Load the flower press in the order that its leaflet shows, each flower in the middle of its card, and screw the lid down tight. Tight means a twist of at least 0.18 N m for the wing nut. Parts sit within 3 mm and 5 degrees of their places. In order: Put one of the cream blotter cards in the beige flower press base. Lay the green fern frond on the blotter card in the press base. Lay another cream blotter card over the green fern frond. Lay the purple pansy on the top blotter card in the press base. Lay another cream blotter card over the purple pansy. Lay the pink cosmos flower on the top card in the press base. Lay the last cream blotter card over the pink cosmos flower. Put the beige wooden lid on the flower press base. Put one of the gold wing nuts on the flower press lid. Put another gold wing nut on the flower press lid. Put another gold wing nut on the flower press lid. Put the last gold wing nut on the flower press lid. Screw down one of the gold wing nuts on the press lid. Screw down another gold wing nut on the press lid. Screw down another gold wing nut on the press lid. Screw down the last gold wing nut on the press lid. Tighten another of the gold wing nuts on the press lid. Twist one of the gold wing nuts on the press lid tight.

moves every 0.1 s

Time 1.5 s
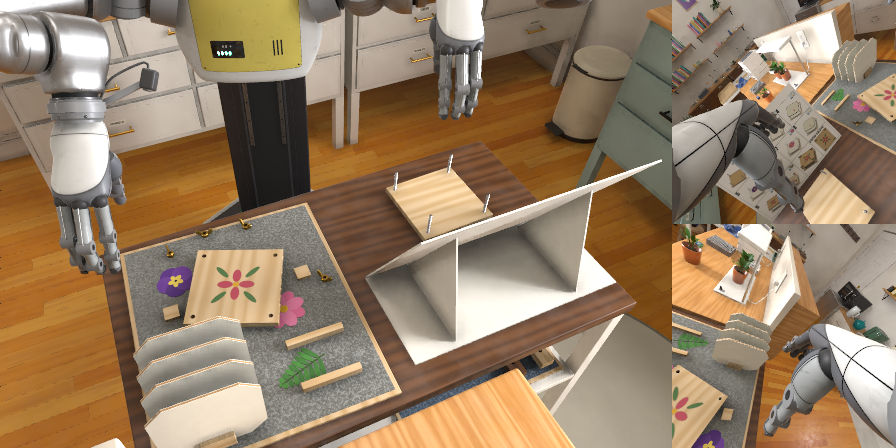C548 R427637370501600500509500400104t509490633i525612635m507613635r489613631e347597434 L543625433500600500493500600104t509510633i525388635m506387635r489387631e605610504

R499499501 L499499501
R499497501 L499497501
R499492501e501494499 L499492501e500494498
R499485501e501487499 L499485502e500487498
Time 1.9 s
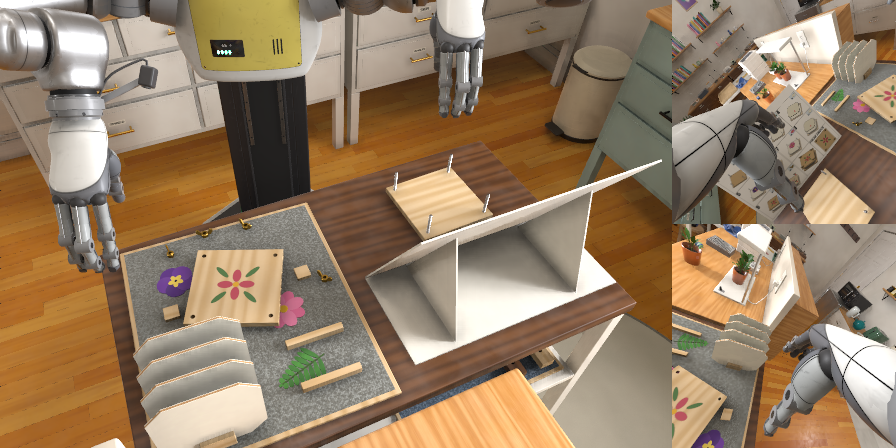C548 R427635370501600500509500400104t509490633i525612635m507613635r489613631e347596434 L543623433500600501493499600104t509510633i525388635m506387635r489387631e605609504

R499478502e501480499 L499478502e500480498
R499474502e502477499 L499473502e499478496
R499472501e502477499 L499471501e499477495
R499475501e502479499 L499474501e499479496
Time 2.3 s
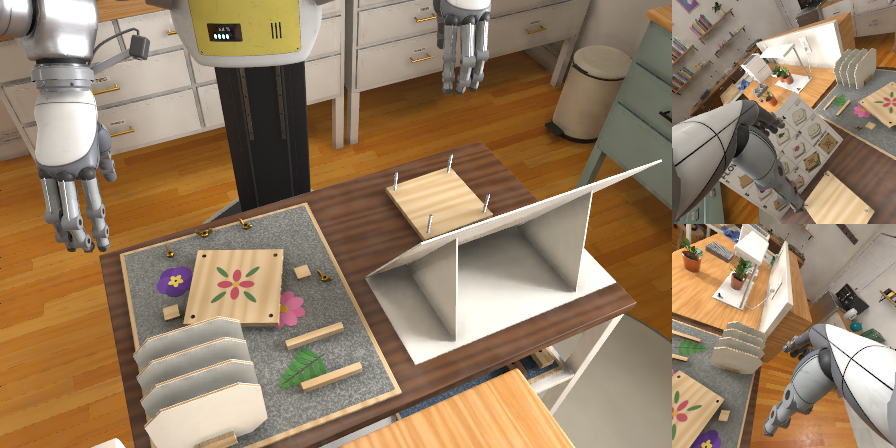C548 R427625370501600500509500400104t509490633i525612635m507613635r489613631e347587434 L543612433500600501493499600104t509510633i525388635m506387635r489387631e605600503

R499479501e501481499 L499479501e500481497
R499478501e501480499 L500478501e500481498
R499478501e501480499 L499479501e500480498
R499479502e501480499 L499479502e500480498
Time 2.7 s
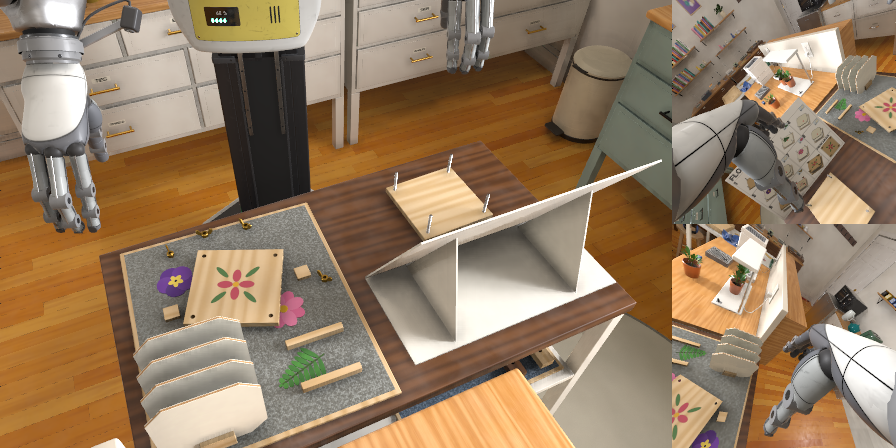C548 R427616370501600500509500400104t509490633i525612635m507613635r489613631e347578434 L543604433500600501493499600104t509510633i525388635m506387635r489387631e605591503

R499479502e501480499 L499478502e500480498
R499477501e502480499 L499477501e500480497
R499479501e502482499 L499479501e500481496
R499479501e501481498 L499479501e500481497
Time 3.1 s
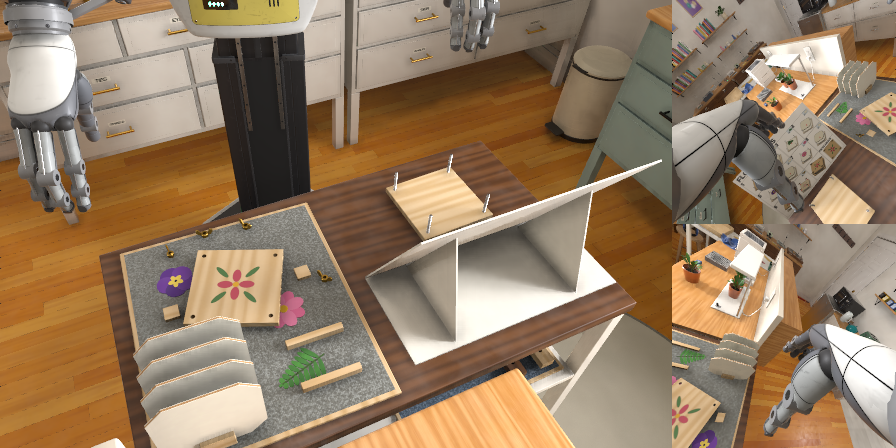C548 R427608370501600500509500400104t509490633i525612635m507613635r489613631e347569434 L543595433500600501493499600104t509510633i525388635m506387635r489387631e605583503

R499482501e501481498 L499481501e500481499
R499486502e501484498 L499486502e501484500
R499493502 L499493502
hold
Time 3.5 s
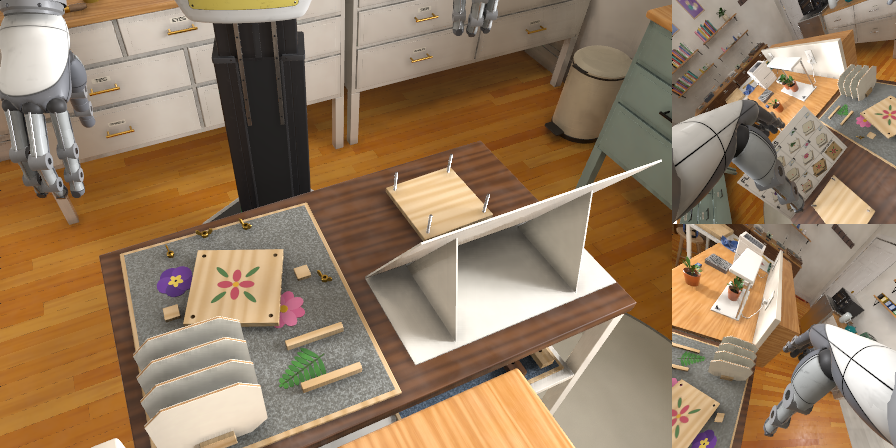C548 R427603370501600500509500400104t509490633i525612635m507613635r489613631e347563434 L543591433500600501493499600104t509510633i525388635m506387635r489387631e605576504

hold
hold
hold
hold
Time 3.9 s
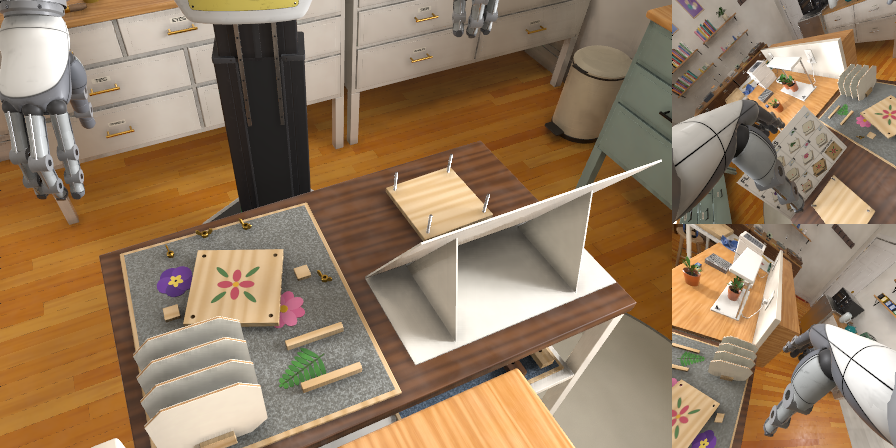C548 R427604370501600500509500400104t509490633i525612635m507613635r489613631e347563434 L543591433500600501493499600104t509510633i525388635m506387635r489387631e605576504

B500506509
B499518524
B498532542
B497543557
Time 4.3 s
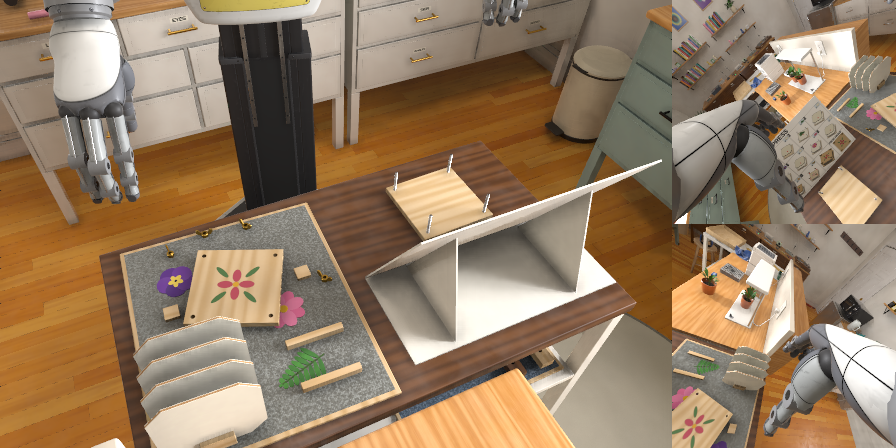C548 R447604369502600500517500401104t509490633i525612635m506613635r489613631e360563429 L558590442501600501485499599104t509510633i525388635m506387635r489387631e614576515

B497550566
B497551567
B497547562
B497538552
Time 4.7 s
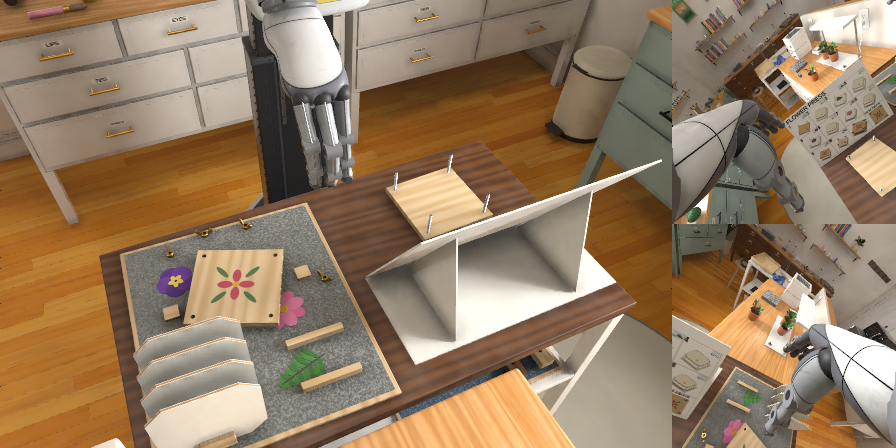C548 R502603376500600500535500406104t509490633i525612635m507613635r489613631e402563417 L597591467499600500467499594104t509510633i525388635m506387635r489387631e636576548

B498526536
B499512517
hold
hold
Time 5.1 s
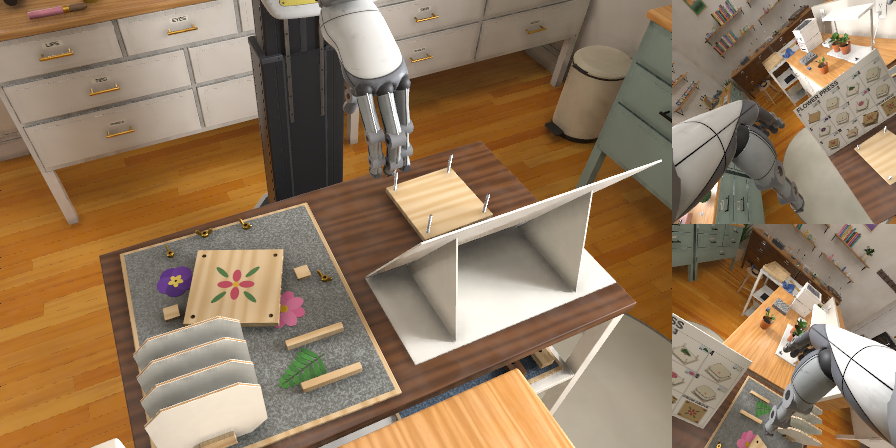C548 R512603379500600500539500408104t509490633i525612635m506613635r489613631e416563416 L603590475500600500463499593104t509510633i525388635m506387635r489387631e642576560

hold
hold
hold
hold
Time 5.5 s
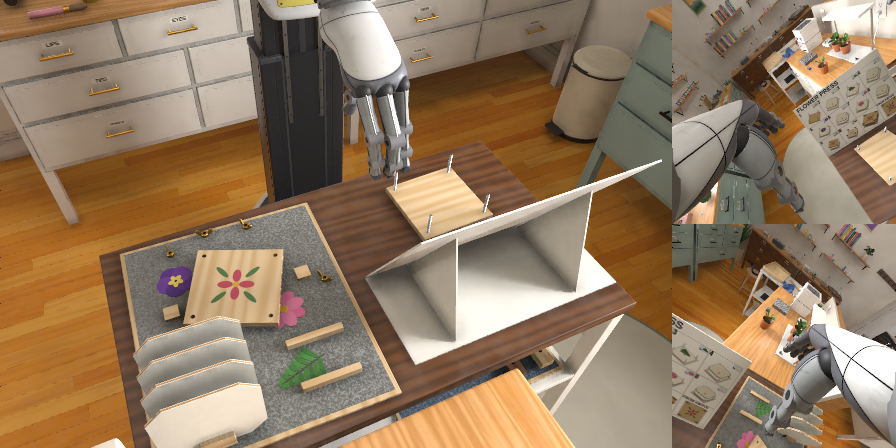C548 R513603379500600500539500408104t509490633i525612635m506613635r489613631e417563415 L604591475500600500463499593104t509510633i525388635m506387635r489387631e642576561

hold
hold
hold
Rr500499500
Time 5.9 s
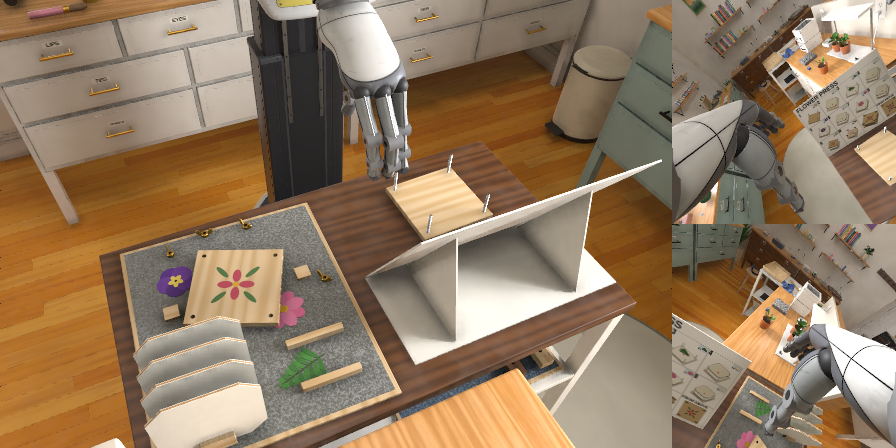C548 R512604378501600500539500408104t509490633i525612635m506613635r489613631e417563416 L603591474500600501463499593104t509510633i525388635m506387635r489387631e642576561

Rr499479500
Ri501500500r499445485
Rr500436458
Rr501454444
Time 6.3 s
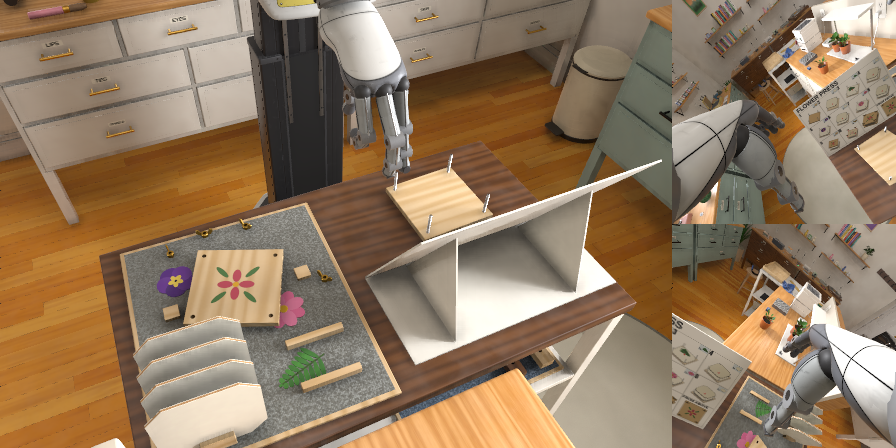C548 R512603379500600500539500408104t509490633i526612635m506613635r488551604e417563416 L603591474500600501463499593104t509510633i525388635m506387635r489387631e642576561

Rr502483456
hold
Rr501500493
Rr500500498
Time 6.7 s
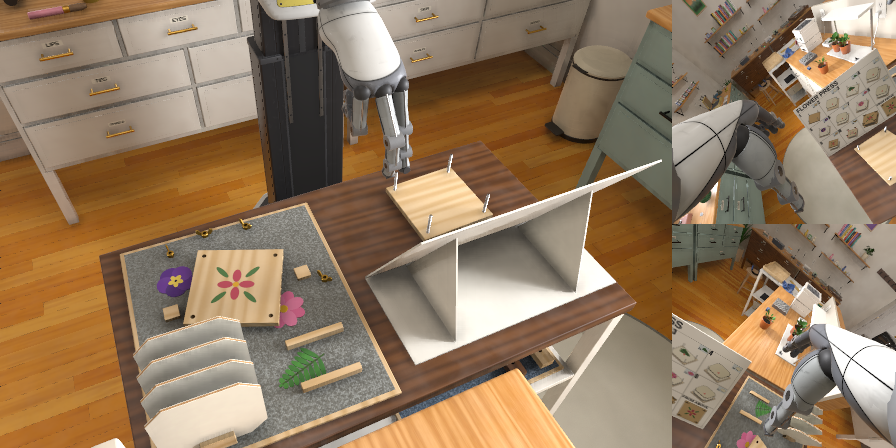C548 R512603379500600500539500408104t509490633i526612635m506613635r490543572e417563416 L603591474500600501463499593104t509510633i525388635m506387635r489387631e642576561

Li499500500m500507500r500502500
Li496500500m499528494r499521500
Li493500500m499554474r499555485
Li493500500m500556451r500563458
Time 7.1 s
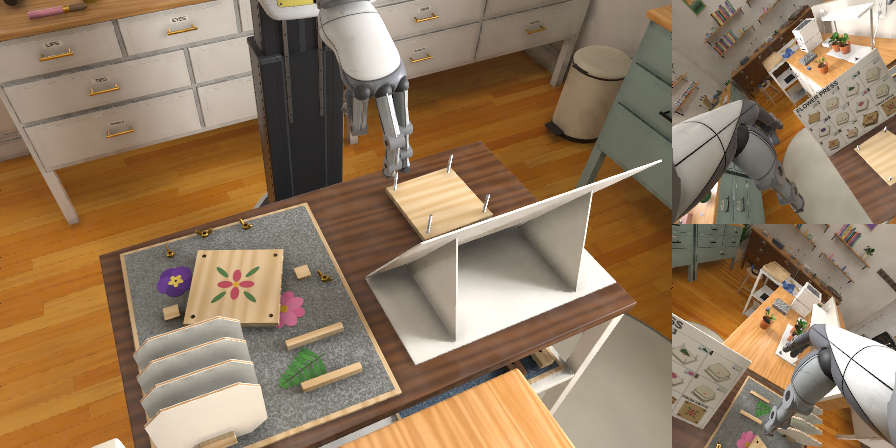C548 R512603379500600500539500408104t509490633i526612635m506613635r489543572e417563416 L603591474500600501463499593085t509510633i520388635m506430621r487426626e642576561

Lm501535457r501546444
Lm501512475r502517456
Lm501503492
Lm500501494r501500493
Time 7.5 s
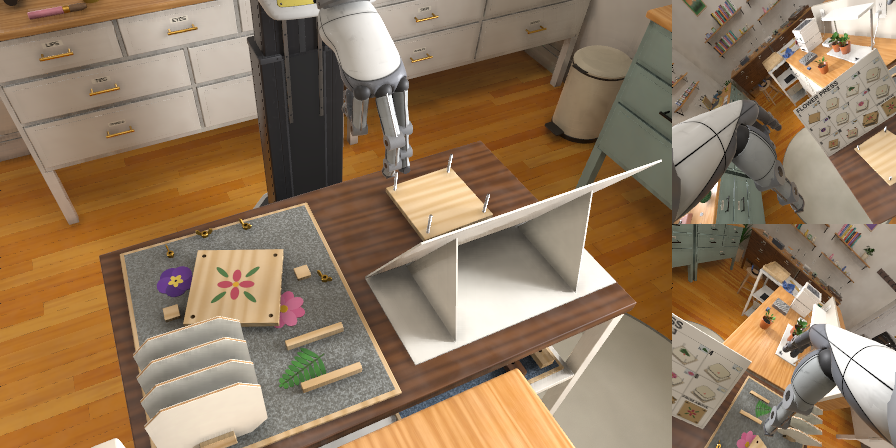C548 R512603379500600500539500408104t509490633i526612635m506613635r489543572e417563416 L603591474500600501463499593073t509510633i517388634m507453585r489457573e642576561

Lm500500495r500500498
hold
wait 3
L496501501500500501500
L490505502501501504500e500501498
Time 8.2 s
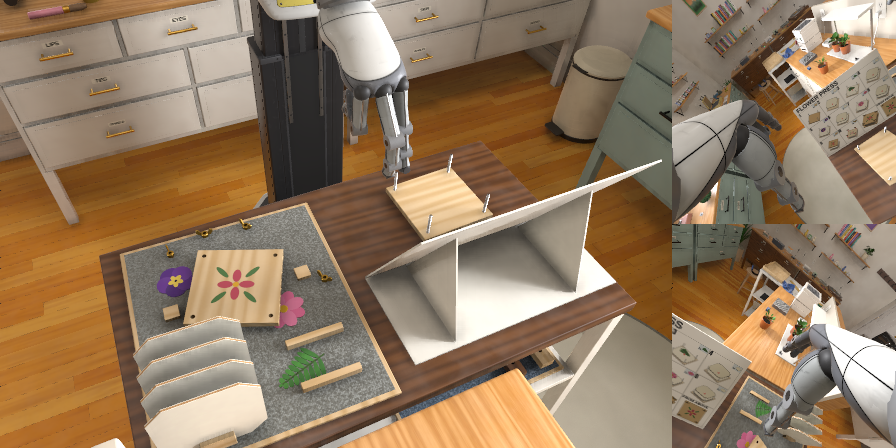C548 R512603379500600500539500408104t509490633i526612635m506613635r489543572e417563416 L603591474499600501463499593074t509510633i517388634m507453580r489457572e642576561

L482510502503501508500e500497500
L475514503505501513500e500496501
L468517505506501518500e499497501
L461519508508499522500e500496504
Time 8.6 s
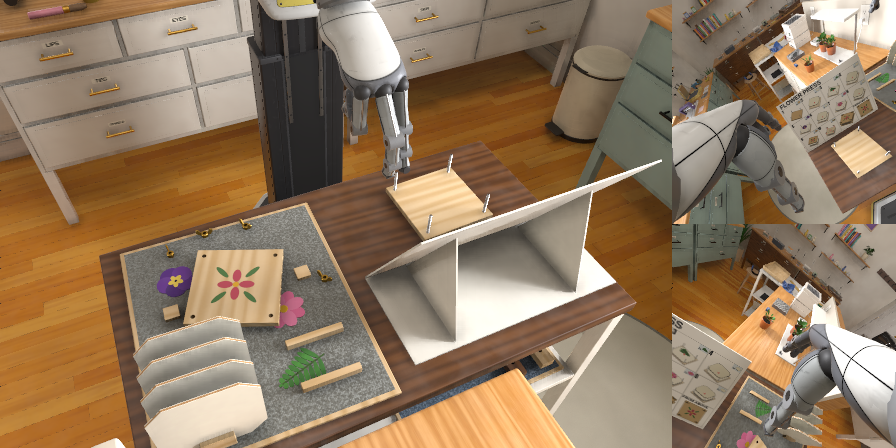C548 R512603379500600500539500408104t509490633i526612635m506613635r489543572e417563416 L593596475483598507465488593074t509510633i517388634m507453580r489457572e641574562

L456518510510497527500e499494505
L452515512513493532500e499493506
L450511512516488537500e499494507
L452505510519482540500e499494509
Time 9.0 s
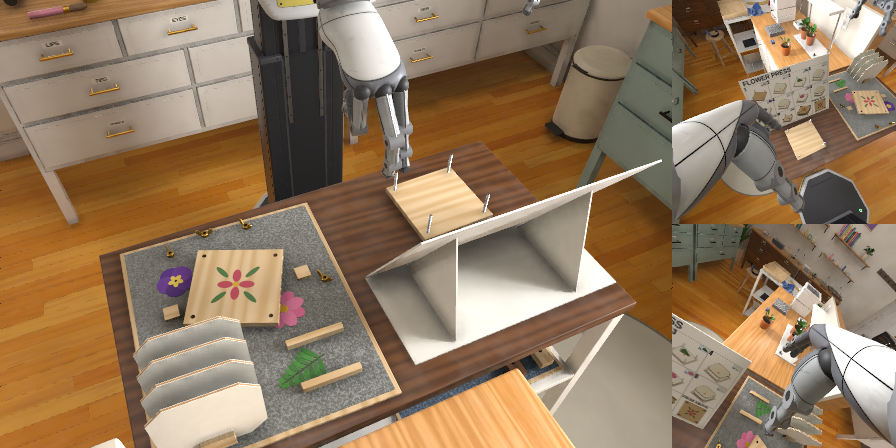C548 R512603379500600500539500408104t509490633i526612635m506613635r489543572e417563416 L573603480443580519468458585074t509510633i517388634m507453580r489457572e640571564

L457499505522476543500e498493511
L465493497525469546500e496492512
L477488485530461549500e496493513
L493485471535453551500e497494514
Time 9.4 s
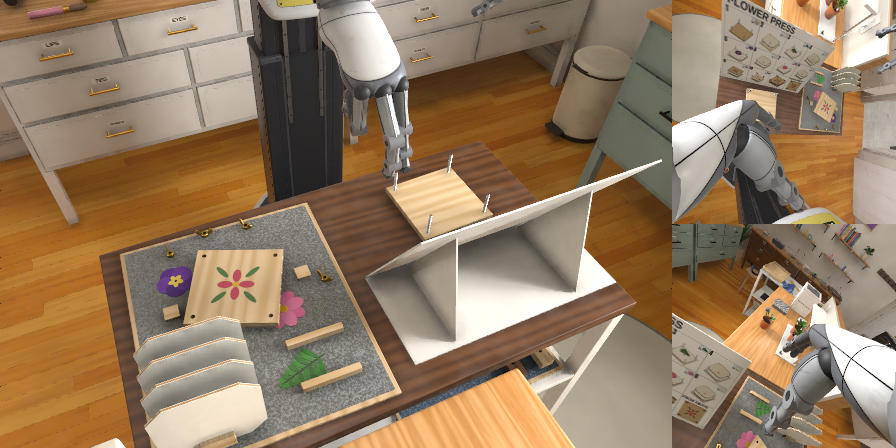C548 R512603379500600500539500408104t509490633i526612635m506613635r489543572e417563416 L556599478403525504480416551074t509510633i517388634m507453580r489457572e639568569

L513487458541446552500e497495511
R499499501 L532494450547442553500e498496509
L547506449551440554500e498498505
L557521454553441555500e499499503
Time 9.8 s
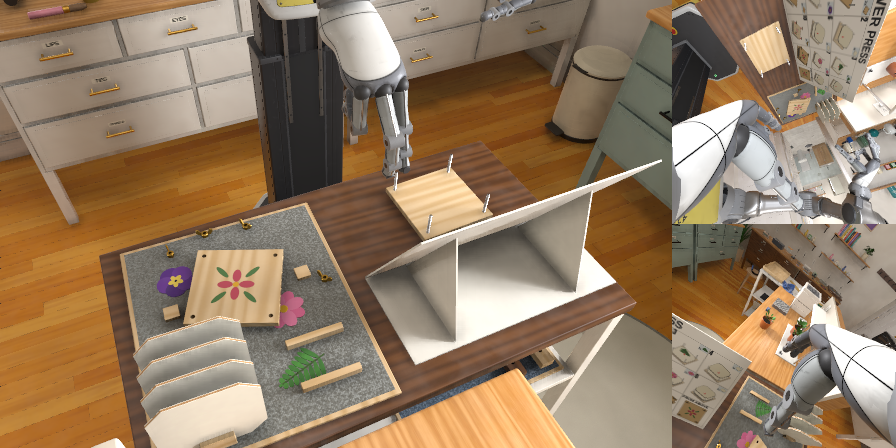C548 R512603379500600500539500408104t509490633i526612635m506613635r489543572e417563415 L568594457431479430535406494074t509510633i517388634m507453580r489457572e638566572

L561535465553443554500e500500501
L560548479552446553500e500500499
L554557494550448551500
L546563507548450548500
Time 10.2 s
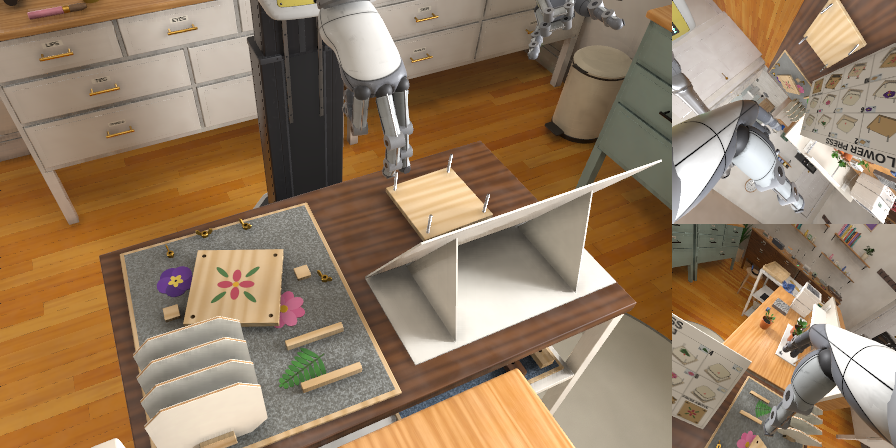C548 R512603379500600500539500408104t509490633i526612635m506613635r489543572e417563415 L595613445504521402594467497074t509510633i517388634m507453580r489457572e638565573

L538564519546452544500
L528562528543455540500
L519557534539458536500
L512552537536461532500e501500496
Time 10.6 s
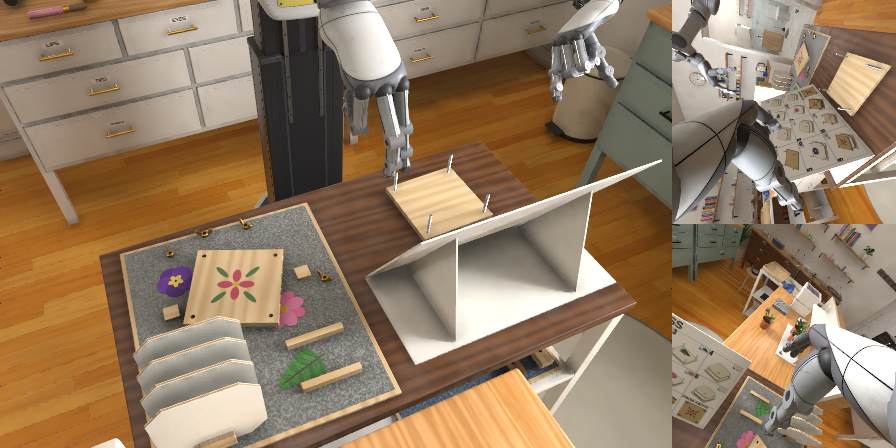C548 R512603379500600500539500408104t509490633i526612635m506613635r489543572e417563415 L609641456524580445585510551074t509510633i517388634m507453580r489457572e638565573

L506544537532465526500e501499496
L501534534527470521500e501499497
L498527530522475517500e501501498
L497519524517481512500e501500497
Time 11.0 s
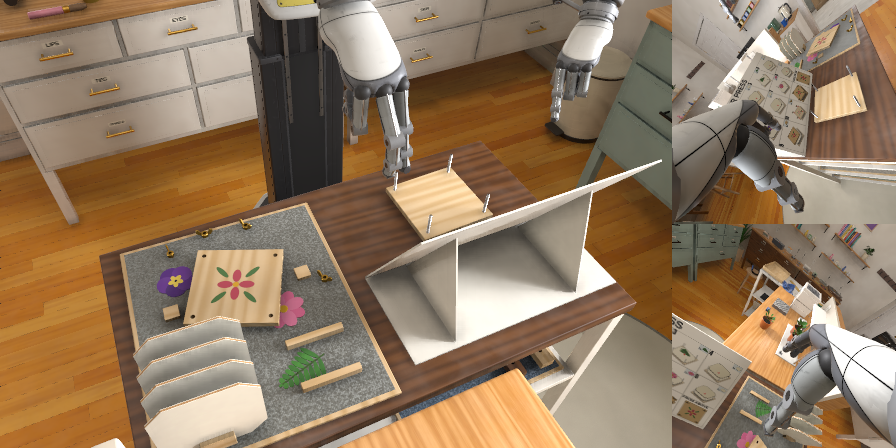C548 R512603379500600500539500408104t509490633i526612635m506613635r489543572e417563415 L610658471507599488551507586074t509510633i517388634m507453580r489457572e637565573

L497513517512487508500
L497506510507493504500
L498502504
L499499501501500500500
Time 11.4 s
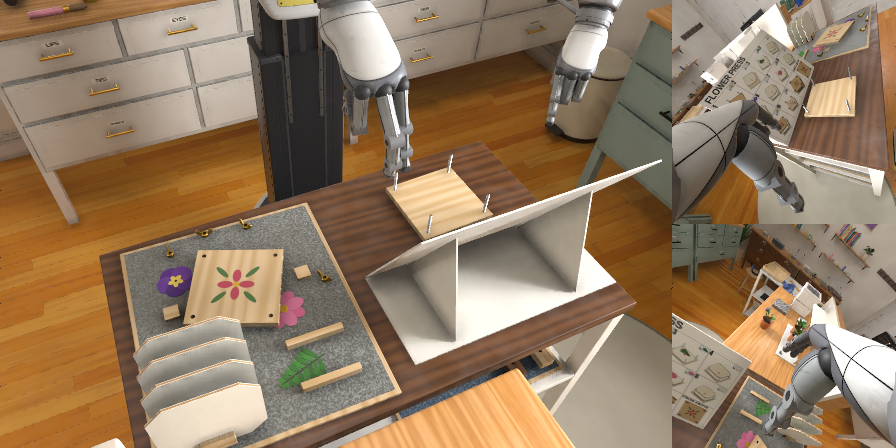C548 R512603379500600500539500408104t509490633i526612635m506613635r489543572e417563415 L610662477500600500540500592074t509510633i517388634m507453580r489457572e637565573

hold
hold
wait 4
R499499501
R501500504502501497500
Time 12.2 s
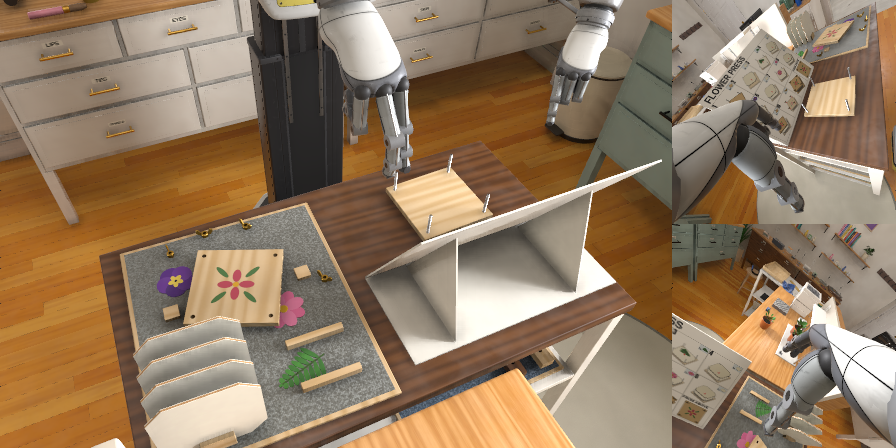C548 R512603379500600500539500408104t509490633i526612635m506613635r489543572e417563415 L610661476500600500540500592074t509510633i517388634m507453580r489457572e637565573

R505501509504502493500e499502500
R509502514508503489500e496501501
R512501519512505484500e495502501 L498499501
R516499525516508480500e492501502
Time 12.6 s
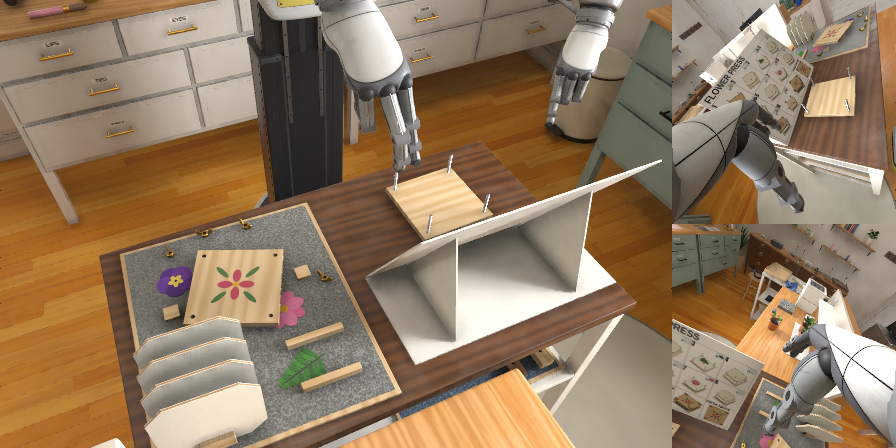C548 R517604384515598510535505407104t509490633i526612635m506613635r489543572e415563416 L610662476500600500540500592074t509510633i517388634m507453580r489457572e637565573

R519497529521511476500e491503502
R521493533526514473500e488503503
R521486534532517470500e485504504
R520479533538521468500e483503505
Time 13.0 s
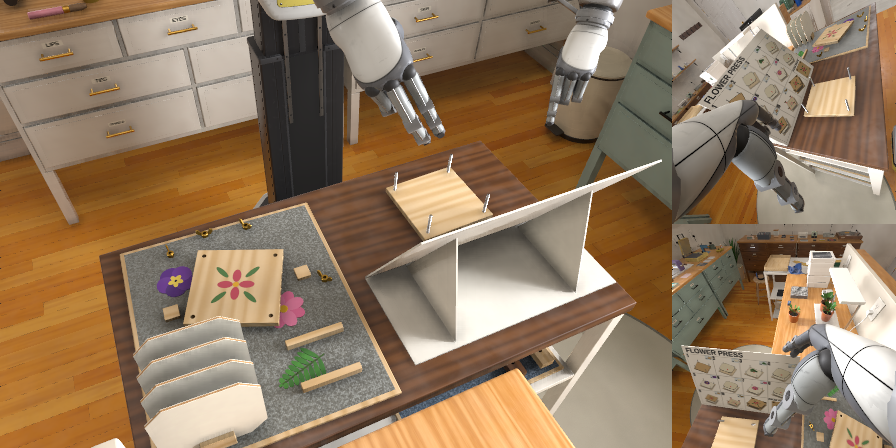C548 R527601398551578535522527406104t509490633i526612635m506613635r489543572e410563417 L610662476500600500540500592074t509510633i517388634m507453580r489457572e637565573

R518471529544525466500e483505505
R514465520550528466500e481505506
R509460508556531466500e480505507
R502458493562535467500e480504508
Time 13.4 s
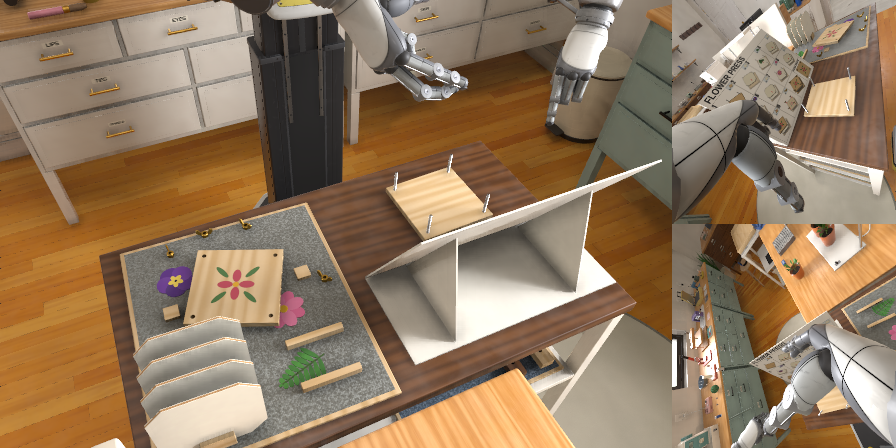C548 R536586407590516540514576436104t509490633i526612635m506613635r489543572e402564420 L610662477500600500540500592074t509510633i517388634m507453580r489457572e638565573

R493461478566537468500e479507508
R482469463569539468500e479508509
R472481451571541467500e478506510
R461496442572542467500
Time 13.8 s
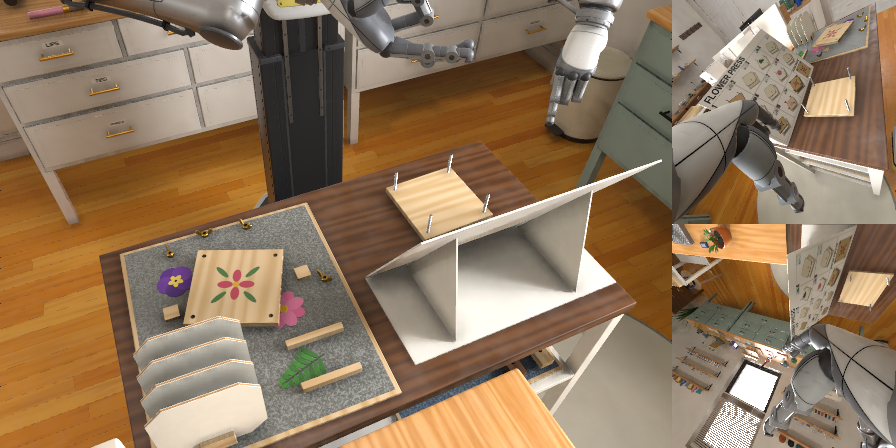C548 R531571391590466473538592511104t509490633i526612635m506613635r489543572e393564424 L610662477500600500540500592074t509510633i517388634m507453580r489457572e637565573

R451511439571543467500
R441528440570545467500
R433542446566547467500
R427554456562548468500e482506512
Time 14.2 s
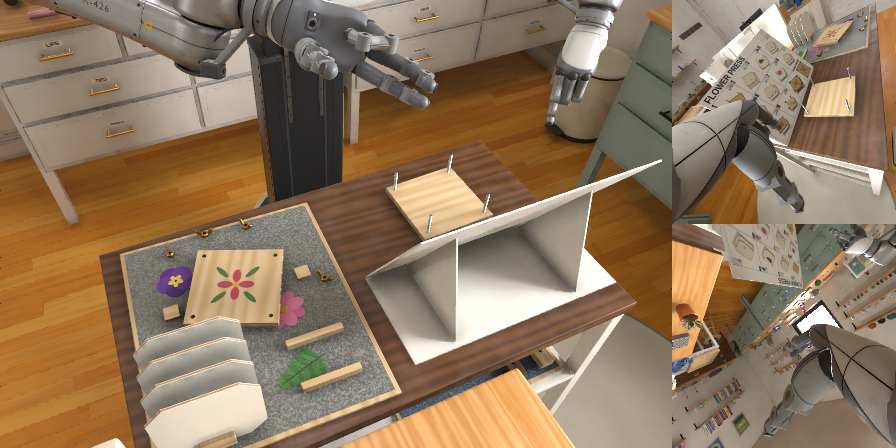C548 R508581364539499408587532537104t509490633i526612635m506613635r489543572e385565429 L610662476500600500540500592074t509510633i517388634m507453580r489457572e638565573

R424562469556549470500e484503512
R424565483550550472500e485500512
R426564495544550475500e487499511
R430561506538548479500e488500510
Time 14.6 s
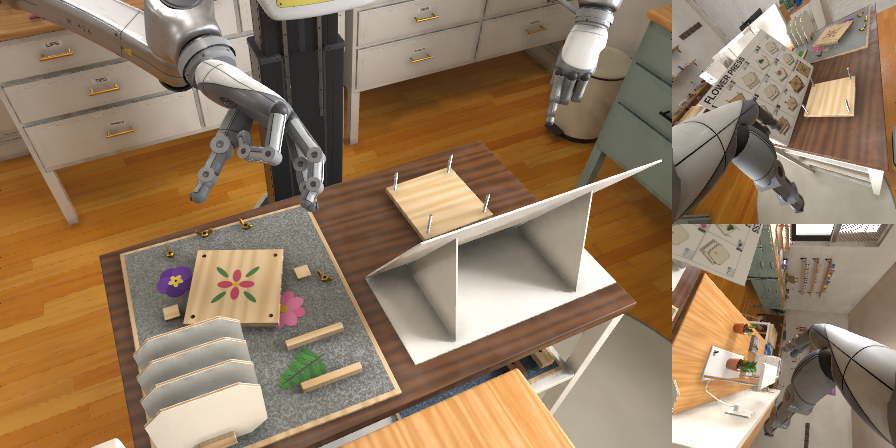C548 R476609354489561422596486476104t509490633i526612635m506613635r489543572e378566435 L609661476500600500540500592074t509510633i517388634m507453580r489457572e637565573

R435556514532545483500e490500509
R441549519527541487500e492499508
R449541521522537491500e494499506
R458533522517532494500e496500504
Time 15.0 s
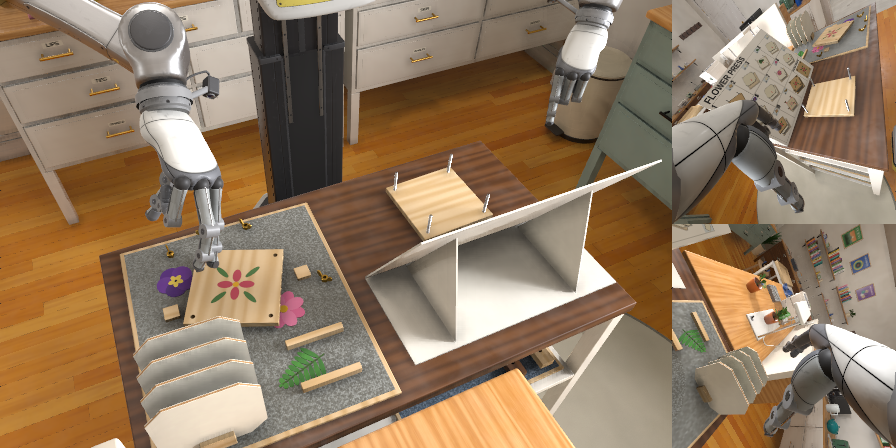C548 R450631361471589465563490423104t509490633i526612635m506613635r489543572e373565439 L609661476500600500540500592074t509510633i517388634m507453580r489457572e638565573

R467525520513525496500e497500503
R475518516509518498500
R485510511506512499500
R493504506
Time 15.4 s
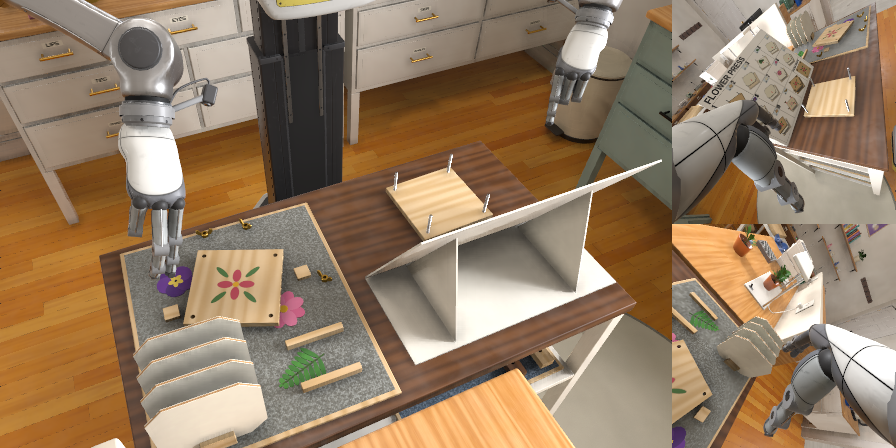C548 R440639369468594486539499408104t509490633i526612635m506613635r489543572e371566441 L609661476500600500540500592074t509510633i517388634m507453580r489457572e638565573

hold
hold
R500499501
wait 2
R500499502
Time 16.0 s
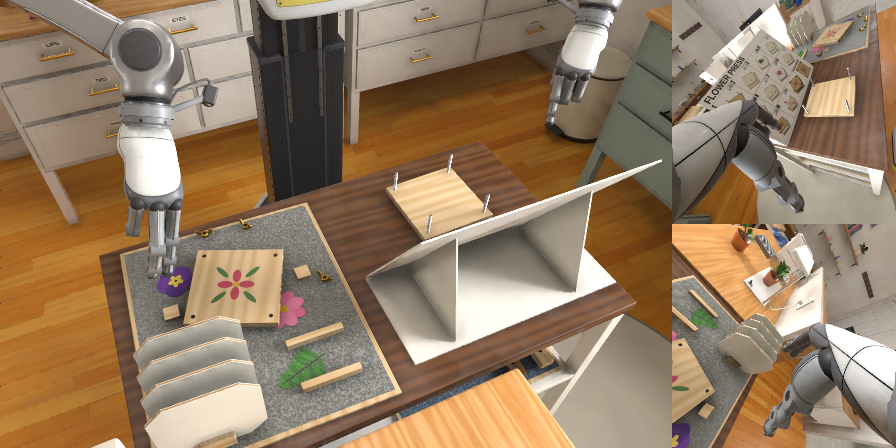C548 R439639369468594487538500407104t509490633i526612635m506613635r489543572e371566441 L609661476500600500540500592074t509510633i517388634m507453580r489457572e638565573

hold
R500498502
hold
hold
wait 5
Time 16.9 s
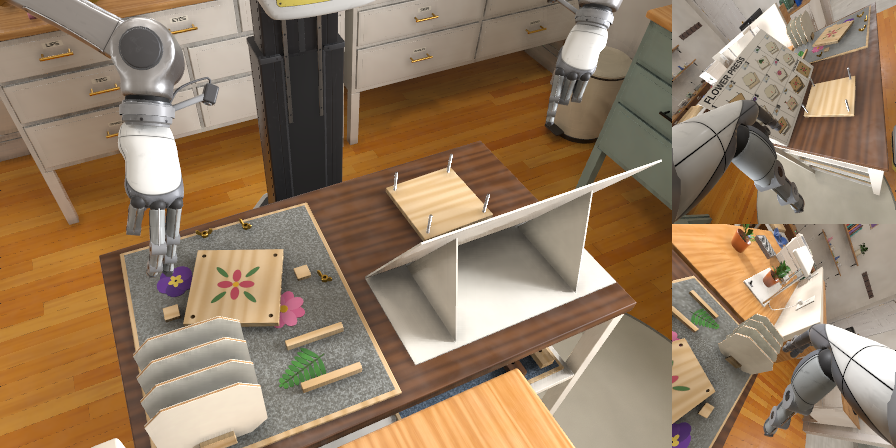C548 R439639369468594487538500407104t509490633i526612635m506613635r489543572e371565441 L609661476500600500540500592074t509510633i517388634m507453580r489457572e638565573

R502505493t500503501i500498501m500499500 L499512501t500497501i499505502
R505512484t501506501i500495501m500495500 L499525501t501494501i500509502
R510519475t501509501i500492501m500492500 L500531500t501494501i500509501
R512522471t502511500i500491500m500490500 L501527500t501496500i500505500
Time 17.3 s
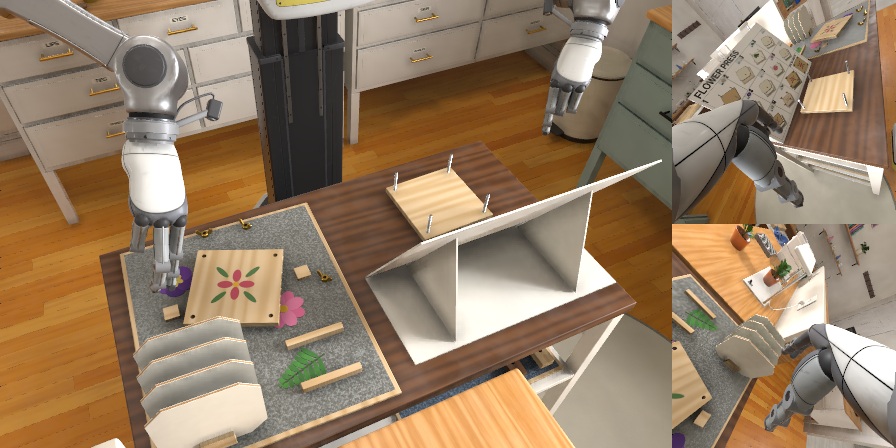C548 R441644363468594488538501407094t510496634i525604637m506608635r489543572e375568436 L609670476500600501540499592064t510505634i516396636m507453580r489457572e639569569

R512522469t502509499m500489500 L500517501t501497499i500503499
R510521471t501509500m500489500e523513479 Lt501497500i500504500
R508516477t501509500i500498498m500489500 Lt501496500i500505500
R507511483t502510500i500494499m500489500 Lt501494500i500506500
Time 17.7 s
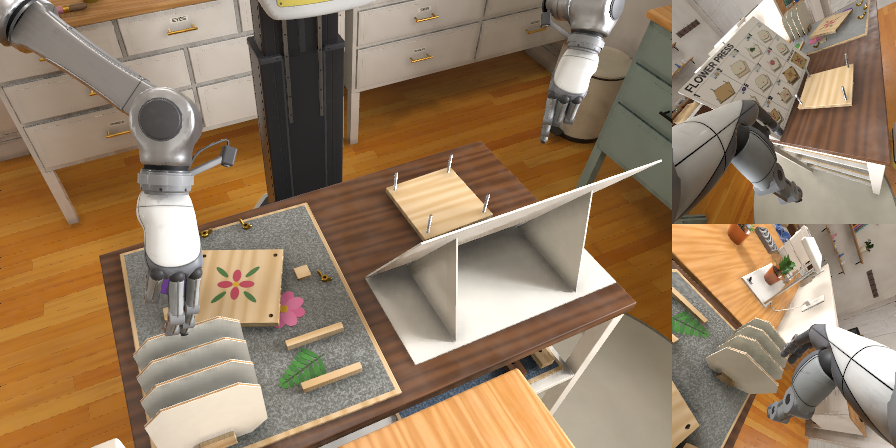C548 R446652351468594488538501407073t512507634i526599636m506595635r489543572e384573428 L610674476500600501540499592058t510501634i517401635m507453580r489457572e640572568

R504506491t502510500i500491500m500489500 Lt501495500i500505500
R501502496t502510500i500490500m500489500 Lt501496500i500505500
Rt502510500i500489500m500489500 Lt501495500i500505500
Rt501509500i500489500m500489500 Lt501495500i500505500
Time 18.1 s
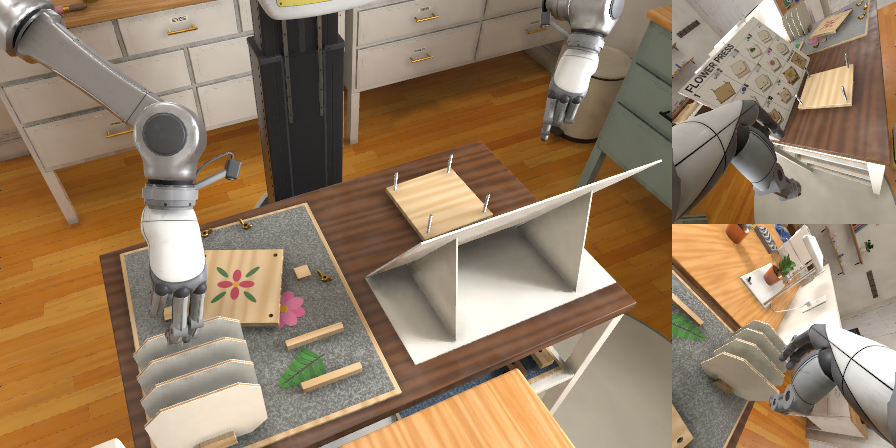C548 R448654348468594487538501407048t514520634i526587635m506581635r489543572e386575427 L610674476500600500540500592049t511495634i517408635m507453580r489457572e640572568

Rt501509500i500489500m500489500 Lt501495500i500505500
Rt501508500i500489500m500489500 Lt501495500i500505500
Rt501509500i500489500m500495500 Lt501496500i500505500
Rt501508500i500489500m500495500 Lt501496500i500505500
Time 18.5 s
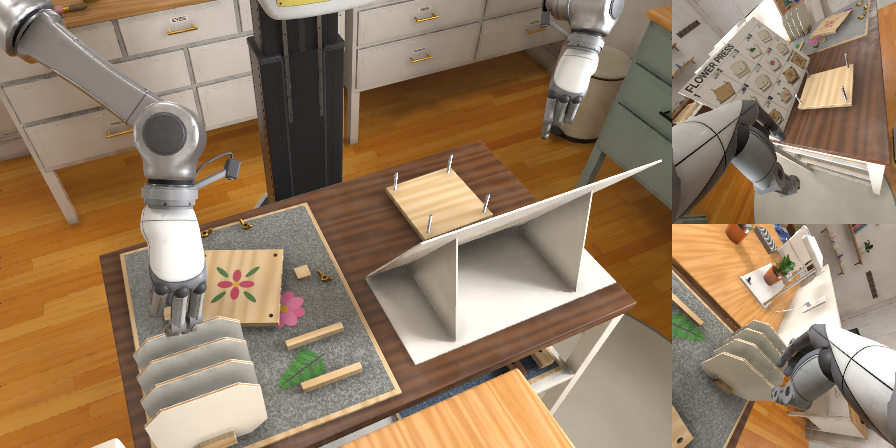C548 R448654348468594487538500407025t515530634i526574636m506568635r489543572e386575427 L610674476500600500540500592039t512489634i517414635m507453580r489457572e640572568

Rt500508498i499495499m500494498r500500499 Lt501497500i500505500
Rt500498500i500499500m500499500 Lt501497500i500505500
Rt500499500i500498500m501500500 L499499502i500505500
Rt500504499i500497499m500498499 L498499502t500498500i499505500
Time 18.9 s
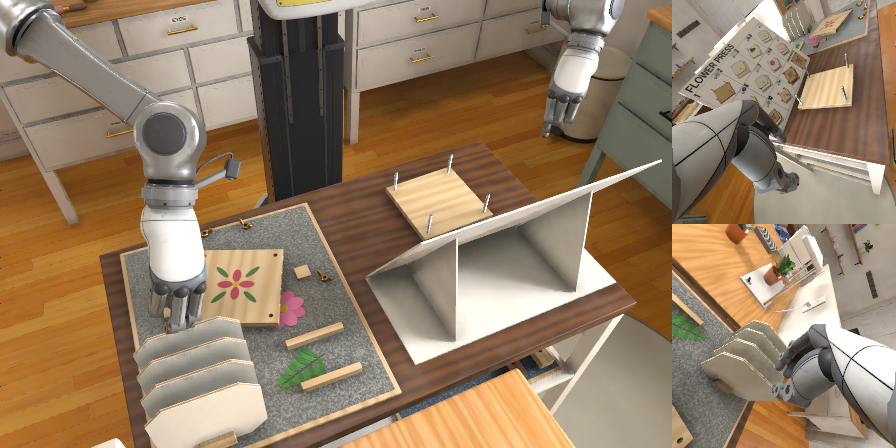C548 R448654349468594487538500407018t516533634i525569635m507566635r489543571e386575427 L610674476500600500540500592033t513485634i517420635m507453580r489457572e640572569

Rt502522492i499489496m500489495r500501498 Lt500497500i499505500
Rt500500501i500499500m500500501r500500501 Lt501496500i500505500
Rt499501500i500499500m500500501r500500501 Lt501496500i500506500
Rt500509497i499495499m499497499r500500498 Lt501496500i500506500
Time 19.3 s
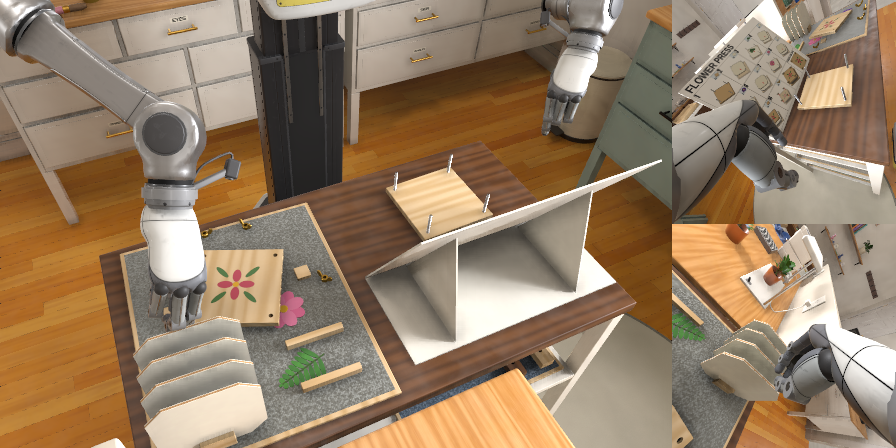C548 R447654348468594487538500407006t517541633i525564634m507562634r489543571e386575427 L609674477500600500540500592026t513482634i516425636m507453580r489457572e640572569

Rt499497501i500502501m500502500r500500501 Lt501496501i500505500
Rt499493503m500505502r500500501 Lt500496501i500506500
Ri501505502m501507503r500500502 Lt501496500i501506500
Lt501494500i500506500
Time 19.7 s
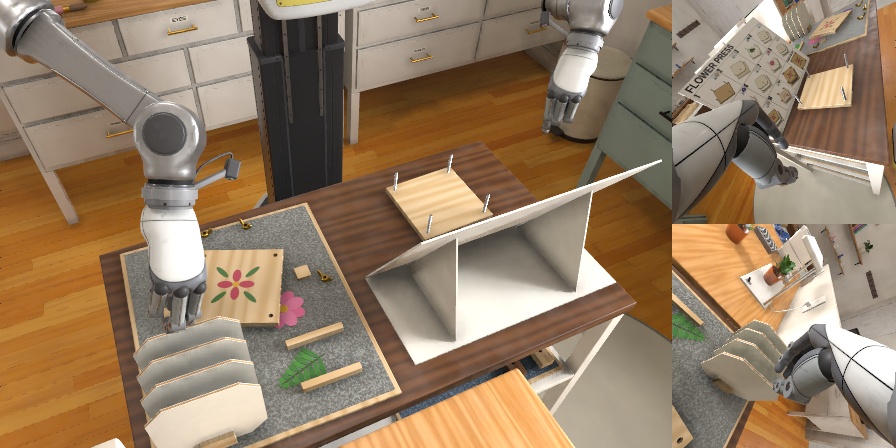C548 R447654349468594487538500407011t516538634i525565635m507565635r489543571e386575427 L609674477500600500540500592018t514477635i517432636m507453580r489457572e640572569

Lt501494500i500506500
Rt500499500 Lt501495500i500506500
R500503501 Lt501495500i501506500
R500508501 Lt501494500i501506500
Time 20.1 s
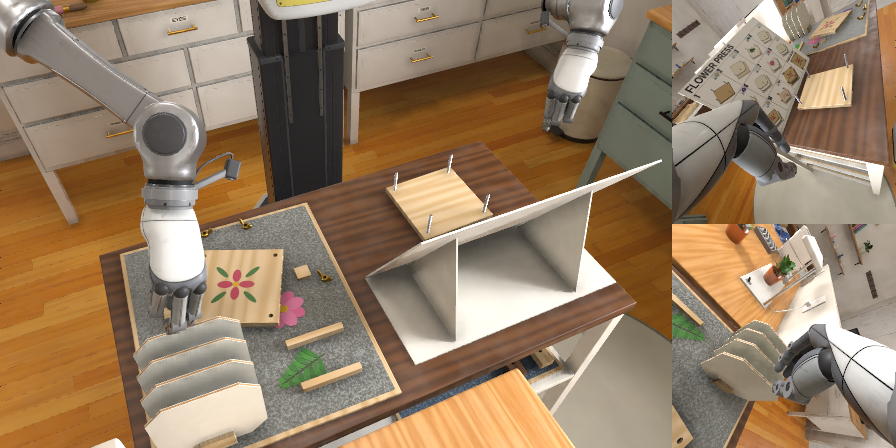C548 R448655349468594487538500407014t516536635i525565635m507566636r489543571e386575427 L609674477500600500540500592008t515471634i517439636m507453580r489457572e640572569

R500513500 Li501506500
R500514500 Lt501495500
R500514500 Lt501495500
R500514501 Lt501495500
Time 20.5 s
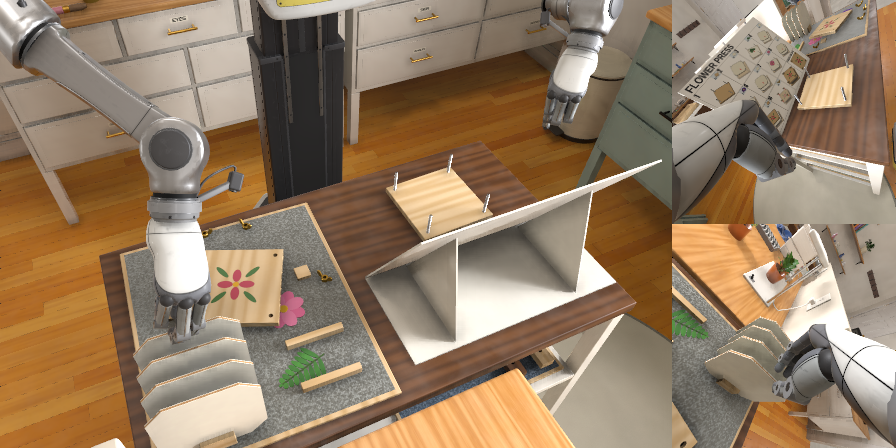C548 R448660348468594487538500407014t516536635i525565635m507566636r489543571e387579426 L609674477500600500540500592000t516464634i518446635m507453580r489457572e640572569

R500514501 Lt501495500
R500513500500499500500 Lt501495500
R499511500 Lt501495500
Lt501494500
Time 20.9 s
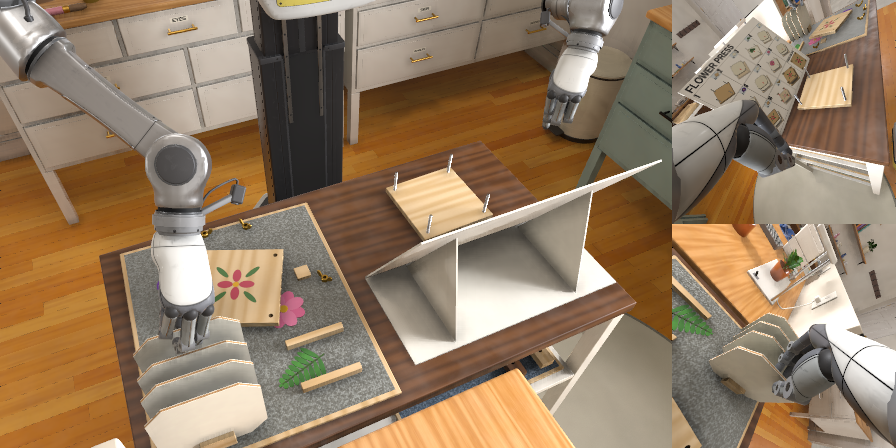C548 R448666348468594487538501408014t516536635i525565635m507565636r489543571e388582425 L609674477500600500540500592000t517460635i518446635m507453580r489457572e640572569

Lt500498499i500501500
Rm500501500 Lt501491497i501508498m500500499r500500499
Rt501504500i500496500m500496500 Lt503476489i504523489m500500497r500500497
Rt501506500i500495500m500495500 Lt506459477i509540475m500500496
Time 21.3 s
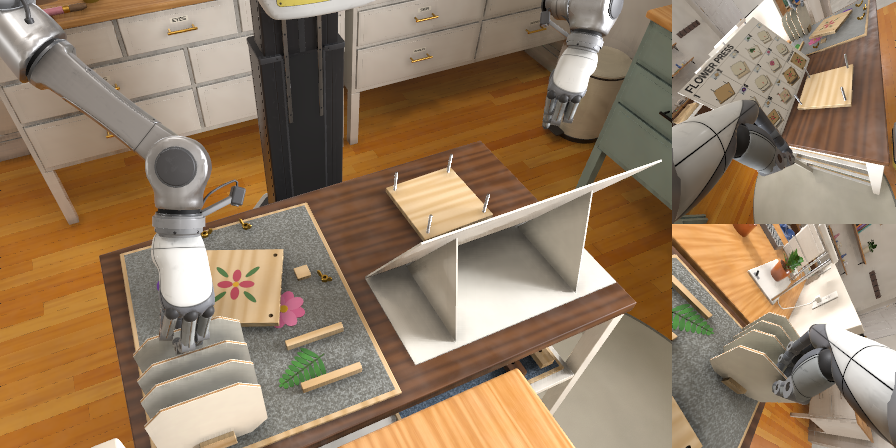C548 R448666348468594487538500408010t516537635i526564636m507563635r489543571e388582425 L609674477500600500540500592000t517457634i519447635m507453578r489457570e640572569

Ri500495500m500495500 Lt506458476i509539474r500500497
Rt501505500i500494500m500495500 Lt506458475i509541472m500500497r500500497
Rt501505500i500495500m500495500 Lt506458475m500500497r500500497
Rt500501500i500497500m500499500 Lt506458475m500500497r500500497
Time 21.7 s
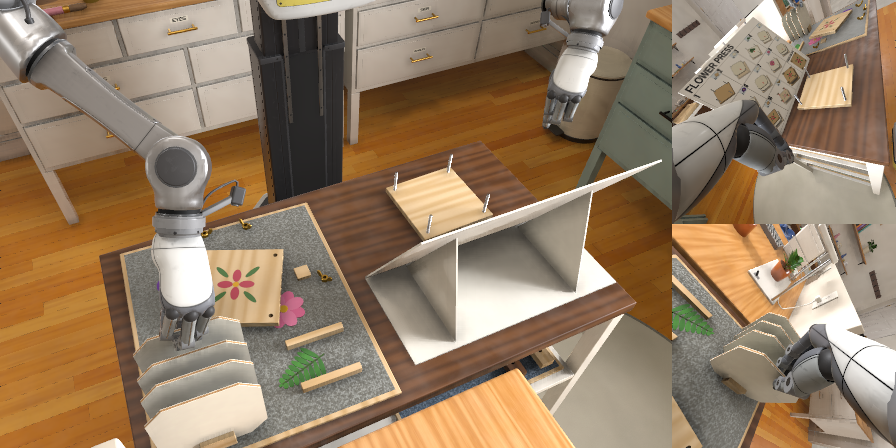C548 R448666348468594487538500408001t517541635i526558636m507558636r489543571e388582425 L609674477500600500540500592000t518456634i518447635m507453574r489457566e640572569

Rt501507497i499498498m500498498r500500499 Lt506459475m500500497r500499497
Rt501513495i499496498m499496497r500500497 Lt506460477i509539474m500500497r500499497
Rt502516494i498494497m499494496 Lt506460477i509540474m500500497r500499497
Rt501514495r500500497 Lt506460476i509540473m500500497
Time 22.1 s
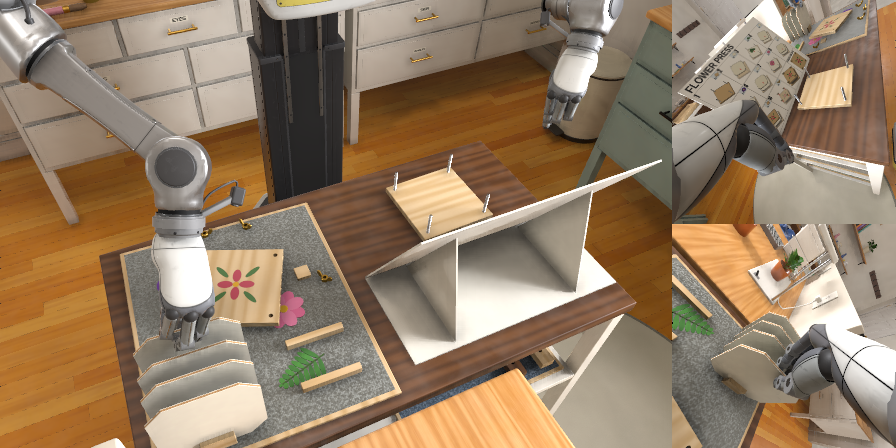C548 R448666348468594487538501408000t517543634i526559635m507559635r489543569e388582425 L609674477500600500540500592000t518456634i518447635m507453571r489456562e640572569

Rt501514495i498493497m500493497r500500497 Lt505462479i508538476m500499497r500499498
Rt501513495r500500497 Lt505462479r500498499
Rt501514495r500500497 Lt505463479i508537476
Rt501514495m499494497r500501497 Lt505464481i508536478
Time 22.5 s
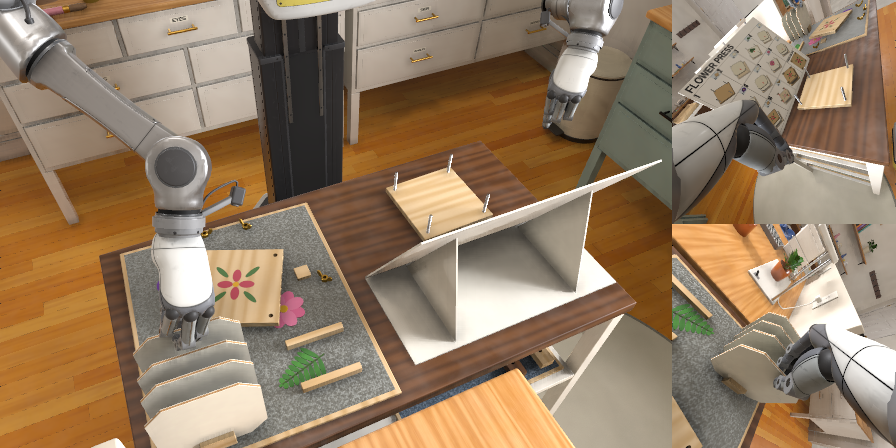C548 R448666348468594487538501408000t517543634i525559635m507558635r489544565e388582425 L609674477500600500540500592000t518456634i519447635m507452568r489454561e640572569

R500496501t501514495r500501497 Lt505464480i508536477
R500490501t501514495r500501497 Lt505462479i508537476
R500485501t501514495r500501497 Lt505462479
R500483501t501514495e502488500 Lt506458475i509541472
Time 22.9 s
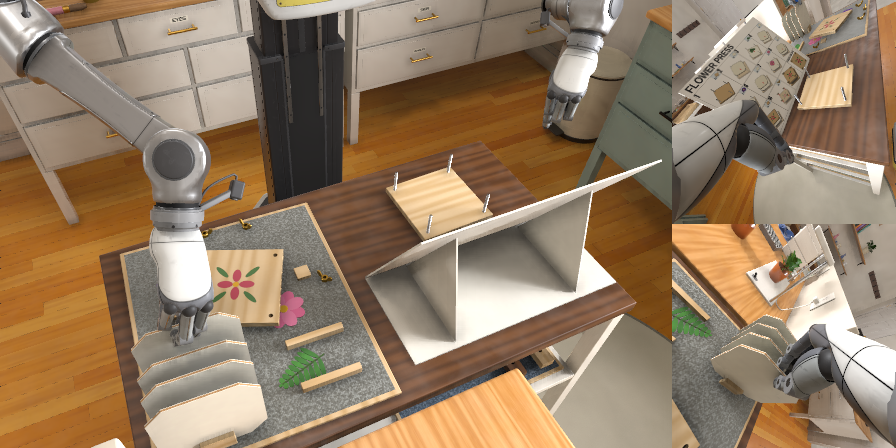C548 R448663348468594487539500408000t517543634i525558635m507558635r489545561e387581425 L609674477500600500540500592000t517456634i518447635m507452568r489454561e640572569

R500481501t501514495r500501499e502487500 Lt506458475r500500499
R500478500t501514495r500501499 Lt506459476i509540473
R500477500t500514495 Lt506459476
R499479501t500513495 Lt506459476
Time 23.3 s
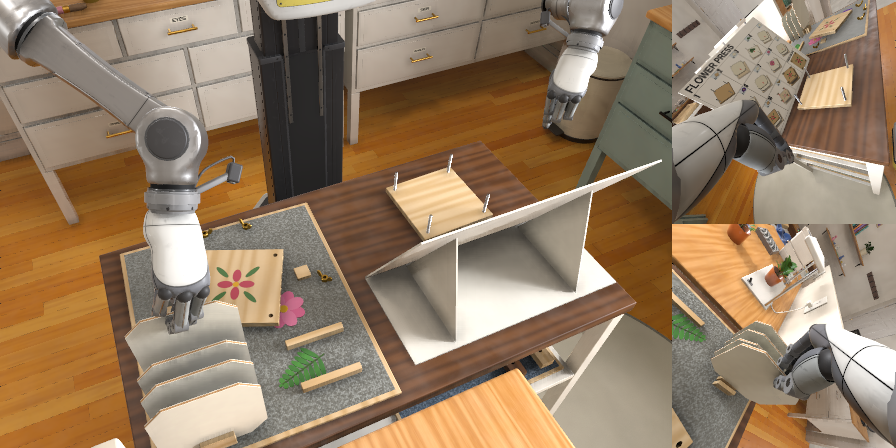C548 R448654348468594487539500408000t517543634i525559635m507558635r489546560e387575426 L609674477500600500540500592000t518456634i518447635m507452568r489454560e640572569

R499483501t500513495 Lt506459476
R499490501t500513495 Lt506459476
Rt500513495 Lt506459476
R499499501t500513495 Lt506459476
Rt500513495 Lt506459476
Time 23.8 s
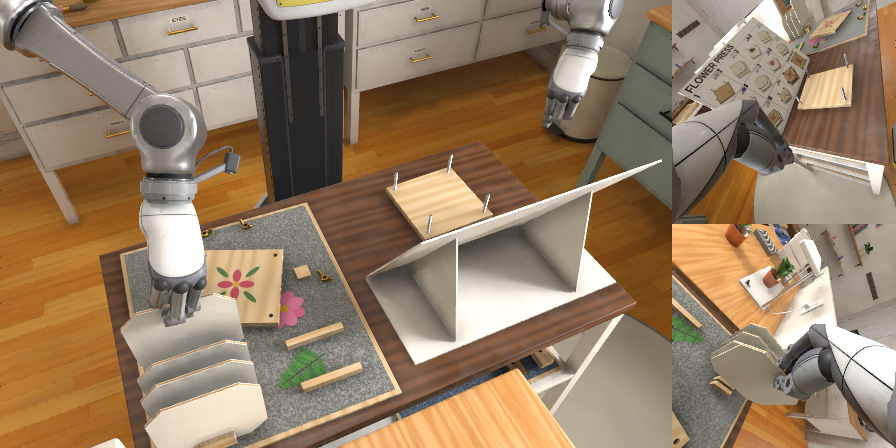C548 R448651348468594487538501408000t517543634i525559635m507558635r489546560e386573427 L609674477500600500540500592000t518456634i518447635m507452568r489454560e640572569

Rt500513496 Lt506459476
Rt500513496 Lt506459476
Rt500513496 Lt506459476
Rt500514495 Lt506459476
Rt500514495 Lt506459476
Rt499513495 Lt506459476
R500499501t499513495 Lt506459476
Rt499513495 Lt506459476
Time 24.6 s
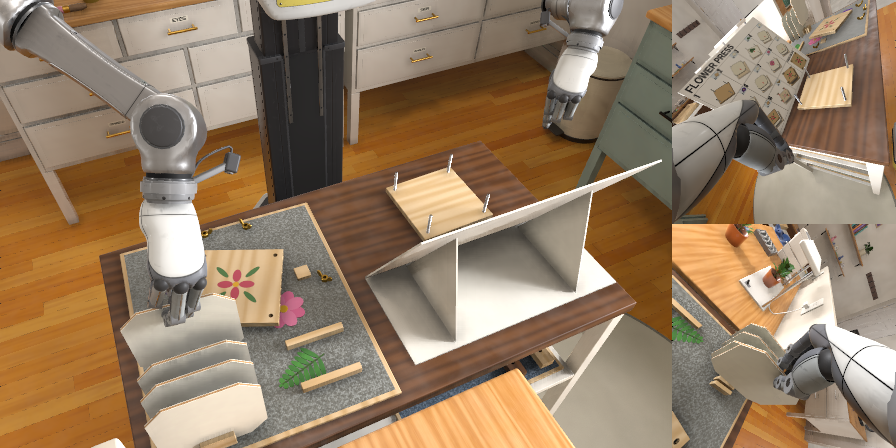C548 R448651348468594487538501408000t517543634i525559635m507558635r489546560e386573427 L609674477500600500540500592000t518456634i518447635m507452568r489454560e640572569

R504499505501502499500t499513495 Lt506459475i509541472
R512500514505507497500t499513495 Lt506459475
R520501523508511496500t499513495 Lt506459475
R525502529510513496500t499513496 Lt506459476
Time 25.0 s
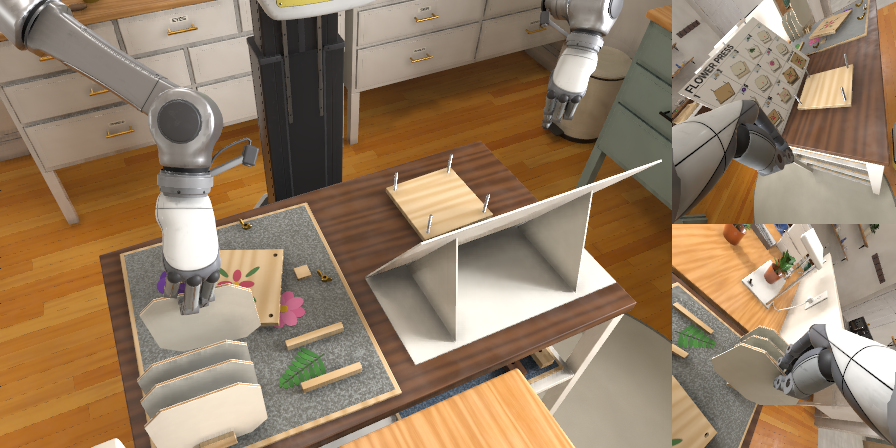C548 R454652354471596498529506404000t517543634i525559635m507558635r489546560e388573425 L609674477500600500540499592000t518455633i518447635m507452568r489454560e640572569

R527502531512515495500t499513496e520495489 Lt505459476
R528502532513515495500t499513496 Lt505459476
R527502532512515495500t499513495 Lt506459476
R527503533512515495500t499513495 Lt506459476
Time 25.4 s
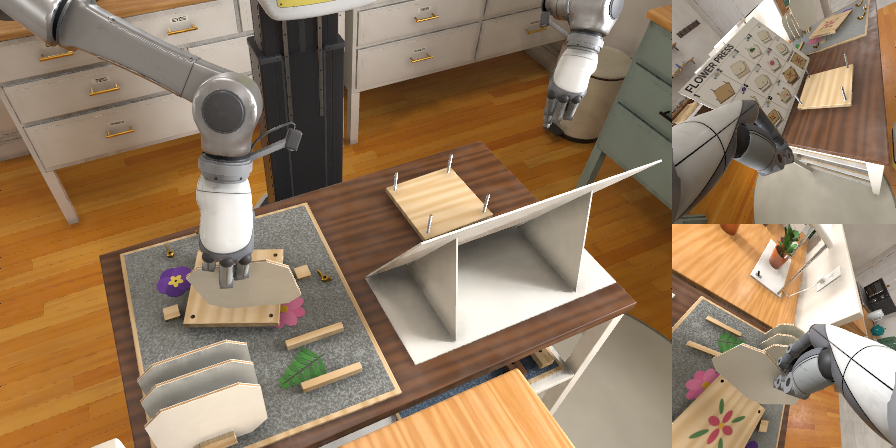C548 R465654368480596519509521403000t517543634i525559635m507558635r489546560e395572422 L609674477500600500540500592000t518455633i518447635m507452568r489454560e640572569

R527503533512516495500t499513495 L499499501t506459476
R527503532513516495500t499513495 Lt506459476
R527503532513515495500t498513495 Lt506459476
R528504532512515495500t498513495e518501492 Lt506459476
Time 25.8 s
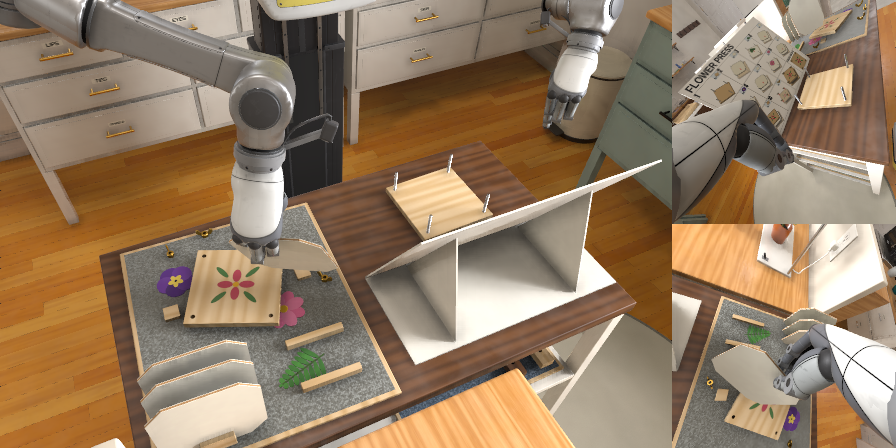C548 R477655382493592538490537408000t517543634i525559635m507558635r489546560e402573418 L609674477500600500540500592000t518455633i518447635m507452568r489454560e640572569

R527504532512515495500t498513495 Lt506459476
R526504532512515495500t498513495i499494498 Lt506459476
R525504532513515494500t498513495 Lt506459476
R526504533512515494500t498513496 Lt506459476
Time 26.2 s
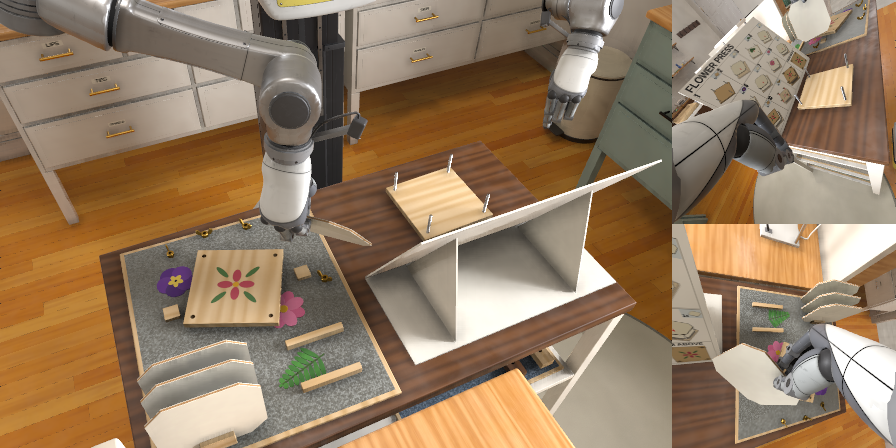C548 R488657396509584553475553419000t517543634i525559635m507558635r489546560e408574416 L609674477500600500540500592000t518455633i518447635m507452568r489454560e640572569

R525505533512515495500t498513496 Lt506459476
R526505533512515495500t498513496 Lt506459476
R525505533513515494500t498513495e511507496 L499499501t506459476
R525505533512515494500t498513495e511509496 Lt506459476
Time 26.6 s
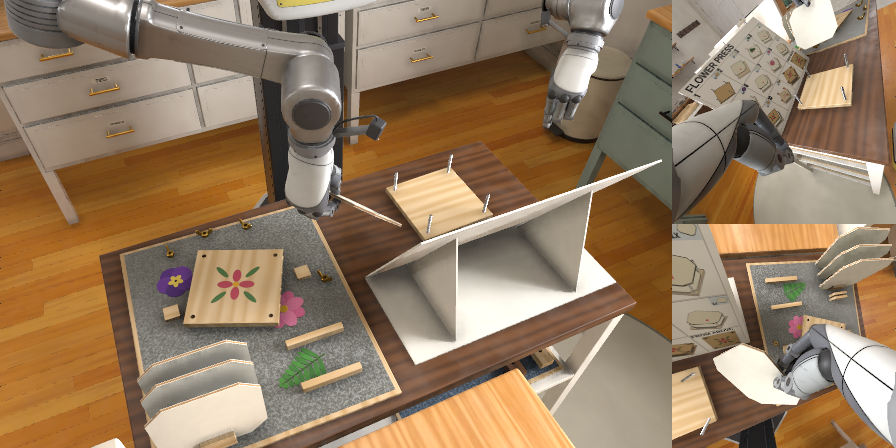C548 R500659410527573563464568436000t517543634i525559635m507558635r489546560e412578414 L610674477500600500540500592000t518455633i518447635m507452568r489454560e640572569

R525505533512516494500t498513495e508510497 Lt506459476
R526505533512515494500t498513495e508513497 Lt506459476
R527506534512515494500t498513495 Lt506459476m500500499
R529506535512515495500t497513495 Lt506459476
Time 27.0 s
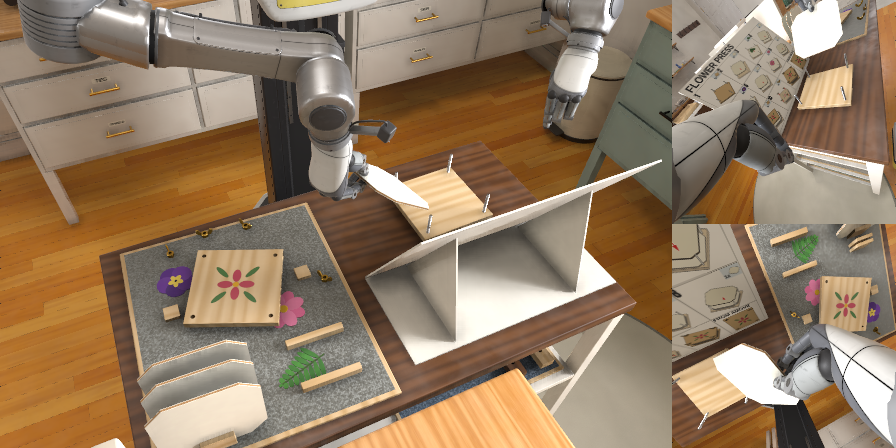C548 R512661424546560565457580457000t517543634i525559635m507558635r489546560e415582413 L609674477500600500540500592000t518455633i518447635m507452568r489454560e640572569

R530508534511513495500t497513495 Lt506459476
R530511529508510496500t497513495 Lt506459476
R531514524505507497500t497513495 Lt506459476
R531516520t497513496 Lt506459476
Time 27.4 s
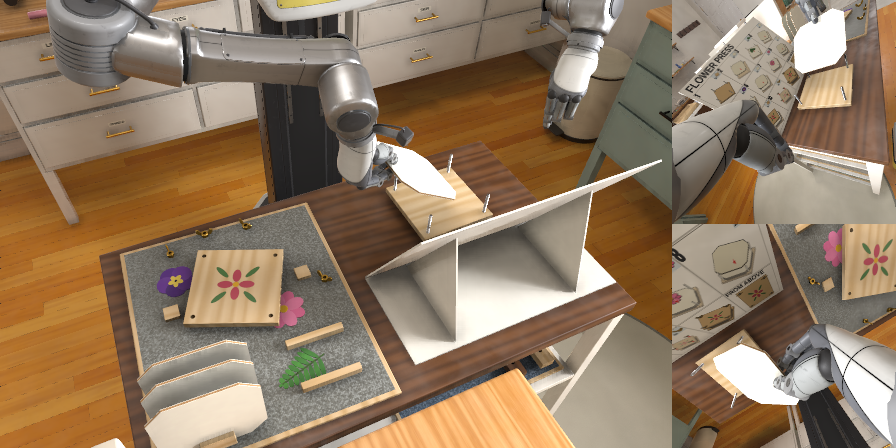C548 R525666436557551565456585472000t517543634i525559635m507558635r489546560e422590412 L609674477500600500540500592000t518455633i518447635m507452567r489454560e640572569

R530516516t497513496 Lt506459476
R526514513t497513496 Lt506459476
R518510510t497513495 Lt506459476
R509505506500501499500t497513495m500495498 Lt506459476
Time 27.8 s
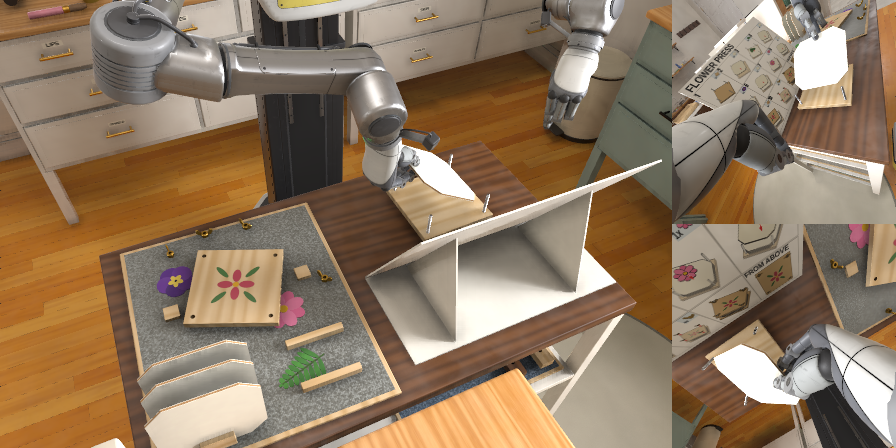C548 R535671441557551565456585472000t517543634i525559635m507558635r489546560e433596411 L610674477500600500540500592000t518455633i518447635m507452567r489454560e640572569

R502501502t497513495 Lt506459476
R499500500t497513495 Lt506459476
Rt497513495 Lt506459476
Rt497513495 Lt506459476
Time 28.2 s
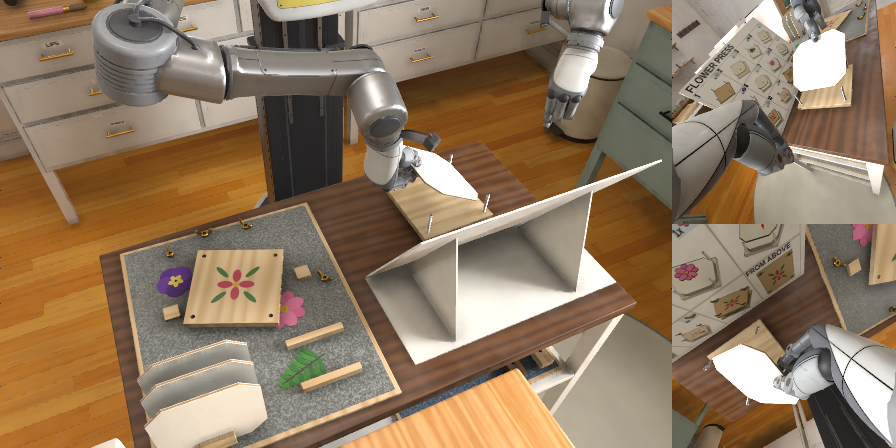C548 R536672441558550564456586472000t517543634i525559635m507558635r489546560e434597411 L609674477500600500540500592000t518455633i518447635m507452567r489454560e640572569

Rt497513495 Lt506459476
R499499501t497513495 Lt506459476
Rt497513495 Lt506459476
Rt496513495 Lt506459476
Rt496513495 Lt506459476
R498499501t496513495 Lt506459476
Rt496513495 Lt506459476
R498499500t496513495 Lt506459476
R498499500t496513495 Lt506459476
Rt496513495m499494497 Lt506459476
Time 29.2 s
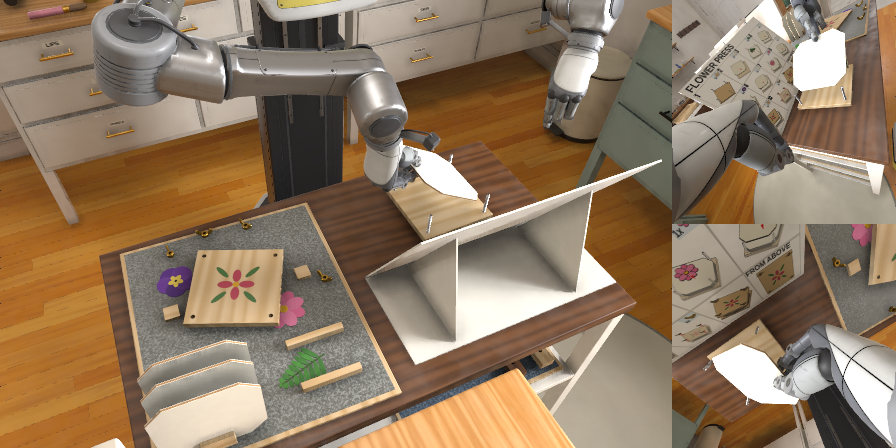C548 R536672440558550564456586472000t517543634i525559635m507558635r489546560e434597411 L610674477500600500540500592000t518455633i518447635m507452567r489454560e640572569

R499500501t496513495 Lt506459476
R500507502500500499500t496513495 Lt506459476
R502516503501500498500t496513495 Lt506459476
R503519503501500498500t496513496 Lt506459476
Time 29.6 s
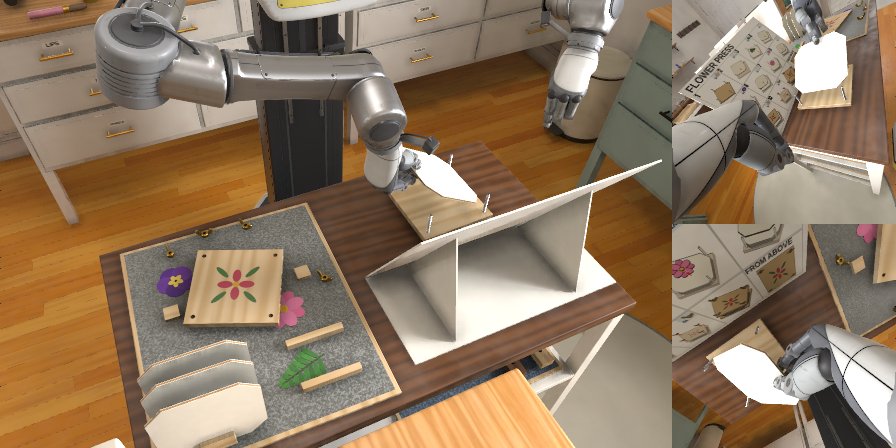C548 R536675441558549565457586473000t517543634i525559635m507558635r489546560e434599411 L610674477500600500540500592000t518455633i518447635m507452567r489454560e640572569

R504517503500500498500t496513496 Lt506459476
R504513503500500498500t496513496 Lt506459476
R504509503t496513495e508505501 Lt505459476
R505506503t496513495 Lt505459476
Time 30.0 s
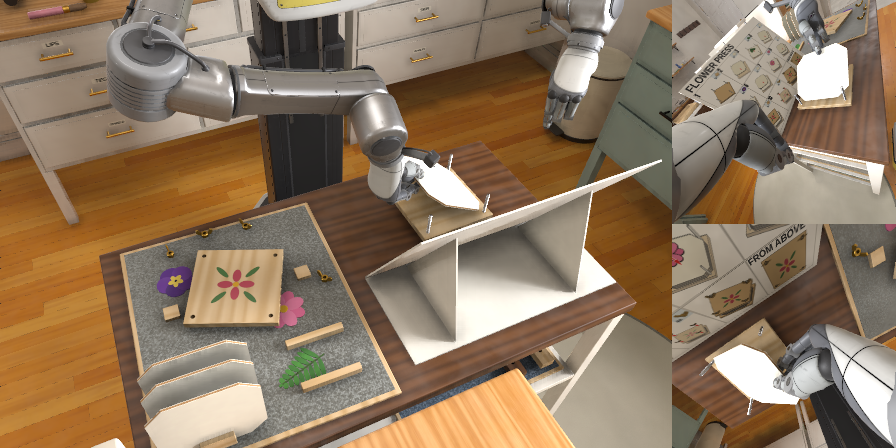C548 R538681442559548565459587473000t517543634i525559635m507558635r489546560e436604412 L610674477500600500540500592000t518455633i518447635m507452567r489454560e640572569

R505505504t496513495 Lt506459476
Rt496513495 Lt506459476
R500501501t496510496i499494498m500496498 Lt506459476
Rt499504498i500498499m500498499 Lt505459476
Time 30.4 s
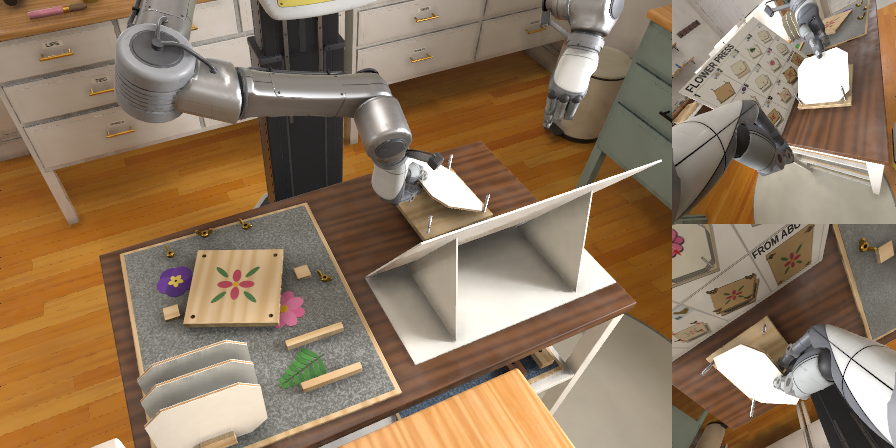C548 R540682443559548565459587473000t517543634i525559635m507558635r489546560e438604412 L610674477500600500540500592000t518455633i518447635m507452567r489454560e640572569

Rt500499500i500501500m500501500 Lt505459476
Lt506459476
Ri500501500m500501500 Lt506459476
Rt500499500i500501500m500501500 Lt506459476
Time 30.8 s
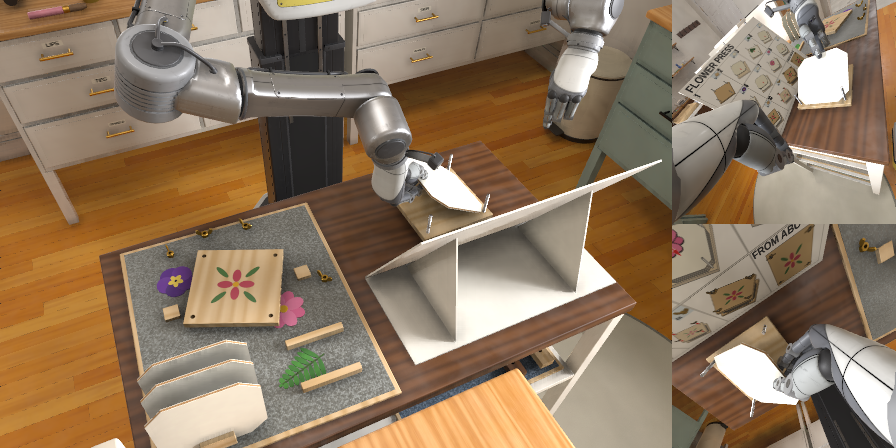C548 R540682443559548565459587473003t517541634i526561636m507560635r489546560e438605412 L610674477500600500540500592000t518455633i518447635m507452567r489454560e640572569

Rt500498500i500503500m500503500 Lt506459476
Rt499493500i500507500m500506500r500499503 Lt505459476
Rt499493500i500507500m500508500r500499506 Lt505459476
Rt499494500r500499506 Lt506459476
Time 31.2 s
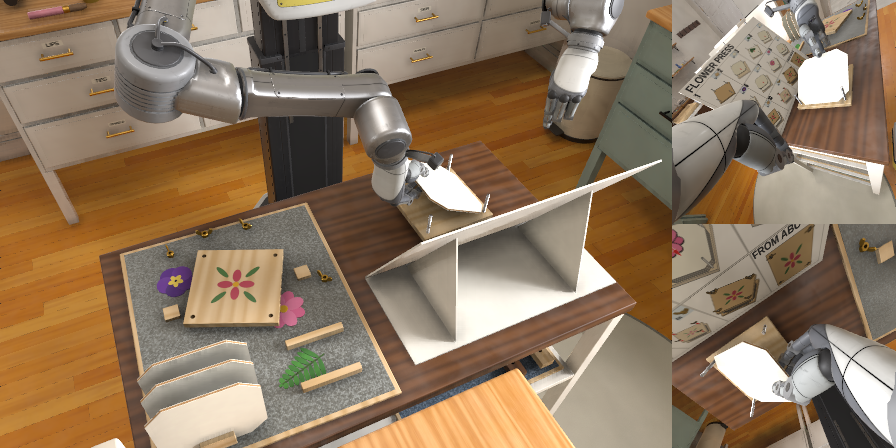C548 R540682443559548565459587473016t516535634i526567635m507566635r489545564e438605412 L610674477500600500540500592000t518455633i518447635m507452567r489454560e640572569

Rr500499506 Lt506459476
Rr500499505 Lt506459476
Rr500499504 Lt506459476
Rr500499503 Lt505459476
R498500501 Lt505459476
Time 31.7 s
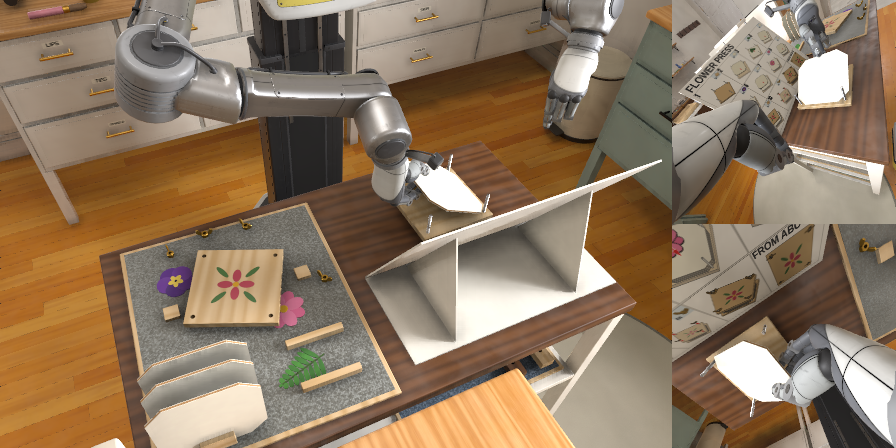C548 R540682443559548565459587473019t516533634i526569636m507568635r489544570e438605412 L610674477500600500540500592000t518455633i518447635m507452567r489454560e640572569

R497505501 Lt506459476
R495510500 Lt506459476
R494514499 Lt506459476
R494515498 Lt506459476
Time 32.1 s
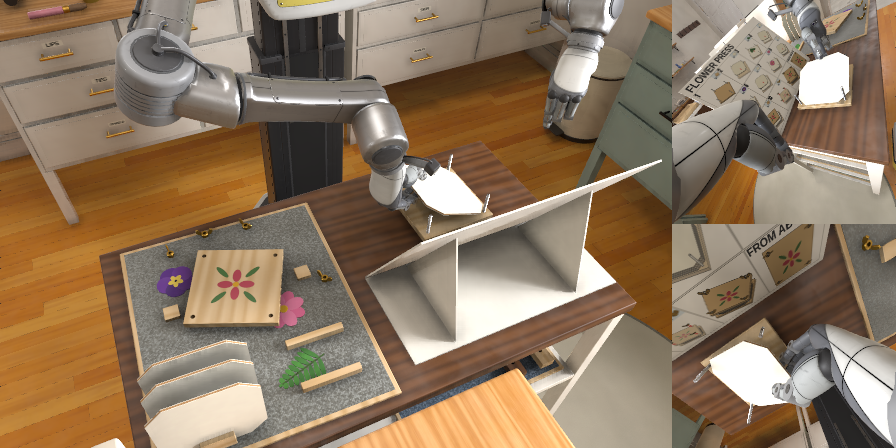C548 R539686442559548565459587473019t516533634i526569636m507568635r489543571e437607412 L610674477500600500540500592000t518455633i518447635m507452567r489454560e640572569

R496514499 Lt506459476
R496513500 Lt505459476
R497510500 Lt505459476
R498508500 Lt506459476
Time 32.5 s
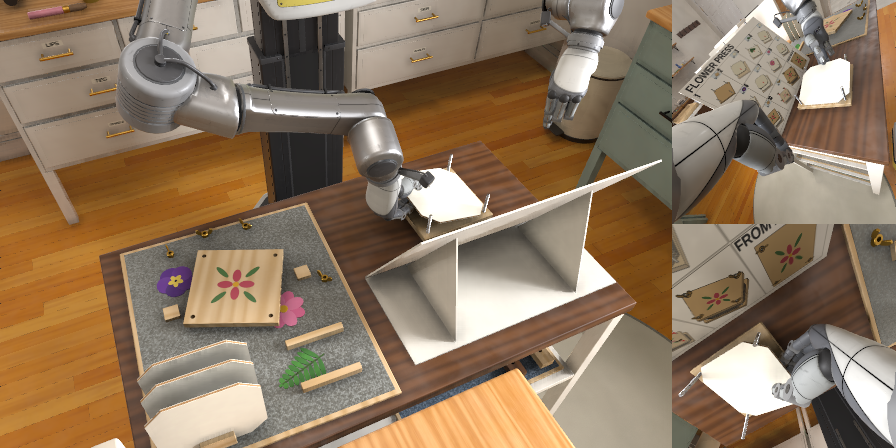C548 R538692442559548565459587473019t516533634i526569636m507568635r489543571e437610413 L610674477500600500540500592000t518455633i518447635m507452567r489454560e640572569

R498506500 Lt506459476
R498504500 Lt506459476
R496501500 Lt506459476
R494500499 Lt506459476
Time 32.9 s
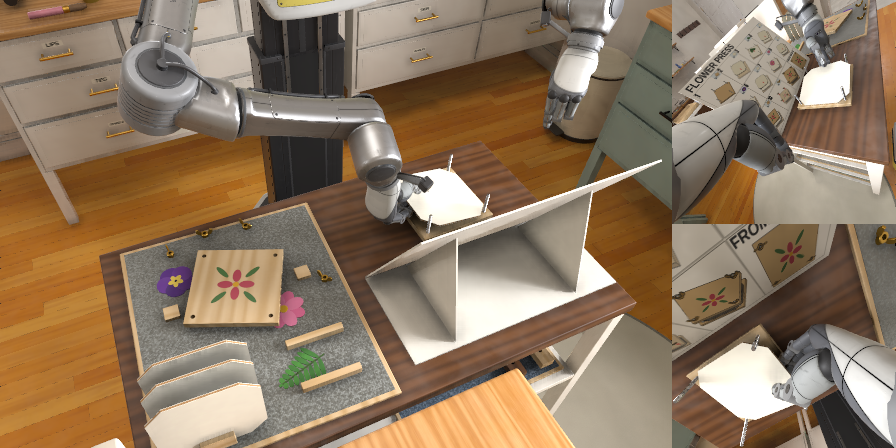C548 R537694442559548565459587473019t516533634i526569636m507568635r489543571e437612414 L610674477500600500540500592000t518455633i518447635m507452567r489454560e640572569

R493499498 Lt506459476
R492499497 Lt506459476
R492499498 Lt506459476
R492500498 Lt506459476
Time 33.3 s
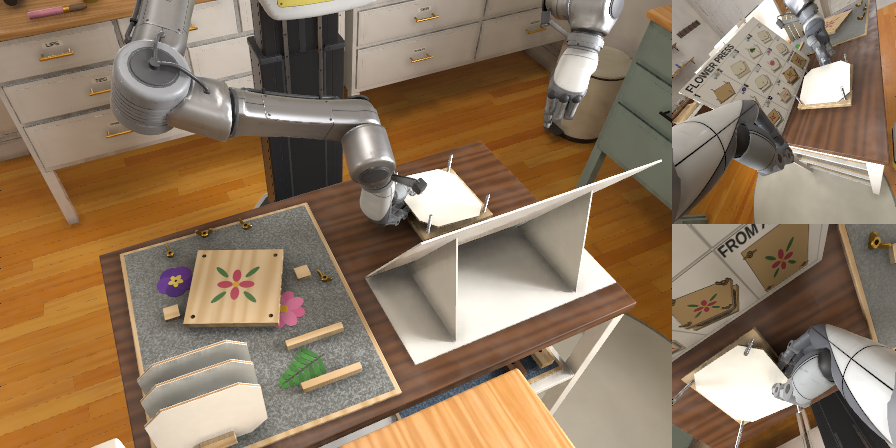C548 R535694440559548565459587473019t516533634i526569636m507568635r489543571e434611414 L610674477500600500540500592000t518455633i518447635m507452567r489454560e640572569

R493500498 Lt506459476
R493501498 Lt506459476
R493501498 Lt506459476
R493500498 Lt505459476
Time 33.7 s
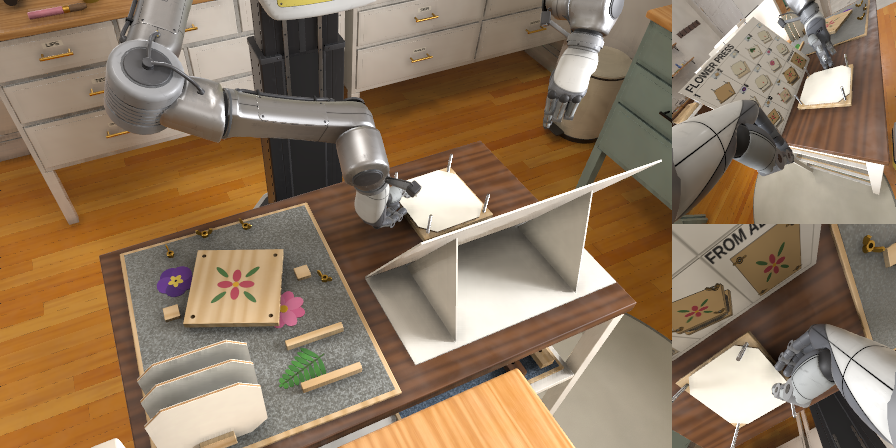C548 R532694439559548565459587473019t516533634i526569636m507568635r489543571e432611414 L610674477500600500540500592000t518455633i518447635m507452567r489454560e640572569

R493500498 Lt505459476
R493499498 Lt506459476
R490497497 Lt506459476
R487493495 Lt506459476
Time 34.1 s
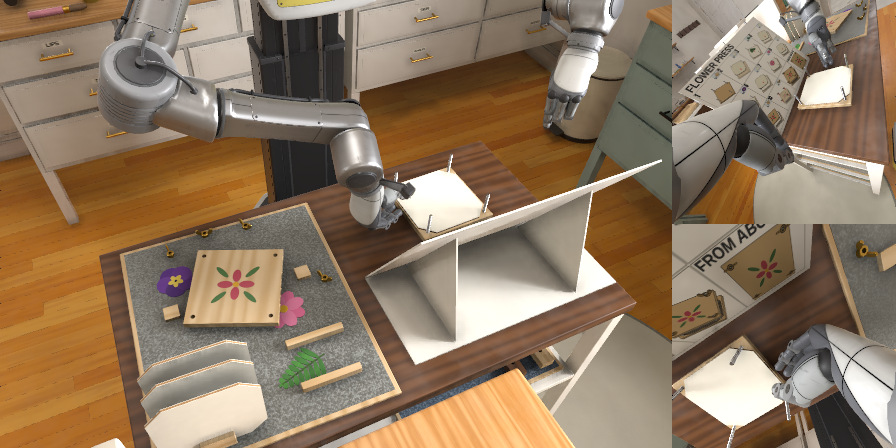C548 R530694438559548565459587473019t516533634i526569636m507568635r489543571e429611414 L610674477500600500540500592000t518455633i518447635m507452567r489454560e640572569

R484488494 Lt505459476
R483482494 Lt505459476
R486475495e489481498 Lt506459476
R491472496e493477497 Lt506459476
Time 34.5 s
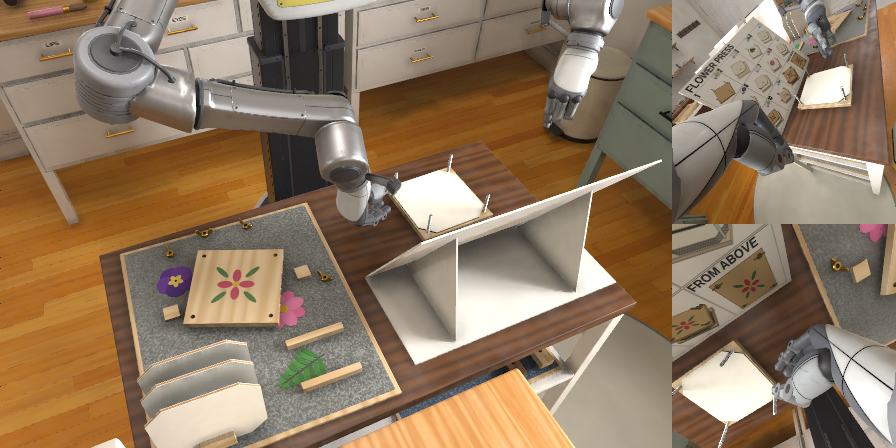C548 R523688435559548565459587473019t516533634i526569636m507568635r489543571e423605413 L609674477500600500540500592000t518455633i518447635m507452567r489454560e640572569

R495479498e496484498 Lt506459476
R497489500e500493499 Lt505459476
R498496500 Lt505459476
Lt505459476
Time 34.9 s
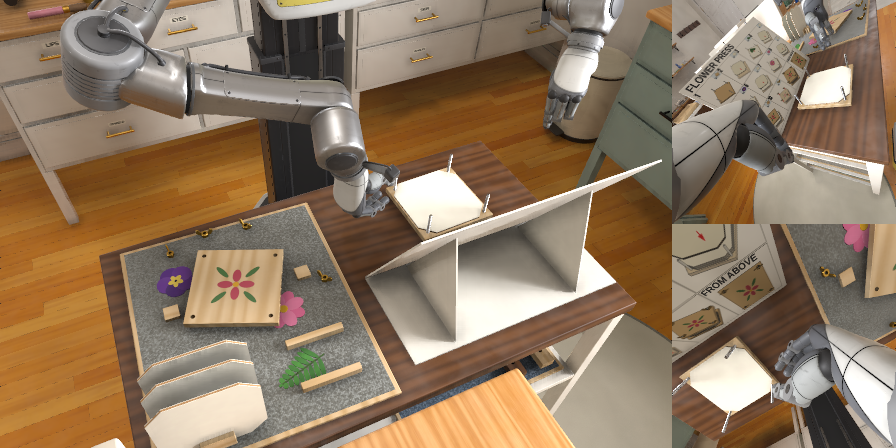C548 R523682435559548565459587473019t516533634i526569636m507568635r489543571e422600413 L610674477500600500540500592000t518455633i518447635m507452567r489454560e640572569

Lt506459476
Lt506459476
Lt506459476
Lt505459476
R499499501499499500500t500499500i500501500m500501500 Lt505459476
R501498503497495499500t499495500i500504500m500505500 Lt505459476
R504497506494491499500t499492500i500508500m500508500 Lt505459476
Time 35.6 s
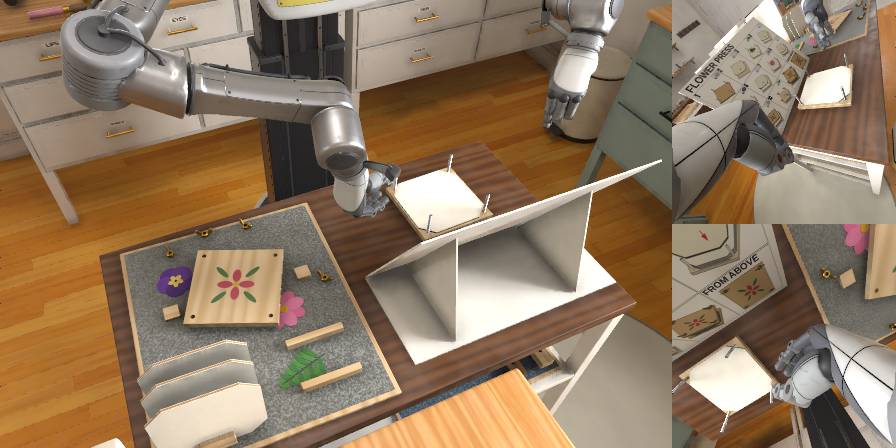C548 R523682435558549566460587470022t515532634i526570636m507570635r489543571e422600413 L609674477500600500540500592000t518455633i518447635m507452567r489454560e640572569

R507495510490486498500t498490500i500510500m500510500 Lt505459476
R509494512487482497500t498489500i500511500m500511500 Lt505459476
R510495512486481497500t498489500i500511500m500511500 Lt505459476
R511497511486480497500t498488500i500511500m500511501 Lt505459476
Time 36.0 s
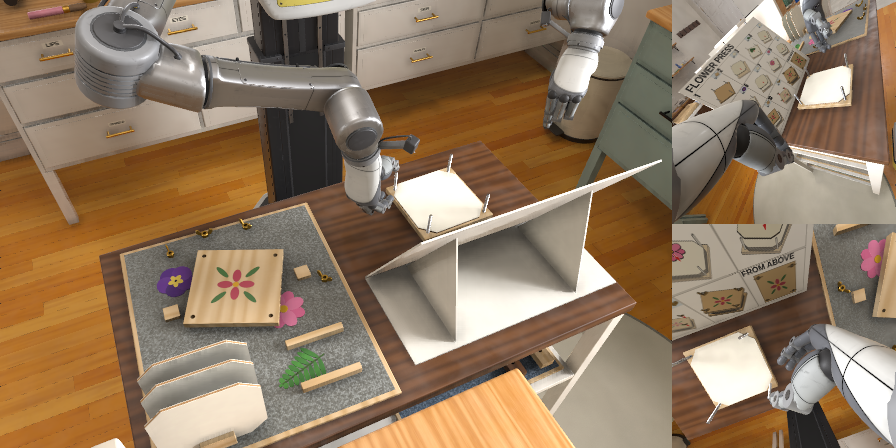C548 R526680439544558569473581449048t513519634i526583636m507583635r489543571e428598411 L610674477500600500540500592000t518455633i518447635m507452567r489454560e640572569

R511499509486480496500t498489499i500511499m500511500 Lt505459476
R512500507486480496500i500508500 Lt505459476
R512501507485481497500i500504500 Lt505459476
R512502507485481497500 Lt505459476
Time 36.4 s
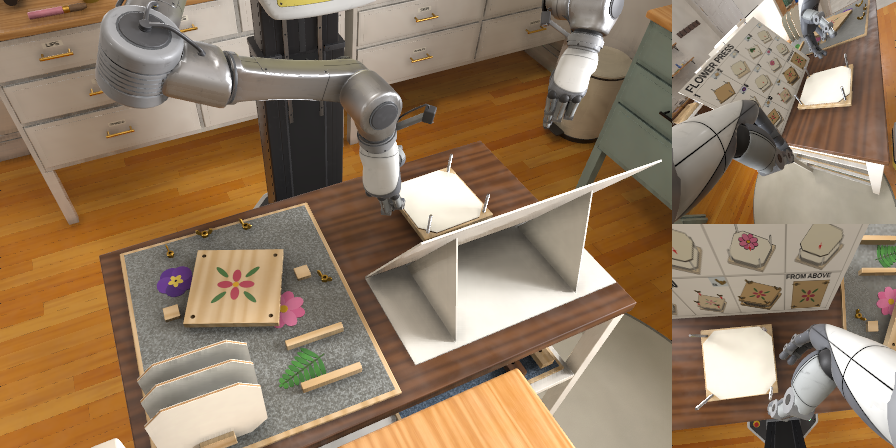C548 R530681442527570566494570429069t512509634i526594635m507594635r489543571e436598411 L609674477500600500540500592000t518455633i518447635m507452567r489454560e640572569

R512503507486480496500 Lt505459476
R513503506486480496500 Lt505459476
R513504505486481496500e522500501 Lt505459476
R513504505486481497500e521500501 Lt505459476
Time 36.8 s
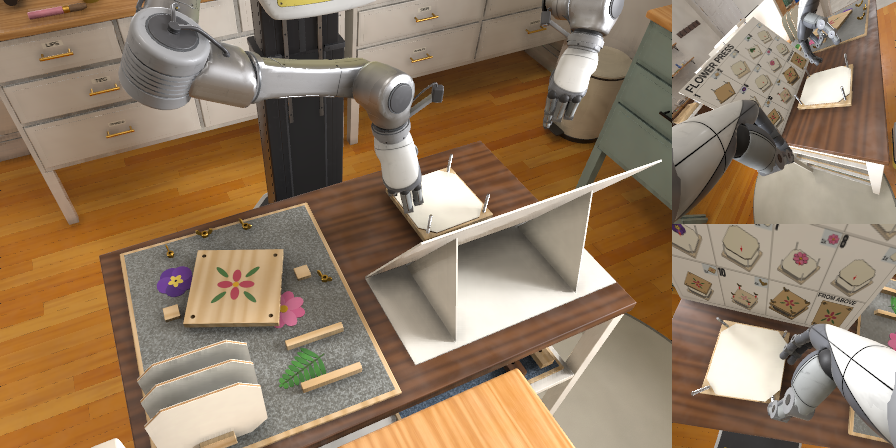C548 R536683443513581556519554418069t512508633i526594635m507594635r489543571e444598411 L610674477500600500540500592000t518455633i518447635m507452567r489454560e640572569

R513504505486480497500e520503502 Lt505459476
R512505505485480496500e517504502 Lt505459476
R512505506485480496500 Lt505459476
R512505506486481496500 Lt505459476
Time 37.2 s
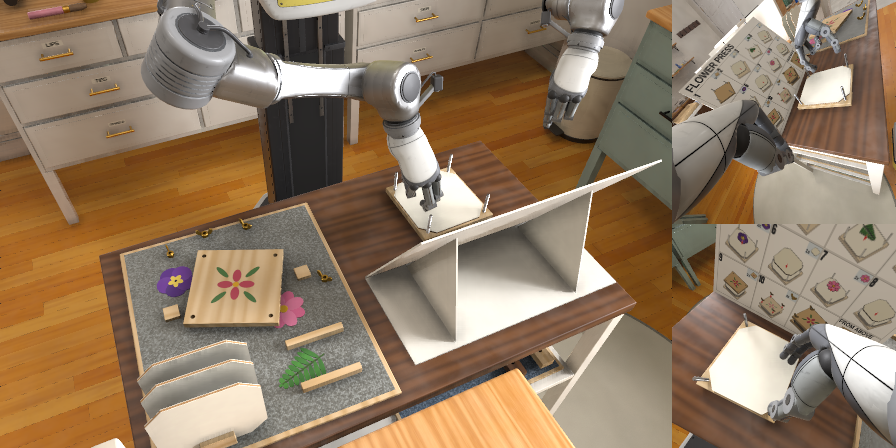C548 R541686444503591541545535418069t512508633i526594635m507594635r489543571e452599412 L610674477500600500540500592000t518455633i518447635m507452567r489454560e640572569

R512505506486481497500 Lt505459476
R512506506486480496500 Lt505459476
R512506506486480496500 Lt505459476
R511506506486481496500e515505504 Lt505459476
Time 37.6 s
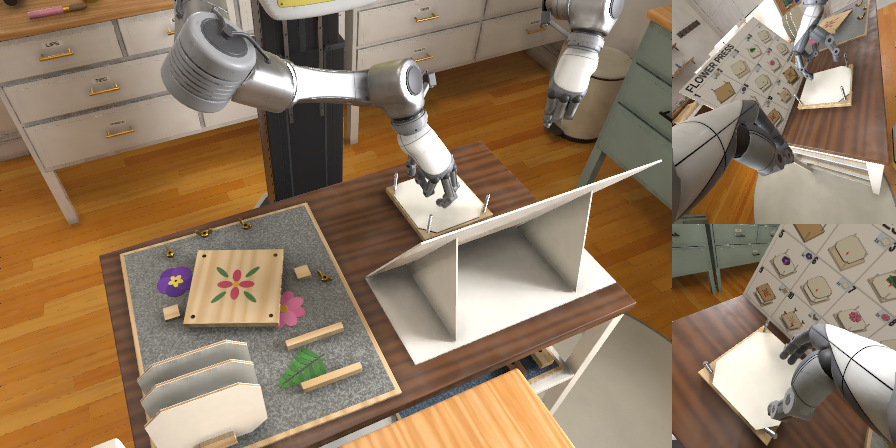C548 R547688446499598522568517429069t512508633i526594635m507594635r489543571e457601413 L610674477500600500540500592000t518455633i518447635m507452567r489454560e640572569

R510506505486481497500 Lt505459476
R510507505487481497500 Lt505459476
R509509504490485497500 Lt505459476
R506512504493490498500 Lt505459476
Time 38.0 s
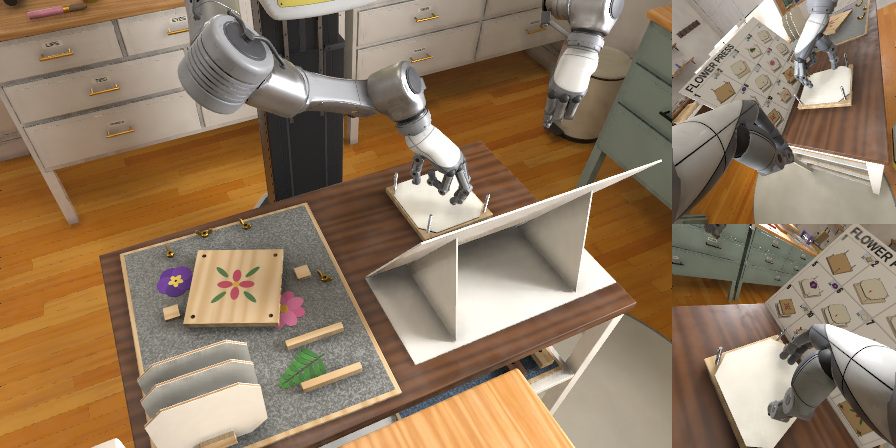C548 R551692447499600504585503447069t512508633i526594635m507594635r489543571e463603415 L610674477500600500540500592000t518455633i518447635m507452567r489454560e640572569

R502513502496495498500 Lt505459476
R499512501 Lt505459476
R498508500e501506502 Lt505459476
R498505500 Lt505459476
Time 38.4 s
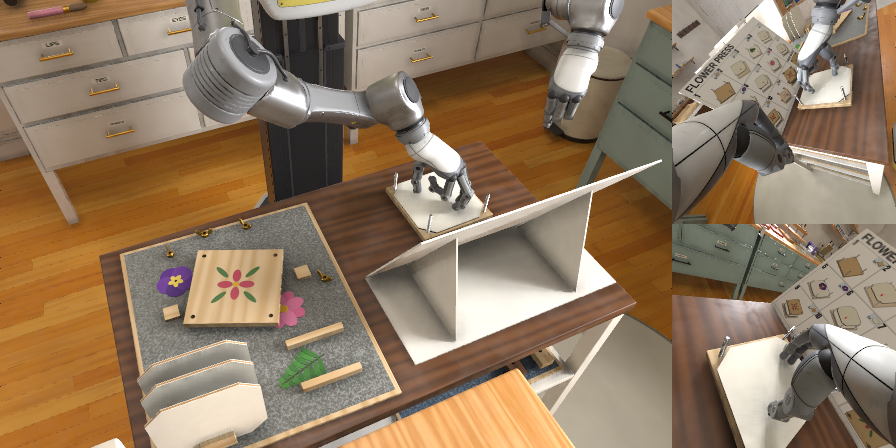C548 R552697447501600500587500451069t512508633i526594635m507594635r489543571e463608416 L609674477500600500540500592000t518455633i518447635m507452567r489454560e640572569

R499502501500500500500 Lt505459476
Lt505459476
Lt505459476
R499501501t500500501m500500501 Lt505459476
R500501502 Lt505459476
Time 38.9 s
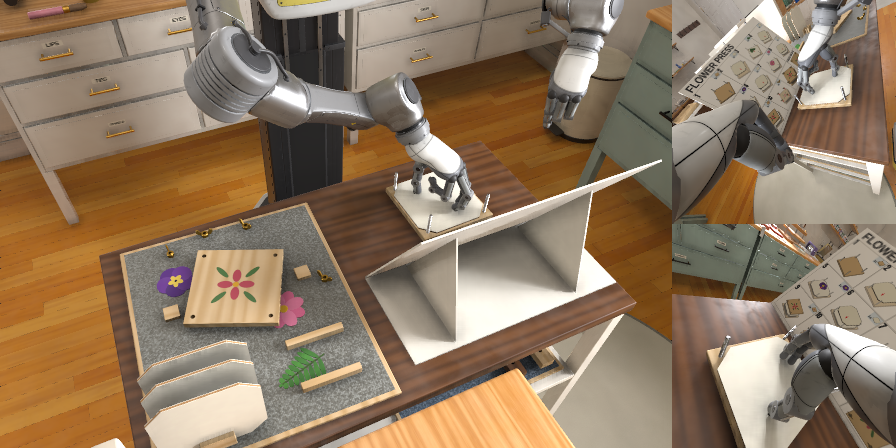C548 R552697447501600500587499451069t512508634i526593635m507593635r489543571e463608416 L609674477500600500540500592000t518455633i518447635m507452567r489454560e640572569

Lt505459476
R501502502 Lt505459476
Rm500501501 Lt505459476
R500502502t500499500 Lt505459476
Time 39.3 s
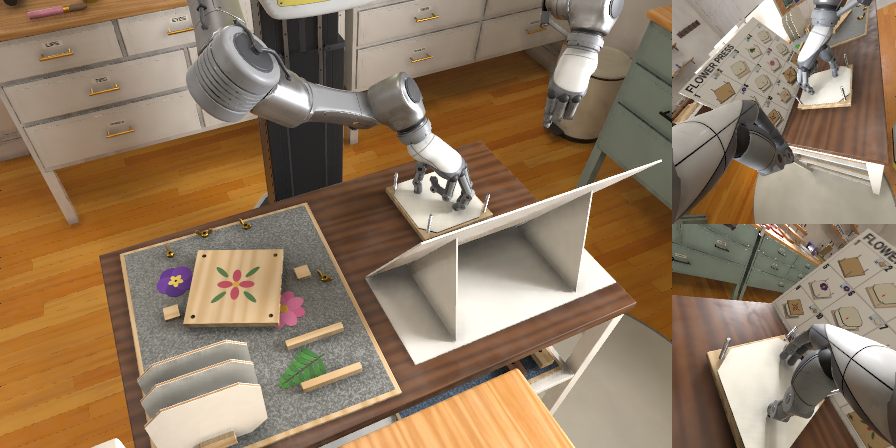C548 R553697447501600500587499451070t511507634i526593635m506592635r489543571e464607416 L609674477500600500540500592000t518455633i518447635m507452567r489454560e640572569

Rt500505500i500497500m500499500r500500499 Lt505459476
R499500502t500511499i499494500m501496499r500500497 Lt505459476
R499497502t501515499i499493500m501494499 Lt505459476
R499491501t500512499i500496500m500496499r500500497 Lt505459476
R498485500t499496500i501502500m500502501r500500503 Lt505459476
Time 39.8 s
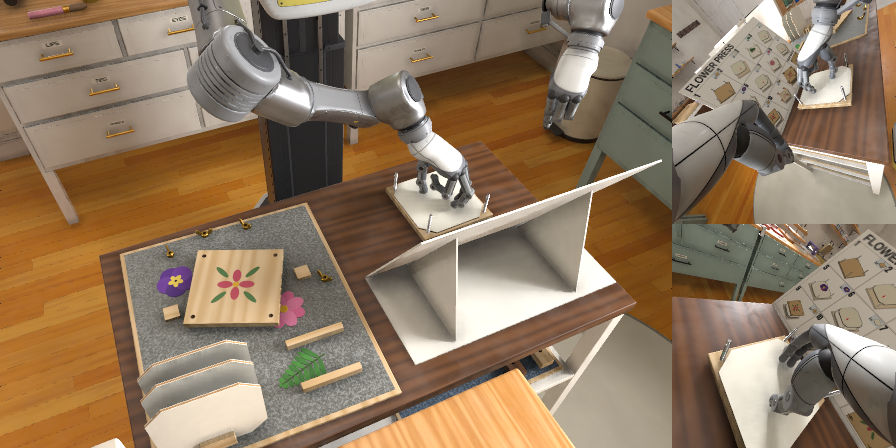C548 R553696447500600500587500451052t513519634i525587635m507587634r489543568e464607416 L610674477500600500540500592000t518455633i518447635m507452567r489454560e640572569

R495478499t498489500i501507500m500507501r500500503 Lt505459476
R492475498i500506500e496478495 Lt505459476
R489477497 Lt505459476
R487481496 Lt505459476
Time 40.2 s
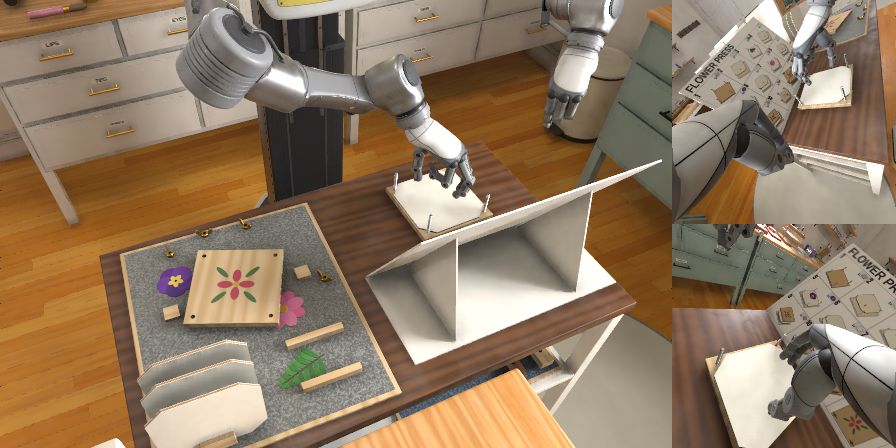C548 R551687447501600500587499451068t512509634i526593635m507594635r489543571e462599414 L610674477500600500540500592000t518455633i518447635m507452567r489454560e640572569

R491489498 Lt505459476
R495495499 Lt505459476
Lt505459476
Lt505459476
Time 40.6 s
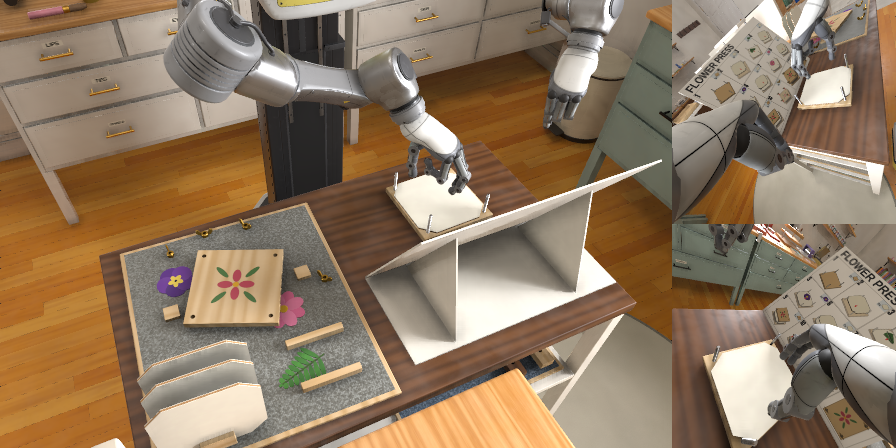C548 R548684446501600500587500451069t512509634i525593635m507594635r489543571e459597413 L609674477500600500540500592000t518455633i518447635m507452567r489454560e640572569

Lt505459476
Lt505459476
Lt505459476
R498498500 Lt505459476
Lt505459476
Lt505459476
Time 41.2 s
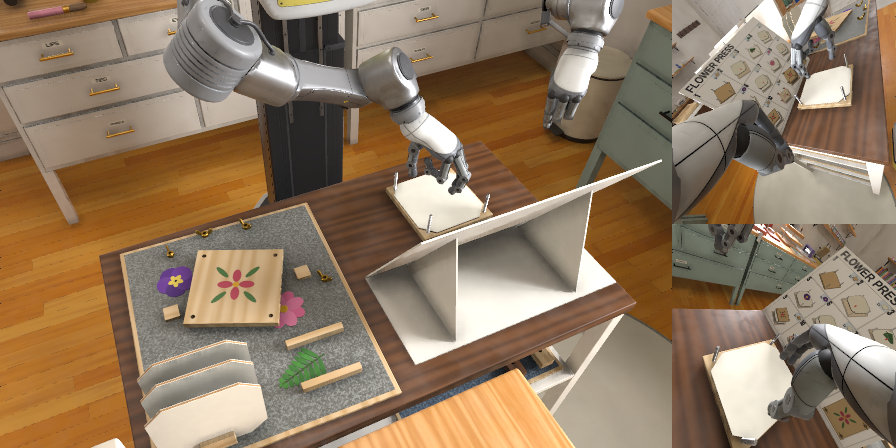C548 R548684446501600500587500451069t512509634i525593635m507594635r489543571e459596413 L610674477500600500540500592000t518455633i518447635m507452567r489454560e640572569

R499500501 Lt505459476
Lt505459476
Lt505459476
R497499500t500503500i500499500m500499500 Lt505459476
R488499493498501500500t501506500i500495500m500495500 Lt506459476
R476500485496502500500t501509500i500492500m500492500e480497496 Lt506459476
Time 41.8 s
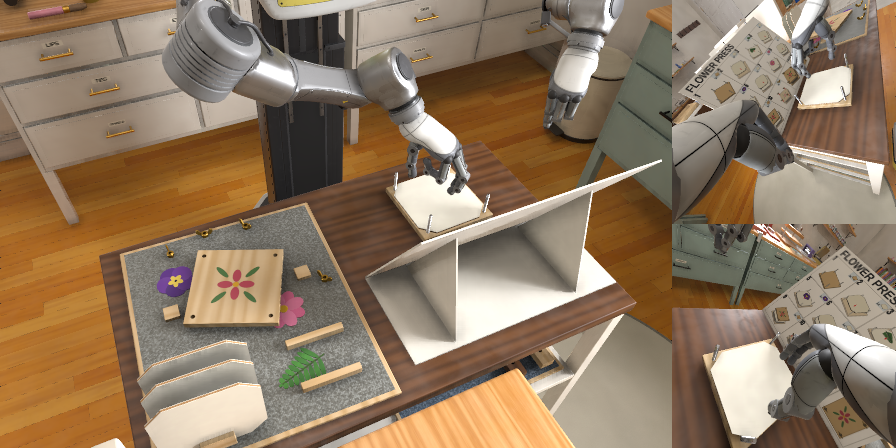C548 R547684445500600499587499451065t512511634i525592635m507593635r489543571e458597413 L610674477500600500540500592000t518455633i518447635m507452567r489454560e640572569

R463500476494503500500t502511500i500490500m500489500e468497495 Lt505459476
R455500472493504501500t502511501i500489500m500489500e461496495 Lt505459476
R451501469493504501500t502510501i500489500m500489500e457496497 Lt505459476
R452501468493504501500t501509500i500489500m500489500e456495499 Lt505459476
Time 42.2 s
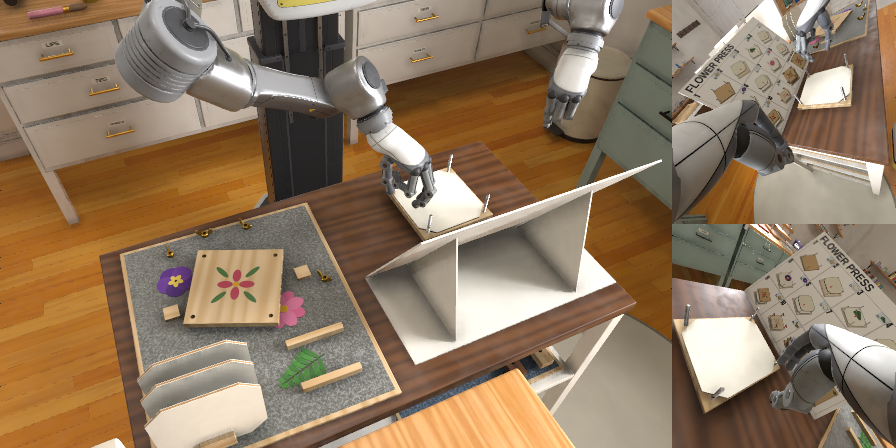C548 R531684433500600490584495447039t514523634i525579636m507579635r489543571e442595411 L609674477500600500540500592000t518455633i518446635m507452567r489454560e640572569

R453501466492504501500t501509500i500489500m500489500e455495501 Lt505459476
R455500463492504501500t502510500i500489500m500489500e457493503 Lt505459476
R458501460493504501500t502510500i500494500m500495500e459493505 Lt505459476
R462501457493503501500t501503500i500494500m500495500e462492506 Lt505459476
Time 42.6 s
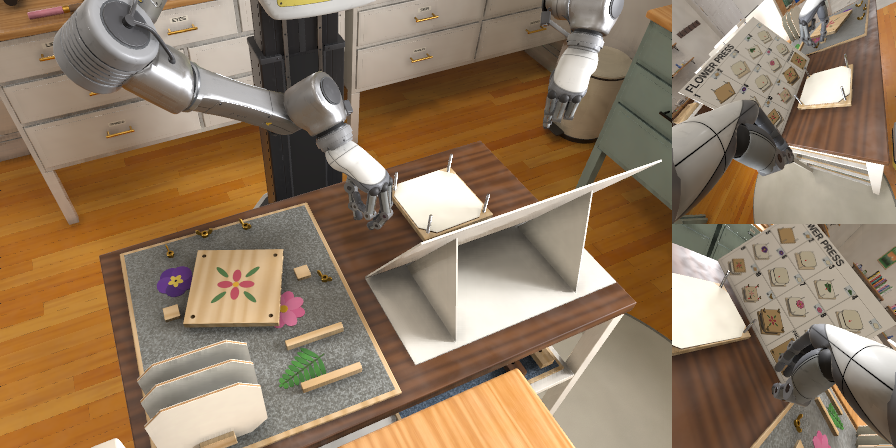C548 R513684417498598480581490443015t516535634i526566636m507566635r489543571e424592412 L609674477500600500540500592000t518455633i518446635m507452567r489454560e640572569

R466501454493503501500t501504500m500496500e468491506 Lt505459476
R470501451494503500500t500502499i500497499m500497499e474493506 Lt505459476
R475499449494503500500t500501500i500499500m500499500e480493505 Lt505459476
R477499447494503500500t500501500m500499500e483496505 Lt505459476
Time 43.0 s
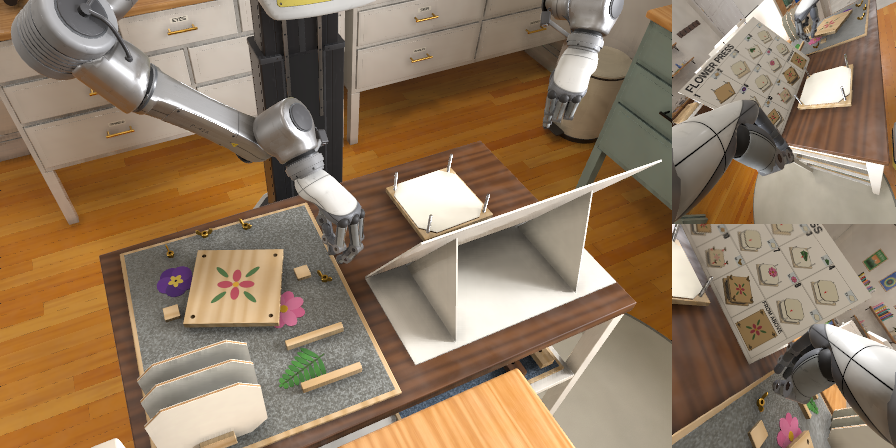C548 R501685397497596472579485441008t517538634i525562635m507563635r489543571e412589414 L609674477500600500540500592000t518455633i518446635m507452567r489454560e640572569

R481500446495503500500e490498503 Lt505459476
R483499444495503500500 Lt505459476i509542472
R485498444495503500500 Lt505459476
R484499445495502500500 Lt505459476
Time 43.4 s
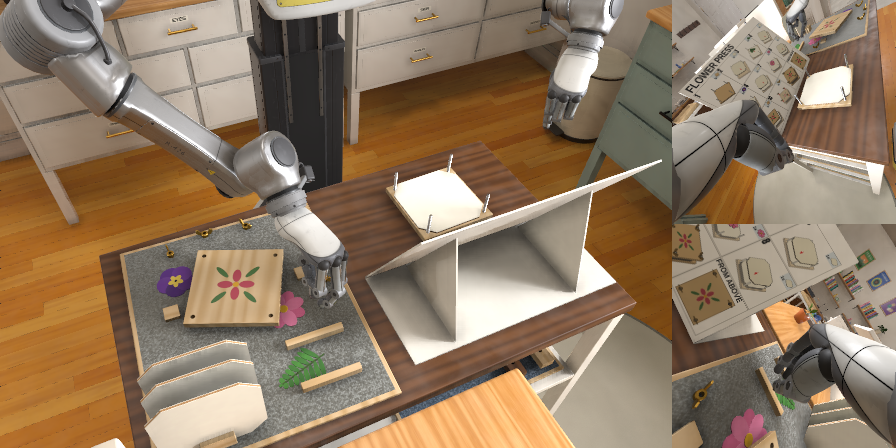C548 R494685374495594465577482439008t517539634i526563636m507562635r489543571e408589415 L609674477500600500540500592000t518454633i518445635m507452567r489454560e640572569

R485501449495502500500e501507500 Lt505460476
R486503454495502500500 Lt505461476
R491511470 Lt505461476
R495518487 Lt505461476
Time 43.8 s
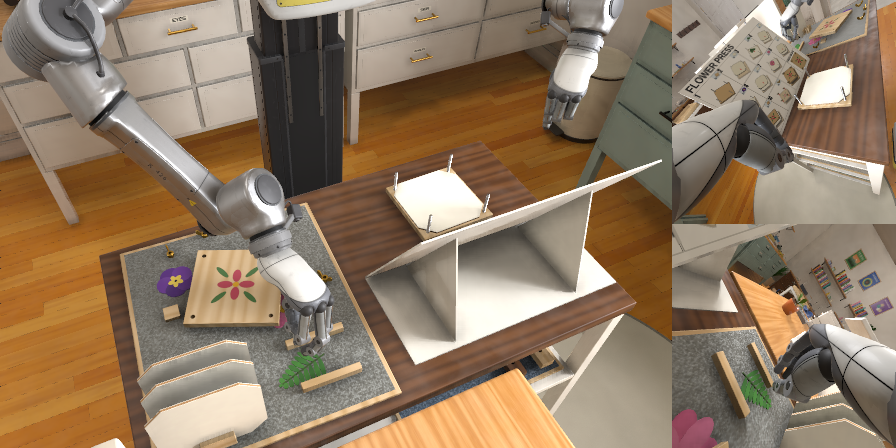C548 R489687355493592461575479438008t517539634i526563636m507562635r489543571e408592415 L609674477500600500540500592000t518454633i518445636m507452567r489454560e640572569

R499514497 Lt505461476
R499507500499501500500 Lt505461476
Lt505461476
Lt505461476
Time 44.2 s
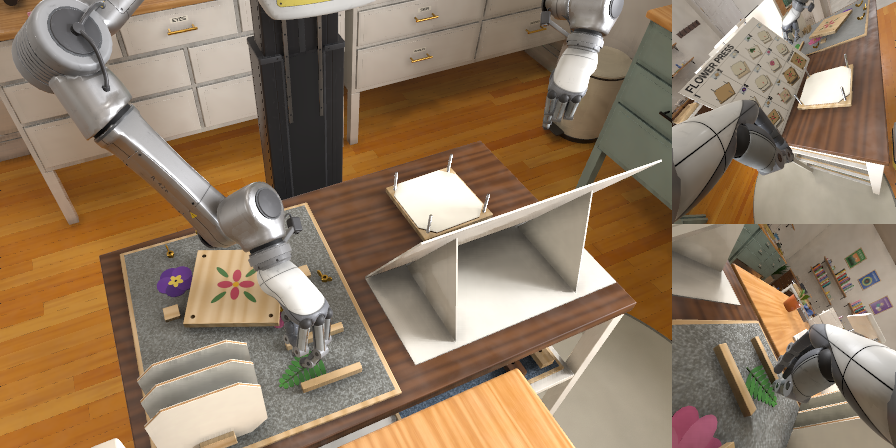C548 R488691354493591460575479437008t517539634i526563636m507562635r489543571e409596415 L609674477500600500540500592000t518454633i518445636m507452567r489454560e640572569

Lt505461476
Lt505461476
Lt505461476
Lt505461476
Lt505461476
Lt505461476
R500499501 Lt505461476
Lt505461476
Lt505461476
Lt505461476
Lt505461476
Lt505461476
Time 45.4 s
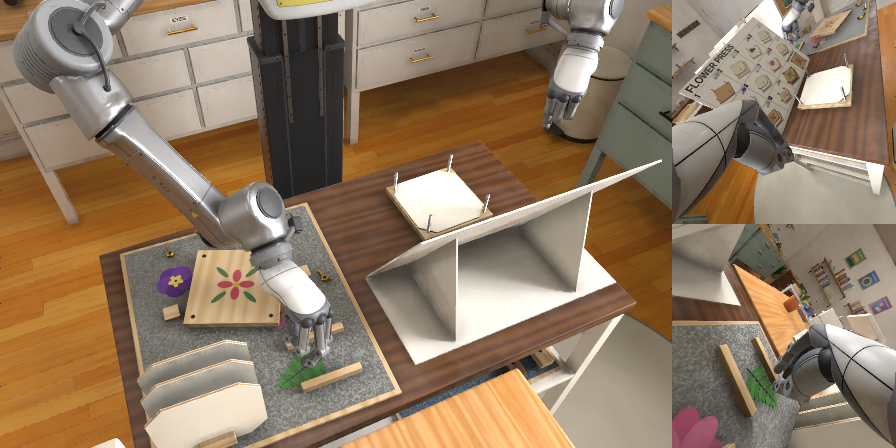C548 R489691354493591460575478438008t517539634i526563636m507562635r489543571e409596415 L609674477500600500540500592000t518454633i518445636m507452567r489454560e640572569

R500503501 Lt505461476
R501512501 Lt505461476
R502517502e509515499 Lt505461476
R502517502 Lt505461476
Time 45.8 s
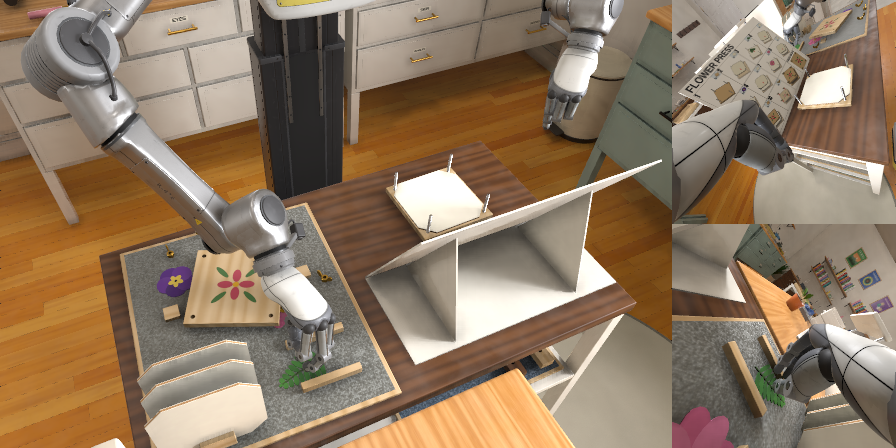C548 R490696354493591460575479438008t517539634i526563636m507562635r489543571e410600415 L609674477500600500540500592000t518454633i518445636m507452567r489454560e640572569

R501512501 Lt505461476
R500508501 Lt505461476
R499505501 Lt505461476
Lt505461476
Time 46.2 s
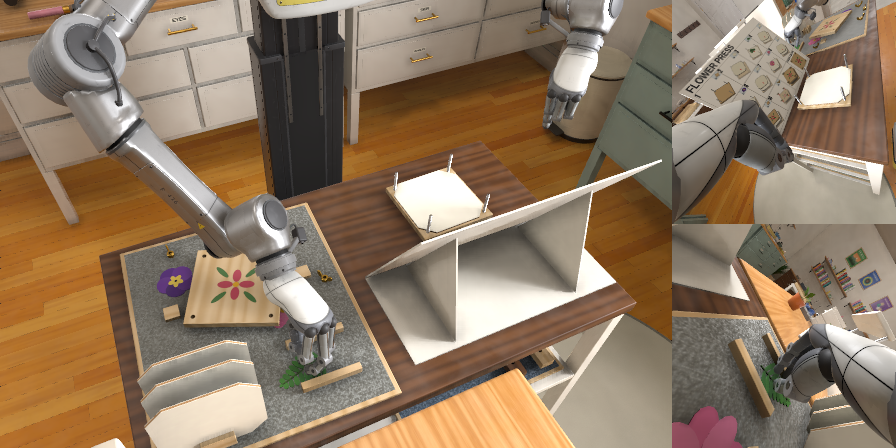C548 R490698354493591460575478438007t517540634i526563636m507562635r489543571e411602415 L609674477500600500540500592000t518454633i518445636m507452567r489454560e640572569

R497505500t500498501 Lt505461476
R493505499 Lt505461476
R488505497500498500500t499497501 Lt505461476
R485504495t499495501 Lt505461476
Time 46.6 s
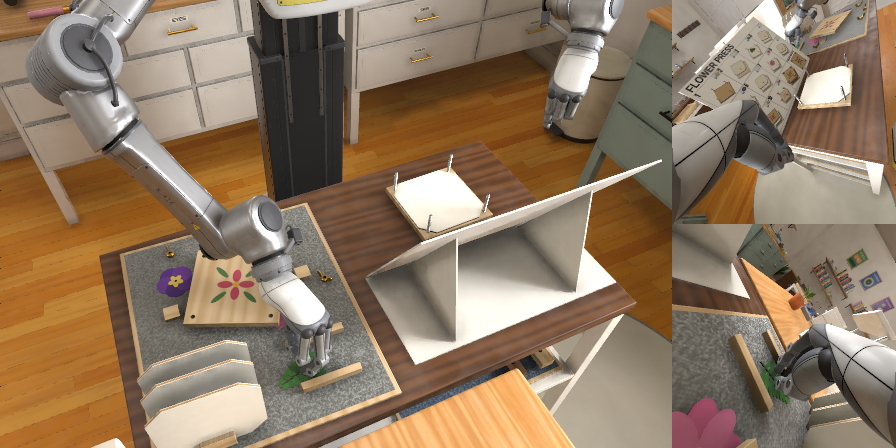C548 R488698354493591460576479439002t518544633i526563636m507562635r489543571e410603416 L610674477500600500540500592000t518454633i518445636m507452567r489454560e640572569

R485504495500498499500t499493502 Lt505461476
R486503495500498499500t498490502 Lt505461476
R485503496500497500500t498489503 Lt505461476
R485503495t498488503 Lt505461476
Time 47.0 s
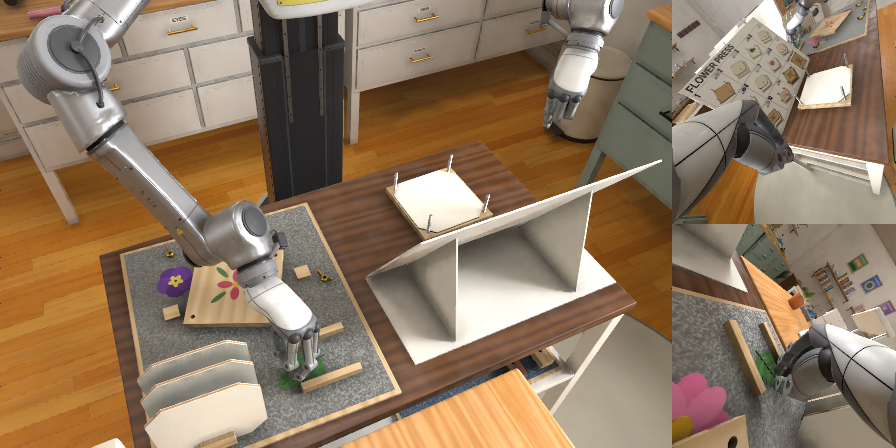C548 R483698351495591459578478441003t517543633i526563636m507562635r489543571e405604418 L610674477500600500540500592000t518454633i518445636m507452567r489454560e640572569

R485503496500498500500t498487503e493504503 Lt505461476
R486504496500498500500t498487503 Lt505461476
R486503497500497500500t499493502 Lt505461476
R485503498 Lt505461476
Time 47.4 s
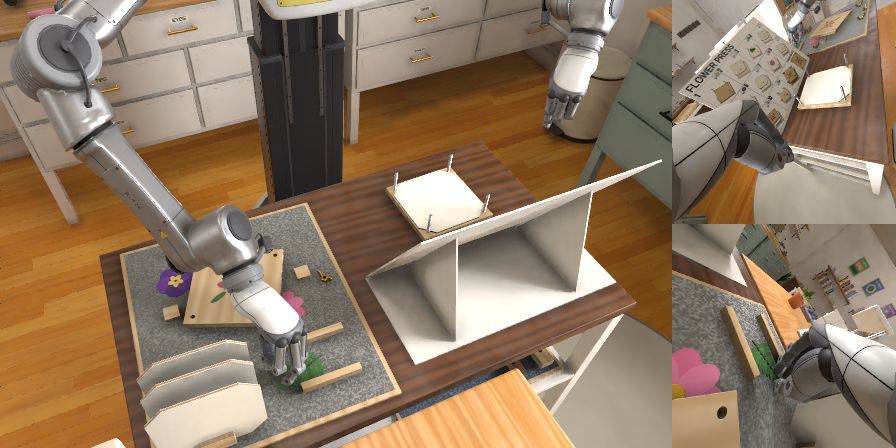C548 R479698350496591459580478444007t517539634i526563636m507562635r489543571e402604419 L610674477500600500540500592000t518454633i518445636m507452567r489454560e640572569

R486503501500498500500i500500499 Lt505461476
R488503506 Lt505461476
R490503510t499492501 Lt505461476
R493503512t498491501 Lt505461476
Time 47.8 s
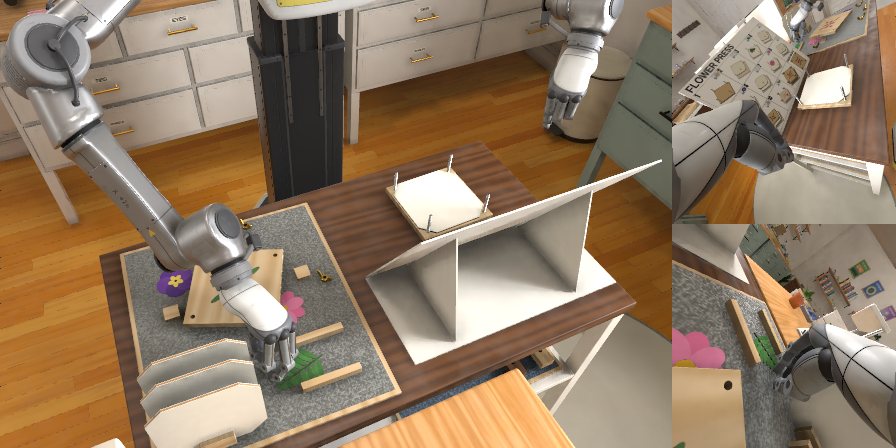C548 R475698352497591459580478445006t517540634i526563635m507562635r489543571e398605421 L609674477500600500540500592000t518454633i518445636m507452567r489454560e640572569

R495503513 Lt505461476
R495503513t498491502i500500501 Lt505461476
R495503513 Lt505461476
R496503514501501500500 Lt505461476
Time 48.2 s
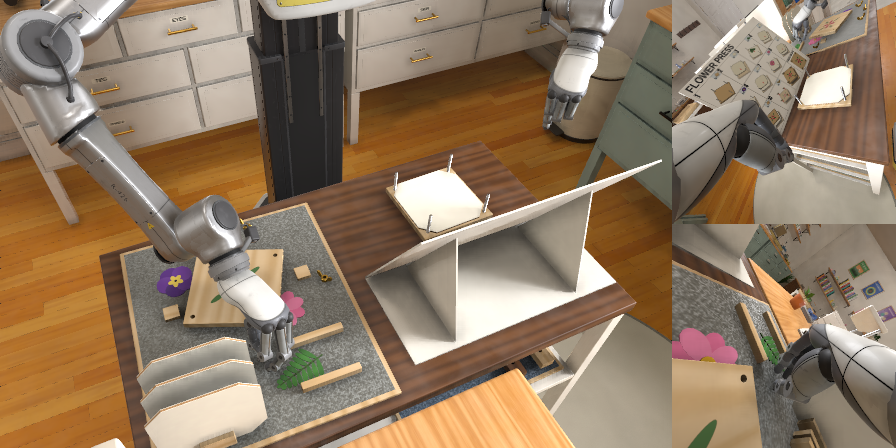C548 R474698356497591459580478445008t517538634i526563636m507562635r489543571e395604422 L609674477500600500540500592000t518454633i518445636m507452567r489454560e640572569

R498503514e501498499 Lt505461476
R499503514501502500500e501497499 Lt505461476
R500503512e503499498 Lt505461476
R500503508500502500500 Lt505461476
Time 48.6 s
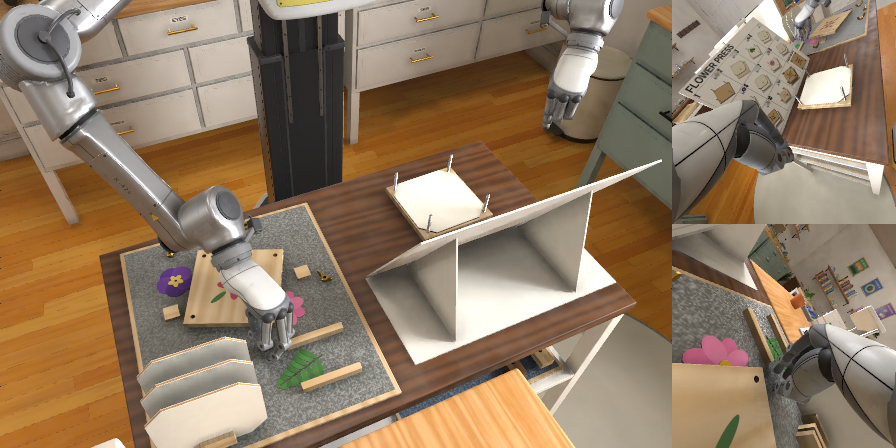C548 R474698360496591459579478443009t516538635i526563636m507562635r489543571e395602422 L609674477500600500540500592000t518454633i518445636m507452567r489454560e640572569

R499502504 Lt505461476
R498500503 Lt505461476
R498496502502499499500t498490501i500503500m500503500 Lt505461476
R499489502504498499500t498487501i500506500m500507500 Lt505461476
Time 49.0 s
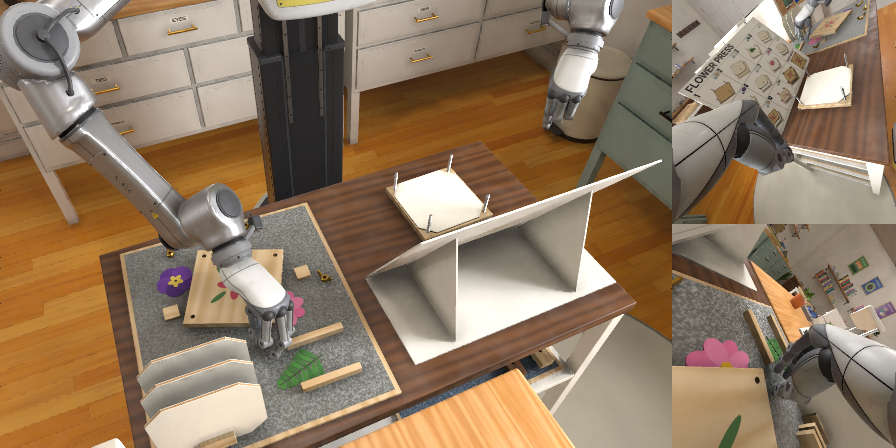C548 R474697361496592460579479442017t515531636i526564636m507564635r489543571e394601422 L609674477500600500540500592000t518454633i518445635m507452567r489454560e640572569

R500485501507497500500t498487500i500509500m500510500 Lt505461476
R501486500511495500500t499494499i500511500m500511500 Lt505461476
R502489499514493500500t500496499i500511500m500511500 Lt505461476
R502491499515492499500t499496499i500511500m500511500 Lt505461476
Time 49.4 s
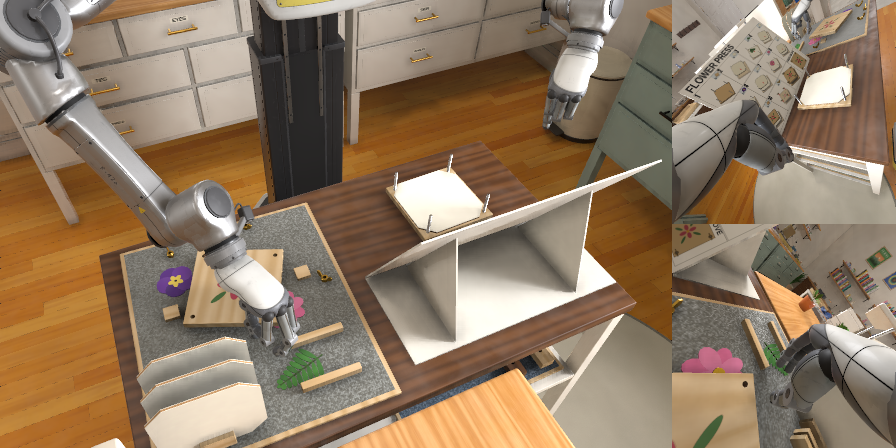C548 R475693361498597475583488446039t514522635i526577636m507577635r489543571e395594421 L609674477500600500540500592000t518454633i518445635m507452567r489454560e640572569

R502491500515493499500t499493499i500511500m500511500 Lt505461476
R501492500515493500500t498490499i500511500m500511500 Lt505461476
R502492500514493500500t499491500i500510500m500509500 Lt505461476
R502493500512494500500t499494500m500506500 Lt505461476
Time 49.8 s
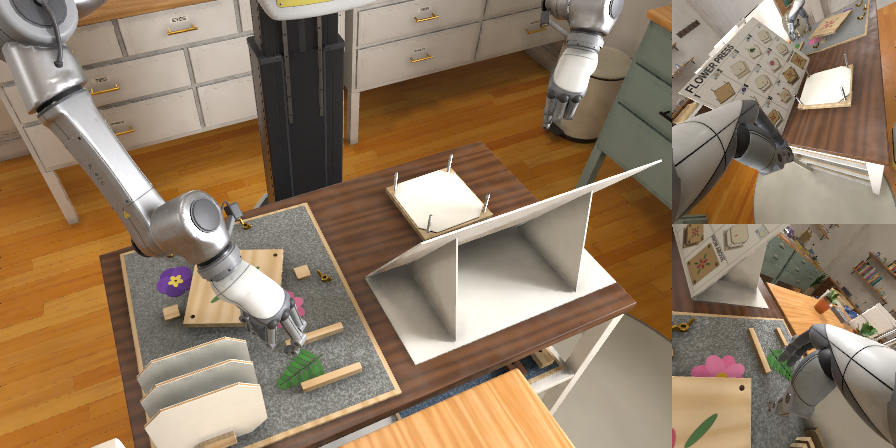C548 R476690362500600495588498453062t512512634i526590636m507590635r489543571e399588419 L609674477500600500540500592000t518454633i518445635m507452567r489454560e640572569

R501495500508496500500 Lt505461476
Lt505461476
R499499501501500500500 Lt505461476
Lt505461476
Lt505461476
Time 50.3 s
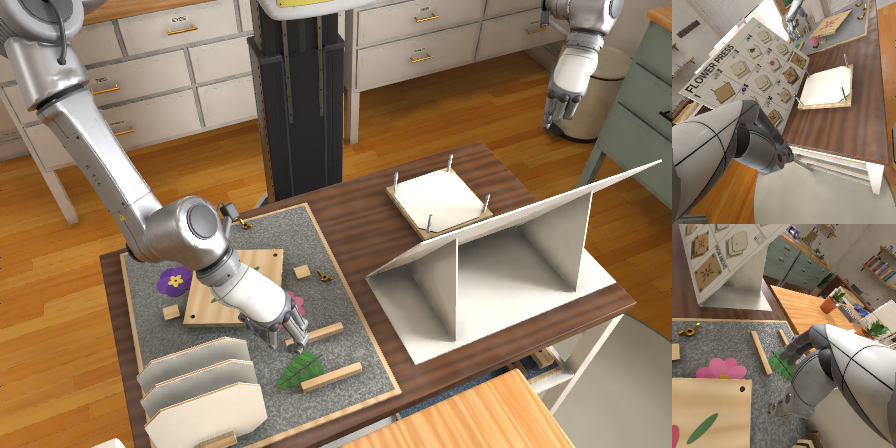C548 R476690362500600500589500455065t512510634i526592636m507592635r489543571e402586417 L609674477500600500540500592000t518454633i518445635m507452567r489454560e640572569

Lt505461476
Lt505461476
R500499500500503500500t500497500i500502500m500503500 Lt505461476
R502499499500510499500t499494500i500506500m500506500 Lt505461476
R504499499500517499500t499491500i500509500m500509500 Lt505461476
R506500499500523500500t498489500i500511500m500511500 Lt505461476
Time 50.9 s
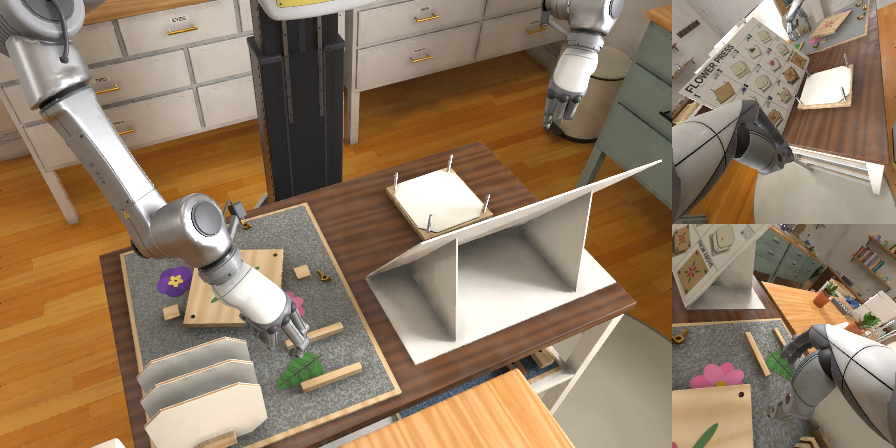C548 R477690361501600501583500444076t511505634i526597636m507597635r489543571e403585417 L609674477500600500540500592000t518454633i518445635m507452567r489454560e640572569

R507499498500526500500 Lt505461476
R508499498500528500500m500504500 Lt505461476
R507499498500528501500 Lt505461476
R507499498499528501500 Lt505461476
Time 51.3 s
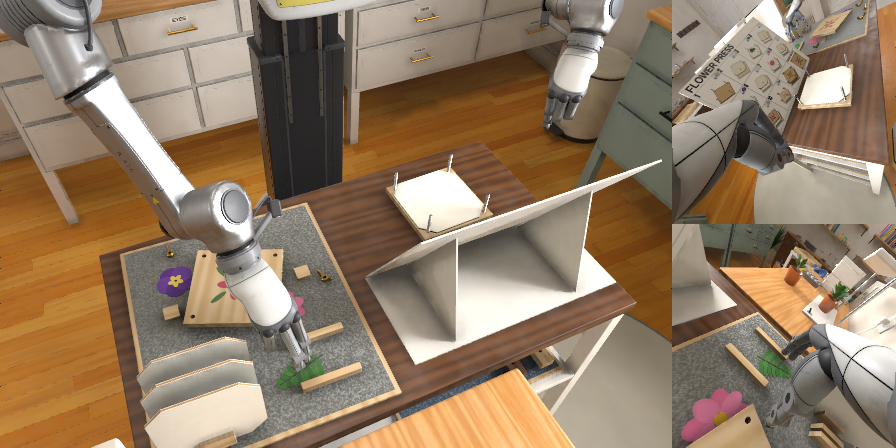C548 R480690360502600501556500417092t510497634i526605636m507605635r489543571e411578414 L609674477500600500540499592000t518454633i518445635m507452567r489454560e640572569

R506499497499528501500e523497494 Lt505461476
R505500497499528501500e518506495 Lt505461476
R504500497500528501500e514511496 Lt505461476
R505500497500528501500e514514496 Lt505461476
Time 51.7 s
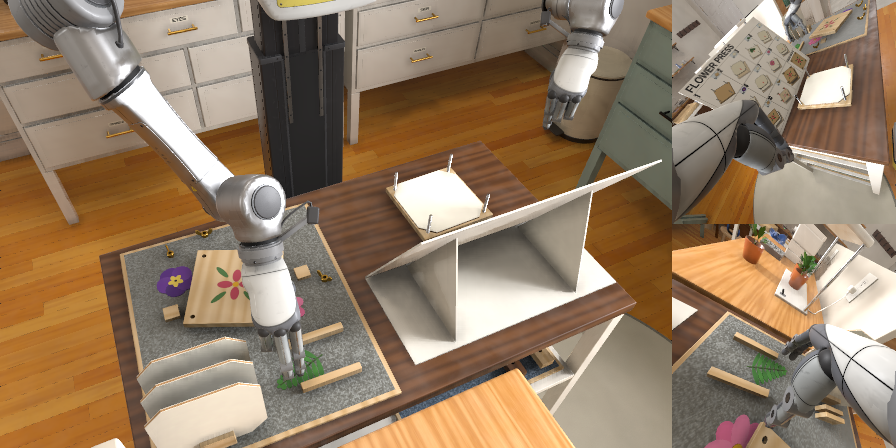C548 R482690359502600500520500402092t510497634i526605636m507605635r489543571e418579413 L609674477500600500540500592000t518454633i518445635m507452567r489454560e640572569

R505500497500528501500 Lt505461476
R505500496500528501500 Lt505461476
R505500495499528501500 Lt505461476
R504500495499528501500 Lt505461476
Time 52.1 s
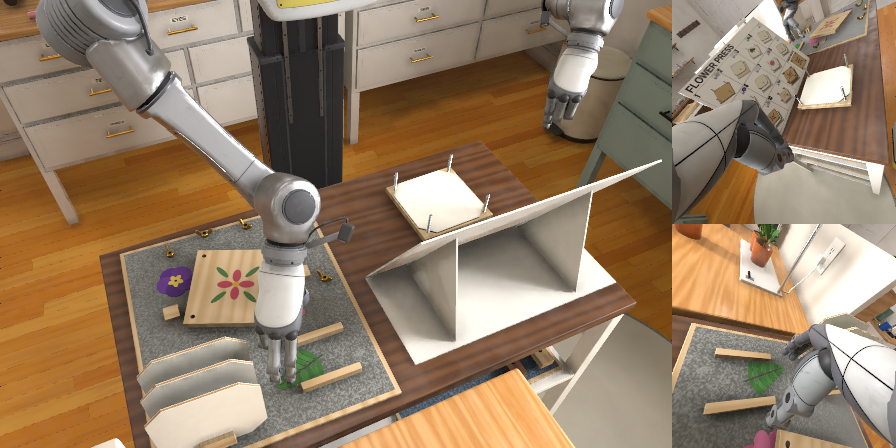C548 R484690357501600500480500402092t510497634i526605636m507605635r489543571e426583411 L609674477500600500540500592000t518454633i518445635m507452567r489454560e640572569

R504499494500528501500e531507496 Lt505461476
R503499493500528500500e532506497 Lt505461476
R504499493500527500500 Lt505461476
R503500494500527501500 Lt505461476
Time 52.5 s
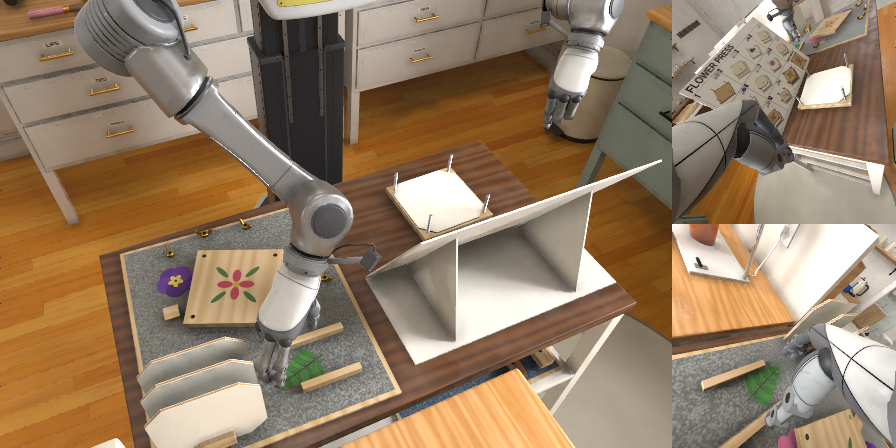C548 R485690354501600500445501417092t510497634i526605636m507605635r489543571e437585410 L609674477500600500540500591000t518454633i518445635m507452567r489454560e640572569

R504499495500525501500 Lt505461476
R503500496500521501500 Lt505461476
R501500497500515501500 Lt505461476
R500500499499508500500 Lt505461476
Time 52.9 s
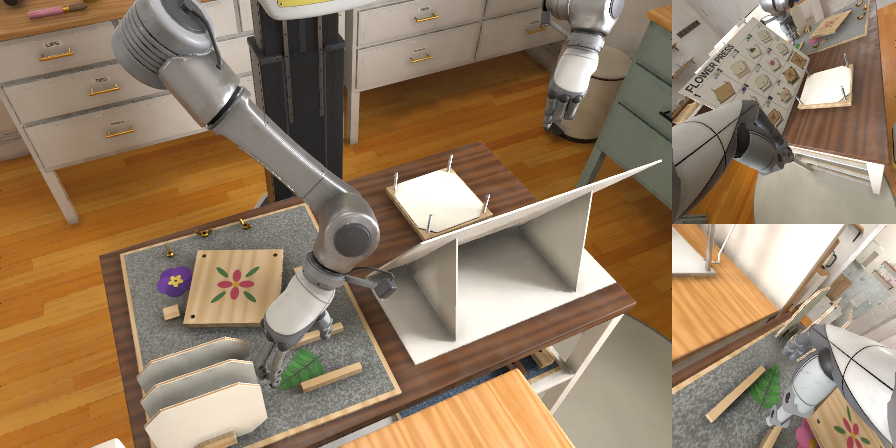C548 R487690353500600500422500437092t510497634i526605636m507605635r489543571e446590411 L610674477500600500540500592000t518454633i518445635m507452567r489454560e640572569

R499499500499503500500 Lt505461476
Lt505461476
R499499500 Lt505461476
Lt505461476
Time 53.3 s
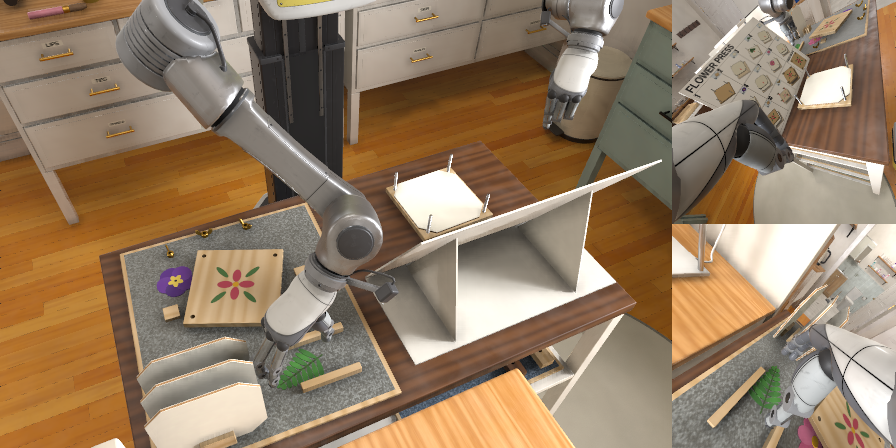C548 R487690352500600499421500439092t510497634i526605636m507605635r489543571e446591411 L609674477500600500540500592000t518454633i518445635m507452567r489454560e640572569

Lt505461476
R499503501 Lt505461476
R499512501500499500500 Lt505461476
R499518501500498500500e508513502 Lt505461476
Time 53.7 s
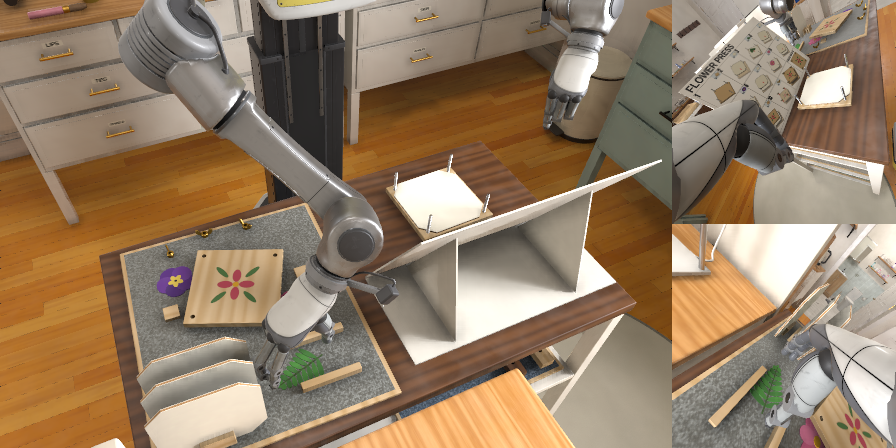C548 R487692352500600499421500439092t510497634i526605636m507605635r489543571e447592411 L610674477500600500540500592000t518454633i518445635m507452567r489454560e640572569

R498516501 Lt505461476
R499511501 Lt505461476
R499509501 Lt505461476
R499507501 Lt505461476
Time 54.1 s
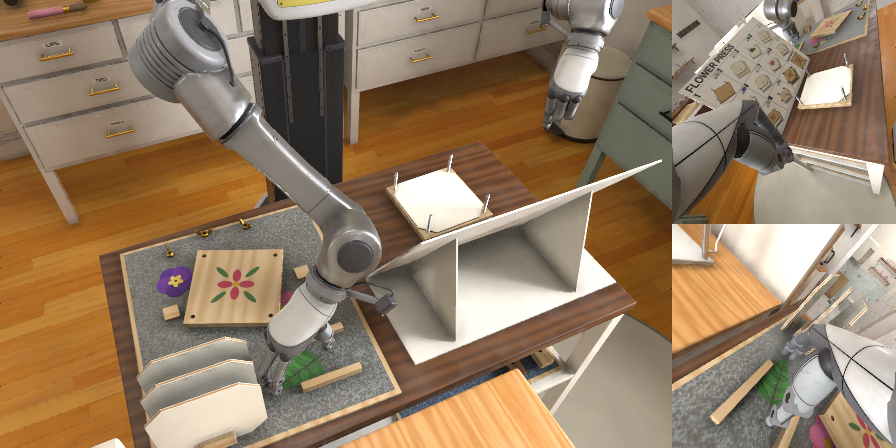C548 R487698352500600499422500438092t510497634i526605636m507605635r489543571e449596411 L610674477500600500540500592000t518454633i518445635m507452567r489454560e640572569

R498504501 Lt505461476
Lt505461476
Lt505461476
Rt500501500i500499500m500497500 Lt505461476
Rt501505500i500495500m500493500 Lt505461476
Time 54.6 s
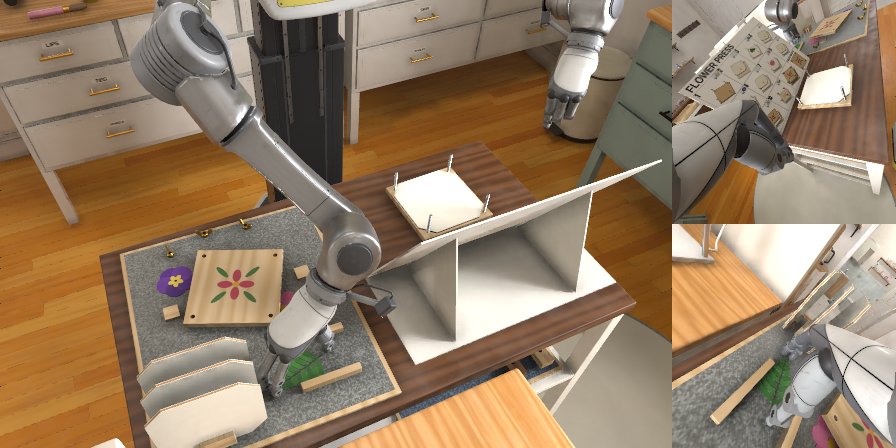C548 R487699352500600499422499438092t510497634i526605636m507604635r489543571e449597411 L610674477500600500540500592000t518454633i518445635m507452567r489454560e640572569

Rt501508500i500492500m500490500 Lt505461476
Rt502510499i500490499m500488500 Lt505461476
Rt502509499i500490499m500488500 Lt505461476
Rt502510500i500490500m500488500 Lt505461476
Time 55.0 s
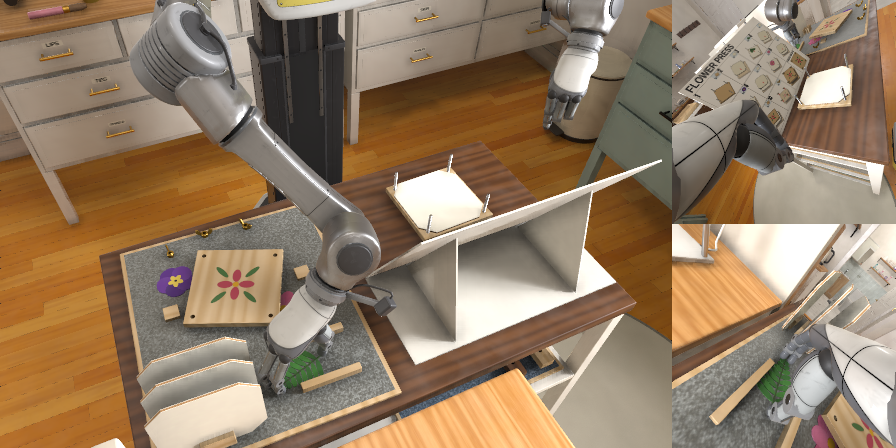C548 R487699352500600499422499438071t511507634i526594635m507594635r489543571e449597411 L609674477500600500540500592000t518454633i518445635m507452567r489454560e640572569

Rt502511500i500490500m500502500 Lt505461476
R499500500t500501500i500495500 Lt505461476
Rt500502500i500499500m500499500 Lt505461476
Rt500507500i499497500m500494499r500500499 Lt505461476
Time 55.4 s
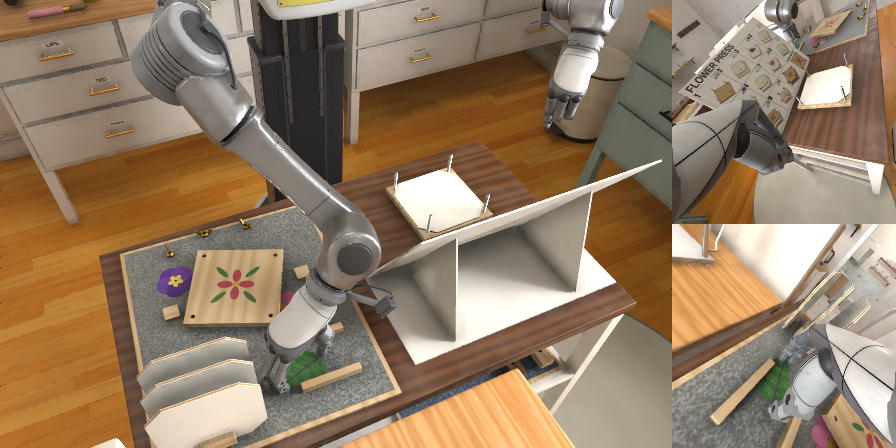C548 R487699352500600499422499438067t512508634i526589635m507595635r489543571e449597411 L610674477500600500540500592000t518454633i518445635m507452567r489454560e640572569

R499500501t501514500i499494500m500490499r500500497 Lt505461476
Rt501516500i499493500m500492499 Lt505461476
Rt501516499r500500497 Lt505461476
Rt501516499r500500497 Lt505461476
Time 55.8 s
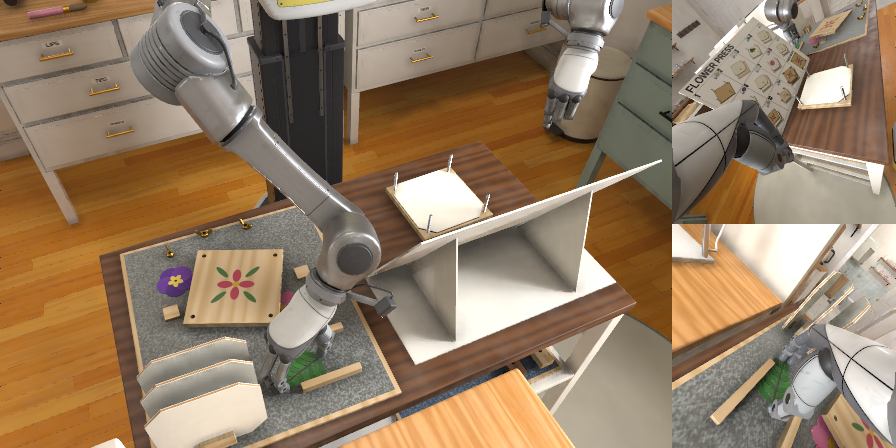C548 R487699352500600499422500438066t512509634i526589636m507592635r489543568e449597411 L610674477500600500540500592000t518454633i518445635m507452567r489454560e640572569

Rt501516499r500500497 Lt505461476
Rt501516499r500500497 Lt505461476
Rt501516499r500501497 Lt505461476
Rt501516499r500501497 Lt505461476
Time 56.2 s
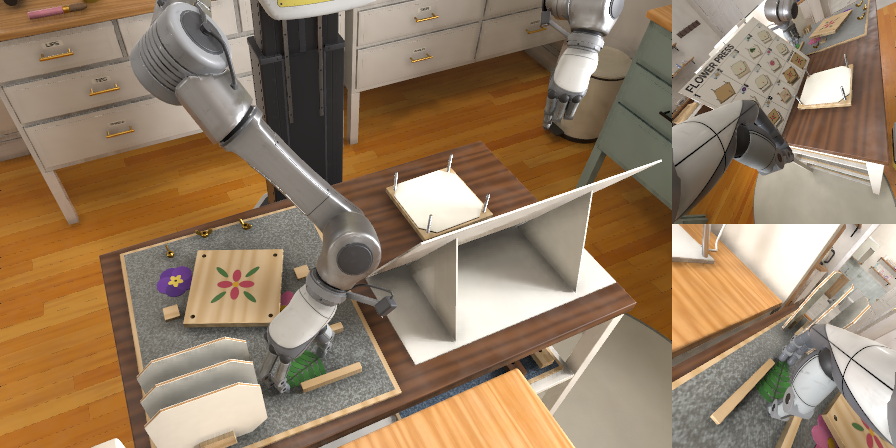C548 R487699352500600499422500438066t512509634i526589636m507592635r489544564e449597411 L610674477500600500540500592000t518454633i518445635m507452567r489454560e640572569

Rt501516499r500501497 Lt505461476
Rt501516499 Lt505461476
Rt501516499r500501498 Lt505461476
R499499501t501516499 Lt505461476
Rt501516499r500502499 Lt505461476
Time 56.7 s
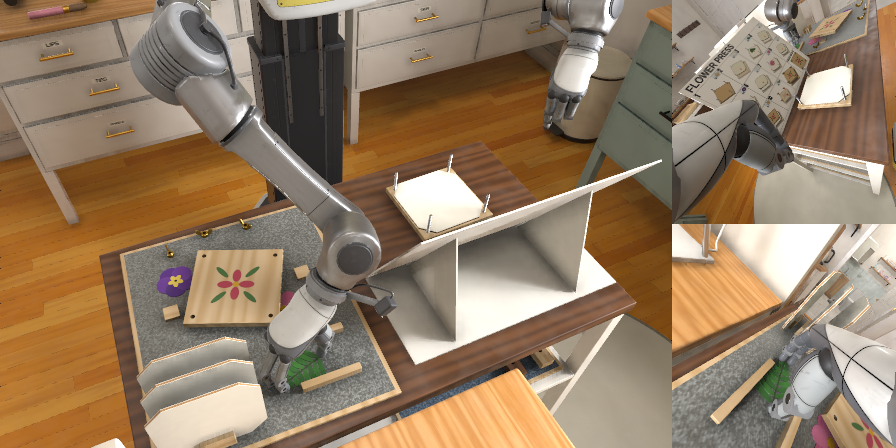C548 R487699353500600499422500438065t512509634i526589636m507592635r489545561e449597411 L610674477500600500540500592000t518454633i518445635m507452567r489454560e640572569

R498497501t501516499 Lt505461476
R498495501t501516499 Lt505461476
R498493501t501516499 Lt505461476
R499491502t501516499 Lt505461476
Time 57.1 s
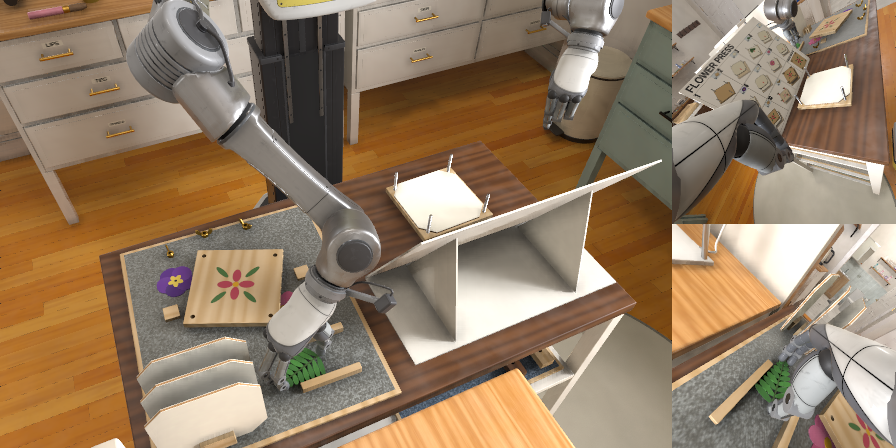C548 R487698353500600499422500438065t512509634i526589636m507592635r489547560e448596411 L610674477500600500540500592000t518454633i518445635m507452567r489454560e640572569

R499488502t501516499 Lt505461476
R499485502t501516499 Lt505461476
R498483502t501516499 Lt505461476
R498484501t501516499 Lt505461476
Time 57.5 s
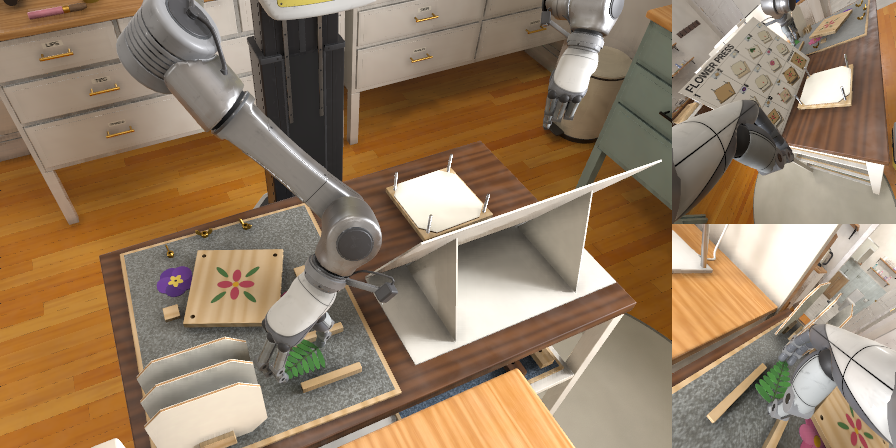C548 R487692353500600499422499438065t512509634i526589636m507592635r489547560e446591411 L610674477500600500540500592000t518454633i518445635m507452567r489454560e640572569

R498487500t501516499 Lt505461476
R499492501t501516499 Lt505461476
R499496501t501516499 Lt505461476
Rt501516499 Lt505461476
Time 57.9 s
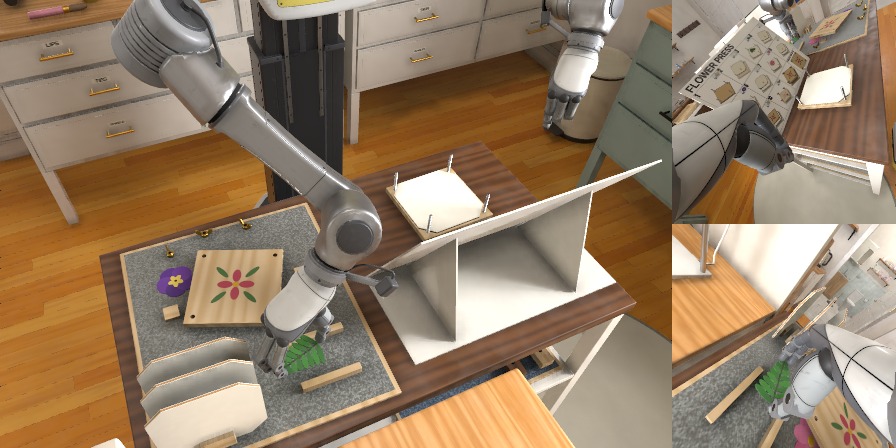C548 R487689353500600499422500438065t512509634i526589636m507592635r489547560e445589411 L610674477500600500540500592000t518454633i518445635m507452567r489454560e640572569

Rt501516499 Lt505461476
Rt501516499 Lt505461476
Rt501516499 Lt505461476
Rt501516499 Lt505461476
R498499502t501516499 Lt505461476
R494498510500497500500t501516499e495492500 Lt505461476
R489496521500494500500t501516499 Lt505461476
R484494533500491500500t501516499 Lt505461476
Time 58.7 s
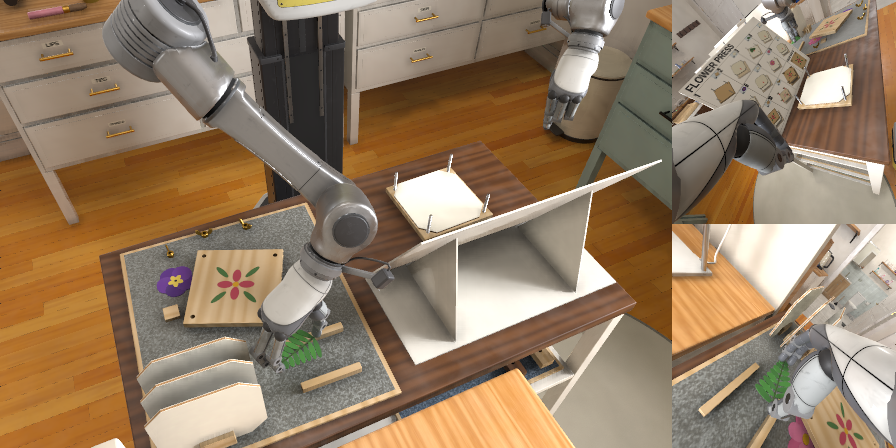C548 R485689357500600499424499435065t512509634i526589636m507592635r489547560e442586410 L610674477500600500540500592000t518454633i518445635m507452567r489454560e640572569

R480492542501488499500t501516499 Lt505461476
R482492547501487499500t501516499 Lt505461476
R487493548501486500500t501516499e467494503 Lt505461476
R496493544501485500500t501515499e476498503 Lt505461476
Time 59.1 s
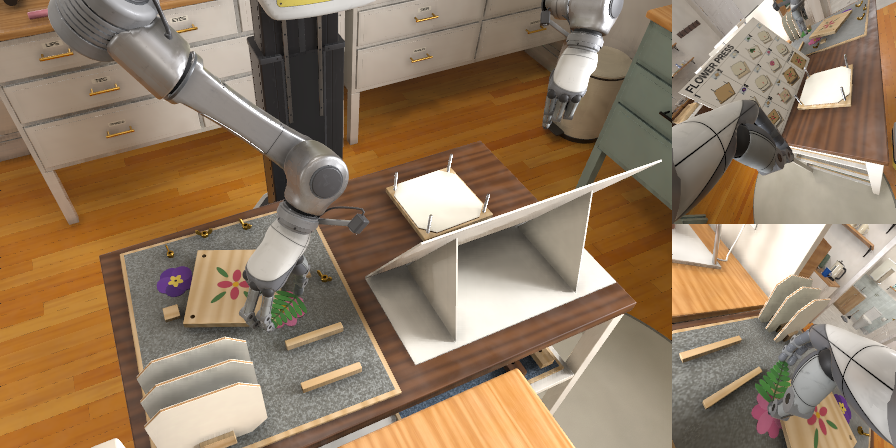C548 R478685375500600499437499422065t512509634i526589636m507592635r489547560e428580411 L609674477500600500540500591000t518454633i518445635m507452567r489454560e640572569

R503494541501485500500t501515499e485498502 Lt505461476
R512495537501485500500t501515499 Lt505461476
R518495535501485500500t501516499 Lt505461476
R523496533501485500500t501516499 Lt505461476
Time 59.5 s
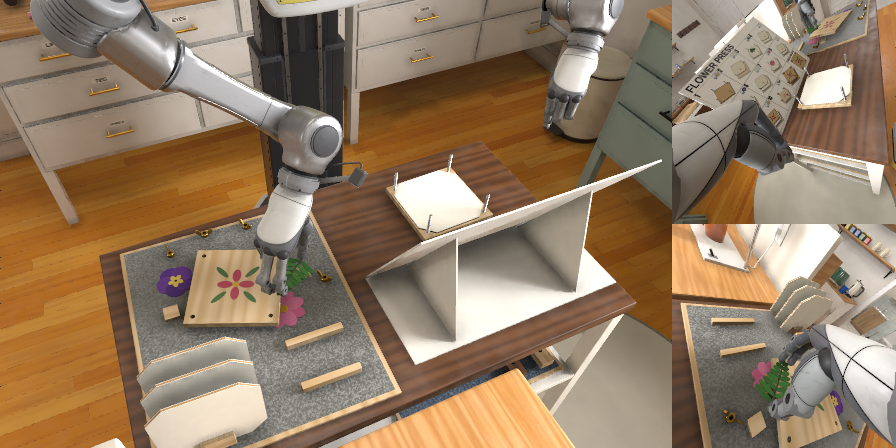C548 R482683390500600499455500411065t512509634i526589636m507592635r489547560e424579411 L609674477500600500540500592000t518454633i518445635m507452567r489454560e640572568

R525496531500486500500t501516499e508513499 Lt505461476
R526495530500486500500t501515499 Lt505461476
R525496530501485499500t501515499 Lt505461476
R526494529501485499500t501515499 Lt505461476
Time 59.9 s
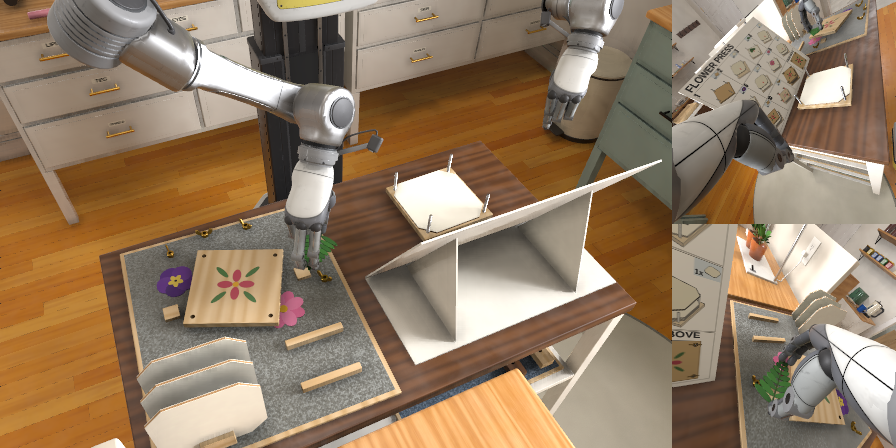C548 R493681402500600499475499403065t512509634i526589636m507592635r489547560e428582411 L610674477500600500540500591000t518454633i518445635m507452567r489454560e640572569

R526496530501486500500t501516499 Lt505461476
R528495531500485500500t501516499e524502498 Lt505461476
R528496530500485499500t501515499e526499499 Lt505461476
R529496530500485499500t501515499 Lt505461476
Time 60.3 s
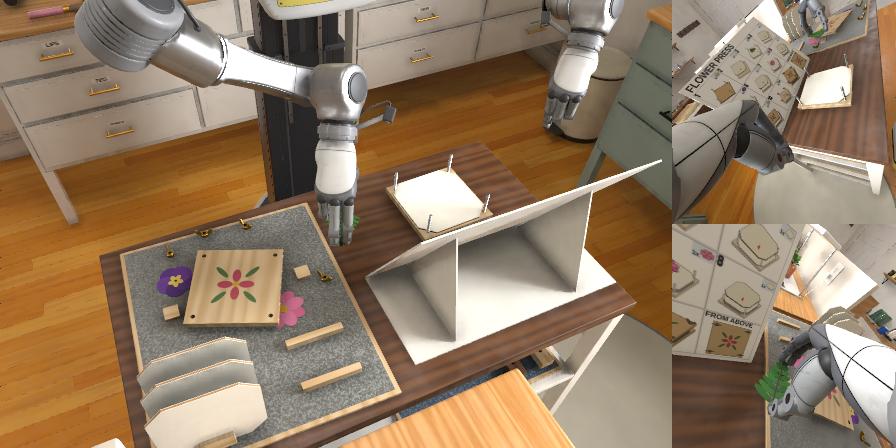C548 R505680414501600500496500400065t512509634i526589636m507592635r489547560e438583410 L610674477500600500540500592000t518454633i518445635m507452567r489454560e640572569

R530497529501485499500t501515499 Lt505461476
R533496529501485499500t501515499 Lt505461476
R535496530501486498500t501515499e531503503 Lt505461476
R538496531500486497500t501515499e535502504 Lt505461476
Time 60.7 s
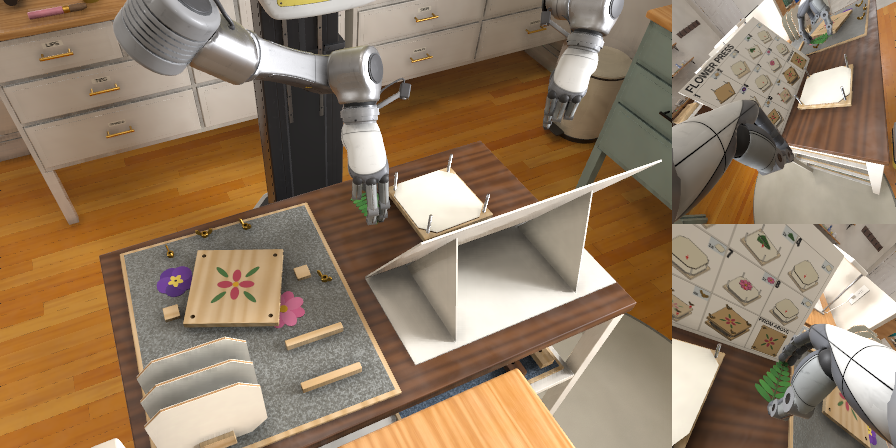C548 R518679426502600501516500401065t512509634i526589636m507592635r489547560e449585411 L609674477500600500540500592000t518454633i518445635m507452567r489454560e640572569

R540497531500486497500t501515499e536503505 Lt505461476
R542499531501486498500t501515499e537506506 Lt505461476
R543501530501487498500t501515499e537507509 Lt505461476
R542503527501490498500t501515499e539510511 Lt505461476
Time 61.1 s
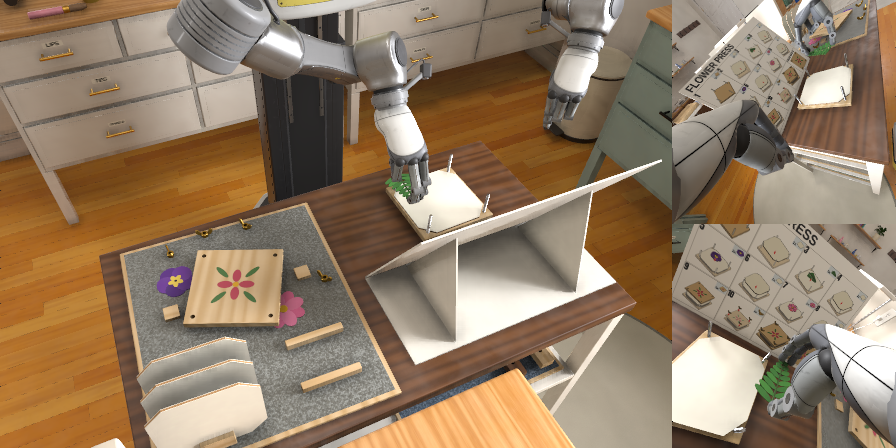C548 R536678439504600502535500406065t512509634i526589636m507592635r489547560e465586414 L610674477500600500540500592000t518454633i518445635m507452567r489454560e640572569

R540506522500494498500t501515499m500492499e536512512 Lt505461476
R534512517t501515499e531516512 Lt505461476
R527516512t501515499e527517512 Lt505461476
R516519507t501516499 Lt505461476
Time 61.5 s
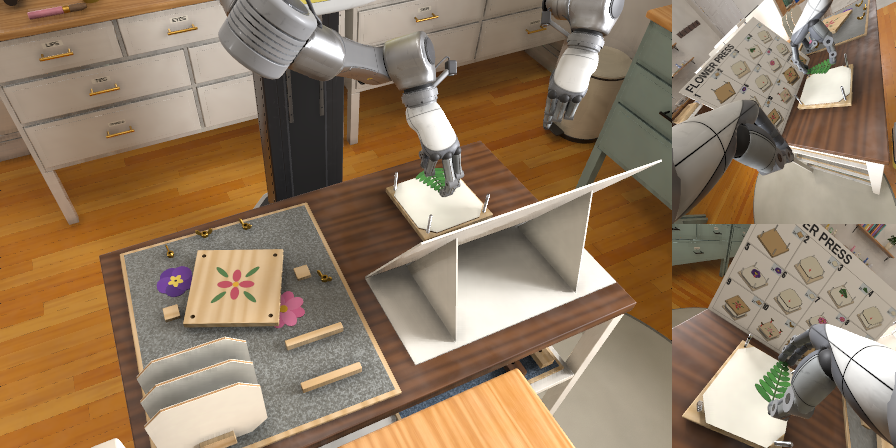C548 R551683446505600502540500408065t512509634i526589636m506592635r489547560e478592419 L610674477500600500540500592000t518454633i518445635m507452567r489454560e640572569

R507522504t501516499 Lt505461476
R501521502t501515499 Lt505461476
R499520501t501515499 Lt505461476
R498513500t501515499 Lt505461476
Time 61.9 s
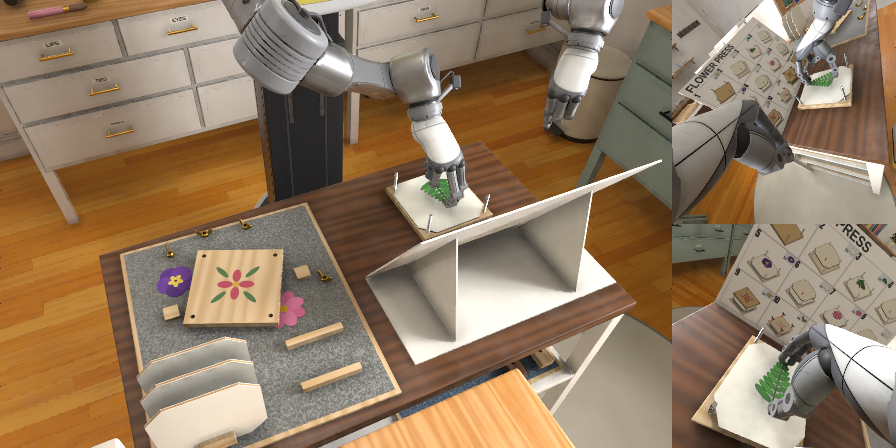C548 R553692447505600502540500408065t512509634i526589636m506592635r489547560e481599421 L609674477500600500540500592000t518454633i518445635m507452567r489454560e640572569

R498506500t501516499 Lt505461476
Rt501516499 Lt505461476
Rt501515499 Lt505461476
Rt501515499 Lt505461476
Rt501515499 Lt505461476
Rt501516499 Lt505461476
Rt501516499 Lt505461476
R499500501t501515499 Lt505461476
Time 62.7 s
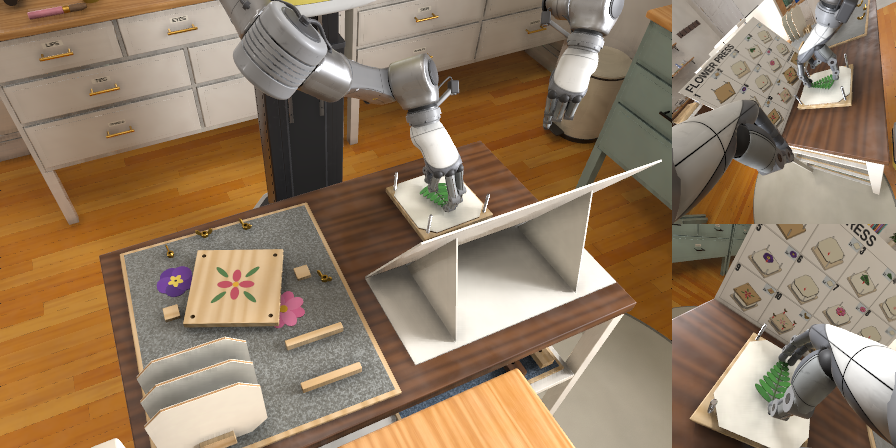C548 R553694447505600502540500408065t512509634i526589636m506592635r489547560e480601421 L610674477500600500540500592000t518454633i518445635m507452567r489454560e640572569

R499501502499500501500t501515499e507498503 Lt505461476
R499503503498500503500t501515499 Lt505461476
R499504503t501516499 Lt505461476
R498504502t501516499 Lt505461476
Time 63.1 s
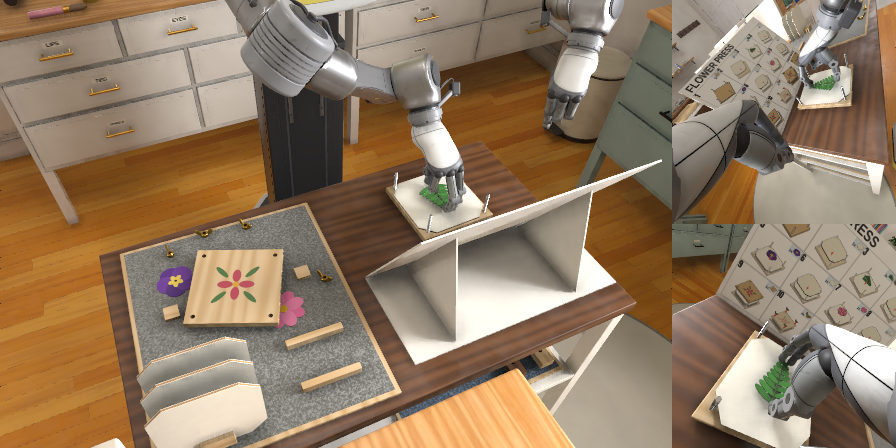C548 R553695448503600500540499408065t512509634i526589636m506592635r489547560e483601423 L610674477500600500540500592000t518454633i518445635m507452567r489454560e640572569

Rt501515499 Lt505461476
R498500500t501515499i499493499 Lt505461476
Rt501512499i499495499m501494499r500499502 Lt505461476
Rt500505500i499501500m501499500r500497506 Lt505461476
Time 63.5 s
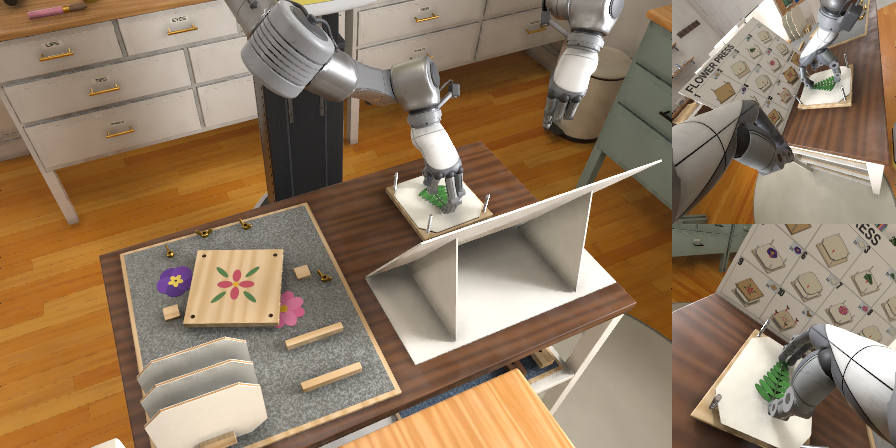C548 R553696448503600500540499408065t512509634i526589635m506592635r489547561e483601423 L609674477500600500540500592000t518454633i518445635m507452567r489454560e640572569

Rt500499500i499505500m501502500r500498507 Lt505461476
Rt500498500i499505500r500499506 Lt505461476
Ri500505500m500502500r500499506 Lt505461476
Ri500501500m500501500 Lt505461476
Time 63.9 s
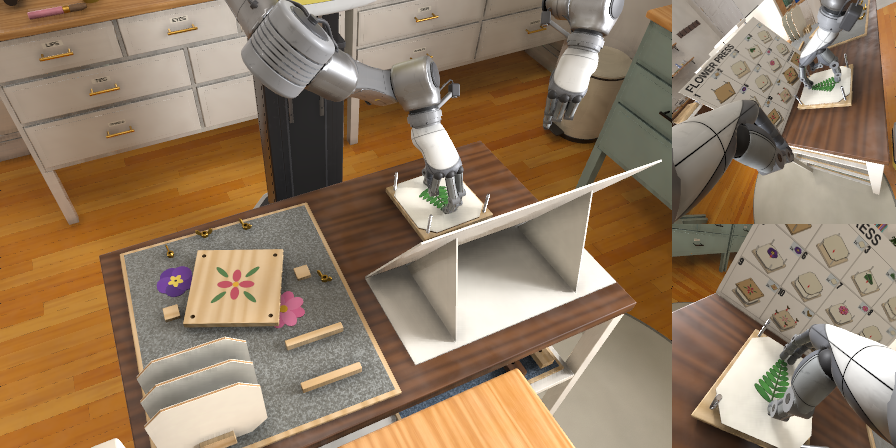C548 R553696448502600500540499408070t512508634i525594635m507594635r489544569e483601423 L610674477500600500540500592000t518454633i518445635m507452567r489454560e640572569

Rt499496500i500503500m500504500 Lt505461476
Rt499496500i500503500m500504500 Lt505461476
Lt505461476
Lt505461476
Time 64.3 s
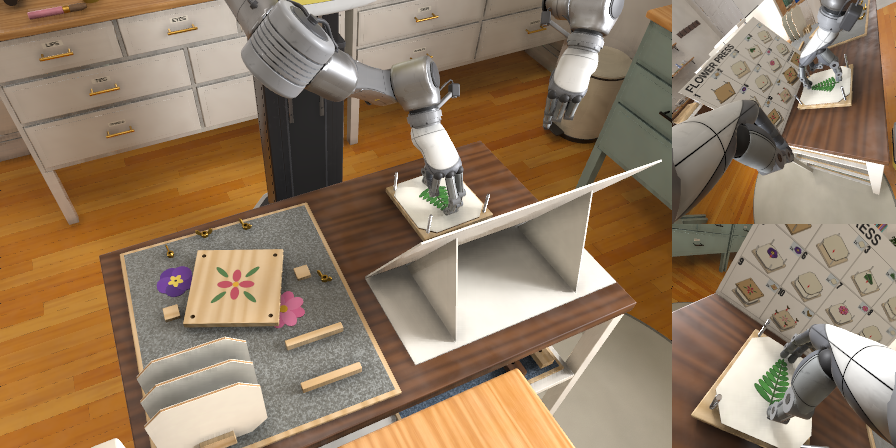C548 R553696448502600500540499408078t511504634i526598636m507598636r489543571e483601423 L610674477500600500540500592000t518454633i518445635m507452567r489454560e640572569

Rt499496500i500504500m500504500 Lt505461476
Lt505461476
Lt505461476
Rt500498500i500502500m500502500 Lt505461476
R499498501t500497500i500503500m500503500 Lt505461476
R499497501 Lt505461476
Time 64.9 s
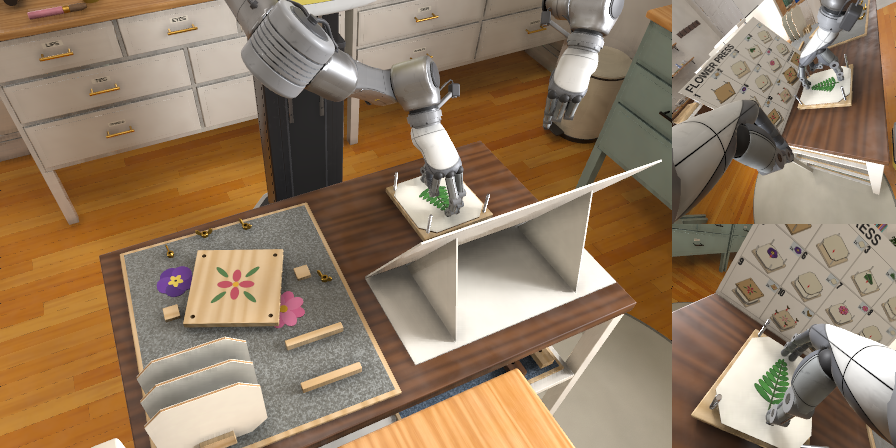C548 R553696448502600500540499408087t510499634i526602636m507603636r489543571e483601423 L610674477500600500540500592000t518454633i518445635m507452567r489454560e640572569

R499493500 Lt505461476
R499489500 Lt505461476
R498483500 Lt505461476
R496478500e499482497 Lt505461476
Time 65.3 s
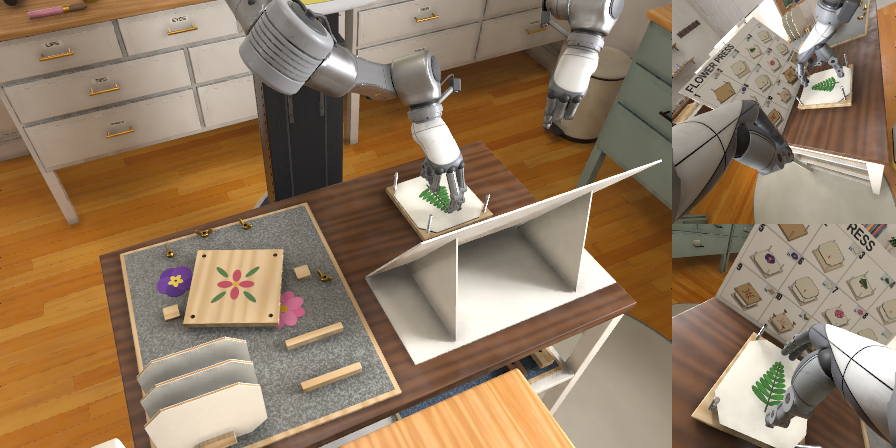C548 R553692448503600500540499408090t510498634i526604636m507604636r489543571e482599422 L610674477500600500540500592000t518454633i518445635m507452567r489454560e640572569

R493475498 Lt505461476
R490476497 Lt505461476
R488480496500500501500 Lt505461476
R487485496 Lt505461476
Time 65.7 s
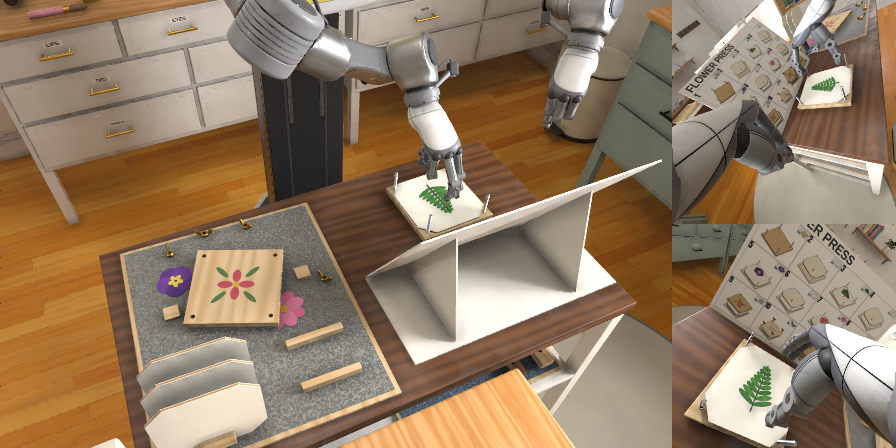C548 R549683446502600500540499408090t510498634i526604636m507604636r489543571e479591419 L610674477500600500540500592000t518454633i518445635m507452567r489454560e640572569

R491491497 Lt505461476
R495496499 Lt505461476
Lt505461476
Lt505461476
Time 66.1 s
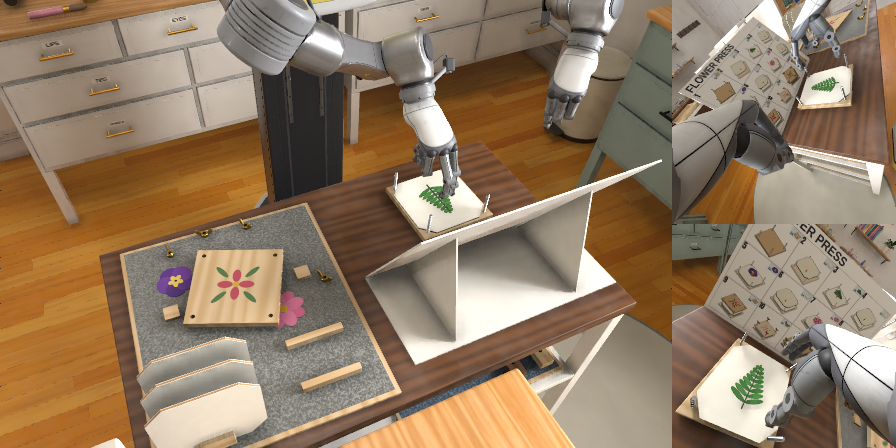C548 R547680446502600500540499408090t510498634i526604636m507604636r489543571e477589418 L610674477500600500540500592000t518454633i518445635m507452567r489454560e640572569

R499499500 Lt505461476
R498499500 Lt505461476
R497499499m500499500 Lt505461476
R488497490499500501500t501504500i500496500m500495500 Lt505461476
R478494478499500502500t501507500i500492500m500492500e479488491 Lt505461476
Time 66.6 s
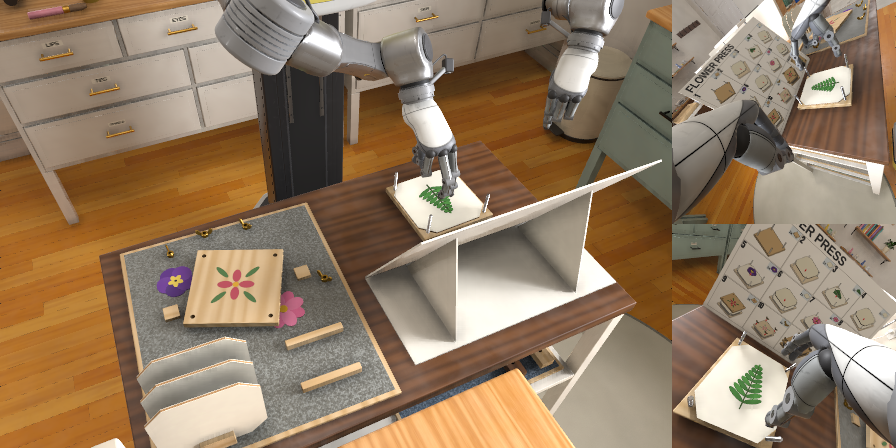C548 R546680444501600500540499408089t510498634i526603636m507603636r489543571e475589418 L610674477500600500540500592000t518454633i518445635m507452567r489454560e640572569

R468491467499500503500t502510500i500490500m500490500e467480488 Lt505461476
R463490462499500503500t502510500i500489500m500489500e462478489 Lt505461476
R462489459499501504500t502510500i500489500m500489500e459478490 Lt505461476
R462489459498501504500t502510500i500489500m500489500e458481492 Lt505461476
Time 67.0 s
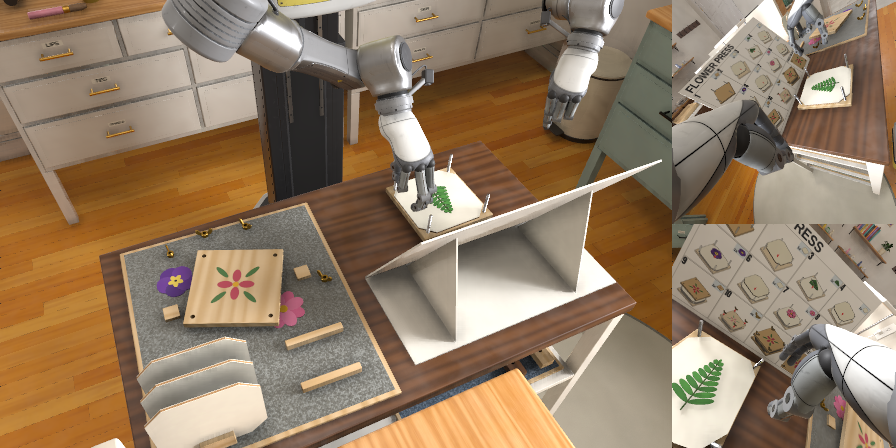C548 R532676429497600498540500408063t512510634i526590636m507590636r489543571e460580413 L609674477500600500540500591000t518454633i518445635m507452567r489454560e640572569

R462489460498501504500t502510500i500489500m500489500e460480495 Lt505461476
R461488461498500504500t502510500i500489500m500489500e459480497 Lt505461476
R461488460499500504500t502509500i500489500m500489500e460482500 Lt505461476
R461489460499500504500t502509500i500489500m500489500e462482502 Lt505461476
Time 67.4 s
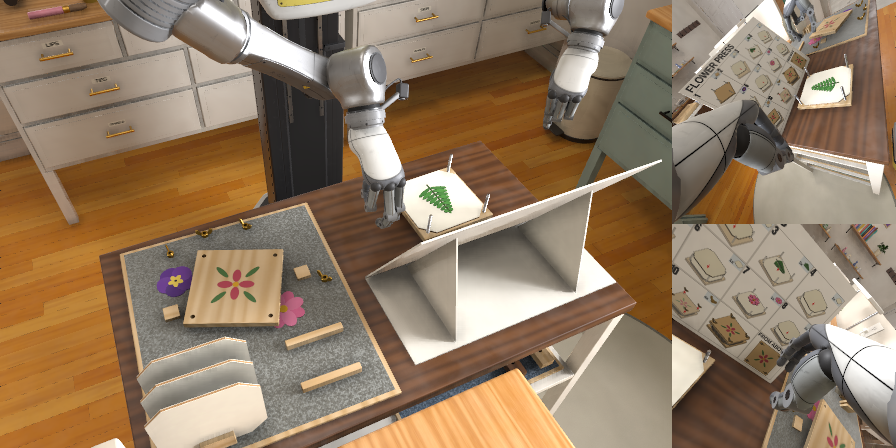C548 R517672412491600496540500408038t514522634i526576636m507576636r489543571e443572411 L610674477500600500540500592000t518454633i518445635m507452567r489454560e640572569

R462489459498501504500t502509500i500494500m500494500e464483503 Lt505461476
R462489459498501504500t502510500i500494499m500494499e467485505 Lt505461476
R462490460498501504500t500501499m500498499e466486505 Lt505461476
R461490461498500504500t500504499i499494499m500494499r500501498e470486507 Lt505461476
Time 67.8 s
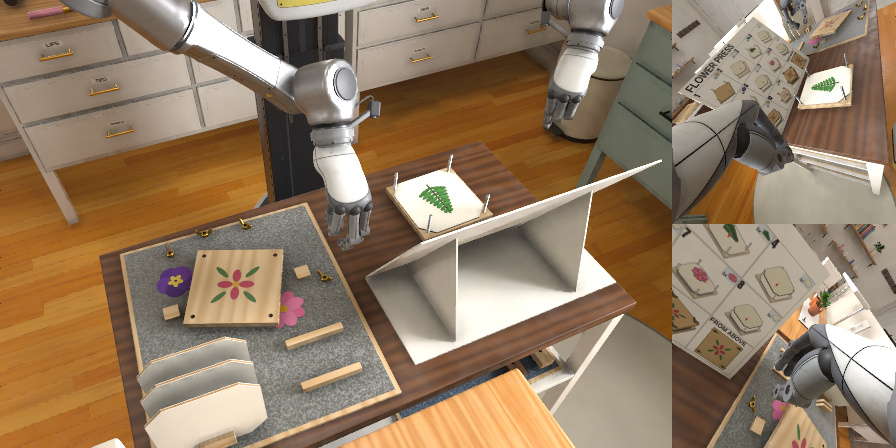C548 R502668395486599494539500408019t516532634i526568635m507568635r489543571e428566413 L610674477500600500540500592000t518454633i518445635m507452567r489454560e640572569

R462489460498500504500t500500501i500498500m500498500r500501500e471489507 Lt505461476
R462490460499500504500t500502501e468501507 Lt505461476
R462490460498501504500t500503501r500500501e468503507 Lt505461476
R461490460498501504500t500504499i500498500m500498500e473498508 Lt505461476
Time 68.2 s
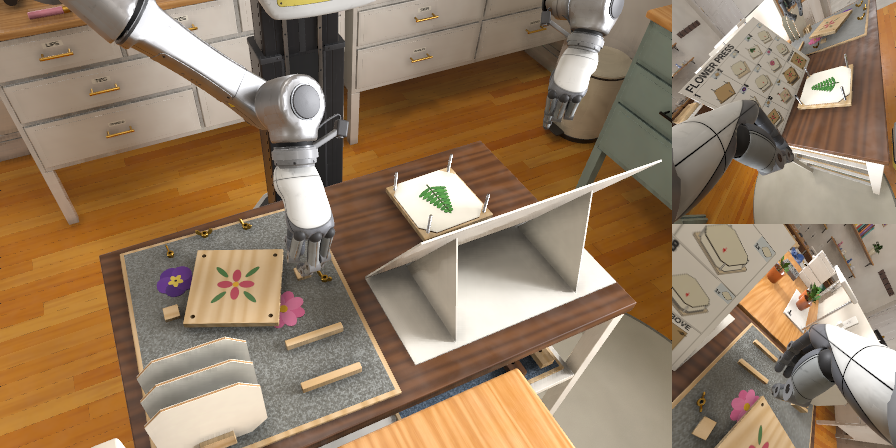C548 R486664378480598492539501408016t516533635i526565635m507566635r489544571e414564416 L610674477500600500540500592000t518454633i518445635m507452567r489454560e640572569

R462489460498500504500t500502500i500500501m500500501 Lt505461476
R462488460498500504500t500501500e478502507 Lt505461476
R462489461498501503500i500501500m500501500 Lt505461476
R461490461498501503500 Lt505461476
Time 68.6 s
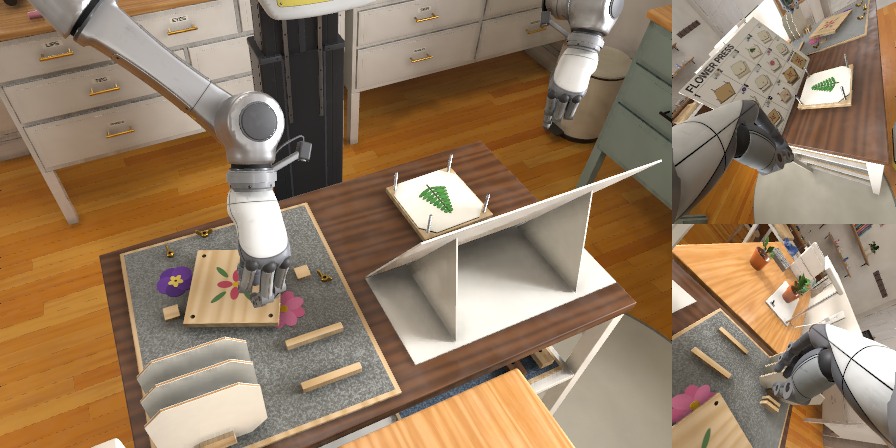C548 R471660361475596490538501408014t516535634i526565636m507565636r489544571e405563419 L609674477500600500540500592000t518454633i518445635m507452567r489454560e640572569

R462490461498500504500 Lt505461476
R463489461498500504500 Lt505461476
R468490465498500503500e499498501 Lt505461476
R473492472498501503500e499502500 Lt505461476
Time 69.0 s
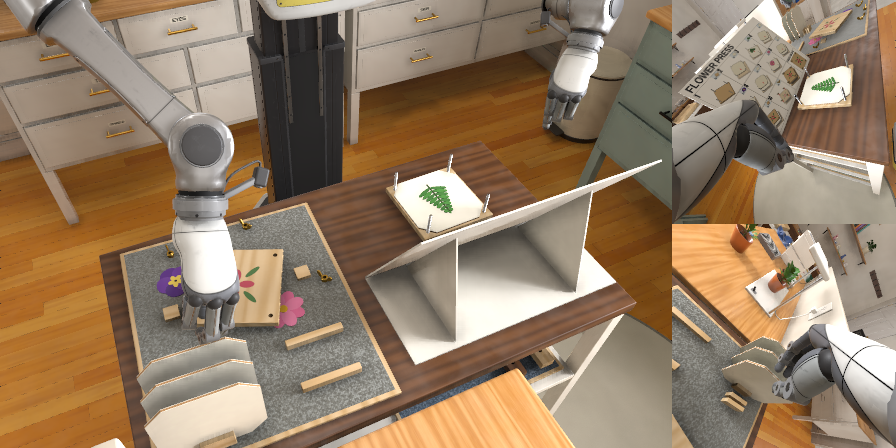C548 R457656345470595489538501407014t516535634i526565635m507566635r489544571e401562421 L609674477500600500540500592000t518454633i518445635m507452567r489454560e640572569

R483494483e497506500 Lt505461476
R491497493499500501500e497509499 Lt505461476
R497498498 Lt505461476
Lt505461476i509543471
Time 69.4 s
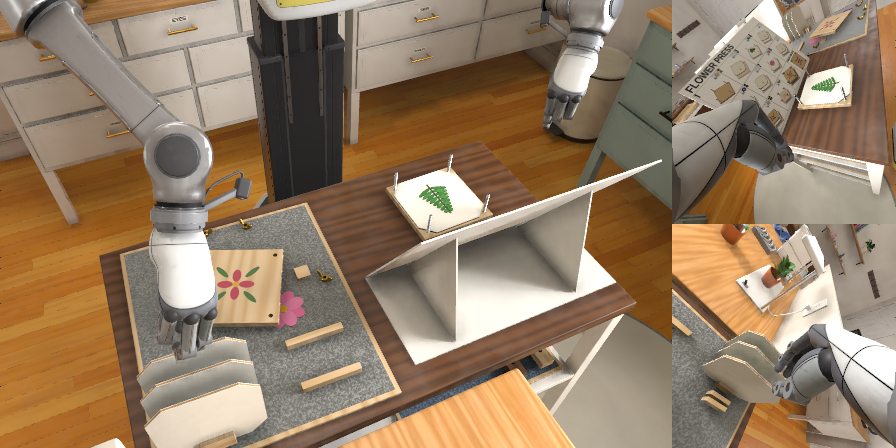C548 R452655340468594488538501407014t516535634i526565635m507566635r489544571e399564421 L609674477500600500540500592000t518454633i518445635m507452567r489454560e640572569

Lt505461476
Lt505461476
Lt505461476
Lt505461476
R499500501 Lt505461476
R499506502 Lt505461476
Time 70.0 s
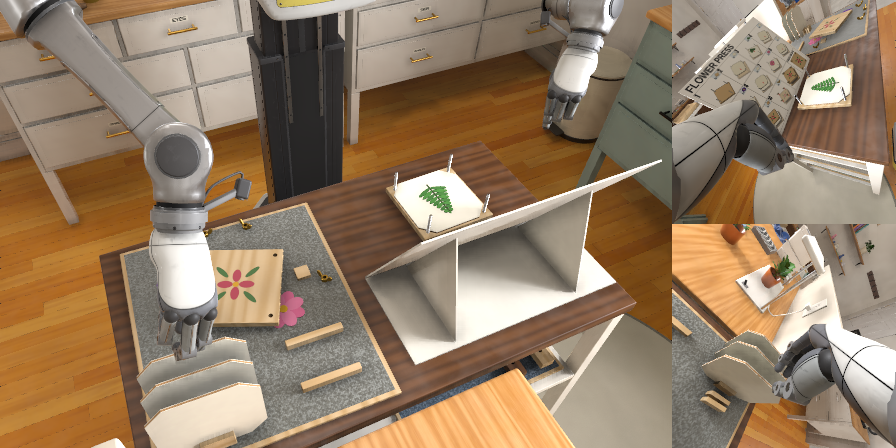C548 R452655340468594487538500407014t516535634i526565635m507566635r489544571e399564421 L609674477500600500540500592000t518454633i518445635m507452567r489454560e640572569

R500513502 Lt505461476
R500517502 Lt505461476
R499518501 Lt505461476
R499518501 Lt505461476
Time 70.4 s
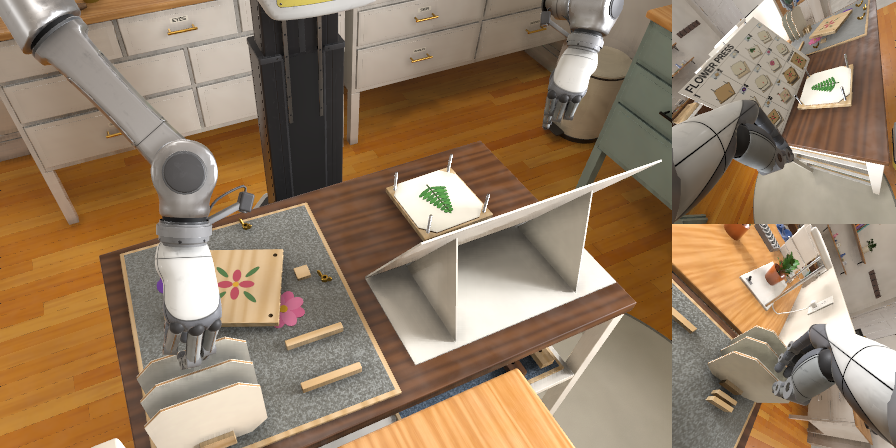C548 R452662340468594488538501407014t516535634i526565635m507566635r489544571e400568420 L609674477500600500540500592000t518454633i518445635m507452567r489454560e640572569

R500517501 Lt505461476
R500510502 Lt505461476
Lt505461476
R499499501 Lt505461476
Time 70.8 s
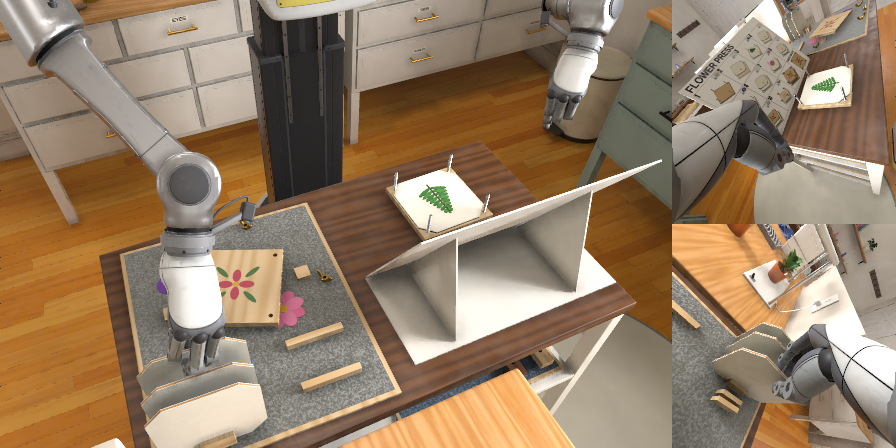C548 R452666340468594487538500407014t516535634i526565635m507565635r489544571e401571419 L609674477500600500540500592000t518454633i518445635m507452567r489454560e640572569

Rt500502500i500499500m500499500 Lt505461476
Rt501505500i500496500m500495500 Lt505461476
Rt501505500 Lt505461476
Rt501505500i500495500m500495500 Lt505461476
Rt501505500i500495500m500495500 Lt505461476
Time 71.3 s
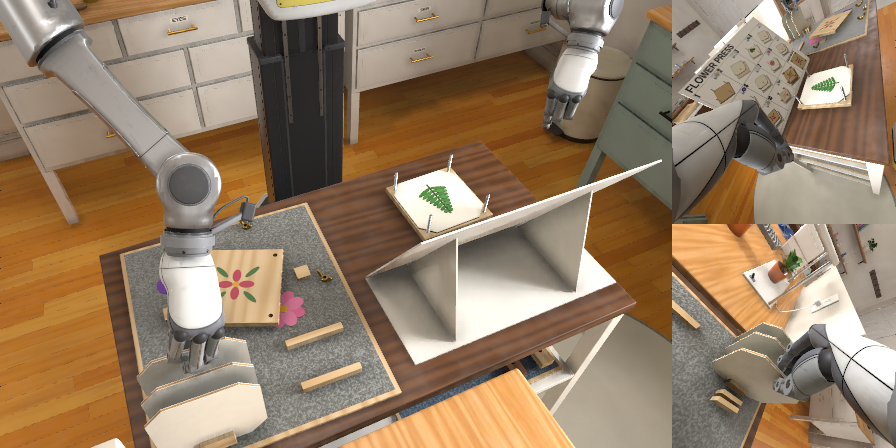C548 R452666340468594488538501407004t517540634i526561635m507561635r489544571e401572419 L609674477500600500540500592000t518454633i518445635m507452567r489454560e640572569

Rt501505500i500495500m500495500 Lt505461476
Rt500500499i500495500m499500500 Lt505461476
Rt501506498i499498499m499498499 Lt505461476
Rt501512496i499497498m499496497r500500497 Lt505461476
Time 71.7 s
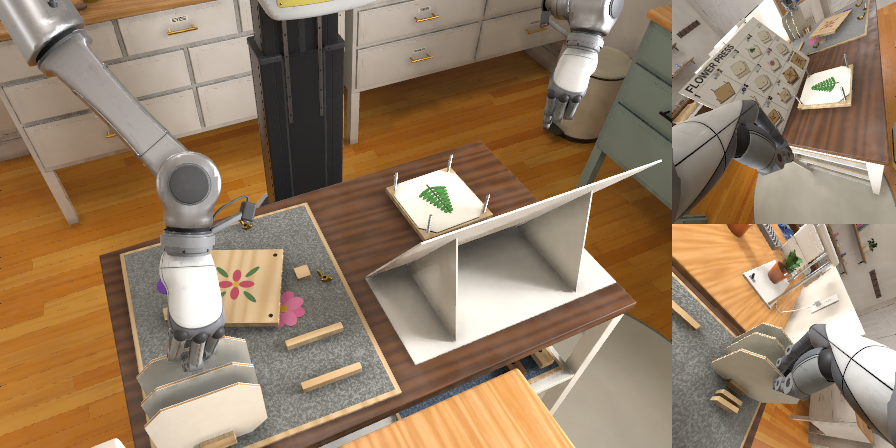C548 R452666340468594487538500407002t517540635i526558636m506559636r489544571e401571419 L609674477500600500540500592000t518454633i518445635m507452567r489454560e640572569

Rt502517494i498495497m500493496 Lt505461476
R499498501t501515495r500500497 Lt505461476
R499493501t501514495i498493497m500493497r500500497 Lt505461476
R499487501t501514495r500500497 Lt505461476
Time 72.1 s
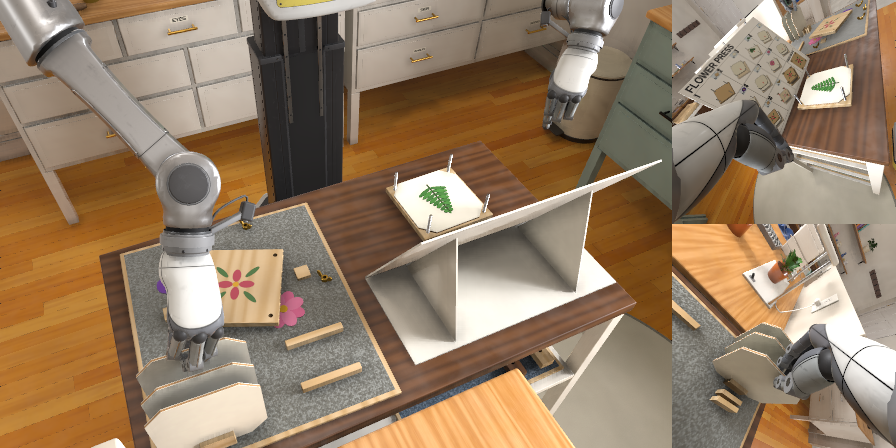C548 R452665340468594488538501407000t517543634i525559635m507558635r489544568e400571419 L609674477500600500540500592000t518454633i518445635m507452567r489454560e640572569

R499484501t501514495r500500497 Lt505461476
R499483501t501514495r500500497e502489501 Lt505461476
R499481501t501514495r500501497e502486502 Lt505461476
R500477501t501514495r500501497 Lt505461476
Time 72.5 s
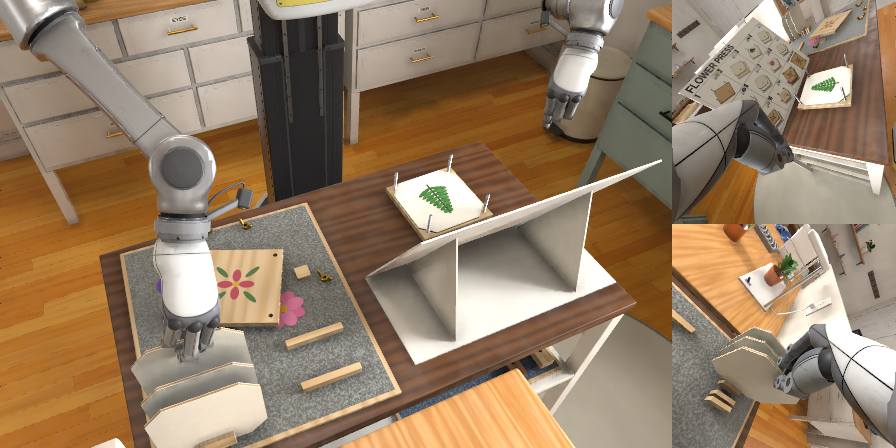C548 R452659340468594487538500407000t517543634i525559635m507558635r489544564e400566421 L609674477500600500540500592000t518454633i518445635m507452567r489454560e640572569

R500477501t501514495r500501497 Lt505461476
R499480501t501514495r500501498 Lt505461476
R499487501t501514495 Lt505461476
R499493501t501514495r499501499 Lt505461476
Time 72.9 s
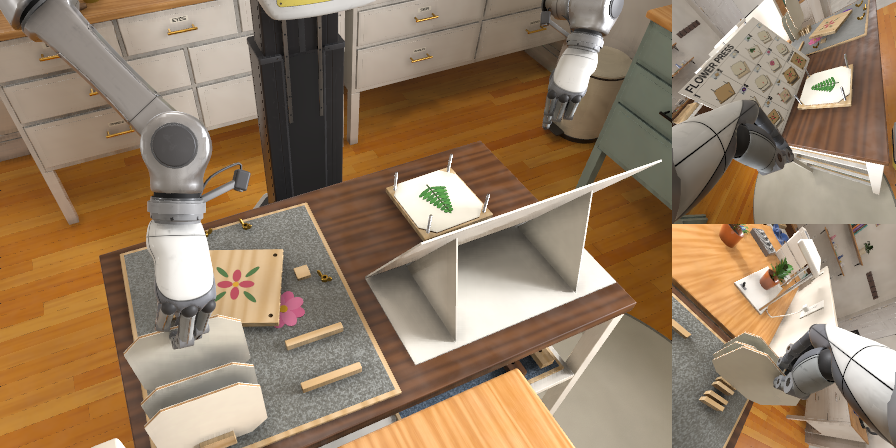C548 R452651340468594487538500407000t517543634i525559635m507558635r489546561e398562422 L609674477500600500540500592000t518454633i518445635m507452567r489454560e640572569

Rt501514495 Lt505461476
Rt501514495 Lt505461476
Rt501514495 Lt505461476
Rt501514495 Lt505461476
R500499502t501514495 Lt505461476
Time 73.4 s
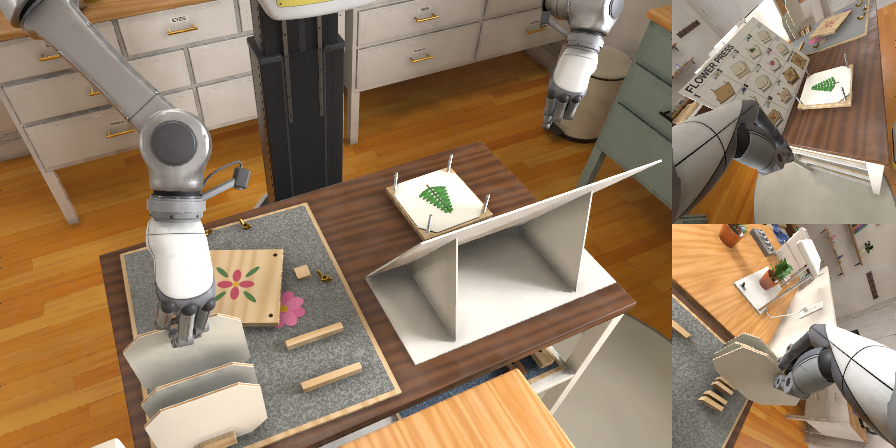C548 R452651340468594488538500407000t517543634i525559635m507558635r488546560e398562422 L609674477500600500540500592000t518454633i518445635m507452567r489454560e640572569

R506500510503504499500t501514495 Lt505461476
R513501520506508497500t501514495 Lt505461476
R521502530509512496500t501514495 Lt505461476
R524502535511514495500t501513495e518493494 Lt505461476
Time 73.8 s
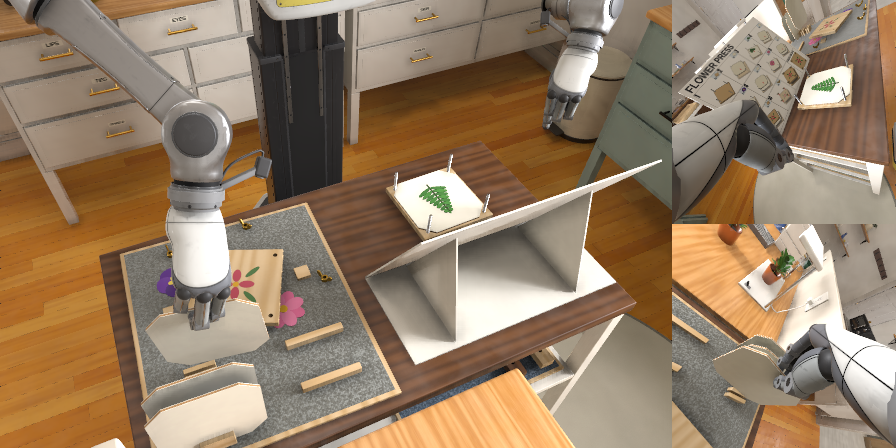C548 R458652349471596500526508404000t517543634i525559635m507558635r488546560e401561422 L609674477500600500540499592000t518454633i518445635m507452567r489454560e640572569

R525503536512515495500t501513495e521491494 Lt505461476
R525503536513515495500t501513495i499493498 Lt505461476
R525503537513515495500t500514495 Lt505461476
R525503537513515495500t500514495 Lt505461476
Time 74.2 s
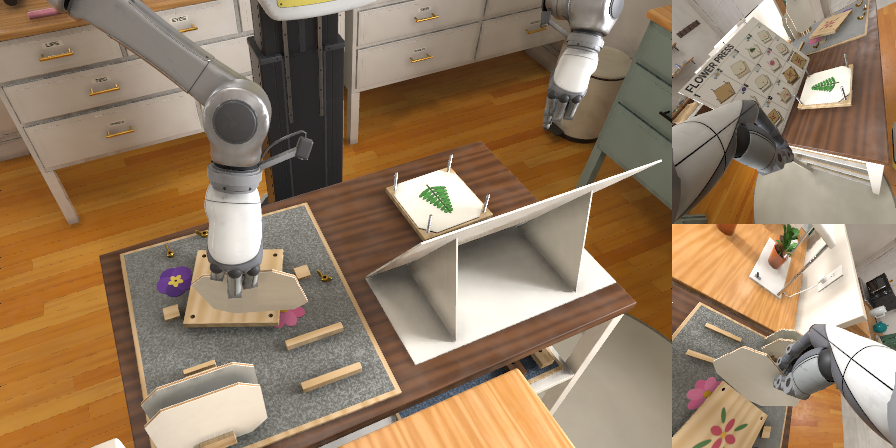C548 R469653365481596521507523403000t517543634i526559636m507558635r488546560e407558420 L609674477500600500540500592000t518454633i518445635m507452567r489454560e640572569

R524503538513515495500t500514495 Lt505461476
R524503538513515495500t500513495 Lt505461476
R525503538513515495500t500513495e517498495 Lt505461476
R525504538512515495500t500513495e517499495 Lt505461476
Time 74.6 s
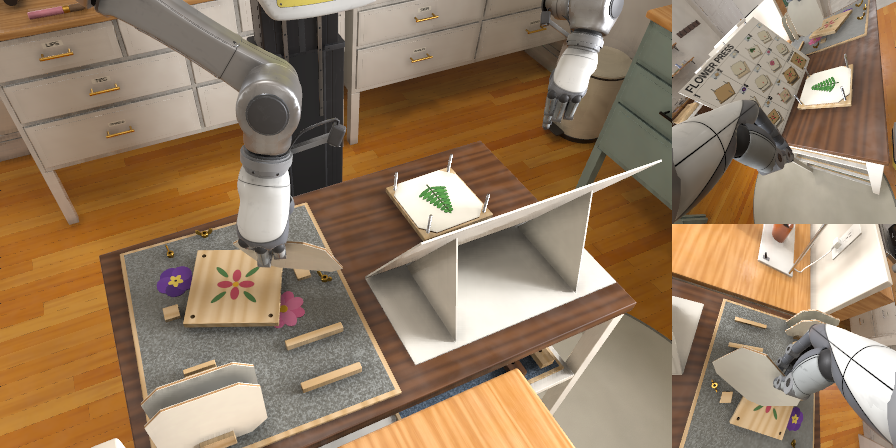C548 R479655381494591541489540409000t517543634i526559636m507558635r488546560e412557418 L609674477500600500540500592000t518454633i518445635m507452567r489454560e640572569

R525505537512515495500t500514495e516501495 Lt505461476
R525505537513515495500t500514495 Lt505461476
R525504536513515495500t500514495 Lt505461476
R524505535513515495500t500514495 Lt505461476
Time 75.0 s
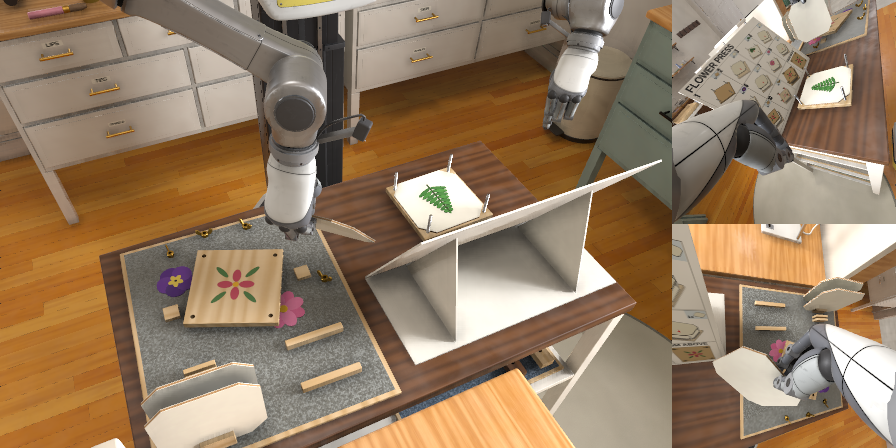C548 R490657397510583555474555421000t517543634i526559636m507558635r488546560e417558417 L609674477500600500540500592000t518454633i518445635m507452567r489454560e640572569

R524505536513515494500t500514495 Lt505461476
R525505536512515494500t500514495 Lt505461476
R525504535512515494500t500514495e510507496 Lt505461476
R524504534513516495500t500514495e510507496 Lt505461476
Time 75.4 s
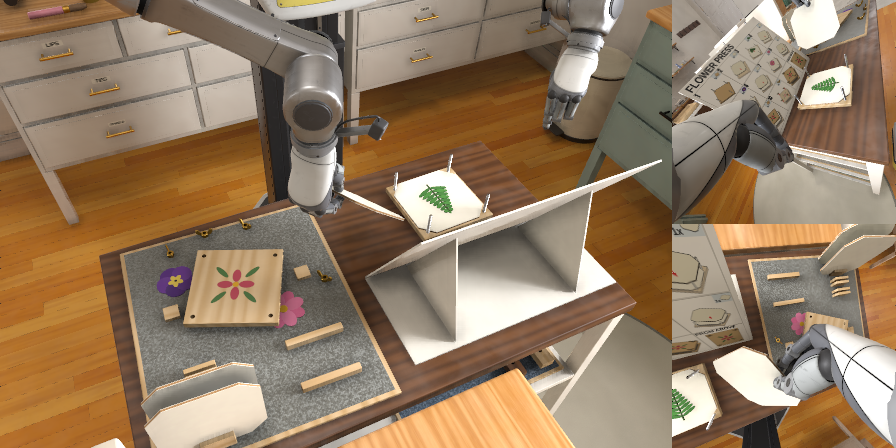C548 R501659412529571564463570438000t517543634i526559636m507558635r488546560e420560415 L609674477500600500540500592000t518454633i518445635m507452567r489454560e640572569

R525505534513516495500t500514495 Lt505461476
R526506532512515494500t500514495 Lt505461476
R529507531512515494500t500513495 Lt505461476
R531508531512515494500t500513495 Lt505461476
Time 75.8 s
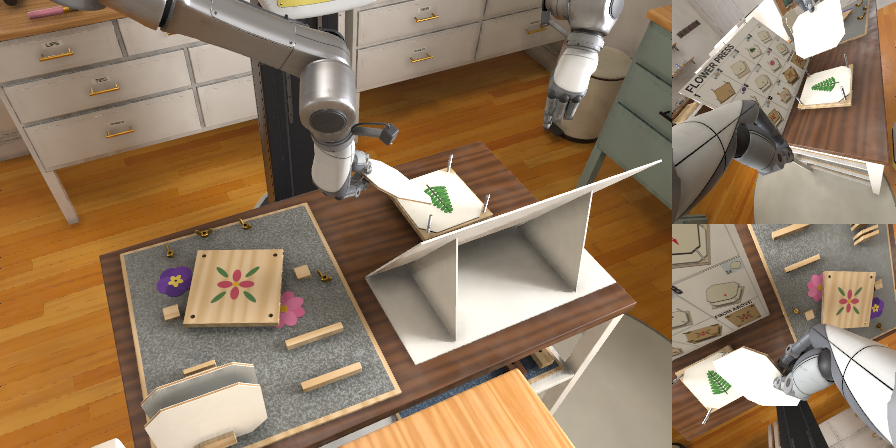C548 R513661425547557567457581460000t517543634i526559636m507558635r488546560e424565414 L609674477500600500540500592000t518454633i518445635m507452567r489454560e640572569

R533509529510512495500t500513495 Lt505461476
R532510525507509496500t500513495e524513495 Lt505461476
R533511521504505498500t500514495 Lt505461476
R533512518502503499500t500513495 Lt505461476
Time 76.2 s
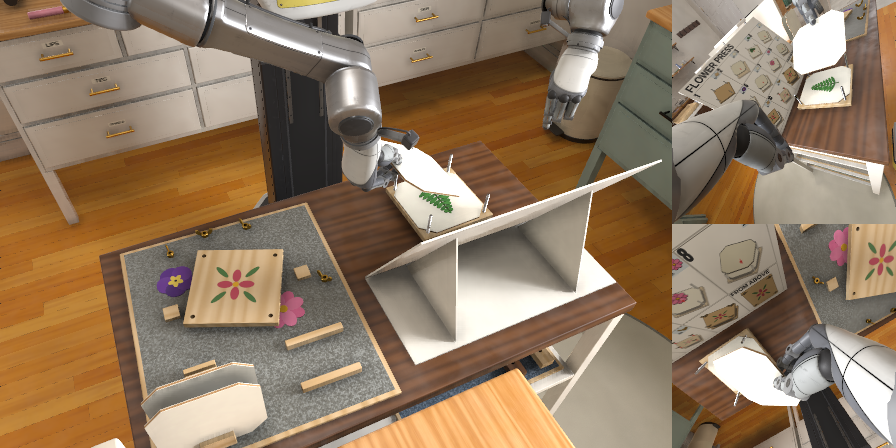C548 R528665435556550566457586472000t517543634i526559636m507558635r488546560e433570412 L610674477500600500540500592000t518454633i518445635m507452567r489454560e640572569

R529513515501501499500t500513495 Lt505461476
R523512512t500513495 Lt505461476
R514507508t500513496 Lt505461476
R506503505t500513496 Lt505461476
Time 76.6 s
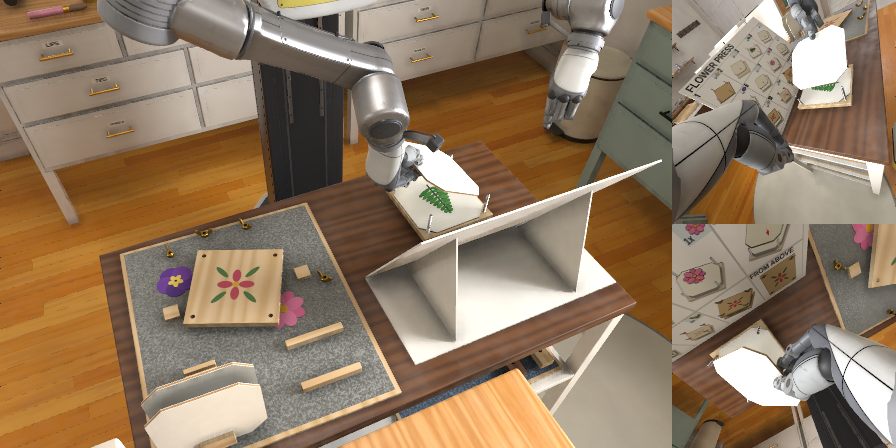C548 R536670439557549566457586473000t517543634i526558636m507558635r488546560e444575411 L610674477500600500540500592000t518454633i518445635m507452567r489454560e640572569

Rt500513496 Lt505461476
R499499501t500514495 Lt505461476
Rt500514495 Lt505461476
Rt500514495 Lt505461476
Rt500513495 Lt505461476
Rt500513495 Lt505461476
Rt500513495 Lt505461476
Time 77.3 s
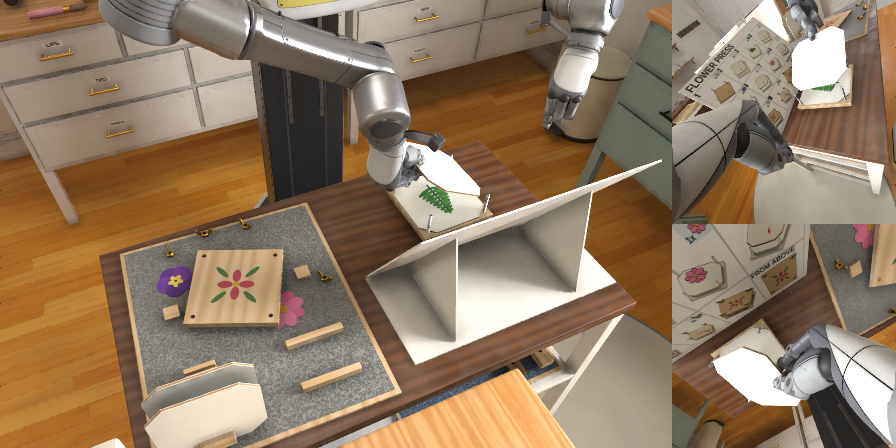C548 R537670439557549566457586473000t517543634i526559636m507558635r488546560e444575411 L610674477500600500540500592000t518454633i518445635m507452567r489454560e640572569

Rt500513495 Lt505461476
Rt500513495 Lt505461476
R497500501t500513495 Lt505461476
Rt500513495 Lt505461476
Rt500513496 Lt505461476
R499499500t500513496 Lt505461476
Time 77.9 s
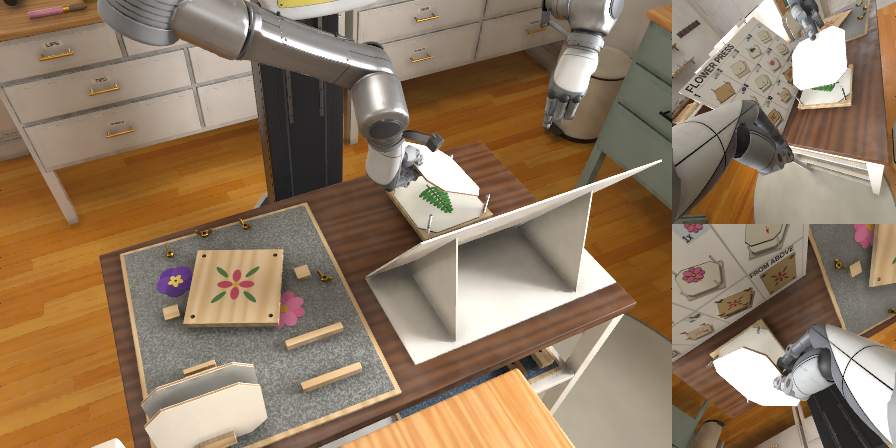C548 R536670440557549566457586473000t517543634i526559636m507558635r488546560e444575411 L610674477500600500540500592000t518454633i518445635m507452567r489454560e640572569

Rt500513496 Lt505461476
R500503501t500513495 Lt505461476
R501511502t500513495 Lt505461476
R502518503499501499500t500513495 Lt505461476
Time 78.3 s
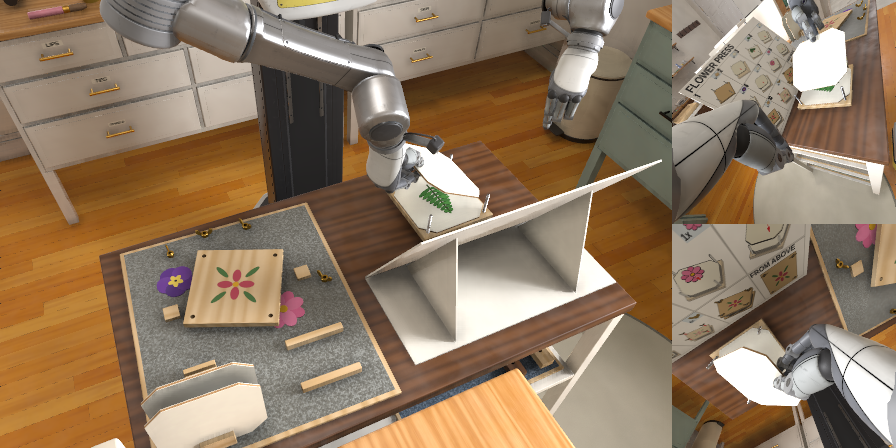C548 R537672440557549566457586473000t517543634i526559636m507558635r488546560e445576411 L610674477500600500540500592000t518454633i518445635m507452567r489454560e640572569

R503519503t500513495 Lt505461476
R503516503t500513495 Lt505461476
R504512503500501500500t500513495 Lt505461476
R504508503t500513496 Lt505461476
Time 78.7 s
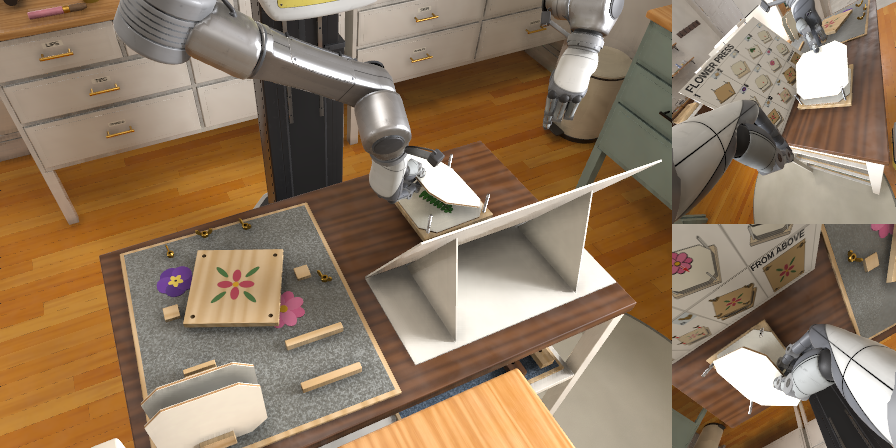C548 R539679441558549565457586473000t517543634i526559636m507558635r488546560e448581411 L610674477500600500540500592000t518454633i518445635m507452567r489454560e640572569

R504506503t500513496 Lt505461476
R503505503t500513496e510502501 Lt505461476
Rt500513495e507500501 Lt505461476
Rt500507498i499496499m499497499 Lt505461476e501499496
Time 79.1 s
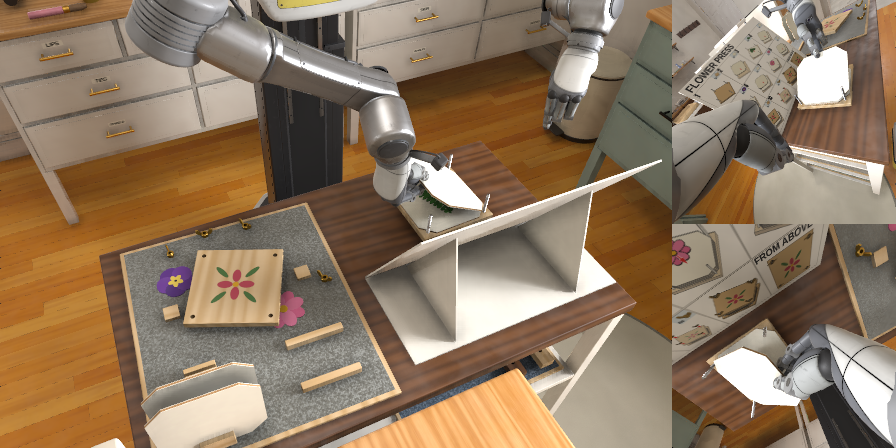C548 R541681441558549565457586473000t517543634i526559636m507558635r488546560e451582411 L610674477500600500540500591000t518454633i518445635m507452567r489454560e640572569

Rt500501500i500499500m500499500 Lt505461476
R499499500t500499500i500501500m500501500 Lt505461476
Lt505461476
Rt500500499i500501499m500501499 Lt505461476
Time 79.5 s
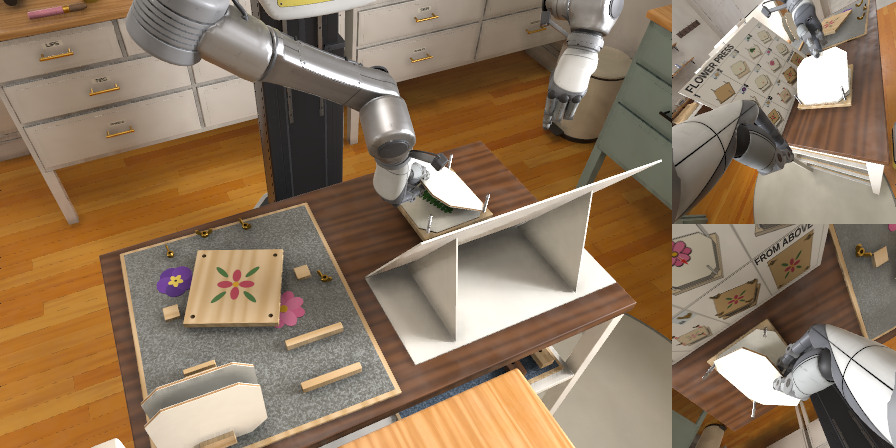C548 R541681441558549565457586473003t517541635i526560636m507559635r488546560e451581411 L609674477500600500540500591000t518454633i518445635m507452567r489454560e640572569

Rt500499500i500501500m500501500 Lt505461476
Rt499496500i500505500m500505500 Lt505461476
Rt499492500i500508500m500508500r500498505 Lt505461476
Rr501499506 Lt505461476
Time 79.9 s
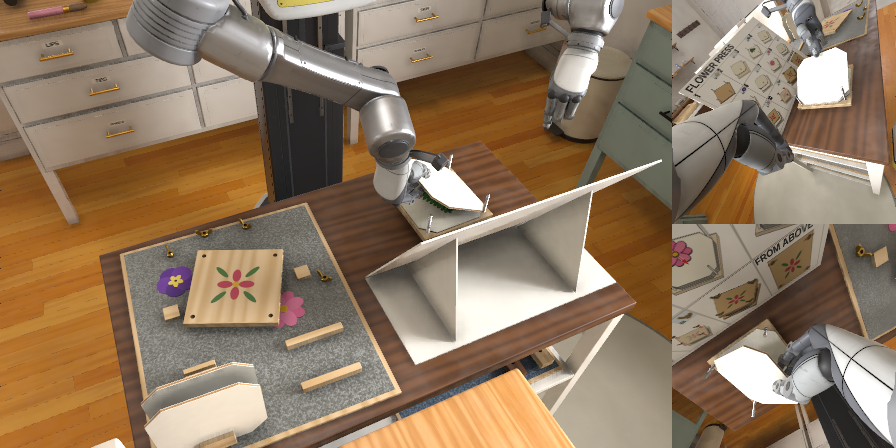C548 R541681441558549565457586473014t516536634i526566635m507565635r488545562e451581411 L610674477500600500540500592000t518454633i518445635m507452567r489454560e640572569

Rr501499506 Lt505461476
Rm500502500r500499506 Lt505461476
Rr500499505 Lt505461476
R499499501r500499504 Lt505461476
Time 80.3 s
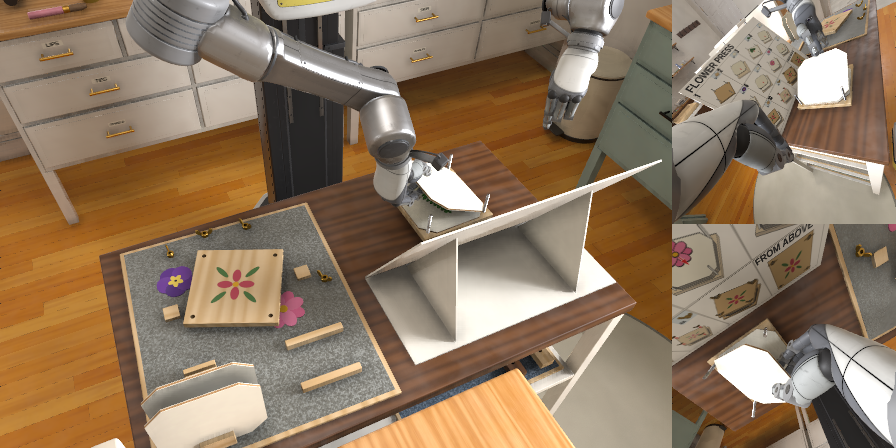C548 R541681441558549565457586473019t516533634i526568635m507568635r489544570e451581411 L610674477500600500540500592000t518454633i518445635m507452567r489454560e640572569

R499498502 Lt505461476
R498501502 Lt505461476
R496507500 Lt505461476
R495513499 Lt505461476
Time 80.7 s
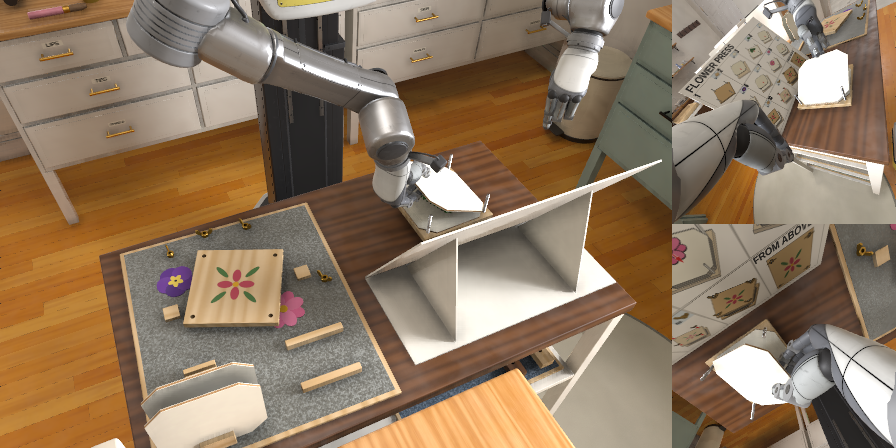C548 R540683441558549565457586473020t516533634i526568635m507568635r489544571e451582411 L610674477500600500540500592000t518454633i518445635m507452567r489454560e640572569

R495515499 Lt505461476
R495516500 Lt505461476
R496514500 Lt505461476
R496512499 Lt505461476
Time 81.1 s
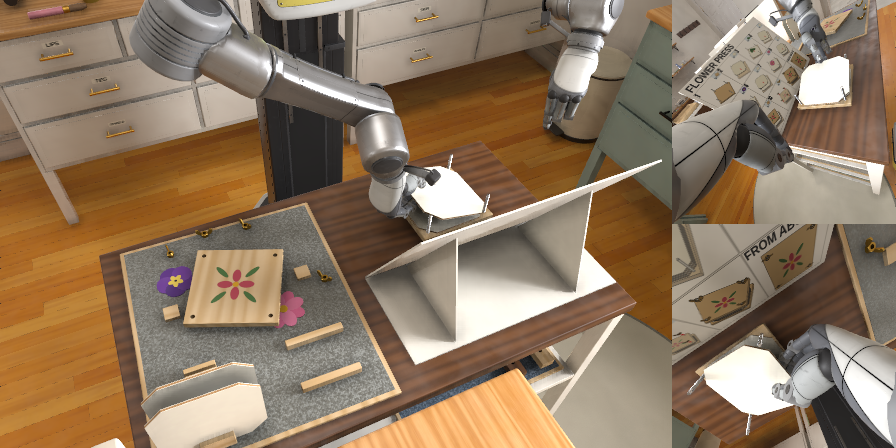C548 R539689441558549565457586473020t516533634i526568635m507569635r489544571e451587411 L610674477500600500540500592000t518454633i518445635m507452567r489454560e640572569

R497510499 Lt505461476
R497508500 Lt505461476
R498505501 Lt505461476
R497502500 Lt505461476
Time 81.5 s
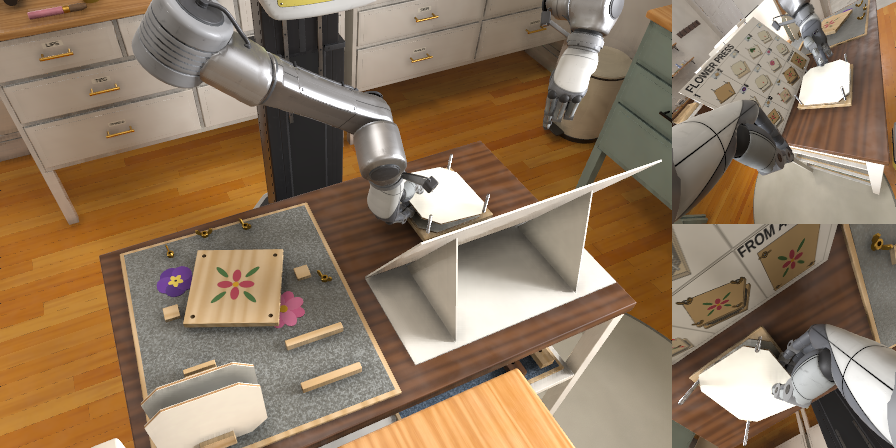C548 R538693440558549565457586473020t516533634i526568635m507569635r489544571e451590411 L610674477500600500540500592000t518454633i518445635m507452567r489454560e640572569

R496500499 Lt505461476
R493500498 Lt505461476
R492499498 Lt505461476
R492499498 Lt505461476
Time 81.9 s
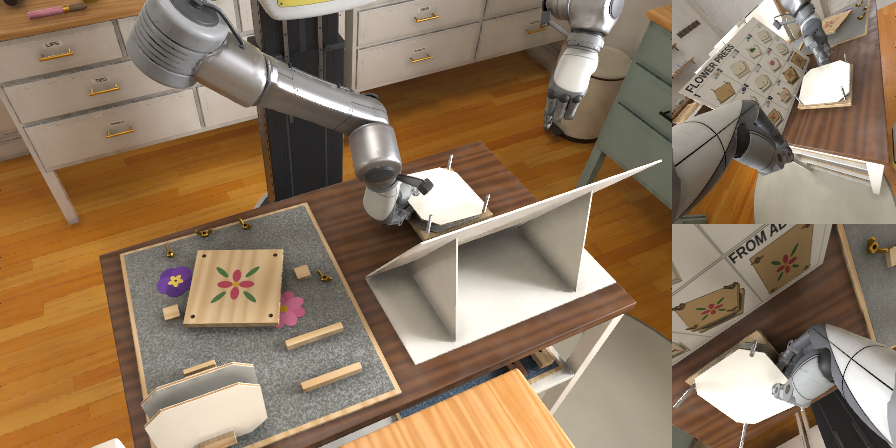C548 R536693439558549565457586473020t516533634i526568635m507568635r489544571e449590411 L610674477500600500540500592000t518454633i518445635m507452567r489454560e640572569

R492499498 Lt505461476
R492500498 Lt505461476
R493500498 Lt505461476
R494501498 Lt505461476
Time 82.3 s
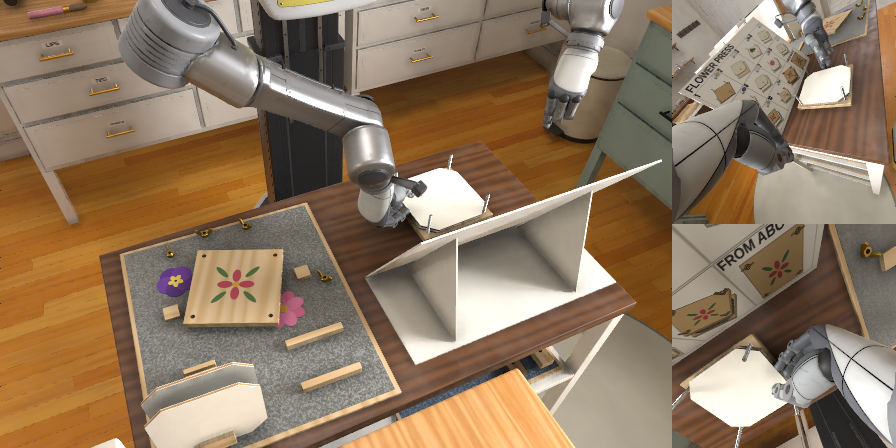C548 R533693438558549565457586473020t516533634i526568635m507568635r489544571e447589411 L610674477500600500540500592000t518454633i518445635m507452567r489454560e640572569

R494501498 Lt505461476
R493500498 Lt505461476
R493500498 Lt505461476
R491498498 Lt505461476
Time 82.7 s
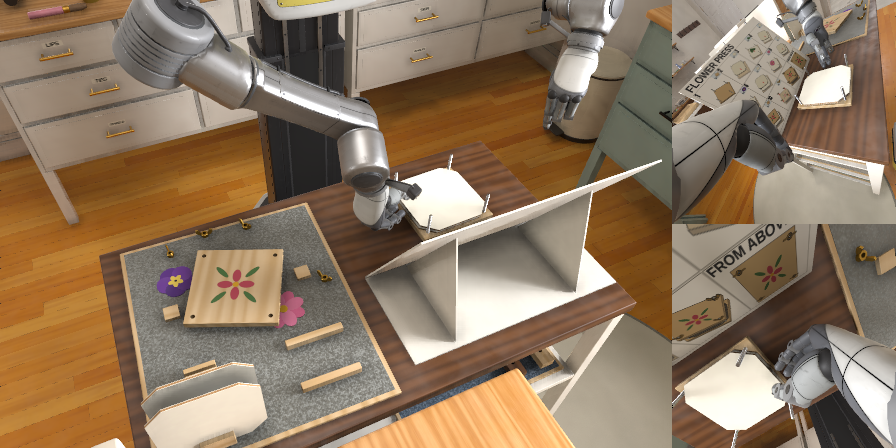C548 R531694437558549565457586473020t516533634i526568635m507568635r489544571e445590411 L610674477500600500540500592000t518454633i518445635m507452567r489454560e640572569

R488495496 Lt505461476
R486490494 Lt505461476
R484484494 Lt505461476
R485478495 Lt505461476
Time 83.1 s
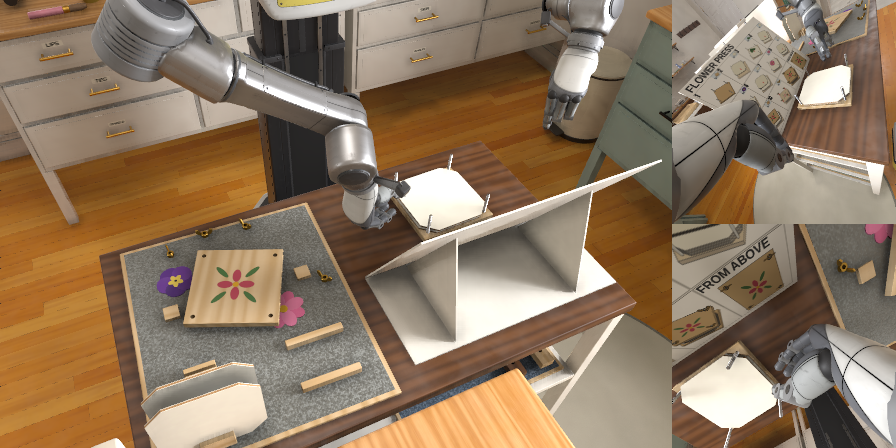C548 R526689434558549565457586473020t516533634i526568635m507568635r489544571e439587410 L609674477500600500540500592000t518454633i518445635m507452567r489454560e640572569

R488473496 Lt505461476
R493475498 Lt505461476
R496483499 Lt505461476
R498493501 Lt505461476
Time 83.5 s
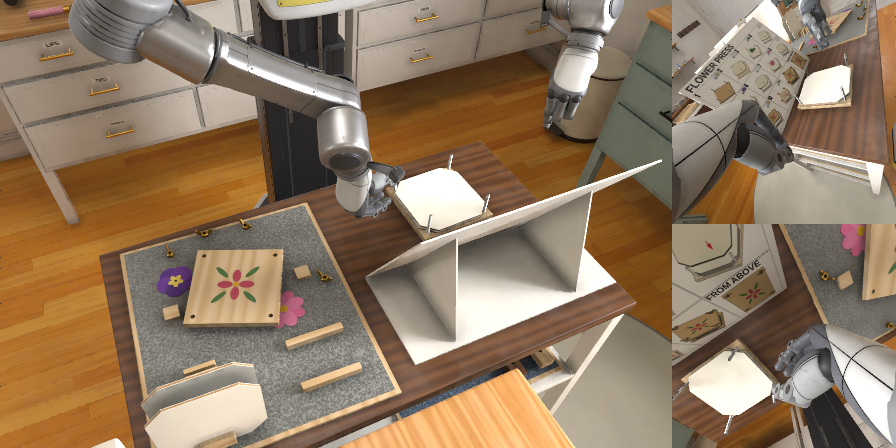C548 R523681433558549565457586473020t516533634i526568635m507568635r489544571e434580410 L610674477500600500540500592000t518454633i518445635m507452567r489454560e640572569

Lt505461476
Lt505461476
Lt505461476
Lt505461476
Lt505461476
Lt505461476
R492499498498499501500t499497500i500503500m500503500e500495500 Lt505461476
R478499493494497503500t499493500i500507500m500507500e494487501 Lt505461476
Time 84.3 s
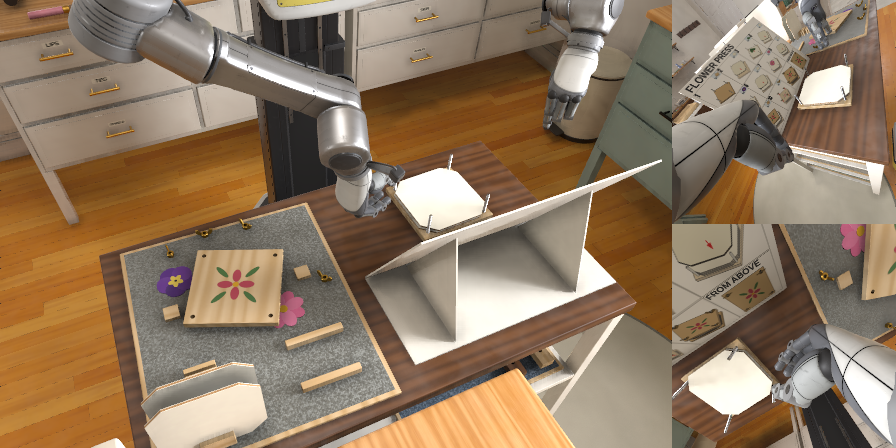C548 R523681433558550565457586472021t516532634i526569635m507569635r489544571e434579411 L610674477500600500540500592000t518454633i518445635m507452567r489454560e640572569

R464498488489494505500t498490500i500510500m500510500e487480503 Lt505461476
R453498485486493507500t498489500i500511500m500511500e481477505 Lt505461476
R449497483485492507500t498489500i500511500m500511500 Lt505461476
R448497482484492508500t498489500i500511500m500511500 Lt505461476
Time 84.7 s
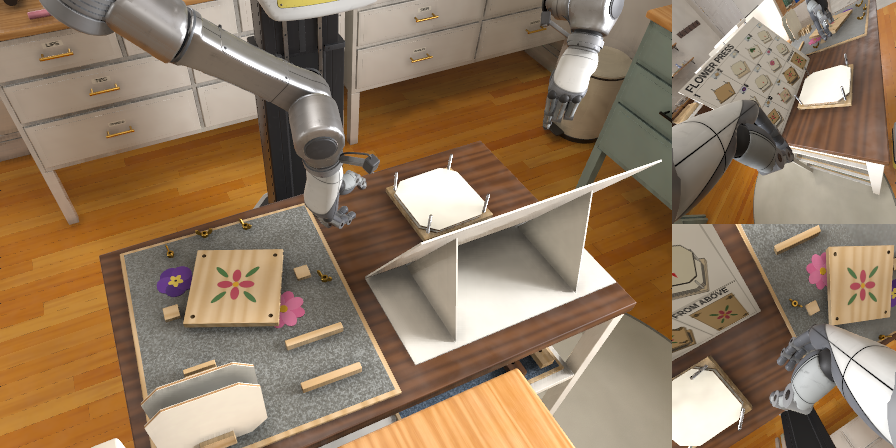C548 R505681427547565559454576454045t514520634i526582635m507582635r489544571e426570412 L609674477500600500540500592000t518454633i518445635m507452567r489454560e640572569

R447499482484491508500t498489500i500511500m500511500 Lt505461476
R448499483484491508500t498490500i500510500m500510500 Lt505461476
R447499484484492508500e465499509 Lt505461476
R447499484484492508500e458508511 Lt505461476
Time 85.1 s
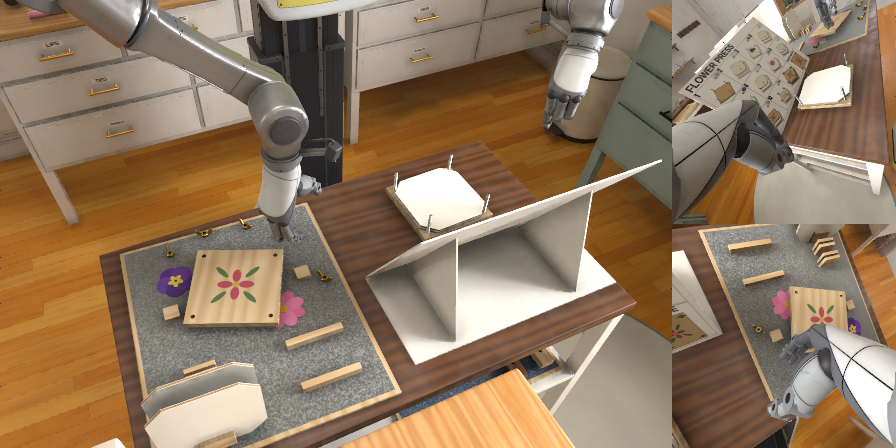C548 R484681418533582547453558433070t512508634i526594636m507594635r489544571e413566416 L610674477500600500540500592000t518454633i518445635m507452567r489454560e640572569

R446499484484492508500e455512514 Lt505461476
R446499484483492508500e456511517 Lt505461476
R446499484483492508500e455513520 Lt505461476
R446500483484491508500e456513522 Lt505461476
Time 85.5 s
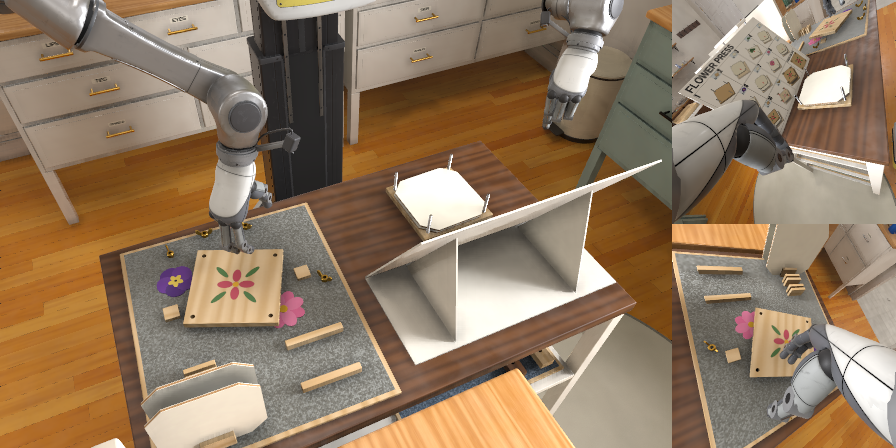C548 R462681410519594530457535417072t511507634i526595635m507595635r489544571e394571423 L609674477500600500540500591000t518454633i518445635m507452567r489454560e640572569

R446500483484491508500e460509523 Lt505461476
R446500483484492508500e460511526 Lt505461476
R447503484484493507500 Lt505461476
R449506484486493507500 Lt505461476
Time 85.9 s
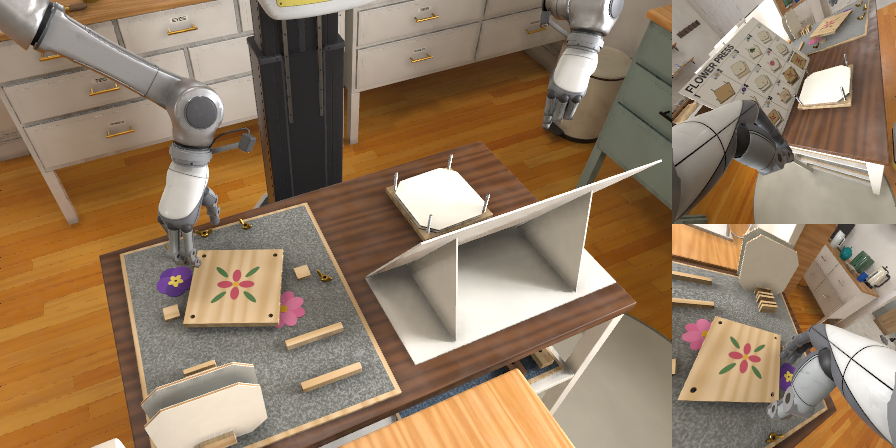C548 R440681402506599510465511407072t511507634i526595635m507595635r489544571e377575433 L609674477500600500540500592000t518454633i518445635m507452567r489454560e640572568

R457510487489494505500 Lt505461476
R470515490494497503500 Lt505461476i509543471
R483515495e492513506 Lt505461476
R492509498499500500500 Lt505461476
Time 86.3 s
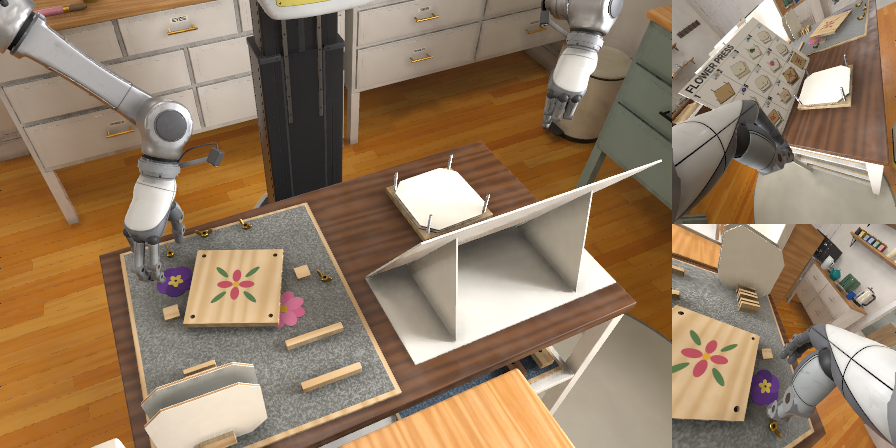C548 R427686397501600500470501405072t511507634i526595635m507595635r489544571e371578439 L609674477500600500540500592000t518454633i518445635m507452567r489454560e640572568

R496503500 Lt505461476
Lt505461476
Lt505461476
Lt505461476
Lt505461476
Lt505461476
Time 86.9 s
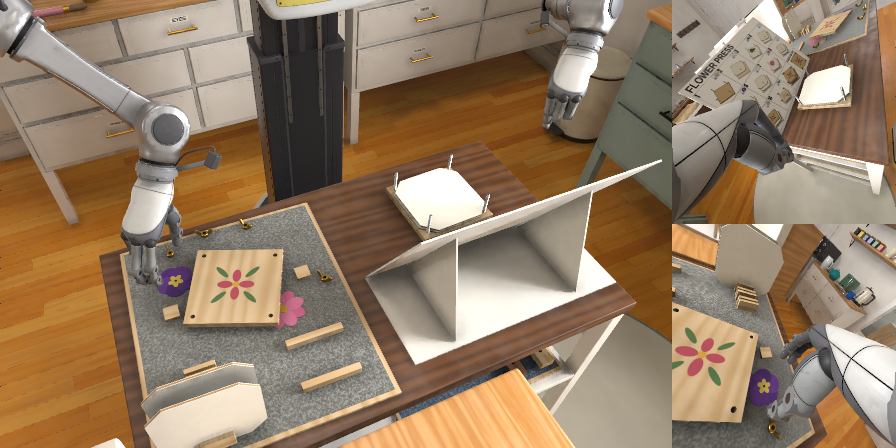C548 R426687397501600500470500405072t511507634i526595635m507595635r489544571e370580439 L609674477500600500540500592000t518454633i518445635m507452567r489454560e640572568

Lt505461476
Lt505461476
Lt505461476
R501499501 Lt505461476
Lt505461476
Lt505461476
Lt505461476
Lt505461476
R500501501i500499500m500499500 Lt505461476
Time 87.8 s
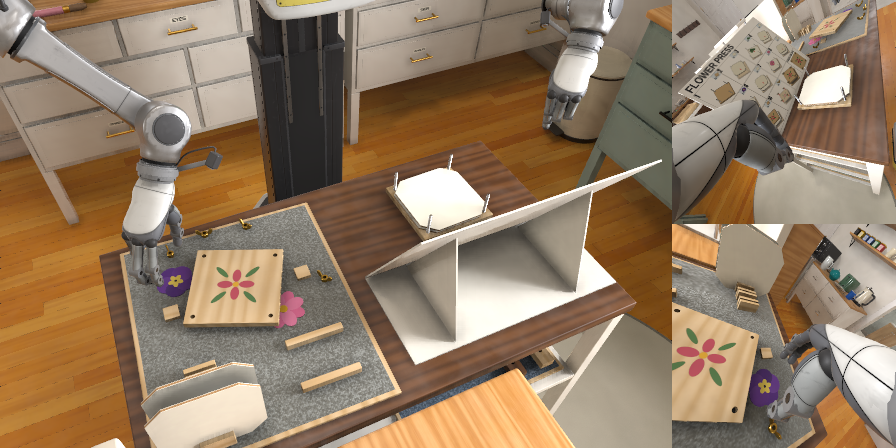C548 R426687397501600500470500405072t511507634i526595635m507595635r489544571e370580439 L609674477500600500540500592000t518454633i518445635m507452567r489454560e640572568

R501508500500502500500 Lt505461476
R502516500500504500500t500504500i499497500m500497500r500500499 Lt505461476
R502520500500504500500t500501499i500499500m500499500r500500501 Lt505461476
R501520500500503500500t500502500i500498500m500498500r500500501 Lt505461476
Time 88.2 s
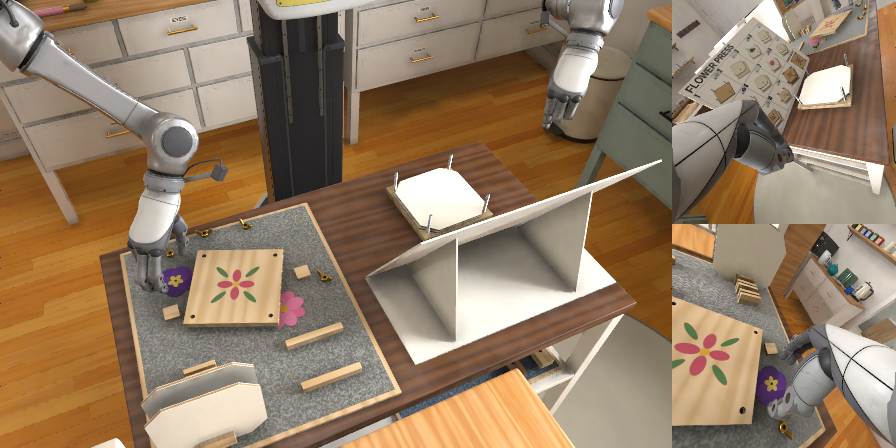C548 R427694396501600500466500406068t512509634i526593635m507593635r489543571e372584436 L609674477500600500540500592000t518454633i518445635m507452567r489454560e640572568

R500516500t500499500i500501500m500501500r500500501 Lt505461476
R499511501 Lt505461476
R499508501e505504495 Lt505461476
R499507502 Lt505461476
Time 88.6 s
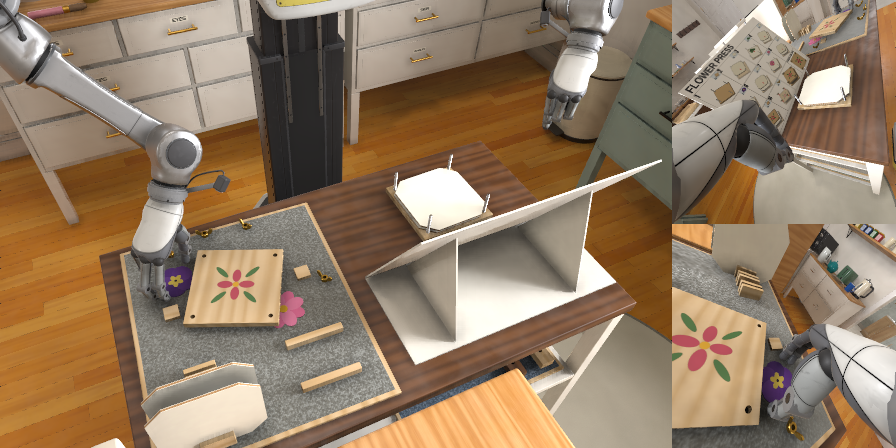C548 R427699396501600500465500406069t512508634i526594635m507594635r489544572e374588434 L609674477500600500540500592000t518454633i518445635m507452567r489454560e640572568

R500505501 Lt505461476
Lt505461476
Lt505461476
Ri500499500m500499501 Lt505461476
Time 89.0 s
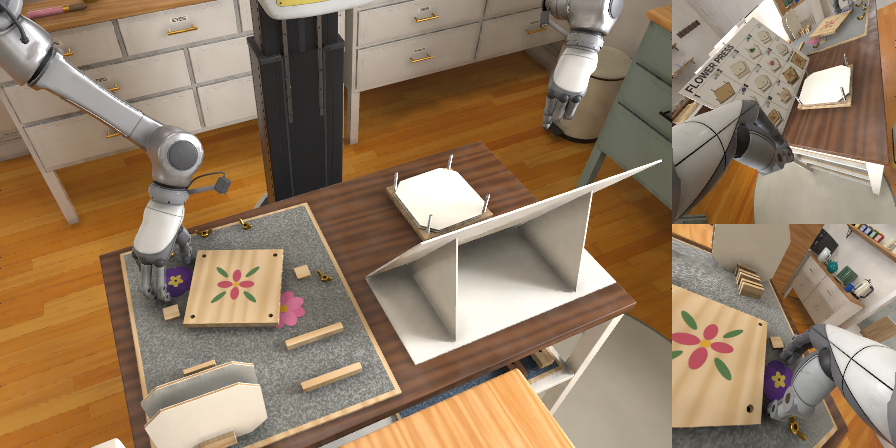C548 R427699396501600499465500406069t512508634i525593635m507593635r489544572e375588434 L609674477500600500540500592000t518454633i518445635m507452567r489454560e640572568

Rt501504500i500495500m500495501 Lt505461476
Rt501507500i500492500m500492500 Lt505461476
Rt502510500i500489500m500489500 Lt505461476
R499501502t502510500i500489500m500488500 Lt505461476
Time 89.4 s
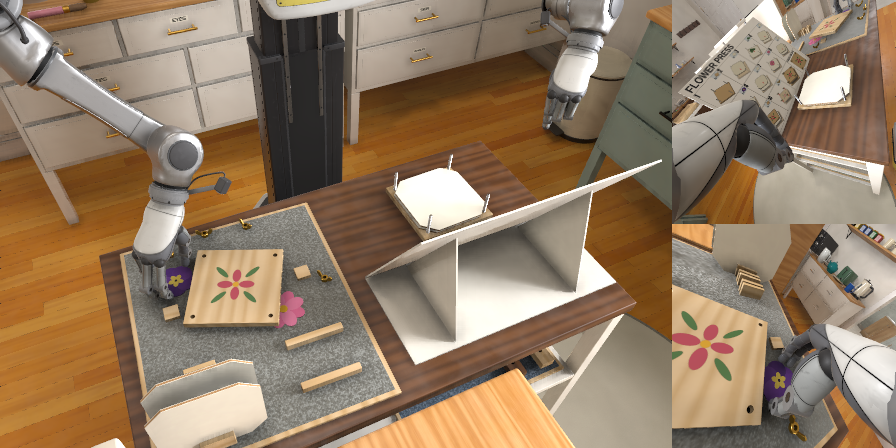C548 R427699396500600499465500406055t513514634i525585636m507585635r489544572e375588434 L609674477500600500540500592000t518454633i518445635m507452567r489454560e640572568

Rt502510500i500495500m500490500 Lt505461476
Rt502509500i500495500m500495500 Lt505461476
Rt500501500i500498500m500498500 Lt505461476
Rt500506499i500496500m500496499r500500498 Lt505461476
Rt501512498i499494499m500493498r500500497 Lt505461476
Rt501513498i499493499m500492498r500500497 Lt505461476
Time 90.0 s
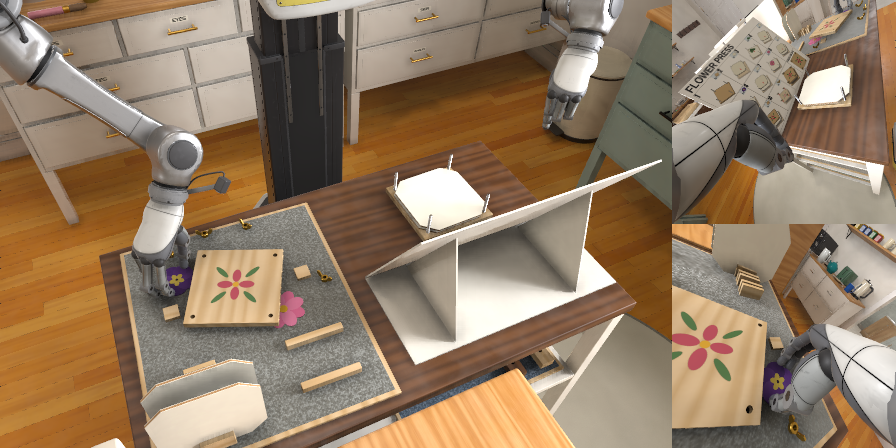C548 R427699396501600499465499406048t513517634i526579636m507583636r489544570e375588434 L609674477500600500540500592000t518454633i518445635m507452567r489454560e640572568

R499500501t501513498r500500497 Lt505461476
R498499501t501513498r500500497 Lt505461476
R497498501t501513498r500500497 Lt505461476
R496497502t501513498r500500497 Lt505461476
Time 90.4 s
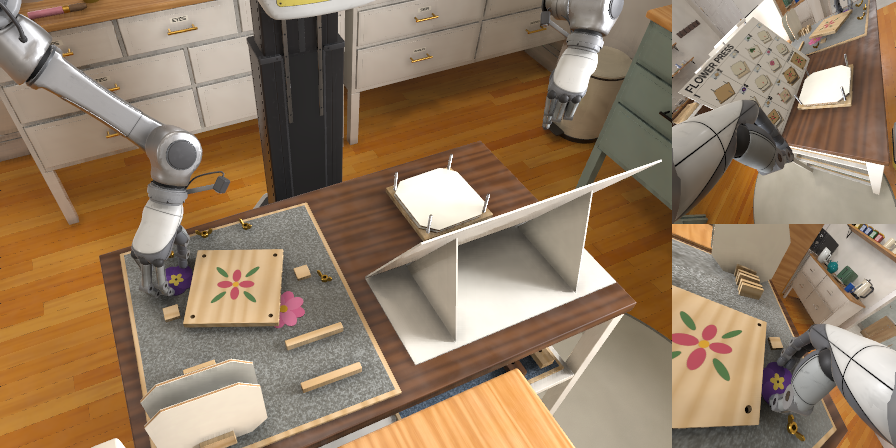C548 R427699396501600500465500406047t513517634i525579636m507583636r489544566e374588434 L609674477500600500540500592000t518454633i518445635m507452567r489454560e640572568

R496495502t501513498r500501497 Lt505461476
R495493501t501513498r500501497 Lt505461476
R496490500t501513498r500501497 Lt505461476
R497487500t501513498 Lt505461476
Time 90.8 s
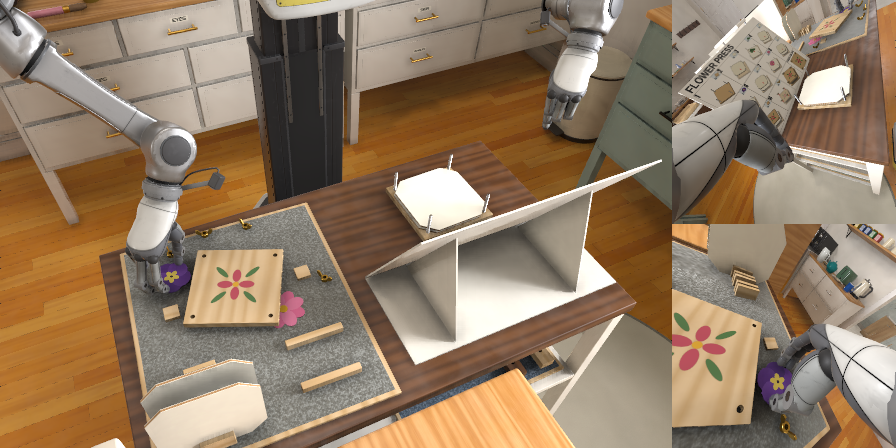C548 R425697397501600500465500406047t513517634i525579636m507583636r489545563e373586436 L609674477500600500540500592000t518454633i518445635m507452567r489454560e640572568

R498484501t501513498r500501498 Lt505461476
R498483501t501513498 Lt505461476
R499485501t501513498r500502499 Lt505461476
R499489501t501513498 Lt505461476
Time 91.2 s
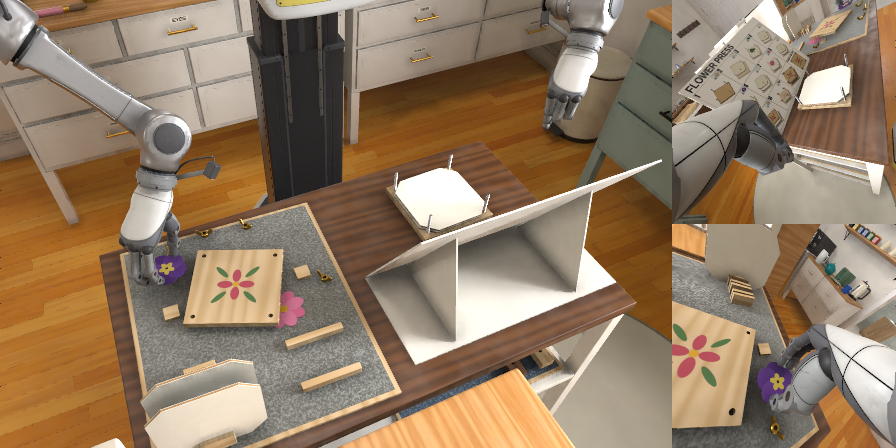C548 R424690396501600500465500406047t513517634i525579636m507583636r489546561e370582438 L609674477500600500540500592000t518454633i518445635m507452567r489454560e640572568

R500493501t501513498 Lt505461476
Rt501513498 Lt505461476
Rt501513498 Lt505461476
Rt501513498 Lt505461476
Rt501513498 Lt505461476
Rt501513498 Lt505461476
R501499501t501513498 Lt505461476
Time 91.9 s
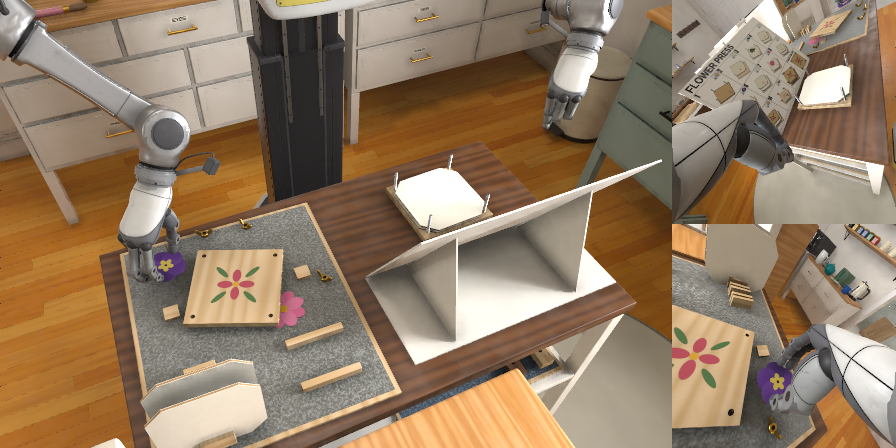C548 R425689396501600500465500406047t513517634i525579636m507583636r489547560e370581439 L609674477500600500540500592000t518454633i518445635m507452567r489454560e640572568

R509498503500497500500t501513498 Lt505461476
R520497505500493499500t501513498e509502492 Lt505461476
R530495508500490499500t501513498e511502489 Lt505461476
R538494510500487499500t501513498e515503486 Lt505461476
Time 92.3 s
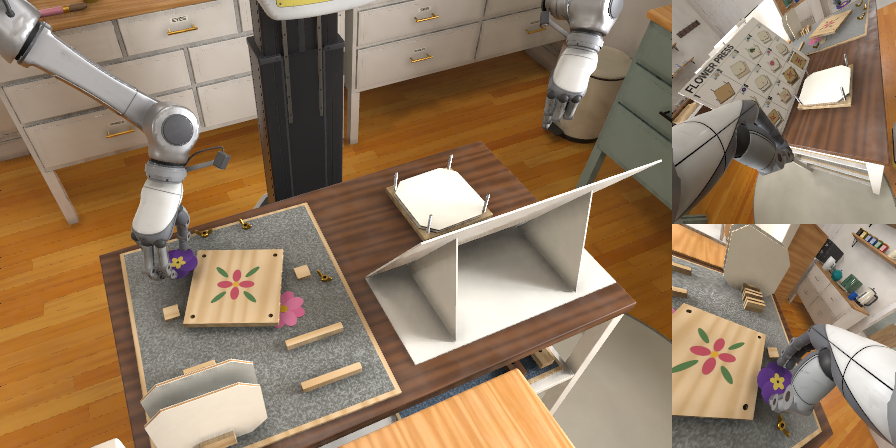C548 R432688398501600500473500404047t513517634i525579636m507583636r489547560e372581437 L609674477500600500540499592000t518454633i518445635m507452567r489454560e640572568

R543494510500486499500t501513498 Lt505461476
R545494511501485499500t501513498 Lt505461476
R544493511501485499500t501514498 Lt505461476
R544493511501485499500t501514498e522504483 Lt505461476
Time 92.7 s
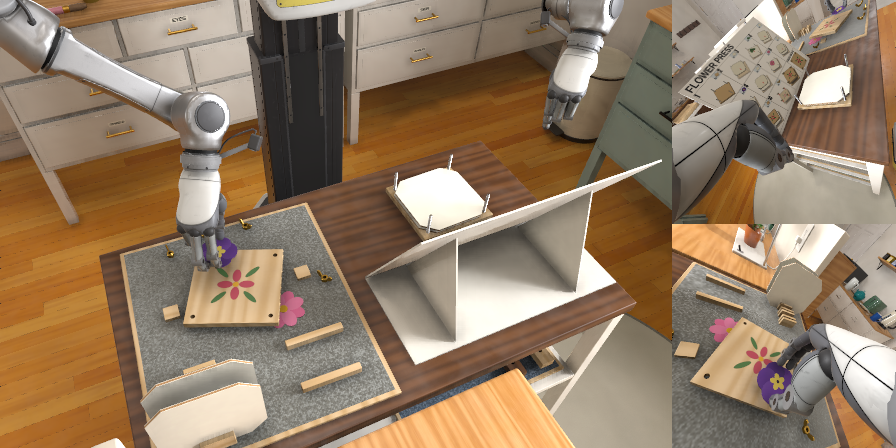C548 R450685402502600501493501400047t513517634i525579636m507583636r489547560e379584430 L609674477500600500540500592000t518454633i518445635m507452567r489454560e640572568

R543494512501485499500t501513498e523501482 Lt505461476
R543493512501485499500t501513498e525501483 Lt505461476
R543494512500485498500t501513498e524503484 Lt505461476
R543494513500485498500t501513498e526504485 Lt505461476
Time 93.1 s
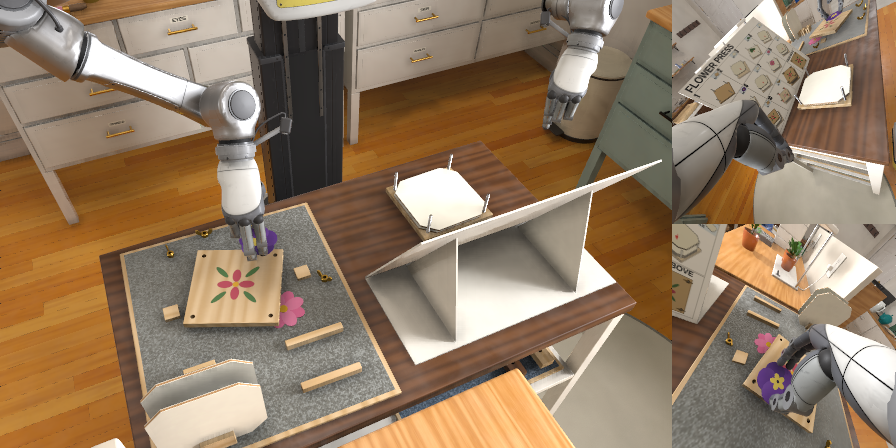C548 R468683407503600502515502401047t513517634i525579636m507583636r489547560e389585424 L609674477500600500540499592000t518454633i518445635m507452567r489454560e640572569

R541494514501485499500t501513498e525502485 Lt505461476
R540495515501485499500t501513498e527502486 Lt505461476
R539494516501485499500t501514498e527502488 Lt505461476
R539495517500484498500t501513498e526502488 Lt505461476
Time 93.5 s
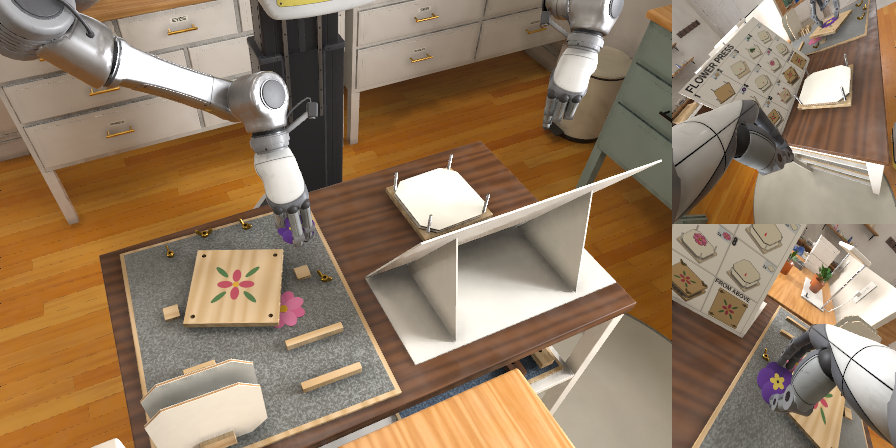C548 R485681413503600504535503406047t513517634i525579636m507583636r489547560e400586418 L609674477500600500540500592000t518454633i518445635m507452567r489454560e640572568

R538495517500485498500t501513498e527502489 Lt505461476
R537496517501485499500t501513498e528501489 Lt505461476
R536496518501485499500t501513498e528502492 Lt505461476
R535496518501485498500t501513498e527500492 Lt505461476
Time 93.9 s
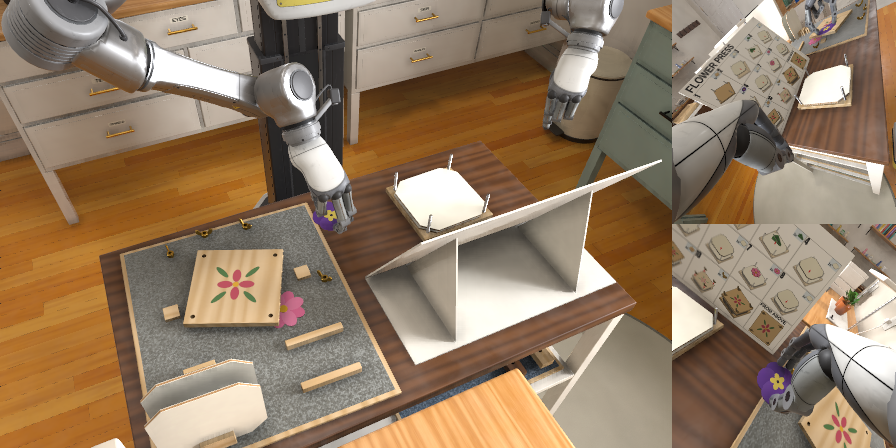C548 R501680420503600505555503416047t513517634i525579636m507583636r489547560e412586414 L609674477500600500540500592000t518454633i518445635m507452567r489454560e640572569

R535497519501485498500t501513498e529500493 Lt505461476
R535497520500485499500t501513498e531501493 Lt505461476
R535497520500485499500t501513498e531502494 Lt505461476
R535497519501485499500t501513498e531499494 Lt505461476
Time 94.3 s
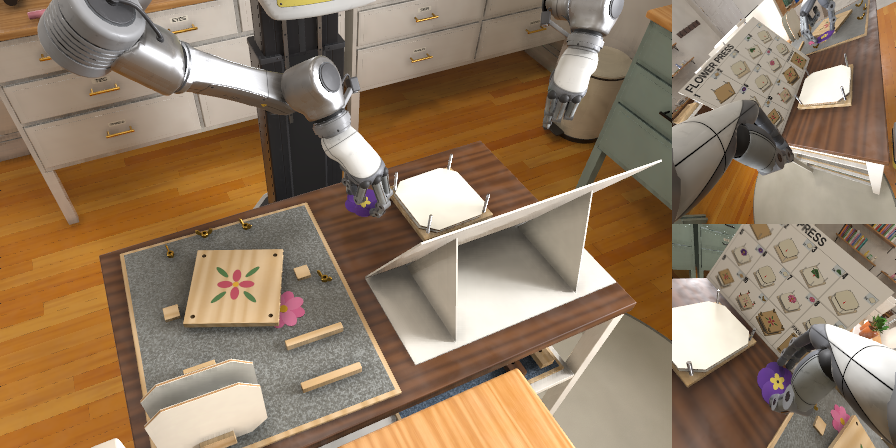C548 R515679428503600507571503430047t513517634i525579636m507583636r489547560e425586411 L610674477500600500540500592000t518454633i518445635m507452567r489454560e640572569

R535496518501485498500t501513498e532496497 Lt505461476
R535496519501485498500t501513498 Lt505461476
R536497520501485498500t501513498 Lt505461476
R537498521500485499500t501513498 Lt505461476
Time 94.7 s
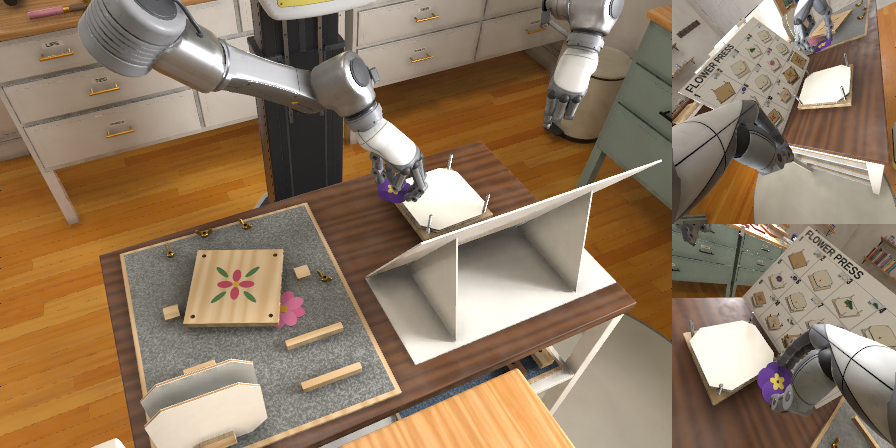C548 R531678435503600509585503447047t513517634i525579636m507583636r489547560e438585410 L610674477500600500540500592000t518454633i518445635m507452567r489454560e640572569

R539501521500487499500t501513498e541501501 Lt505461476
R541504520500491499500t501513498e543505504 Lt505461476
R539509518501495499500t501513498e539513505 Lt505461476
R533514515t501513498e534516506 Lt505461476
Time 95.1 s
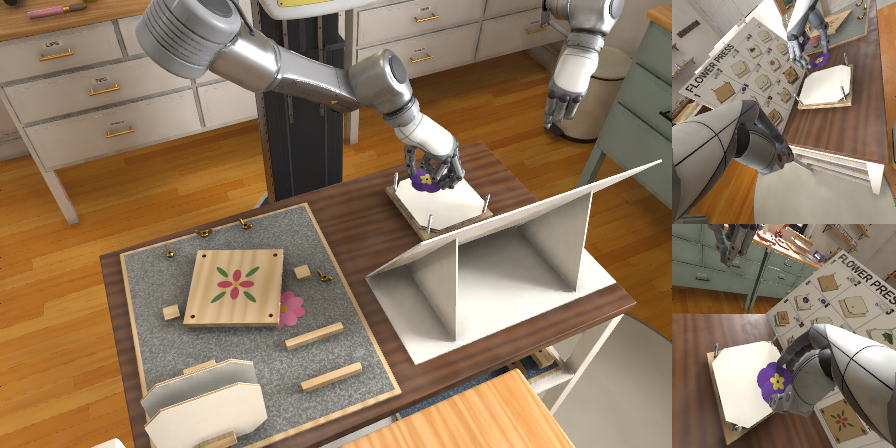C548 R547680444501600509591503459047t513517634i525579636m507583636r489547560e455587412 L610674477500600500540500592000t518454633i518445635m507452567r489454560e640572569

R522518510t501513498e525521506 Lt505461476
R512521506t501513498e515524505 Lt505461476
R504521503t501513498e505523503 Lt505461476
R499520501t501513498e501519502 Lt505461476
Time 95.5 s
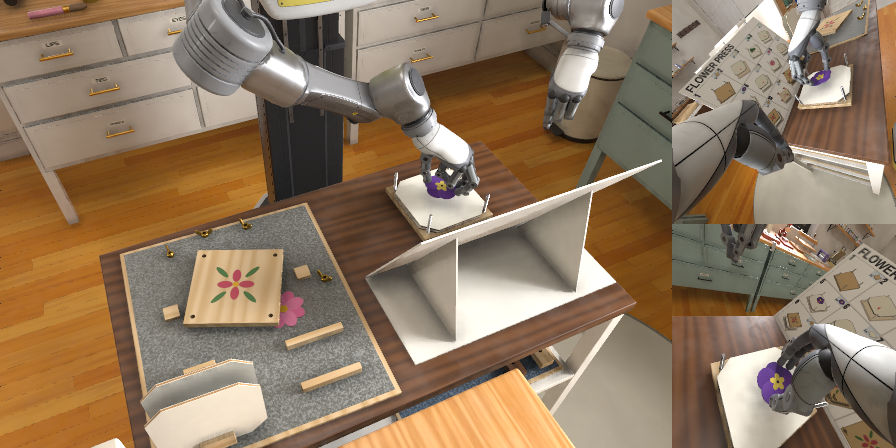C548 R554689447502599510591503460047t513517634i525579636m507583636r489547560e463595414 L610674477500600500540500592000t518454633i518445635m507452567r489454560e640572569

R498513500t501514498 Lt505461476
R499506500t501514498 Lt505461476
R499501500499500499500t501513498 Lt505461476
Rt501513498 Lt505461476
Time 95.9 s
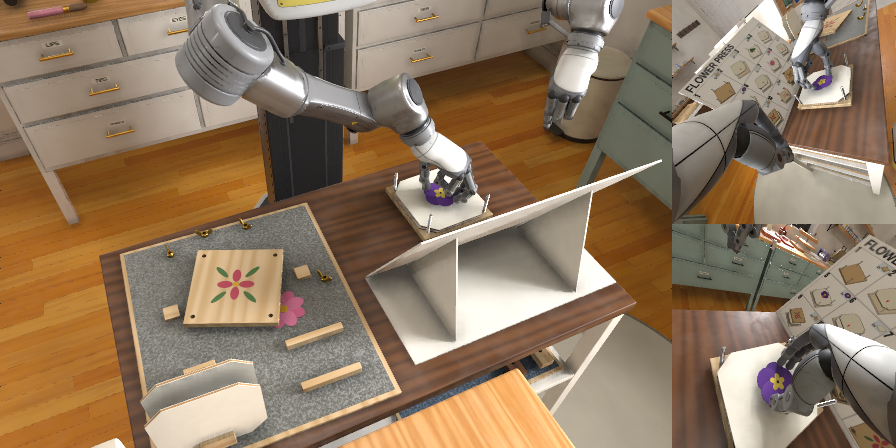C548 R554692446502600510592502460047t513517634i525579636m507583636r489547560e462599414 L610674477500600500540500592000t518454633i518445635m507452567r489454560e640572569

Rt501513498 Lt505461476
Rt501513498 Lt505461476
Rt501513498 Lt505461476
Rt501513498 Lt505461476
Rt501513498 Lt505461476
Rt501513498 Lt505461476
Rt501513498 Lt505461476
R498499501t501513498 Lt505461476
Rt501513498 Lt505461476
Rt501513498 Lt505461476
Rt501513498 Lt505461476
Rt501513498 Lt505461476
R498500501t501513498 Lt505461476
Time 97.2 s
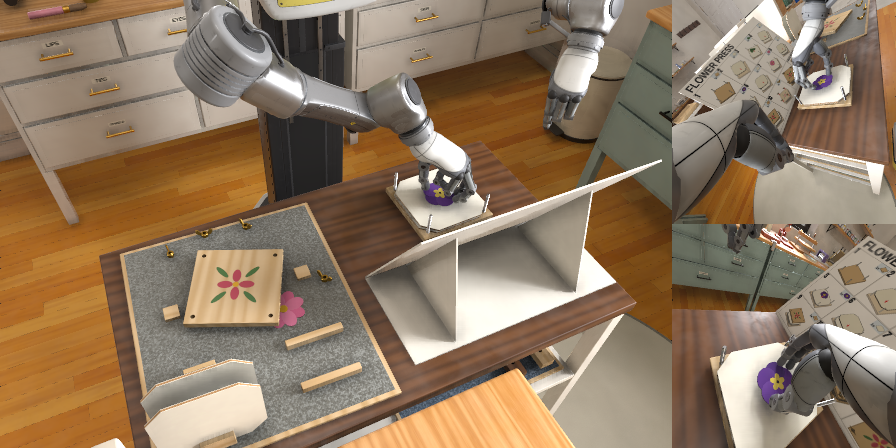C548 R554692446503600509591501460047t513517634i525579636m507583636r489547560e462599414 L610674477500600500540500592000t518454633i518445635m507452567r489454560e640572569

R498503501499500500500t501513498 Lt505461476
R497505501t501513498 Lt505461476
R498505501499500500500t501513498 Lt505461476
Rt501513498 Lt505461476
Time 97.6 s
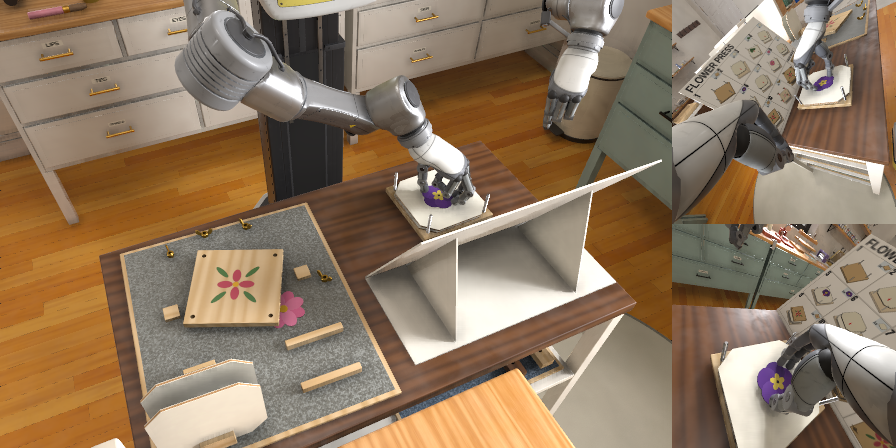C548 R554694447502600508592501460047t513517634i525579636m507583636r489547560e462601414 L610674477500600500540500592000t518454633i518445635m507452567r489454560e640572569

R499501501t501513498 Lt505461476
Rt501513498i500495499m500493498 Lt505461476
Rt500508499i500499499m500496499r500498504 Lt505461476
Rt500502500i500503500m500500499r500497508 Lt505461476
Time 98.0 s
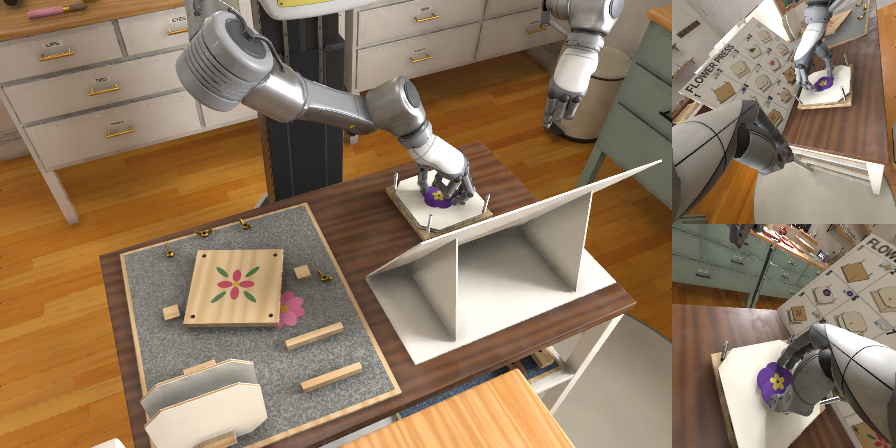C548 R554694447502600508591501460048t513517634i525579635m507583636r489546562e462601414 L610674477500600500540500592000t518454633i518445635m507452567r489454560e640572569

Rt500499500i500505500m500502500r500499508 Lt505461476
Rt500499500i500505500r500499506 Lt505461476
Rt500499500r500499504 Lt505461476
Rt500498500i500503500m500502500 Lt505461476
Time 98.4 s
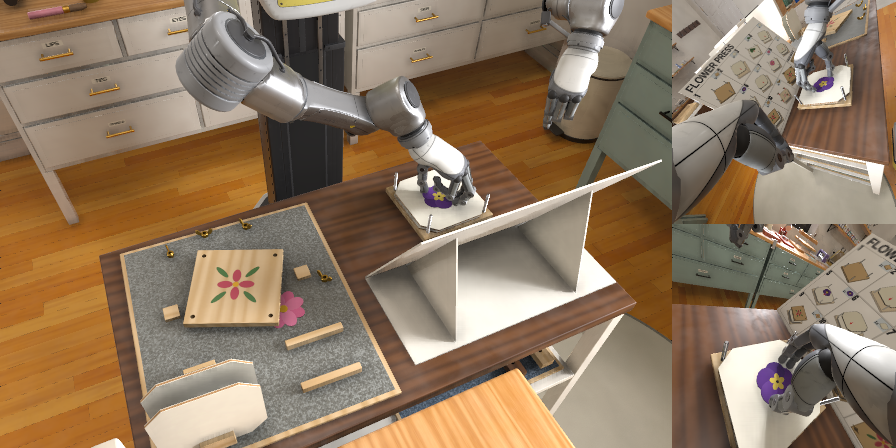C548 R554695447502600508591501460052t513517634i525585635m507585636r489544571e462601414 L610674477500600500540500592000t518454633i518445635m507452567r489454560e640572569

Rt499496500i500504500m500504500 Lt505461476
Lt505461476
Lt505461476
Lt505461476
Lt505461476
Rt500498500i500503500m500503500 Lt505461476
Rt500497500 Lt505461476
Lt505461476
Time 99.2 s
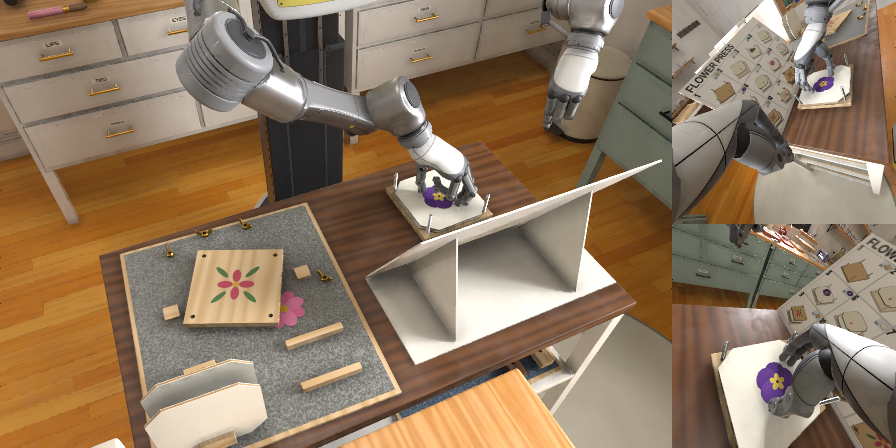C548 R554695447502600508591501460063t512511634i526591635m507591635r489543571e462601414 L610674477500600500540500592000t518454633i518445635m507452567r489454560e640572569

Lt505461476
Rt500498500i500502500m500502500 Lt505461476
R498498500t499497500i500504500m500503500 Lt505461476
R498495500i500503500 Lt505461476
R499491500 Lt505461476
R499486501 Lt505461476
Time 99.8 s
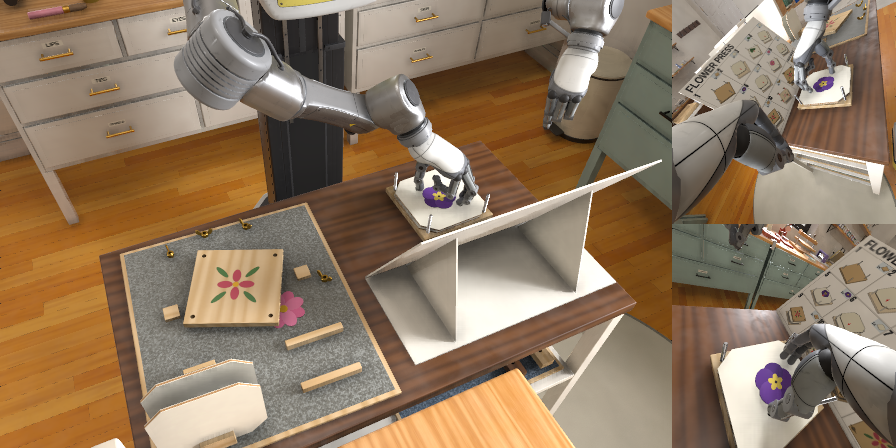C548 R554693446503600508591501460070t512508634i526594635m507594635r489543571e462600414 L610674477500600500540500592000t518454633i518445635m507452567r489454560e640572569

R497480501 Lt505461476
R494476500e498476497 Lt505461476
R491475498 Lt505461476
R489477496 Lt505461476
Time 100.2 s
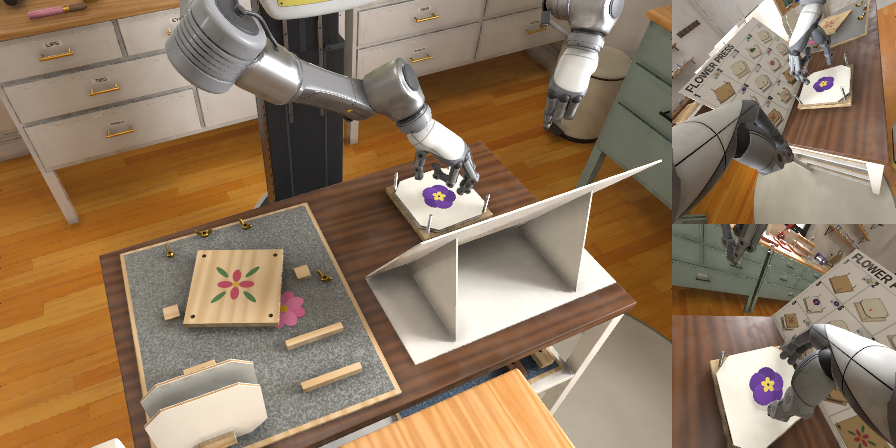C548 R552684446503600508591501459070t512508634i526594635m507594635r489543571e460592413 L610674477500600500540500592000t518454633i518445635m507452567r489454560e640572569

R488482496 Lt505461476
R489488497 Lt505461476
R492494498 Lt505461476
Lt505461476
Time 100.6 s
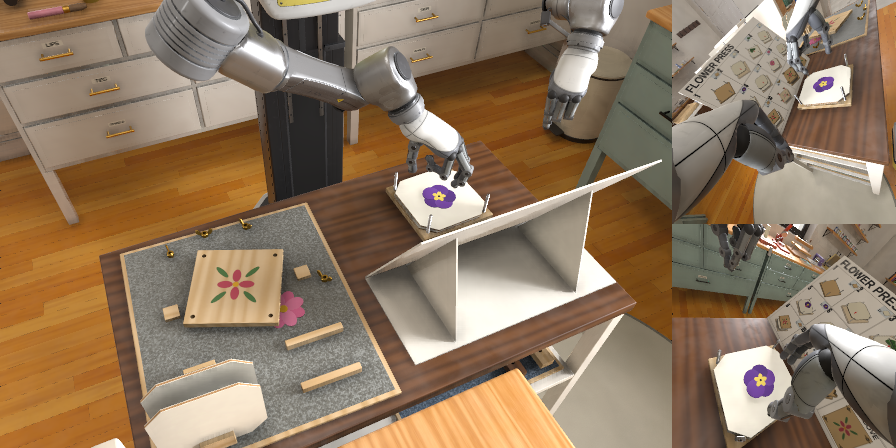C548 R548679444503600508591501460070t512508634i526594635m507594635r489543571e456587412 L609674477500600500540500592000t518454633i518445635m507452567r489454560e640572568

Lt505461476
Lt505461476
Lt505461476
Lt505461476
R494498495499501501500t500503500i500496500m500497500 Lt505461476
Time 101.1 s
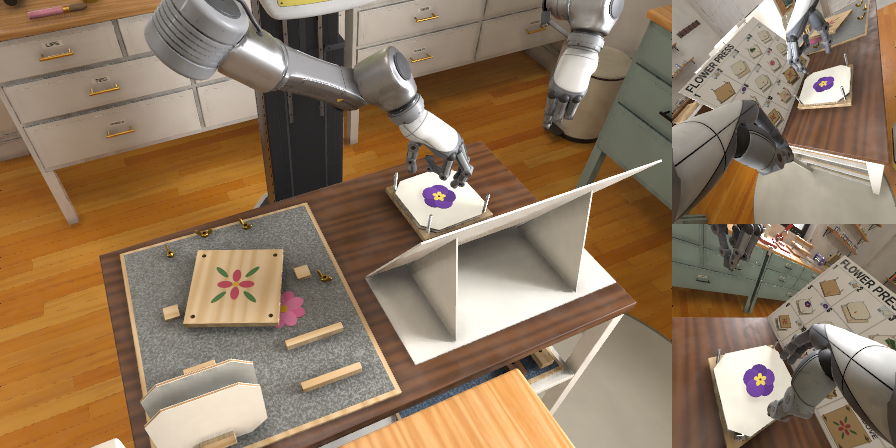C548 R548679444502600508591501460070t512508634i526594635m507594635r489543571e456587412 L610674477500600500540500592000t518454633i518445635m507452567r489454560e640572569

R484495483498503502500t501506500i500493500m500493500 Lt505461476
R473492470497506502500t502509500i500490500m500490500e477482497 Lt505461476
R466491461497508503500t502511500i500489500m500489500 Lt505461476
R463491458497508504500t502510500i500489500m500489500 Lt505461476
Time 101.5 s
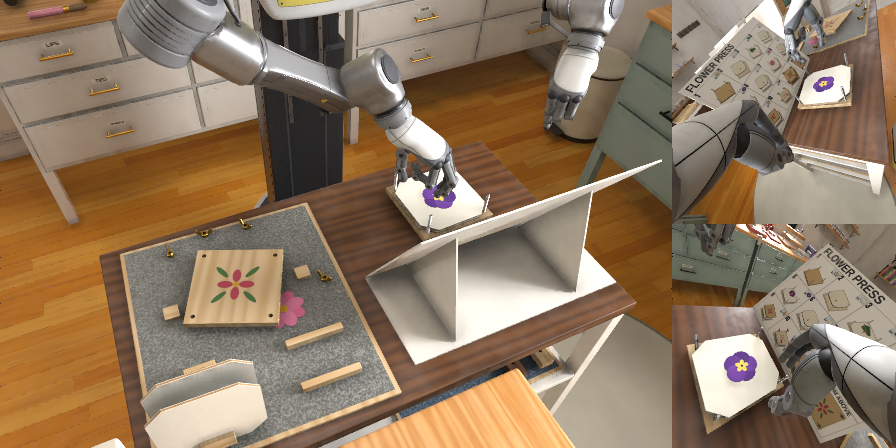C548 R539677433500600504588502453052t513516634i526584635m507584636r489543571e447581411 L610674477500600500540500591000t518454633i518445635m507452567r489454560e640572569

R463489457497508504500t502510500i500489500m500489500 Lt505461476
R463490457496509504500t502509500i500489500m500489500e472480502 Lt505461476
R464490457496509504500t502509500i500489500m500489500e473480503 Lt505461476
R464490457496508504500t502510500i500495500m500494500e474481504 Lt505461476
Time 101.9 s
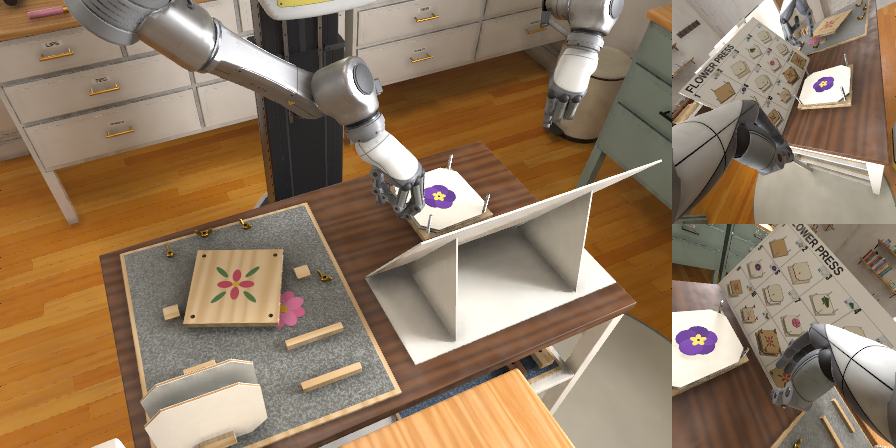C548 R524673415495600500582504442026t515528634i526570635m507571636r489543571e434573411 L609674477500600500540500592000t518454633i518445635m507452567r489454560e640572569

R463490458496508504500t501503500i500495500m500495500e475482505 Lt505461476
R463489458496509504500t501503500e478483506 Lt505461476
R462490459496509504500i500499500e479484506 Lt505461476
R463490458496509503500t500506498i499498499m499497498r500500499e481485506 Lt505461476
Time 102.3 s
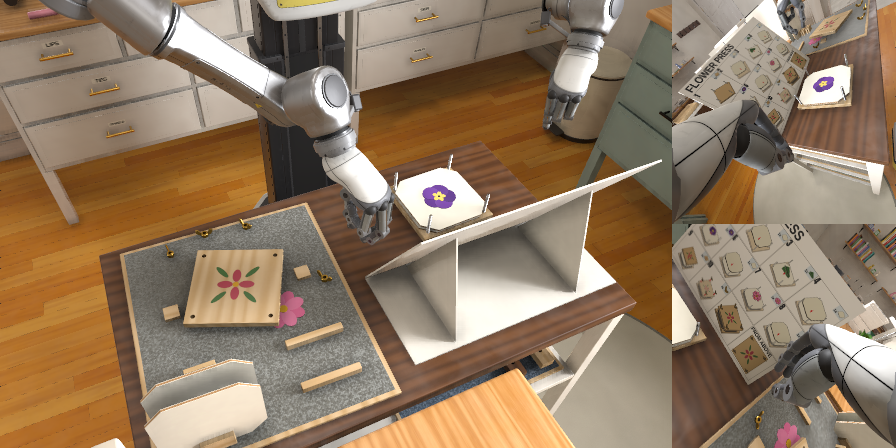C548 R509669397490599496574505433017t516533634i526566635m507566636r489543571e423566414 L609674477500600500540500592000t518454633i518445635m507452567r489454560e640572569

R463489457496508504500t500501500i500499500m499500500r500500501e483487506 Lt505461476
R463490457497508504500t500502500m500499500r500501500e481493506 Lt505461476
R463489457496508504500t500505499i500497499m500497499r500500498e479499506 Lt505461476
R463489458496509504500t500499500i500501500m500501500r500500499 Lt505461476
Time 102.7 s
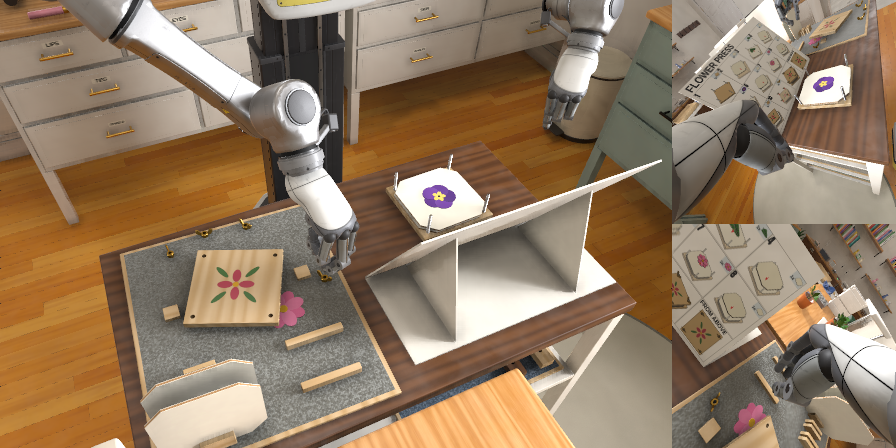C548 R495665379484598493565505425012t516536634i525564635m507564635r489544571e414563416 L610674477500600500540500592000t518454633i518445635m507452567r489454560e640572569

R463489458496509504500t500499500r500500501 Lt505461476
R464488457496509503500t499497501 Lt505461476
R463489458496509504500r500500501e487505503 Lt505461476
R463489458496508504500e491504502 Lt505461476
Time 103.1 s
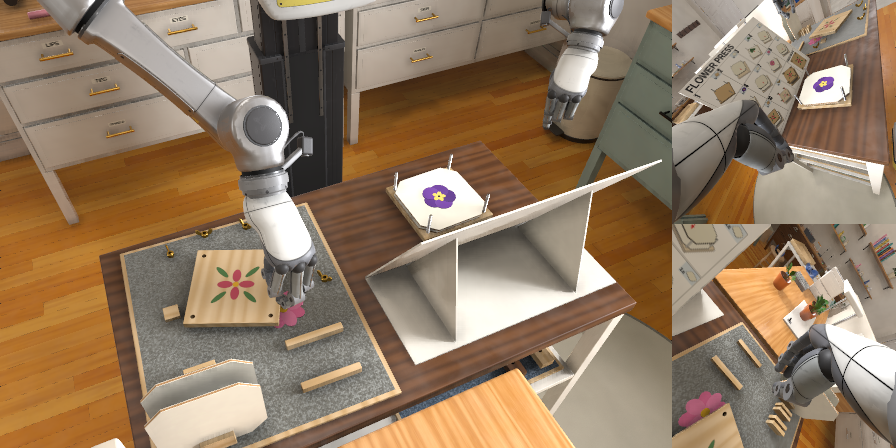C548 R480660361478597491555504417015t516535634i525566635m506566635r489544572e408562418 L609674477500600500540500592000t518454633i518445635m507452567r489454560e640572569

R462490458496508504500e496501501 Lt505461476
R463490457495508504500e501499500 Lt505461476
R464490457495509504500e501506498 Lt505461476
R467491460496508503500e499513497 Lt505461476
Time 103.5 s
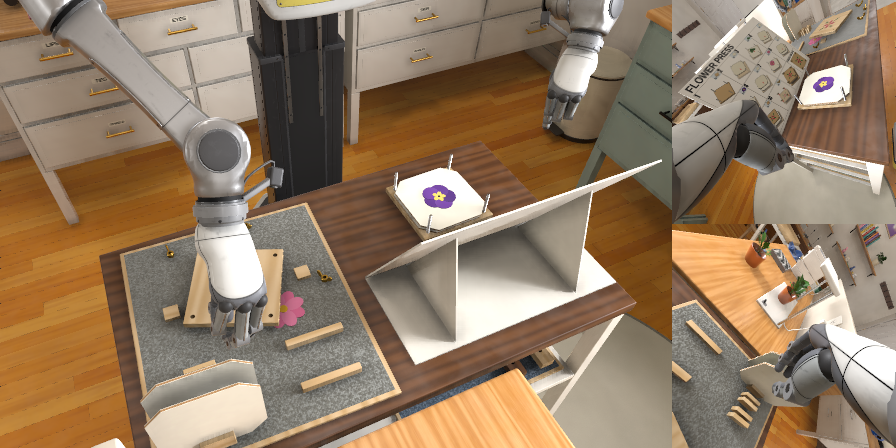C548 R465657343472595488545502411015t516535634i525566635m506566635r489544571e407562419 L609674477500600500540500592000t518454633i518445635m507452567r489454560e640572569

R471493466496507503500e501511497 Lt505461476
R477495475497505502500 Lt505461476
R487496486498503501500 Lt505461476
R495498495 Lt505461476
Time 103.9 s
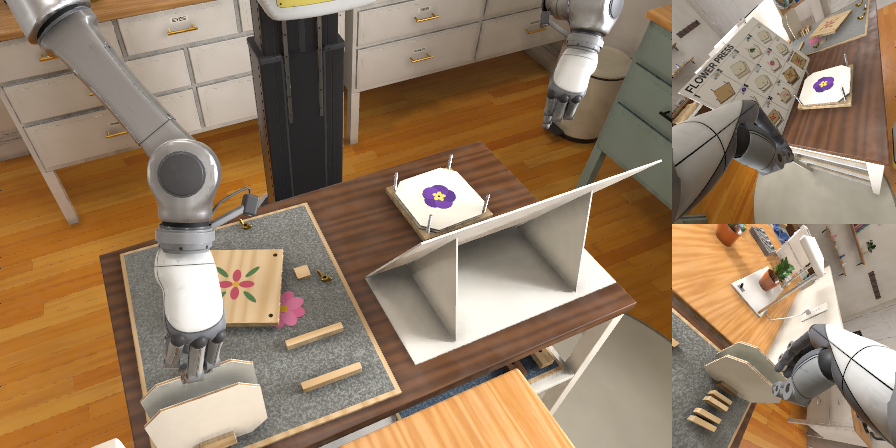C548 R455655332469594488538501407015t516535634i525566635m506566635r489544571e406565418 L609674477500600500540500592000t518454633i518445635m507452567r489454560e640572569

R499499500499500501500 Lt505461476
Lt505461476
Lt505461476
Lt505461476
Lt505461476
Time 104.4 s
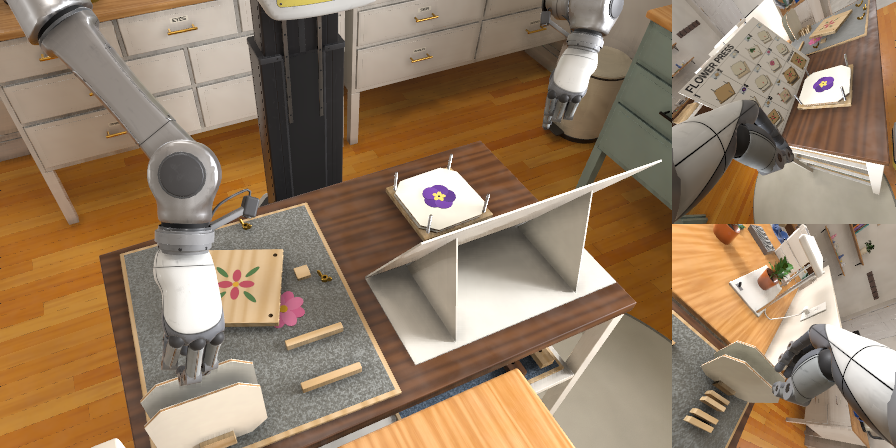C548 R455655332468594487538500407015t516535634i525566635m506566635r489544571e407565418 L609674477500600500540500592000t518454633i518445635m507452567r489454560e640572569

Lt505461476
Lt505461476
Lt505461476
R500499502 Lt505461476
Lt505461476
R500499501 Lt505461476i509543471
Lt505461476
Lt505461476
R499500501 Lt505461476
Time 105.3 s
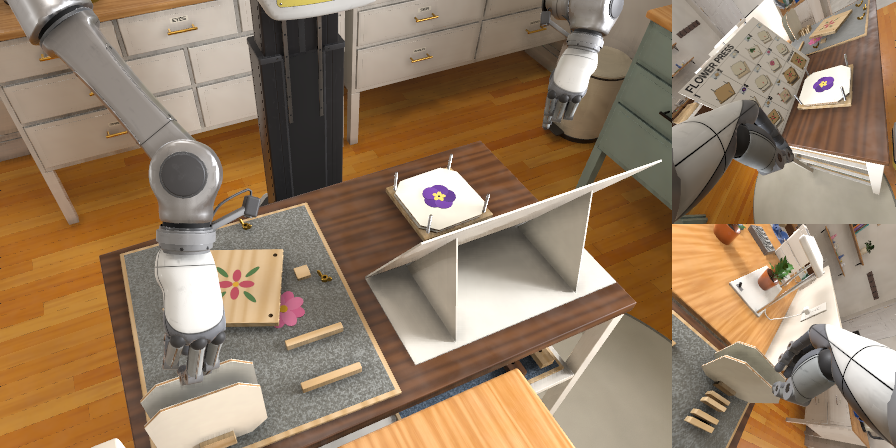C548 R456655332468594487538500407015t516535634i525566635m506566635r489544571e407565418 L609674477500600500540500592000t518454633i518445635m507452567r489454560e640572569

R499506501 Lt505461476
R499514501 Lt505461476
R499518501 Lt505461476
R499518501 Lt505461476
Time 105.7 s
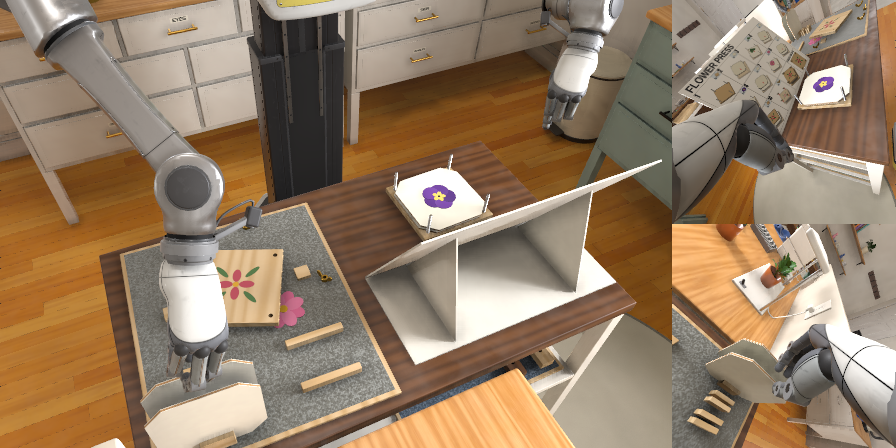C548 R456660332468594487538501407015t516535634i525566635m506566635r489544571e407568417 L609674477500600500540500592000t518454633i518445635m507452567r489454560e640572569

R499518501 Lt505461476
R499516502 Lt505461476
R499511502 Lt505461476
R499504501 Lt505461476
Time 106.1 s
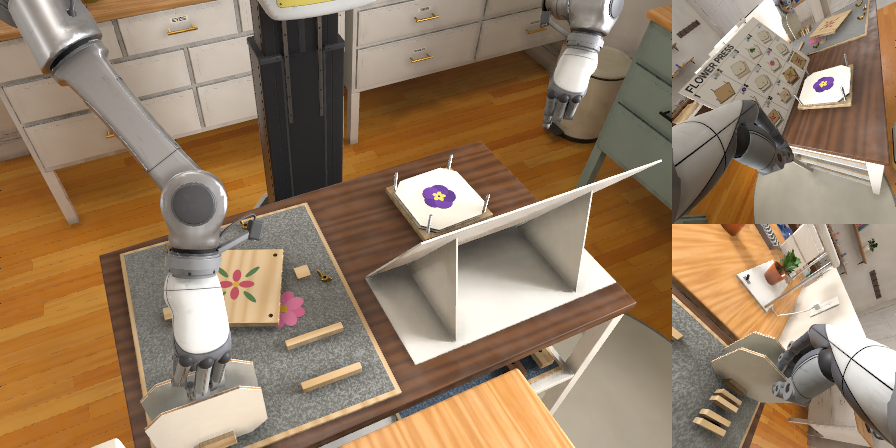C548 R456666332468594487538500407015t516535634i525566635m506566635r489544571e408573416 L609674477500600500540500592000t518454633i518445635m507452567r489454560e640572569

Lt505461476
Rt500501500i500499500m500499500 Lt505461476
Rt501505500i500496500m500496500 Lt505461476
Ri500495500m500495500 Lt505461476
Rt501504500i500495500m500495500 Lt505461476
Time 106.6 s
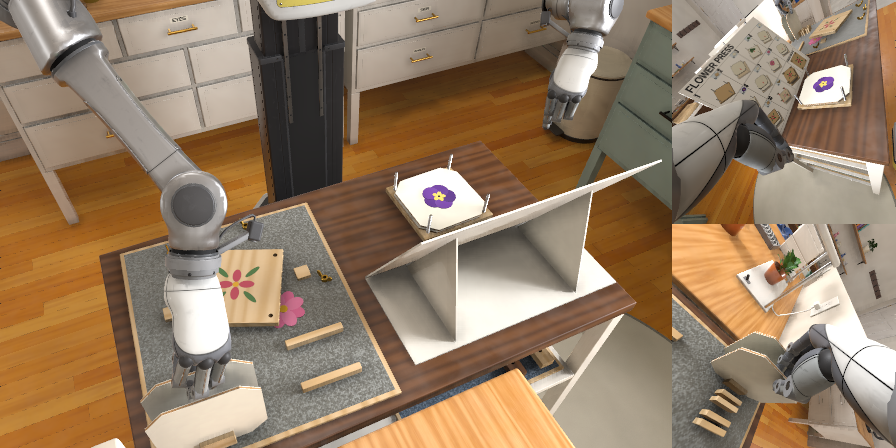C548 R456666332468594487538500407007t517539634i526562635m506562635r489544571e408573416 L609674477500600500540500592000t518454633i518445635m507452567r489454560e640572569

Rt501504500i500495500m500495500 Lt505461476
Ri500495500m500495500 Lt505461476
Rt501504500i500495500m500495500 Lt505461476
Rt500503499i500499499m500499499 Lt505461476
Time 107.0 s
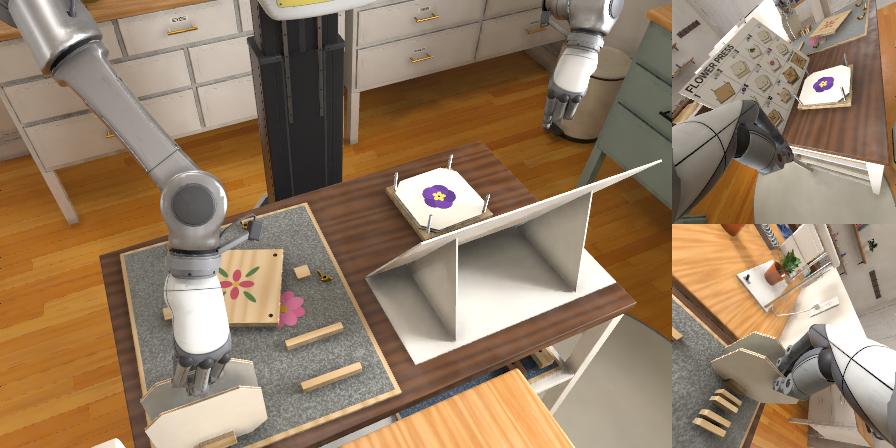C548 R456666332468594487538500407001t517540635i526558636m507558636r489544571e408573416 L609674477500600500540500592000t518454633i518445635m507452567r489454560e640572569

Rt501509497i499497498m500498498r500500498 Lt505461476
Rt501514494i498495497m500496496r500500497 Lt505461476
Rt501514495m500494497r500500497 Lt505461476
Rt501513496i498493498m499493497r500500497 Lt505461476
Rt501512496r500500497 Lt505461476
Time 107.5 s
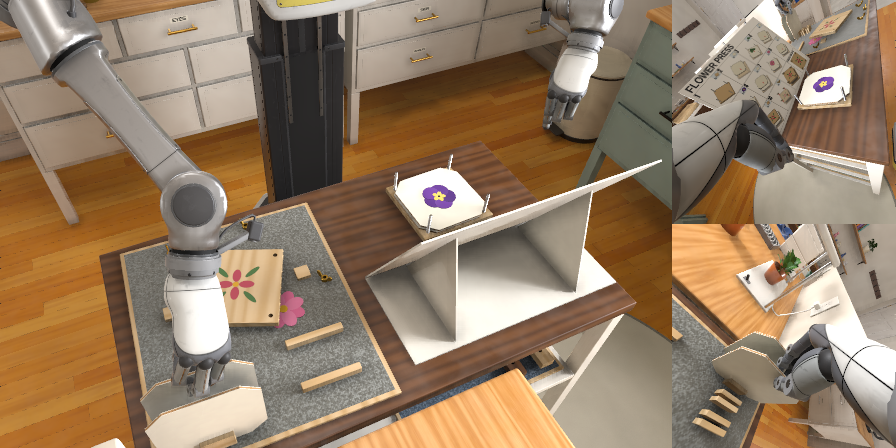C548 R456666332468594487538500407000t517543634i525558635m507558635r489544568e408573416 L609674477500600500540500592000t518454633i518445635m507452567r489454560e640572569

Rt501512496r500500497 Lt505461476
R499498501t501513495r500500497 Lt505461476
R499493501t501513495m500494497r500501497 Lt505461476
R499488501t501513495r500501497 Lt505461476
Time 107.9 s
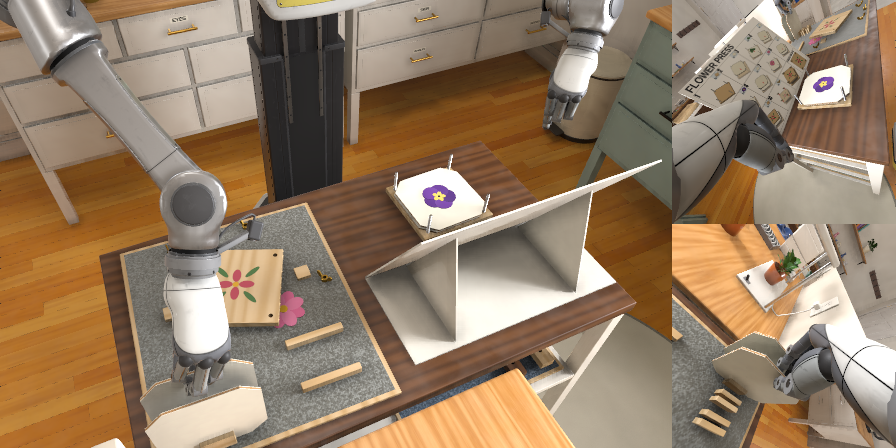C548 R455665332468594487538500407000t517542634i525558636m506558635r489544564e407572416 L609674477500600500540500592000t518454633i518445635m507452567r489454560e640572569

R499484501t501513495r500501497e503488501 Lt505461476
R499483501t501513495 Lt505461476
R500480501t500513495r500501498 Lt505461476
R499478501t500513495 Lt505461476
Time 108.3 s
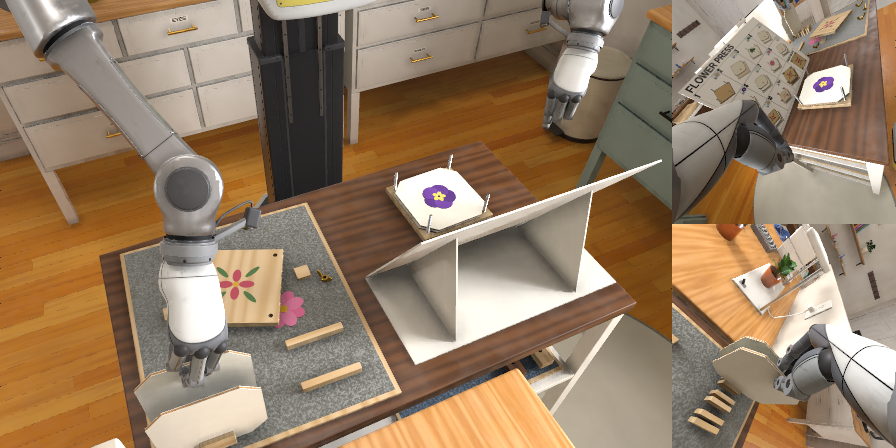C548 R455659332468594487538500407000t517542634i525558636m507558635r489545561e407568417 L609674477500600500540500592000t518454633i518445635m507452567r489454560e640572569

R499477501t500513495r500502499 Lt505461476
R499479501t500512496i499493497 Lt505461476
R500485501t500512496 Lt505461476
R499493501t500512496 Lt505461476
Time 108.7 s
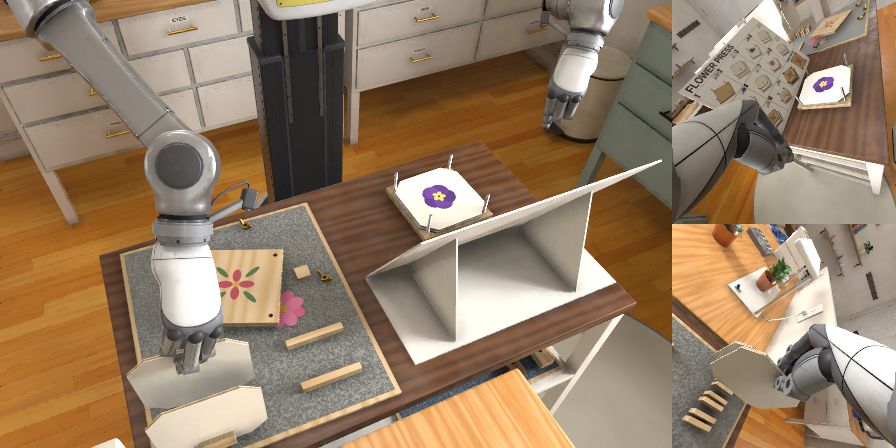C548 R455651332468594487538500407000t517542634i525558635m507558635r489547560e406563419 L609674477500600500540500592000t518454633i518445635m507452567r489454560e640572569

R499497501t500513495 Lt505461476
R499499501t500513495 Lt505461476
Rt500513495 Lt505461476
Rt500512496 Lt505461476
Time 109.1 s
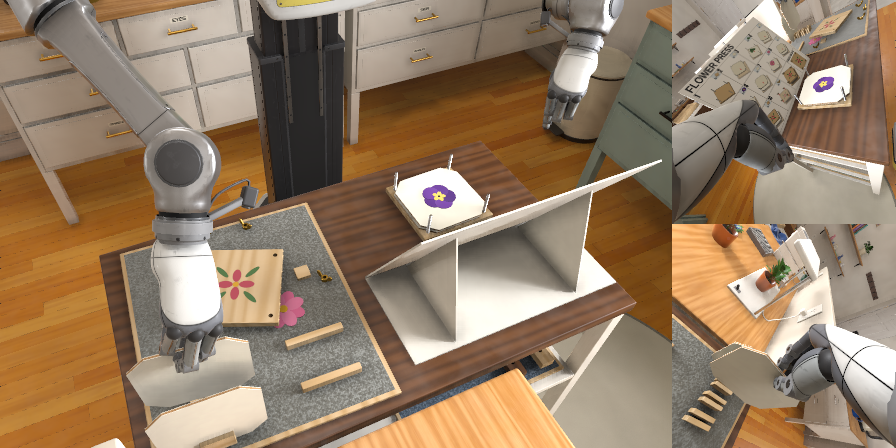C548 R456651332468594487538500407000t517542634i526558635m507558635r489547560e406563419 L609674477500600500540500592000t518454633i518445635m507452567r489454560e640572569

R500499503t500512496 Lt505461476
R505500512503504498500t500512496 Lt505461476
R512501523506508497500t500513496 Lt505461476
R518502533509512496500t500513496e512491498 Lt505461476
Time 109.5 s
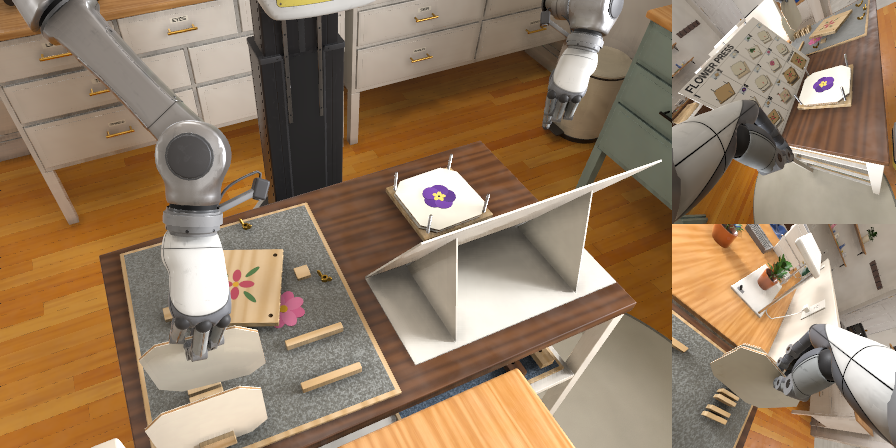C548 R459651338470595494531504405000t517542634i526558635m507558635r489547560e406562419 L609674477500600500540499592000t518454633i518445635m507452567r489454560e640572569

R521502540511514496500t500513496e514490498 Lt505461476
R523502543512515495500t500513495e514490498 Lt505461476
R523504544512515495500t500513495e514494497 Lt505461476
R523504543512515495500t500513495e515496496 Lt505461476
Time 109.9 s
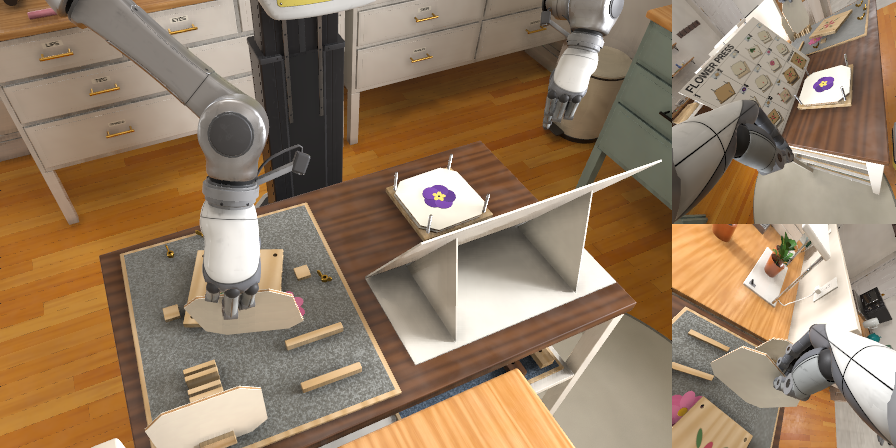C548 R468653356478596515512518402000t517542634i526558635m507558635r489547560e410558419 L609674477500600500540500592000t518454633i518445635m507452567r489454560e640572569

R523504543512515496500t500512495e515495497 Lt505461476
R523504543512515496500t500512495 Lt505461476
R523504544512515495500t499512496 Lt505461476
R522504544513515495500t499512496 Lt505461476
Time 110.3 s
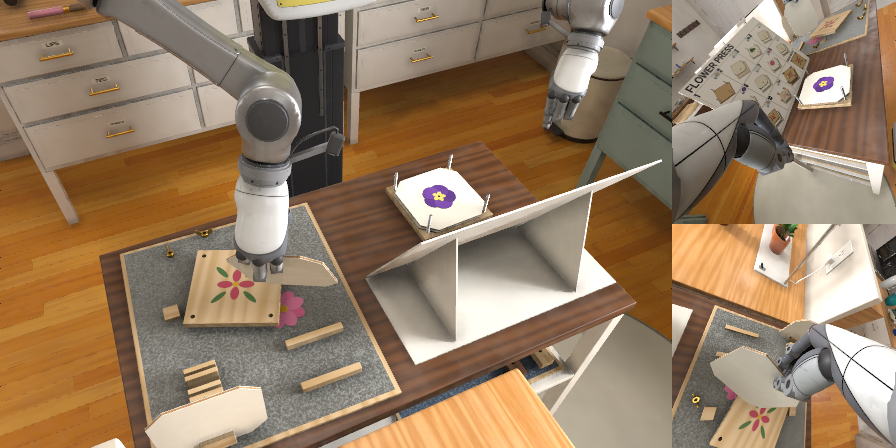C548 R478655374489594534493533406000t517542634i526558635m507558635r489547560e414556418 L610674477500600500540500592000t518454633i518445635m507452567r489454560e640572569

R522504544513516495500t499513496 Lt505461476
R522504543512515495500t499513496e513499497 Lt505461476
R523504543512515495500t499513496 Lt505461476
R523504543512515495500t499513496 Lt505461476
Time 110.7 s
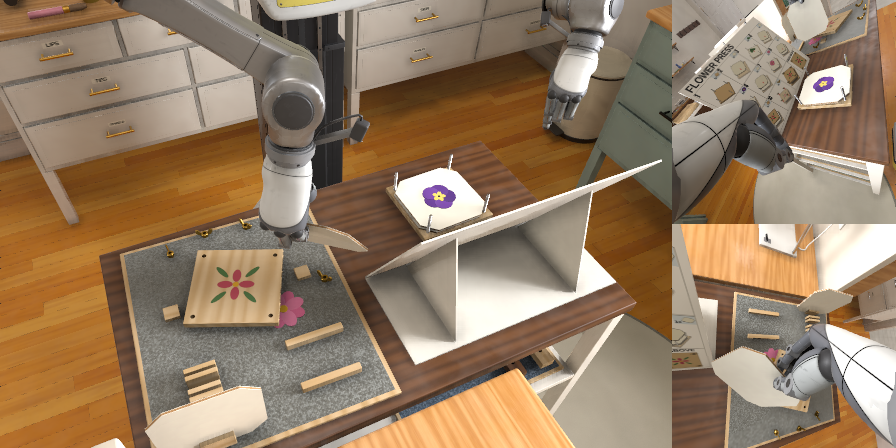C548 R488657392505587549476549416000t517542634i526558635m507558635r489547560e418556417 L609674477500600500540500592000t518454633i518445635m507452567r489454560e640572569

R523505543513515495500t499513495 Lt505461476
R523505541513515494500t499513495 Lt505461476
R523505540512515494500t499513495 Lt505461476
R523505538512516495500t499513495e510506496 Lt505461476
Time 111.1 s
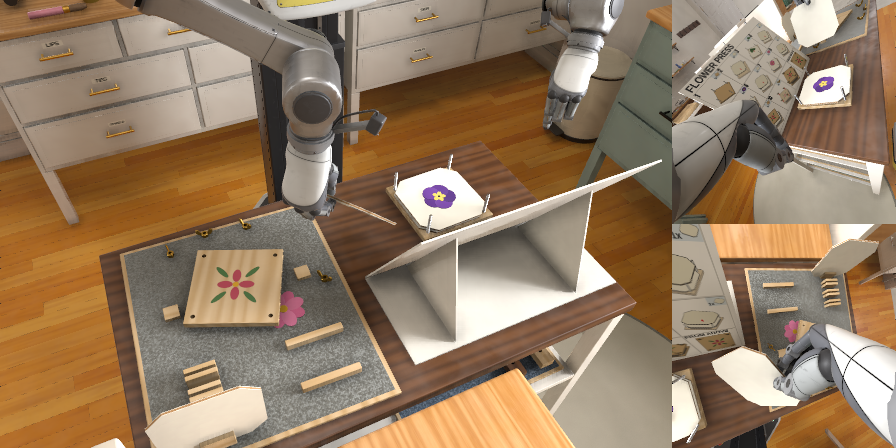C548 R498659409522577560464563431000t517542634i526558635m507558635r489547560e420558416 L609674477500600500540500592000t518454633i518445635m507452567r489454560e640572569

R524506537512516495500t499513496e510506496 Lt505461476
R525506535512515495500t499513496 Lt505461476
R526506533512515495500t499513496 Lt505461476
R529505531512515494500t499513495 Lt505461476
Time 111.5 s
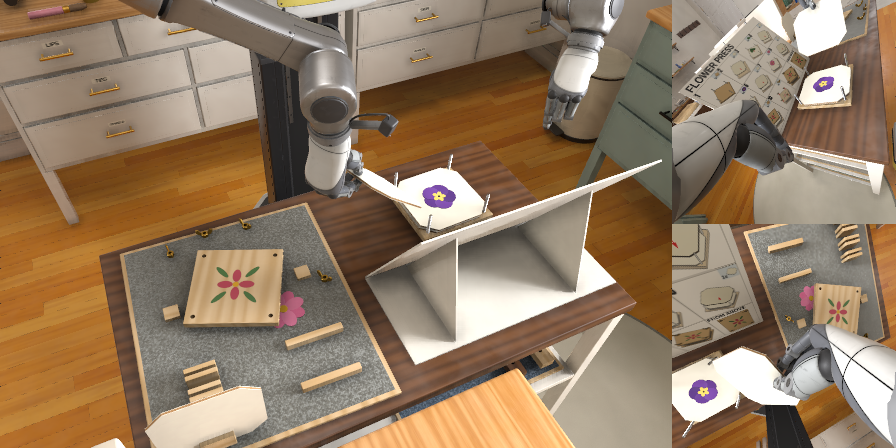C548 R509661423540565565456576452000t517542634i526558635m507558635r489547560e425561414 L610674477500600500540500592000t518454633i518445635m507452567r489454560e640572569

R532507529512515494500t499513495 Lt505461476
R534508526510512495500t499513495 Lt505461476
R534510523507509497500t499513495e526515494 Lt505461476
R534510520504505498500t499513496e532510496 Lt505461476
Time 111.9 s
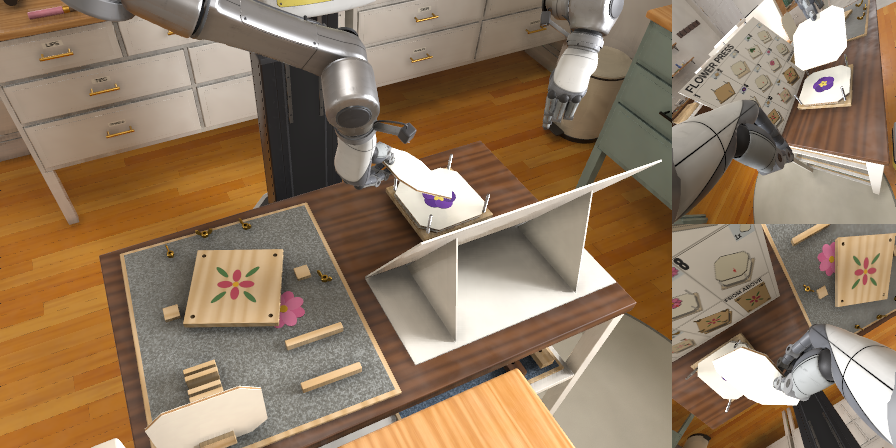C548 R524664434553555565454583468000t517542634i526558635m507558635r489547560e432567412 L609674477500600500540500592000t518454633i518445635m507452567r489454560e640572569

R533511518502503498500t499513496e533510497 Lt505461476
R529510515t499513496m500495498e530512498 Lt505461476
R523508512t499513495 Lt505461476
R513505508t499513495 Lt505461476
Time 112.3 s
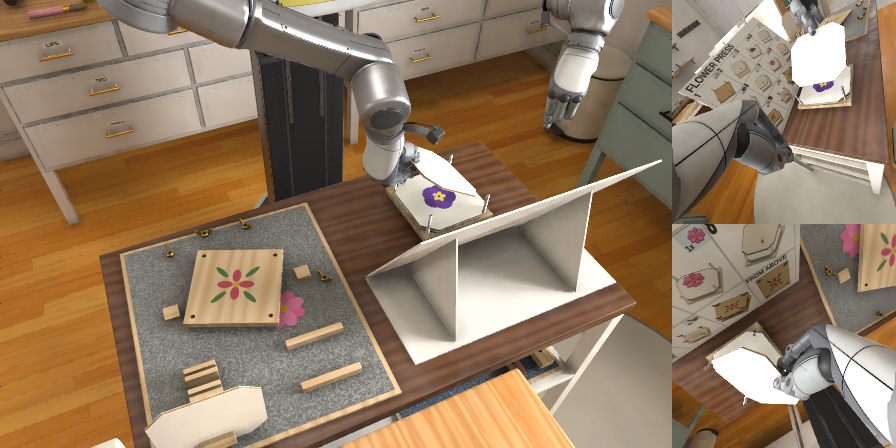C548 R535668439555553565454584470000t517542634i526558635m507558635r489547560e444571411 L610674477500600500540500592000t518454633i518445635m507452567r489454560e640572569

R506501505t499513495 Lt505461476
Rt499513495m499494497 Lt505461476
R499499501t499513495 Lt505461476
Rt499513495 Lt505461476
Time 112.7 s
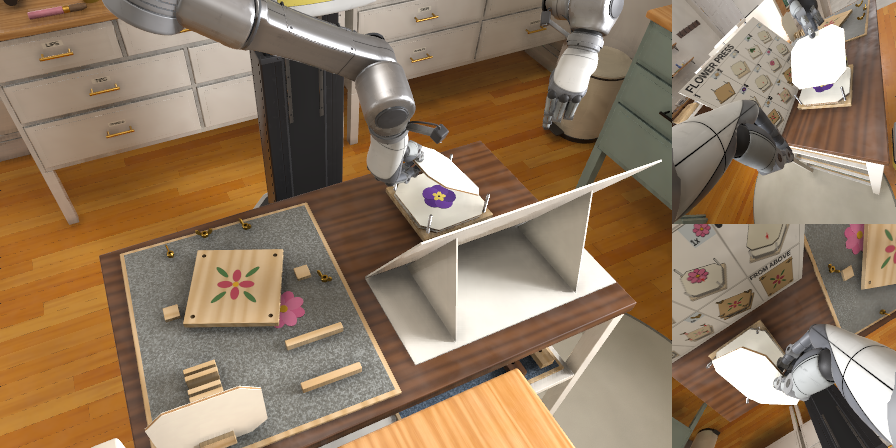C548 R536668440555553564454584470000t517542634i526558635m506558635r489547560e446571412 L609674477500600500540500592000t518454633i518445635m507452567r489454560e640572569

Rt499513495 Lt505461476
Rt499513495 Lt505461476
Rt499513496 Lt505461476
Rt499513496 Lt505461476
Rt498513496 Lt505461476
Rt498513495 Lt505461476
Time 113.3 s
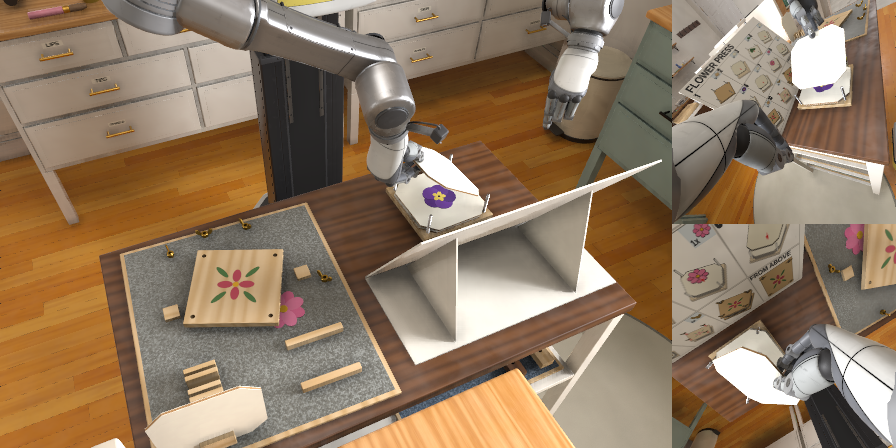C548 R536668440555553564454584470000t517542634i526558635m506558635r489547560e446572412 L610674477500600500540500592000t518454633i518445635m507452567r489454560e640572569

R498500501t498513495 Lt505461476
Rt498513495i499494498 Lt505461476
R498499501t498513495 Lt505461476
Rt498513495 Lt505461476
Rt498513495 Lt505461476
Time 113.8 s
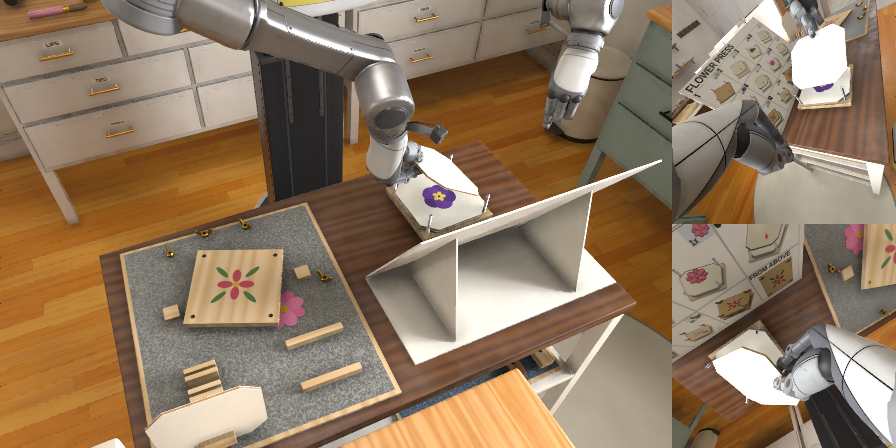C548 R536668440555553564454584470000t517542634i526558635m506558635r489547560e446571412 L610674477500600500540500592000t518454633i518445635m507452567r489454560e640572569

R499503501t498513495 Lt505461476
R500512501502501498500t498513495 Lt505461476
R502519502503501497500t498513495 Lt505461476
R503520502503502497500t498513496m500495498 Lt505461476
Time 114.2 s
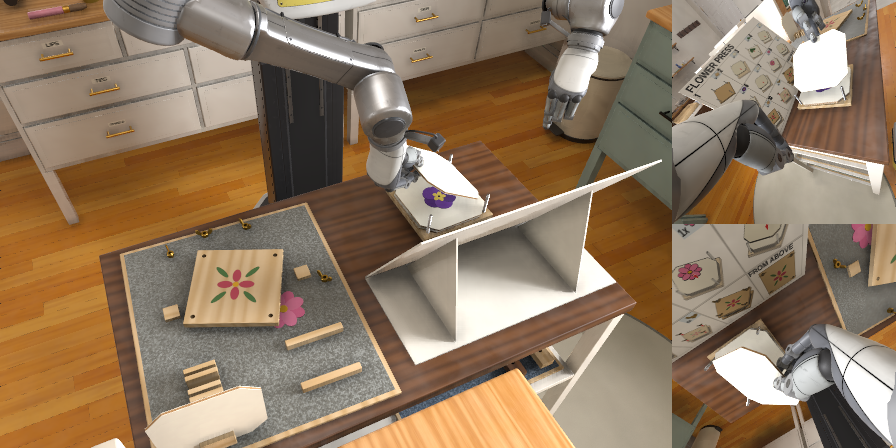C548 R537673440556551565456585472000t517542634i526558635m506558635r489547560e446576411 L610674477500600500540500592000t518454633i518445635m507452567r489454560e640572569

R504516502502502497500t498513496 Lt505461476
R503511503t498513495 Lt505461476
R504508503t498513495 Lt505461476
R505506503500500500500t498513495 Lt505461476
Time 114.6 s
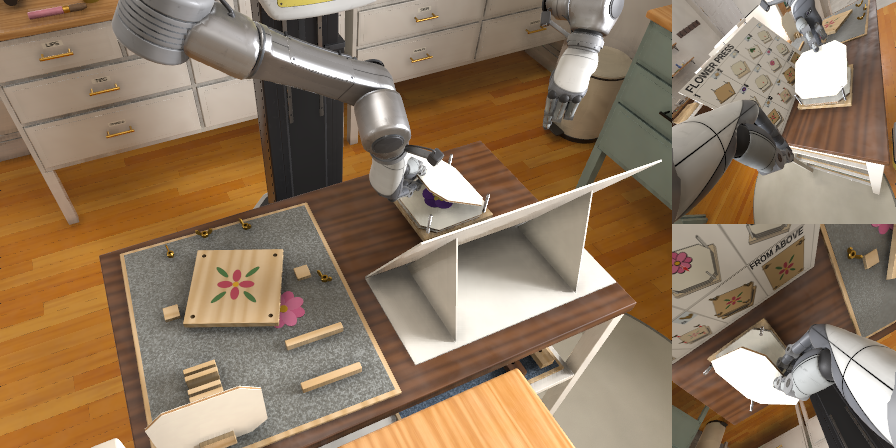C548 R539678441559548565457587475000t517542634i526558635m507558635r489547560e447581411 L609674477500600500540500592000t518454633i518445635m507452567r489454560e640572569

R504505503t498512495 Lt505461476
Rt498512495 Lt505461476
Rt499507498i499496499m500497499 Lt505461476
Rt500501500i500499500m500499500 Lt505461476
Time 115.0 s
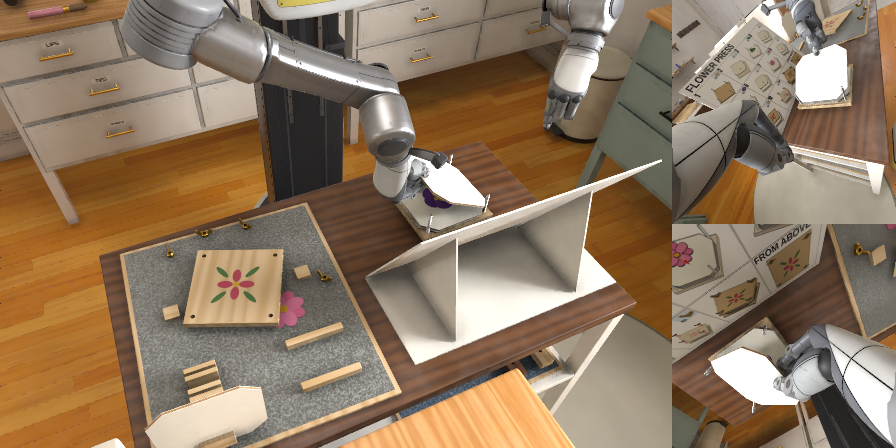C548 R540680442558548566457587475000t517542634i526558636m507558635r489547560e449583411 L610674477500600500540500592000t518454633i518445635m507452567r489454560e640572569

Rt500500501i500501500m500501500 Lt505461476
Rt500500499m500501500 Lt505461476
Ri500502500m500502500 Lt505461476
Rt500499499i500502500 Lt505461476
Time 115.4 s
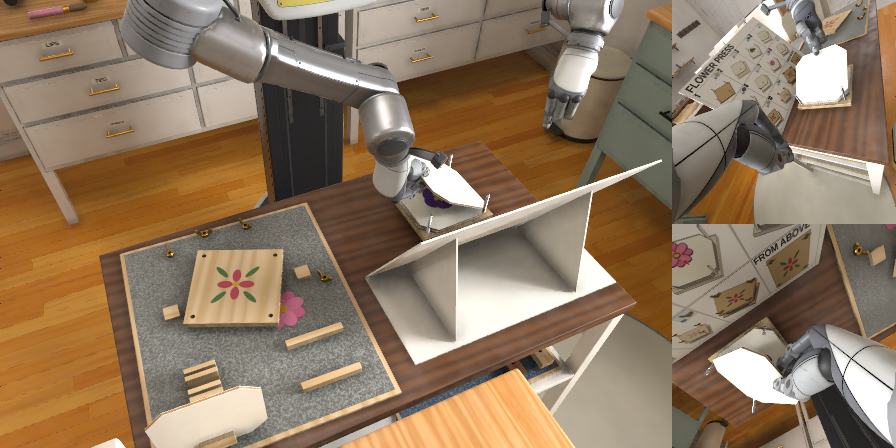C548 R540679442559548565457587475003t517541634i526560636m507559636r489547560e449582411 L610674477500600500540500592000t518454633i518445635m507452567r489454560e640572569

Rt499496500i500505500m500505500 Lt505461476
Rt499492500i500509499m500508499r500498505 Lt505461476
Ri500507500m500507500r500497507 Lt505461476
Rt499496500r500498508 Lt505461476
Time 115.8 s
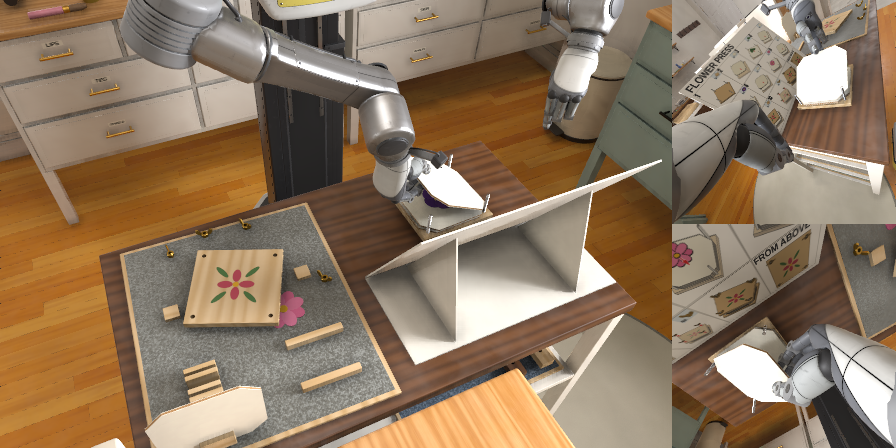C548 R540679442559548565457587475017t516534634i526567635m507567635r489545564e449582411 L610674477500600500540500592000t518454633i518445635m507452567r489454560e640572569

Rr500499506 Lt505461476
Rr500499504 Lt505461476
Lt505461476
R499499501 Lt505461476
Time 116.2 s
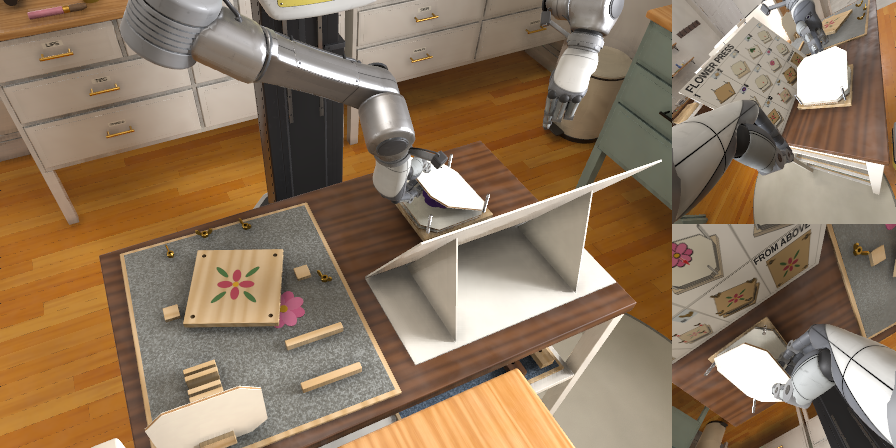C548 R540679442559548565457587475019t516533634i526569636m507568636r489543571e449582411 L610674477500600500540500592000t518454633i518445635m507452567r489454560e640572569

R499501501r500500501 Lt505461476
R497507500 Lt505461476
R495512499 Lt505461476
R494515499 Lt505461476
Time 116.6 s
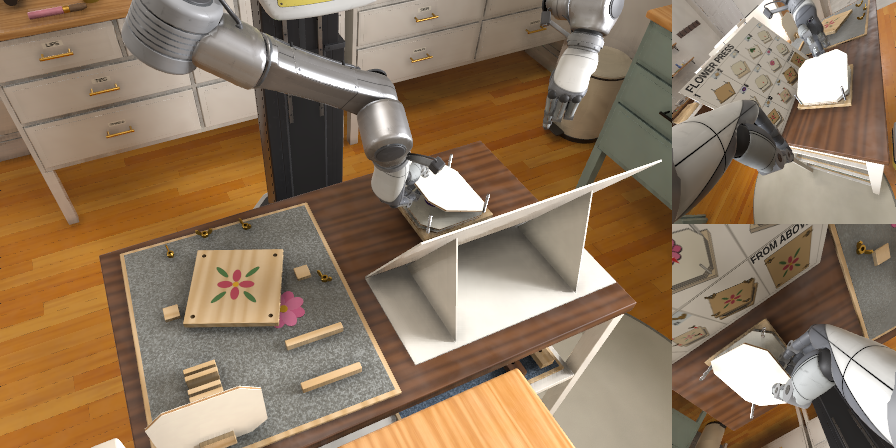C548 R540683441559548566457587475019t516533634i526569636m507568636r489543571e449584411 L610674477500600500540500592000t518454633i518445635m507452567r489454560e640572569

R494516499 Lt505461476
R495516500 Lt505461476
R496513500e505509501 Lt505461476
R497510500 Lt505461476
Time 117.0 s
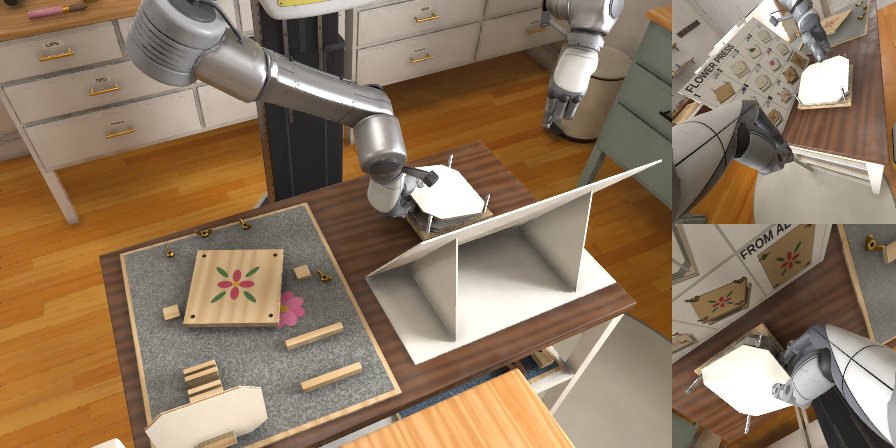C548 R538689441558548566457587475019t516533634i526569636m507568636r489543571e449589411 L609674477500600500540500592000t518454633i518445635m507452567r489454560e640572569

R498507500 Lt505461476
R498506500 Lt505461476
R498502500 Lt505461476
R496500499 Lt505461476
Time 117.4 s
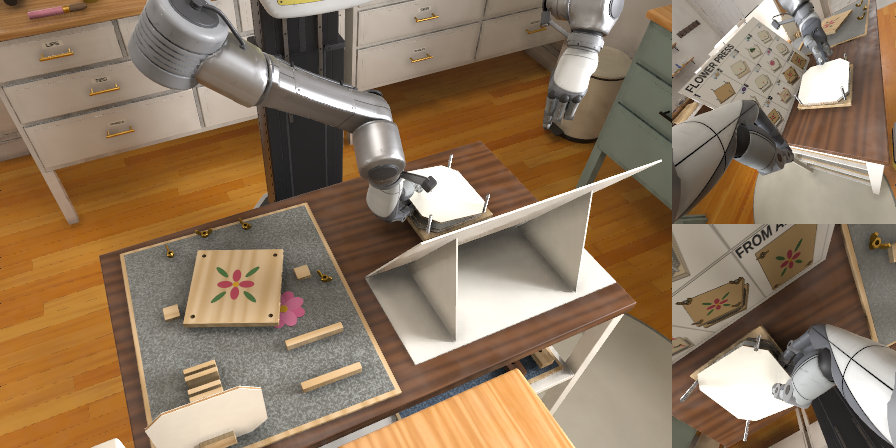C548 R538691441559548566457587475019t516533634i526569636m507568636r489543571e449590411 L610674477500600500540500592000t518454633i518445635m507452567r489454560e640571568

R494499498 Lt505461476
R492499498 Lt505461476
R492499498 Lt505461476
R492500498 Lt505461476
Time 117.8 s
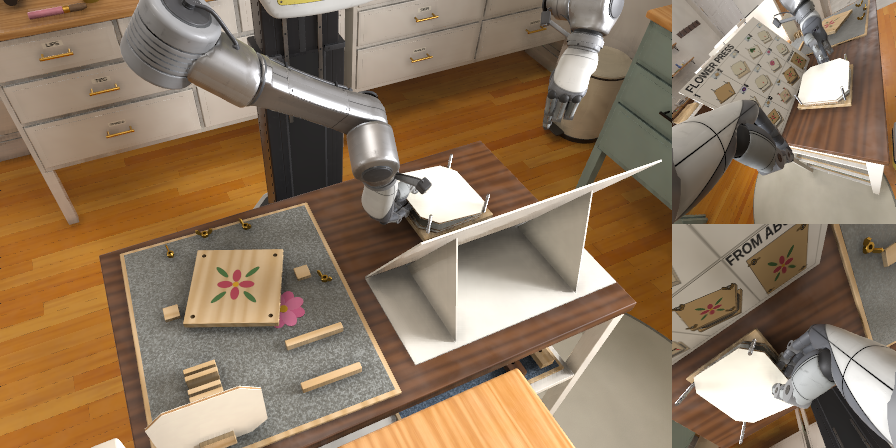C548 R535691439559548565457587475019t516533634i526569636m507568636r489543571e447590411 L609674477500600500540500592000t518454633i518445635m507452567r489454560e640571568

R492500498 Lt505461476
R493500498 Lt505461476
R493500498 Lt505461476
R493500498 Lt505461476
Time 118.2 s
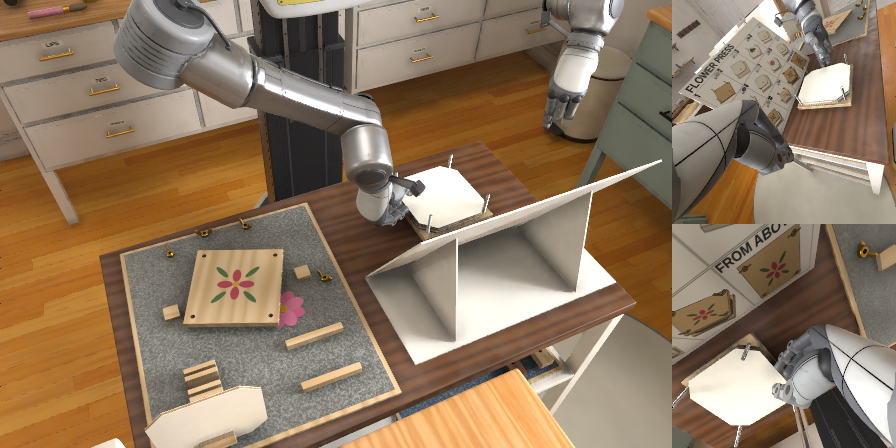C548 R533692438559548565457587475019t516533634i526569636m507568636r489543571e445590411 L610674477500600500540500592000t518454633i518445635m507452567r489454560e640571568

R493500498 Lt505461476
R493500498 Lt505461476
R491499497 Lt505461476
R489496496 Lt505461476
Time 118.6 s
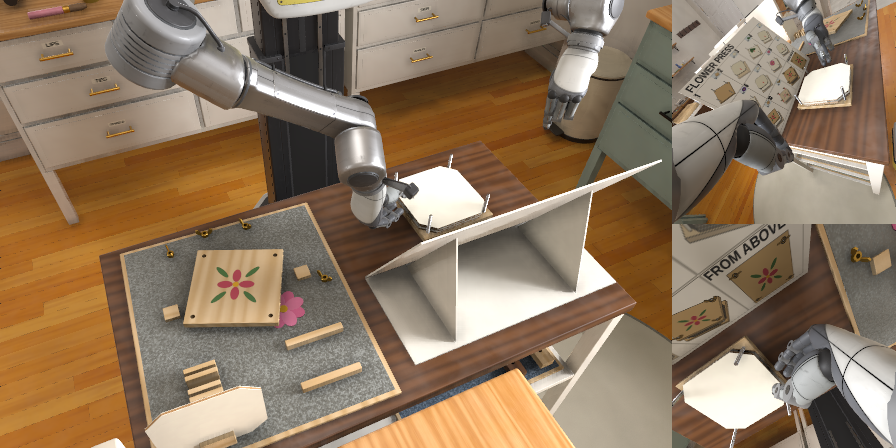C548 R530692437559548565457587475019t516533634i526569636m507568636r489543571e442590410 L610674477500600500540500592000t518454633i518445635m507452567r489454560e640571568

R486490495 Lt505461476
R484484494 Lt505461476
R485478494 Lt505461476
R488473495 Lt505461476
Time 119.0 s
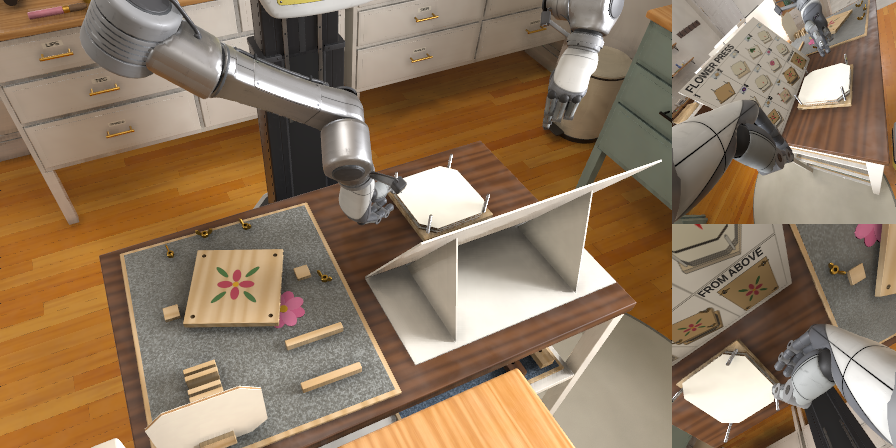C548 R524685434559548565457587475019t516533634i526569636m507568636r489543571e436585410 L609674477500600500540500592000t518454633i518445635m507452567r489454560e640571568

R492475498 Lt505461476
R495484499e496488501 Lt505461476
R498493500 Lt505461476
Lt505461476
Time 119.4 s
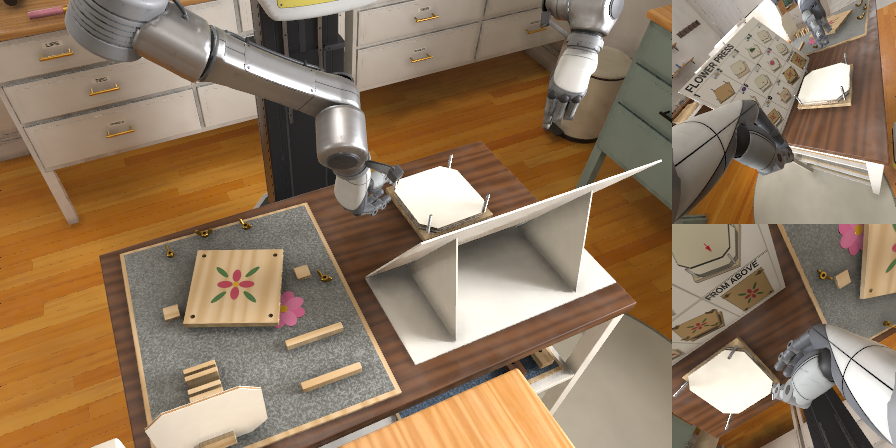C548 R523679433559548565457587475019t516533634i526569636m507568636r489543571e433580411 L610674477500600500540500592000t518454633i518445635m507452567r489454560e640572569

Lt505461476
Lt505461476
Lt505461476
Lt505461476
Lt505461476
R496500497498498500500t499497501i499503500m500504500 Lt505461476
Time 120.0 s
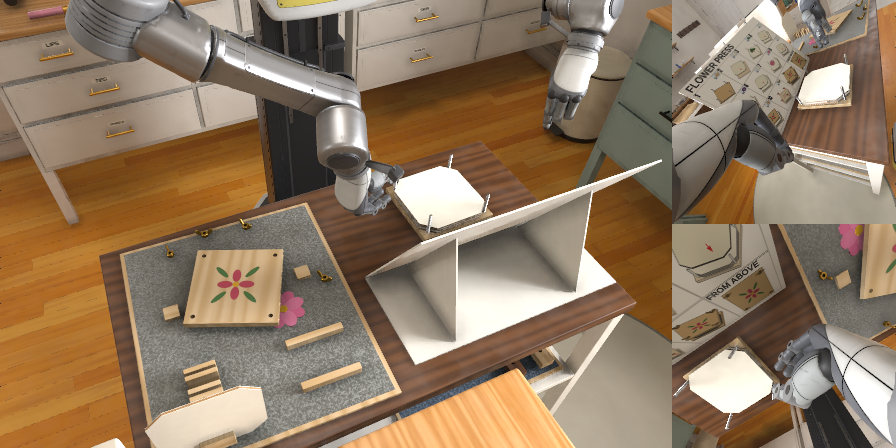C548 R523679433558548565457587475019t516533634i526569636m507568636r489543571e433580411 L610674477500600500540500592000t518454633i518445635m507452567r489454560e640572569

R491500491493495502500t499493501i499506500m500507500 Lt505461476
R485499484489491503500t498490500i500510500m500510500 Lt505461476
R480499479485488504500t498489500i500511500m500511500 Lt505461476
R478500476483487504500t498489500i500511500m500511500 Lt505461476
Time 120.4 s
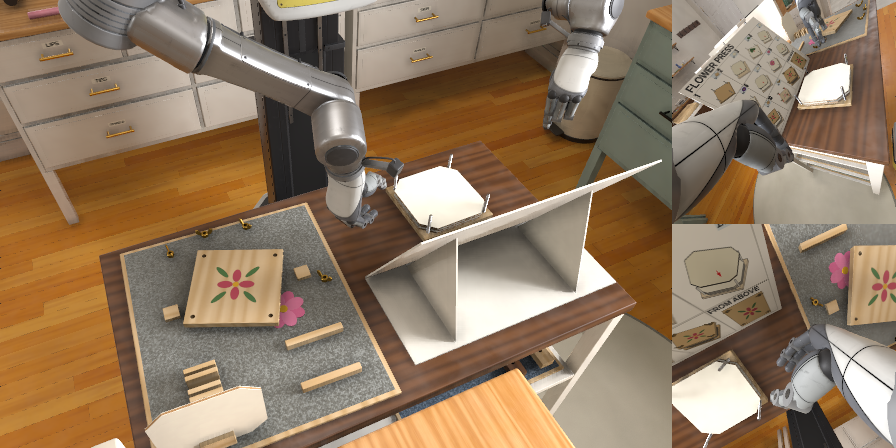C548 R517680426547561564459579455042t514522634i526580636m507580636r489543571e433576411 L610674477500600500540500592000t518454633i518445635m507452567r489454560e640572569

R477499475482486505500t498489500i500511500m500511500 Lt505461476
R477499475482486505500t498489500i500511500m500511500 Lt505461476
R477500475482486505500t498489499i500511499m500511499 Lt505461476
R477501476482486504500t499492499i500508499m500509499e497489502 Lt505461476
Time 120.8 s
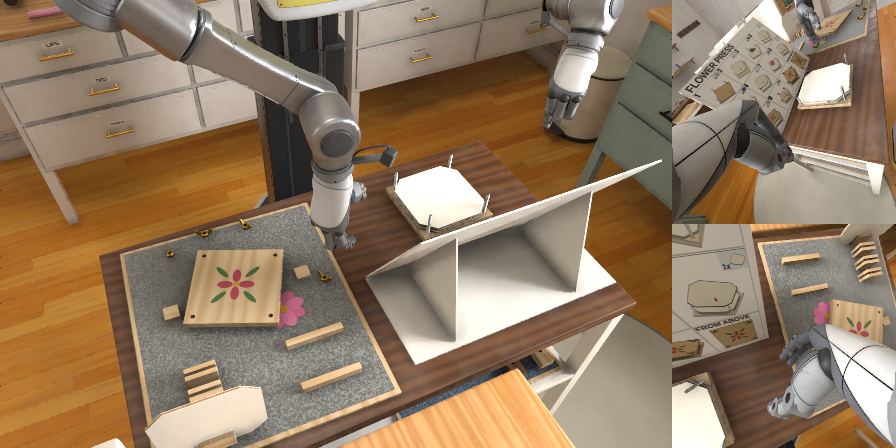C548 R507681415531578554466562429069t512509634i526593635m507593635r489543571e431570412 L610674477500600500540500592000t518454633i518445635m507452567r489454560e640572569

R477500476482486504500i500505500m500505500e496491502 Lt505461476
R478500476482487505500 Lt505461476
R478501476482487505500t500499500 Lt505461476
R477502476482486504500 Lt505461476
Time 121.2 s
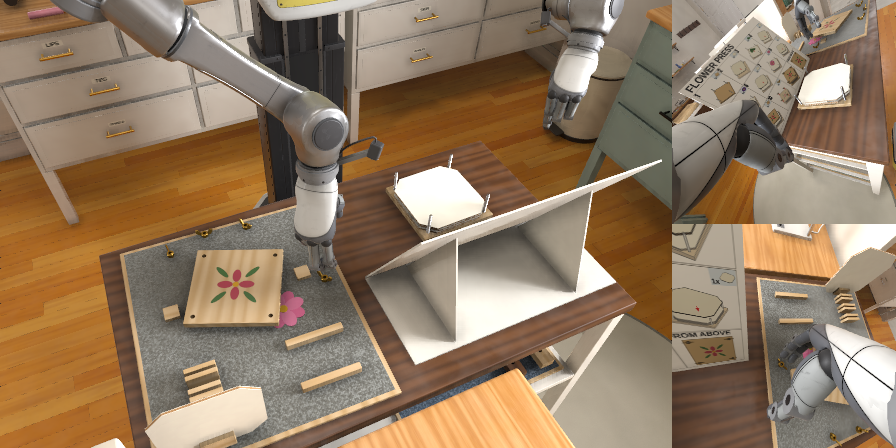C548 R498681403516591537478540411075t511506634i526597636m507597635r489543571e428568413 L610674477500600500540500592000t518454633i518445635m507452567r489454560e640572569

R476502477482486504500e481510501 Lt505461476
R476501477482486504500e477517501 Lt505461476
R476502477482486505500 Lt505461476
R476504477482487504500e478518502 Lt505461476
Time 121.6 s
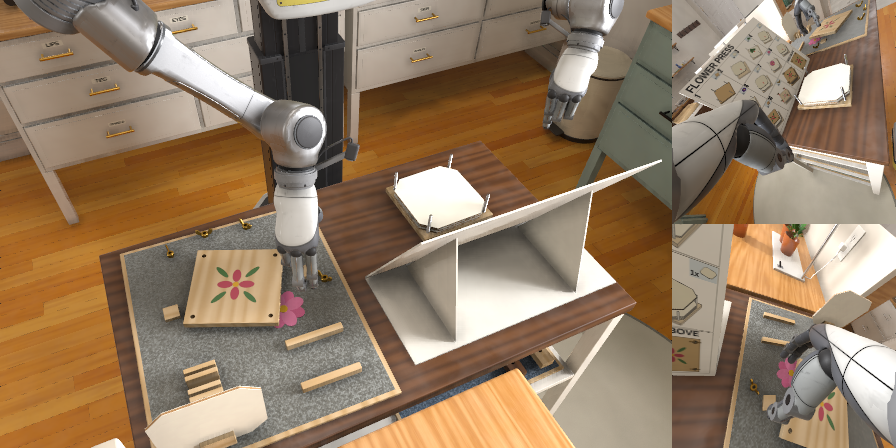C548 R488682392505599515496515401075t511505634i526597636m507597635r489543571e420572413 L609674477500600500540500592000t518454633i518445635m507452567r489454560e640571569

R476508476483487504500e474526504 Lt505461476
R478511476487490503500 Lt505461476
R484515480493495501500 Lt505461476
R491512486 Lt505461476
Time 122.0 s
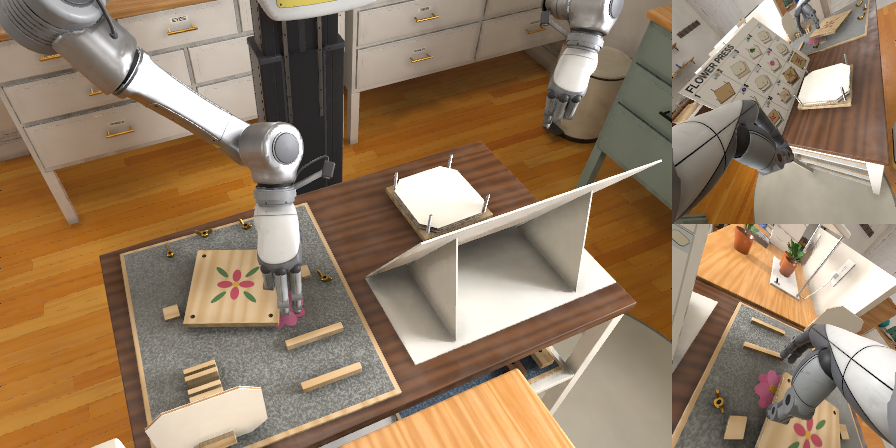C548 R481687382500600500507500400075t511505634i526597636m507597635r489543571e411580414 L609674477500600500540500592000t518454633i518445635m507452567r489454560e640572569

R496508493499500500500 Lt505461476
Lt505461476
R499500501 Lt505461476
Lt505461476
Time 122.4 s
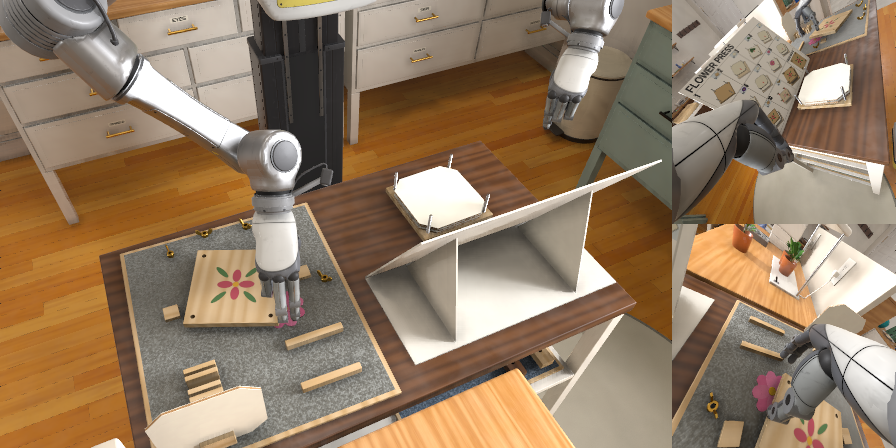C548 R481689381500600500507500400075t511505634i526597636m507597635r489543571e411582414 L610674477500600500540500592000t518454633i518445635m507452567r489454560e640572569

Lt505461476
Lt505461476
Lt505461476
Lt505461476
Lt505461476
Lt505461476
R500500500 Lt505461476
Lt505461476
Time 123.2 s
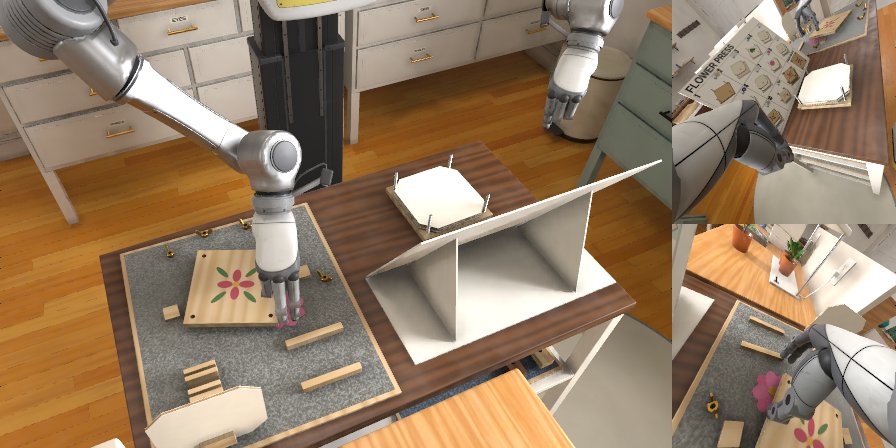C548 R481689381500600500507500400075t511505634i526597636m507597635r489543571e411582414 L609674477500600500540500592000t518454633i518445635m507452567r489454560e640572569

Lt505461476
R499499501 Lt505461476
Lt505461476
R499500501 Lt505461476
R499508501 Lt505461476
R500517501 Lt505461476
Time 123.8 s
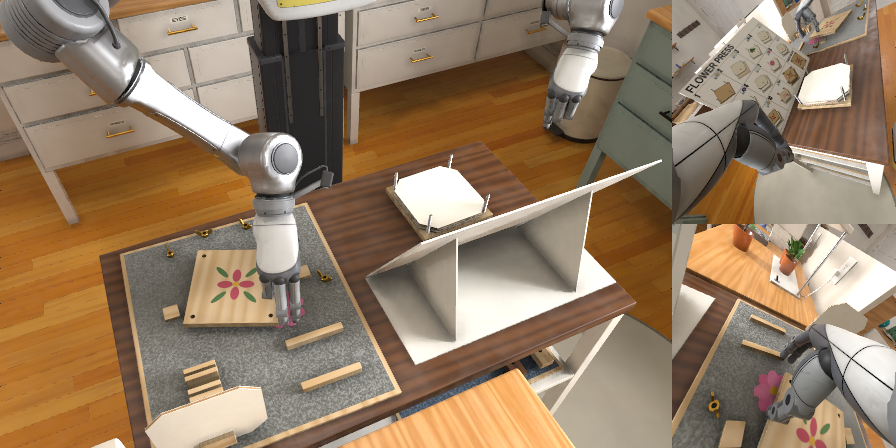C548 R481691381500600500507500400075t511505634i526597636m507597635r489543571e412583414 L609674477500600500540500592000t518454633i518445635m507452567r489454560e640572569

R500519501e507516497 Lt505461476
R500515501e507511498 Lt505461476
R499511501e504510499 Lt505461476
R498510501e504509499 Lt505461476i509543471
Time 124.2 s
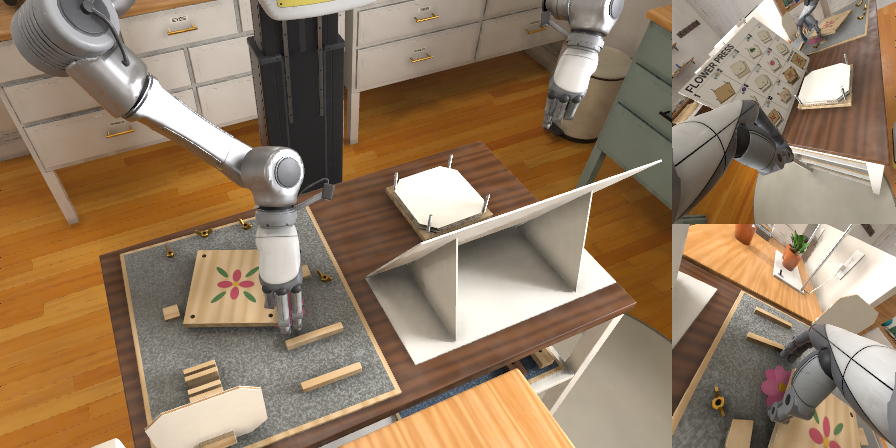C548 R481697381500600500507500400075t511505634i526597636m507597635r489543571e413588414 L609674477500600500540500592000t518454633i518445635m507452567r489454560e640572569

R498508501 Lt505461476
R498506501 Lt505461476
R498503500 Lt505461476
Lt505461476
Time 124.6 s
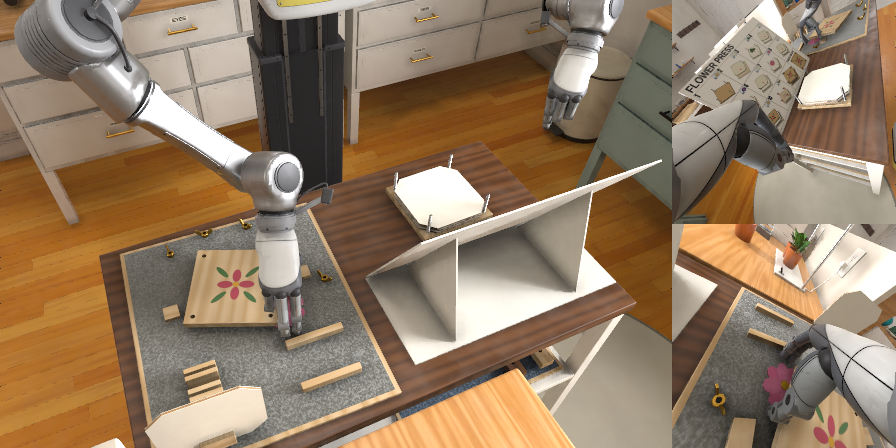C548 R481699381500600500507500400075t511505634i526597636m507596635r489543571e414590413 L609674477500600500540500592000t518454633i518445635m507452567r489454560e640572569

Lt505461476
Rt500502500m499499500 Lt505461476
Rt501506500i500496500m500495500 Lt505461476
Rt501509500i500493500m500492500 Lt505461476
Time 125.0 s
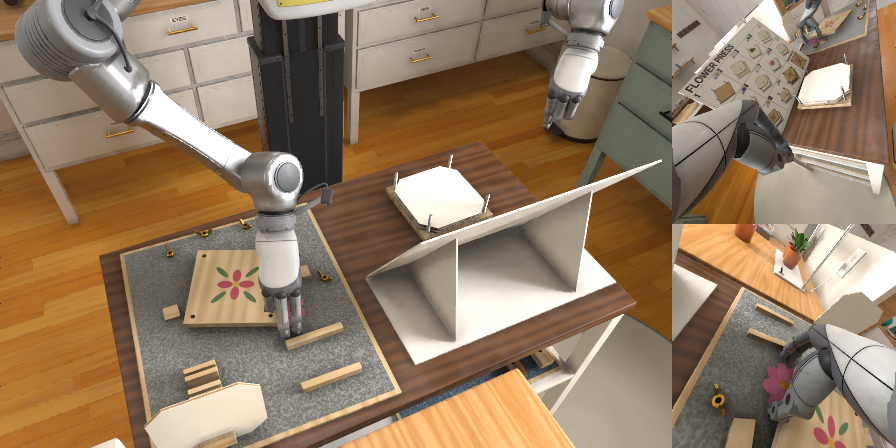C548 R481699381500600499507499400070t512509634i526595636m507595635r489543571e414590413 L609674477500600500540500592000t518454633i518445635m507452567r489454560e640572569

Rt502511500i500490500m500489500 Lt505461476
Rt502510500i500489500m500488500 Lt505461476
Rt501504500i500490500m500495500 Lt505461476
Rt500499500i500496500m499500500 Lt505461476
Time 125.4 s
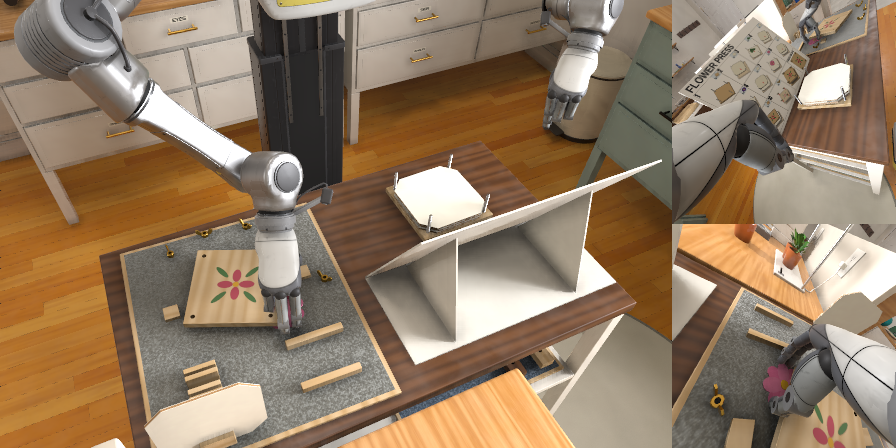C548 R481699381500600499507499400055t513515634i526582636m507589635r489543571e414590414 L609674477500600500540500592000t518454633i518445635m507452567r489454560e640572569

Rt500501500m500498500 Lt505461476
Rt500507499i500498499m500496499r500500498 Lt505461476
Rt501514499i499494499m500492499r500500497 Lt505461476
Rt501515499i499494499m499491499r500500497 Lt505461476
Rt501515499r500500497 Lt505461476
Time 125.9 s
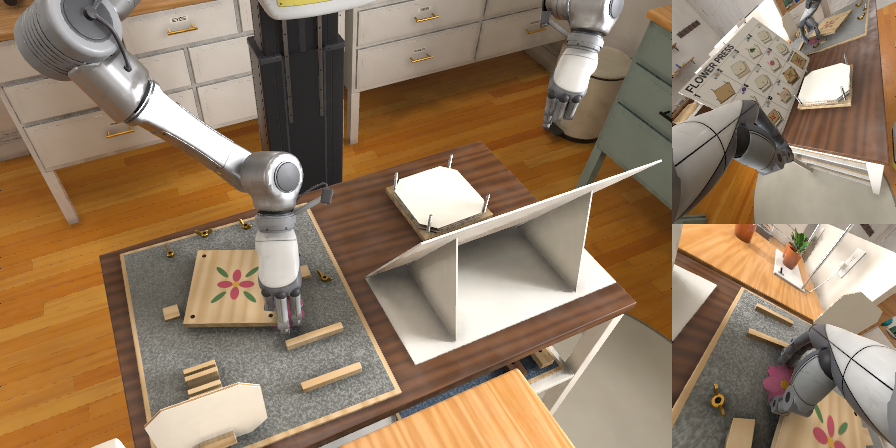C548 R481699381500600499507499400053t513515634i525581635m507589635r489543568e414590413 L609674477500600500540500592000t518454633i518445635m507452567r489454560e640572569

Rt501515498r500500497 Lt505461476
Rt501515498r500500497 Lt505461476
Rt501515498r500500497 Lt505461476
R499500501t501515498r500501497 Lt505461476
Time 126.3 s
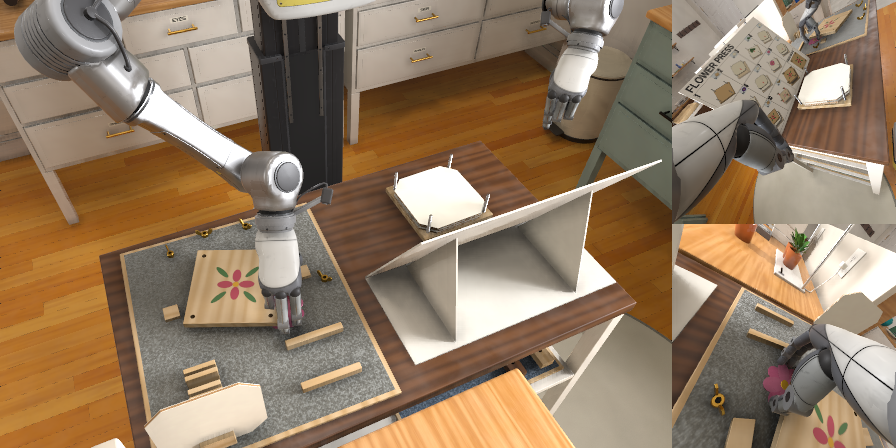C548 R481699381500600500507500400053t513516634i525581635m507589635r489543565e414590414 L609674477500600500540500592000t518454633i518445635m507452567r489454560e640572568

Rt501515498r500501497 Lt505461476
R501499501t501514498r500501497 Lt505461476
R504499502t501514498r500501498 Lt505461476
R508499503t501514498 Lt505461476
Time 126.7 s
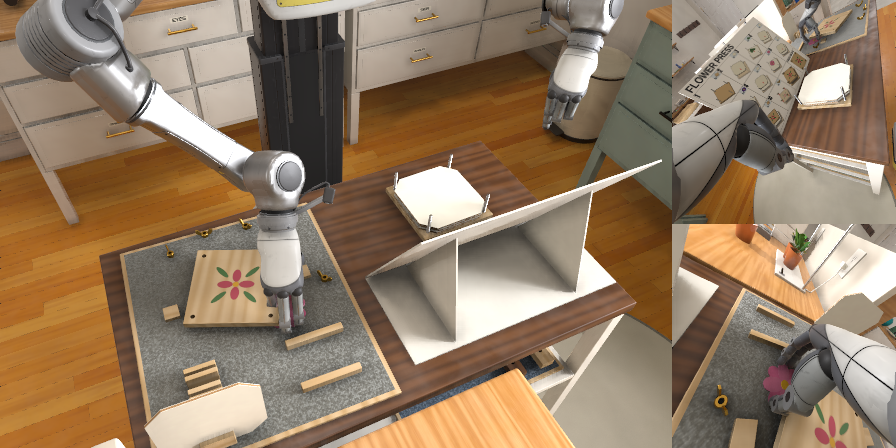C548 R482699382500600500507500400053t513516634i525581635m506589636r489545561e414590413 L609674477500600500540500592000t518454633i518445635m507452567r489454560e640572569

R510499504t501514498r500502499 Lt505461476
R511499504t501514498 Lt505461476
R512499504t501514498 Lt505461476
R513499504t501514498 Lt505461476
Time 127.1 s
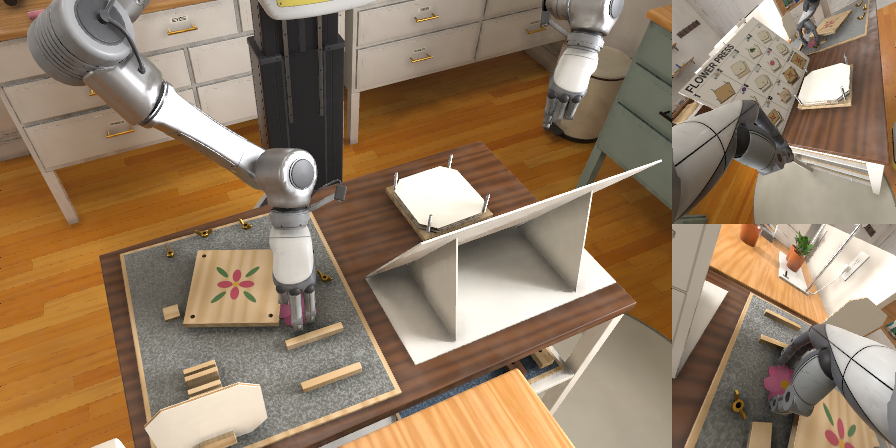C548 R487699383500600500507500400053t513516634i525581635m506589636r489547560e418591413 L609674477500600500540500592000t518454633i518445635m507452567r489454560e640572569

R512499503t501514498e514501497 Lt505461476
R509499503t501514498e511501498 Lt505461476
R506499503t501514498e509500498 Lt505461476
R503499502t501514498 Lt505461476
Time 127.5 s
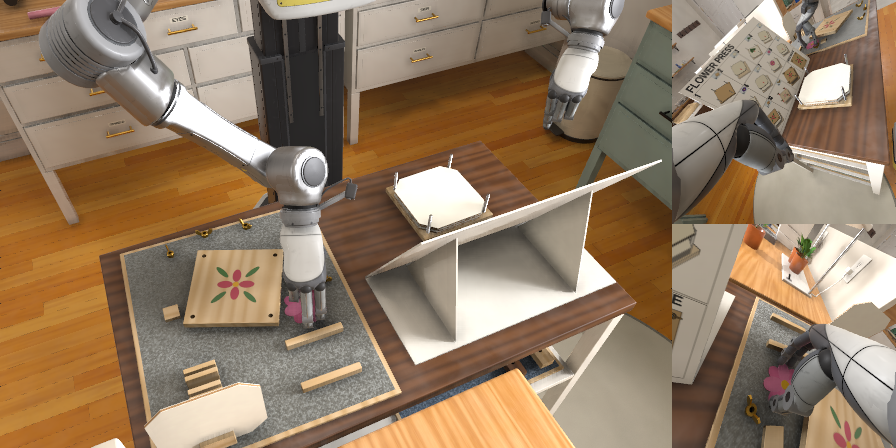C548 R491699384500600500507500400053t513516634i525580635m506589636r489547560e422591412 L610674477500600500540500592000t518454633i518445635m507452567r489454560e640571569

Rt501514498 Lt505461476
R500499501t501514498 Lt505461476
Rt501514498 Lt505461476
Rt501514498 Lt505461476
Rt501514498 Lt505461476
Rt501514498 Lt505461476
R499498501t501514498 Lt505461476
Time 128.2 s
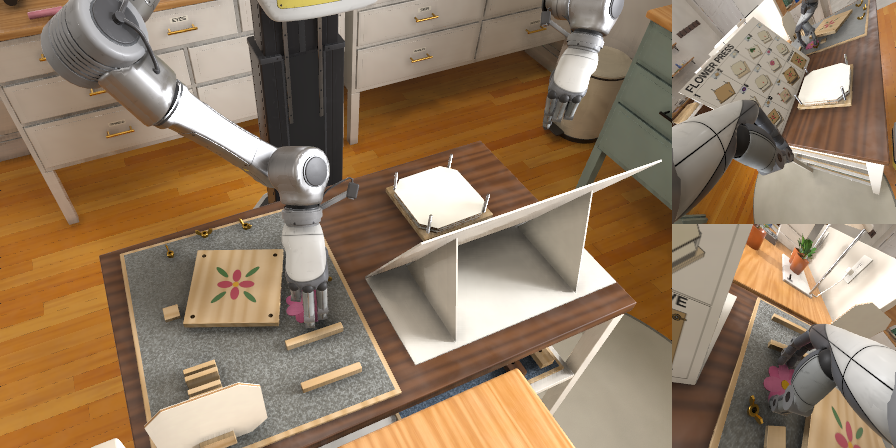C548 R491699384500600500507500400053t513516634i525580635m506589636r489547560e423591412 L610674477500600500540500592000t518454633i518445635m507452567r489454560e640572569

R499496501t501514498 Lt505461476
R500493501t501514498 Lt505461476
R500491501t501514498 Lt505461476
R500488500t501514498 Lt505461476
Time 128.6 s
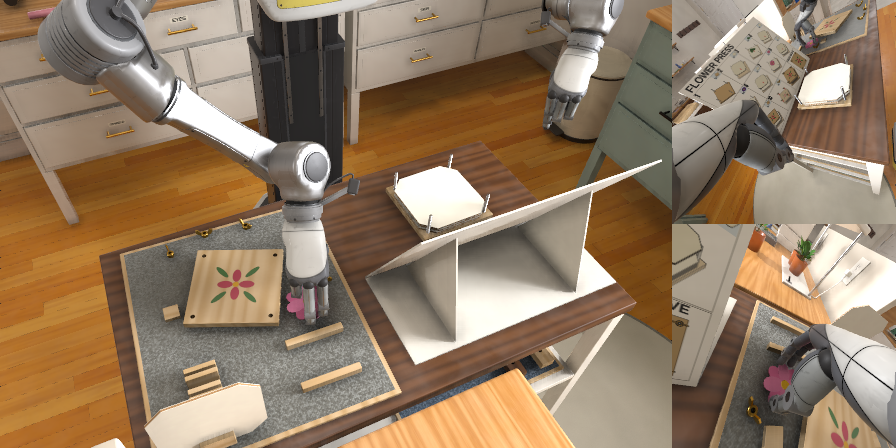C548 R492696384500600500507500400053t513516634i525580635m506589636r489547560e422590412 L609674477500600500540500592000t518454633i518445635m507452567r489454560e640572569

R500486501t501514498 Lt505461476
R500485501t501514498 Lt505461476
R500485501t501514498 Lt505461476
R499487501t501514498e501490500 Lt505461476
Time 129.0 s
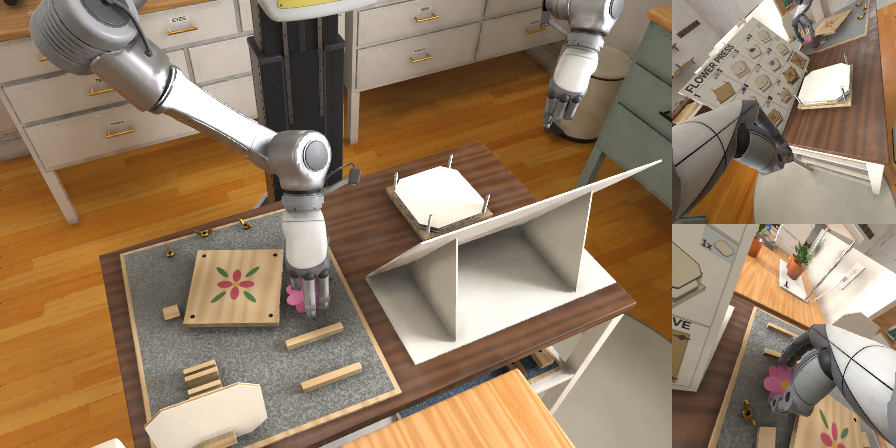C548 R492690384500600500507500400053t513516634i525580635m506589636r489547560e421586412 L609674477500600500540500592000t518454633i518445635m507452567r489454560e640572569

R499491501t501514498e501493500 Lt505461476
R499495500t501514498e503497500 Lt505461476
Rt501514498e501498499 Lt505461476
Rt501514498 Lt505461476
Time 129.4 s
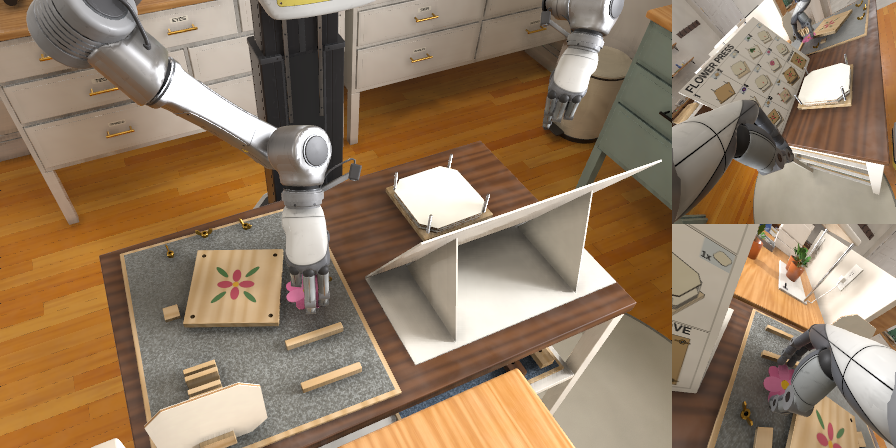C548 R492689384500600500507500400053t513516634i525580635m506589636r489547560e421583412 L609674477500600500540500592000t518454633i518445635m507452567r489454560e640572569

Rt501514498 Lt505461476
Rt501514498 Lt505461476
Rt501514498 Lt505461476
R499499502t501514498 Lt505461476
R502496510500498499500t501514498 Lt505461476
R507493521500494499500t501514498 Lt505461476
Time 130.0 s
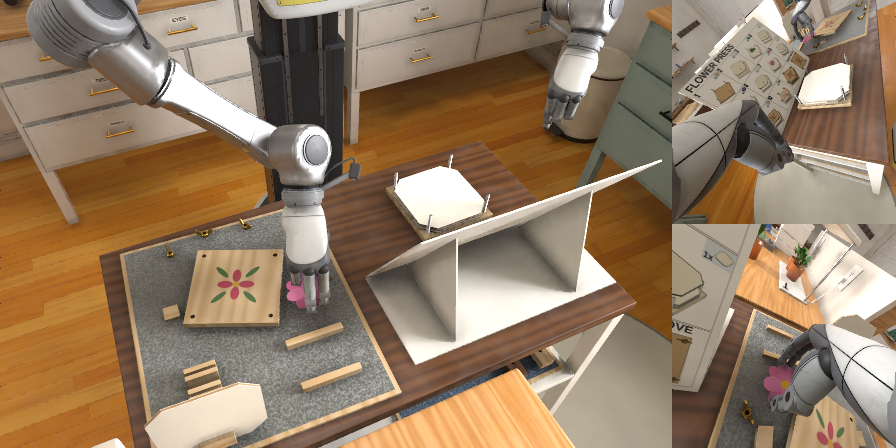C548 R493688386501600500508500400053t513516634i525580635m506589636r489547560e421583412 L609674477500600500540500592000t518454633i518445635m507452567r489454560e640571568

R511490533501490500500t501514498 Lt505461476
R515487541501488500500t501514498e505493499 Lt505461476
R519486546501486500500t501514498e510492498 Lt505461476
R521486548501485500500t501514498e514494498 Lt505461476
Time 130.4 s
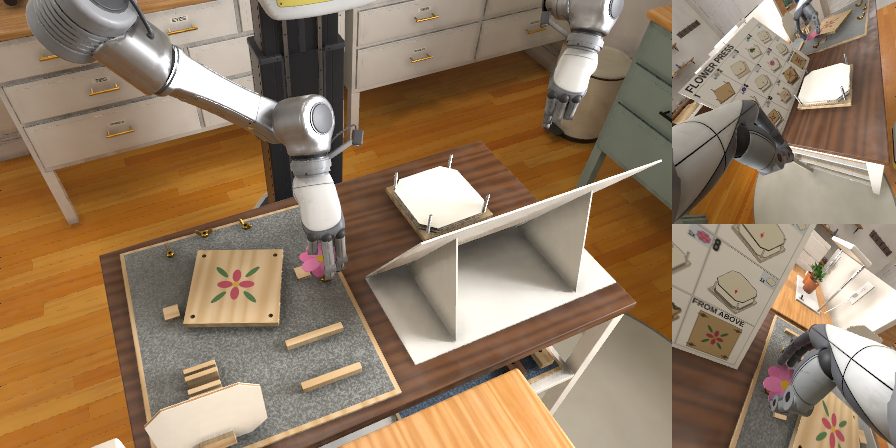C548 R499684401501600501524500403053t513516634i525580635m506589636r489547560e422581412 L609674477500600500540500591000t518454633i518445635m507452567r489454560e640572569

R525488547501485500500t501514498e520497497 Lt505461476
R530491545501485500500t501514498e527499496 Lt505461476
R535493543502485500500t501514498e535500497 Lt505461476
R539494541502485500500t501514498e537501497 Lt505461476
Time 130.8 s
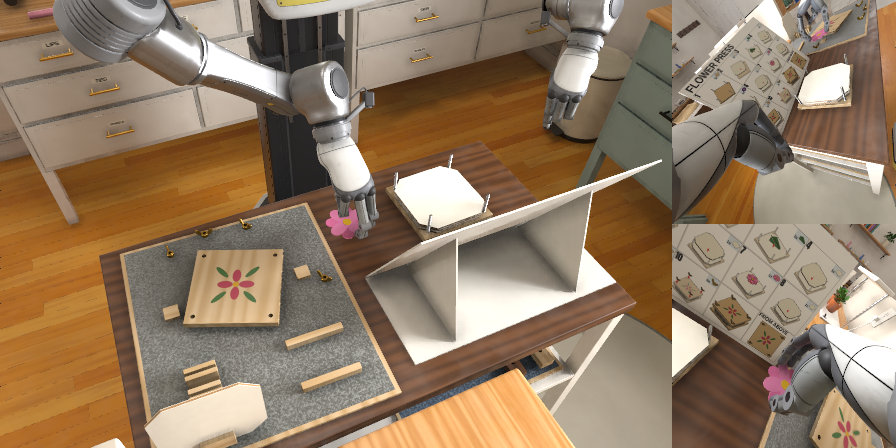C548 R511680419500600502544501410053t513516634i525580635m506589636r489547560e433580411 L609674477500600500540500592000t518454633i518445635m507452567r489454560e640572568

R542494538501485500500t501514498e542501499 Lt505461476
R544494537501486499500t501514498e544501501 Lt505461476
R545495536501486499500t501514498e545500503 Lt505461476
R545496534501486499500t501514498e545501506 Lt505461476
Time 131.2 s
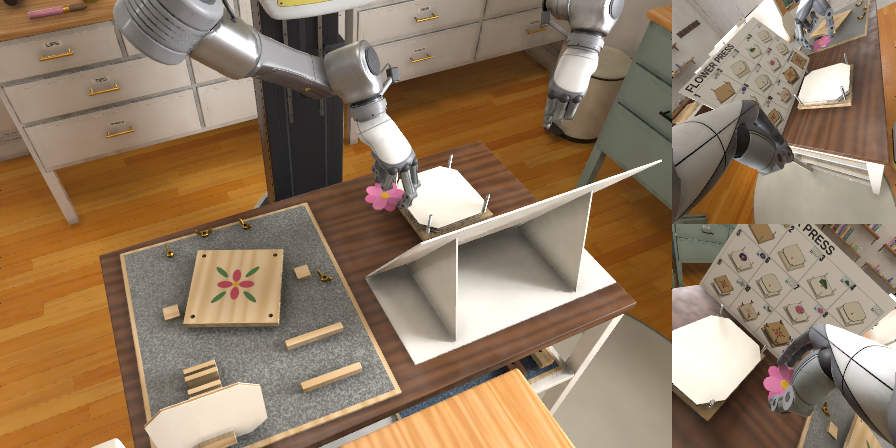C548 R529678435500600503561502421053t513516634i525580635m506589636r489547560e451581411 L610674477500600500540500592000t518454633i518445635m507452567r489454560e640572569

R544499531501488500500t501514498e544502507 Lt505461476
R543502527501491499500t501514498e543506510 Lt505461476
R540506522501495499500t501514498e540509511 Lt505461476
R536510518t501514498 Lt505461476
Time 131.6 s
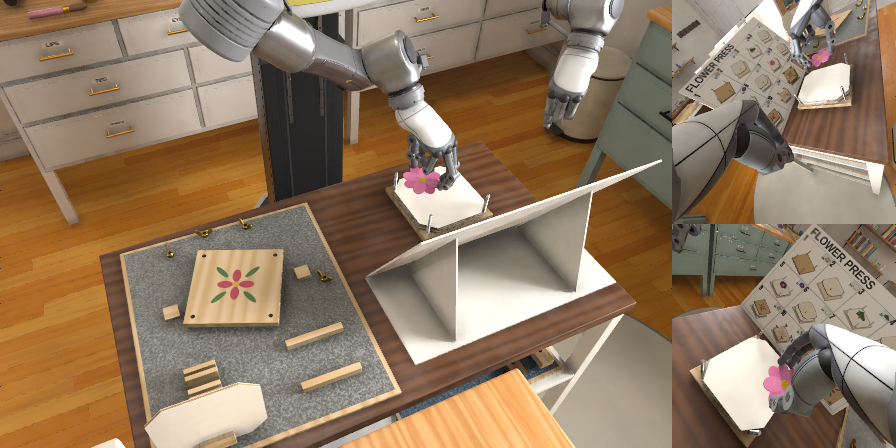C548 R547679446499600504571504430053t513516634i525580635m506589636r489547560e469583415 L610674477500600500540500592000t518454633i518445635m507452567r489454560e640572568

R527515512t501514498 Lt505461476
R516520508t501514498 Lt505461476
R506521504t501514498 Lt505461476
R500519501t501514498e505516503 Lt505461476
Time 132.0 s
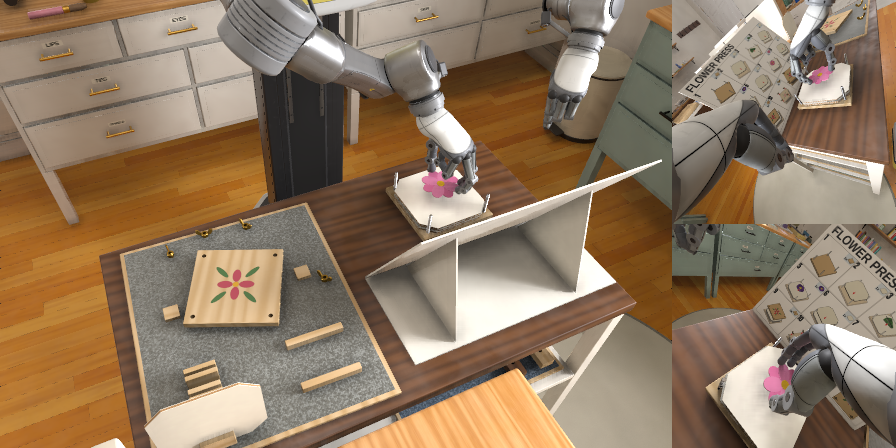C548 R555687450499600505571504430053t513516634i525580635m506589636r489547560e477591418 L610674477500600500540500592000t518454633i518445635m507452567r489454560e640572569

R498513500t501514498e503509502 Lt505461476
R499506500t501514498e501506501 Lt505461476
Rt501514498 Lt505461476
Rt501514498 Lt505461476
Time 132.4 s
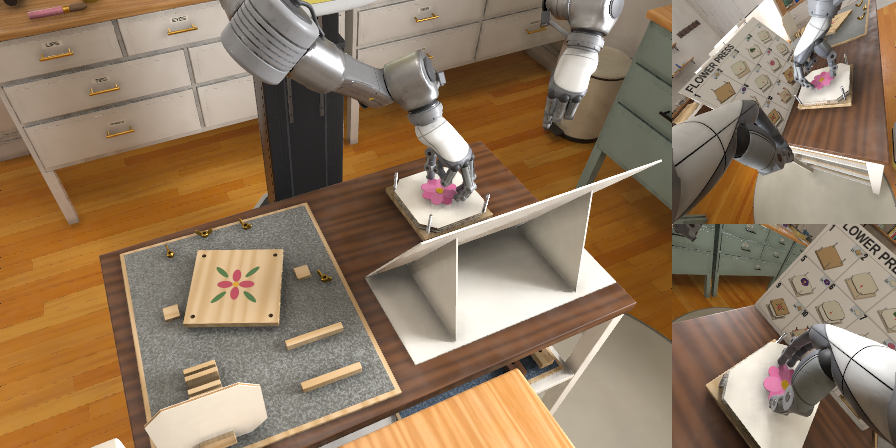C548 R555691450500600505571503430053t513516634i525580635m506589636r489547560e478593419 L610674477500600500540500592000t518454633i518445635m507452567r489454560e640572569

Rt501514498 Lt505461476
Rt501514498 Lt505461476
Rt501514498 Lt505461476
Rt501514498 Lt505461476
Rt501514498 Lt505461476
R498501501498500499500t501514498 Lt505461476
R498503501496500497500t501514498 Lt505461476
R498505501t501514498 Lt505461476
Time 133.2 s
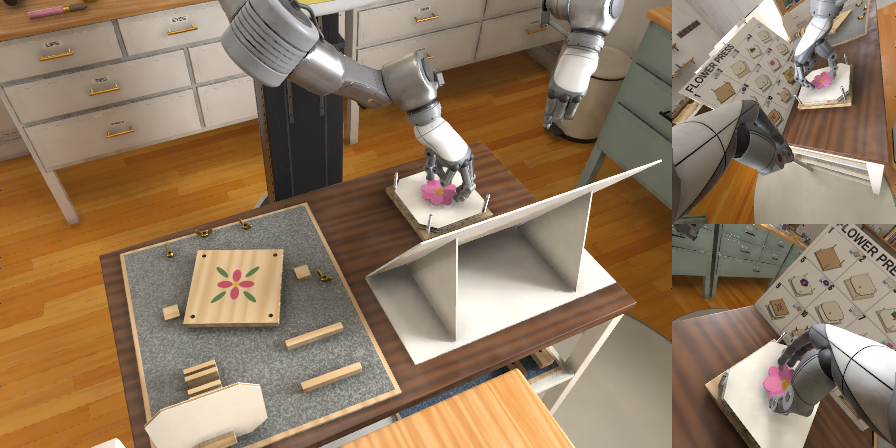C548 R555691450502600502572500430053t513516634i525580635m506589636r489547560e478595419 L610674477500600500540500592000t518454633i518445635m507452567r489454560e640572569

R499504501498500498500t501514498 Lt505461476
R499502501t501514498 Lt505461476
R499501501t501514498 Lt505461476
Rt500511499i500498500m501492499r500499502 Lt505461476
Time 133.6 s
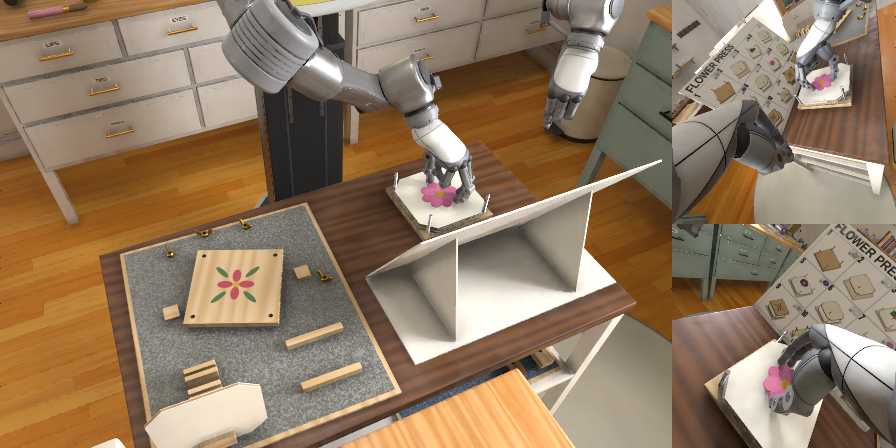C548 R555693449503600500571498430053t513516634i525580635m506589636r489547560e477597419 L610674477500600500540500592000t518454633i518445635m507452567r489454560e640572569

Rt500504499i500503500m501495499r500498506 Lt505461476
Rt500499500i500506500m501498499r500498507 Lt505461476
Rt500498500i500507500m500498499r500499506 Lt505461476
Rt500498500m500498499r500499506 Lt505461476
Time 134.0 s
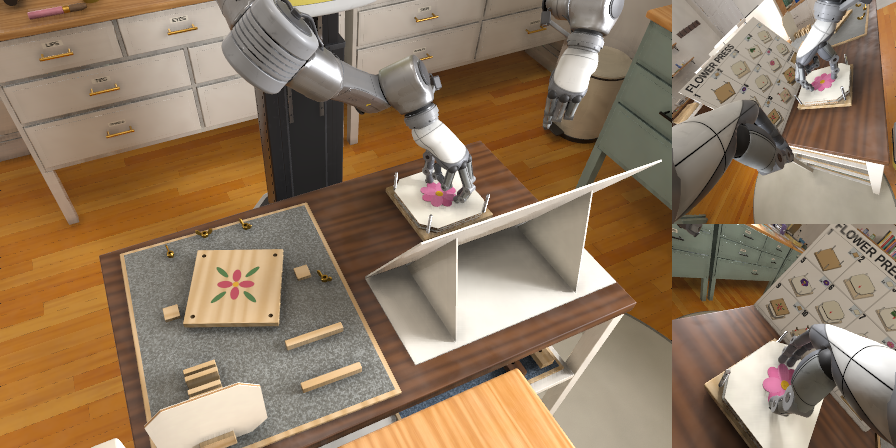C548 R555693450503600500571498430056t513515634i525585635m507588635r489544567e477597419 L610674477500600500540500592000t518454633i518445635m507452567r489454560e640572569

Lt505461476
Rt499496500i500504500m500503500 Lt505461476
Ri500504500 Lt505461476
Lt505461476
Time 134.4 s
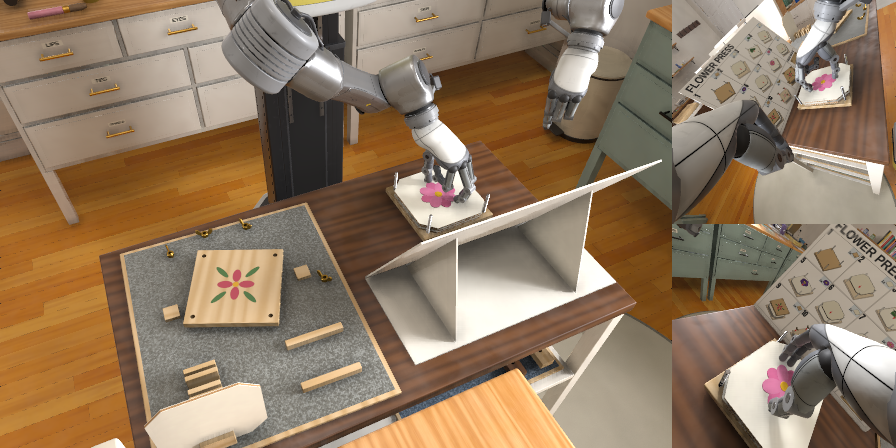C548 R555693450503600500571498430062t512511634i526590635m507590635r489544571e477597419 L610674477500600500540500592000t518454633i518445635m507452567r489454560e640572569

Lt505461476
Lt505461476
Rt500499500i500501500m500502500 Lt505461476
Rt500497500i500503500m500504500 Lt505461476
Rm500503500 Lt505461476
Lt505461476
Ri500501500m500501500 Lt505461476
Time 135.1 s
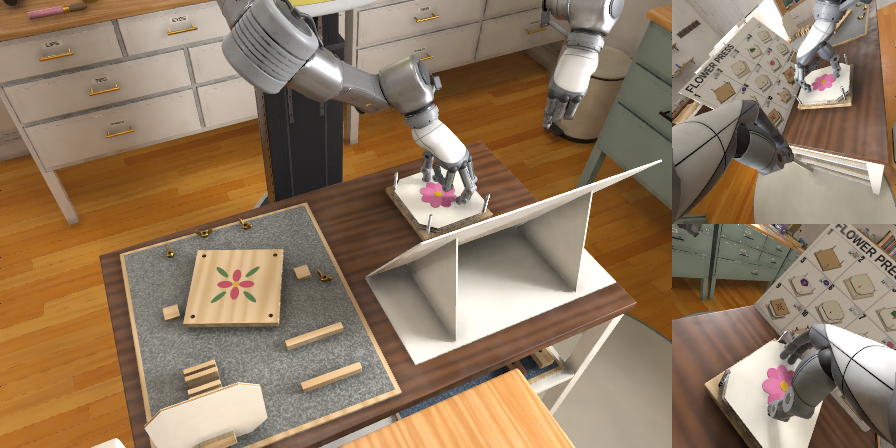C548 R555693449503600500571498430070t512508634i526594635m507594635r489544571e477597419 L610674477500600500540500592000t518454633i518445635m507452567r489454560e640572569

R499498500t499497500i500504500m500503500 Lt505461476
R499497500 Lt505461476
R499493501 Lt505461476
R498489501 Lt505461476
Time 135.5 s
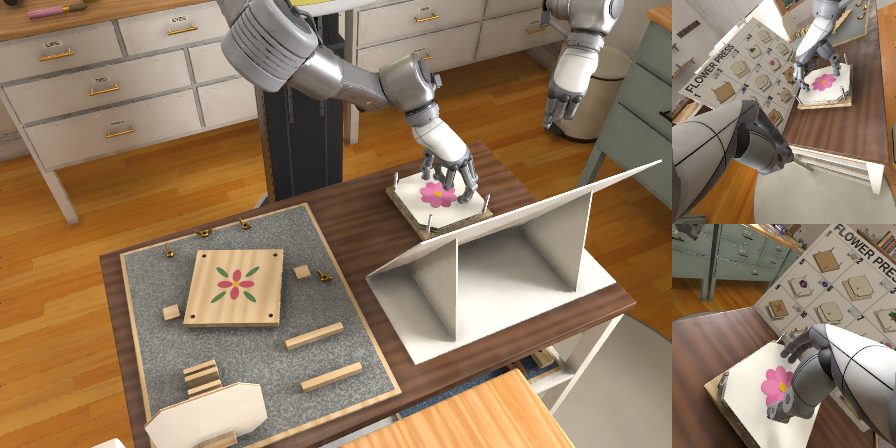C548 R556691450503600500571498430076t511505634i526597635m507597635r489544571e477596419 L610674477500600500540500592000t518454633i518445635m507452567r489454560e640572569

R497483500 Lt505461476
R496478499e497480497 Lt505461476
R493475498e497476497 Lt505461476
R490475498 Lt505461476
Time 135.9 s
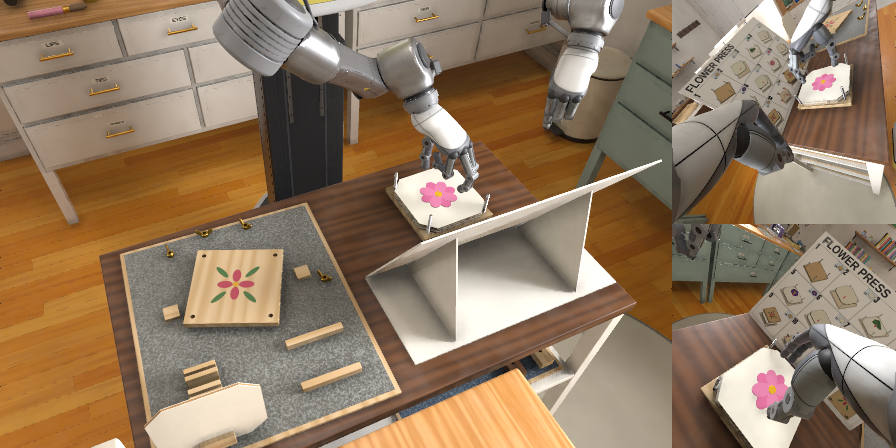C548 R554682449503600500571498430076t511505634i526598635m507597635r489544571e476589418 L610674477500600500540500592000t518454633i518445635m507452567r489454560e640572569

R488479497 Lt505461476
R488485496 Lt505461476
R490492497 Lt505461476
Lt505461476
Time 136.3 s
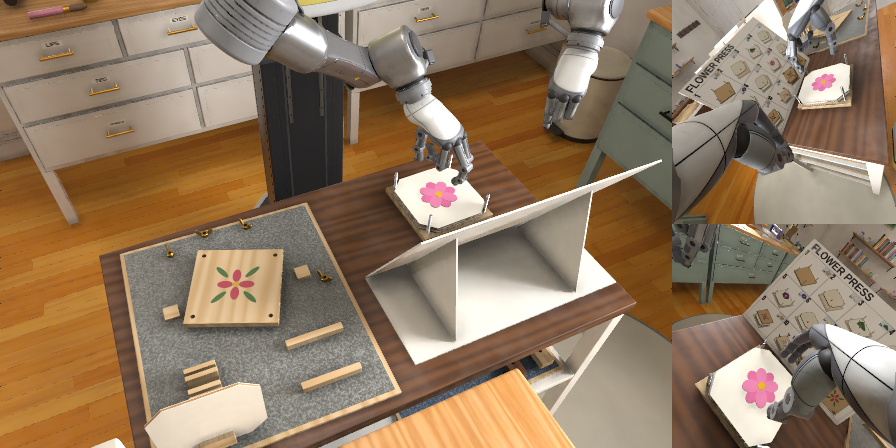C548 R550677447503600500571498430076t511505634i526598635m507597635r489544571e471584416 L609674477500600500540500592000t518454633i518445635m507452567r489454560e640572569

R497499500 Lt505461476
Lt505461476
Lt505461476
R499499501 Lt505461476
R499500501t500498500i500501500m500502500 Lt505461476
R503509501500503501500t499496499i500503500m500504500 Lt505461476
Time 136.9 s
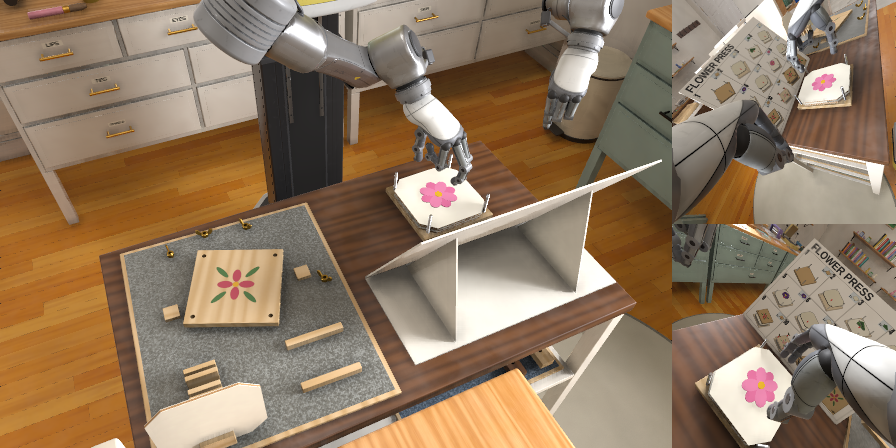C548 R550677447503600500571498430076t511505634i526598635m507597635r489544571e471584416 L610674477500600500540500592000t518454633i518445635m507452567r489454560e640572569

R506520501500505502500t499496500e515515506 Lt505461476
R507526501500505502500e517520507 Lt505461476
R504526501500504501500t500499500e512522506 Lt505461476
R501523501e507519504 Lt505461476
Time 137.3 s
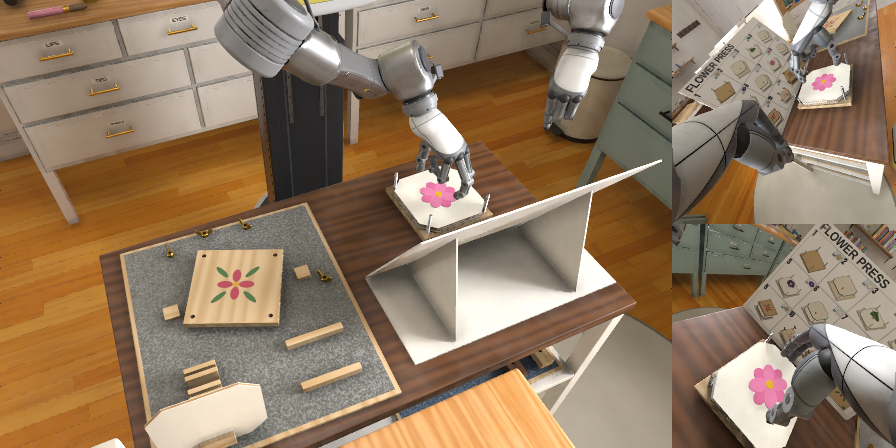C548 R552687448500600501567500426083t510501634i526600635m507601635r489544571e476591418 L610674477500600500540500592000t518454633i518445635m507452567r489454560e640572568

R499517501e502515502 Lt505461476
R498513500 Lt505461476
R499509501 Lt505461476
R499505501 Lt505461476
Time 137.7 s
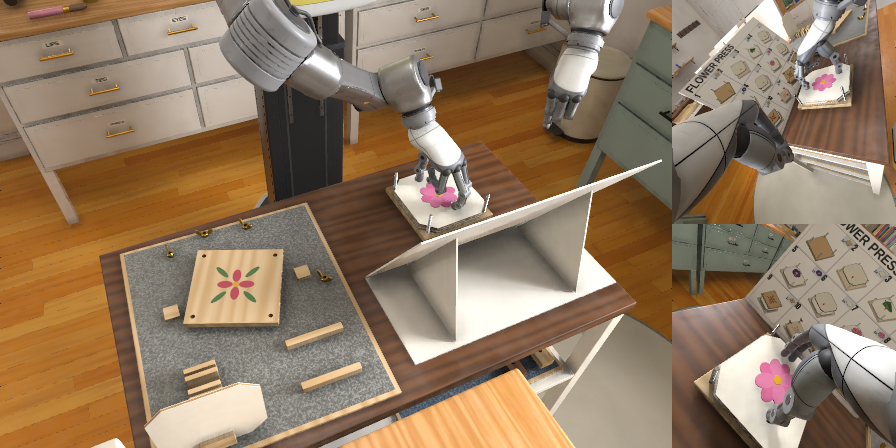C548 R552693447501600501566500425083t511501634i526600635m507601635r489544571e477596419 L609674477500600500540500592000t518454633i518445635m507452567r489454560e640572569

Lt505461476
Lt505461476
Rt500502500i500498500m500498500 Lt505461476
Rt501505500i500495500m500495500 Lt505461476
Rt501509500i500491500m500491500 Lt505461476
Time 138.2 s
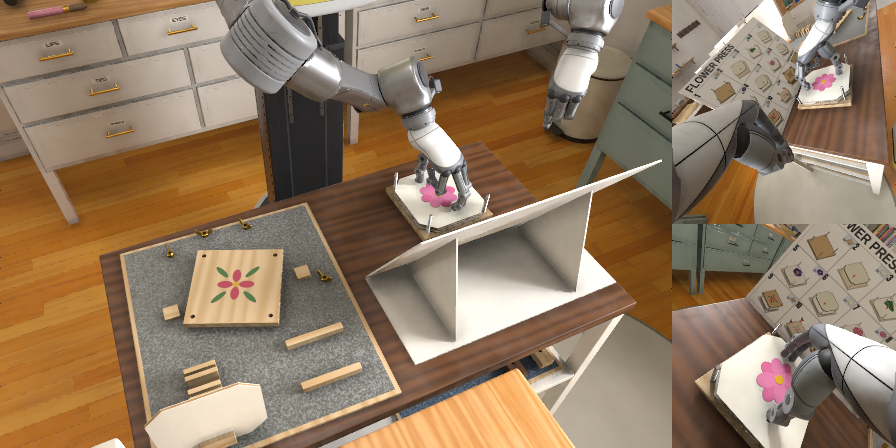C548 R552694448501600500566500425080t511503634i526598635m507600635r489544571e477597419 L610674477500600500540500592000t518454633i518445635m507452567r489454560e640572569

Rt502511500i500489500m500489500 Lt505461476
Rt502511500i500489500m500488500 Lt505461476
Rt502511500i500489500m500488500 Lt505461476
R499500500t500503500i500498500m500499500 Lt505461476
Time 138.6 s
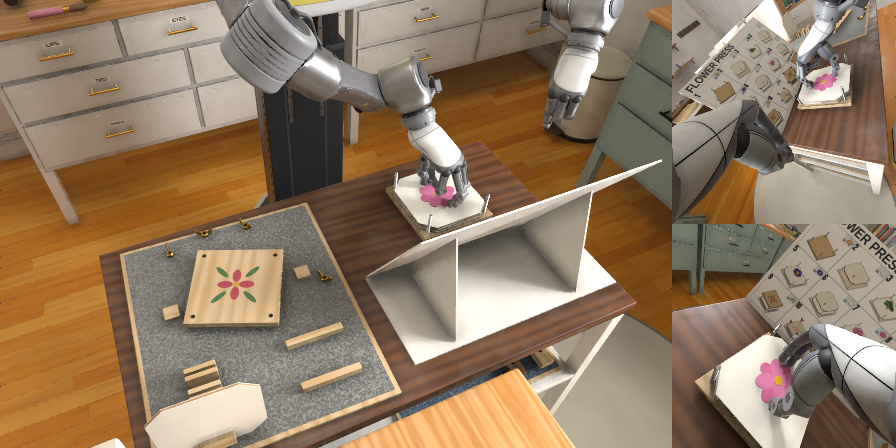C548 R552693448501600500566500425056t513514634i526586635m507588635r489544571e477597419 L610674477500600500540500592000t518454633i518445635m507452567r489454560e640572568

Rt500508500i500497500m500497500r500500498 Lt505461476
Rt501514499i499496500m499495499r500500497 Lt505461476
R499500500t501514498r500500497 Lt505461476
Rt501514498i499495499r500500497 Lt505461476
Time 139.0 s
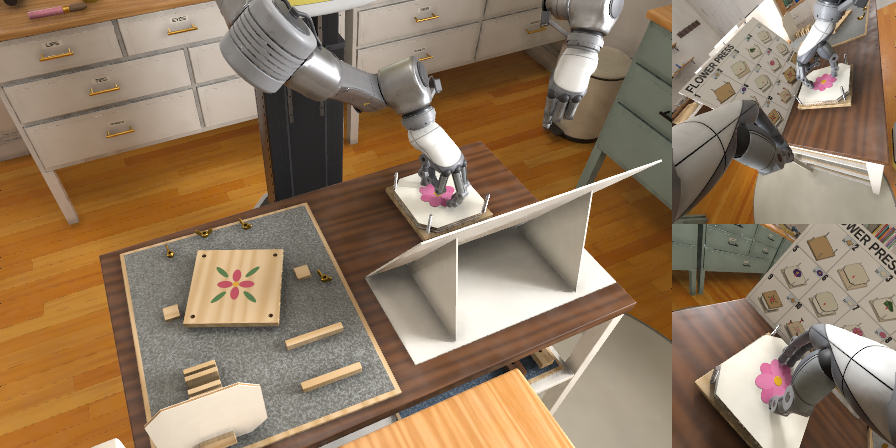C548 R553693448501600500566500425055t513515634i525585636m507588635r489544569e477597419 L609674477500600500540500592000t518454633i518445635m507452567r489454560e640572568

R499499500t501514498m500494499r500500497 Lt505461476
Rt501514498r500500497 Lt505461476
R499497501t501513499r500500497 Lt505461476
R499495501t501513499r500501497 Lt505461476
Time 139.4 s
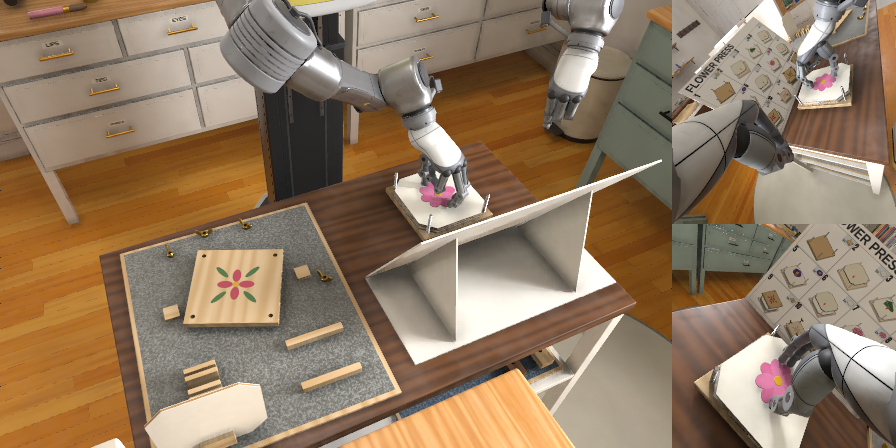C548 R553693448501600501566500425055t513515634i525585635m507588635r489544565e477597419 L610674477500600500540500592000t518454633i518445635m507452567r489454560e640572568

R499494501t501513499r500501497 Lt505461476
R499494500t501513498r500501497 Lt505461476
R499495500t501513498 Lt505461476
Rt501513498r500501498 Lt505461476
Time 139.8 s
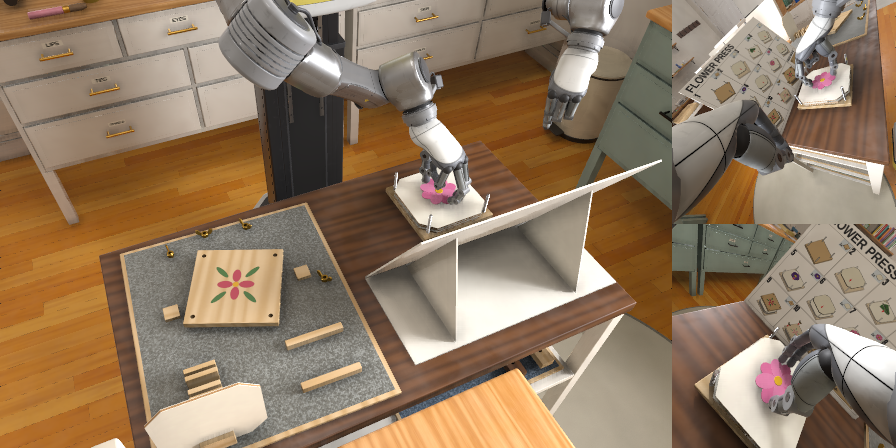C548 R553691448501600501566500425055t513515634i525585635m507588635r489545562e477595419 L610674477500600500540500592000t518454633i518445635m507452567r489454560e640572569

Rt501513499 Lt505461476
Rt501513499r499502499 Lt505461476
Rt501513499 Lt505461476
Rt501513498 Lt505461476
Rt501513498 Lt505461476
R499501499t501513498 Lt505461476
R500503498501500500500t501513498 Lt505461476
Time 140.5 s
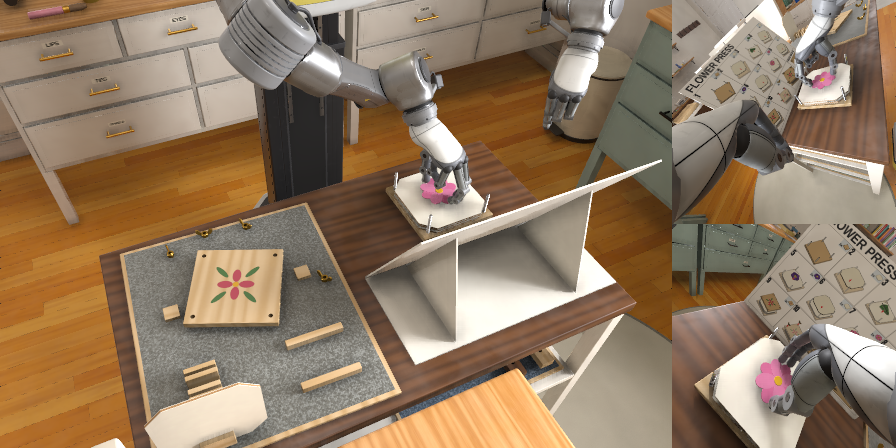C548 R553691447501600501566500425055t513515634i525585635m507588635r488547560e477595419 L610674477500600500540500592000t518454633i518445635m507452567r489454560e640572569

R500504498t501513499 Lt505461476
R499503500t501513499 Lt505461476
Rt501513499 Lt505461476
R498500501t501513498 Lt505461476
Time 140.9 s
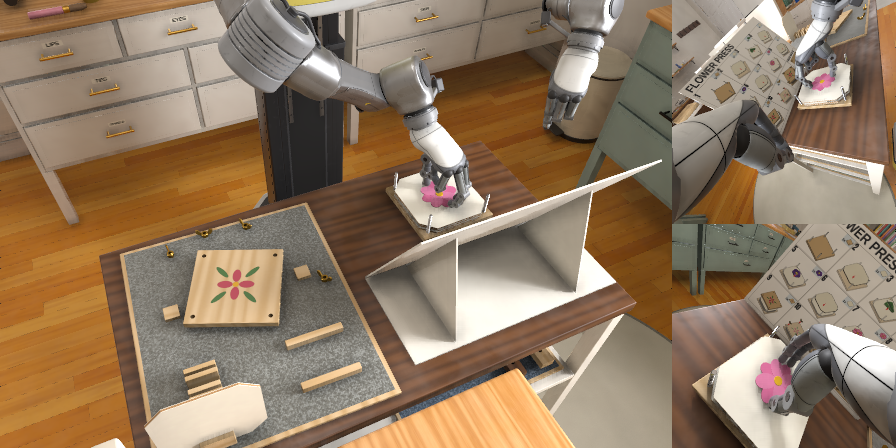C548 R553693447501600502566501425055t513515634i525585635m507588635r488547560e476596419 L610674477500600500540500592000t518454633i518445635m507452567r489454560e640572569

Rt500510499i500496500m500495499r501499502 Lt505461476
Rt500503499i500501500m500498499r501499505 Lt505461476
Rt500498500i500503500m500501500r501496508 Lt505461476
Rt500497500i500504500r500499507 Lt505461476
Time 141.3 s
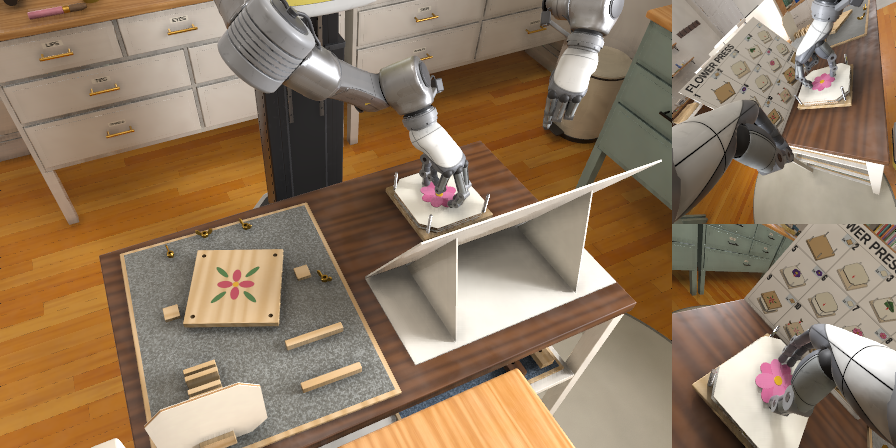C548 R553693447501600502566501425056t513515634i525586635m507589635r489545565e476596419 L610674477500600500540500592000t518454633i518445635m507452567r489454560e640572569

Rt499496500r500499506 Lt505461476
Rt500498500i500501500r500500504 Lt505461476
Rt499496500i500504500m500503500 Lt505461476
Ri500504500m500504500 Lt505461476
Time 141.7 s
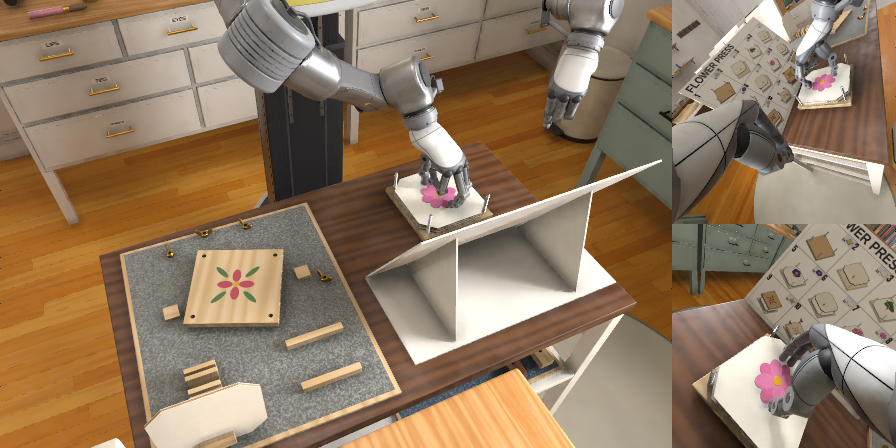C548 R553693447501600502566501425061t512512634i526589635m507589635r490544571e476596419 L610674477500600500540500592000t518454633i518445635m507452567r489454560e640572569

Lt505461476
Lt505461476
Lt505461476
Rt500499500i500501500m500501500 Lt505461476
Rt499496500i500503500m500503500 Lt505461476
Ri500503500 Lt505461476
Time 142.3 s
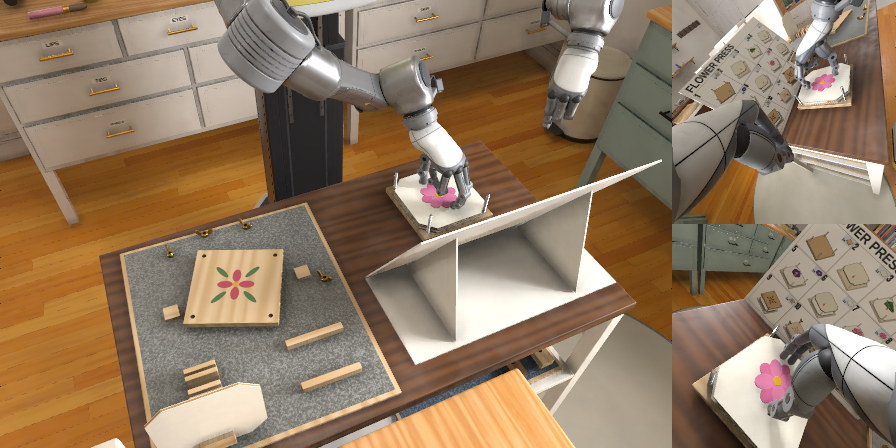C548 R553693447501600502566501425071t511507634i526594635m507594635r490544572e476596419 L610674477500600500540500592000t518454633i518445635m507452567r489454560e640572569

Lt505461476
Ri500502500m500502500 Lt505461476
Rt500497500i500504500m500504500 Lt505461476
R499497500i500503500 Lt505461476
R499493500m500502500 Lt505461476
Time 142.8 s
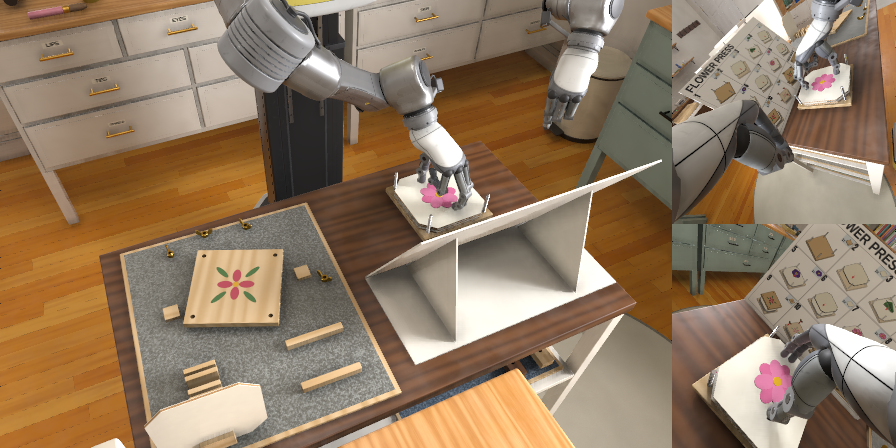C548 R553692447501600502566501425079t511504634i526599635m507599635r490544572e476596419 L610674477500600500540500592000t518454633i518445635m507452567r489454560e640572569

R499488501e501488499 Lt505461476
R498483501e499484498 Lt505461476
R497478500e496482497 Lt505461476
R493475498e493481496 Lt505461476
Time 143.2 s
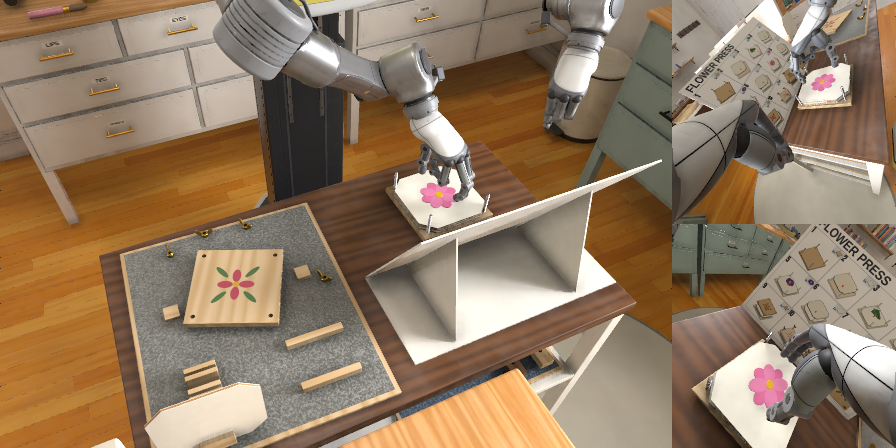C548 R552685447501600502566501425079t511503634i526599635m507599635r490544572e476591418 L610674477500600500540500592000t518454633i518445635m507452567r489454560e640572569

R490476497e491478497 Lt505461476
R488480496 Lt505461476
R487485497 Lt505461476
R490491498 Lt505461476
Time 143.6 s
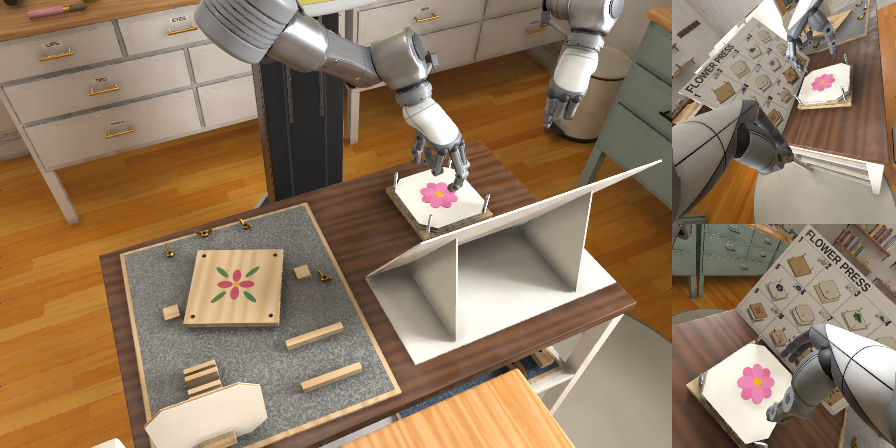C548 R548678445501600502566501425079t511503634i526599635m507599635r490544572e471584416 L610674477500600500540500592000t518454633i518445635m507452567r489454560e640572569

R495495498 Lt505461476
R498498500 Lt505461476
Lt505461476
Lt505461476
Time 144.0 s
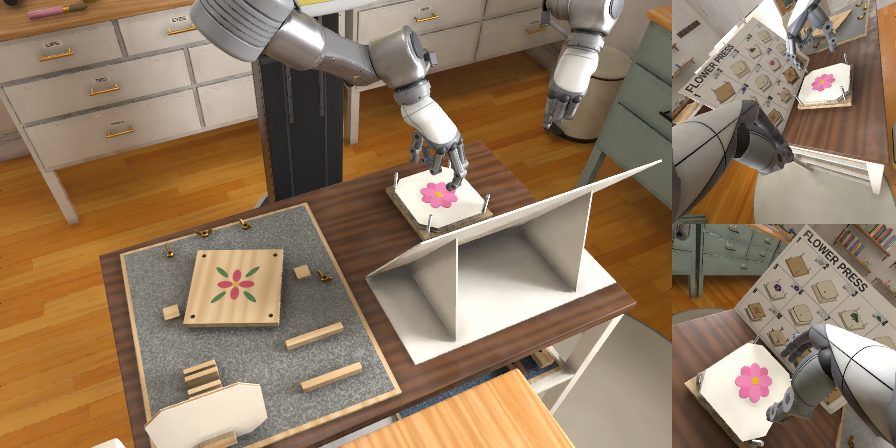C548 R548677445501600502566501425079t511503634i526599635m507599635r490544572e470583416 L610674477500600500540500592000t518454633i518445635m507452567r489454560e640572569

Lt505461476i509543471
Lt505461476
Lt505461476
R494498494t500501500i500496500m500497500 Lt505461476
R484495480500501501500t501505500i500493500m500493500e482489495 Lt505461476
R473492467499503502500t501508500i500490500m500490500e471485493 Lt505461476
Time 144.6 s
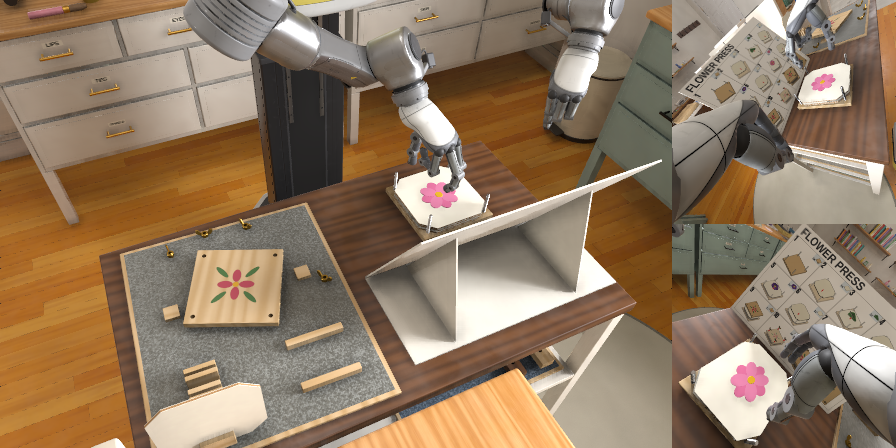C548 R545677441500600502566501425075t511504634i526595635m507596635r490544572e467581415 L610674477500600500540500592000t518454633i518445635m507452567r489454560e640572569

R466490458498504503500t502510500i500489500m500489500e465481493 Lt505461476
R464491455498504504500t502510500i500489500m500489500e463480494 Lt505461476
R465491453498504504500t502510500i500489500m500489500e463481496 Lt505461476
R466491454497504504500t502510500i500489500m500489500e466482498 Lt505461476
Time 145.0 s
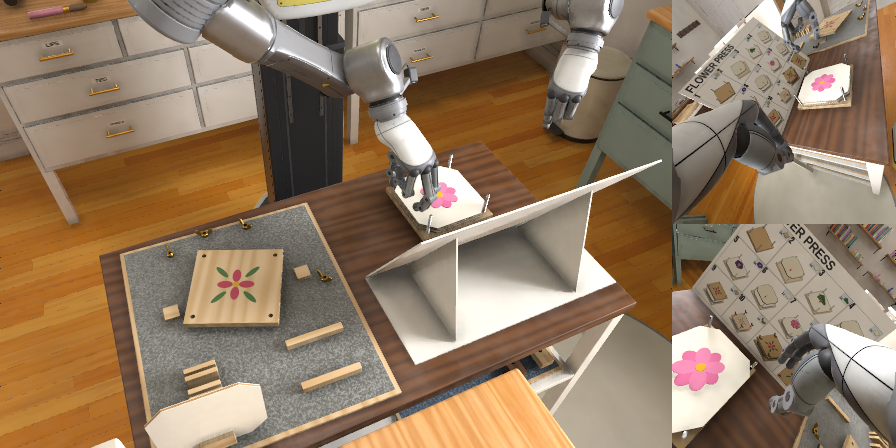C548 R532673423495600499562502421049t513516634i526582635m507582635r490544572e452573412 L609674477500600500540500592000t518454633i518445635m507452567r489454560e640572568

R465490455497504503500t502509500i500489500m500489500e466483500 Lt505461476
R464490454497504503500t502510500i500489500m500489500e466484501 Lt505461476
R464491454498504504500t502510500i500495500m500495500e468486502 Lt505461476
R465491454498504504500t502510500i500495500m500495500e472487503 Lt505461476
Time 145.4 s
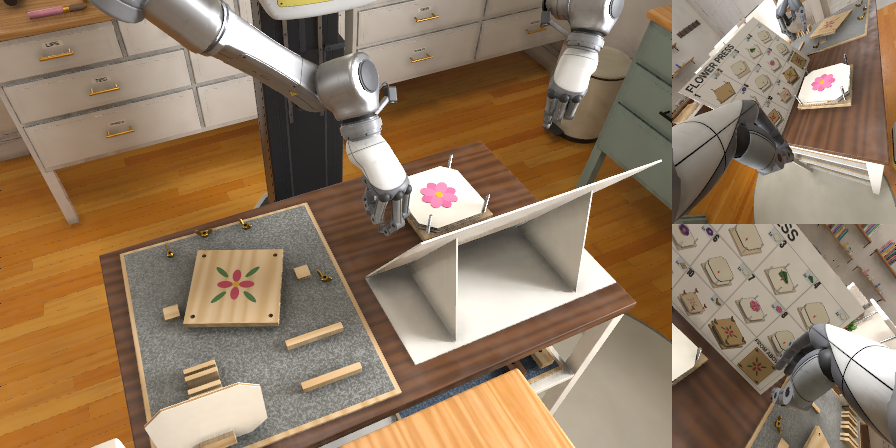C548 R518669404490599496557502418025t515528634i526569635m507570635r490544572e437567412 L609674477500600500540500592000t518454633i518445635m507452567r489454560e640572569

R465491454497504504500t500501500i500498500m500498500e475487504 Lt505461476
R465491455497504504500t500504499i499495499m500495499r500500498e479487505 Lt505461476
R465490455497504503500t500501500i500498500m500498500r500499500e475493505 Lt505461476
R465489454497503503500m500499500e472501504 Lt505461476
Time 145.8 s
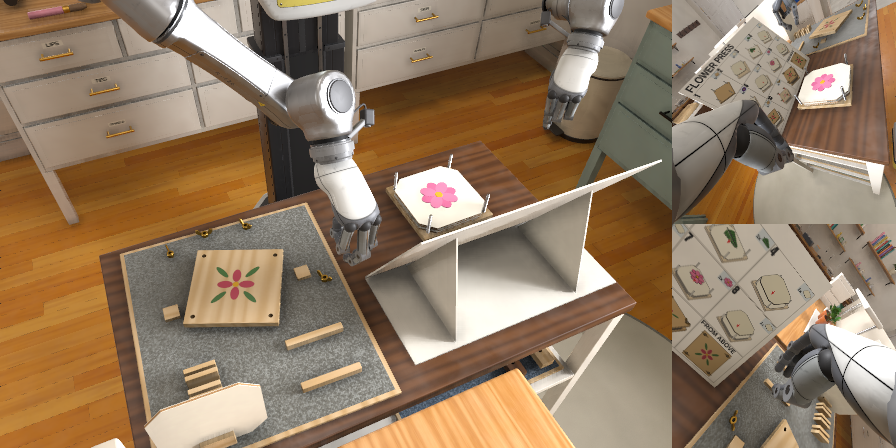C548 R504666385485599493553502415016t516533634i525565635m507566635r490544571e427562414 L610674477500600500540500592000t518454633i518445635m507452567r489454560e640572569

R463490453498504504500t500506498i500498499m500498499r500500499 Lt505461476
R463491453498504504500t500501500i500501500m500499500r500501500 Lt505461476
R464491454497504503500t500503500i500499500m500499500e482505503 Lt505461476
R465490454497504503500t500506499i500497500m500497499r500500499e484507502 Lt505461476
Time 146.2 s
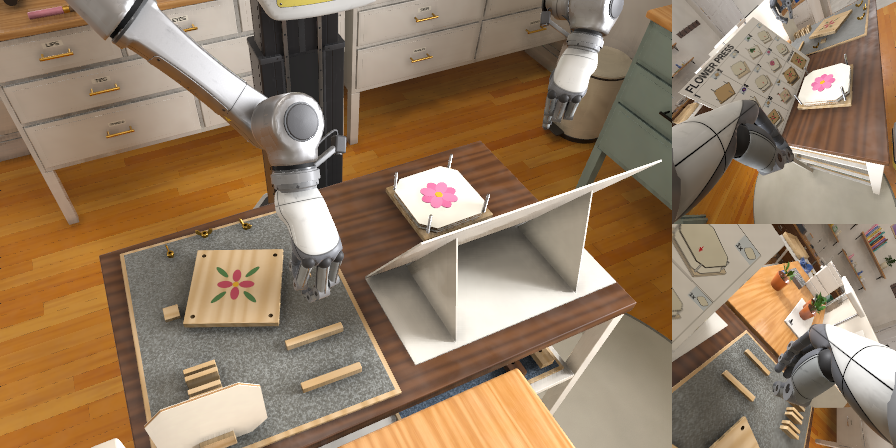C548 R489662365480598492548502412013t516536634i526565635m507565635r490544571e417562416 L609674477500600500540500592000t518454633i518445635m507452567r489454560e640572569

R464491454497504504500t500499500i500501500m500501500r500500501e489504502 Lt505461476
R464490454497503504500t500498501e496500501 Lt505461476
R464490454497504504500 Lt505461476
R465489454497504503500e497508499 Lt505461476
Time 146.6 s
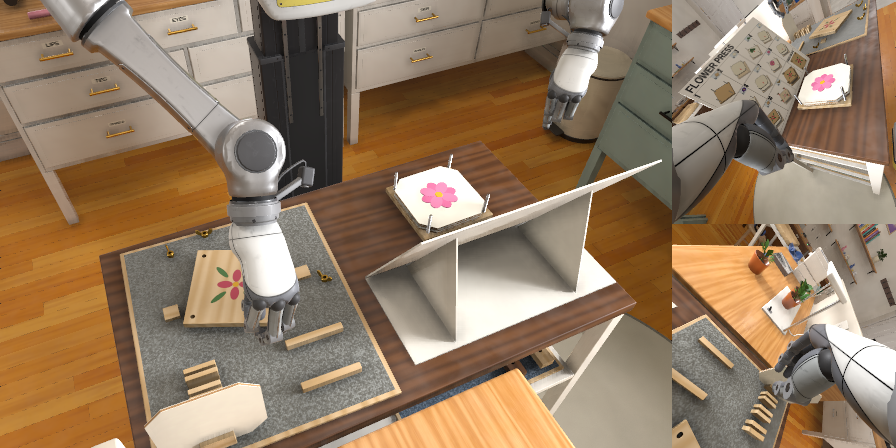C548 R475659345474596490543502410014t516536634i526566635m507565635r490544572e414562416 L609674477500600500540500592000t518454633i518445635m507452567r489454560e640572569

R465491454497504503500e498512498 Lt505461476
R466492457497503503500e502511497 Lt505461476
R471492463497503503500e508507496 Lt505461476
R479494473497502503500 Lt505461476
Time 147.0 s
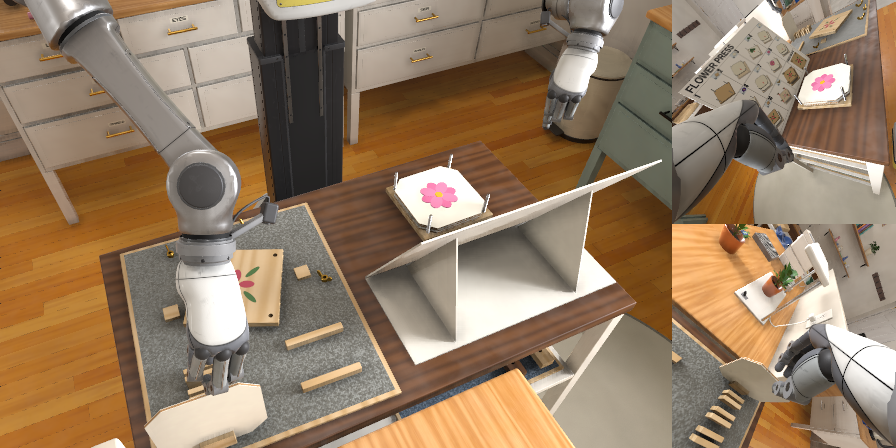C548 R462655327470595489539501408014t516535635i526566635m507566635r490544572e414566416 L609674477500600500540500592000t518454633i518445635m507452567r489454560e640572569

R489496486 Lt505461476
R495499496 Lt505461476
R498499500499501500500 Lt505461476
Lt505461476
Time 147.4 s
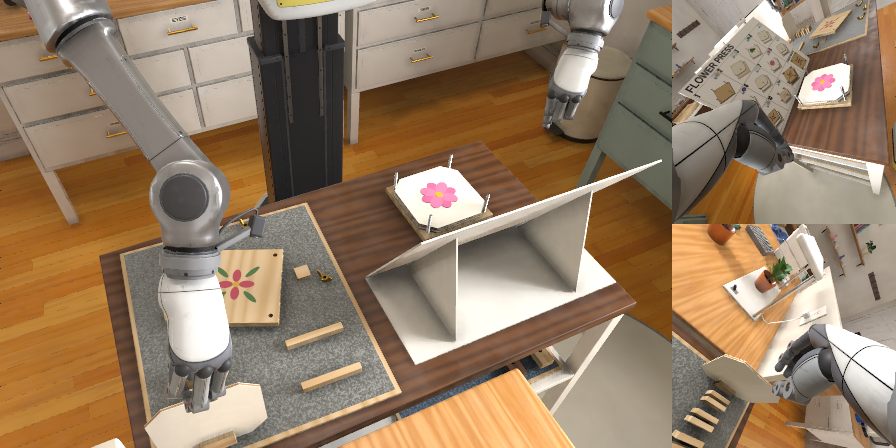C548 R459654323468594487538500407014t516535635i526566635m507566635r490544572e414567415 L609674477500600500540500592000t518454633i518445635m507452567r489454560e640572569

Lt505461476
Lt505461476
Lt505461476
Lt505461476
R500503501 Lt505461476
R500510501 Lt505461476
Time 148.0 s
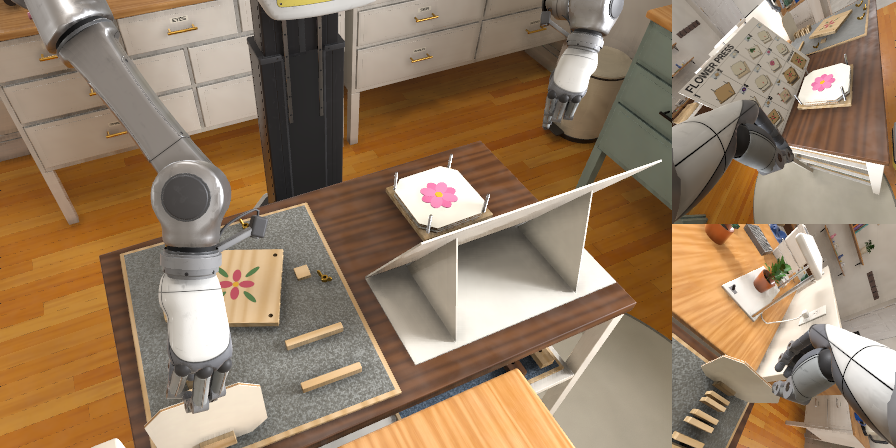C548 R459655323468594487537500407014t516535635i526566635m507566635r490544572e415567415 L609674477500600500540500592000t518454633i518445635m507452567r489454560e640572569

R499516501 Lt505461476
R499518501 Lt505461476
R499519501 Lt505461476
R499518501500499500500 Lt505461476
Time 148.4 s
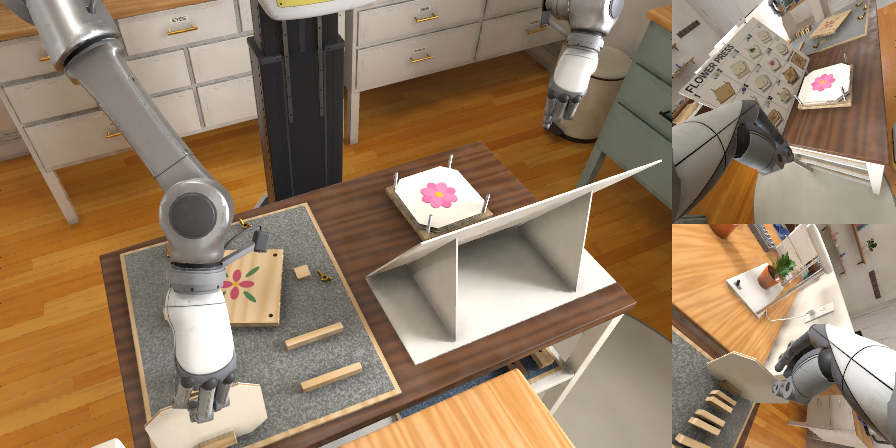C548 R459662323468594487537500407014t516535635i526566635m507566635r490544572e416572414 L609674477500600500540500592000t518454633i518445635m507452567r489454560e640572569

R499514502 Lt505461476
R499507501 Lt505461476
Lt505461476
Lt505461476
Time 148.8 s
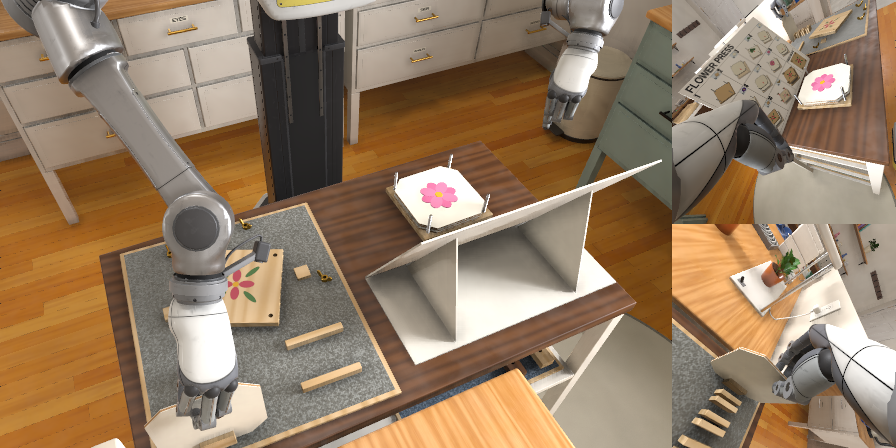C548 R459666323468594487538501408014t516535635i526566635m507566635r490544572e416575414 L609674477500600500540500592000t518454633i518445635m507452567r489454560e640572569

Rt501504500i500498501m500498501 Lt505461476
Rt501506500i500496501m500496501 Lt505461476
Rt501506500i500495500m500495500 Lt505461476
Rt501505500i500493500m500494500 Lt505461476
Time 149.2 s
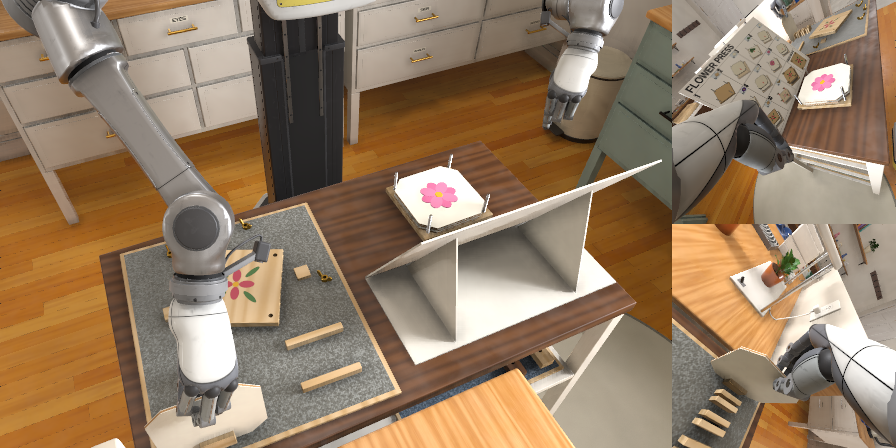C548 R459666323468594487538500408005t517541635i526562636m507562636r490544572e416575414 L609674477500600500540500592000t518454633i518445635m507452567r489454560e640572569

Rt501505500i500493500m500494500 Lt505461476
Rt501505500i500494500m500494500 Lt505461476
Rt501505498i499498498m500498498r500500499 Lt505461476
Rt501511495i499496497m499497497r500500497 Lt505461476
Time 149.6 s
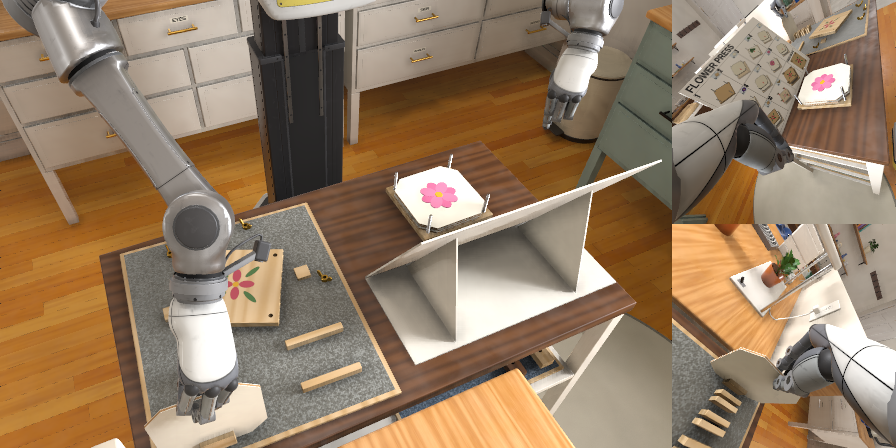C548 R459666323468594487538500408001t517542635i526558636m507559636r490544571e416575414 L609674477500600500540500592000t518454633i518445635m507452567r489454560e640572569

Rt502517493i498494497m499495496 Lt505461476
Rt502515494r500500497 Lt505461476
R499496502t501514495i498493497r500500497 Lt505461476
R499490502t501513495m500494497r500500497e505493499 Lt505461476
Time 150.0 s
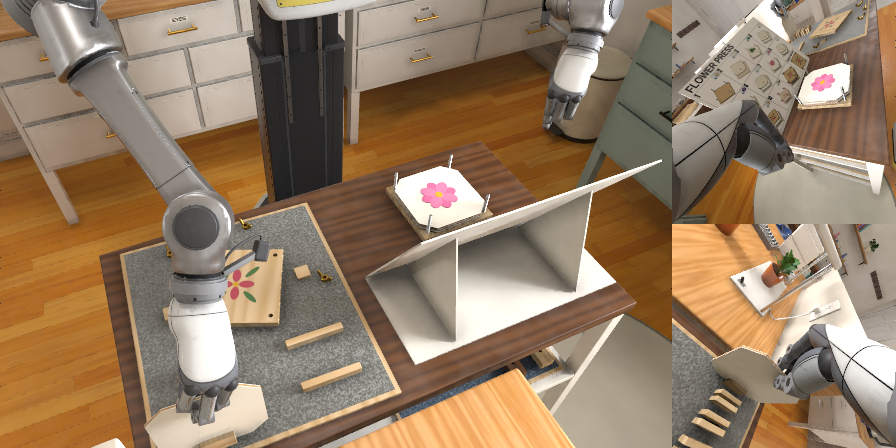C548 R459666323468594487538500408000t517543634i525559636m506559635r490544567e416575414 L609674477500600500540500592000t518454633i518445635m507452567r489454560e640572569

R499485501t501513495r500500497 Lt505461476
R500483500t501514495r500500497 Lt505461476
R499482501t501513495r500501497 Lt505461476
R499479501t501513495r500501497 Lt505461476
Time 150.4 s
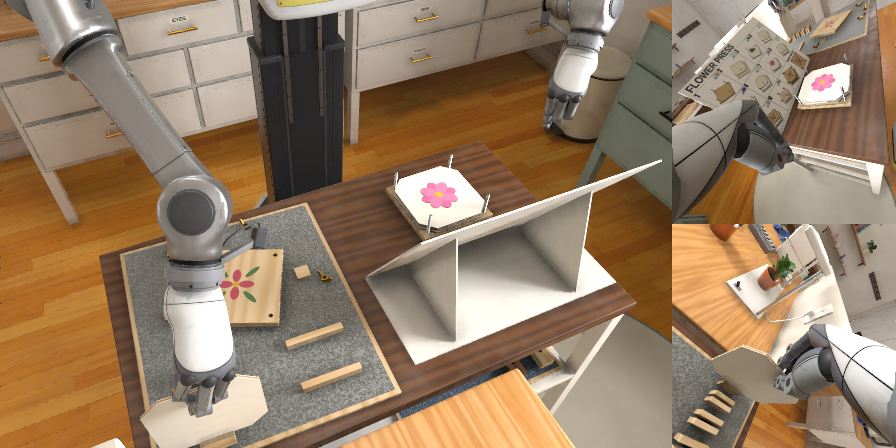C548 R459659323468594487538500408000t517543634i525559635m507559635r490544563e415570414 L609674477500600500540500592000t518454633i518445635m507452567r489454560e640572569

R498477502t501513495r500501497 Lt505461476
R499478502t501513495 Lt505461476
R500482502t501513495r499501498 Lt505461476
R499490501t501513495 Lt505461476
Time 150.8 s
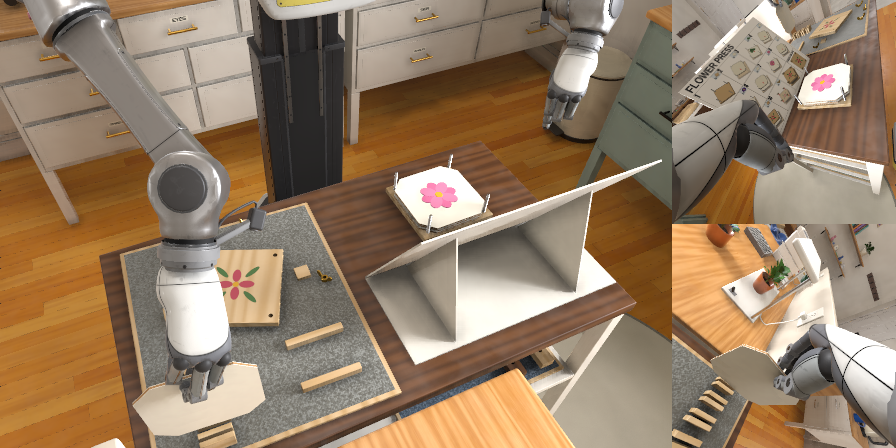C548 R459651324468594487538500408000t517543634i525559635m507559635r489546561e414565416 L609674477500600500540500592000t518454633i518445635m507452567r489454560e640571569

R499495500t500513495r500501499 Lt505461476
R499498500t500513496r500501500 Lt505461476
Rt500513496 Lt505461476
Rt500513496 Lt505461476
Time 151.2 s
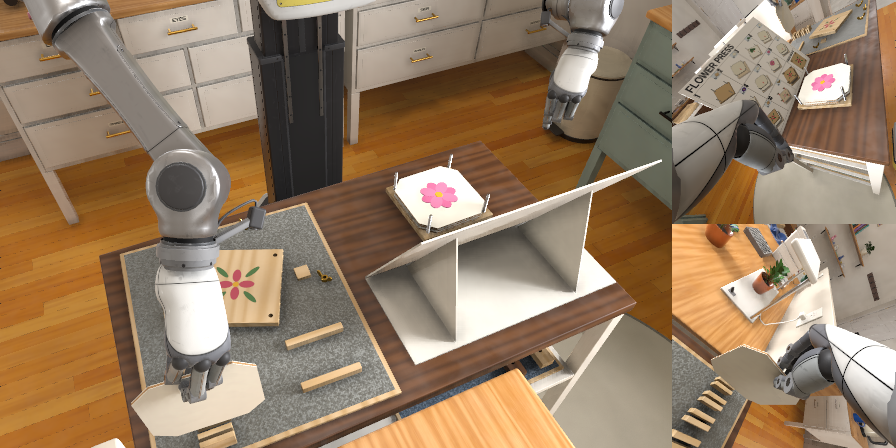C548 R459651323468594487538500408000t517543634i525559635m507559635r489547560e414565416 L609674477500600500540500592000t518454633i518445635m507452567r489454560e640572569

Rt500513495 Lt505461476
R502500508501502499500t500513495 Lt505461476
R507501522504506498500t500513495e505493500 Lt505461476
R513501535508510497500t500513495 Lt505461476
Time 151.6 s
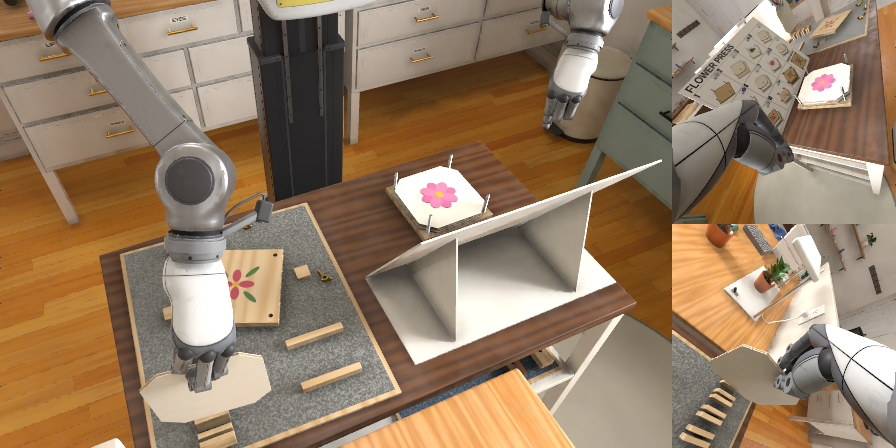C548 R461651329469595492533503406000t517544634i525559635m507559635r489547560e414563416 L609674477500600500540499592000t518454633i518445635m507452567r489454560e640572569

R517502545511513496500t500513495 Lt505461476
R520502550512514495500t500513495 Lt505461476
R519504552512515495500t500513495 Lt505461476
R520503552513515495500t500513495e509491500 Lt505461476
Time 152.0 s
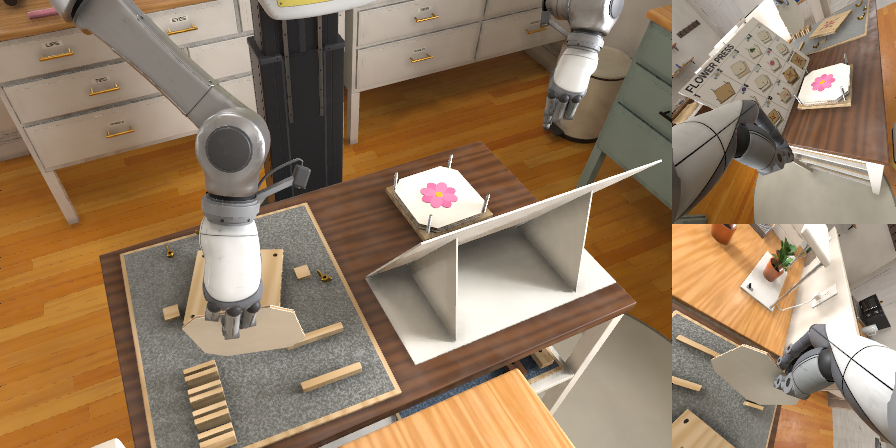C548 R469653349476596512515516402000t517544634i525559635m507559635r489547560e414559417 L609674477500600500540500592000t518454633i518445635m507452567r489454560e640572569

R520504552513515496500t500513496e511490500 Lt505461476
R520504552513515496500t500513496i499493498e511491500 Lt505461476
R520504552513515496500t500513495 Lt505461476
R519504551513515495500t500513495 Lt505461476
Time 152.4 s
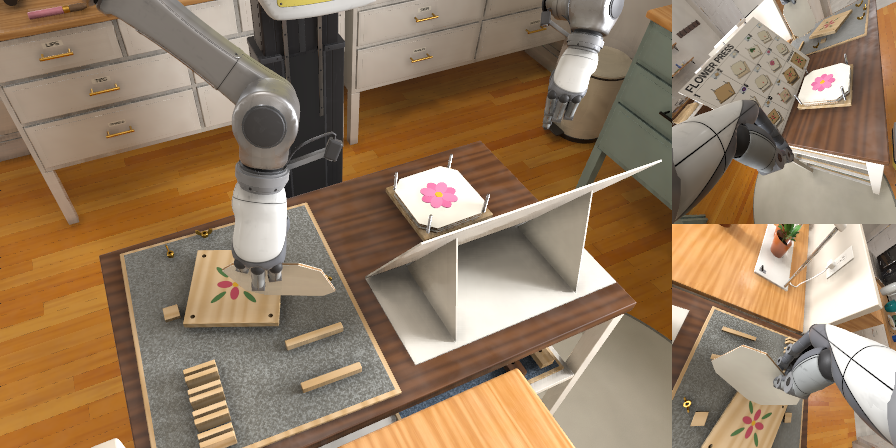C548 R477655371487594532496532405000t517544634i526559636m507559635r489547560e416555418 L610674477500600500540500592000t518454633i518445635m507452567r489454560e640572569

R519504551513515495500t500513495 Lt505461476
R518504550514515495500t500513495 Lt505461476
R518504549513515495500t500513495e508499498 Lt505461476
R519504548513515495500t500513495 Lt505461476
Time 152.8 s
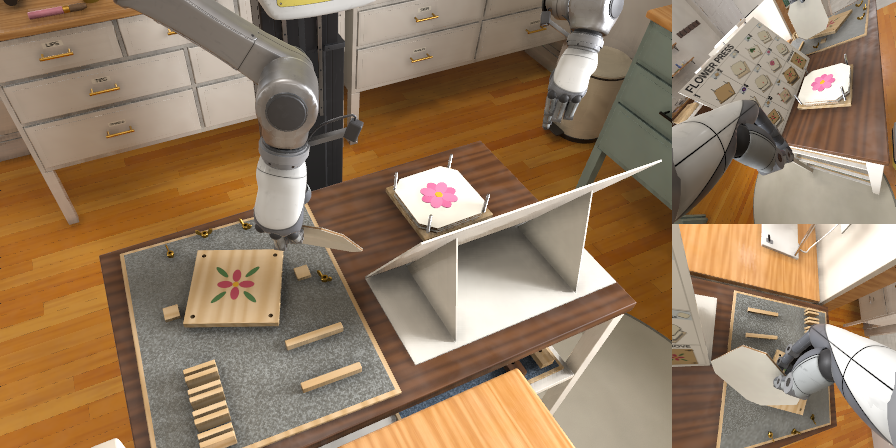C548 R485657392502587549480548415000t517543634i526559636m507559635r489547560e417554418 L609674477500600500540500592000t518454633i518445635m507452567r489454560e640572569

R520505548513515495500t500513495 Lt505461476
R521505547513515495500t500513495 Lt505461476
R522505546513515495500t500513495 Lt505461476
R522505544513515495500t500513495 Lt505461476
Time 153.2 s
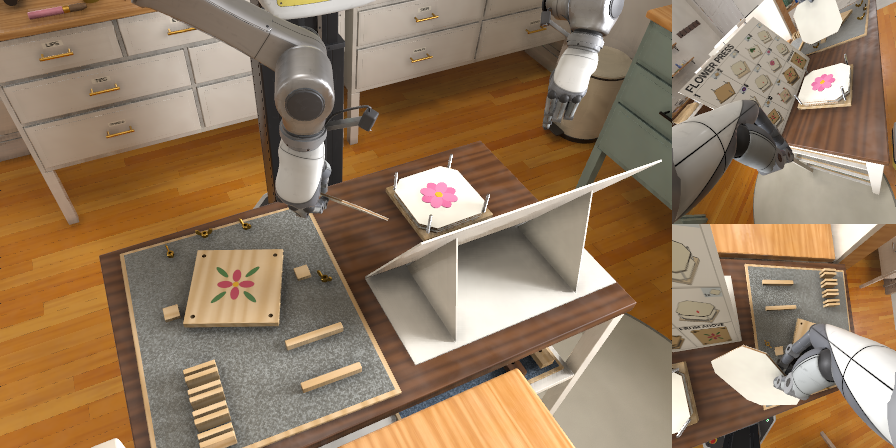C548 R495658411519577561467563430000t517543634i526559636m507559635r489547560e419555417 L609674477500600500540500592000t518454633i518445635m507452567r489454560e640572569

R522506541513515495500t500513495e510508496 Lt505461476
R524506537513515495500t500513495e511509495 Lt505461476
R526505532513515495500t500513495e512512494 Lt505461476
R530505526513515495500t499513495e514515493 Lt505461476
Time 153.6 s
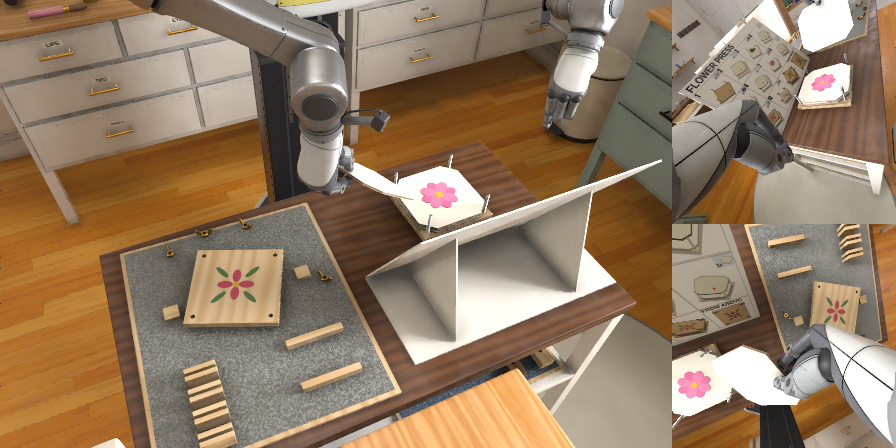C548 R506660426537564567459576450000t517543634i526559636m507559635r489547560e423558415 L610674477500600500540500592000t518454633i518445635m507452567r489454560e640571569

R534506521512515495500t499513495e517518493 Lt505461476
R537507518511514495500t499513495e520519493 Lt505461476
R537508517509511496500t499513495e524519493 Lt505461476
R537508516506508497500t499513495e528516494 Lt505461476
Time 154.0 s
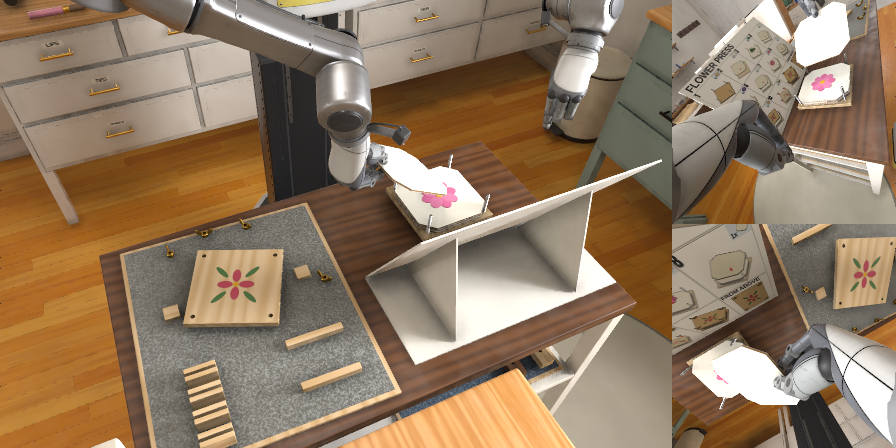C548 R521663433552552568456584469000t517543634i526559636m507559635r489547560e431565413 L610674477500600500540500592000t518454633i518445635m507452567r489454560e640572569

R536508516503505498500t499513495e531512496 Lt505461476
R532508516t499513495e532510498 Lt505461476
R527507514501501499500t499513495i498493497e529509499 Lt505461476
R520505510t499513495e521509499 Lt505461476
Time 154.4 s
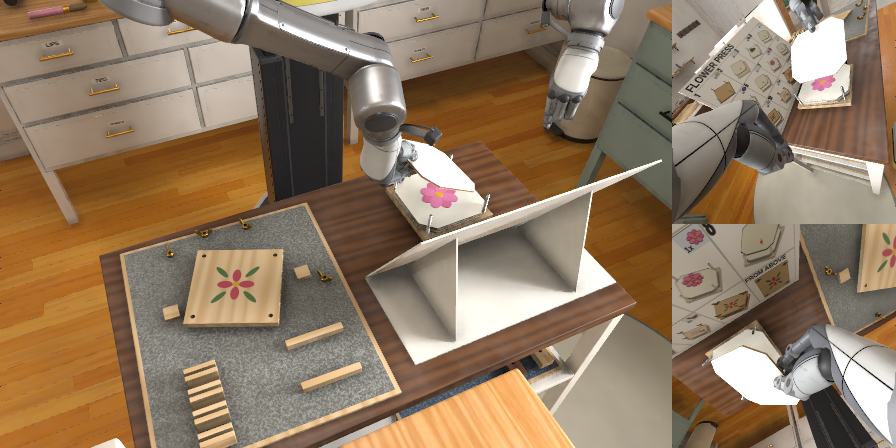C548 R534666439554550567456585472000t517543634i526559635m507559635r489547560e444569412 L610674477500600500540500592000t518454633i518445635m507452567r489454560e640572569

R511502506t499513495 Lt505461476
Rt499513495 Lt505461476
R499499501t499513495 Lt505461476
Rt499513495 Lt505461476
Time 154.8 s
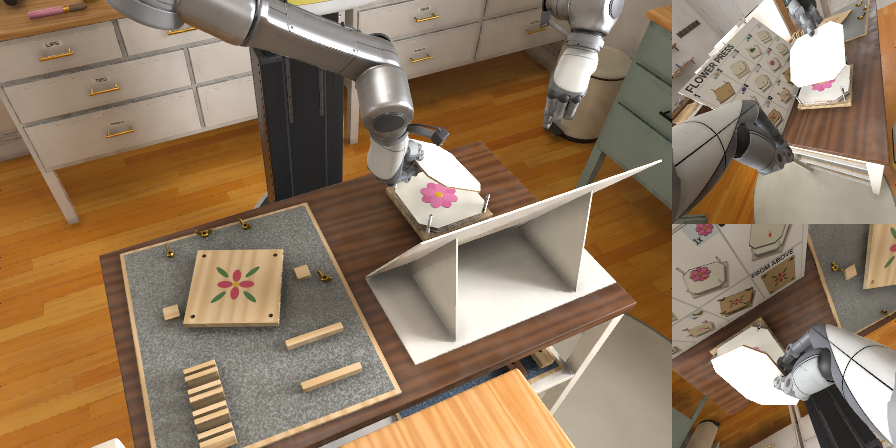C548 R536667440555550567456585473000t517543634i526559635m507559635r489547560e446570412 L609674477500600500540500592000t518454633i518445635m507452567r489454560e640572568

Rt499513495 Lt505461476
Rt499513495 Lt505461476
Rt499513495 Lt505461476
Rt499513496 Lt505461476
Rt499513496 Lt505461476
Rt499513495 Lt505461476
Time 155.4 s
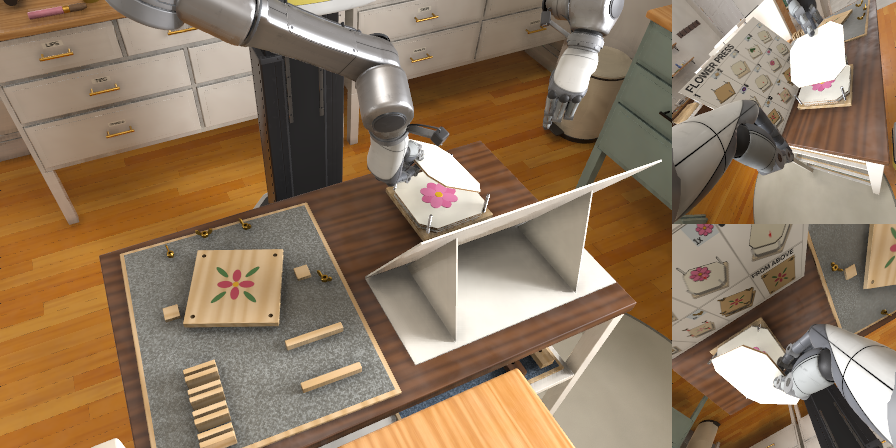C548 R536667440555550567456585473000t517543634i526559635m507559635r489547560e446570412 L610674477500600500540500592000t518454633i518445635m507452567r489454560e640572569

R498499501t499513495 Lt505461476
Rt499513495 Lt505461476
Rt499513495 Lt505461476
Rt499513495 Lt505461476
Rt499513495 Lt505461476
R499500501t499513495 Lt505461476
R500507502500500499500t499513495 Lt505461476
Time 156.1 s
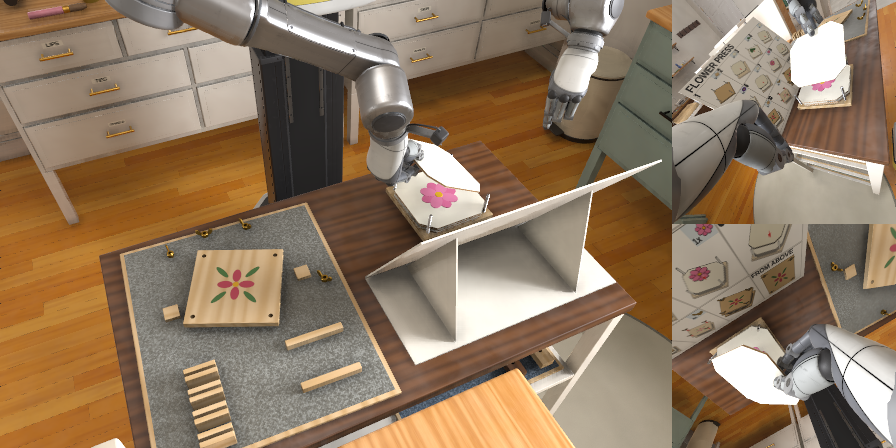C548 R536667440555550567456585472000t517543634i526559635m507559635r489547560e446570412 L610674477500600500540500592000t518454633i518445635m507452567r489454560e640572569

R502516503500501499500t499513495 Lt505461476
R503520503500502499500t499513495 Lt505461476
R504518503500502499500t499513495 Lt505461476
R504513503t498513495 Lt505461476
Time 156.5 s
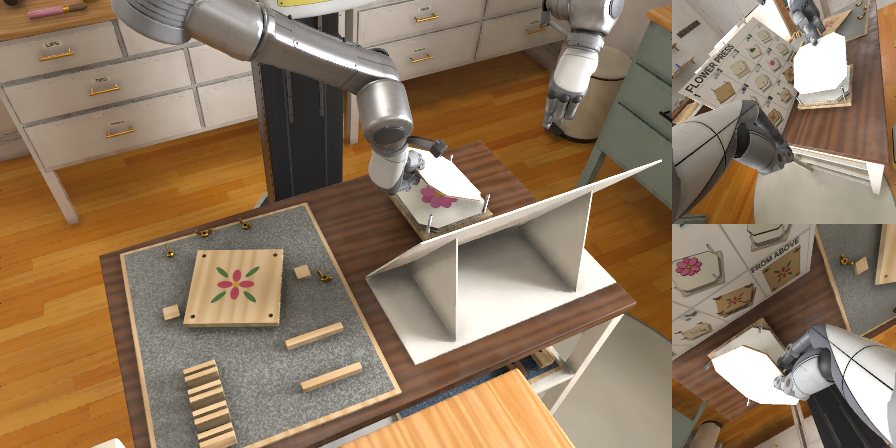C548 R538674441556549567456586474000t517543634i526559635m507559635r489547560e449575411 L610674477500600500540500592000t518454633i518445635m507452567r489454560e640572569

R505509503500501499500t498513496 Lt505461476
R504507504t498513496 Lt505461476
R504506504t498513495 Lt505461476
Rt498513495 Lt505461476
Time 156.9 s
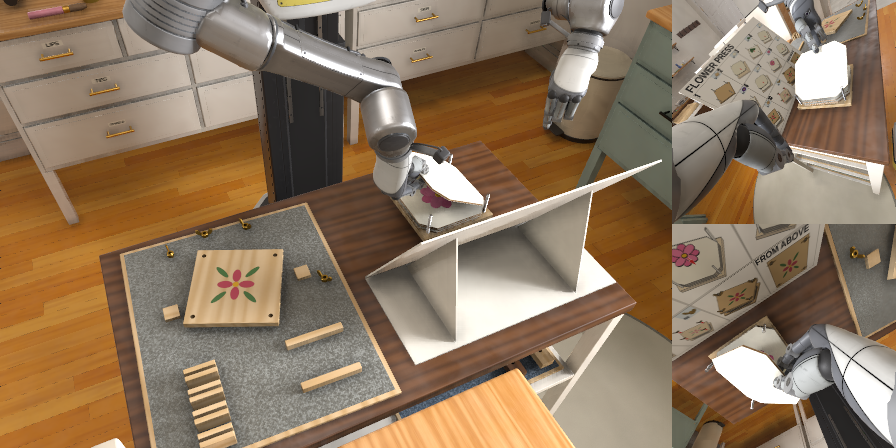C548 R540678442557548566457586474000t517543634i526559635m507559635r489547560e451578411 L610674477500600500540500592000t518454633i518445635m507452567r489454560e640572569

Rt499510496i499494498m499495498 Lt505461476
R499499500t499504499i500498499m500498499 Lt505461476
Rt500500501i500501500m500501500 Lt505461476
Rt500499500 Lt505461476
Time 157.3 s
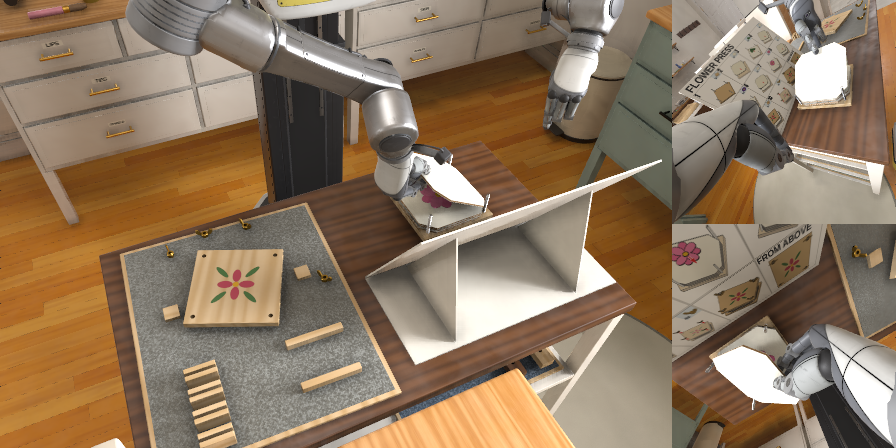C548 R541678442557549566457586474001t517542635i526560635m507559635r489547560e452578411 L610674477500600500540500592000t518454633i518445635m507452567r489454560e640572569

Ri500501500m500501500 Lt505461476
Rt500499500i500501500m500501500 Lt505461476
Rt500498500i500503500m500503500 Lt505461476
Rt499493500i500506500m500506500r500499503 Lt505461476
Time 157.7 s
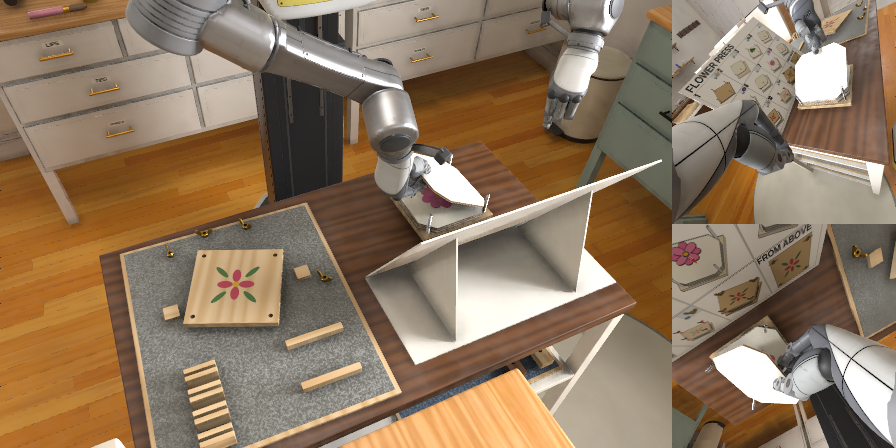C548 R541678442557549566457586474006t517540635i526563636m507562635r489547560e452578411 L610674477500600500540500592000t518454633i518445635m507452567r489454560e640572569

Rt499492500i500507500m500507500r500498506 Lt505461476
Rr500497507 Lt505461476
Ri500502500r500498507 Lt505461476
Rr500499505 Lt505461476
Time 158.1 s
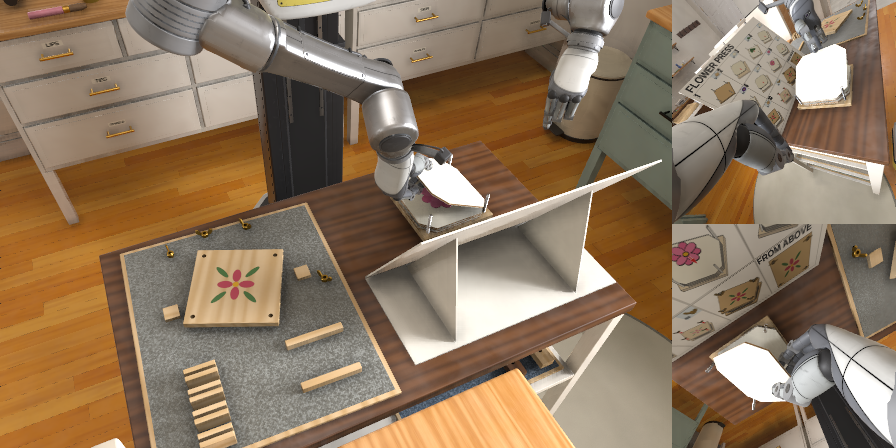C548 R541678442557549566457586474019t516533635i526568636m507568635r489544569e452578411 L610674477500600500540500592000t518454633i518445635m507452567r489454560e640572569

Lt505461476
R499499501r500500502 Lt505461476
R499500502 Lt505461476
R497504501 Lt505461476
R495509500 Lt505461476
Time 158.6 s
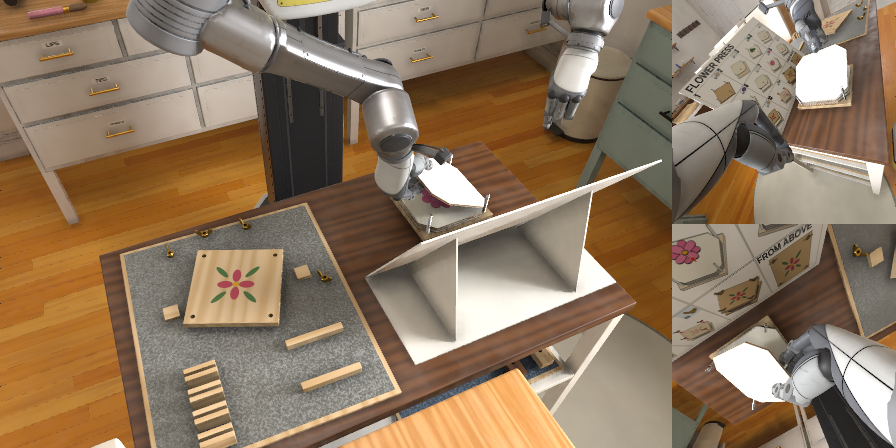C548 R541679442557549566457586474019t516533635i526568636m507568635r489543571e452578411 L610674477500600500540500592000t518454633i518445635m507452567r489454560e640572569

R494514499 Lt505461476
R494516499 Lt505461476
R495515499e505511500 Lt505461476
R497513500 Lt505461476
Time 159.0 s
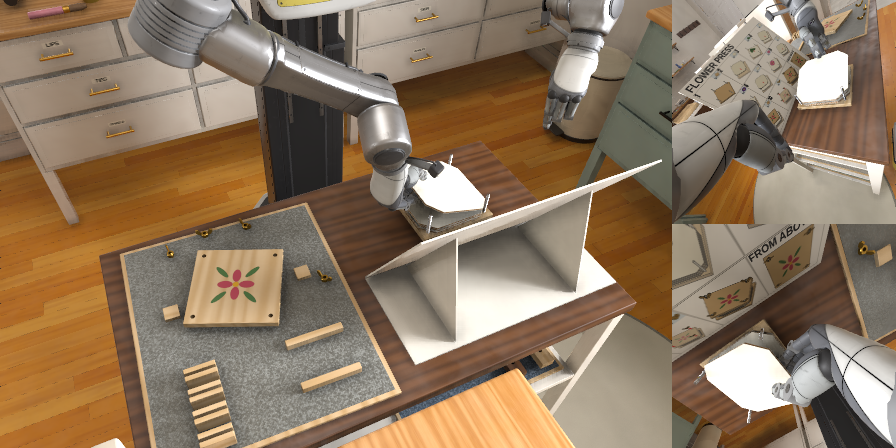C548 R539685441557548566457586474019t516533635i526568636m507568635r489543571e452583411 L609674477500600500540500592000t518454633i518445635m507452567r489454560e640572569

R497511500 Lt505461476
R497509500 Lt505461476
R498506500 Lt505461476
R498504501 Lt505461476
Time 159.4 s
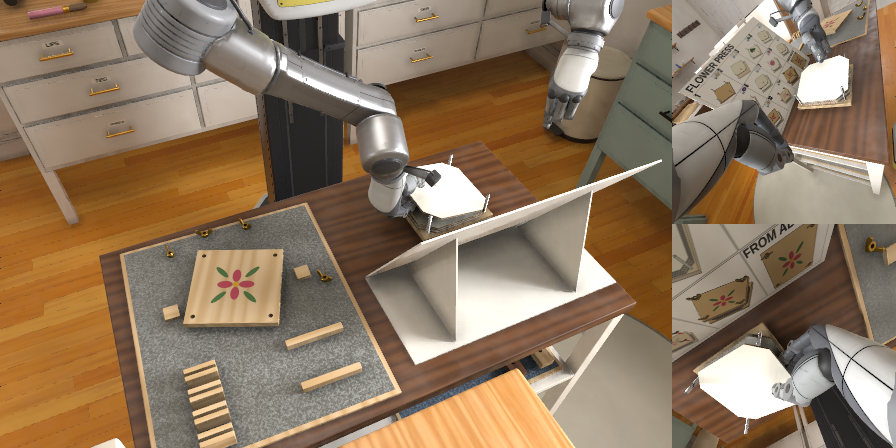C548 R538689441557548566457586474019t516533635i526568636m507568635r489543571e453585411 L610674477500600500540500592000t518454633i518445635m507452567r489454560e640572569

R497501500 Lt505461476
R495500499 Lt505461476
R493499498 Lt505461476
R491499498 Lt505461476
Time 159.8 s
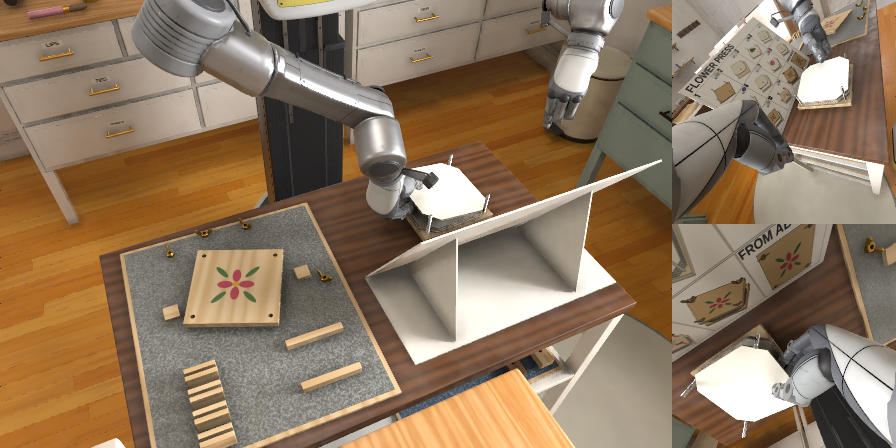C548 R537690440557549566457586474019t516533635i526568636m507568635r489543571e451585411 L610674477500600500540500592000t518454633i518445635m507452567r489454560e640572569

R491499498 Lt505461476
R492500498 Lt505461476
R493500497 Lt505461476
R493500497 Lt505461476
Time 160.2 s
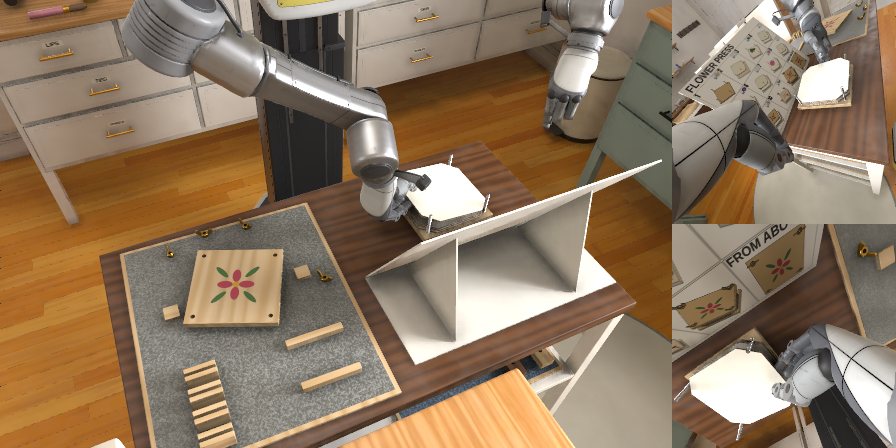C548 R534690439557548566457586474019t516533635i526568636m507568635r489543571e449585411 L609674477500600500540500592000t518454633i518445635m507452567r489454560e640572569

R493500498 Lt505461476
R493501499 Lt505461476
R493501498 Lt505461476
R492500498 Lt505461476
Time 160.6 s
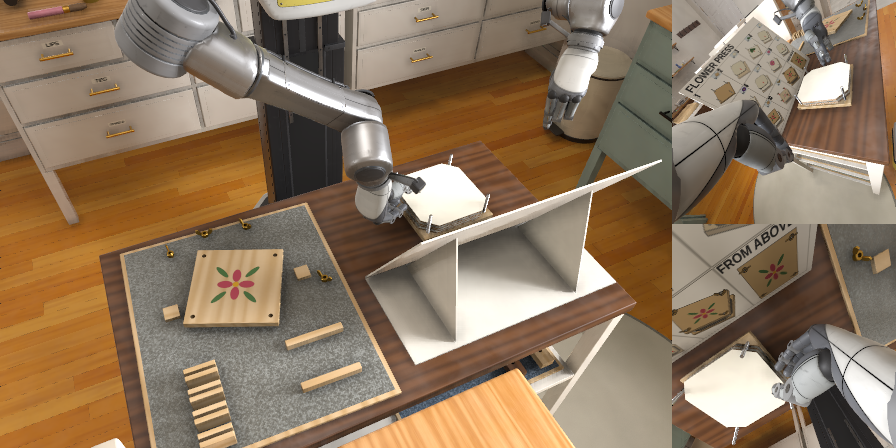C548 R532690438557548566457586474019t516533635i526568636m507568635r489543571e447585411 L610674477500600500540500592000t518454633i518445635m507452567r489454560e640572569

R490497497 Lt505461476
R487493495 Lt505461476
R484487494 Lt505461476
R483482494 Lt505461476
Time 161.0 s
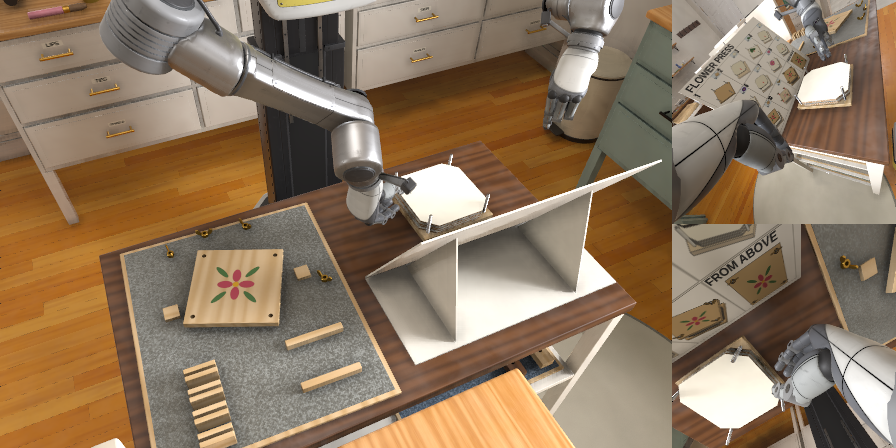C548 R527688436557549566457586474019t516533635i526568636m507568635r489543571e442583410 L610674477500600500540500592000t518454633i518445635m507452567r489454560e640572569

R486476495 Lt505461476
R491472497e490481501 Lt505461476
R495478499 Lt505461476
R498488500 Lt505461476
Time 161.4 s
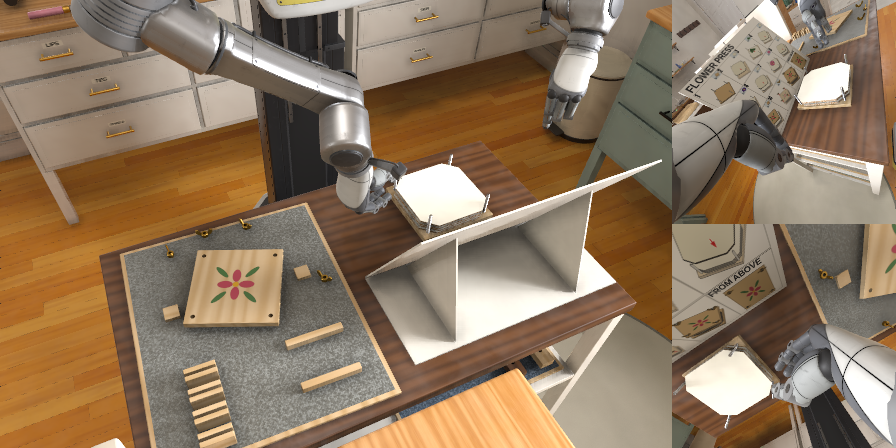C548 R523678434557549566457586474019t516533635i526568636m507568635r489543571e436576411 L609674477500600500540500592000t518454633i518445635m507452567r489454560e640571568

Lt505461476
Lt505461476
Lt505461476
Lt505461476
Lt505461476
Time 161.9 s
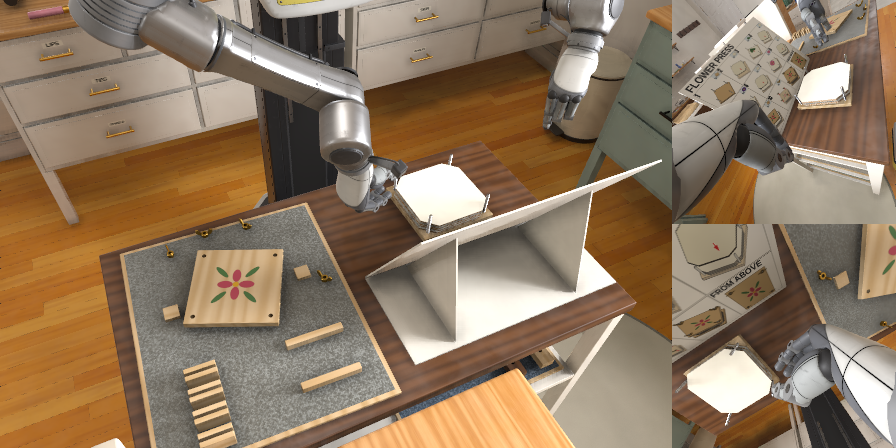C548 R523678434557549566457586474019t516533635i526568636m507568635r489543571e436575411 L609674477500600500540500592000t518454633i518445635m507452567r489454560e640571568

Lt505461476
Lt505461476
Lt505461476 B493504500
Lt505461476 B480511499
Lt505461476 B466519498
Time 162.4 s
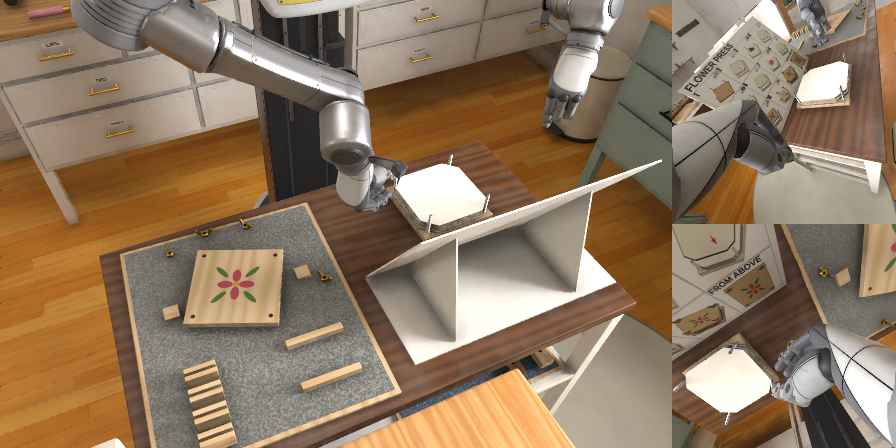C548 R524678436557548566457587475019t516533635i526568636m507568635r489543571e436575414 L610674479500600501540499591000t518454633i518445635m507452567r489454560e640571572

Lt505461476 B456524498
Lt505461476 B452527498
Lt505461476 B453526498
Lt505461476 B462521498
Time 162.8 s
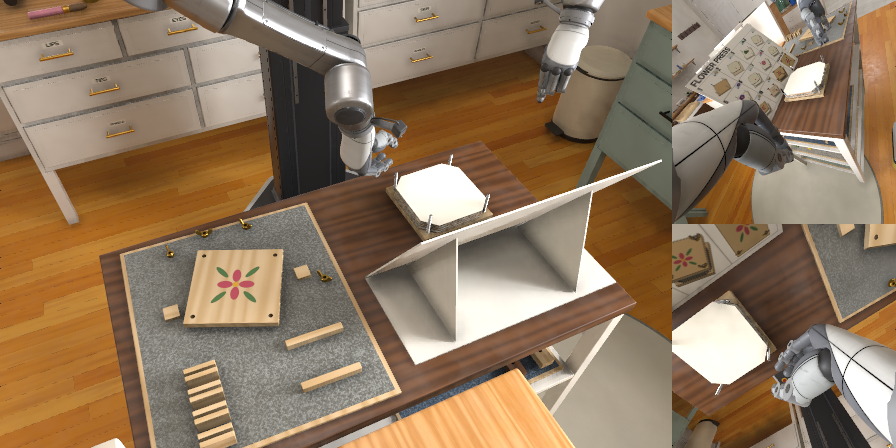C548 R526677460558549565457586474019t516533635i526568636m507568635r489543571e438575436 L612673502500600500541500591000t518454633i518445635m507452567r489454560e643571592

Lt505461476 B475514499
Lt505461476
Lt505461476
Lt505461476
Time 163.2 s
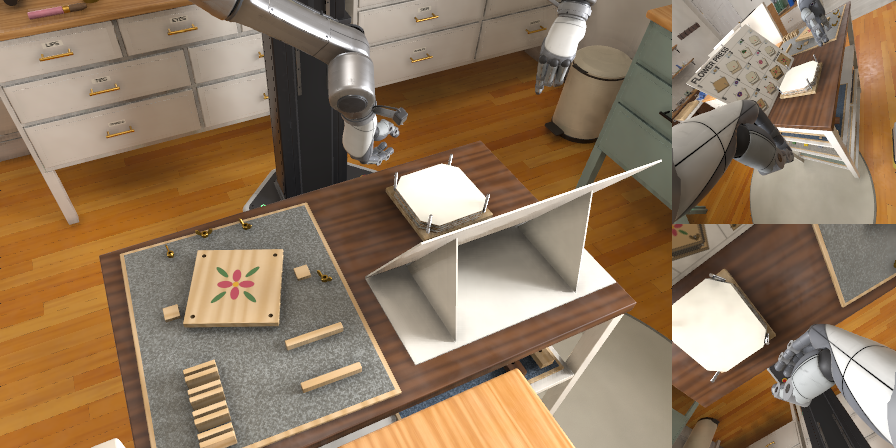C548 R526678465558549565457586474019t516533635i526568636m507568635r489543571e438576443 L613674507500600500541500591000t518454633i518445635m507452567r489454560e644572598

Lt505461476
Lt505461476
Lt505461476
Lt505461476
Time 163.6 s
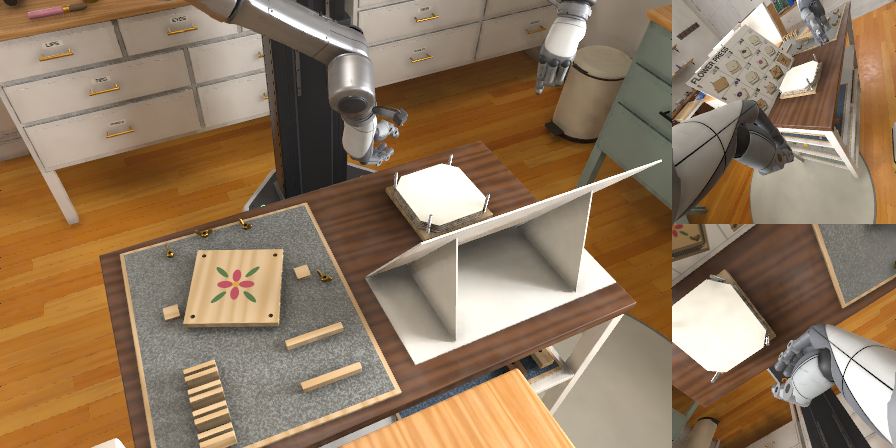C548 R526677466558549566457586474019t516533635i526568636m507568635r489543571e439575443 L613674508500600500541500591000t518454633i518445635m507452567r489454560e644571599

Lt505461476
Lt505461476
Lt505461476
L498499501t505461476i509543471
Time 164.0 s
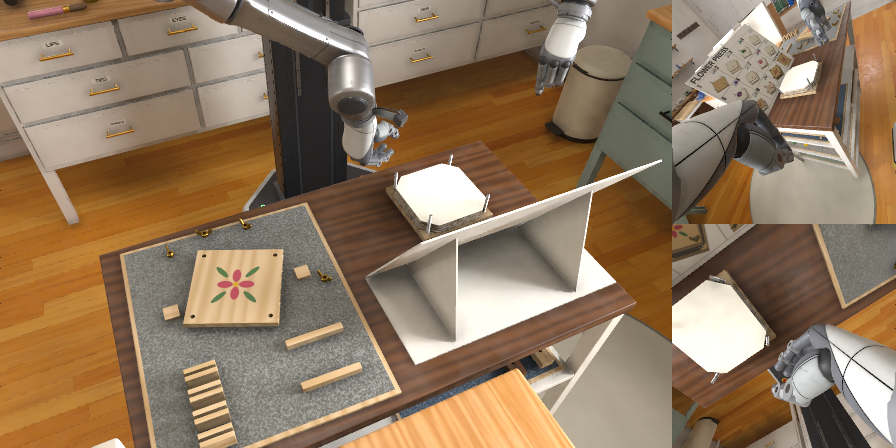C548 R526678465558548566457586474019t516533635i526568636m507568635r489543571e439576443 L613674507500600500541499591000t518454633i518445635m507452567r489454560e644571599

R494499495498498500500t499496500i500503500m500504500 L487499496499502499500t503471486i506532483m500500502r500500501
R487499486496496501500t499493500i500507500m500507500 L470501488498506499500t496509502i500495501m500501506r500502505
R480500477495494501500t498490500i500510500m500510500 L455502481497509498500t492547502i498456502m500502509r500501506
R477501474494492501500t498489499i500511500m500511500 L448502478497510498500t492551500i498448500m500500507r500503508
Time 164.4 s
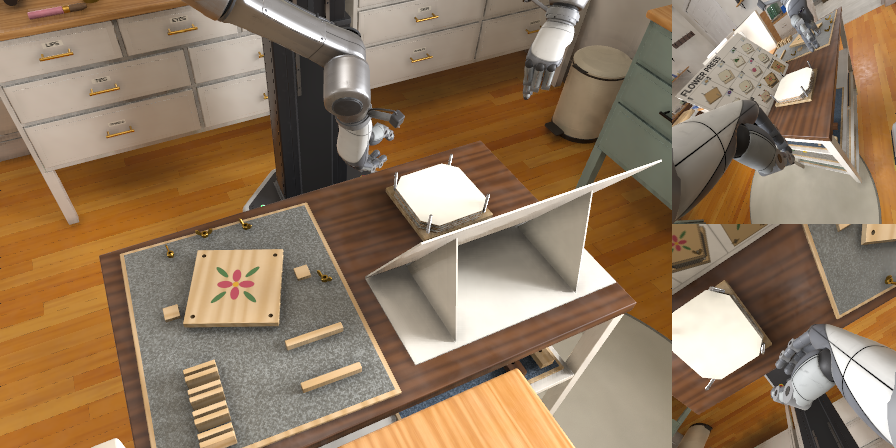C548 R522678460554552566457585469032t515527635i526574636m507575635r489543571e436575443 L603675503502600498547501588003t516465636i518437637m507453573r489455564e646577593

R475501472494492501500t498489499i500511500m500511500 L445502476497511498500t493545497i499451497m500500504r500501507
R475500472493491501500t498489499i500511500m500511500 L445502476496511498500t497521496m500500505
R474500471492491501500t498489500i500511500m500511500 L445502476496511498500i500491498m500500504
R474501470492491502500t498489500i500511500m500511500e492496501 L445502477496511499500e496527450
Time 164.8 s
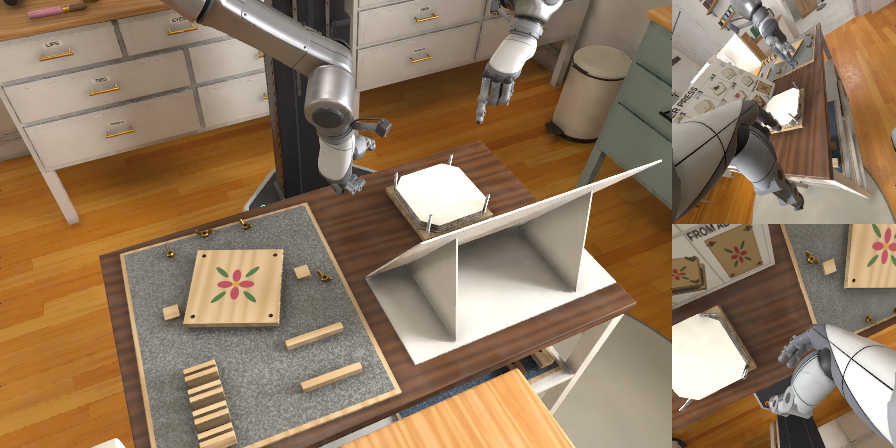C548 R512679448545559567461581455059t512513634i526588636m507588635r489543571e430574444 L581676492504600494560503580072t509509633i517388634m507453580r489456571e647589577

R474501470492491502500t498489500i500511500m500511500e494497501 L445503476496511498500
R474500470493491501500t498489500i500511500m500511500e491497502 L445504476496511498500
R473500471493491501500t498489500i500511500m500511500 L445503476497511498500
R473500470492492502500t498489500i500511500m500511500 L444502478497512498500
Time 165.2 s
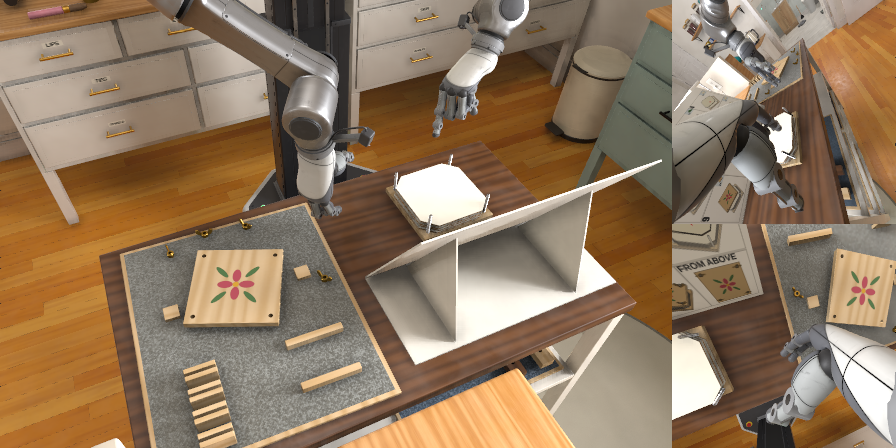C548 R501679435535566566466575443087t510499634i526603636m507602635r489543571e426573445 L559678482505599489572504569073t509510633i517389635m507453580r489456571e642599555

R474500470492491502500t499490499i499507500m500510500 L445501478496511498500
R475501471492491501500t499494499i499506499 L445502478496511499500
R474501471492491501500 L445502477496511499500
R474501471492492502500e495501501 L446502476496511498500e464508448
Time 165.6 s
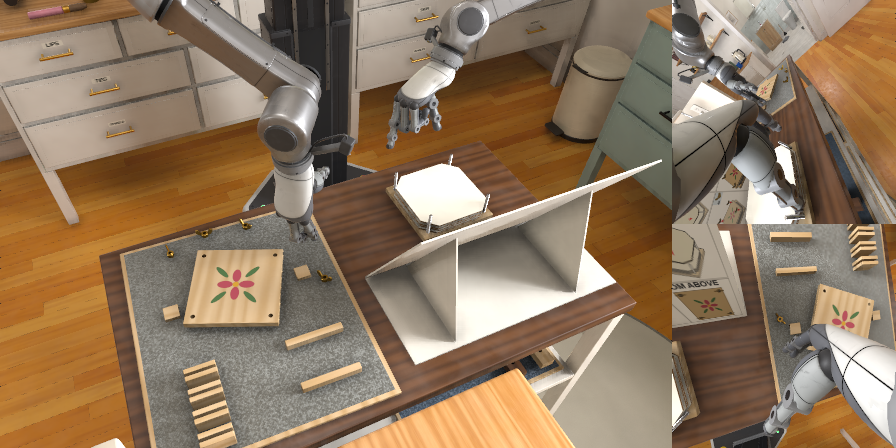C548 R491680422526574562473567431104t509490633i525612635m507612635r489543571e421573445 L537679472506598483582505556073t509510633i517389635m507453580r489456571e631607533

R473501470493492502500e496501501 L446502476496511498500
R474500471493491501500 L446501476496511498500
R473500471492491501500 L445502477496511499500
R474501471492491502500 L445501477496511499500
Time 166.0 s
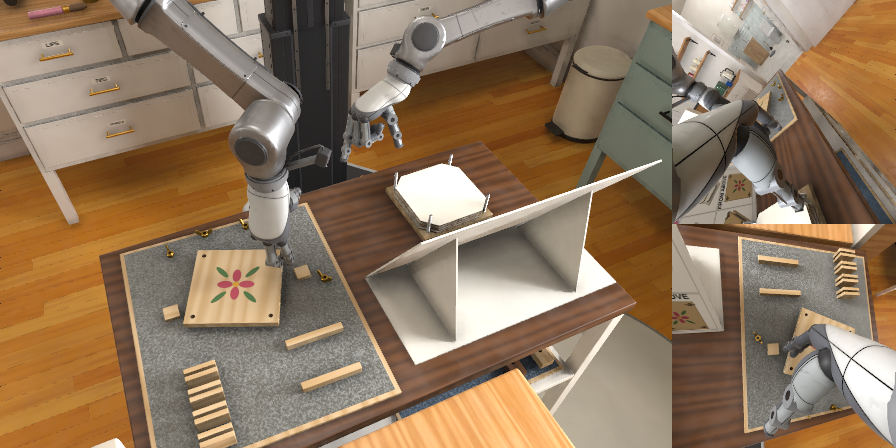C548 R479681409517580557481560422104t509490633i525613635m507612635r489543571e418573446 L514680461506597478590504543073t509510633i517389635m507453580r489456571e614608514

R475501470492492502500 L446502477496511499500
R476500471492491502500 L446502477496511498500
R476500471492491501500e498505500 L447503477496511499500e448492468
R476500472492491501500 L447503477496511499500e446489471
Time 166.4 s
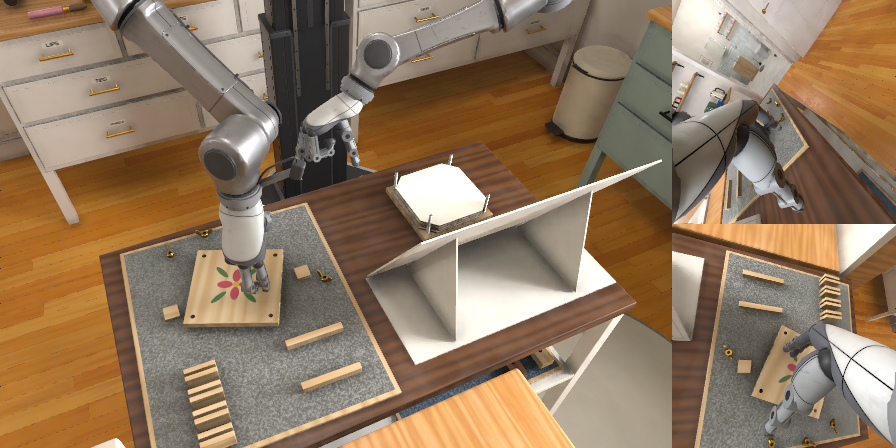C548 R469682396509586550490551415104t509490633i525613635m507612635r489543571e415575447 L492681450505596473596503528073t509510633i517389635m507453580r489456571e594607499

R477500472492492501500 L448503477496511499500e444489475
R478500474493492502500 L448502477496511499500e443488479
R480500477493493502500 L451503473496510499500e439485482
R482500481494494501500 L454505468497509499500e433482485
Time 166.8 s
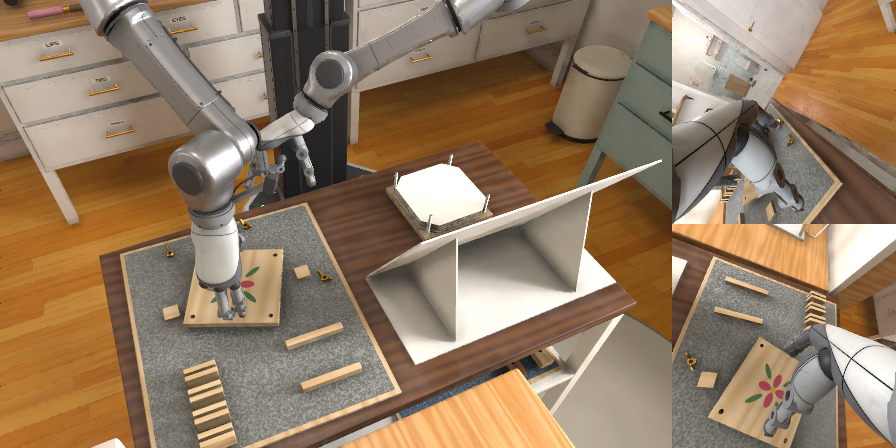C548 R459683384502590543500543409104t509490633i525613635m507612635r489543571e414577447 L470683440503595468599502512073t509510633i517389635m507453580r489456571e570601489

R488499488495496501500 L463507464498506499500e433483490
L474509463e439488496
R500498501 L483508463e445494501
R502498502500500500500 L488506467498500501500e455508504
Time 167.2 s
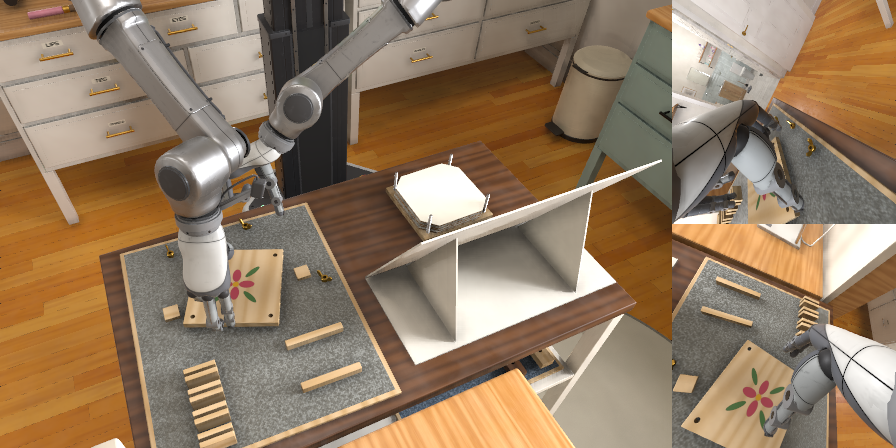C548 R456683380500592539503539408104t509490633i525613635m507612635r489543571e413578447 L457688424502594467600500507073t509510633i517389635m507453580r489456571e544595486

L491505475
L496504486
L501502495
Le501510502
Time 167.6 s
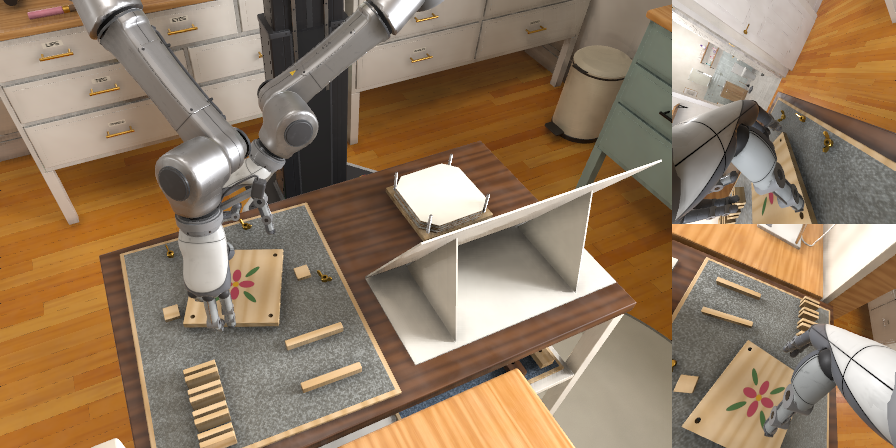C548 R456683380500592539503539408104t509490633i525613635m507612635r489543571e413578447 L454690417501594466600501506073t509510633i517389635m507453580r489456571e537601488

hold
hold
hold
hold
hold
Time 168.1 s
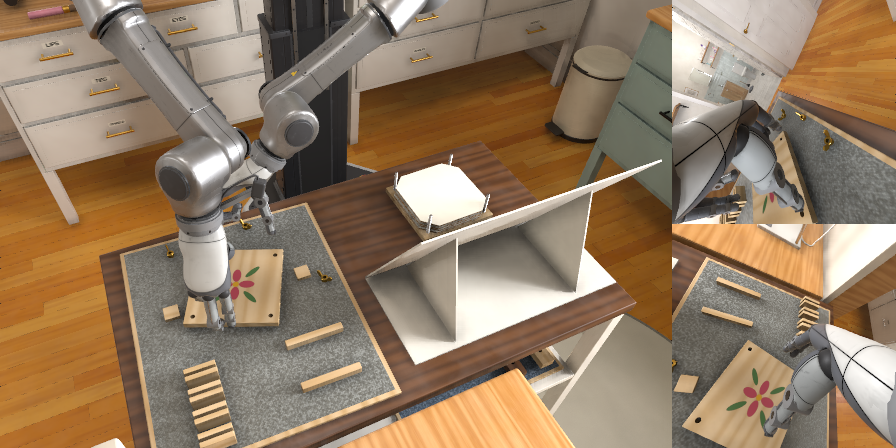C548 R456683380500592539503539408104t509490633i525613635m507612635r489543571e413578447 L455690417501594466600501507073t509510633i517389635m507453580r489456571e537602488

hold
R502498502 L502497504
hold
R502498502
hold
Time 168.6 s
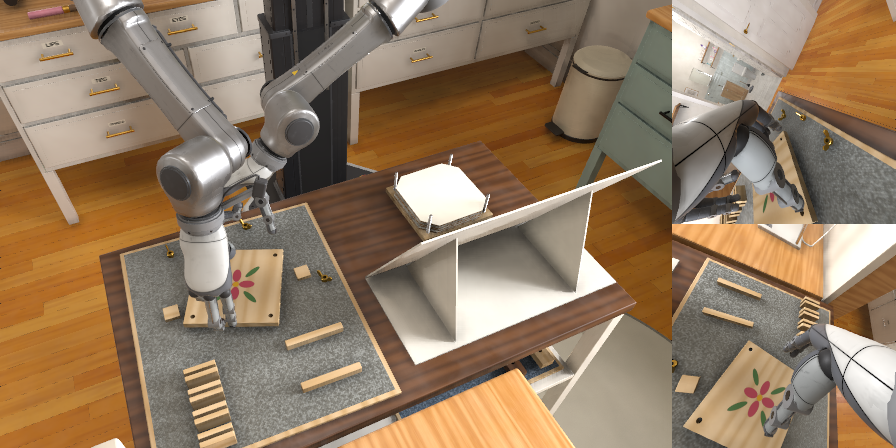C548 R456683380500592539503539408104t509490633i525613635m507612635r489543571e413578447 L455689417501594466600501507073t509510633i517389635m507453580r489456571e538601488

hold
R500506502 L501506503
R501513502 L501513503e499526506
R501518502 L501518503e498534508
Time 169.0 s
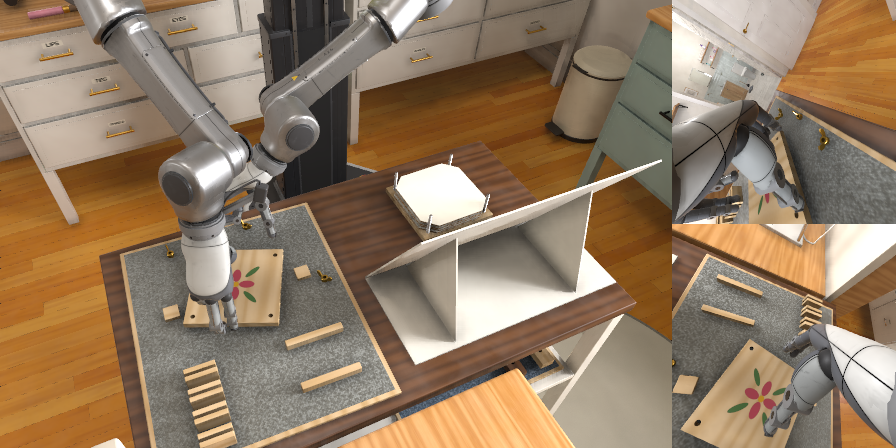C548 R456686380500592539503539408104t509490633i525613635m507612635r489543571e414580447 L455693417501594466600501506073t509510633i517389635m507453580r489456571e538605489

R500517502 L502517502500499500500e496533509
R500515503 L502516502e494529509
R500513504 L501514501e491526510
R500508506 L501508499e489518508
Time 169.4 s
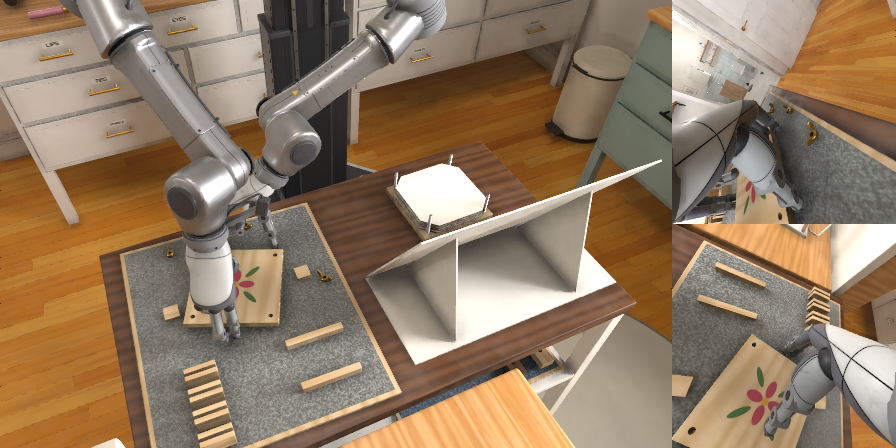C548 R456693380500592539503539408104t509490633i525613635m507612635r489543571e416584446 L455700416502594466600501507073t509510633i517389635m507453580r489456571e537617492

R501502507 L502502497
R501499507 L501499498
R501499506 L501499499500500500500
R500499505 L501498499
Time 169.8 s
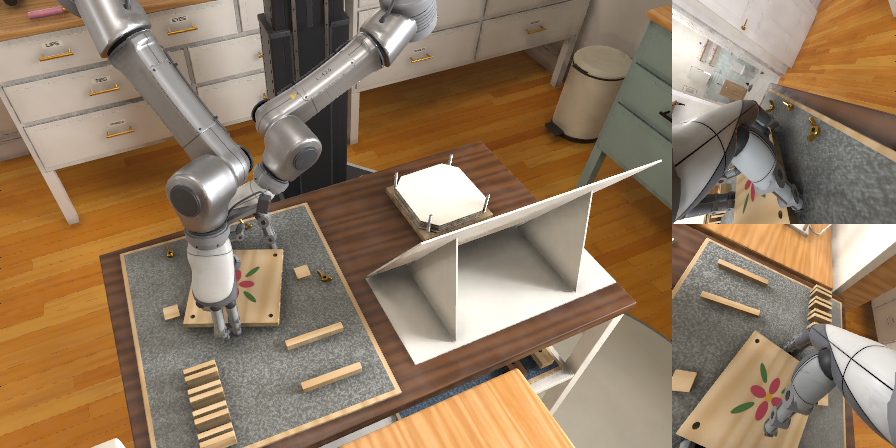C548 R456694382500592539503539408104t509490633i525613635m507612635r489543571e415584446 L455701414501594466600501507073t509510633i517389635m507453580r489456571e533619494

R500498505 L501498499
R500498505 L501497500
hold
R501499504i501498501 L502497501i499498499
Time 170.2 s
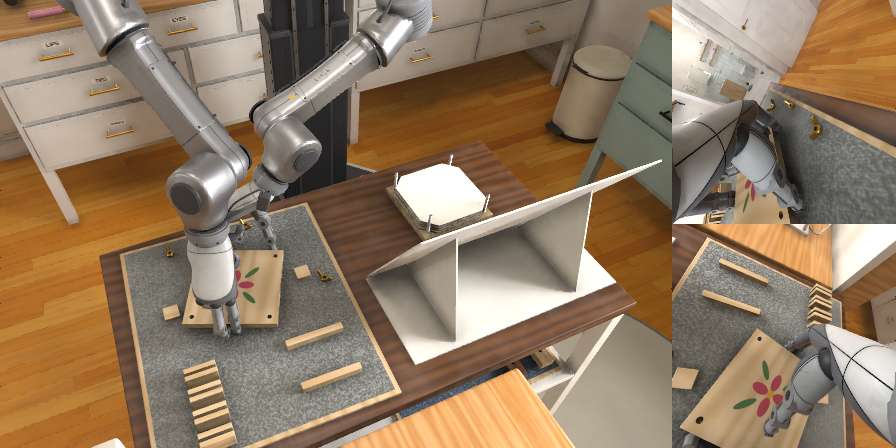C548 R456693383500592539503539408104t509490633i525615634m507615635r489543571e414584447 L455701414501594467600501507073t509510633i517389635m507453580r489456571e532619494

Li499497499
R500496503i501496501 L502495501
R500493503m499496501 L502492502
R501488503i500495502m499495501 L502487502
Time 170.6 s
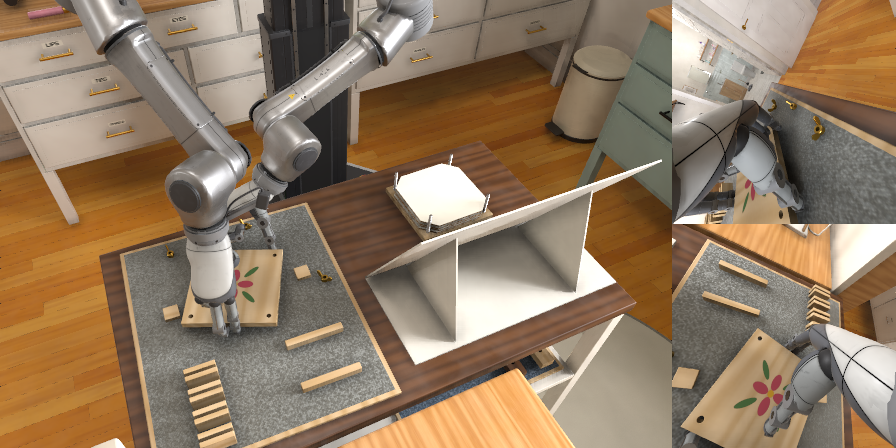C548 R456692383500592539503539408104t509490633i526615634m507616635r489543571e413583447 L455699413502594467600501507073t509510633i517388634m507453580r489456571e532619494

R501483503i500494502 L502481502i498498499
R501478503m500494501 L502476502
R501474503i500494502 L503472502t500499499
R501474504i500494502m500494501 L502472502e509482493
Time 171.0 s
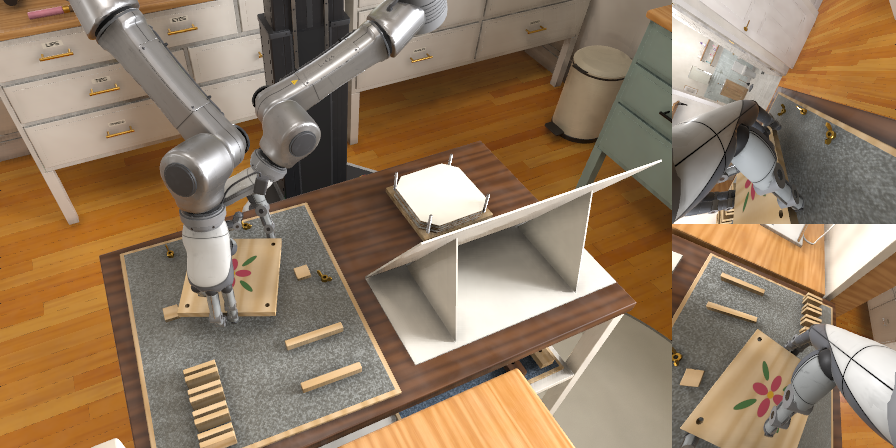C548 R456683383500592538503538408104t509490633i526614634m507614635r489543571e411578448 L455691414502594466600501507073t509509632i517387634m507453580r489456571e537613491

R501477504i500494502m500494500e500488501 L502475501t500498500
R500485504 L501483501t500497501
R501492504i500493502m500493500 L502490501i498500499
Rm500493501 Li498500500
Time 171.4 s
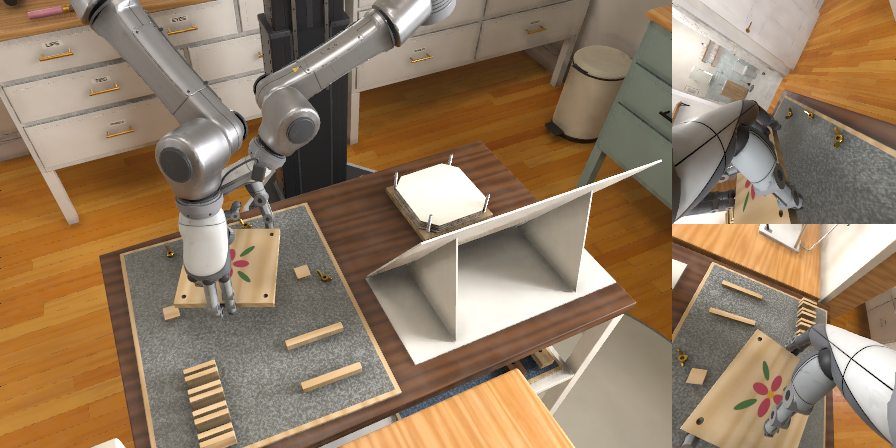C548 R456678383500592538503538408104t509490633i526613635m507614635r489543571e410574449 L455686414502594467600501507072t509509633i517387634m507453580r489456571e540608489

hold
Ri500493502
hold
Rm500493501 Li498500500
hold
R502499505i500492502 L503497501
R509498509501498500500m501492501 L509496505499499500500
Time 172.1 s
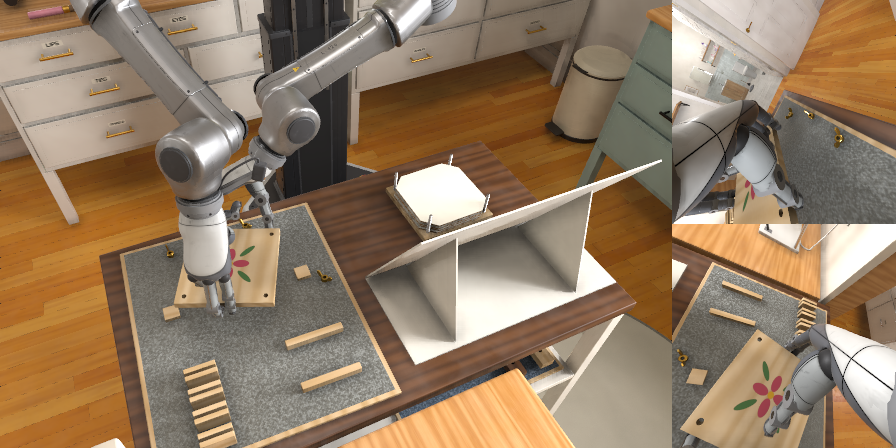C548 R456678383500592538503538408104t509490633i526613634m506614635r489543571e410574449 L455685414502594467600501507072t509508633i517387634m507453580r489456571e540608489

R519498515501497500500m501492502 L517496511499497500500i497501500
R529497520500496500500 L526495516499496500500
R536497524501495500500i499491502 L532495520500496500500i497502500
R541497527501494500500i499490502e518496495 L537495523500495500500
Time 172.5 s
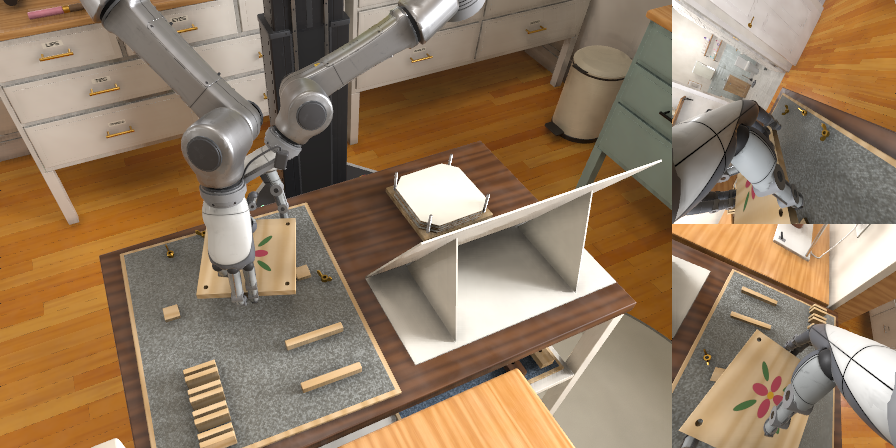C548 R466677389498593538507538408104t509490633i526612635m507613636r489543571e412572448 L464684419504594466599501512072t509508633i517387634m507453580r489456571e554606488

R544497529501493500500i499489503 L539496524500494501500
R546496530501493500500i499488503m500493501 L540496525500493501500
R546497531502493500500i499487503 L539497525500493500500i497503501
R546499531502493500500 L539498525500493500500
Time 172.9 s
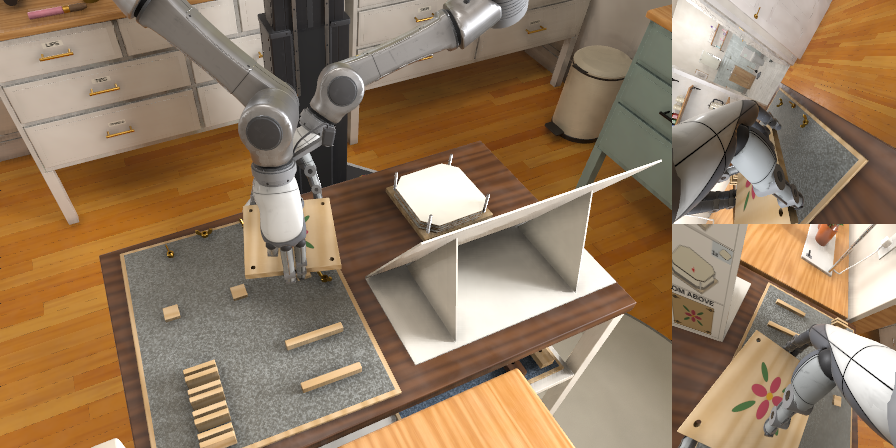C548 R484676399494592538516538409104t509490633i526610635m507611636r489543571e420571446 L479683430506594466598502521072t509508633i517387634m507453580r489456571e575611493

R546500531501493500500m499495500e531502493 L539499524500494500500
R547500532501493500500e532501494 L540499524500494500500
R546500531501493500500e532502495 L539499523501493499500
R546501532501493500500i499488503m500497500 L540499524501493499500
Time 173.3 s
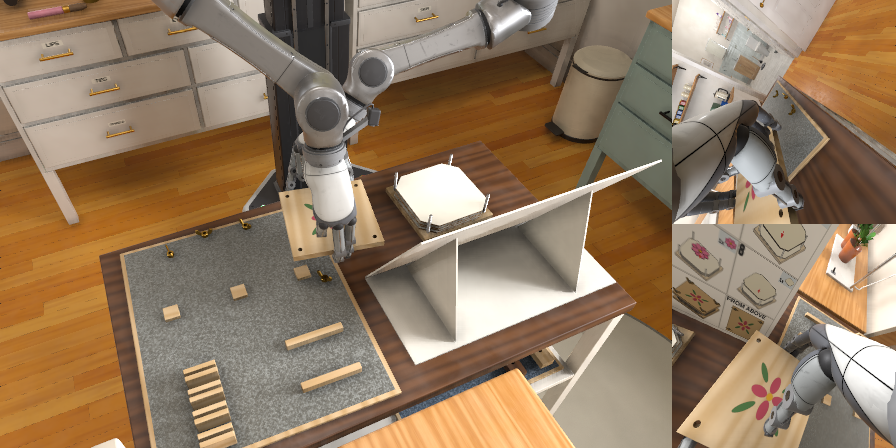C548 R502676410491592537525538411104t509490633i525610635m506610636r489543571e431571444 L494683440509594467595502530072t509508633i517388634m507453580r489456571e592617501

R545502531501493500500 L540499523500493500500
R546502531501493500500m500498500 L540499523500494500500
R546501531502493500500e540506499 L540500523500493500500i496502500e534502525
R546501531501493501500e542504501 L541500523500493499500
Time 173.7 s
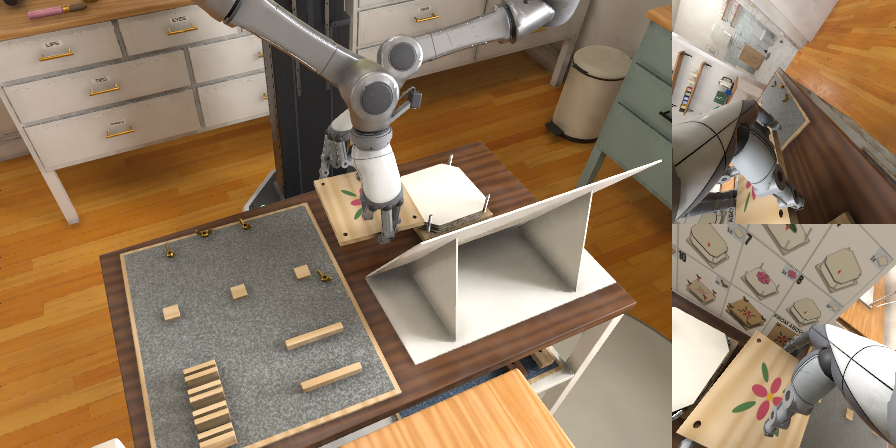C548 R520677421487592536533538414104t509490633i525610636m506611635r489543571e444573443 L509683450511594469592502539072t509508633i516388634m507453580r489456571e606620512

R545501530501493501500m501498500e541506502 L540500523500493499500i497502500
R542501528501494500500e536507503 L538500522500494499500
R538501526501495500500i499488502m500499500 L535500519500495500500
R532503522501497500500i499489502 L531502515500496499500
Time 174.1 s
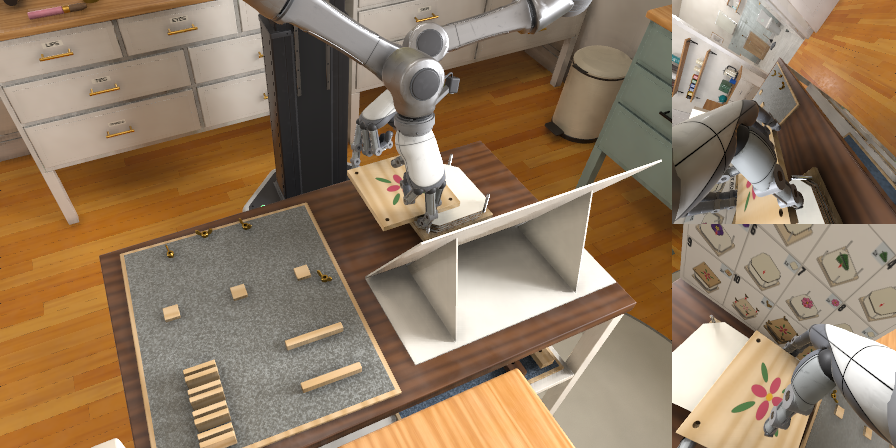C548 R538677431484592535540539417104t509490633i525609636m507611635r489543571e459574444 L524683459514594470589502546071t509508633i516388634m507453580r489456571e618621524

R528503518501498500500 L528502512
R522503514m500500501 L524502509
R516502512 L519502507
R509502508i499488503 L512501504i497503500
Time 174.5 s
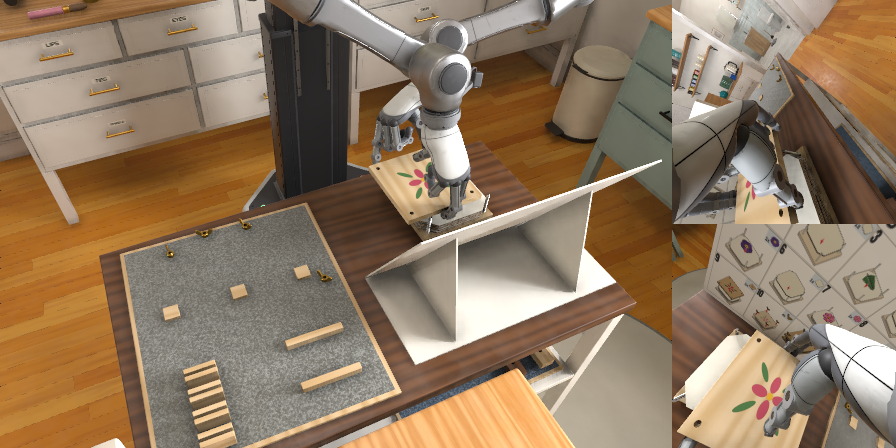C548 R548678436483592535541539418104t509490633i525610635m507612636r489543571e468577446 L534685464515594470588501548071t509507633i516388634m507453580r489456571e625620531

R503501506
Rm500499500
R498500503m500499499 Li497503500
Li498505501
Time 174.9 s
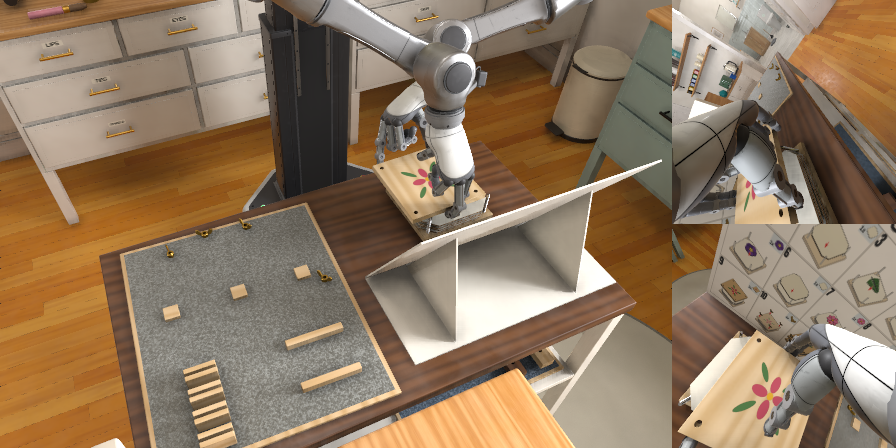C548 R549678436483592535541539418104t509490633i525610635m507612636r489543571e469577446 L535685464515594470588501548071t509508633i516389634m507453580r489456571e626620532

Rm500500499 L501498499i498506502
Li498507502
Li498508502
Li498508501
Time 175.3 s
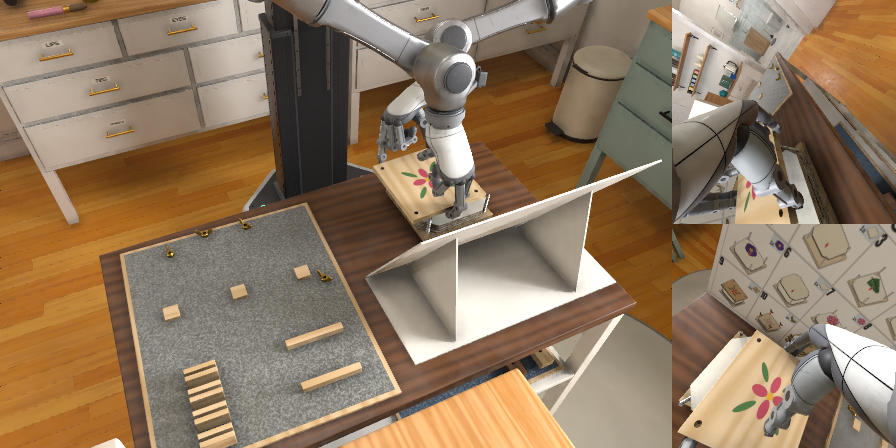C548 R549678436483592535541539418104t509490633i525611635m507613635r489543571e469577446 L535685464515594470588501548069t509508633i516393636m507453580r489456571e626620532

Ri500488503m500500501 Li499506501
hold
Li499503501
hold
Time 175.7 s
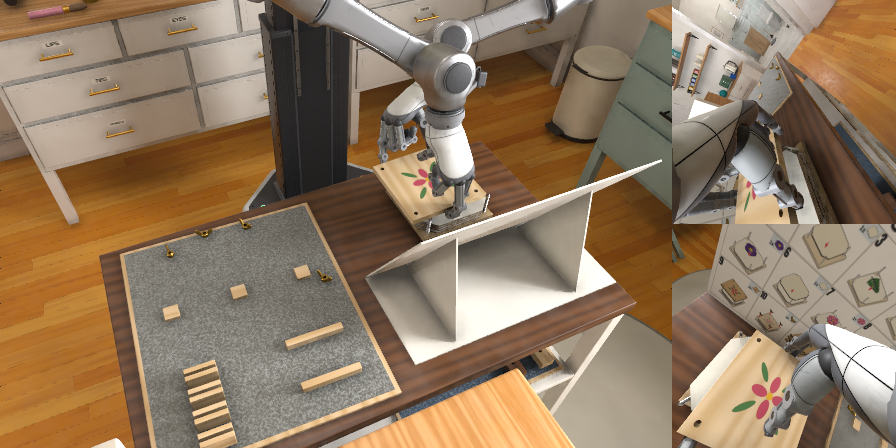C548 R549678436483592535541539418104t509490633i526610636m507613636r489543571e469577446 L535685464515594470588501548067t509508633i517397637m507453580r489456571e626620532

hold
Ri499489502 Li498502500
Li498501500
Ri499490502 Li498500499
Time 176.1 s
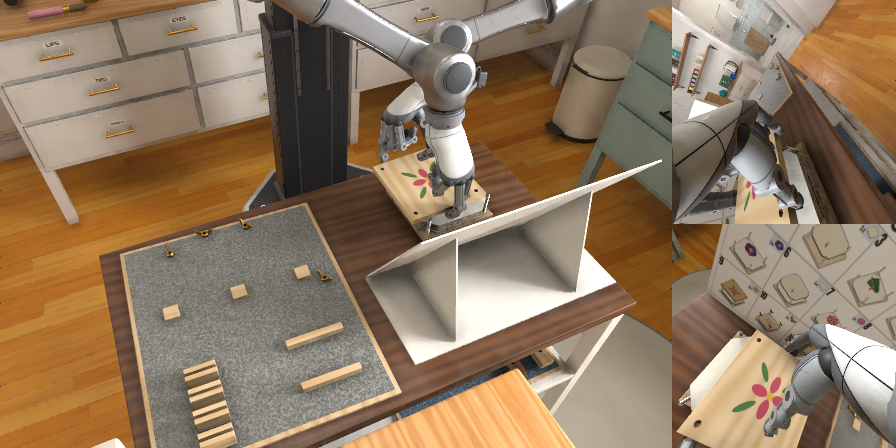C548 R549678436483592535541539418104t509490633i525610635m507613636r489543571e469577446 L535685464515594470588501548067t509508633i517397637m507453580r489456571e626620532

Li498499499
Li498499499
Ri500489503 Li498499499
Ri500488503 Li498499500
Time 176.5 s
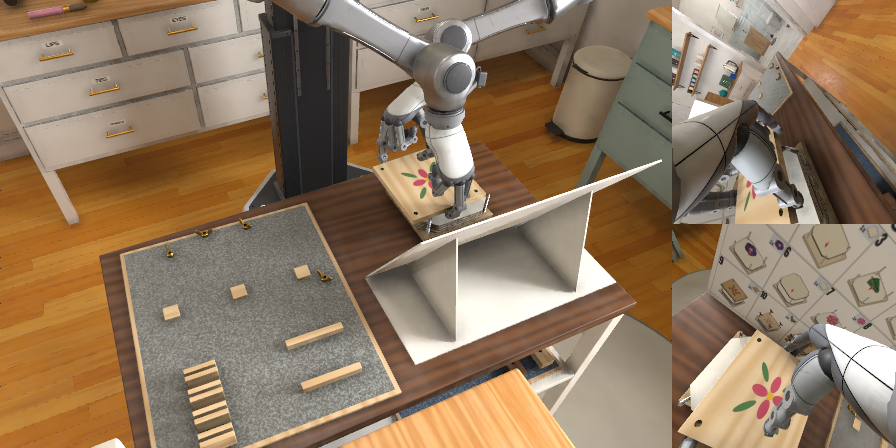C548 R549678436483592535541539418104t509490633i525611635m507613636r489543571e469577446 L535685464515594470588501548067t509507633i517396636m507453580r489456571e626620532

Ri500487503 Li498500500
L501499500i498501500
R503501505 L505500501t500499500
R508502508500499500500e511504503 L510501503
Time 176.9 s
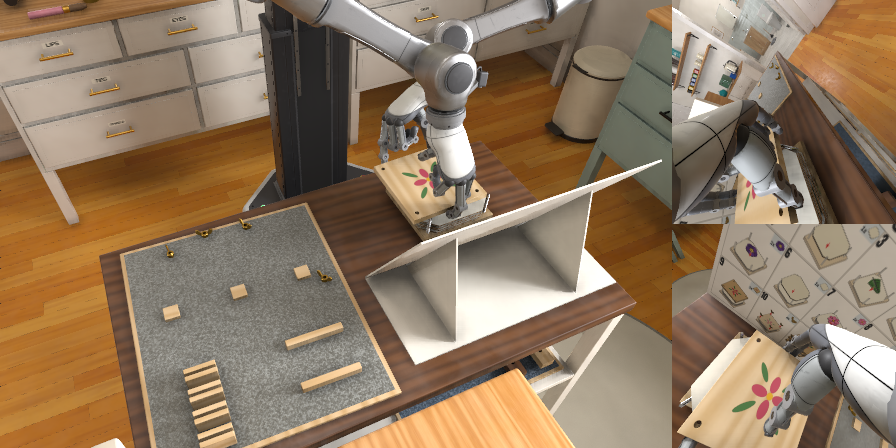C548 R550679437483592535541539418104t509490633i526610635m507613636r489543571e470578447 L536685465515594470588501548067t509507633i516396636m507453580r489456571e626620533

R512502510e514505504 L514502505
R513502510500500499500e514505504 L515503506499500499500i498502500
R512503510i499488503 L514503505
R509503508 L511502504
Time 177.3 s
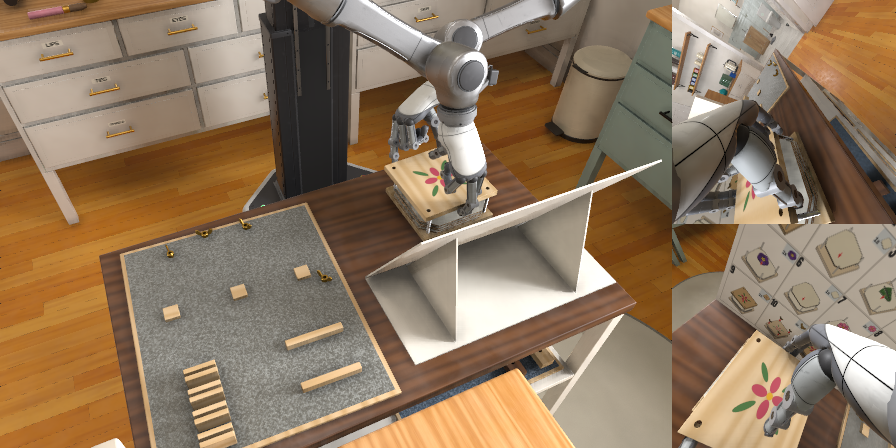C548 R556680439484592535541538417104t509490633i526611635m507613636r489543571e474579448 L542687467516594470588501548067t509507633i516397636m507453580r489456571e629619538

R505504506 L507503502i499503501
R501504504 L504503500
R498505504i499489502 L501503499i499503501
R498504503 L500503499
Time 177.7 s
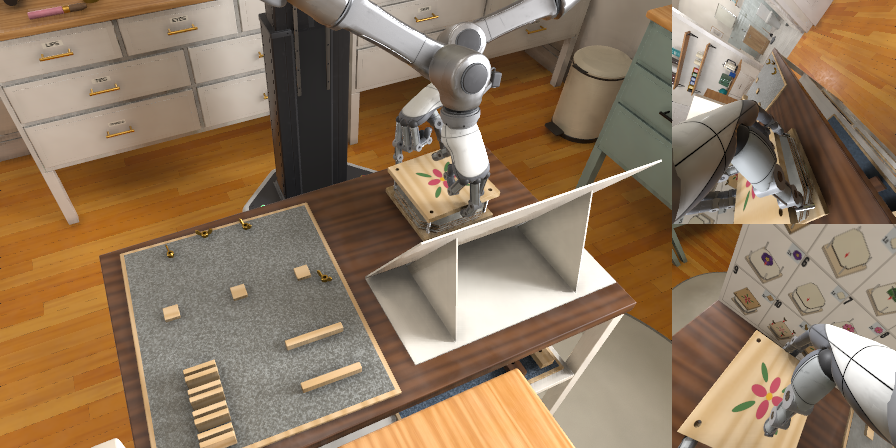C548 R557681440484592535541538417104t509490633i526610636m507613636r489543571e476580449 L543689468516594470588501548066t509507633i517397637m507453580r489456571e630619540

R498504503i499490502 L500503499
R498504503 L500502499i498502500
R498504503i499489502 L500501499i497501500
R498503503 L500501499i497500499
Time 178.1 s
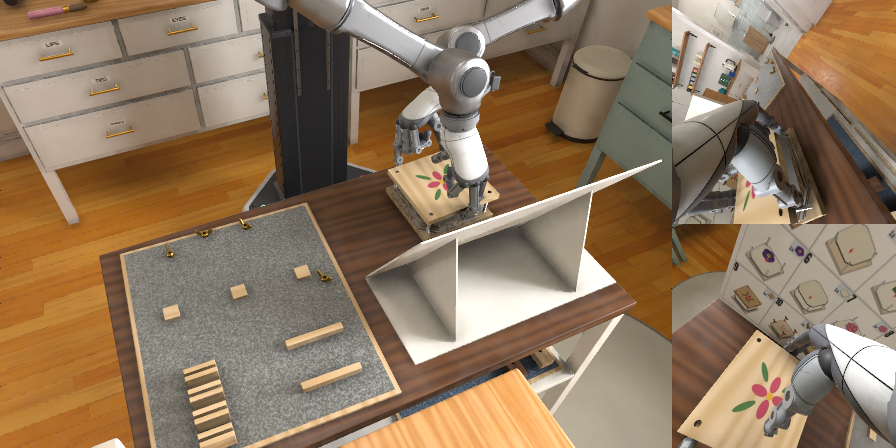C548 R557683440484592535541538417104t509490633i525610635m507613636r489543571e476582449 L543690468516594470588501548066t509507633i517397637m507453580r489456571e630621540

R498502503i499488503 L500501499
Li498499499
hold
Li498500500
hold
Li498501500
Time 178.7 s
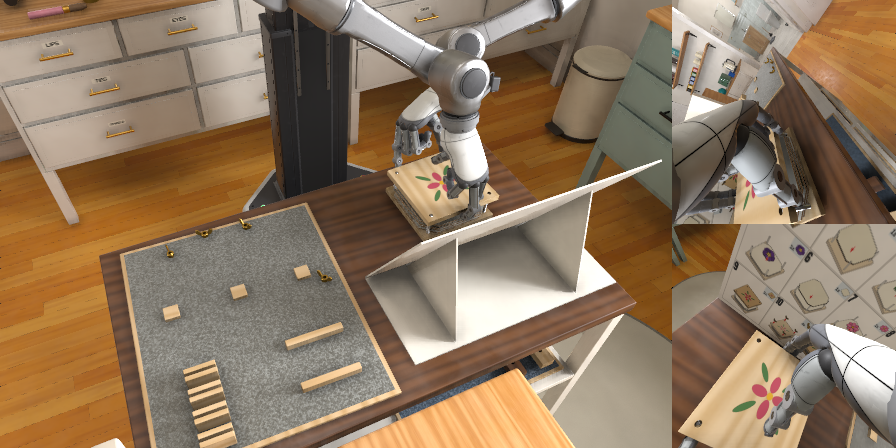C548 R557683440484593535541538417104t509490633i525610635m507613636r489543571e476582449 L543691468516594470588501548066t509507633i517397636m507453580r489456571e630621540

hold
hold
Li498502500
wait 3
Li498502500
hold
Li498503500
Li498503501
hold
Li498503501
Li498503500
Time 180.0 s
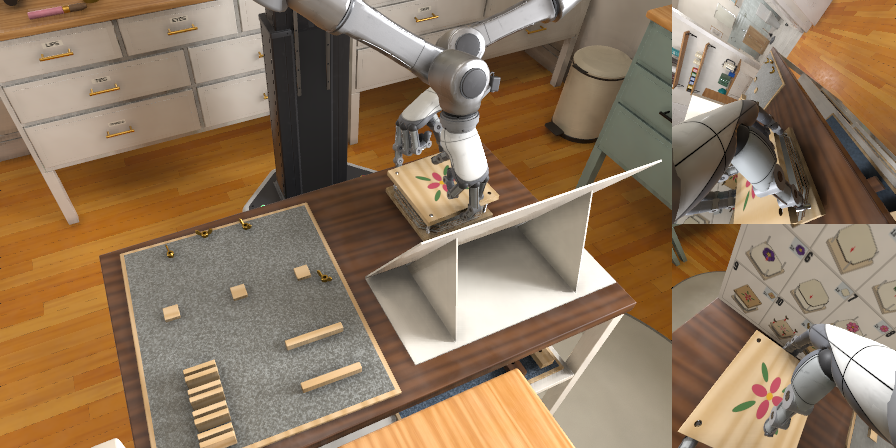C548 R557683440484593535541538417104t509490633i525610635m507613636r489543571e476582449 L543691468516594470588501548066t509507633i517398637m507453580r489456571e630621540

Li498502500
Li498501499
Li498500499
R498502503 L500500499i498499499
R498505503 L500503499
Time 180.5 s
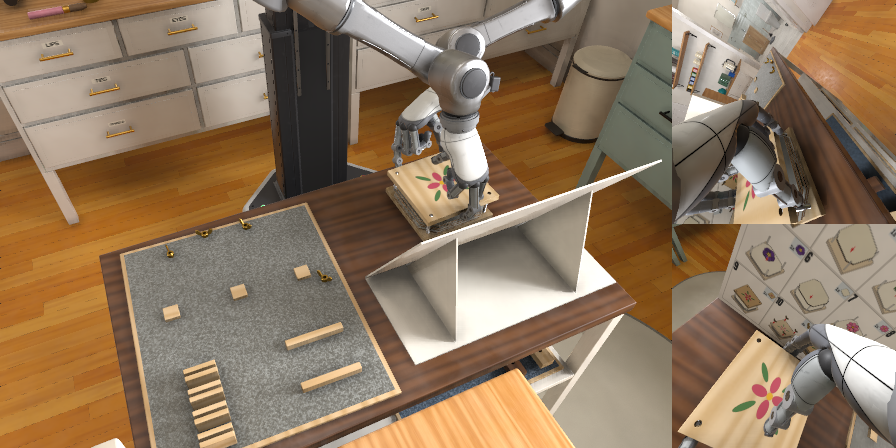C548 R557684440484593535541538417104t509490633i525610636m507613636r489543571e476582449 L543691468516594470588501548065t509507633i517397636m507453580r489456571e630621540

R498508503 L499506500i498500500
R498509503 L499507500i498501500
R498508502i500488502 L499506500
R499505502 L500504500i498502500
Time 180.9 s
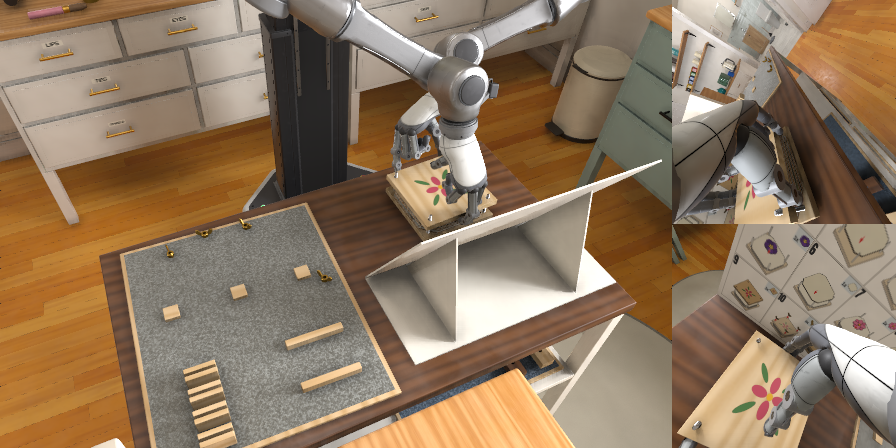C548 R557687440484592535541538417104t509490633i525609636m507613636r489543571e477585449 L543694468516594470588501548065t509506633i516397636m507453580r489456571e629624541

R499503502i500489502 L499503500
Li498503501
R499501502 L499499501i499503501
R500500500 L498499502
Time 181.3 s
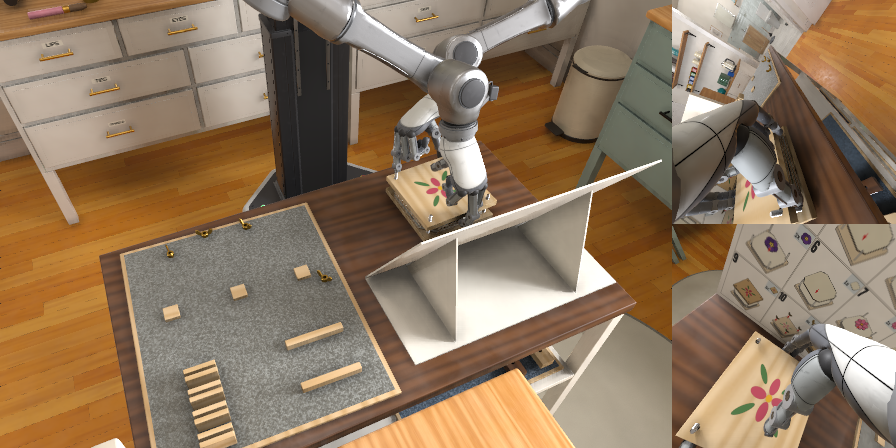C548 R557688439484592535541538417104t509490633i526607636m507613636r489543571e477586449 L543695468516594470588501548065t509507633i516398637m507453580r489456571e629625542

R501500498i499491502 L497499504
R501498496 L496498506i500501500
R501495496 L496495507t499503500i500497499
R501490496 L496490507i501490498
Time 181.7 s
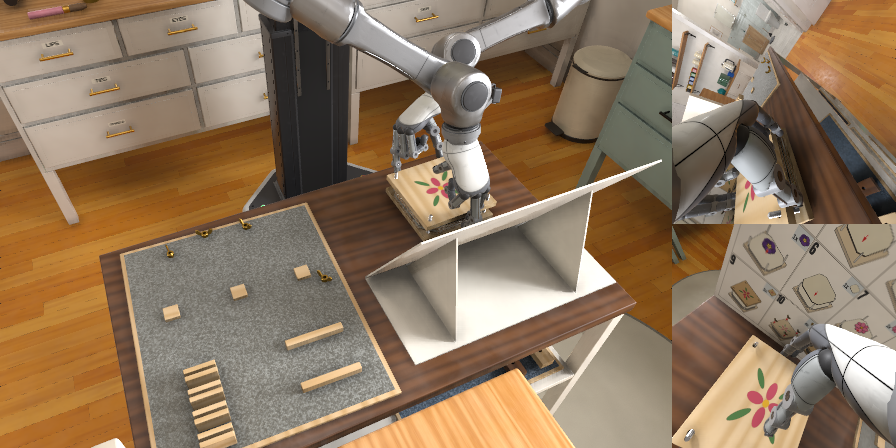C548 R558687438484592535541539418101t509490633i525600638m507613636r489543571e478586449 L542694470516594470588501548064t509507633i516400637m507453580r489456571e629625542

R501484497i500499500e502490501 L497484505i501489498
R500477498i500507499e501484500 L498477504t500501500i501491498e502492498
R499471500i501512498 L498472502e506479493
R499467501i501512497 L499468502e506472490
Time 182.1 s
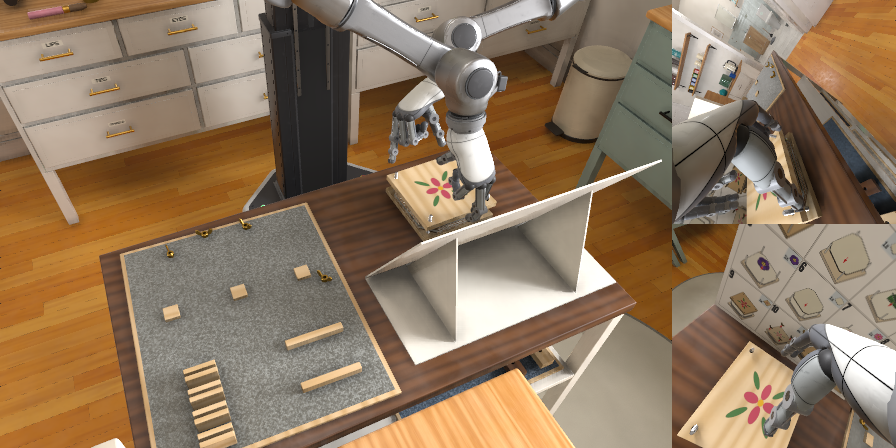C548 R559679437484592535541538418103t509490633i525606637m507613636r489543571e478580449 L542686472516594470587501548073t509510633i517389635m507453580r489456571e631621542

R499467500 L498468500e505472490
R499475501 L498476500e503482494
R499485501 L499484501e501487495
R499492500 L499492501e501492497
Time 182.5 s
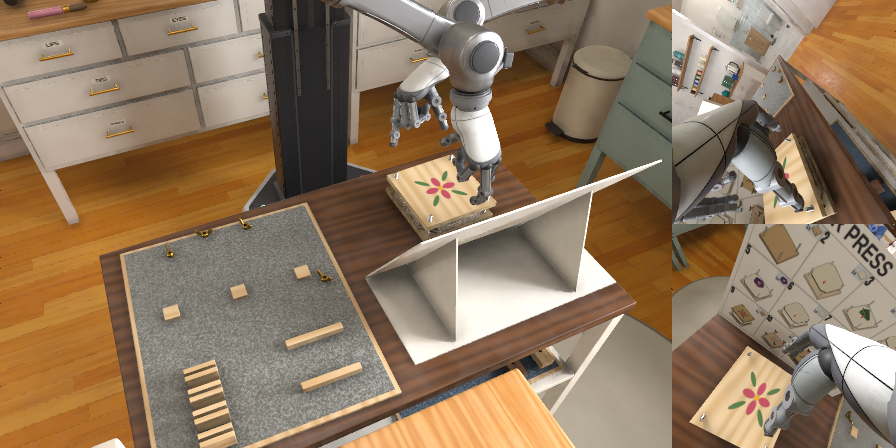C548 R559669437484592535542538417104t509490633i526609636m507613636r489543571e476573449 L542676472516594470588501548073t509510633i517390635m507453580r489456571e632613539

Ri500503499
hold
R498499501
hold
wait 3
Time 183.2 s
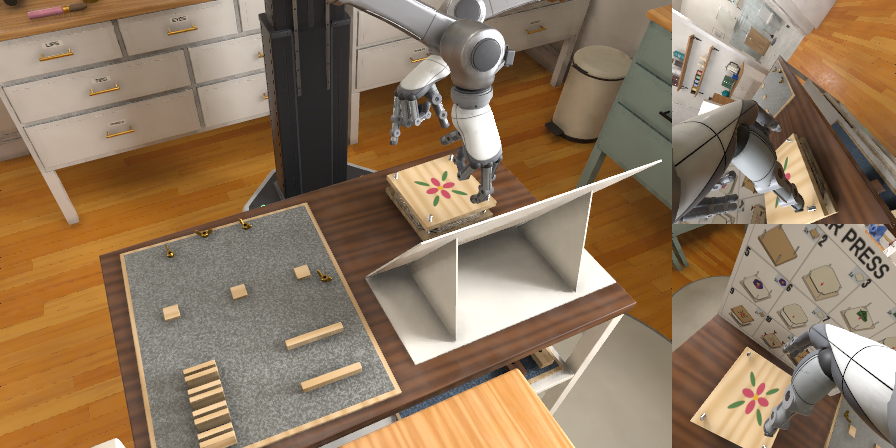C548 R559668436484592535541539418104t509490633i526610636m507613636r489543571e476572449 L542675472516594470588501548073t509510633i517390635m507453580r489456571e633612539

R498500501 L498499500
R497500500 L497500499
L497500499
hold
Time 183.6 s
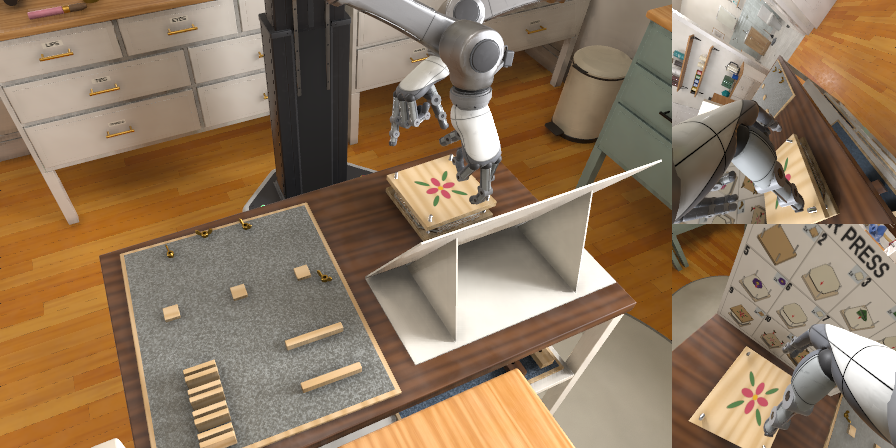C548 R559669436484592535541539418104t509490633i526610636m507613636r489543571e476572449 L541676471516594470588501548073t509510633i517390635m507453580r489456571e632612538

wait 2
Ri499502499m500497500
Ri497502499m499475497
R498499501i494503499m498452481
Ri493504498m499442456
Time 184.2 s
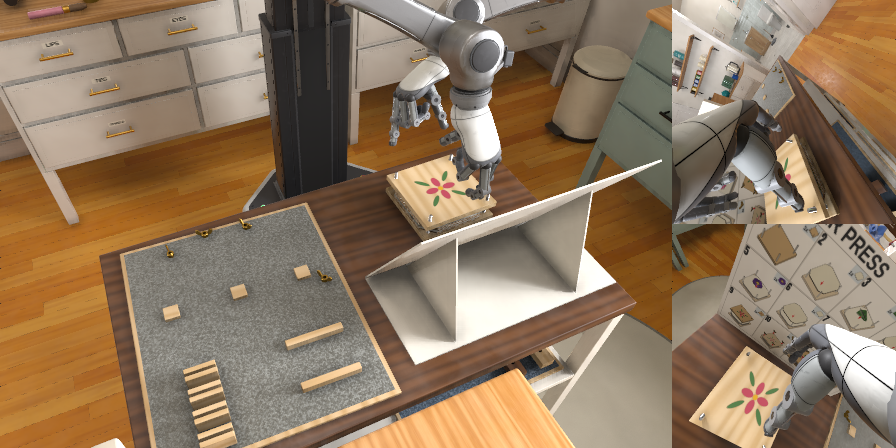C548 R559669436484592535541539418092t509490633i522609636m506587631r489543571e476572449 L541676471516594470588501548073t509510633i517390635m507453580r489456571e632612538

Ri494504498m501460451
Rm502483465
hold
Rm500499495
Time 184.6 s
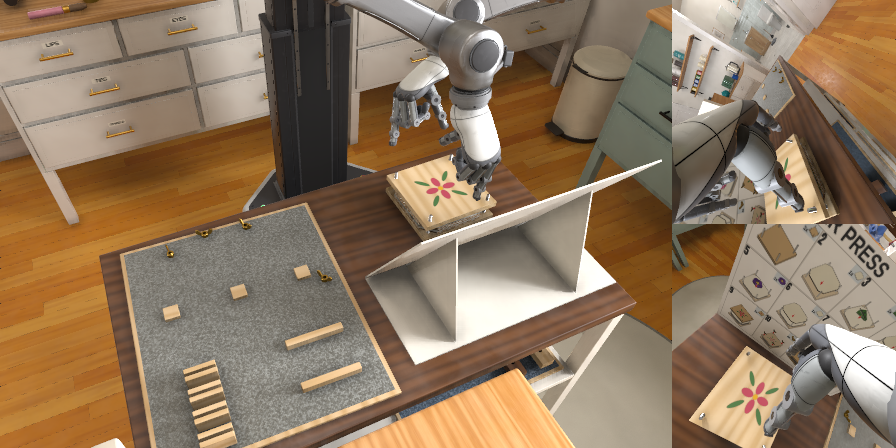C548 R558669436484592535541539418072t509490633i516609635m507547582r489543571e475572449 L541676471516594470588501548073t509510633i517390635m507453580r489456571e632612538

Rt501503501i500501500 Lt501497501i500501500
R490502496498502500500t501506501i500497500 L508499501501497501500t501493501i500504501
R478506490496505499500t502509501i500494500 L522498501502494502500t501493501i500504501
R465510484495508499500t502510500i500491500 L537498502504490504500t501495500i500501499
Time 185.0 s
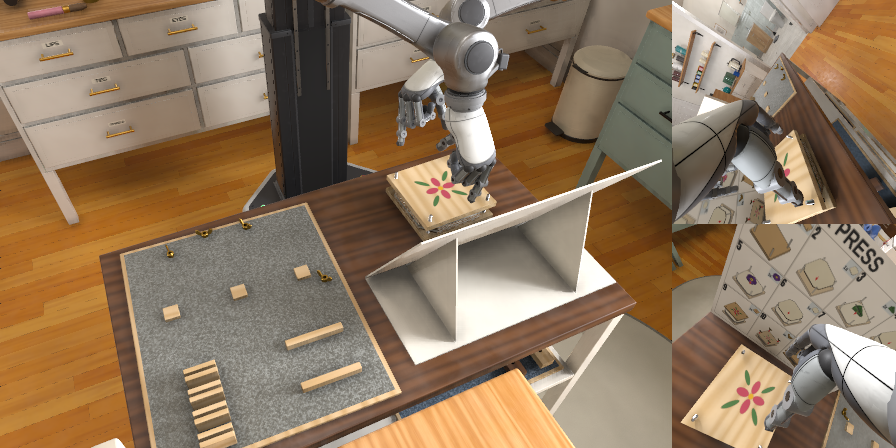C548 R555670434485593533539536415064t510496634i517606636m506547580r489543571e473572448 L545676471516595472586501552063t510504634i517396637m507453580r489456571e634611542

R457513480493510499500t502510500i500490500 L546497503505487505500t501497500
R453514478493511499500t502510500i500490500e467503492 L551497504505485505500t501497500
R452514477492511499500t502510500i500489500 L553498504505485505500t501496500i500494498
R452514477492511499500t502510500i500489500 L553498503506485505500t501496500i500491498
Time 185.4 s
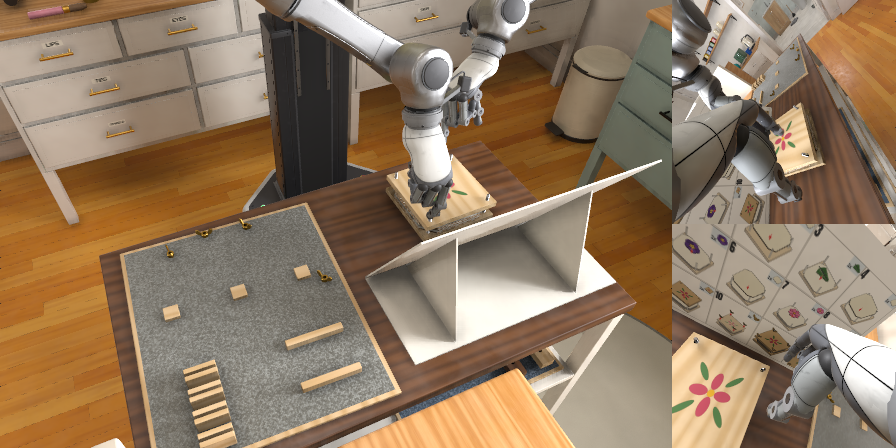C548 R537676425491596525527527407046t512508634i517593635m506547580r489543571e459573444 L566675473513597481574503567058t510500634i517399637m507453580r489456571e642604557

R452516477492511499500t502510500i500489500 L552498503506485506500t501496500
R451516477493511499500t502510500i500489500e467512496 L552497503506486506500t501496500e509473524
R451516477493511499500t502509500i500489500e468512498 L554498504506485505500t501496500e507472523
R452515478492511498500t501508500i499489500e468514499 L554497504506485505500t501496500
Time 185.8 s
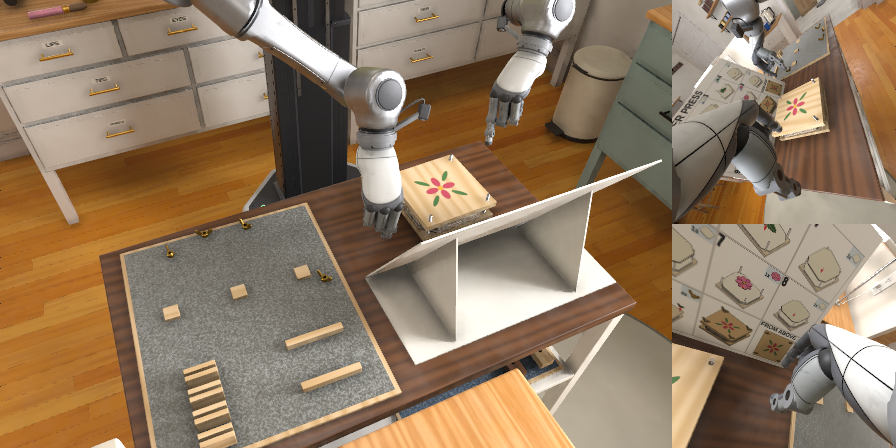C548 R518682414496599516512516402027t514520634i517579636m506547580r489543571e444578443 L588674475507599492558503581057t511495634i517391635m507453580r489456571e645593568

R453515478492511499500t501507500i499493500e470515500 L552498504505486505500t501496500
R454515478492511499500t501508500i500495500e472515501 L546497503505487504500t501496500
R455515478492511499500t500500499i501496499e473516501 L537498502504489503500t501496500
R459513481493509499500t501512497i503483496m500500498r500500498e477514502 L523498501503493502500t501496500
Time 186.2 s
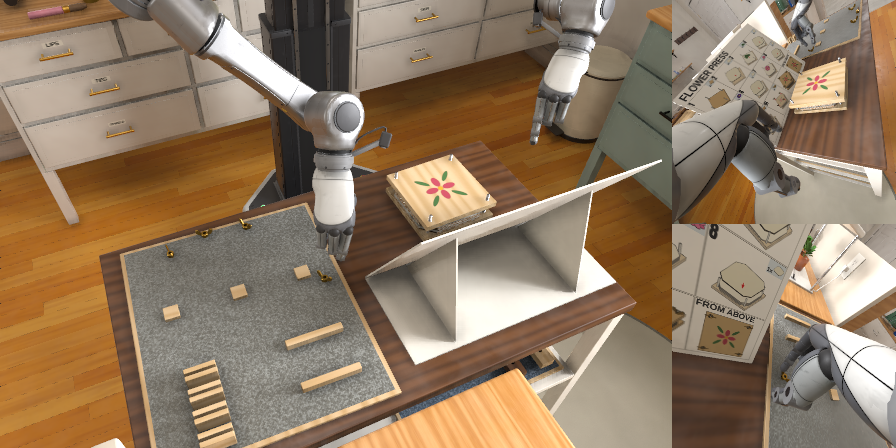C548 R500688405500600505497505400015t515528634i517572636m506547580r489543571e432583443 L607674476501600499542500591052t512490634i517391635m507453580r489456571e646585575

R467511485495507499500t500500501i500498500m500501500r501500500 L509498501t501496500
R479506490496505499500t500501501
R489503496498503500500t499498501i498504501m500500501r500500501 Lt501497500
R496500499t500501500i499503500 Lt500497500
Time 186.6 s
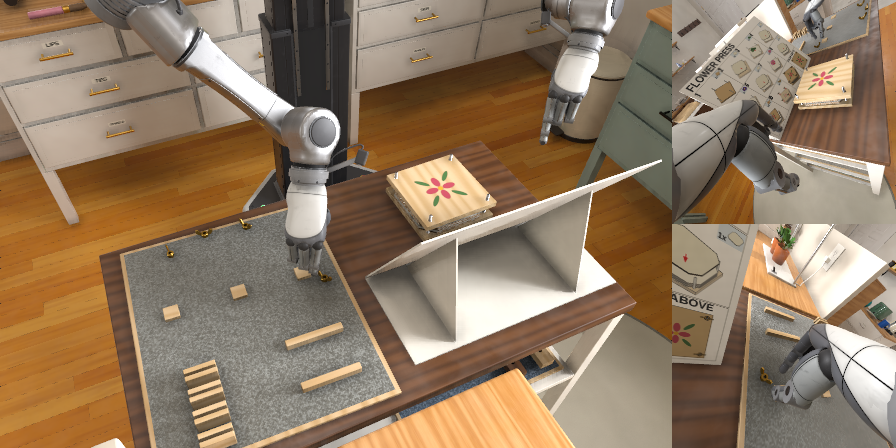C548 R491692400501600500489500401012t515530634i517568635m507547580r490543571e426587444 L610674477500600501540499592048t513486634i517391635m507453580r489456571e646584575

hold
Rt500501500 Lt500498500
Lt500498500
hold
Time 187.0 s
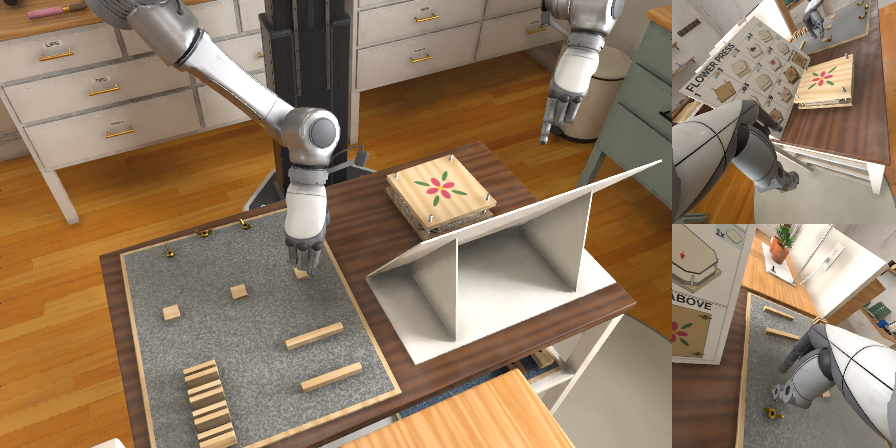C548 R491692400500600500489500401011t515531634i517569635m507547580r489543571e426587444 L610674477500600501540499592046t513484634i517391635m507453580r489456571e646584575

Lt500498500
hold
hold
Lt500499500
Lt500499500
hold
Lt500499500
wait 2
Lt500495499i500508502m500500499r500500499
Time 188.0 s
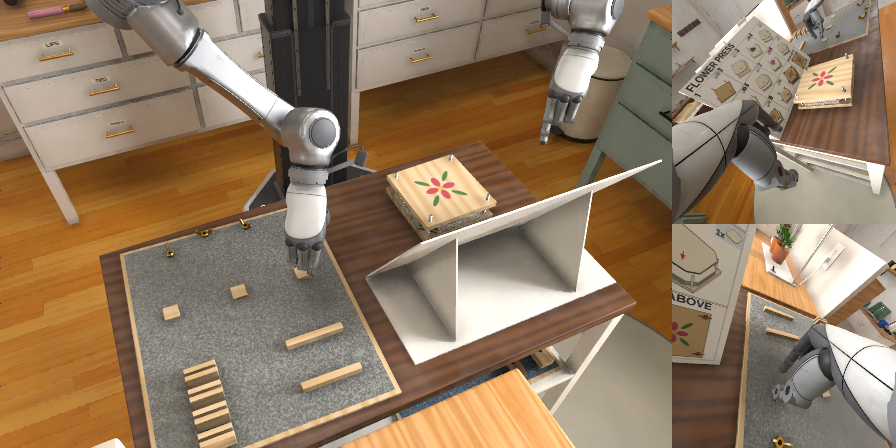C548 R491692400500600500489500401011t515531634i517569635m507547580r489543571e426587444 L610674477500600501540499592043t513481634i517391635m507453580r489456571e646584575

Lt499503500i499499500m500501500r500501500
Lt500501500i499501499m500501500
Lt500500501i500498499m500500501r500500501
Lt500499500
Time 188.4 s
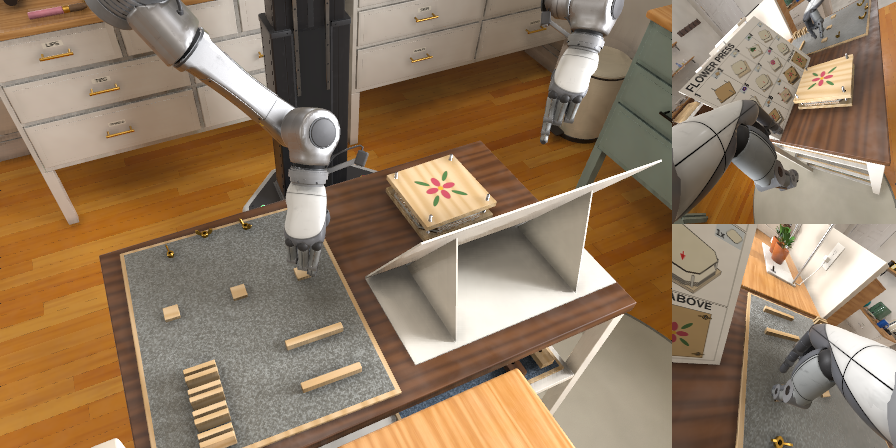C548 R491692400500600500489500401011t515531634i517569635m507547580r489543571e426587444 L610674477500600501540499592040t513481634i516397637m507454580r489457571e646584575

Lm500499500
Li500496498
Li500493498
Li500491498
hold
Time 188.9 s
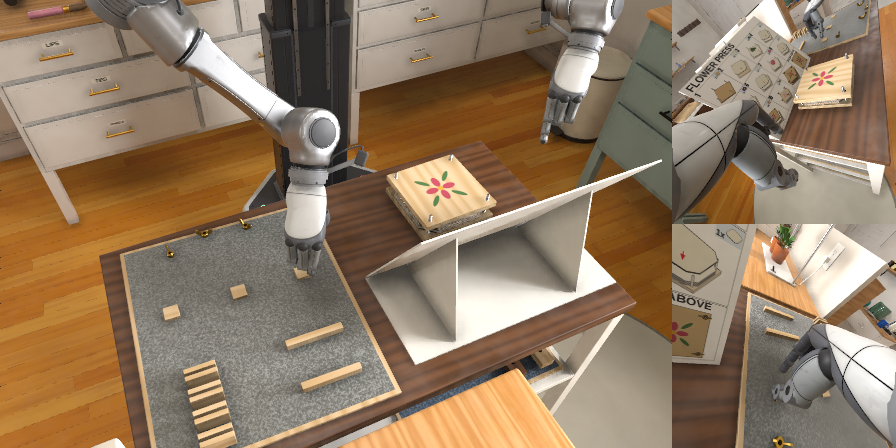C548 R491692400500600500489500401011t515531634i517569635m507547580r489543571e426587444 L610674477500600501540499592041t513481634i517395636m507453580r489457572e646584575

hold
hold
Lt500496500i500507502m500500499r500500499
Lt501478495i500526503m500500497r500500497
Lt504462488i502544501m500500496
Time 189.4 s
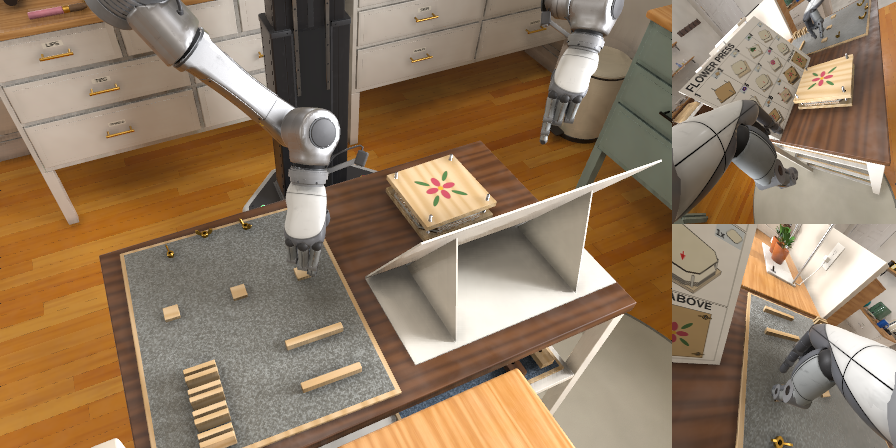C548 R491692400500600500489500401011t515531634i517569635m507547580r489543571e426587444 L610674477500600501540499592032t514475633i517401638m507453579r489456571e646584575

Lt499507500i500490497m500500501r500500501
Lt497517504i499475496
R498499502t500501500 Lt496520506i498470496
R492500510500498500500t501503500i500497500 Lt499502502i499487497
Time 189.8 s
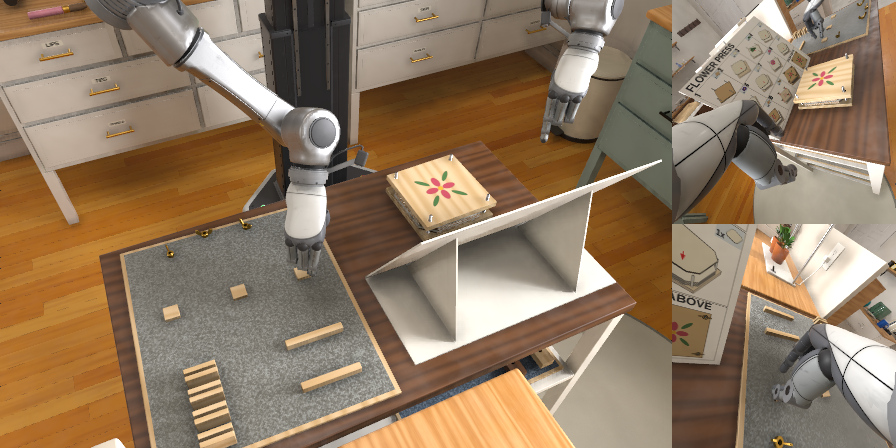C548 R490692400500600500489500401011t515531634i517569635m507547580r489543571e426587444 L610674477500600501540499592034t514476634i516399637m507453580r489457571e646584575

R484500519500496500500t501510498i501491498m500500499r500500499 Lt501495500i500496498
R476500528500494500500t500501500i500501500m500500501r501500500e473497507 Lt501494500i500501499
R473499532500492499500t500500501i500500501m500500501r500500501e470495508 L498499501
R476499529500493499500t500511497i501490497m500500499r500500499e473496507 Lt500499500i500504500
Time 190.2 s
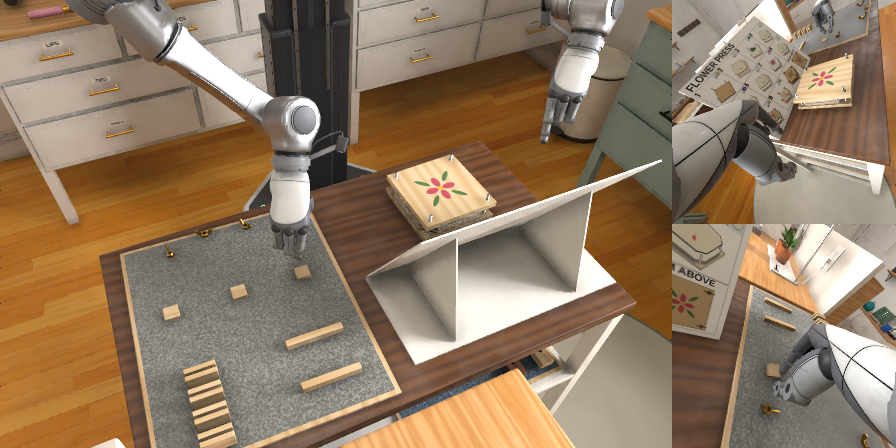C548 R482692409501600499497499400006t516535634i517567635m507547581r490543571e415586446 L610674477500600501540499592029t515470634i516398635m507453580r489456572e646584575

R482500522500495500500t500499501i500502501m500500499r499500500e481498505 Li500505500
R490501513t500502499i500498499 Li500505500
R495500506t499493502i499507502m500500501r500500501 Lt500501500i500505500
Li500505500
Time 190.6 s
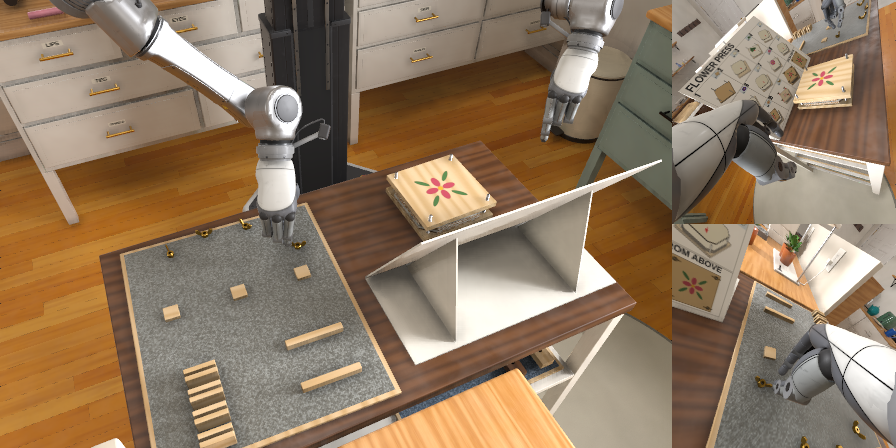C548 R478692415501600499501499400002t516538634i517564634m507547580r489543571e410585448 L610674477500600501540499592026t515471634i516404635m507453580r489456572e646584575

Lt500499500i500505500
Lt500499500i500505500
Li500505500
Lt500499500i500505500
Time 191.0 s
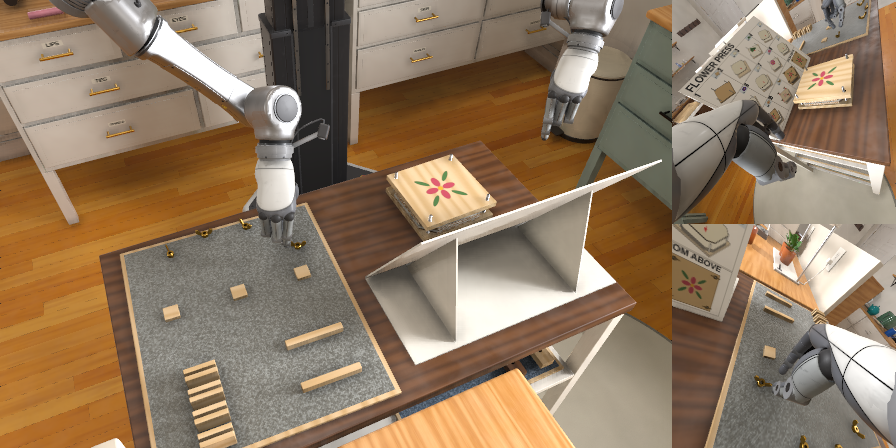C548 R477692415501600499501499400006t516535635i517566635m507547580r489543571e410585448 L610674477500600501540499592023t515470634i516410635m507453580r489456572e646584575

Lt500498500i500505500
Li500505500
Lt500498500i500505500
Lt500498500i500505500
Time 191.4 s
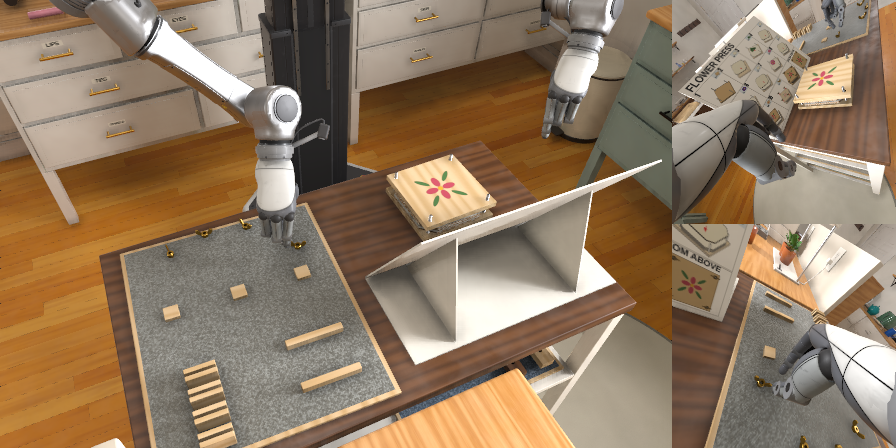C548 R477692415501600500501500400006t516535635i517566635m507547580r489543571e410585448 L610674477500600501540499592018t515469634i516416635m507453580r489456572e646584575

Lt500498500i500505500
Lt500498500i500505500
Lt500498500i500505500
Lt501497500i500505500
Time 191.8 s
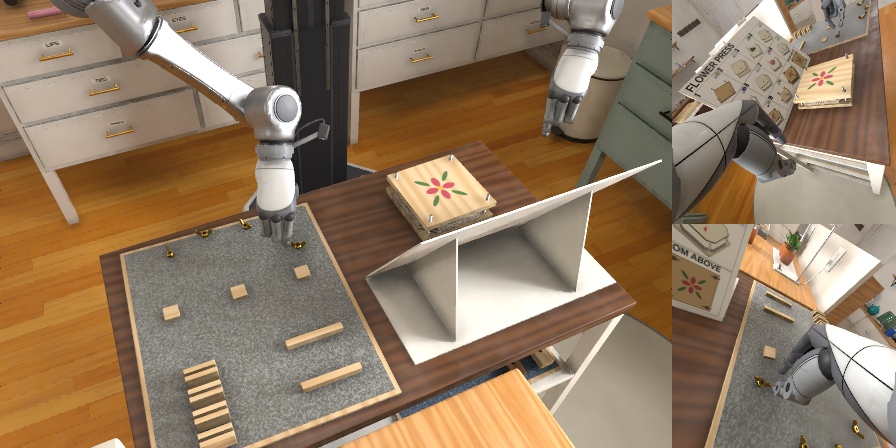C548 R477692415501600500501499400006t516535635i517566635m507547580r489543571e410585448 L610674477500600501540499592013t516466634i516422635m507453580r489456572e646584575

Li500505500
Lt501497500i500505500
Lt501497500i500505500
Li500505500
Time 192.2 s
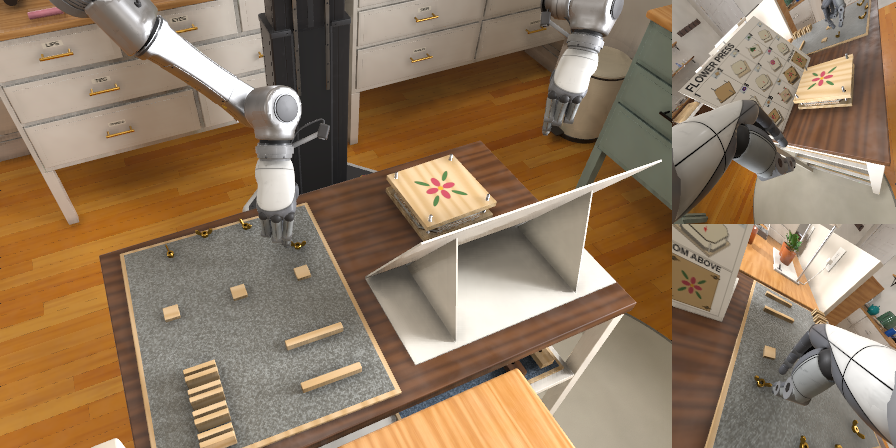C548 R477692415501600500501500400006t516535635i517566635m507547580r489543571e410585448 L610674477500600501540499592007t516463634i517427636m507453580r489456572e646584575

Lt501497500i500505500
Lt500497500i500505500
Li500505500
Lt500497500i500506500
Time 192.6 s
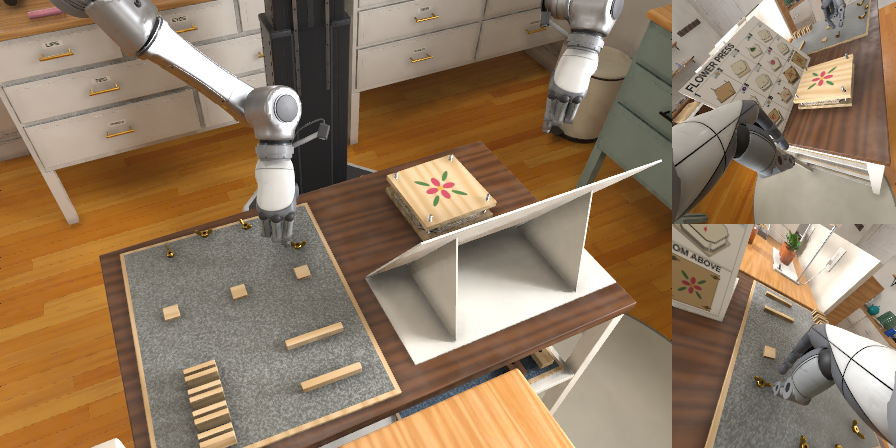C548 R477692415501600500501500400006t516535635i517566635m507547580r489543571e410585448 L610674477500600501540499592000t517460634i517433636m507453580r489456572e646584575

Lt500497500i500506500
R500500501500499500500 Lt501497500i501506500
R501505503 Lt501497500i501506500
R502511505500499500500 Lt501497500i501506499
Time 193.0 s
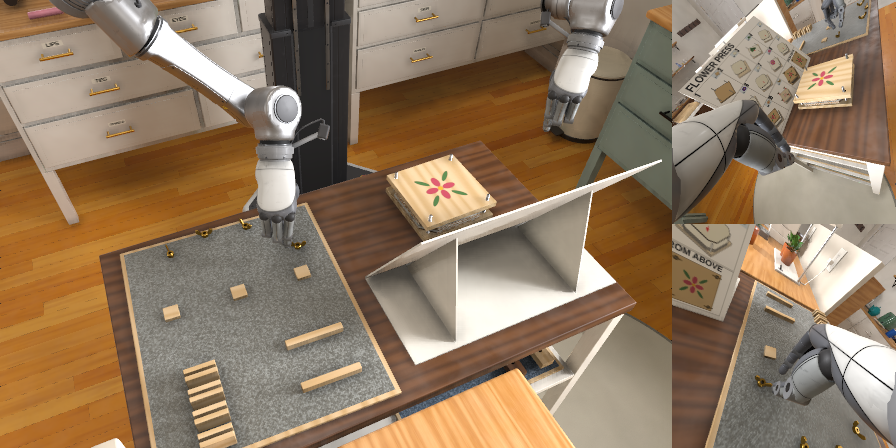C548 R478693416500600500502500400006t516535635i517566635m507547580r489543571e410586448 L610674477500600501540499592000t517456634i518440636m507453580r489456572e646584575

R502512504 Lt501491497i502512496m500500499r500500499
R501509503500499500500 Lt503474488i505527486m500500497r500500497
R500507502 Lt506460477i509539475
R500506501 Lt506459475i509541473m500500497r500500497
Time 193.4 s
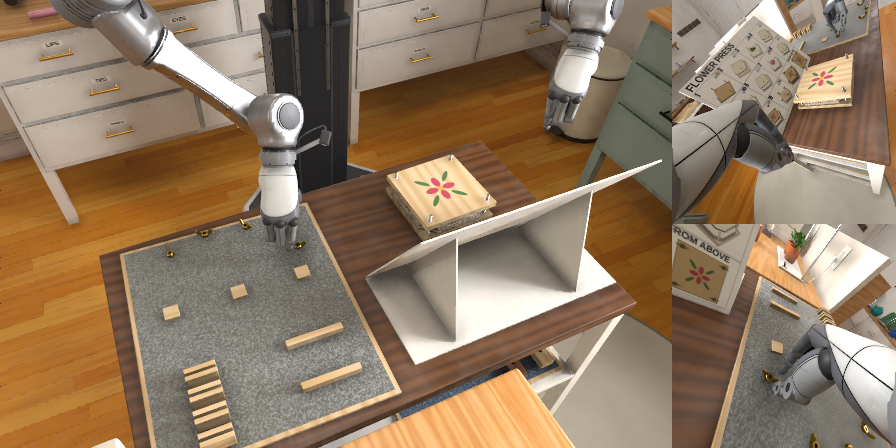C548 R478697417500600500503500400006t516535635i517566635m507547580r489543571e411589448 L610674476500600501540499592000t518454634i518444635m507452578r489456569e646584575

R500504500 Lt506459475i509540473m500500497r500500497
Lt505460475m500500497r500500497
Lt505461476m500500497r500500497
Rt501503500i500499500 Lt505461476m500500497r500499497
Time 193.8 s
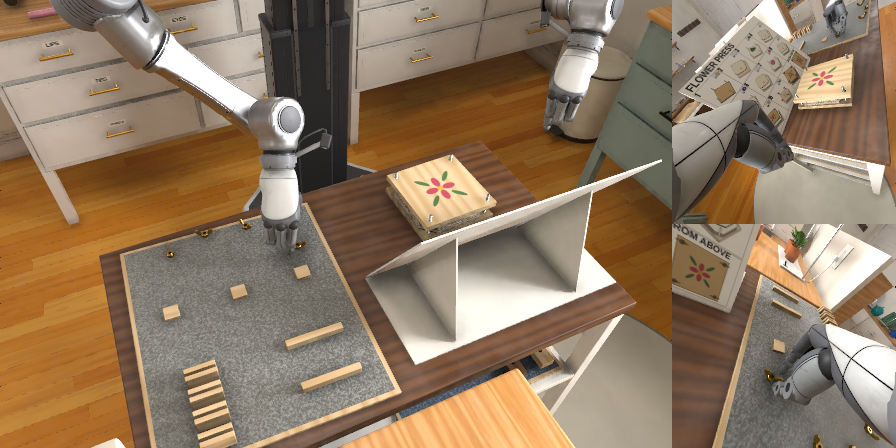C548 R478699416500600500503500400006t516535635i517566635m507547580r489543571e411590447 L610674476500600501540499592000t518452633i518443635m507452574r489456566e646584575

Rt501506500i500496501 Lt505461476m500500497r500499497
Rt501506500 Lt505461476m500500497r500499497
Rt501506500i500495500 Lt505461476m500500497r500499497
Rt501505500i501493500 Lt505461476m500500497
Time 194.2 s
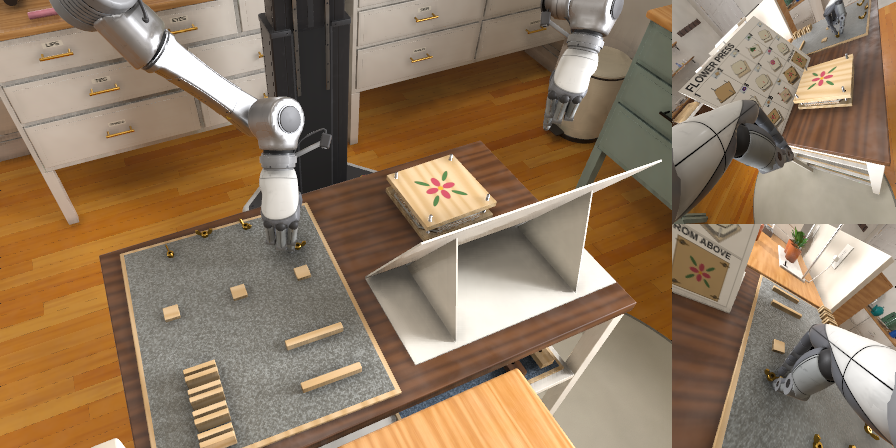C548 R478698416500600500503500400000t517541635i517562636m507547580r489543571e411590447 L610674477500600501540499592000t518452633i518444635m507452571r489455562e646584575

Rt501505500i501493500 Lt505461476m500499497r500499498
Rt500502499i501495499 Lt505461476r500499499
Rt501506497i501494497m500500499r500500499 Lt505461476
Rt501511496i502490496m500500496r500500497 Lt505461476
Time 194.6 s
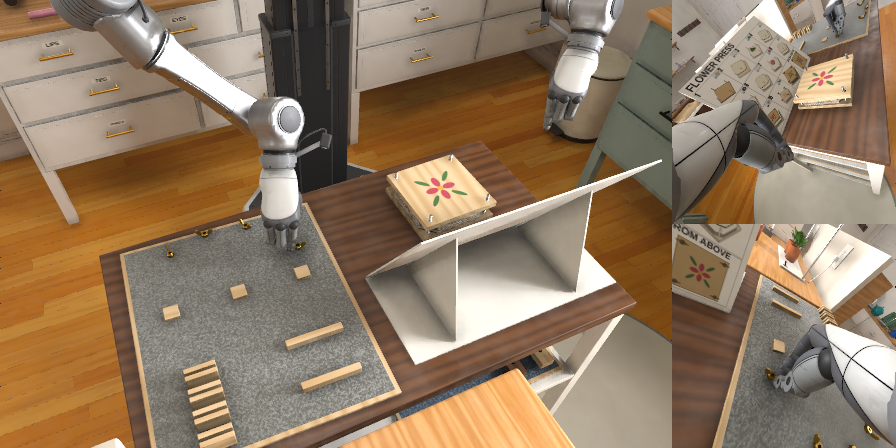C548 R478698416500600500503500400000t517543635i518558636m507547580r489543571e411590447 L610674477500600501540499592000t518452633i518444635m507451568r489454560e646584575

Rt501513496i502489496 Lt505461476
Rt501511496i502489496m500500496r500500497 Lt505461476
R499498501t501510496m500500497r500500497 Lt505461476
R499497501t501510496m500500497r500500497 Lt505461476
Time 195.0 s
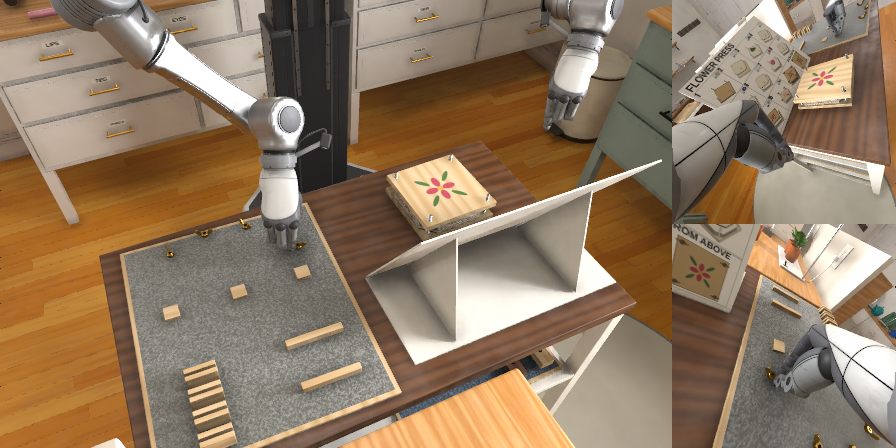C548 R478698417500600500503500400000t518545634i518558636m507547575r489544568e411590447 L610674477500600501540499592000t518452633i518444635m507451568r489454560e646584575

R499495501t501510497m500500497r500500497 Lt505461476
R499492501 Lt505461476
R499489501t501511497m500500497r500501497e501491499 Lt505461476
R499486501e501489499 Lt505461476
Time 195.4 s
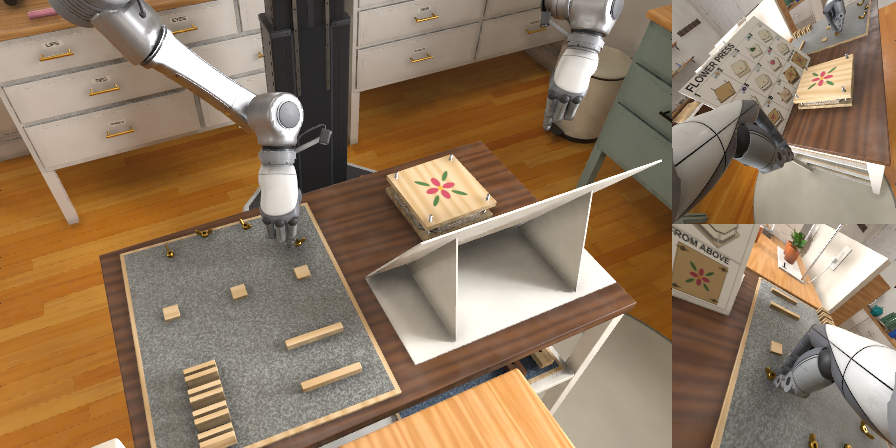C548 R478696417500600500503500400000t517544634i518558636m507547572r489544564e411588448 L610674476500600501540499592000t518452633i518444635m507451568r489454560e646584575

R500484501t501511496m500500497r500501497e499488499 Lt505461476
R500482500e498489501 Lt505461476
R499487501t501510496m500501497r500501498e498493501 Lt505461476
R499491501e501494500 Lt505461476
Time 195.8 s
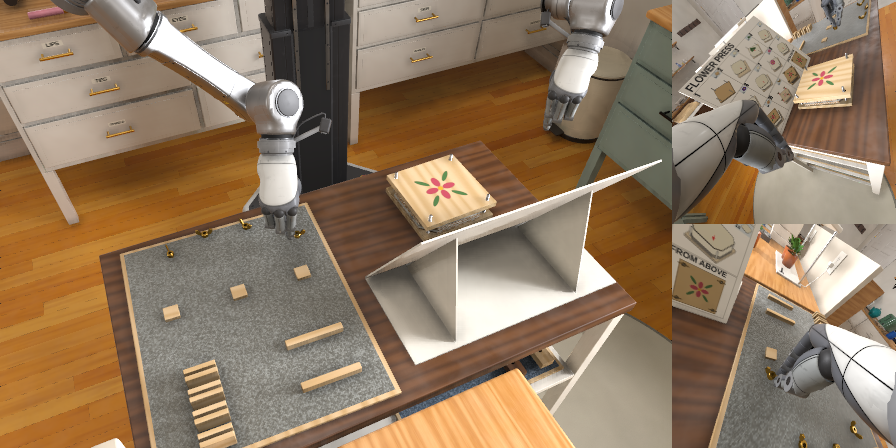C548 R478690417500600500503500400000t518545634i518559636m507548569r489545561e409584448 L610674477500600501540499592000t518452633i518444635m507451568r489454560e646584575

R499495500 Lt505461476
R500497500 Lt505461476
Lt505461476
Lt505461476
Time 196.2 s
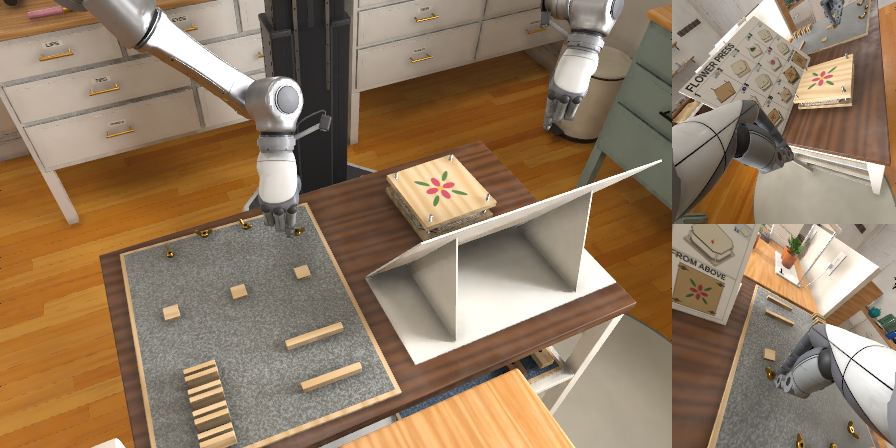C548 R478689417500600500503500400000t518545634i518558636m507548568r489546561e409582448 L610674476500600501540499592000t518452633i518444635m507451568r489454560e646584575

Lt505461476
Lt505461476
R501499501500499499500 Lt505461476
R513497503500495500500 Lt505461476
R527494506499490500500 Lt505461476
R540492508498485501500e526497491 Lt505461476
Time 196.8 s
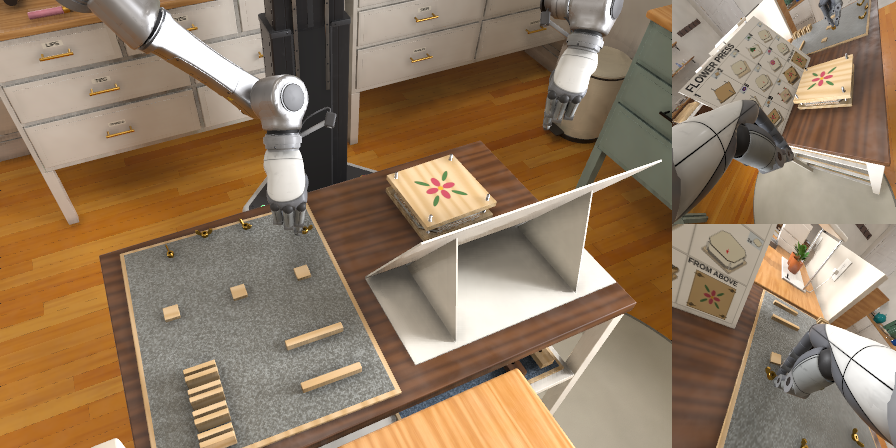C548 R484688418500600499510499401000t518545634i518558636m507548568r489546561e412583447 L609674477500600501540499592000t518452633i518444635m507451568r489454560e646584575

R547491508499482501500e530496491 Lt505461476
R550491509499481501500e534495491 Lt505461476
R550491510499481500500e532497493 Lt505461476
R550490509498481500500e534496494 Lt505461476
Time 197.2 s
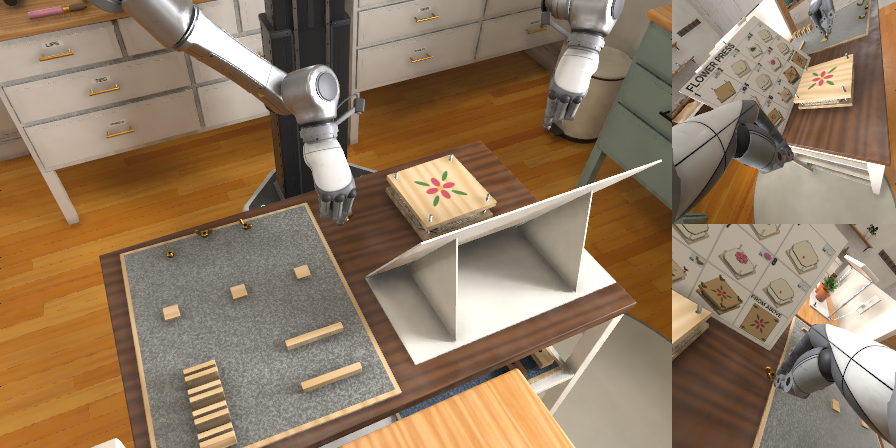C548 R504684421499600498535498406000t518545634i518558636m507548568r489546561e425580444 L610674476500600500540500592000t518452633i518444635m507451568r489454560e646583575

R549492509499481500500e533496495 Lt505461476
R549489509499481500500e535496497 Lt505461476
R549490509499481500500e536495498 Lt505461476
R550491509499481500500 Lt505461476
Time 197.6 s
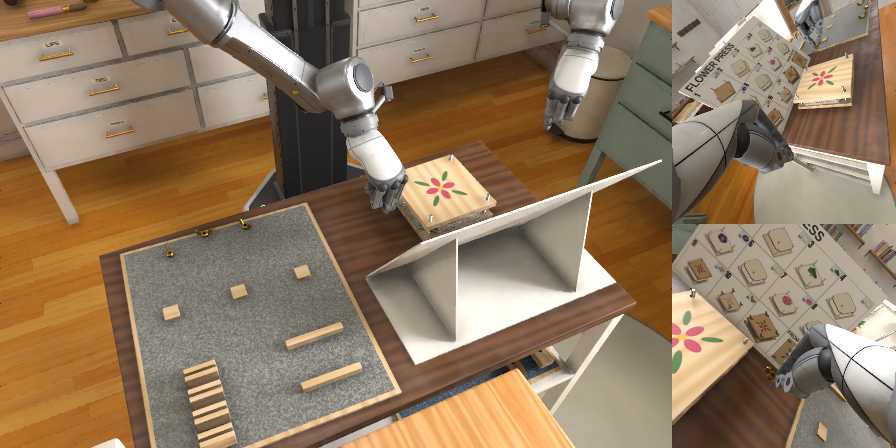C548 R525681424499600496559497419000t518545634i518558636m507548568r489546561e439578443 L610674477500600501540499592000t518452633i518444635m507451568r489454560e646584575

R550489509498481500500 Lt505461476
R549490511498481500500 Lt505461476
R549490511499481500500e539494504 Lt505461476
R549492511499483500500e542493506 Lt505461476
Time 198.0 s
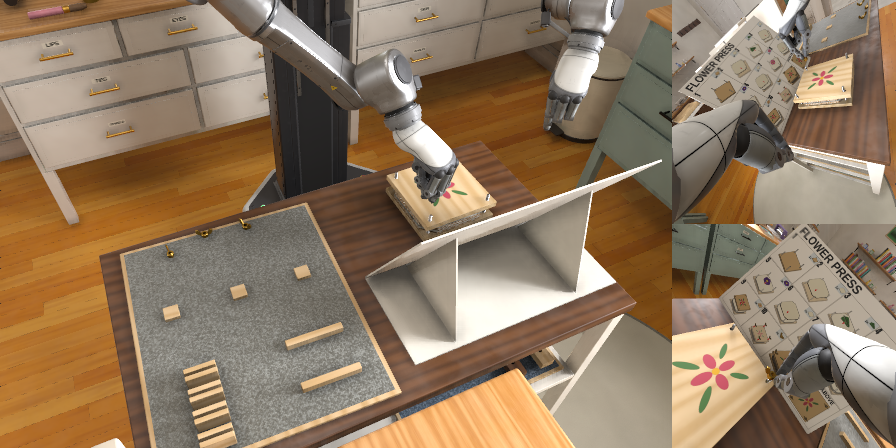C548 R546677428499600494579497438000t518545634i518558636m507548568r489546561e454576444 L610674477500600501540499592000t518452633i518444635m507451568r489454560e646584575

R547496511499486500500 Lt505461476
R543500513499491500500 Lt505461476
R539504513500495499500 Lt505461476
R534506513500498499500 Lt505461476
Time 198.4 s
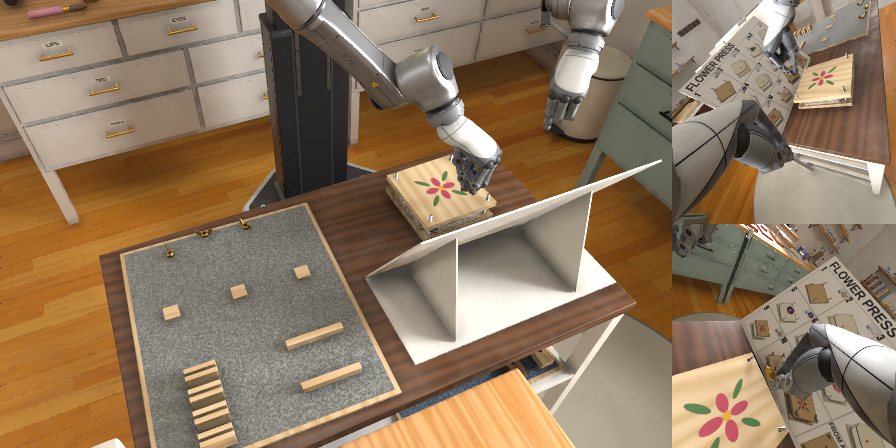C548 R564678433499600493587497451000t518545634i518558636m507548568r489546561e470576447 L610674477500600501540499592000t518452633i518444635m507451568r489454560e646584575

R528508512e532512510 Lt505461476
R518510509 Lt505461476
R508510505 Lt505461476
R501507501 Lt505461476
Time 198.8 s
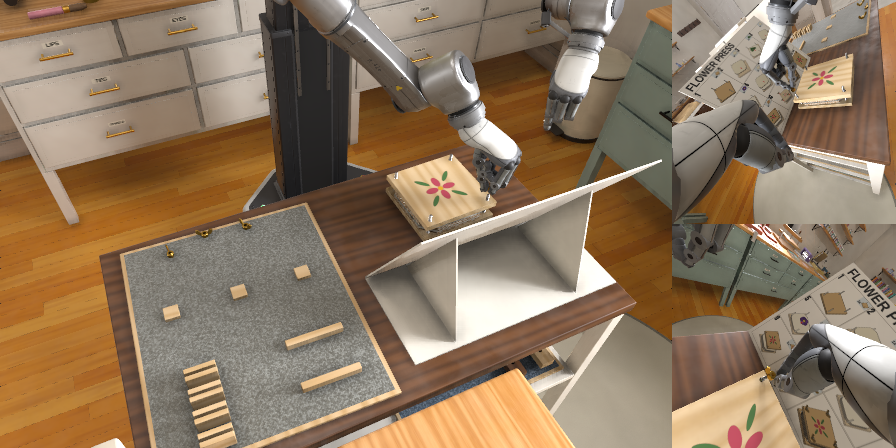C548 R573682437499600493587497451000t518545634i518558636m507548568r489546561e479580450 L610674477500600501540499592000t518452633i518444635m507451568r489454560e646584575

R499503500 Lt505461476
Lt505461476
Lt505461476
Lt505461476
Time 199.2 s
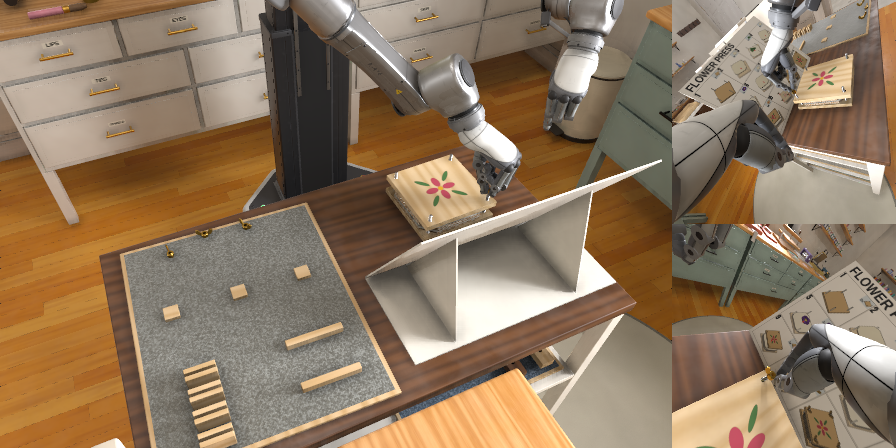C548 R573683437500600493587497451000t518545634i518558636m507548568r489546561e479582450 L610674477500600501540499592000t518452633i518444635m507451568r489454560e646584575

Lt505461476
Lt505461476
R499501501 Lt505461476
R499504502500500499500 Lt505461476
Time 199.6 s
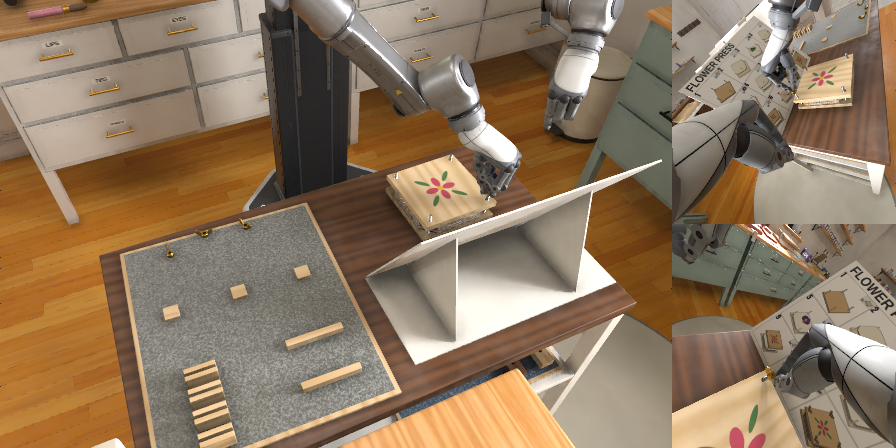C548 R574683437500600493587496451000t518545634i518558636m507548568r489546561e479582450 L610674477500600501540499592000t518452633i518444635m507451568r489454560e646584575

R499505503t503511496r500501499 Lt505461476
R499504501 Lt505461476
R499502501 Lt505461476
R499503501 Lt505461476
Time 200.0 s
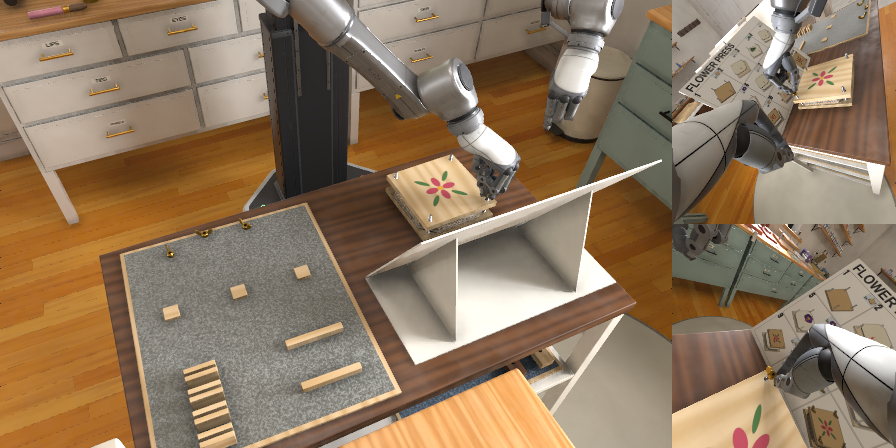C548 R574685437501600493587496451000t518545634i518559636m507548568r489547560e479584450 L610674477500600501540499592000t518452633i518444635m507451568r489454560e646584575

R499504501 Lt505461476
R499505501501500500500t502508498i501492497 Lt505461476
Rt501503499i500497499 Lt505461476
Rt500500499i500501500 Lt505461476
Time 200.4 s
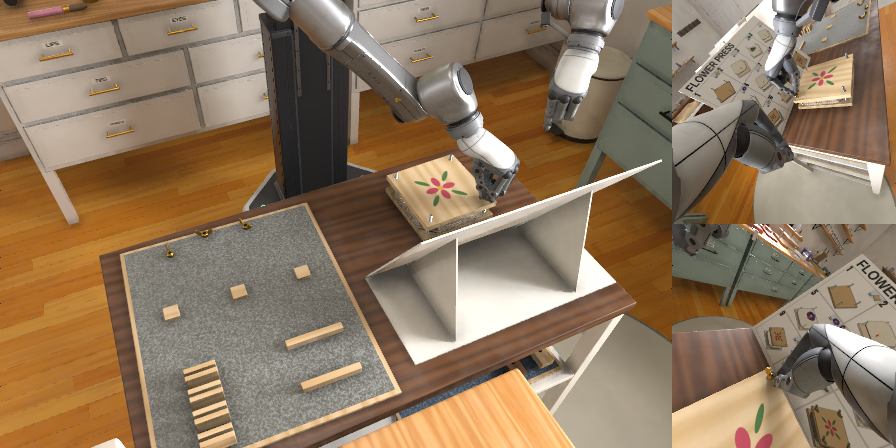C548 R574687437500600494587496451000t517544634i518559636m507548568r489547560e479586450 L610674476500600501540499592000t518452633i518444635m507451568r489454560e646584575

R499499501t500500499 Lt505461476
Rt500499500i500501500 Lt505461476
Ri500501500 Lt505461476
Rt500497500i500503500 Lt505461476
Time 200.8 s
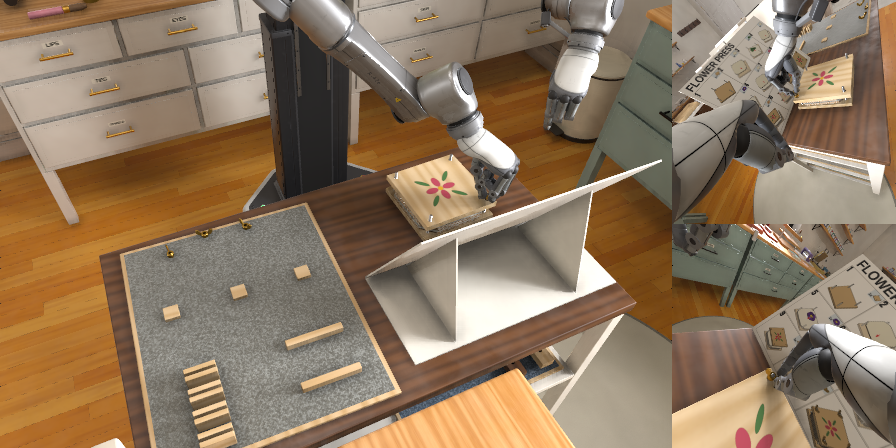C548 R574687437500600494587496451000t517542634i518561636m507548568r489547560e479586450 L610674477500600501540499592000t518452633i518444635m507451568r489454560e646584575

Rt499494500i499506500m500499503r500499503 Lt505461476
Rt499494500i499505500m500500505r500499505 Lt505461476
Rm500497506r500499506 Lt505461476
Rm500499507r500499506 Lt505461476
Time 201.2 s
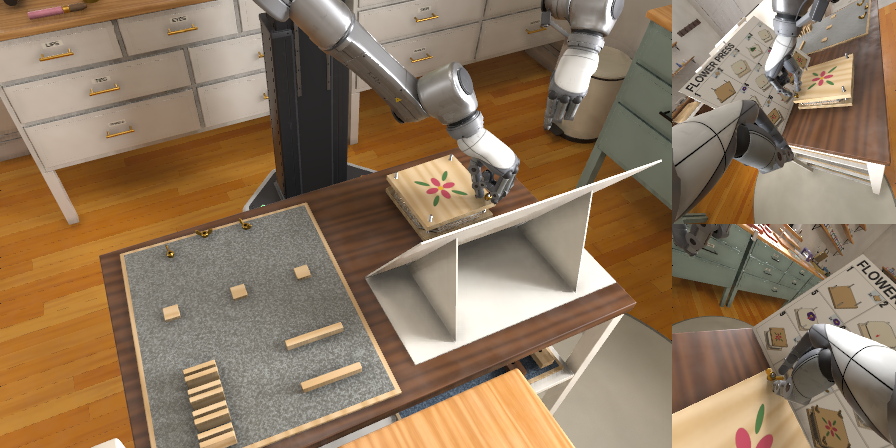C548 R574687437500600494587496451004t516536634i517566636m507546573r489545565e479586450 L610674477500600501540499592000t518452633i518444635m507451568r489454560e646584575

Rt500499500m500501505r500499506 Lt505461476
Rm500501505r500499505 Lt505461476
Rr500499503 Lt505461476
Rm500500502 Lt505461476
Rm500500502 Lt505461476
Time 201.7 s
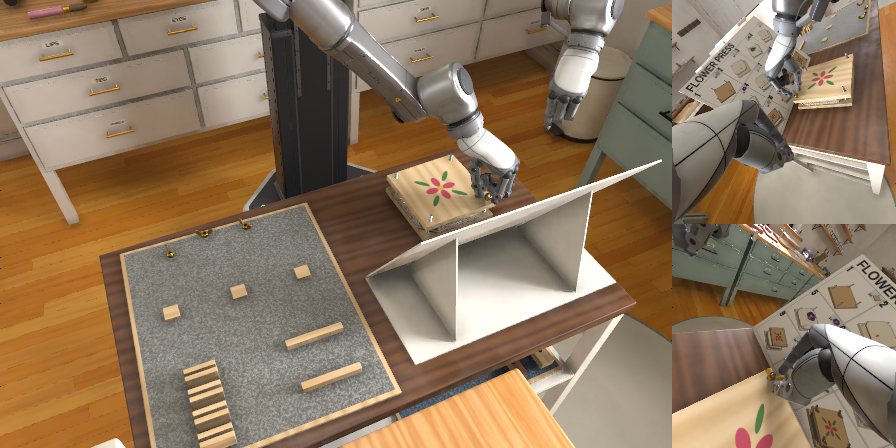C548 R574687437500600494587496451005t516536634i517566636m507547579r489544571e479586450 L610674477500600501540499592000t518452633i518444635m507451568r489454560e646584575

R498498501m500500501 Lt505461476
R498495501 Lt505461476
R498492500 Lt505461476
R498488499 Lt505461476
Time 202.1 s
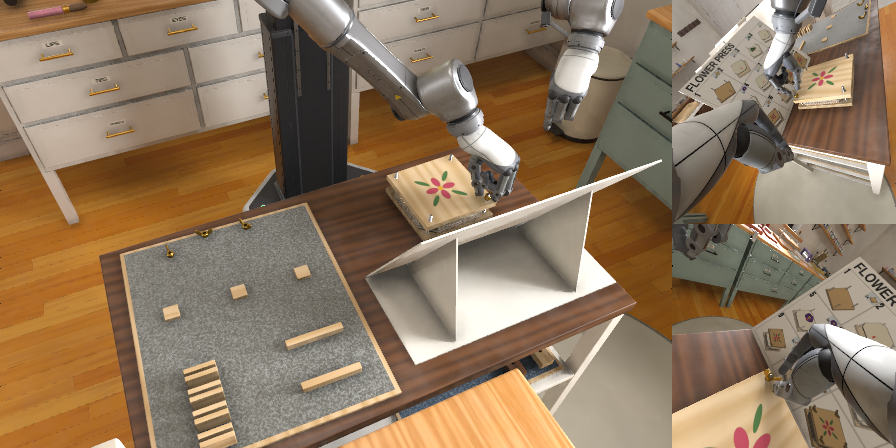C548 R573685437501600493587496451005t516536634i517566636m507547580r489544571e478585450 L610674477500600501540499592000t518452633i518444635m507451568r489454560e646584575

R497485498 Lt505461476
R497485497 Lt505461476
R497487498 Lt505461476
R498492499 Lt505461476
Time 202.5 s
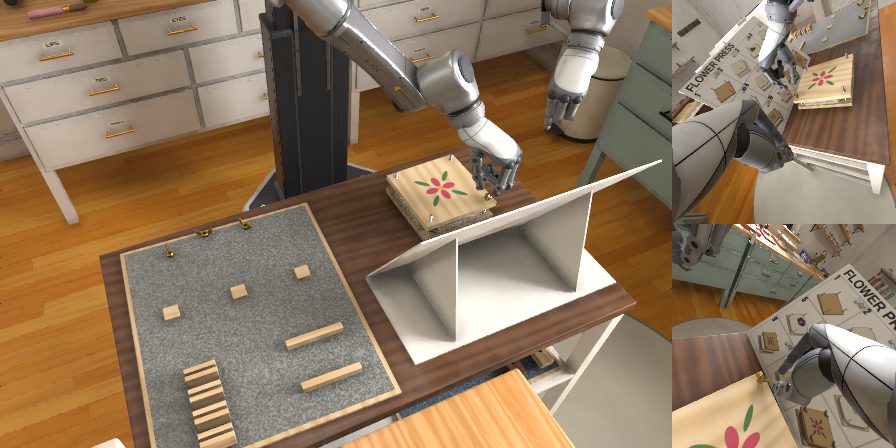C548 R573680436501600493587496451005t516536634i517566636m507547580r489544571e477580449 L610674477500600501540499592000t518452633i518444635m507451568r489454560e646584575

R498495500 Lt505461476
Lt505461476
Lt505461476
Lt505461476
Lt505461476
R496500500500499500500t500499500 Lt505461476
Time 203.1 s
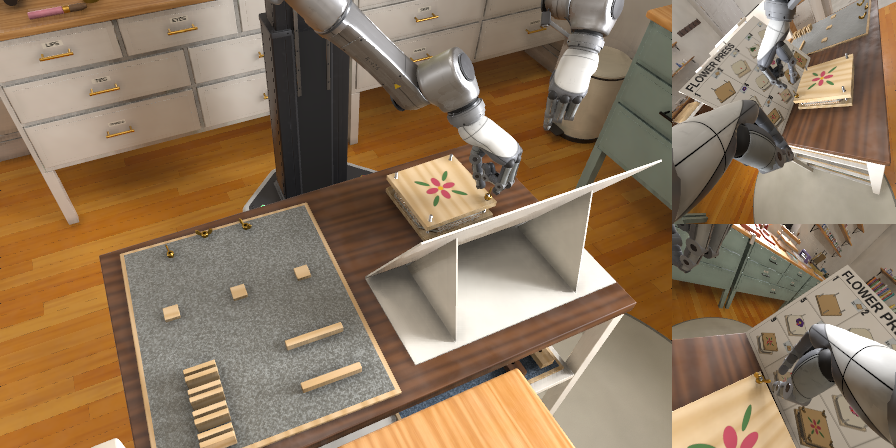C548 R573679436501600493587496451005t516536634i517566636m507547580r489544571e477579449 L610674477500600501540499592000t518452633i518444635m507451568r489454560e646584575

R482501500500494500500e486499495 Lt505461476
R465502499500487500500e469497490 Lt505461476
R450504497501482500500 Lt505461476
R441507496501479501500 Lt505461476
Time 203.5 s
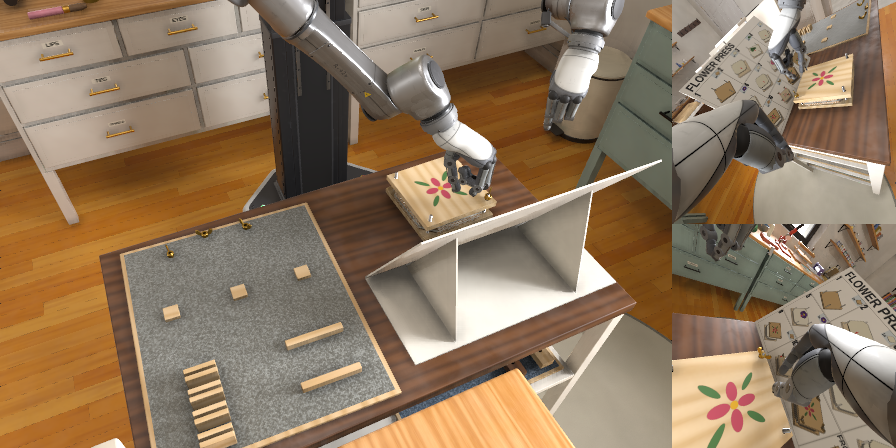C548 R559681434501600494595497468005t516535634i517566636m507547580r489544571e466578445 L610674477500600501540499592000t518452633i518444635m507451568r489454560e646584575

R438508496502478501500 Lt505461476
R439507496502478501500 Lt505461476
R439507497502478501500 Lt505461476
R439506497502478501500 Lt505461476
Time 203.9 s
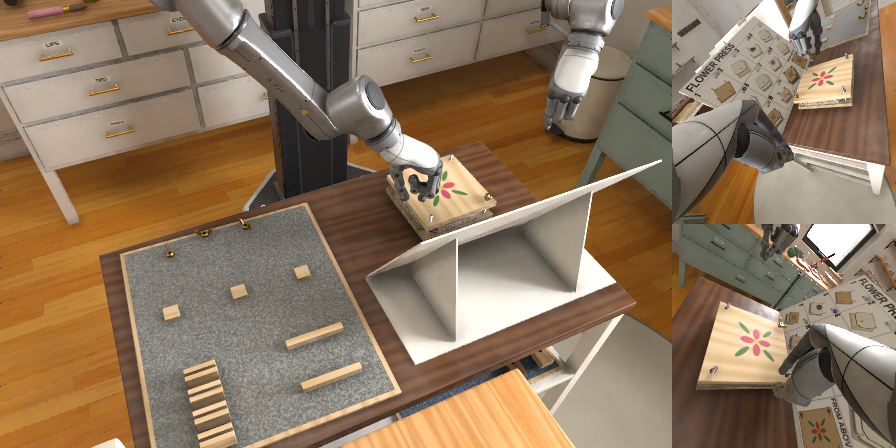C548 R535683433502600495600498498006t516535634i517566636m507547580r489544571e443579443 L610674477500600501540499592000t518452633i518444635m507451568r489454560e646584575

R439506496502477501500 Lt505461476
R438506495502477501500 Lt505461476
R438507496502478502500 Lt505461476
R438507496501478502500 Lt505461476
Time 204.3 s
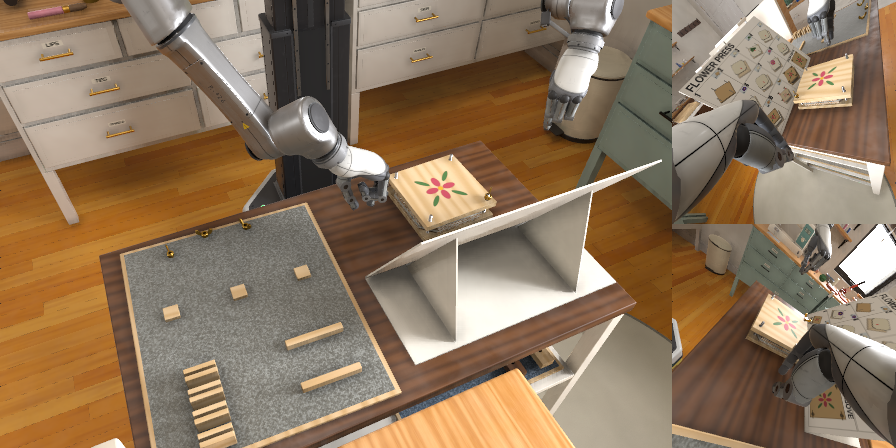C548 R511686431502600497596499529006t516535634i517566636m507547580r489544571e428577444 L610674477500600501540499592000t518452633i518444635m507451568r489454560e646584575

R439506496501477502500 Lt505461476
R439507495502477501500e476507505 Lt505461476
R440507495502478501500e473516506 Lt505461476
R438508496502478502500e470519508 Lt505461476
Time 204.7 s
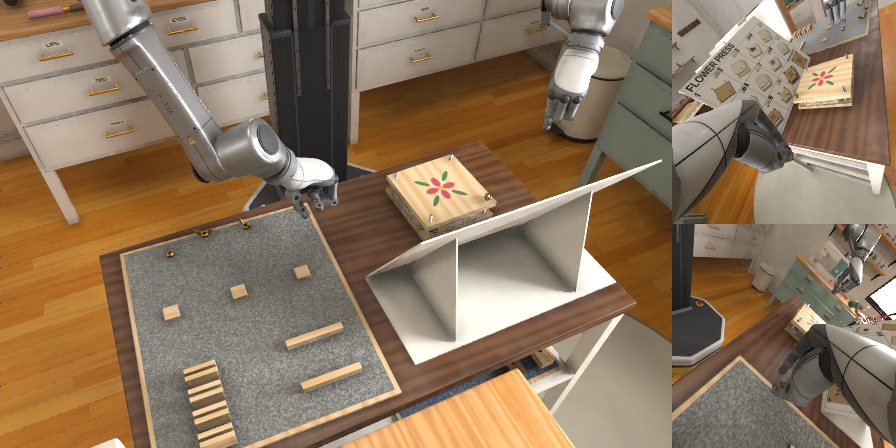C548 R487689428502600498582499557006t516535634i517566636m507547580r489544571e415579446 L610674477500600501540499592000t518452633i518444635m507451568r489454560e646584575

R438507496502478502500e476517507 Lt505461476
R440507496502478502500e485513505 Lt505461476
R449505497501481502500e490509504 Lt505461476e500501497
R460505498501485502500e491512503 Lt505461476
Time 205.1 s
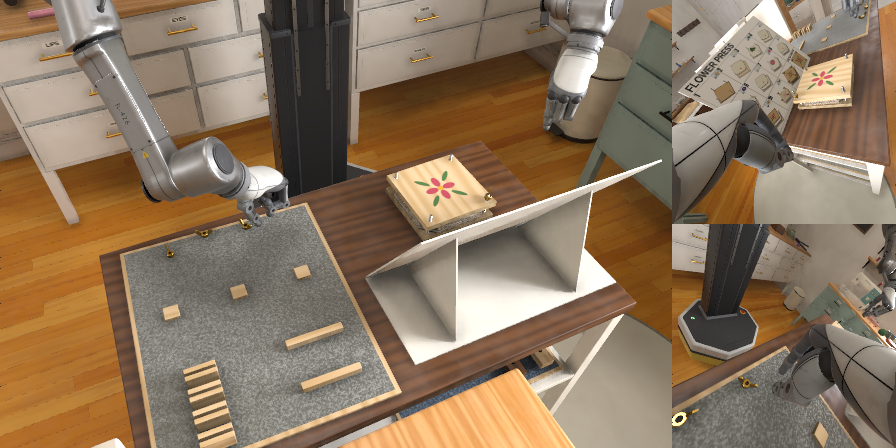C548 R465691427501600500563500578006t516535634i517566636m507547580r489544571e406584449 L609674476500600501540499592000t518452633i518444635m507451568r489454560e646584575

R475502499501491502500e495510502 Lt505461476
R488501500501495501500 Lt505461476
R496500501500498501500 Lt505461476
Lt505461476
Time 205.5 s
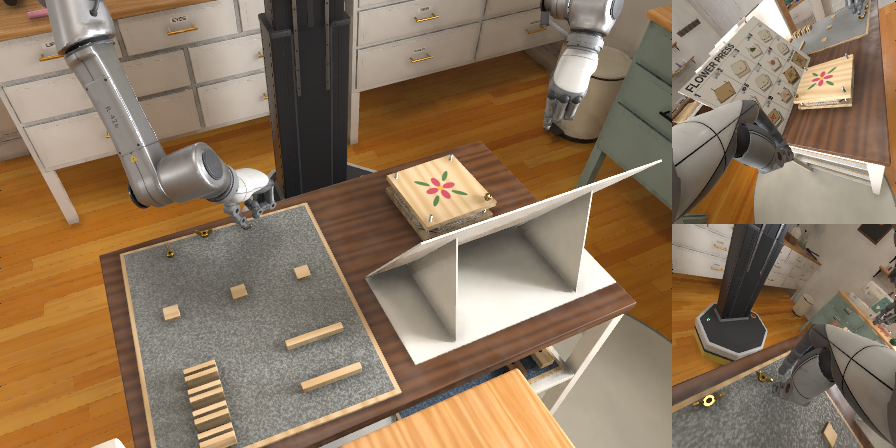C548 R460692426500600500558500582006t516535634i517566636m507547580r489544571e404586450 L609674476500600501540499592000t518452633i518444635m507451568r489454560e646584575

Lt505461476
Lt505461476
Lt505461476
Lt505461476
Lt505461476
Lt505461476
R500499501 Lt505461476
R501499501 Lt505461476
Lt505461476
Lt505461476
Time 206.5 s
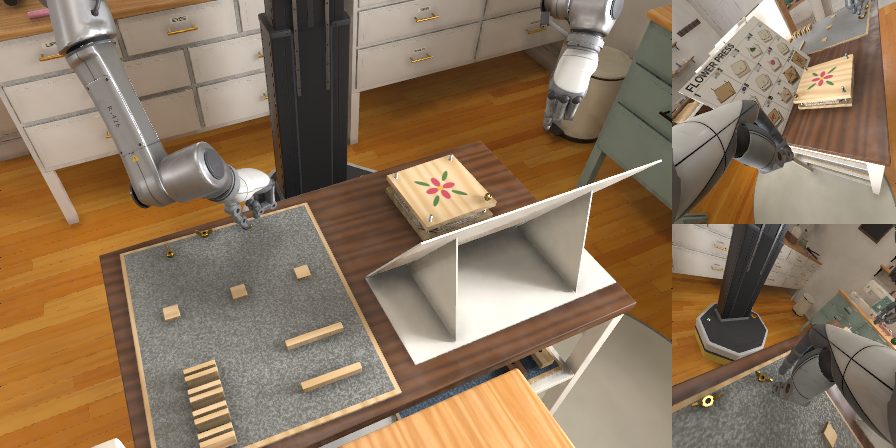C548 R461692426499600500558500582006t516535634i517566636m507547580r489544571e404586450 L609674476500600501540499592000t518452633i518444635m507451568r489454560e646584575

Lt505461476
Lt505461476
R499502502 Lt505461476
R498509504500502500500 Lt505461476
R497512505 Lt505461476
R498511504 Lt505461476
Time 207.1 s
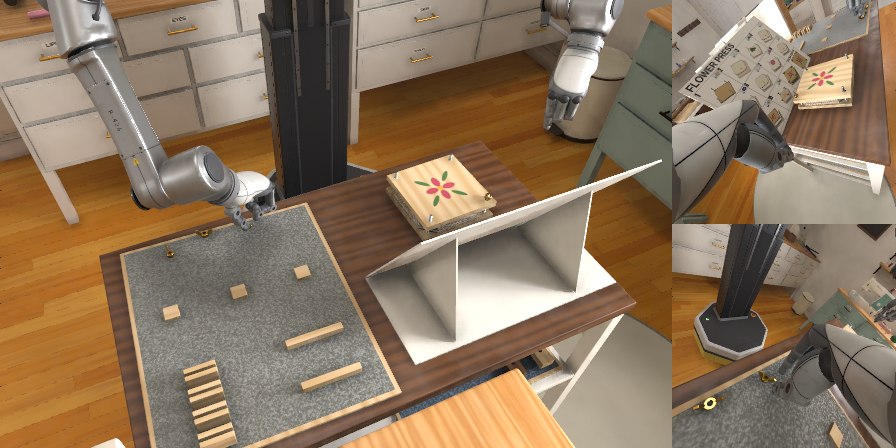C548 R460695427499600500559500580006t516535634i517566636m507547580r489544571e404588450 L610674476500600501540499592000t518452633i518444635m507451568r489454560e646584575

R499508503 Lt505461476
R500507502 Lt505461476
R500505501 Lt505461476
Lt505461476
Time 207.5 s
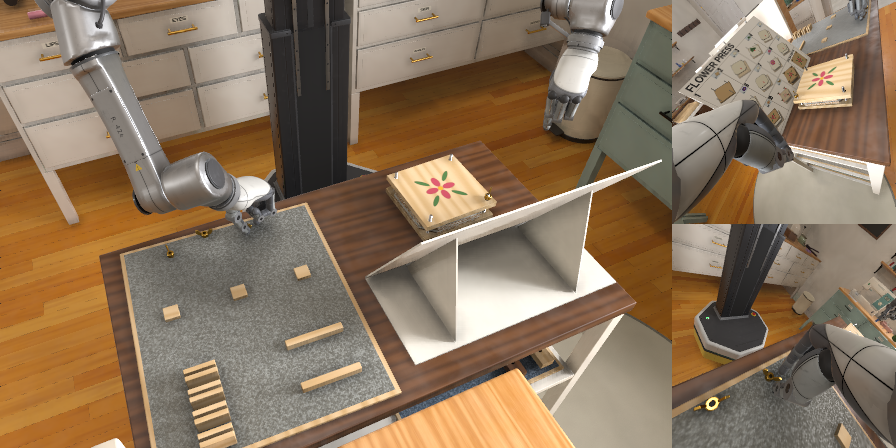C548 R460699428499600501559500581006t516535634i517566636m507547580r489544571e404590450 L609674476500600501540499592000t518452633i518444635m507451568r489454560e646584575

Lt505461476
Rt500501500i500497499 Lt505461476
Rt501504501i501494500 Lt505461476
Rt501504500 Lt505461476
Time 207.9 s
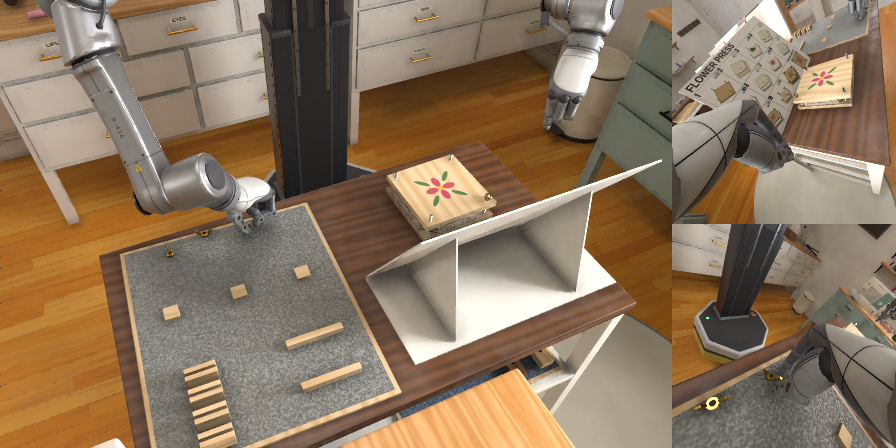C548 R460699428499600500559500580002t516537635i517563636m507547580r489544571e404590450 L609674476500600501540499592000t518452633i518444635m507451568r489454560e646584575

Rt501504500i501495500 Lt505461476
Rt501505500i500494500 Lt505461476
Ri500495500 Lt505461476
Rt501504500 Lt505461476
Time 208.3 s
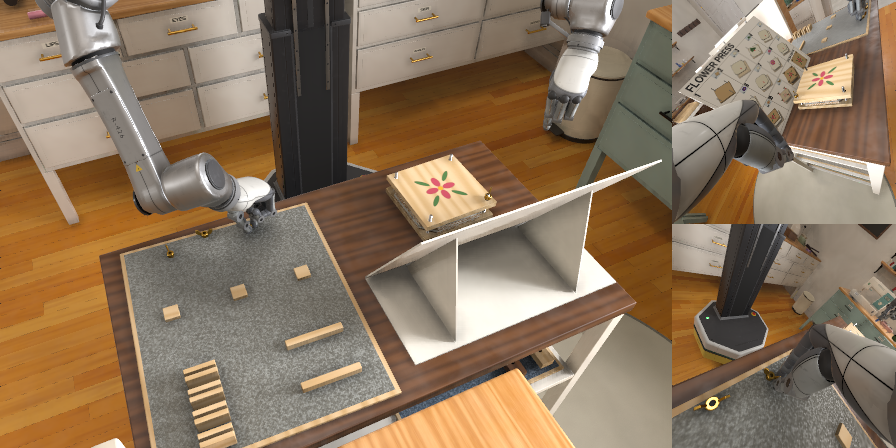C548 R460699428499600500559500580000t517541635i518558636m507547580r489544571e404590450 L609674476500600501540499592000t518452633i518444635m507451568r489454560e646584575

Rt500502499i500496499 Lt505461476
Rt500506498i501493498m500500499r500500499 Lt505461476
Rt501511496i502489496m500500496r500500497 Lt505461476
Rt501513496i502488496 Lt505461476
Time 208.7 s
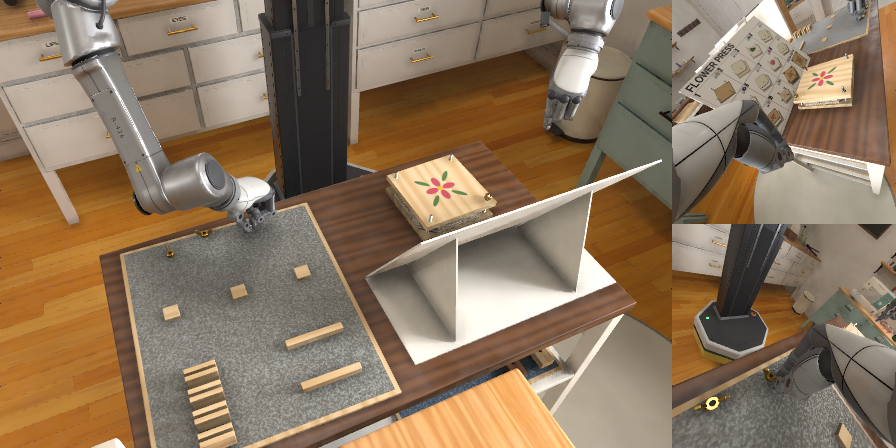C548 R460699428499600500559500580000t517541634i518556636m507547578r489544569e404590450 L609674476500600501540499592000t518452633i518444635m507451568r489454560e646584575

Rt501514496m500500496r500500497 Lt505461476
Rt501513496m500500497r500500497 Lt505461476
Rt501512496i502488496m500500497r500500497 Lt505461476
Rt501512496m500500497r500500497 Lt505461476
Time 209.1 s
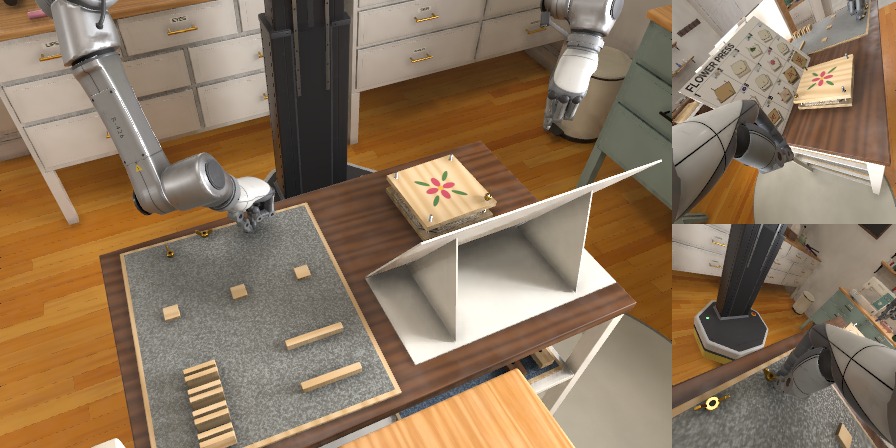C548 R460699428499600500559500580000t517542635i518555636m507547574r489544565e404590450 L609674476500600501540499592000t518452633i518444635m507451568r489454560e646584575

R499498501t501512496m500500497r500501497 Lt505461476
R499497501t501512496m500500497r500501497 Lt505461476
R500495501t501512496m500500497r500501497 Lt505461476
R500492501t501513496m500500497r500501498 Lt505461476
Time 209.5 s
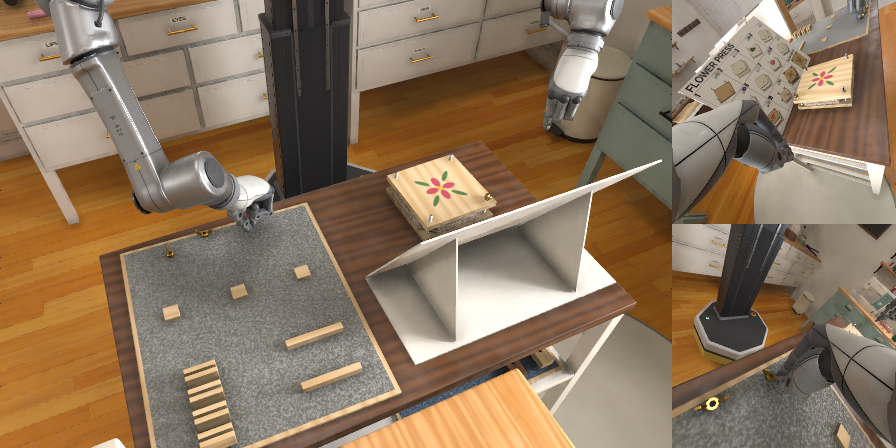C548 R460697428499600500559500580000t517542635i518555636m507547570r489545562e404589450 L609674476500600501540499592000t518452633i518444635m507451568r489454560e646584575

R500489501t501513496m500501498r500501498 Lt505461476
R499486501t501513496m500501498r500501499 Lt505461476
R499484501t501513496m500501499r500501499 Lt505461476
R499483501t501513496 Lt505461476
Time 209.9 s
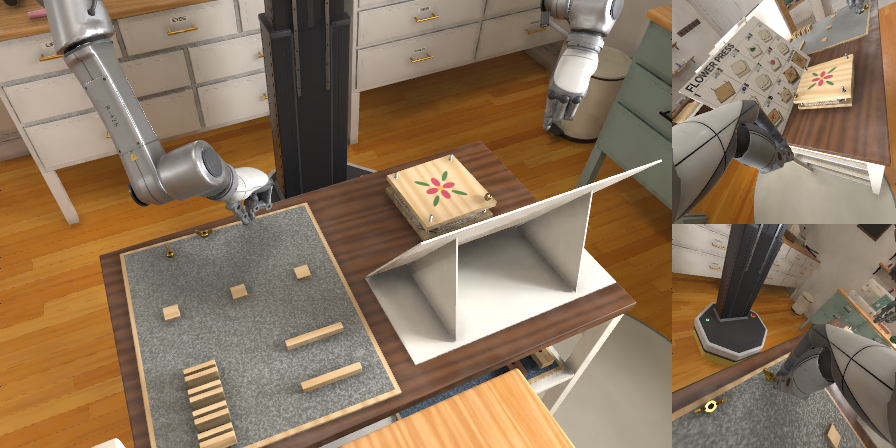C548 R460692428499600500559500581000t517542635i518555636m507548568r489546560e403586451 L609674476500600501540499592000t518452633i518444635m507451568r489454560e646584575

R500486501t501513496 Lt505461476
R500490501t501513496 Lt505461476
R499495501t501513495 Lt505461476
Rt501513495i502489496 Lt505461476
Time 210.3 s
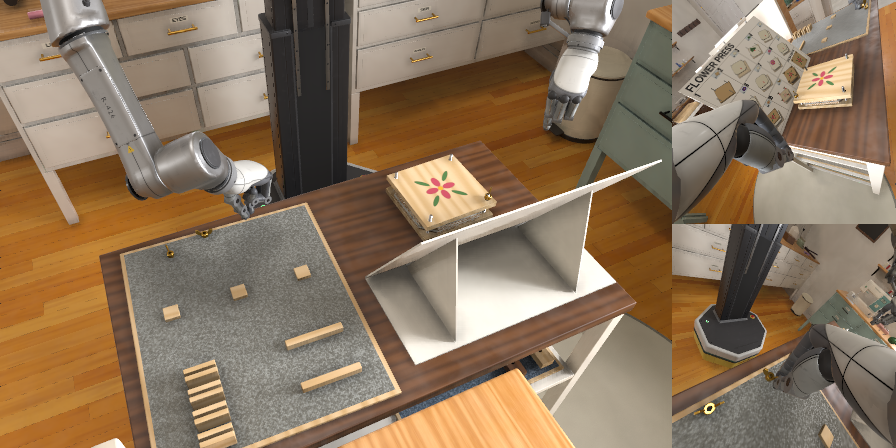C548 R460689428499600500559500580000t517542635i518555636m507548568r489546560e402583451 L610674476500600501540499592000t518452633i518444635m507451568r489454560e646584575

Rt501513495 Lt505461476
R500499501t501513496 Lt505461476
Rt501512496 Lt505461476
Lt505461476
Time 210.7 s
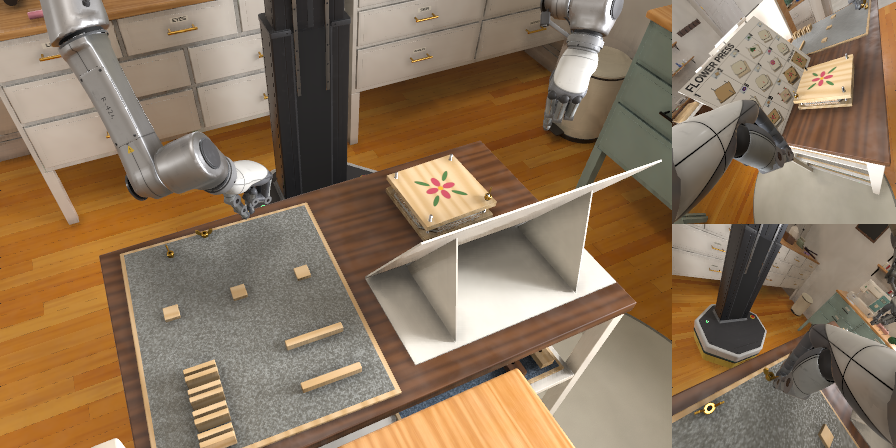C548 R460689428499600500559500580000t517542634i518556636m507548568r489546560e402583451 L609674476500600501540499592000t518452633i518444635m507451568r489454560e646584575

R502499501500501500500 Lt505461476
R511497505500506499500 Lt505461476
R522496509499511499500 Lt505461476
R530494513499516500500 Lt505461476
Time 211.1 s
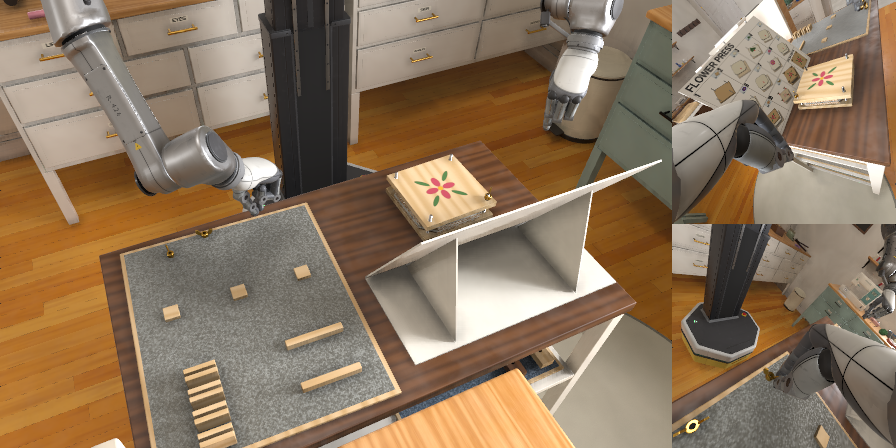C548 R466688430500600500567500574000t517542634i518556636m507548568r489546560e401582451 L609674476500600501540499592000t518452633i518444635m507451568r489454560e646584575

R536493515499518499500e505494498 Lt505461476
R539492515500519499500 Lt505461476
R539493515500519499500 Lt505461476
R539493515499519499500 Lt505461476
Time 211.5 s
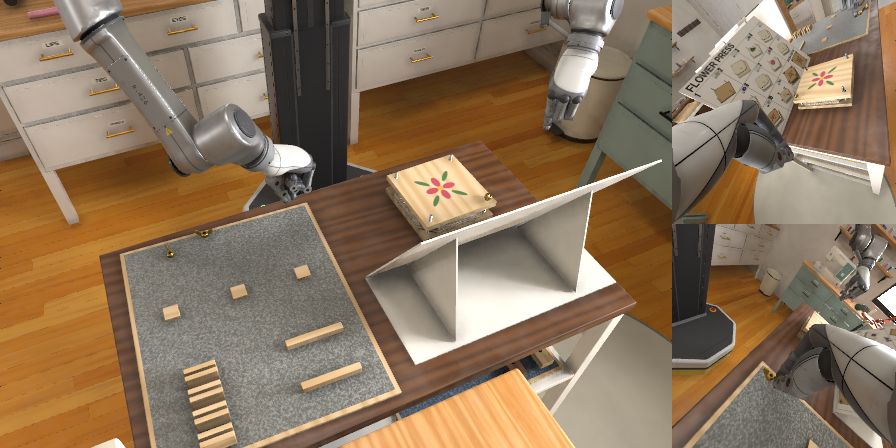C548 R481685435500600500585500553000t517542634i518556636m507548568r489546560e403579451 L610674477500600501540499592000t518452633i518444635m507451568r489454560e646584575

R539492516499519498500 Lt505461476
R539492517499519498500 Lt505461476
R538492516499519498500 Lt505461476
R538493516499519499500 Lt505461476
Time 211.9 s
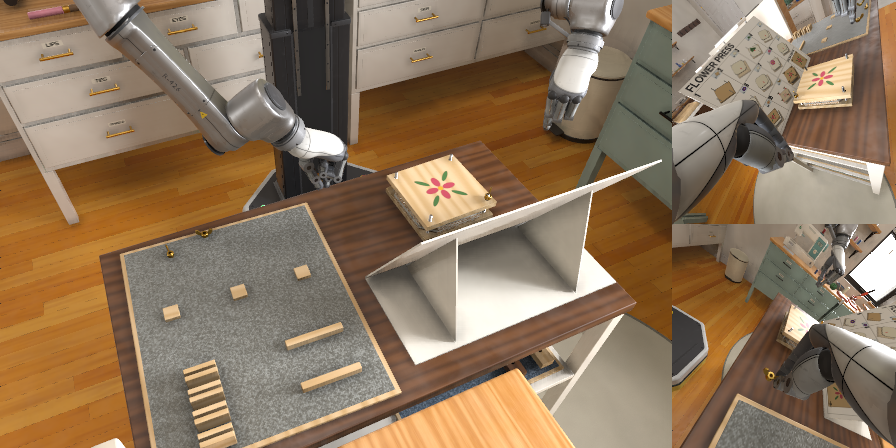C548 R497683441501600499596500529000t517542634i518556636m507548568r489546560e408577449 L610674477500600501540499592000t518452633i518444635m507451568r489454560e646584575

R539493516499519499500 Lt505461476
R539493516499519499500 Lt505461476
R539493515499519498500 Lt505461476
R539493515499519498500 Lt505461476
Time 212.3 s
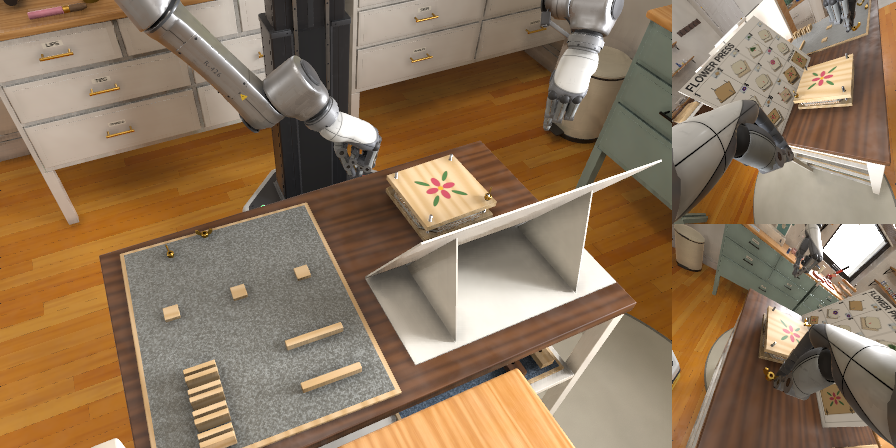C548 R513680447501600498600499503000t517542634i518556636m507548568r489546560e420573446 L610674477500600501540499592000t518452633i518444635m507451568r489454560e646584575

R539493516499519499500 Lt505461476
R539493516499519499500 Lt505461476
R539493516499519499500 Lt505461476
R539492516499519499500e550495499 Lt505461476
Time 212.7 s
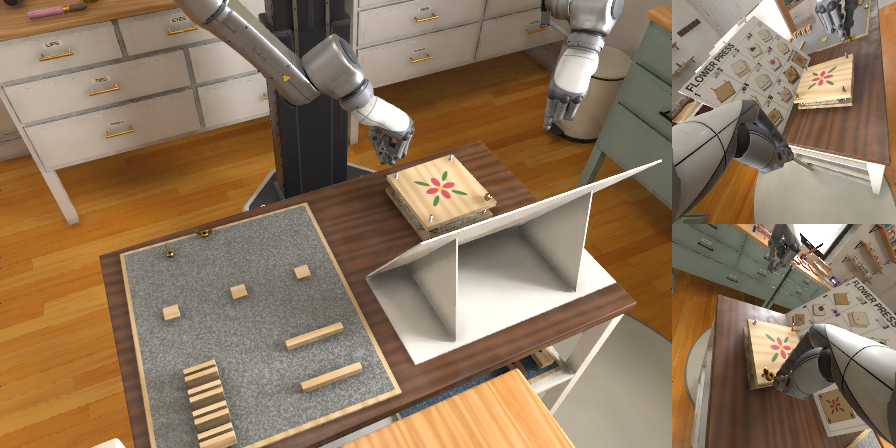C548 R528678453501600498597498476000t517542634i518556636m507548568r489546560e438570444 L610674477500600501540499592000t518452633i518444635m507451568r489454560e646584575

R539493516499519499500e555495502 Lt505461476
R541495517498518499500 Lt505461476
R542498518498515500500 Lt505461476
R541502517499510500500 Lt505461476
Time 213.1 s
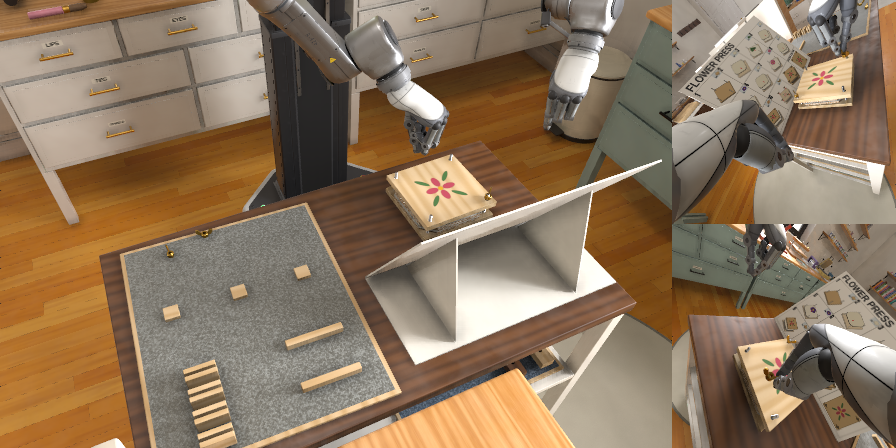C548 R545677460501600496589498454000t517542634i518556636m507548568r489546560e459569445 L610674477500600501540499592000t518452633i518444635m507451568r489454560e646584575

R538504516499506499500e546508510 Lt505461476
R534506514499503499500 Lt505461476
R528508513 Lt505461476
R518510509 Lt505461476
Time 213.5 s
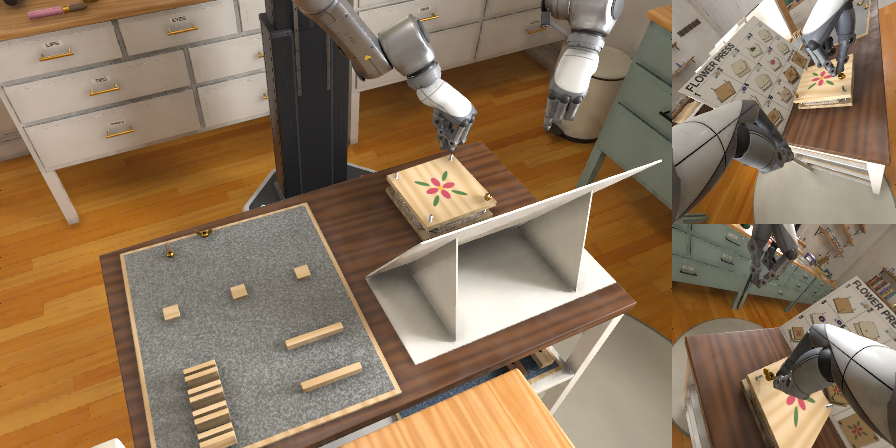C548 R559680466501600496587497451000t517542634i518556636m507548568r489546560e475572449 L610674477500600501540499592000t518452633i518444635m507451568r489454560e646584575

R508510505 Lt505461476
R502507502 Lt505461476
Lt505461476
Lt505461476
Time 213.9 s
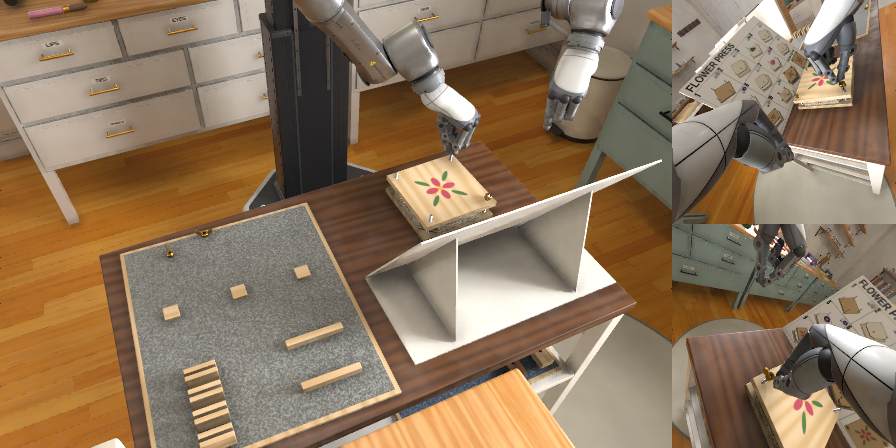C548 R560683466501600495587497451000t517542634i518556636m507548568r489546560e478576450 L610674477500600501540499592000t518452633i518444635m507451568r489454560e646584575

Lt505461476
Lt505461476
Lt505461476
Lt505461476
Lt505461476
Lt505461476
R498499500 Lt505461476
Lt505461476
Lt505461476
R498499501 Lt505461476
Lt505461476
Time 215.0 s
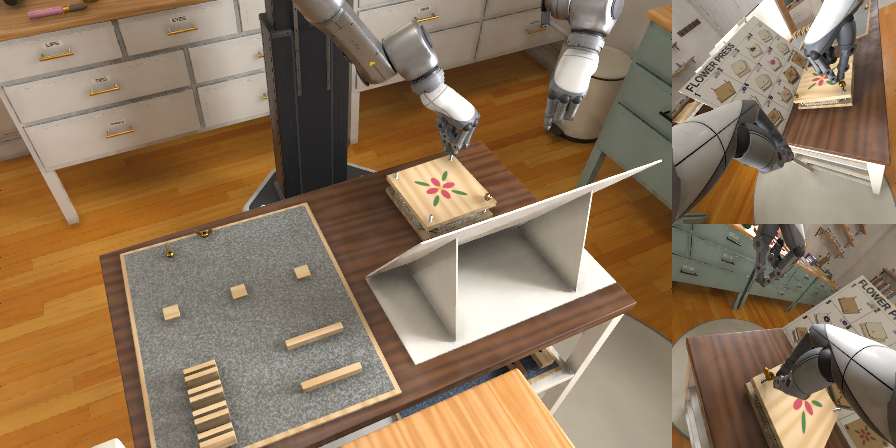C548 R560683466501600495587497451000t517542634i518556636m507548568r489546560e477576450 L610674477500600501540499592000t518452633i518444635m507451568r489454560e646584575

R498501501501500500500 Lt505461476
R498503500502500499500 Lt505461476
R498504500 Lt505461476
R498504500 Lt505461476
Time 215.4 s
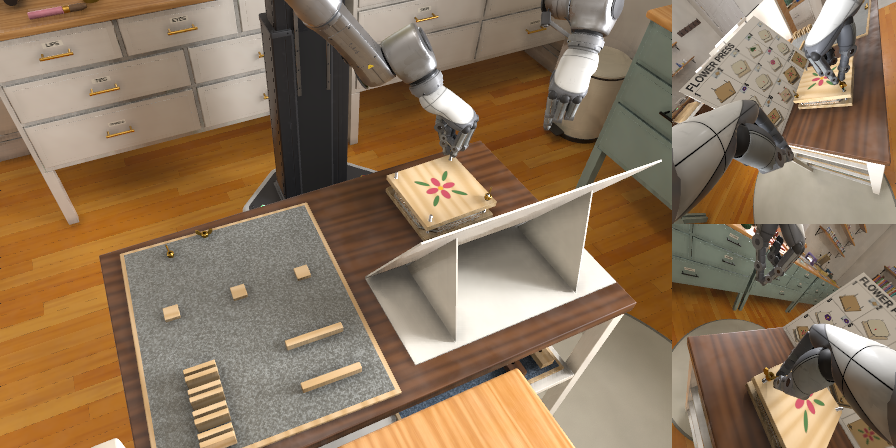C548 R559684466502600497587497451000t517542634i518556636m507548568r489546560e476578449 L610674477500600501540499592000t518452633i518444635m507451568r489454560e646584575

R498504501 Lt505461476
R499504501e503504501 Lt505461476
R499504501e503504501 Lt505461476
R499504501e503504501 Lt505461476
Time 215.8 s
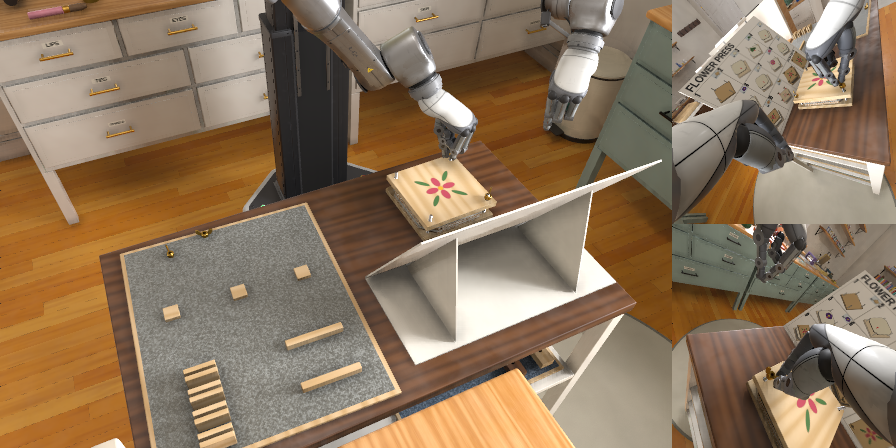C548 R559685466502600497587497451000t517542634i518556636m507548568r489546560e476579449 L610674477500600501540499592000t518452633i518444635m507451568r489454560e646584575

R499504502t501506498i501494498 Lt505461476
Rt500499500i500499500 Lt505461476
Ri500501500 Lt505461476
Lt505461476
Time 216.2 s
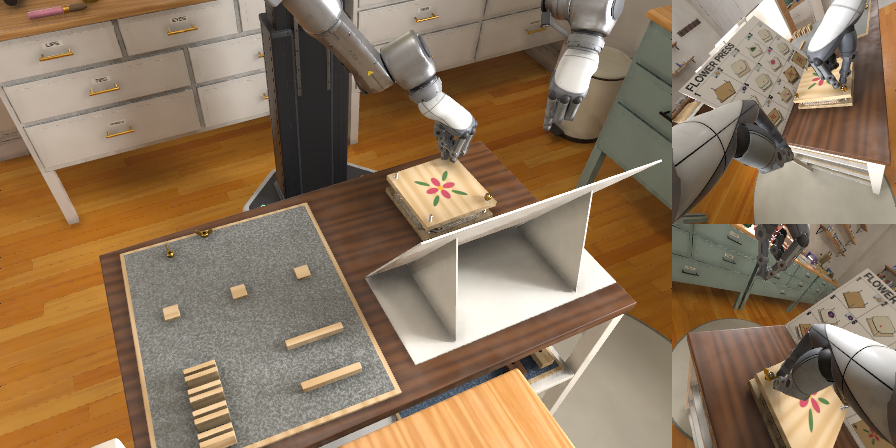C548 R559687466502600497587497451000t517541635i518558636m507548568r489546560e477580449 L610674476500600501540499592000t518452633i518444635m507451568r489454560e646584575

Rt500499500i500501500 Lt505461476
Lt505461476
Rt499496500i499505500m500500501r500500501 Lt505461476
Rt499494500i499508499m500500502r500498505 Lt505461476
Rt499495500m500499508r500497507 Lt505461476
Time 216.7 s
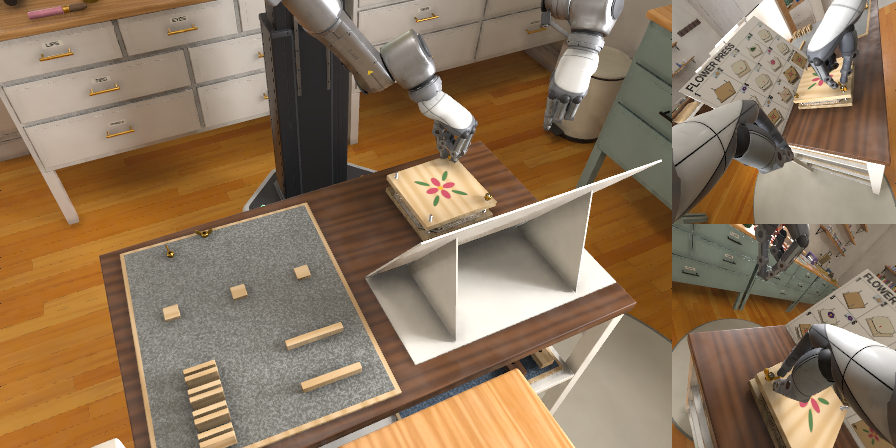C548 R559687466502600497587497451002t516537635i517562636m507548569r489546562e477580449 L610674477500600501540499592000t518452633i518444635m507451568r489454560e646584575

Rt500498500i500504500m500499505r500497507 Lt505461476
Ri500501500m500497505r500499506 Lt505461476
Rm500498504r500500504 Lt505461476
Lt505461476
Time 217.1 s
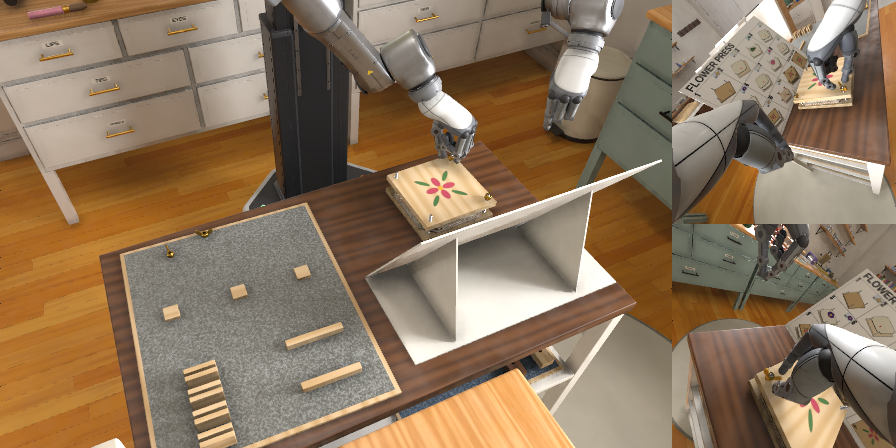C548 R559687466502600497587497451004t516535635i517566635m507545576r489543570e477580449 L610674477500600501540499592000t518452633i518444635m507451568r489454560e646584575

Lt505461476
Rm500501502r500500501 Lt505461476
Lt505461476
R499497500 Lt505461476
R499494500m499501501 Lt505461476
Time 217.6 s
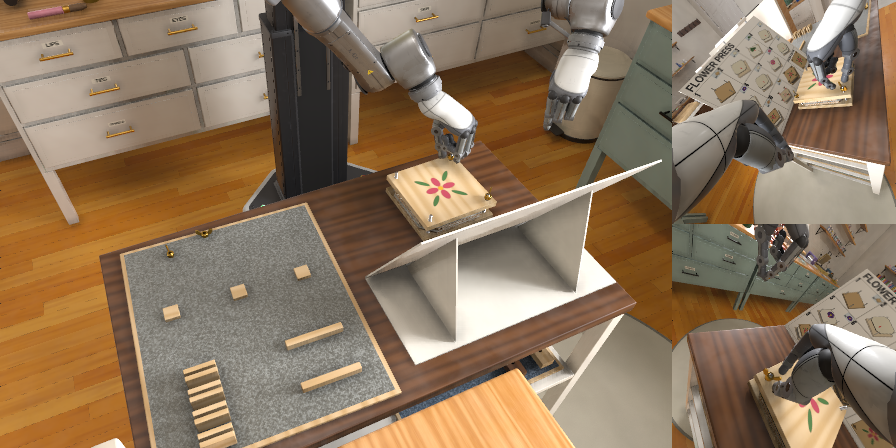C548 R559686466502600497587497451004t516535635i517566635m507546579r489543571e477580449 L610674477500600501540499592000t518452633i518444635m507451568r489454560e646584575

R498490499m499501501 Lt505461476
R497487499 Lt505461476
R497485498 Lt505461476
R497486498 Lt505461476
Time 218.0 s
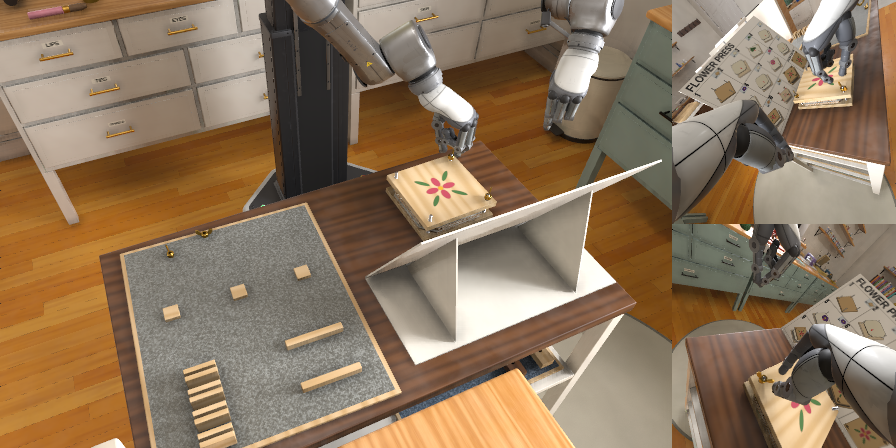C548 R559681465502600497587497451005t516535635i517566635m506547580r489543571e475576449 L610674477500600501540499592000t518452633i518444635m507451568r489454560e646584575

R497489498 Lt505461476
Lt505461476
R498497500 Lt505461476
Lt505461476
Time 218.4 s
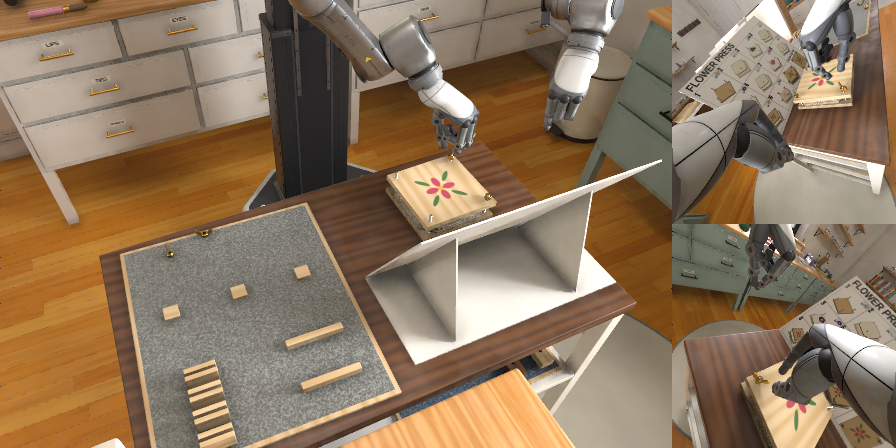C548 R558679464502600497587497451005t516535635i517566635m506547580r489543571e474573449 L610674477500600501540499592000t518452633i518444635m507451568r489454560e646584575

Lt505461476
Lt505461476
Lt505461476
R490500498500501500500t500499500i499501500e496500499 Lt505461476
R475502493500503500500e482500494 Lt505461476
R459503488501505500500e466504490 Lt505461476
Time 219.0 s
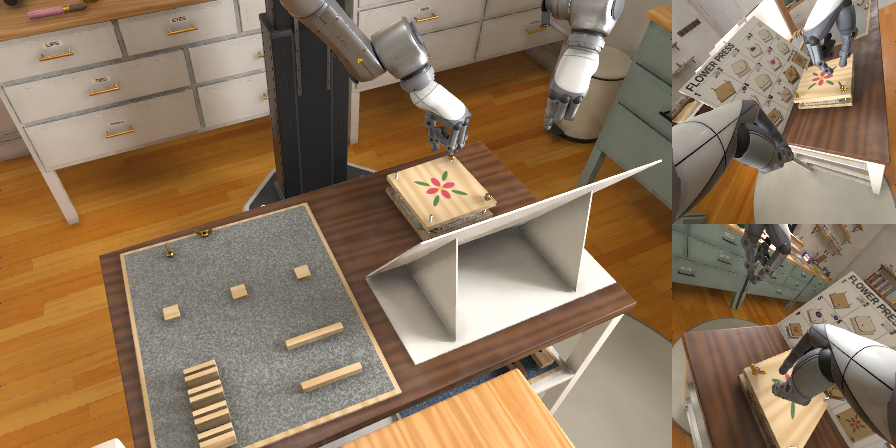C548 R553680462502600497586497448006t516535635i517566635m506547580r489543571e471573448 L610674477500600501540499592000t518452633i518444635m507451568r489454560e646584575

R449504484501507500500e457505489 Lt505461476
R444505483501507500500e454503491 Lt505461476
R445505482500507500500e447508492 Lt505461476
R446506483500508500500e441515494 Lt505461476
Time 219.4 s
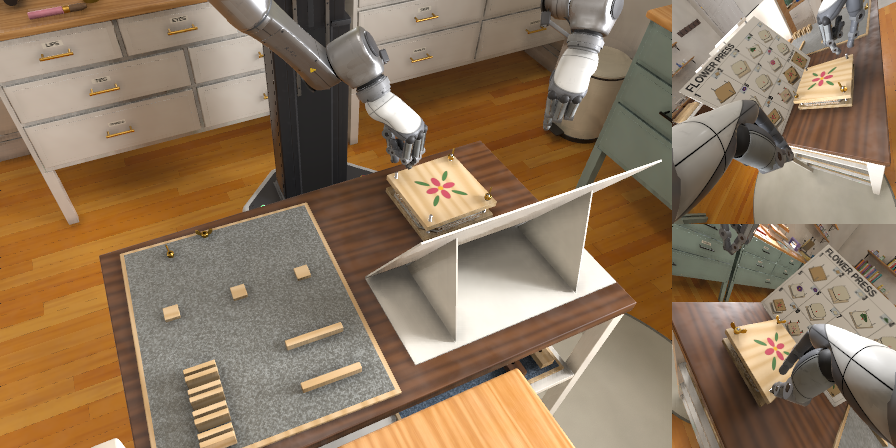C548 R531682455502600498580497440006t516534635i517566635m506547580r489543571e451575443 L610674477500600501540499592000t518452633i518444635m507451568r489454560e646584575

R446506484501508500500e436518498 Lt505461476
R444506484501507501500e435517503 Lt505461476
R444506483500507501500e441511507 Lt505461476
R444505482500507500500e442509512 Lt505461476
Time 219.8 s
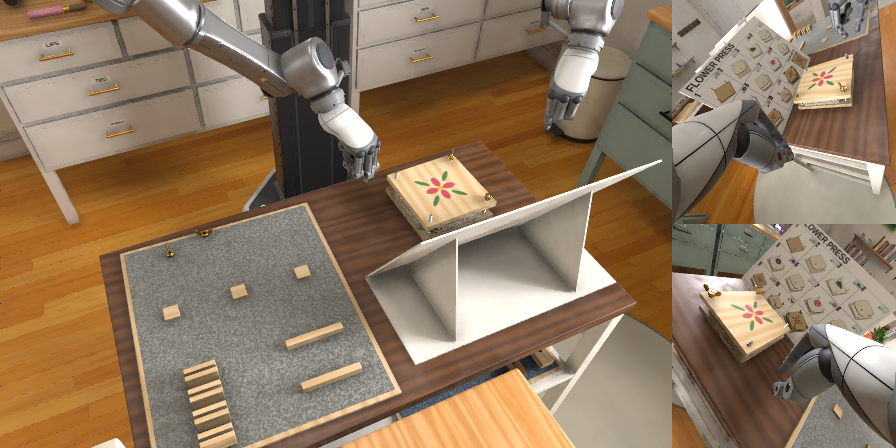C548 R509684448502600498573497432006t516534635i517566635m506547580r489543571e425581444 L610674477500600501540499592000t518452633i518444635m507451568r489454560e646584575

R445506483500507500500e441509515 Lt505461476
R445506483501507500500e445505518 Lt505461476
R445505483501508500500e453498519 Lt505461476
R444504483500508500500 Lt505461476
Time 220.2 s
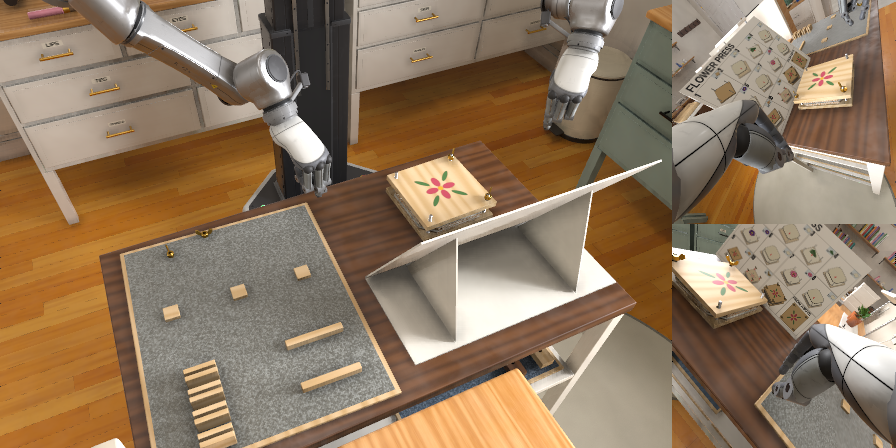C548 R486687440502600499566498425006t516534635i517566635m506547580r489543571e403583451 L610674476500600501540499592000t518452633i518444635m507451568r489454560e646584575

R445505483500507501500 Lt505461476
R445505483500507501500 Lt505461476
R445505483501507500500e466494524 Lt505461476
R445505483501508500500e470493523 Lt505461476
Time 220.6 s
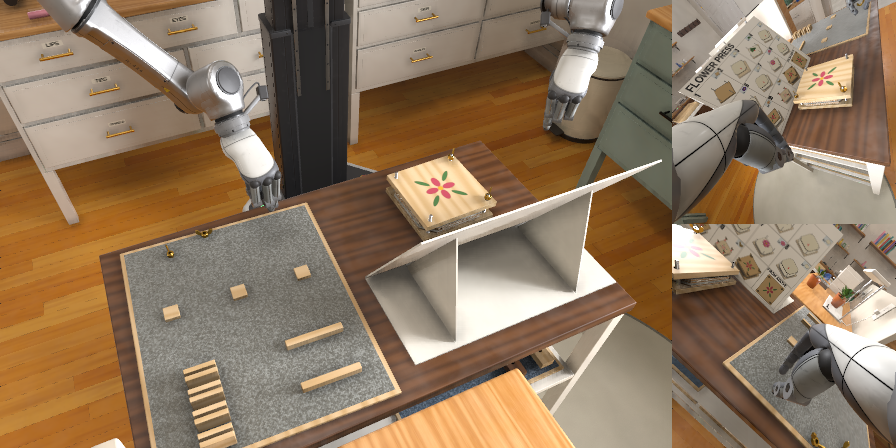C548 R464689433501600499558499419006t516534635i517566635m506547580r489543571e385581461 L609674477500600501540499592000t518452633i518444635m507451568r489454560e646584575

R446505483500508500500e472494523 Lt505461476
R445505483500507500500e473496524 Lt505461476
R445506483500507500500e476498523 Lt505461476
R449504484500507500500e482498519 Lt505461476
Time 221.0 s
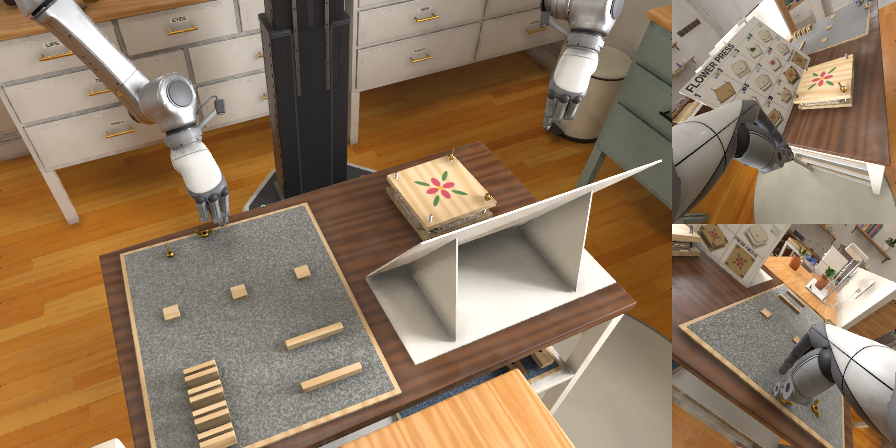C548 R442691425501600500549499413006t516534635i517566635m506547580r489543571e374579471 L609674476500600501540499592000t518452633i518444635m507451568r489454560e646584575

R457503487500506500500 Lt505461476
R470501492500504500500 Lt505461476
R484500496 Lt505461476
Lt505461476
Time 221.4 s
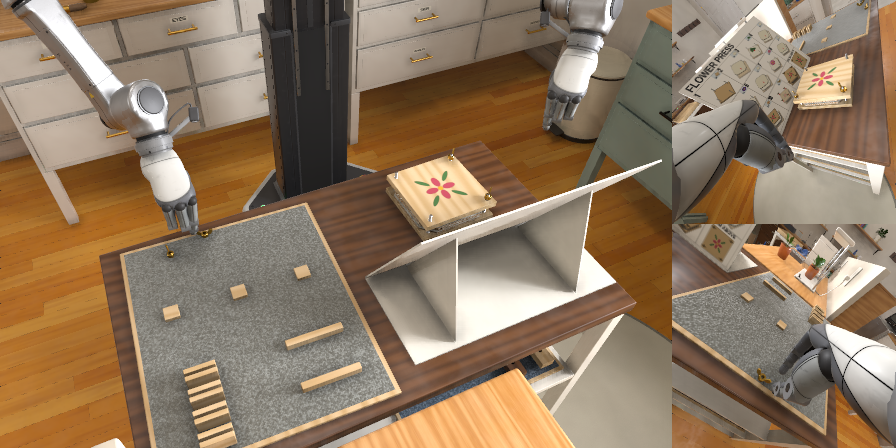C548 R431692422501600500545499411006t516534635i517566635m506547580r489543571e369578476 L609674476500600501540499592000t518452633i518444635m507451568r489454560e646584575

R499499500 Lt505461476
R500499501 Lt505461476
Lt505461476
Lt505461476
Lt505461476
Lt505461476
Lt505461476
Lt505461476
R501499501 Lt505461476
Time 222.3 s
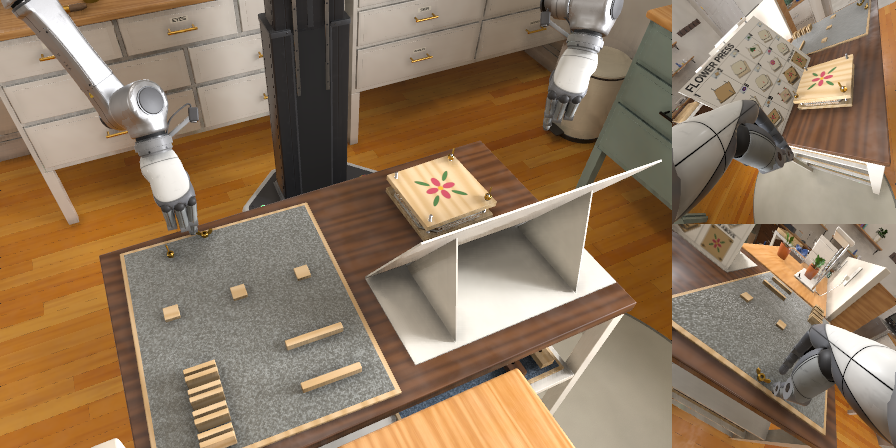C548 R431692422501600500545499411006t516534635i517566635m506547580r489543571e369578476 L609674476500600501540499592000t518452633i518444635m507451568r489454560e646584575

Lt505461476
R501499502 Lt505461476
Lt505461476
Lt505461476
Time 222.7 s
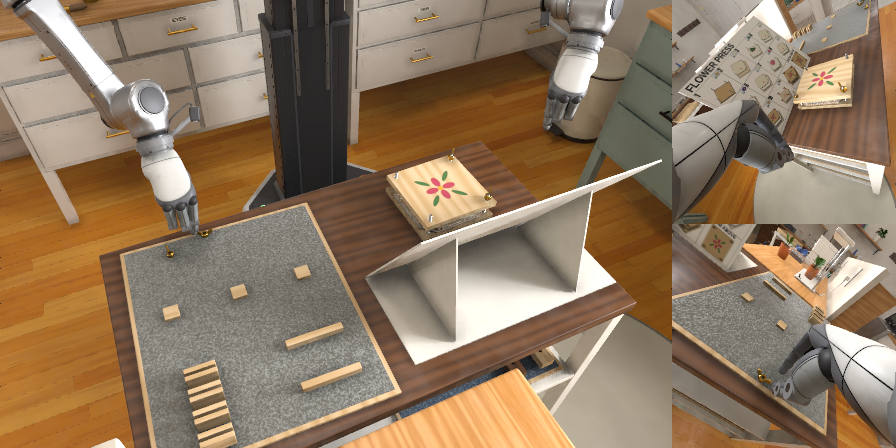C548 R431692422501600500545499411006t516534635i517566635m506547580r489543571e369578476 L609674476500600501540499592000t518452633i518444635m507451568r489454560e646584575

R500501501 Lt505461476
R503506502500502500500 Lt505461476
R506511504 Lt505461476
R505511504500502500500 Lt505461476
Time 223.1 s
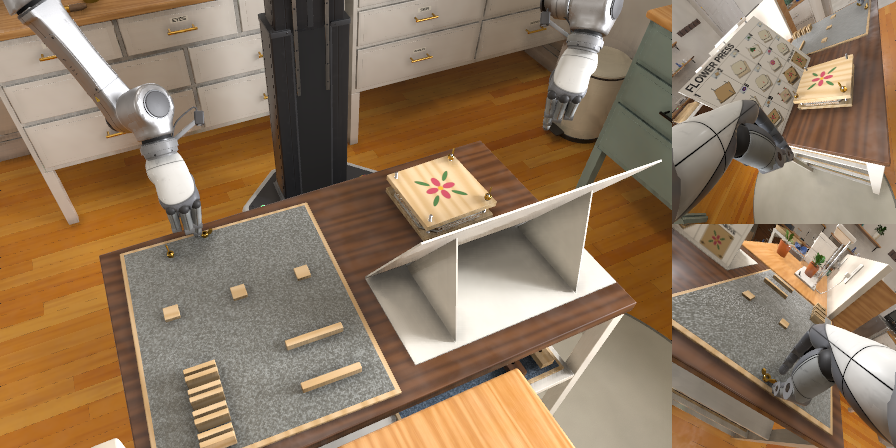C548 R433695423501600500543499410006t516534635i517566635m506547580r489543571e370580475 L609674476500600501540499592000t518452633i518444635m507451568r489454560e646584575

R503510502 Lt505461476
R501508501 Lt505461476
R500507501 Lt505461476
Lt505461476
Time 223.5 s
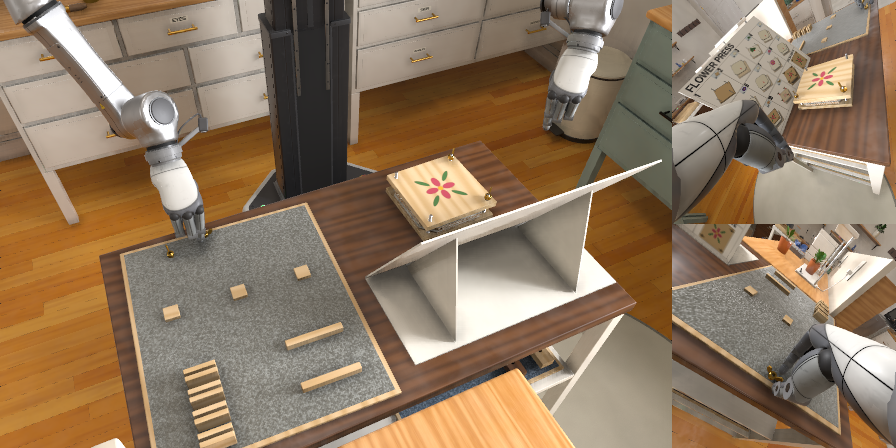C548 R433699423501600500542500409006t516534635i517566635m506547580r489543571e371584474 L609674476500600501540499592000t518452633i518444635m507451568r489454560e646584575

Lt505461476
R500499501 Lt505461476
Rt501504500i501497500 Lt505461476
Rt501506500i501495500 Lt505461476
Lt505461476
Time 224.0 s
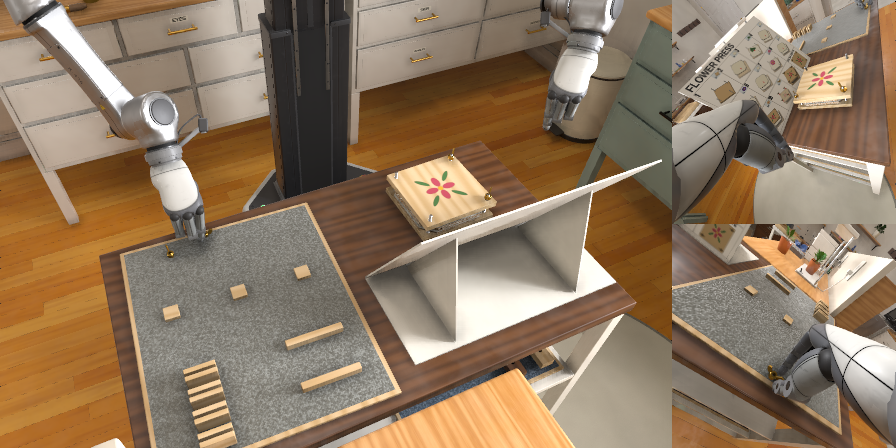C548 R433699423501600500542499409000t517538635i518563636m506547580r489543571e371584474 L609674476500600501540499592000t518452633i518444635m507451568r489454560e646584575

Rt501505500i500495500 Lt505461476
Rt501505500i500495500 Lt505461476
Rt501505500i500495500 Lt505461476
Rt501505500i501495500 Lt505461476
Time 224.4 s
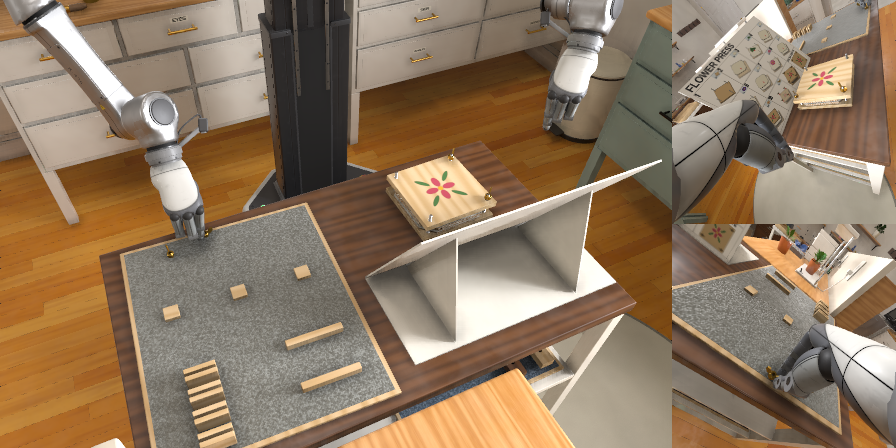C548 R433699423501600500542499409000t517543635i517559636m506547580r489543571e371584474 L609674476500600501540499592000t518452633i518444635m507451568r489454560e646584575

Rt500504498i501496498r500500499 Lt505461476
Rt501508496i502492496m501500497r500500497 Lt505461476
Rt501511495i502489495 Lt505461476
Rt501511496m500500496r500500497 Lt505461476
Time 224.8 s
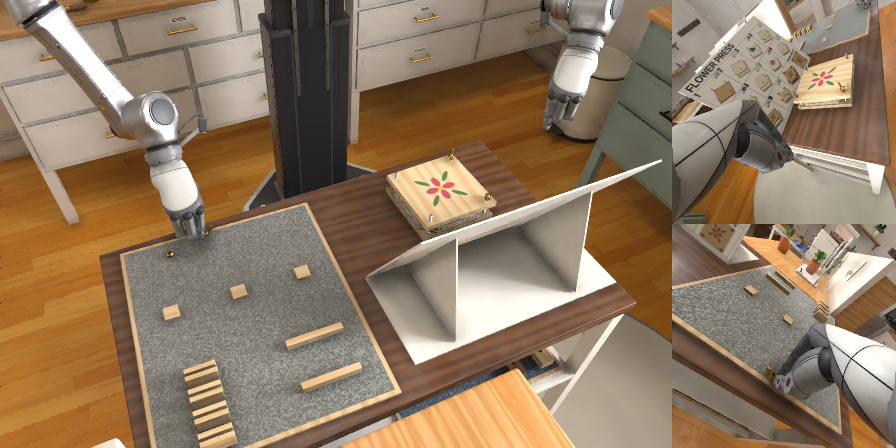C548 R433699423501600500542499409000t517544634i518558635m507547577r489543569e371584474 L609674476500600501540499592000t518452633i518444635m507451568r489454560e646584575

Rt501510496m500500497r500500497 Lt505461476
Rt501510497m500500497r500500497 Lt505461476
Rt501510497m500500497r500500497 Lt505461476
R500498501 Lt505461476
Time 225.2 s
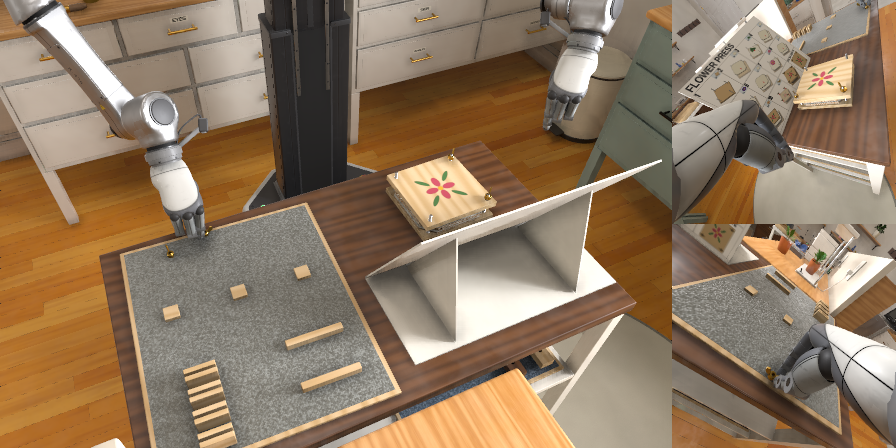C548 R433699423501600500542499409000t517544634i518558635m507547574r489543565e371584474 L609674476500600501540499592000t518452633i518444635m507451568r489454560e646584575

Rt501510496m500500497r500501497 Lt505461476
R500496501 Lt505461476
R500493501t501510496m500500497r500501497 Lt505461476
R500490501 Lt505461476
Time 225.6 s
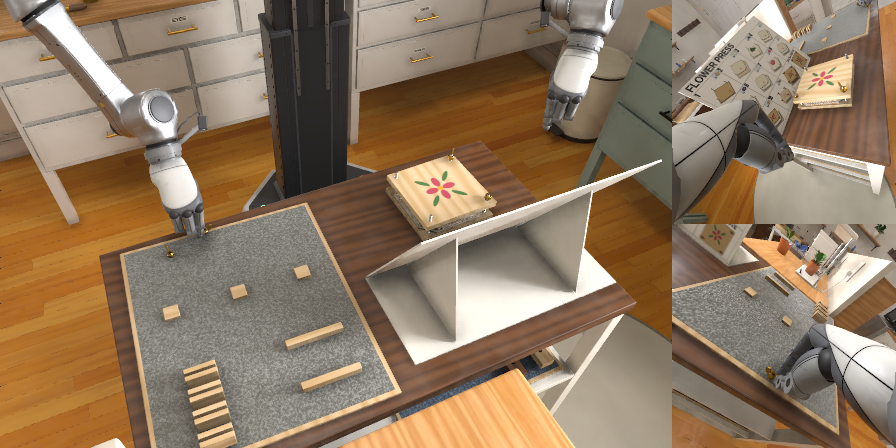C548 R433697423501600500543499410000t518544634i518558635m507547571r489545562e370583474 L609674476500600501540499592000t518452633i518444635m507451568r489454560e646584575

R500487501t501510497m500501497r500501498 Lt505461476
R499485501 Lt505461476
R500483501 Lt505461476
R500485501t501510497r500501499 Lt505461476
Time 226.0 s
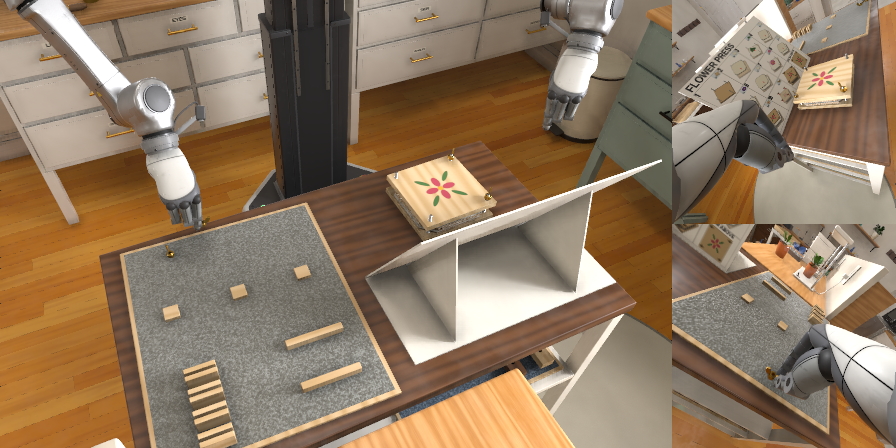C548 R433691423501600500543499410000t517544634i518558635m507548568r489545560e369579476 L609674476500600501540499592000t518452633i518444635m507451568r489454560e646584575

R500488501 Lt505461476
R499493501 Lt505461476
R500496501e503494497 Lt505461476
R500498501e504497496 Lt505461476
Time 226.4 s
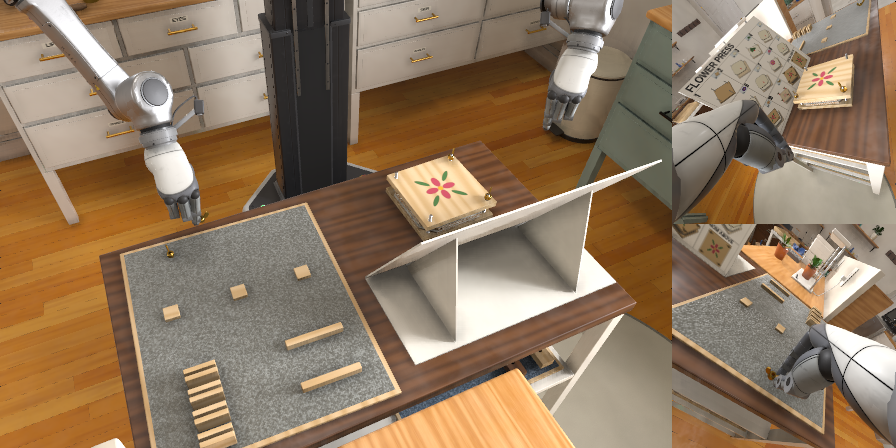C548 R433689423501600500542499409000t517544634i518558635m507548568r489546560e369576477 L609674476500600501540499592000t518452633i518444635m507451568r489454560e646584575

Lt505461476
Lt505461476
Lt505461476
Lt505461476
R508498501500499500500 Lt505461476
R523496500500496501500 Lt505461476
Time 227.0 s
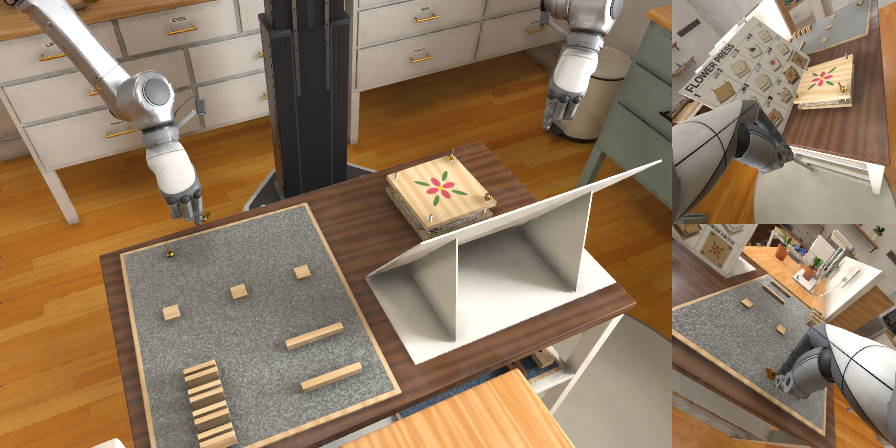C548 R435688423501600500543499410000t517544634i518558635m507548568r489546560e369576476 L609674477500600501540499592000t518452633i518444635m507451568r489454560e646584575

R538494498500493501500 Lt505461476
R548493496499491501500 Lt505461476
R553491496499490500500e531500471 Lt505461476
R556490497499489500500e535498470 Lt505461476
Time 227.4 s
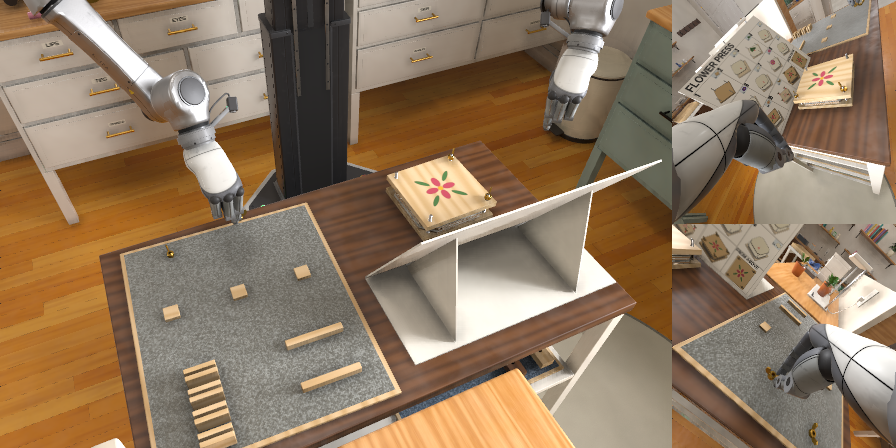C548 R455686421500600499555499416000t517544634i518558635m507548568r489546560e379576467 L609674476500600501540499592000t518452633i518444635m507451568r489454560e646584575

R556490497499489500500e537497471 Lt505461476
R554491497499490501500e538499473 Lt505461476
R554490496499490500500e542497474 Lt505461476
R555491497499490500500 Lt505461476
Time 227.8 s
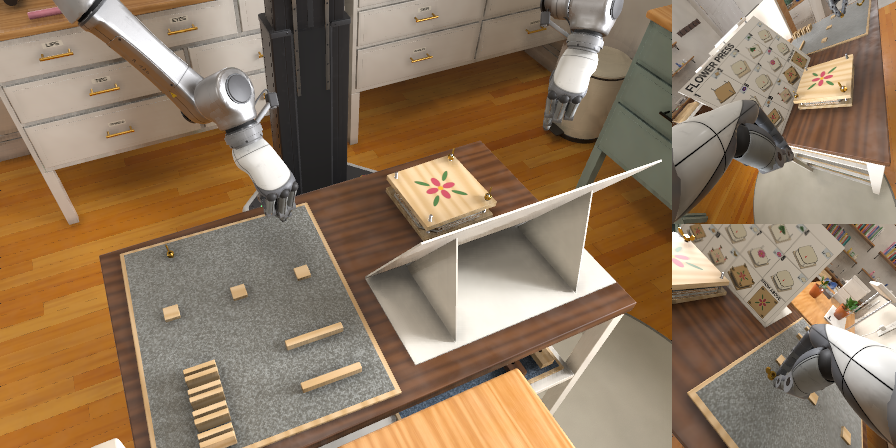C548 R477682420500600498567499425000t517544634i518558635m507548568r489546560e394575456 L609674476500600501540499592000t518452633i518444635m507451568r489454560e646584575

R555491496499490500500 Lt505461476
R555491496499490500500 Lt505461476
R553490496498490500500 Lt505461476
R553491497498489500500e548494485 Lt505461476
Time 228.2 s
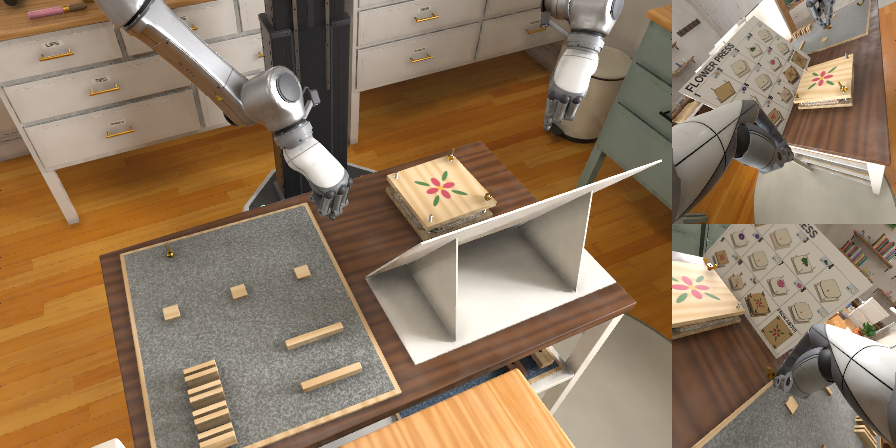C548 R500679418499600497577498436000t517544634i518558635m507548568r489546560e412573448 L610674476500600501540499592000t518452633i518444635m507451568r489454560e646584575

R554491497499489500500 Lt505461476
R554492498499490500500 Lt505461476
R552493499499491500500 Lt505461476
R549496502499492500500 Lt505461476
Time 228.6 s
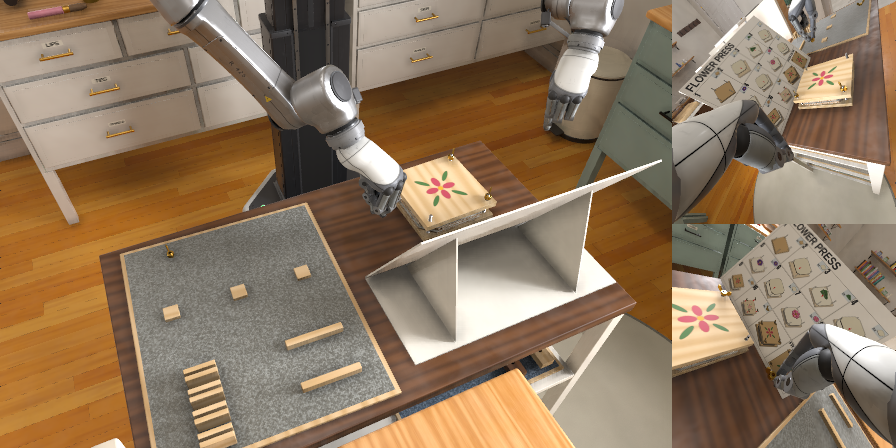C548 R522677417499600496585499447000t517544634i518558635m507548568r489546560e432570444 L610674476500600501540499592000t518452633i518444635m507451568r489454560e646584575

R546499505499494500500 Lt505461476
R541503509e541505499 Lt505461476
R535505510e537507500 Lt505461476
R531507511 Lt505461476
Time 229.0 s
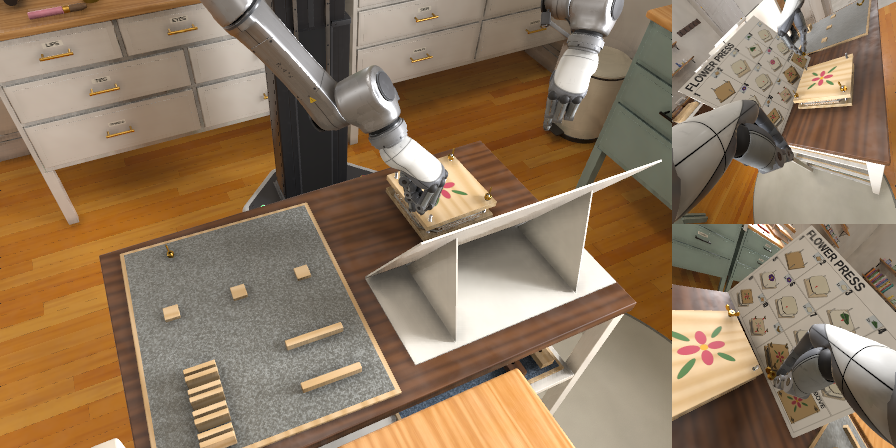C548 R539678420499600496587499450000t517544634i518558635m507548568r489546560e449571444 L610674477500600501540499592000t518452633i518444635m507451568r489454560e646584575

R523509510 Lt505461476
R512512507 Lt505461476
R503509503 Lt505461476
R500505501 Lt505461476
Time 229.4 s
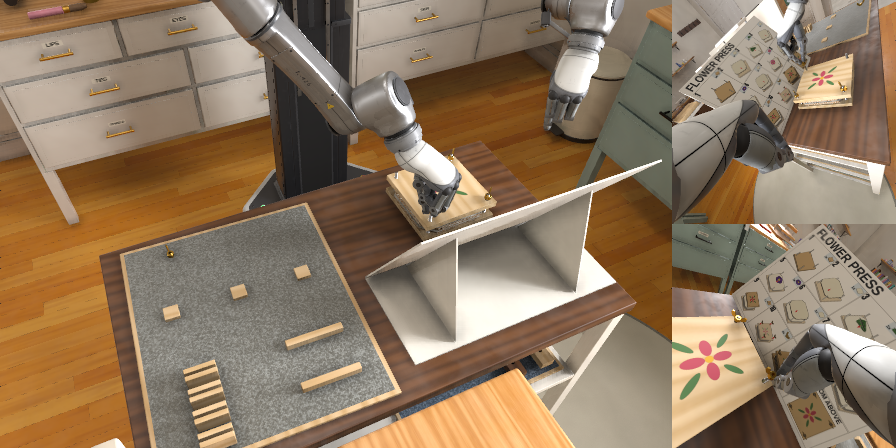C548 R544683423499600496587499450000t517544634i518558635m507548568r489546560e455576444 L610674477500600501540499592000t518452633i518444635m507451568r489454560e646584575

R499501501 Lt505461476
Lt505461476
Lt505461476
Lt505461476
Lt505461476
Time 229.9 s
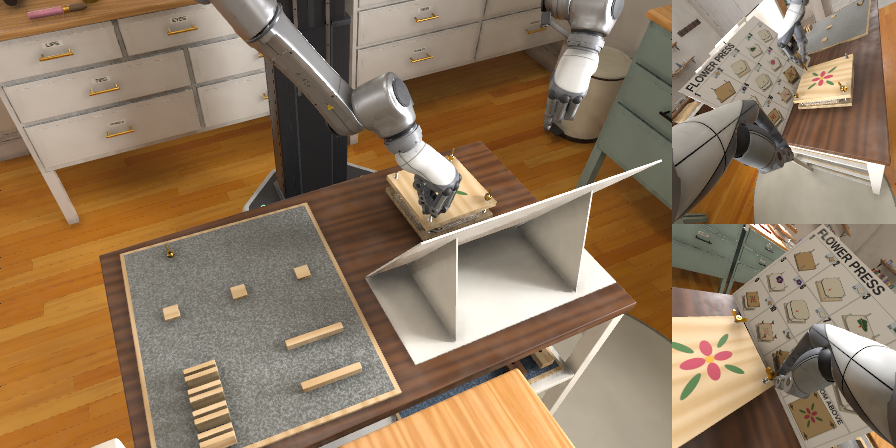C548 R544683423499600495587498450000t517544634i518558635m507548568r489546560e455577444 L610674477500600501540499592000t518452633i518444635m507451568r489454560e646584575

Lt505461476
Lt505461476
R497499500 Lt505461476
Lt505461476
Lt505461476
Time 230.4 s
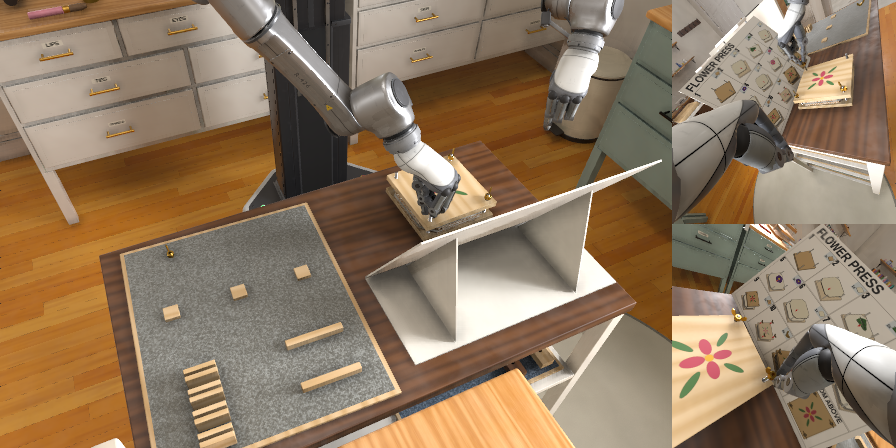C548 R544683422499600495587498450000t517544634i518558635m507548568r489546560e454577443 L610674477500600501540499592000t518452633i518444635m507451568r489454560e646584575

Lt505461476
Lt505461476
Lt505461476
R498501501499499498500 Lt505461476
R498504502499499496500 Lt505461476
R497505501 Lt505461476
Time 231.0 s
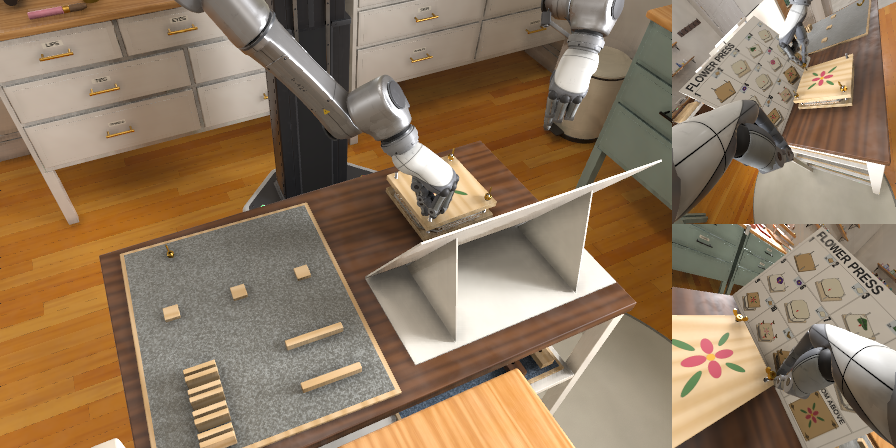C548 R544684423502600495587495451000t517544634i518558635m507548568r489546560e452580443 L610674477500600501540499592000t518452633i518444635m507451568r489454560e646584575

R498504500 Lt505461476
R499503501 Lt505461476
R500503502t503510496 Lt505461476
R499503501t503510496 Lt505461476
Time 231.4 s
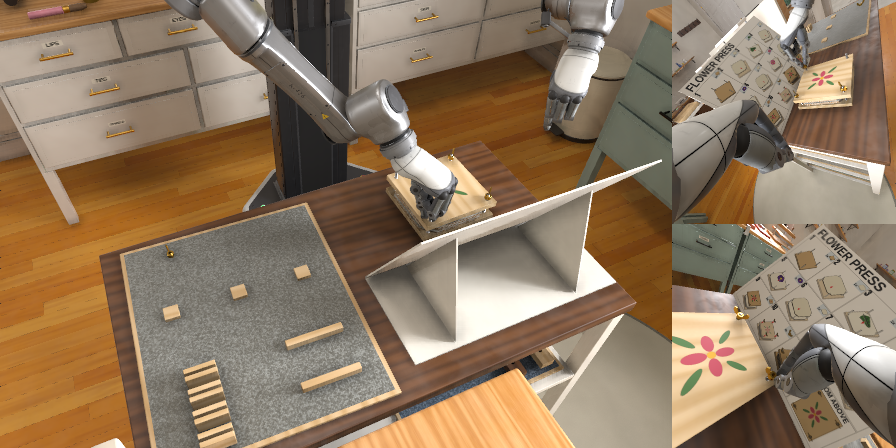C548 R544686423503600495587495451000t517544634i518558635m507548568r489546560e451582443 L610674477500600501540499592000t518452633i518444635m507451568r489454560e646584575

R499504501t503507497i501492497 Lt505461476
Rt501502499i500497499 Lt505461476
Rt500500501i500501500 Lt505461476
Rt500499500 Lt505461476
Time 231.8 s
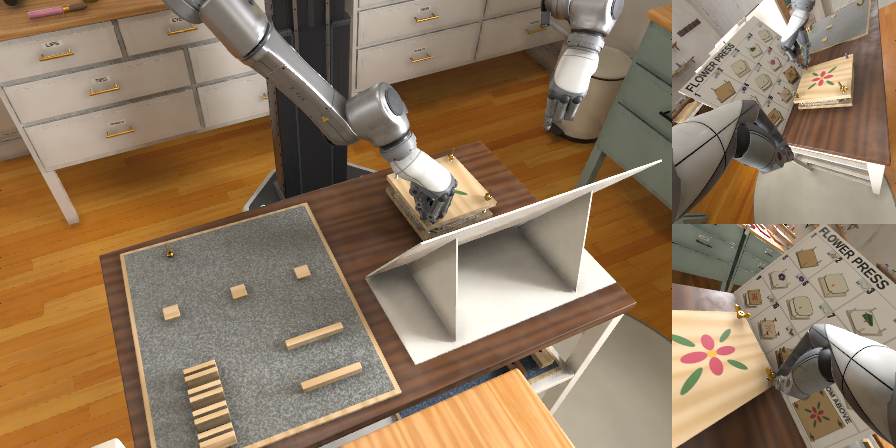C548 R544687423503600495587495451000t517542634i518559635m507548568r489546560e451583443 L610674477500600501540499592000t518452633i518444635m507451568r489454560e646584575

Ri500501500 Lt505461476
Rt500499500i500501500 Lt505461476
Rt500497500i500503500 Lt505461476
Rt499494500i499506500m500500502r500499503 Lt505461476
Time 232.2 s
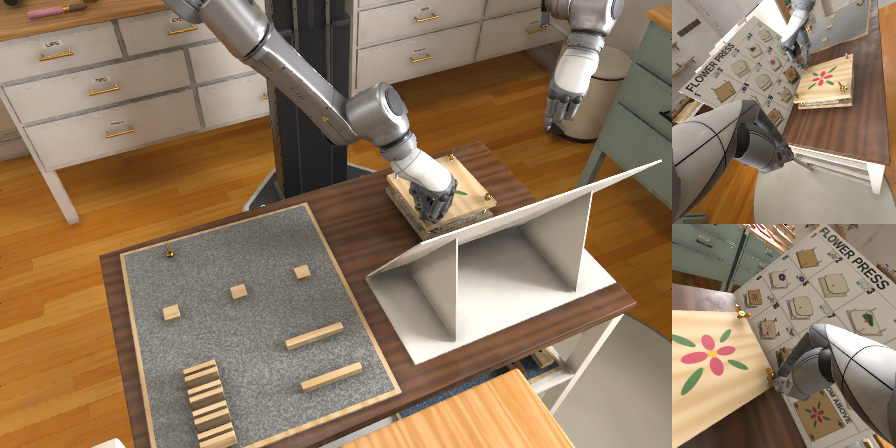C548 R544687423503600495587495451000t517541634i518561635m507548568r489546560e451584443 L610674477500600501540499592000t518452633i518444635m507451568r489454560e646584575

Rm500497505r500499506 Lt505461476
Ri499503500m500499507r500499507 Lt505461476
Rm500500504r500499506 Lt505461476
Rm500500503r500499505 Lt505461476
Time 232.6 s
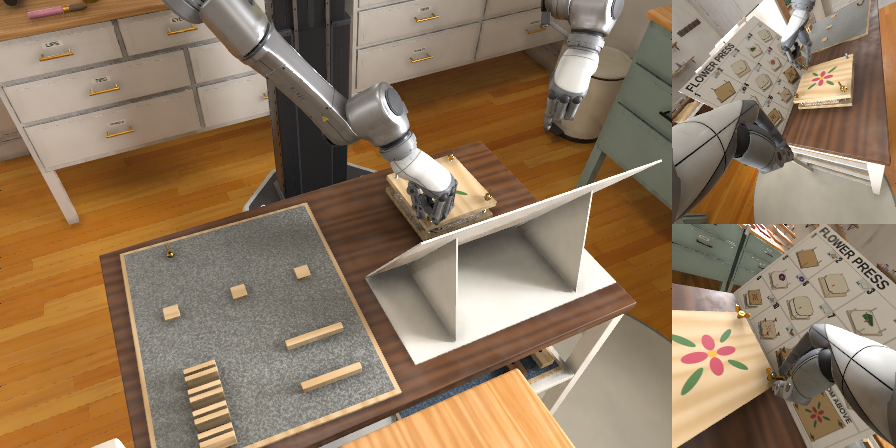C548 R544687423503600495587495451004t516536634i517566635m507547574r489545568e451584443 L610674477500600501540499592000t518452633i518444635m507451568r489454560e646584575

Rm500500502r500499504 Lt505461476
Rm500500502r500499503 Lt505461476
R498498500m500500502 Lt505461476
R498495500m500500502 Lt505461476
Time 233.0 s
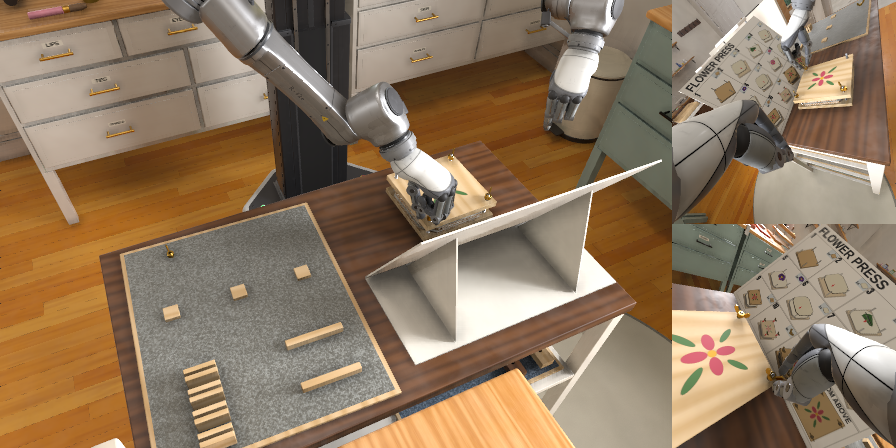C548 R544687423503600495587495451004t516536634i517566635m507547577r489543571e451583443 L610674477500600501540499592000t518452633i518444635m507451568r489454560e646584575

R498492500m500500502 Lt505461476
R498488499m500500502 Lt505461476
R497485498m500500502 Lt505461476
R497485498 Lt505461476
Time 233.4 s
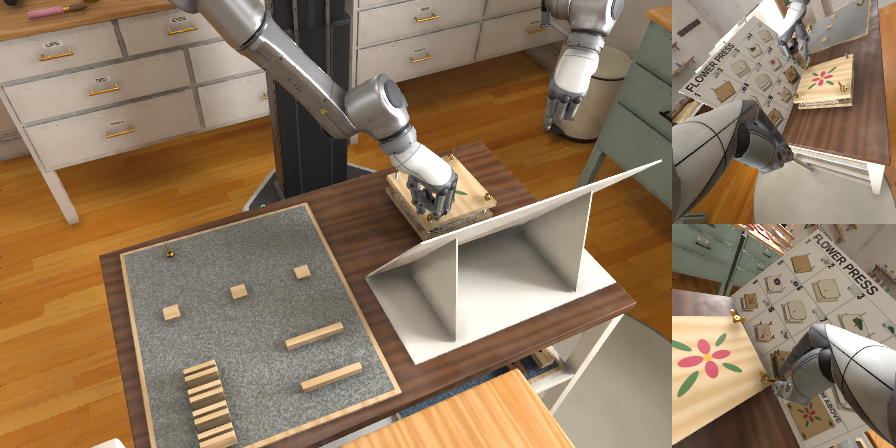C548 R543682422503600494587495451004t516536634i517565635m507546579r489543571e450580443 L610674477500600501540499592000t518452633i518444635m507451568r489454560e646584575

R497488498 Lt505461476
R498492499 Lt505461476
Lt505461476
Lt505461476
R498499500 Lt505461476
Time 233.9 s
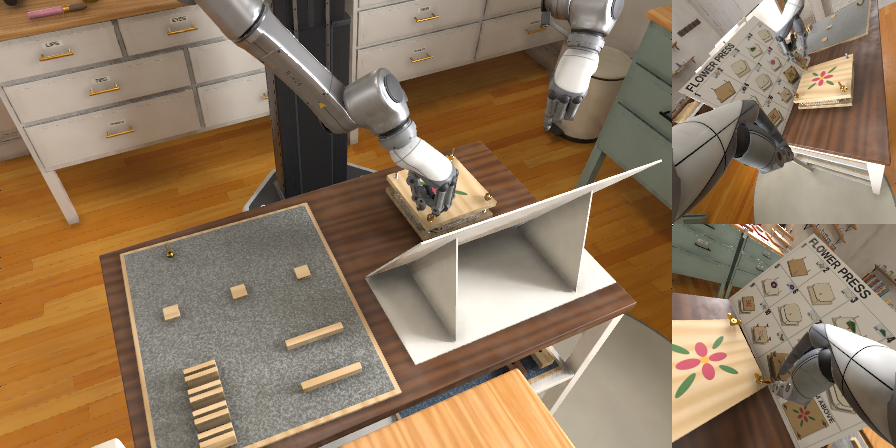C548 R543679421503600495587495451004t516536634i517565635m507546580r489543571e450577443 L610674477500600501540499592000t518452633i518444635m507451568r489454560e646584575

Lt505461476
Lt505461476
R496499501t500498500i500501500 Lt505461476
R483501499500496500500e487502499 Lt505461476
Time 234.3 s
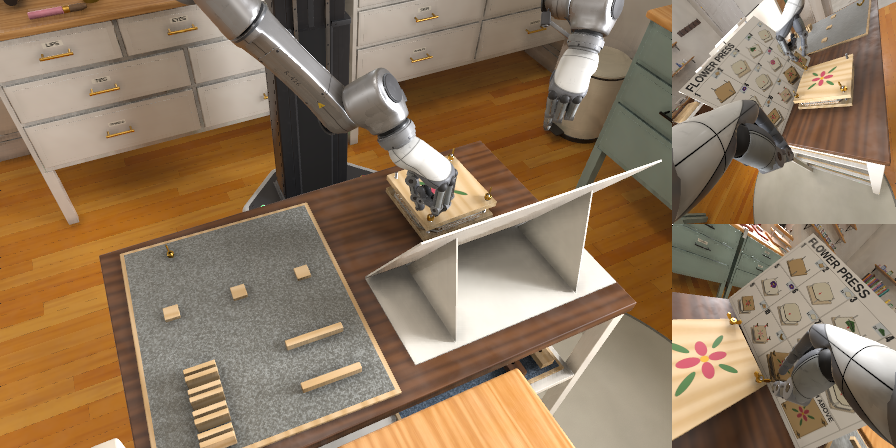C548 R542679421503600495587495451005t516535634i517566635m507546580r489543571e449576443 L610674477500600501540499592000t518452633i518444635m507451568r489454560e646584575

R467503497500491500500e472502499 Lt505461476
R452504495500487500500 Lt505461476
R445505495501485500500 Lt505461476
R442506495501484501500 Lt505461476
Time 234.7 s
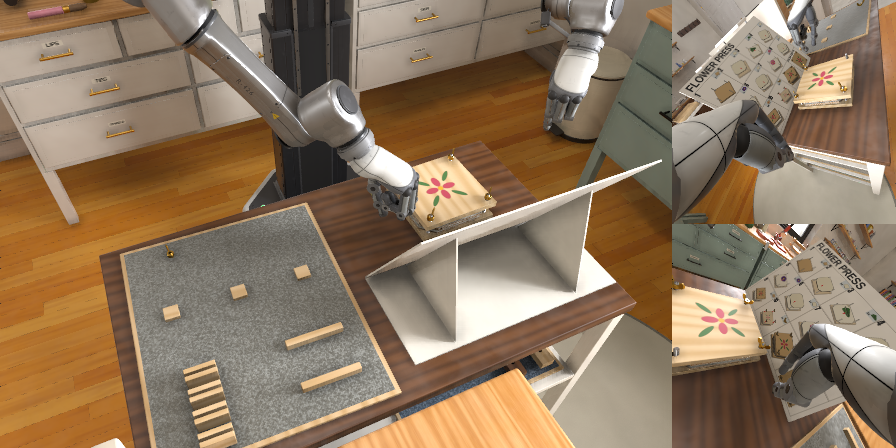C548 R524681419503600495595495468006t516534634i517566635m507547580r489543571e433578443 L609674476500600501540499592000t518452633i518444635m507451568r489454560e646584575

R442506495501484501500 Lt505461476
R443505495501484501500 Lt505461476
R443505495502484501500 Lt505461476
R444505494502484501500 Lt505461476
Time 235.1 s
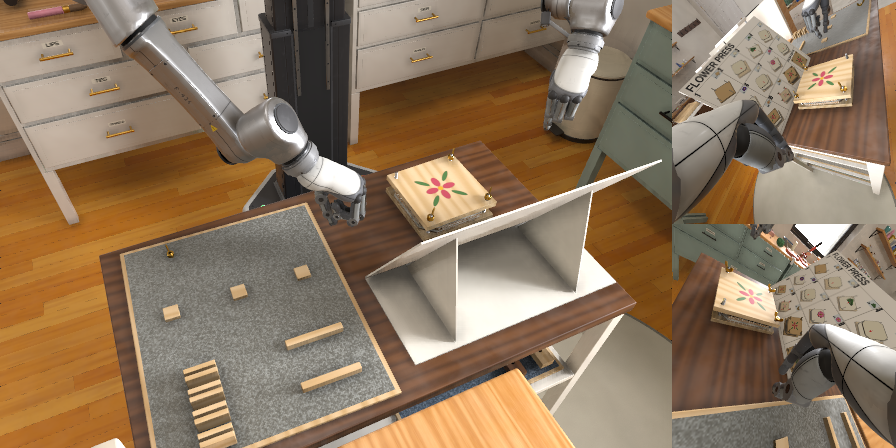C548 R501684417503600496599497490006t516534634i517566635m507547580r489543571e415579446 L610674477500600501540499592000t518452633i518444635m507451568r489454560e646584575

R444506493502484501500 Lt505461476
R444506493501484501500 Lt505461476
R443505493501484501500 Lt505461476
R443505494501484501500 Lt505461476
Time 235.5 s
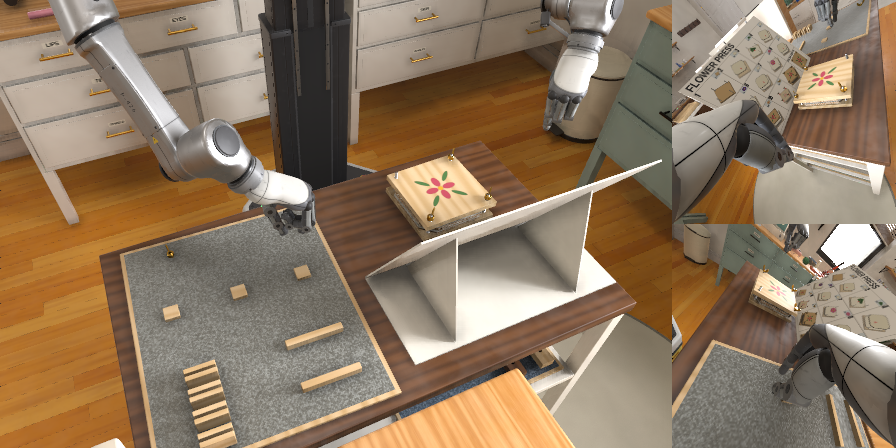C548 R479686413502600498599498513006t516534634i517566635m507547580r489543571e402581451 L609674476500600501540499592000t518452633i518444635m507451568r489454560e646584575

R443505494501484501500 Lt505461476
R443506494501484501500 Lt505461476
R443505494501484501500 Lt505461476
R444505494501484502500 Lt505461476
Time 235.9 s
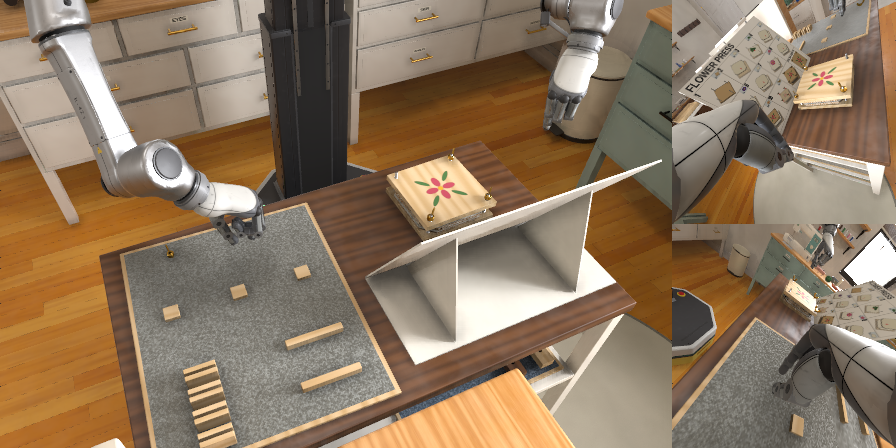C548 R456689411502600499594498535006t516534634i517566635m507547580r489543571e395583454 L609674476500600501540499592000t518452633i518444635m507451568r489454560e646584575

R444505494501484502500 Lt505461476
R445505495501484502500 Lt505461476
R446505495501485501500 Lt505461476
R453504495501487501500 Lt505461476
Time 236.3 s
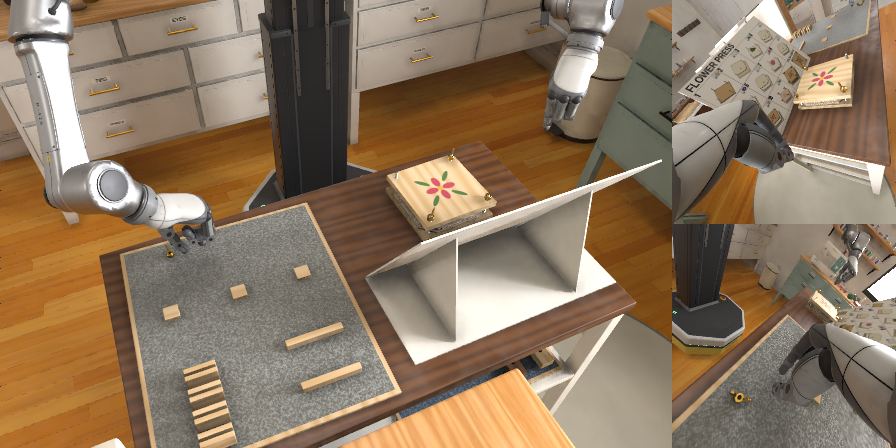C548 R434691408501600500584499554006t516534634i517566635m507547580r489543571e393587456 L609674476500600501540499592000t518452633i518444635m507451568r489454560e646584575

R462503496501489501500e502518500 Lt505461476
R478502498500493501500e502514499 Lt505461476
R490501499e502509499 Lt505461476
R497499500500499501500 Lt505461476
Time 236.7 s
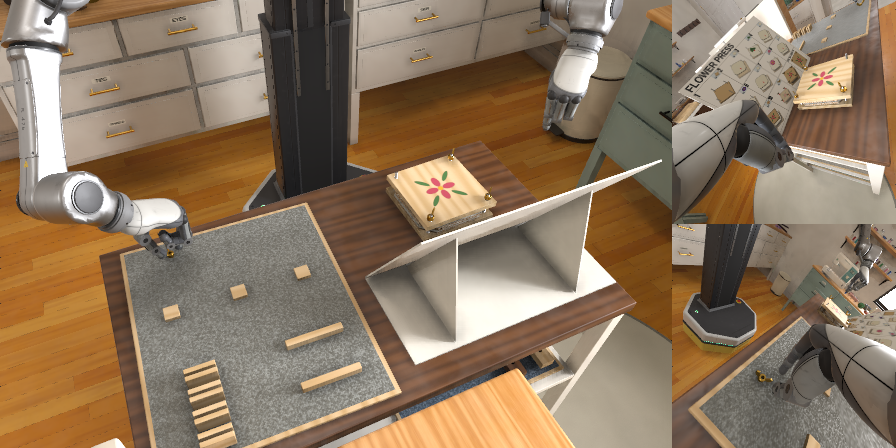C548 R425692407501600500580499561006t516534634i517566635m507547580r489543571e392592456 L609674476500600501540499592000t518452633i518444635m507451568r489454560e646584575

R499498501 Lt505461476
Lt505461476
Lt505461476
Lt505461476
Lt505461476
Lt505461476
Lt505461476
R501499501 Lt505461476
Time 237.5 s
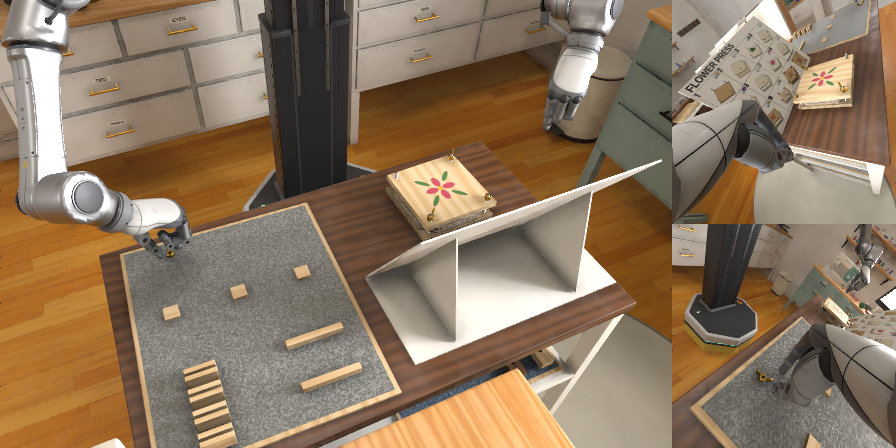C548 R425692407500600501579500561006t516534634i517566635m507547580r489543571e392592456 L609674476500600501540499592000t518452633i518444635m507451568r489454560e646584575

R502499502 Lt505461476
Lt505461476
Lt505461476
Lt505461476
Lt505461476
R500502502 Lt505461476
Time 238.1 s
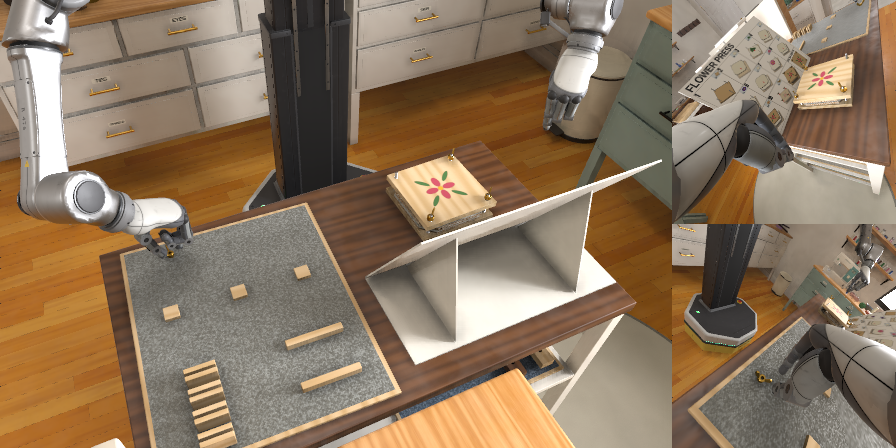C548 R426692407500600501579500561006t516534634i517566635m507547580r489543571e392592456 L609674476500600501540499592000t518452633i518444635m507451568r489454560e646584575

R499508505500502500500 Lt505461476
R499511506 Lt505461476
R499510505 Lt505461476
R500508503500501500500 Lt505461476
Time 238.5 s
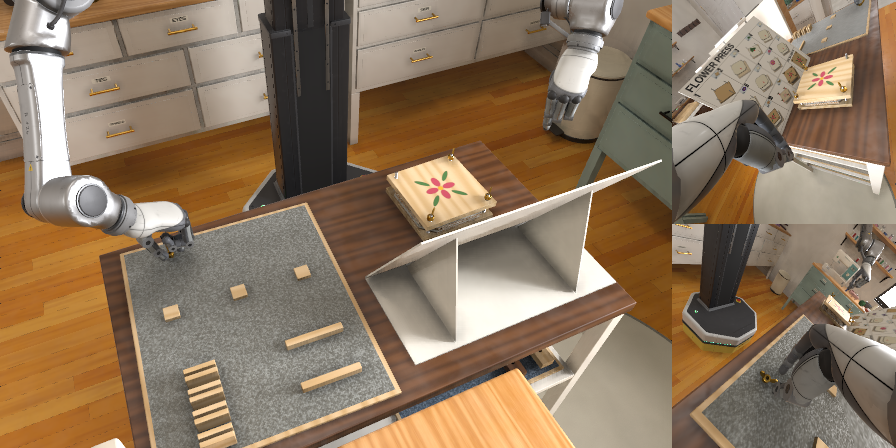C548 R425696409500600501580500559006t516534634i517566635m507547580r489543571e392594457 L609674476500600501540499592000t518452633i518444635m507451568r489454560e646584575

R500507502 Lt505461476
R501505501 Lt505461476
Lt505461476
Lt505461476
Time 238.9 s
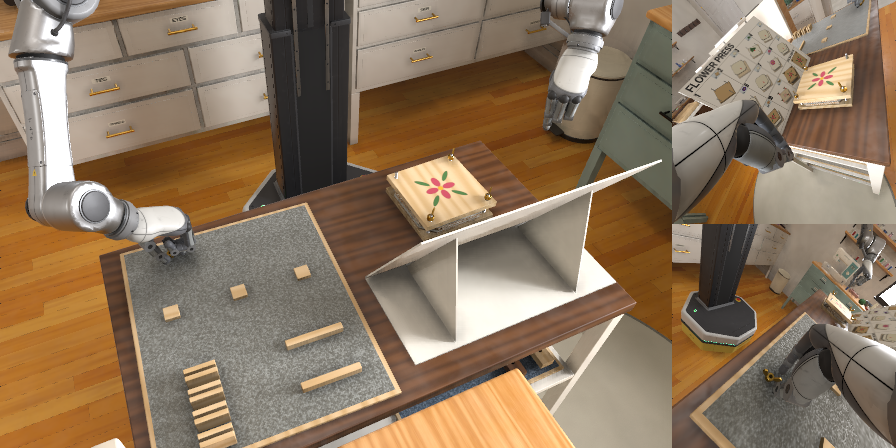C548 R426699409500600501581499559006t516534634i517566635m507547580r489543571e392596456 L609674476500600501540499592000t518452633i518444635m507451568r489454560e646584575

Lt505461476
Rt501503500i500497500 Lt505461476
Rt501504500i500495500 Lt505461476
Lt505461476
Rt500504500i500495500 Lt505461476
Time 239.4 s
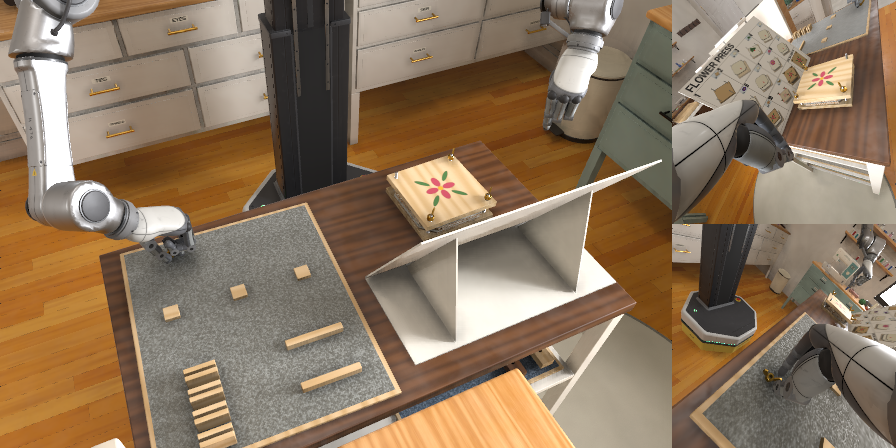C548 R426698409500600501581499559001t516537634i517562636m507547580r489543571e392596456 L609674476500600501540499592000t518452633i518444635m507451568r489454560e646584575

Ri501495500 Lt505461476
Rt501503500i501495500 Lt505461476
Rt501503501i501495500 Lt505461476
Rt500504501 Lt505461476
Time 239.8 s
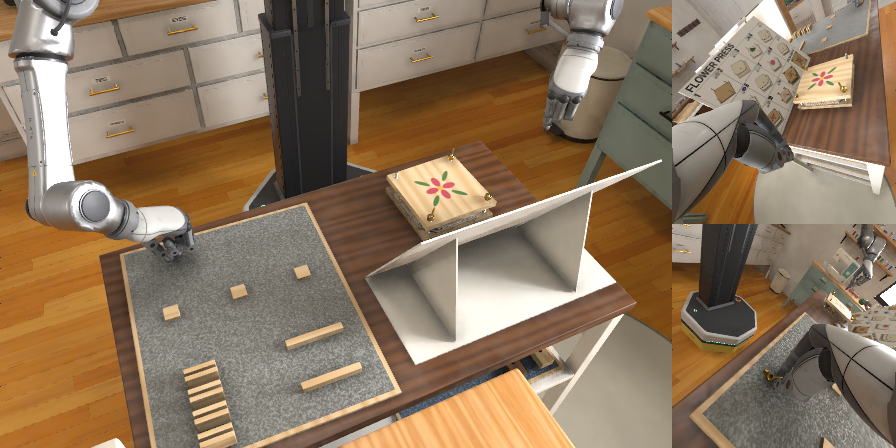C548 R426698409500600501581499559000t517540634i518558636m507547580r489543571e392596456 L609674476500600501540499592000t518452633i518444635m507451568r489454560e646584575

Rt500501499i500497499 Lt505461476
Rt501505497i501493497m500500499r500500499 Lt505461476
Rt501509496i502489496m500500496r500500497 Lt505461476
Rt501511496i502489496 Lt505461476
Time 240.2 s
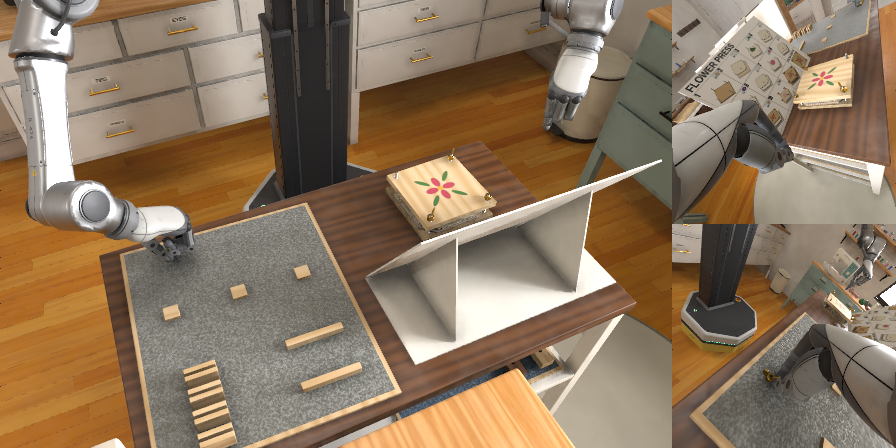C548 R426698409500600501581499559000t517541634i518556635m507547578r489543570e392596457 L609674476500600501540499592000t518452633i518444635m507451568r489454560e646584575

Rt501511496m500500496r500500497 Lt505461476
R500498502t501511496m500500497r500500497 Lt505461476
R500496502t501511497m500500497r500500497 Lt505461476
R500493501t501510497m500500497r500500497 Lt505461476
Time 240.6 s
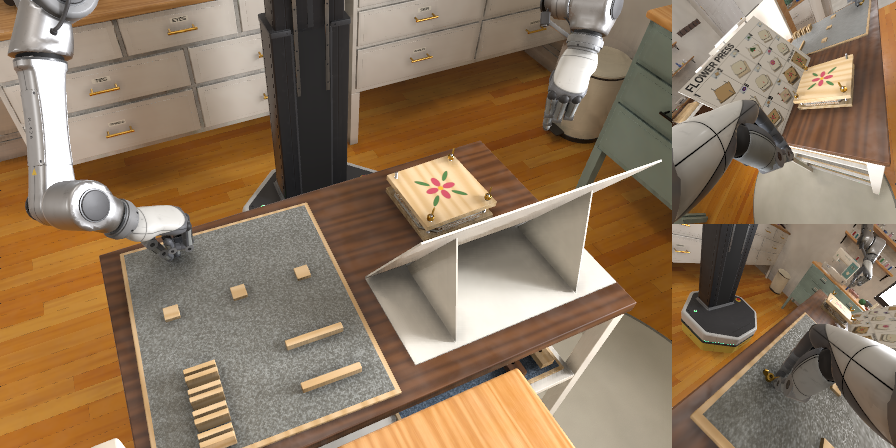C548 R426698409500600501581499559000t517541634i518555635m507547574r489543566e392595457 L609674476500600501540499592000t518452633i518444635m507451568r489454560e646584575

R500490501 Lt505461476
R500487501t501511496m500500497r500501497 Lt505461476
R500484501t501511496m500500497r500501497 Lt505461476
R500483501 Lt505461476
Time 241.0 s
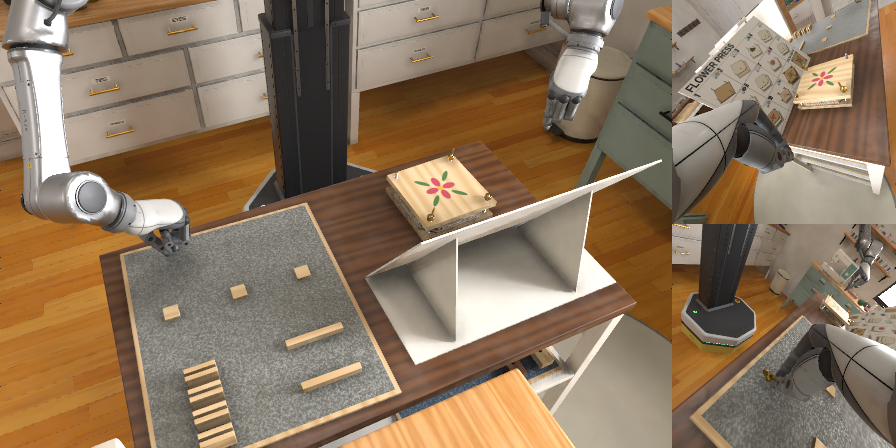C548 R426694409500600501581500559000t517542634i518556635m507547570r489544563e391592457 L609674476500600501540499592000t518452633i518444635m507451568r489454560e646584575

R500484502t501510497m500501498r500501498 Lt505461476
R500488502 Lt505461476
R500493501 Lt505461476
Rt501511496m500501499r500502499 Lt505461476
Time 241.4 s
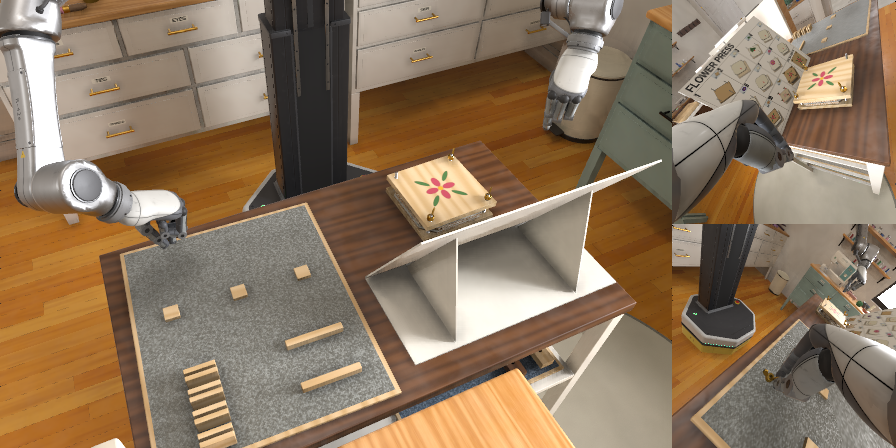C548 R426689409500600501581500559000t517541634i518555635m507548568r489545561e389589458 L609674477500600501540499592000t518452633i518444635m507451568r489454560e646584575

R500498501 Lt505461476
Lt505461476
Lt505461476
Lt505461476
Lt505461476
R508498504500503500500 Lt505461476
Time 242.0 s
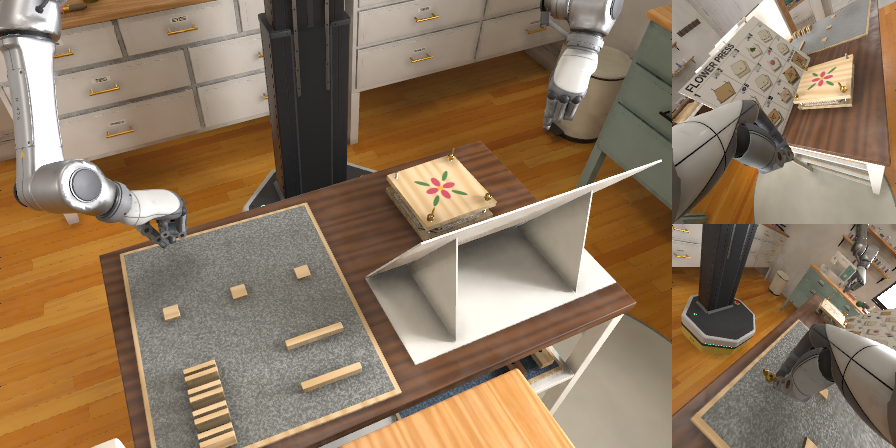C548 R426689409500600501581499559000t517542634i518556635m507549568r489547560e389589458 L609674476500600501540499592000t518452633i518444635m507451568r489454560e646584575

R521495510500508500500 Lt505461476
R535493515499513500500 Lt505461476
R544491519499516499500e495483504 Lt505461476
R550490521500518499500e495485504 Lt505461476
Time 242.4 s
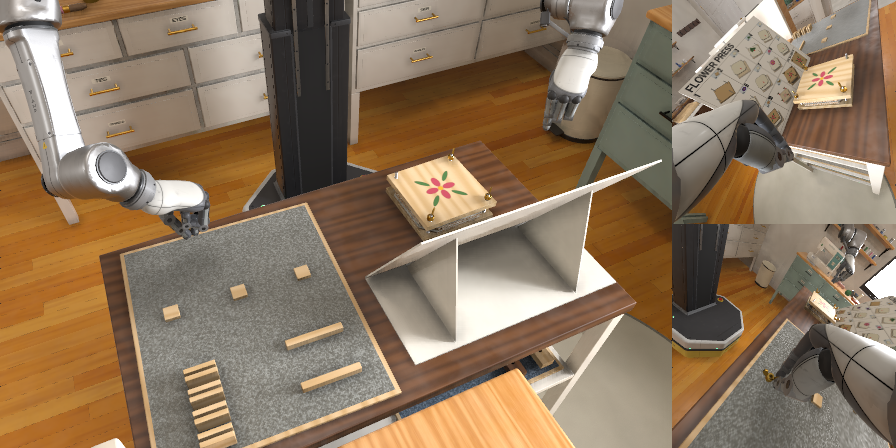C548 R438687414500600500589500545000t517542634i518556635m507549568r489547560e387583460 L609674476500600501540499592000t518452633i518444635m507451568r489454560e646584575

R551490522500519499500e498488502 Lt505461476
R552491522500519498500e498491502 Lt505461476
R552491522500519498500e501493500 Lt505461476
R552491521500520498500e505493497 Lt505461476
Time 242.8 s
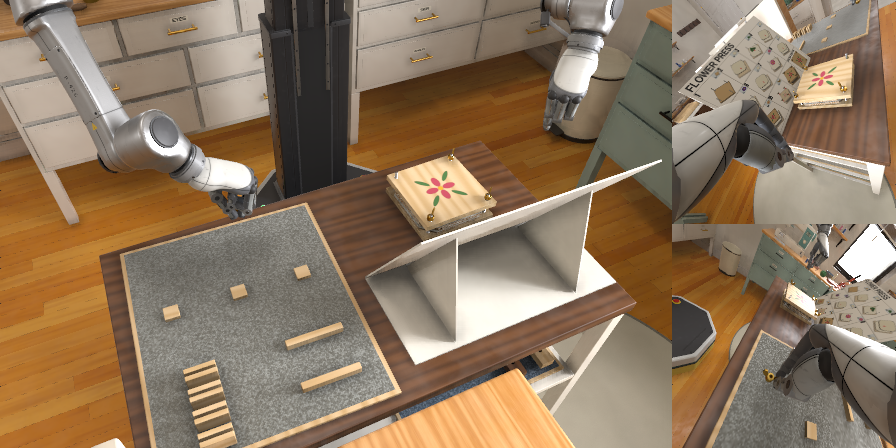C548 R459684422501600501598499520000t517542634i518556635m507549568r489547560e386578460 L609674476500600501540499592000t518452633i518444635m507451568r489454560e646584575

R552492521500520498500e511495493 Lt505461476
R552491522500519498500 Lt505461476
R553490522499519498500 Lt505461476
R552491522499519499500 Lt505461476
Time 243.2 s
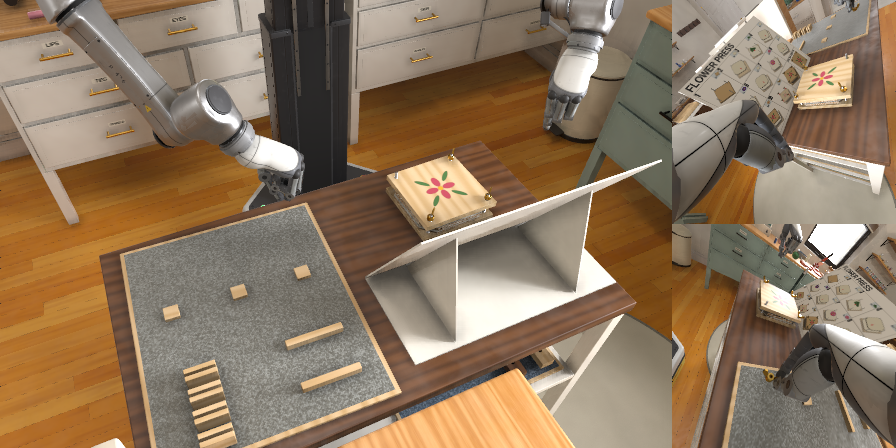C548 R480680431502600500600498493000t517542634i518556635m507549568r489547560e392575457 L609674476500600501540499592000t518452633i518444635m507451568r489454560e646584575

R552492523500519499500 Lt505461476
R551492523500519499500 Lt505461476
R551492523499519498500 Lt505461476
R550493522499518499500 Lt505461476
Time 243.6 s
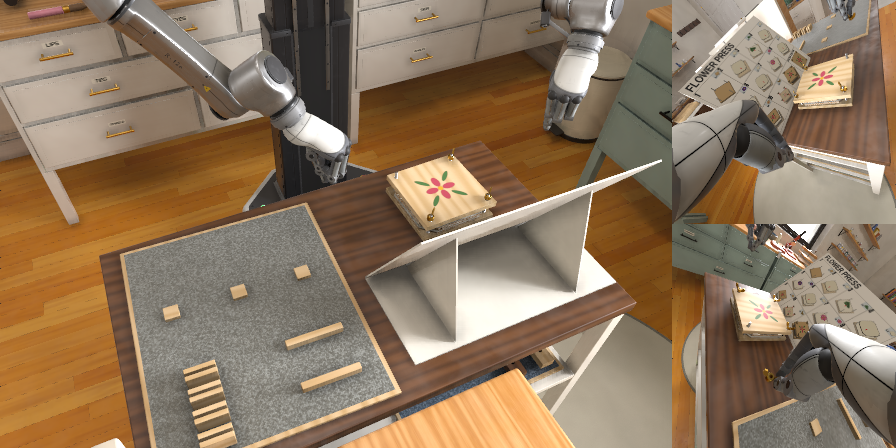C548 R500678440504600500594496467000t517542634i518556635m507549568r489547560e407572450 L610674476500600501540499592000t518452633i518444635m507451568r489454560e646584575

R549495521499515499500 Lt505461476
R546499519499511499500e550505485 Lt505461476
R542504517499507499500 Lt505461476
R537506515 Lt505461476
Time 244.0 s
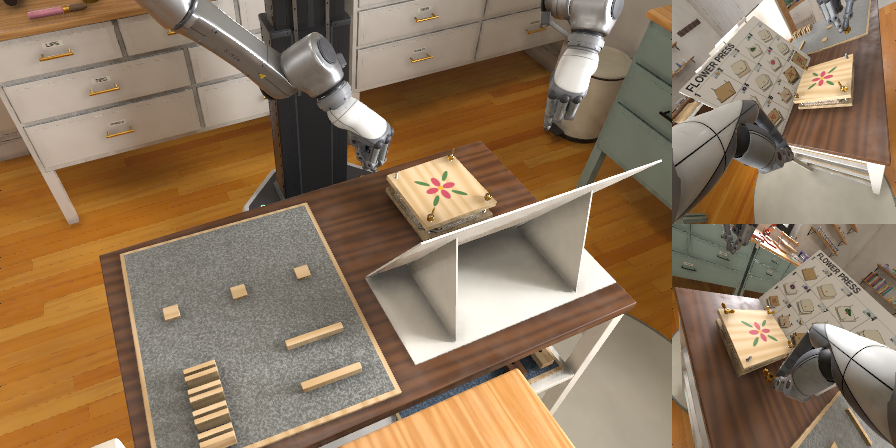C548 R519677447504600499587495452000t517542634i518556635m507549568r489547560e427574444 L610674476500600501540499592000t518452633i518444635m507451568r489454560e646584575

R532509514500501500500 Lt505461476
R524509511 Lt505461476
R514510507 Lt505461476
R504509503 Lt505461476
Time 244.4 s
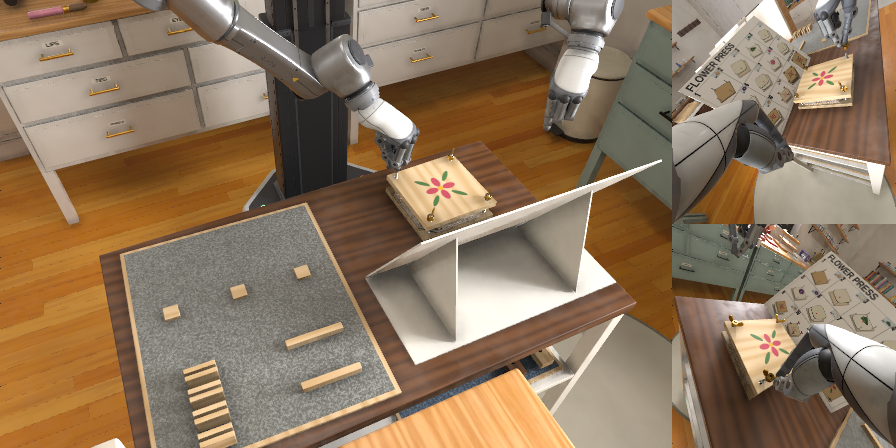C548 R530681452504600499587496451000t517542634i518556635m507549568r489547560e438579443 L610674477500600501540499592000t518452633i518444635m507451568r489454560e646584575

R500505501 Lt505461476
R499501501e503501500 Lt505461476
Lt505461476
Lt505461476
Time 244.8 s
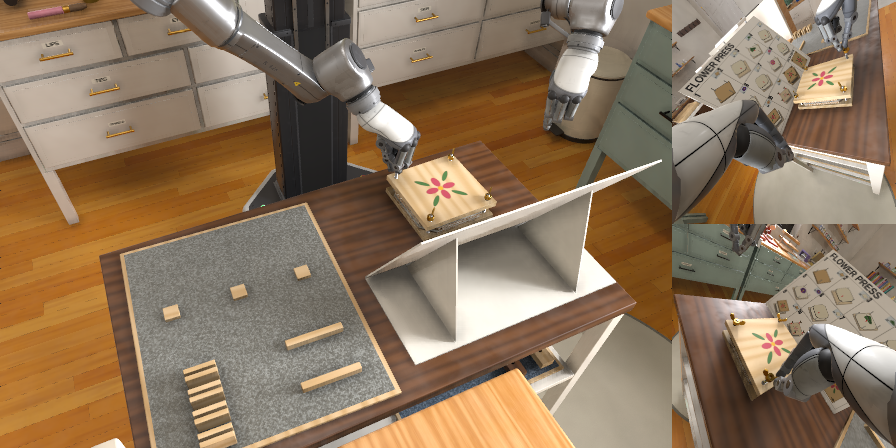C548 R530683452504600499587496451000t517542634i518556635m507549568r489547560e439581442 L610674477500600501540499592000t518452633i518444635m507451568r489454560e646584575

Lt505461476
Lt505461476
R498500500 Lt505461476
Lt505461476
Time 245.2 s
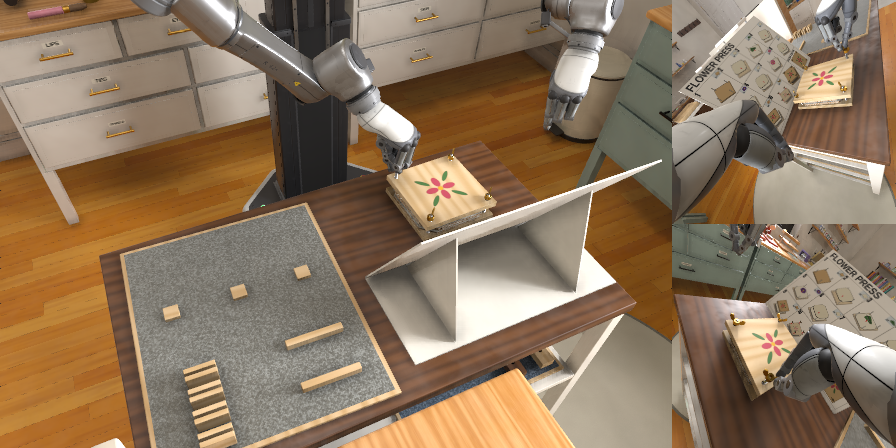C548 R530683452504600499587496451000t517542634i518556635m507549568r489547560e439581442 L610674477500600501540499592000t518452633i518444635m507451568r489454560e646584575

R499502500 Lt505461476
R498503499 Lt505461476
R498504499 Lt505461476
R498504500 Lt505461476
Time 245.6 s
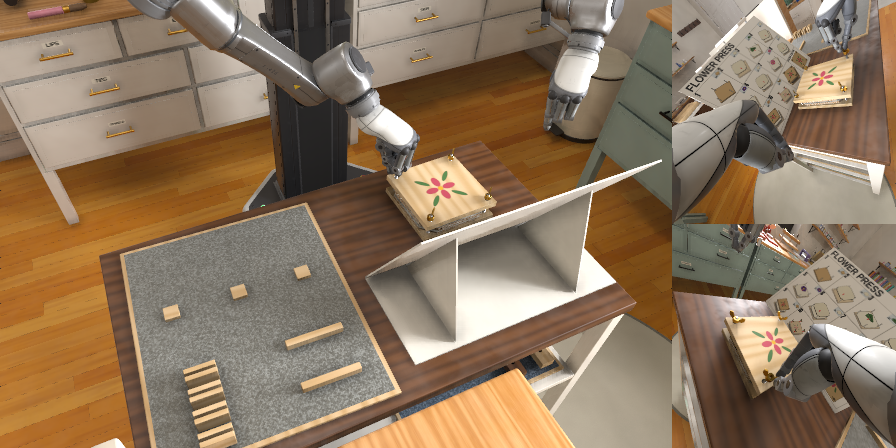C548 R530684451504600499587496451000t517542634i518556635m507549568r489547560e439582442 L610674477500600501540499592000t518452633i518444635m507451568r489454560e646584575

R499504501 Lt505461476
R499504500 Lt505461476
R499504500 Lt505461476
R499504501t501508498i501492497 Lt505461476
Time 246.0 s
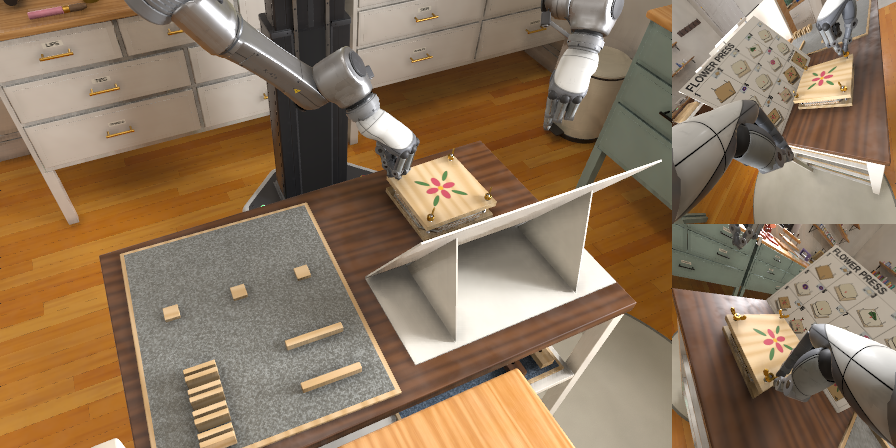C548 R530687451504600499587496451000t517542634i518556635m507549568r489547560e439584442 L610674477500600501540499592000t518452633i518444635m507451568r489454560e646584575

Rt500503499i500497499 Lt505461476
Rt500499500i500501500 Lt505461476
Lt505461476
Ri500501500 Lt505461476
Rt500500499i500501500 Lt505461476
Rt500498500i500503500 Lt505461476
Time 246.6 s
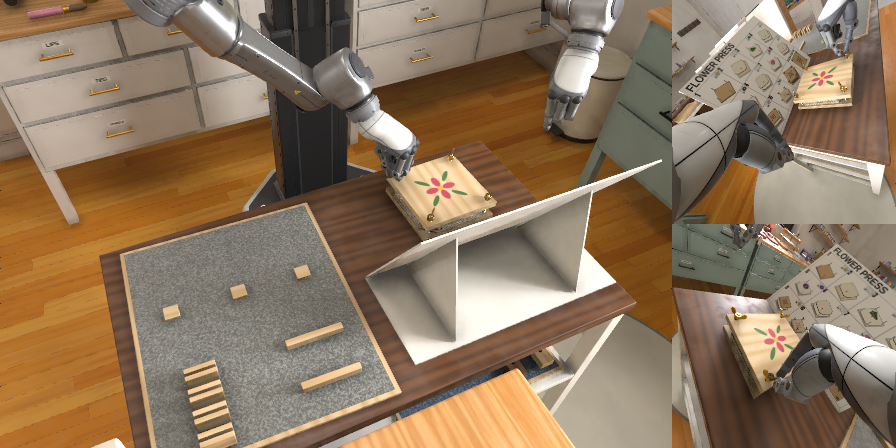C548 R530687451504600499587496451000t517539634i518557636m507549568r489547560e439585442 L610674477500600501540499592000t518452633i518444635m507451568r489454560e646584575

Rt499494500i499508500m500499503r500499503 Lt505461476
Rt499493500m500499505r500497506 Lt505461476
Rt500496500m500499509r500497507 Lt505461476
Rt500500501r500498507 Lt505461476
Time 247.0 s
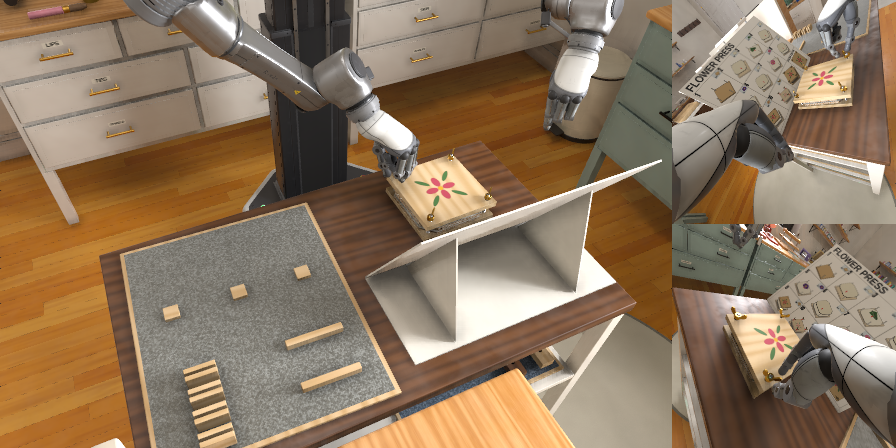C548 R530687451504600499587496451007t516533634i517565636m507547575r489544566e439585442 L610674477500600501540499592000t518452633i518444635m507451568r489454560e646584575

Rr500499505 Lt505461476
Rt500502500m499500502r500500504 Lt505461476
Rm499500502 Lt505461476
R498498501m500500502 Lt505461476
R498495500m500500502 Lt505461476
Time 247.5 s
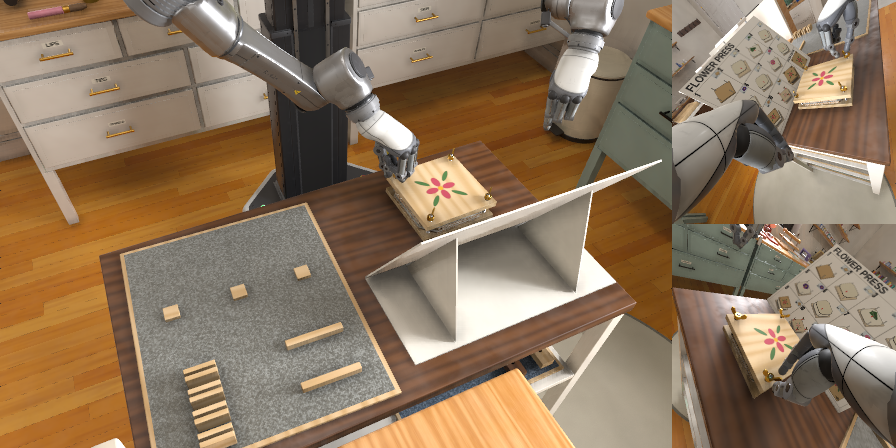C548 R530687451504600499587496451005t516535634i517565636m507547578r489544571e439585442 L610674477500600501540499592000t518452633i518444635m507451568r489454560e646584575

R498492499m500500502 Lt505461476
R498489498 Lt505461476
R498486498 Lt505461476
R497486498e500487501 Lt505461476
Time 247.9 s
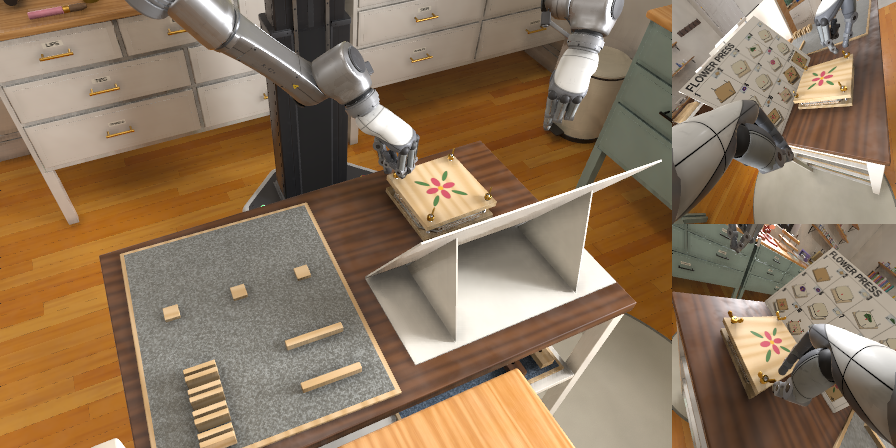C548 R530683450504600499587496451004t516535634i517565636m507547580r489544571e438581443 L610674477500600501540499592000t518452633i518444635m507451568r489454560e646584575

R497488498e498487500 Lt505461476
R498492499e499492500 Lt505461476
R498496500e500496500 Lt505461476
Re501499500 Lt505461476
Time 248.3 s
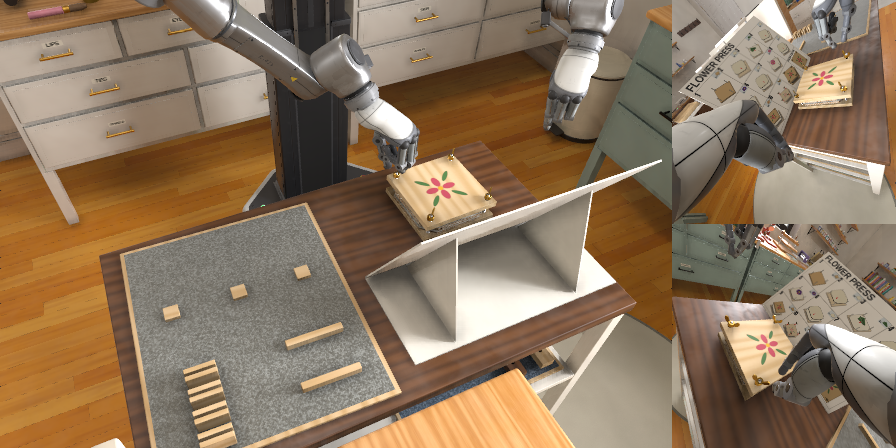C548 R529680450504600499587496451005t516536634i517565636m507547580r489544571e437578443 L610674477500600501540499592000t518452633i518444635m507451568r489454560e646584575

Lt505461476
Lt505461476
Lt505461476
Lt505461476
Lt505461476
R498499500 Lt505461476
Lt505461476
Lt505461476
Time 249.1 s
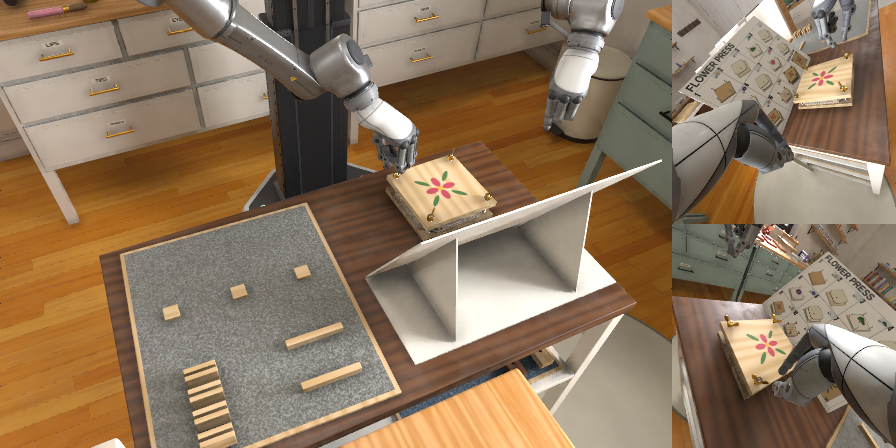C548 R529679450504600499587496451005t516536634i517565636m507547580r489544571e437577443 L610674477500600501540499592000t518452633i518444635m507451568r489454560e646584575

Lt505461476
Lt505461476
Lt505461476
Lt505461477i506529484m500500501
Lt506458477i501503498m500506514r500503506
Lt509451474i501462502m498487552r499502535
Lt510452474i504427487m497433566r496466566
Lt508464477i507421470m496383530r493405552
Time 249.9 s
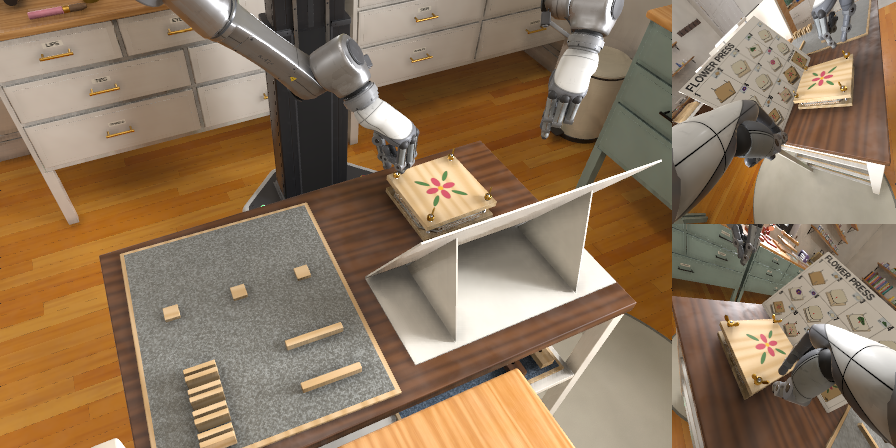C548 R529679450504600499587496451005t516536634i517565636m507547580r489544571e437577443 L610674477500600501540499592000t526415618i518403637m505441620r489457596e646584575

Li509446472m500399496r493393515
Lt501495496i508476482r496425484
Lt500500499i504499499m502490492
Lt499505501i496521517m500523514r500504502
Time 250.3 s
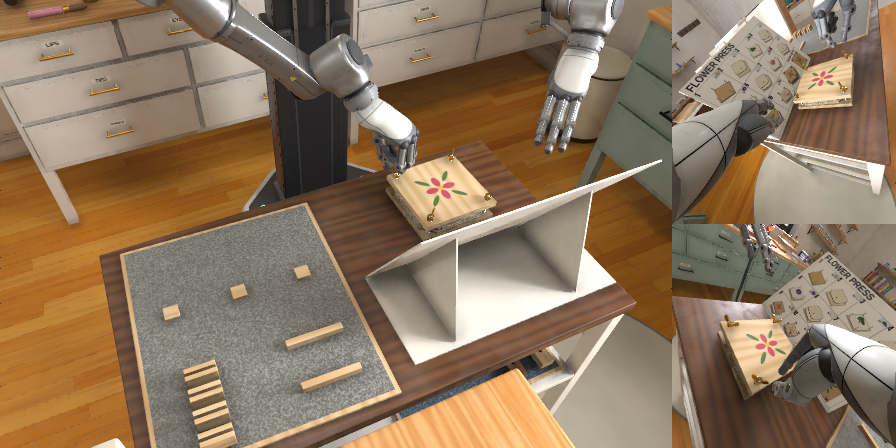C548 R529679450504600499587496451005t516536634i517565636m507547580r489544571e437577443 L610674477500600501540499592038t529399606i528350610m505341616r482350612e646584575

Lt497519498i490557529m499575516r502546518
Lt495538490i491585522m501604480r505593499
Lt494545483i497576508m502584451r507593459
Lt496531483i501544499m503539450r506559447
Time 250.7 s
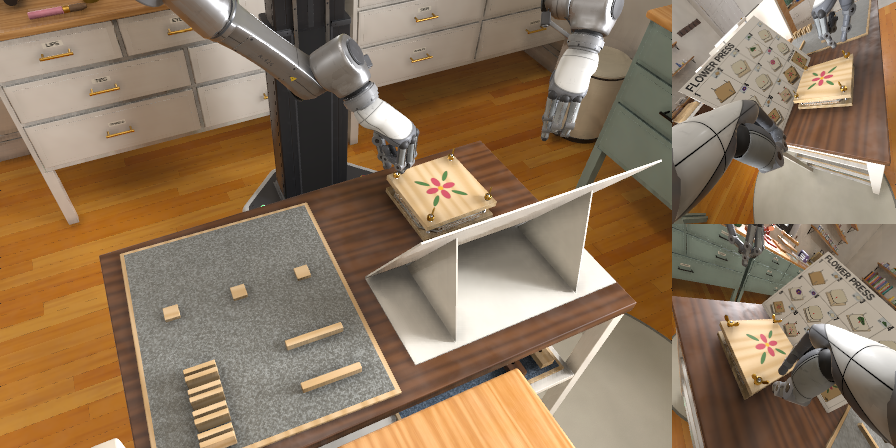C548 R529680450504600499587496451005t516536634i517565636m507547580r489544571e437577443 L610674477500600501540499592000t524437603i516424639m505445606r486440613e646584575

Lt499513486i501518497
Lt500504495i500504499m501501492
Lt500502498i500504499r500500494
R503499499501499497500t500502500i500496500 L494500495498499501500t500502499i500504499m500500499r500499495
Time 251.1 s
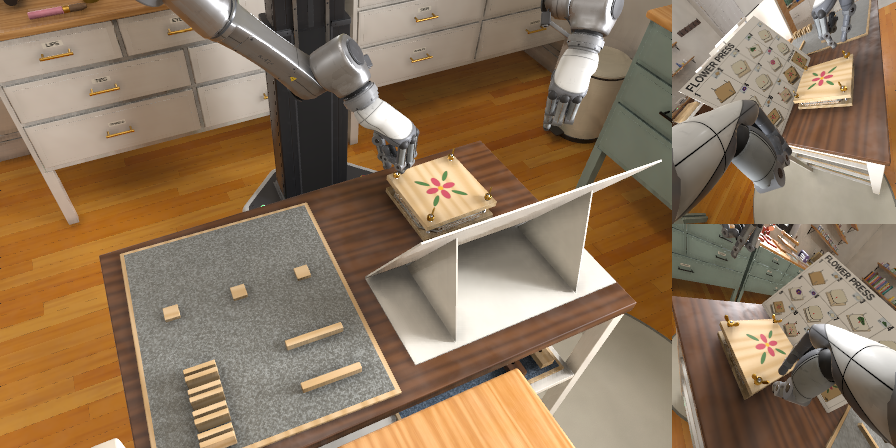C548 R529679450504600499587496451005t516536634i517565636m507547580r489544571e437577443 L610674477500600501540499592000t523451590i518444636m507453581r489457576e646584575

R512498496503496494500t500504500i500495500 L486502484496497502500t500502499i500504499
R521498493505493490500i500495500 L476505473494495504500t500501498
R530498490506491486500t501504500i501494500 L469507463492493505500t500500497
R533500489507490484500t501504500i501494500 L465508458490492506500t500500498
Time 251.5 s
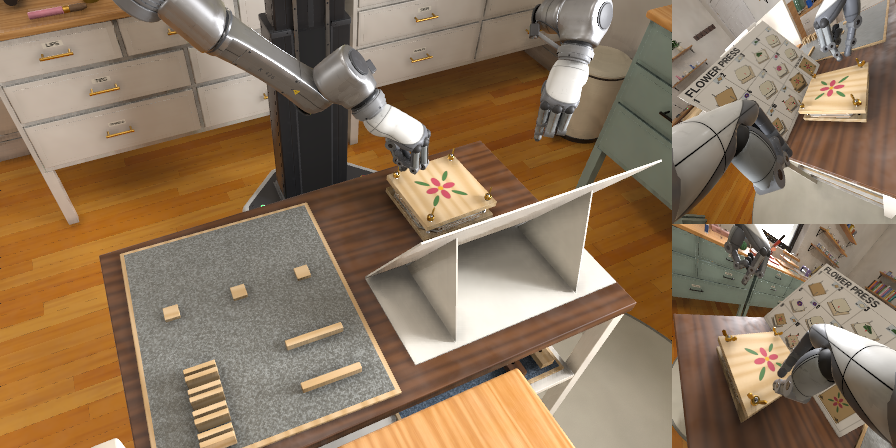C548 R538679447516599506590488458000t517539634i517560636m507547580r489544571e434585443 L602676466495600493534508594000t522452588i518448635m507453580r489456572e645595569

R533503490507490484500 L464508456489492506500
R524508492505492487500t500503500 L464508457489492506500
R511514496t501504500 L464508458489492506500
R502516500 L466507462489492505500
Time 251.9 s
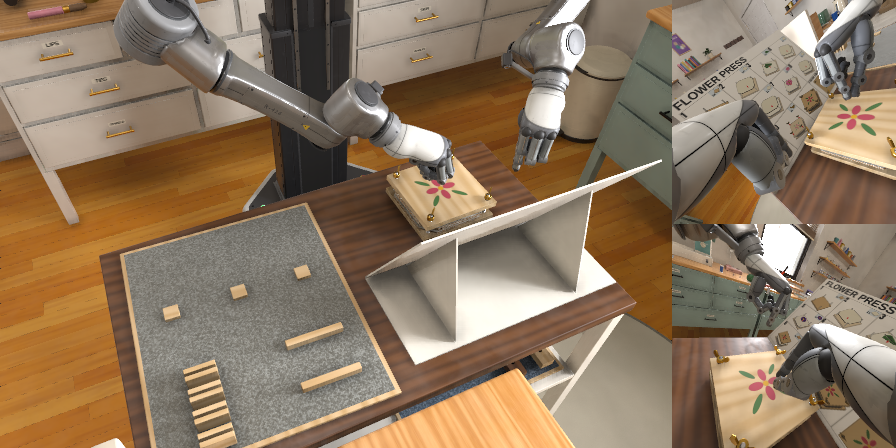C548 R549682444530594515591476467000t517542634i518556636m507547580r489544571e432603444 L588679447488597479522523595000t523452587i518448635m507453580r489456572e639619560

R499515502t500504499i501494498 L472506468491493504500
R499513501t502517493i504480492m500500497r500500498 L481504479493495503500
R499511501t504532484i507466482r500500497 L491502490
R500509502t506542474i510457471m500500496r500500497 L497500498
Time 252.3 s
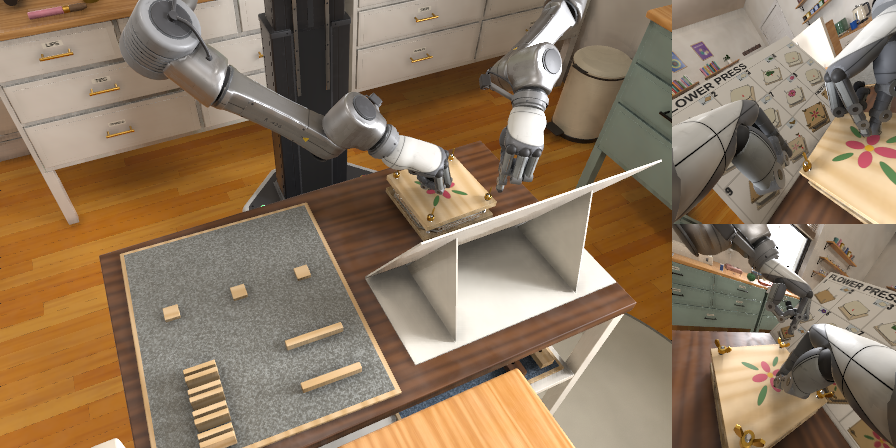C548 R549688444531594515591476466000t518544634i518554635m507547578r489544570e431610446 L580681437486594470514532594000t523452587i518448635m507453580r489456572e631633556

R500508502t506542475m500500497r500500497
R499508501t506541475m500500497r500500497
R499510501t505539476m500500497r500500497
R500512501t505538477m500500497r500500497
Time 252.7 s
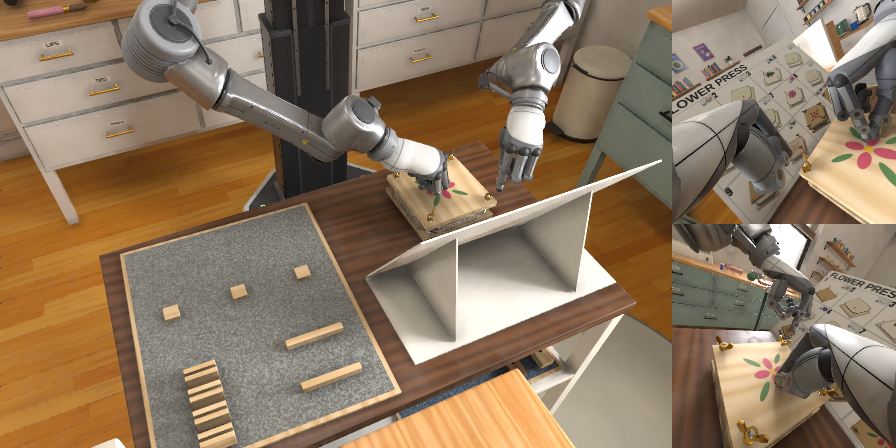C548 R548689444531594515591475466000t518548632i518557636m507547574r489544566e431612447 L579681438486594469514533593000t523452587i518448635m507453580r489456572e630634556

R500514500t505537477m500500497r500501497
R501515500t505536478m500500497r500501497
R501517500t505535478m500500497r500501497
Rt504535478m500500497r500501498
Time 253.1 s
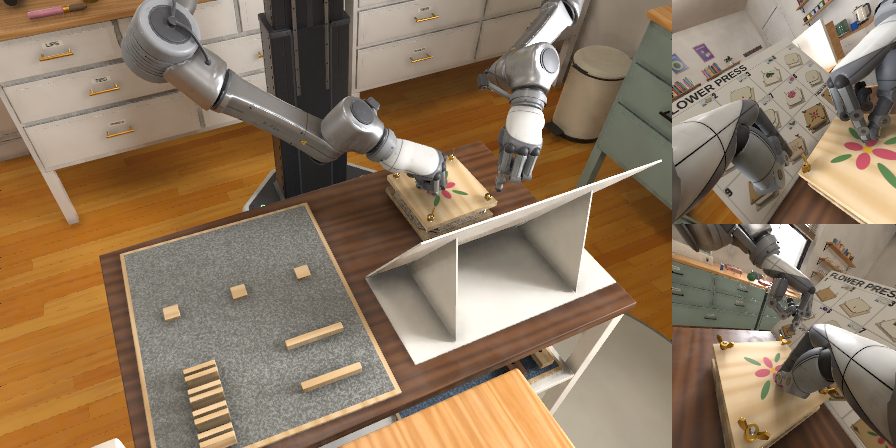C548 R548690445532594515591475466000t519550632i518558636m507547571r489545562e431613447 L579681438486594469514533593000t523452587i518448635m507453580r489456572e630634555

Rt504535478m500501497r500501498
Rt504535479r500501499
Rt504535478r500501499
Rt504535478
Rt504535478
Rt504535478
Rt504535478
Rt504535478
Rt504535478 L503501499
Rt504535478 L503501498
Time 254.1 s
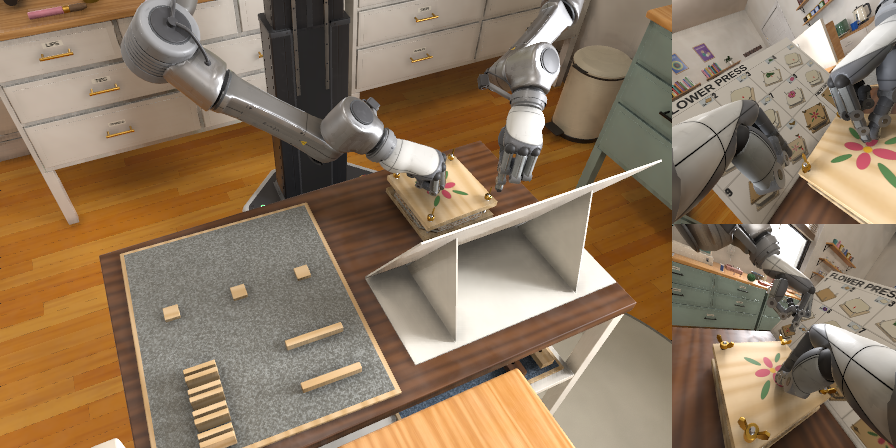C548 R548690445532594515591474466000t519550631i518558636m507548568r489546560e431613447 L579681438486594469514533593000t523452587i518448635m507453580r489456572e630634555

Rt504535478
Rt504535478
Rt504535478
Rt504535478
Rt504535478 L501505499
Rt504535478 L501511499
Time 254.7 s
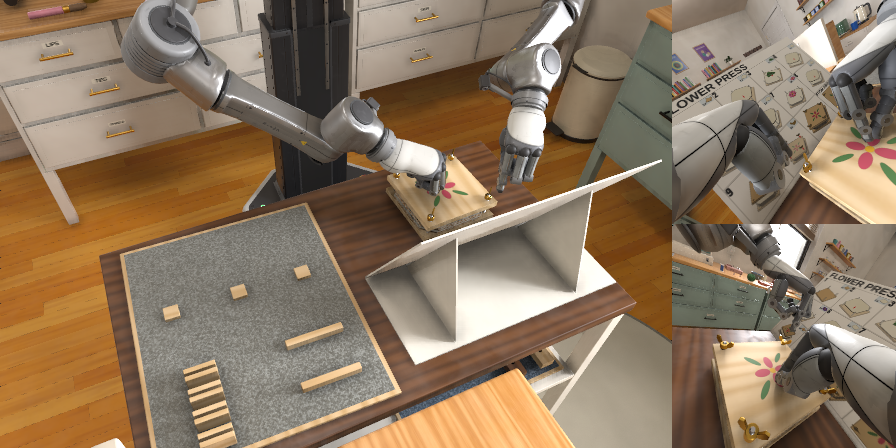C548 R548690444532594515591475466000t519550631i518558636m507548568r489546560e431613447 L580682437486594469514533593000t523452587i518448635m507453580r489456572e630634555

Rt504535478 L501514499
Rt504535478 L501513499
Rt504535478 L499509499
Rt504535478 L497505497
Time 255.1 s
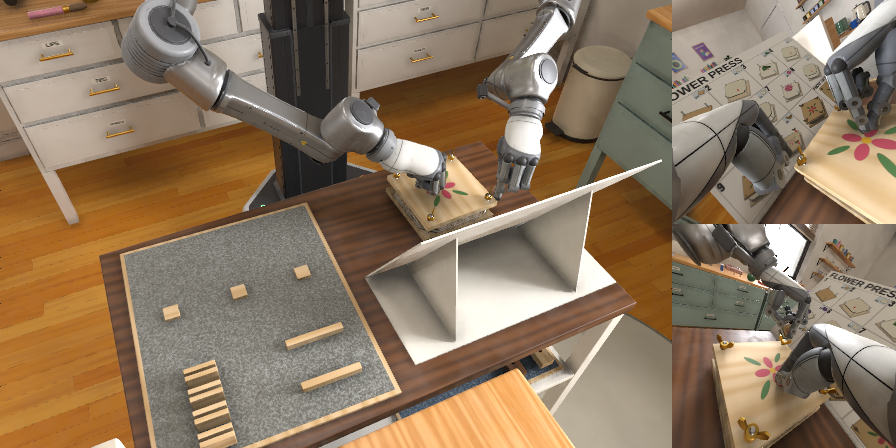C548 R548690444532594515591475466000t519550631i518558636m507548568r489546560e431613447 L579686437486594469514533593000t523452587i518448635m507453580r489456572e628637555

Rt504535478 L494502496
Rt504535478 L490501497e497501493
Rt504535478 L488501500e497502495
Rt504535478 L488501504e497505499
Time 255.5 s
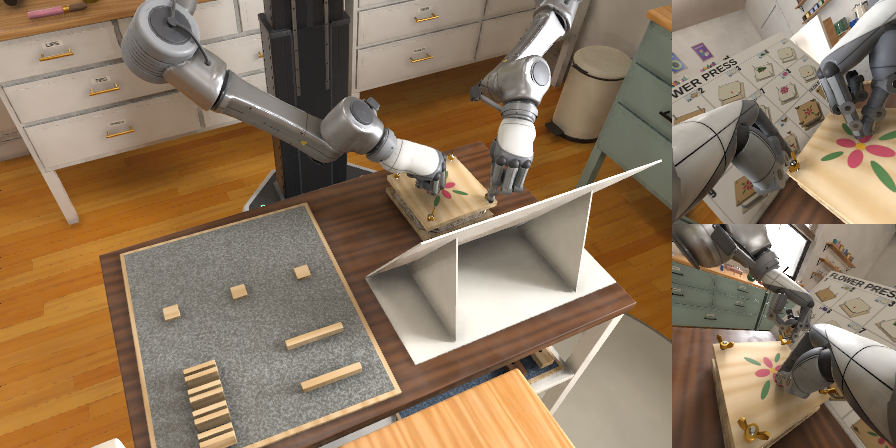C548 R548690444532594515591474466000t519550631i518558636m507548568r489546560e431613447 L576687436486594469514533593000t523452587i518448635m507453580r489456572e627638553

Rt504535478 L490501509e498506504
Rt504535478 L493501512e500505508
Rt504535478 L498501513e502502510
Rt504535478 L503501514i501504499e504500512
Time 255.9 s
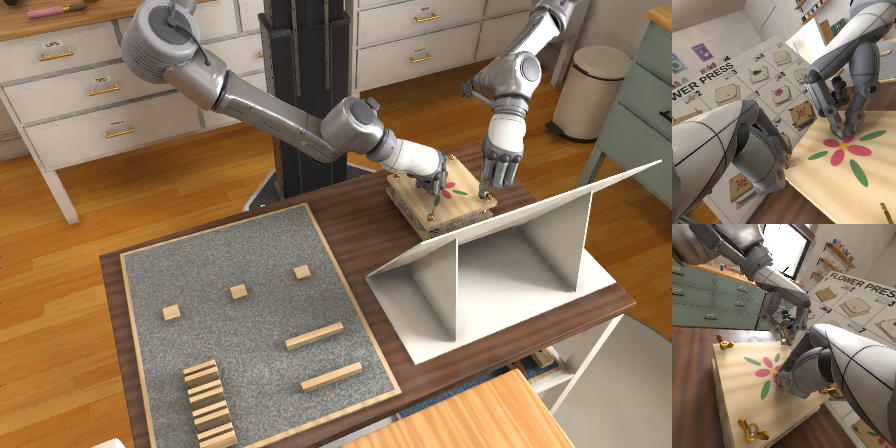C548 R548690444532594515591475466000t519550631i518558636m507548568r489546560e431613447 L573687440486594469514533593000t523452587i518445636m507453580r489456572e627640556

Rt504535478 L508501512e506497512
Rt504535478 L513501509i501506498e507495511
Rt504535478 L516501504i501507498e507493507
Rt504535478 L518501499e506492503
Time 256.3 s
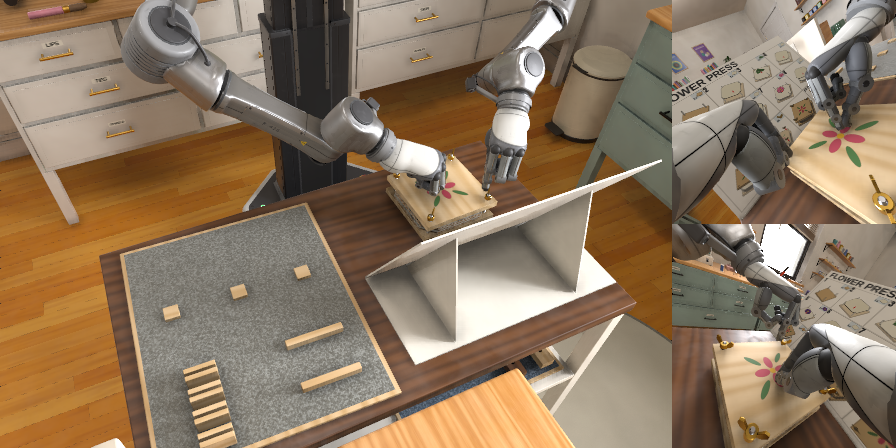C548 R548690444532594515591474466000t519550631i518558636m507548568r489546560e431613447 L576687444486594469514533593000t523452587i519450634m507453580r489456572e629639561

Rt504535478 L516501492e504493497
Rt504535478 L513500487e501494492
Rt504535478 L507500485i499498501
Rt504535478 L501500485i499497501
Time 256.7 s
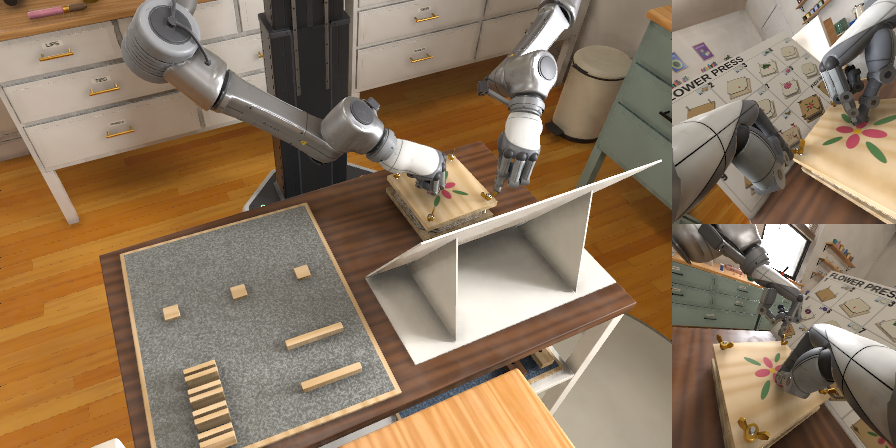C548 R548690444532594515591474466000t519550631i518558636m507548568r489546560e431613447 L581687440486594469514533593000t522452587i520454632m507453580r489456572e630636558

Rt504535478 L495501486i499496501
R502517501t504535478 L491501488
Rt504535478 L489501493
Rt504535478 L487501498i499497501
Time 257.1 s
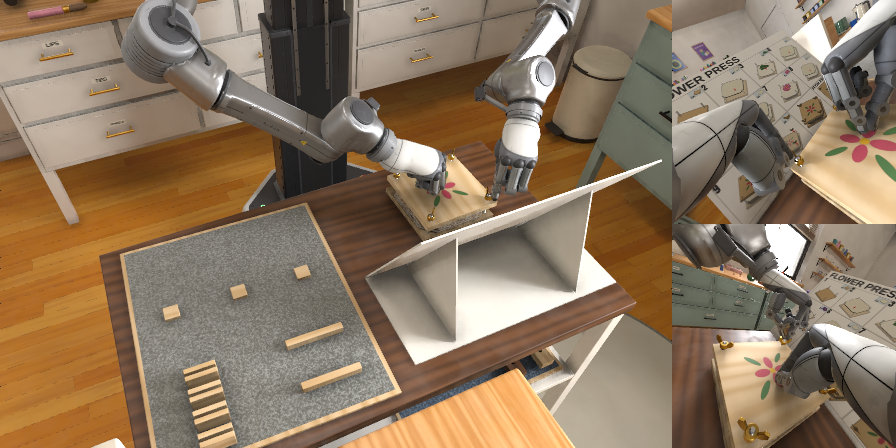C548 R548690444532594515591475466000t519550631i518558636m507548568r489546560e431613447 L578687436486594469514533593000t522453587i519453633m507453580r489456572e627637554

Rt504535478 L487501503i499496501
Rt504535478 L487501507i499495502
Rt504535478 L490500511i499495502
Rt504535478 L494500514i499495502
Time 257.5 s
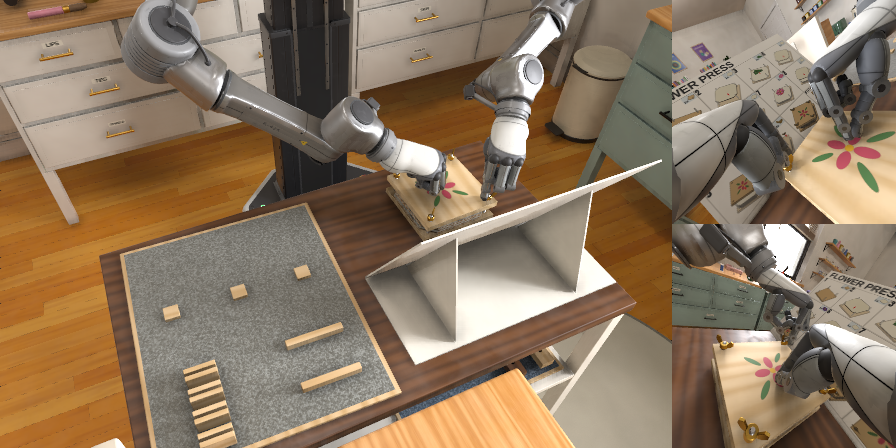C548 R548690444532594515591475466000t519550631i518558636m507548568r489546560e431613447 L573687438486594469514533593000t522453587i518446635m507453580r489456572e626640555

Rt504535478 L502501514
Rt504535478 L507502514
Rt504535478 L512502510
Rt504535478 L515502506i500503499
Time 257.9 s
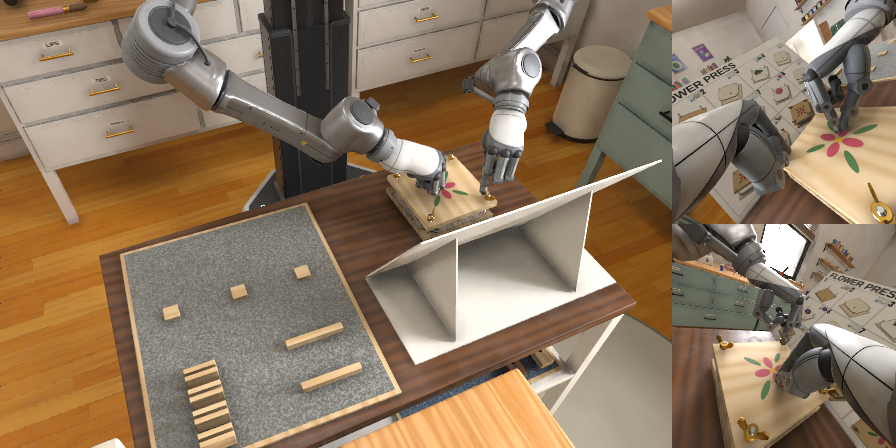C548 R548690444532594515591474466000t519550631i518558636m507548568r489546560e431613447 L574687443486594469514533593000t522452587i518442636m507453580r489456572e628640560

Rt504535478 L517502500i500504499
Rt504535478 L518502495i500505498
Rt504535478 L516502490i500505498
Rt504535479 L515502487
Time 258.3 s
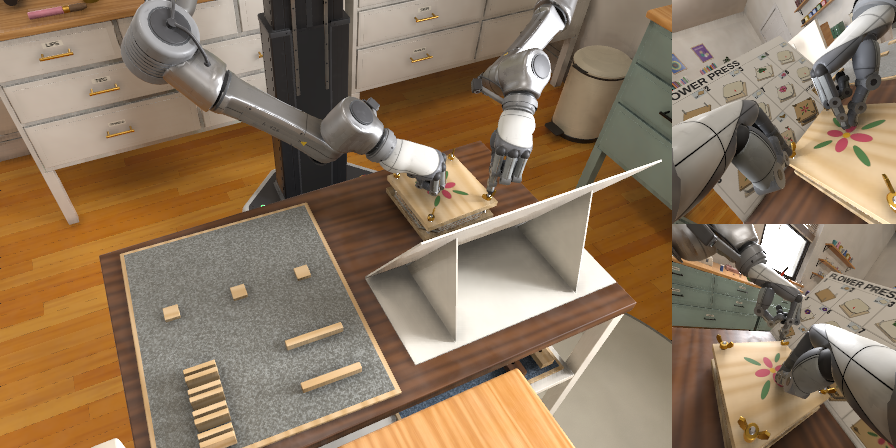C548 R548690444532593515591474466000t519550631i518558636m507548568r489546560e431614447 L577687442485594469515533593000t522452587i519447635m507453580r489456572e629638560

Rt504535479 L513503485i500505498
Rt504534479 L510504485
Rt504534479 L505504487i499498502
Rt504534479 L500503490i498493504
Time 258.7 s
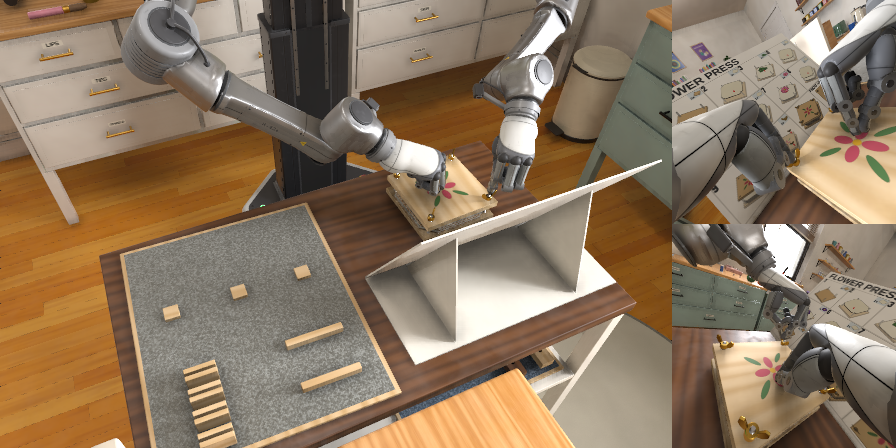C548 R548690444532593514591474467000t519550631i518558636m507548568r489546560e431614447 L577687437485594469515533593000t522452587i521462628m507453580r489456572e628638555

Rt504534478 L496503494i497489506
Rt504535478 L491503498
Rt504535478 L488504502i497485507
R502517501t504535478 L490505506i498491503
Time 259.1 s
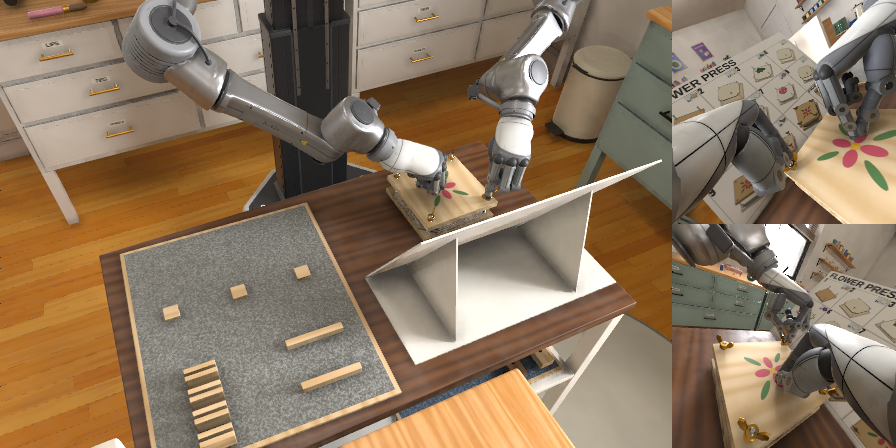C548 R548690444532594515591474467000t519550631i518558636m507548568r489546560e431613447 L575687437486594469514533593000t522453587i519451634m507453580r489456572e626640554

Rt504535478 L492502512i498493502e501503507
Rt504535478 L498500515i499494502
Rt504535478 L502500512i499495501
Rt504535478 L502501506i499499500
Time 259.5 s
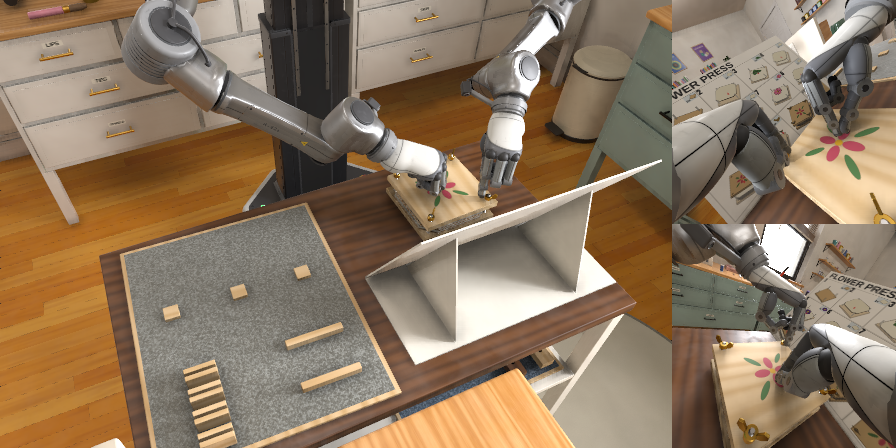C548 R548690444532594515591474467000t519550631i518558636m507548568r489546560e431613447 L573687442486594469514533593000t522452587i517440637m507453580r489456572e627641558

Rt504535478 Li500504499
Rt504535478 Li501506499
Rt504534478 Li501509498
Rt504534478 L504500502i501508498
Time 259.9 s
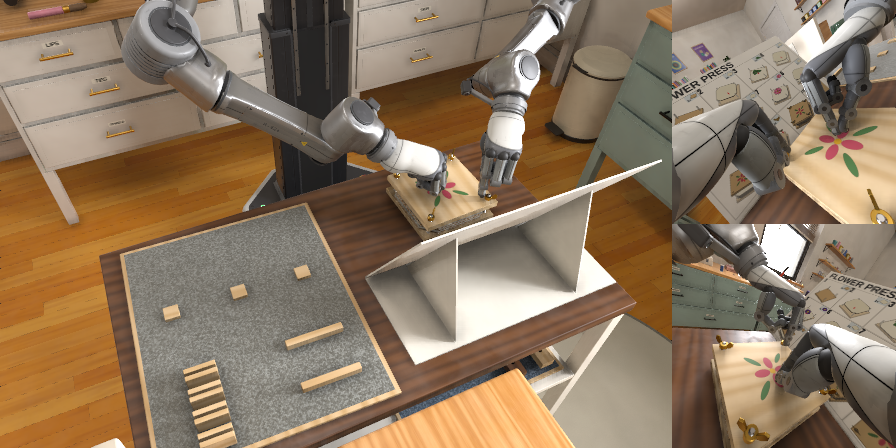C548 R548690444532594515591474467000t519550631i518558636m507548568r489546560e431613447 L573687442486594469514533593000t522452587i517441637m507453580r489456572e627641558

Rt504535478 L509501506i501508498
Rt504535478 L513501507
Rt504534478 L516501504i501506498
Rt504534478 L517501497
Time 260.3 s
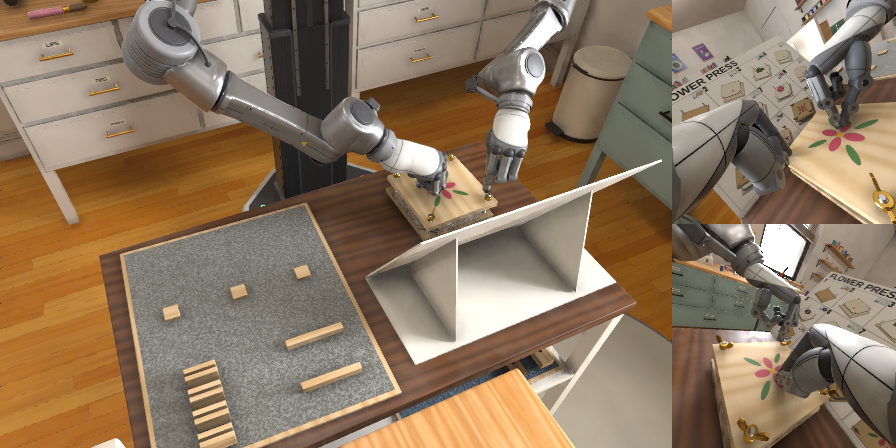C548 R548690444532594515591474467000t519550631i518558636m507548568r489546560e431614447 L576687444486594469514533593000t522452587i518447635m507453580r489456572e629639561

Rt504534478 L516501491i500504499
Rt504534478 L511501487
Rt504535478 L505500485
Rt504535478 L498500486
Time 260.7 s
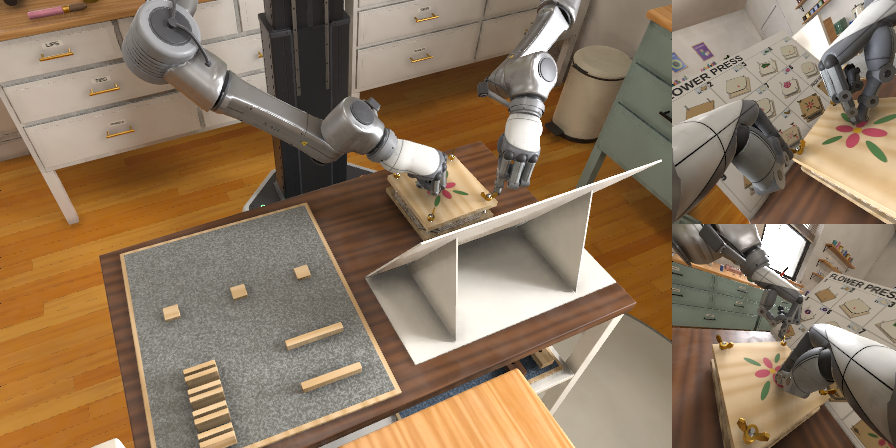C548 R548690444532594514591474467000t519550631i518558636m507548568r489546560e431613447 L581688440486594469514533593000t522453587i519453633m507453580r489456572e629637558

Rt504535478 L494500487i500499500
Rt504535478 L490501490
Rt504535478 L488501493i499498501
Rt504535478 L486501499i499497501
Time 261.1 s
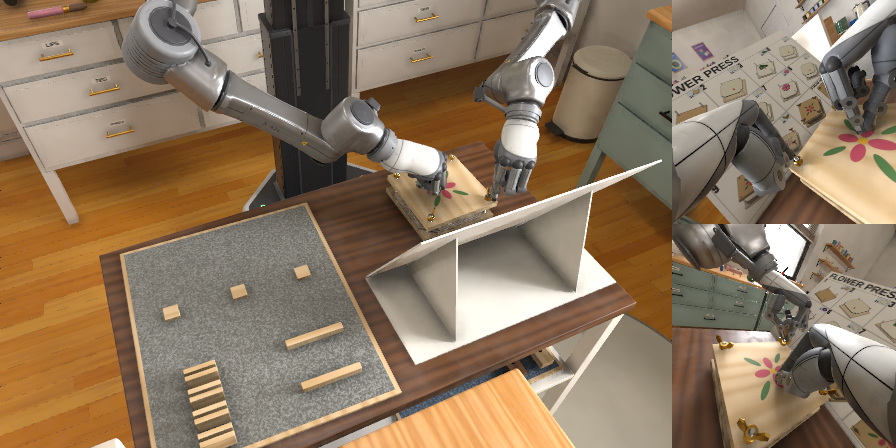C548 R548690444532594515591474467000t519550631i518558636m507548568r489546560e431613447 L578688436486594469514533593000t522453587i519453633m507453580r489456572e627638554

Rt504535478 L486501504i499497501
Rt504535478 L488501509i499496501
Rt504535478 L492501512i499496501
Rt504535478 L496501514i499496501
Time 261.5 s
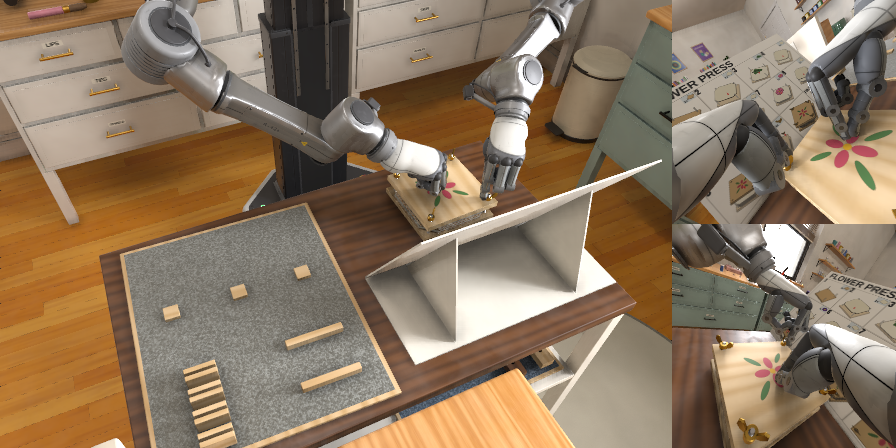C548 R548690444532594515591474467000t519550631i518558636m507548568r489546560e431613447 L573687439486594469514533593000t522453587i519449634m507453580r489456572e626641555

Rt504535478 L502502515i499495501
Rt504535478 L507501513
Rt504535478 L513501510
Rt504534478 L516501505
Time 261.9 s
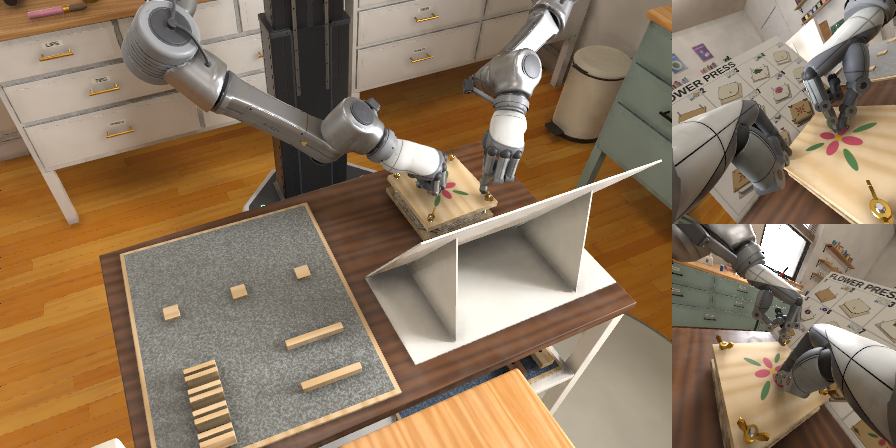C548 R548690444532593515591474467000t519550631i518558636m507548568r489546560e431614447 L575687444486594469514533593000t522452587i518446635m507453580r489456572e628641560

Rt504534478 L517501499i499498500
Rt504534478 L516501492i499498501
Rt504535479 L513501488
Rt504535478 L507501485i499496501
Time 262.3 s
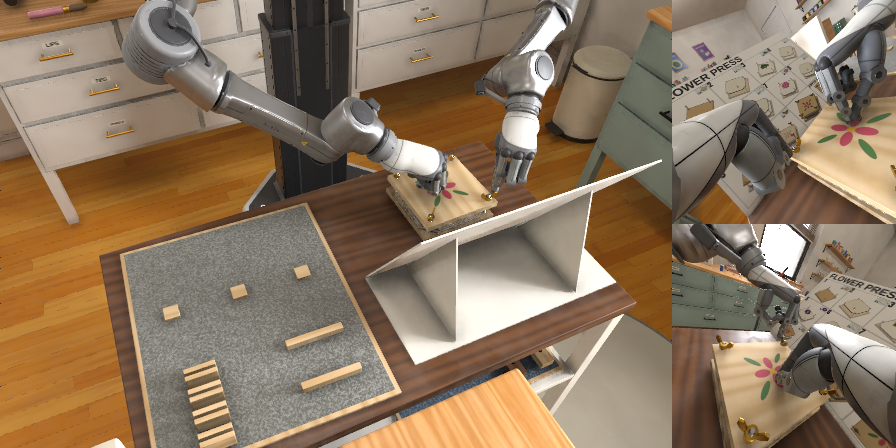C548 R548690444532594514591474467000t519550631i518558636m507548568r489546560e431614447 L580688442486594469514533593000t522452587i519449634m507453580r489456572e629638560

Rt504535478 L501500484i499497501
Rt504535478 L496500486e497496484
Rt504535478 L491500489e496499486
Rt504535478 L488500493e494504490
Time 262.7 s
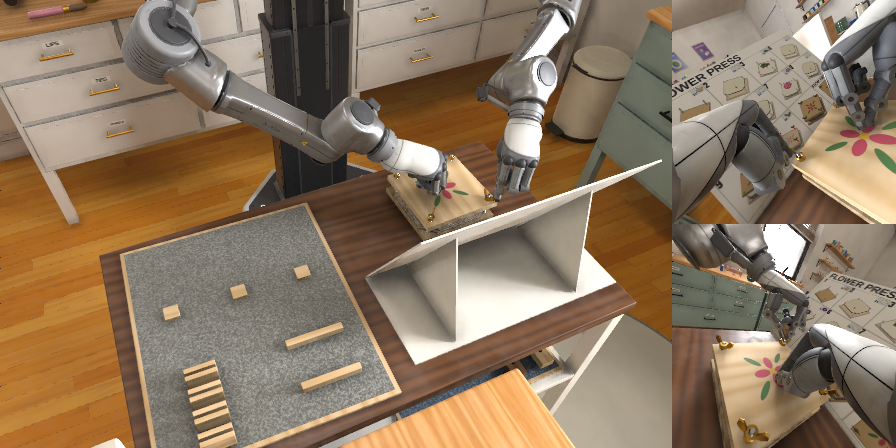C548 R549690444532594515591474467000t519550631i518558636m507548568r489546560e431613447 L579688437486594469514533593000t522452587i519449634m507453580r489456572e628637555

Rt504535478 L486501497i499497501e493507494
Rt504535478 L487501502e494507498
Rt504535478 L488501506e496507503
Rt504535478 L491501511e498507507
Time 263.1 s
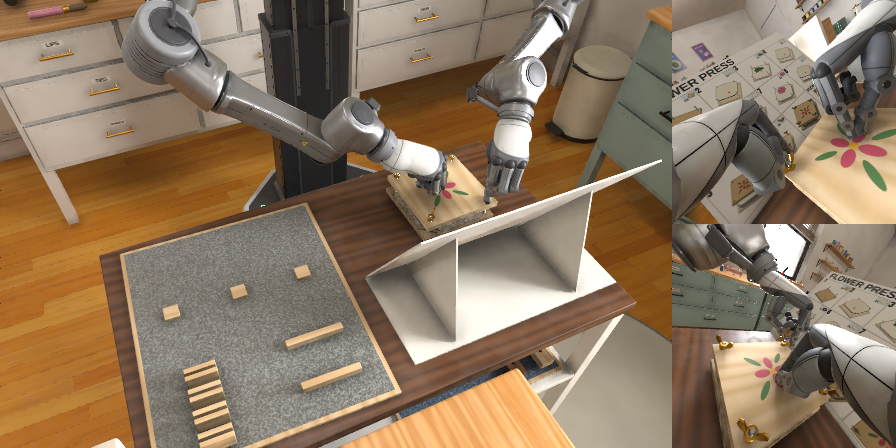C548 R548690444532594515591474467000t519550631i518558636m507548568r489546560e431613447 L574688437486594469514533593000t522452587i518445636m507453580r489456572e626639554

Rt504535478 L494501514i500502499
Rt504535478 L500501514
Rt504535478 L505501513i500502499
Rt504535478 L509501510i501508498
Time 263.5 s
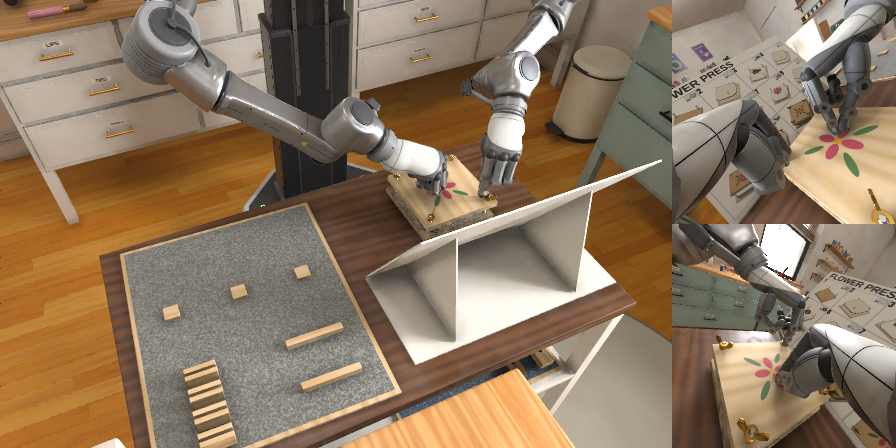C548 R548690444532593515591474467000t519550631i518558636m507548568r489546560e431614447 L573688442486594469514533593000t522452587i518442636m507453580r489456572e627641559

Rt504535478 L510501507i501507498
Rt504534478 L508500504i501508498
Rt504534478 L504499501i501507498
Rt504535478 L500494500i500503499
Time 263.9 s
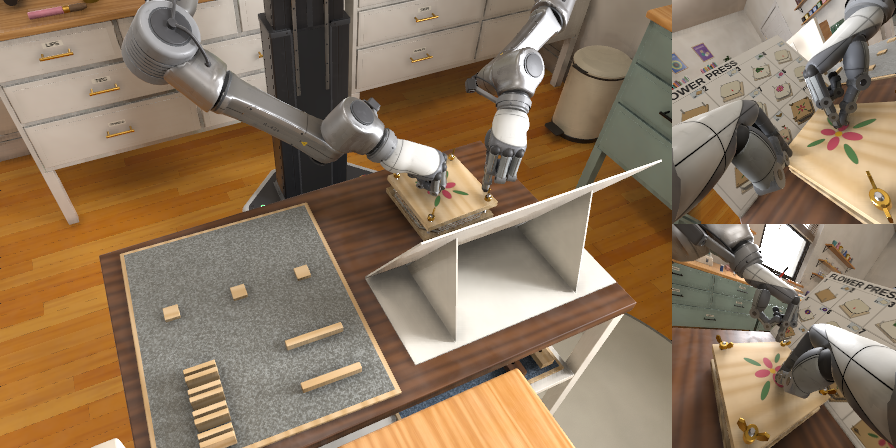C548 R549690444532593514591474467000t519550631i518558636m507548568r489546560e431614447 L575688444486594469514533593000t522452587i519449634m507453580r489456572e628640561

Rt504535478 L498489499i500502499
Rt504535478 L499487499i500499500
Rt504535478 L500489499i500498501
Rt504535478 L500493499i500498501
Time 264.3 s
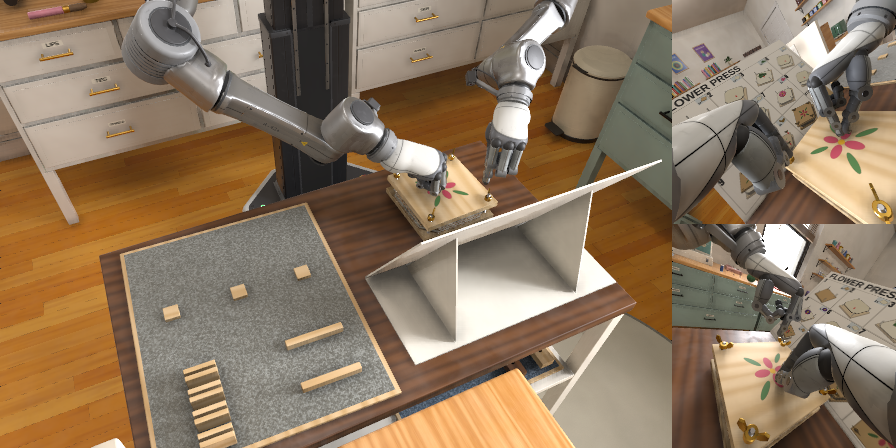C548 R549690444532594514591474467000t519550631i518558636m507548568r489546560e431614447 L575683444486594469514533593000t522452587i519450634m507453580r489456572e630637560

Rt504535478
Rt504535478
Rt504535478 L501500500
Rt504535478
Rt504535478
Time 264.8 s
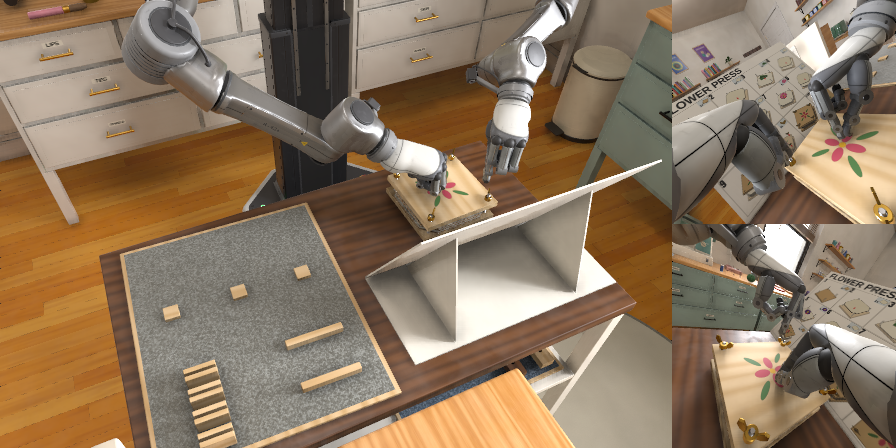C548 R549690444532594514591474467000t519550631i518558636m507548568r489546560e431614447 L575682444486594469514533593000t522452587i519449634m507453580r489456572e630637560

Rt504535478
Rt504535478
Rt504535478
Rt504535478 L498501507
Rt504535478 L493500520
Rt504535478 L487500534
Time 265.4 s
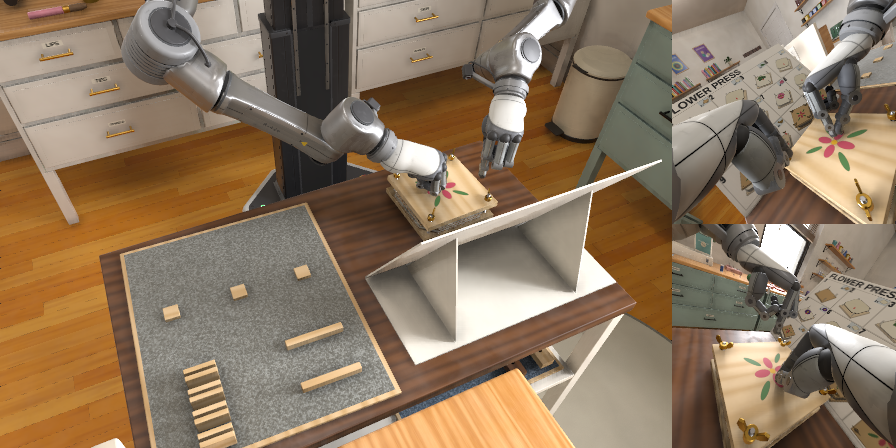C548 R549690444532593515591474467000t519550631i518558636m507548568r489546560e431613447 L573682450486594469514533593000t522452587i519449634m507453580r489456572e630638563

Rt504535478 L483500544
Rt504535478 L484500542e502506528
Rt504535478 L487500534
Rt504534478 L492501522
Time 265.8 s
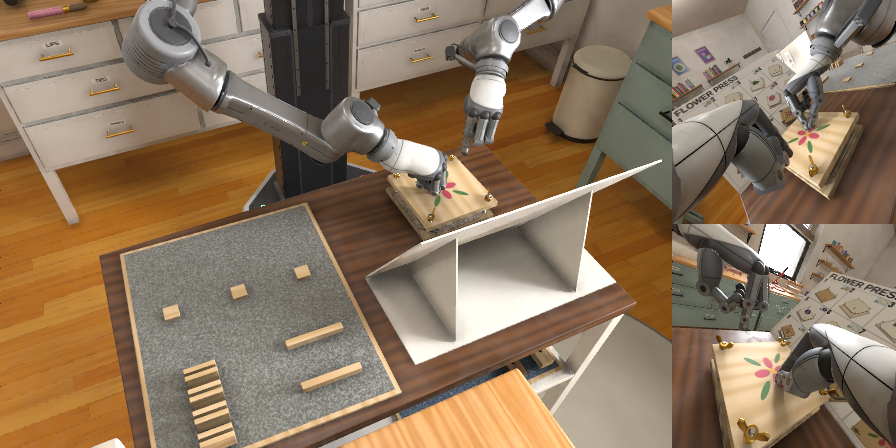C548 R549690444532594514591474467000t519550631i518558636m507548568r489546560e431614447 L566681465486594469514533593000t522452587i519449634m507453580r489456572e631641574

Rt504534478 L496501511
Rt504534478 L499501503
Rt504535478i510454470
Rt504535478
Rt504535478
Rt504534478
Rt504534478
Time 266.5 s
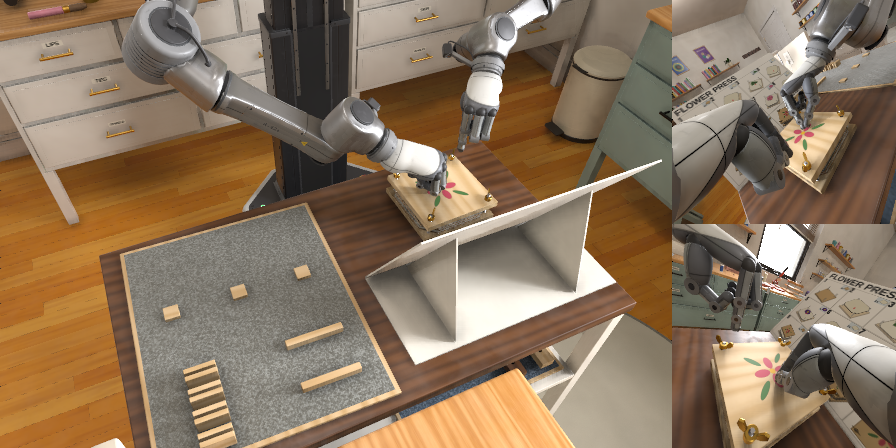C548 R549690444532594514591474467000t519550631i518558636m507548568r489546560e431614447 L566681467486594469514533593000t522452587i519449634m507453580r489456572e631641576

Rt504535478
Rt504535478 L501504500
Rt504535478 L501510500
Rt504534478 L501514500
Rt504534478 L500512499
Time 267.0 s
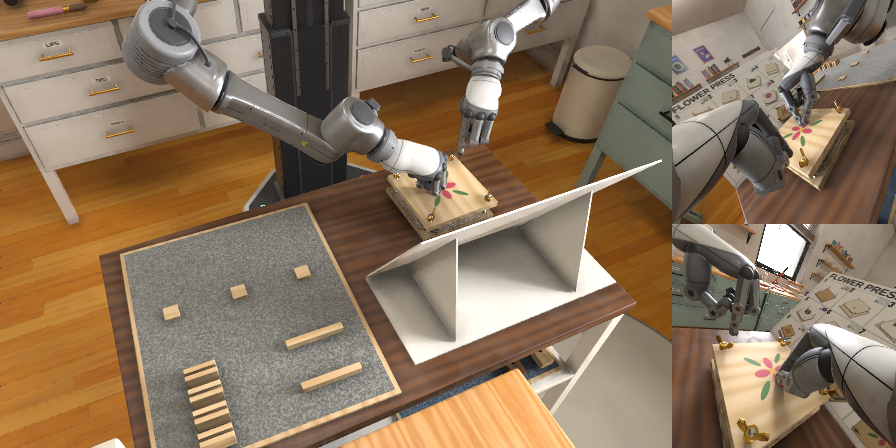C548 R549690444532594514591474467000t519550631i518558636m507548568r489546560e431614447 L566685467486594469514533593000t522452587i519449634m507453580r489456572e629643577

Rt504534478 L499509498
Rt504535478 L496505497
Rt504535478 L493502497
Rt504535478 L489500497
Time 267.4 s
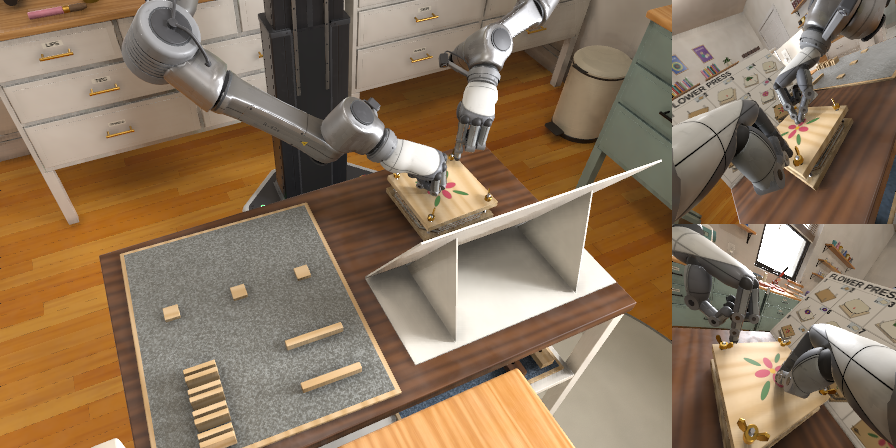C548 R549690444532594514591474466000t519550631i518558636m507548568r489546560e431614447 L564687466486594469514533593000t522452587i519449634m507453580r489456572e628645576

Rt504534478 L488500500
Rt504534478 L488500504
Rt504535478 L490500509i499500500
Rt504535478 L492500513
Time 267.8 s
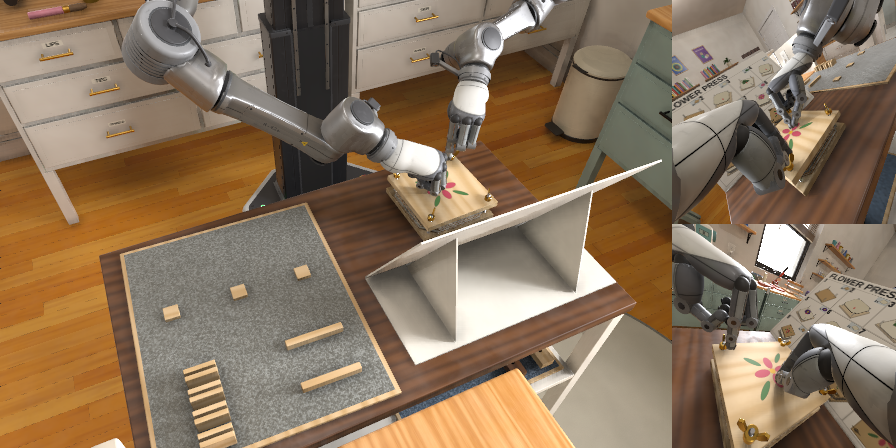C548 R549690444532594515591474467000t519550631i518558636m507548568r489546560e431614447 L559687468486594469514533593000t522452587i518447635m507453580r489456572e626648576

Rt504535478 L498501514
Rt504534478 L503501514
Rt504534478 L509501512i501504499
Rt504534479 L513501508i501505498
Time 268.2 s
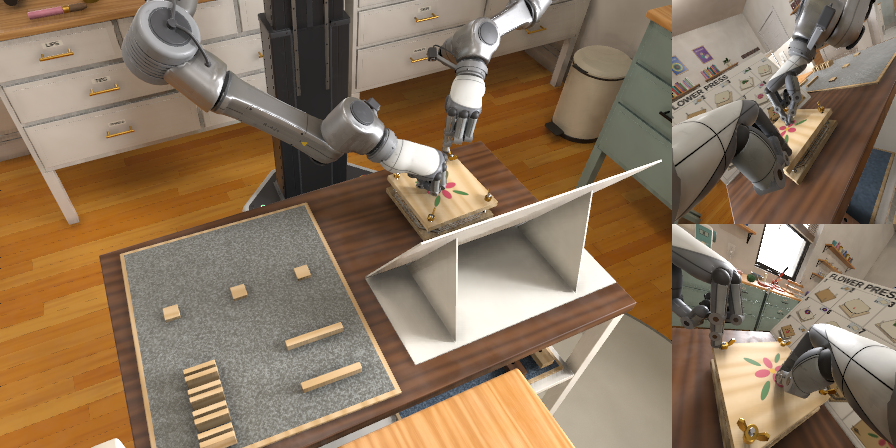C548 R549690444532593514591474467000t519550631i518558636m507548568r489546560e431614447 L560687473486594469514533593000t522452587i518445635m507453580r489456572e626648581

Rt504534479 L516501503i501506498e510487506
Rt504534479 L516500498e509487501
Rt504534479 L515500492i500504499e507490497
Rt504534478 L511500488e503495493
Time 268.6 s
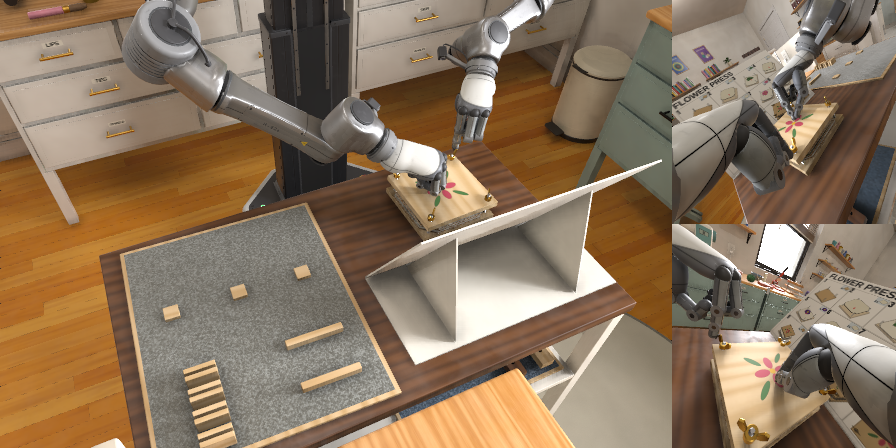C548 R549690444532594514591474467000t519550631i518558636m507548568r489546560e431614447 L565687473486594469514533593000t522452587i519453633m507453580r489456572e629644583

Rt504534478 L506501485i499498501
Rt504534478 L500500484i499496501
Rt504535478 L495501486i499495502
Rt504535478 L490501489i499495502
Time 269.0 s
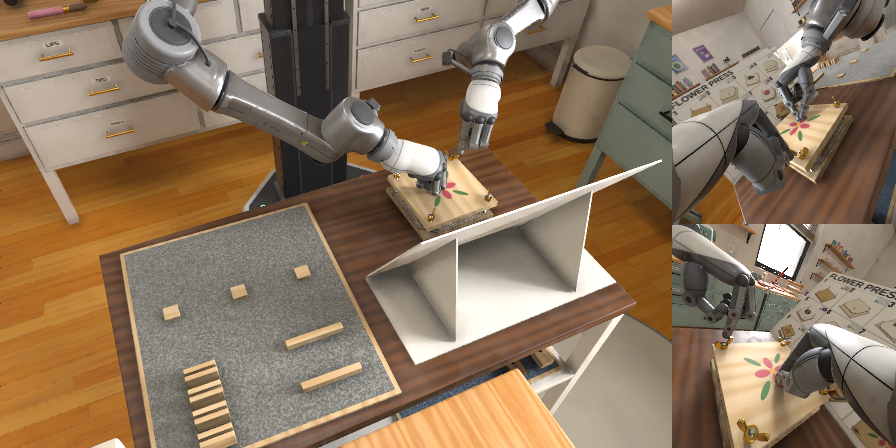C548 R549690444532594514591474466000t519550631i518558636m507548568r489546560e431614447 L566687468486594469514533593000t522453587i520454632m507453580r489456572e629644578

Rt504535478 L488501493
Rt504535478 L487500498i499495502
Rt504535478 L487500503i499494502
Rt504535478 L488501508i499495501
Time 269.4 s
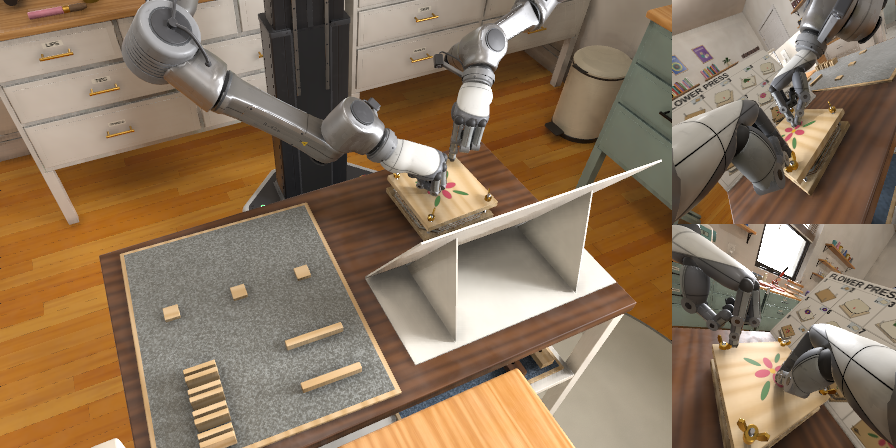C548 R549690444532594515591474467000t519550631i518558636m507548568r489546560e431614447 L561687466486594469514533593000t522452587i518448635m507453580r489456572e626647575

Rt504534478 L491501512
Rt504534478 L495501514
Rt504534478 L501501515
Rt504535479 L506501514i500501500
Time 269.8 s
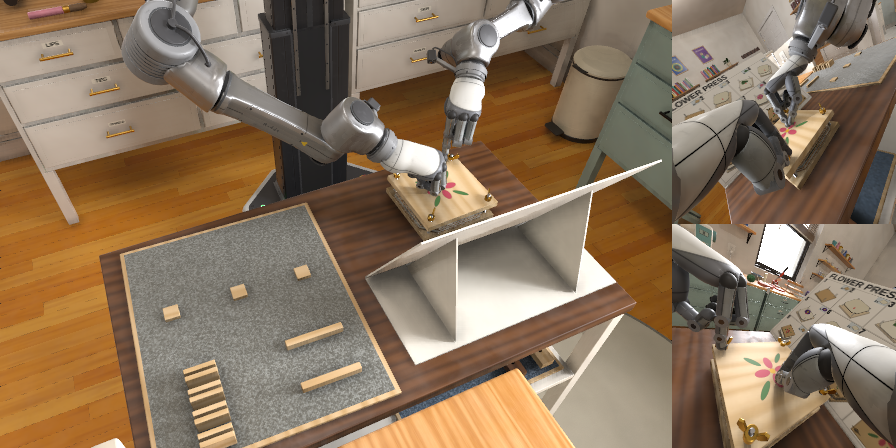C548 R549690444532593515591474467000t519550631i518558636m507548568r489546560e431614447 L559687471486594469514533593000t522452587i518446635m507453580r489456572e626648579

Rt504534479 L512501510
Rt504534479 L516500505
Rt504534479 L516500500i500502499
Rt504534479 L516501495i500502499
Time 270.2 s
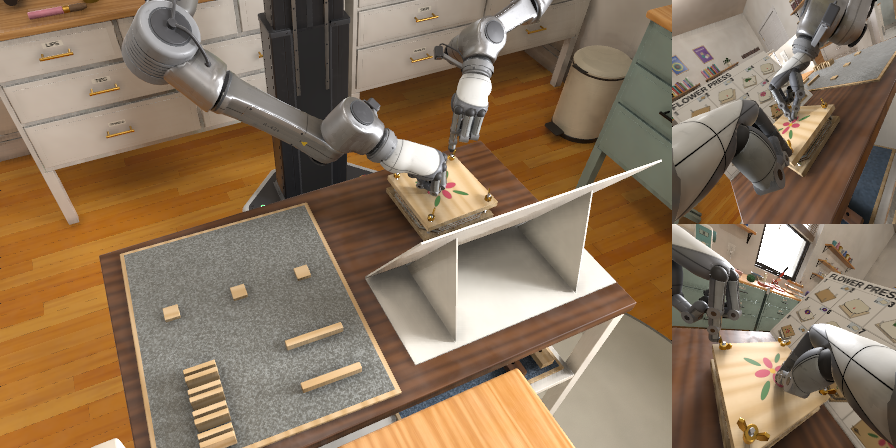C548 R549690444532593514590474467000t519550631i518558636m507548568r489546560e431614447 L563687474486594469514533593000t522452587i518448635m507453580r489456572e628645583

Rt504534479 L512501489i500501500
Rt504534478 L507501485
Rt504534478 L501500484i499498501
Rt504535478 L496501485i499495502e499500484
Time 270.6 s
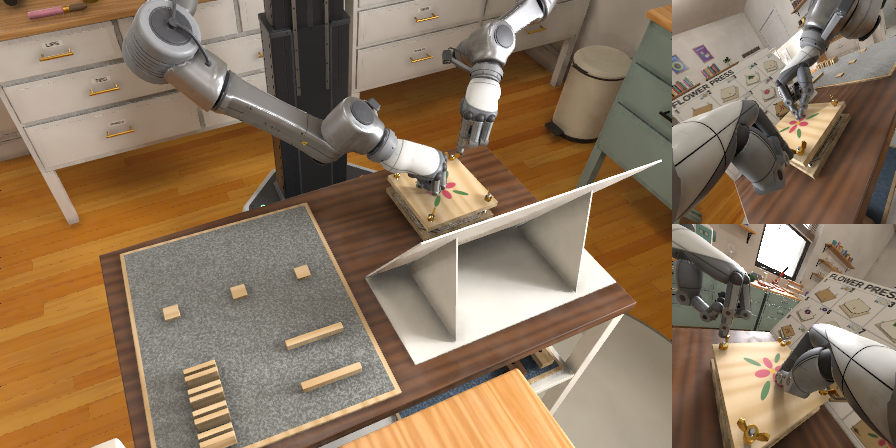C548 R549690444532594514591474466000t519550631i518558636m507548568r489546560e431614447 L566687469486594469514533593000t522453587i519453633m507453580r489456572e629644580

Rt504535479 L492501488e497502485
Rt504534478 L489500492i499494502e494506488
Rt504534478 L487501497i499494502
Rt504534478 L486500501
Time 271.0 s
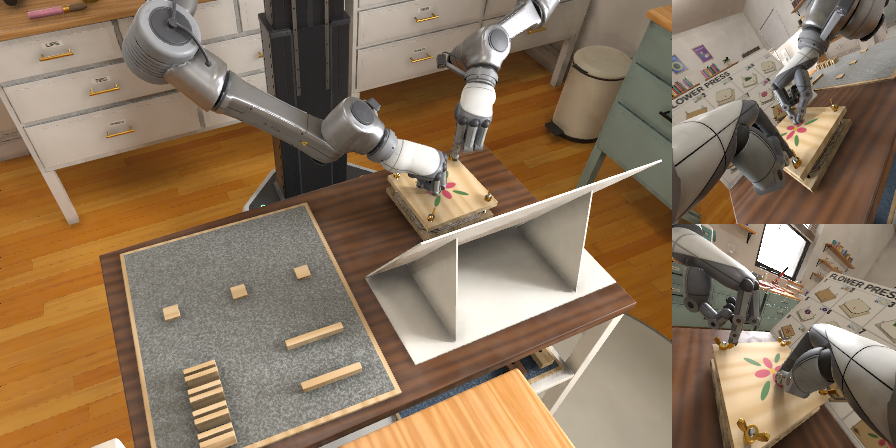C548 R549690444532594514591474467000t519550631i518558636m507548568r489546560e431614447 L563687466486594469514533593000t522452587i519448634m507453580r489456572e627646575

Rt504535478 L487501506i499496501
Rt504535479 L490501510
Rt504535479 L494501513i500501500
Rt504534478 L499501515
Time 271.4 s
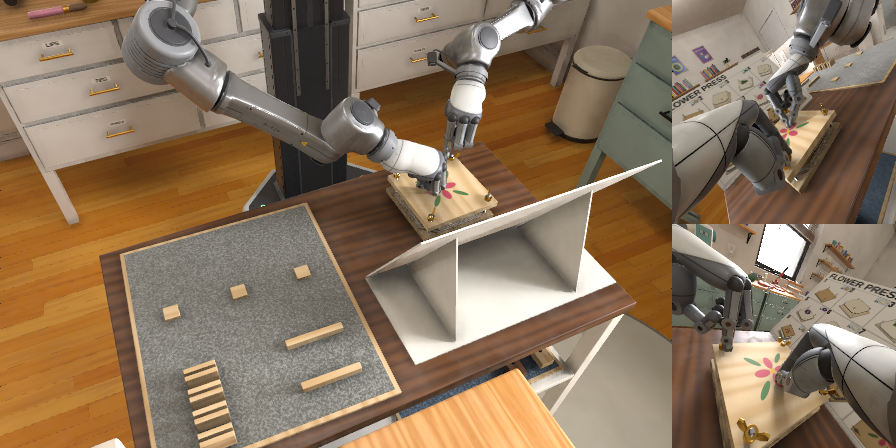C548 R549690444532593515591474467000t519551631i518558636m507548568r489546560e431614447 L558687469486594469514533593000t522452587i518445636m507453580r489456572e625648577

Rt504534478 L501501512i500502499
Rt504534478i510453470 Li500502499
Rt504534479
Rt504534479 Li500504499
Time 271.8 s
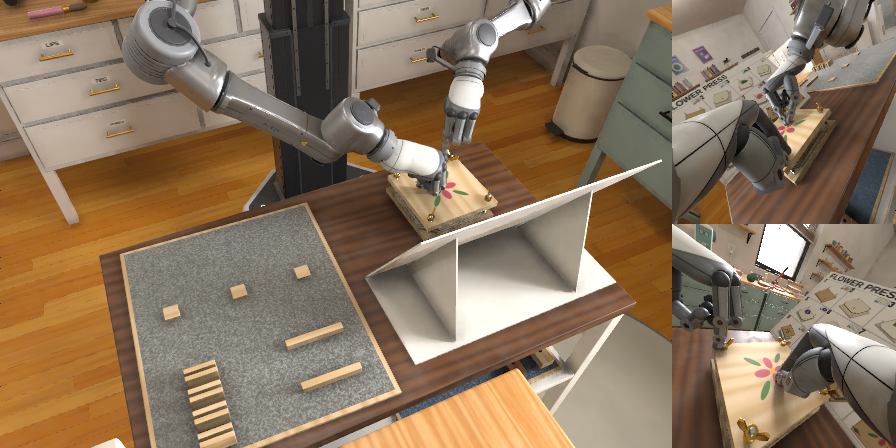C548 R548690444532593514591474467000t519551631i518558636m507548568r489546560e431614447 L558687472486594469514533593000t522452587i518442636m507453580r489456572e626648580

Rt504534479 Li501506499
Rt504534479 L505500502
Rt504534479 L510501506
Rt504534479 L514501506i501507498
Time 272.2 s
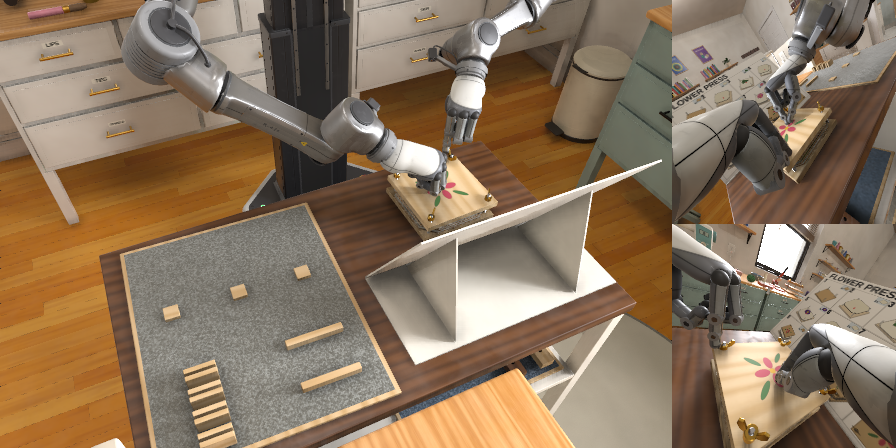C548 R548690444533593515591474467000t519551631i518558636m507548568r489546560e431614447 L560687473486594469514533593000t522452587i518447635m507453580r489456572e626648581

Rt504534479 L516500503i501506498
Rt504534479 L516500496
Rt504534479 L515501491
Rt504534479 L509501487i500499500
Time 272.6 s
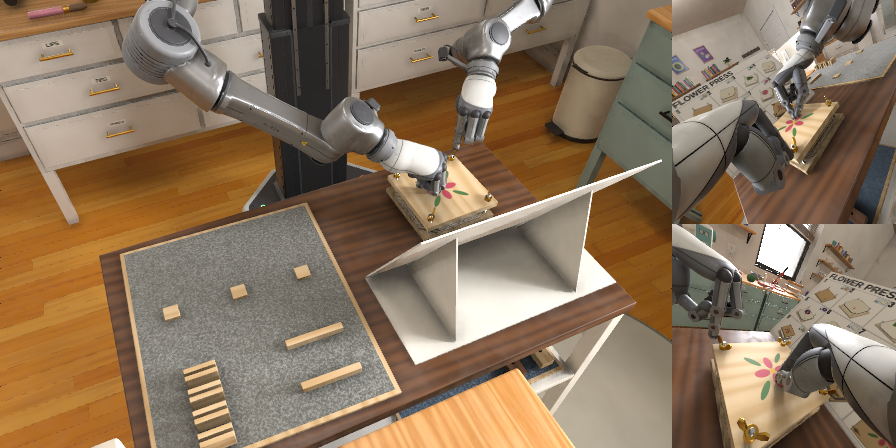C548 R548690444532593514591474467000t519551631i518558636m507548568r489546560e431614447 L566687473486594469514533593000t522453587i520454633m507453580r489456572e629644583

Rt504534479 L504501485
Rt504534479 L498501485
Rt504534479 L494502487i499495502
Rt504534479 L490501490i498493503e496504486
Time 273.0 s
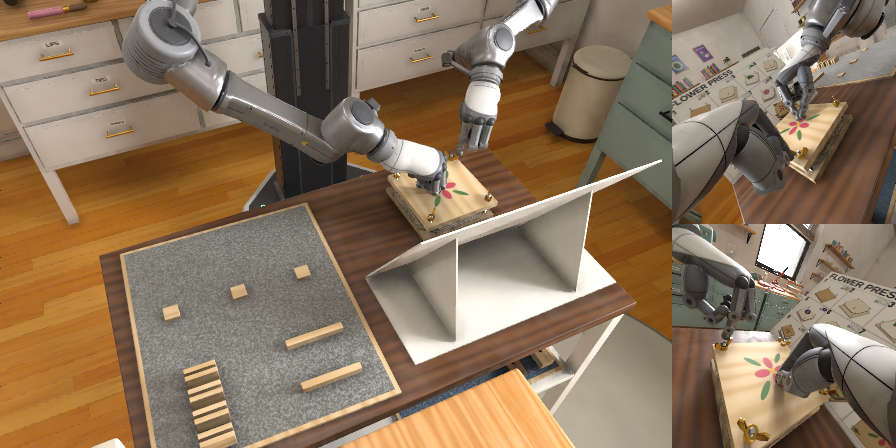C548 R549690444532594514591474467000t519551631i518558636m507548568r489546560e431614447 L566688467486594469514533593000t522452587i520456631m507453580r489456572e628645578

Rt504534479 L487501494i498493503
Rt504534479 L486500499i498492503
Rt504534479 L485500504
Rt504534479 L487501508i498493503
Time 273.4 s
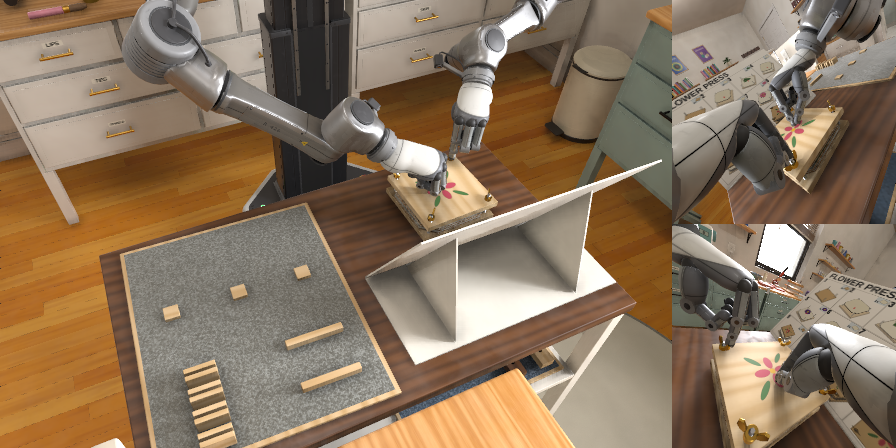C548 R549690444532594514591474467000t519551631i518558636m507548568r489546560e431614447 L561687467486594469514533593000t522452587i519450634m507453580r489456572e627647575

Rt504534479 L490501512i499495502
Rt504534479 L496501514i499496501
Rt504534479 L502501514i499499500
Rt504534479 L508500512i500503499
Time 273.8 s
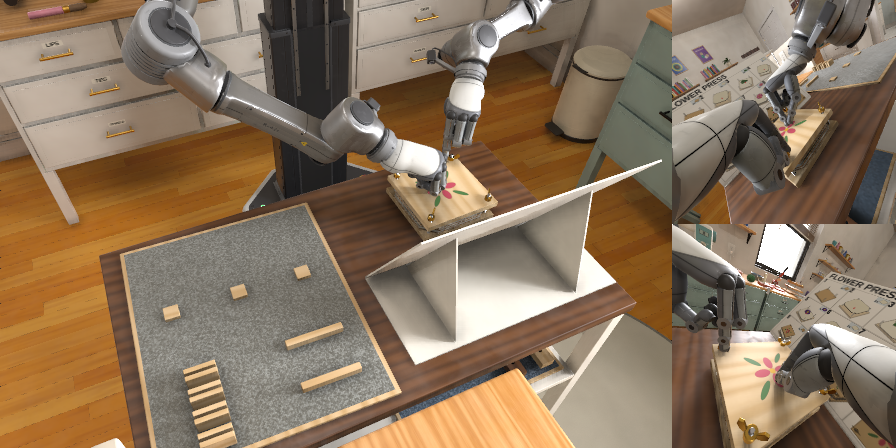C548 R549690444532593514591474467000t519551631i518558636m507548568r489546560e431614447 L559688472486594469514533593000t522452587i517438637m507453580r489456572e626648579

Rt504534479 L513500509i501507498
Rt504534479 L516501504i501510497
Rt504534479 L517501499i501511497
Rt504534479 L520501494i501513496
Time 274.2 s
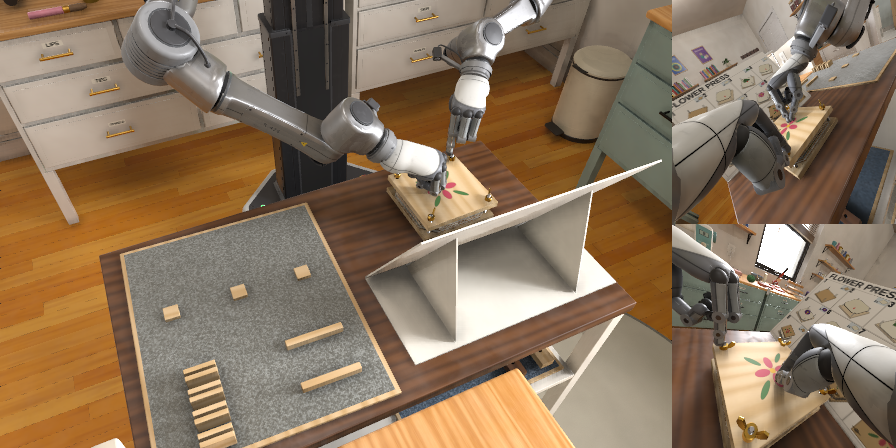C548 R549690444533593515590473467000t519551631i518559637m507548568r489546560e431614447 L562687474485594469515533593000t522452587i518439637m507453580r489456572e628646583

Rt504534479 L519501489i501513496
Rt504533479 L513501487
Rt504533479 L508502485i501511496
Rt504533479 L500502486i501506497
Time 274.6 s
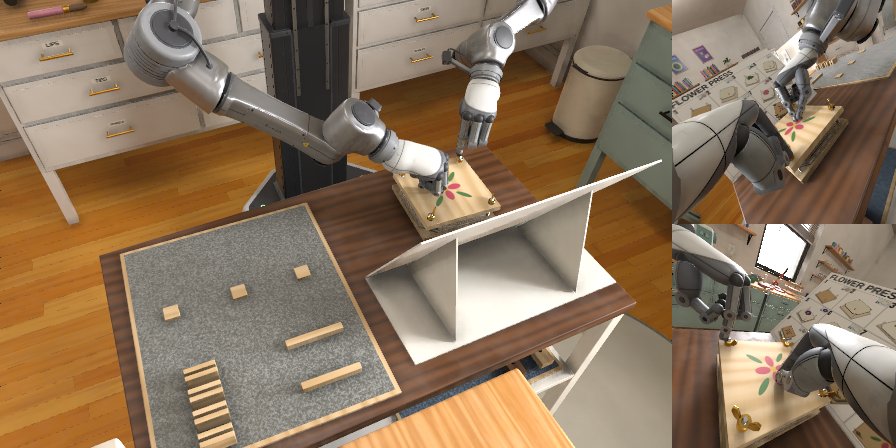C548 R550690444533593514590473467000t519552631i518560637m507548568r489546560e431615447 L566687469485594469515533593000t522452587i520454632m507453580r489456572e629644580

Rt504533479 L494502488i500502499
Rt504533479 L489502492
Rt504533479 L486501496e495505490
Rt504533479 L486500501i499496502e496504494
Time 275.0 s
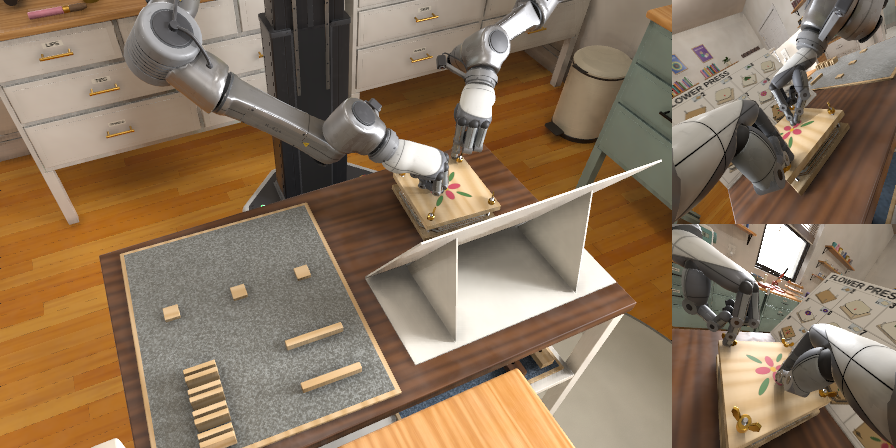C548 R550690444533593514590473467000t519552631i518560637m507548568r489546560e431615447 L562688466486594469514533593000t522452587i520456631m507453580r489456572e627646576

Rt504533479 L488500506i499495502e496505500
Rt504533479 L491500510e497505506
Rt504533479 L495500513i499496502e499503509
Rt504533479 L501500514i500499501e502499512
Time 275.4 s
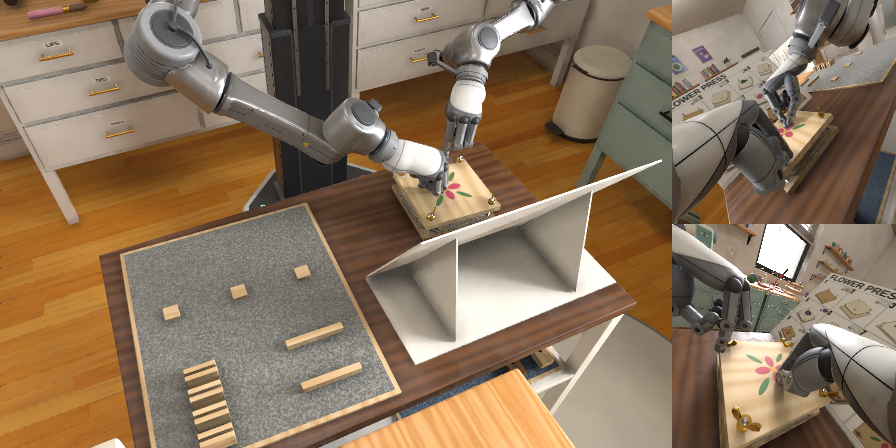C548 R550690444533593514590473467000t519552631i518560637m507548568r489546560e431615447 L559688470486594469514533593000t522452587i519451633m507453580r489456572e626648577

Rt504533479 L506501513i500499501e504496514
Rt504533479 L508501510i500498501e505494512
Rt504533479 L509501505e505494508
Rt504533479 L505499502e503496503
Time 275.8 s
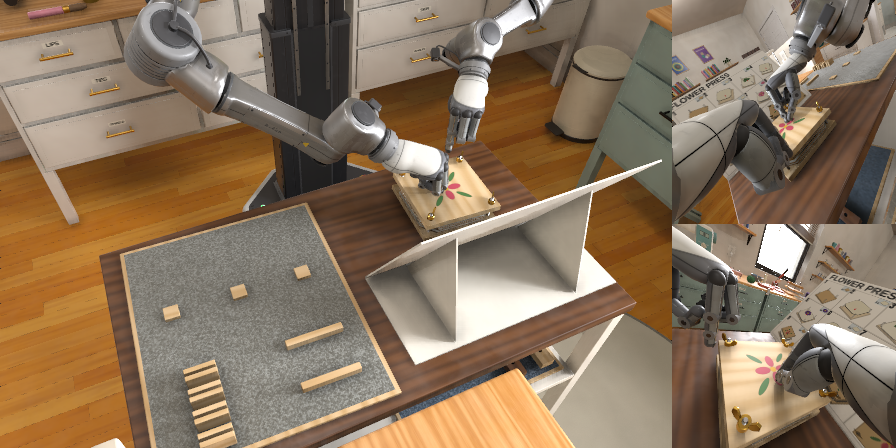C548 R549690444533593514590473467000t519552631i518560637m507548568r489546560e431615447 L561688474486594469514533593000t522452587i519449634m507453580r489456572e628646582

Rt504533479 L501498500e501498500
Rt504533479 L497494499e501498497
Rt504533479 L496488499e503496494
Rt504533479 L497487499e504495494
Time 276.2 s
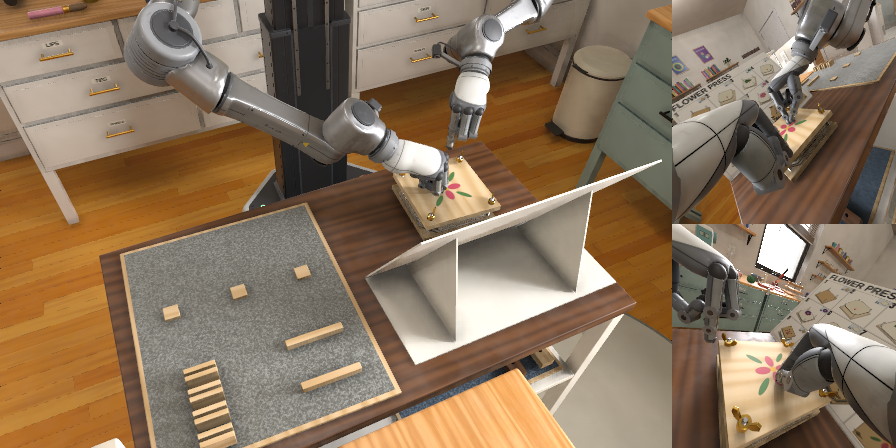C548 R549690444533593514590473467000t519552631i518560637m507548568r489546560e431615447 L561685474486594469514533593000t522452587i519449634m507453580r489456572e628645582

Rt504533479 L499489499e503495495
Rt504533479 L499493499
Rt504533479
Rt504533479 L500499499
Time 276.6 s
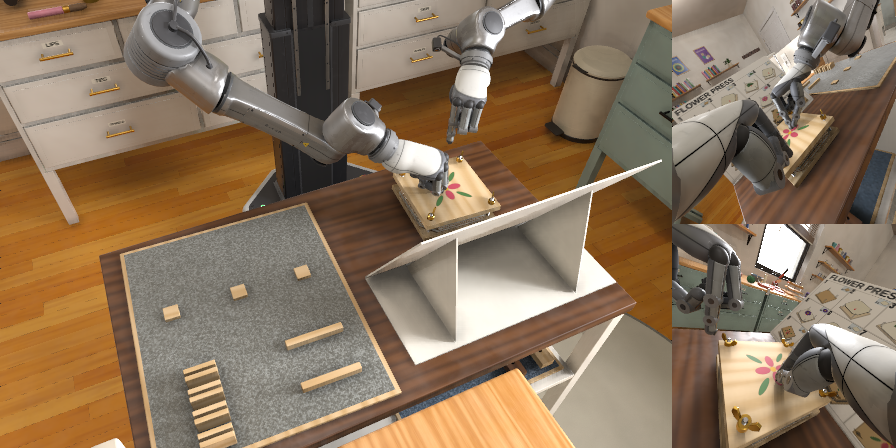C548 R549690444533593514590473467000t519552631i518560637m507548568r489546560e431615447 L561682474486594469514533593000t522452587i519449634m507453580r489456572e629644581

Rt504533479
Rt504533479
Rt504533479
Rt504533479
Rt504533479
Rt504533479
Rt504533479
Rt504533479 L499500500
Rt504533479 L498500500
Rt504533479
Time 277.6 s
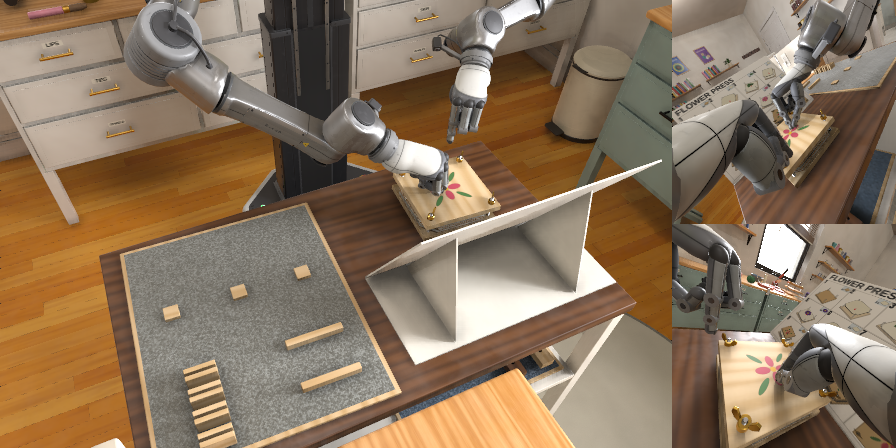C548 R549690444533593514590473467000t519552631i518560637m507548568r489546560e431615447 L561682474486594469514533593000t522452587i519449634m507453580r489456572e629644581

Rt504533479
Rt504533479
Rt504533479
Rt504533479
R497514501t504533479
R497510501t504533479
R496505501t504533479
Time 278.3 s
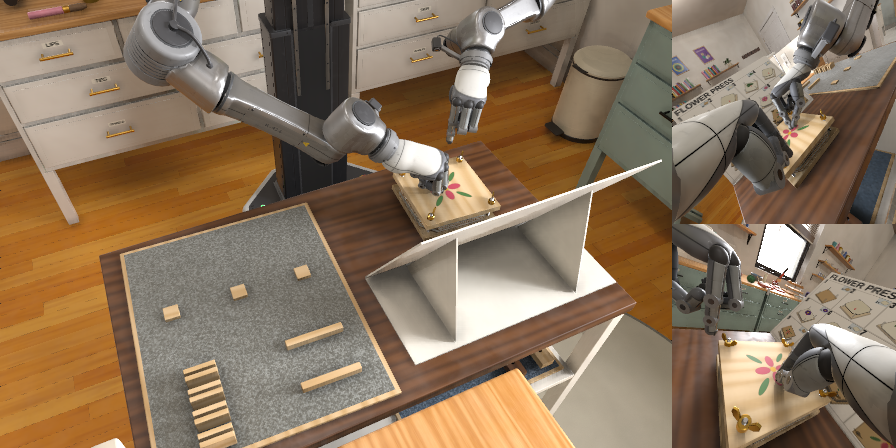C548 R549690444533593514591473467000t519552631i518560637m507548568r489546560e431614447 L561682474486594469514533593000t522452587i519449634m507453580r489456572e629644581

R496498501t504533479 L499500500
R496487501t504533479
R498475501t504534478
R499469502t504534478e503468493
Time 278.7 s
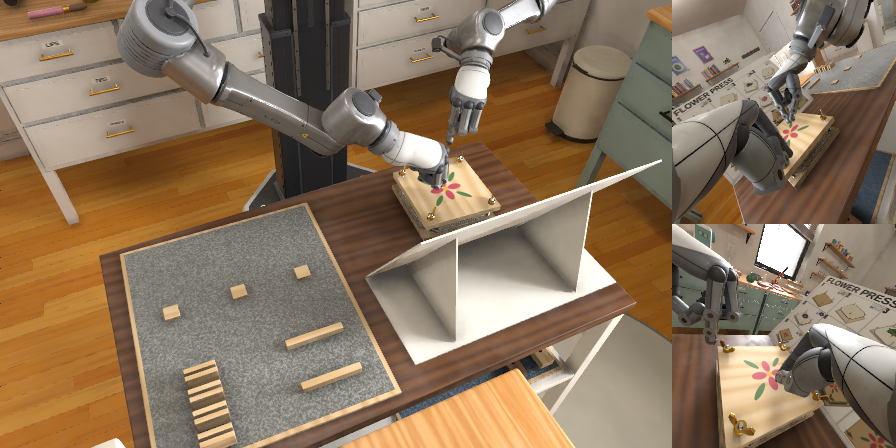C548 R549683444531594515591475466000t519551631i518559637m507548568r489546560e431608446 L561682474486594469514533593000t522452587i519449634m507453580r489456572e629644581

R499472502t504534478e504470494
R499483501t504534478
R499494500t504534478
Rt504534478
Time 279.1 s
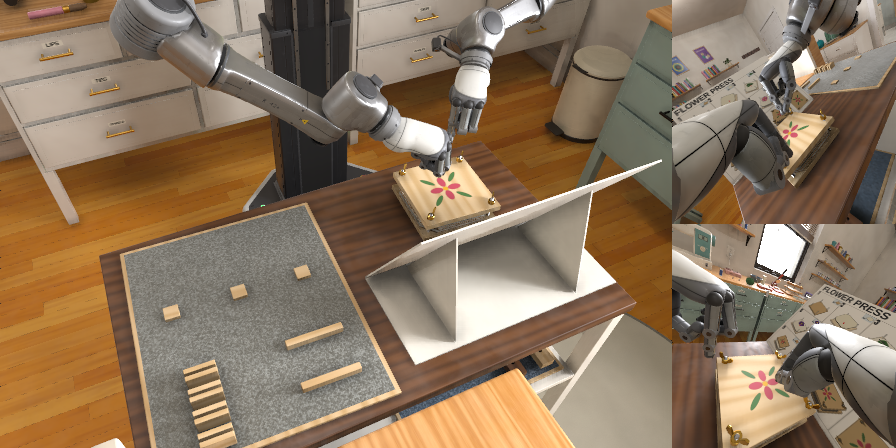C548 R549678444531594515591475466000t519551631i518559637m507548568r489546560e431599444 L561682474486594469514533593000t522452587i519449634m507453580r489456572e629644581

Rt504534478
Rt504532481i510454472
Rt504532483i503480492m500496505r500499502
Rt506540479i500515502m499505541r500494519
Rt509547475i503556497m497549567r498515557
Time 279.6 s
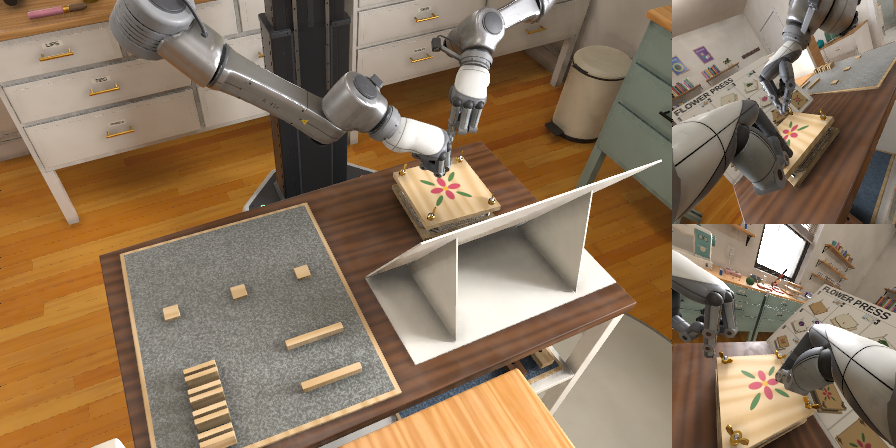C548 R549678444531594515591475466000t520556631i516565638m505543578r489544564e431599444 L561682474486594469514533593000t522452587i519449634m507453580r489456572e629644581

Rt510547472i509583475m499611543r494570565
Rt506528480i507570468m501613503r492611529
Ri507539474m499567481r494593494
Rt500501499i504510491
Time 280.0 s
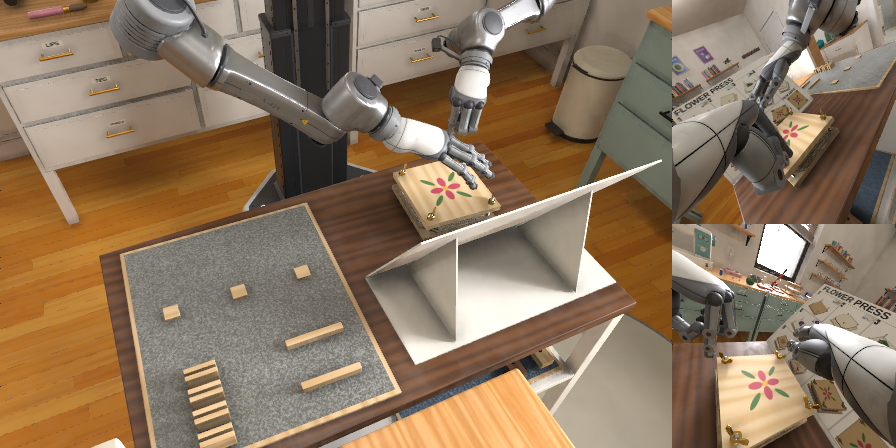C548 R549678444531594515591475466037t529601605i525649611m506659617r482641619e431599444 L561682474486594469514533593000t522452587i519449634m507453580r489456572e629644581

Rt499497501i499487511m499489508r500508494
Rt497484501i491454527m499446519r501476513
Rt495466492i491422526m500402496r504420511
Rt494455484i497415511m502405460r507398473
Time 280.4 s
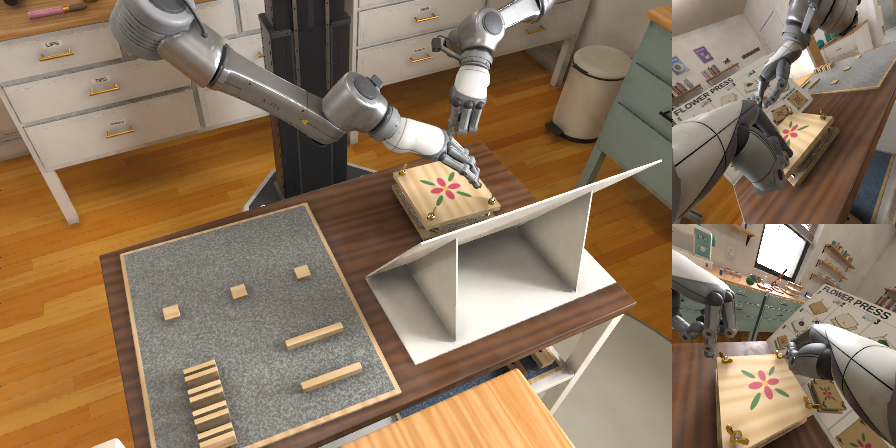C548 R548678444531594515591476466002t527588604i518609635m504604635r482620627e431599444 L561682474486594469514533593000t522452587i519449634m507453580r489456572e629644581

Rt495464485i501445500m503443445r507423446
Rt498480485i501473496m502483463r504469454
Rt499492493i500494499
Rt500496498i500498500r500500494
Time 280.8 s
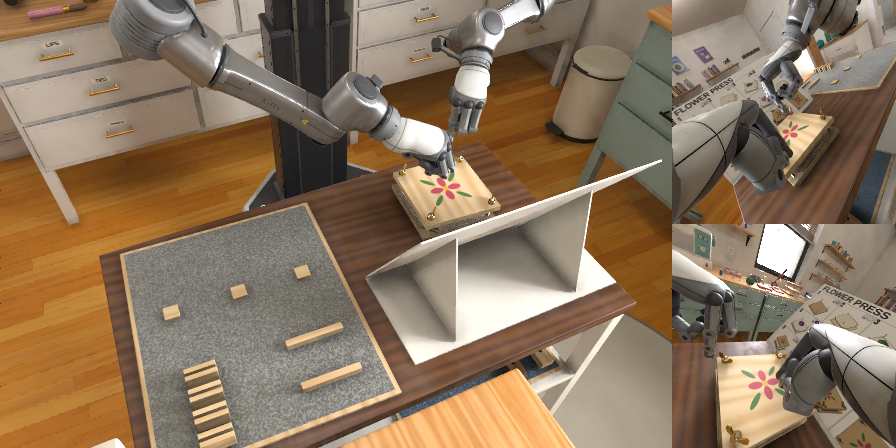C548 R548678444531594515591475466000t523550588i518555635m507547581r489542577e431599444 L561682474486594469514533593000t522452587i519449634m507453580r489456572e629644581

R498500502500501500500t500498499i500497499r500501495 L499499498501501500500
R494501506498504500500 L500498488502504502500
R489503510495508500500t500499499 L501495475504508503500
R484504513493510499500 L501493462505513505500
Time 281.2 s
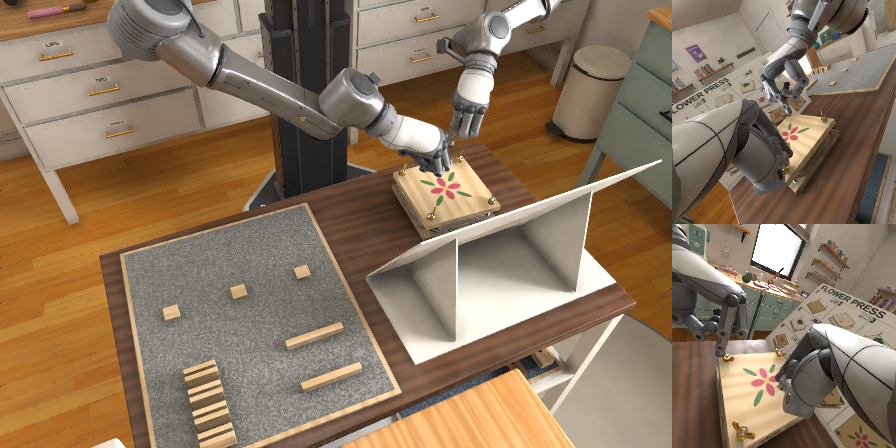C548 R546678446532594511589474462000t522548587i519550634m507547581r489543572e429601444 L561682469482595473519530593000t522452587i519449634m507453580r489456572e631640575

R482504515493511499500 L502492454507515506500
R482505516493512500500e491513504 L502494451507516506500
R483505515493512500500i500502501e495512503 L503497456506514506500
R485504513494510500500e497512503 L503505472503509504500
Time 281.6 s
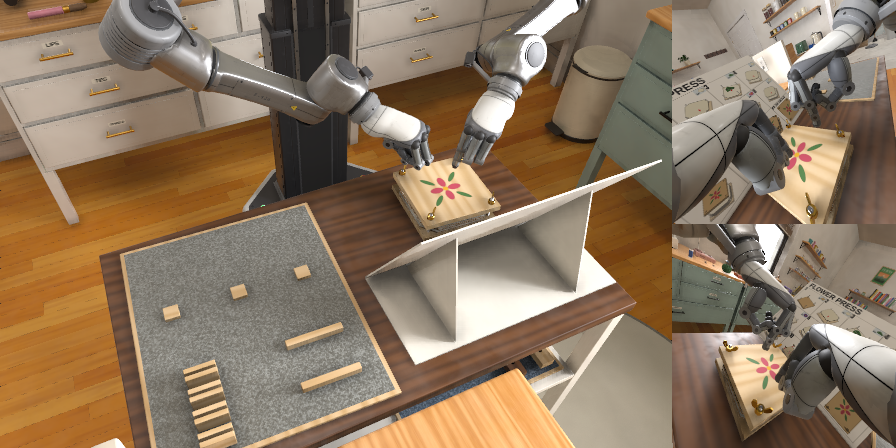C548 R540680451533594496581469451000t522547587i519550634m507547581r489543572e425606446 L561681451470594487536524590000t522452587i519449634m507453580r489456572e635621552

R487503511495508500500e498511503 L502513489
R493501508497505500500e500505501 L500517500
Re502502500 L500515502
R500500501 L500512501
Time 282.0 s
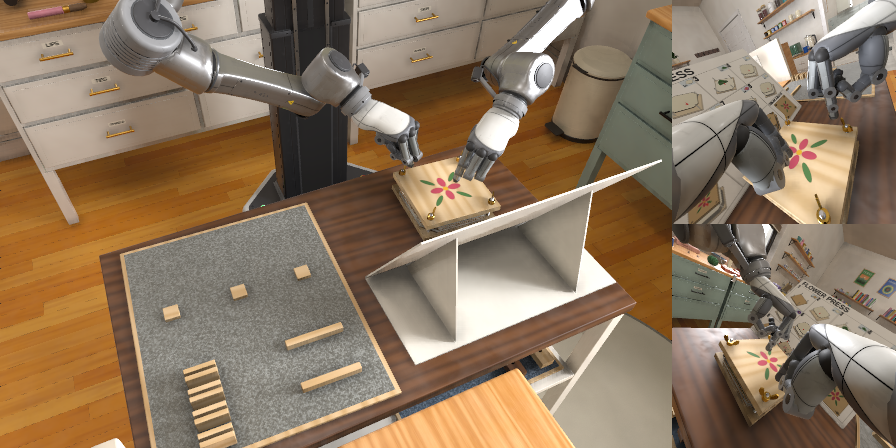C548 R536681454533594489577467446000t522547587i519552635m507547581r489543572e424609447 L562687448468594489539524589000t522452587i519449634m507453580r489456572e634621548

L499511500
L498509500
L499508501
L500508502
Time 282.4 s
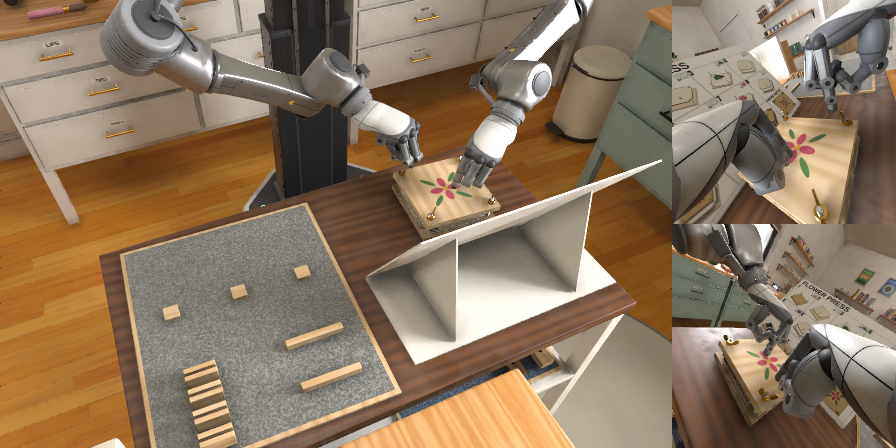C548 R536681454533594489577467446000t522547587i519552635m507547581r489543572e424609447 L561690448468594488539524589000t522452587i519450634m507453580r489456572e633623548

L500510502
L500513502
L500515502i499498501
L500516502
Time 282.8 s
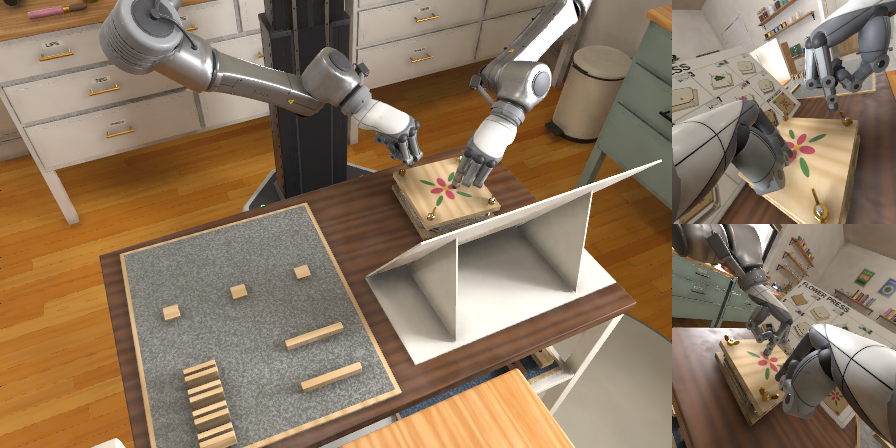C548 R536681454533594489577467446000t522547587i519552635m507547581r489543572e424609447 L561690448468594487539526589000t522452587i519450634m507453580r489456572e632624548

L500518502i499497501
Li499496501
hold
hold
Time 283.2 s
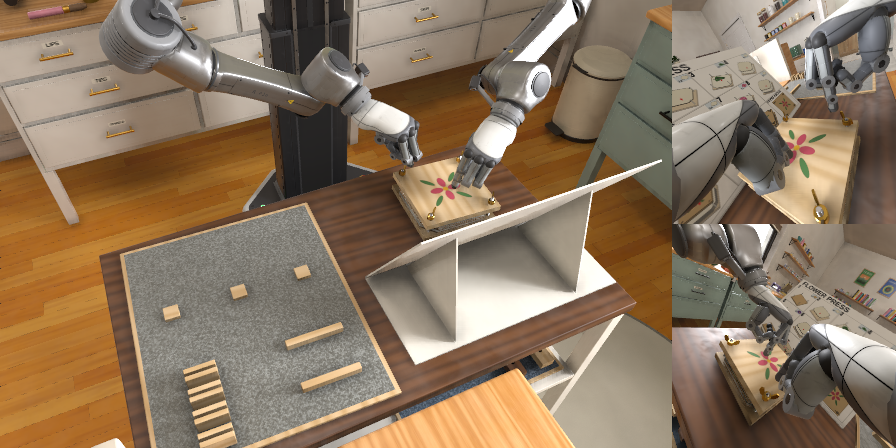C548 R536681454533594489577467446000t522547587i519552635m507547581r489543572e424609447 L561690448468594487539526588000t522453587i519451633m507453580r489456572e632624548

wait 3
R501500499 Li498494502
R501500498
Li498493502
Li498493502
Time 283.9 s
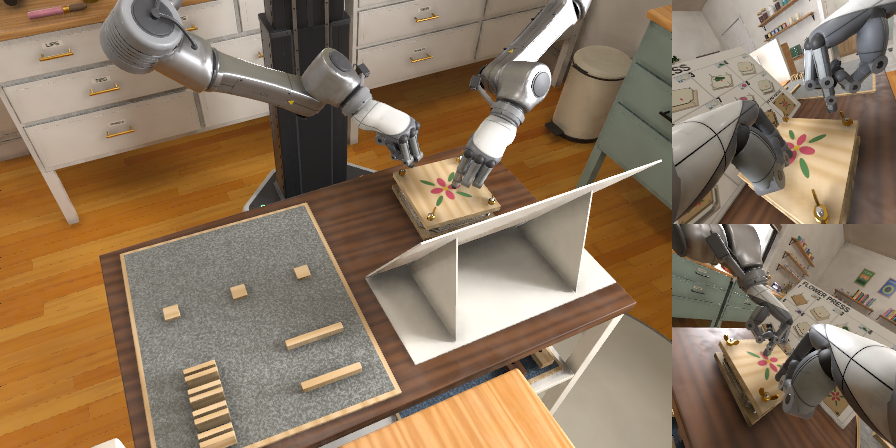C548 R536681454533594489577467446000t522547587i519552635m507547581r489543572e424609447 L561690448468594487539526588000t522453587i519451634m507453580r489456572e632624548

Li498492502
hold
R500504499
R500510499 Li498493502
R500513499
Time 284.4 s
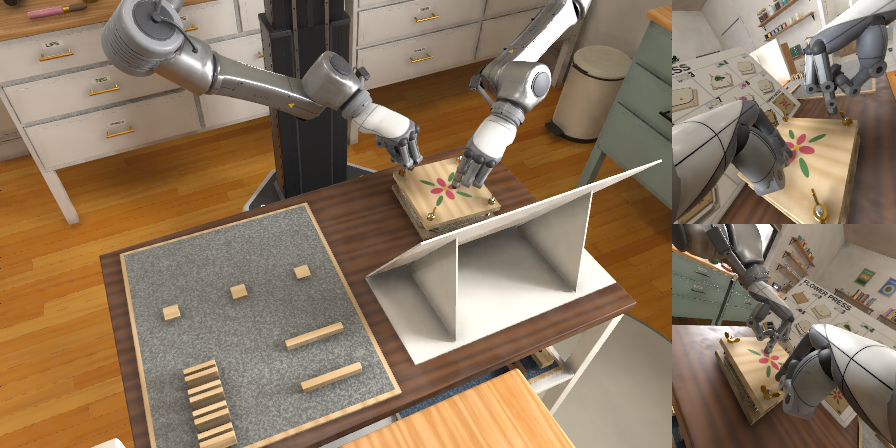C548 R536684454533594489577467446000t522547587i519552635m507547581r489543572e424610447 L561690448468594487539526588000t522453587i519451634m507453580r489456572e632624548

R500512499
R498508499
R495505498 Li498492502
R491502496
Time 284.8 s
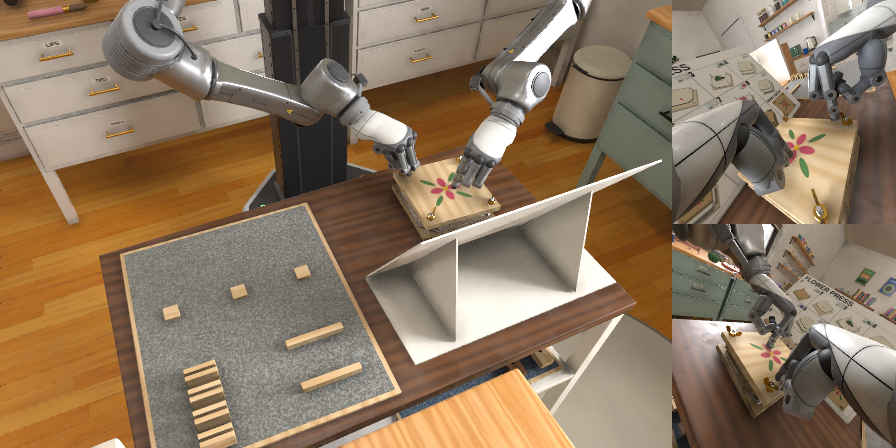C548 R535687453533594489577467446000t522547587i519552635m507547581r489543572e423613448 L561690448468594487539526588000t522453587i519451634m507453580r489456572e632624548

R488501497
R487500501e489497502
R487500505e490497502
R490500509e493500502 Li498491502
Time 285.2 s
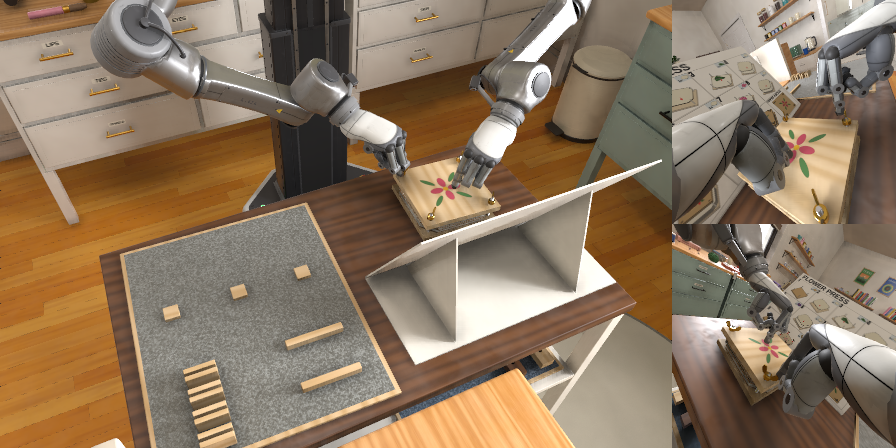C548 R530687454533594489577467446000t522547587i518555636m507547581r489543572e419612449 L561690448468594487539526588000t522453587i519451634m507453580r489456572e632624548

R494501512i500496499e496504502
R499501514e502505501 Li498490502
R505501515i500494498e508505499 Li498489502
R510500512i501495498e513504498
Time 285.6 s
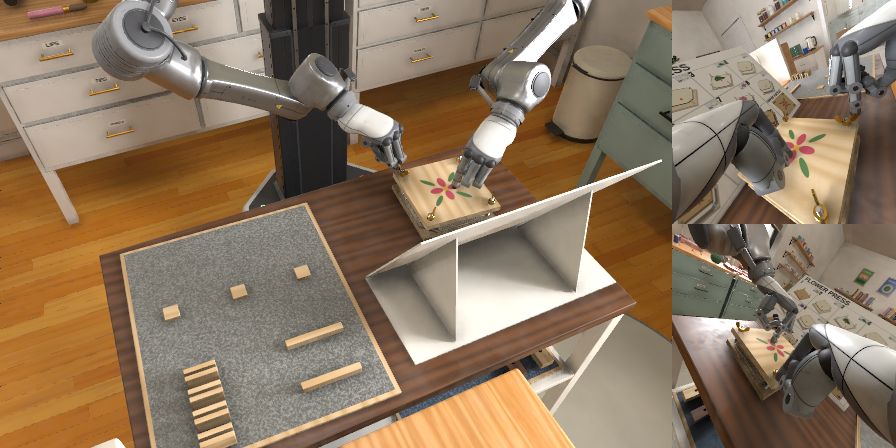C548 R530687459533594489577467446000t522547587i519551634m507547581r489543572e419614449 L561690448468594487539526588000t522453587i519451634m507453580r489456572e632624548

R514500508 Li497488503
R516499502i500499500
R516500497i499502501 Li497487503
R512500491 L500517502i497486503
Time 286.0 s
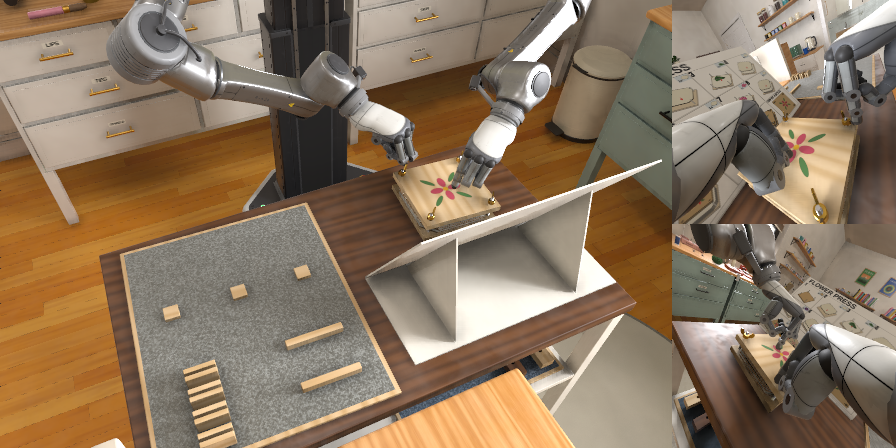C548 R536687460533594489577467446000t522547587i519547633m507547581r489543572e424615449 L561690448468594487539526588000t522453587i519450634m507453580r489456572e632624548

R508501487 Li497486503
R503500485 Li497485503
R499500485e497495499
R494500486i499503501e493493499
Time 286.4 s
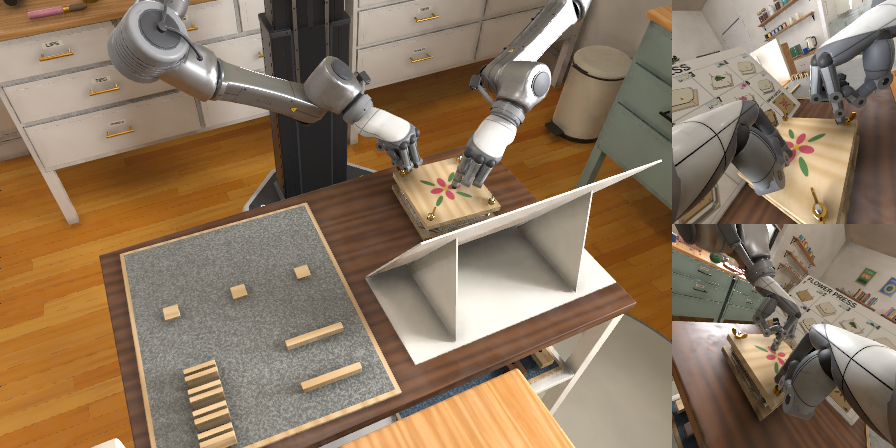C548 R537687455533594489577467446000t522547587i519548633m507547581r489543572e425614448 L561690448468594487539526588000t522453587i519449634m507453580r489456572e632624548

R489501488i499504501e490496501
R486501492i499504501e487497502
R485501497i499504501e486499503
R485500503i499504501e488499503
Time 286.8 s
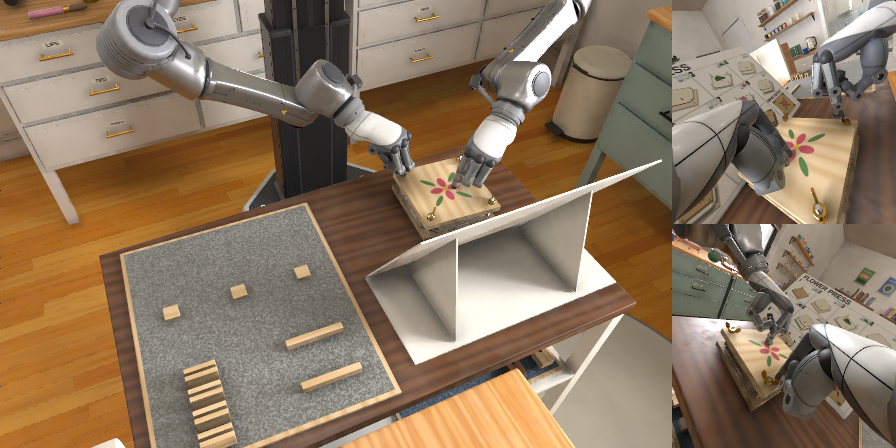C548 R532687453533594489577467446000t522547587i519552634m507547581r489543572e421613449 L561690448468594487539526588000t522453587i519449634m507453580r489456572e632624548

R487501508i499504501e489501503
R491501512i499504501e494502502
R497501514e500504501
R503500514i499502500e506505500
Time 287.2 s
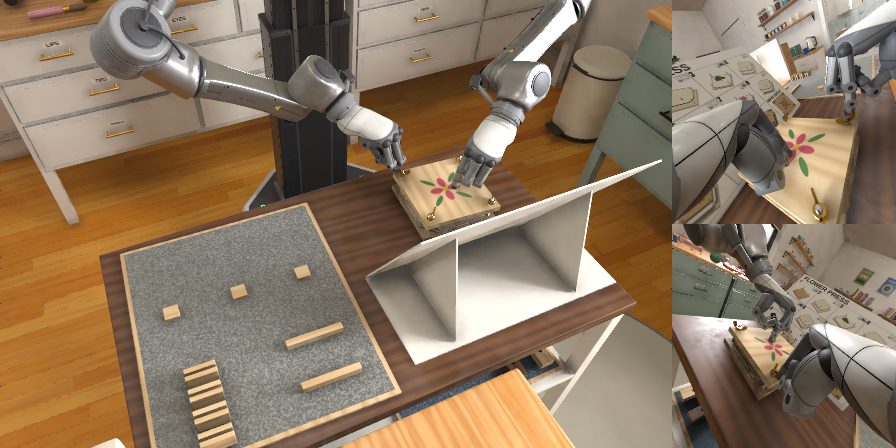C548 R529687458533594489577467446000t522547587i518555635m507547581r489543572e418614450 L561690448468594487539526589000t522453587i519449634m507453580r489456572e632624548

R508501512e511505499
R512501509i499500500
R516500504i499502501
R516500498
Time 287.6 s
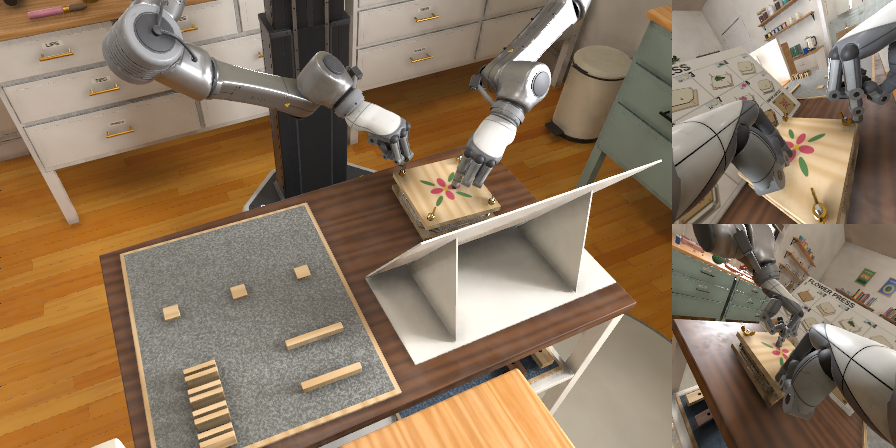C548 R534687461533594489577467446000t522547587i519551634m507547581r489543572e423616449 L561690448468594487539526589000t522453587i519449634m507453580r489456572e632624548

R514500492 Li497485503
R509500487i499503501
R505500485i499503501
R499501484i499503501e498493498
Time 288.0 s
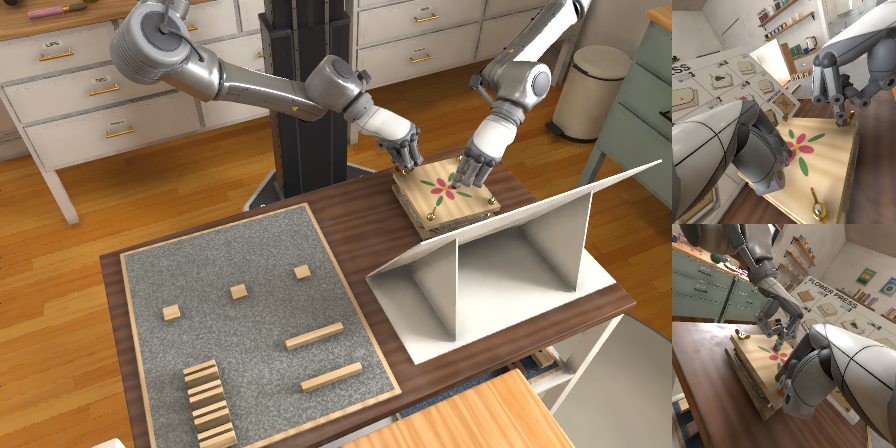C548 R537687456533594489577467446000t522548587i519550634m507547581r489543572e425615448 L561690448468594487539526588000t522453587i519449634m507453580r489456572e632624548

R494501485i499504501e494493499
R490501488
R487501491i499503501
R485501496i499502501
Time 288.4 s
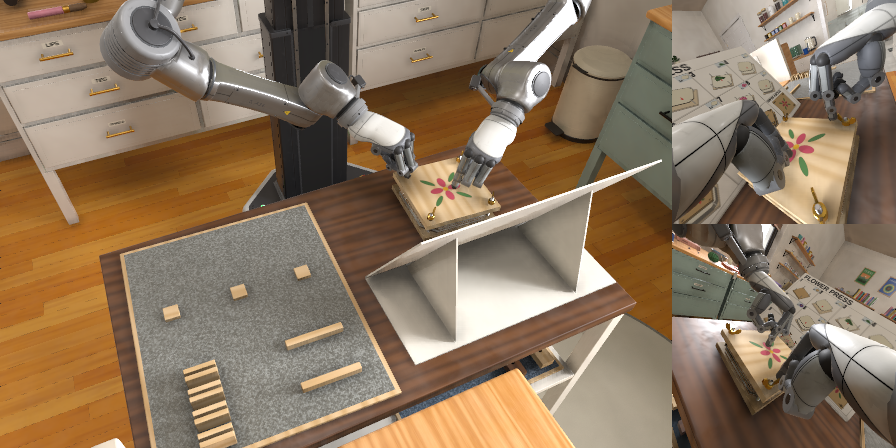C548 R534687453533594489577467446000t522548587i518556636m507547581r489543572e422613448 L561690448468594487539526588000t522453587i519449634m507453580r489456572e632624548

R485501502i500498499
R487501507i500499500
R490501512500500500500i500497499
R495501513e499502501
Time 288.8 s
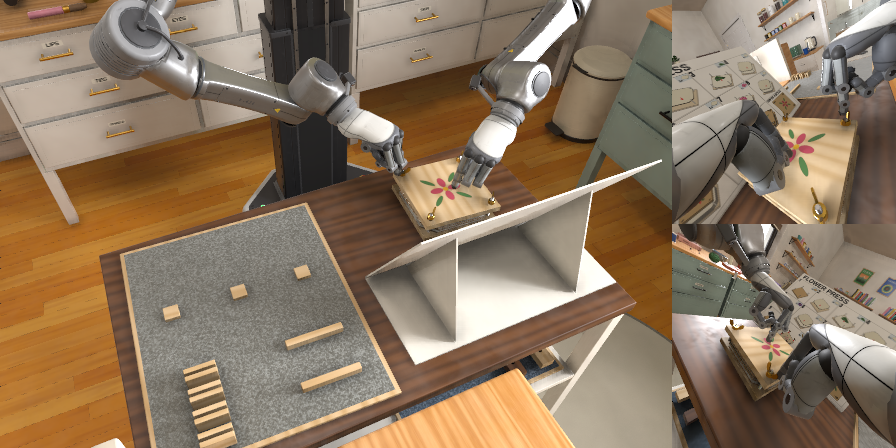C548 R529687456533594489577466446000t522548587i518556636m507547581r489543572e417614450 L561690448468594487539526588000t522453587i519449634m507453580r489456572e632624548

R501501515i500496499
R504500511i500496499
Ri500496499
R501500502
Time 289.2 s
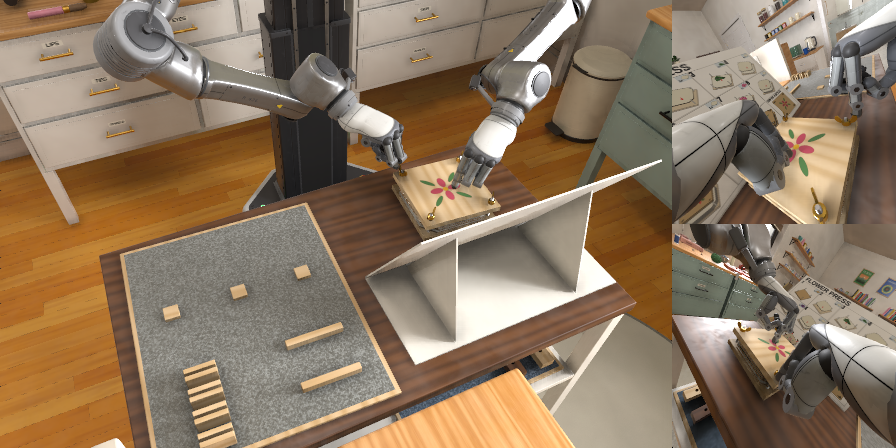C548 R530687459533594489577467446000t522548587i519551634m507547581r489543572e419615450 L561690448468594487539526588000t522453587i519449634m507453580r489456572e632624548

Ri500498499
hold
R504501501i500499500
R510501503i500501500
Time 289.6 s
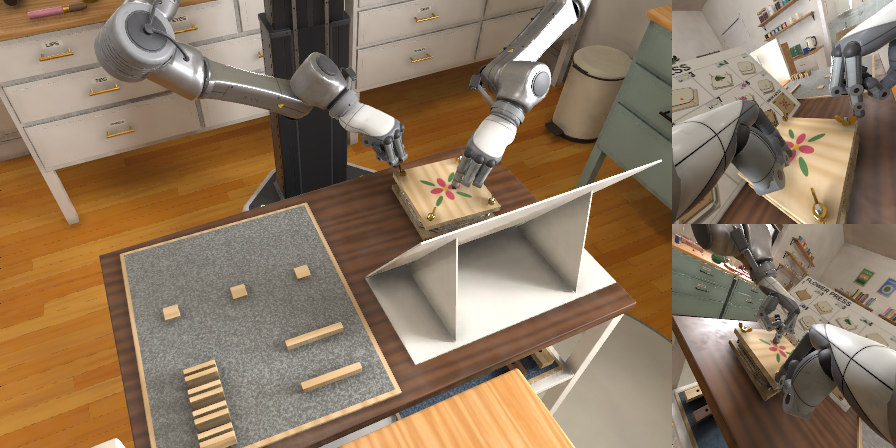C548 R530687460533594489577467446000t522548587i519549634m507547581r489543572e419615450 L561690448468594487539526589000t522453587i519449634m507453580r489456572e632624548

R514501502
R515500499
R513500493i499504502e513497496
R510500488i499505502
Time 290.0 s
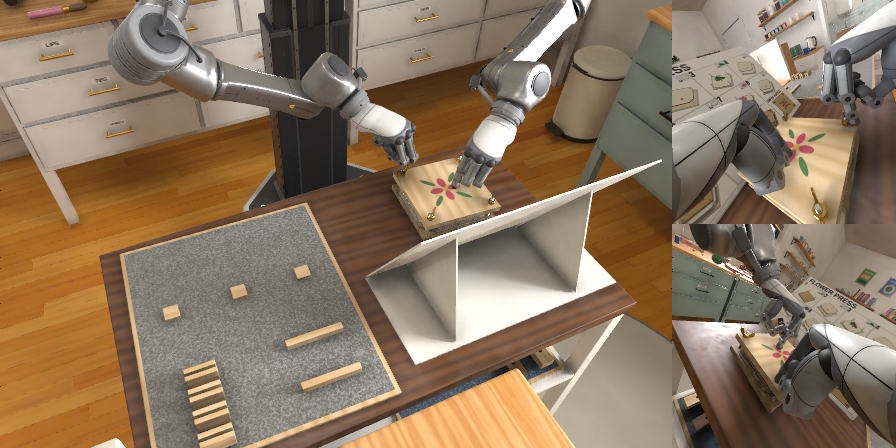C548 R536687459533594489577467446000t522548587i519547633m507547581r489543572e424616449 L561690448468594487539526588000t522453587i519449634m507453580r489456572e632624548

R506500486i499505502
R502500485
R496500485i499503501
R491500487
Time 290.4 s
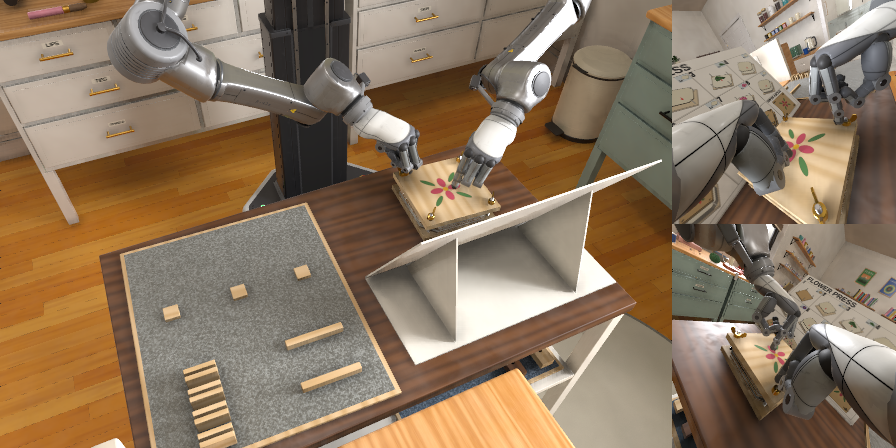C548 R536687455533594489577467446000t522547587i519549634m507547581r489543572e425615448 L561690448468594487539526588000t522453587i519449634m507453580r489456572e632624548

R487501490
R484502494i499504501
R484501500
R485501505i499503501e489497502
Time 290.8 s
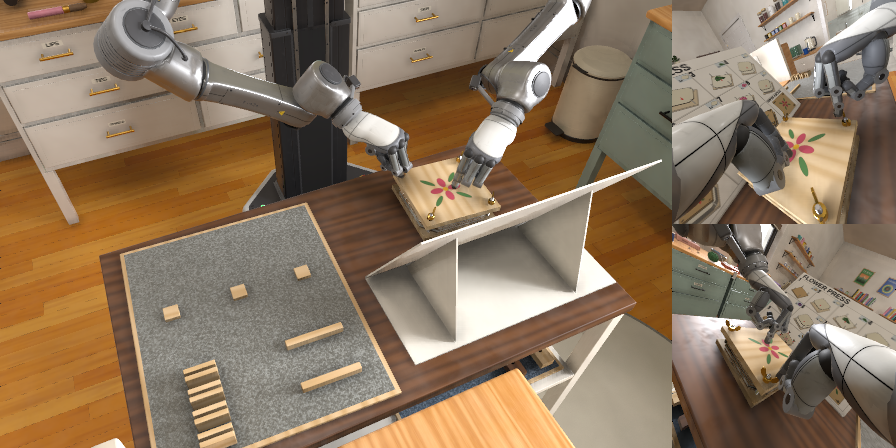C548 R531687453533594489577466446000t522547587i518552635m507547581r489543572e419614449 L561690448468594487539526588000t522453587i519449634m507453580r489456572e632624548

R489501510i499503501
R494501513
R500501514i500498499
R505501514i500498499
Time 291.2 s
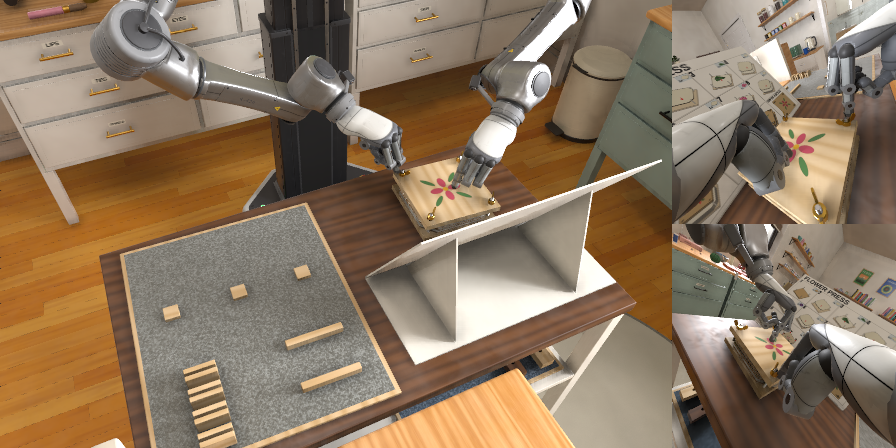C548 R529687458533594489577466446000t522547587i518557636m507547581r489543572e418615450 L561690448468594487539526589000t522453587i519449634m507453580r489456572e632624548

R511501511i501494498
R515500508i501491497
R517500503i501495499e517501496
R516500496i499502501
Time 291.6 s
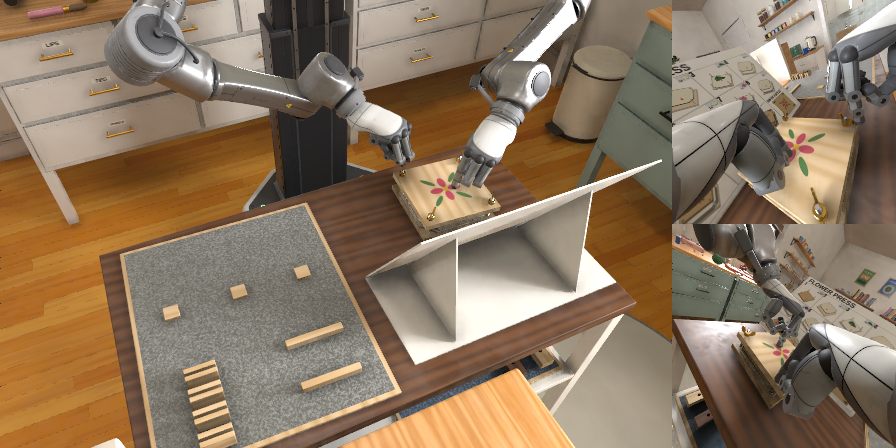C548 R534688461533594489577467446000t522547587i519547633m507547581r489543572e423617449 L561690448468594487539526589000t522453587i519449634m507453580r489456572e632624548

R512501489i499503501
R507500486i499503501
R502500485
R497500485i499507503
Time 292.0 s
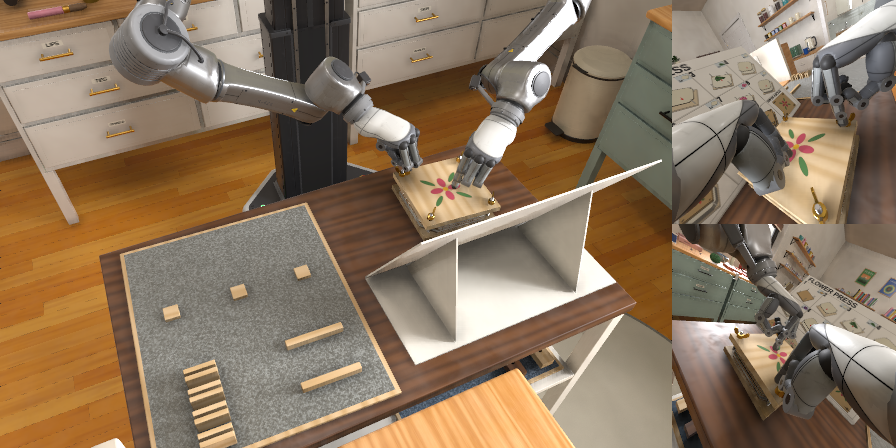C548 R537687456533594489577467446000t522547587i519547633m507547581r489543572e425616449 L561690448468594487539526588000t522453587i519449634m507453580r489456572e632624548

R494501487i499507502
R492501489
Ri499504501
R498499497i499505501e500495498
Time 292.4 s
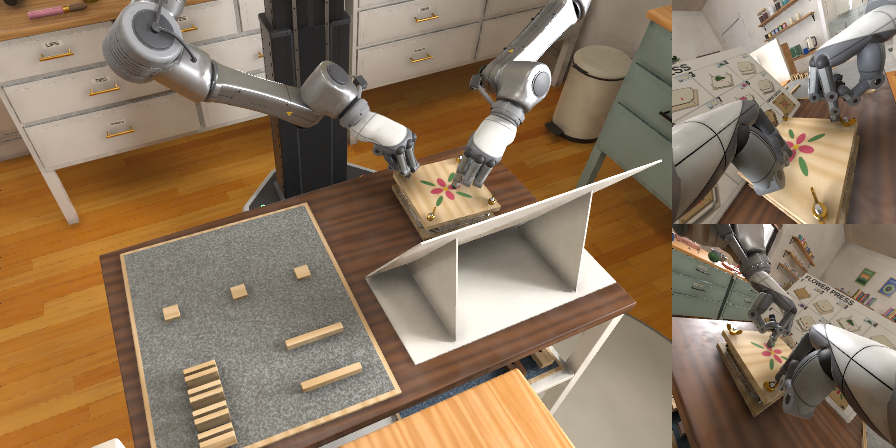C548 R535688453533594489577467446000t522547587i519551634m507547581r489543572e423615449 L561690448468594487539526588000t522453587i519449634m507453580r489456572e632624548

R501494499i499505501
R502488500i499505501
R501487500i499503501
R501489500i500502501
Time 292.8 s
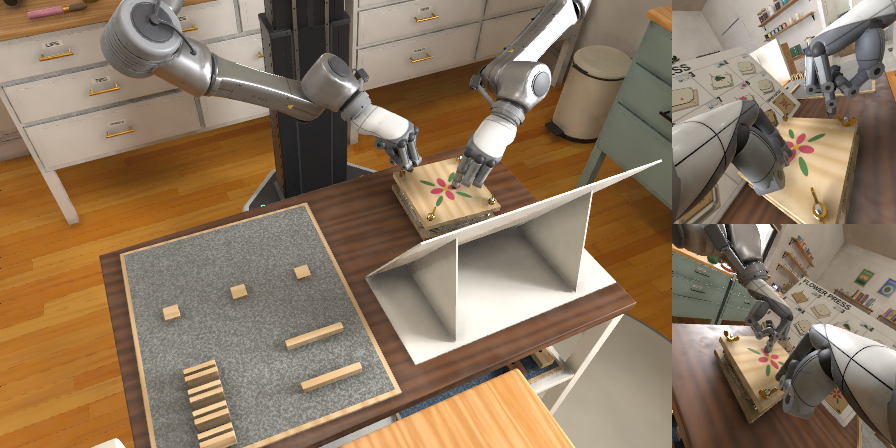C548 R536683453533594489577467446000t522547587i518553635m507547581r489543572e423612448 L561690448468594487539526588000t522453587i519449634m507453580r489456572e632624548

R500494499i500499500
R500497499
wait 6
R499501499
hold
hold
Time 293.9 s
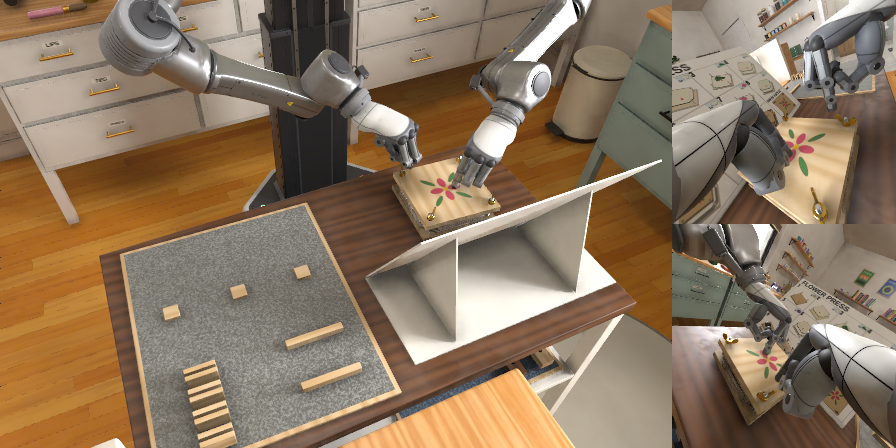C548 R536682453533594489577467446000t522547587i519550634m507547581r489543572e423610447 L561690448468594487539526588000t522453587i519449634m507453580r489456572e632624548

R501500497
R504500488
R509500476e507493497
R514500463e511491496
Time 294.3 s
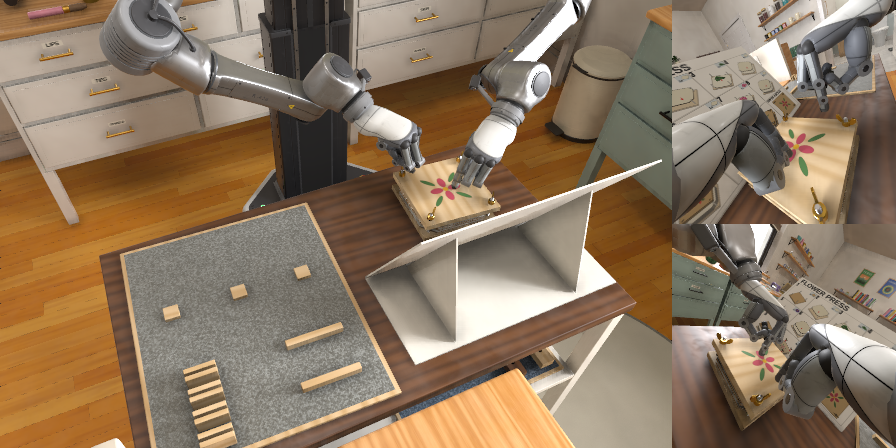C548 R537682449533594489577467446000t522547587i519550634m507547581r489543572e424609447 L561690448468594487539526588000t522453587i519449634m507453580r489456572e632624548

R517500455e513493496
R518499452e513496497
R517498453e515496497
R513499462e513498498
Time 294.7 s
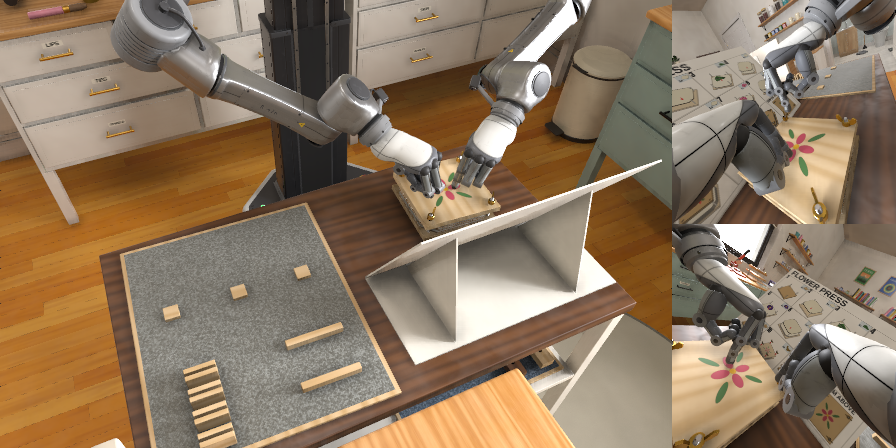C548 R545681430532594489578467446000t522547587i519550634m507547581r489543572e430606445 L561690448468594487539526588000t522453587i519449634m507453580r489456572e632624548

R509500472
R505500484
R502500492
hold
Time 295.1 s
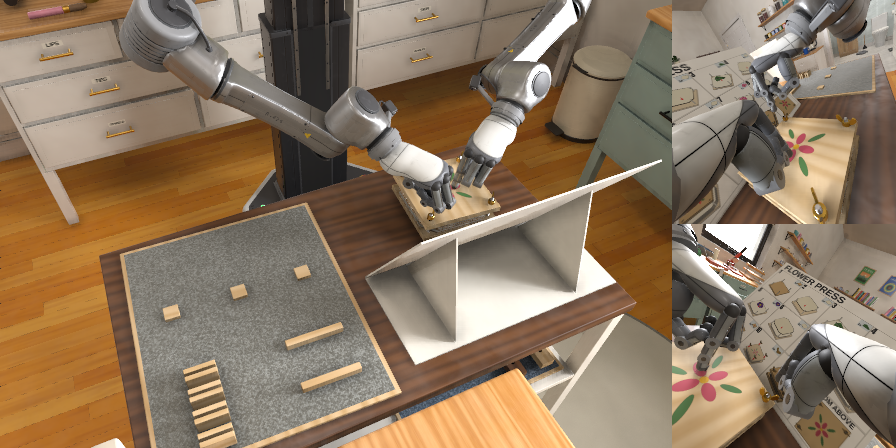C548 R548681423533594489577467446000t522547587i519550634m507547581r489543572e433606445 L561690448468594487539526588000t522453587i519449634m507453580r489456572e632624548

hold
hold
R500507498
R500512497
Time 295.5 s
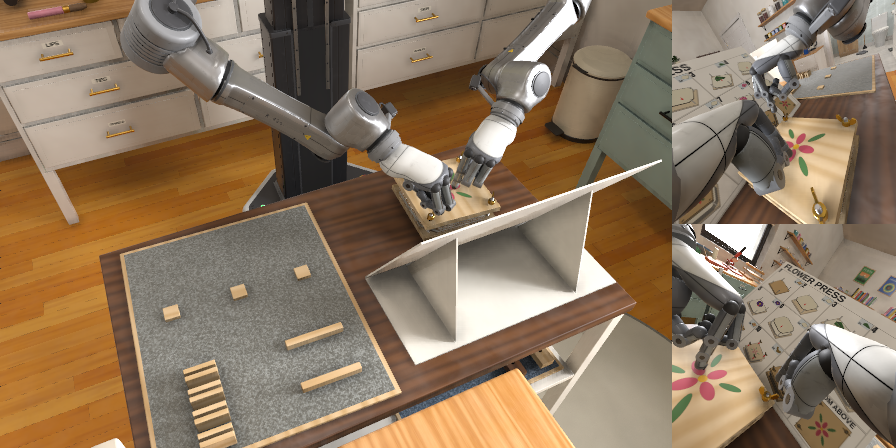C548 R548683422533594489577467446000t522547587i519550634m507547581r489543572e433607445 L561690448468594487539526588000t522453587i519448634m507453580r489456572e632624548

R499514498
R498511499
R496507498
R494504496
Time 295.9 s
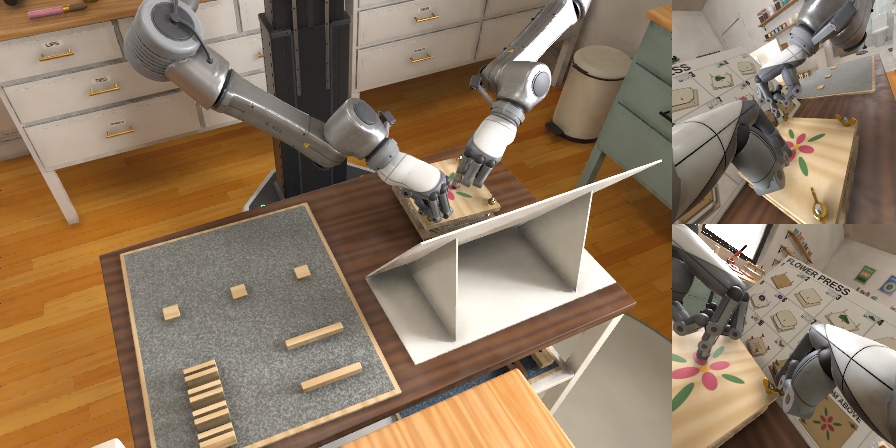C548 R547686422533594489577467446000t522547587i519550634m507547581r489543572e432612446 L561690448468594487539526588000t522453587i519449634m507453580r489456572e632624548

R490502496
R487501498
R487500503
R488500507i500501500e489498501
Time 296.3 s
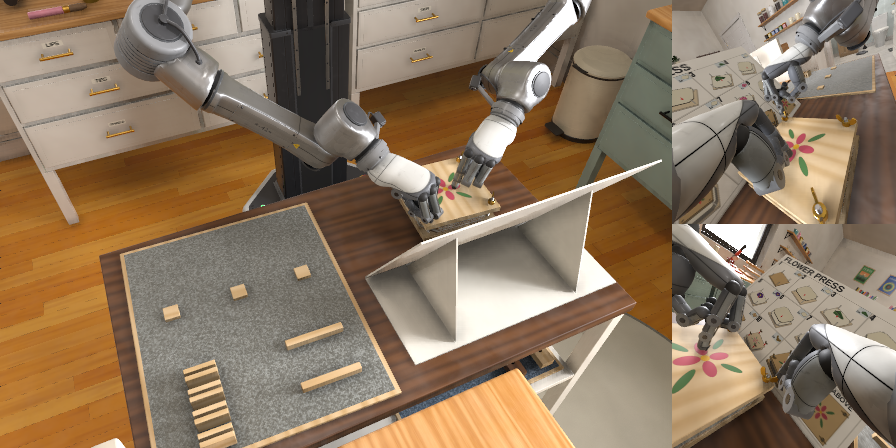C548 R542687422533594489577467446000t522548587i518552635m507547581r489543572e428612447 L561690448468594487539526588000t522453587i519449634m507453580r489456572e632624548

R491501511e493497500
R496501514
R502501514i500501500
R507501513
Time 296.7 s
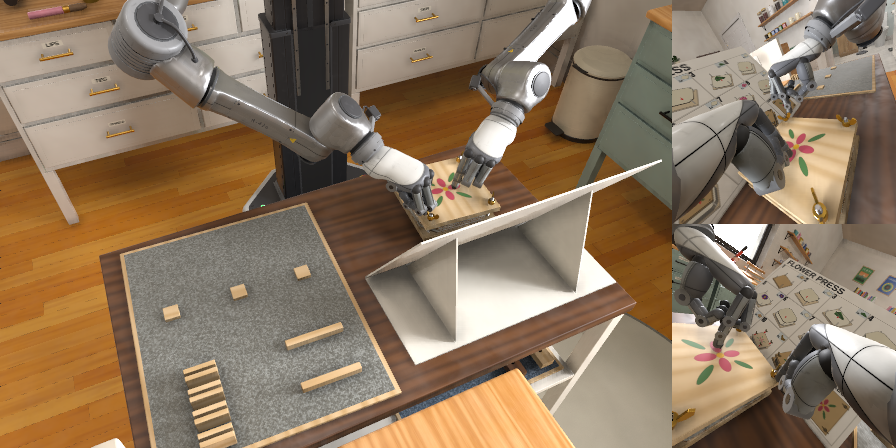C548 R541687427533594489577466446000t522547587i519551634m507547581r489543572e426611447 L561690448468594487539526588000t522453587i519449634m507453580r489456572e632624548

R512501510
R515501505
R516500499i499503501
R515500493i499503501
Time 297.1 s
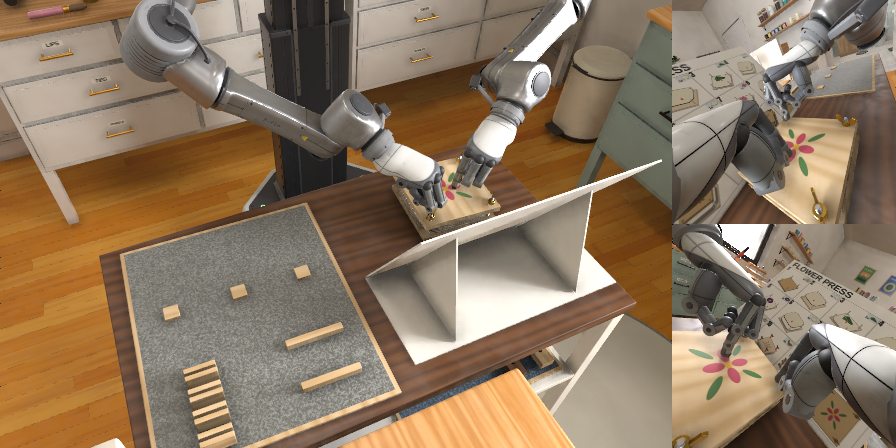C548 R546687429533594489577467446000t522547587i519548633m507547581r489543572e430612447 L561690448468594487539526588000t522453587i519448634m507453580r489456572e632624548

R511500488
R506500485
R500500484
R495501486i499505501e498499500
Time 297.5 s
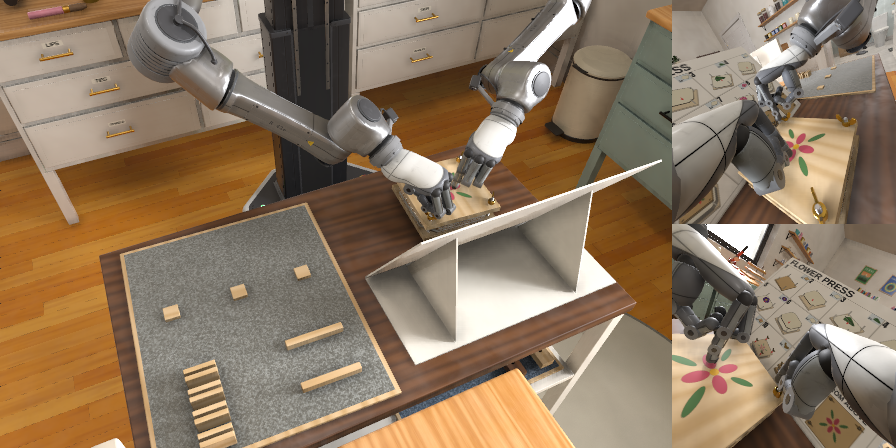C548 R549687424533594489577467446000t522547587i519549633m507547581r489543572e433612446 L561690448468594487539526588000t522453587i519448634m507453580r489456572e632624548

R490501487e494498500
R487501491i499505502e490499501
R485501496i499506502e489499501
R484501501i499506502
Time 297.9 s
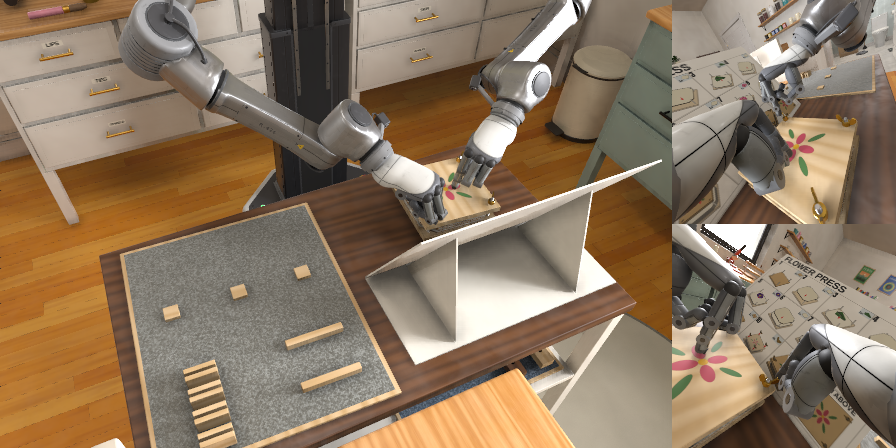C548 R544687421533594489577467446000t522547587i518555636m507547581r489543572e430612447 L561690448468594487539526588000t522453587i519448634m507453580r489456572e632624548

R486502506i500502500
R489501509i500500499
R495501513i501495499
R501501514i501495499
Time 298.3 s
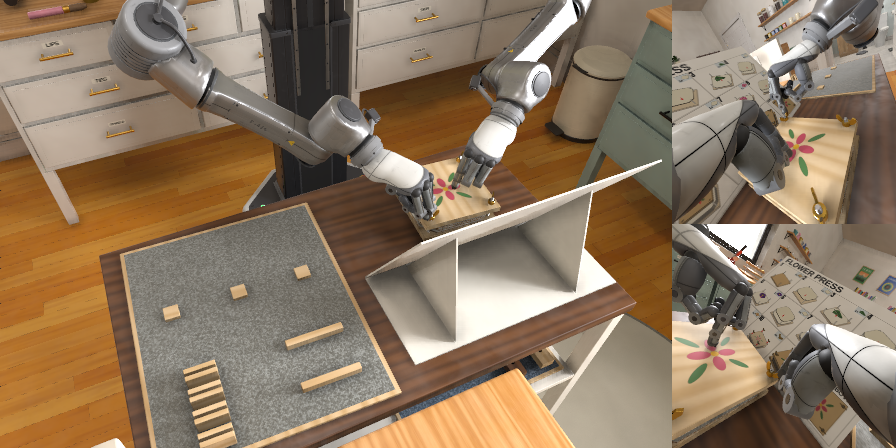C548 R540687425533594489577466446000t522547587i517559636m507547581r489543572e426612447 L561690448468594487539526588000t522453587i519448634m507453580r489456572e632624548

R507501514
R511501512i501493498
R515501507i500497499
R517501503i501496499
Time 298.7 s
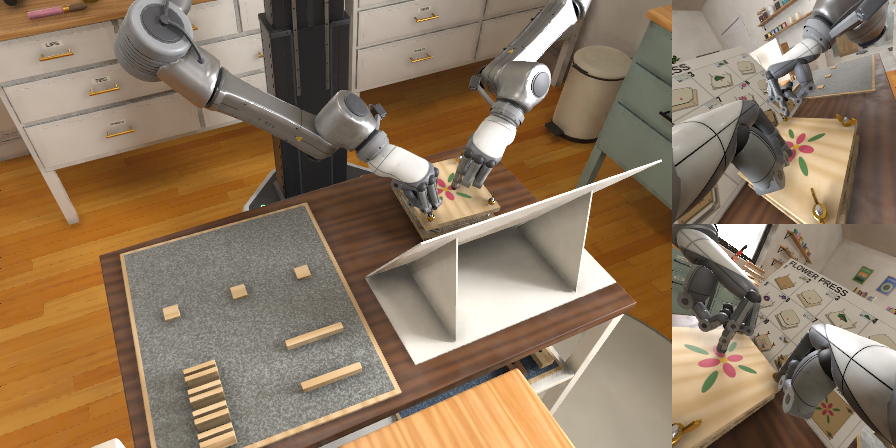C548 R543687427532594488577466445000t522548587i519551634m507547581r489543572e428612447 L561690448468594487539526589000t522453587i519448634m507453580r489456572e632624548

R517502500i501497499
R517502497i500499500
R515502494i499503501e513502499
R511503492i499506503e509501499
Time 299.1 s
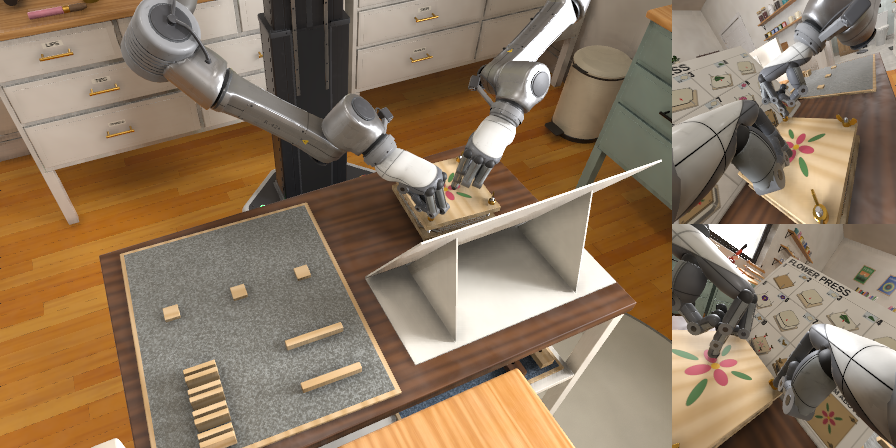C548 R546687424532594489577467446000t522545587i521538629m507547581r489543572e432612446 L561690448468594487539526589000t522453587i519448634m507453580r489456572e632624548

R505503490
R500503489i498512506
R494503489i497516507
R489503490i496518508 Li498488502
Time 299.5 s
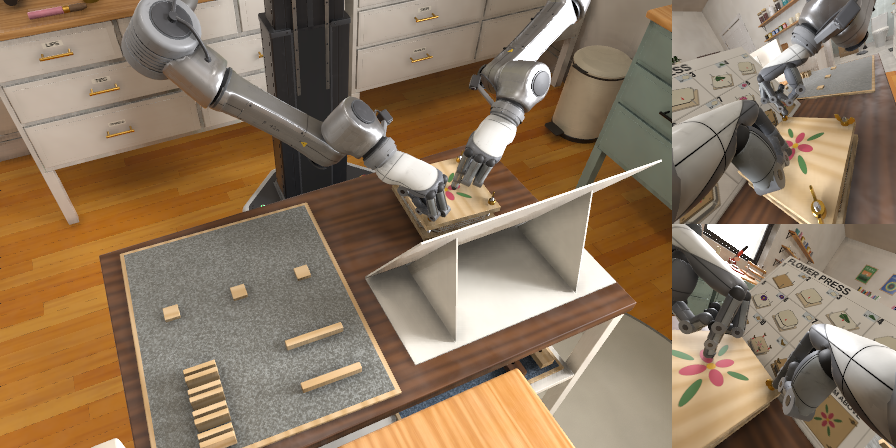C548 R545687423533594490578467446000t522545587i521538629m507547581r489543572e432612446 L561690448468594486539526588000t522452587i518445635m507453580r489456572e632625549

R486503493i496519508
R488503500i497514505
R491501508i498510503
R494500513i500501500
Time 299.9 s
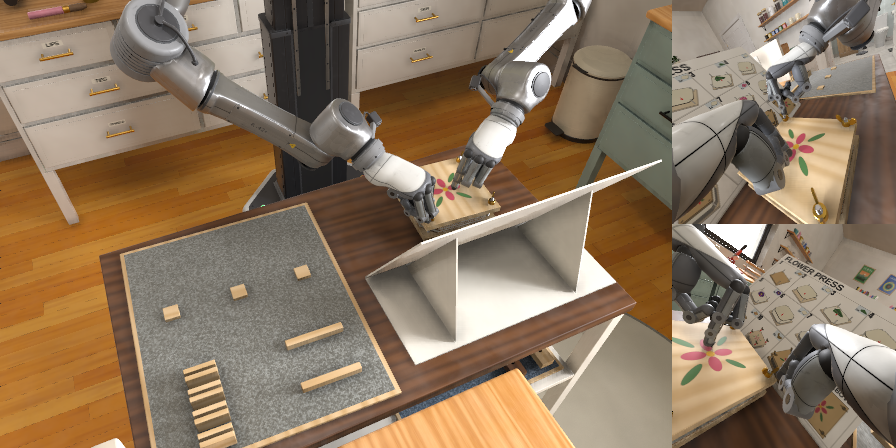C548 R541687424533594489577467446000t522547587i518557636m507547581r489543572e426612447 L561690448467594486539526588000t522452587i518447635m507453580r489456572e632624548

R499500515i501496499
R503500513
R504501508e505498499
hold
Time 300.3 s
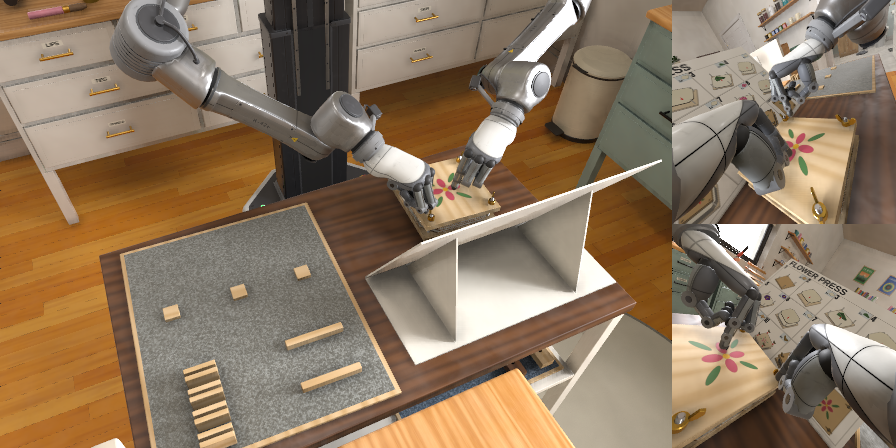C548 R541687428533594489577466446000t522547587i519552635m507547581r489543572e426612447 L561690448468594486539526588000t522452587i518447635m507453580r489456572e632624548

hold
hold
R506500502
R512500504
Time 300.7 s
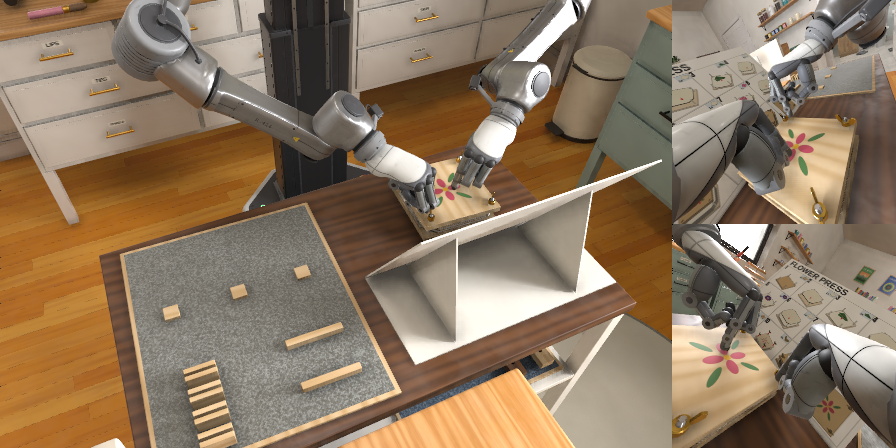C548 R543687429533594489577467446000t522547587i519551634m507547581r489543572e427612447 L561690448468594486539526588000t522452587i518447635m507453580r489456572e632624548

R515501501
R515501497
R512500491
R509500487i499504501
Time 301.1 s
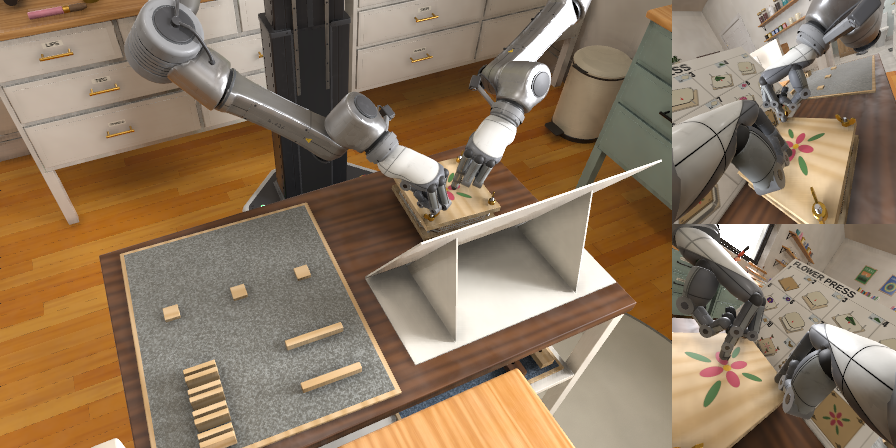C548 R548688427533594489577467446000t522547587i519548633m507547581r489543572e432613447 L561690448468594486539526588000t522452587i518447635m507453580r489456572e632624548

R504500484i499506502
R499500484
R493500486
R488500488i499505502e492497500
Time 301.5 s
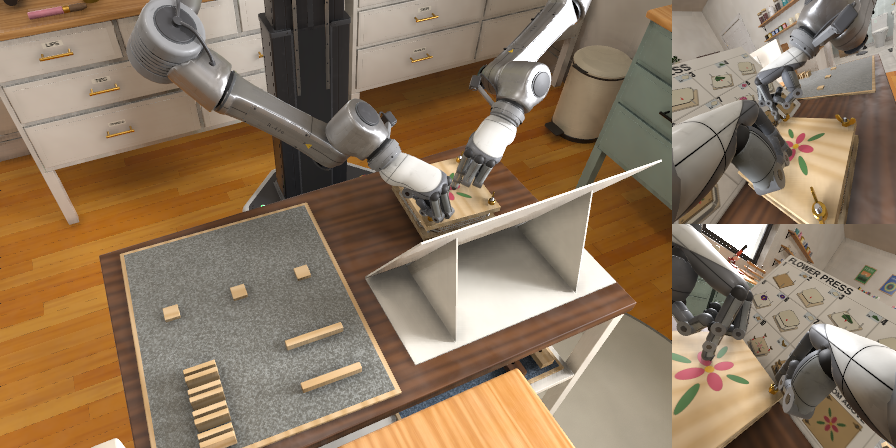C548 R547687422533594489577467446000t522547587i519552635m507547581r489543572e433613447 L561690448467594486539526588000t522452587i518447635m507453580r489456572e632624548

R485501493i499504501
R484501497
R485501504i499501500
R488501508
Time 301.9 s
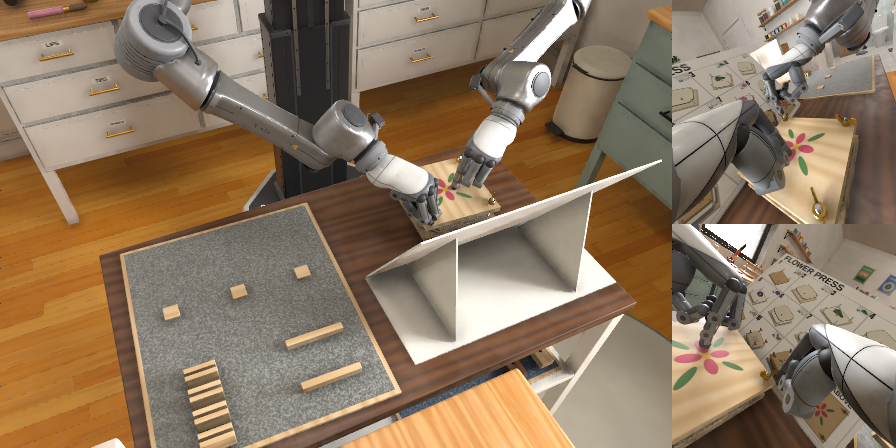C548 R541687422533594489577467446000t522548587i518557636m507547581r489543572e428612447 L561690448468594486539526588000t522452587i518447635m507453580r489456572e632624548

R493501512i500498500
R498501514i501496499
R503501514i501495499
R508501511i501496499
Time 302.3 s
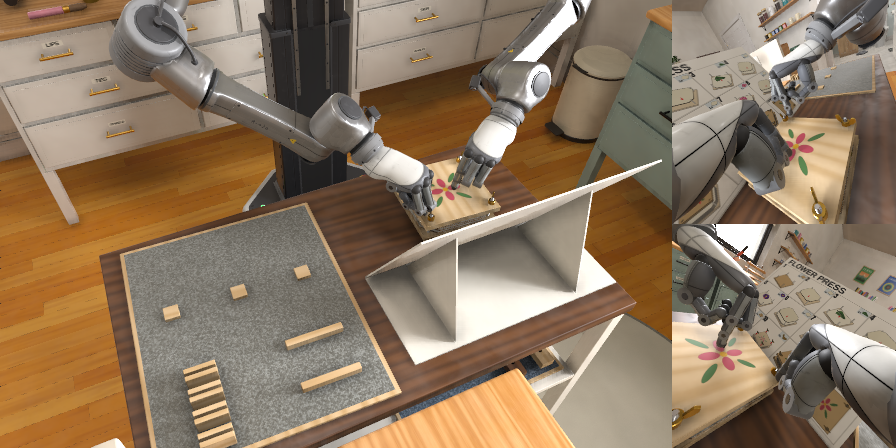C548 R541688428533594489577467446000t522548587i519552635m507547581r489543572e426613448 L561690448468594486539526588000t522452587i518447635m507453580r489456572e632624548

R513501507e513498497
R515500503
R515500498
R514500493i499503501
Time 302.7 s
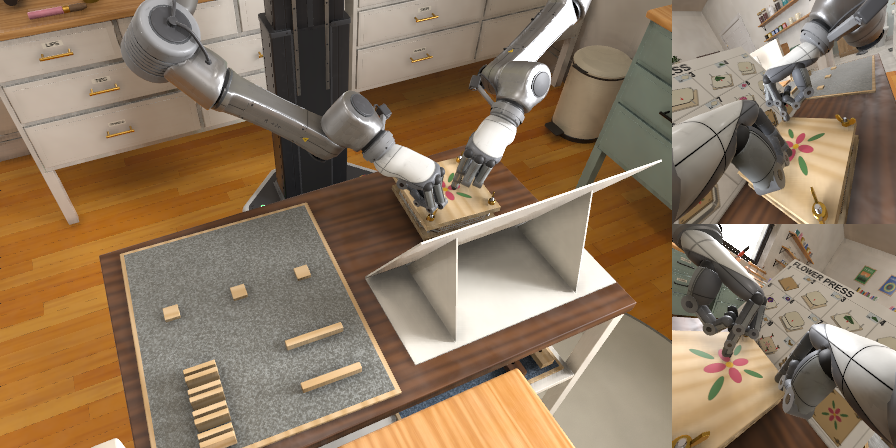C548 R546688429533594489577467446000t522547587i519548633m507547581r489543572e431613447 L561690448468594486539526588000t522452587i518447635m507453580r489456572e632624548

R510500488
R505500486i499506502
R499501484i499507502
R495501485i499506502
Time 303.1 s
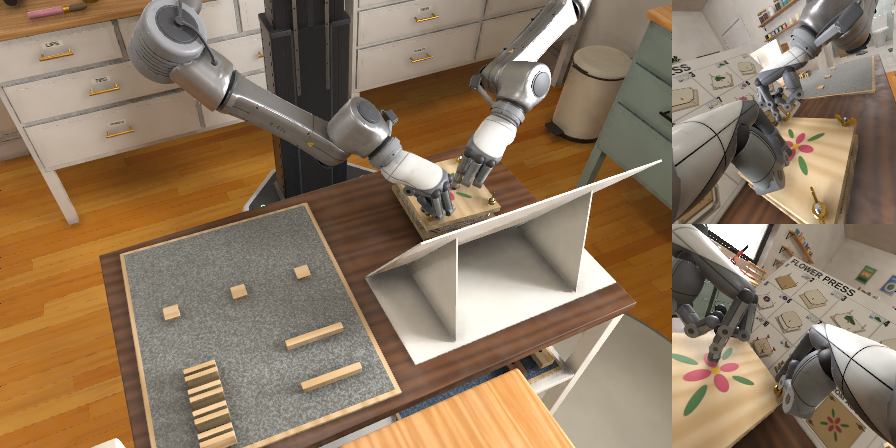C548 R548688424533594489577467446000t522547587i519550634m507547581r489543572e433613447 L561690448467594486539526588000t522452587i518447635m507453580r489456572e632624548

R492501488
R492501492i499506502
R495500495i499502501
R499497498
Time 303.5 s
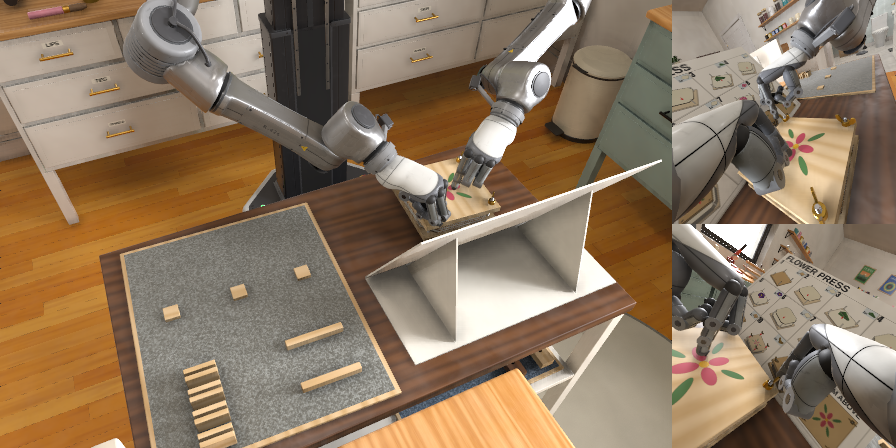C548 R546687421533594489577467446000t522547587i518556636m507547581r489543572e431613447 L561690448468594486539526588000t522452587i518447635m507453580r489456572e632624548

R502491500
R502487501i500496499
R501488500
R500492500i501497499e502489497
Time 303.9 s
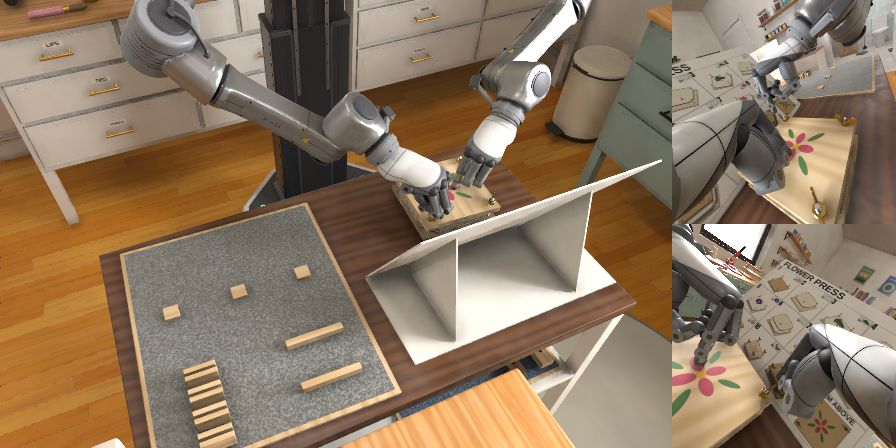C548 R547683421533594489577467446000t522548587i518553635m507547581r489543572e431609446 L561690448468594486539526588000t522452587i518447635m507453580r489456572e632624548

R501495499
hold
hold
Ri500499500
hold
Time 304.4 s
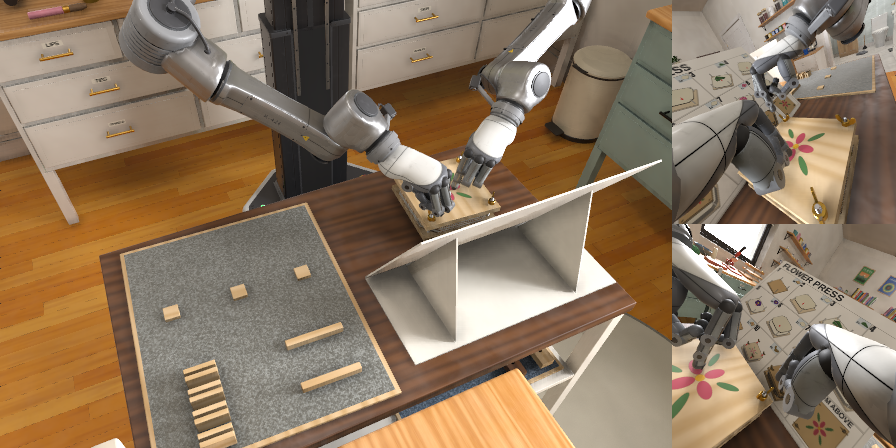C548 R547682421533594489577467446000t522548587i519552635m507547581r489543572e432607445 L561690448468594486539526588000t522452587i518447635m507453580r489456572e632624548

Ri500499500
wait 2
Rt500501502i499503501
Rt499500516i498518504
Rt494483539i497535504
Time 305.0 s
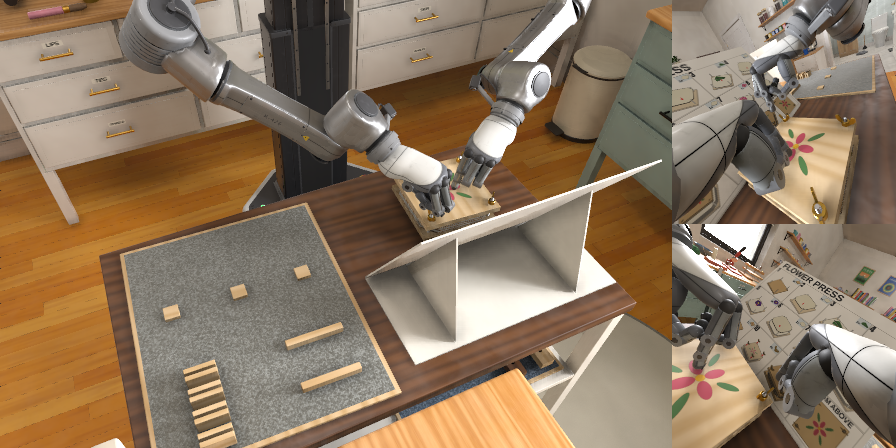C548 R547682421533594489577467446000t522548591i518556636m507547581r489543572e432607445 L561690448468594486539526588000t522452587i518447635m507453580r489456572e632624548

Rt488454544i498547501
Rt488447530i499543497
Ri500529496
Rt497480499i500516496
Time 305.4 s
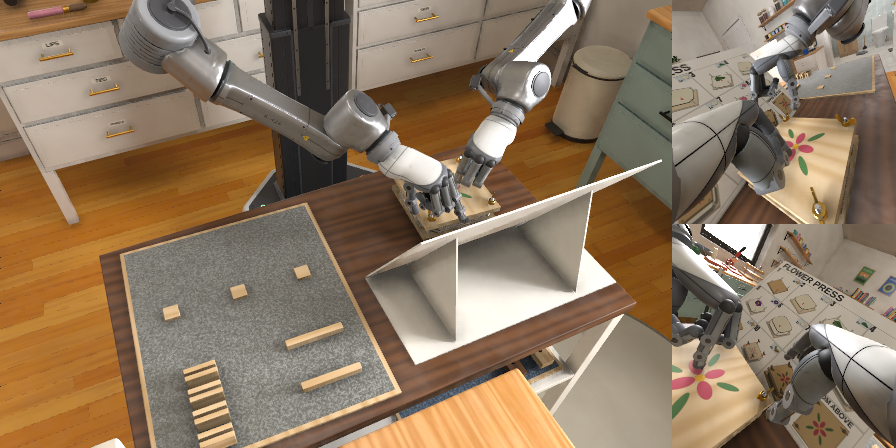C548 R547682421533594489577467446061t510498635i516604637m507547581r489543572e432607445 L561690448468594486539526588000t522452587i518447635m507453580r489456572e632624548

Ri500508498
Rt499496499
R500500501501499503500t501505500i500499500
R500500503503497508500t501509501i500493501
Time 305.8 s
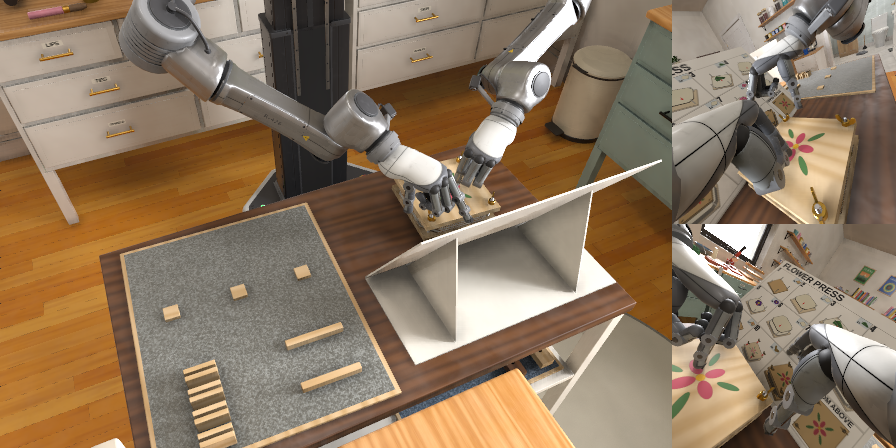C548 R547682422532594489578468446071t509492633i516611635m507547581r489543572e433606445 L561690448468594486539526588000t522452587i518447635m507453580r489456572e632624549

R501500504504496514500t502512501i500490501
R500500505505495518500t502511500i500489500
R499500505506495519500t502510500i500490500
R499499504505495516500t501509500i500490500
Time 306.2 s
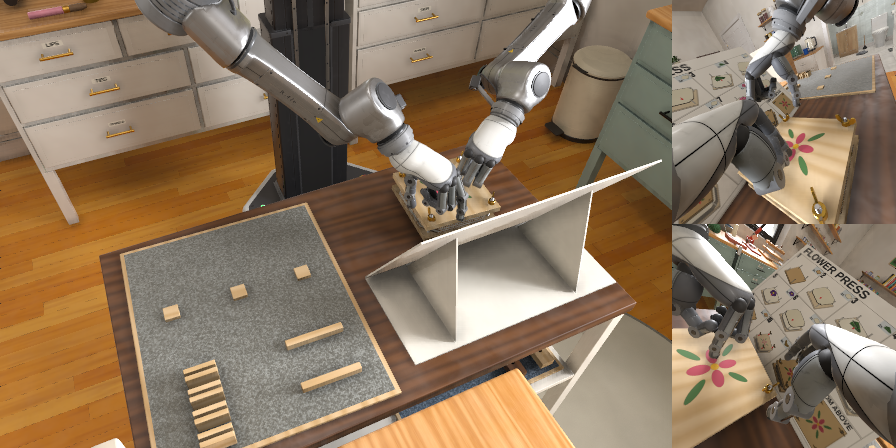C548 R546682424511599497586489451049t511506634i516597636m507547581r489543572e447586442 L561690448467594486539526588000t522452587i518447635m507453580r489456572e632624548

R499499502503497511500t501509500i500490500
R499499500502499506500t502510500i500490500
R499500499501500503500t501509500i500490500
Rt501509500i500489500
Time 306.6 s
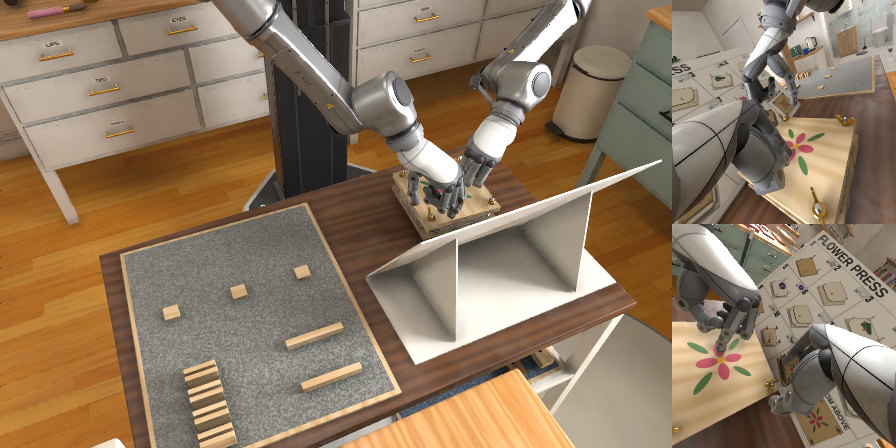C548 R546682425501600501588499453032t513517634i516584636m507547581r489543572e455577444 L561690448467594486539526588000t522452587i518447635m507453580r489456572e632624548

Rt501507500i500489500
Rt501507500i500489500
Rt501508500i500492500
Rt501510500i500493500
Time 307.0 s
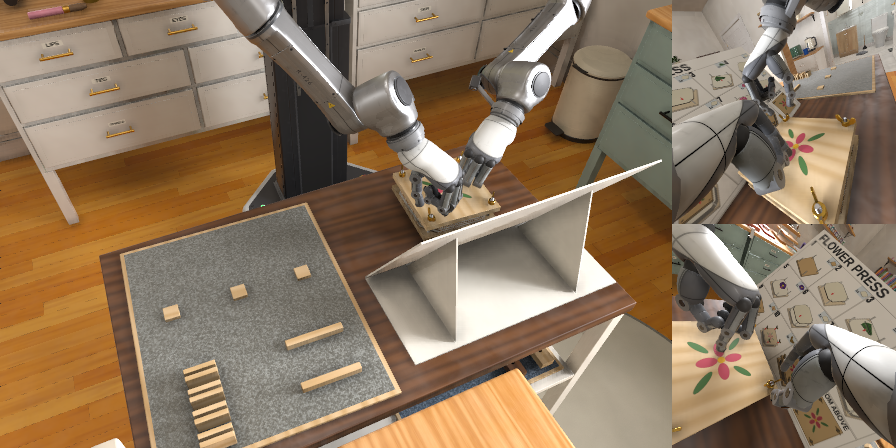C548 R546682425501600500588500453017t514526634i516572636m507547581r489543572e456576444 L561690448467594486539526588000t522452587i518447635m507453580r489456572e632624548

Rt500501499i500496499
Rt501510497i502485496m500500498r500500498
Rt500499500i500498500m500500499r500500499
Rt500502501
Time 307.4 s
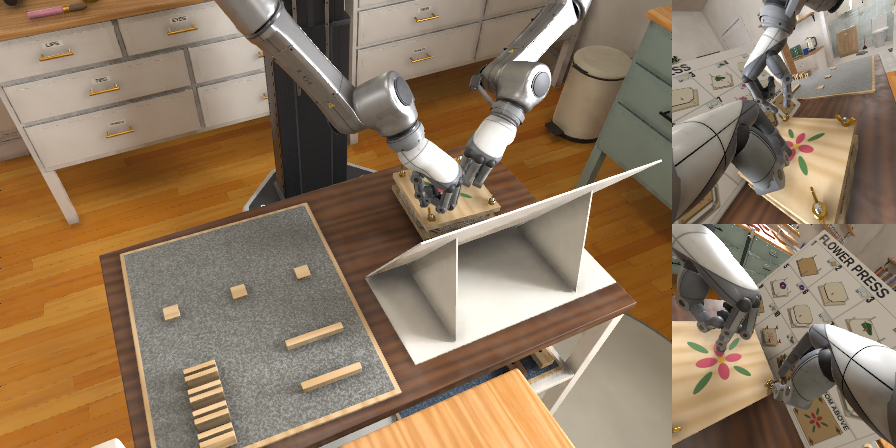C548 R546682425501600500588500453004t516534633i518561634m507547579r489543571e456576444 L561690448467594486539526588000t522452587i518447635m507453580r489456572e632624549

Rt500499502m500500501r500500501 Li497487502
R500502499t500502500i500501500
R500506499t501515496i502485495m500500499r500500499
R500510499t501502500i500501500m500501500r500500501
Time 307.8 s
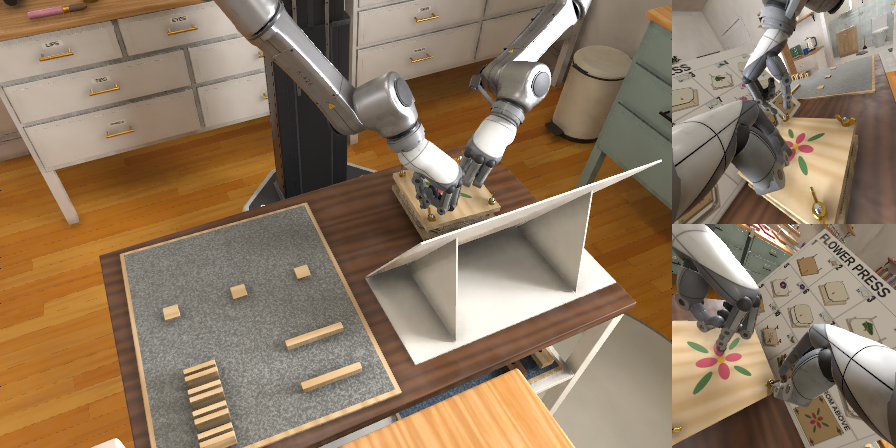C548 R546683425501600500588500453003t516536634i517563635m507547580r489543571e456577444 L561690448467594486539526588000t522452587i518447635m507453580r489456572e632624548

R499512499m500500501r500500501
R499512499m500500501r500500501
R500510500i499503501
R500507500500504500500
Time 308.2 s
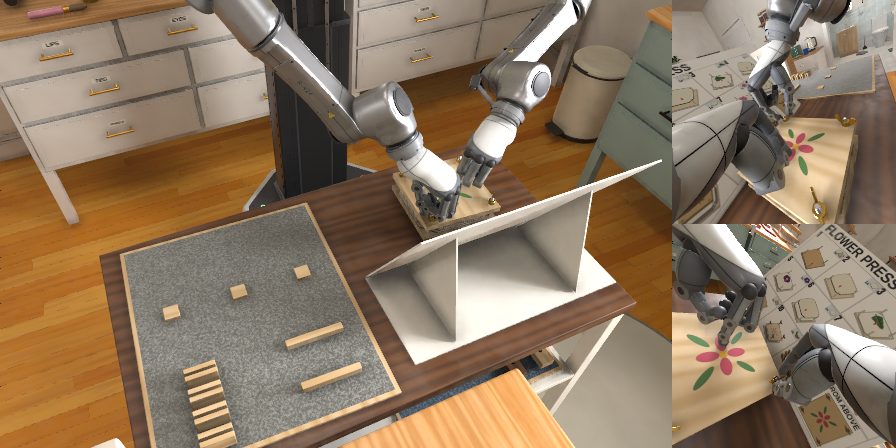C548 R546687425500600500588500453005t516535634i517566636m507547581r489543572e456582443 L561690448467594486539526588000t522452587i518447635m507453580r489456572e632624549

R500504499500521500500e509501501
R500502499500537500500e518500503
R500500500500546500500
R499501500500548500500e531505507
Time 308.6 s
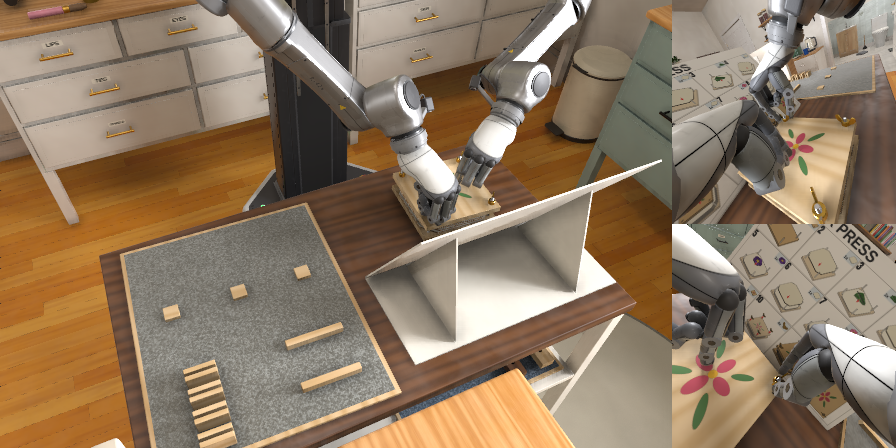C548 R546688425501600501560500420006t516534635i517566636m507547580r489543572e461583444 L561690448468594486539526588000t522452587i518446635m507453580r489456572e633625549

R500500500500548501500
R500501500499544501500i500500499e536507509
R500501501499528501500t500502499
R500500500499511501500
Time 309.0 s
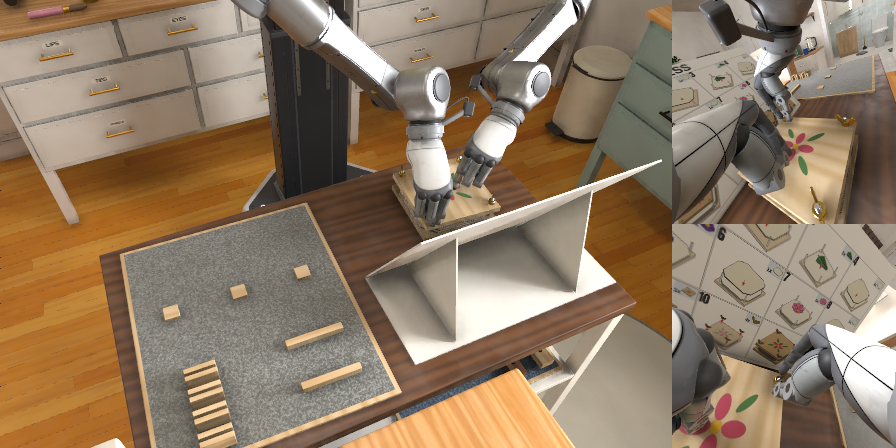C548 R545688426502600500508500400006t516534634i517566635m507547581r489543572e472585447 L561690448467594486539526588000t522452587i518446635m507453580r489456572e632625548

R500500499t500502499
Rt500503499
R500500499500505500500t501510498i501493498m500500498r500500498
R500500499500522500500t501517495i502485495m500500496r500500497
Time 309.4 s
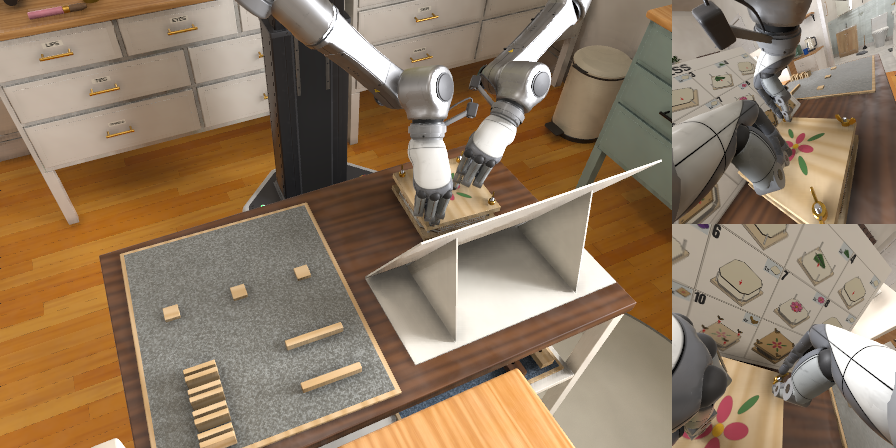C548 R545688426501600500504500400005t516535634i517565635m507547580r489543571e473585448 L561690448468594486539526588000t522452587i518446635m507453580r489456572e632624549

R500500499500540500500t502522492i503481492r500500497e530513511
R500500499500550500500t502520493i502487495m500500497r500500497
R500501499500553501500t501515495i501493498m500500497r500500497e536519518
R500501498500553501500t501511497i501496499m500500497r500500497
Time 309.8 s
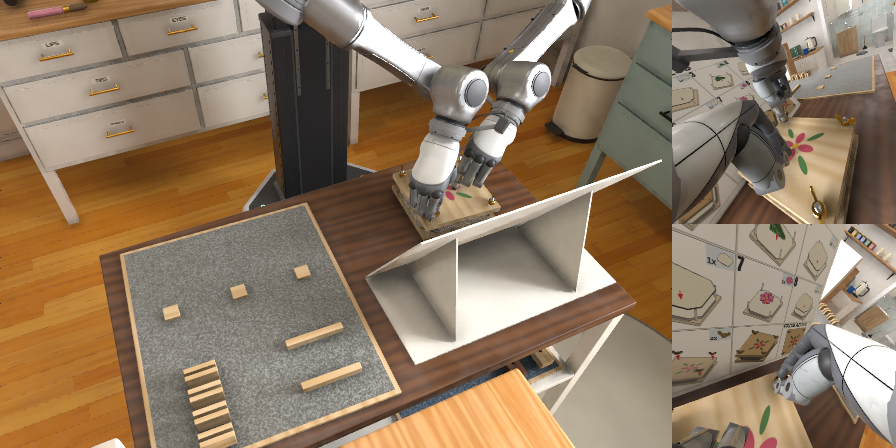C548 R545688426501600499445500416000t517539633i518557632m507547576r489544567e485591453 L561690448467594486539526588000t522452587i518446635m507453580r489456572e632625548

R500502498500548501500t500508498i500498500m500500497r500500497
R500502498500530500500t500505499i500501500m500500497r500501497
R499502498500512500500t500502499i500503501m500500497r500501497
Rt499500500i499504501m500500497
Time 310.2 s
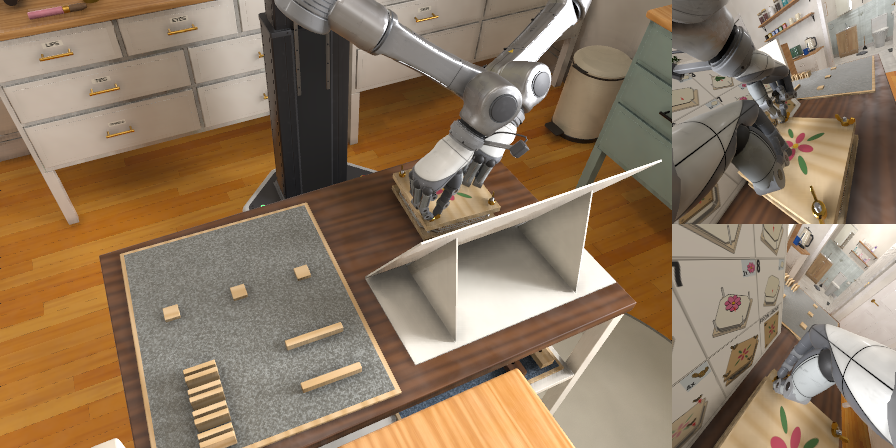C548 R545688427500600499414500448000t517539634i518558633m507547572r489544564e492597457 L561690448467594486539526588000t522452587i518446635m507453580r489456572e632625548

R499502498t499499500i499505502m500500499r500501500
Ri499504501m500500501
Rt500501500i500501500m500500501
Rt500501500i500499500r500499500
Rt500500499i501500500
Ri500501500
Rt500499500i500502500
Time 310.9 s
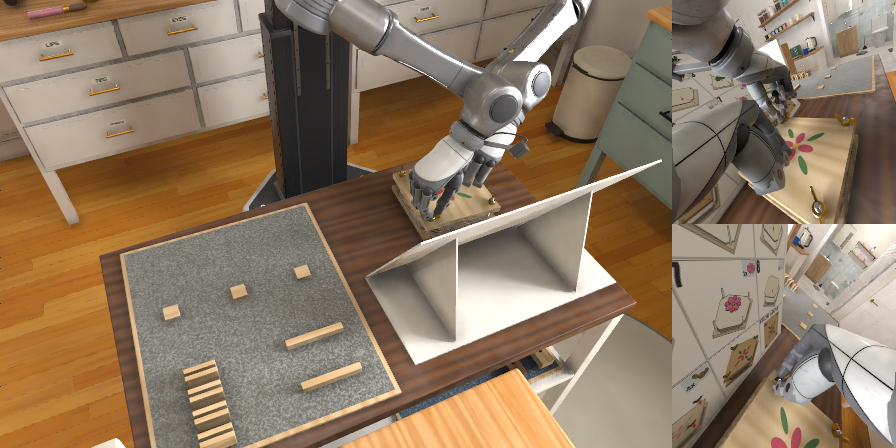C548 R545688426500600499414500449000t516537633i518559633m507547572r489544563e492597457 L561690448467594486539526588000t522452587i518446635m507453580r489456572e632625548

Rt499497500i499505500
Rt499493501i499510502m500500502r500500503
Rt499492500i498514502m500499505r500499505
Rt499495500i498510502m500500506r500499506
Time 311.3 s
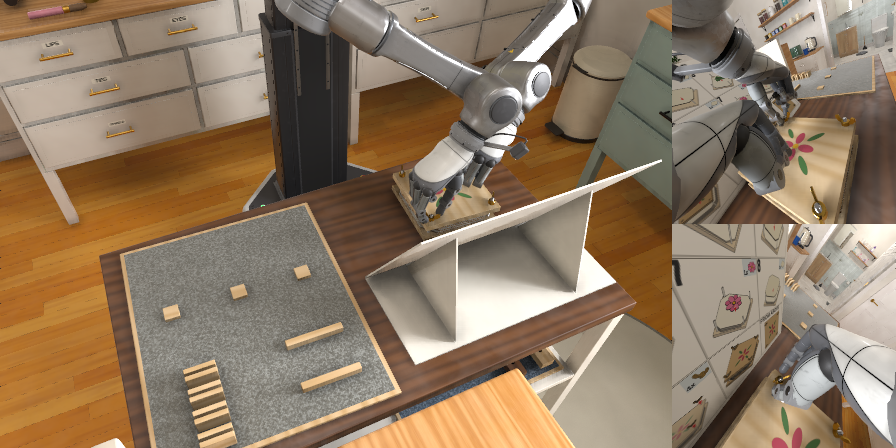C548 R545688426500600499414500449013t515530634i517570634m507547575r489543567e492597457 L561690448467594486539526588000t522452587i518446635m507453580r489456572e632625548

Ri499504501m499500506r500500505
R499499499m499500502
R499496499m500500502
R500492499r500500501
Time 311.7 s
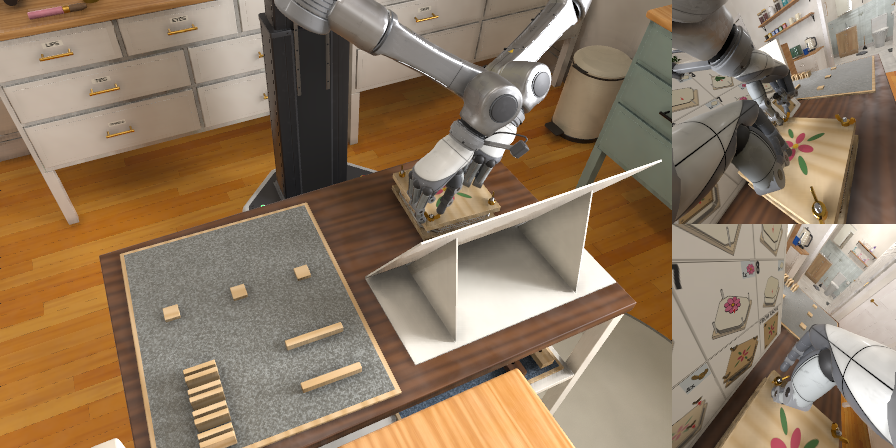C548 R545687426500600499414500449015t515529634i516573635m507547579r489544571e492597457 L561690448467594486539526588000t522452587i518446635m507453580r489456572e632625548

R500489499t500501500i500499500m500500502
R499487499t501503500i500496500
R499488499500495500500e498488497
R499493499500476500500t500503500i500496500e490481492
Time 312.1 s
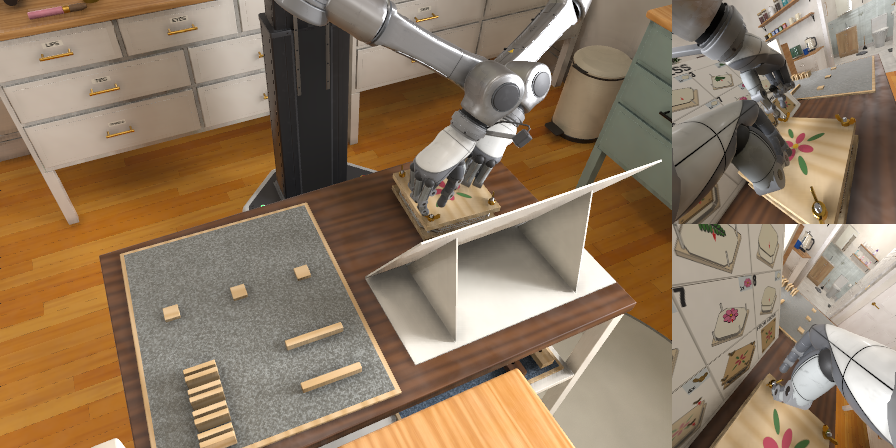C548 R546682426500600499417500444010t515531634i517569635m507547580r489544571e491593456 L561690448467594486539526588000t522452587i518446635m507453580r489456572e632625548

R500498498500457500500t500503501i500496500
R499500499501446500500
R498501499501444500500t500499500i500499500e464480484
R499501499500444500500t501509497i502490497m500500498r500500499
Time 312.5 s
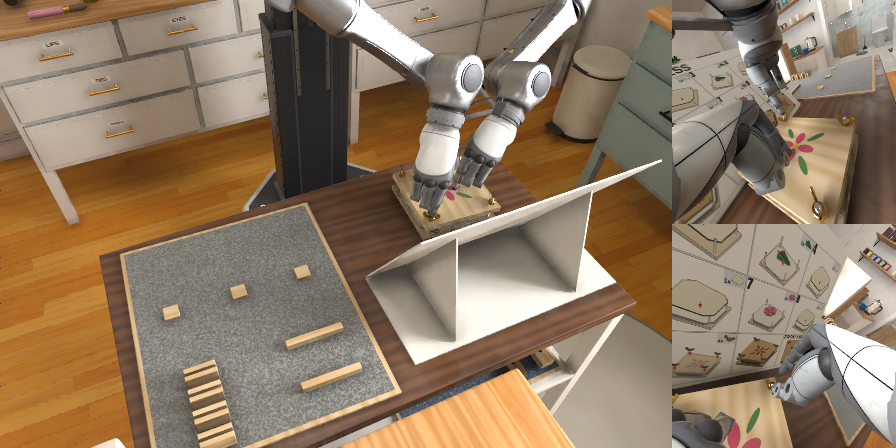C548 R545682425500600499477499403007t516533634i517566635m507547580r489544571e480584450 L561690448467594486539526588000t522452587i518446635m507453580r489456572e632625548

R499501500500444500500t500502500i500499500m500501500r500499500e459487486
R499500499501444499500i499501501r500500501e456489487
R498501499501443499500m500500501r500500501
R498502499501443499500e461496492
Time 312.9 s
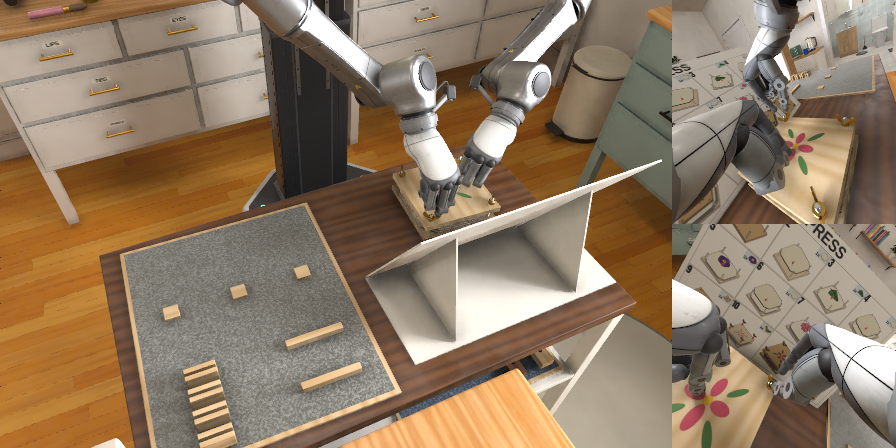C548 R546682425499600499553499415005t516535635i517566636m507547580r489543572e464579445 L561690448467594486539526588000t522452587i518446635m507453580r489456572e632624549

R499502499501444499500
R499501499502444499500
R499500499502444499500
R499500498501444499500
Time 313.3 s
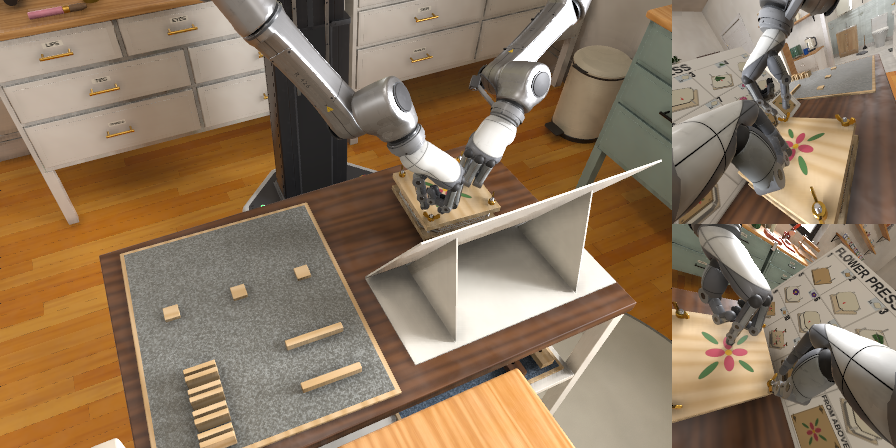C548 R546682425499600499597501477005t516535635i517566636m507547580r489543572e456577444 L561690448468594486539526588000t522452587i518446635m507453580r489456572e632624549

R500500498501443499500e518503503
R500500498502443499500
R499500499502449500500e530521505
R499500499501468500500
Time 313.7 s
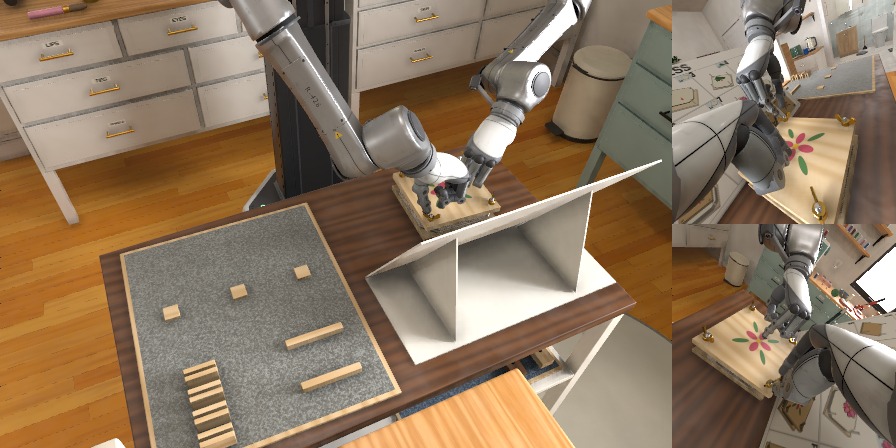C548 R547682425500600500587500549005t516535635i517566636m507547580r489543572e465580445 L561690448467594486539526588000t522452587i518446635m507453580r489456572e632625549

R499502499501487501500
R500506499
R500511499
R499513499
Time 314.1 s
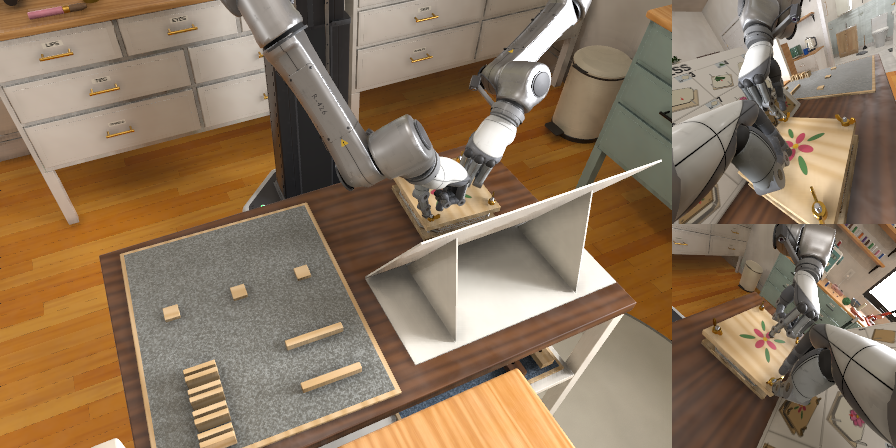C548 R547685425500600500585500553005t516535635i517566636m507547580r489543572e468584446 L561690448467594486539526588000t522452587i518446635m507453580r489456572e632625549

R499512499 Li498488502
R500509499
R500507500500505500500
R500505499500525500500
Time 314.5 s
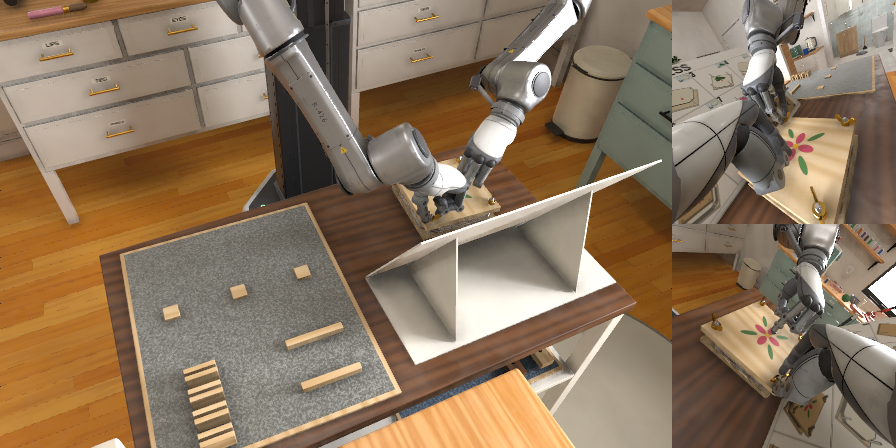C548 R547688425499600501588500548005t516535635i517566636m507547580r489543572e468587446 L561690448467594486539526588000t522452587i518446635m507453580r489456572e632625549

R499502499500545499500
R498500499499556499500
R498499499499558500500i500500499
R499500499500558500500
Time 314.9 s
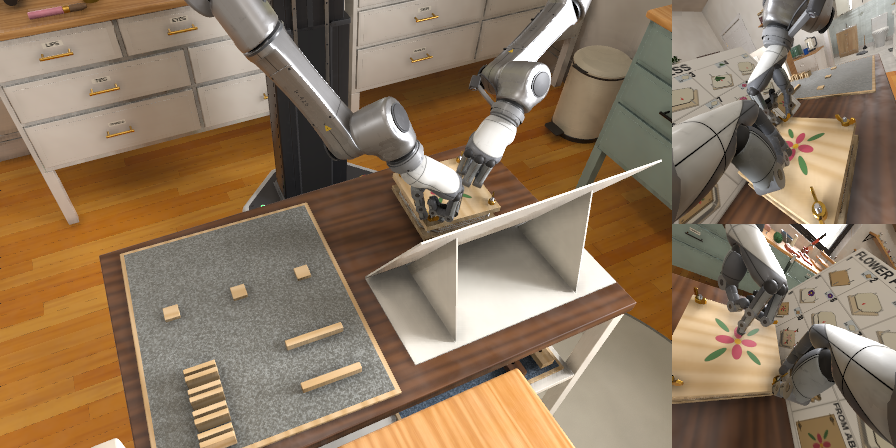C548 R546688425500600501597500474006t516534635i517566636m507547580r489543572e457582444 L561690448468594486539526588000t522452587i518446635m507453580r489456572e632625549

R499500499499553500500e497507499
R499500500499534500500t500501499
hold
hold
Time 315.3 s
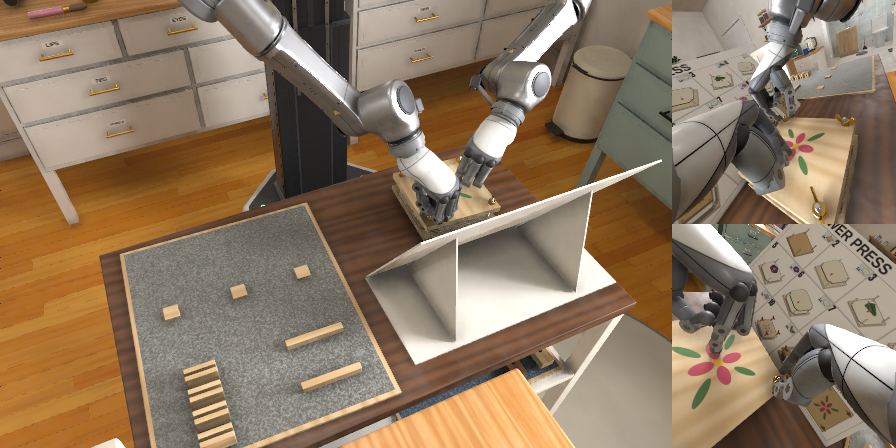C548 R546688425501600501579500438006t516534634i517566635m507547580r489543572e456584443 L561690448467594486539526588000t522452587i518446635m507453580r489456572e632624548

hold
R499501499500521500500t500505499i500497499m500500499r500500499e510503501
R499501499500543500500t501511497i501491497m500500497r500500497e523506503
R499501500500555500500t501517495i502485495m500500496
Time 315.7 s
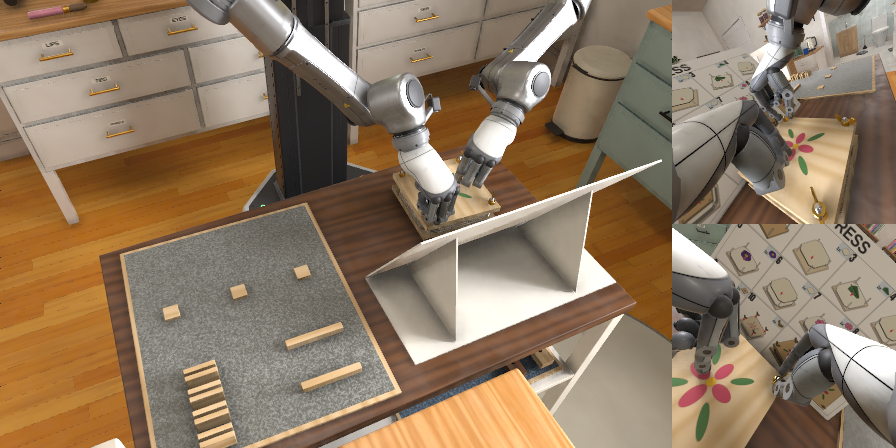C548 R545688425501600501551500414002t516536634i517563634m507547579r489543570e459585444 L561690448468594486539526588000t522452587i518446635m507453580r489456572e632624549

R500500500499555501500t501517495r500500497e540511509
R500500499499556501500t501515495i501491497m500500497r500500497e543511512
R500501499499556501500t501512496i501494498m500500497r500500497
R500502499500556501500t500508497i500500501m500500497r500500497e541520516
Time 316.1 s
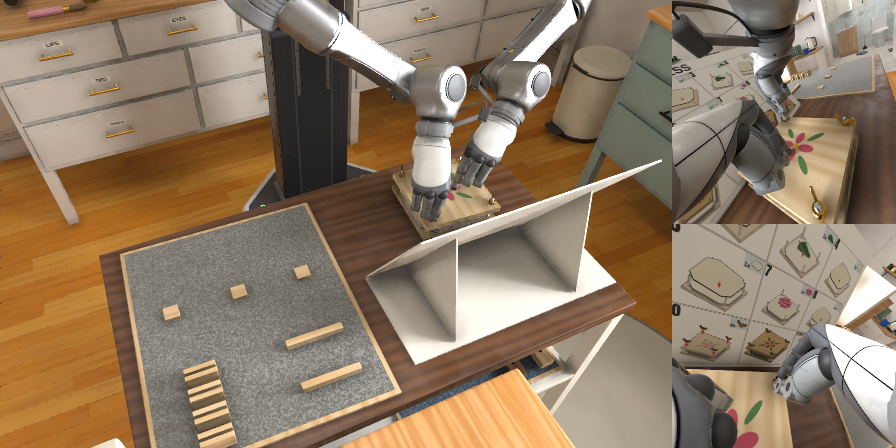C548 R545688426502600500475500403000t517540633i518557632m507547575r489543566e474590448 L561690448468594486539526588000t522452587i518446635m507453580r489456572e632625548

R500502499500555501500t500503499i500503501m500500497r500500497
R501502498500555501500t499501500i499504502m500500497r500501497e540522521
R501502498500552501500t499500500i499506501m500500497
R500502499500534501500i499506502m500500499r500501500
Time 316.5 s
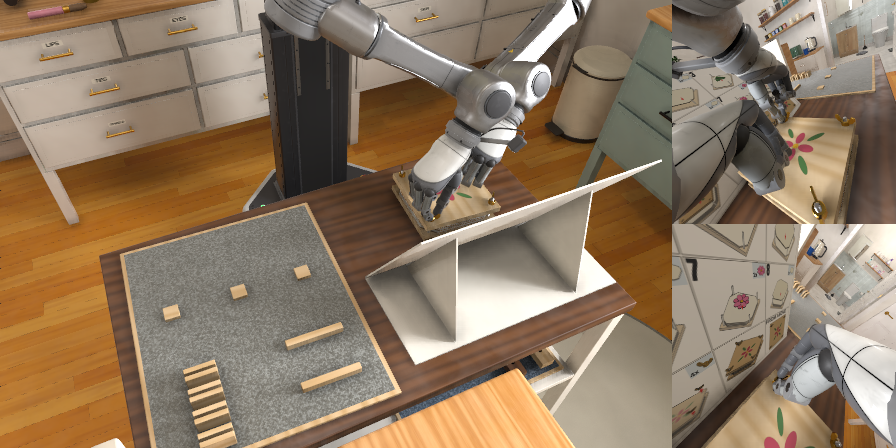C548 R546688426501600499417500444000t516538634i518560633m507547571r489544563e488598455 L561690448467594486539526588000t522452587i518446635m507453580r489456572e632625548

R499503499500514501500t499500500i499505501m500500502r500500502
Ri499504501m500500503r500500503
Rm500500504r500500503
R499501499t500499500m500500502
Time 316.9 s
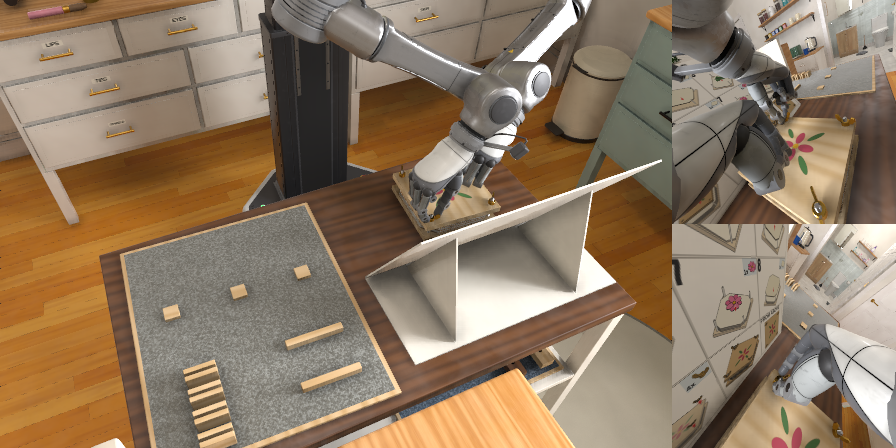C548 R545688426500600499414500448003t516536634i517564635m507547575r489544566e491600457 L561690448467594486539526588000t522452587i518446635m507453580r489456572e632625548

Rt500501500i500499500m500500499r500500499
Rt500501500r500500498
Rt500499500m500500498
Ri500500499
Ri500501500
Rt500497500i500504500 Li497488502
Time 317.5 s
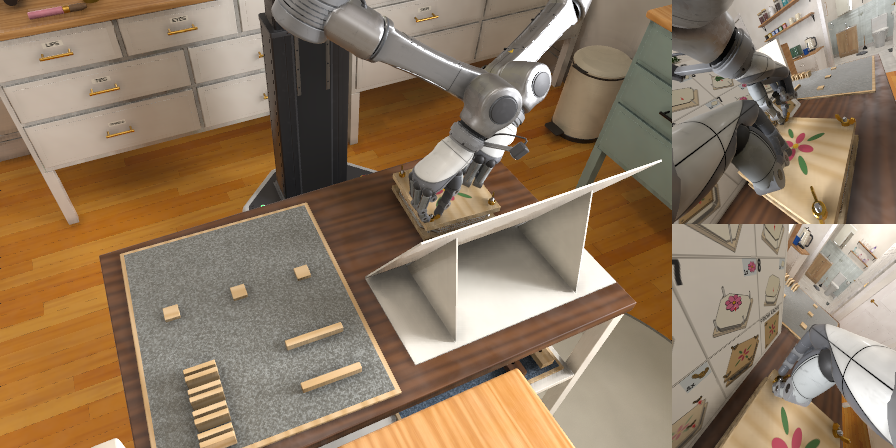C548 R545688426500600499414500448004t516535634i517564634m507547573r489544565e491600457 L561690448467594486539526588000t522452587i518446635m507453580r489456572e632625548

Rt500496500
hold
Rt499497500i499504501m500500502r500499503
Ri499504501m500500505r500499505
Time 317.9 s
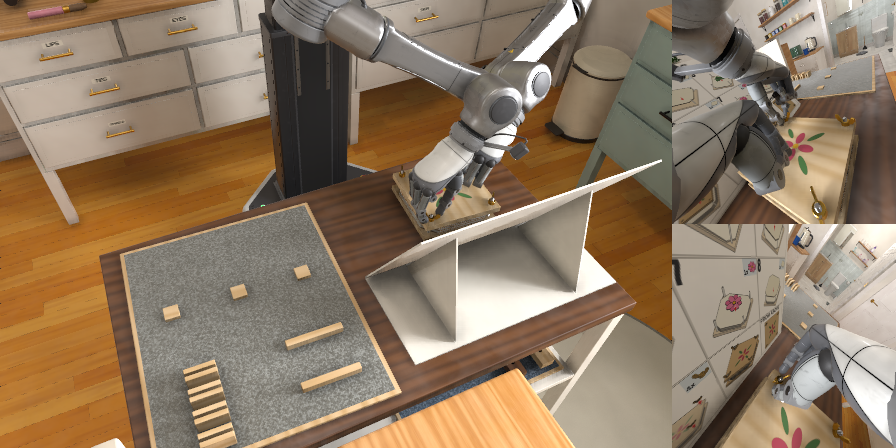C548 R545688426500600499414500448011t515531634i517569635m507547574r489544566e491600457 L561690448467594486539526588000t522452587i518446635m507453580r489456572e632625548

Rt499498500i499504501m500500506r500499505
Rr500500504
R499499499
R500497499m499500502
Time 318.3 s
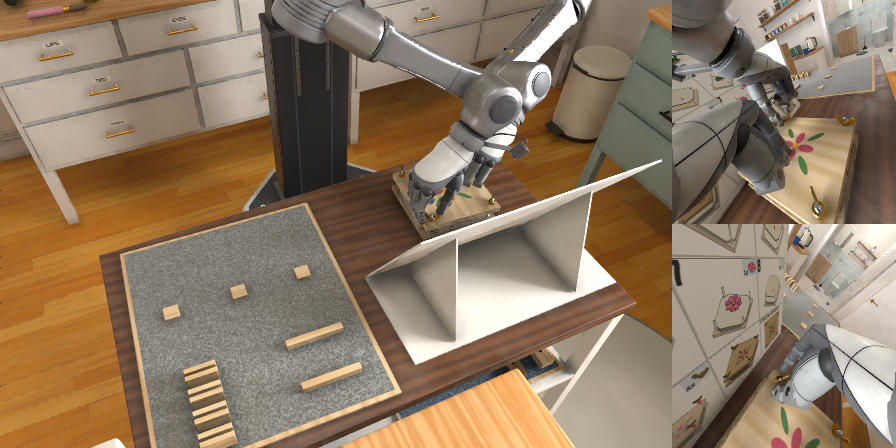C548 R545688426500600499414500448014t515530634i516572636m507547579r489543571e490600457 L561690448467594486539526588000t522452587i518446635m507453580r489456572e632625549

R500492499
R499489499t500501500i500498500
R499487499t500504500i500495500
R499488499500497500500i500494500
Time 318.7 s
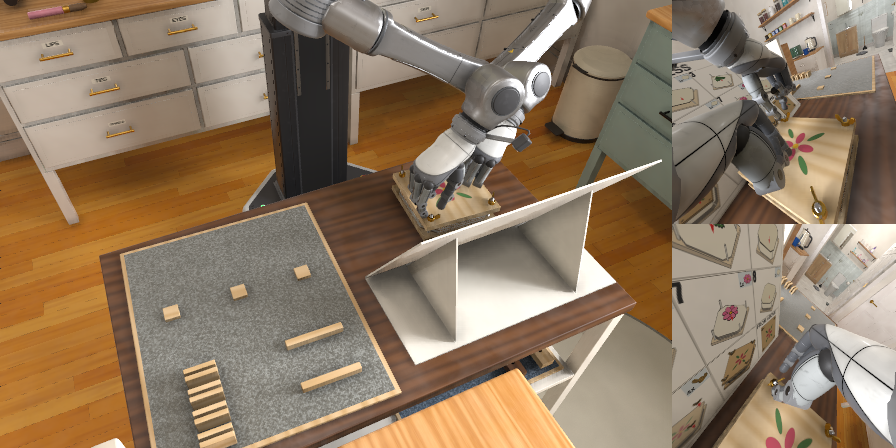C548 R546683426500600499414500448010t515531634i516569636m506547580r489544571e490598456 L561690448467594486539526588000t522452587i518446635m507453580r489456572e632625549

R499492498500479500500t500504500i500496500e490483492
R499498498500459500500t500503500i501495499
R499500499500447500500t501512497i502487496m500500497r500500498
R499501499501445500500t500501500i500501500m501500500r500500501e462482483
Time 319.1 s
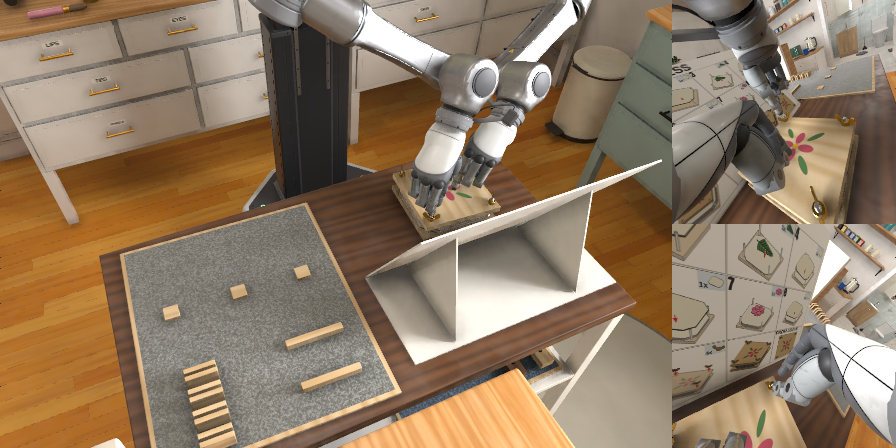C548 R545682426500600499456499410000t517539633i518559634m506547579r489544570e481590451 L561690448467594486539526588000t522452587i518446635m507453580r489456572e632624548

R499501499501445500500i499504501m500500501r500500501e461482485
R499501500501444500500m500500502r500500501
R499500500501444499500e457486488
R499501500501444499500
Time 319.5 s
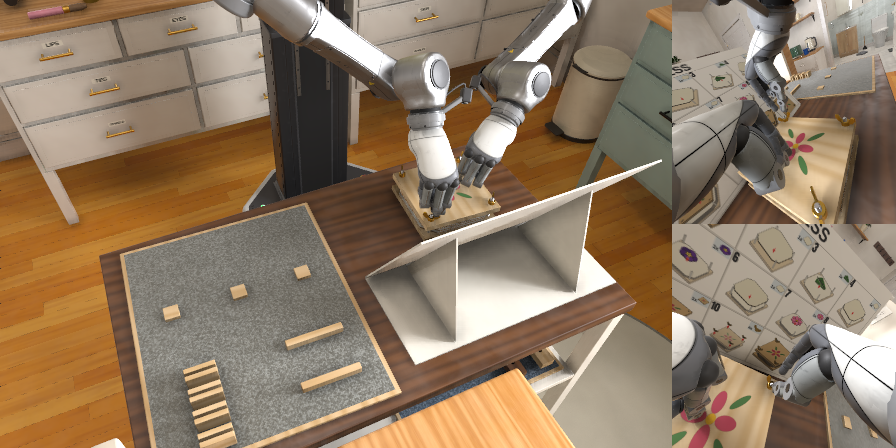C548 R546682425499600499531500405005t516535634i517566635m507547581r489544571e466584445 L561690448467594486539526588000t522452587i518446635m507453580r489456572e632625549

R498501499501444499500e462492493
R498502500501444499500
R499501499501445498500e480489498
R499501499502445499500
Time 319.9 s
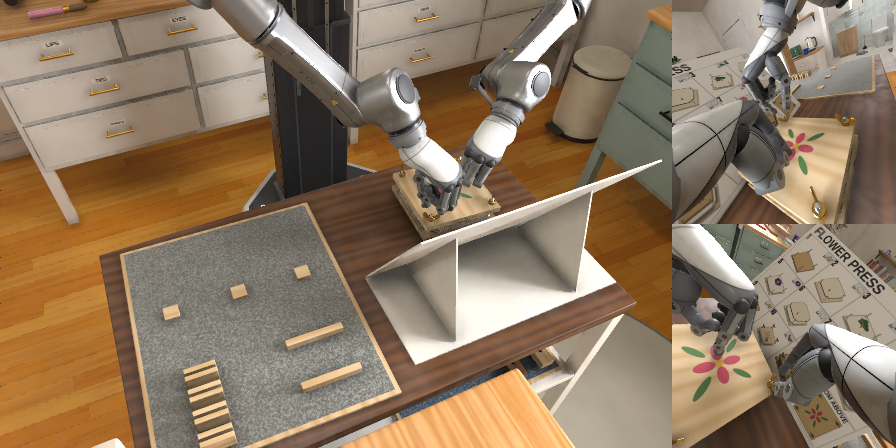C548 R546682425500600499589500454005t516535634i517566635m507547581r489544571e455579443 L561690448468594486539526588000t522452587i518446635m507453580r489456572e632625549

R499500498502444499500
R500499498502444499500
R499500498501444499500
R499500499501448500500
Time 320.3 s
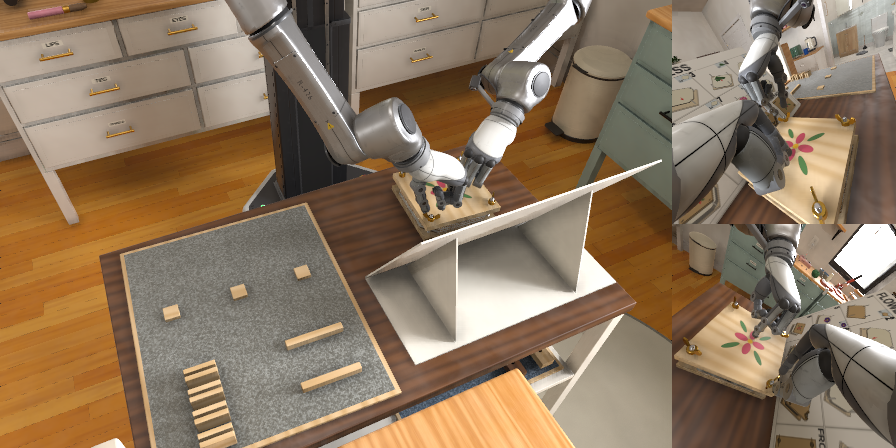C548 R547682425500600499595500531005t516535634i517566635m507547581r489544571e461577445 L561690448468594486539526588000t522452587i518446635m507453580r489456572e633625549

R499500499501466500500
R500501499
R500506500
R500510499
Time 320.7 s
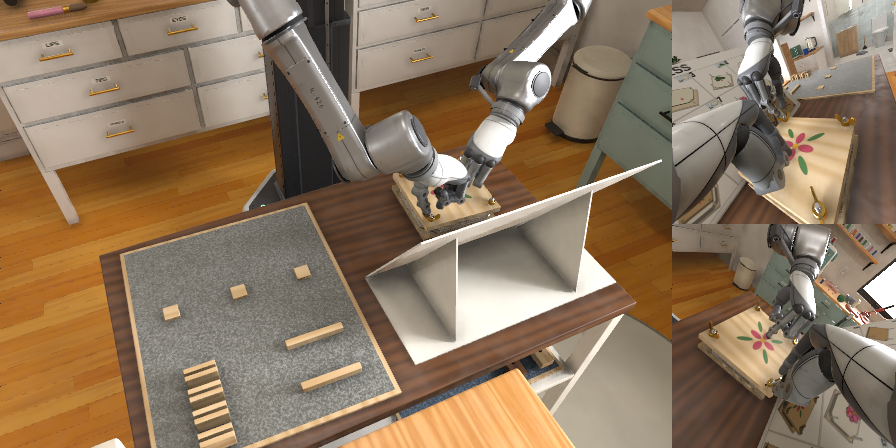C548 R547683425500600500587500549005t516535634i517566635m507547581r489544571e467580446 L561690448468594486539526588000t522452587i518446635m507453580r489456572e633625549

R500513499
R500512499
R499510500
R499507500500503500500
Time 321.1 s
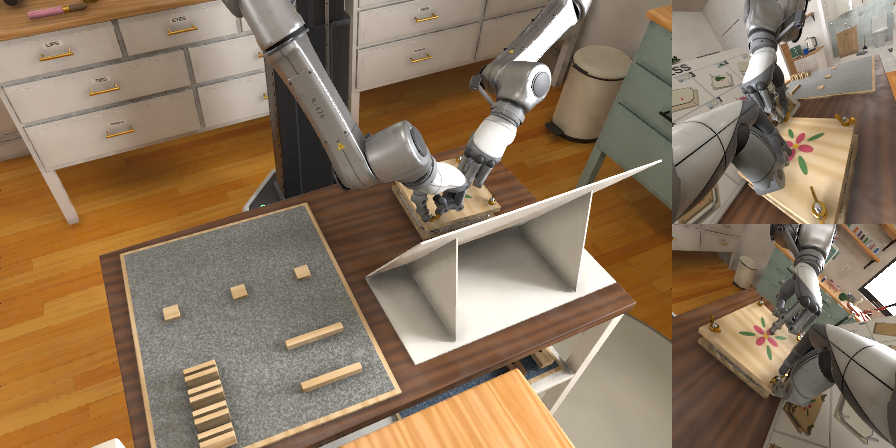C548 R547688425500600500587500549005t516535634i517566635m507547581r489544571e468584446 L561690448467594486539526588000t522452587i518446635m507453580r489456572e633625549

R499505499500522500500
R500502499500544500500
R499500499500555500500
R498500499500558500500
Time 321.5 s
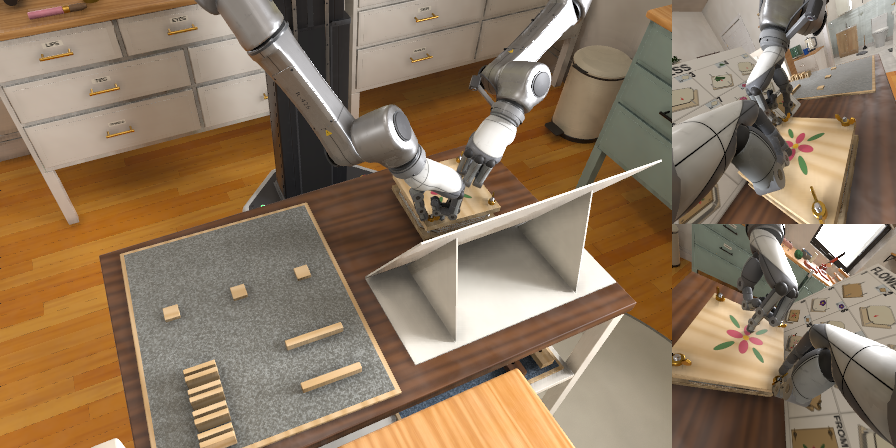C548 R547688425500600501600500492006t516534634i517566636m507547581r489544571e459582444 L561690448468594486539526588000t522452587i518446635m507453580r489456572e633625549

R499500499500558500500e478517496
R499500500499554500500e492517499
R499500500499536500500
hold
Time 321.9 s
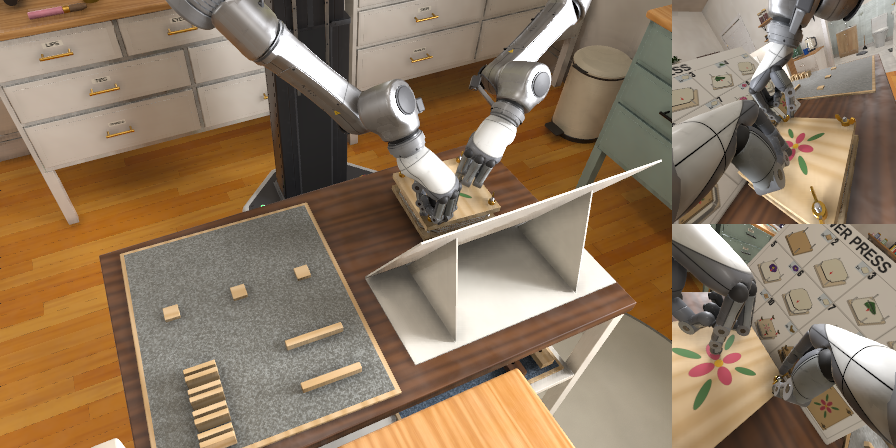C548 R546688425500600501576500436006t516534634i517566636m507547581r489544571e454587443 L561690448467594486539526588000t522452587i518446635m507453580r489456572e632624549

R500500499499503500500t500501500
Rt500502500
hold
R500501499500503500500
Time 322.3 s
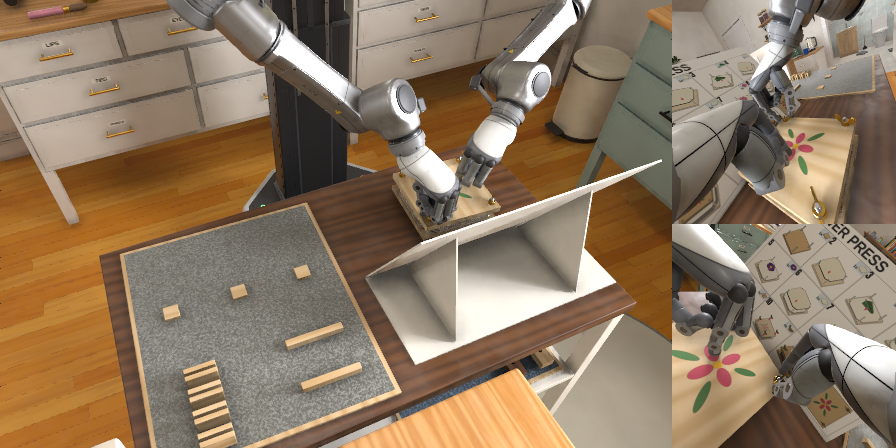C548 R546688425500600500576500435006t516534635i517566636m507547581r489544571e454587443 L561690448467594486539526588000t522452587i518446635m507453580r489456572e632624549

R500501499500521500500
R499500499500541500500e521510503
R499500500500552500500 Li498488502
R500500500500554500500e537513508
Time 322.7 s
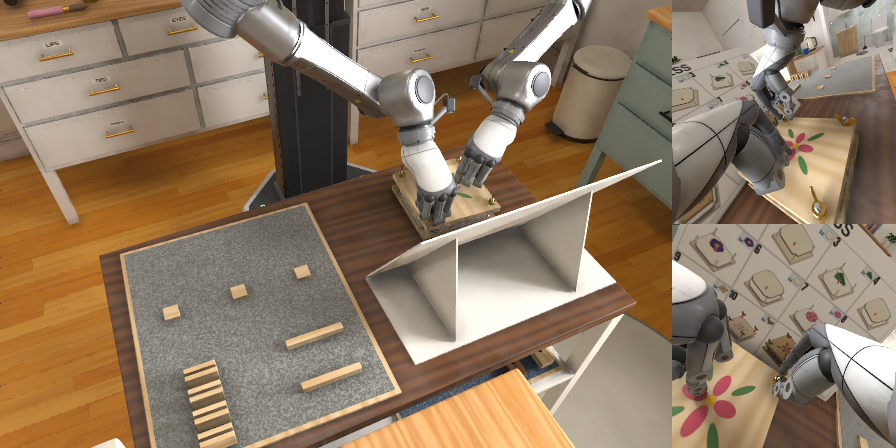C548 R545688425502600501530500405006t516535635i517566636m507547581r489544571e460591444 L561690448467594486539526588000t522452587i518446635m507453580r489456572e632625549

R500500500500554501500
R500500499499554501500t500502500e544515514
R500501500499554502500
R501500500500554502500t501503499e542519519
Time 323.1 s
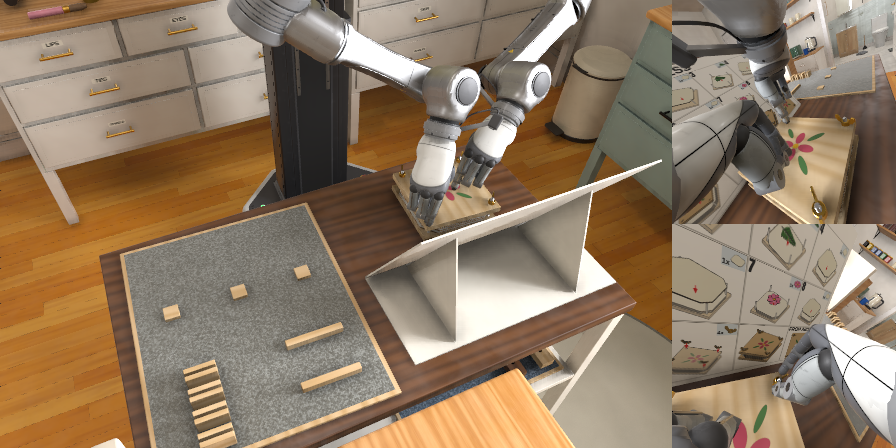C548 R545688426502600500456500410006t516534635i517566636m507547581r489544571e475597449 L561690448467594486539526588000t522452587i518446635m507453580r489456572e632624548

R501500500500554501500
R500500499500550501500
R499501499500533501500e526512516
R499500499500514501500
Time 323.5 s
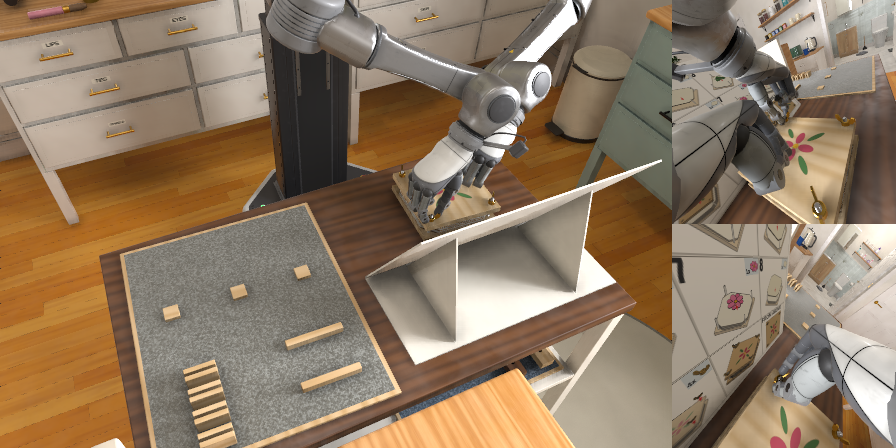C548 R546688426501600500415501448005t516535634i517566636m507547581r489544571e488604456 L561690448467594486539526588000t522452587i518446635m507453580r489456572e632625548

hold
hold
Rt500500499i500502500
Rt499496500i499505500
Rt499494500i499506500
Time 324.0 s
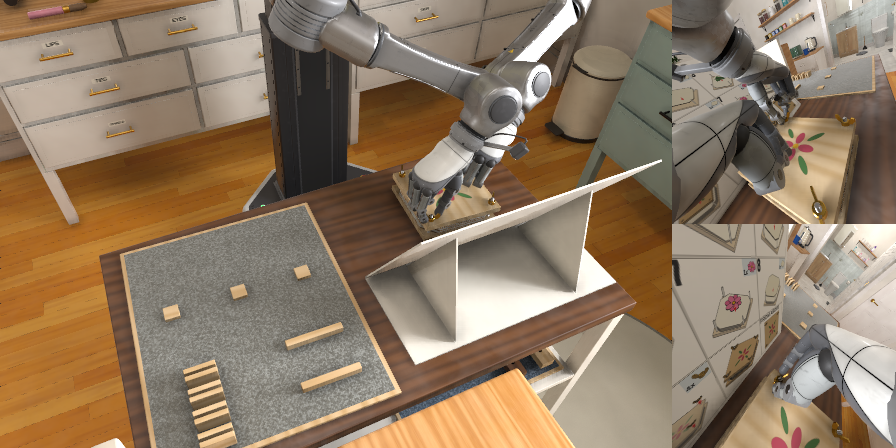C548 R545688426500600499414500449009t516533634i516569635m507547581r489544571e489604457 L561690448467594486539526588000t522452587i518446635m507453580r489456572e632624549

Rt499494500
hold
Rt500499500i500501500
hold
R499499499
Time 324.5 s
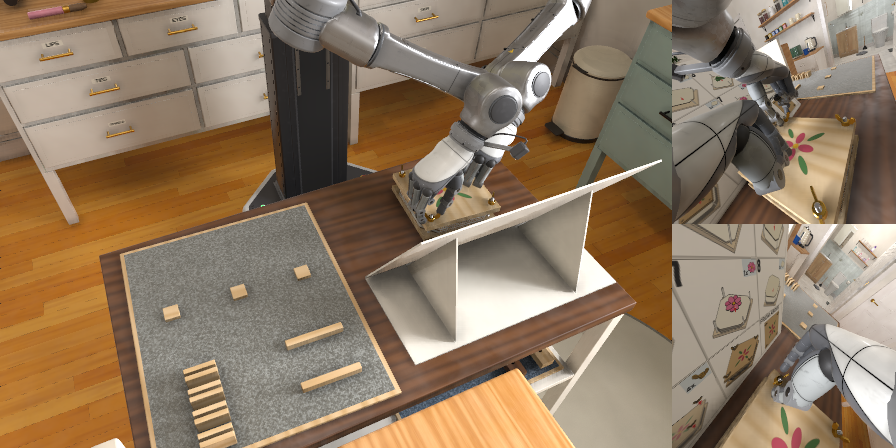C548 R545688426500600499414500449014t515529634i516571635m507547581r489544571e489604457 L561690448467594486539526588000t522452587i518446635m507453580r489456572e632624549

R499497499
R499493499
R499490499t500502500i500498500
R500487499t501505500i501495500 Li497488502
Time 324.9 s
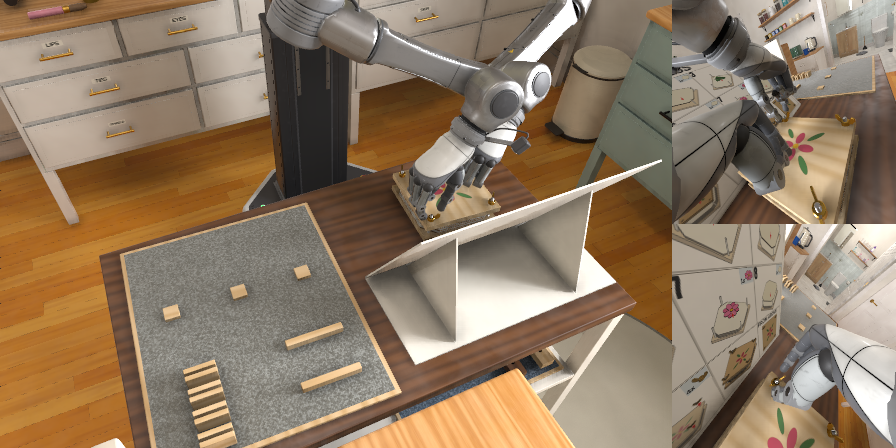C548 R545685426500600499414500449013t515530634i516571636m507547581r489544571e488602456 L561690448467594486539526588000t522452587i518446635m507453580r489456572e632624549

R500488499500497500500
R500493499500480500500t501504500i500496500
R499498499500461500500t500504499i500495499m500500499e475484485
R498500498500451500500t501513496i502486495m500500497r500500497
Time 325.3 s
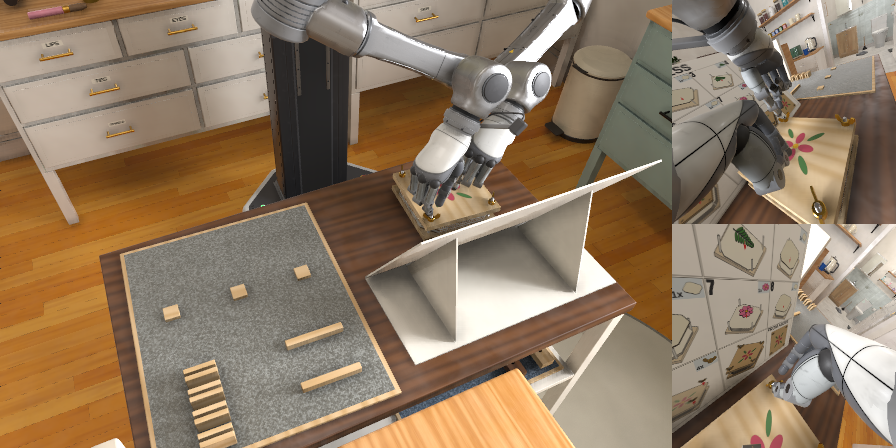C548 R546682426500600499437499422004t516535634i517564635m507547580r489544571e483598452 L561690448467594486539527588000t522452587i518446635m507453580r489456572e632625548

R498500499500448500500t500500501i500501500m500500499r499500500e464480483
R499501499500448500500t500504499i501496499r500500499
R499501500501448500500t500508498i501493498m500500497r500501498e462484487
R499500499501448500500t499497501i499504501m500500501r500500501
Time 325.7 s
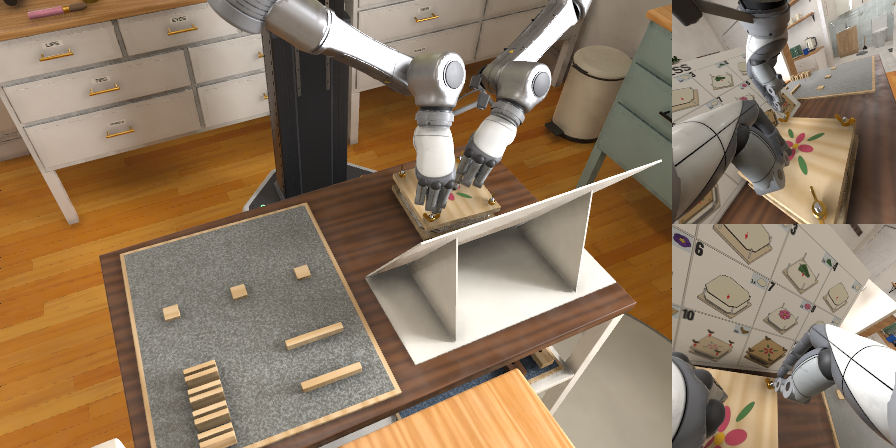C548 R545682425500600499505499400000t517543632i519556633m507547577r489544569e469590446 L561690448467594486539526588000t522452587i518446635m507453580r489456572e632625549

R499500499501448499500i498508502e459486491
R498501499501448499500
R499501499501448499500e467490495
R499501499501447499500
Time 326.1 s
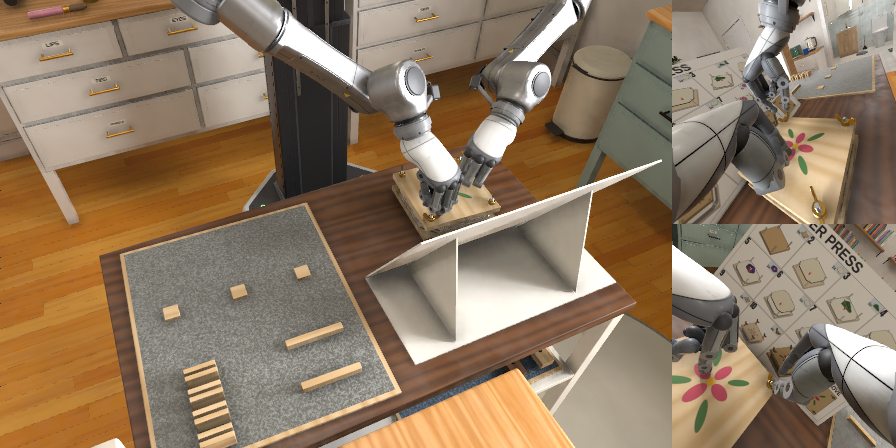C548 R546682425499600499570500429005t516536634i517565635m507547580r489543571e455585443 L561690448467594486539526588000t522452587i518446635m507453580r489456572e632624549

R499500499501448499500t500499500e488484499
R499500499501448499500
R499500498502448499500
R500500498502448499500e536481507
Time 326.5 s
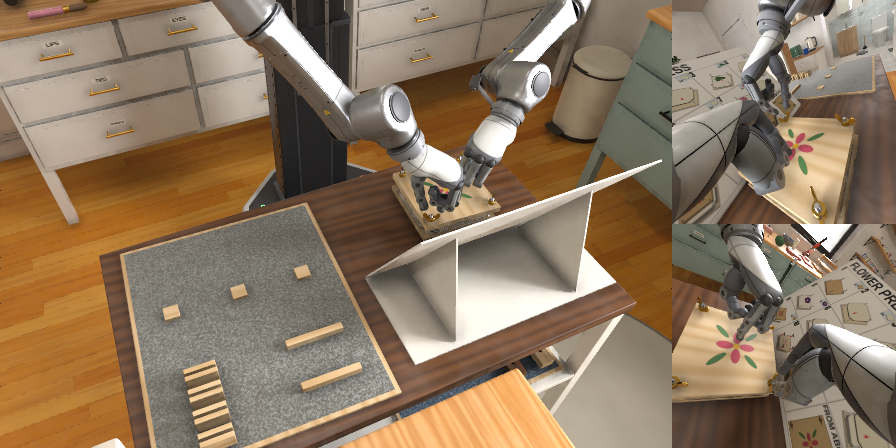C548 R546682425500600500600500494005t516535634i517566635m507547580r489543571e456577444 L561690448468594486539526588000t522452587i518446635m507453580r489456572e632624549

R501499498501448499500
R500500499501448500500e534517506
R499500499501452500500e527532505 Le496505497
R497502499501469501500
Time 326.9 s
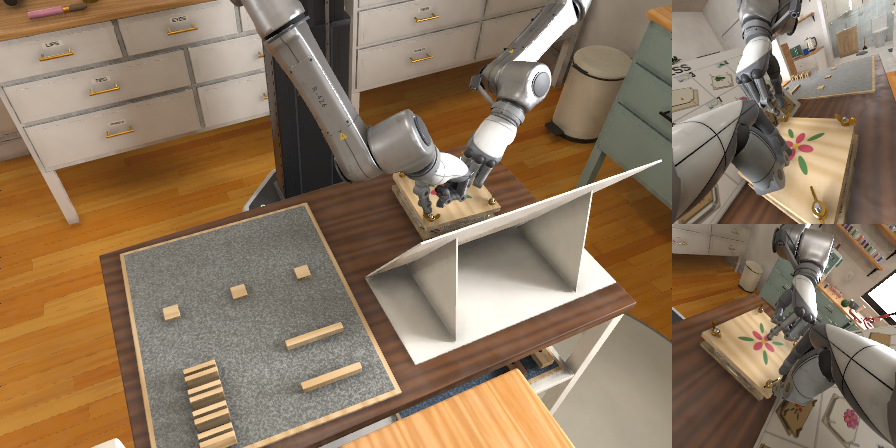C548 R547682425501600499581500559005t516535634i517566635m507547580r489543571e468580446 L561690448467594486539526588000t522452587i518446635m507453580r489456572e632624549

R499502499501487501500
R500504499
R500510500
R499513500
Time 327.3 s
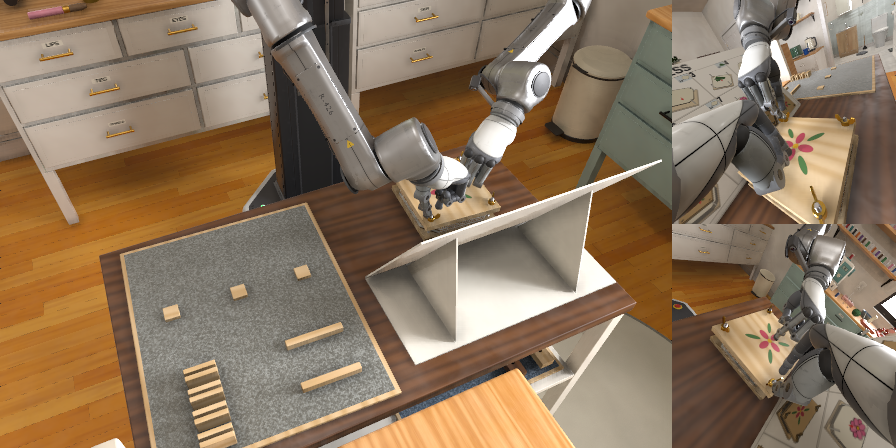C548 R547684426500600500578500563005t516535634i517566635m507547580r489543571e471584447 L561690448467594486539526588000t522452587i518446635m507453580r489456572e632624549

R499513499
R499510499
R500507499500504500500
R500504498500522500500
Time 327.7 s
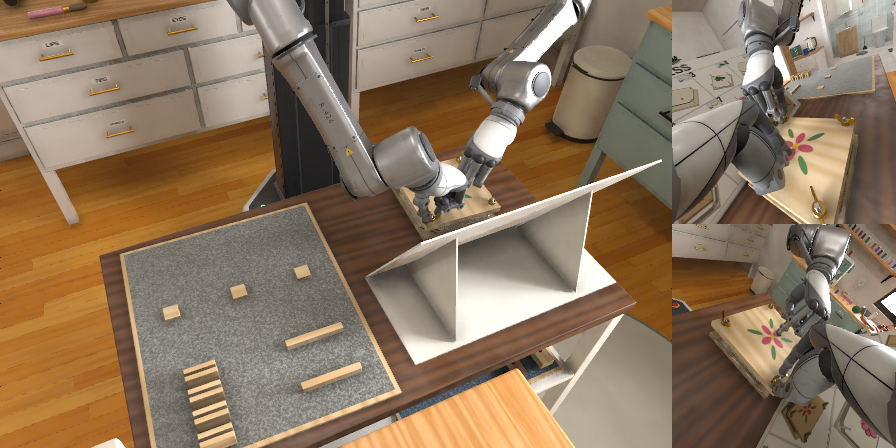C548 R547688425500600500581500559005t516535634i517566635m507547580r489543571e471587447 L561690448467594486539526588000t522452587i518446635m507453580r489456572e632624549

R499502498500543500500
R498500499500555499500
R498499499500558499500
R499500499500558500500
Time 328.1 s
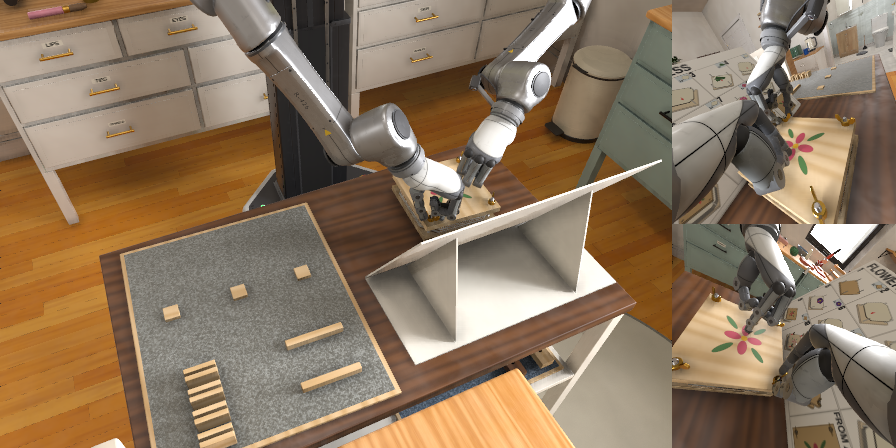C548 R546688425500600501599500488006t516535634i517566635m507547580r489543571e458582444 L561690448467594486539526588000t522452587i518446635m507453580r489456572e632624549

R499500499499554500500
R499500500499535500500
R499500500499515500500
hold
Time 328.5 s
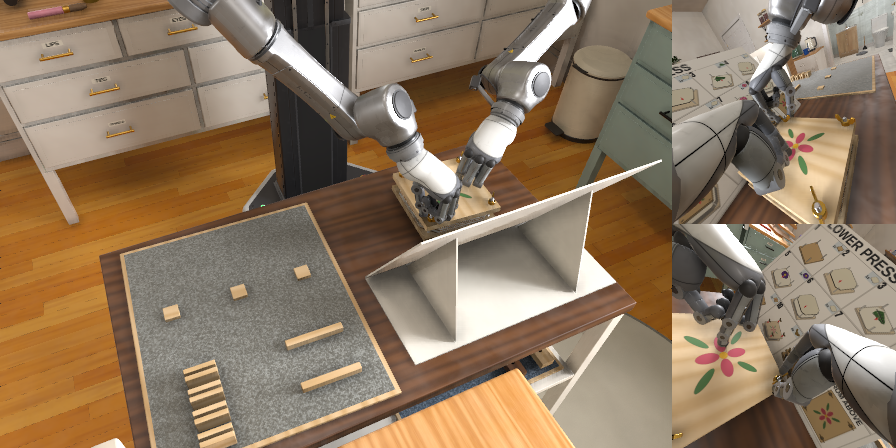C548 R546688425500600501586500448007t516534635i517566635m507547580r489543571e454586443 L561690448467594486539526588000t522452587i518446635m507453580r489456572e632624549

hold
R499500499500519500500t500501499e506503501 Le496506496
R499500499500538500500t500502499e512506502
R499500499500548500500e523510503
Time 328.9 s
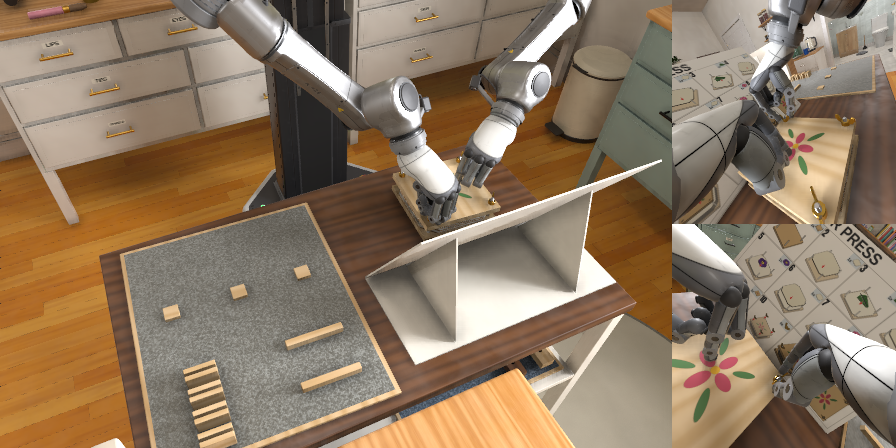C548 R546688425501600501564500423006t516535634i517566635m507547580r489543571e455587443 L561690448467594486539526588000t522452587i518446635m507453580r489456572e632624549

R500501500499549500500t500501500
R500501500499549500500e534512507
R500501500499549501500
R500500500500549501500e541511512
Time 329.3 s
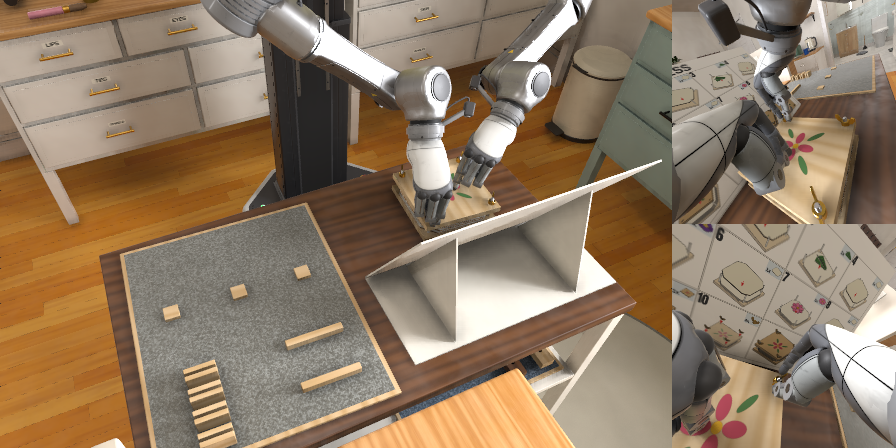C548 R545688425502600500501500400006t516534634i517566635m507547580r489543571e467592446 L561690448467594486539526588000t522452587i518446635m507453580r489456572e633625548

R500500500500549501500
R500501500500549501500t500502500
R500501500500549501500e538520517
R501501499500549501500
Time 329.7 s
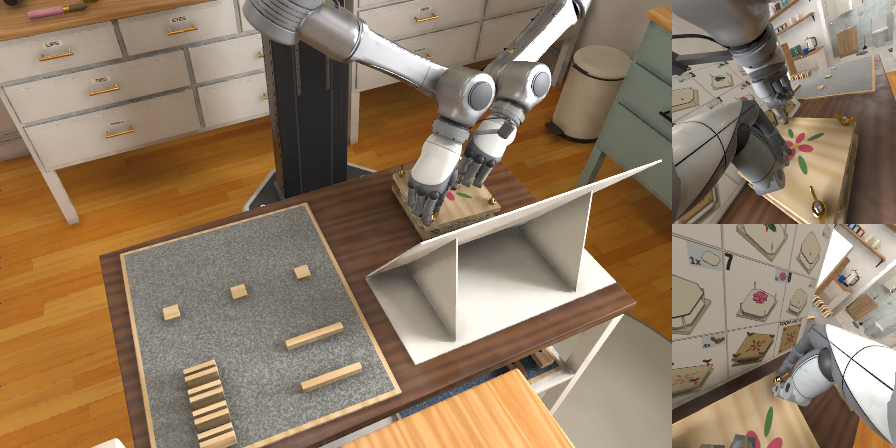C548 R545688426502600500437501422006t516534635i517566635m507547580r489543571e480598451 L561690448467594486539526588000t522452587i518445635m507453580r489456572e632624548

R501500499500546501500t500503500
R500500500500530501500 Li498489502
R499501499500512501500
hold
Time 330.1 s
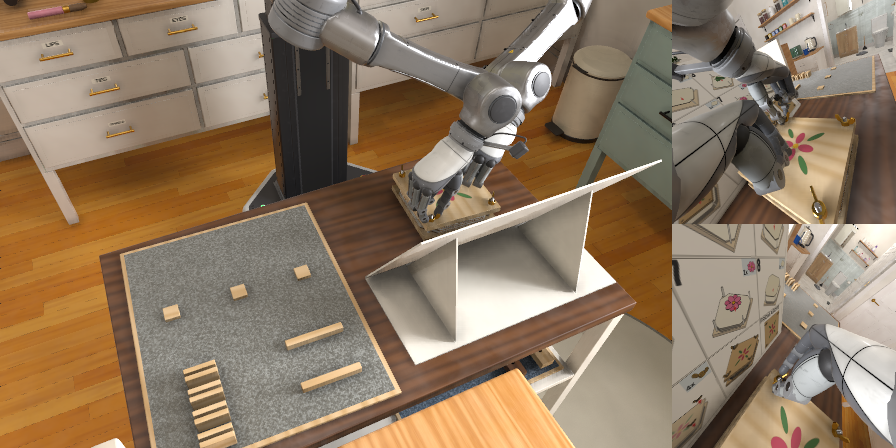C548 R545688426501600499414500448005t516535635i517566635m507547580r489543571e489603456 L561690448467594486539526588000t522452587i518445635m507453580r489456572e632624548

hold
Rt500501499i500501500
Rt500497499i500504500
Rt499494498i499506500
Rt499493499
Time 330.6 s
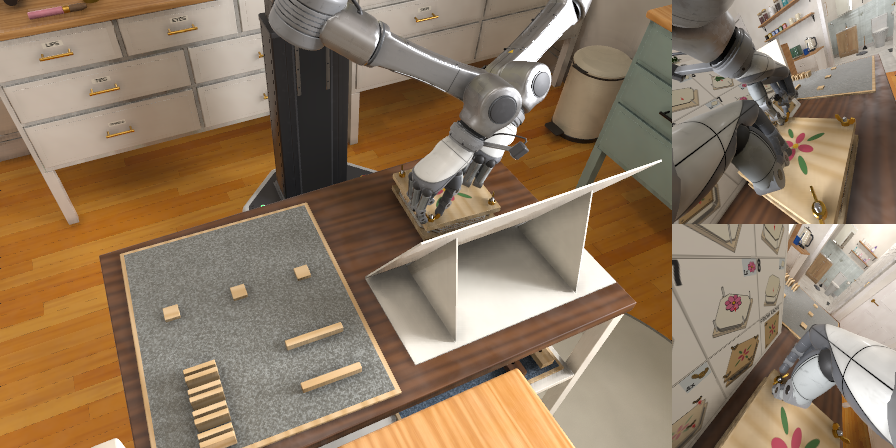C548 R545688426500600499414500448011t515531634i516570635m507547580r489543571e489603457 L561690448467594486539526588000t522452587i518446635m507453580r489456572e632624548

hold
Rt500498500
Rt500500501i500501500
R500499499t500501501
R500496499
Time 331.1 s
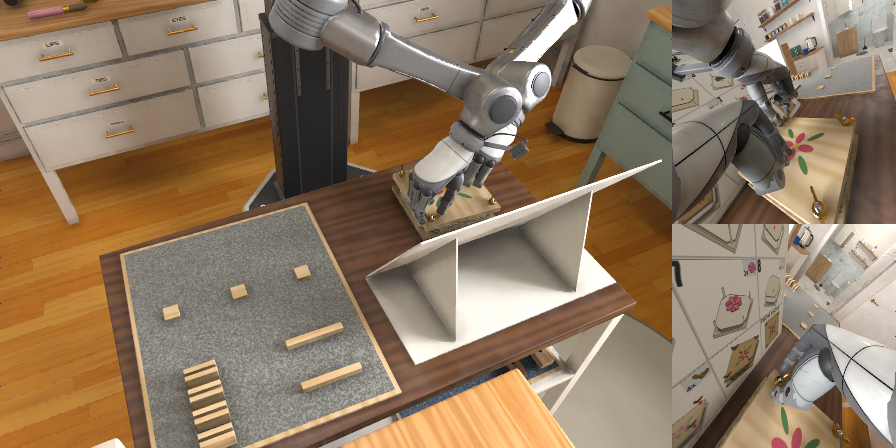C548 R546688426500600499414500448015t515529634i516572635m507547580r489543571e489603457 L561690448467594486539526588000t522452587i518446635m507453580r489456572e632624548

R499492499
R499489499t500502500i500499500
R499488499t501505500i500496500
R499488499500497500500t501505500e500489497
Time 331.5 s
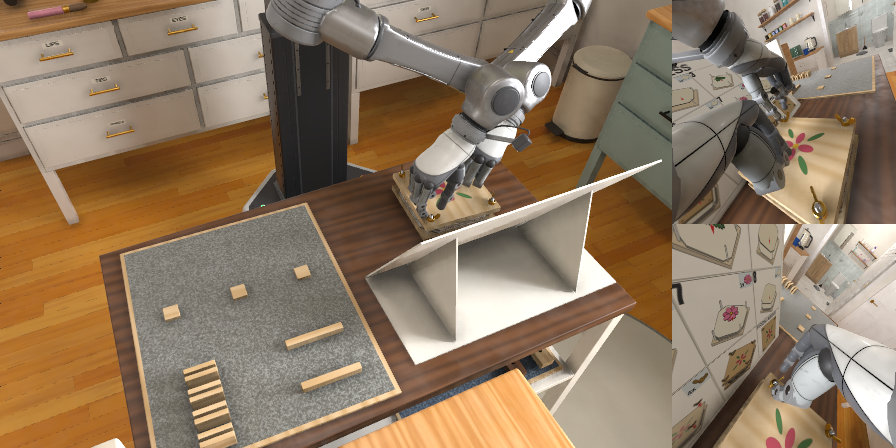C548 R545683426501600499415500448011t515532634i516570635m507547580r489543571e488601456 L561690448467594486539526588000t522452587i518446635m507453580r489456572e632624548

R500492499500480500500t501504500i500495500e490485492
R500497499500461500500t501510497i502490497m500500499r500500499e477482486
R498501499500451500500t500501500i500499500m500500501r501500500
R498501499501449500500t500505499i501495499m500500499e466482484
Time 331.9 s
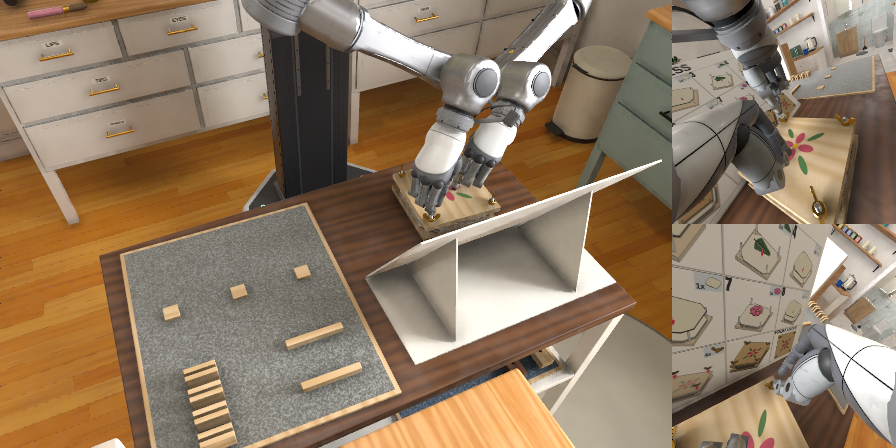C548 R545682426501600499453499412001t517538633i517564634m507547580r489543571e480594451 L561690448467594486539526588000t522452587i518446635m507453580r489456572e632625548

R499501499501448500500t501513496i502487496m500500497r500500497
R499501499500447500500t499498501i499502501m499500500r500500501e462483487
R499501500500447499500m500500501r500500501
R499500500501448499500r500500502
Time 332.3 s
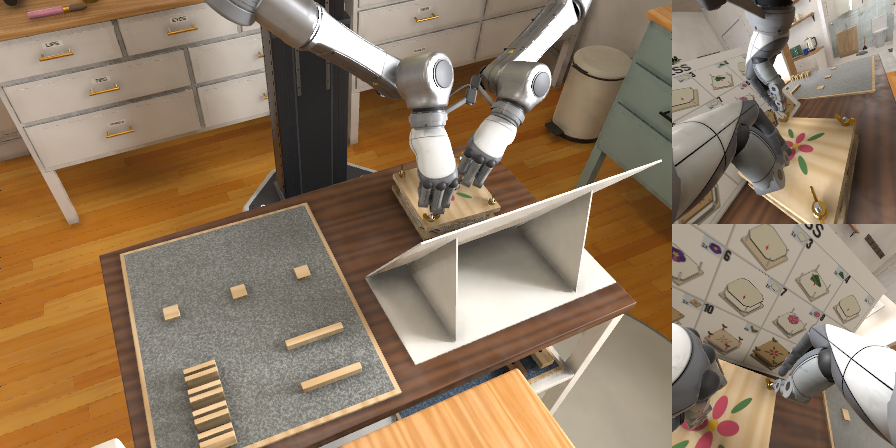C548 R546682425500600499524499403002t516537634i517564635m507547580r490543571e466587445 L561690448467594486539526588000t522452587i518446635m507453580r489456572e632624548

R498501500501448499500m500500501e461491492
R499501499501448499500i500501500
R499501499501447499500t500499500
R499501499501447499500e487486499
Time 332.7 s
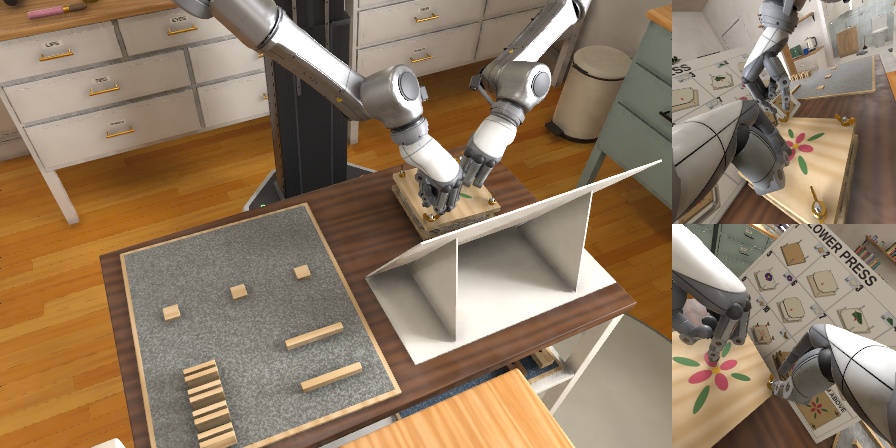C548 R546682425499600499583500444005t516535634i517565635m507547580r489543571e453583443 L561690448467594486539526588000t522452587i518446635m507453580r489456572e632624548

R498500498501447499500
R499500498501448499500
R500500498501448499500
R500500499501448500500e538498507
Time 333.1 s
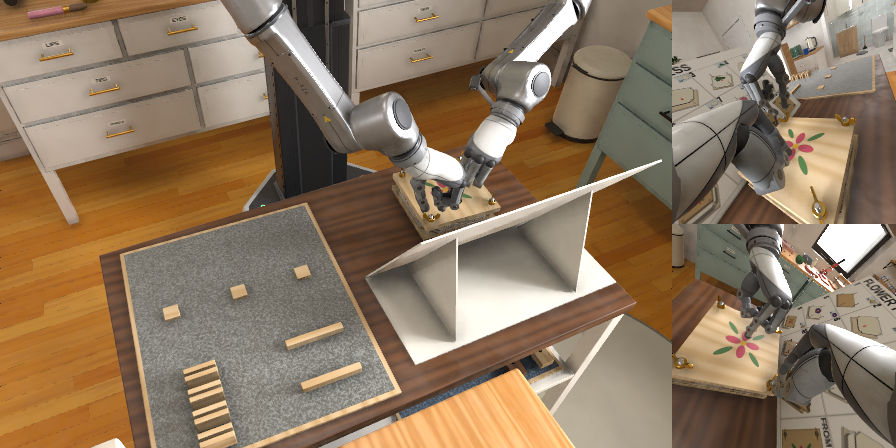C548 R547682425501600499599500514005t516535634i517565635m506547581r489543571e459576444 L561690448468594486539526588000t522452587i518446635m507453580r489456572e632624548

R501499499501448500500e534518506
R499500499501451501500e527534505 Le496507497
R497502499502468501500
R498502499501487501500
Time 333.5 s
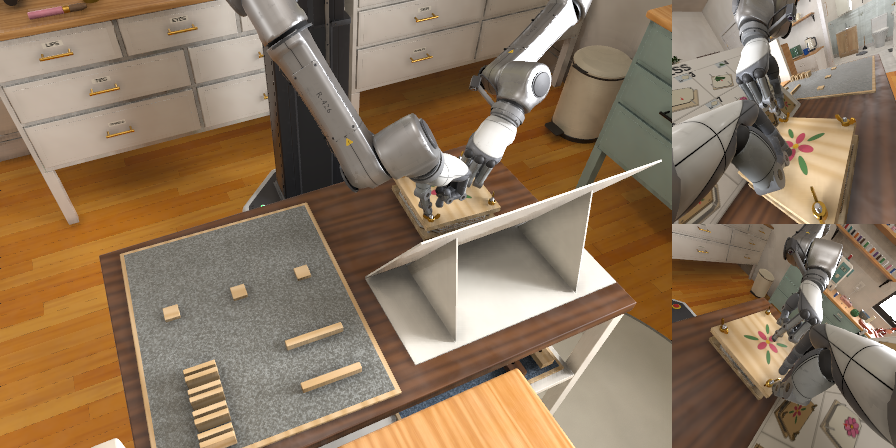C548 R547682425500600500577500564005t516535634i517565635m506547581r489543571e469583446 L561690448467594486539526588000t522452587i518446635m507453580r489456572e632625549

R500506500
R500510500
R499513499
R499512499
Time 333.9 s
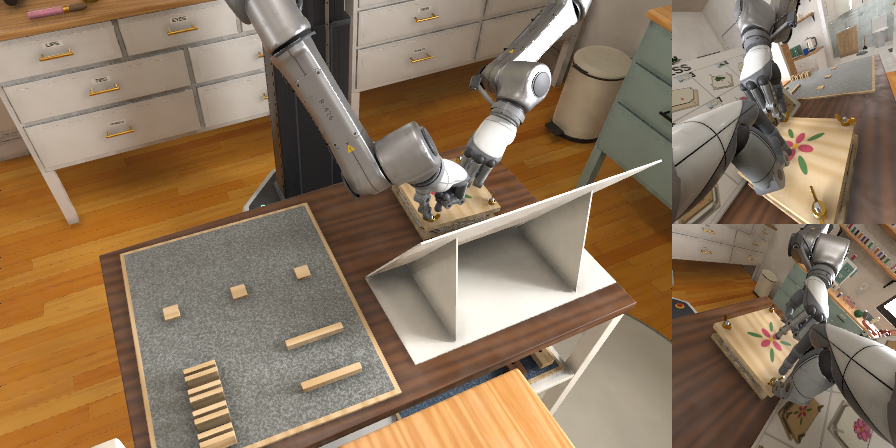C548 R547686425500600500577500564005t516535634i517565635m506547581r489543571e470587447 L561690448467594486539526588000t522452587i518446635m507453580r489456572e632625549

R499510499
R499507499500503500500
R500504499500522500500
R500502499500543500500
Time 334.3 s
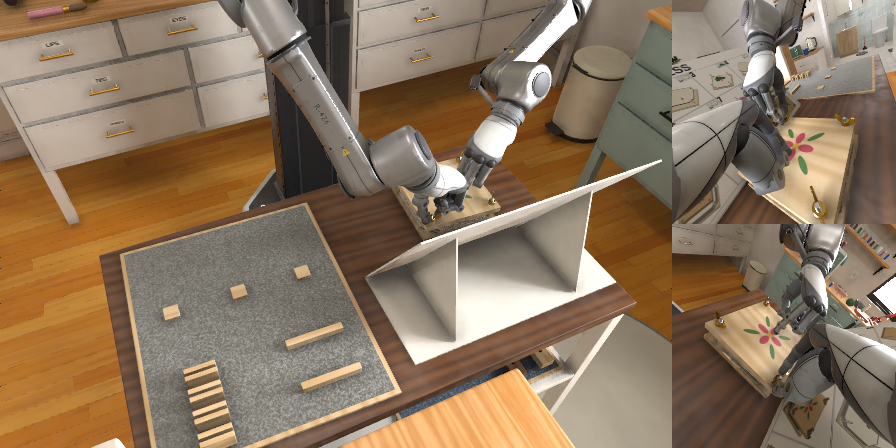C548 R547688425499600500588500548006t516535635i517566635m506547581r489543571e469588446 L561690448467593486539527588000t522452587i518446635m507453580r489456572e632625549

R499500499500556500500
R499499499500558499500
R499500499500558499500i499501500
R499500500499555499500
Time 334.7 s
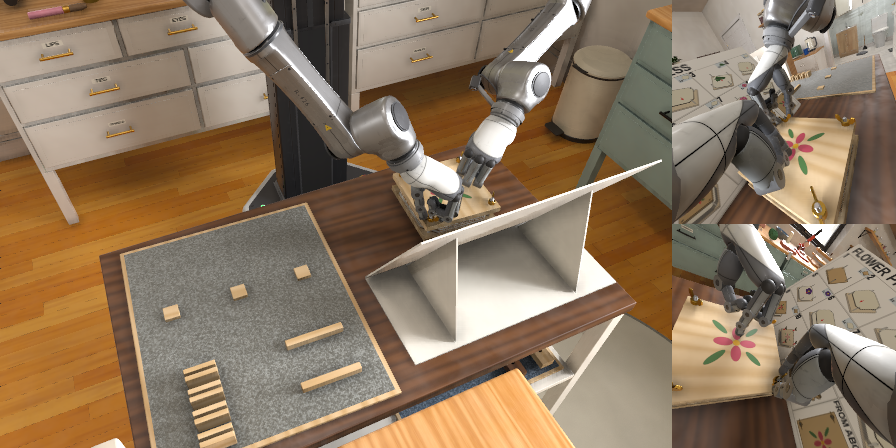C548 R546688425500600501596500470007t516534635i517566635m506547581r489543571e456583443 L561690448467594486539526588000t522452587i518445635m507453580r489456572e632625549

R499500500499536500500t500502499
hold
hold
hold
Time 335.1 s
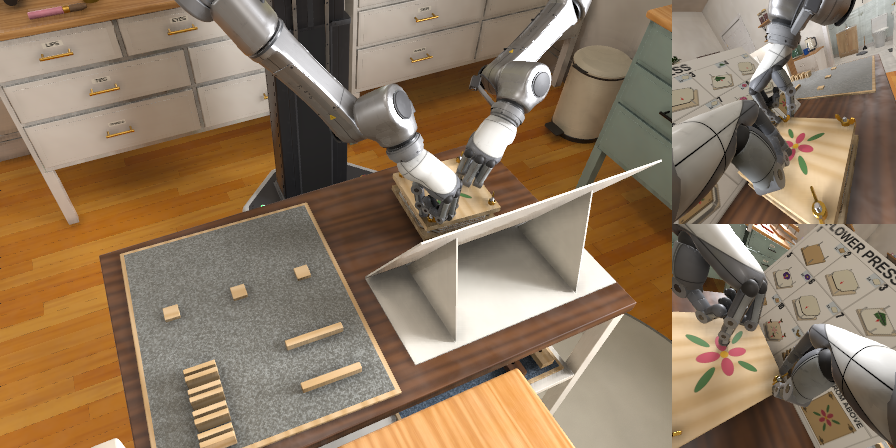C548 R546688425500600500587500451007t516534634i517566635m506547581r489543571e455584443 L561690448467594486539526588000t522452587i518446635m507453580r489456572e632625549

R499500499500523500500t501503500e507502500
R499500499500546500500
R499500500500557500500e529509504
R500500500500558500500
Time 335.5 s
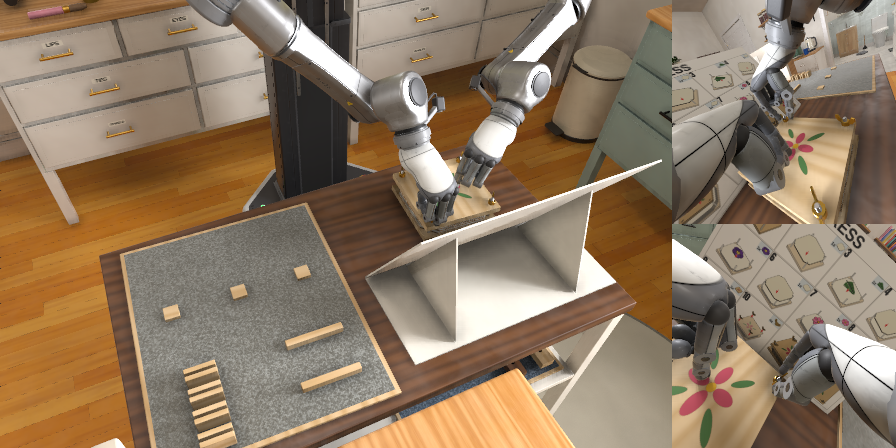C548 R545688425502600501544500410006t516534635i517567636m506547581r489543571e460586444 L561690448468594486539526588000t522452587i518446635m507453580r489456572e632625549

R500500499499558501500e544511511
R500501500499555501500
R500500501499536502500t501503499
R500501501
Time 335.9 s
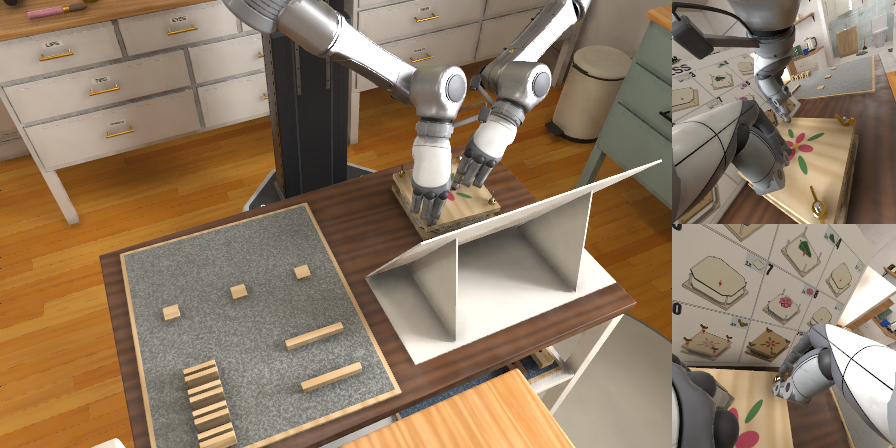C548 R545688426501600500484500401006t516535634i517567636m506547581r489543571e473591448 L561690448467594486539526588000t522452587i518445635m507453580r489456572e632624548

R500500499500503501500t501503499
Ri500499500
hold
R500500499499503500500i500499500
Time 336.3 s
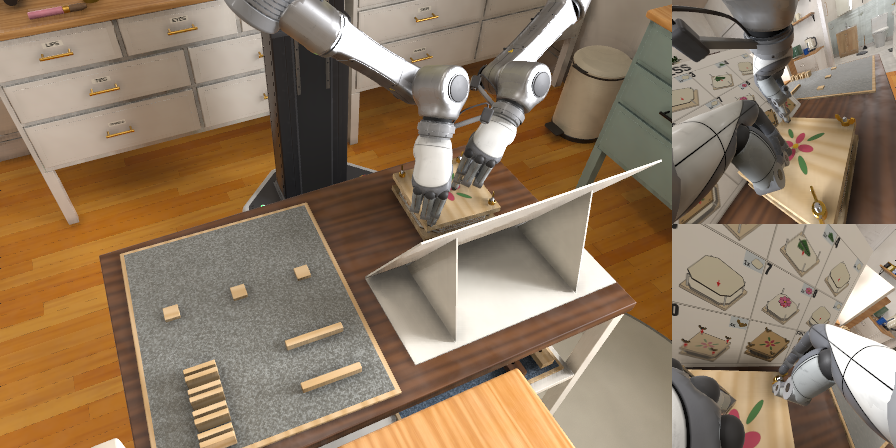C548 R545688426501600500483500402006t516535634i517567636m506547581r489543571e474591448 L561690448467594486539526588000t522452587i518445635m507453580r489456572e632624549

R500500499500516500500
R500501499500530500500
R500501499500539500500e527515513
R500500499500541500500
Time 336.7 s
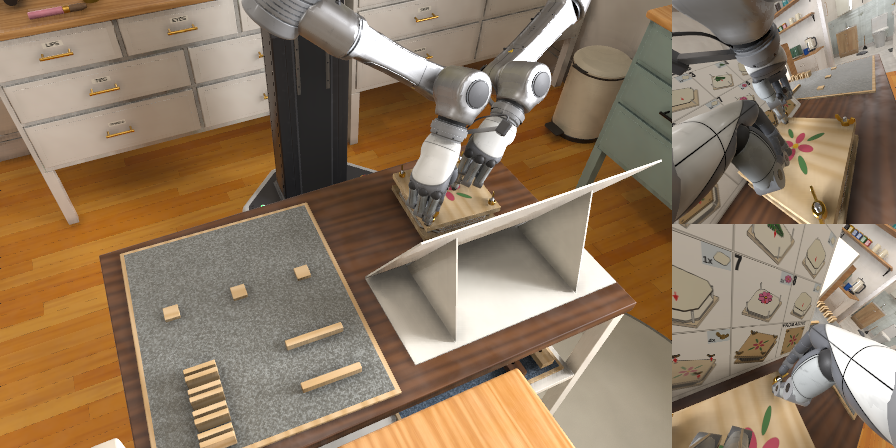C548 R545688426501600499444500417006t516535634i517566636m506547580r489543571e481595451 L561690448467594486539526588000t522452587i518445635m507453580r489456572e632624549

R500500499500541500500
R500501499500538501500
R500501499500525501500
R500500499500511501500
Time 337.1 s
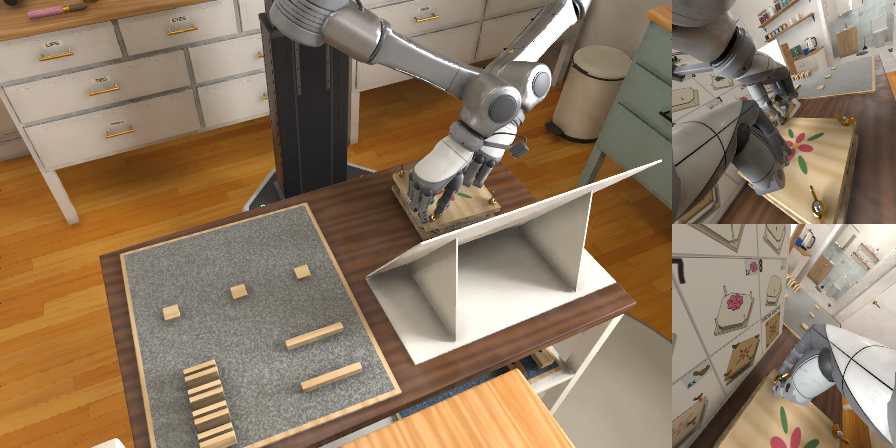C548 R546688426500600499415500448005t516536634i517566636m506547580r489543571e489602457 L561690448467594486539527588000t522452587i518445635m507453580r489456572e632624549

R499500499
Rt500502500e503496502
Rt500501500
hold
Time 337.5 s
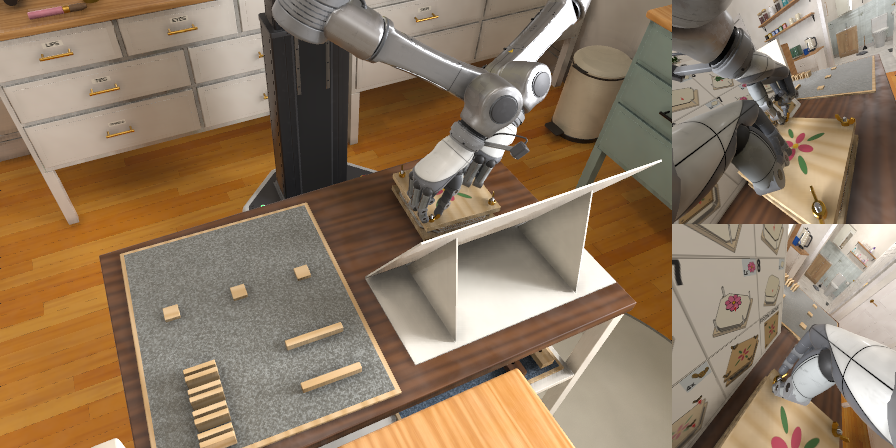C548 R545688427500600499414499449005t516535634i517566636m506547580r489543571e491601457 L561690448467594486539527588000t522452587i518445635m507453580r489456572e632624549

hold
Rt500500499i500501499
Rt499496499i499505499
Rt499494499i499508499
Rt499493500i499506501
Rt499496501i500503501
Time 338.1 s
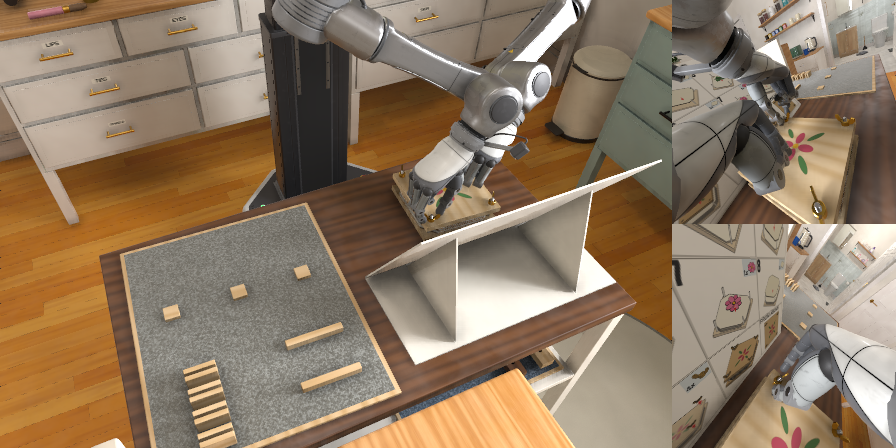C548 R545688426500600499414499449014t515530633i516572635m507547581r489543571e491601457 L561690448467594486539526588000t522452587i518445635m507453580r489456572e632624549

R499499499t500499501
R499497499i500499500
R499493499
R500490499t501503500i500498500
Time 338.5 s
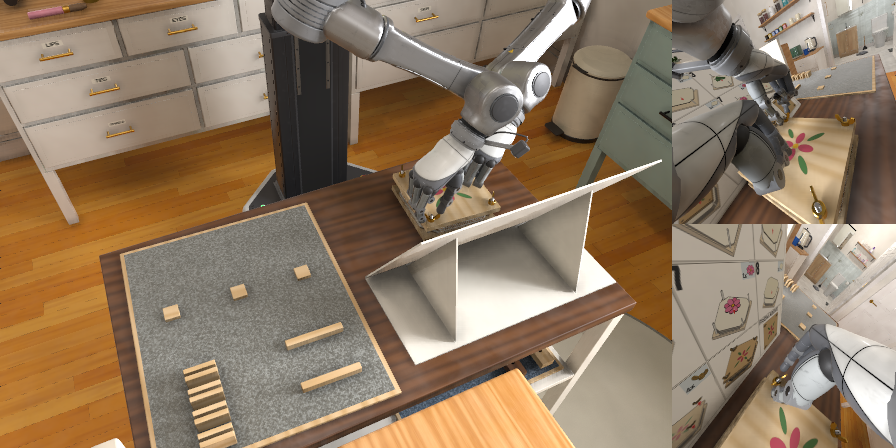C548 R545687426500600499414499449015t515529634i516572636m507547580r489543571e490600457 L561690448467594486539527588000t522452587i518445635m507453580r489456572e632624549

R500488499t501506500i500495500
R499488499500497500500i500494500
R499492499500480500500t500505499i500494499 Li498490502
R499497498501461500500t502517494i503482494m500500497r500500497
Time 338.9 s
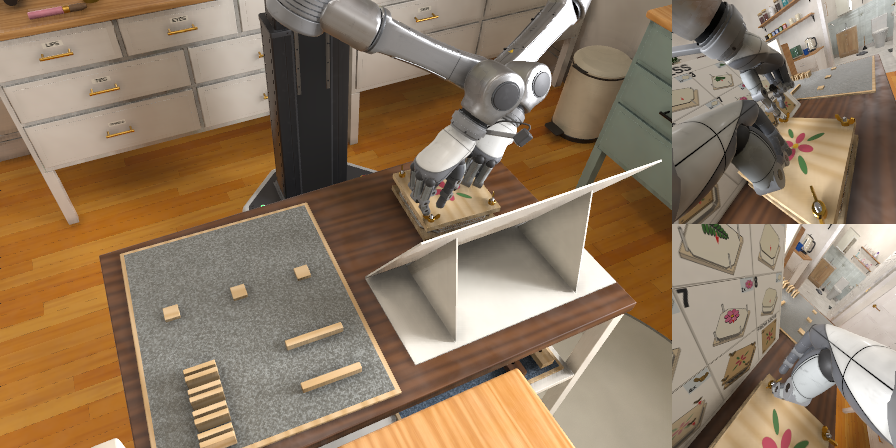C548 R546682426500600498420499440006t516535634i517567636m507547580r489543571e487596455 L561690448467593486539527588000t522452587i518445635m507453580r489456572e632624549

R499501499501450500500t500501500i500499500m501500500r499500500e469481483
R499501499500448500500t499497501m500500501r500500501
R499501499500448499500i498509503m500500502r500500502e464480485
R499500499501448499500
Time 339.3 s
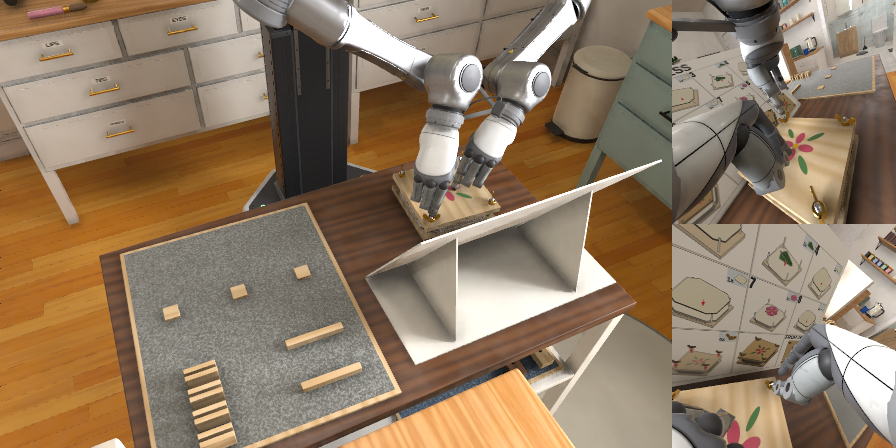C548 R546682425500600499479499402004t516536634i517565635m507547581r489543572e475588448 L561690448467594486539527588000t522452587i518445635m507453580r489456572e632624549

R499500500501448499500
R498501500501447499500e459490489
R499501499501447499500
R499500499501448499500e468491495
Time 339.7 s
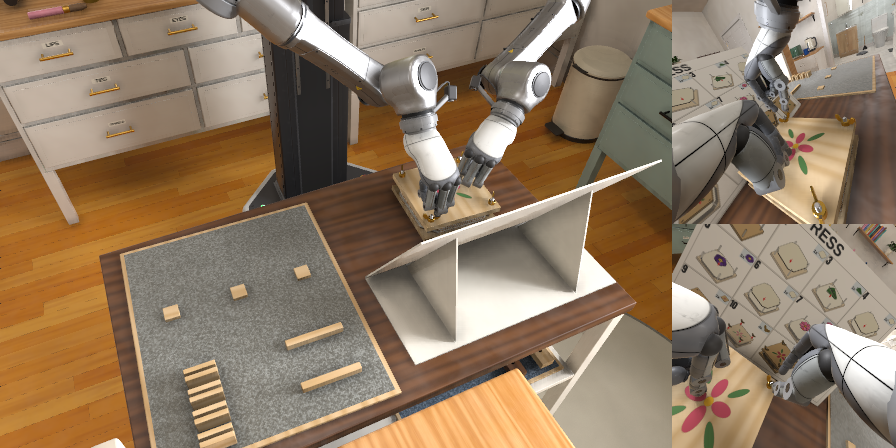C548 R546682425500600499550500413005t516535634i517566636m507547581r489543572e459583444 L561690448467594486539526588000t522452587i518445635m507453580r489456572e632624549

R499501499501448499500
R499501499501448499500
R499500498501448499500
R499500498501448499500
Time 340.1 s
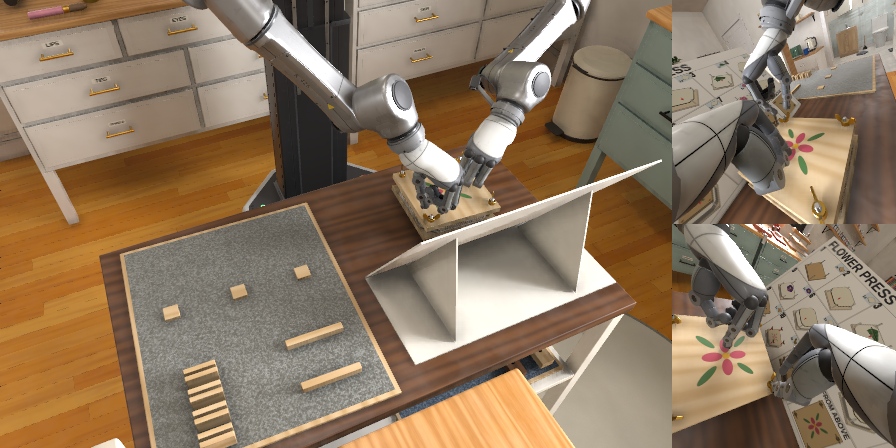C548 R546682425499600499595500469005t516535634i517566636m507547581r489543572e454578443 L561690448468594486539526588000t522452587i518445635m507453580r489456572e632624549

R500500498501448499500e529490505
R500500498501447500500e533503506
R501499499501447500500e529522505
R499500499502451501500e526535505 Le496505496
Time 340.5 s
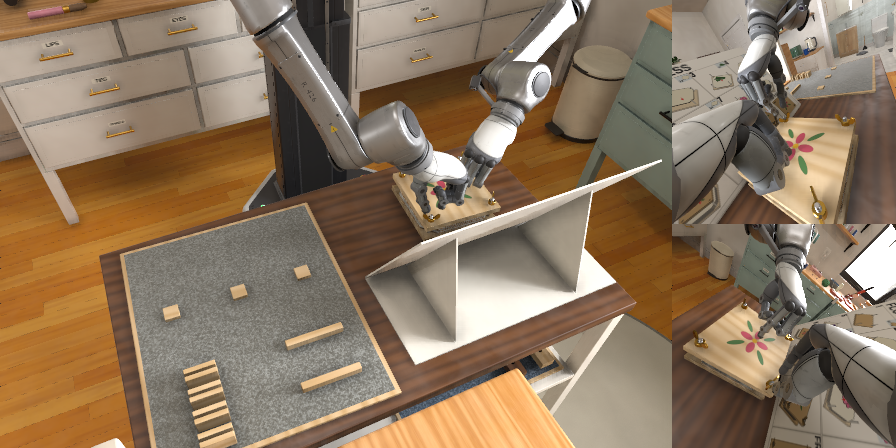C548 R547682425501600499591500541005t516535634i517566636m507547581r489543572e465579445 L561690448467594486539527588000t522452587i518445635m507453580r489456572e632624549

R498501499502469501500
R498502499501487501500
R500505500 Li498490502
R500510500
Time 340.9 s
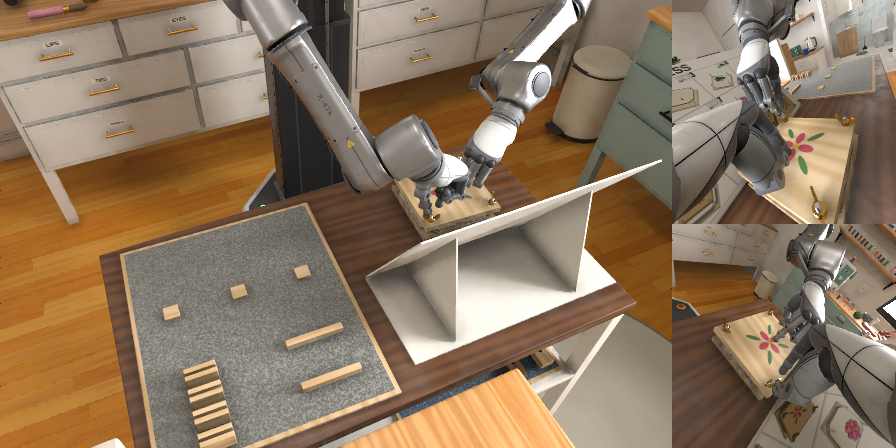C548 R547683425500600500576500565005t516535634i517566636m507547581r489543572e469585446 L561690448468594486539527588000t522452587i518445635m507453580r489456572e632624549

R500513499
R499513499
R499510499
R499508499500504500500
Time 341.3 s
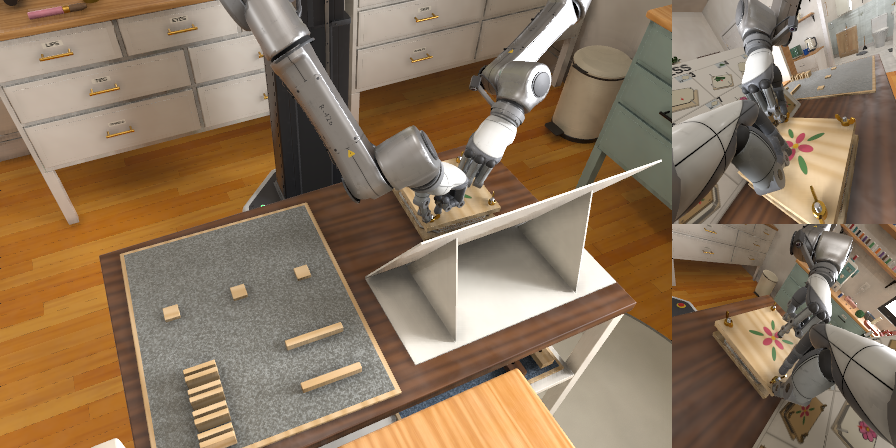C548 R547687425500600500576500565005t516535634i517566636m507547581r489543572e470590447 L561690448467594486539527588000t522452587i518445635m507453580r489456572e632624549

R500504499500523500500
R500502499500544500500
R499499499500555499500
R498499499500558499500
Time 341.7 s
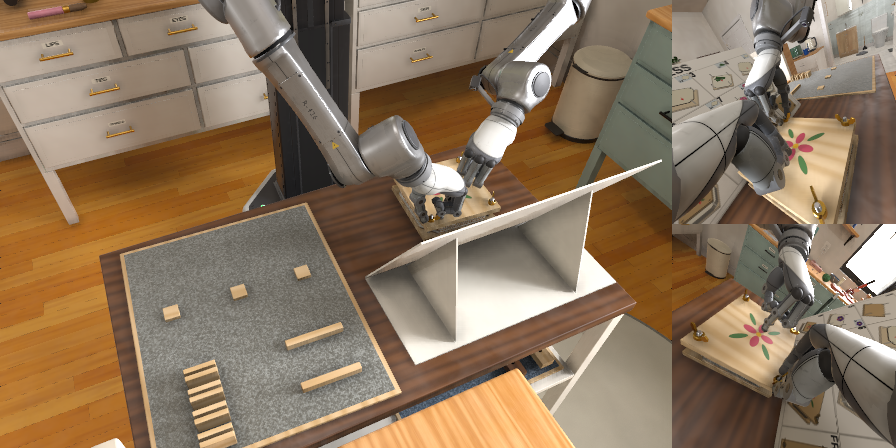C548 R547689425500600501598500520006t516534634i517566636m507547581r489543572e461585444 L561690448467594486539527588000t522452587i518445635m507453580r489456572e632624549

R499499499500558499500 Li498491501
R500499499499555500500
R499499500499535500500
R499500500499515500500t500502500
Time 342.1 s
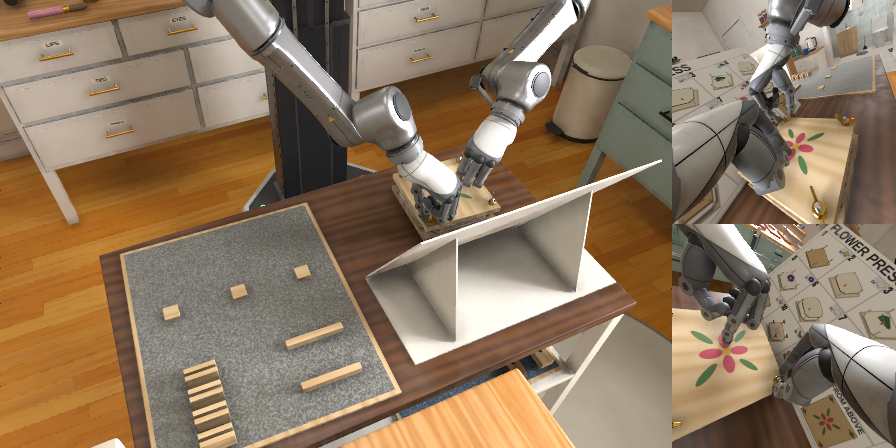C548 R546688425500600501588500453007t516534634i517567636m507547581r489543572e456582443 L561690448467594486539527588000t522452587i518445635m507453580r489456572e632624549

Ri500499499
hold
R500500499500503500500t500502499
R500500499500522500500
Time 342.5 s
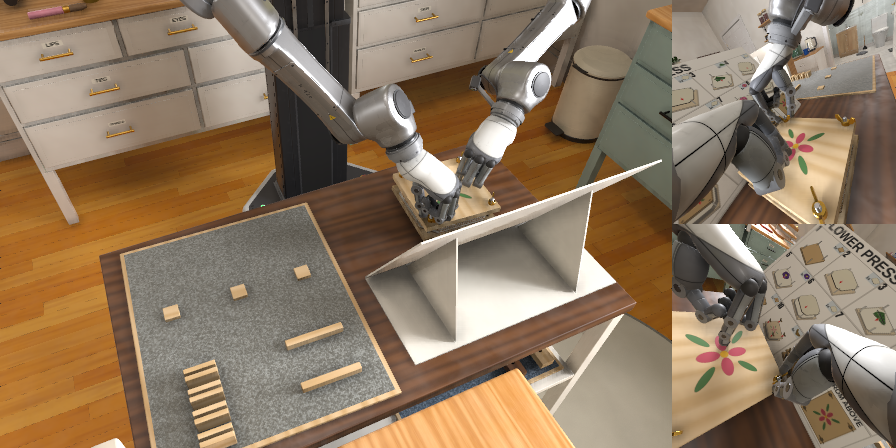C548 R546688425500600500586500449007t516534635i517567635m507547581r489543572e456583443 L561690448468594486539527588000t522452587i518445635m507453580r489456572e632624549

R500500499500544500500t500502499e519503503 Li498492501
R499500500500556500500t501504499
R500500500499558501500t501509498i501494498m500500498r500500498e539506509
R500500500499558501500t502515496i502488496m500500496r500500497
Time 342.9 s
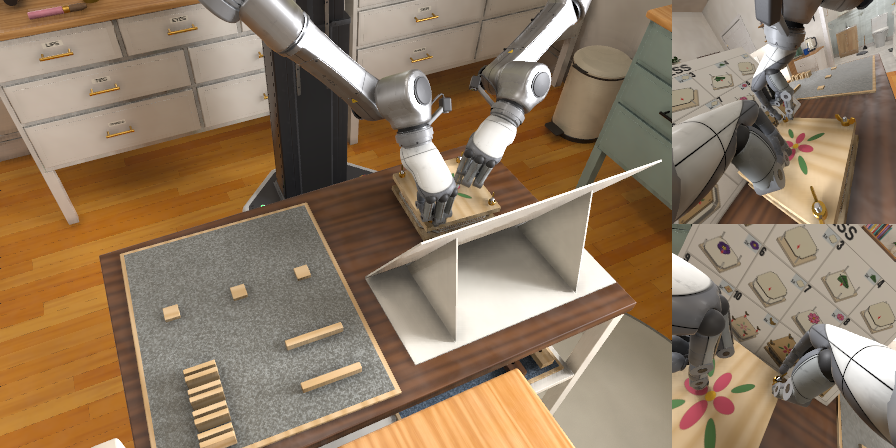C548 R545688425502600501534500406007t516534634i517566635m507547580r489543571e465585445 L561690448468594486539526588000t522452587i518445635m507453580r489456572e632624548

R500500500499554501500t502520493i503483494r500500497e542512513
R500500501500536501500t502520493i502486495m500500497r500500497
Rt501516495i501490497m500500497r500500497
Rt501512496i501494498m500500497r500500497
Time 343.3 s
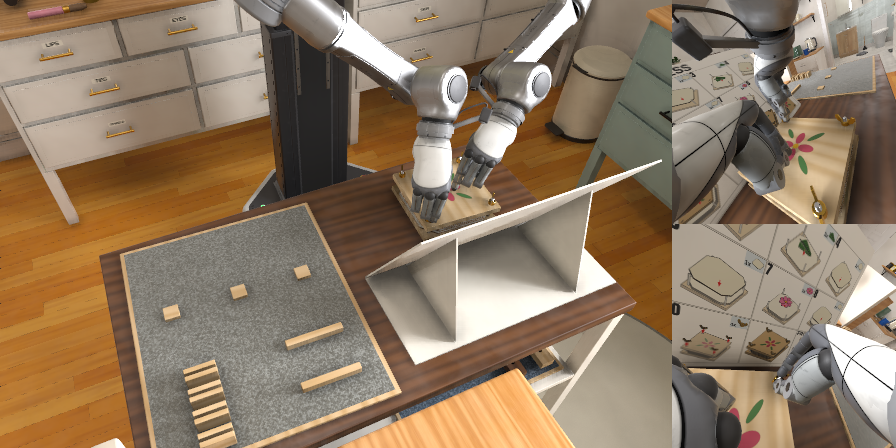C548 R545688426501600500484500401000t517540633i518558633m507547576r489544567e476588449 L561690448467593486539527588000t522452587i518445635m507453580r489456572e632624548

Rt500509497i500496498m500500497r500500497
Rt500505499i500499500m500500497r500501497
Rt499502500i499502501m500500497r500501497
R500500499500503500500t499500500i499504501m500500497
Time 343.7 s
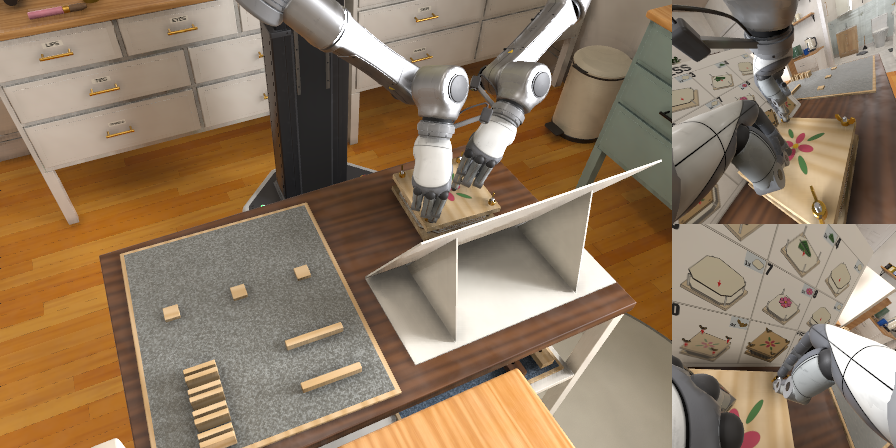C548 R545688426501600500484500401000t517539634i518559633m507548572r489544563e476588449 L561690448467594486539527588000t522452587i518445635m507453580r489456572e632624549

R500501499500517500500t499499500i499504501m500500499r500501500
R499501499500531500500t499499500i499504501m500500501r500500502e523511510
R500501500500539500500i500504501m500500503r500500503
R500500500500541500500i499503501m500499504r500499503 Li499493501
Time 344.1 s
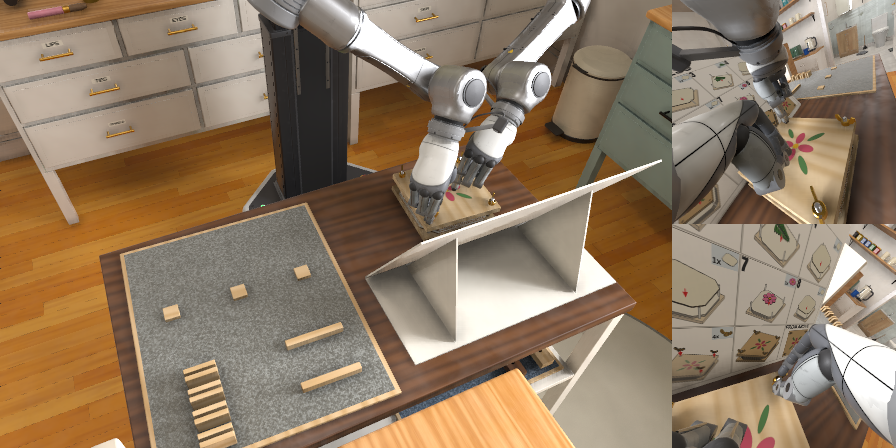C548 R545688426501600499450500413004t516536634i517563634m507548572r489545565e483592452 L561690448468594486539527588000t522452587i518445635m507453580r489456572e632624548

R500501500500541501500r500499503
R499501499500539501500m500500503
R499501500500526501500t500501499r500500502
Rm500500502r500500502 Li499494501
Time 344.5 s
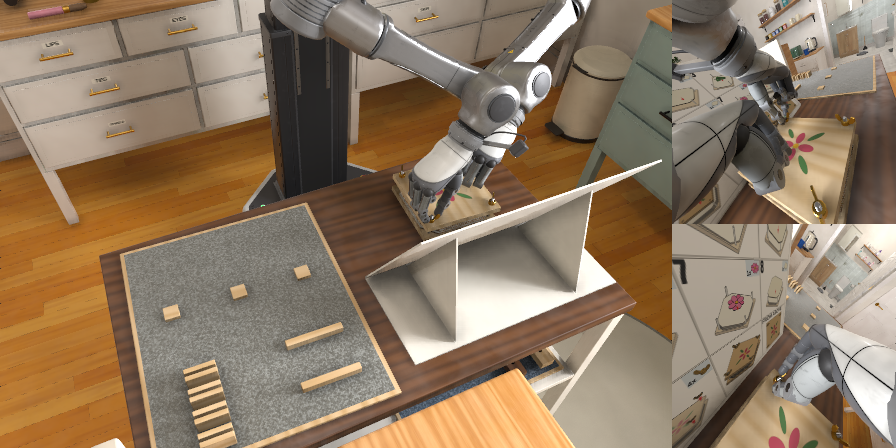C548 R545688426500600499415500447005t516535634i517565635m507547576r489544568e491599457 L561690448467593486539527588000t522452587i518444636m507453580r489456572e632624548

hold
Rt500504500i500498500
Rt500506499i500496499
Rt500503499i500499499m500500501 Li498494501
Rt499498500i499504500m500500502r500500501
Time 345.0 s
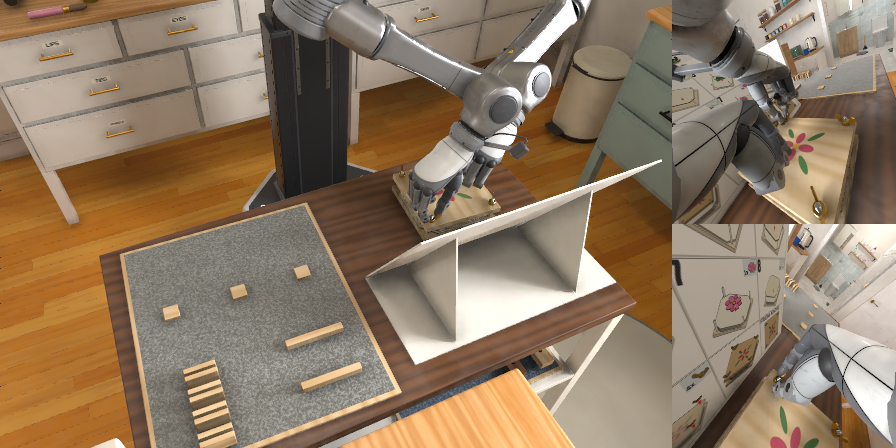C548 R545688426500600499415499448005t516535634i517564635m507547577r489544569e491599457 L561690448467594486539527588000t522452587i518445635m507453580r489456572e632624548

Rt499495500i499507500m500500502r500500502
Rt499494500i499508501m499500502
Rt499495500i498508501
R499500499i499505501
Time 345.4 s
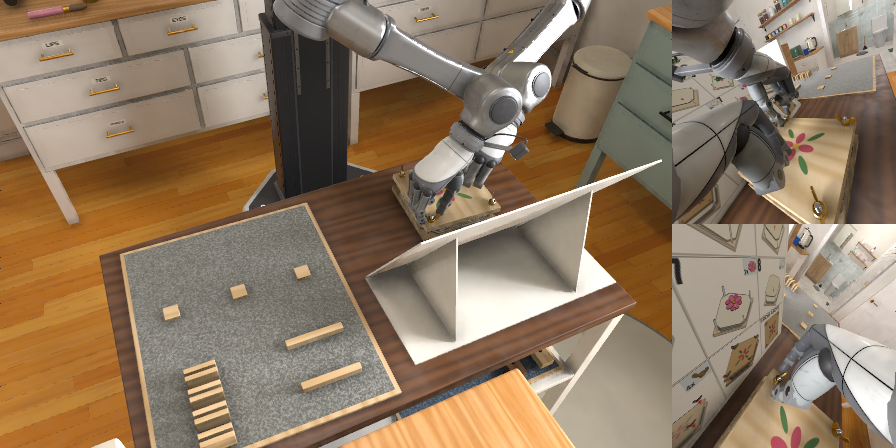C548 R545688426500600499414499448014t515529634i517572635m507547580r489544571e491599458 L561690448467594486539527588000t522452587i518445635m507453580r489456572e632624548

Rt500499500i499502500
Rt500501500i500499500 Li499495501
R500499499
R500497499e502494501
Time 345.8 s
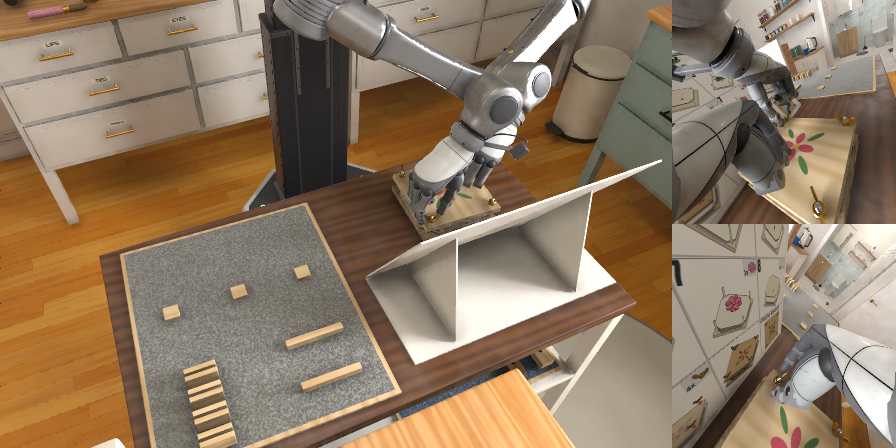C548 R545688426500600499414500449014t515529634i516573636m506547580r489544571e491599458 L561690448467594486539527588000t522452587i518445635m507453580r489456572e632624548

R500492499e500493499
R499489500t500502500i500497500e499492498
R499487499t501505500i500494500
R499487500500497500500
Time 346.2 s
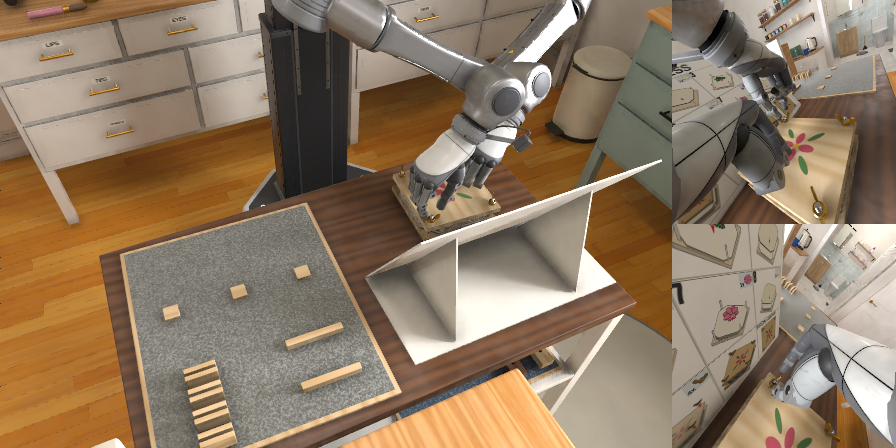C548 R546683426500600499414500448010t516532634i517569636m506547580r489544571e491595457 L561690448467594486539527588000t522452587i518445635m507453580r489456572e632624548

R500492499500480500500t500501500i500497499
R500497498500460500500t501508498i502490497m500500499r500500499
R499500499501449500500t500501500i500499500m500501500r500500501e469480483
R498501500501447500500t500503499i500497499r500499500
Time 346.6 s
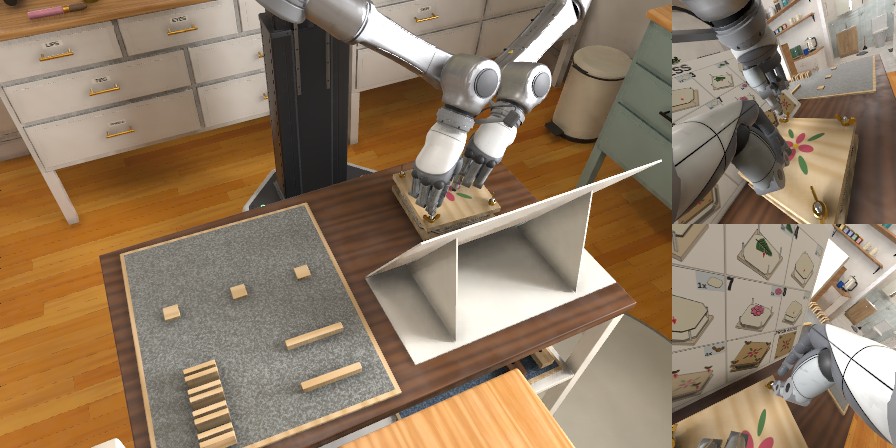C548 R545682426500600499454499411002t516537634i518563635m506547580r489544571e483589452 L561690448467594486539527588000t522452587i518445635m507453580r489456572e632624548

R499501500500447500500t500510497i501491497m500500498r500500498e465480486
R499501499500446499500t500499501i500502501m500500501r500500501
R499501500501446499500i499505502r500500501e460487488
R498501500501447499500 Li499496501
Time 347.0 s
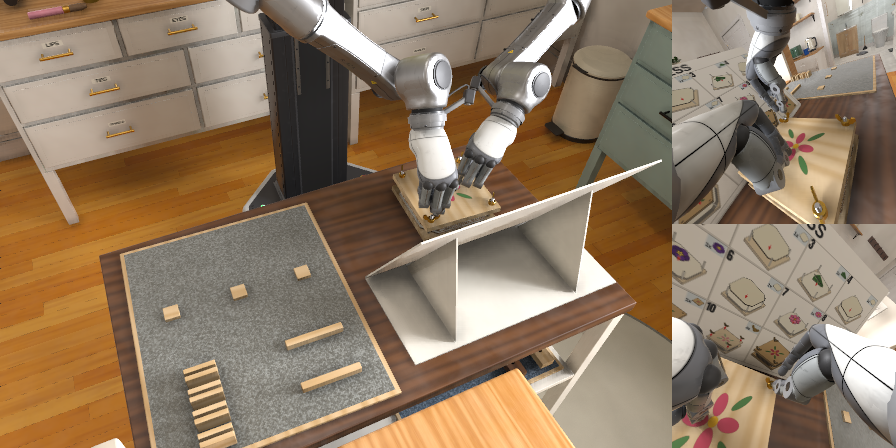C548 R546682425500600499526499404003t516537634i517564635m506547580r489543572e468582446 L561690448468594486539527588000t522452587i518445635m507453580r489456572e632624548

R499500499501447499500e462493492
R498501499501446499500
R499501499501446499500t500499500e474495496
R499500498501447499500
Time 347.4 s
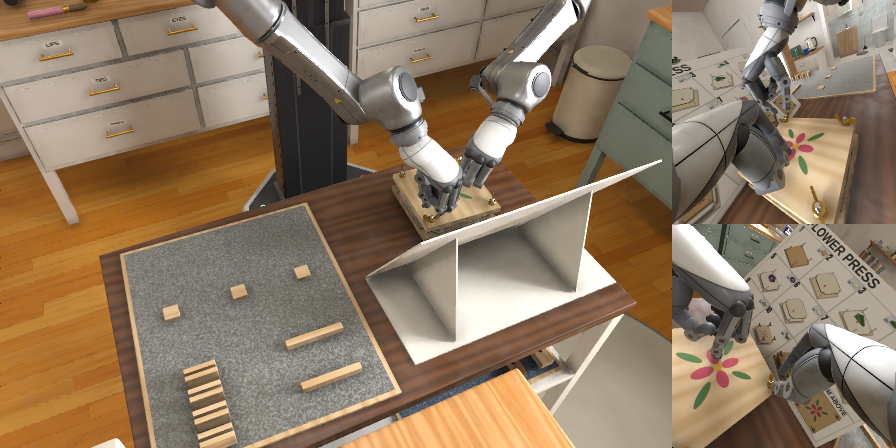C548 R546682425500600499585500447005t516535635i517565636m506547581r489543572e456579443 L561690448468594486539526588000t522452587i518445635m507453580r489456572e632624549

R499500499501447499500
R499501499501446499500
R499500499502447499500
R500500498502447500500e529513505
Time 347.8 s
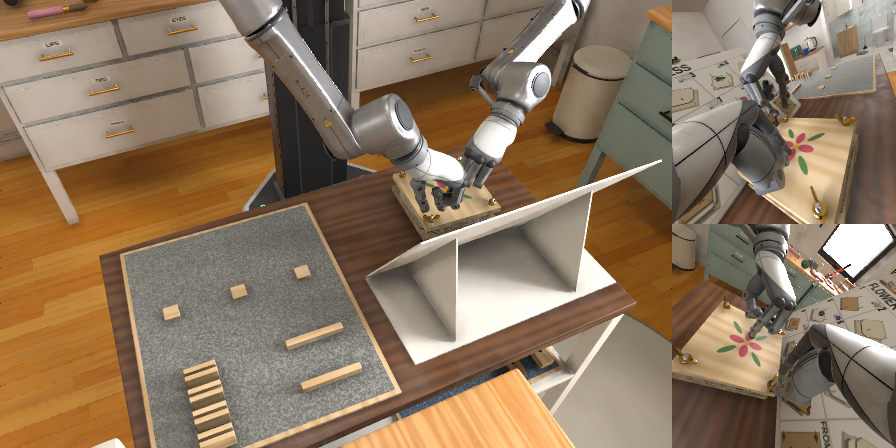C548 R546682425500600500598500519005t516535634i517565636m506547581r489543572e459576444 L561690448468594486539527588000t522452587i518445635m507453580r489456572e632624549

R501499499501446500500e529529505 Li499496500e497506497
R499500499501450501500e529540507
R498500499501468501500
R498502500501487501500
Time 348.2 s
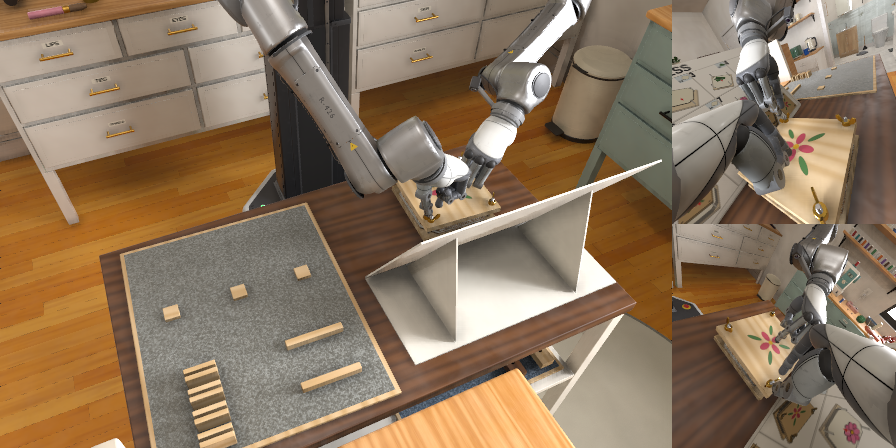C548 R547682425500600500572500569005t516535634i517565636m506547581r489543572e469587446 L561690447467594486539527588000t522452587i518446635m507453580r489456572e632624548

R500505500
R500509500
R500512500
R499512500
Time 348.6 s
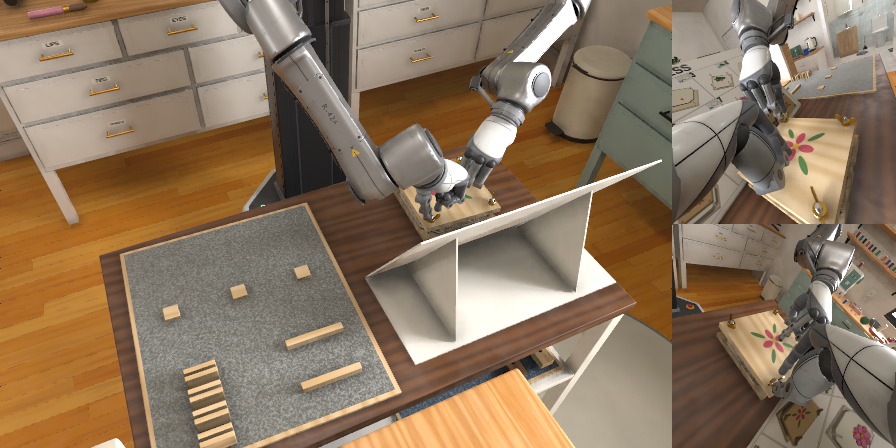C548 R547686425500600500572500570005t516535634i517565636m506547581r489543572e470590447 L561690447468594486539527588000t522452587i518445635m507453580r489456572e632624549

R500510499
R500508500500504500500
R500505500500523500500
R499502499500543500500
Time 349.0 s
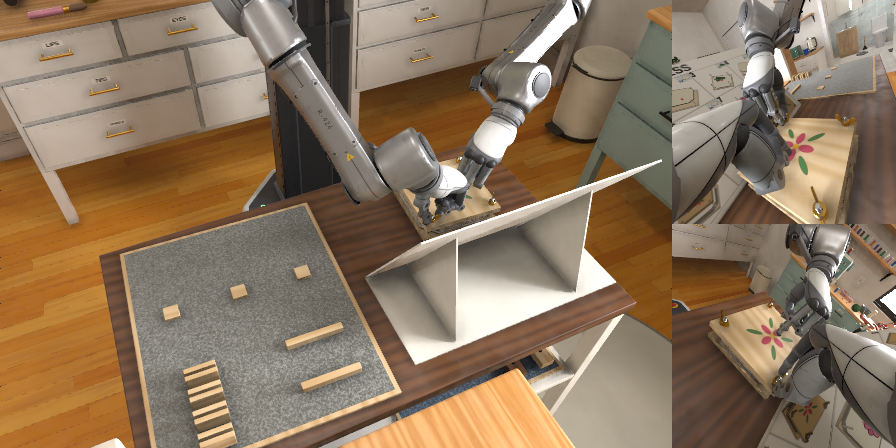C548 R547689425499600501584500554006t516534635i517566636m506547581r489543572e468591446 L561690447467593486539527588000t522452587i518445635m507453580r489456572e632624548

R498499499500555500500
R498499499500558499500
R499499500499559499500t500502499
R498499500499555499500i499500499
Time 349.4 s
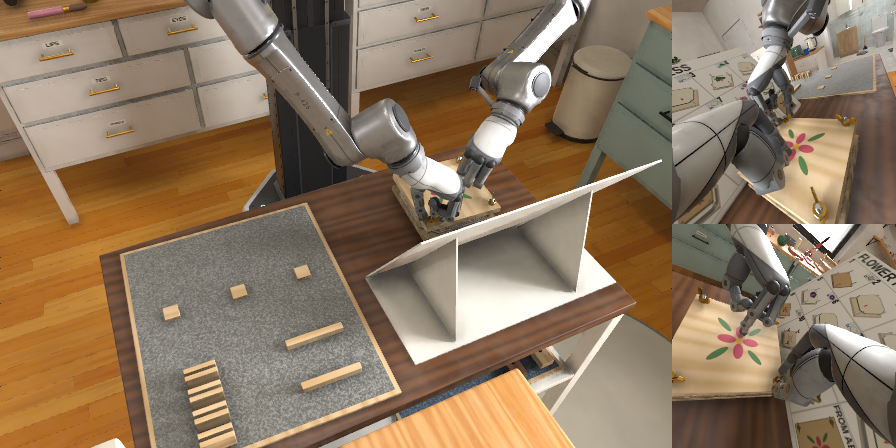C548 R547688425500600501597500477008t516532635i517566636m506547581r489543572e457583444 L561690447468594486539527588000t522452587i518446635m507453580r489456572e632624549

R498500500499536500500t501504499
R499500501500515500500
R499500501500504500500t501505499
Rt501508498i500493498m500500499r500500499
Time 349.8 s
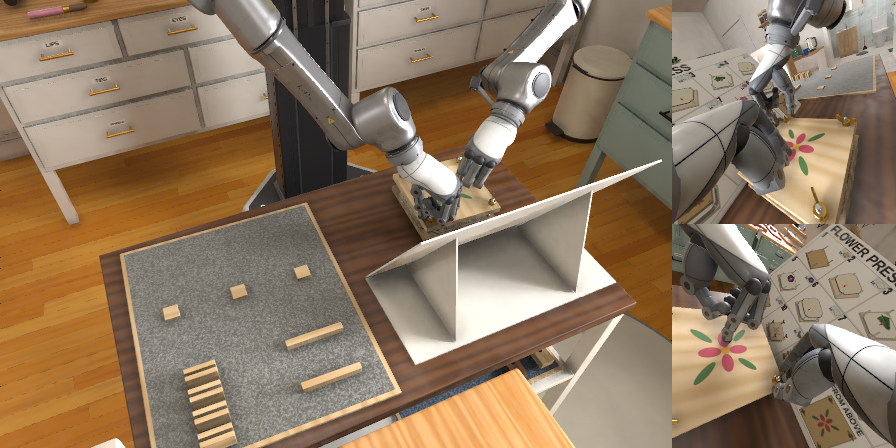C548 R546688424501600500590500457010t516533635i516571636m506547581r489543572e457581444 L561690447467594486539527588000t522452587i518446635m507453580r489456572e632624548

Rt501515496i502484496m500500496r500500497
R500500502500503500500t502522493i504476492
R500500502500514500500t503525491i505473490r500500497 Li499495501
R500500502500524500500t502523492i504475491m500500497r500500497
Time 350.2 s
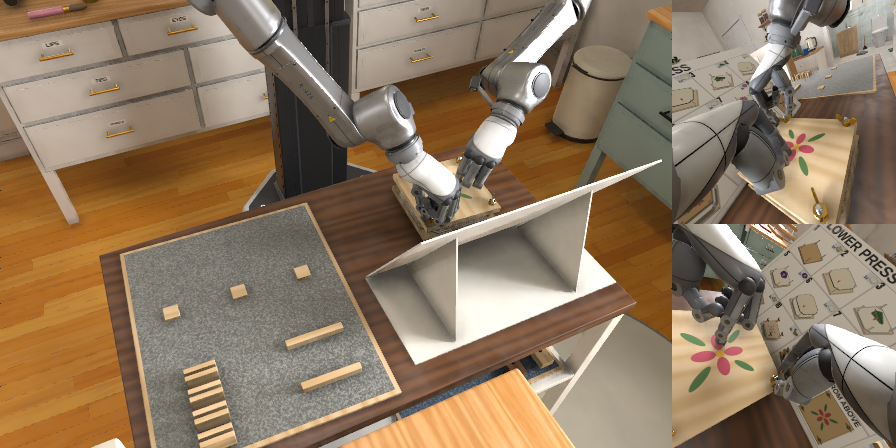C548 R546688423501600500584499446003t517539633i519569636m507548577r489543568e457581444 L561690447468594486539526588000t522452587i518446635m507453580r489456572e632624549

R500500504501519500500t501518493i502478492m500500497r500500497 Li499494501
Rt500510496i500481493m500500497r500500497
Rt500507497i502484495m500500497r500501497
R502500505500500500500t499503499i501495499m500500497r500501497 Li498493501
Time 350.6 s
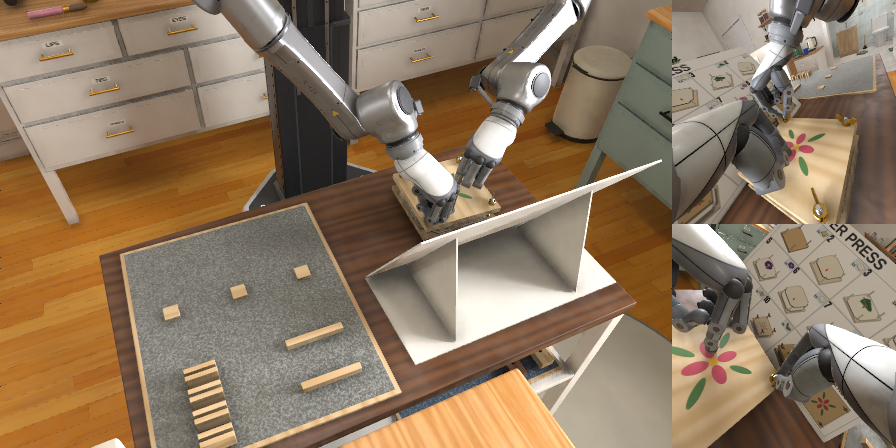C548 R545688423501600500577500436000t518545631i518560633m507548573r489544564e458581444 L561690447468594486539526588000t522452587i518446635m507453580r489456572e632624549

Rt499499500i500498499m500500497r500501497
Rt499496501i500501500m500500497
Rt499495501i500501500r500501499
Rt498493502i499503501m500500501r500500501 Li498493501
Rt498488502i499508501m500499506r500499506
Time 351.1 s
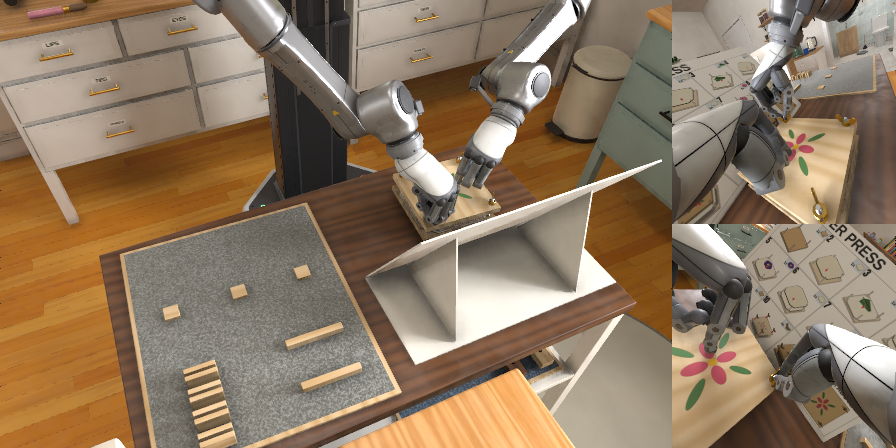C548 R545688423501600500576499435000t518545631i517561634m507548570r489545562e459581444 L561690447468594486539526588000t522452587i518446635m507453580r489456572e632624549

Rt497485503i499511502m500499505r500500507 Li498492501
Rt497483503i499511502m500500508r500499506
Rt497481503i499509501r500500505
Rt496480503i499503500m500499503r500499503
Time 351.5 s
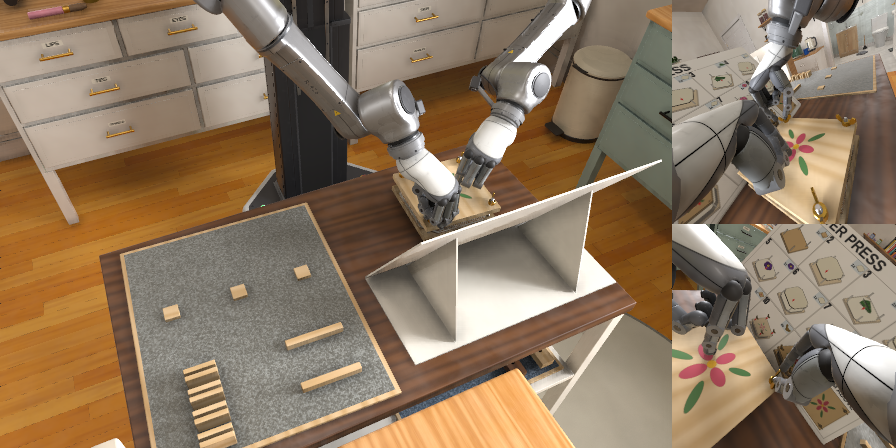C548 R546688423501600499576499436002t517541632i517573636m507547579r489544570e459581444 L561690447468594486539526588000t522452587i518446635m507453580r489456572e632624549

Rt496478503i499500500m500500502
Rt496476504i500498500m500500501
R500500507t495474504
R500498507t495473504 Li498492501
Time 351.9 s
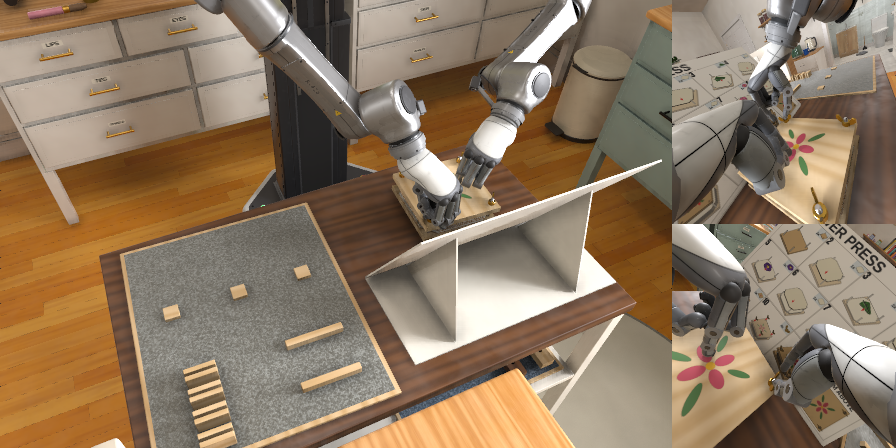C548 R546688423501600499576499436006t517538632i516572635m507547580r489543571e459581444 L561690447467594486539527588000t522452587i518446635m507453580r489456572e632624549

R500494508t495472503
R499490508t497485503i500498500e503489501 Li498491502
R500488508t499497502i500495500e505485502
R500486501t502513499e504484502
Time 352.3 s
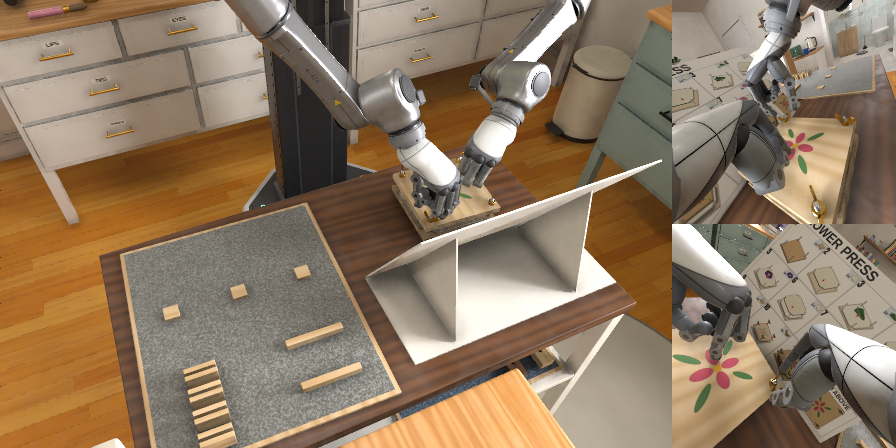C548 R546683425501600500577499436017t514525636i516570636m507547580r489543571e459577444 L561690448468594486539527588000t522452587i518443636m507453580r489456572e632624549

R500485499501496500500t502513499i500496500e499486501
R498485500501490500500t501514496i501490497m500500499r500500499 Li499495501
R497489504500480500500t500502500i500499500m499500500r500501500
R497495507500472500500t500503499i500496499r500500499
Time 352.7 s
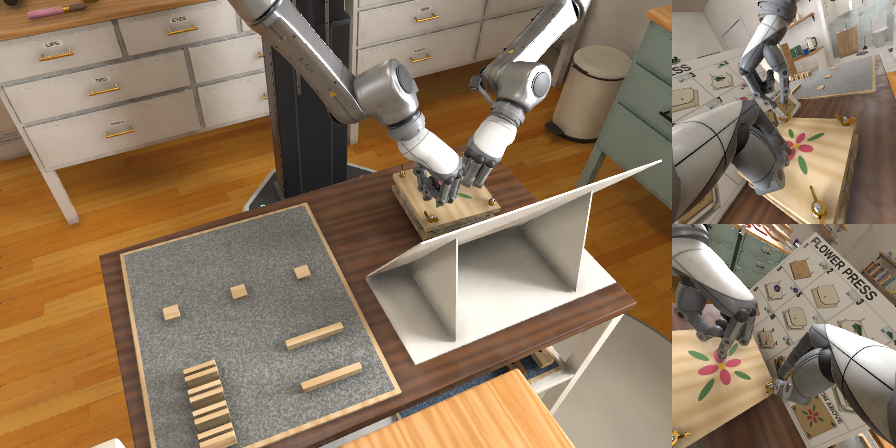C548 R546678427501600500588499452002t516537634i517563635m507547580r489544571e457571444 L561690448467594486539527588000t522452587i518444636m507453580r489456572e632624549

R496499508500467500500t500509497i501491497m500500497r500500498 Li499494501
R496500509501465500500t500499500i500501500m501500500r500499500
R495500510501465500500i499505501m500500501r500500501
R495500510501465500500m500500502 Li499494501
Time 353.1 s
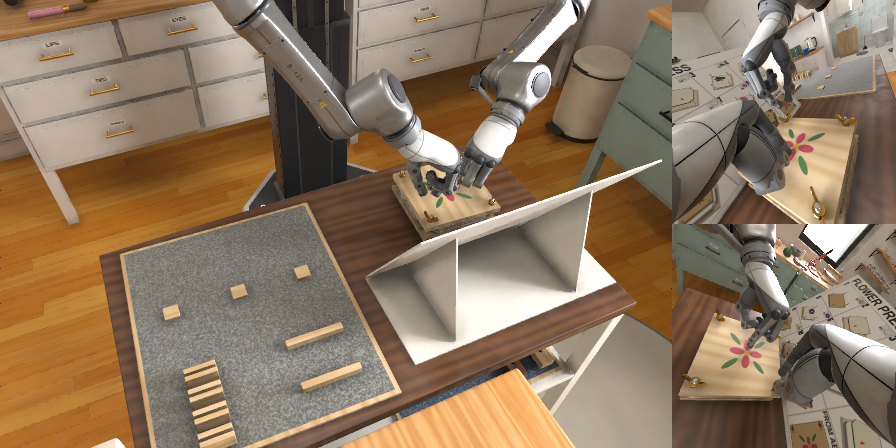C548 R544678431500600500600500498002t516537633i517564634m507547580r489543571e454572444 L561690448468594486539527588000t522452587i518445635m507453580r489456572e632624549

R495501512501466500500i499504501
R495501513501466500500t500499501
R494501514501465500500
R494501514501465501500
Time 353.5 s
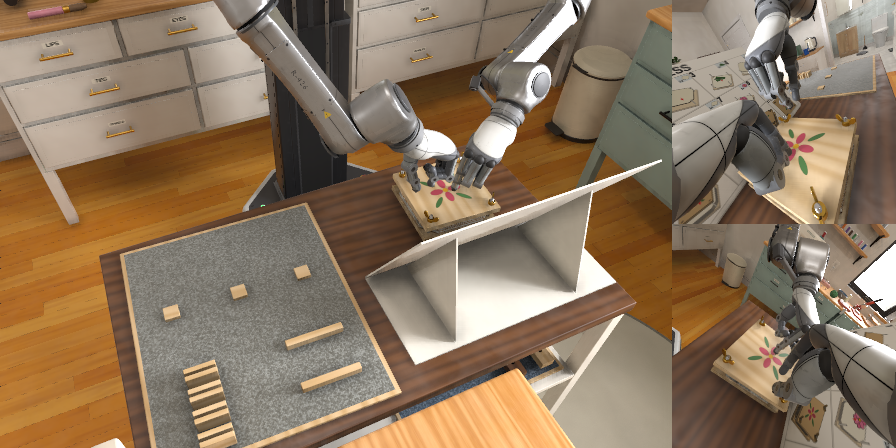C548 R542678436500600500589500546005t516535634i517566635m507547580r489543571e456574444 L561690448468594486539527588000t522452587i518445635m507453580r489456572e632624549

R494500514500465501500
R495500514500466501500 Li498494501
R495500514501466500500e519512503
R495501514501465501500e517516503
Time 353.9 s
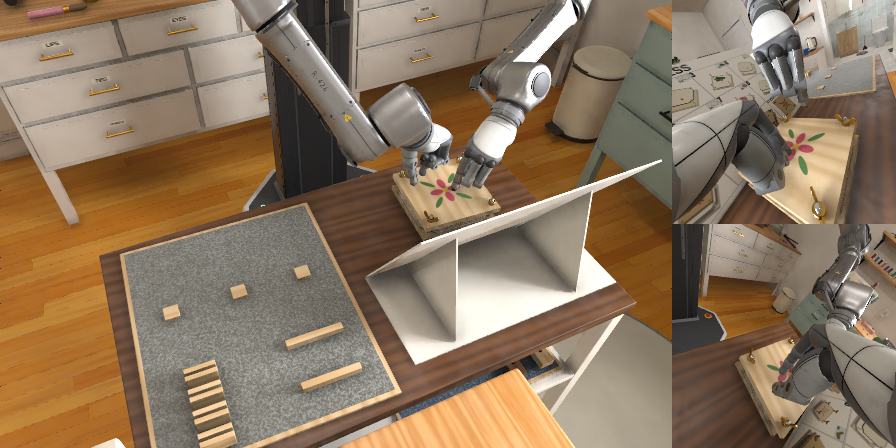C548 R540678442501600500558500582005t516535635i517566635m507547580r489543571e463576445 L561690448467594486539527588000t522452587i518445635m507453580r489456572e632624549

R494501514501465501500
R495500514501465501500
R495501515501465501500
R496501514500466501500e523510506
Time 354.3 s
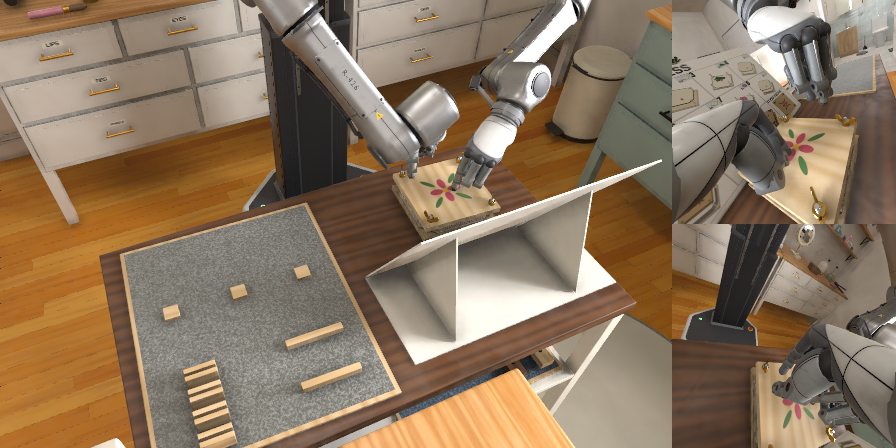C548 R538678449500600500512500599005t516535635i517566635m507547580r489543571e471580447 L561690448468594486539527588000t522452587i518445635m507453580r489456572e632624549

R495501515500466501500
R495501515500465501500
R495501514500466501500
R496503513500468501500
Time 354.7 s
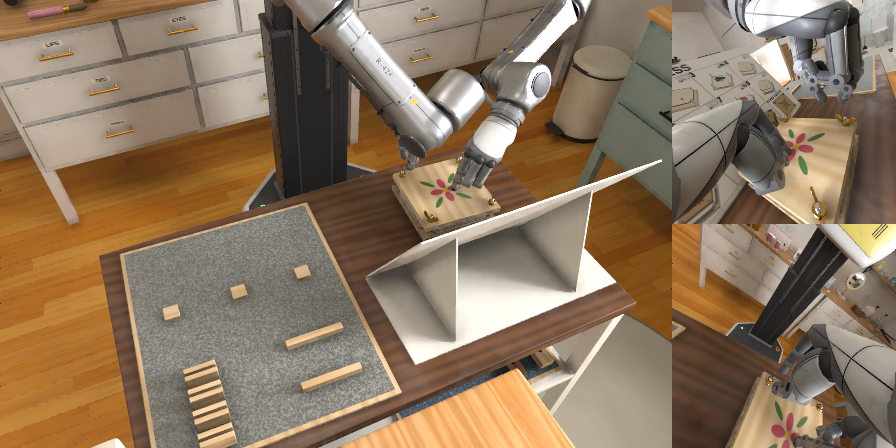C548 R536678455500600500466500594005t516535635i517566635m507547580r489543571e479581450 L561690448467594486539527588000t522452587i518445635m507453580r489456572e632624549

R497509509500477501500 Li499495501
R498513506500486501500
R498510502500494501500
R499505501500497500500
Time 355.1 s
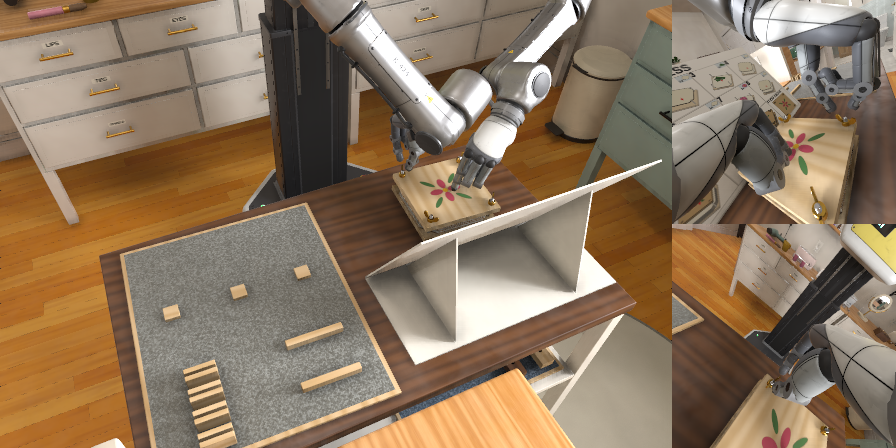C548 R535682457499600500449500586005t516535635i517566635m507547580r489543571e485583452 L561690448467594486539527588000t522452587i518445635m507453580r489456572e632624548

R499502500
hold
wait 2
R500505500t499496500i499504501
R500510500t499493500i500507501
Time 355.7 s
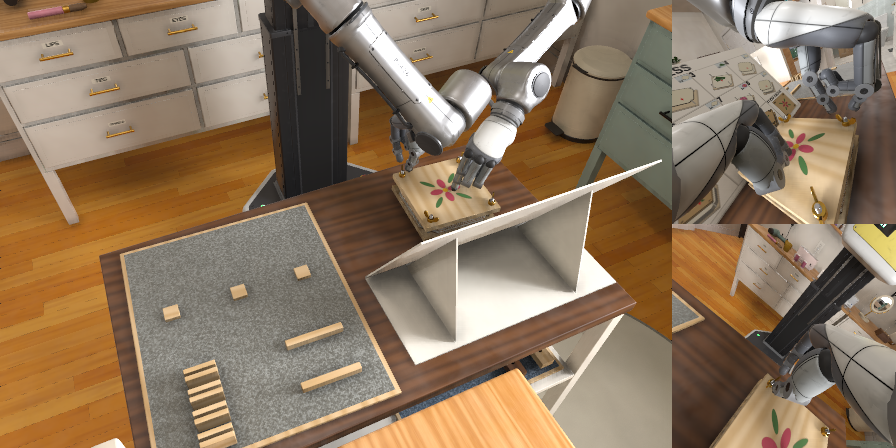C548 R535683457500600499449500586006t516535635i517566635m507547580r489543571e485584453 L561690448467594486539527588000t522452587i518445635m507453580r489456572e632624548

R499513500t499490499i500510500
R499512499
R499509499t499496500e498512500
R499507500t501504500i500497500e498513499
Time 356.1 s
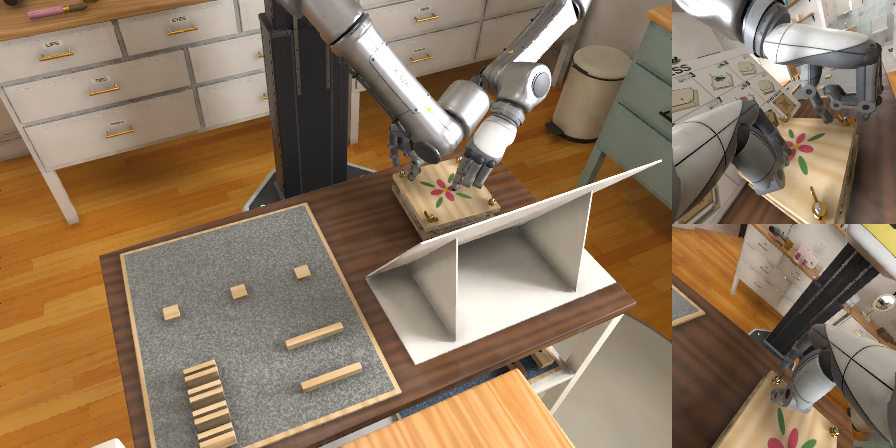C548 R535687458499600500448500586020t514525634i517576635m507547580r489543571e485588453 L561690448467594486539527588000t522452587i518445635m507453580r489456572e632624548

Ri500493500e498509499
R500501499t501506500i500491500
Rt501504500i500495500
Ri500496500
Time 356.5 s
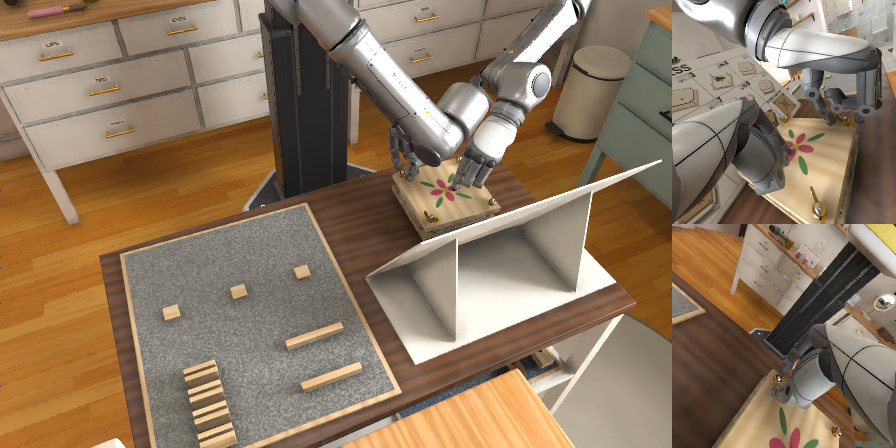C548 R535688458500600500449500586010t515531634i517569636m507547580r489543571e485590453 L561690448467594486539527588000t522452587i518445635m507453580r489456572e632624549

Rt501503500
Ri500496499
Rt501514496i502484495m500500498r500500498
Rt502524492i504474490m500500496r500500497
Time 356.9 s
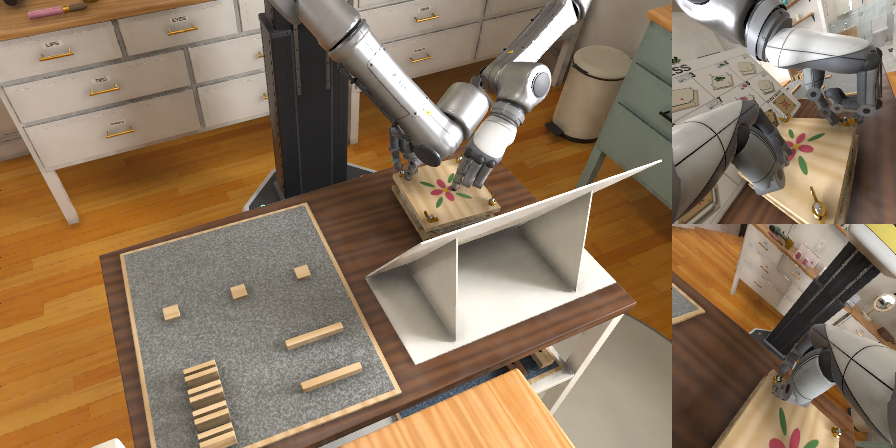C548 R535688458499600500449500586005t516535634i517565635m507547580r489544571e485590453 L561690448467594486539527588000t522452587i518445635m507453580r489456572e632624548

Rt501515495i503483494r500500497
R499500499500503500500t499503499i501496499m500500497r500500497
R499501499500521500500t499498500i500500501m500500497r500500497
R499501499500540500500t499497501i500501501m500500497r500500497 Li499496500
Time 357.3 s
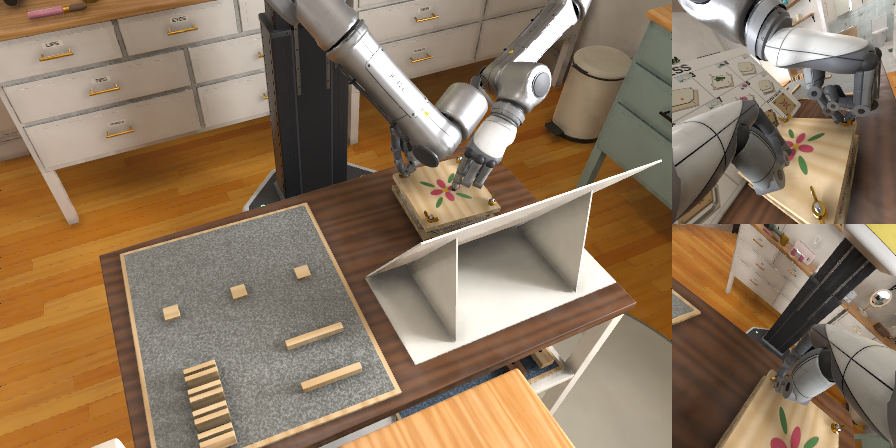C548 R536688458499600499458500591000t517541632i518557633m507547576r489544567e482590451 L561690448467593486539527588000t522452587i518445635m507453580r489456572e632624548

R498502499500551499500t499498501i499502501m500500497r500500497
R499502499500550499500t499498501i499503501m500500497r500501498
R499502499501533499500i499504501
Rt499498500m500501500r500501500
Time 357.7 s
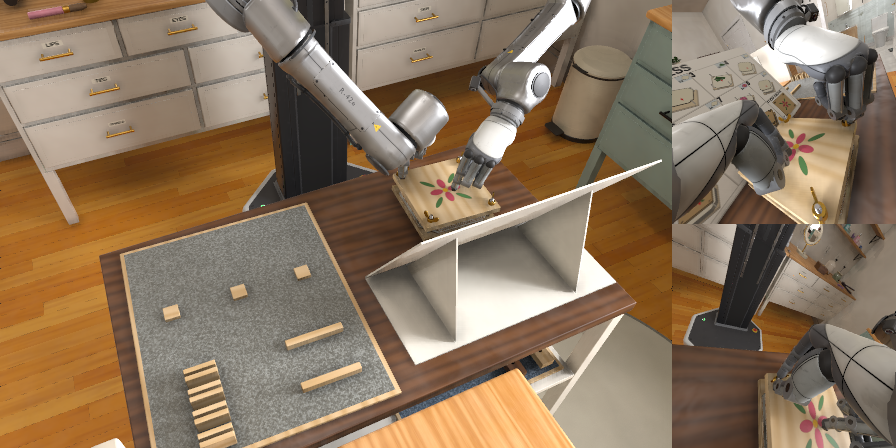C548 R535688457499600500518501598000t517538633i518558634m507547572r489544564e466589446 L561690447468594486539527588000t522452587i518445635m507453580r489456572e632624549

Ri499505501m500500502r500500501
Rt499498500m500500503r500500502
R500502500500504500500t499498501i499505502m500499503r500499503
R500502499500523500500i499509502m500500502r500499506e483496496
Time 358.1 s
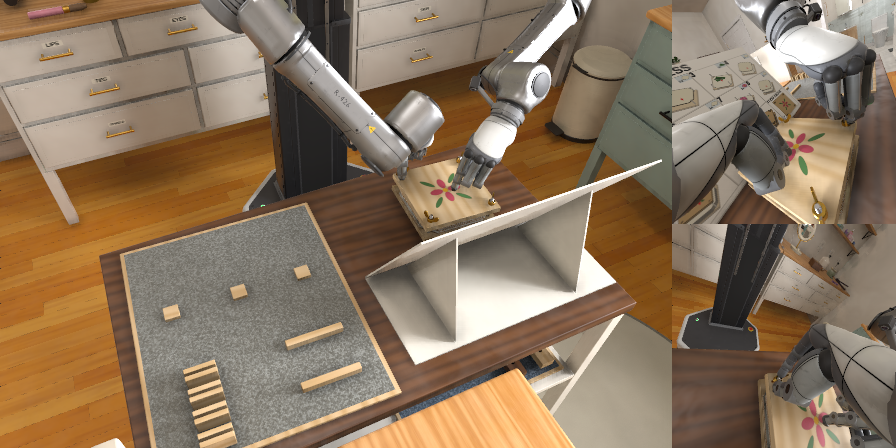C548 R535688457499600500522500598001t516536634i518558633m507547575r489544566e465589445 L561690448467594486539527588000t522452587i518445635m507453580r489456572e632624548

R500502499500544500500i498510503m500500502
R499502499500556499500i498512503m500500502r500500504
R499501499500558499500m500500502
R499499500500558499500t500501500i499501500m500500502
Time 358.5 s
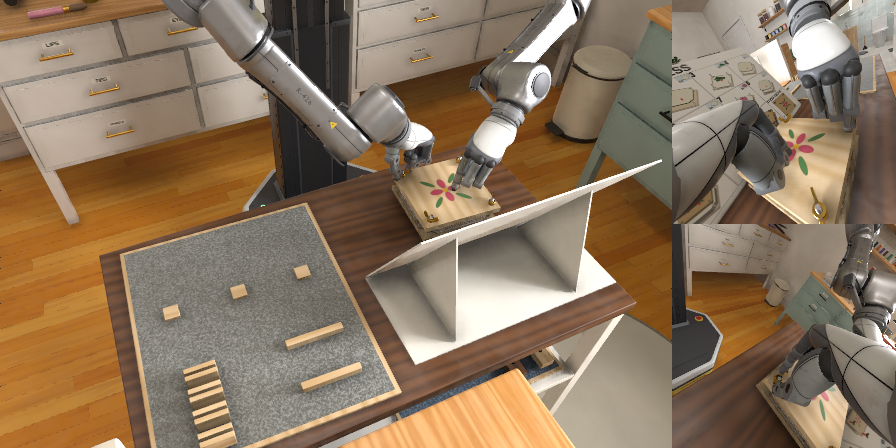C548 R535689456499600500579501561008t516534634i517569636m507547577r489544571e451585443 L561690447468594486539527588000t522452587i518446635m507453580r489456572e632624548

R501499500500558499500m500500502
R501499500500559498500i500498499m500500502
R500500500499555499500
R499500500499536500500t500503499i500498499
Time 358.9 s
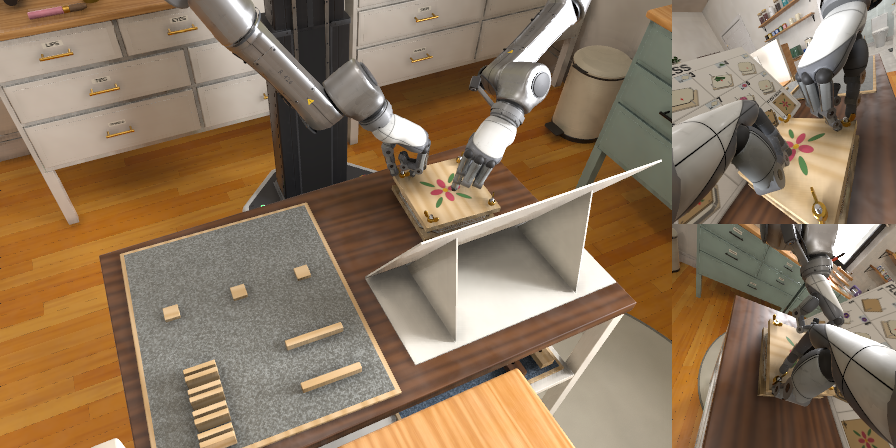C548 R535688456500600502599500485008t516533635i516568636m507547580r489544571e449578443 L561690447468594486539527588000t522452587i518445635m507453580r489456572e632624548

R499500500499515500500
Ri500498500 Li499495501
Ri500498500
hold
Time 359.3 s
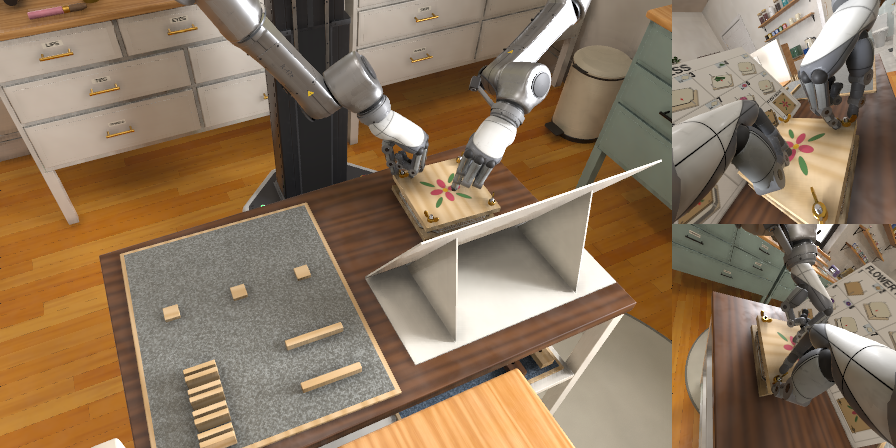C548 R535688456500600501596500472007t516535634i516567636m507547580r489544571e450578443 L561690447468594486539527588000t522452587i518446635m507453580r489456572e632624548

Ri500497500
Rt500502500
R500499501i500497499
hold
R500500500
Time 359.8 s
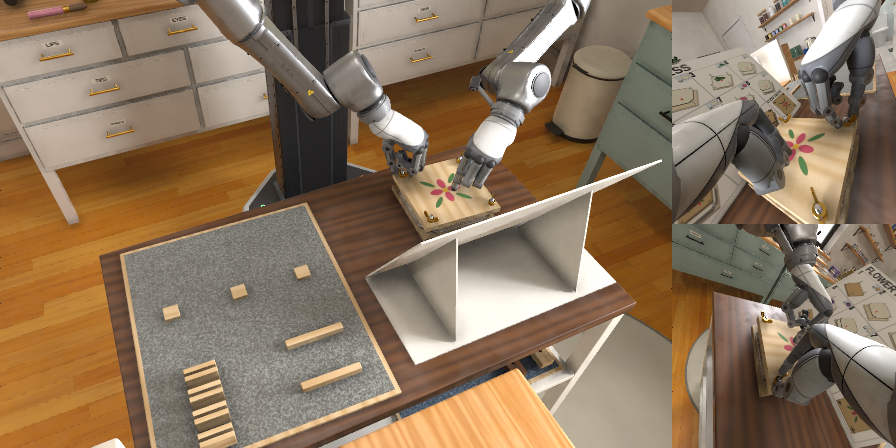C548 R535688456500600501596500473005t516535635i517565635m507547580r489544571e451577443 L561690447468594486539527588000t522452587i518446635m507453580r489456572e632624548

hold
hold
R500500500500518500500
R500500499500535500500i500501500e510509500
R500500500500544500500
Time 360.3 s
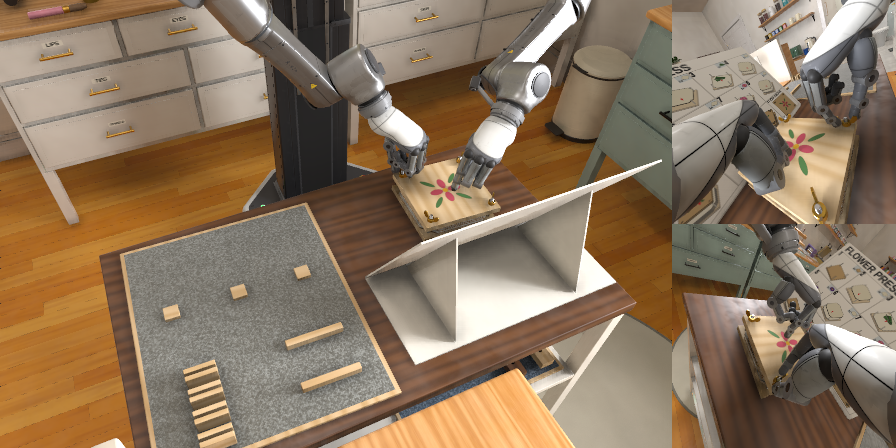C548 R534688456501600501583500445006t516534635i517565635m507547580r489544571e452579443 L561690447468594486539526588000t522452587i518445635m507453580r489456572e632624548

R499501500499546501500t501503499
R499501500499546501500e530517504
R500501500499545501500
R500500500499545501500e532515507
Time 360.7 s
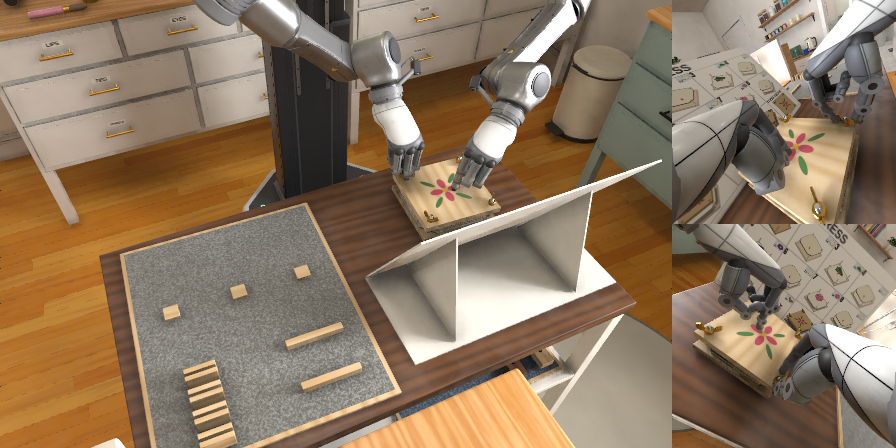C548 R534688456501600501534500406006t516535634i517566635m507547580r489544571e461586444 L561690448468594486539527588000t522452587i518445635m507453580r489456572e632624548

R500500500499543501500
R500500500499528501500
Ri499501501
hold
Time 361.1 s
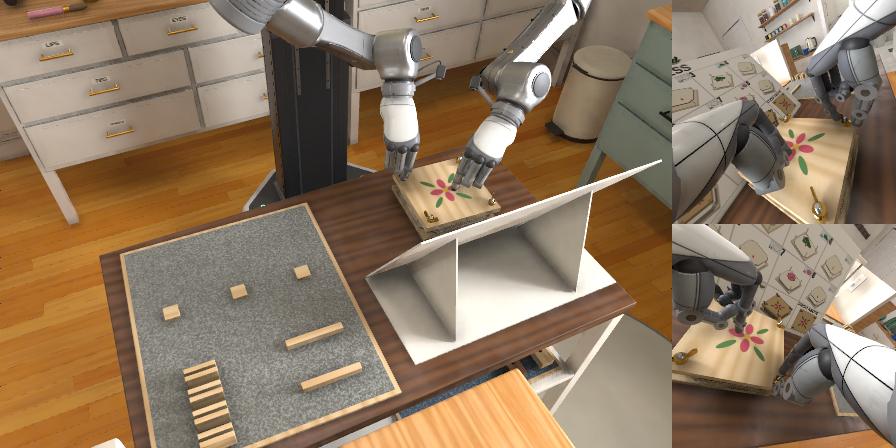C548 R534688457501600500502500400006t516535634i517566636m507547580r489544571e469590446 L561690448467594486539527588000t522452587i518445635m507453580r489456572e632624548

hold
Rt500501499i499501500
Rt499497499i499505499
Rt499495499i499507499
Rt499495499
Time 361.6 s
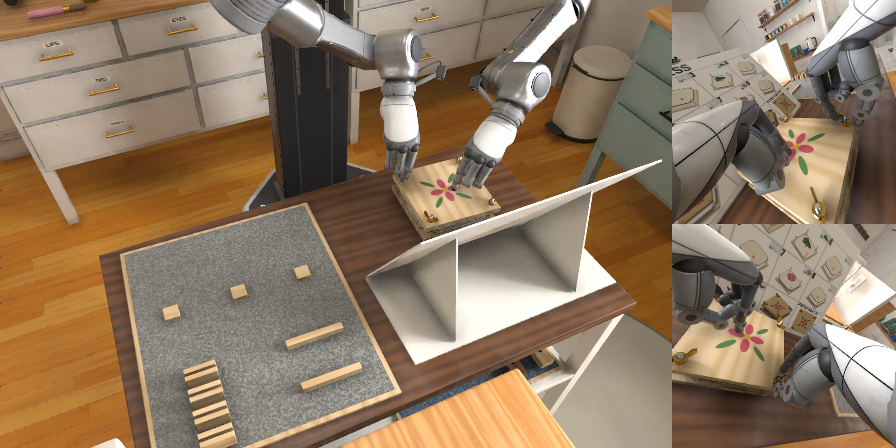C548 R534688456501600500502500400010t516533633i516570635m507547580r489544571e469590446 L561690448467594486539527588000t522452587i518445635m507453580r489456572e632624548

Rt499496500i500502500
hold
Rt500499501
R500499500
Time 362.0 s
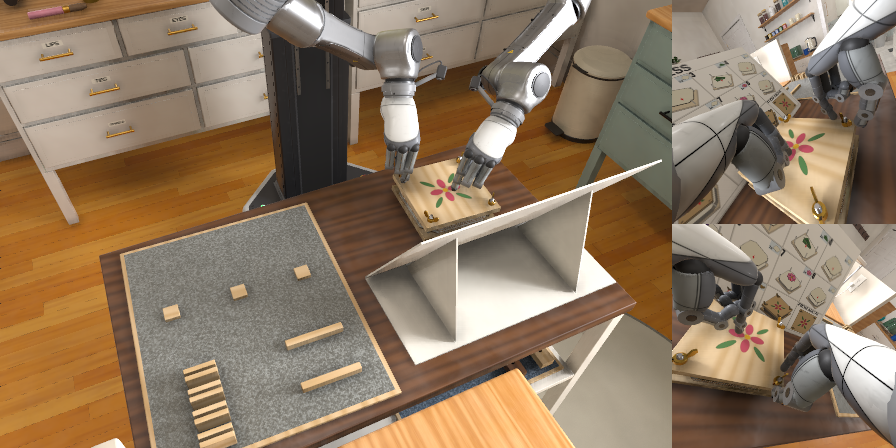C548 R534688456501600500502500400015t515528634i516572635m507547580r489544571e469590447 L561690448467594486539527588000t522452587i518445635m507453580r489456572e632624548

R500497499
R500493499e502491500
R499489499t500501500i500499500e499490499
R499487500t501504500i500495500e498489499
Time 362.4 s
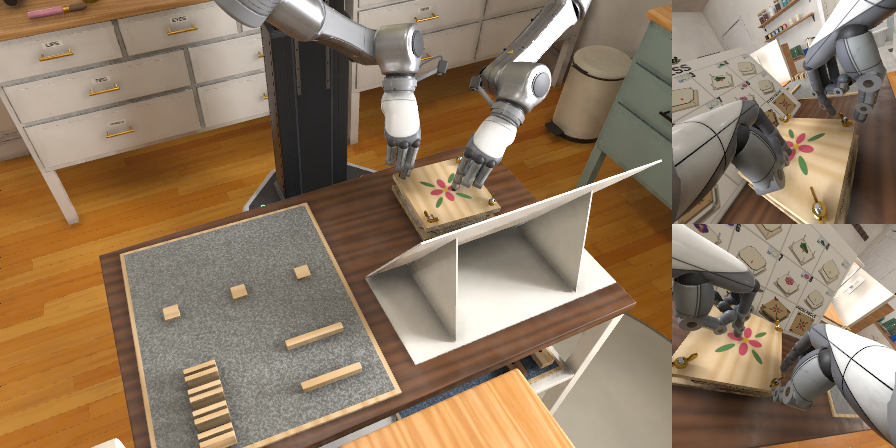C548 R534685457501600500502500400014t515529634i516572635m507547580r489544571e469588446 L561690448467594486539527588000t522452587i518445635m507453580r489456572e632624548

R500487500500497500500
R500492499500480500500t500504500i500495500
R500498499500460500500t500503500e474484494
R499500499501449500500t501509498i502490497m500500499r500500499
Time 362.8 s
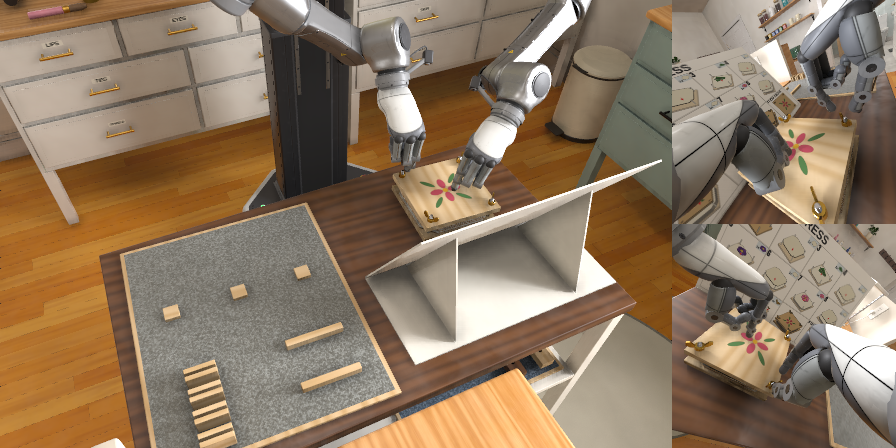C548 R535682456500600499538499407007t516534634i517567635m507547580r489544571e464583445 L561690448467593486539527588000t522452587i518445635m507453580r489456572e632624548

R499500499501446500500t500499500i500499500m499500501r500499500e462482494
R499500499501445499500t500501500i500498500m499500500r500499500
R499500499501445499500t500510497i501491497m500500498r500500498e464489497
R499500499501446499500t500499501i500502501m500500501r500501500
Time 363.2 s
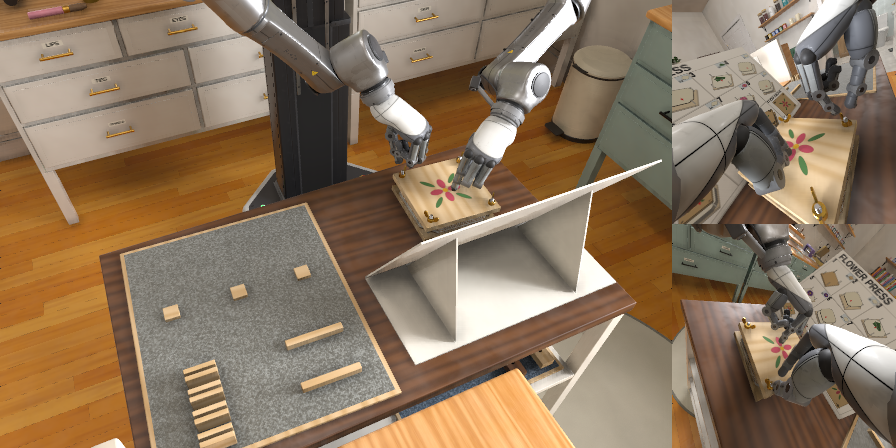C548 R535682456500600499591500459000t517541632i518558633m507547579r489543570e450576443 L561690447468594486539527588000t522452587i518445635m507453580r489456572e632624548

R499500499501445499500i499505501m500500501
R499500499501446500500t499493502
R498500499502446500500
R499500499502446500500
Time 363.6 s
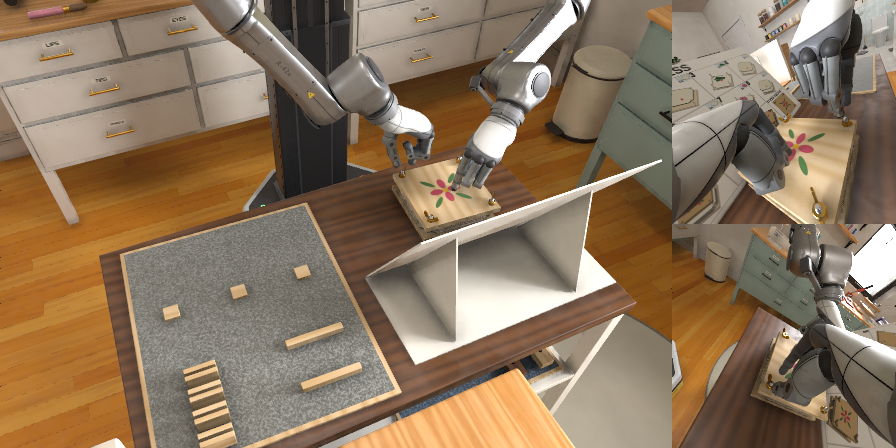C548 R535682456500600500594500533006t516535634i517566635m507547581r489544571e447574443 L561690447468594486539527588000t522452587i518445635m507453580r489456572e632624548

R500500499501445500500e524511501
R500500499501445501500
R500501499501446501500
R500501500501446501500
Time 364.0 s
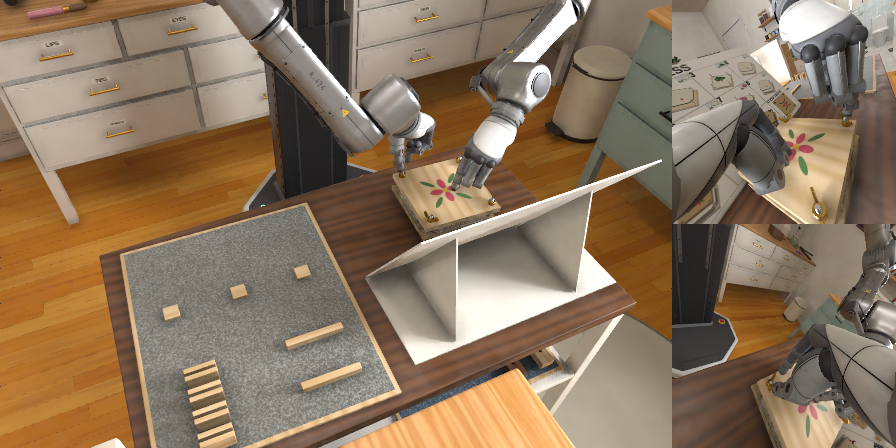C548 R536682456501600500545500589006t516535634i517566635m507547581r489544571e458578444 L561690447468594486539527588000t522452587i518446635m507453580r489456572e632624548

R500501500501446501500
R500500500500446502500 Li498494501
R500500500500449502500
R500500500500467502500
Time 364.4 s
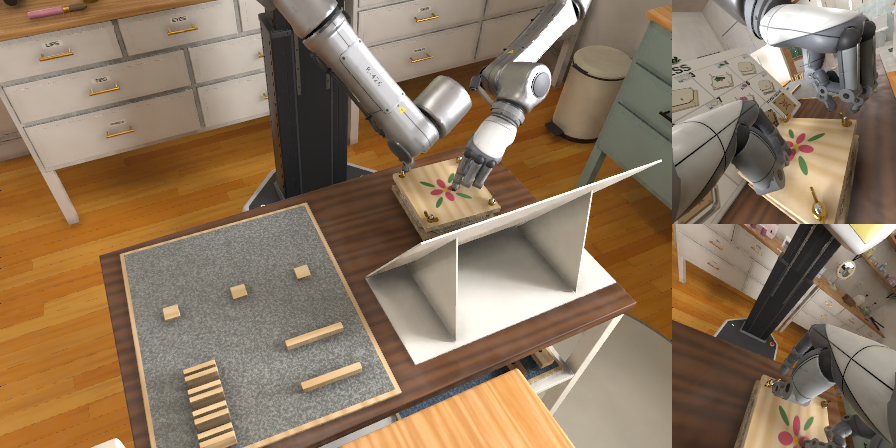C548 R536682457500600500475500597006t516535634i517566635m507547581r489544571e477582449 L561690448467594486539527588000t522452587i518445635m507453580r489456572e632624548

R500501500
R499505500e503510501
R499510500e500515500
R499513499500499500500
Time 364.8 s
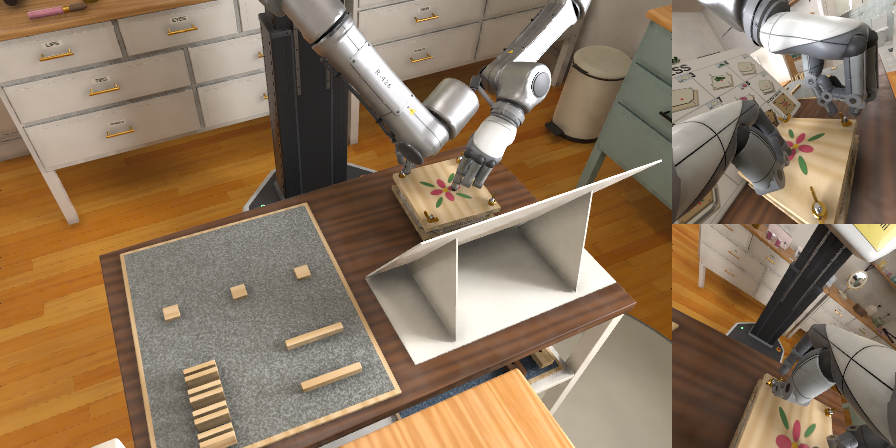C548 R535684457499600500471500596006t516535634i517566635m507547581r489544571e480585450 L561690448468594486539527588000t522452587i518445635m507453580r489456572e632624548

R500512500
R500510500
R500507500500504500500
R499504499500523500500
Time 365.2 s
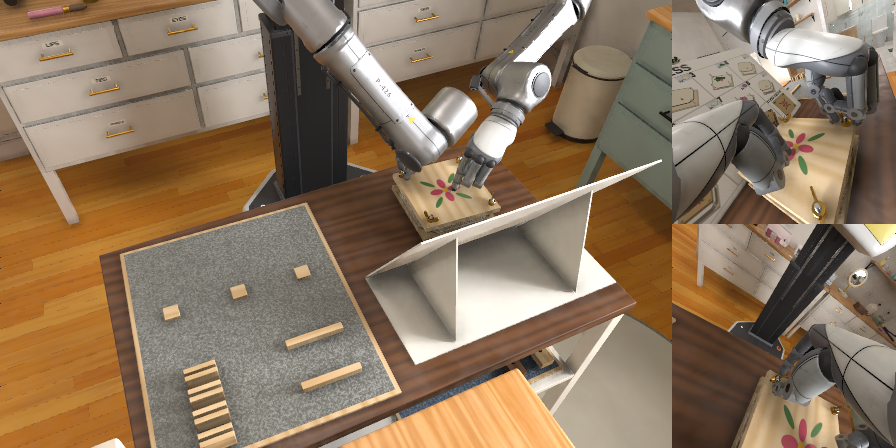C548 R536688458499600500474500597006t516535634i517566635m507547581r489544571e480589450 L561690448467593486539527588000t522452587i518445635m507453580r489456572e632624549

R499502499500544500500 Li499495501
R498500498500555499500
R499499498500558499500
R500499499500558499500 Li499495501
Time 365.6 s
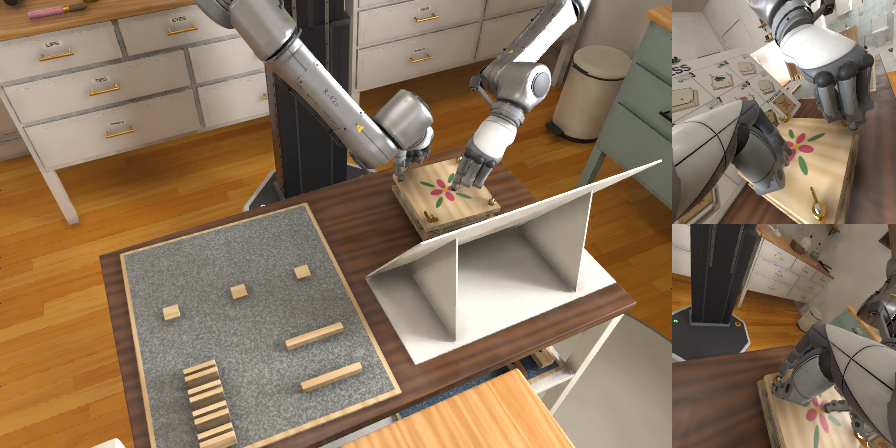C548 R536688457498600500548501588007t516534634i517567636m507547581r489544571e462587445 L561690448468594486539527588000t522452587i518445635m507453580r489456572e632624549

R500499499500555499500t500501500i500499500
R499499499500536498500
R499500499500515498500
hold
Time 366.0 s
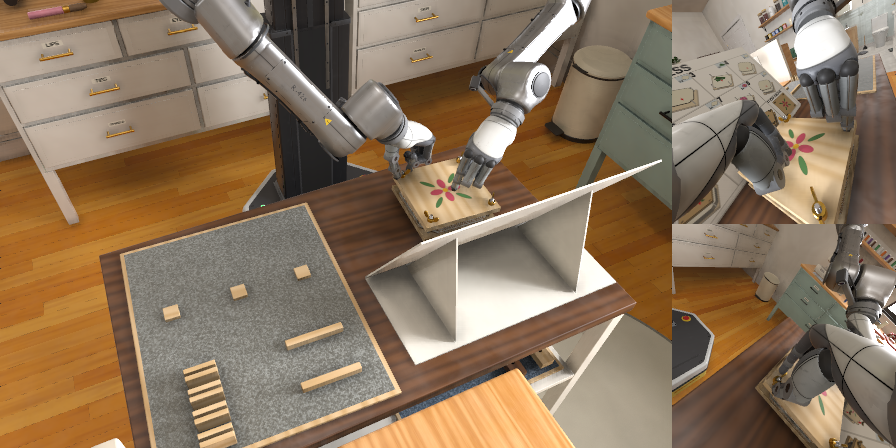C548 R536688456500600500579500561007t516534635i517567636m507547581r489544571e451584443 L561690448468594486539527588000t522452587i518445635m507453580r489456572e632624549

Rt501502500
hold
Rt501503499i500498499
hold
hold
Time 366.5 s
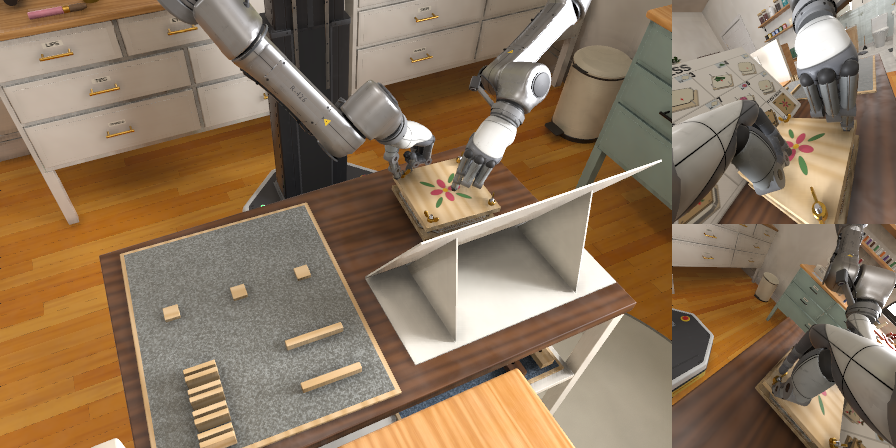C548 R536688456500600500579500561007t516534634i517567635m507547581r489544571e450585443 L561690448468594486539527588000t522452587i518445635m507453580r489456572e632624548

hold
Ri499498500
hold
Rt500503500
hold
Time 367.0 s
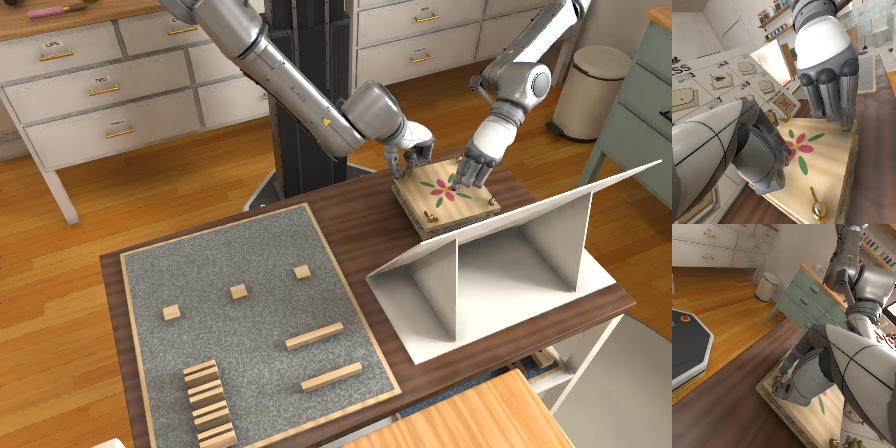C548 R535688456500600500579500561007t516534634i516567636m507547580r489544571e450585443 L561690448468594486539527588000t522452587i518445635m507453580r489456572e632624548

R499500499500513500500
R499501499500534500500t501504499
R499500499500551500500
R500500499500557500500
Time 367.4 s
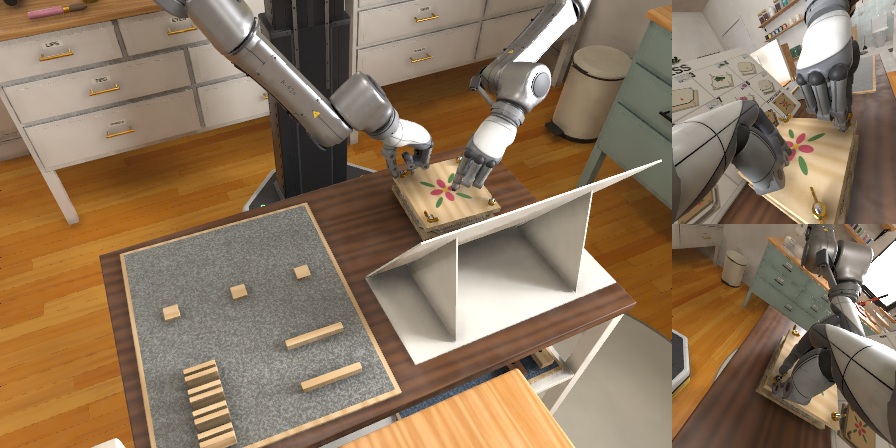C548 R535688456500600500597500525006t516535635i516567636m507547580r489544571e447581443 L561690448468594486539527588000t522452587i518445635m507453580r489456572e632624548

R500500500500558499500i500497499
R500500500500558499500 Li499496501
R499500500499546500500
R499500501499525501500i500498499
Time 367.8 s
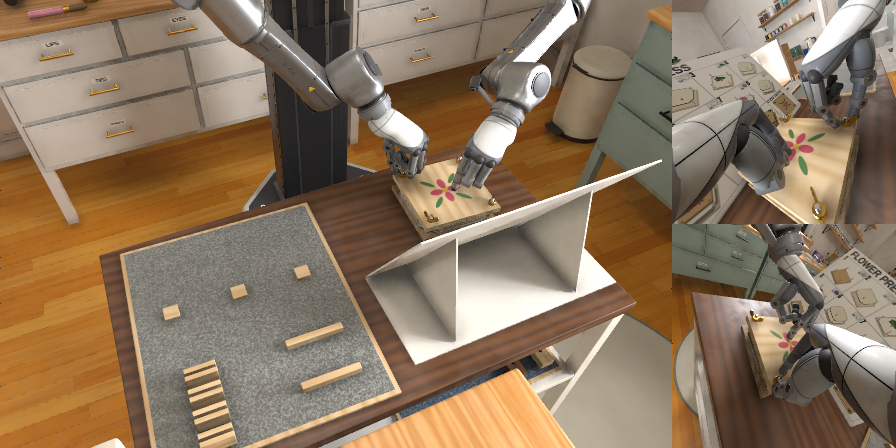C548 R535688456501600501588500452007t516534635i517566636m507547580r489544571e452580443 L561690448468594486539527588000t522452587i518445635m507453580r489456572e632624548

hold
hold
R499500500
R500500500500510500500
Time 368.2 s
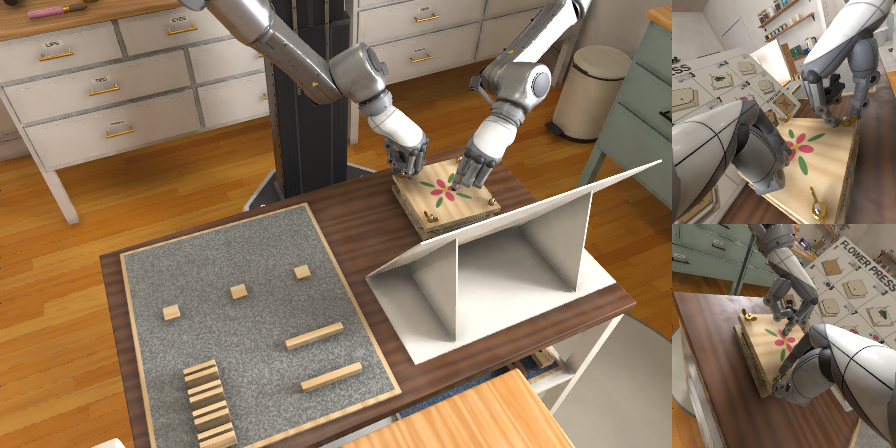C548 R534688456500600500584500446007t516534635i517567635m507547581r489544571e453580443 L561690447468594486539527588000t522452587i518445635m507453580r489456572e632624548

R500500500500527500500t501505498e515507501
R500500500500541500500e525512503
R500500500500546500500e531514505
R500500500499547501500i499497499
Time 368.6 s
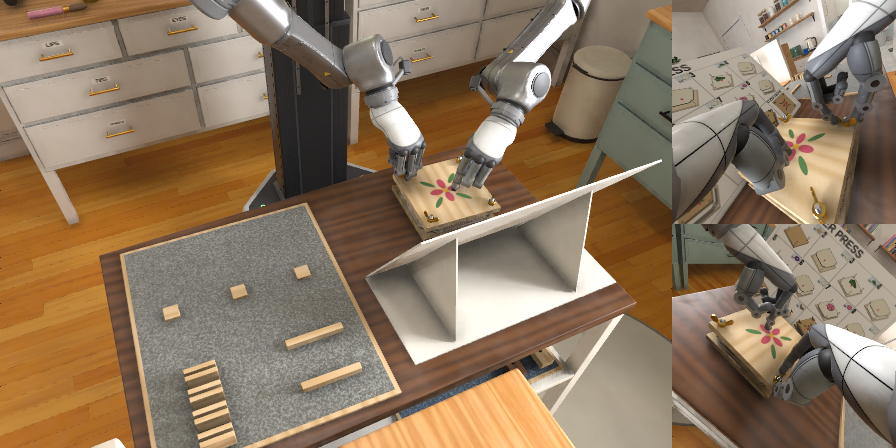C548 R534688456501600501550500413007t516534634i517566635m507547581r489544571e460584444 L561690448468594486539527588000t522452587i518445635m507453580r489456572e632624548

R500500500499547501500i500496499m500500499e533517508
R500500500499537501500t501511497i501491497m500500497r500500497
R500500500499520501500t501516495i502485495
Rt502518494i503483494m500500497r500500497
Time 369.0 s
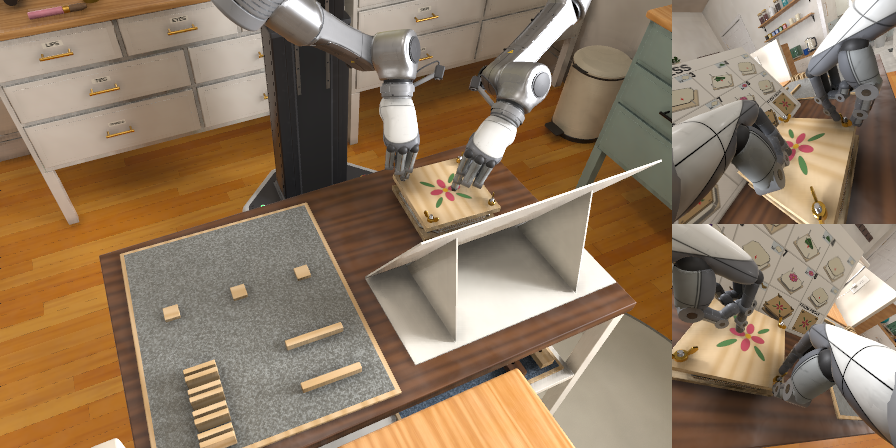C548 R534688456501600500504500400006t516535634i517565635m507548578r489544569e469589446 L561690448467594486539527588000t522452587i518445635m507453580r489456572e632624548

R500500500500502500500t502518494m500500497r500500497
Rt501517495m500500497r500500497
Rt501516495i501488495m500500497r500500497
Rt501514496i501490496r500500499 Li499497500
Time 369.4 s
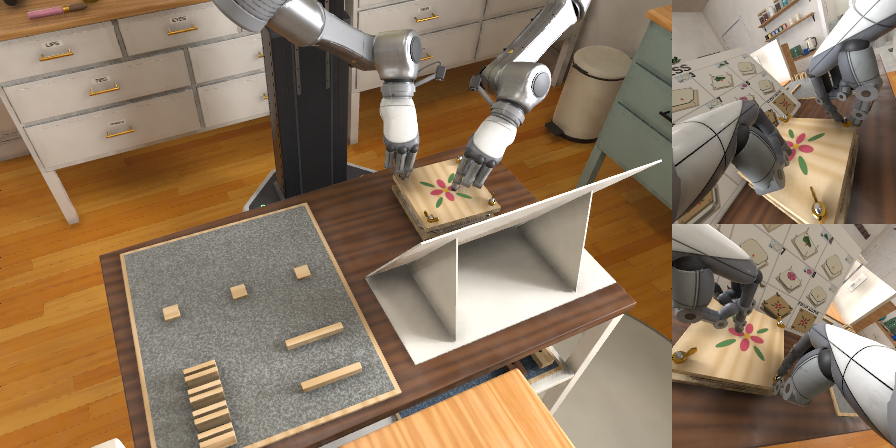C548 R534688457501600500502500400003t516536634i518562634m507548575r489544566e470590447 L561690448468594486539527588000t522452587i518445635m507453580r489456572e632624548

Rt500505498i499498499m500499502r500500502
Rt499496500i498507501m500500502r500499505
Rt499493500i498509501m500500502r500499506
Rt499493501i498510501m500500502r500500504
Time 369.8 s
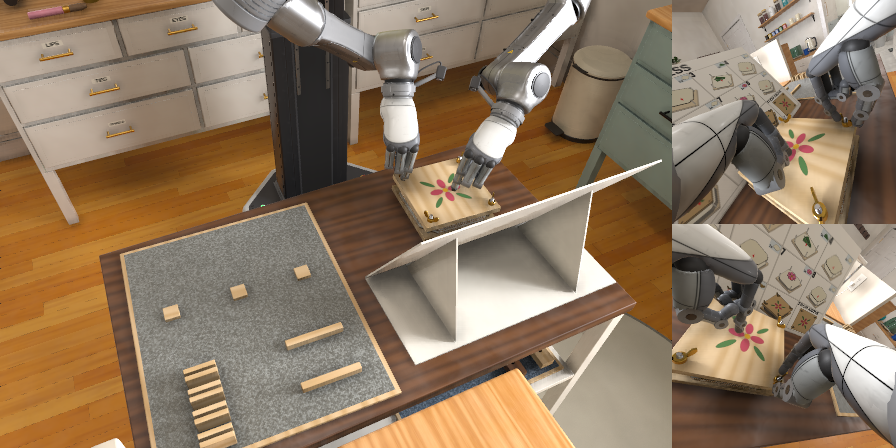C548 R534688456501600500502500400009t516533634i517567635m507548576r489543570e470590447 L561690447467594486539527588000t522452587i518446635m507453580r489456572e632624548

Rt499495501i499508501m500500502
Ri500503500m500500502
Rt500501500i500499500m500500502
R499499499
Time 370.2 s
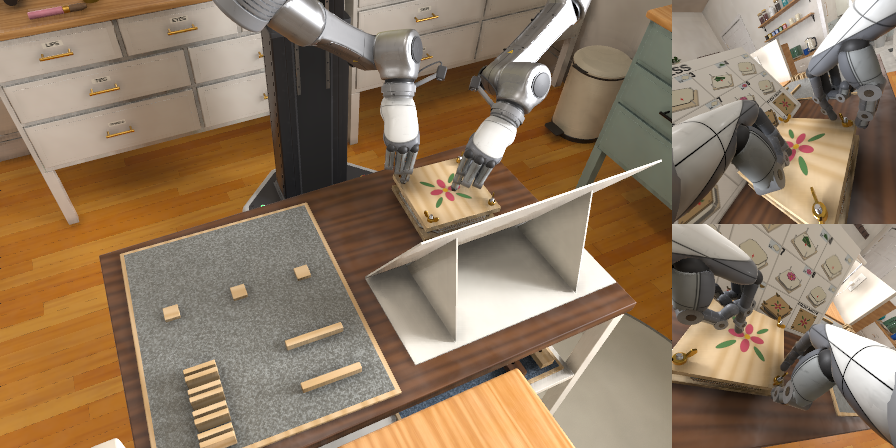C548 R534688457501600500502500400016t515528635i516573635m507547579r489544571e470590447 L561690447467594486539527588000t522452587i518446635m507453580r489456572e632624548

R500498499
R500495499m500500501
R500491500
R500487499t501504500i500497500 Li499496501
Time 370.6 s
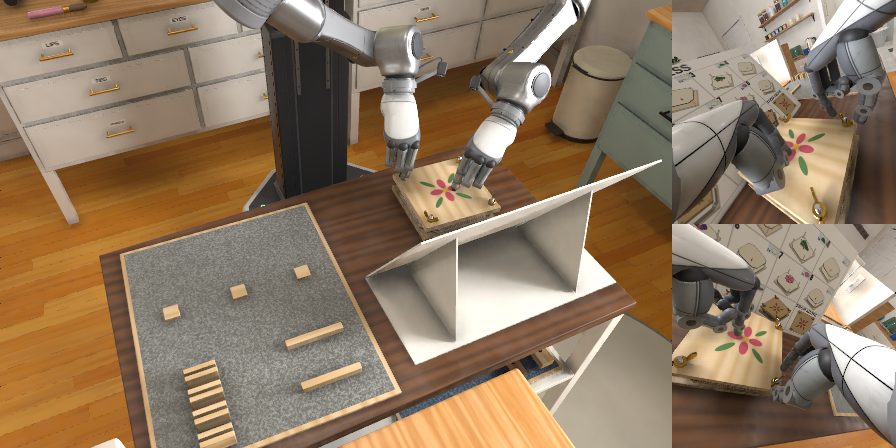C548 R534686457501600500502500400014t515529634i516572635m507547580r489544571e469588446 L561690447467594486539527588000t522452587i518446635m507453580r489456572e632624548

R500486499t501505500i500495500e501488499
R499490499500489500500t501505500i500495500e494485497
R500495499500468500500t500505499i500495499e480483495
R499498499500452500500t502517495i503484495m500500497r500500497e467483493
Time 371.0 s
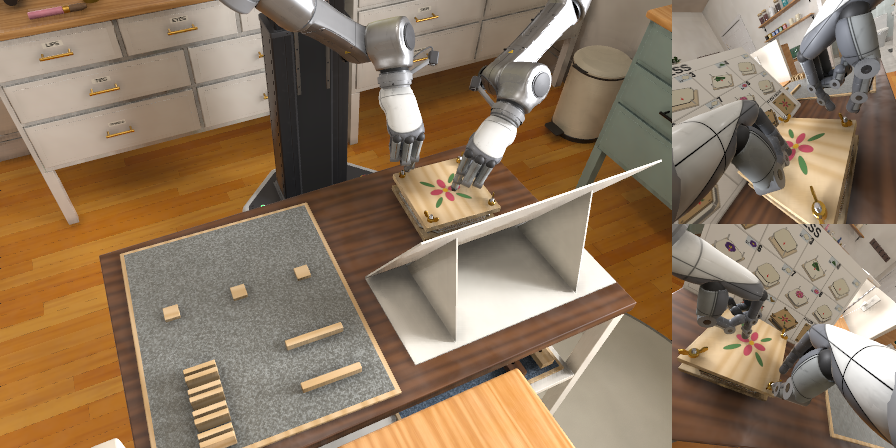C548 R535682456500600500529499404005t516536634i517566635m507547580r489544571e466582445 L561690448467593486539527588000t522452587i518445635m507453580r489456572e632624548

R498501500500446500500t500502499i500497499m499500500r500500499 Li499497500
R498500499501445500500t500509497i501490497m500500498r500500498e460487495
R499501499501445500500t498491503i498508503m500500502r500500502e465488497
R499500499501445499500
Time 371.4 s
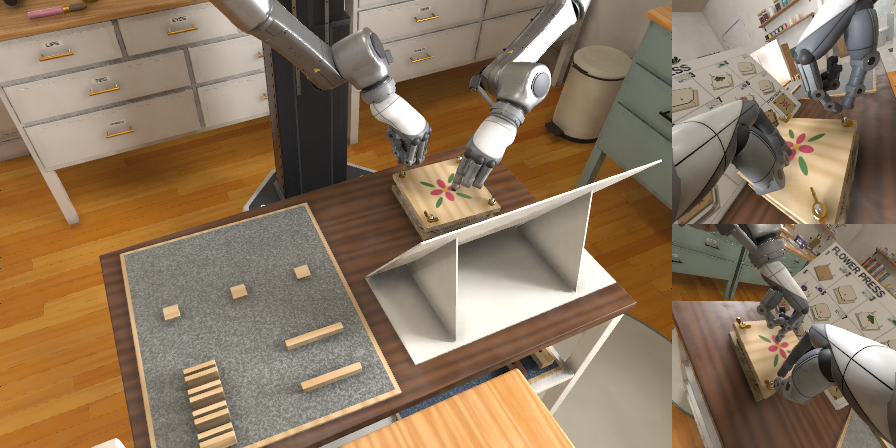C548 R535682456499600499587500451000t517540633i517561634m507547579r489544570e452576443 L561690447468594486539527588000t522452587i518446635m507453580r489456572e632624548

R499500500501446499500
R498500499502446499500
R499501499502445500500
R499501499501445500500
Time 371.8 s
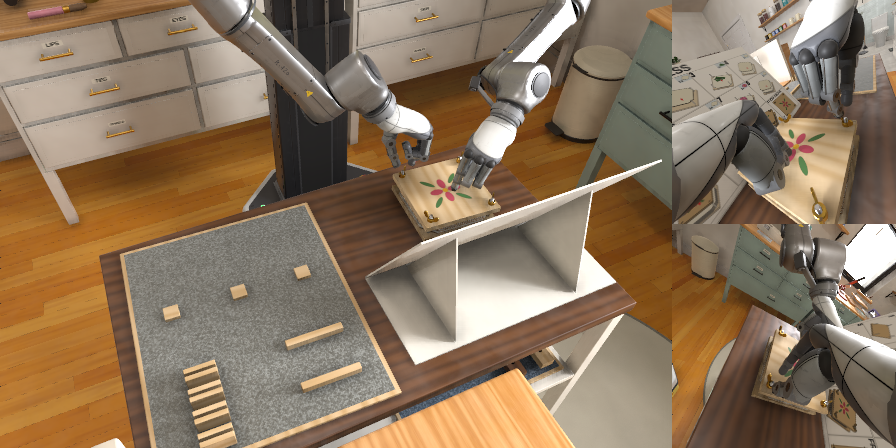C548 R535682456500600499597500526006t516535635i517566636m507547580r489544572e447574443 L561690447468594486539527588000t522452587i518446635m507453580r489456572e632624548

R499500499501446500500e517511500
R499500499501446500500
R499501499501445501500
R501501499501445501500
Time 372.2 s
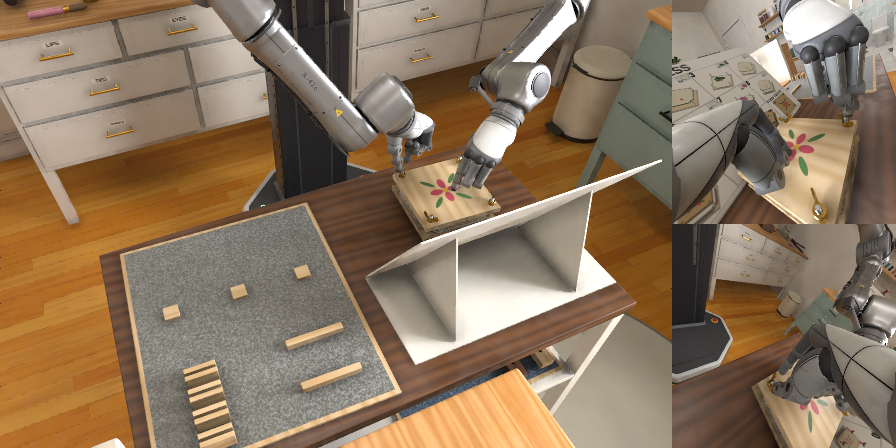C548 R535682457501600499552500585006t516535635i517566636m507547580r489544572e456578443 L561690447468594486539527588000t522452587i518446635m507453580r489456572e632624548

R501500499501446502500 Li499495501
R501500500500446502500
R500501500500446501500
R500500500500457501500
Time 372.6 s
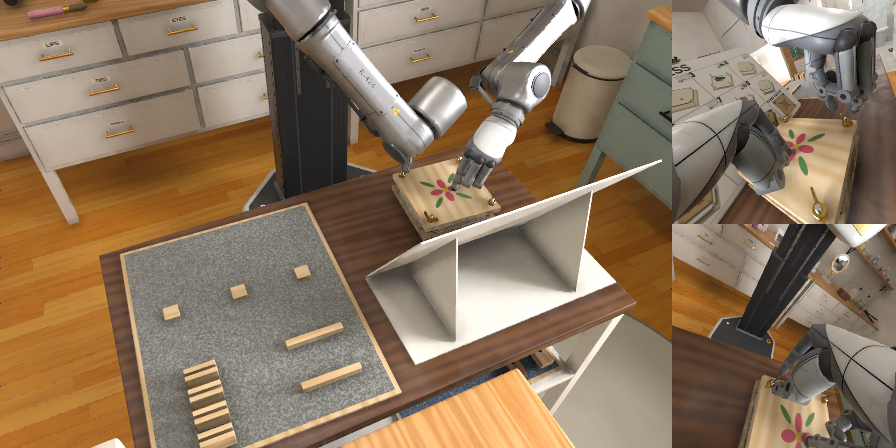C548 R535682457501600500480500598006t516535635i517566636m507547580r489544572e474582448 L561690447468594486539527588000t522452587i518445635m507453580r489456572e632624548

R500500501500477502500
R500503501
R499508500
R499512500
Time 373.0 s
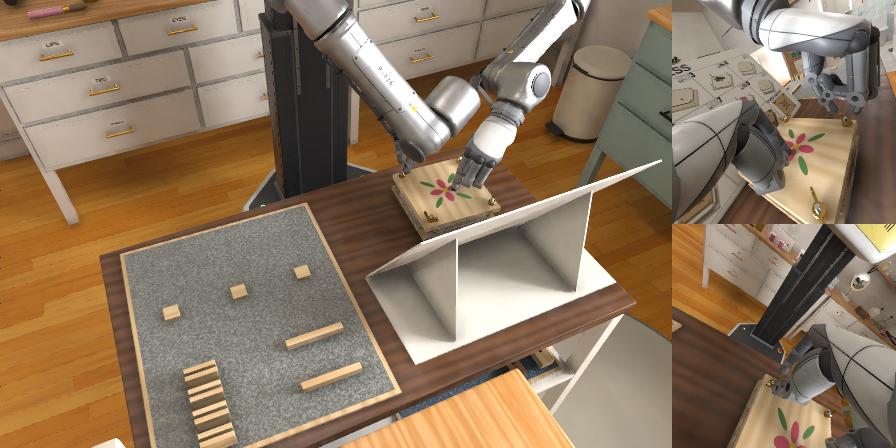C548 R535684457499600500469500595006t516535635i517566636m507547580r489544572e480584450 L561690447468594486539527588000t522452587i518445635m507453580r489456572e632624548

R499513500500500500500
R500511499
R500508499e500512500
R499506500500512500500e487511495 Li499495501
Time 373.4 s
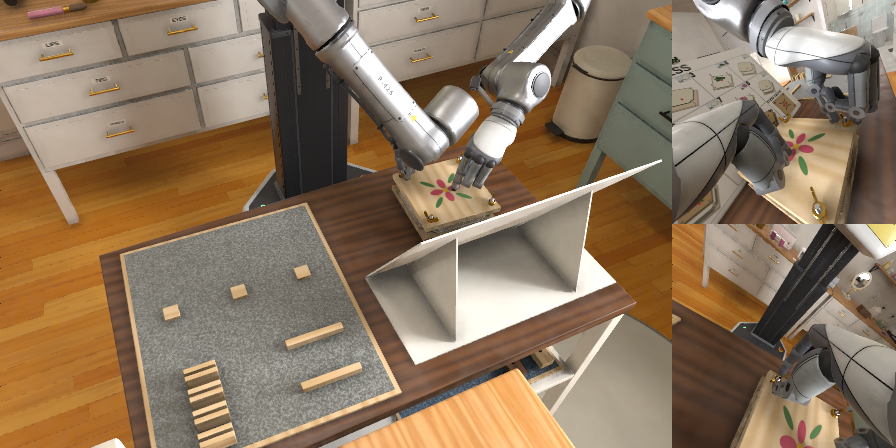C548 R535688458499600500469500595006t516535635i517566636m507547580r489544572e481588451 L561690448467593486539527588000t522452587i518445635m507453580r489456572e632624548

R499503500500534500500e468505488
R499500498500551499500
R499500498500557499500
R499500498500558499500t500502499
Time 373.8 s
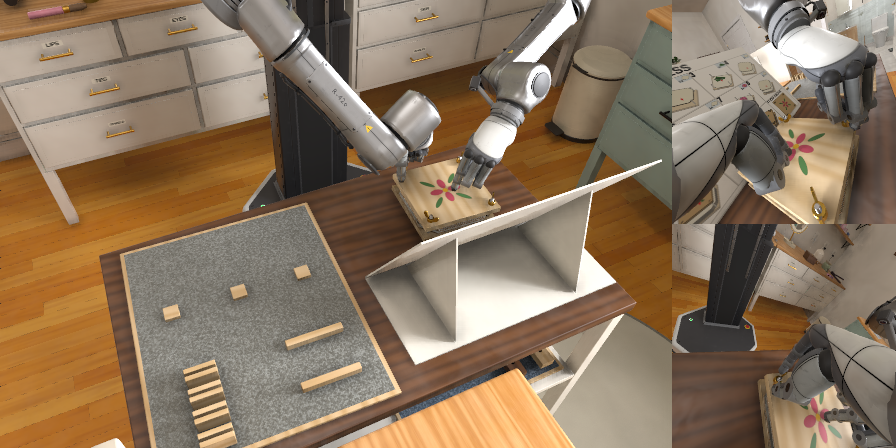C548 R536689457498600500536501593008t516533635i517567636m507547580r489544572e465588445 L561690448468594486539527588000t522452587i518445635m507453580r489456572e632624549

R499499498500559499500
R499499499501547498500i499499499
R499499499501526498500t500503499
Rt501504499i499498499
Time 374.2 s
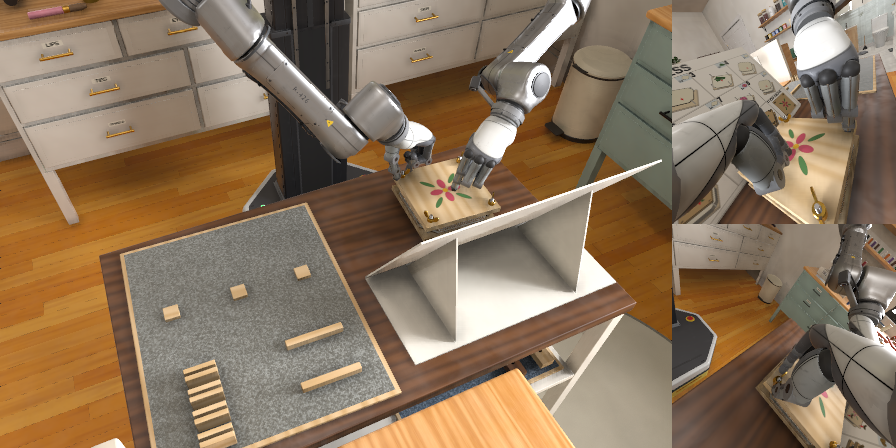C548 R536688457499600500578500563009t516533635i517567636m507547580r489544572e451585443 L561690447467594486539527588000t522452587i518445635m507453580r489456572e632624549

Rt501505499
hold
R499499499500513500500t501508498i500494498m500500498r500500499
R499499499500534500500t501513497i501489497m500500496r500500497
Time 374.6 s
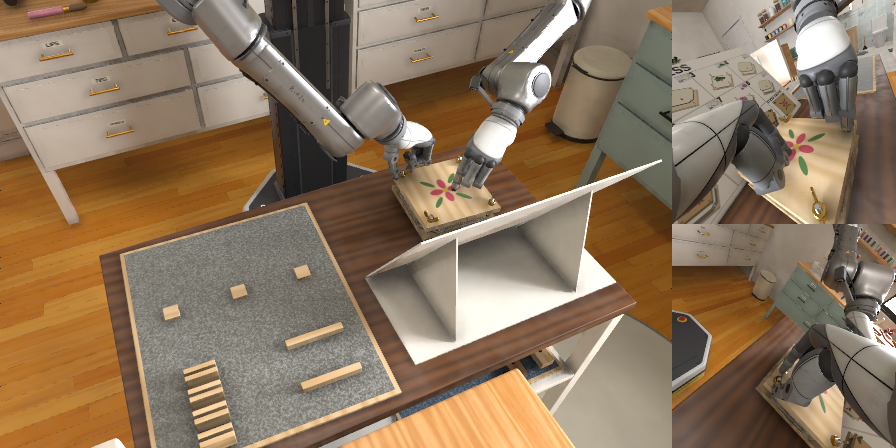C548 R535688456499600501584500554008t516533635i517567635m507547580r489544571e450585443 L561690447467594486539527588000t522452587i518445635m507453580r489456572e632624548

R499499499500551500500t501514496i501487496
R499500499500559499500t502517496i500487496m500500497r500500497
R497500503500560499500t502514496i502486496m500500497r500500497
R499499506500559500500t501510497i500499500m500500497r500500497
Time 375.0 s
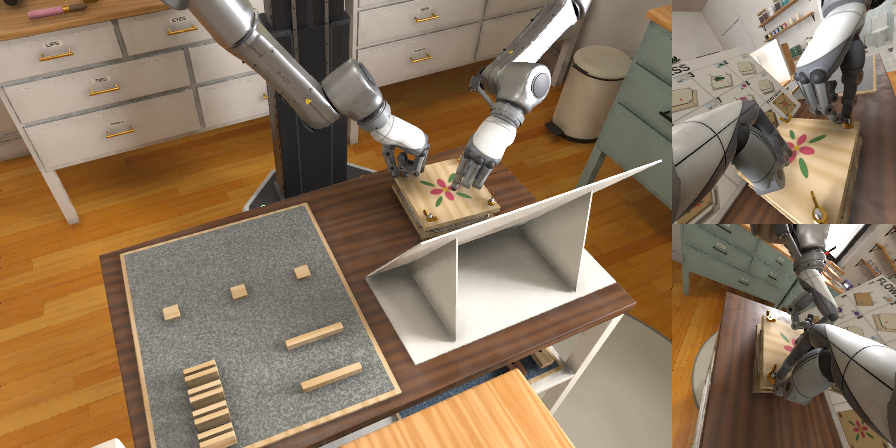C548 R534688454501600501597499477000t516537634i519555632m507547575r489544567e448579443 L561690447468594486539526588000t522452587i519449634m507453580r489456572e632624548

R500500507500546501500t500498500i498511503m500499504r500500504
R501500506499525501500m500500506 Li498491502
Rt499496501m500500505 Li498491502
R502500505500501500500 Li498490502
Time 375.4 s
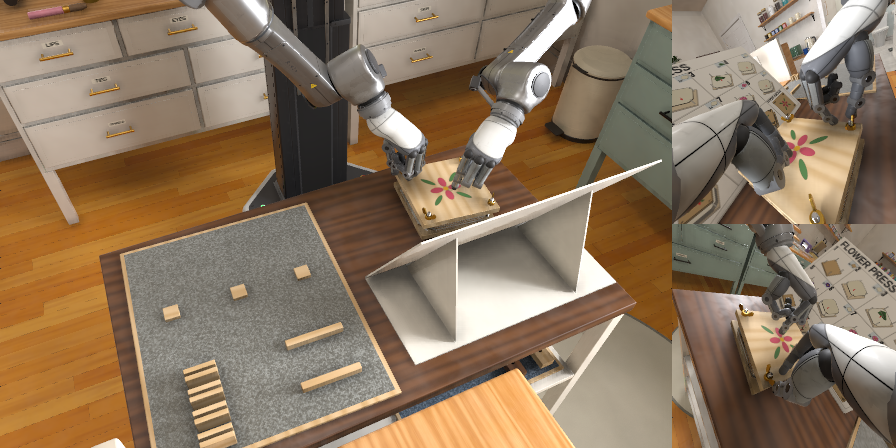C548 R534688454500600500585500448005t516535634i517566635m507547580r489544571e453579443 L561690447468594486539526588000t522452587i519449634m507453580r489456572e632624548

Ri500501501
Li497489502
Rt499494500i500504500 Li497488502
Rt498491500i499506500 Li497487503
Rt498490500
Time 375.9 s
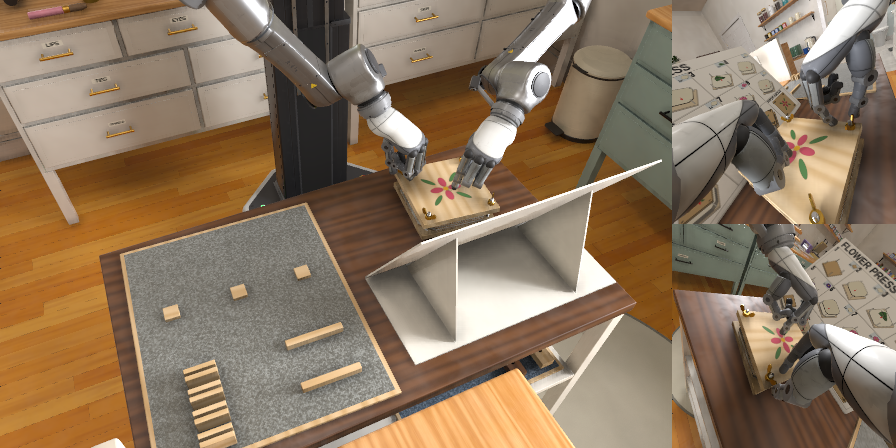C548 R534688455500600500586500448013t515529635i517569635m507547580r489544571e453579443 L561690448468594486539526588000t522452587i518448635m507453580r489456572e632624548

Li497487503
Rt500500499i500501500 Li497488502
Rt500503500
R499500499 Li497488502
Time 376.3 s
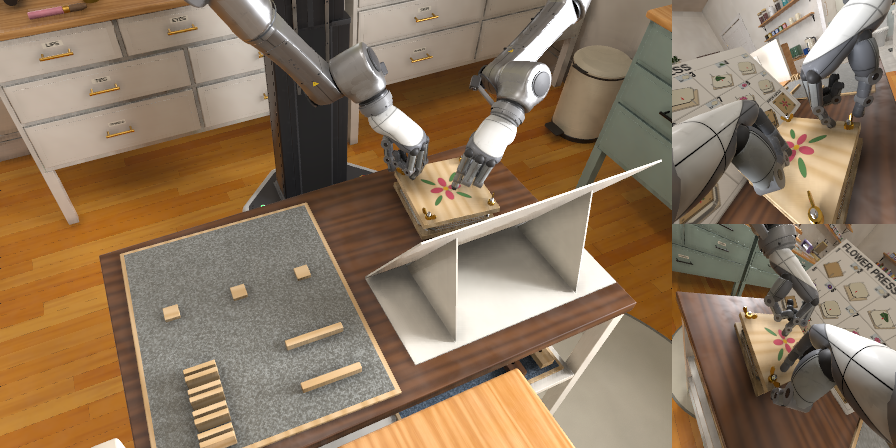C548 R535688456500600500585500448017t515526634i516572636m507547580r489544571e454579443 L561690448468594486539526588000t522452587i518446635m507453580r489456572e632624549

R499498500
R500495500t500502500
R500491499
R500488499t501504500i500496500
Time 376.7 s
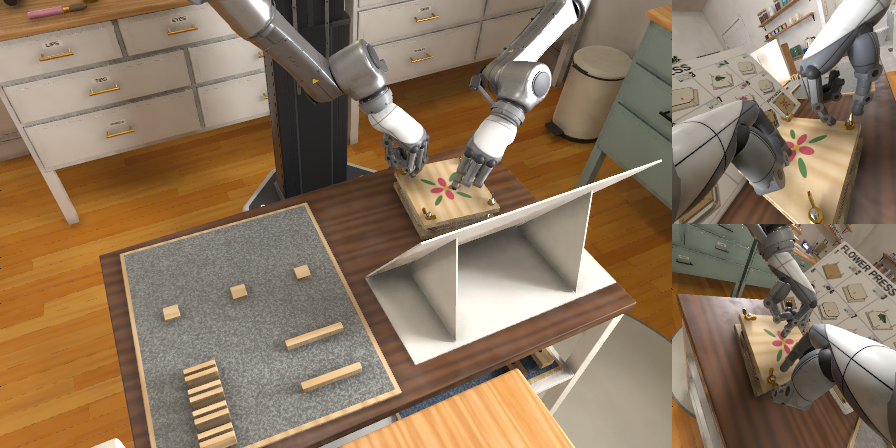C548 R535686456500600500585500448015t515529634i516572636m507547580r489544571e453577443 L561690448468594486539526588000t522452587i518447635m507453580r489456572e632624548

R500487499t501505500i500495500
R500490499t501505500i500495500
Rt500505499i500495499
R499499498t501515495i502484495m500500498r500500497
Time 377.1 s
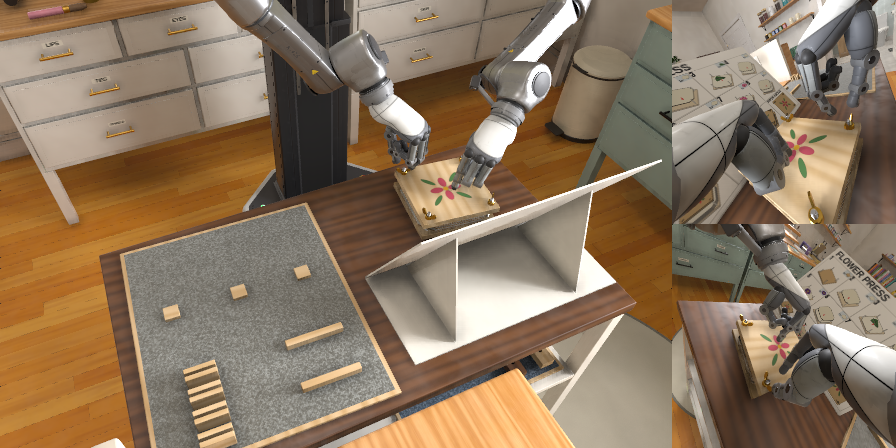C548 R535682456500600500585500448006t516534634i517566635m507547580r489544571e453574443 L561690448468594486539526588000t522452587i518447635m507453580r489456572e632624548

Rt500500499i500499500m499500500r500499500
R499500499t500506498i501494498m500500499r500500499
Rt499493503i499509503m500500501r500500502
hold
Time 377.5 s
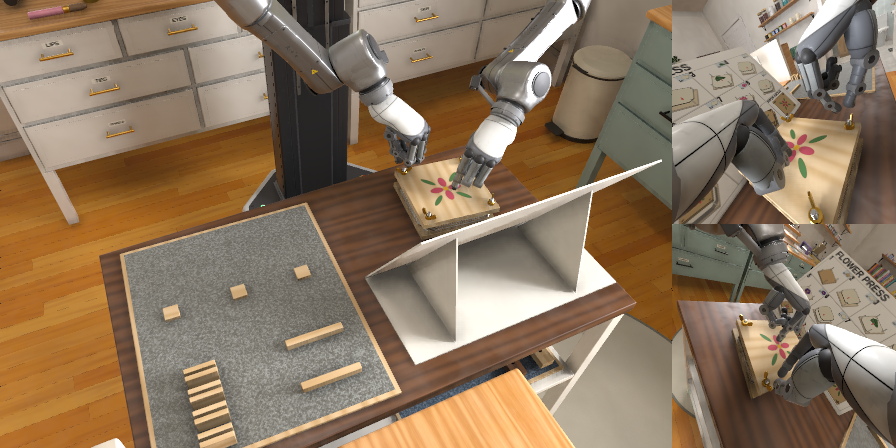C548 R534682456500600500585500448000t517540632i518560634m507547579r489543571e453573443 L561690448468594486539526588000t522452587i518447635m507453580r489456572e632624548

Rr500500501 L499515501
Ri499502500 L499513501
L499508501
L499503501
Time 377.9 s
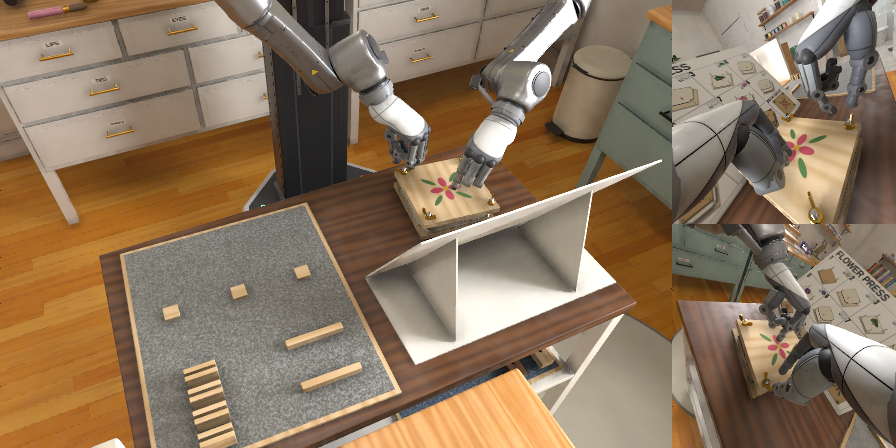C548 R535682456500600500585500448005t516535635i517566635m507547580r489543572e453573443 L561690448468594487539526589000t522452587i518446635m507453580r489456572e632623548

L499494501
L499482501i497488502
L498471501i499498500
L498469503i501506498
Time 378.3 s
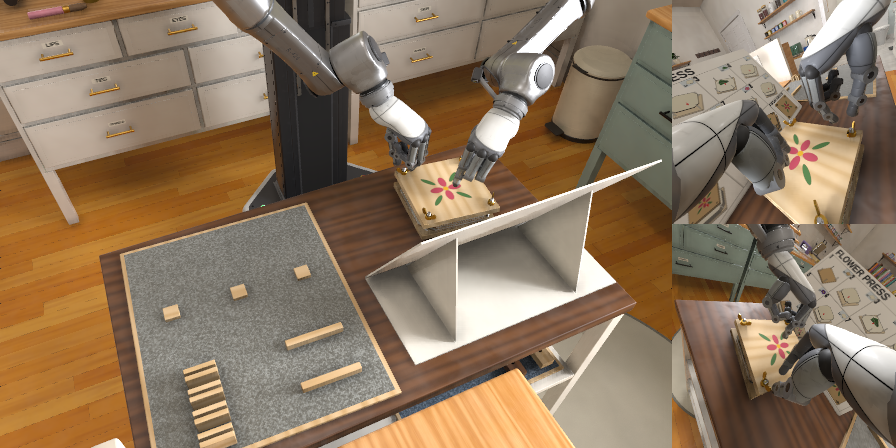C548 R535682455500600500585500448006t516535635i517566635m507547580r489543572e453573443 L562684448468594488538524589000t522452587i517439637m507453580r489456572e634619548

R499499502 L497475503i501508498
Li501505499
hold
L499500500
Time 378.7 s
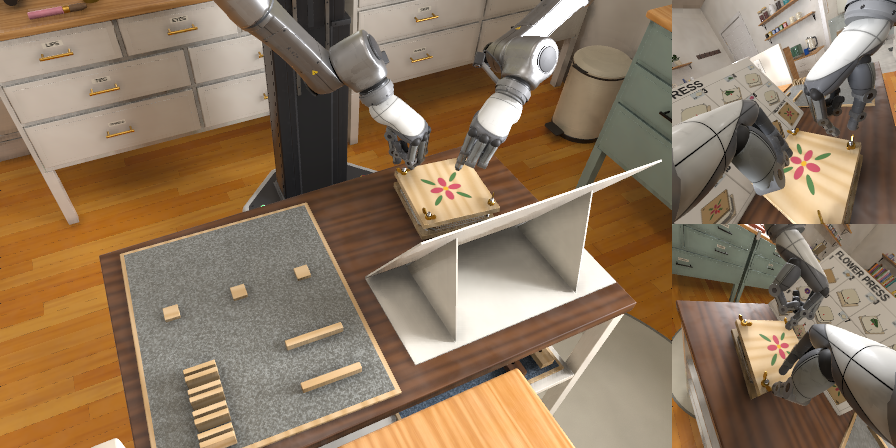C548 R535682456500600500585500448006t516535635i517566635m507547580r489543572e453573443 L561678448468594488538524589000t522452587i519448634m507453580r489456572e635615548

hold
Lt500500502i499497501
Lt499500516i498482504
L499500501t493516539i497466504
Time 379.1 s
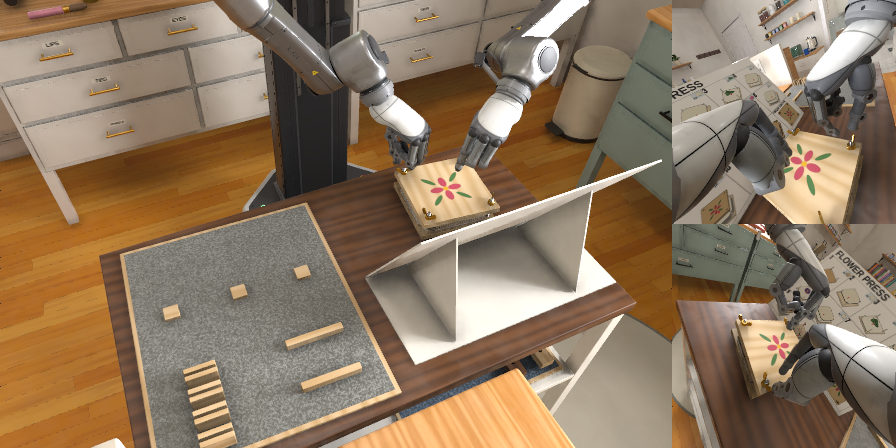C548 R535682456500600500585500448006t516535635i517566635m507547580r489543572e453573444 L561678448468594488538524589000t522452591i518443636m507453580r489456572e635615548

Lt488546544i498455501
Lt489553530i500458497
hold
Lt497520499
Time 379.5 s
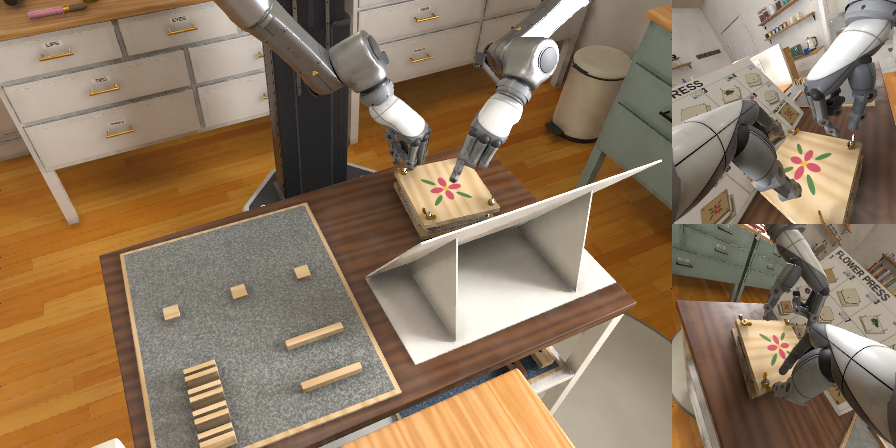C548 R535682456500600500585500448006t516535635i517566635m507547580r489543572e453573443 L561678448468594488538524589059t510502634i517399637m507453580r489456572e635615548

Lt499508499i500489497
hold
Lt500502500
R500495500500500499500t501505500i500497500 L500499499502496499500t501495501i500501500
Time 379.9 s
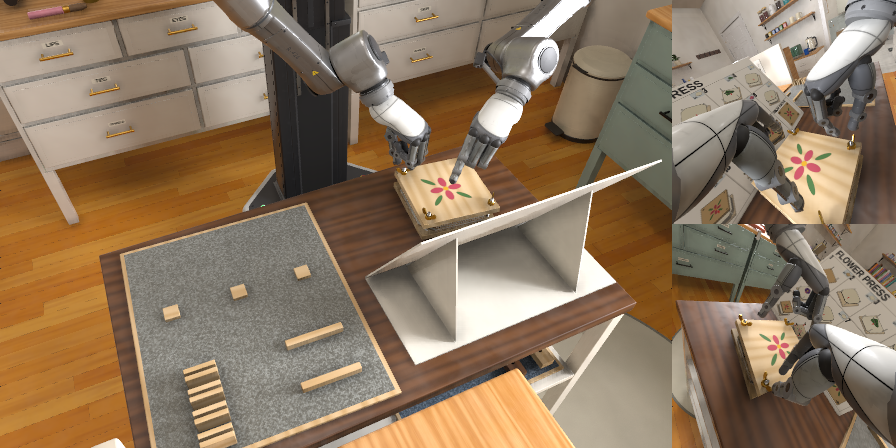C548 R535682456500600500585500448006t516535635i517566635m507547580r489543572e453573443 L561678448468594488538524589072t509510633i517391635m507453580r489456572e635615548

R503488498501500497500t501506500i500496500 L504499496503489497500t501491500i499506500
R512486492502498491500t501506500i501496500 L507499493505481495500t502489501i500509500
R523491483504496484500t501505500i501495500e472528496 L511499490507474494500i499505499
R528499476505496480500t501505500i501496500 L512499487508470493500t501494499i500503498
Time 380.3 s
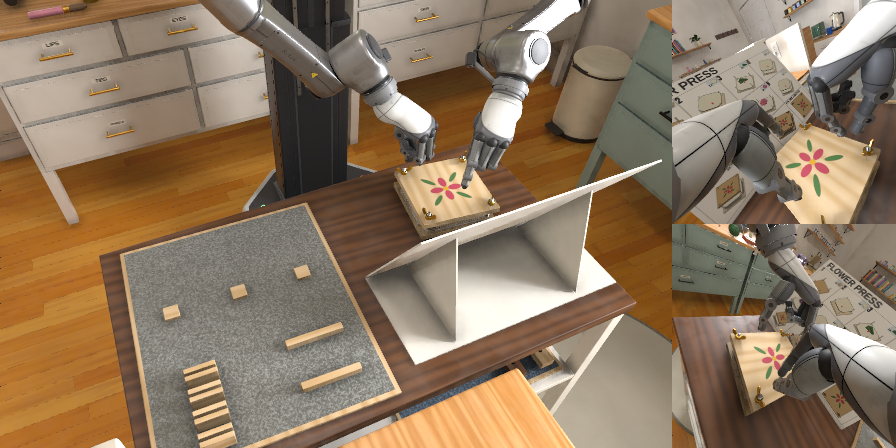C548 R541678453512599503586492450000t517541635i518561635m507547580r489543572e447577443 L565678446476596489517516597056t510499634i516401637m507453580r489456572e633622549

R529504474506496479500t501505500i500495500 L513500485508468492500t501493500i500504499
R521510480504497483500i500495500 L513500486508468492500t501491500i500507500
R509516489502499490500t501511496i502489496m500500499r500500499 L513499486508468492500t502490500i500510500e478508469
R502519497t503527488i505473487m500500497r500500497 L513499487508469492500t502490500i500511500e476503465
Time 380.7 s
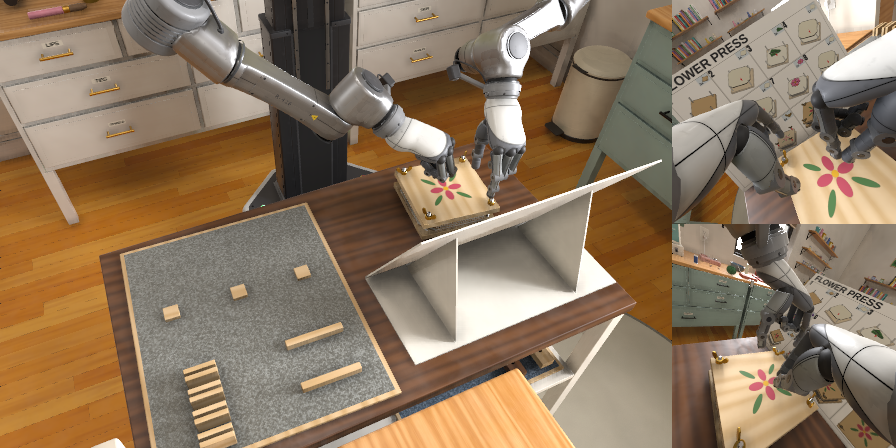C548 R550682445531594510585477453000t517545635i518557636m507547580r489543571e437598443 L572679440489599493474504597043t512490634i516408636m507453580r489456572e625629540

R501517501t505537481i508465480m500500496 L513499487508470491500t501490500i500511500e474502464
R500515501500500499500t506544474i509457472r500500497 L511504489507475493500t501491500i500511500e475504470
R500512501t506543474i509458472m500500497r500500497 L507510493504483495500t501492500i500511500e480506480
R499510501t506543474m500500497r500500497 L503511497502491496500t501493500i500511500
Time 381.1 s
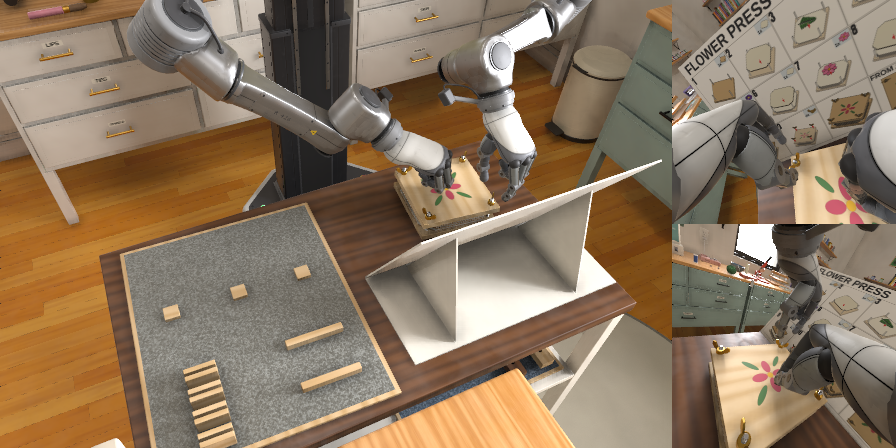C548 R551688445533594511585476453000t518548634i518557636m507547576r489544568e436606445 L577681436498600500443499582025t514478634i516422636m507453580r489456572e617630529

R500508502t505539476i509458473m500500497r500500497 L501506500t501493500i500511500
R500508501t505539476m500500497r500501497 Lt501491500i500506500
R500510501t505538477i509458474m500500497r500501497 Li500503500
R501512500t505539475i510455470m500500497r500501497 Lt501490497i502513496m500500499r500500498
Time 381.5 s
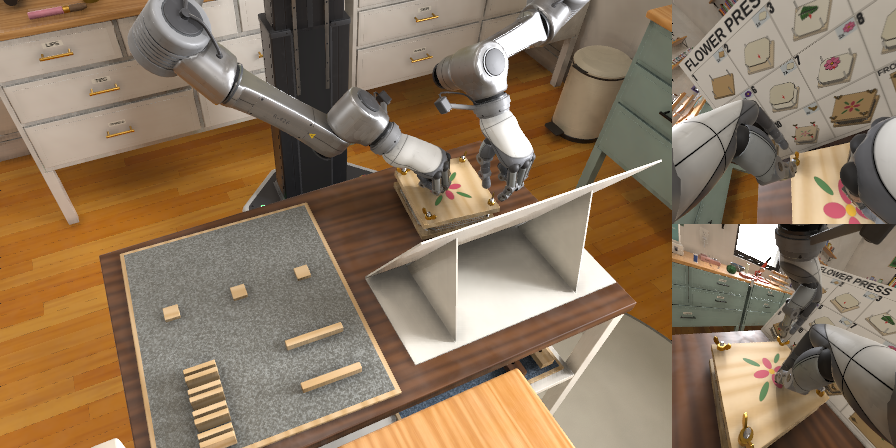C548 R550690445533594510585475453000t519551633i518559636m507547572r489544564e436608446 L577682436500600501441500581011t515469634i516431636m507453580r489456572e615631528

R502514500t505538475m500500497r500501497 L501501499t500501500i500503500m500499500r500500499
R502516500t505538475i510454470m500501497 Lt500499500m500499500
R502517500t505537476r500501499 Lm500500501r500500501
R502517500t505537476r500501499 Li500501499
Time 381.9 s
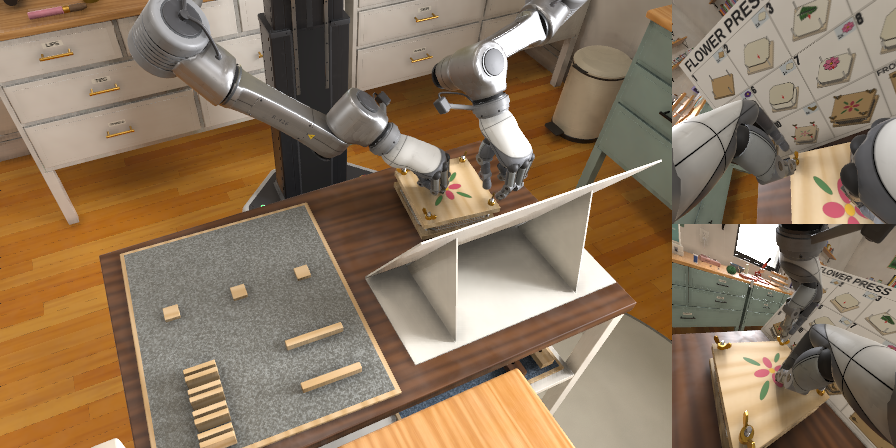C548 R550690445534594510584474453000t519552632i517560636m507548568r489545561e436610446 L577682436500600501441500581007t516467634i517434636m507452580r489456571e615631528

Rt505537476 Lt501483495i503517494m500501498r500500498
Rt505537476 Lt500498500i500499500m500500499r500501500
Rt505537476
Rt505537476 Lm500500501r500500501
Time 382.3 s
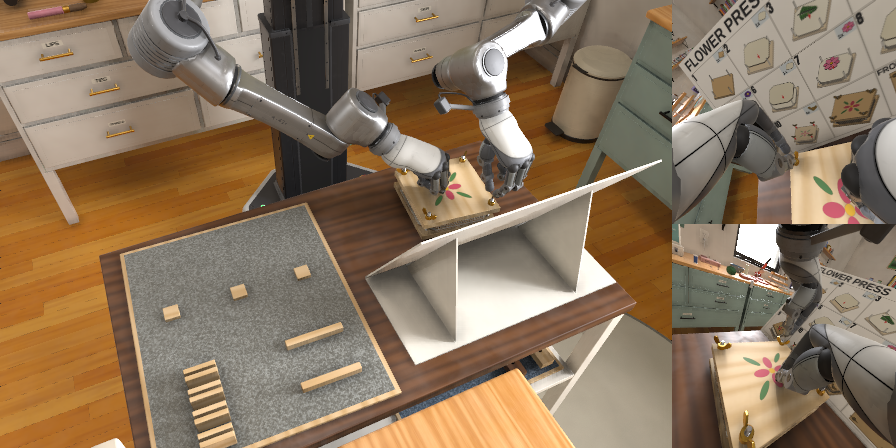C548 R550690445534593510584474453000t519552632i517560636m507549568r489546560e435610446 L577682436500600501441500581000t517462633i517438635m507453580r489457571e615631528

Rt505537476
Rt505537476
Rt505537476
Rt505537476
Rt505537476 L503501499
Rt505537476 L504501499
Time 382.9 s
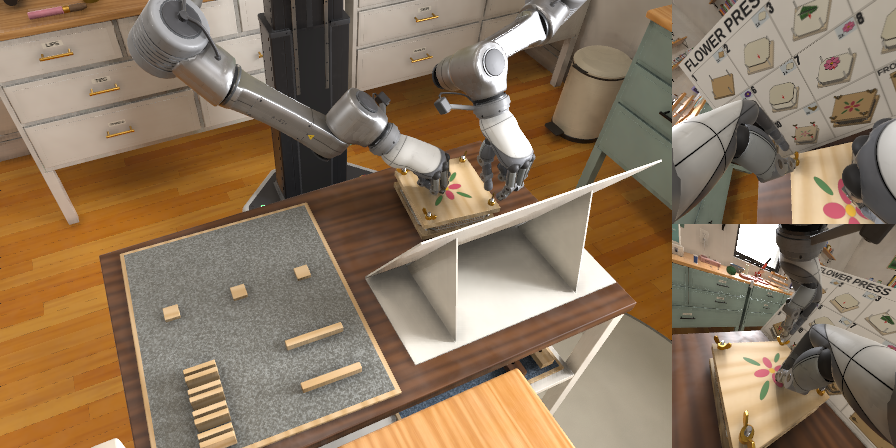C548 R550690445534593510584474453000t519552632i517560636m507549568r489546560e435610446 L577682436500600501441500581005t516465634i517434635m507453580r489457571e615631528

Rt505537476
Rt505537476
Rt505537476
Rt505537476 L501501500500501501500
Rt505537476 L502501500500508501500
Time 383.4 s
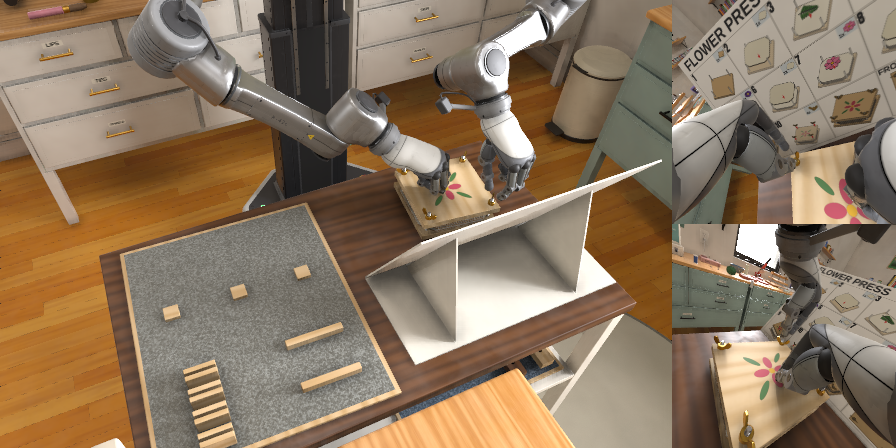C548 R550690445534593510584474453000t519552632i517560636m507549568r489546560e435610446 L577683436500600501442499582005t516465634i517434635m507453580r489457571e615631528

Rt505537476 L503501500500515500500
Rt505537476 L503500500500513500500
Rt505537476 L502501500
Rt505537476 L502505500
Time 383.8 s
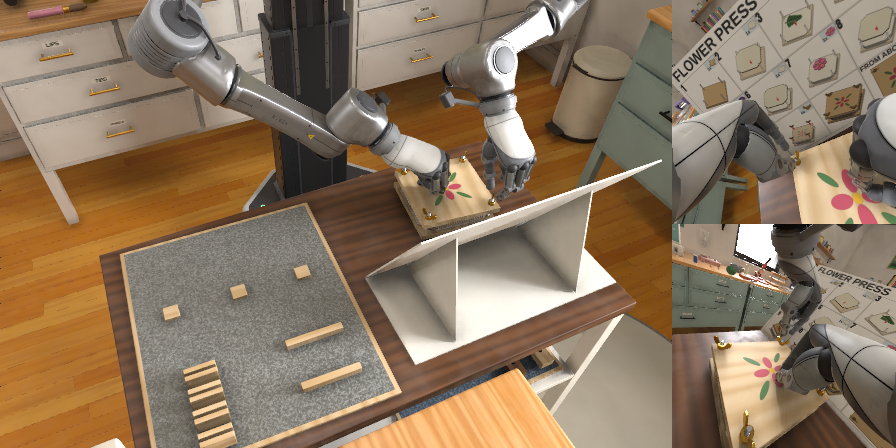C548 R550690445534594510584474453000t519552632i517560636m507549568r489546560e435610446 L577683436500600501454500589005t516465634i517434635m507453580r489457571e619629531

Rt505537476 L502510500
Rt505537476 L501513500
Rt505537476 L502513500
Rt505537476 L502511500
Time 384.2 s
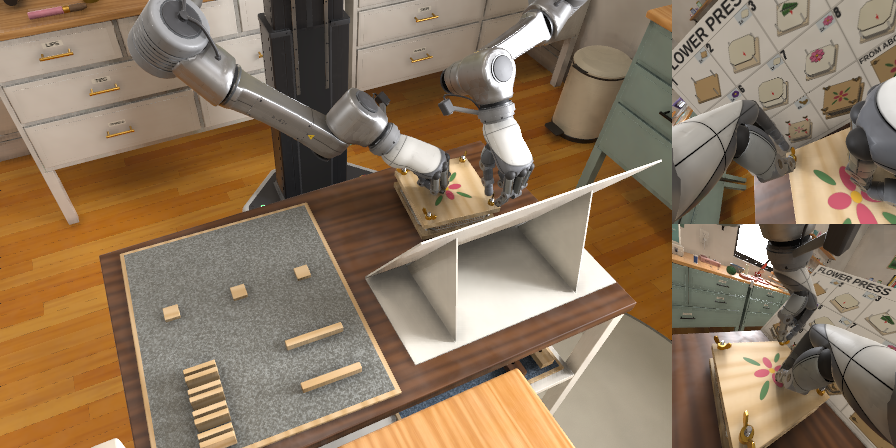C548 R550690445534593510584474453000t519552632i517560636m507549568r489546560e435610446 L578687436500600501454499589005t516465634i517434635m507453580r489457571e618631532

Rt505537476 L502508500
Rt505537476 L501505499
Rt505537476 L501503499500502500500
Rt505537476 L501501499500517500500e512488505
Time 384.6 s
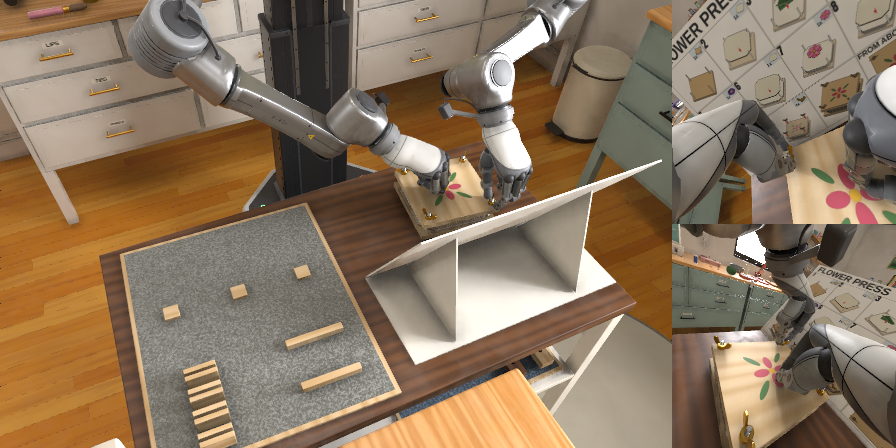C548 R550690445534593510584474453000t519552632i517560636m507549568r489546560e435610446 L577689436500600501457499590005t516465634i517434635m507453580r489457571e617632532

Rt505537476 L502500499500535500500
Rt505537476 L503500499500545501500
Rt505537476 L503501500500548501500
Rt505537476 L503501500501548501500e517455495
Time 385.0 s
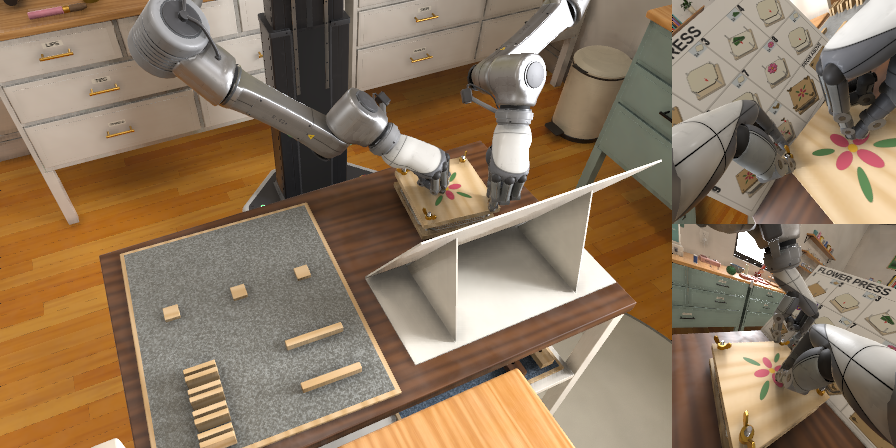C548 R550690445534594510584474453000t519552632i517560636m507549568r489546560e435610446 L576689436501600501518499598007t516465634i516431636m507453580r489457571e625622535

Rt505537476 L503500499500546501500
Rt505537476 L505499498500531502500t500500501i501505499
Rt505537476 Li501508498
Rt505536476 L507500497500503501500t500498500
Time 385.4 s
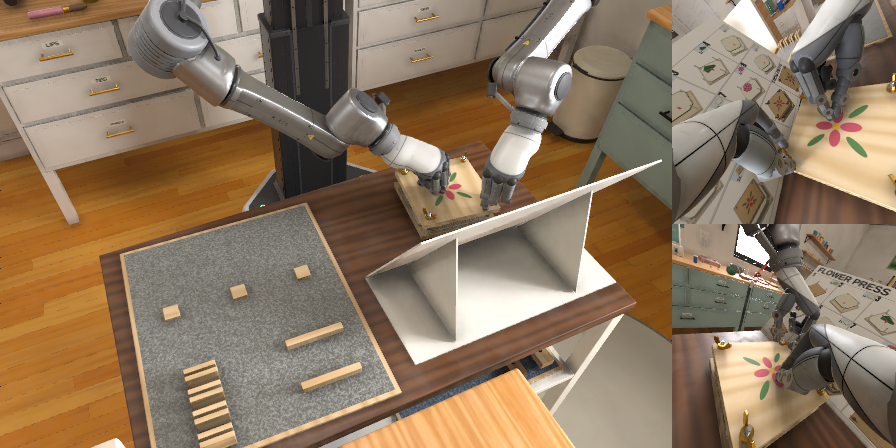C548 R550690445534593510584474453000t519552632i517560636m507549568r489546560e436610446 L575689436500600501551499586008t516466635i516430636m507453580r489457571e628608531

Rt505536476 L507500497i500507499
Rt505536476 Li501507498
Rt505536476 Lt500499499i501506498
Rt505536477 Lt500503500i501503498
Rt505536477 Lt499505499i500501498
Rt505536476 Lt499505500i500500499
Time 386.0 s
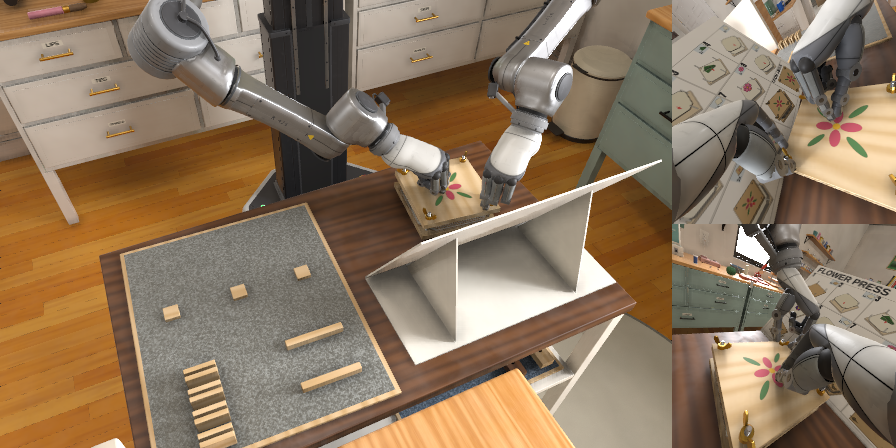C548 R550690445534593510584474453000t519552632i517560636m507549568r489546560e435610446 L575689436500600501551499586010t516467634i516430635m507453580r489457571e628608531

Rt505536476 Lt499506500i500500499
Rt505536476
Rt505536476 Lt499507501
Rt505536476 L507498498i500499500
Rt505536477 L507496498t499508501
Rt505536477 L507492498
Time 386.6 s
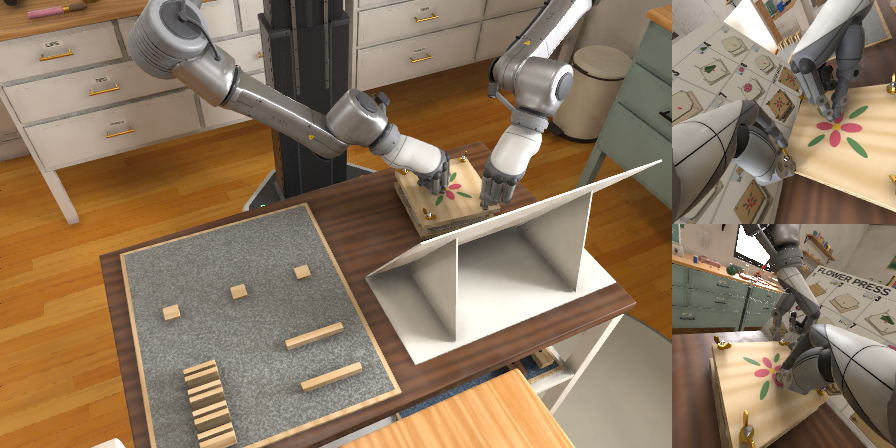C548 R550690445534593510584474453000t519552632i517560636m507549568r489546560e435610446 L575688436500600501551499586012t515469634i517429634m507453580r489457571e628608531

Rt505536476 L507488498t499504501i499498501
Rt505536476 L507485497t500497501i499501501
Rt505537476 L503486499500500500500t501491499i500503500
Rt505537476 L500485503500498500500t503474492i504522493m500500497r500500498
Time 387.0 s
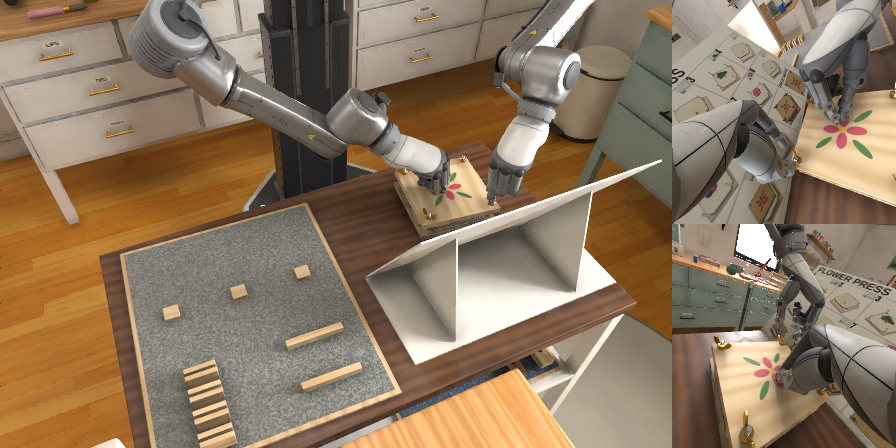C548 R550690445534593510584474453000t519552632i517560636m507549568r489546560e435610446 L577682436500600500551500586009t516467634i516430635m507453580r489457571e629605531

Rt505537476 L498484510500494500500t500498500i500501500m499500500r500500501
Rt505537476 L495489524501486500500t499502501i499500501m500500501r500500501
Rt505537476 L492497537501477500500t499496499i500504499m500500501r500500499
Rt505537476 L488501545500471500500t499504501i499497501r500500501
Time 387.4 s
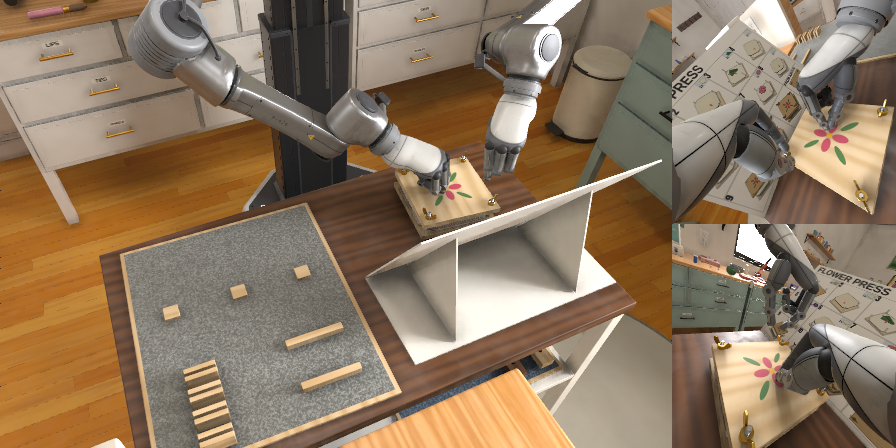C548 R550690445534593510584474453000t519552632i517560636m507549568r489546560e435610446 L574678447500600501529499596000t517459633i518439633m507453580r489456570e633608539

Rt505537476 L487501547500469500500t500497499i500502499r500500499e503532526
Rt505537476 L487501546500470500500t499507502i499494502r500500501e499528519
Rt505537476 L488503542500472500500e495527513
Rt505537476 L492508529500480500500m500500501
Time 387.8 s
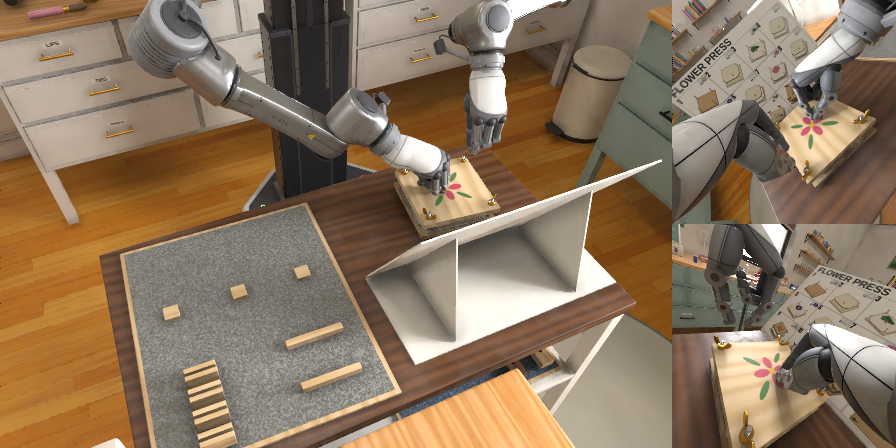C548 R550690445534593510584474453000t519552632i517560636m507549568r489546560e435610446 L569678465500600500489500599004t516464634i517435635m507453580r489457571e634620549

Rt505537476 L496514515501489500500
Rt505537476 L499513505
Rt505537476 L500508501
Rt505537476
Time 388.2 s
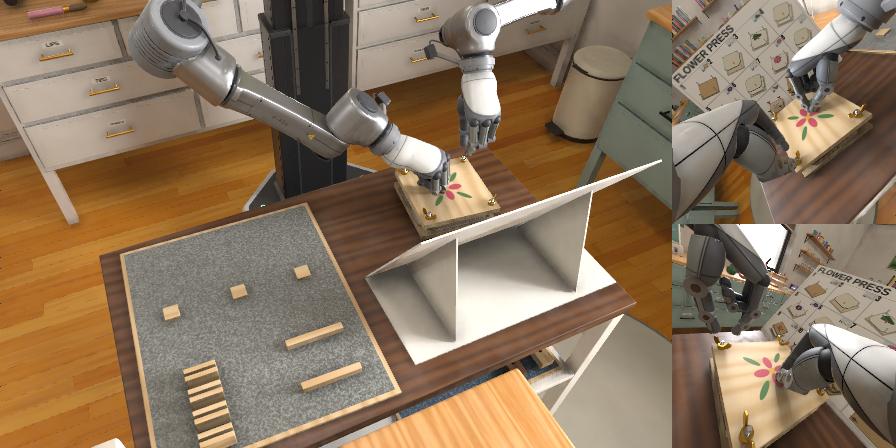C548 R550690445534593510584474453000t519552632i517560636m507549568r489546560e435610446 L568682467500600500483500599005t516465634i517434635m507453581r489457571e632626550

Rt505537476
Rt505537476 L501501500
Rt505537476
Rt505537476
Rt505537476
Rt505537476
Rt505537476 L502505500500498500500
Rt505537476 L502510500500496500500
Rt505537476 L501513500
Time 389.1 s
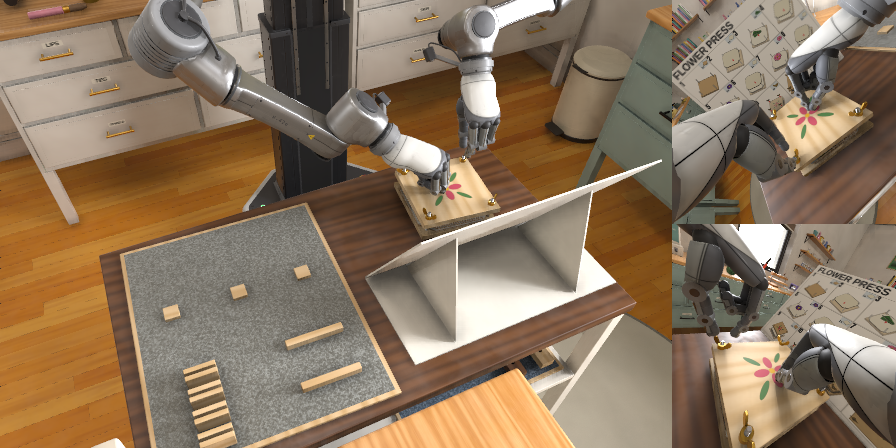C548 R550690445534593510584474453000t519552632i517560636m507549568r489546560e435610446 L568684468500600501481499598005t516465634i517434635m507453581r489457571e631627550

Rt505537476 L501513500
Rt505537476 L501511500
Rt505537476 L501508500500502500500
Rt505537476 L501505499500517500500
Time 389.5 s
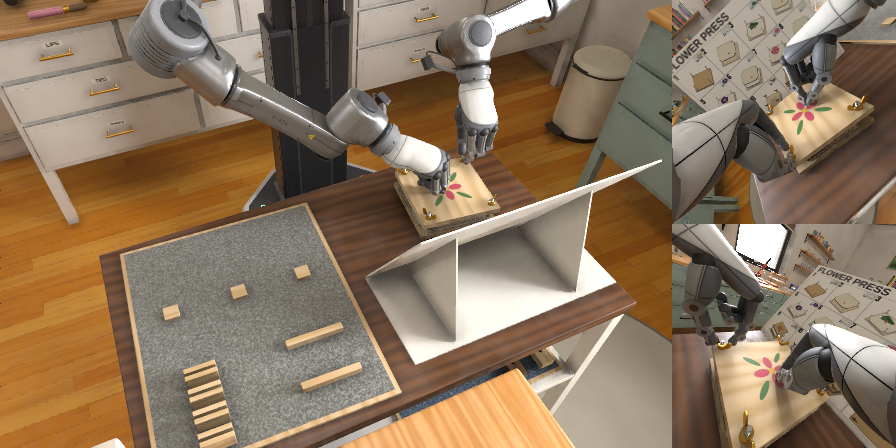C548 R550690445534593510584474453000t519552632i517560636m507549568r489546560e435610446 L568688468500600501481499598005t516465634i517434635m507453581r489457571e630630551

Rt505537476 L501503499500534500500e518469507
Rt505537476 L502500499500545501500
Rt505537476 L502500500501548501500
Rt505537476 L502500500501549501500
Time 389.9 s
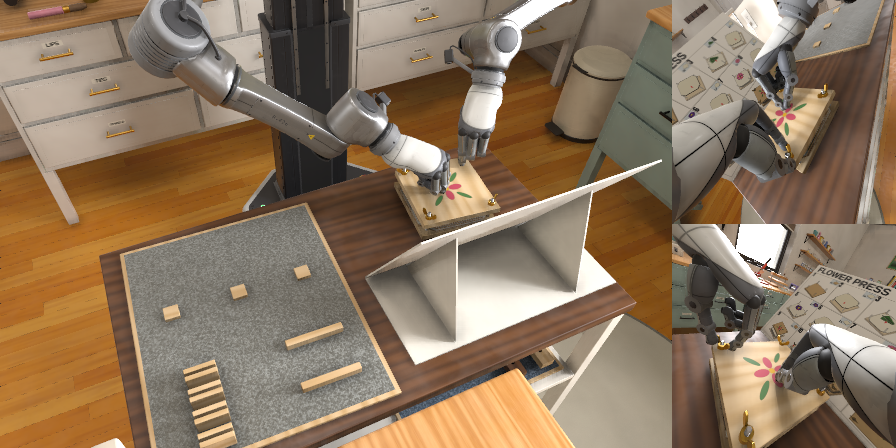C548 R550690445534593510584474453000t519552632i517560636m507549568r489546560e435610446 L567689468502600501535498594006t516465634i517434635m507453581r489457571e637615552

Rt505537476 L502500499500546502500
Rt505537476 L503499499500530502500
Rt505537476 L503499499500513501500
Rt505537476 L502499499t500499500
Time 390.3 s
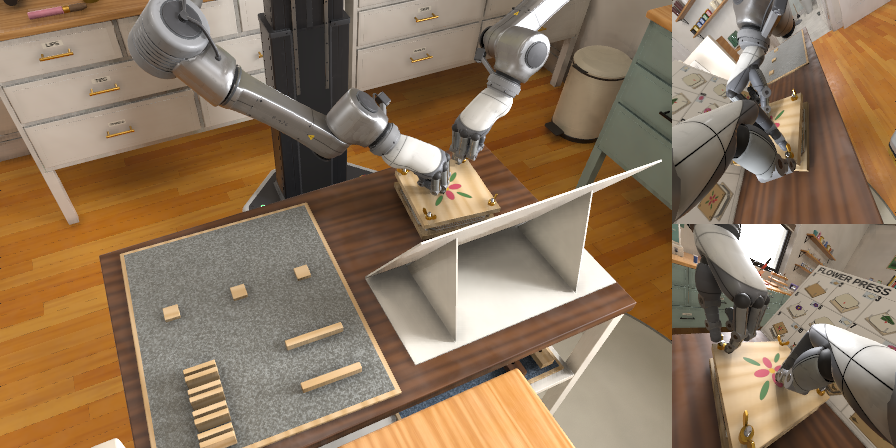C548 R550690445534593510584474453000t519552632i517560636m507549568r489546560e435610446 L567689468501600500572499569006t516466634i517434635m507453581r489457571e638598544

Rt505537476
Rt505537476
Rt505537476 L501501499500505501500e497486490
Rt505537476 L501501499500510501500i500500501
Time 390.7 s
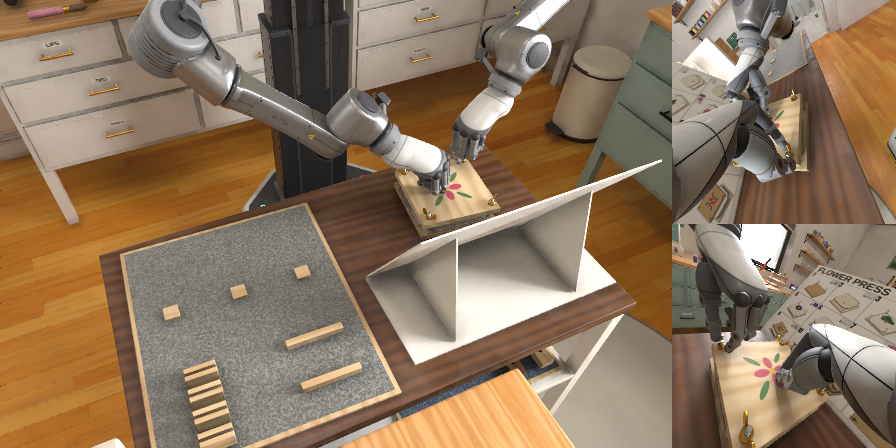C548 R550690445534593510584474453000t519552632i517560636m507549568r489546560e435610446 L567689468501600500574499567006t516465634i517434635m507453581r489457571e637596542

Rt505537476 L500500499501513500500
Rt505537476 L500500499501514500500
Rt505537476 L500501499501514500500i500501499e479459465
Rt505537476 L503501498500514500500t500498500e477461467
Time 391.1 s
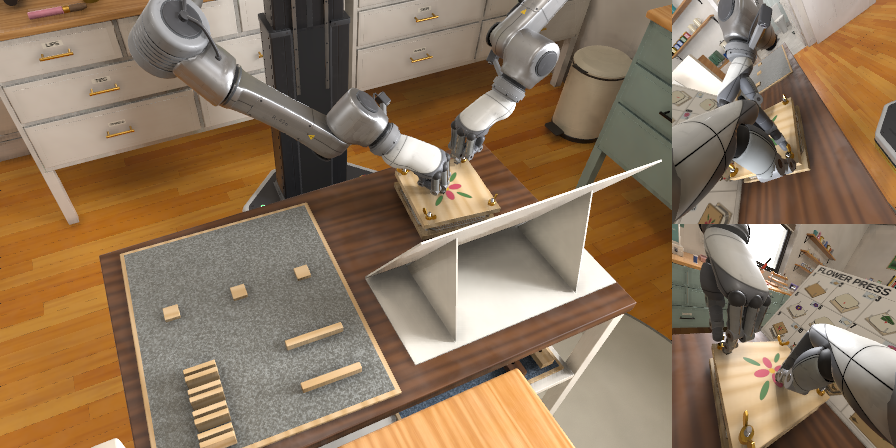C548 R550690445534593510584474453000t519552632i517560636m507549568r489546560e435610446 L567689468500600500585500552007t516466635i517433636m507453581r489457571e632582531

Rt505537476 L503500498500514499500e482476476
Rt505537476 L500500500500514499500e494498492
Rt505536476 L499500500501521499500e505526504
R502517501t505537476 L500501500501534500500
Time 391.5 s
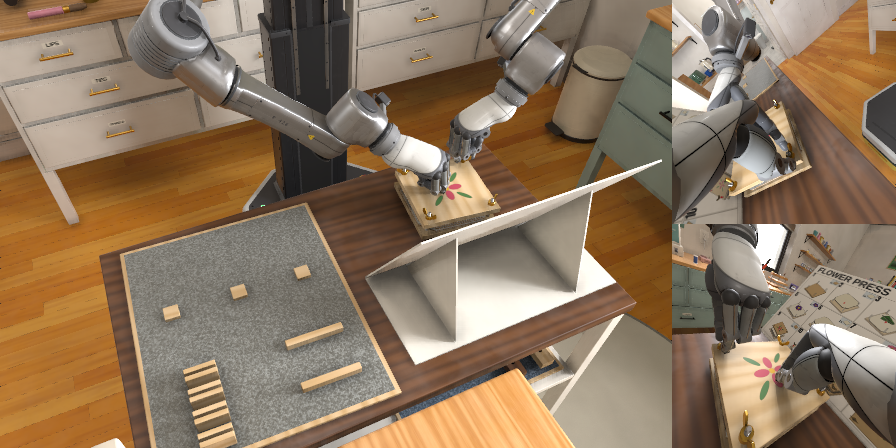C548 R550690445534593510584474453000t519552632i517560636m507549568r489546560e435610446 L567689468502600499595499533006t516465635i517434635m507453581r489457571e629580527

Rt505536476 L501500500501546501500t500498499
Rt505537476 L500500500501553501500
Rt505537476 L499500500502557500500e472522468
Rt505537476 L499500500502559500500
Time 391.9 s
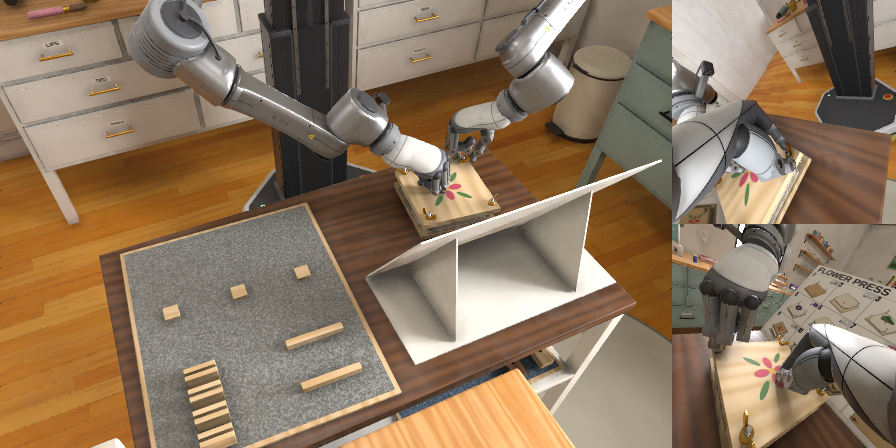C548 R550690445534593510584474453000t519552632i517560636m507549568r489546560e435610446 L567689469501600499593499464006t516465634i517433635m507453581r489457571e625595522

Rt505537476 L499500499502553500500i500501500e464508463
Rt505536476 L500501500501533500500
Rt505536476 L500500500501514499500
Rt505536476
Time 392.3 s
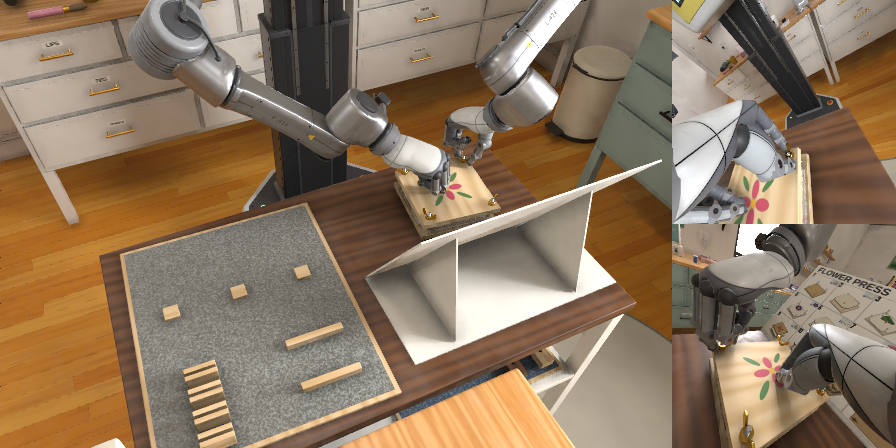C548 R550690445534593510584474453000t519552632i517560636m507549568r489546560e435610446 L567689469500600499565500424007t516466634i516433636m507453581r489457571e616597513

Rt505537476 Li500502500
Rt505537476 L500501500500504500500
Rt505537476 L500501500500518500500
Rt505536476 L500501501500533500500
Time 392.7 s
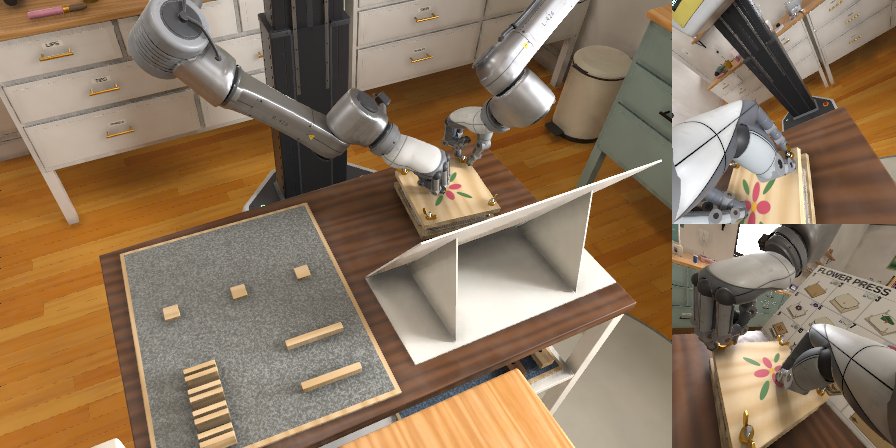C548 R550690445534593509584474453000t519552632i517560636m507549568r489546560e435610446 L567689469500600499557499418007t516466634i516433636m507453581r489457571e614597511

Rt505536476 L500501500500540500500t501497499i501503499e477500481
Rt505536476 L500501500501538500500
Rt505536476 L500500500501525500500
Rt505536477
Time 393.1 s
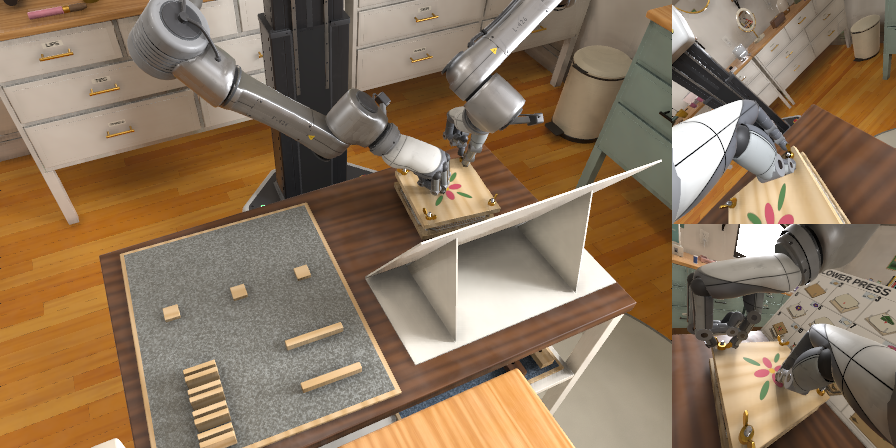C548 R550690445534593510584474453000t519552632i517560636m507549568r489546560e435610446 L567689469500600500513500401007t516466634i517433636m507453581r489457571e607597506

Rt505536477
Rt505536476 Lt501496500i501504499
Rt505536476 Lt500498500i500501499
Rt505536476 Lt500502499i500497498
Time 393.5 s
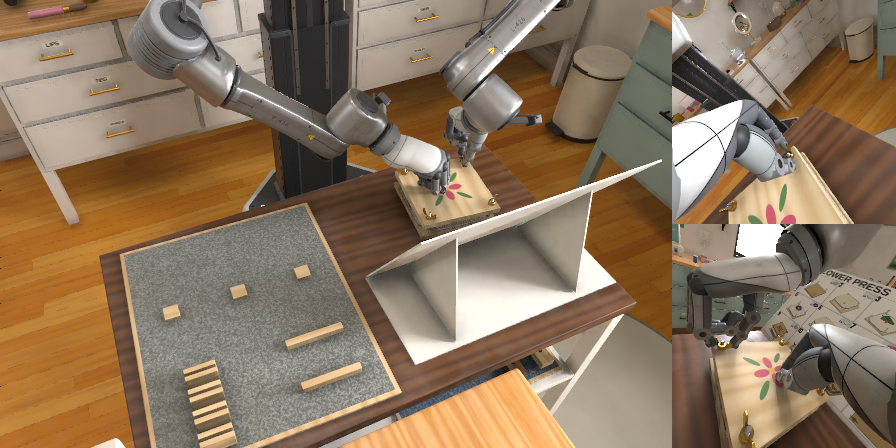C548 R550690445534593510584474453000t519552632i517560636m507549568r489546560e435610446 L567689469500600500512500401007t516466635i516433636m507453581r489457571e607597505

Rt505536476 Lt500503499i500496499
Rt505536476 Lt500504499i500496499
Rt505536476 Li500496500
Rt505536476 Lt500503500
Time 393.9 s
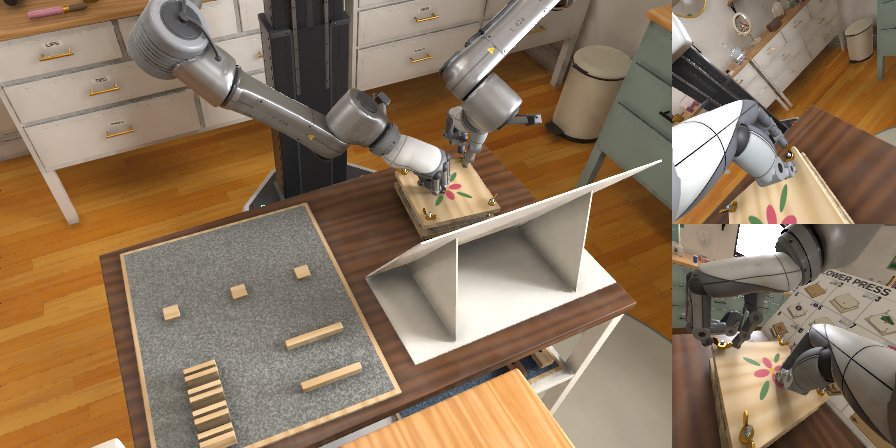C548 R550690445534593510584474453000t519552632i517560636m507549568r489546560e435610446 L567688469500600500512500401014t515471634i517428634m507453581r489457571e607597505

Rt505536477 Lt500499500m500500499
Rt505536477 L502499500t501489498i501508499m500500498r500500498
Rt505536477 L502497500t502477494i503520495m500500496r500500497
Rt505536476 L502493500t504466487i505530488r500500497
Rt505536476 L501489500t505462482i506533484m500500497r500500497
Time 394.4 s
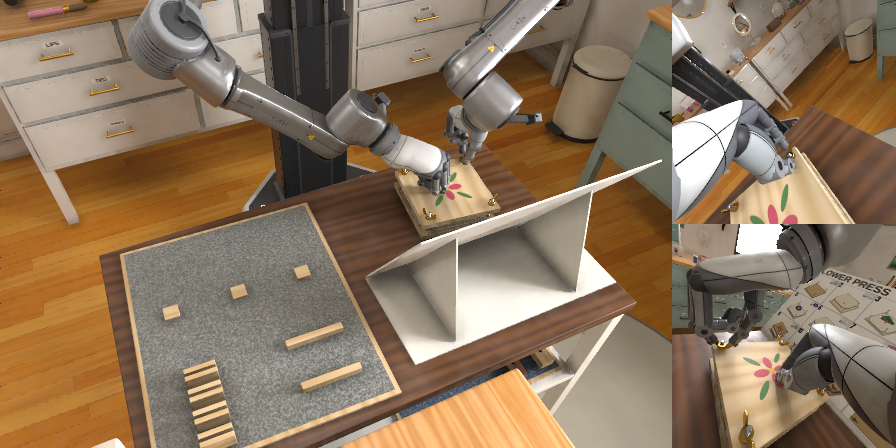C548 R550690445534593510584474453000t519552632i517560636m507549568r489546560e435610446 L567687469500600500512500401001t517461632i517436633m507453577r489456569e607596506

Rt505536476 L501486500t505464481i507533482m500500497r500500497
Rt505536476 L501488500500496500500t503471484i505525486m500500497r500500497
Rt505536477 L502494499500477500500t503471485m500500497r500500497e511495508
Rt505536477 L503499499500457500500t498512505i498489505m500500506r500500506e521497517
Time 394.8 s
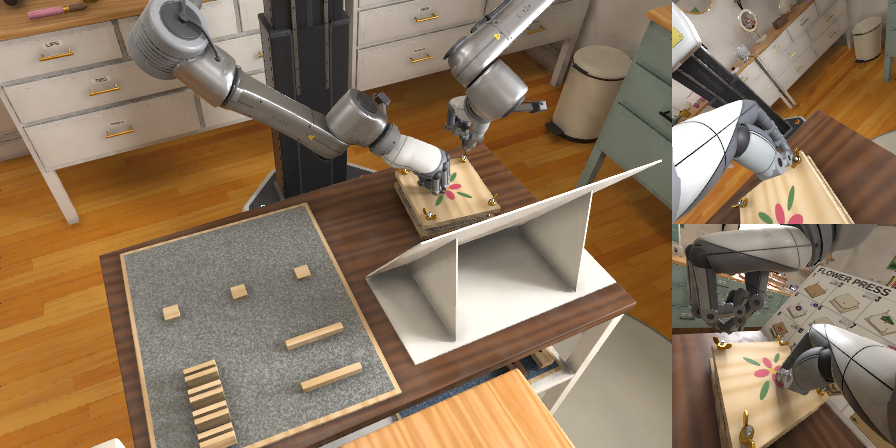C548 R550690445535593510584474453000t519552632i517560636m507549568r489546560e435610446 L566682469501600499523499403000t518453630i519444631m507453574r489456565e610593507

Rt505536477 L503501499500447500500t499503502i499495503m500500506r500500506
Rt505536477 L503501500500445501500t500488495i501510496m500500502r500499503e531498528
Rt505536476 L502501500500445501500t499506501i499496501m499500502r500500502
Rt505536476 L502500500500445501500t499496498i501506498m500500499r500500499e533492536
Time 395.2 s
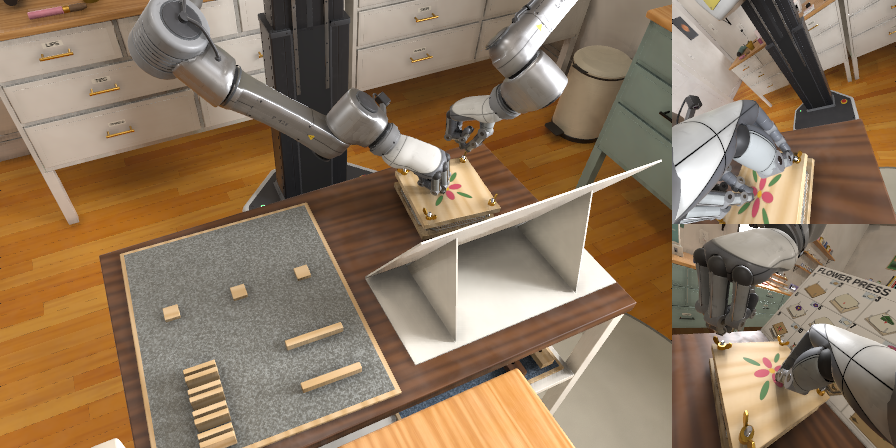C548 R550690445534593509584474453000t519552632i517560636m507549568r489546560e435610446 L566683469502600500584499445000t518454631i518442633m507453578r489456570e622592518

Rt505536477 L502501500499445501500t498511503i499492503m500500502r500501502e530484535
Rt505536477 L502501500499447501500m500500501r500500501
Rt505536476 L501500500499456502500
Rt505536477 L501500500499465502500e507474511
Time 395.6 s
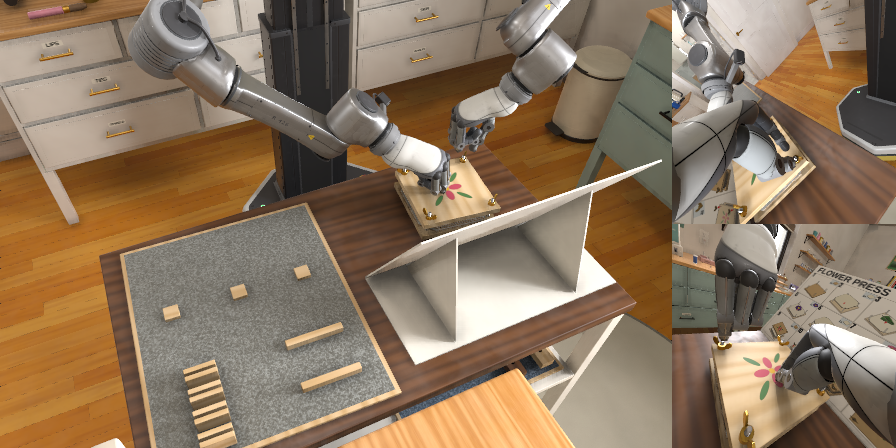C548 R550690445534593509584474453000t519552632i517560636m507549568r489546560e435610446 L567683468502600501599498513004t516464634i517435635m507453580r489457571e631584529

Rt505536476 L501501499499470500500
Rt505536476 L501501499499473500500e493466494
Rt505536476 L499500500499479501500e504495507
Rt505536477 L499500502499484502500
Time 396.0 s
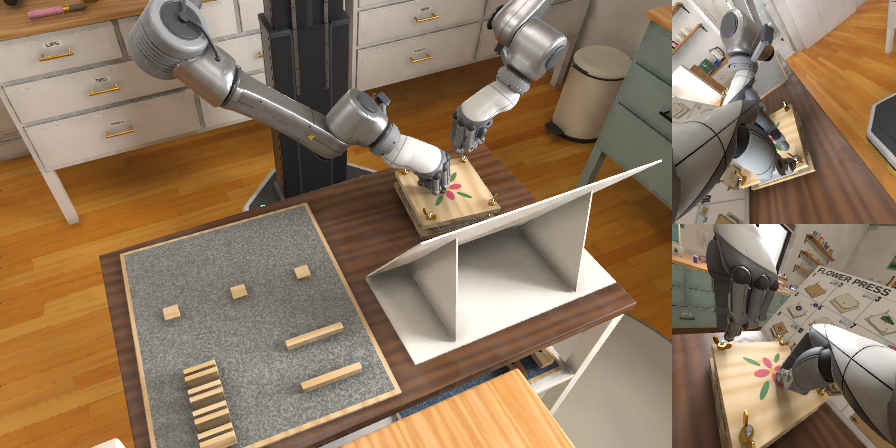C548 R550690445535593510584474453000t519553632i517560636m507549568r489546560e435610446 L567682468501600501587498549005t516465634i517434635m507453580r489457572e630574530

Rt505536477 L501501501499485501500
Rt505536477 L502502501499485501500
Rt505536476 L502501499499485500500
Rt505536476 L501501499499485500500
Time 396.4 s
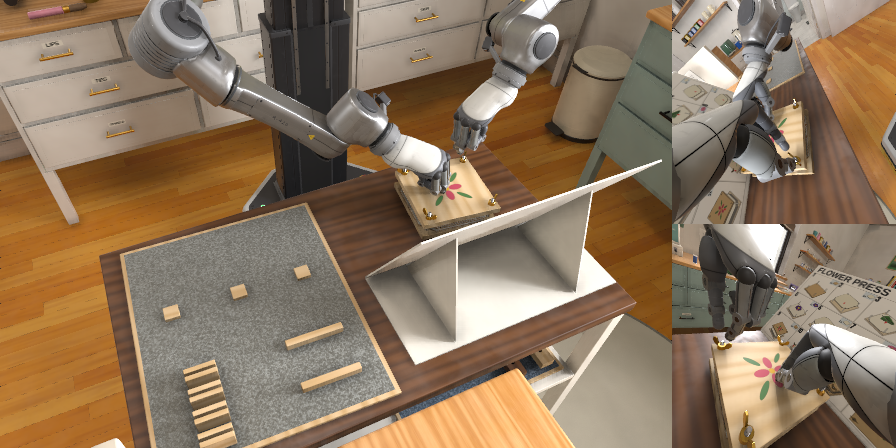C548 R550690445534593509584474453000t519552632i517560636m507549568r489546560e435610446 L567682468501600501575499566005t516465634i517434635m507453580r489457572e637588540

Rt505536476 L501501499499484500500
Rt505536477 L501502500500473500500
Rt505536477 L501502500500458500500
Rt505536476 L501502500499448500500
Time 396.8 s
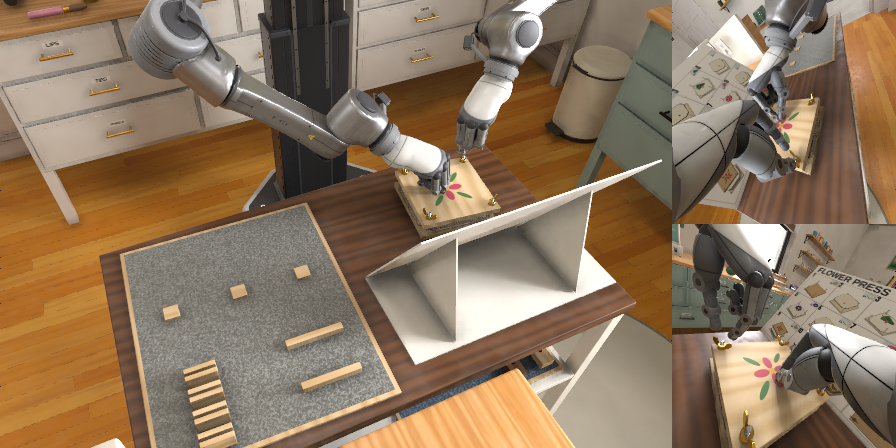C548 R550690445534593509584474453000t519552632i517560636m507549568r489546560e435610446 L567683468501600502545498589005t516465634i517434635m507453580r489457572e639605549

Rt505536476 L501501499498445500500
Rt505536477 L500501499499445499500
Rt505536477 L499501499500446499500
Rt505536477 L499501500500462498500
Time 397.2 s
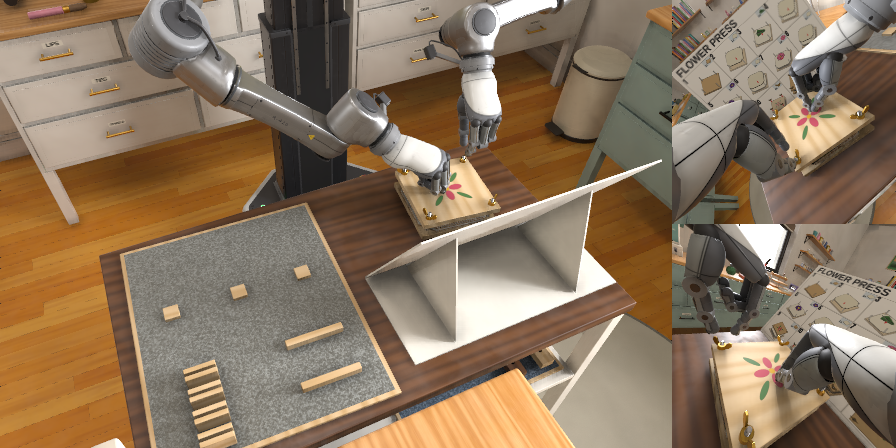C548 R550690445534593509584474453000t519552632i517560636m507549568r489546560e435610446 L568682468498600501470499595005t516465634i517434635m507453580r489457572e630627548

Rt505536476 L500502500500483498500
Rt505536477 L501505500
Rt505536477 L501510500e499501498
Rt505536477 L501513500
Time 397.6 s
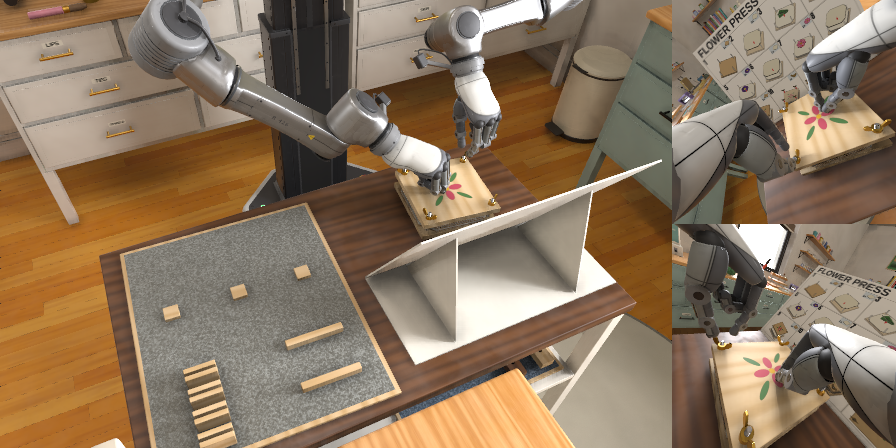C548 R550690445534593509584474453000t519552632i517560636m507549568r489546560e435610446 L568684468500600500456500590005t516465634i517434635m507453580r489457572e627631546

Rt505536476 L501513499
Rt505536476 L501512500
Rt505536477 L501509500500502500500
Rt505536477 L501505499500518500500
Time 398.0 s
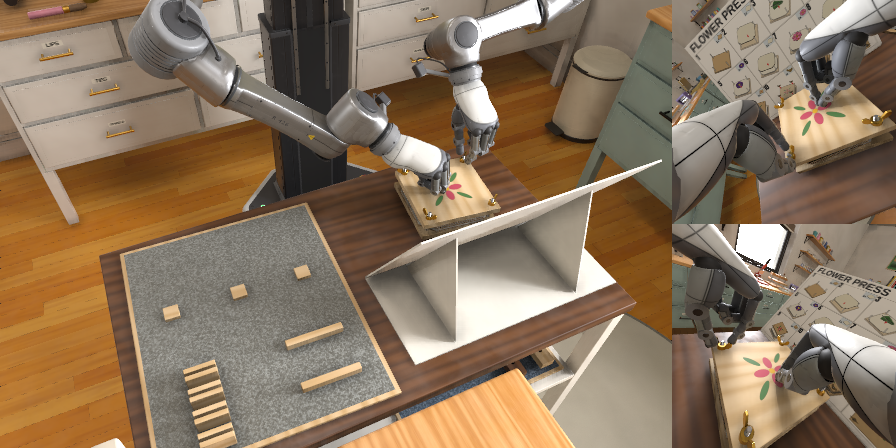C548 R550690445535593509584474453000t519552632i517560636m507549568r489546560e435610446 L568688468500600501457500590005t516465634i517434635m507453580r489457572e626633547

Rt505536477 L501502499500540500500e524468515
Rt505536477 L501500500500554501500
Rt505536477 L502500501501558502500
Rt505536476 L502500500501558502500i500501500e518440493
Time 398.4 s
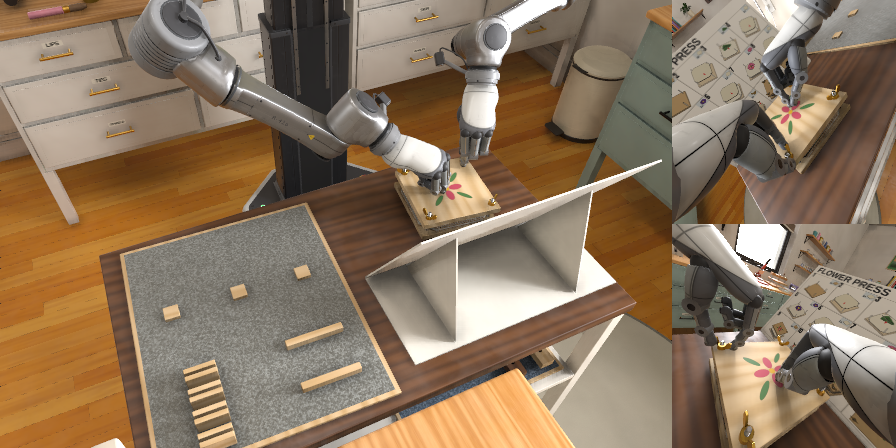C548 R550690445534593509584474453000t519553632i517560636m507549568r489546560e435610446 L567689468502600501521498598007t516465634i516431636m507453580r489457572e636618551

Rt505536477 L501500499500557502500
Rt505536477 L502499498500540502500i501504499
Rt505536477 L506499497t500498500i501507498
Rt505536477 L506499497500504501500i501507498
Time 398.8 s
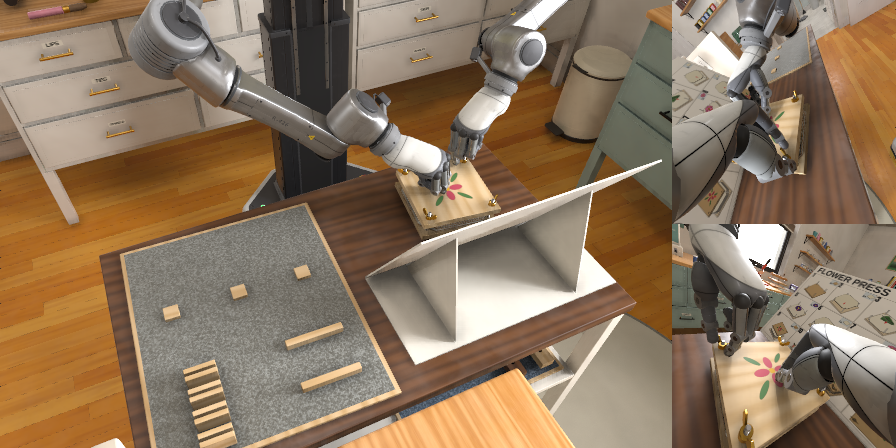C548 R551690445535593509584473453000t519553632i517560636m507549568r489546560e436611446 L566689468501600501569499573009t516467635i517431636m507453580r489457572e637598544

Rt505536477 Lt500497499
Rt505536477 Li500507498
Rt505536477 Lt500498499i500506498
Rt505536477 Lt500502499i500503498
Rt505536477 Lt499504499i500501498
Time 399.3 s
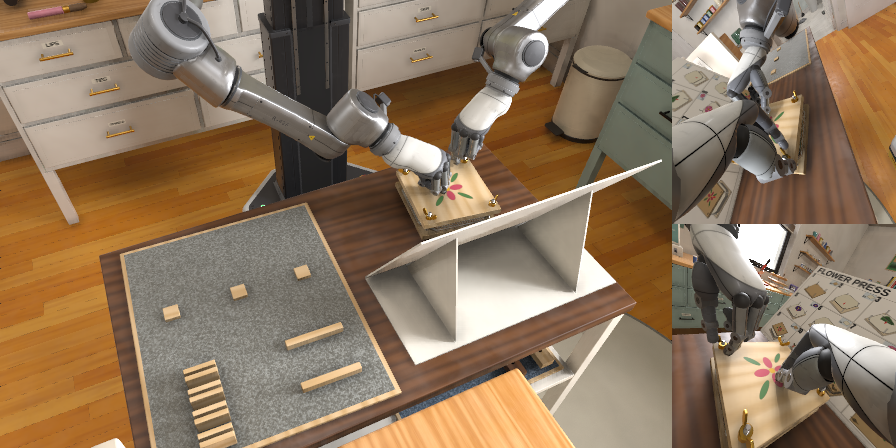C548 R551690445535593509584473453000t519553632i517560636m507549568r489546560e435611446 L566689468500600501569499572009t516467634i516431636m507453580r489457572e637598543

Rt505536477 Lt499505500i500500499
R500517501t505536477 Li500500499
Rt505536477 L504498497t499505501
Rt505536477 L504496497t499505501i499500500
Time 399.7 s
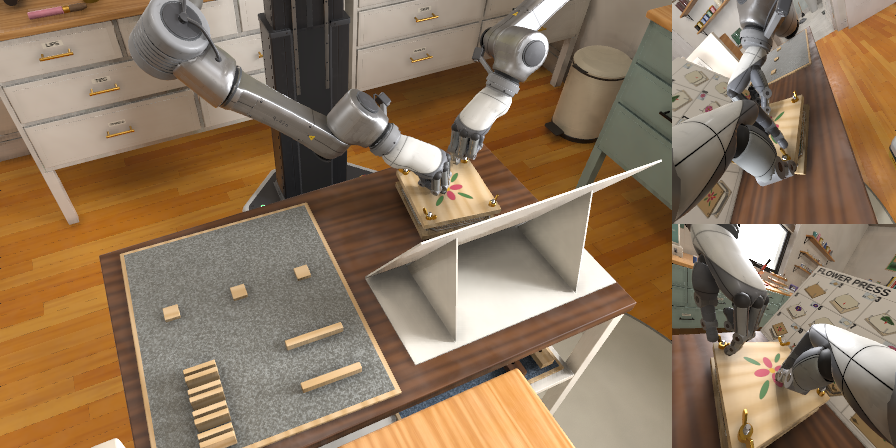C548 R551690445535593509584473453000t519553632i517560636m507549568r489546560e435611446 L566689468500600501569500572011t515469634i517430634m507453580r489457572e637598543

Rt505536477 L504492497t499505501i499500500
Rt505536477 L504488497t499502501i499497501
R500515501t505536477 L503487498t502485497i502510498m500500499r500500499
R500512501t505536477 L501486499t503469490i504525491m500500496r500500497
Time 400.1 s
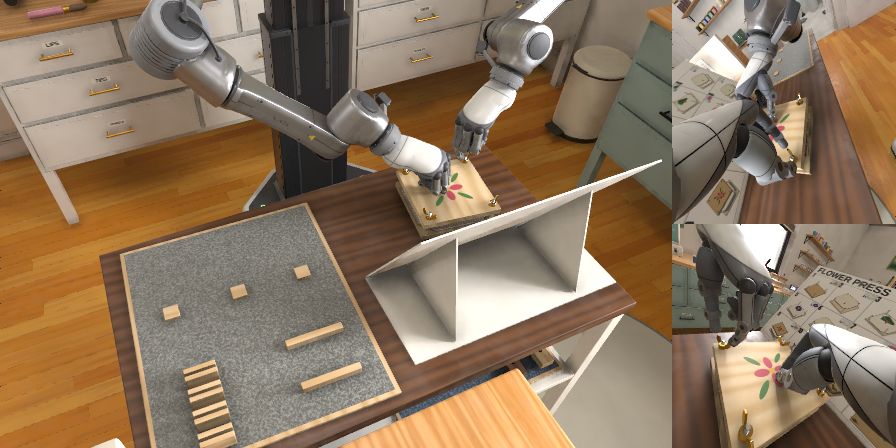C548 R551690445535593509584474453000t519553632i517560636m507549568r489546560e435611446 L568684468500600501569500572007t516466633i517433634m507453580r489457571e638594543

R501507501t505536477 L501483500t505458481i507538482
R500500501t505536476 L503478501500499500500t498511502i498490503m500500501r500500501
R500491501t505536476 L514476503500495500500t497520505i498481505e506477511
R500479501t505536476e505475494 L528476505500491500500t496523504i498478504
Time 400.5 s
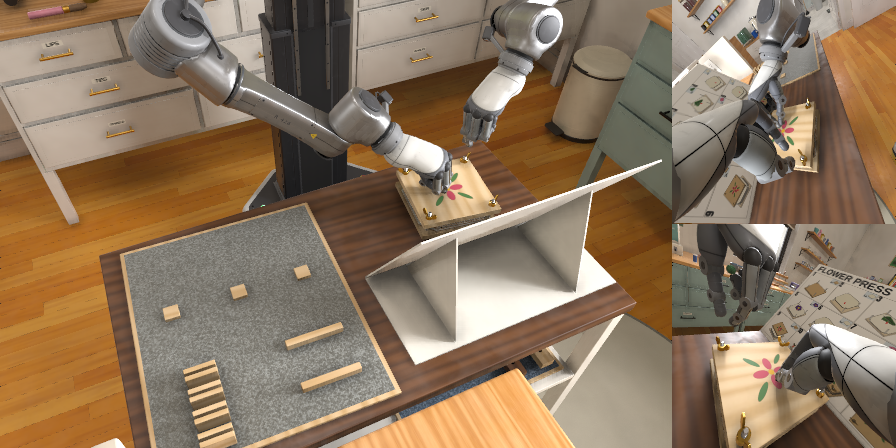C548 R551688444533594510585475453000t519552632i517560636m507549568r489546560e436608445 L572676468500600501566500575010t516468634i517430635m507453580r489457571e640587546

R500470502t505537476 L538477508500488500500t497518501i499483501
R499467503t505537476 L543479509500486500500t498513500i500488500
R496470503500500501500t505537476 L543484509500486500500t498511500i500489500
R491470501500500502500t505536477i510455473 L541485507500486499500i500493500
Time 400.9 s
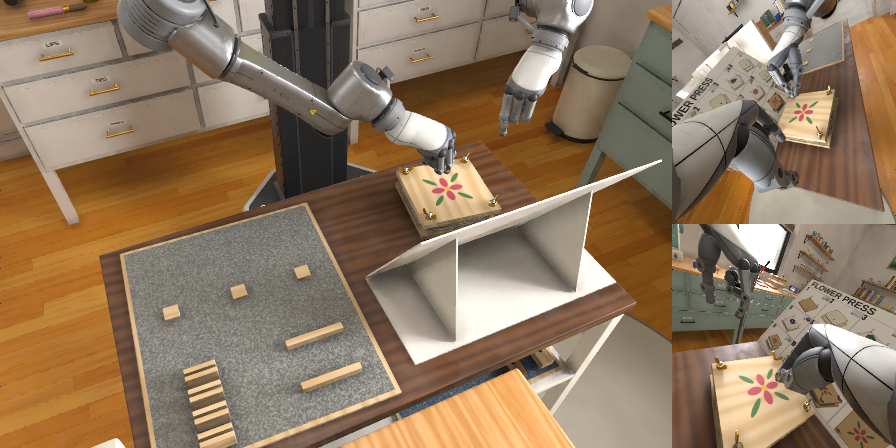C548 R550675445533594510585476453000t519552632i517560636m507549568r489546560e436595443 L589668471500600500550500586035t513484634i517414635m507453580r489457571e644579560

R476476501499501505500t502525486i507464480m500500502r500500502 L534487505500489499500
R457481501498503509500t497494500i502494496m500500504r500499506e488449501 L526489503501491499500
R445486502497503512500t494469502i499523499m500498510r500498509 L514492502500495500500
R442487502497503514500t494467502i498530500m500499506r500500507
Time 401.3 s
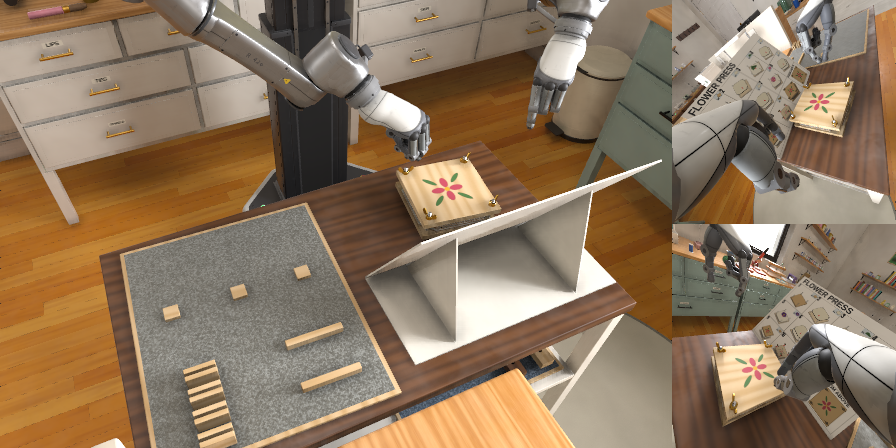C548 R533668445521598506585484450005t516536634i518568635m507547575r489545567e430576443 L599664472499600500541500591038t512487634i516412635m507453580r489457571e645575567

R443489503497503514500t495469501i498528501r500499505
R445489502497504514500m500500504r500499503e482459511 L499500501500500499500
R452491502498503512500e479473511
R462493502498502510500e480486509
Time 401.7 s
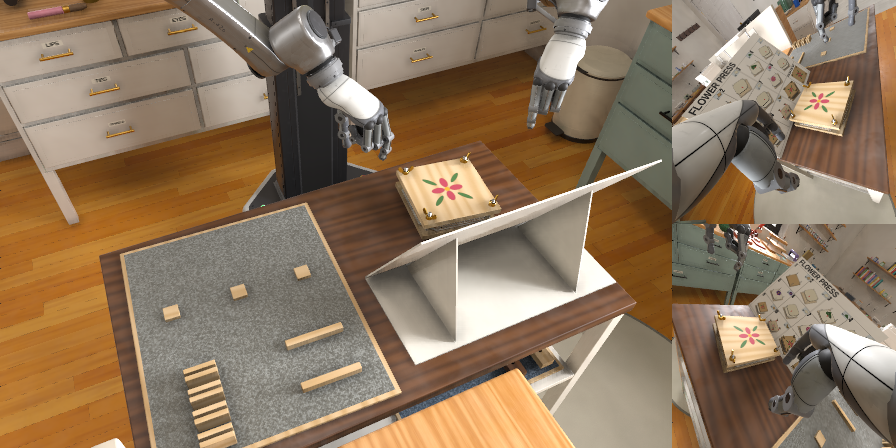C548 R512664445505600501584496446038t512514634i516588636m507547580r489544571e421561447 L599664472500600500541500591038t512487634i516412635m507453580r489457571e645576568

R476496502499501507500e486495505
R488499501e494500502 L499500500
R496500501e499502500
hold
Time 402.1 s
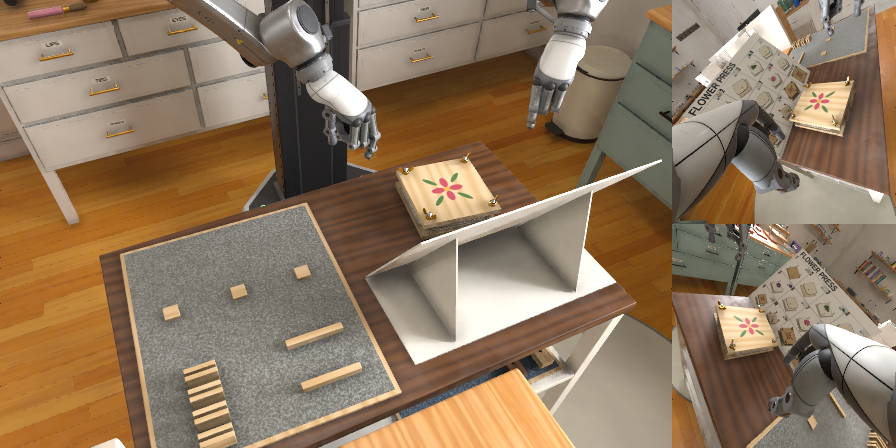C548 R507663445501600501584500446039t512513634i516589636m507547580r489544571e416560449 L599664472500600500541499591038t512487634i516412635m507453580r489457571e645576567

R499500501
hold
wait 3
R499499501 L498499502
R499499502 L497498502
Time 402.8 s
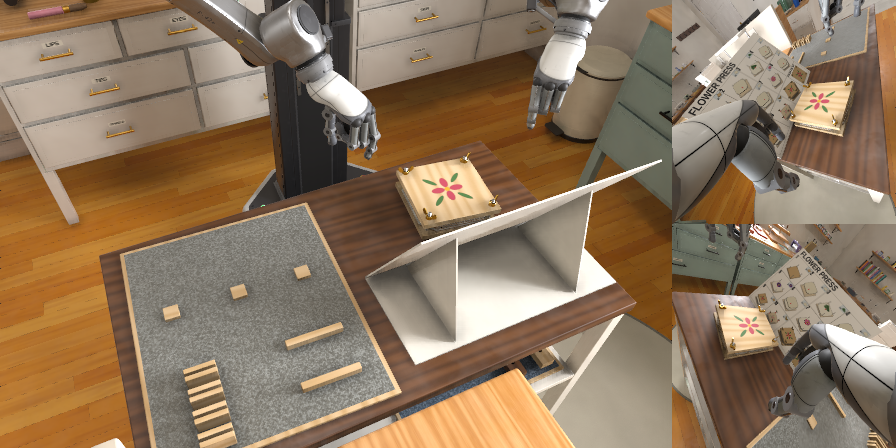C548 R507663445501600501584500446039t512513634i516589636m507547580r489544571e416560449 L599664472500600500541499591038t512487634i516412635m507453580r489457571e645576568

L497498502
hold
hold
hold
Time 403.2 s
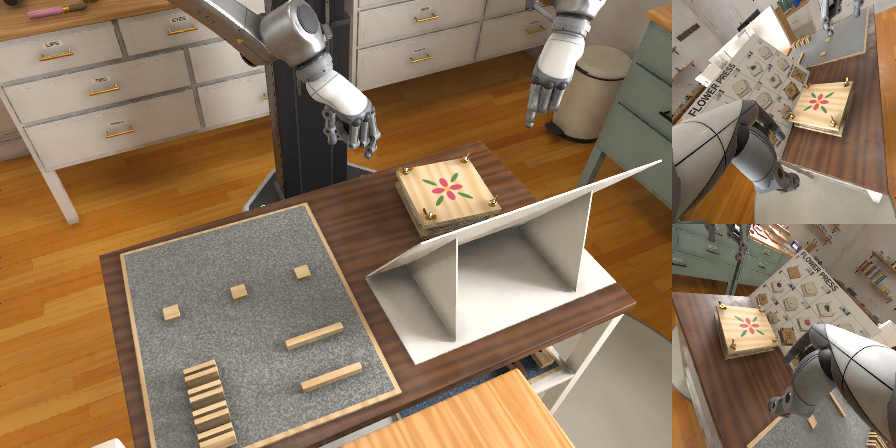C548 R507663446501600501584500446039t512513634i516589636m507547580r489544571e416560449 L598664473500600500541499591038t512487634i516412635m507453580r489457571e645576568

hold
hold
hold
hold
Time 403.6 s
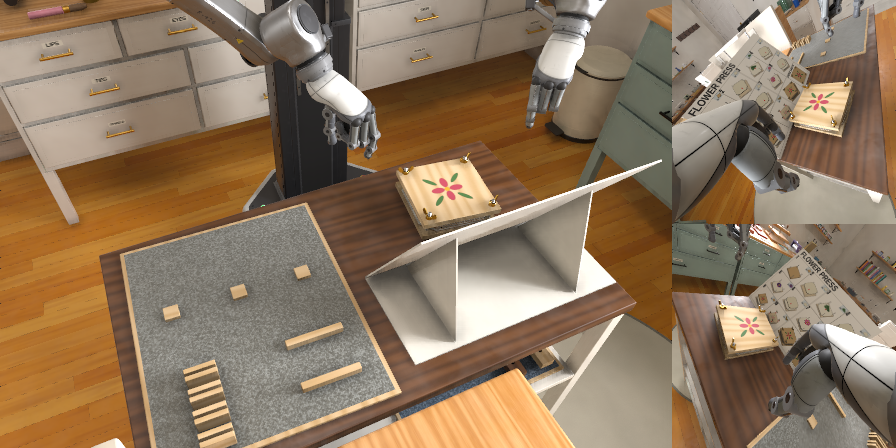C548 R507663446501600501584500446039t512513634i516589636m507547580r489544571e416560449 L598664472500600500541500591038t512487634i516412635m507453580r489457571e645576568

hold
hold
hold
hold
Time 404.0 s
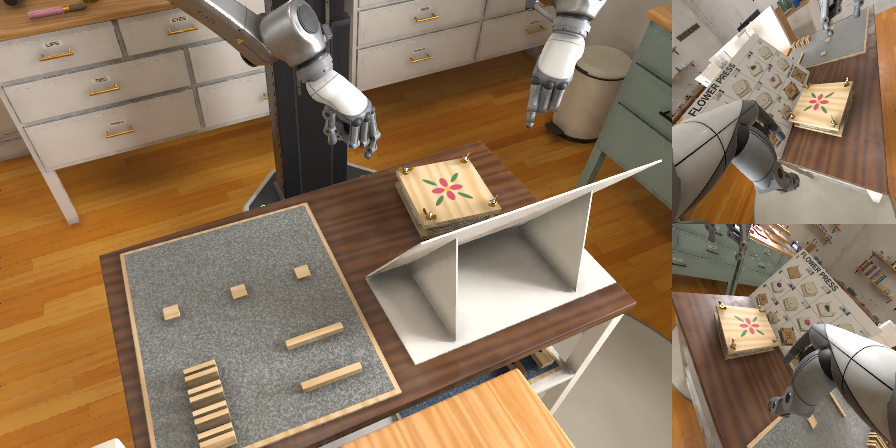C548 R507663446501600501584500446039t512513634i516589636m507547580r489544571e416560449 L598664472500600500541500591038t512487634i516412635m507453580r489457571e645576568

done
